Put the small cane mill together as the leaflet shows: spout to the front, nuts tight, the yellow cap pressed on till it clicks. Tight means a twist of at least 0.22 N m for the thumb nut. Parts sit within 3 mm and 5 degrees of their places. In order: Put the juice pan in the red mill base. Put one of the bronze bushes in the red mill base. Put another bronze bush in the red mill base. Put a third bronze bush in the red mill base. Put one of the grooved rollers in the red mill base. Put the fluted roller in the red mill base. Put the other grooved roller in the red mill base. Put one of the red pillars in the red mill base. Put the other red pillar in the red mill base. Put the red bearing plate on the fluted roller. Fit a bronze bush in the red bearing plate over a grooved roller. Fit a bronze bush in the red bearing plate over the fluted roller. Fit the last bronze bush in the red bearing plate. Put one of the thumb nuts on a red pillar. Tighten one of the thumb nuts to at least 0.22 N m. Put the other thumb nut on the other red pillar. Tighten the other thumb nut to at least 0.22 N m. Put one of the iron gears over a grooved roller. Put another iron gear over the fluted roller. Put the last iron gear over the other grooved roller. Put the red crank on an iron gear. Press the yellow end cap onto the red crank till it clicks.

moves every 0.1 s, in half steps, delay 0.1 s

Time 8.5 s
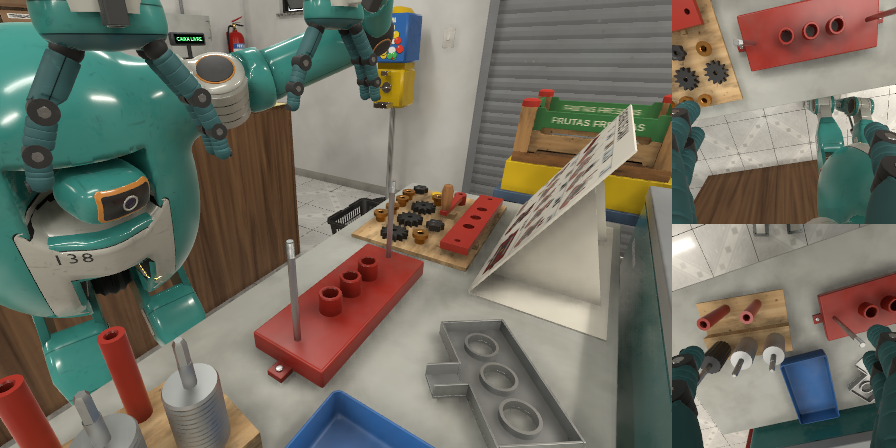C526 R454522331500600500576500565126t500425646i512574647m488574647e408497282 L499516391500600500424500435126t500575645i512426647m488426647e517494454

hold
B500502501
B500507504
B500513509
B500519513
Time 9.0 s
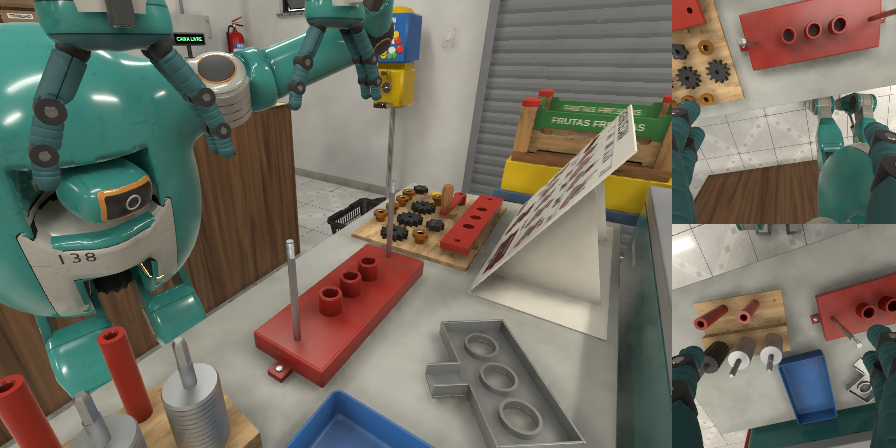C526 R456522332500600500576500565126t500425646i512574647m488574647e410497283 L500516393500600500424500435126t500575645i512426647m488426647e518494455

B500525517
B499529519
B499532521
B499534522
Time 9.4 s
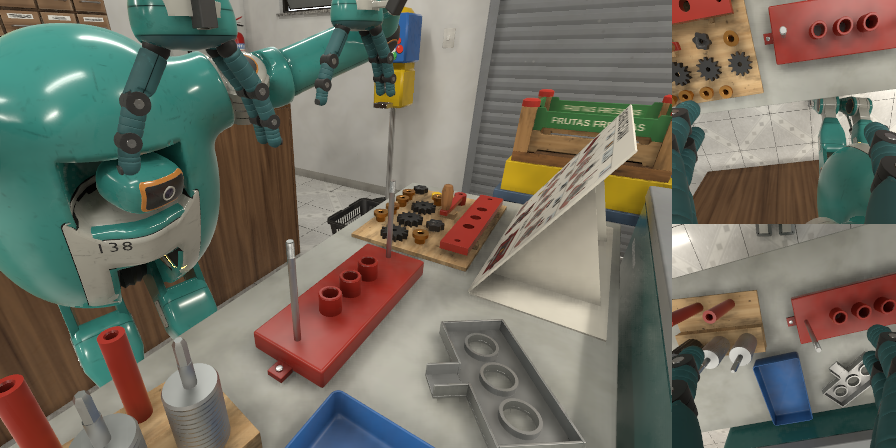C526 R468522343500600500572500569126t500425646i512574647m488574647e423497291 L509516406500600500428500431126t500575645i512426647m488426647e522494468

B499534523
B499533522
B500531521
B500527518
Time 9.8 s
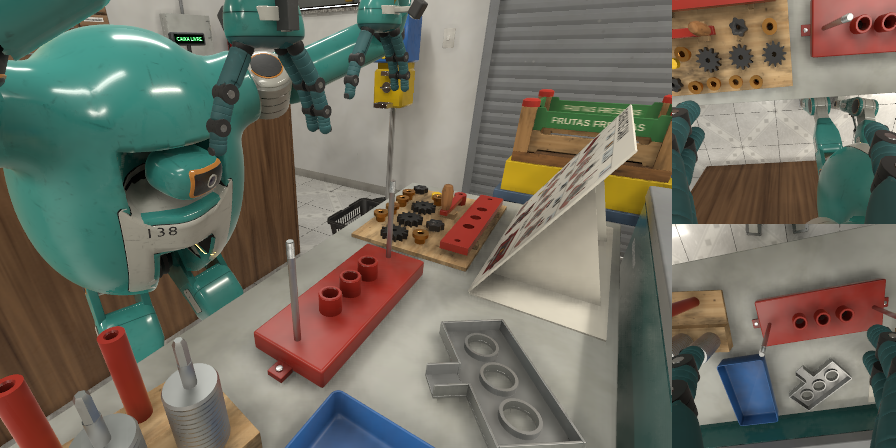C526 R482522359500600500567500574126t500425646i512574647m488574647e441497303 L519517425500600500433500426126t500575645i512426647m488426647e528494487

B500522515
B500517511
B500510507
B500504503
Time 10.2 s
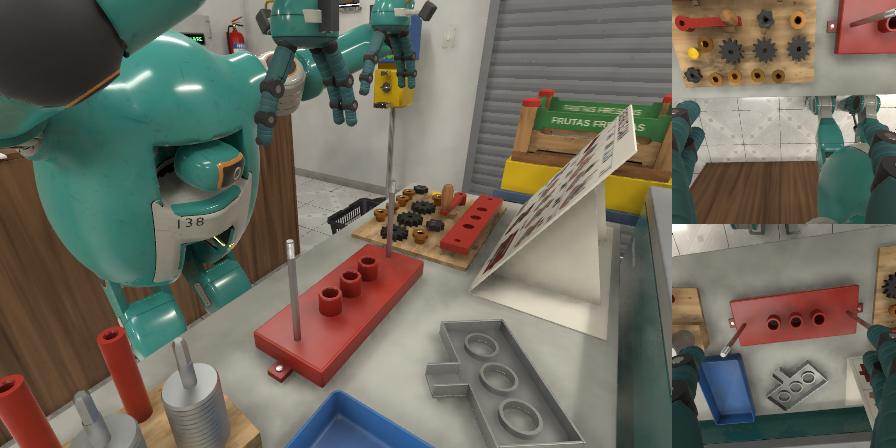C526 R491522369500600500564500577126t500425646i512574647m488574647e453497313 L525517436500600500436500423126t500575645i512426647m488426647e531494500

hold
hold
hold
hold
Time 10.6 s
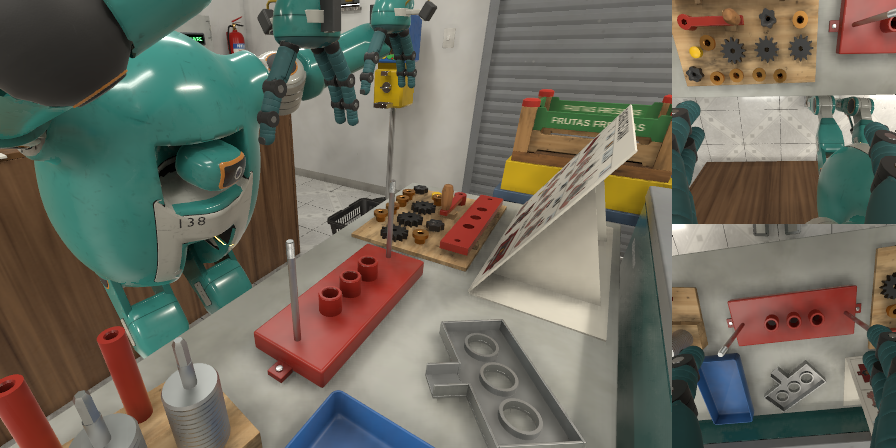C526 R491522369500600500564500577126t500425646i512574647m488574647e454497314 L524516436500600500436500423126t500575645i512426647m488426647e531494502

E498501
E482509
E457521
E436532
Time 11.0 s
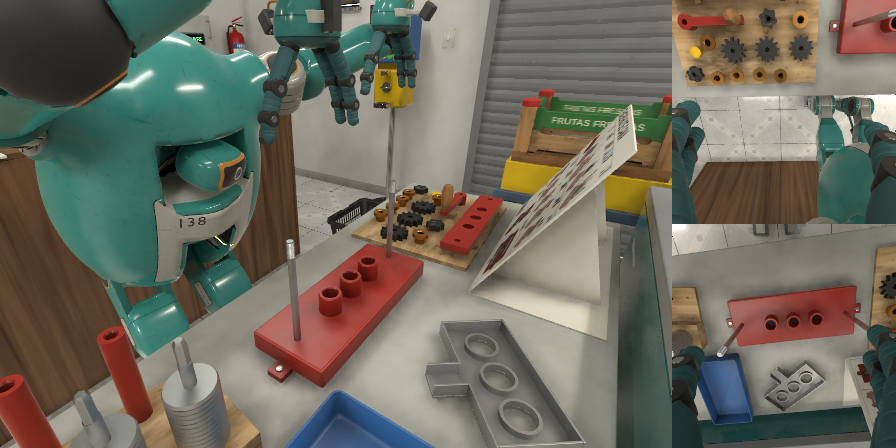C526 R491522369500600500564500577126t500425646i512574647m488574647e454497314 L525516436500600500436500423126t500575645i512426647m488426647e531494502

E434533
E454523
hold
hold
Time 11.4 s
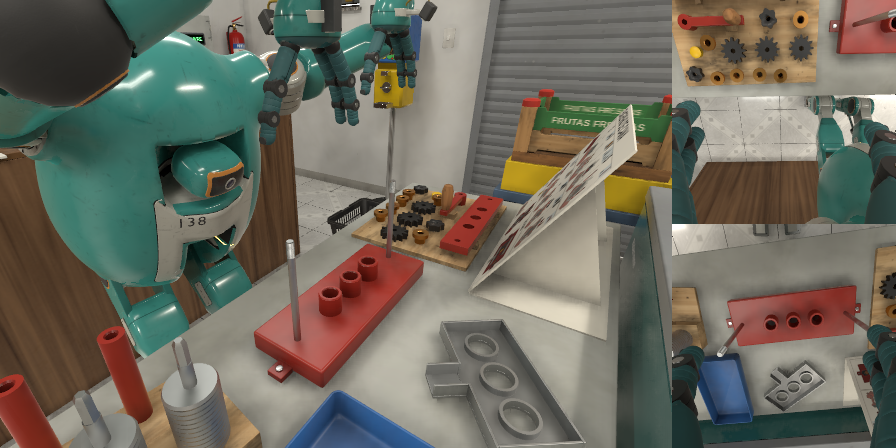C526 R491522370500600500564500577126t500425646i512574647m488574647e454497314 L525516436500600500436500423126t500575645i512426647m488426647e532494502

hold
hold
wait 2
R494502487500492500500e487492487 L504504483500508500500t500499500i500501500m500501500e510502486
R489504471500484500500e470484474 L508510467500516500500e527508467
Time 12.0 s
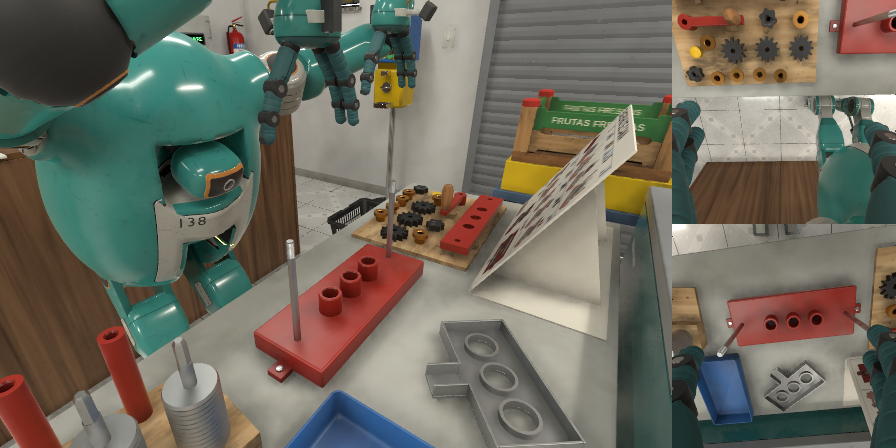C526 R491522370500600500564500577126t500425646i512574647m488574647e454497314 L525516436500600500436500423126t500575645i512426647m488426647e532494502

R484504456500476500500e456478464 L513512449500526500500t500496501i500503501m500503501e538514448
R480504449500470500500e446474458 L520516438500534500500t500497500i500503500m500503500e541512437
R477508444500466500500e440478457 L522518432500536500500t500495502i500504502m500504502e540516431
R476504442500464500500e435474460 L522518432500536500500t500498499i500502499m500502499e533512435
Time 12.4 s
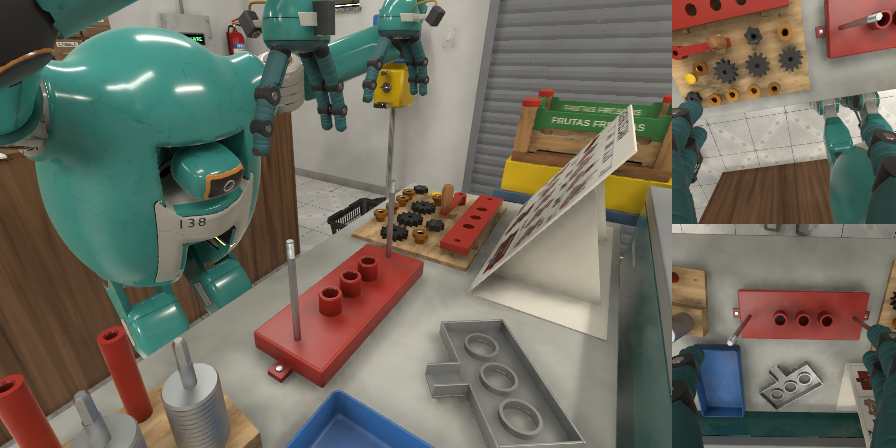C526 R488523361500600500550500587126t500425646i512574647m488574647e446493306 L528519426500600500423500436126t500572646i512429647m488429647e539497491

R475510440501466502500e435480463 L519522432500536500500t500497501i500502501m500502501e528514435
R473502441500466500500e433474468 L519518432497536499500t500491503i500507502m500507502e519502443
R472506440500466500500e433480471 L520520434499536498500t500499500i500501500m500501500e515496448
R475502440500466500500 L521516435499536498500t500493501i500505501m500505501e510490452
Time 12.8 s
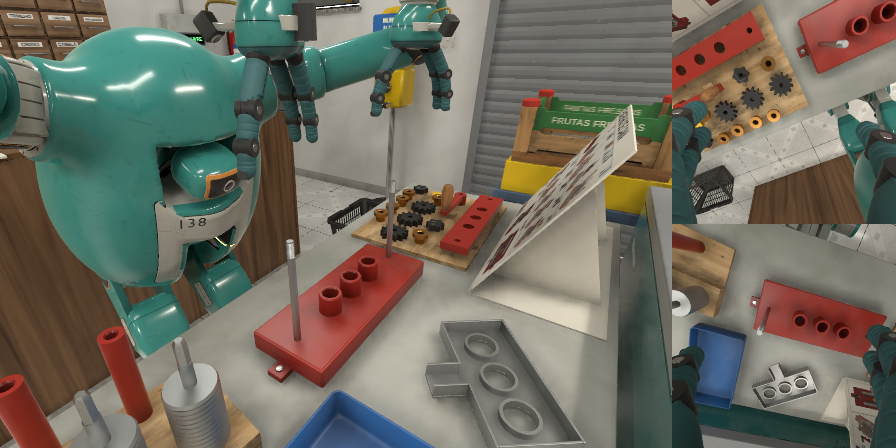C526 R482525348500600500525500597126t500425646i512574647m488574647e431488298 L532524411499600500408499460118t500567647i512432648m488432648e545499477

R471504442500466500500e446500477 L518518435500536500500t500504497i500498498m500498498e507488451
R472504447500466500500e442492482 L517518436497536499500t500499500i500500499m500500499e504486453
R478502457500472500500 L514514447497528499500t500491501i500507501m500507501e501486464
R483504468498480501500 L510512463499520498500t500499500i500499500m500499500e500488474
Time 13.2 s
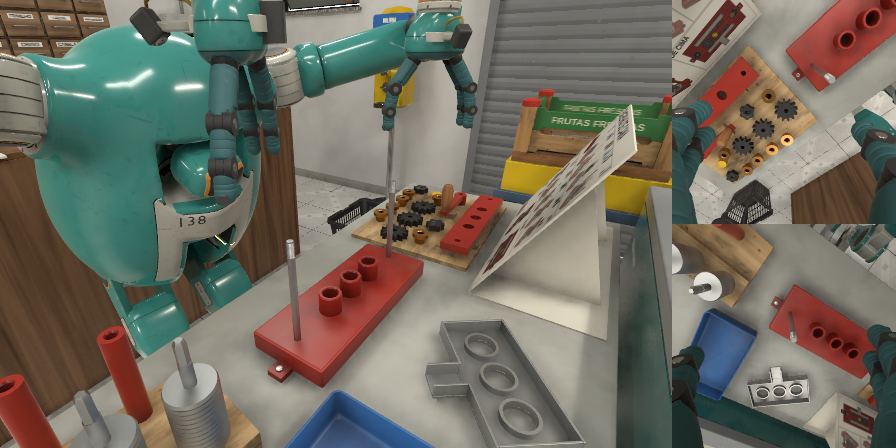C526 R476525336500600501500499600126t500425646i512574647m488574647e418486293 L536527397500600500401500486114t500566647i512434648m488434648e547496466

R492502484 L507506481499510498500t500493500i500505501m500505501
R500500496 Lt500507497i500497498m500497498
R500502500500500500500 Lt500506498
hold
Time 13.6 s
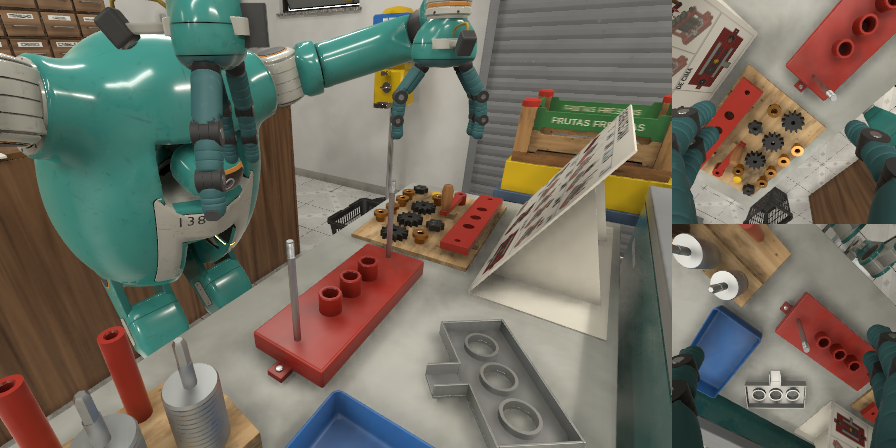C526 R474526331500600500491500600126t500425646i512574647m488574647e414487291 L538529392500600500400500496105t500560647i512438648m488438648e547495462

R500500500
Li500499500m500499500
R499500498500496500500 L501500490e499494491
R495502491500490500500 L503502470e498486478
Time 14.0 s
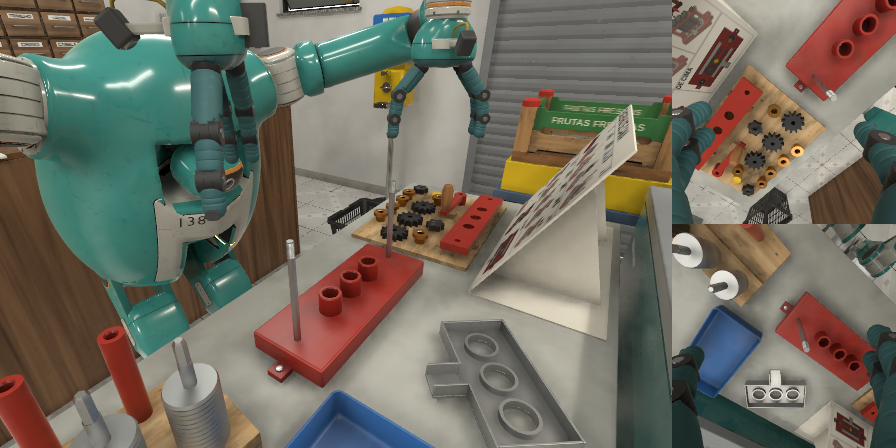C526 R474526331500600500490500600126t500425646i512574647m488574647e414487291 L538529392500600500400500495115t500567645i512435647m488435647e547495462

R488504481500484500500 L507506446500502500500
R483504473500478500500 L512512424
R481502469500474500500 L514514412e497502419
R481502469500472500500 L510516409
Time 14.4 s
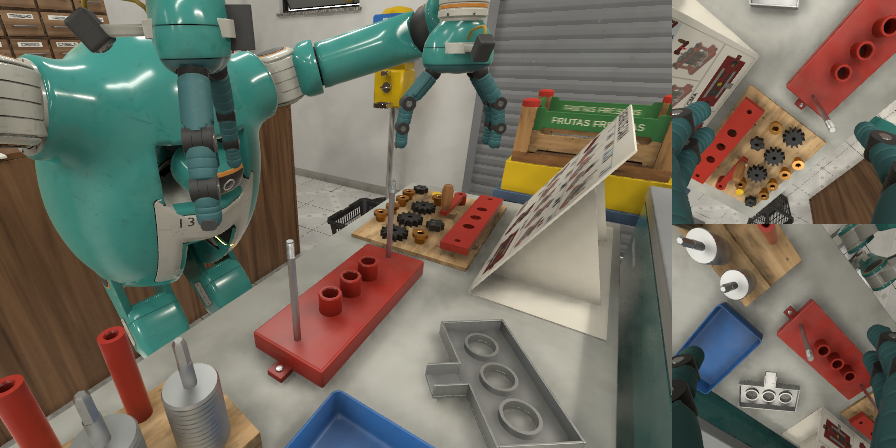C526 R471526327500600500477500597126t500425646i512574647m488574647e411488290 L540531379500600500400500496115t500567645i512434647m488434647e547494452

R482502471500472500500 L506512411
R483500473500472500500 L507510413
R484500474500472500500 L508512415
R486502473500472500500 L510520417
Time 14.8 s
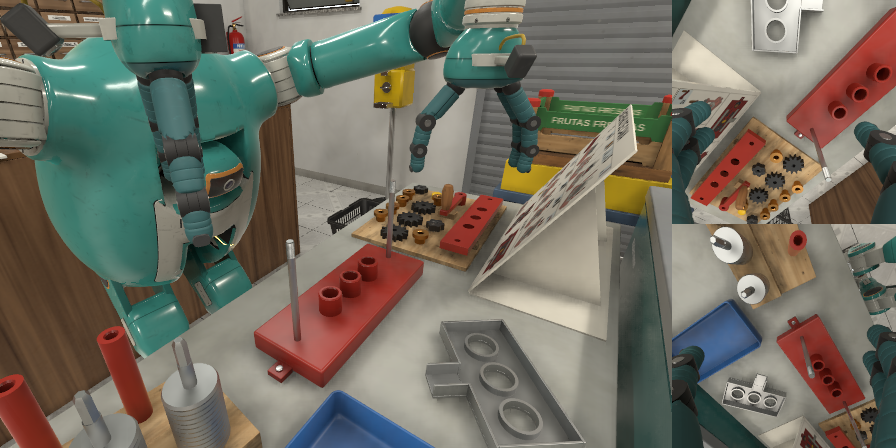C526 R468527321500600500456500590126t500425646i512574647m488574647e405491288 L542534359500600500400500496115t500567645i512434647m488434647e544494433

R483504473498472501500e475502497 L511534423
R482506471498472501500 L513552431
R480504472500472500500 L515566444
R480504472500472500500 L515578456
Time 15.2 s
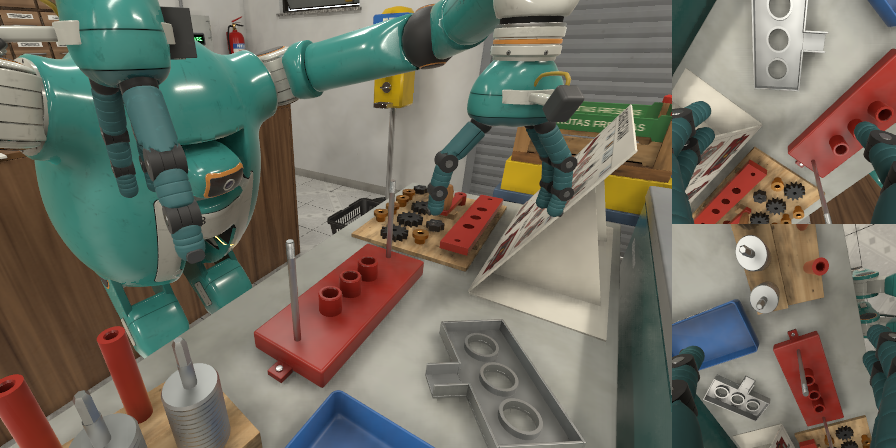C526 R464528314500600500438500579126t500425646i512574647m488574647e399492287 L544542343500600501400500496115t500567645i512434647m488434647e539498417

R479504473500472500500 L513586468
R479504473500472500500 L512586481
R481502477500476500500 L510576489
R487500482500482500500 L505560490
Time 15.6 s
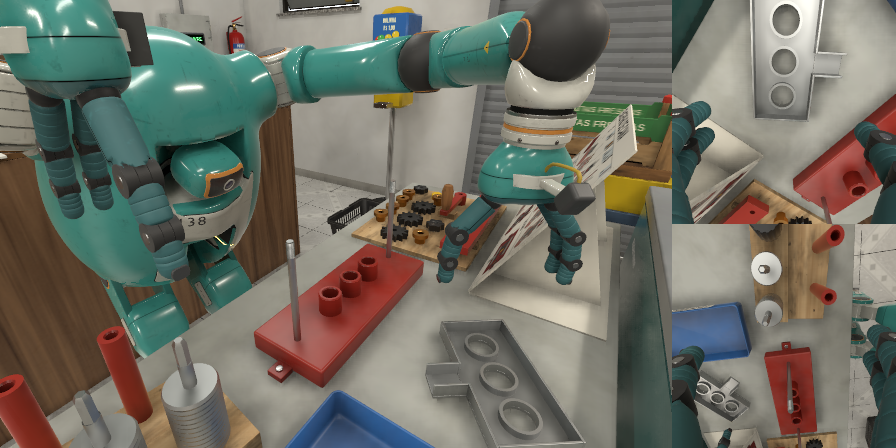C526 R460528309500600500424500566126t500425646i512574647m488574647e393494287 L547558337500600500400500496115t500567645i512434647m488434647e536507411

R493500488500488500500 L505538492
hold
R499500498 L500502500
L500500500
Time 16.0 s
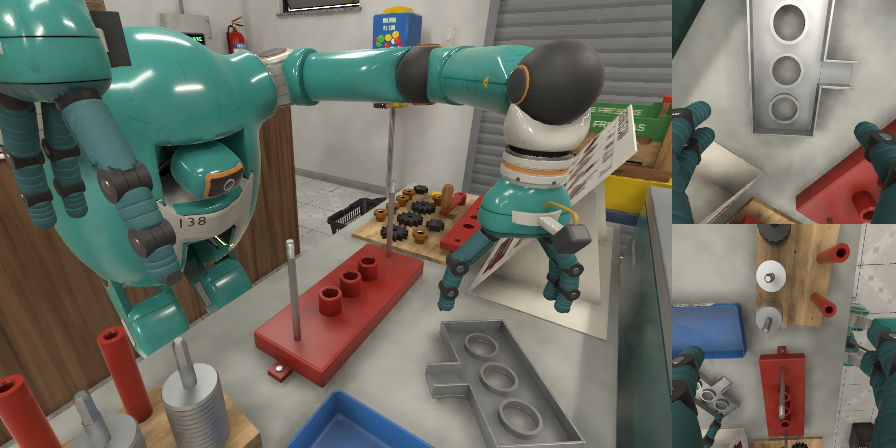C526 R458528306500600500418500558126t500425646i512574647m488574647e390494287 L548567336500600500400500496115t500567645i512434647m488434647e536511409

hold
L500508500
L498520501
L498538501
L499552498
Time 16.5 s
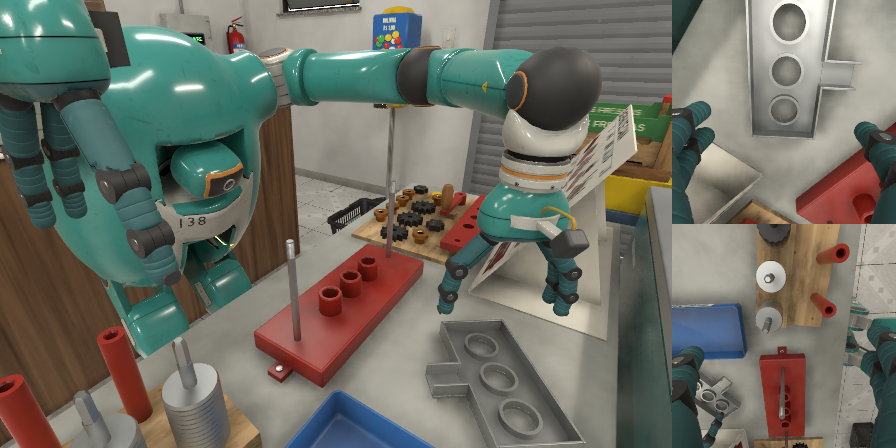C526 R458528306500600500419500558126t500425646i512574647m488574647e390494287 L548569336500600500400500496115t500567645i512434647m488434647e536513410

L501562497
L503564498
L504556500
L502540499
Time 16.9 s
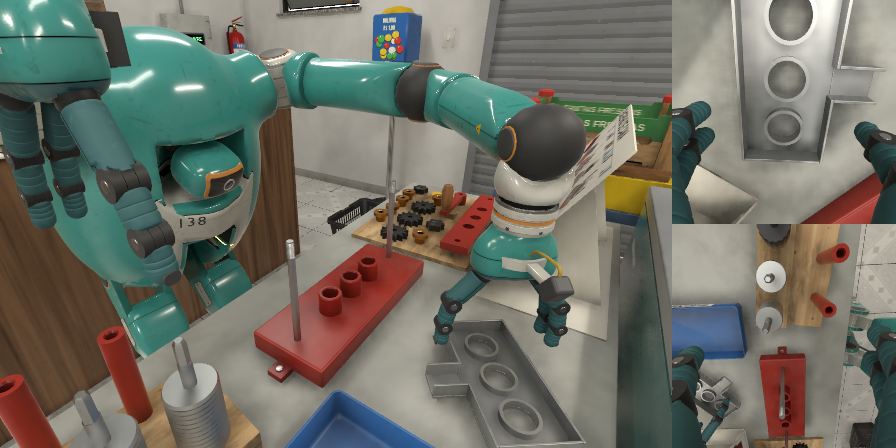C526 R458528306500600500419500558126t500425646i512574647m488574647e390494287 L548582335500600500400500496115t500567645i512434647m488434647e536519409

L499526498
L497518499
L497512499
hold
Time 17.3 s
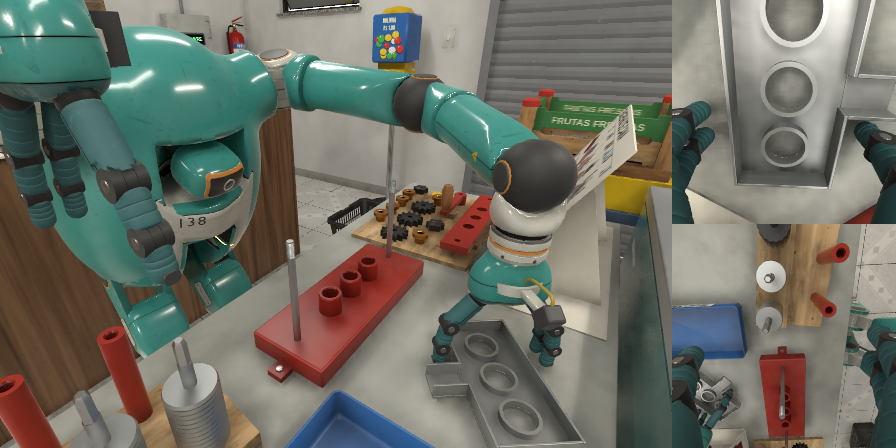C526 R458528306500600500419500558126t500425646i512574647m488574647e390494287 L548589335500600500400500496115t500567645i512434647m488434647e535523409

hold
Lt500495500i500504500m500504500
Lt500494500i500505500m500505500
Li500505500m500505500
Li500505500m500505500
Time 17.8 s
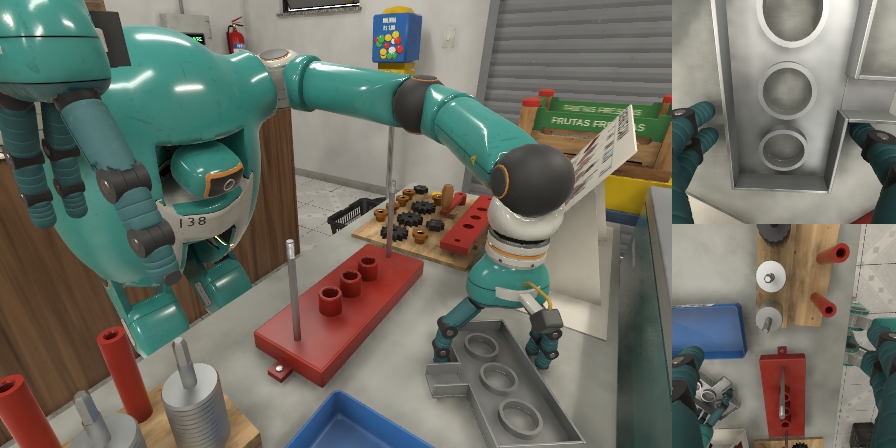C526 R458528306500600500419500558126t500425646i512574647m488574647e390494287 L548589335500600500400500496108t500563645i512438647m488438647e535523408

Lt500499500i500505500m500505500
Lt500498500i500505500m500505500
Lt500497500i500505500m500505500
Lt500497500i500505500m500505500
Lt500497500i500505500m500505500
Lt500496500i500505500m500505500
Lt500496500i500505500m500505500
Lt500496500i500505500m500505500
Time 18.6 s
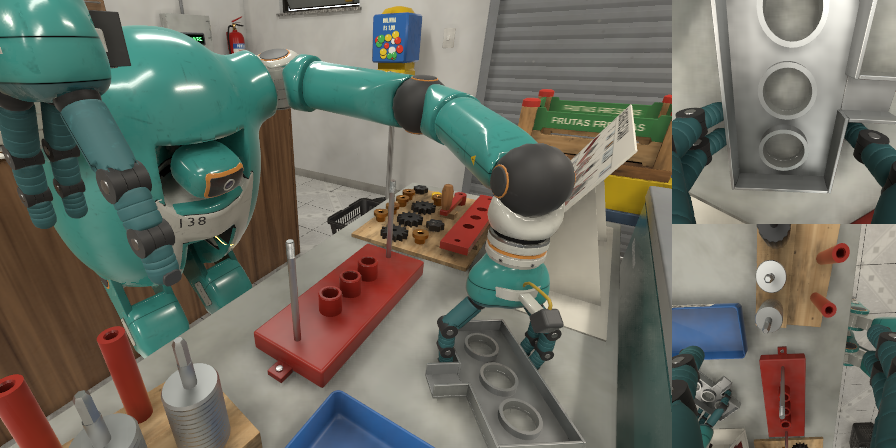C526 R458528306500600500419500558126t500425646i512574647m488574647e390494287 L548589335500600500400500496091t500556645i512449647m488449647e535523408

Lt500498500i500499500m500499500
Lt500492500i500506500m500506500
Lt500483500i500513500m500513500
Lt500476499i500520499m500520499
hold
Lt500475498i500521498m500521498
hold
hold
Li500520499m500520499
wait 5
L497488499
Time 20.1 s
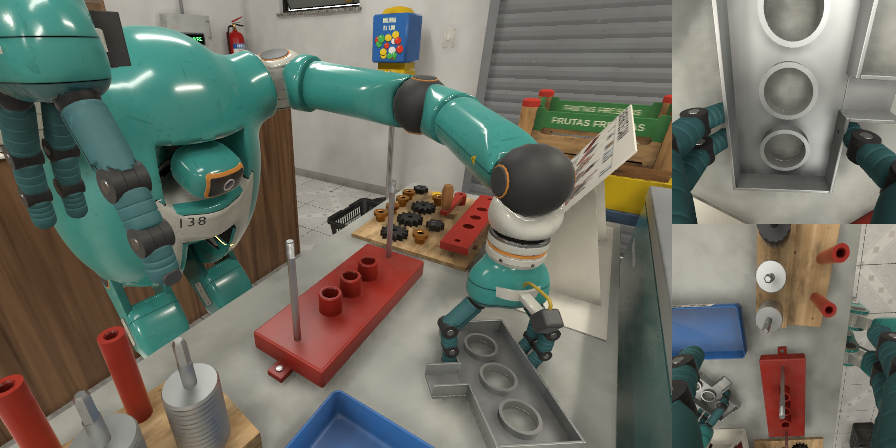C526 R458528306500600500419500558126t500425646i512574647m488574647e390494287 L548589335500600500400500496084t500553645i512452646m488452646e535523408

L497476499
R500500500 L500460500
L498448501
L497444502
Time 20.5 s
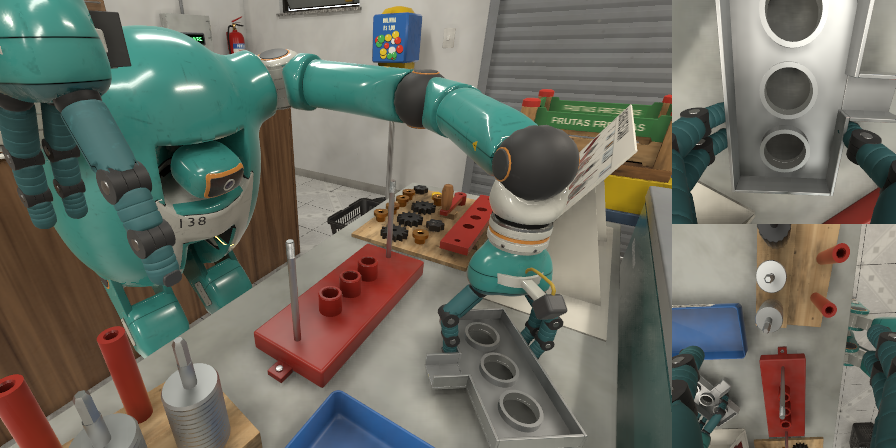C526 R458528306500600500419500558126t500425646i512574647m488574647e390494287 L547584335500600500400500496084t500553645i512452647m488452646e535521409

L496448505500502500500
L490456511500508500500
L484464519498516501500
L480472524498524501500
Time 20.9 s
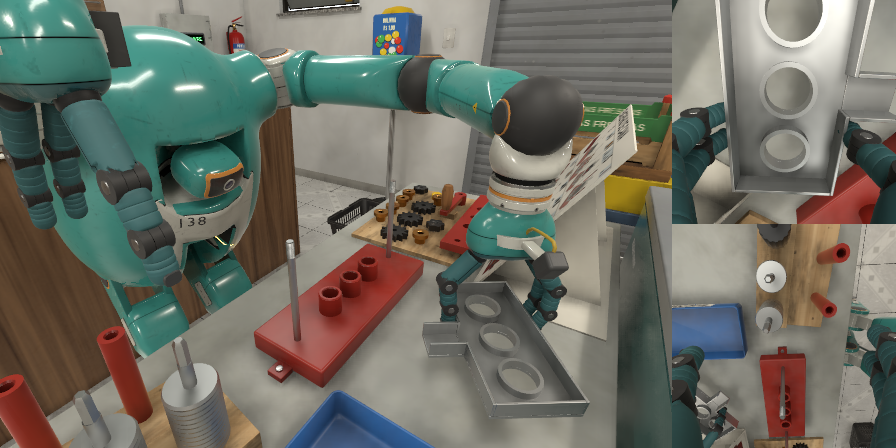C526 R458528306500600500419500558126t500425646i512574647m488574647e390494287 L545573337500600500400500500084t500553645i512452647m488452646e537515411

L477482528500530500500
L472490531500534500500
L471494532501534502500
L471494532501534502500
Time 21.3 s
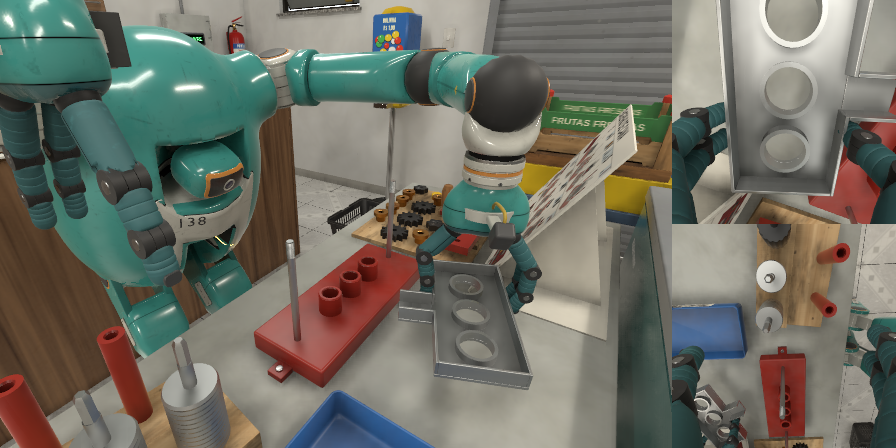C526 R458528306500600500419500558126t500425646i512574647m488574647e390494287 L540570343500600500403501524084t500553645i512452647m488452646e541513417

L469494533500534500500
L469496533500534500500
L469498533501534502500
L467500537501528502500
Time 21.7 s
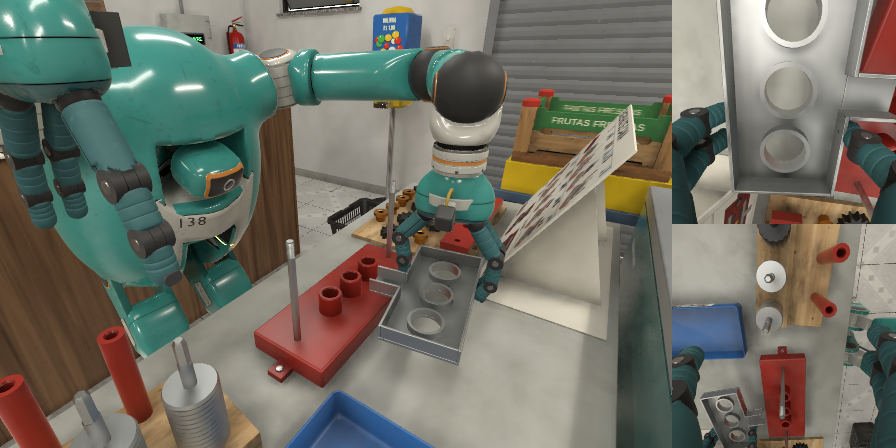C526 R458528306500600500419500558126t500425646i512574647m488574647e390494287 L533569351501600500412501548084t500553645i512452647m488452646e544512424

L461500540499520503500e512492530
L457500541
L453502541500502500500
L450502540
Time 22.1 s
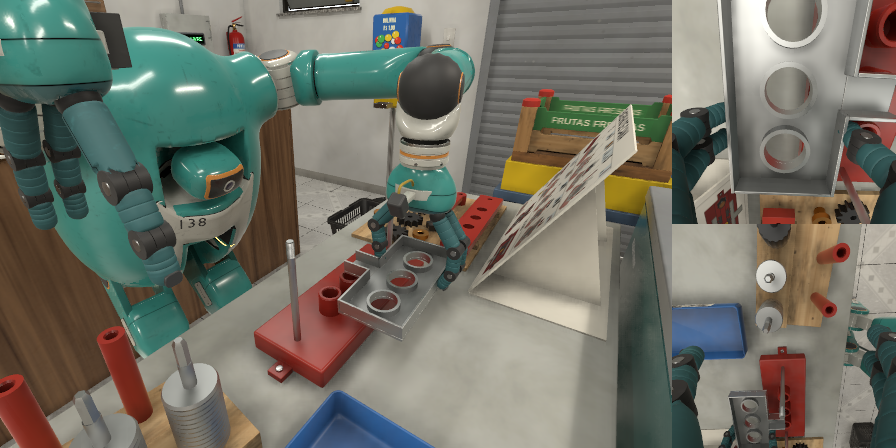C526 R458528306500600500419500558126t500425646i512574647m488574647e390495287 L524570359500600500419500558084t500553645i512452647m488452646e546511430

L449504539
L449504536
L450506533
L460504527
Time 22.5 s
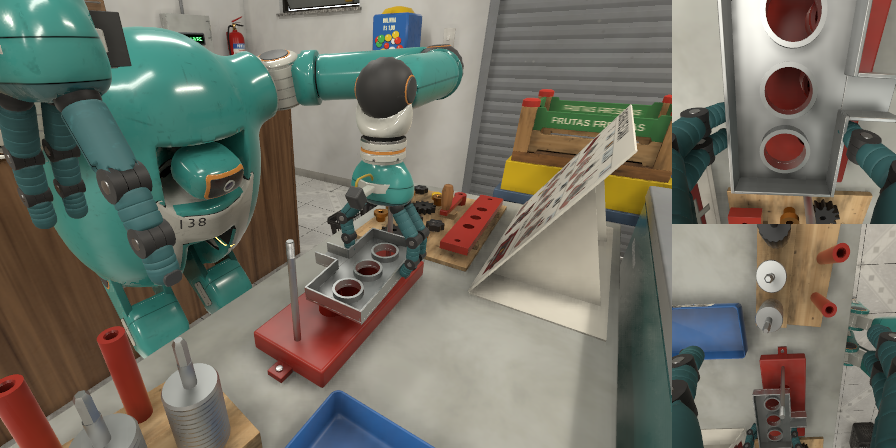C526 R458528306500600500419500558126t500425646i512574647m488574647e390495287 L513571368501600500419501558084t500553645i512452647m488452646e547512434

L472504520
L485502509
hold
hold
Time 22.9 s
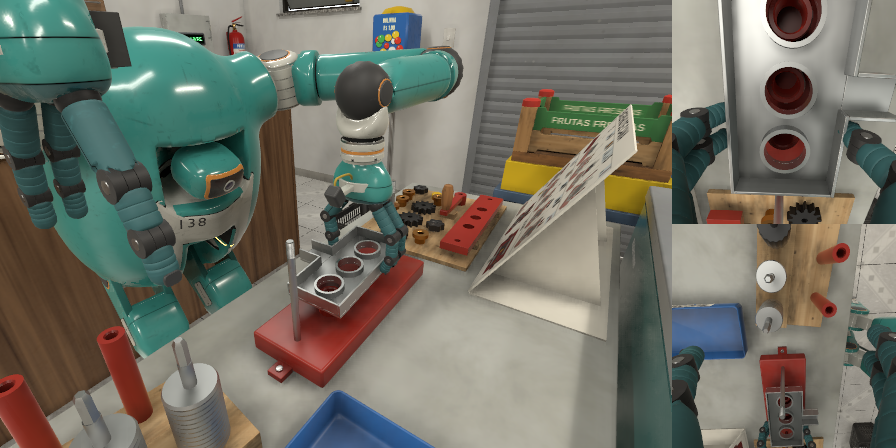C526 R458528306500600500419500558126t500425646i512574647m488574647e390495287 L508572371500600500419501558084t500553645i512452647m488452646e548512435

hold
L502498499498502504500
L504500500496502505500
L504504500493500507500
L504506500491500508500
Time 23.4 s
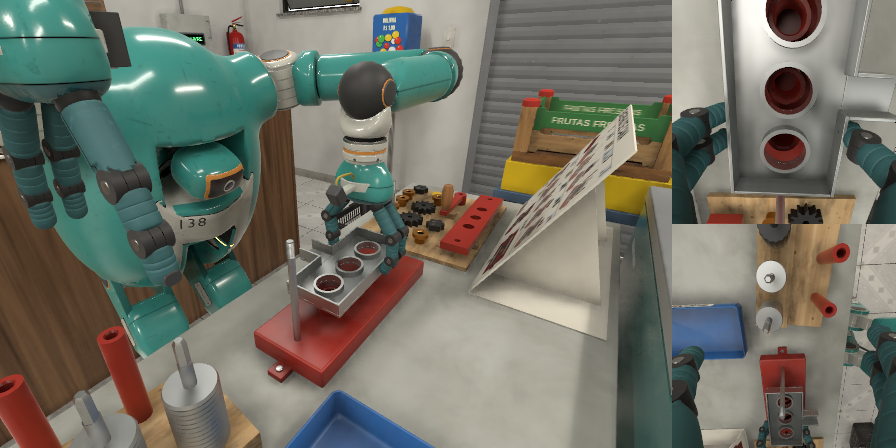C526 R458528306500600500419500558126t500425646i512574647m488574647e390495287 L508572371498600499419500559084t500553645i512452647m488452646e548513436

L504506500494500506500
L502506499
L499508498
L499510498
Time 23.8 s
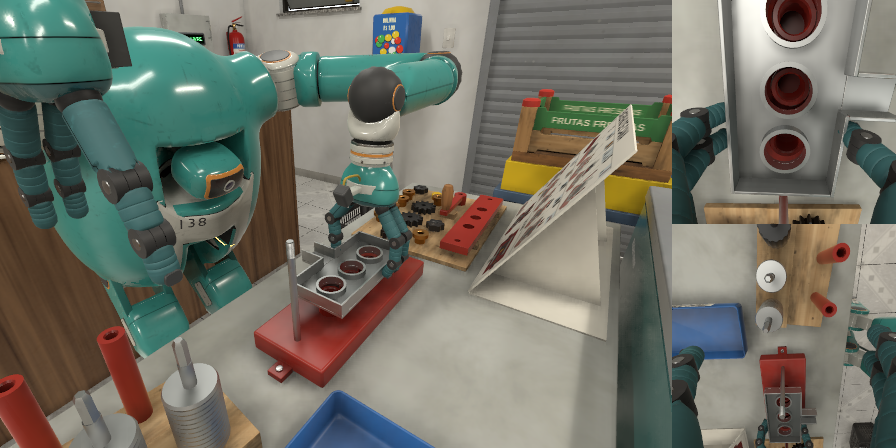C526 R458528306500600500419500558126t500425646i512574647m488574647e390495287 L509574371495600495419499559084t500553645i512452647m488452646e549514439

L500508500
L500506500
hold
hold
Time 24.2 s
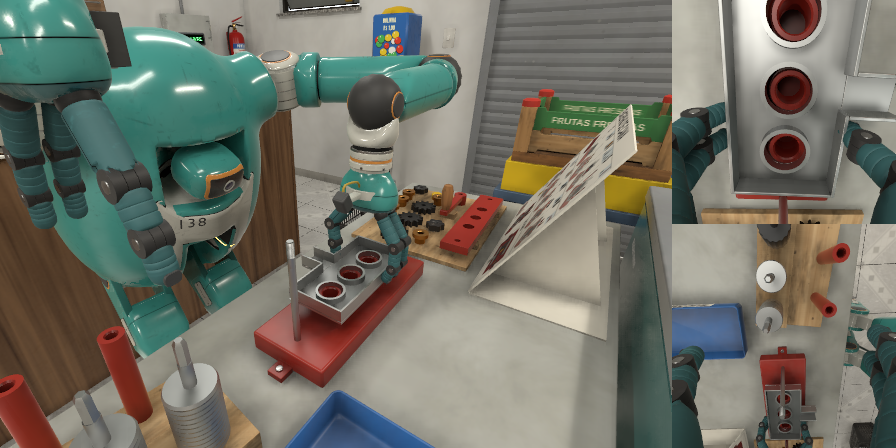C526 R458528306500600500419500558126t500425646i512574647m488574647e390495287 L509576371495600495419499559084t500553645i512452647m488452646e549516439

hold
L500504500
L500510500
L499514503
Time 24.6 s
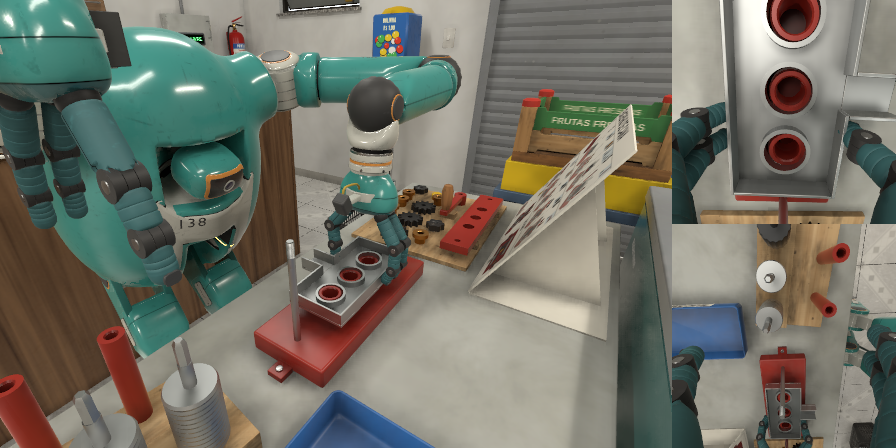C526 R458528306500600500419500558126t500425646i512574647m488574647e390495287 L509577371495600495419499559084t500553645i512452647m488452646e549516439

L499512503
L498512501
L498512501
L500512500
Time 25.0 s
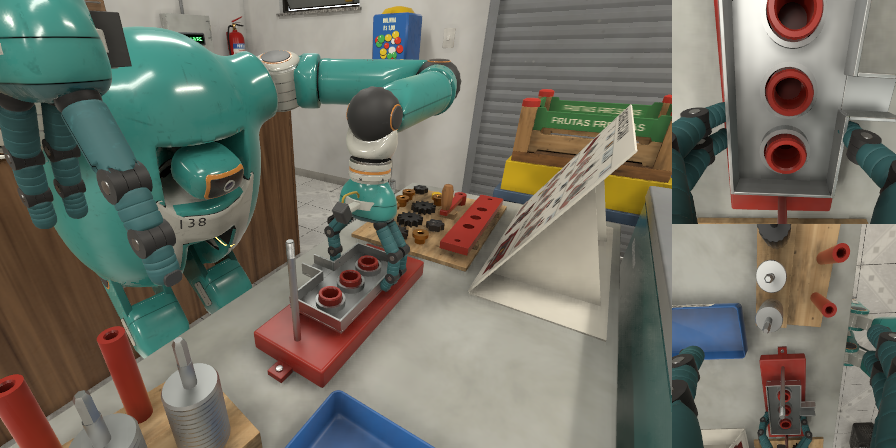C526 R458528306500600500419500558126t500425646i512574647m488574647e390495287 L509580371495600495419499559084t500553645i512452647m488452646e549518439

L500512500
hold
hold
L500502500t500481499i500515499m500515499
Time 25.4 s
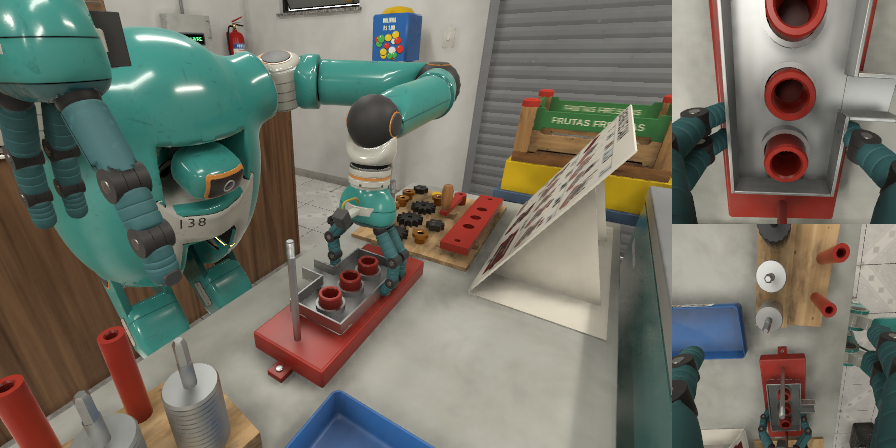C526 R458528306500600500419500558126t500425646i512574647m488574647e390495287 L509582371495600494419499559084t500553645i512452647m488452646e549519439

Lt500494500i500505500m500505500
Lt500501500i500499500m500499500
Lt500502500i500498500m500498500
Lt500503500i500497500m500497500
Lt500503500i500496500m500496500
Lt500509500i500489500m500489500
Lt500507500i500491500
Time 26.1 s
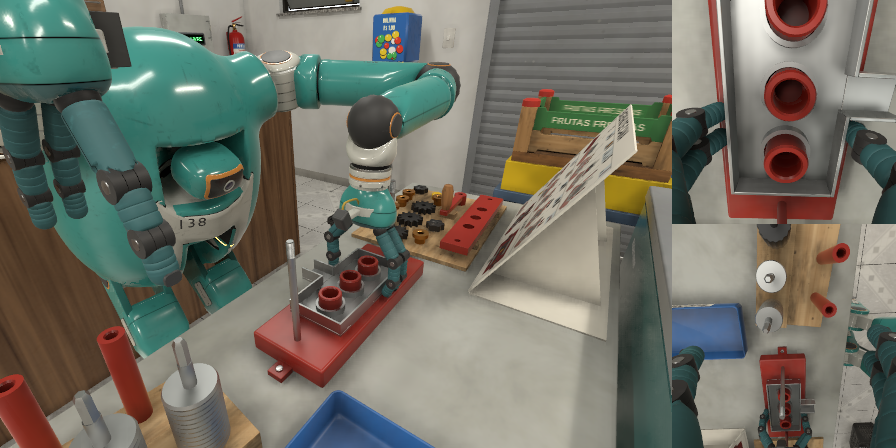C526 R458528306500600500419500558126t500425646i512574647m488574647e390495287 L509582371495600494419499559093t500557645i512447647m488447646e549519439

Lt500504500m500493500
Lm500498500
Lt500499500i500499500
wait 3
L500486500
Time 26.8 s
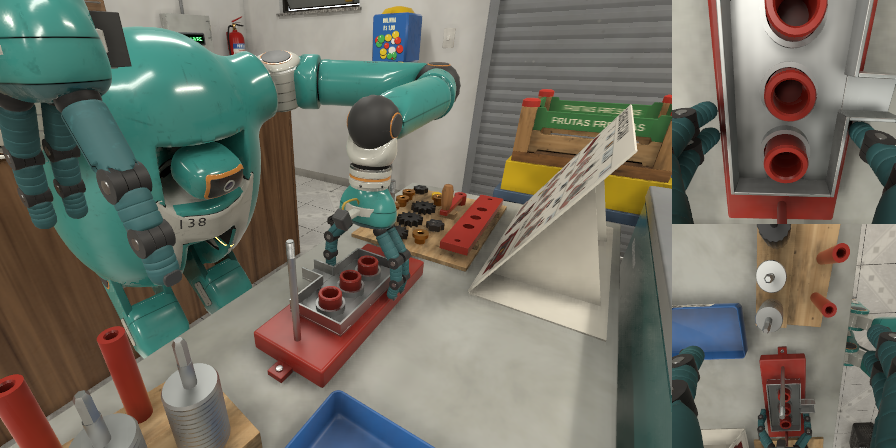C526 R458528306500600500419500558126t500425646i512574647m488574647e390495287 L509582371495600494419499559106t500562645i512439647m488439647e549519439

L502470499
L503454498e498468501
L503440498t500495500i500504500m500504500
L503424498502492499500t500496501i500502500m500503500
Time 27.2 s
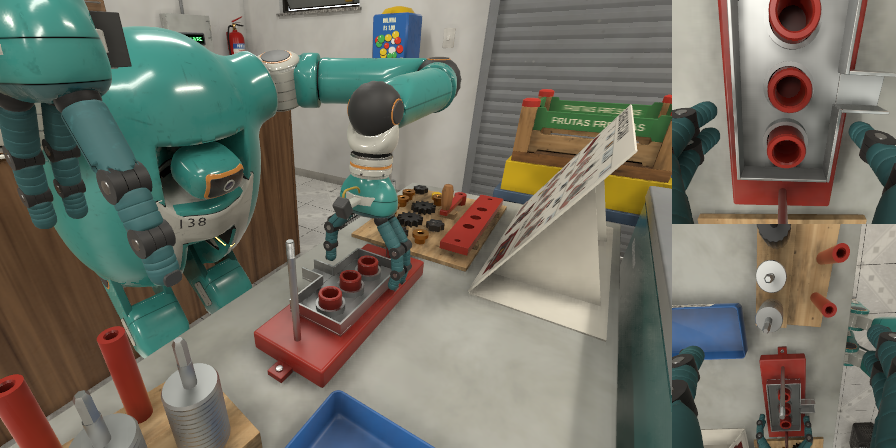C526 R458528306500600500419500558126t500425646i512574647m488574647e390494287 L509576371495600494419499559106t500562645i512439647m488439647e549516439

L502418499503482498500t500490501i500507501m500508501
L503410501505476497500t500495500i500505500m500505500
L503408505507474496500t500492500i500508500m500508500
L511410514507472496500t500494500i500510500m500511500
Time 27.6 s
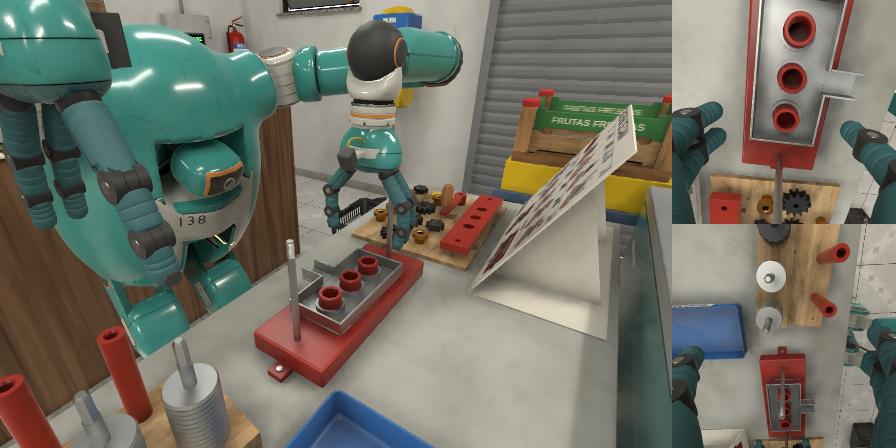C526 R458528306500600500419500558126t500425646i512574647m488574647e390494287 L510558371497600496413499550092t500554646i512445647m488445647e548506438

L521418527507468496500t500494500i500511500m500512500e495446519
Re500500500 L537444548505468497500t500494500i500510500m500505500
L551470567502468499500t500494500i500504500m500505500
L561486575500470500500t500494500i500504500m500505500
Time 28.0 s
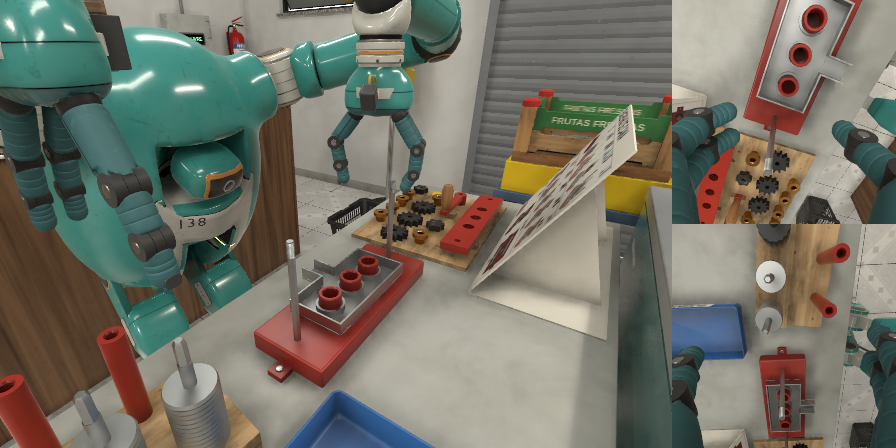C526 R458529306500600500419500558126t500425646i512574647m488574647e390494287 L515542377500600500404500528074t500547646i512456647m488456647e547495443

L564500578501472502500t500493500i500505500
L563498576500474500500t500497500m500505500
L562500577502474499500t500496500i500505500m500505500
L557512573502470499500t500495500i500505500m500505500
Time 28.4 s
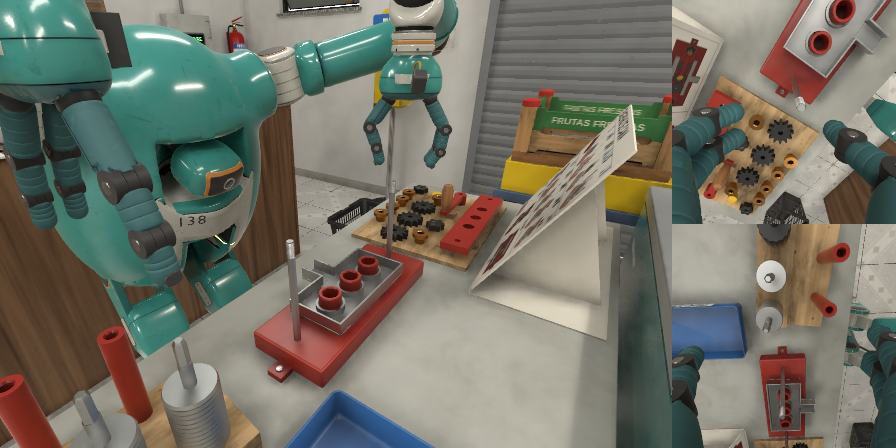C526 R458528306500600500419500558126t500425646i512574647m488574647e390494287 L528540394500600499400500507062t500540646i512461647m488461647e547495465

L553528566500470500500m500504500
L543552554500482500500t500498499
L531572539502494499500t500492499i500507499m500507499
L519586523t500496499i500503499m500503499
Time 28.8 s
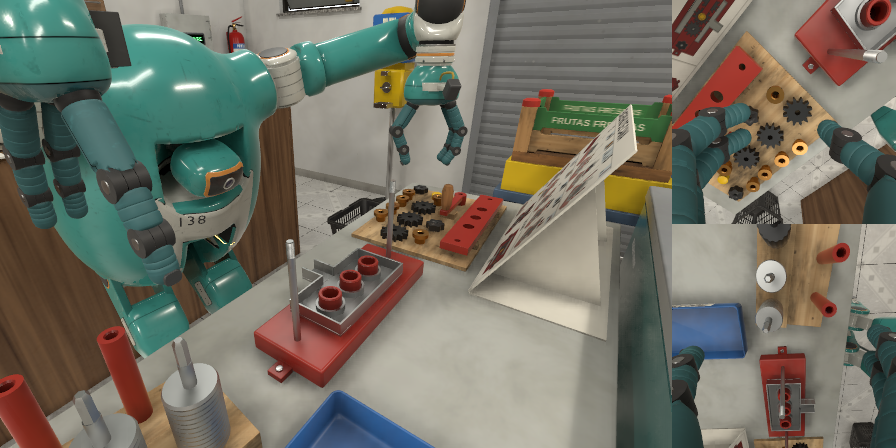C526 R458528306500600500419500558126t500425646i512574647m488574647e390494287 L539546408500600499401500488053t500536646i512465647m488466647e543496482

L510592513500500500500t500499500i500500499m500499500
L503592508t500503500i500498500m500497500e500518504
Re503500501 L500584507
L499566503
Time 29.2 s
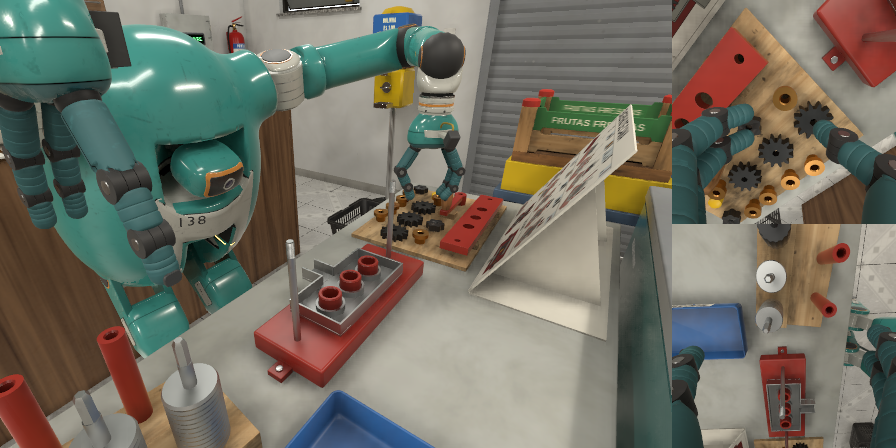C526 R458528306500600500419500558126t500425646i512574647m488574647e390494287 L542566412500600500401500487048t500533645i512468646m488467646e542501486

L502548499
L502530499
hold
hold
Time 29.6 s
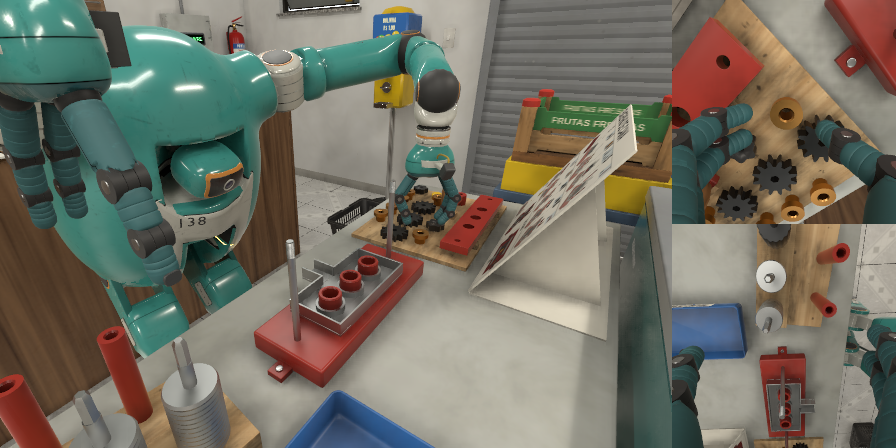C526 R458528306500600500419500558126t500425646i512574647m488574647e390494287 L542577412500600500401500487050t500535645i512467646m488466646e543504485

hold
hold
L500504500
L498512501
L498522501
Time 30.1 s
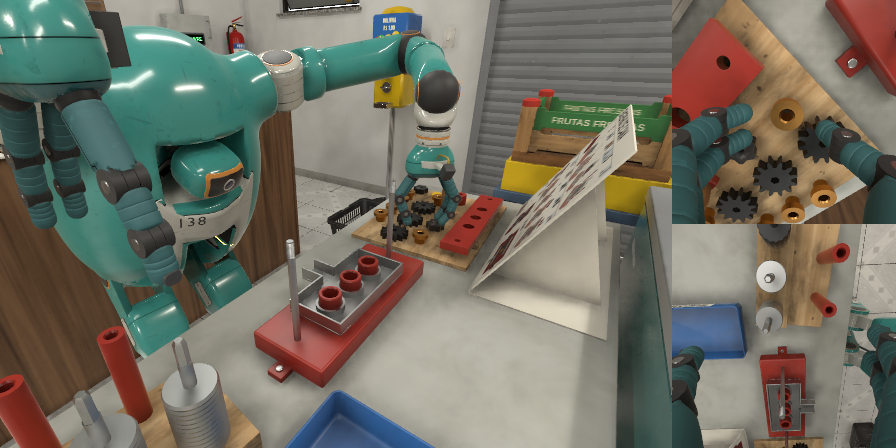C526 R458528306500600500419500558126t500425646i512574647m488574647e390494287 L542577412500600500401500487051t500535645i512467646m488466646e543504485

L498526501
L499524503
L498520501
L499516498
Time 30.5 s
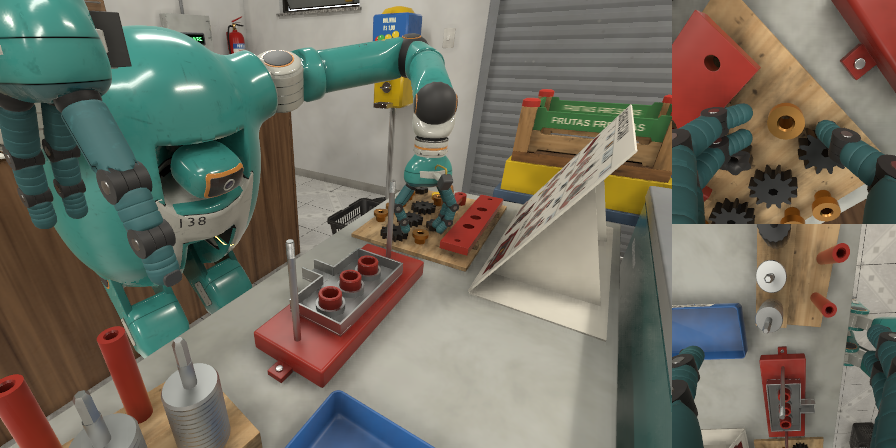C526 R458528306500600500419500558126t500425646i512574647m488574647e390494287 L542582412500600500401500487051t500535645i512467646m488466646e544506485

L499514498
L502510499
L502506499
hold
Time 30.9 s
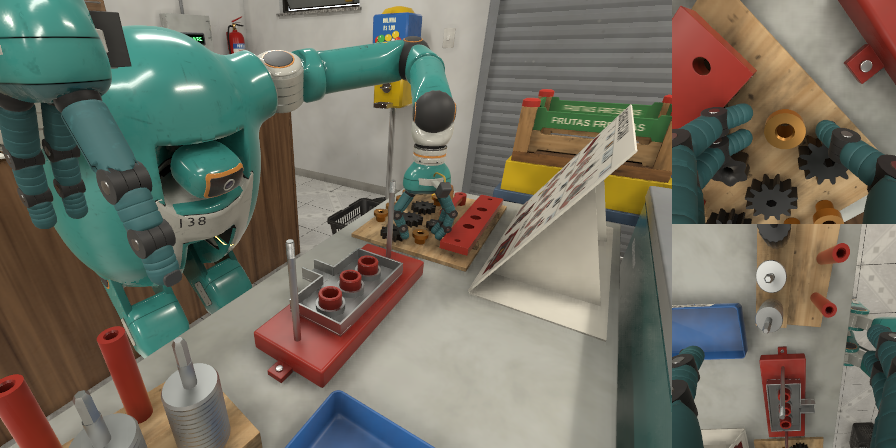C526 R458528306500600500419500558126t500425646i512574647m488574647e390494287 L542585412500600500401500487050t500535645i512468646m488466646e544507484

Li500498500
hold
Li500497501
Lt500496501i500503501m500504501
Li500504500m500505500
Lt500495500i500505500
Lt500495500i500505500m500505500
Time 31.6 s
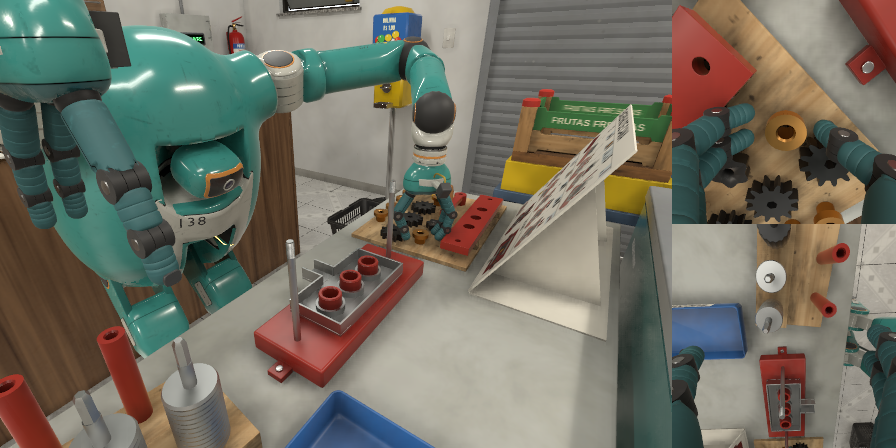C526 R458528306500600500419500558126t500425646i512574647m488574647e390494287 L542585412500600500401500487045t500532646i512470647m488469647e544508484

Lt500494500i500505500m500505500
Lt500495500i500505500m500505500
Lt500495500i500505500m500505500
Lt500494500i500505500m500505500
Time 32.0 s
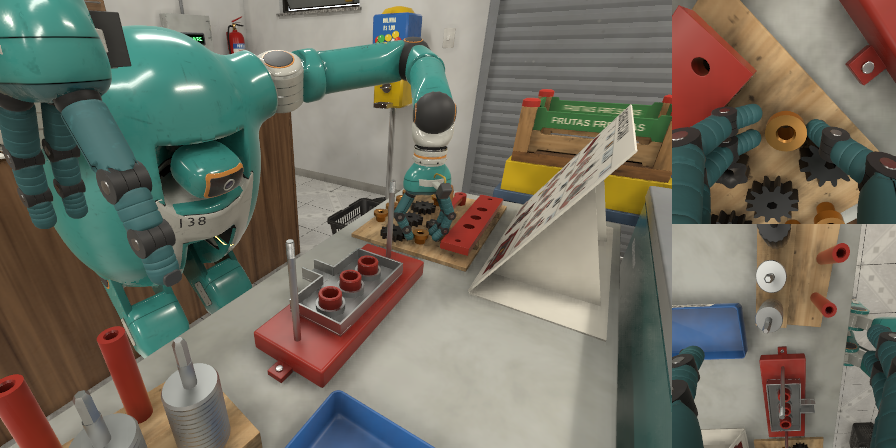C526 R458528306500600500419500558126t500425646i512574647m488574647e390494287 L542586412500600500401500487034t500526646i512475647m488474647e544508484

Li500505500m500505500
Lt500497500i500505500m500505500
Li500501500m500501500
Lt500492497i500504498m500505498
Lt500486495i500508497m500509497
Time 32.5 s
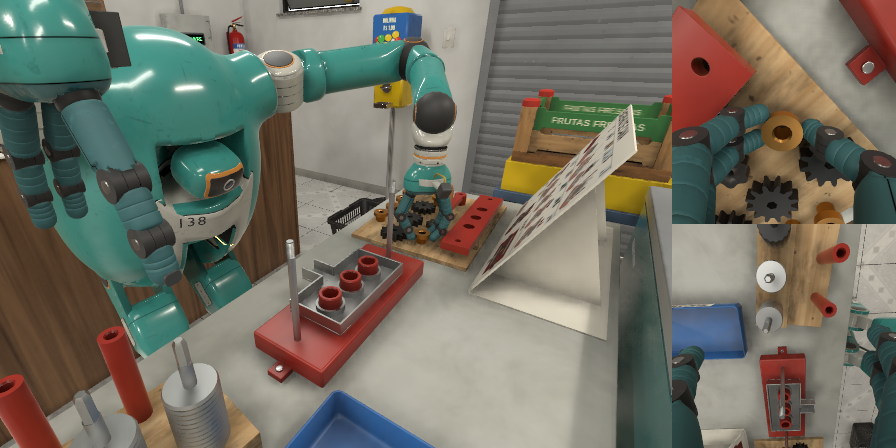C526 R458528306500600500419500558126t500425646i512574647m488574647e390494287 L542585412500600500401500487026t500523646i512480647m488478647e544508484

Lt500482493i500512496m500513496
Lm500514496
L500498500m500514495
L498492501t500487495i500509497m500513496
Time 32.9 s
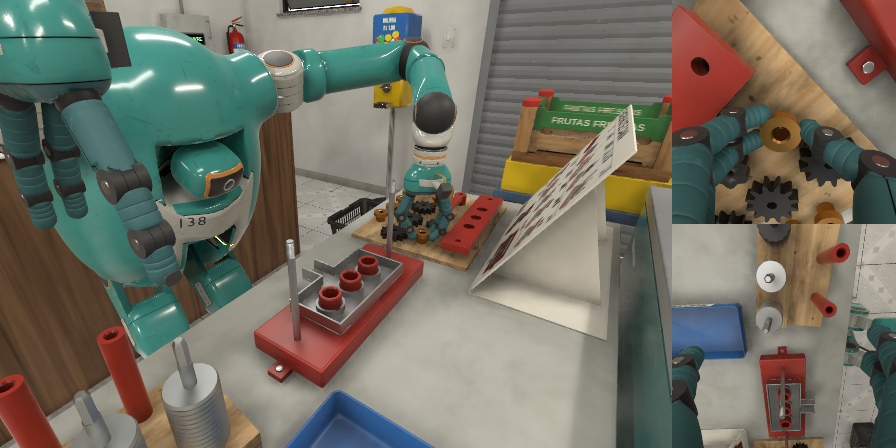C526 R458528306500600500419500558126t500425646i512574647m488574647e390494287 L542586412500600500401500487023t500520645i512482646m488478647e544508484

L499486503t500489497i500506498m500511497
L499476503t500489496
L498466501
L497444499t500488496i500507498
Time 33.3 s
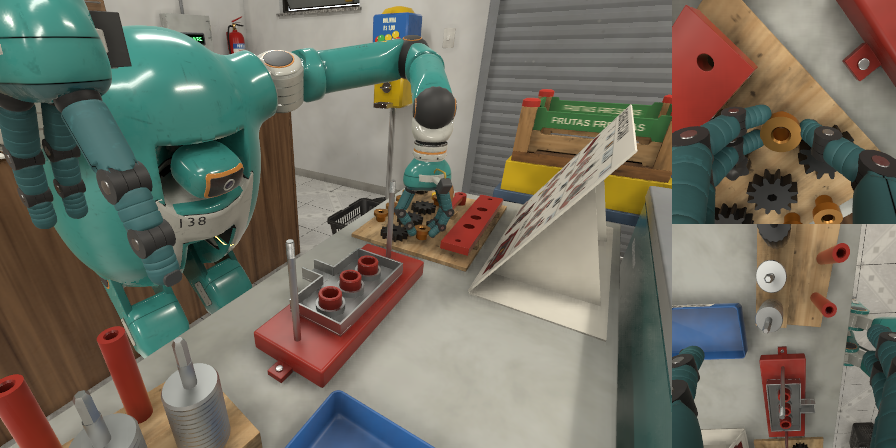C526 R458528306500600500419500558126t500425646i512574647m488574647e390494287 L542583413500600500401500487023t500520645i512482646m488478647e544506485

L496424498t500486495i500509497m500513496
L496408498t500485494i500510497m500514495
L498402497t500484494m500515495
L499398494
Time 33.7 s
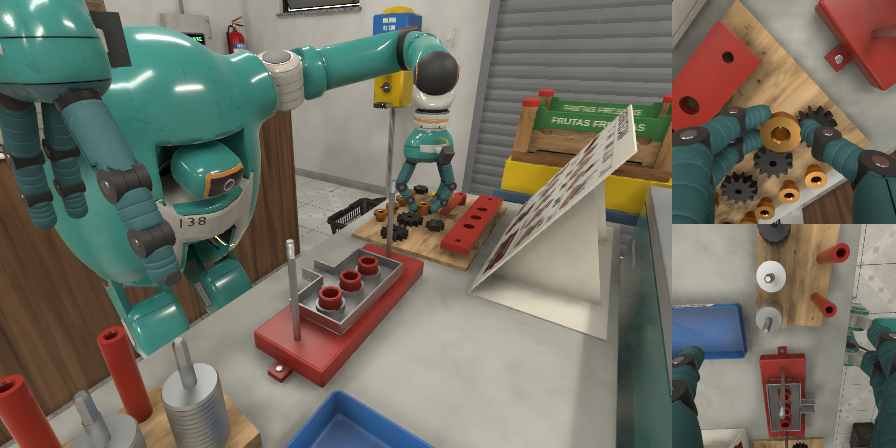C526 R458528306500600500419500558126t500425646i512574647m488574647e390494287 L541567412500600499401500487023t500520645i512482646m488478647e542501487

L494398490
L485406479e505474471
L475416466
L458434448
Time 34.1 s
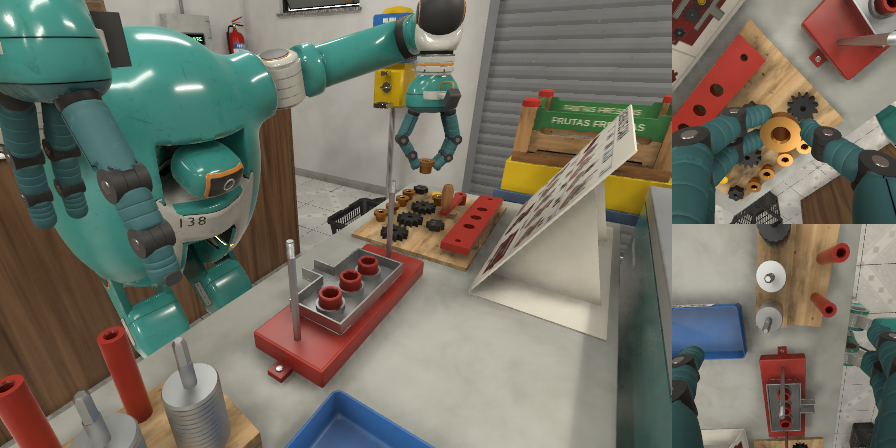C526 R458528306500600500419500558126t500425646i512574647m488574647e390494287 L540545410500600499401500487022t500520645i512482646m488478647e542496484

L448456436
L445478426e515488411
L440496422
L437500421
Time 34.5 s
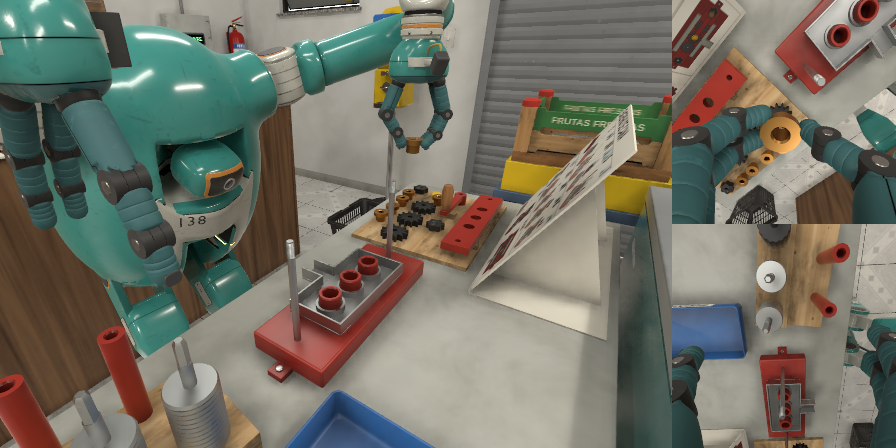C526 R458529306500600500419500558126t500425646i512574647m488574647e390494287 L529535396500600500401500487022t500520645i512482646m488478647e546492468

L436498420
L439502420
L441504424e485490408
L442510425
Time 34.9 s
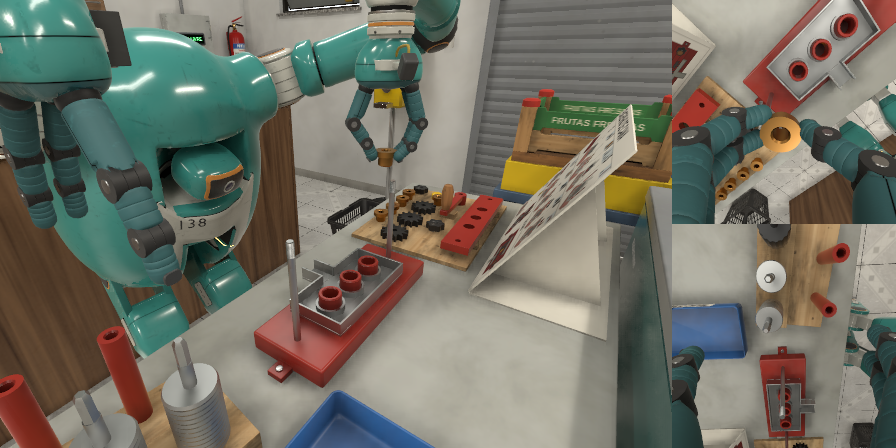C526 R458528306500600500419500558126t500425646i512574647m488574647e390494287 L516535379500600500401500487022t500520645i512482646m488478647e546492445

L441518428
L447538437
L455556446
L466572460
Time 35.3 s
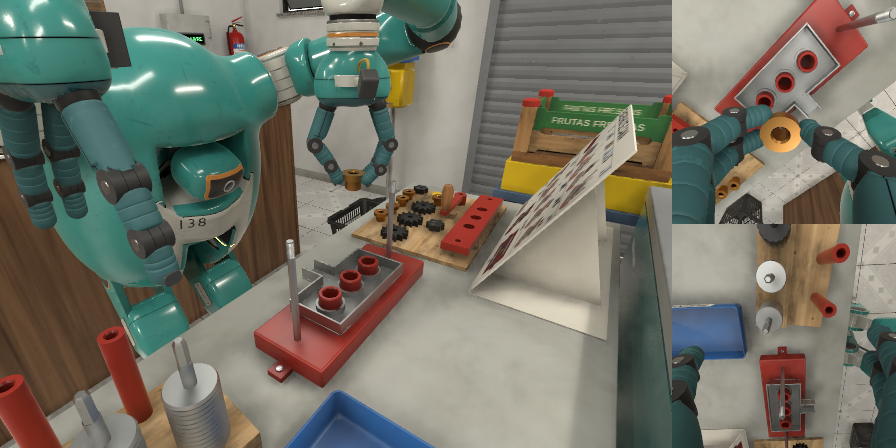C526 R458528306500600500419500558126t500425646i512574647m488574647e390494287 L504538365500600500401500487022t500520645i512482646m488478647e541492426

L477578470
L485584479
L491584485e498540482
L494566490
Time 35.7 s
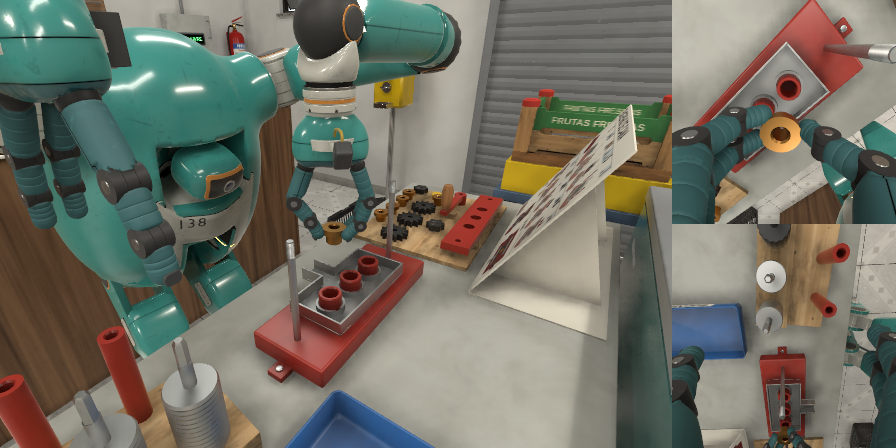C526 R458528306500600500419500558126t500425646i512574647m488574647e390494287 L497557356500600500401500487022t500520645i512482646m488478647e540501417

L495546496
L497532499
L500522500
L502516499
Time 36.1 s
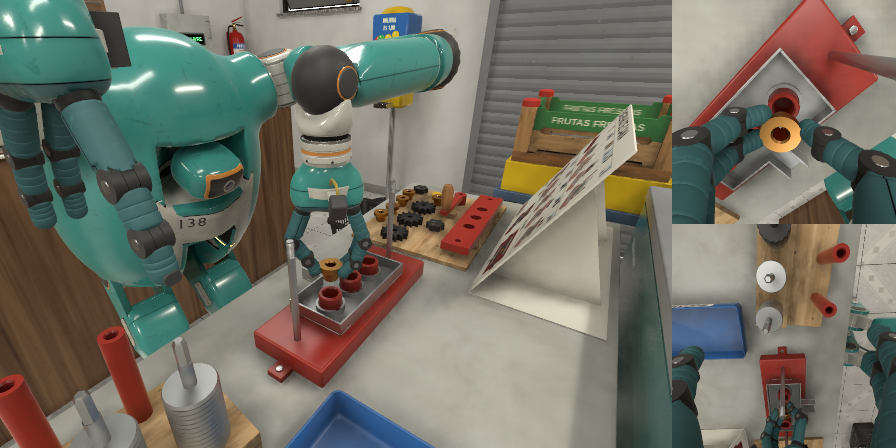C526 R458528306500600500419500558126t500425646i512574647m488574647e390494287 L496568355500600500401500487022t500520645i512482646m488478647e539507415

L502512499
hold
hold
hold
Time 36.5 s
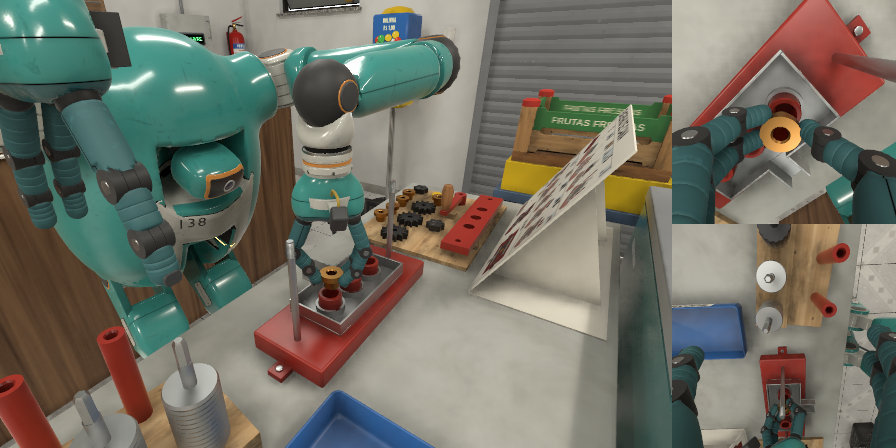C526 R458528306500600500419500558126t500425646i512574647m488574647e390494287 L496571354500600500401500487022t500520645i512482646m488478647e540508415

L499500498
L498502497502500499500
L497504495503500498500
L497506495505500497500
L498508497
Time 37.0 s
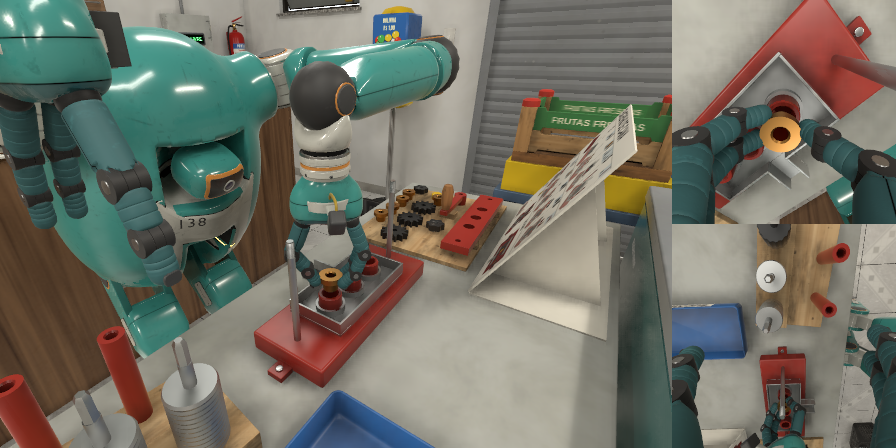C526 R458528306500600500419500558126t500425646i512574647m488574647e390494287 L496572354501600502401501487022t500520645i512482646m488478647e539508414

L499508498
L500508500
L500508500
L499508498
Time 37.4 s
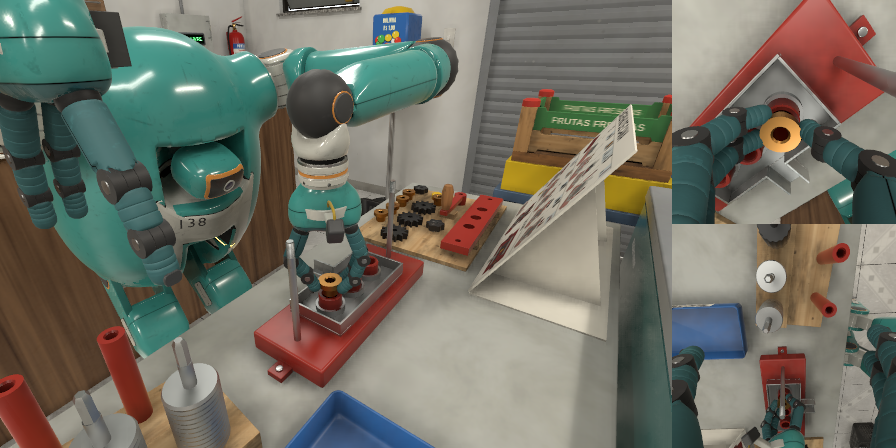C526 R458528306500600500419500558126t500425646i512574647m488574647e390494287 L496573353502600503401502487022t500520645i512482646m488478647e538509413

L499508498
L500508500
L500508500
L500508500
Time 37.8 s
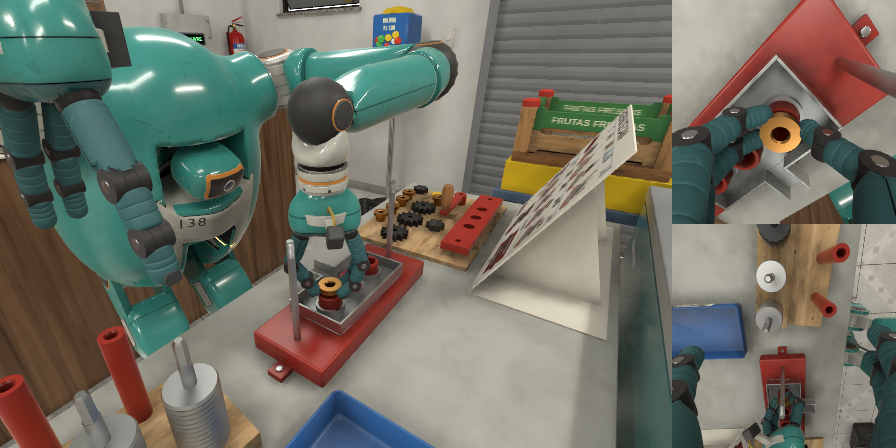C526 R458528306500600500419500558126t500425646i512574647m488574647e390494287 L496575353502600503401502487022t500520645i512482646m488478647e538510412

L500506500
hold
Lt500485494m500516494
hold
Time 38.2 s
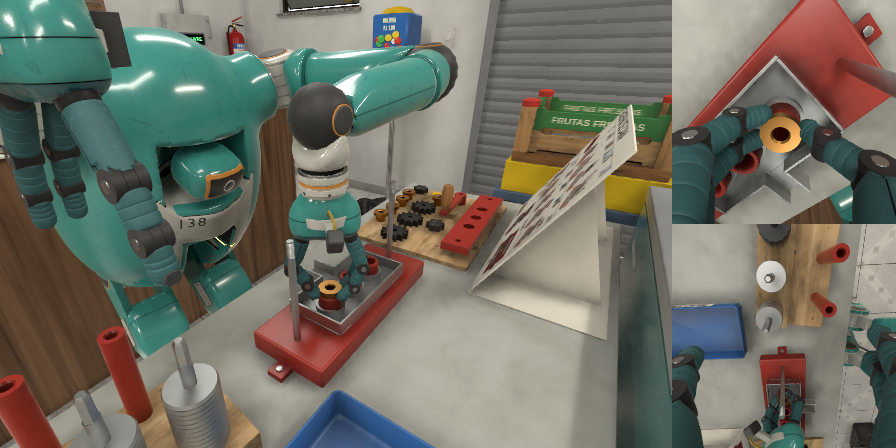C526 R458528306500600500419500558126t500425646i512574647m488574647e390494287 L496576353502600502401502487022t500520645i512483646m488478647e538511412

hold
L500502500
Lt500489496i500507498m500512496
L500502500t500496499i500502499m500504499
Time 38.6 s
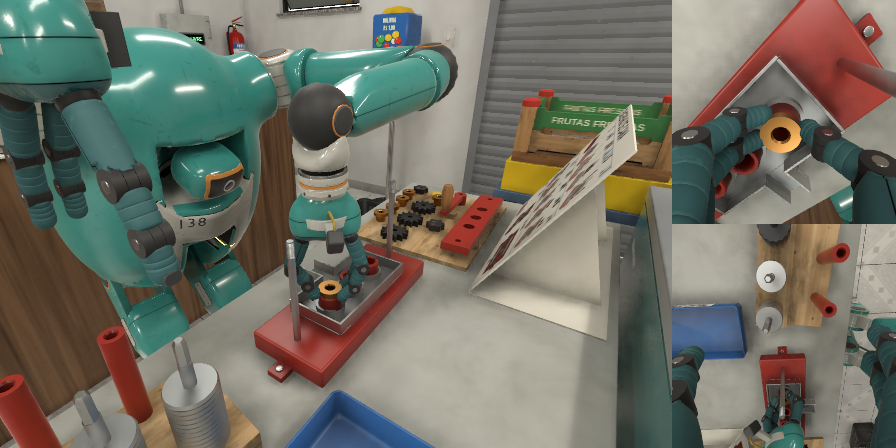C526 R458528306500600500419500558126t500425646i512574647m488574647e390494287 L496577353502600502401502487022t500520645i512483646m488478646e538511413

Lt500501500i500499500m500499500
Lt500502500i500498500m500498500
Lt500503500i500497500m500497500
Lt500504500i500496500m500496500
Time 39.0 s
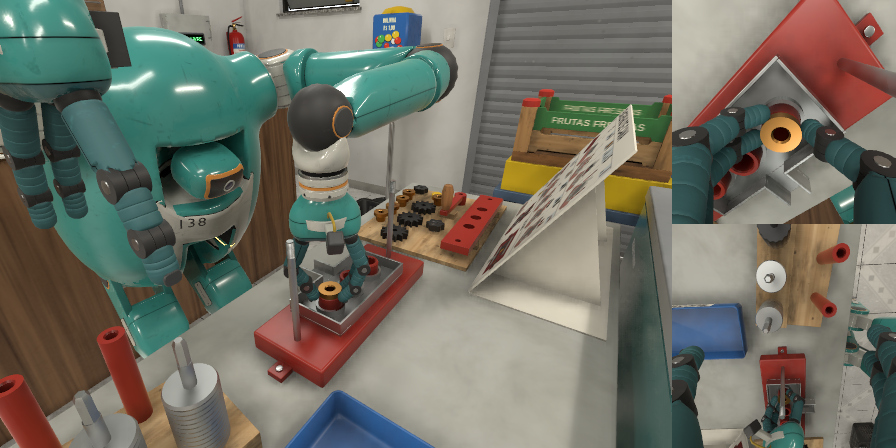C526 R458528306500600500419500558126t500425646i512574647m488574647e390494287 L496577353502600502401502487027t500523646i512480646m488476647e538511412

Lt500508500i500490500m500492500
Li500492500m500495500
Lm500498500
hold
hold
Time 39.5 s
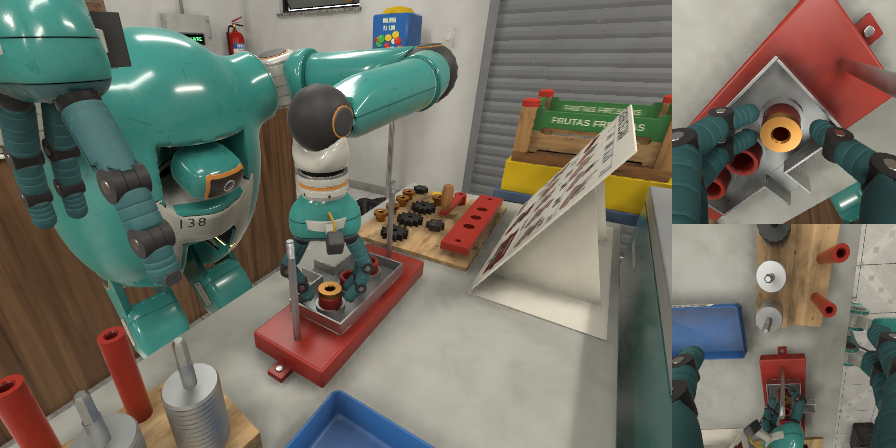C526 R458528306500600500419500558126t500425646i512574647m488574647e390494287 L496577353502600502401502487042t500530646i512471646m488470647e538511412

hold
L498492501
L498480501
L501464502
L503450501t500501500i500499500m500499500
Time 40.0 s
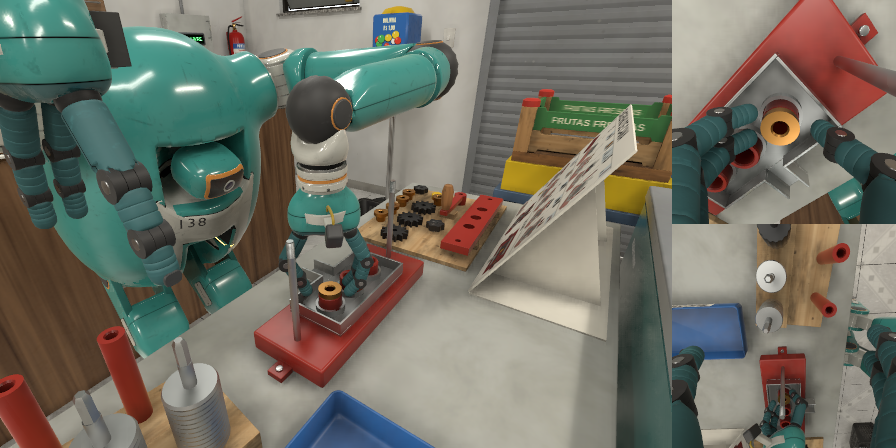C526 R458528306500600500419500558126t500425646i512574647m488574647e390494287 L496574354502600503401502487042t500530646i512471646m488470647e538510413

L505430504
L506412510i500498500
L507404515t500501500e500442519
L510408524t500501500m500499500
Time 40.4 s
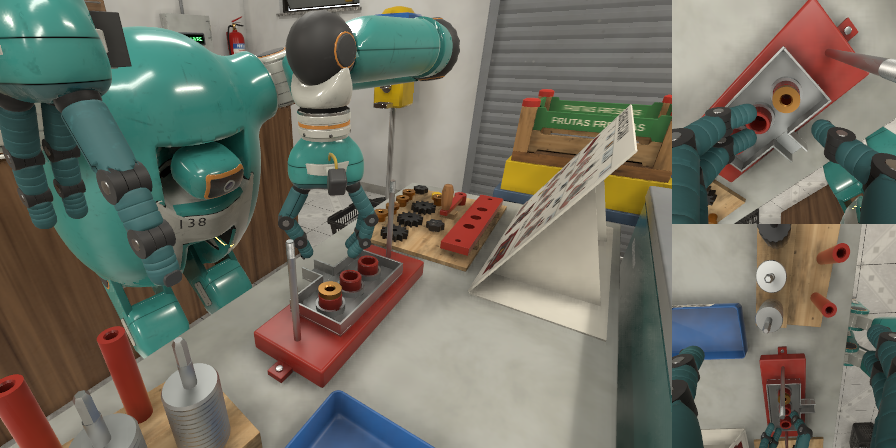C526 R458528306500600500419500558126t500425646i512574647m488574647e390494287 L497557355502600502401502487044t500531646i512470646m488470647e538502415

L517422543
L524438562
L535462575
L542482580
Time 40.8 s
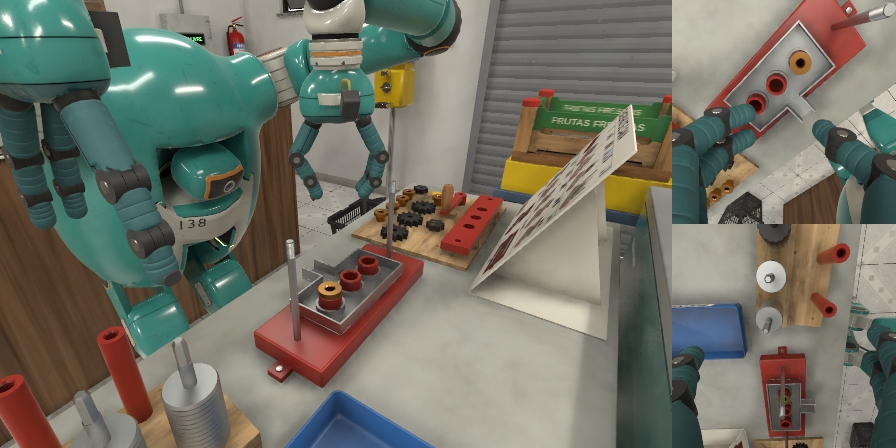C526 R458528306500600500419500558126t500425646i512574647m488574647e390494287 L501541366502600502401502487045t500532646i512469646m488469647e541493424

L545492585
L544496586e519496599
L542500587
L542502587
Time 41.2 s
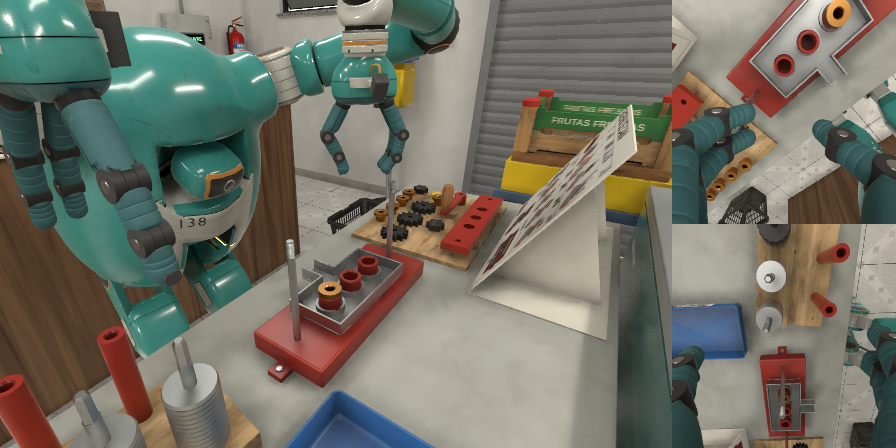C526 R458528306500600500419500558126t500425646i512574647m488574647e390494287 L511540384502600502401502487046t500532646i512469646m488469647e546492445

L543506589
L543504589
L543510589
L541520590
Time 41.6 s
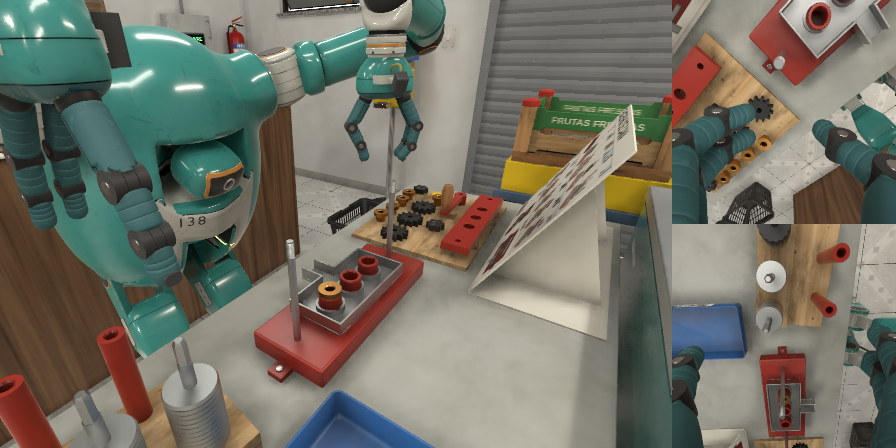C526 R458528306500600500419500558126t500425646i512574647m488574647e390494287 L520541404502600502401502487046t500532646i512469646m488469647e546493469

L536528588
L529534585
L524542581
L521548579
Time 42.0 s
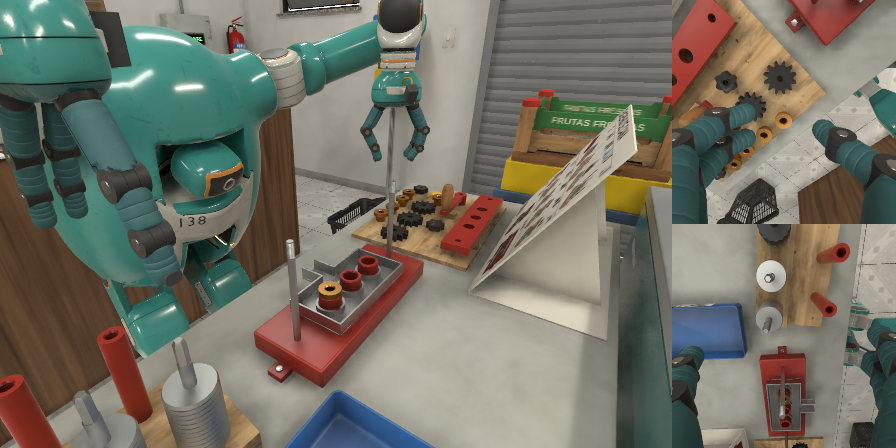C526 R458528306500600500419500558126t500425646i512574647m488574647e390494287 L527548423502600502401502487046t500532646i512469646m488469647e537494493

L514558576
L511564571
L513566567e442490550
L515566562
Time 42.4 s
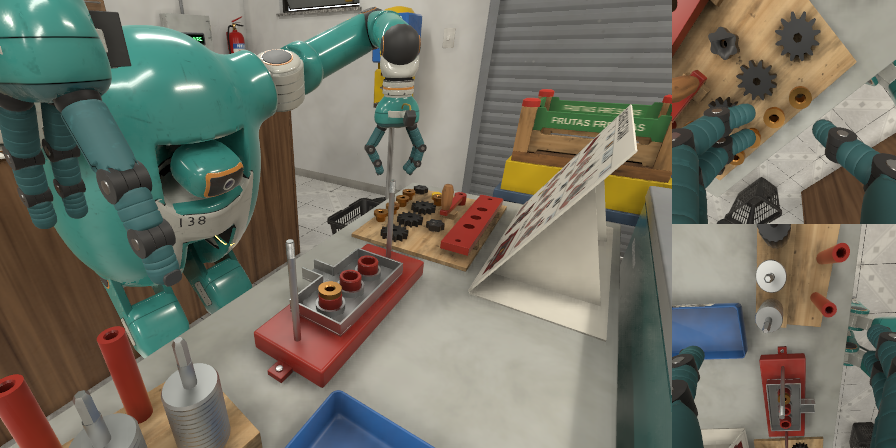C526 R458528306500600500419500558126t500425646i512574647m488574647e390494287 L531561439501600502401502487046t500532646i512469646m488469647e523490510

L511560545
L508550528
L504542514
L503536508
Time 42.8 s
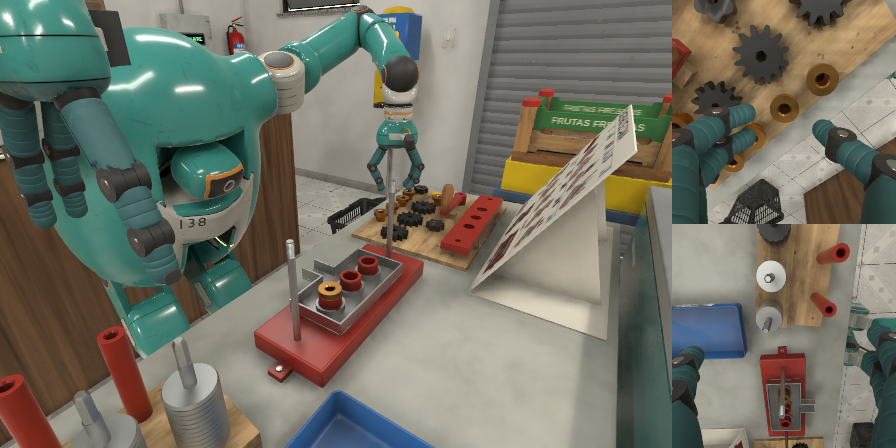C526 R458528306500600500419500558126t500425646i512574647m488574647e390494287 L533573448501600502401502487046t500532646i512469646m488469647e516489515

L500528504
L499520503
L499510498
hold
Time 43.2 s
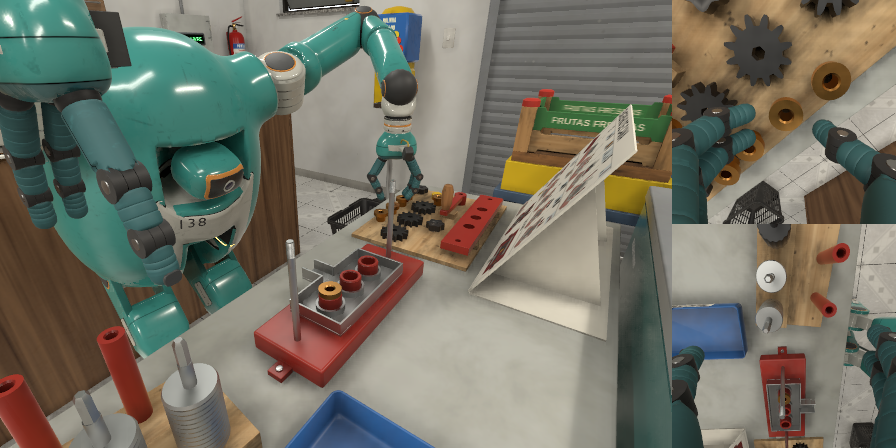C526 R458528306500600500419500558126t500425646i512574647m488574647e390494287 L533579449502600502401502487046t500532646i512469646m488469647e517489514

hold
hold
L498510501498500501500
L498520504497500502500
L497522502497500502500
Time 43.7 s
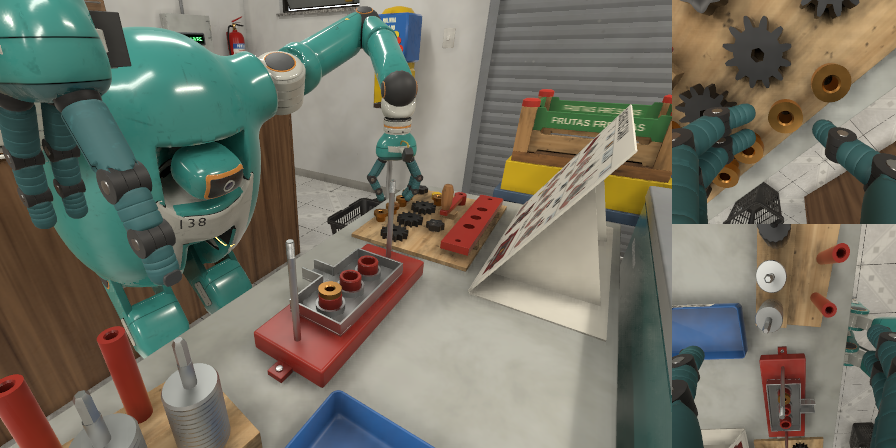C526 R458528306500600500419500558126t500425646i512574647m488574647e390494287 L533580449501600502401502487046t500532646i512469646m488469647e518490514

L497518502497500502500
L496516500
L497512499
L499510498
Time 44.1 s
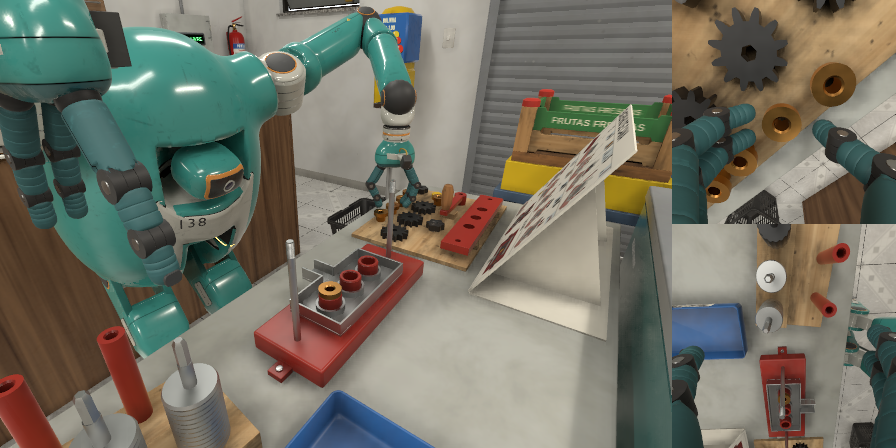C526 R458528306500600500419500558126t500425646i512574647m488574647e390494287 L532584449500600500401500487046t500532646i512469646m488469647e518490514

L500508500
hold
hold
Lt500496500i500504500m500505500
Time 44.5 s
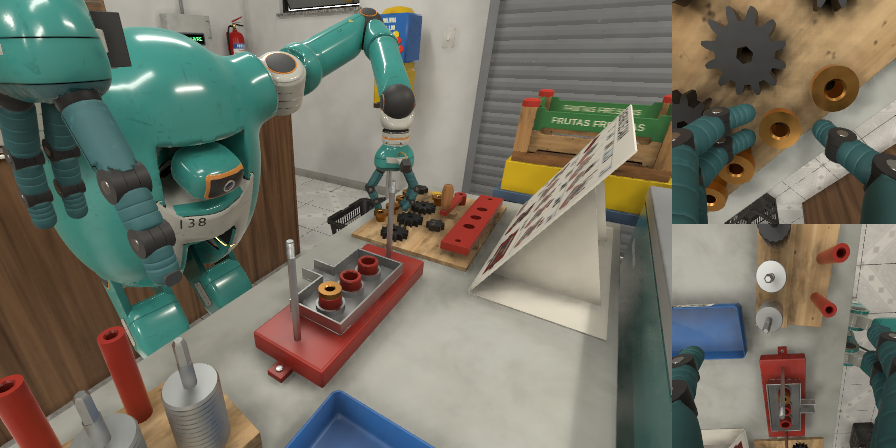C526 R458528306500600500419500558126t500425646i512574647m488574647e390494287 L532585449500600500401500487046t500532646i512469646m488469647e519490513

Lt500495500
Lt500495500i500504500m500505500
Lt500495500i500504500m500505500
Lt500495500i500504500m500505500
Lt500495500i500504500m500505500
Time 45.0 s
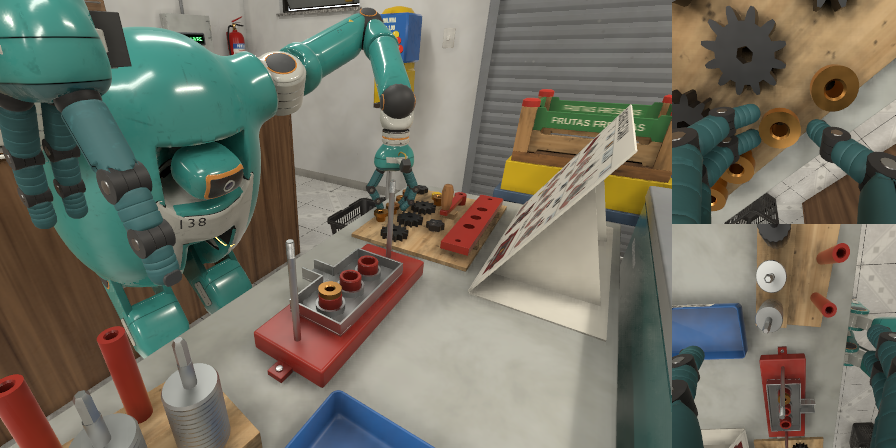C526 R458528306500600500419500558126t500425646i512574647m488574647e390494287 L532585449500600500401500487035t500527646i512474646m488475647e519490513

Lt500495500i500504500m500505500
Lt500495500i500504500m500506500
Lt500499500i500504501m500501500
Lt500496499i500502500m500503499
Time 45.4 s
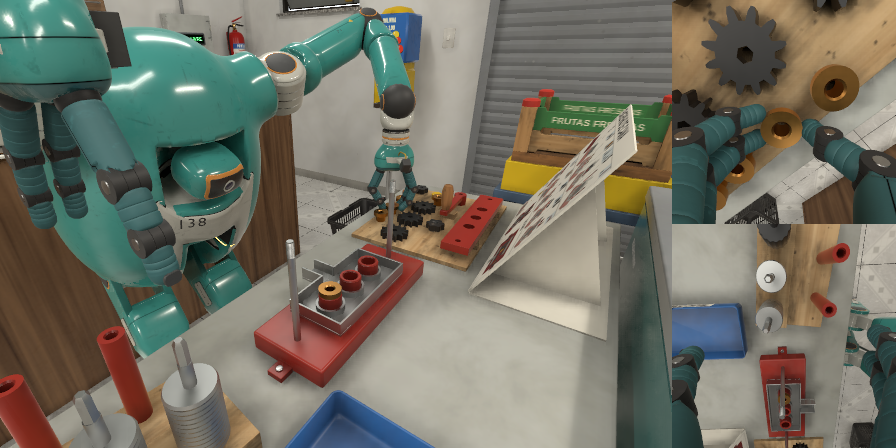C526 R458528306500600500419500558126t500425646i512574647m488574647e390494287 L532585449500600500401500487026t500521646i512478647m488479647e519490513

Lt500490496i500506498m500508497
Lt500484494i500510496m500513496
Lt500483493i500511496m500513495
Li500512496m500514495
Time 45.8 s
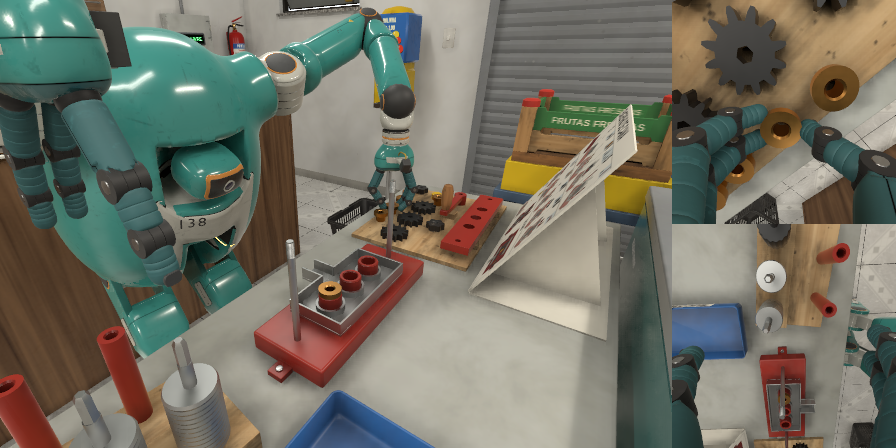C526 R458528306500600500419500558126t500425646i512574647m488574647e390494287 L532585449500600500401500487023t500520645i512479646m488480647e519490513

hold
hold
L500492500
L500482500
L500472500
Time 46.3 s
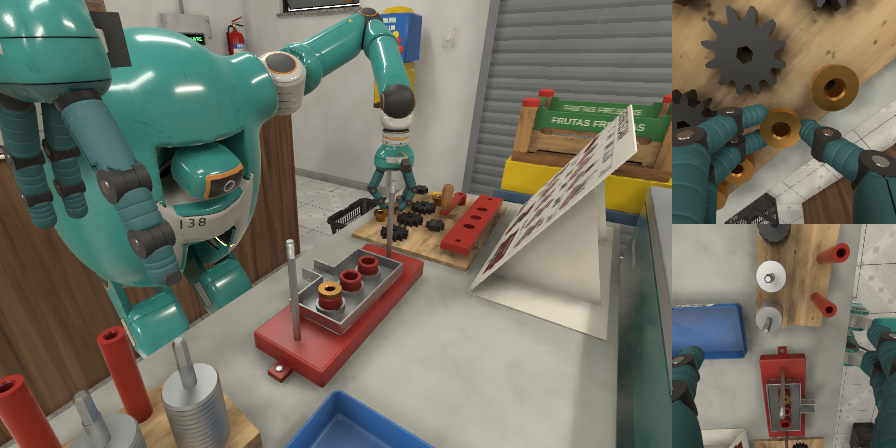C526 R458528306500600500419500558126t500425646i512574647m488574647e390494287 L532585449500600500401500487023t500520645i512479646m488480647e519490513

L499464498
L500458496
L498452489e492502510
L495440470
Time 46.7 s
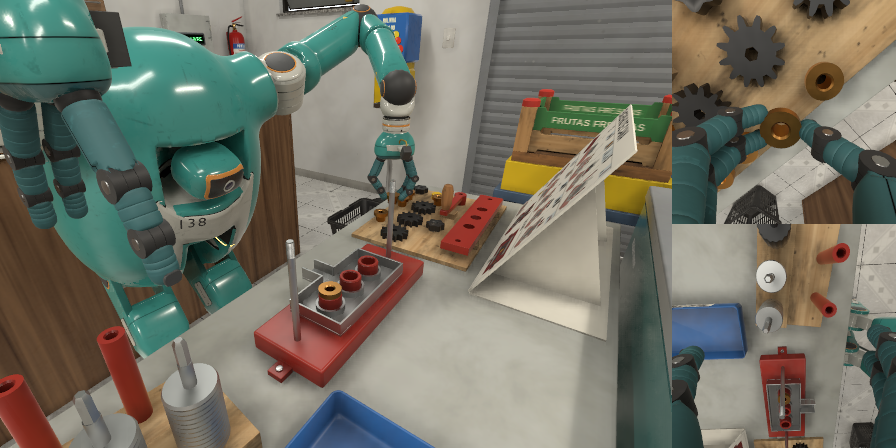C526 R458528306500600500419500558126t500425646i512574647m488574647e390494287 L532577449500600500401500487023t500520645i512479646m488480647e516488515

L494428452
L490424445
L489422444
L493424443
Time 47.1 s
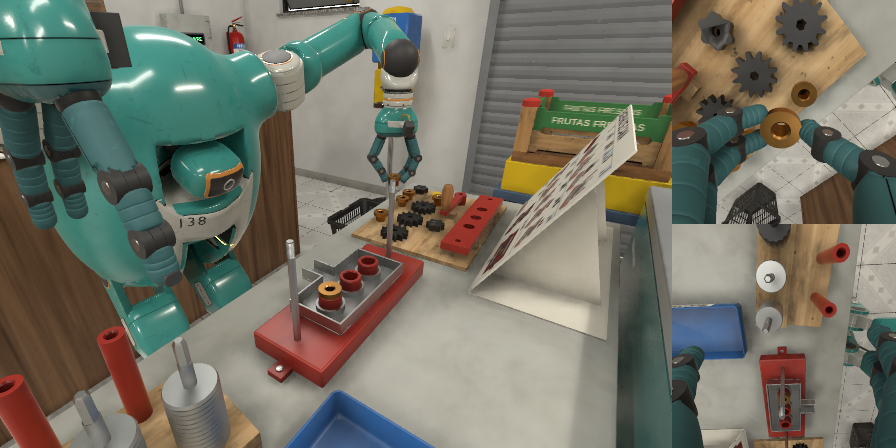C526 R458529306500600500419500558126t500425646i512574647m488574647e390494287 L530562440500600500401500487023t500519645i512479646m488480647e520490513

L498424443
L493430439
L487436433
L480444425
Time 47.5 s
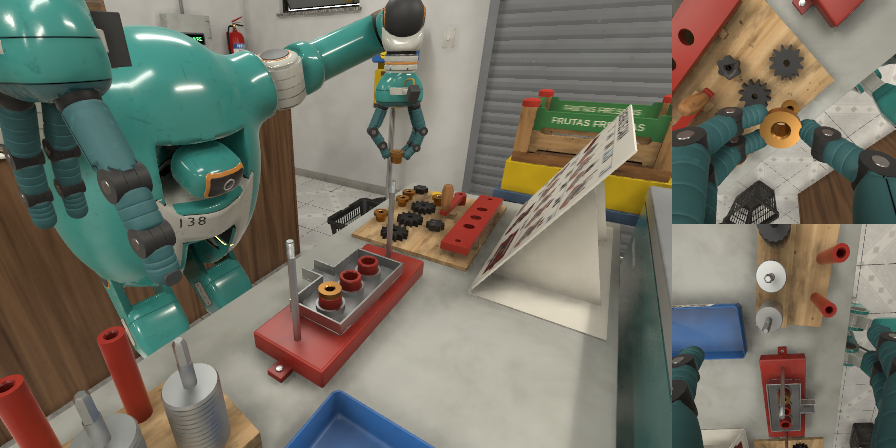C526 R458528306500600500419500558126t500425646i512574647m488574647e390494287 L529548429500600500401500487023t500519645i512479646m488480647e531492502

L472454421e551496403
L466470415
L464482412
L462492413
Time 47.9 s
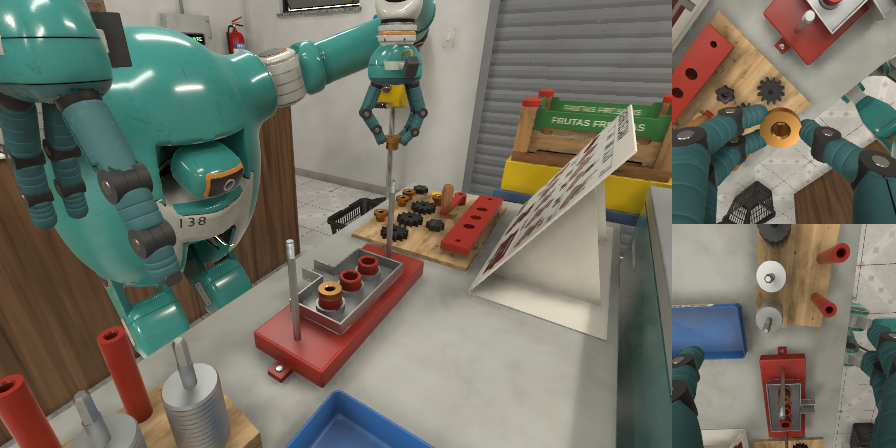C526 R458528306500600500419500558126t500425646i512574647m488574647e390494287 L524536412500600500401500487022t500519645i512479646m488480647e542492481

L462498413e516494393
L461500411
L460502409
L460516412
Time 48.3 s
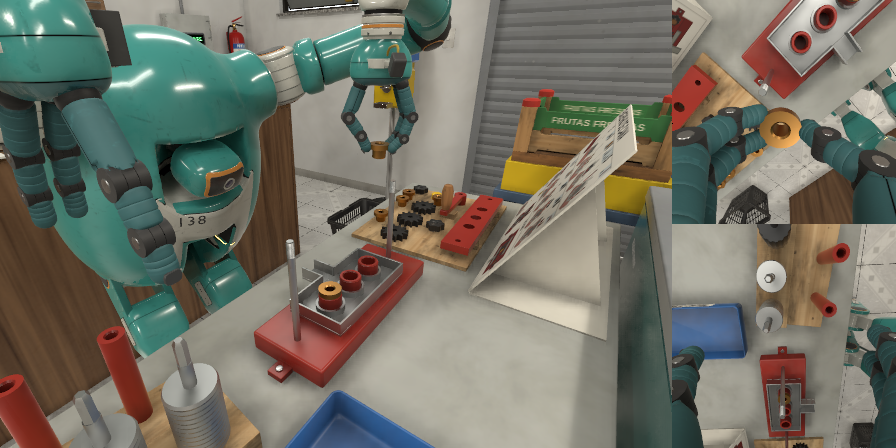C526 R458528306500600500419500558126t500425646i512574647m488574647e390493287 L515535390500600500401500487022t500519645i512479646m488480647e546491456

L463528417e488504409
L470544432
L478556445
L486568462
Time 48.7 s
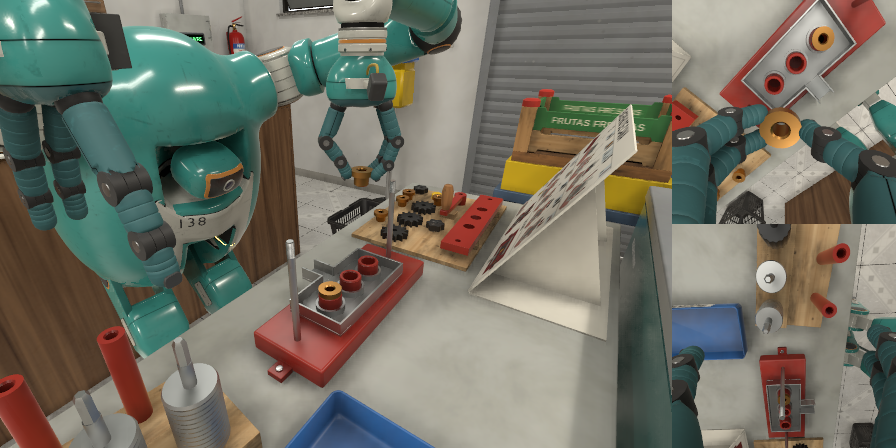C526 R458529306500600500419500558126t500425646i512574647m488574647e390494287 L507541373500600501401500487022t500519645i512479646m488480647e545493436

L488578472
L487580480
L489578486
L495560491
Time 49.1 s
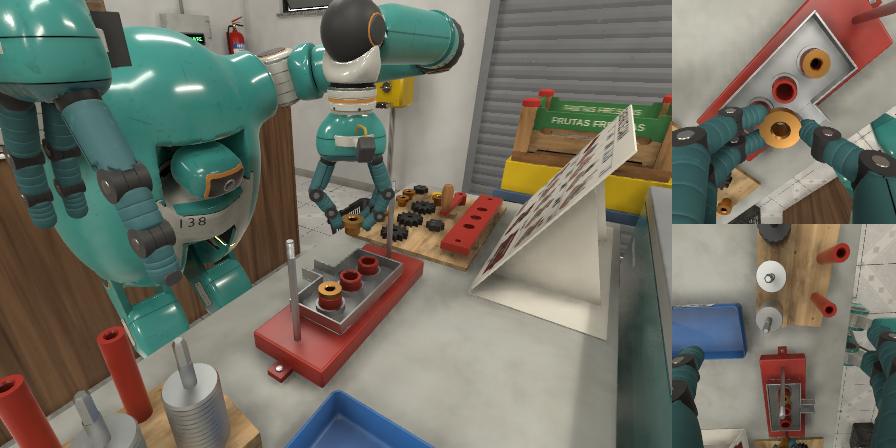C526 R458528306500600500419500558126t500425646i512574647m488574647e390494287 L504557366500600500401500487022t500519645i512479646m488480647e544502428

L497540495
L499526498
L501524502
L501518502
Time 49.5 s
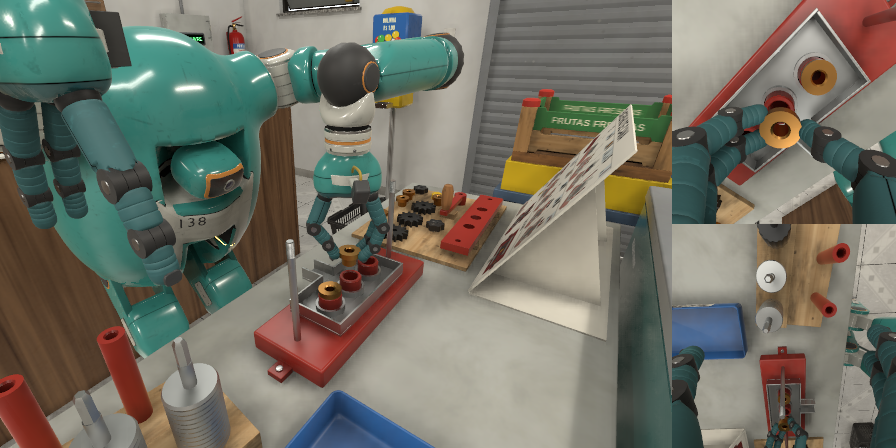C526 R458528306500600500419500558126t500425646i512574647m488574647e390494287 L503568364500600500401500487022t500519645i512479646m488480647e544508426

L500512500
L497506499
Le499494498
hold
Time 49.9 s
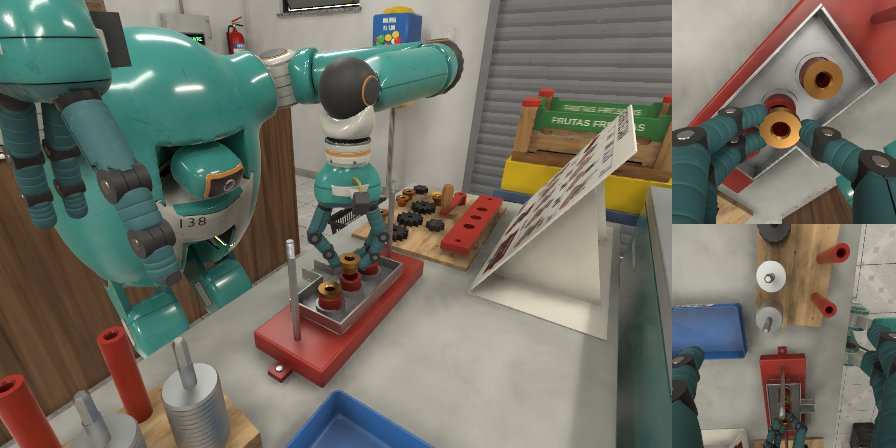C526 R458528306500600500419500558126t500425646i512574647m488574647e390494287 L503571364500600500401500487022t500519645i512479646m488480647e545509426

hold
L503502501
L504504502501500497500
L505506504
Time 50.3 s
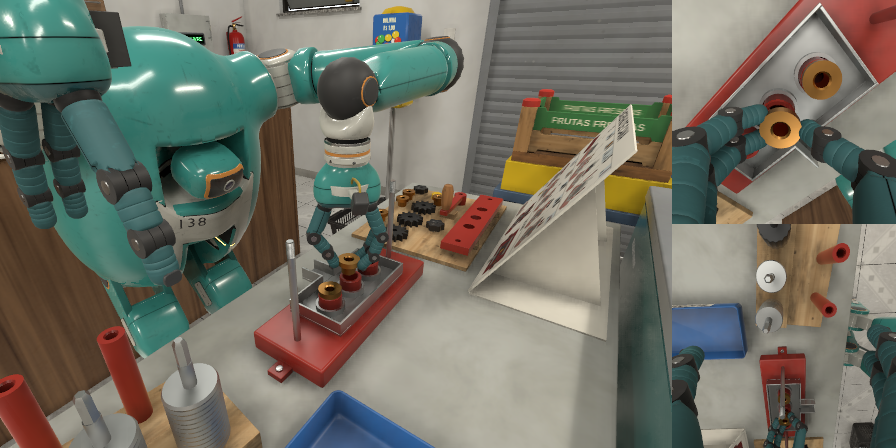C526 R458528306500600500419500558126t500425646i512574647m488574647e390494287 L503571364500600500401500487022t500519645i512479646m488480647e545509426

L502504503501500497500
Lt500485495i500513496
L500500500
hold
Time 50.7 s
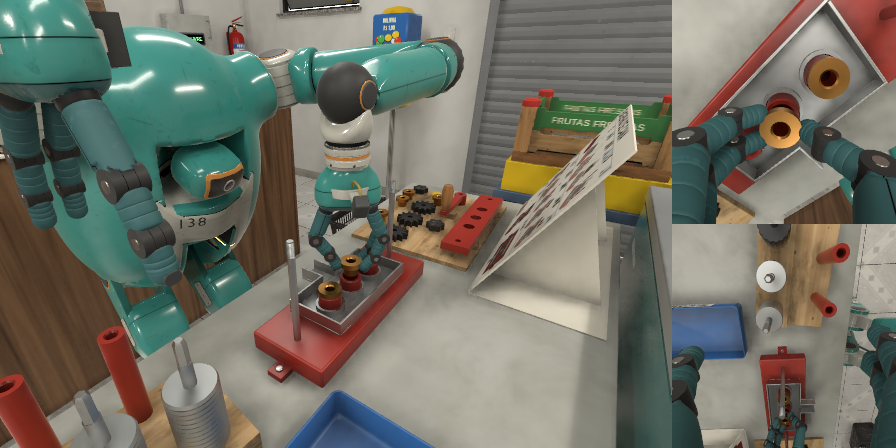C526 R458528306500600500419500558126t500425646i512574647m488574647e390494287 L503572365502600500401502487022t500519645i512479646m488480647e545509426

hold
L501502502
L501504502502500499500
L501506502
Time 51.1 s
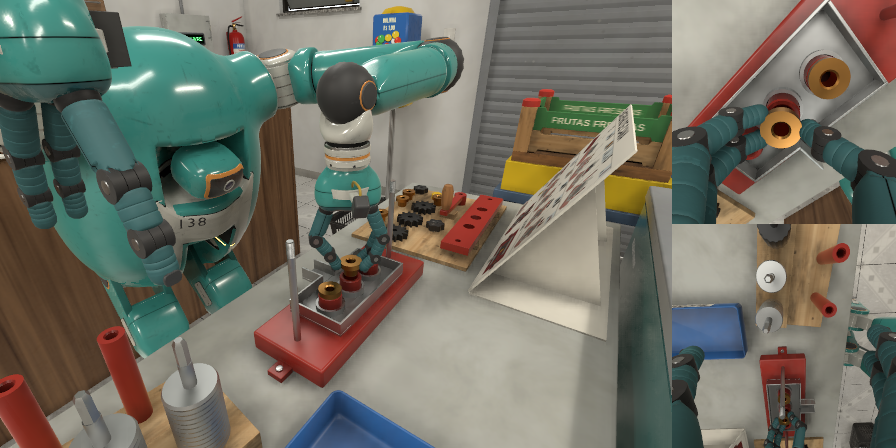C526 R458528306500600500419500558126t500425646i512574647m488574647e390494287 L503572365502600500401502487022t500520645i512480646m488480646e545509426

L500506500
L498508501
L498510501
L498510501
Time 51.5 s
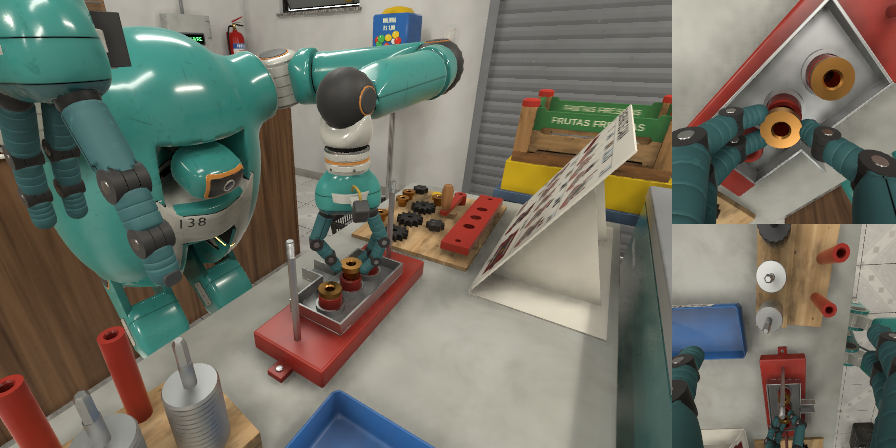C526 R458528306500600500419500558126t500425646i512574647m488574647e390494287 L504574365502600501401502487022t500520645i512480646m488480646e545510426

L500512500
L500510500
L503508501
L503506501
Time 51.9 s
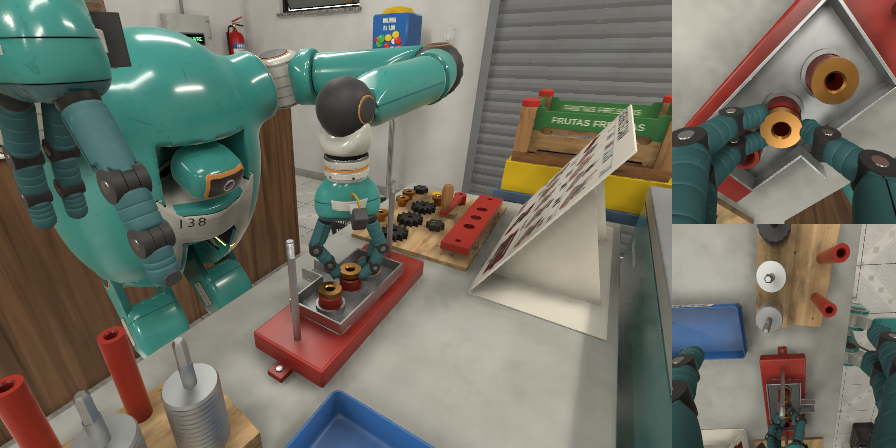C526 R458528306500600500419500558126t500425646i512574647m488574647e390494287 L503576365502600501401502487022t500520645i512480646m488481646e545511426

L500504500
hold
hold
Lt500492497i500506498m500506498
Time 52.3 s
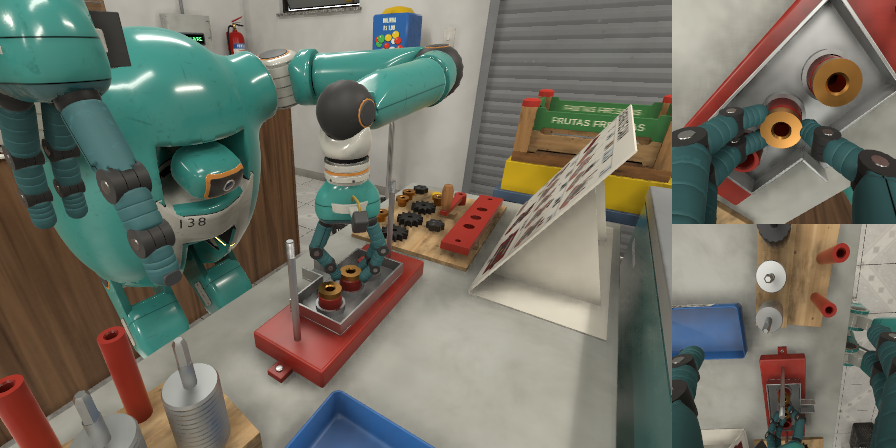C526 R458528306500600500419500558126t500425646i512574647m488574647e390494287 L503577365502600501401502487023t500520645i512480646m488480646e545511426

Lt500501500i500501500m500501500
Lt500502500i500499500m500499500
Lt500503500i500497500m500497500
Lt500503500i500496500m500496500
Lt500508500i500492500m500492500
Li500492500
Li500496500
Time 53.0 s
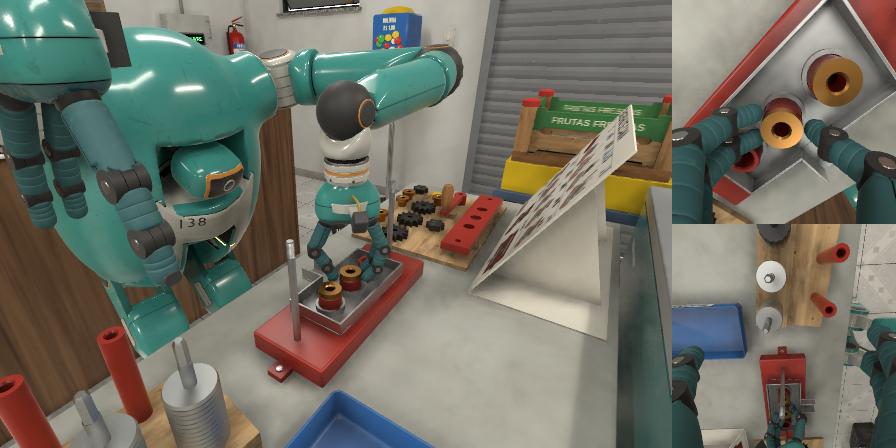C526 R458528306500600500419500558126t500425646i512574647m488574647e390494287 L503577365502600501401502487036t500527646i512474647m488474647e545512426

hold
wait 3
L502492499
L502480499
L500464500
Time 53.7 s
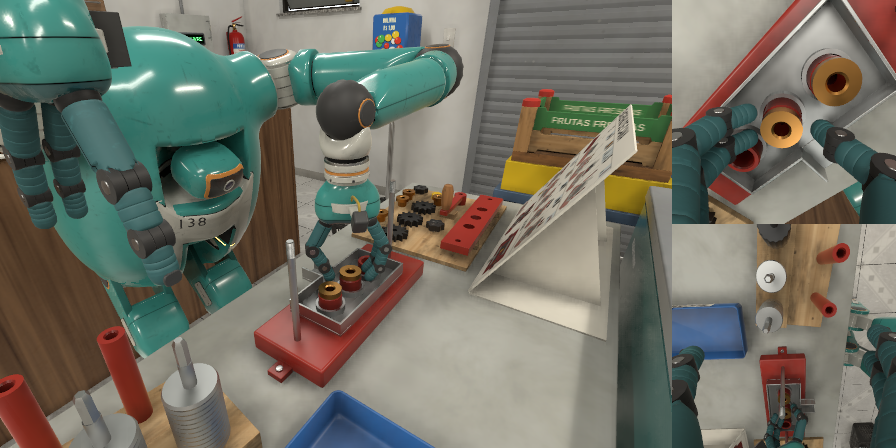C526 R458528306500600500419500558126t500425646i512574647m488574647e390494287 L503576365502600501401502487042t500530646i512471647m488471647e545511426

L498450501t500501500i500499500m500499500
L499430503
L503412505m500498500
L507402507t500501500i500499500e493442511
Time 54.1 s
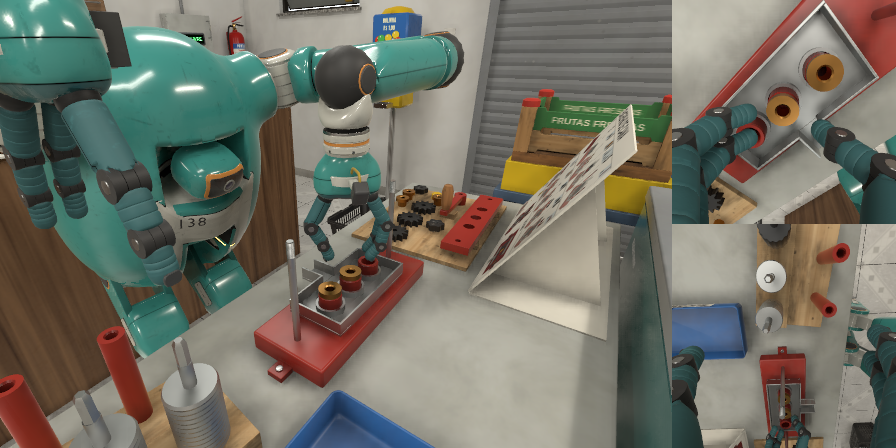C526 R458528306500600500419500558126t500425646i512574647m488574647e390494287 L503568365502600501401502487043t500531646i512471647m488471647e544505427

L507402512t500501500i500499500
L512410528
L519426549503500501500i500499500
L530450571
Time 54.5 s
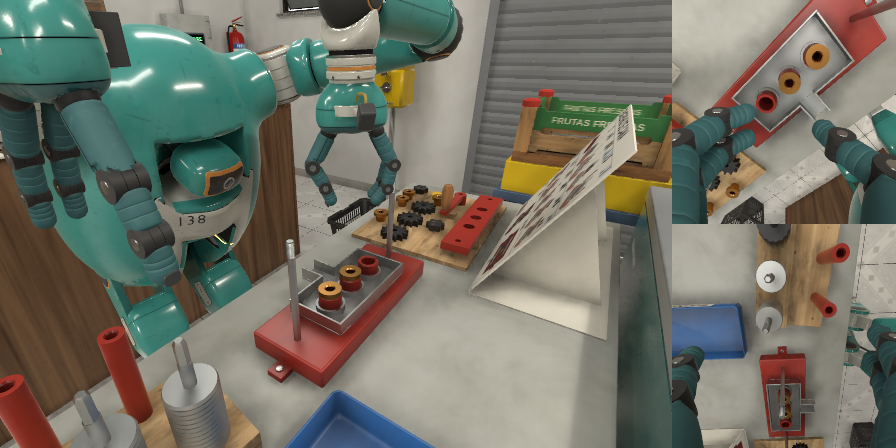C526 R458529306500600500419500558126t500425646i512574647m488574647e390493287 L505544369502600501401502487045t500532646i512470647m488469647e544494431

L538476585
L543494589
L543502589e505500607
L542506587
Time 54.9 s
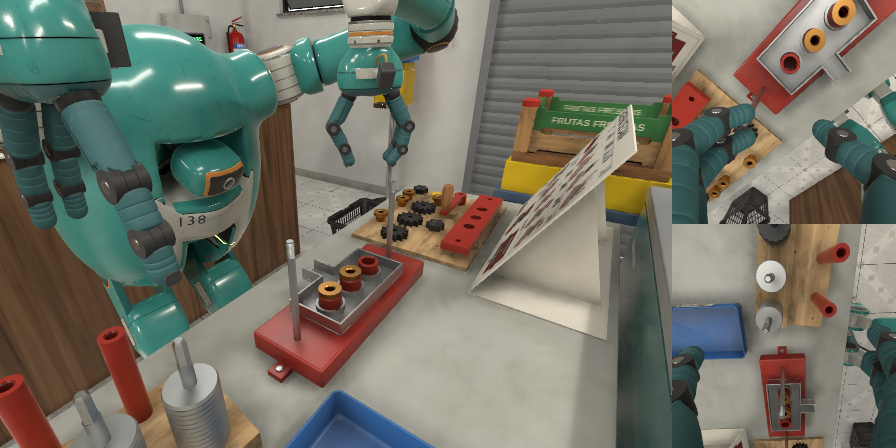C526 R458528306500600500419500558126t500425646i512574647m488574647e389493287 L513537386502600501401502487046t500532646i512469647m488469647e547492450

L542504587
L543506589
L541510590
L539516589
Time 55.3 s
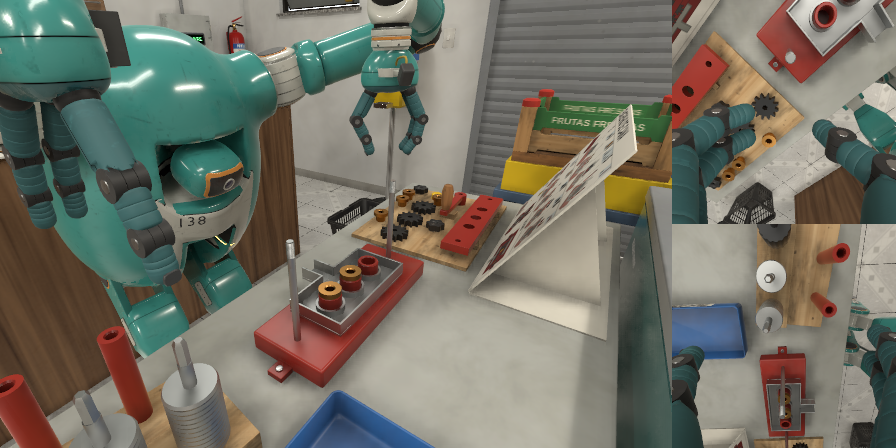C526 R458528306500600500419500558126t500425646i512574647m488574647e390494287 L522539405502600501401502487046t500532646i512469647m488469647e544493475

L536524588
L532530586
L531534584
L528542584
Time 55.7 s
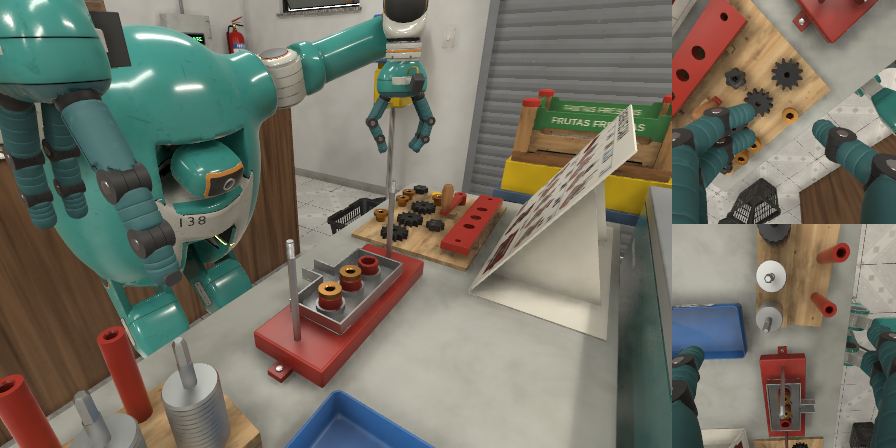C526 R458528306500600500419500558126t500425646i512574647m488574647e390494287 L530544425502600501401502487046t500532646i512469647m488469647e533492498

L525550583e425488572
L522558581
L520560577
L517562577
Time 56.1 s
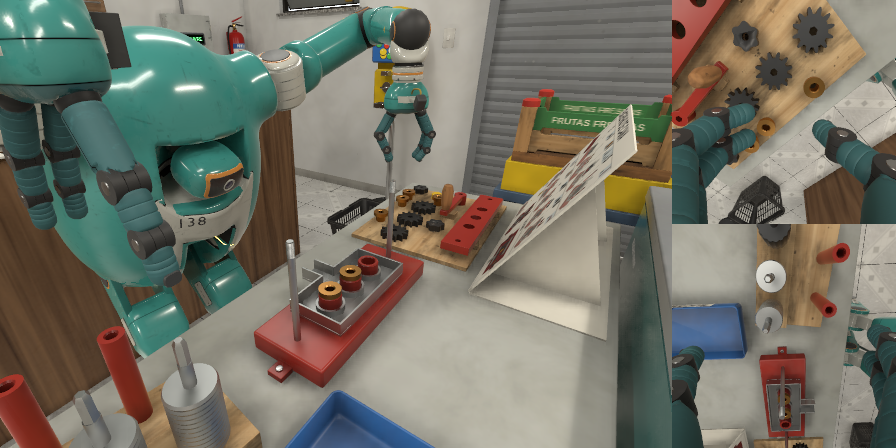C526 R458528306500600500419500558126t500425646i512574647m488574647e390494287 L536554443502600501401502487046t500532646i512469647m488469647e517489515

L516560572
L514556557e465494519
L510552539
L505542520
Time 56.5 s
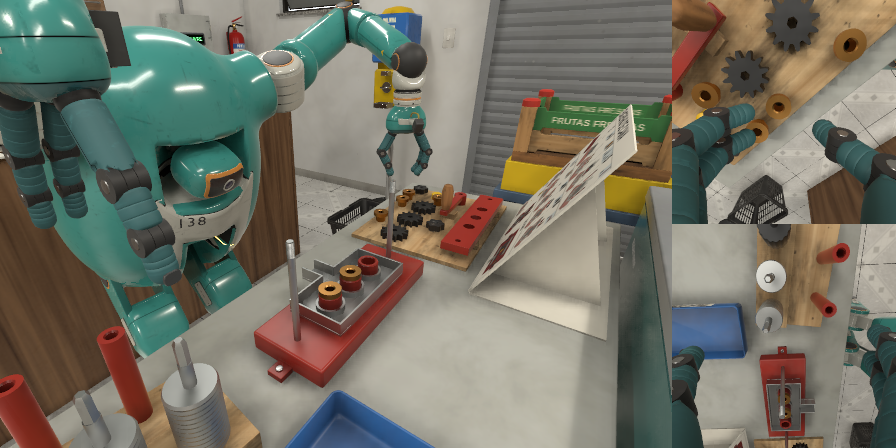C526 R458528306500600500419500558126t500425646i512574647m488574647e390494287 L539568458502600502401502487046t500532646i512469647m488469647e506486521

L501534509
L499530503
L500528500
L502524499
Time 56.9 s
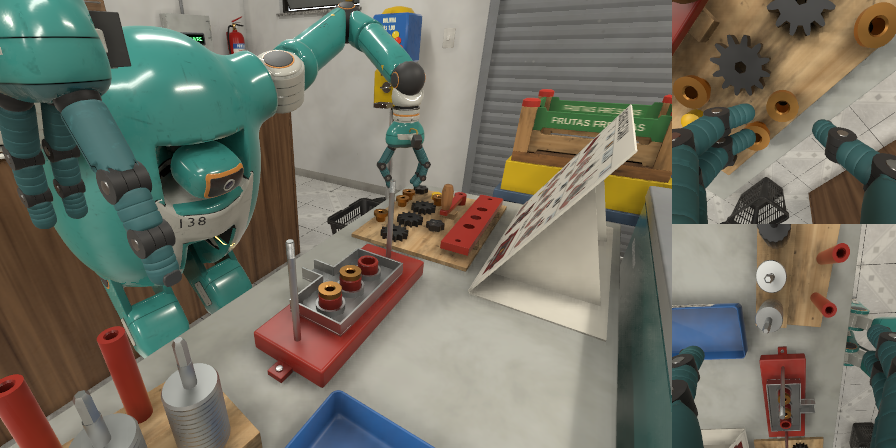C526 R458528306500600500419500558126t500425646i512574647m488574647e390494287 L540576461502600502401502487046t500532646i512469647m488469647e507486520

L502518499
hold
L500502500
hold
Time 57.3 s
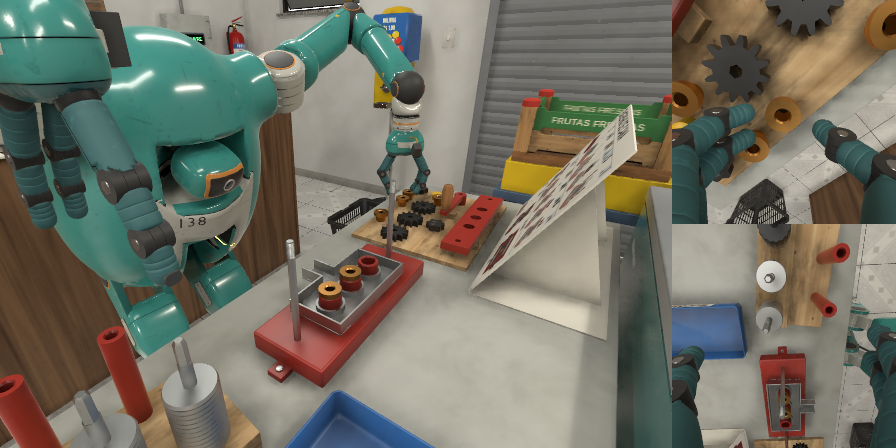C526 R458528306500600500419500558126t500425646i512574647m488574647e390494287 L540580461502600502401502487046t500532646i512469647m488469647e509487519

hold
L501508497498502501500t500498500i500501500m500502500
L502516496498504504500t500494499i500504499m500504499
L501518497498504504500t500497500i500502500m500502500
L499514498498504501500t500492498i500506499m500506499
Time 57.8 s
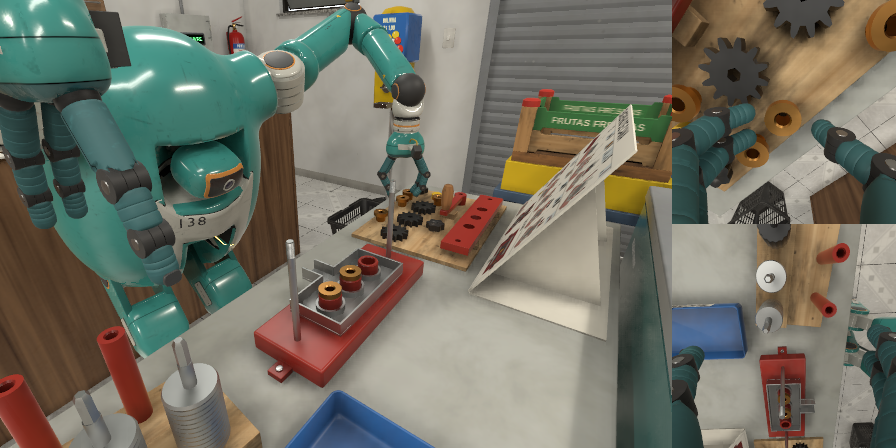C526 R458528306500600500419500558126t500425646i512574647m488574647e390494287 L540582460501600501401501489043t500530646i512470646m488470647e510487519

L500510500t500501500i500500501m500500501
L502510499m500499500
L502510499t500504501
L500508500m500499500
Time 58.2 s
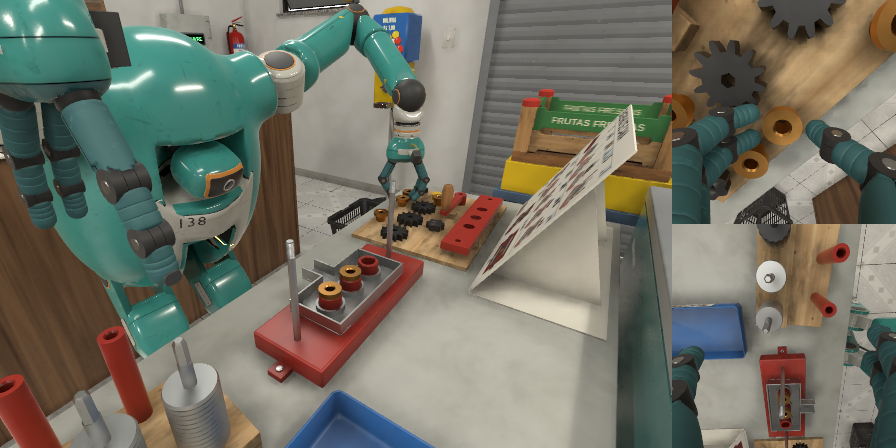C526 R458528306500600500419500558126t500425646i512574647m488574647e390494287 L540584460500600500400500491038t500527645i512472647m488473647e512488518

hold
hold
L500504500
Lt500495500i500501500m500505500
hold
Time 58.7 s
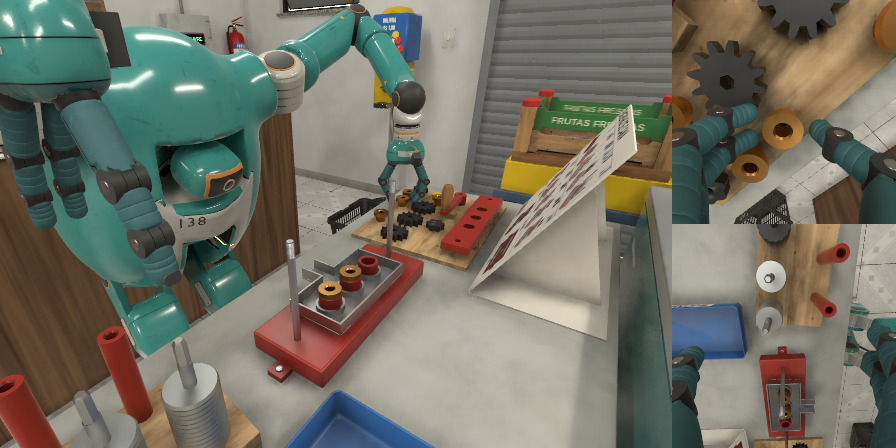C526 R458528306500600500419500558126t500425646i512574647m488574647e390494287 L540585460501600500400501491040t500529645i512471647m488472647e512488518

L500502500499500503500t500495500m500505500
Lt500495500m500505500
Lt500495500m500505500
Lt500495500m500505500
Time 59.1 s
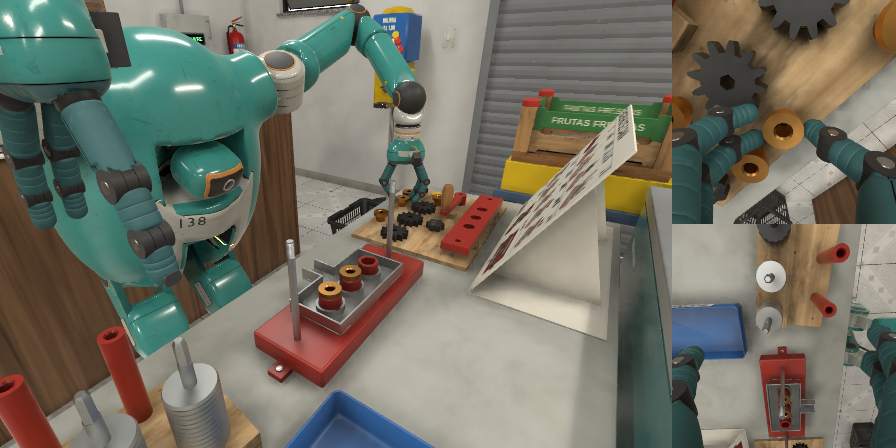C526 R458528306500600500419500558126t500425646i512574647m488574647e390494287 L540585460500600500400500490032t500524645i512472647m488477647e512488518

Lt500498499i500502499m500502499
Lt500492497i500507498m500506498
Lt500486494i500512497m500511496
Lt500484494i500512497m500513496
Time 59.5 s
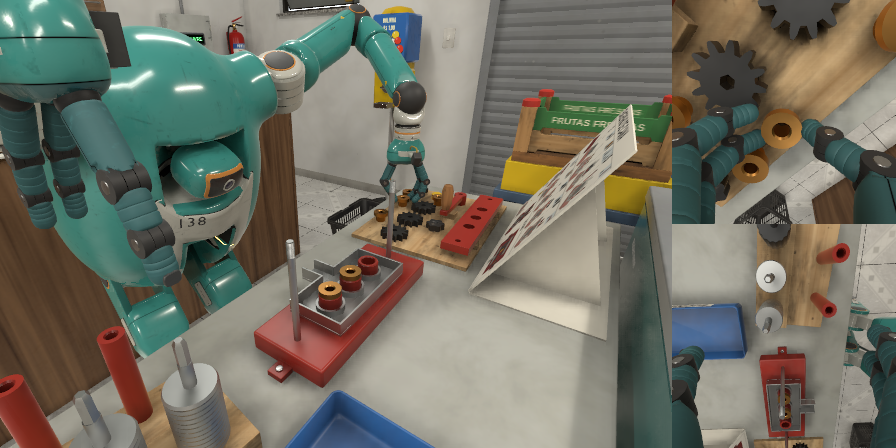C526 R458528306500600500419500558126t500425646i512574647m488574647e390494287 L540585460500600500400500490028t500521645i512473646m488479647e512488518

Lt500490497i500505499m500511497
hold
Lm500512496
hold
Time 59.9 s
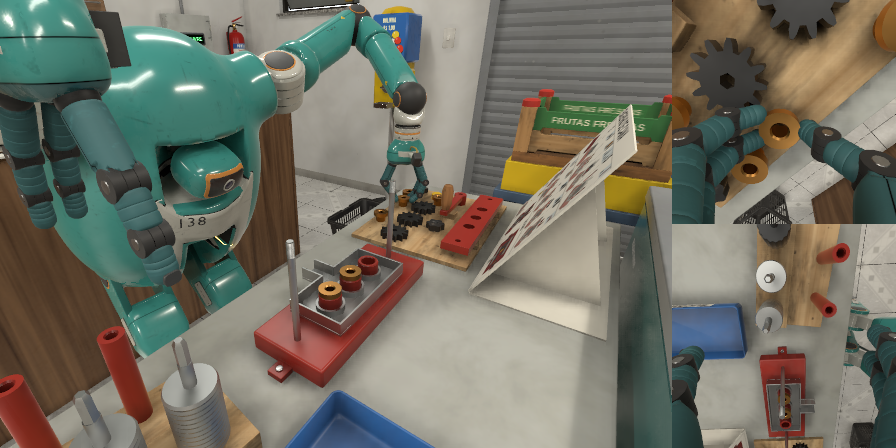C526 R458528306500600500419500558126t500425646i512574647m488574647e390494287 L540585460500600500400500490024t500519645i512478645m488478647e512488518

Lt500490496
L499496498t500489496i500504499
L499488498t500488496i500505499m500513496
L500476500
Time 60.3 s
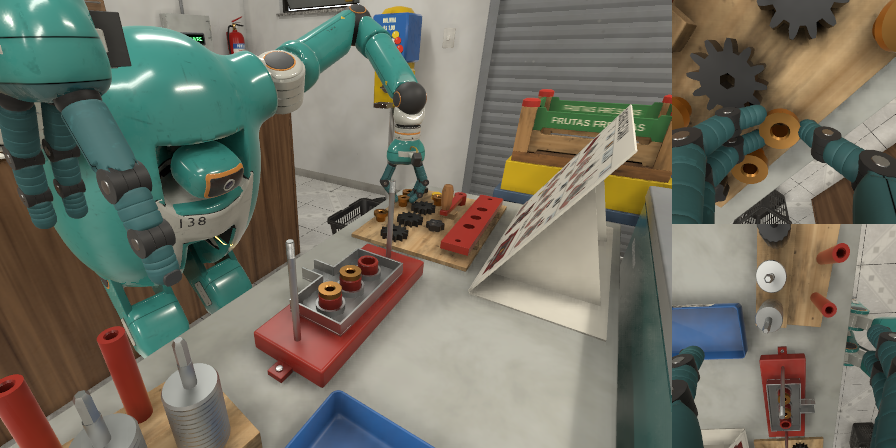C526 R458528306500600500419500558126t500425646i512574647m488574647e390494287 L540585460500600500400500490023t500519645i512478645m488479646e512488518

L498466501
L498456497t500488496i500506499m500514496
L498452489t500486494i500507498m500515495e486502511
L494444475
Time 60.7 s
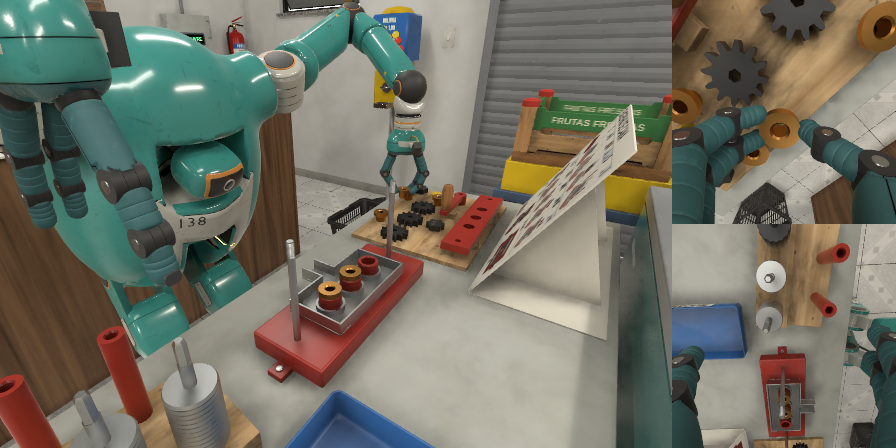C526 R458528306500600500419500558126t500425646i512574647m488574647e390494287 L540579460500600500400500490023t500519645i512479645m488479646e509486519

L487434456
L482426441t500486495
L483422435
L487422433
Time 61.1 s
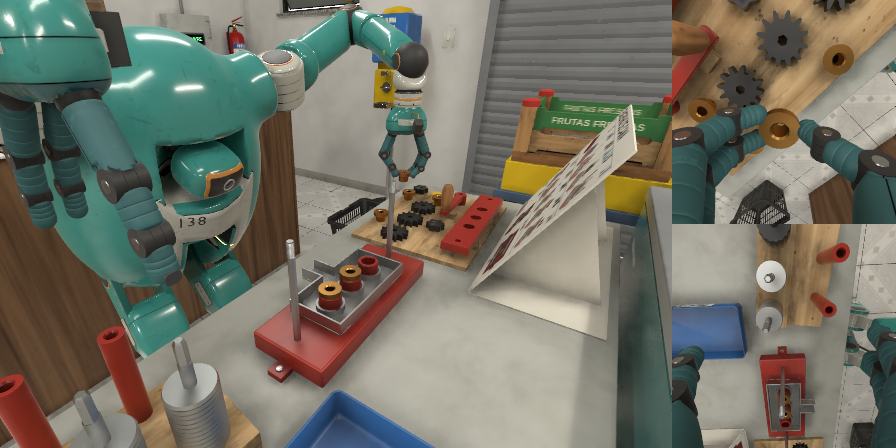C526 R458528306500600500419500558126t500425646i512574647m488574647e390494287 L538564451500600500400500491023t500519645i512479645m488479646e511488519

L488424432
L485426434
L479428435
L473436430
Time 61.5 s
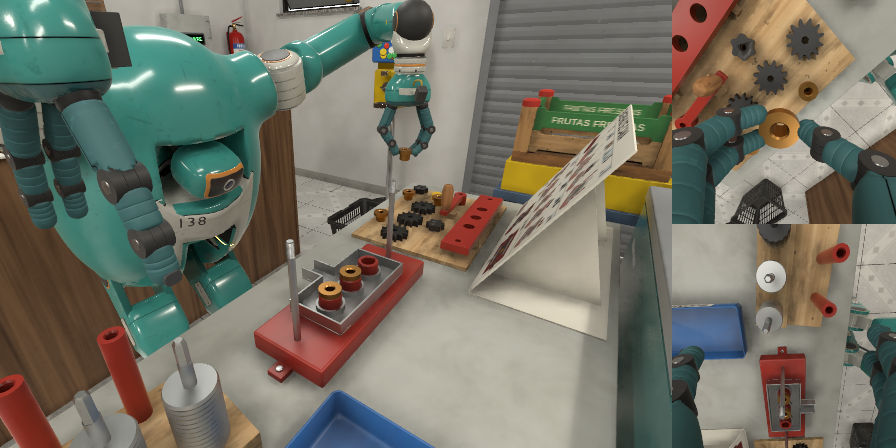C526 R458528306500600500419500558126t500425646i512574647m488574647e390494287 L534547437500600500400500490023t500519645i512479645m488479646e522490510

L469448420
L468462414e564500402
L467474412
L466484411
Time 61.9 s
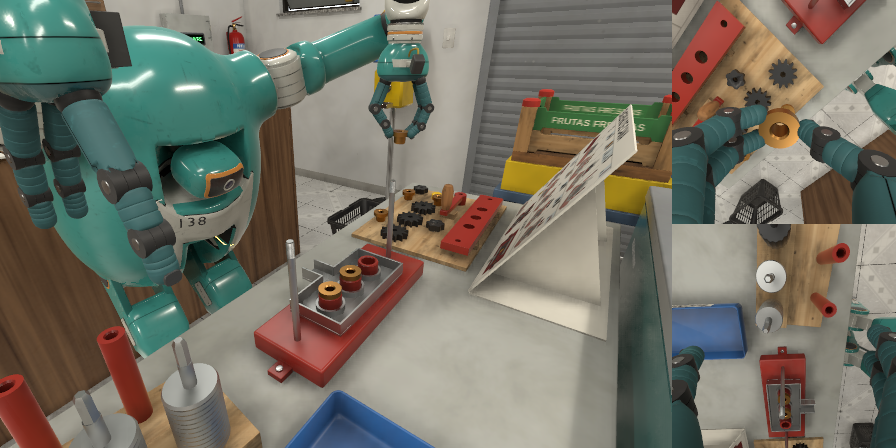C526 R458528306500600500419500558126t500425646i512574647m488574647e390494287 L528535420500600500400500491023t500519645i512479645m488479646e537491493

L462492408
L461496407
L461498407e515492387
L462502404
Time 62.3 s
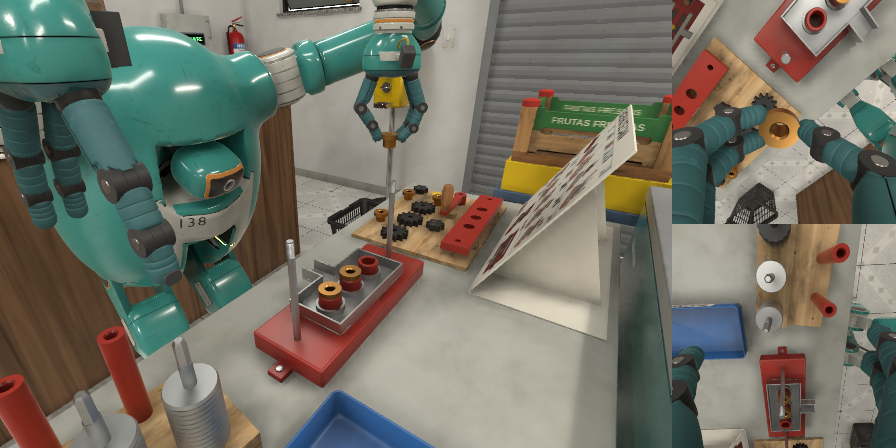C526 R458528306500600500419500558126t500425646i512574647m488574647e390494287 L520533400500600500400500490023t500519645i512479645m488479646e545491468

L463508405
L467526419
L477552444
L488576470
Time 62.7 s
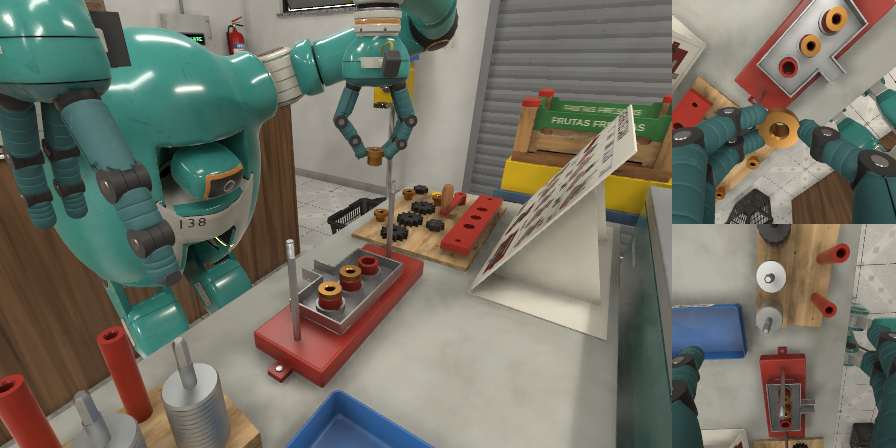C526 R458528306500600500419500558126t500425646i512574647m488574647e390494287 L512535380500600500400500490023t500518645i512479645m488479646e546491445

L495586489e508534490
Re498496501 L499590498
L498588501
L497574499
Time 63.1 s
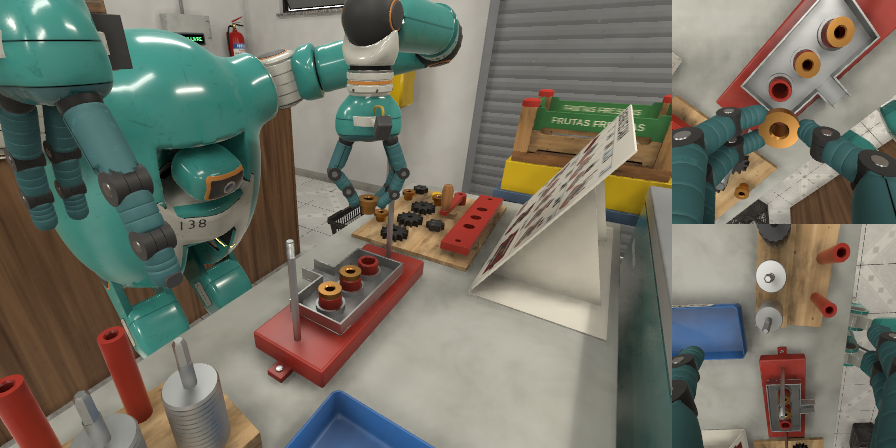C526 R458529306500600500419500558126t500425646i512574647m488574647e390494287 L510554376500600500400500490023t500518645i512479645m488479646e547499440

L498558501
L500536500
L501528502t500487495i500508497m500516495
L503522501
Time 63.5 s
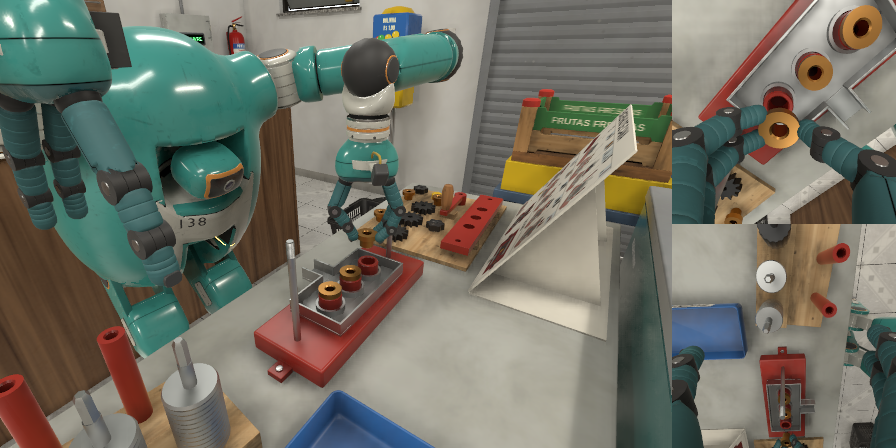C526 R458528306500600500419500558126t500425646i512574647m488574647e390494287 L510566375500600500400500490022t500518645i512479645m488479646e548506440

L503516498
L503510498
L502506499
L502504499
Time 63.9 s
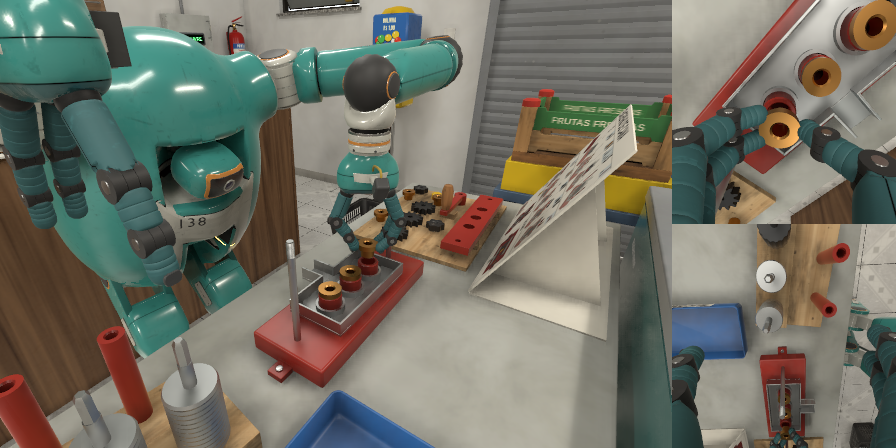C526 R458528306500600500419500558126t500425646i512574647m488574647e390494287 L511570375500600500400500491022t500519645i512479645m488479646e548508440

hold
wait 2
L500500500
L498502501502500499500
L498506501503500498500
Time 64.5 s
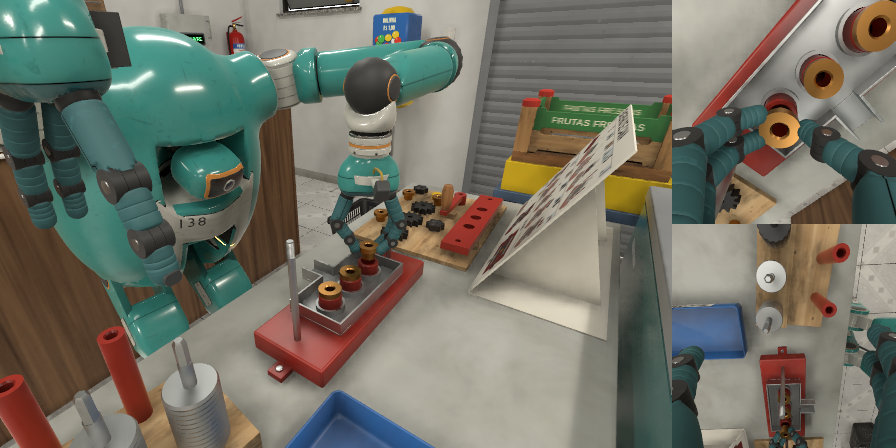C526 R458528306500600500419500558126t500425646i512574647m488574647e390494287 L511571375500600500400500491022t500519645i512479645m488479646e548508440

L500506500
L500506500502500499500
L498508501
L498508501
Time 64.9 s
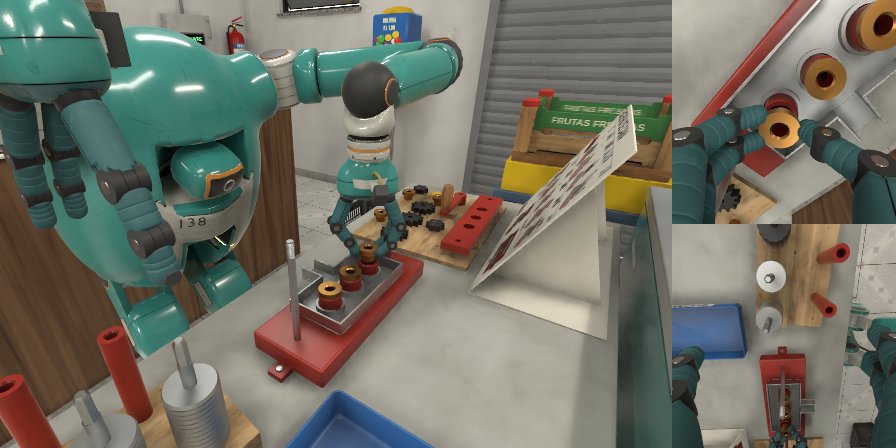C526 R458528306500600500419500558126t500425646i512574647m488574647e390494287 L511572375501600501400501490022t500519645i512479645m488479646e548509439

L499508498
L500510500
L500512500
L500510500
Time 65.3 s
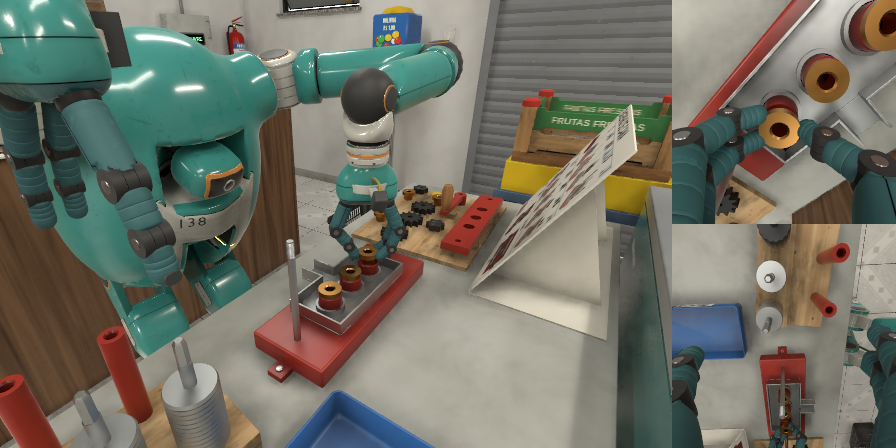C526 R458528306500600500419500558126t500425646i512574647m488574647e390494287 L510574375501600502400501491022t500519645i512479645m488479646e548510438

L500508500
L500508500
hold
L500502500
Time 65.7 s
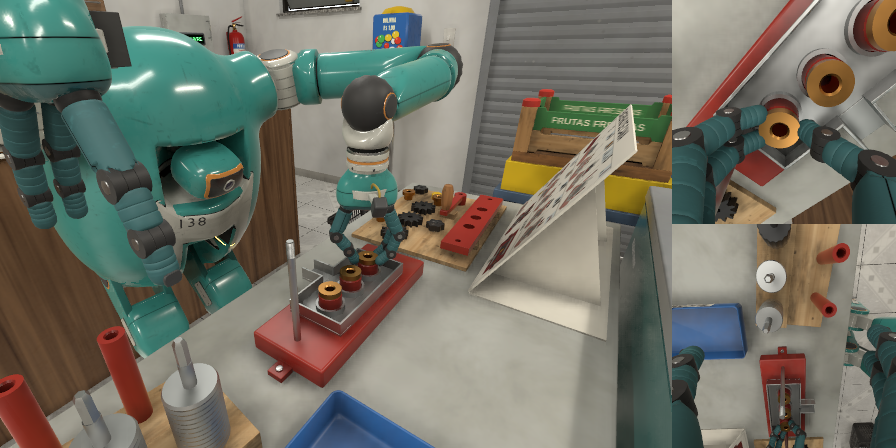C526 R458528306500600500419500558126t500425646i512574647m488574647e390494287 L511577375501600502400501491022t500519645i512479645m488479646e548511438

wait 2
Lt500494498i500504499m500508498
Lt500501500i500501500m500501500
Lt500501500i500498500m500499500
Lt500502500i500497500m500497500
Lt500503500i500496500m500496500
Lt500509500i500492501m500493500
Li500492501
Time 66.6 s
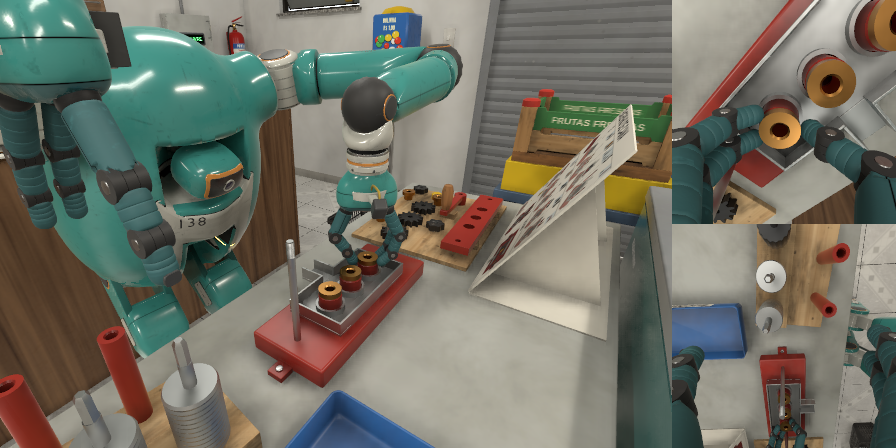C526 R458528306500600500419500558126t500425646i512574647m488574647e390494287 L511577375501600502400501490030t500523645i512476645m488475647e548511438

Li500495501
Li500500501m500499500
hold
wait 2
R504506500t500502501i500499501m500499501 L500492500
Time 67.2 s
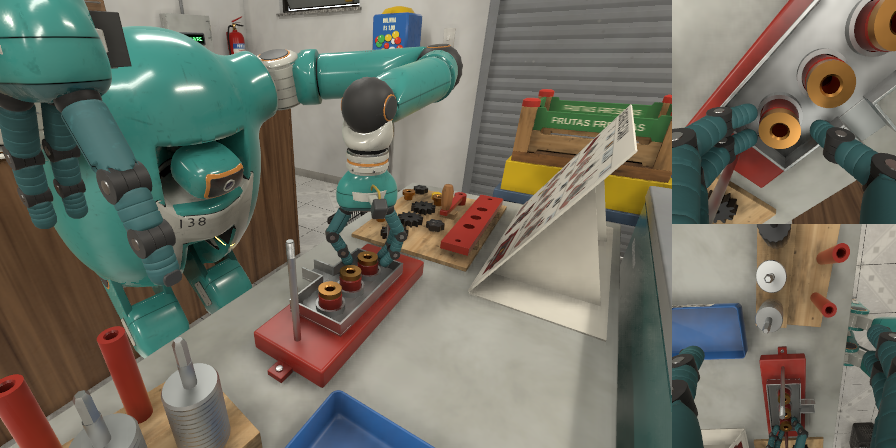C526 R458528306500600500419500558126t500425646i512574647m488574647e390494287 L510577375501600502400501491042t500530645i512471647m488471647e548511438

R509512499t500509503i500493502m500493502 L503480501
R512520500t500505500i500495500m500495500 L503462501
R514526500t500507499i500493499m500493499 L501446502
R514530500t500507498i500492498m500492498 L500428500
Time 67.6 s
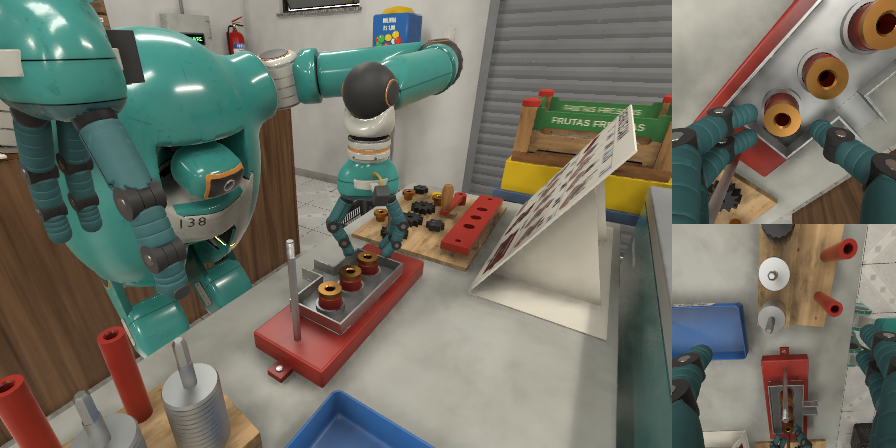C526 R460532306500600500419500558119t500432647i512568648m488568648e391495286 L511571376501600501400501490042t500530645i512471647m488471647e548509439

R513530499t500508499i500491499m500491499 L502414499
R512528500t500508500i500489500m500489500 L502406499
R513526499t500507500i500493500m500493500 L502406503t500501500i500499500m500499500
R514526500t500506500i500489500m500489500 L514408515500504500500e494450520
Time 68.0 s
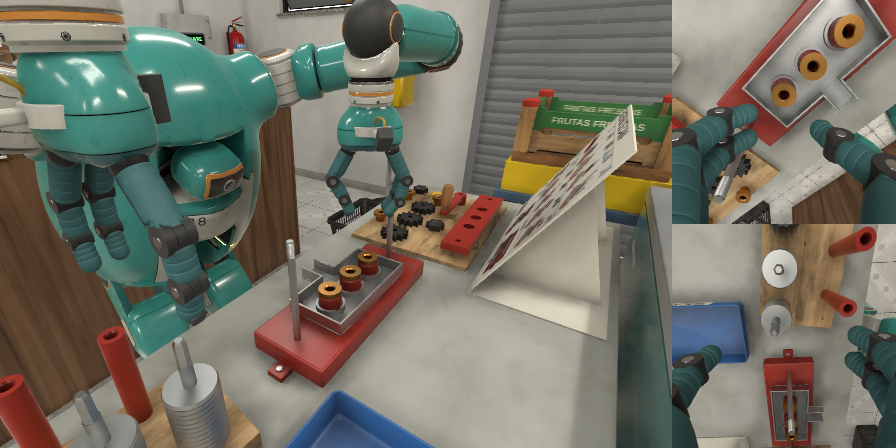C526 R463538306500600500419500558099t500441646i512557647m488557647e393497286 L511552376501600501400501491042t500530645i512471647m488471647e547500440

R513528502t500506500i500492500m500492500 L532416529500508500500t500504500i500496500m500496500
R509526499t500506500i500490500m500490500 L551444548500518500500
R504524500t500507500i500495500m500495500 L563480564501528502500t500504500i500496500
R504514500t500508500i500496500m500496500 L571492569501530502500t500504500i500496500m500496500
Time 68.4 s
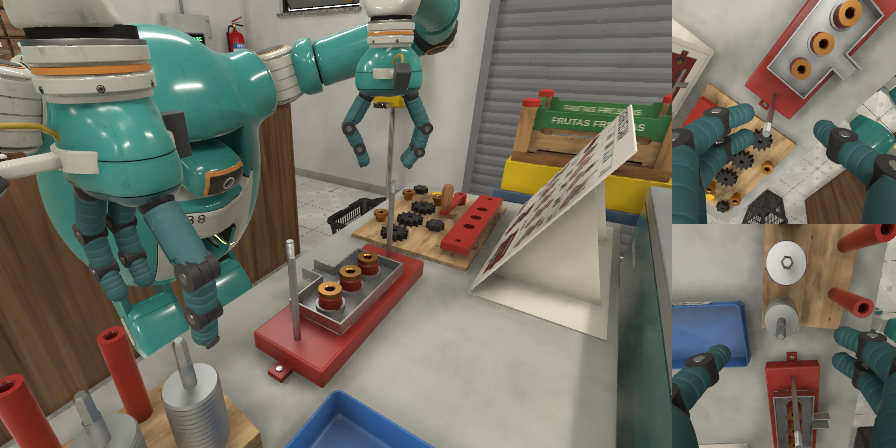C526 R465544306500600500419500558081t500448646i512546647m488546647e395499285 L519537384501600501400501501048t500533645i512468647m488468647e547493449

R503510501t500502500i500495500m500495500 L571494569500530500500t500504500i500496500m500496500
R502508499t500512499i500486499m500486499 L571496569500530500500t500505500i500495500m500495500
R502508499t500502500i500499500m500499500 L570498567500528500500
R502508499t500501500i500501500m500501500 L570500565500528500500t500505500i500495500m500495500e481498575
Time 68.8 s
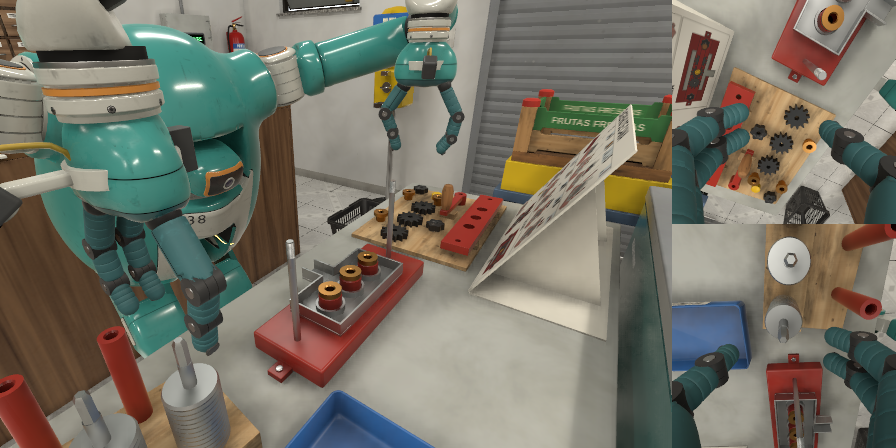C526 R466546306500600500419500558063t500457646i512537646m488537646e395500285 L535536399500600500403500523057t500538645i512463647m488463647e546495468

R502506499t500497500i500507500m500507500 L572504564500530500500i500496500
R500504500i500504500m500504500 L574512562500530500500t500505500i500494500m500494500
R500504500 L578520562500530500500
R500508500 L581530558500524500500
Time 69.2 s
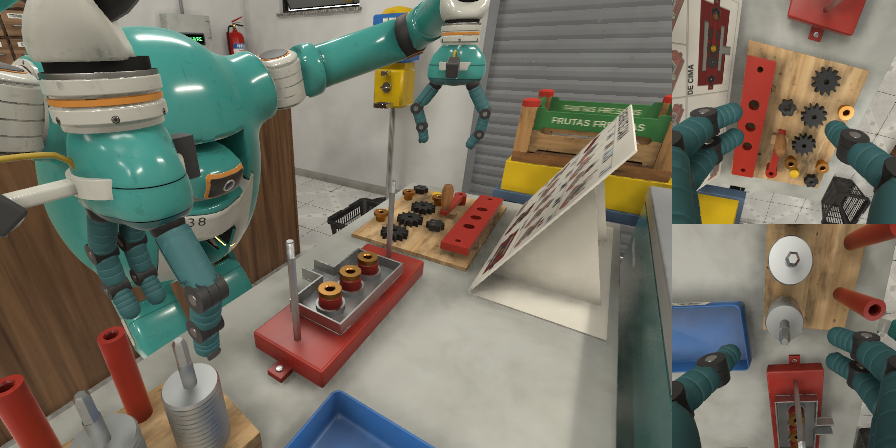C526 R466547306500600500419500558070t500456646i512543646m488543646e395502285 L551538413500600500410500544068t500543645i512458647m488458647e542495484

R502506499 L580536554500516500500
R502506499 L577544549502510499500
R500506500 L571546543501508497500
R500506500 L557540531499508498500
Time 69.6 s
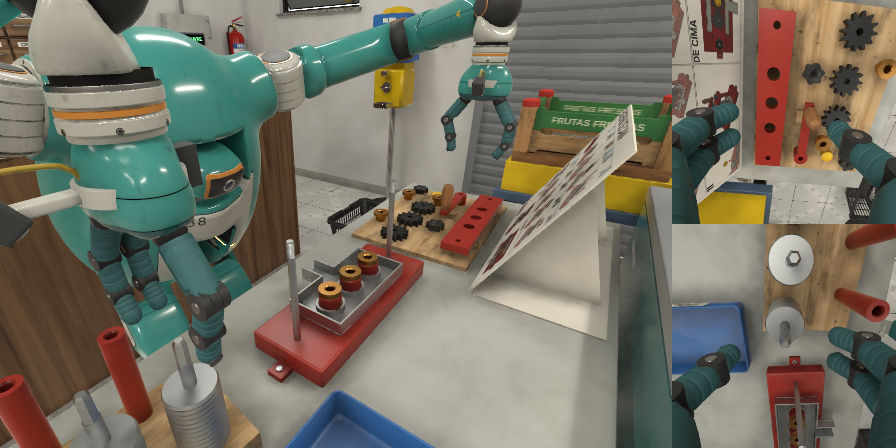C526 R466549306500600500419500558071t500456646i512543647m488543647e395502285 L568546424499600500416499554071t500544645i512456647m488456647e539497492

R500504500 L540528520500506500500
L521516511
hold
hold
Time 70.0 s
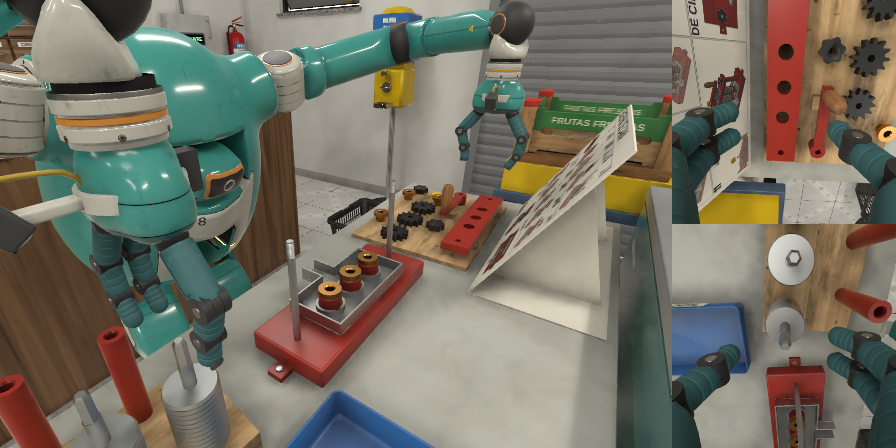C526 R466550306500600500419500558071t500456646i512543647m488543647e395503285 L576552428499600500418499557071t500544645i512456647m488456647e539499493

hold
R500522500500496500500
R499544498500490500500
R499552498500488500500e499516498
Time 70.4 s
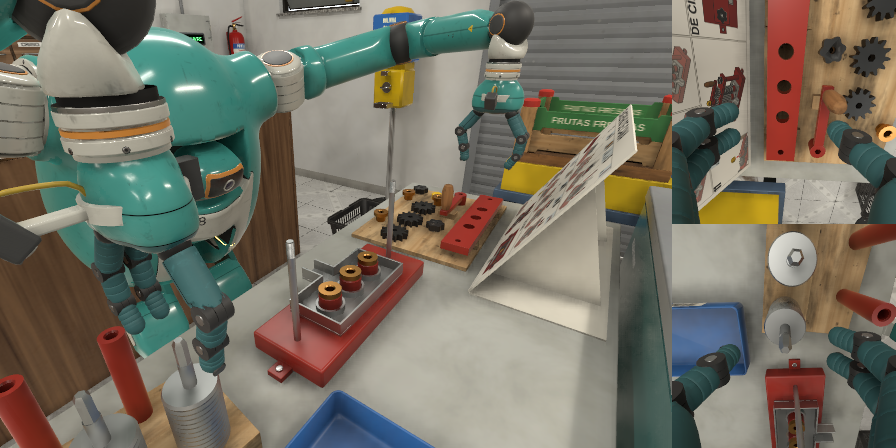C526 R466551306500600500418500557071t500456646i512543647m488543647e395503285 L575551428499600500418500557071t500544645i512456647m488456647e539499493

R502548499500488500500 Le498494501
R503542498500490500500
R503538498500492500500
R500532500
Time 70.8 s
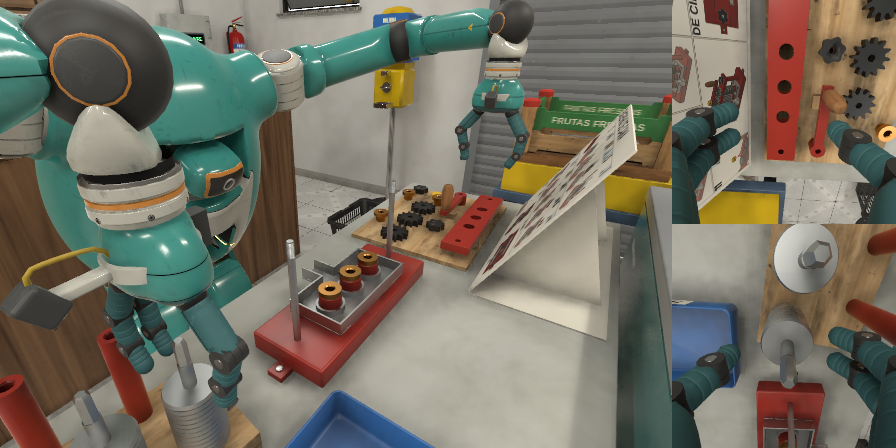C526 R467563305500600500413500549071t500456646i512543647m488543647e395506284 L575551428500600500418500557071t500544645i512456647m488456647e538498493

R500520500
R498516501
R498514501
R498510501
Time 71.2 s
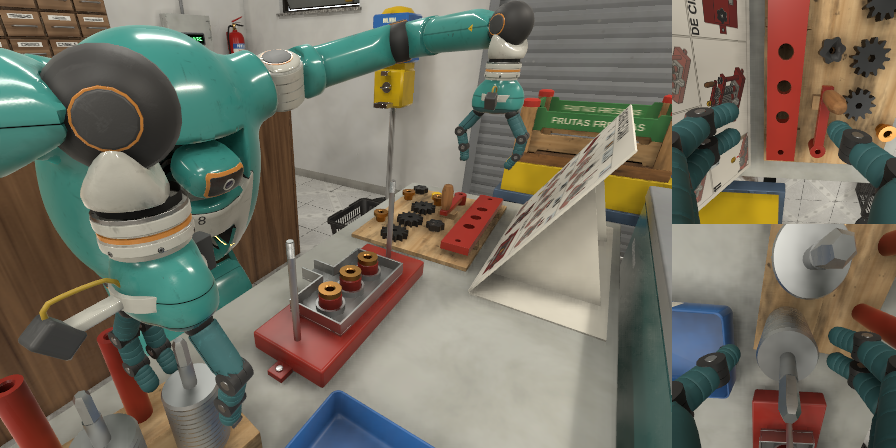C526 R466568306500600500412500548071t500456646i512543647m488543647e395509284 L575551428499600500418500557071t500544645i512456647m488456647e539498493

hold
hold
Rt500504500i500496500m500496500
Rt500505500i500495500m500495500
Rt500505500i500495500m500495500
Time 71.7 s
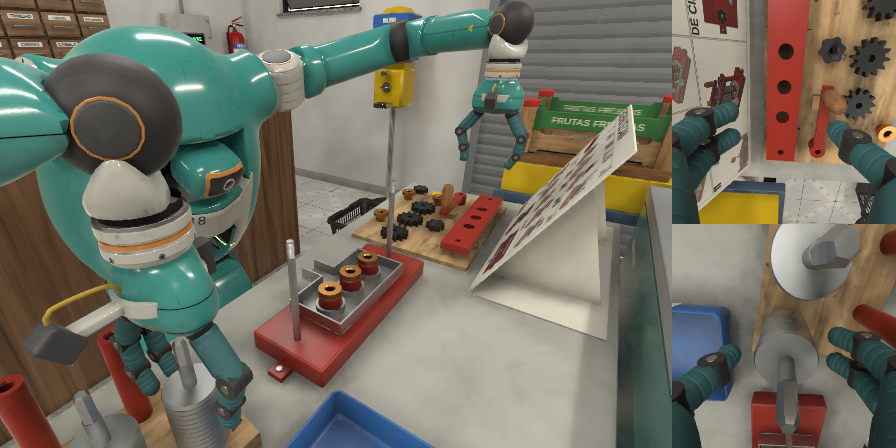C526 R466568306500600500412500548068t500457646i512542647m488542647e395510284 L575551428499600500418500557071t500544645i512456647m488456647e539498493

Rt500505500i500495500m500495500
Rt500505500i500495500m500495500
Rt500505500i500495500m500495500
Rt500505500i500495500m500495500
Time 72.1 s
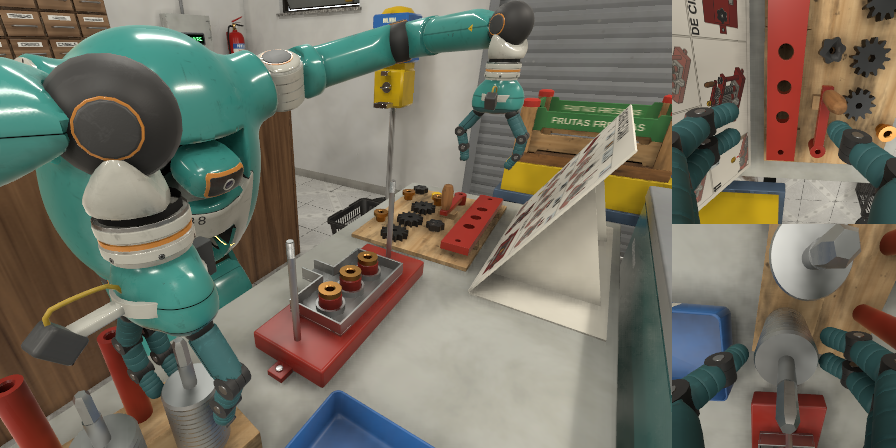C526 R466568306500600500412500548056t500463646i512536647m488536647e395509284 L575551428499600500418500557071t500544645i512456647m488456647e539498493

Rt500505500i500495500m500495500
Rt500505500i500495500m500495500
Rt500506500i500495500m500495500
Rt500506500i500495500m500499500
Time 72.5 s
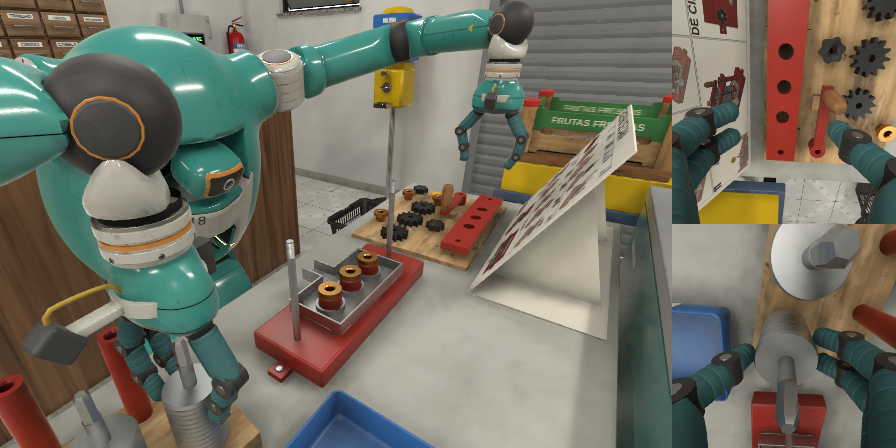C526 R466568306500600500412500548045t500469646i512531647m488531647e395509284 L575551428499600500418500557071t500544645i512456647m488456647e539498493

Rt500506498i500496499m500496499
Rt500518494i500487496m500486496
Rt500529488i500478493m500477493
Rt500531487i500475492m500474492
R500498500t500531487i500475492m500474492
Rt500531487
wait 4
R500496500
hold
hold
R500492500
R500488500
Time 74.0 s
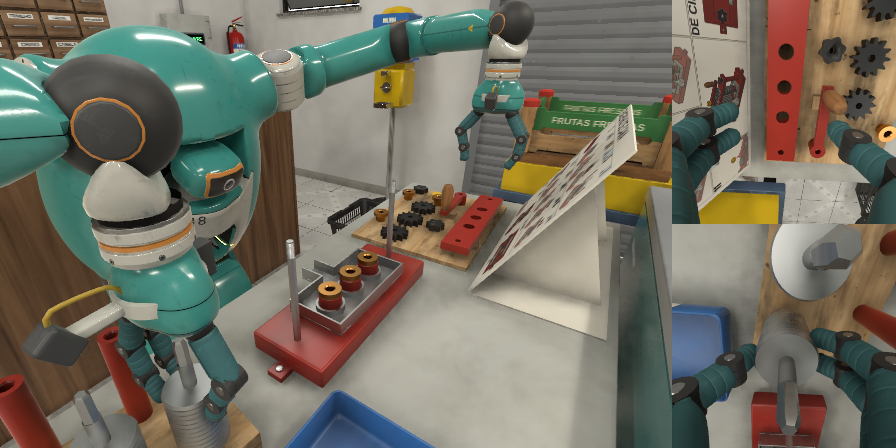C526 R466569306500600500412500548040t500472645i512528646m488529646e395510284 L575551428499600500418500557071t500544645i512456647m488456647e539498493

R500482500
R500480500
R500478500 L500500500
R500474500
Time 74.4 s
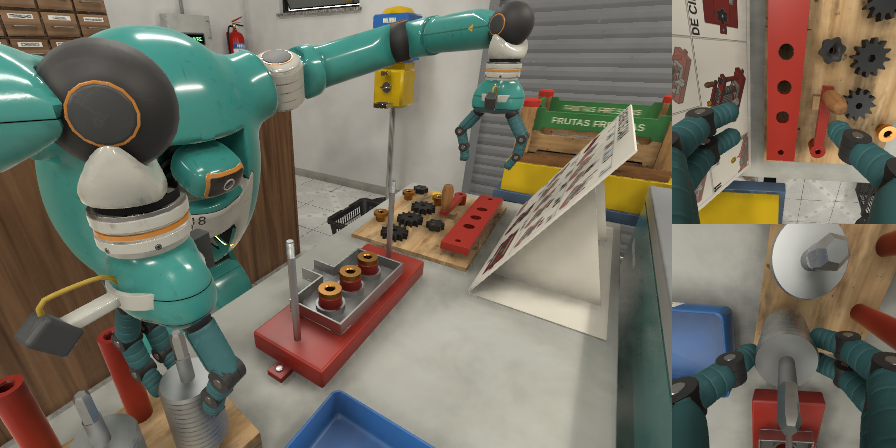C526 R466566305500600500412500548040t500472645i512528646m488529646e395509284 L575551428499600500418500557071t500544645i512456647m488456647e539498493

R500474500
R499478503
R499478503
R500474500
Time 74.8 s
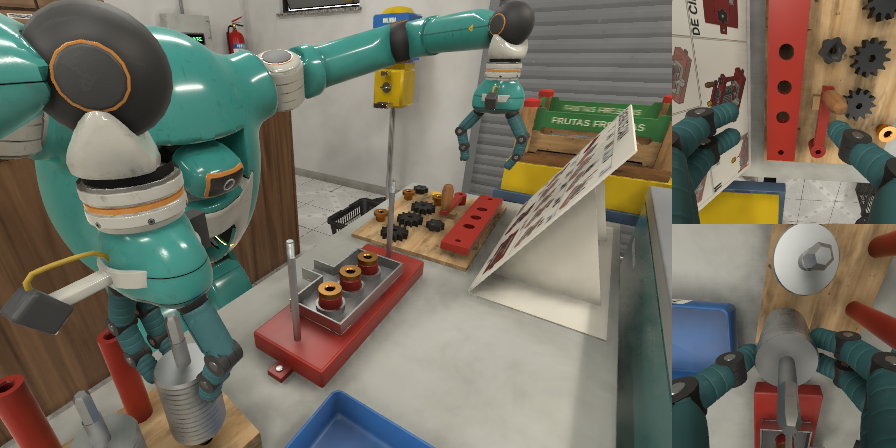C526 R466562306500600500412500548040t500472645i512528646m488529646e395507284 L575551428499600500418500557071t500544645i512456647m488456647e539498493

R500466500
R498462501
R500466500
R500474500
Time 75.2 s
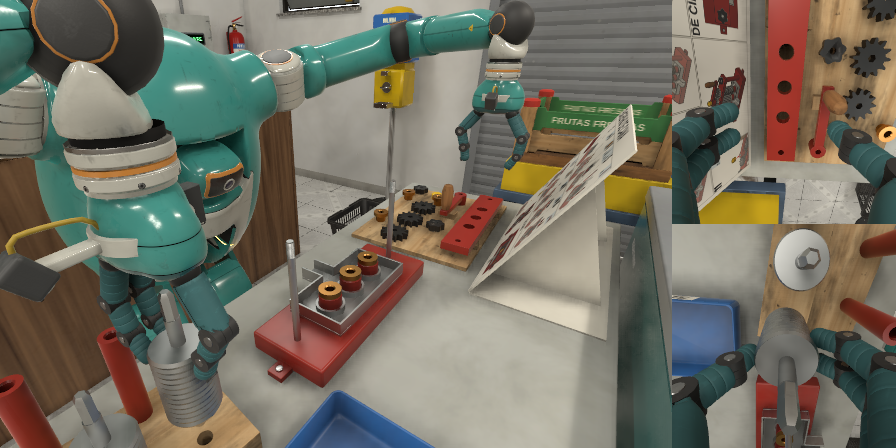C526 R466556306500600500412500548040t500472645i512528646m488529646e395505284 L575551428499600500418500557071t500544645i512456647m488456647e539498493

R500484500500498500500
hold
hold
hold
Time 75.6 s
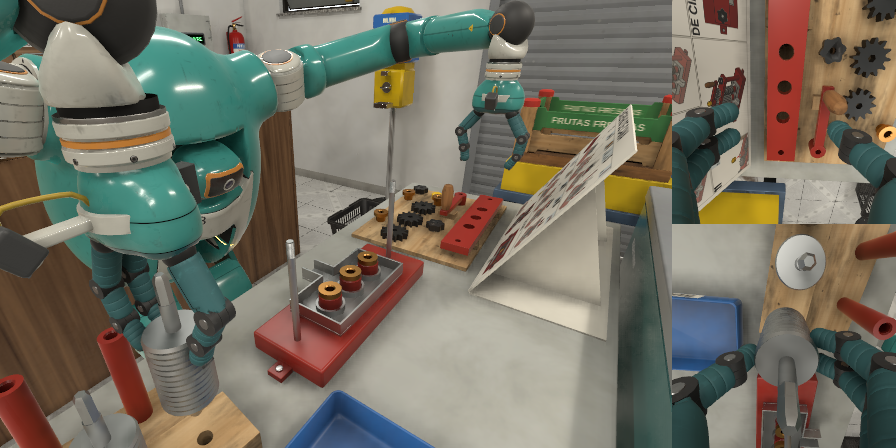C526 R466552305500600500412500548040t500472645i512528646m488529646e395504285 L575551428499600500418500557071t500544645i512456647m488456647e539498493

hold
hold
R501498502
hold
R498498501
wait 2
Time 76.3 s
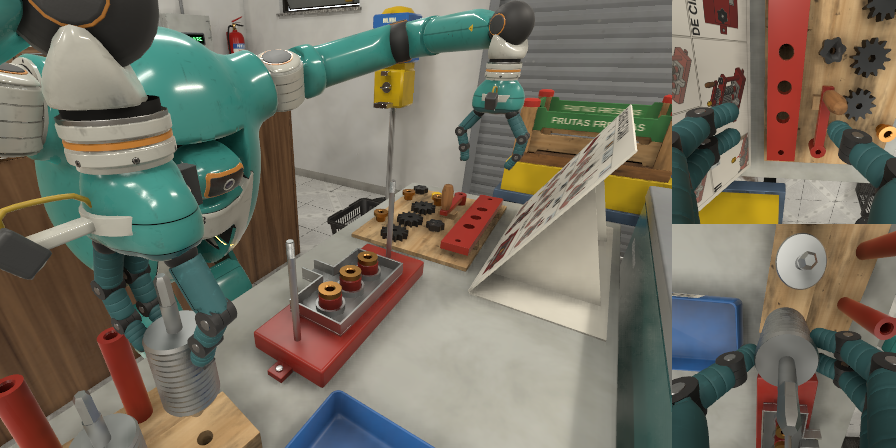C526 R466553306500600500412500548040t500472645i512528646m488529646e395504285 L575551428499600500418500557071t500544645i512456647m488456647e539498493

R521492508500502500500
R544486515500506500500
R570478522500508500500e575496508
R587474526500510500500
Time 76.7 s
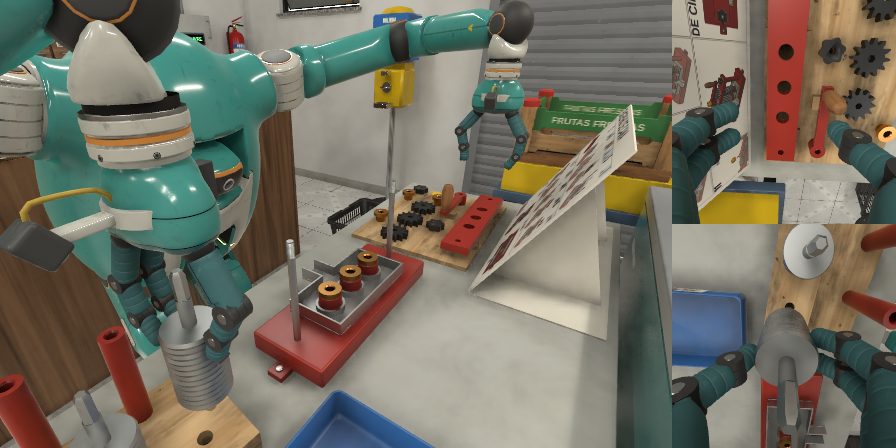C526 R470552307500600500413500549040t500472645i512528646m488529646e400504285 L575551428499600500418500557071t500544645i512456647m488456647e539498493

R594472534500510500500
R592476539500510500500
R587476550499510498500e592490535
R580480561499508498500
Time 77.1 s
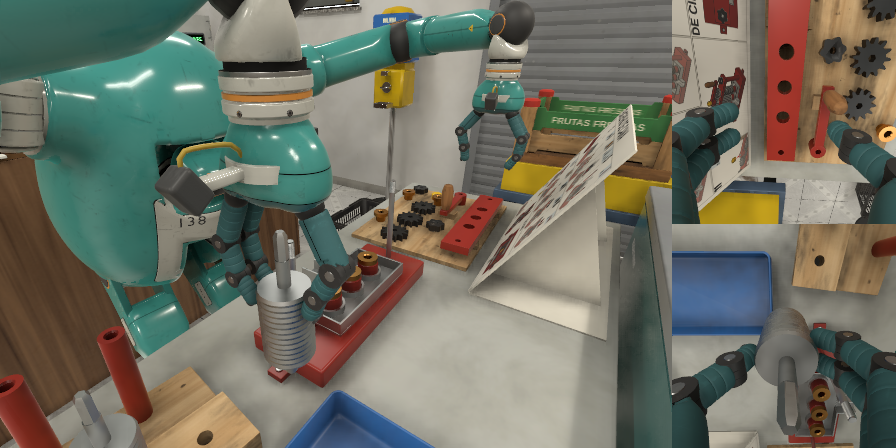C526 R490547314499600500417499556040t500472645i512528646m488529646e421504289 L575551428499600500418500557071t500544645i512456647m488456647e539498493

R572484571e579488545
R568490576
R561496580
R554500584
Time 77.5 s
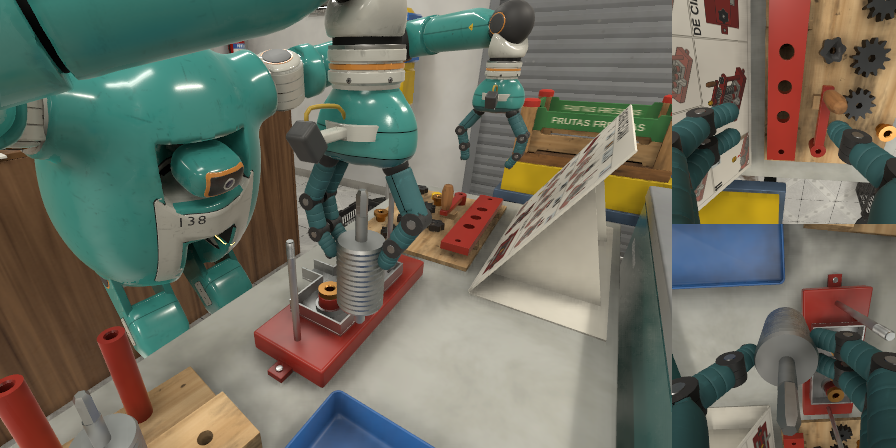C526 R507544329500600500419500559040t500472645i512528646m488529646e440501299 L575551428500600500418500557071t500544645i512456647m488456647e538498493

R552494583e561490556
R549494583
R546498587
R537502590
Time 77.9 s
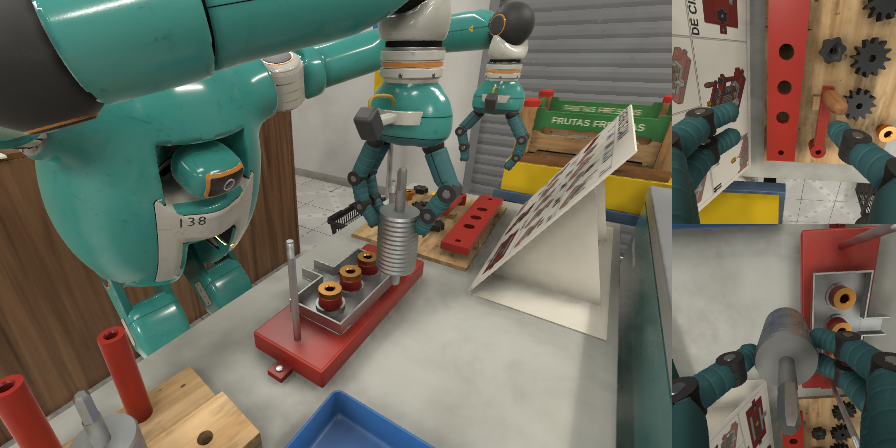C526 R518545347499600500419500559040t500472645i512528646m488529646e454501312 L575552428499600500418499557071t500544645i512456647m488456647e539498493

R513504581e530494545
R487502569
R467500558
R456502551
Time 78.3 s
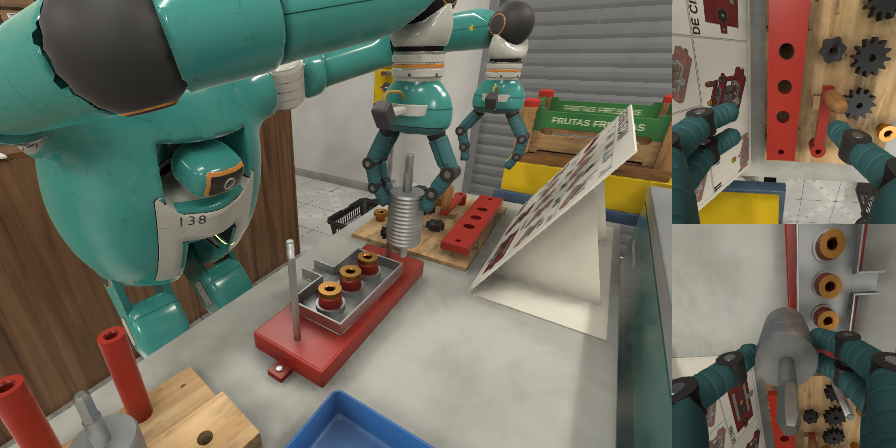C526 R522546364500600500419500559040t500472645i512528646m488529646e461500322 L576551428499600500418500557071t500544645i512456647m488456647e539498493

R459506540
R464512529
R477512519
R489510509
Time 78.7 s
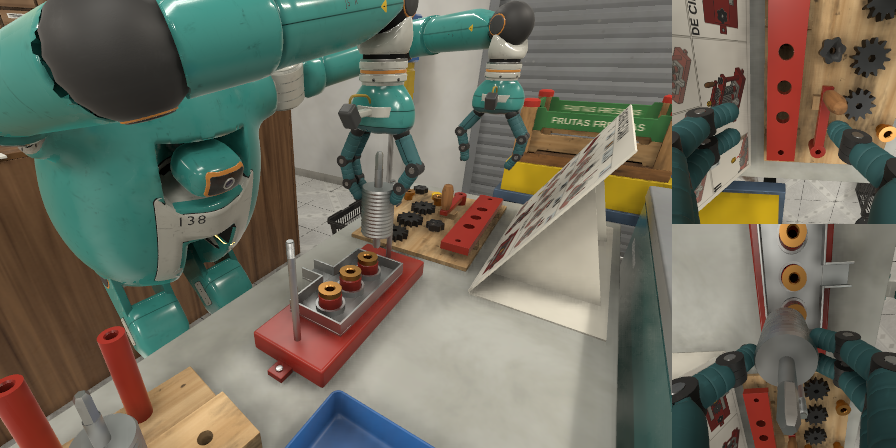C526 R513548374500600500419500559040t500472645i512528646m488529646e461502321 L575551428499600500418499557071t500544645i512456647m488456647e539498493

R498512504e500502500
R498512501
R498508501
R498506501
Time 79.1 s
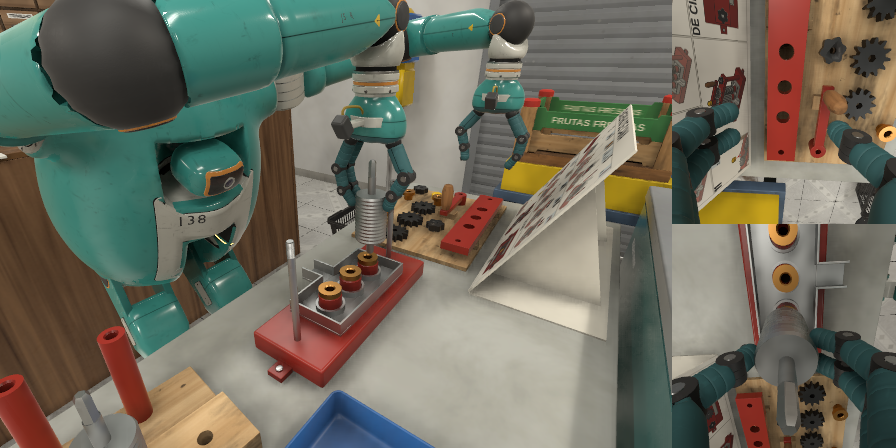C526 R512552375500600500419500559040t500472645i512528646m488529646e461503321 L575551428499600500418500557071t500544645i512456647m488456647e539498493

hold
hold
hold
R498496501
R498498501
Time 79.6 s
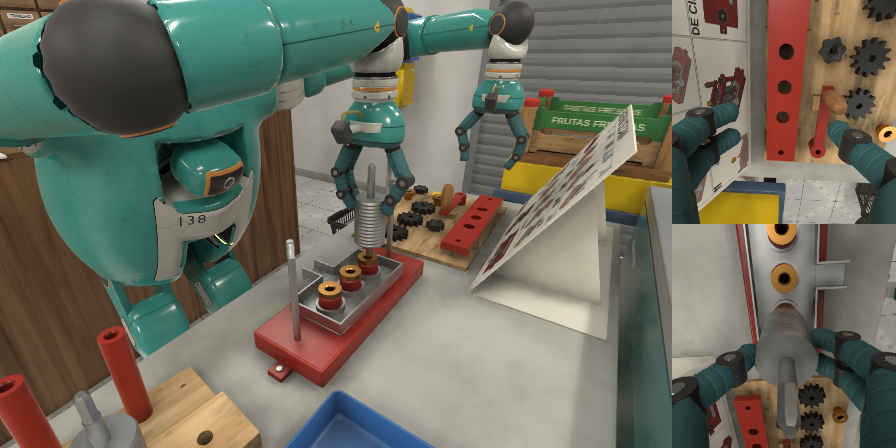C526 R512553375500600500419500559040t500472645i512528646m488529646e461504321 L575551428499600500418500557071t500544645i512456647m488456647e539498493

R498500501501500502500
R497502499
R498504501
R500504500502500499500
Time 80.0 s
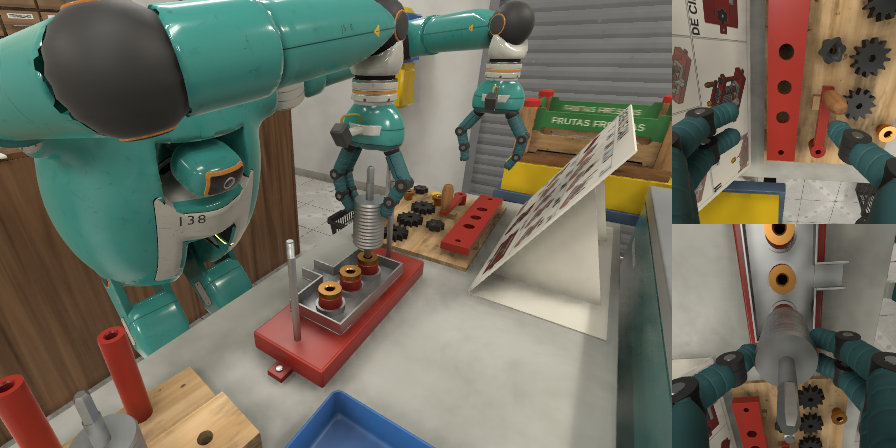C526 R511554375499600500419499559040t500472645i512528646m488529646e461504321 L575551428499600500418500557071t500544645i512456647m488456647e539498493

R500502500
R500502500
R500504500
R501506502
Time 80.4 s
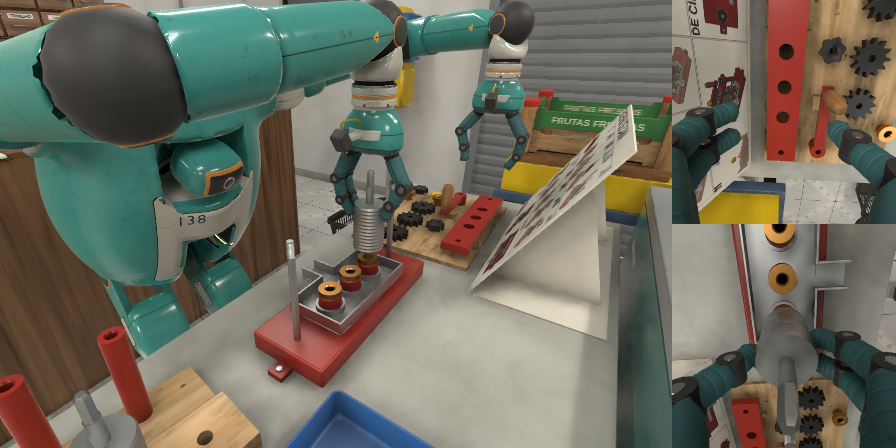C526 R511555375500600501419499558040t500472645i512528646m488529646e461505320 L575551428499600500418500557071t500544645i512456647m488456647e539498493

hold
R498498501
R498496501
hold
hold
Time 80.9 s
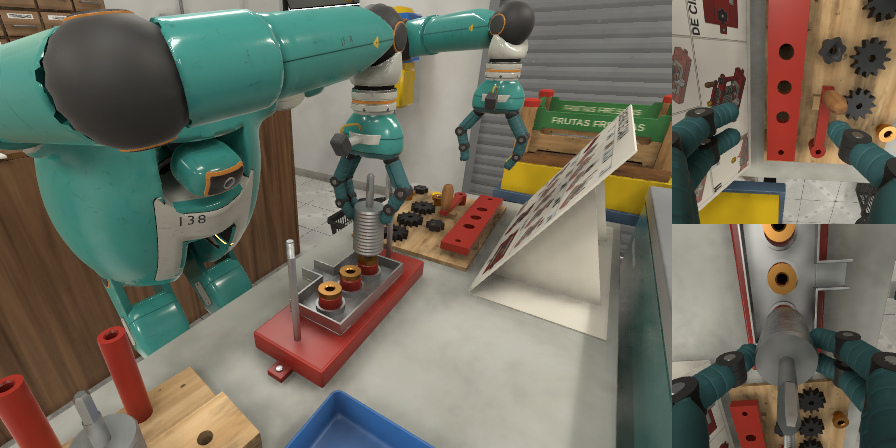C526 R511557375500600501419499558040t500472645i512528646m488529646e461506320 L575551428499600500418500557071t500544645i512456647m488456647e539498493

R500498500
R500502500
R501504502
R501504502
R501504502
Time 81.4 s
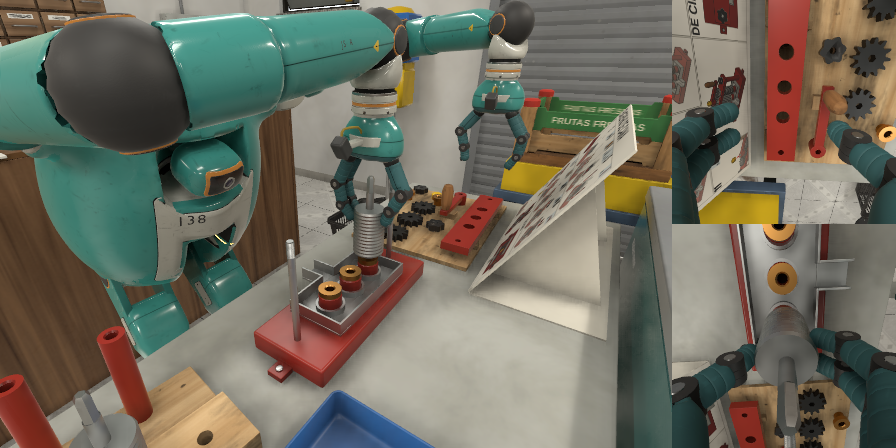C526 R512558375499600501419499558040t500472645i512528646m488529646e461507320 L575551428499600500418500557071t500544645i512456647m488456647e539498493

R500506500
R498504501
R497502499
hold
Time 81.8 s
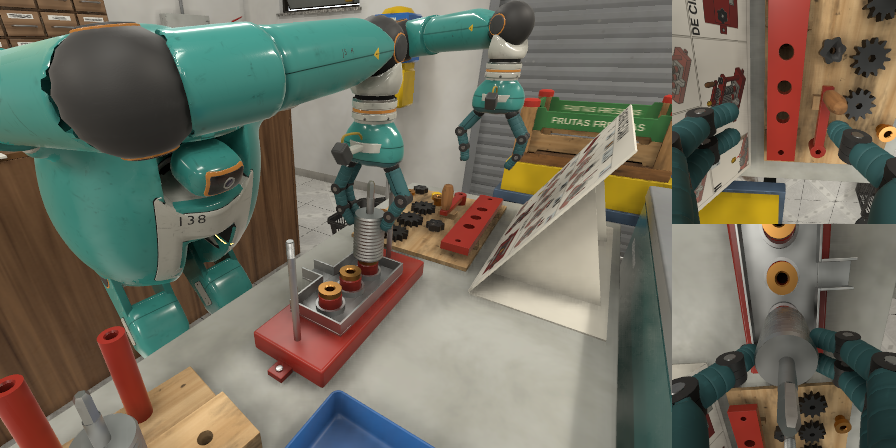C526 R512560376499600501419499558040t500472645i512528646m488529646e461508320 L575551428499600500418500557071t500544645i512456647m488456647e539498493

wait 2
R500500500t500516495i500487497m500486497
Rt500500501i500499500m500499500
Rt500499500i500501500m500501500
Rt500498500i500503500m500503500
Rt500497499i500504500m500504500
Rt500492500i500508500m500508500
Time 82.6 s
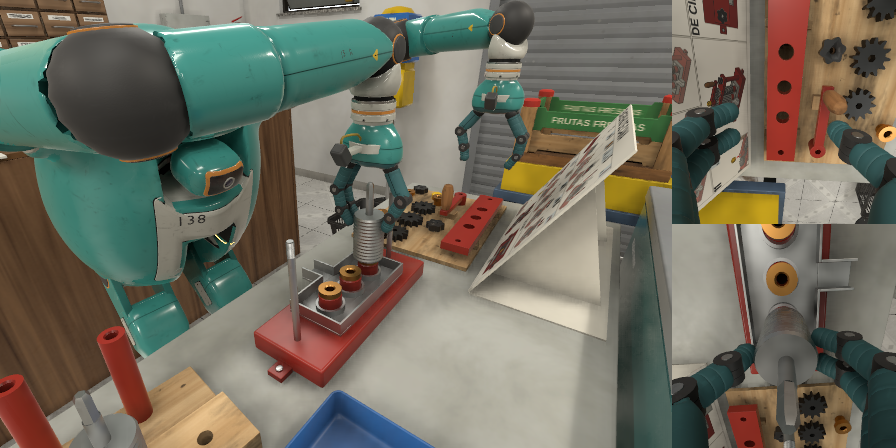C526 R511560375500600501419499558045t500469646i512530646m488531647e461508320 L575551428499600500418500557071t500544645i512456647m488456647e539498493

Rt500487500i500512500m500511500
Rt500490500i500509500m500508500
hold
hold
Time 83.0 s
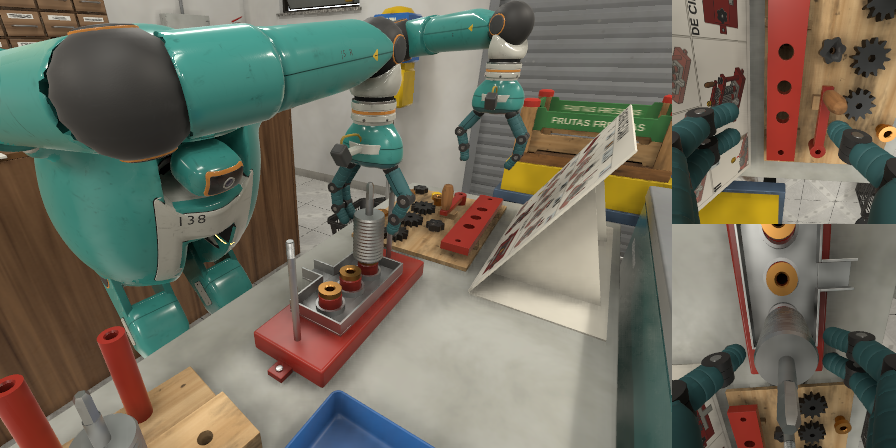C526 R511560375500600501419499558065t500458645i512540647m488541647e461508320 L575551428499600500418500557071t500544645i512456647m488456647e539498493

hold
hold
R500490500
R500480500
R499468498
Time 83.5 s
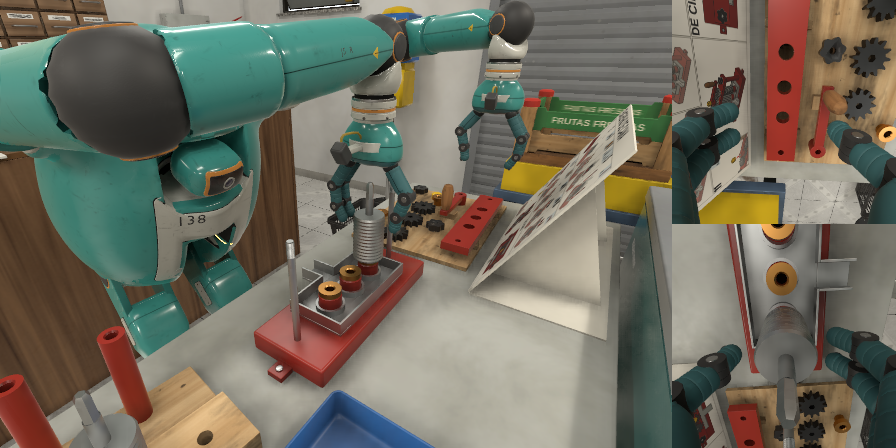C526 R511559375500600501419499558068t500457645i512542646m488542647e461508320 L575551428499600500418500557071t500544645i512456647m488456647e539498493

R499456498
R496434498e498456504
R493416493
R479418473
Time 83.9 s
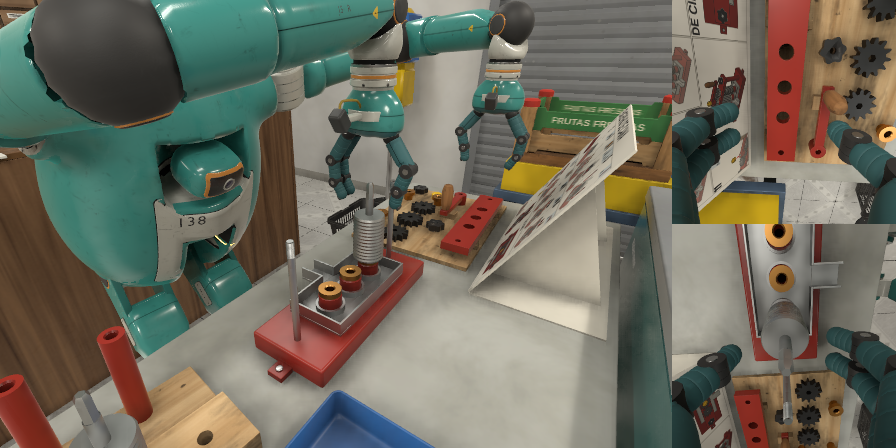C526 R511547375500600501419499558068t500457645i512542646m488542647e461502320 L575552428499600500418499557071t500544645i512456647m488456647e539498493

R465432451498502501500e459450464
R451464432498504501500e443458446
R444486421500504500500
R442498421501504502500
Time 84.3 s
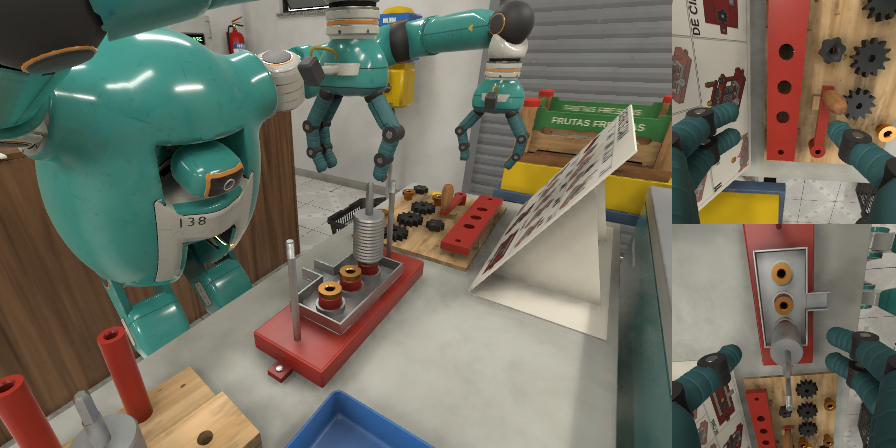C526 R502535363500600500420500560068t500457645i512542646m488542647e452492313 L575551428499600500418500557071t500544645i512456647m488456647e539498493

R442498425e433502441
R442494425498504501500
R440494422
R441498419500504500500
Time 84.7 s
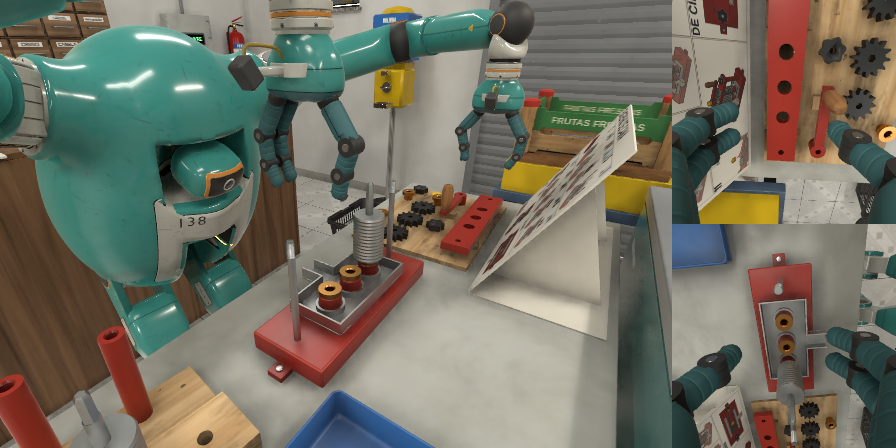C526 R489534346500600500422500562068t500457645i512542646m488542647e437492300 L575551428499600500418500557071t500544645i512456647m488456647e539498493

R442502418e413506458
R443500415499504503500
R444498417
R443500420498504501500
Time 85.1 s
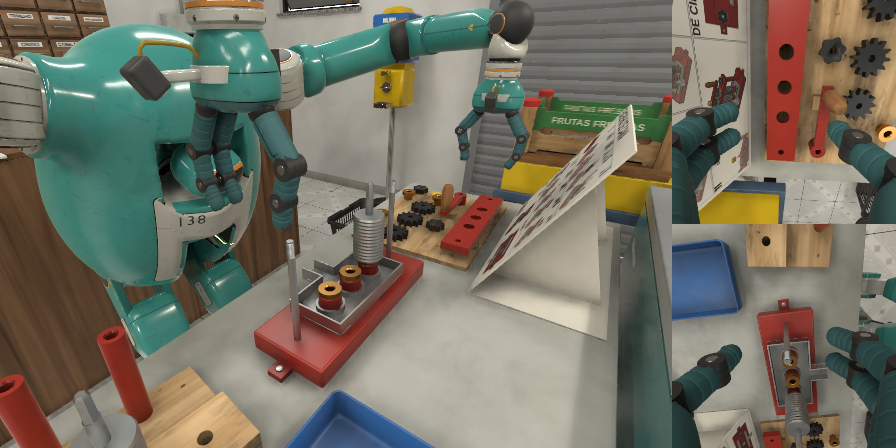C526 R477534328500600501423499564068t500457645i512542646m488542647e418494290 L575551428499600500418500557071t500544645i512456647m488456647e538498493

R444498421
R441496419500504500500e410496492
R438496418
R439496420498504501500
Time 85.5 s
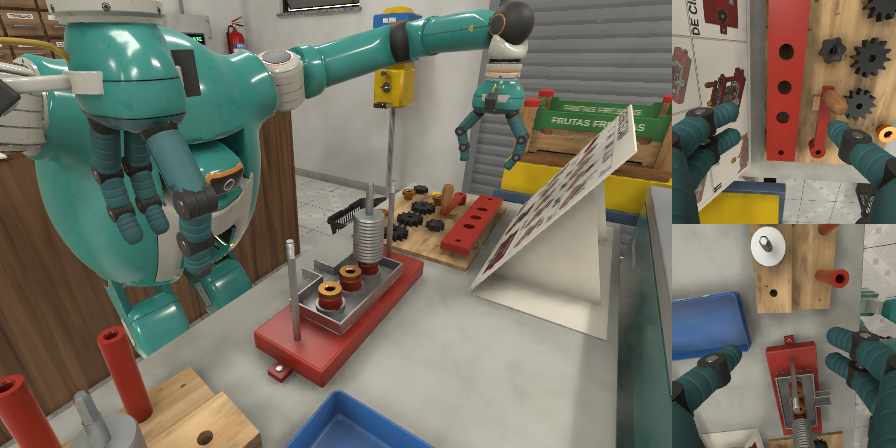C526 R464534310500600501425499566068t500457645i512542646m488542647e398495286 L575552428499600500418499557071t500544645i512456647m488456647e539498493

R442498421498504501500
R442506418
R448508419500504500500
R458514436
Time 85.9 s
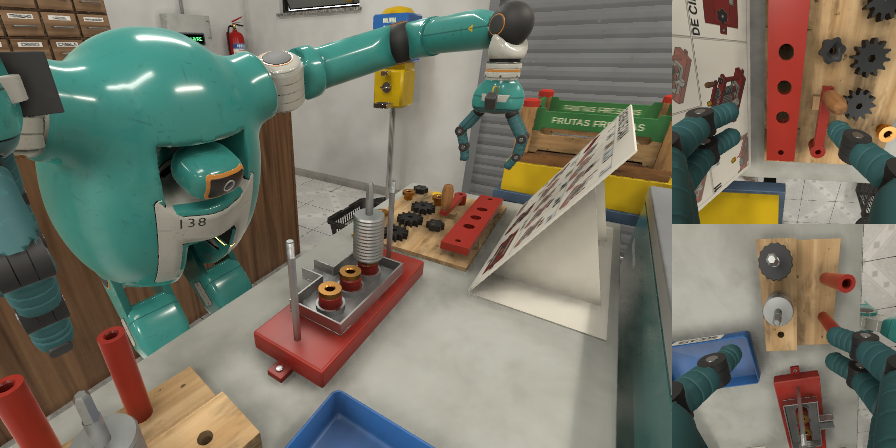C526 R451534293500600500427500568068t500457645i512542646m488542647e381495287 L575551428499600500418500557071t500544645i512456647m488456647e539499493

R469522458
R479526470
R488526477
R490526480
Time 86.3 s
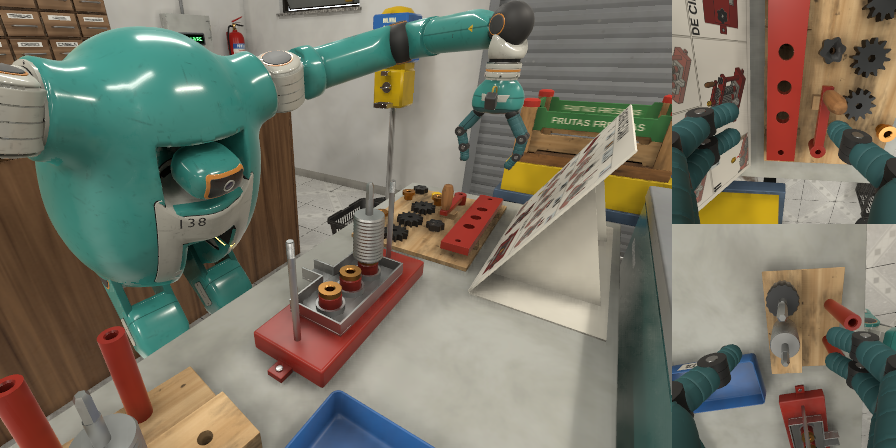C526 R445539284500600501427499569068t500457645i512542646m488542647e373496289 L575551428499600500418500557071t500544645i512456647m488456647e539499493

R489528483
R490524487
R491516494
R495508496
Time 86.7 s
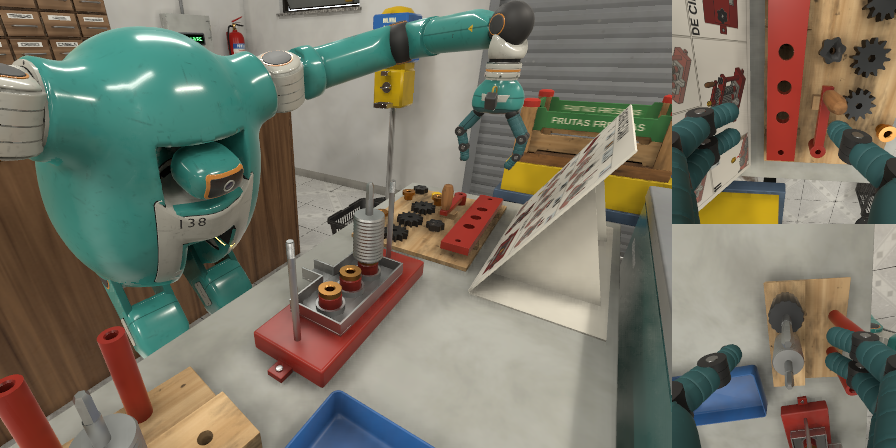C526 R443544280500600500427500569068t500457645i512542646m488542647e370497290 L575551428499600500418500557071t500544645i512456647m488456647e539499493

hold
R500500500
hold
R501504502
R501522502
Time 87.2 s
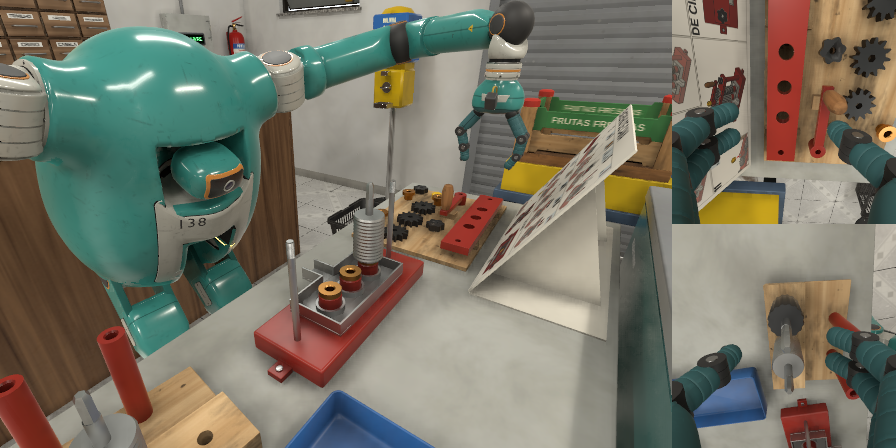C526 R442545280500600500427500569068t500457645i512542646m488542647e369497290 L575551428499600500418500557071t500544645i512456647m488456647e539499493

R499544503e496500500
R499554503
R501554502
R500556500
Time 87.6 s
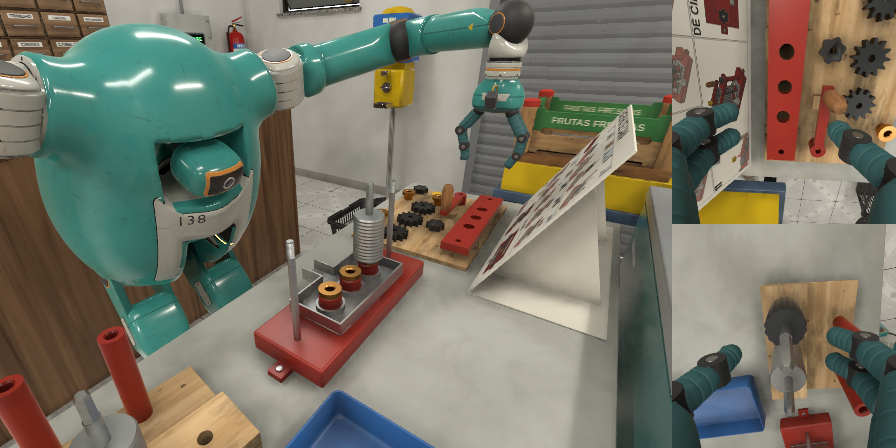C526 R442554281500600500427499569068t500457645i512542646m488542647e368497290 L575551428499600500418500557071t500544645i512456647m488456647e538498493

R500550500
R500540500
R499530498
R497524499
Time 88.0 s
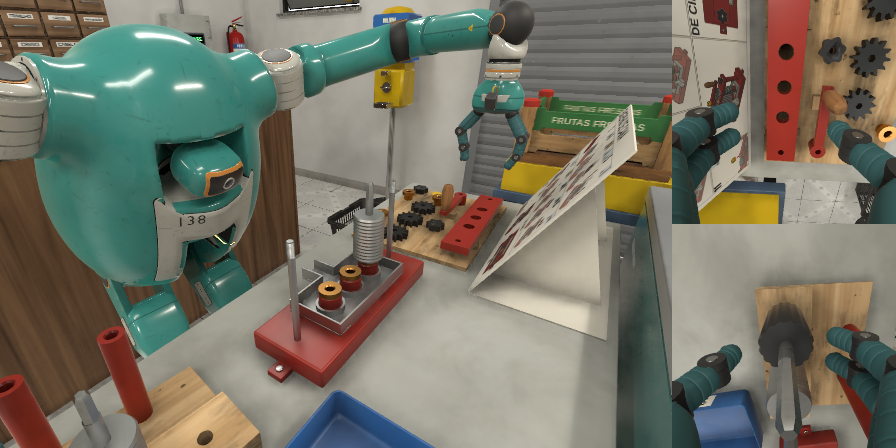C526 R442564280500600500427500569068t500457645i512542646m488542647e368500289 L575551428499600500418500557071t500544645i512456647m488456647e539498493

R500520500
R500512500
hold
hold
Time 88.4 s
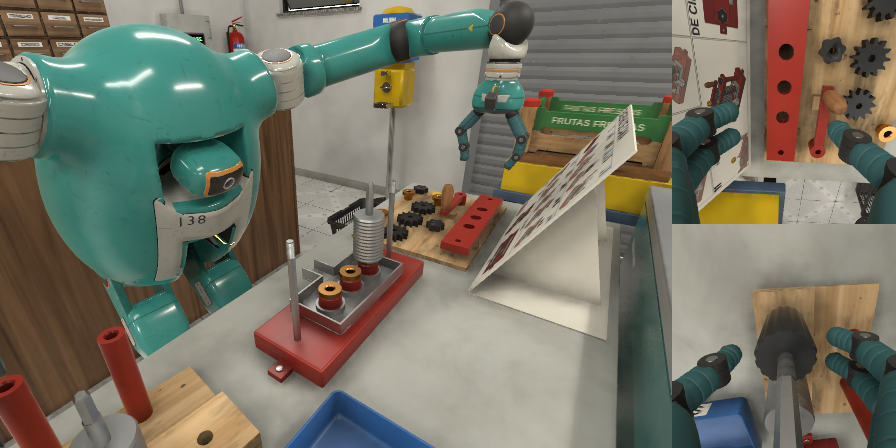C526 R442568280500600500427500569068t500457645i512542646m488542647e368501289 L575551428499600500418500557071t500544645i512456647m488456647e539498493

Rt500504500i500496500m500496500
Rt500505500i500495500m500495500
Rt500505500i500495500m500495500
Rt500505500i500495500m500495500
Rt500505500i500495500m500495500
Rt500505500i500495500m500495500
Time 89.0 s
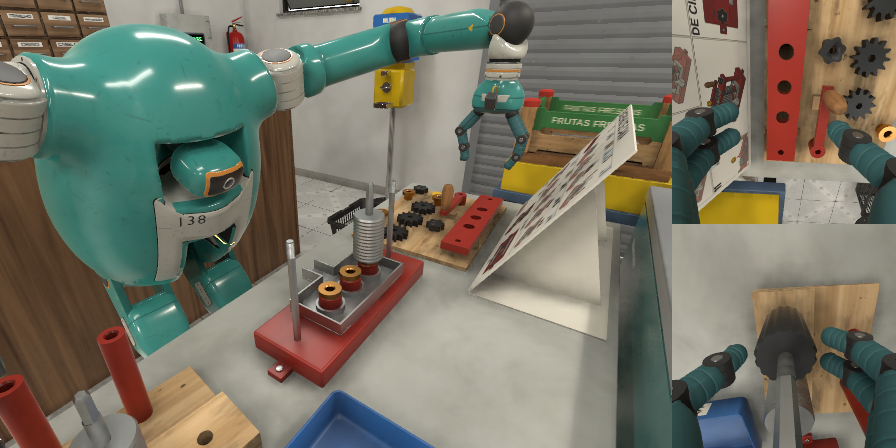C526 R442567280500600500427500569058t500462645i512537647m488537647e368501289 L575551428499600500418500557071t500544645i512456647m488456647e539498493

Rt500505500i500495500m500495500
Rt500505500i500495500m500495500
Rt500505500i500495500m500495500
Rt500505500i500495500m500495500
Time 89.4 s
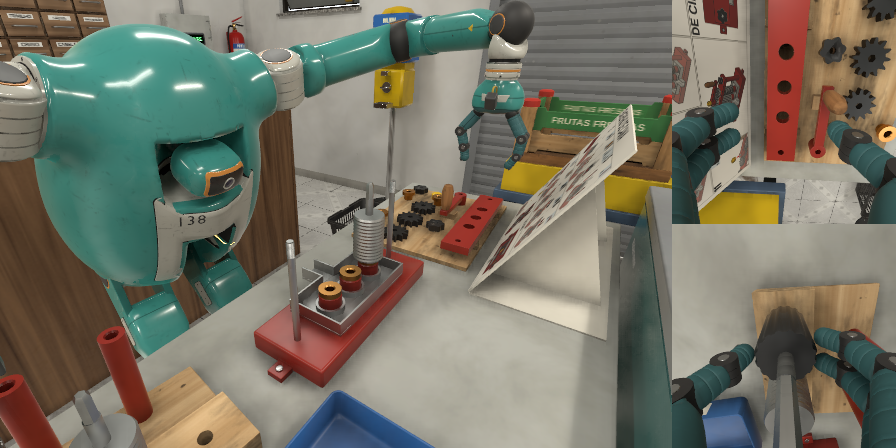C526 R442567280500600500427500569046t500468645i512531647m488531647e368501289 L575551428499600500418500557071t500544645i512456647m488456647e539498493

Rt500505499i500496499m500496499
Rt500517495i500487497m500487497
Rt500528489i500478493m500478493
Rt500531487i500476492m500475492
Rt500532487i500475492m500474492
hold
R500494500
R500490500
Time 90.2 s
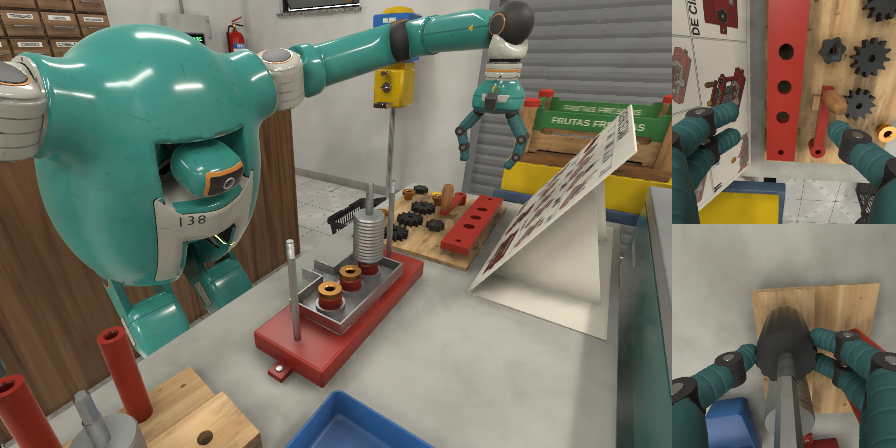C526 R442568280500600500427499569040t500471645i512528646m488529646e368501289 L575551428499600500418500557071t500544645i512456647m488456647e539498493

R500484500
R500478500
R502476499
R502472499
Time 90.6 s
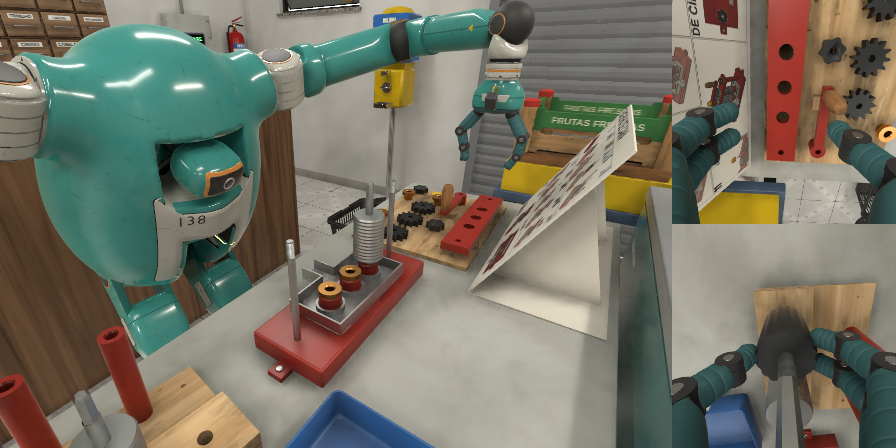C526 R442565280500600500427500569040t500472645i512528646m488529647e368501289 L575551428499600500418500557071t500544645i512456647m488456647e539498493

R502472499
R500472500
R500464500
R500454500
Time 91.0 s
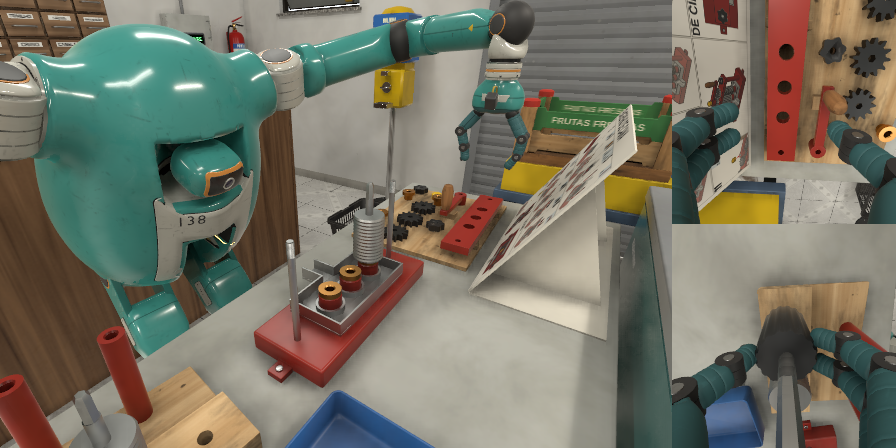C526 R442559280500600500427500569040t500472645i512528646m488529647e368500289 L575551428499600500418500557071t500544645i512456647m488456647e539498493

R502448499
R504444500
R519444493
R539450487e545496489
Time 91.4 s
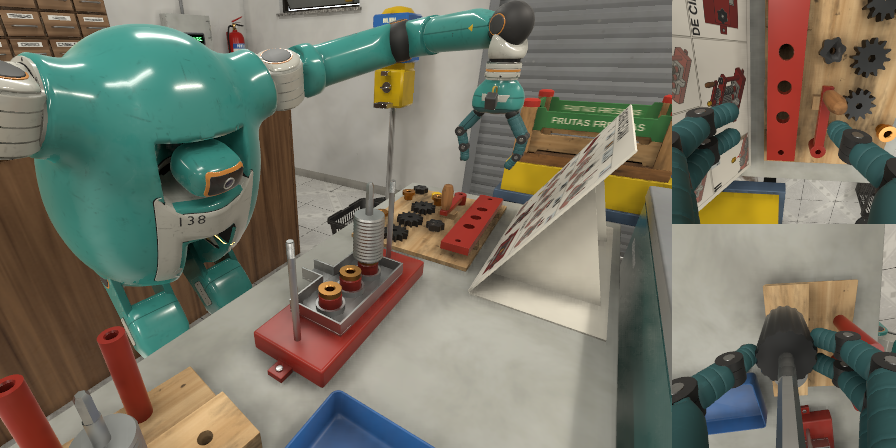C526 R443549280500600500427500569040t500472645i512528646m488529647e369498290 L575551428499600500418500557071t500544645i512456647m488456647e539498493

R567468480
R589482476
R600490483
R599494497
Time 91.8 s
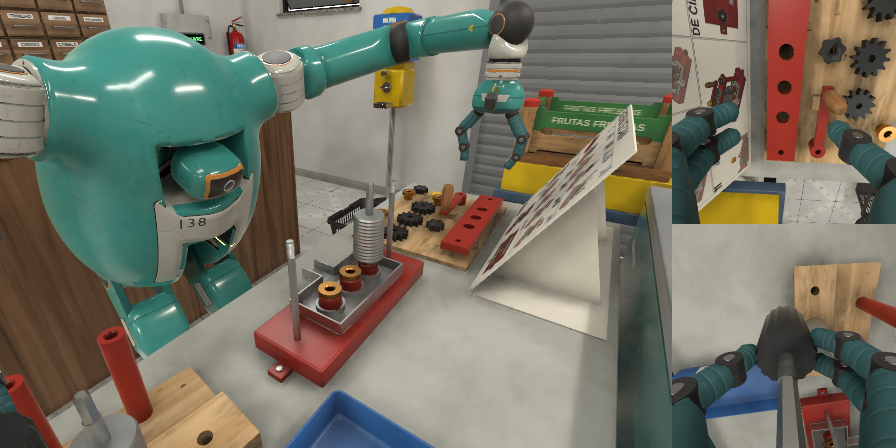C526 R459543275500600501427499569040t500472645i512528646m488529647e384499286 L575551428499600500418500557071t500544645i512456647m488456647e539499493

R588494525497498499500
R576494554497494499500
R569494573499492498500e564496508
R566494579499492498500
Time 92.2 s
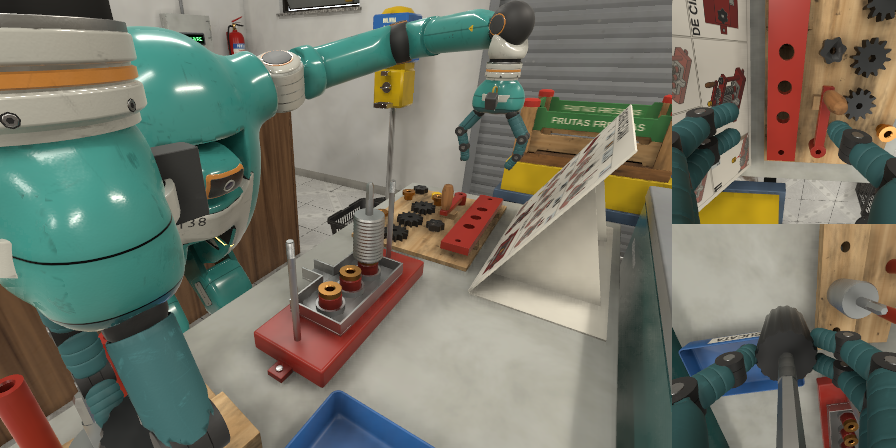C526 R477543282499600500425500567040t500472645i512528646m488529647e403502285 L575551428499600500418500557071t500544645i512456647m488456647e539499493

R561498580500494500500
R558498582500494500500
R556498583500494500500e562496520
R555496586502492499500
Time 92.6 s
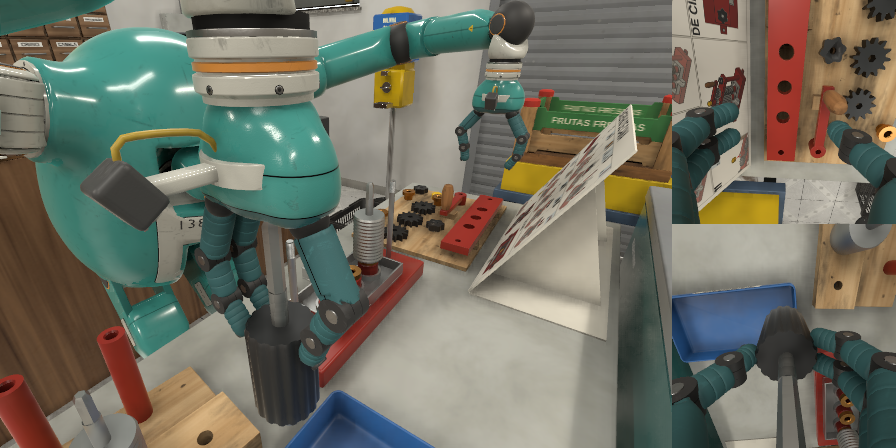C526 R491543300499600499422500563040t500472645i512528646m488529647e418502288 L575551428499600500418500557071t500544645i512456647m488456647e539499493

R554496587502492499500
R554498587500494500500
R555498588e566494539
R554498591
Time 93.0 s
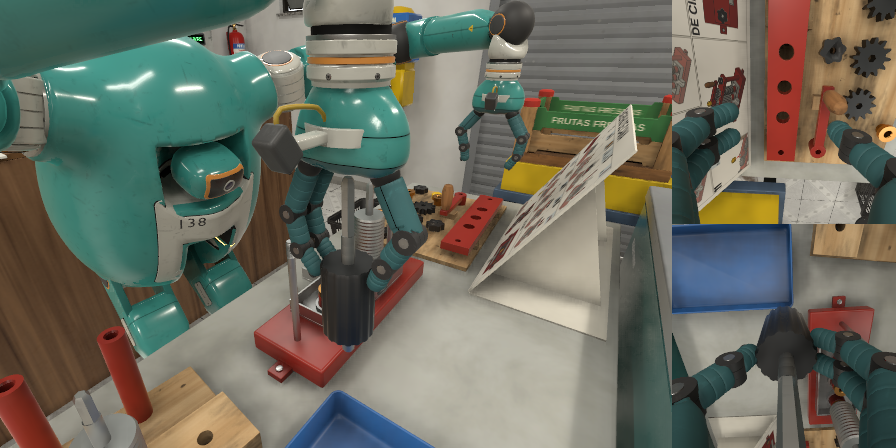C526 R503543319499600500419500559040t500472645i512528646m488529647e432501295 L575551428499600500418499557071t500544645i512456647m488456647e539499493

R549498594
R543504596
R530500594e552494546
R515500592
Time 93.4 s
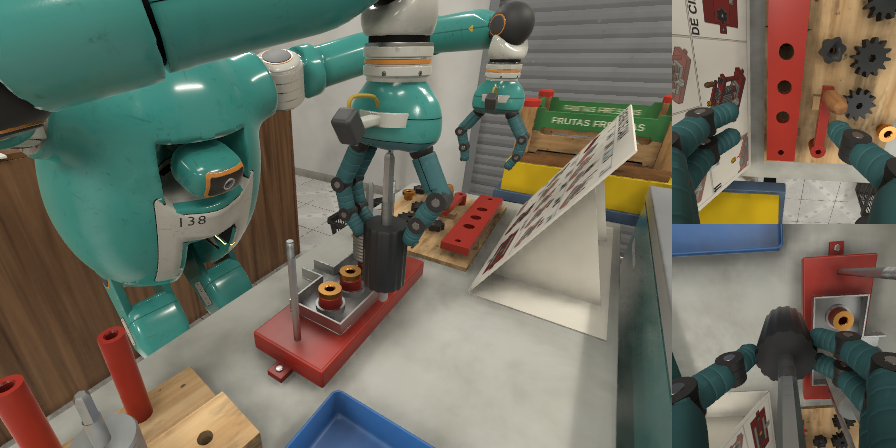C526 R513544339499600500419500559040t500472645i512528646m488529647e447501305 L576551428499600500418499557071t500544645i512456647m488456647e539498493

R495500579
R480498562
R465502550e498496501
R458502547
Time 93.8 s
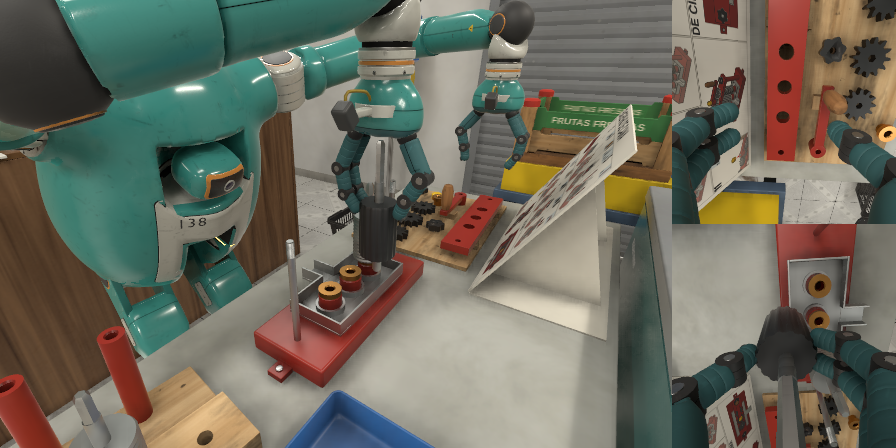C526 R511545355500600499419500559040t500472645i512528646m488529647e453501311 L575551428499600500418500557071t500544645i512456647m488456647e539499493

R462506542
R472514534
R483512522
R492512510 L500498500
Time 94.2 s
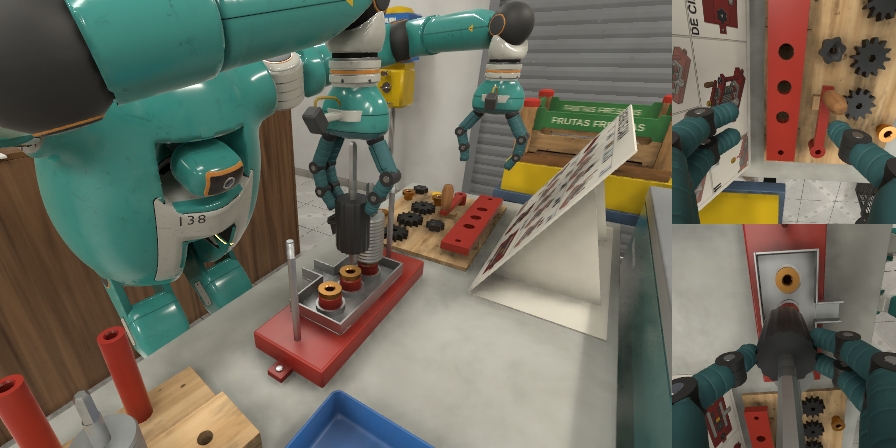C526 R504548364500600500419500559040t500472645i512528646m488529647e453501311 L575552428499600500418499557071t500544645i512456647m488456647e539498493

R497512502
R498510501
R500508500
R500506500
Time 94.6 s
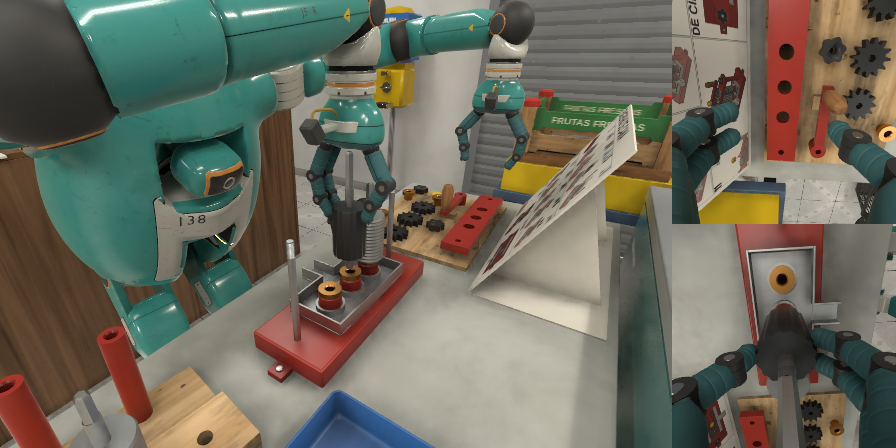C526 R503551364500600500419500559040t500472645i512528646m488529647e453503311 L575551428499600500418500557071t500544645i512456647m488456647e539498493

hold
hold
hold
R501496502
R501498502t500530488m500473491
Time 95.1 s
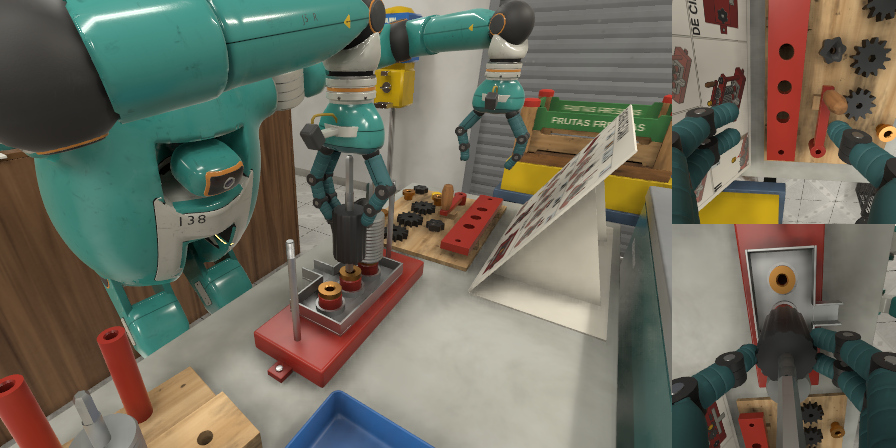C526 R503552364500600500419500559040t500472645i512528646m488529647e453504311 L575551428499600500418500557071t500544645i512456647m488456647e539498493

R502500503
R500500504503498501500
R500500504
R501502502
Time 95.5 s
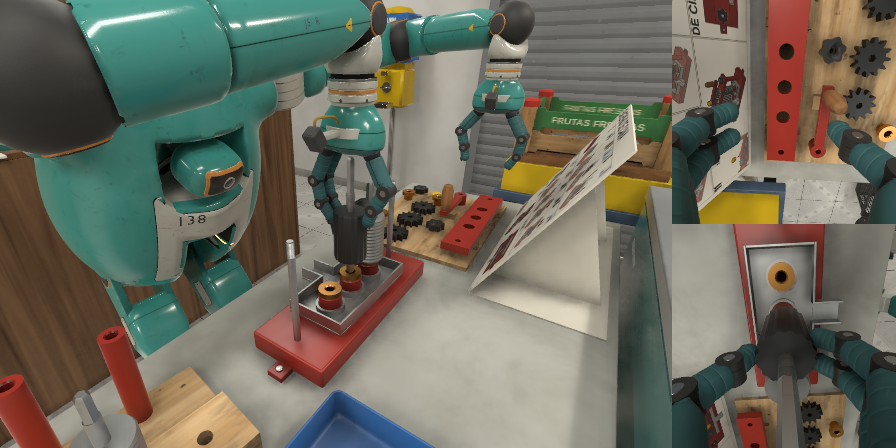C526 R504553365499600501419499558040t500472645i512528646m488529647e453505311 L576551428499600500418500557071t500544645i512456647m488456647e539498493

R500504500
R500506500
R500506500e500498500
R500504500
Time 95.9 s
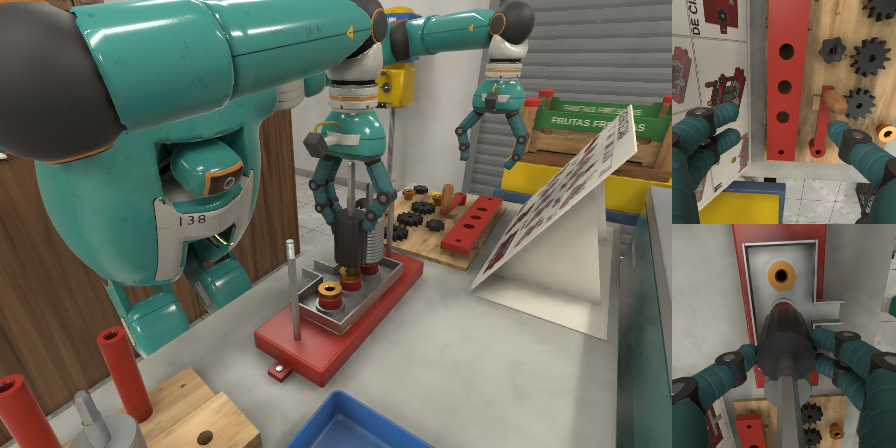C526 R504555365499600501419499558040t500472645i512528646m488529647e454506311 L575551428499600500418500557071t500544645i512456647m488456647e539498493

R500500500
R500500500
R500500500
hold
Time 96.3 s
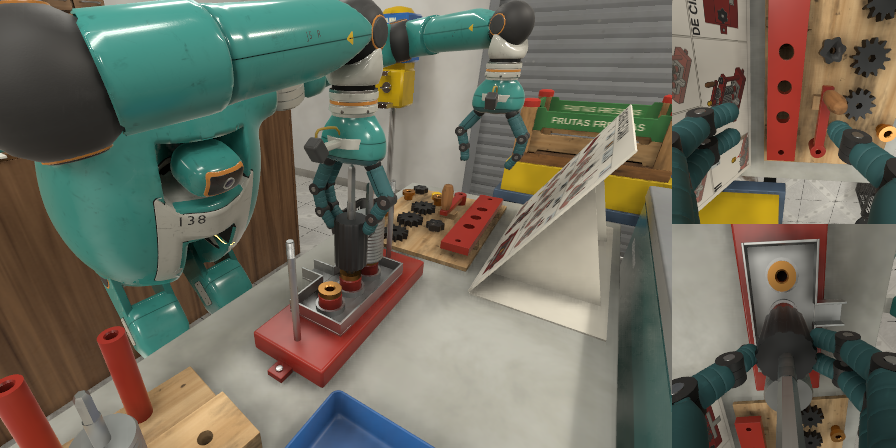C526 R504556365499600501419499558040t500472645i512528646m488529647e454506311 L575551428499600500418500557071t500544645i512456647m488456647e539498493

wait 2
R500498500
R500500500
R500502500
R500504500
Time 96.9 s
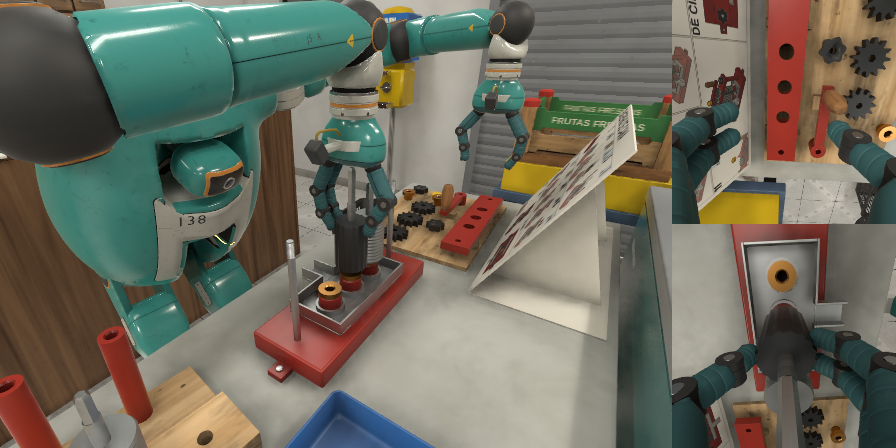C526 R504556365499600501419499558040t500472645i512528646m488529647e454506311 L575551428499600500418500557071t500544645i512456647m488456647e539498493

R500506500
R500506500
R500504500
R498502501
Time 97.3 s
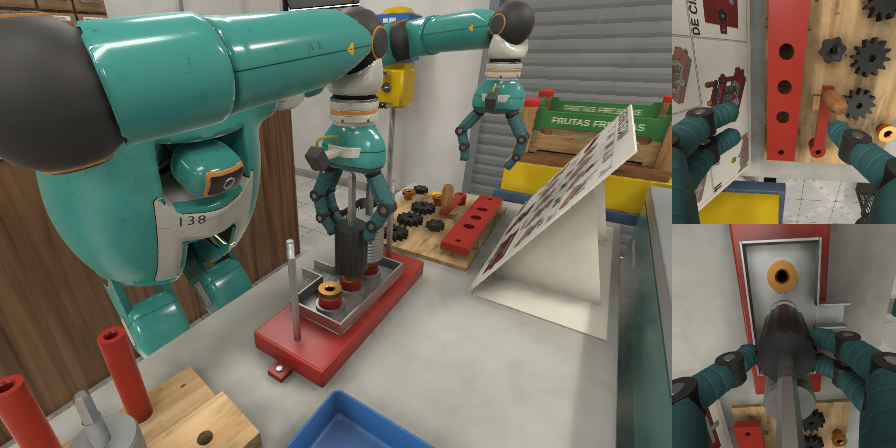C526 R504558365499600501419499558040t500472645i512528646m488529647e454507310 L575551428499600500418500557071t500544645i512456647m488456647e539498493

hold
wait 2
R500498500
R499502498t500523492i500481494m500480494
Rt500508498i500493499m500493499
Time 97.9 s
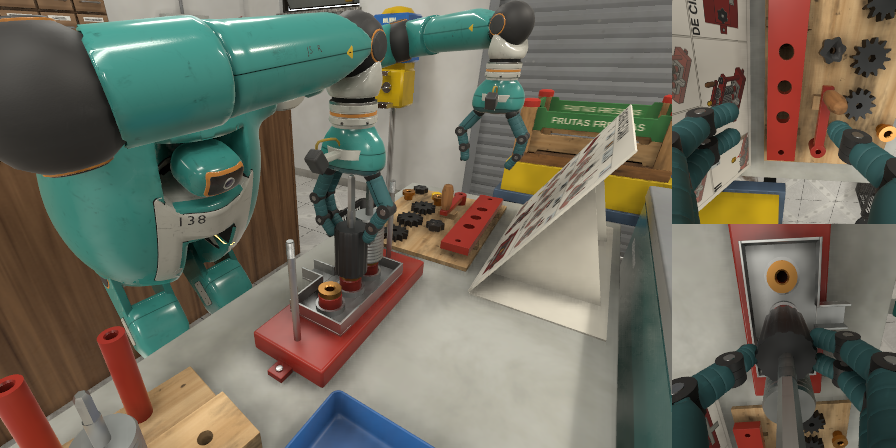C526 R504559365499600501419499558040t500472645i512528646m488529647e454508310 L575551428499600500418500557071t500544645i512456647m488456647e539498493

R500500500t500499500i500501500m500501500
Rt500498500i500502500m500502500
Rt500497500i500503500m500503500
Rt500497500i500504500m500504500
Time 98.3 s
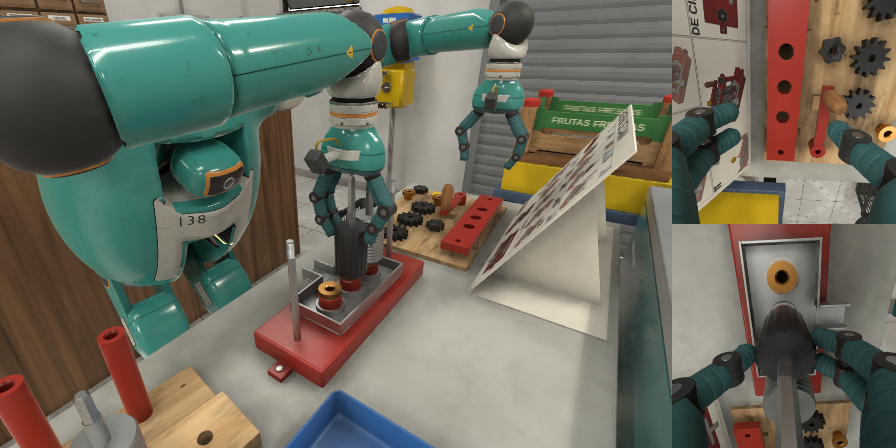C526 R504559365499600501419499558044t500469645i512530647m488531647e453508310 L575551428499600500418500557071t500544645i512456647m488456647e539498493

Rt500487500i500513500m500512500
Rt500489500i500511500m500510500
hold
hold
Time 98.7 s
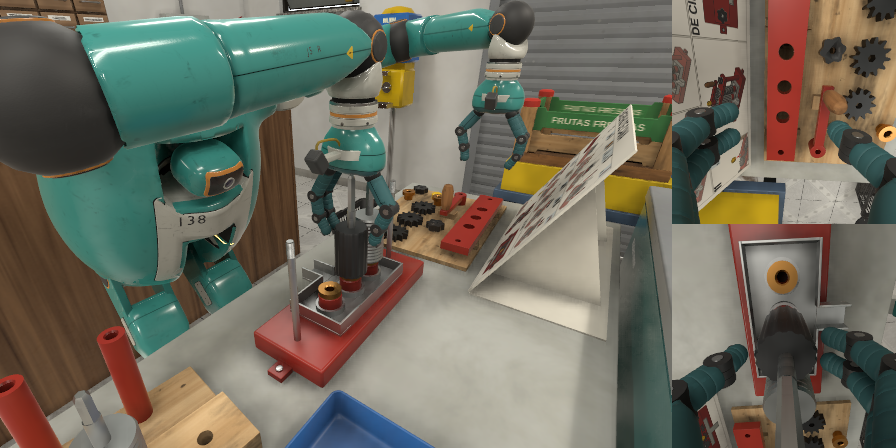C526 R504559365499600501419499558063t500460645i512540647m488540647e453508310 L575551428499600500418500557071t500544645i512456647m488456647e539498493

hold
hold
R500492500
R500480500
R500468500
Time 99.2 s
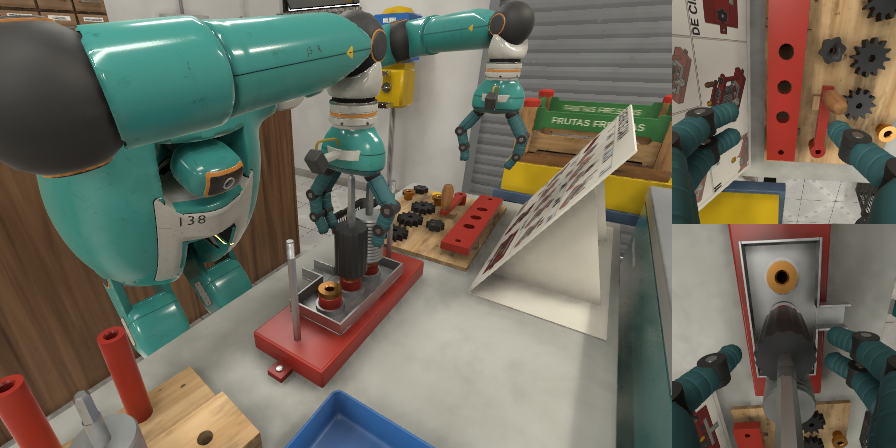C526 R504558365499600501419499558068t500457645i512542647m488542647e453508310 L575551428499600500418500557071t500544645i512456647m488456647e539498493

R501456502
R499436503
R496418500e499448510
R490410492
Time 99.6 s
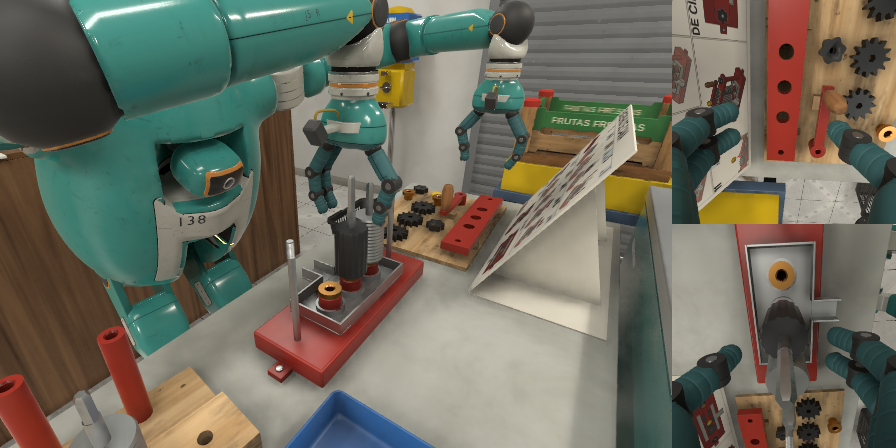C526 R504551365499600501419499558068t500457645i512542647m488542647e454502311 L575551428499600500418500557071t500544645i512456647m488456647e539498493

R480416479e475434494
R466444453500498500500
R451478429500496500500e435482448
R446500416501496502500
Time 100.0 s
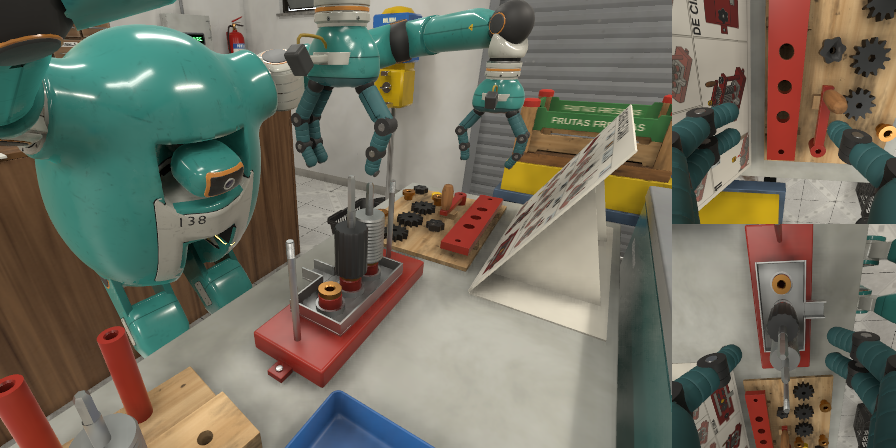C526 R500531360500600501418499558068t500457645i512542647m488542647e448490309 L575551428500600500418500557071t500544645i512456647m488456647e539498493

R449504414498496501500
R447508418498496501500
R443508420500496500500
R442508418500494500500e414508459
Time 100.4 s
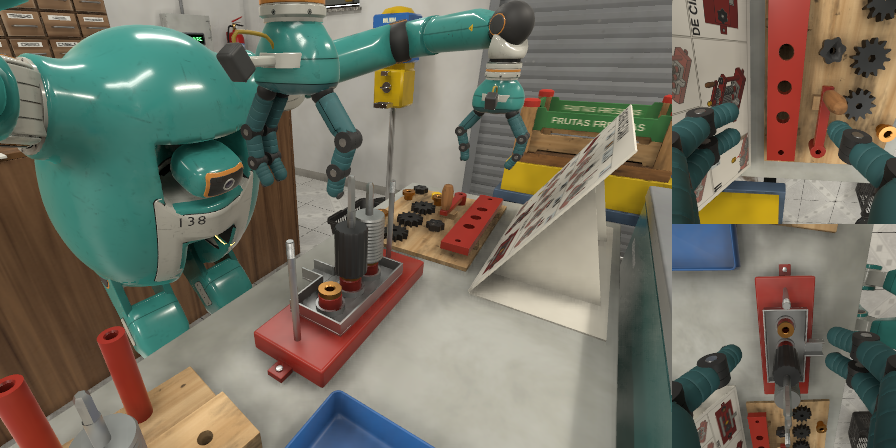C526 R488532342500600501417499555068t500457645i512542647m488542647e431493296 L575551428499600500418500557071t500544645i512456647m488456647e539498493

R443508415
R446508416498496501500
R447508418498496501500
R445506419498496501500
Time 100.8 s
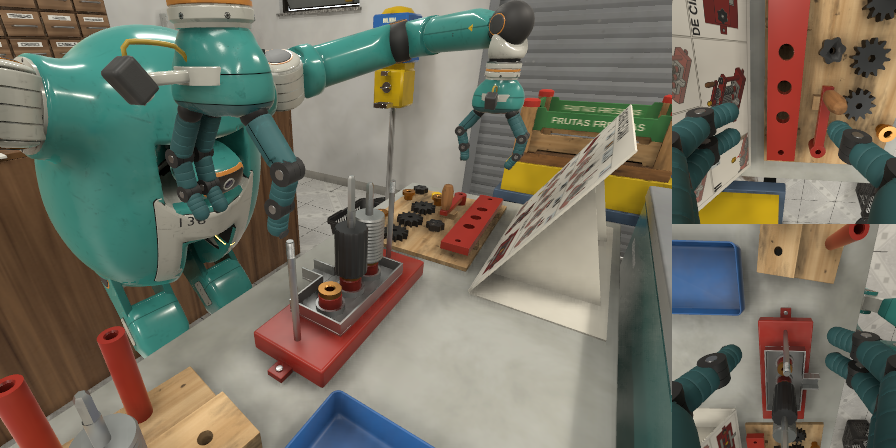C526 R475534324500600500415500552068t500457645i512542647m488542647e412495288 L575551428499600500418500557071t500544645i512456647m488456647e539498493

R443504420500496500500
R442508421500494500500e415500496
R444516424
R460524443498498501500
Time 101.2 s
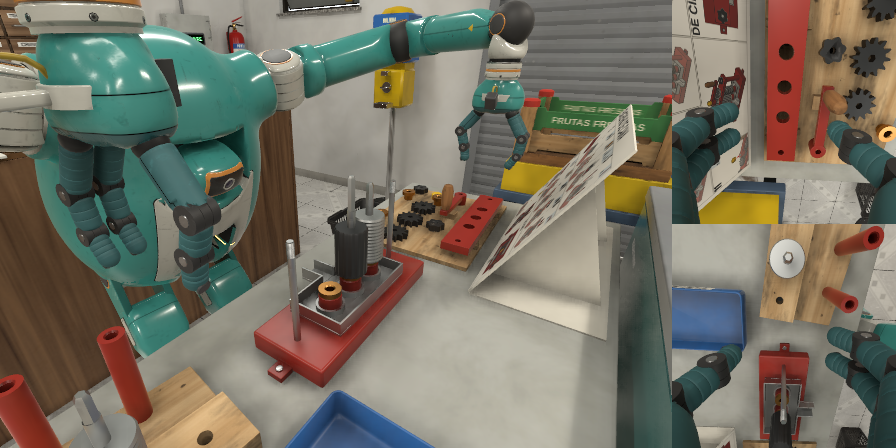C526 R465535308500600501413500550068t500457645i512542647m488542647e394497286 L575551428499600500418500557071t500544645i512456647m488456647e539498493

R475528464498498501500
R485528479
R488528484
R492528486
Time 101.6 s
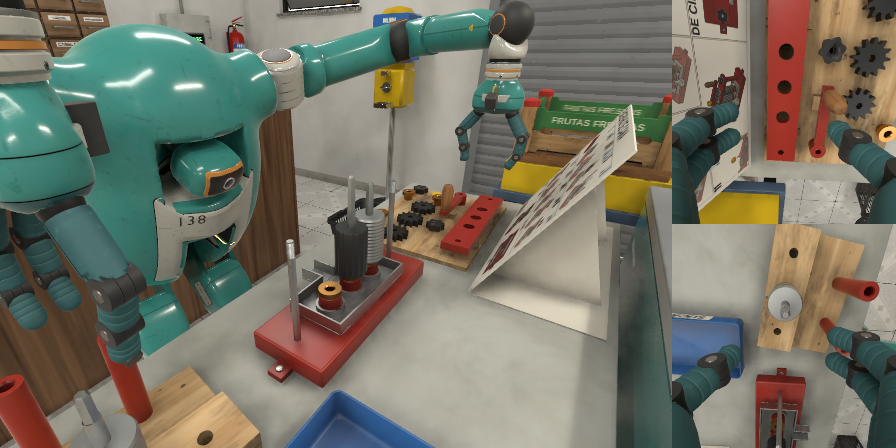C526 R456541296500600500412500548068t500457645i512542647m488542647e384498286 L575551428499600500418500557071t500544645i512456647m488456647e539498493

R494530487
R496530490
R496530493
R495526496
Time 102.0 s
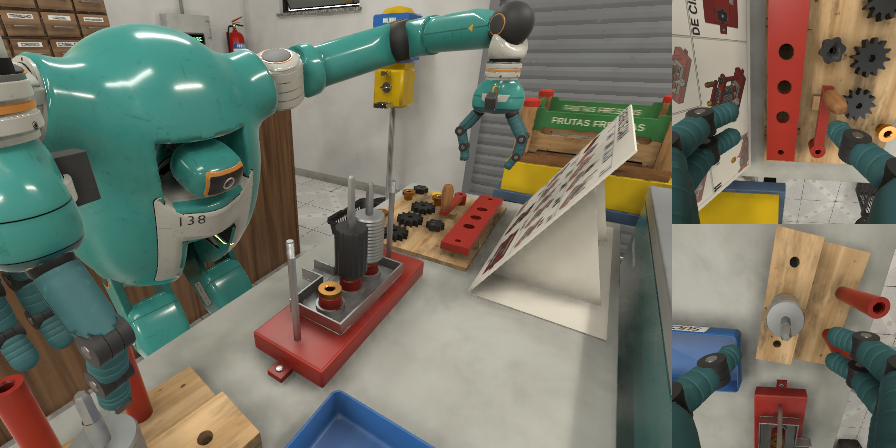C526 R455548294500600500412500548068t500457645i512542647m488542647e382500286 L575551428499600500418500557071t500544645i512456647m488456647e539498493

R495520496
R498510497
hold
R500500500
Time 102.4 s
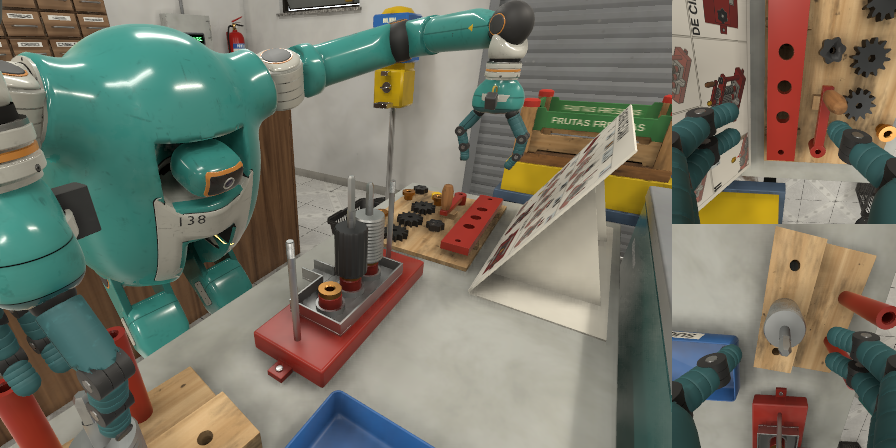C526 R454552293500600500412500548068t500457645i512542647m488542647e380501286 L575551428499600500418500557071t500544645i512456647m488456647e539498493

hold
R500504500
R500522500
R500542500
R500552500500502500500
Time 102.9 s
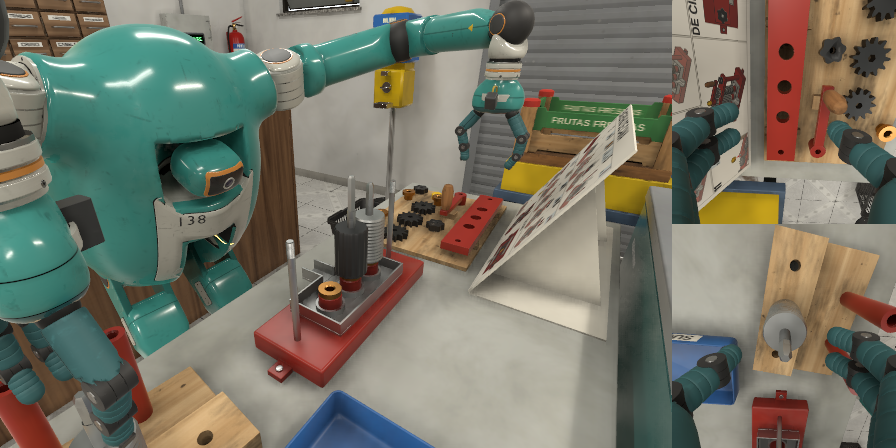C526 R454555293500600500412500548068t500457645i512542647m488542647e380502286 L575551428499600500418500557071t500544645i512456647m488456647e539498493

R501552497e498510501
R501540497
R500526500
R499520503
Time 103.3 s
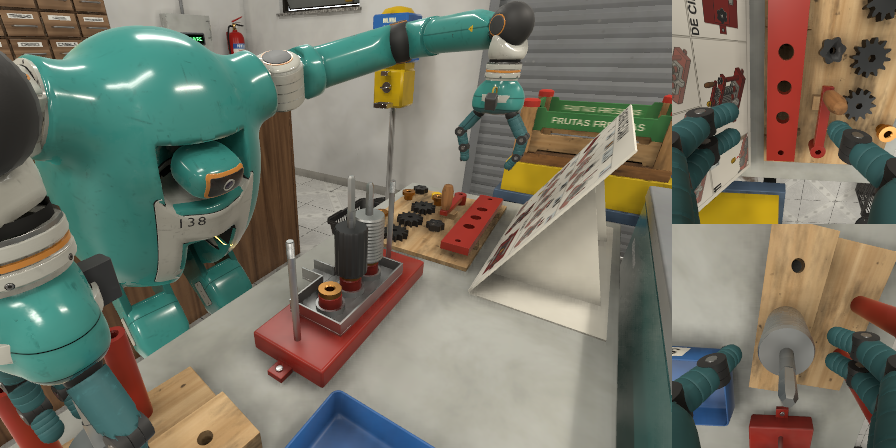C526 R454565292499600500413500549068t500457645i512542647m488542647e380504286 L575551428499600500418500557071t500544645i512456647m488456647e539498493

R498520504
hold
R500504500
hold
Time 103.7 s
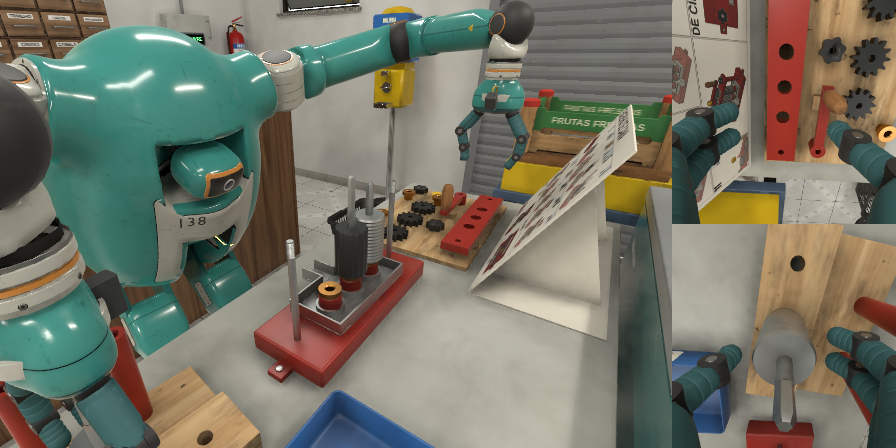C526 R454568293500600500413500549068t500457645i512542647m488542647e380505286 L575551428499600500418500557071t500544645i512456647m488456647e539498493

R500500500t500505501i500495500m500495500
hold
Rt500505500i500495500m500495500
Rt500505500i500495500m500495500
Rt500505500i500495500m500495500
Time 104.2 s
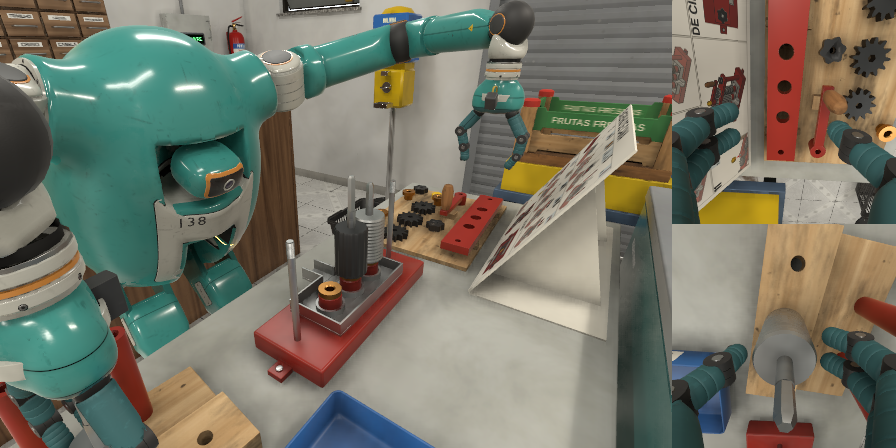C526 R454568293500600500413500549059t500462646i512538647m488537647e380505286 L575551428499600500418500557071t500544645i512456647m488456647e539498493

Rt500505500i500495500m500495500
Rt500505500i500495500m500495500
Rt500505500i500495500m500495500
Rt500505500i500495500m500494500
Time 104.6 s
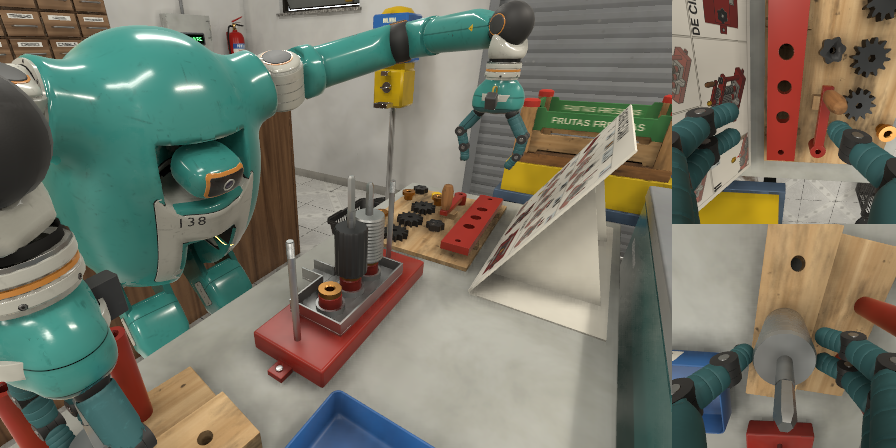C526 R454568293500600500413500549047t500468646i512532647m488532647e380505286 L575551428499600500418500557071t500544645i512456647m488456647e539498493

Rt500500499i500495500m500494500
Rt500499500i500495500m500499500
Rt500507498i500496499m500495498
Rt500521495i500488497m500486496
Rt500532488i500479493m500477492
Rt500533487i500476492m500475492
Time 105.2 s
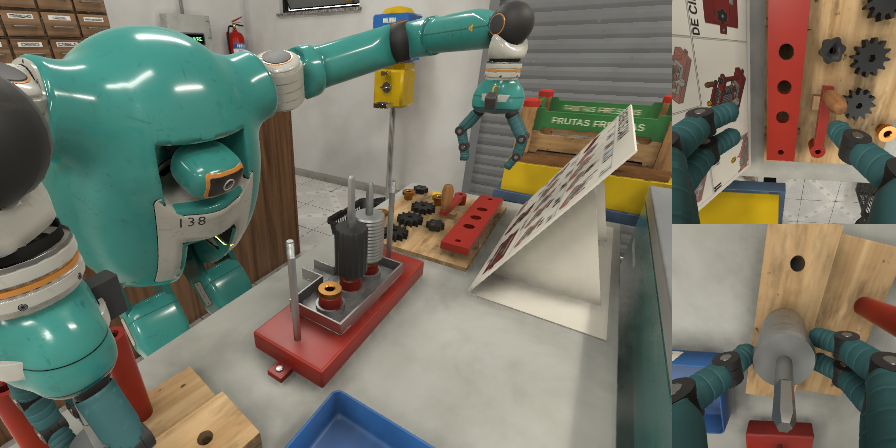C526 R454568293500600500413500549042t500470645i512528647m488529647e380505286 L575551428499600500418500557071t500544645i512456647m488456647e539498493

Rt500533486m500473491
hold
Ri500476492
Rt500532487
R500498500
R500494500
R500488500
R500482500
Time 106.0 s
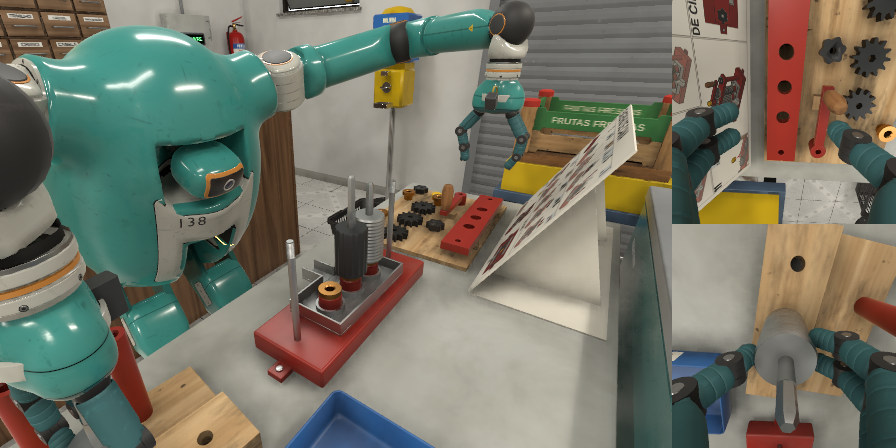C526 R454568293499600500413499549040t500471645i512527646m488529646e380506286 L575551428499600500418500557071t500544645i512456647m488456647e539498493

R501478502
R503478501
R502474499
R500474500
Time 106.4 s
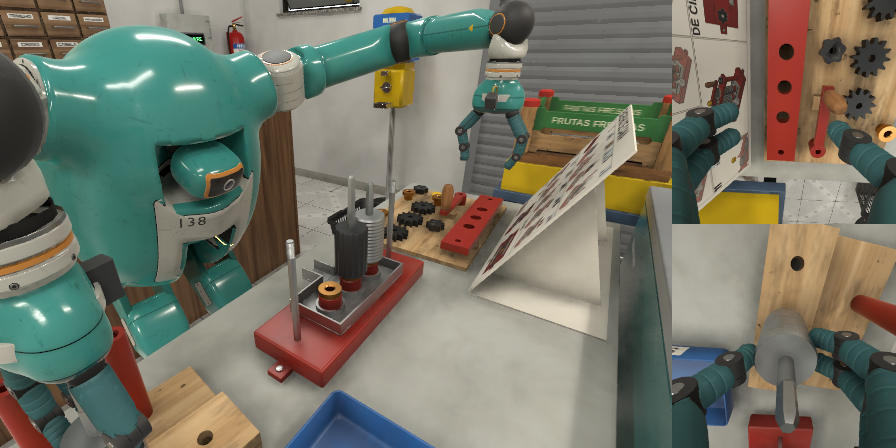C526 R454564293500600500413500549040t500471645i512527646m488529646e380505286 L575551428499600500418500557071t500544645i512456647m488456647e539498493

R500470500
R501464502
R503454501
R504446502
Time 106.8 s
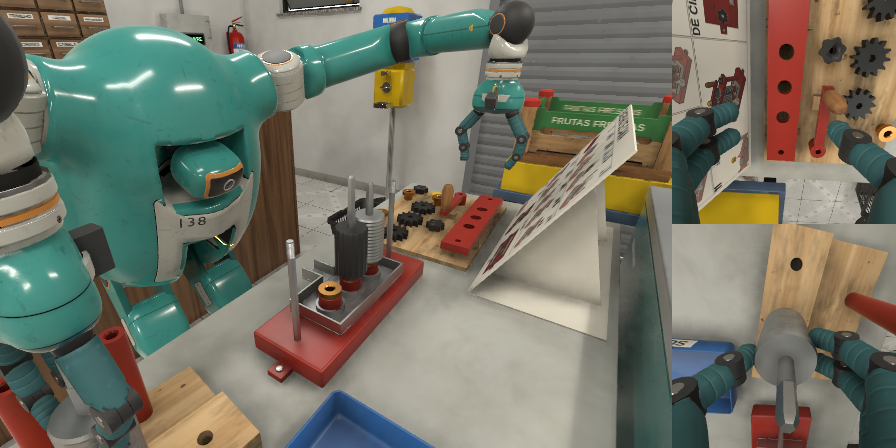C526 R454558293500600500413500549040t500471645i512527646m488529646e380503286 L575551428499600500418500557071t500544645i512456647m488456647e539498493

R518446510
R539450521500504500500
R560464529500506500500e565494495
R576480535500506500500
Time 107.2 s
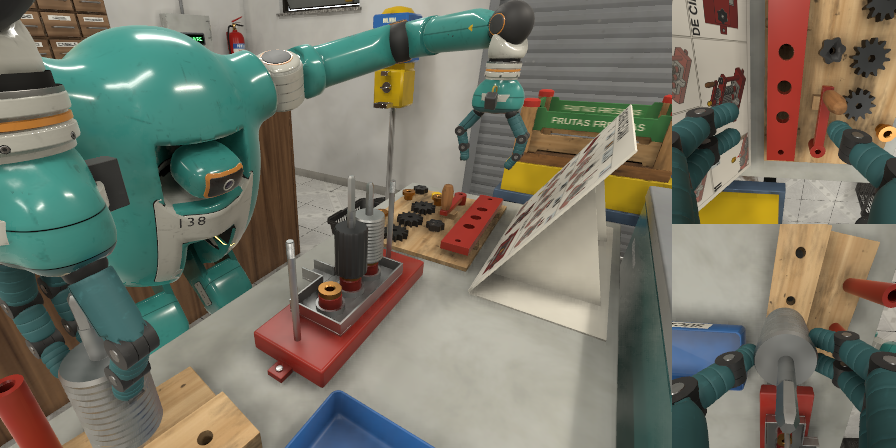C526 R460547296500600500414500550040t500471645i512527646m488529646e385501285 L575551428499600500418500557071t500544645i512456647m488456647e539498493

R586490541500506500500
R592494542500506500500
R592494542500508500500
R590492543500508500500e594496522
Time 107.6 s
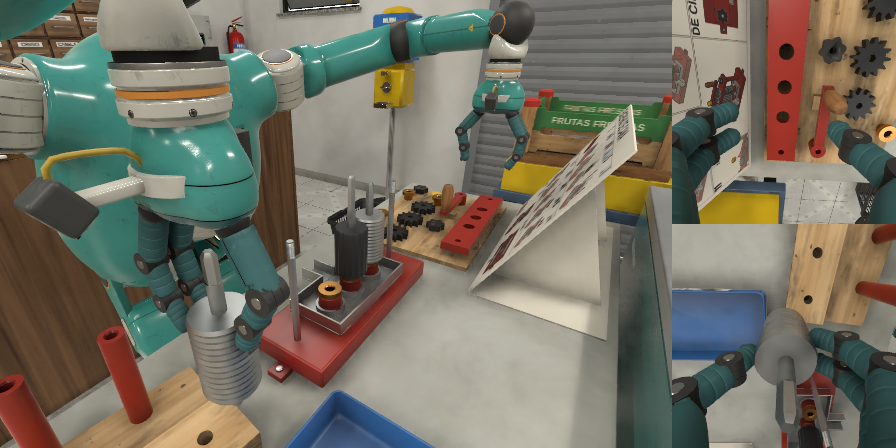C526 R479546304499600500416499554040t500471645i512527646m488529646e406502286 L575551428499600500418500557071t500544645i512456647m488456647e539498493

R587490550501506497500
R581490556499506498500
R575492564
R569490573
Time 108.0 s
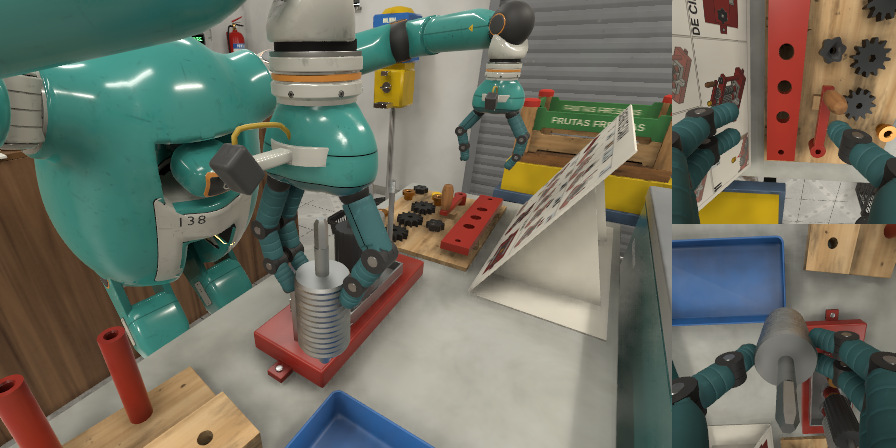C526 R498545316499600500419499558040t500472645i512527646m488529647e426502292 L575551428499600500418499557071t500544645i512456647m488456647e539498493

R560494578e568492542
R552498583
R530498583
R504496575 L500496500499500498500
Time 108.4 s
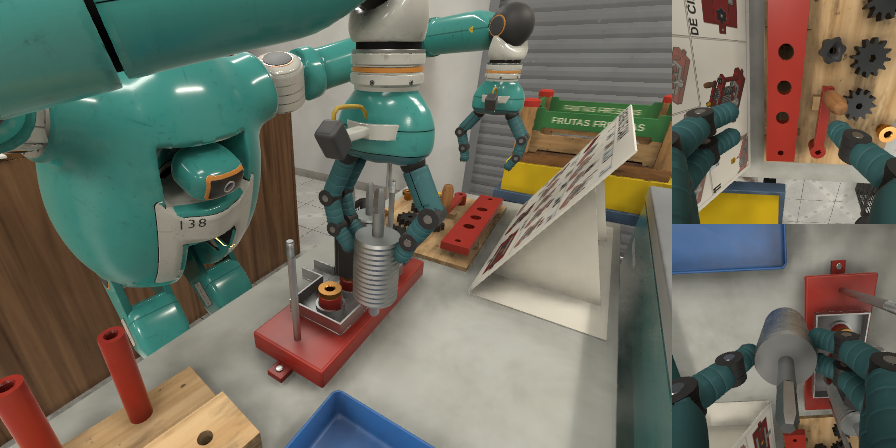C526 R510545333499600500419499558040t500472645i512527646m488529646e443501301 L576552428499600500418499557071t500544645i512456647m488456647e539499493

R478502560
R463500551e492496495
R456500543
R455500542
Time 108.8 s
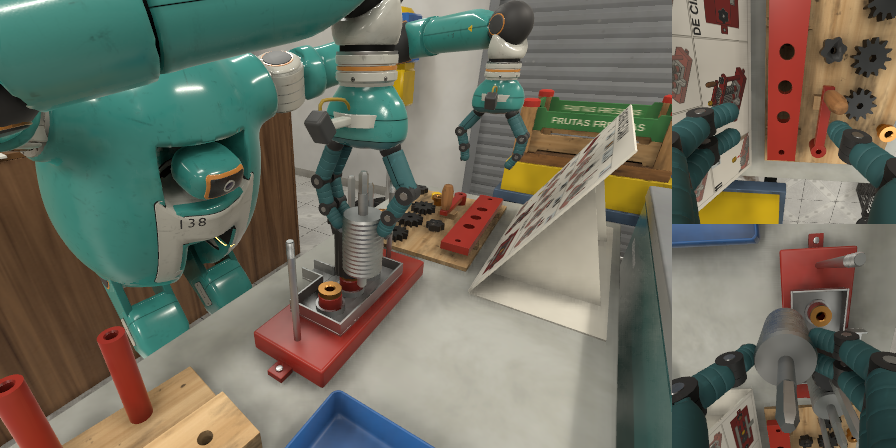C526 R505545346500600499419500558039t500472645i512527646m488529646e446501304 L576551428500600500418500557071t500544645i512456647m488456647e538499493

R459506537
R466512528
R476516517
R487514510
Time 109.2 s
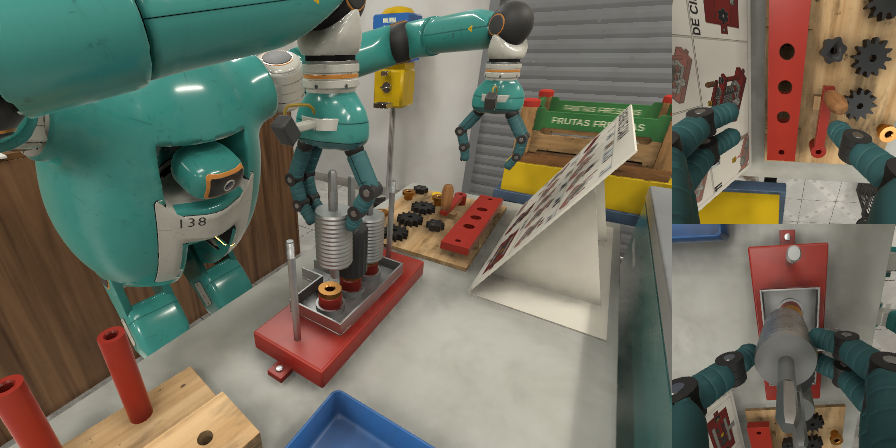C526 R497548353500600500419500558039t500472645i512527646m488529647e444502302 L575551428500600500418500557071t500544645i512456647m488456647e539499493

R496510505e496500498
R499510503
R500510500
R500510500
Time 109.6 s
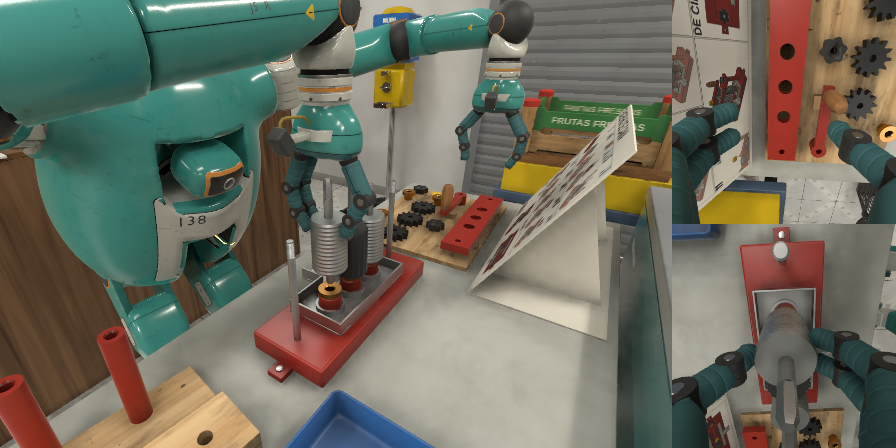C526 R496551354500600500419500558039t500472645i512527646m488529647e444503302 L575551428500600500418500557071t500544645i512456647m488456647e538498493

R500502500
hold
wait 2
R500496500t500531487i500475491
R500498500501500502500
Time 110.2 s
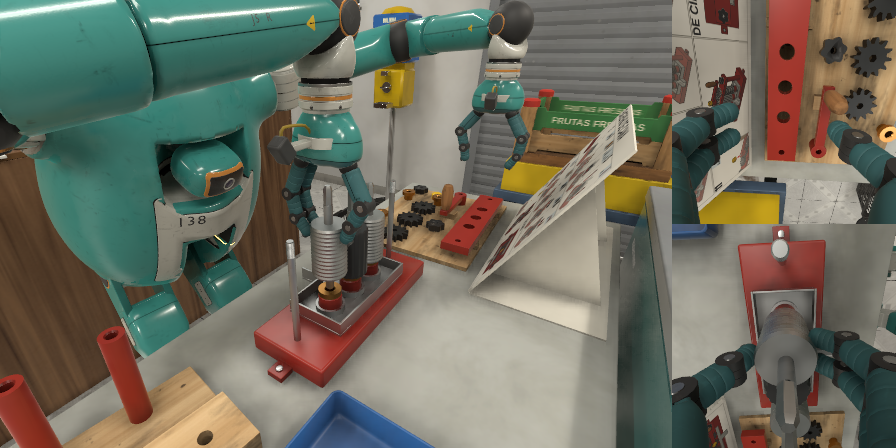C526 R496553354500600500419500558039t500472645i512527646m488529647e444504302 L575551428500600500418500557071t500544645i512456647m488456647e538498493

R500502500
R498504501501500502500
R498504501
R500504500
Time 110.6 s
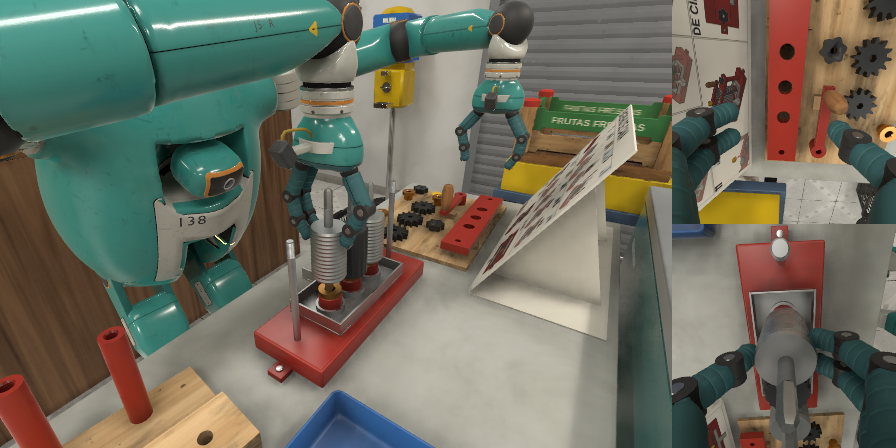C526 R496554354498600500419499558039t500472645i512527646m488529647e444505302 L576551428500600500418500557071t500544645i512456647m488456647e538498493

R500506500
R500506500
R500504500
R498500501
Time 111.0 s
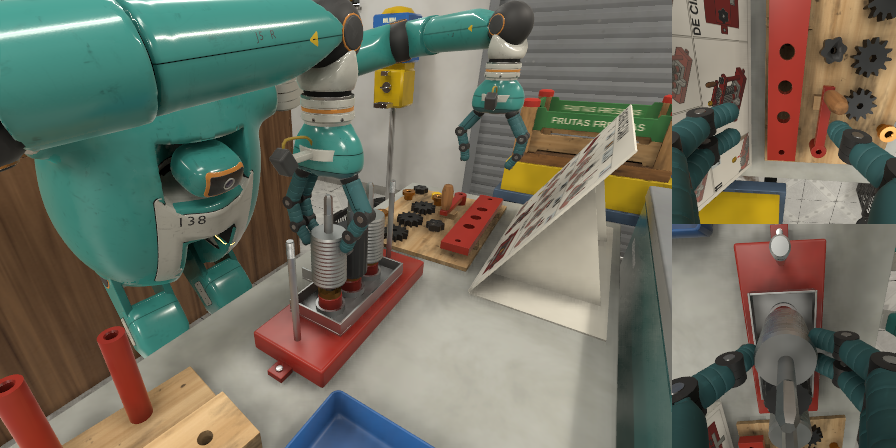C526 R496556354498600500419498558039t500472645i512527646m488529647e444506302 L576551428500600500418500557071t500544645i512456647m488456647e538498493

R498498501
hold
R500496500
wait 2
R500498500
R498500501
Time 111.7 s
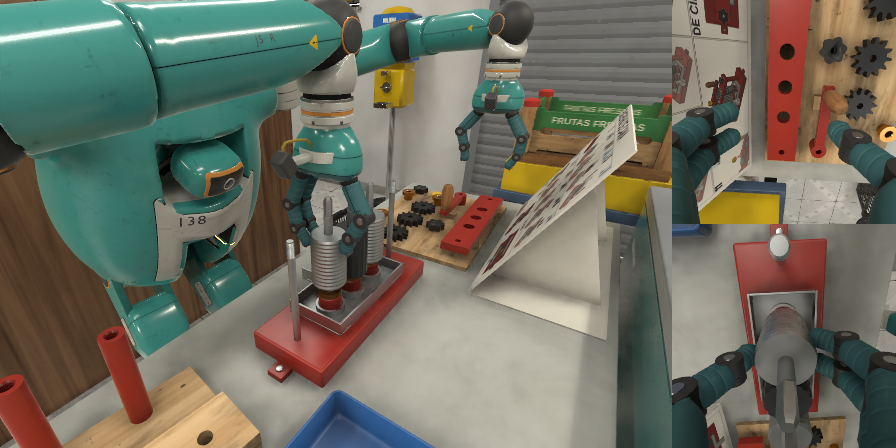C526 R496557354498600500419498558039t500472645i512527646m488529646e444506302 L576551428500600500418500557071t500544645i512456647m488456647e538498493

R498504501
R498506501
R500506500
R500506500
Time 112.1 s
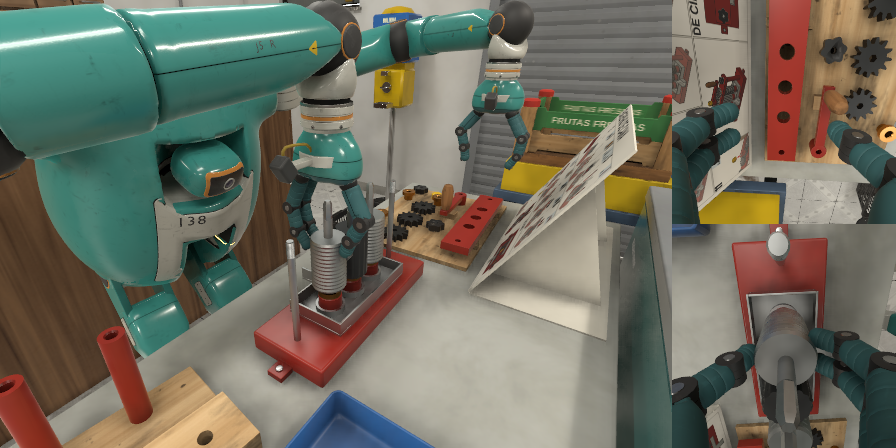C526 R496558354499600500419499558039t500472645i512527646m488529647e444507301 L576551428500600500418500557071t500544645i512456647m488456647e538498493

R500504500
R498502501
R498500501
hold
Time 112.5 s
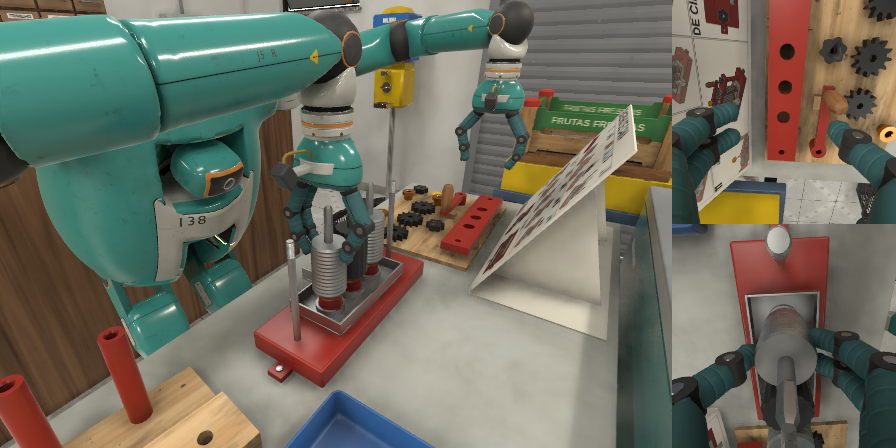C526 R496560354498600500419498558039t500472645i512527646m488529646e444508301 L576551428500600500418500557071t500544645i512456647m488456647e538498493

hold
R500502500t500516495i500487496m500486496
Rt500499500i500499500m500499500
Rt500498500i500501500m500501500
Rt500498500i500503500m500503500
Rt500498500i500504500m500504500
Rt500493500i500509500m500508500
Rt500487500i500513500m500511500
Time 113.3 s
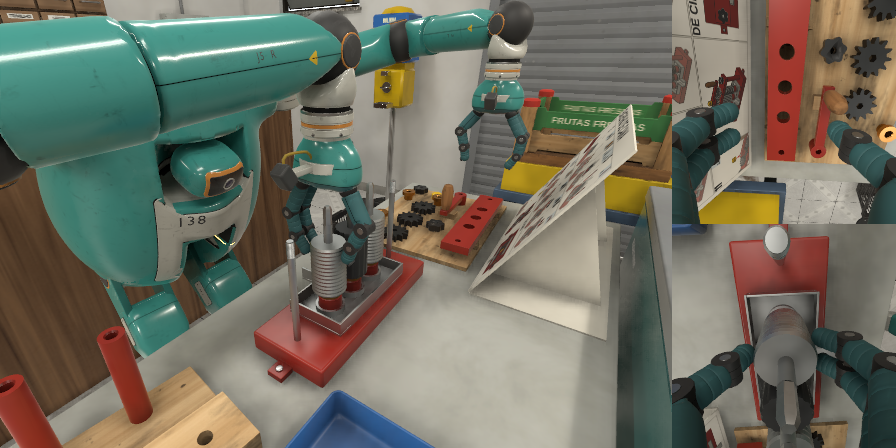C526 R496560354498600501419498558046t500468645i512530647m488532647e444508301 L575551428500600500418500557071t500544645i512456647m488456647e538498493

Rt500490500i500510500m500509500
Rm500505500
hold
hold
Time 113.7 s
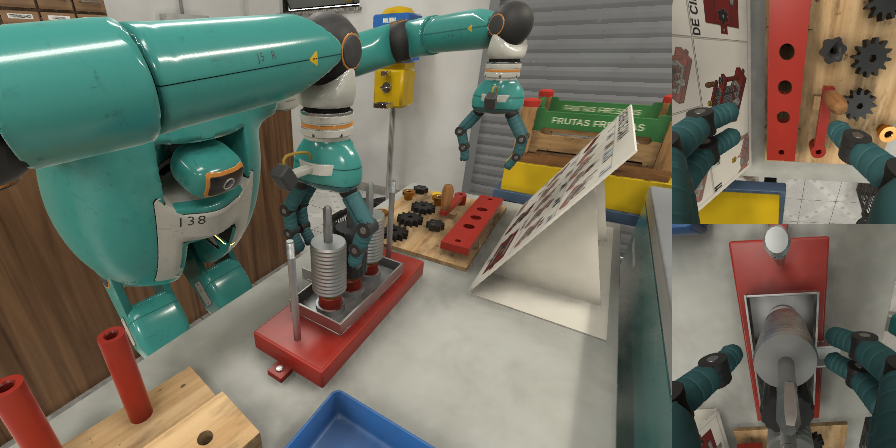C526 R496560354498600501419498558068t500457645i512542647m488542647e444508301 L575551428500600500418500557071t500544645i512456647m488456647e538498493

hold
R498490501
R498478501
R500468500
R501458497
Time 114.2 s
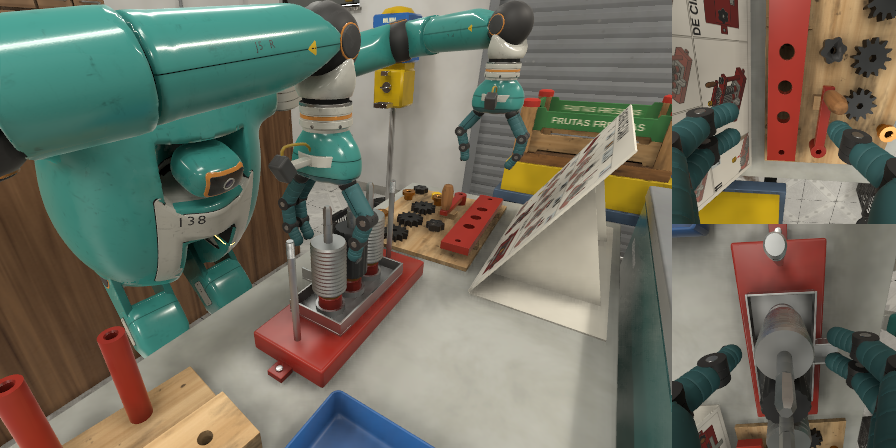C526 R496557354498600500419498558068t500457645i512542647m488542647e444507301 L575551428500600500418500557071t500544645i512456647m488456647e538498493

R498436497
R492420495499500498500t500501500i500499500m500499500e488450500
R473422484
R452438468499500498500t500503500i500497500m500497500
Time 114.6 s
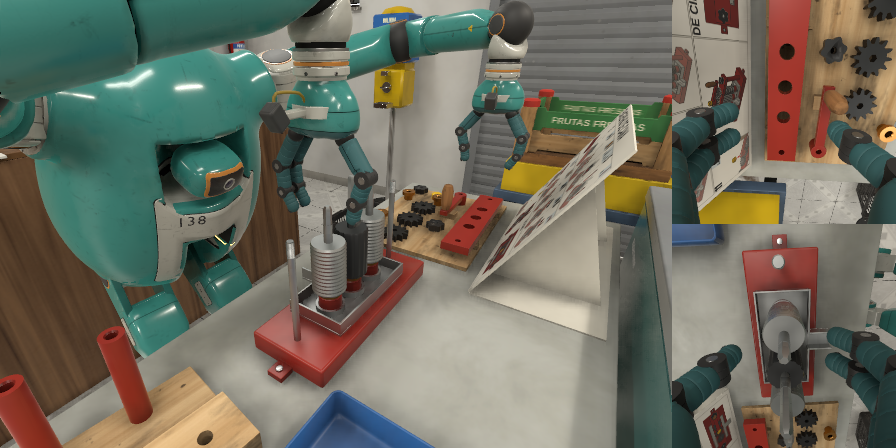C526 R494542353499600500419500558068t500457645i512542647m488542647e443500302 L576551428500600500418500557071t500544645i512456647m488456647e538498493

R435466456t500505500i500496500m500496500
R425492450t500503500i500497500m500497500
R421504445t500505500i500496500m500496500
R420506443t500512499i500491499m500491499e406502462
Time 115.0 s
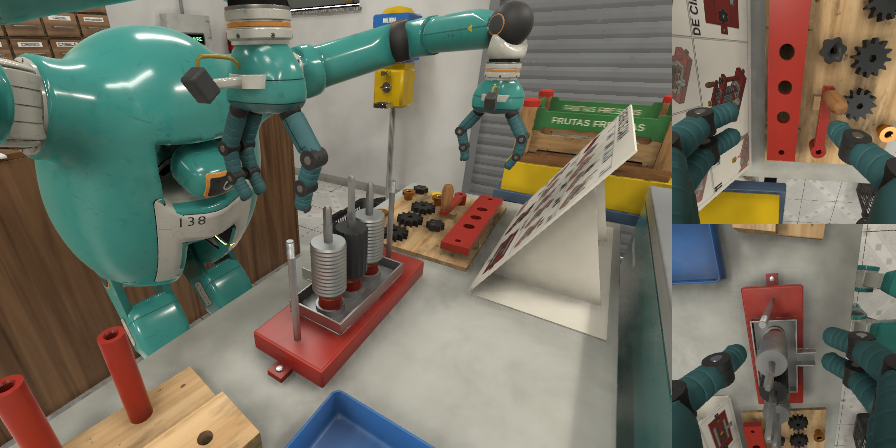C526 R480536343501600500419501558061t500461645i512539647m488539647e430496294 L575551428500600500418500557071t500544645i512456647m488456647e538498493

R421506441t500503500i500498500m500498500
R421506441t500509499i500492499m500492499
R421506445t500498500i500500501m500500501
R425504450t500500501i500498500m500498500
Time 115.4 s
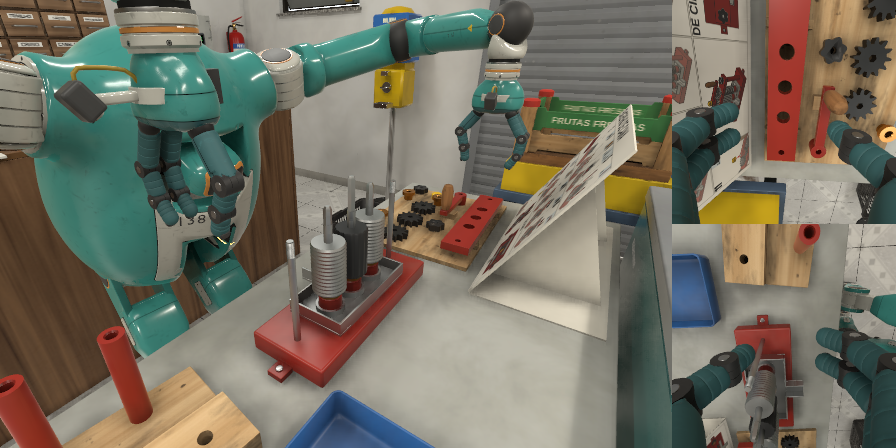C526 R462538330501600500419501558046t500469645i512532646m488532646e407497287 L575551428500600500418500557071t500544645i512456647m488456647e538498493

R431516453t500498501
R439530455i500499500
R457534465
R475534478
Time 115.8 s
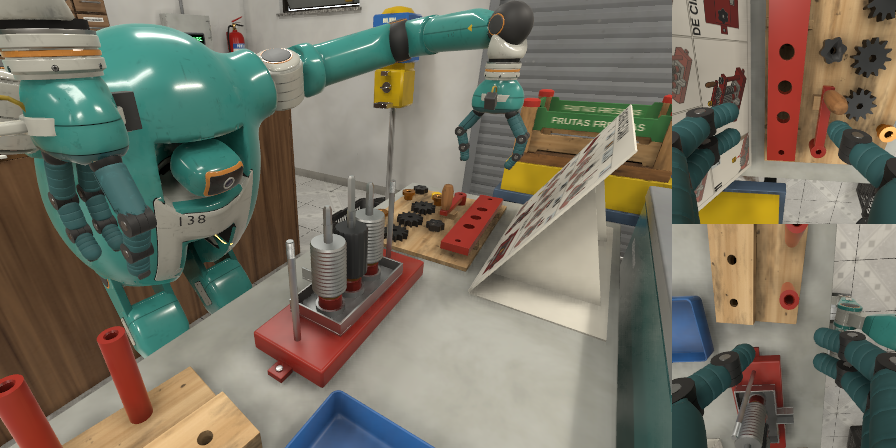C526 R448542320500600500419500558047t500468646i512532646m488532646e385498286 L575551428500600500418500557071t500544645i512456647m488456647e538498493

R487536487
R492540491
R491542494
R492540495e486502504
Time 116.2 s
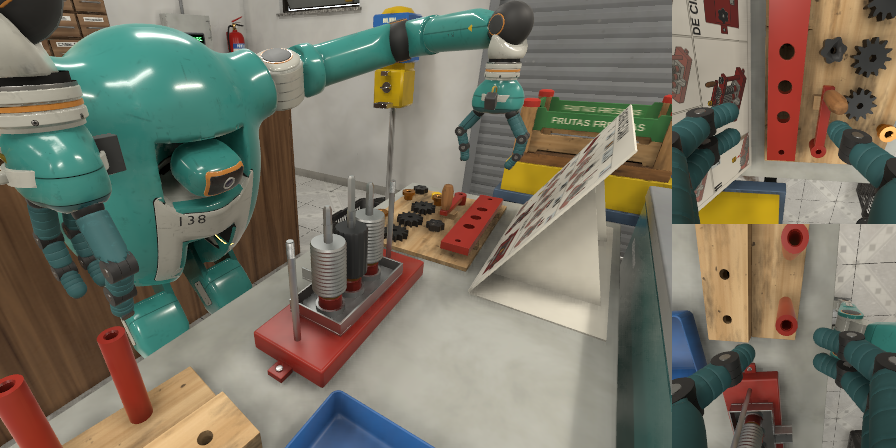C526 R445551318500600500419500558047t500468646i512531646m488532646e378500287 L575551428500600500418500557071t500544645i512456647m488456647e538498493

R495532496
R496522498
R499510498
hold
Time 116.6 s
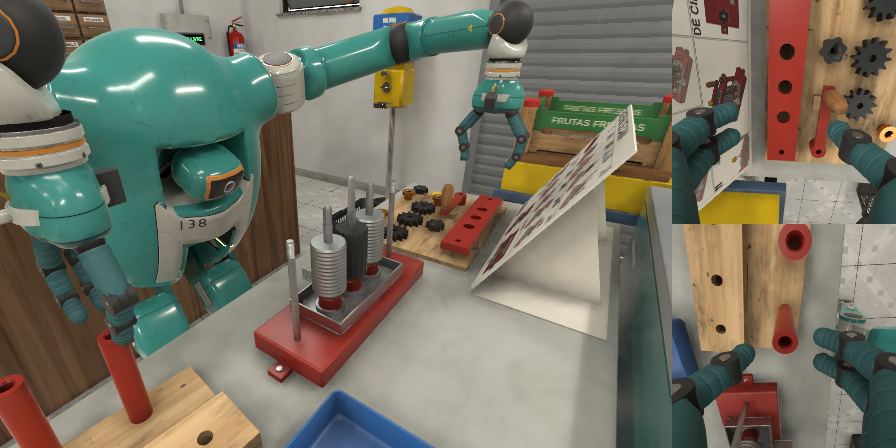C526 R444557317500600500419500558047t500468646i512531646m488532646e375500288 L575551428500600500418500557071t500544645i512456647m488456647e539499493

hold
hold
R500510500i500499500m500499500
R500518500i500500501m500500501
R499522498t500504500i500497500m500497500
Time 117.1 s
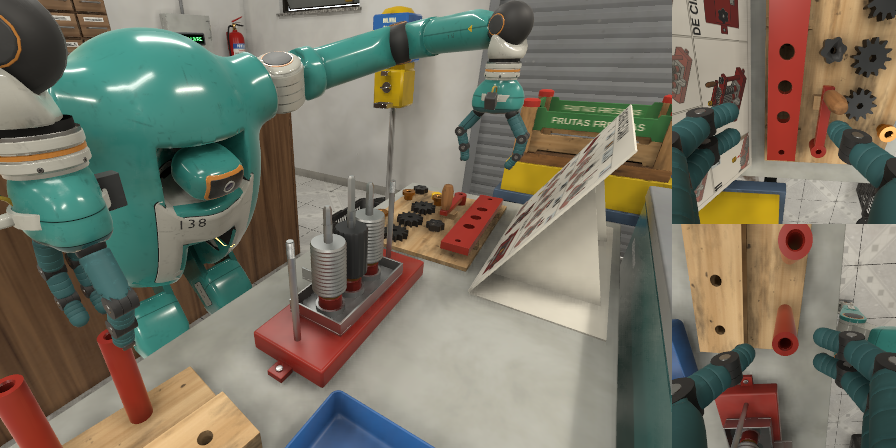C526 R444558317500600500419500558047t500468646i512531646m488532646e375501287 L575551428500600500418500557071t500544645i512456647m488456647e539499493

R499522498t500502500i500498500m500498500
R499520498t500504499i500496499m500496499
R500518500t500501500i500499500m500499500
R500520500m500499500
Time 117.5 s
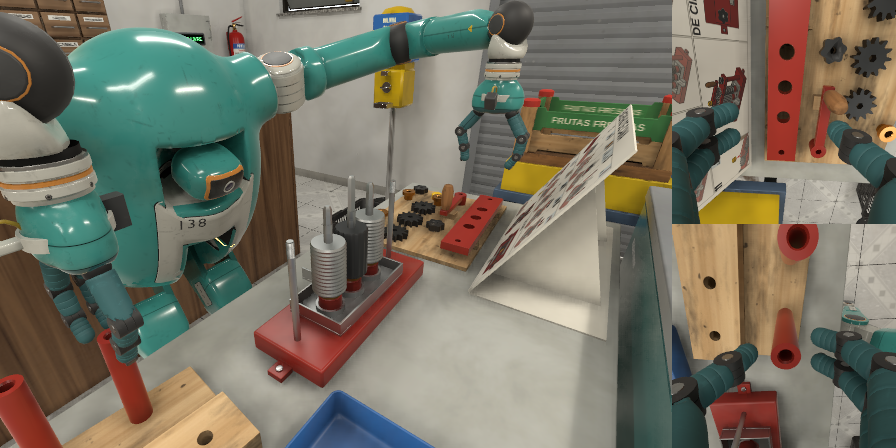C526 R444563316500600500419500558042t500470645i512529647m488529647e375502287 L575551428500600500418500557071t500544645i512456647m488456647e539499493

R499520498
R499512498
hold
hold
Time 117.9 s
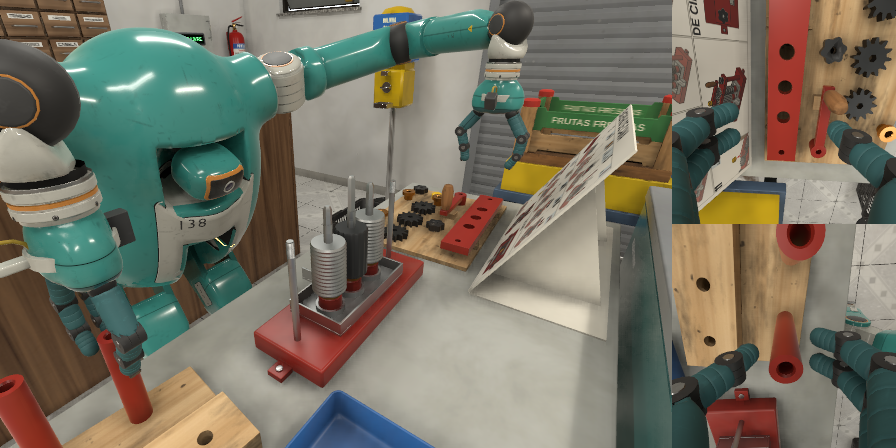C526 R444566316500600500419500558041t500471646i512529647m488528647e375504287 L575551428500600500418500557071t500544645i512456647m488456647e539499493

Rt500504500i500496500m500496500
Rt500505500i500495500m500495500
Rt500505500i500495500m500495500
Rt500505500i500495500m500495500
Rt500505500i500495500m500495500
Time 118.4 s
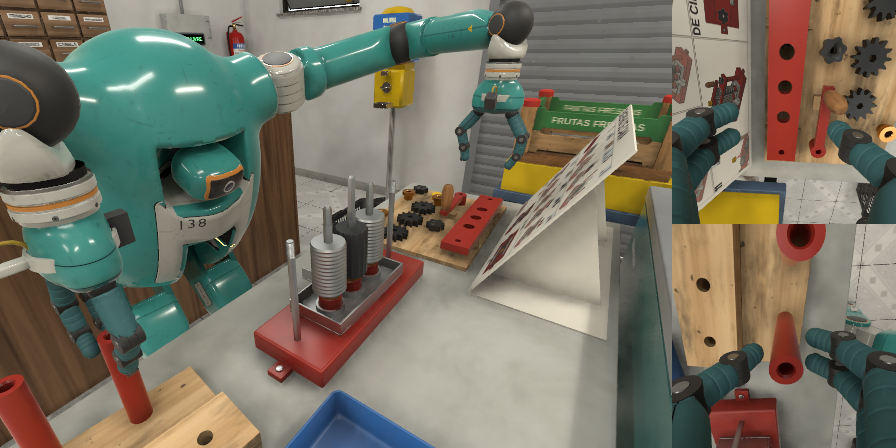C526 R444566316500600500419500558032t500475645i512524647m488524646e375504287 L575551428500600500418500557071t500544645i512456647m488456647e539499493

Rt500505500i500495500m500495500
Rt500505500i500495500m500495500
Rt500505500i500495500m500495500
Rt500505500i500495500m500495500
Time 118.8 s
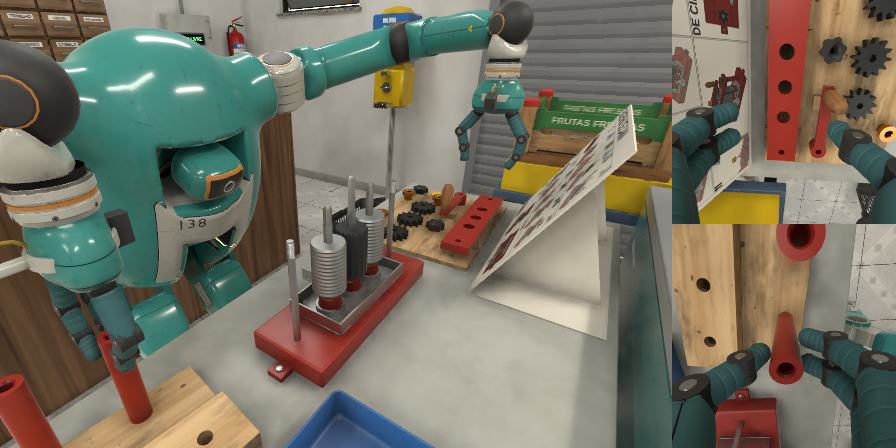C526 R444566316500600500419500558021t500481645i512519647m488519647e375504287 L575551428500600500418500557071t500544645i512456647m488456647e539499493

Rt500499500i500495500m500500499
Rt500499500i500495500
Ri500494500
Rt500510497i500496498m500493499
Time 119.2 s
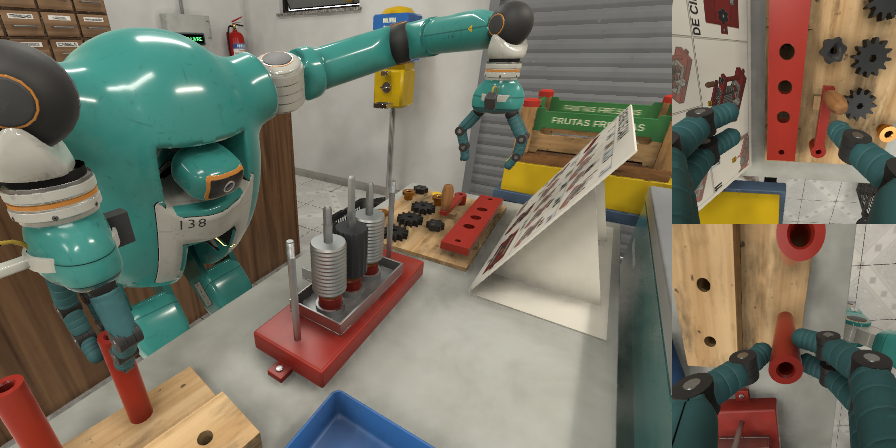C526 R444566316500600500419500558018t500481646i512514647m488518646e375504287 L575551428500600500418500557071t500544645i512456647m488456647e539499493

Rt500517493i500492496m500488497
Rt500512495i500496497m500492498
Rt500513495i500494497m500488496
R500498500t500514494i500492497m500486495
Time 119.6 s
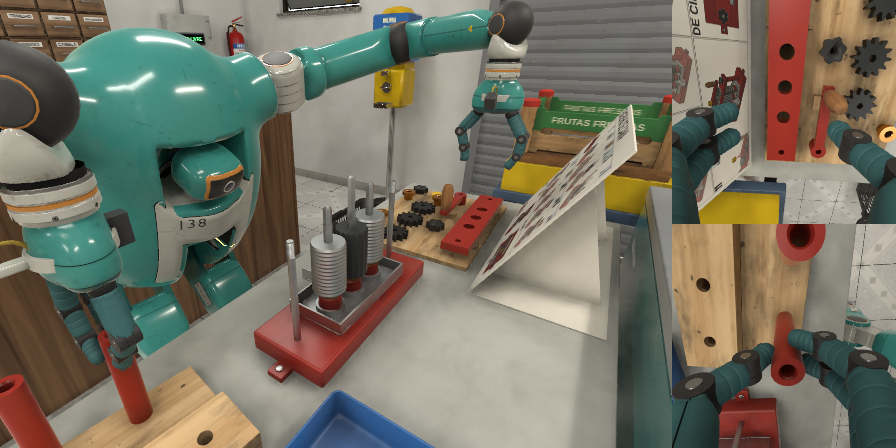C526 R443566316500600500419500558013t500485645i512511646m488518647e375504287 L575551428500600500418500557071t500544645i512456647m488456647e539499493

R502494499
R500488500
R498482501i500493497m500485495
R498480501
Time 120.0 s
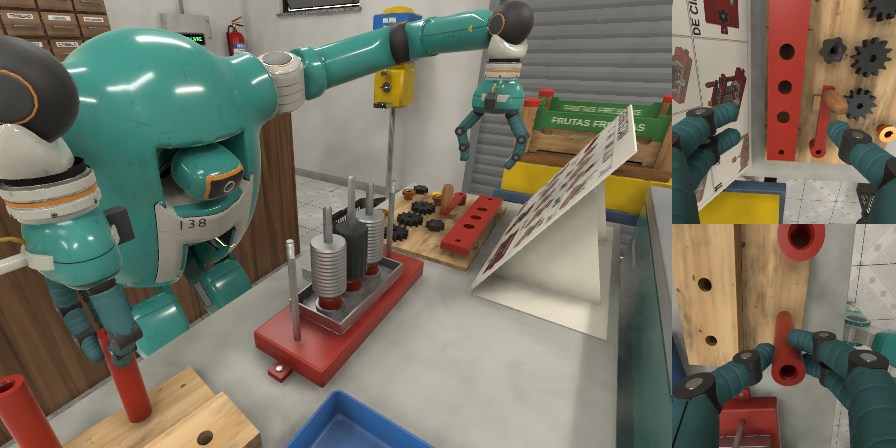C526 R444565316500600500419500558012t500485645i512511646m488518647e375503287 L575551428500600500418500557071t500544645i512456647m488456647e539499493

R500480500t500515494m500484494
R502482499t500517492i500491496m500483493
R500480500t500519491i500490495m500481492
R500472500i500489495m500480492
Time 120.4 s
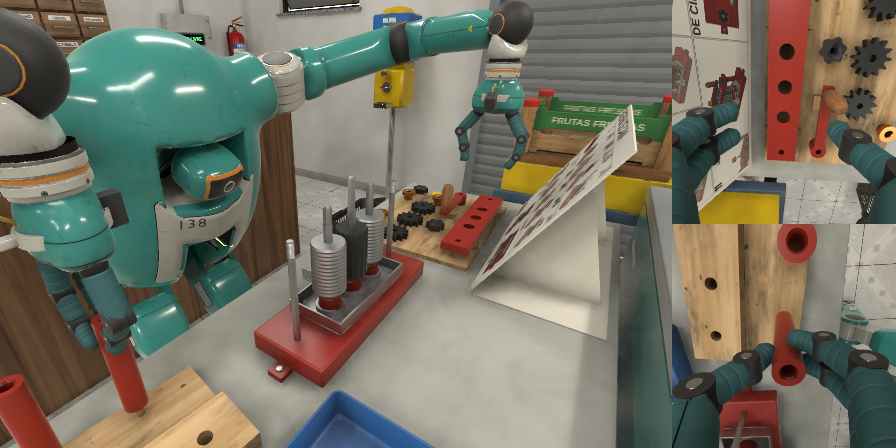C526 R443561316500600500419500558012t500485645i512511646m488518647e375502287 L575551428500600500418500557071t500544645i512456647m488456647e539499493

R502462499t500519491
R503454501i500490496
R503448501
R500442500
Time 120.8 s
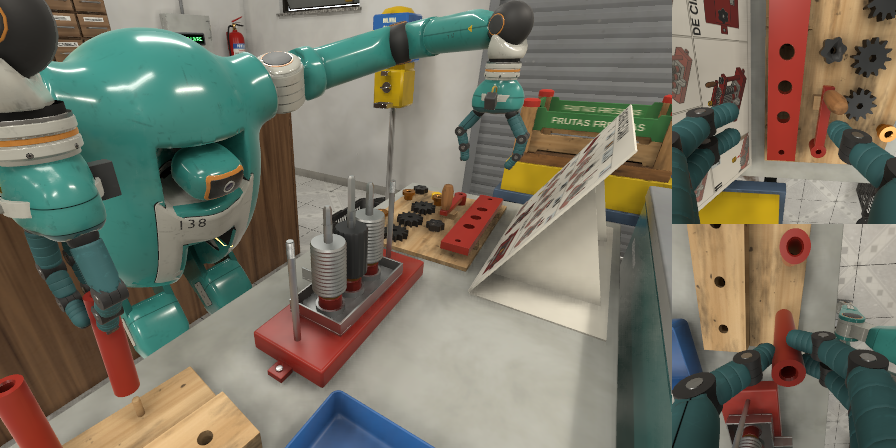C526 R444555316500600500419500558011t500485645i512510645m488518646e375500288 L575551428500600500418500557071t500544645i512456647m488456647e539499493

R500440500
R504444500e513482502
R517450501
R546452502
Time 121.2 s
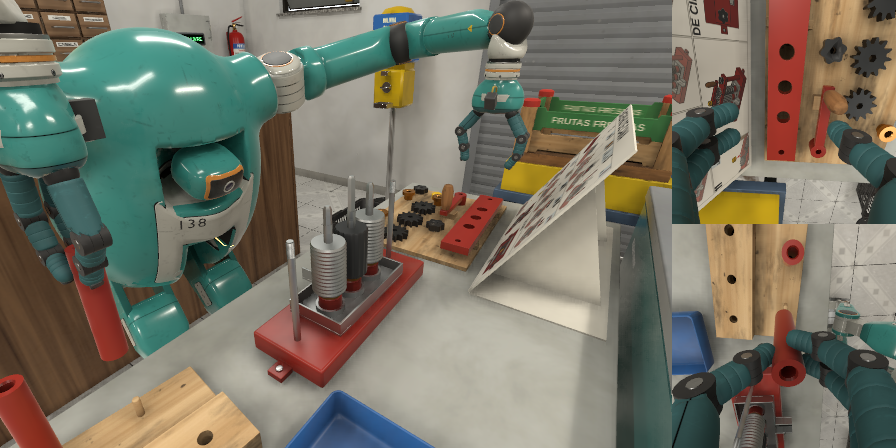C526 R444541316500600500419500558011t500485645i512510645m488518646e376496288 L575551428500600500418500557071t500544645i512456647m488456647e539499493

R573454504
R589456504e605492494
R592460504i500491497m500479491e597478506
R592464509e588464516
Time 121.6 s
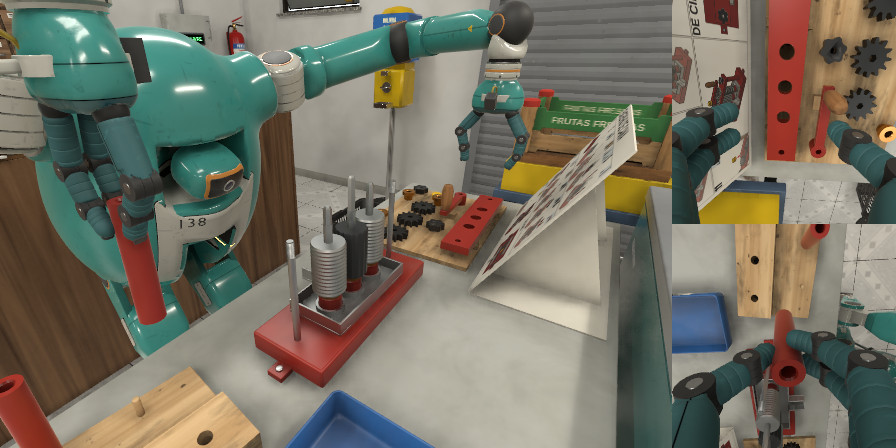C526 R458530317500600500419500558011t500485645i512510645m488518646e394495286 L575551428500600500418500557071t500544645i512456647m488456647e538498493

R593470513e583460524
R594468515e580456531
R592466516
R588472525e578466539
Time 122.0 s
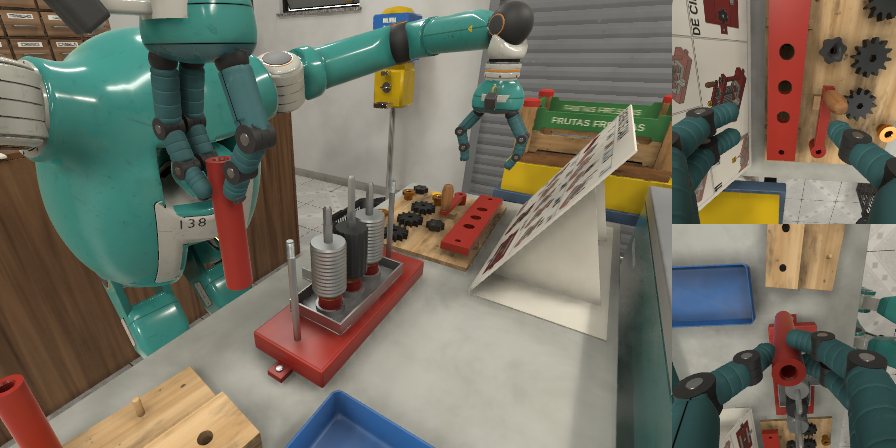C526 R479523319499600500419499558011t500485645i512510646m488518646e413487291 L575551428500600500418500557071t500544645i512456647m488456647e538498493

R583478536e573464546
R580480549
R574490562
R567492571e568486552
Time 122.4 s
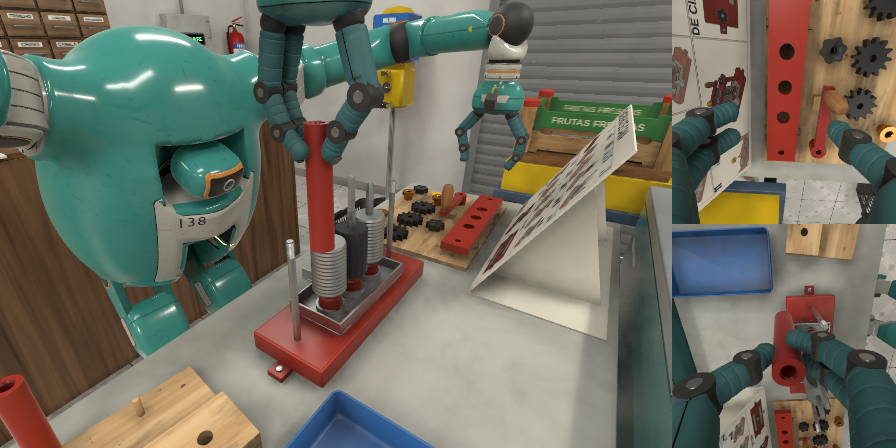C526 R497518327499600500419499558011t500485645i512510646m488518646e431481301 L575552428500600500418500557071t500544645i512456647m488456647e539499493

R560498574
R555498574
R553500575
R556498579e555494570
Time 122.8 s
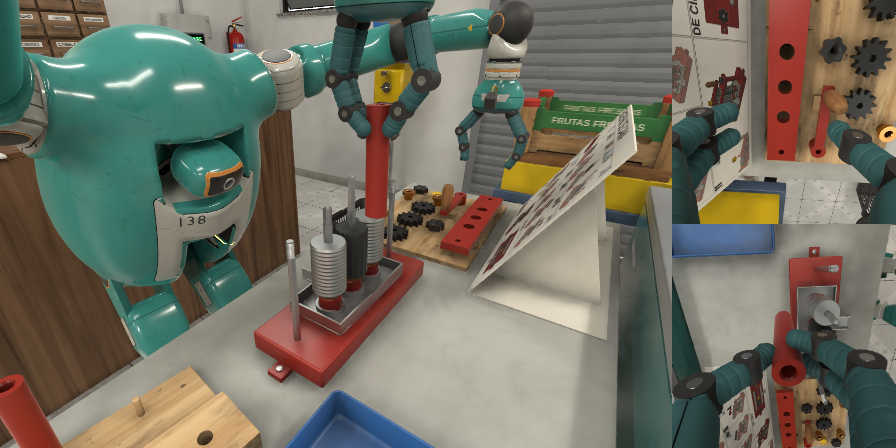C526 R511517343499600500419500558011t500485645i512510646m488518646e446479313 L575551428500600500418500557071t500544645i512456647m488456647e538498493

R557500580
R555500581i500492497m500478490
R550496582
R536500581e536496577
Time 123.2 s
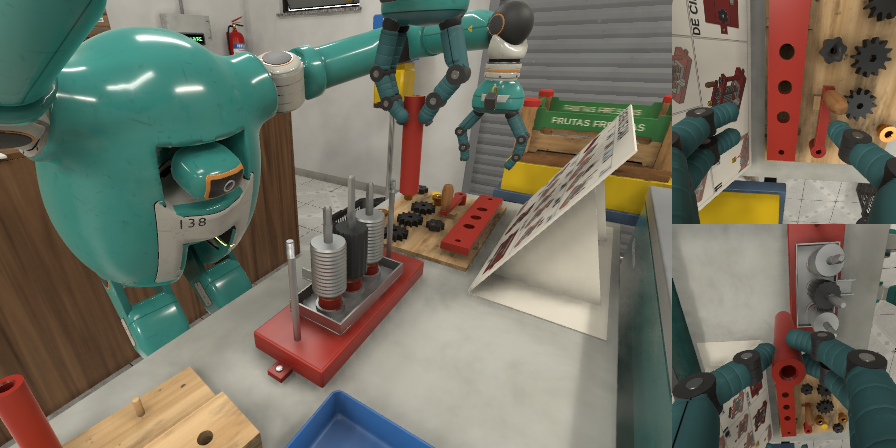C526 R522517358499600500419500558011t500486645i512510646m488518646e458478330 L575551428500600500418500557071t500544645i512456647m488456647e539499493

R520502577
R501502570
R488506564
R476502560
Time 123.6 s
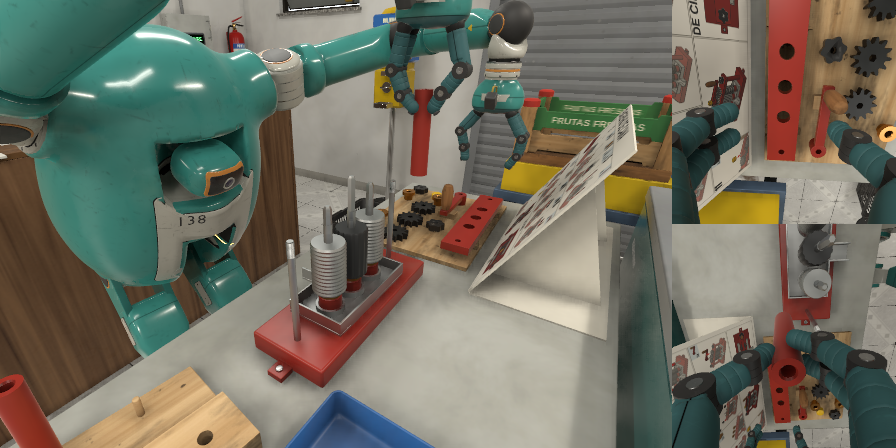C526 R528517377500600500419500558011t500485645i512510646m488517646e464478344 L575551428500600500418500557071t500544645i512456647m488456647e538498493

R472502553e495490508
R478506537
R488512522
R495512510
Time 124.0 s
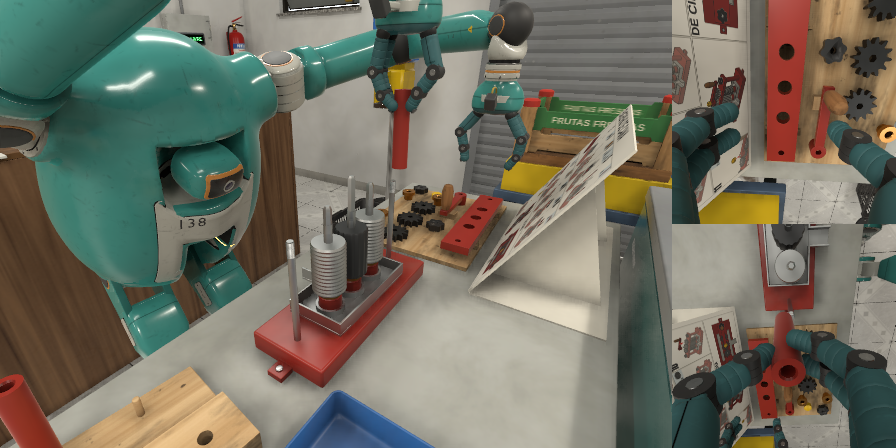C526 R523519388500600499419500558011t500485645i512510646m488517646e464477346 L575552428500600500418500557071t500544645i512456647m488456647e539499493

R497514502
R497510499
R500508500
hold
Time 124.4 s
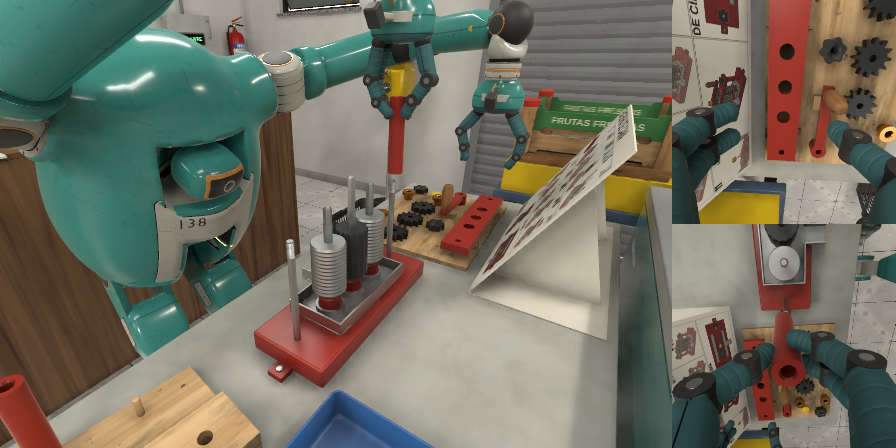C526 R522521390500600500419500558011t500485645i512510646m488517646e464478345 L575551428500600500418500557071t500544645i512456647m488456647e539499493

hold
hold
R500500500
R500504500503500501500t500518492i500493497m500477489
R500506500504500502500
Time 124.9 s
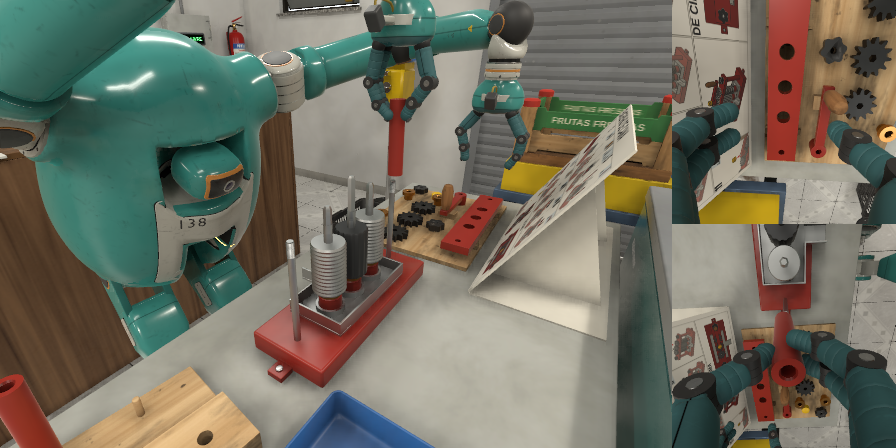C526 R522522390500600500419500558011t500485645i512510646m488517646e464478345 L575551428500600500418500557071t500544645i512456647m488456647e539499493

R499506498
R500506500502500503500
R502506499
R502506499503500501500
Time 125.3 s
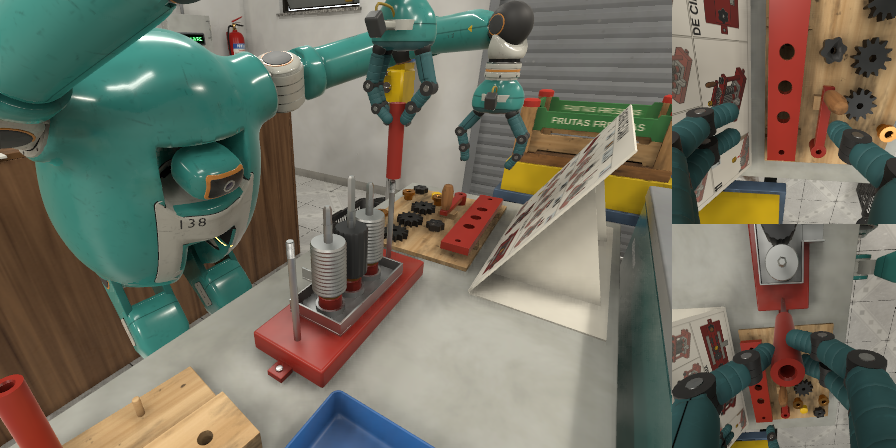C526 R522523389498600502419497558011t500485645i512510646m488517646e465480344 L575551428500600500418500557071t500544645i512456647m488456647e539499493

R500508500
R500508500
R501508502
R500508500
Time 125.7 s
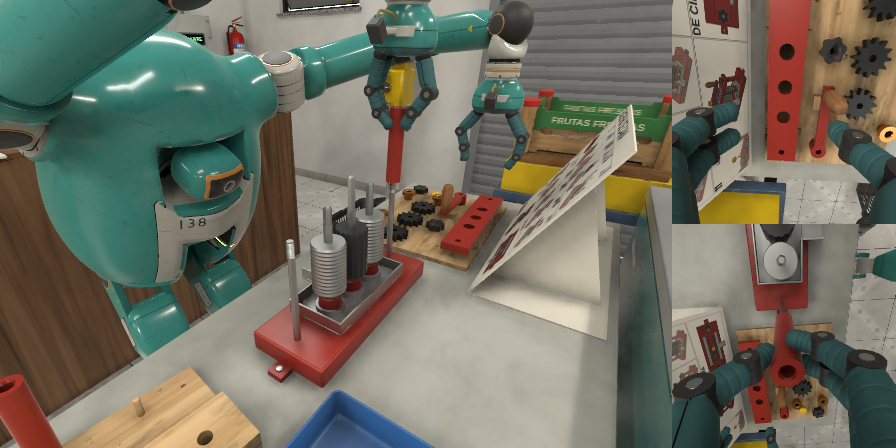C526 R522525389498600503419496558011t500485645i512510645m488517646e465481343 L575551428500600500418500557071t500544645i512456647m488456647e539499493

R500508500i500494498
R499506498
R499506498
R500504500
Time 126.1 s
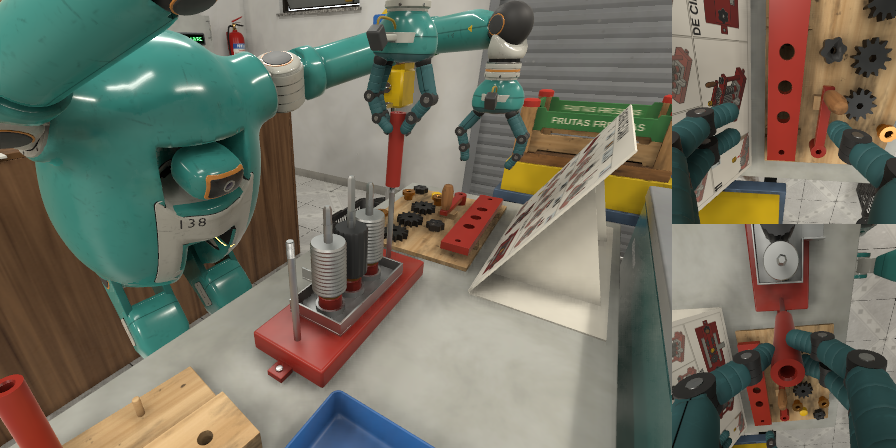C526 R522527389498600503419496558011t500485645i512510646m488517646e465482343 L575551428500600500418500557071t500544645i512456647m488456647e539499493

R500504500
hold
hold
hold
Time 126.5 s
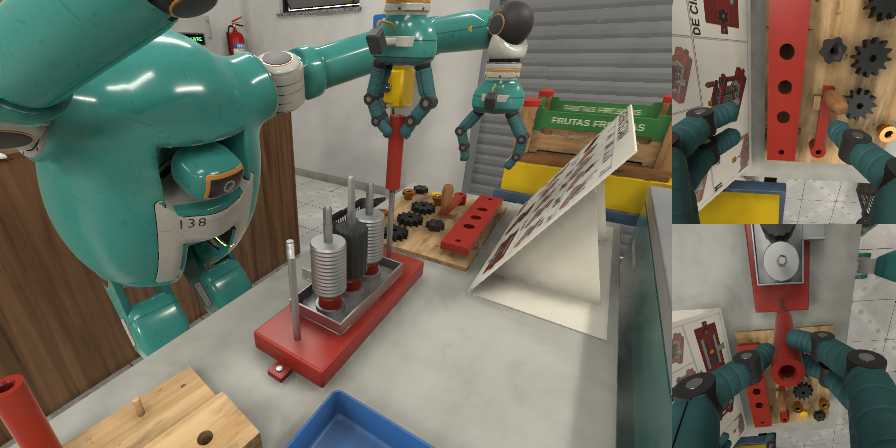C526 R522528389498600503419496558011t500485645i512510646m488517646e465482342 L575551428500600500418500557071t500544645i512456647m488456647e539499493

R500506500
R501514502
R498522501e502504496
R498528501
R500530500
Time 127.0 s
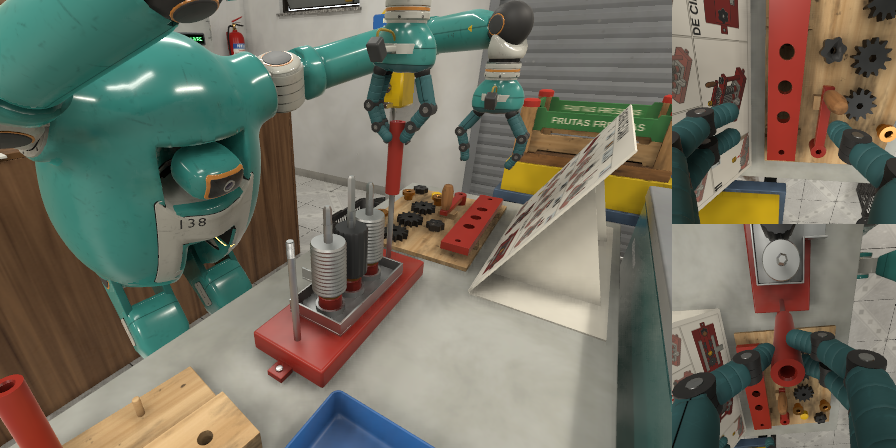C526 R522531389498600503419496558011t500485645i512510646m488517646e466483342 L575551428500600500418500557071t500544645i512456647m488456647e538499493

R502532499
R499532498
R499532498
R500532500
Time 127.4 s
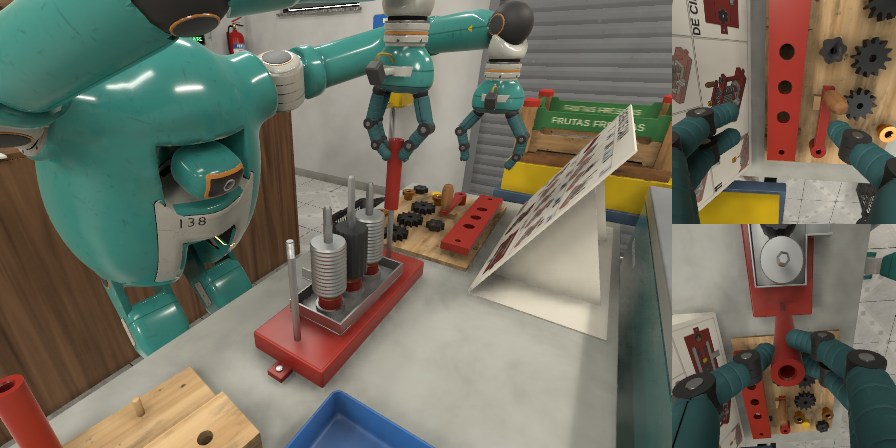C526 R522538389498600503419496558011t500485645i512510646m488517646e466487340 L575551428500600500418500557071t500544645i512456647m488456647e539498493

R499532503
R499530503e502510496
R498530501
R500530500
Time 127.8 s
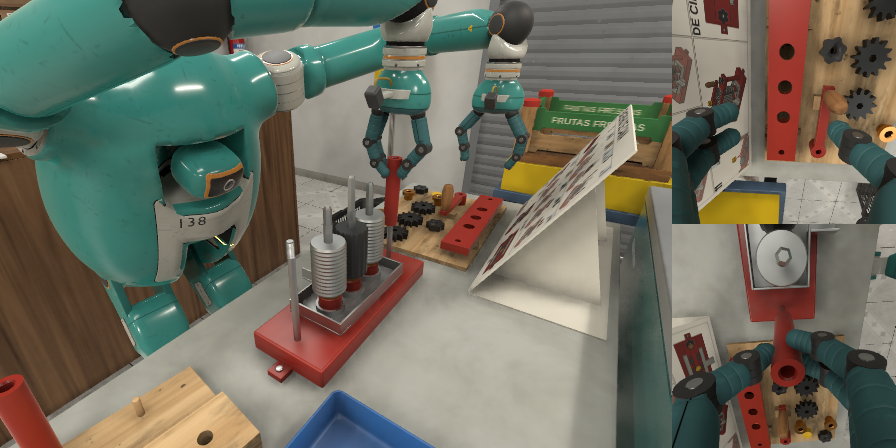C526 R522545389498600503419496558011t500485645i512510646m488517646e467490339 L575551428500600500418500557071t500544645i512456647m488456647e538498493

R500534500
R501530502
R501532502
R501532502
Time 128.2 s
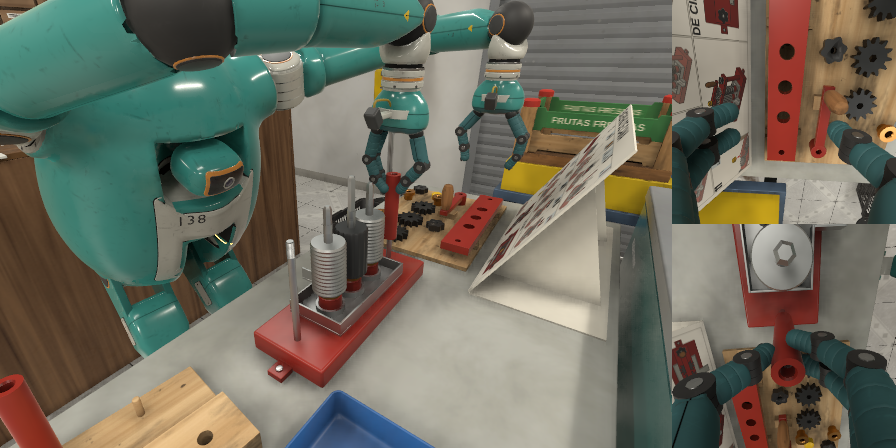C526 R522552389498600503419496558011t500485645i512510646m488517646e468494338 L575551428500600500418500557071t500544645i512456647m488456647e538498493

R501530502e503508501
R503524501
R503516501
R502512499
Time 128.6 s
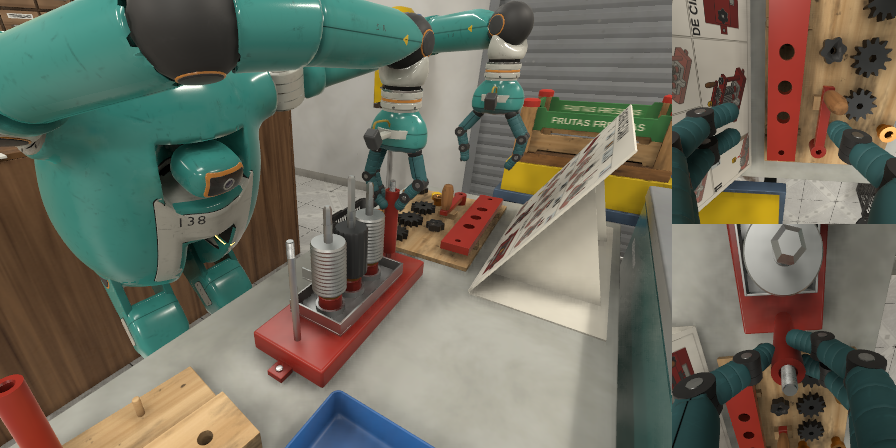C526 R522558389498600503419496558011t500485645i512510646m488517646e468496338 L575552428500600500418500557071t500544645i512456647m488456647e538498493

R500514500
R501510502i500495498m500477488
R501506502
R503504501
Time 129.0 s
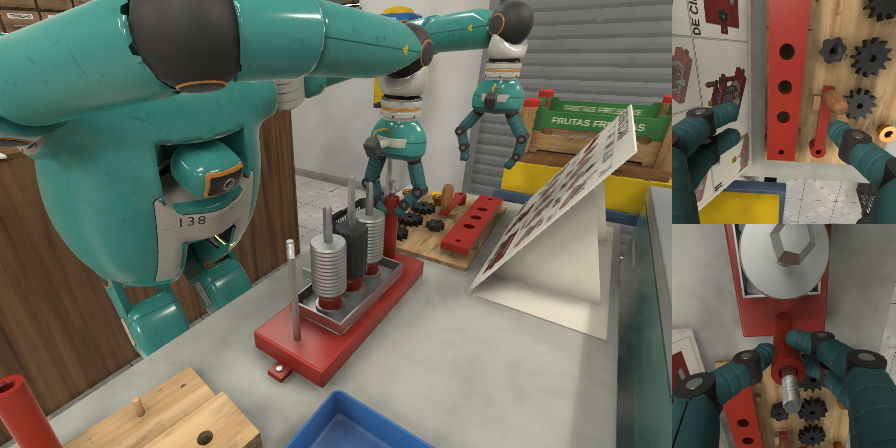C526 R522561389498600503419496558011t500485645i512510646m488517646e469498337 L575551428500600500418500557071t500544645i512456647m488456647e538498493

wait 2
Rt500509496i500497499m500488495
Rt500499500i500499500m500499500
Rt500498500i500501500m500501500
Rt500497500i500503500m500502500
Rt500497500i500504500m500503500
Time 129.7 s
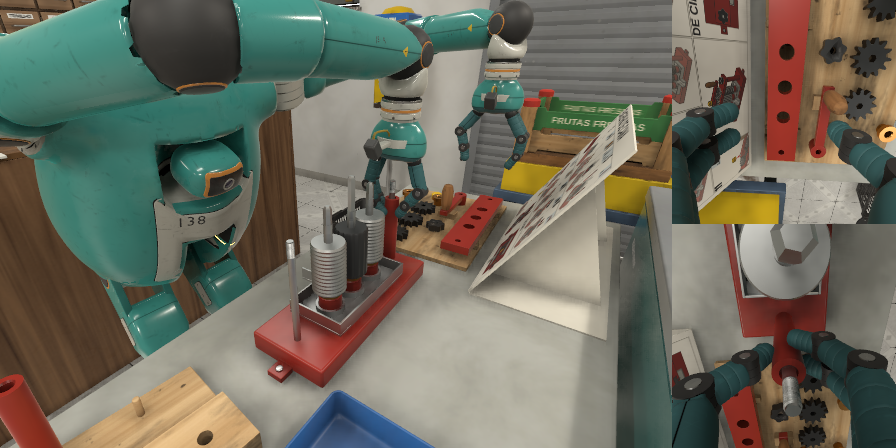C526 R522562389498600503419496558014t500484645i512511646m488519646e469498337 L575551428500600500418500557071t500544645i512456647m488456647e538498493

Rt500492500i500513500m500508500
Rt500489500i500518500m500512500
Ri500518500m500508500
Ri500508500m500502500
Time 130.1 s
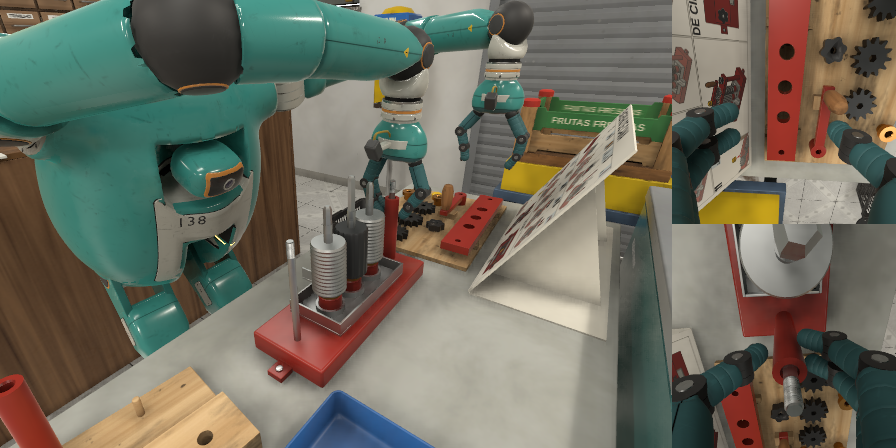C526 R522562390498600503419496558031t500476645i512522646m488526646e469498337 L575551428500600500418500557071t500544645i512456647m488456647e538498493

Ri500501500
hold
hold
R498490501
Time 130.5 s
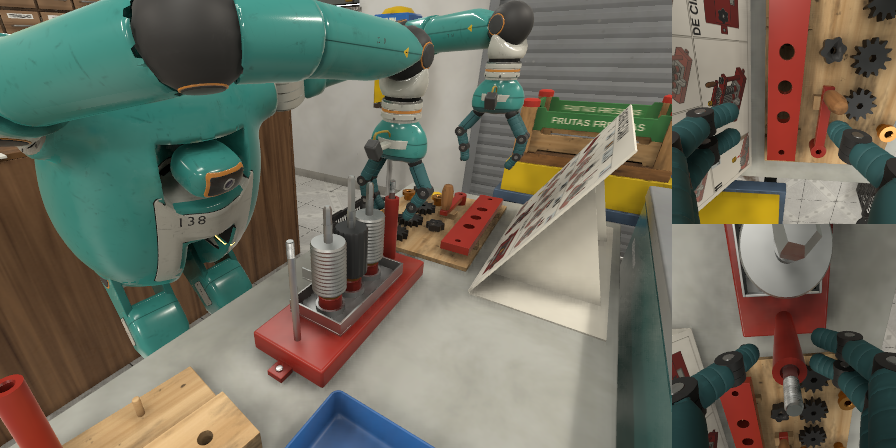C526 R522562390498600503419496558041t500471645i512529646m488528646e469498337 L575551428500600500418500557071t500544645i512456647m488456647e538498493

R497480499m500500501
R498470501
R498462501
R498458501
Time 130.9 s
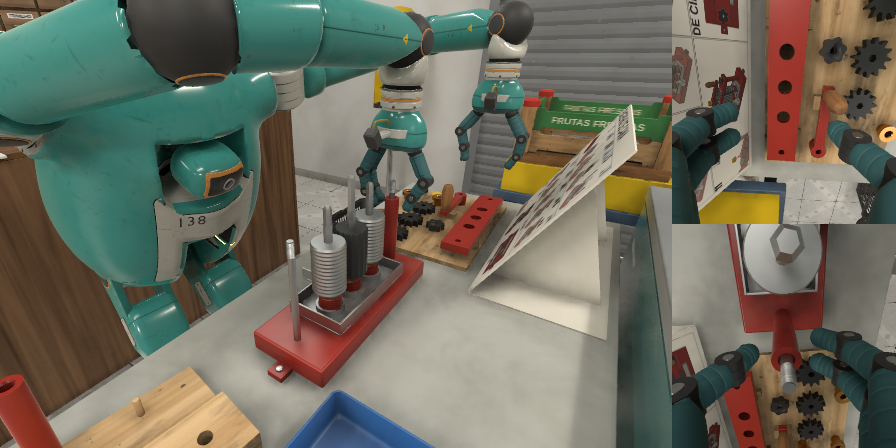C526 R522557390498600503419496558041t500471645i512529646m488529647e468496337 L575551428500600500418500557071t500544645i512456647m488456647e538498493

R499454498
R502442496497500499500e495466510 Le500502500
R504426495
R499414494496500498500
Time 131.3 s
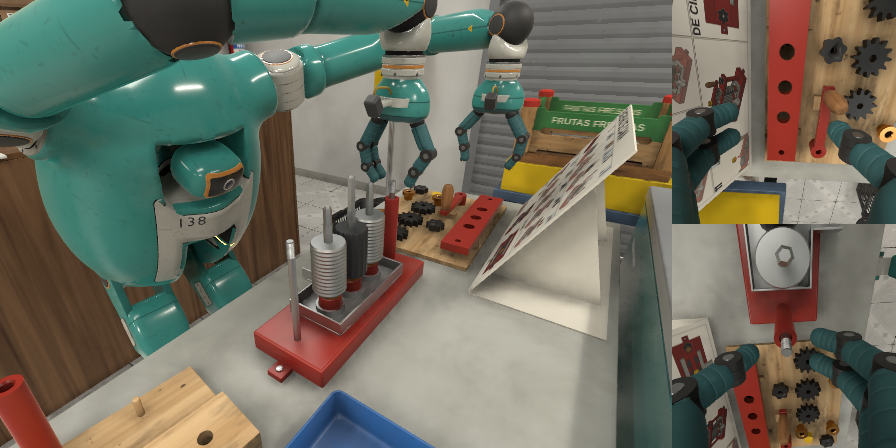C526 R522545389498600502419497558041t500471645i512529646m488529647e467491338 L575551428500600500418500557071t500544645i512456647m488456647e538498493

R489414486496500498500e482450502
R471440461496500498500
R453472435
R443494423
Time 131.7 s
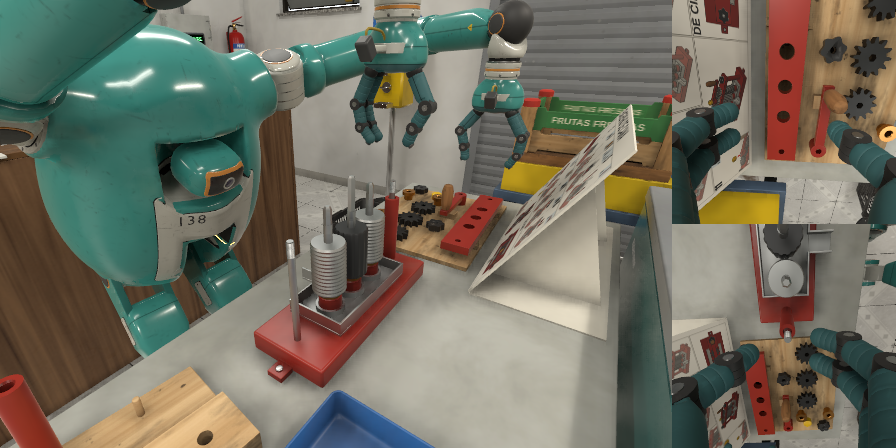C526 R518530383500600500419501558041t500471645i512529646m488528647e463481337 L575551428500600500418500557071t500544645i512456647m488456647e538498493

R441500424e447496418
R441504424
R440504422
R434504423e433502429
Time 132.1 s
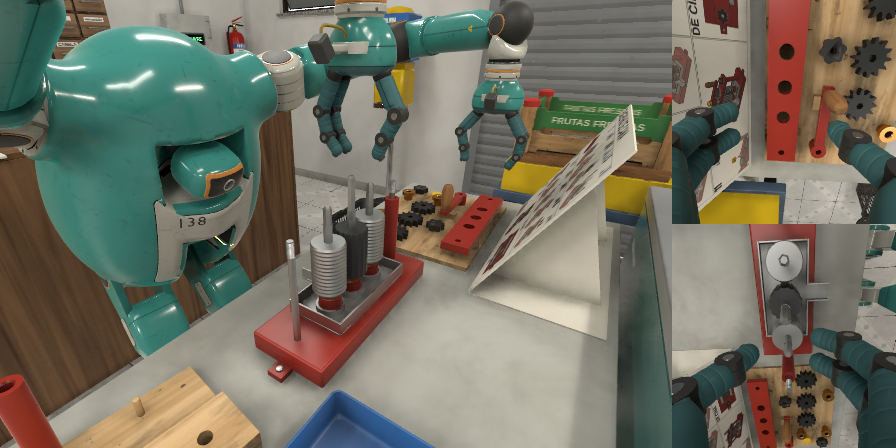C526 R505530366501600500419501558041t500471645i512529646m488528647e452481318 L575551428500600500418500557071t500544645i512456647m488456647e538498493

R429506427
R428506429
R427508432t500499501e420508443
R428506434
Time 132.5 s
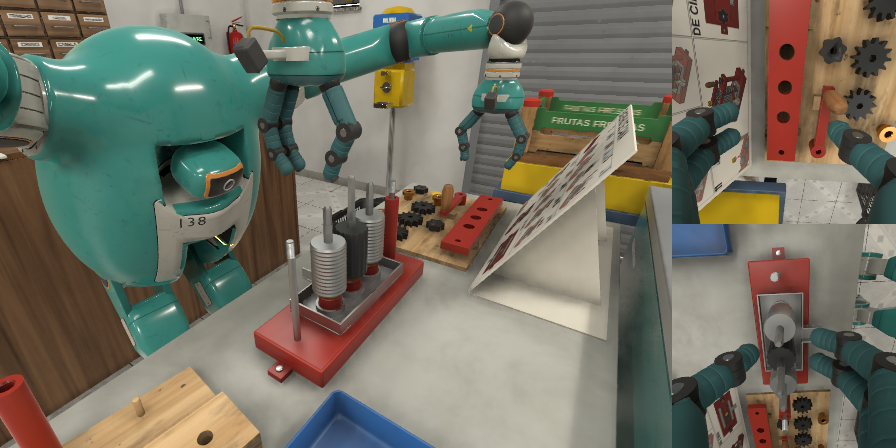C526 R489531350501600500419501558041t500471645i512529646m488528647e436482303 L575551428500600500418500557071t500544645i512456647m488456647e538498493

R428506434t500499500
R424510434
R421510436e400508468
R423508437
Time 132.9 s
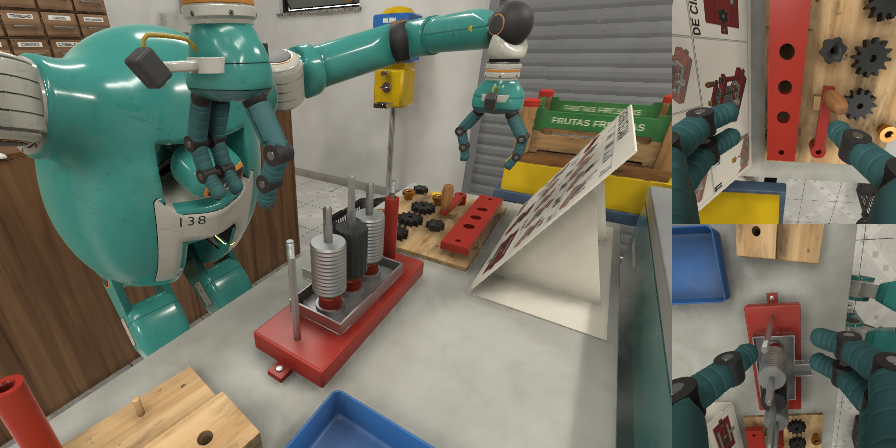C526 R473533336501600500419501558042t500470645i512529646m488528647e416485293 L576551428500600500418500557071t500544645i512456647m488456647e538498493

R426504438
R424506439
R424506439
R424504439
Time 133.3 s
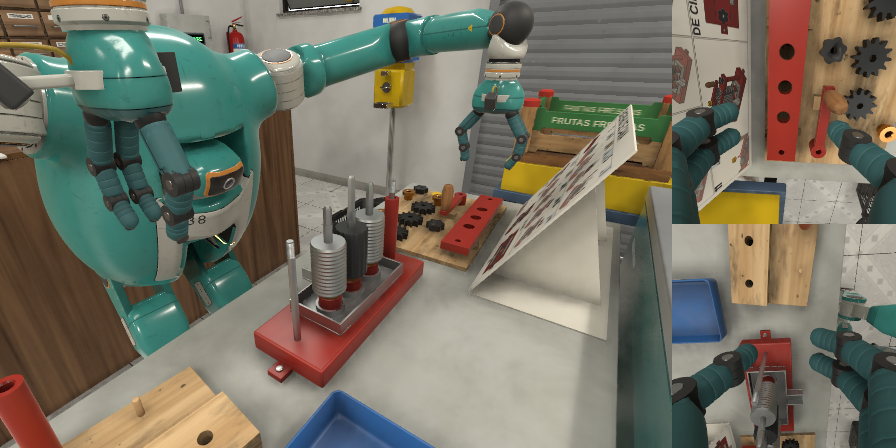C526 R456534322501600500419500558042t500470645i512529646m488528647e393487288 L575551428500600500418500557071t500544645i512456647m488456647e538498493

R424504439
R425514443
R430526447
R444540459
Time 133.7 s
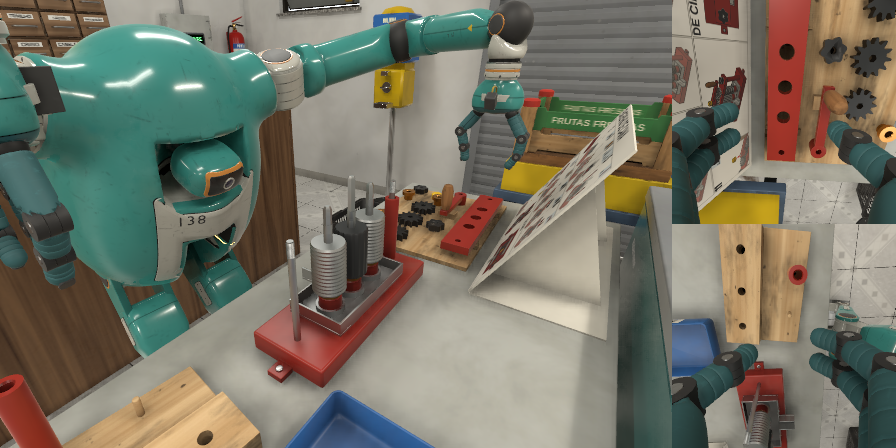C526 R440537309500600500419500558042t500470645i512529646m488528647e370490291 L575551428500600500418500557071t500544645i512456647m488456647e538498493

R462548472
R472556482
R479558489
R487552494
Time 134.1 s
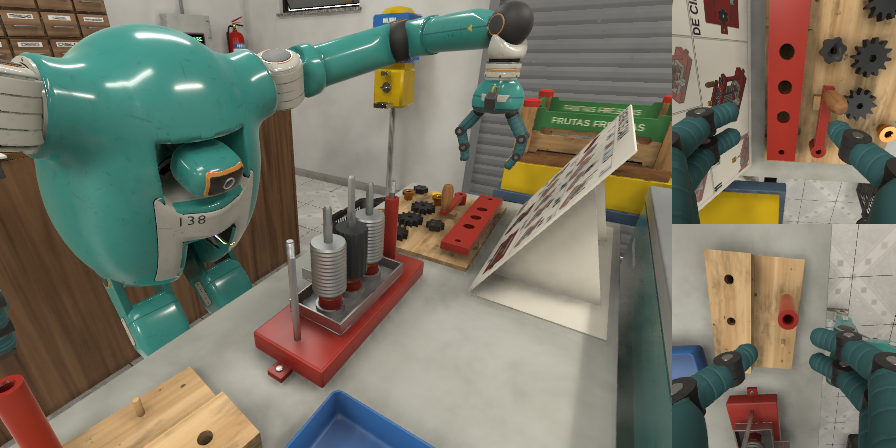C526 R431548303500600500419500558042t500470645i512529646m488528647e358491296 L575551428500600500418500557071t500544645i512456647m488456647e538498493

R494542494
R500532496
R502522499
R502516499
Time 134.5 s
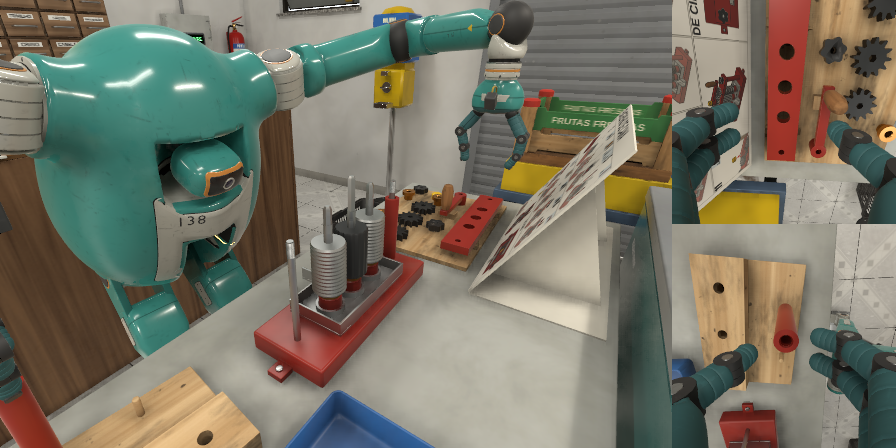C526 R430556302500600500419500558042t500470645i512529646m488528647e356492297 L575551428500600500418500557071t500544645i512456647m488456647e538498493

R500512500
R500506500
hold
hold
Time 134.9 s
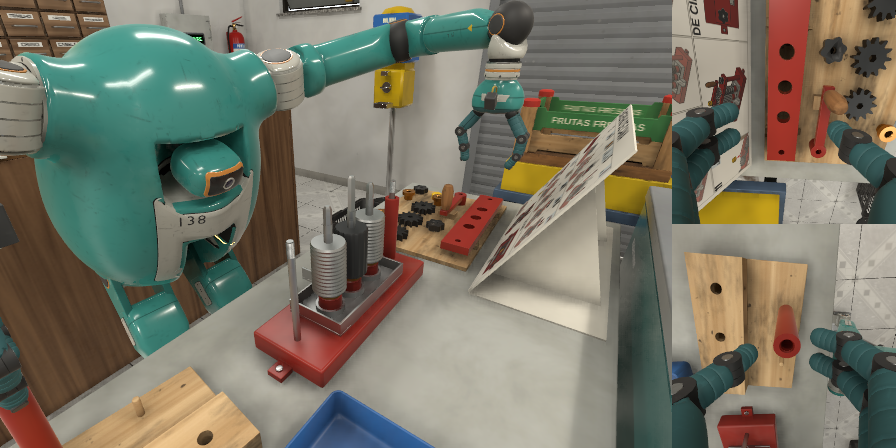C526 R430558302500600500419500558042t500470645i512529646m488528647e356492297 L575551428500600500418500557071t500544645i512456647m488456647e538498493

R500508500
R498516501
R498518501
R500516500
R503516501
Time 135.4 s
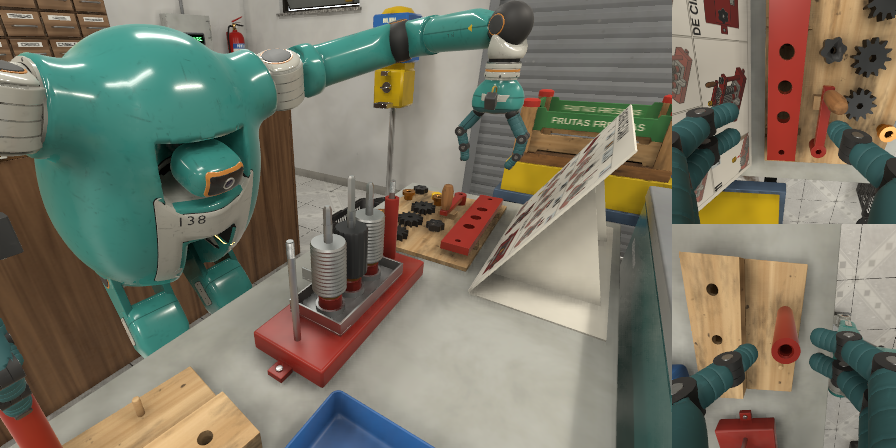C526 R430561302500600500419500558042t500470645i512529646m488528647e356493296 L575551428500600500418500557071t500544645i512456647m488456647e538498493

R501518502
R501520502
R500518500
R500510500
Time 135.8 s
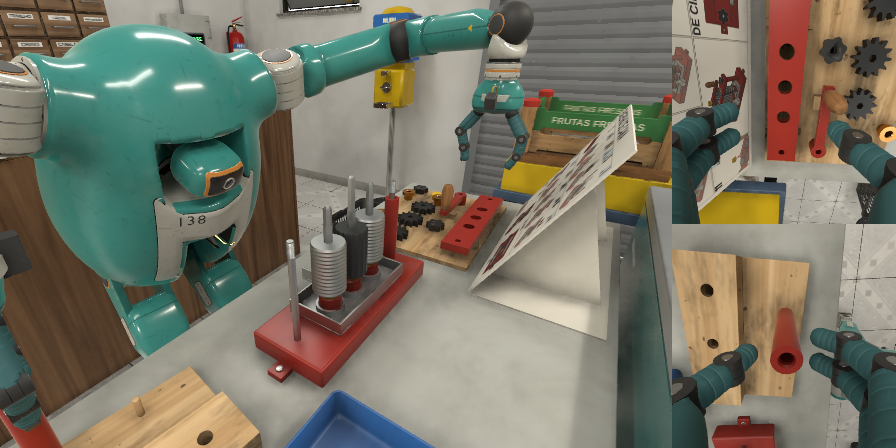C526 R431565302500600500419500558042t500470645i512529646m488528647e357494296 L575551428500600500418500557071t500544645i512456647m488456647e538498493

hold
hold
Rt500504500i500497500m500495499
Rt500505500i500496500m500494499
hold
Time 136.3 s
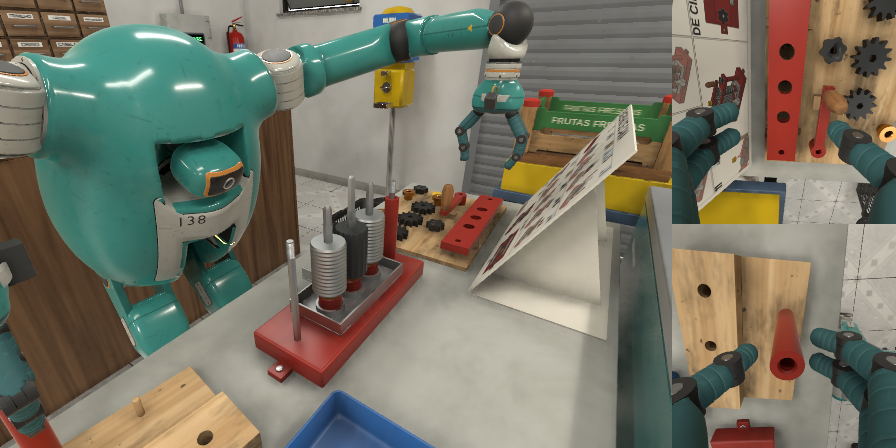C526 R431566302500600500419500558041t500471645i512528646m488528647e358494296 L575551428500600500418500557071t500544645i512456647m488456647e538498493

Rt500505500i500496500m500496500
Rt500504500i500496500m500496500
Rt500505500m500496500
Rt500504500i500496500m500496500
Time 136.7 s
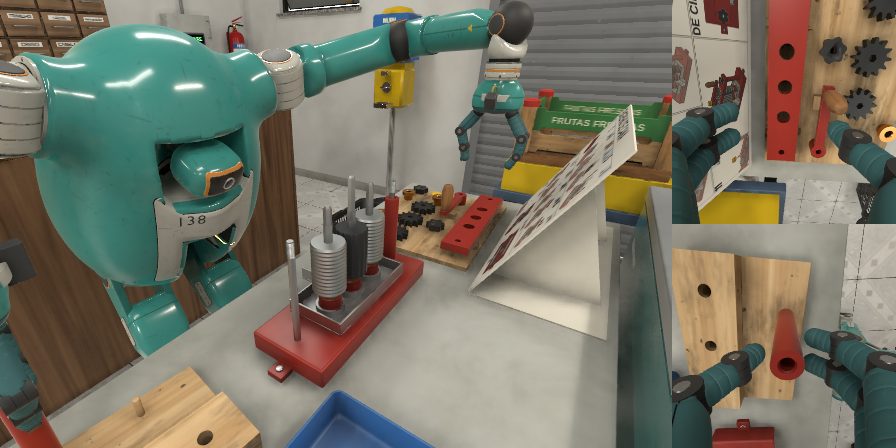C526 R431566302500600500419500558029t500477645i512524646m488522646e357494296 L575551428500600500418500557071t500544645i512456647m488456647e538498493

Rt500504500i500496500m500496500
Rt500504500m500496500
Rt500504500i500496500m500496500
Rt500504500m500496500
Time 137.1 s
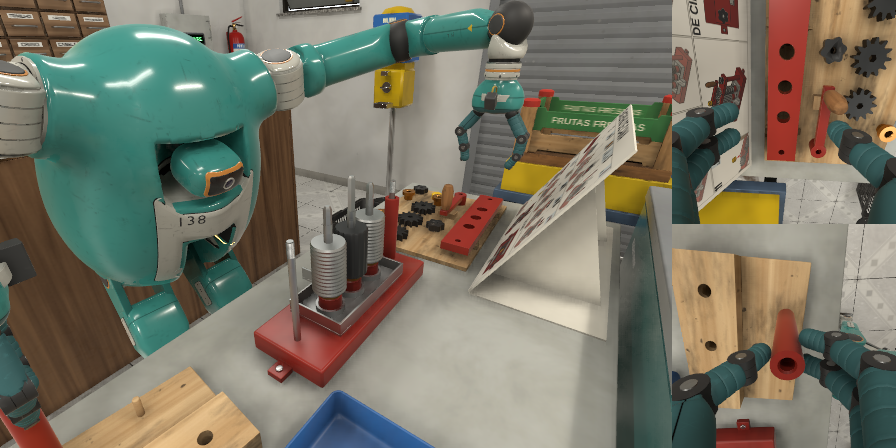C526 R431566302500600500419500558020t500482645i512519646m488517646e357494296 L575551428500600500418500557071t500544645i512456647m488456647e538498493

Rt500499500i500496500m500496500
Rt500504498i500498499m500498499
Rt500512495i500493497m500493497
Rt500520491i500488495m500488495
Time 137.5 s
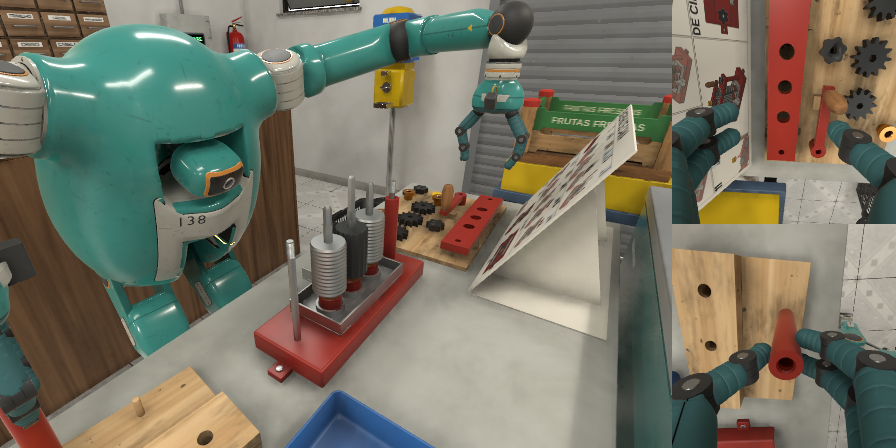C526 R431566302500600500419500558016t500483645i512517646m488515646e357494296 L575551428500600500418500557071t500544645i512456647m488456647e538498493

Rt500521491i500486495m500485494
Rt500519491i500485495
hold
Ri500484494
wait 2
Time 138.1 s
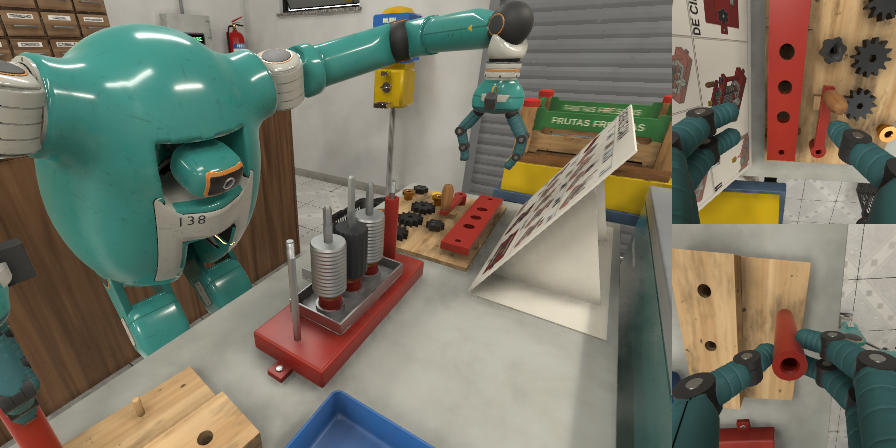C526 R431566302500600500419500558013t500486644i512517646m488515646e357494296 L575551428500600500418500557071t500544645i512456647m488456647e538498493

R500496500
R499492498
R499488498
R500484500
R500482500
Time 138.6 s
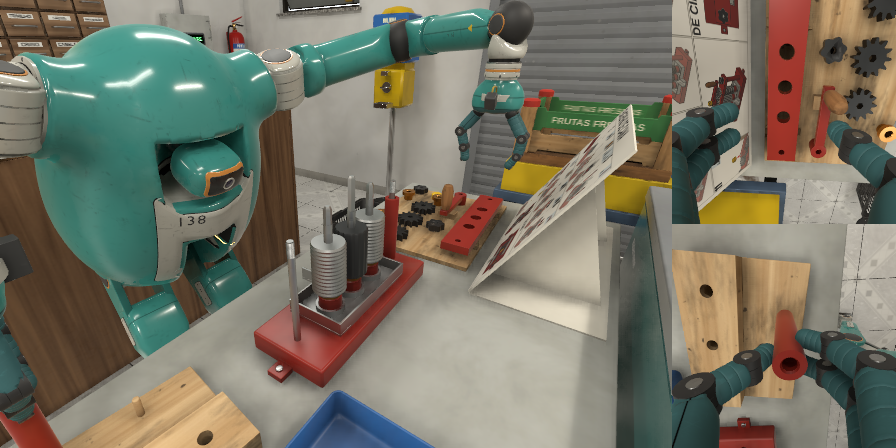C526 R430565302500600500419500558013t500486644i512517646m488515646e357494296 L575551428500600500418500557071t500544645i512456647m488456647e538498493

R502480499
R502480499
R500478500
R498470501
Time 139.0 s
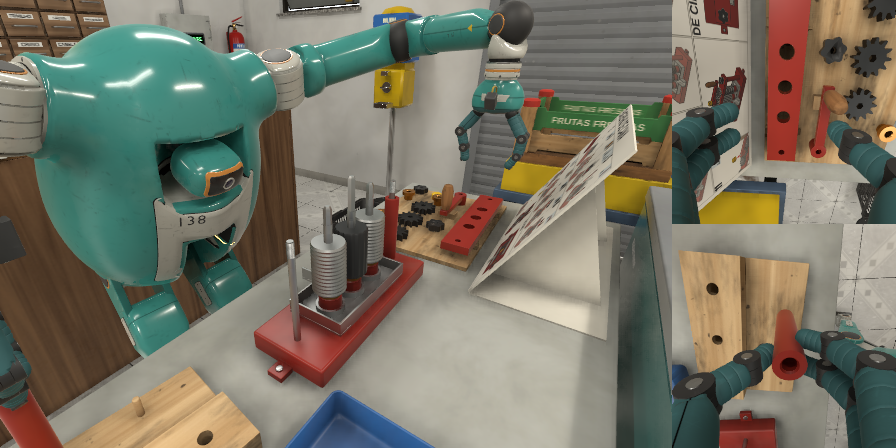C526 R431561302500600500419500558013t500486644i512517646m488515646e357493296 L575551428500600500418500557071t500544645i512456647m488456647e538498493

R498456501
R497440499
R494428499
R496424498
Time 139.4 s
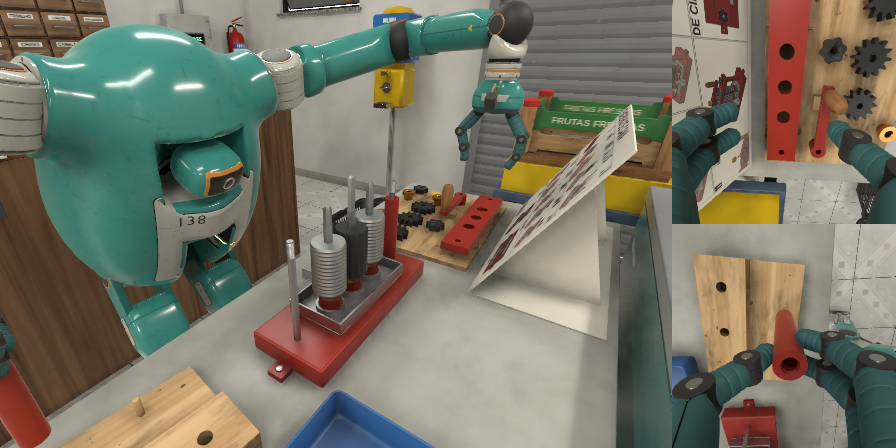C526 R430551302500600500419500558013t500486644i512517646m488515646e355492297 L575551428500600500418500557071t500544645i512456647m488456647e538498493

R501426497
R506426501
R508426505
R516428511
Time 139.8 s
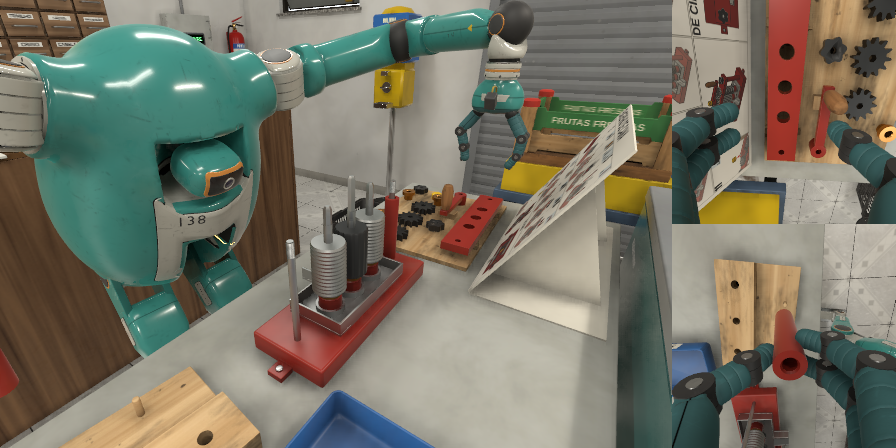C526 R430535302500600500419500558013t500486644i512517646m488514646e357490297 L575551428500600500418500557071t500544645i512456647m488456647e538498493

R528434518e548488482
R540448527
R550460535
R557480542
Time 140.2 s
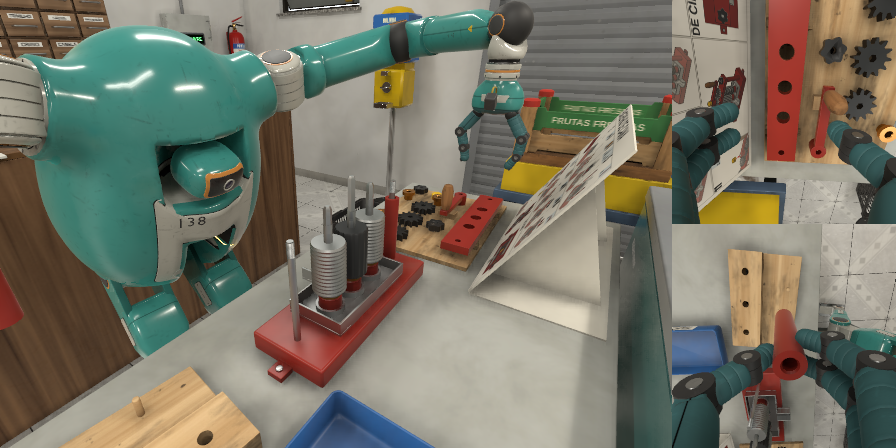C526 R436521306500600500419500558013t500486644i512517646m488514646e366488294 L575552428500600500418500557071t500544645i512456647m488456647e539498493

R561494545
R565498544t500517492m500484493e576484490
R567496543
R567496543
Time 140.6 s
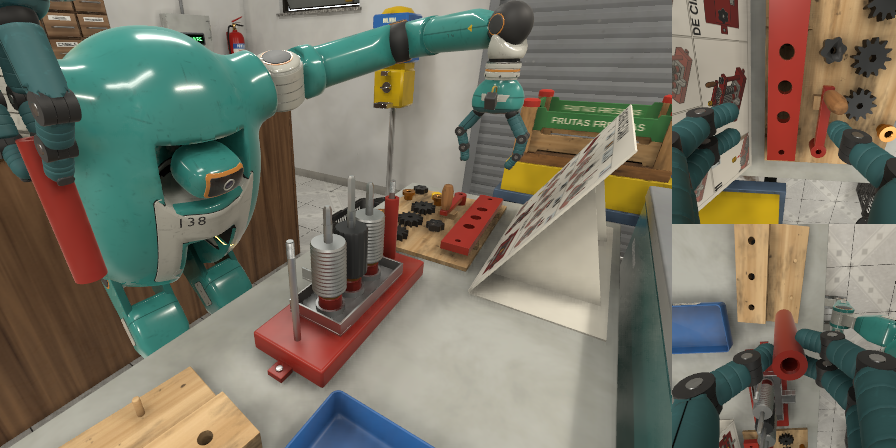C526 R449518315500600500419500558013t500486644i512517646m488514646e383485290 L575551428500600500418500557071t500544645i512456647m488456647e538498493

R566498542
R563498541e574486509
R563500541
R564498543
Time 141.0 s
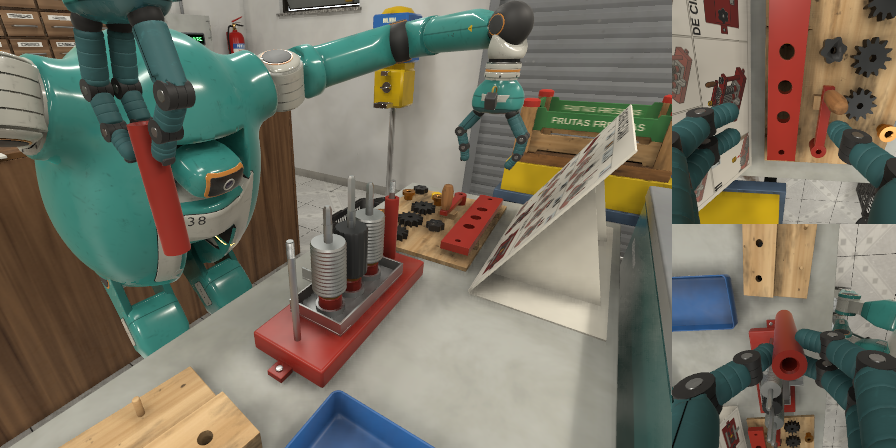C526 R463518325500600500419500558013t500486644i512517646m488514646e401482291 L575551428500600500418500557071t500544645i512456647m488456647e538498493

R564496543
R562496544e567486525
R557500542
R547504534
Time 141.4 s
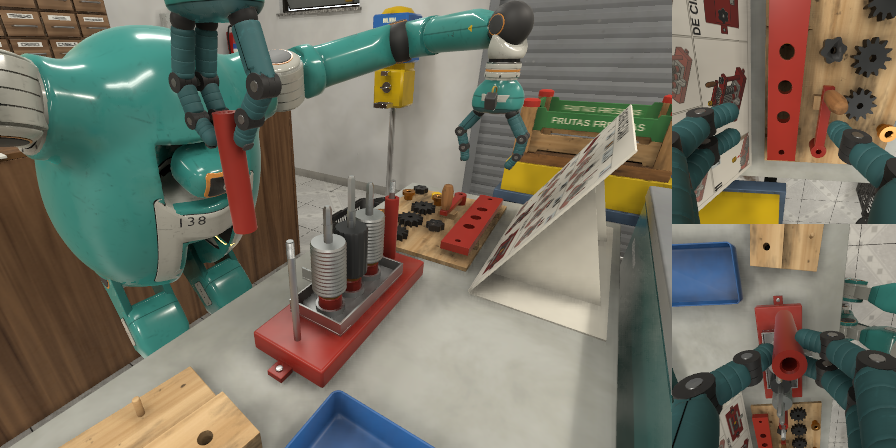C526 R477517334499600500419500558013t500486644i512517646m488514646e417480295 L575551428500600500418500557071t500544645i512456647m488456647e538498493

R535512523
R521514511
R508514505
R502514499
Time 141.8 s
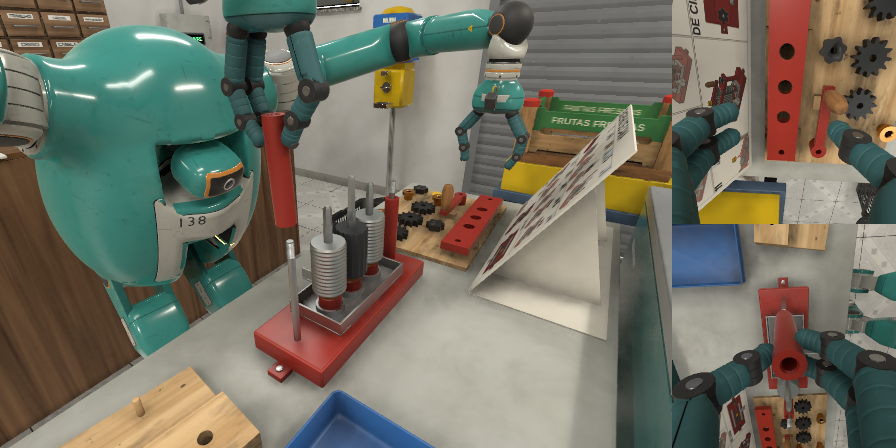C526 R485519339500600500419500558013t500486644i512517646m488514646e426480299 L576551428500600500418500557071t500544645i512456647m488456647e538498493

R501512497
R501510497
R502506499
R500502500
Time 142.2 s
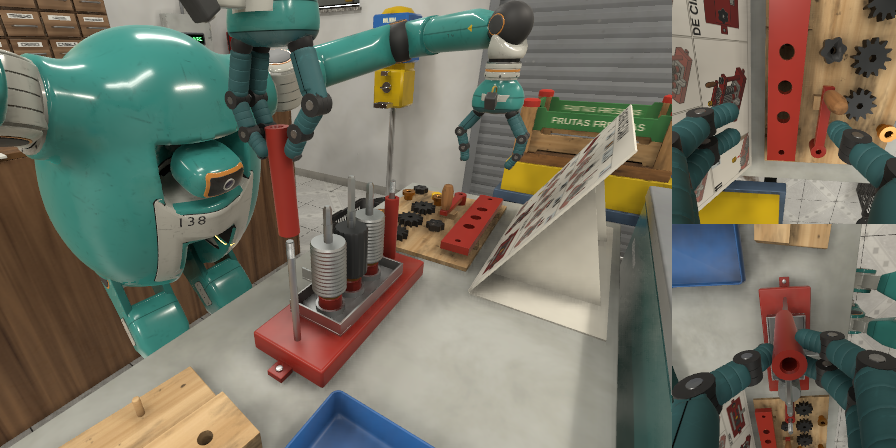C526 R486522339500600500419500558013t500486644i512517646m488514646e426481298 L575551428500600500418500557071t500544645i512456647m488456647e538498493

R500500500
hold
R500500500
hold
R500500500501500502500
R503502501
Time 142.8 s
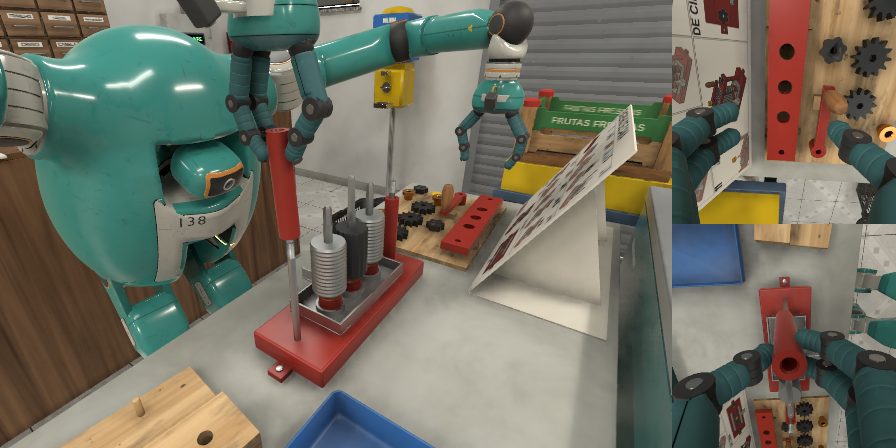C526 R486522339500600500419500558013t500486644i512517646m488514646e426481298 L575551428500600500418500557071t500544645i512456647m488456647e538498493

R503504501500500504500
R501506502
R502506503500500504500
R504506502
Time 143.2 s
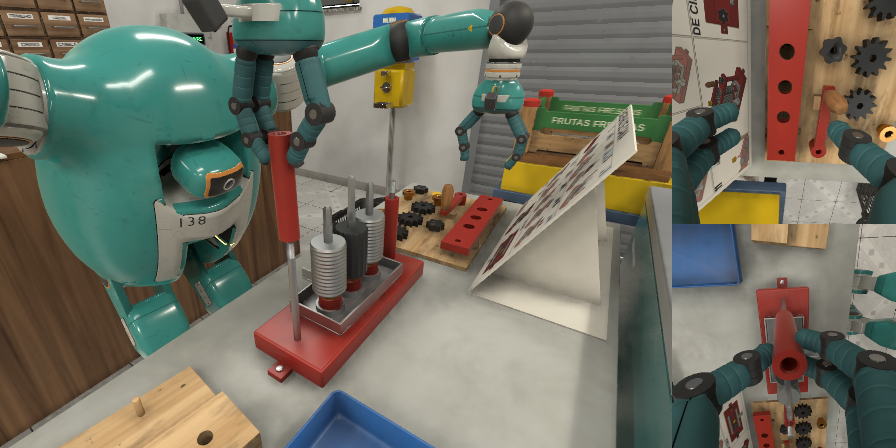C526 R486524340497600500419498558013t500486644i512517646m488514646e427482298 L575551428500600500418500557071t500544645i512456647m488456647e538498493

R503506501
R500506500
R500506500
R500508500
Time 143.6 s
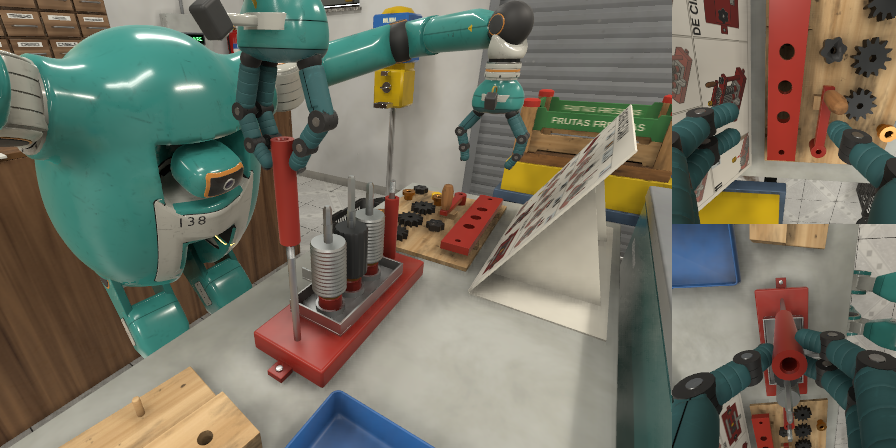C526 R486525340496600500419497558013t500486644i512517646m488514646e428483299 L575551428500600500418500557071t500544645i512456647m488456647e538498493

R500508500
R500506500t500517493i500484493e496496500
R500506500
R498504501
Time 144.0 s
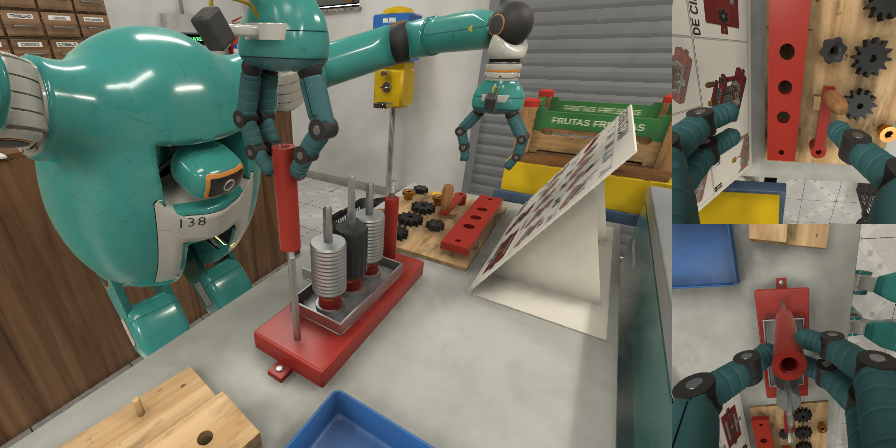C526 R487527340496600500419497558013t500485645i512516646m488514646e428483298 L575552428500600500418500557071t500544645i512456647m488456647e539498493

R499504498
R499504498
hold
hold
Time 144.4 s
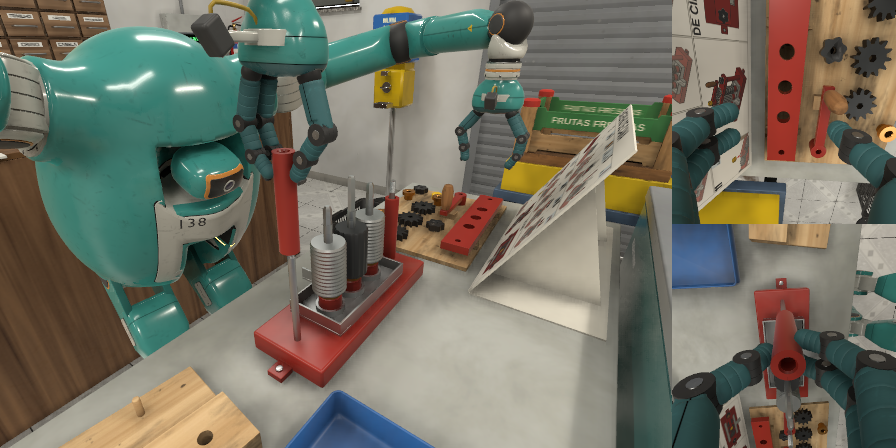C526 R486528340496600500419497558013t500485645i512516646m488514646e428483298 L575551428500600500418500557071t500544645i512456647m488456647e538499493

R500508500
R498516501
R499524503
R501530502
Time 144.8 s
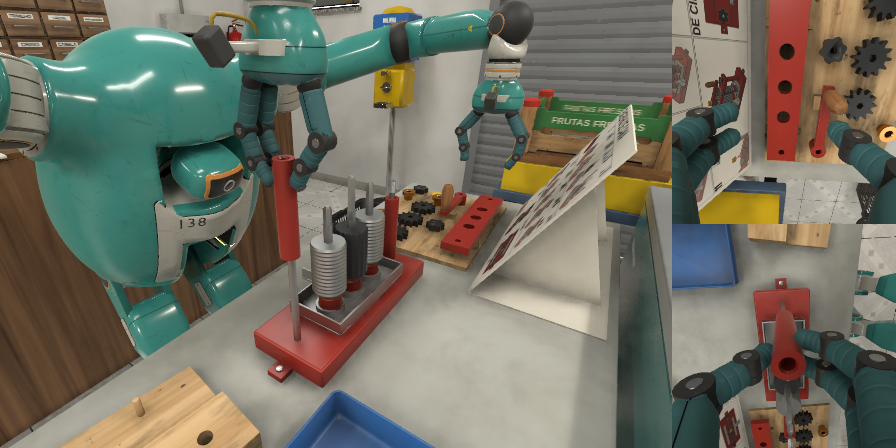C526 R486530340496600500419497558013t500485645i512516646m488514646e428484298 L575551428500600500418500557071t500544645i512456647m488456647e538499493

R501534502
R500532500
R500530500
R499530498
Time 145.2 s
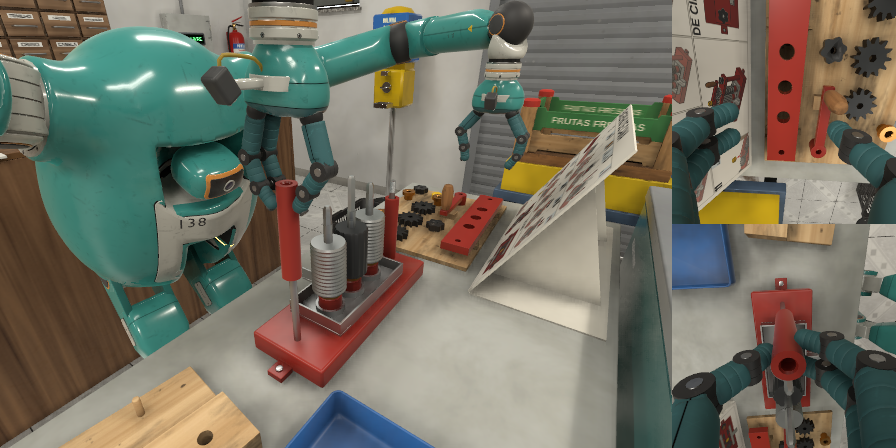C526 R486537340496600500419497558013t500485645i512516645m488514646e428487297 L575551428500600500418500557071t500544645i512456647m488456647e539499493

R500530500
R500530500e501508497
R500530500
R503530501
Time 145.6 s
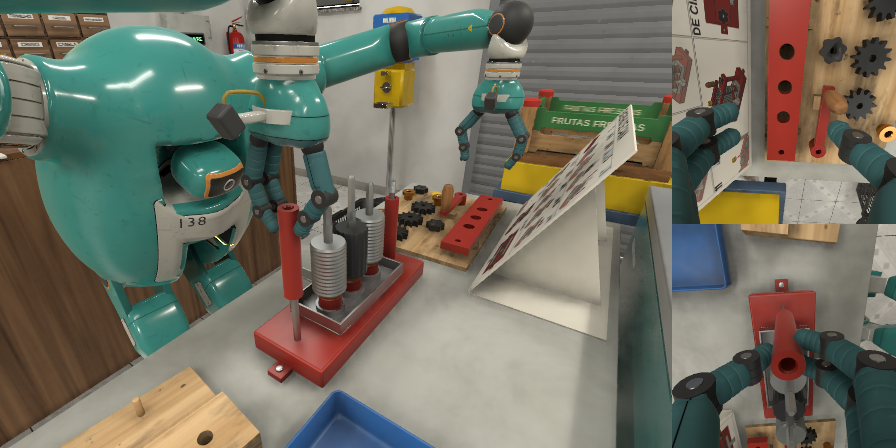C526 R486544340496600500419497558013t500485645i512516645m488514646e428490296 L575551428500600500418500557071t500544645i512456647m488456647e538498493

R502532499
R500528500
R499532498
R502534499
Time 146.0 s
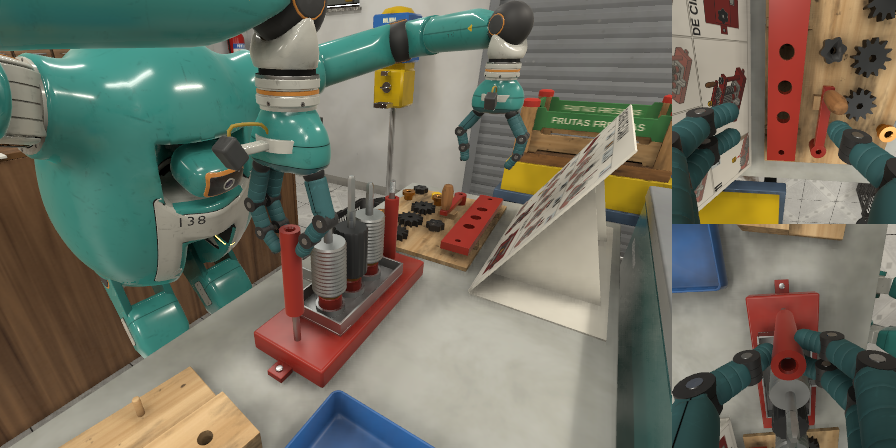C526 R486551340496600500419497558013t500485645i512516645m488514646e429494295 L575551428500600500418500557071t500544645i512456647m488456647e538498493

R500534500
R500532500
R500524500
R500518500
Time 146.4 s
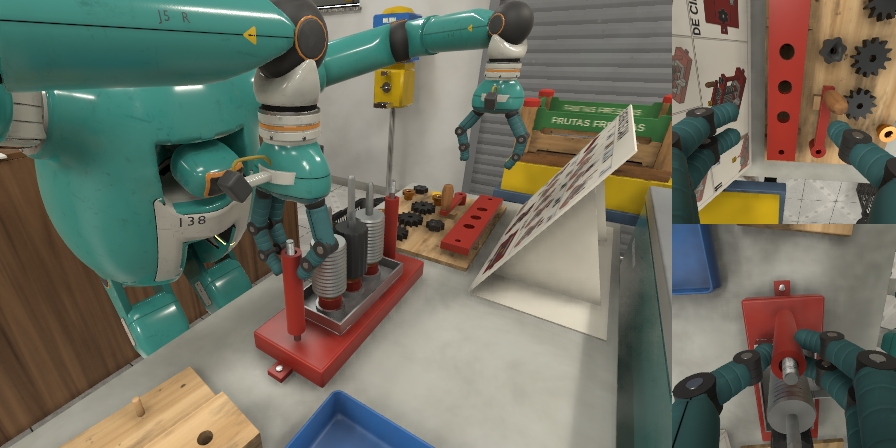C526 R486558340496600500419497558013t500485645i512516645m488514646e429498294 L575551428500600500418500557071t500544645i512456647m488456647e538498493

R500514500
R499512498e500500500
R499510498
R499504498
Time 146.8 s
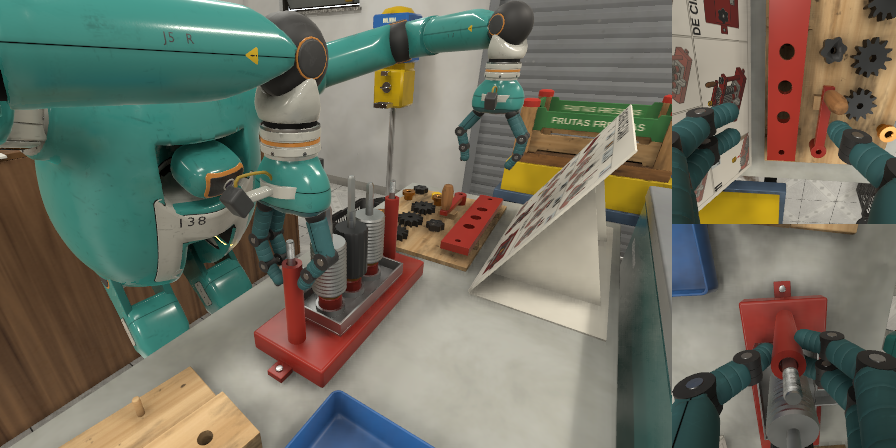C526 R486561340496600500419497558013t500485645i512516645m488514646e429499294 L575552428500600500418500557071t500544645i512456647m488456647e538498493

R499502498
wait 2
Rt500509496i500492497m500492497
Rt500501500i500499500m500499500
Rt500498500i500501500m500501500
Rt500497500i500503500m500503500
Rt500497500i500504500m500504500
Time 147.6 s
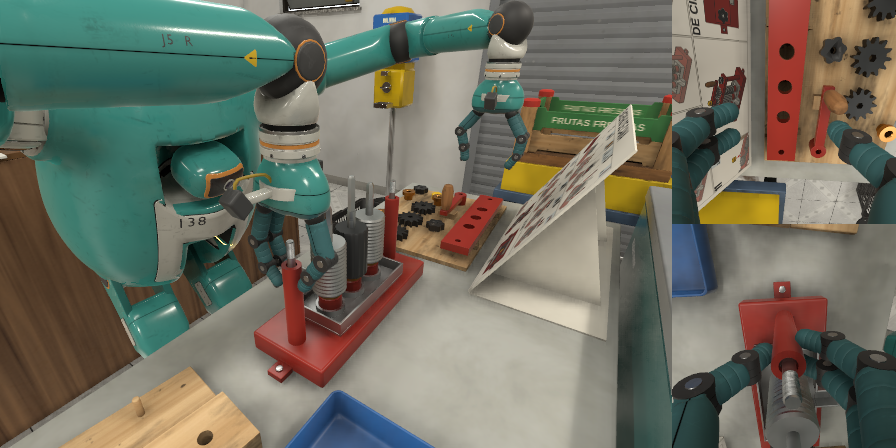C526 R486561339496600500419497558015t500484645i512517646m488515646e429499294 L575551428500600500418500557071t500544645i512456647m488456647e538498493

Rt500491500i500509500m500508500
Rt500484500i500516501m500518500
Ri500512501m500515500
Rm500510500
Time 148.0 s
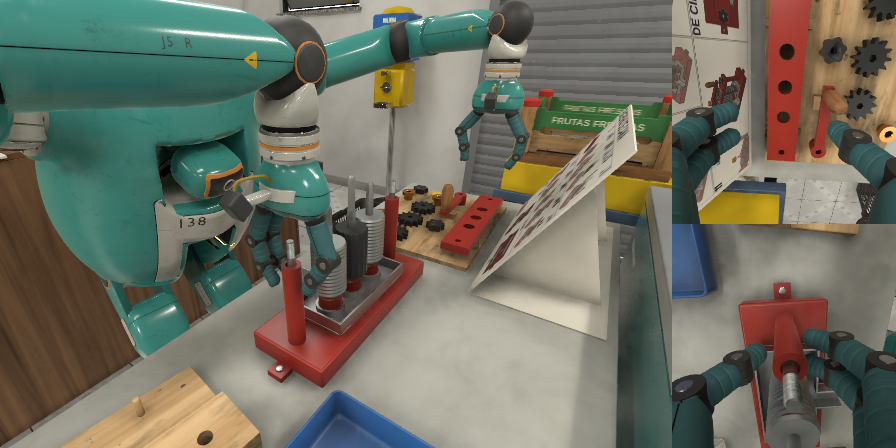C526 R486562339496600500419497558033t500475646i512526646m488524646e429499293 L575551428500600500418500557071t500544645i512456647m488456647e538498493

hold
hold
hold
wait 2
R501494502 L497510499505500497500
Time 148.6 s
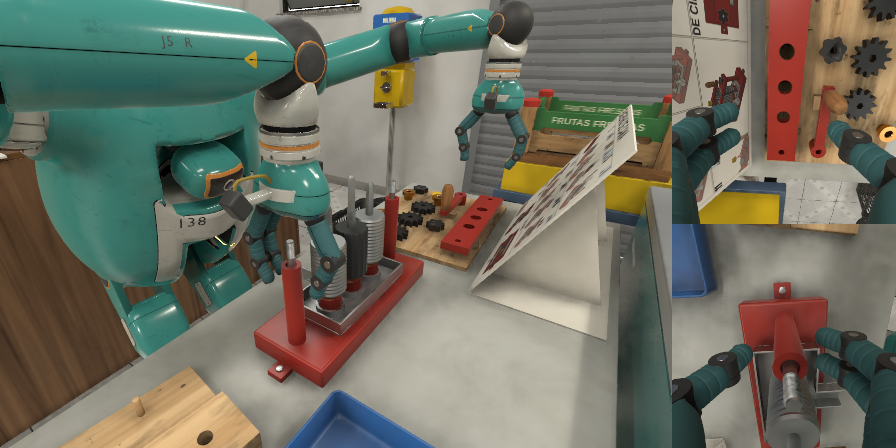C526 R486562339496600500419497558050t500466645i512533647m488533646e429499293 L575551428500600500418500557071t500544645i512456647m488456647e538498493

R501484502 L496524498510500494500i500501500m500501500
R501474502 L496538493517500489500
R500468500 L495548491521502485500t500499500
R497466495 L492552491523502484500i500501500m500501500
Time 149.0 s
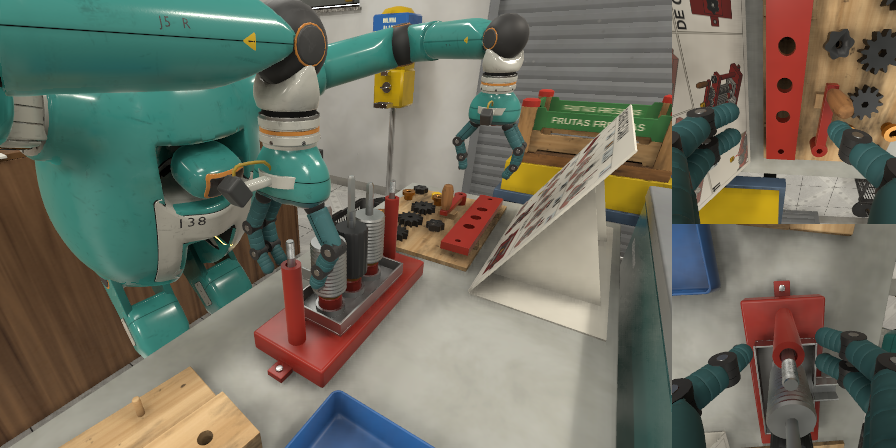C526 R486558340496600500419497558050t500466645i512533647m488533646e429498294 L575557427506599509418500557070t500544645i512457647m488457647e540500491

R491464489t500495500i500505500m500504500 L492548491519500486500
R481466477t500494500i500506500m500506500 L496540493514500492500
R472472463t500496500i500504500m500504500 L498530497505500497500
R467480454499500498500t500492500i500508500m500508500e445486483 L499526498
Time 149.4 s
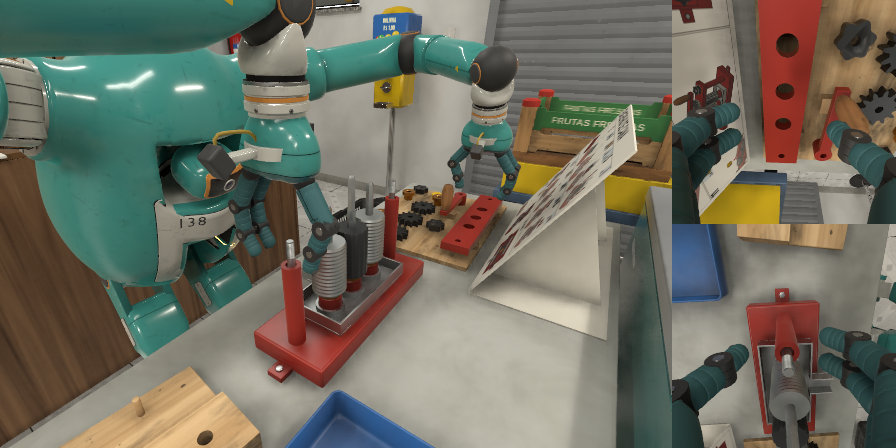C526 R483550336496600500419497558058t500462645i512537647m488537646e426495293 L574567426514597521418500557069t500544645i512457647m488457647e543504485

R464486449t500496500i500504500m500504500 L499526498
R462488450501500497500t500489500i500511500m500511500 L499526498
R462490450t500497500i500504500m500503500 L499524498
R462490453499500498500t500490500i500510500m500510500 L499524498
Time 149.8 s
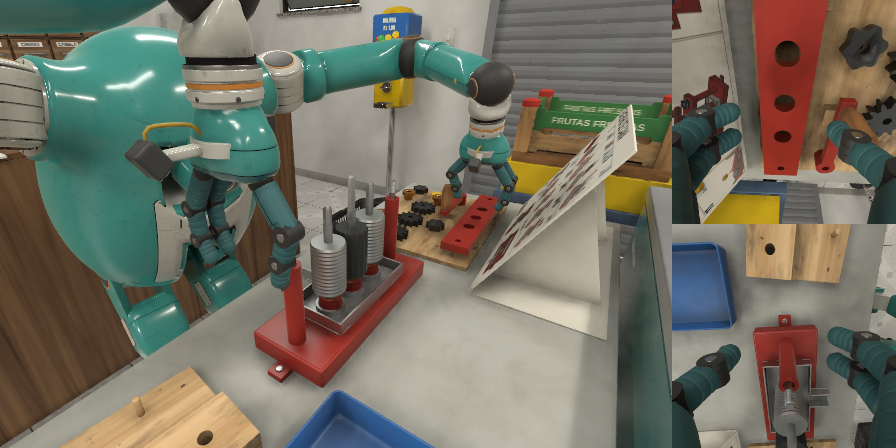C526 R475547325499600500419499559074t500454645i512545647m488545646e413493289 L574573426514597521418500557069t500544645i512457647m488457647e544506485

R464490457t500497500i500504500m500504500 L500524500e502500496
R471490464499500498500t500489500i500511500m500511500 L498522501
R479494473 L500514500
R489498486m500507500 L500508500
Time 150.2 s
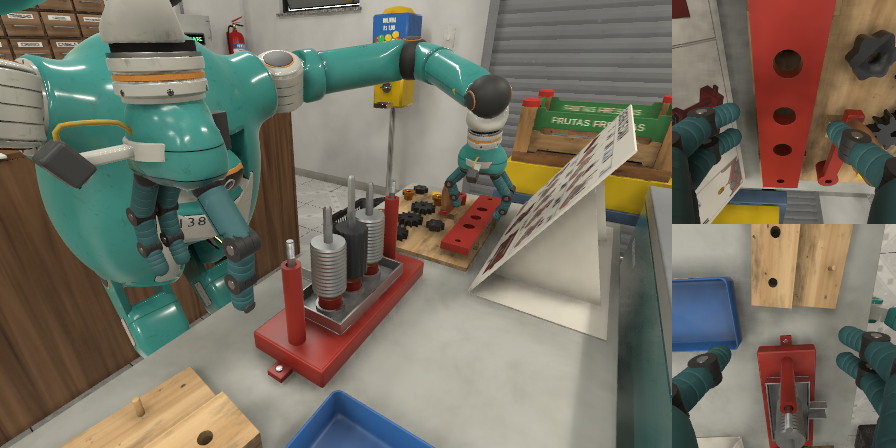C526 R468545316500600500419500558091t500446646i512553647m488553647e401493287 L573578426515597521418500557069t500544645i512457647m488457647e544507484

R497498495
hold
hold
L501508502t500499500
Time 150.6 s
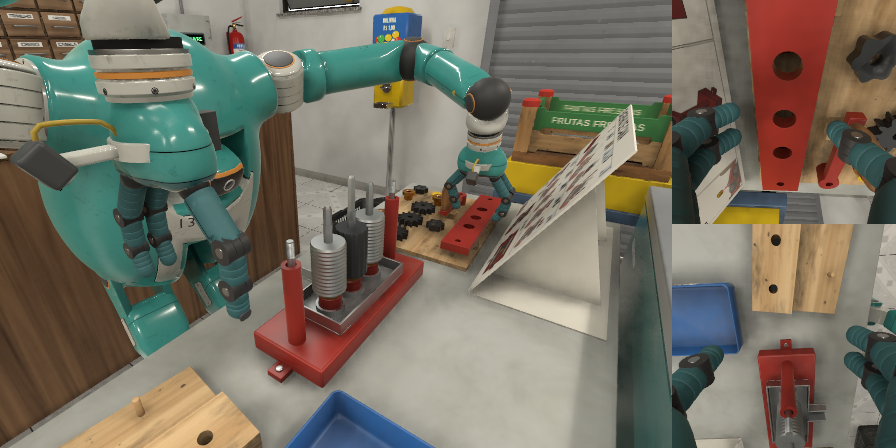C526 R467544315500600500419500558099t500441646i512557647m488558647e399493287 L574578426515597521418500557069t500544645i512457647m488457647e544507484

L501516502
L501518502t500496500i500503500m500503500
L500516500t500498500i500502500
L498516501t500495500i500504500m500503500
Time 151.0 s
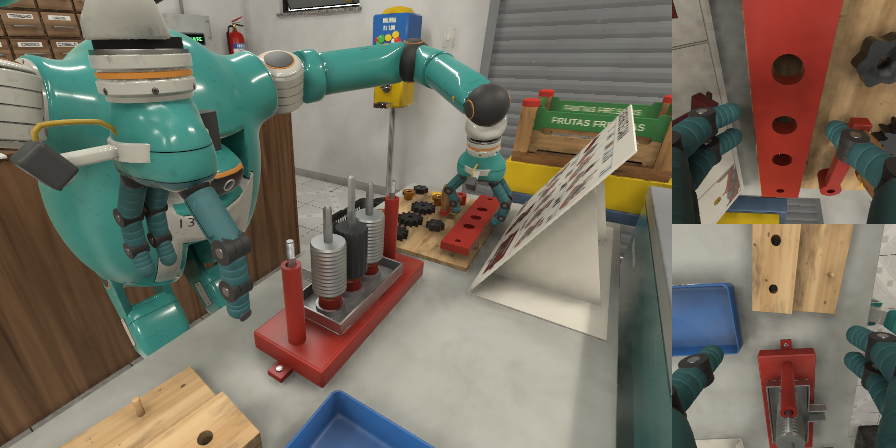C526 R467544315500600500419500558099t500441646i512557647m488558647e399493287 L574581426515597521418500557066t500542645i512458647m488458647e545508484

L498516501t500499500i500501500m500500499
L500518500t500500501i500501500m500501500
L500518500t500502500
L501510502t500501500
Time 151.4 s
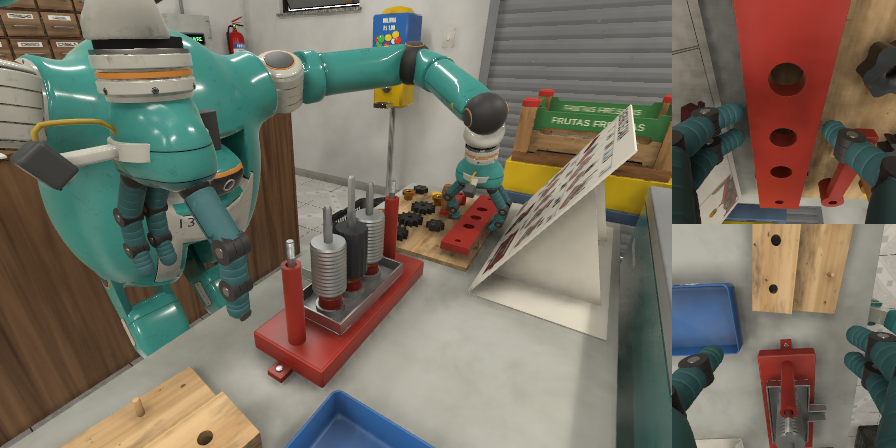C526 R467544315500600500419500558099t500441646i512557647m488558647e399493287 L574585426514597521418500557063t500540646i512460647m488460646e545510483

hold
hold
Lt500496500i500504500m500504500
Lt500495500i500505500m500505500
Lt500495500i500505500m500505500
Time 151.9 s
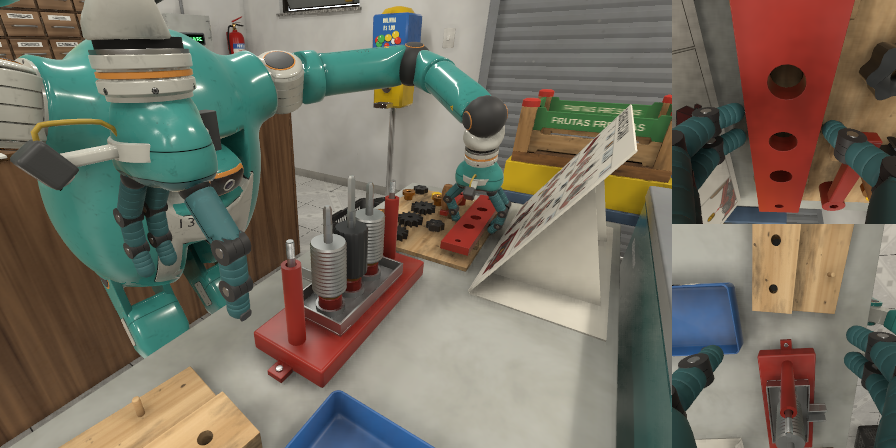C526 R467544315500600500419500558099t500441646i512557647m488558647e399493287 L574586426515597521418500557060t500539645i512462647m488462647e545510483

Lt500495500i500505500m500505500
Lt500495500i500505500m500505500
Lt500495500i500505500m500505500
Lt500494499i500505499m500505499
Lt500482495i500514497m500514497
Lt500470490i500523494m500523494
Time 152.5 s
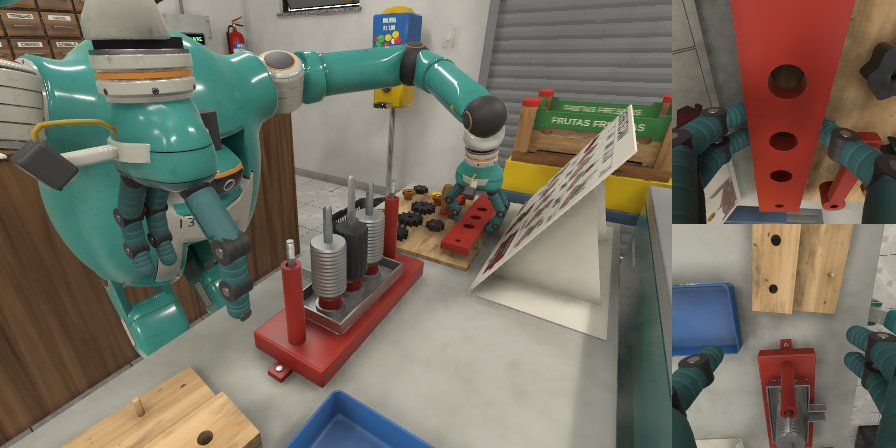C526 R468544315500600500419500558099t500441646i512557647m488558647e399493287 L574586426515597521418500557049t500533645i512467647m488467647e545510483

Lt500468488i500525493m500525493
Lt500467487i500526492m500527492
hold
Lt500468488
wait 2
L502496499
L501494497
L499488498
R500500500 L499482498
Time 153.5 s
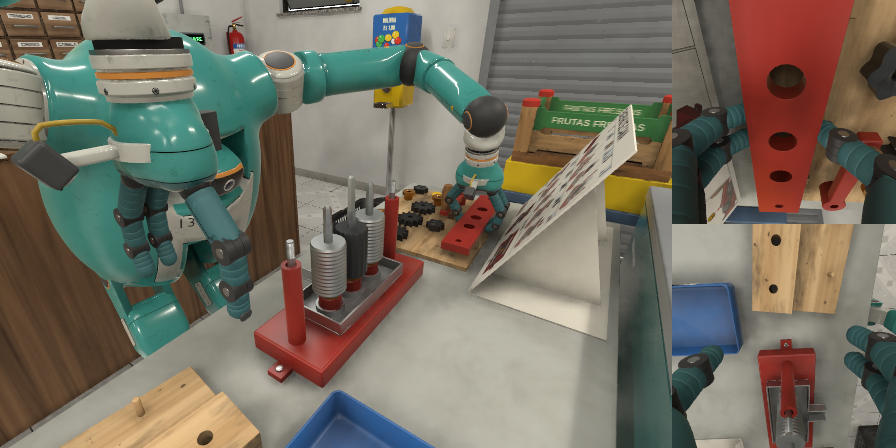C526 R468544315500600500419500558099t500441646i512557647m488558647e399493287 L574586426515597521418500557047t500532645i512468646m488468647e545510483

L499478498
L499480498
L499478498
L502480499
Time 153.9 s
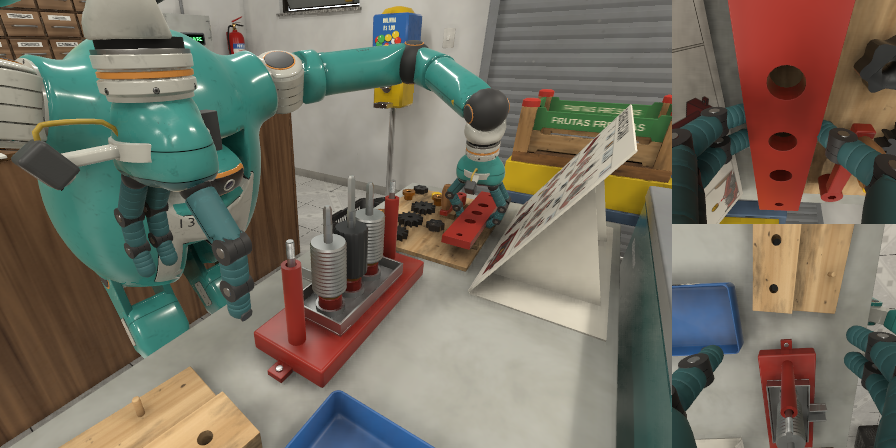C526 R468544315500600500419500558099t500441646i512557647m488558647e399493287 L574582426515597521418500557047t500532645i512468646m488468647e545509484

L500484500
L500488500
hold
hold
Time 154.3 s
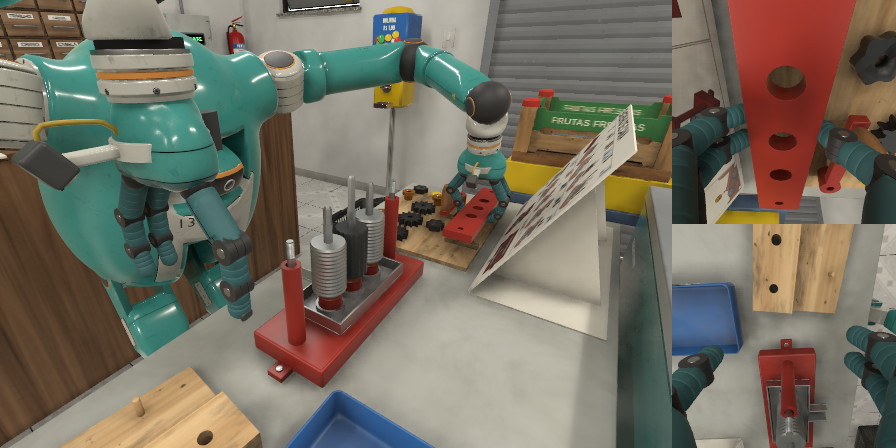C526 R468544315500600500419500558099t500441646i512557647m488558647e399493287 L574580426514597521418500557047t500532645i512468646m488468647e544508484

hold
L497486499
L497472499
L498456501
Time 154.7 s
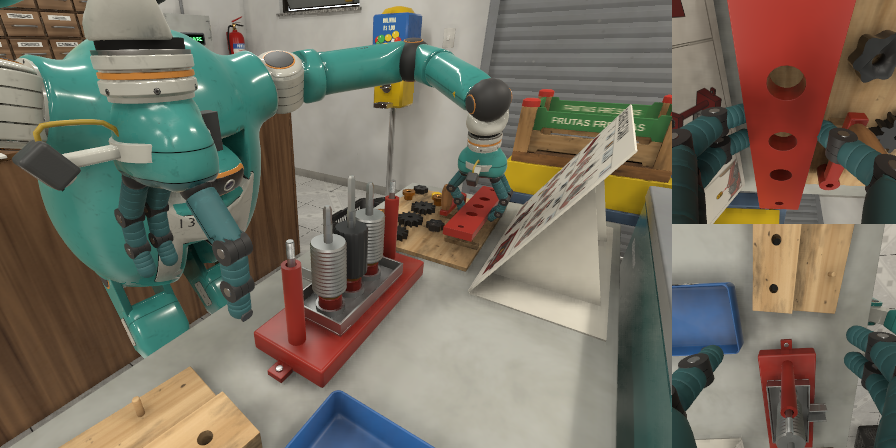C526 R468545315500600500419500558099t500441646i512557647m488558647e399493287 L574578426514597521418500557047t500532645i512468646m488468647e544508484

L497446502
L497440499
L498438497
L497432495
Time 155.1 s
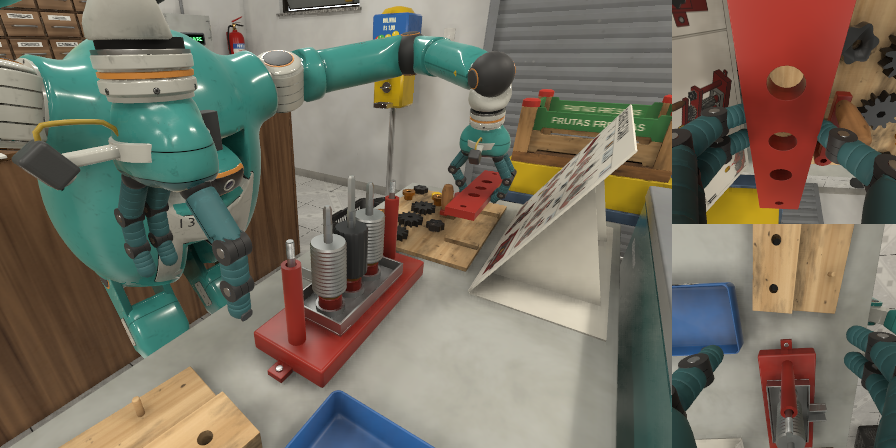C526 R468544315500600500419500558099t500441646i512557647m488558647e399493287 L573567426514597521418500557047t500532645i512468646m488468647e543505485

L492428495
L491424496
L491422496
L490420495e497474492
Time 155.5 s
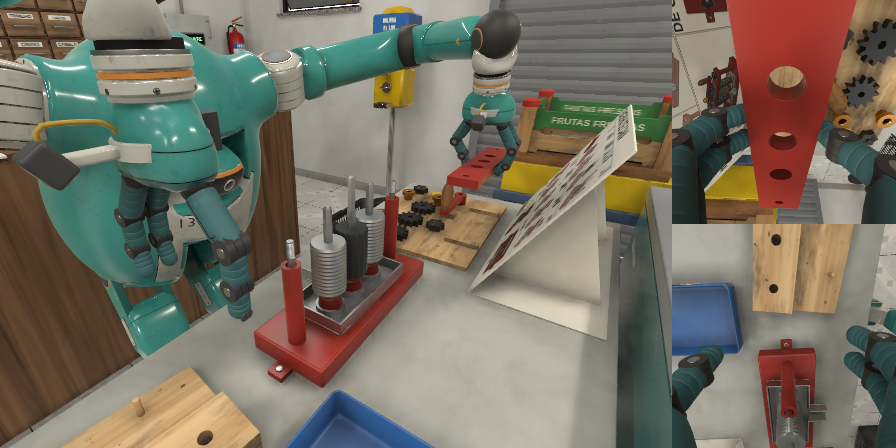C526 R468545315500600500419500558099t500441646i512557647m488558647e399493287 L572551425514597521418500557047t500532645i512468646m488468647e543501485

L486422492
L478424488
L470434478e502478477
L459444469e502470473
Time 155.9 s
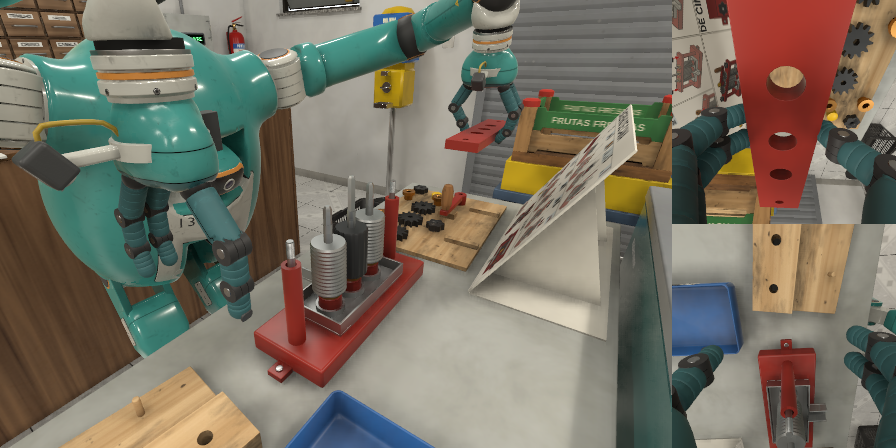C526 R468545315500600500419500558099t500441646i512557647m488558647e399493287 L568535423515597521418500557047t500532645i512468646m488468647e543496482

L448458462e500466469
L443474453e500464465
L441488447e500468458
L442492444498502501500e497464457
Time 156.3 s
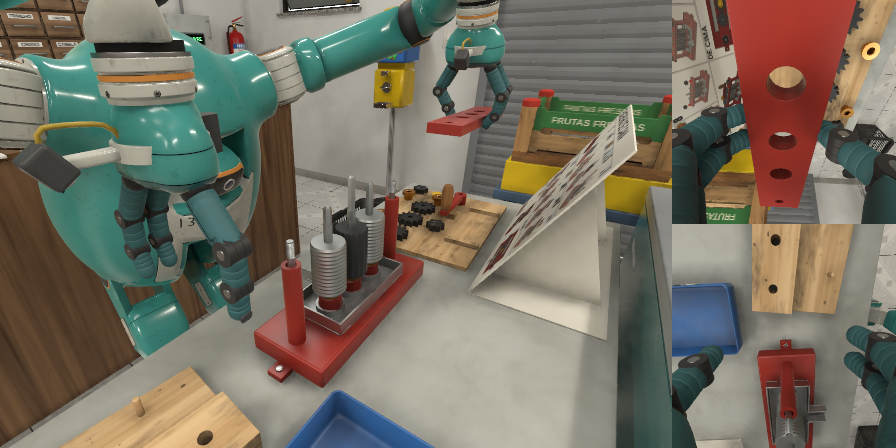C526 R468544315500600500419500558099t500441646i512557647m488558647e399493287 L557528414515597521418500557047t500532645i512468646m488468647e543489476

L441500447e497468457
L442496449
L442498449e499482449
Re498496501 L441498447e495472449
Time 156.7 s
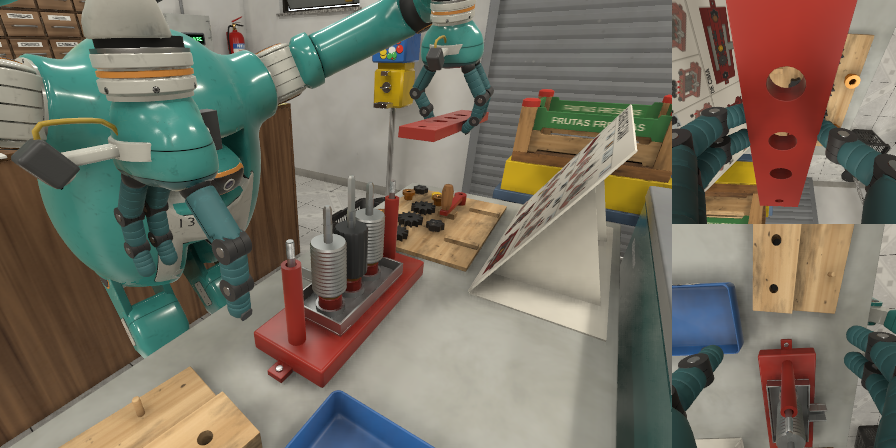C526 R468544315500600500419500558099t500441646i512557647m488558647e399493287 L545528402514597520418500558047t500532645i512468646m488468647e543483466

L441494450498500501500e489470448
L441490450
L443494450
L444490448e488482442
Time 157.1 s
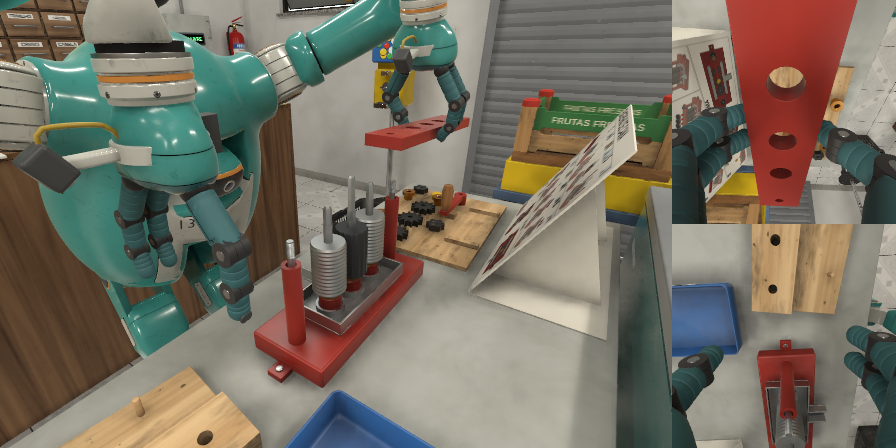C526 R468545315500600500419500558099t500441646i512557647m488558647e399493287 L532528391514597520418500558047t500532645i512468646m488468647e541478454

L442496449
L441496450498502501500
L442496449
L445496449e478486441
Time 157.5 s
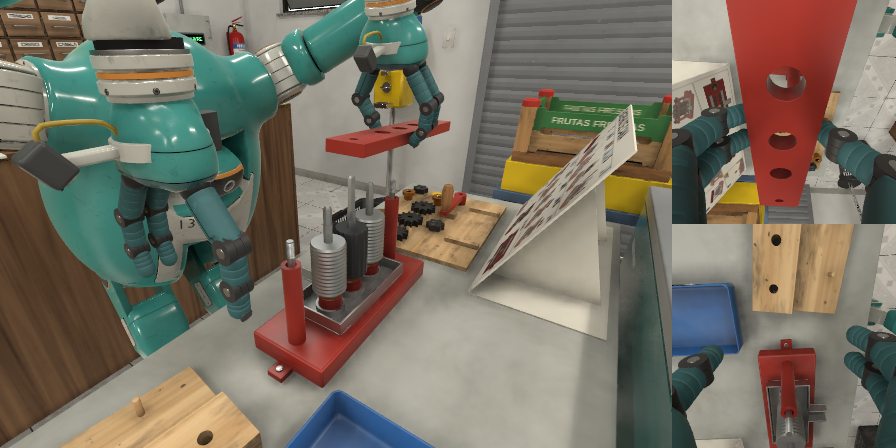C526 R468545315500600500419500558099t500441646i512557647m488558647e399493287 L519528380514597519419500559047t500532645i512468646m488468647e538475440

L447498448
L451500451498500501500
L458506455
L471506468
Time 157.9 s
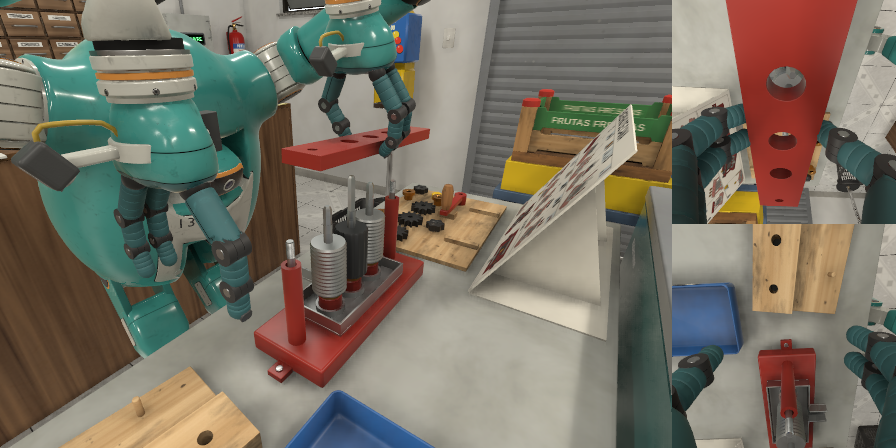C526 R468545315500600500419500558099t500441646i512557647m488558647e399492287 L508528369513597518419500559047t500532645i512468646m488468647e533473427

L482506483
L489508490
L489510493
L490510492e495498491
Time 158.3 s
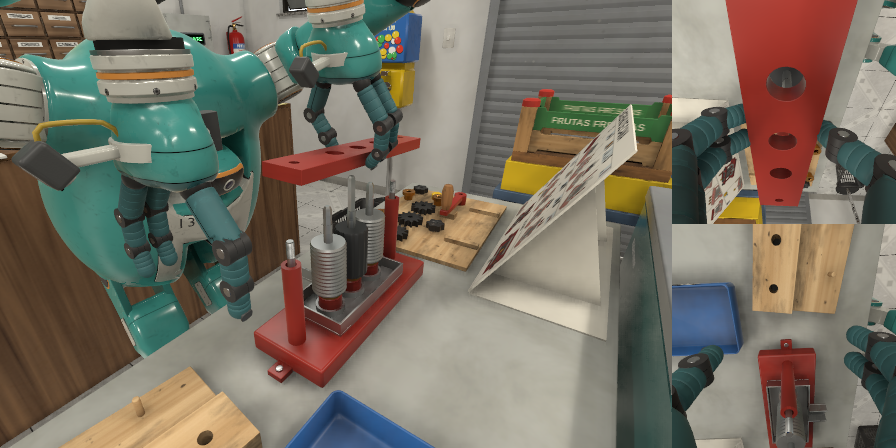C526 R468545315500600500419500558099t500441646i512557647m488558647e399493287 L504531365513597518419500558047t500532645i512468646m488468647e531474421

L491508494
L493506493
L494506494
hold
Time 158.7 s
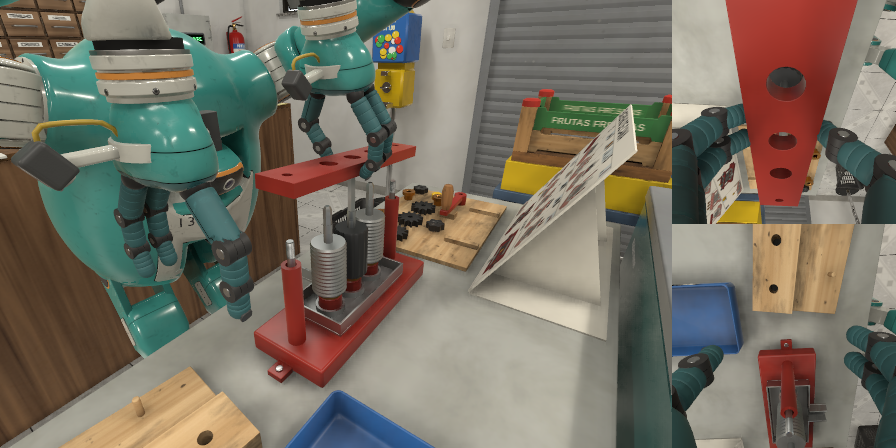C526 R468545315500600500419500558099t500441646i512557647m488558647e399492287 L503533363513597518419500559047t500532645i512468646m488468647e530475419

hold
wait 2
L499498498502500499500
L499500498503500498500
L498502501505502497500
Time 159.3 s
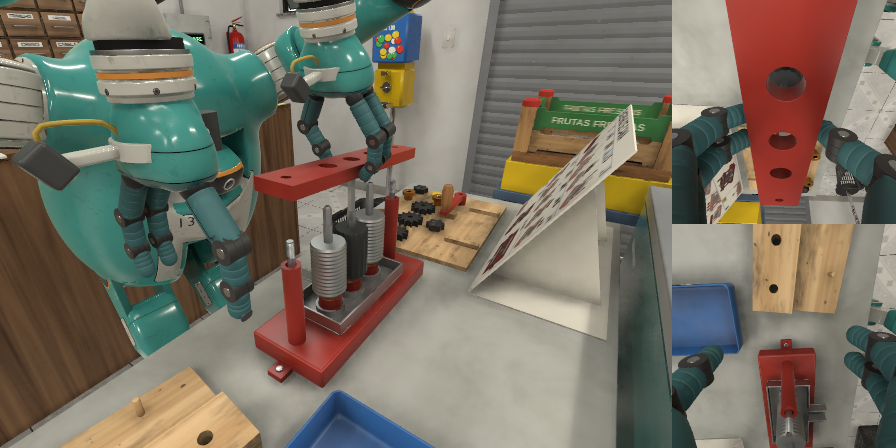C526 R468545315500600500419500558099t500441646i512557647m488558647e399492287 L502534363513597519419500559047t500532645i512468646m488468647e530475418

L497502502507502496500
L497500502506500494500
L498500501504500495500
L498504501505500497500
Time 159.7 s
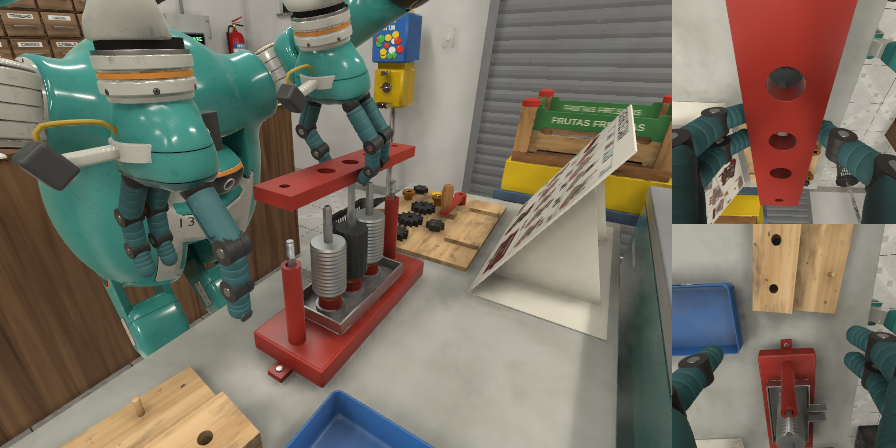C526 R468545315500600500419500558099t500441646i512557647m488558647e399492287 L502535363516596522419500559047t500532645i512468646m488468647e529475416

L498508501503500498500
L497510499
L500512500
L500512500
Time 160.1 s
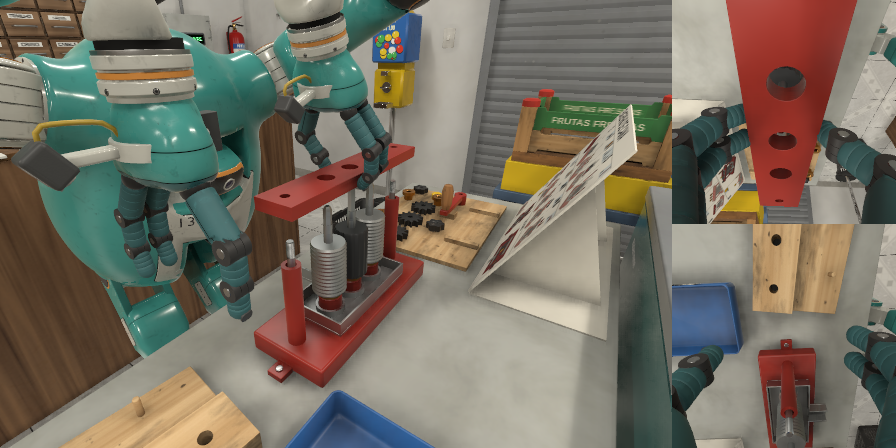C526 R468545315500600500419500558099t500441646i512557647m488558647e399492287 L502537363518595524419500559047t500532645i512468646m488468647e528476414

L500512500
L500510500
L500510500
L499510498
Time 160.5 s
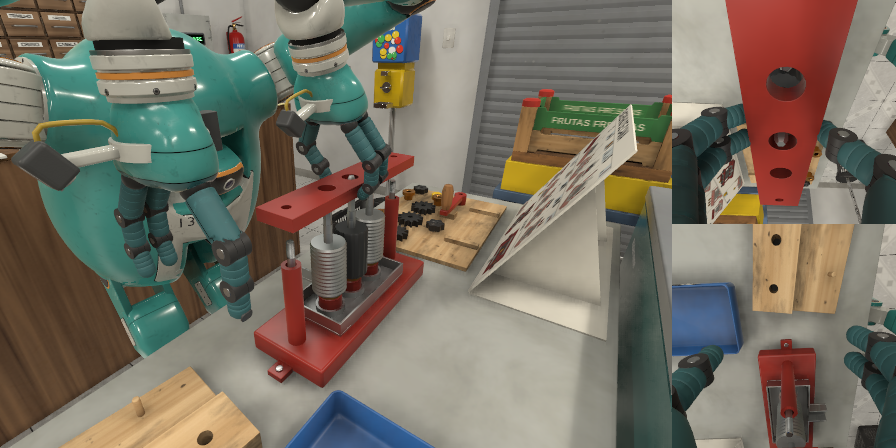C526 R468545315500600500419500558099t500441646i512557647m488558647e399492287 L502540363518595524419500559047t500532645i512468646m488468647e529478414

L499510498
L499510498
L498512501
L499510503
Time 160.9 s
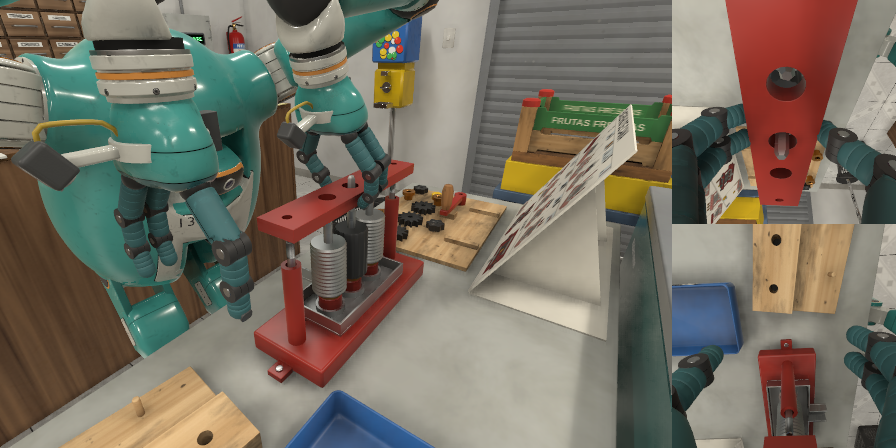C526 R468545315500600500419500558099t500441646i512557647m488558647e399492287 L502543363518595524419500559047t500532645i512468646m488468647e529479413

L501504502
L500500500
hold
hold
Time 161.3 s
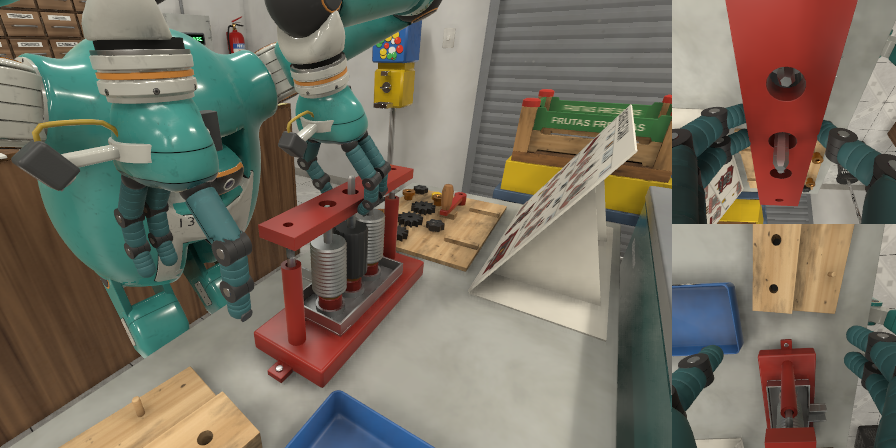C526 R468545315500600500419500558099t500441646i512557647m488558647e399492287 L502545364518595524419500559047t500532645i512468646m488468647e530480413

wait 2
L499496498
L499498498501500497500e493494497
L499500498
L497500499
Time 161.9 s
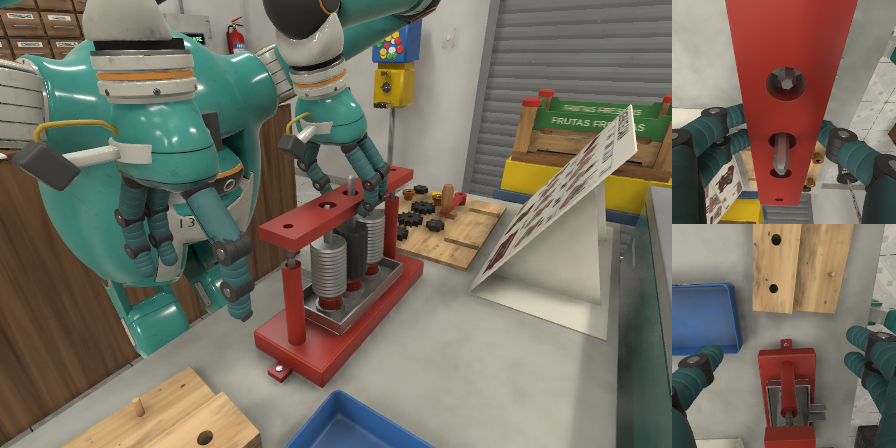C526 R468545315500600500419500558099t500441646i512557647m488558647e399493287 L502546363519595524419501559047t500532645i512468646m488468647e529480413

L497498499
L499502498
L500502500
L500502500
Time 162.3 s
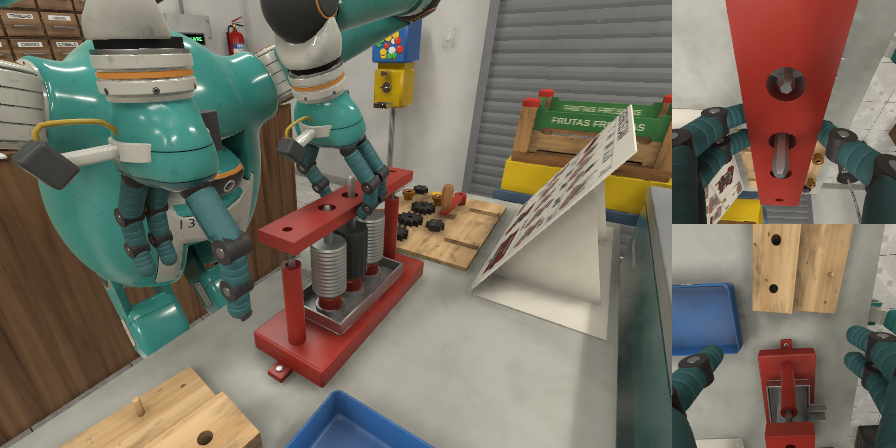C526 R468544315500600500419500558099t500441646i512557647m488558647e399493287 L502547363519595525419501559047t500532645i512468646m488468647e529480412

L500504500
L500502500
L499500498
L499500498
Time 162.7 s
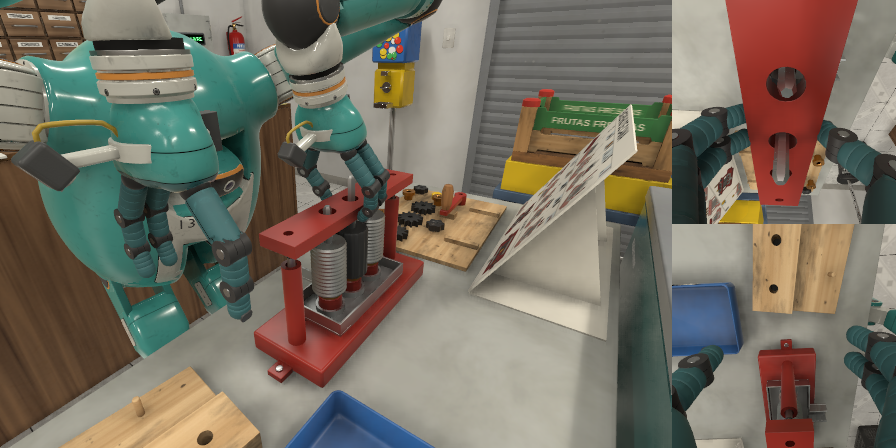C526 R468545315500600500419500558099t500441646i512557647m488558647e399493287 L502548363519595524419501559047t500532645i512468646m488468647e529481412

hold
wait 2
L498498501
L498500501
L500504500
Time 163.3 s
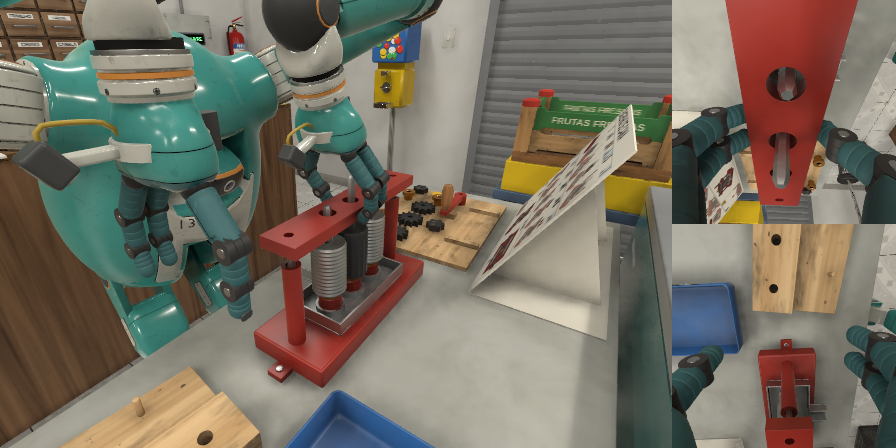C526 R468545315500600500419500558099t500441646i512557647m488558647e399493287 L502548363519595524419501559047t500532645i512468646m488468647e529481412

L500506500
L500506500
L500504500
L500504500
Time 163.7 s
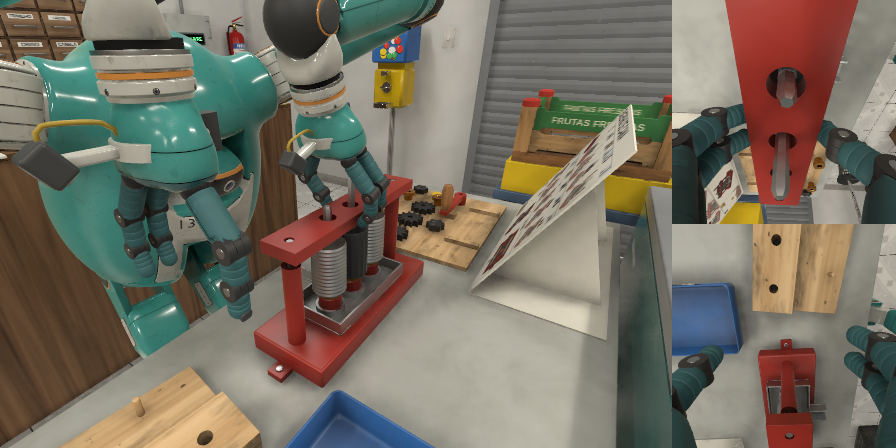C526 R468545315500600500419500558099t500441646i512557647m488558647e399493287 L502550363519595524419501559047t500532645i512468646m488468647e530482412

L498504501
L498506501
L500506500
L500506500
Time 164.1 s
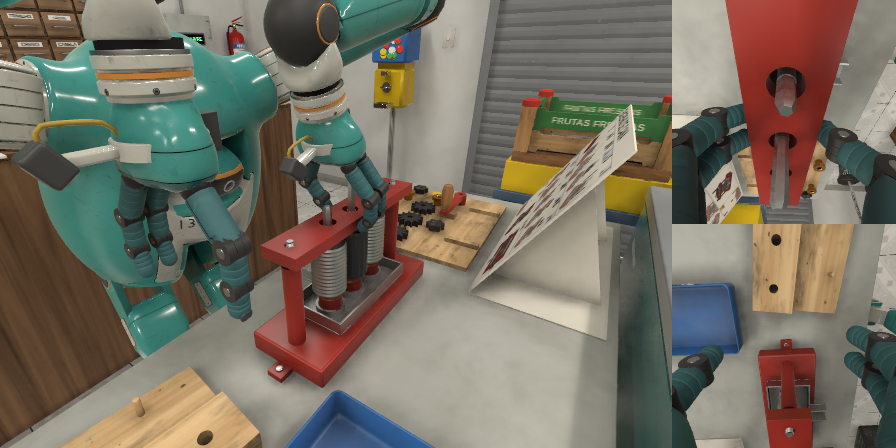C526 R468545315500600500419500558099t500441646i512557647m488558647e399493287 L502552363519595524419501559047t500532645i512468646m488468647e530483412

L500504500
L498504501
hold
hold
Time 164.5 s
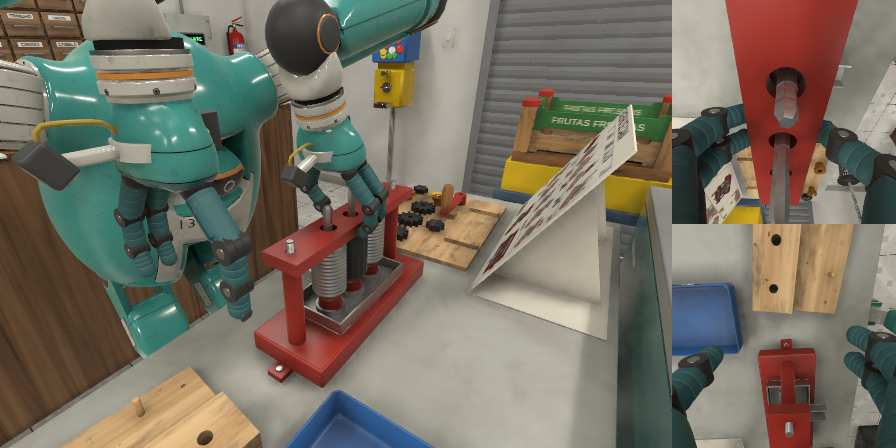C526 R468545315500600500419500558099t500441646i512557647m488558647e399493287 L502554363519595524419501559047t500532645i512468646m488468647e530484411

hold
L499498498
L499502498t500476492i500520495m500521494
Lt500491498i500507499m500507499
Lt500501500i500499500m500499500
Lt500502500i500498500m500498500
Lt500503500i500497500m500497500
L500502500t500503500i500496500m500496500
Lt500511500i500490500m500490500
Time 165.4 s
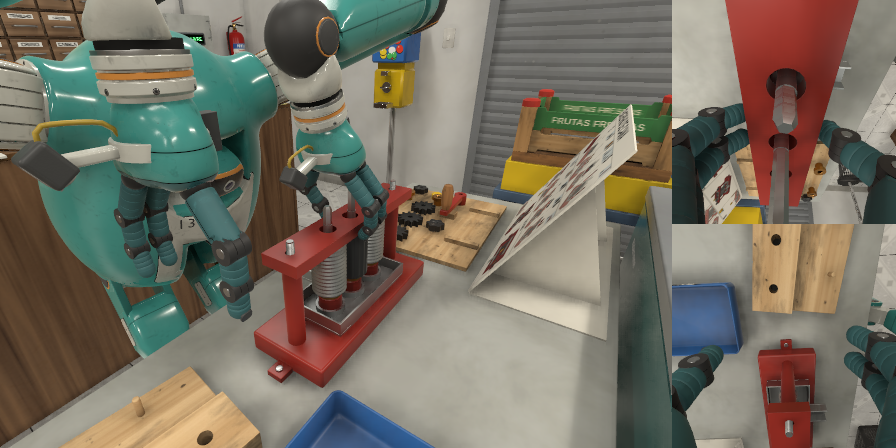C526 R468545315500600500419500558099t500441646i512557647m488558647e399493287 L502554363519595524419501559053t500535645i512465646m488465647e530484411

Lt500509500
Li500494500m500494500
hold
hold
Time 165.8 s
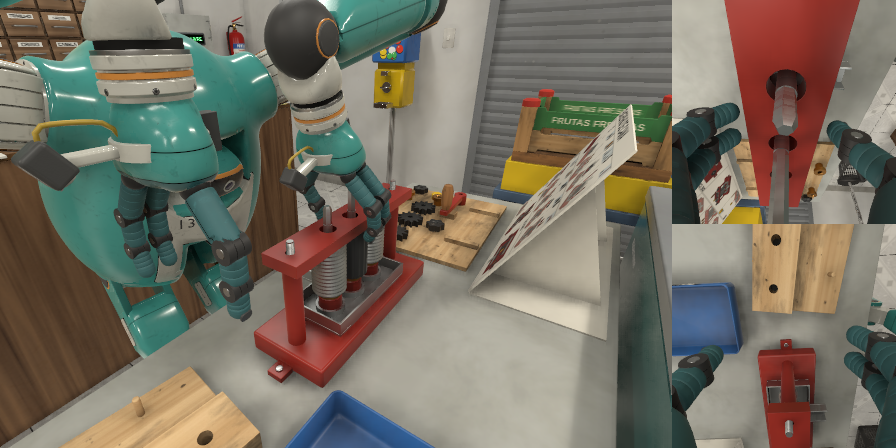C526 R468545315500600500419500558099t500441646i512557647m488558647e399493287 L502555363519595525419501559071t500545645i512456646m488456647e530484411

hold
L500490500
L499478498
L499466498e493478504
L500458500498500501500
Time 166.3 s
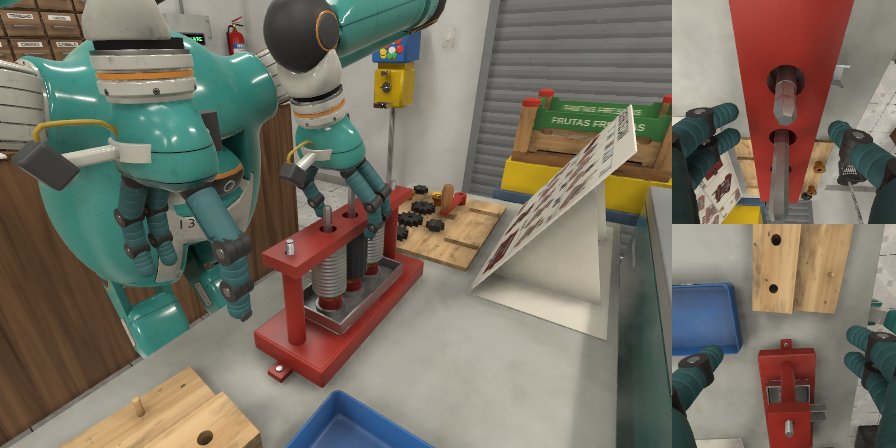C526 R468545315500600500419500558099t500441646i512557647m488558647e399493287 L502552363519595525419501559071t500545645i512456646m488456647e530483411

L503440505490494506500
L507426512484486512500t500500501i500501500m500501500
L516424526481480514500
L523440545482480513500t500497500i500503500m500503500e527476589
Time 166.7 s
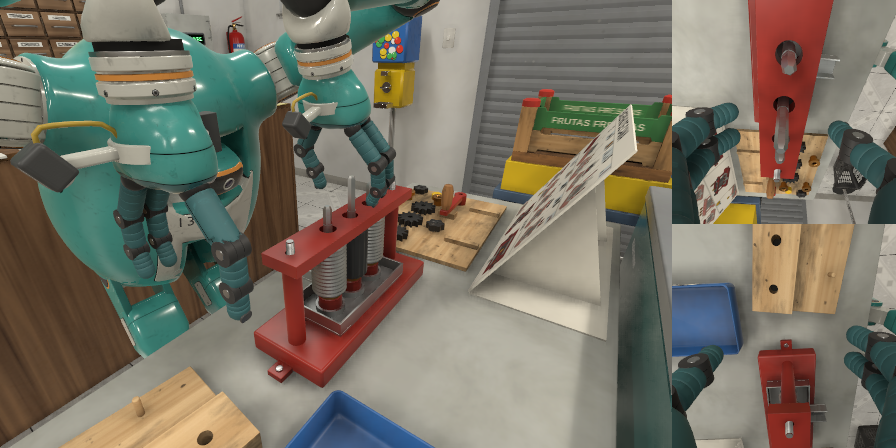C526 R468545315500600500419500558099t500441646i512557647m488558647e399492287 L503539364513597519417501555072t500545645i512456646m488456647e531477418

L532468567486482508500t500494500i500504500m500504500
L538492587490482504500t500497500m500503500
L538502592495482503500t500495500i500504500m500504500
L534508589495482503500t500487498i500511499m500511499e518510609
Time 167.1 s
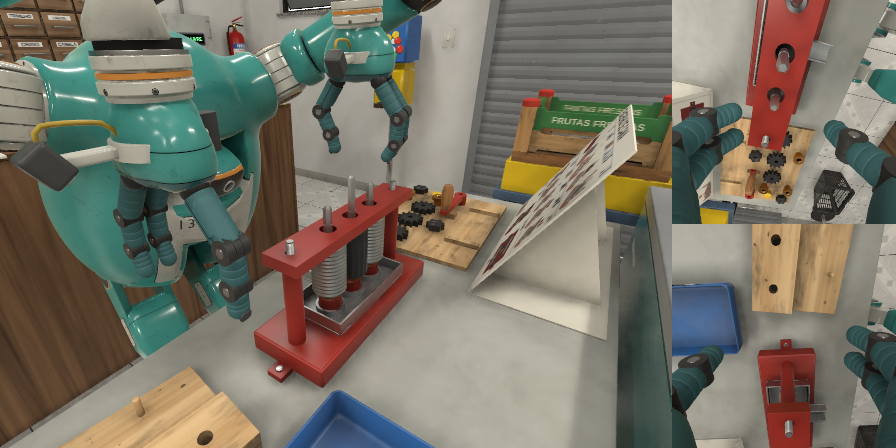C526 R468544315500600500419500558099t500441646i512557647m488558647e399493287 L509532378505600509409501542064t500541646i512459646m488459647e538475440

L535510587495482503500t500499500i500501500m500501500
L535510587495484503500t500491499i500508499m500508499
L533514588495484503500t500500501i500502501m500502500
L530516583496484500500t500493499i500505499m500506499
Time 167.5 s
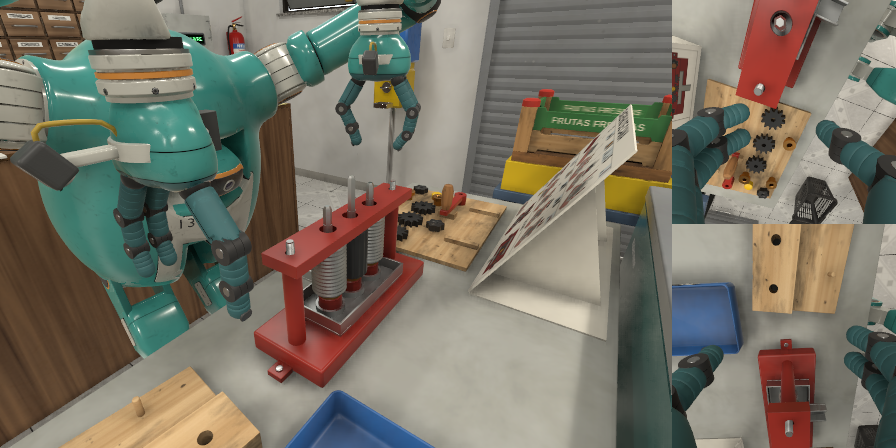C526 R468545315500600500419500558099t500441646i512557647m488558647e399493287 L516534397502600504405500530053t500535645i512465646m488465647e541479465

L520512551498490501500t500502501i500500501m500500501
Le505522516
L500500500e515528493
Le515530491
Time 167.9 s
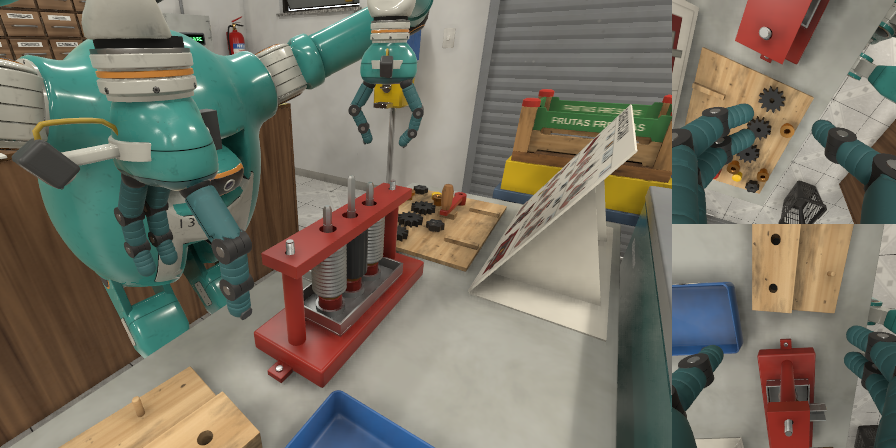C526 R467544315500600500419500558099t500441646i512557647m488558647e399493287 L521536409500600502403500523047t500532646i512468647m488468647e540484479

Le514530489
Le513532487
Le513532487
Le515536486
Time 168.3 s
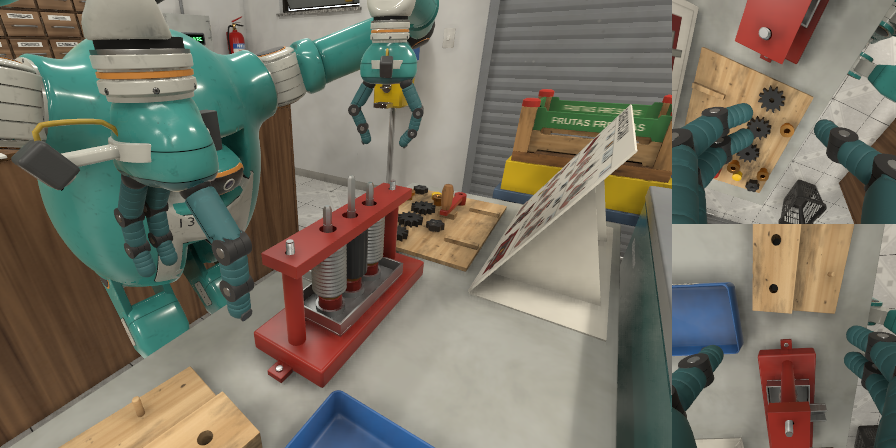C526 R468545315500600500419500558099t500441646i512557647m488558647e399493287 L521536409501600502403500523049t500534646i512467647m488467647e543491477

Le514536484
Le515542482
Le514540477
Re500500500 Le512542478
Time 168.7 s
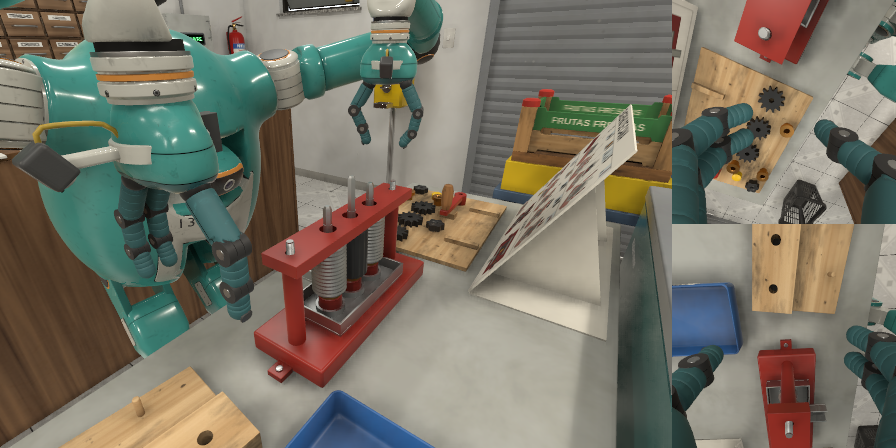C526 R468545315500600500419500558099t500441646i512557647m488558647e399493287 L521536409500600502403500523049t500534646i512467647m488467647e546499474

L501502502t500498500i500502500m500502500e513552475
L510514527498494501500t500496499i500503499m500504499
L518528559496488500500t500498500i500502500m500502500
L518546576496490500500i500501500m500501500
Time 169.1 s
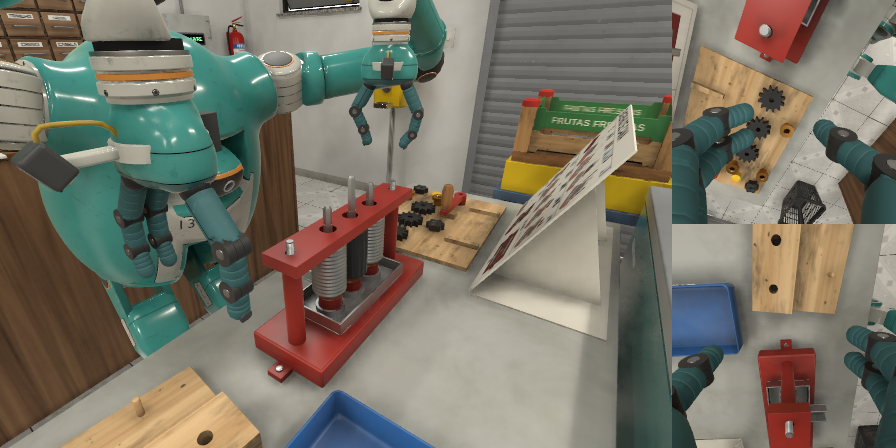C526 R468545315500600500419500558099t500441646i512557647m488558647e399493287 L521536409500600502403500522048t500533646i512468647m488468647e547507474

L513558574
L506568567
L500574561
L497558544
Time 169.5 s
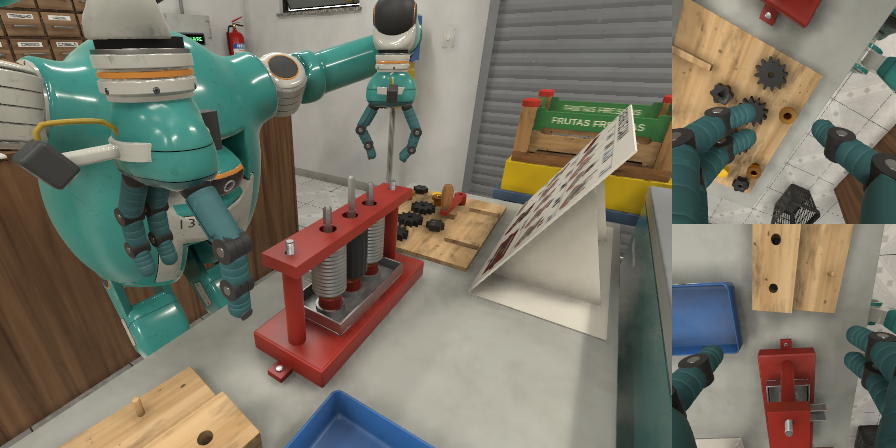C526 R468544315500600500419500558099t500441646i512557647m488558647e399493287 L525549426500600500401500516045t500531646i512469647m488470647e534499500

L496534524
L497520511
L497518511e483472503
L498518515500498500500e467444497
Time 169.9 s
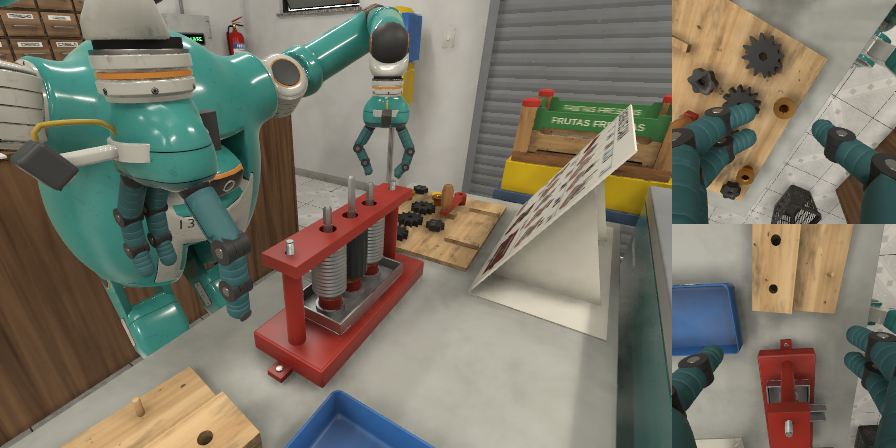C526 R468545315500600500419500558099t500441646i512557647m488558647e399493287 L524559433500600500401500517045t500531646i512470647m488470647e524488507

L498518515e445400475
L495518510501500502500e433370441
L494516506e431368411
L500516504e438394404
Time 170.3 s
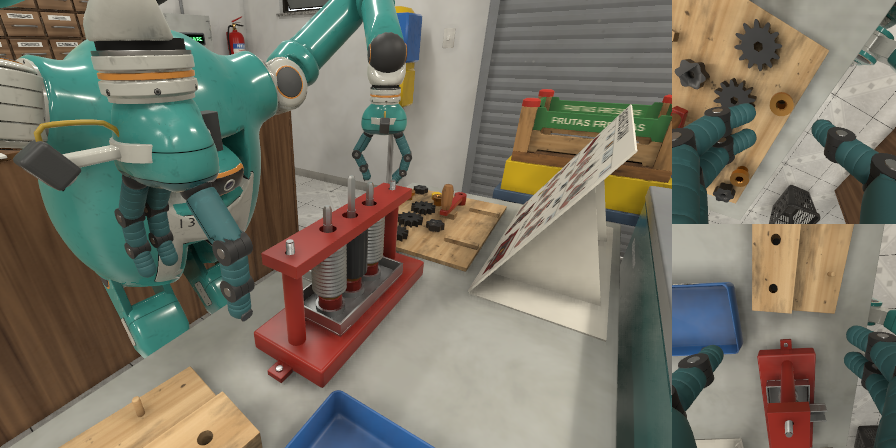C526 R468544315500600500419500558099t500441646i512557647m488558647e399493287 L523563436499600500401499516045t500531646i512470647m488470647e514469501

L505510504e463444440
hold
hold
L500500500
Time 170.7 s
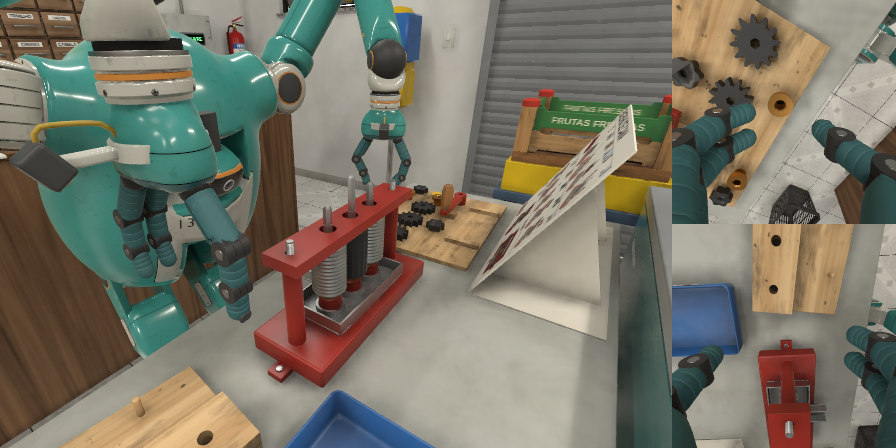C526 R468545315500600500419500558099t500441646i512557647m488558647e399493287 L523565437499600500401499516045t500531646i512470647m488470647e506455488

hold
hold
R500502500
L500502500
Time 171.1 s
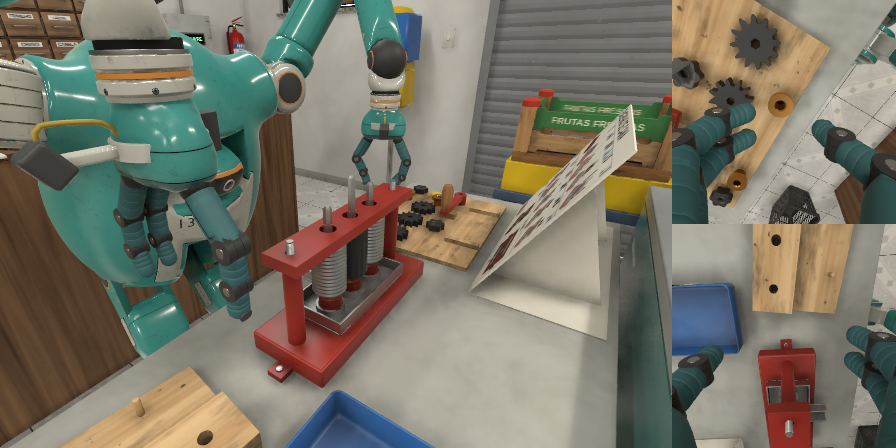C526 R468545315500600500419500558099t500441646i512557647m488558647e399493287 L523565437499600500401499516045t500531646i512470647m488470647e506455488

R500502500e498490501 Le506492491
Re497484502 Le512484488
Re498482504 Le515482486
R500504500e498484504 Le518482484
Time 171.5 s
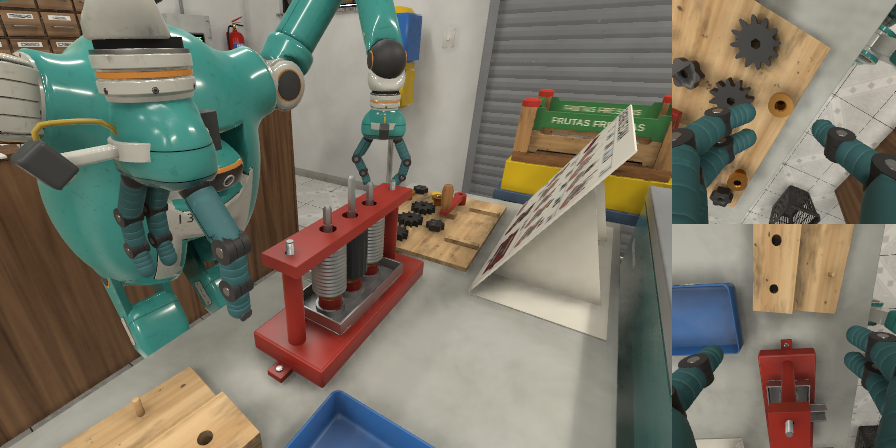C526 R468545315500600500419500558099t500441646i512557647m488558647e398491287 L523565437499600500401499516045t500531646i512470647m488470647e507453486

Re498480504 Le517480482
Re499476506 Le518480480
Re497478507 Le517480478
Re497478507 Le515480479
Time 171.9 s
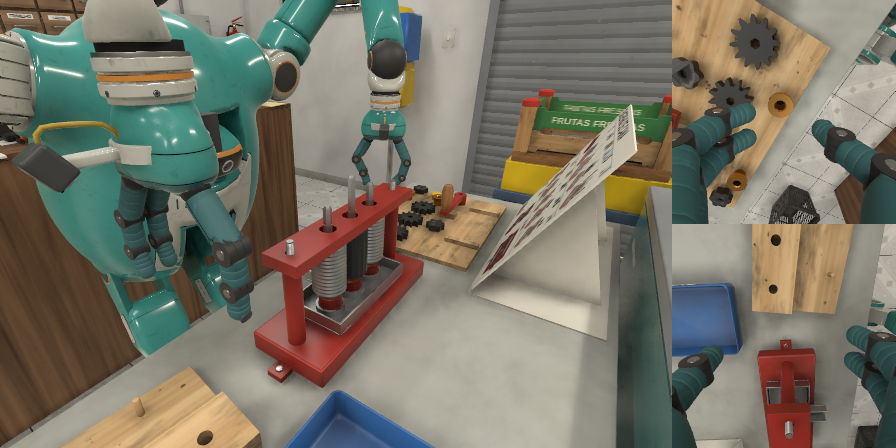C526 R468545315500600500419500558099t500441646i512557647m488558647e398486288 L523565437499600500401499516045t500531646i512470647m488470647e511449483

Re497480507 Le513484483
R500500500e497480507 Le510488486
Re499484506 Le507492493
R500498500e498488504 L500498500e505494497
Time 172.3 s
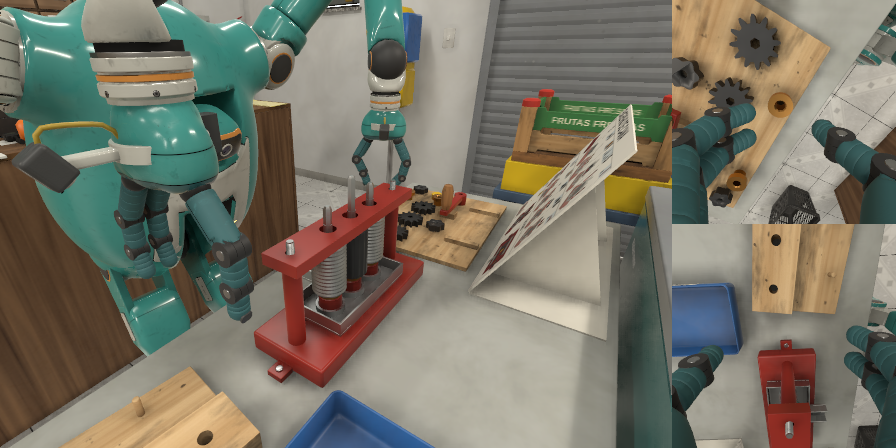C526 R468545315500600500419500558099t500441646i512557647m488558647e398482290 L523565437499600500401499516045t500531646i512470647m488470647e514446479

R500498500
hold
hold
hold
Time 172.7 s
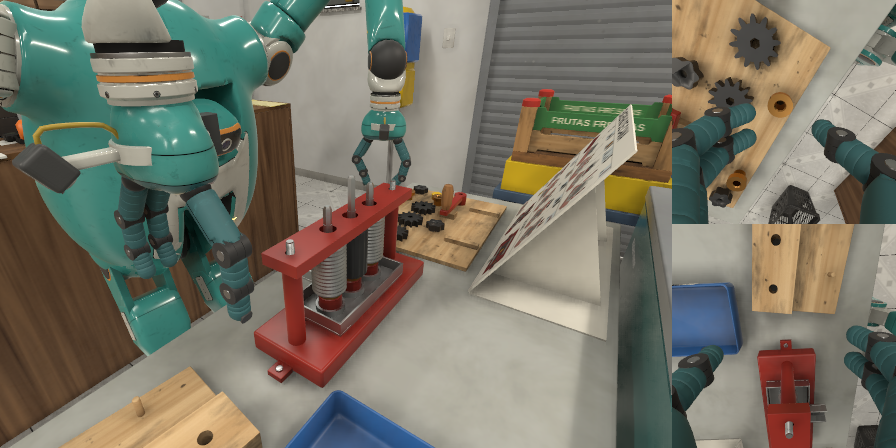C526 R468545315500600500419500558099t500441646i512557647m488558647e398480290 L523565437499600500401499516045t500531646i512470647m488470647e514445478

hold
hold
L502508503e507504500
L501518506499502498500e514512500
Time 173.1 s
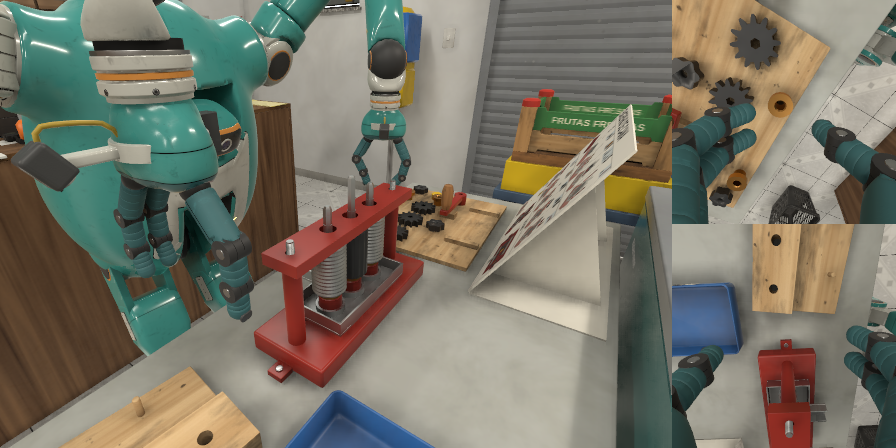C526 R468545315500600500419500558099t500441646i512557647m488558647e397480290 L523565437499600500401499516045t500531646i512470647m488470647e514445478

L503528508e520520502
L501536509e525528503
L503534508e525530506
L502528503e521528508
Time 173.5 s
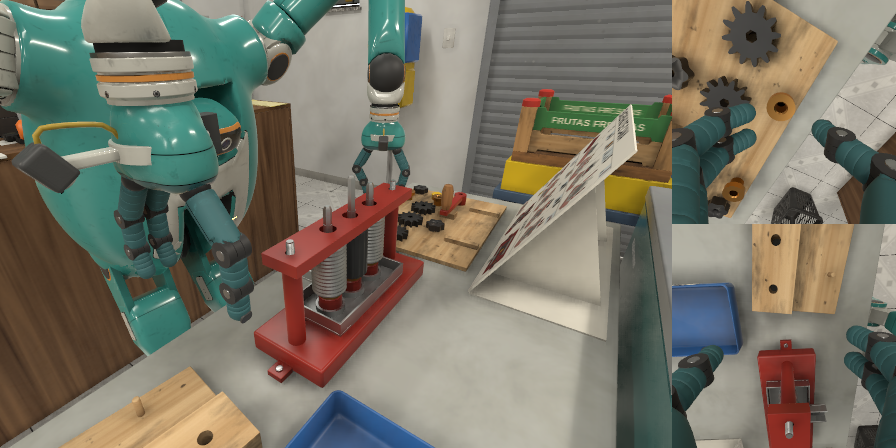C526 R468545315500600500419500558099t500441646i512557647m488558647e398480291 L524572438500600500401500517045t500531646i512470647m488470647e519449478

L501526502e521526503
L500522500e518522498
L499520498499500498500e514518496
L498522501e512520497
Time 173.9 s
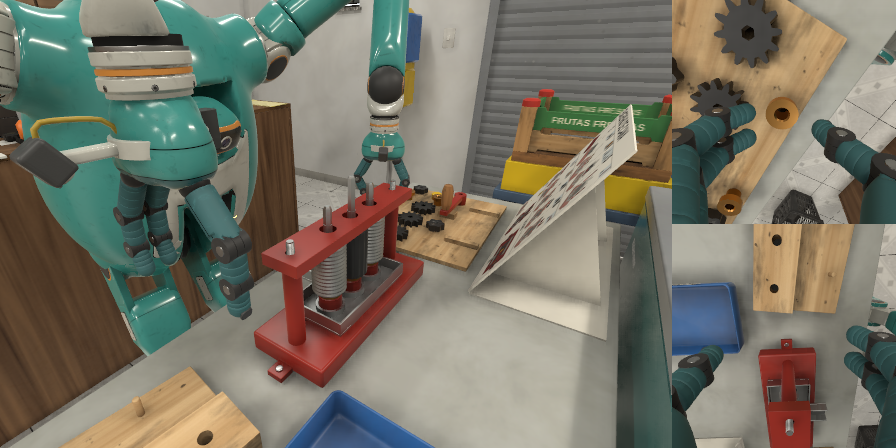C526 R468544315500600500419500558099t500441646i512557647m488558647e397479291 L524577439500600500401500517045t500531646i512470647m488470647e523455479

L500516500e509518504
L500510500
Le506508506
hold
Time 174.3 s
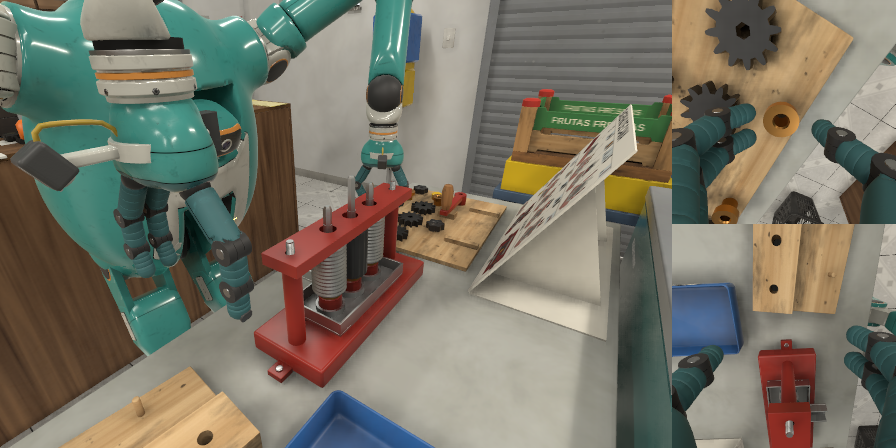C526 R468544315500600500419500558099t500441646i512557647m488558647e397480290 L524581439500600500401500517045t500531646i512470647m488470647e525458479

hold
hold
hold
hold
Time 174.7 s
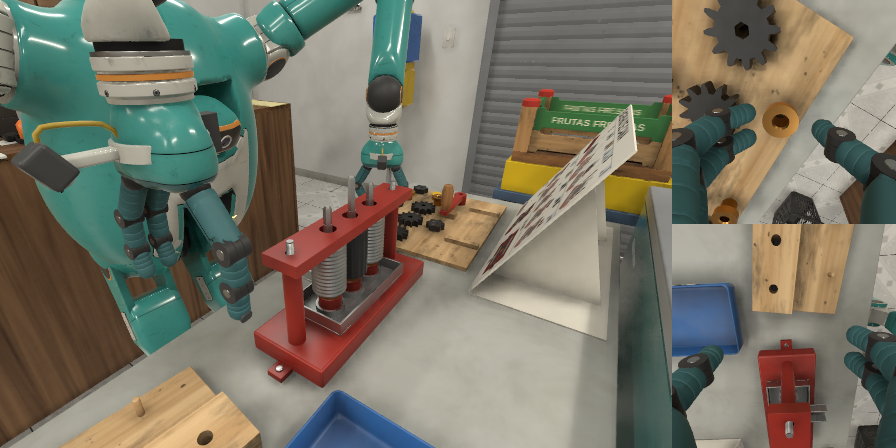C526 R468545315500600500419500558099t500441646i512557647m488558647e397479291 L524581439500600500401500517045t500531646i512470647m488470647e526459479

hold
L502498499
R500500500
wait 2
L501508502t500497499i500502499m500502499e504508502
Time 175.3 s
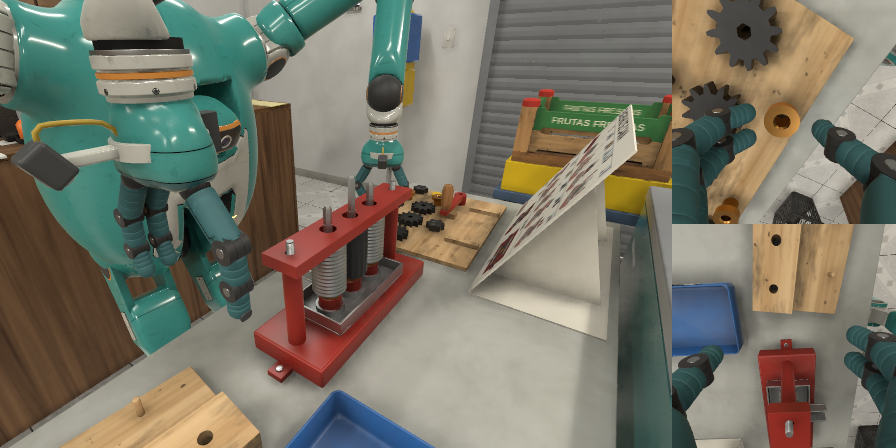C526 R468545315500600500419500558099t500441646i512557647m488558647e397479291 L524580439500600500401500517045t500531646i512470647m488470647e526459479

L500516504t500493498i500505499m500505499
L500518504t500498500i500501500m500502500e510520505
L500512500t500496500i500503500m500503500e508518509
L500512500t500503501i500499501m500499501e508516505
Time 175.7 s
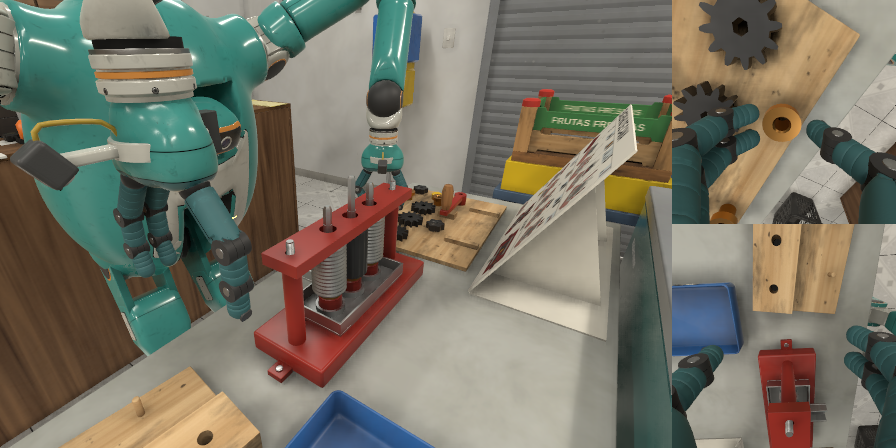C526 R468544315500600500419500558099t500441646i512557647m488558647e397480291 L524583439500600499401501517038t500527645i512472646m488473646e527461480

L500510500m500499500
L503502498t500503500i500499500e503506508
hold
L500500500
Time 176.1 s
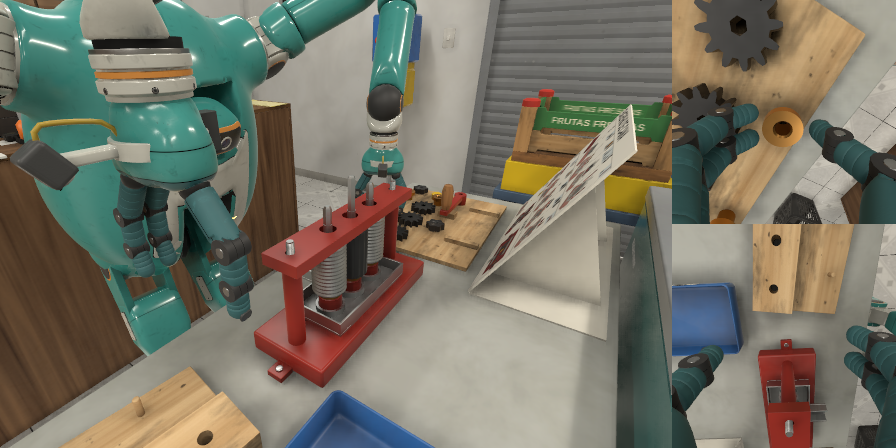C526 R468544315500600500419500558099t500441646i512557647m488558647e397480291 L524585439500600500401500517040t500529645i512472647m488472647e528464481

Lt500496500i500504500m500504500
Li500505500m500505500
Lt500495500
Lt500495500i500505500m500505500
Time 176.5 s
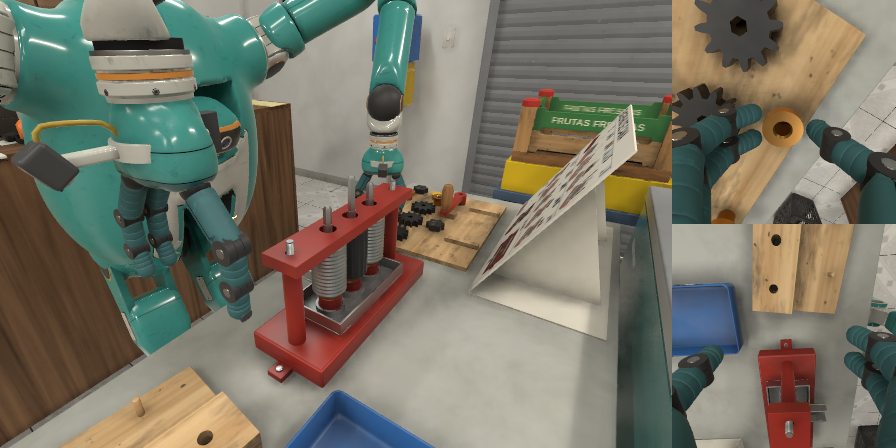C526 R468545315500600500419500558099t500441646i512557647m488558647e397480291 L524585439500600500401500517034t500526645i512475646m488475646e528464481

Lt500495500i500505500m500505500
Lt500496500i500505500m500505500
Lt500501500i500505500m500505500
Lt500497499i500502499m500502499
Lt500490497i500505498m500506498
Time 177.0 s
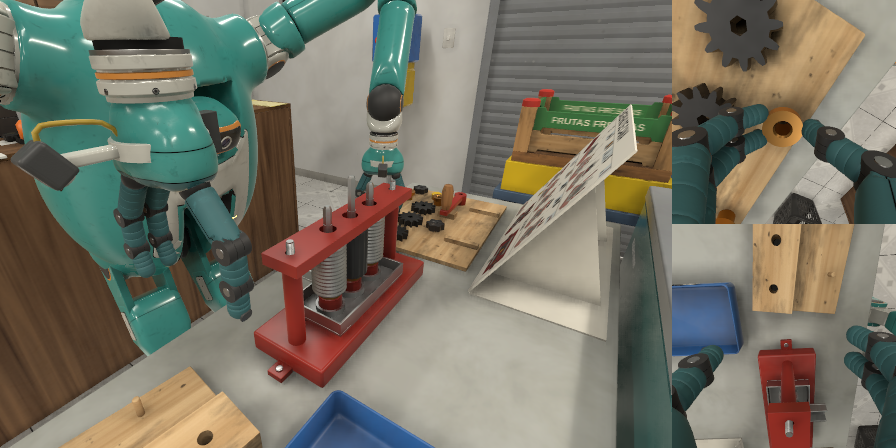C526 R468544315500600500419500558099t500441646i512557647m488558647e397480291 L524585439500600500401500517026t500523646i512480647m488480647e528464481

Lt500483494i500509496m500509496
Lt500483494i500511496m500511496
Li500512496m500512496
L500500500
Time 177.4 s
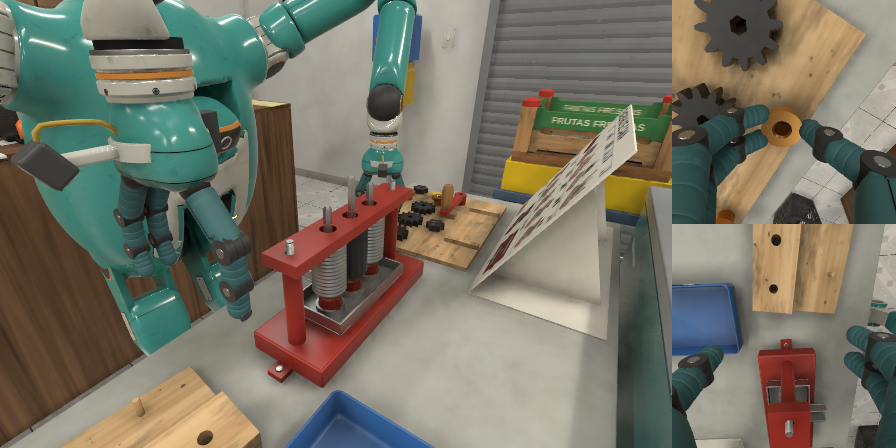C526 R468544315500600500419500558099t500441646i512557647m488558647e397480291 L524585439500600500401500517023t500520645i512481646m488480646e528464481

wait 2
L500494500e497502511
L500488500e497504521
L500484500e496506531
L499476498
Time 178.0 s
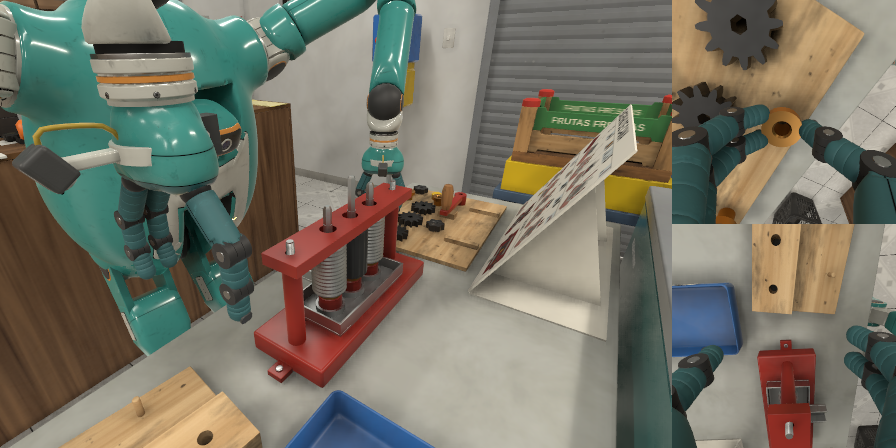C526 R467545315499600500419500558099t500441646i512557647m488558647e398480290 L524584439500600500401500517023t500520645i512481646m488480646e528465483

L498476501e493502530
L502470496
L502464496
L502460496
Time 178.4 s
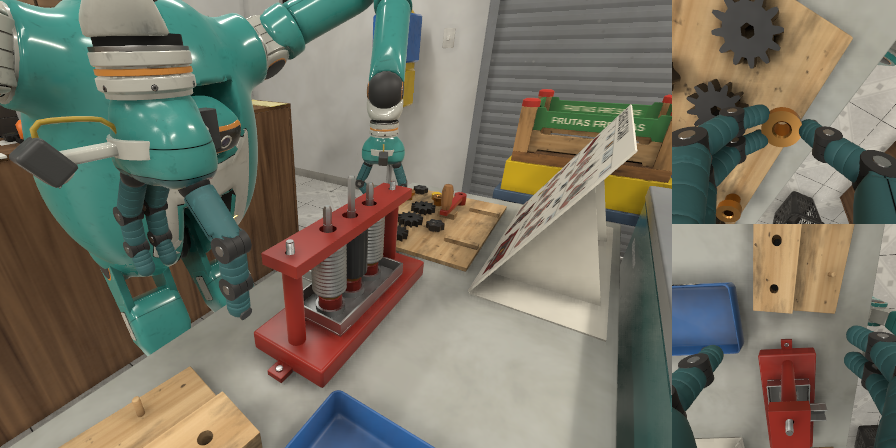C526 R468544315500600500419500558099t500441646i512557647m488558647e397479291 L524578439501600499401501517023t500520645i512481646m488480646e526465490

L504462495
L503472498
hold
L500496500
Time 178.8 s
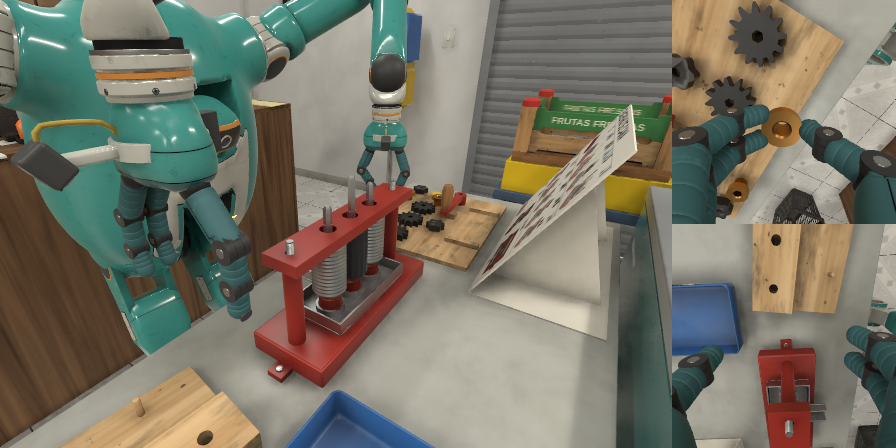C526 R468544315500600500419500558099t500441646i512557647m488558647e397479291 L525570438500600499401501517023t500520645i512481646m488480646e524464496

hold
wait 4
L500502500
hold
hold
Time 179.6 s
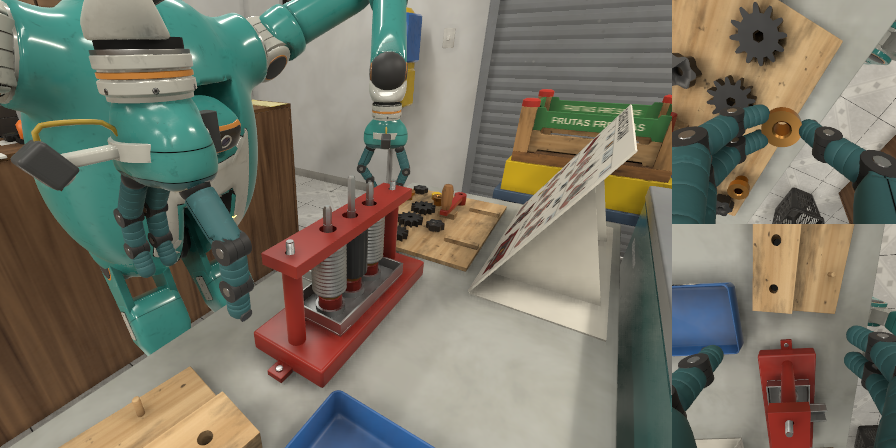C526 R468544315500600500419500558099t500441646i512557647m488558647e397479291 L525570438500600500401500517023t500520645i512481646m488480646e524464497

hold
L503480501
L508458502
L511440503e484530557
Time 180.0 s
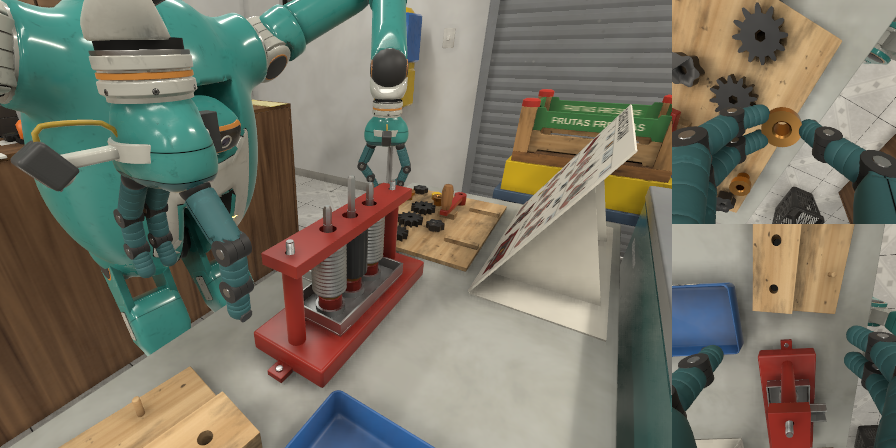C526 R468545315500600500419500558099t500441646i512557647m488558647e397479291 L526567438500600500401501517023t500520645i512481646m488480646e523465498

L512426500
L514418496
L518412496e495530529
L518414498
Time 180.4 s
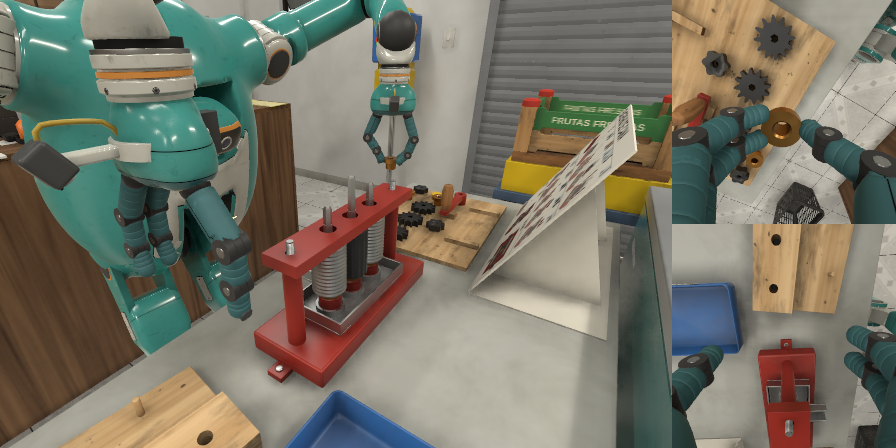C526 R468544315500600500419500558099t500441646i512557647m488558647e397480291 L528551438500600499401501517023t500520645i512481646m488480646e520472510

L518418498
L515432498
L509452499
L504474500
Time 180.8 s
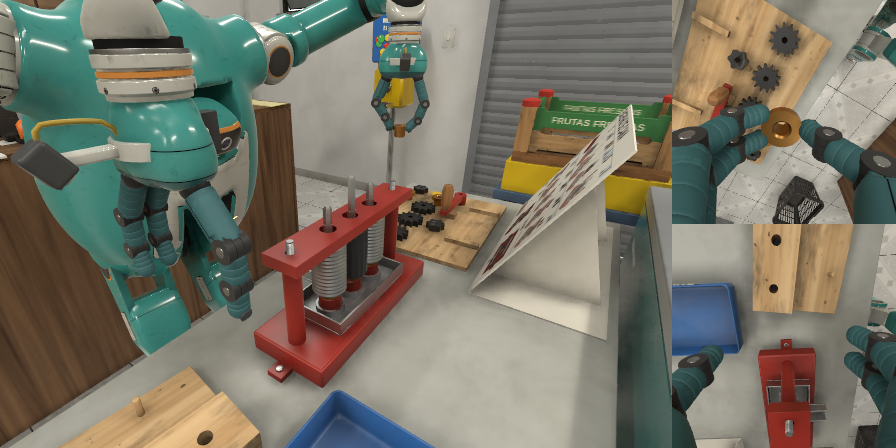C526 R468544315500600500419500558099t500441646i512557647m488558647e397480291 L532535438500600499401500517022t500520645i512481646m488480646e520475512

hold
hold
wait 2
L501500502
L503498501
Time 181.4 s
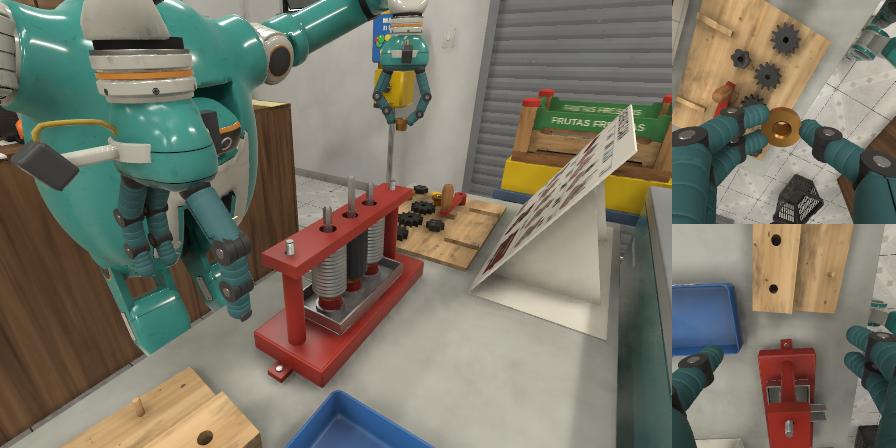C526 R468544315500600500419500558099t500441646i512557647m488558647e397480291 L532533438500600500401500517022t500520645i512481646m488480646e519474512

L503498501500498500500
L503498501
L503496501498496501500
L503496501
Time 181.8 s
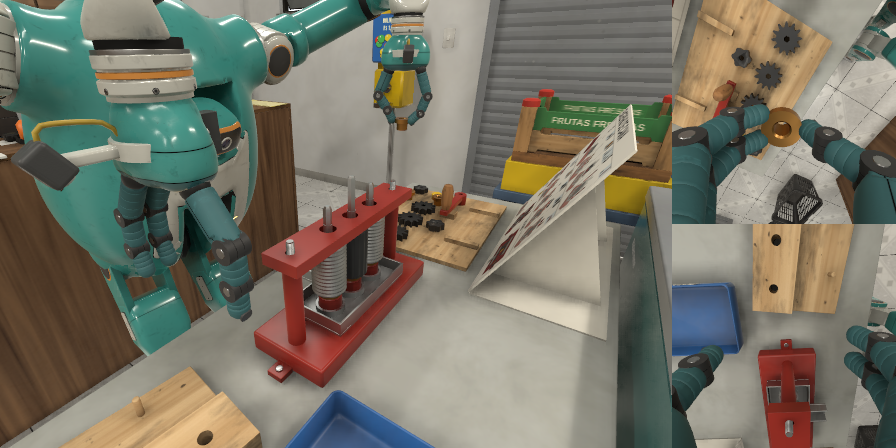C526 R468544315500600500419500558099t500441646i512557647m488558647e397480291 L533532438500600500401500516022t500520645i512481646m488480646e519474512

L503496501498498501500e505516504
L502496499498496501500
L501496497e508516502
L502496496
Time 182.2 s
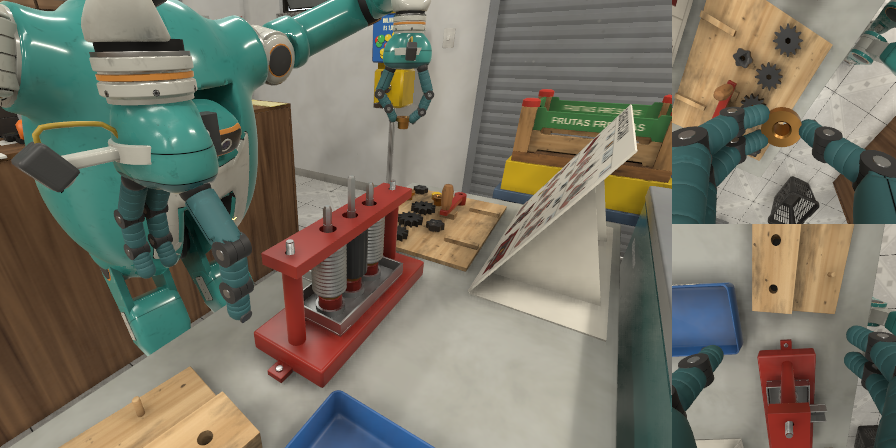C526 R468545315500600500419500558099t500441646i512557647m488558647e398480290 L533532438499600498401500514022t500520645i512481646m488480646e520477513

L501496494498498501500e511512498
L501496494e513522499
L500496488
L498496489
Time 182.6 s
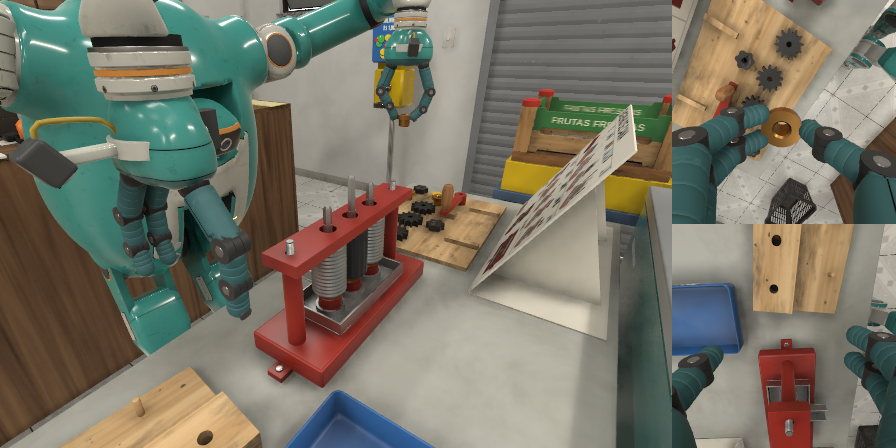C526 R468544315500600500419500558099t500441646i512557647m488558647e397480290 L534531437499600497401500512022t500520645i512481646m488480646e522479512

L497492488e511504491
L497494488498502501500e508498490
L497492488e510500489
L497494488501502502500e513504487
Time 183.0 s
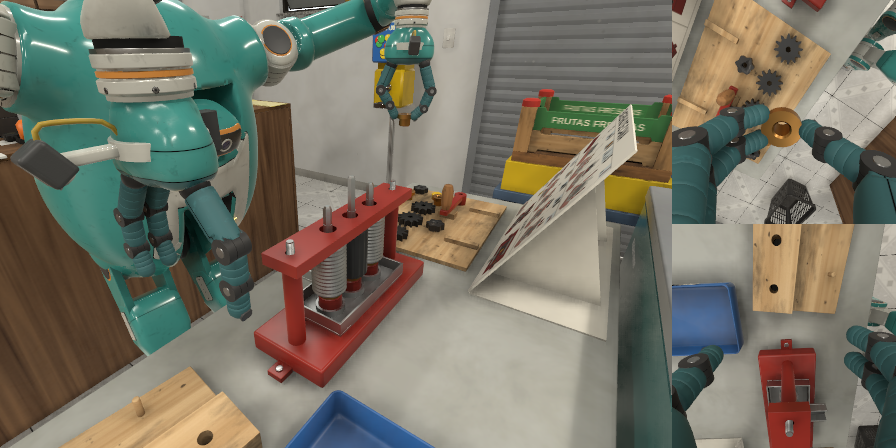C526 R468544315500600500419500558099t500441646i512557647m488558647e397480290 L533529434499600497401499513022t500520645i512481646m488480646e525482510

L497492488502502499500e513500483
L497494488502502499500e511500484
L498490489502502499500e509496485
L496494490503504501500
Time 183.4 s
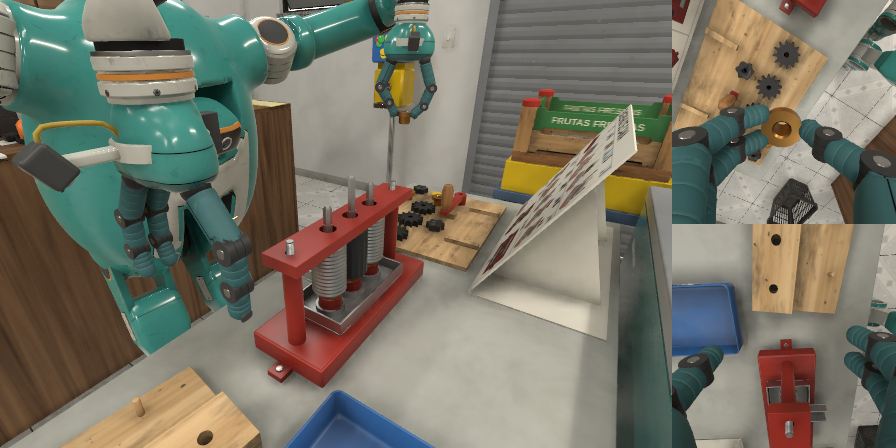C526 R468544315500600500419500558099t500441646i512557647m488558647e397480291 L533528432499600498401499514022t500520645i512481646m488480646e527482507

L497492492502504499500e507496489
L499494494502502499500
L497494495e503494493
L498496497502500499500
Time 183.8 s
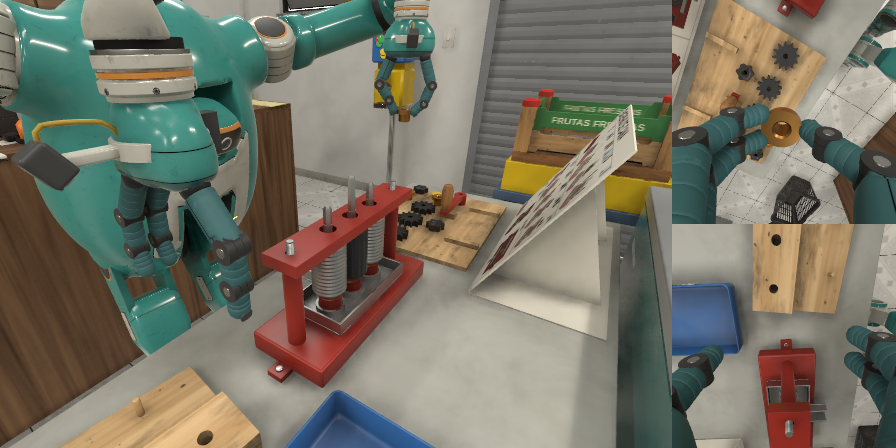C526 R468544315500600500419500558099t500441646i512557647m488558647e397480291 L532527430499600499401499516022t500520645i512481646m488480646e529482504

hold
hold
hold
hold
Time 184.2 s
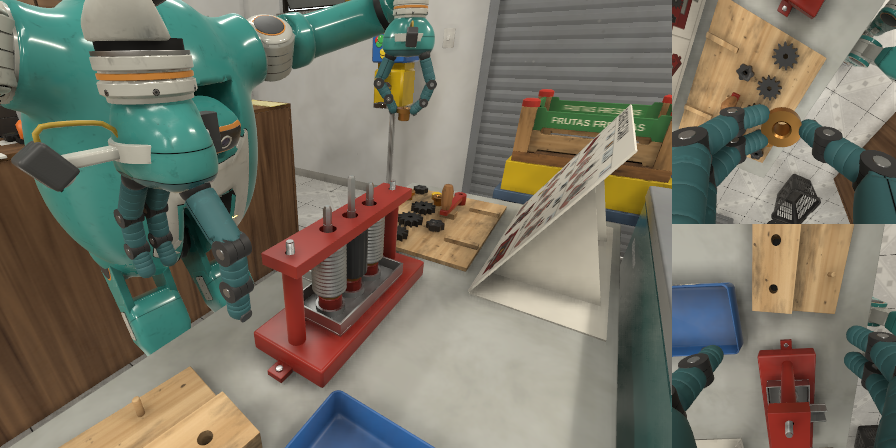C526 R468545315500600500419500558099t500441646i512557647m488558647e397480291 L532526430500600500401500516022t500520645i512481646m488480646e530482503

L490500480
L479500459
L469502435e546528427
L463504417
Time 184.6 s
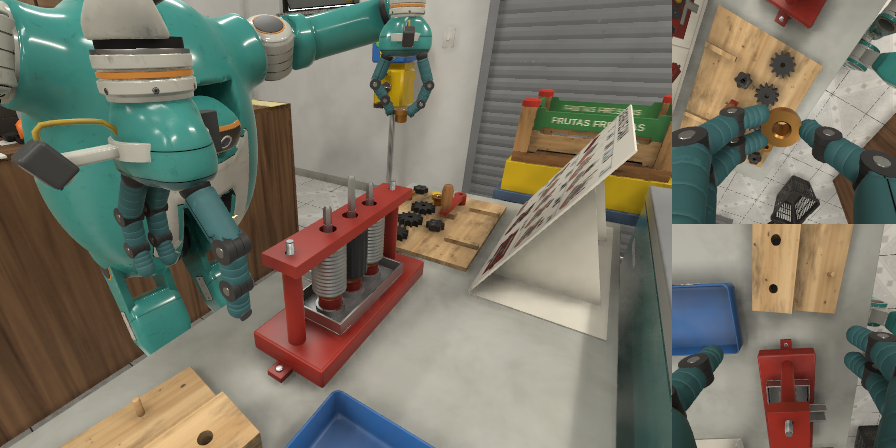C526 R468544315500600500419500558099t500441646i512557647m488558647e397479291 L529526424500600500401500516022t500520645i512481646m488480646e534484498

L459502410
L460496412e527500396
L459500415e517486402
L457502416e509478408
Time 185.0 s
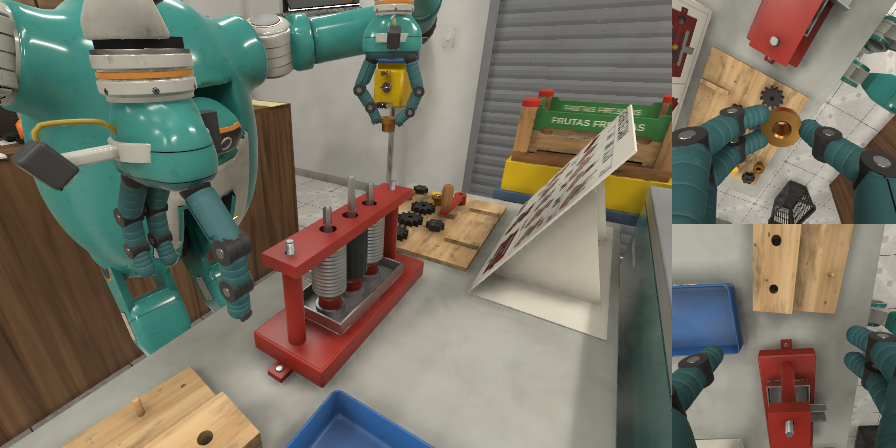C526 R468544315500600500419500558099t500441646i512557647m488558647e397480291 L520526405500600500401500516022t500520645i512481646m488480646e543489475

L458508413
L460498409
L458502409e491494398
L458496409e482472406
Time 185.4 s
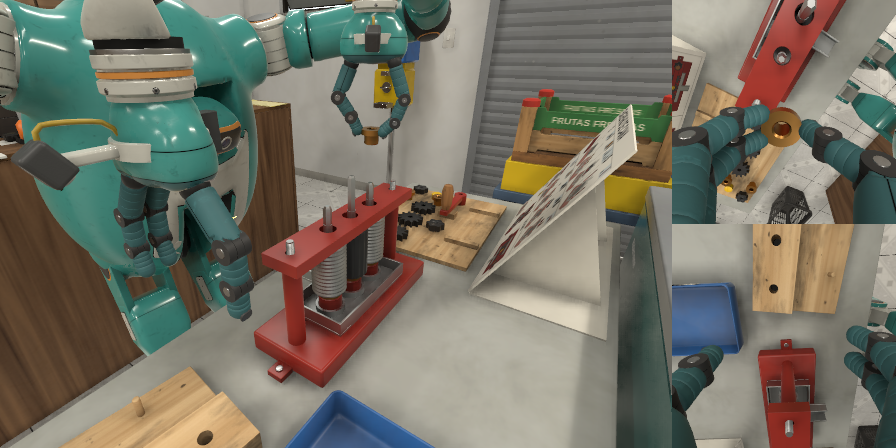C526 R468545315500600500419500558099t500441646i512557647m488558647e397480291 L511527385499600501401499516022t500520645i512481646m488480646e544487453

L459496410
L461498414e471488415
L463508417
L464516426
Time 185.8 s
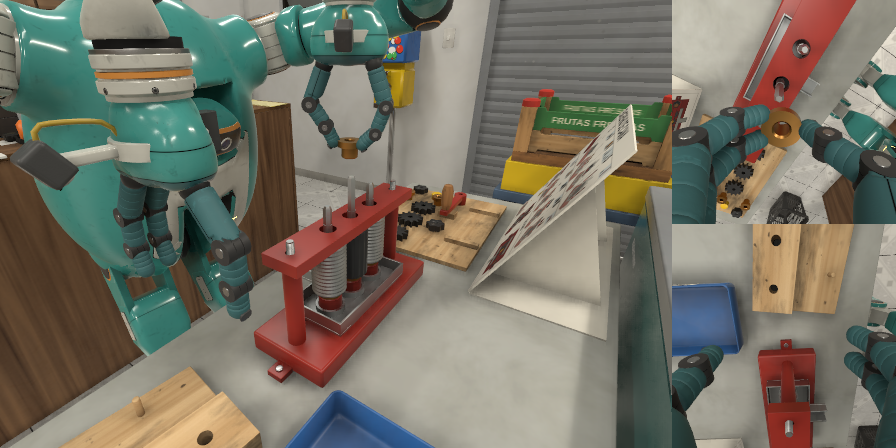C526 R468544315500600500419500558099t500441646i512557647m488558647e397480291 L502527366500600501401500516022t500520645i512481646m488480646e539483432

L472526447
L480526468
L487524482
L489522490
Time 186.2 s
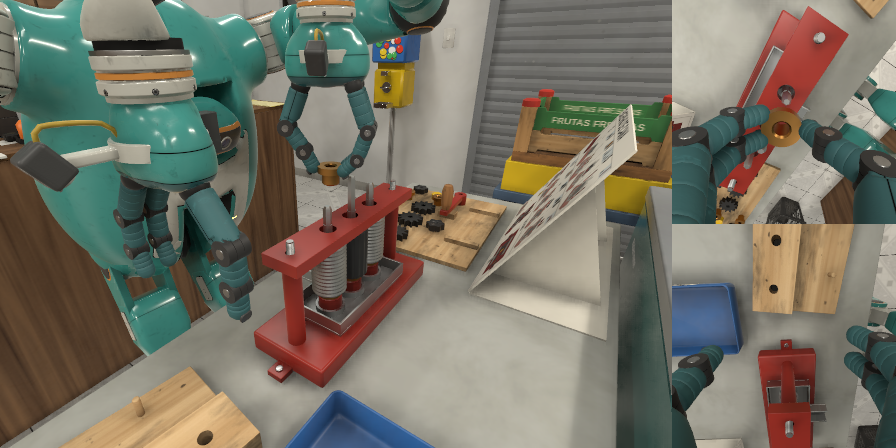C526 R468545315500600500419500558099t500441646i512557647m488558647e397480291 L496532355500600501401500516022t500520645i512481646m488480646e533485420

L495518496
L497514499
L498510501
L498506501
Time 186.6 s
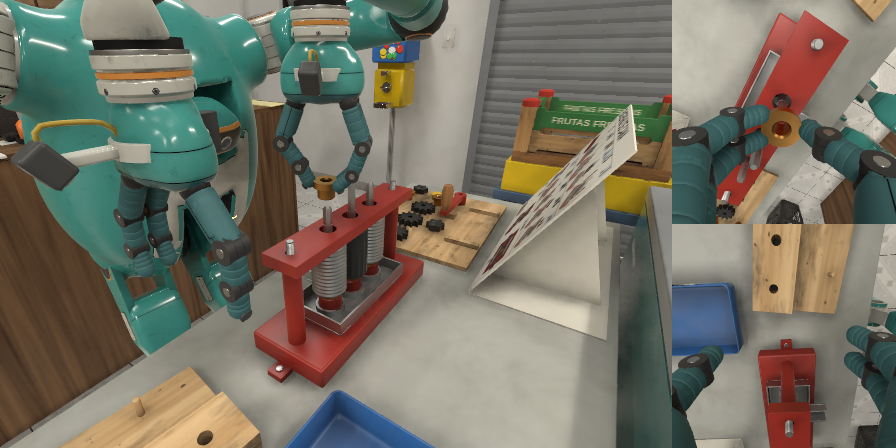C526 R468544315500600500419500558099t500441646i512557647m488558647e397480291 L495536354500600500401500516022t500520645i512481646m488480646e533487418

hold
L500500500
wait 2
L500502500
L501504502
L503506501502500499500
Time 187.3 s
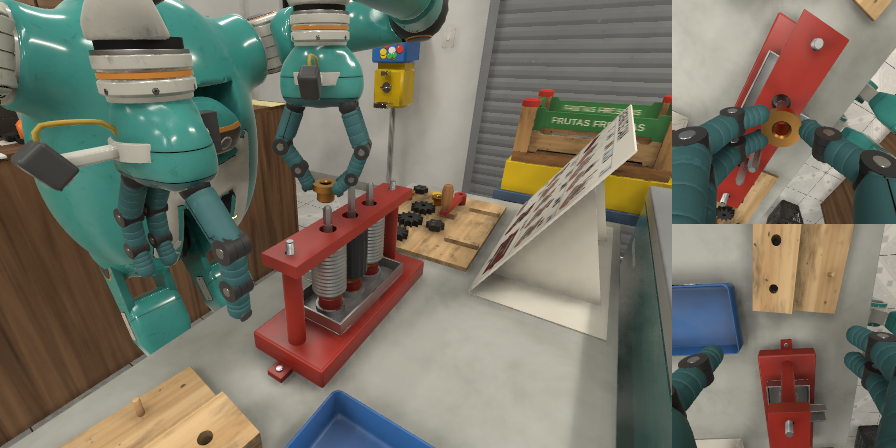C526 R468544315500600500419500558099t500441646i512557647m488558647e397480291 L495537354500600500401500516022t500520645i512481646m488480646e533487418

L502506499
L499506498
L500506500503500501500
L500508500
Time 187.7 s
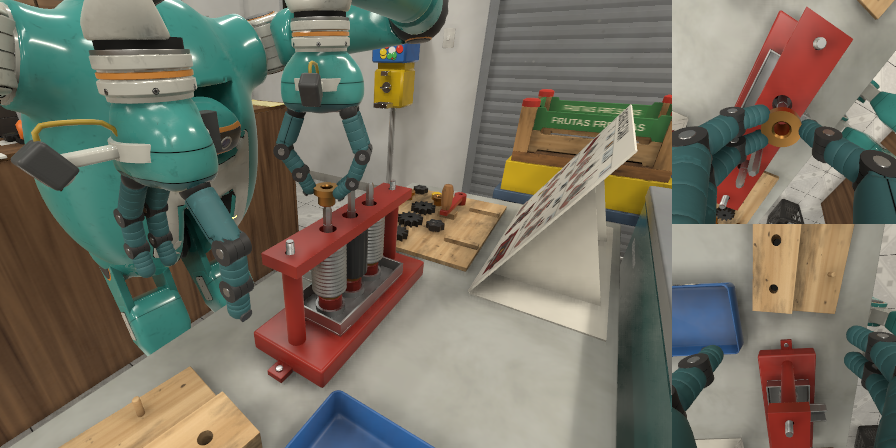C526 R468545315500600500419500558099t500441646i512557647m488558647e397480291 L495538354500600501401500516022t500520645i512481646m488480646e533488418

L500508500
L500508500
L500508500
L501510502
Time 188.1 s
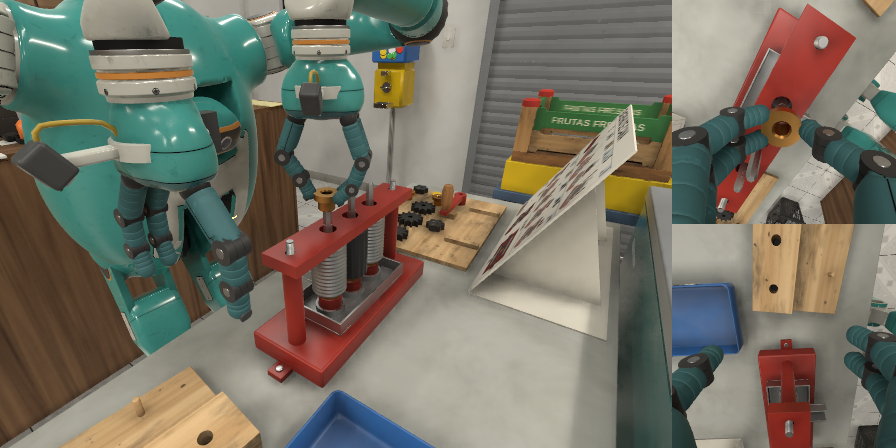C526 R468544315500600500419500558099t500441646i512557647m488558647e397480291 L495540354500600502401499516022t500520645i512481646m488480646e533489418

L501512502
L498512501
L498514501
L498514501
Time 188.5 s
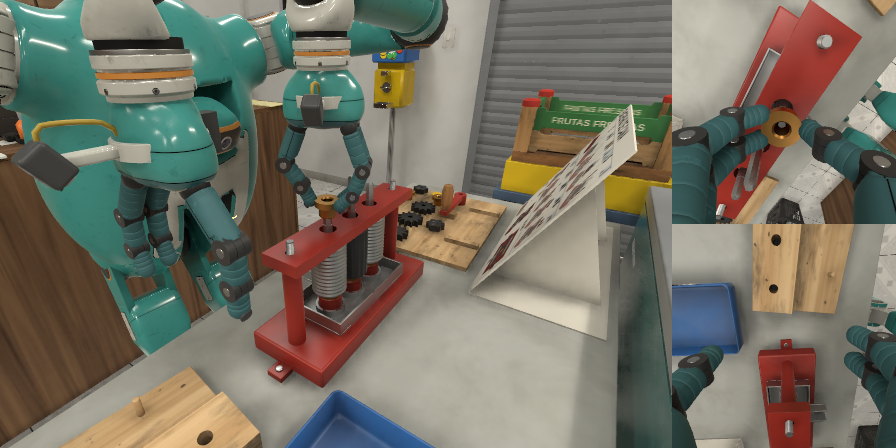C526 R468545315500600500419500558099t500441646i512557647m488558647e397480291 L495543355500600502401499516022t500520645i512481646m488480646e533490418

L500514500
L500512500m500513496
L500508500
L500504500
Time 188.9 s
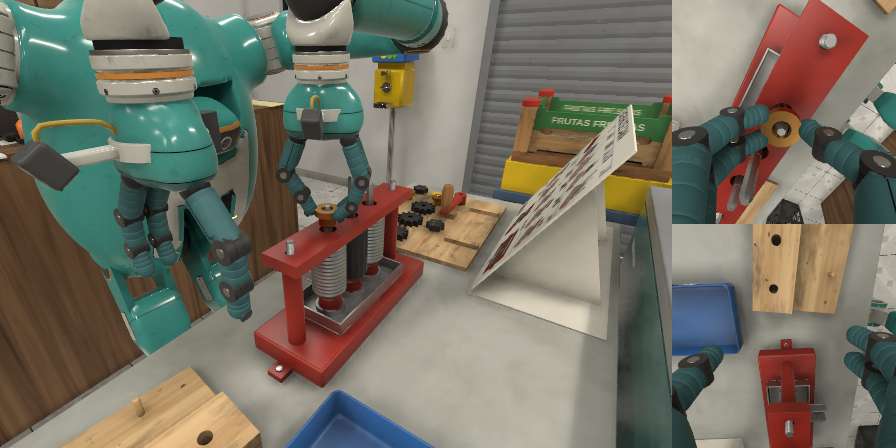C526 R468545315500600500419500558099t500441646i512557647m488558647e397480291 L495546355500600502401499516022t500520645i512481646m488480646e533492418

hold
hold
hold
L499502498
hold
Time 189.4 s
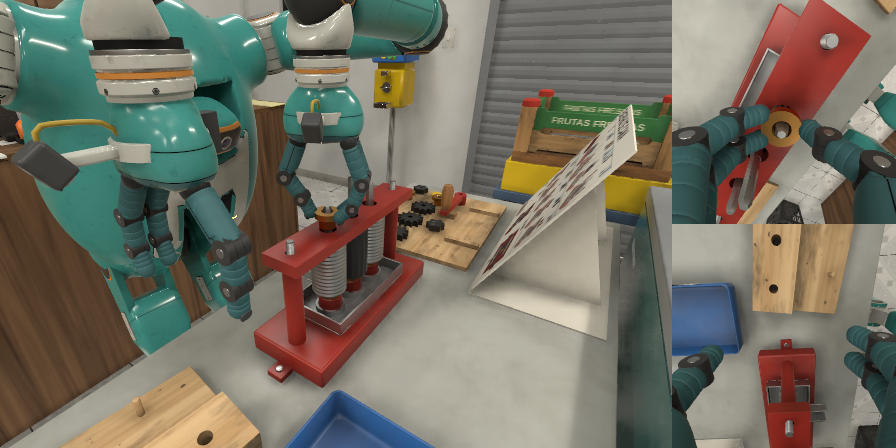C526 R468544315500600500419500558099t500441646i512557647m488558647e397480291 L496546355500600502401499516022t500520645i512481646m488481646e533492418

L498504501
L498506501
L500506500
L499506498
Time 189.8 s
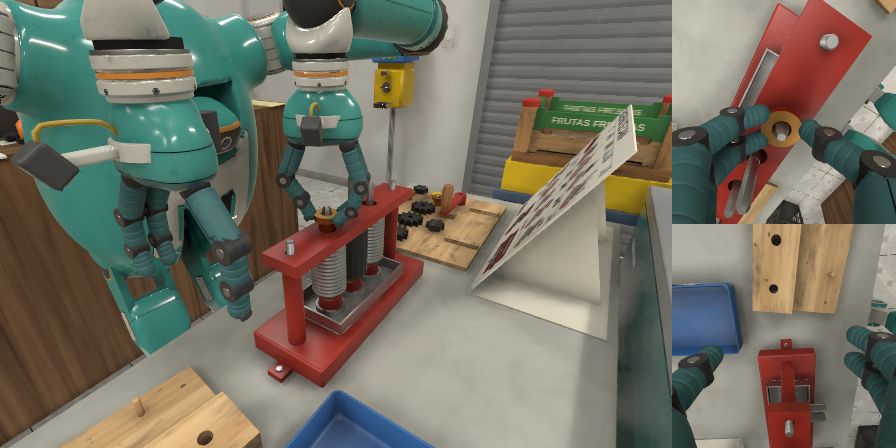C526 R468544315500600500419500558099t500441646i512557647m488558647e397480291 L495547355500600502401499516022t500520645i512481646m488481646e533493418

L497508499
L498508501
L500508500
L500508500
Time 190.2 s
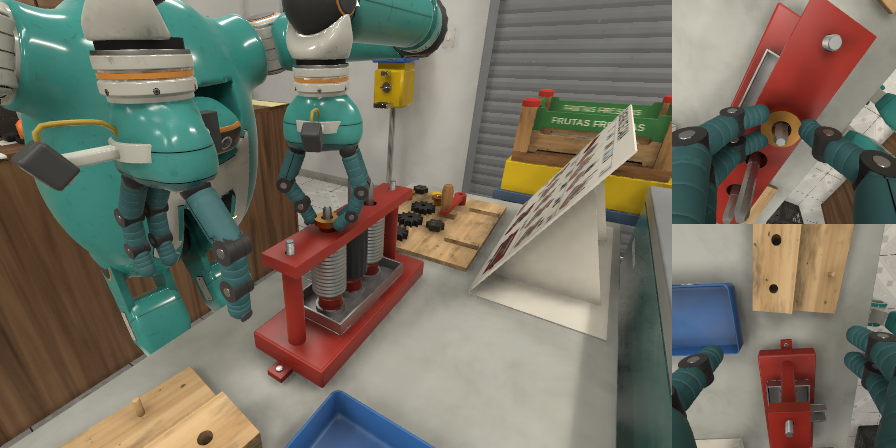C526 R468545315500600500419500558099t500441646i512557647m488558647e397480291 L495548354500600502401500516022t500520645i512481646m488480646e533494418

L500504500
L501502502
hold
hold
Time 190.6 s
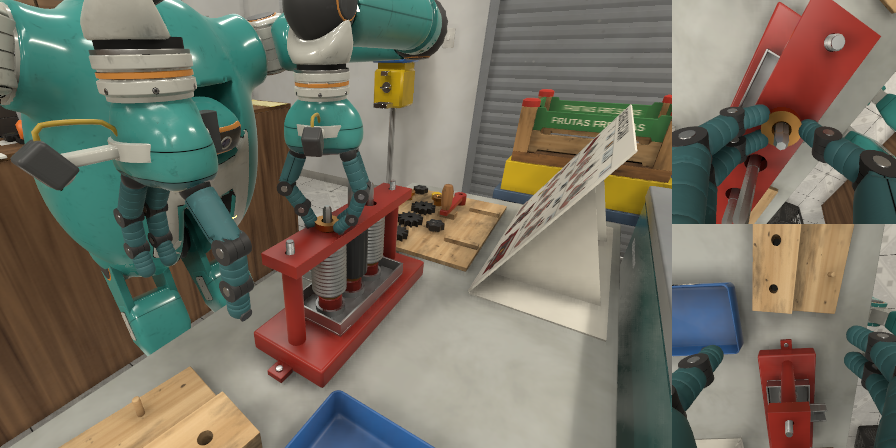C526 R468544315500600500419500558099t500441646i512557647m488558647e397480291 L496550355500600502401500516022t500520645i512481646m488481646e533494418

Lt500489497i500509498m500510497
Lt500496499i500503499m500503499
Lt500501500i500499500m500499500
Lt500502500i500498500m500498500
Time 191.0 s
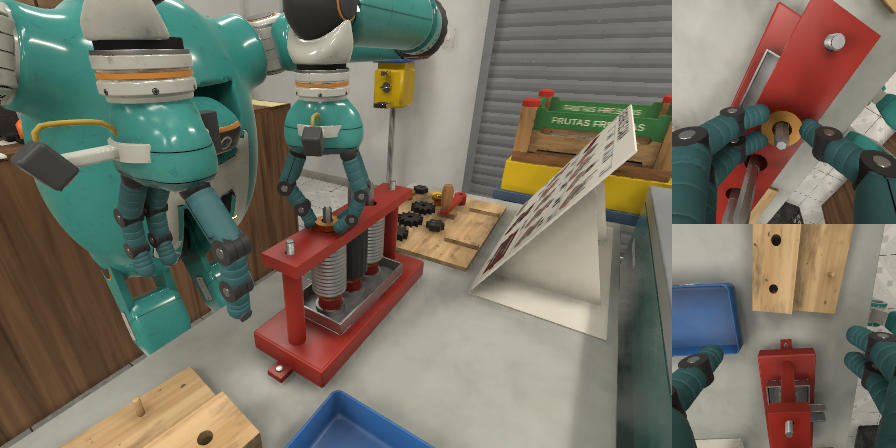C526 R468545315500600500419500558099t500441646i512557647m488558647e397480291 L495550355500600502401500516023t500521645i512481646m488480646e533494418

Lt500503500i500497500m500497500
Lt500504500i500496500m500496500
Lt500510500i500490500m500490500
Lt500511500i500489501m500489500
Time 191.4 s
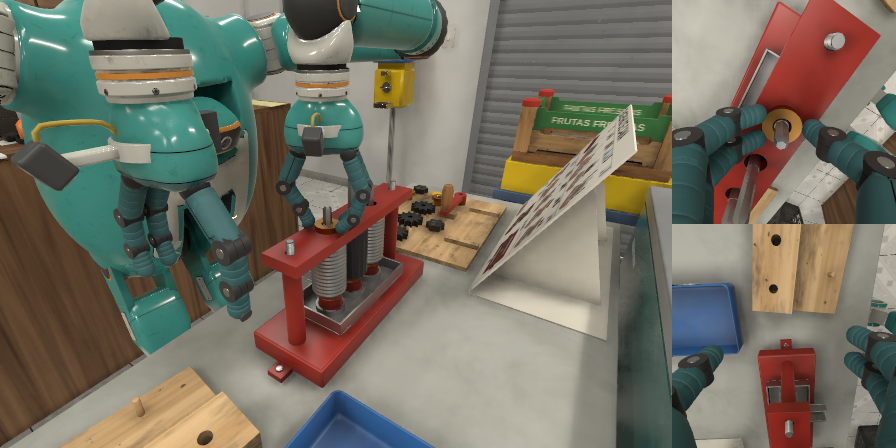C526 R468545315500600500419500558099t500441646i512557647m488558647e397480291 L495550355500600502401499516028t500523645i512478646m488478646e533494418

Lt500510500i500489501m500489500
Lt500503500i500491501
Lt500499500m500495500
Lt500497500i500498500m500500501
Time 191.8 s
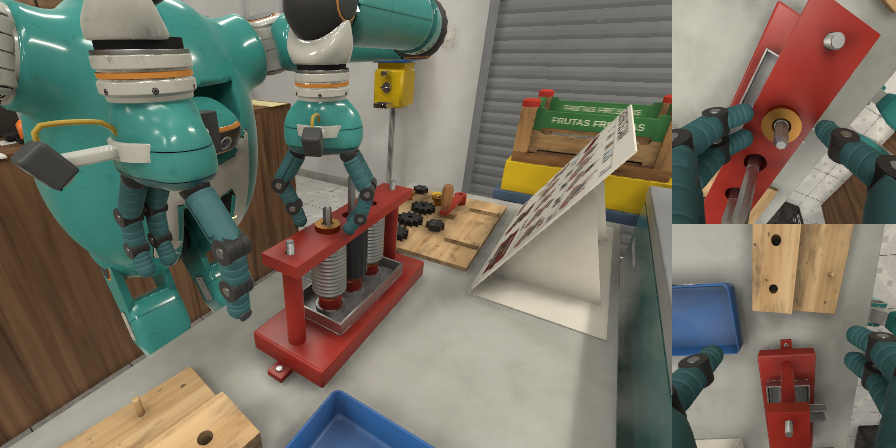C526 R468544315500600500419500558099t500441646i512557647m488558647e397480291 L495550355500600502401500516050t500534645i512466647m488467646e533494418

Li500503500m500501501
Li500505500
Lm500501501
L500500500m500502501
L500492500
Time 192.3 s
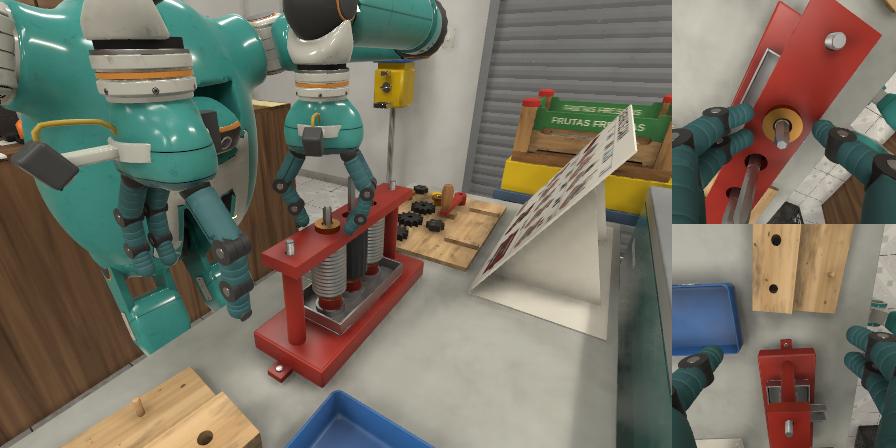C526 R468544315500600500419500558099t500441646i512557647m488558647e397480291 L496550355500600502401500516046t500532645i512469647m488468646e533494418

L498482501m500502500
L498468501
L501456502
L505434504
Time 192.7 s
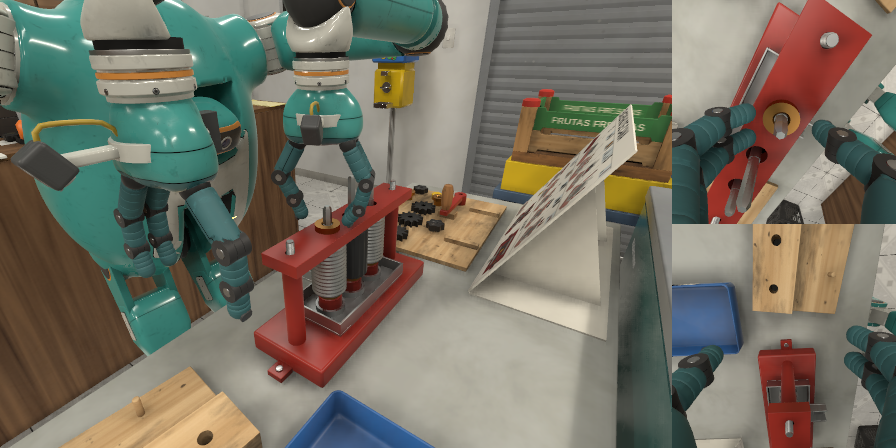C526 R468544315500600500419500558099t500441646i512557647m488558647e397480291 L495546355500600502401500516045t500531645i512470647m488470647e533492418

L511422510
L528436534
L544464560
L555486574e536490581
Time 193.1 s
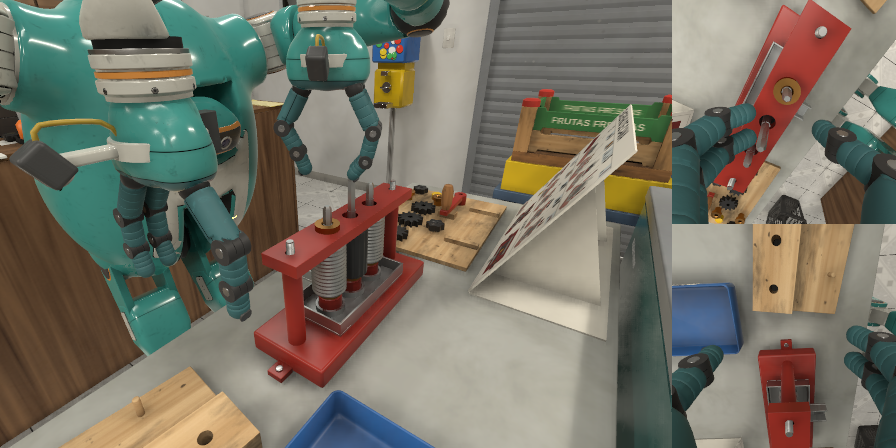C526 R467544315500600500419500558099t500441646i512557647m488558647e397480291 L498531358500600502401500516045t500531645i512470647m488470647e534485422

L559498576
L557502577
L557502577
L557506580
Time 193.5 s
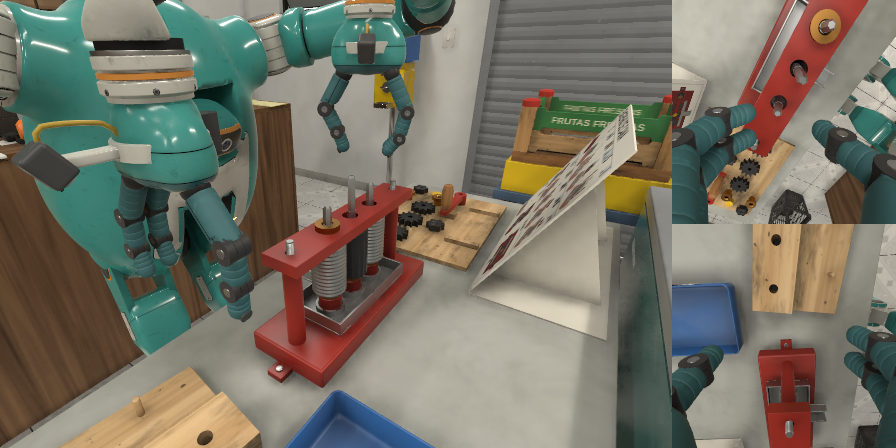C526 R468544315500600500419500558099t500441646i512557647m488558647e397480290 L511530375500600502401500516045t500531645i512470647m488470647e542484441

L558508582
L558510582
L555512581e494496600
L550514582
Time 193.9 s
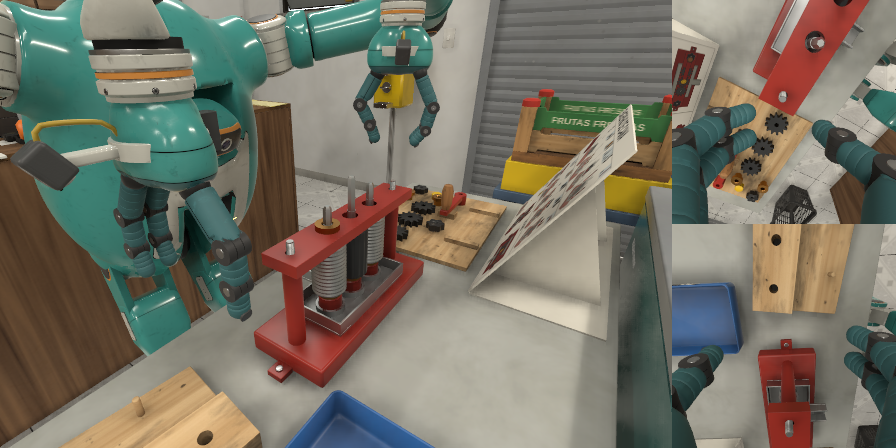C526 R468544315500600500419500558099t500441646i512557647m488558647e397480290 L523531393500600502401499516045t500531645i512470647m488470647e544486463

L549514583
L549518583500502500500
L547516584500504500500
L544520583500506500500
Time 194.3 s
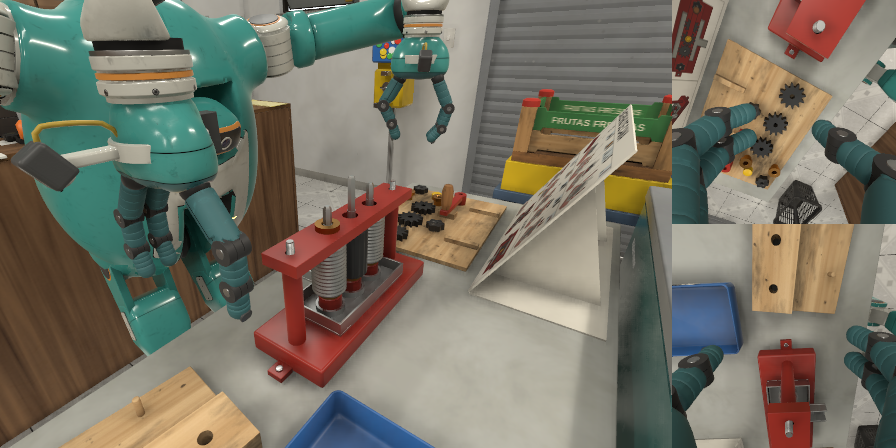C526 R468545315500600500419500558099t500441646i512557647m488558647e397480291 L534535411500600502401499517045t500531645i512470647m488470647e540484484

L542526582
L540532584499504498500
L536536586499504498500
L533534588500506500500
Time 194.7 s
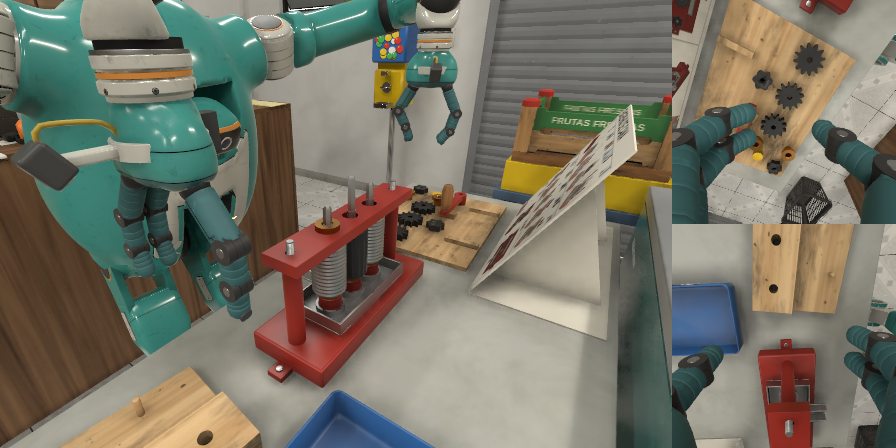C526 R468545315500600500419500558099t500441646i512557647m488558647e397480291 L544540429500600501402500520045t500531645i512470647m488470647e530481502

L530532587
L524536584498504501500
L517544581498504501500
L503552578
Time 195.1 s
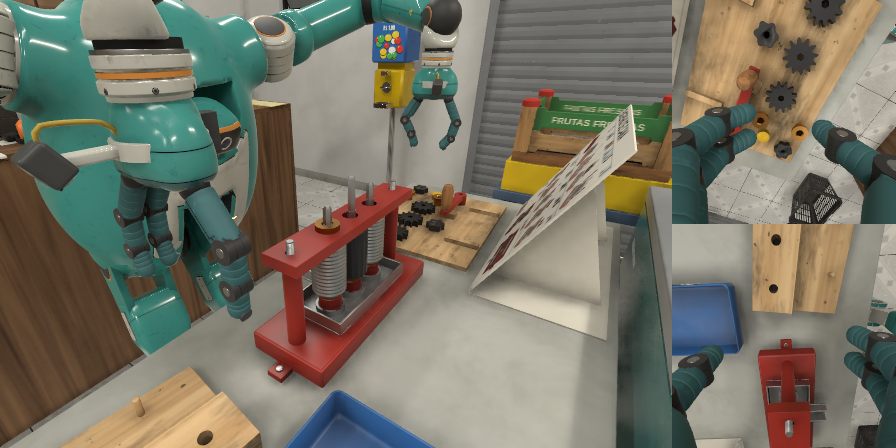C526 R468544315500600500419500558099t500441646i512557647m488558647e397480291 L550547446500600500403500523045t500531645i512470647m488470647e519475514

L491560574e459482525
L479568569
L476570560
L480564543
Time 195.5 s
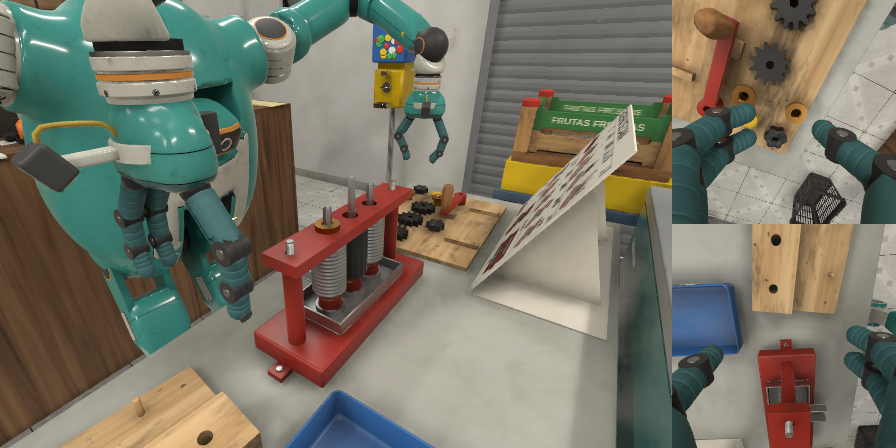C526 R468545315500600500419500558099t500441646i512557647m488558647e397480290 L549561464499600500403499525044t500531645i512470647m488470647e510471519

L490556525
L497544511
L501534506
L500530504
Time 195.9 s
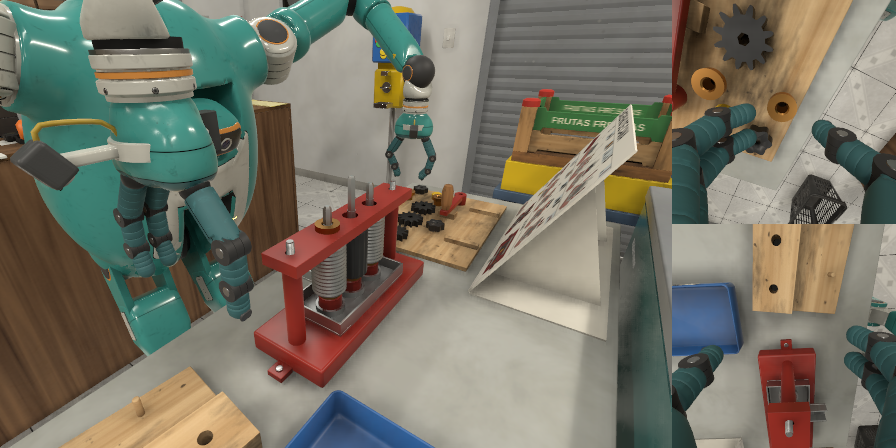C526 R468544315500600500419500558099t500441646i512557647m488558647e397480290 L546573471499600500403499525044t500531645i512470647m488470647e510471519

L499528503
L500522500
L498516501
L498510501
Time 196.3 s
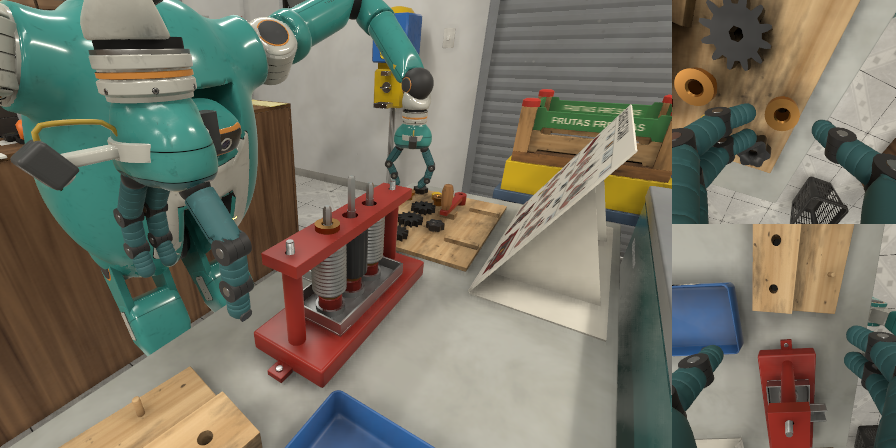C526 R468544315500600500419500558099t500441646i512557647m488558647e397480290 L546579472499600500403499525044t500531645i512470647m488470647e513473518

hold
hold
hold
L499506498t500498500i500502500m500502500
L499514498t500494499i500505499m500505499
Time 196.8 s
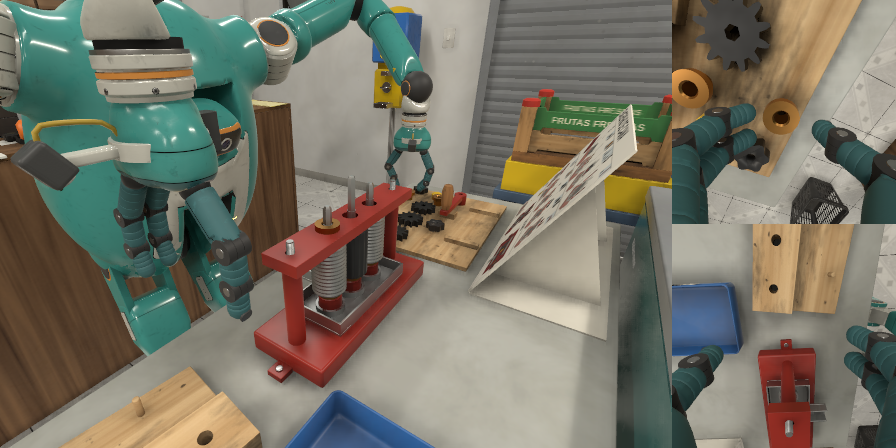C526 R468544315500600500419500558099t500441646i512557647m488558647e397480291 L546581472499600500403499525044t500531645i512470647m488470647e513473518

L499516498t500498500i500502500m500503500
L502512499m500501500
L500510500m500499500
L499510498
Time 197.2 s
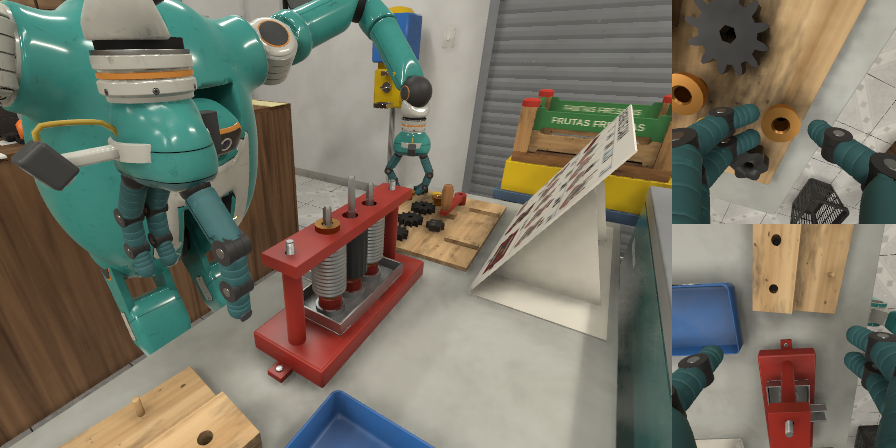C526 R468545315500600500419500558099t500441646i512557647m488558647e397480291 L546583471499600500403499525038t500528645i512473646m488473647e515475517

L499506498
hold
hold
Lt500496500i500505500m500505500
hold
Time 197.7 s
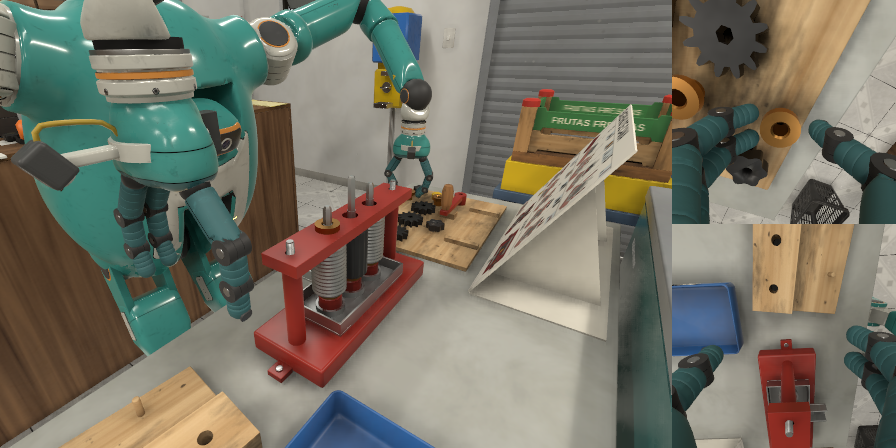C526 R468544315500600500419500558099t500441646i512557647m488558647e397480291 L546585471499600500403499525040t500529645i512472647m488472647e516476517

Lt500496500i500505500m500505500
Lt500496500i500505500m500505500
Lt500496500i500505500m500505500
Lt500496500i500505500m500505500
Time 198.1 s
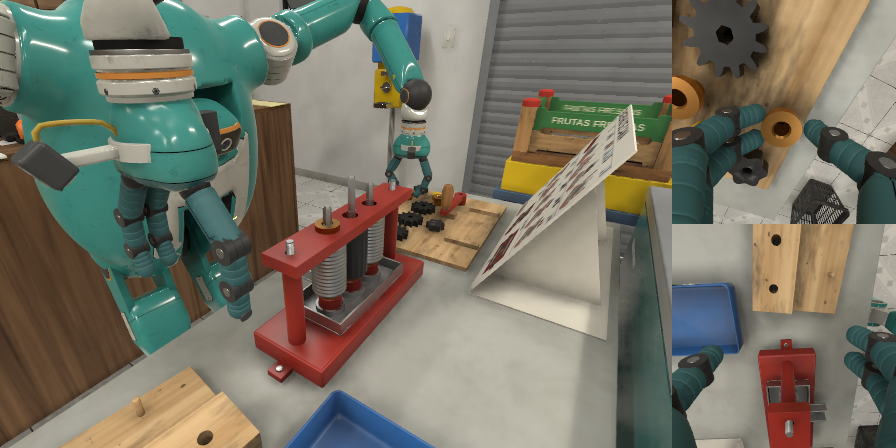C526 R468544315500600500419500558099t500441646i512557647m488558647e397480291 L546585471499600500403499525030t500524645i512478647m488477647e516476517

Lt500501500i500505500m500500499
Lt500497499i500502499m500503499
Lt500491497i500506498m500507498
Lt500485495i500509496m500511497
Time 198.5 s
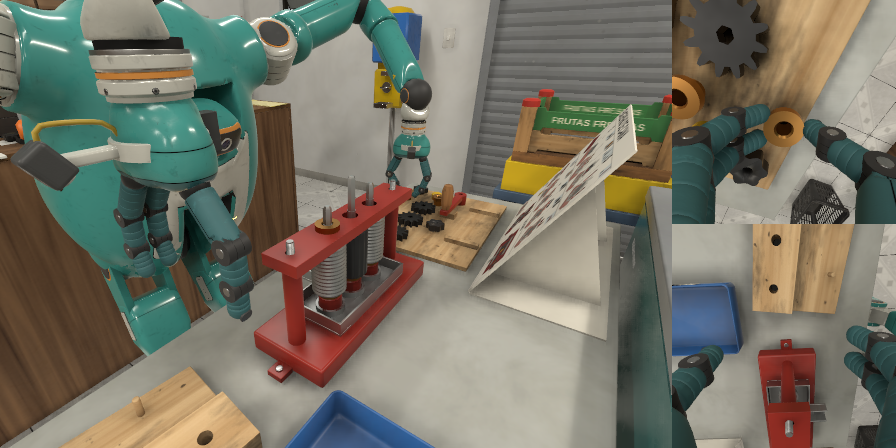C526 R468544315500600500419500558099t500441646i512557647m488558647e397480291 L546585471499600500403499525026t500524645i512481647m488479646e516476517

Lt500488496i500508497m500508497
Li500508497m500509497
hold
Lt500488496i500509497
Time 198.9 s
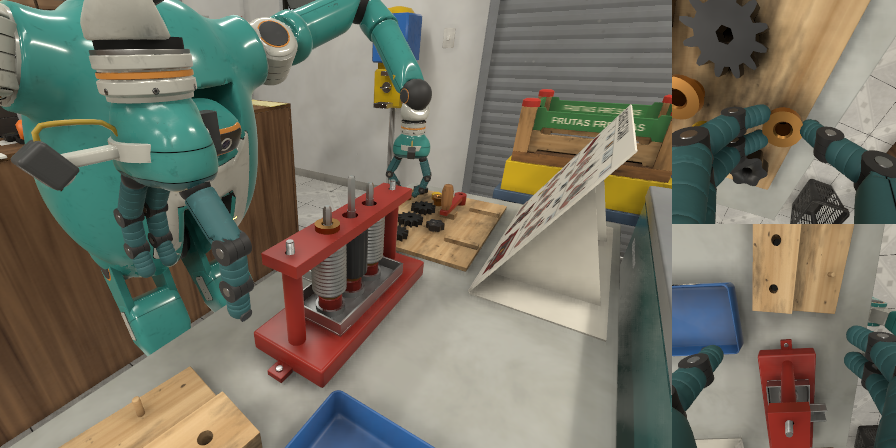C526 R468544315500600500419500558099t500441646i512557647m488558647e397480291 L546585471499600500403499525023t500521645i512481646m488480646e516476517

hold
L500494500m500510497
L501484502t500487496
L501470502i500510497
L498458501t500487495
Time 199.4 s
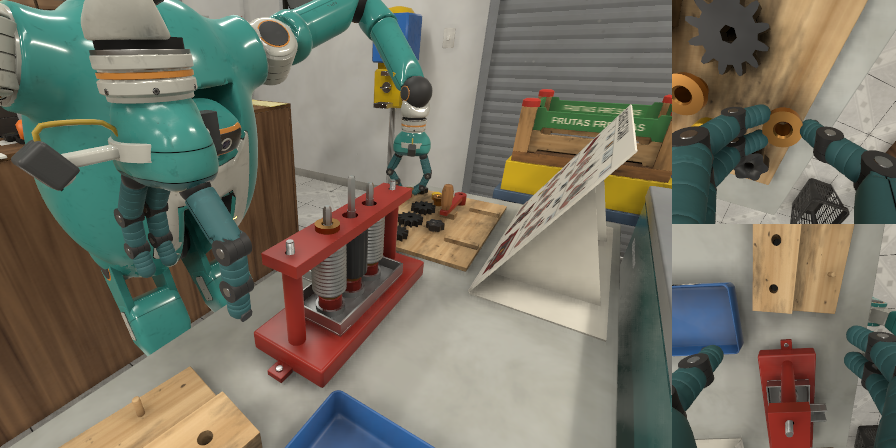C526 R468544315500600500419500558099t500441646i512557647m488558647e397480291 L546582471499600500403500525023t500521645i512481646m488480646e515475517

L497450499t500486495i500511497m500511497
L500450496t500485494i500512496m500512496
L506444487
L513434471500498500500e490498506
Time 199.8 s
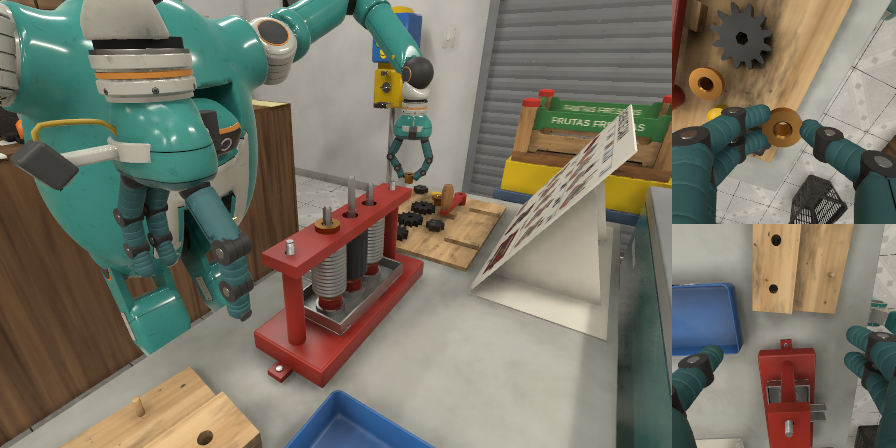C526 R468544315500600500419500558099t500441646i512557647m488558647e397480291 L546572471500600500403500525023t500521645i512481646m488480646e510470519

L518426456500494500500
L520422448500492500500
L517422440500492500500
L512426432500492500500
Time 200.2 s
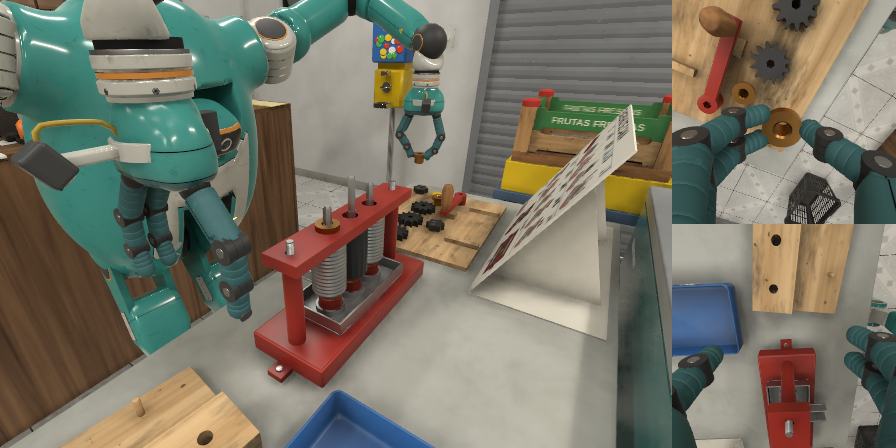C526 R468544315500600500419500558099t500441646i512557647m488558647e397480290 L550555461500600500402500521023t500521645i512481646m488480646e510470519

L501432426500494500500
L492440423
L481450420500498500500
L475458417
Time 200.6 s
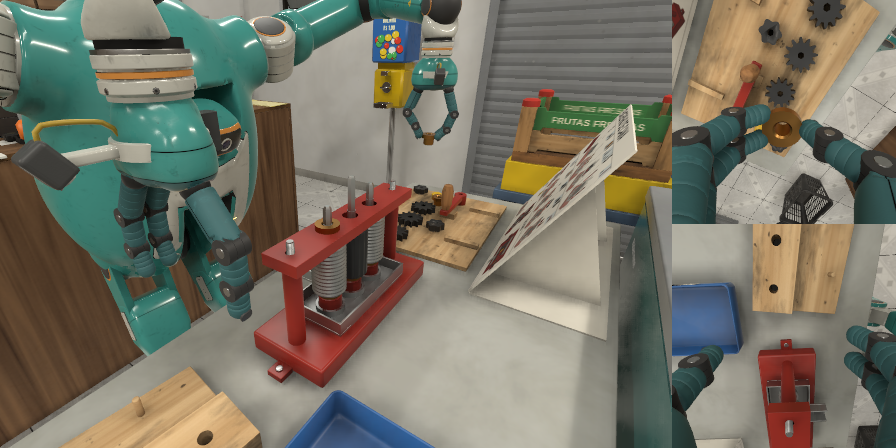C526 R468544315500600500419500558099t500441646i512557647m488558647e397480290 L549541445500600500401500517023t500521645i512481646m488480646e518475514

L468464414
L466466415e555522433
L466468415
L464468414
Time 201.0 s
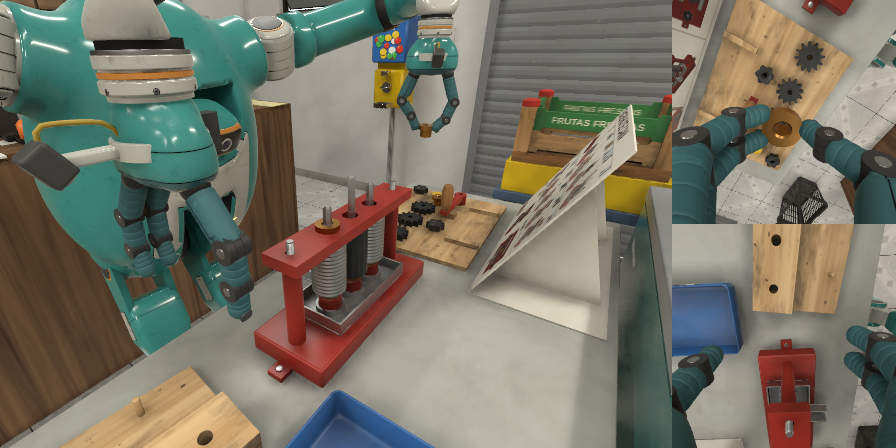C526 R468545315500600500419500558099t500441646i512557647m488558647e397480290 L542533426500600500401500516023t500521645i512481646m488480646e530480502

L456470414
L452472415e537504407
L449478414
L449484414
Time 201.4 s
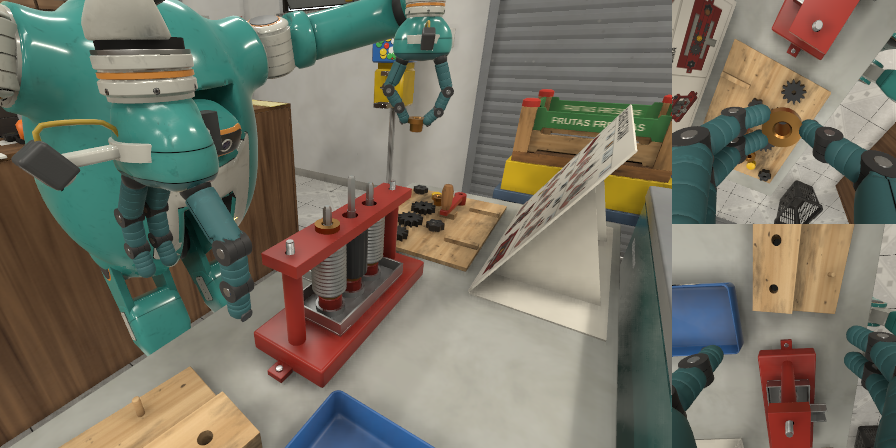C526 R468545315500600500419500558099t500441646i512557647m488558647e398480290 L533527407500600500401500516023t500521645i512481646m488480646e540483483

L446488413
L445492414
L445494414e499494400
L444494417
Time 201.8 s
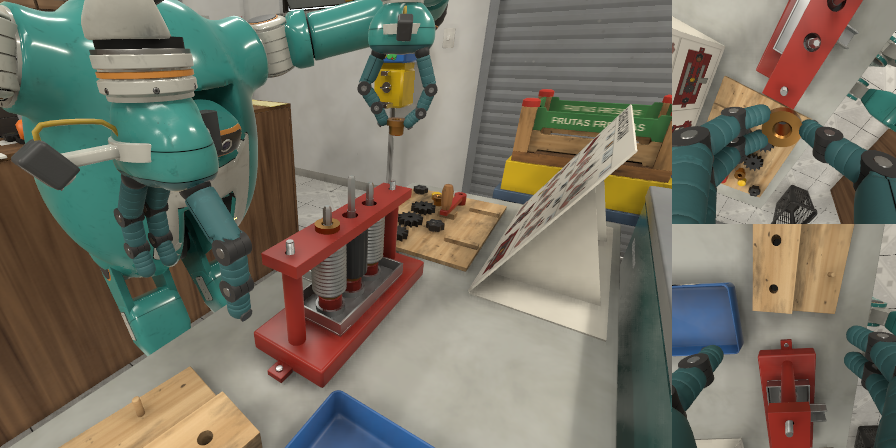C526 R468544315500600500419500558099t500441646i512557647m488558647e398480290 L521524388500600500401500517023t500521645i512481646m488480646e544484460

L442496418
L439502420
L447508434
L464516457
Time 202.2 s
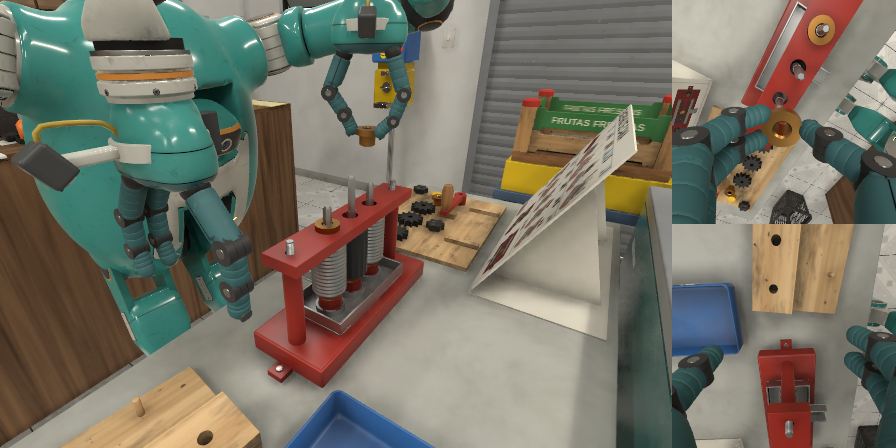C526 R468545315500600500419500558099t500441646i512557647m488558647e398480290 L508524371500600500401500517023t500521645i512481646m488480646e541482438

L479522478
L489520486
L495518491
L498516497
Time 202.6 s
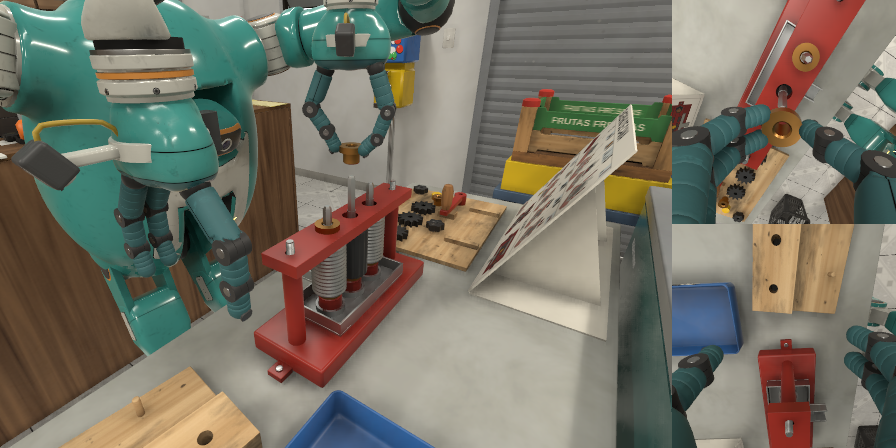C526 R468544315500600500419500558099t500441646i512557647m488558647e397480290 L504528365500600500401500516023t500521645i512481646m488480646e538484430

L498514501
L498508501
L500504500
hold
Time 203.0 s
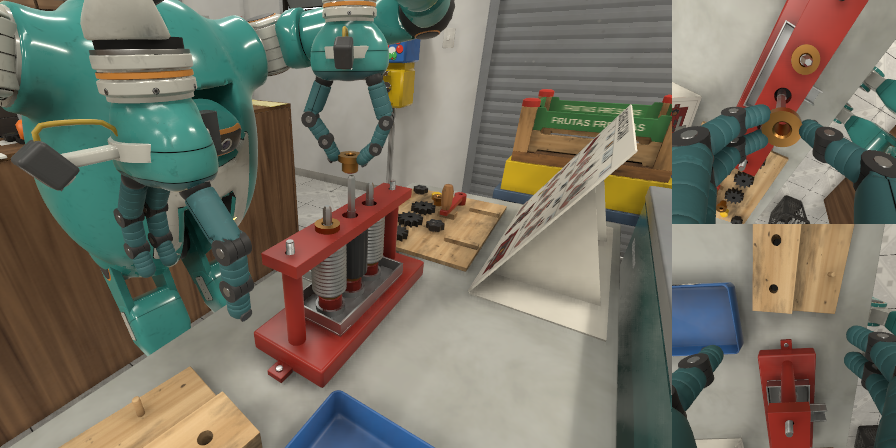C526 R468544315500600500419500558099t500441646i512557647m488558647e397480290 L503531365500600500401500516023t500521645i512481646m488480646e539486430

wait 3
L501502502
L501506502502500499500
L503508501
L503508501502500499500
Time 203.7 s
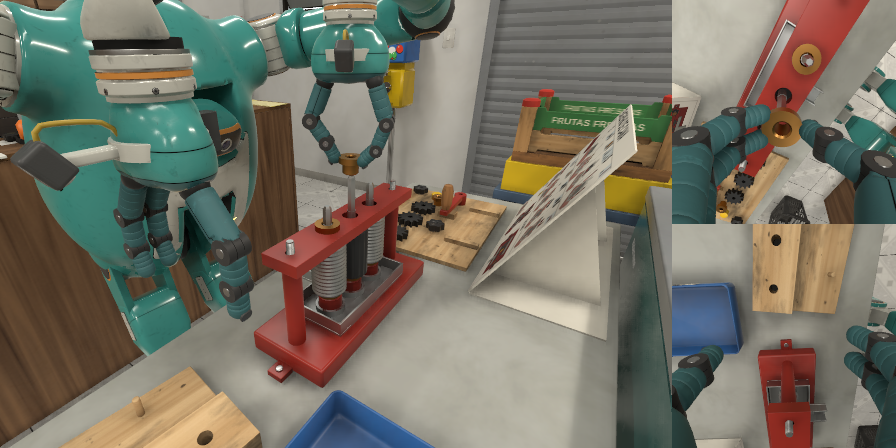C526 R468544315500600500419500558099t500441646i512557647m488558647e397480290 L503532366500600500401500516023t500521645i512481646m488480646e539486430

L502508499
L500510500
L500510500
L501508502
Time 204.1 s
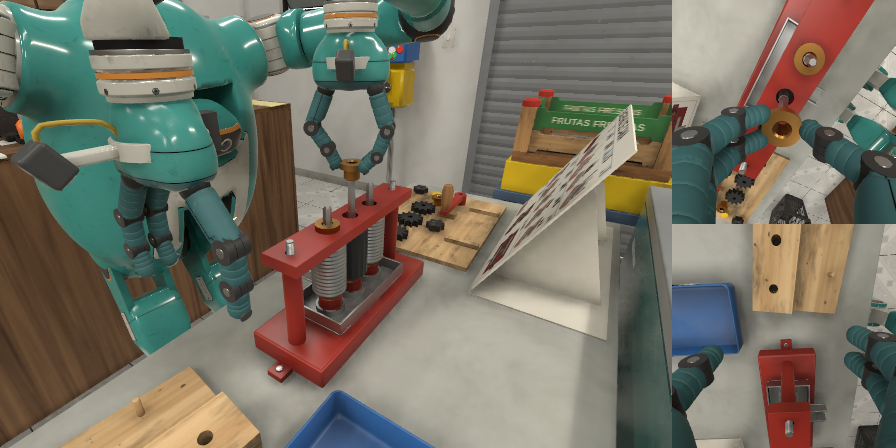C526 R468544315500600500419500558099t500441646i512557647m488558647e397480290 L504534365501600501401501517023t500521645i512481646m488480646e539487430

L498510501
L500512500
L500514500
L500514500e498500501
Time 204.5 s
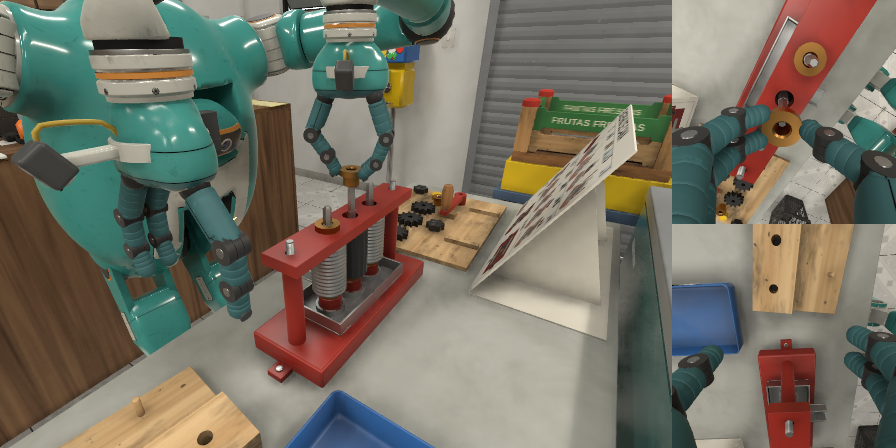C526 R468544315500600500419500558099t500441646i512557647m488558647e397480290 L504536366501600501401501516023t500521645i512481646m488480646e539489430

L499514498
L501514497
L502518499
L502514499
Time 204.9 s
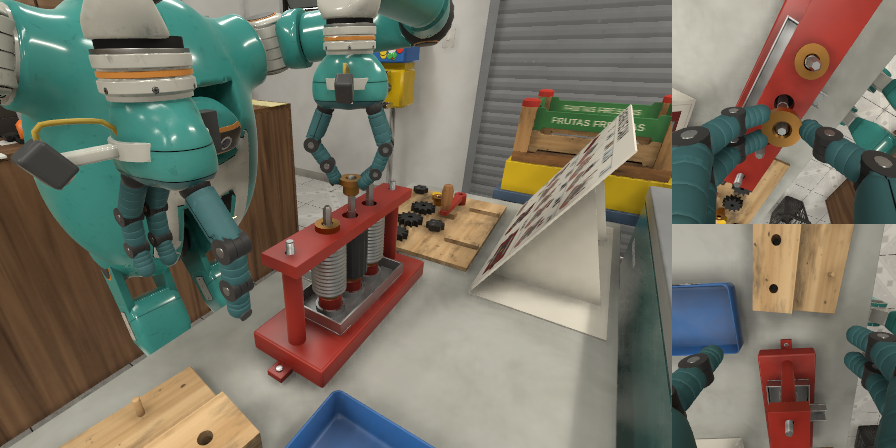C526 R468545315500600500419500558099t500441646i512557647m488558647e397480291 L504540365501600501401501517023t500521645i512481646m488480646e539490430

L500514500
L498516501
L498516501
L500514500
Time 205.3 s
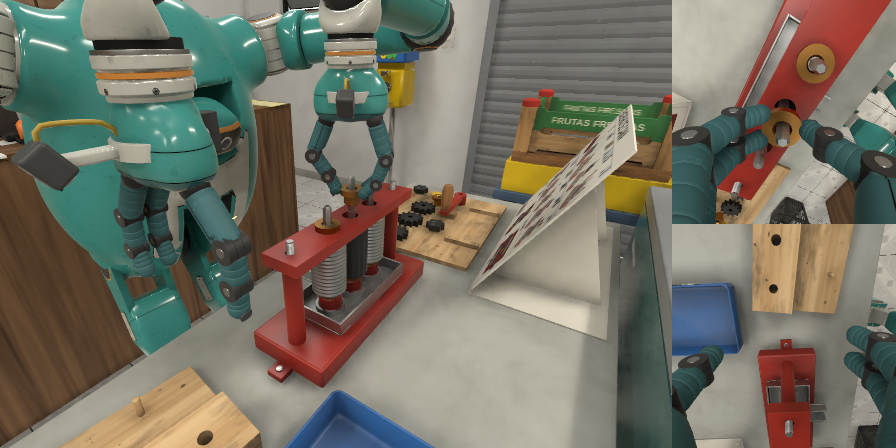C526 R468545315500600500419500558099t500441646i512557647m488558647e397480291 L504543365501600501401501517023t500521645i512481646m488480646e539491430

L500514500
L498512501t500486495i500513495m500512497
L497508499
hold
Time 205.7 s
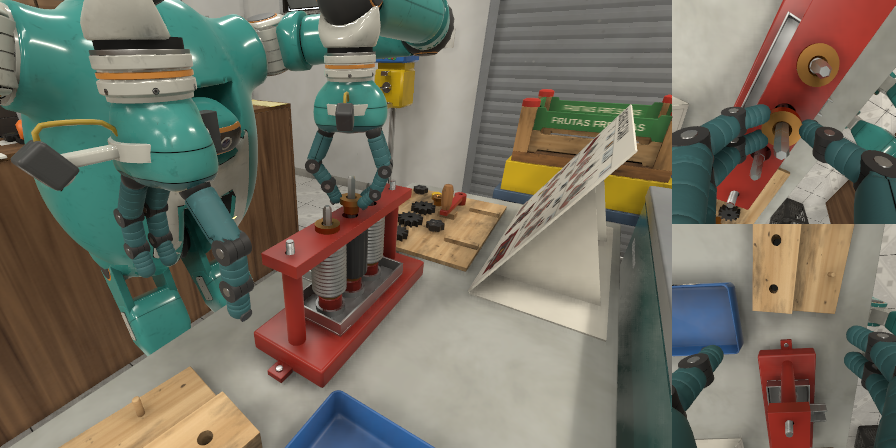C526 R468545315500600500419500558099t500441646i512557647m488558647e397480291 L504546365501600501401501516022t500521645i512482646m488480646e539493430

hold
hold
L500500500
L500502500
L500504500
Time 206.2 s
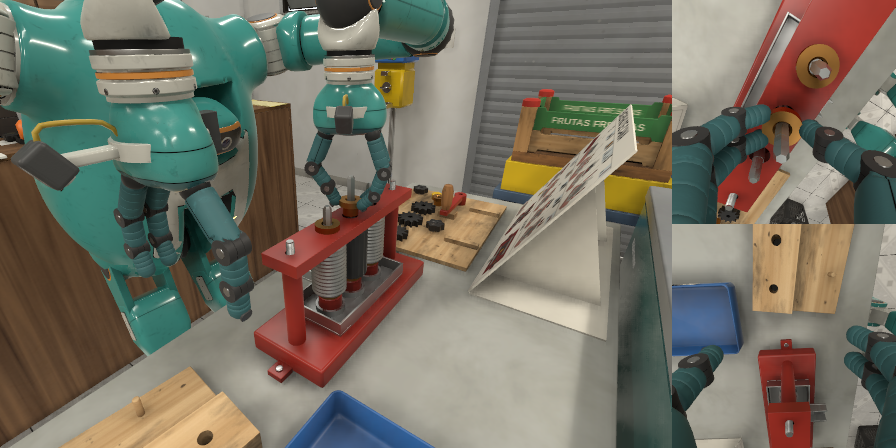C526 R468544315500600500419500558099t500441646i512557647m488558647e397480291 L504547365501600501401501516022t500521645i512482646m488480647e539493430

L498504501
L500504500
L500506500
L500506500
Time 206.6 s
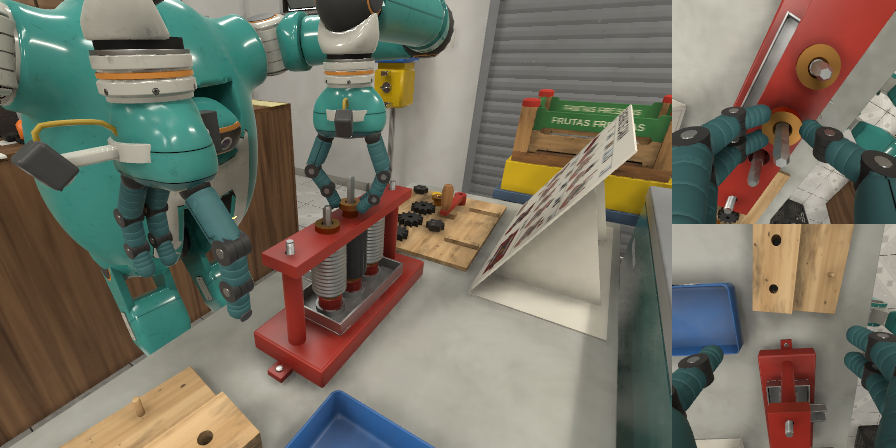C526 R468544315500600500419500558099t500441646i512557647m488558647e397480291 L504548365501600501401501517022t500521645i512482646m488481647e539494430

L500506500
L500504500
L498504501
L500504500
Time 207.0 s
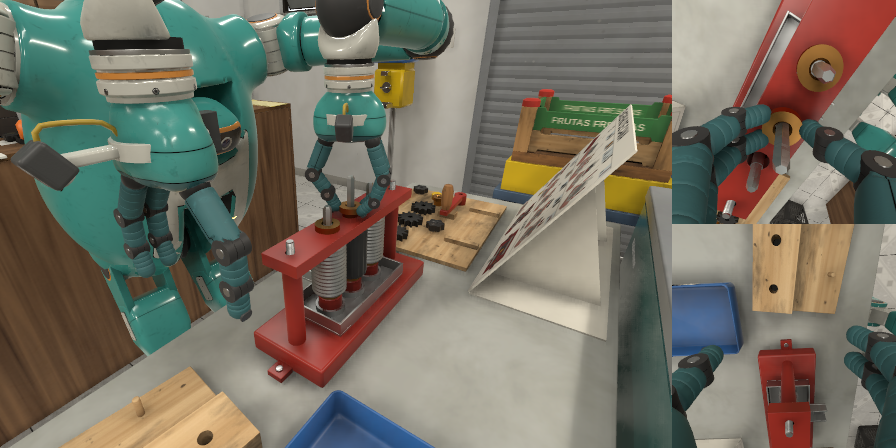C526 R468545315500600500419500558099t500441646i512557647m488558647e397480291 L504549365501600501401501516022t500521645i512482646m488481647e539495430

hold
hold
hold
L501500502t500493498i500506498m500506498
Lt500501500i500501500m500501500
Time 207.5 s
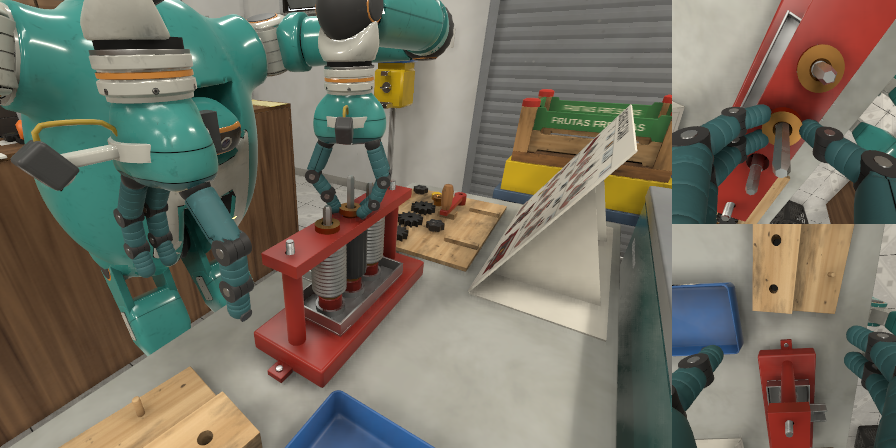C526 R468544315500600500419500558099t500441646i512557647m488558647e397480291 L504549365501600501401501517022t500521645i512482646m488481647e539495430

Lt500501500i500498500m500498500
L500500500t500502500i500497500m500497500
Lt500503500i500496500m500496500
Lt500508500i500491500m500490500
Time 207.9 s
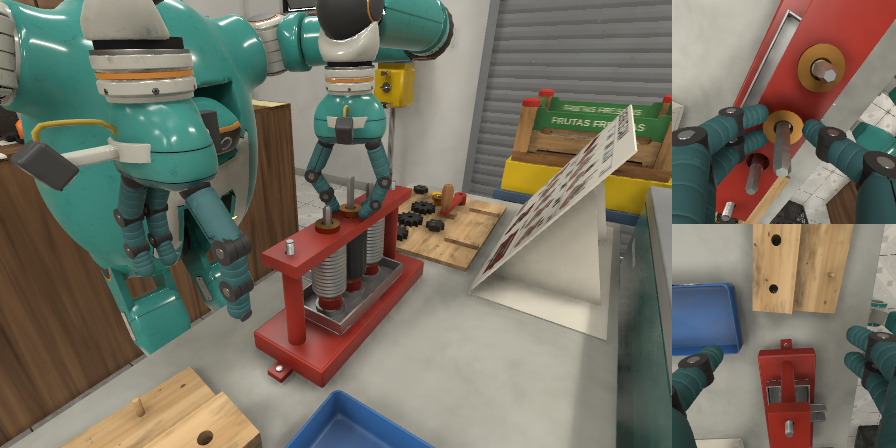C526 R468544315500600500419500558099t500441646i512557647m488558647e397480291 L504549365501600501401501517028t500524645i512479646m488478647e539495430

Lt500508500i500491500
hold
Lt500502500
Lm500499500
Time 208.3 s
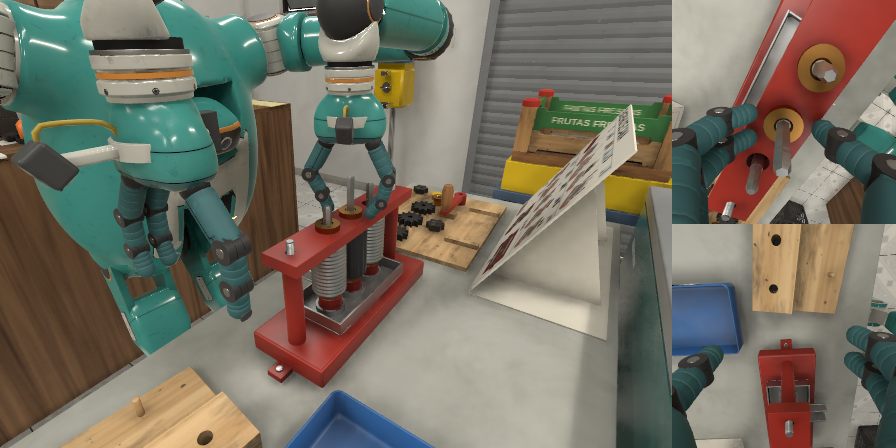C526 R468545315500600500419500558099t500441646i512557647m488558647e397480291 L504549365501600501401501516045t500532645i512470647m488470647e539495430

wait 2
L500490500
L500478500
L500466500
L500456500
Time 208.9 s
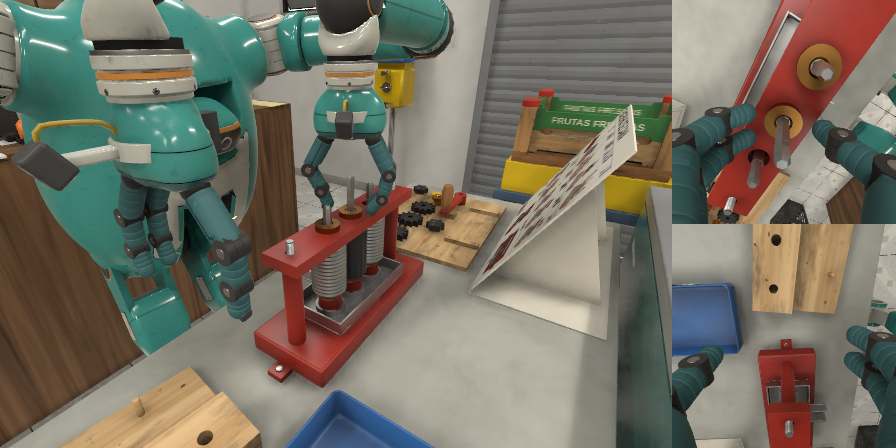C526 R468545315500600500419500558099t500441646i512557647m488558647e397480291 L504547365501600501401501517045t500532645i512470647m488469647e539494430

L500446500
L503440501
L511436514500494500500
L522440531500484500500
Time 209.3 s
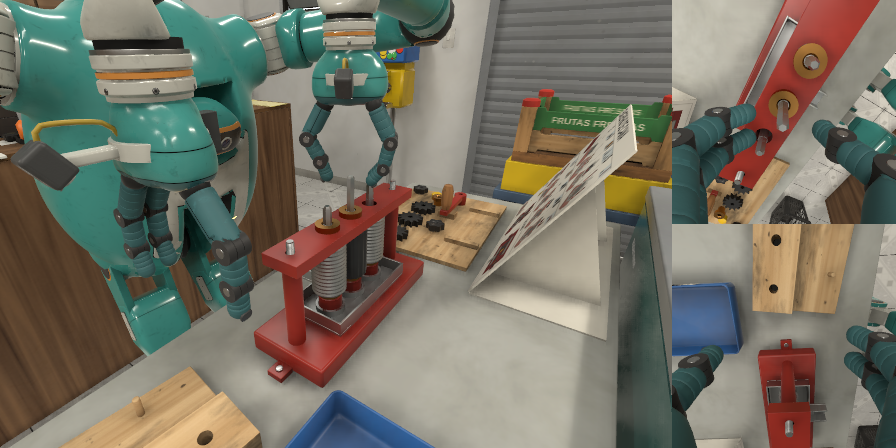C526 R468544315500600500419500558099t500441646i512557647m488558647e397480291 L504536365501600501401501517045t500532645i512470647m488469647e539488430

L538466554500474500500
L551492572500468500500
L558502582500464500500e519494599
L556502583500462500500
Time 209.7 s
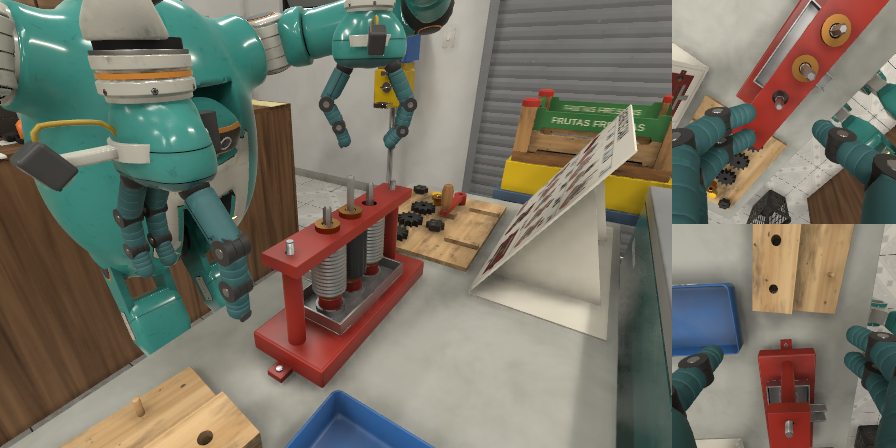C526 R468545315500600500419500558099t500441646i512557647m488558647e397480291 L511528376501600501400501499045t500532645i512470647m488469647e542484443

L555504581501462502500
L555508581501462502500
L556510579500464500500
L553510578500464500500
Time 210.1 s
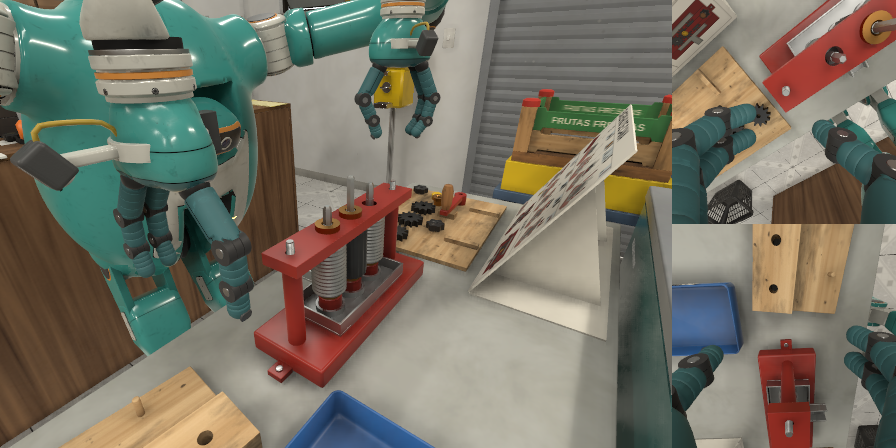C526 R468545315500600500419500558099t500441646i512557647m488558647e397480291 L524529394500600500405500470045t500532645i512470647m488469647e543483465

L548512574500462500500
L546516570500462500500
L546518570500462500500
L543518570500464500500t500499500i500501500m500501500
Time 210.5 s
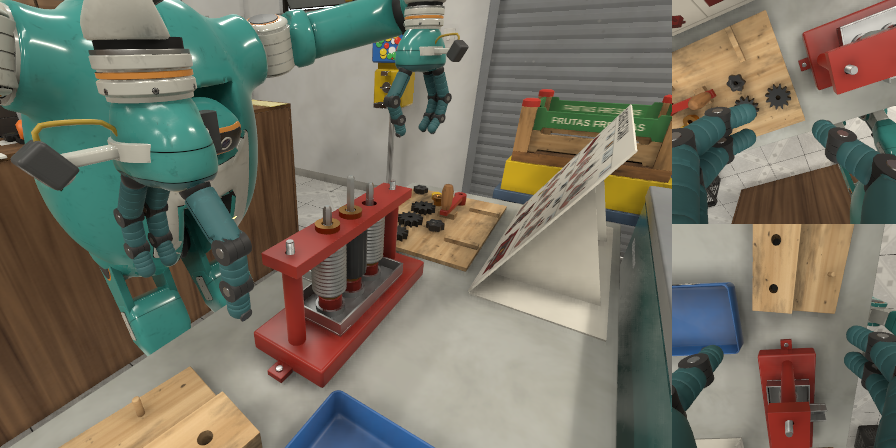C526 R468544315500600500419500558099t500441646i512557647m488558647e397480291 L535532411500600500417500445045t500532645i512470647m488469647e539483485

L541520571500464500500i500501500
L541522574502462499500i500501500
L539524575502462499500i500499500
L541524574500464500500i500499500
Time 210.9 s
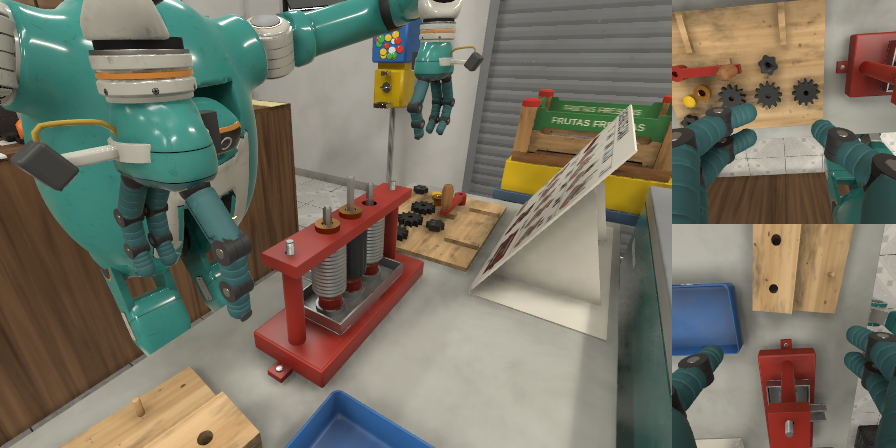C526 R468544315500600500419500558099t500441646i512557647m488558647e397480291 L544536427500600500436500423044t500531645i512471647m488470647e531481500

L541526571500464500500
L541530566500462500500i500501500
L536532565502462499500i500501500
L532532563502464499500
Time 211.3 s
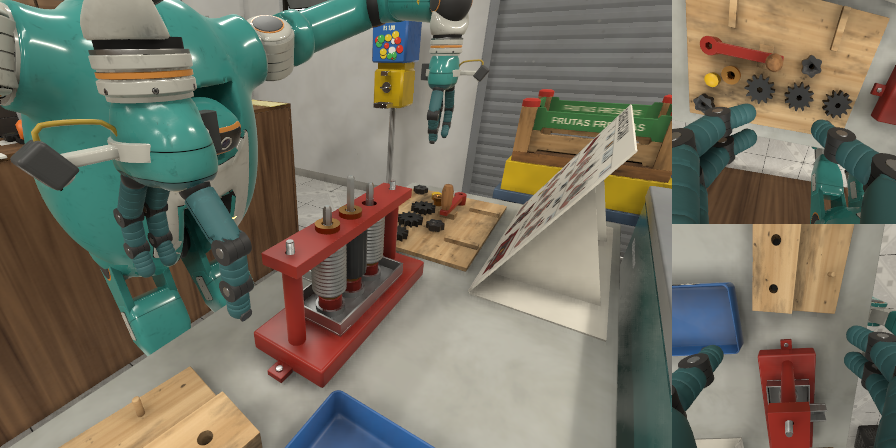C526 R468544315500600500419500558099t500441646i512557647m488558647e397480291 L553542442500600500460499409044t500531645i512470647m488470647e523477510

L529536558500466500500
L527544551499470498500
L523554537499482498500
L519560526
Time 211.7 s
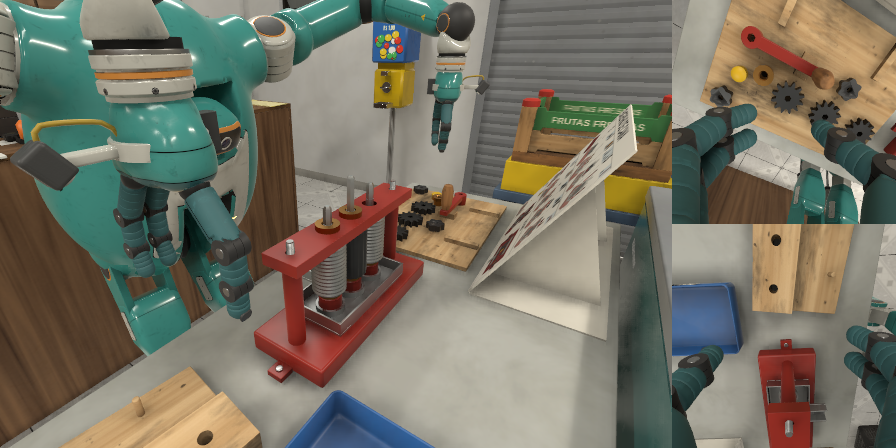C526 R468544315500600500419500558099t500441646i512557647m488558647e397480291 L559549454500600500482500402043t500531645i512471647m488470647e518475515

L513564518
L510566513
L508558509
L503550505
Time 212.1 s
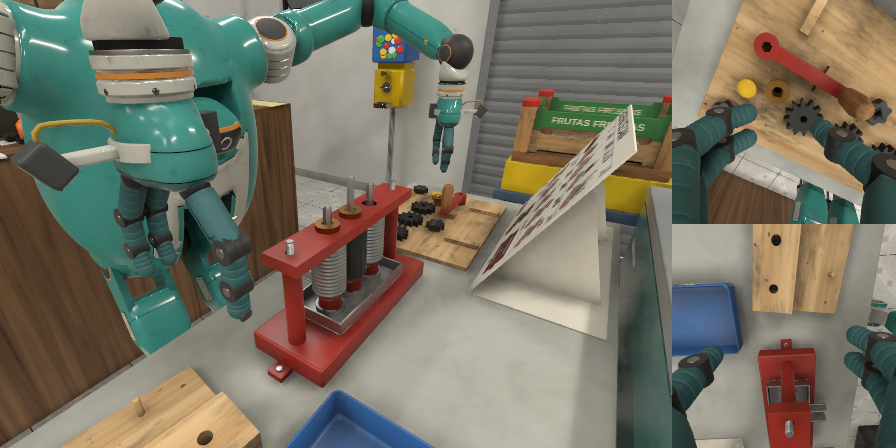C526 R468545315500600500419500558099t500441646i512557647m488558647e397480291 L563564459500600499487499401043t500531645i512471647m488470647e520478514

L504540502
L501532502
L500524500
L500516500
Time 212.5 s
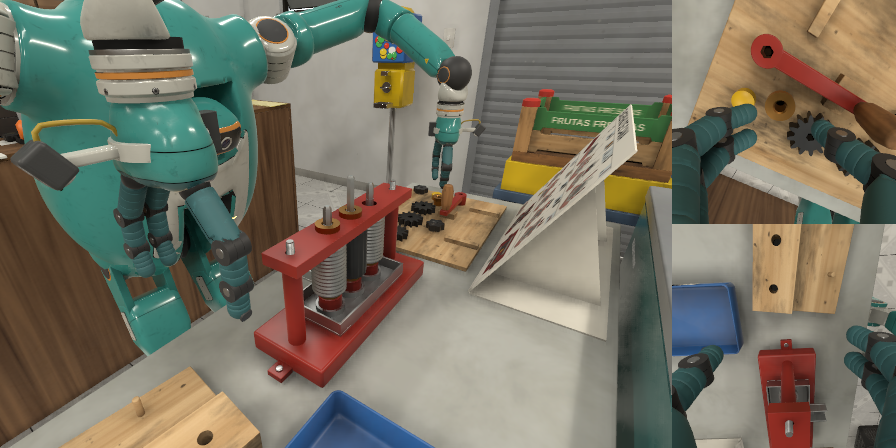C526 R468544315500600500419500558099t500441646i512557647m488558647e397480291 L564574460500600499487499401043t500531645i512471647m488470647e522481513

L502508499
hold
hold
hold
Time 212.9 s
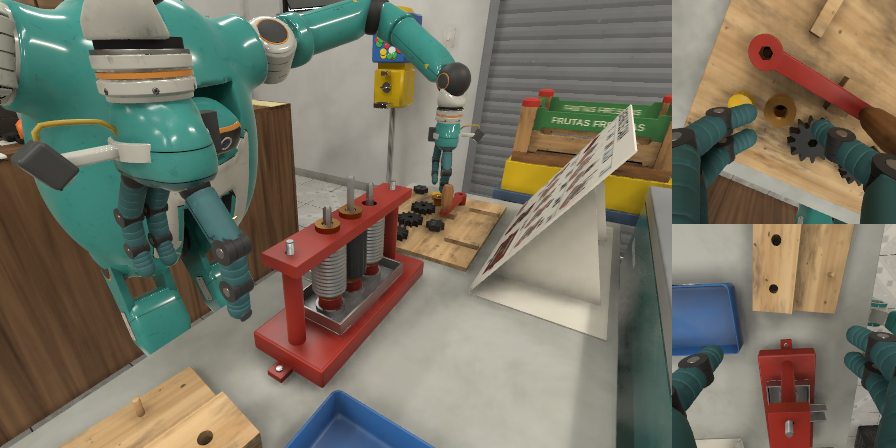C526 R468544315500600500419500558099t500441646i512557647m488558647e397480291 L564576460500600499487499401043t500531645i512471647m488470647e523482512

L500510500500502500500t500498500i500502500m500502500
L500518500500504500500t500494499i500504499m500505499
L503522501500504500500t500498500i500502500m500503500
L504520502500504500500t500493499i500506499m500506499
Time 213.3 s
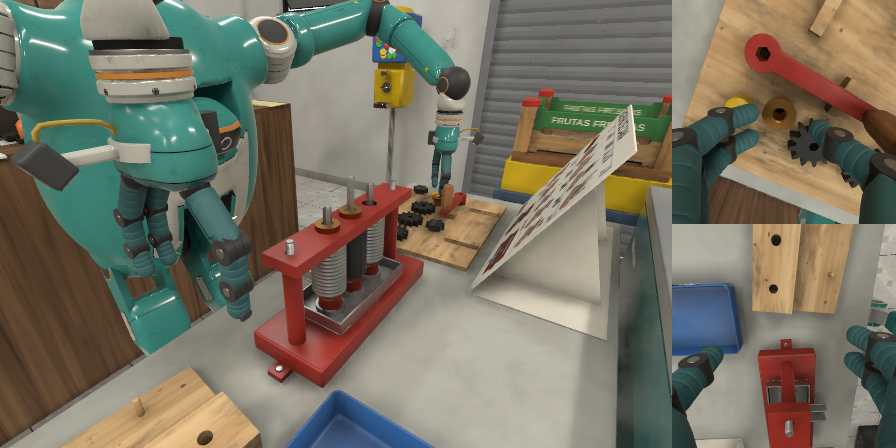C526 R468545315500600500419500558099t500441646i512557647m488558647e397480291 L564579460500600499485499401038t500528645i512473646m488473646e524483512

L501518502t500501500i500499500m500499500
L500514500
L499512498t500503501
L499512498i500499501
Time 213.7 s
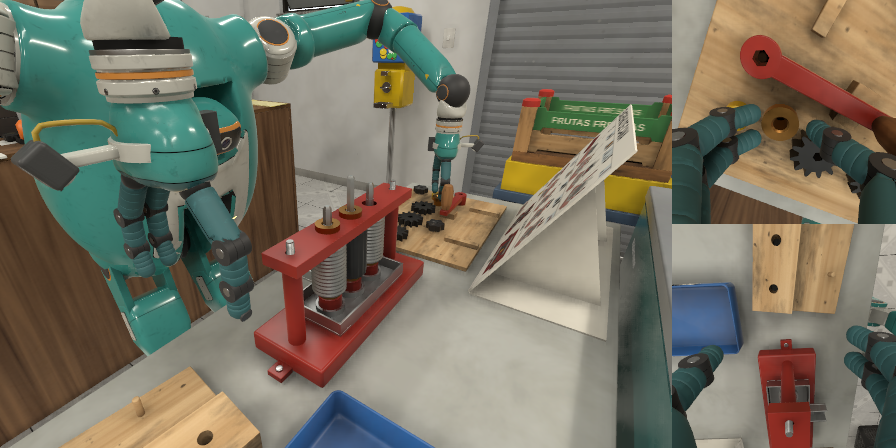C526 R468544315500600500419500558099t500441646i512557647m488558647e397480291 L564582460500600499484499401037t500527645i512473646m488473646e525484511

L500512500
L501512502
hold
hold
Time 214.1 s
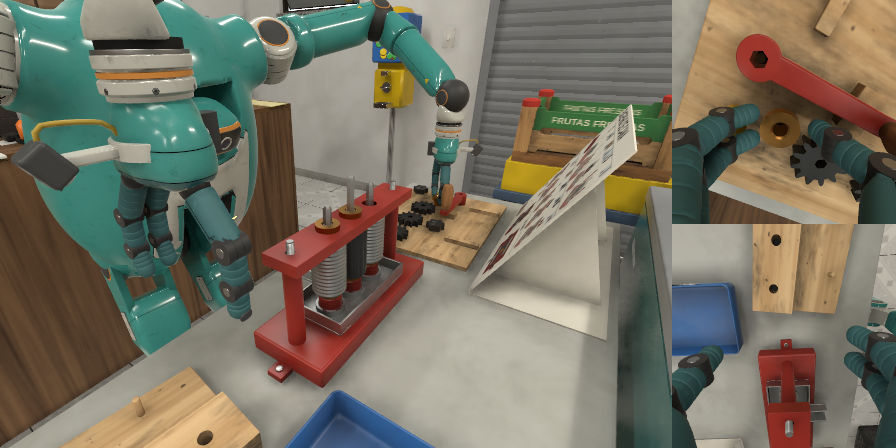C526 R468544315500600500419500558099t500441646i512557647m488558647e397480291 L564585460500600499484499401038t500528646i512473647m488473646e526486511

Lt500495500i500505500m500504500
Li500506500
Lt500495500i500506500m500504500
Lt500495500i500506500m500504500
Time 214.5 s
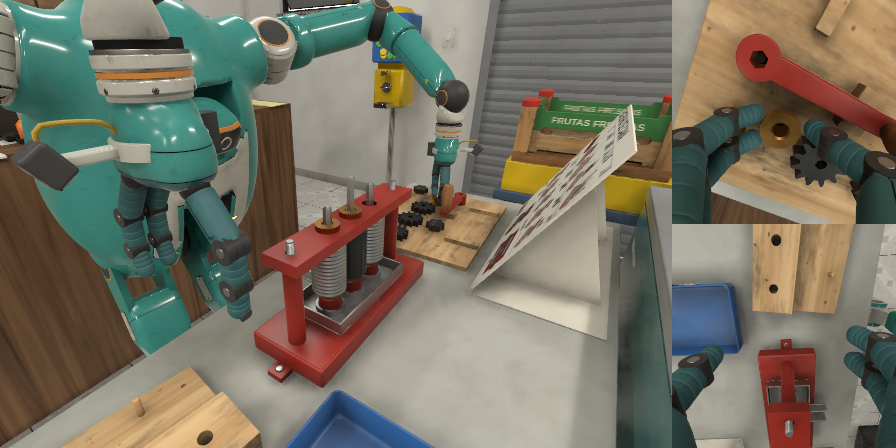C526 R468544315500600500419500558099t500441646i512557647m488558647e397480291 L564585460500600499484499401031t500524646i512477647m488475646e526486511

Lt500495500i500506500m500505500
Lt500497500i500506500m500501500
Lt500496498i500503498m500502499
Lt500490496i500507497m500507498
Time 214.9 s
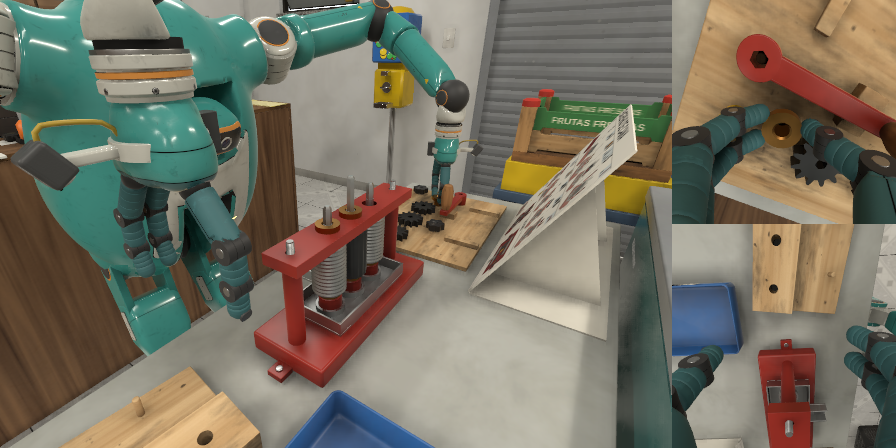C526 R468544315500600500419500558099t500441646i512557647m488558647e397480291 L564585460500600499484499401026t500522646i512481648m488477647e526486511

Lt500484493i500511495m500512496
Lt500484494i500512496m500512496
Li500513496m500513496
hold
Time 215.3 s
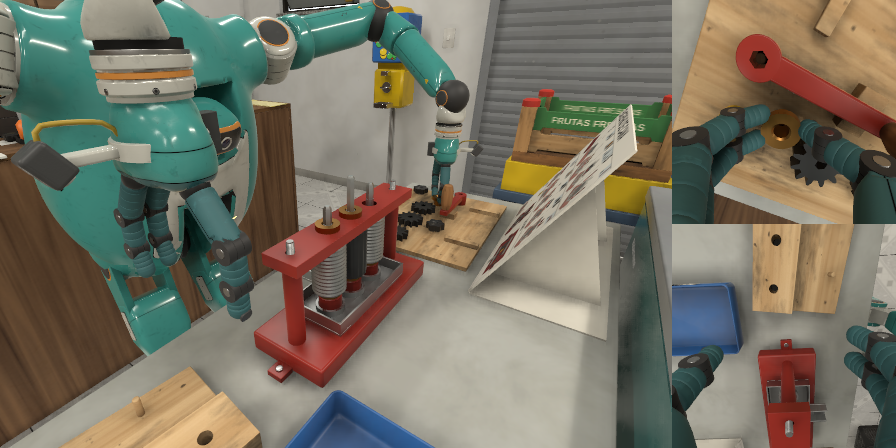C526 R468544315500600500419500558099t500441646i512557647m488558647e397480291 L564585460500600499484499401023t500520645i512481646m488478646e526486510

hold
L499494498
L499488498
L500480500
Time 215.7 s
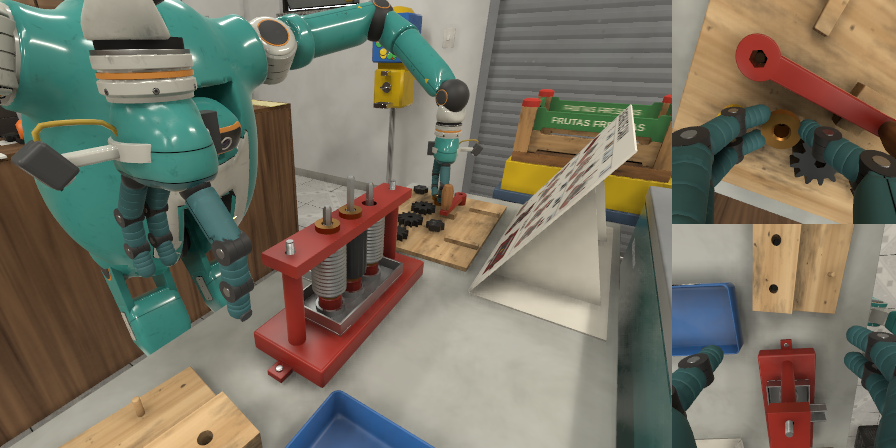C526 R468544315500600500419500558099t500441646i512557647m488558647e397480291 L564584460500600499484499401023t500520645i512481646m488478646e526486511

L500476500
L500472500
L500468500
L502458499
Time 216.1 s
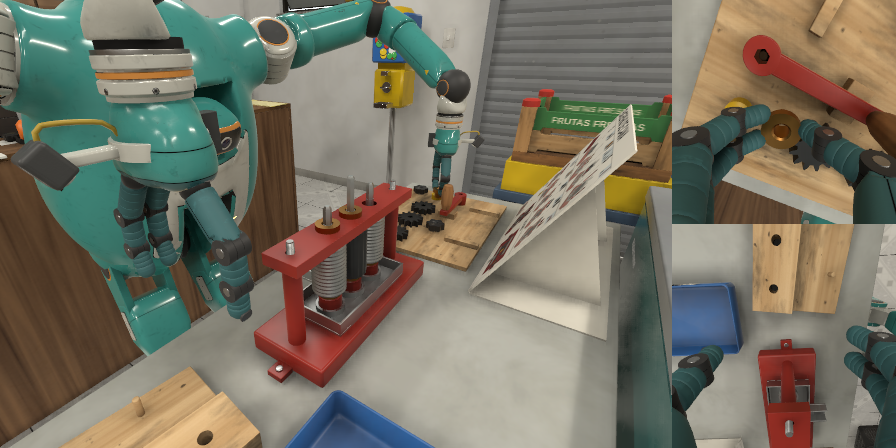C526 R468544315500600500419500558099t500441646i512557647m488558647e397480291 L564579460500600499484499401023t500520645i512481646m488478646e524483511

L503448501
L498442501
L497438499
L497436495
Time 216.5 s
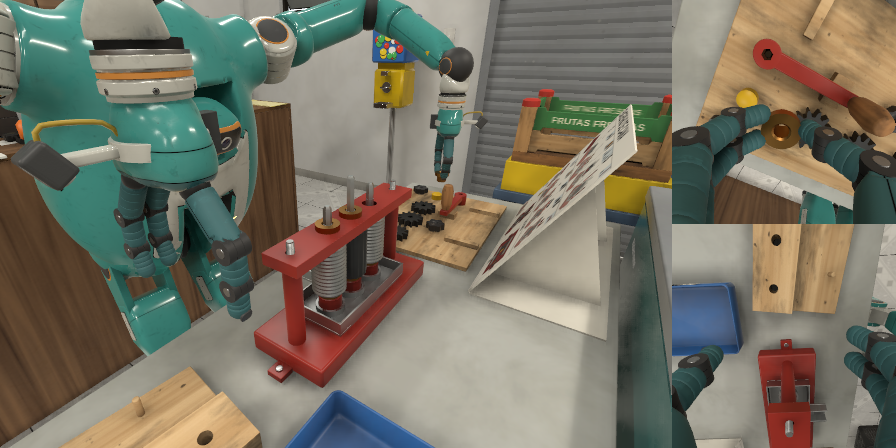C526 R468544315500600500419500558099t500441646i512557647m488558647e397480291 L564567460500600499484499401023t500520645i512481646m488478646e521479513

L495436489501502502500
L488442477501514502500
L483450466500526500500
L478458453500532500500
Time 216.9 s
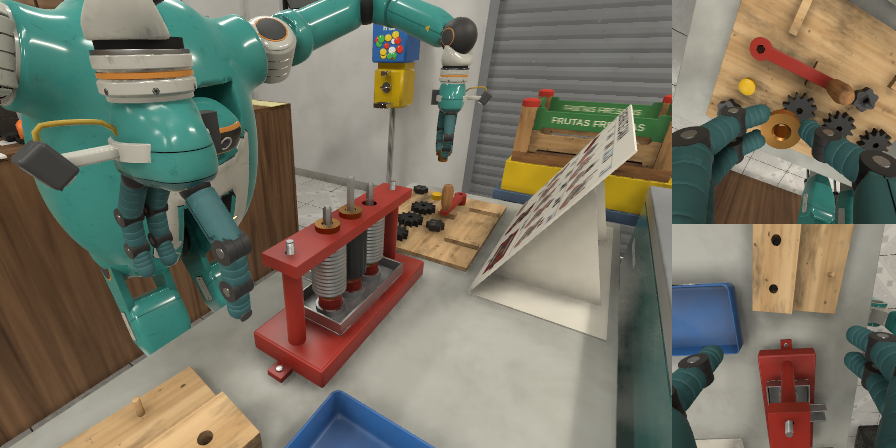C526 R468544315500600500419500558099t500441646i512557647m488558647e397480291 L562554457500600500477500403023t500520645i512481646m488478646e519476514

L473464441500534500500
L471466438500536500500
L470464441500536500500
L466466441501536502500
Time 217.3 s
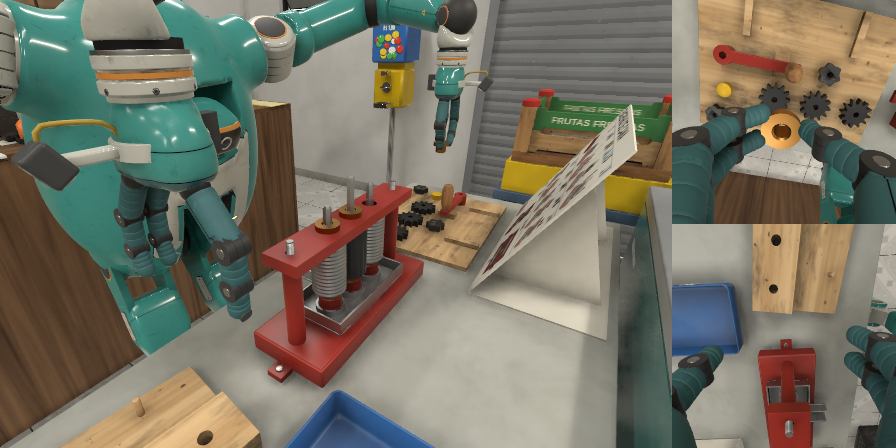C526 R468545315500600500419500558099t500441646i512557647m488558647e397480291 L556546444500600500452500412023t500520645i512481646m488478646e522478511

L464468442501536502500
L461470442500536500500
L462470439500536500500e530508461
L464474438500534500500
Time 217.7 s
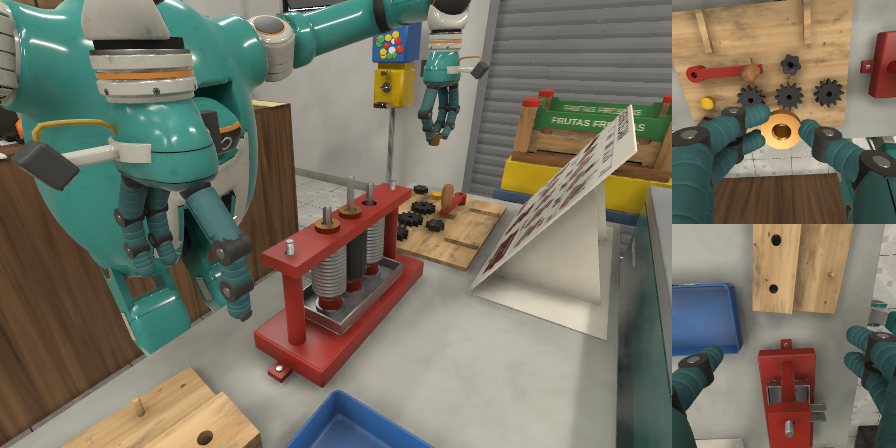C526 R468544315500600500419500558099t500441646i512557647m488558647e397480291 L548539431500600500430500429023t500520645i512481646m488478646e529481505

L464478438500536500500
L460482435498536501500
L457482430498536501500
L451482424500534500500
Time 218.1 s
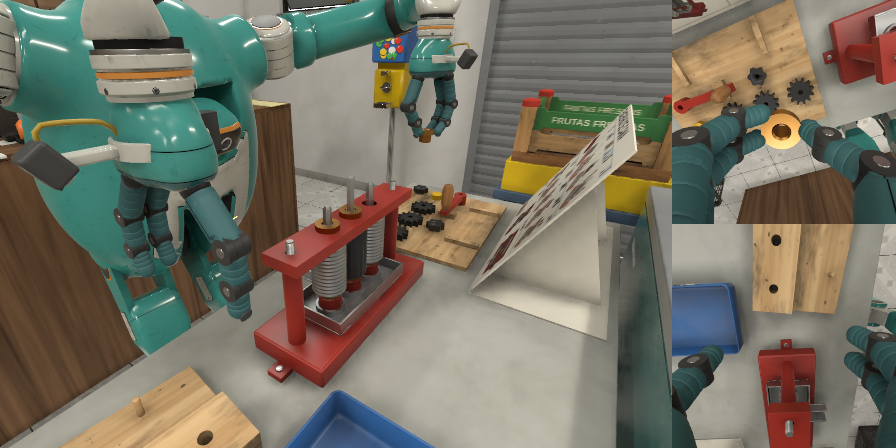C526 R468544315500600500419500558099t500441646i512557647m488558647e397480291 L540534417500600500413500450023t500520645i512481646m488478646e536484493

L446484420501534502500
L444488421501536502500
L444492424500536500500
L442498425498536501500e511504408
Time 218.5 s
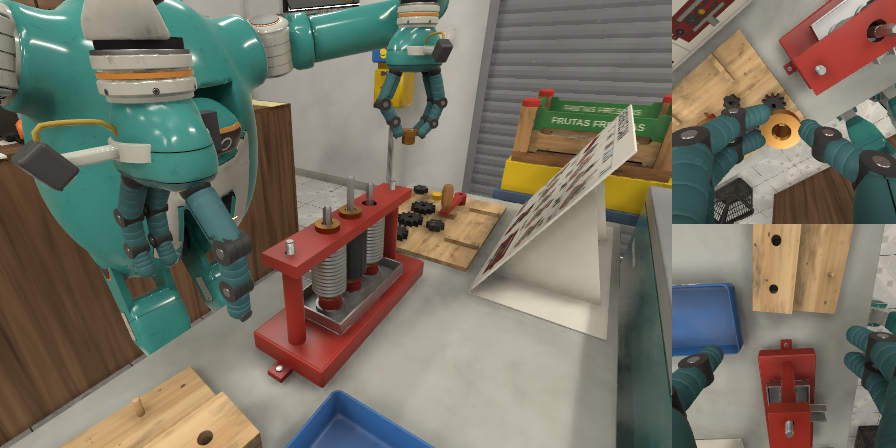C526 R468545315500600500419500558099t500441646i512557647m488558647e397480291 L528531400500600500403500475023t500520645i512481646m488478646e543487474

L441500424498536501500
L441502424500536500500
L446504428500532500500
L462512446498520501500
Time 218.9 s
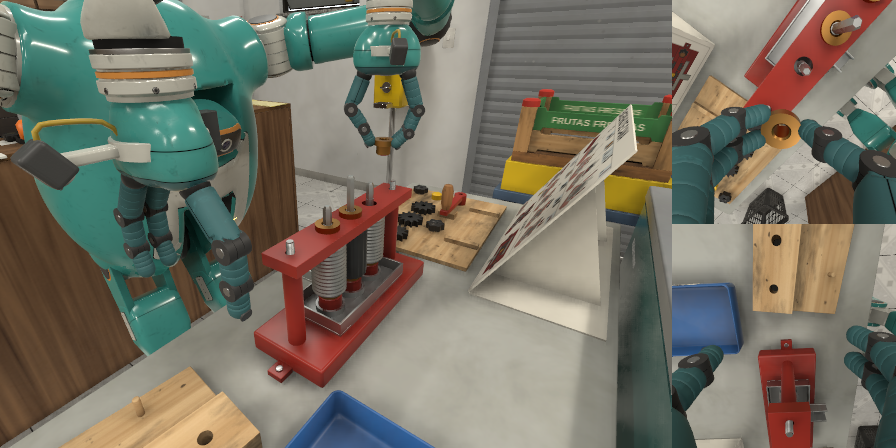C526 R468544315500600500419500558099t500441646i512557647m488558647e397480290 L515531383500600501400500502023t500520645i512481646m488478646e544489453

L477516467
L488518481
L494518490
L498514497
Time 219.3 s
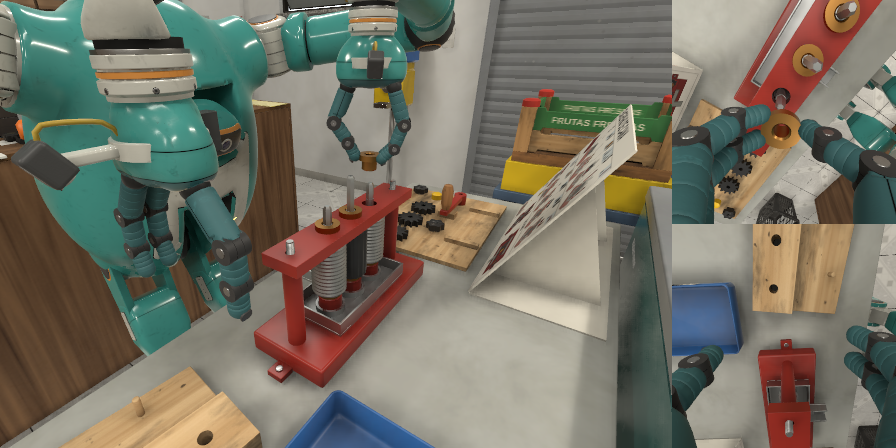C526 R468544315500600500419500558099t500441646i512557647m488558647e397480290 L510535376499600500400499508023t500520645i512481646m488478646e543491442

L500512500
L500508500
L500506500
hold
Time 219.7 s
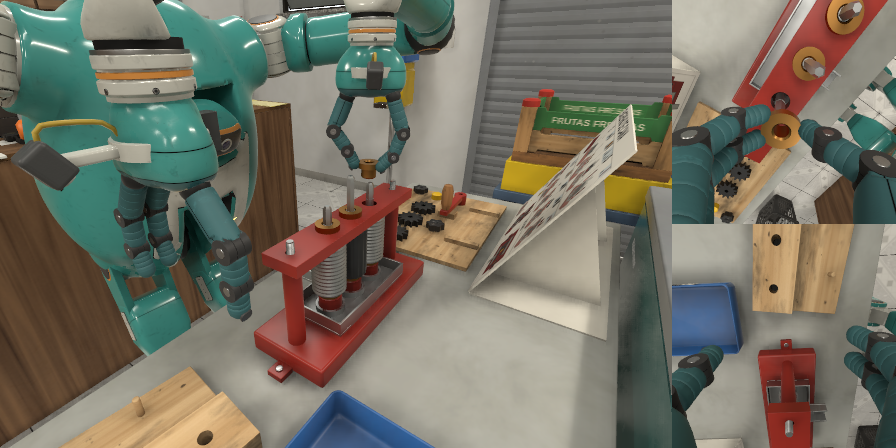C526 R468544315500600500419500558099t500441646i512557647m488558647e397480290 L510537376499600500400499508023t500520645i512481646m488478646e543493442

hold
hold
L502502499501500497500
hold
L502502496503500498500
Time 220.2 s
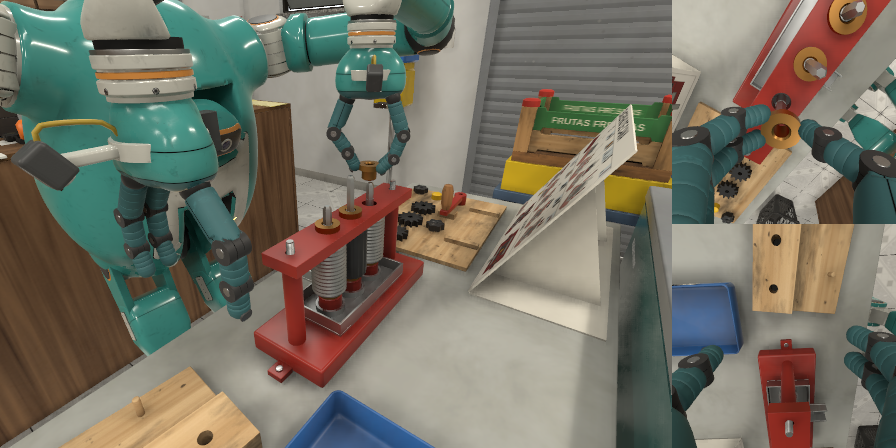C526 R468544315500600500419500558099t500441646i512557647m488558647e397480290 L511538376500600500400500508023t500520645i512481646m488478646e543493442

L502504496503500498500
L501506497502500496500
L500506500
L500506500
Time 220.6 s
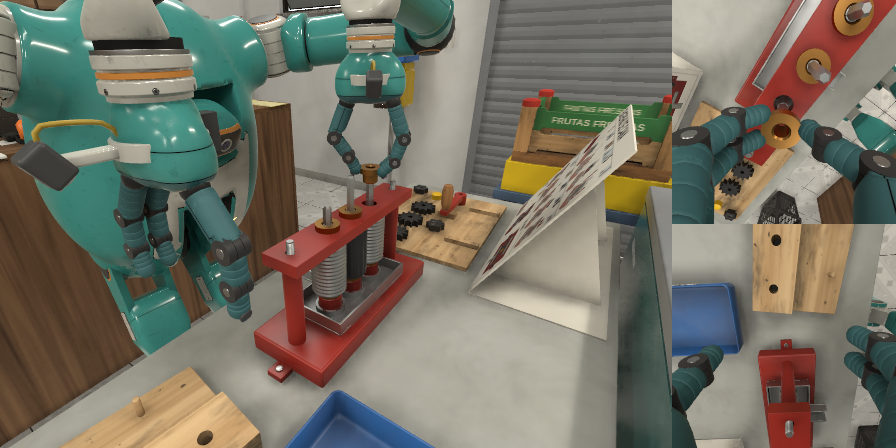C526 R468545315500600500419500558099t500441646i512557647m488558647e397480290 L511539375502600502400502508023t500520645i512481646m488478646e543493440

L500508500
L500508500
L500508500
L500510500
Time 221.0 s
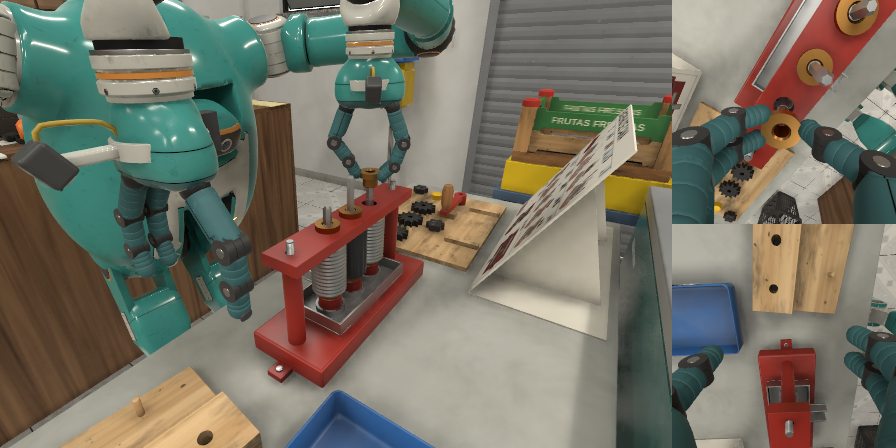C526 R468544315500600500419500558099t500441646i512557647m488558647e397480290 L511540375502600502400502508023t500520645i512481646m488478646e543494440

L500514500
L500514500
L499512498
L499512498
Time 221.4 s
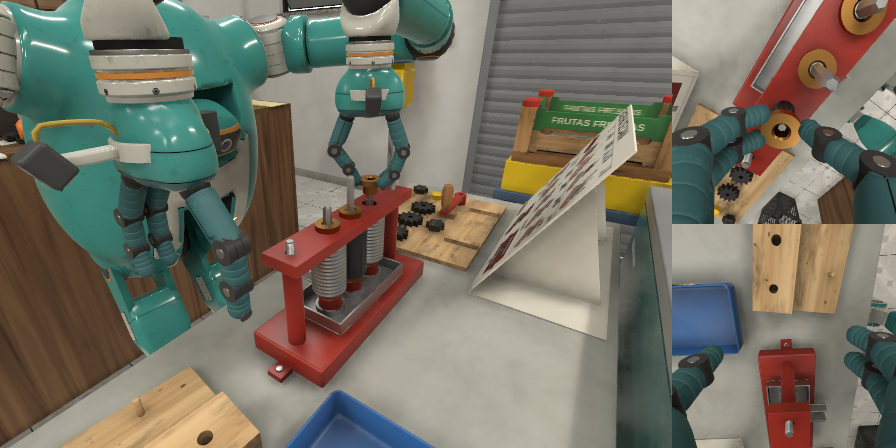C526 R468545315500600500419500558099t500441646i512557647m488558647e397480290 L511543375502600502400502508023t500520645i512481646m488478646e543495440

L500512500
L500510500
L500508500
hold
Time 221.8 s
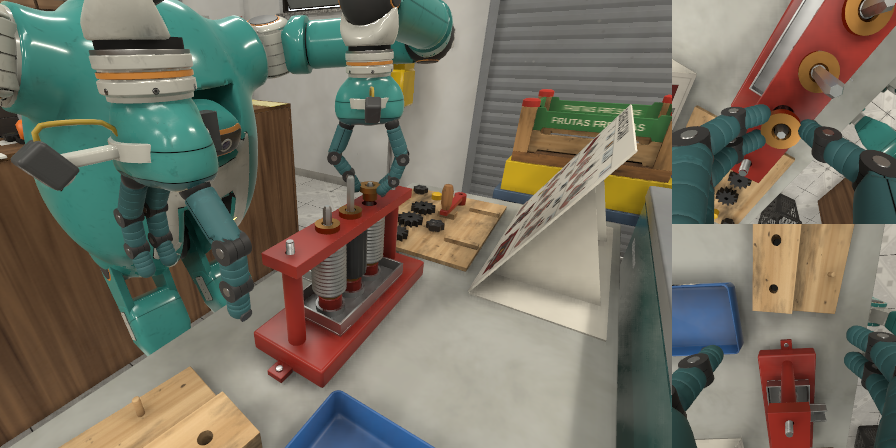C526 R468544315500600500419500558099t500441646i512557647m488558647e397480290 L511545375502600502400502508023t500520645i512481646m488478646e543497440

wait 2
L500502500
L500504500
L500506500
L498506501
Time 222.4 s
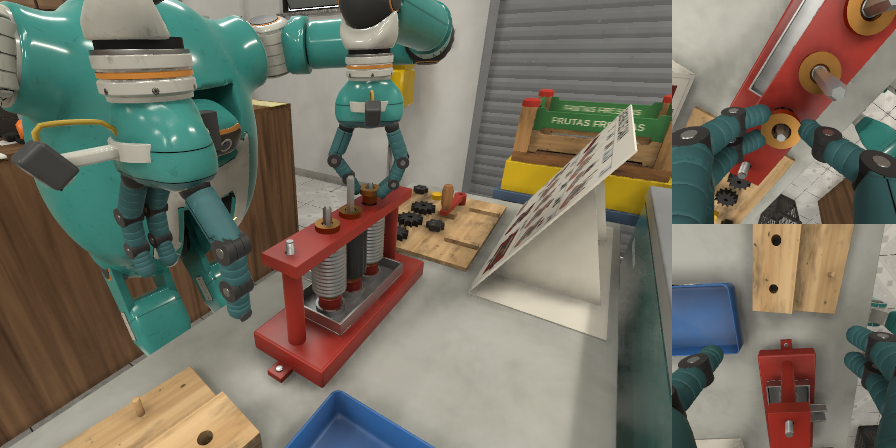C526 R468544315500600500419500558099t500441646i512557647m488558647e397480290 L511547375502600502400502508023t500520645i512481646m488478646e543497440

L498506501
L500506500
L500506500
L498504501
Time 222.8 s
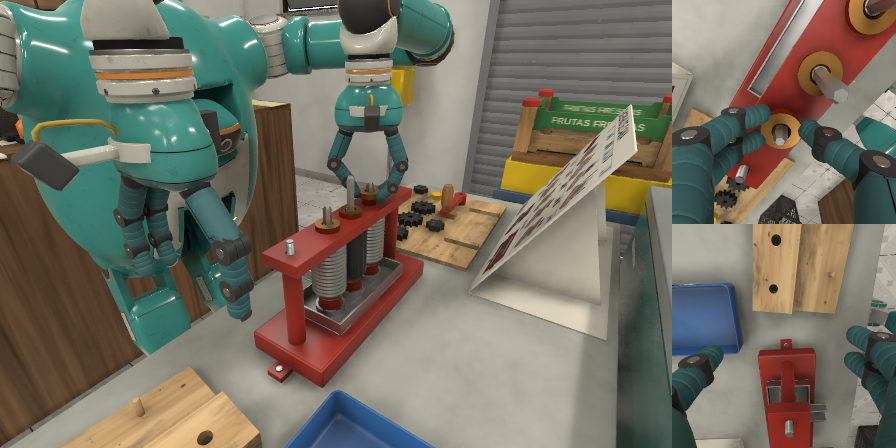C526 R468544315500600500419500558099t500441646i512557647m488558647e397480290 L511548375502600502400502508023t500520645i512481646m488478646e543498440

L498504501
L498506501
hold
L500504500
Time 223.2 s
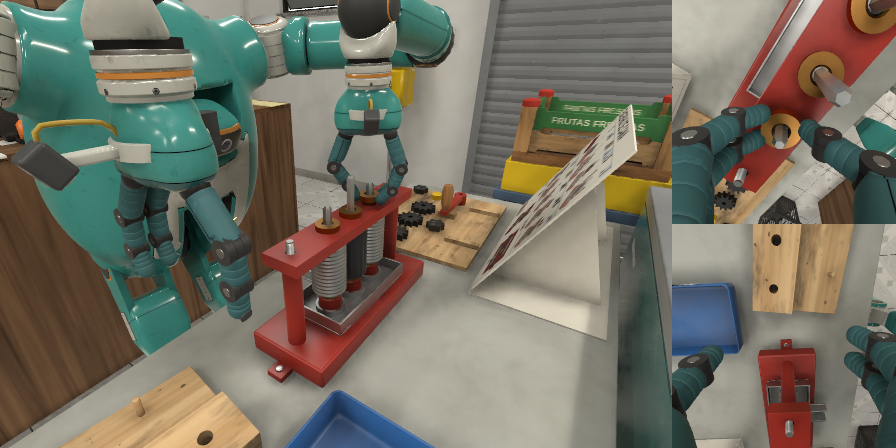C526 R468545315500600500419500558099t500441646i512557647m488558647e397480290 L511549375503600502400502508023t500520645i512481646m488478646e543499440

hold
hold
Lt500490497i500509497m500510497
Lt500496499i500503499m500504499
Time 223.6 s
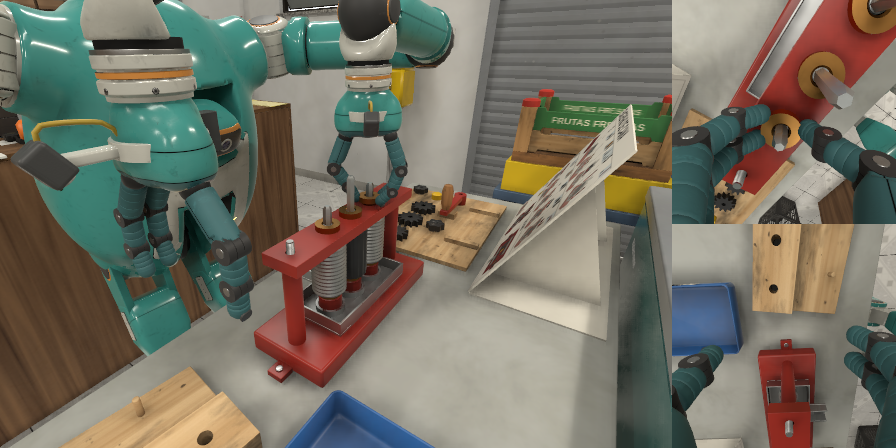C526 R468544315500600500419500558099t500441646i512557647m488558647e397480290 L511550375502600502400502508023t500520645i512481646m488478646e543499440

Lt500501500i500499500m500499500
Lt500502500i500498500m500498500
Lt500503500i500497500m500497500
Lt500504500i500496500m500496500
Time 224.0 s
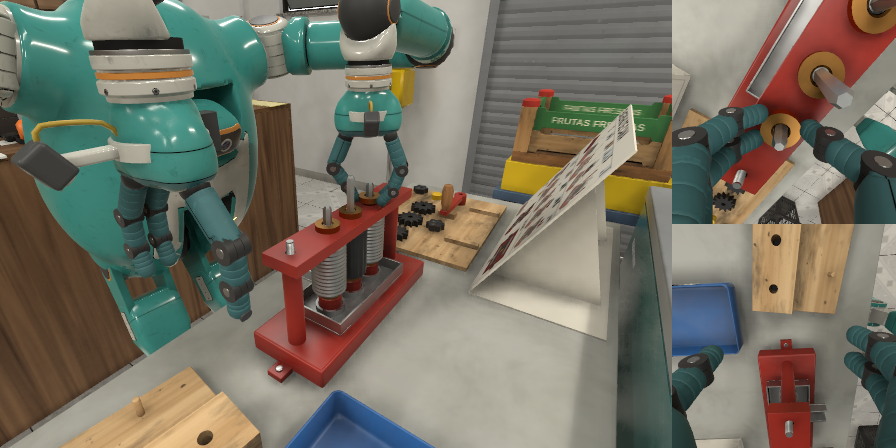C526 R468545315500600500419500558099t500441646i512557647m488558647e397480290 L511549375502600502400502508027t500521645i512479647m488476647e543499440

Lt500511500i500489500m500492500
Lt500512501i500488500m500495500
Lt500511501i500489500
Lt500508501i500497500
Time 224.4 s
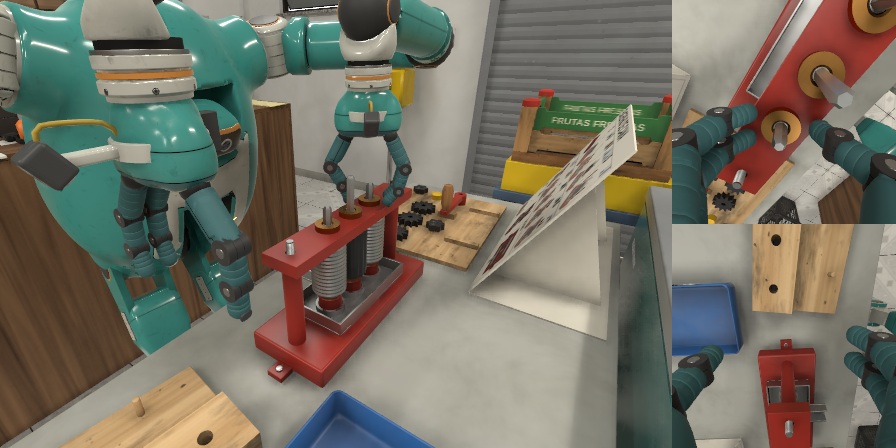C526 R468545315500600500419500558099t500441646i512557647m488558647e397480290 L511550376502600502400502508044t500530645i512469647m488469647e543499440

Lt500501500i500502500
Lt500497500
hold
hold
hold
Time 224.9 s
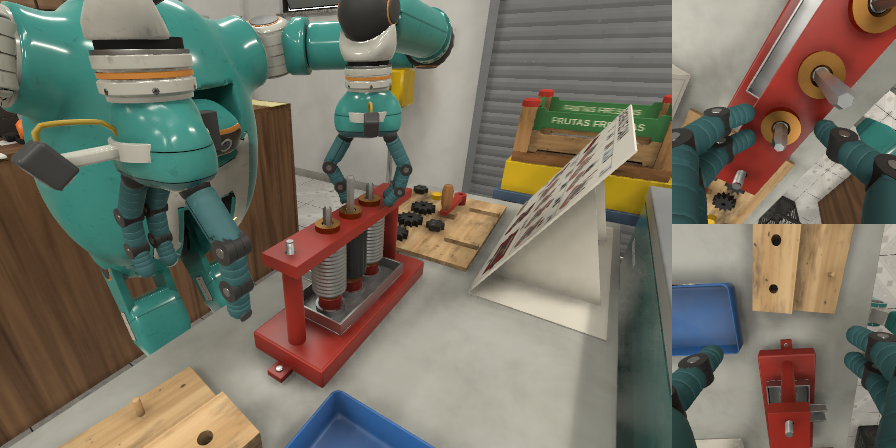C526 R468544315500600500419500558099t500441646i512557647m488558647e397480290 L511550376502600502400502508046t500532646i512469647m488469647e543499440

R500498500 L498490501
R499496498 L498480501
R497494495 L500470500
R495494491 L502460503
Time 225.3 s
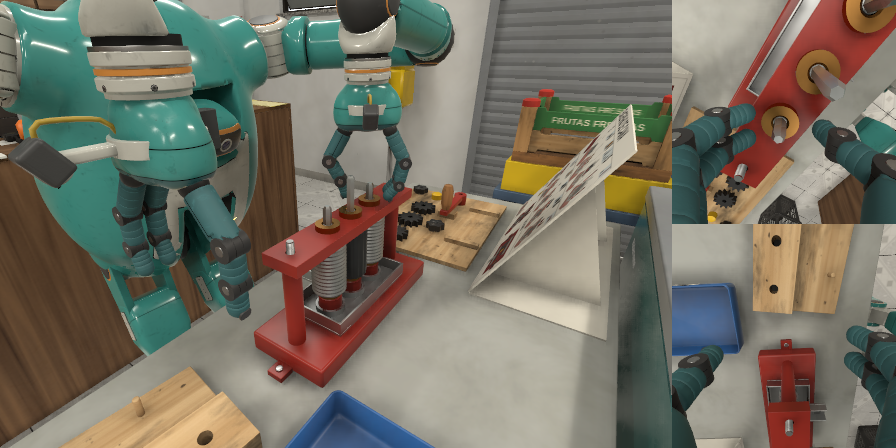C526 R467544315500600500419500558099t500441646i512557647m488558647e397480290 L510547376502600502400502508045t500532646i512469647m488469647e543498440

R493494493 L514446515500498500500e500464519
R495494496 L528440530500496500500
R497492495 L544460548498492501500
R496494493 L554492565499490503500
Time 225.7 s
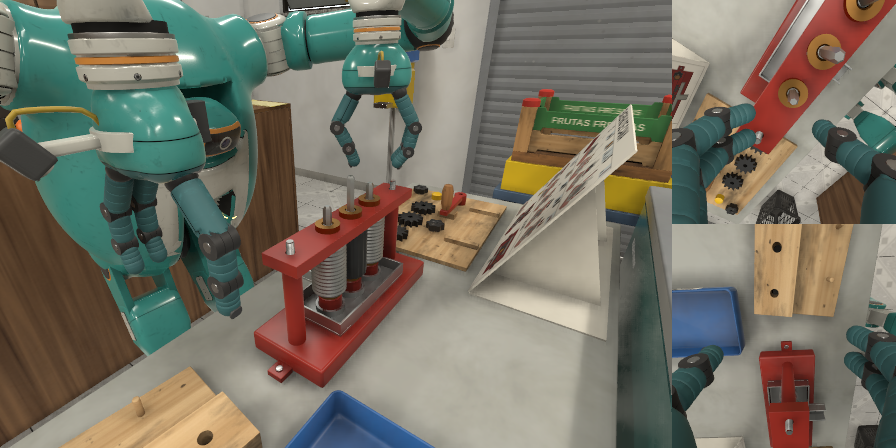C526 R466542313500600500419500558099t500441646i512557647m488558647e395479291 L515535380503600501400502506045t500532646i512469647m488469647e543491445

R497490492 L560506574501488502500
R497488492 L558508575500488500500
R495490491 L557506573498488501500
R493492493 L557504573498488501500t500501500i500499500
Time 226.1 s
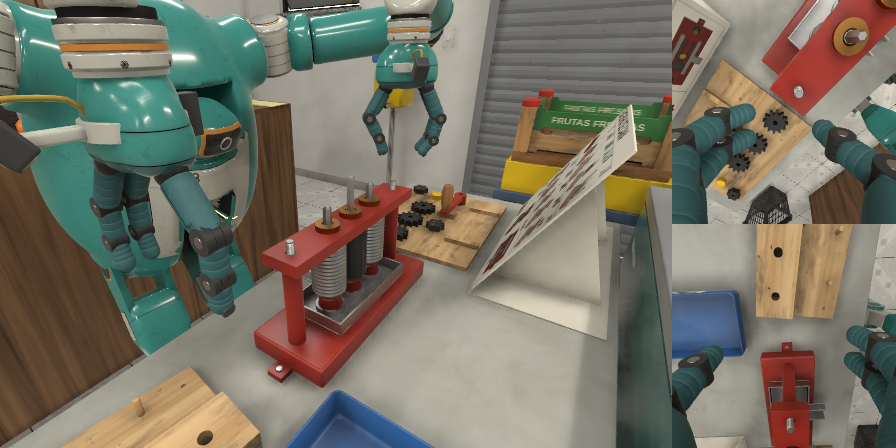C526 R465540311500600500419500558099t500441646i512557647m488558647e394479291 L527536396501600501400501497045t500532646i512469647m488469647e545491464

R494492494 L556508576501488502500
R495492496 L556516576501488502500e475484588
R494492494 L553530566500488500500
R494492494 L546544556500490500500
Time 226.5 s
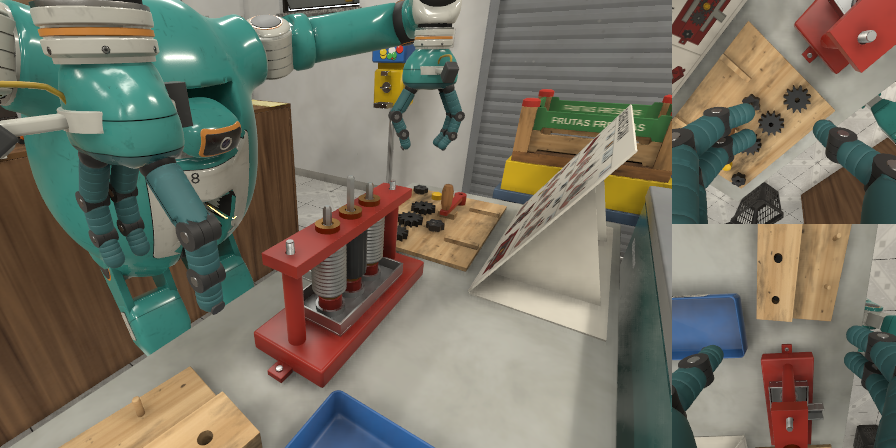C526 R464539310500600500419500558099t500441646i512557647m488558647e392478291 L540539412500600500401500487046t500532646i512469647m488469647e540488484

R494492494 L540558546
R494492494 L534564540
R494492494 L527568533499500498500
R496492493 L523568526
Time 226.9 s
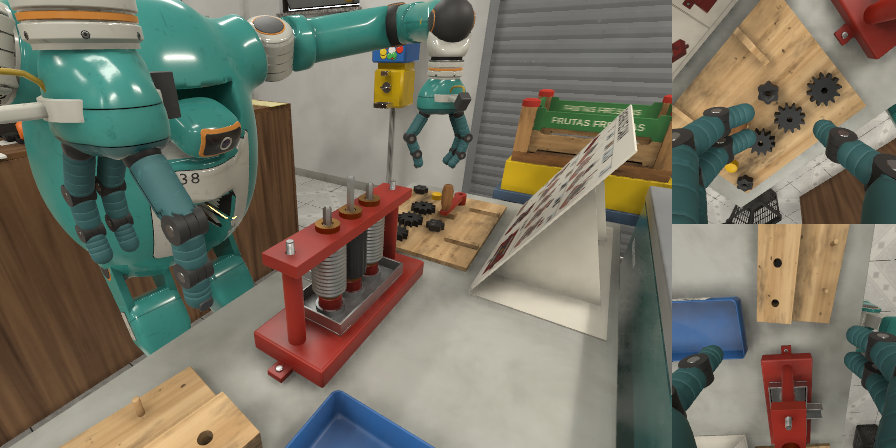C526 R463537309500600500419500558099t500441646i512557647m488558647e391477291 L548552422500600500401500484046t500533646i512469647m488469647e536489495

R497492492 L520568521
R497492492 L518564517
R496492493 L511548510
R494490494 L504534502
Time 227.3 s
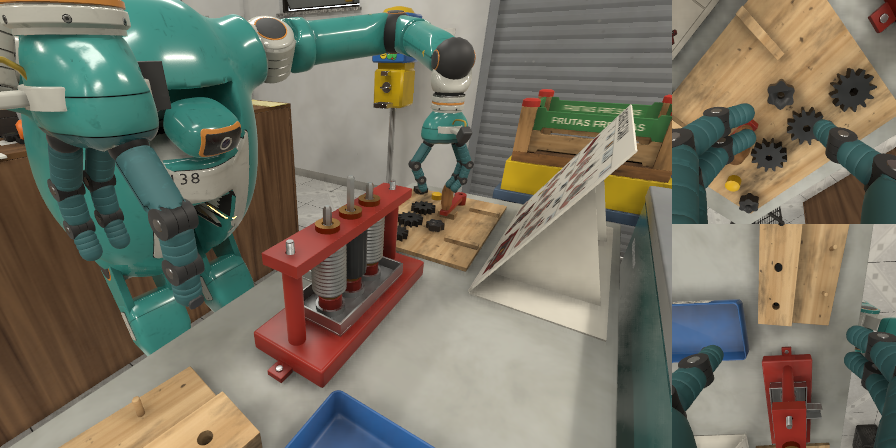C526 R462535307500600500419500558099t500441646i512557647m488558647e390477291 L552566426500600500401500484046t500533646i512469647m488469647e535493498

R493492493 L501530497
R495494491 L502530496
R497494492500502500500 L501532497
R497492492 L500532500
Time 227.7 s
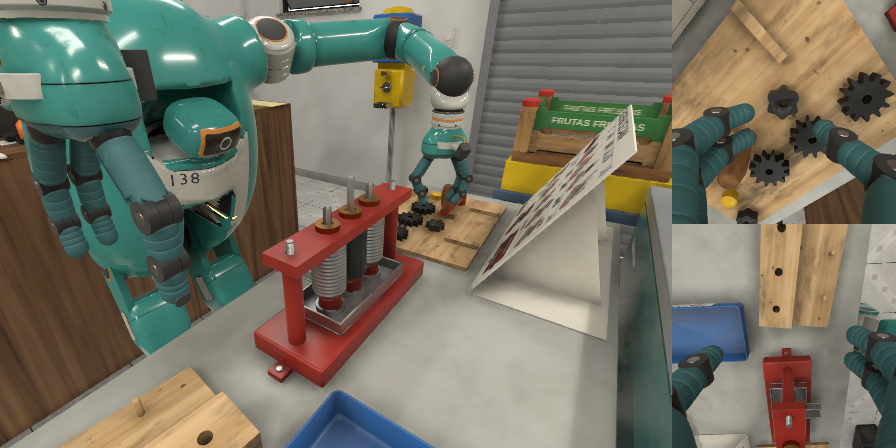C526 R461533306500600500419500559099t500441646i512557647m488558647e388476291 L552573426500600500401500484046t500533646i512469647m488469647e536496497

R496492493 L498532501
R494492494 L497530499
R495494496 L498524497
R497494495 L499518498
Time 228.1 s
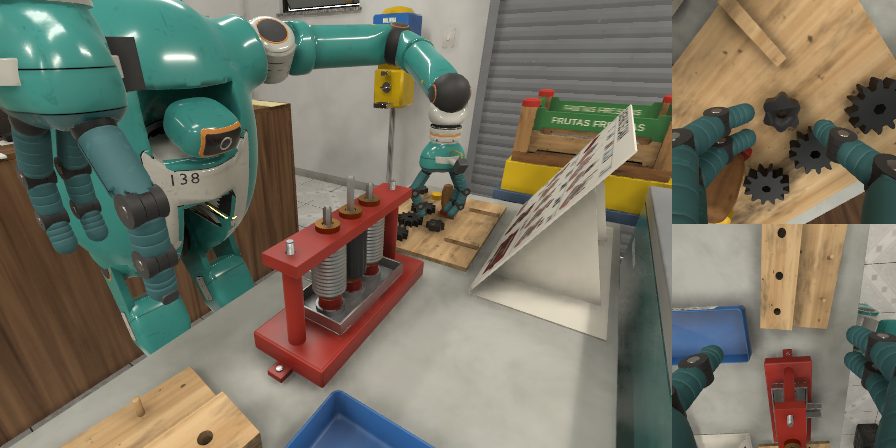C526 R460532304500600500419500559099t500441646i512557647m488558647e387476291 L552580426500600500401500484046t500533646i512469647m488469647e537499496

L500510500
hold
hold
L500508500
L498516501e502500496
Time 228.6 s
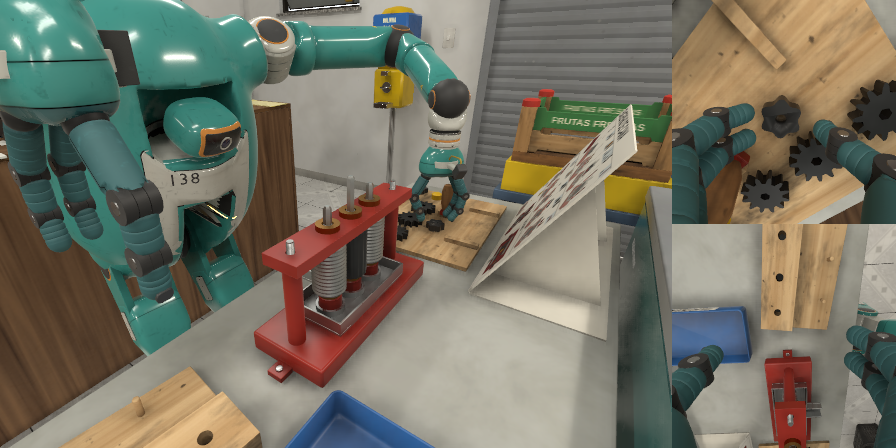C526 R460531304500600500419500559099t500441646i512557647m488558647e386476291 L552581426500600500401500484046t500533646i512469647m488469647e537501496

L498518501
L500516500
L502512499
L502510499
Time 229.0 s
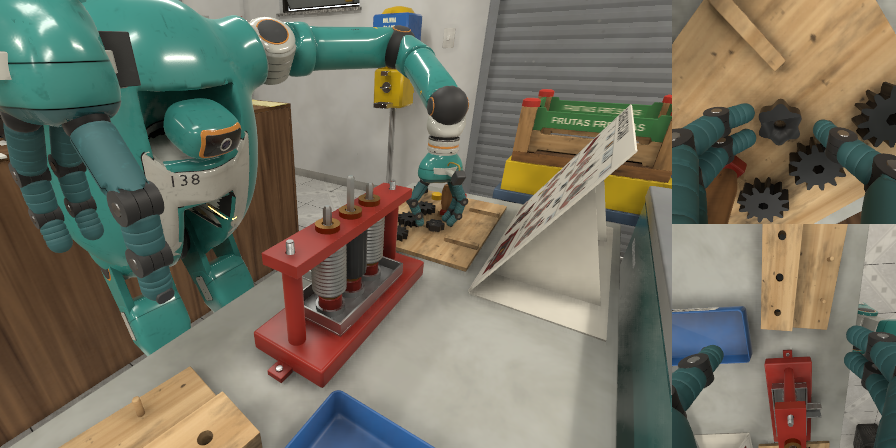C526 R460531304500600500419500559099t500441646i512557647m488558647e386476291 L552585426500600500401500484046t500533646i512469647m488469647e537501495

L500508500
L501508502
hold
L500502500
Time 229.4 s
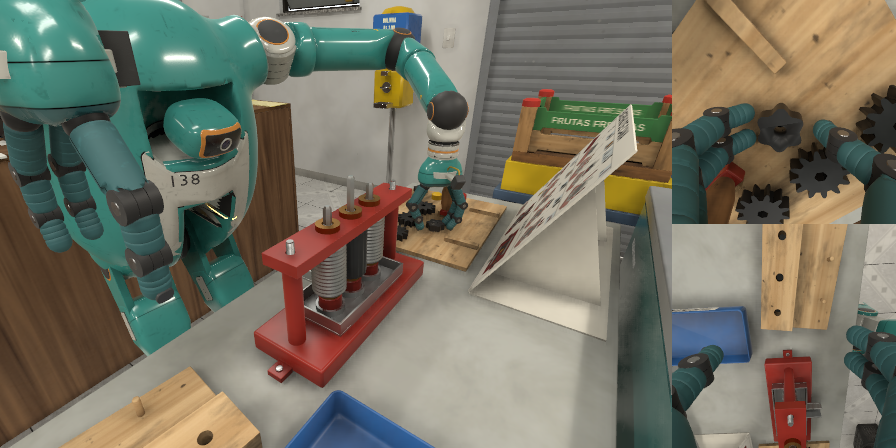C526 R460531304500600500419500559099t500441646i512557647m488558647e386476291 L552587426500600500401500484046t500533646i512469647m488469647e537503495

Lt500496500i500504500m500504500
Lt500495500i500505500m500505500
Lt500495500i500505500m500505500
Lt500495500i500505500m500505500
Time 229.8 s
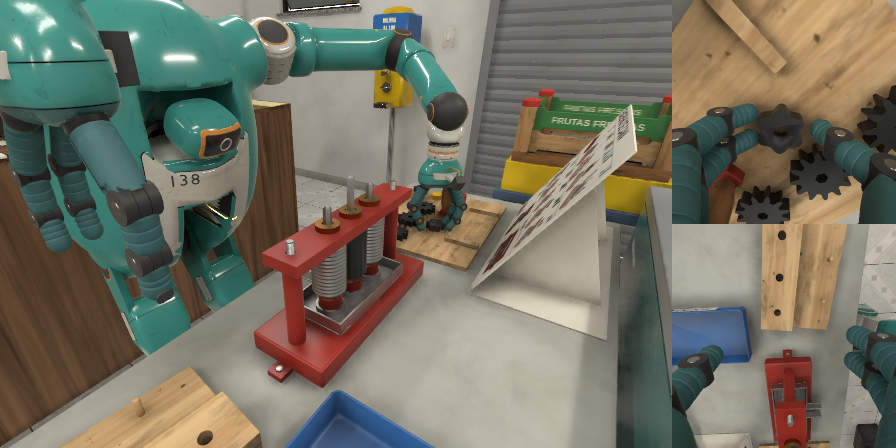C526 R460531304500600500419500559099t500441646i512557647m488558647e386476291 L552587426500600500401500484039t500529646i512472647m488473647e537503495

Lt500495500i500505500m500505500
Lt500495500i500505500m500505500
Lt500495500i500505500m500505500
Lt500499500i500501500m500501500
Lt500491497i500506498m500506498
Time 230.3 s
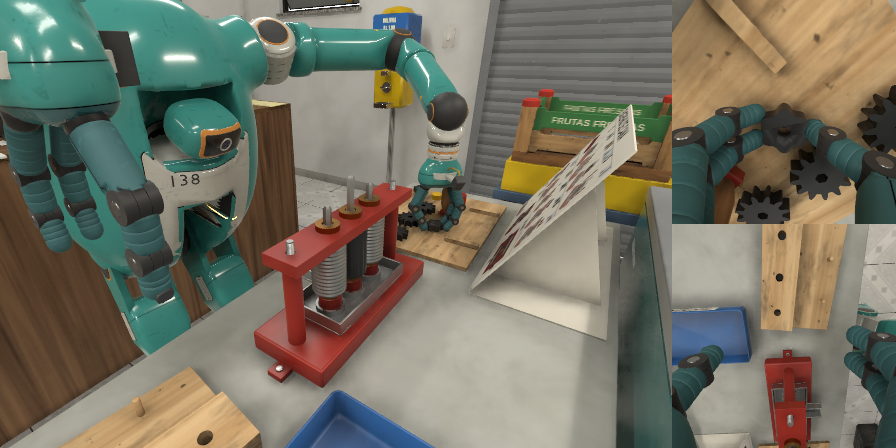C526 R460531304500600500419500559099t500441646i512557647m488558647e386476291 L552587426500600500401500484030t500524646i512477647m488478647e537503495

Lt500483494i500512496m500512496
Lt500478491i500517494m500517494
hold
Lt500479491i500517494m500518494
hold
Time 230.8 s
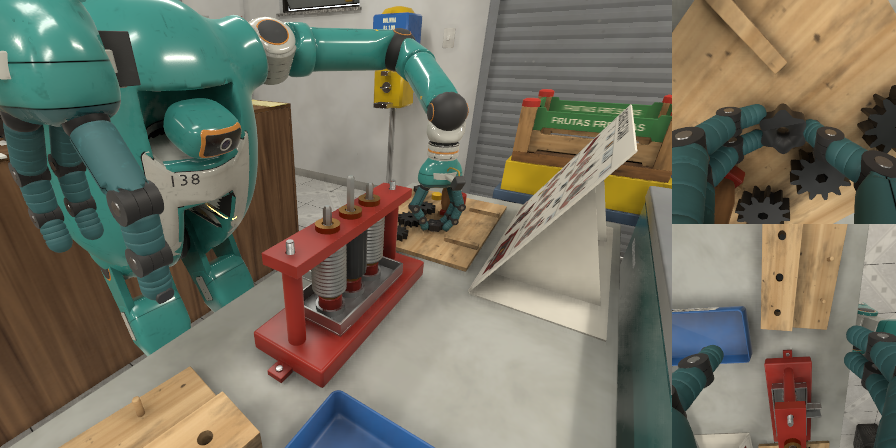C526 R460531304500600500419500559099t500441646i512557647m488558647e386476291 L552587426500600500401500484026t500522645i512478646m488478646e538503495

hold
L500494500
L501486502
L501478502
L500474500
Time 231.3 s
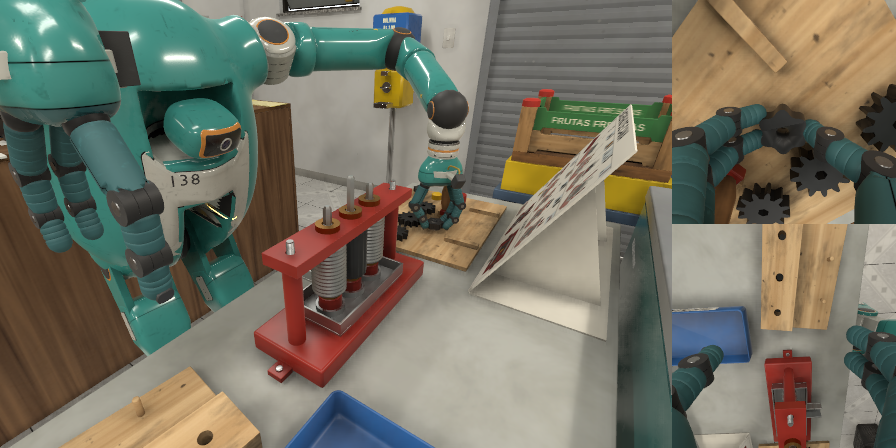C526 R460531304500600500419500559099t500441646i512557647m488558647e386476291 L552586426500600500401500484026t500522645i512478646m488478646e537502495

L496466498500494500500
L495458496501488502500
L497448495500482500500
L496440493500474500500
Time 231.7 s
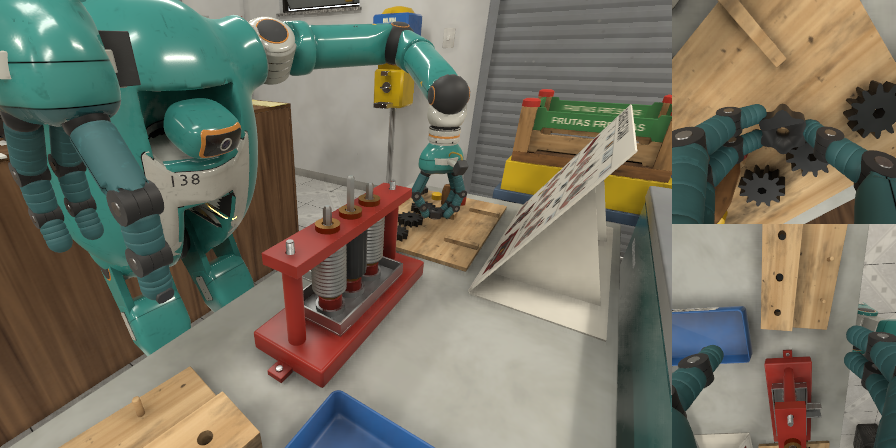C526 R460531304500600500419500559099t500441646i512557647m488558647e386476291 L552578426500600500402500480026t500522645i512478646m488478646e537499496

L494434490500470500500
L491436489500470500500
L492450491501468502500
L495466491501464502500
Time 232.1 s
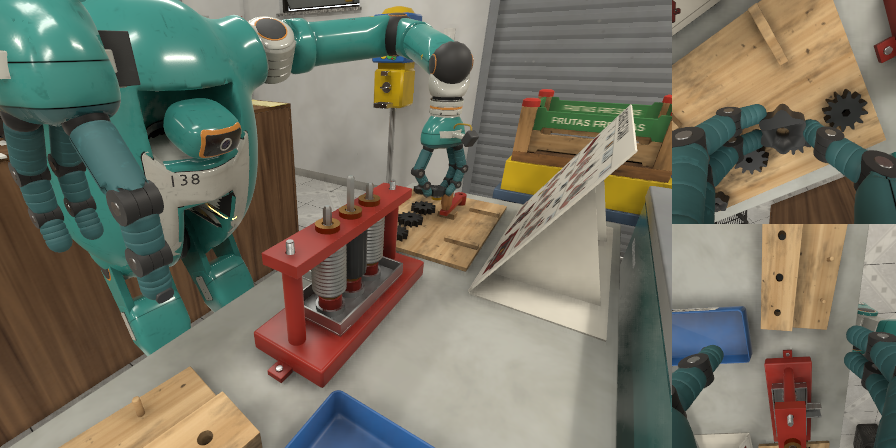C526 R460531304500600500419500559099t500441646i512557647m488558647e386476291 L550565424501600500408500460026t500522645i512478646m488478646e536494496

L496478493500462500500
L494480494500464500500
L494480494500464500500t500482493i500515495m500516494
L493480493500462500500t500486495i500512496m500513496
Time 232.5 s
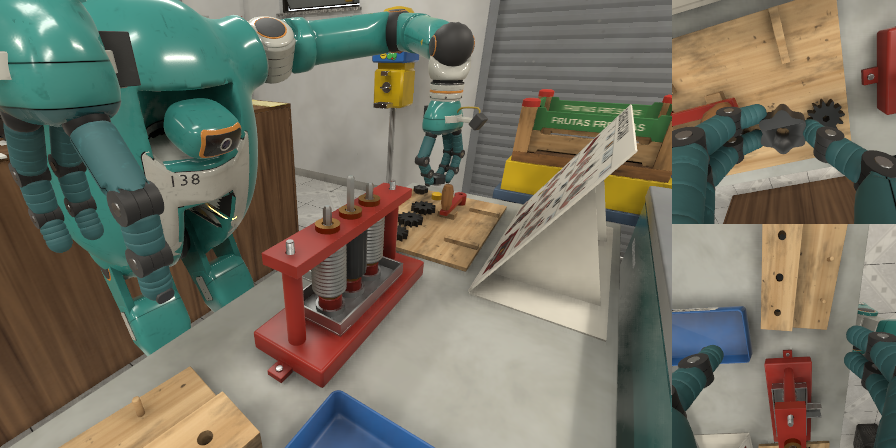C526 R460531304500600500419500559099t500441646i512557647m488558647e386476291 L549559422500600500421500439026t500522645i512478646m488478646e536492496

L493480493500462500500
L494480494500464500500e500488496
L496482493500464500500
L496484493500462500500
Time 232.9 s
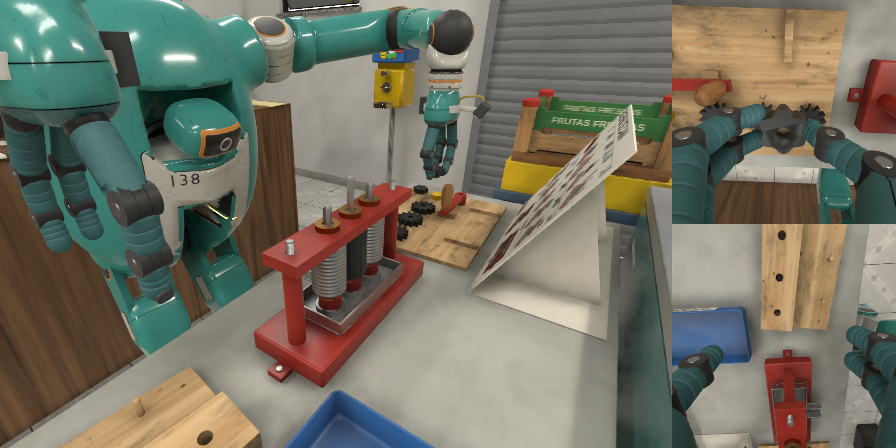C526 R460531304500600500419500559099t500441646i512557647m488558647e386476291 L548554421500600500444500417027t500522645i512478646m488478646e537491495

L494488494501462502500
L494482494500462500500
L494482494500464500500
R498500501 L493482493500464500500
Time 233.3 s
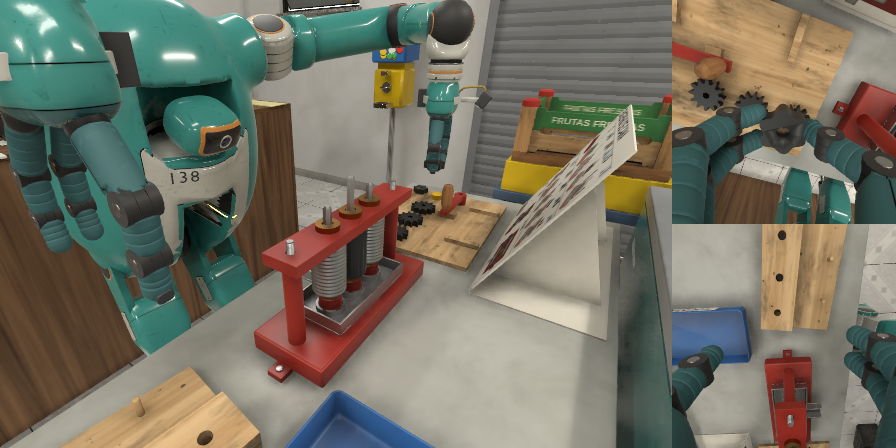C526 R460531304500600500419500559099t500441646i512557647m488558647e386475291 L547551420500600500470500405027t500522645i512478646m488478646e537490494

L493480493500462500500
L493480493500462500500
L495482491500464500500
L495484491500464500500
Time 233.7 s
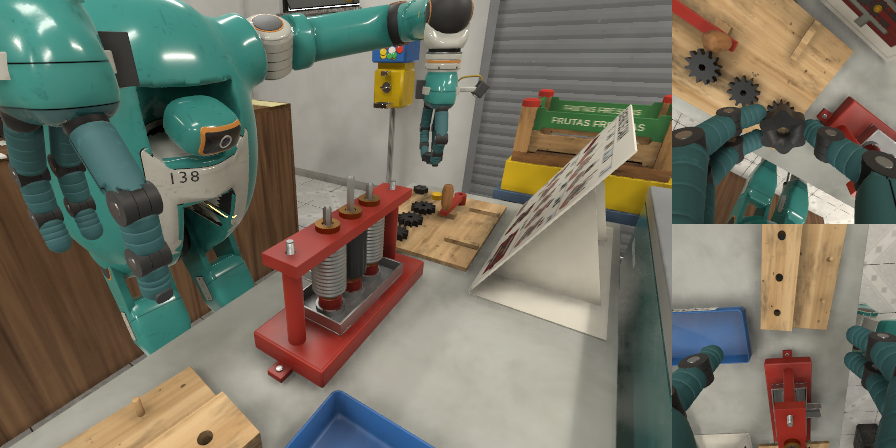C526 R459531304500600500419500559099t500441646i512557647m488558647e386475291 L545546418500600500498500400027t500522645i512478646m488478646e537489492

L494486490500462500500
L492486491500462500500
L492486491500462500500
L492486491500462500500
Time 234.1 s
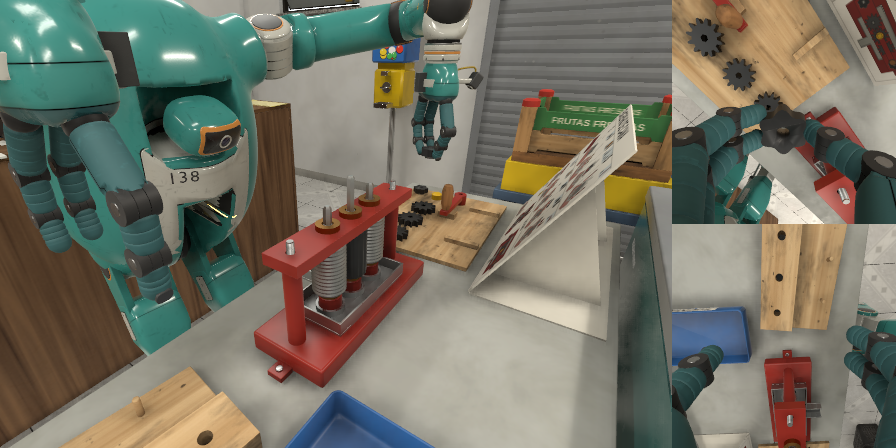C526 R459531304500600500419500559099t500441646i512557647m488558647e386475291 L544543416500600500526500403027t500522645i512478646m488478646e538488490

L491486489500464500500
L491488489500464500500
L491488489500462500500e503490489
L490488487500462500500
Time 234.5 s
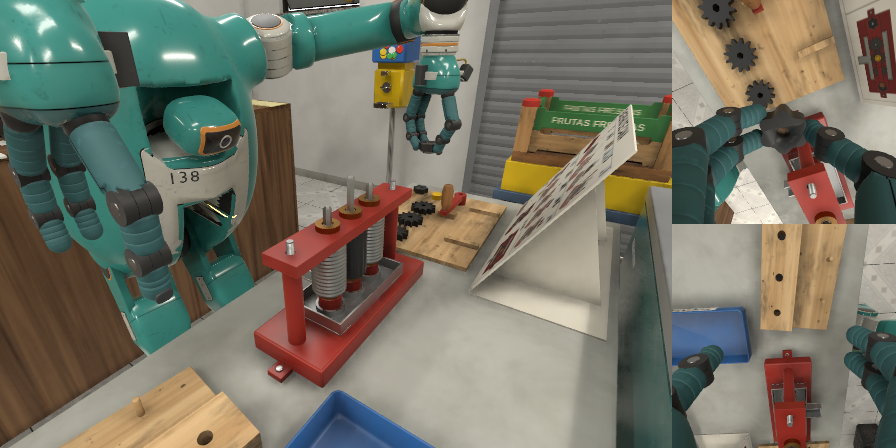C526 R459531304500600500419500559099t500441646i512557647m488558647e386475291 L542540414500600500552500415027t500522645i512478646m488478646e539488488

L488490488500464500500
L487492487500464500500
L488492484500462500500
L488492481500462500500
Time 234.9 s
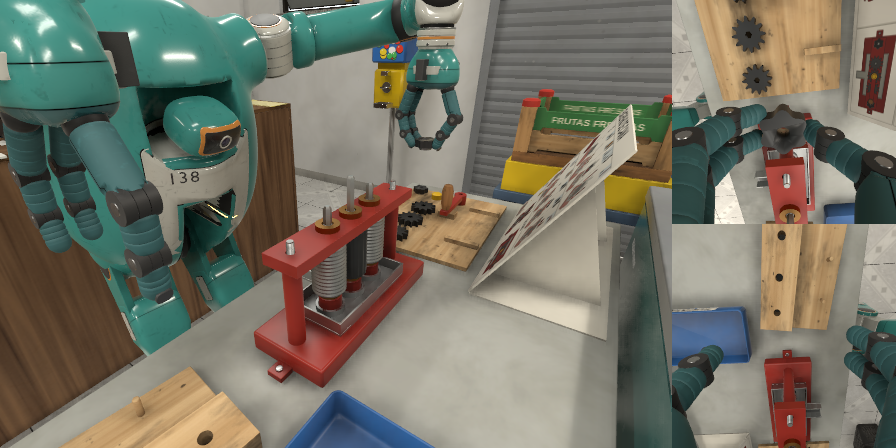C526 R459531304500600500419500559099t500441646i512557647m488558647e386475291 L539538411500600500574500433027t500522645i512478646m488478646e540487486

L487494482500462500500
L485494483500462500500
L482496483500464500500
L484498482500464500500
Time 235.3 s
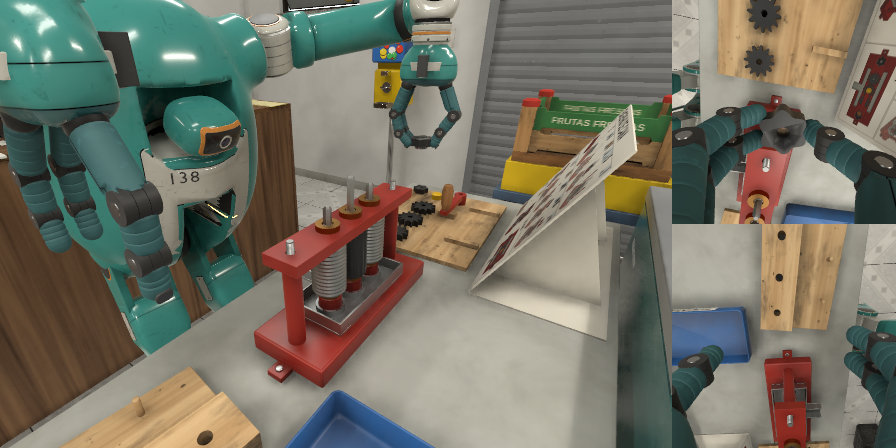C526 R459531304500600500419500559099t500441646i512557647m488558647e386475291 L536537407501600500590500457027t500522645i512478646m488478646e541487481

L485500479500462500500
L485500479498462501500
L485498479498464501500
L483498480500464500500
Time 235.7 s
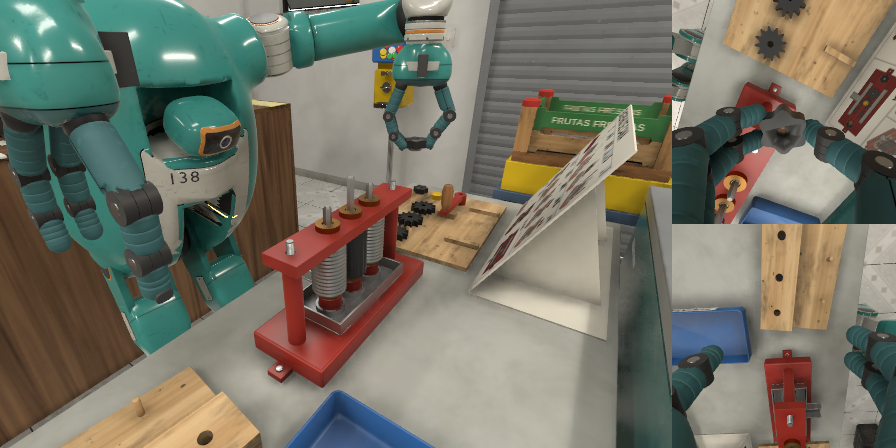C526 R459531304500600500419500559099t500441646i512557647m488558647e386475291 L533536403500600500599500484027t500522645i512478646m488478646e542487477

L483498480500462500500e504492476
L483498480500462500500
L484500482500462500500
L484498482500462500500
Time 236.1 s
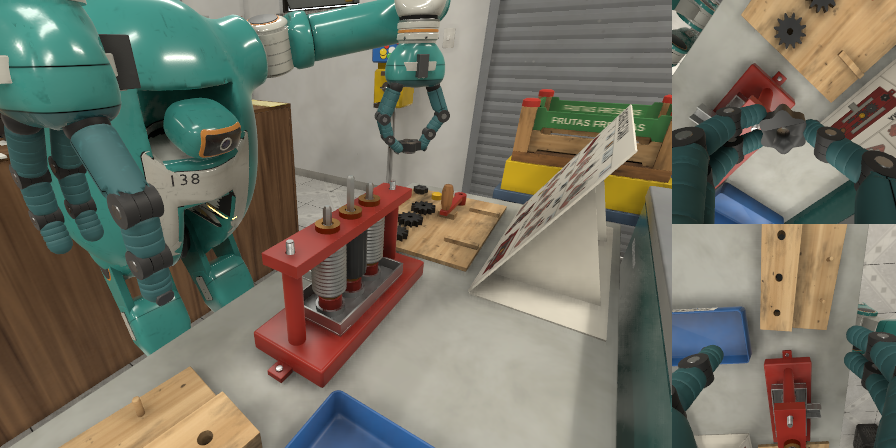C526 R459532304500600500419500559099t500441646i512557647m488558647e386476291 L529536399500600500599500512027t500522645i512478646m488478646e543486471

L484502482501464502500
L484500482500464500500
L487502482500462500500
L488504484498464501500
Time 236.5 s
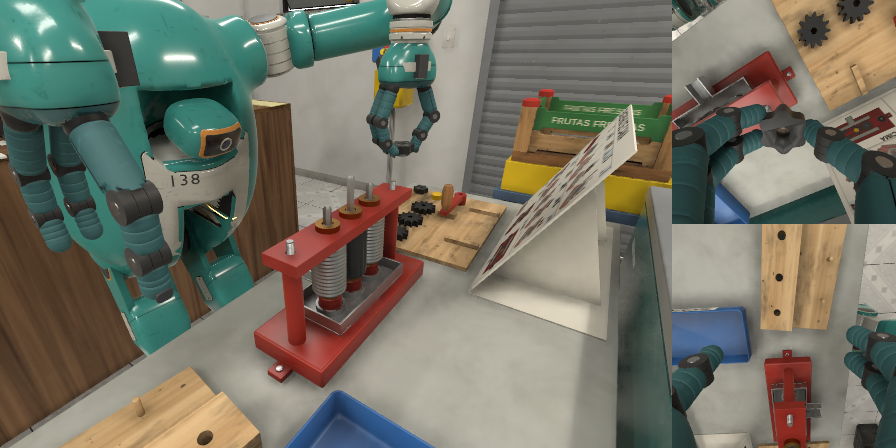C526 R460531304500600500419500559099t500441646i512557647m488558647e386476291 L525536395500600500592500539027t500522645i512478646m488478646e544486466

L489514486498474501500
L491520489500484500500
L495522491
L498520497500498500500
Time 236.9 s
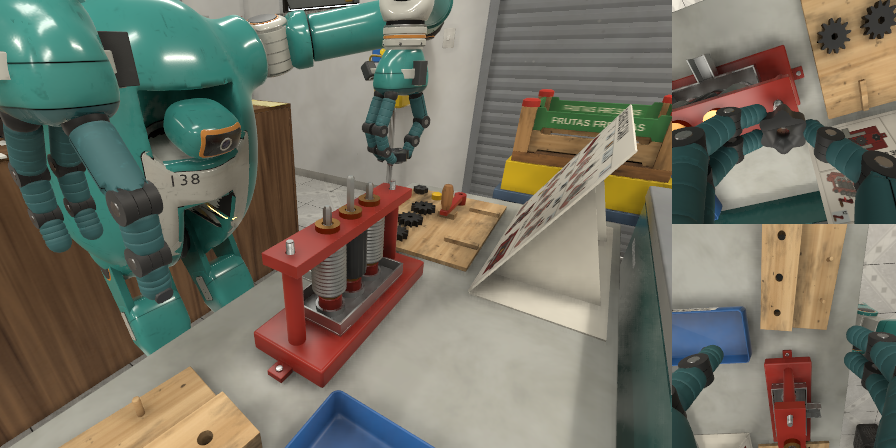C526 R459531304500600500419500559099t500441646i512557647m488558647e386476291 L523539391500600500582500557027t500522645i512478646m488478646e544487463

L499518498
L500514500
L500510500
L500508500
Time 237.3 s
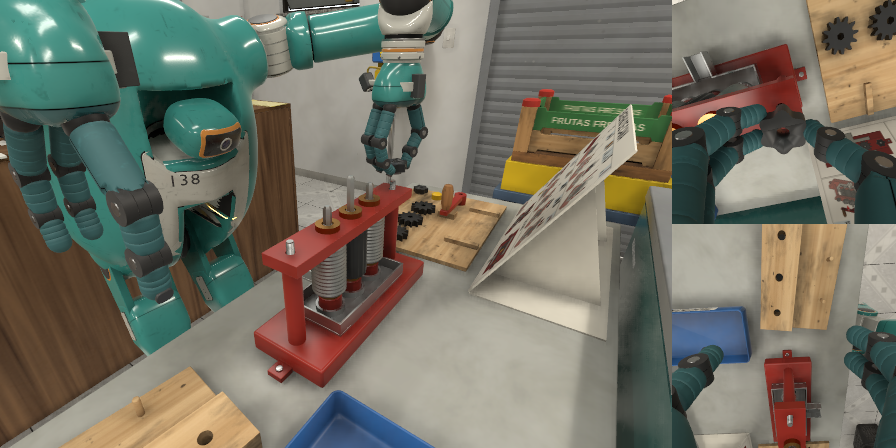C526 R459531304500600500419500559099t500441646i512557647m488558647e386476291 L523543391500600500581500558027t500522645i512478646m488478646e544489462

hold
hold
hold
L499500498
L497502499
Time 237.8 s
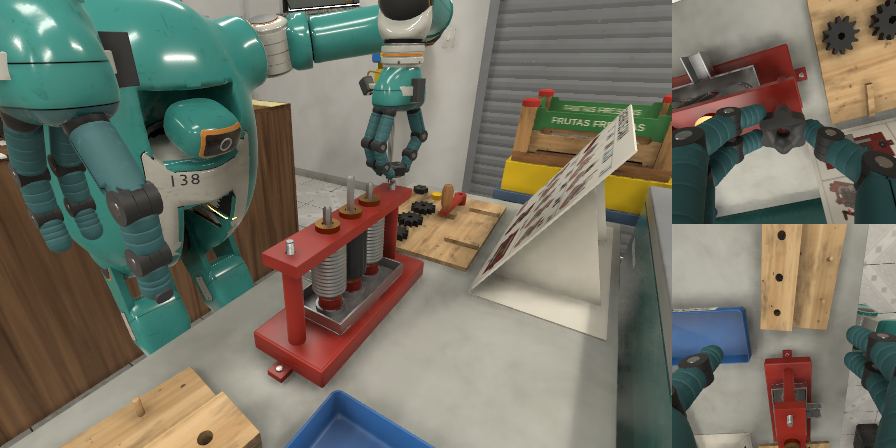C526 R459531304500600500419500559099t500441646i512557647m488558647e386476291 L523544391500600500581500558027t500522645i512478646m488478646e545490462

L497504499497500499500
L498506501
L498504501
L498504501
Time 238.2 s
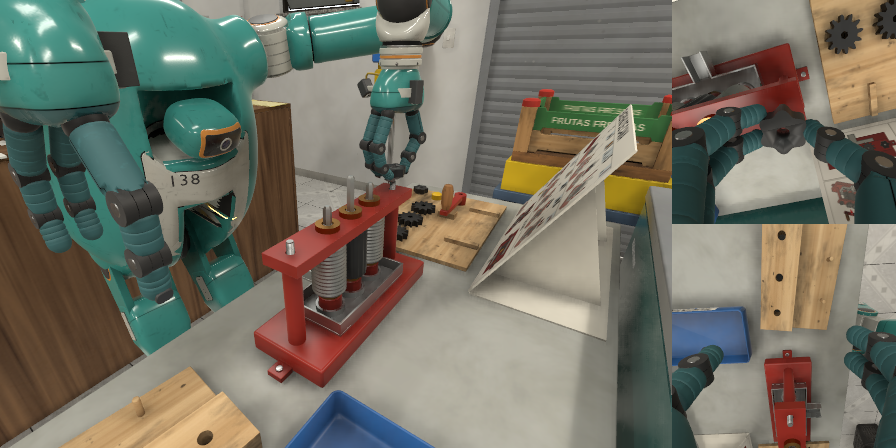C526 R459531304500600500419500559099t500441646i512557647m488558647e386476291 L522544391500600499582500558027t500522645i512478646m488478646e545490462

hold
hold
hold
L502502499
hold
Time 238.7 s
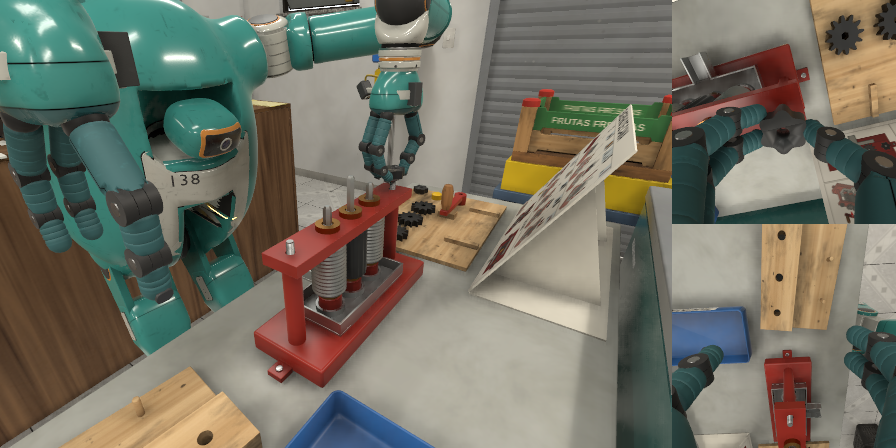C526 R459531304500600500419500559099t500441646i512557647m488558647e386476291 L522545391500600499582500558027t500522645i512478646m488478646e545490463

L501504502
L501504502
L501504502m500514495
L501502502
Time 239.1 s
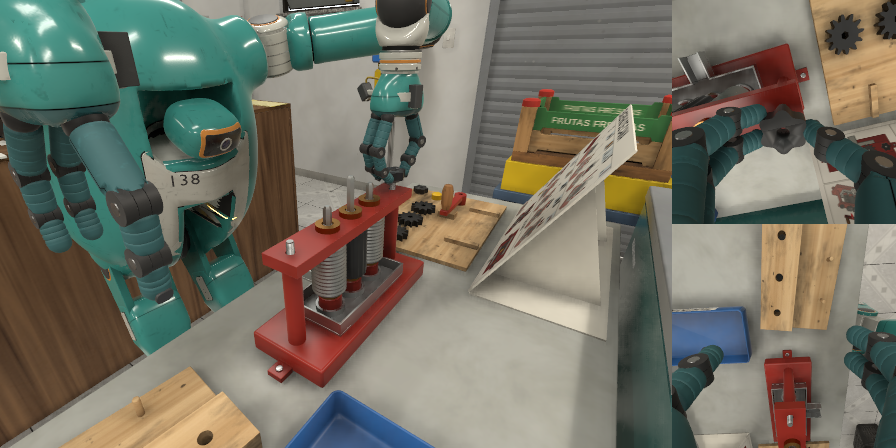C526 R459531304500600500419500559099t500441646i512557647m488558647e386476291 L522546391500600499582500558027t500522645i512478646m488478646e545491463

L501502502
hold
Lt500485495i500513496m500515495
Lt500483494i500514495m500516494
Lt500480492i500517494m500519493
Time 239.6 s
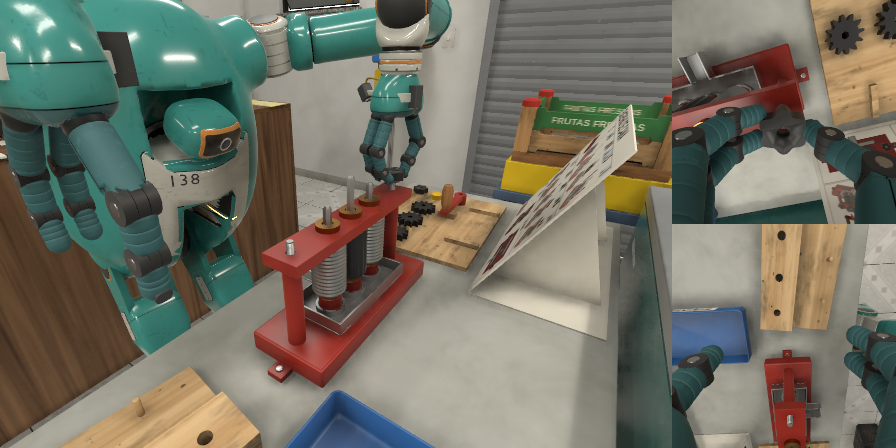C526 R459531304500600500419500559099t500441646i512557647m488558647e386476291 L522546391500600499582501558026t500522645i512478646m488478646e545491463

hold
L500504500i500516495
hold
hold
hold
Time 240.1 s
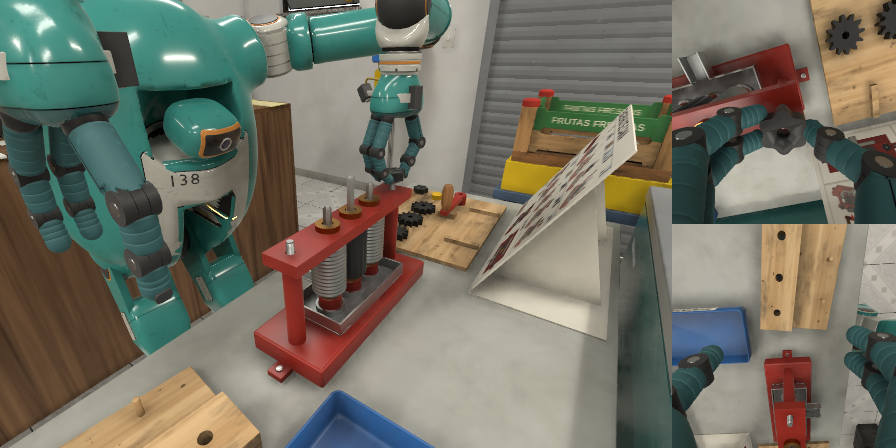C526 R459531304500600500419500559099t500441646i512557647m488558647e386476291 L522546391500600499582501558026t500522645i512479646m488479646e545491463

hold
L501502502
L500506500
L500506500
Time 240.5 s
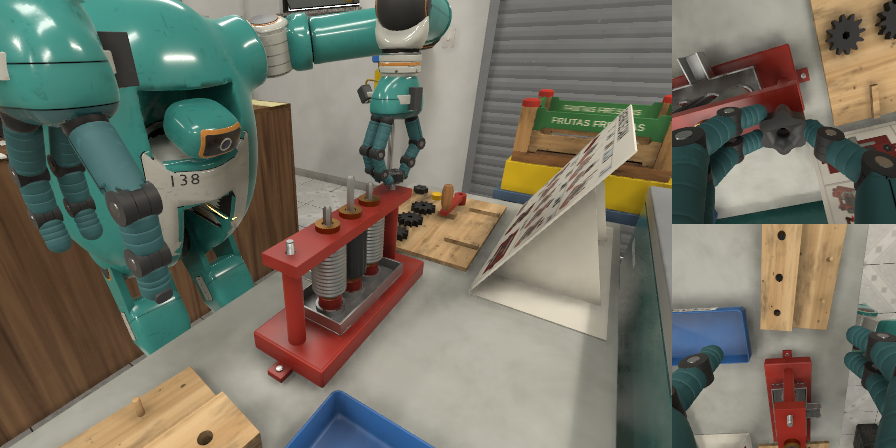C526 R459531304500600500419500559099t500441646i512557647m488558647e386476291 L522547391500600499582501558026t500522645i512479646m488479646e545491463

L500506500
Lt500486495i500512496m500514495
Lt500486496i500511497
Lt500485495i500512497
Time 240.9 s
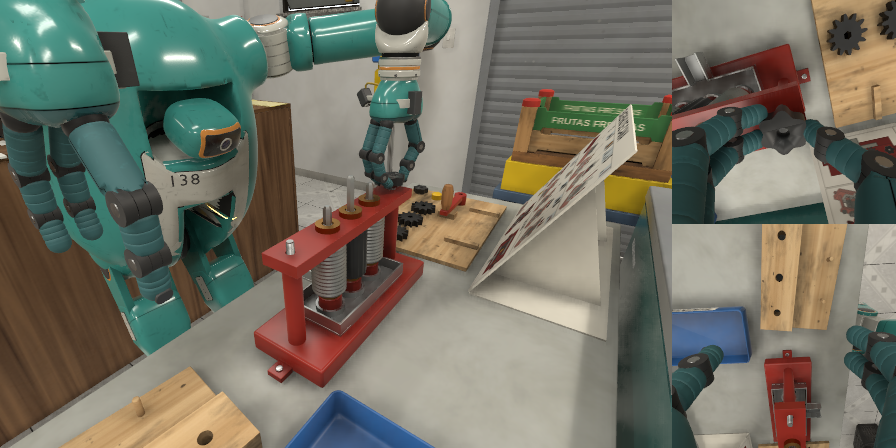C526 R459531304500600500419500559099t500441646i512557647m488558647e386476291 L522548391500600499582500558026t500522645i512479646m488479646e545492463

Lt500483494i500513496m500516494
Lt500480492i500516495m500518493
L500502500
L500504500
Lt500482493i500514495m500517494
L500504500t500481493i500515495
Lt500480492m500518493
hold
L500504500500504500500
L500504500500528500500
L500504500500556500500
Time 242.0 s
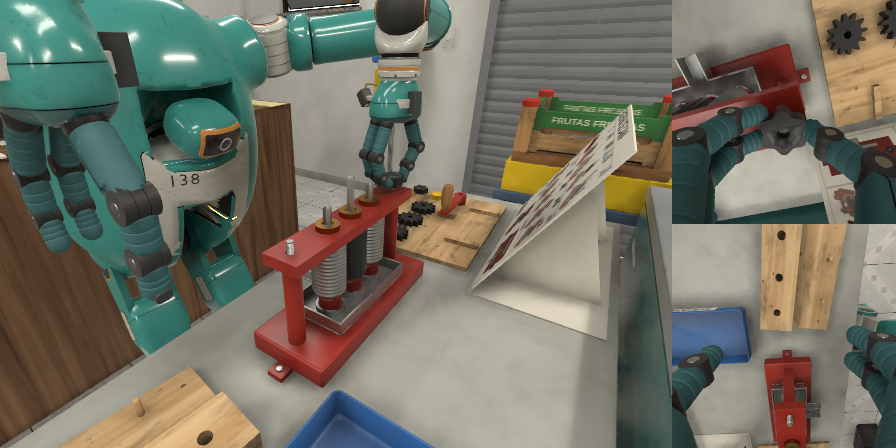C526 R459531304500600500419500559099t500441646i512557647m488558647e386476291 L522548391500600499582500557026t500522645i512479646m488479646e545492463

L502504499499568498500e500500500
L502504499499570498500
L500504500502570499500
L499506498502570499500
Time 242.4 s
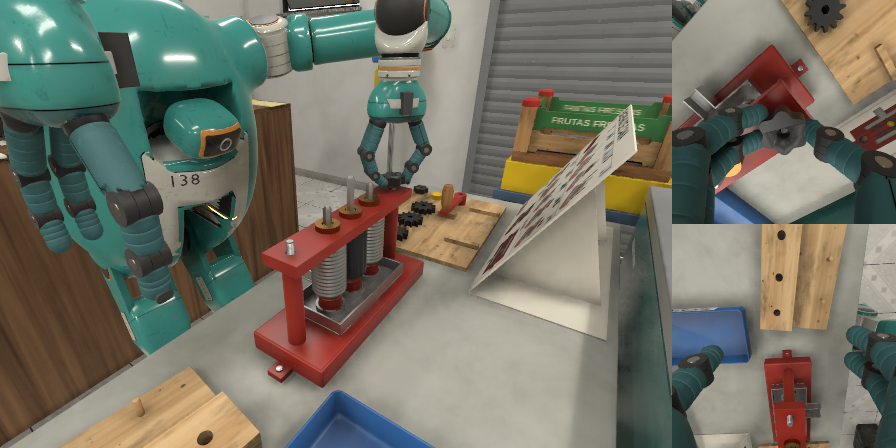C526 R459531304500600500419500559099t500441646i512557647m488558647e386476291 L522548391500600498599500515026t500522645i512479646m488479646e545492463

L499506498500572500500
L499506498500572500500
L499506498500570500500
L499506498500570500500e499500498
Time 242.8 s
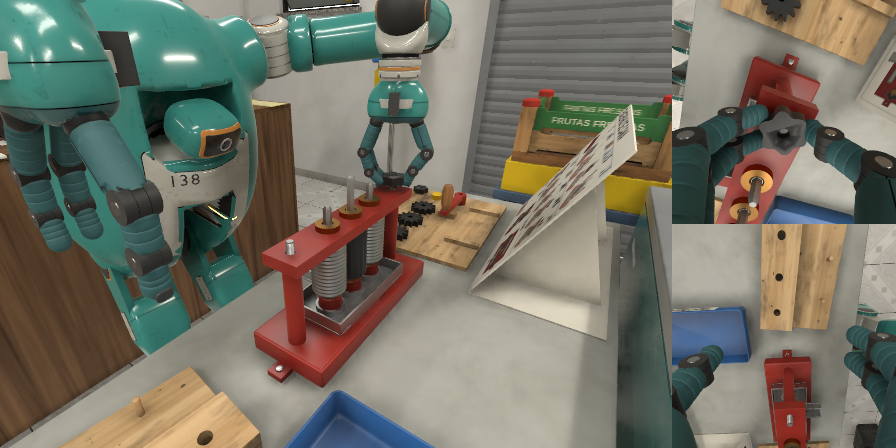C526 R459531304500600500419500559099t500441646i512557647m488558647e386476291 L522548391500600499593499464025t500522645i512480646m488479646e545493462

L498506497499572498500
L498506497499572498500
L496504498500570500500
L496504498502570499500
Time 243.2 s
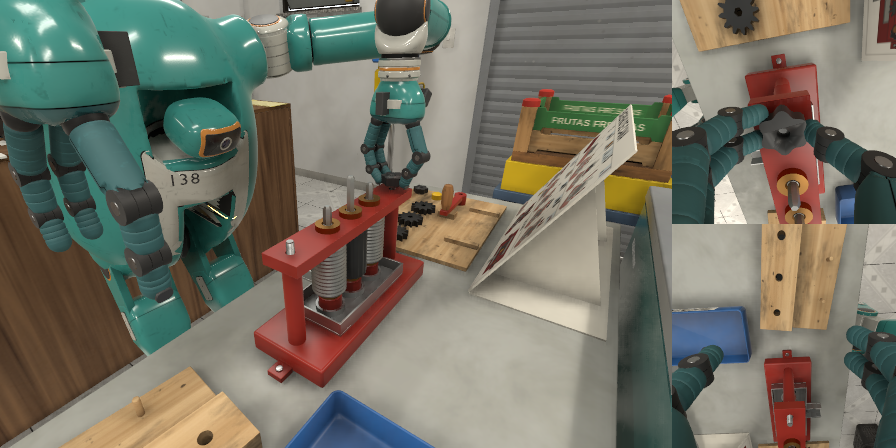C526 R459531304500600500419500559099t500441646i512557647m488558647e386476291 L522548391501600498562498422025t500522645i512479646m488479646e545493462

L496504498502572499500
L496504498500572500500
L496504500500570500500
L496504500500570500500
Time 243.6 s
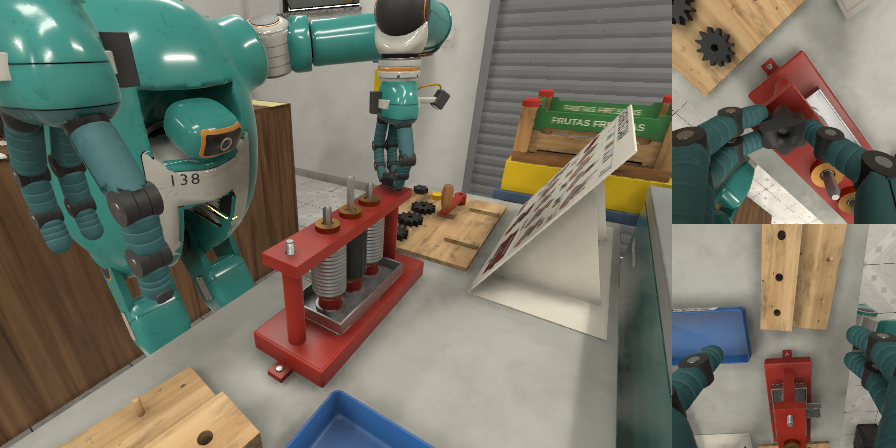C526 R460531304500600500419500559099t500441646i512557647m488558647e386476291 L522548390501600499515499401025t500522645i512479646m488479646e545494462

L496504500500572500500e498500501
L496504500500572500500
L496504500500570500500
L494504501500570500500
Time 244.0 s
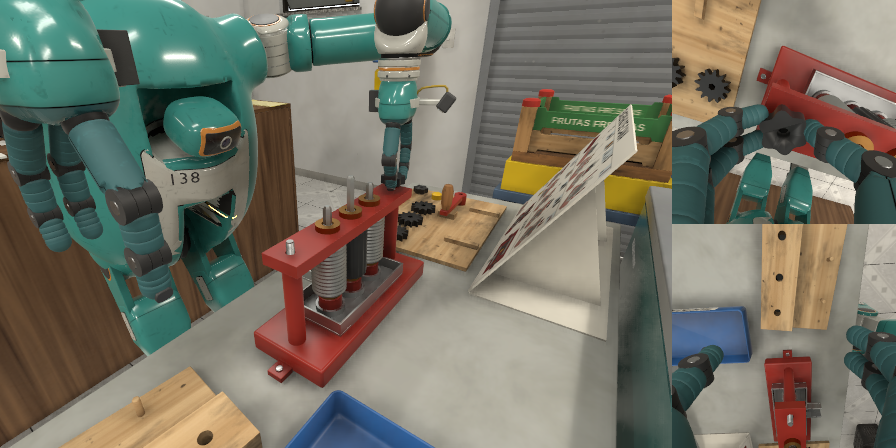C526 R460531304500600500419500559099t500441646i512557647m488558647e386475291 L522548390501600499463499407025t500522645i512479646m488479646e545494462

L494504501500572500500
L495504503500568500500
L495504503501542502500
hold
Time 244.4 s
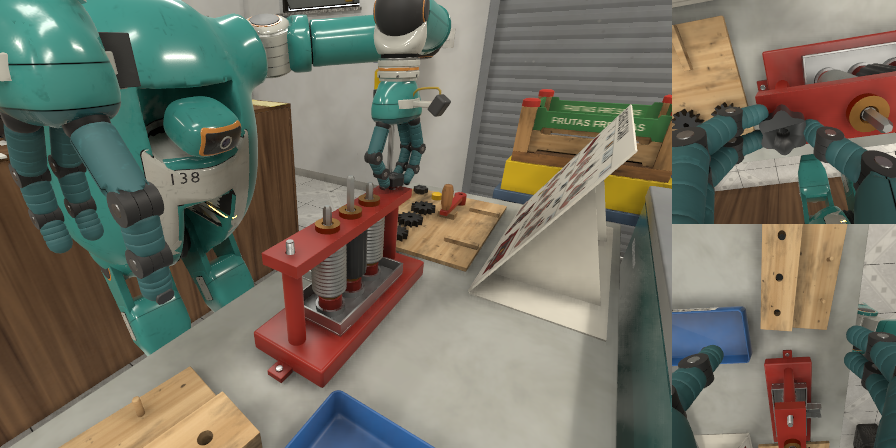C526 R460531304500600500419500559099t500441646i512557647m488558647e386475291 L522548390501600498423499437025t500522645i512479646m488479646e545496462

hold
L496504500502532499500
L496506500502564499500
L498506501500576500500e500500500
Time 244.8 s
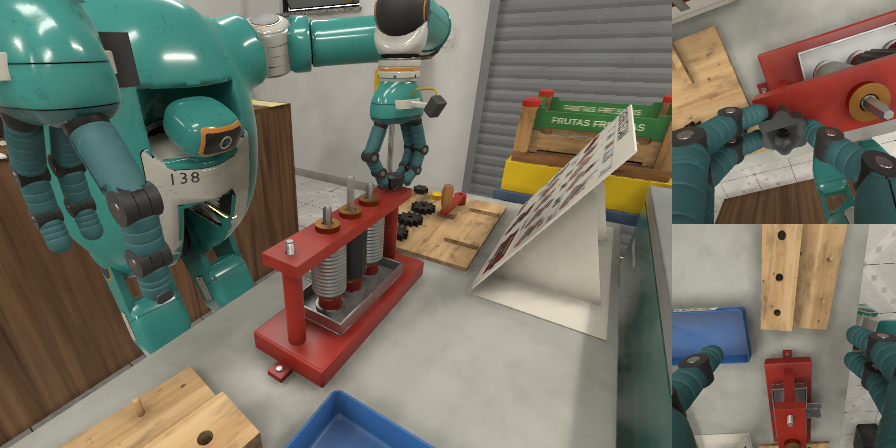C526 R460531304500600500419500559099t500441646i512557647m488558647e386475291 L522548390501600499414500449025t500522645i512479646m488479646e545496462

L500506500500576500500
L498506501500574500500
L498506501502574499500
L499506503502576499500
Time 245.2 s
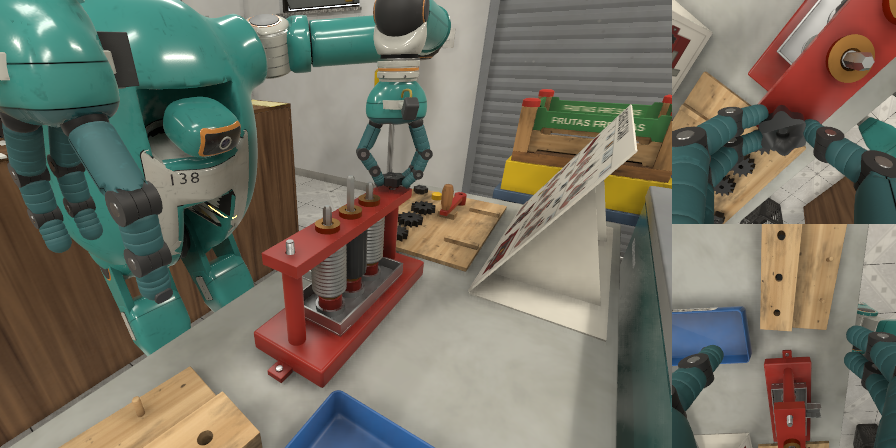C526 R459531304500600500419500559099t500441646i512557647m488558647e386476291 L522548390501600498400500495025t500522645i512479646m488479646e545496462

L499506503500576500500
L499504503500576500500
L499504503502576499500
L499504503502576499500e500498500
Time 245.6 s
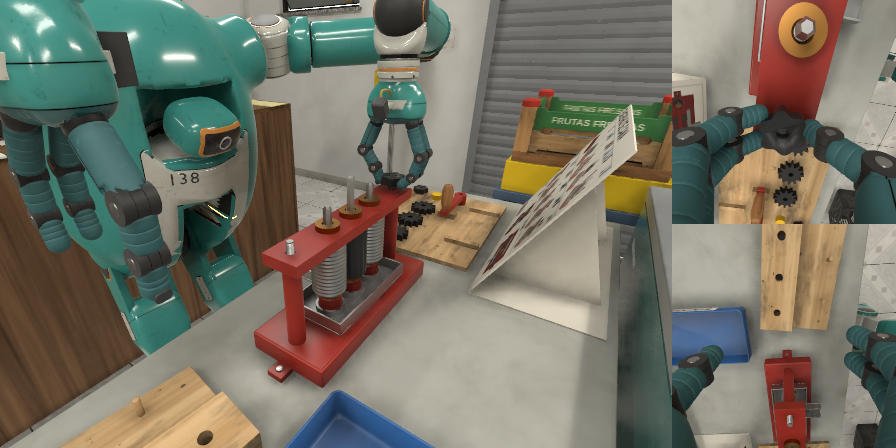C526 R459531304500600500419500559099t500441646i512557647m488558647e386476291 L522548390500600498416501555025t500522645i512479646m488479646e545497462

L499504503500574500500
L499504503500574500500
L499504503502576499500
L499504503502576499500
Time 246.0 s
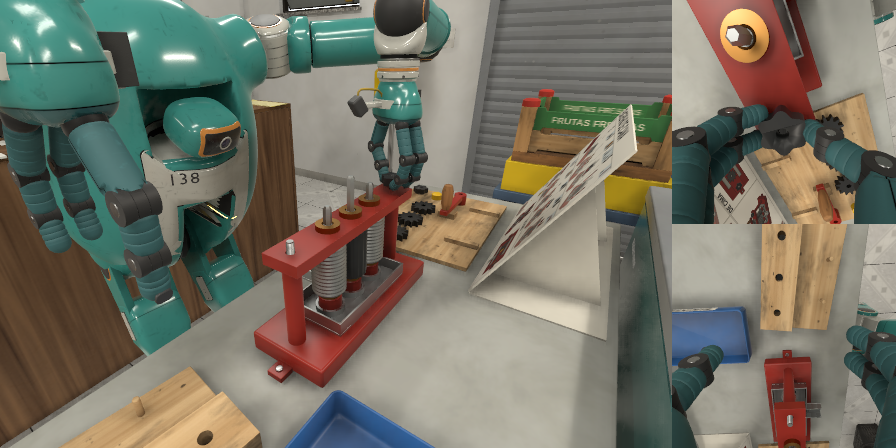C526 R459531304500600500419500559099t500441646i512557647m488558647e386476291 L522548391500600498458501591025t500521645i512479646m488479646e545497462

L499504503500570500500
L499504503500544500500
hold
L498504501500504500500
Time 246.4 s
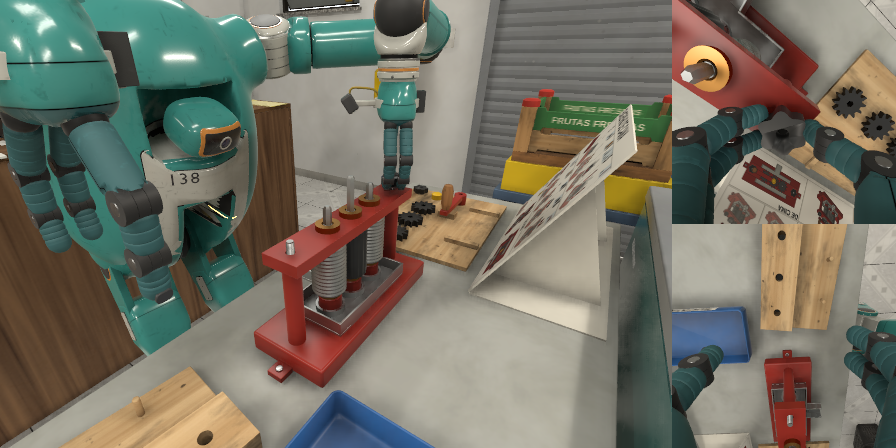C526 R459531304500600500419500559099t500441646i512557647m488558647e386476291 L522548391500600499503501600025t500521645i512479646m488479646e545498462

hold
hold
L498500501
L500496500
L500494500
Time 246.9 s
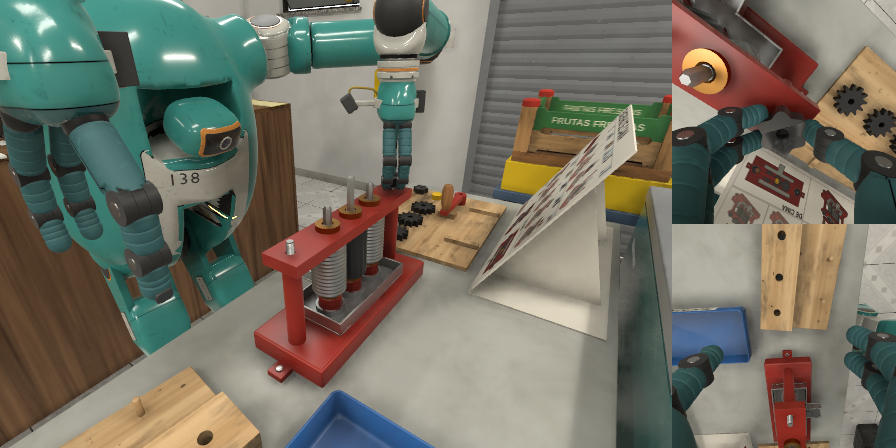C526 R459531304500600500419500559099t500441646i512557647m488558647e386476291 L522548391500600499504501600025t500521645i512479646m488479646e545498462

hold
hold
Lt500490497i500508498m500509498
Lt500500499i500501500m500501500
Lt500501500i500499500m500499500
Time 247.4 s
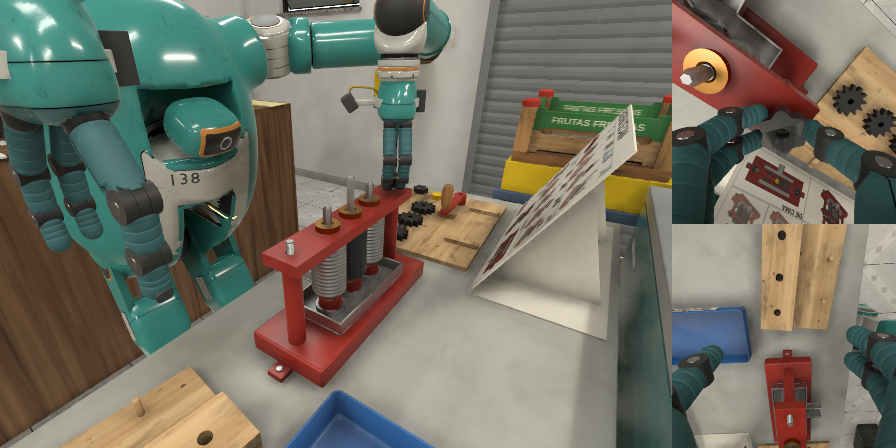C526 R460531304500600500419500559099t500441646i512557647m488558647e386476291 L522548391500600499504501600026t500522645i512479647m488478646e545498462

Lt500502500i500498500m500498500
Lt500503500i500496500m500496500
Lt500508500i500491500m500492500
Lt500509500i500490500m500492500
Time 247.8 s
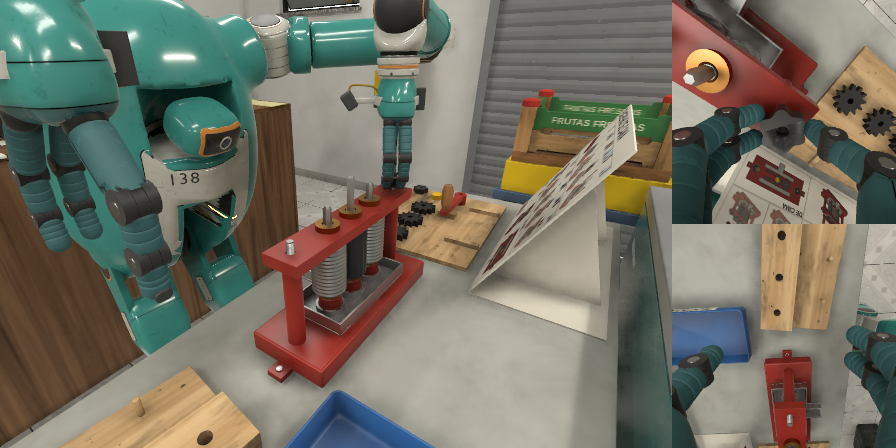C526 R459531304500600500419500559099t500441646i512557647m488558647e386476291 L522547391500600499505501600033t500525645i512476647m488475646e545497462

Li500493500
Lt500503500
hold
L500502500500476500500
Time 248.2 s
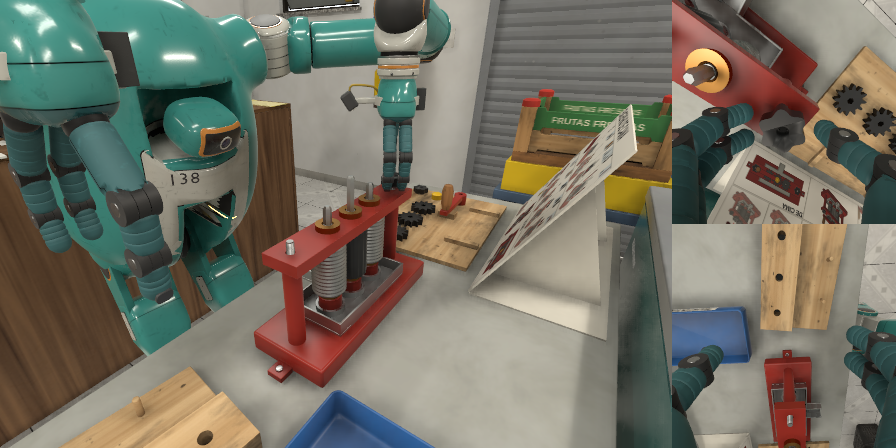C526 R459531304500600500419500559099t500441646i512557647m488558647e386476291 L522548391500600499505501600048t500533645i512468647m488468647e545498462

L498502501500434500500
L497500499501404502500e500490500
L499500498499394503500
L501500497498392501500
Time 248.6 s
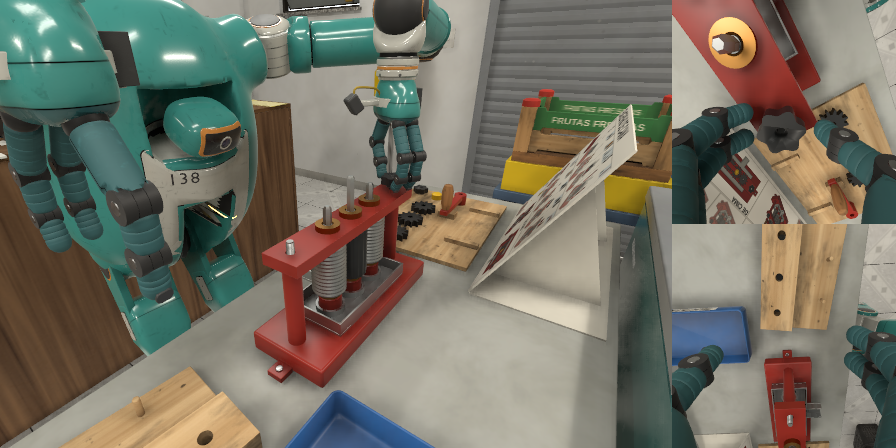C526 R459531304500600500419500559099t500441646i512557647m488558647e386476291 L522548391500600499454501589048t500533645i512467647m488468647e545497462

L500502500500394500500
L502500499500394500500
L502500499499392503500
L502500499499392503500e501490502
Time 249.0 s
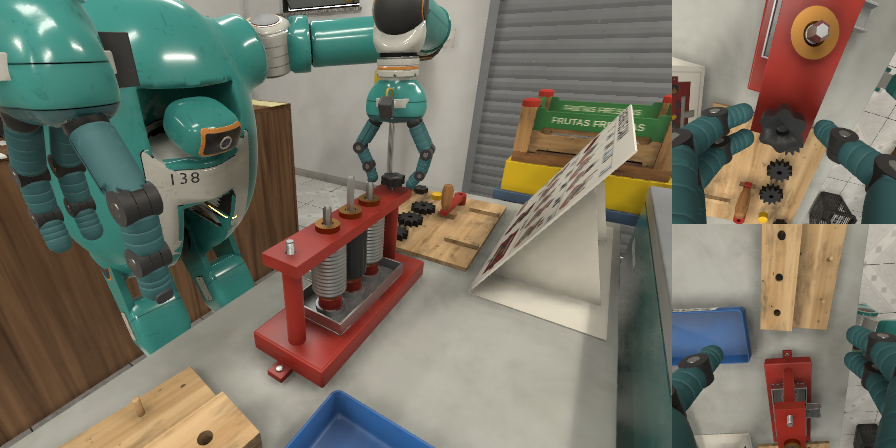C526 R459531304500600500419500559099t500441646i512557647m488558647e386476291 L522548390501600499404501528048t500533645i512467647m488468647e545496462

L502500499498394501500
L502500499500394500500
L501498502500392500500
L501502502499394503500
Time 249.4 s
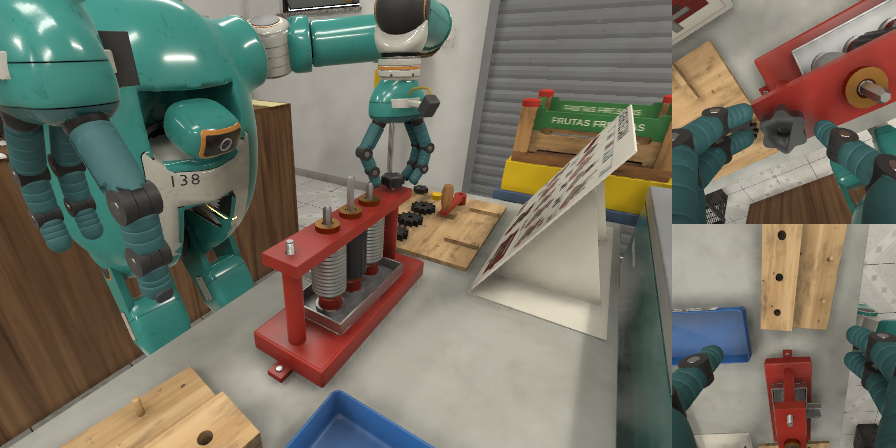C526 R460531304500600500419500559099t500441646i512557647m488558647e386476291 L522548390501600499413500450048t500533645i512467647m488468647e545495462

L502502499499394503500
L502500499500392500500
L501500502500394500500e499490503
L501500502498394501500
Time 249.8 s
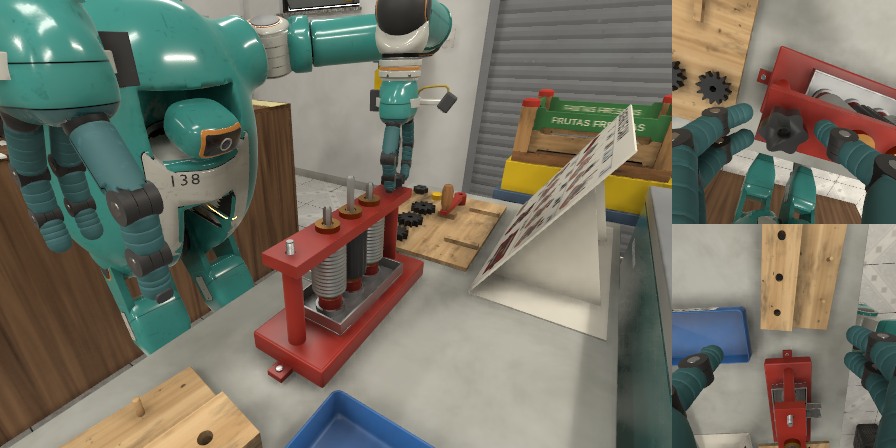C526 R460531304500600500419500559099t500441646i512557647m488558647e386476291 L523548390501600499476499403048t500533645i512467647m488468647e545495462

L500500500499392503500
L498500501499392503500
L500498500500394500500
L501498502500394500500e498488501
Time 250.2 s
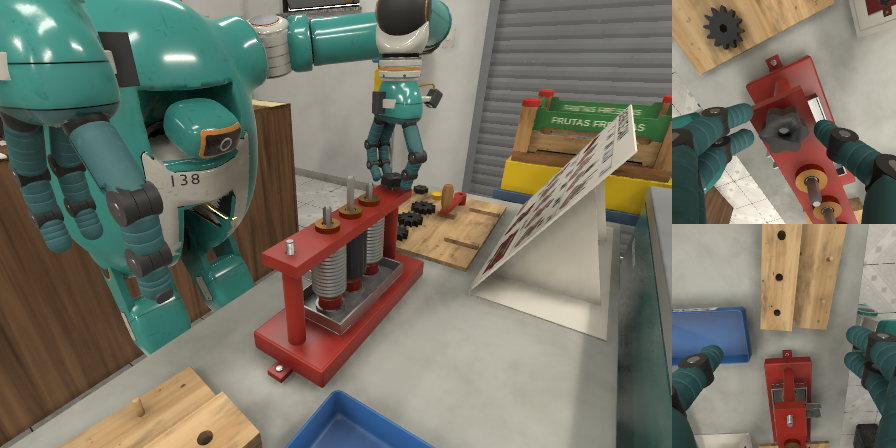C526 R460531304500600500419500559099t500441646i512557647m488558647e386476291 L522548391500600498554498416048t500533645i512467647m488468647e545493463

L499500503499394503500
L498502501499394503500
L498502501501392502500
L500500500500392500500
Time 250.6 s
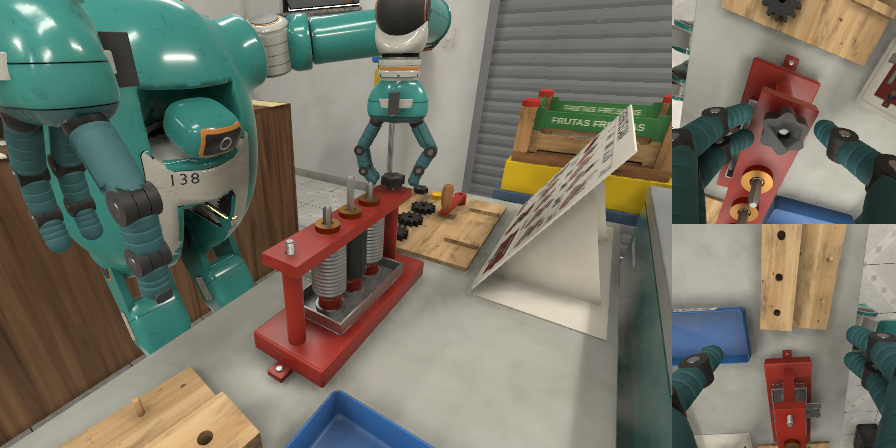C526 R459531304500600500419500559099t500441646i512557647m488558647e386476291 L522548391500600499598499480048t500533645i512467647m488468647e545492463

L500500500498394501500
L500500500498418501500e498490501
L500500500501460502500
hold
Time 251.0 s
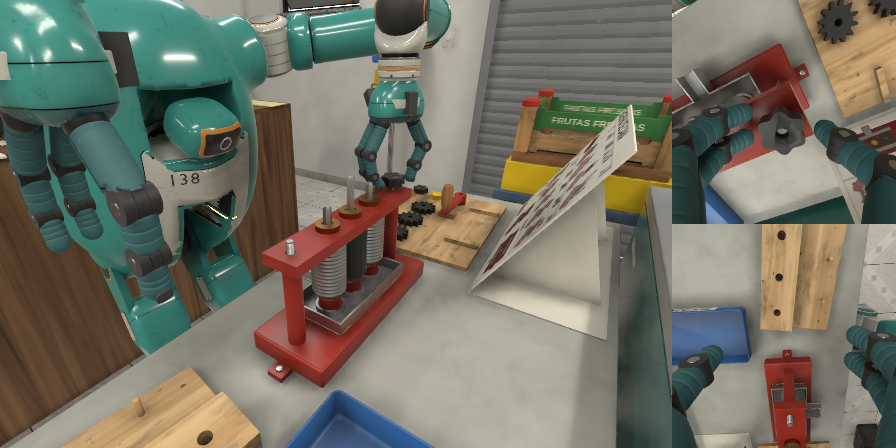C526 R459531304500600500419500559099t500441646i512557647m488558647e386476291 L522548391501600499589500545048t500533645i512467647m488468647e545491463

hold
Lt500495500i500505500m500505500
hold
Lt500495500i500506500m500505500
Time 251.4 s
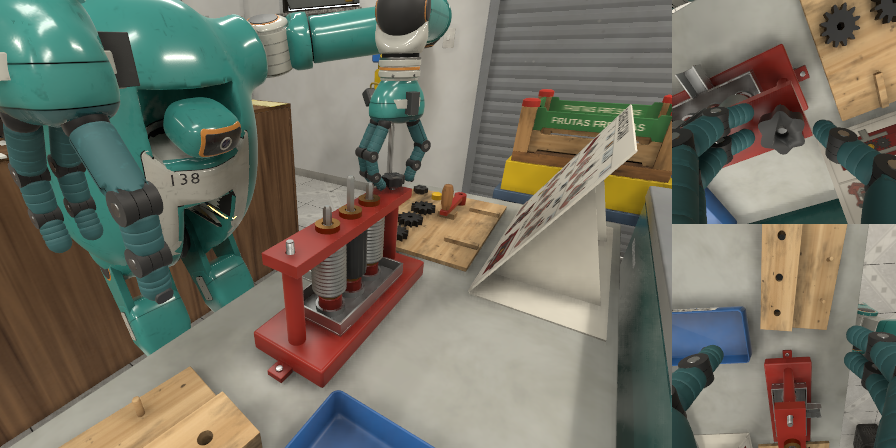C526 R459531304500600500419500559099t500441646i512557647m488558647e386476291 L522548391500600499589500546044t500531645i512469647m488470647e545490463

Lt500495500i500506500m500505500
Lt500495500i500506500m500505500
Lt500495500i500506500m500505500
Lt500495500i500506500m500505500
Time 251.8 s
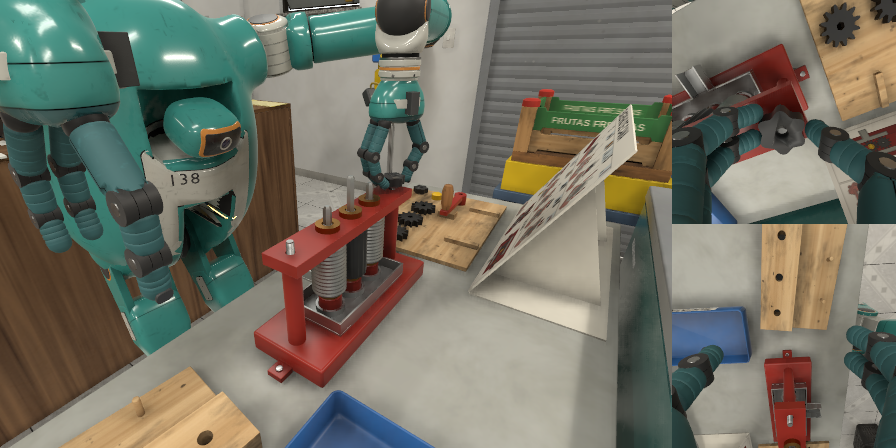C526 R459531304500600500419500559099t500441646i512557647m488558647e386476291 L522548391500600499589500546032t500525645i512476647m488476647e545490463

Lt500495500i500501500m500501500
Lt500497499i500504499m500503499
L500500500t500489496i500510496m500509497
Lt500482492i500516494m500516495
Lt500479491i500517494m500517494
hold
Lm500517495
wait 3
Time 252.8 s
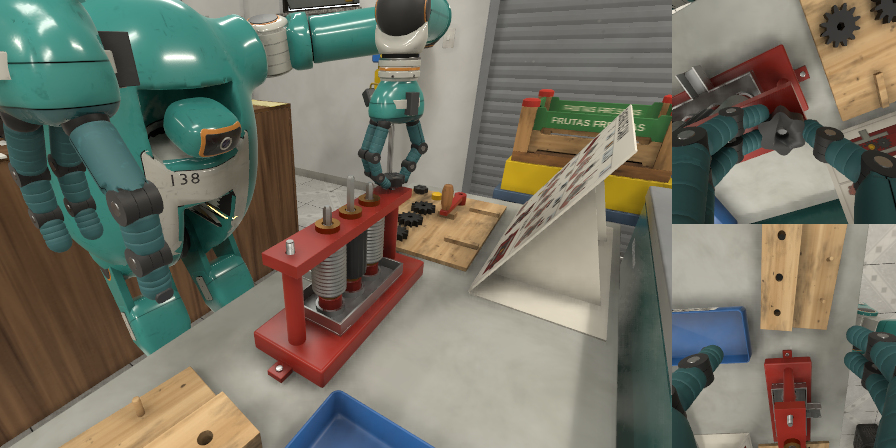C526 R460531304500600500419500559099t500441646i512557647m488558647e386476291 L522548391500600499589500546025t500521645i512480646m488478646e545490463

hold
hold
L500496500
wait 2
L501498497499538498500
L501498497499576498500
L502498499499592498500
L501498497502594499500
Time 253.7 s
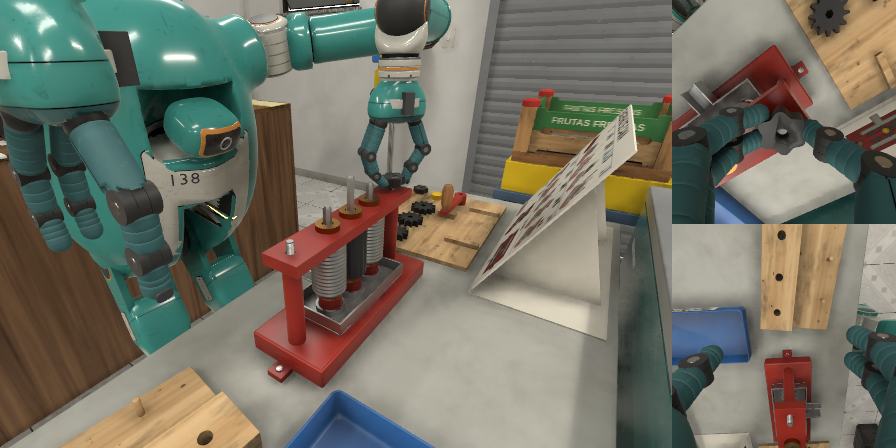C526 R459531304500600500419500559099t500441646i512557647m488558647e386476291 L522548391500600499596500528025t500521645i512480646m488478646e545491463

L501498497501592497500
L499498498499592498500
L499500498499592498500e499498498
R500500500 L499500498502592499500
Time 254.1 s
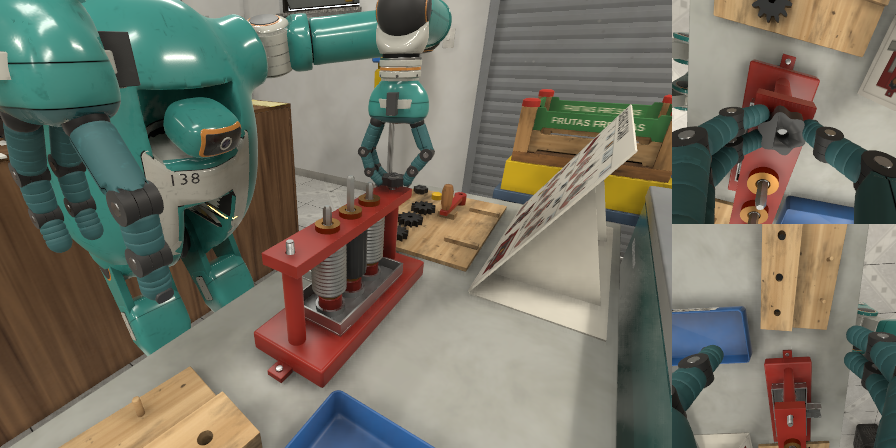C526 R460531304500600500419500559099t500441646i512557647m488558647e386476291 L523548391500600498588499452025t500521645i512480646m488478646e545493463

L499500498501594497500
L499498498499594498500
L499498498499592498500
L499498498501592497500
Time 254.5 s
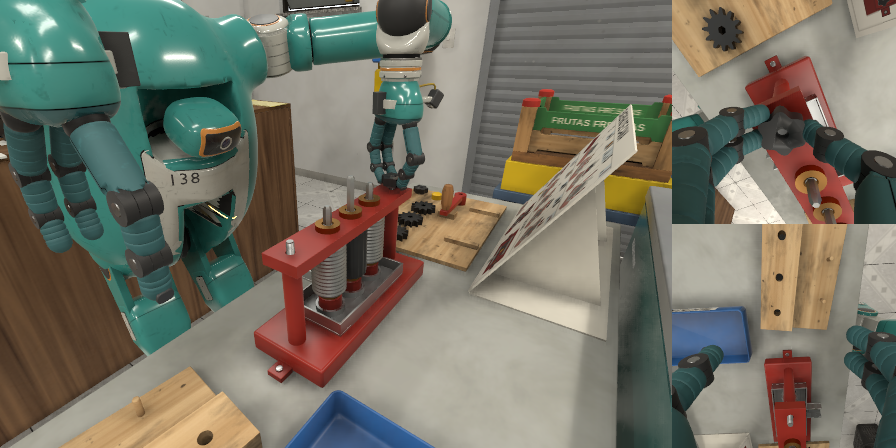C526 R460531304500600500419500559099t500441646i512557647m488558647e386476291 L523548391501600499544499410025t500521645i512481646m488478646e545493462

L497498499501594497500
L498498501500592500500
L498498501500592500500e499498503
L498498501499592498500
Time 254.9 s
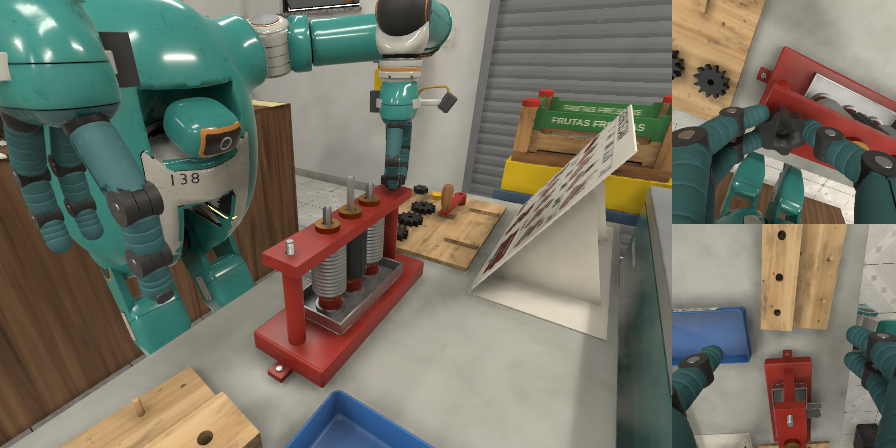C526 R460531304500600500419500559099t500441646i512557647m488558647e386476291 L523548390500600499468499405025t500521645i512481646m488478646e545495462

L498498501499592498500
L498498501499594498500
L498500501502594499500
L498500501502592499500i500514496m500517494
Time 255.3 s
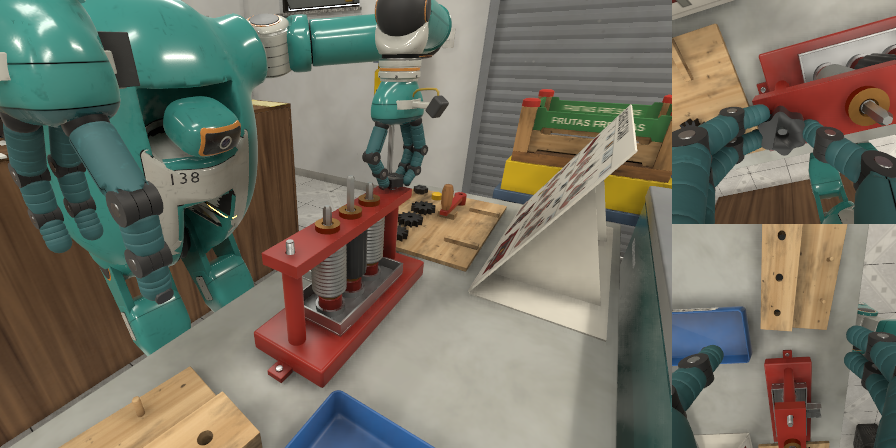C526 R460531304500600500419500559099t500441646i512557647m488558647e386475291 L522548390500600498415499448025t500521645i512481646m488478646e545495462

L499498503500592500500e501498502
L501498502499592498500
L501500502499592498500
L501500502500594500500
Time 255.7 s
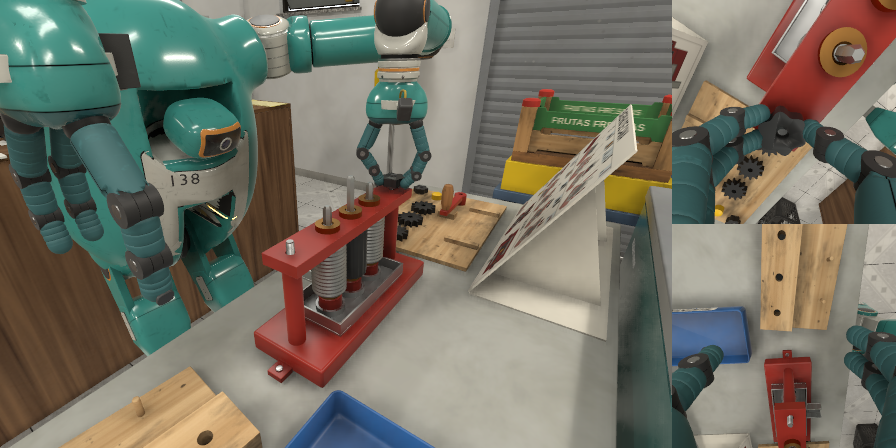C526 R460531304500600500419500559099t500441646i512557647m488558647e386476291 L522548390500600499401500515024t500521645i512481646m488478646e545496461

L501500502502594499500
L501500502501592497500
L501500502499592498500e499498503
L503500501500592500500
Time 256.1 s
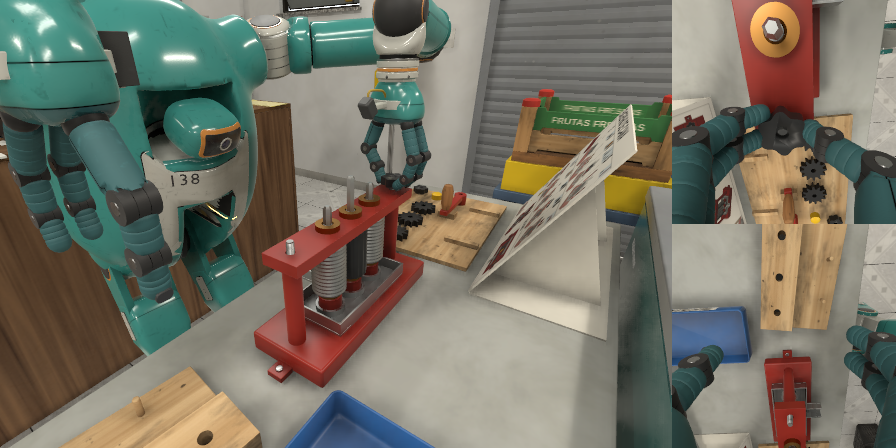C526 R459531304500600500419500559099t500441646i512557647m488558647e386476291 L522548390501600499434501575024t500521645i512481647m488478646e545497462

L503500501502592499500
L503500501502586499500
L503500501500554500500
L502500499500520500500
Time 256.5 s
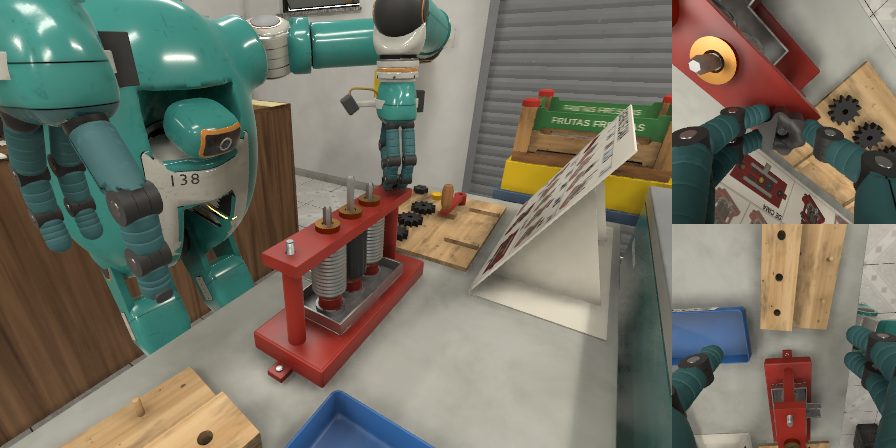C526 R459531304500600500419500559099t500441646i512557647m488558647e386476291 L522548391500600499496501600024t500521645i512481647m488478646e545498462

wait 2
Lt500484494i500510496m500513495
Lt500495498i500504499m500505499
Lt500501500i500499500m500499500
Lt500502500i500498500m500498500
Lt500503500i500497500m500497500
Lt500503500i500496500m500496500
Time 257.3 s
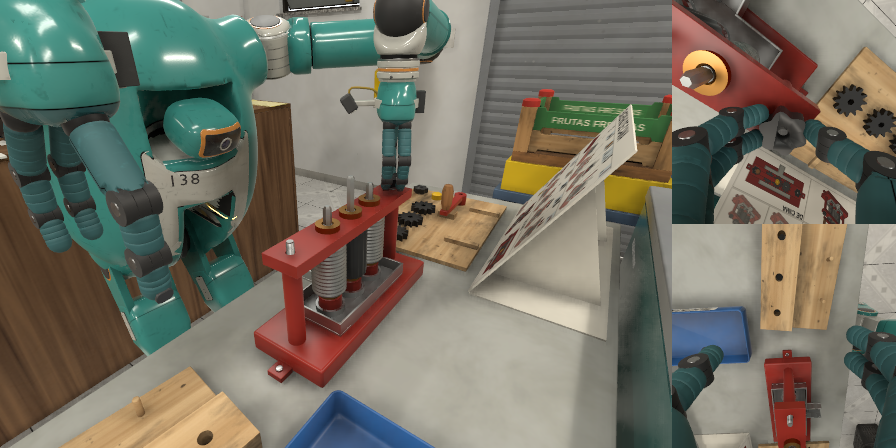C526 R459531304500600500419500559099t500441646i512557647m488558647e386476291 L522548391500600499505501600029t500524645i512479647m488477647e545498462

Lt500510500i500487500m500491500
Lt500508500i500486500m500493500
Li500492500m500495500
Li500498500
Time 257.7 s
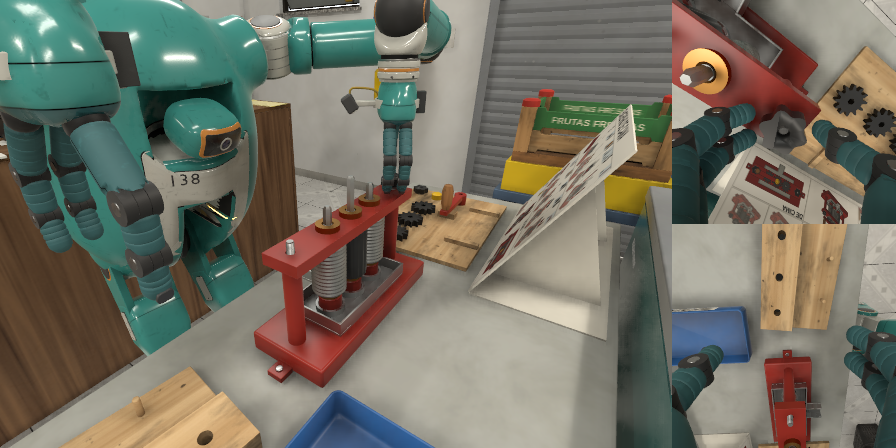C526 R460531304500600500419500559099t500441646i512557647m488558647e386476291 L522548391500600499505501600047t500532645i512467647m488469647e545498462

L500500500500492500500
L500500500500454500500i500501500
L500500500498414501500
L499500498498396501500e498490501
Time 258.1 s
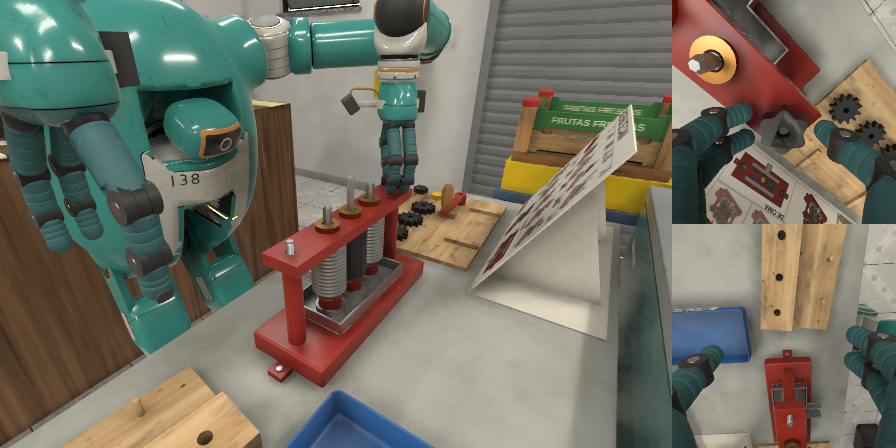C526 R460531304500600500419500559099t500441646i512557647m488558647e386476291 L522548390500600499481501598048t500533645i512467647m488468647e545498462

L499498498500392500500
L501498497501392502500
L502502499499392503500
L502502499498392501500
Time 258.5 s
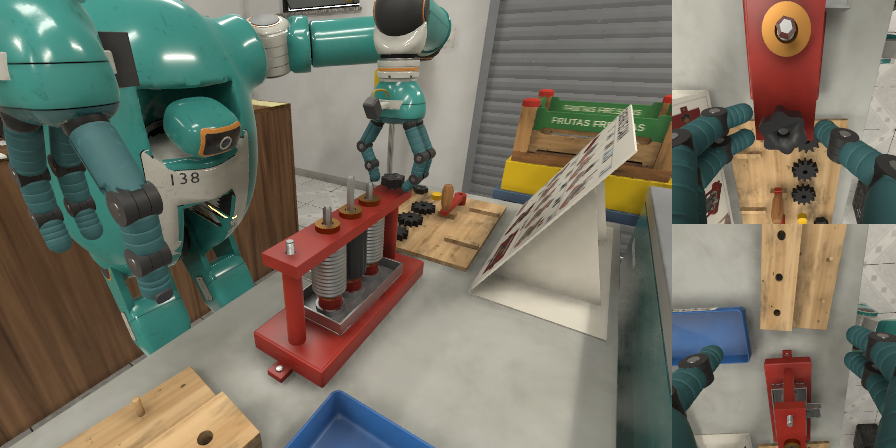C526 R459531304500600500419500559099t500441646i512557647m488558647e386476291 L522548390500600499422501562048t500533645i512467647m488468647e545496461

L500500500498392501500
L500500500498392501500e500490500
L500500500501392502500
L500500500501392502500
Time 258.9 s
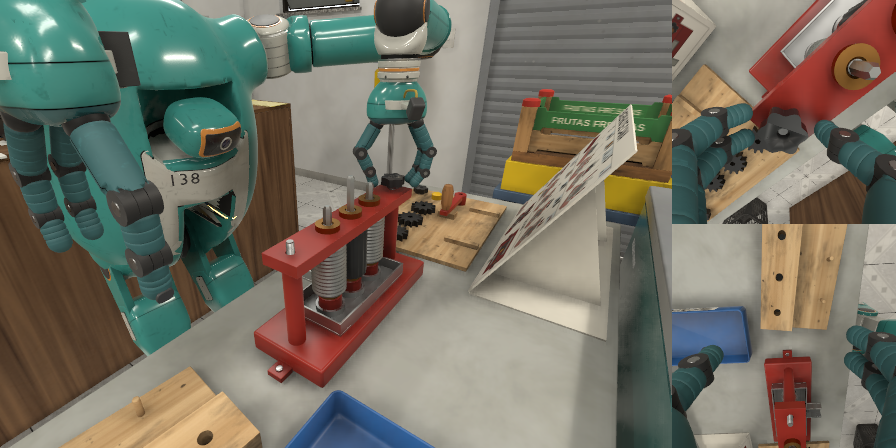C526 R460531304500600500419500559099t500441646i512557647m488558647e386476291 L522549390500600498403500476048t500533645i512467647m488468647e545496462

L502498499498392501500
L503500501498392501500
L503500501501392502500
L503500501501392502500e498490501
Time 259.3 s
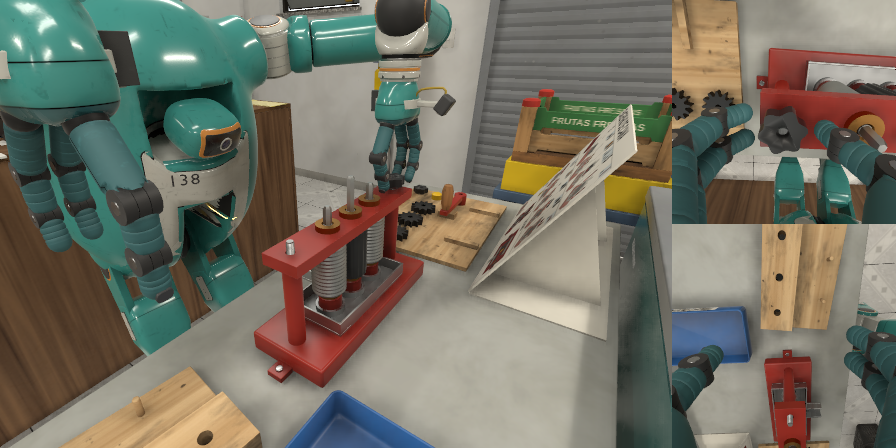C526 R460531304500600500419500559099t500441646i512557647m488558647e386476291 L522548390500600498451499413048t500533645i512467647m488468647e545495462

L502500499498392501500
L500498500498390501500
L498502504501392502500
L499500503501392502500
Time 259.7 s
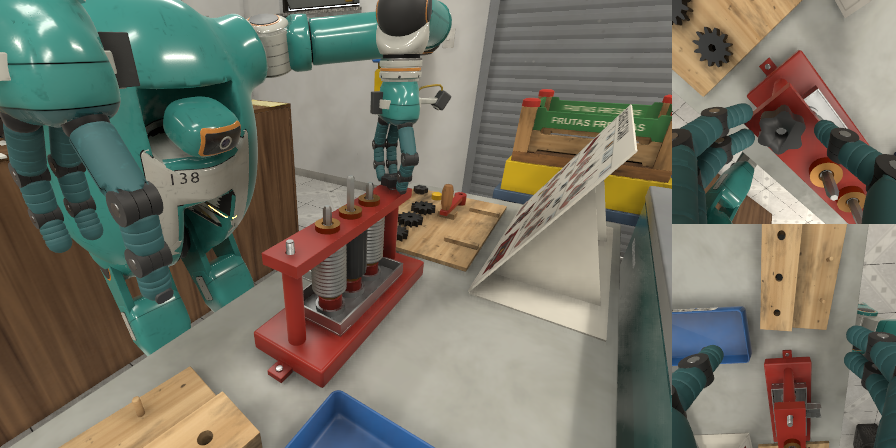C526 R459531304500600500419500559099t500441646i512557647m488558647e386476291 L523548390500600498530498405048t500533645i512467647m488468647e545494462

L499500503500392500500
L498498501498392501500e499490503
L498498501498392501500
L500500500499392503500
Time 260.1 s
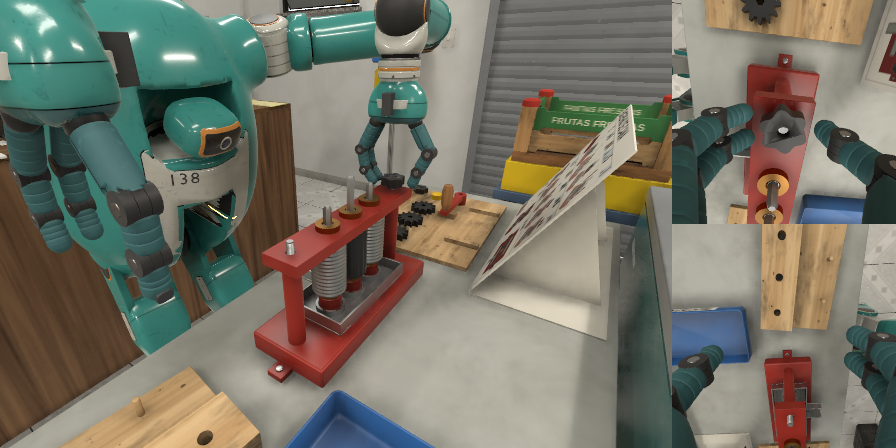C526 R460531304500600500419500559099t500441646i512557647m488558647e386476291 L522548391501600498590499457048t500533645i512467647m488468647e545493463

L500502500499392503500
L501502502501392502500
L501500502501398502500e498490501
L500498500500436500500
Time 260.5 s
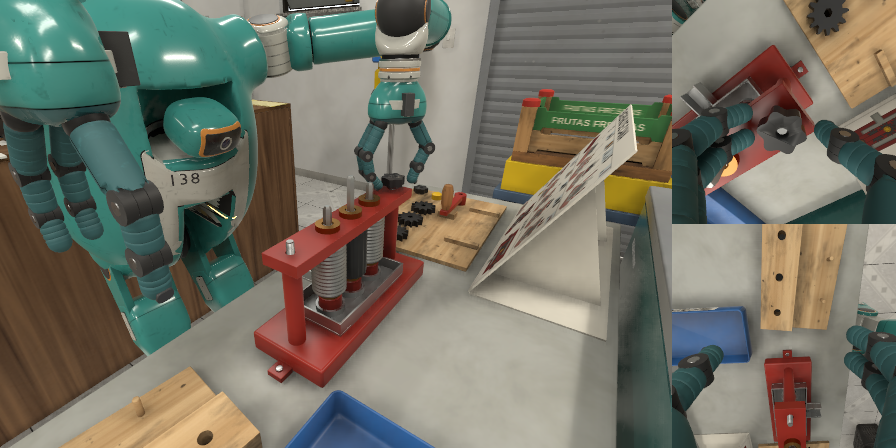C526 R460531304500600500419500559099t500441646i512557647m488558647e386476291 L522549391500600499594500535048t500533645i512467647m488468647e545492463

hold
hold
Lt500496500i500504500m500504500
L500500500i500505500m500505500
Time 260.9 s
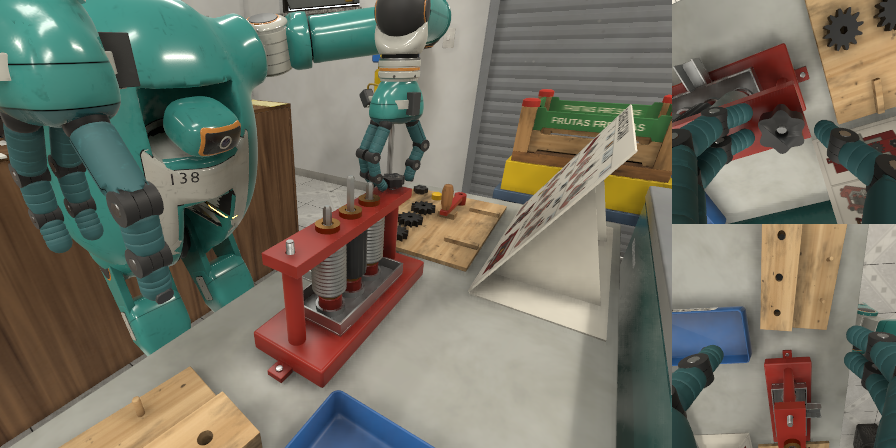C526 R460531304500600500419500559099t500441646i512557647m488558647e386475291 L522548391501600499585500552048t500533645i512467647m488468647e544491463

Lt500496500i500505500m500505500
Lt500496500i500505500m500505500
Lt500496500i500505500m500505500
Lt500496500i500505500m500505500
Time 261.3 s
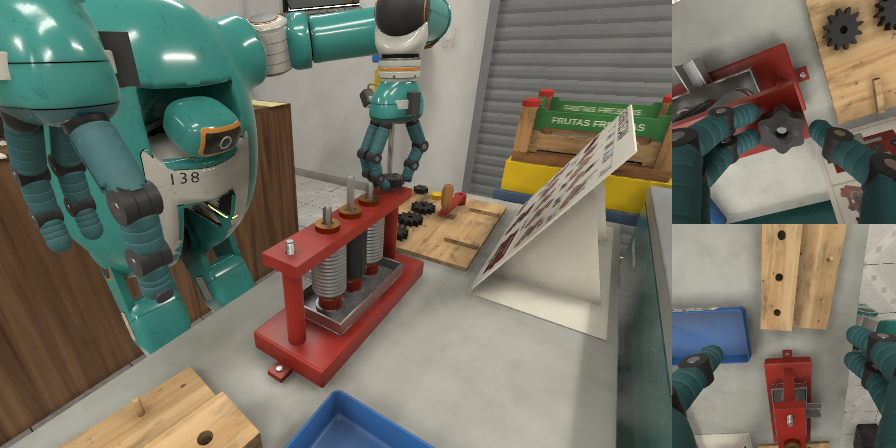C526 R460531304500600500419500559099t500441646i512557647m488558647e386475291 L522548391501600499585500552037t500528645i512473647m488474647e545491463

Lt500496500i500505500m500505500
Lt500496500i500505500m500500499
Lt500496501i500500499m500499500
Lt500499501
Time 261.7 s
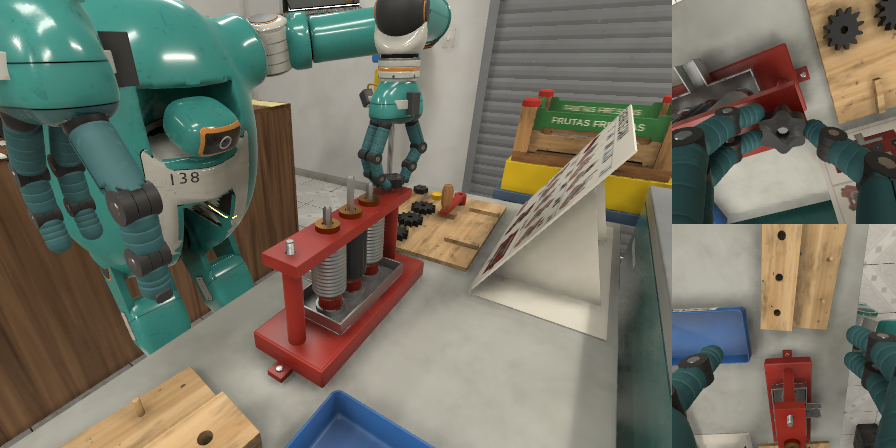C526 R459531304500600500419500559099t500441646i512557647m488558647e386475291 L522548391501600499586500552030t500524645i512476647m488476647e545491463

Lt500494498i500508498m500507499
Lt500486494i500515496m500514496
Lt500480491i500520494m500519494
Li500518494
Lt500480492m500518494
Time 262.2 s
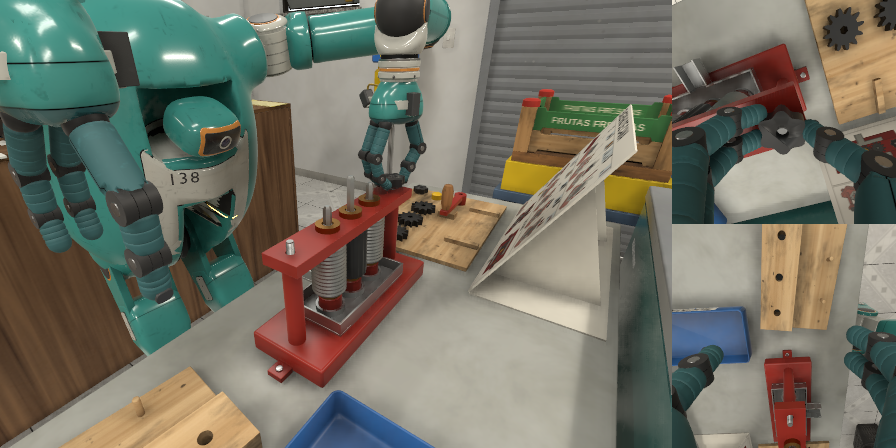C526 R459531304500600500419500559099t500441646i512557647m488558647e386475291 L522548391501600499586500552026t500521645i512479646m488478646e545491463

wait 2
L502498499500536500500
L502498499500572500500
L502498499499586498500t500483493i500515495m500516495
L501500497499588498500t500484494i500514496m500515495
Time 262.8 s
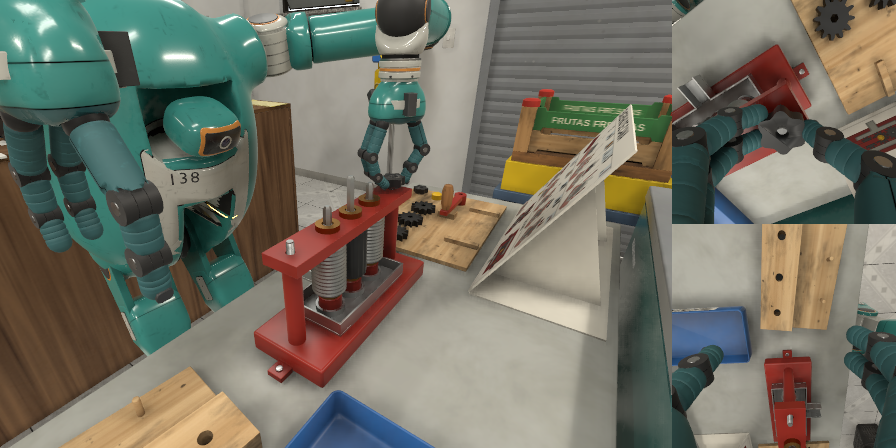C526 R460531304500600500419500559099t500441646i512557647m488558647e386475291 L522548391500600499596500528025t500521645i512479646m488478646e545491463

L501500497501588497500t500486495i500512497m500514496
L501500497502588499500t500484494i500514496m500515495
L501500497502588499500t500481492i500516495m500517494e501498497
L501500497499588498500t500480492m500518494
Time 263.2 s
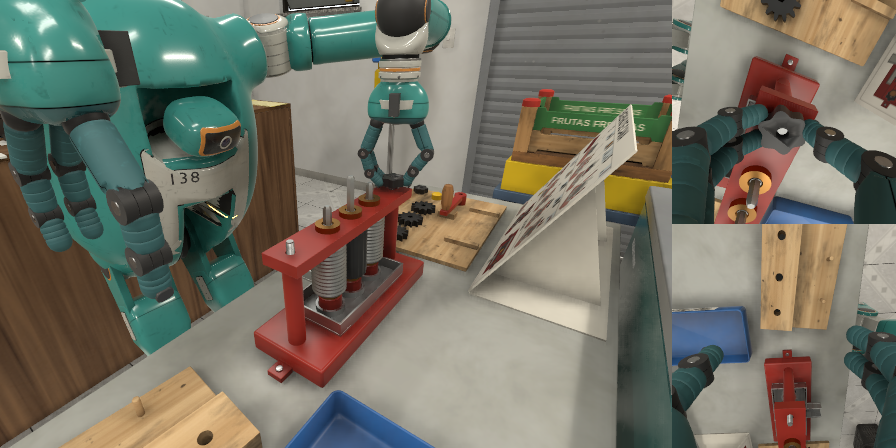C526 R460531304500600500419500559099t500441646i512557647m488558647e386475291 L523548391500600499593499463026t500521645i512479646m488478646e545493462

L499500498499588498500
L499500498499588498500
L499500498500588500500
L499500498502588499500t500483493i500514496m500515495
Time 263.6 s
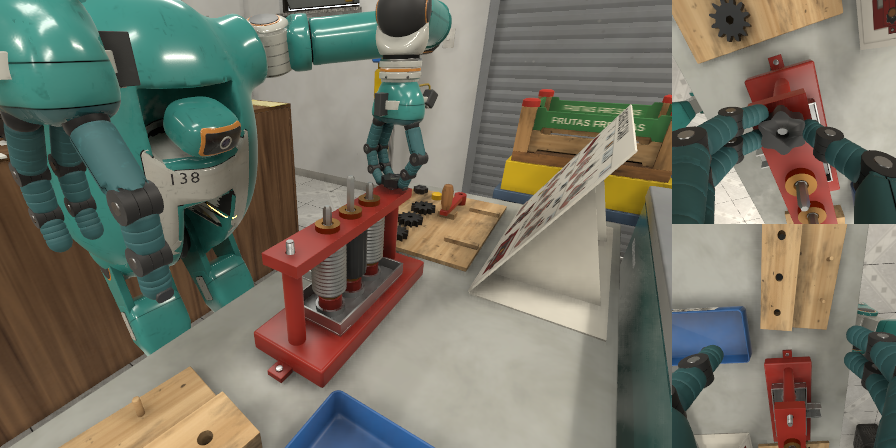C526 R460531304500600500419500559099t500441646i512557647m488558647e386476291 L523549390500600499550499413025t500521645i512480646m488478646e545493462

L499500498501588497500t500487495i500511497m500512496
L499500498499588498500e500498500
L497500499499588498500
L497500499500588500500t500486495
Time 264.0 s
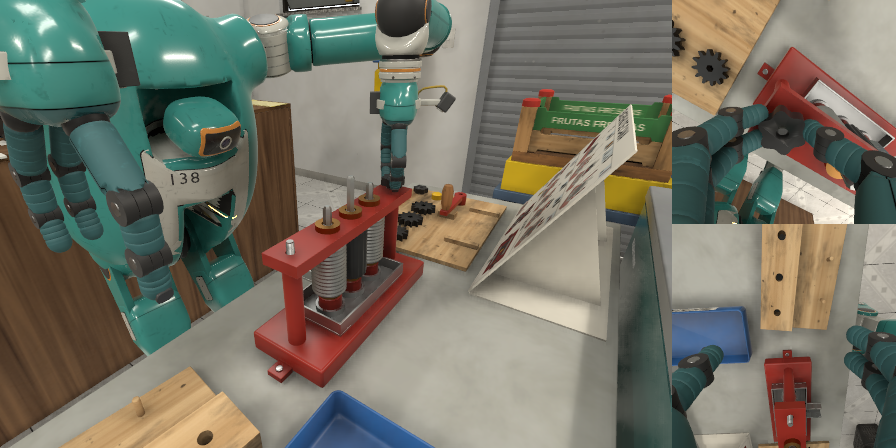C526 R460531304500600500419500559099t500441646i512557647m488558647e386476291 L523549390501600499486499401026t500522645i512479647m488478646e545494462

L497500499500588500500
L497500499500588500500t500485494m500513496
L500500500499588498500
L500500500499588498500t500484494i500512496m500514496
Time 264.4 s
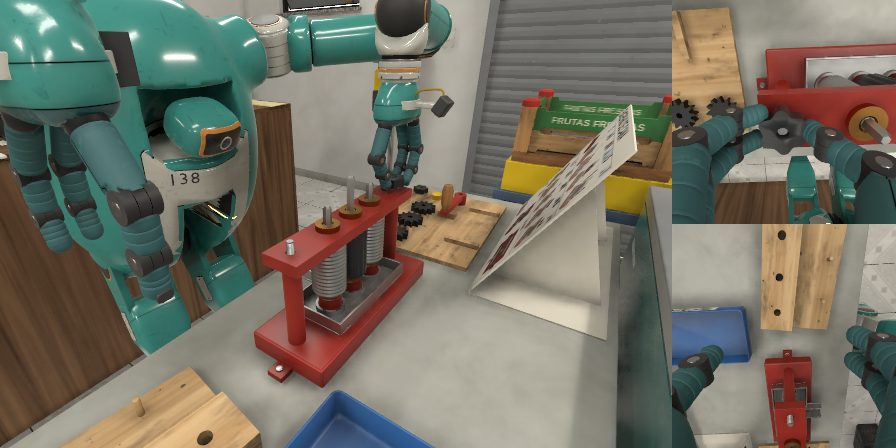C526 R460531304500600500419500559099t500441646i512557647m488558647e386476291 L522549390500600499428499431026t500522645i512479647m488478646e545495462

L498500501500588500500t500485494i500511496m500513496e501498502
L499502503502588499500t500486495i500510497
L499500503502588499500
L499500503500588500500t500485494i500511497
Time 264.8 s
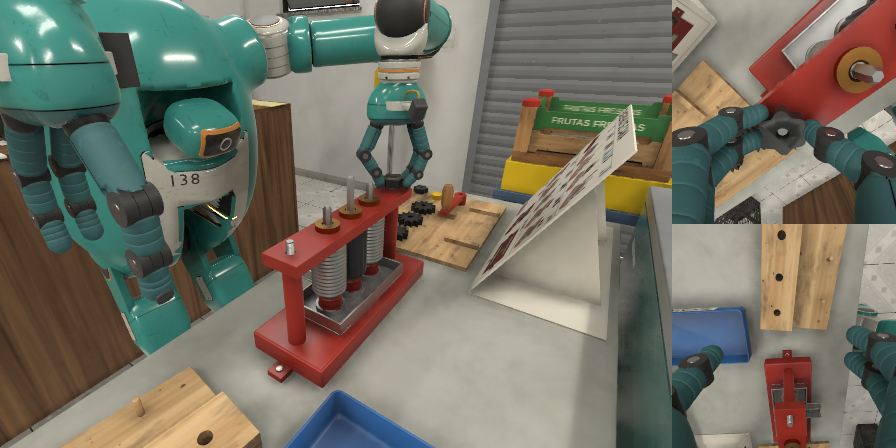C526 R460531304500600500419500559099t500441646i512557647m488558647e386476291 L522549390500600499401500490025t500522645i512480646m488478646e545496462

L501502502500588500500t500484494i500512496m500514496
L501502502499588498500
L501500502501588497500t500482493i500514496m500516495
L501500502502588499500t500480492i500515495m500517494e498496501
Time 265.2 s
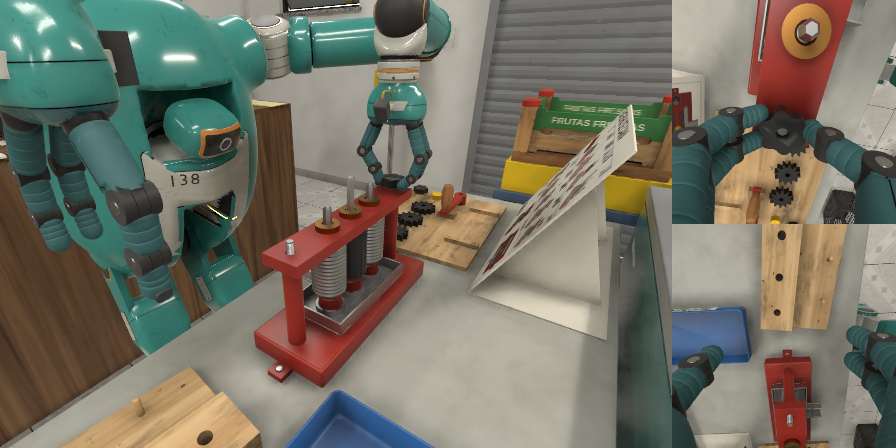C526 R459531304500600500419500559099t500441646i512557647m488558647e386476291 L522549390500600498415501553025t500522645i512480646m488478646e545497462

L501500502500588500500
L501500502500588500500
L501500502501588497500
L503500501501582497500
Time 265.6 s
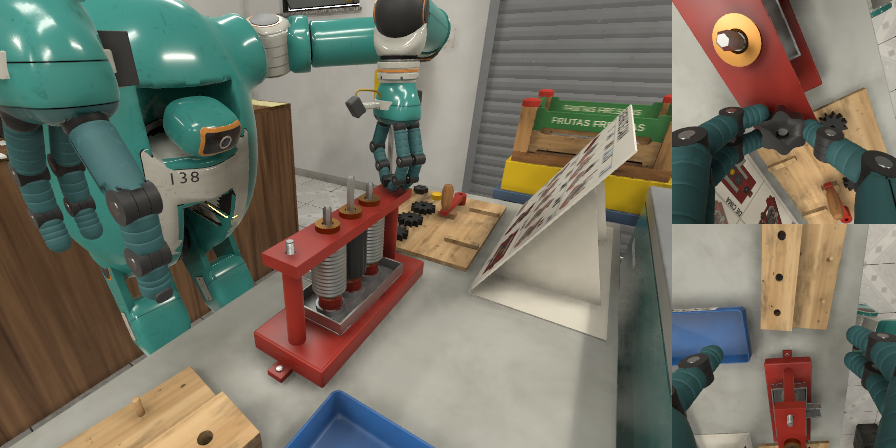C526 R459531304500600500419500559099t500441646i512557647m488558647e386475291 L522549391500600499466501594025t500521645i512480646m488478646e545497462

L503500501500550500500
hold
L503500501500502500500
hold
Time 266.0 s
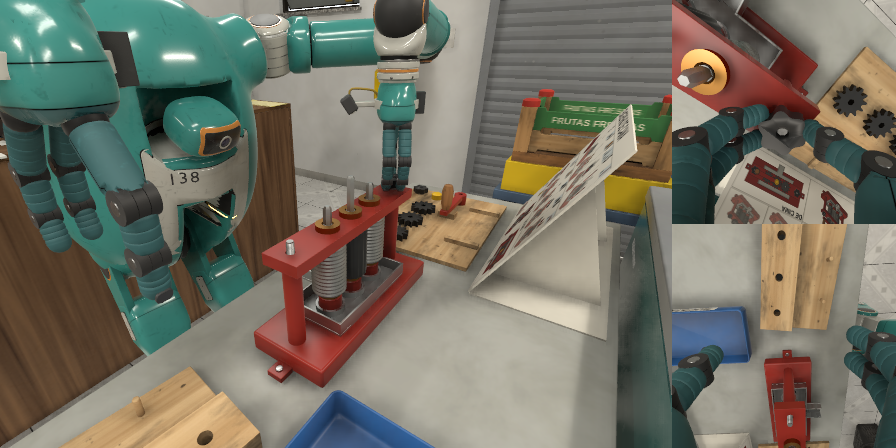C526 R459531304500600500419500559099t500441646i512557647m488558647e386475291 L522549391500600499504501600025t500521645i512480646m488478646e545498462

Lt500485494i500511496m500513496
Lt500495498i500504499m500505499
Lt500501500i500499500m500499500
Lt500502500i500498500m500498500
Lt500503500i500497500m500497500
Lt500504500i500496500m500496500
Lt500509500i500489500m500491500
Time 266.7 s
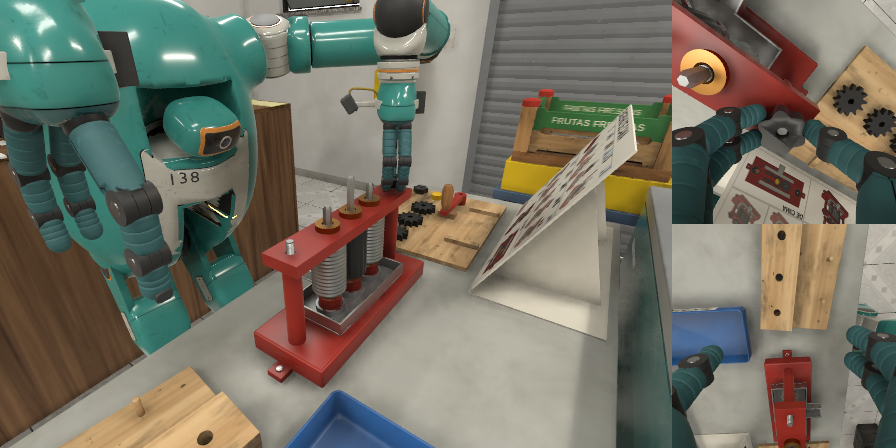C526 R459531304500600500419500559099t500441646i512557647m488558647e386475291 L522549391500600499505501600030t500524645i512477647m488476647e545498462

Li500488500m500493500
Li500492500
Li500498500
L499500498500492500500i500501500
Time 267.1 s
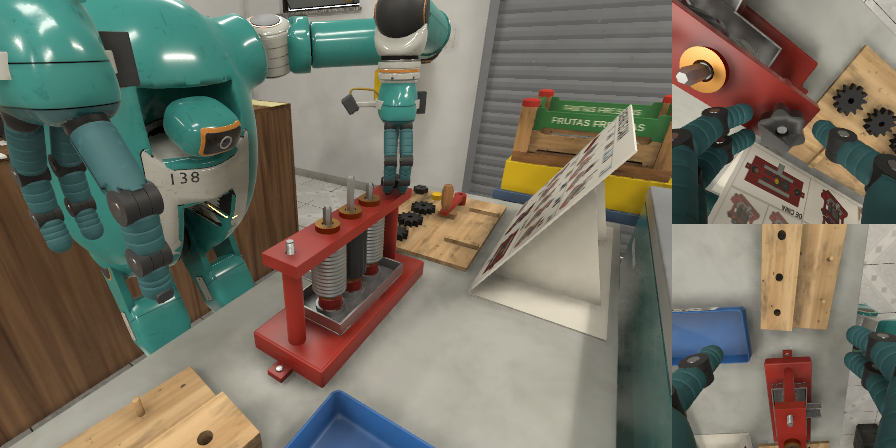C526 R460531304500600500419500559099t500441646i512557647m488558647e386475291 L522549391500600499504501600048t500532645i512466647m488468647e545498462

L499500498500454500500
L499500498498414501500
L500500500498396501500e501492502
L500500500499394503500
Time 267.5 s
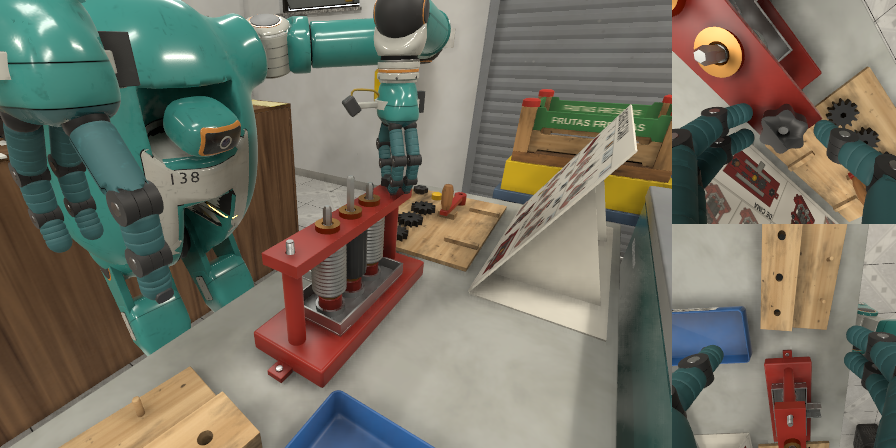C526 R460531304500600500419500559099t500441646i512557647m488558647e386475291 L522549390500600499471501596048t500533645i512467647m488468647e545498462

L499500498499392503500
L501498497500392500500
L499500498500392500500
L499500498499392503500e500492500
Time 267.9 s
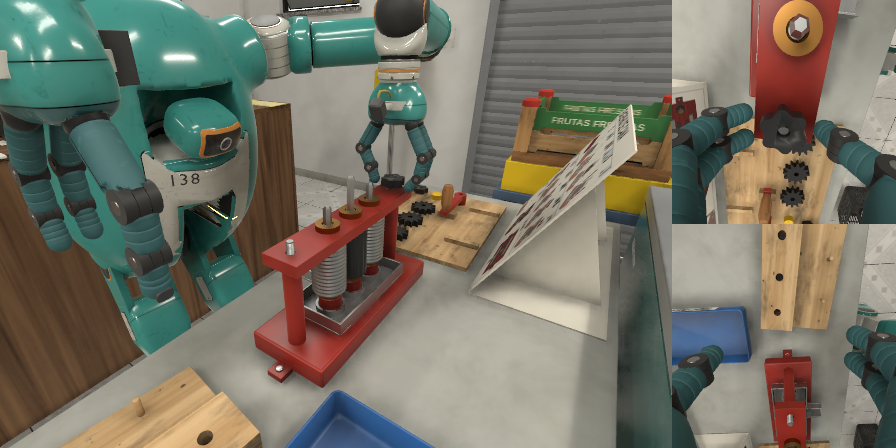C526 R460531304500600500419500559099t500441646i512557647m488558647e386476291 L522549390500600499411501545048t500533645i512467647m488468647e545497462

L499500498499392503500
L502500499500392500500
L502500499500392500500
L502500499498392501500
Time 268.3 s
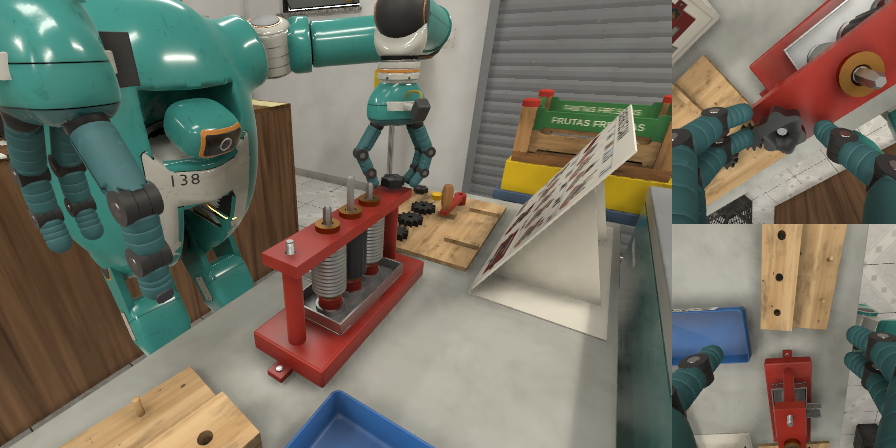C526 R460531304500600500419500559099t500441646i512557647m488558647e386476291 L522549390500600499406500466048t500533645i512467647m488468647e545496461

L502500499498392501500
L501500502499392503500e499490503
L501498502499392503500
L501498502500392500500
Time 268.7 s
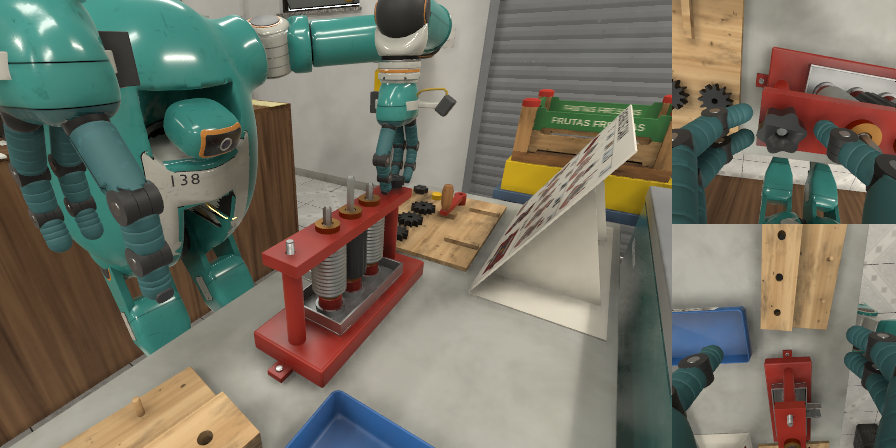C526 R460531304500600500419500559099t500441646i512557647m488558647e386476291 L522549390500600498460499408048t500533645i512467647m488468647e545495462

L501500502500392500500
L500502500499390503500
L501500502499390503500
L501500502501392502500e498490504
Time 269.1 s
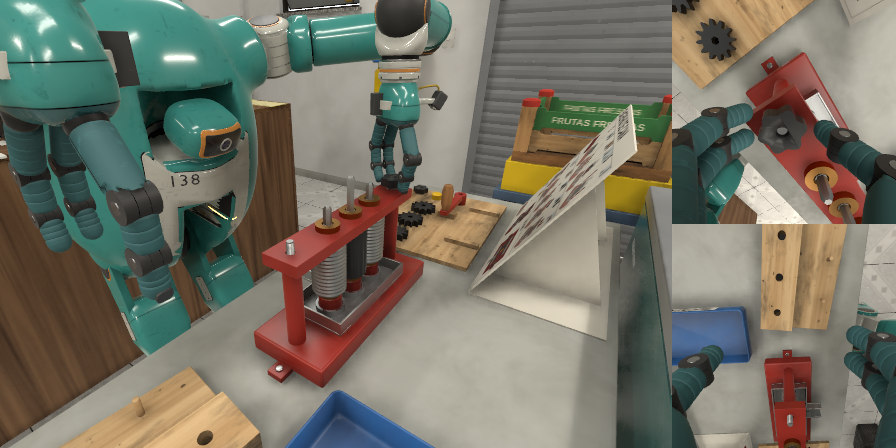C526 R460531304500600500419500559099t500441646i512557647m488558647e386476291 L522549390501600498540498408048t500533645i512467647m488468647e545494462

L499500503501392502500
L498498501498392501500
L498504501499392503500
L502498499500392500500
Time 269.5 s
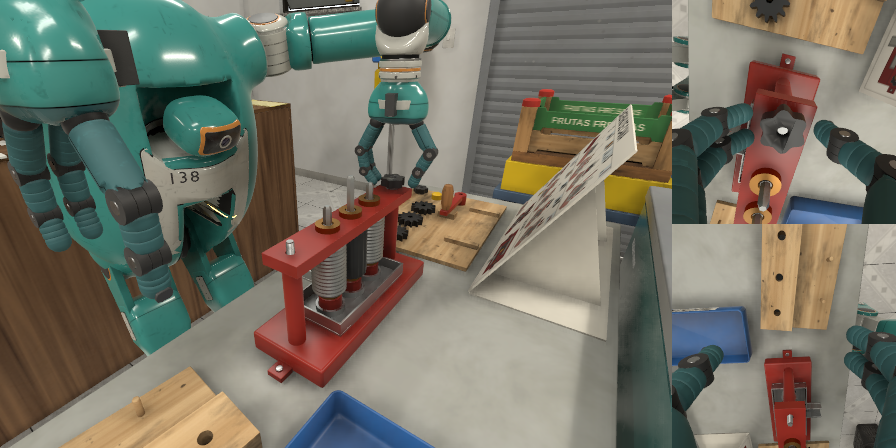C526 R459531304500600500419500559099t500441646i512557647m488558647e386475291 L522549391500600499594499466048t500533645i512467647m488468647e545492463

L500498500500392500500
L498500501499400503500e501490502
Re498496501 L498500501499436503500
hold
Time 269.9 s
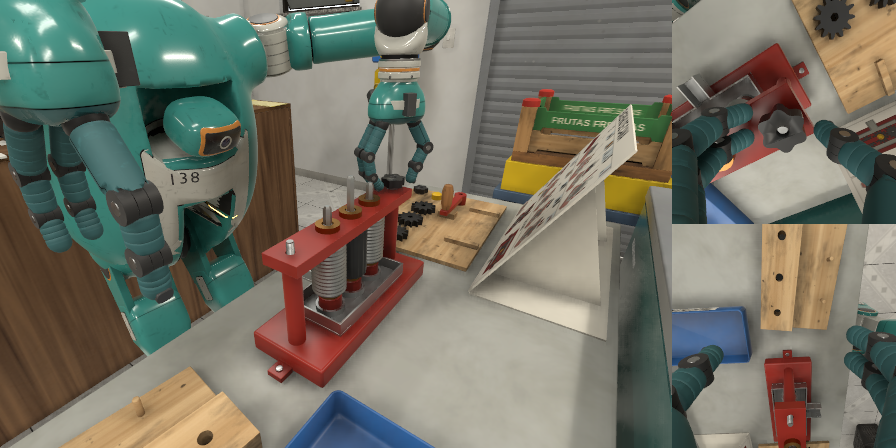C526 R460531304500600500419500559099t500441646i512557647m488558647e386476291 L522549391500600499590500543048t500533645i512467647m488468647e545491463

hold
Lt500497501i500504500m500505500
Lt500496501i500505500
Lt500496500i500505500m500505500
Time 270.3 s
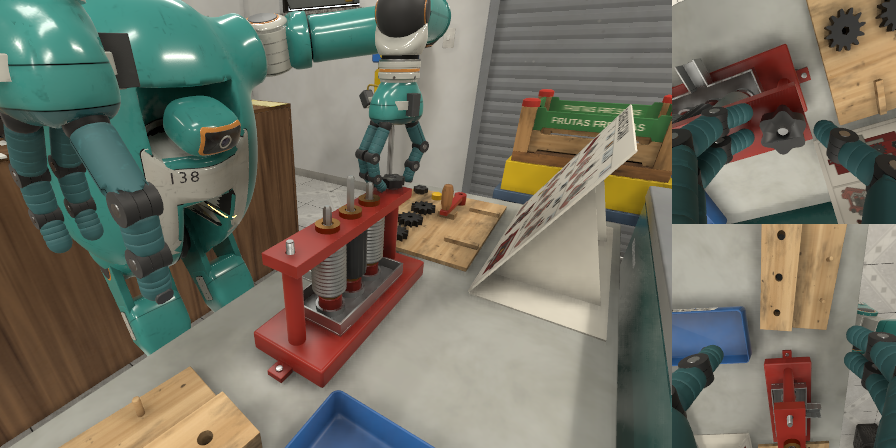C526 R459531304500600500419500559099t500441646i512557647m488558647e386475292 L522549391500600499585501552047t500533645i512468647m488468647e544490463

Lt500495500i500505500m500505500
Lt500494500i500505500m500505500
Li500505500m500505500
Lt500495500i500505500m500505500
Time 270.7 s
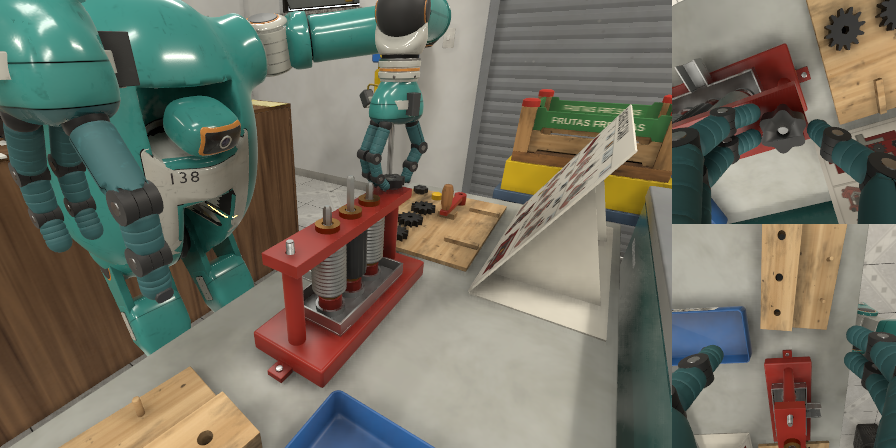C526 R460531304500600500419500559099t500441646i512557647m488558647e386475292 L522548391500600499585501552035t500527646i512474647m488475647e544490463

Lt500494500i500505500m500502500
Lt500498499i500501499
Lt500491497i500507498m500508498
Lt500483493i500513495m500514495
Lt500478491i500517494m500518493
hold
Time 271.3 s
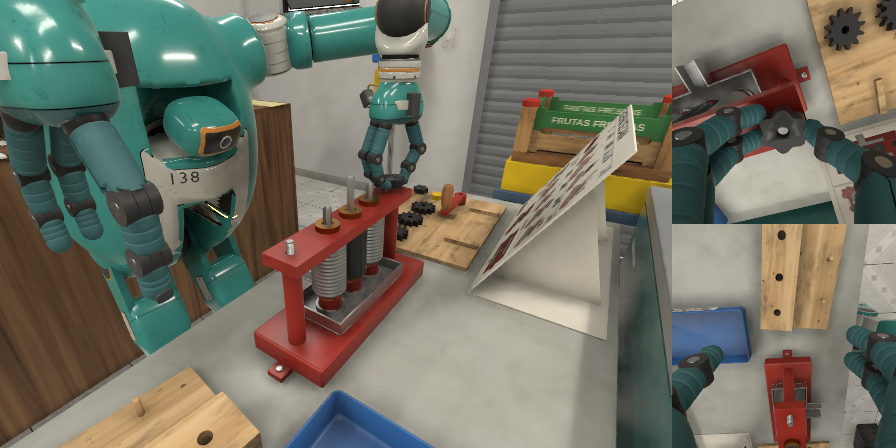C526 R460531304500600500419500559099t500441646i512557647m488558647e386475292 L522549391500600499586501552027t500522645i512478646m488478647e544490463

L500500500500504500500
L502500499499534498500m500517494
L502500499501568497500
L503500498502584499500
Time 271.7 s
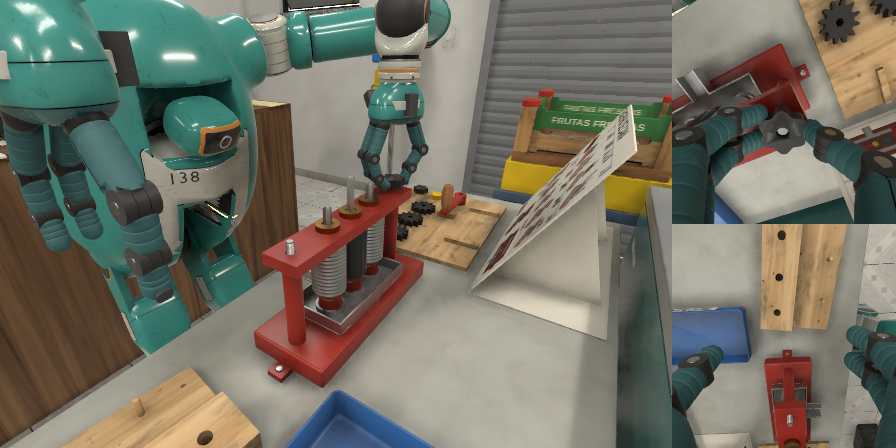C526 R459531304500600500419500559099t500441646i512557647m488558647e386475292 L522549391500600499593500536026t500521645i512479646m488478646e544491463

L503500498502586499500
L501500497499586498500
L501500497499586498500
L501500497500586500500
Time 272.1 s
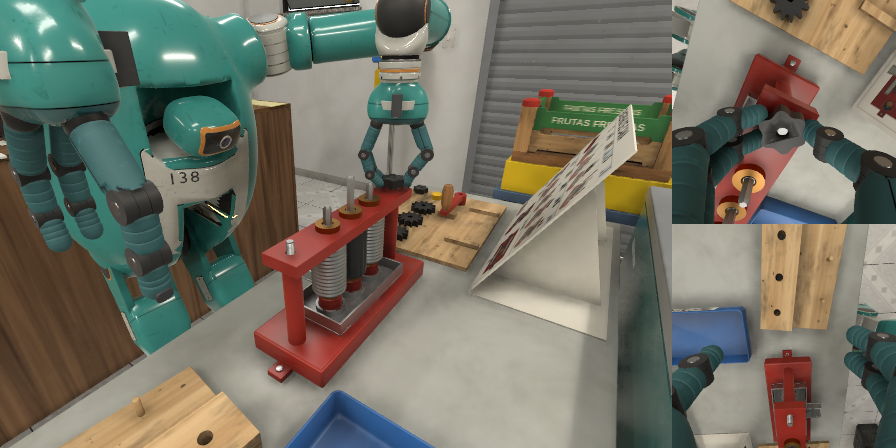C526 R460531304500600500419500559099t500441646i512557647m488558647e386475292 L522549391501600499596499472025t500521645i512479646m488478646e545492463

L501500497502586499500
L501500497501586497500
L501500497499586498500
L501500497499586498500
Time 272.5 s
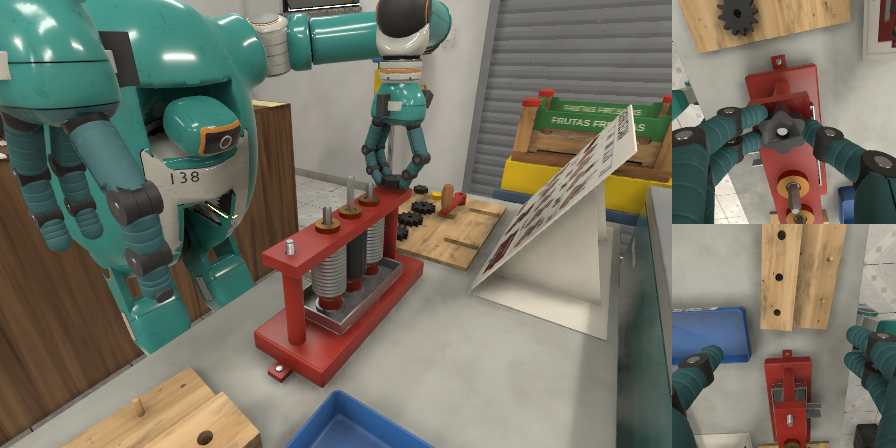C526 R460531304500600500419500559099t500441646i512557647m488558647e386475292 L523549390500600499560499420025t500521645i512479646m488478646e545493462

L499500498499586498500
L499500498499586498500e502498499
L499500498502580499500
L499500498500550500500
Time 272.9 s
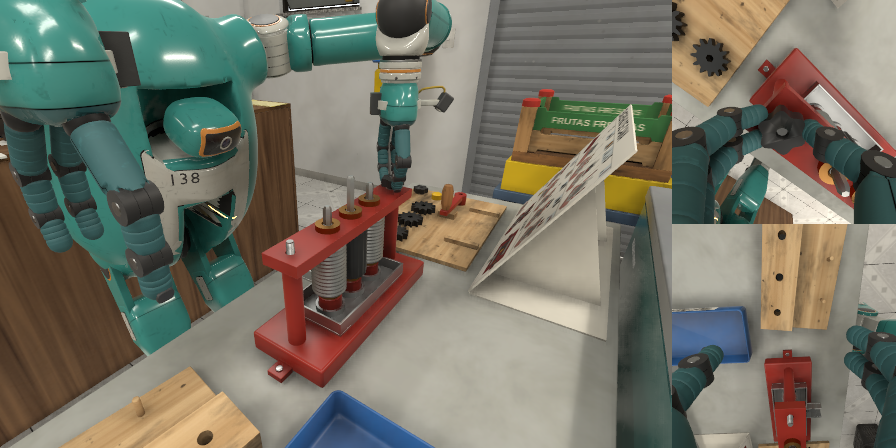C526 R460531304500600500419500559099t500441646i512557647m488558647e386475291 L523549390500600499500499400025t500521645i512479646m488478646e545494462

hold
L500500500499502498500
hold
L500500500500500500500
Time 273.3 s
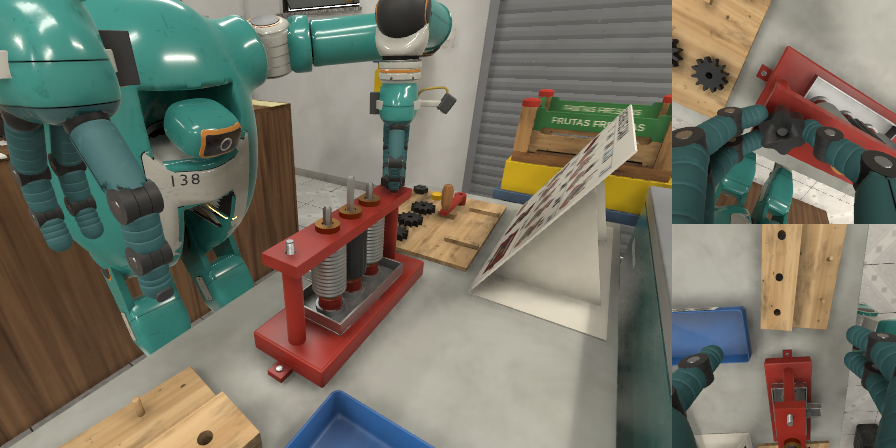C526 R460531304500600500419500559099t500441646i512557647m488558647e386475291 L523549390501600499485499401025t500521645i512479646m488478646e545494462

hold
L500500500500506500500
L499500498500542500500
L499500498500574500500
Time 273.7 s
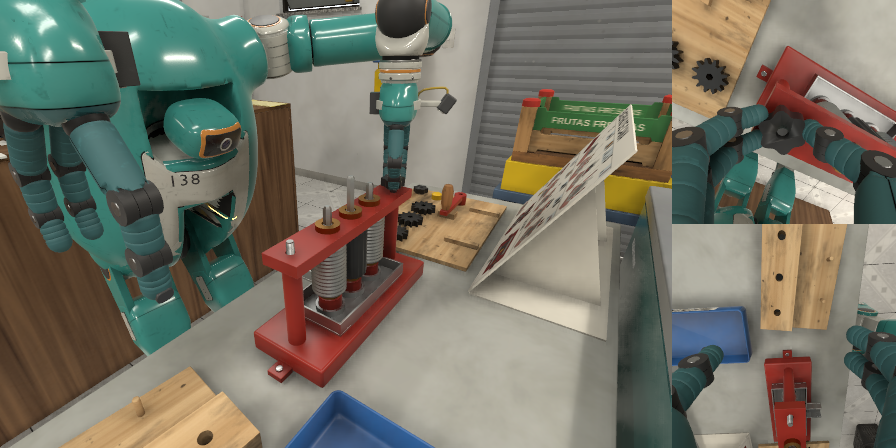C526 R460531304500600500419500559099t500441646i512557647m488558647e386476291 L523549390501600499479499402025t500521645i512479646m488478646e545494462

L499500498499556498500
hold
L500500500500504500500
hold
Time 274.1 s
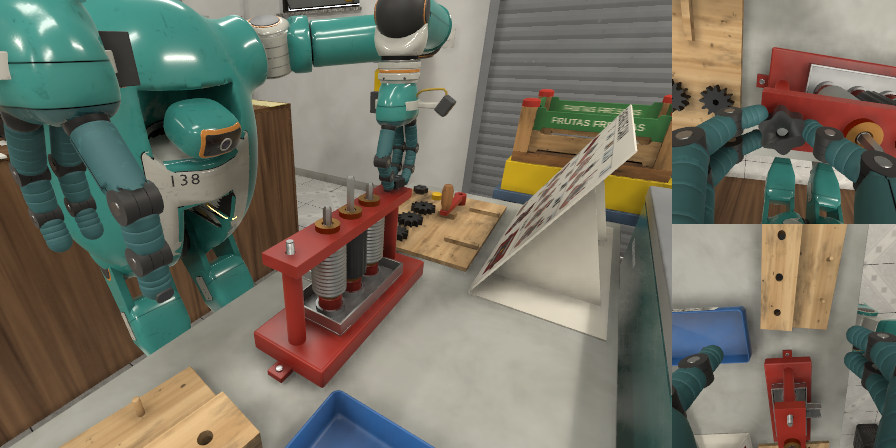C526 R460531304500600500419500559099t500441646i512557647m488558647e386476291 L522549390501600499449499414025t500521645i512479646m488478646e545495461

hold
L499500498500542500500
L499500498500578500500e498498501
L499500498499558498500
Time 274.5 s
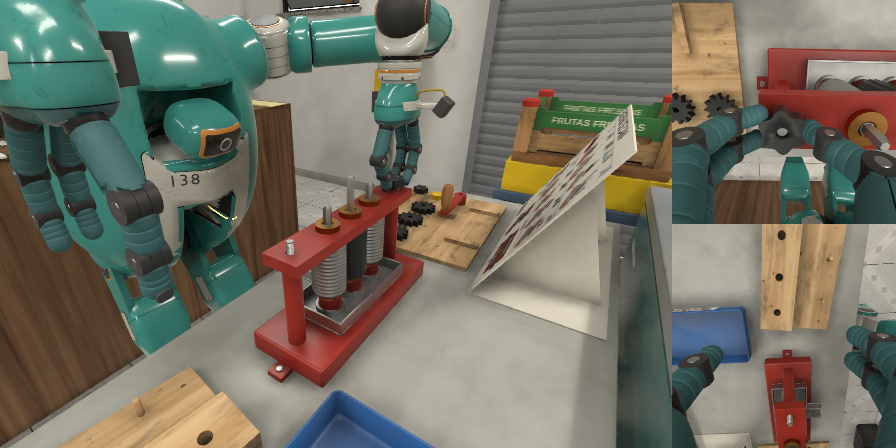C526 R460531304500600500419500559099t500441646i512557647m488558647e386475291 L522549390500600499432500427025t500521645i512479646m488478646e545495461

hold
hold
hold
L500500500500542500500
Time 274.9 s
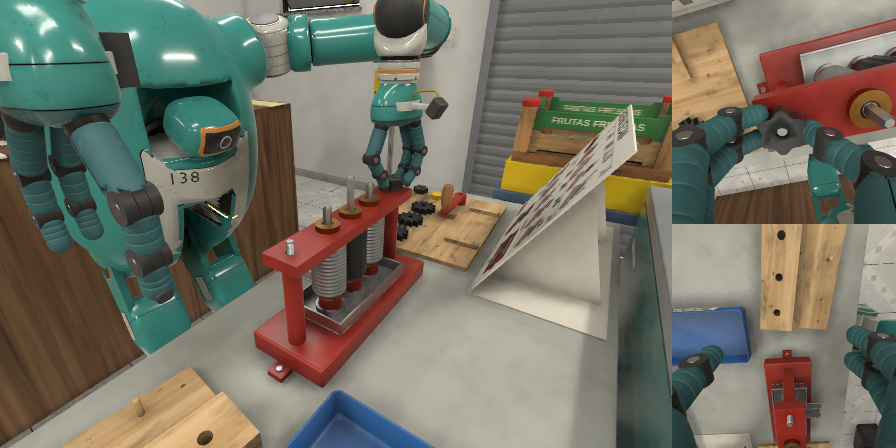C526 R460531304500600500419500559099t500441646i512557647m488558647e386475292 L522549390501600499421500439025t500521645i512480646m488478646e545495461

L500500500500578500500
L500500500500558500500i500514496m500518494
L500500500500522500500
hold
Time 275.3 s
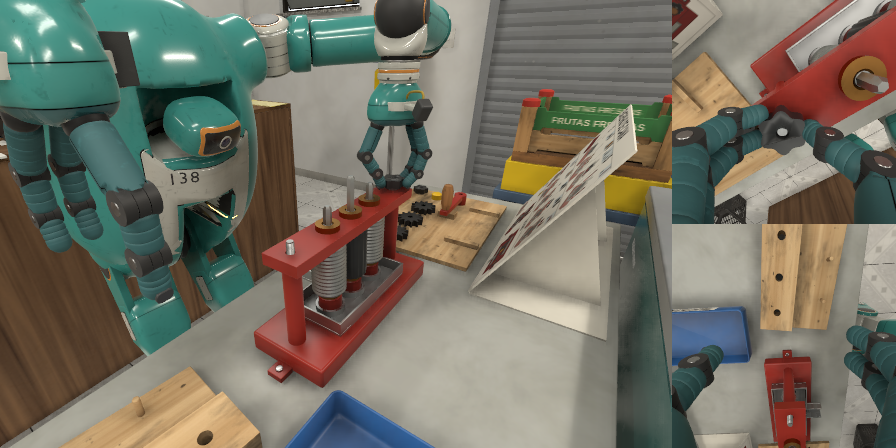C526 R459531304500600500419500559099t500441646i512557647m488558647e386475292 L522549390500600499404500473025t500521645i512480646m488478646e545496462

hold
hold
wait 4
L501500502500542500500
L499500503500578500500
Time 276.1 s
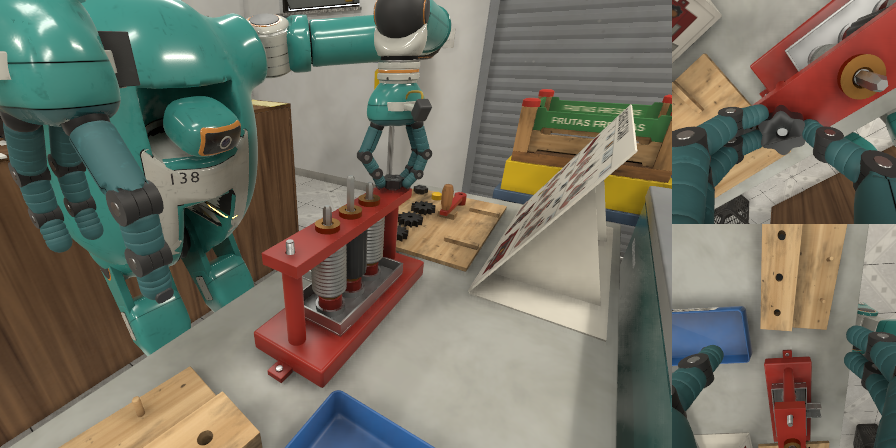C526 R460531304500600500419500559099t500441646i512557647m488558647e386475292 L522549390500600499403500477025t500521645i512480646m488478646e545496462

L501500502500558500500
hold
L500500500500504500500
hold
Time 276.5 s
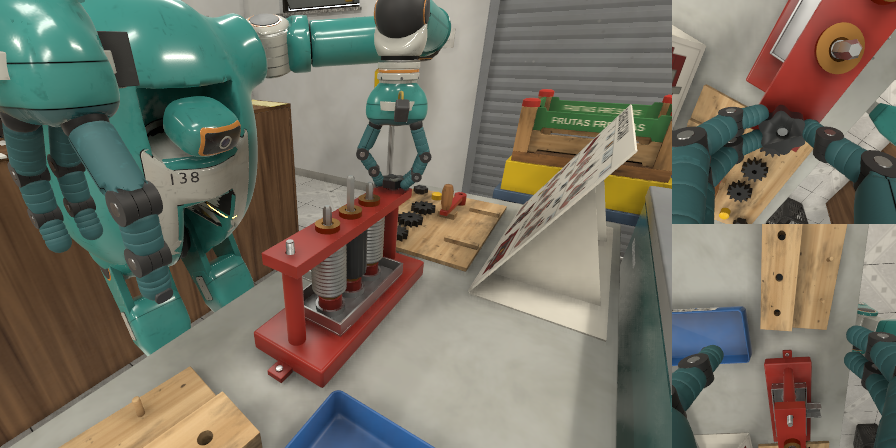C526 R459531304500600500419500559099t500441646i512557647m488558647e386475292 L522549390500600499401500511025t500521645i512480646m488478646e545496462

L501500502500506500500
L501500502500542500500
L501500502501574497500
L501500502501556497500
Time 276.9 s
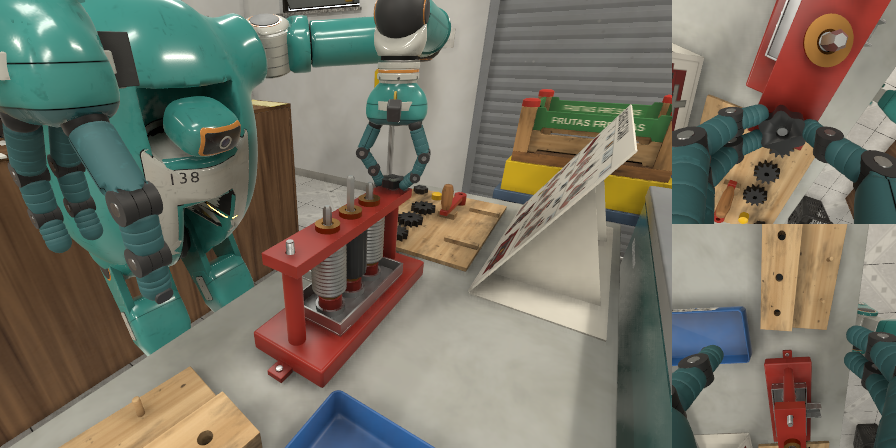C526 R459531304500600500419500559099t500441646i512557647m488558647e386475292 L522549390500600499403500525025t500521645i512480646m488478646e545497462

L503500501500520500500
hold
hold
L503502501500542500500e501494502
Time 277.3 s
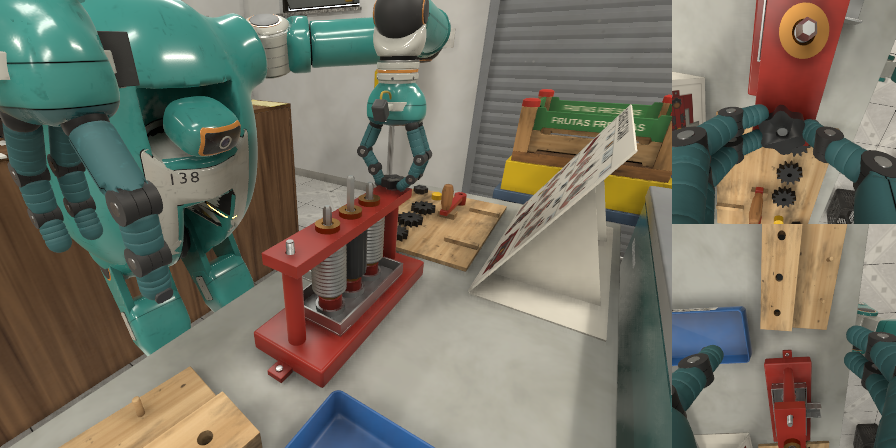C526 R459531304500600500419500559099t500441646i512557647m488558647e386475292 L522549390500600499412501548025t500521645i512480646m488478646e545497462

L503502501500578500500
L503500501500558500500
hold
hold
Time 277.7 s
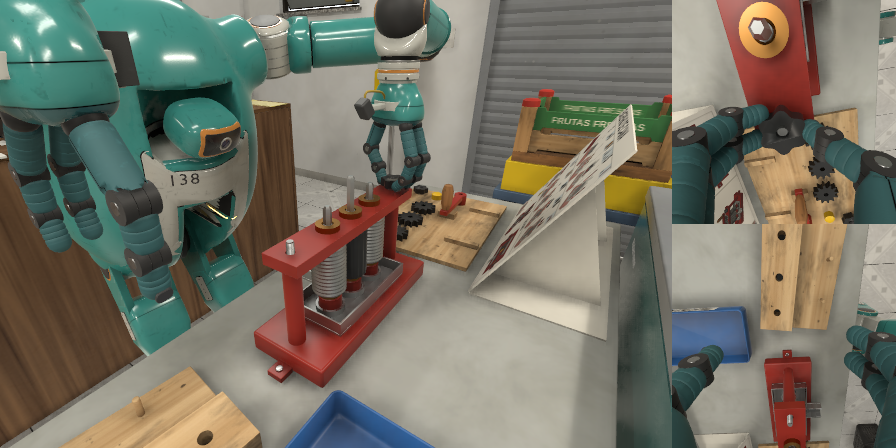C526 R459531304500600500419500559099t500441646i512557647m488558647e386475291 L522549390500600499436501577025t500521645i512480646m488478646e545497462

L503502501499500498500
hold
hold
L502500499502542499500
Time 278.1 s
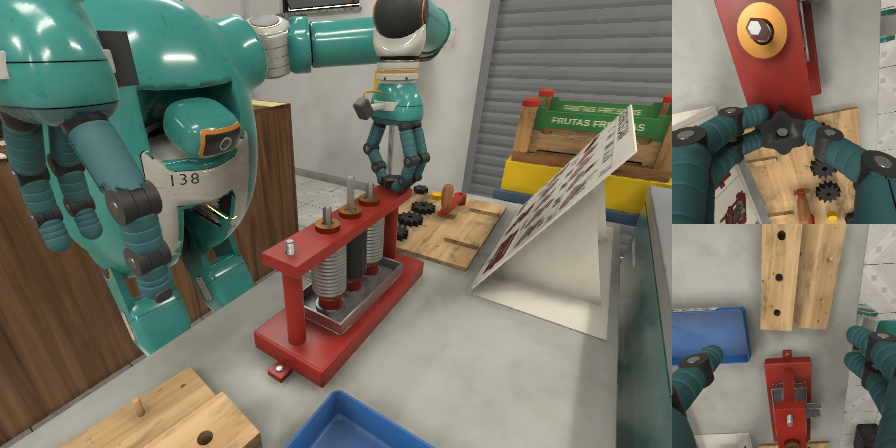C526 R459531304500600500419500559099t500441646i512557647m488558647e386475291 L522549390500600498437501577025t500521645i512480646m488478646e545497462

L503500501502578499500
L503500501500558500500
L502500499
hold
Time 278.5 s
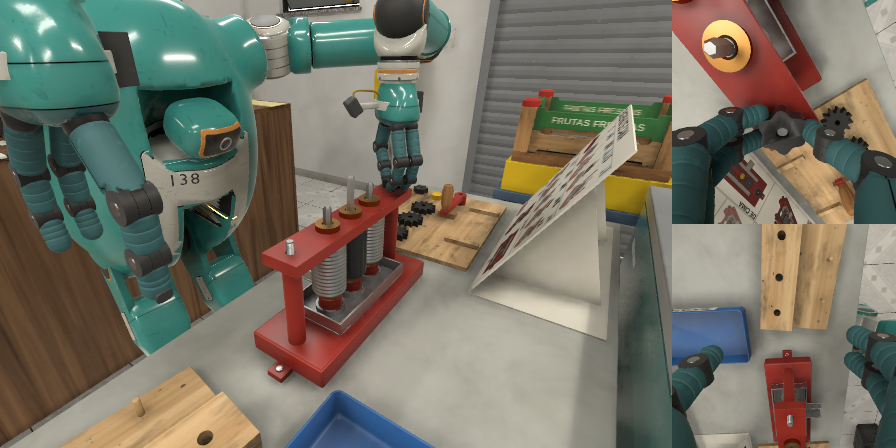C526 R459531304500600500419500559099t500441646i512557647m488558647e386475291 L522549391500600499470501595025t500521645i512480646m488478646e545497462

hold
L502500499499542498500
L503500501499578498500
L502500499500558500500
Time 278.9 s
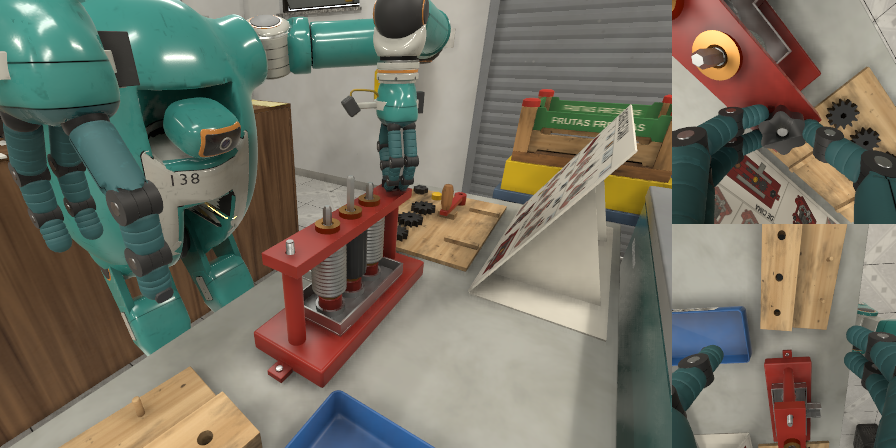C526 R459531304500600500419500559099t500441646i512557647m488558647e386475291 L522549391500600499491501600025t500521645i512480646m488478646e545498462

L502500499500522500500
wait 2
Lt500484494i500510497m500514496
Lt500495498i500503499m500505499
Lt500501500i500499500m500499500
Lt500502500i500498500m500498500
Lt500503500i500497500m500497500
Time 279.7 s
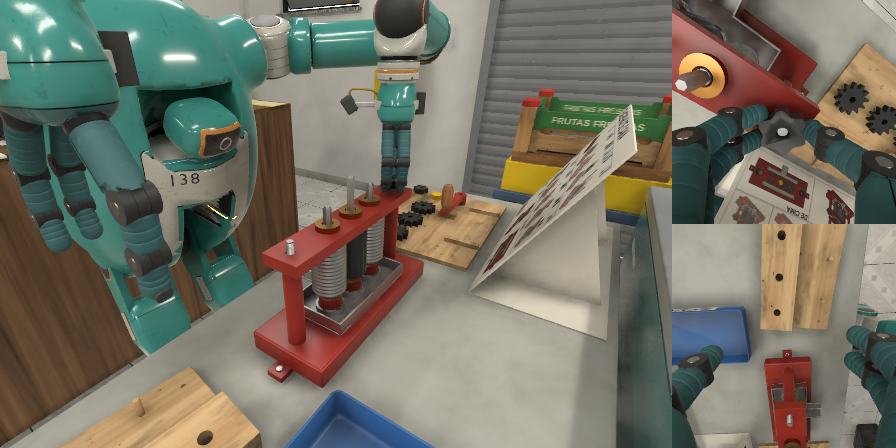C526 R459531304500600500419500559099t500441646i512557647m488558647e386475291 L522549391500600499508501600028t500523645i512479646m488477647e545498462

Lt500504500i500496500m500496500
Lt500510500i500489500m500492500
Lt500508500i500488500
Li500493500
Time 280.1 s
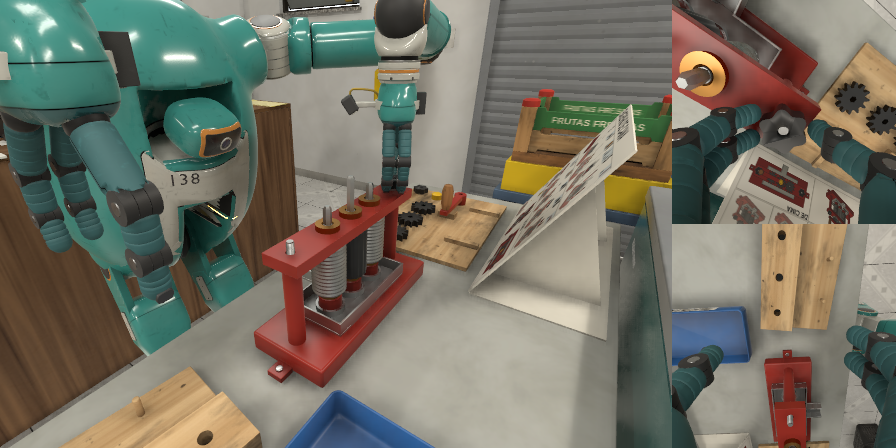C526 R460531304500600500419500559099t500441646i512557647m488558647e386475291 L522549391500600499508501600041t500530645i512472646m488471647e545498462

Li500498500
L498500501500492500500
L500500500500458500500e500492500
L499500498500420500500
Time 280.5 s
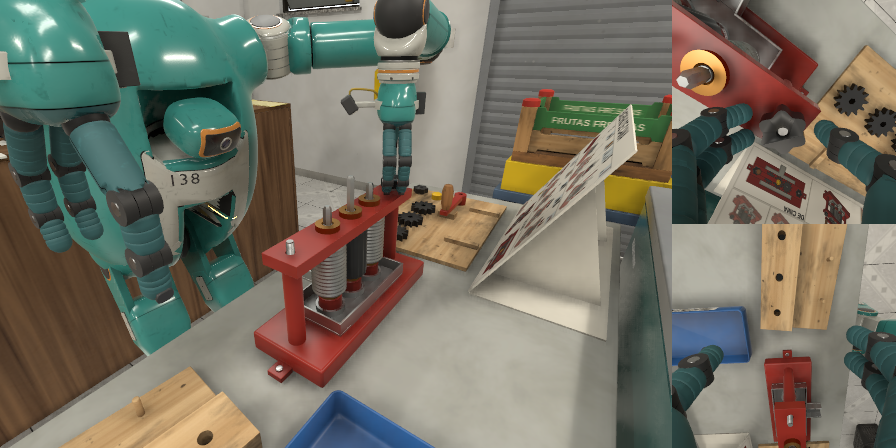C526 R460531304500600500419500559099t500441646i512557647m488558647e386475291 L522549391500600499502501600048t500533645i512467646m488468647e545498462

L499500498500402500500
L502500499499400503500
L502500499499400503500
L502500499498398501500
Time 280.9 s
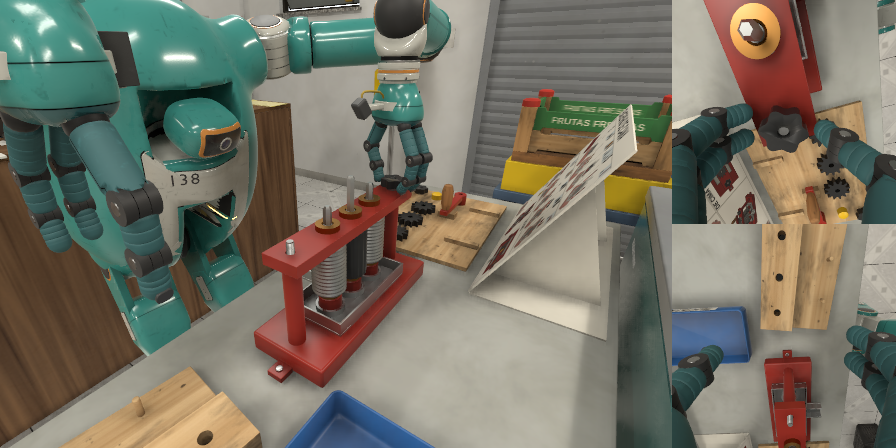C526 R460531304500600500419500559099t500441646i512557647m488558647e386475291 L522549390500600499435501576048t500533645i512467646m488468647e545497462

L499500498500398500500e500490500
L500500500501400502500
L500500500499400503500
L500502500498398501500
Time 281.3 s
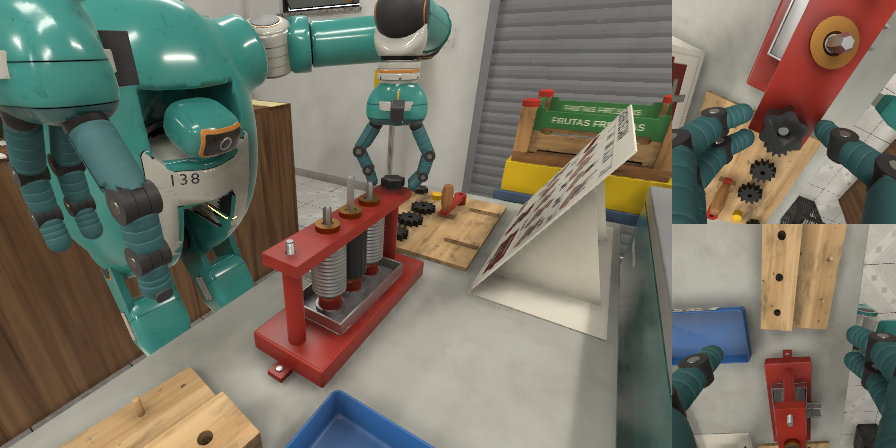C526 R459531304500600500419500559099t500441646i512557647m488558647e386475291 L522549390500600499401500510048t500533645i512467646m488468647e545496462

L502500499500398500500
L502500499500400500500
L502500499500400500500e500492500
L500500500499398503500
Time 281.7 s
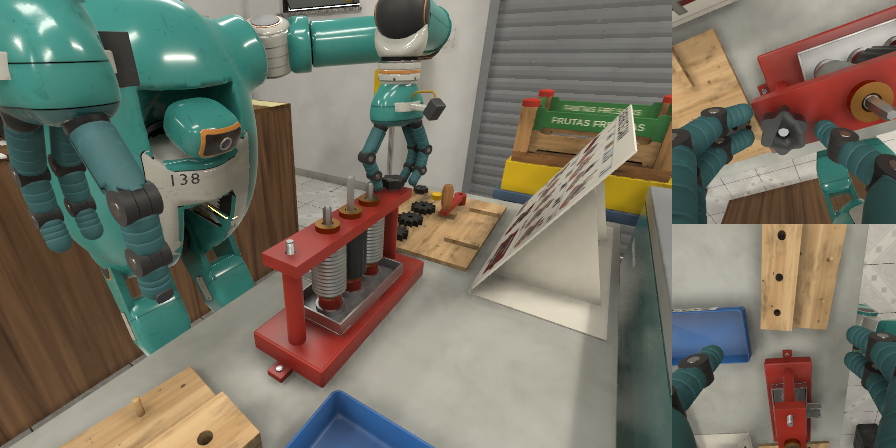C526 R460531304500600500419500559099t500441646i512557647m488558647e386475291 L522549390501600499421500439048t500533645i512467646m488468647e545496462

L500498500499398503500
L500500500500400500500
L500500500500400500500
L500500500498398501500
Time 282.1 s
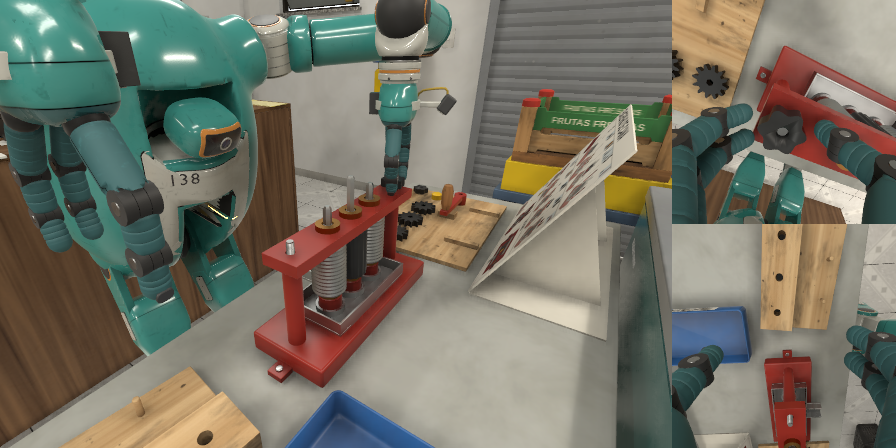C526 R460531304500600500419500559099t500441646i512557647m488558647e386475291 L522549390501600499485499401048t500533645i512467646m488468647e545495462

L501500502499398503500e499490503
L503500501499398503500
L503498501500398500500
L501498502500400500500
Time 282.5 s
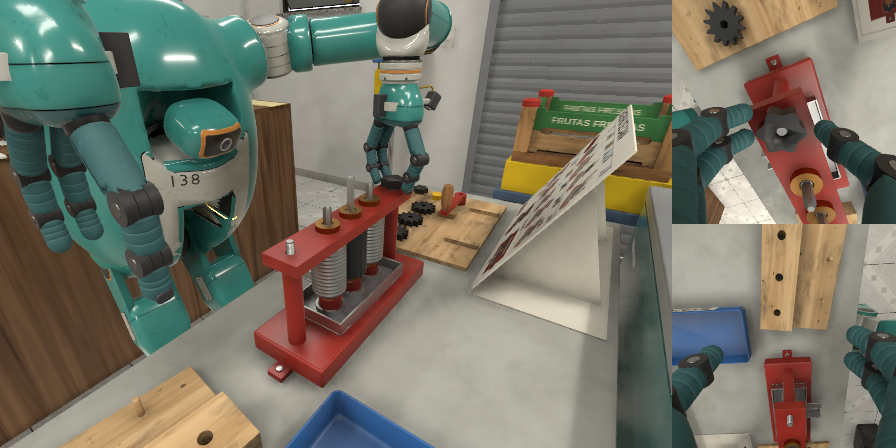C526 R460531304500600500419500559099t500441646i512557647m488558647e386476291 L523549390500600498558499419048t500533645i512467646m488468647e545493462

L501500502499400503500
L501502502499398503500
L498502501501398502500e498492501
L497502502500400500500
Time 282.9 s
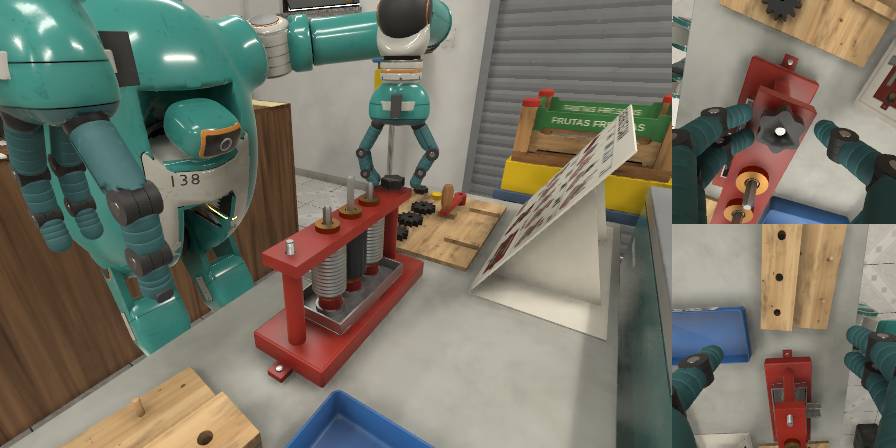C526 R460531304500600500419500559099t500441646i512557647m488558647e386476291 L523549391500600499598499481048t500533645i512467646m488468647e545493463

L498500501498400501500
L498502501499406503500
L500498500501442502500
L500500500500480500500
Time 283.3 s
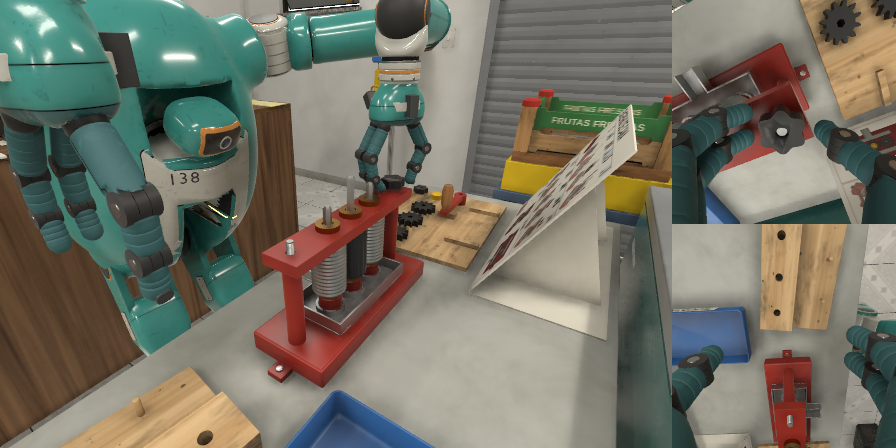C526 R460531304500600500419500559099t500441646i512557647m488558647e386475291 L522549391500600499587500549048t500533645i512467646m488468647e545492463

L500500500500496500500
Lt500496500i500504500m500504500
Lt500495500i500505500m500505500
Lm500505500
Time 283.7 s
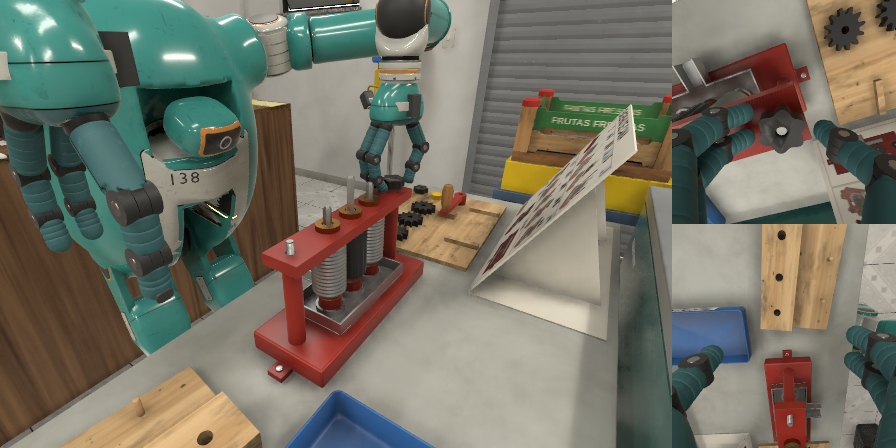C526 R460531304500600500419500559099t500441646i512557647m488558647e386475292 L522549391500600499585500552045t500532645i512469646m488470647e545492463

Lt500495500i500505500m500505500
Lt500495500i500505500m500505500
Lm500505500
Lt500495500i500505500m500505500
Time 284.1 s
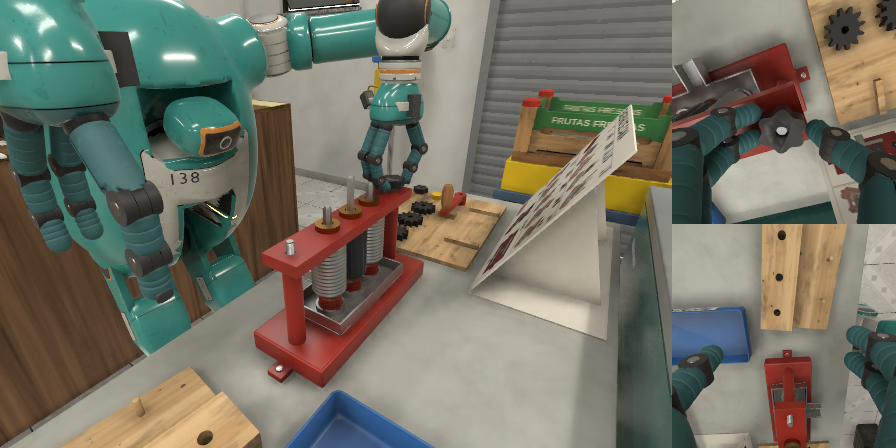C526 R460531304500600500419500559099t500441646i512557647m488558647e386475292 L522549391500600499585500552034t500526645i512475646m488475647e545492463

Lt500496500i500505500m500500499
Lt500496500i500499500
Lt500496499i500503499m500505499
Lt500489496i500509497m500512497
Lt500486494i500513496m500515496
hold
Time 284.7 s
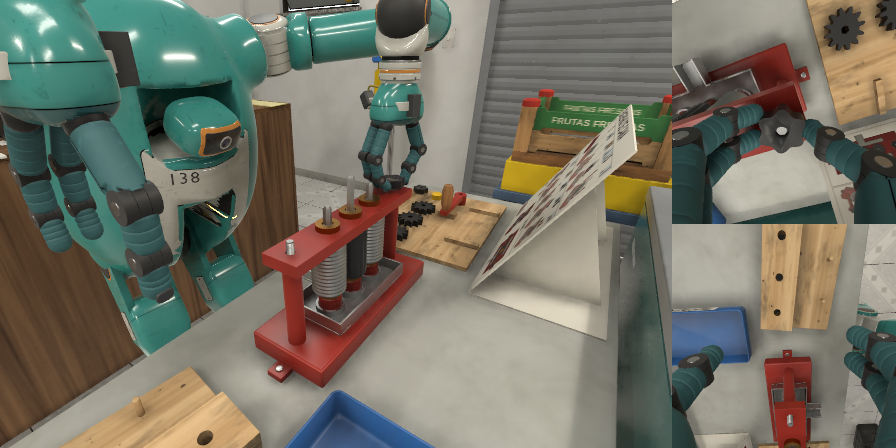C526 R460531304500600500419500559099t500441646i512557647m488558647e386475292 L522549391500600499585500552027t500522645i512477646m488477646e545492463

Lt500486495i500513497m500514496
hold
Lt500485495m500515496
Li500513496
L500500500500504500500t500484494
L503500501500524500500
L503500501499544498500
L502498499501552497500
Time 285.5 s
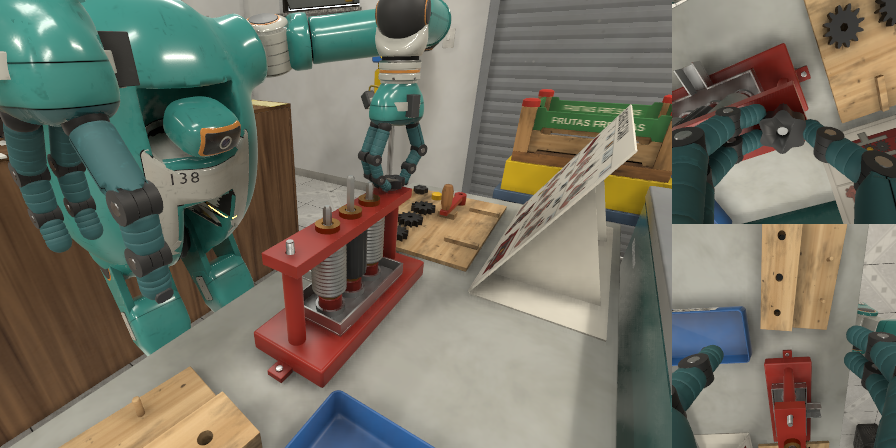C526 R460531304500600500419500559099t500441646i512557647m488558647e386475292 L522549391500600499589501545027t500522645i512478646m488477647e545492463

L502498499502552499500t500482493i500515495m500516495
L502498499500532500500t500480492i500516494m500518494
Lt500482493i500515495m500516495
L500498500499502498500t500480492i500516494m500518494
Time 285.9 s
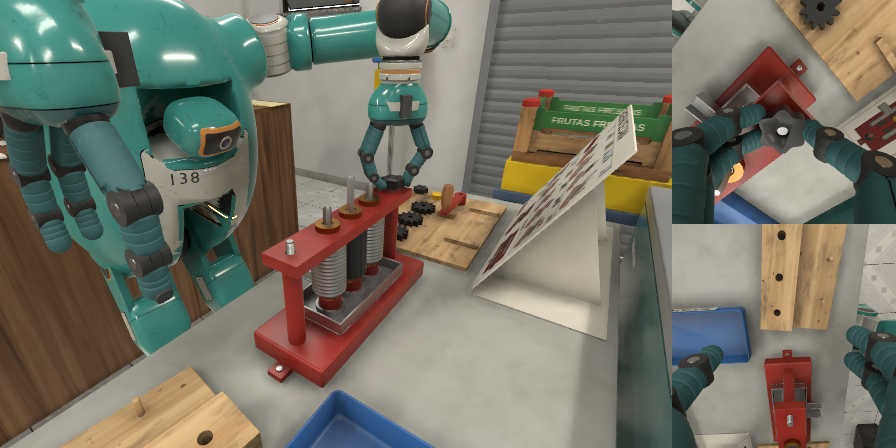C526 R460531304500600500419500559099t500441646i512557647m488558647e386475292 L522549391500600499599500514027t500521645i512478646m488478647e545493463

hold
L502498499500504500500t500483493i500514495m500515495
L502498499500524500500t500486495i500511497m500513496e500492500
L500498500502544499500i500512496
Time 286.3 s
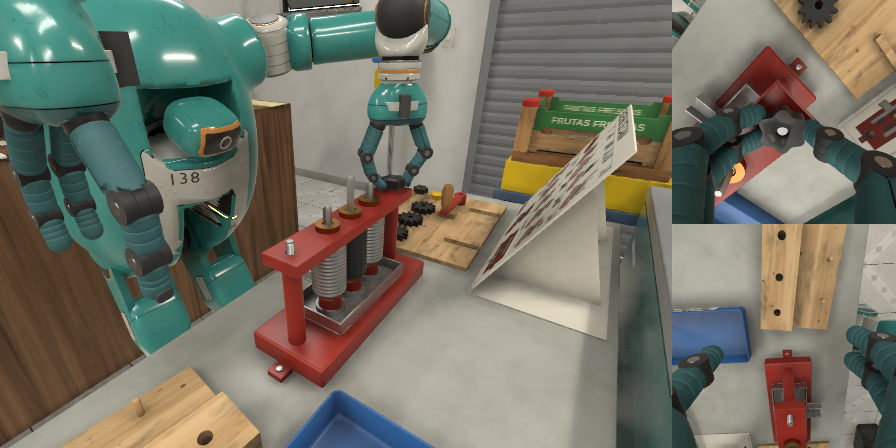C526 R460531304500600500419500559099t500441646i512557647m488558647e386475292 L522549391500600499599500512027t500521645i512478646m488478647e545493463

L500498500501554497500t500483493i500514495m500515495
L500498500500552500500t500484494i500513496m500514496
L500498500500532500500t500486495i500511497m500512497
hold
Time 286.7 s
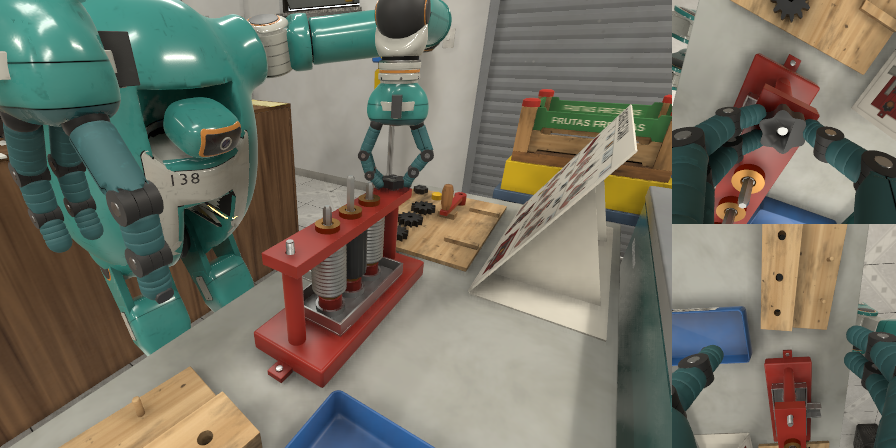C526 R460531304500600500419500559099t500441646i512557647m488558647e386475291 L522549391500600499597499476027t500522645i512478646m488478647e545492463

Lm500513496
hold
hold
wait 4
L500496500500524500500
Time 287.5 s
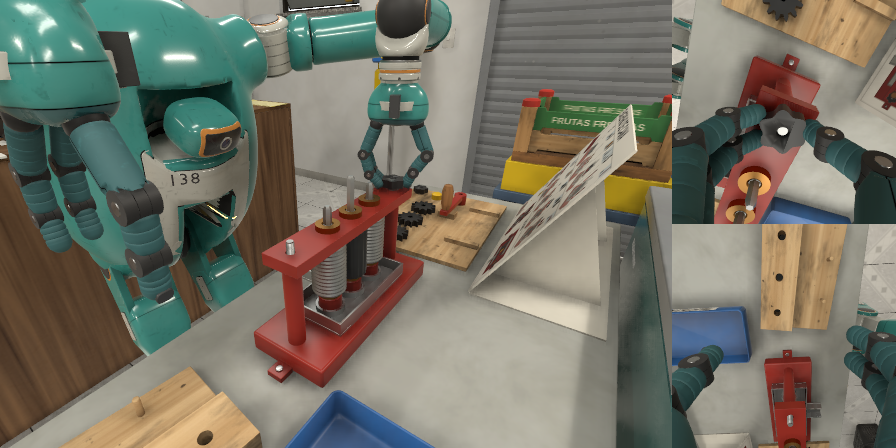C526 R460531304500600500419500559099t500441646i512557647m488558647e386475291 L522549391500600499596499472027t500522645i512478646m488478647e545493463

L500496500500548500500
L500496500499556498500t500485494i500512496
L500496500499552498500t500483493i500514495m500515495
L500496500500532500500t500481492i500515495m500517495
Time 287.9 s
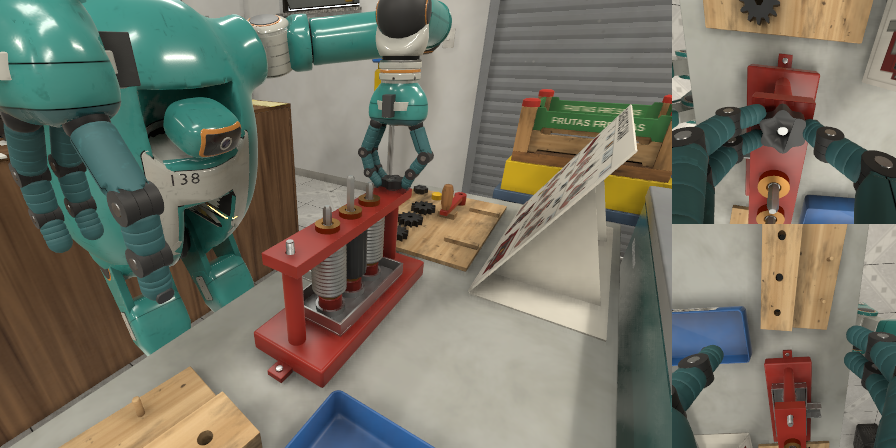C526 R460531304500600500419500559099t500441646i512557647m488558647e386475291 L522549391500600499582499442027t500522645i512478646m488478647e545493463

Lt500480491m500517494
Li500515495
hold
L500496500499504498500
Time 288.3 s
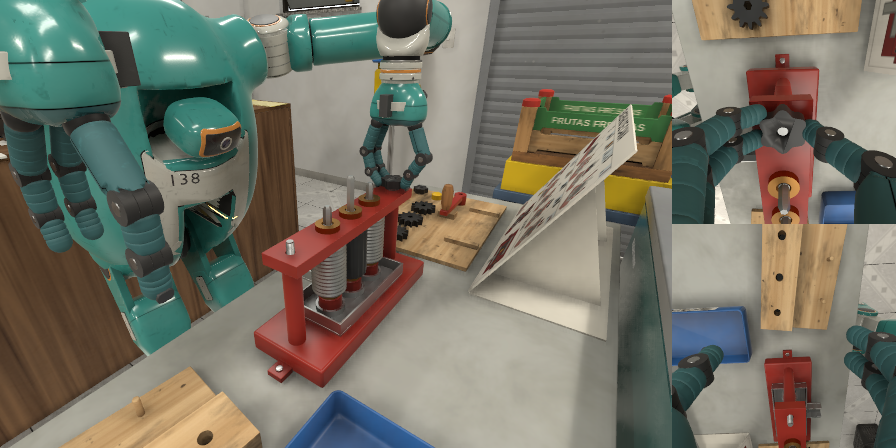C526 R460531304500600500419500559099t500441646i512557647m488558647e386475291 L523549391500600499576499435026t500522645i512478646m488478647e545494463

L500496500499524498500
L499496498499544498500
L499496498502552499500
L499496498502550499500
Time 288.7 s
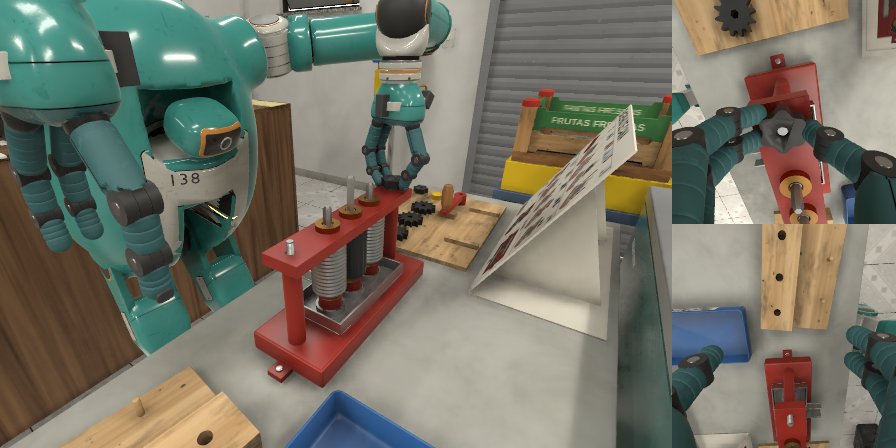C526 R460531304500600500419500559099t500441646i512557647m488558647e386475291 L523549390500600499560499420026t500521645i512478646m488478647e545494463

L500496500499532498500
hold
L500496500500502500500
hold
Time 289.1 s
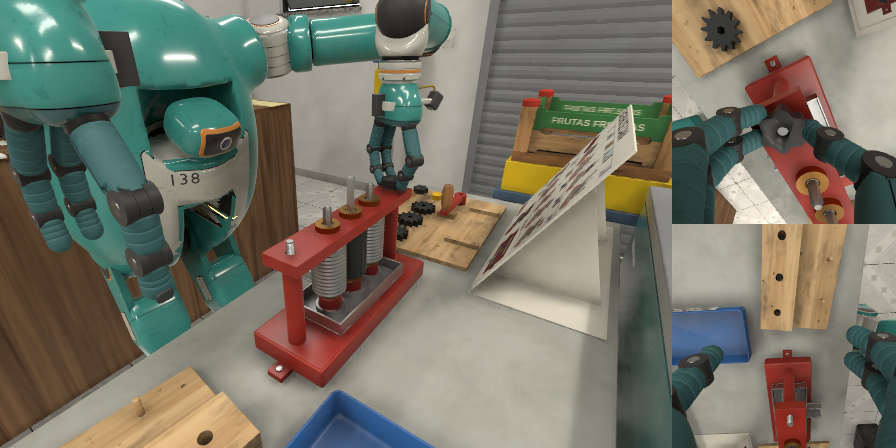C526 R460531304500600500419500559099t500441646i512557647m488558647e386475291 L523549390501600499543499410026t500521645i512478646m488478647e545494462

hold
L500496500499522498500e499492503
L500496500499546498500
L500496500500556500500
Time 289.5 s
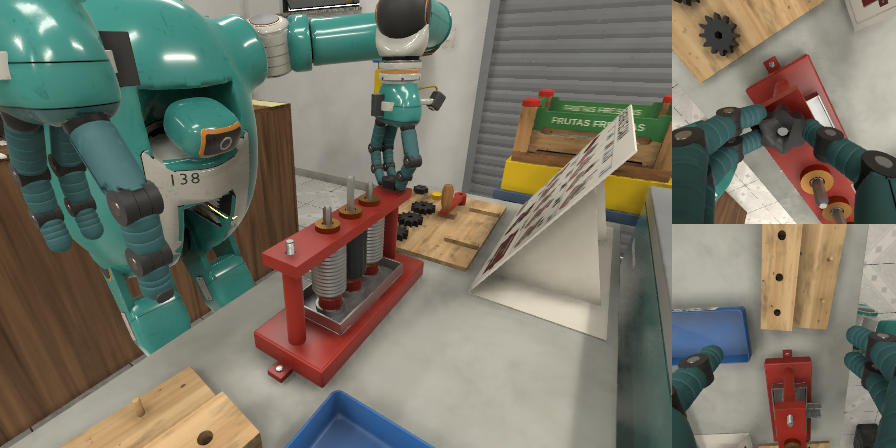C526 R460531304500600500419500559099t500441646i512557647m488558647e386475291 L523549390501600499532499405026t500521645i512478646m488478647e545494462

L500498500500552500500
L500498500499532498500
hold
Lt500482493i500513496m500515495
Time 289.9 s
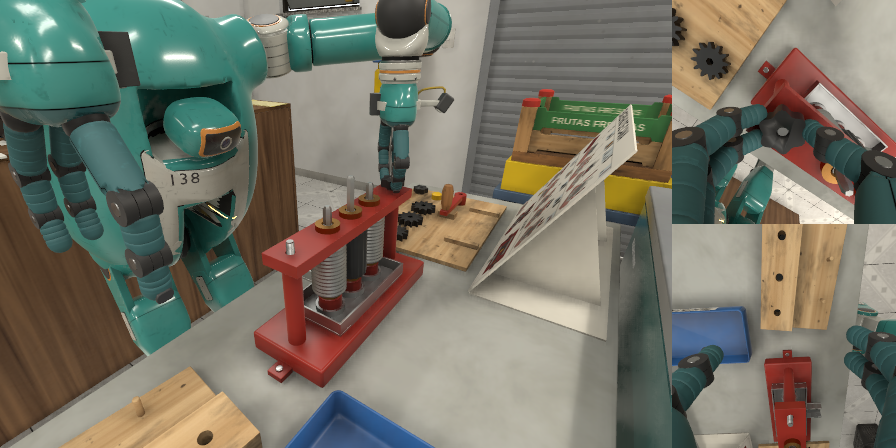C526 R460531304500600500419500559099t500441646i512557647m488558647e386475291 L523549390501600499502499400026t500521645i512479646m488478647e545494462

Lt500480492i500515495m500517495
L500498500500504500500t500486495i500510497m500512497
L500498500500524500500
L500496500500544500500m500512496
L499498498500554500500
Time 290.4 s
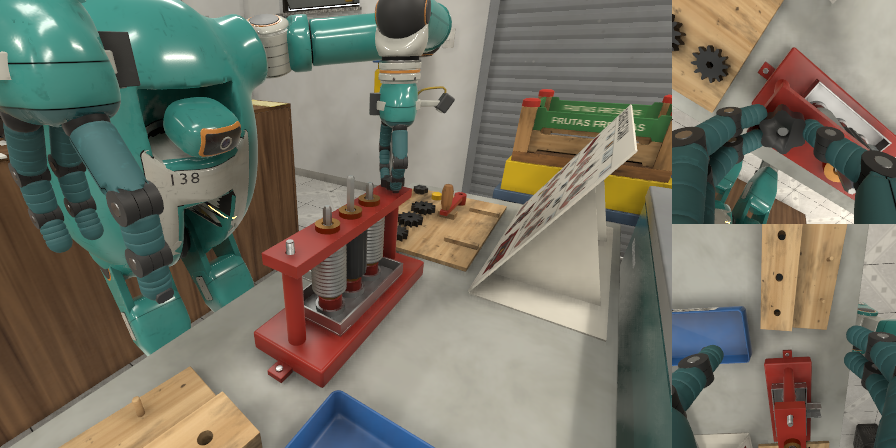C526 R460531304500600500419500559099t500441646i512557647m488558647e386475291 L523549390501600499495499400026t500522645i512478646m488478647e545495462

L499498498500552500500t500485494m500513496
L499496498499532498500t500486495m500512497
hold
hold
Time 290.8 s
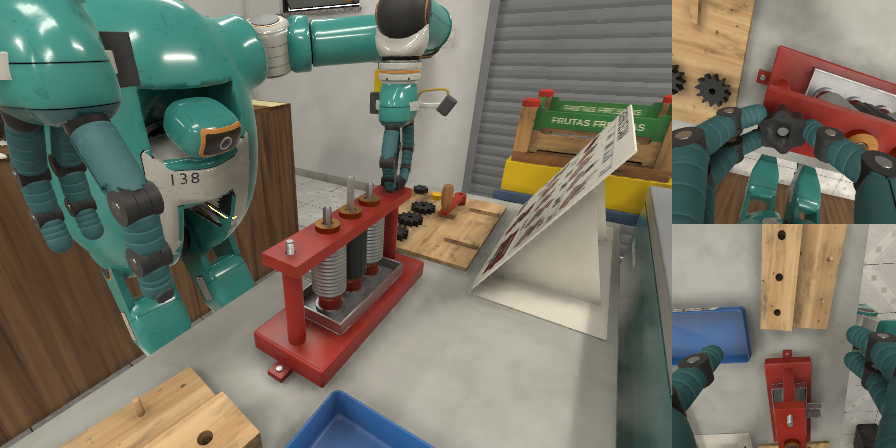C526 R460531304500600500419500559099t500441646i512557647m488558647e386475291 L522549390501600499462499407026t500522645i512478646m488478647e545495462

L499498498500522500500
L499498498500546500500t500484493i500512496m500514495
L497498499500556500500t500485495i500511497m500513496e501496502
L497498499500552500500t500484493i500512496m500514495
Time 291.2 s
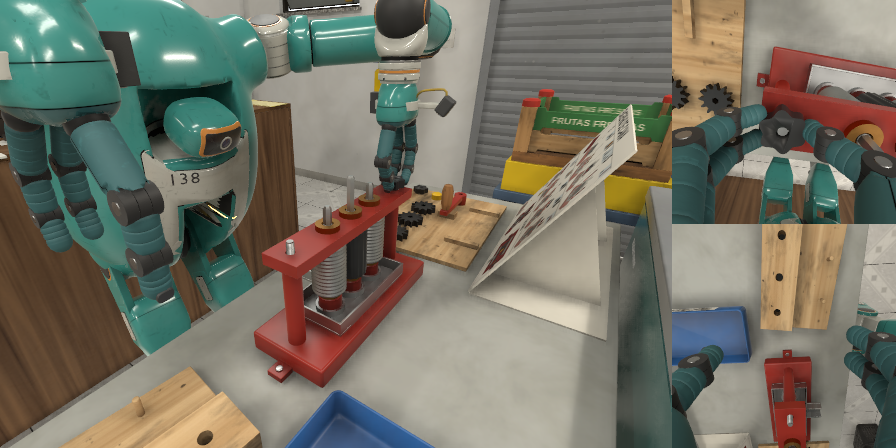C526 R460531304500600500419500559099t500441646i512557647m488558647e386475291 L522549390501600499447500415026t500522645i512478646m488478647e545496461

L499498498500532500500t500486495i500510497m500512496
hold
Lt500484494i500512496m500514495
Lt500486495i500511497m500513496
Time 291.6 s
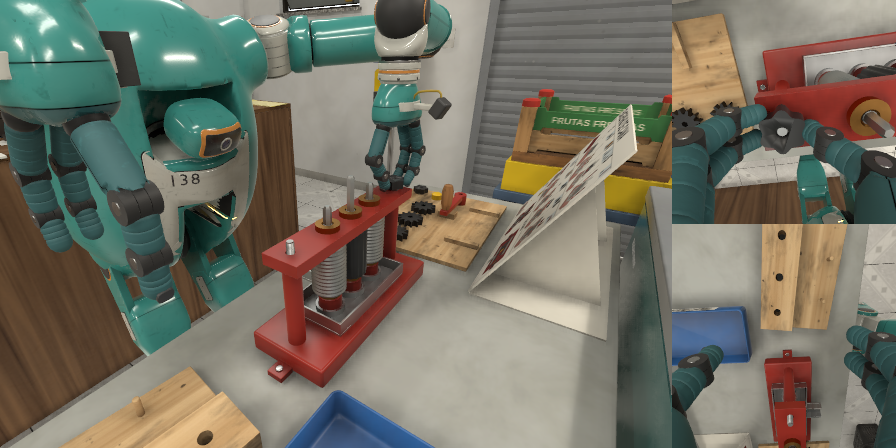C526 R460531304500600500419500559099t500441646i512557647m488558647e386475291 L522549390501600499427500431026t500521645i512478646m488477647e545495461

L500498500498504501500i500510497
L498498501500524500500t500484494i500512496m500514496
L498498501500544500500t500486494i500511496m500513496
L498498501500554500500t500486495i500510497
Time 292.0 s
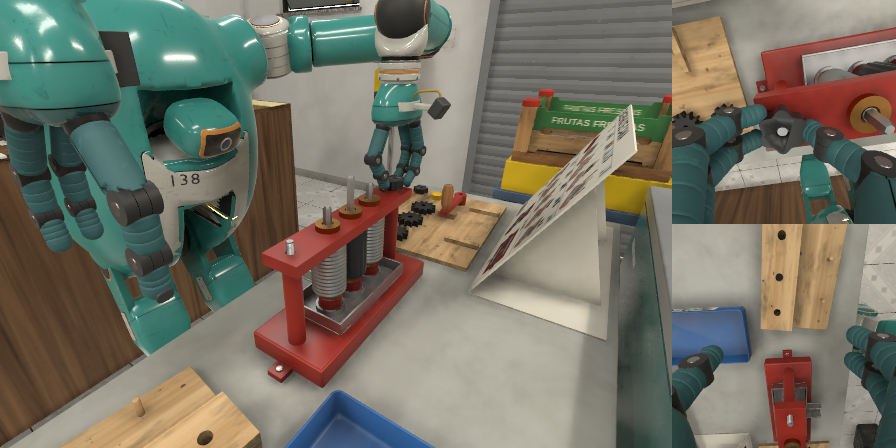C526 R460531304500600500419500559099t500441646i512557647m488558647e386475291 L522549390500600499422500437026t500521645i512478646m488478647e545495462

L498498501500552500500
L498500501500532500500
hold
hold
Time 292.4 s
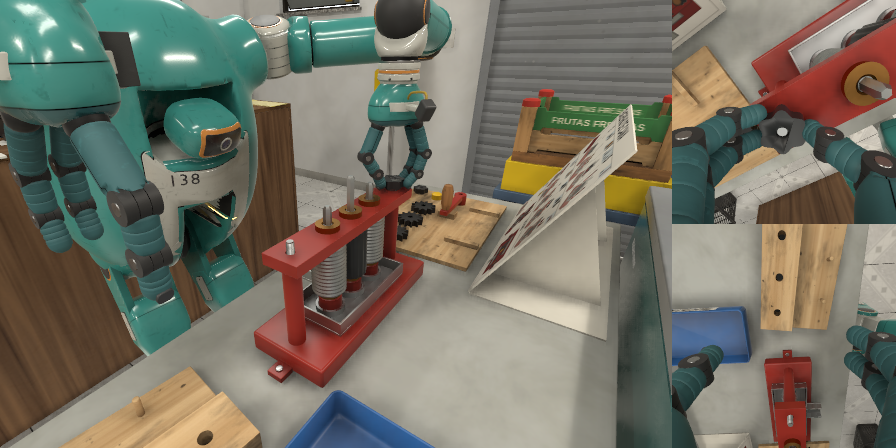C526 R460531304500600500419500559099t500441646i512557647m488558647e386475291 L522549390500600499406500466026t500521645i512478646m488478647e545496462

L498498501500524500500
L498500501500546500500
L498500501499554498500t500485494i500511496
L498500501499552498500t500486495i500510497e498496501
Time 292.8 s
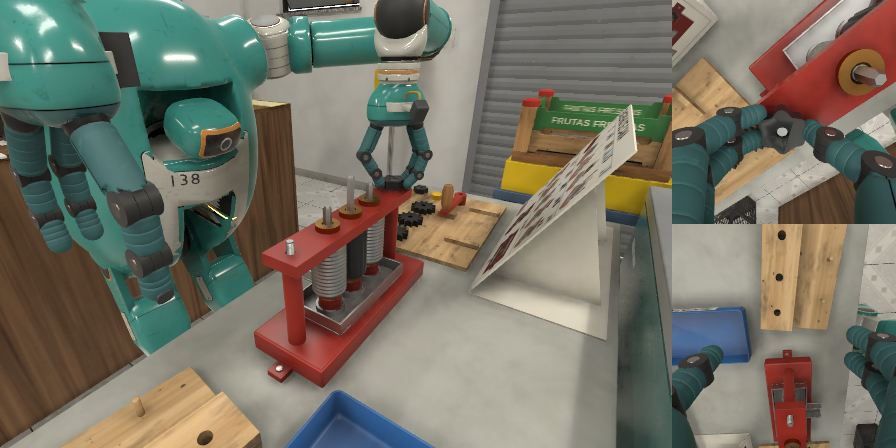C526 R460531304500600500419500559099t500441646i512557647m488558647e386475291 L522549390500600499401500483026t500521645i512478646m488478647e545497462

L498500501500532500500
hold
hold
L498500501500500500500t500485495i500511497
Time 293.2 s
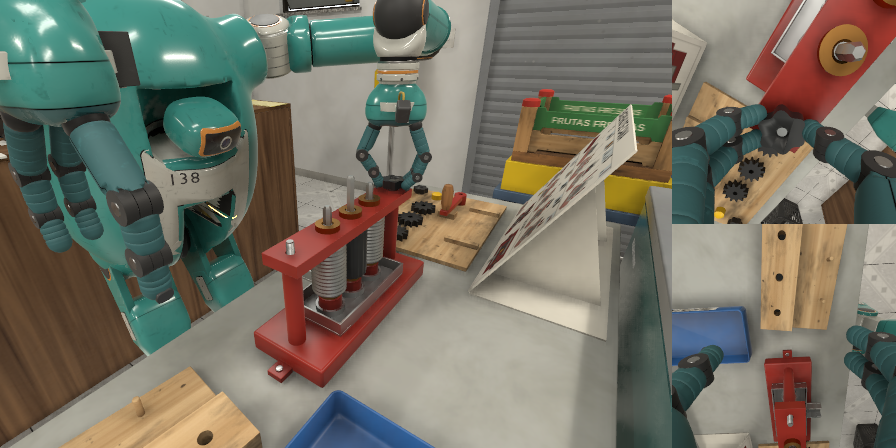C526 R460531304500600500419500559099t500441646i512557647m488558647e386475291 L522549390500600498400500508026t500521645i512478646m488478647e545496462

L498500501500504500500t500482493i500514496m500516495
L498498501500524500500t500480492i500515495m500518494
L498498501500544500500
L499498503502554499500
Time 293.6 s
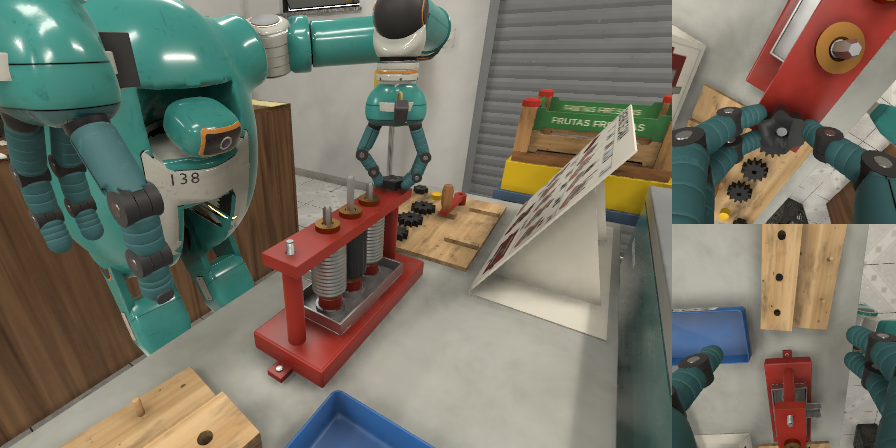C526 R460531304500600500419500559099t500441646i512557647m488558647e386475291 L522549390500600498401501515026t500521645i512478646m488478647e545496462

L499498503502552499500
L501498502500532500500
hold
Lt500483493i500513495m500516495
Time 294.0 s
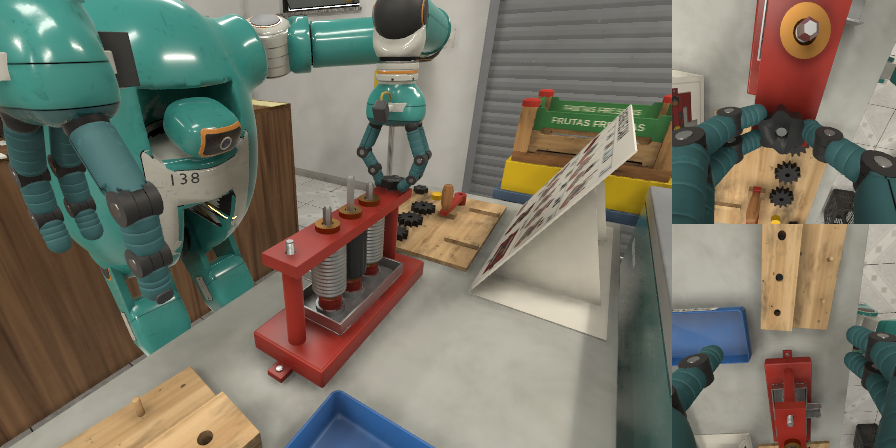C526 R460531304500600500419500559099t500441646i512557647m488558647e386475291 L522549390500600499412501547026t500521645i512478646m488478647e545497462

Lt500482492i500514495m500517494
L500498500500504500500t500481492i500515495m500518494
L501498502500524500500
L501498502500544500500t500483493i500513496m500516495
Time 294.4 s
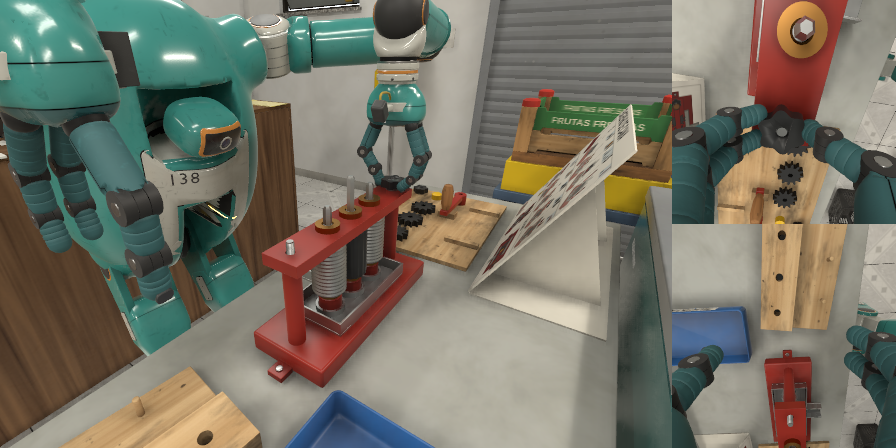C526 R460531304500600500419500559099t500441646i512557647m488558647e386475291 L522549390500600499414501551026t500521645i512479646m488478647e545497462

L501498502499552498500t500487495i500510497m500513496
L501498502499550498500t500485494i500512496m500514495
L501498502502532499500t500486495i500510497m500513496
L500498500502512499500t500484494i500512496m500514496
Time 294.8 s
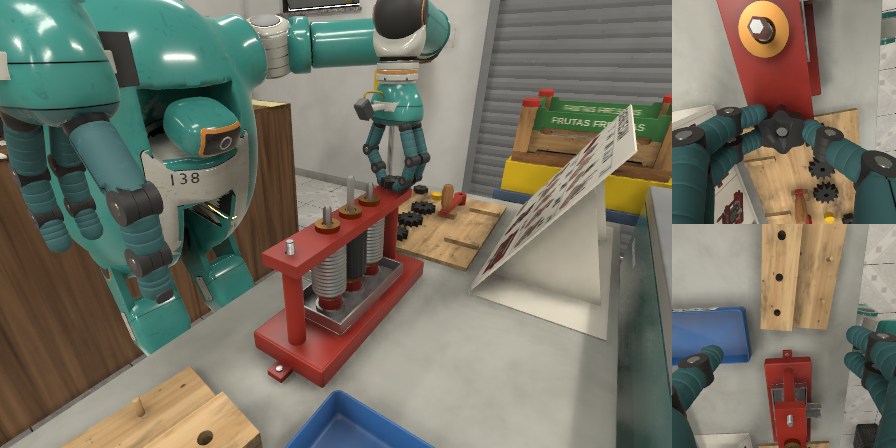C526 R460531304500600500419500559099t500441646i512557647m488558647e386475291 L522549391500600498437501578026t500521645i512478646m488478647e545498462

L500498500500502500500t500482493i500513495m500516495
Lt500480492i500515495m500518494
L501498502500504500500
L500498500500522500500
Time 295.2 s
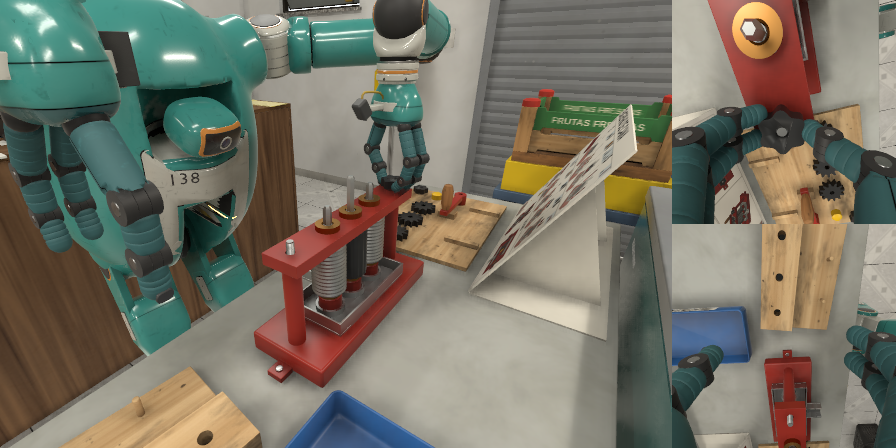C526 R460531304500600500419500559099t500441646i512557647m488558647e386475291 L522549390500600499440501580025t500521645i512479646m488478647e545498462

L500498500500544500500e500494500
L500498500500554500500
L502498499500552500500
L502498499500532500500
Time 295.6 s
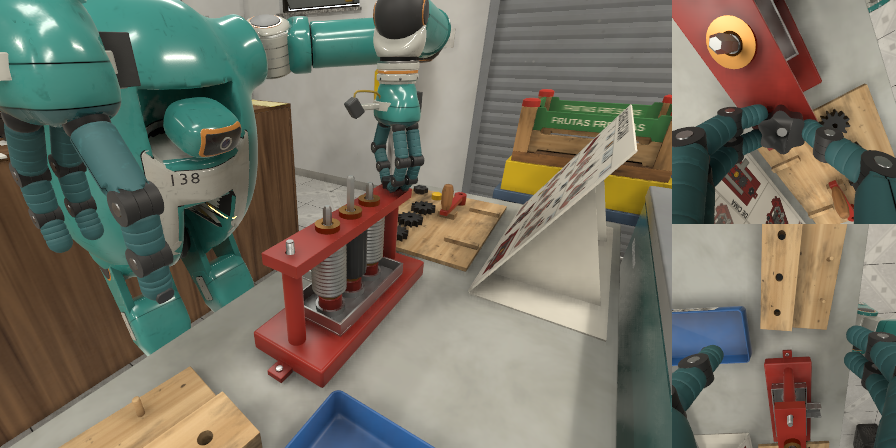C526 R460531304500600500419500559099t500441646i512557647m488558647e386475291 L522549391500600499467501595025t500521645i512479646m488478647e545497462

L500498500499512498500
hold
L502498499500500500500
hold
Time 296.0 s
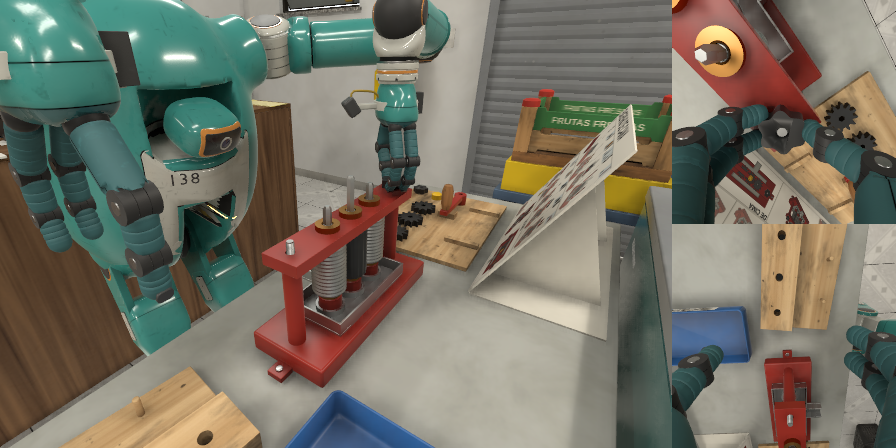C526 R460531304500600500419500559099t500441646i512557647m488558647e386475291 L522549391500600499477501597025t500521645i512479646m488478647e545497462

L502498499500504500500
L500500500500524500500
L500500500500544500500
L500500500500554500500
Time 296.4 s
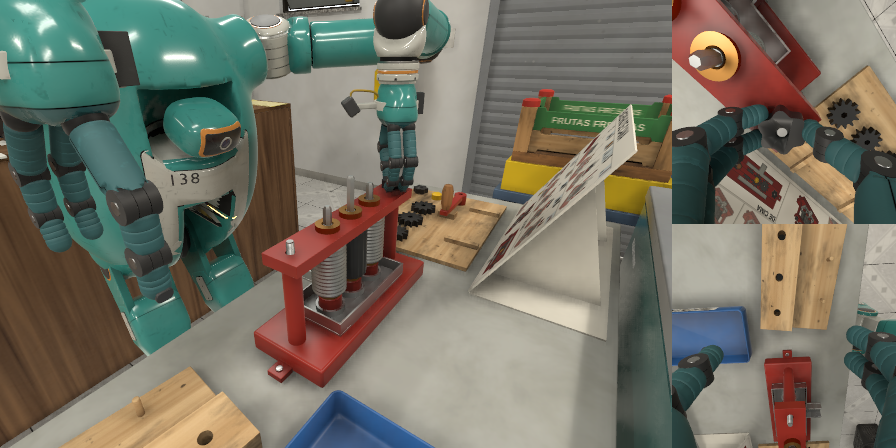C526 R460531304500600500419500559099t500441646i512557647m488558647e386475291 L522549391500600499488501599025t500521645i512480646m488478647e545498462

L502498499499554498500
L502498499499534498500
L502498499500512500500i500511496
hold
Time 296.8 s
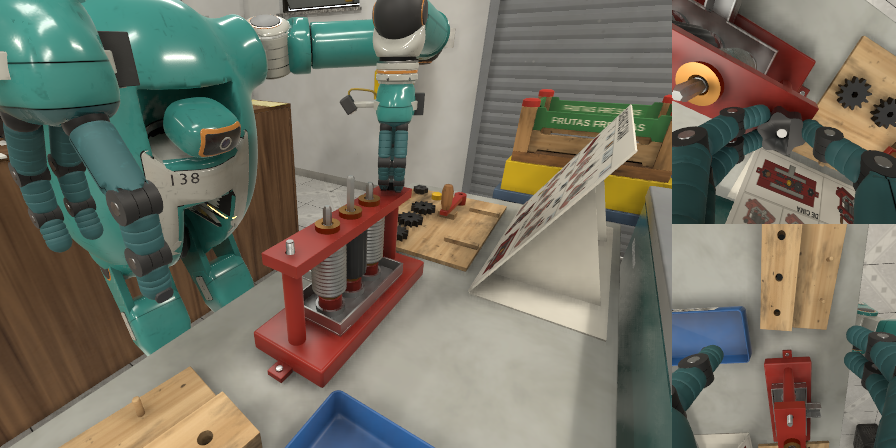C526 R459531304500600500419500559099t500441646i512557647m488558647e386475291 L522549391500600499518501598024t500521645i512481646m488478647e545498462

hold
Lt500490496i500506498m500509497
Lt500499500i500500501m500501500
Lt500501500i500498500m500499500
Lt500502500i500497500m500497500
Lt500503500i500496500m500496500
Lt500508500i500491500m500492500
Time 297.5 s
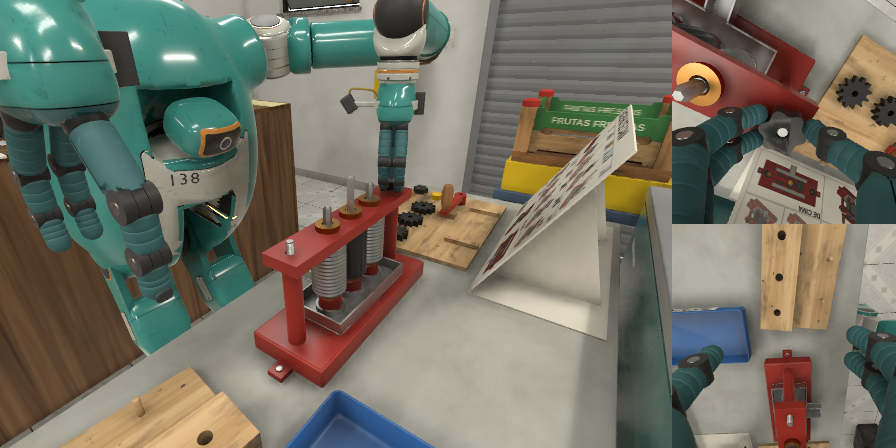C526 R460531304500600500419500559099t500441646i512557647m488558647e386475291 L522549391500600499518501598029t500524645i512479646m488476647e545498462

Lt500511500i500490500m500492500
Lt500508500
Lt500503500
hold
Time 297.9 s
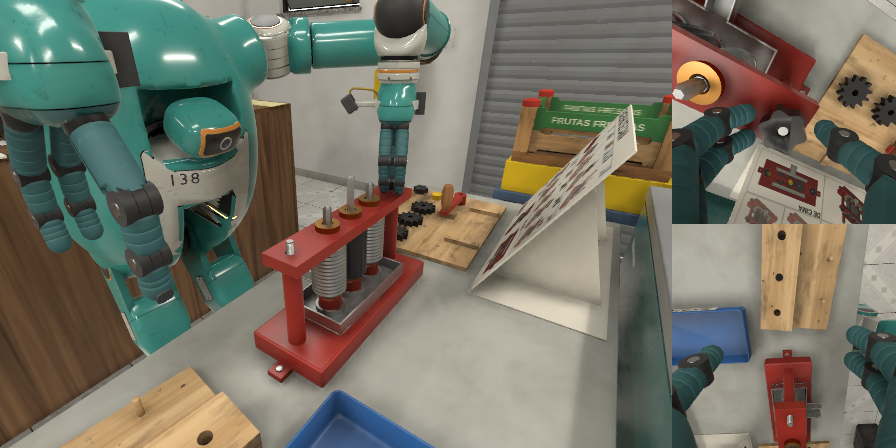C526 R460531304500600500419500559099t500441646i512557647m488558647e386475291 L522549391500600499518501598048t500534645i512469646m488468647e545498462

L500500500500476500500
L499500498500432500500
L497500499500402500500e499492498
L498500501501394502500
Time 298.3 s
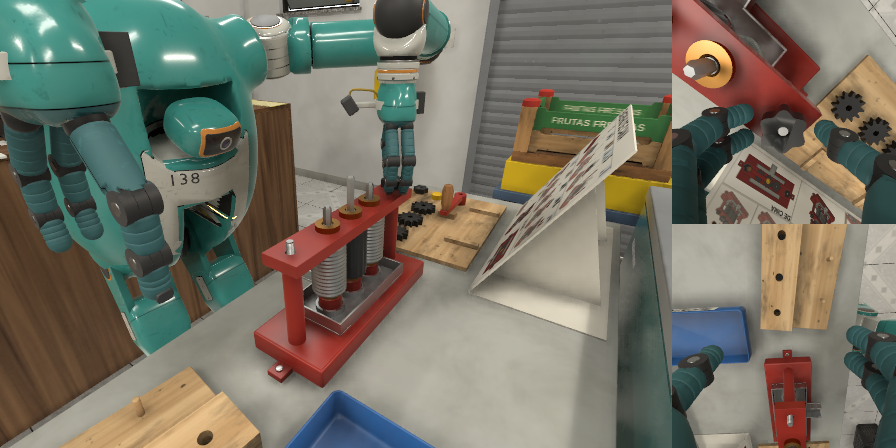C526 R460531304500600500419500559099t500441646i512557647m488558647e386475291 L522549390500600499485501599048t500533645i512468646m488468647e545498462

L500500500499392503500
L500502500499392503500
L500500500500416500500
L500498500500460500500
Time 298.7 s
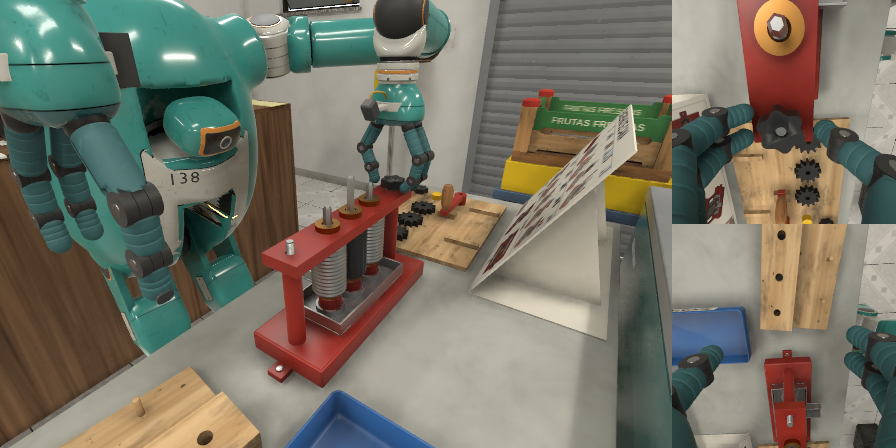C526 R460531304500600500419500559099t500441646i512557647m488558647e386475292 L522549391500600499419501559048t500533645i512468646m488468647e545497462

hold
hold
Lt500495500i500504501m500506500
hold
Lt500495500i500504500
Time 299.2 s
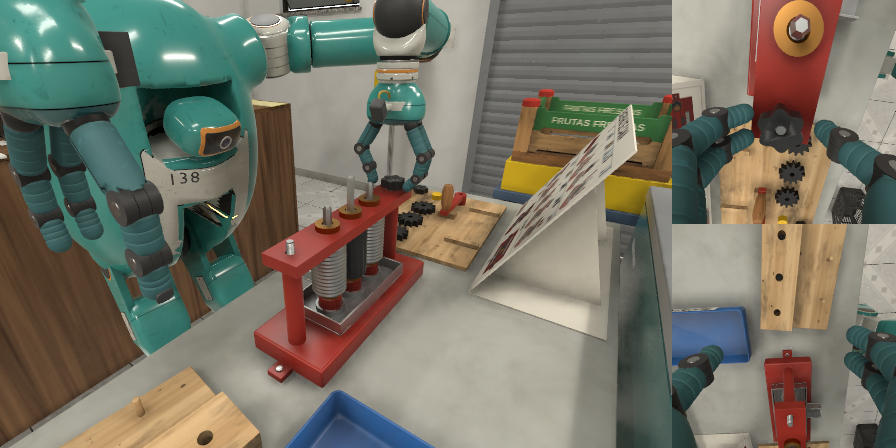C526 R460531304500600500419500559099t500441646i512557647m488558647e386475292 L522549391500600499414501551047t500533645i512469646m488468647e545497462

Lt500495500i500505500m500506500
Lt500495500i500506500m500506500
Lt500495500m500506500
Lt500495500i500505500m500501500
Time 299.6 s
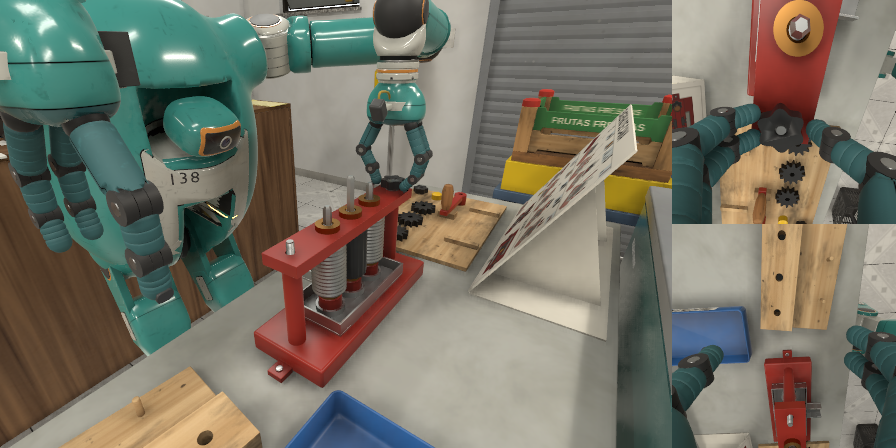C526 R460531304500600500419500559099t500441646i512557647m488558647e386475292 L522549391500600499414501551034t500526645i512474647m488475647e545497462

Lt500495500i500500499m500500499
Lt500499500i500502499m500503499
Lt500491497i500509497m500511497
Lt500482493i500517495m500519495
Lt500476489i500522493m500523492
Lt500476489i500520493
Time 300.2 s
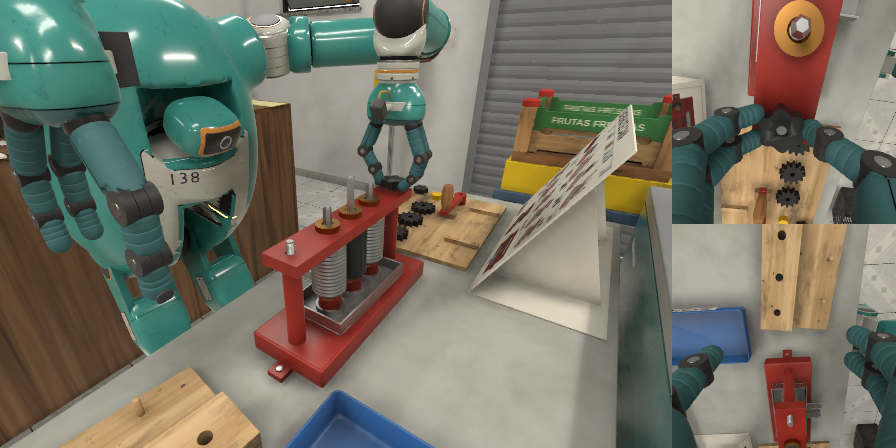C526 R460531304500600500419500559099t500441646i512557647m488558647e386475292 L522549390500600499414501551026t500521645i512478646m488478647e545497462

Lt500476489m500522492
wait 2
L498500501500522500500
L498500501500546500500
L501500502500554500500e501494502
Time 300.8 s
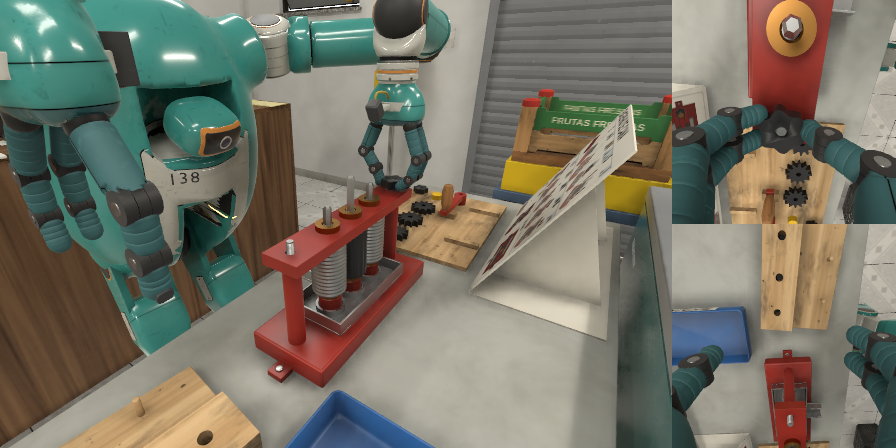C526 R460531304500600500419500559099t500441646i512557647m488558647e386475292 L521549390500600499421501561024t500520645i512480646m488478647e545497462

L501500502502552499500
L501498502502534499500
hold
Li500515495m500522492
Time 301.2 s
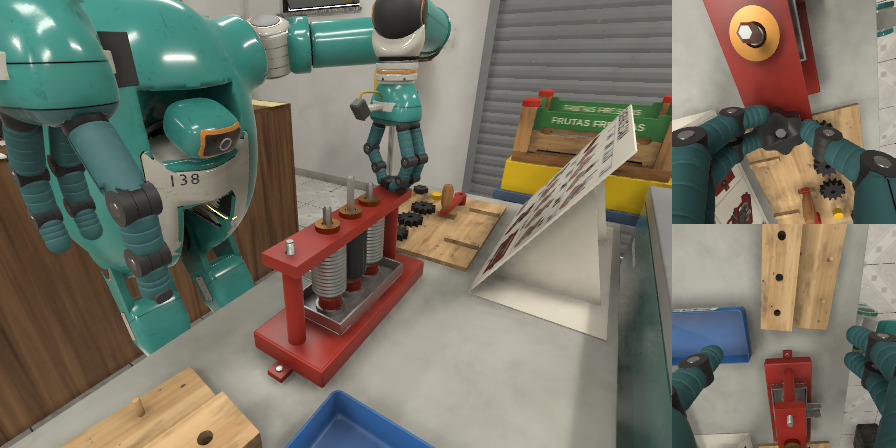C526 R459531304500600500419500559099t500441646i512557647m488558647e386475291 L521549390500600499441501581023t500520645i512481645m488478647e545497462

hold
L503498501499506498500
L503500501499526498500
L503500501500542500500
L503498501500534500500
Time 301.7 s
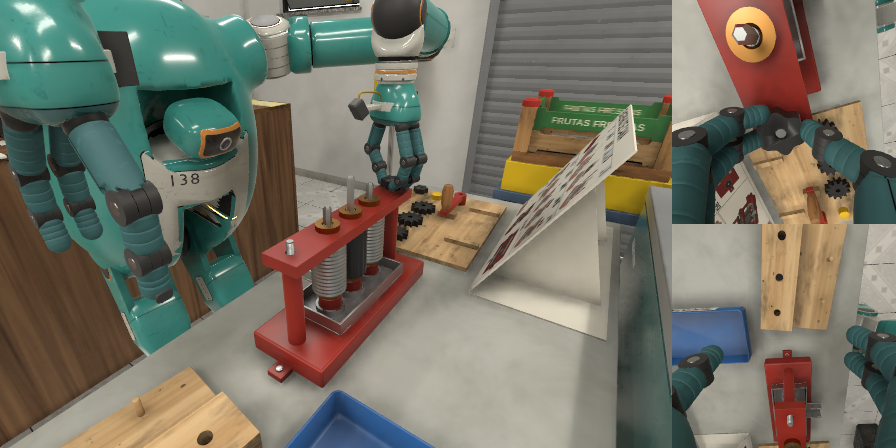C526 R459531304500600500419500559099t500441646i512557647m488558647e386475291 L521549390501600499444501583023t500520645i512481646m488478647e545497462

hold
hold
Lt500482493i500511497m500517495
Lt500494498i500504499m500506498
Lt500501500i500499500m500499500
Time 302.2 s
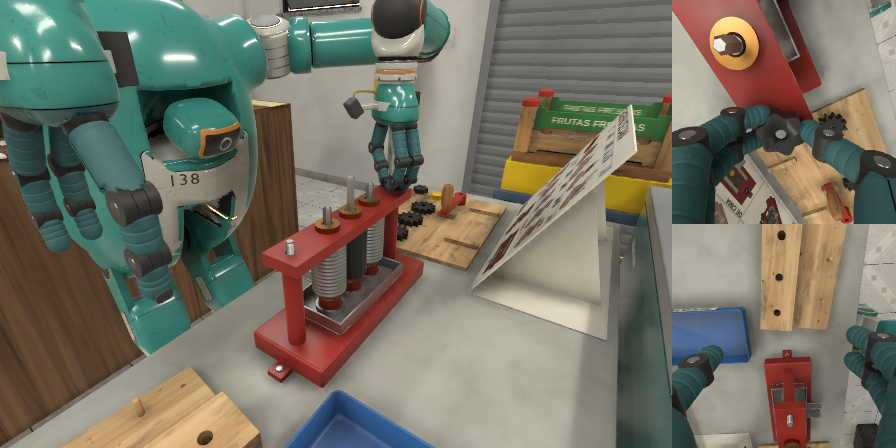C526 R459531304500600500419500559099t500441646i512557647m488558647e386475291 L521549391500600499459501591023t500520645i512481646m488478647e545497462

Lt500502500i500498500m500498500
Lt500503500i500497500m500497500
L503500501t500503500i500496500m500496500
Lt500510500i500488500m500491500
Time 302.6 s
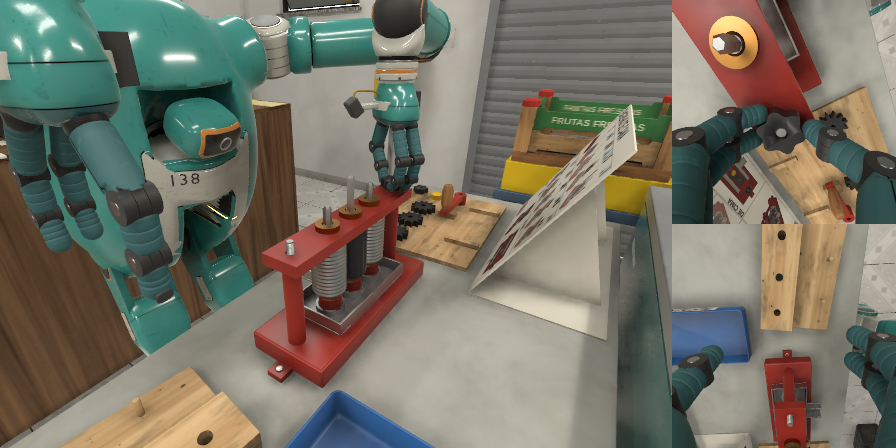C526 R460531304500600500419500559099t500441646i512557647m488558647e386475291 L521549391500600499460501592030t500524645i512479646m488475647e545497462

Lt500511500m500493499
Lt500507500i500492500
hold
hold
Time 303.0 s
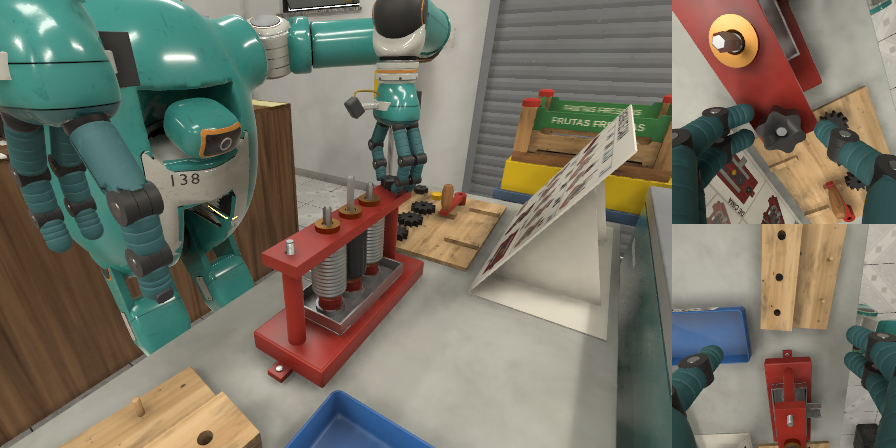C526 R460531304500600500419500559099t500441646i512557647m488558647e386475291 L522549391500600499460501592049t500534645i512468646m488467646e545497462

hold
hold
hold
L500502500
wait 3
L499488498500496500500
L497474499501490502500
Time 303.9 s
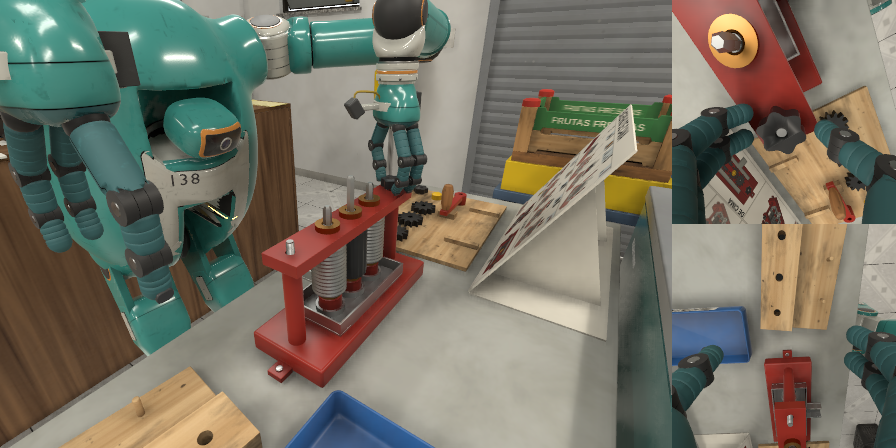C526 R460531304500600500419500559099t500441646i512557647m488558647e386475291 L522549391500600499460501592049t500534645i512468646m488467646e545497462

L499458503501484502500t500496500i500502500m500502500
L503452508503480501500t500500501i500500501m500500501
L510464520502472499500t500496500i500503500m500503500
L517482532500466500500t500501500i500500501m500501500
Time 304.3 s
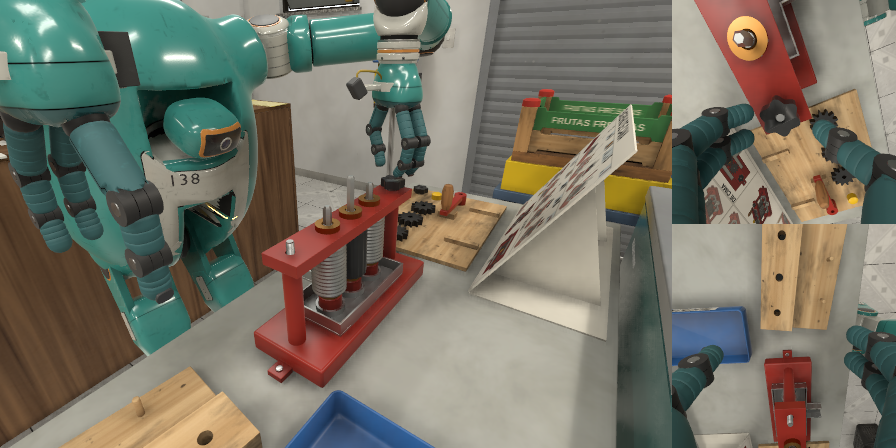C526 R460531304500600500419500559099t500441646i512557647m488558647e386475291 L521541391500600500451500587046t500532645i512468646m488468646e545493462

L521496541500464500500
L522502547500462500500i500499500m500499500
L523506549501462502500
L524506546501462502500
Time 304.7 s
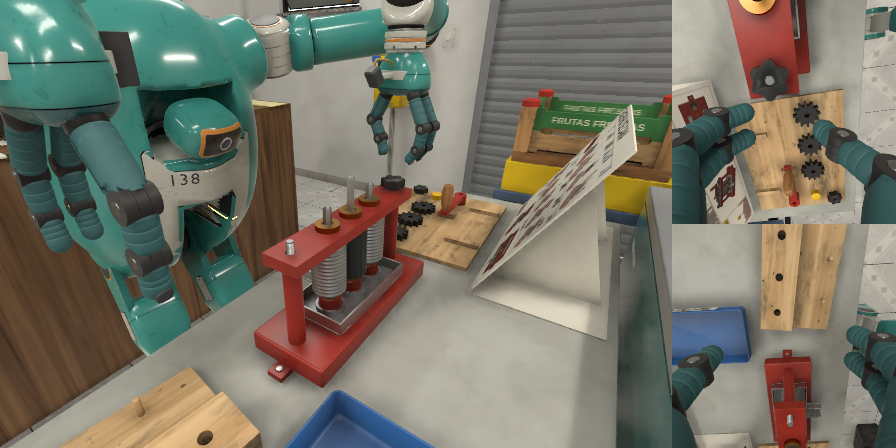C526 R460531304500600500419500559099t500441646i512557647m488558647e386475291 L526539400500600500429500570046t500532645i512468647m488469646e544491472

L524506546500464500500
L525504548500464500500
L525504548500462500500e478480556
L525506548502462499500
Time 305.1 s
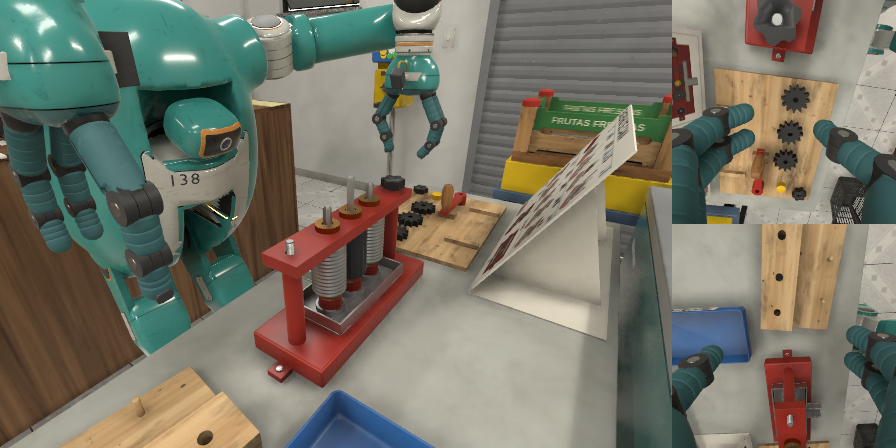C526 R460531304500600500419500559099t500441646i512557647m488558647e386475291 L531540410499600500412500548047t500533645i512468647m488469646e541489484

L524508546502464499500
L523514545500464500500
L522512547500462500500
L520514551500462500500
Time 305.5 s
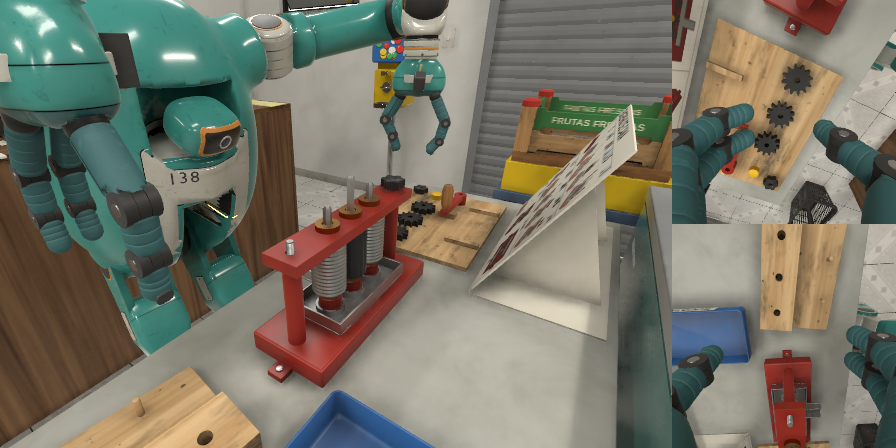C526 R460531304500600500419500559099t500441646i512557647m488558647e386475292 L536542420500600500402500521047t500533645i512468647m488469646e535485495

L522516555500464500500
L523516561500464500500
L522518562500462500500
L516520561500462500500
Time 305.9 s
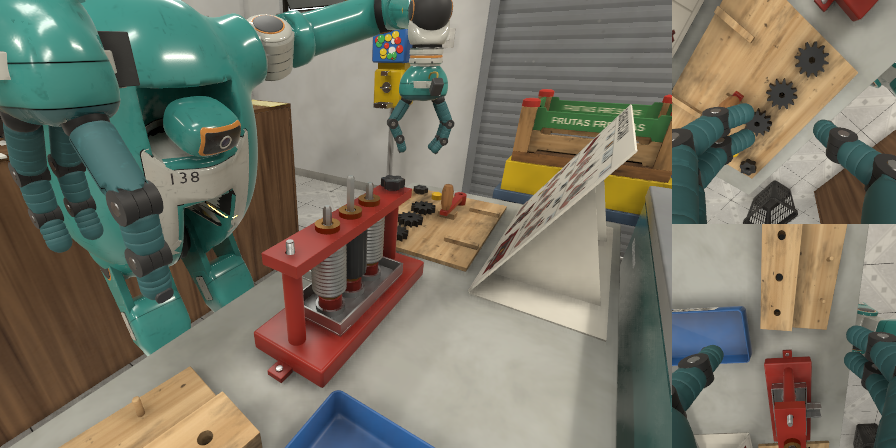C526 R460531304500600500419500559099t500441646i512557647m488558647e386475292 L541546432500600500400500493047t500533645i512468647m488469646e528481506

L518524559500464500500
L522526562500464500500
L523524561500462500500
L521522557502462499500
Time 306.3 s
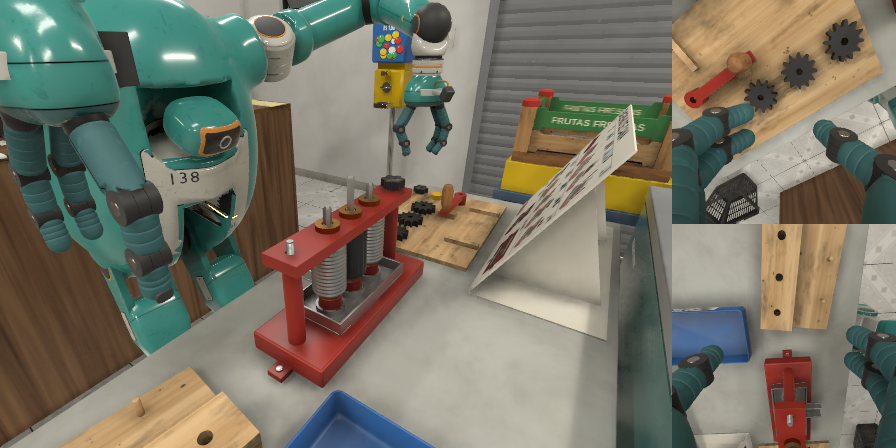C526 R460531304500600500419500559099t500441646i512557647m488558647e386475292 L545551446500600500406499465047t500533645i512468647m488468646e519475514

L520522558502464499500
L518524559500464500500
L519526561500462500500e473488514
L521528560500462500500
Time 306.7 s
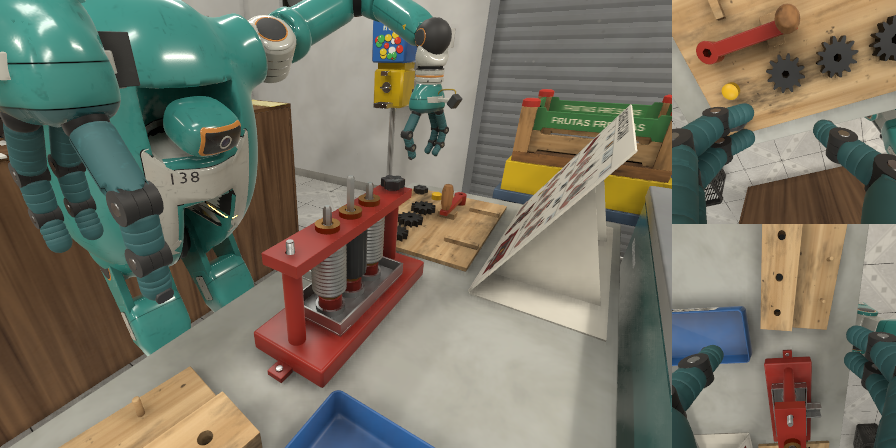C526 R460531304500600500419500559099t500441646i512557647m488558647e386475292 L550556459500600500420500440047t500533645i512468647m488468646e512470518

L519530557500464500500
L518534555500464500500
L518550555502462499500
L518564555502464499500
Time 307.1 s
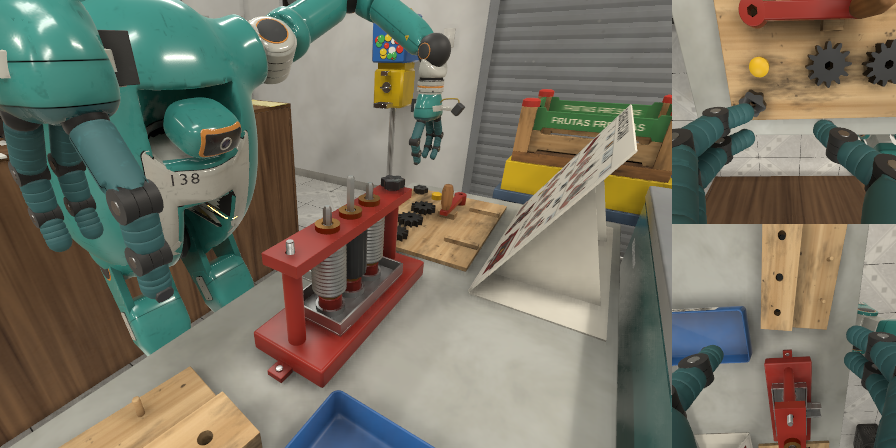C526 R460531304500600500419500559099t500441646i512557647m488558647e386475291 L554563472499600499440499420047t500533645i512468647m488468646e509469519

L512562542500470500500
L505548527499478498500
L501526513
hold
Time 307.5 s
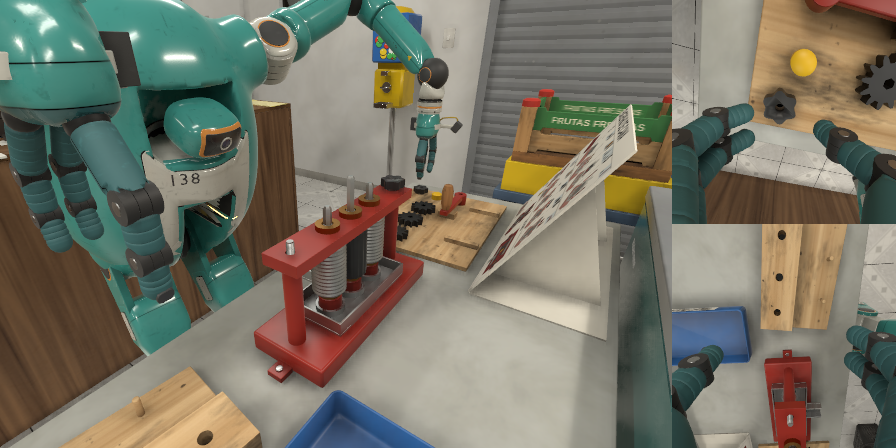C526 R460531304500600500419500559099t500441646i512557647m488558647e386475291 L557575481500600500460499408047t500533645i512468647m488468646e511471519

hold
hold
hold
L501508497
L501516497
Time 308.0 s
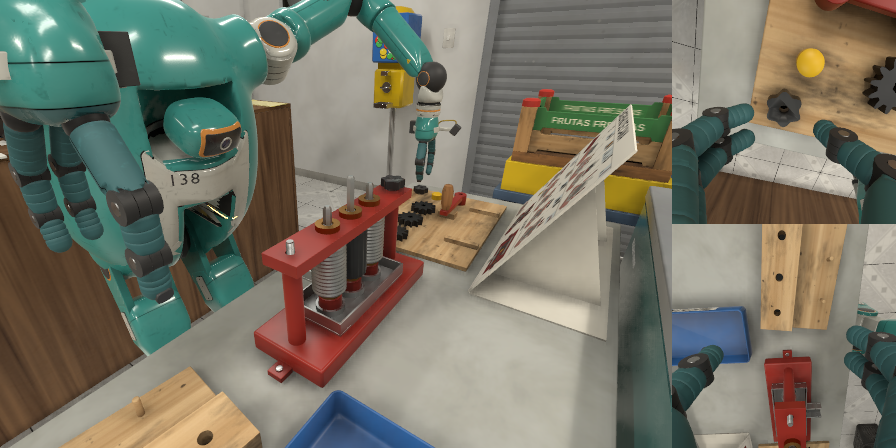C526 R460531304500600500419500559099t500441646i512557647m488558647e386475291 L557576481500600500460500408047t500533645i512468647m488468646e511471519

L502526499
L502532499
L499530498
L499524498
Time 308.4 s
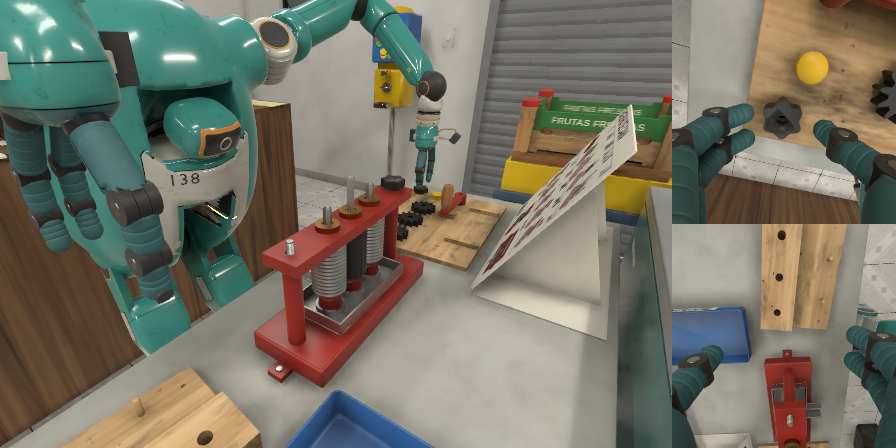C526 R460531304500600500419500559099t500441646i512557647m488558647e386475291 L557581481500600500460500408047t500533645i512468647m488468646e514474518

L500520500
L500518500
L500514500
L500510500
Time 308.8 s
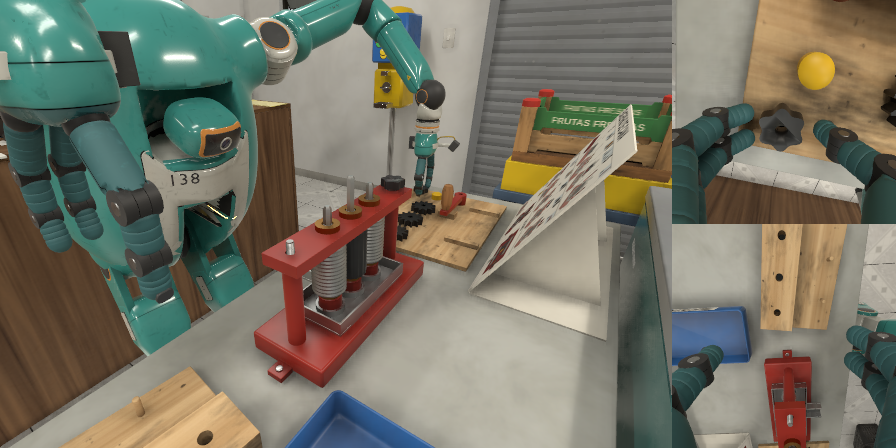C526 R460531304500600500419500559099t500441646i512557647m488558647e386475291 L557587481500600500460500408047t500533645i512468647m488468646e516476517

hold
L498502501
Lt500496500i500504500m500504500
Lt500495500i500505500
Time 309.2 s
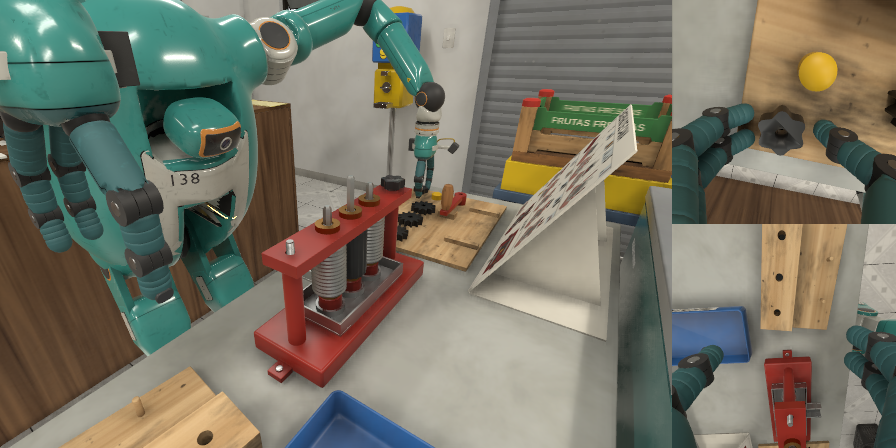C526 R460531304500600500419500559099t500441646i512557647m488558647e386475291 L557588481500600500460500408047t500533645i512468646m488469646e517477517

Lt500495500m500505500
Lt500495500i500505500m500504500
Lt500495500i500505500m500504500
Lt500495500i500505500m500504500
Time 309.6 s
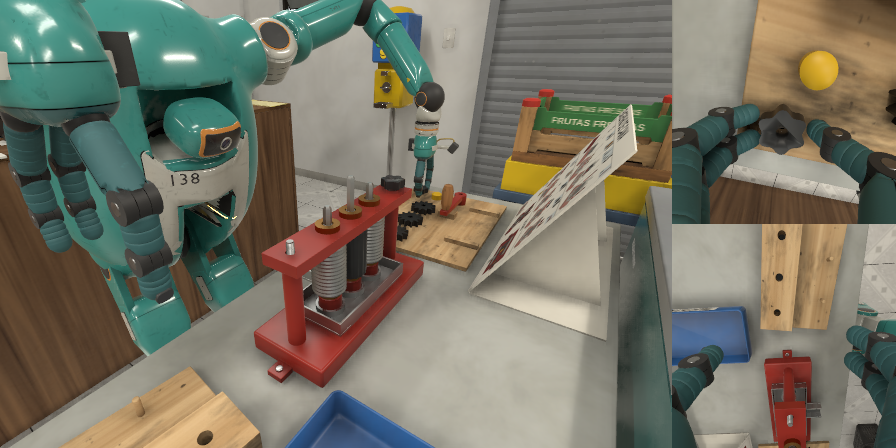C526 R460531304500600500419500559099t500441646i512557647m488558647e386475291 L557588481500600500460500408036t500526645i512473646m488474646e517477517

Lt500495500i500505500m500504500
Lt500495500i500505500m500504500
Lt500497499i500502500m500502500
Lt500489496i500508498m500508498
Lt500481492i500514495m500514495
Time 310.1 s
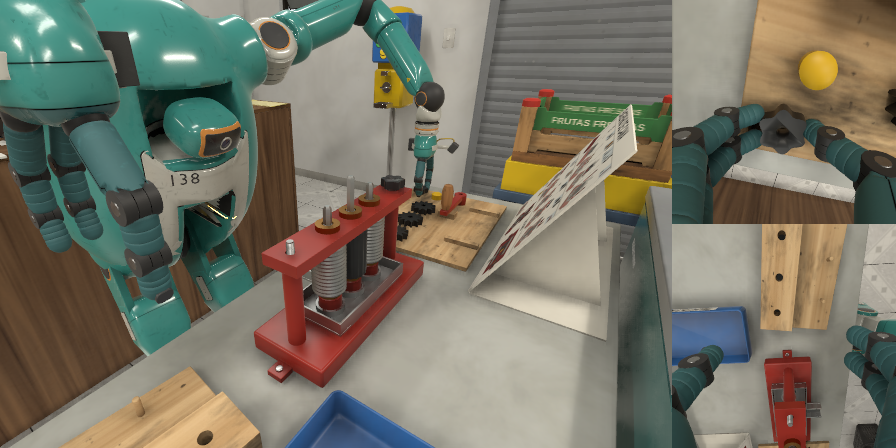C526 R459531304500600500419500559099t500441646i512557647m488558647e386475291 L557587481500600500460500408030t500523646i512476647m488476647e517477517

L502500499t500479491i500517494m500517494
L502494499i500517494m500517494
L502484499t500480492
L500474500t500482493i500515495m500515495
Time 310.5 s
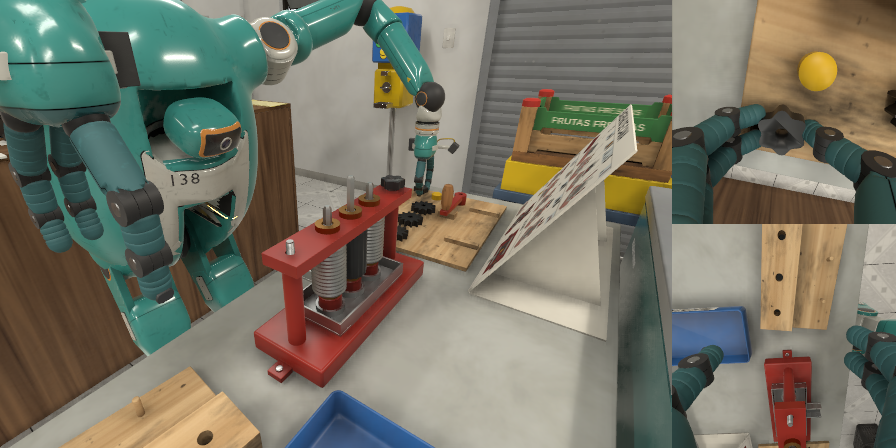C526 R460531304500600500419500559099t500441646i512557647m488558647e386475291 L557587481500600500460500408027t500521645i512477646m488477646e517477517

L499464498t500486495i500512497m500512497
L499444491500488500500
L497424480501474502500
L493418469501468502500e474478511
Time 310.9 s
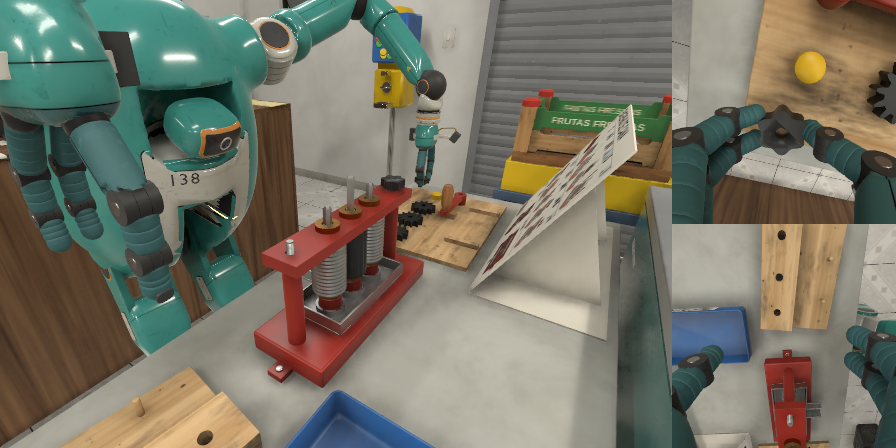C526 R460531304500600500419500559099t500441646i512557647m488558647e386475291 L557579480500600500464500407027t500521645i512477646m488477646e513472518

L487420461500464500500t500485495i500513496m500513496
L483430449500462500500t500483493i500515495m500515495
L476440442501464502500t500481493i500516495m500516495
L475448433498464501500t500482493i500515495m500515495
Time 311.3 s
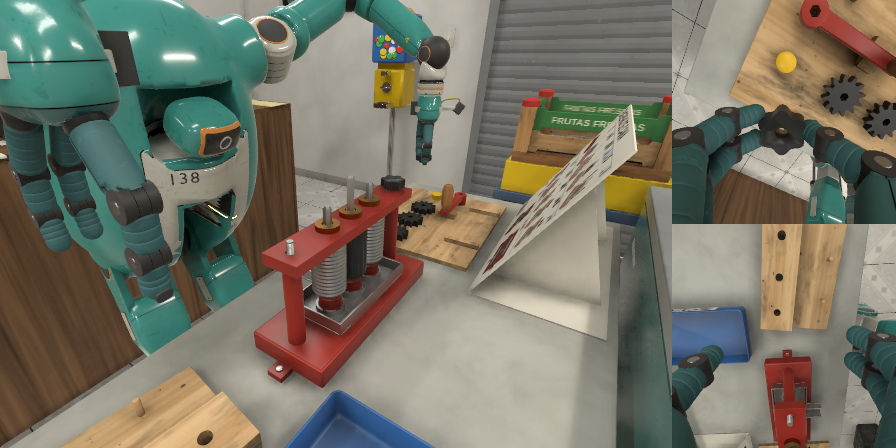C526 R459531304500600500419500559099t500441646i512557647m488558647e386475291 L554561472501600500489500401027t500521645i512477646m488477646e508468519

L476452430498462501500t500485495i500512496m500513496
L475454426500462500500t500486495m500512496
L474454424500464500500t500484494i500513496m500513496
L475454421500464500500t500482493i500515495m500515495
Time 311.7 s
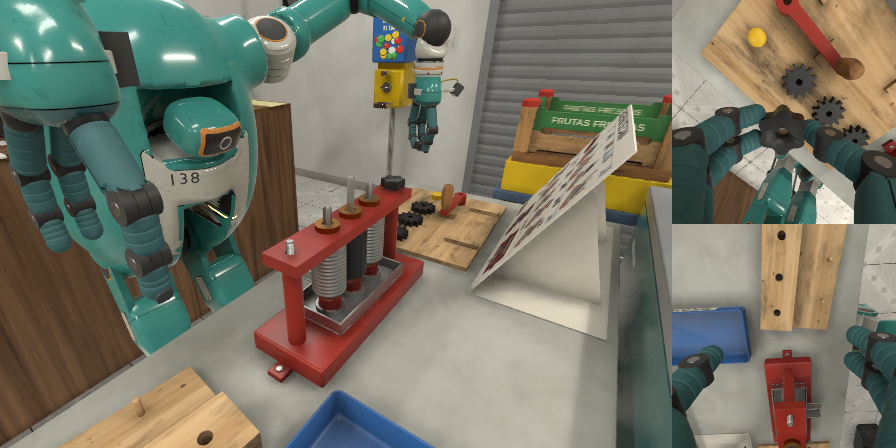C526 R460531304500600500419500559099t500441646i512557647m488558647e386475291 L549550456501600500517500401027t500521645i512477646m488477646e512470518

L474454420501462502500t500483494i500514496m500514496
L471456419499462503500t500485494i500512496m500512496
L471460422498462501500t500483494i500514496m500514496
L468466426500462500500t500481493i500516495m500516495
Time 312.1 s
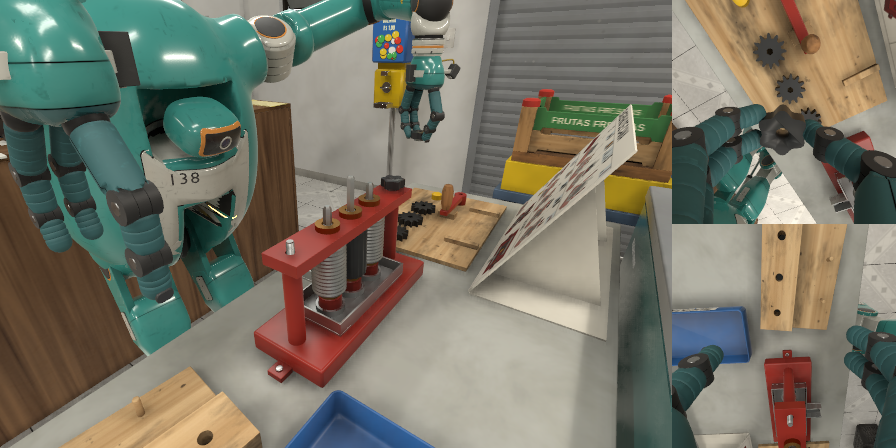C526 R460531304500600500419500559099t500441646i512557647m488558647e386475291 L543540439500600500544500410027t500521645i512478646m488477646e523477511

L465470425500462500500t500480492e552526435
L463476424500462500500
L462482423500462500500
L461488421498462501500
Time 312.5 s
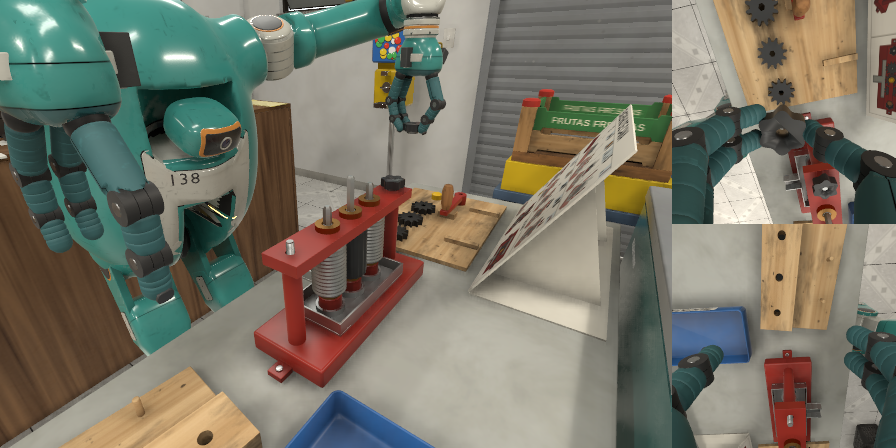C526 R460531304500600500419500559099t500441646i512557647m488558647e386475291 L535533423501600500567500426026t500521645i512478646m488477646e534483497

L459492422498462501500
L459494422500464500500
L456492421500464500500e521502405
L454492422498462501500t500482493i500514495m500515495
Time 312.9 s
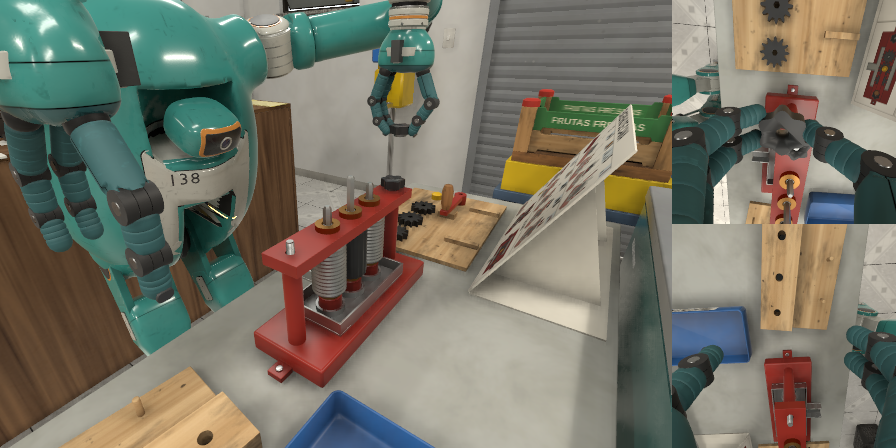C526 R460531304500600500419500559099t500441646i512557647m488558647e386475291 L526531405500600500585500447026t500521645i512478646m488477646e542487477

L451494424498462501500t500485495i500512496m500512496
L454492425500462500500t500483494i500514496m500514496
L454492425500462500500t500484494i500513496m500513496
L454494425498464501500t500485494i500512496m500512496
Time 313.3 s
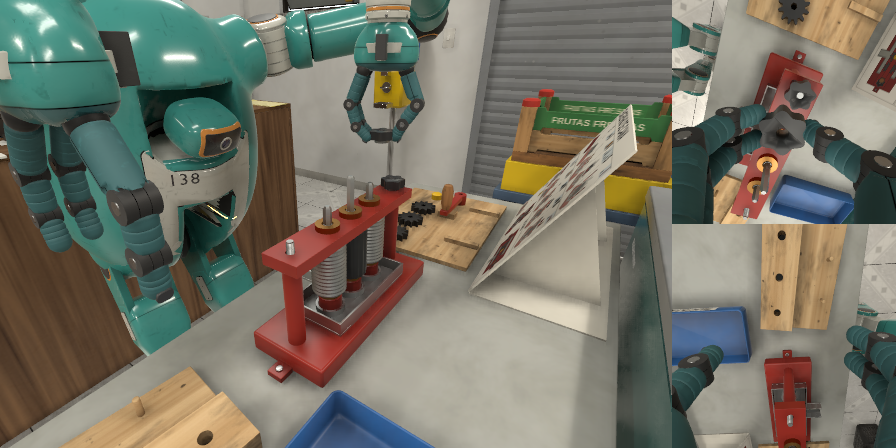C526 R460531304500600500419500559099t500441646i512557647m488558647e386475291 L516530389500600500596500473026t500521645i512478646m488477646e544487456

L454498425498464501500t500486495i500511496
L453500423500462500500
L449502421500462500500
L448502419498464501500
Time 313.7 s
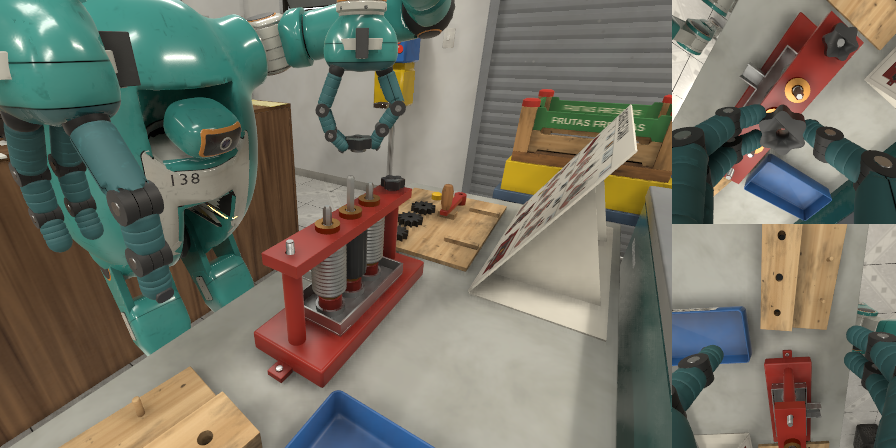C526 R460531304500600500419500559099t500441646i512557647m488558647e386475291 L507529374500600500600500498026t500521645i512478646m488477646e540485436

L451504420497464499500
L448508419499462498500t500485494i500512496
L446510420500462500500t500483494i500514496m500514496
L452518426498464501500t500481492i500515495m500516495
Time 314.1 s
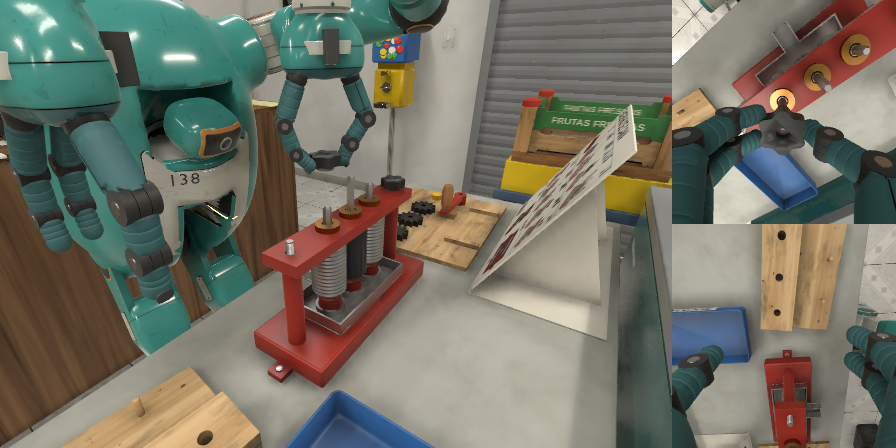C526 R460531304500600500419500559099t500441646i512557647m488558647e386475291 L494530354500600501596500529026t500521645i512478646m488477646e532484417

L461528437497468499500t500480492i500516495
L478540460497478499500
L490548480498486501500
L497544492t500483494i500514496m500515496
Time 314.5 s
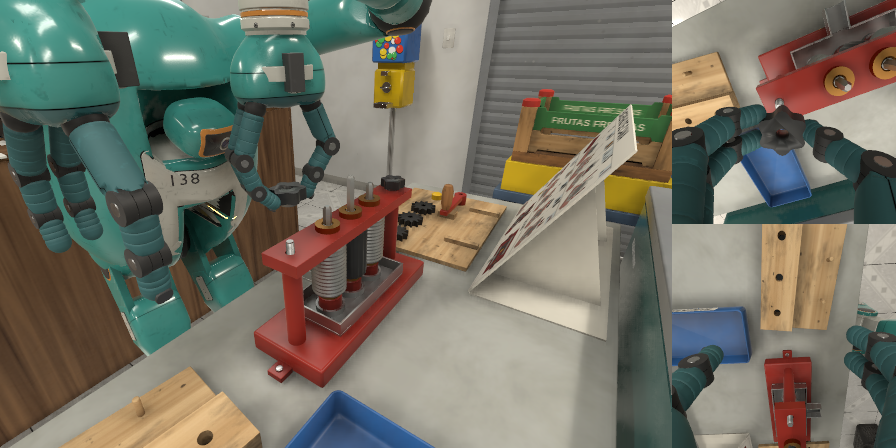C526 R459531304500600500419500559099t500441646i512557647m488558647e386475291 L486536341500600500586500550026t500521645i512478646m488478646e523486405

L499534498500498500500t500486495i500511497m500512496
L499522503
L499512503
hold
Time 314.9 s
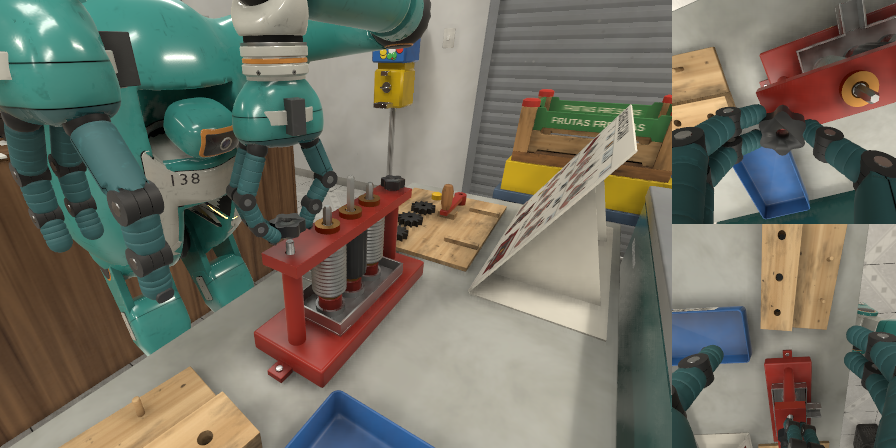C526 R460531304500600500419500559099t500441646i512557647m488558647e386475291 L485544340500600500585500553026t500521645i512478646m488478646e523490404

hold
hold
L501502502
L501506502
L503506501
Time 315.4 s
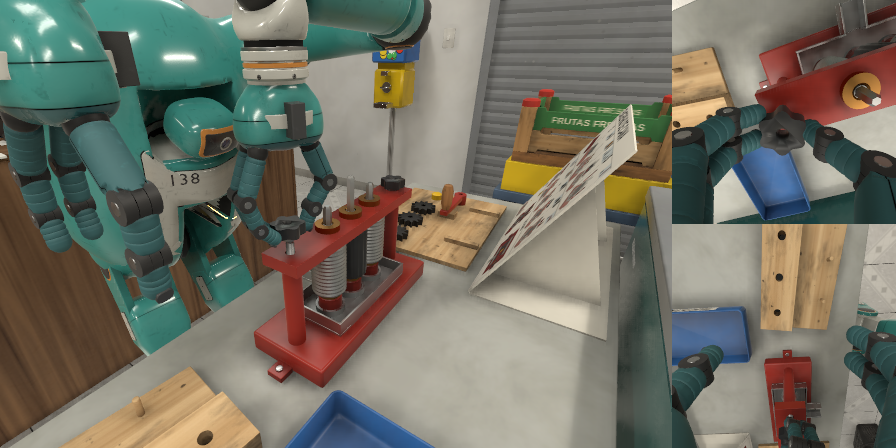C526 R460531304500600500419500559099t500441646i512557647m488558647e386475291 L485545340500600500585500553026t500521645i512478646m488478646e523490405

L501506502
L500506500
L500504500
L500504500
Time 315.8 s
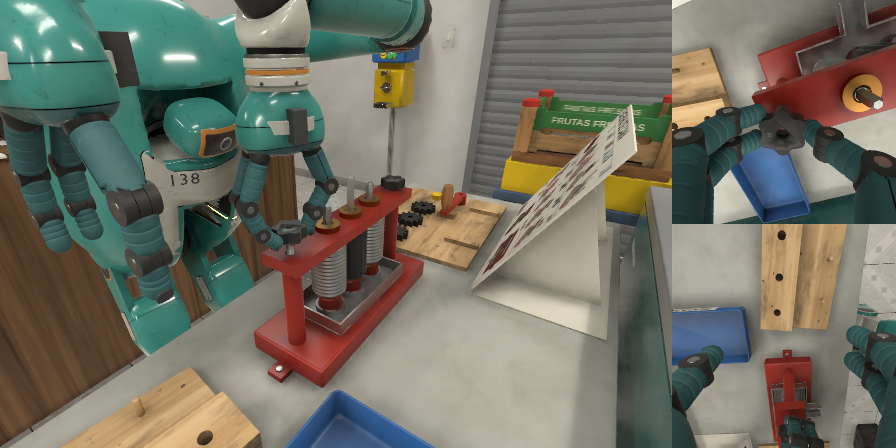C526 R460531304500600500419500559099t500441646i512557647m488558647e386475291 L486546340500600500585500553026t500521645i512478646m488478646e523491405

hold
hold
hold
L500504500
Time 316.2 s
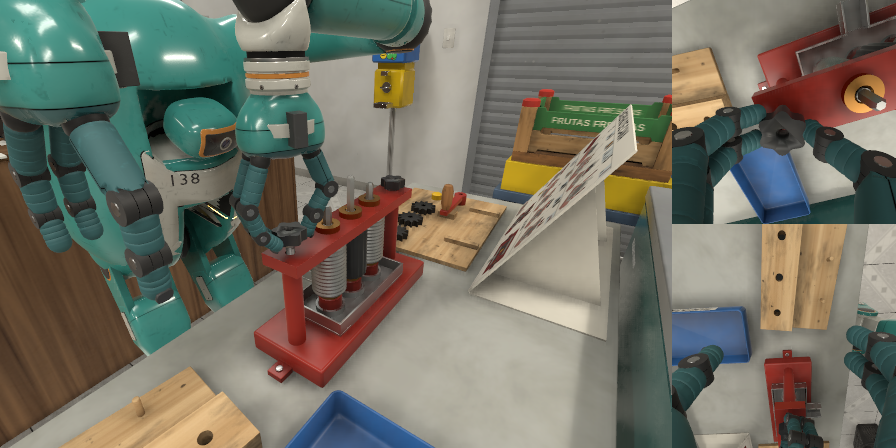C526 R460531304500600500419500559099t500441646i512557647m488558647e386475291 L486546340500600500585500553026t500521645i512478646m488477646e524491405

L500506500
L500506500
L500506500
L500506500
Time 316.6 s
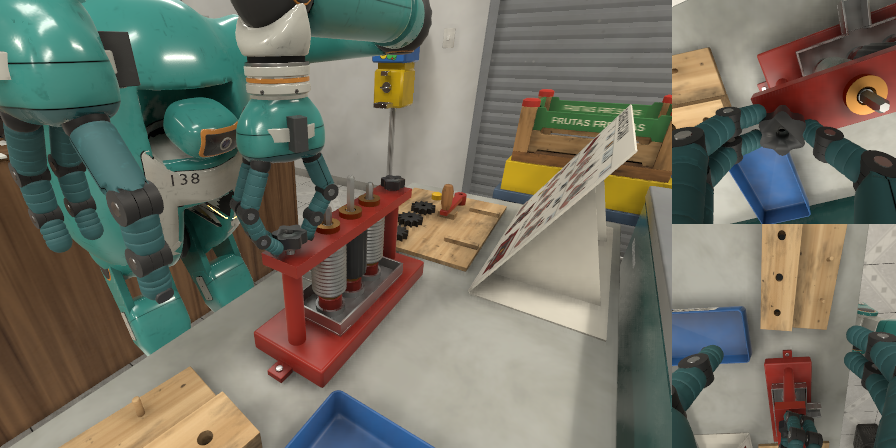C526 R460531304500600500419500559099t500441646i512557647m488558647e386475291 L486548340500600500585500553026t500521645i512478646m488477646e524492405

L500504500
L500502500
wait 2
L500504500t500483494i500514496m500514496
L500506500500506500500t500481493i500515495m500516495
L500506500500538500500t500480492i500516495
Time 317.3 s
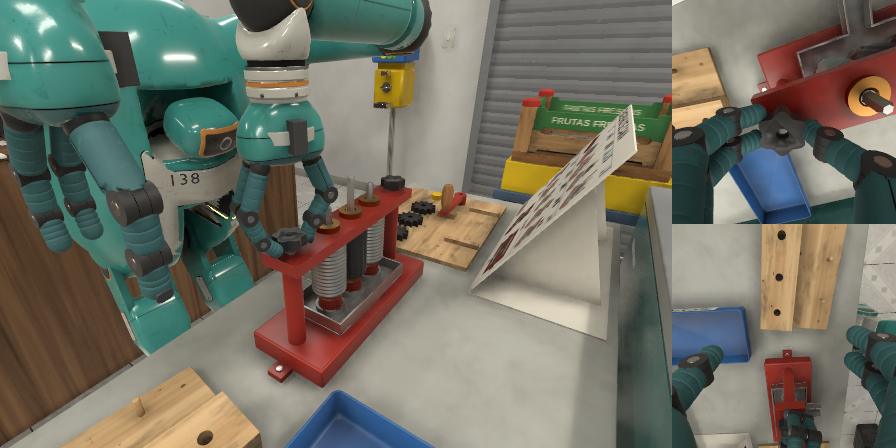C526 R460531304500600500419500559099t500441646i512557647m488558647e386475291 L486548340500600500585500553026t500521645i512478646m488478646e524492405

L502506499500572500500
L502506499500590500500i500515495
L500504500500594500500
L502504499502594499500
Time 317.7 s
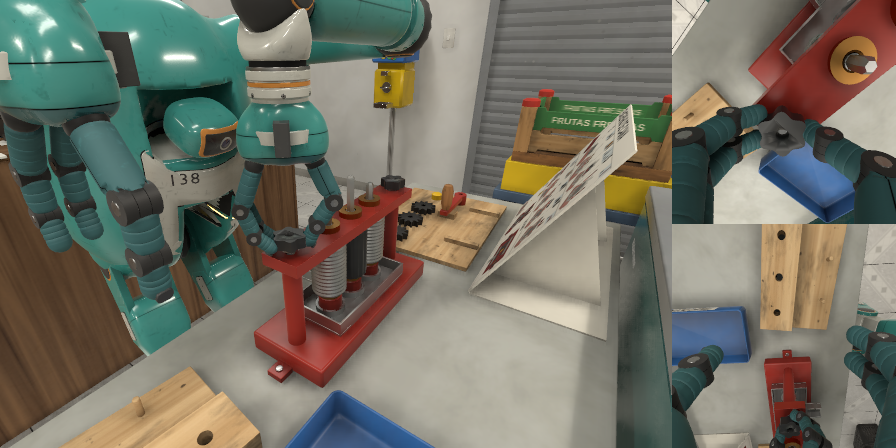C526 R459531304500600500419500559099t500441646i512557647m488558647e386475291 L486548340500600500600500503025t500521645i512479646m488478646e524493405

L501504497502594499500
L499504498500594500500
L500504500500594500500
L499504498500594500500
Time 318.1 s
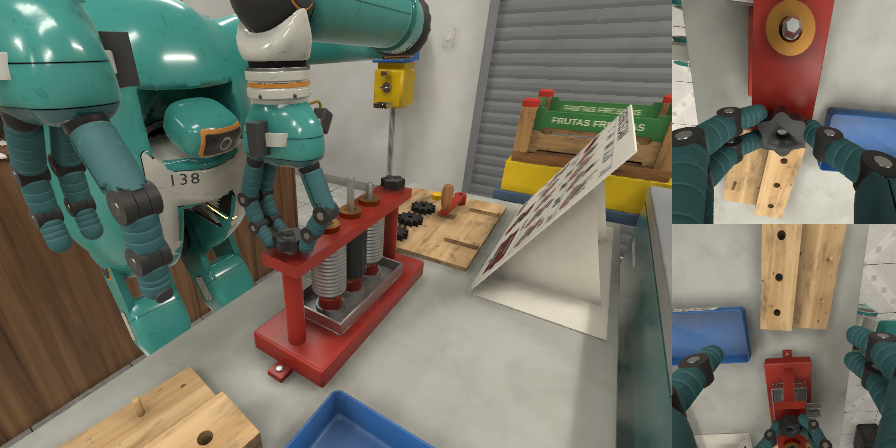C526 R460531304500600500419500559099t500441646i512557647m488558647e386475291 L486548340500600500578500438025t500521645i512479646m488478646e523494404

L499504498500594500500
L500504500500594500500
L498504501500594500500
L498504501500594500500
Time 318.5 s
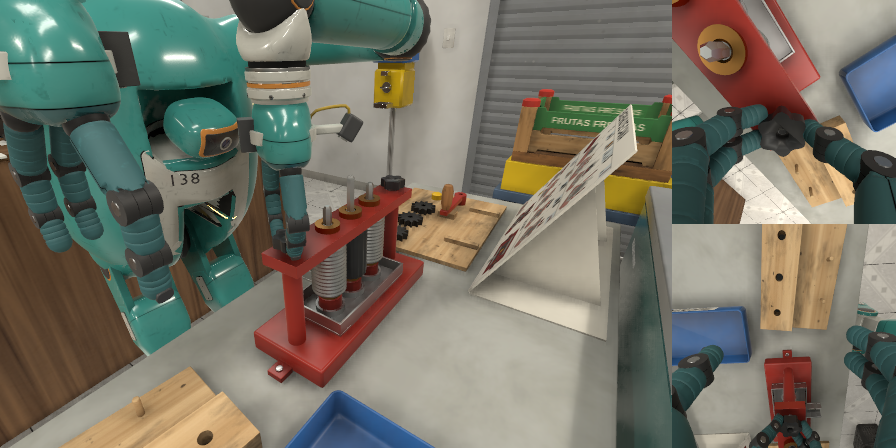C526 R460531304500600500419500559099t500441646i512557647m488558647e386475291 L486548340500600500520500402025t500521645i512479646m488478646e523494404

L498504501500594500500
L498502501500594500500
L498502501500594500500
L497504502500594500500
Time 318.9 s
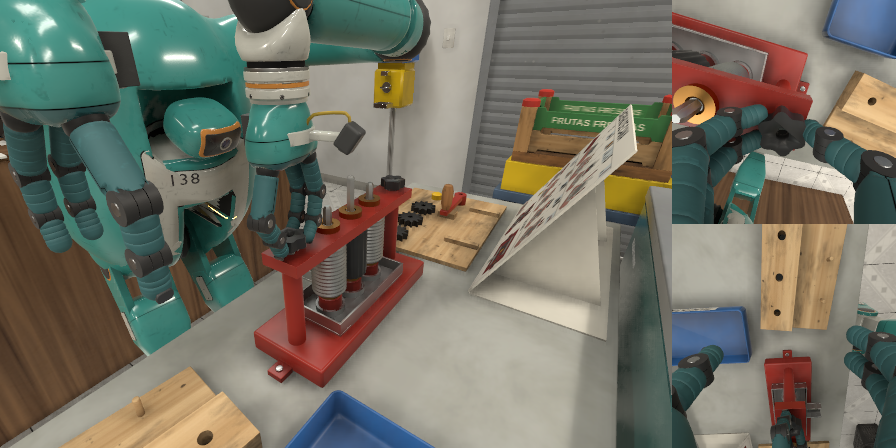C526 R460531304500600500419500559099t500441646i512557647m488558647e386475291 L486548339500600500461500408025t500521645i512479646m488478646e523495404

L497504502500594500500
L498504504500594500500
L498504504500594500500
L498504504500594500500
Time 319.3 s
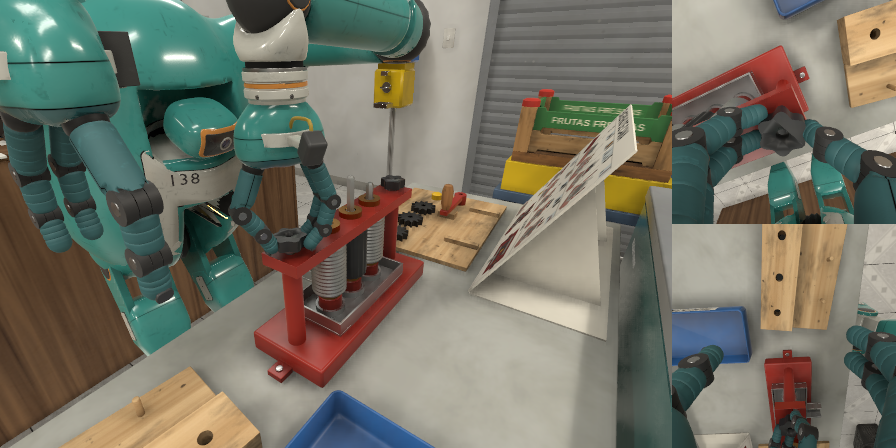C526 R460531304500600500419500559099t500441646i512557647m488558647e386475291 L485549339500600499407500463025t500521645i512479646m488478646e523495404

L499504503502596499500
L499504503503596501500
L499504503501594502500
L500504504500594500500
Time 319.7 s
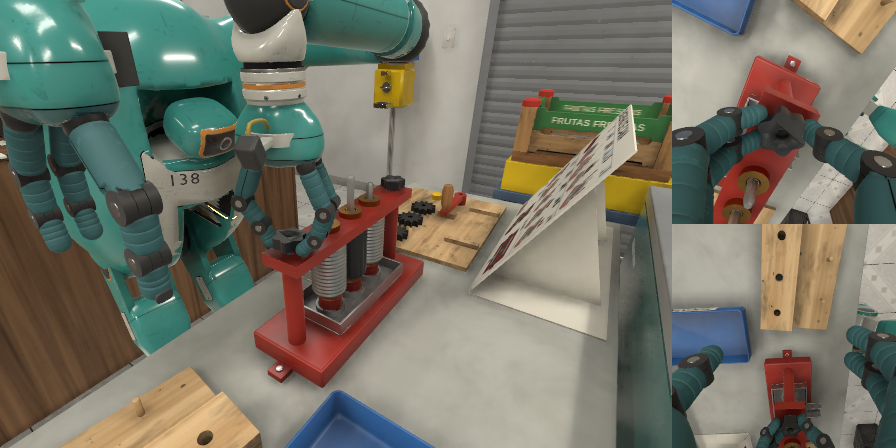C526 R459531304500600500419500559099t500441646i512557647m488558647e386475291 L485549340500600500405500532025t500521645i512479646m488478646e523495404

L500506504500594500500
L502506503500594500500
L502506503501594502500m500517494
L504506502501594502500
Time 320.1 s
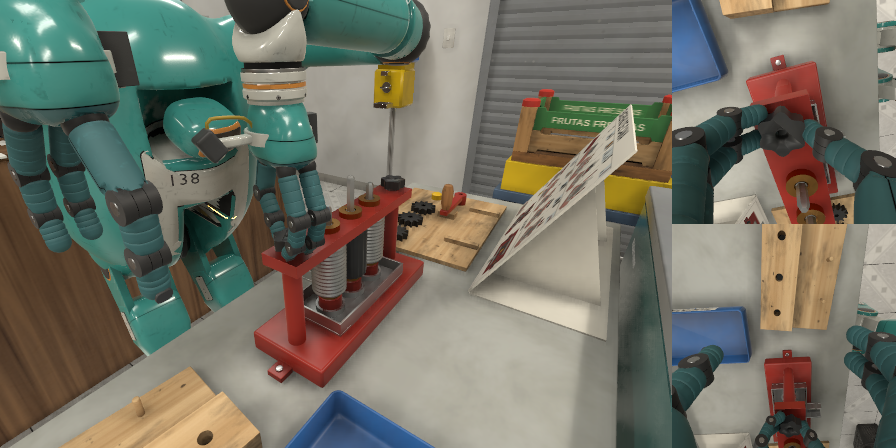C526 R459531304500600500419500559099t500441646i512557647m488558647e386475291 L485549340500600499448501585025t500521645i512479646m488478646e523496404

L504506502500594500500
L504504502500592500500
L504504502502586499500
L504504502502556499500
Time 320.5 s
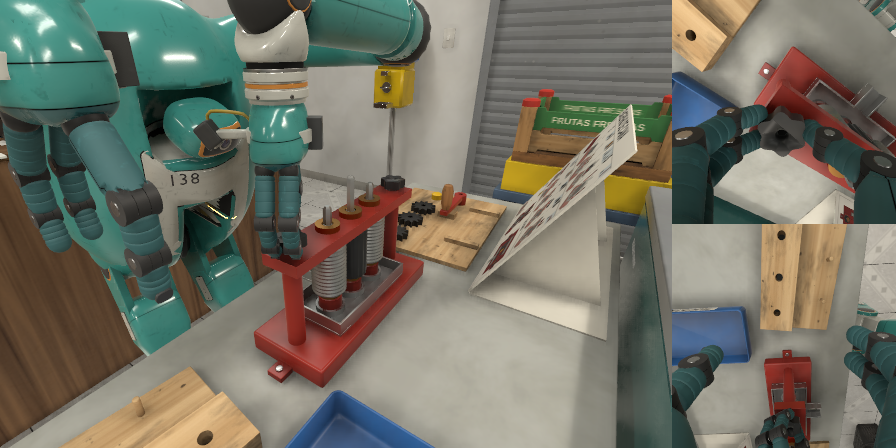C526 R459531304500600500419500559099t500441646i512557647m488558647e386475291 L485549340500600500514500599025t500521645i512479646m488478646e524496404

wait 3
Lt500490497i500507498m500509498
Lt500501500i500501500m500501500
Lt500502500i500499500m500499500
Lt500503500i500498500m500498500
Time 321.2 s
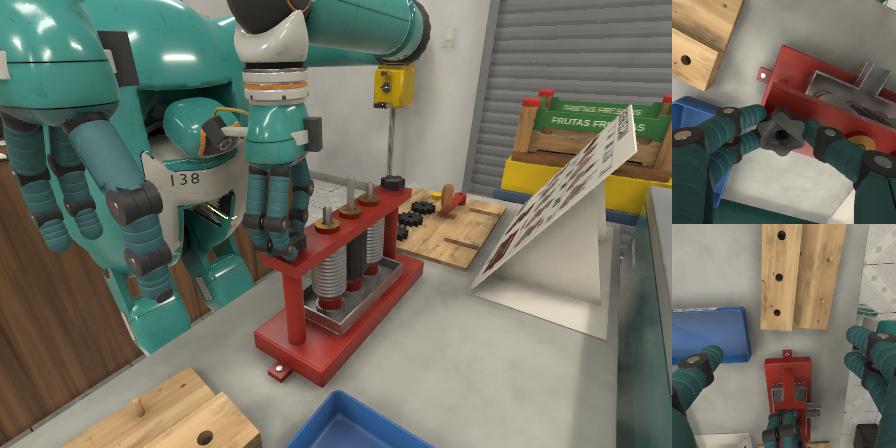C526 R459531304500600500419500559099t500441646i512557647m488558647e386475291 L485549340500600500530500595028t500522645i512478646m488476646e524496404

L503504501t500503500i500497500m500497500
Lt500509500i500492500m500492500
Lt500509500i500490500m500491500
Li500491500m500495500
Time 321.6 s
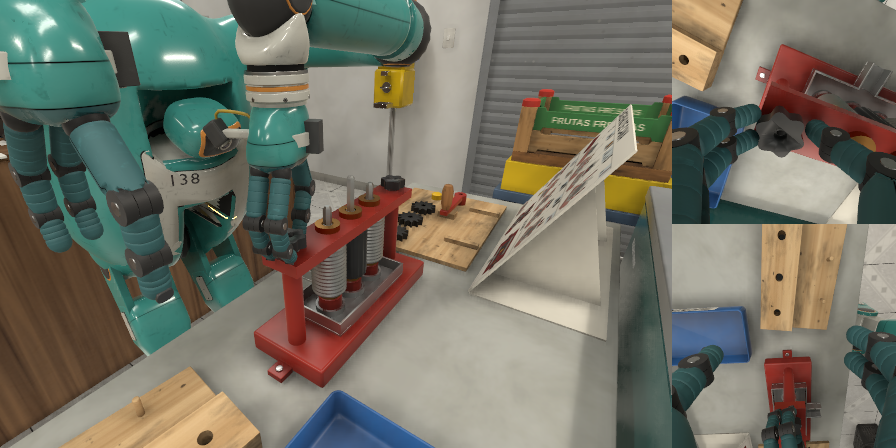C526 R460531304500600500419500559099t500441646i512557647m488558647e386475291 L486549341500600500530500595039t500528645i512472646m488471646e524496404

Li500497500
hold
L500500500500476500500
L498500501500434500500
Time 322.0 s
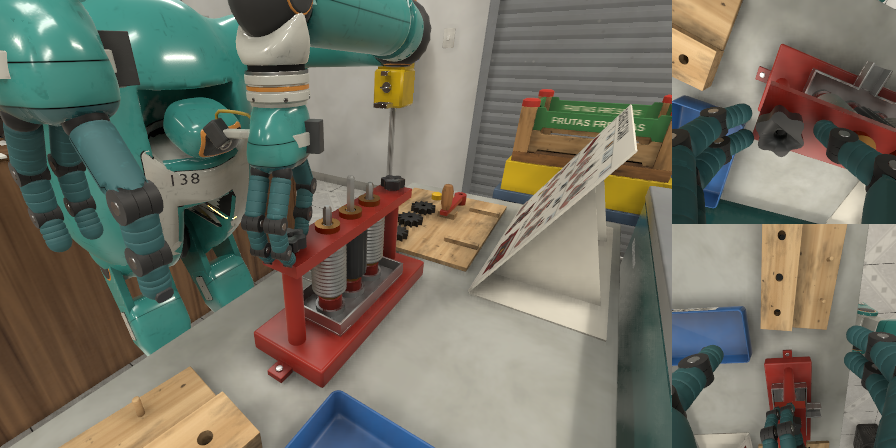C526 R460531304500600500419500559099t500441646i512557647m488558647e386475291 L486549340500600500528500596048t500533645i512467646m488468646e524496404

L497498499500404500500
L499498498500392500500
L499500498500390500500
L499502498500392500500
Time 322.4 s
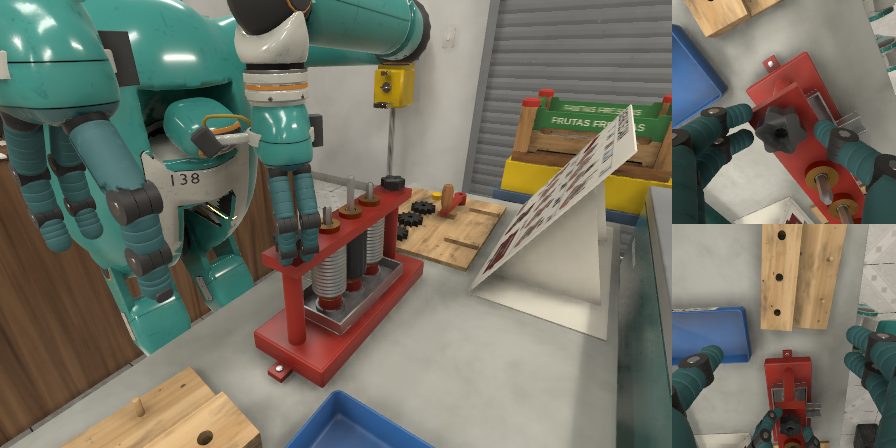C526 R460531304500600500419500559099t500441646i512557647m488558647e386475291 L485549340500600500458500591048t500533645i512467646m488468646e523496404

L499500498500392500500
L497500499500392500500
L497500499500392500500
L499500498500392500500
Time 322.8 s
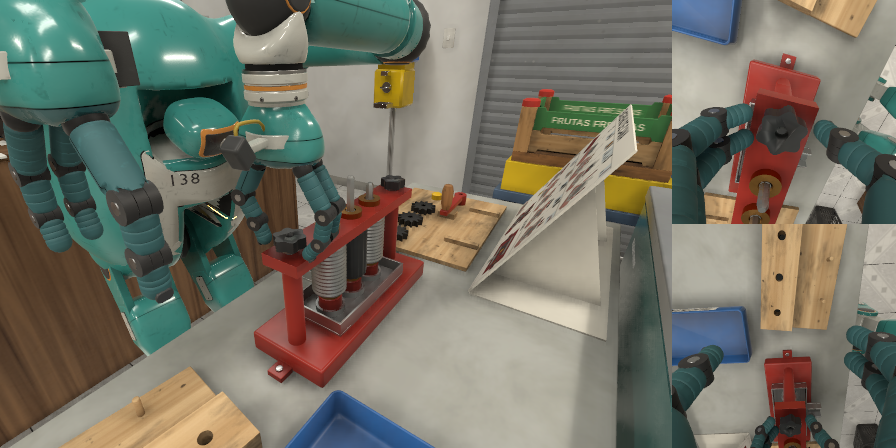C526 R460531304500600500419500559099t500441646i512557647m488558647e386475291 L485549340500600500405500532048t500533645i512467646m488468646e523496404

L500498500500392500500
L500498500500392500500
L502500499499392498500
L503500498499392498500
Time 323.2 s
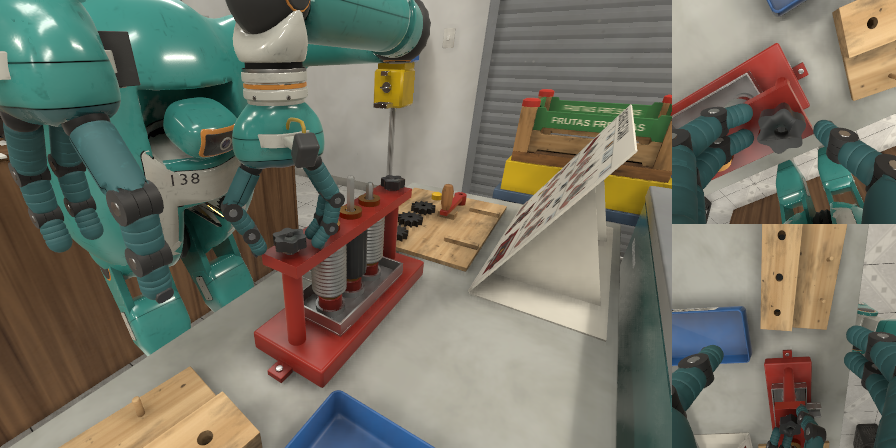C526 R460531304500600500419500559099t500441646i512557647m488558647e386475291 L485549340500600500412500453048t500533645i512467646m488468646e523495404

L502500499500392500500
L503500501501392502500
L503500501500392500500
L503498501500392500500
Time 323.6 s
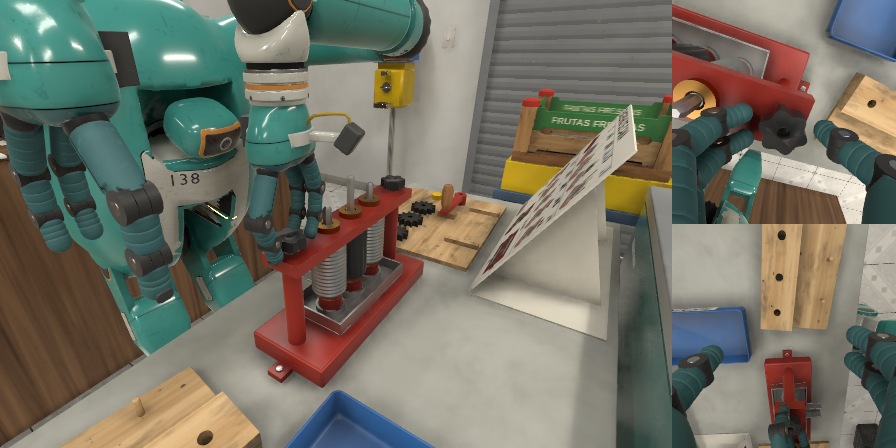C526 R460531304500600500419500559099t500441646i512557647m488558647e386475291 L486549340500600500474500403048t500533645i512467646m488468646e523495404

L500498500500392500500
L500498500500390500500
L498500501500392500500
L499500503500392500500
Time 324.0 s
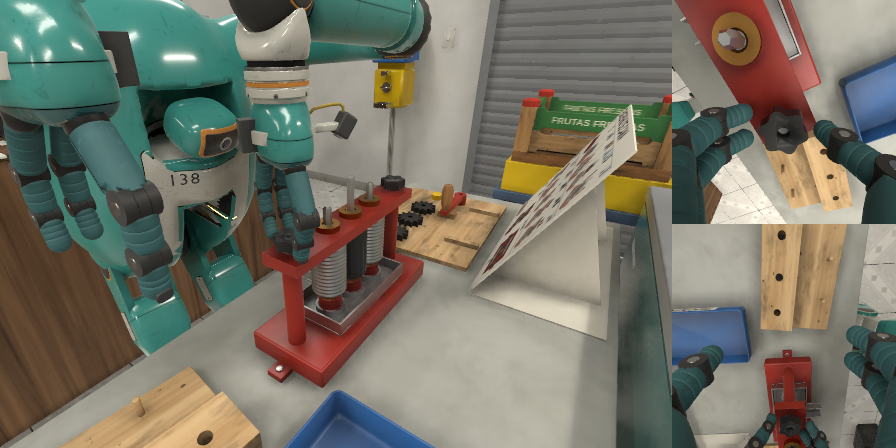C526 R460531304500600500419500559099t500441646i512557647m488558647e386475291 L486548340500600500553500415048t500533645i512467646m488468646e523494404

L501500502500392500500
L500500500500392500500
L498500501500392500500
L498500501500392500500
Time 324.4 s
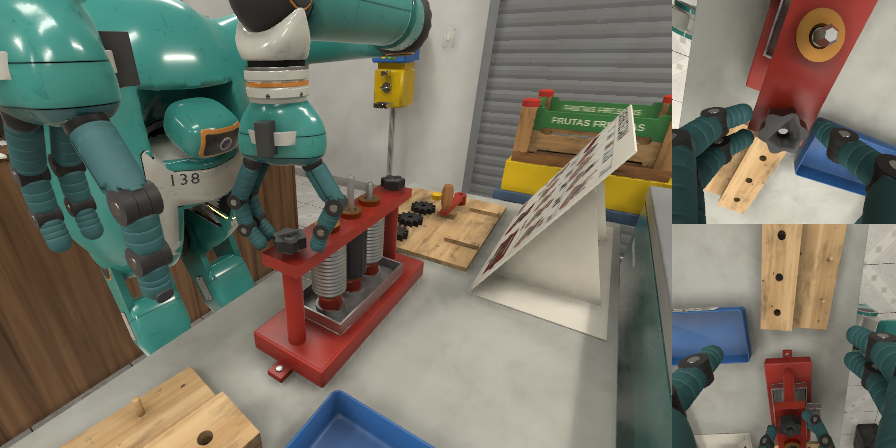C526 R460531304500600500419500559099t500441646i512557647m488558647e386475291 L486548340500600500598500480048t500533645i512467646m488468646e524493405

L500500500500416500500
L500500500501460502500
hold
L500500500500498500500
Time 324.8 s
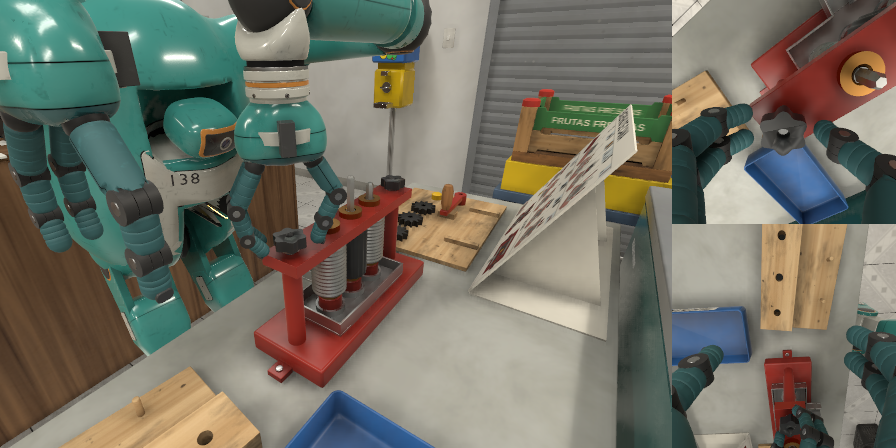C526 R460531304500600500419500559099t500441646i512557647m488558647e386475291 L485548340500600500596500528048t500533645i512467646m488468646e523492405

Lt500496500i500504500m500505500
hold
Lt500496500i500504500
Lt500496500i500504500m500504500
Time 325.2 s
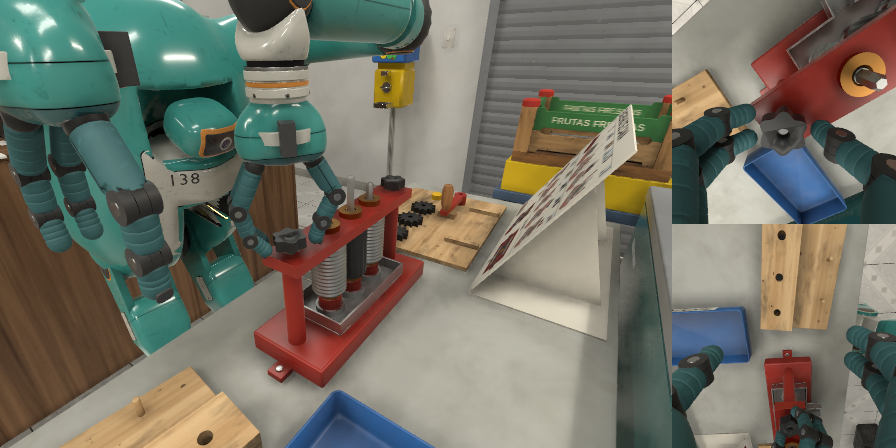C526 R460531304500600500419500559099t500441646i512557647m488558647e386475291 L485548340500600500596500529041t500529645i512471646m488472646e523492405

Lt500496500i500504500m500504500
Lt500496500i500504500m500504500
Lt500496500i500504500m500504500
Lt500496500i500504500m500504500
Lt500496500i500504500m500504500
Lt500501500i500504500m500499500
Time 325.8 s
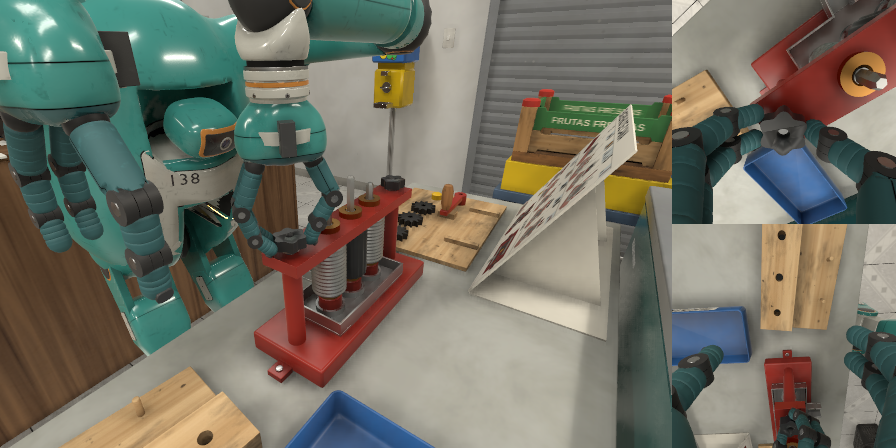C526 R460531304500600500419500559099t500441646i512557647m488558647e386475291 L485548340500600500596500529030t500524645i512477646m488477647e523492405

Lt500497499i500502499m500503499
Lt500489496i500507498m500509497
Lt500481493i500512496m500515495
Lt500485495i500510497m500512497
hold
L499500498500524500500
L502500499500564500500
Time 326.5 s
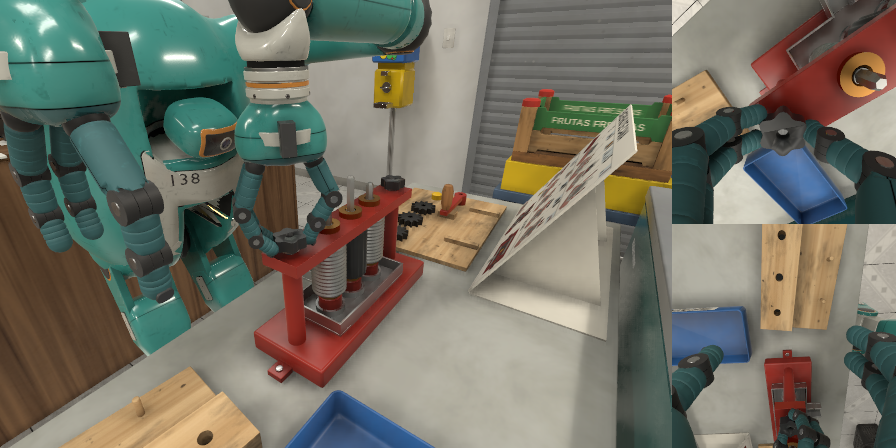C526 R460531304500600500419500559099t500441646i512557647m488558647e386475291 L485548340500600500596500529027t500522645i512478646m488478646e523492405

L502500499500590500500
L502502499500598500500t500485495i500510497m500512496
L501502497500600500500
L501502497500602500500
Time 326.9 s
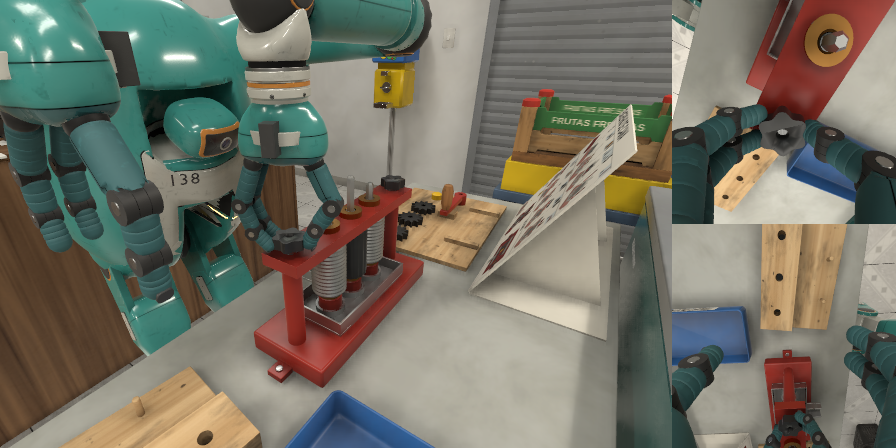C526 R460531304500600500419500559099t500441646i512557647m488558647e386475291 L486548340500600500598500479026t500522645i512479646m488478646e524493405

L498502497500602500500i500511497m500514496
L499500498500600500500t500483493i500513496m500515495
L499500498500600500500t500481492i500514495m500517494
L498500497500600500500
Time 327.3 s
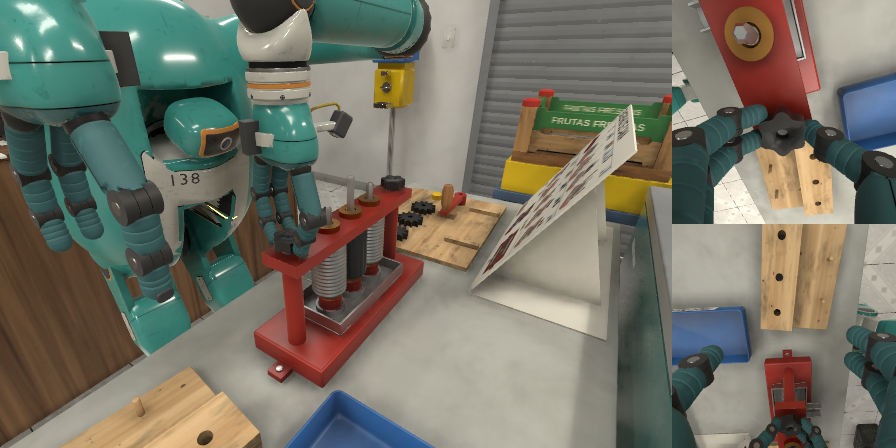C526 R460531304500600500419500559099t500441646i512557647m488558647e386475291 L486548340500600500549500413026t500521645i512479646m488478646e523494404

L497500499500600500500
L497500499498602501500
L497500499500602500500
L498500501500600500500
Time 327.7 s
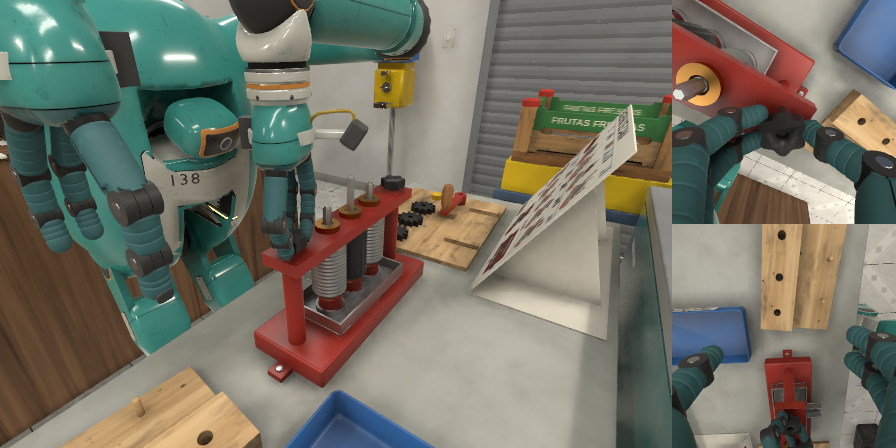C526 R460531304500600500419500559099t500441646i512557647m488558647e386475291 L486549339500600500475500403025t500521645i512479646m488478646e523494404

L497500502500600500500
L497500502500602500500
L497500502500602500500
L498500504500600500500
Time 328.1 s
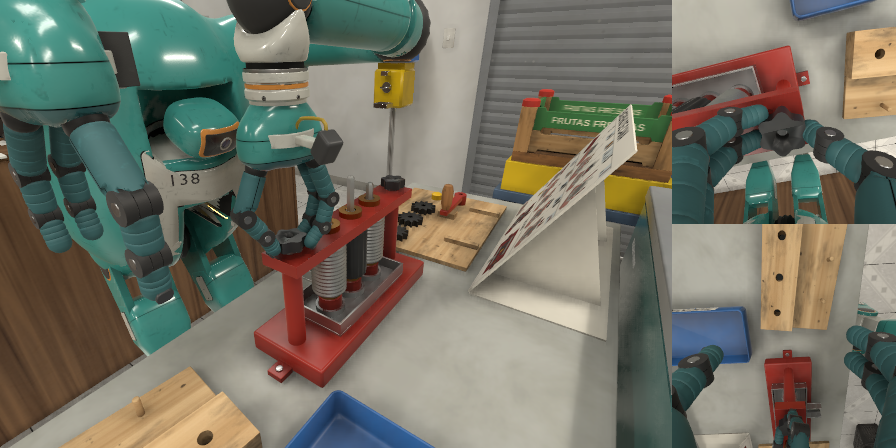C526 R460531304500600500419500559099t500441646i512557647m488558647e386475291 L486549339500600500415500447025t500521645i512480646m488478646e523495404

L498500504500600500500
L498500504500600500500
L498500504500602500500
L499500503500602500500
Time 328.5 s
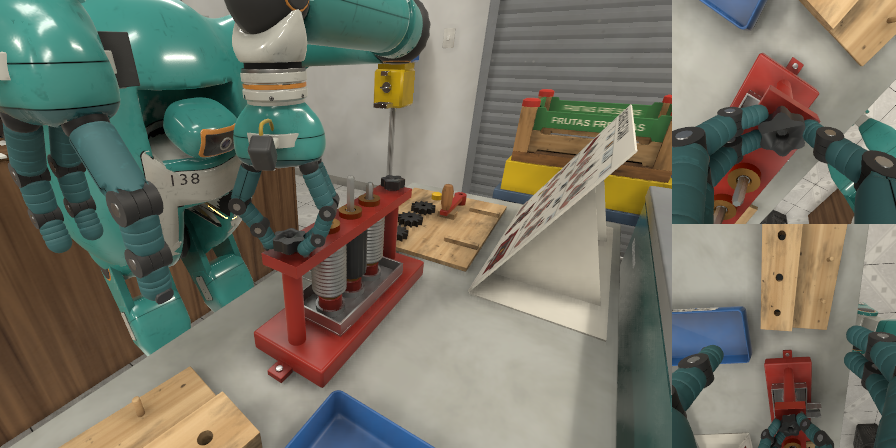C526 R460531304500600500419500559099t500441646i512557647m488558647e386475291 L485549339500600500402500519025t500521644i512479646m488478646e523495404

L501500502500600500500
L502500503500600500500
L502500503500600500500
L502500503502600499500
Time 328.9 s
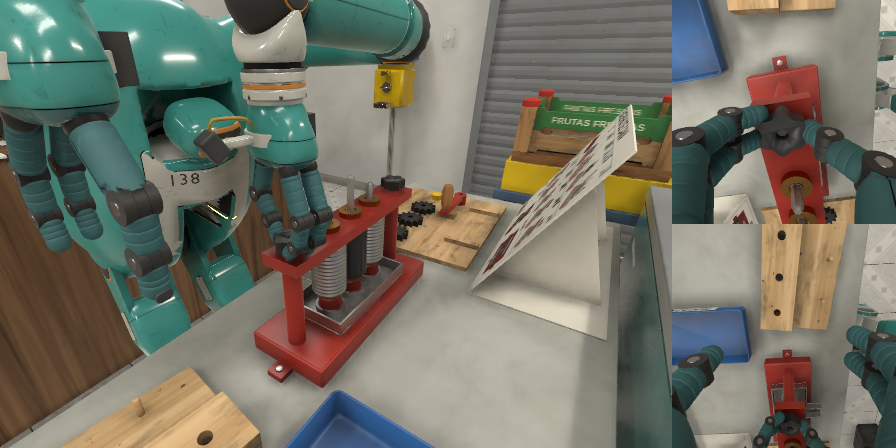C526 R459531304500600500419500559099t500441646i512557647m488558647e386475291 L485549340500600499442500581025t500521644i512480645m488478646e523496404

L504500502502600499500t500484494i500511497m500515496
L503502501500602500500t500486495i500509497m500513496
L503502501500578500500t500484494i500511497m500514496
L503500501500538500500t500482493i500512496m500516495
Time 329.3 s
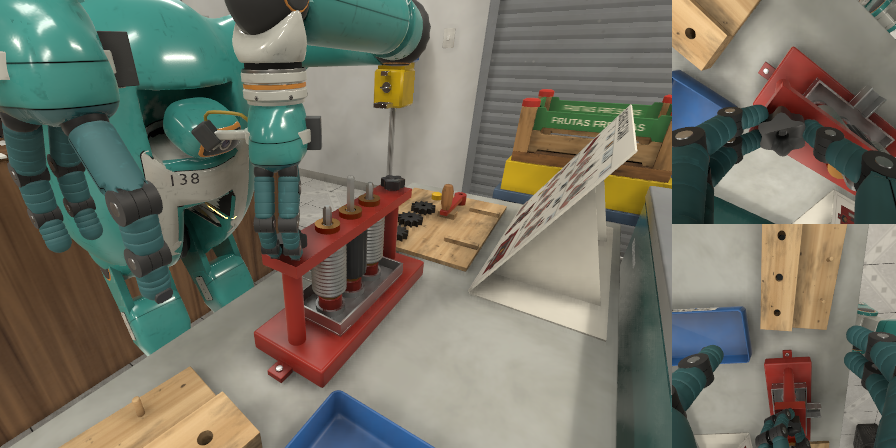C526 R459531304500600500419500559099t500441646i512557647m488558647e386475291 L485549340500600500514500599025t500521645i512480646m488478646e523496404

Lt500481493i500513496m500517495
hold
hold
Lt500490497i500507498m500509498
Lt500501500i500501500m500501500
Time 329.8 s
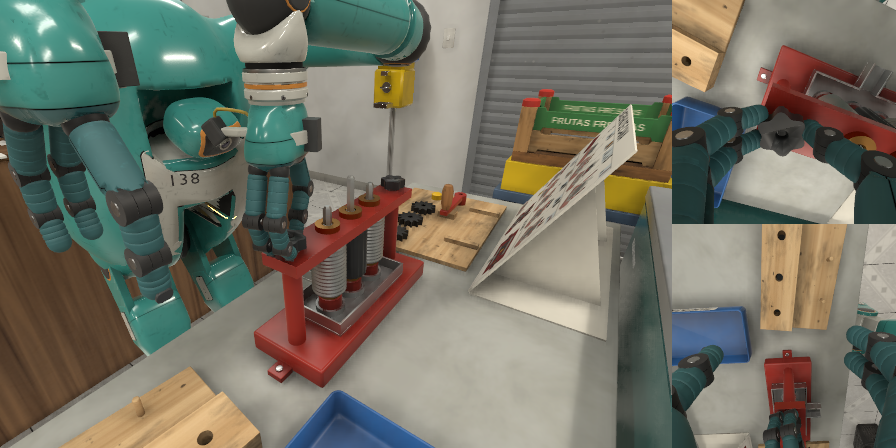C526 R459531304500600500419500559099t500441646i512557647m488558647e386475291 L485549340500600500530500595027t500522645i512479646m488477647e524496404

Lt500502500i500499500m500499500
Lt500503500i500497500m500497500
Lt500503500i500496500m500496500
Lt500508500i500491500m500492500
Lt500508500i500490500
hold
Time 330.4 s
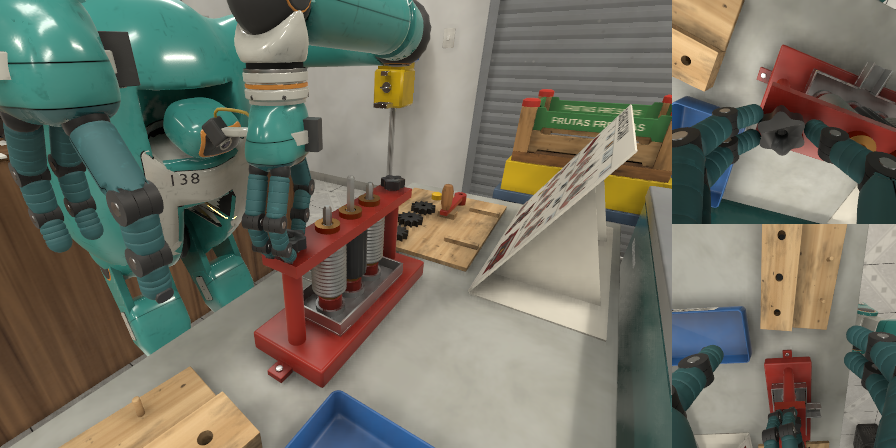C526 R460531304500600500419500559099t500441646i512557647m488558647e386475291 L485549340500600500530500595036t500526645i512474646m488472647e524496404

Li500497501
Lt500502501
L500500500500476500500t500501500
L499500498500432500500t500501500
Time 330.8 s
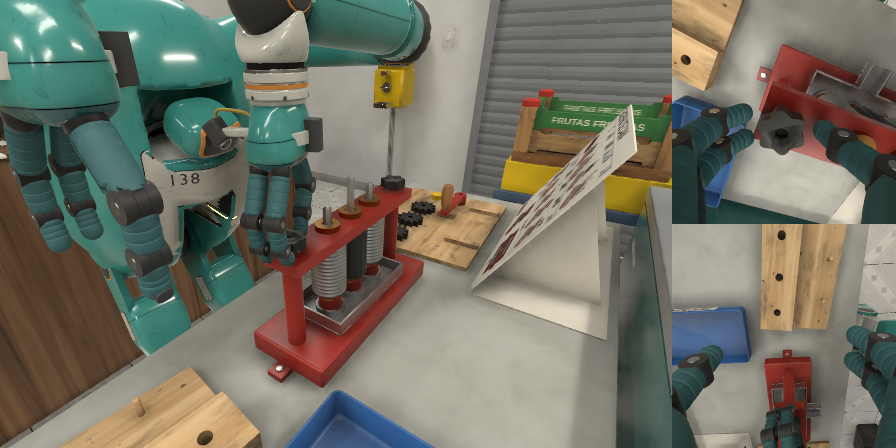C526 R460531304500600500419500559099t500441646i512557647m488558647e386475291 L485549340500600500530500595048t500533645i512467647m488468647e524496404

L499500498500402500500
L497500499500394500500
L498500501500392500500
L500500500500392500500
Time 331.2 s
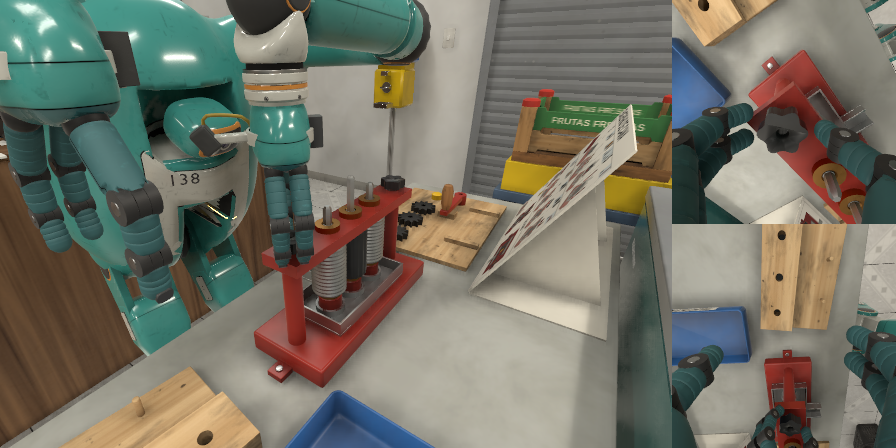C526 R460531304500600500419500559099t500441646i512557647m488558647e386475291 L485549340500600500468500595049t500533645i512468647m488468647e523496404

L500500500500392500500
L499500498500392500500
L499500498500392500500
L501500497500392500500
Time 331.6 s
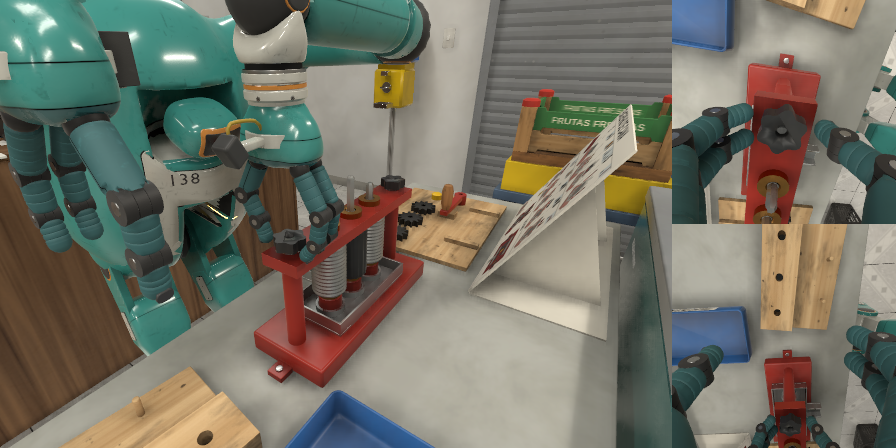C526 R460531304500600500419500559099t500441646i512557647m488558647e386475291 L485549340500600500409500541049t500533645i512468647m488468647e523496404

L502500499500392500500
L500500500500392500500
L501500502500392500500
L503500501500392500500
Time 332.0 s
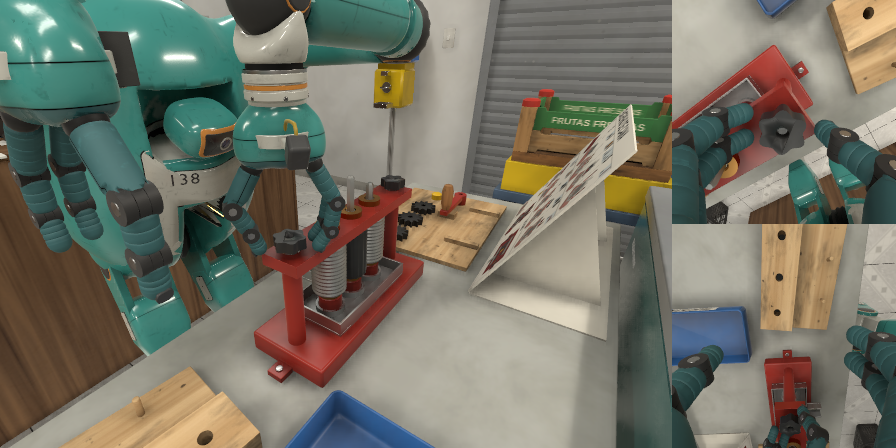C526 R460531304500600500419500559099t500441646i512557647m488558647e386475291 L485549340500600500404500472049t500533645i512468647m488468647e523495404

L502500499500392500500
L502500499500392500500
L502500499500394500500
L502500499500392500500
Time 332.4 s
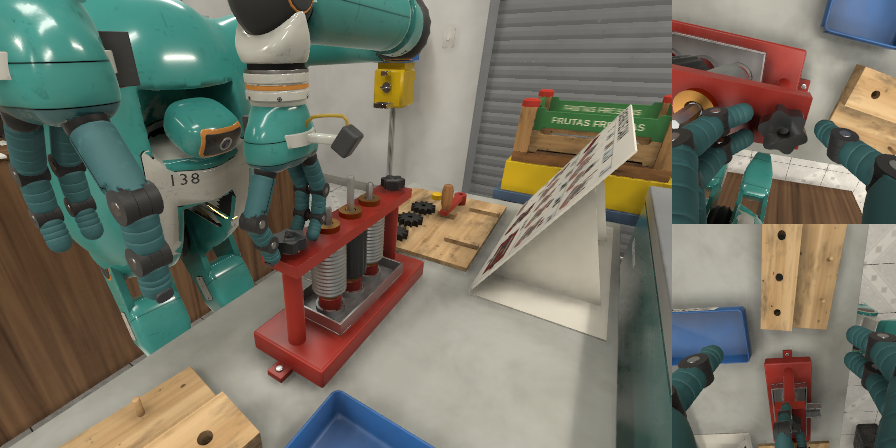C526 R460531304500600500419500559099t500441646i512557647m488558647e386475291 L486549340500600500464500407049t500533645i512468647m488468647e523495404

L500500500500392500500
L500500500500392500500
L501498502500392500500
L499500503500392500500
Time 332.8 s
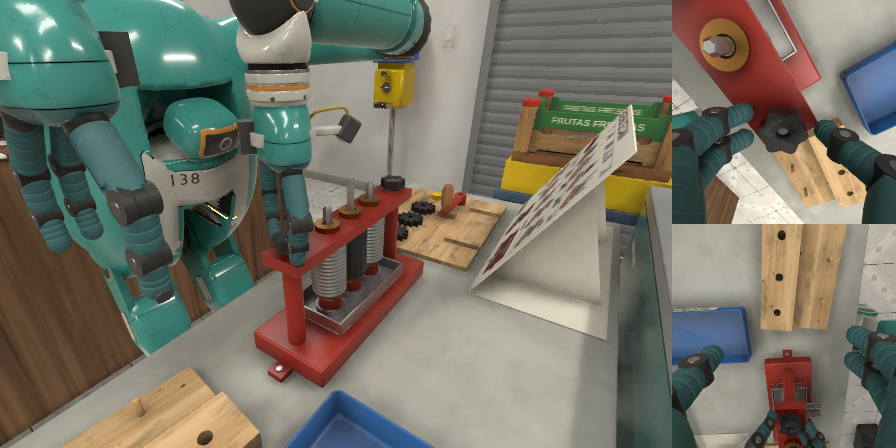C526 R460531304500600500419500559099t500441646i512557647m488558647e386475291 L486549340500600500543500410049t500533645i512468647m488468647e523494404

L499500503502392499500
L499500503502392499500
L499500503500392500500
L501500502500392500500
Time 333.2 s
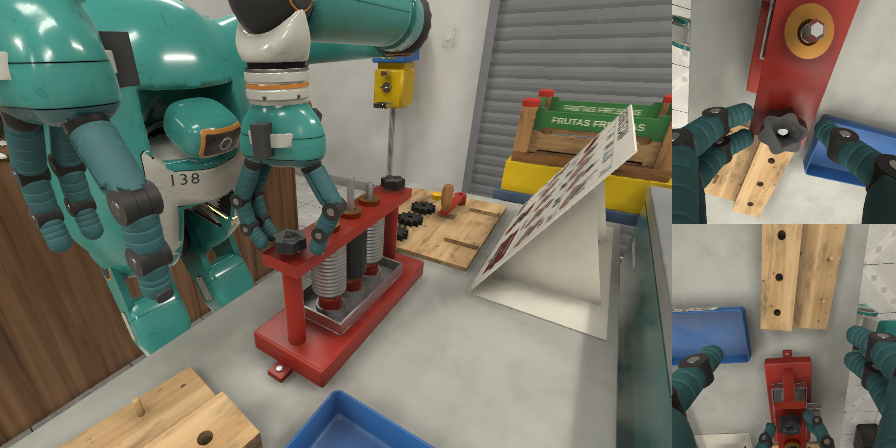C526 R460531304500600500419500559099t500441646i512557647m488558647e386475291 L486549340501600500595500469049t500533645i512468647m488468647e523493404

L500500500500416500500
L499500498500460500500
hold
hold
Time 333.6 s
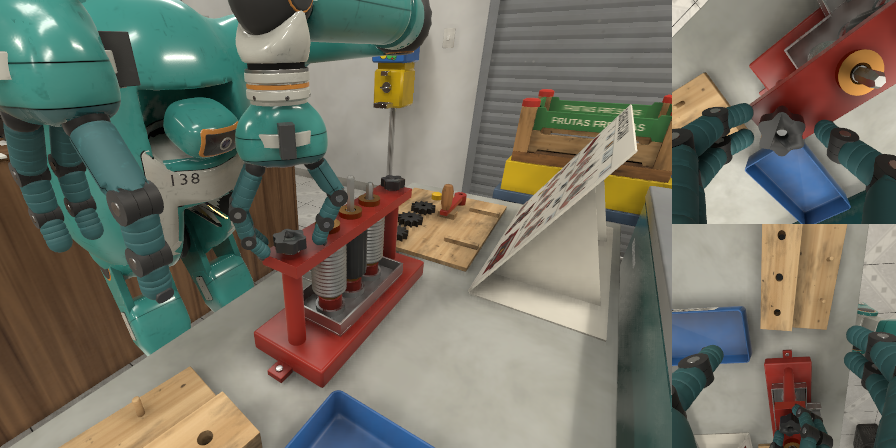C526 R460531304500600500419500559099t500441646i512557647m488558647e386475291 L486549340500600500596500527049t500533645i512468647m488468647e523492405

Lt500495500i500506500m500505500
hold
Li500506500m500505500
Lt500495500i500506500m500505500
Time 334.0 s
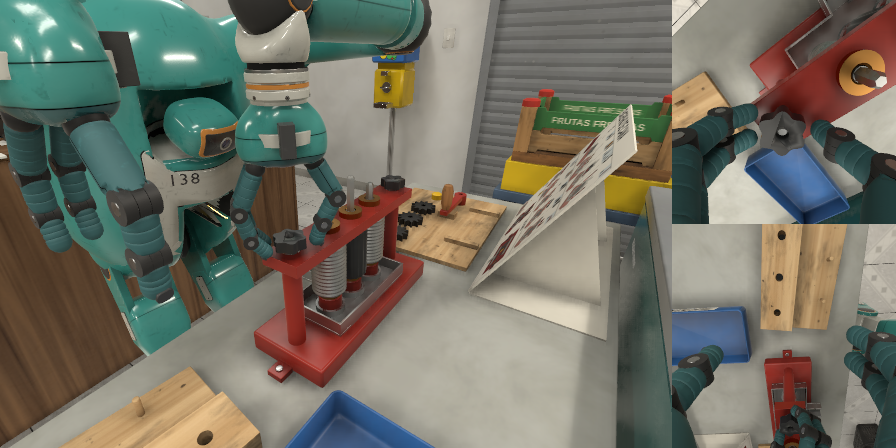C526 R460531304500600500419500559099t500441646i512557647m488558647e386475291 L486549340500600500596500527041t500530645i512472647m488471647e523492405

Lt500495500i500506500m500505500
Lt500495500i500506500m500505500
Lt500495500i500501499m500505500
Lt500495500m500501500
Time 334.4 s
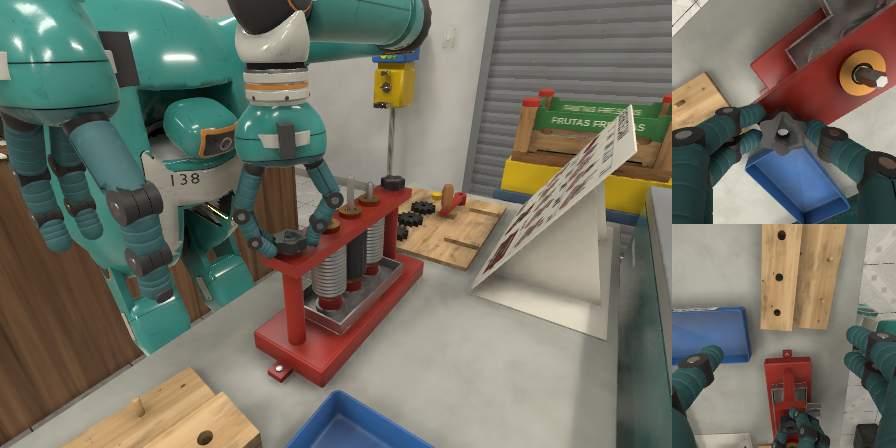C526 R460531304500600500419500559099t500441646i512557647m488558647e386475291 L486549340500600500596500526031t500525645i512477647m488476647e523492404

Lt500497499i500505499m500503499
Lt500489496i500512497m500510497
Lt500486495i500515496m500514496
hold
Lt500485495i500514496m500513496
Lm500513496
Lt500484494
Lm500514496
Li500514496
L502500499500522500500t500483493i500515495m500515495
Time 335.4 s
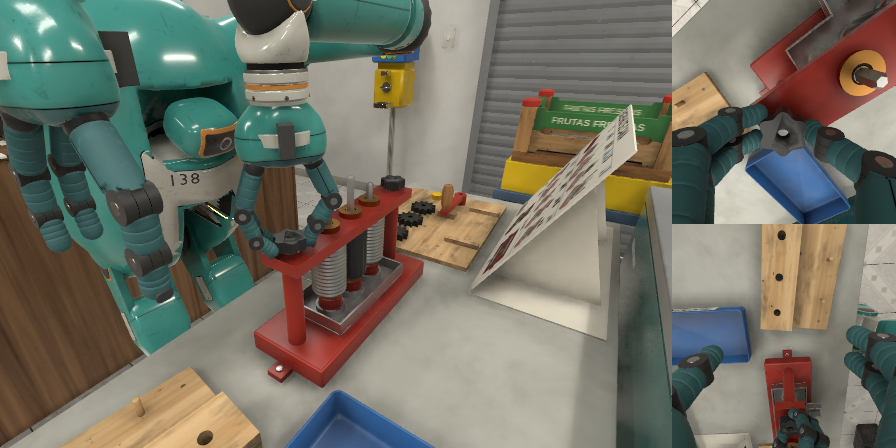C526 R459531304500600500419500559099t500441646i512557647m488558647e386475291 L485549340500600500596500526026t500522645i512479647m488478647e523492404

L502500499500562500500
L502500499500590500500t500482493i500516495m500516495
L499500498500600500500t500480492i500517494m500517494
L499500498500600500500
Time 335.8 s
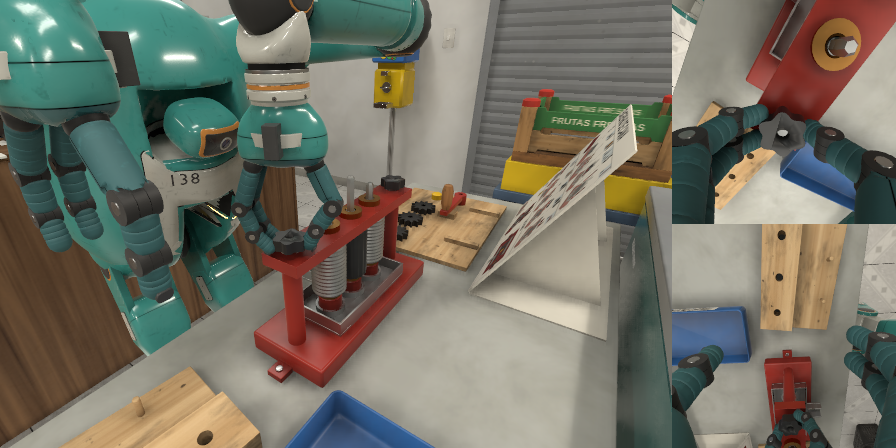C526 R460531304500600500419500559099t500441646i512557647m488558647e386475291 L486549340500600500597500478026t500522645i512480647m488478647e524493405

L499500498500600500500
L499498498500600500500m500517494
L499498498500600500500
L499498498500600500500
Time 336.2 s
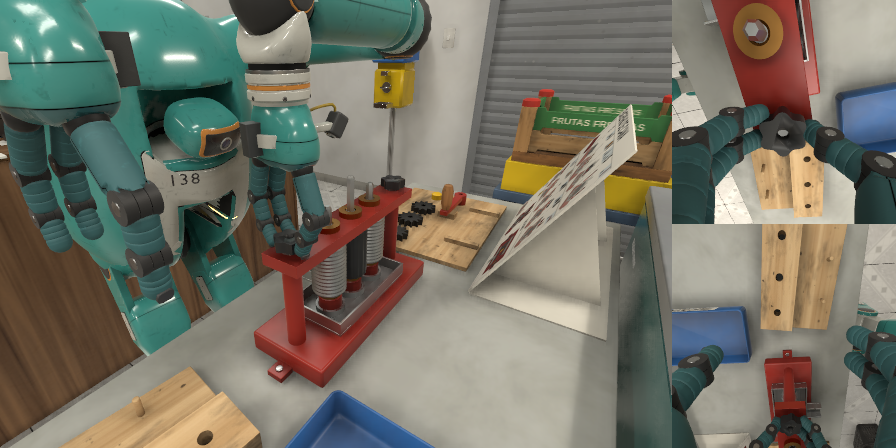C526 R460531304500600500419500559099t500441646i512557647m488558647e386475291 L486549340500600500563500423025t500522645i512480647m488478647e523494404

L497498499500600500500
L497498499500602500500
L497498499500602500500
L496498500500600500500
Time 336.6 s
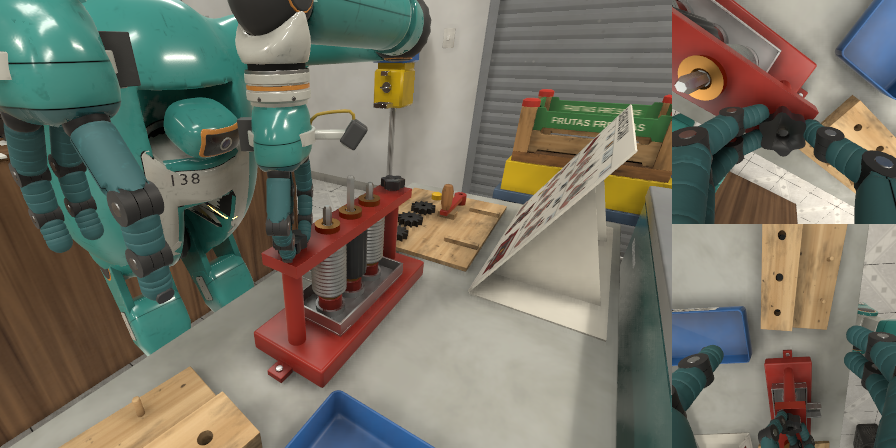C526 R460531304500600500419500559099t500441646i512557647m488558647e386475291 L486549340501600500483500401025t500522645i512480647m488478647e523494404

L496498500500600500500
L496500500501600502500
L497500502501600502500
L497498502500600500500
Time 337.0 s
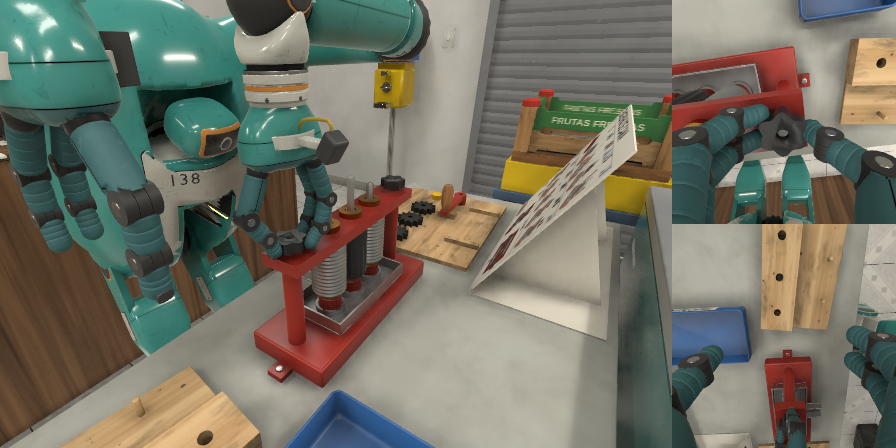C526 R460531304500600500419500559099t500441646i512557647m488558647e386475291 L486549339500600500421500439025t500522645i512480647m488478647e523495404

L497500502500602500500
L498500504500602500500
L498498504500600500500
L498500504501600502500
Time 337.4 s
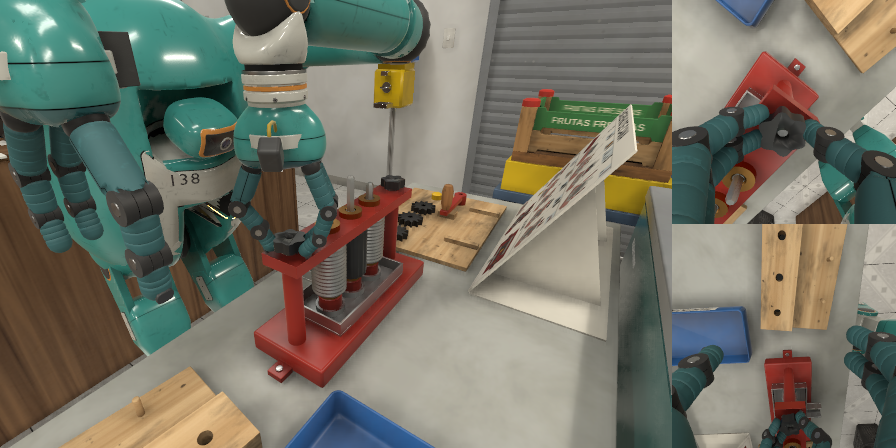C526 R460531304500600500419500559099t500441646i512557647m488558647e386475291 L485549339500600499401500511025t500522645i512480647m488478647e523495404

L500500504501600502500
L500500504500600500500
L500500504500600500500
L500498504502600499500
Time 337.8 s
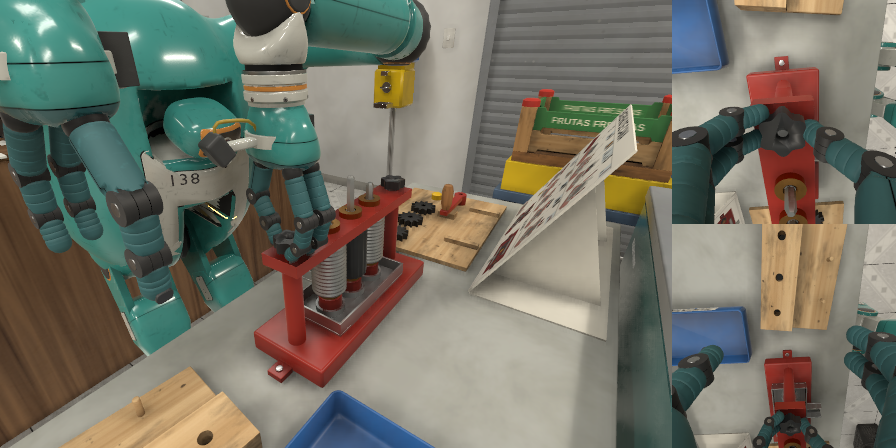C526 R460531304500600500419500559099t500441646i512557647m488558647e386475291 L485549340500600499435500576025t500521645i512480647m488478647e523496404

L500500504502600499500
L502500503500600500500
L502500503500600500500
L501500502500578500500
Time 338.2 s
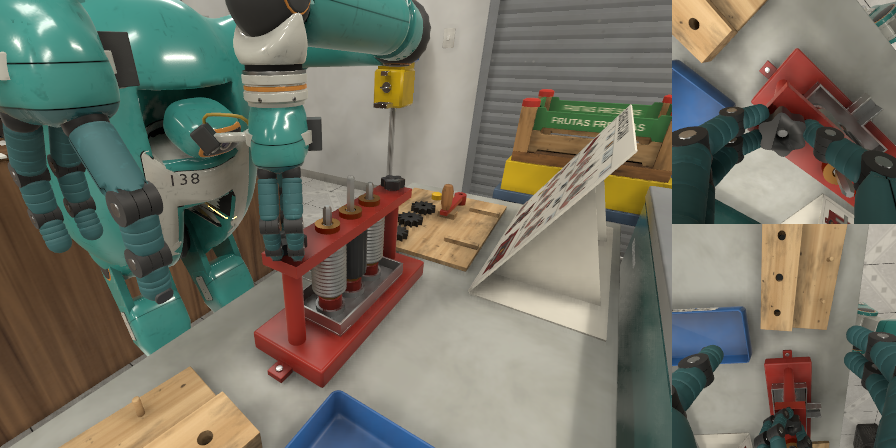C526 R460531304500600500419500559099t500441646i512557647m488558647e386475291 L485549340500600500504500600025t500521645i512480647m488478647e523496404

L501500502500538500500
L501500502500510500500
hold
hold
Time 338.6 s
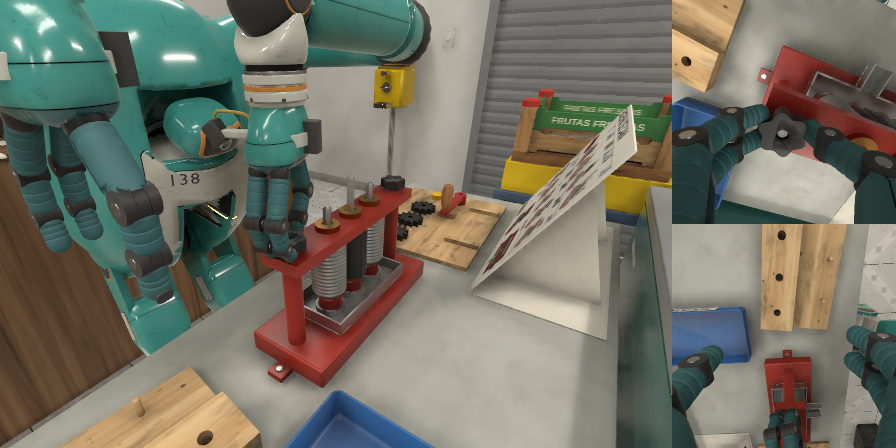C526 R460531304500600500419500559099t500441646i512557647m488558647e386475291 L485549340500600500530500595026t500522645i512480647m488478647e524496404

Lt500490497i500508498m500509498
Lt500501500i500501500m500501500
Lt500502500i500499500m500499500
Lt500503500i500498500m500498500
Lt500503500i500497500m500497500
Lt500507500i500491499m500492499
Lt500508500i500488499m500491499
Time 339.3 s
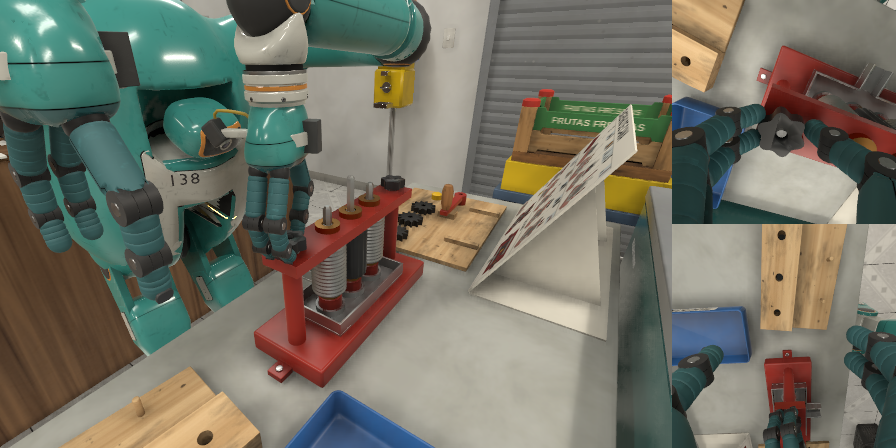C526 R460531304500600500419500559099t500441646i512557647m488558647e386475291 L485549340500600500530500595033t500525645i512477647m488474647e524496404

Li500489499m500494499
Lt500504500i500496500m500498500
hold
L499500498500476500500
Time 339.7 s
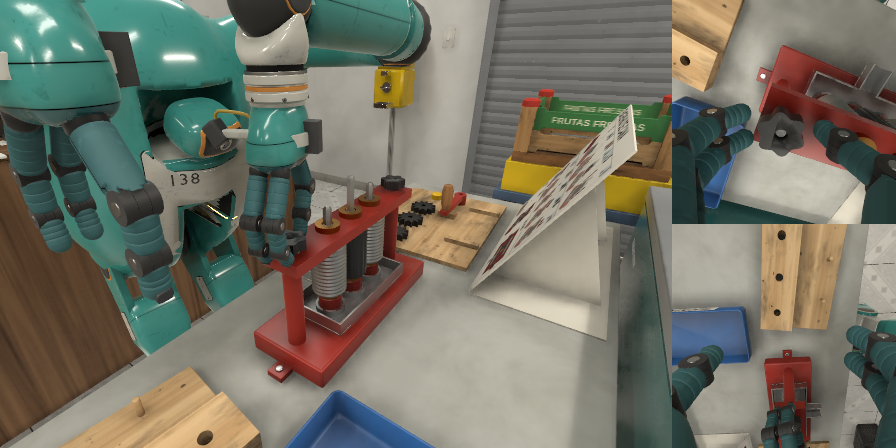C526 R460531304500600500419500559099t500441646i512557647m488558647e386475291 L485549340500600500530500595049t500533645i512466646m488468646e524496404

L499500498500432500500
L500498500500404500500i500501500
L500498500500394500500
L500500500500392500500
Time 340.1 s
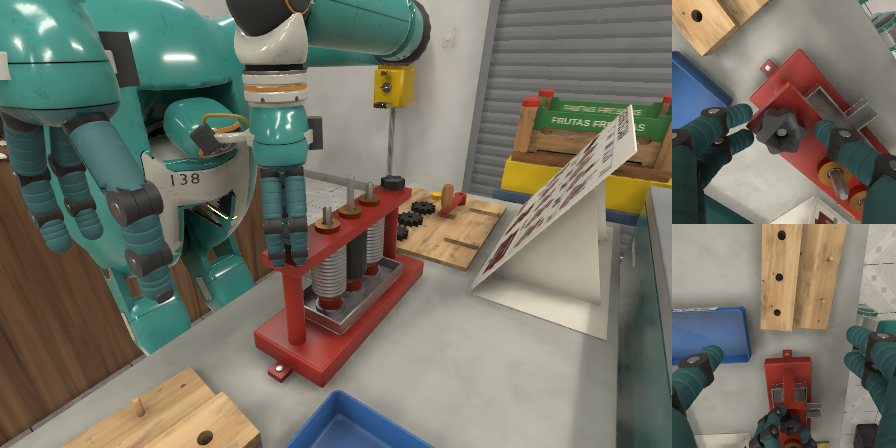C526 R460531304500600500419500559099t500441646i512557647m488558647e386475291 L485549340500600500488500599049t500533645i512467646m488468646e524496404

L497500499500392500500
L497500499500392500500
L500500500500392500500
L502500499500392500500
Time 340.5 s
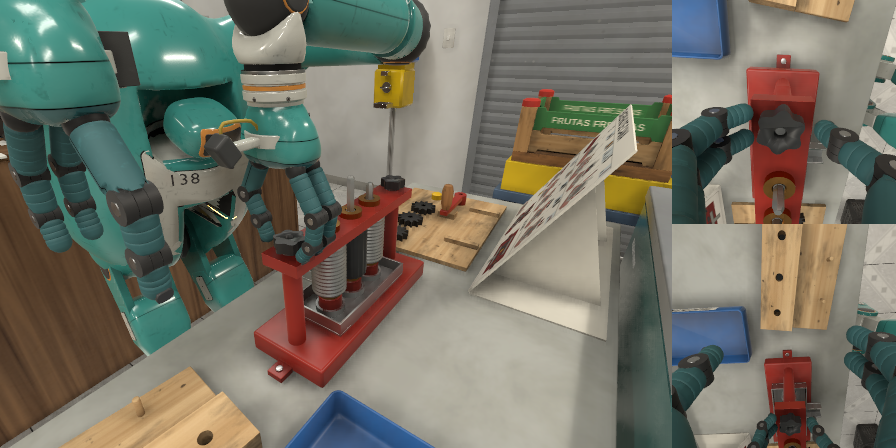C526 R460531304500600500419500559099t500441646i512557647m488558647e386475291 L485549340500600500414500551048t500533645i512468646m488468646e523496404

L503500498500392500500
L501500497500392500500
L499500498500392500500
L500500500500392500500
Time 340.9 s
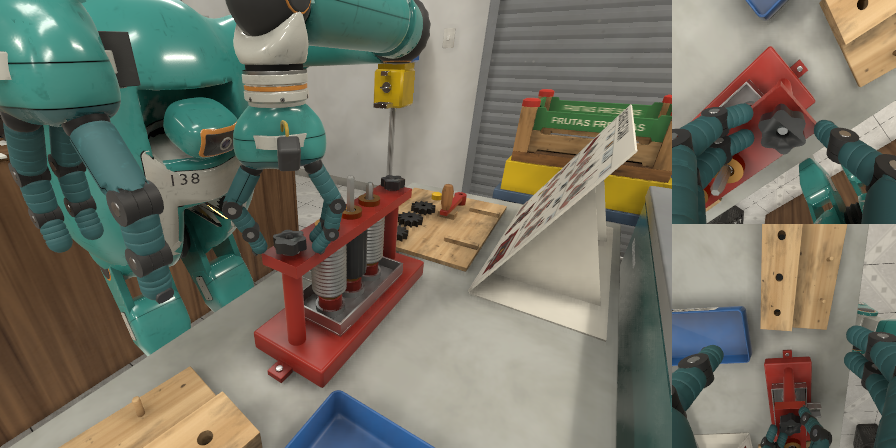C526 R460531304500600500419500559099t500441646i512557647m488558647e386475291 L485549340500600500404500472048t500533645i512468646m488468646e523495404

L502500499500392500500
L502500499500392500500
L502500499500392500500
L502500499500392500500
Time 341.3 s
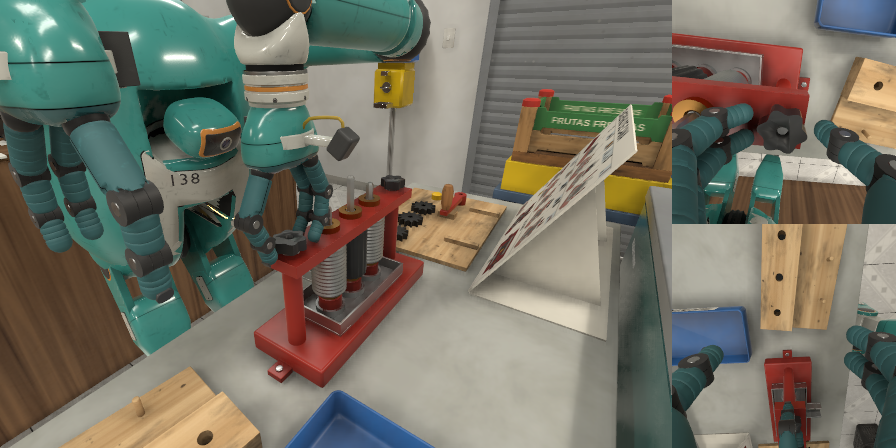C526 R460531304500600500419500559099t500441646i512557647m488558647e386475291 L485549340500600500446500416048t500533645i512468646m488468646e523495404

L502500499500392500500
L502500499500392500500
L501500502500392500500
L501498502500394500500
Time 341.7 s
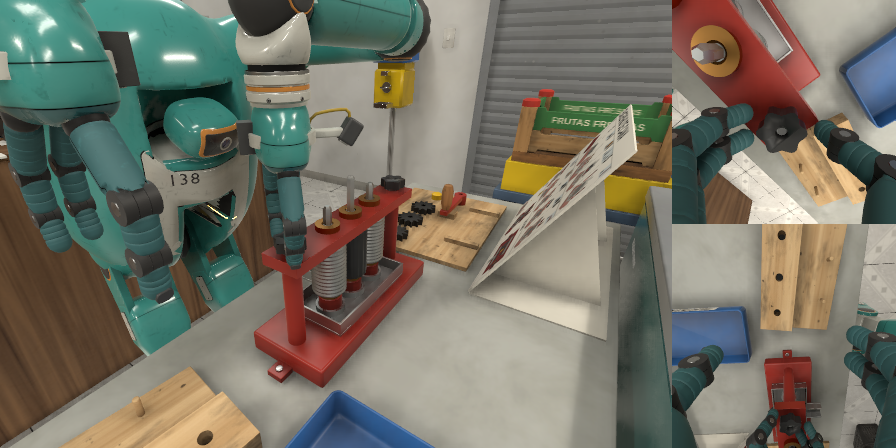C526 R460531304500600500419500559099t500441646i512557647m488558647e386475291 L486549340500600500534500406048t500533645i512468646m488468646e523494404

L501498502500394500500
L501500502500392500500
L499500503500392500500
L499500503500392500500
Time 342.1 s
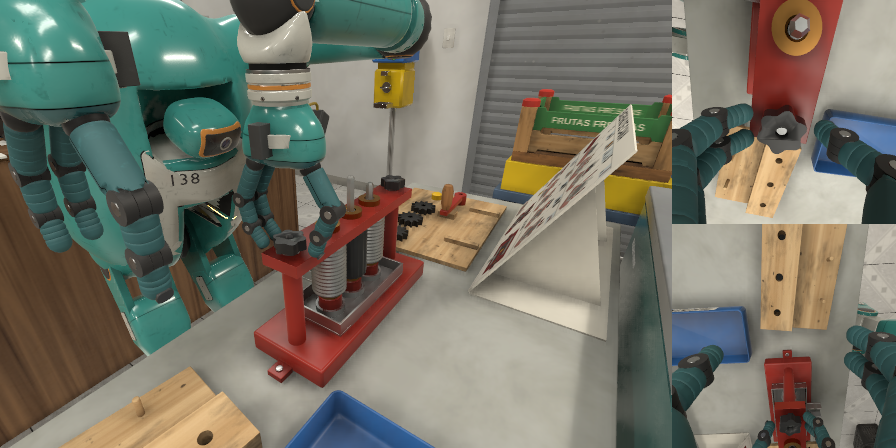C526 R460531304500600500419500559099t500441646i512557647m488558647e386475291 L486549340500600500587500450048t500533645i512468646m488468646e524493405

L499500503500392500500
L498500501500416500500
L500500500501460502500
hold
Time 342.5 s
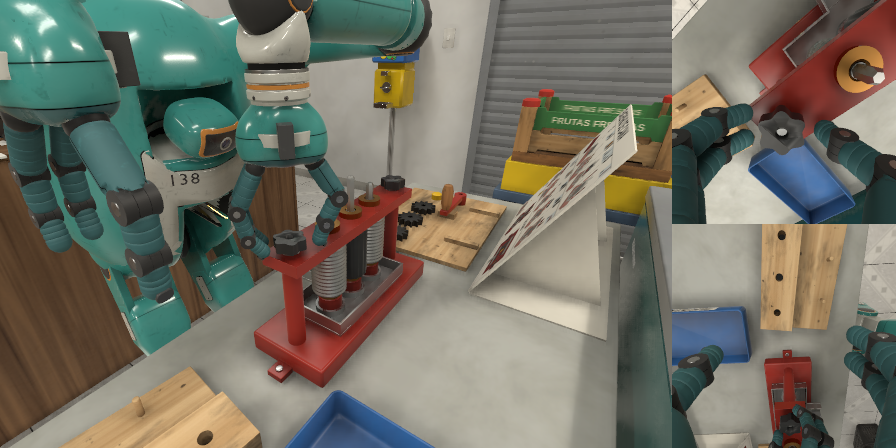C526 R460531304500600500419500559099t500441646i512557647m488558647e386475291 L486549340500600500597500522048t500533645i512468646m488468646e524492405

L500500500500500500500
Lt500496500i500505500m500505500
hold
Lt500496500
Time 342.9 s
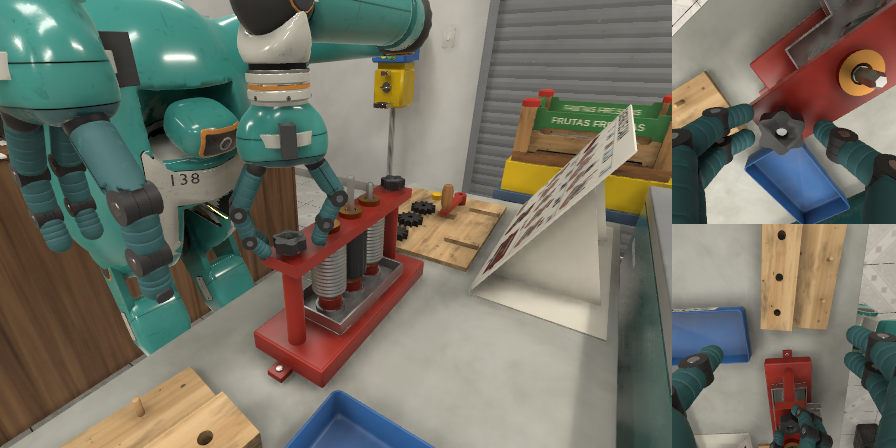C526 R460531304500600500419500559099t500441646i512557647m488558647e386475291 L486549340500600500596500527045t500532645i512470646m488470646e524493405

Lt500496500i500505500m500505500
Lt500496500
Lt500496500i500504500m500504500
Lt500496500i500504500m500504500
Lt500496500i500504500m500505500
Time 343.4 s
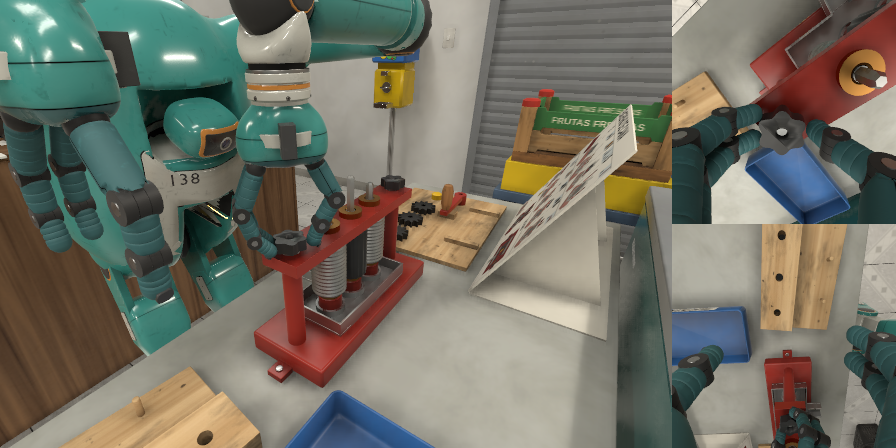C526 R460531304500600500419500559099t500441646i512557647m488558647e386475291 L486549340500600500596500526035t500527645i512475646m488475646e524493405

Lt500496500i500505500m500499500
Lt500501500i500501500m500501500
Lt500493498i500506498m500507498
Lt500485495i500512496m500514496
Lt500485495
Lt500486495i500512496m500513496
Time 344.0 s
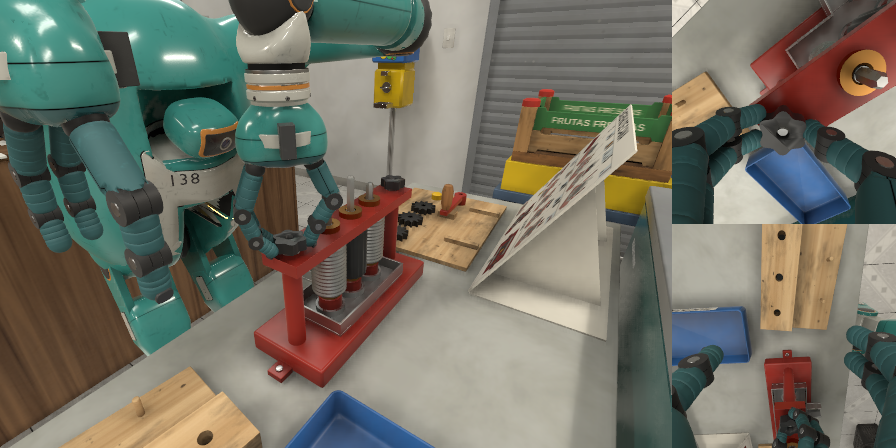C526 R459531304500600500419500559099t500441646i512557647m488558647e386475291 L486549340500600500596500526027t500522645i512478646m488477646e524493405

Lt500486495m500514496
Lt500485495
Li500513497
Lt500484494i500513496
Lm500515495
L502500499500522500500i500514496
L502500499500562500500t500483493m500516495
L502500499500590500500t500482493i500514495
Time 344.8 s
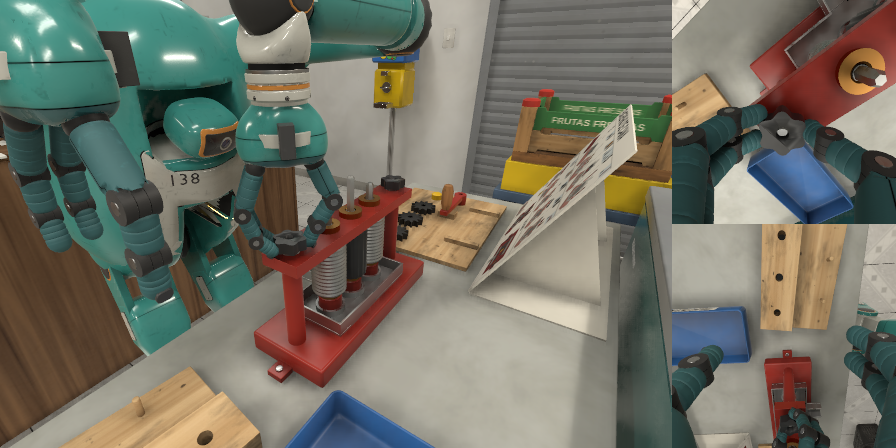C526 R459531304500600500419500559099t500441646i512557647m488558647e386475291 L486549340500600500598500520026t500521645i512479646m488478646e524493405

L502500499500598500500t500480492i500515495m500518494
L501500497500600500500
L499500498500600500500
L499500498500600500500t500481492
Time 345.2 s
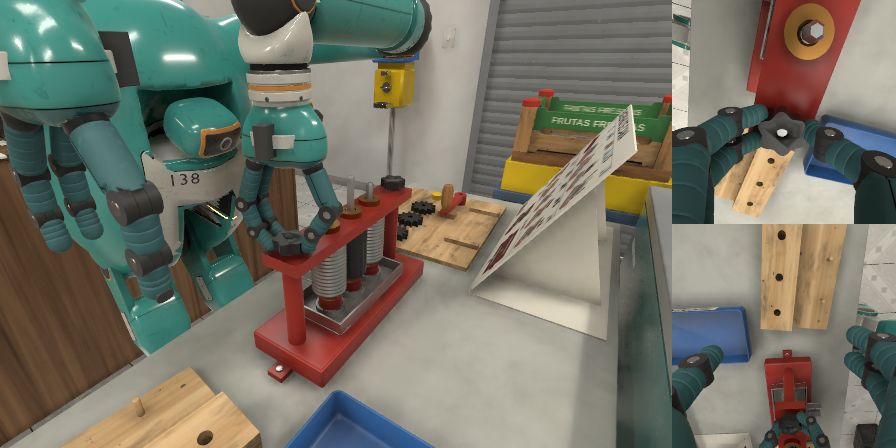C526 R460531304500600500419500559099t500441646i512557647m488558647e386475291 L486549340500600500587500452025t500521645i512479646m488478646e524494405

L498500497500602500500
L498500497500602500500
L497500499498600501500
L497500499498600501500
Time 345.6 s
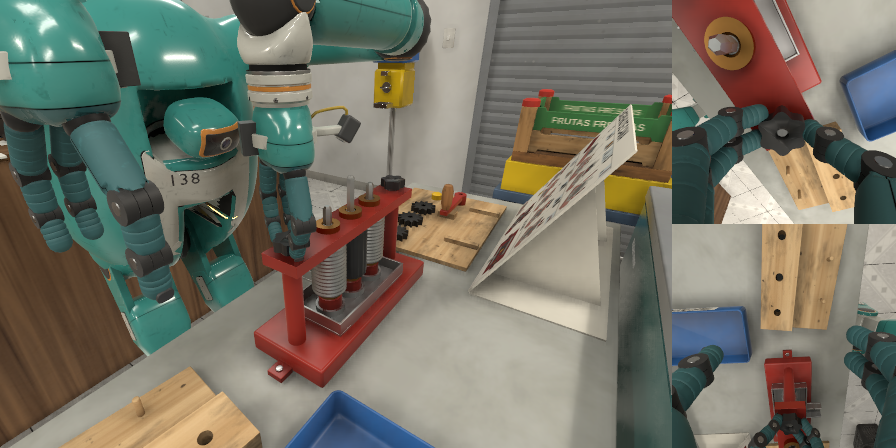C526 R460531304500600500419500559099t500441646i512557647m488558647e386475291 L486549340500600501530501405025t500521645i512479646m488478646e523494404

L496500500499600498500
L496500500499600498500
L497502502500600500500
L497502502501600502500
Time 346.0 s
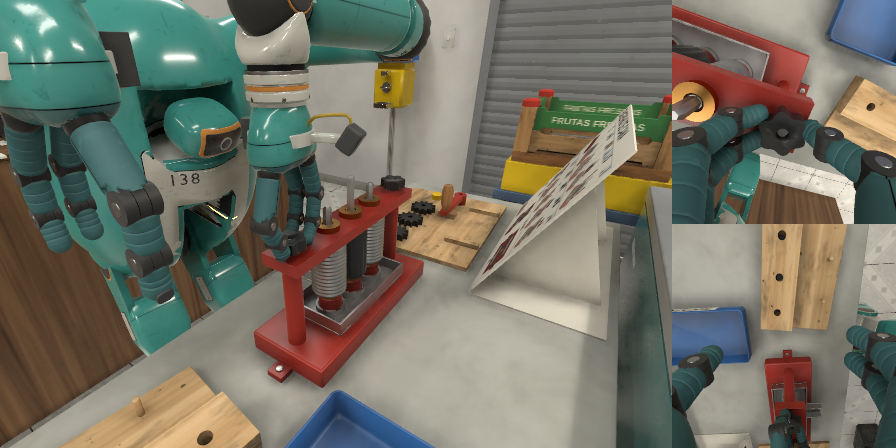C526 R460531304500600500419500559099t500441646i512557647m488558647e386475291 L486549339500600500457500410025t500521645i512480646m488478646e523495404

L497500502500602500500
L498500504500602500500
L498500504500600500500
L498500504500600500500
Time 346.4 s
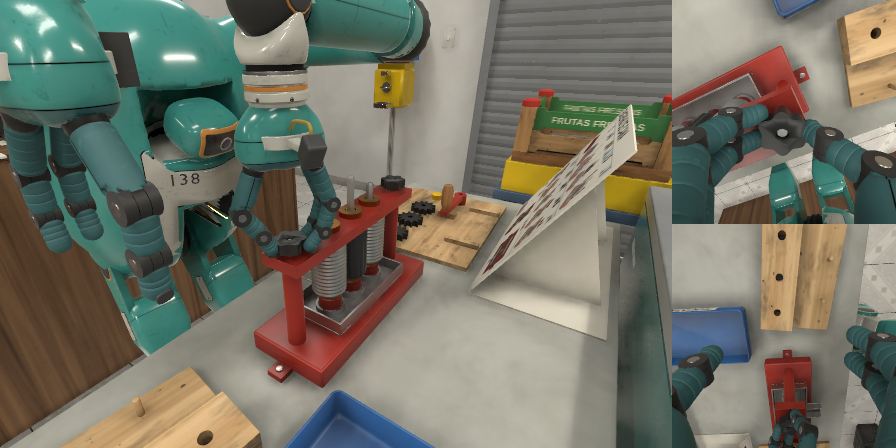C526 R460531304500600500419500559099t500441646i512557647m488558647e386475291 L485549339500600500410500456025t500521645i512480646m488478646e523495404

L499500506500600500500
L499500506500600500500
L499500506502600499500
L499500506502602499500
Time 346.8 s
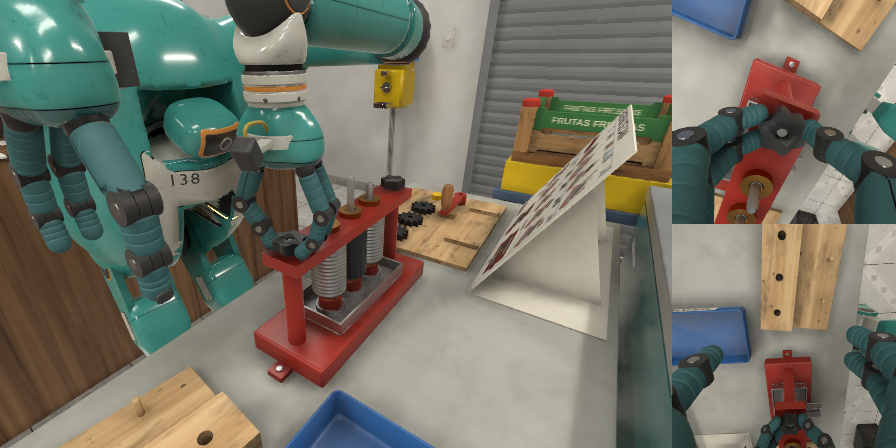C526 R460531304500600500419500559099t500441646i512557647m488558647e386475291 L485549339500600499404500529025t500521645i512480646m488478646e523496404

L501500506500600500500
L501500506501600502500
L501502506502600499500
L503502505502600499500
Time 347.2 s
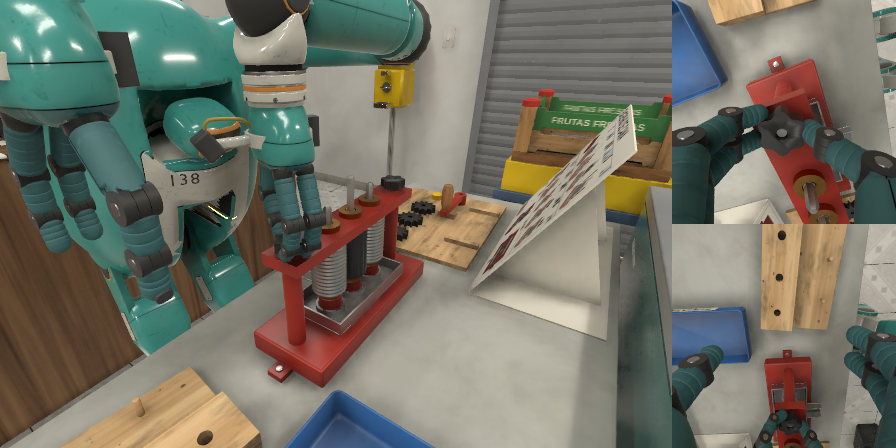C526 R460531304500600500419500559099t500441646i512557647m488558647e386475291 L485549340500600499450501587025t500521645i512479646m488478646e524496404

L503502505502600499500
L505502504500578500500
L504502502501538502500
hold
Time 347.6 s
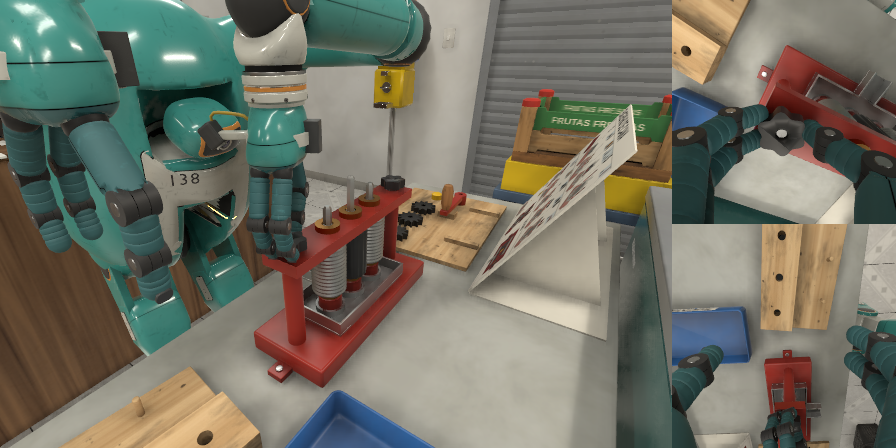C526 R459531304500600500419500559099t500441646i512557647m488558647e386475291 L485549340500600499526501597025t500521645i512480646m488478646e524496405

L502502503502500499500
hold
hold
Lt500490497i500508498m500509498
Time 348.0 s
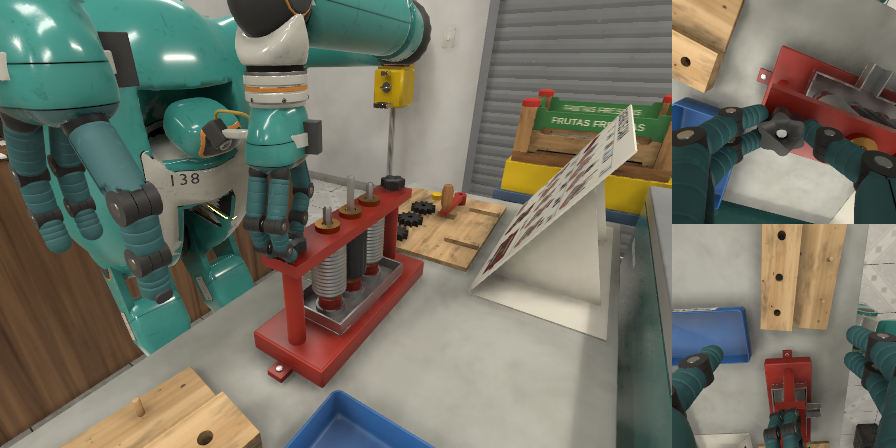C526 R459531304500600500419500559099t500441646i512557647m488558647e386475291 L485549340500600500531500595026t500521645i512479646m488477647e524497405

Lt500500501i500501500m500501500
Lt500502500i500499500m500499500
Lt500503500i500498500m500498500
Lt500504500i500497500m500497500
L503502501t500508500i500492500m500493500
Lt500508500i500490499m500491499
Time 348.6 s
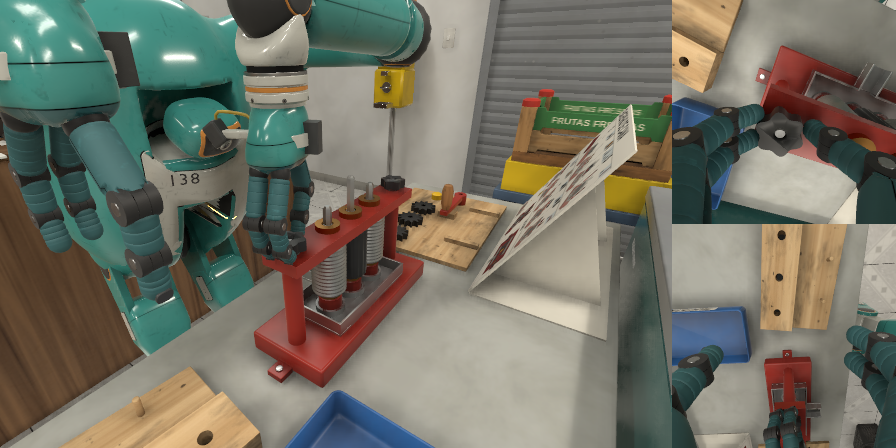C526 R459531304500600500419500559099t500441646i512557647m488558647e386475291 L485549341500600500530500595033t500525645i512476647m488474647e524497405

Lt500507500i500490499m500491499
Li500496500
Lm500500501
L499498498500476500500i500501501m500502501
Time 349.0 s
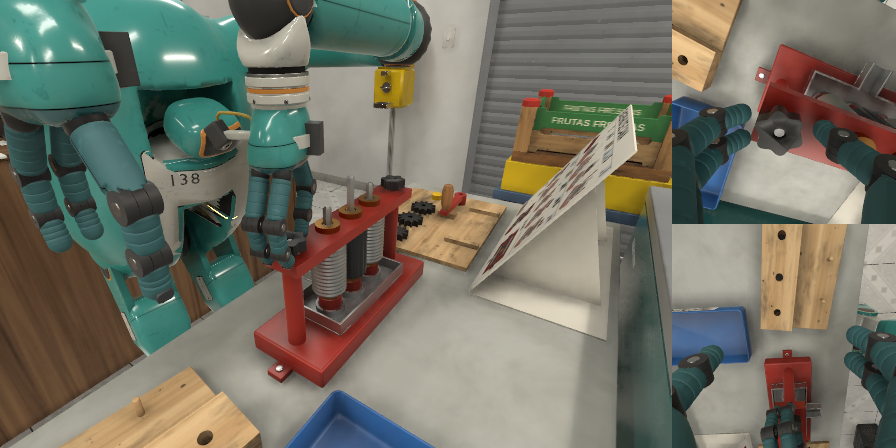C526 R460531304500600500419500559099t500441646i512557647m488558647e386475291 L486550341500600500530500595050t500533645i512466646m488465646e524497405

L499498498500432500500
L497500499500402500500i500501500m500502500
L497500499500394500500
L497500499500394500500
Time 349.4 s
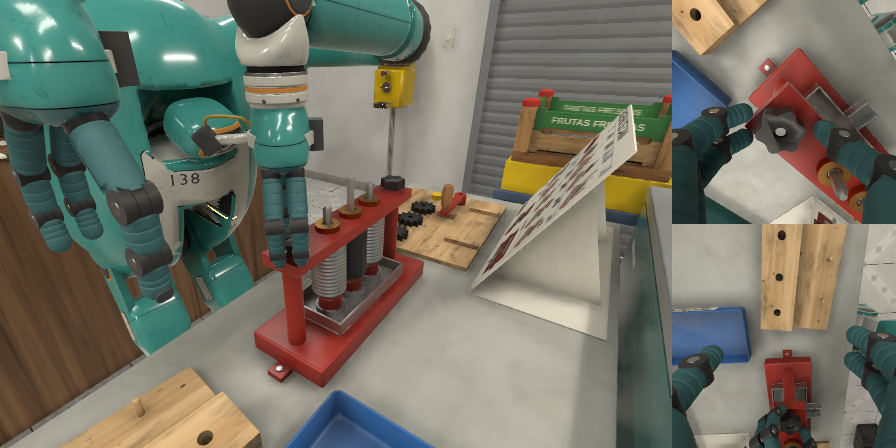C526 R460531304500600500419500559099t500441646i512557647m488558647e386475291 L485549340500600500477500597048t500533645i512467647m488467647e524496404

L499498498500392500500
L499498498500392500500
L499498498500392500500
L499500498500392500500
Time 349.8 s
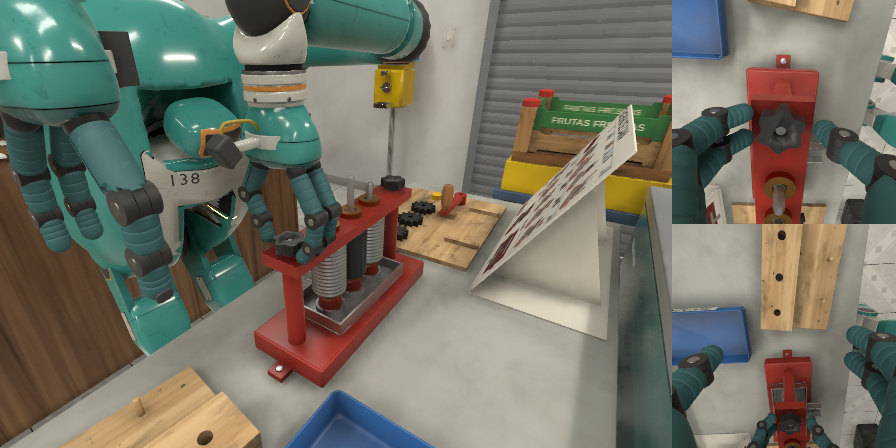C526 R460531304500600500419500559099t500441646i512557647m488558647e386475291 L485549340500600500414500551048t500533645i512468647m488467647e523496404

L502502499500392500500
L503502501500392500500
L503500501500392500500
L500498500500392500500
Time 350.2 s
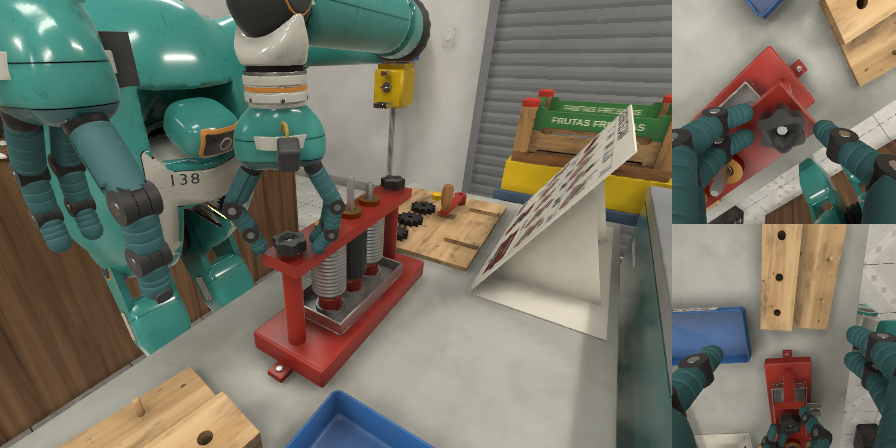C526 R460531304500600500419500559099t500441646i512557647m488558647e386475291 L485549340500600500404500472048t500533645i512468647m488467647e523495404

L501498497500392500500
L502500499500392500500
L503500501500392500500
L503500501500392500500
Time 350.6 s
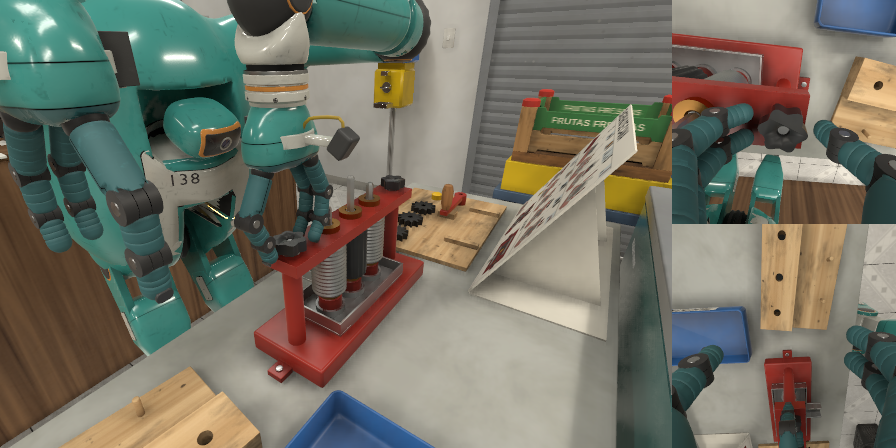C526 R460531304500600500419500559099t500441646i512557647m488558647e386475291 L485549340500600500454500411048t500533645i512468647m488467647e523495404

L500502500500392500500
L500500500500392500500
L500498500500392500500
L501498502500392500500
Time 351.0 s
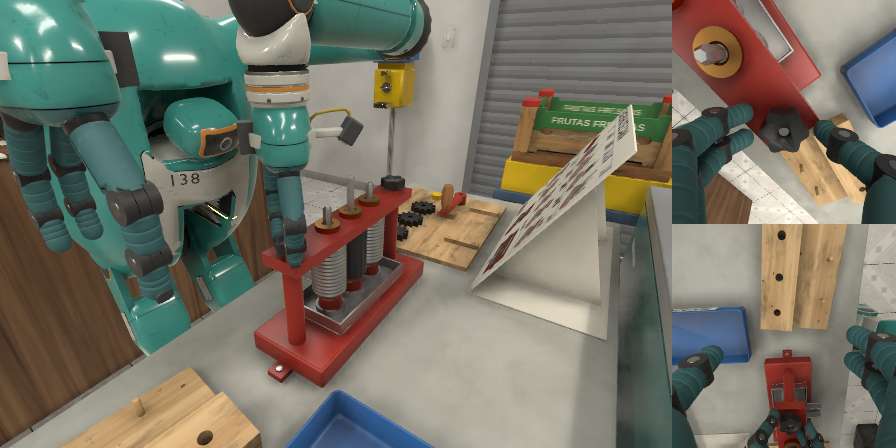C526 R460531304500600500419500559099t500441646i512557647m488558647e386475291 L486549340500600500534500406048t500533645i512468647m488467647e524494404

L501500502500394500500
L500500500500394500500
L498502501501392502500
L499502503501392502500
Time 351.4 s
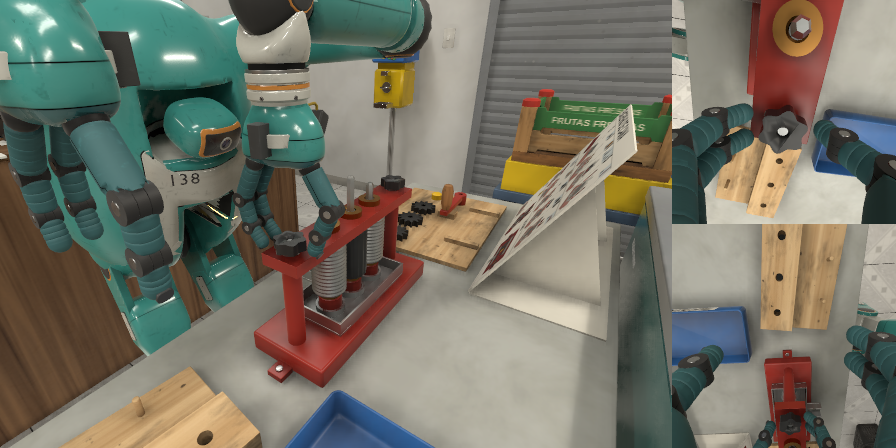C526 R460531304500600500419500559099t500441646i512557647m488558647e386475291 L486549340500600500591500459048t500533645i512468647m488467647e524493405

L499500503500392500500
L498498501500416500500
L500498500500460500500
L502500499500490500500
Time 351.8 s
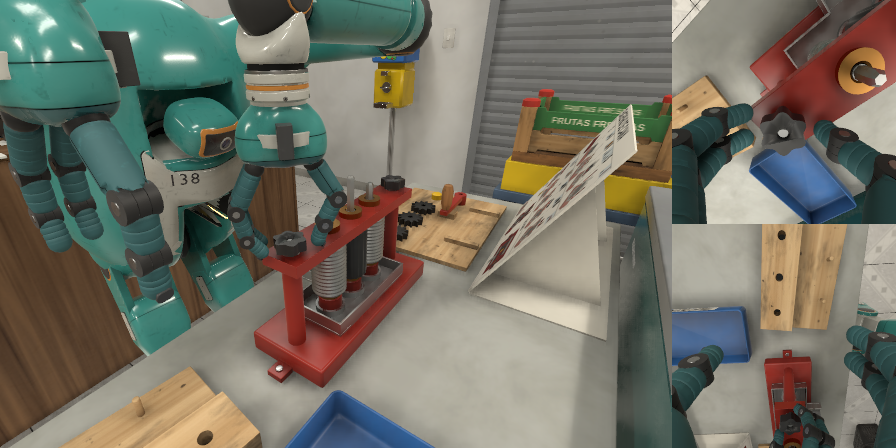C526 R460531304500600500419500559099t500441646i512557647m488558647e386475291 L485549341500600500597500525048t500533645i512468647m488467647e524493405

hold
Lt500496500i500505500m500505500
hold
Lt500496500i500505500m500505500
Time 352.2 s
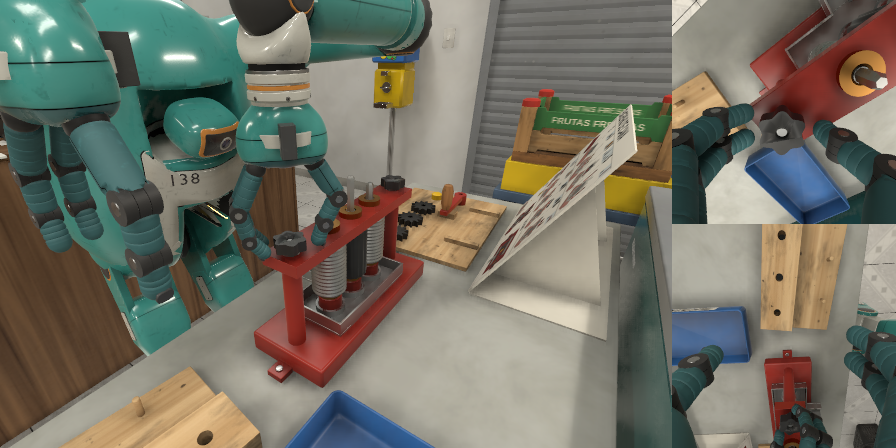C526 R460531304500600500419500559099t500441646i512557647m488558647e386475291 L486549340500600500596500527047t500532645i512468647m488468647e524492405

Lt500496500i500505500m500505500
Lt500496500i500505500m500506500
Lt500496500i500505500m500505500
Lt500496500i500505500m500506500
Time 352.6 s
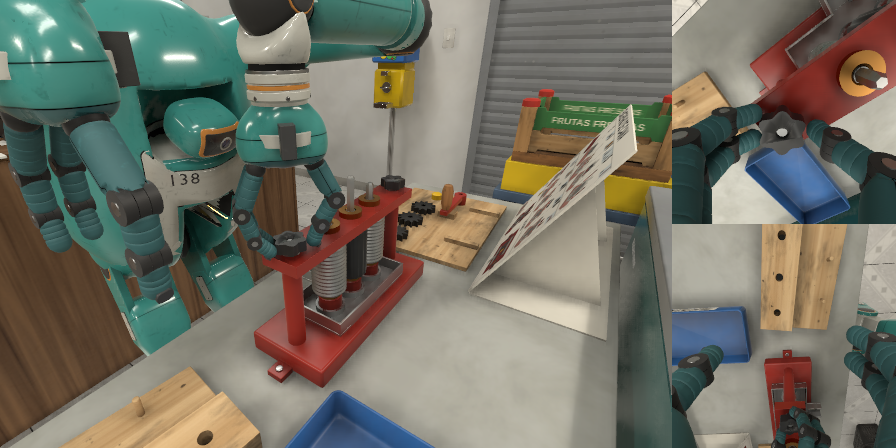C526 R460531304500600500419500559099t500441646i512557647m488558647e386475291 L486549340500600500596500526035t500527645i512475647m488475647e524492405

Lt500496500i500505500m500500499
Lt500496501i500501500
Lt500496499i500504499m500505499
Lt500487495i500511496m500514496
Lt500479490i500519493m500521493
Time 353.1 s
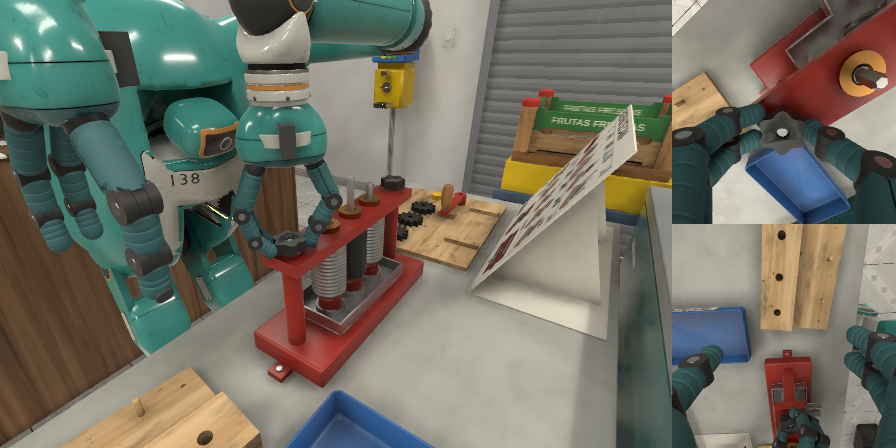C526 R460531304500600500419500559099t500441646i512557647m488558647e386475291 L486549340500600500596500526029t500523646i512477647m488476647e524492405

L500500500t500477489i500521492m500522492
Lt500477489i500519493m500522492
Lt500477490
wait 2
L500498500500540500500
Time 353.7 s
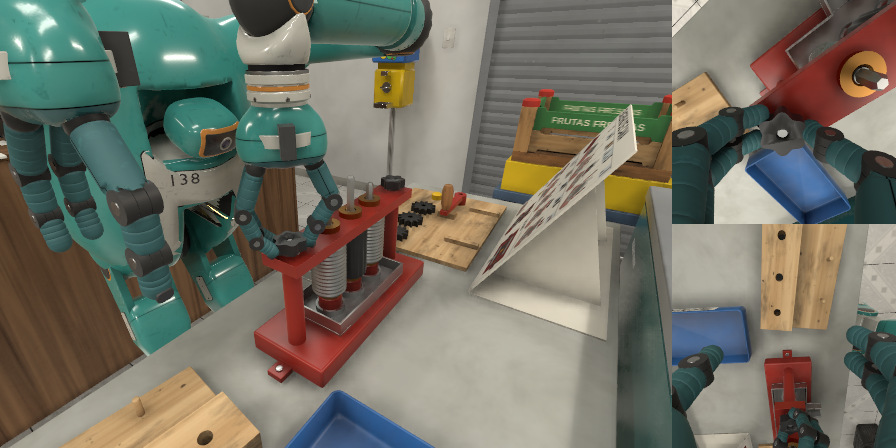C526 R460531304500600500419500559099t500441646i512557647m488558647e386475291 L486549341500600500596500526025t500521645i512480646m488478646e524493405

L502498499500580500500
L501498497500596500500
L499498498500596500500
L498498497500596500500
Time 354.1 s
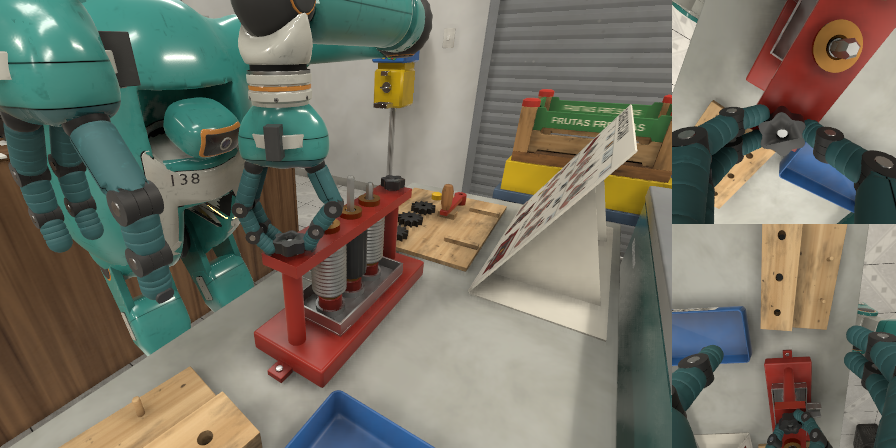C526 R460531304500600500419500559099t500441646i512557647m488558647e386475291 L486549340500600500598500479025t500521645i512481646m488478646e524493405

L498498497499598498500
L496498498499598498500
L496498498500596500500
L496500498500596500500
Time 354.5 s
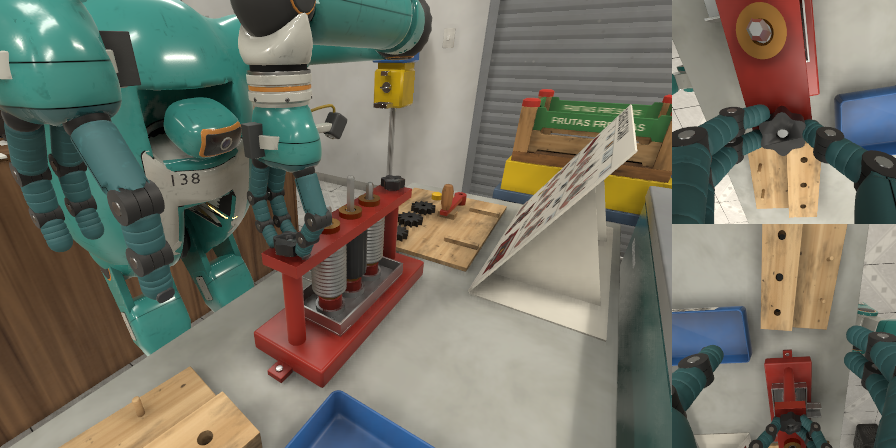C526 R460531304500600500419500559099t500441646i512557647m488558647e386475291 L486549340500600500559500419024t500521645i512481646m488478646e524494405

L494500499500598500500
L494500499500598500500
L493500500500598500500
L494500501500598500500
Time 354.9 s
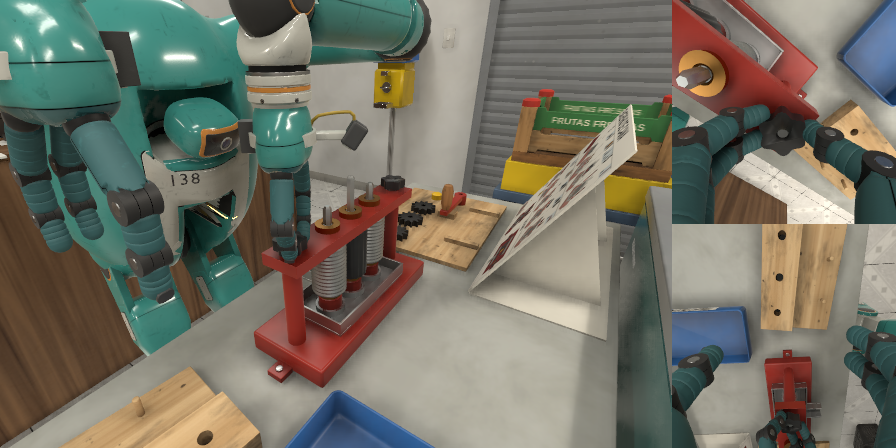C526 R460531304500600500419500559099t500441646i512557647m488558647e386475291 L486549340500600500491500400024t500521645i512481646m488478646e523495404

L494500501500598500500
L494500501500596500500
L495500503501596502500
L495500503501598502500
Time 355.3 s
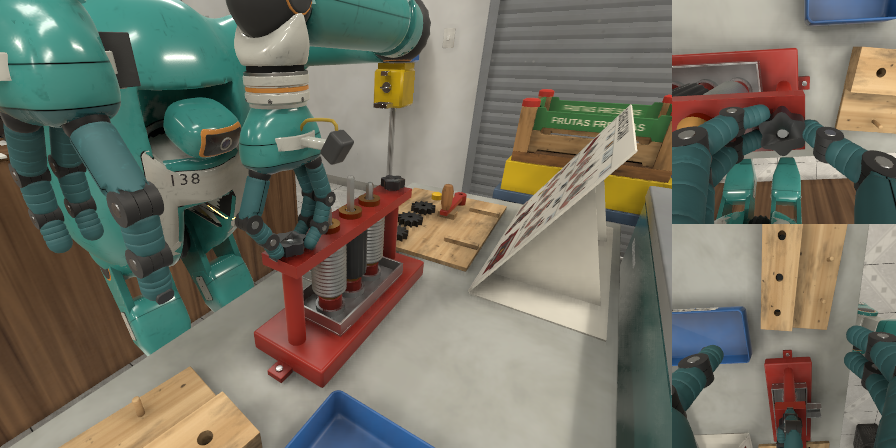C526 R460531304500600500419500559099t500441646i512557647m488558647e386475291 L486549339501600500427500432024t500521645i512481646m488478646e523495404

L498500504500598500500
L498502504500598500500
L498502504500598500500
L499500506500598500500
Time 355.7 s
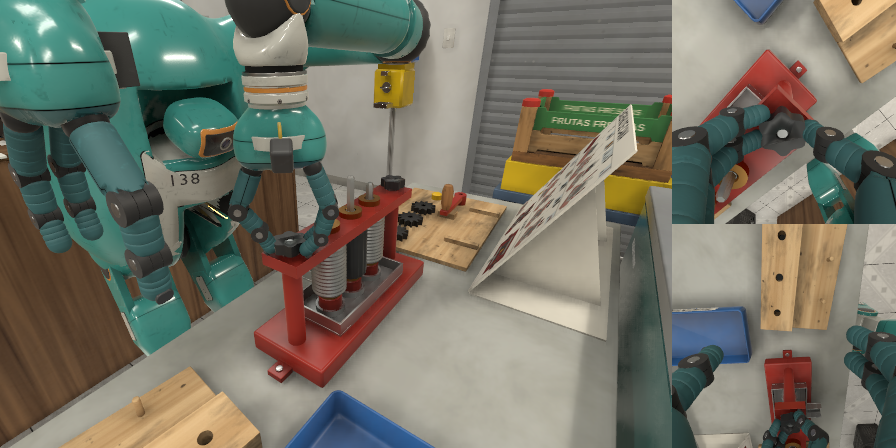C526 R460531304500600500419500559099t500441646i512557647m488558647e386475291 L485549339500600500400500499024t500521645i512481646m488478646e523496404

L500500504501590502500
L500500504503556501500
L500500504502520499500
hold
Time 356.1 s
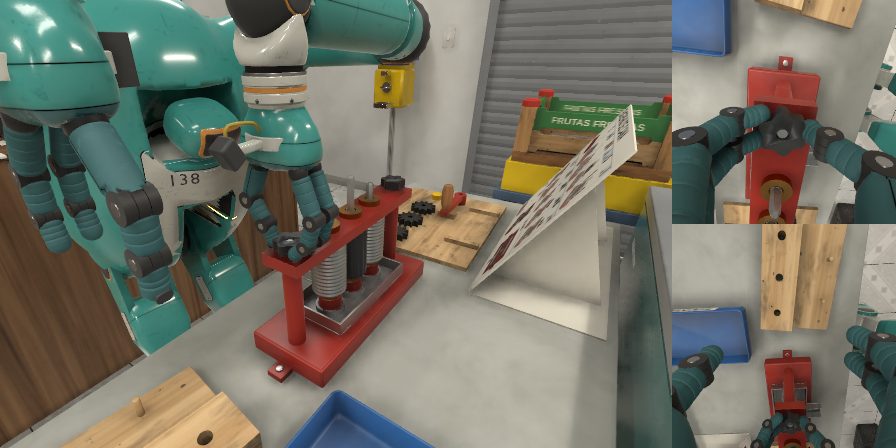C526 R459531304500600500419500559099t500441646i512557647m488558647e386475291 L485549339500600500417500556024t500521645i512481646m488478646e523496404

hold
L502502503500522500500
L502502503500546500500
L502502503500554500500
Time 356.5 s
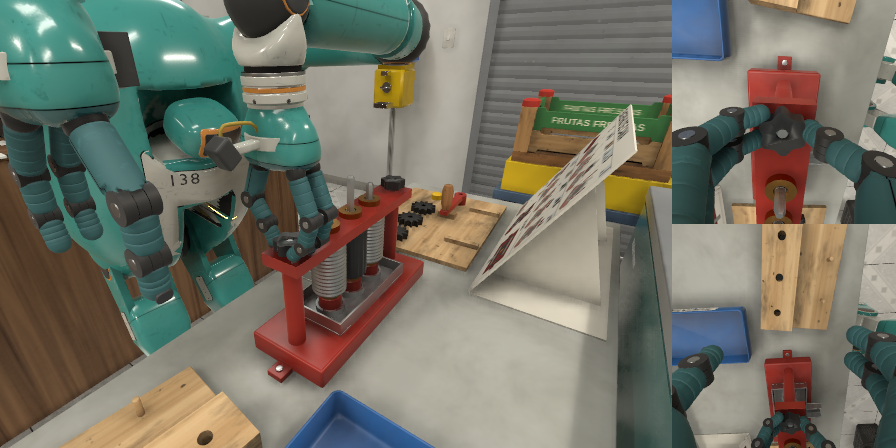C526 R460531304500600500419500559099t500441646i512557647m488558647e386475291 L485549339500600500422500563024t500521645i512481646m488478646e523496404

L503502505502554499500
L503500505502554499500
L503500505500552500500
L505500504501532502500
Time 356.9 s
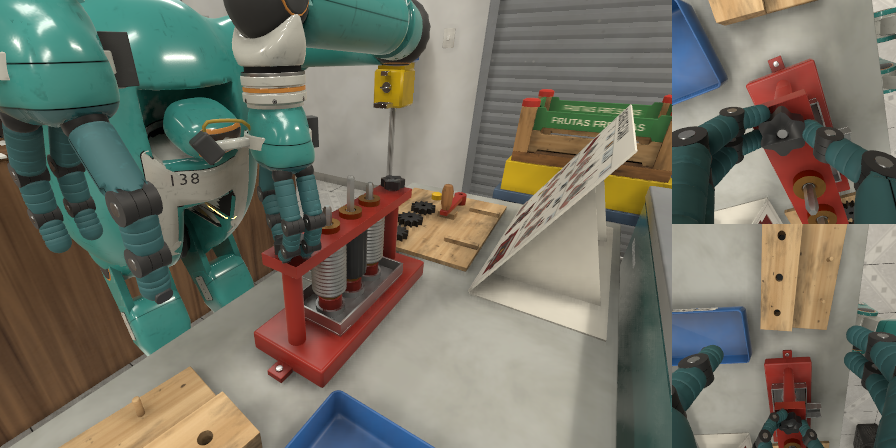C526 R459531304500600500419500559099t500441646i512557647m488558647e386475291 L485549340500600500453500588024t500521645i512481646m488478646e523496404

hold
L504500502502502499500
hold
hold
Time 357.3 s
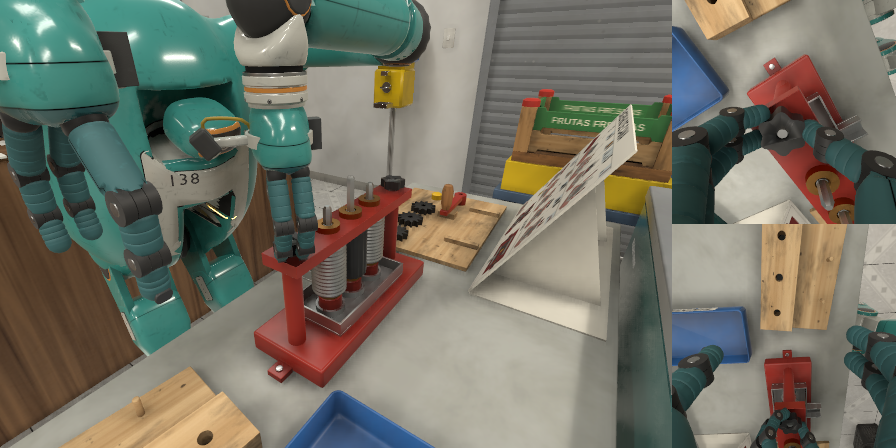C526 R459531304500600500419500559099t500441646i512557647m488558647e386475291 L485549340499600500467500594024t500521645i512481646m488478646e523496404

L504500502500522500500
L504500502500544500500
L504500502502554499500
L504500502502552499500
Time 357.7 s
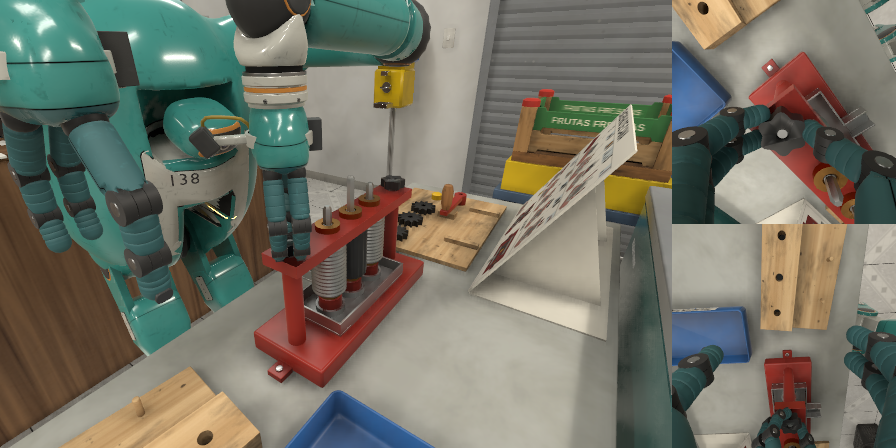C526 R459531304500600500419500559099t500441646i512557647m488558647e386475291 L485549340499600500478500598024t500521645i512481646m488478646e524496404

L506500501500532500500
L506500501500512500500
hold
hold
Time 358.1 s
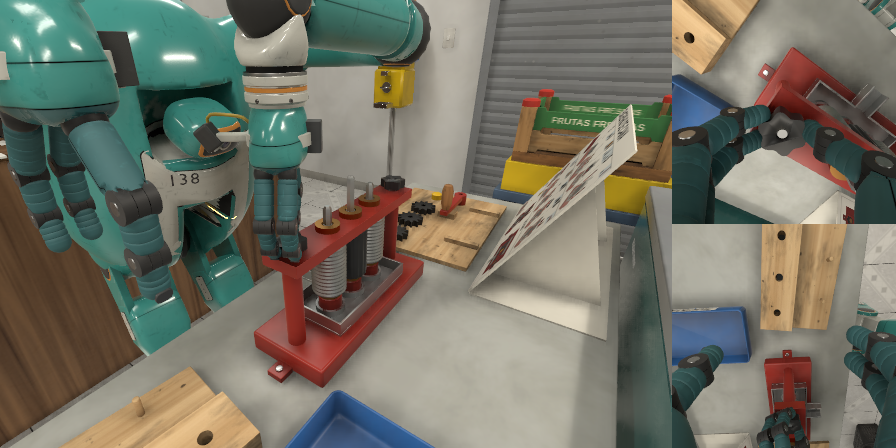C526 R459531304500600500419500559099t500441646i512557647m488558647e386475291 L485549340499600500508500600024t500521645i512481646m488478646e524496404

L506500501500520500500
L506500501500538500500
L504500500500546500500
L503500501501544497500
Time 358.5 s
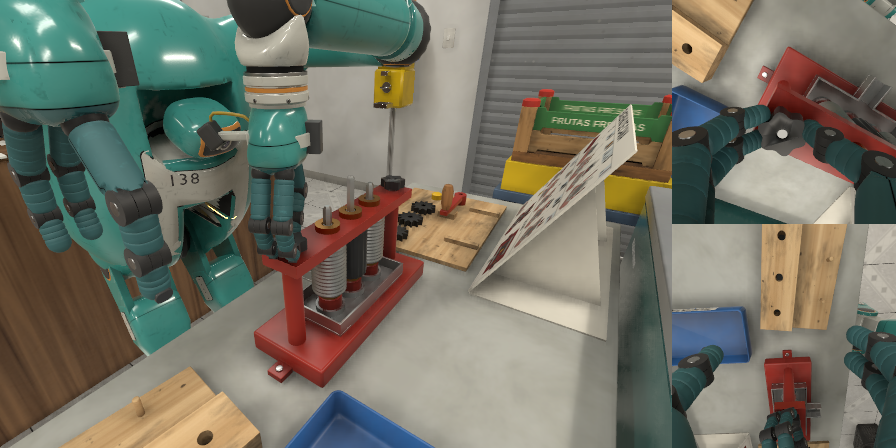C526 R459531304500600500419500559099t500441646i512557647m488558647e386475291 L485549340499600500522500598024t500521645i512481646m488479646e524497404

L504500500501528497500t500477489i500514495m500521493
hold
hold
L506500499500502500500t500482493i500510497m500516495
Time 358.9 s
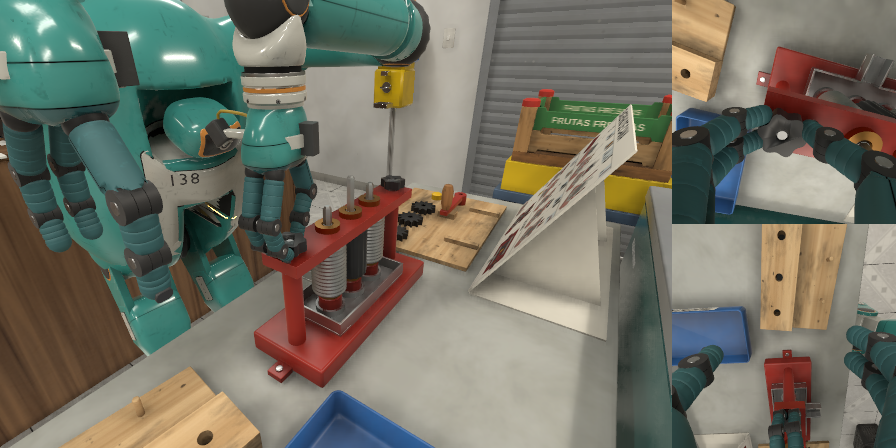C526 R459531304500600500419500559099t500441646i512557647m488558647e386475291 L485549340500600500541500591023t500521644i512483645m488479646e523496404

Lt500494498i500504499m500506499
Lt500501500i500499500m500499500
Lt500502500i500498500m500498500
Lt500503500i500497500m500497500
Lt500503500i500496500m500496500
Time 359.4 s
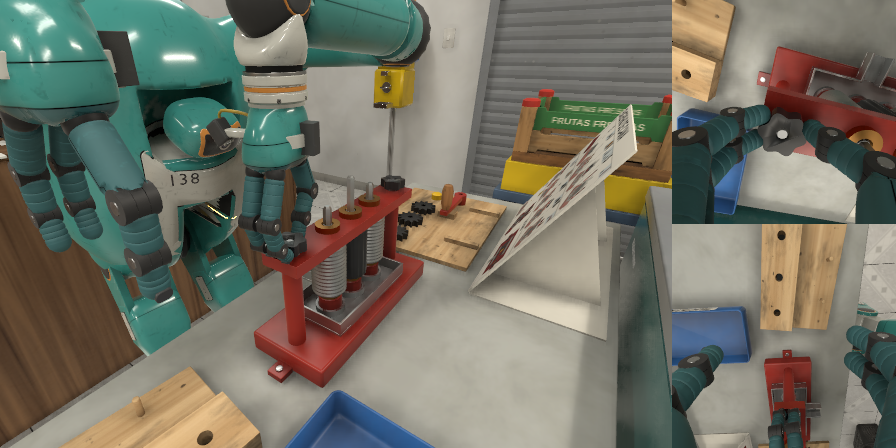C526 R459531304500600500419500559099t500441646i512557647m488558647e386475291 L485549340500600500542500591027t500523645i512481646m488477647e524496404

Lt500510500i500488500m500491500
Li500486501m500493500
L500500500t500506501m500495500
Li500496501
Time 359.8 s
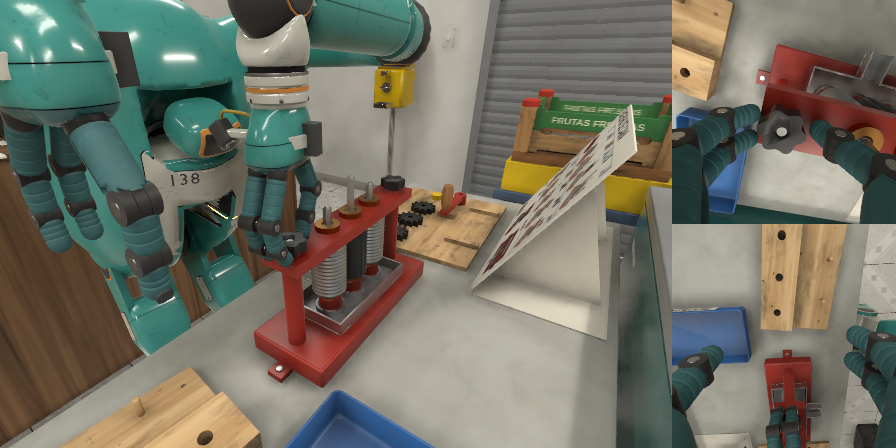C526 R460531304500600500419500559099t500441646i512557647m488558647e386475291 L486549340500600500542500591040t500529645i512473646m488471647e524496404

hold
Li500502500
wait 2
L498488501500496500500
L498474501500490500500t500501500i500499500m500499500
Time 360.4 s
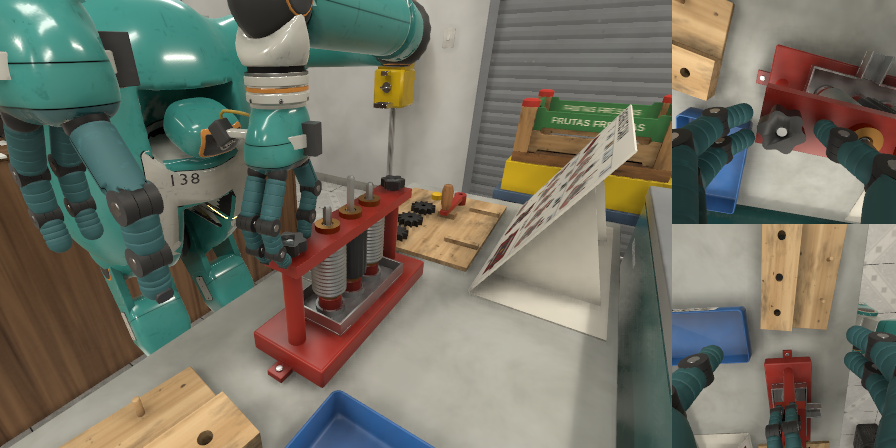C526 R460531304500600500419500559099t500441646i512557647m488558647e386475291 L485549340500600500542500591048t500533646i512468647m488468647e524496404

L501460502500482500500
L503454505500478500500t500503500i500498500m500497500
L509456511500474500500
L512464516500468500500t500504500i500497500m500496500
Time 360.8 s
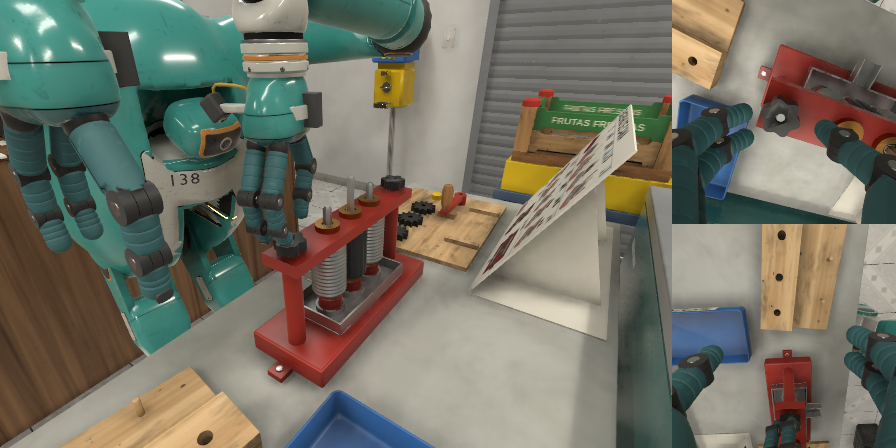C526 R460531304500600500419500559099t500441646i512557647m488558647e386475291 L486542341500600500531500595050t500534646i512467647m488467647e524492405

L517472520500464500500i500496500m500496500
L519480523500464500500t500503500i500496500
L520484525500464500500t500504500i500495500m500496500
L521486527501464502500
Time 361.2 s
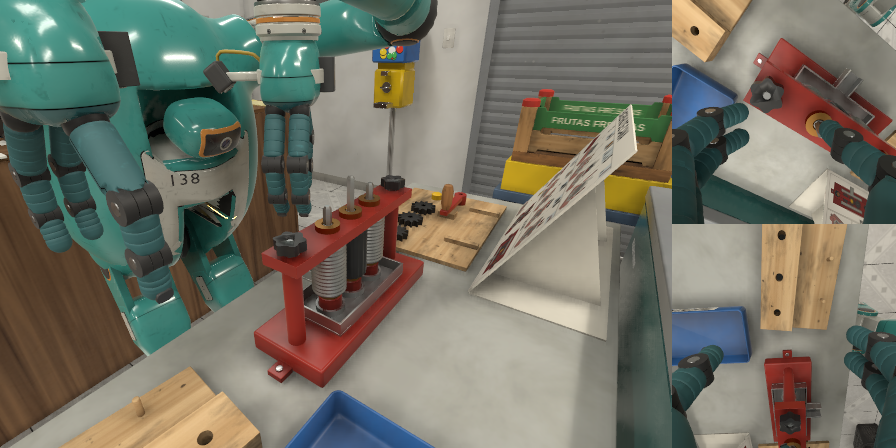C526 R460531304500600500419500559099t500441646i512557647m488558647e386475291 L489535345500600500505500600057t500538646i512463647m488463647e527488409

L524490527501464502500t500505500i500496500m500495500
L526492531500464500500i500497500
L525494534502464499500
L527494535502462499500m500499500
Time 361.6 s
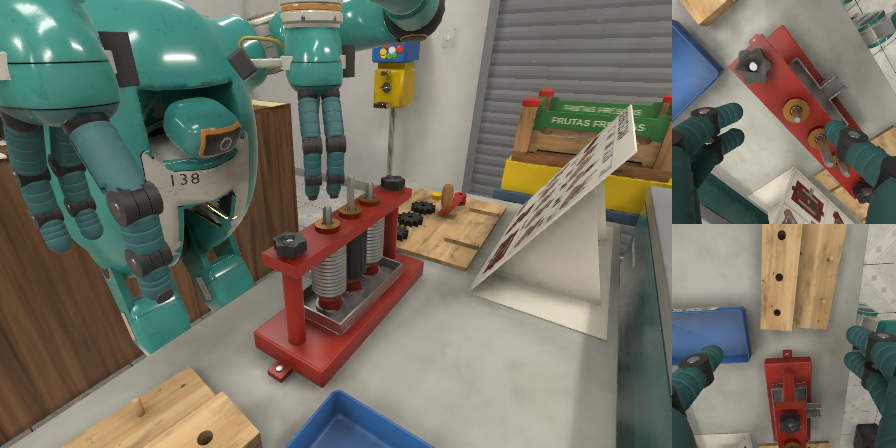C526 R460531304500600500419500559099t500441646i512557647m488558647e386475291 L494533351500600500478500598066t500543646i512459647m488459647e531487415

L528496537500462500500
L525498536500466500500
L521500530500472500500
L515500521500480500500
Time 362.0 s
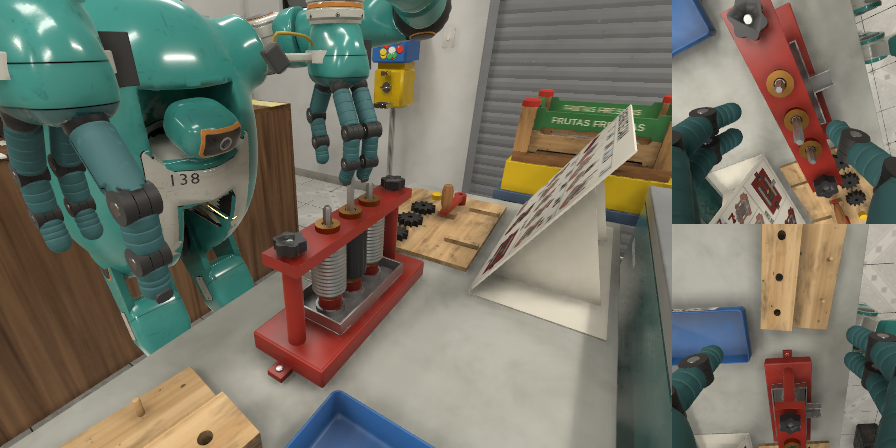C526 R460531304500600500419500559099t500441646i512557647m488558647e386475291 L500532359500600500452500588068t500543646i512458647m488458647e536486424

L509500511501490502500
hold
hold
hold
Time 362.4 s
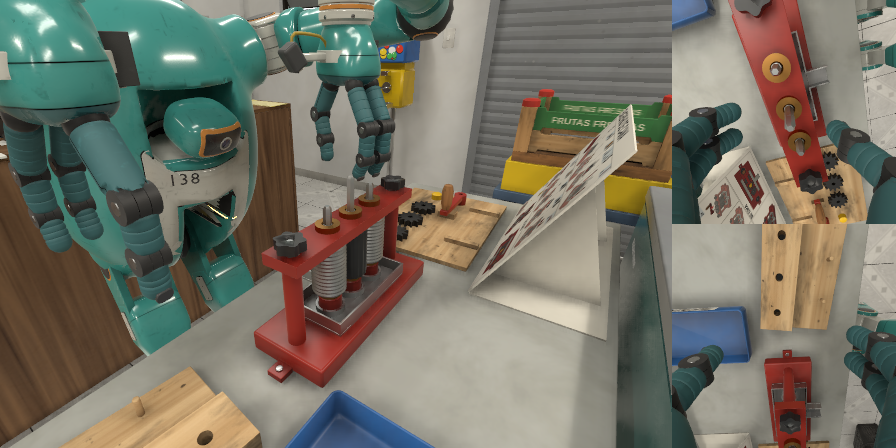C526 R460531304500600500419500559099t500441646i512557647m488558647e386475291 L502532362499600500444500583068t500543646i512458647m488458647e537487427

L504500510500492500500
L510502520500482500500i500499500
L517502532500472500500
L521502541500466500500m500499500
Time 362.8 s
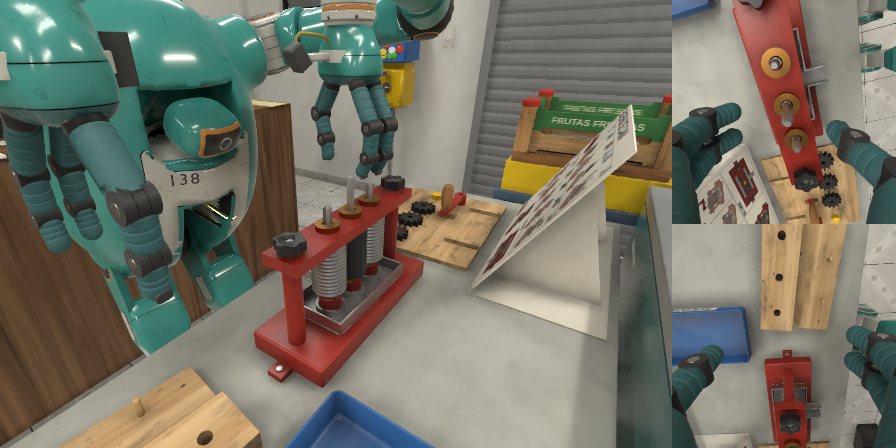C526 R460531304500600500419500559099t500441646i512557647m488558647e386475291 L503532364499600500438500579068t500543646i512458647m488458647e538487429

L524500542500464500500
L524500539500462500500
L524500539502462499500
L524502542502464499500t500501500i500499500m500499500
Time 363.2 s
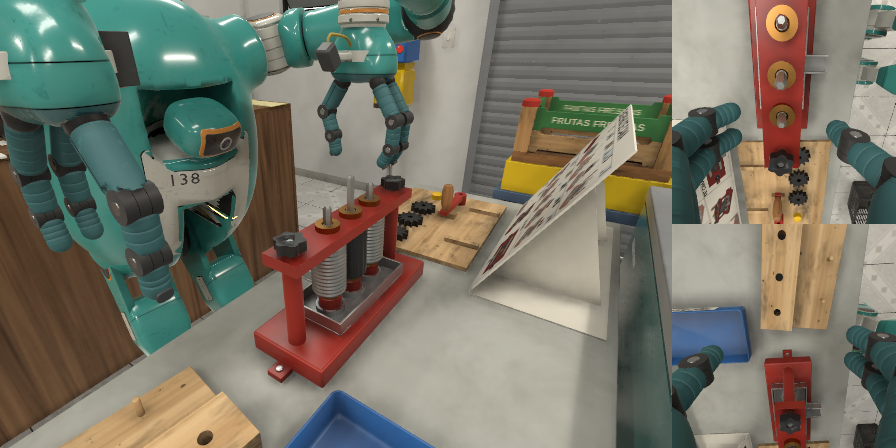C526 R460531304500600500419500559099t500441646i512557647m488558647e386475291 L508532373500600499419500559069t500543646i512458647m488457647e541486439

L522502543500464500500
L522502543500462500500
L522500543501462502500e504488552
L522500543501464502500t500501500i500499500m500499500
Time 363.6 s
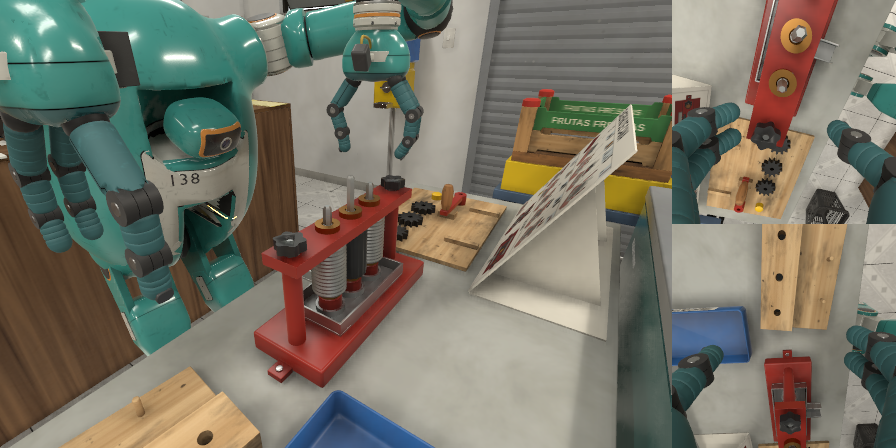C526 R460531304500600500419500559099t500441646i512557647m488558647e386475291 L513533382500600500406500534070t500544646i512457647m488457647e543486450

L521500541500464500500
L522502540500462500500
L521506538500462500500
L519508535502462499500
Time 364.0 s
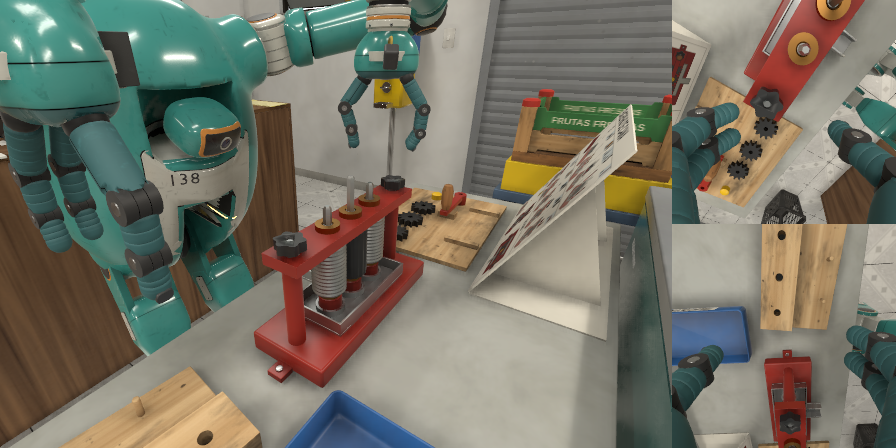C526 R460531304500600500419500559099t500441646i512557647m488558647e386475291 L518533391500600499400500506071t500545646i512456647m488456647e544484461

L517510534502464499500
L516510533500464500500
L516512533500462500500
L516512533500462500500
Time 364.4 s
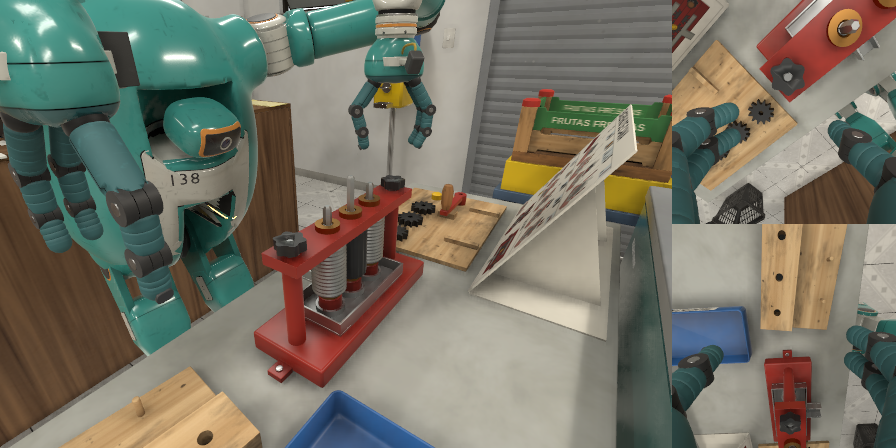C526 R460531304500600500419500559099t500441646i512557647m488558647e386475291 L522535399500600500402500478071t500545646i512456647m488456647e543484470

L514514534500464500500
L514512534500464500500
L514512534501462502500
L513512532501462502500
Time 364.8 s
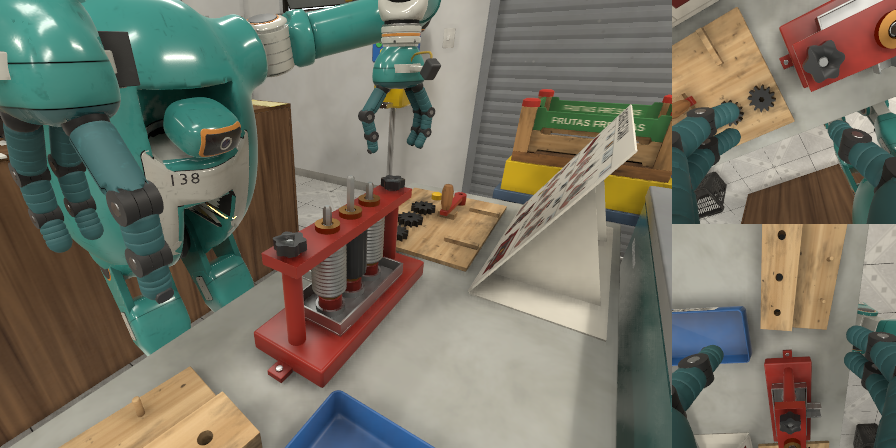C526 R460531304500600500419500559099t500441646i512557647m488558647e386475291 L525537406500600499412500452071t500545646i512456647m488456647e541483479

L511516529500464500500
L511520526500464500500e488494531
L510522524500462500500
L510524520500462500500
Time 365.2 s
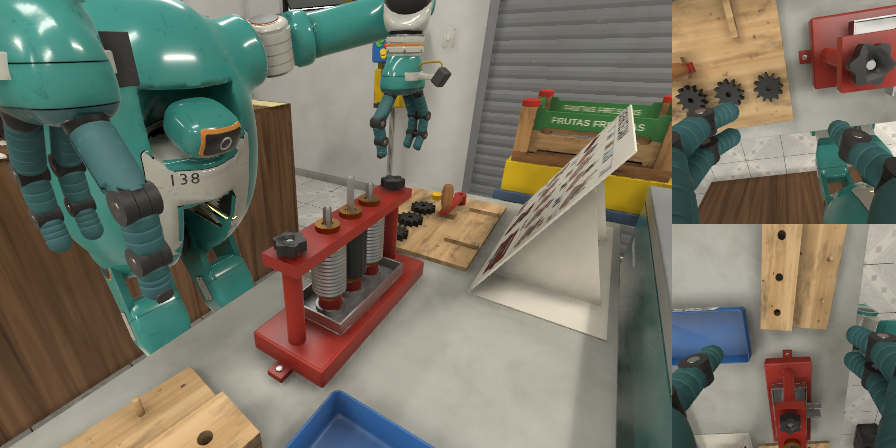C526 R460531304500600500419500559099t500441646i512557647m488558647e386475291 L528541413500600500430500429071t500545646i512456647m488456647e539483487

L509532518502464499500
L508540516502464499500
L504548514500462500500
L502552511500462500500
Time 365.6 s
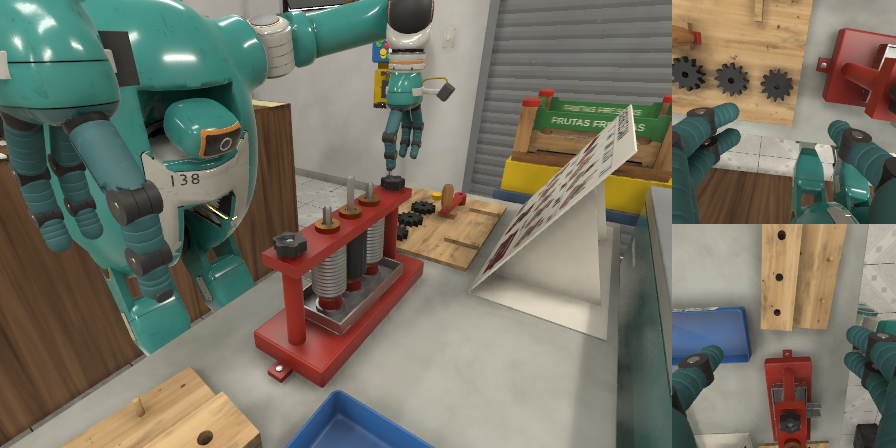C526 R460531304500600500419500559099t500441646i512557647m488558647e386475291 L530548417500600500452500412071t500545646i512456647m488456647e537484491

L500556507500464500500
L498558504499464498500
L498560504499462498500
L500560504500462500500
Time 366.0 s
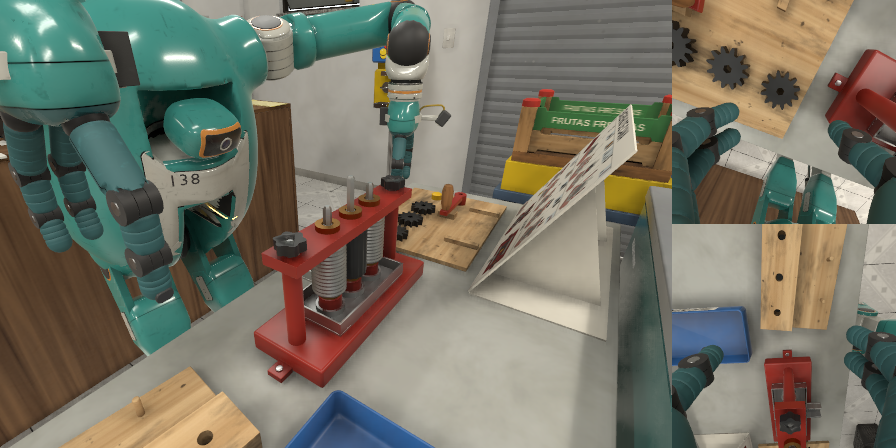C526 R460531304500600500419500559099t500441646i512557647m488558647e386475291 L530560419500600500479500402071t500545646i512456647m488456647e538488492

L499558503500464500500
L498554501500464500500e505518492
L499542503500470500500
L502530503499480498500
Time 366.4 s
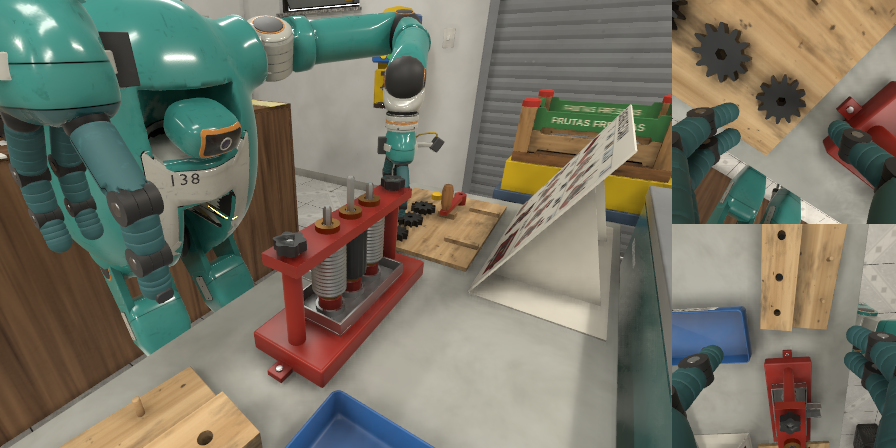C526 R460531304500600500419500559099t500441646i512557647m488558647e386475291 L529573419500600500507500400071t500545646i512456647m488456647e539493490

L500520504500490500500
L500504500
L500500500
hold
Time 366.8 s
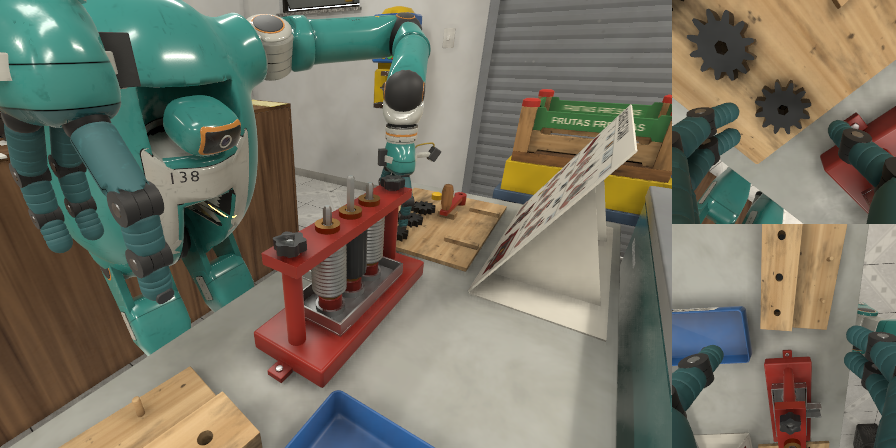C526 R460531304500600500419500559099t500441646i512557647m488558647e386475292 L530577420500600500517500402071t500545646i512456647m488456647e539495490

hold
L501506502
L499514503
L500524504
L501530506500498500500
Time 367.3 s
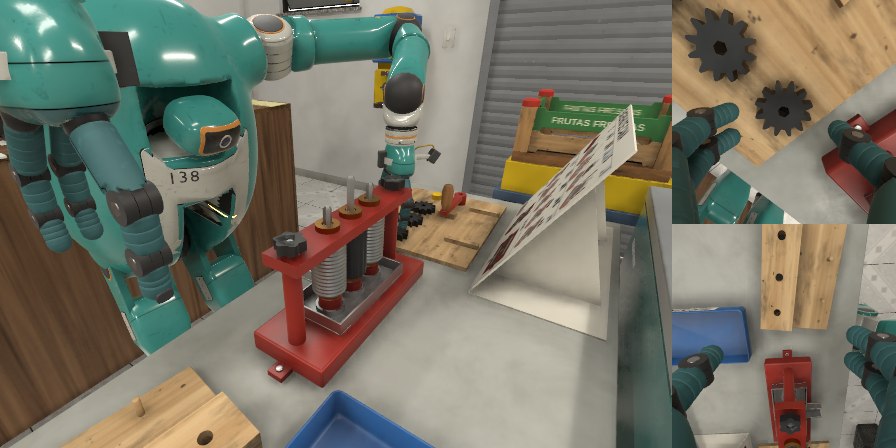C526 R460531304500600500419500559099t500441646i512557647m488558647e386475292 L529579420500600500517500401071t500545646i512456647m488456647e539496490

L500528504
L498524501
L500520500
L502516499
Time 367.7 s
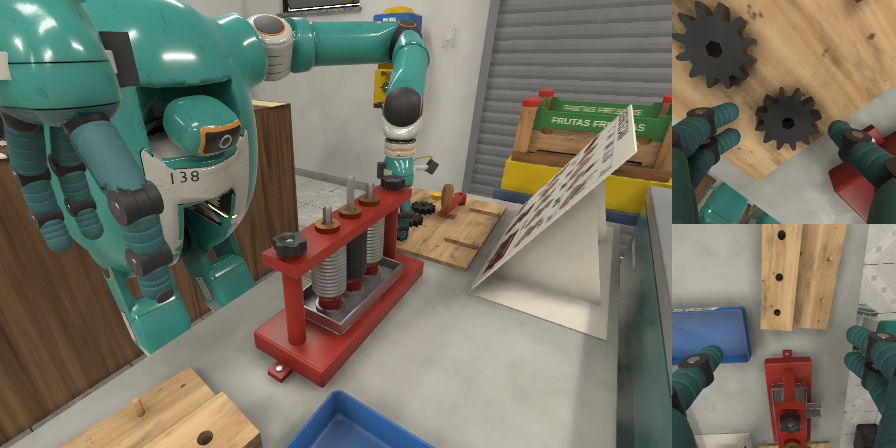C526 R460531304500600500419500559099t500441646i512557647m488558647e386475292 L530584421500600500518500402071t500545646i512456647m488456647e539499490

L500512500
L499508498
hold
L500502500
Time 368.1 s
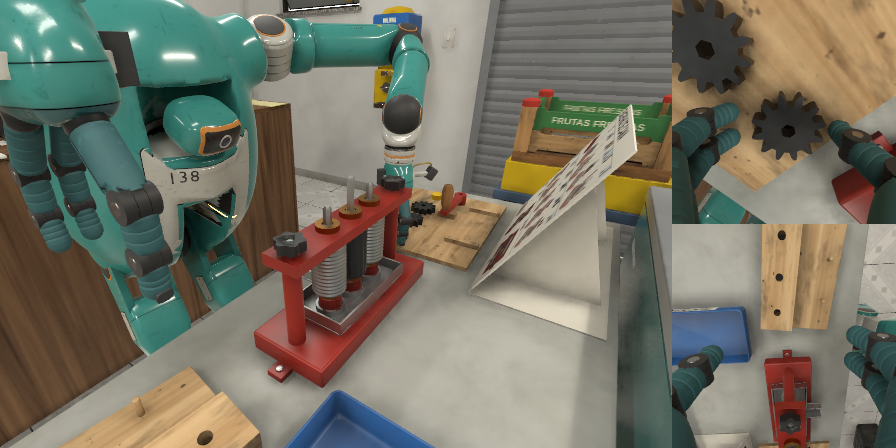C526 R460531304500600500419500559099t500441646i512557647m488558647e386475292 L530588421500600500518500402072t500545646i512456647m488456647e540500489

Lt500496500i500504500m500504500
Lt500495500i500505500m500505500
hold
Lt500495500i500505500m500505500
Lt500495500i500505500m500505500
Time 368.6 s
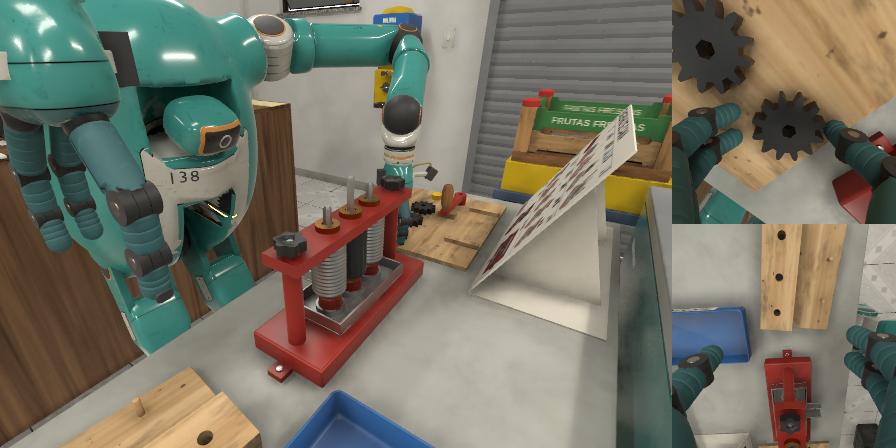C526 R459531304500600500419500559099t500441646i512557647m488558647e386475292 L529588421500600501518501402065t500541646i512458647m488459647e540500489

Lt500495500i500505500m500505500
Lt500500499i500505500m500505500
Lt500501500i500505500m500505500
Li500505500m500505500
Li500505500m500505500
Li500505500m500505500
Li500505500m500505500
Li500505500m500505500
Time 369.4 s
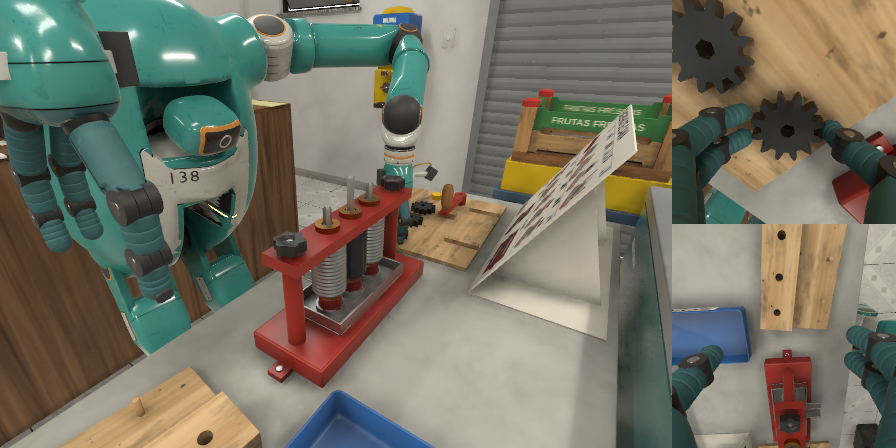C526 R459531304500600500419500559099t500441646i512557647m488558647e386475292 L529588421500600500518500402054t500538646i512467647m488467647e540500489

Li500505500m500505500
Li500505500m500500499
L501498497t500499500i500501500m500501500
L502492496t500491499i500505499m500506499
L501484497t500482496i500512497m500513497
L500478500t500476494i500517496m500517496
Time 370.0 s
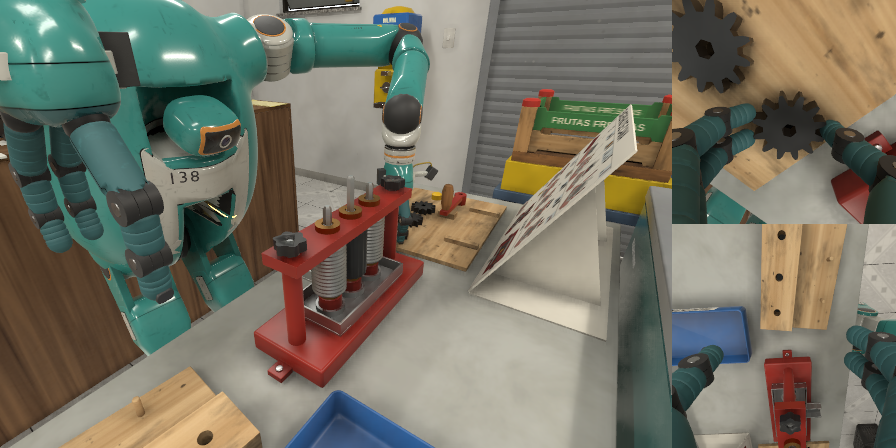C526 R460531304500600500419500559099t500441646i512557647m488558647e386475292 L530587421500600500518500402051t500537646i512470647m488469646e540500489

L500466500500498500500t500480494i500515496
L501452497500492500500t500480494i500516496m500517496
L497428492500486500500t500486496i500513497m500515497
L493408493500482500500t500491498i500511498m500511498
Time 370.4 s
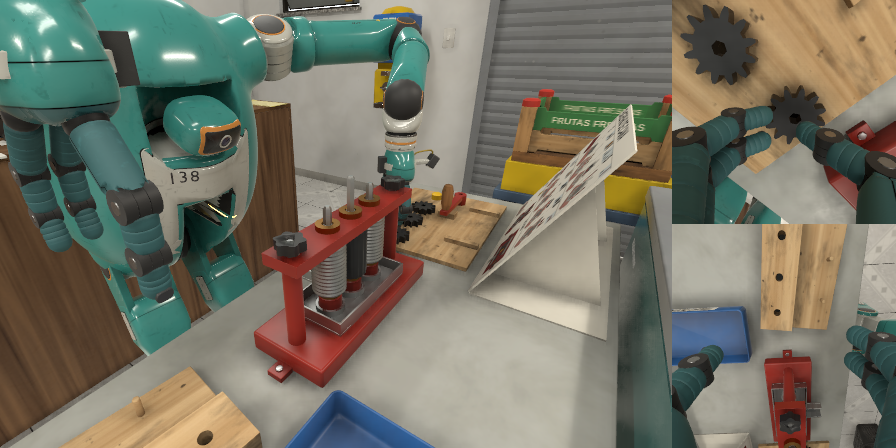C526 R460531304500600500419500559099t500441646i512557647m488558647e386475292 L530579420500600500520500402014t500516640i512485643m488485643e539496490

L494400490500480500500t500507506i500496504m500496504e493452504
L497404488501478502500t500508507i500495505m500495505
L495408477501476502500t500506505i500497504m500497504
L492412465500474500500t500499502
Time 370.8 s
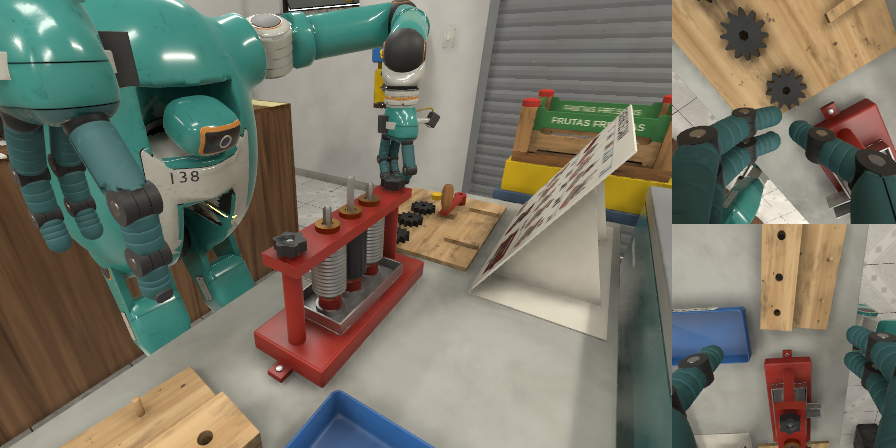C526 R459531304500600500419500559099t500441646i512557647m488558647e386475292 L529559418500600500535500406009t500515644i512488645m488488645e538487491

L486422447500472500500t500496500i500504500m500504500
L481436432501468502500t500496500i500505500m500505500
L478452422501468502500t500495500
L473462418500468500500i500505500m500505500e517488405
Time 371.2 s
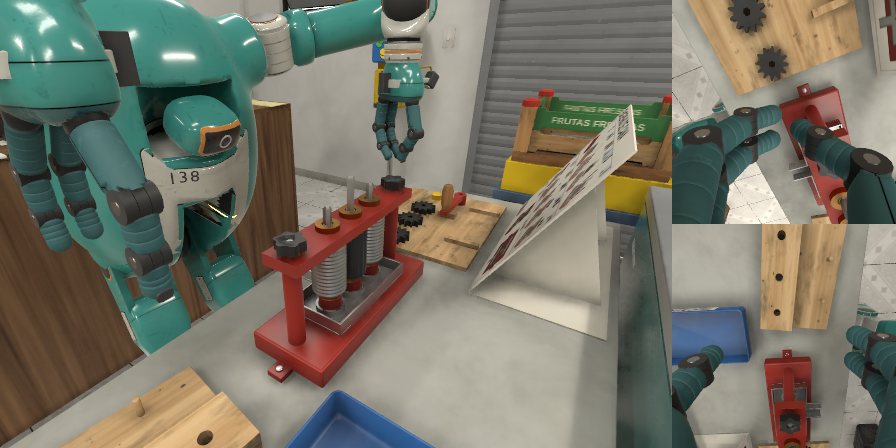C526 R460531304500600500419500559099t500441646i512557647m488558647e386475292 L526541407500600500554500416005t500513645i512491646m488491646e541484481

L468474421500472500500t500496500i500504500
L465484428500476500500t500496500
L462490432500478500500t500496500
L462500434500480500500t500493497i500506498m500506498
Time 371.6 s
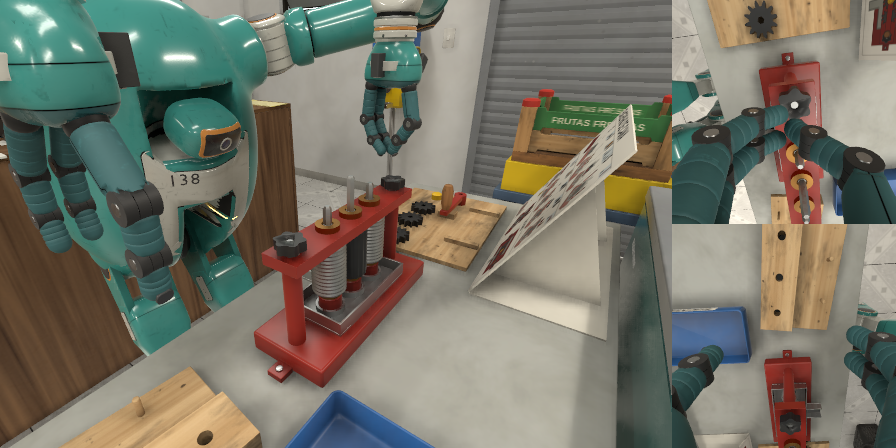C526 R460531304500600500419500559099t500441646i512557647m488558647e386475291 L519535390500600500571500429000t500508645i512495647m488495646e543482461

L466508441499482498500t500486492i500512494m500513494
L474512450499486498500t500481489i500516492m500516492
L484516470498492501500
L494520490t500484491
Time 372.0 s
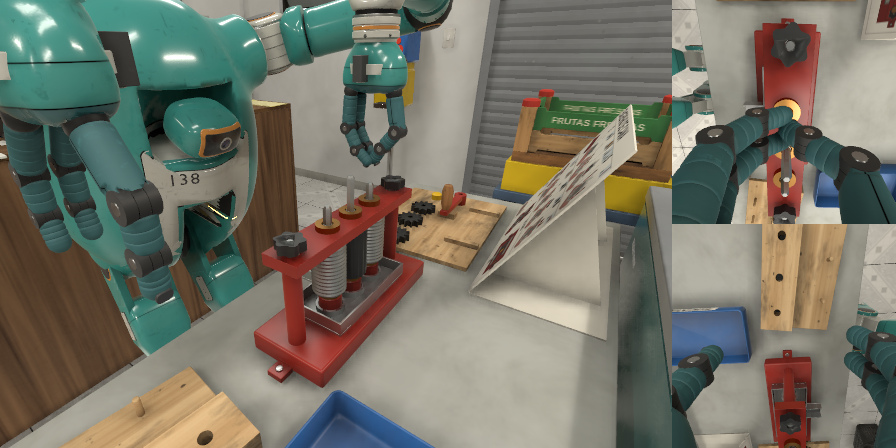C526 R460531304500600500419500559099t500441646i512557647m488558647e386475291 L512536377501600501580500440000t500504643i512499645m488499645e542483445

L499518498
L500512500
L500506500
hold
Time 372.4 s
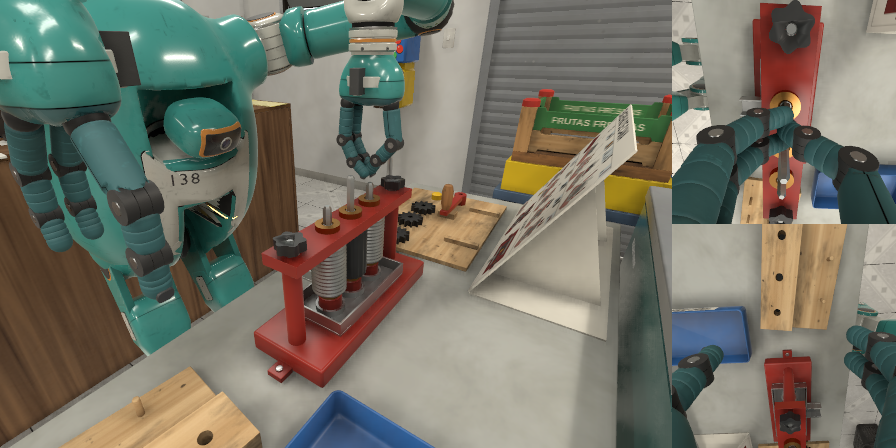C526 R460531304500600500419500559099t500441646i512557647m488558647e386475291 L511540376500600500581500441000t500503643i512499645m488499645e542484444

hold
L511490517500502500500
L522482536500504500500t500489494i500508495m500509495
L534488559500514500500t500504499i500494499m500494499e505488570
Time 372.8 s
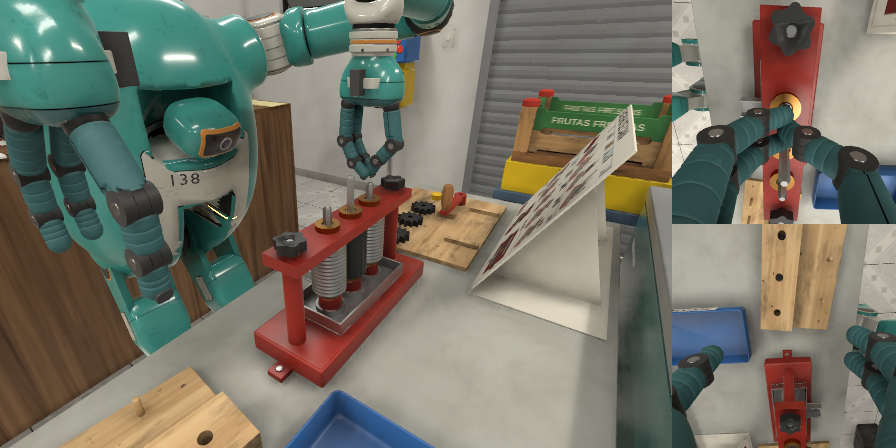C526 R460531304500600500419500559099t500441646i512557647m488558647e386475291 L512539377500600500580500440000t500503643i512499645m488499645e543484445

L542500580500522500500t500506502i500493501m500493501
L544506590500526500500t500515503i500484502m500484502
L540514591500528500500t500508503i500492502m500492502
L535526587502530499500t500513501i500487501m500487501
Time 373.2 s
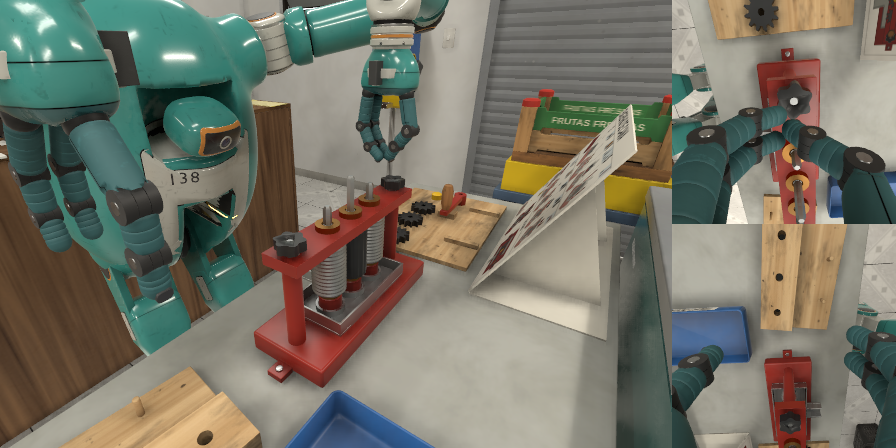C526 R460531304500600500419500559099t500441646i512557647m488558647e386475291 L520538393500600499571500429001t500510645i512492646m488492646e543483464

L531540580502532499500t500517500i500483500m500483500
L529556569501532502500t500523500i500476500m500476500
L526570561500530500500t500524500i500475500m500475500
L519580547502526499500
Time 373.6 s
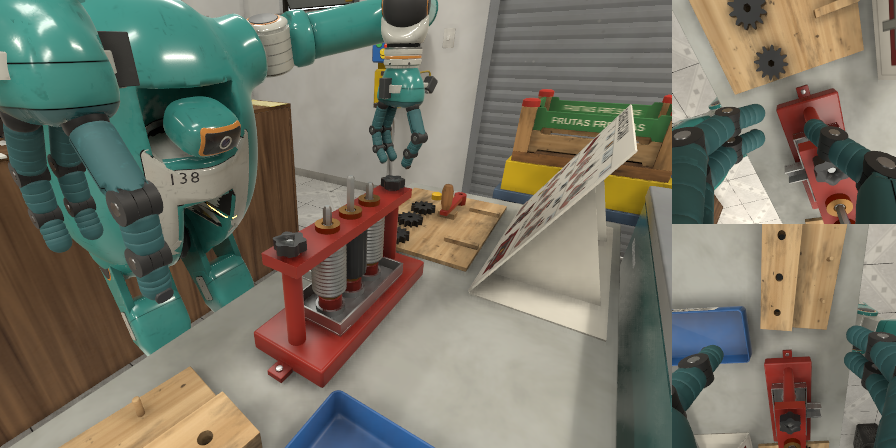C526 R459531304500600500419500559099t500441646i512557647m488558647e386475292 L527547411500600500552500415039t500529646i512473647m488473647e540485484

L512588530502522499500e496520524
L507598515500520500500
L505598504500518500500
L503580501500514500500
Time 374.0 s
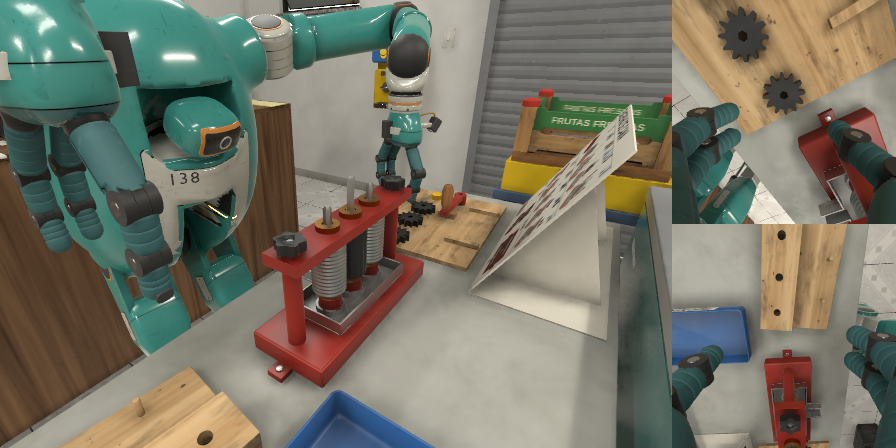C526 R459531304500600500419500559099t500441646i512557647m488558647e386475291 L530566418500600500536500407071t500545646i512456647m488456647e539490490

L502554499499508498500
L500526500499504498500
hold
L500500500
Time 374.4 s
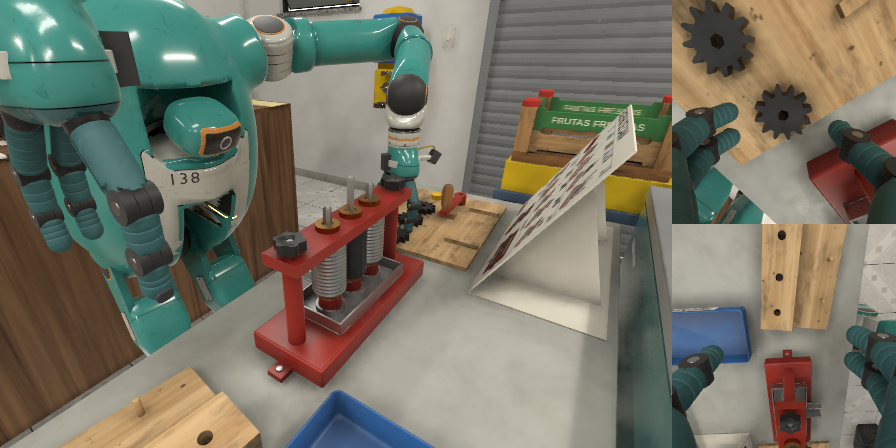C526 R460531304500600500419500559099t500441646i512557647m488558647e386475291 L531579418500600500529500404072t500545646i512456647m488456647e540497488

hold
L500502500
L500510500
L503518501i500501500m500501500
L503526501
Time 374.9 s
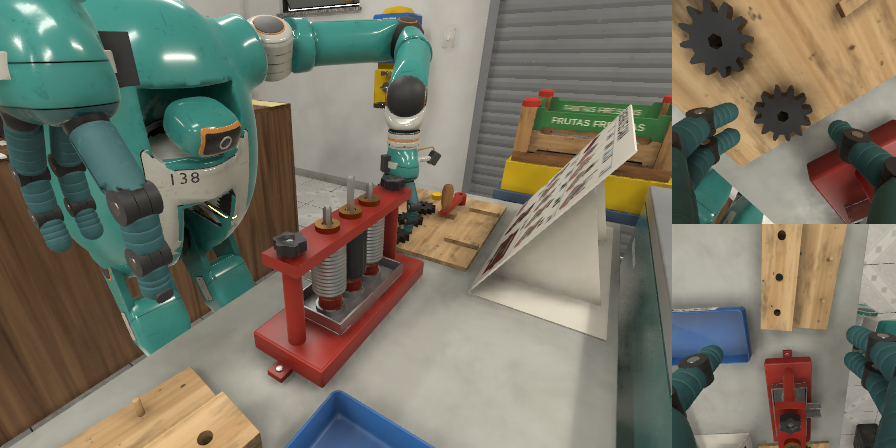C526 R460531304500600500419500559099t500441646i512557647m488558647e386475291 L531580418500600500529500404072t500545646i512456647m488456647e540497488

L500530500i500501500m500500499
L497528499t500496500i500503500m500503500
L497522499t500498500i500501500m500501500
L500516500t500496499i500503500m500503500
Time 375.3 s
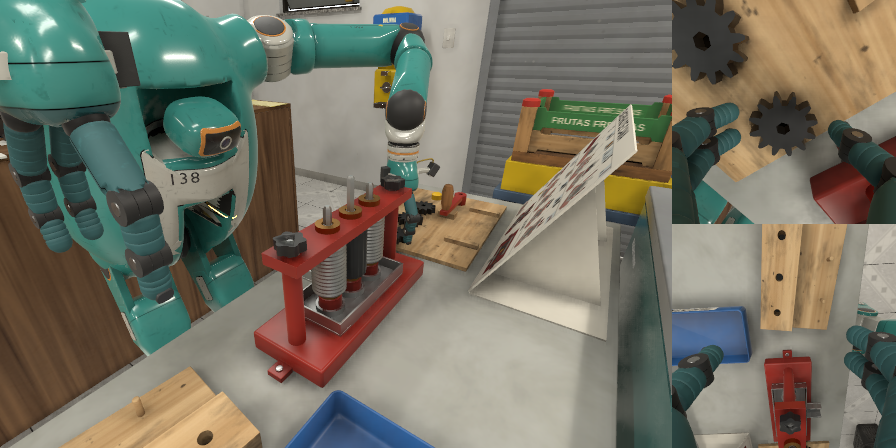C526 R460531304500600500419500559099t500441646i512557647m488558647e386475291 L531586418500600500529500404071t500545646i512457647m488457646e540501487

L500512500t500500499i500500499m500500501
Lt500501500i500499500m500499500
Li500500501
hold
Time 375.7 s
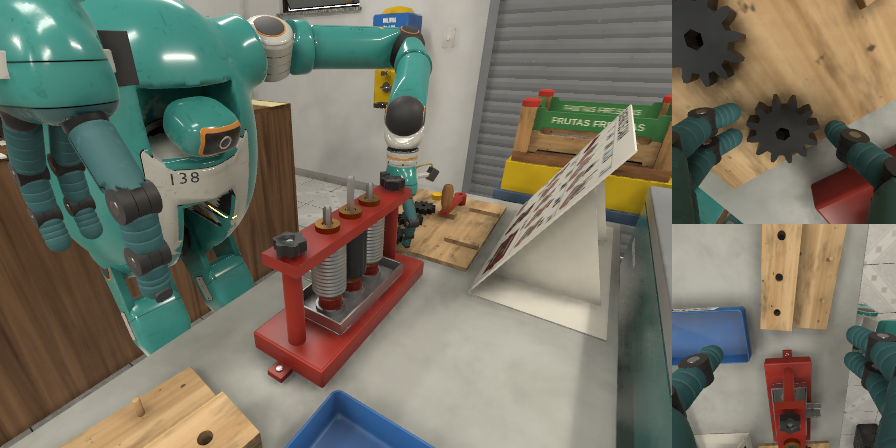C526 R459531304500600500419500559099t500441646i512557647m488558647e386475292 L531588418500600500529500404067t500542645i512458646m488458646e541502487

hold
L498502501
L497500502m500500501
hold
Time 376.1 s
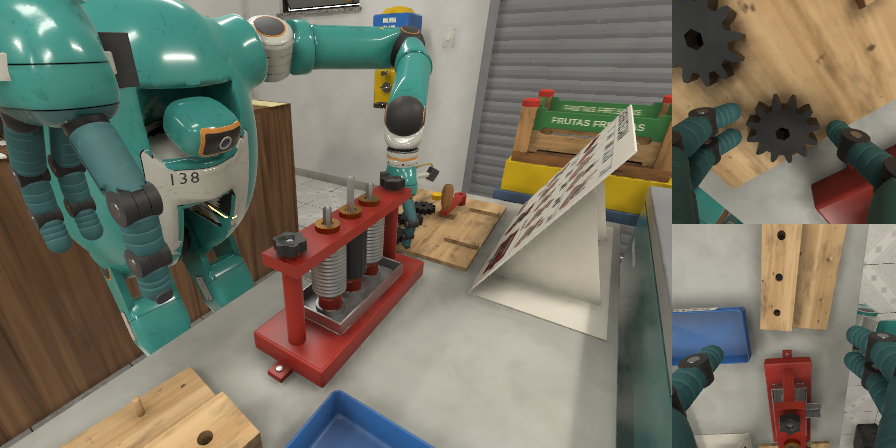C526 R460531304500600500419500559099t500441646i512557647m488558647e386475291 L530588418500600501529500404069t500543646i512458647m488457646e541502486

Lm500501500
Li500499500
Lt500495500i500505500m500505500
Lm500505500
Lt500495500m500505500
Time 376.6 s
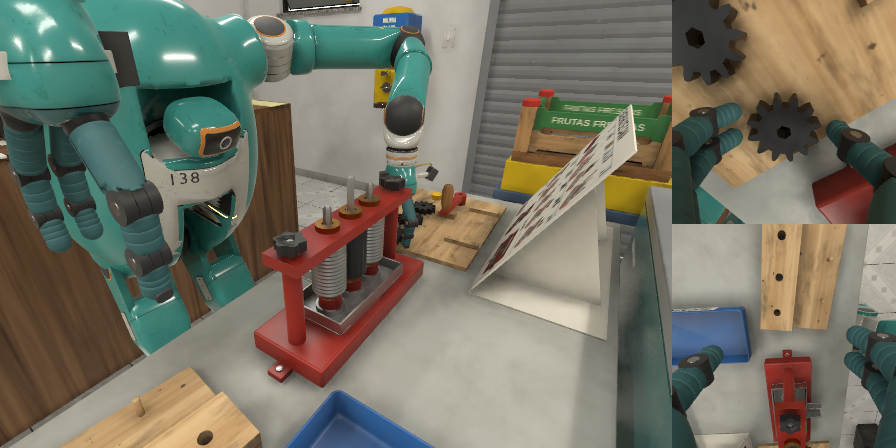C526 R460531304500600500419500559099t500441646i512557647m488558647e386475291 L530587418500600500529500404067t500543646i512459647m488458647e541502487

Lt500495500i500505500m500505500
Lt500495500i500505500m500505500
Lt500495500m500505500
Lt500495500i500505500m500505500
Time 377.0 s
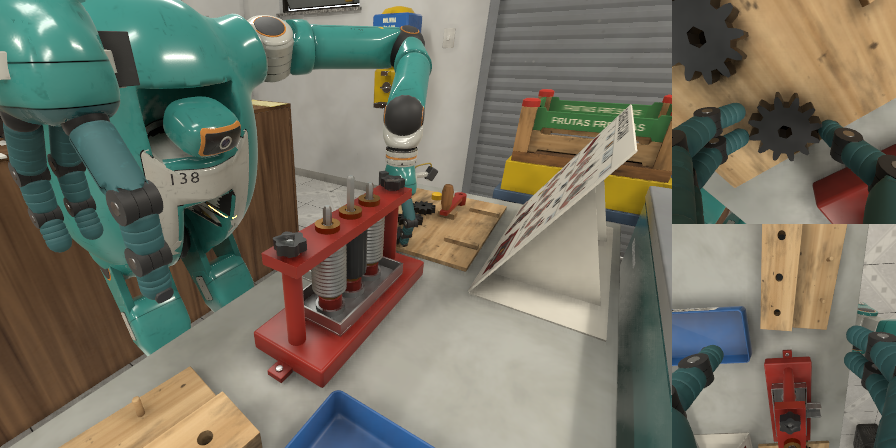C526 R459531304500600500419500559099t500441646i512557647m488558647e386475291 L530587418500600500529500404056t500536646i512462647m488464647e540502487

Lt500500499i500505500m500501500
Li500505500
Lt500501500i500505500
Li500506500
hold
Lt500499500i500501500m500501500
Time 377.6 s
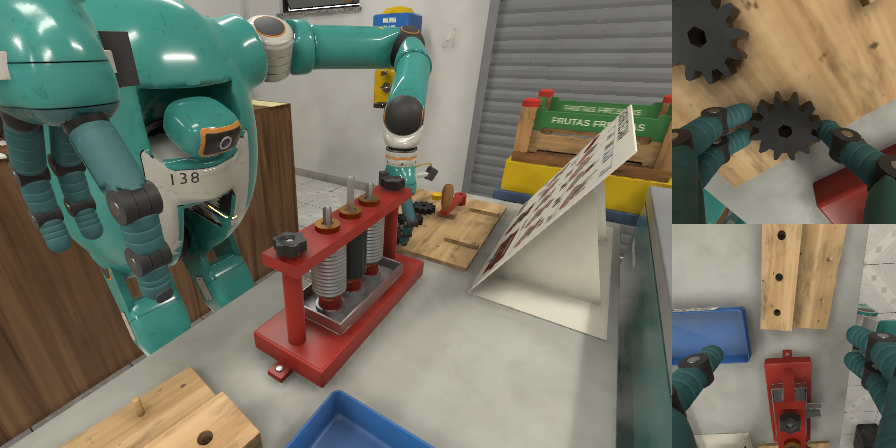C526 R459531304500600500419500559099t500441646i512557647m488558647e386475291 L530587418500600500529500404052t500536646i512467647m488466647e540502487

Lt500488497i500508498m500509498
Lt500478494i500516496m500517496
Lt500472491i500522494m500522494
Lt500475492
L499500498t500473491m500526493
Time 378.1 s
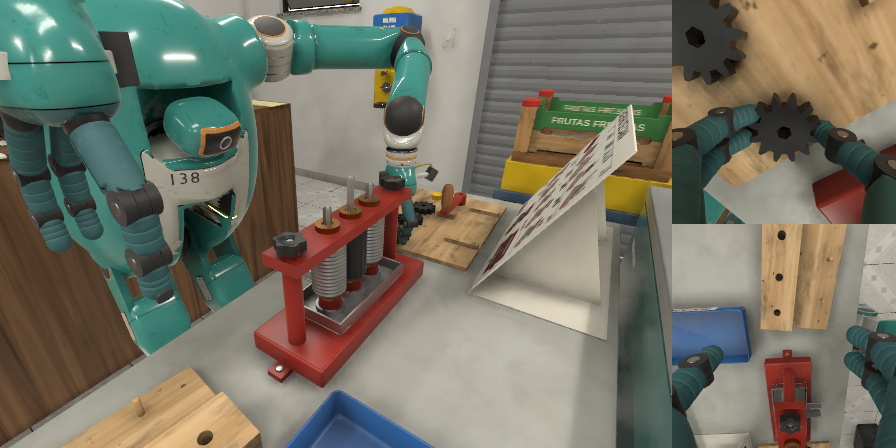C526 R460531304500600500419500559099t500441646i512557647m488558647e386475291 L530588418500600500529500404043t500531645i512473646m488467646e541502487

L499498498t500474491
L499496498
L500492500e500488500
L501488502
L501484502
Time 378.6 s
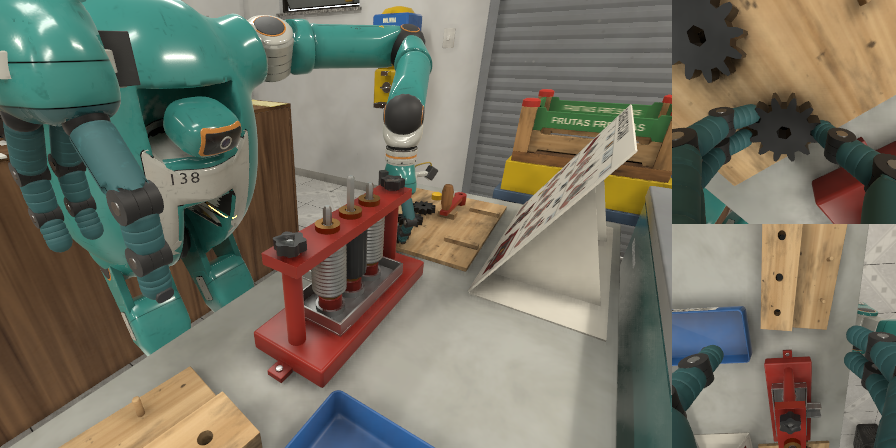C526 R460531304500600500419500559099t500441646i512557647m488558647e386475291 L530587418500600500529500404043t500531645i512473646m488467646e541501487

L501488502
L500492500
hold
hold
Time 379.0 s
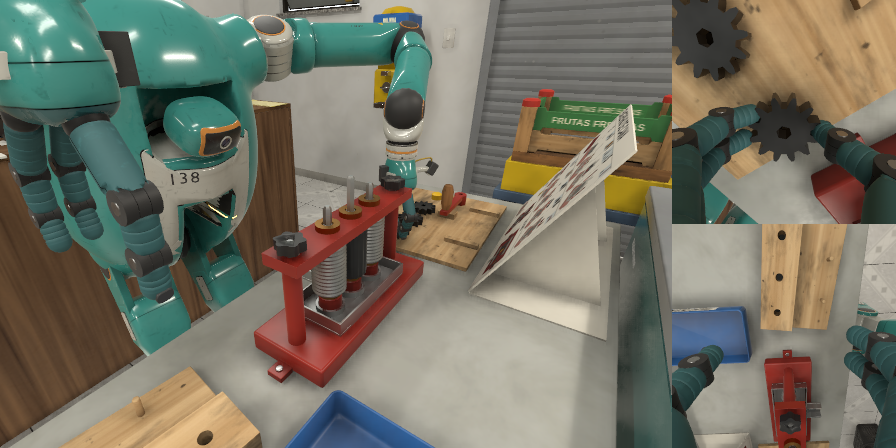C526 R460531304500600500419500559099t500441646i512557647m488558647e386475292 L530585418500600500529500404043t500531645i512473646m488467646e540499487

hold
L502488499
L502474499
L502454499500498500500
L499438498500496500500
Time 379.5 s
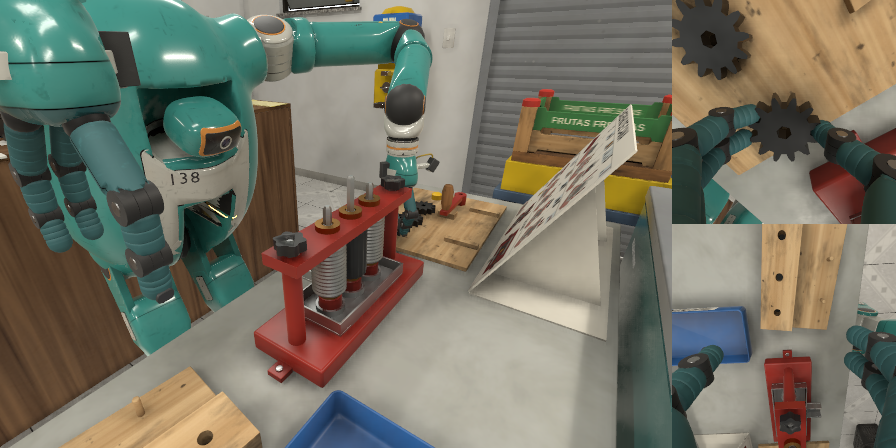C526 R460531304500600500419500559099t500441646i512557647m488558647e386475292 L530582418501600500529500404043t500531645i512473646m488467646e540498488

L499426494500490500500
L497418492501486502500
L496414490501484502500
L493414485500482500500
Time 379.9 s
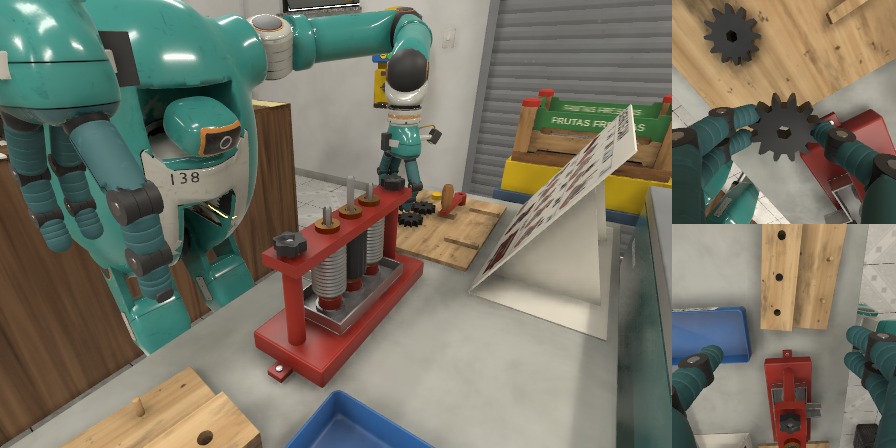C526 R460531304500600500419500559099t500441646i512557647m488558647e386475292 L530566417500600500536500407043t500531645i512473646m488467646e539491489

L491416477500480500500
L489420467500480500500e506472468
L484430451500478500500
L481440439500474500500
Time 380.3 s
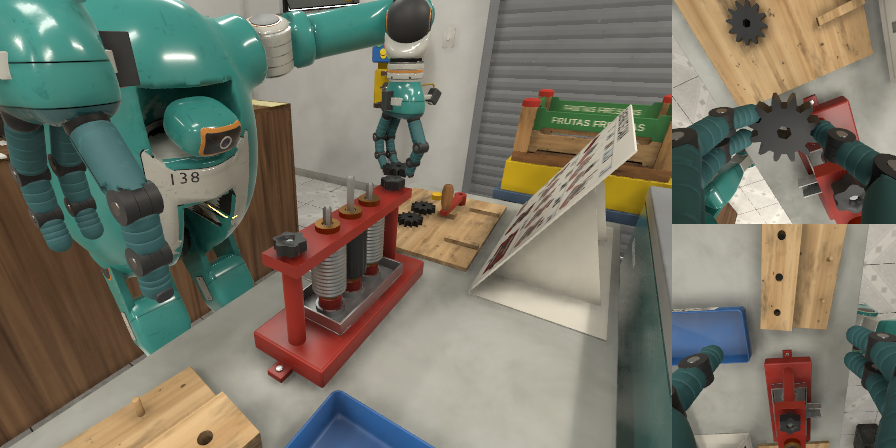C526 R460531304500600500419500559099t500441646i512557647m488558647e386475292 L528548412500600500549500413043t500531645i512473646m488467646e539485486

L477454432501474502500
L472464428500476500500
L469476427500478500500
L469484430500480500500
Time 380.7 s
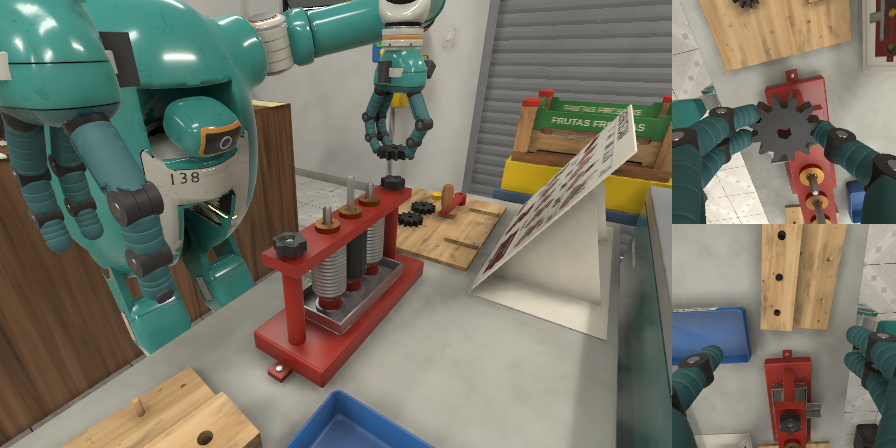C526 R460531304500600500419500559099t500441646i512557647m488558647e386475292 L523537398500600500565500424043t500531645i512474646m488467646e543483470

L465494432500484500500e500492420
L463500433500486500500
L467506438498486501500
L473510449497488499500
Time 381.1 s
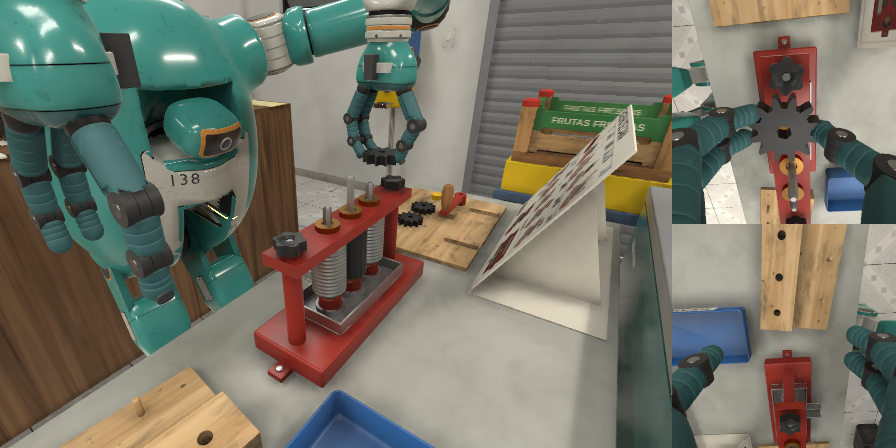C526 R460531304500600500419500559099t500441646i512557647m488558647e386476291 L516536383500600501574501433043t500531645i512474646m488467646e543482452

L484516470
L493518488500498500500
L499516498
L500510500
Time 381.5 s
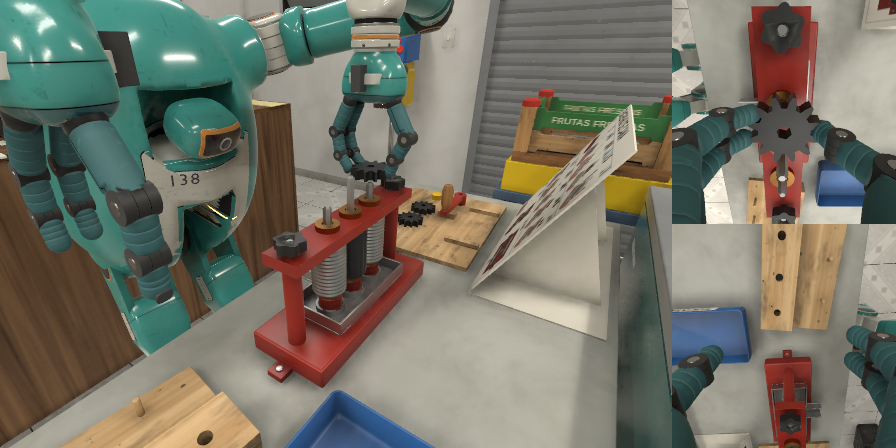C526 R460531304500600500419500559099t500441646i512557647m488558647e386475291 L512539375500600500578500437043t500531645i512474646m488467646e542484443

L500504500
hold
hold
hold
L500500504
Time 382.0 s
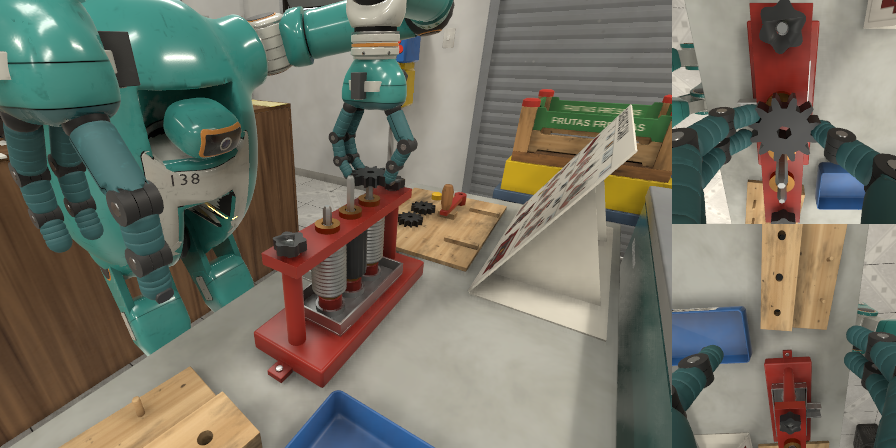C526 R460531304500600500419500559099t500441646i512557647m488558647e386475291 L512541375500600500578500437043t500531645i512474646m488467646e542485443

L500500507
L499502506
L499504503
L503506501
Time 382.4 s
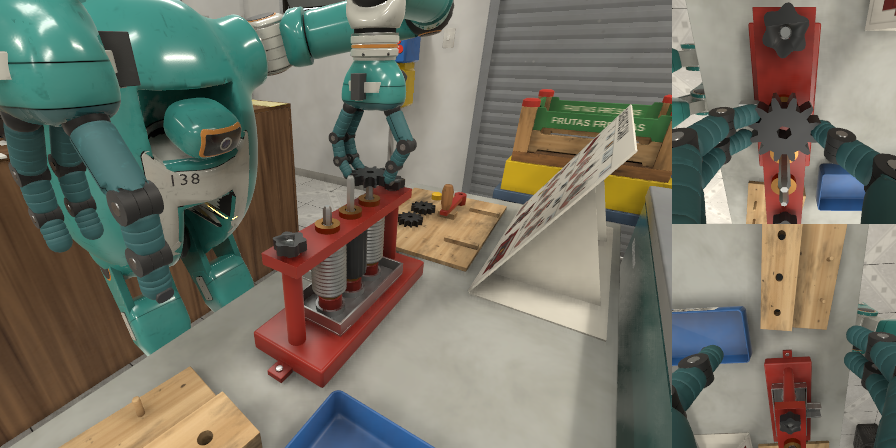C526 R460531304500600500419500559099t500441646i512557647m488558647e386475291 L511541376500600500578500437043t500531645i512474646m488467646e542485444

L502506499
L500506500i500515496
L500506500
L499506503
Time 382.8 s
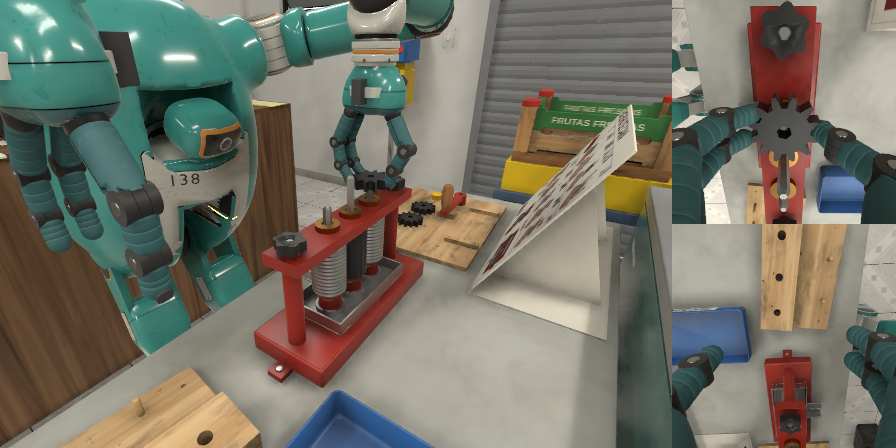C526 R460531304500600500419500559099t500441646i512557647m488558647e386475291 L512543376500600500578500437043t500531645i512474646m488467646e543486444

L499504503
L501502502
hold
L501500502
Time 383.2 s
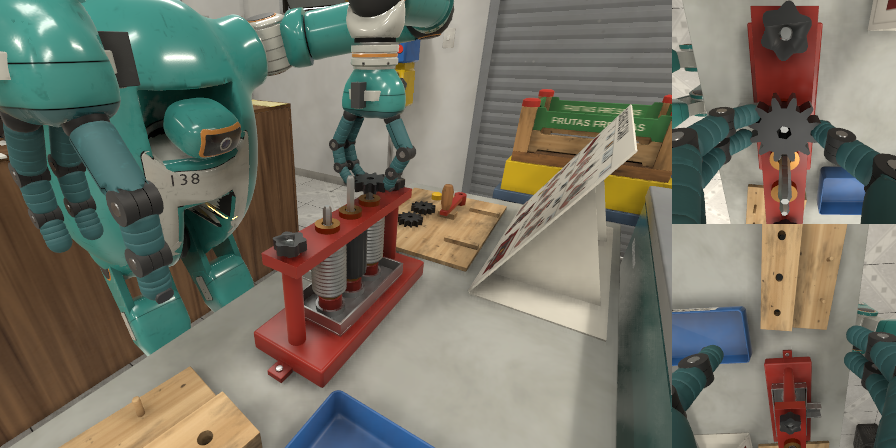C526 R460531304500600500419500559099t500441646i512557647m488558647e386475291 L512543377500600500578500437043t500531645i512474646m488467646e543486444

hold
hold
L500502500
L500506500
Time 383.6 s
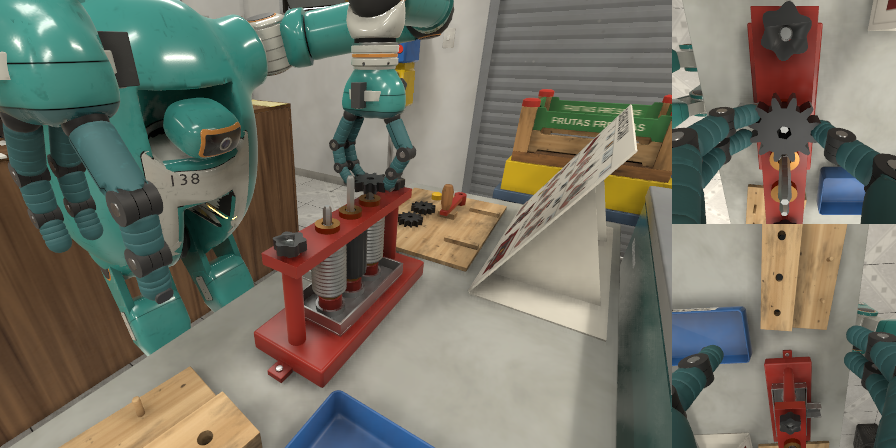C526 R460531304500600500419500559099t500441646i512557647m488558647e386475291 L512544377500600500578500437043t500531645i512474646m488467646e543486445

L498508501
L498510501
L500510500
L500506500
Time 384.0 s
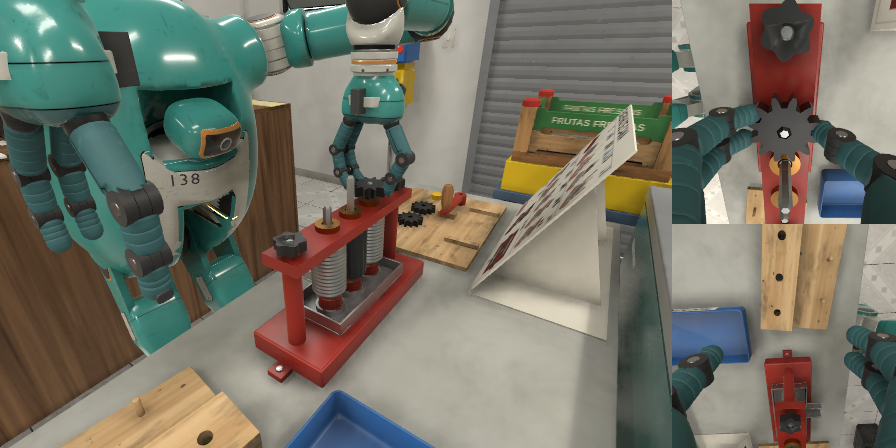C526 R460531304500600500419500559099t500441646i512557647m488558647e386475291 L512546377500600500578500437043t500531645i512474646m488467646e543487444

L500504500
L498506501
L498506501
hold
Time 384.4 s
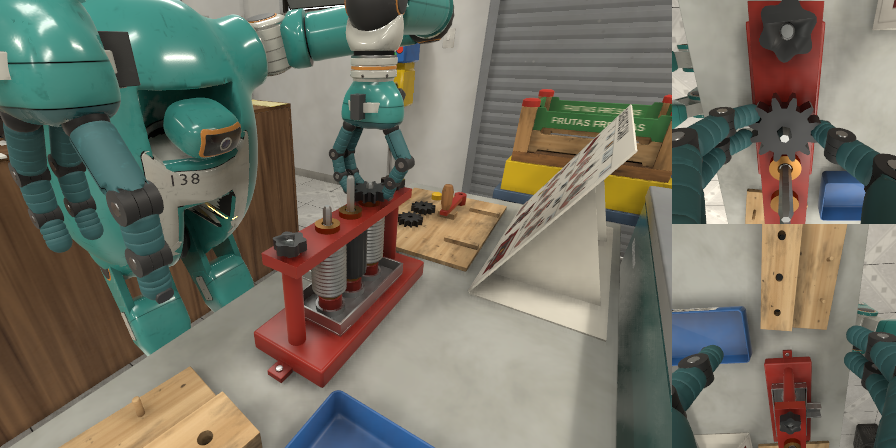C526 R460531304500600500419500559099t500441646i512557647m488558647e386475291 L511547377500600500578500437043t500531645i512474646m488467646e543488444

L500500500
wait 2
Lt500483495i500510498m500517496
Lt500496499i500502499m500504499
Lt500501500i500499500m500499500
Lt500502500i500498500m500498500
Lt500503500i500496500m500497500
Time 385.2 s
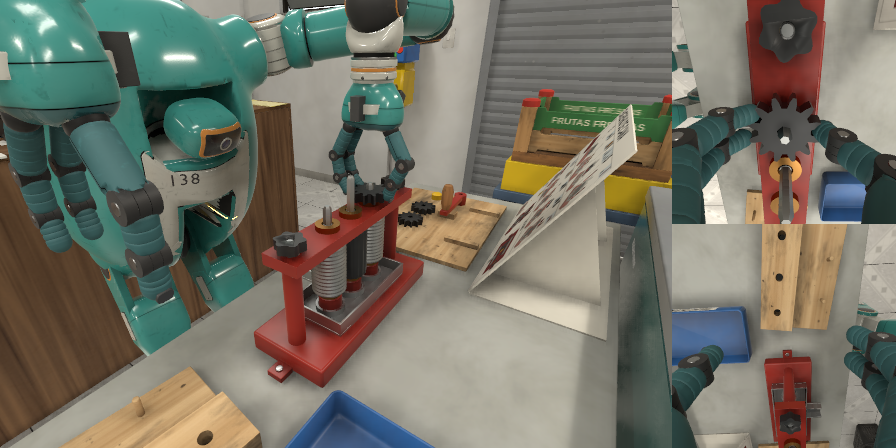C526 R460531304500600500419500559099t500441646i512557647m488558647e386475291 L511548377500600500578500437046t500532645i512473646m488466646e543488444

Lt500505500i500493500m500495500
Lt500509500i500486500m500492500
Lt500510500m500495500
Lt500505500i500493500
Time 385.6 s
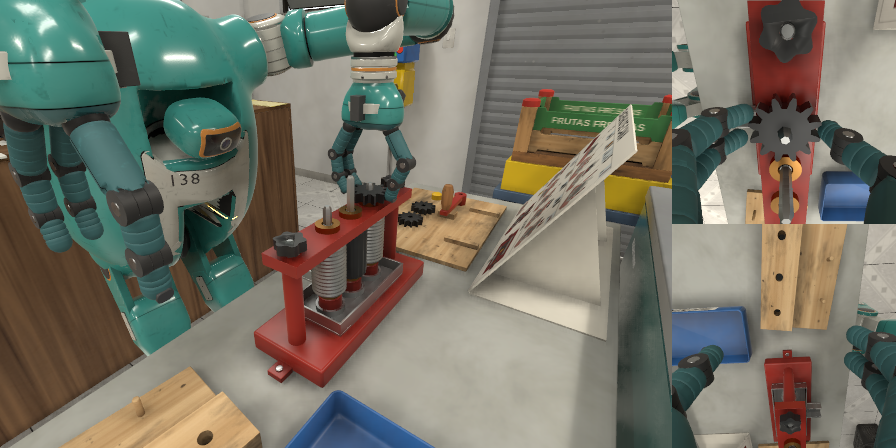C526 R460531304500600500419500559099t500441646i512557647m488558647e386475291 L511547377500600500578500437057t500538645i512466646m488461646e543488444

hold
hold
Lt500499501i500500501
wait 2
L500490500i500499500
L500478500t500502500i500498500m500498500
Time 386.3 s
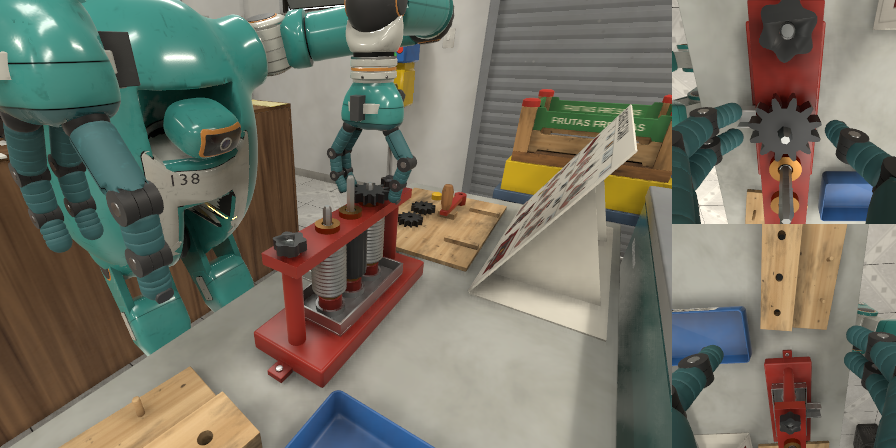C526 R460531304500600500419500559099t500441646i512557647m488558647e386475291 L511547377500600500578500437066t500542646i512459647m488459646e543488444

L500462500
L503454508
L516460533500496500500
L530474559500490500500
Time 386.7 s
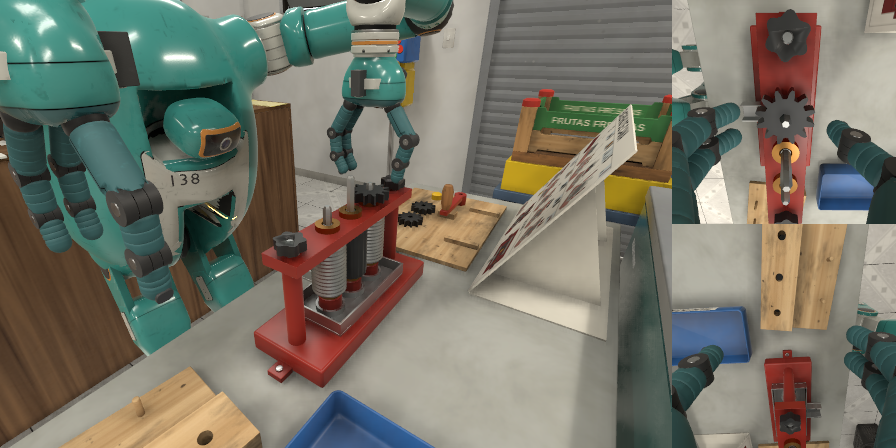C526 R459531304500600500419500559099t500441646i512557647m488558647e386475291 L512539378500600500578500437070t500544646i512457647m488457646e543485445

L539490575500486500500
L542502580500486500500e500490594
L544510583500486500500
L544514586501486502500
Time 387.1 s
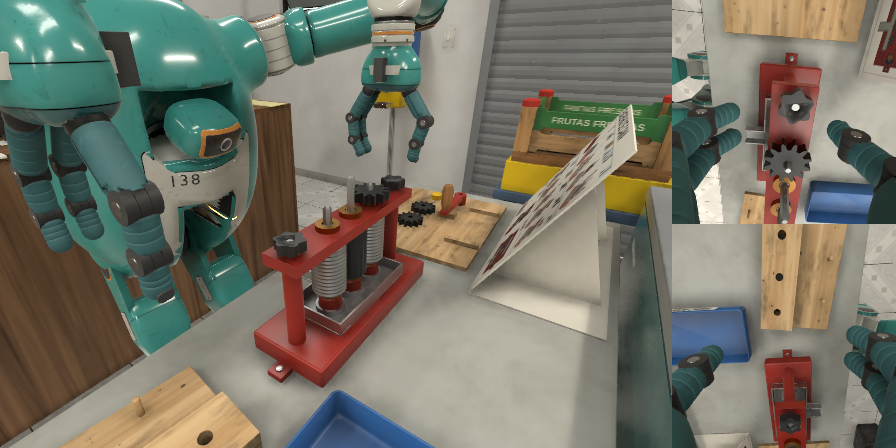C526 R460531304500600500419500559099t500441646i512557647m488558647e386476291 L521537394500600500584499446070t500544646i512457647m488457646e543482463

L543524584501488502500
L543538581502488499500
L538546577502488499500
L533552576500488500500
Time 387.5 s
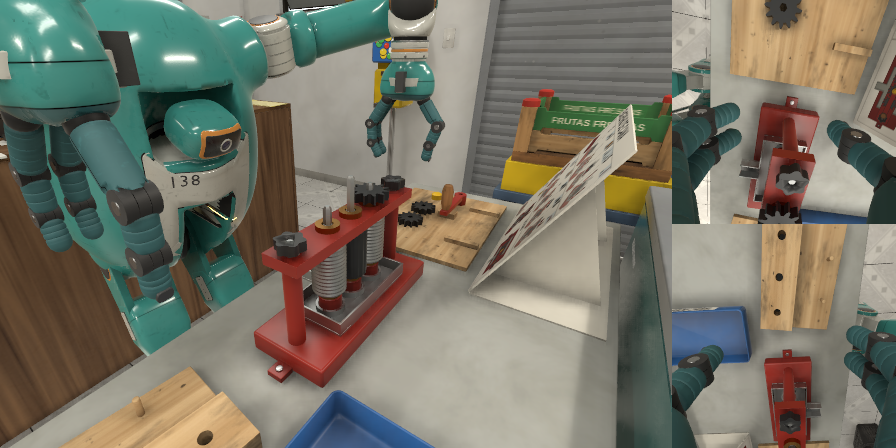C526 R460531304500600500419500559099t500441646i512557647m488558647e386476291 L529543411500600500588500453070t500544646i512457647m488457646e539483485

L531554577500488500500
L532554574500488500500
L527560566500488500500
L521568553502490499500
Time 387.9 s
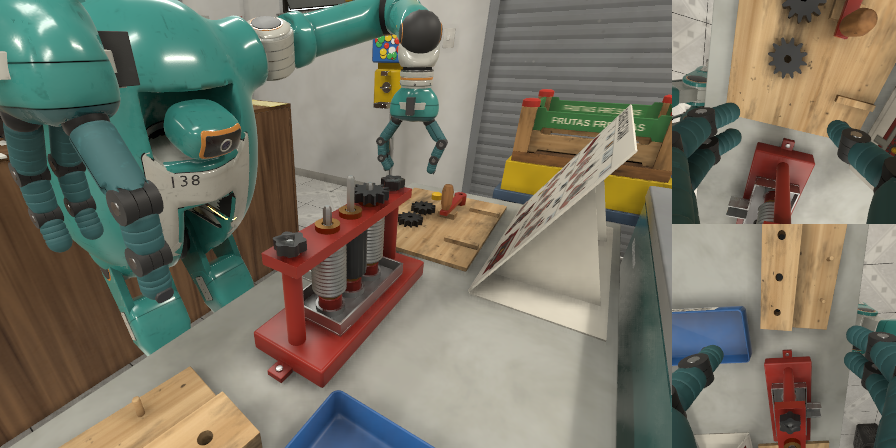C526 R460531304500600500419500559099t500441646i512557647m488558647e386476291 L537556429500600500593500462070t500544646i512457647m488457646e532483501

L518572536502494499500
L514570519
L510570513
L506566510e510516489
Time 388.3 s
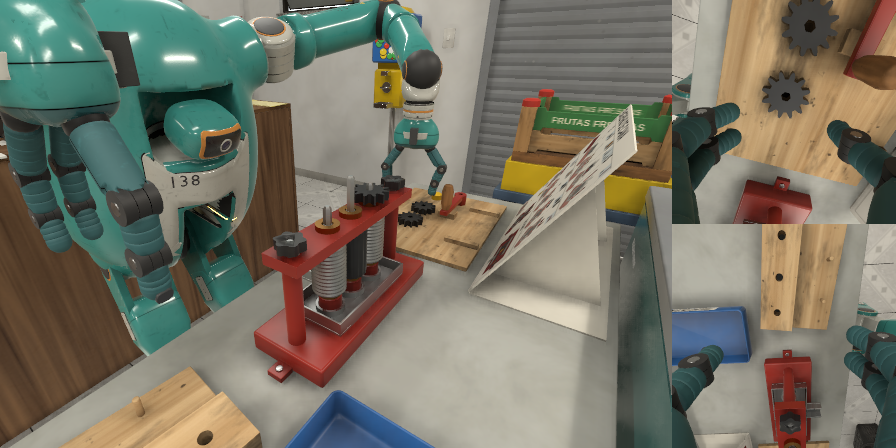C526 R460531304500600500419500559099t500441646i512557647m488558647e386476291 L540571436500600500594500466070t500544646i512457647m488457646e530485505

L505550504
L504534500
L502526499
L500518500
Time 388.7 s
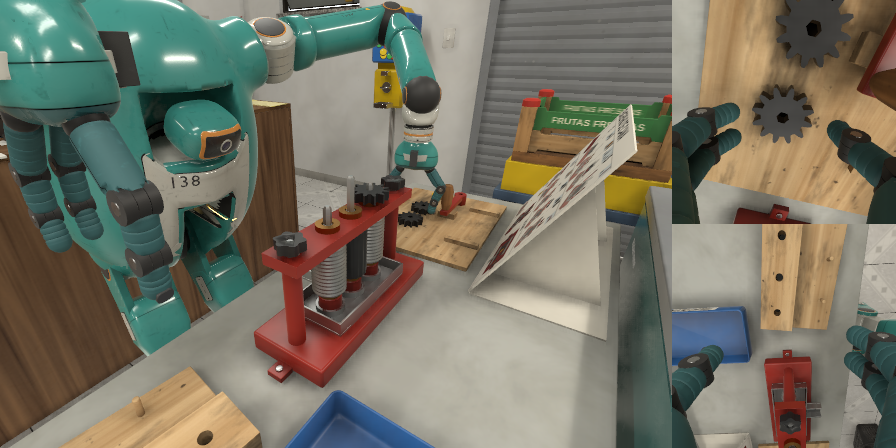C526 R460531304500600500419500559099t500441646i512557647m488558647e386476291 L541582437500600500594500466070t500544646i512457647m488457646e532488503

L500510500
hold
hold
hold
L498504501t500498500i500502500m500502500
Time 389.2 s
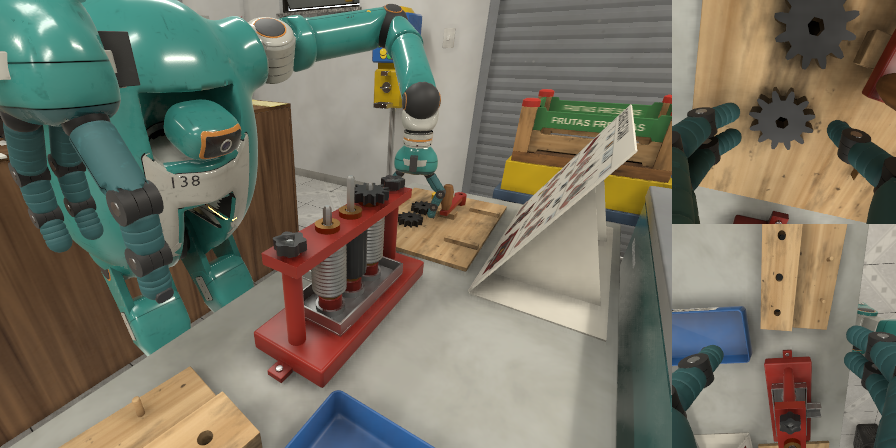C526 R460531304500600500419500559099t500441646i512557647m488558647e386476291 L541584437500600500594500466070t500544646i512457647m488457646e533490502

L498510501t500494500i500505500m500505500
L498514501t500498500i500502500m500502500
L501512502
L501510502t500502500i500499500m500499500
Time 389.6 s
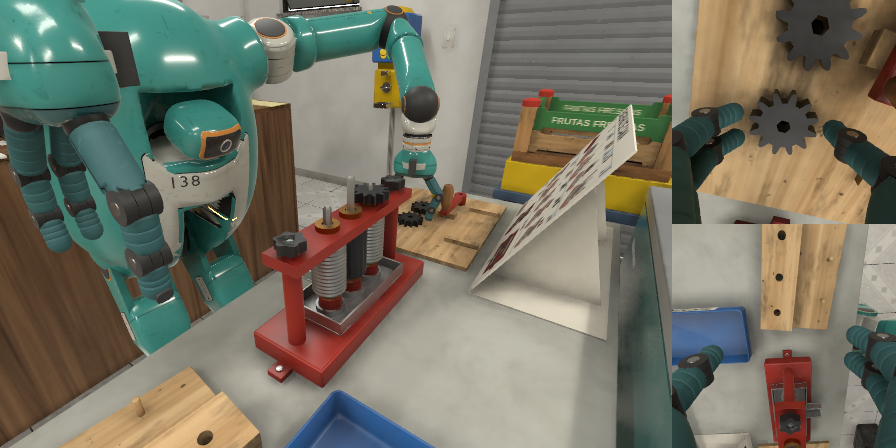C526 R460531304500600500419500559099t500441646i512557647m488558647e386476291 L541586437500600500594500466064t500541646i512460647m488460646e533490502

L500510500
hold
hold
Lt500496500i500504500m500504500
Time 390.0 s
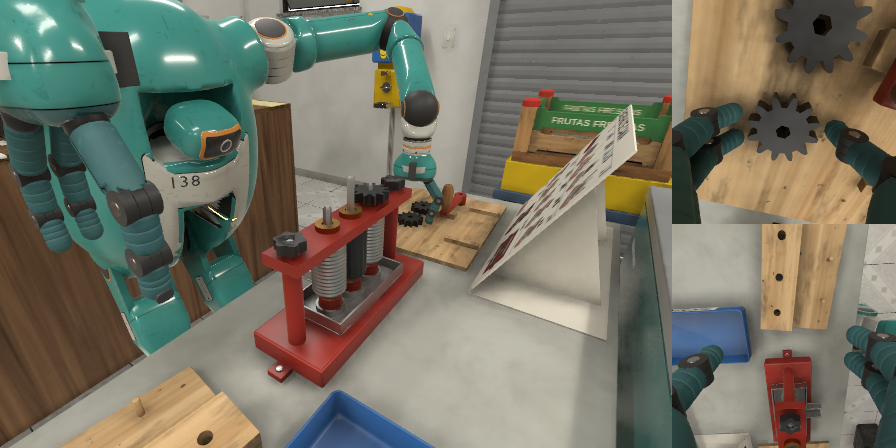C526 R460531304500600500419500559099t500441646i512557647m488558647e386476291 L541587437500600500594500466066t500542646i512459647m488459646e533491501

Lt500495500i500505500m500505500
Li500505500m500505500
Lt500495500i500505500m500505500
Lt500495500i500505500m500505500
Lt500495500i500505500m500500501
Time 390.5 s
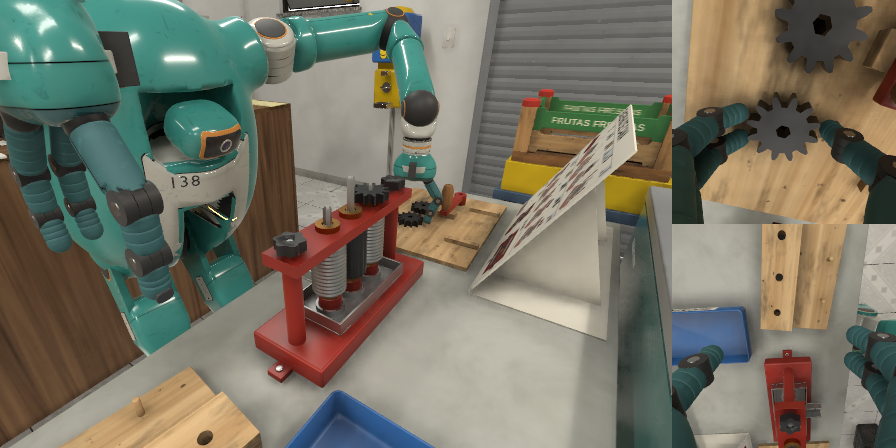C526 R460531304500600500419500559099t500441646i512557647m488558647e386476291 L541587437500600500594500466056t500537646i512464647m488464646e533491501

Lt500498500i500505500m500499500
Li500501500m500501500
Lt500489497i500508498m500509498
Lt500478493i500516496m500517496
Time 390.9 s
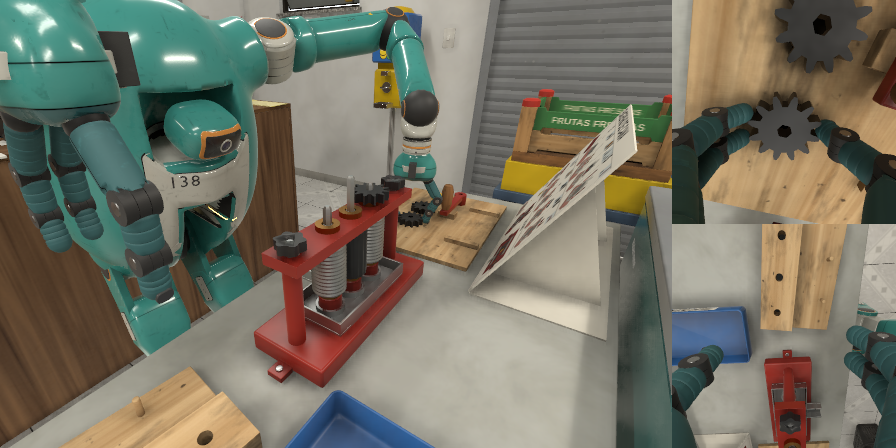C526 R460531304500600500419500559099t500441646i512557647m488558647e386476291 L541587437500600500594500466051t500535646i512467647m488465647e533491501

Lt500472490i500521494m500522494
L500500500i500516495m500523494
Lt500474491i500517496m500525494
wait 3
L500496500
L499494503
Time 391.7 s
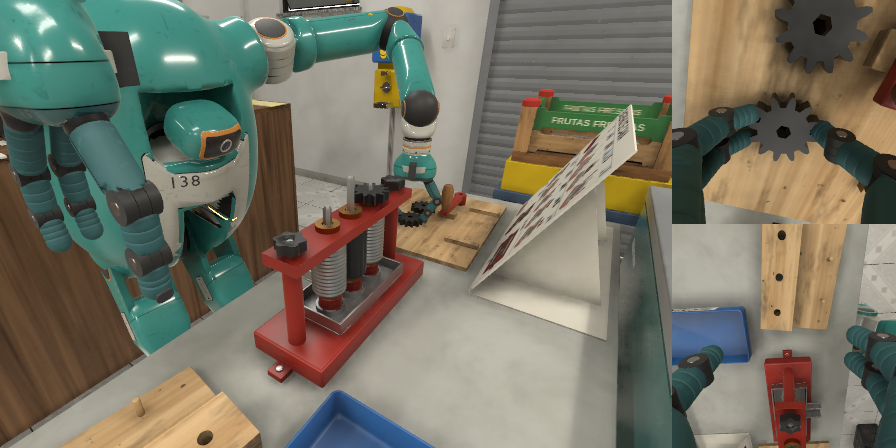C526 R460531304500600500419500559099t500441646i512557647m488558647e386476291 L541587437500600500594500466043t500530644i512473646m488467646e533491501

L498492501
L497490499
L497488499
L499488498
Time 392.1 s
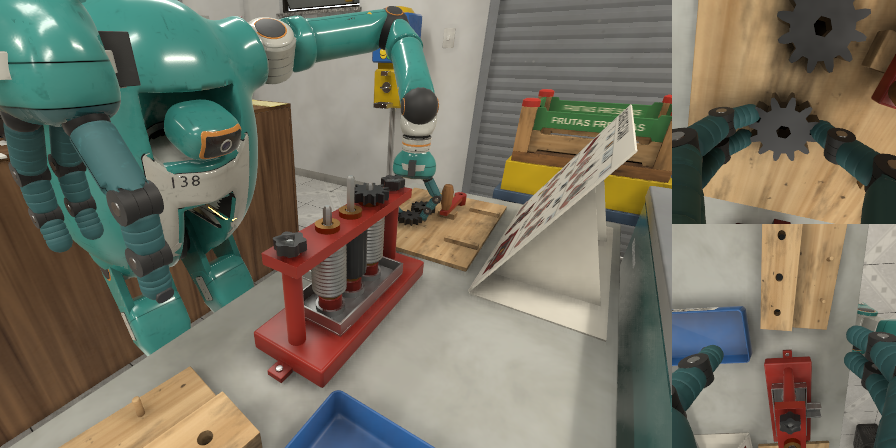C526 R460531304500600500419500559099t500441646i512557647m488558647e386476291 L541586437500600500594500466043t500530644i512473646m488467646e533491502

L500492500
L500496500
hold
hold
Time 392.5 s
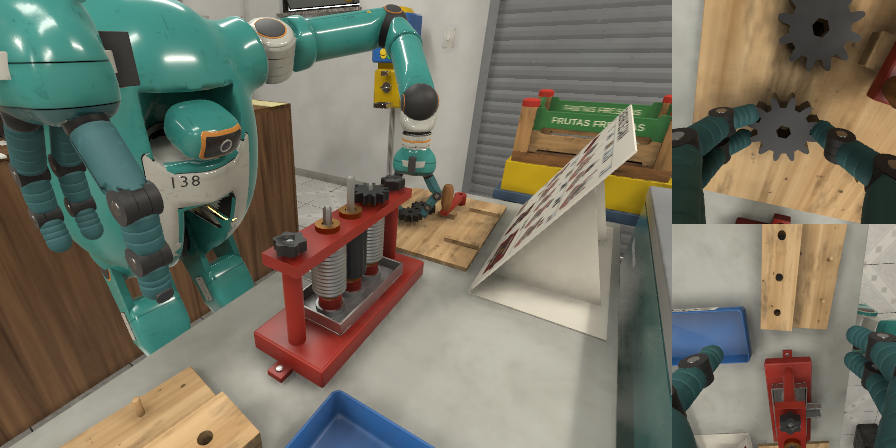C526 R460531304500600500419500559099t500441646i512557647m488558647e386476291 L541584437500600500594500466043t500530644i512473646m488467646e532490502

L497488499
L497474499
L497460499
L497450495
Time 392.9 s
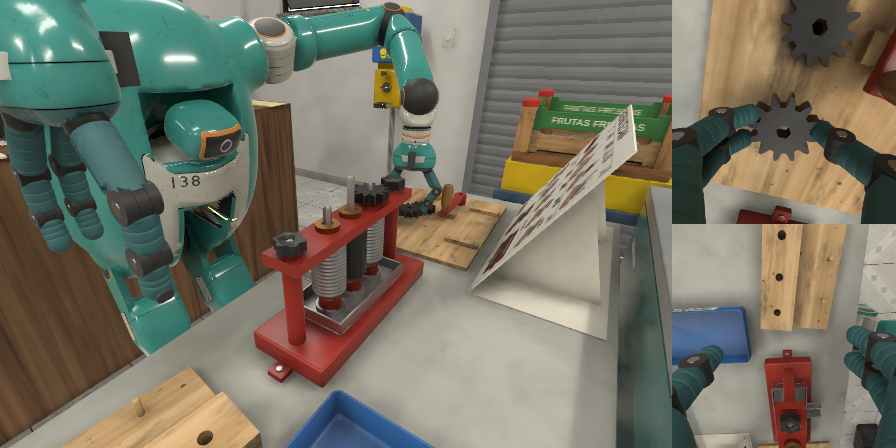C526 R460531304500600500419500559099t500441646i512557647m488558647e386476291 L540581437500600500594500466043t500530644i512473646m488467646e532489503

L493442485
L489438474
L482434464500502500500
L477434455
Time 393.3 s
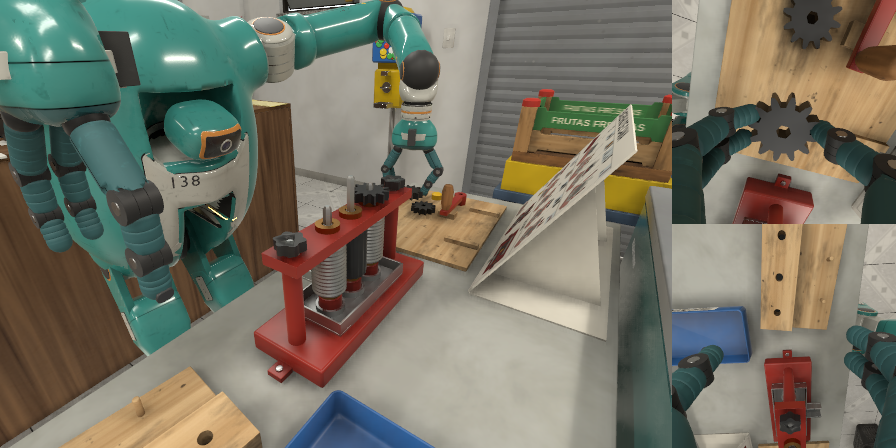C526 R460531304500600500419500559099t500441646i512557647m488558647e386476291 L538568433500600500594500466043t500530644i512473646m488467646e531485503

L478432453500502500500
L481430451e517488463
L482434448501502502500
L478440445
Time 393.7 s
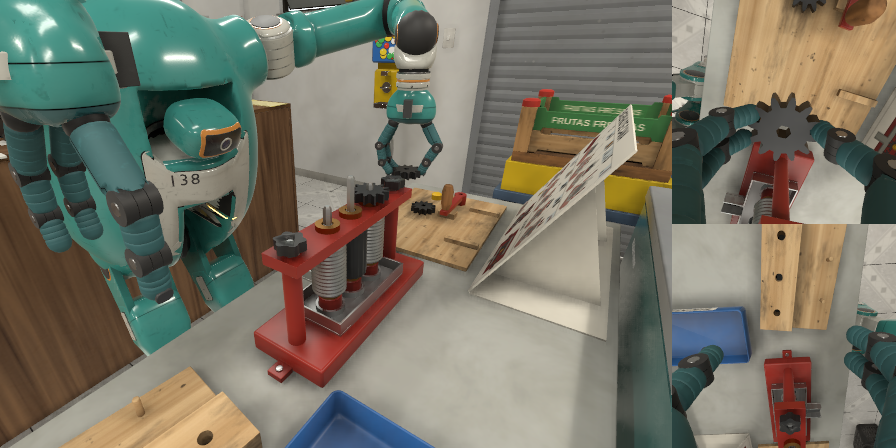C526 R460531304500600500419500559099t500441646i512557647m488558647e386475291 L534552422501600500593499464043t500530644i512473646m488467646e534483498

L473450441501502502500
L474448436
L471452433
L465456432500502500500
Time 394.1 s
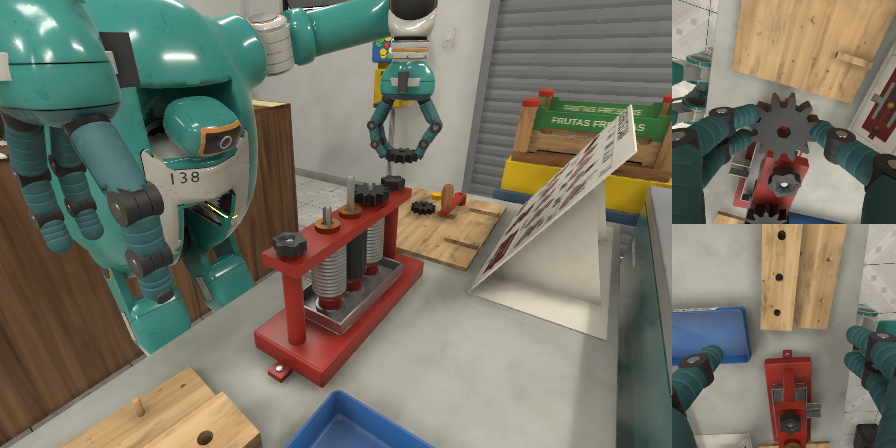C526 R460531304500600500419500559099t500441646i512557647m488558647e386475292 L528541409500600501593500463043t500530644i512473646m488467646e539482485

L464460430e514484423
L465462432498502501500
L465464432
L462472432
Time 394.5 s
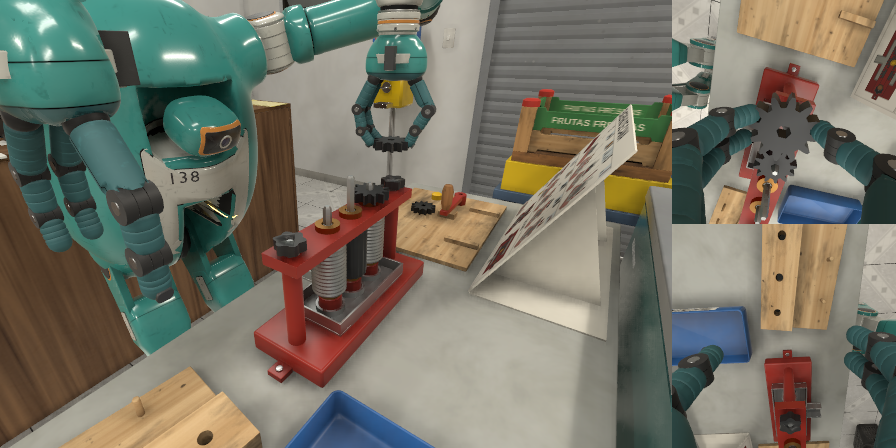C526 R460531304500600500419500559099t500441646i512557647m488558647e386475292 L521533394500600500592500462043t500530644i512473646m488467646e542480468

L463482433
L466492437
L463498436
L460502435
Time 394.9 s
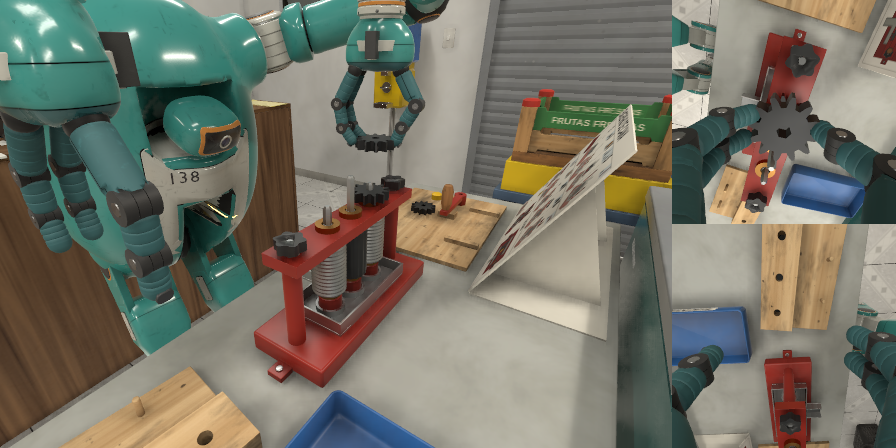C526 R460531304500600500419500559099t500441646i512557647m488558647e386475292 L513529380500600500592500462043t500530644i512473646m488467646e542479450

L459506434
L461508437
L475512459
L492516484
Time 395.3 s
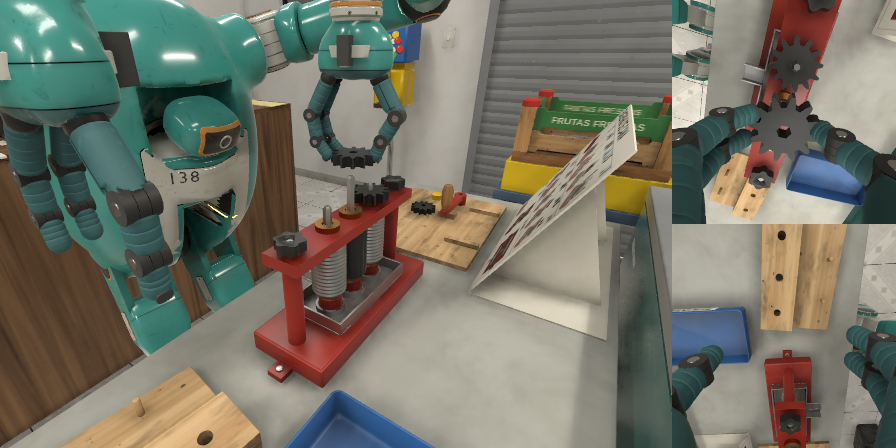C526 R460531304500600500419500559099t500441646i512557647m488558647e386475292 L504531366500600501592501462043t500530644i512474646m488467646e538479434

L501514497
L503510501
hold
hold
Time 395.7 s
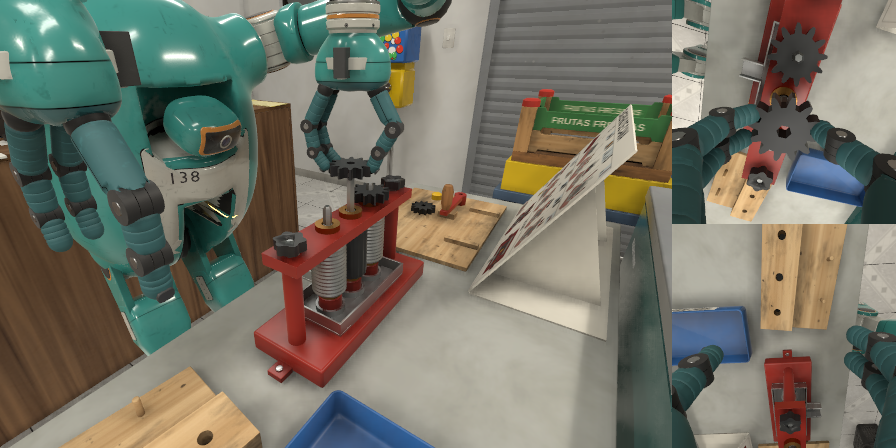C526 R460531304500600500419500559099t500441646i512557647m488558647e386475292 L504534365500600500592500462043t500530644i512474646m488467646e538481431

hold
hold
L499500503
L500502504t500475492m500525492
L500502504
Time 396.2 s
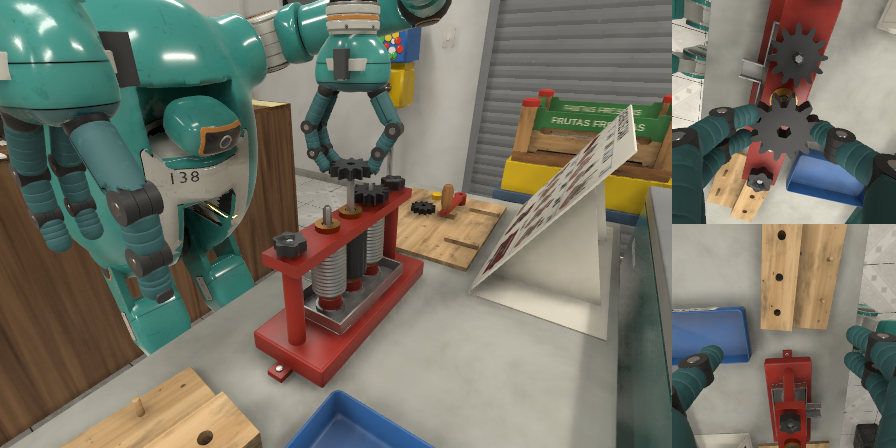C526 R460531304500600500419500559099t500441646i512557647m488558647e386475292 L504534366500600500592500462043t500530644i512474646m488467646e538481432

L499504503
L500504500
L500506500
L500506500
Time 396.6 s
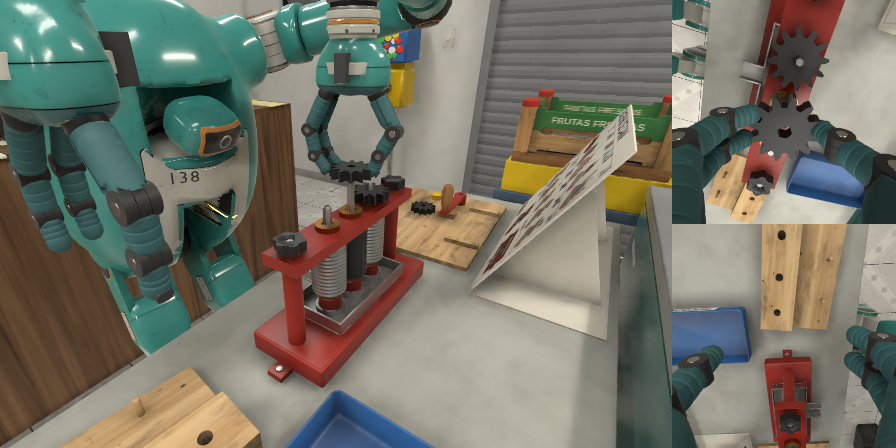C526 R460531304500600500419500559099t500441646i512557647m488558647e386475292 L504535366500600500592500462043t500531645i512474646m488467646e538482432

L500504500
L500504500
L500506500
hold
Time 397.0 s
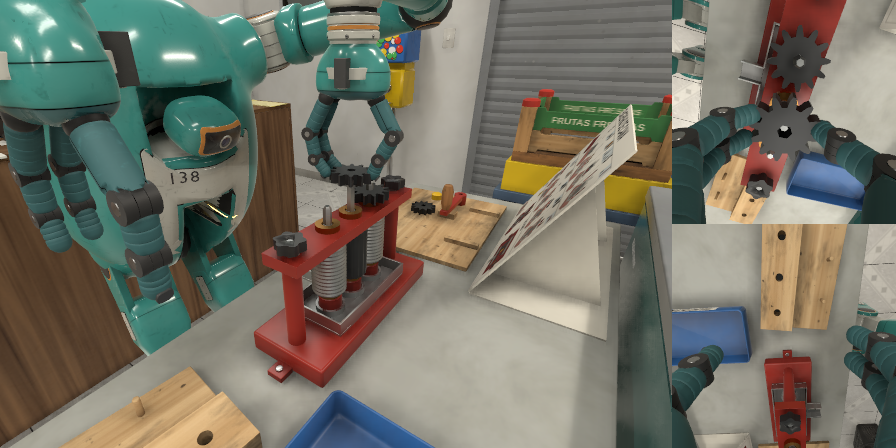C526 R460531304500600500419500559099t500441646i512557647m488558647e386475292 L504537366500600500592500462043t500531645i512474646m488467646e538482432

L500500500
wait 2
L500506500499502498500
L499512503
L499516503500504500500
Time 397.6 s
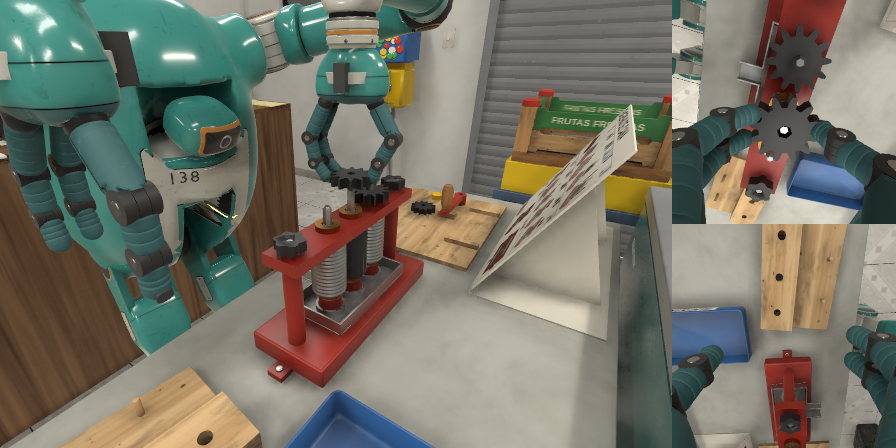C526 R460531304500600500419500559099t500441646i512557647m488558647e386475292 L504538366500600500592500461043t500531645i512474646m488467646e539483432

L501518502e502502499
L502520499
L502516499500502500500
L500510500
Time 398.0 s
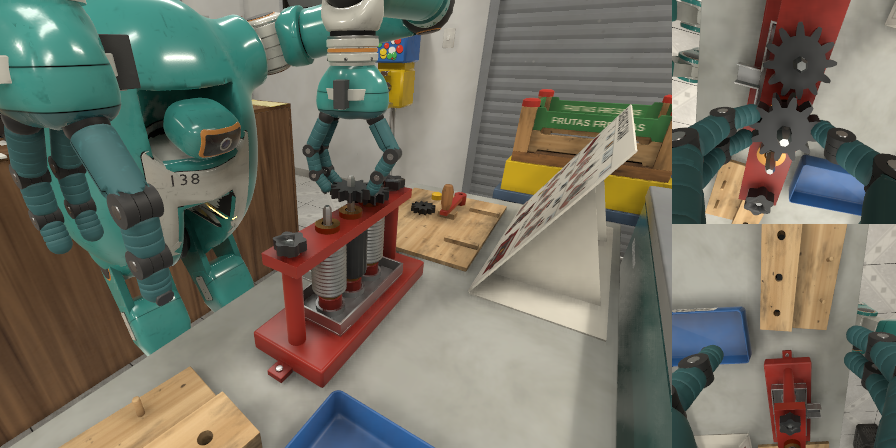C526 R460531304500600500419500559099t500441646i512557647m488558647e386476291 L504542366500600500591500459043t500531645i512474646m488467646e539484432

L500510500
L500508500
L500506500
hold
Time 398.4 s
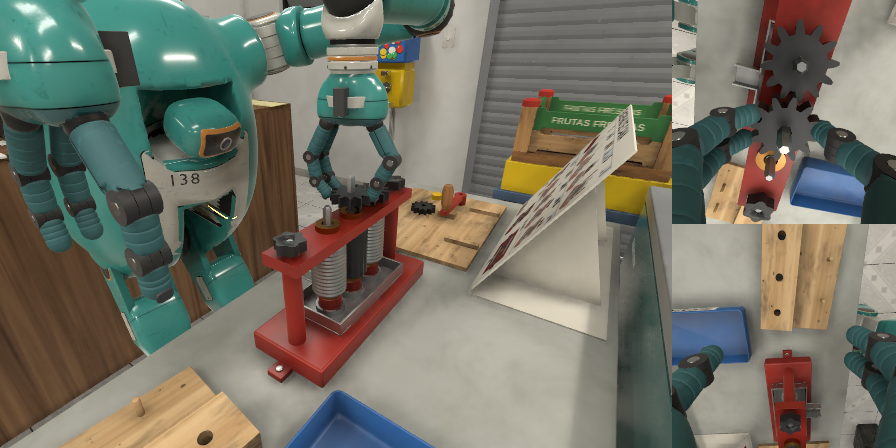C526 R460531304500600500419500559099t500441646i512557647m488558647e386475291 L504544366500600500591500459043t500531645i512474646m488467646e539485432

hold
hold
L499504498
L499508498
L500510500
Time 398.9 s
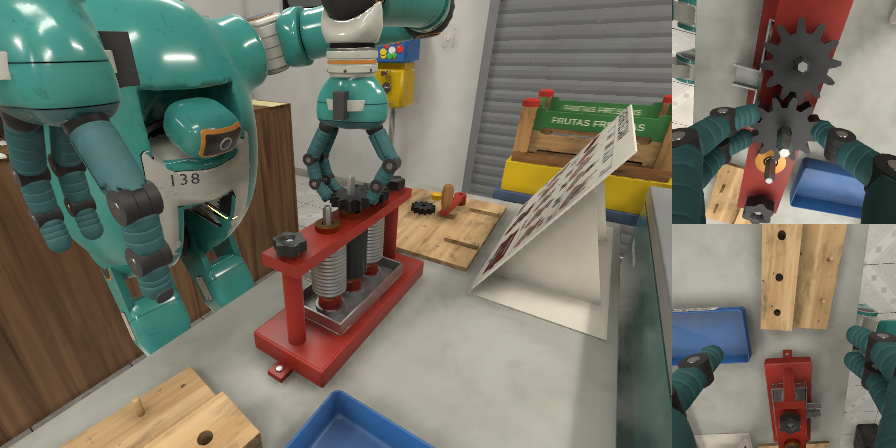C526 R460531304500600500419500559099t500441646i512557647m488558647e386475291 L504545366500600500591500459043t500531645i512474646m488468646e539486432

L498508501
L498506501
L500504500
hold
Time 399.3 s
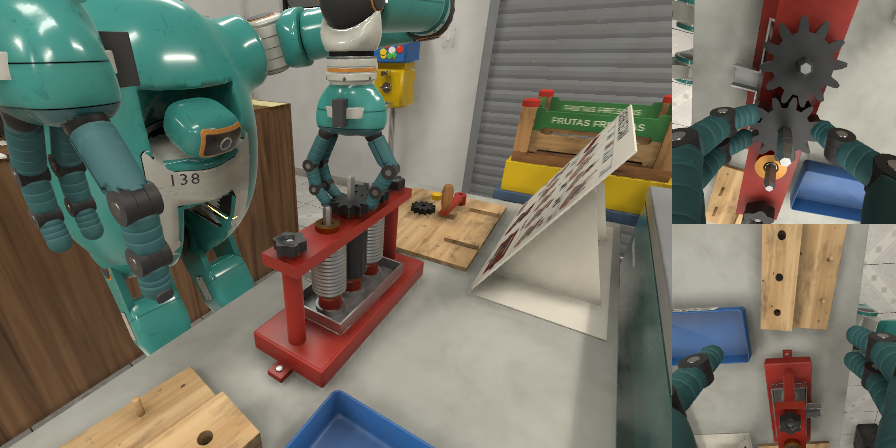C526 R460531304500600500419500559099t500441646i512557647m488558647e386475291 L504547366500600500591500459043t500531645i512474646m488468646e539487432

L500500500
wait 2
L500502500t500487497i500508498m500513497
Lt500499500i500501500m500501500
Lt500501500i500499500m500499500
Lt500502500i500497500m500498500
Lt500503500i500496500m500497500
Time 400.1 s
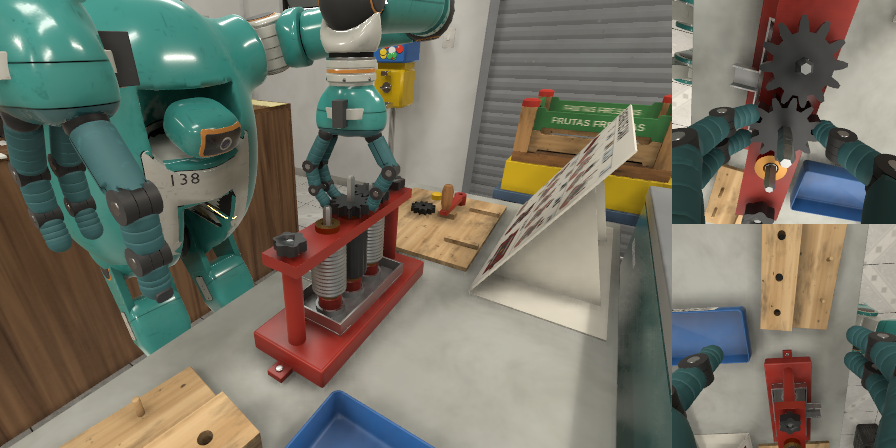C526 R459531304500600500419500559099t500441646i512557647m488558647e386475291 L504547366500600500591500459045t500532645i512473646m488466646e539487432

Lt500508500i500488500m500492500
L500500500t500511500i500485500m500491500
Li500487500m500495500
Lt500503500i500495500m500499500
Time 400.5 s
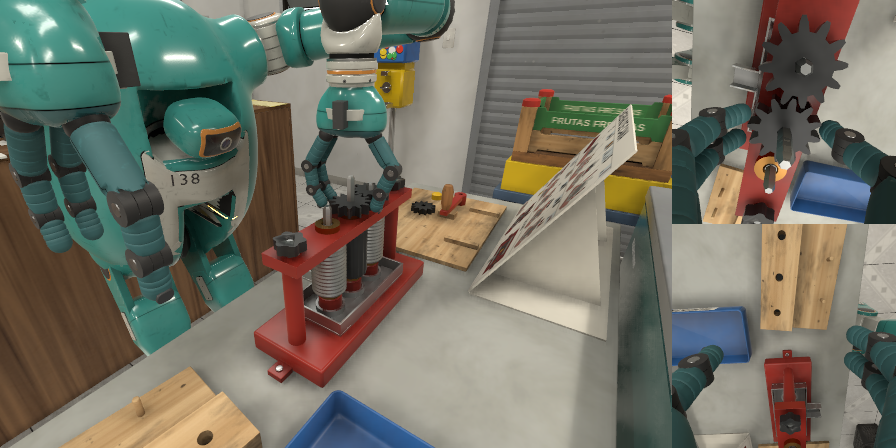C526 R460531304500600500419500559099t500441646i512557647m488558647e386475291 L504548366500600500591500459061t500539645i512463646m488459646e539487432

hold
hold
hold
L500486500
L500470500t500501500i500499500m500499500
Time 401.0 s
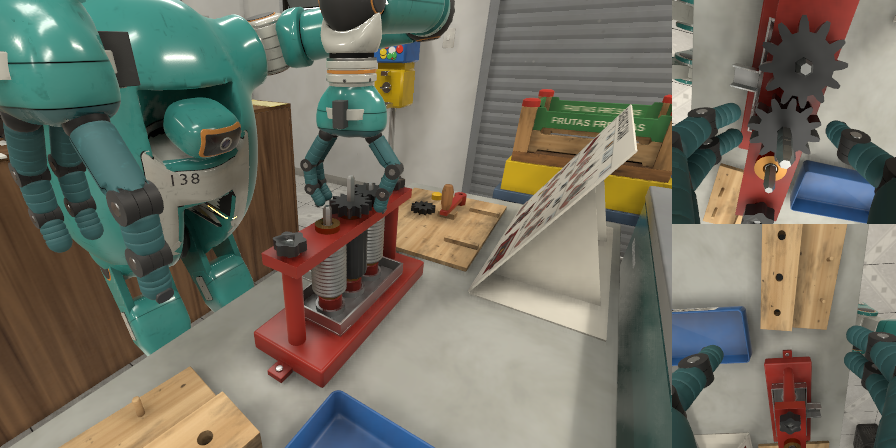C526 R460531304500600500419500559099t500441646i512557647m488558647e386475291 L504547366500600500591500459068t500543645i512458646m488458646e539487432

L503454501
L506446506
L514452527500492500500
L525464552500482500500
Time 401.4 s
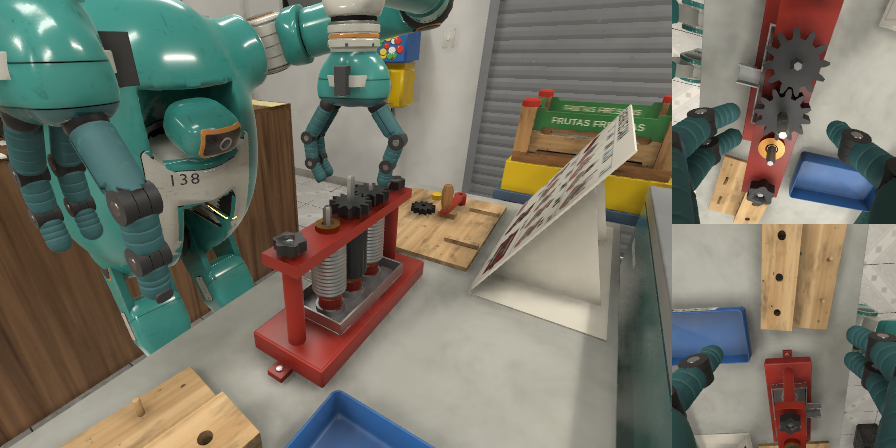C526 R459531304500600500419500559099t500441646i512557647m488558647e386475291 L505537367500600499591500459069t500544645i512457646m488457646e539483433

L537482576503476501500
L543496589503472501500
L545500592500470500500
L547498588500468500500
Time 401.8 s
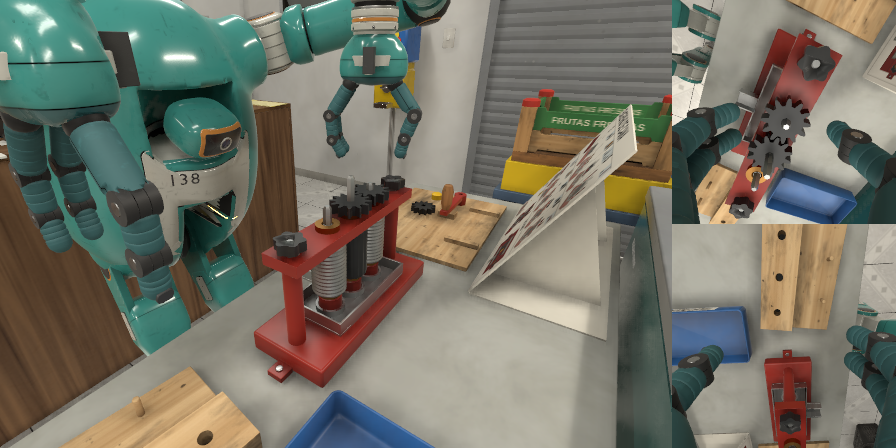C526 R460531304500600500419500559099t500441646i512557647m488558647e386475291 L513534384500600500597500478069t500544645i512457646m488457646e542480449

L546504587500468500500e494492605
L546514589500470500500
L546520589503468501500
L548522585503466501500
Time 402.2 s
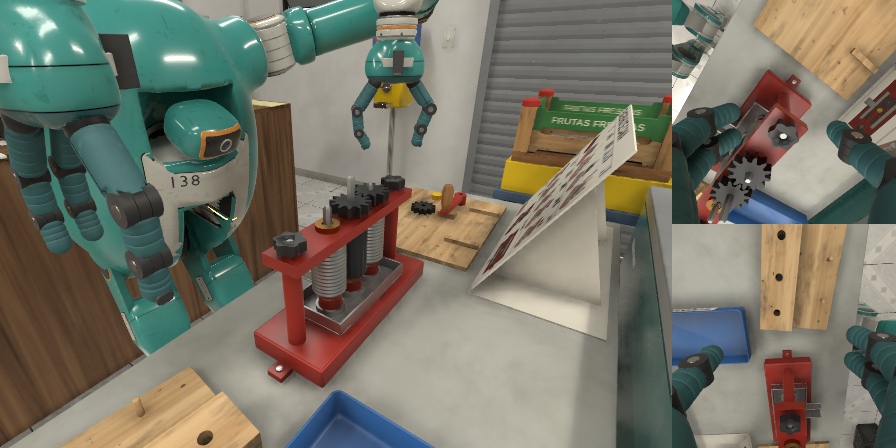C526 R460531304500600500419500559099t500441646i512557647m488558647e386476291 L523535403500600499600500501069t500544645i512457646m488457646e541479474

L546530582500466500500
L547536579500468500500
L548540581502468499500
L550540582502466499500
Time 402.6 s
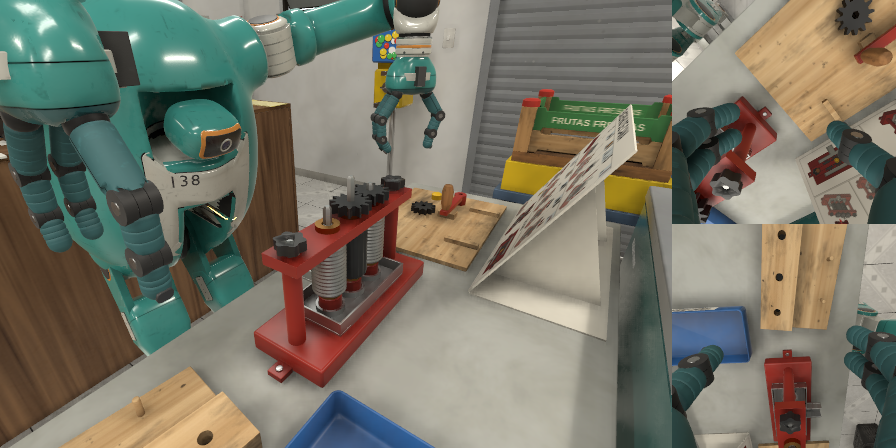C526 R460531304500600500419500559099t500441646i512557647m488558647e386476291 L534542422500600500596500527069t500544645i512457646m488457646e535480494

L549538583500466500500
L546540582500466500500
L544544579500466500500
L542550573502466499500
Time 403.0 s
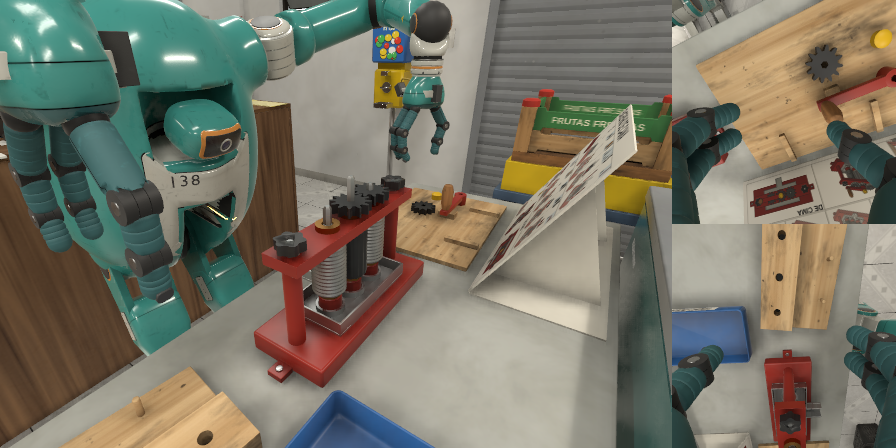C526 R460531304500600500419500559099t500441646i512557647m488558647e386476291 L544551439500600500586500551069t500544645i512457646m488457646e525478509

L535558556502472499500
L523566537500480500500
L515570524500486500500
L511572514499488498500
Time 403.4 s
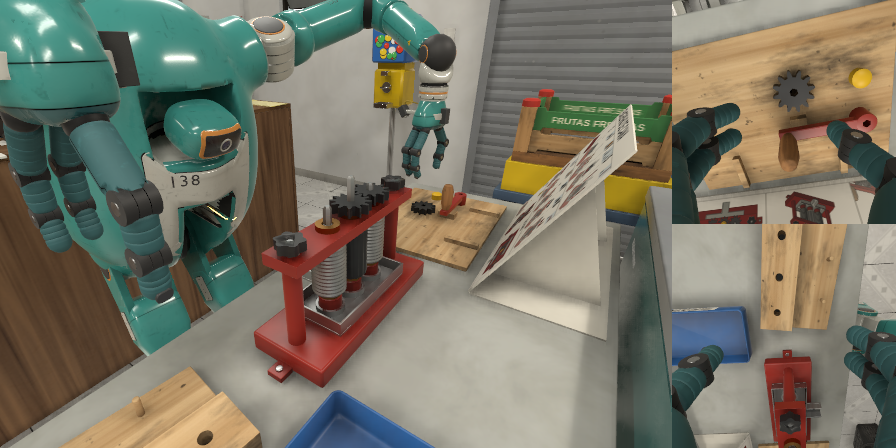C526 R460531304500600500419500559099t500441646i512557647m488558647e386476291 L551565450499600500575500566069t500544645i512457646m488457646e521478513

L505564509499492498500
L501554506500494500500
L502544503
L501536502
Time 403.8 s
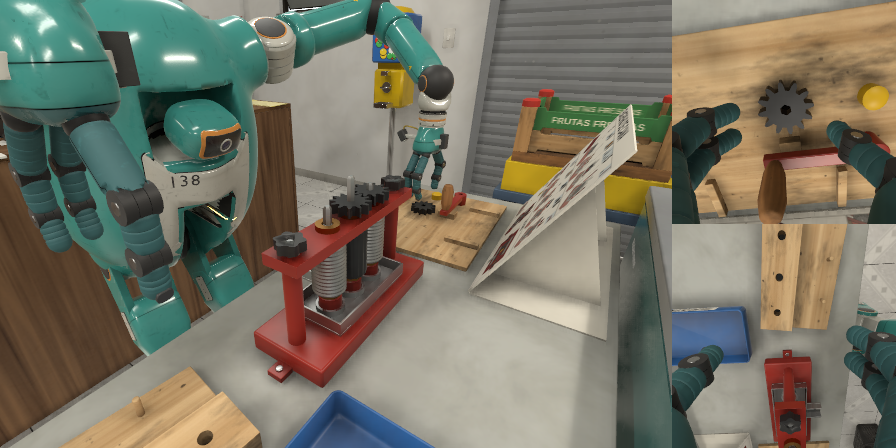C526 R460531304500600500419500559099t500441646i512557647m488558647e386476291 L552578452499600500571500570069t500544645i512457646m488457646e524482511

L501524502
L500516500
L500508500
hold
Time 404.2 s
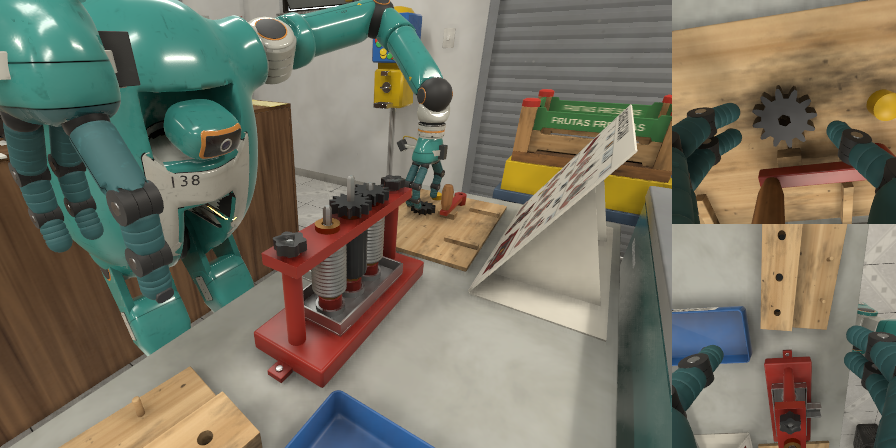C526 R460531304500600500419500559099t500441646i512557647m488558647e386476291 L552583453500600500571500570069t500544645i512457646m488457646e526484510

hold
L498506501t500499500i500501500m500501500
L497512502
L498514501500502500500
L502514499
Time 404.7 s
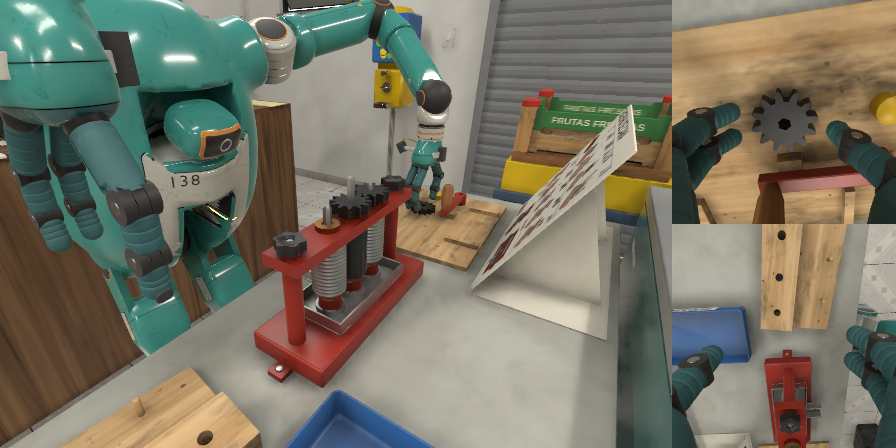C526 R460531304500600500419500559099t500441646i512557647m488558647e386476291 L552584453500600500571500570068t500543645i512458646m488458646e526485510

L502512499e506500491
L500510500
L502504499
hold
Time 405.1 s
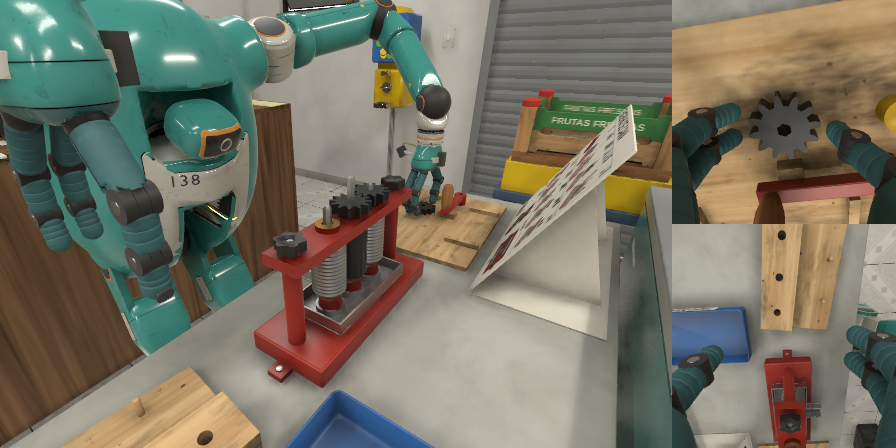C526 R460531304500600500419500559099t500441646i512557647m488558647e386476291 L552587453500600500572500570068t500543645i512458646m488458646e527485508

hold
Lt500495500i500505500m500505500
hold
Lt500495500i500505500m500505500
Lt500495500i500505500m500505500
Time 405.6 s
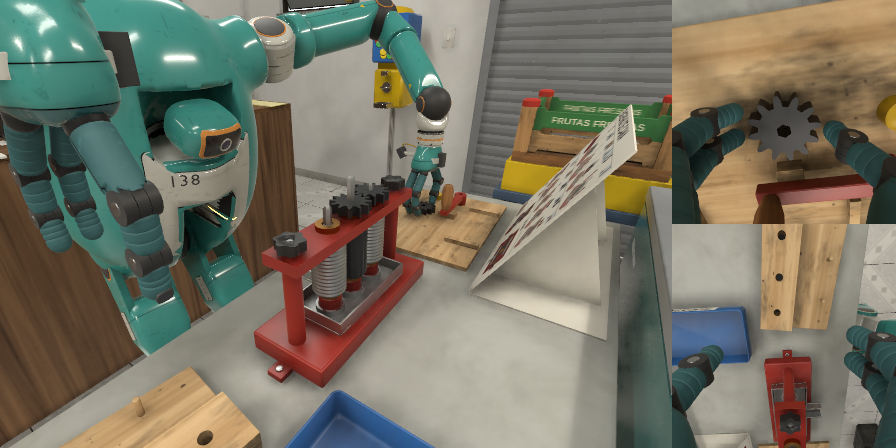C526 R460531304500600500419500559099t500441646i512557647m488558647e386476291 L552587453500600500572500570061t500540645i512461646m488461646e527485508

Lt500495500i500505500m500505500
Lt500495500i500505500m500505500
Lt500496500i500505500m500500501
Lt500501500i500501500m500499500
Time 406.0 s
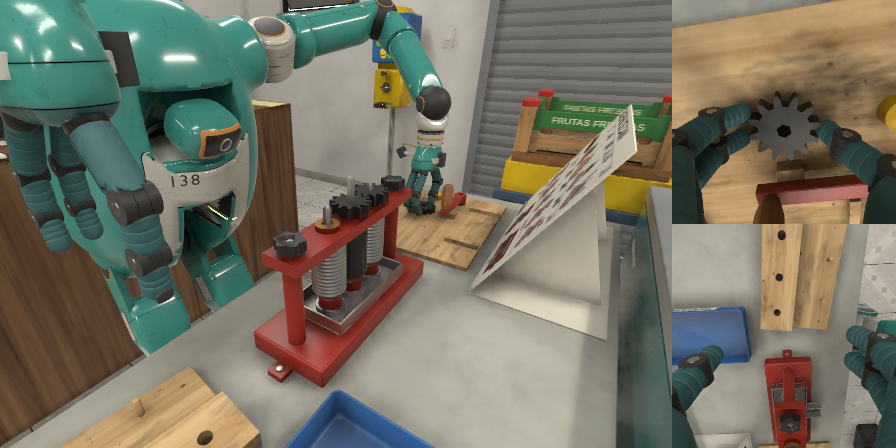C526 R460531304500600500419500559099t500441646i512557647m488558647e386476291 L552587453500600500572500570052t500535645i512466646m488466646e527485508

Lt500491499i500507499m500508499
Lt500480495i500515497m500516496
Lt500472491i500521495m500522495
hold
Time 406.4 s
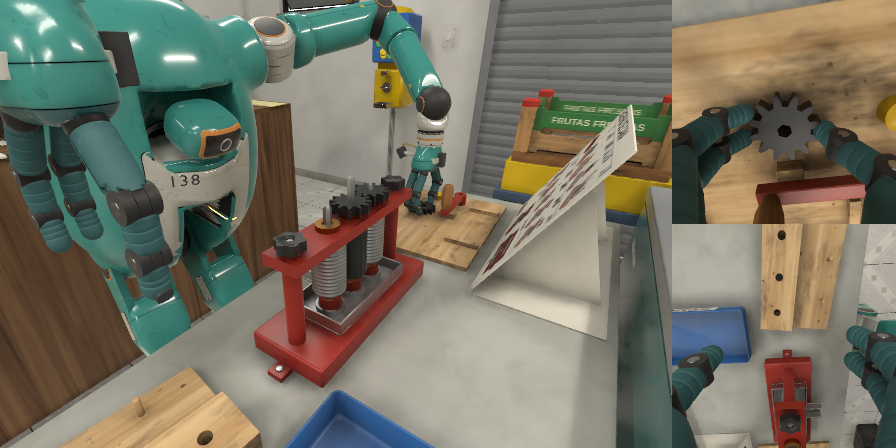C526 R460531304500600500419500559099t500441646i512557647m488558647e386476291 L552587453500600500572500570046t500532645i512470646m488467646e527485508

L500500500t500473491i500516496m500525494
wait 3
L500496500
L500492500
L500490500
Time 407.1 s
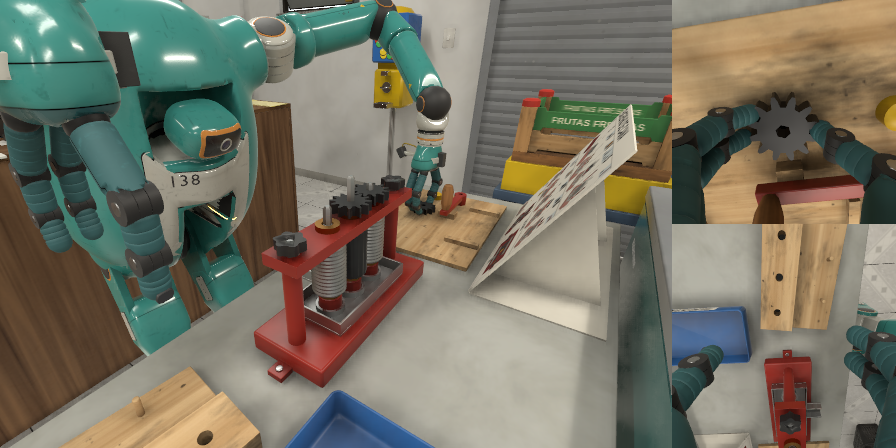C526 R460531304500600500419500559099t500441646i512557647m488558647e386476291 L552587453500600500572500570043t500530645i512473646m488466647e527485508

L500488500
L502486499
L501490497
hold
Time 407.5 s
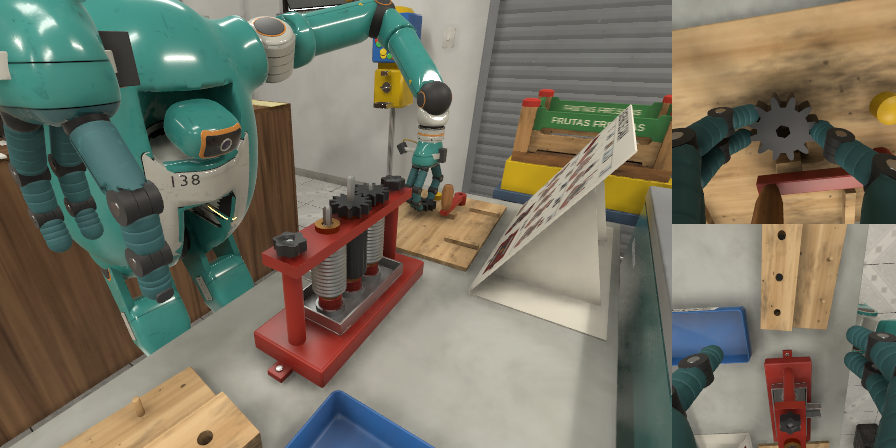C526 R460531304500600500419500559099t500441646i512557647m488558647e386476291 L552585453500600500572500570043t500530645i512473646m488466647e526484509

L500498500
hold
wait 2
L498488501
L497474499
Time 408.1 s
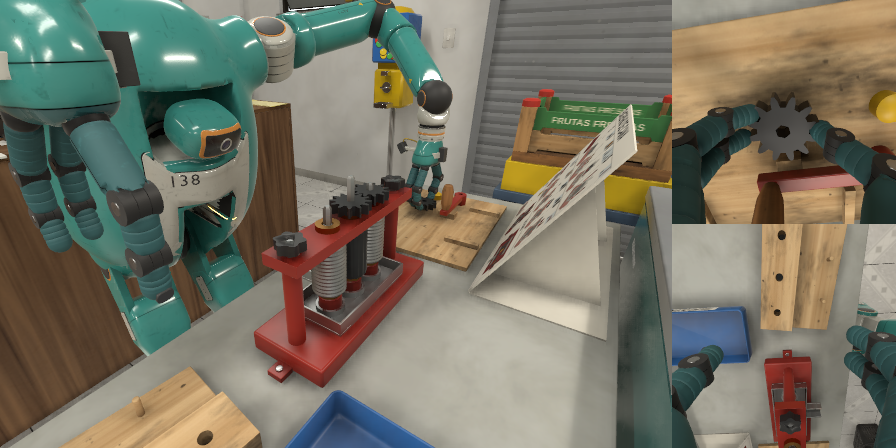C526 R460531304500600500419500559099t500441646i512557647m488558647e386476291 L552584453500600500572500570043t500530645i512473646m488466647e526484509

L494458499
L493448497
L494442494
L493440493
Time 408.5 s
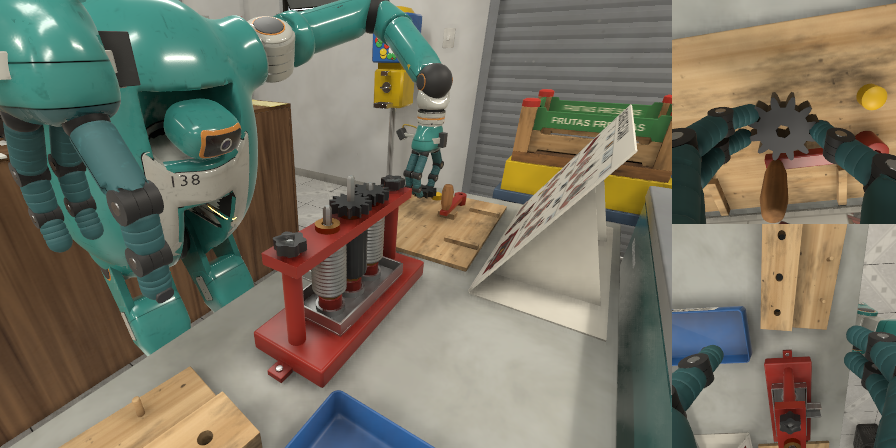C526 R460531304500600500419500559099t500441646i512557647m488558647e386476291 L551574452500600500572500570043t500530645i512473646m488466647e523481512

L489438486500504500500i500516496m500526493
L483436476500512500500
L475440459500522500500
L467444443500530500500
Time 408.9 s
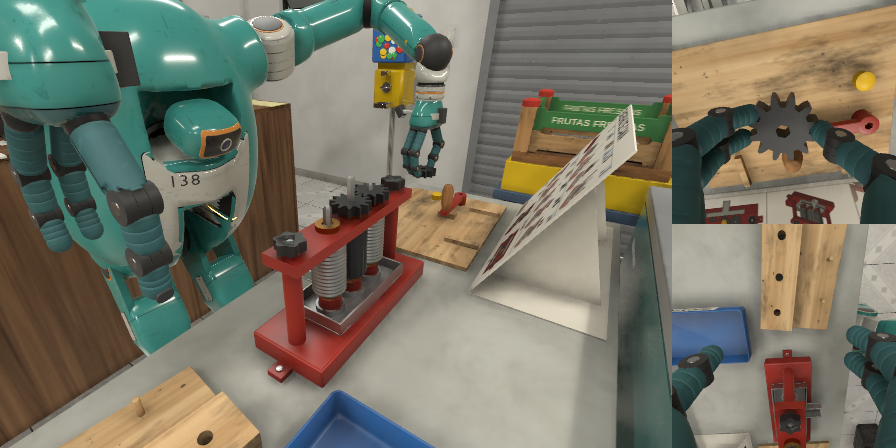C526 R460531304500600500419500559099t500441646i512557647m488558647e386476291 L548561448500600500576500565043t500530645i512473646m488466647e520478514

L463450436500532500500
L461452433501534502500
L461452433501534502500
L463452436500534500500e534498453
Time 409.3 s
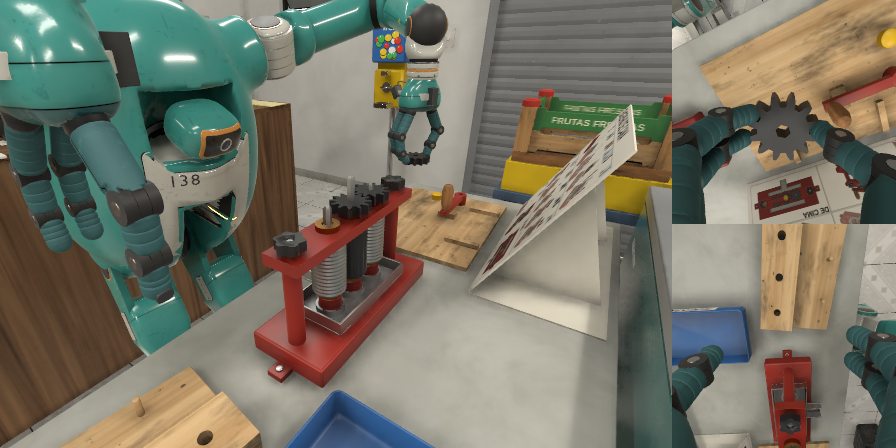C526 R460531304500600500419500559099t500441646i512557647m488558647e386476291 L540550434500600500590500544043t500530645i512473646m488466647e526479508

L461452437500534500500
L459454434500534500500
L460466431501534502500
L464468426498534501500
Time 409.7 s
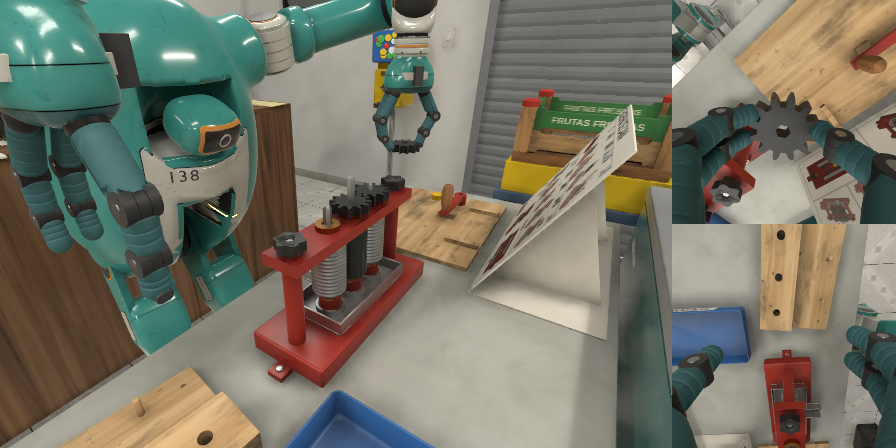C526 R459531304500600500419500559099t500441646i512557647m488558647e386475292 L531540420500600501598500520043t500530645i512473646m488466647e533479496

L464472423498536501500e530496416
L463476422500536500500
L461478421500536500500
L459478419497536499500
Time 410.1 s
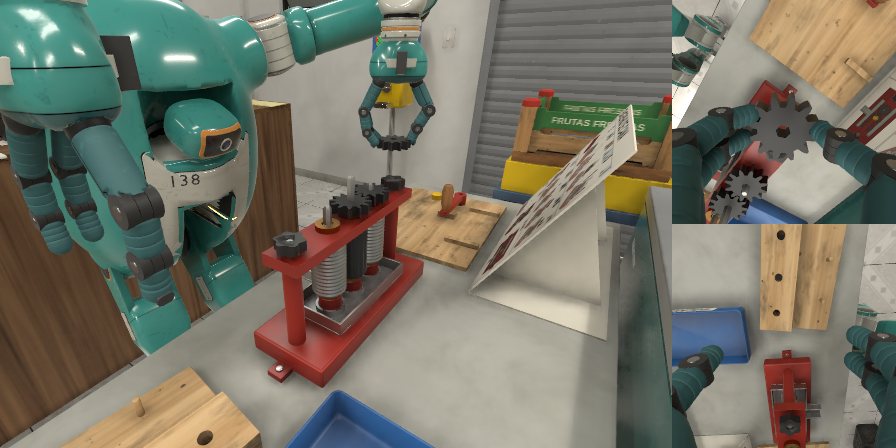C526 R460531304500600500419500559099t500441646i512557647m488558647e386476291 L523534403500600501600500493043t500530645i512473646m488466647e540479478

L459484419498536501500
L461484418500536500500
L461484421500534500500
L459486426500530500500e490492415
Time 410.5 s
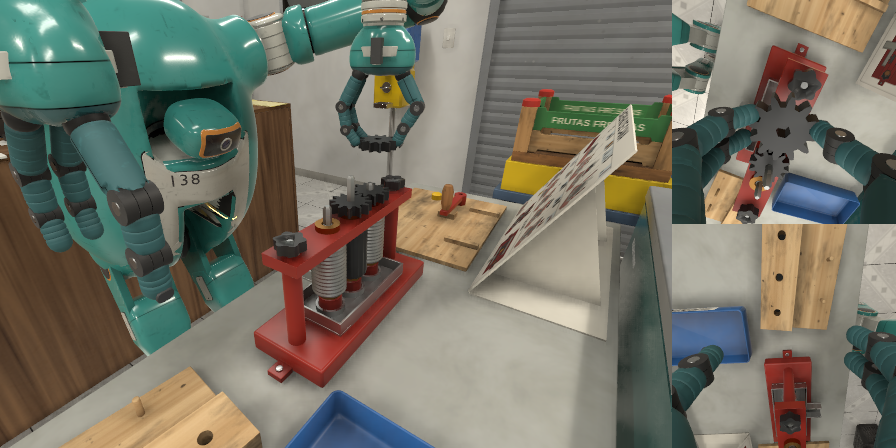C526 R460531304500600500419500559099t500441646i512557647m488558647e386475291 L514531385500600500594500466043t500530645i512473646m488466647e543479457

L461492430498524501500
L462498432497518499500
L459500434499518498500
L456500436500518500500
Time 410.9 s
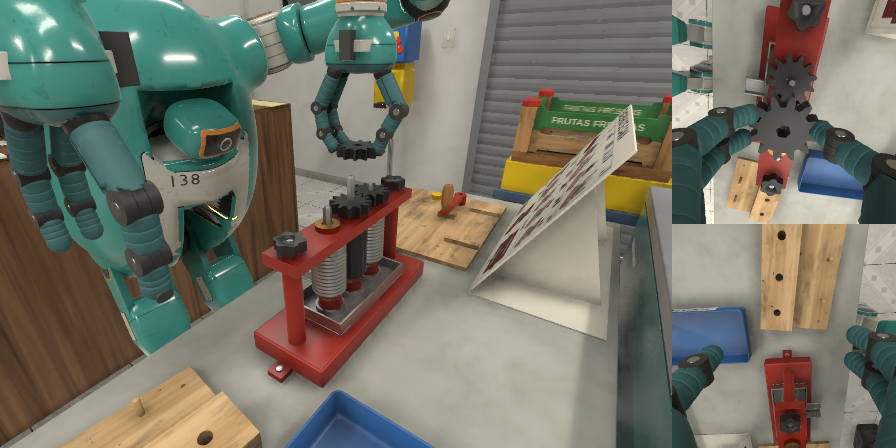C526 R460531304500600500419500559099t500441646i512557647m488558647e386475291 L506529370500600500587500450043t500530645i512473646m488466647e540478438

L456502433498518501500
L463508436498516501500
L476524458500510500500
L490538480
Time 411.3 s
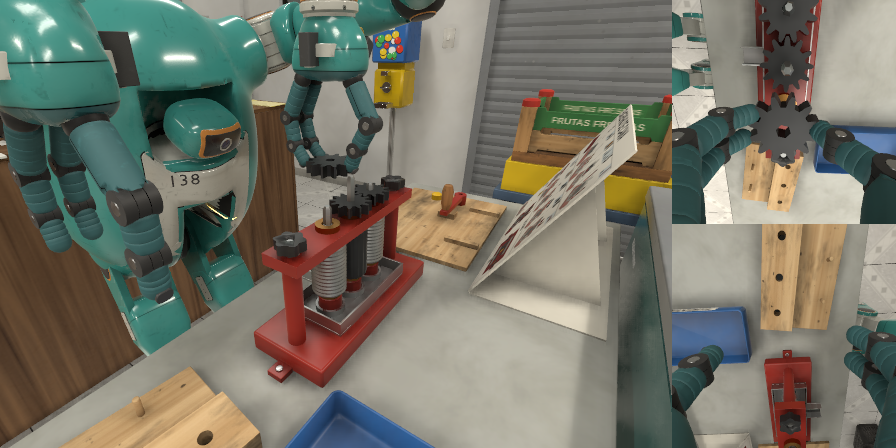C526 R460531304500600500419500559099t500441646i512557647m488558647e386475291 L498530357500600500580500440043t500529645i512473646m488466647e534479422

L500538496
L500532504
L500522504
L499514503
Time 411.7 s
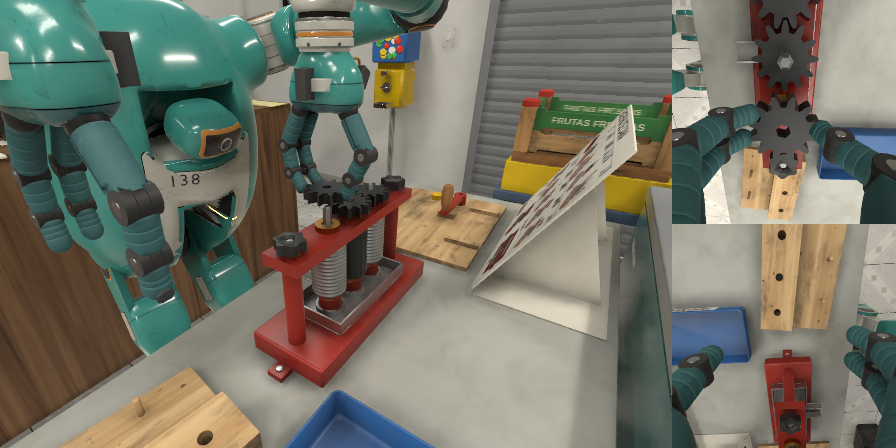C526 R460531304500600500419500559099t500441646i512557647m488558647e386476291 L496539355500600500579500439043t500529645i512473646m488466647e533484420

hold
L500500500
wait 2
L500502500
L500504500
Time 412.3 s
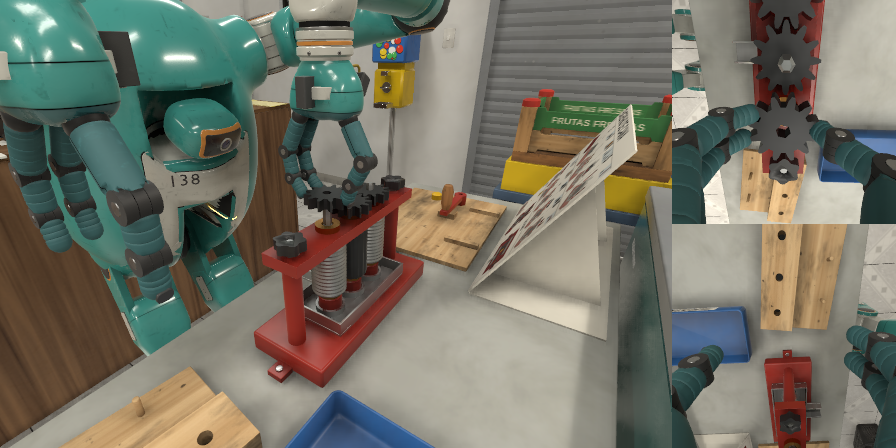C526 R460531304500600500419500559099t500441646i512557647m488558647e386475291 L496540355500600500579500439042t500529645i512473646m488466647e534485420

L500506500
L500504500
L500506500
L499506498
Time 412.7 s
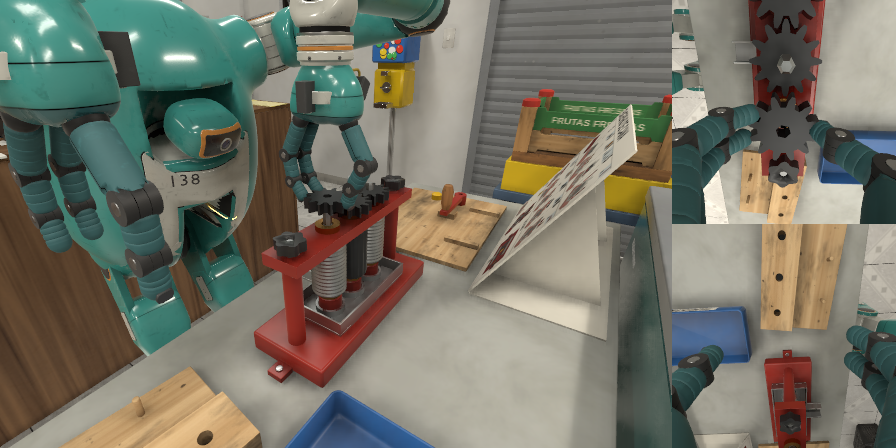C526 R460531304500600500419500559099t500441646i512557647m488558647e386476291 L496541355500600500579500439042t500529645i512473646m488466647e534485420

L499506498500502500500
L500504500
L500504500
L500506500
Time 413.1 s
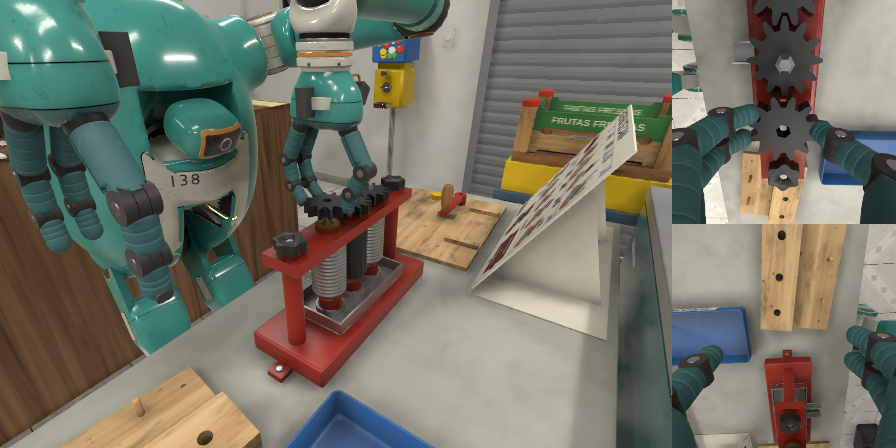C526 R460531304500600500419500559099t500441646i512557647m488558647e386476291 L496543355500600500579500438042t500529645i512473646m488466647e534486420

L501506502
L499506503
hold
L500502500
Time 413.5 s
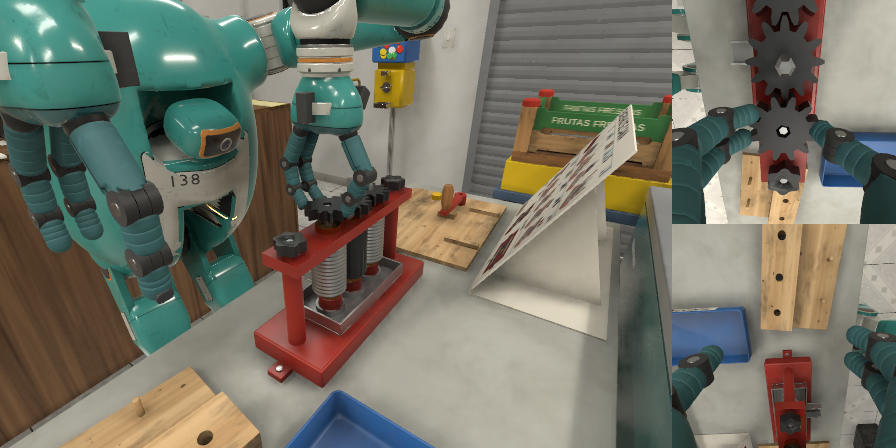C526 R460531304500600500419500559099t500441646i512557647m488558647e386475291 L496544355500600500579500438042t500529645i512473646m488466647e534487420

hold
hold
L500504500
L500508500
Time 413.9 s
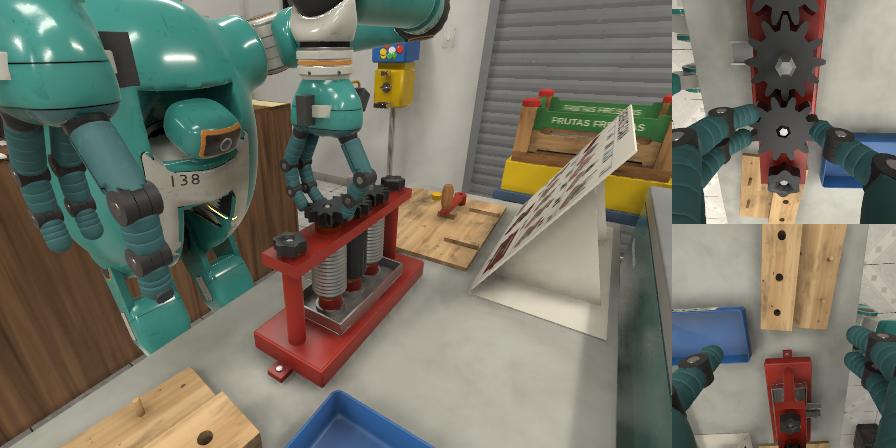C526 R460531304500600500419500559099t500441646i512557647m488558647e386476291 L496545355500600500579500438042t500529645i512473646m488467647e534487420

L500510500
L502508499
L502506499
L500504500
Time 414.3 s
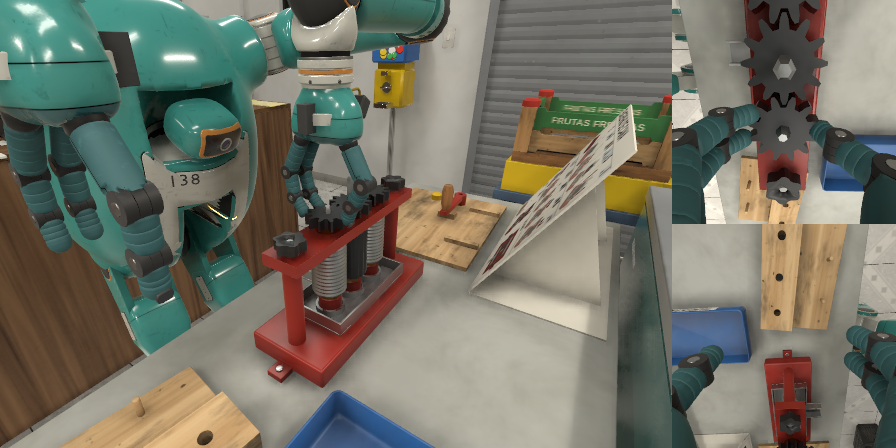C526 R460531304500600500419500559099t500441646i512557647m488558647e386476291 L496547355500600500579500438042t500529645i512473646m488466647e534488420

hold
L500500500
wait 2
Lt500487496i500508498m500514497
Lt500499500i500501500m500501500
Lt500501500i500499500m500499500
Lt500502500i500497500m500497500
L500502500t500503500i500496500m500497500
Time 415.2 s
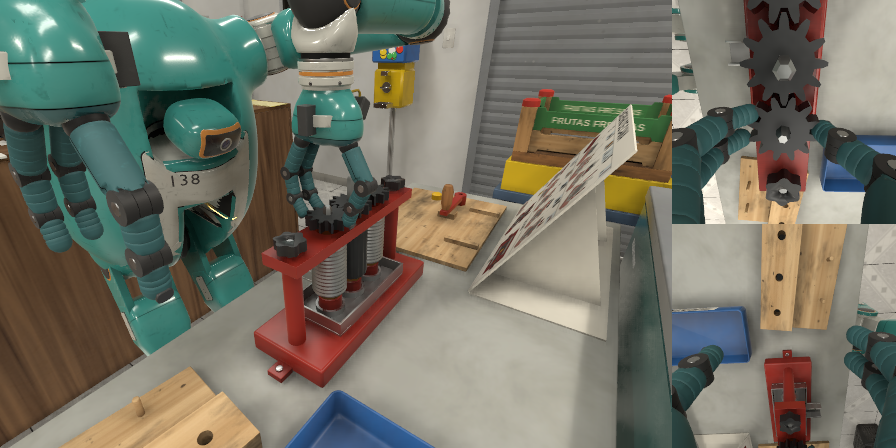C526 R460531304500600500419500559099t500441646i512557647m488558647e386476291 L497547355500600500579500438046t500531645i512472646m488465647e534488420

Lt500508500i500489500m500492500
Lt500511500i500486500m500492500
L500500500t500510501i500489501m500496500
Lt500504501i500495501m500501500
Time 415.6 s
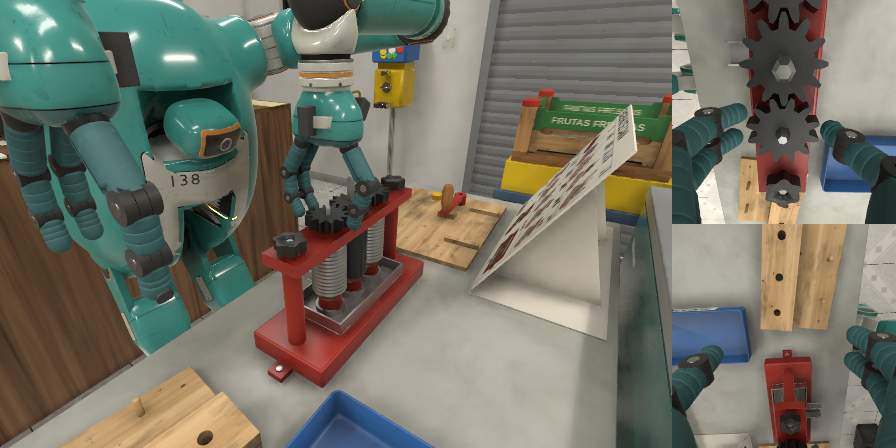C526 R460531304500600500419500559099t500441646i512557647m488558647e386476291 L497547355500600500579500438064t500540645i512461646m488457647e534489420

Li500500501m500502500
Lt500499500i500501500
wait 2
L500486500
L503470501
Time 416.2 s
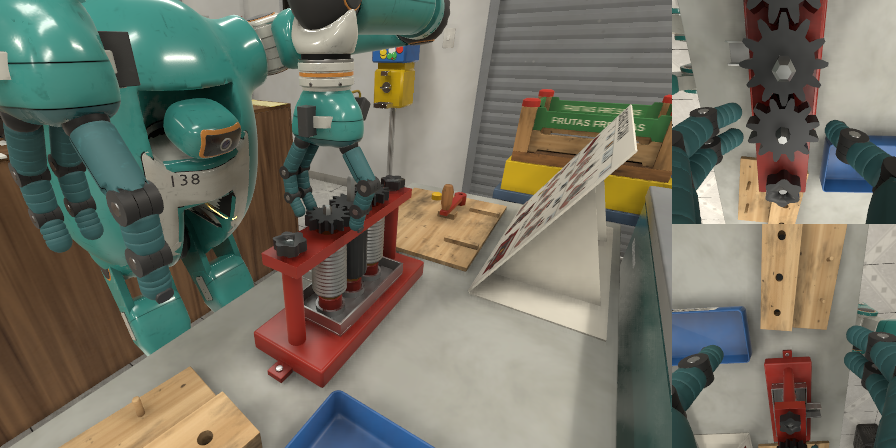C526 R460531304500600500419500559099t500441646i512557647m488558647e386475291 L497547355500600500579500438066t500542646i512459647m488459647e534489420

L503450501
L504440502t500499500i500501500
L509444518m500501500
L520458540m500501500
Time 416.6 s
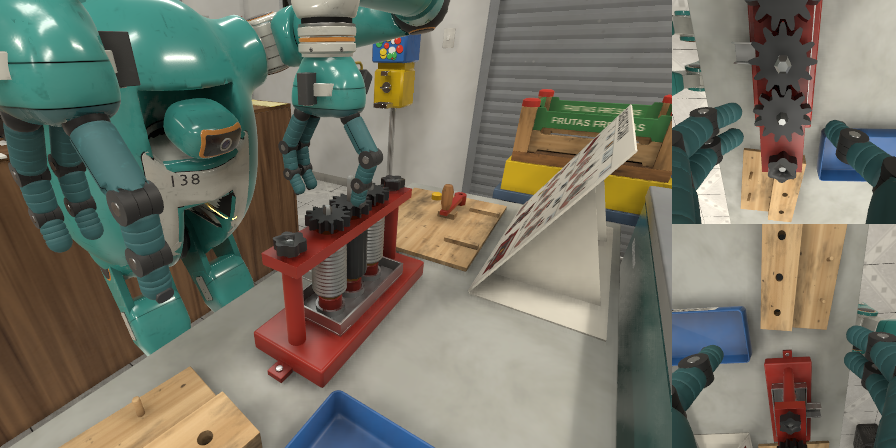C526 R460531304500600500419500559099t500441646i512557647m488558647e386475291 L497538355500600500579500438066t500542646i512459647m488459647e534484420

L535474561500498500500t500496500i500503500m500503500e524480565
L546488575500496500500t500497500
L550496584500494500500t500494499i500505499m500505499
L547502588t500498500i500503500m500503500
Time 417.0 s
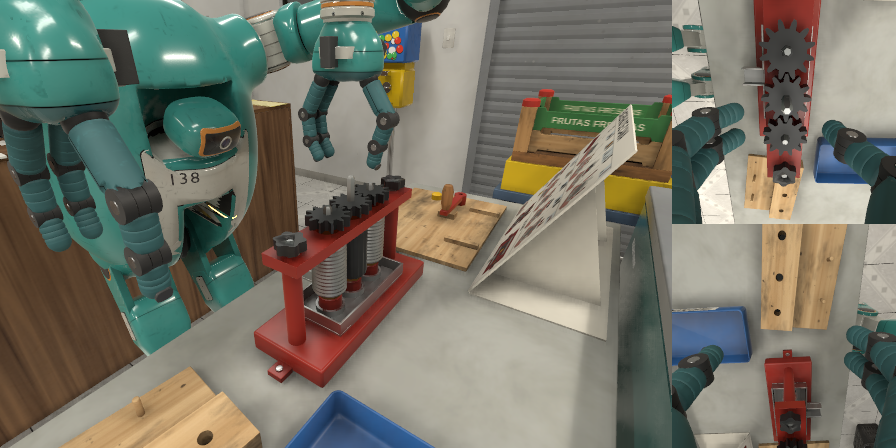C526 R460531304500600500419500559099t500441646i512557647m488558647e386475292 L504531367500600499580499439061t500539646i512461647m488461647e538479434

L549498587500496500500t500496500i500503500m500503500
L553502585502496499500t500500501i500500501m500500501
L553506582503496501500i500501500m500501500
L551508579t500499500
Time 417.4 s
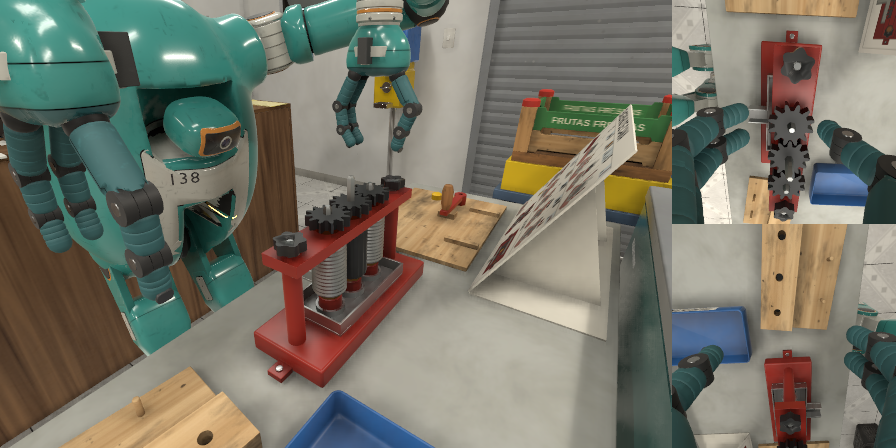C526 R460531304500600500419500559099t500441646i512557647m488558647e386475291 L515531387500600499582499442055t500536646i512464647m488464647e543480456

L556518579t500499500i500502500m500502500
L561528580i500501500m500501500
L563530576t500496499i500503500m500503500
L565528570t500498500
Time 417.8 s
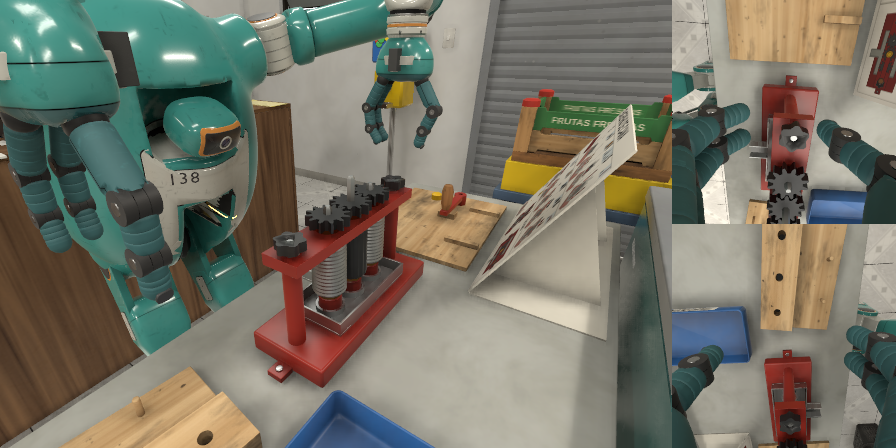C526 R460531304500600500419500559099t500441646i512557647m488558647e386475291 L527535404500600500582500443053t500536646i512465647m488465647e541482477

L563528567t500496499i500503499m500503499e473494571
L561530568t500499500i500502500m500502500
L563530567
L565532568i500500501m500500501
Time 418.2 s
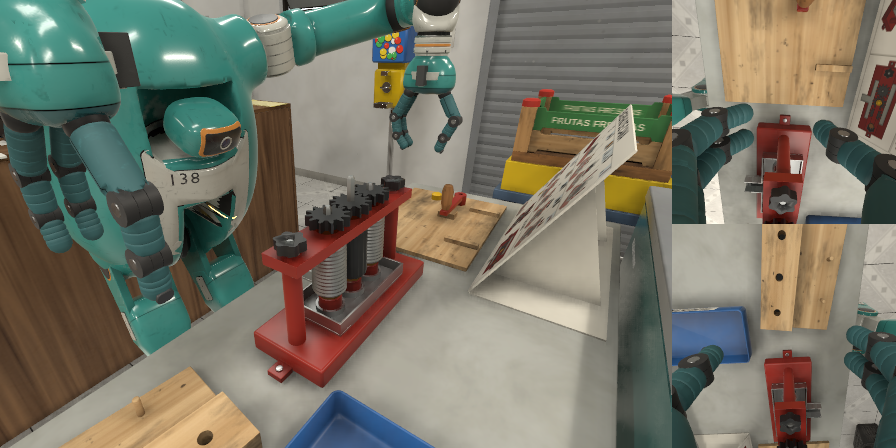C526 R460531304500600500419500559099t500441646i512557647m488558647e386475291 L541542419500600500582500443047t500532645i512468646m488468646e535481494

L565534568t500496500i500502500m500502500
L564536569t500499500
L563534572t500497499i500504499m500504499
L563534572t500499500i500501500m500501500
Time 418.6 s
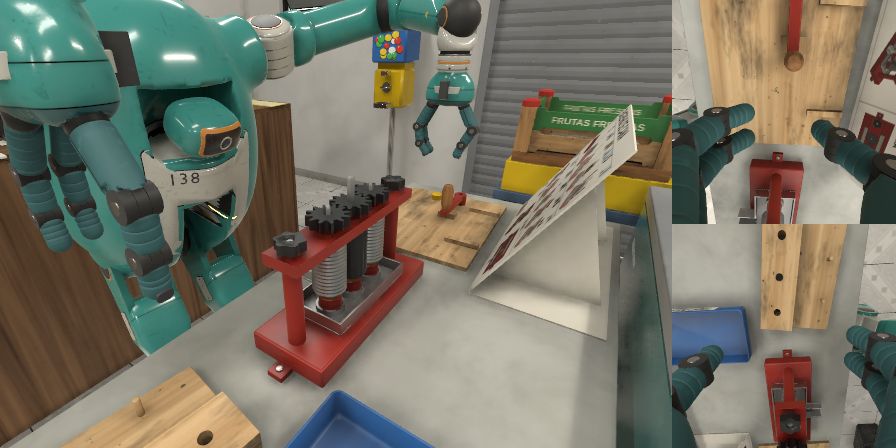C526 R460531304500600500419500559099t500441646i512557647m488558647e386475291 L555549434499600500582501443044t500530645i512469647m488469647e530481504

L556546564t500500501i500501500m500501500
L543558551
L528566534t500501500
L516570518
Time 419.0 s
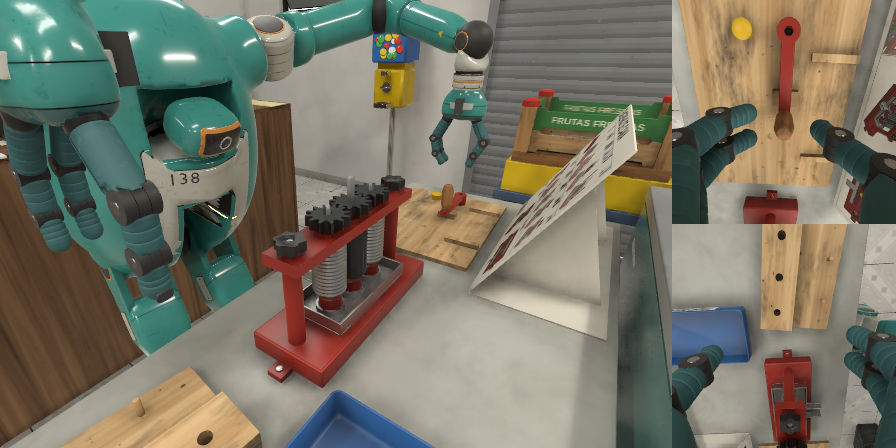C526 R460531304500600500419500559099t500441646i512557647m488558647e386475291 L567559448499600500582501443042t500530646i512471646m488470646e527482508

L509568511
L507560507
L503546505
L501536502
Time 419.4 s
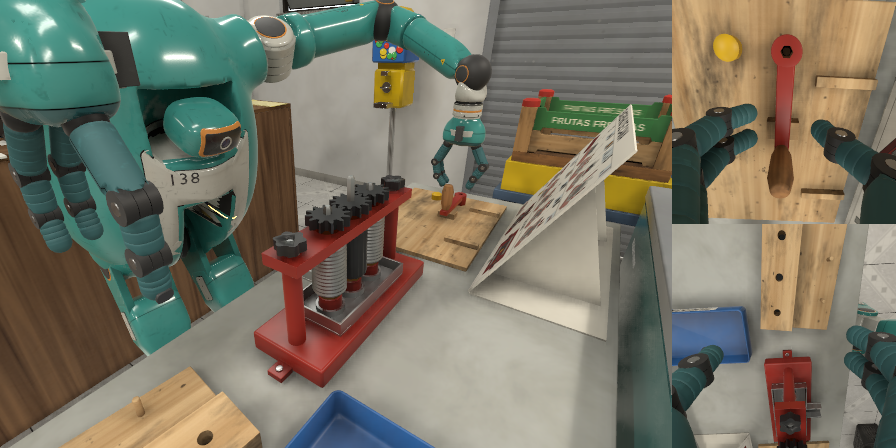C526 R460531304500600500419500559099t500441646i512557647m488558647e386475291 L570574451500600500582501443043t500531645i512471646m488471646e529486506

L500526500
L500518500e504500495
hold
L500502500
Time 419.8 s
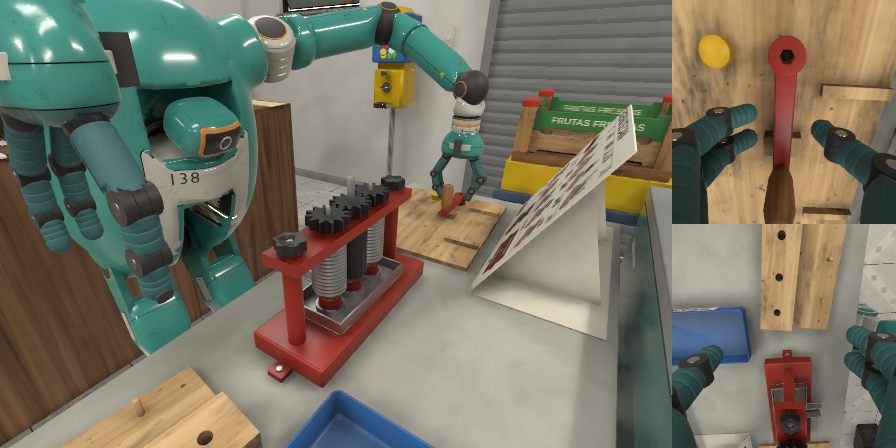C526 R460531304500600500419500559099t500441646i512557647m488558647e386475292 L570580452500600500582501443043t500531645i512471646m488471646e530488505

hold
hold
hold
hold
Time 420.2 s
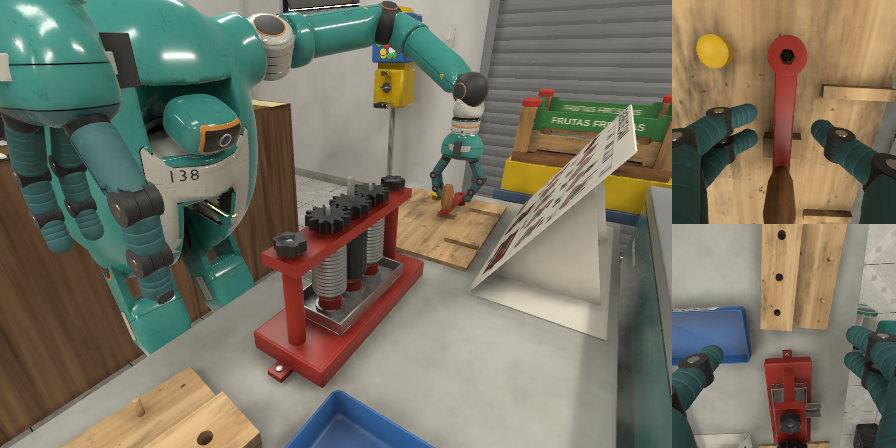C526 R460531304500600500419500559099t500441646i512557647m488558647e386474292 L570580452500600500582500443043t500531645i512471646m488471646e530488505

L500506500t500498500i500501500m500501500
L500514500t500492498i500506499m500506499
L500518500t500498500i500501500m500501500
L500518500t500490498i500508499m500508499
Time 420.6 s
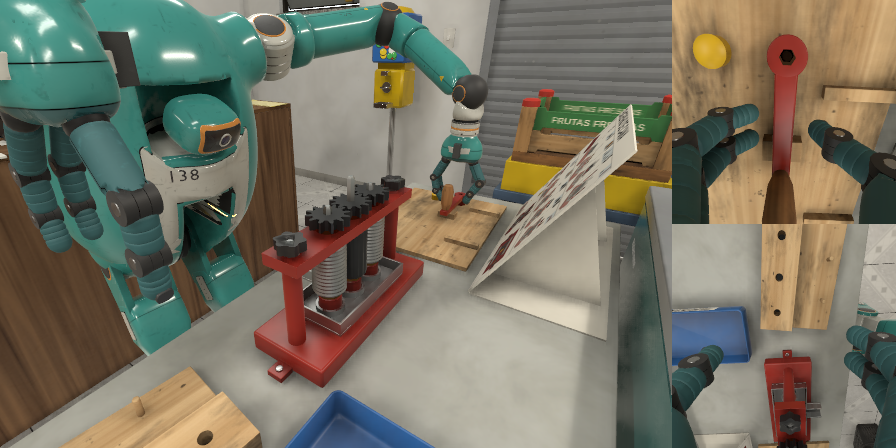C526 R460531304500600500419500559099t500441646i512557647m488558647e386474292 L570582452500600500582500443036t500527645i512473646m488473646e531488505

L500516500t500499501i500502501m500502501
L500512500t500494499i500505499m500505499
L500506500t500486496i500512497m500511497
L500502500t500502501i500500501m500500501
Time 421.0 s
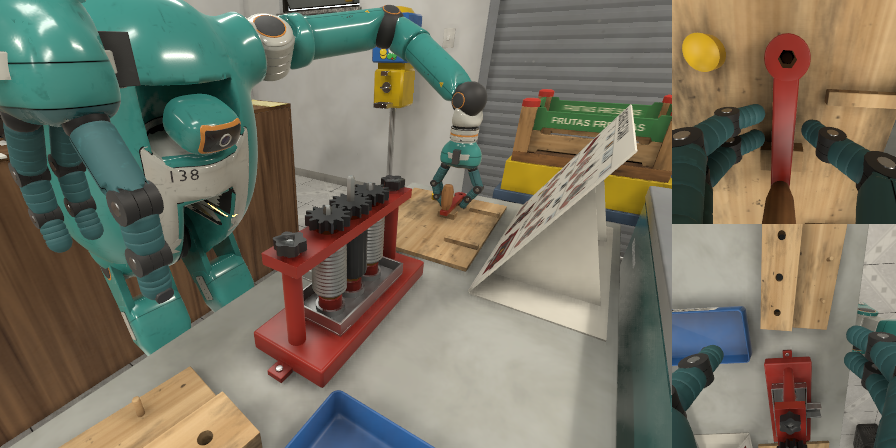C526 R460531304500600500419500559099t500441646i512557647m488558647e386474292 L570585452500600500582500443027t500522644i512478646m488478646e531490504

Li500497501m500497501
Lt500506503i500496502m500501502
Lt500502501
hold
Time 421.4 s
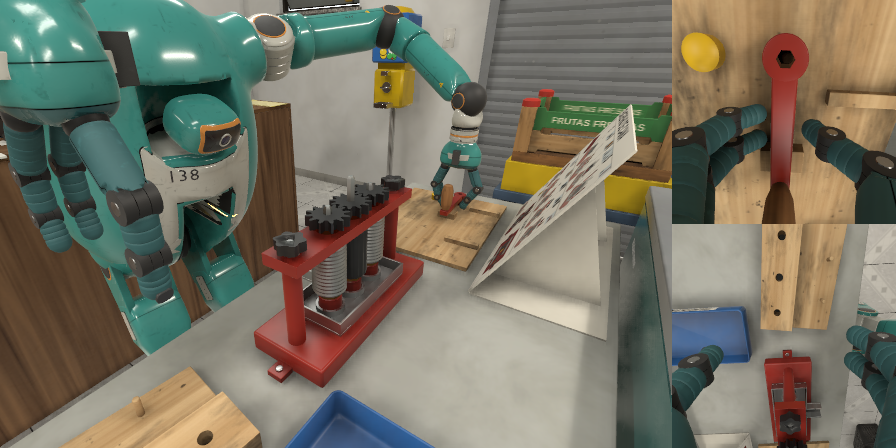C526 R460531304500600500419500559099t500441646i512557647m488558647e386474292 L570585452500600500582500443027t500523646i512478647m488480647e531490504

L500500500m500505500
Lm500506500
Lt500499500i500501500m500501500
Lt500488496i500510497m500508497
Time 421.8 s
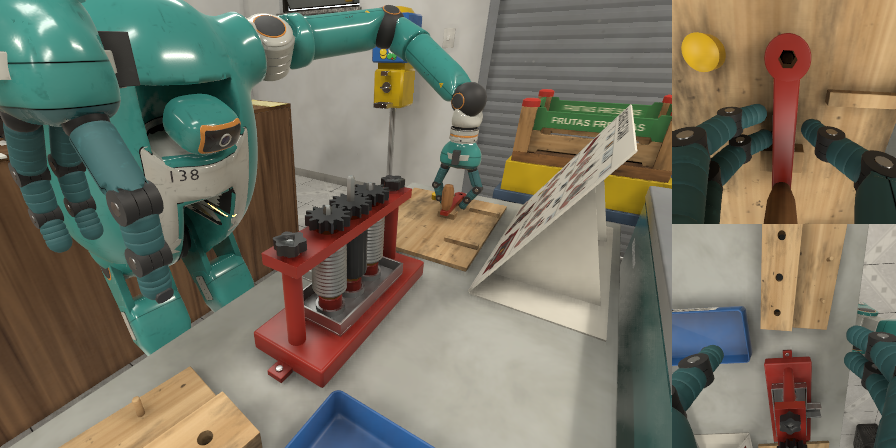C526 R460531304500600500419500559099t500441646i512557647m488558647e386474292 L570585452500600500582500443024t500523646i512478647m488485647e531490504

Lt500476490i500519493m500516492
Lt500470484i500524489m500523488
Lt500475487i500519492m500523489
Lt500475487i500519492m500524489
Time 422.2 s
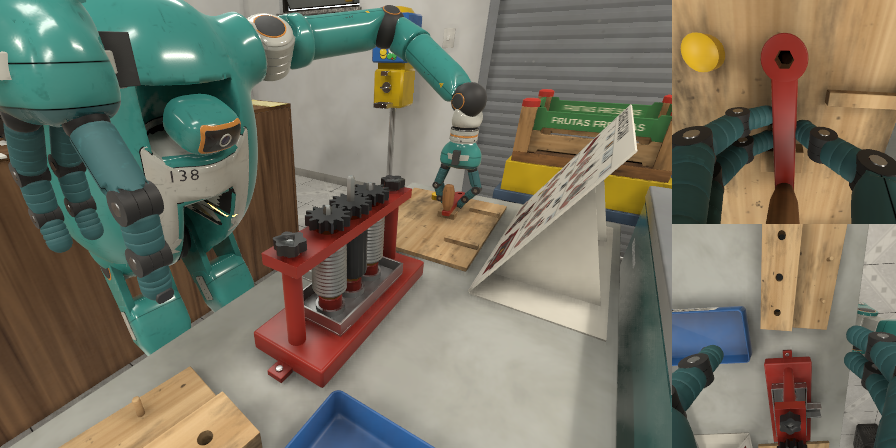C526 R460531304500600500419500559099t500441646i512557647m488558647e386474292 L570585452500600500582500443012t500515643i512486645m488487646e531490504

hold
Li500519492
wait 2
L500496500
L500494500
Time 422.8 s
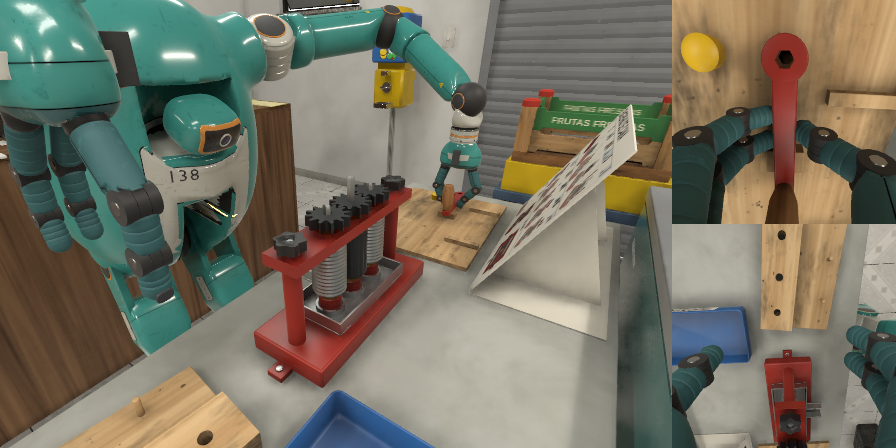C526 R460531304500600500419500559099t500441646i512557647m488558647e386474292 L570585452500600500582500443012t500515643i512486645m488487646e531490504

L502488499
L502484499
L502478499
L500476500
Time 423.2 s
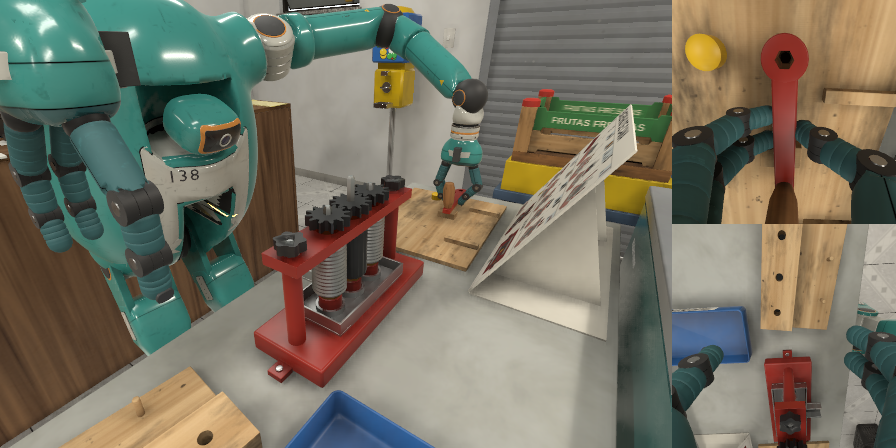C526 R460531304500600500419500559099t500441646i512557647m488558647e386474292 L570583452500600500582500443012t500515643i512486645m488487646e531489504

L500484500
hold
L501498502
hold
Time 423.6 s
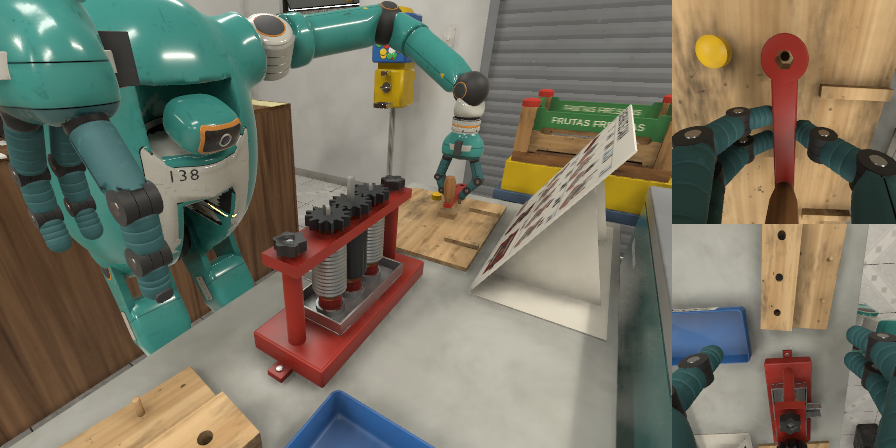C526 R460531304500600500419500559099t500441646i512557647m488558647e386474292 L570580452500600500582500443012t500515643i512486645m488487646e530488505

hold
hold
L500490500
L500478500
L500464500
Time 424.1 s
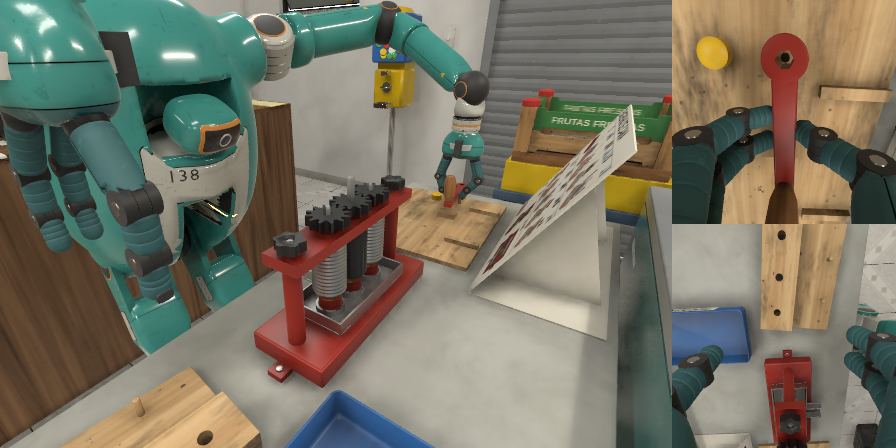C526 R460531304500600500419500559099t500441646i512557647m488558647e386474292 L571579452500600500582500443012t500515643i512486645m488487646e530488505

L499456498
L495452496
L488450491
L472444477498502501500
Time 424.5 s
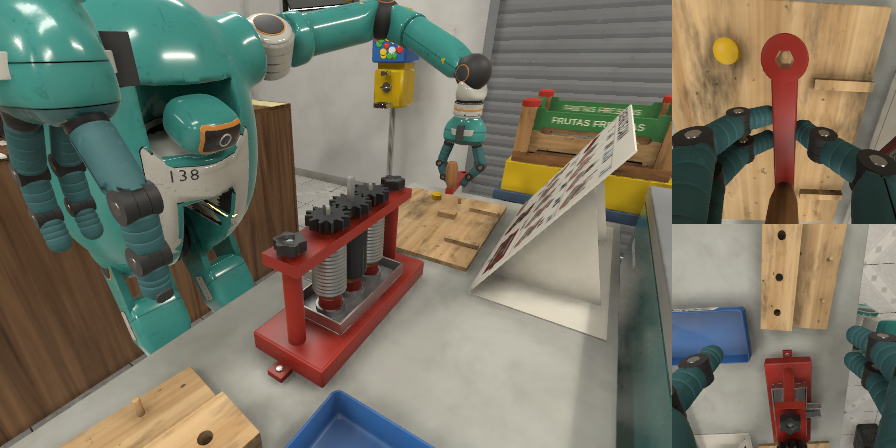C526 R460531304500600500419500559099t500441646i512557647m488558647e386474292 L570570452500600500582500443012t500515643i512486645m488487646e528484507

L458442467498504501500
L454442463498506501500
L455444465499504503500
L455446462499504503500
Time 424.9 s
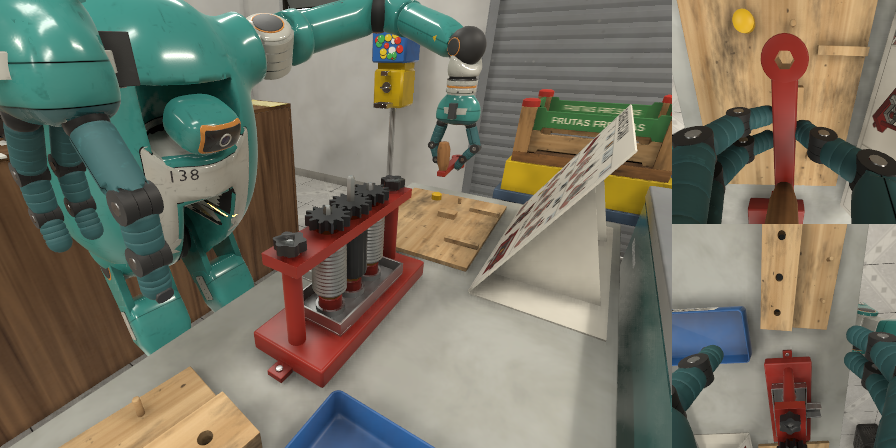C526 R460531304500600500419500559099t500441646i512557647m488558647e386474292 L562558445500600499581500441012t500515643i512486645m488487646e526481508

L455448455499506503500
L454450448499506503500t500476488i500520491m500524487
L455452446
L456456445498502501500
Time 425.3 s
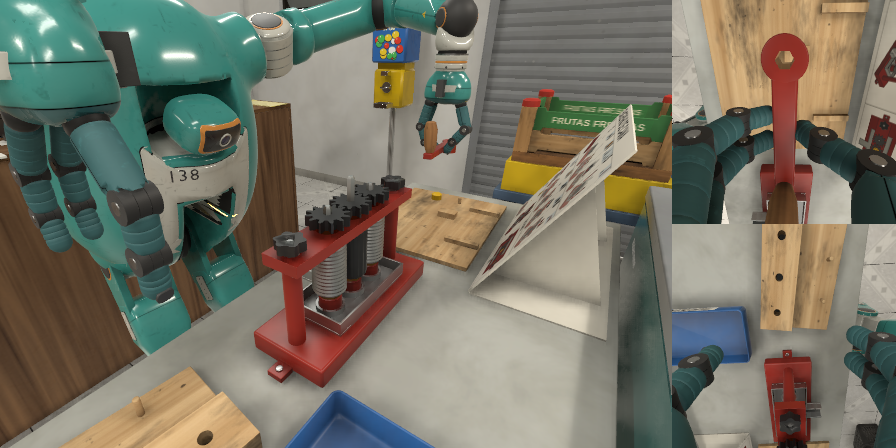C526 R460531304500600500419500559099t500441646i512557647m488558647e386474292 L552547436499600499578500438012t500515643i512486645m488487646e528479506

L460458443
Re502500499 L458464436e527500453
L458468432
L458468432
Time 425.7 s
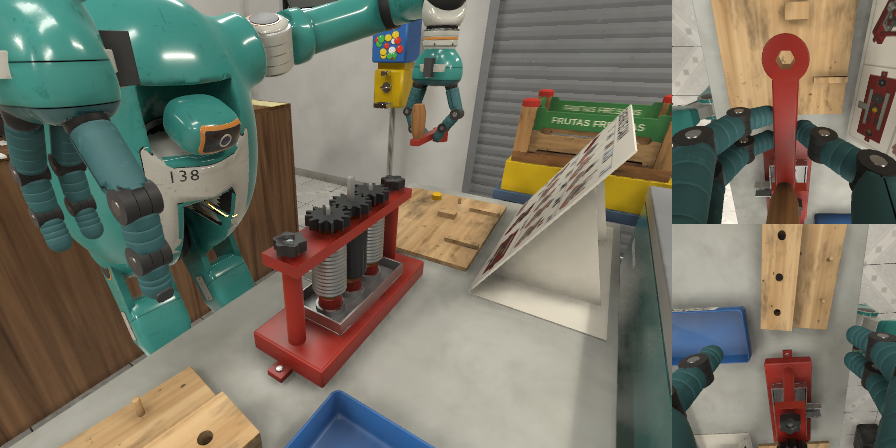C526 R460531304500600500419500559099t500441646i512557647m488558647e386474292 L543538423498600498578500437011t500516643i512486645m488488646e533480498

L457466435
L457474437
L457476437
L455480434
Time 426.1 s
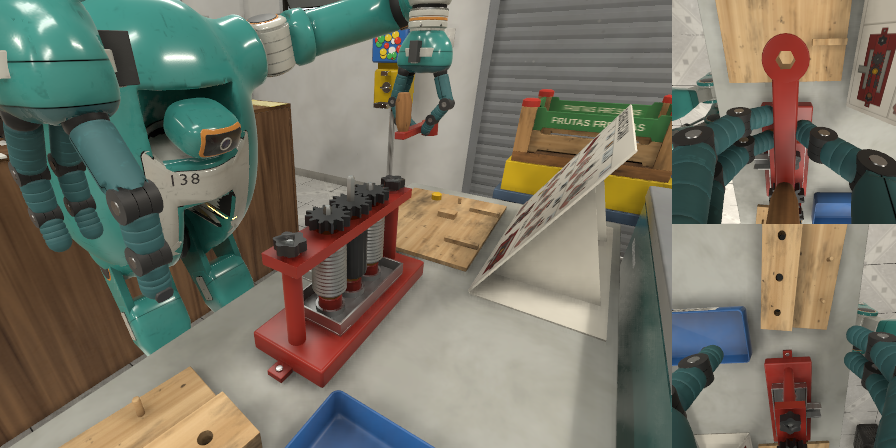C526 R460531304500600500419500559099t500441646i512557647m488558647e386474292 L534531409498600498578500437011t500516643i512486645m488488646e539480484

L455484431e514492423
L456490433
L457494437
L456498440
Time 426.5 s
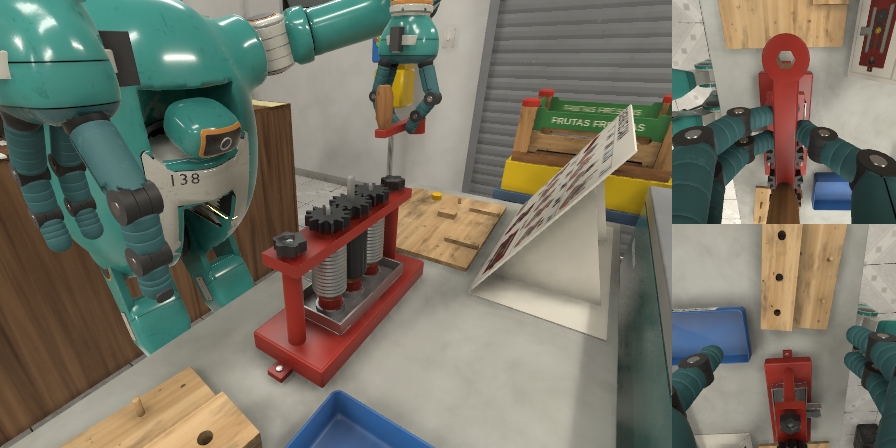C526 R460531304500600500419500559099t500441646i512557647m488558647e386474292 L524528394498600499578500437011t500516643i512486645m488488646e542479467

L457498437498500501500
L457500435
L458502436
L458502436
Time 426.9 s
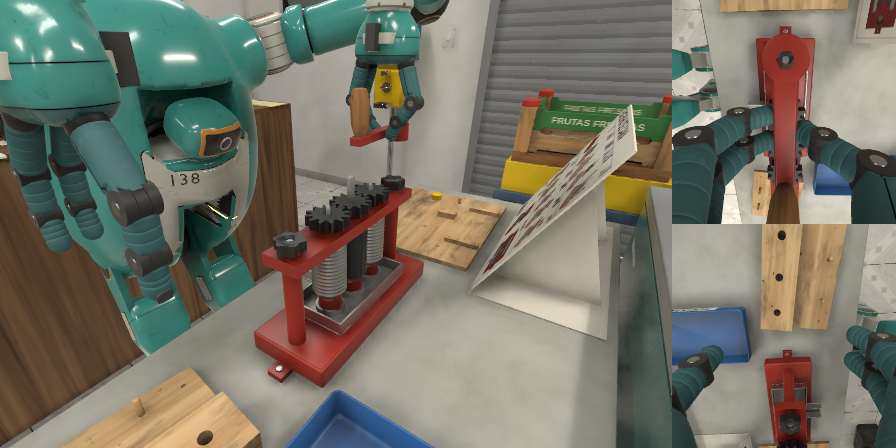C526 R460531304500600500419500559099t500441646i512557647m488558647e386474292 L514528380498600498578501437011t500516643i512486645m488488646e542479450

L458500436
L457498437
L457498437e474490431
L454500437
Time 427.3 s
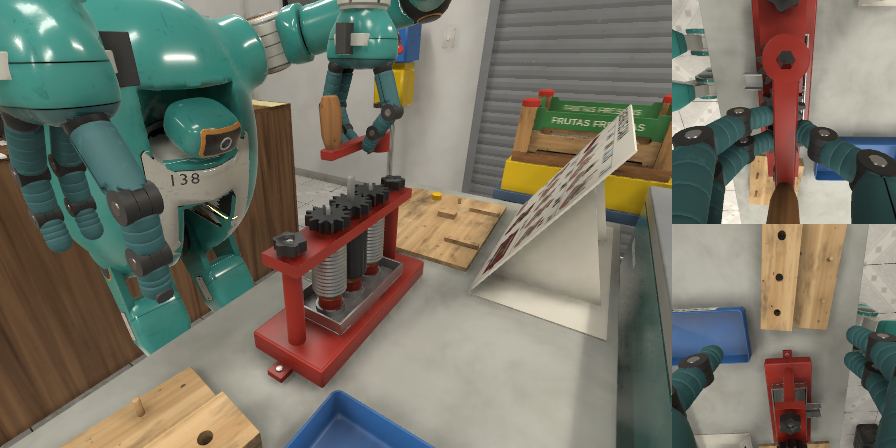C526 R460531304500600500419500559099t500441646i512557647m488558647e386474292 L505528366498600498578501437011t500516643i512486645m488488646e539479434

L455504443
L471512464
L489516486
L499514498
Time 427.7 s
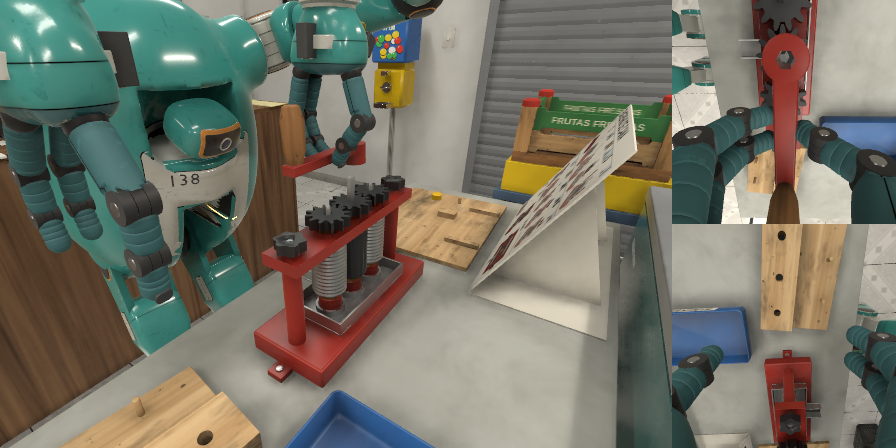C526 R459531304500600500419500559099t500441646i512557647m488558647e386474292 L496529355498600498578501437011t500516643i512486645m488488646e533479421

L499510503
hold
hold
hold
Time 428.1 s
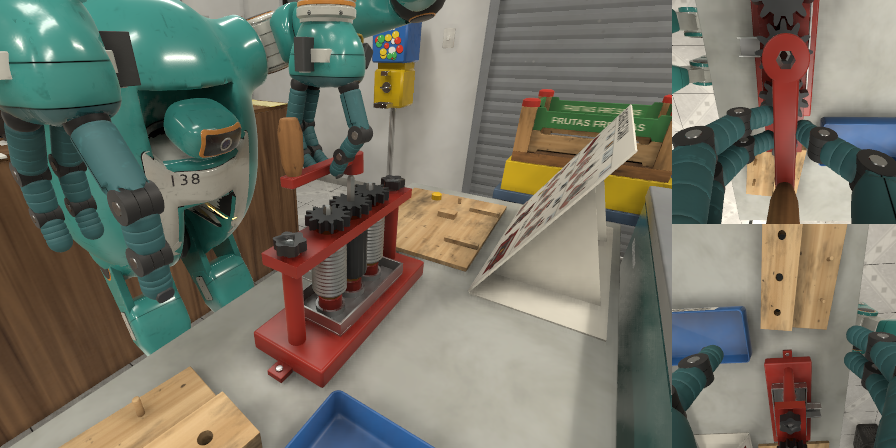C526 R460531304500600500419500559099t500441646i512557647m488558647e386474292 L496532355498600498578500437011t500516643i512486645m488488646e533480421

hold
L500500500502500503500
L499500503506498506500
L499502503506498506500
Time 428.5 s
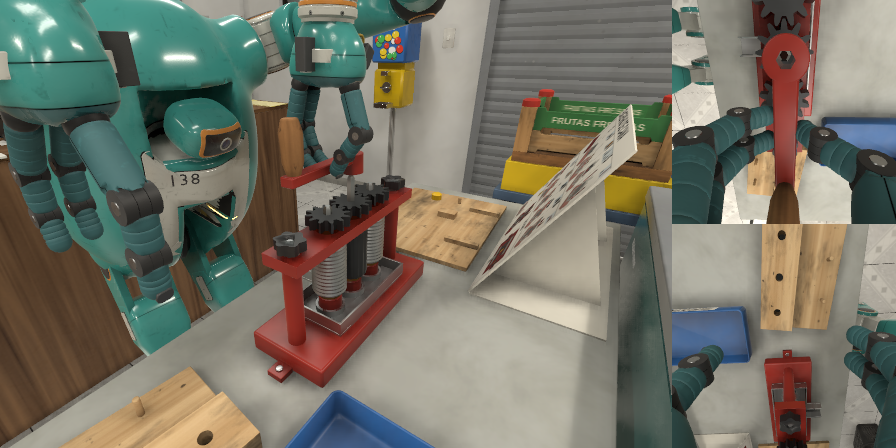C526 R460531304500600500419500559099t500441646i512557647m488558647e386474292 L496532355496600499578502437011t500516643i512486645m488488646e533480421

L500502500
L500504500
L500506500
L500508500
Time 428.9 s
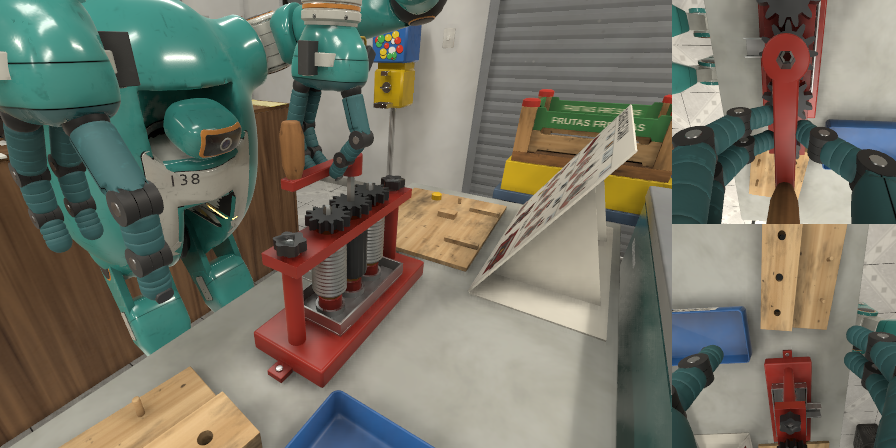C526 R460531304500600500419500559099t500441646i512557647m488558647e386474292 L496532355494600501578505438011t500516643i512486645m488488646e533481420

L502506499
L500506500
L498506501
L498504501
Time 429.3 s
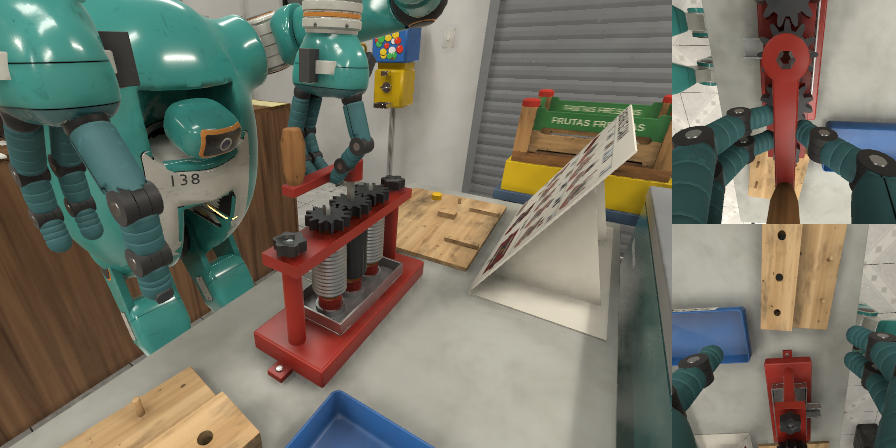C526 R460531304500600500419500559099t500441646i512557647m488558647e386474292 L496534355494600501578505438011t500516643i512486645m488488646e533482420

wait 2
L500502500
L500506500
L501508502
L501510502
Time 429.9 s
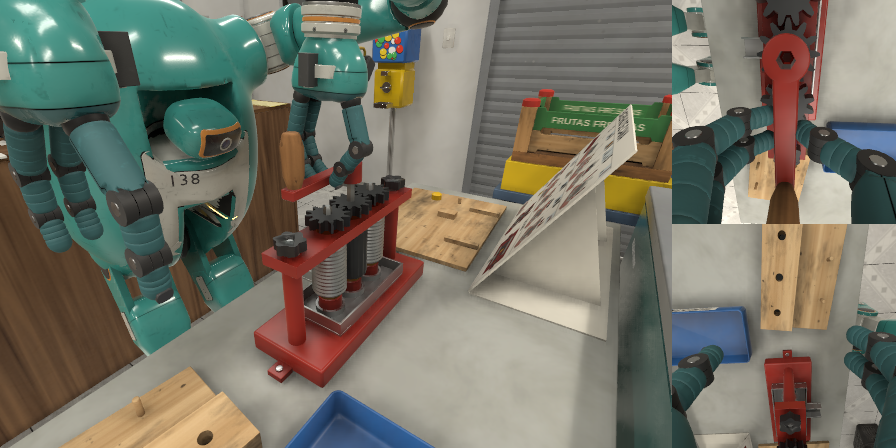C526 R460531304500600500419500559099t500441646i512557647m488558647e386474292 L496535355495600501578505438011t500516643i512486645m488488646e533483420

L500512500
L500512500
hold
hold
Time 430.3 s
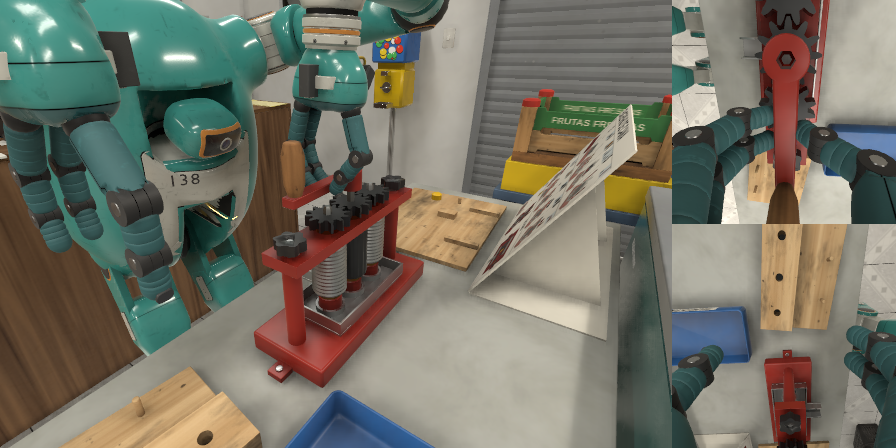C526 R460531304500600500419500559099t500441646i512557647m488558647e386474292 L496538355494600501578505438011t500516643i512487645m488488646e534484420

hold
L500504500
L500508500
L499510498
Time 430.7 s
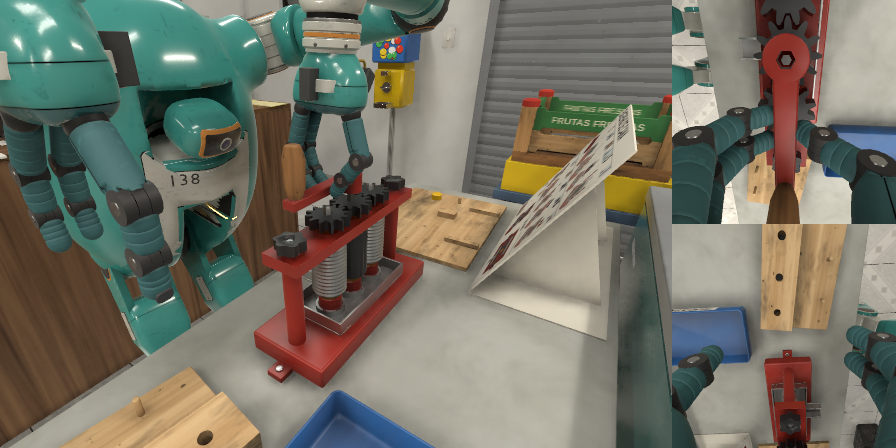C526 R460531304500600500419500559099t500441646i512557647m488558647e386474292 L496539355495600501578505438011t500516643i512486645m488488646e534484420

L499508498
L500508500
L500506500
L501504502
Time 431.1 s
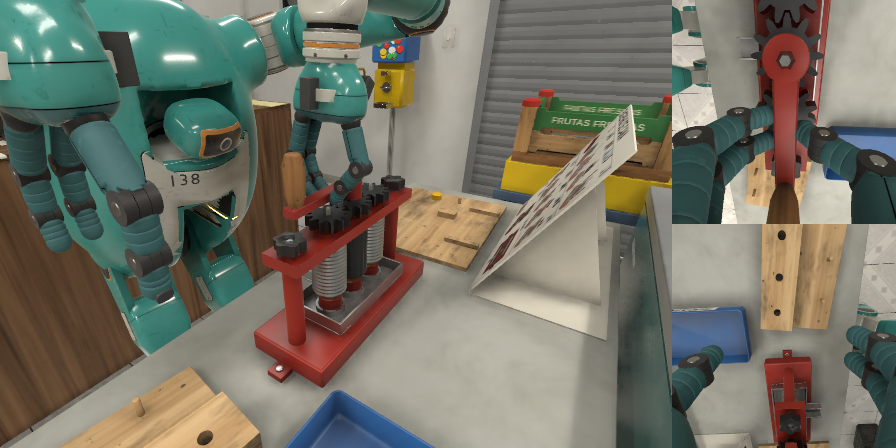C526 R460531304500600500419500559099t500441646i512557647m488558647e386474292 L496541355495600501578505438011t500516643i512486645m488488646e534485420

L501504502
hold
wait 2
L500502500
L500504500
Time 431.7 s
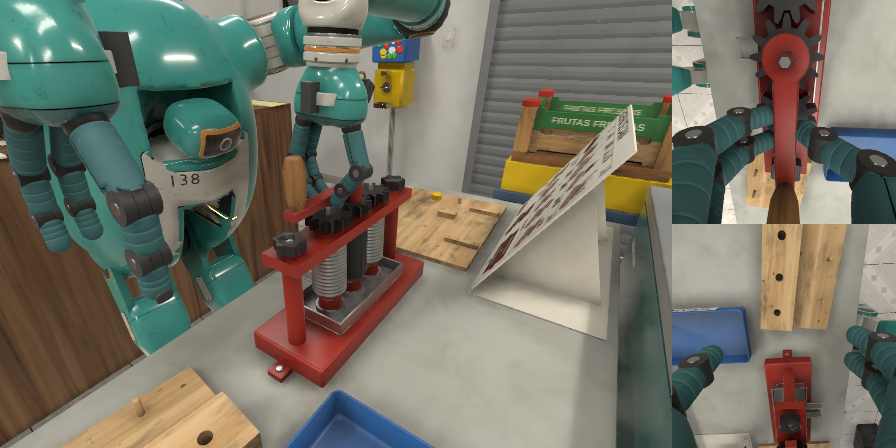C526 R460531304500600500419500559099t500441646i512557647m488558647e386474292 L496542355494600501578505438011t500516643i512486645m488488646e534486420

Lt500476489i500520490
hold
hold
L500500500t500487495i500510496m500513495
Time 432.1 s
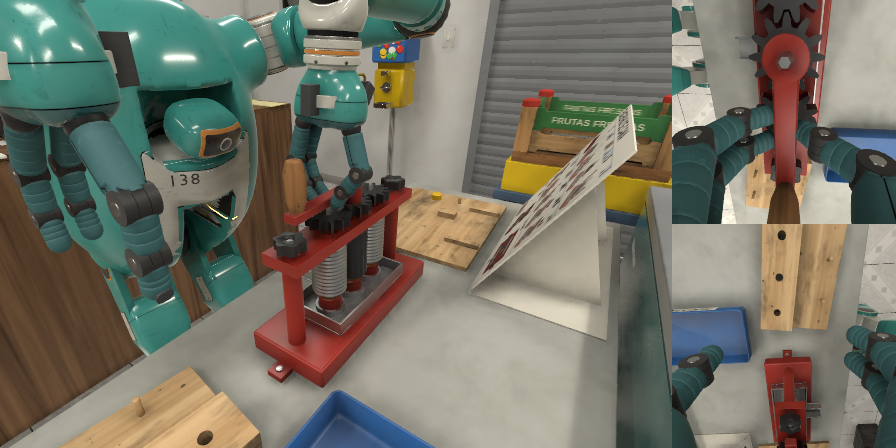C526 R460531304500600500419500559099t500441646i512557647m488558647e386474292 L496542355494600501578505438011t500516644i512487645m488488646e534486420

Lt500500499i500500501m500501500
Lt500501499i500498500m500498500
Lt500502500i500497500m500497500
Lt500503500i500497500m500497500
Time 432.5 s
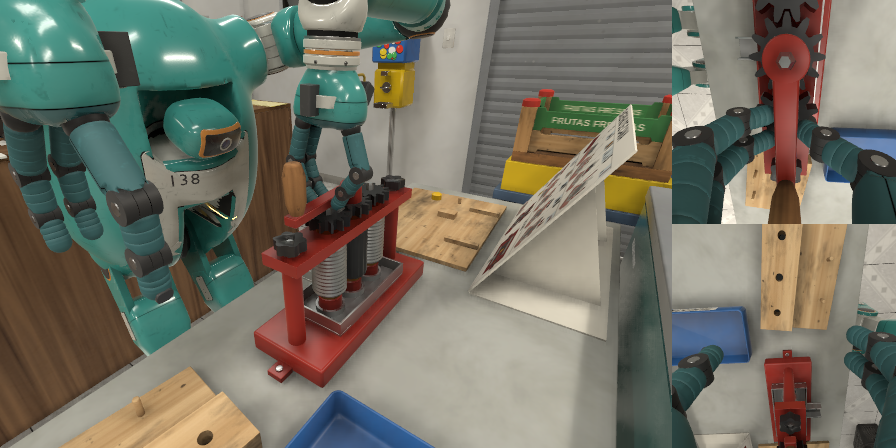C526 R460531304500600500419500559099t500441646i512557647m488558647e386474292 L496542355495600501578505438015t500518644i512485645m488486646e534486420

Lt500508501i500491501m500488500
Lt500510501i500491501
Lt500506501i500492501
Lt500503500
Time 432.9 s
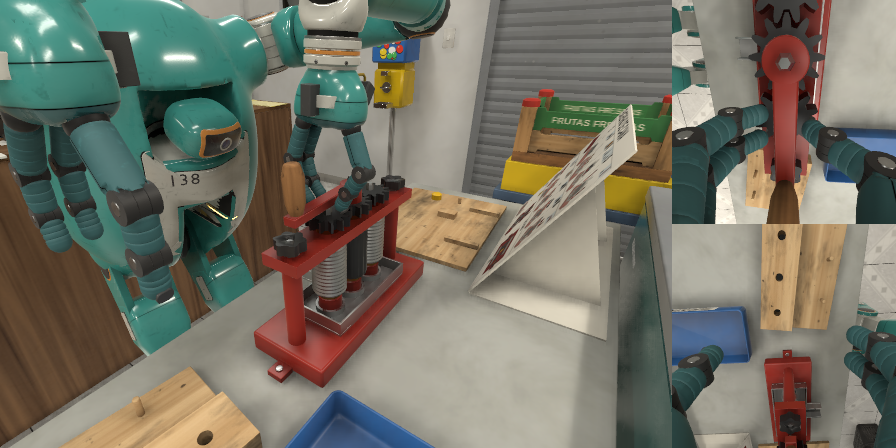C526 R460531304500600500419500559099t500441646i512557647m488558647e386474292 L496542355494600501578505438030t500525645i512478646m488477646e534486420

Lt500501500i500497500m500498500
Li500498500
hold
hold
L499488498
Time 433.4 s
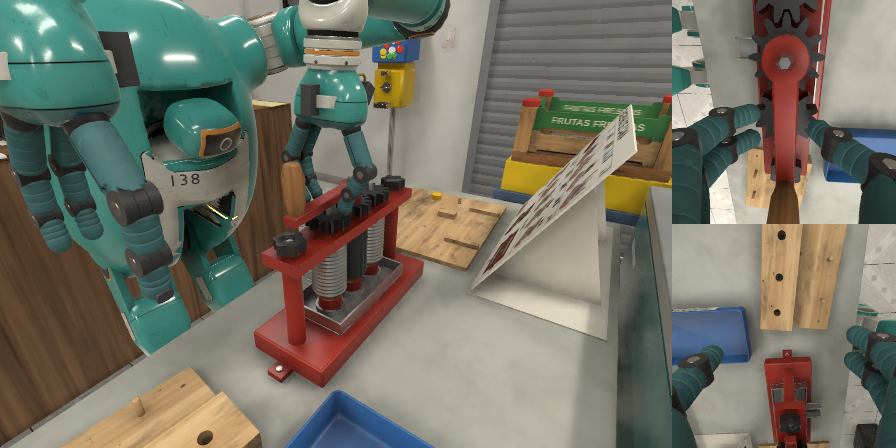C526 R460531304500600500419500559099t500441646i512557647m488558647e386474292 L496542355494600501578505438038t500528645i512473646m488473646e534486420

L499474498t500501500i500499500m500499500
L502460499
L506452506t500502500i500499500m500498500
L519458531499500498500
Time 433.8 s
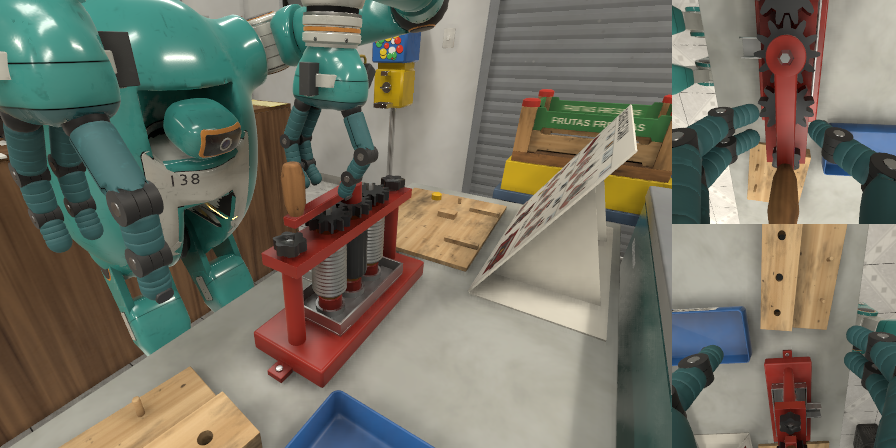C526 R460531304500600500419500559099t500441646i512557647m488558647e386474292 L496536355494600501578505438039t500529645i512472646m488472646e534484420

L534470559499498498500i500499500
L546484578501496497500
L551492586500496496500t500501500i500498500m500499500
L547494588
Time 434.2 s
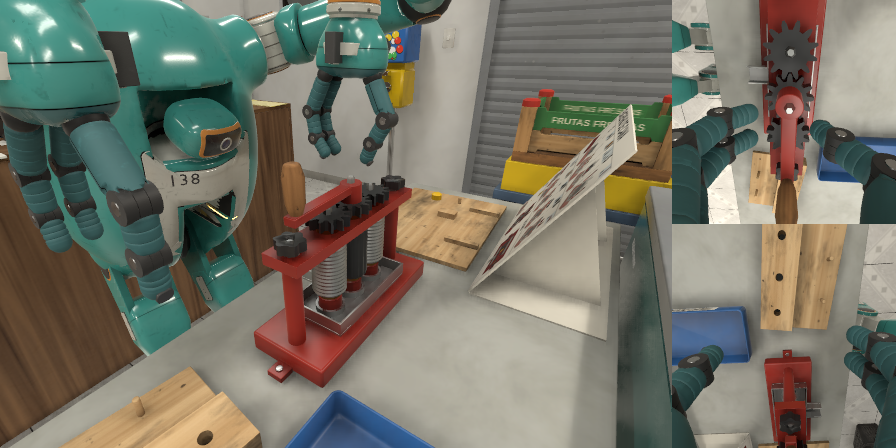C526 R460531304500600500419500559099t500441646i512557647m488558647e386474292 L504530368497600500579503439041t500530645i512472646m488471646e538480432

L543494589501498497500t500501500m500499500
L544500586502498496500e511492594
L544508583502498496500
L545514580501498497500
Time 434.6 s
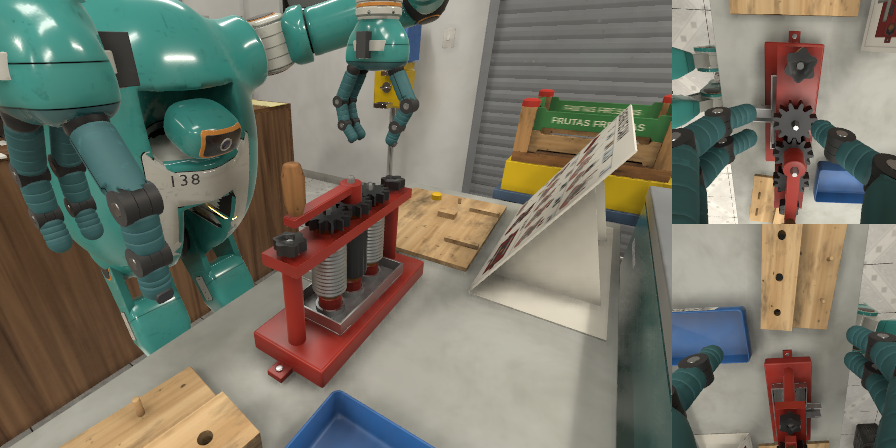C526 R460531304500600500419500559099t500441646i512557647m488558647e386475292 L514530387499600500580500441043t500531645i512470646m488470646e542479454

L546516582
L550524584
L552530583
L551536579
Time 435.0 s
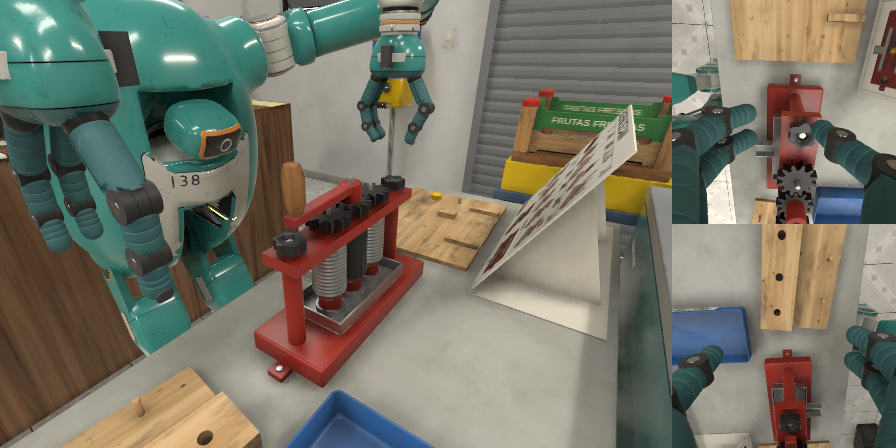C526 R460531304500600500419500559099t500441646i512557647m488558647e386475292 L525534405500600500581500441043t500531645i512470646m488470646e541480476

L552538576
L550538577
L551534579
L552532581
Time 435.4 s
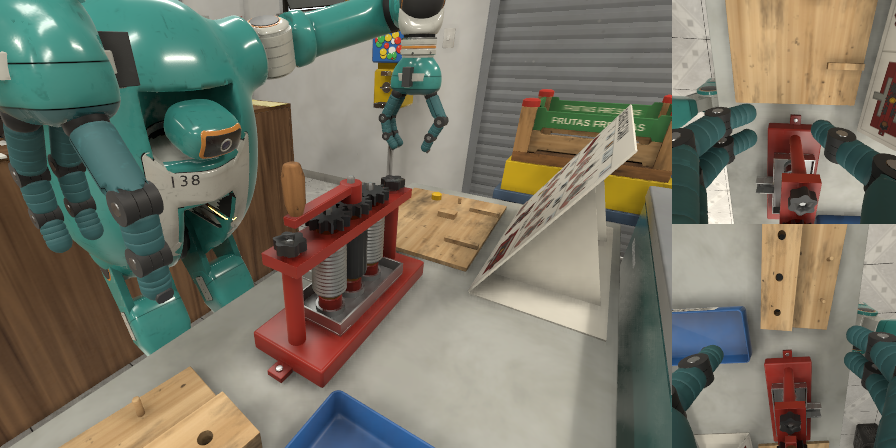C526 R460531304500600500419500559099t500441646i512557647m488558647e386475292 L536542423500600500581500441043t500531645i512470646m488470646e534481495

L553530582
L552530583
L548532581
L544536574
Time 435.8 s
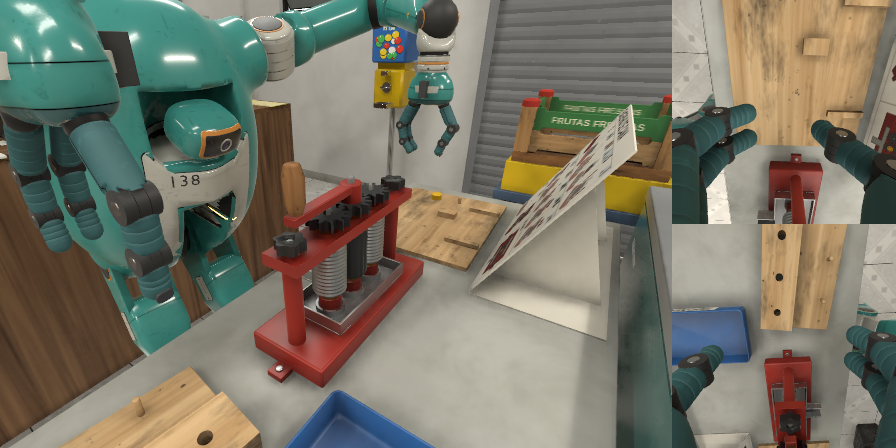C526 R460531304500600500419500559099t500441646i512557647m488558647e386475292 L547549441500600500581500441043t500531645i512470646m488470646e524479509

L542538568
L539544563
L535548561
L536550558
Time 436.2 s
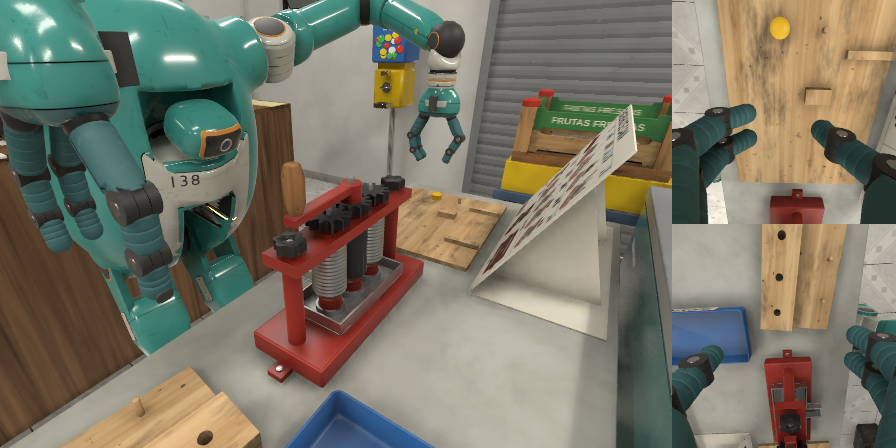C526 R460531304500600500419500559099t500441646i512557647m488558647e386475292 L555557454500600500581500441043t500531645i512470646m488470646e518476515

L536550555
L534552554
L529552550
L519546535
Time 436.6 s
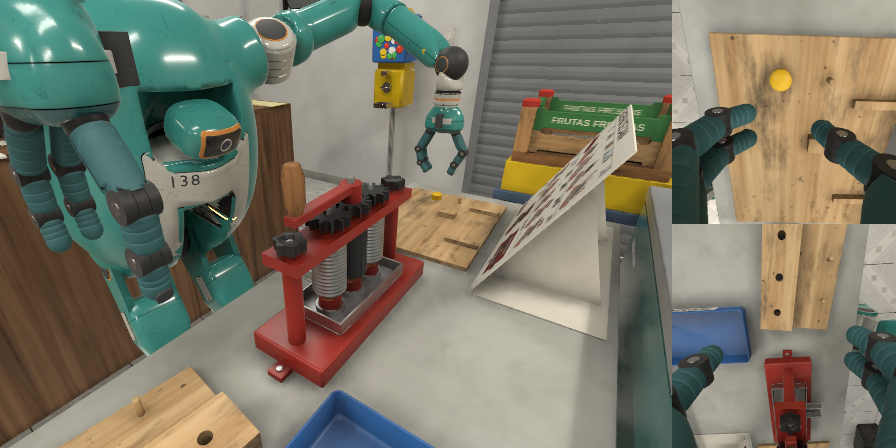C526 R460531304500600500419500559099t500441646i512557647m488558647e386475292 L564570468500600500581500441043t500531645i512470646m488470646e518477516

L509540518
L504536507
L503534501
L502528499
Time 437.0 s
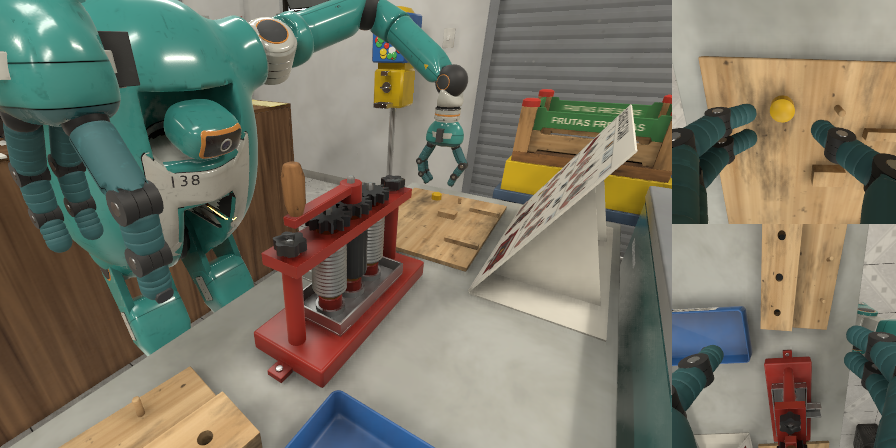C526 R460531304500600500419500559099t500441646i512557647m488558647e386475292 L566578471500600500581500441043t500531645i512470646m488470646e520479515

L500522500
hold
hold
L500500500
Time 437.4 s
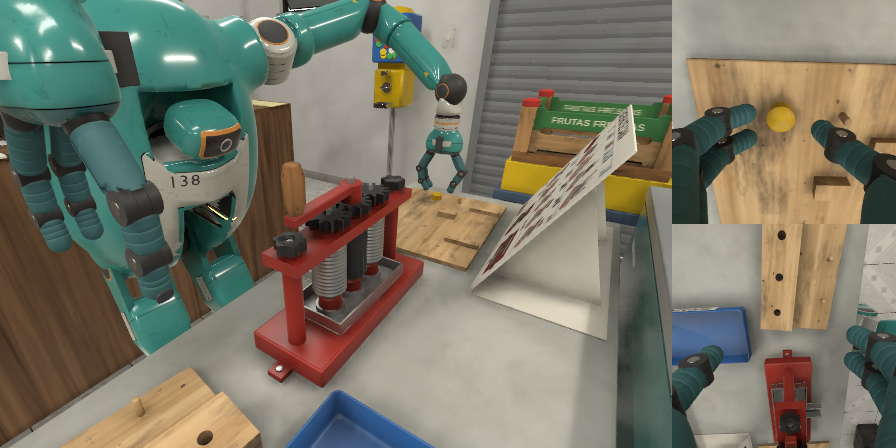C526 R460531304500600500419500559099t500441646i512557647m488558647e386475292 L566582471500600500581500441043t500531645i512470646m488470646e521481514

hold
L500502500
L497508499t500497500i500502500m500503500
L497514502i500503500
L499518503t500498500i500502500m500502500
L501516502t500494499i500505499m500505499
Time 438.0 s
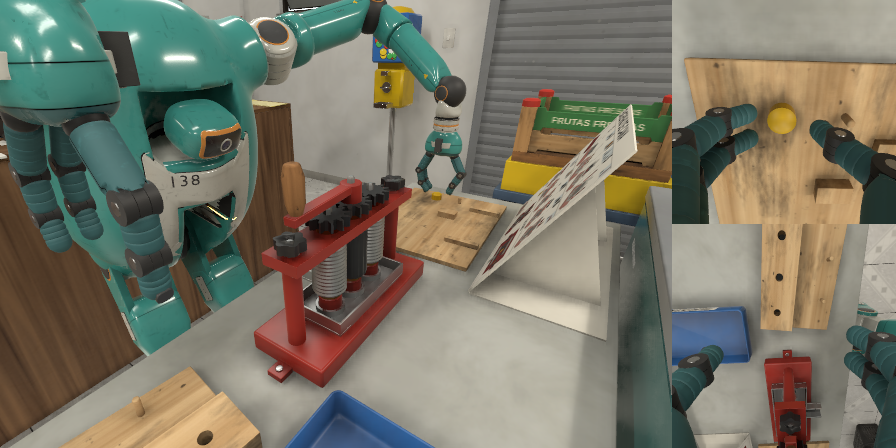C526 R460531304500600500419500559099t500441646i512557647m488558647e386475292 L565584472500600500581500441040t500529645i512471646m488472646e522482513

L502512499t500499500i500500501m500501500
L502508499t500495499i500503499m500504499
L500506500t500501501i500501501m500500501
L498504501t500497500i500503500m500502500
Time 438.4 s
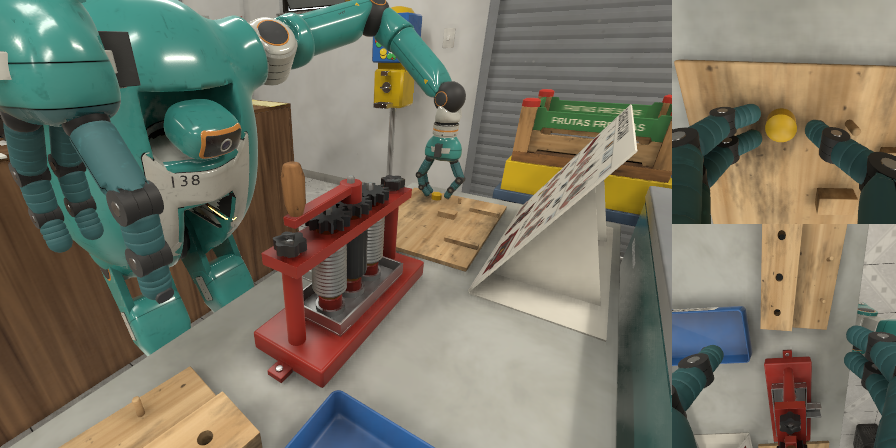C526 R460531304500600500419500559099t500441646i512557647m488558647e386475292 L566587472500600500581500441034t500526645i512473646m488475646e523483513

Lt500502501i500500501m500499501
L500502500
hold
hold
Lt500496500i500505500m500505500
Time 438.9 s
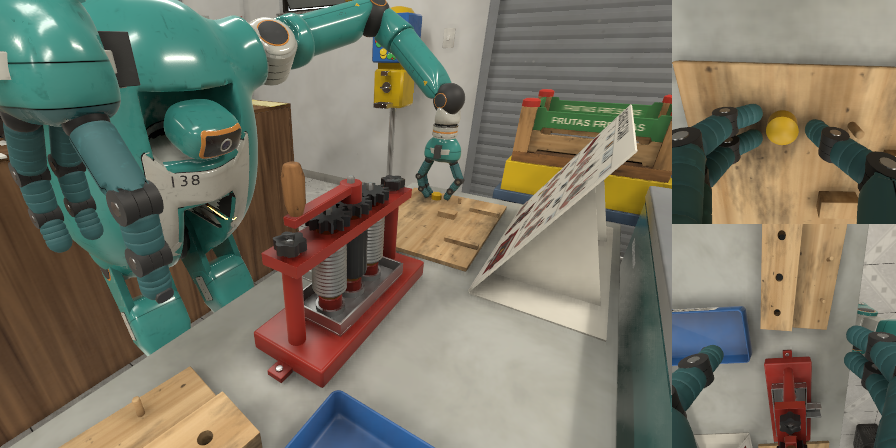C526 R460531304500600500419500559099t500441646i512557647m488558647e386475292 L566587472500600500581500441034t500526645i512475647m488475647e523483513

Lt500495500
Lt500495500i500506500m500506500
Lt500495500i500506500m500506500
Lt500495500i500506500m500505500
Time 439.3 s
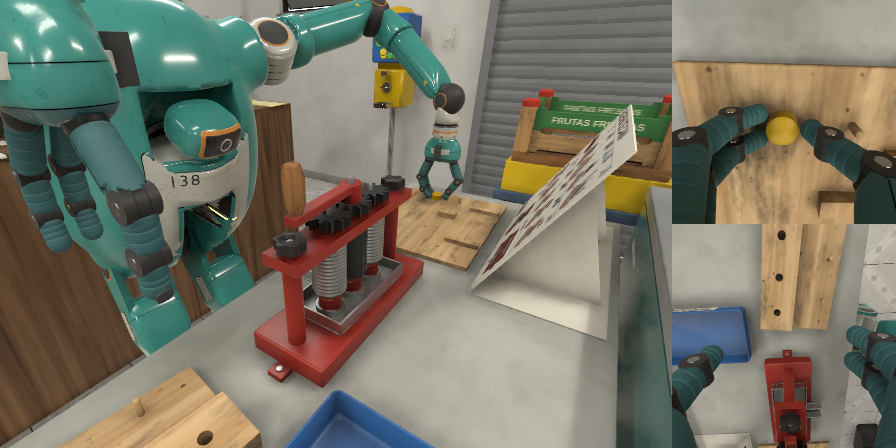C526 R460531304500600500419500559099t500441646i512557647m488558647e386475292 L566587472500600500581500441024t500521645i512480647m488480647e523483513

Lt500495500i500506500m500506500
Lt500501500i500506500m500501500
Lt500497499i500502499m500503499
Lt500491497i500505498m500507498
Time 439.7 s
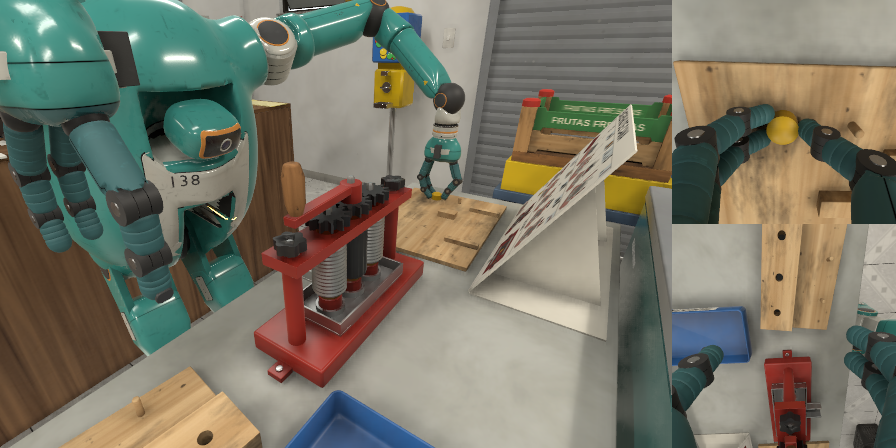C526 R459531304500600500419500559099t500441646i512557647m488558647e386475292 L566587472500600500581500441020t500520646i512485647m488482647e523483513

Lt500486495i500507497m500509497
Lt500489496i500506497m500508497
Li500507497m500509497
hold
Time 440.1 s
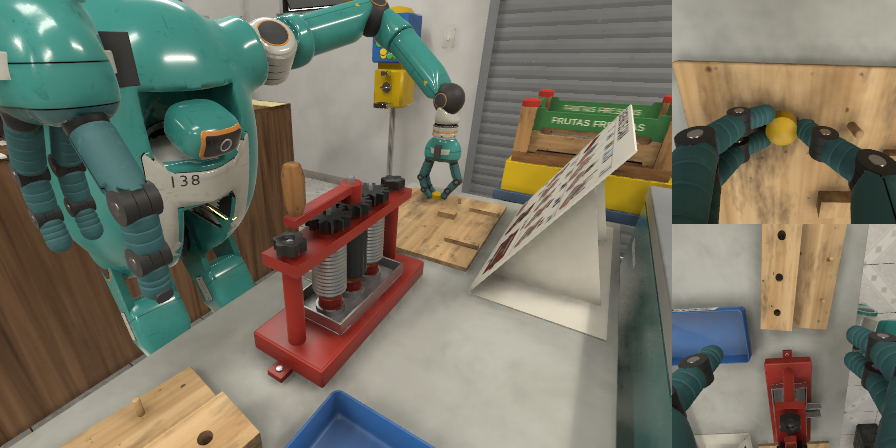C526 R460531304500600500419500559099t500441646i512557647m488558647e386475292 L566587472500600500581500441017t500518645i512485647m488483647e523483513

hold
L500498500
hold
L500494500
L500490500
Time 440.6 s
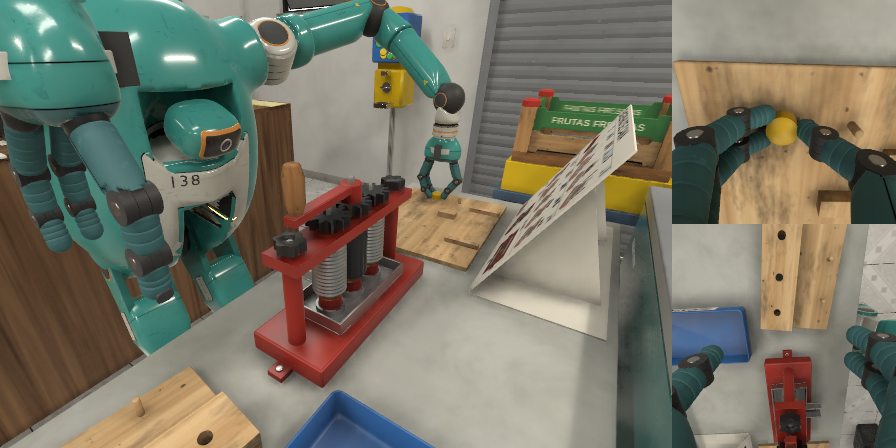C526 R460531304500600500419500559099t500441646i512557647m488558647e386475292 L566587472500600500581500441017t500518645i512485646m488483647e523483513

L500488500
L500486500
hold
hold
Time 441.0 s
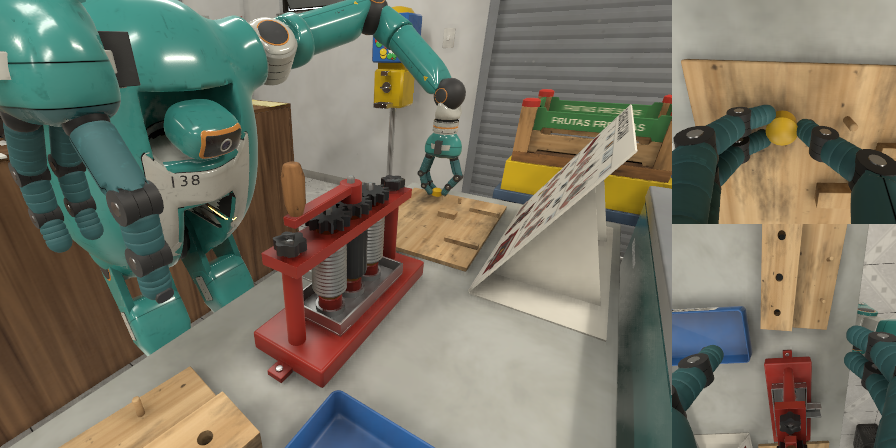C526 R460531304500600500419500559099t500441646i512557647m488558647e386475292 L566584472500600500581500441017t500518645i512485646m488483647e522482513

hold
L498486501
L498472501
L499458498
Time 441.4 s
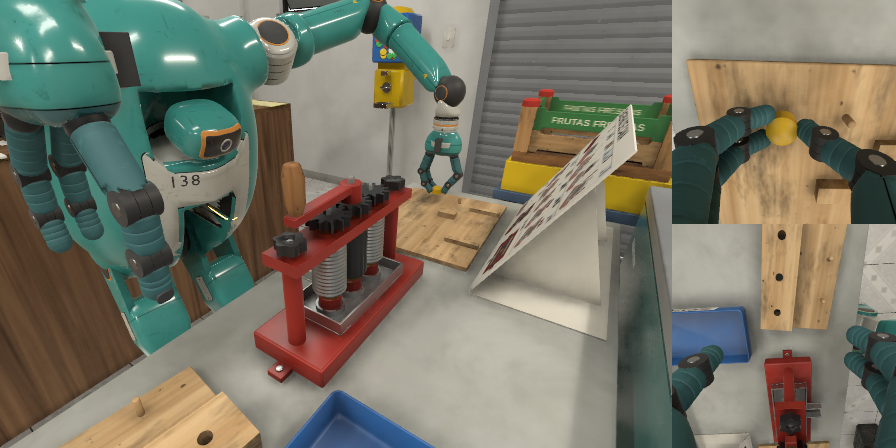C526 R460531304500600500419500559099t500441646i512557647m488558647e386475292 L566582472500600500581500441017t500518645i512485646m488483647e521481514

L497450495
L490442487
L481438477
L474442462
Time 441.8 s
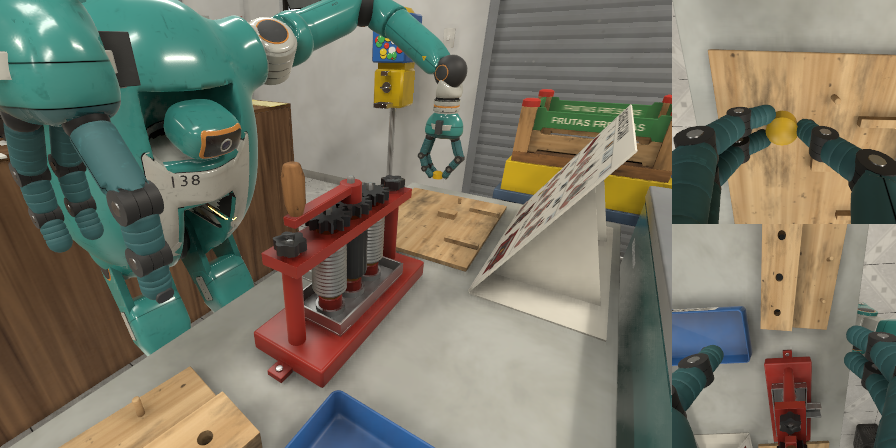C526 R460531304500600500419500559099t500441646i512557647m488558647e386475292 L564571470501600500581500441017t500518645i512485646m488483647e518477516

L468446449
L466448441
L467450436
L466452434
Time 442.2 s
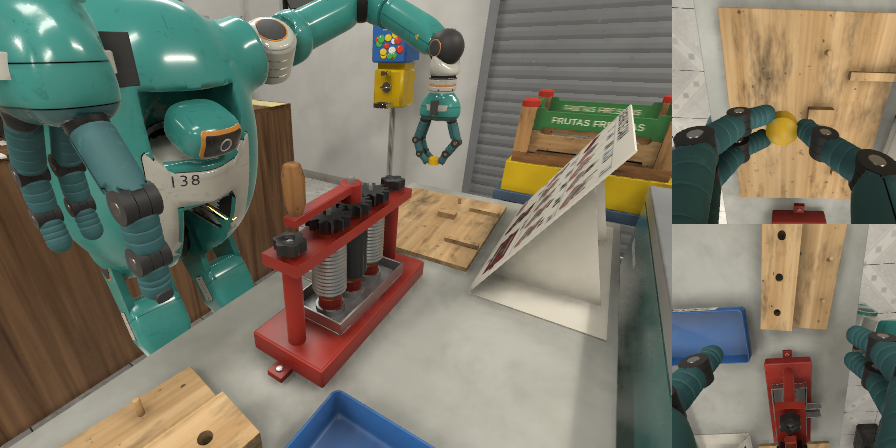C526 R460531304500600500419500559099t500441646i512557647m488558647e386475292 L557559458501600500581499441017t500518645i512485646m488483647e516475516

L464454435
L463458436
L463464436
L462470432
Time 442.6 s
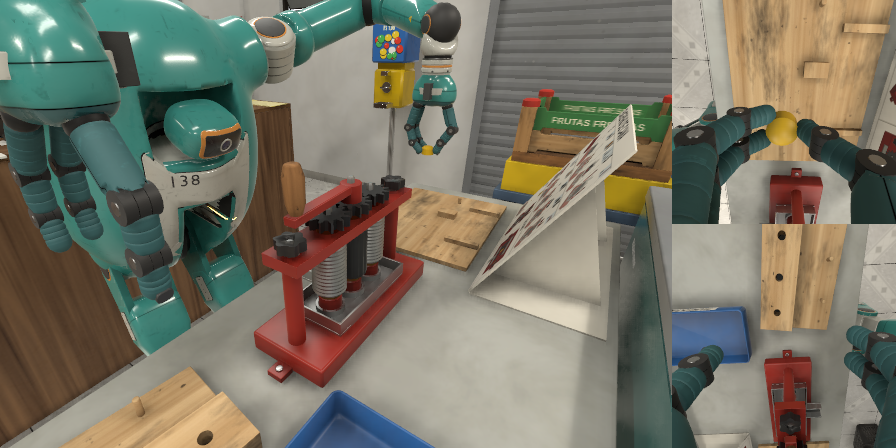C526 R460531304500600500419500559099t500441646i512557647m488558647e386475292 L549549444501600500581500441017t500518645i512485646m488483647e520477513

L463474429
L461474430i500506499
L461472430e541514444
L461474430
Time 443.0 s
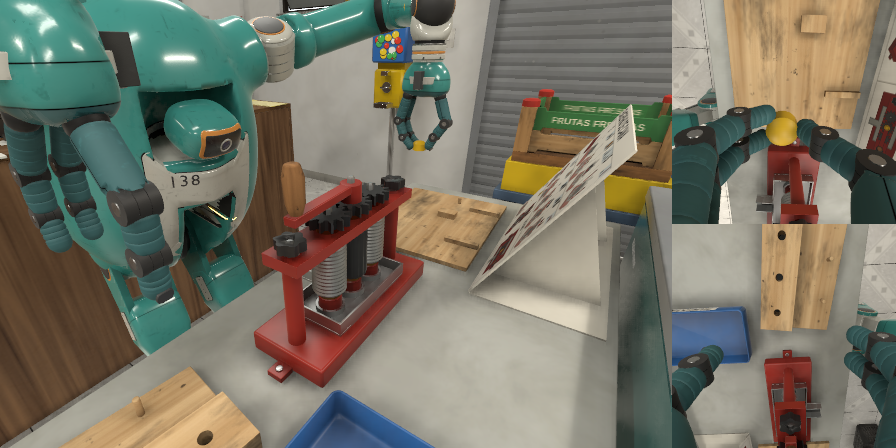C526 R460531304500600500419500559099t500441646i512557647m488558647e386475292 L541543429500600500581500441017t500518645i512485647m488483647e529482504

L460476428
L459476429
L459474429
L459472429
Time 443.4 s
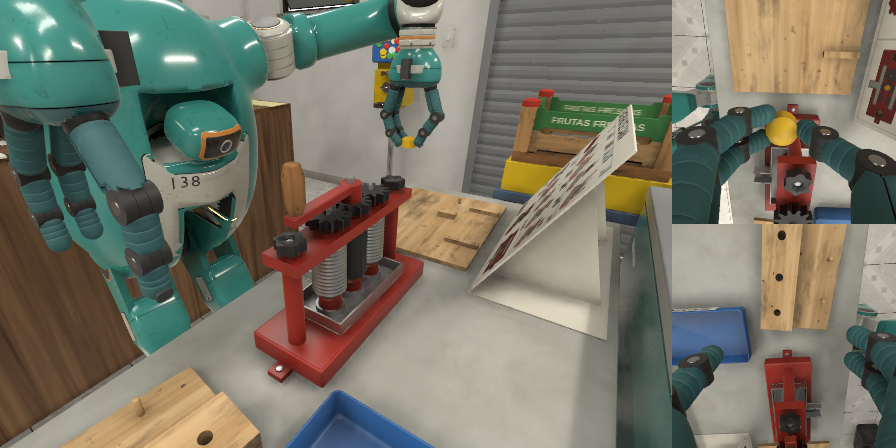C526 R460531304500600500419500559099t500441646i512557647m488558647e386475291 L532537413500600500581500441017t500518645i512485647m488483647e538484490

L457472430
L456474429
L458476427e511492411
L458482427
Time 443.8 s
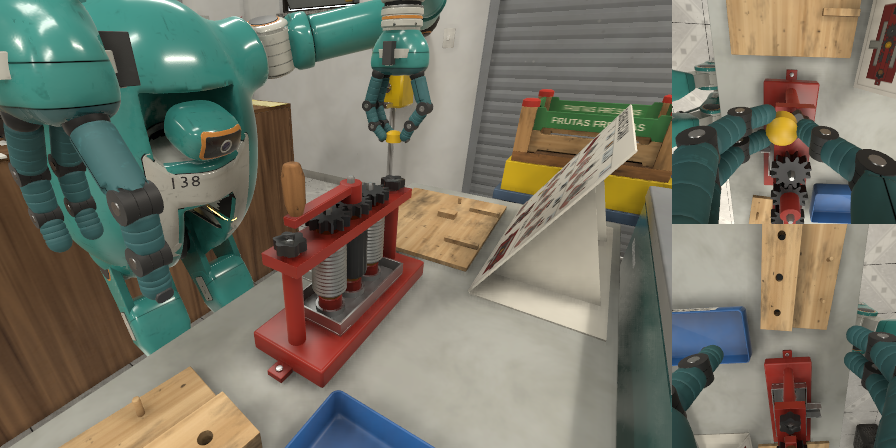C526 R460531304500600500419500559099t500441646i512557647m488558647e386475291 L522531398500600500581500441017t500518645i512485647m488483647e543485471

L456486429
L457492430
L460496431
L462500432
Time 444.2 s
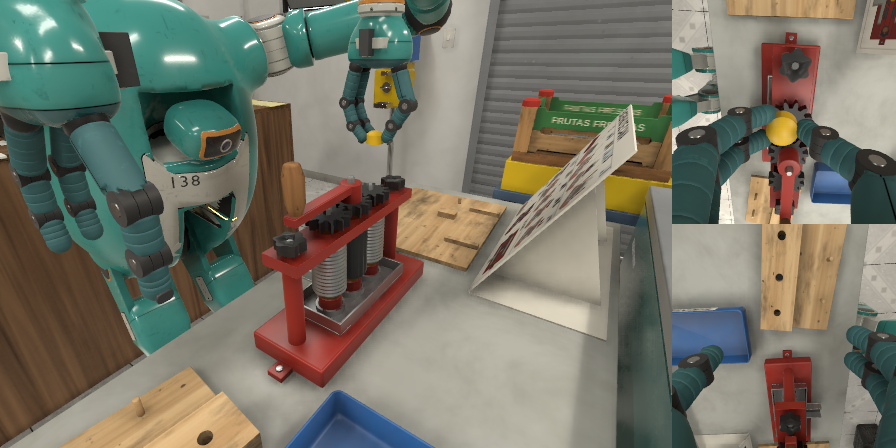C526 R460531304500600500419500559099t500441646i512557647m488558647e386475292 L513529382500600500581500441017t500518645i512485647m488483647e543484451

L465502432
L469506439
L474510450
L487516471
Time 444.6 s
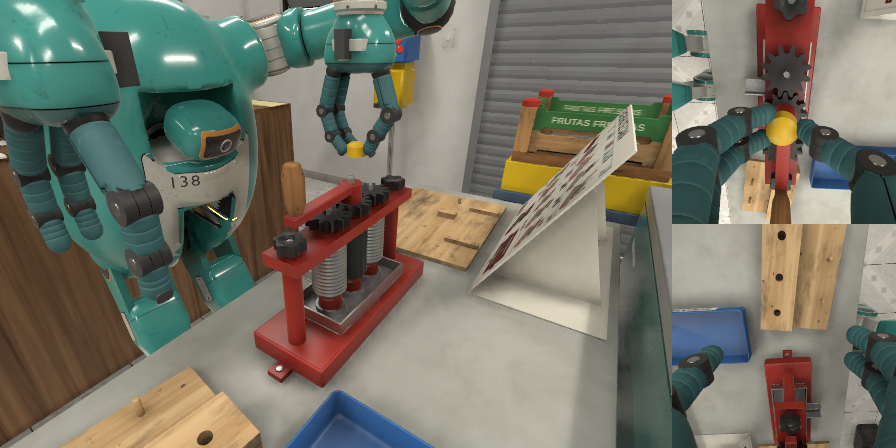C526 R460531304500600500419500559099t500441646i512557647m488558647e386475292 L506529368500600500581500441016t500518645i512485647m488483647e540484435

L496520490
L502518499
L500514500
hold
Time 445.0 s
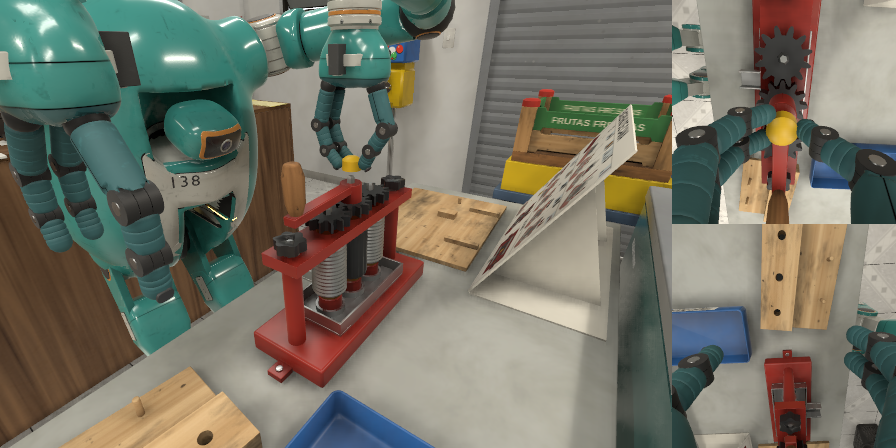C526 R460531304500600500419500559099t500441646i512557647m488558647e386475292 L505533366500600500581500441016t500518645i512485647m488483647e539486431

L500502500
hold
hold
L498502501
L497504499
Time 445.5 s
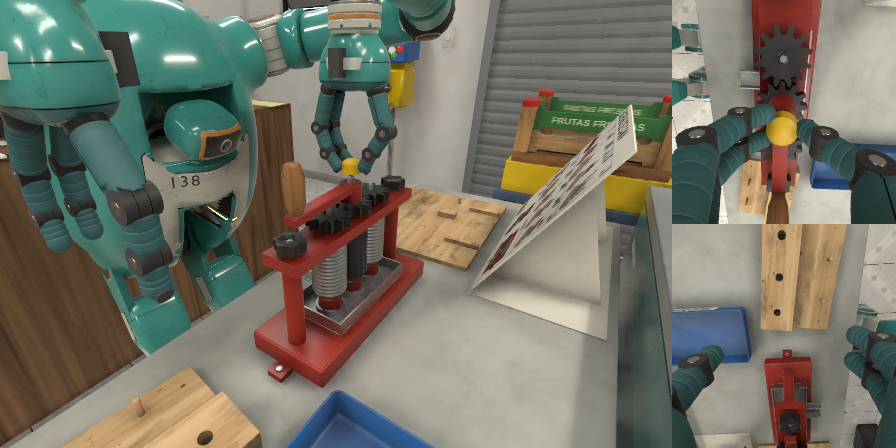C526 R460531304500600500419500559099t500441646i512557647m488558647e386475292 L505534366500600500581500441016t500518645i512485647m488483647e539487431

L499506498
L500508500
L500508500
L500508500
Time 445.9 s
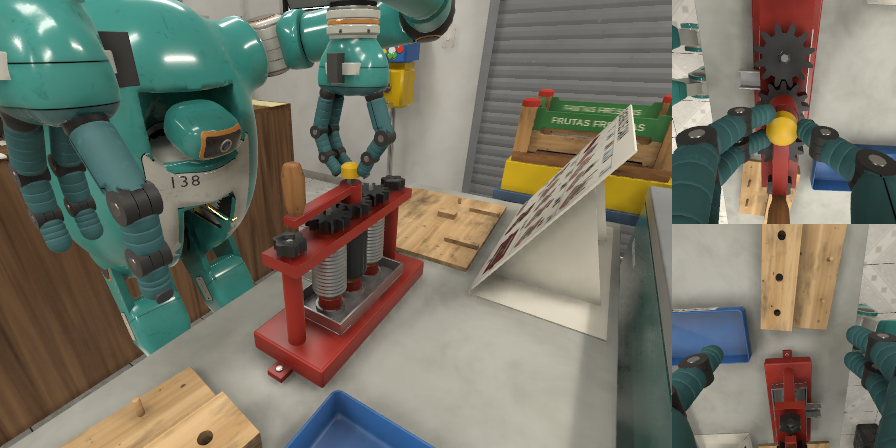C526 R460531304500600500419500559099t500441646i512557647m488558647e386475292 L504535366500600500581500441016t500518645i512485647m488483647e539487431

L500506500
L501504502
L501504502
hold
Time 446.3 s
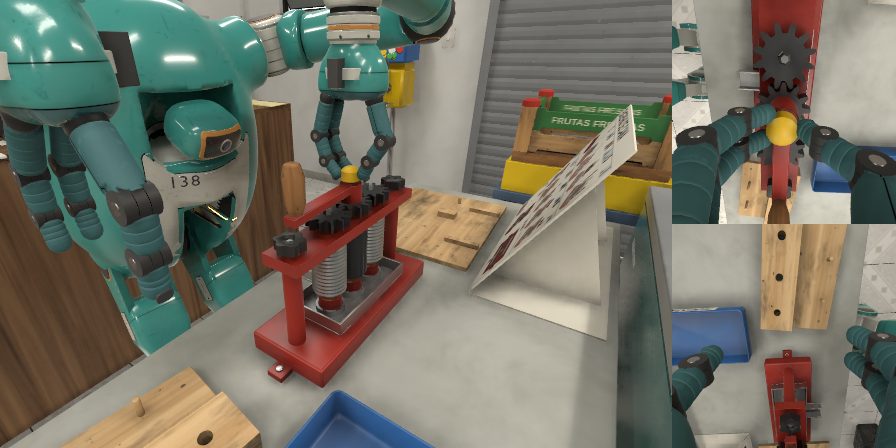C526 R460531304500600500419500559099t500441646i512557647m488558647e386475292 L504536366500600500581500441016t500518645i512485647m488483647e539488431

hold
L502500499
hold
hold
L500502500t500489496i500508497m500511496
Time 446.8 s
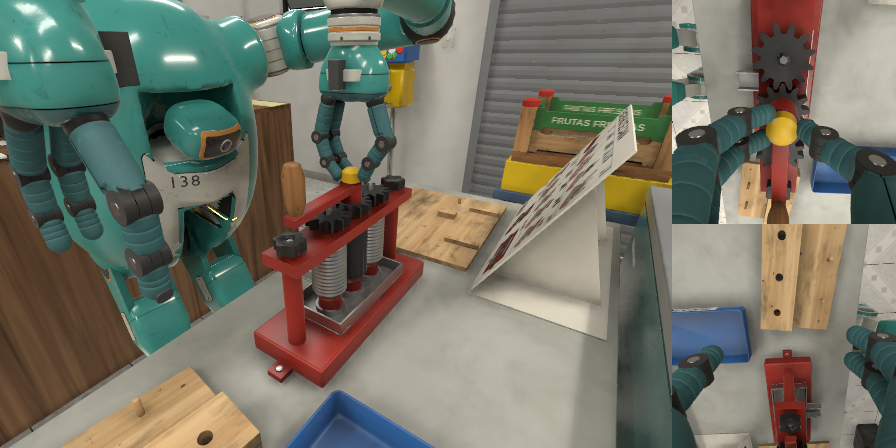C526 R460531304500600500419500559099t500441646i512557647m488558647e386475292 L505537366500600500581500441016t500518645i512485647m488483647e540488431

Lt500482492i500514494m500517493
L500504500t500478490i500516493m500519492
L498504501m500519492
hold
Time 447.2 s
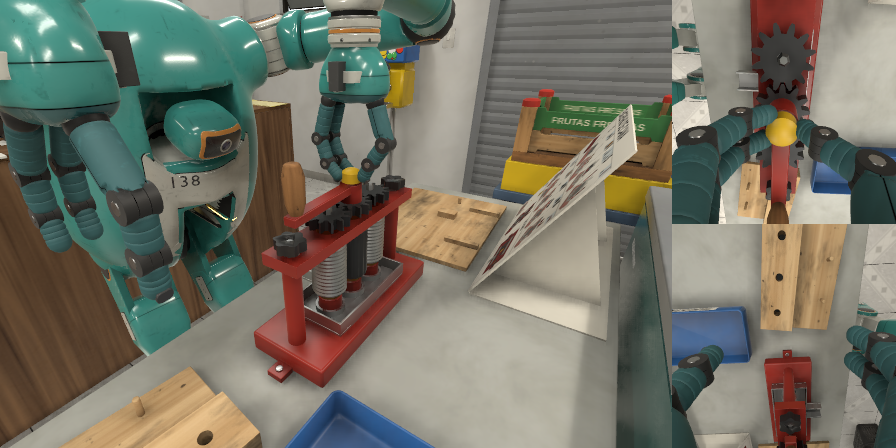C526 R460531304500600500419500559099t500441646i512557647m488558647e386475292 L505537366500600500581500441015t500517645i512487646m488483646e540489431

Lt500476488i500517492m500521491
Lt500473486i500520491m500523489
L500502500t500471484i500522490m500526488
hold
L500504500i500521490
L499506498
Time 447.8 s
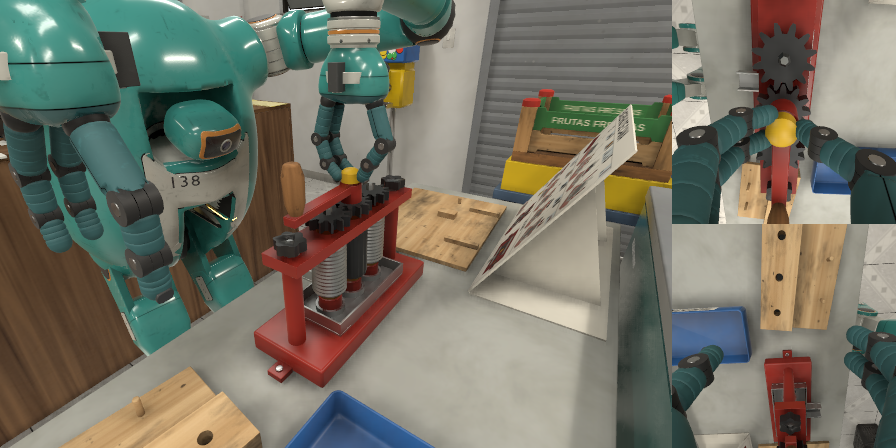C526 R460531304500600500419500559099t500441646i512557647m488558647e386475292 L504537366500600500581500441014t500516645i512487646m488484646e540489431

L499508498
hold
hold
L499510498
L499512498
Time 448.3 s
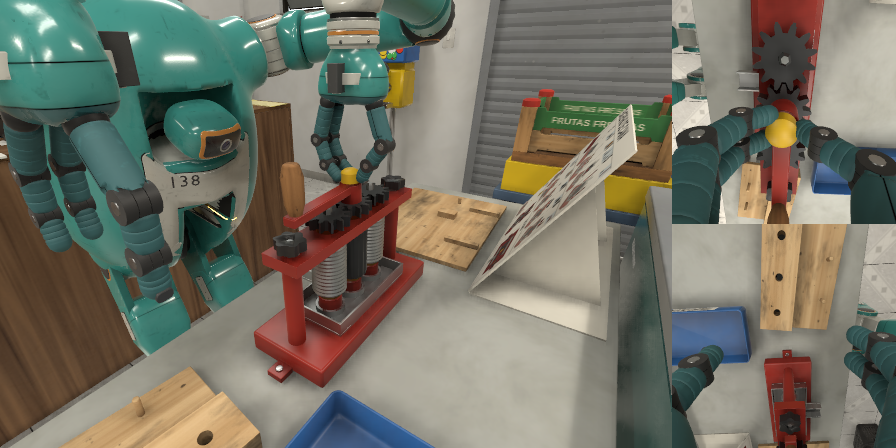C526 R459531304500600500419500559099t500441646i512557647m488558647e386475292 L504538366500600500581500441013t500516644i512487645m488484646e540489431

L500514500
hold
hold
L499514498
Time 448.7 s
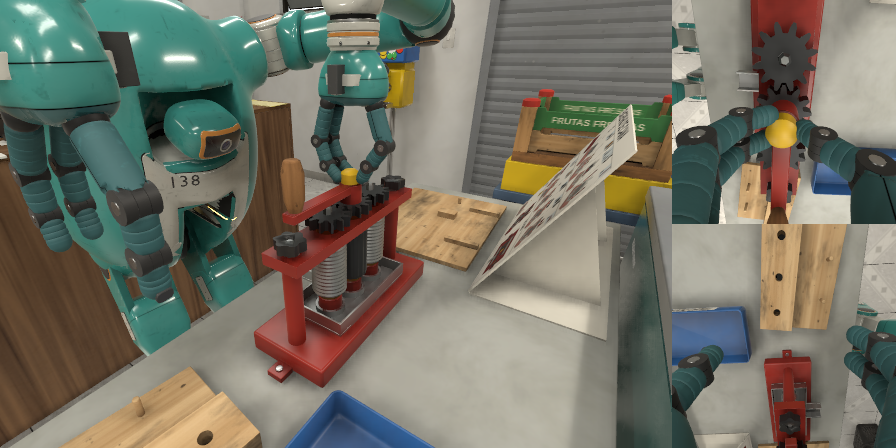C526 R459531304500600500419500559099t500441646i512557647m488558647e386475292 L504538366500600500581500441013t500516644i512488645m488484646e540489431

hold
L499516498
hold
Lt500471484m500524489
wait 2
L500512500
L500506500
L500502500
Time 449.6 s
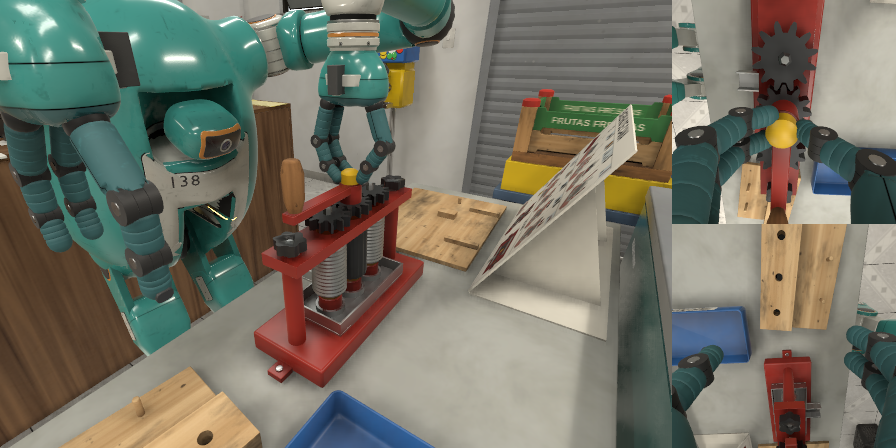C526 R459531304500600500419500559099t500441646i512557647m488558647e386475292 L504538366500600500581500441013t500516644i512488645m488484646e540489431

L500500500
L500498500
L501496502
hold
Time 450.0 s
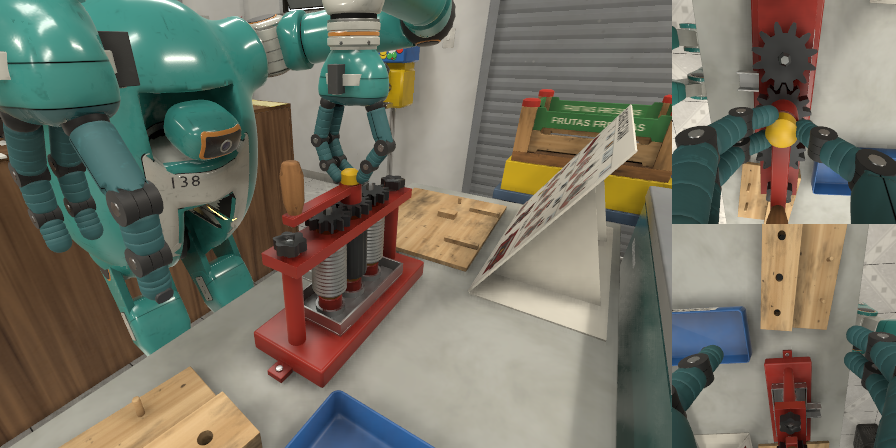C526 R460531304500600500419500559099t500441646i512557647m488558647e386475291 L504538366500600500581500441013t500516644i512488645m488484646e540489431

L500496500
hold
hold
L500500500i500522490
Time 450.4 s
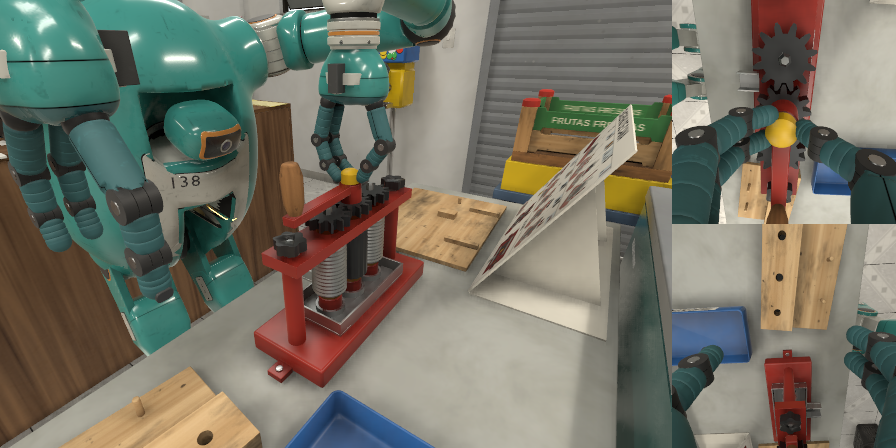C526 R460531304500600500419500559099t500441646i512557647m488558647e386475292 L504538366500600500581500441013t500516644i512487645m488484646e540489431

L502502499
hold
L500502500
hold
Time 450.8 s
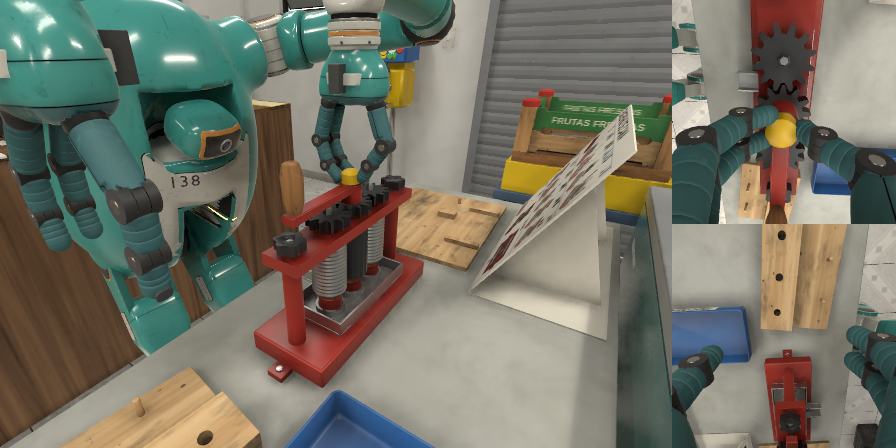C526 R459531304500600500419500559099t500441646i512557647m488558647e386475292 L505538366500600500581500441013t500516644i512488645m488484646e540489431

hold
Lt500485494i500511496m500513496
Lt500501500i500501500m500501500
Lt500501500i500499500m500499500
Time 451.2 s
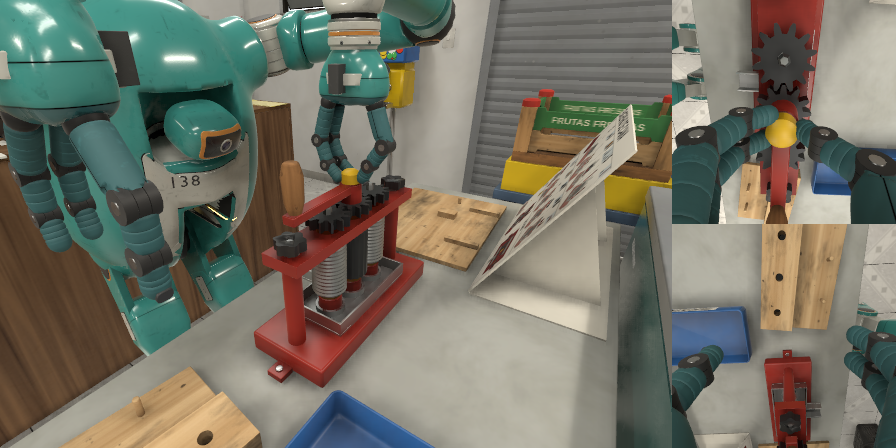C526 R460531304500600500419500559099t500441646i512557647m488558647e386475292 L504538366500600500581500441014t500517645i512488645m488484647e540489431

Lt500502500i500497500m500497500
Lt500502500i500496500m500496500
Lt500507500i500489501m500492500
Lt500514500i500482501m500487500
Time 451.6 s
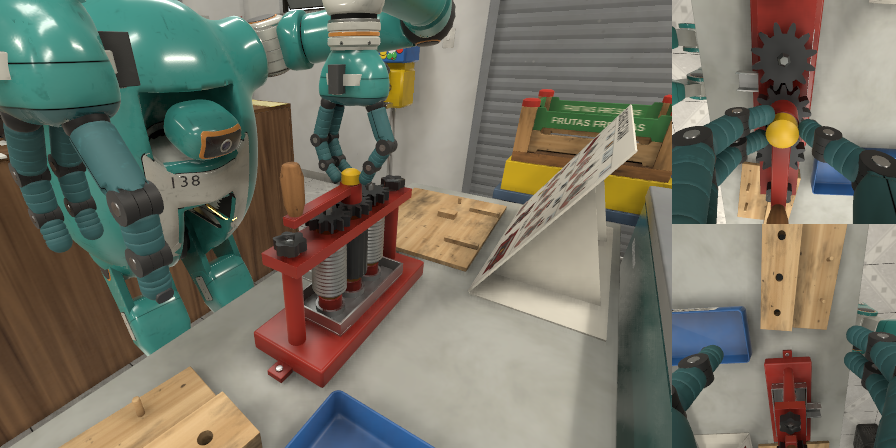C526 R460531304500600500419500559099t500441646i512557647m488558647e386475292 L504538366500600500581500441021t500521645i512484646m488480647e540489431

Lt500511500i500486501
Li500492500m500494500
hold
hold
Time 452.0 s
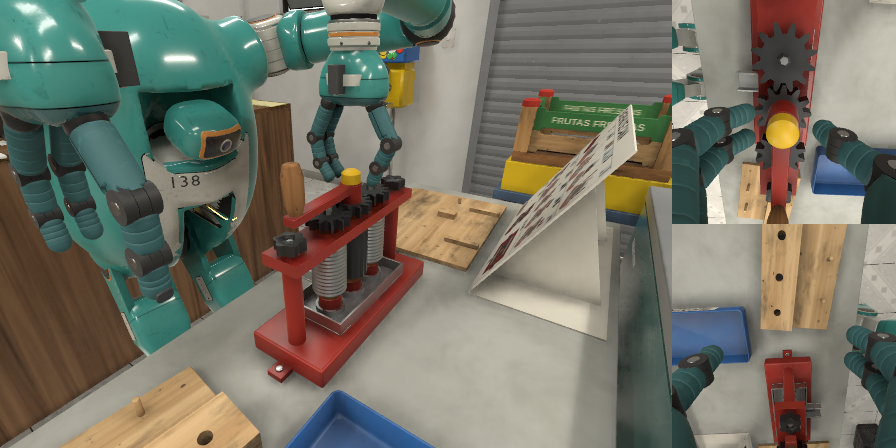C526 R460531304500600500419500559099t500441646i512557647m488558647e386475292 L504538366500600500581500441046t500532645i512469646m488469647e540489431

hold
L499490498t500501500i500499500m500499500
L499476498t500503500i500497500m500497500
L499462498
L502454503t500504500i500496500m500496500
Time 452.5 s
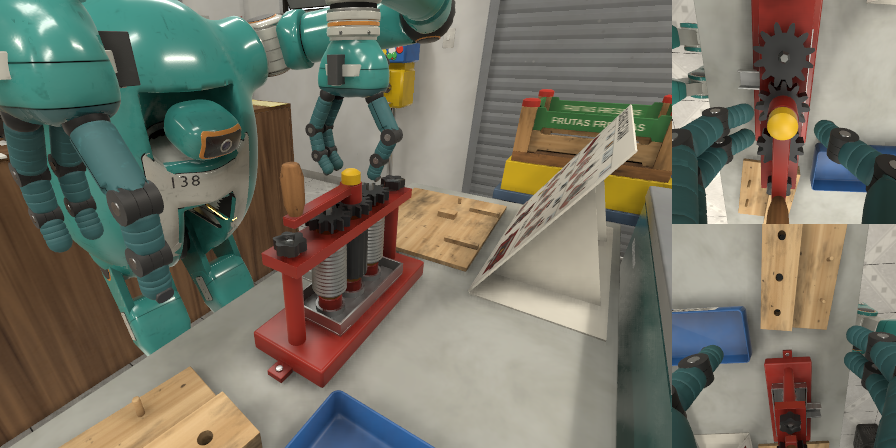C526 R460531304500600500419500559099t500441646i512557647m488558647e386475292 L504534365500600500581500441049t500534645i512467646m488468647e539488431

L506450517t500504500i500495500m500495500
L512454535t500504500
L522468555t500507500i500493500m500493500e511478556
L531482573t500504500i500496500m500496500
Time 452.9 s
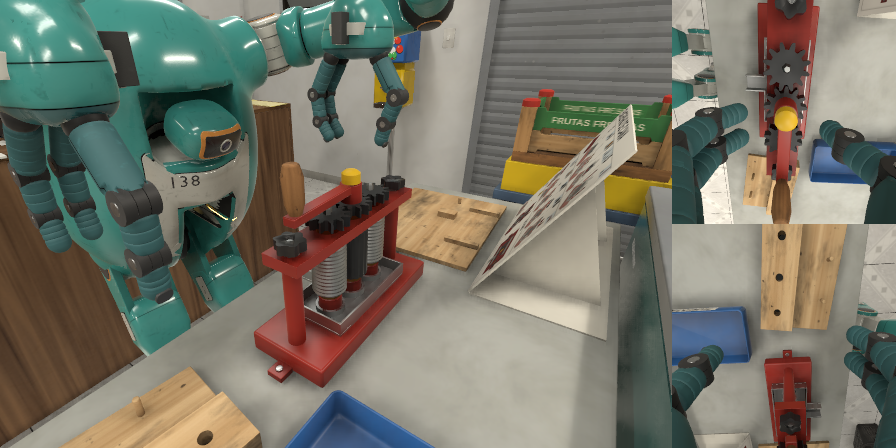C526 R459531304500600500419500559099t500441646i512557647m488558647e386475292 L506524371500600500581500441058t500538645i512463646m488463647e540483434

L536492581t500509500i500491500m500491500
L538498585t500503500i500496500m500496500
L537494583t500510500i500490500m500490500
L533492583t500503500i500497500m500496500
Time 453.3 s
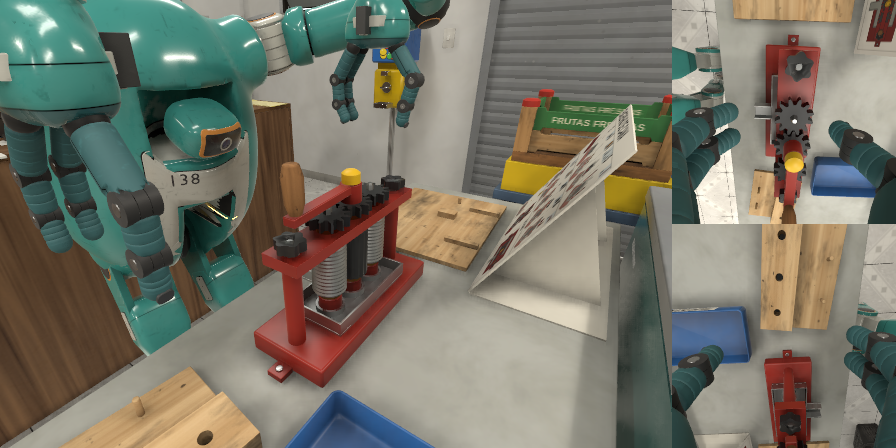C526 R460531304500600500419500559099t500441646i512557647m488558647e386474292 L514522388500600499581499441072t500545645i512456646m488456647e543481453

L533490583t500511500i500490500m500489500
L531490580t500503500i500497500m500497500
L524494562t500509500i500491500m500491500
L517496543
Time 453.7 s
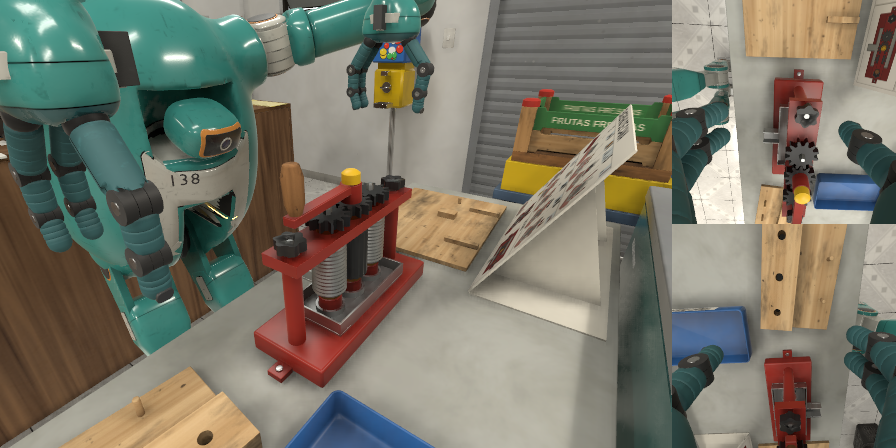C526 R460531304500600500419500559099t500441646i512557647m488558647e386474292 L521520406500600499581499441089t500554645i512448647m488448647e542480474

L510498520t500505500
L503498505
hold
hold
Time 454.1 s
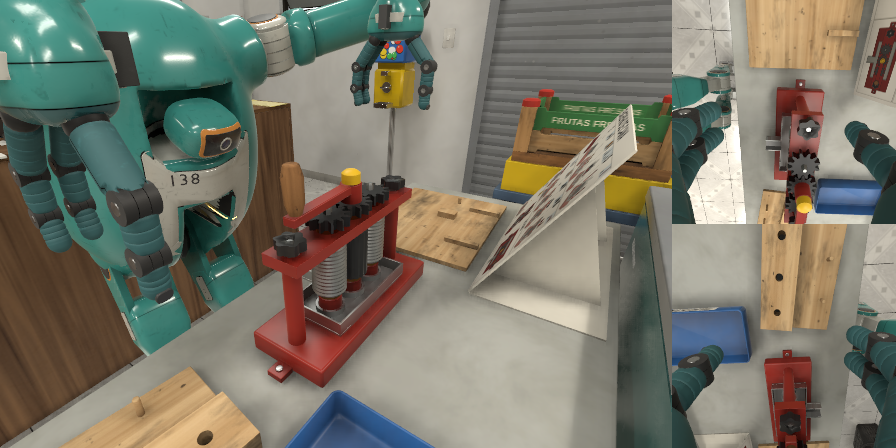C526 R460531304500600500419500559099t500441646i512557647m488558647e386474292 L523520410500600500581500441099t500559646i512442647m488442647e540480481

hold
hold
hold
hold
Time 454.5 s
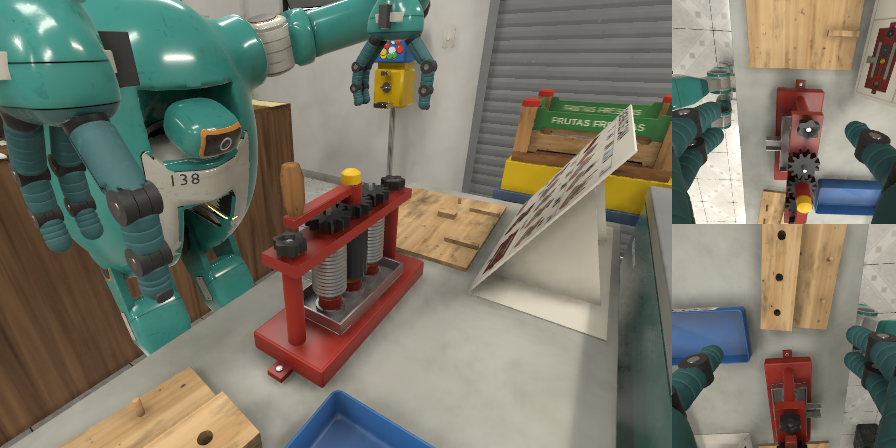C526 R460531304500600500419500559099t500441646i512557647m488558647e386474292 L523520410500600500581500441100t500559646i512442647m488442647e540480480

hold
hold
hold
hold
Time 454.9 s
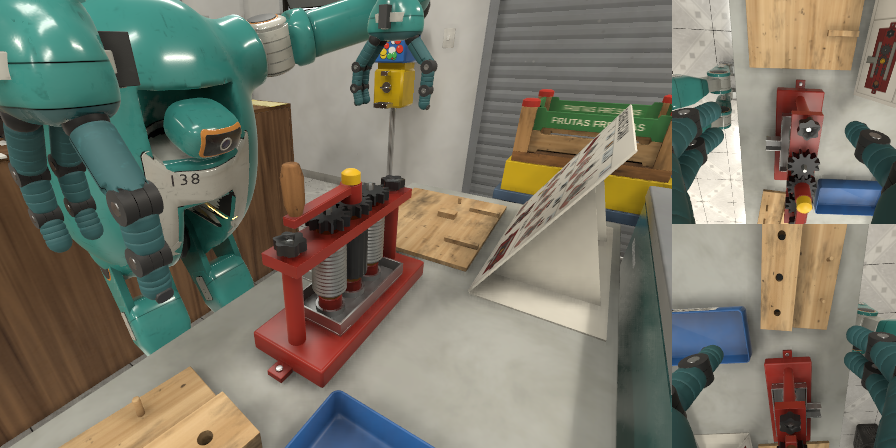C526 R460531304500600500419500559099t500441646i512557647m488558647e386474292 L523520410500600500581500441100t500559646i512442647m488442647e540480480

done
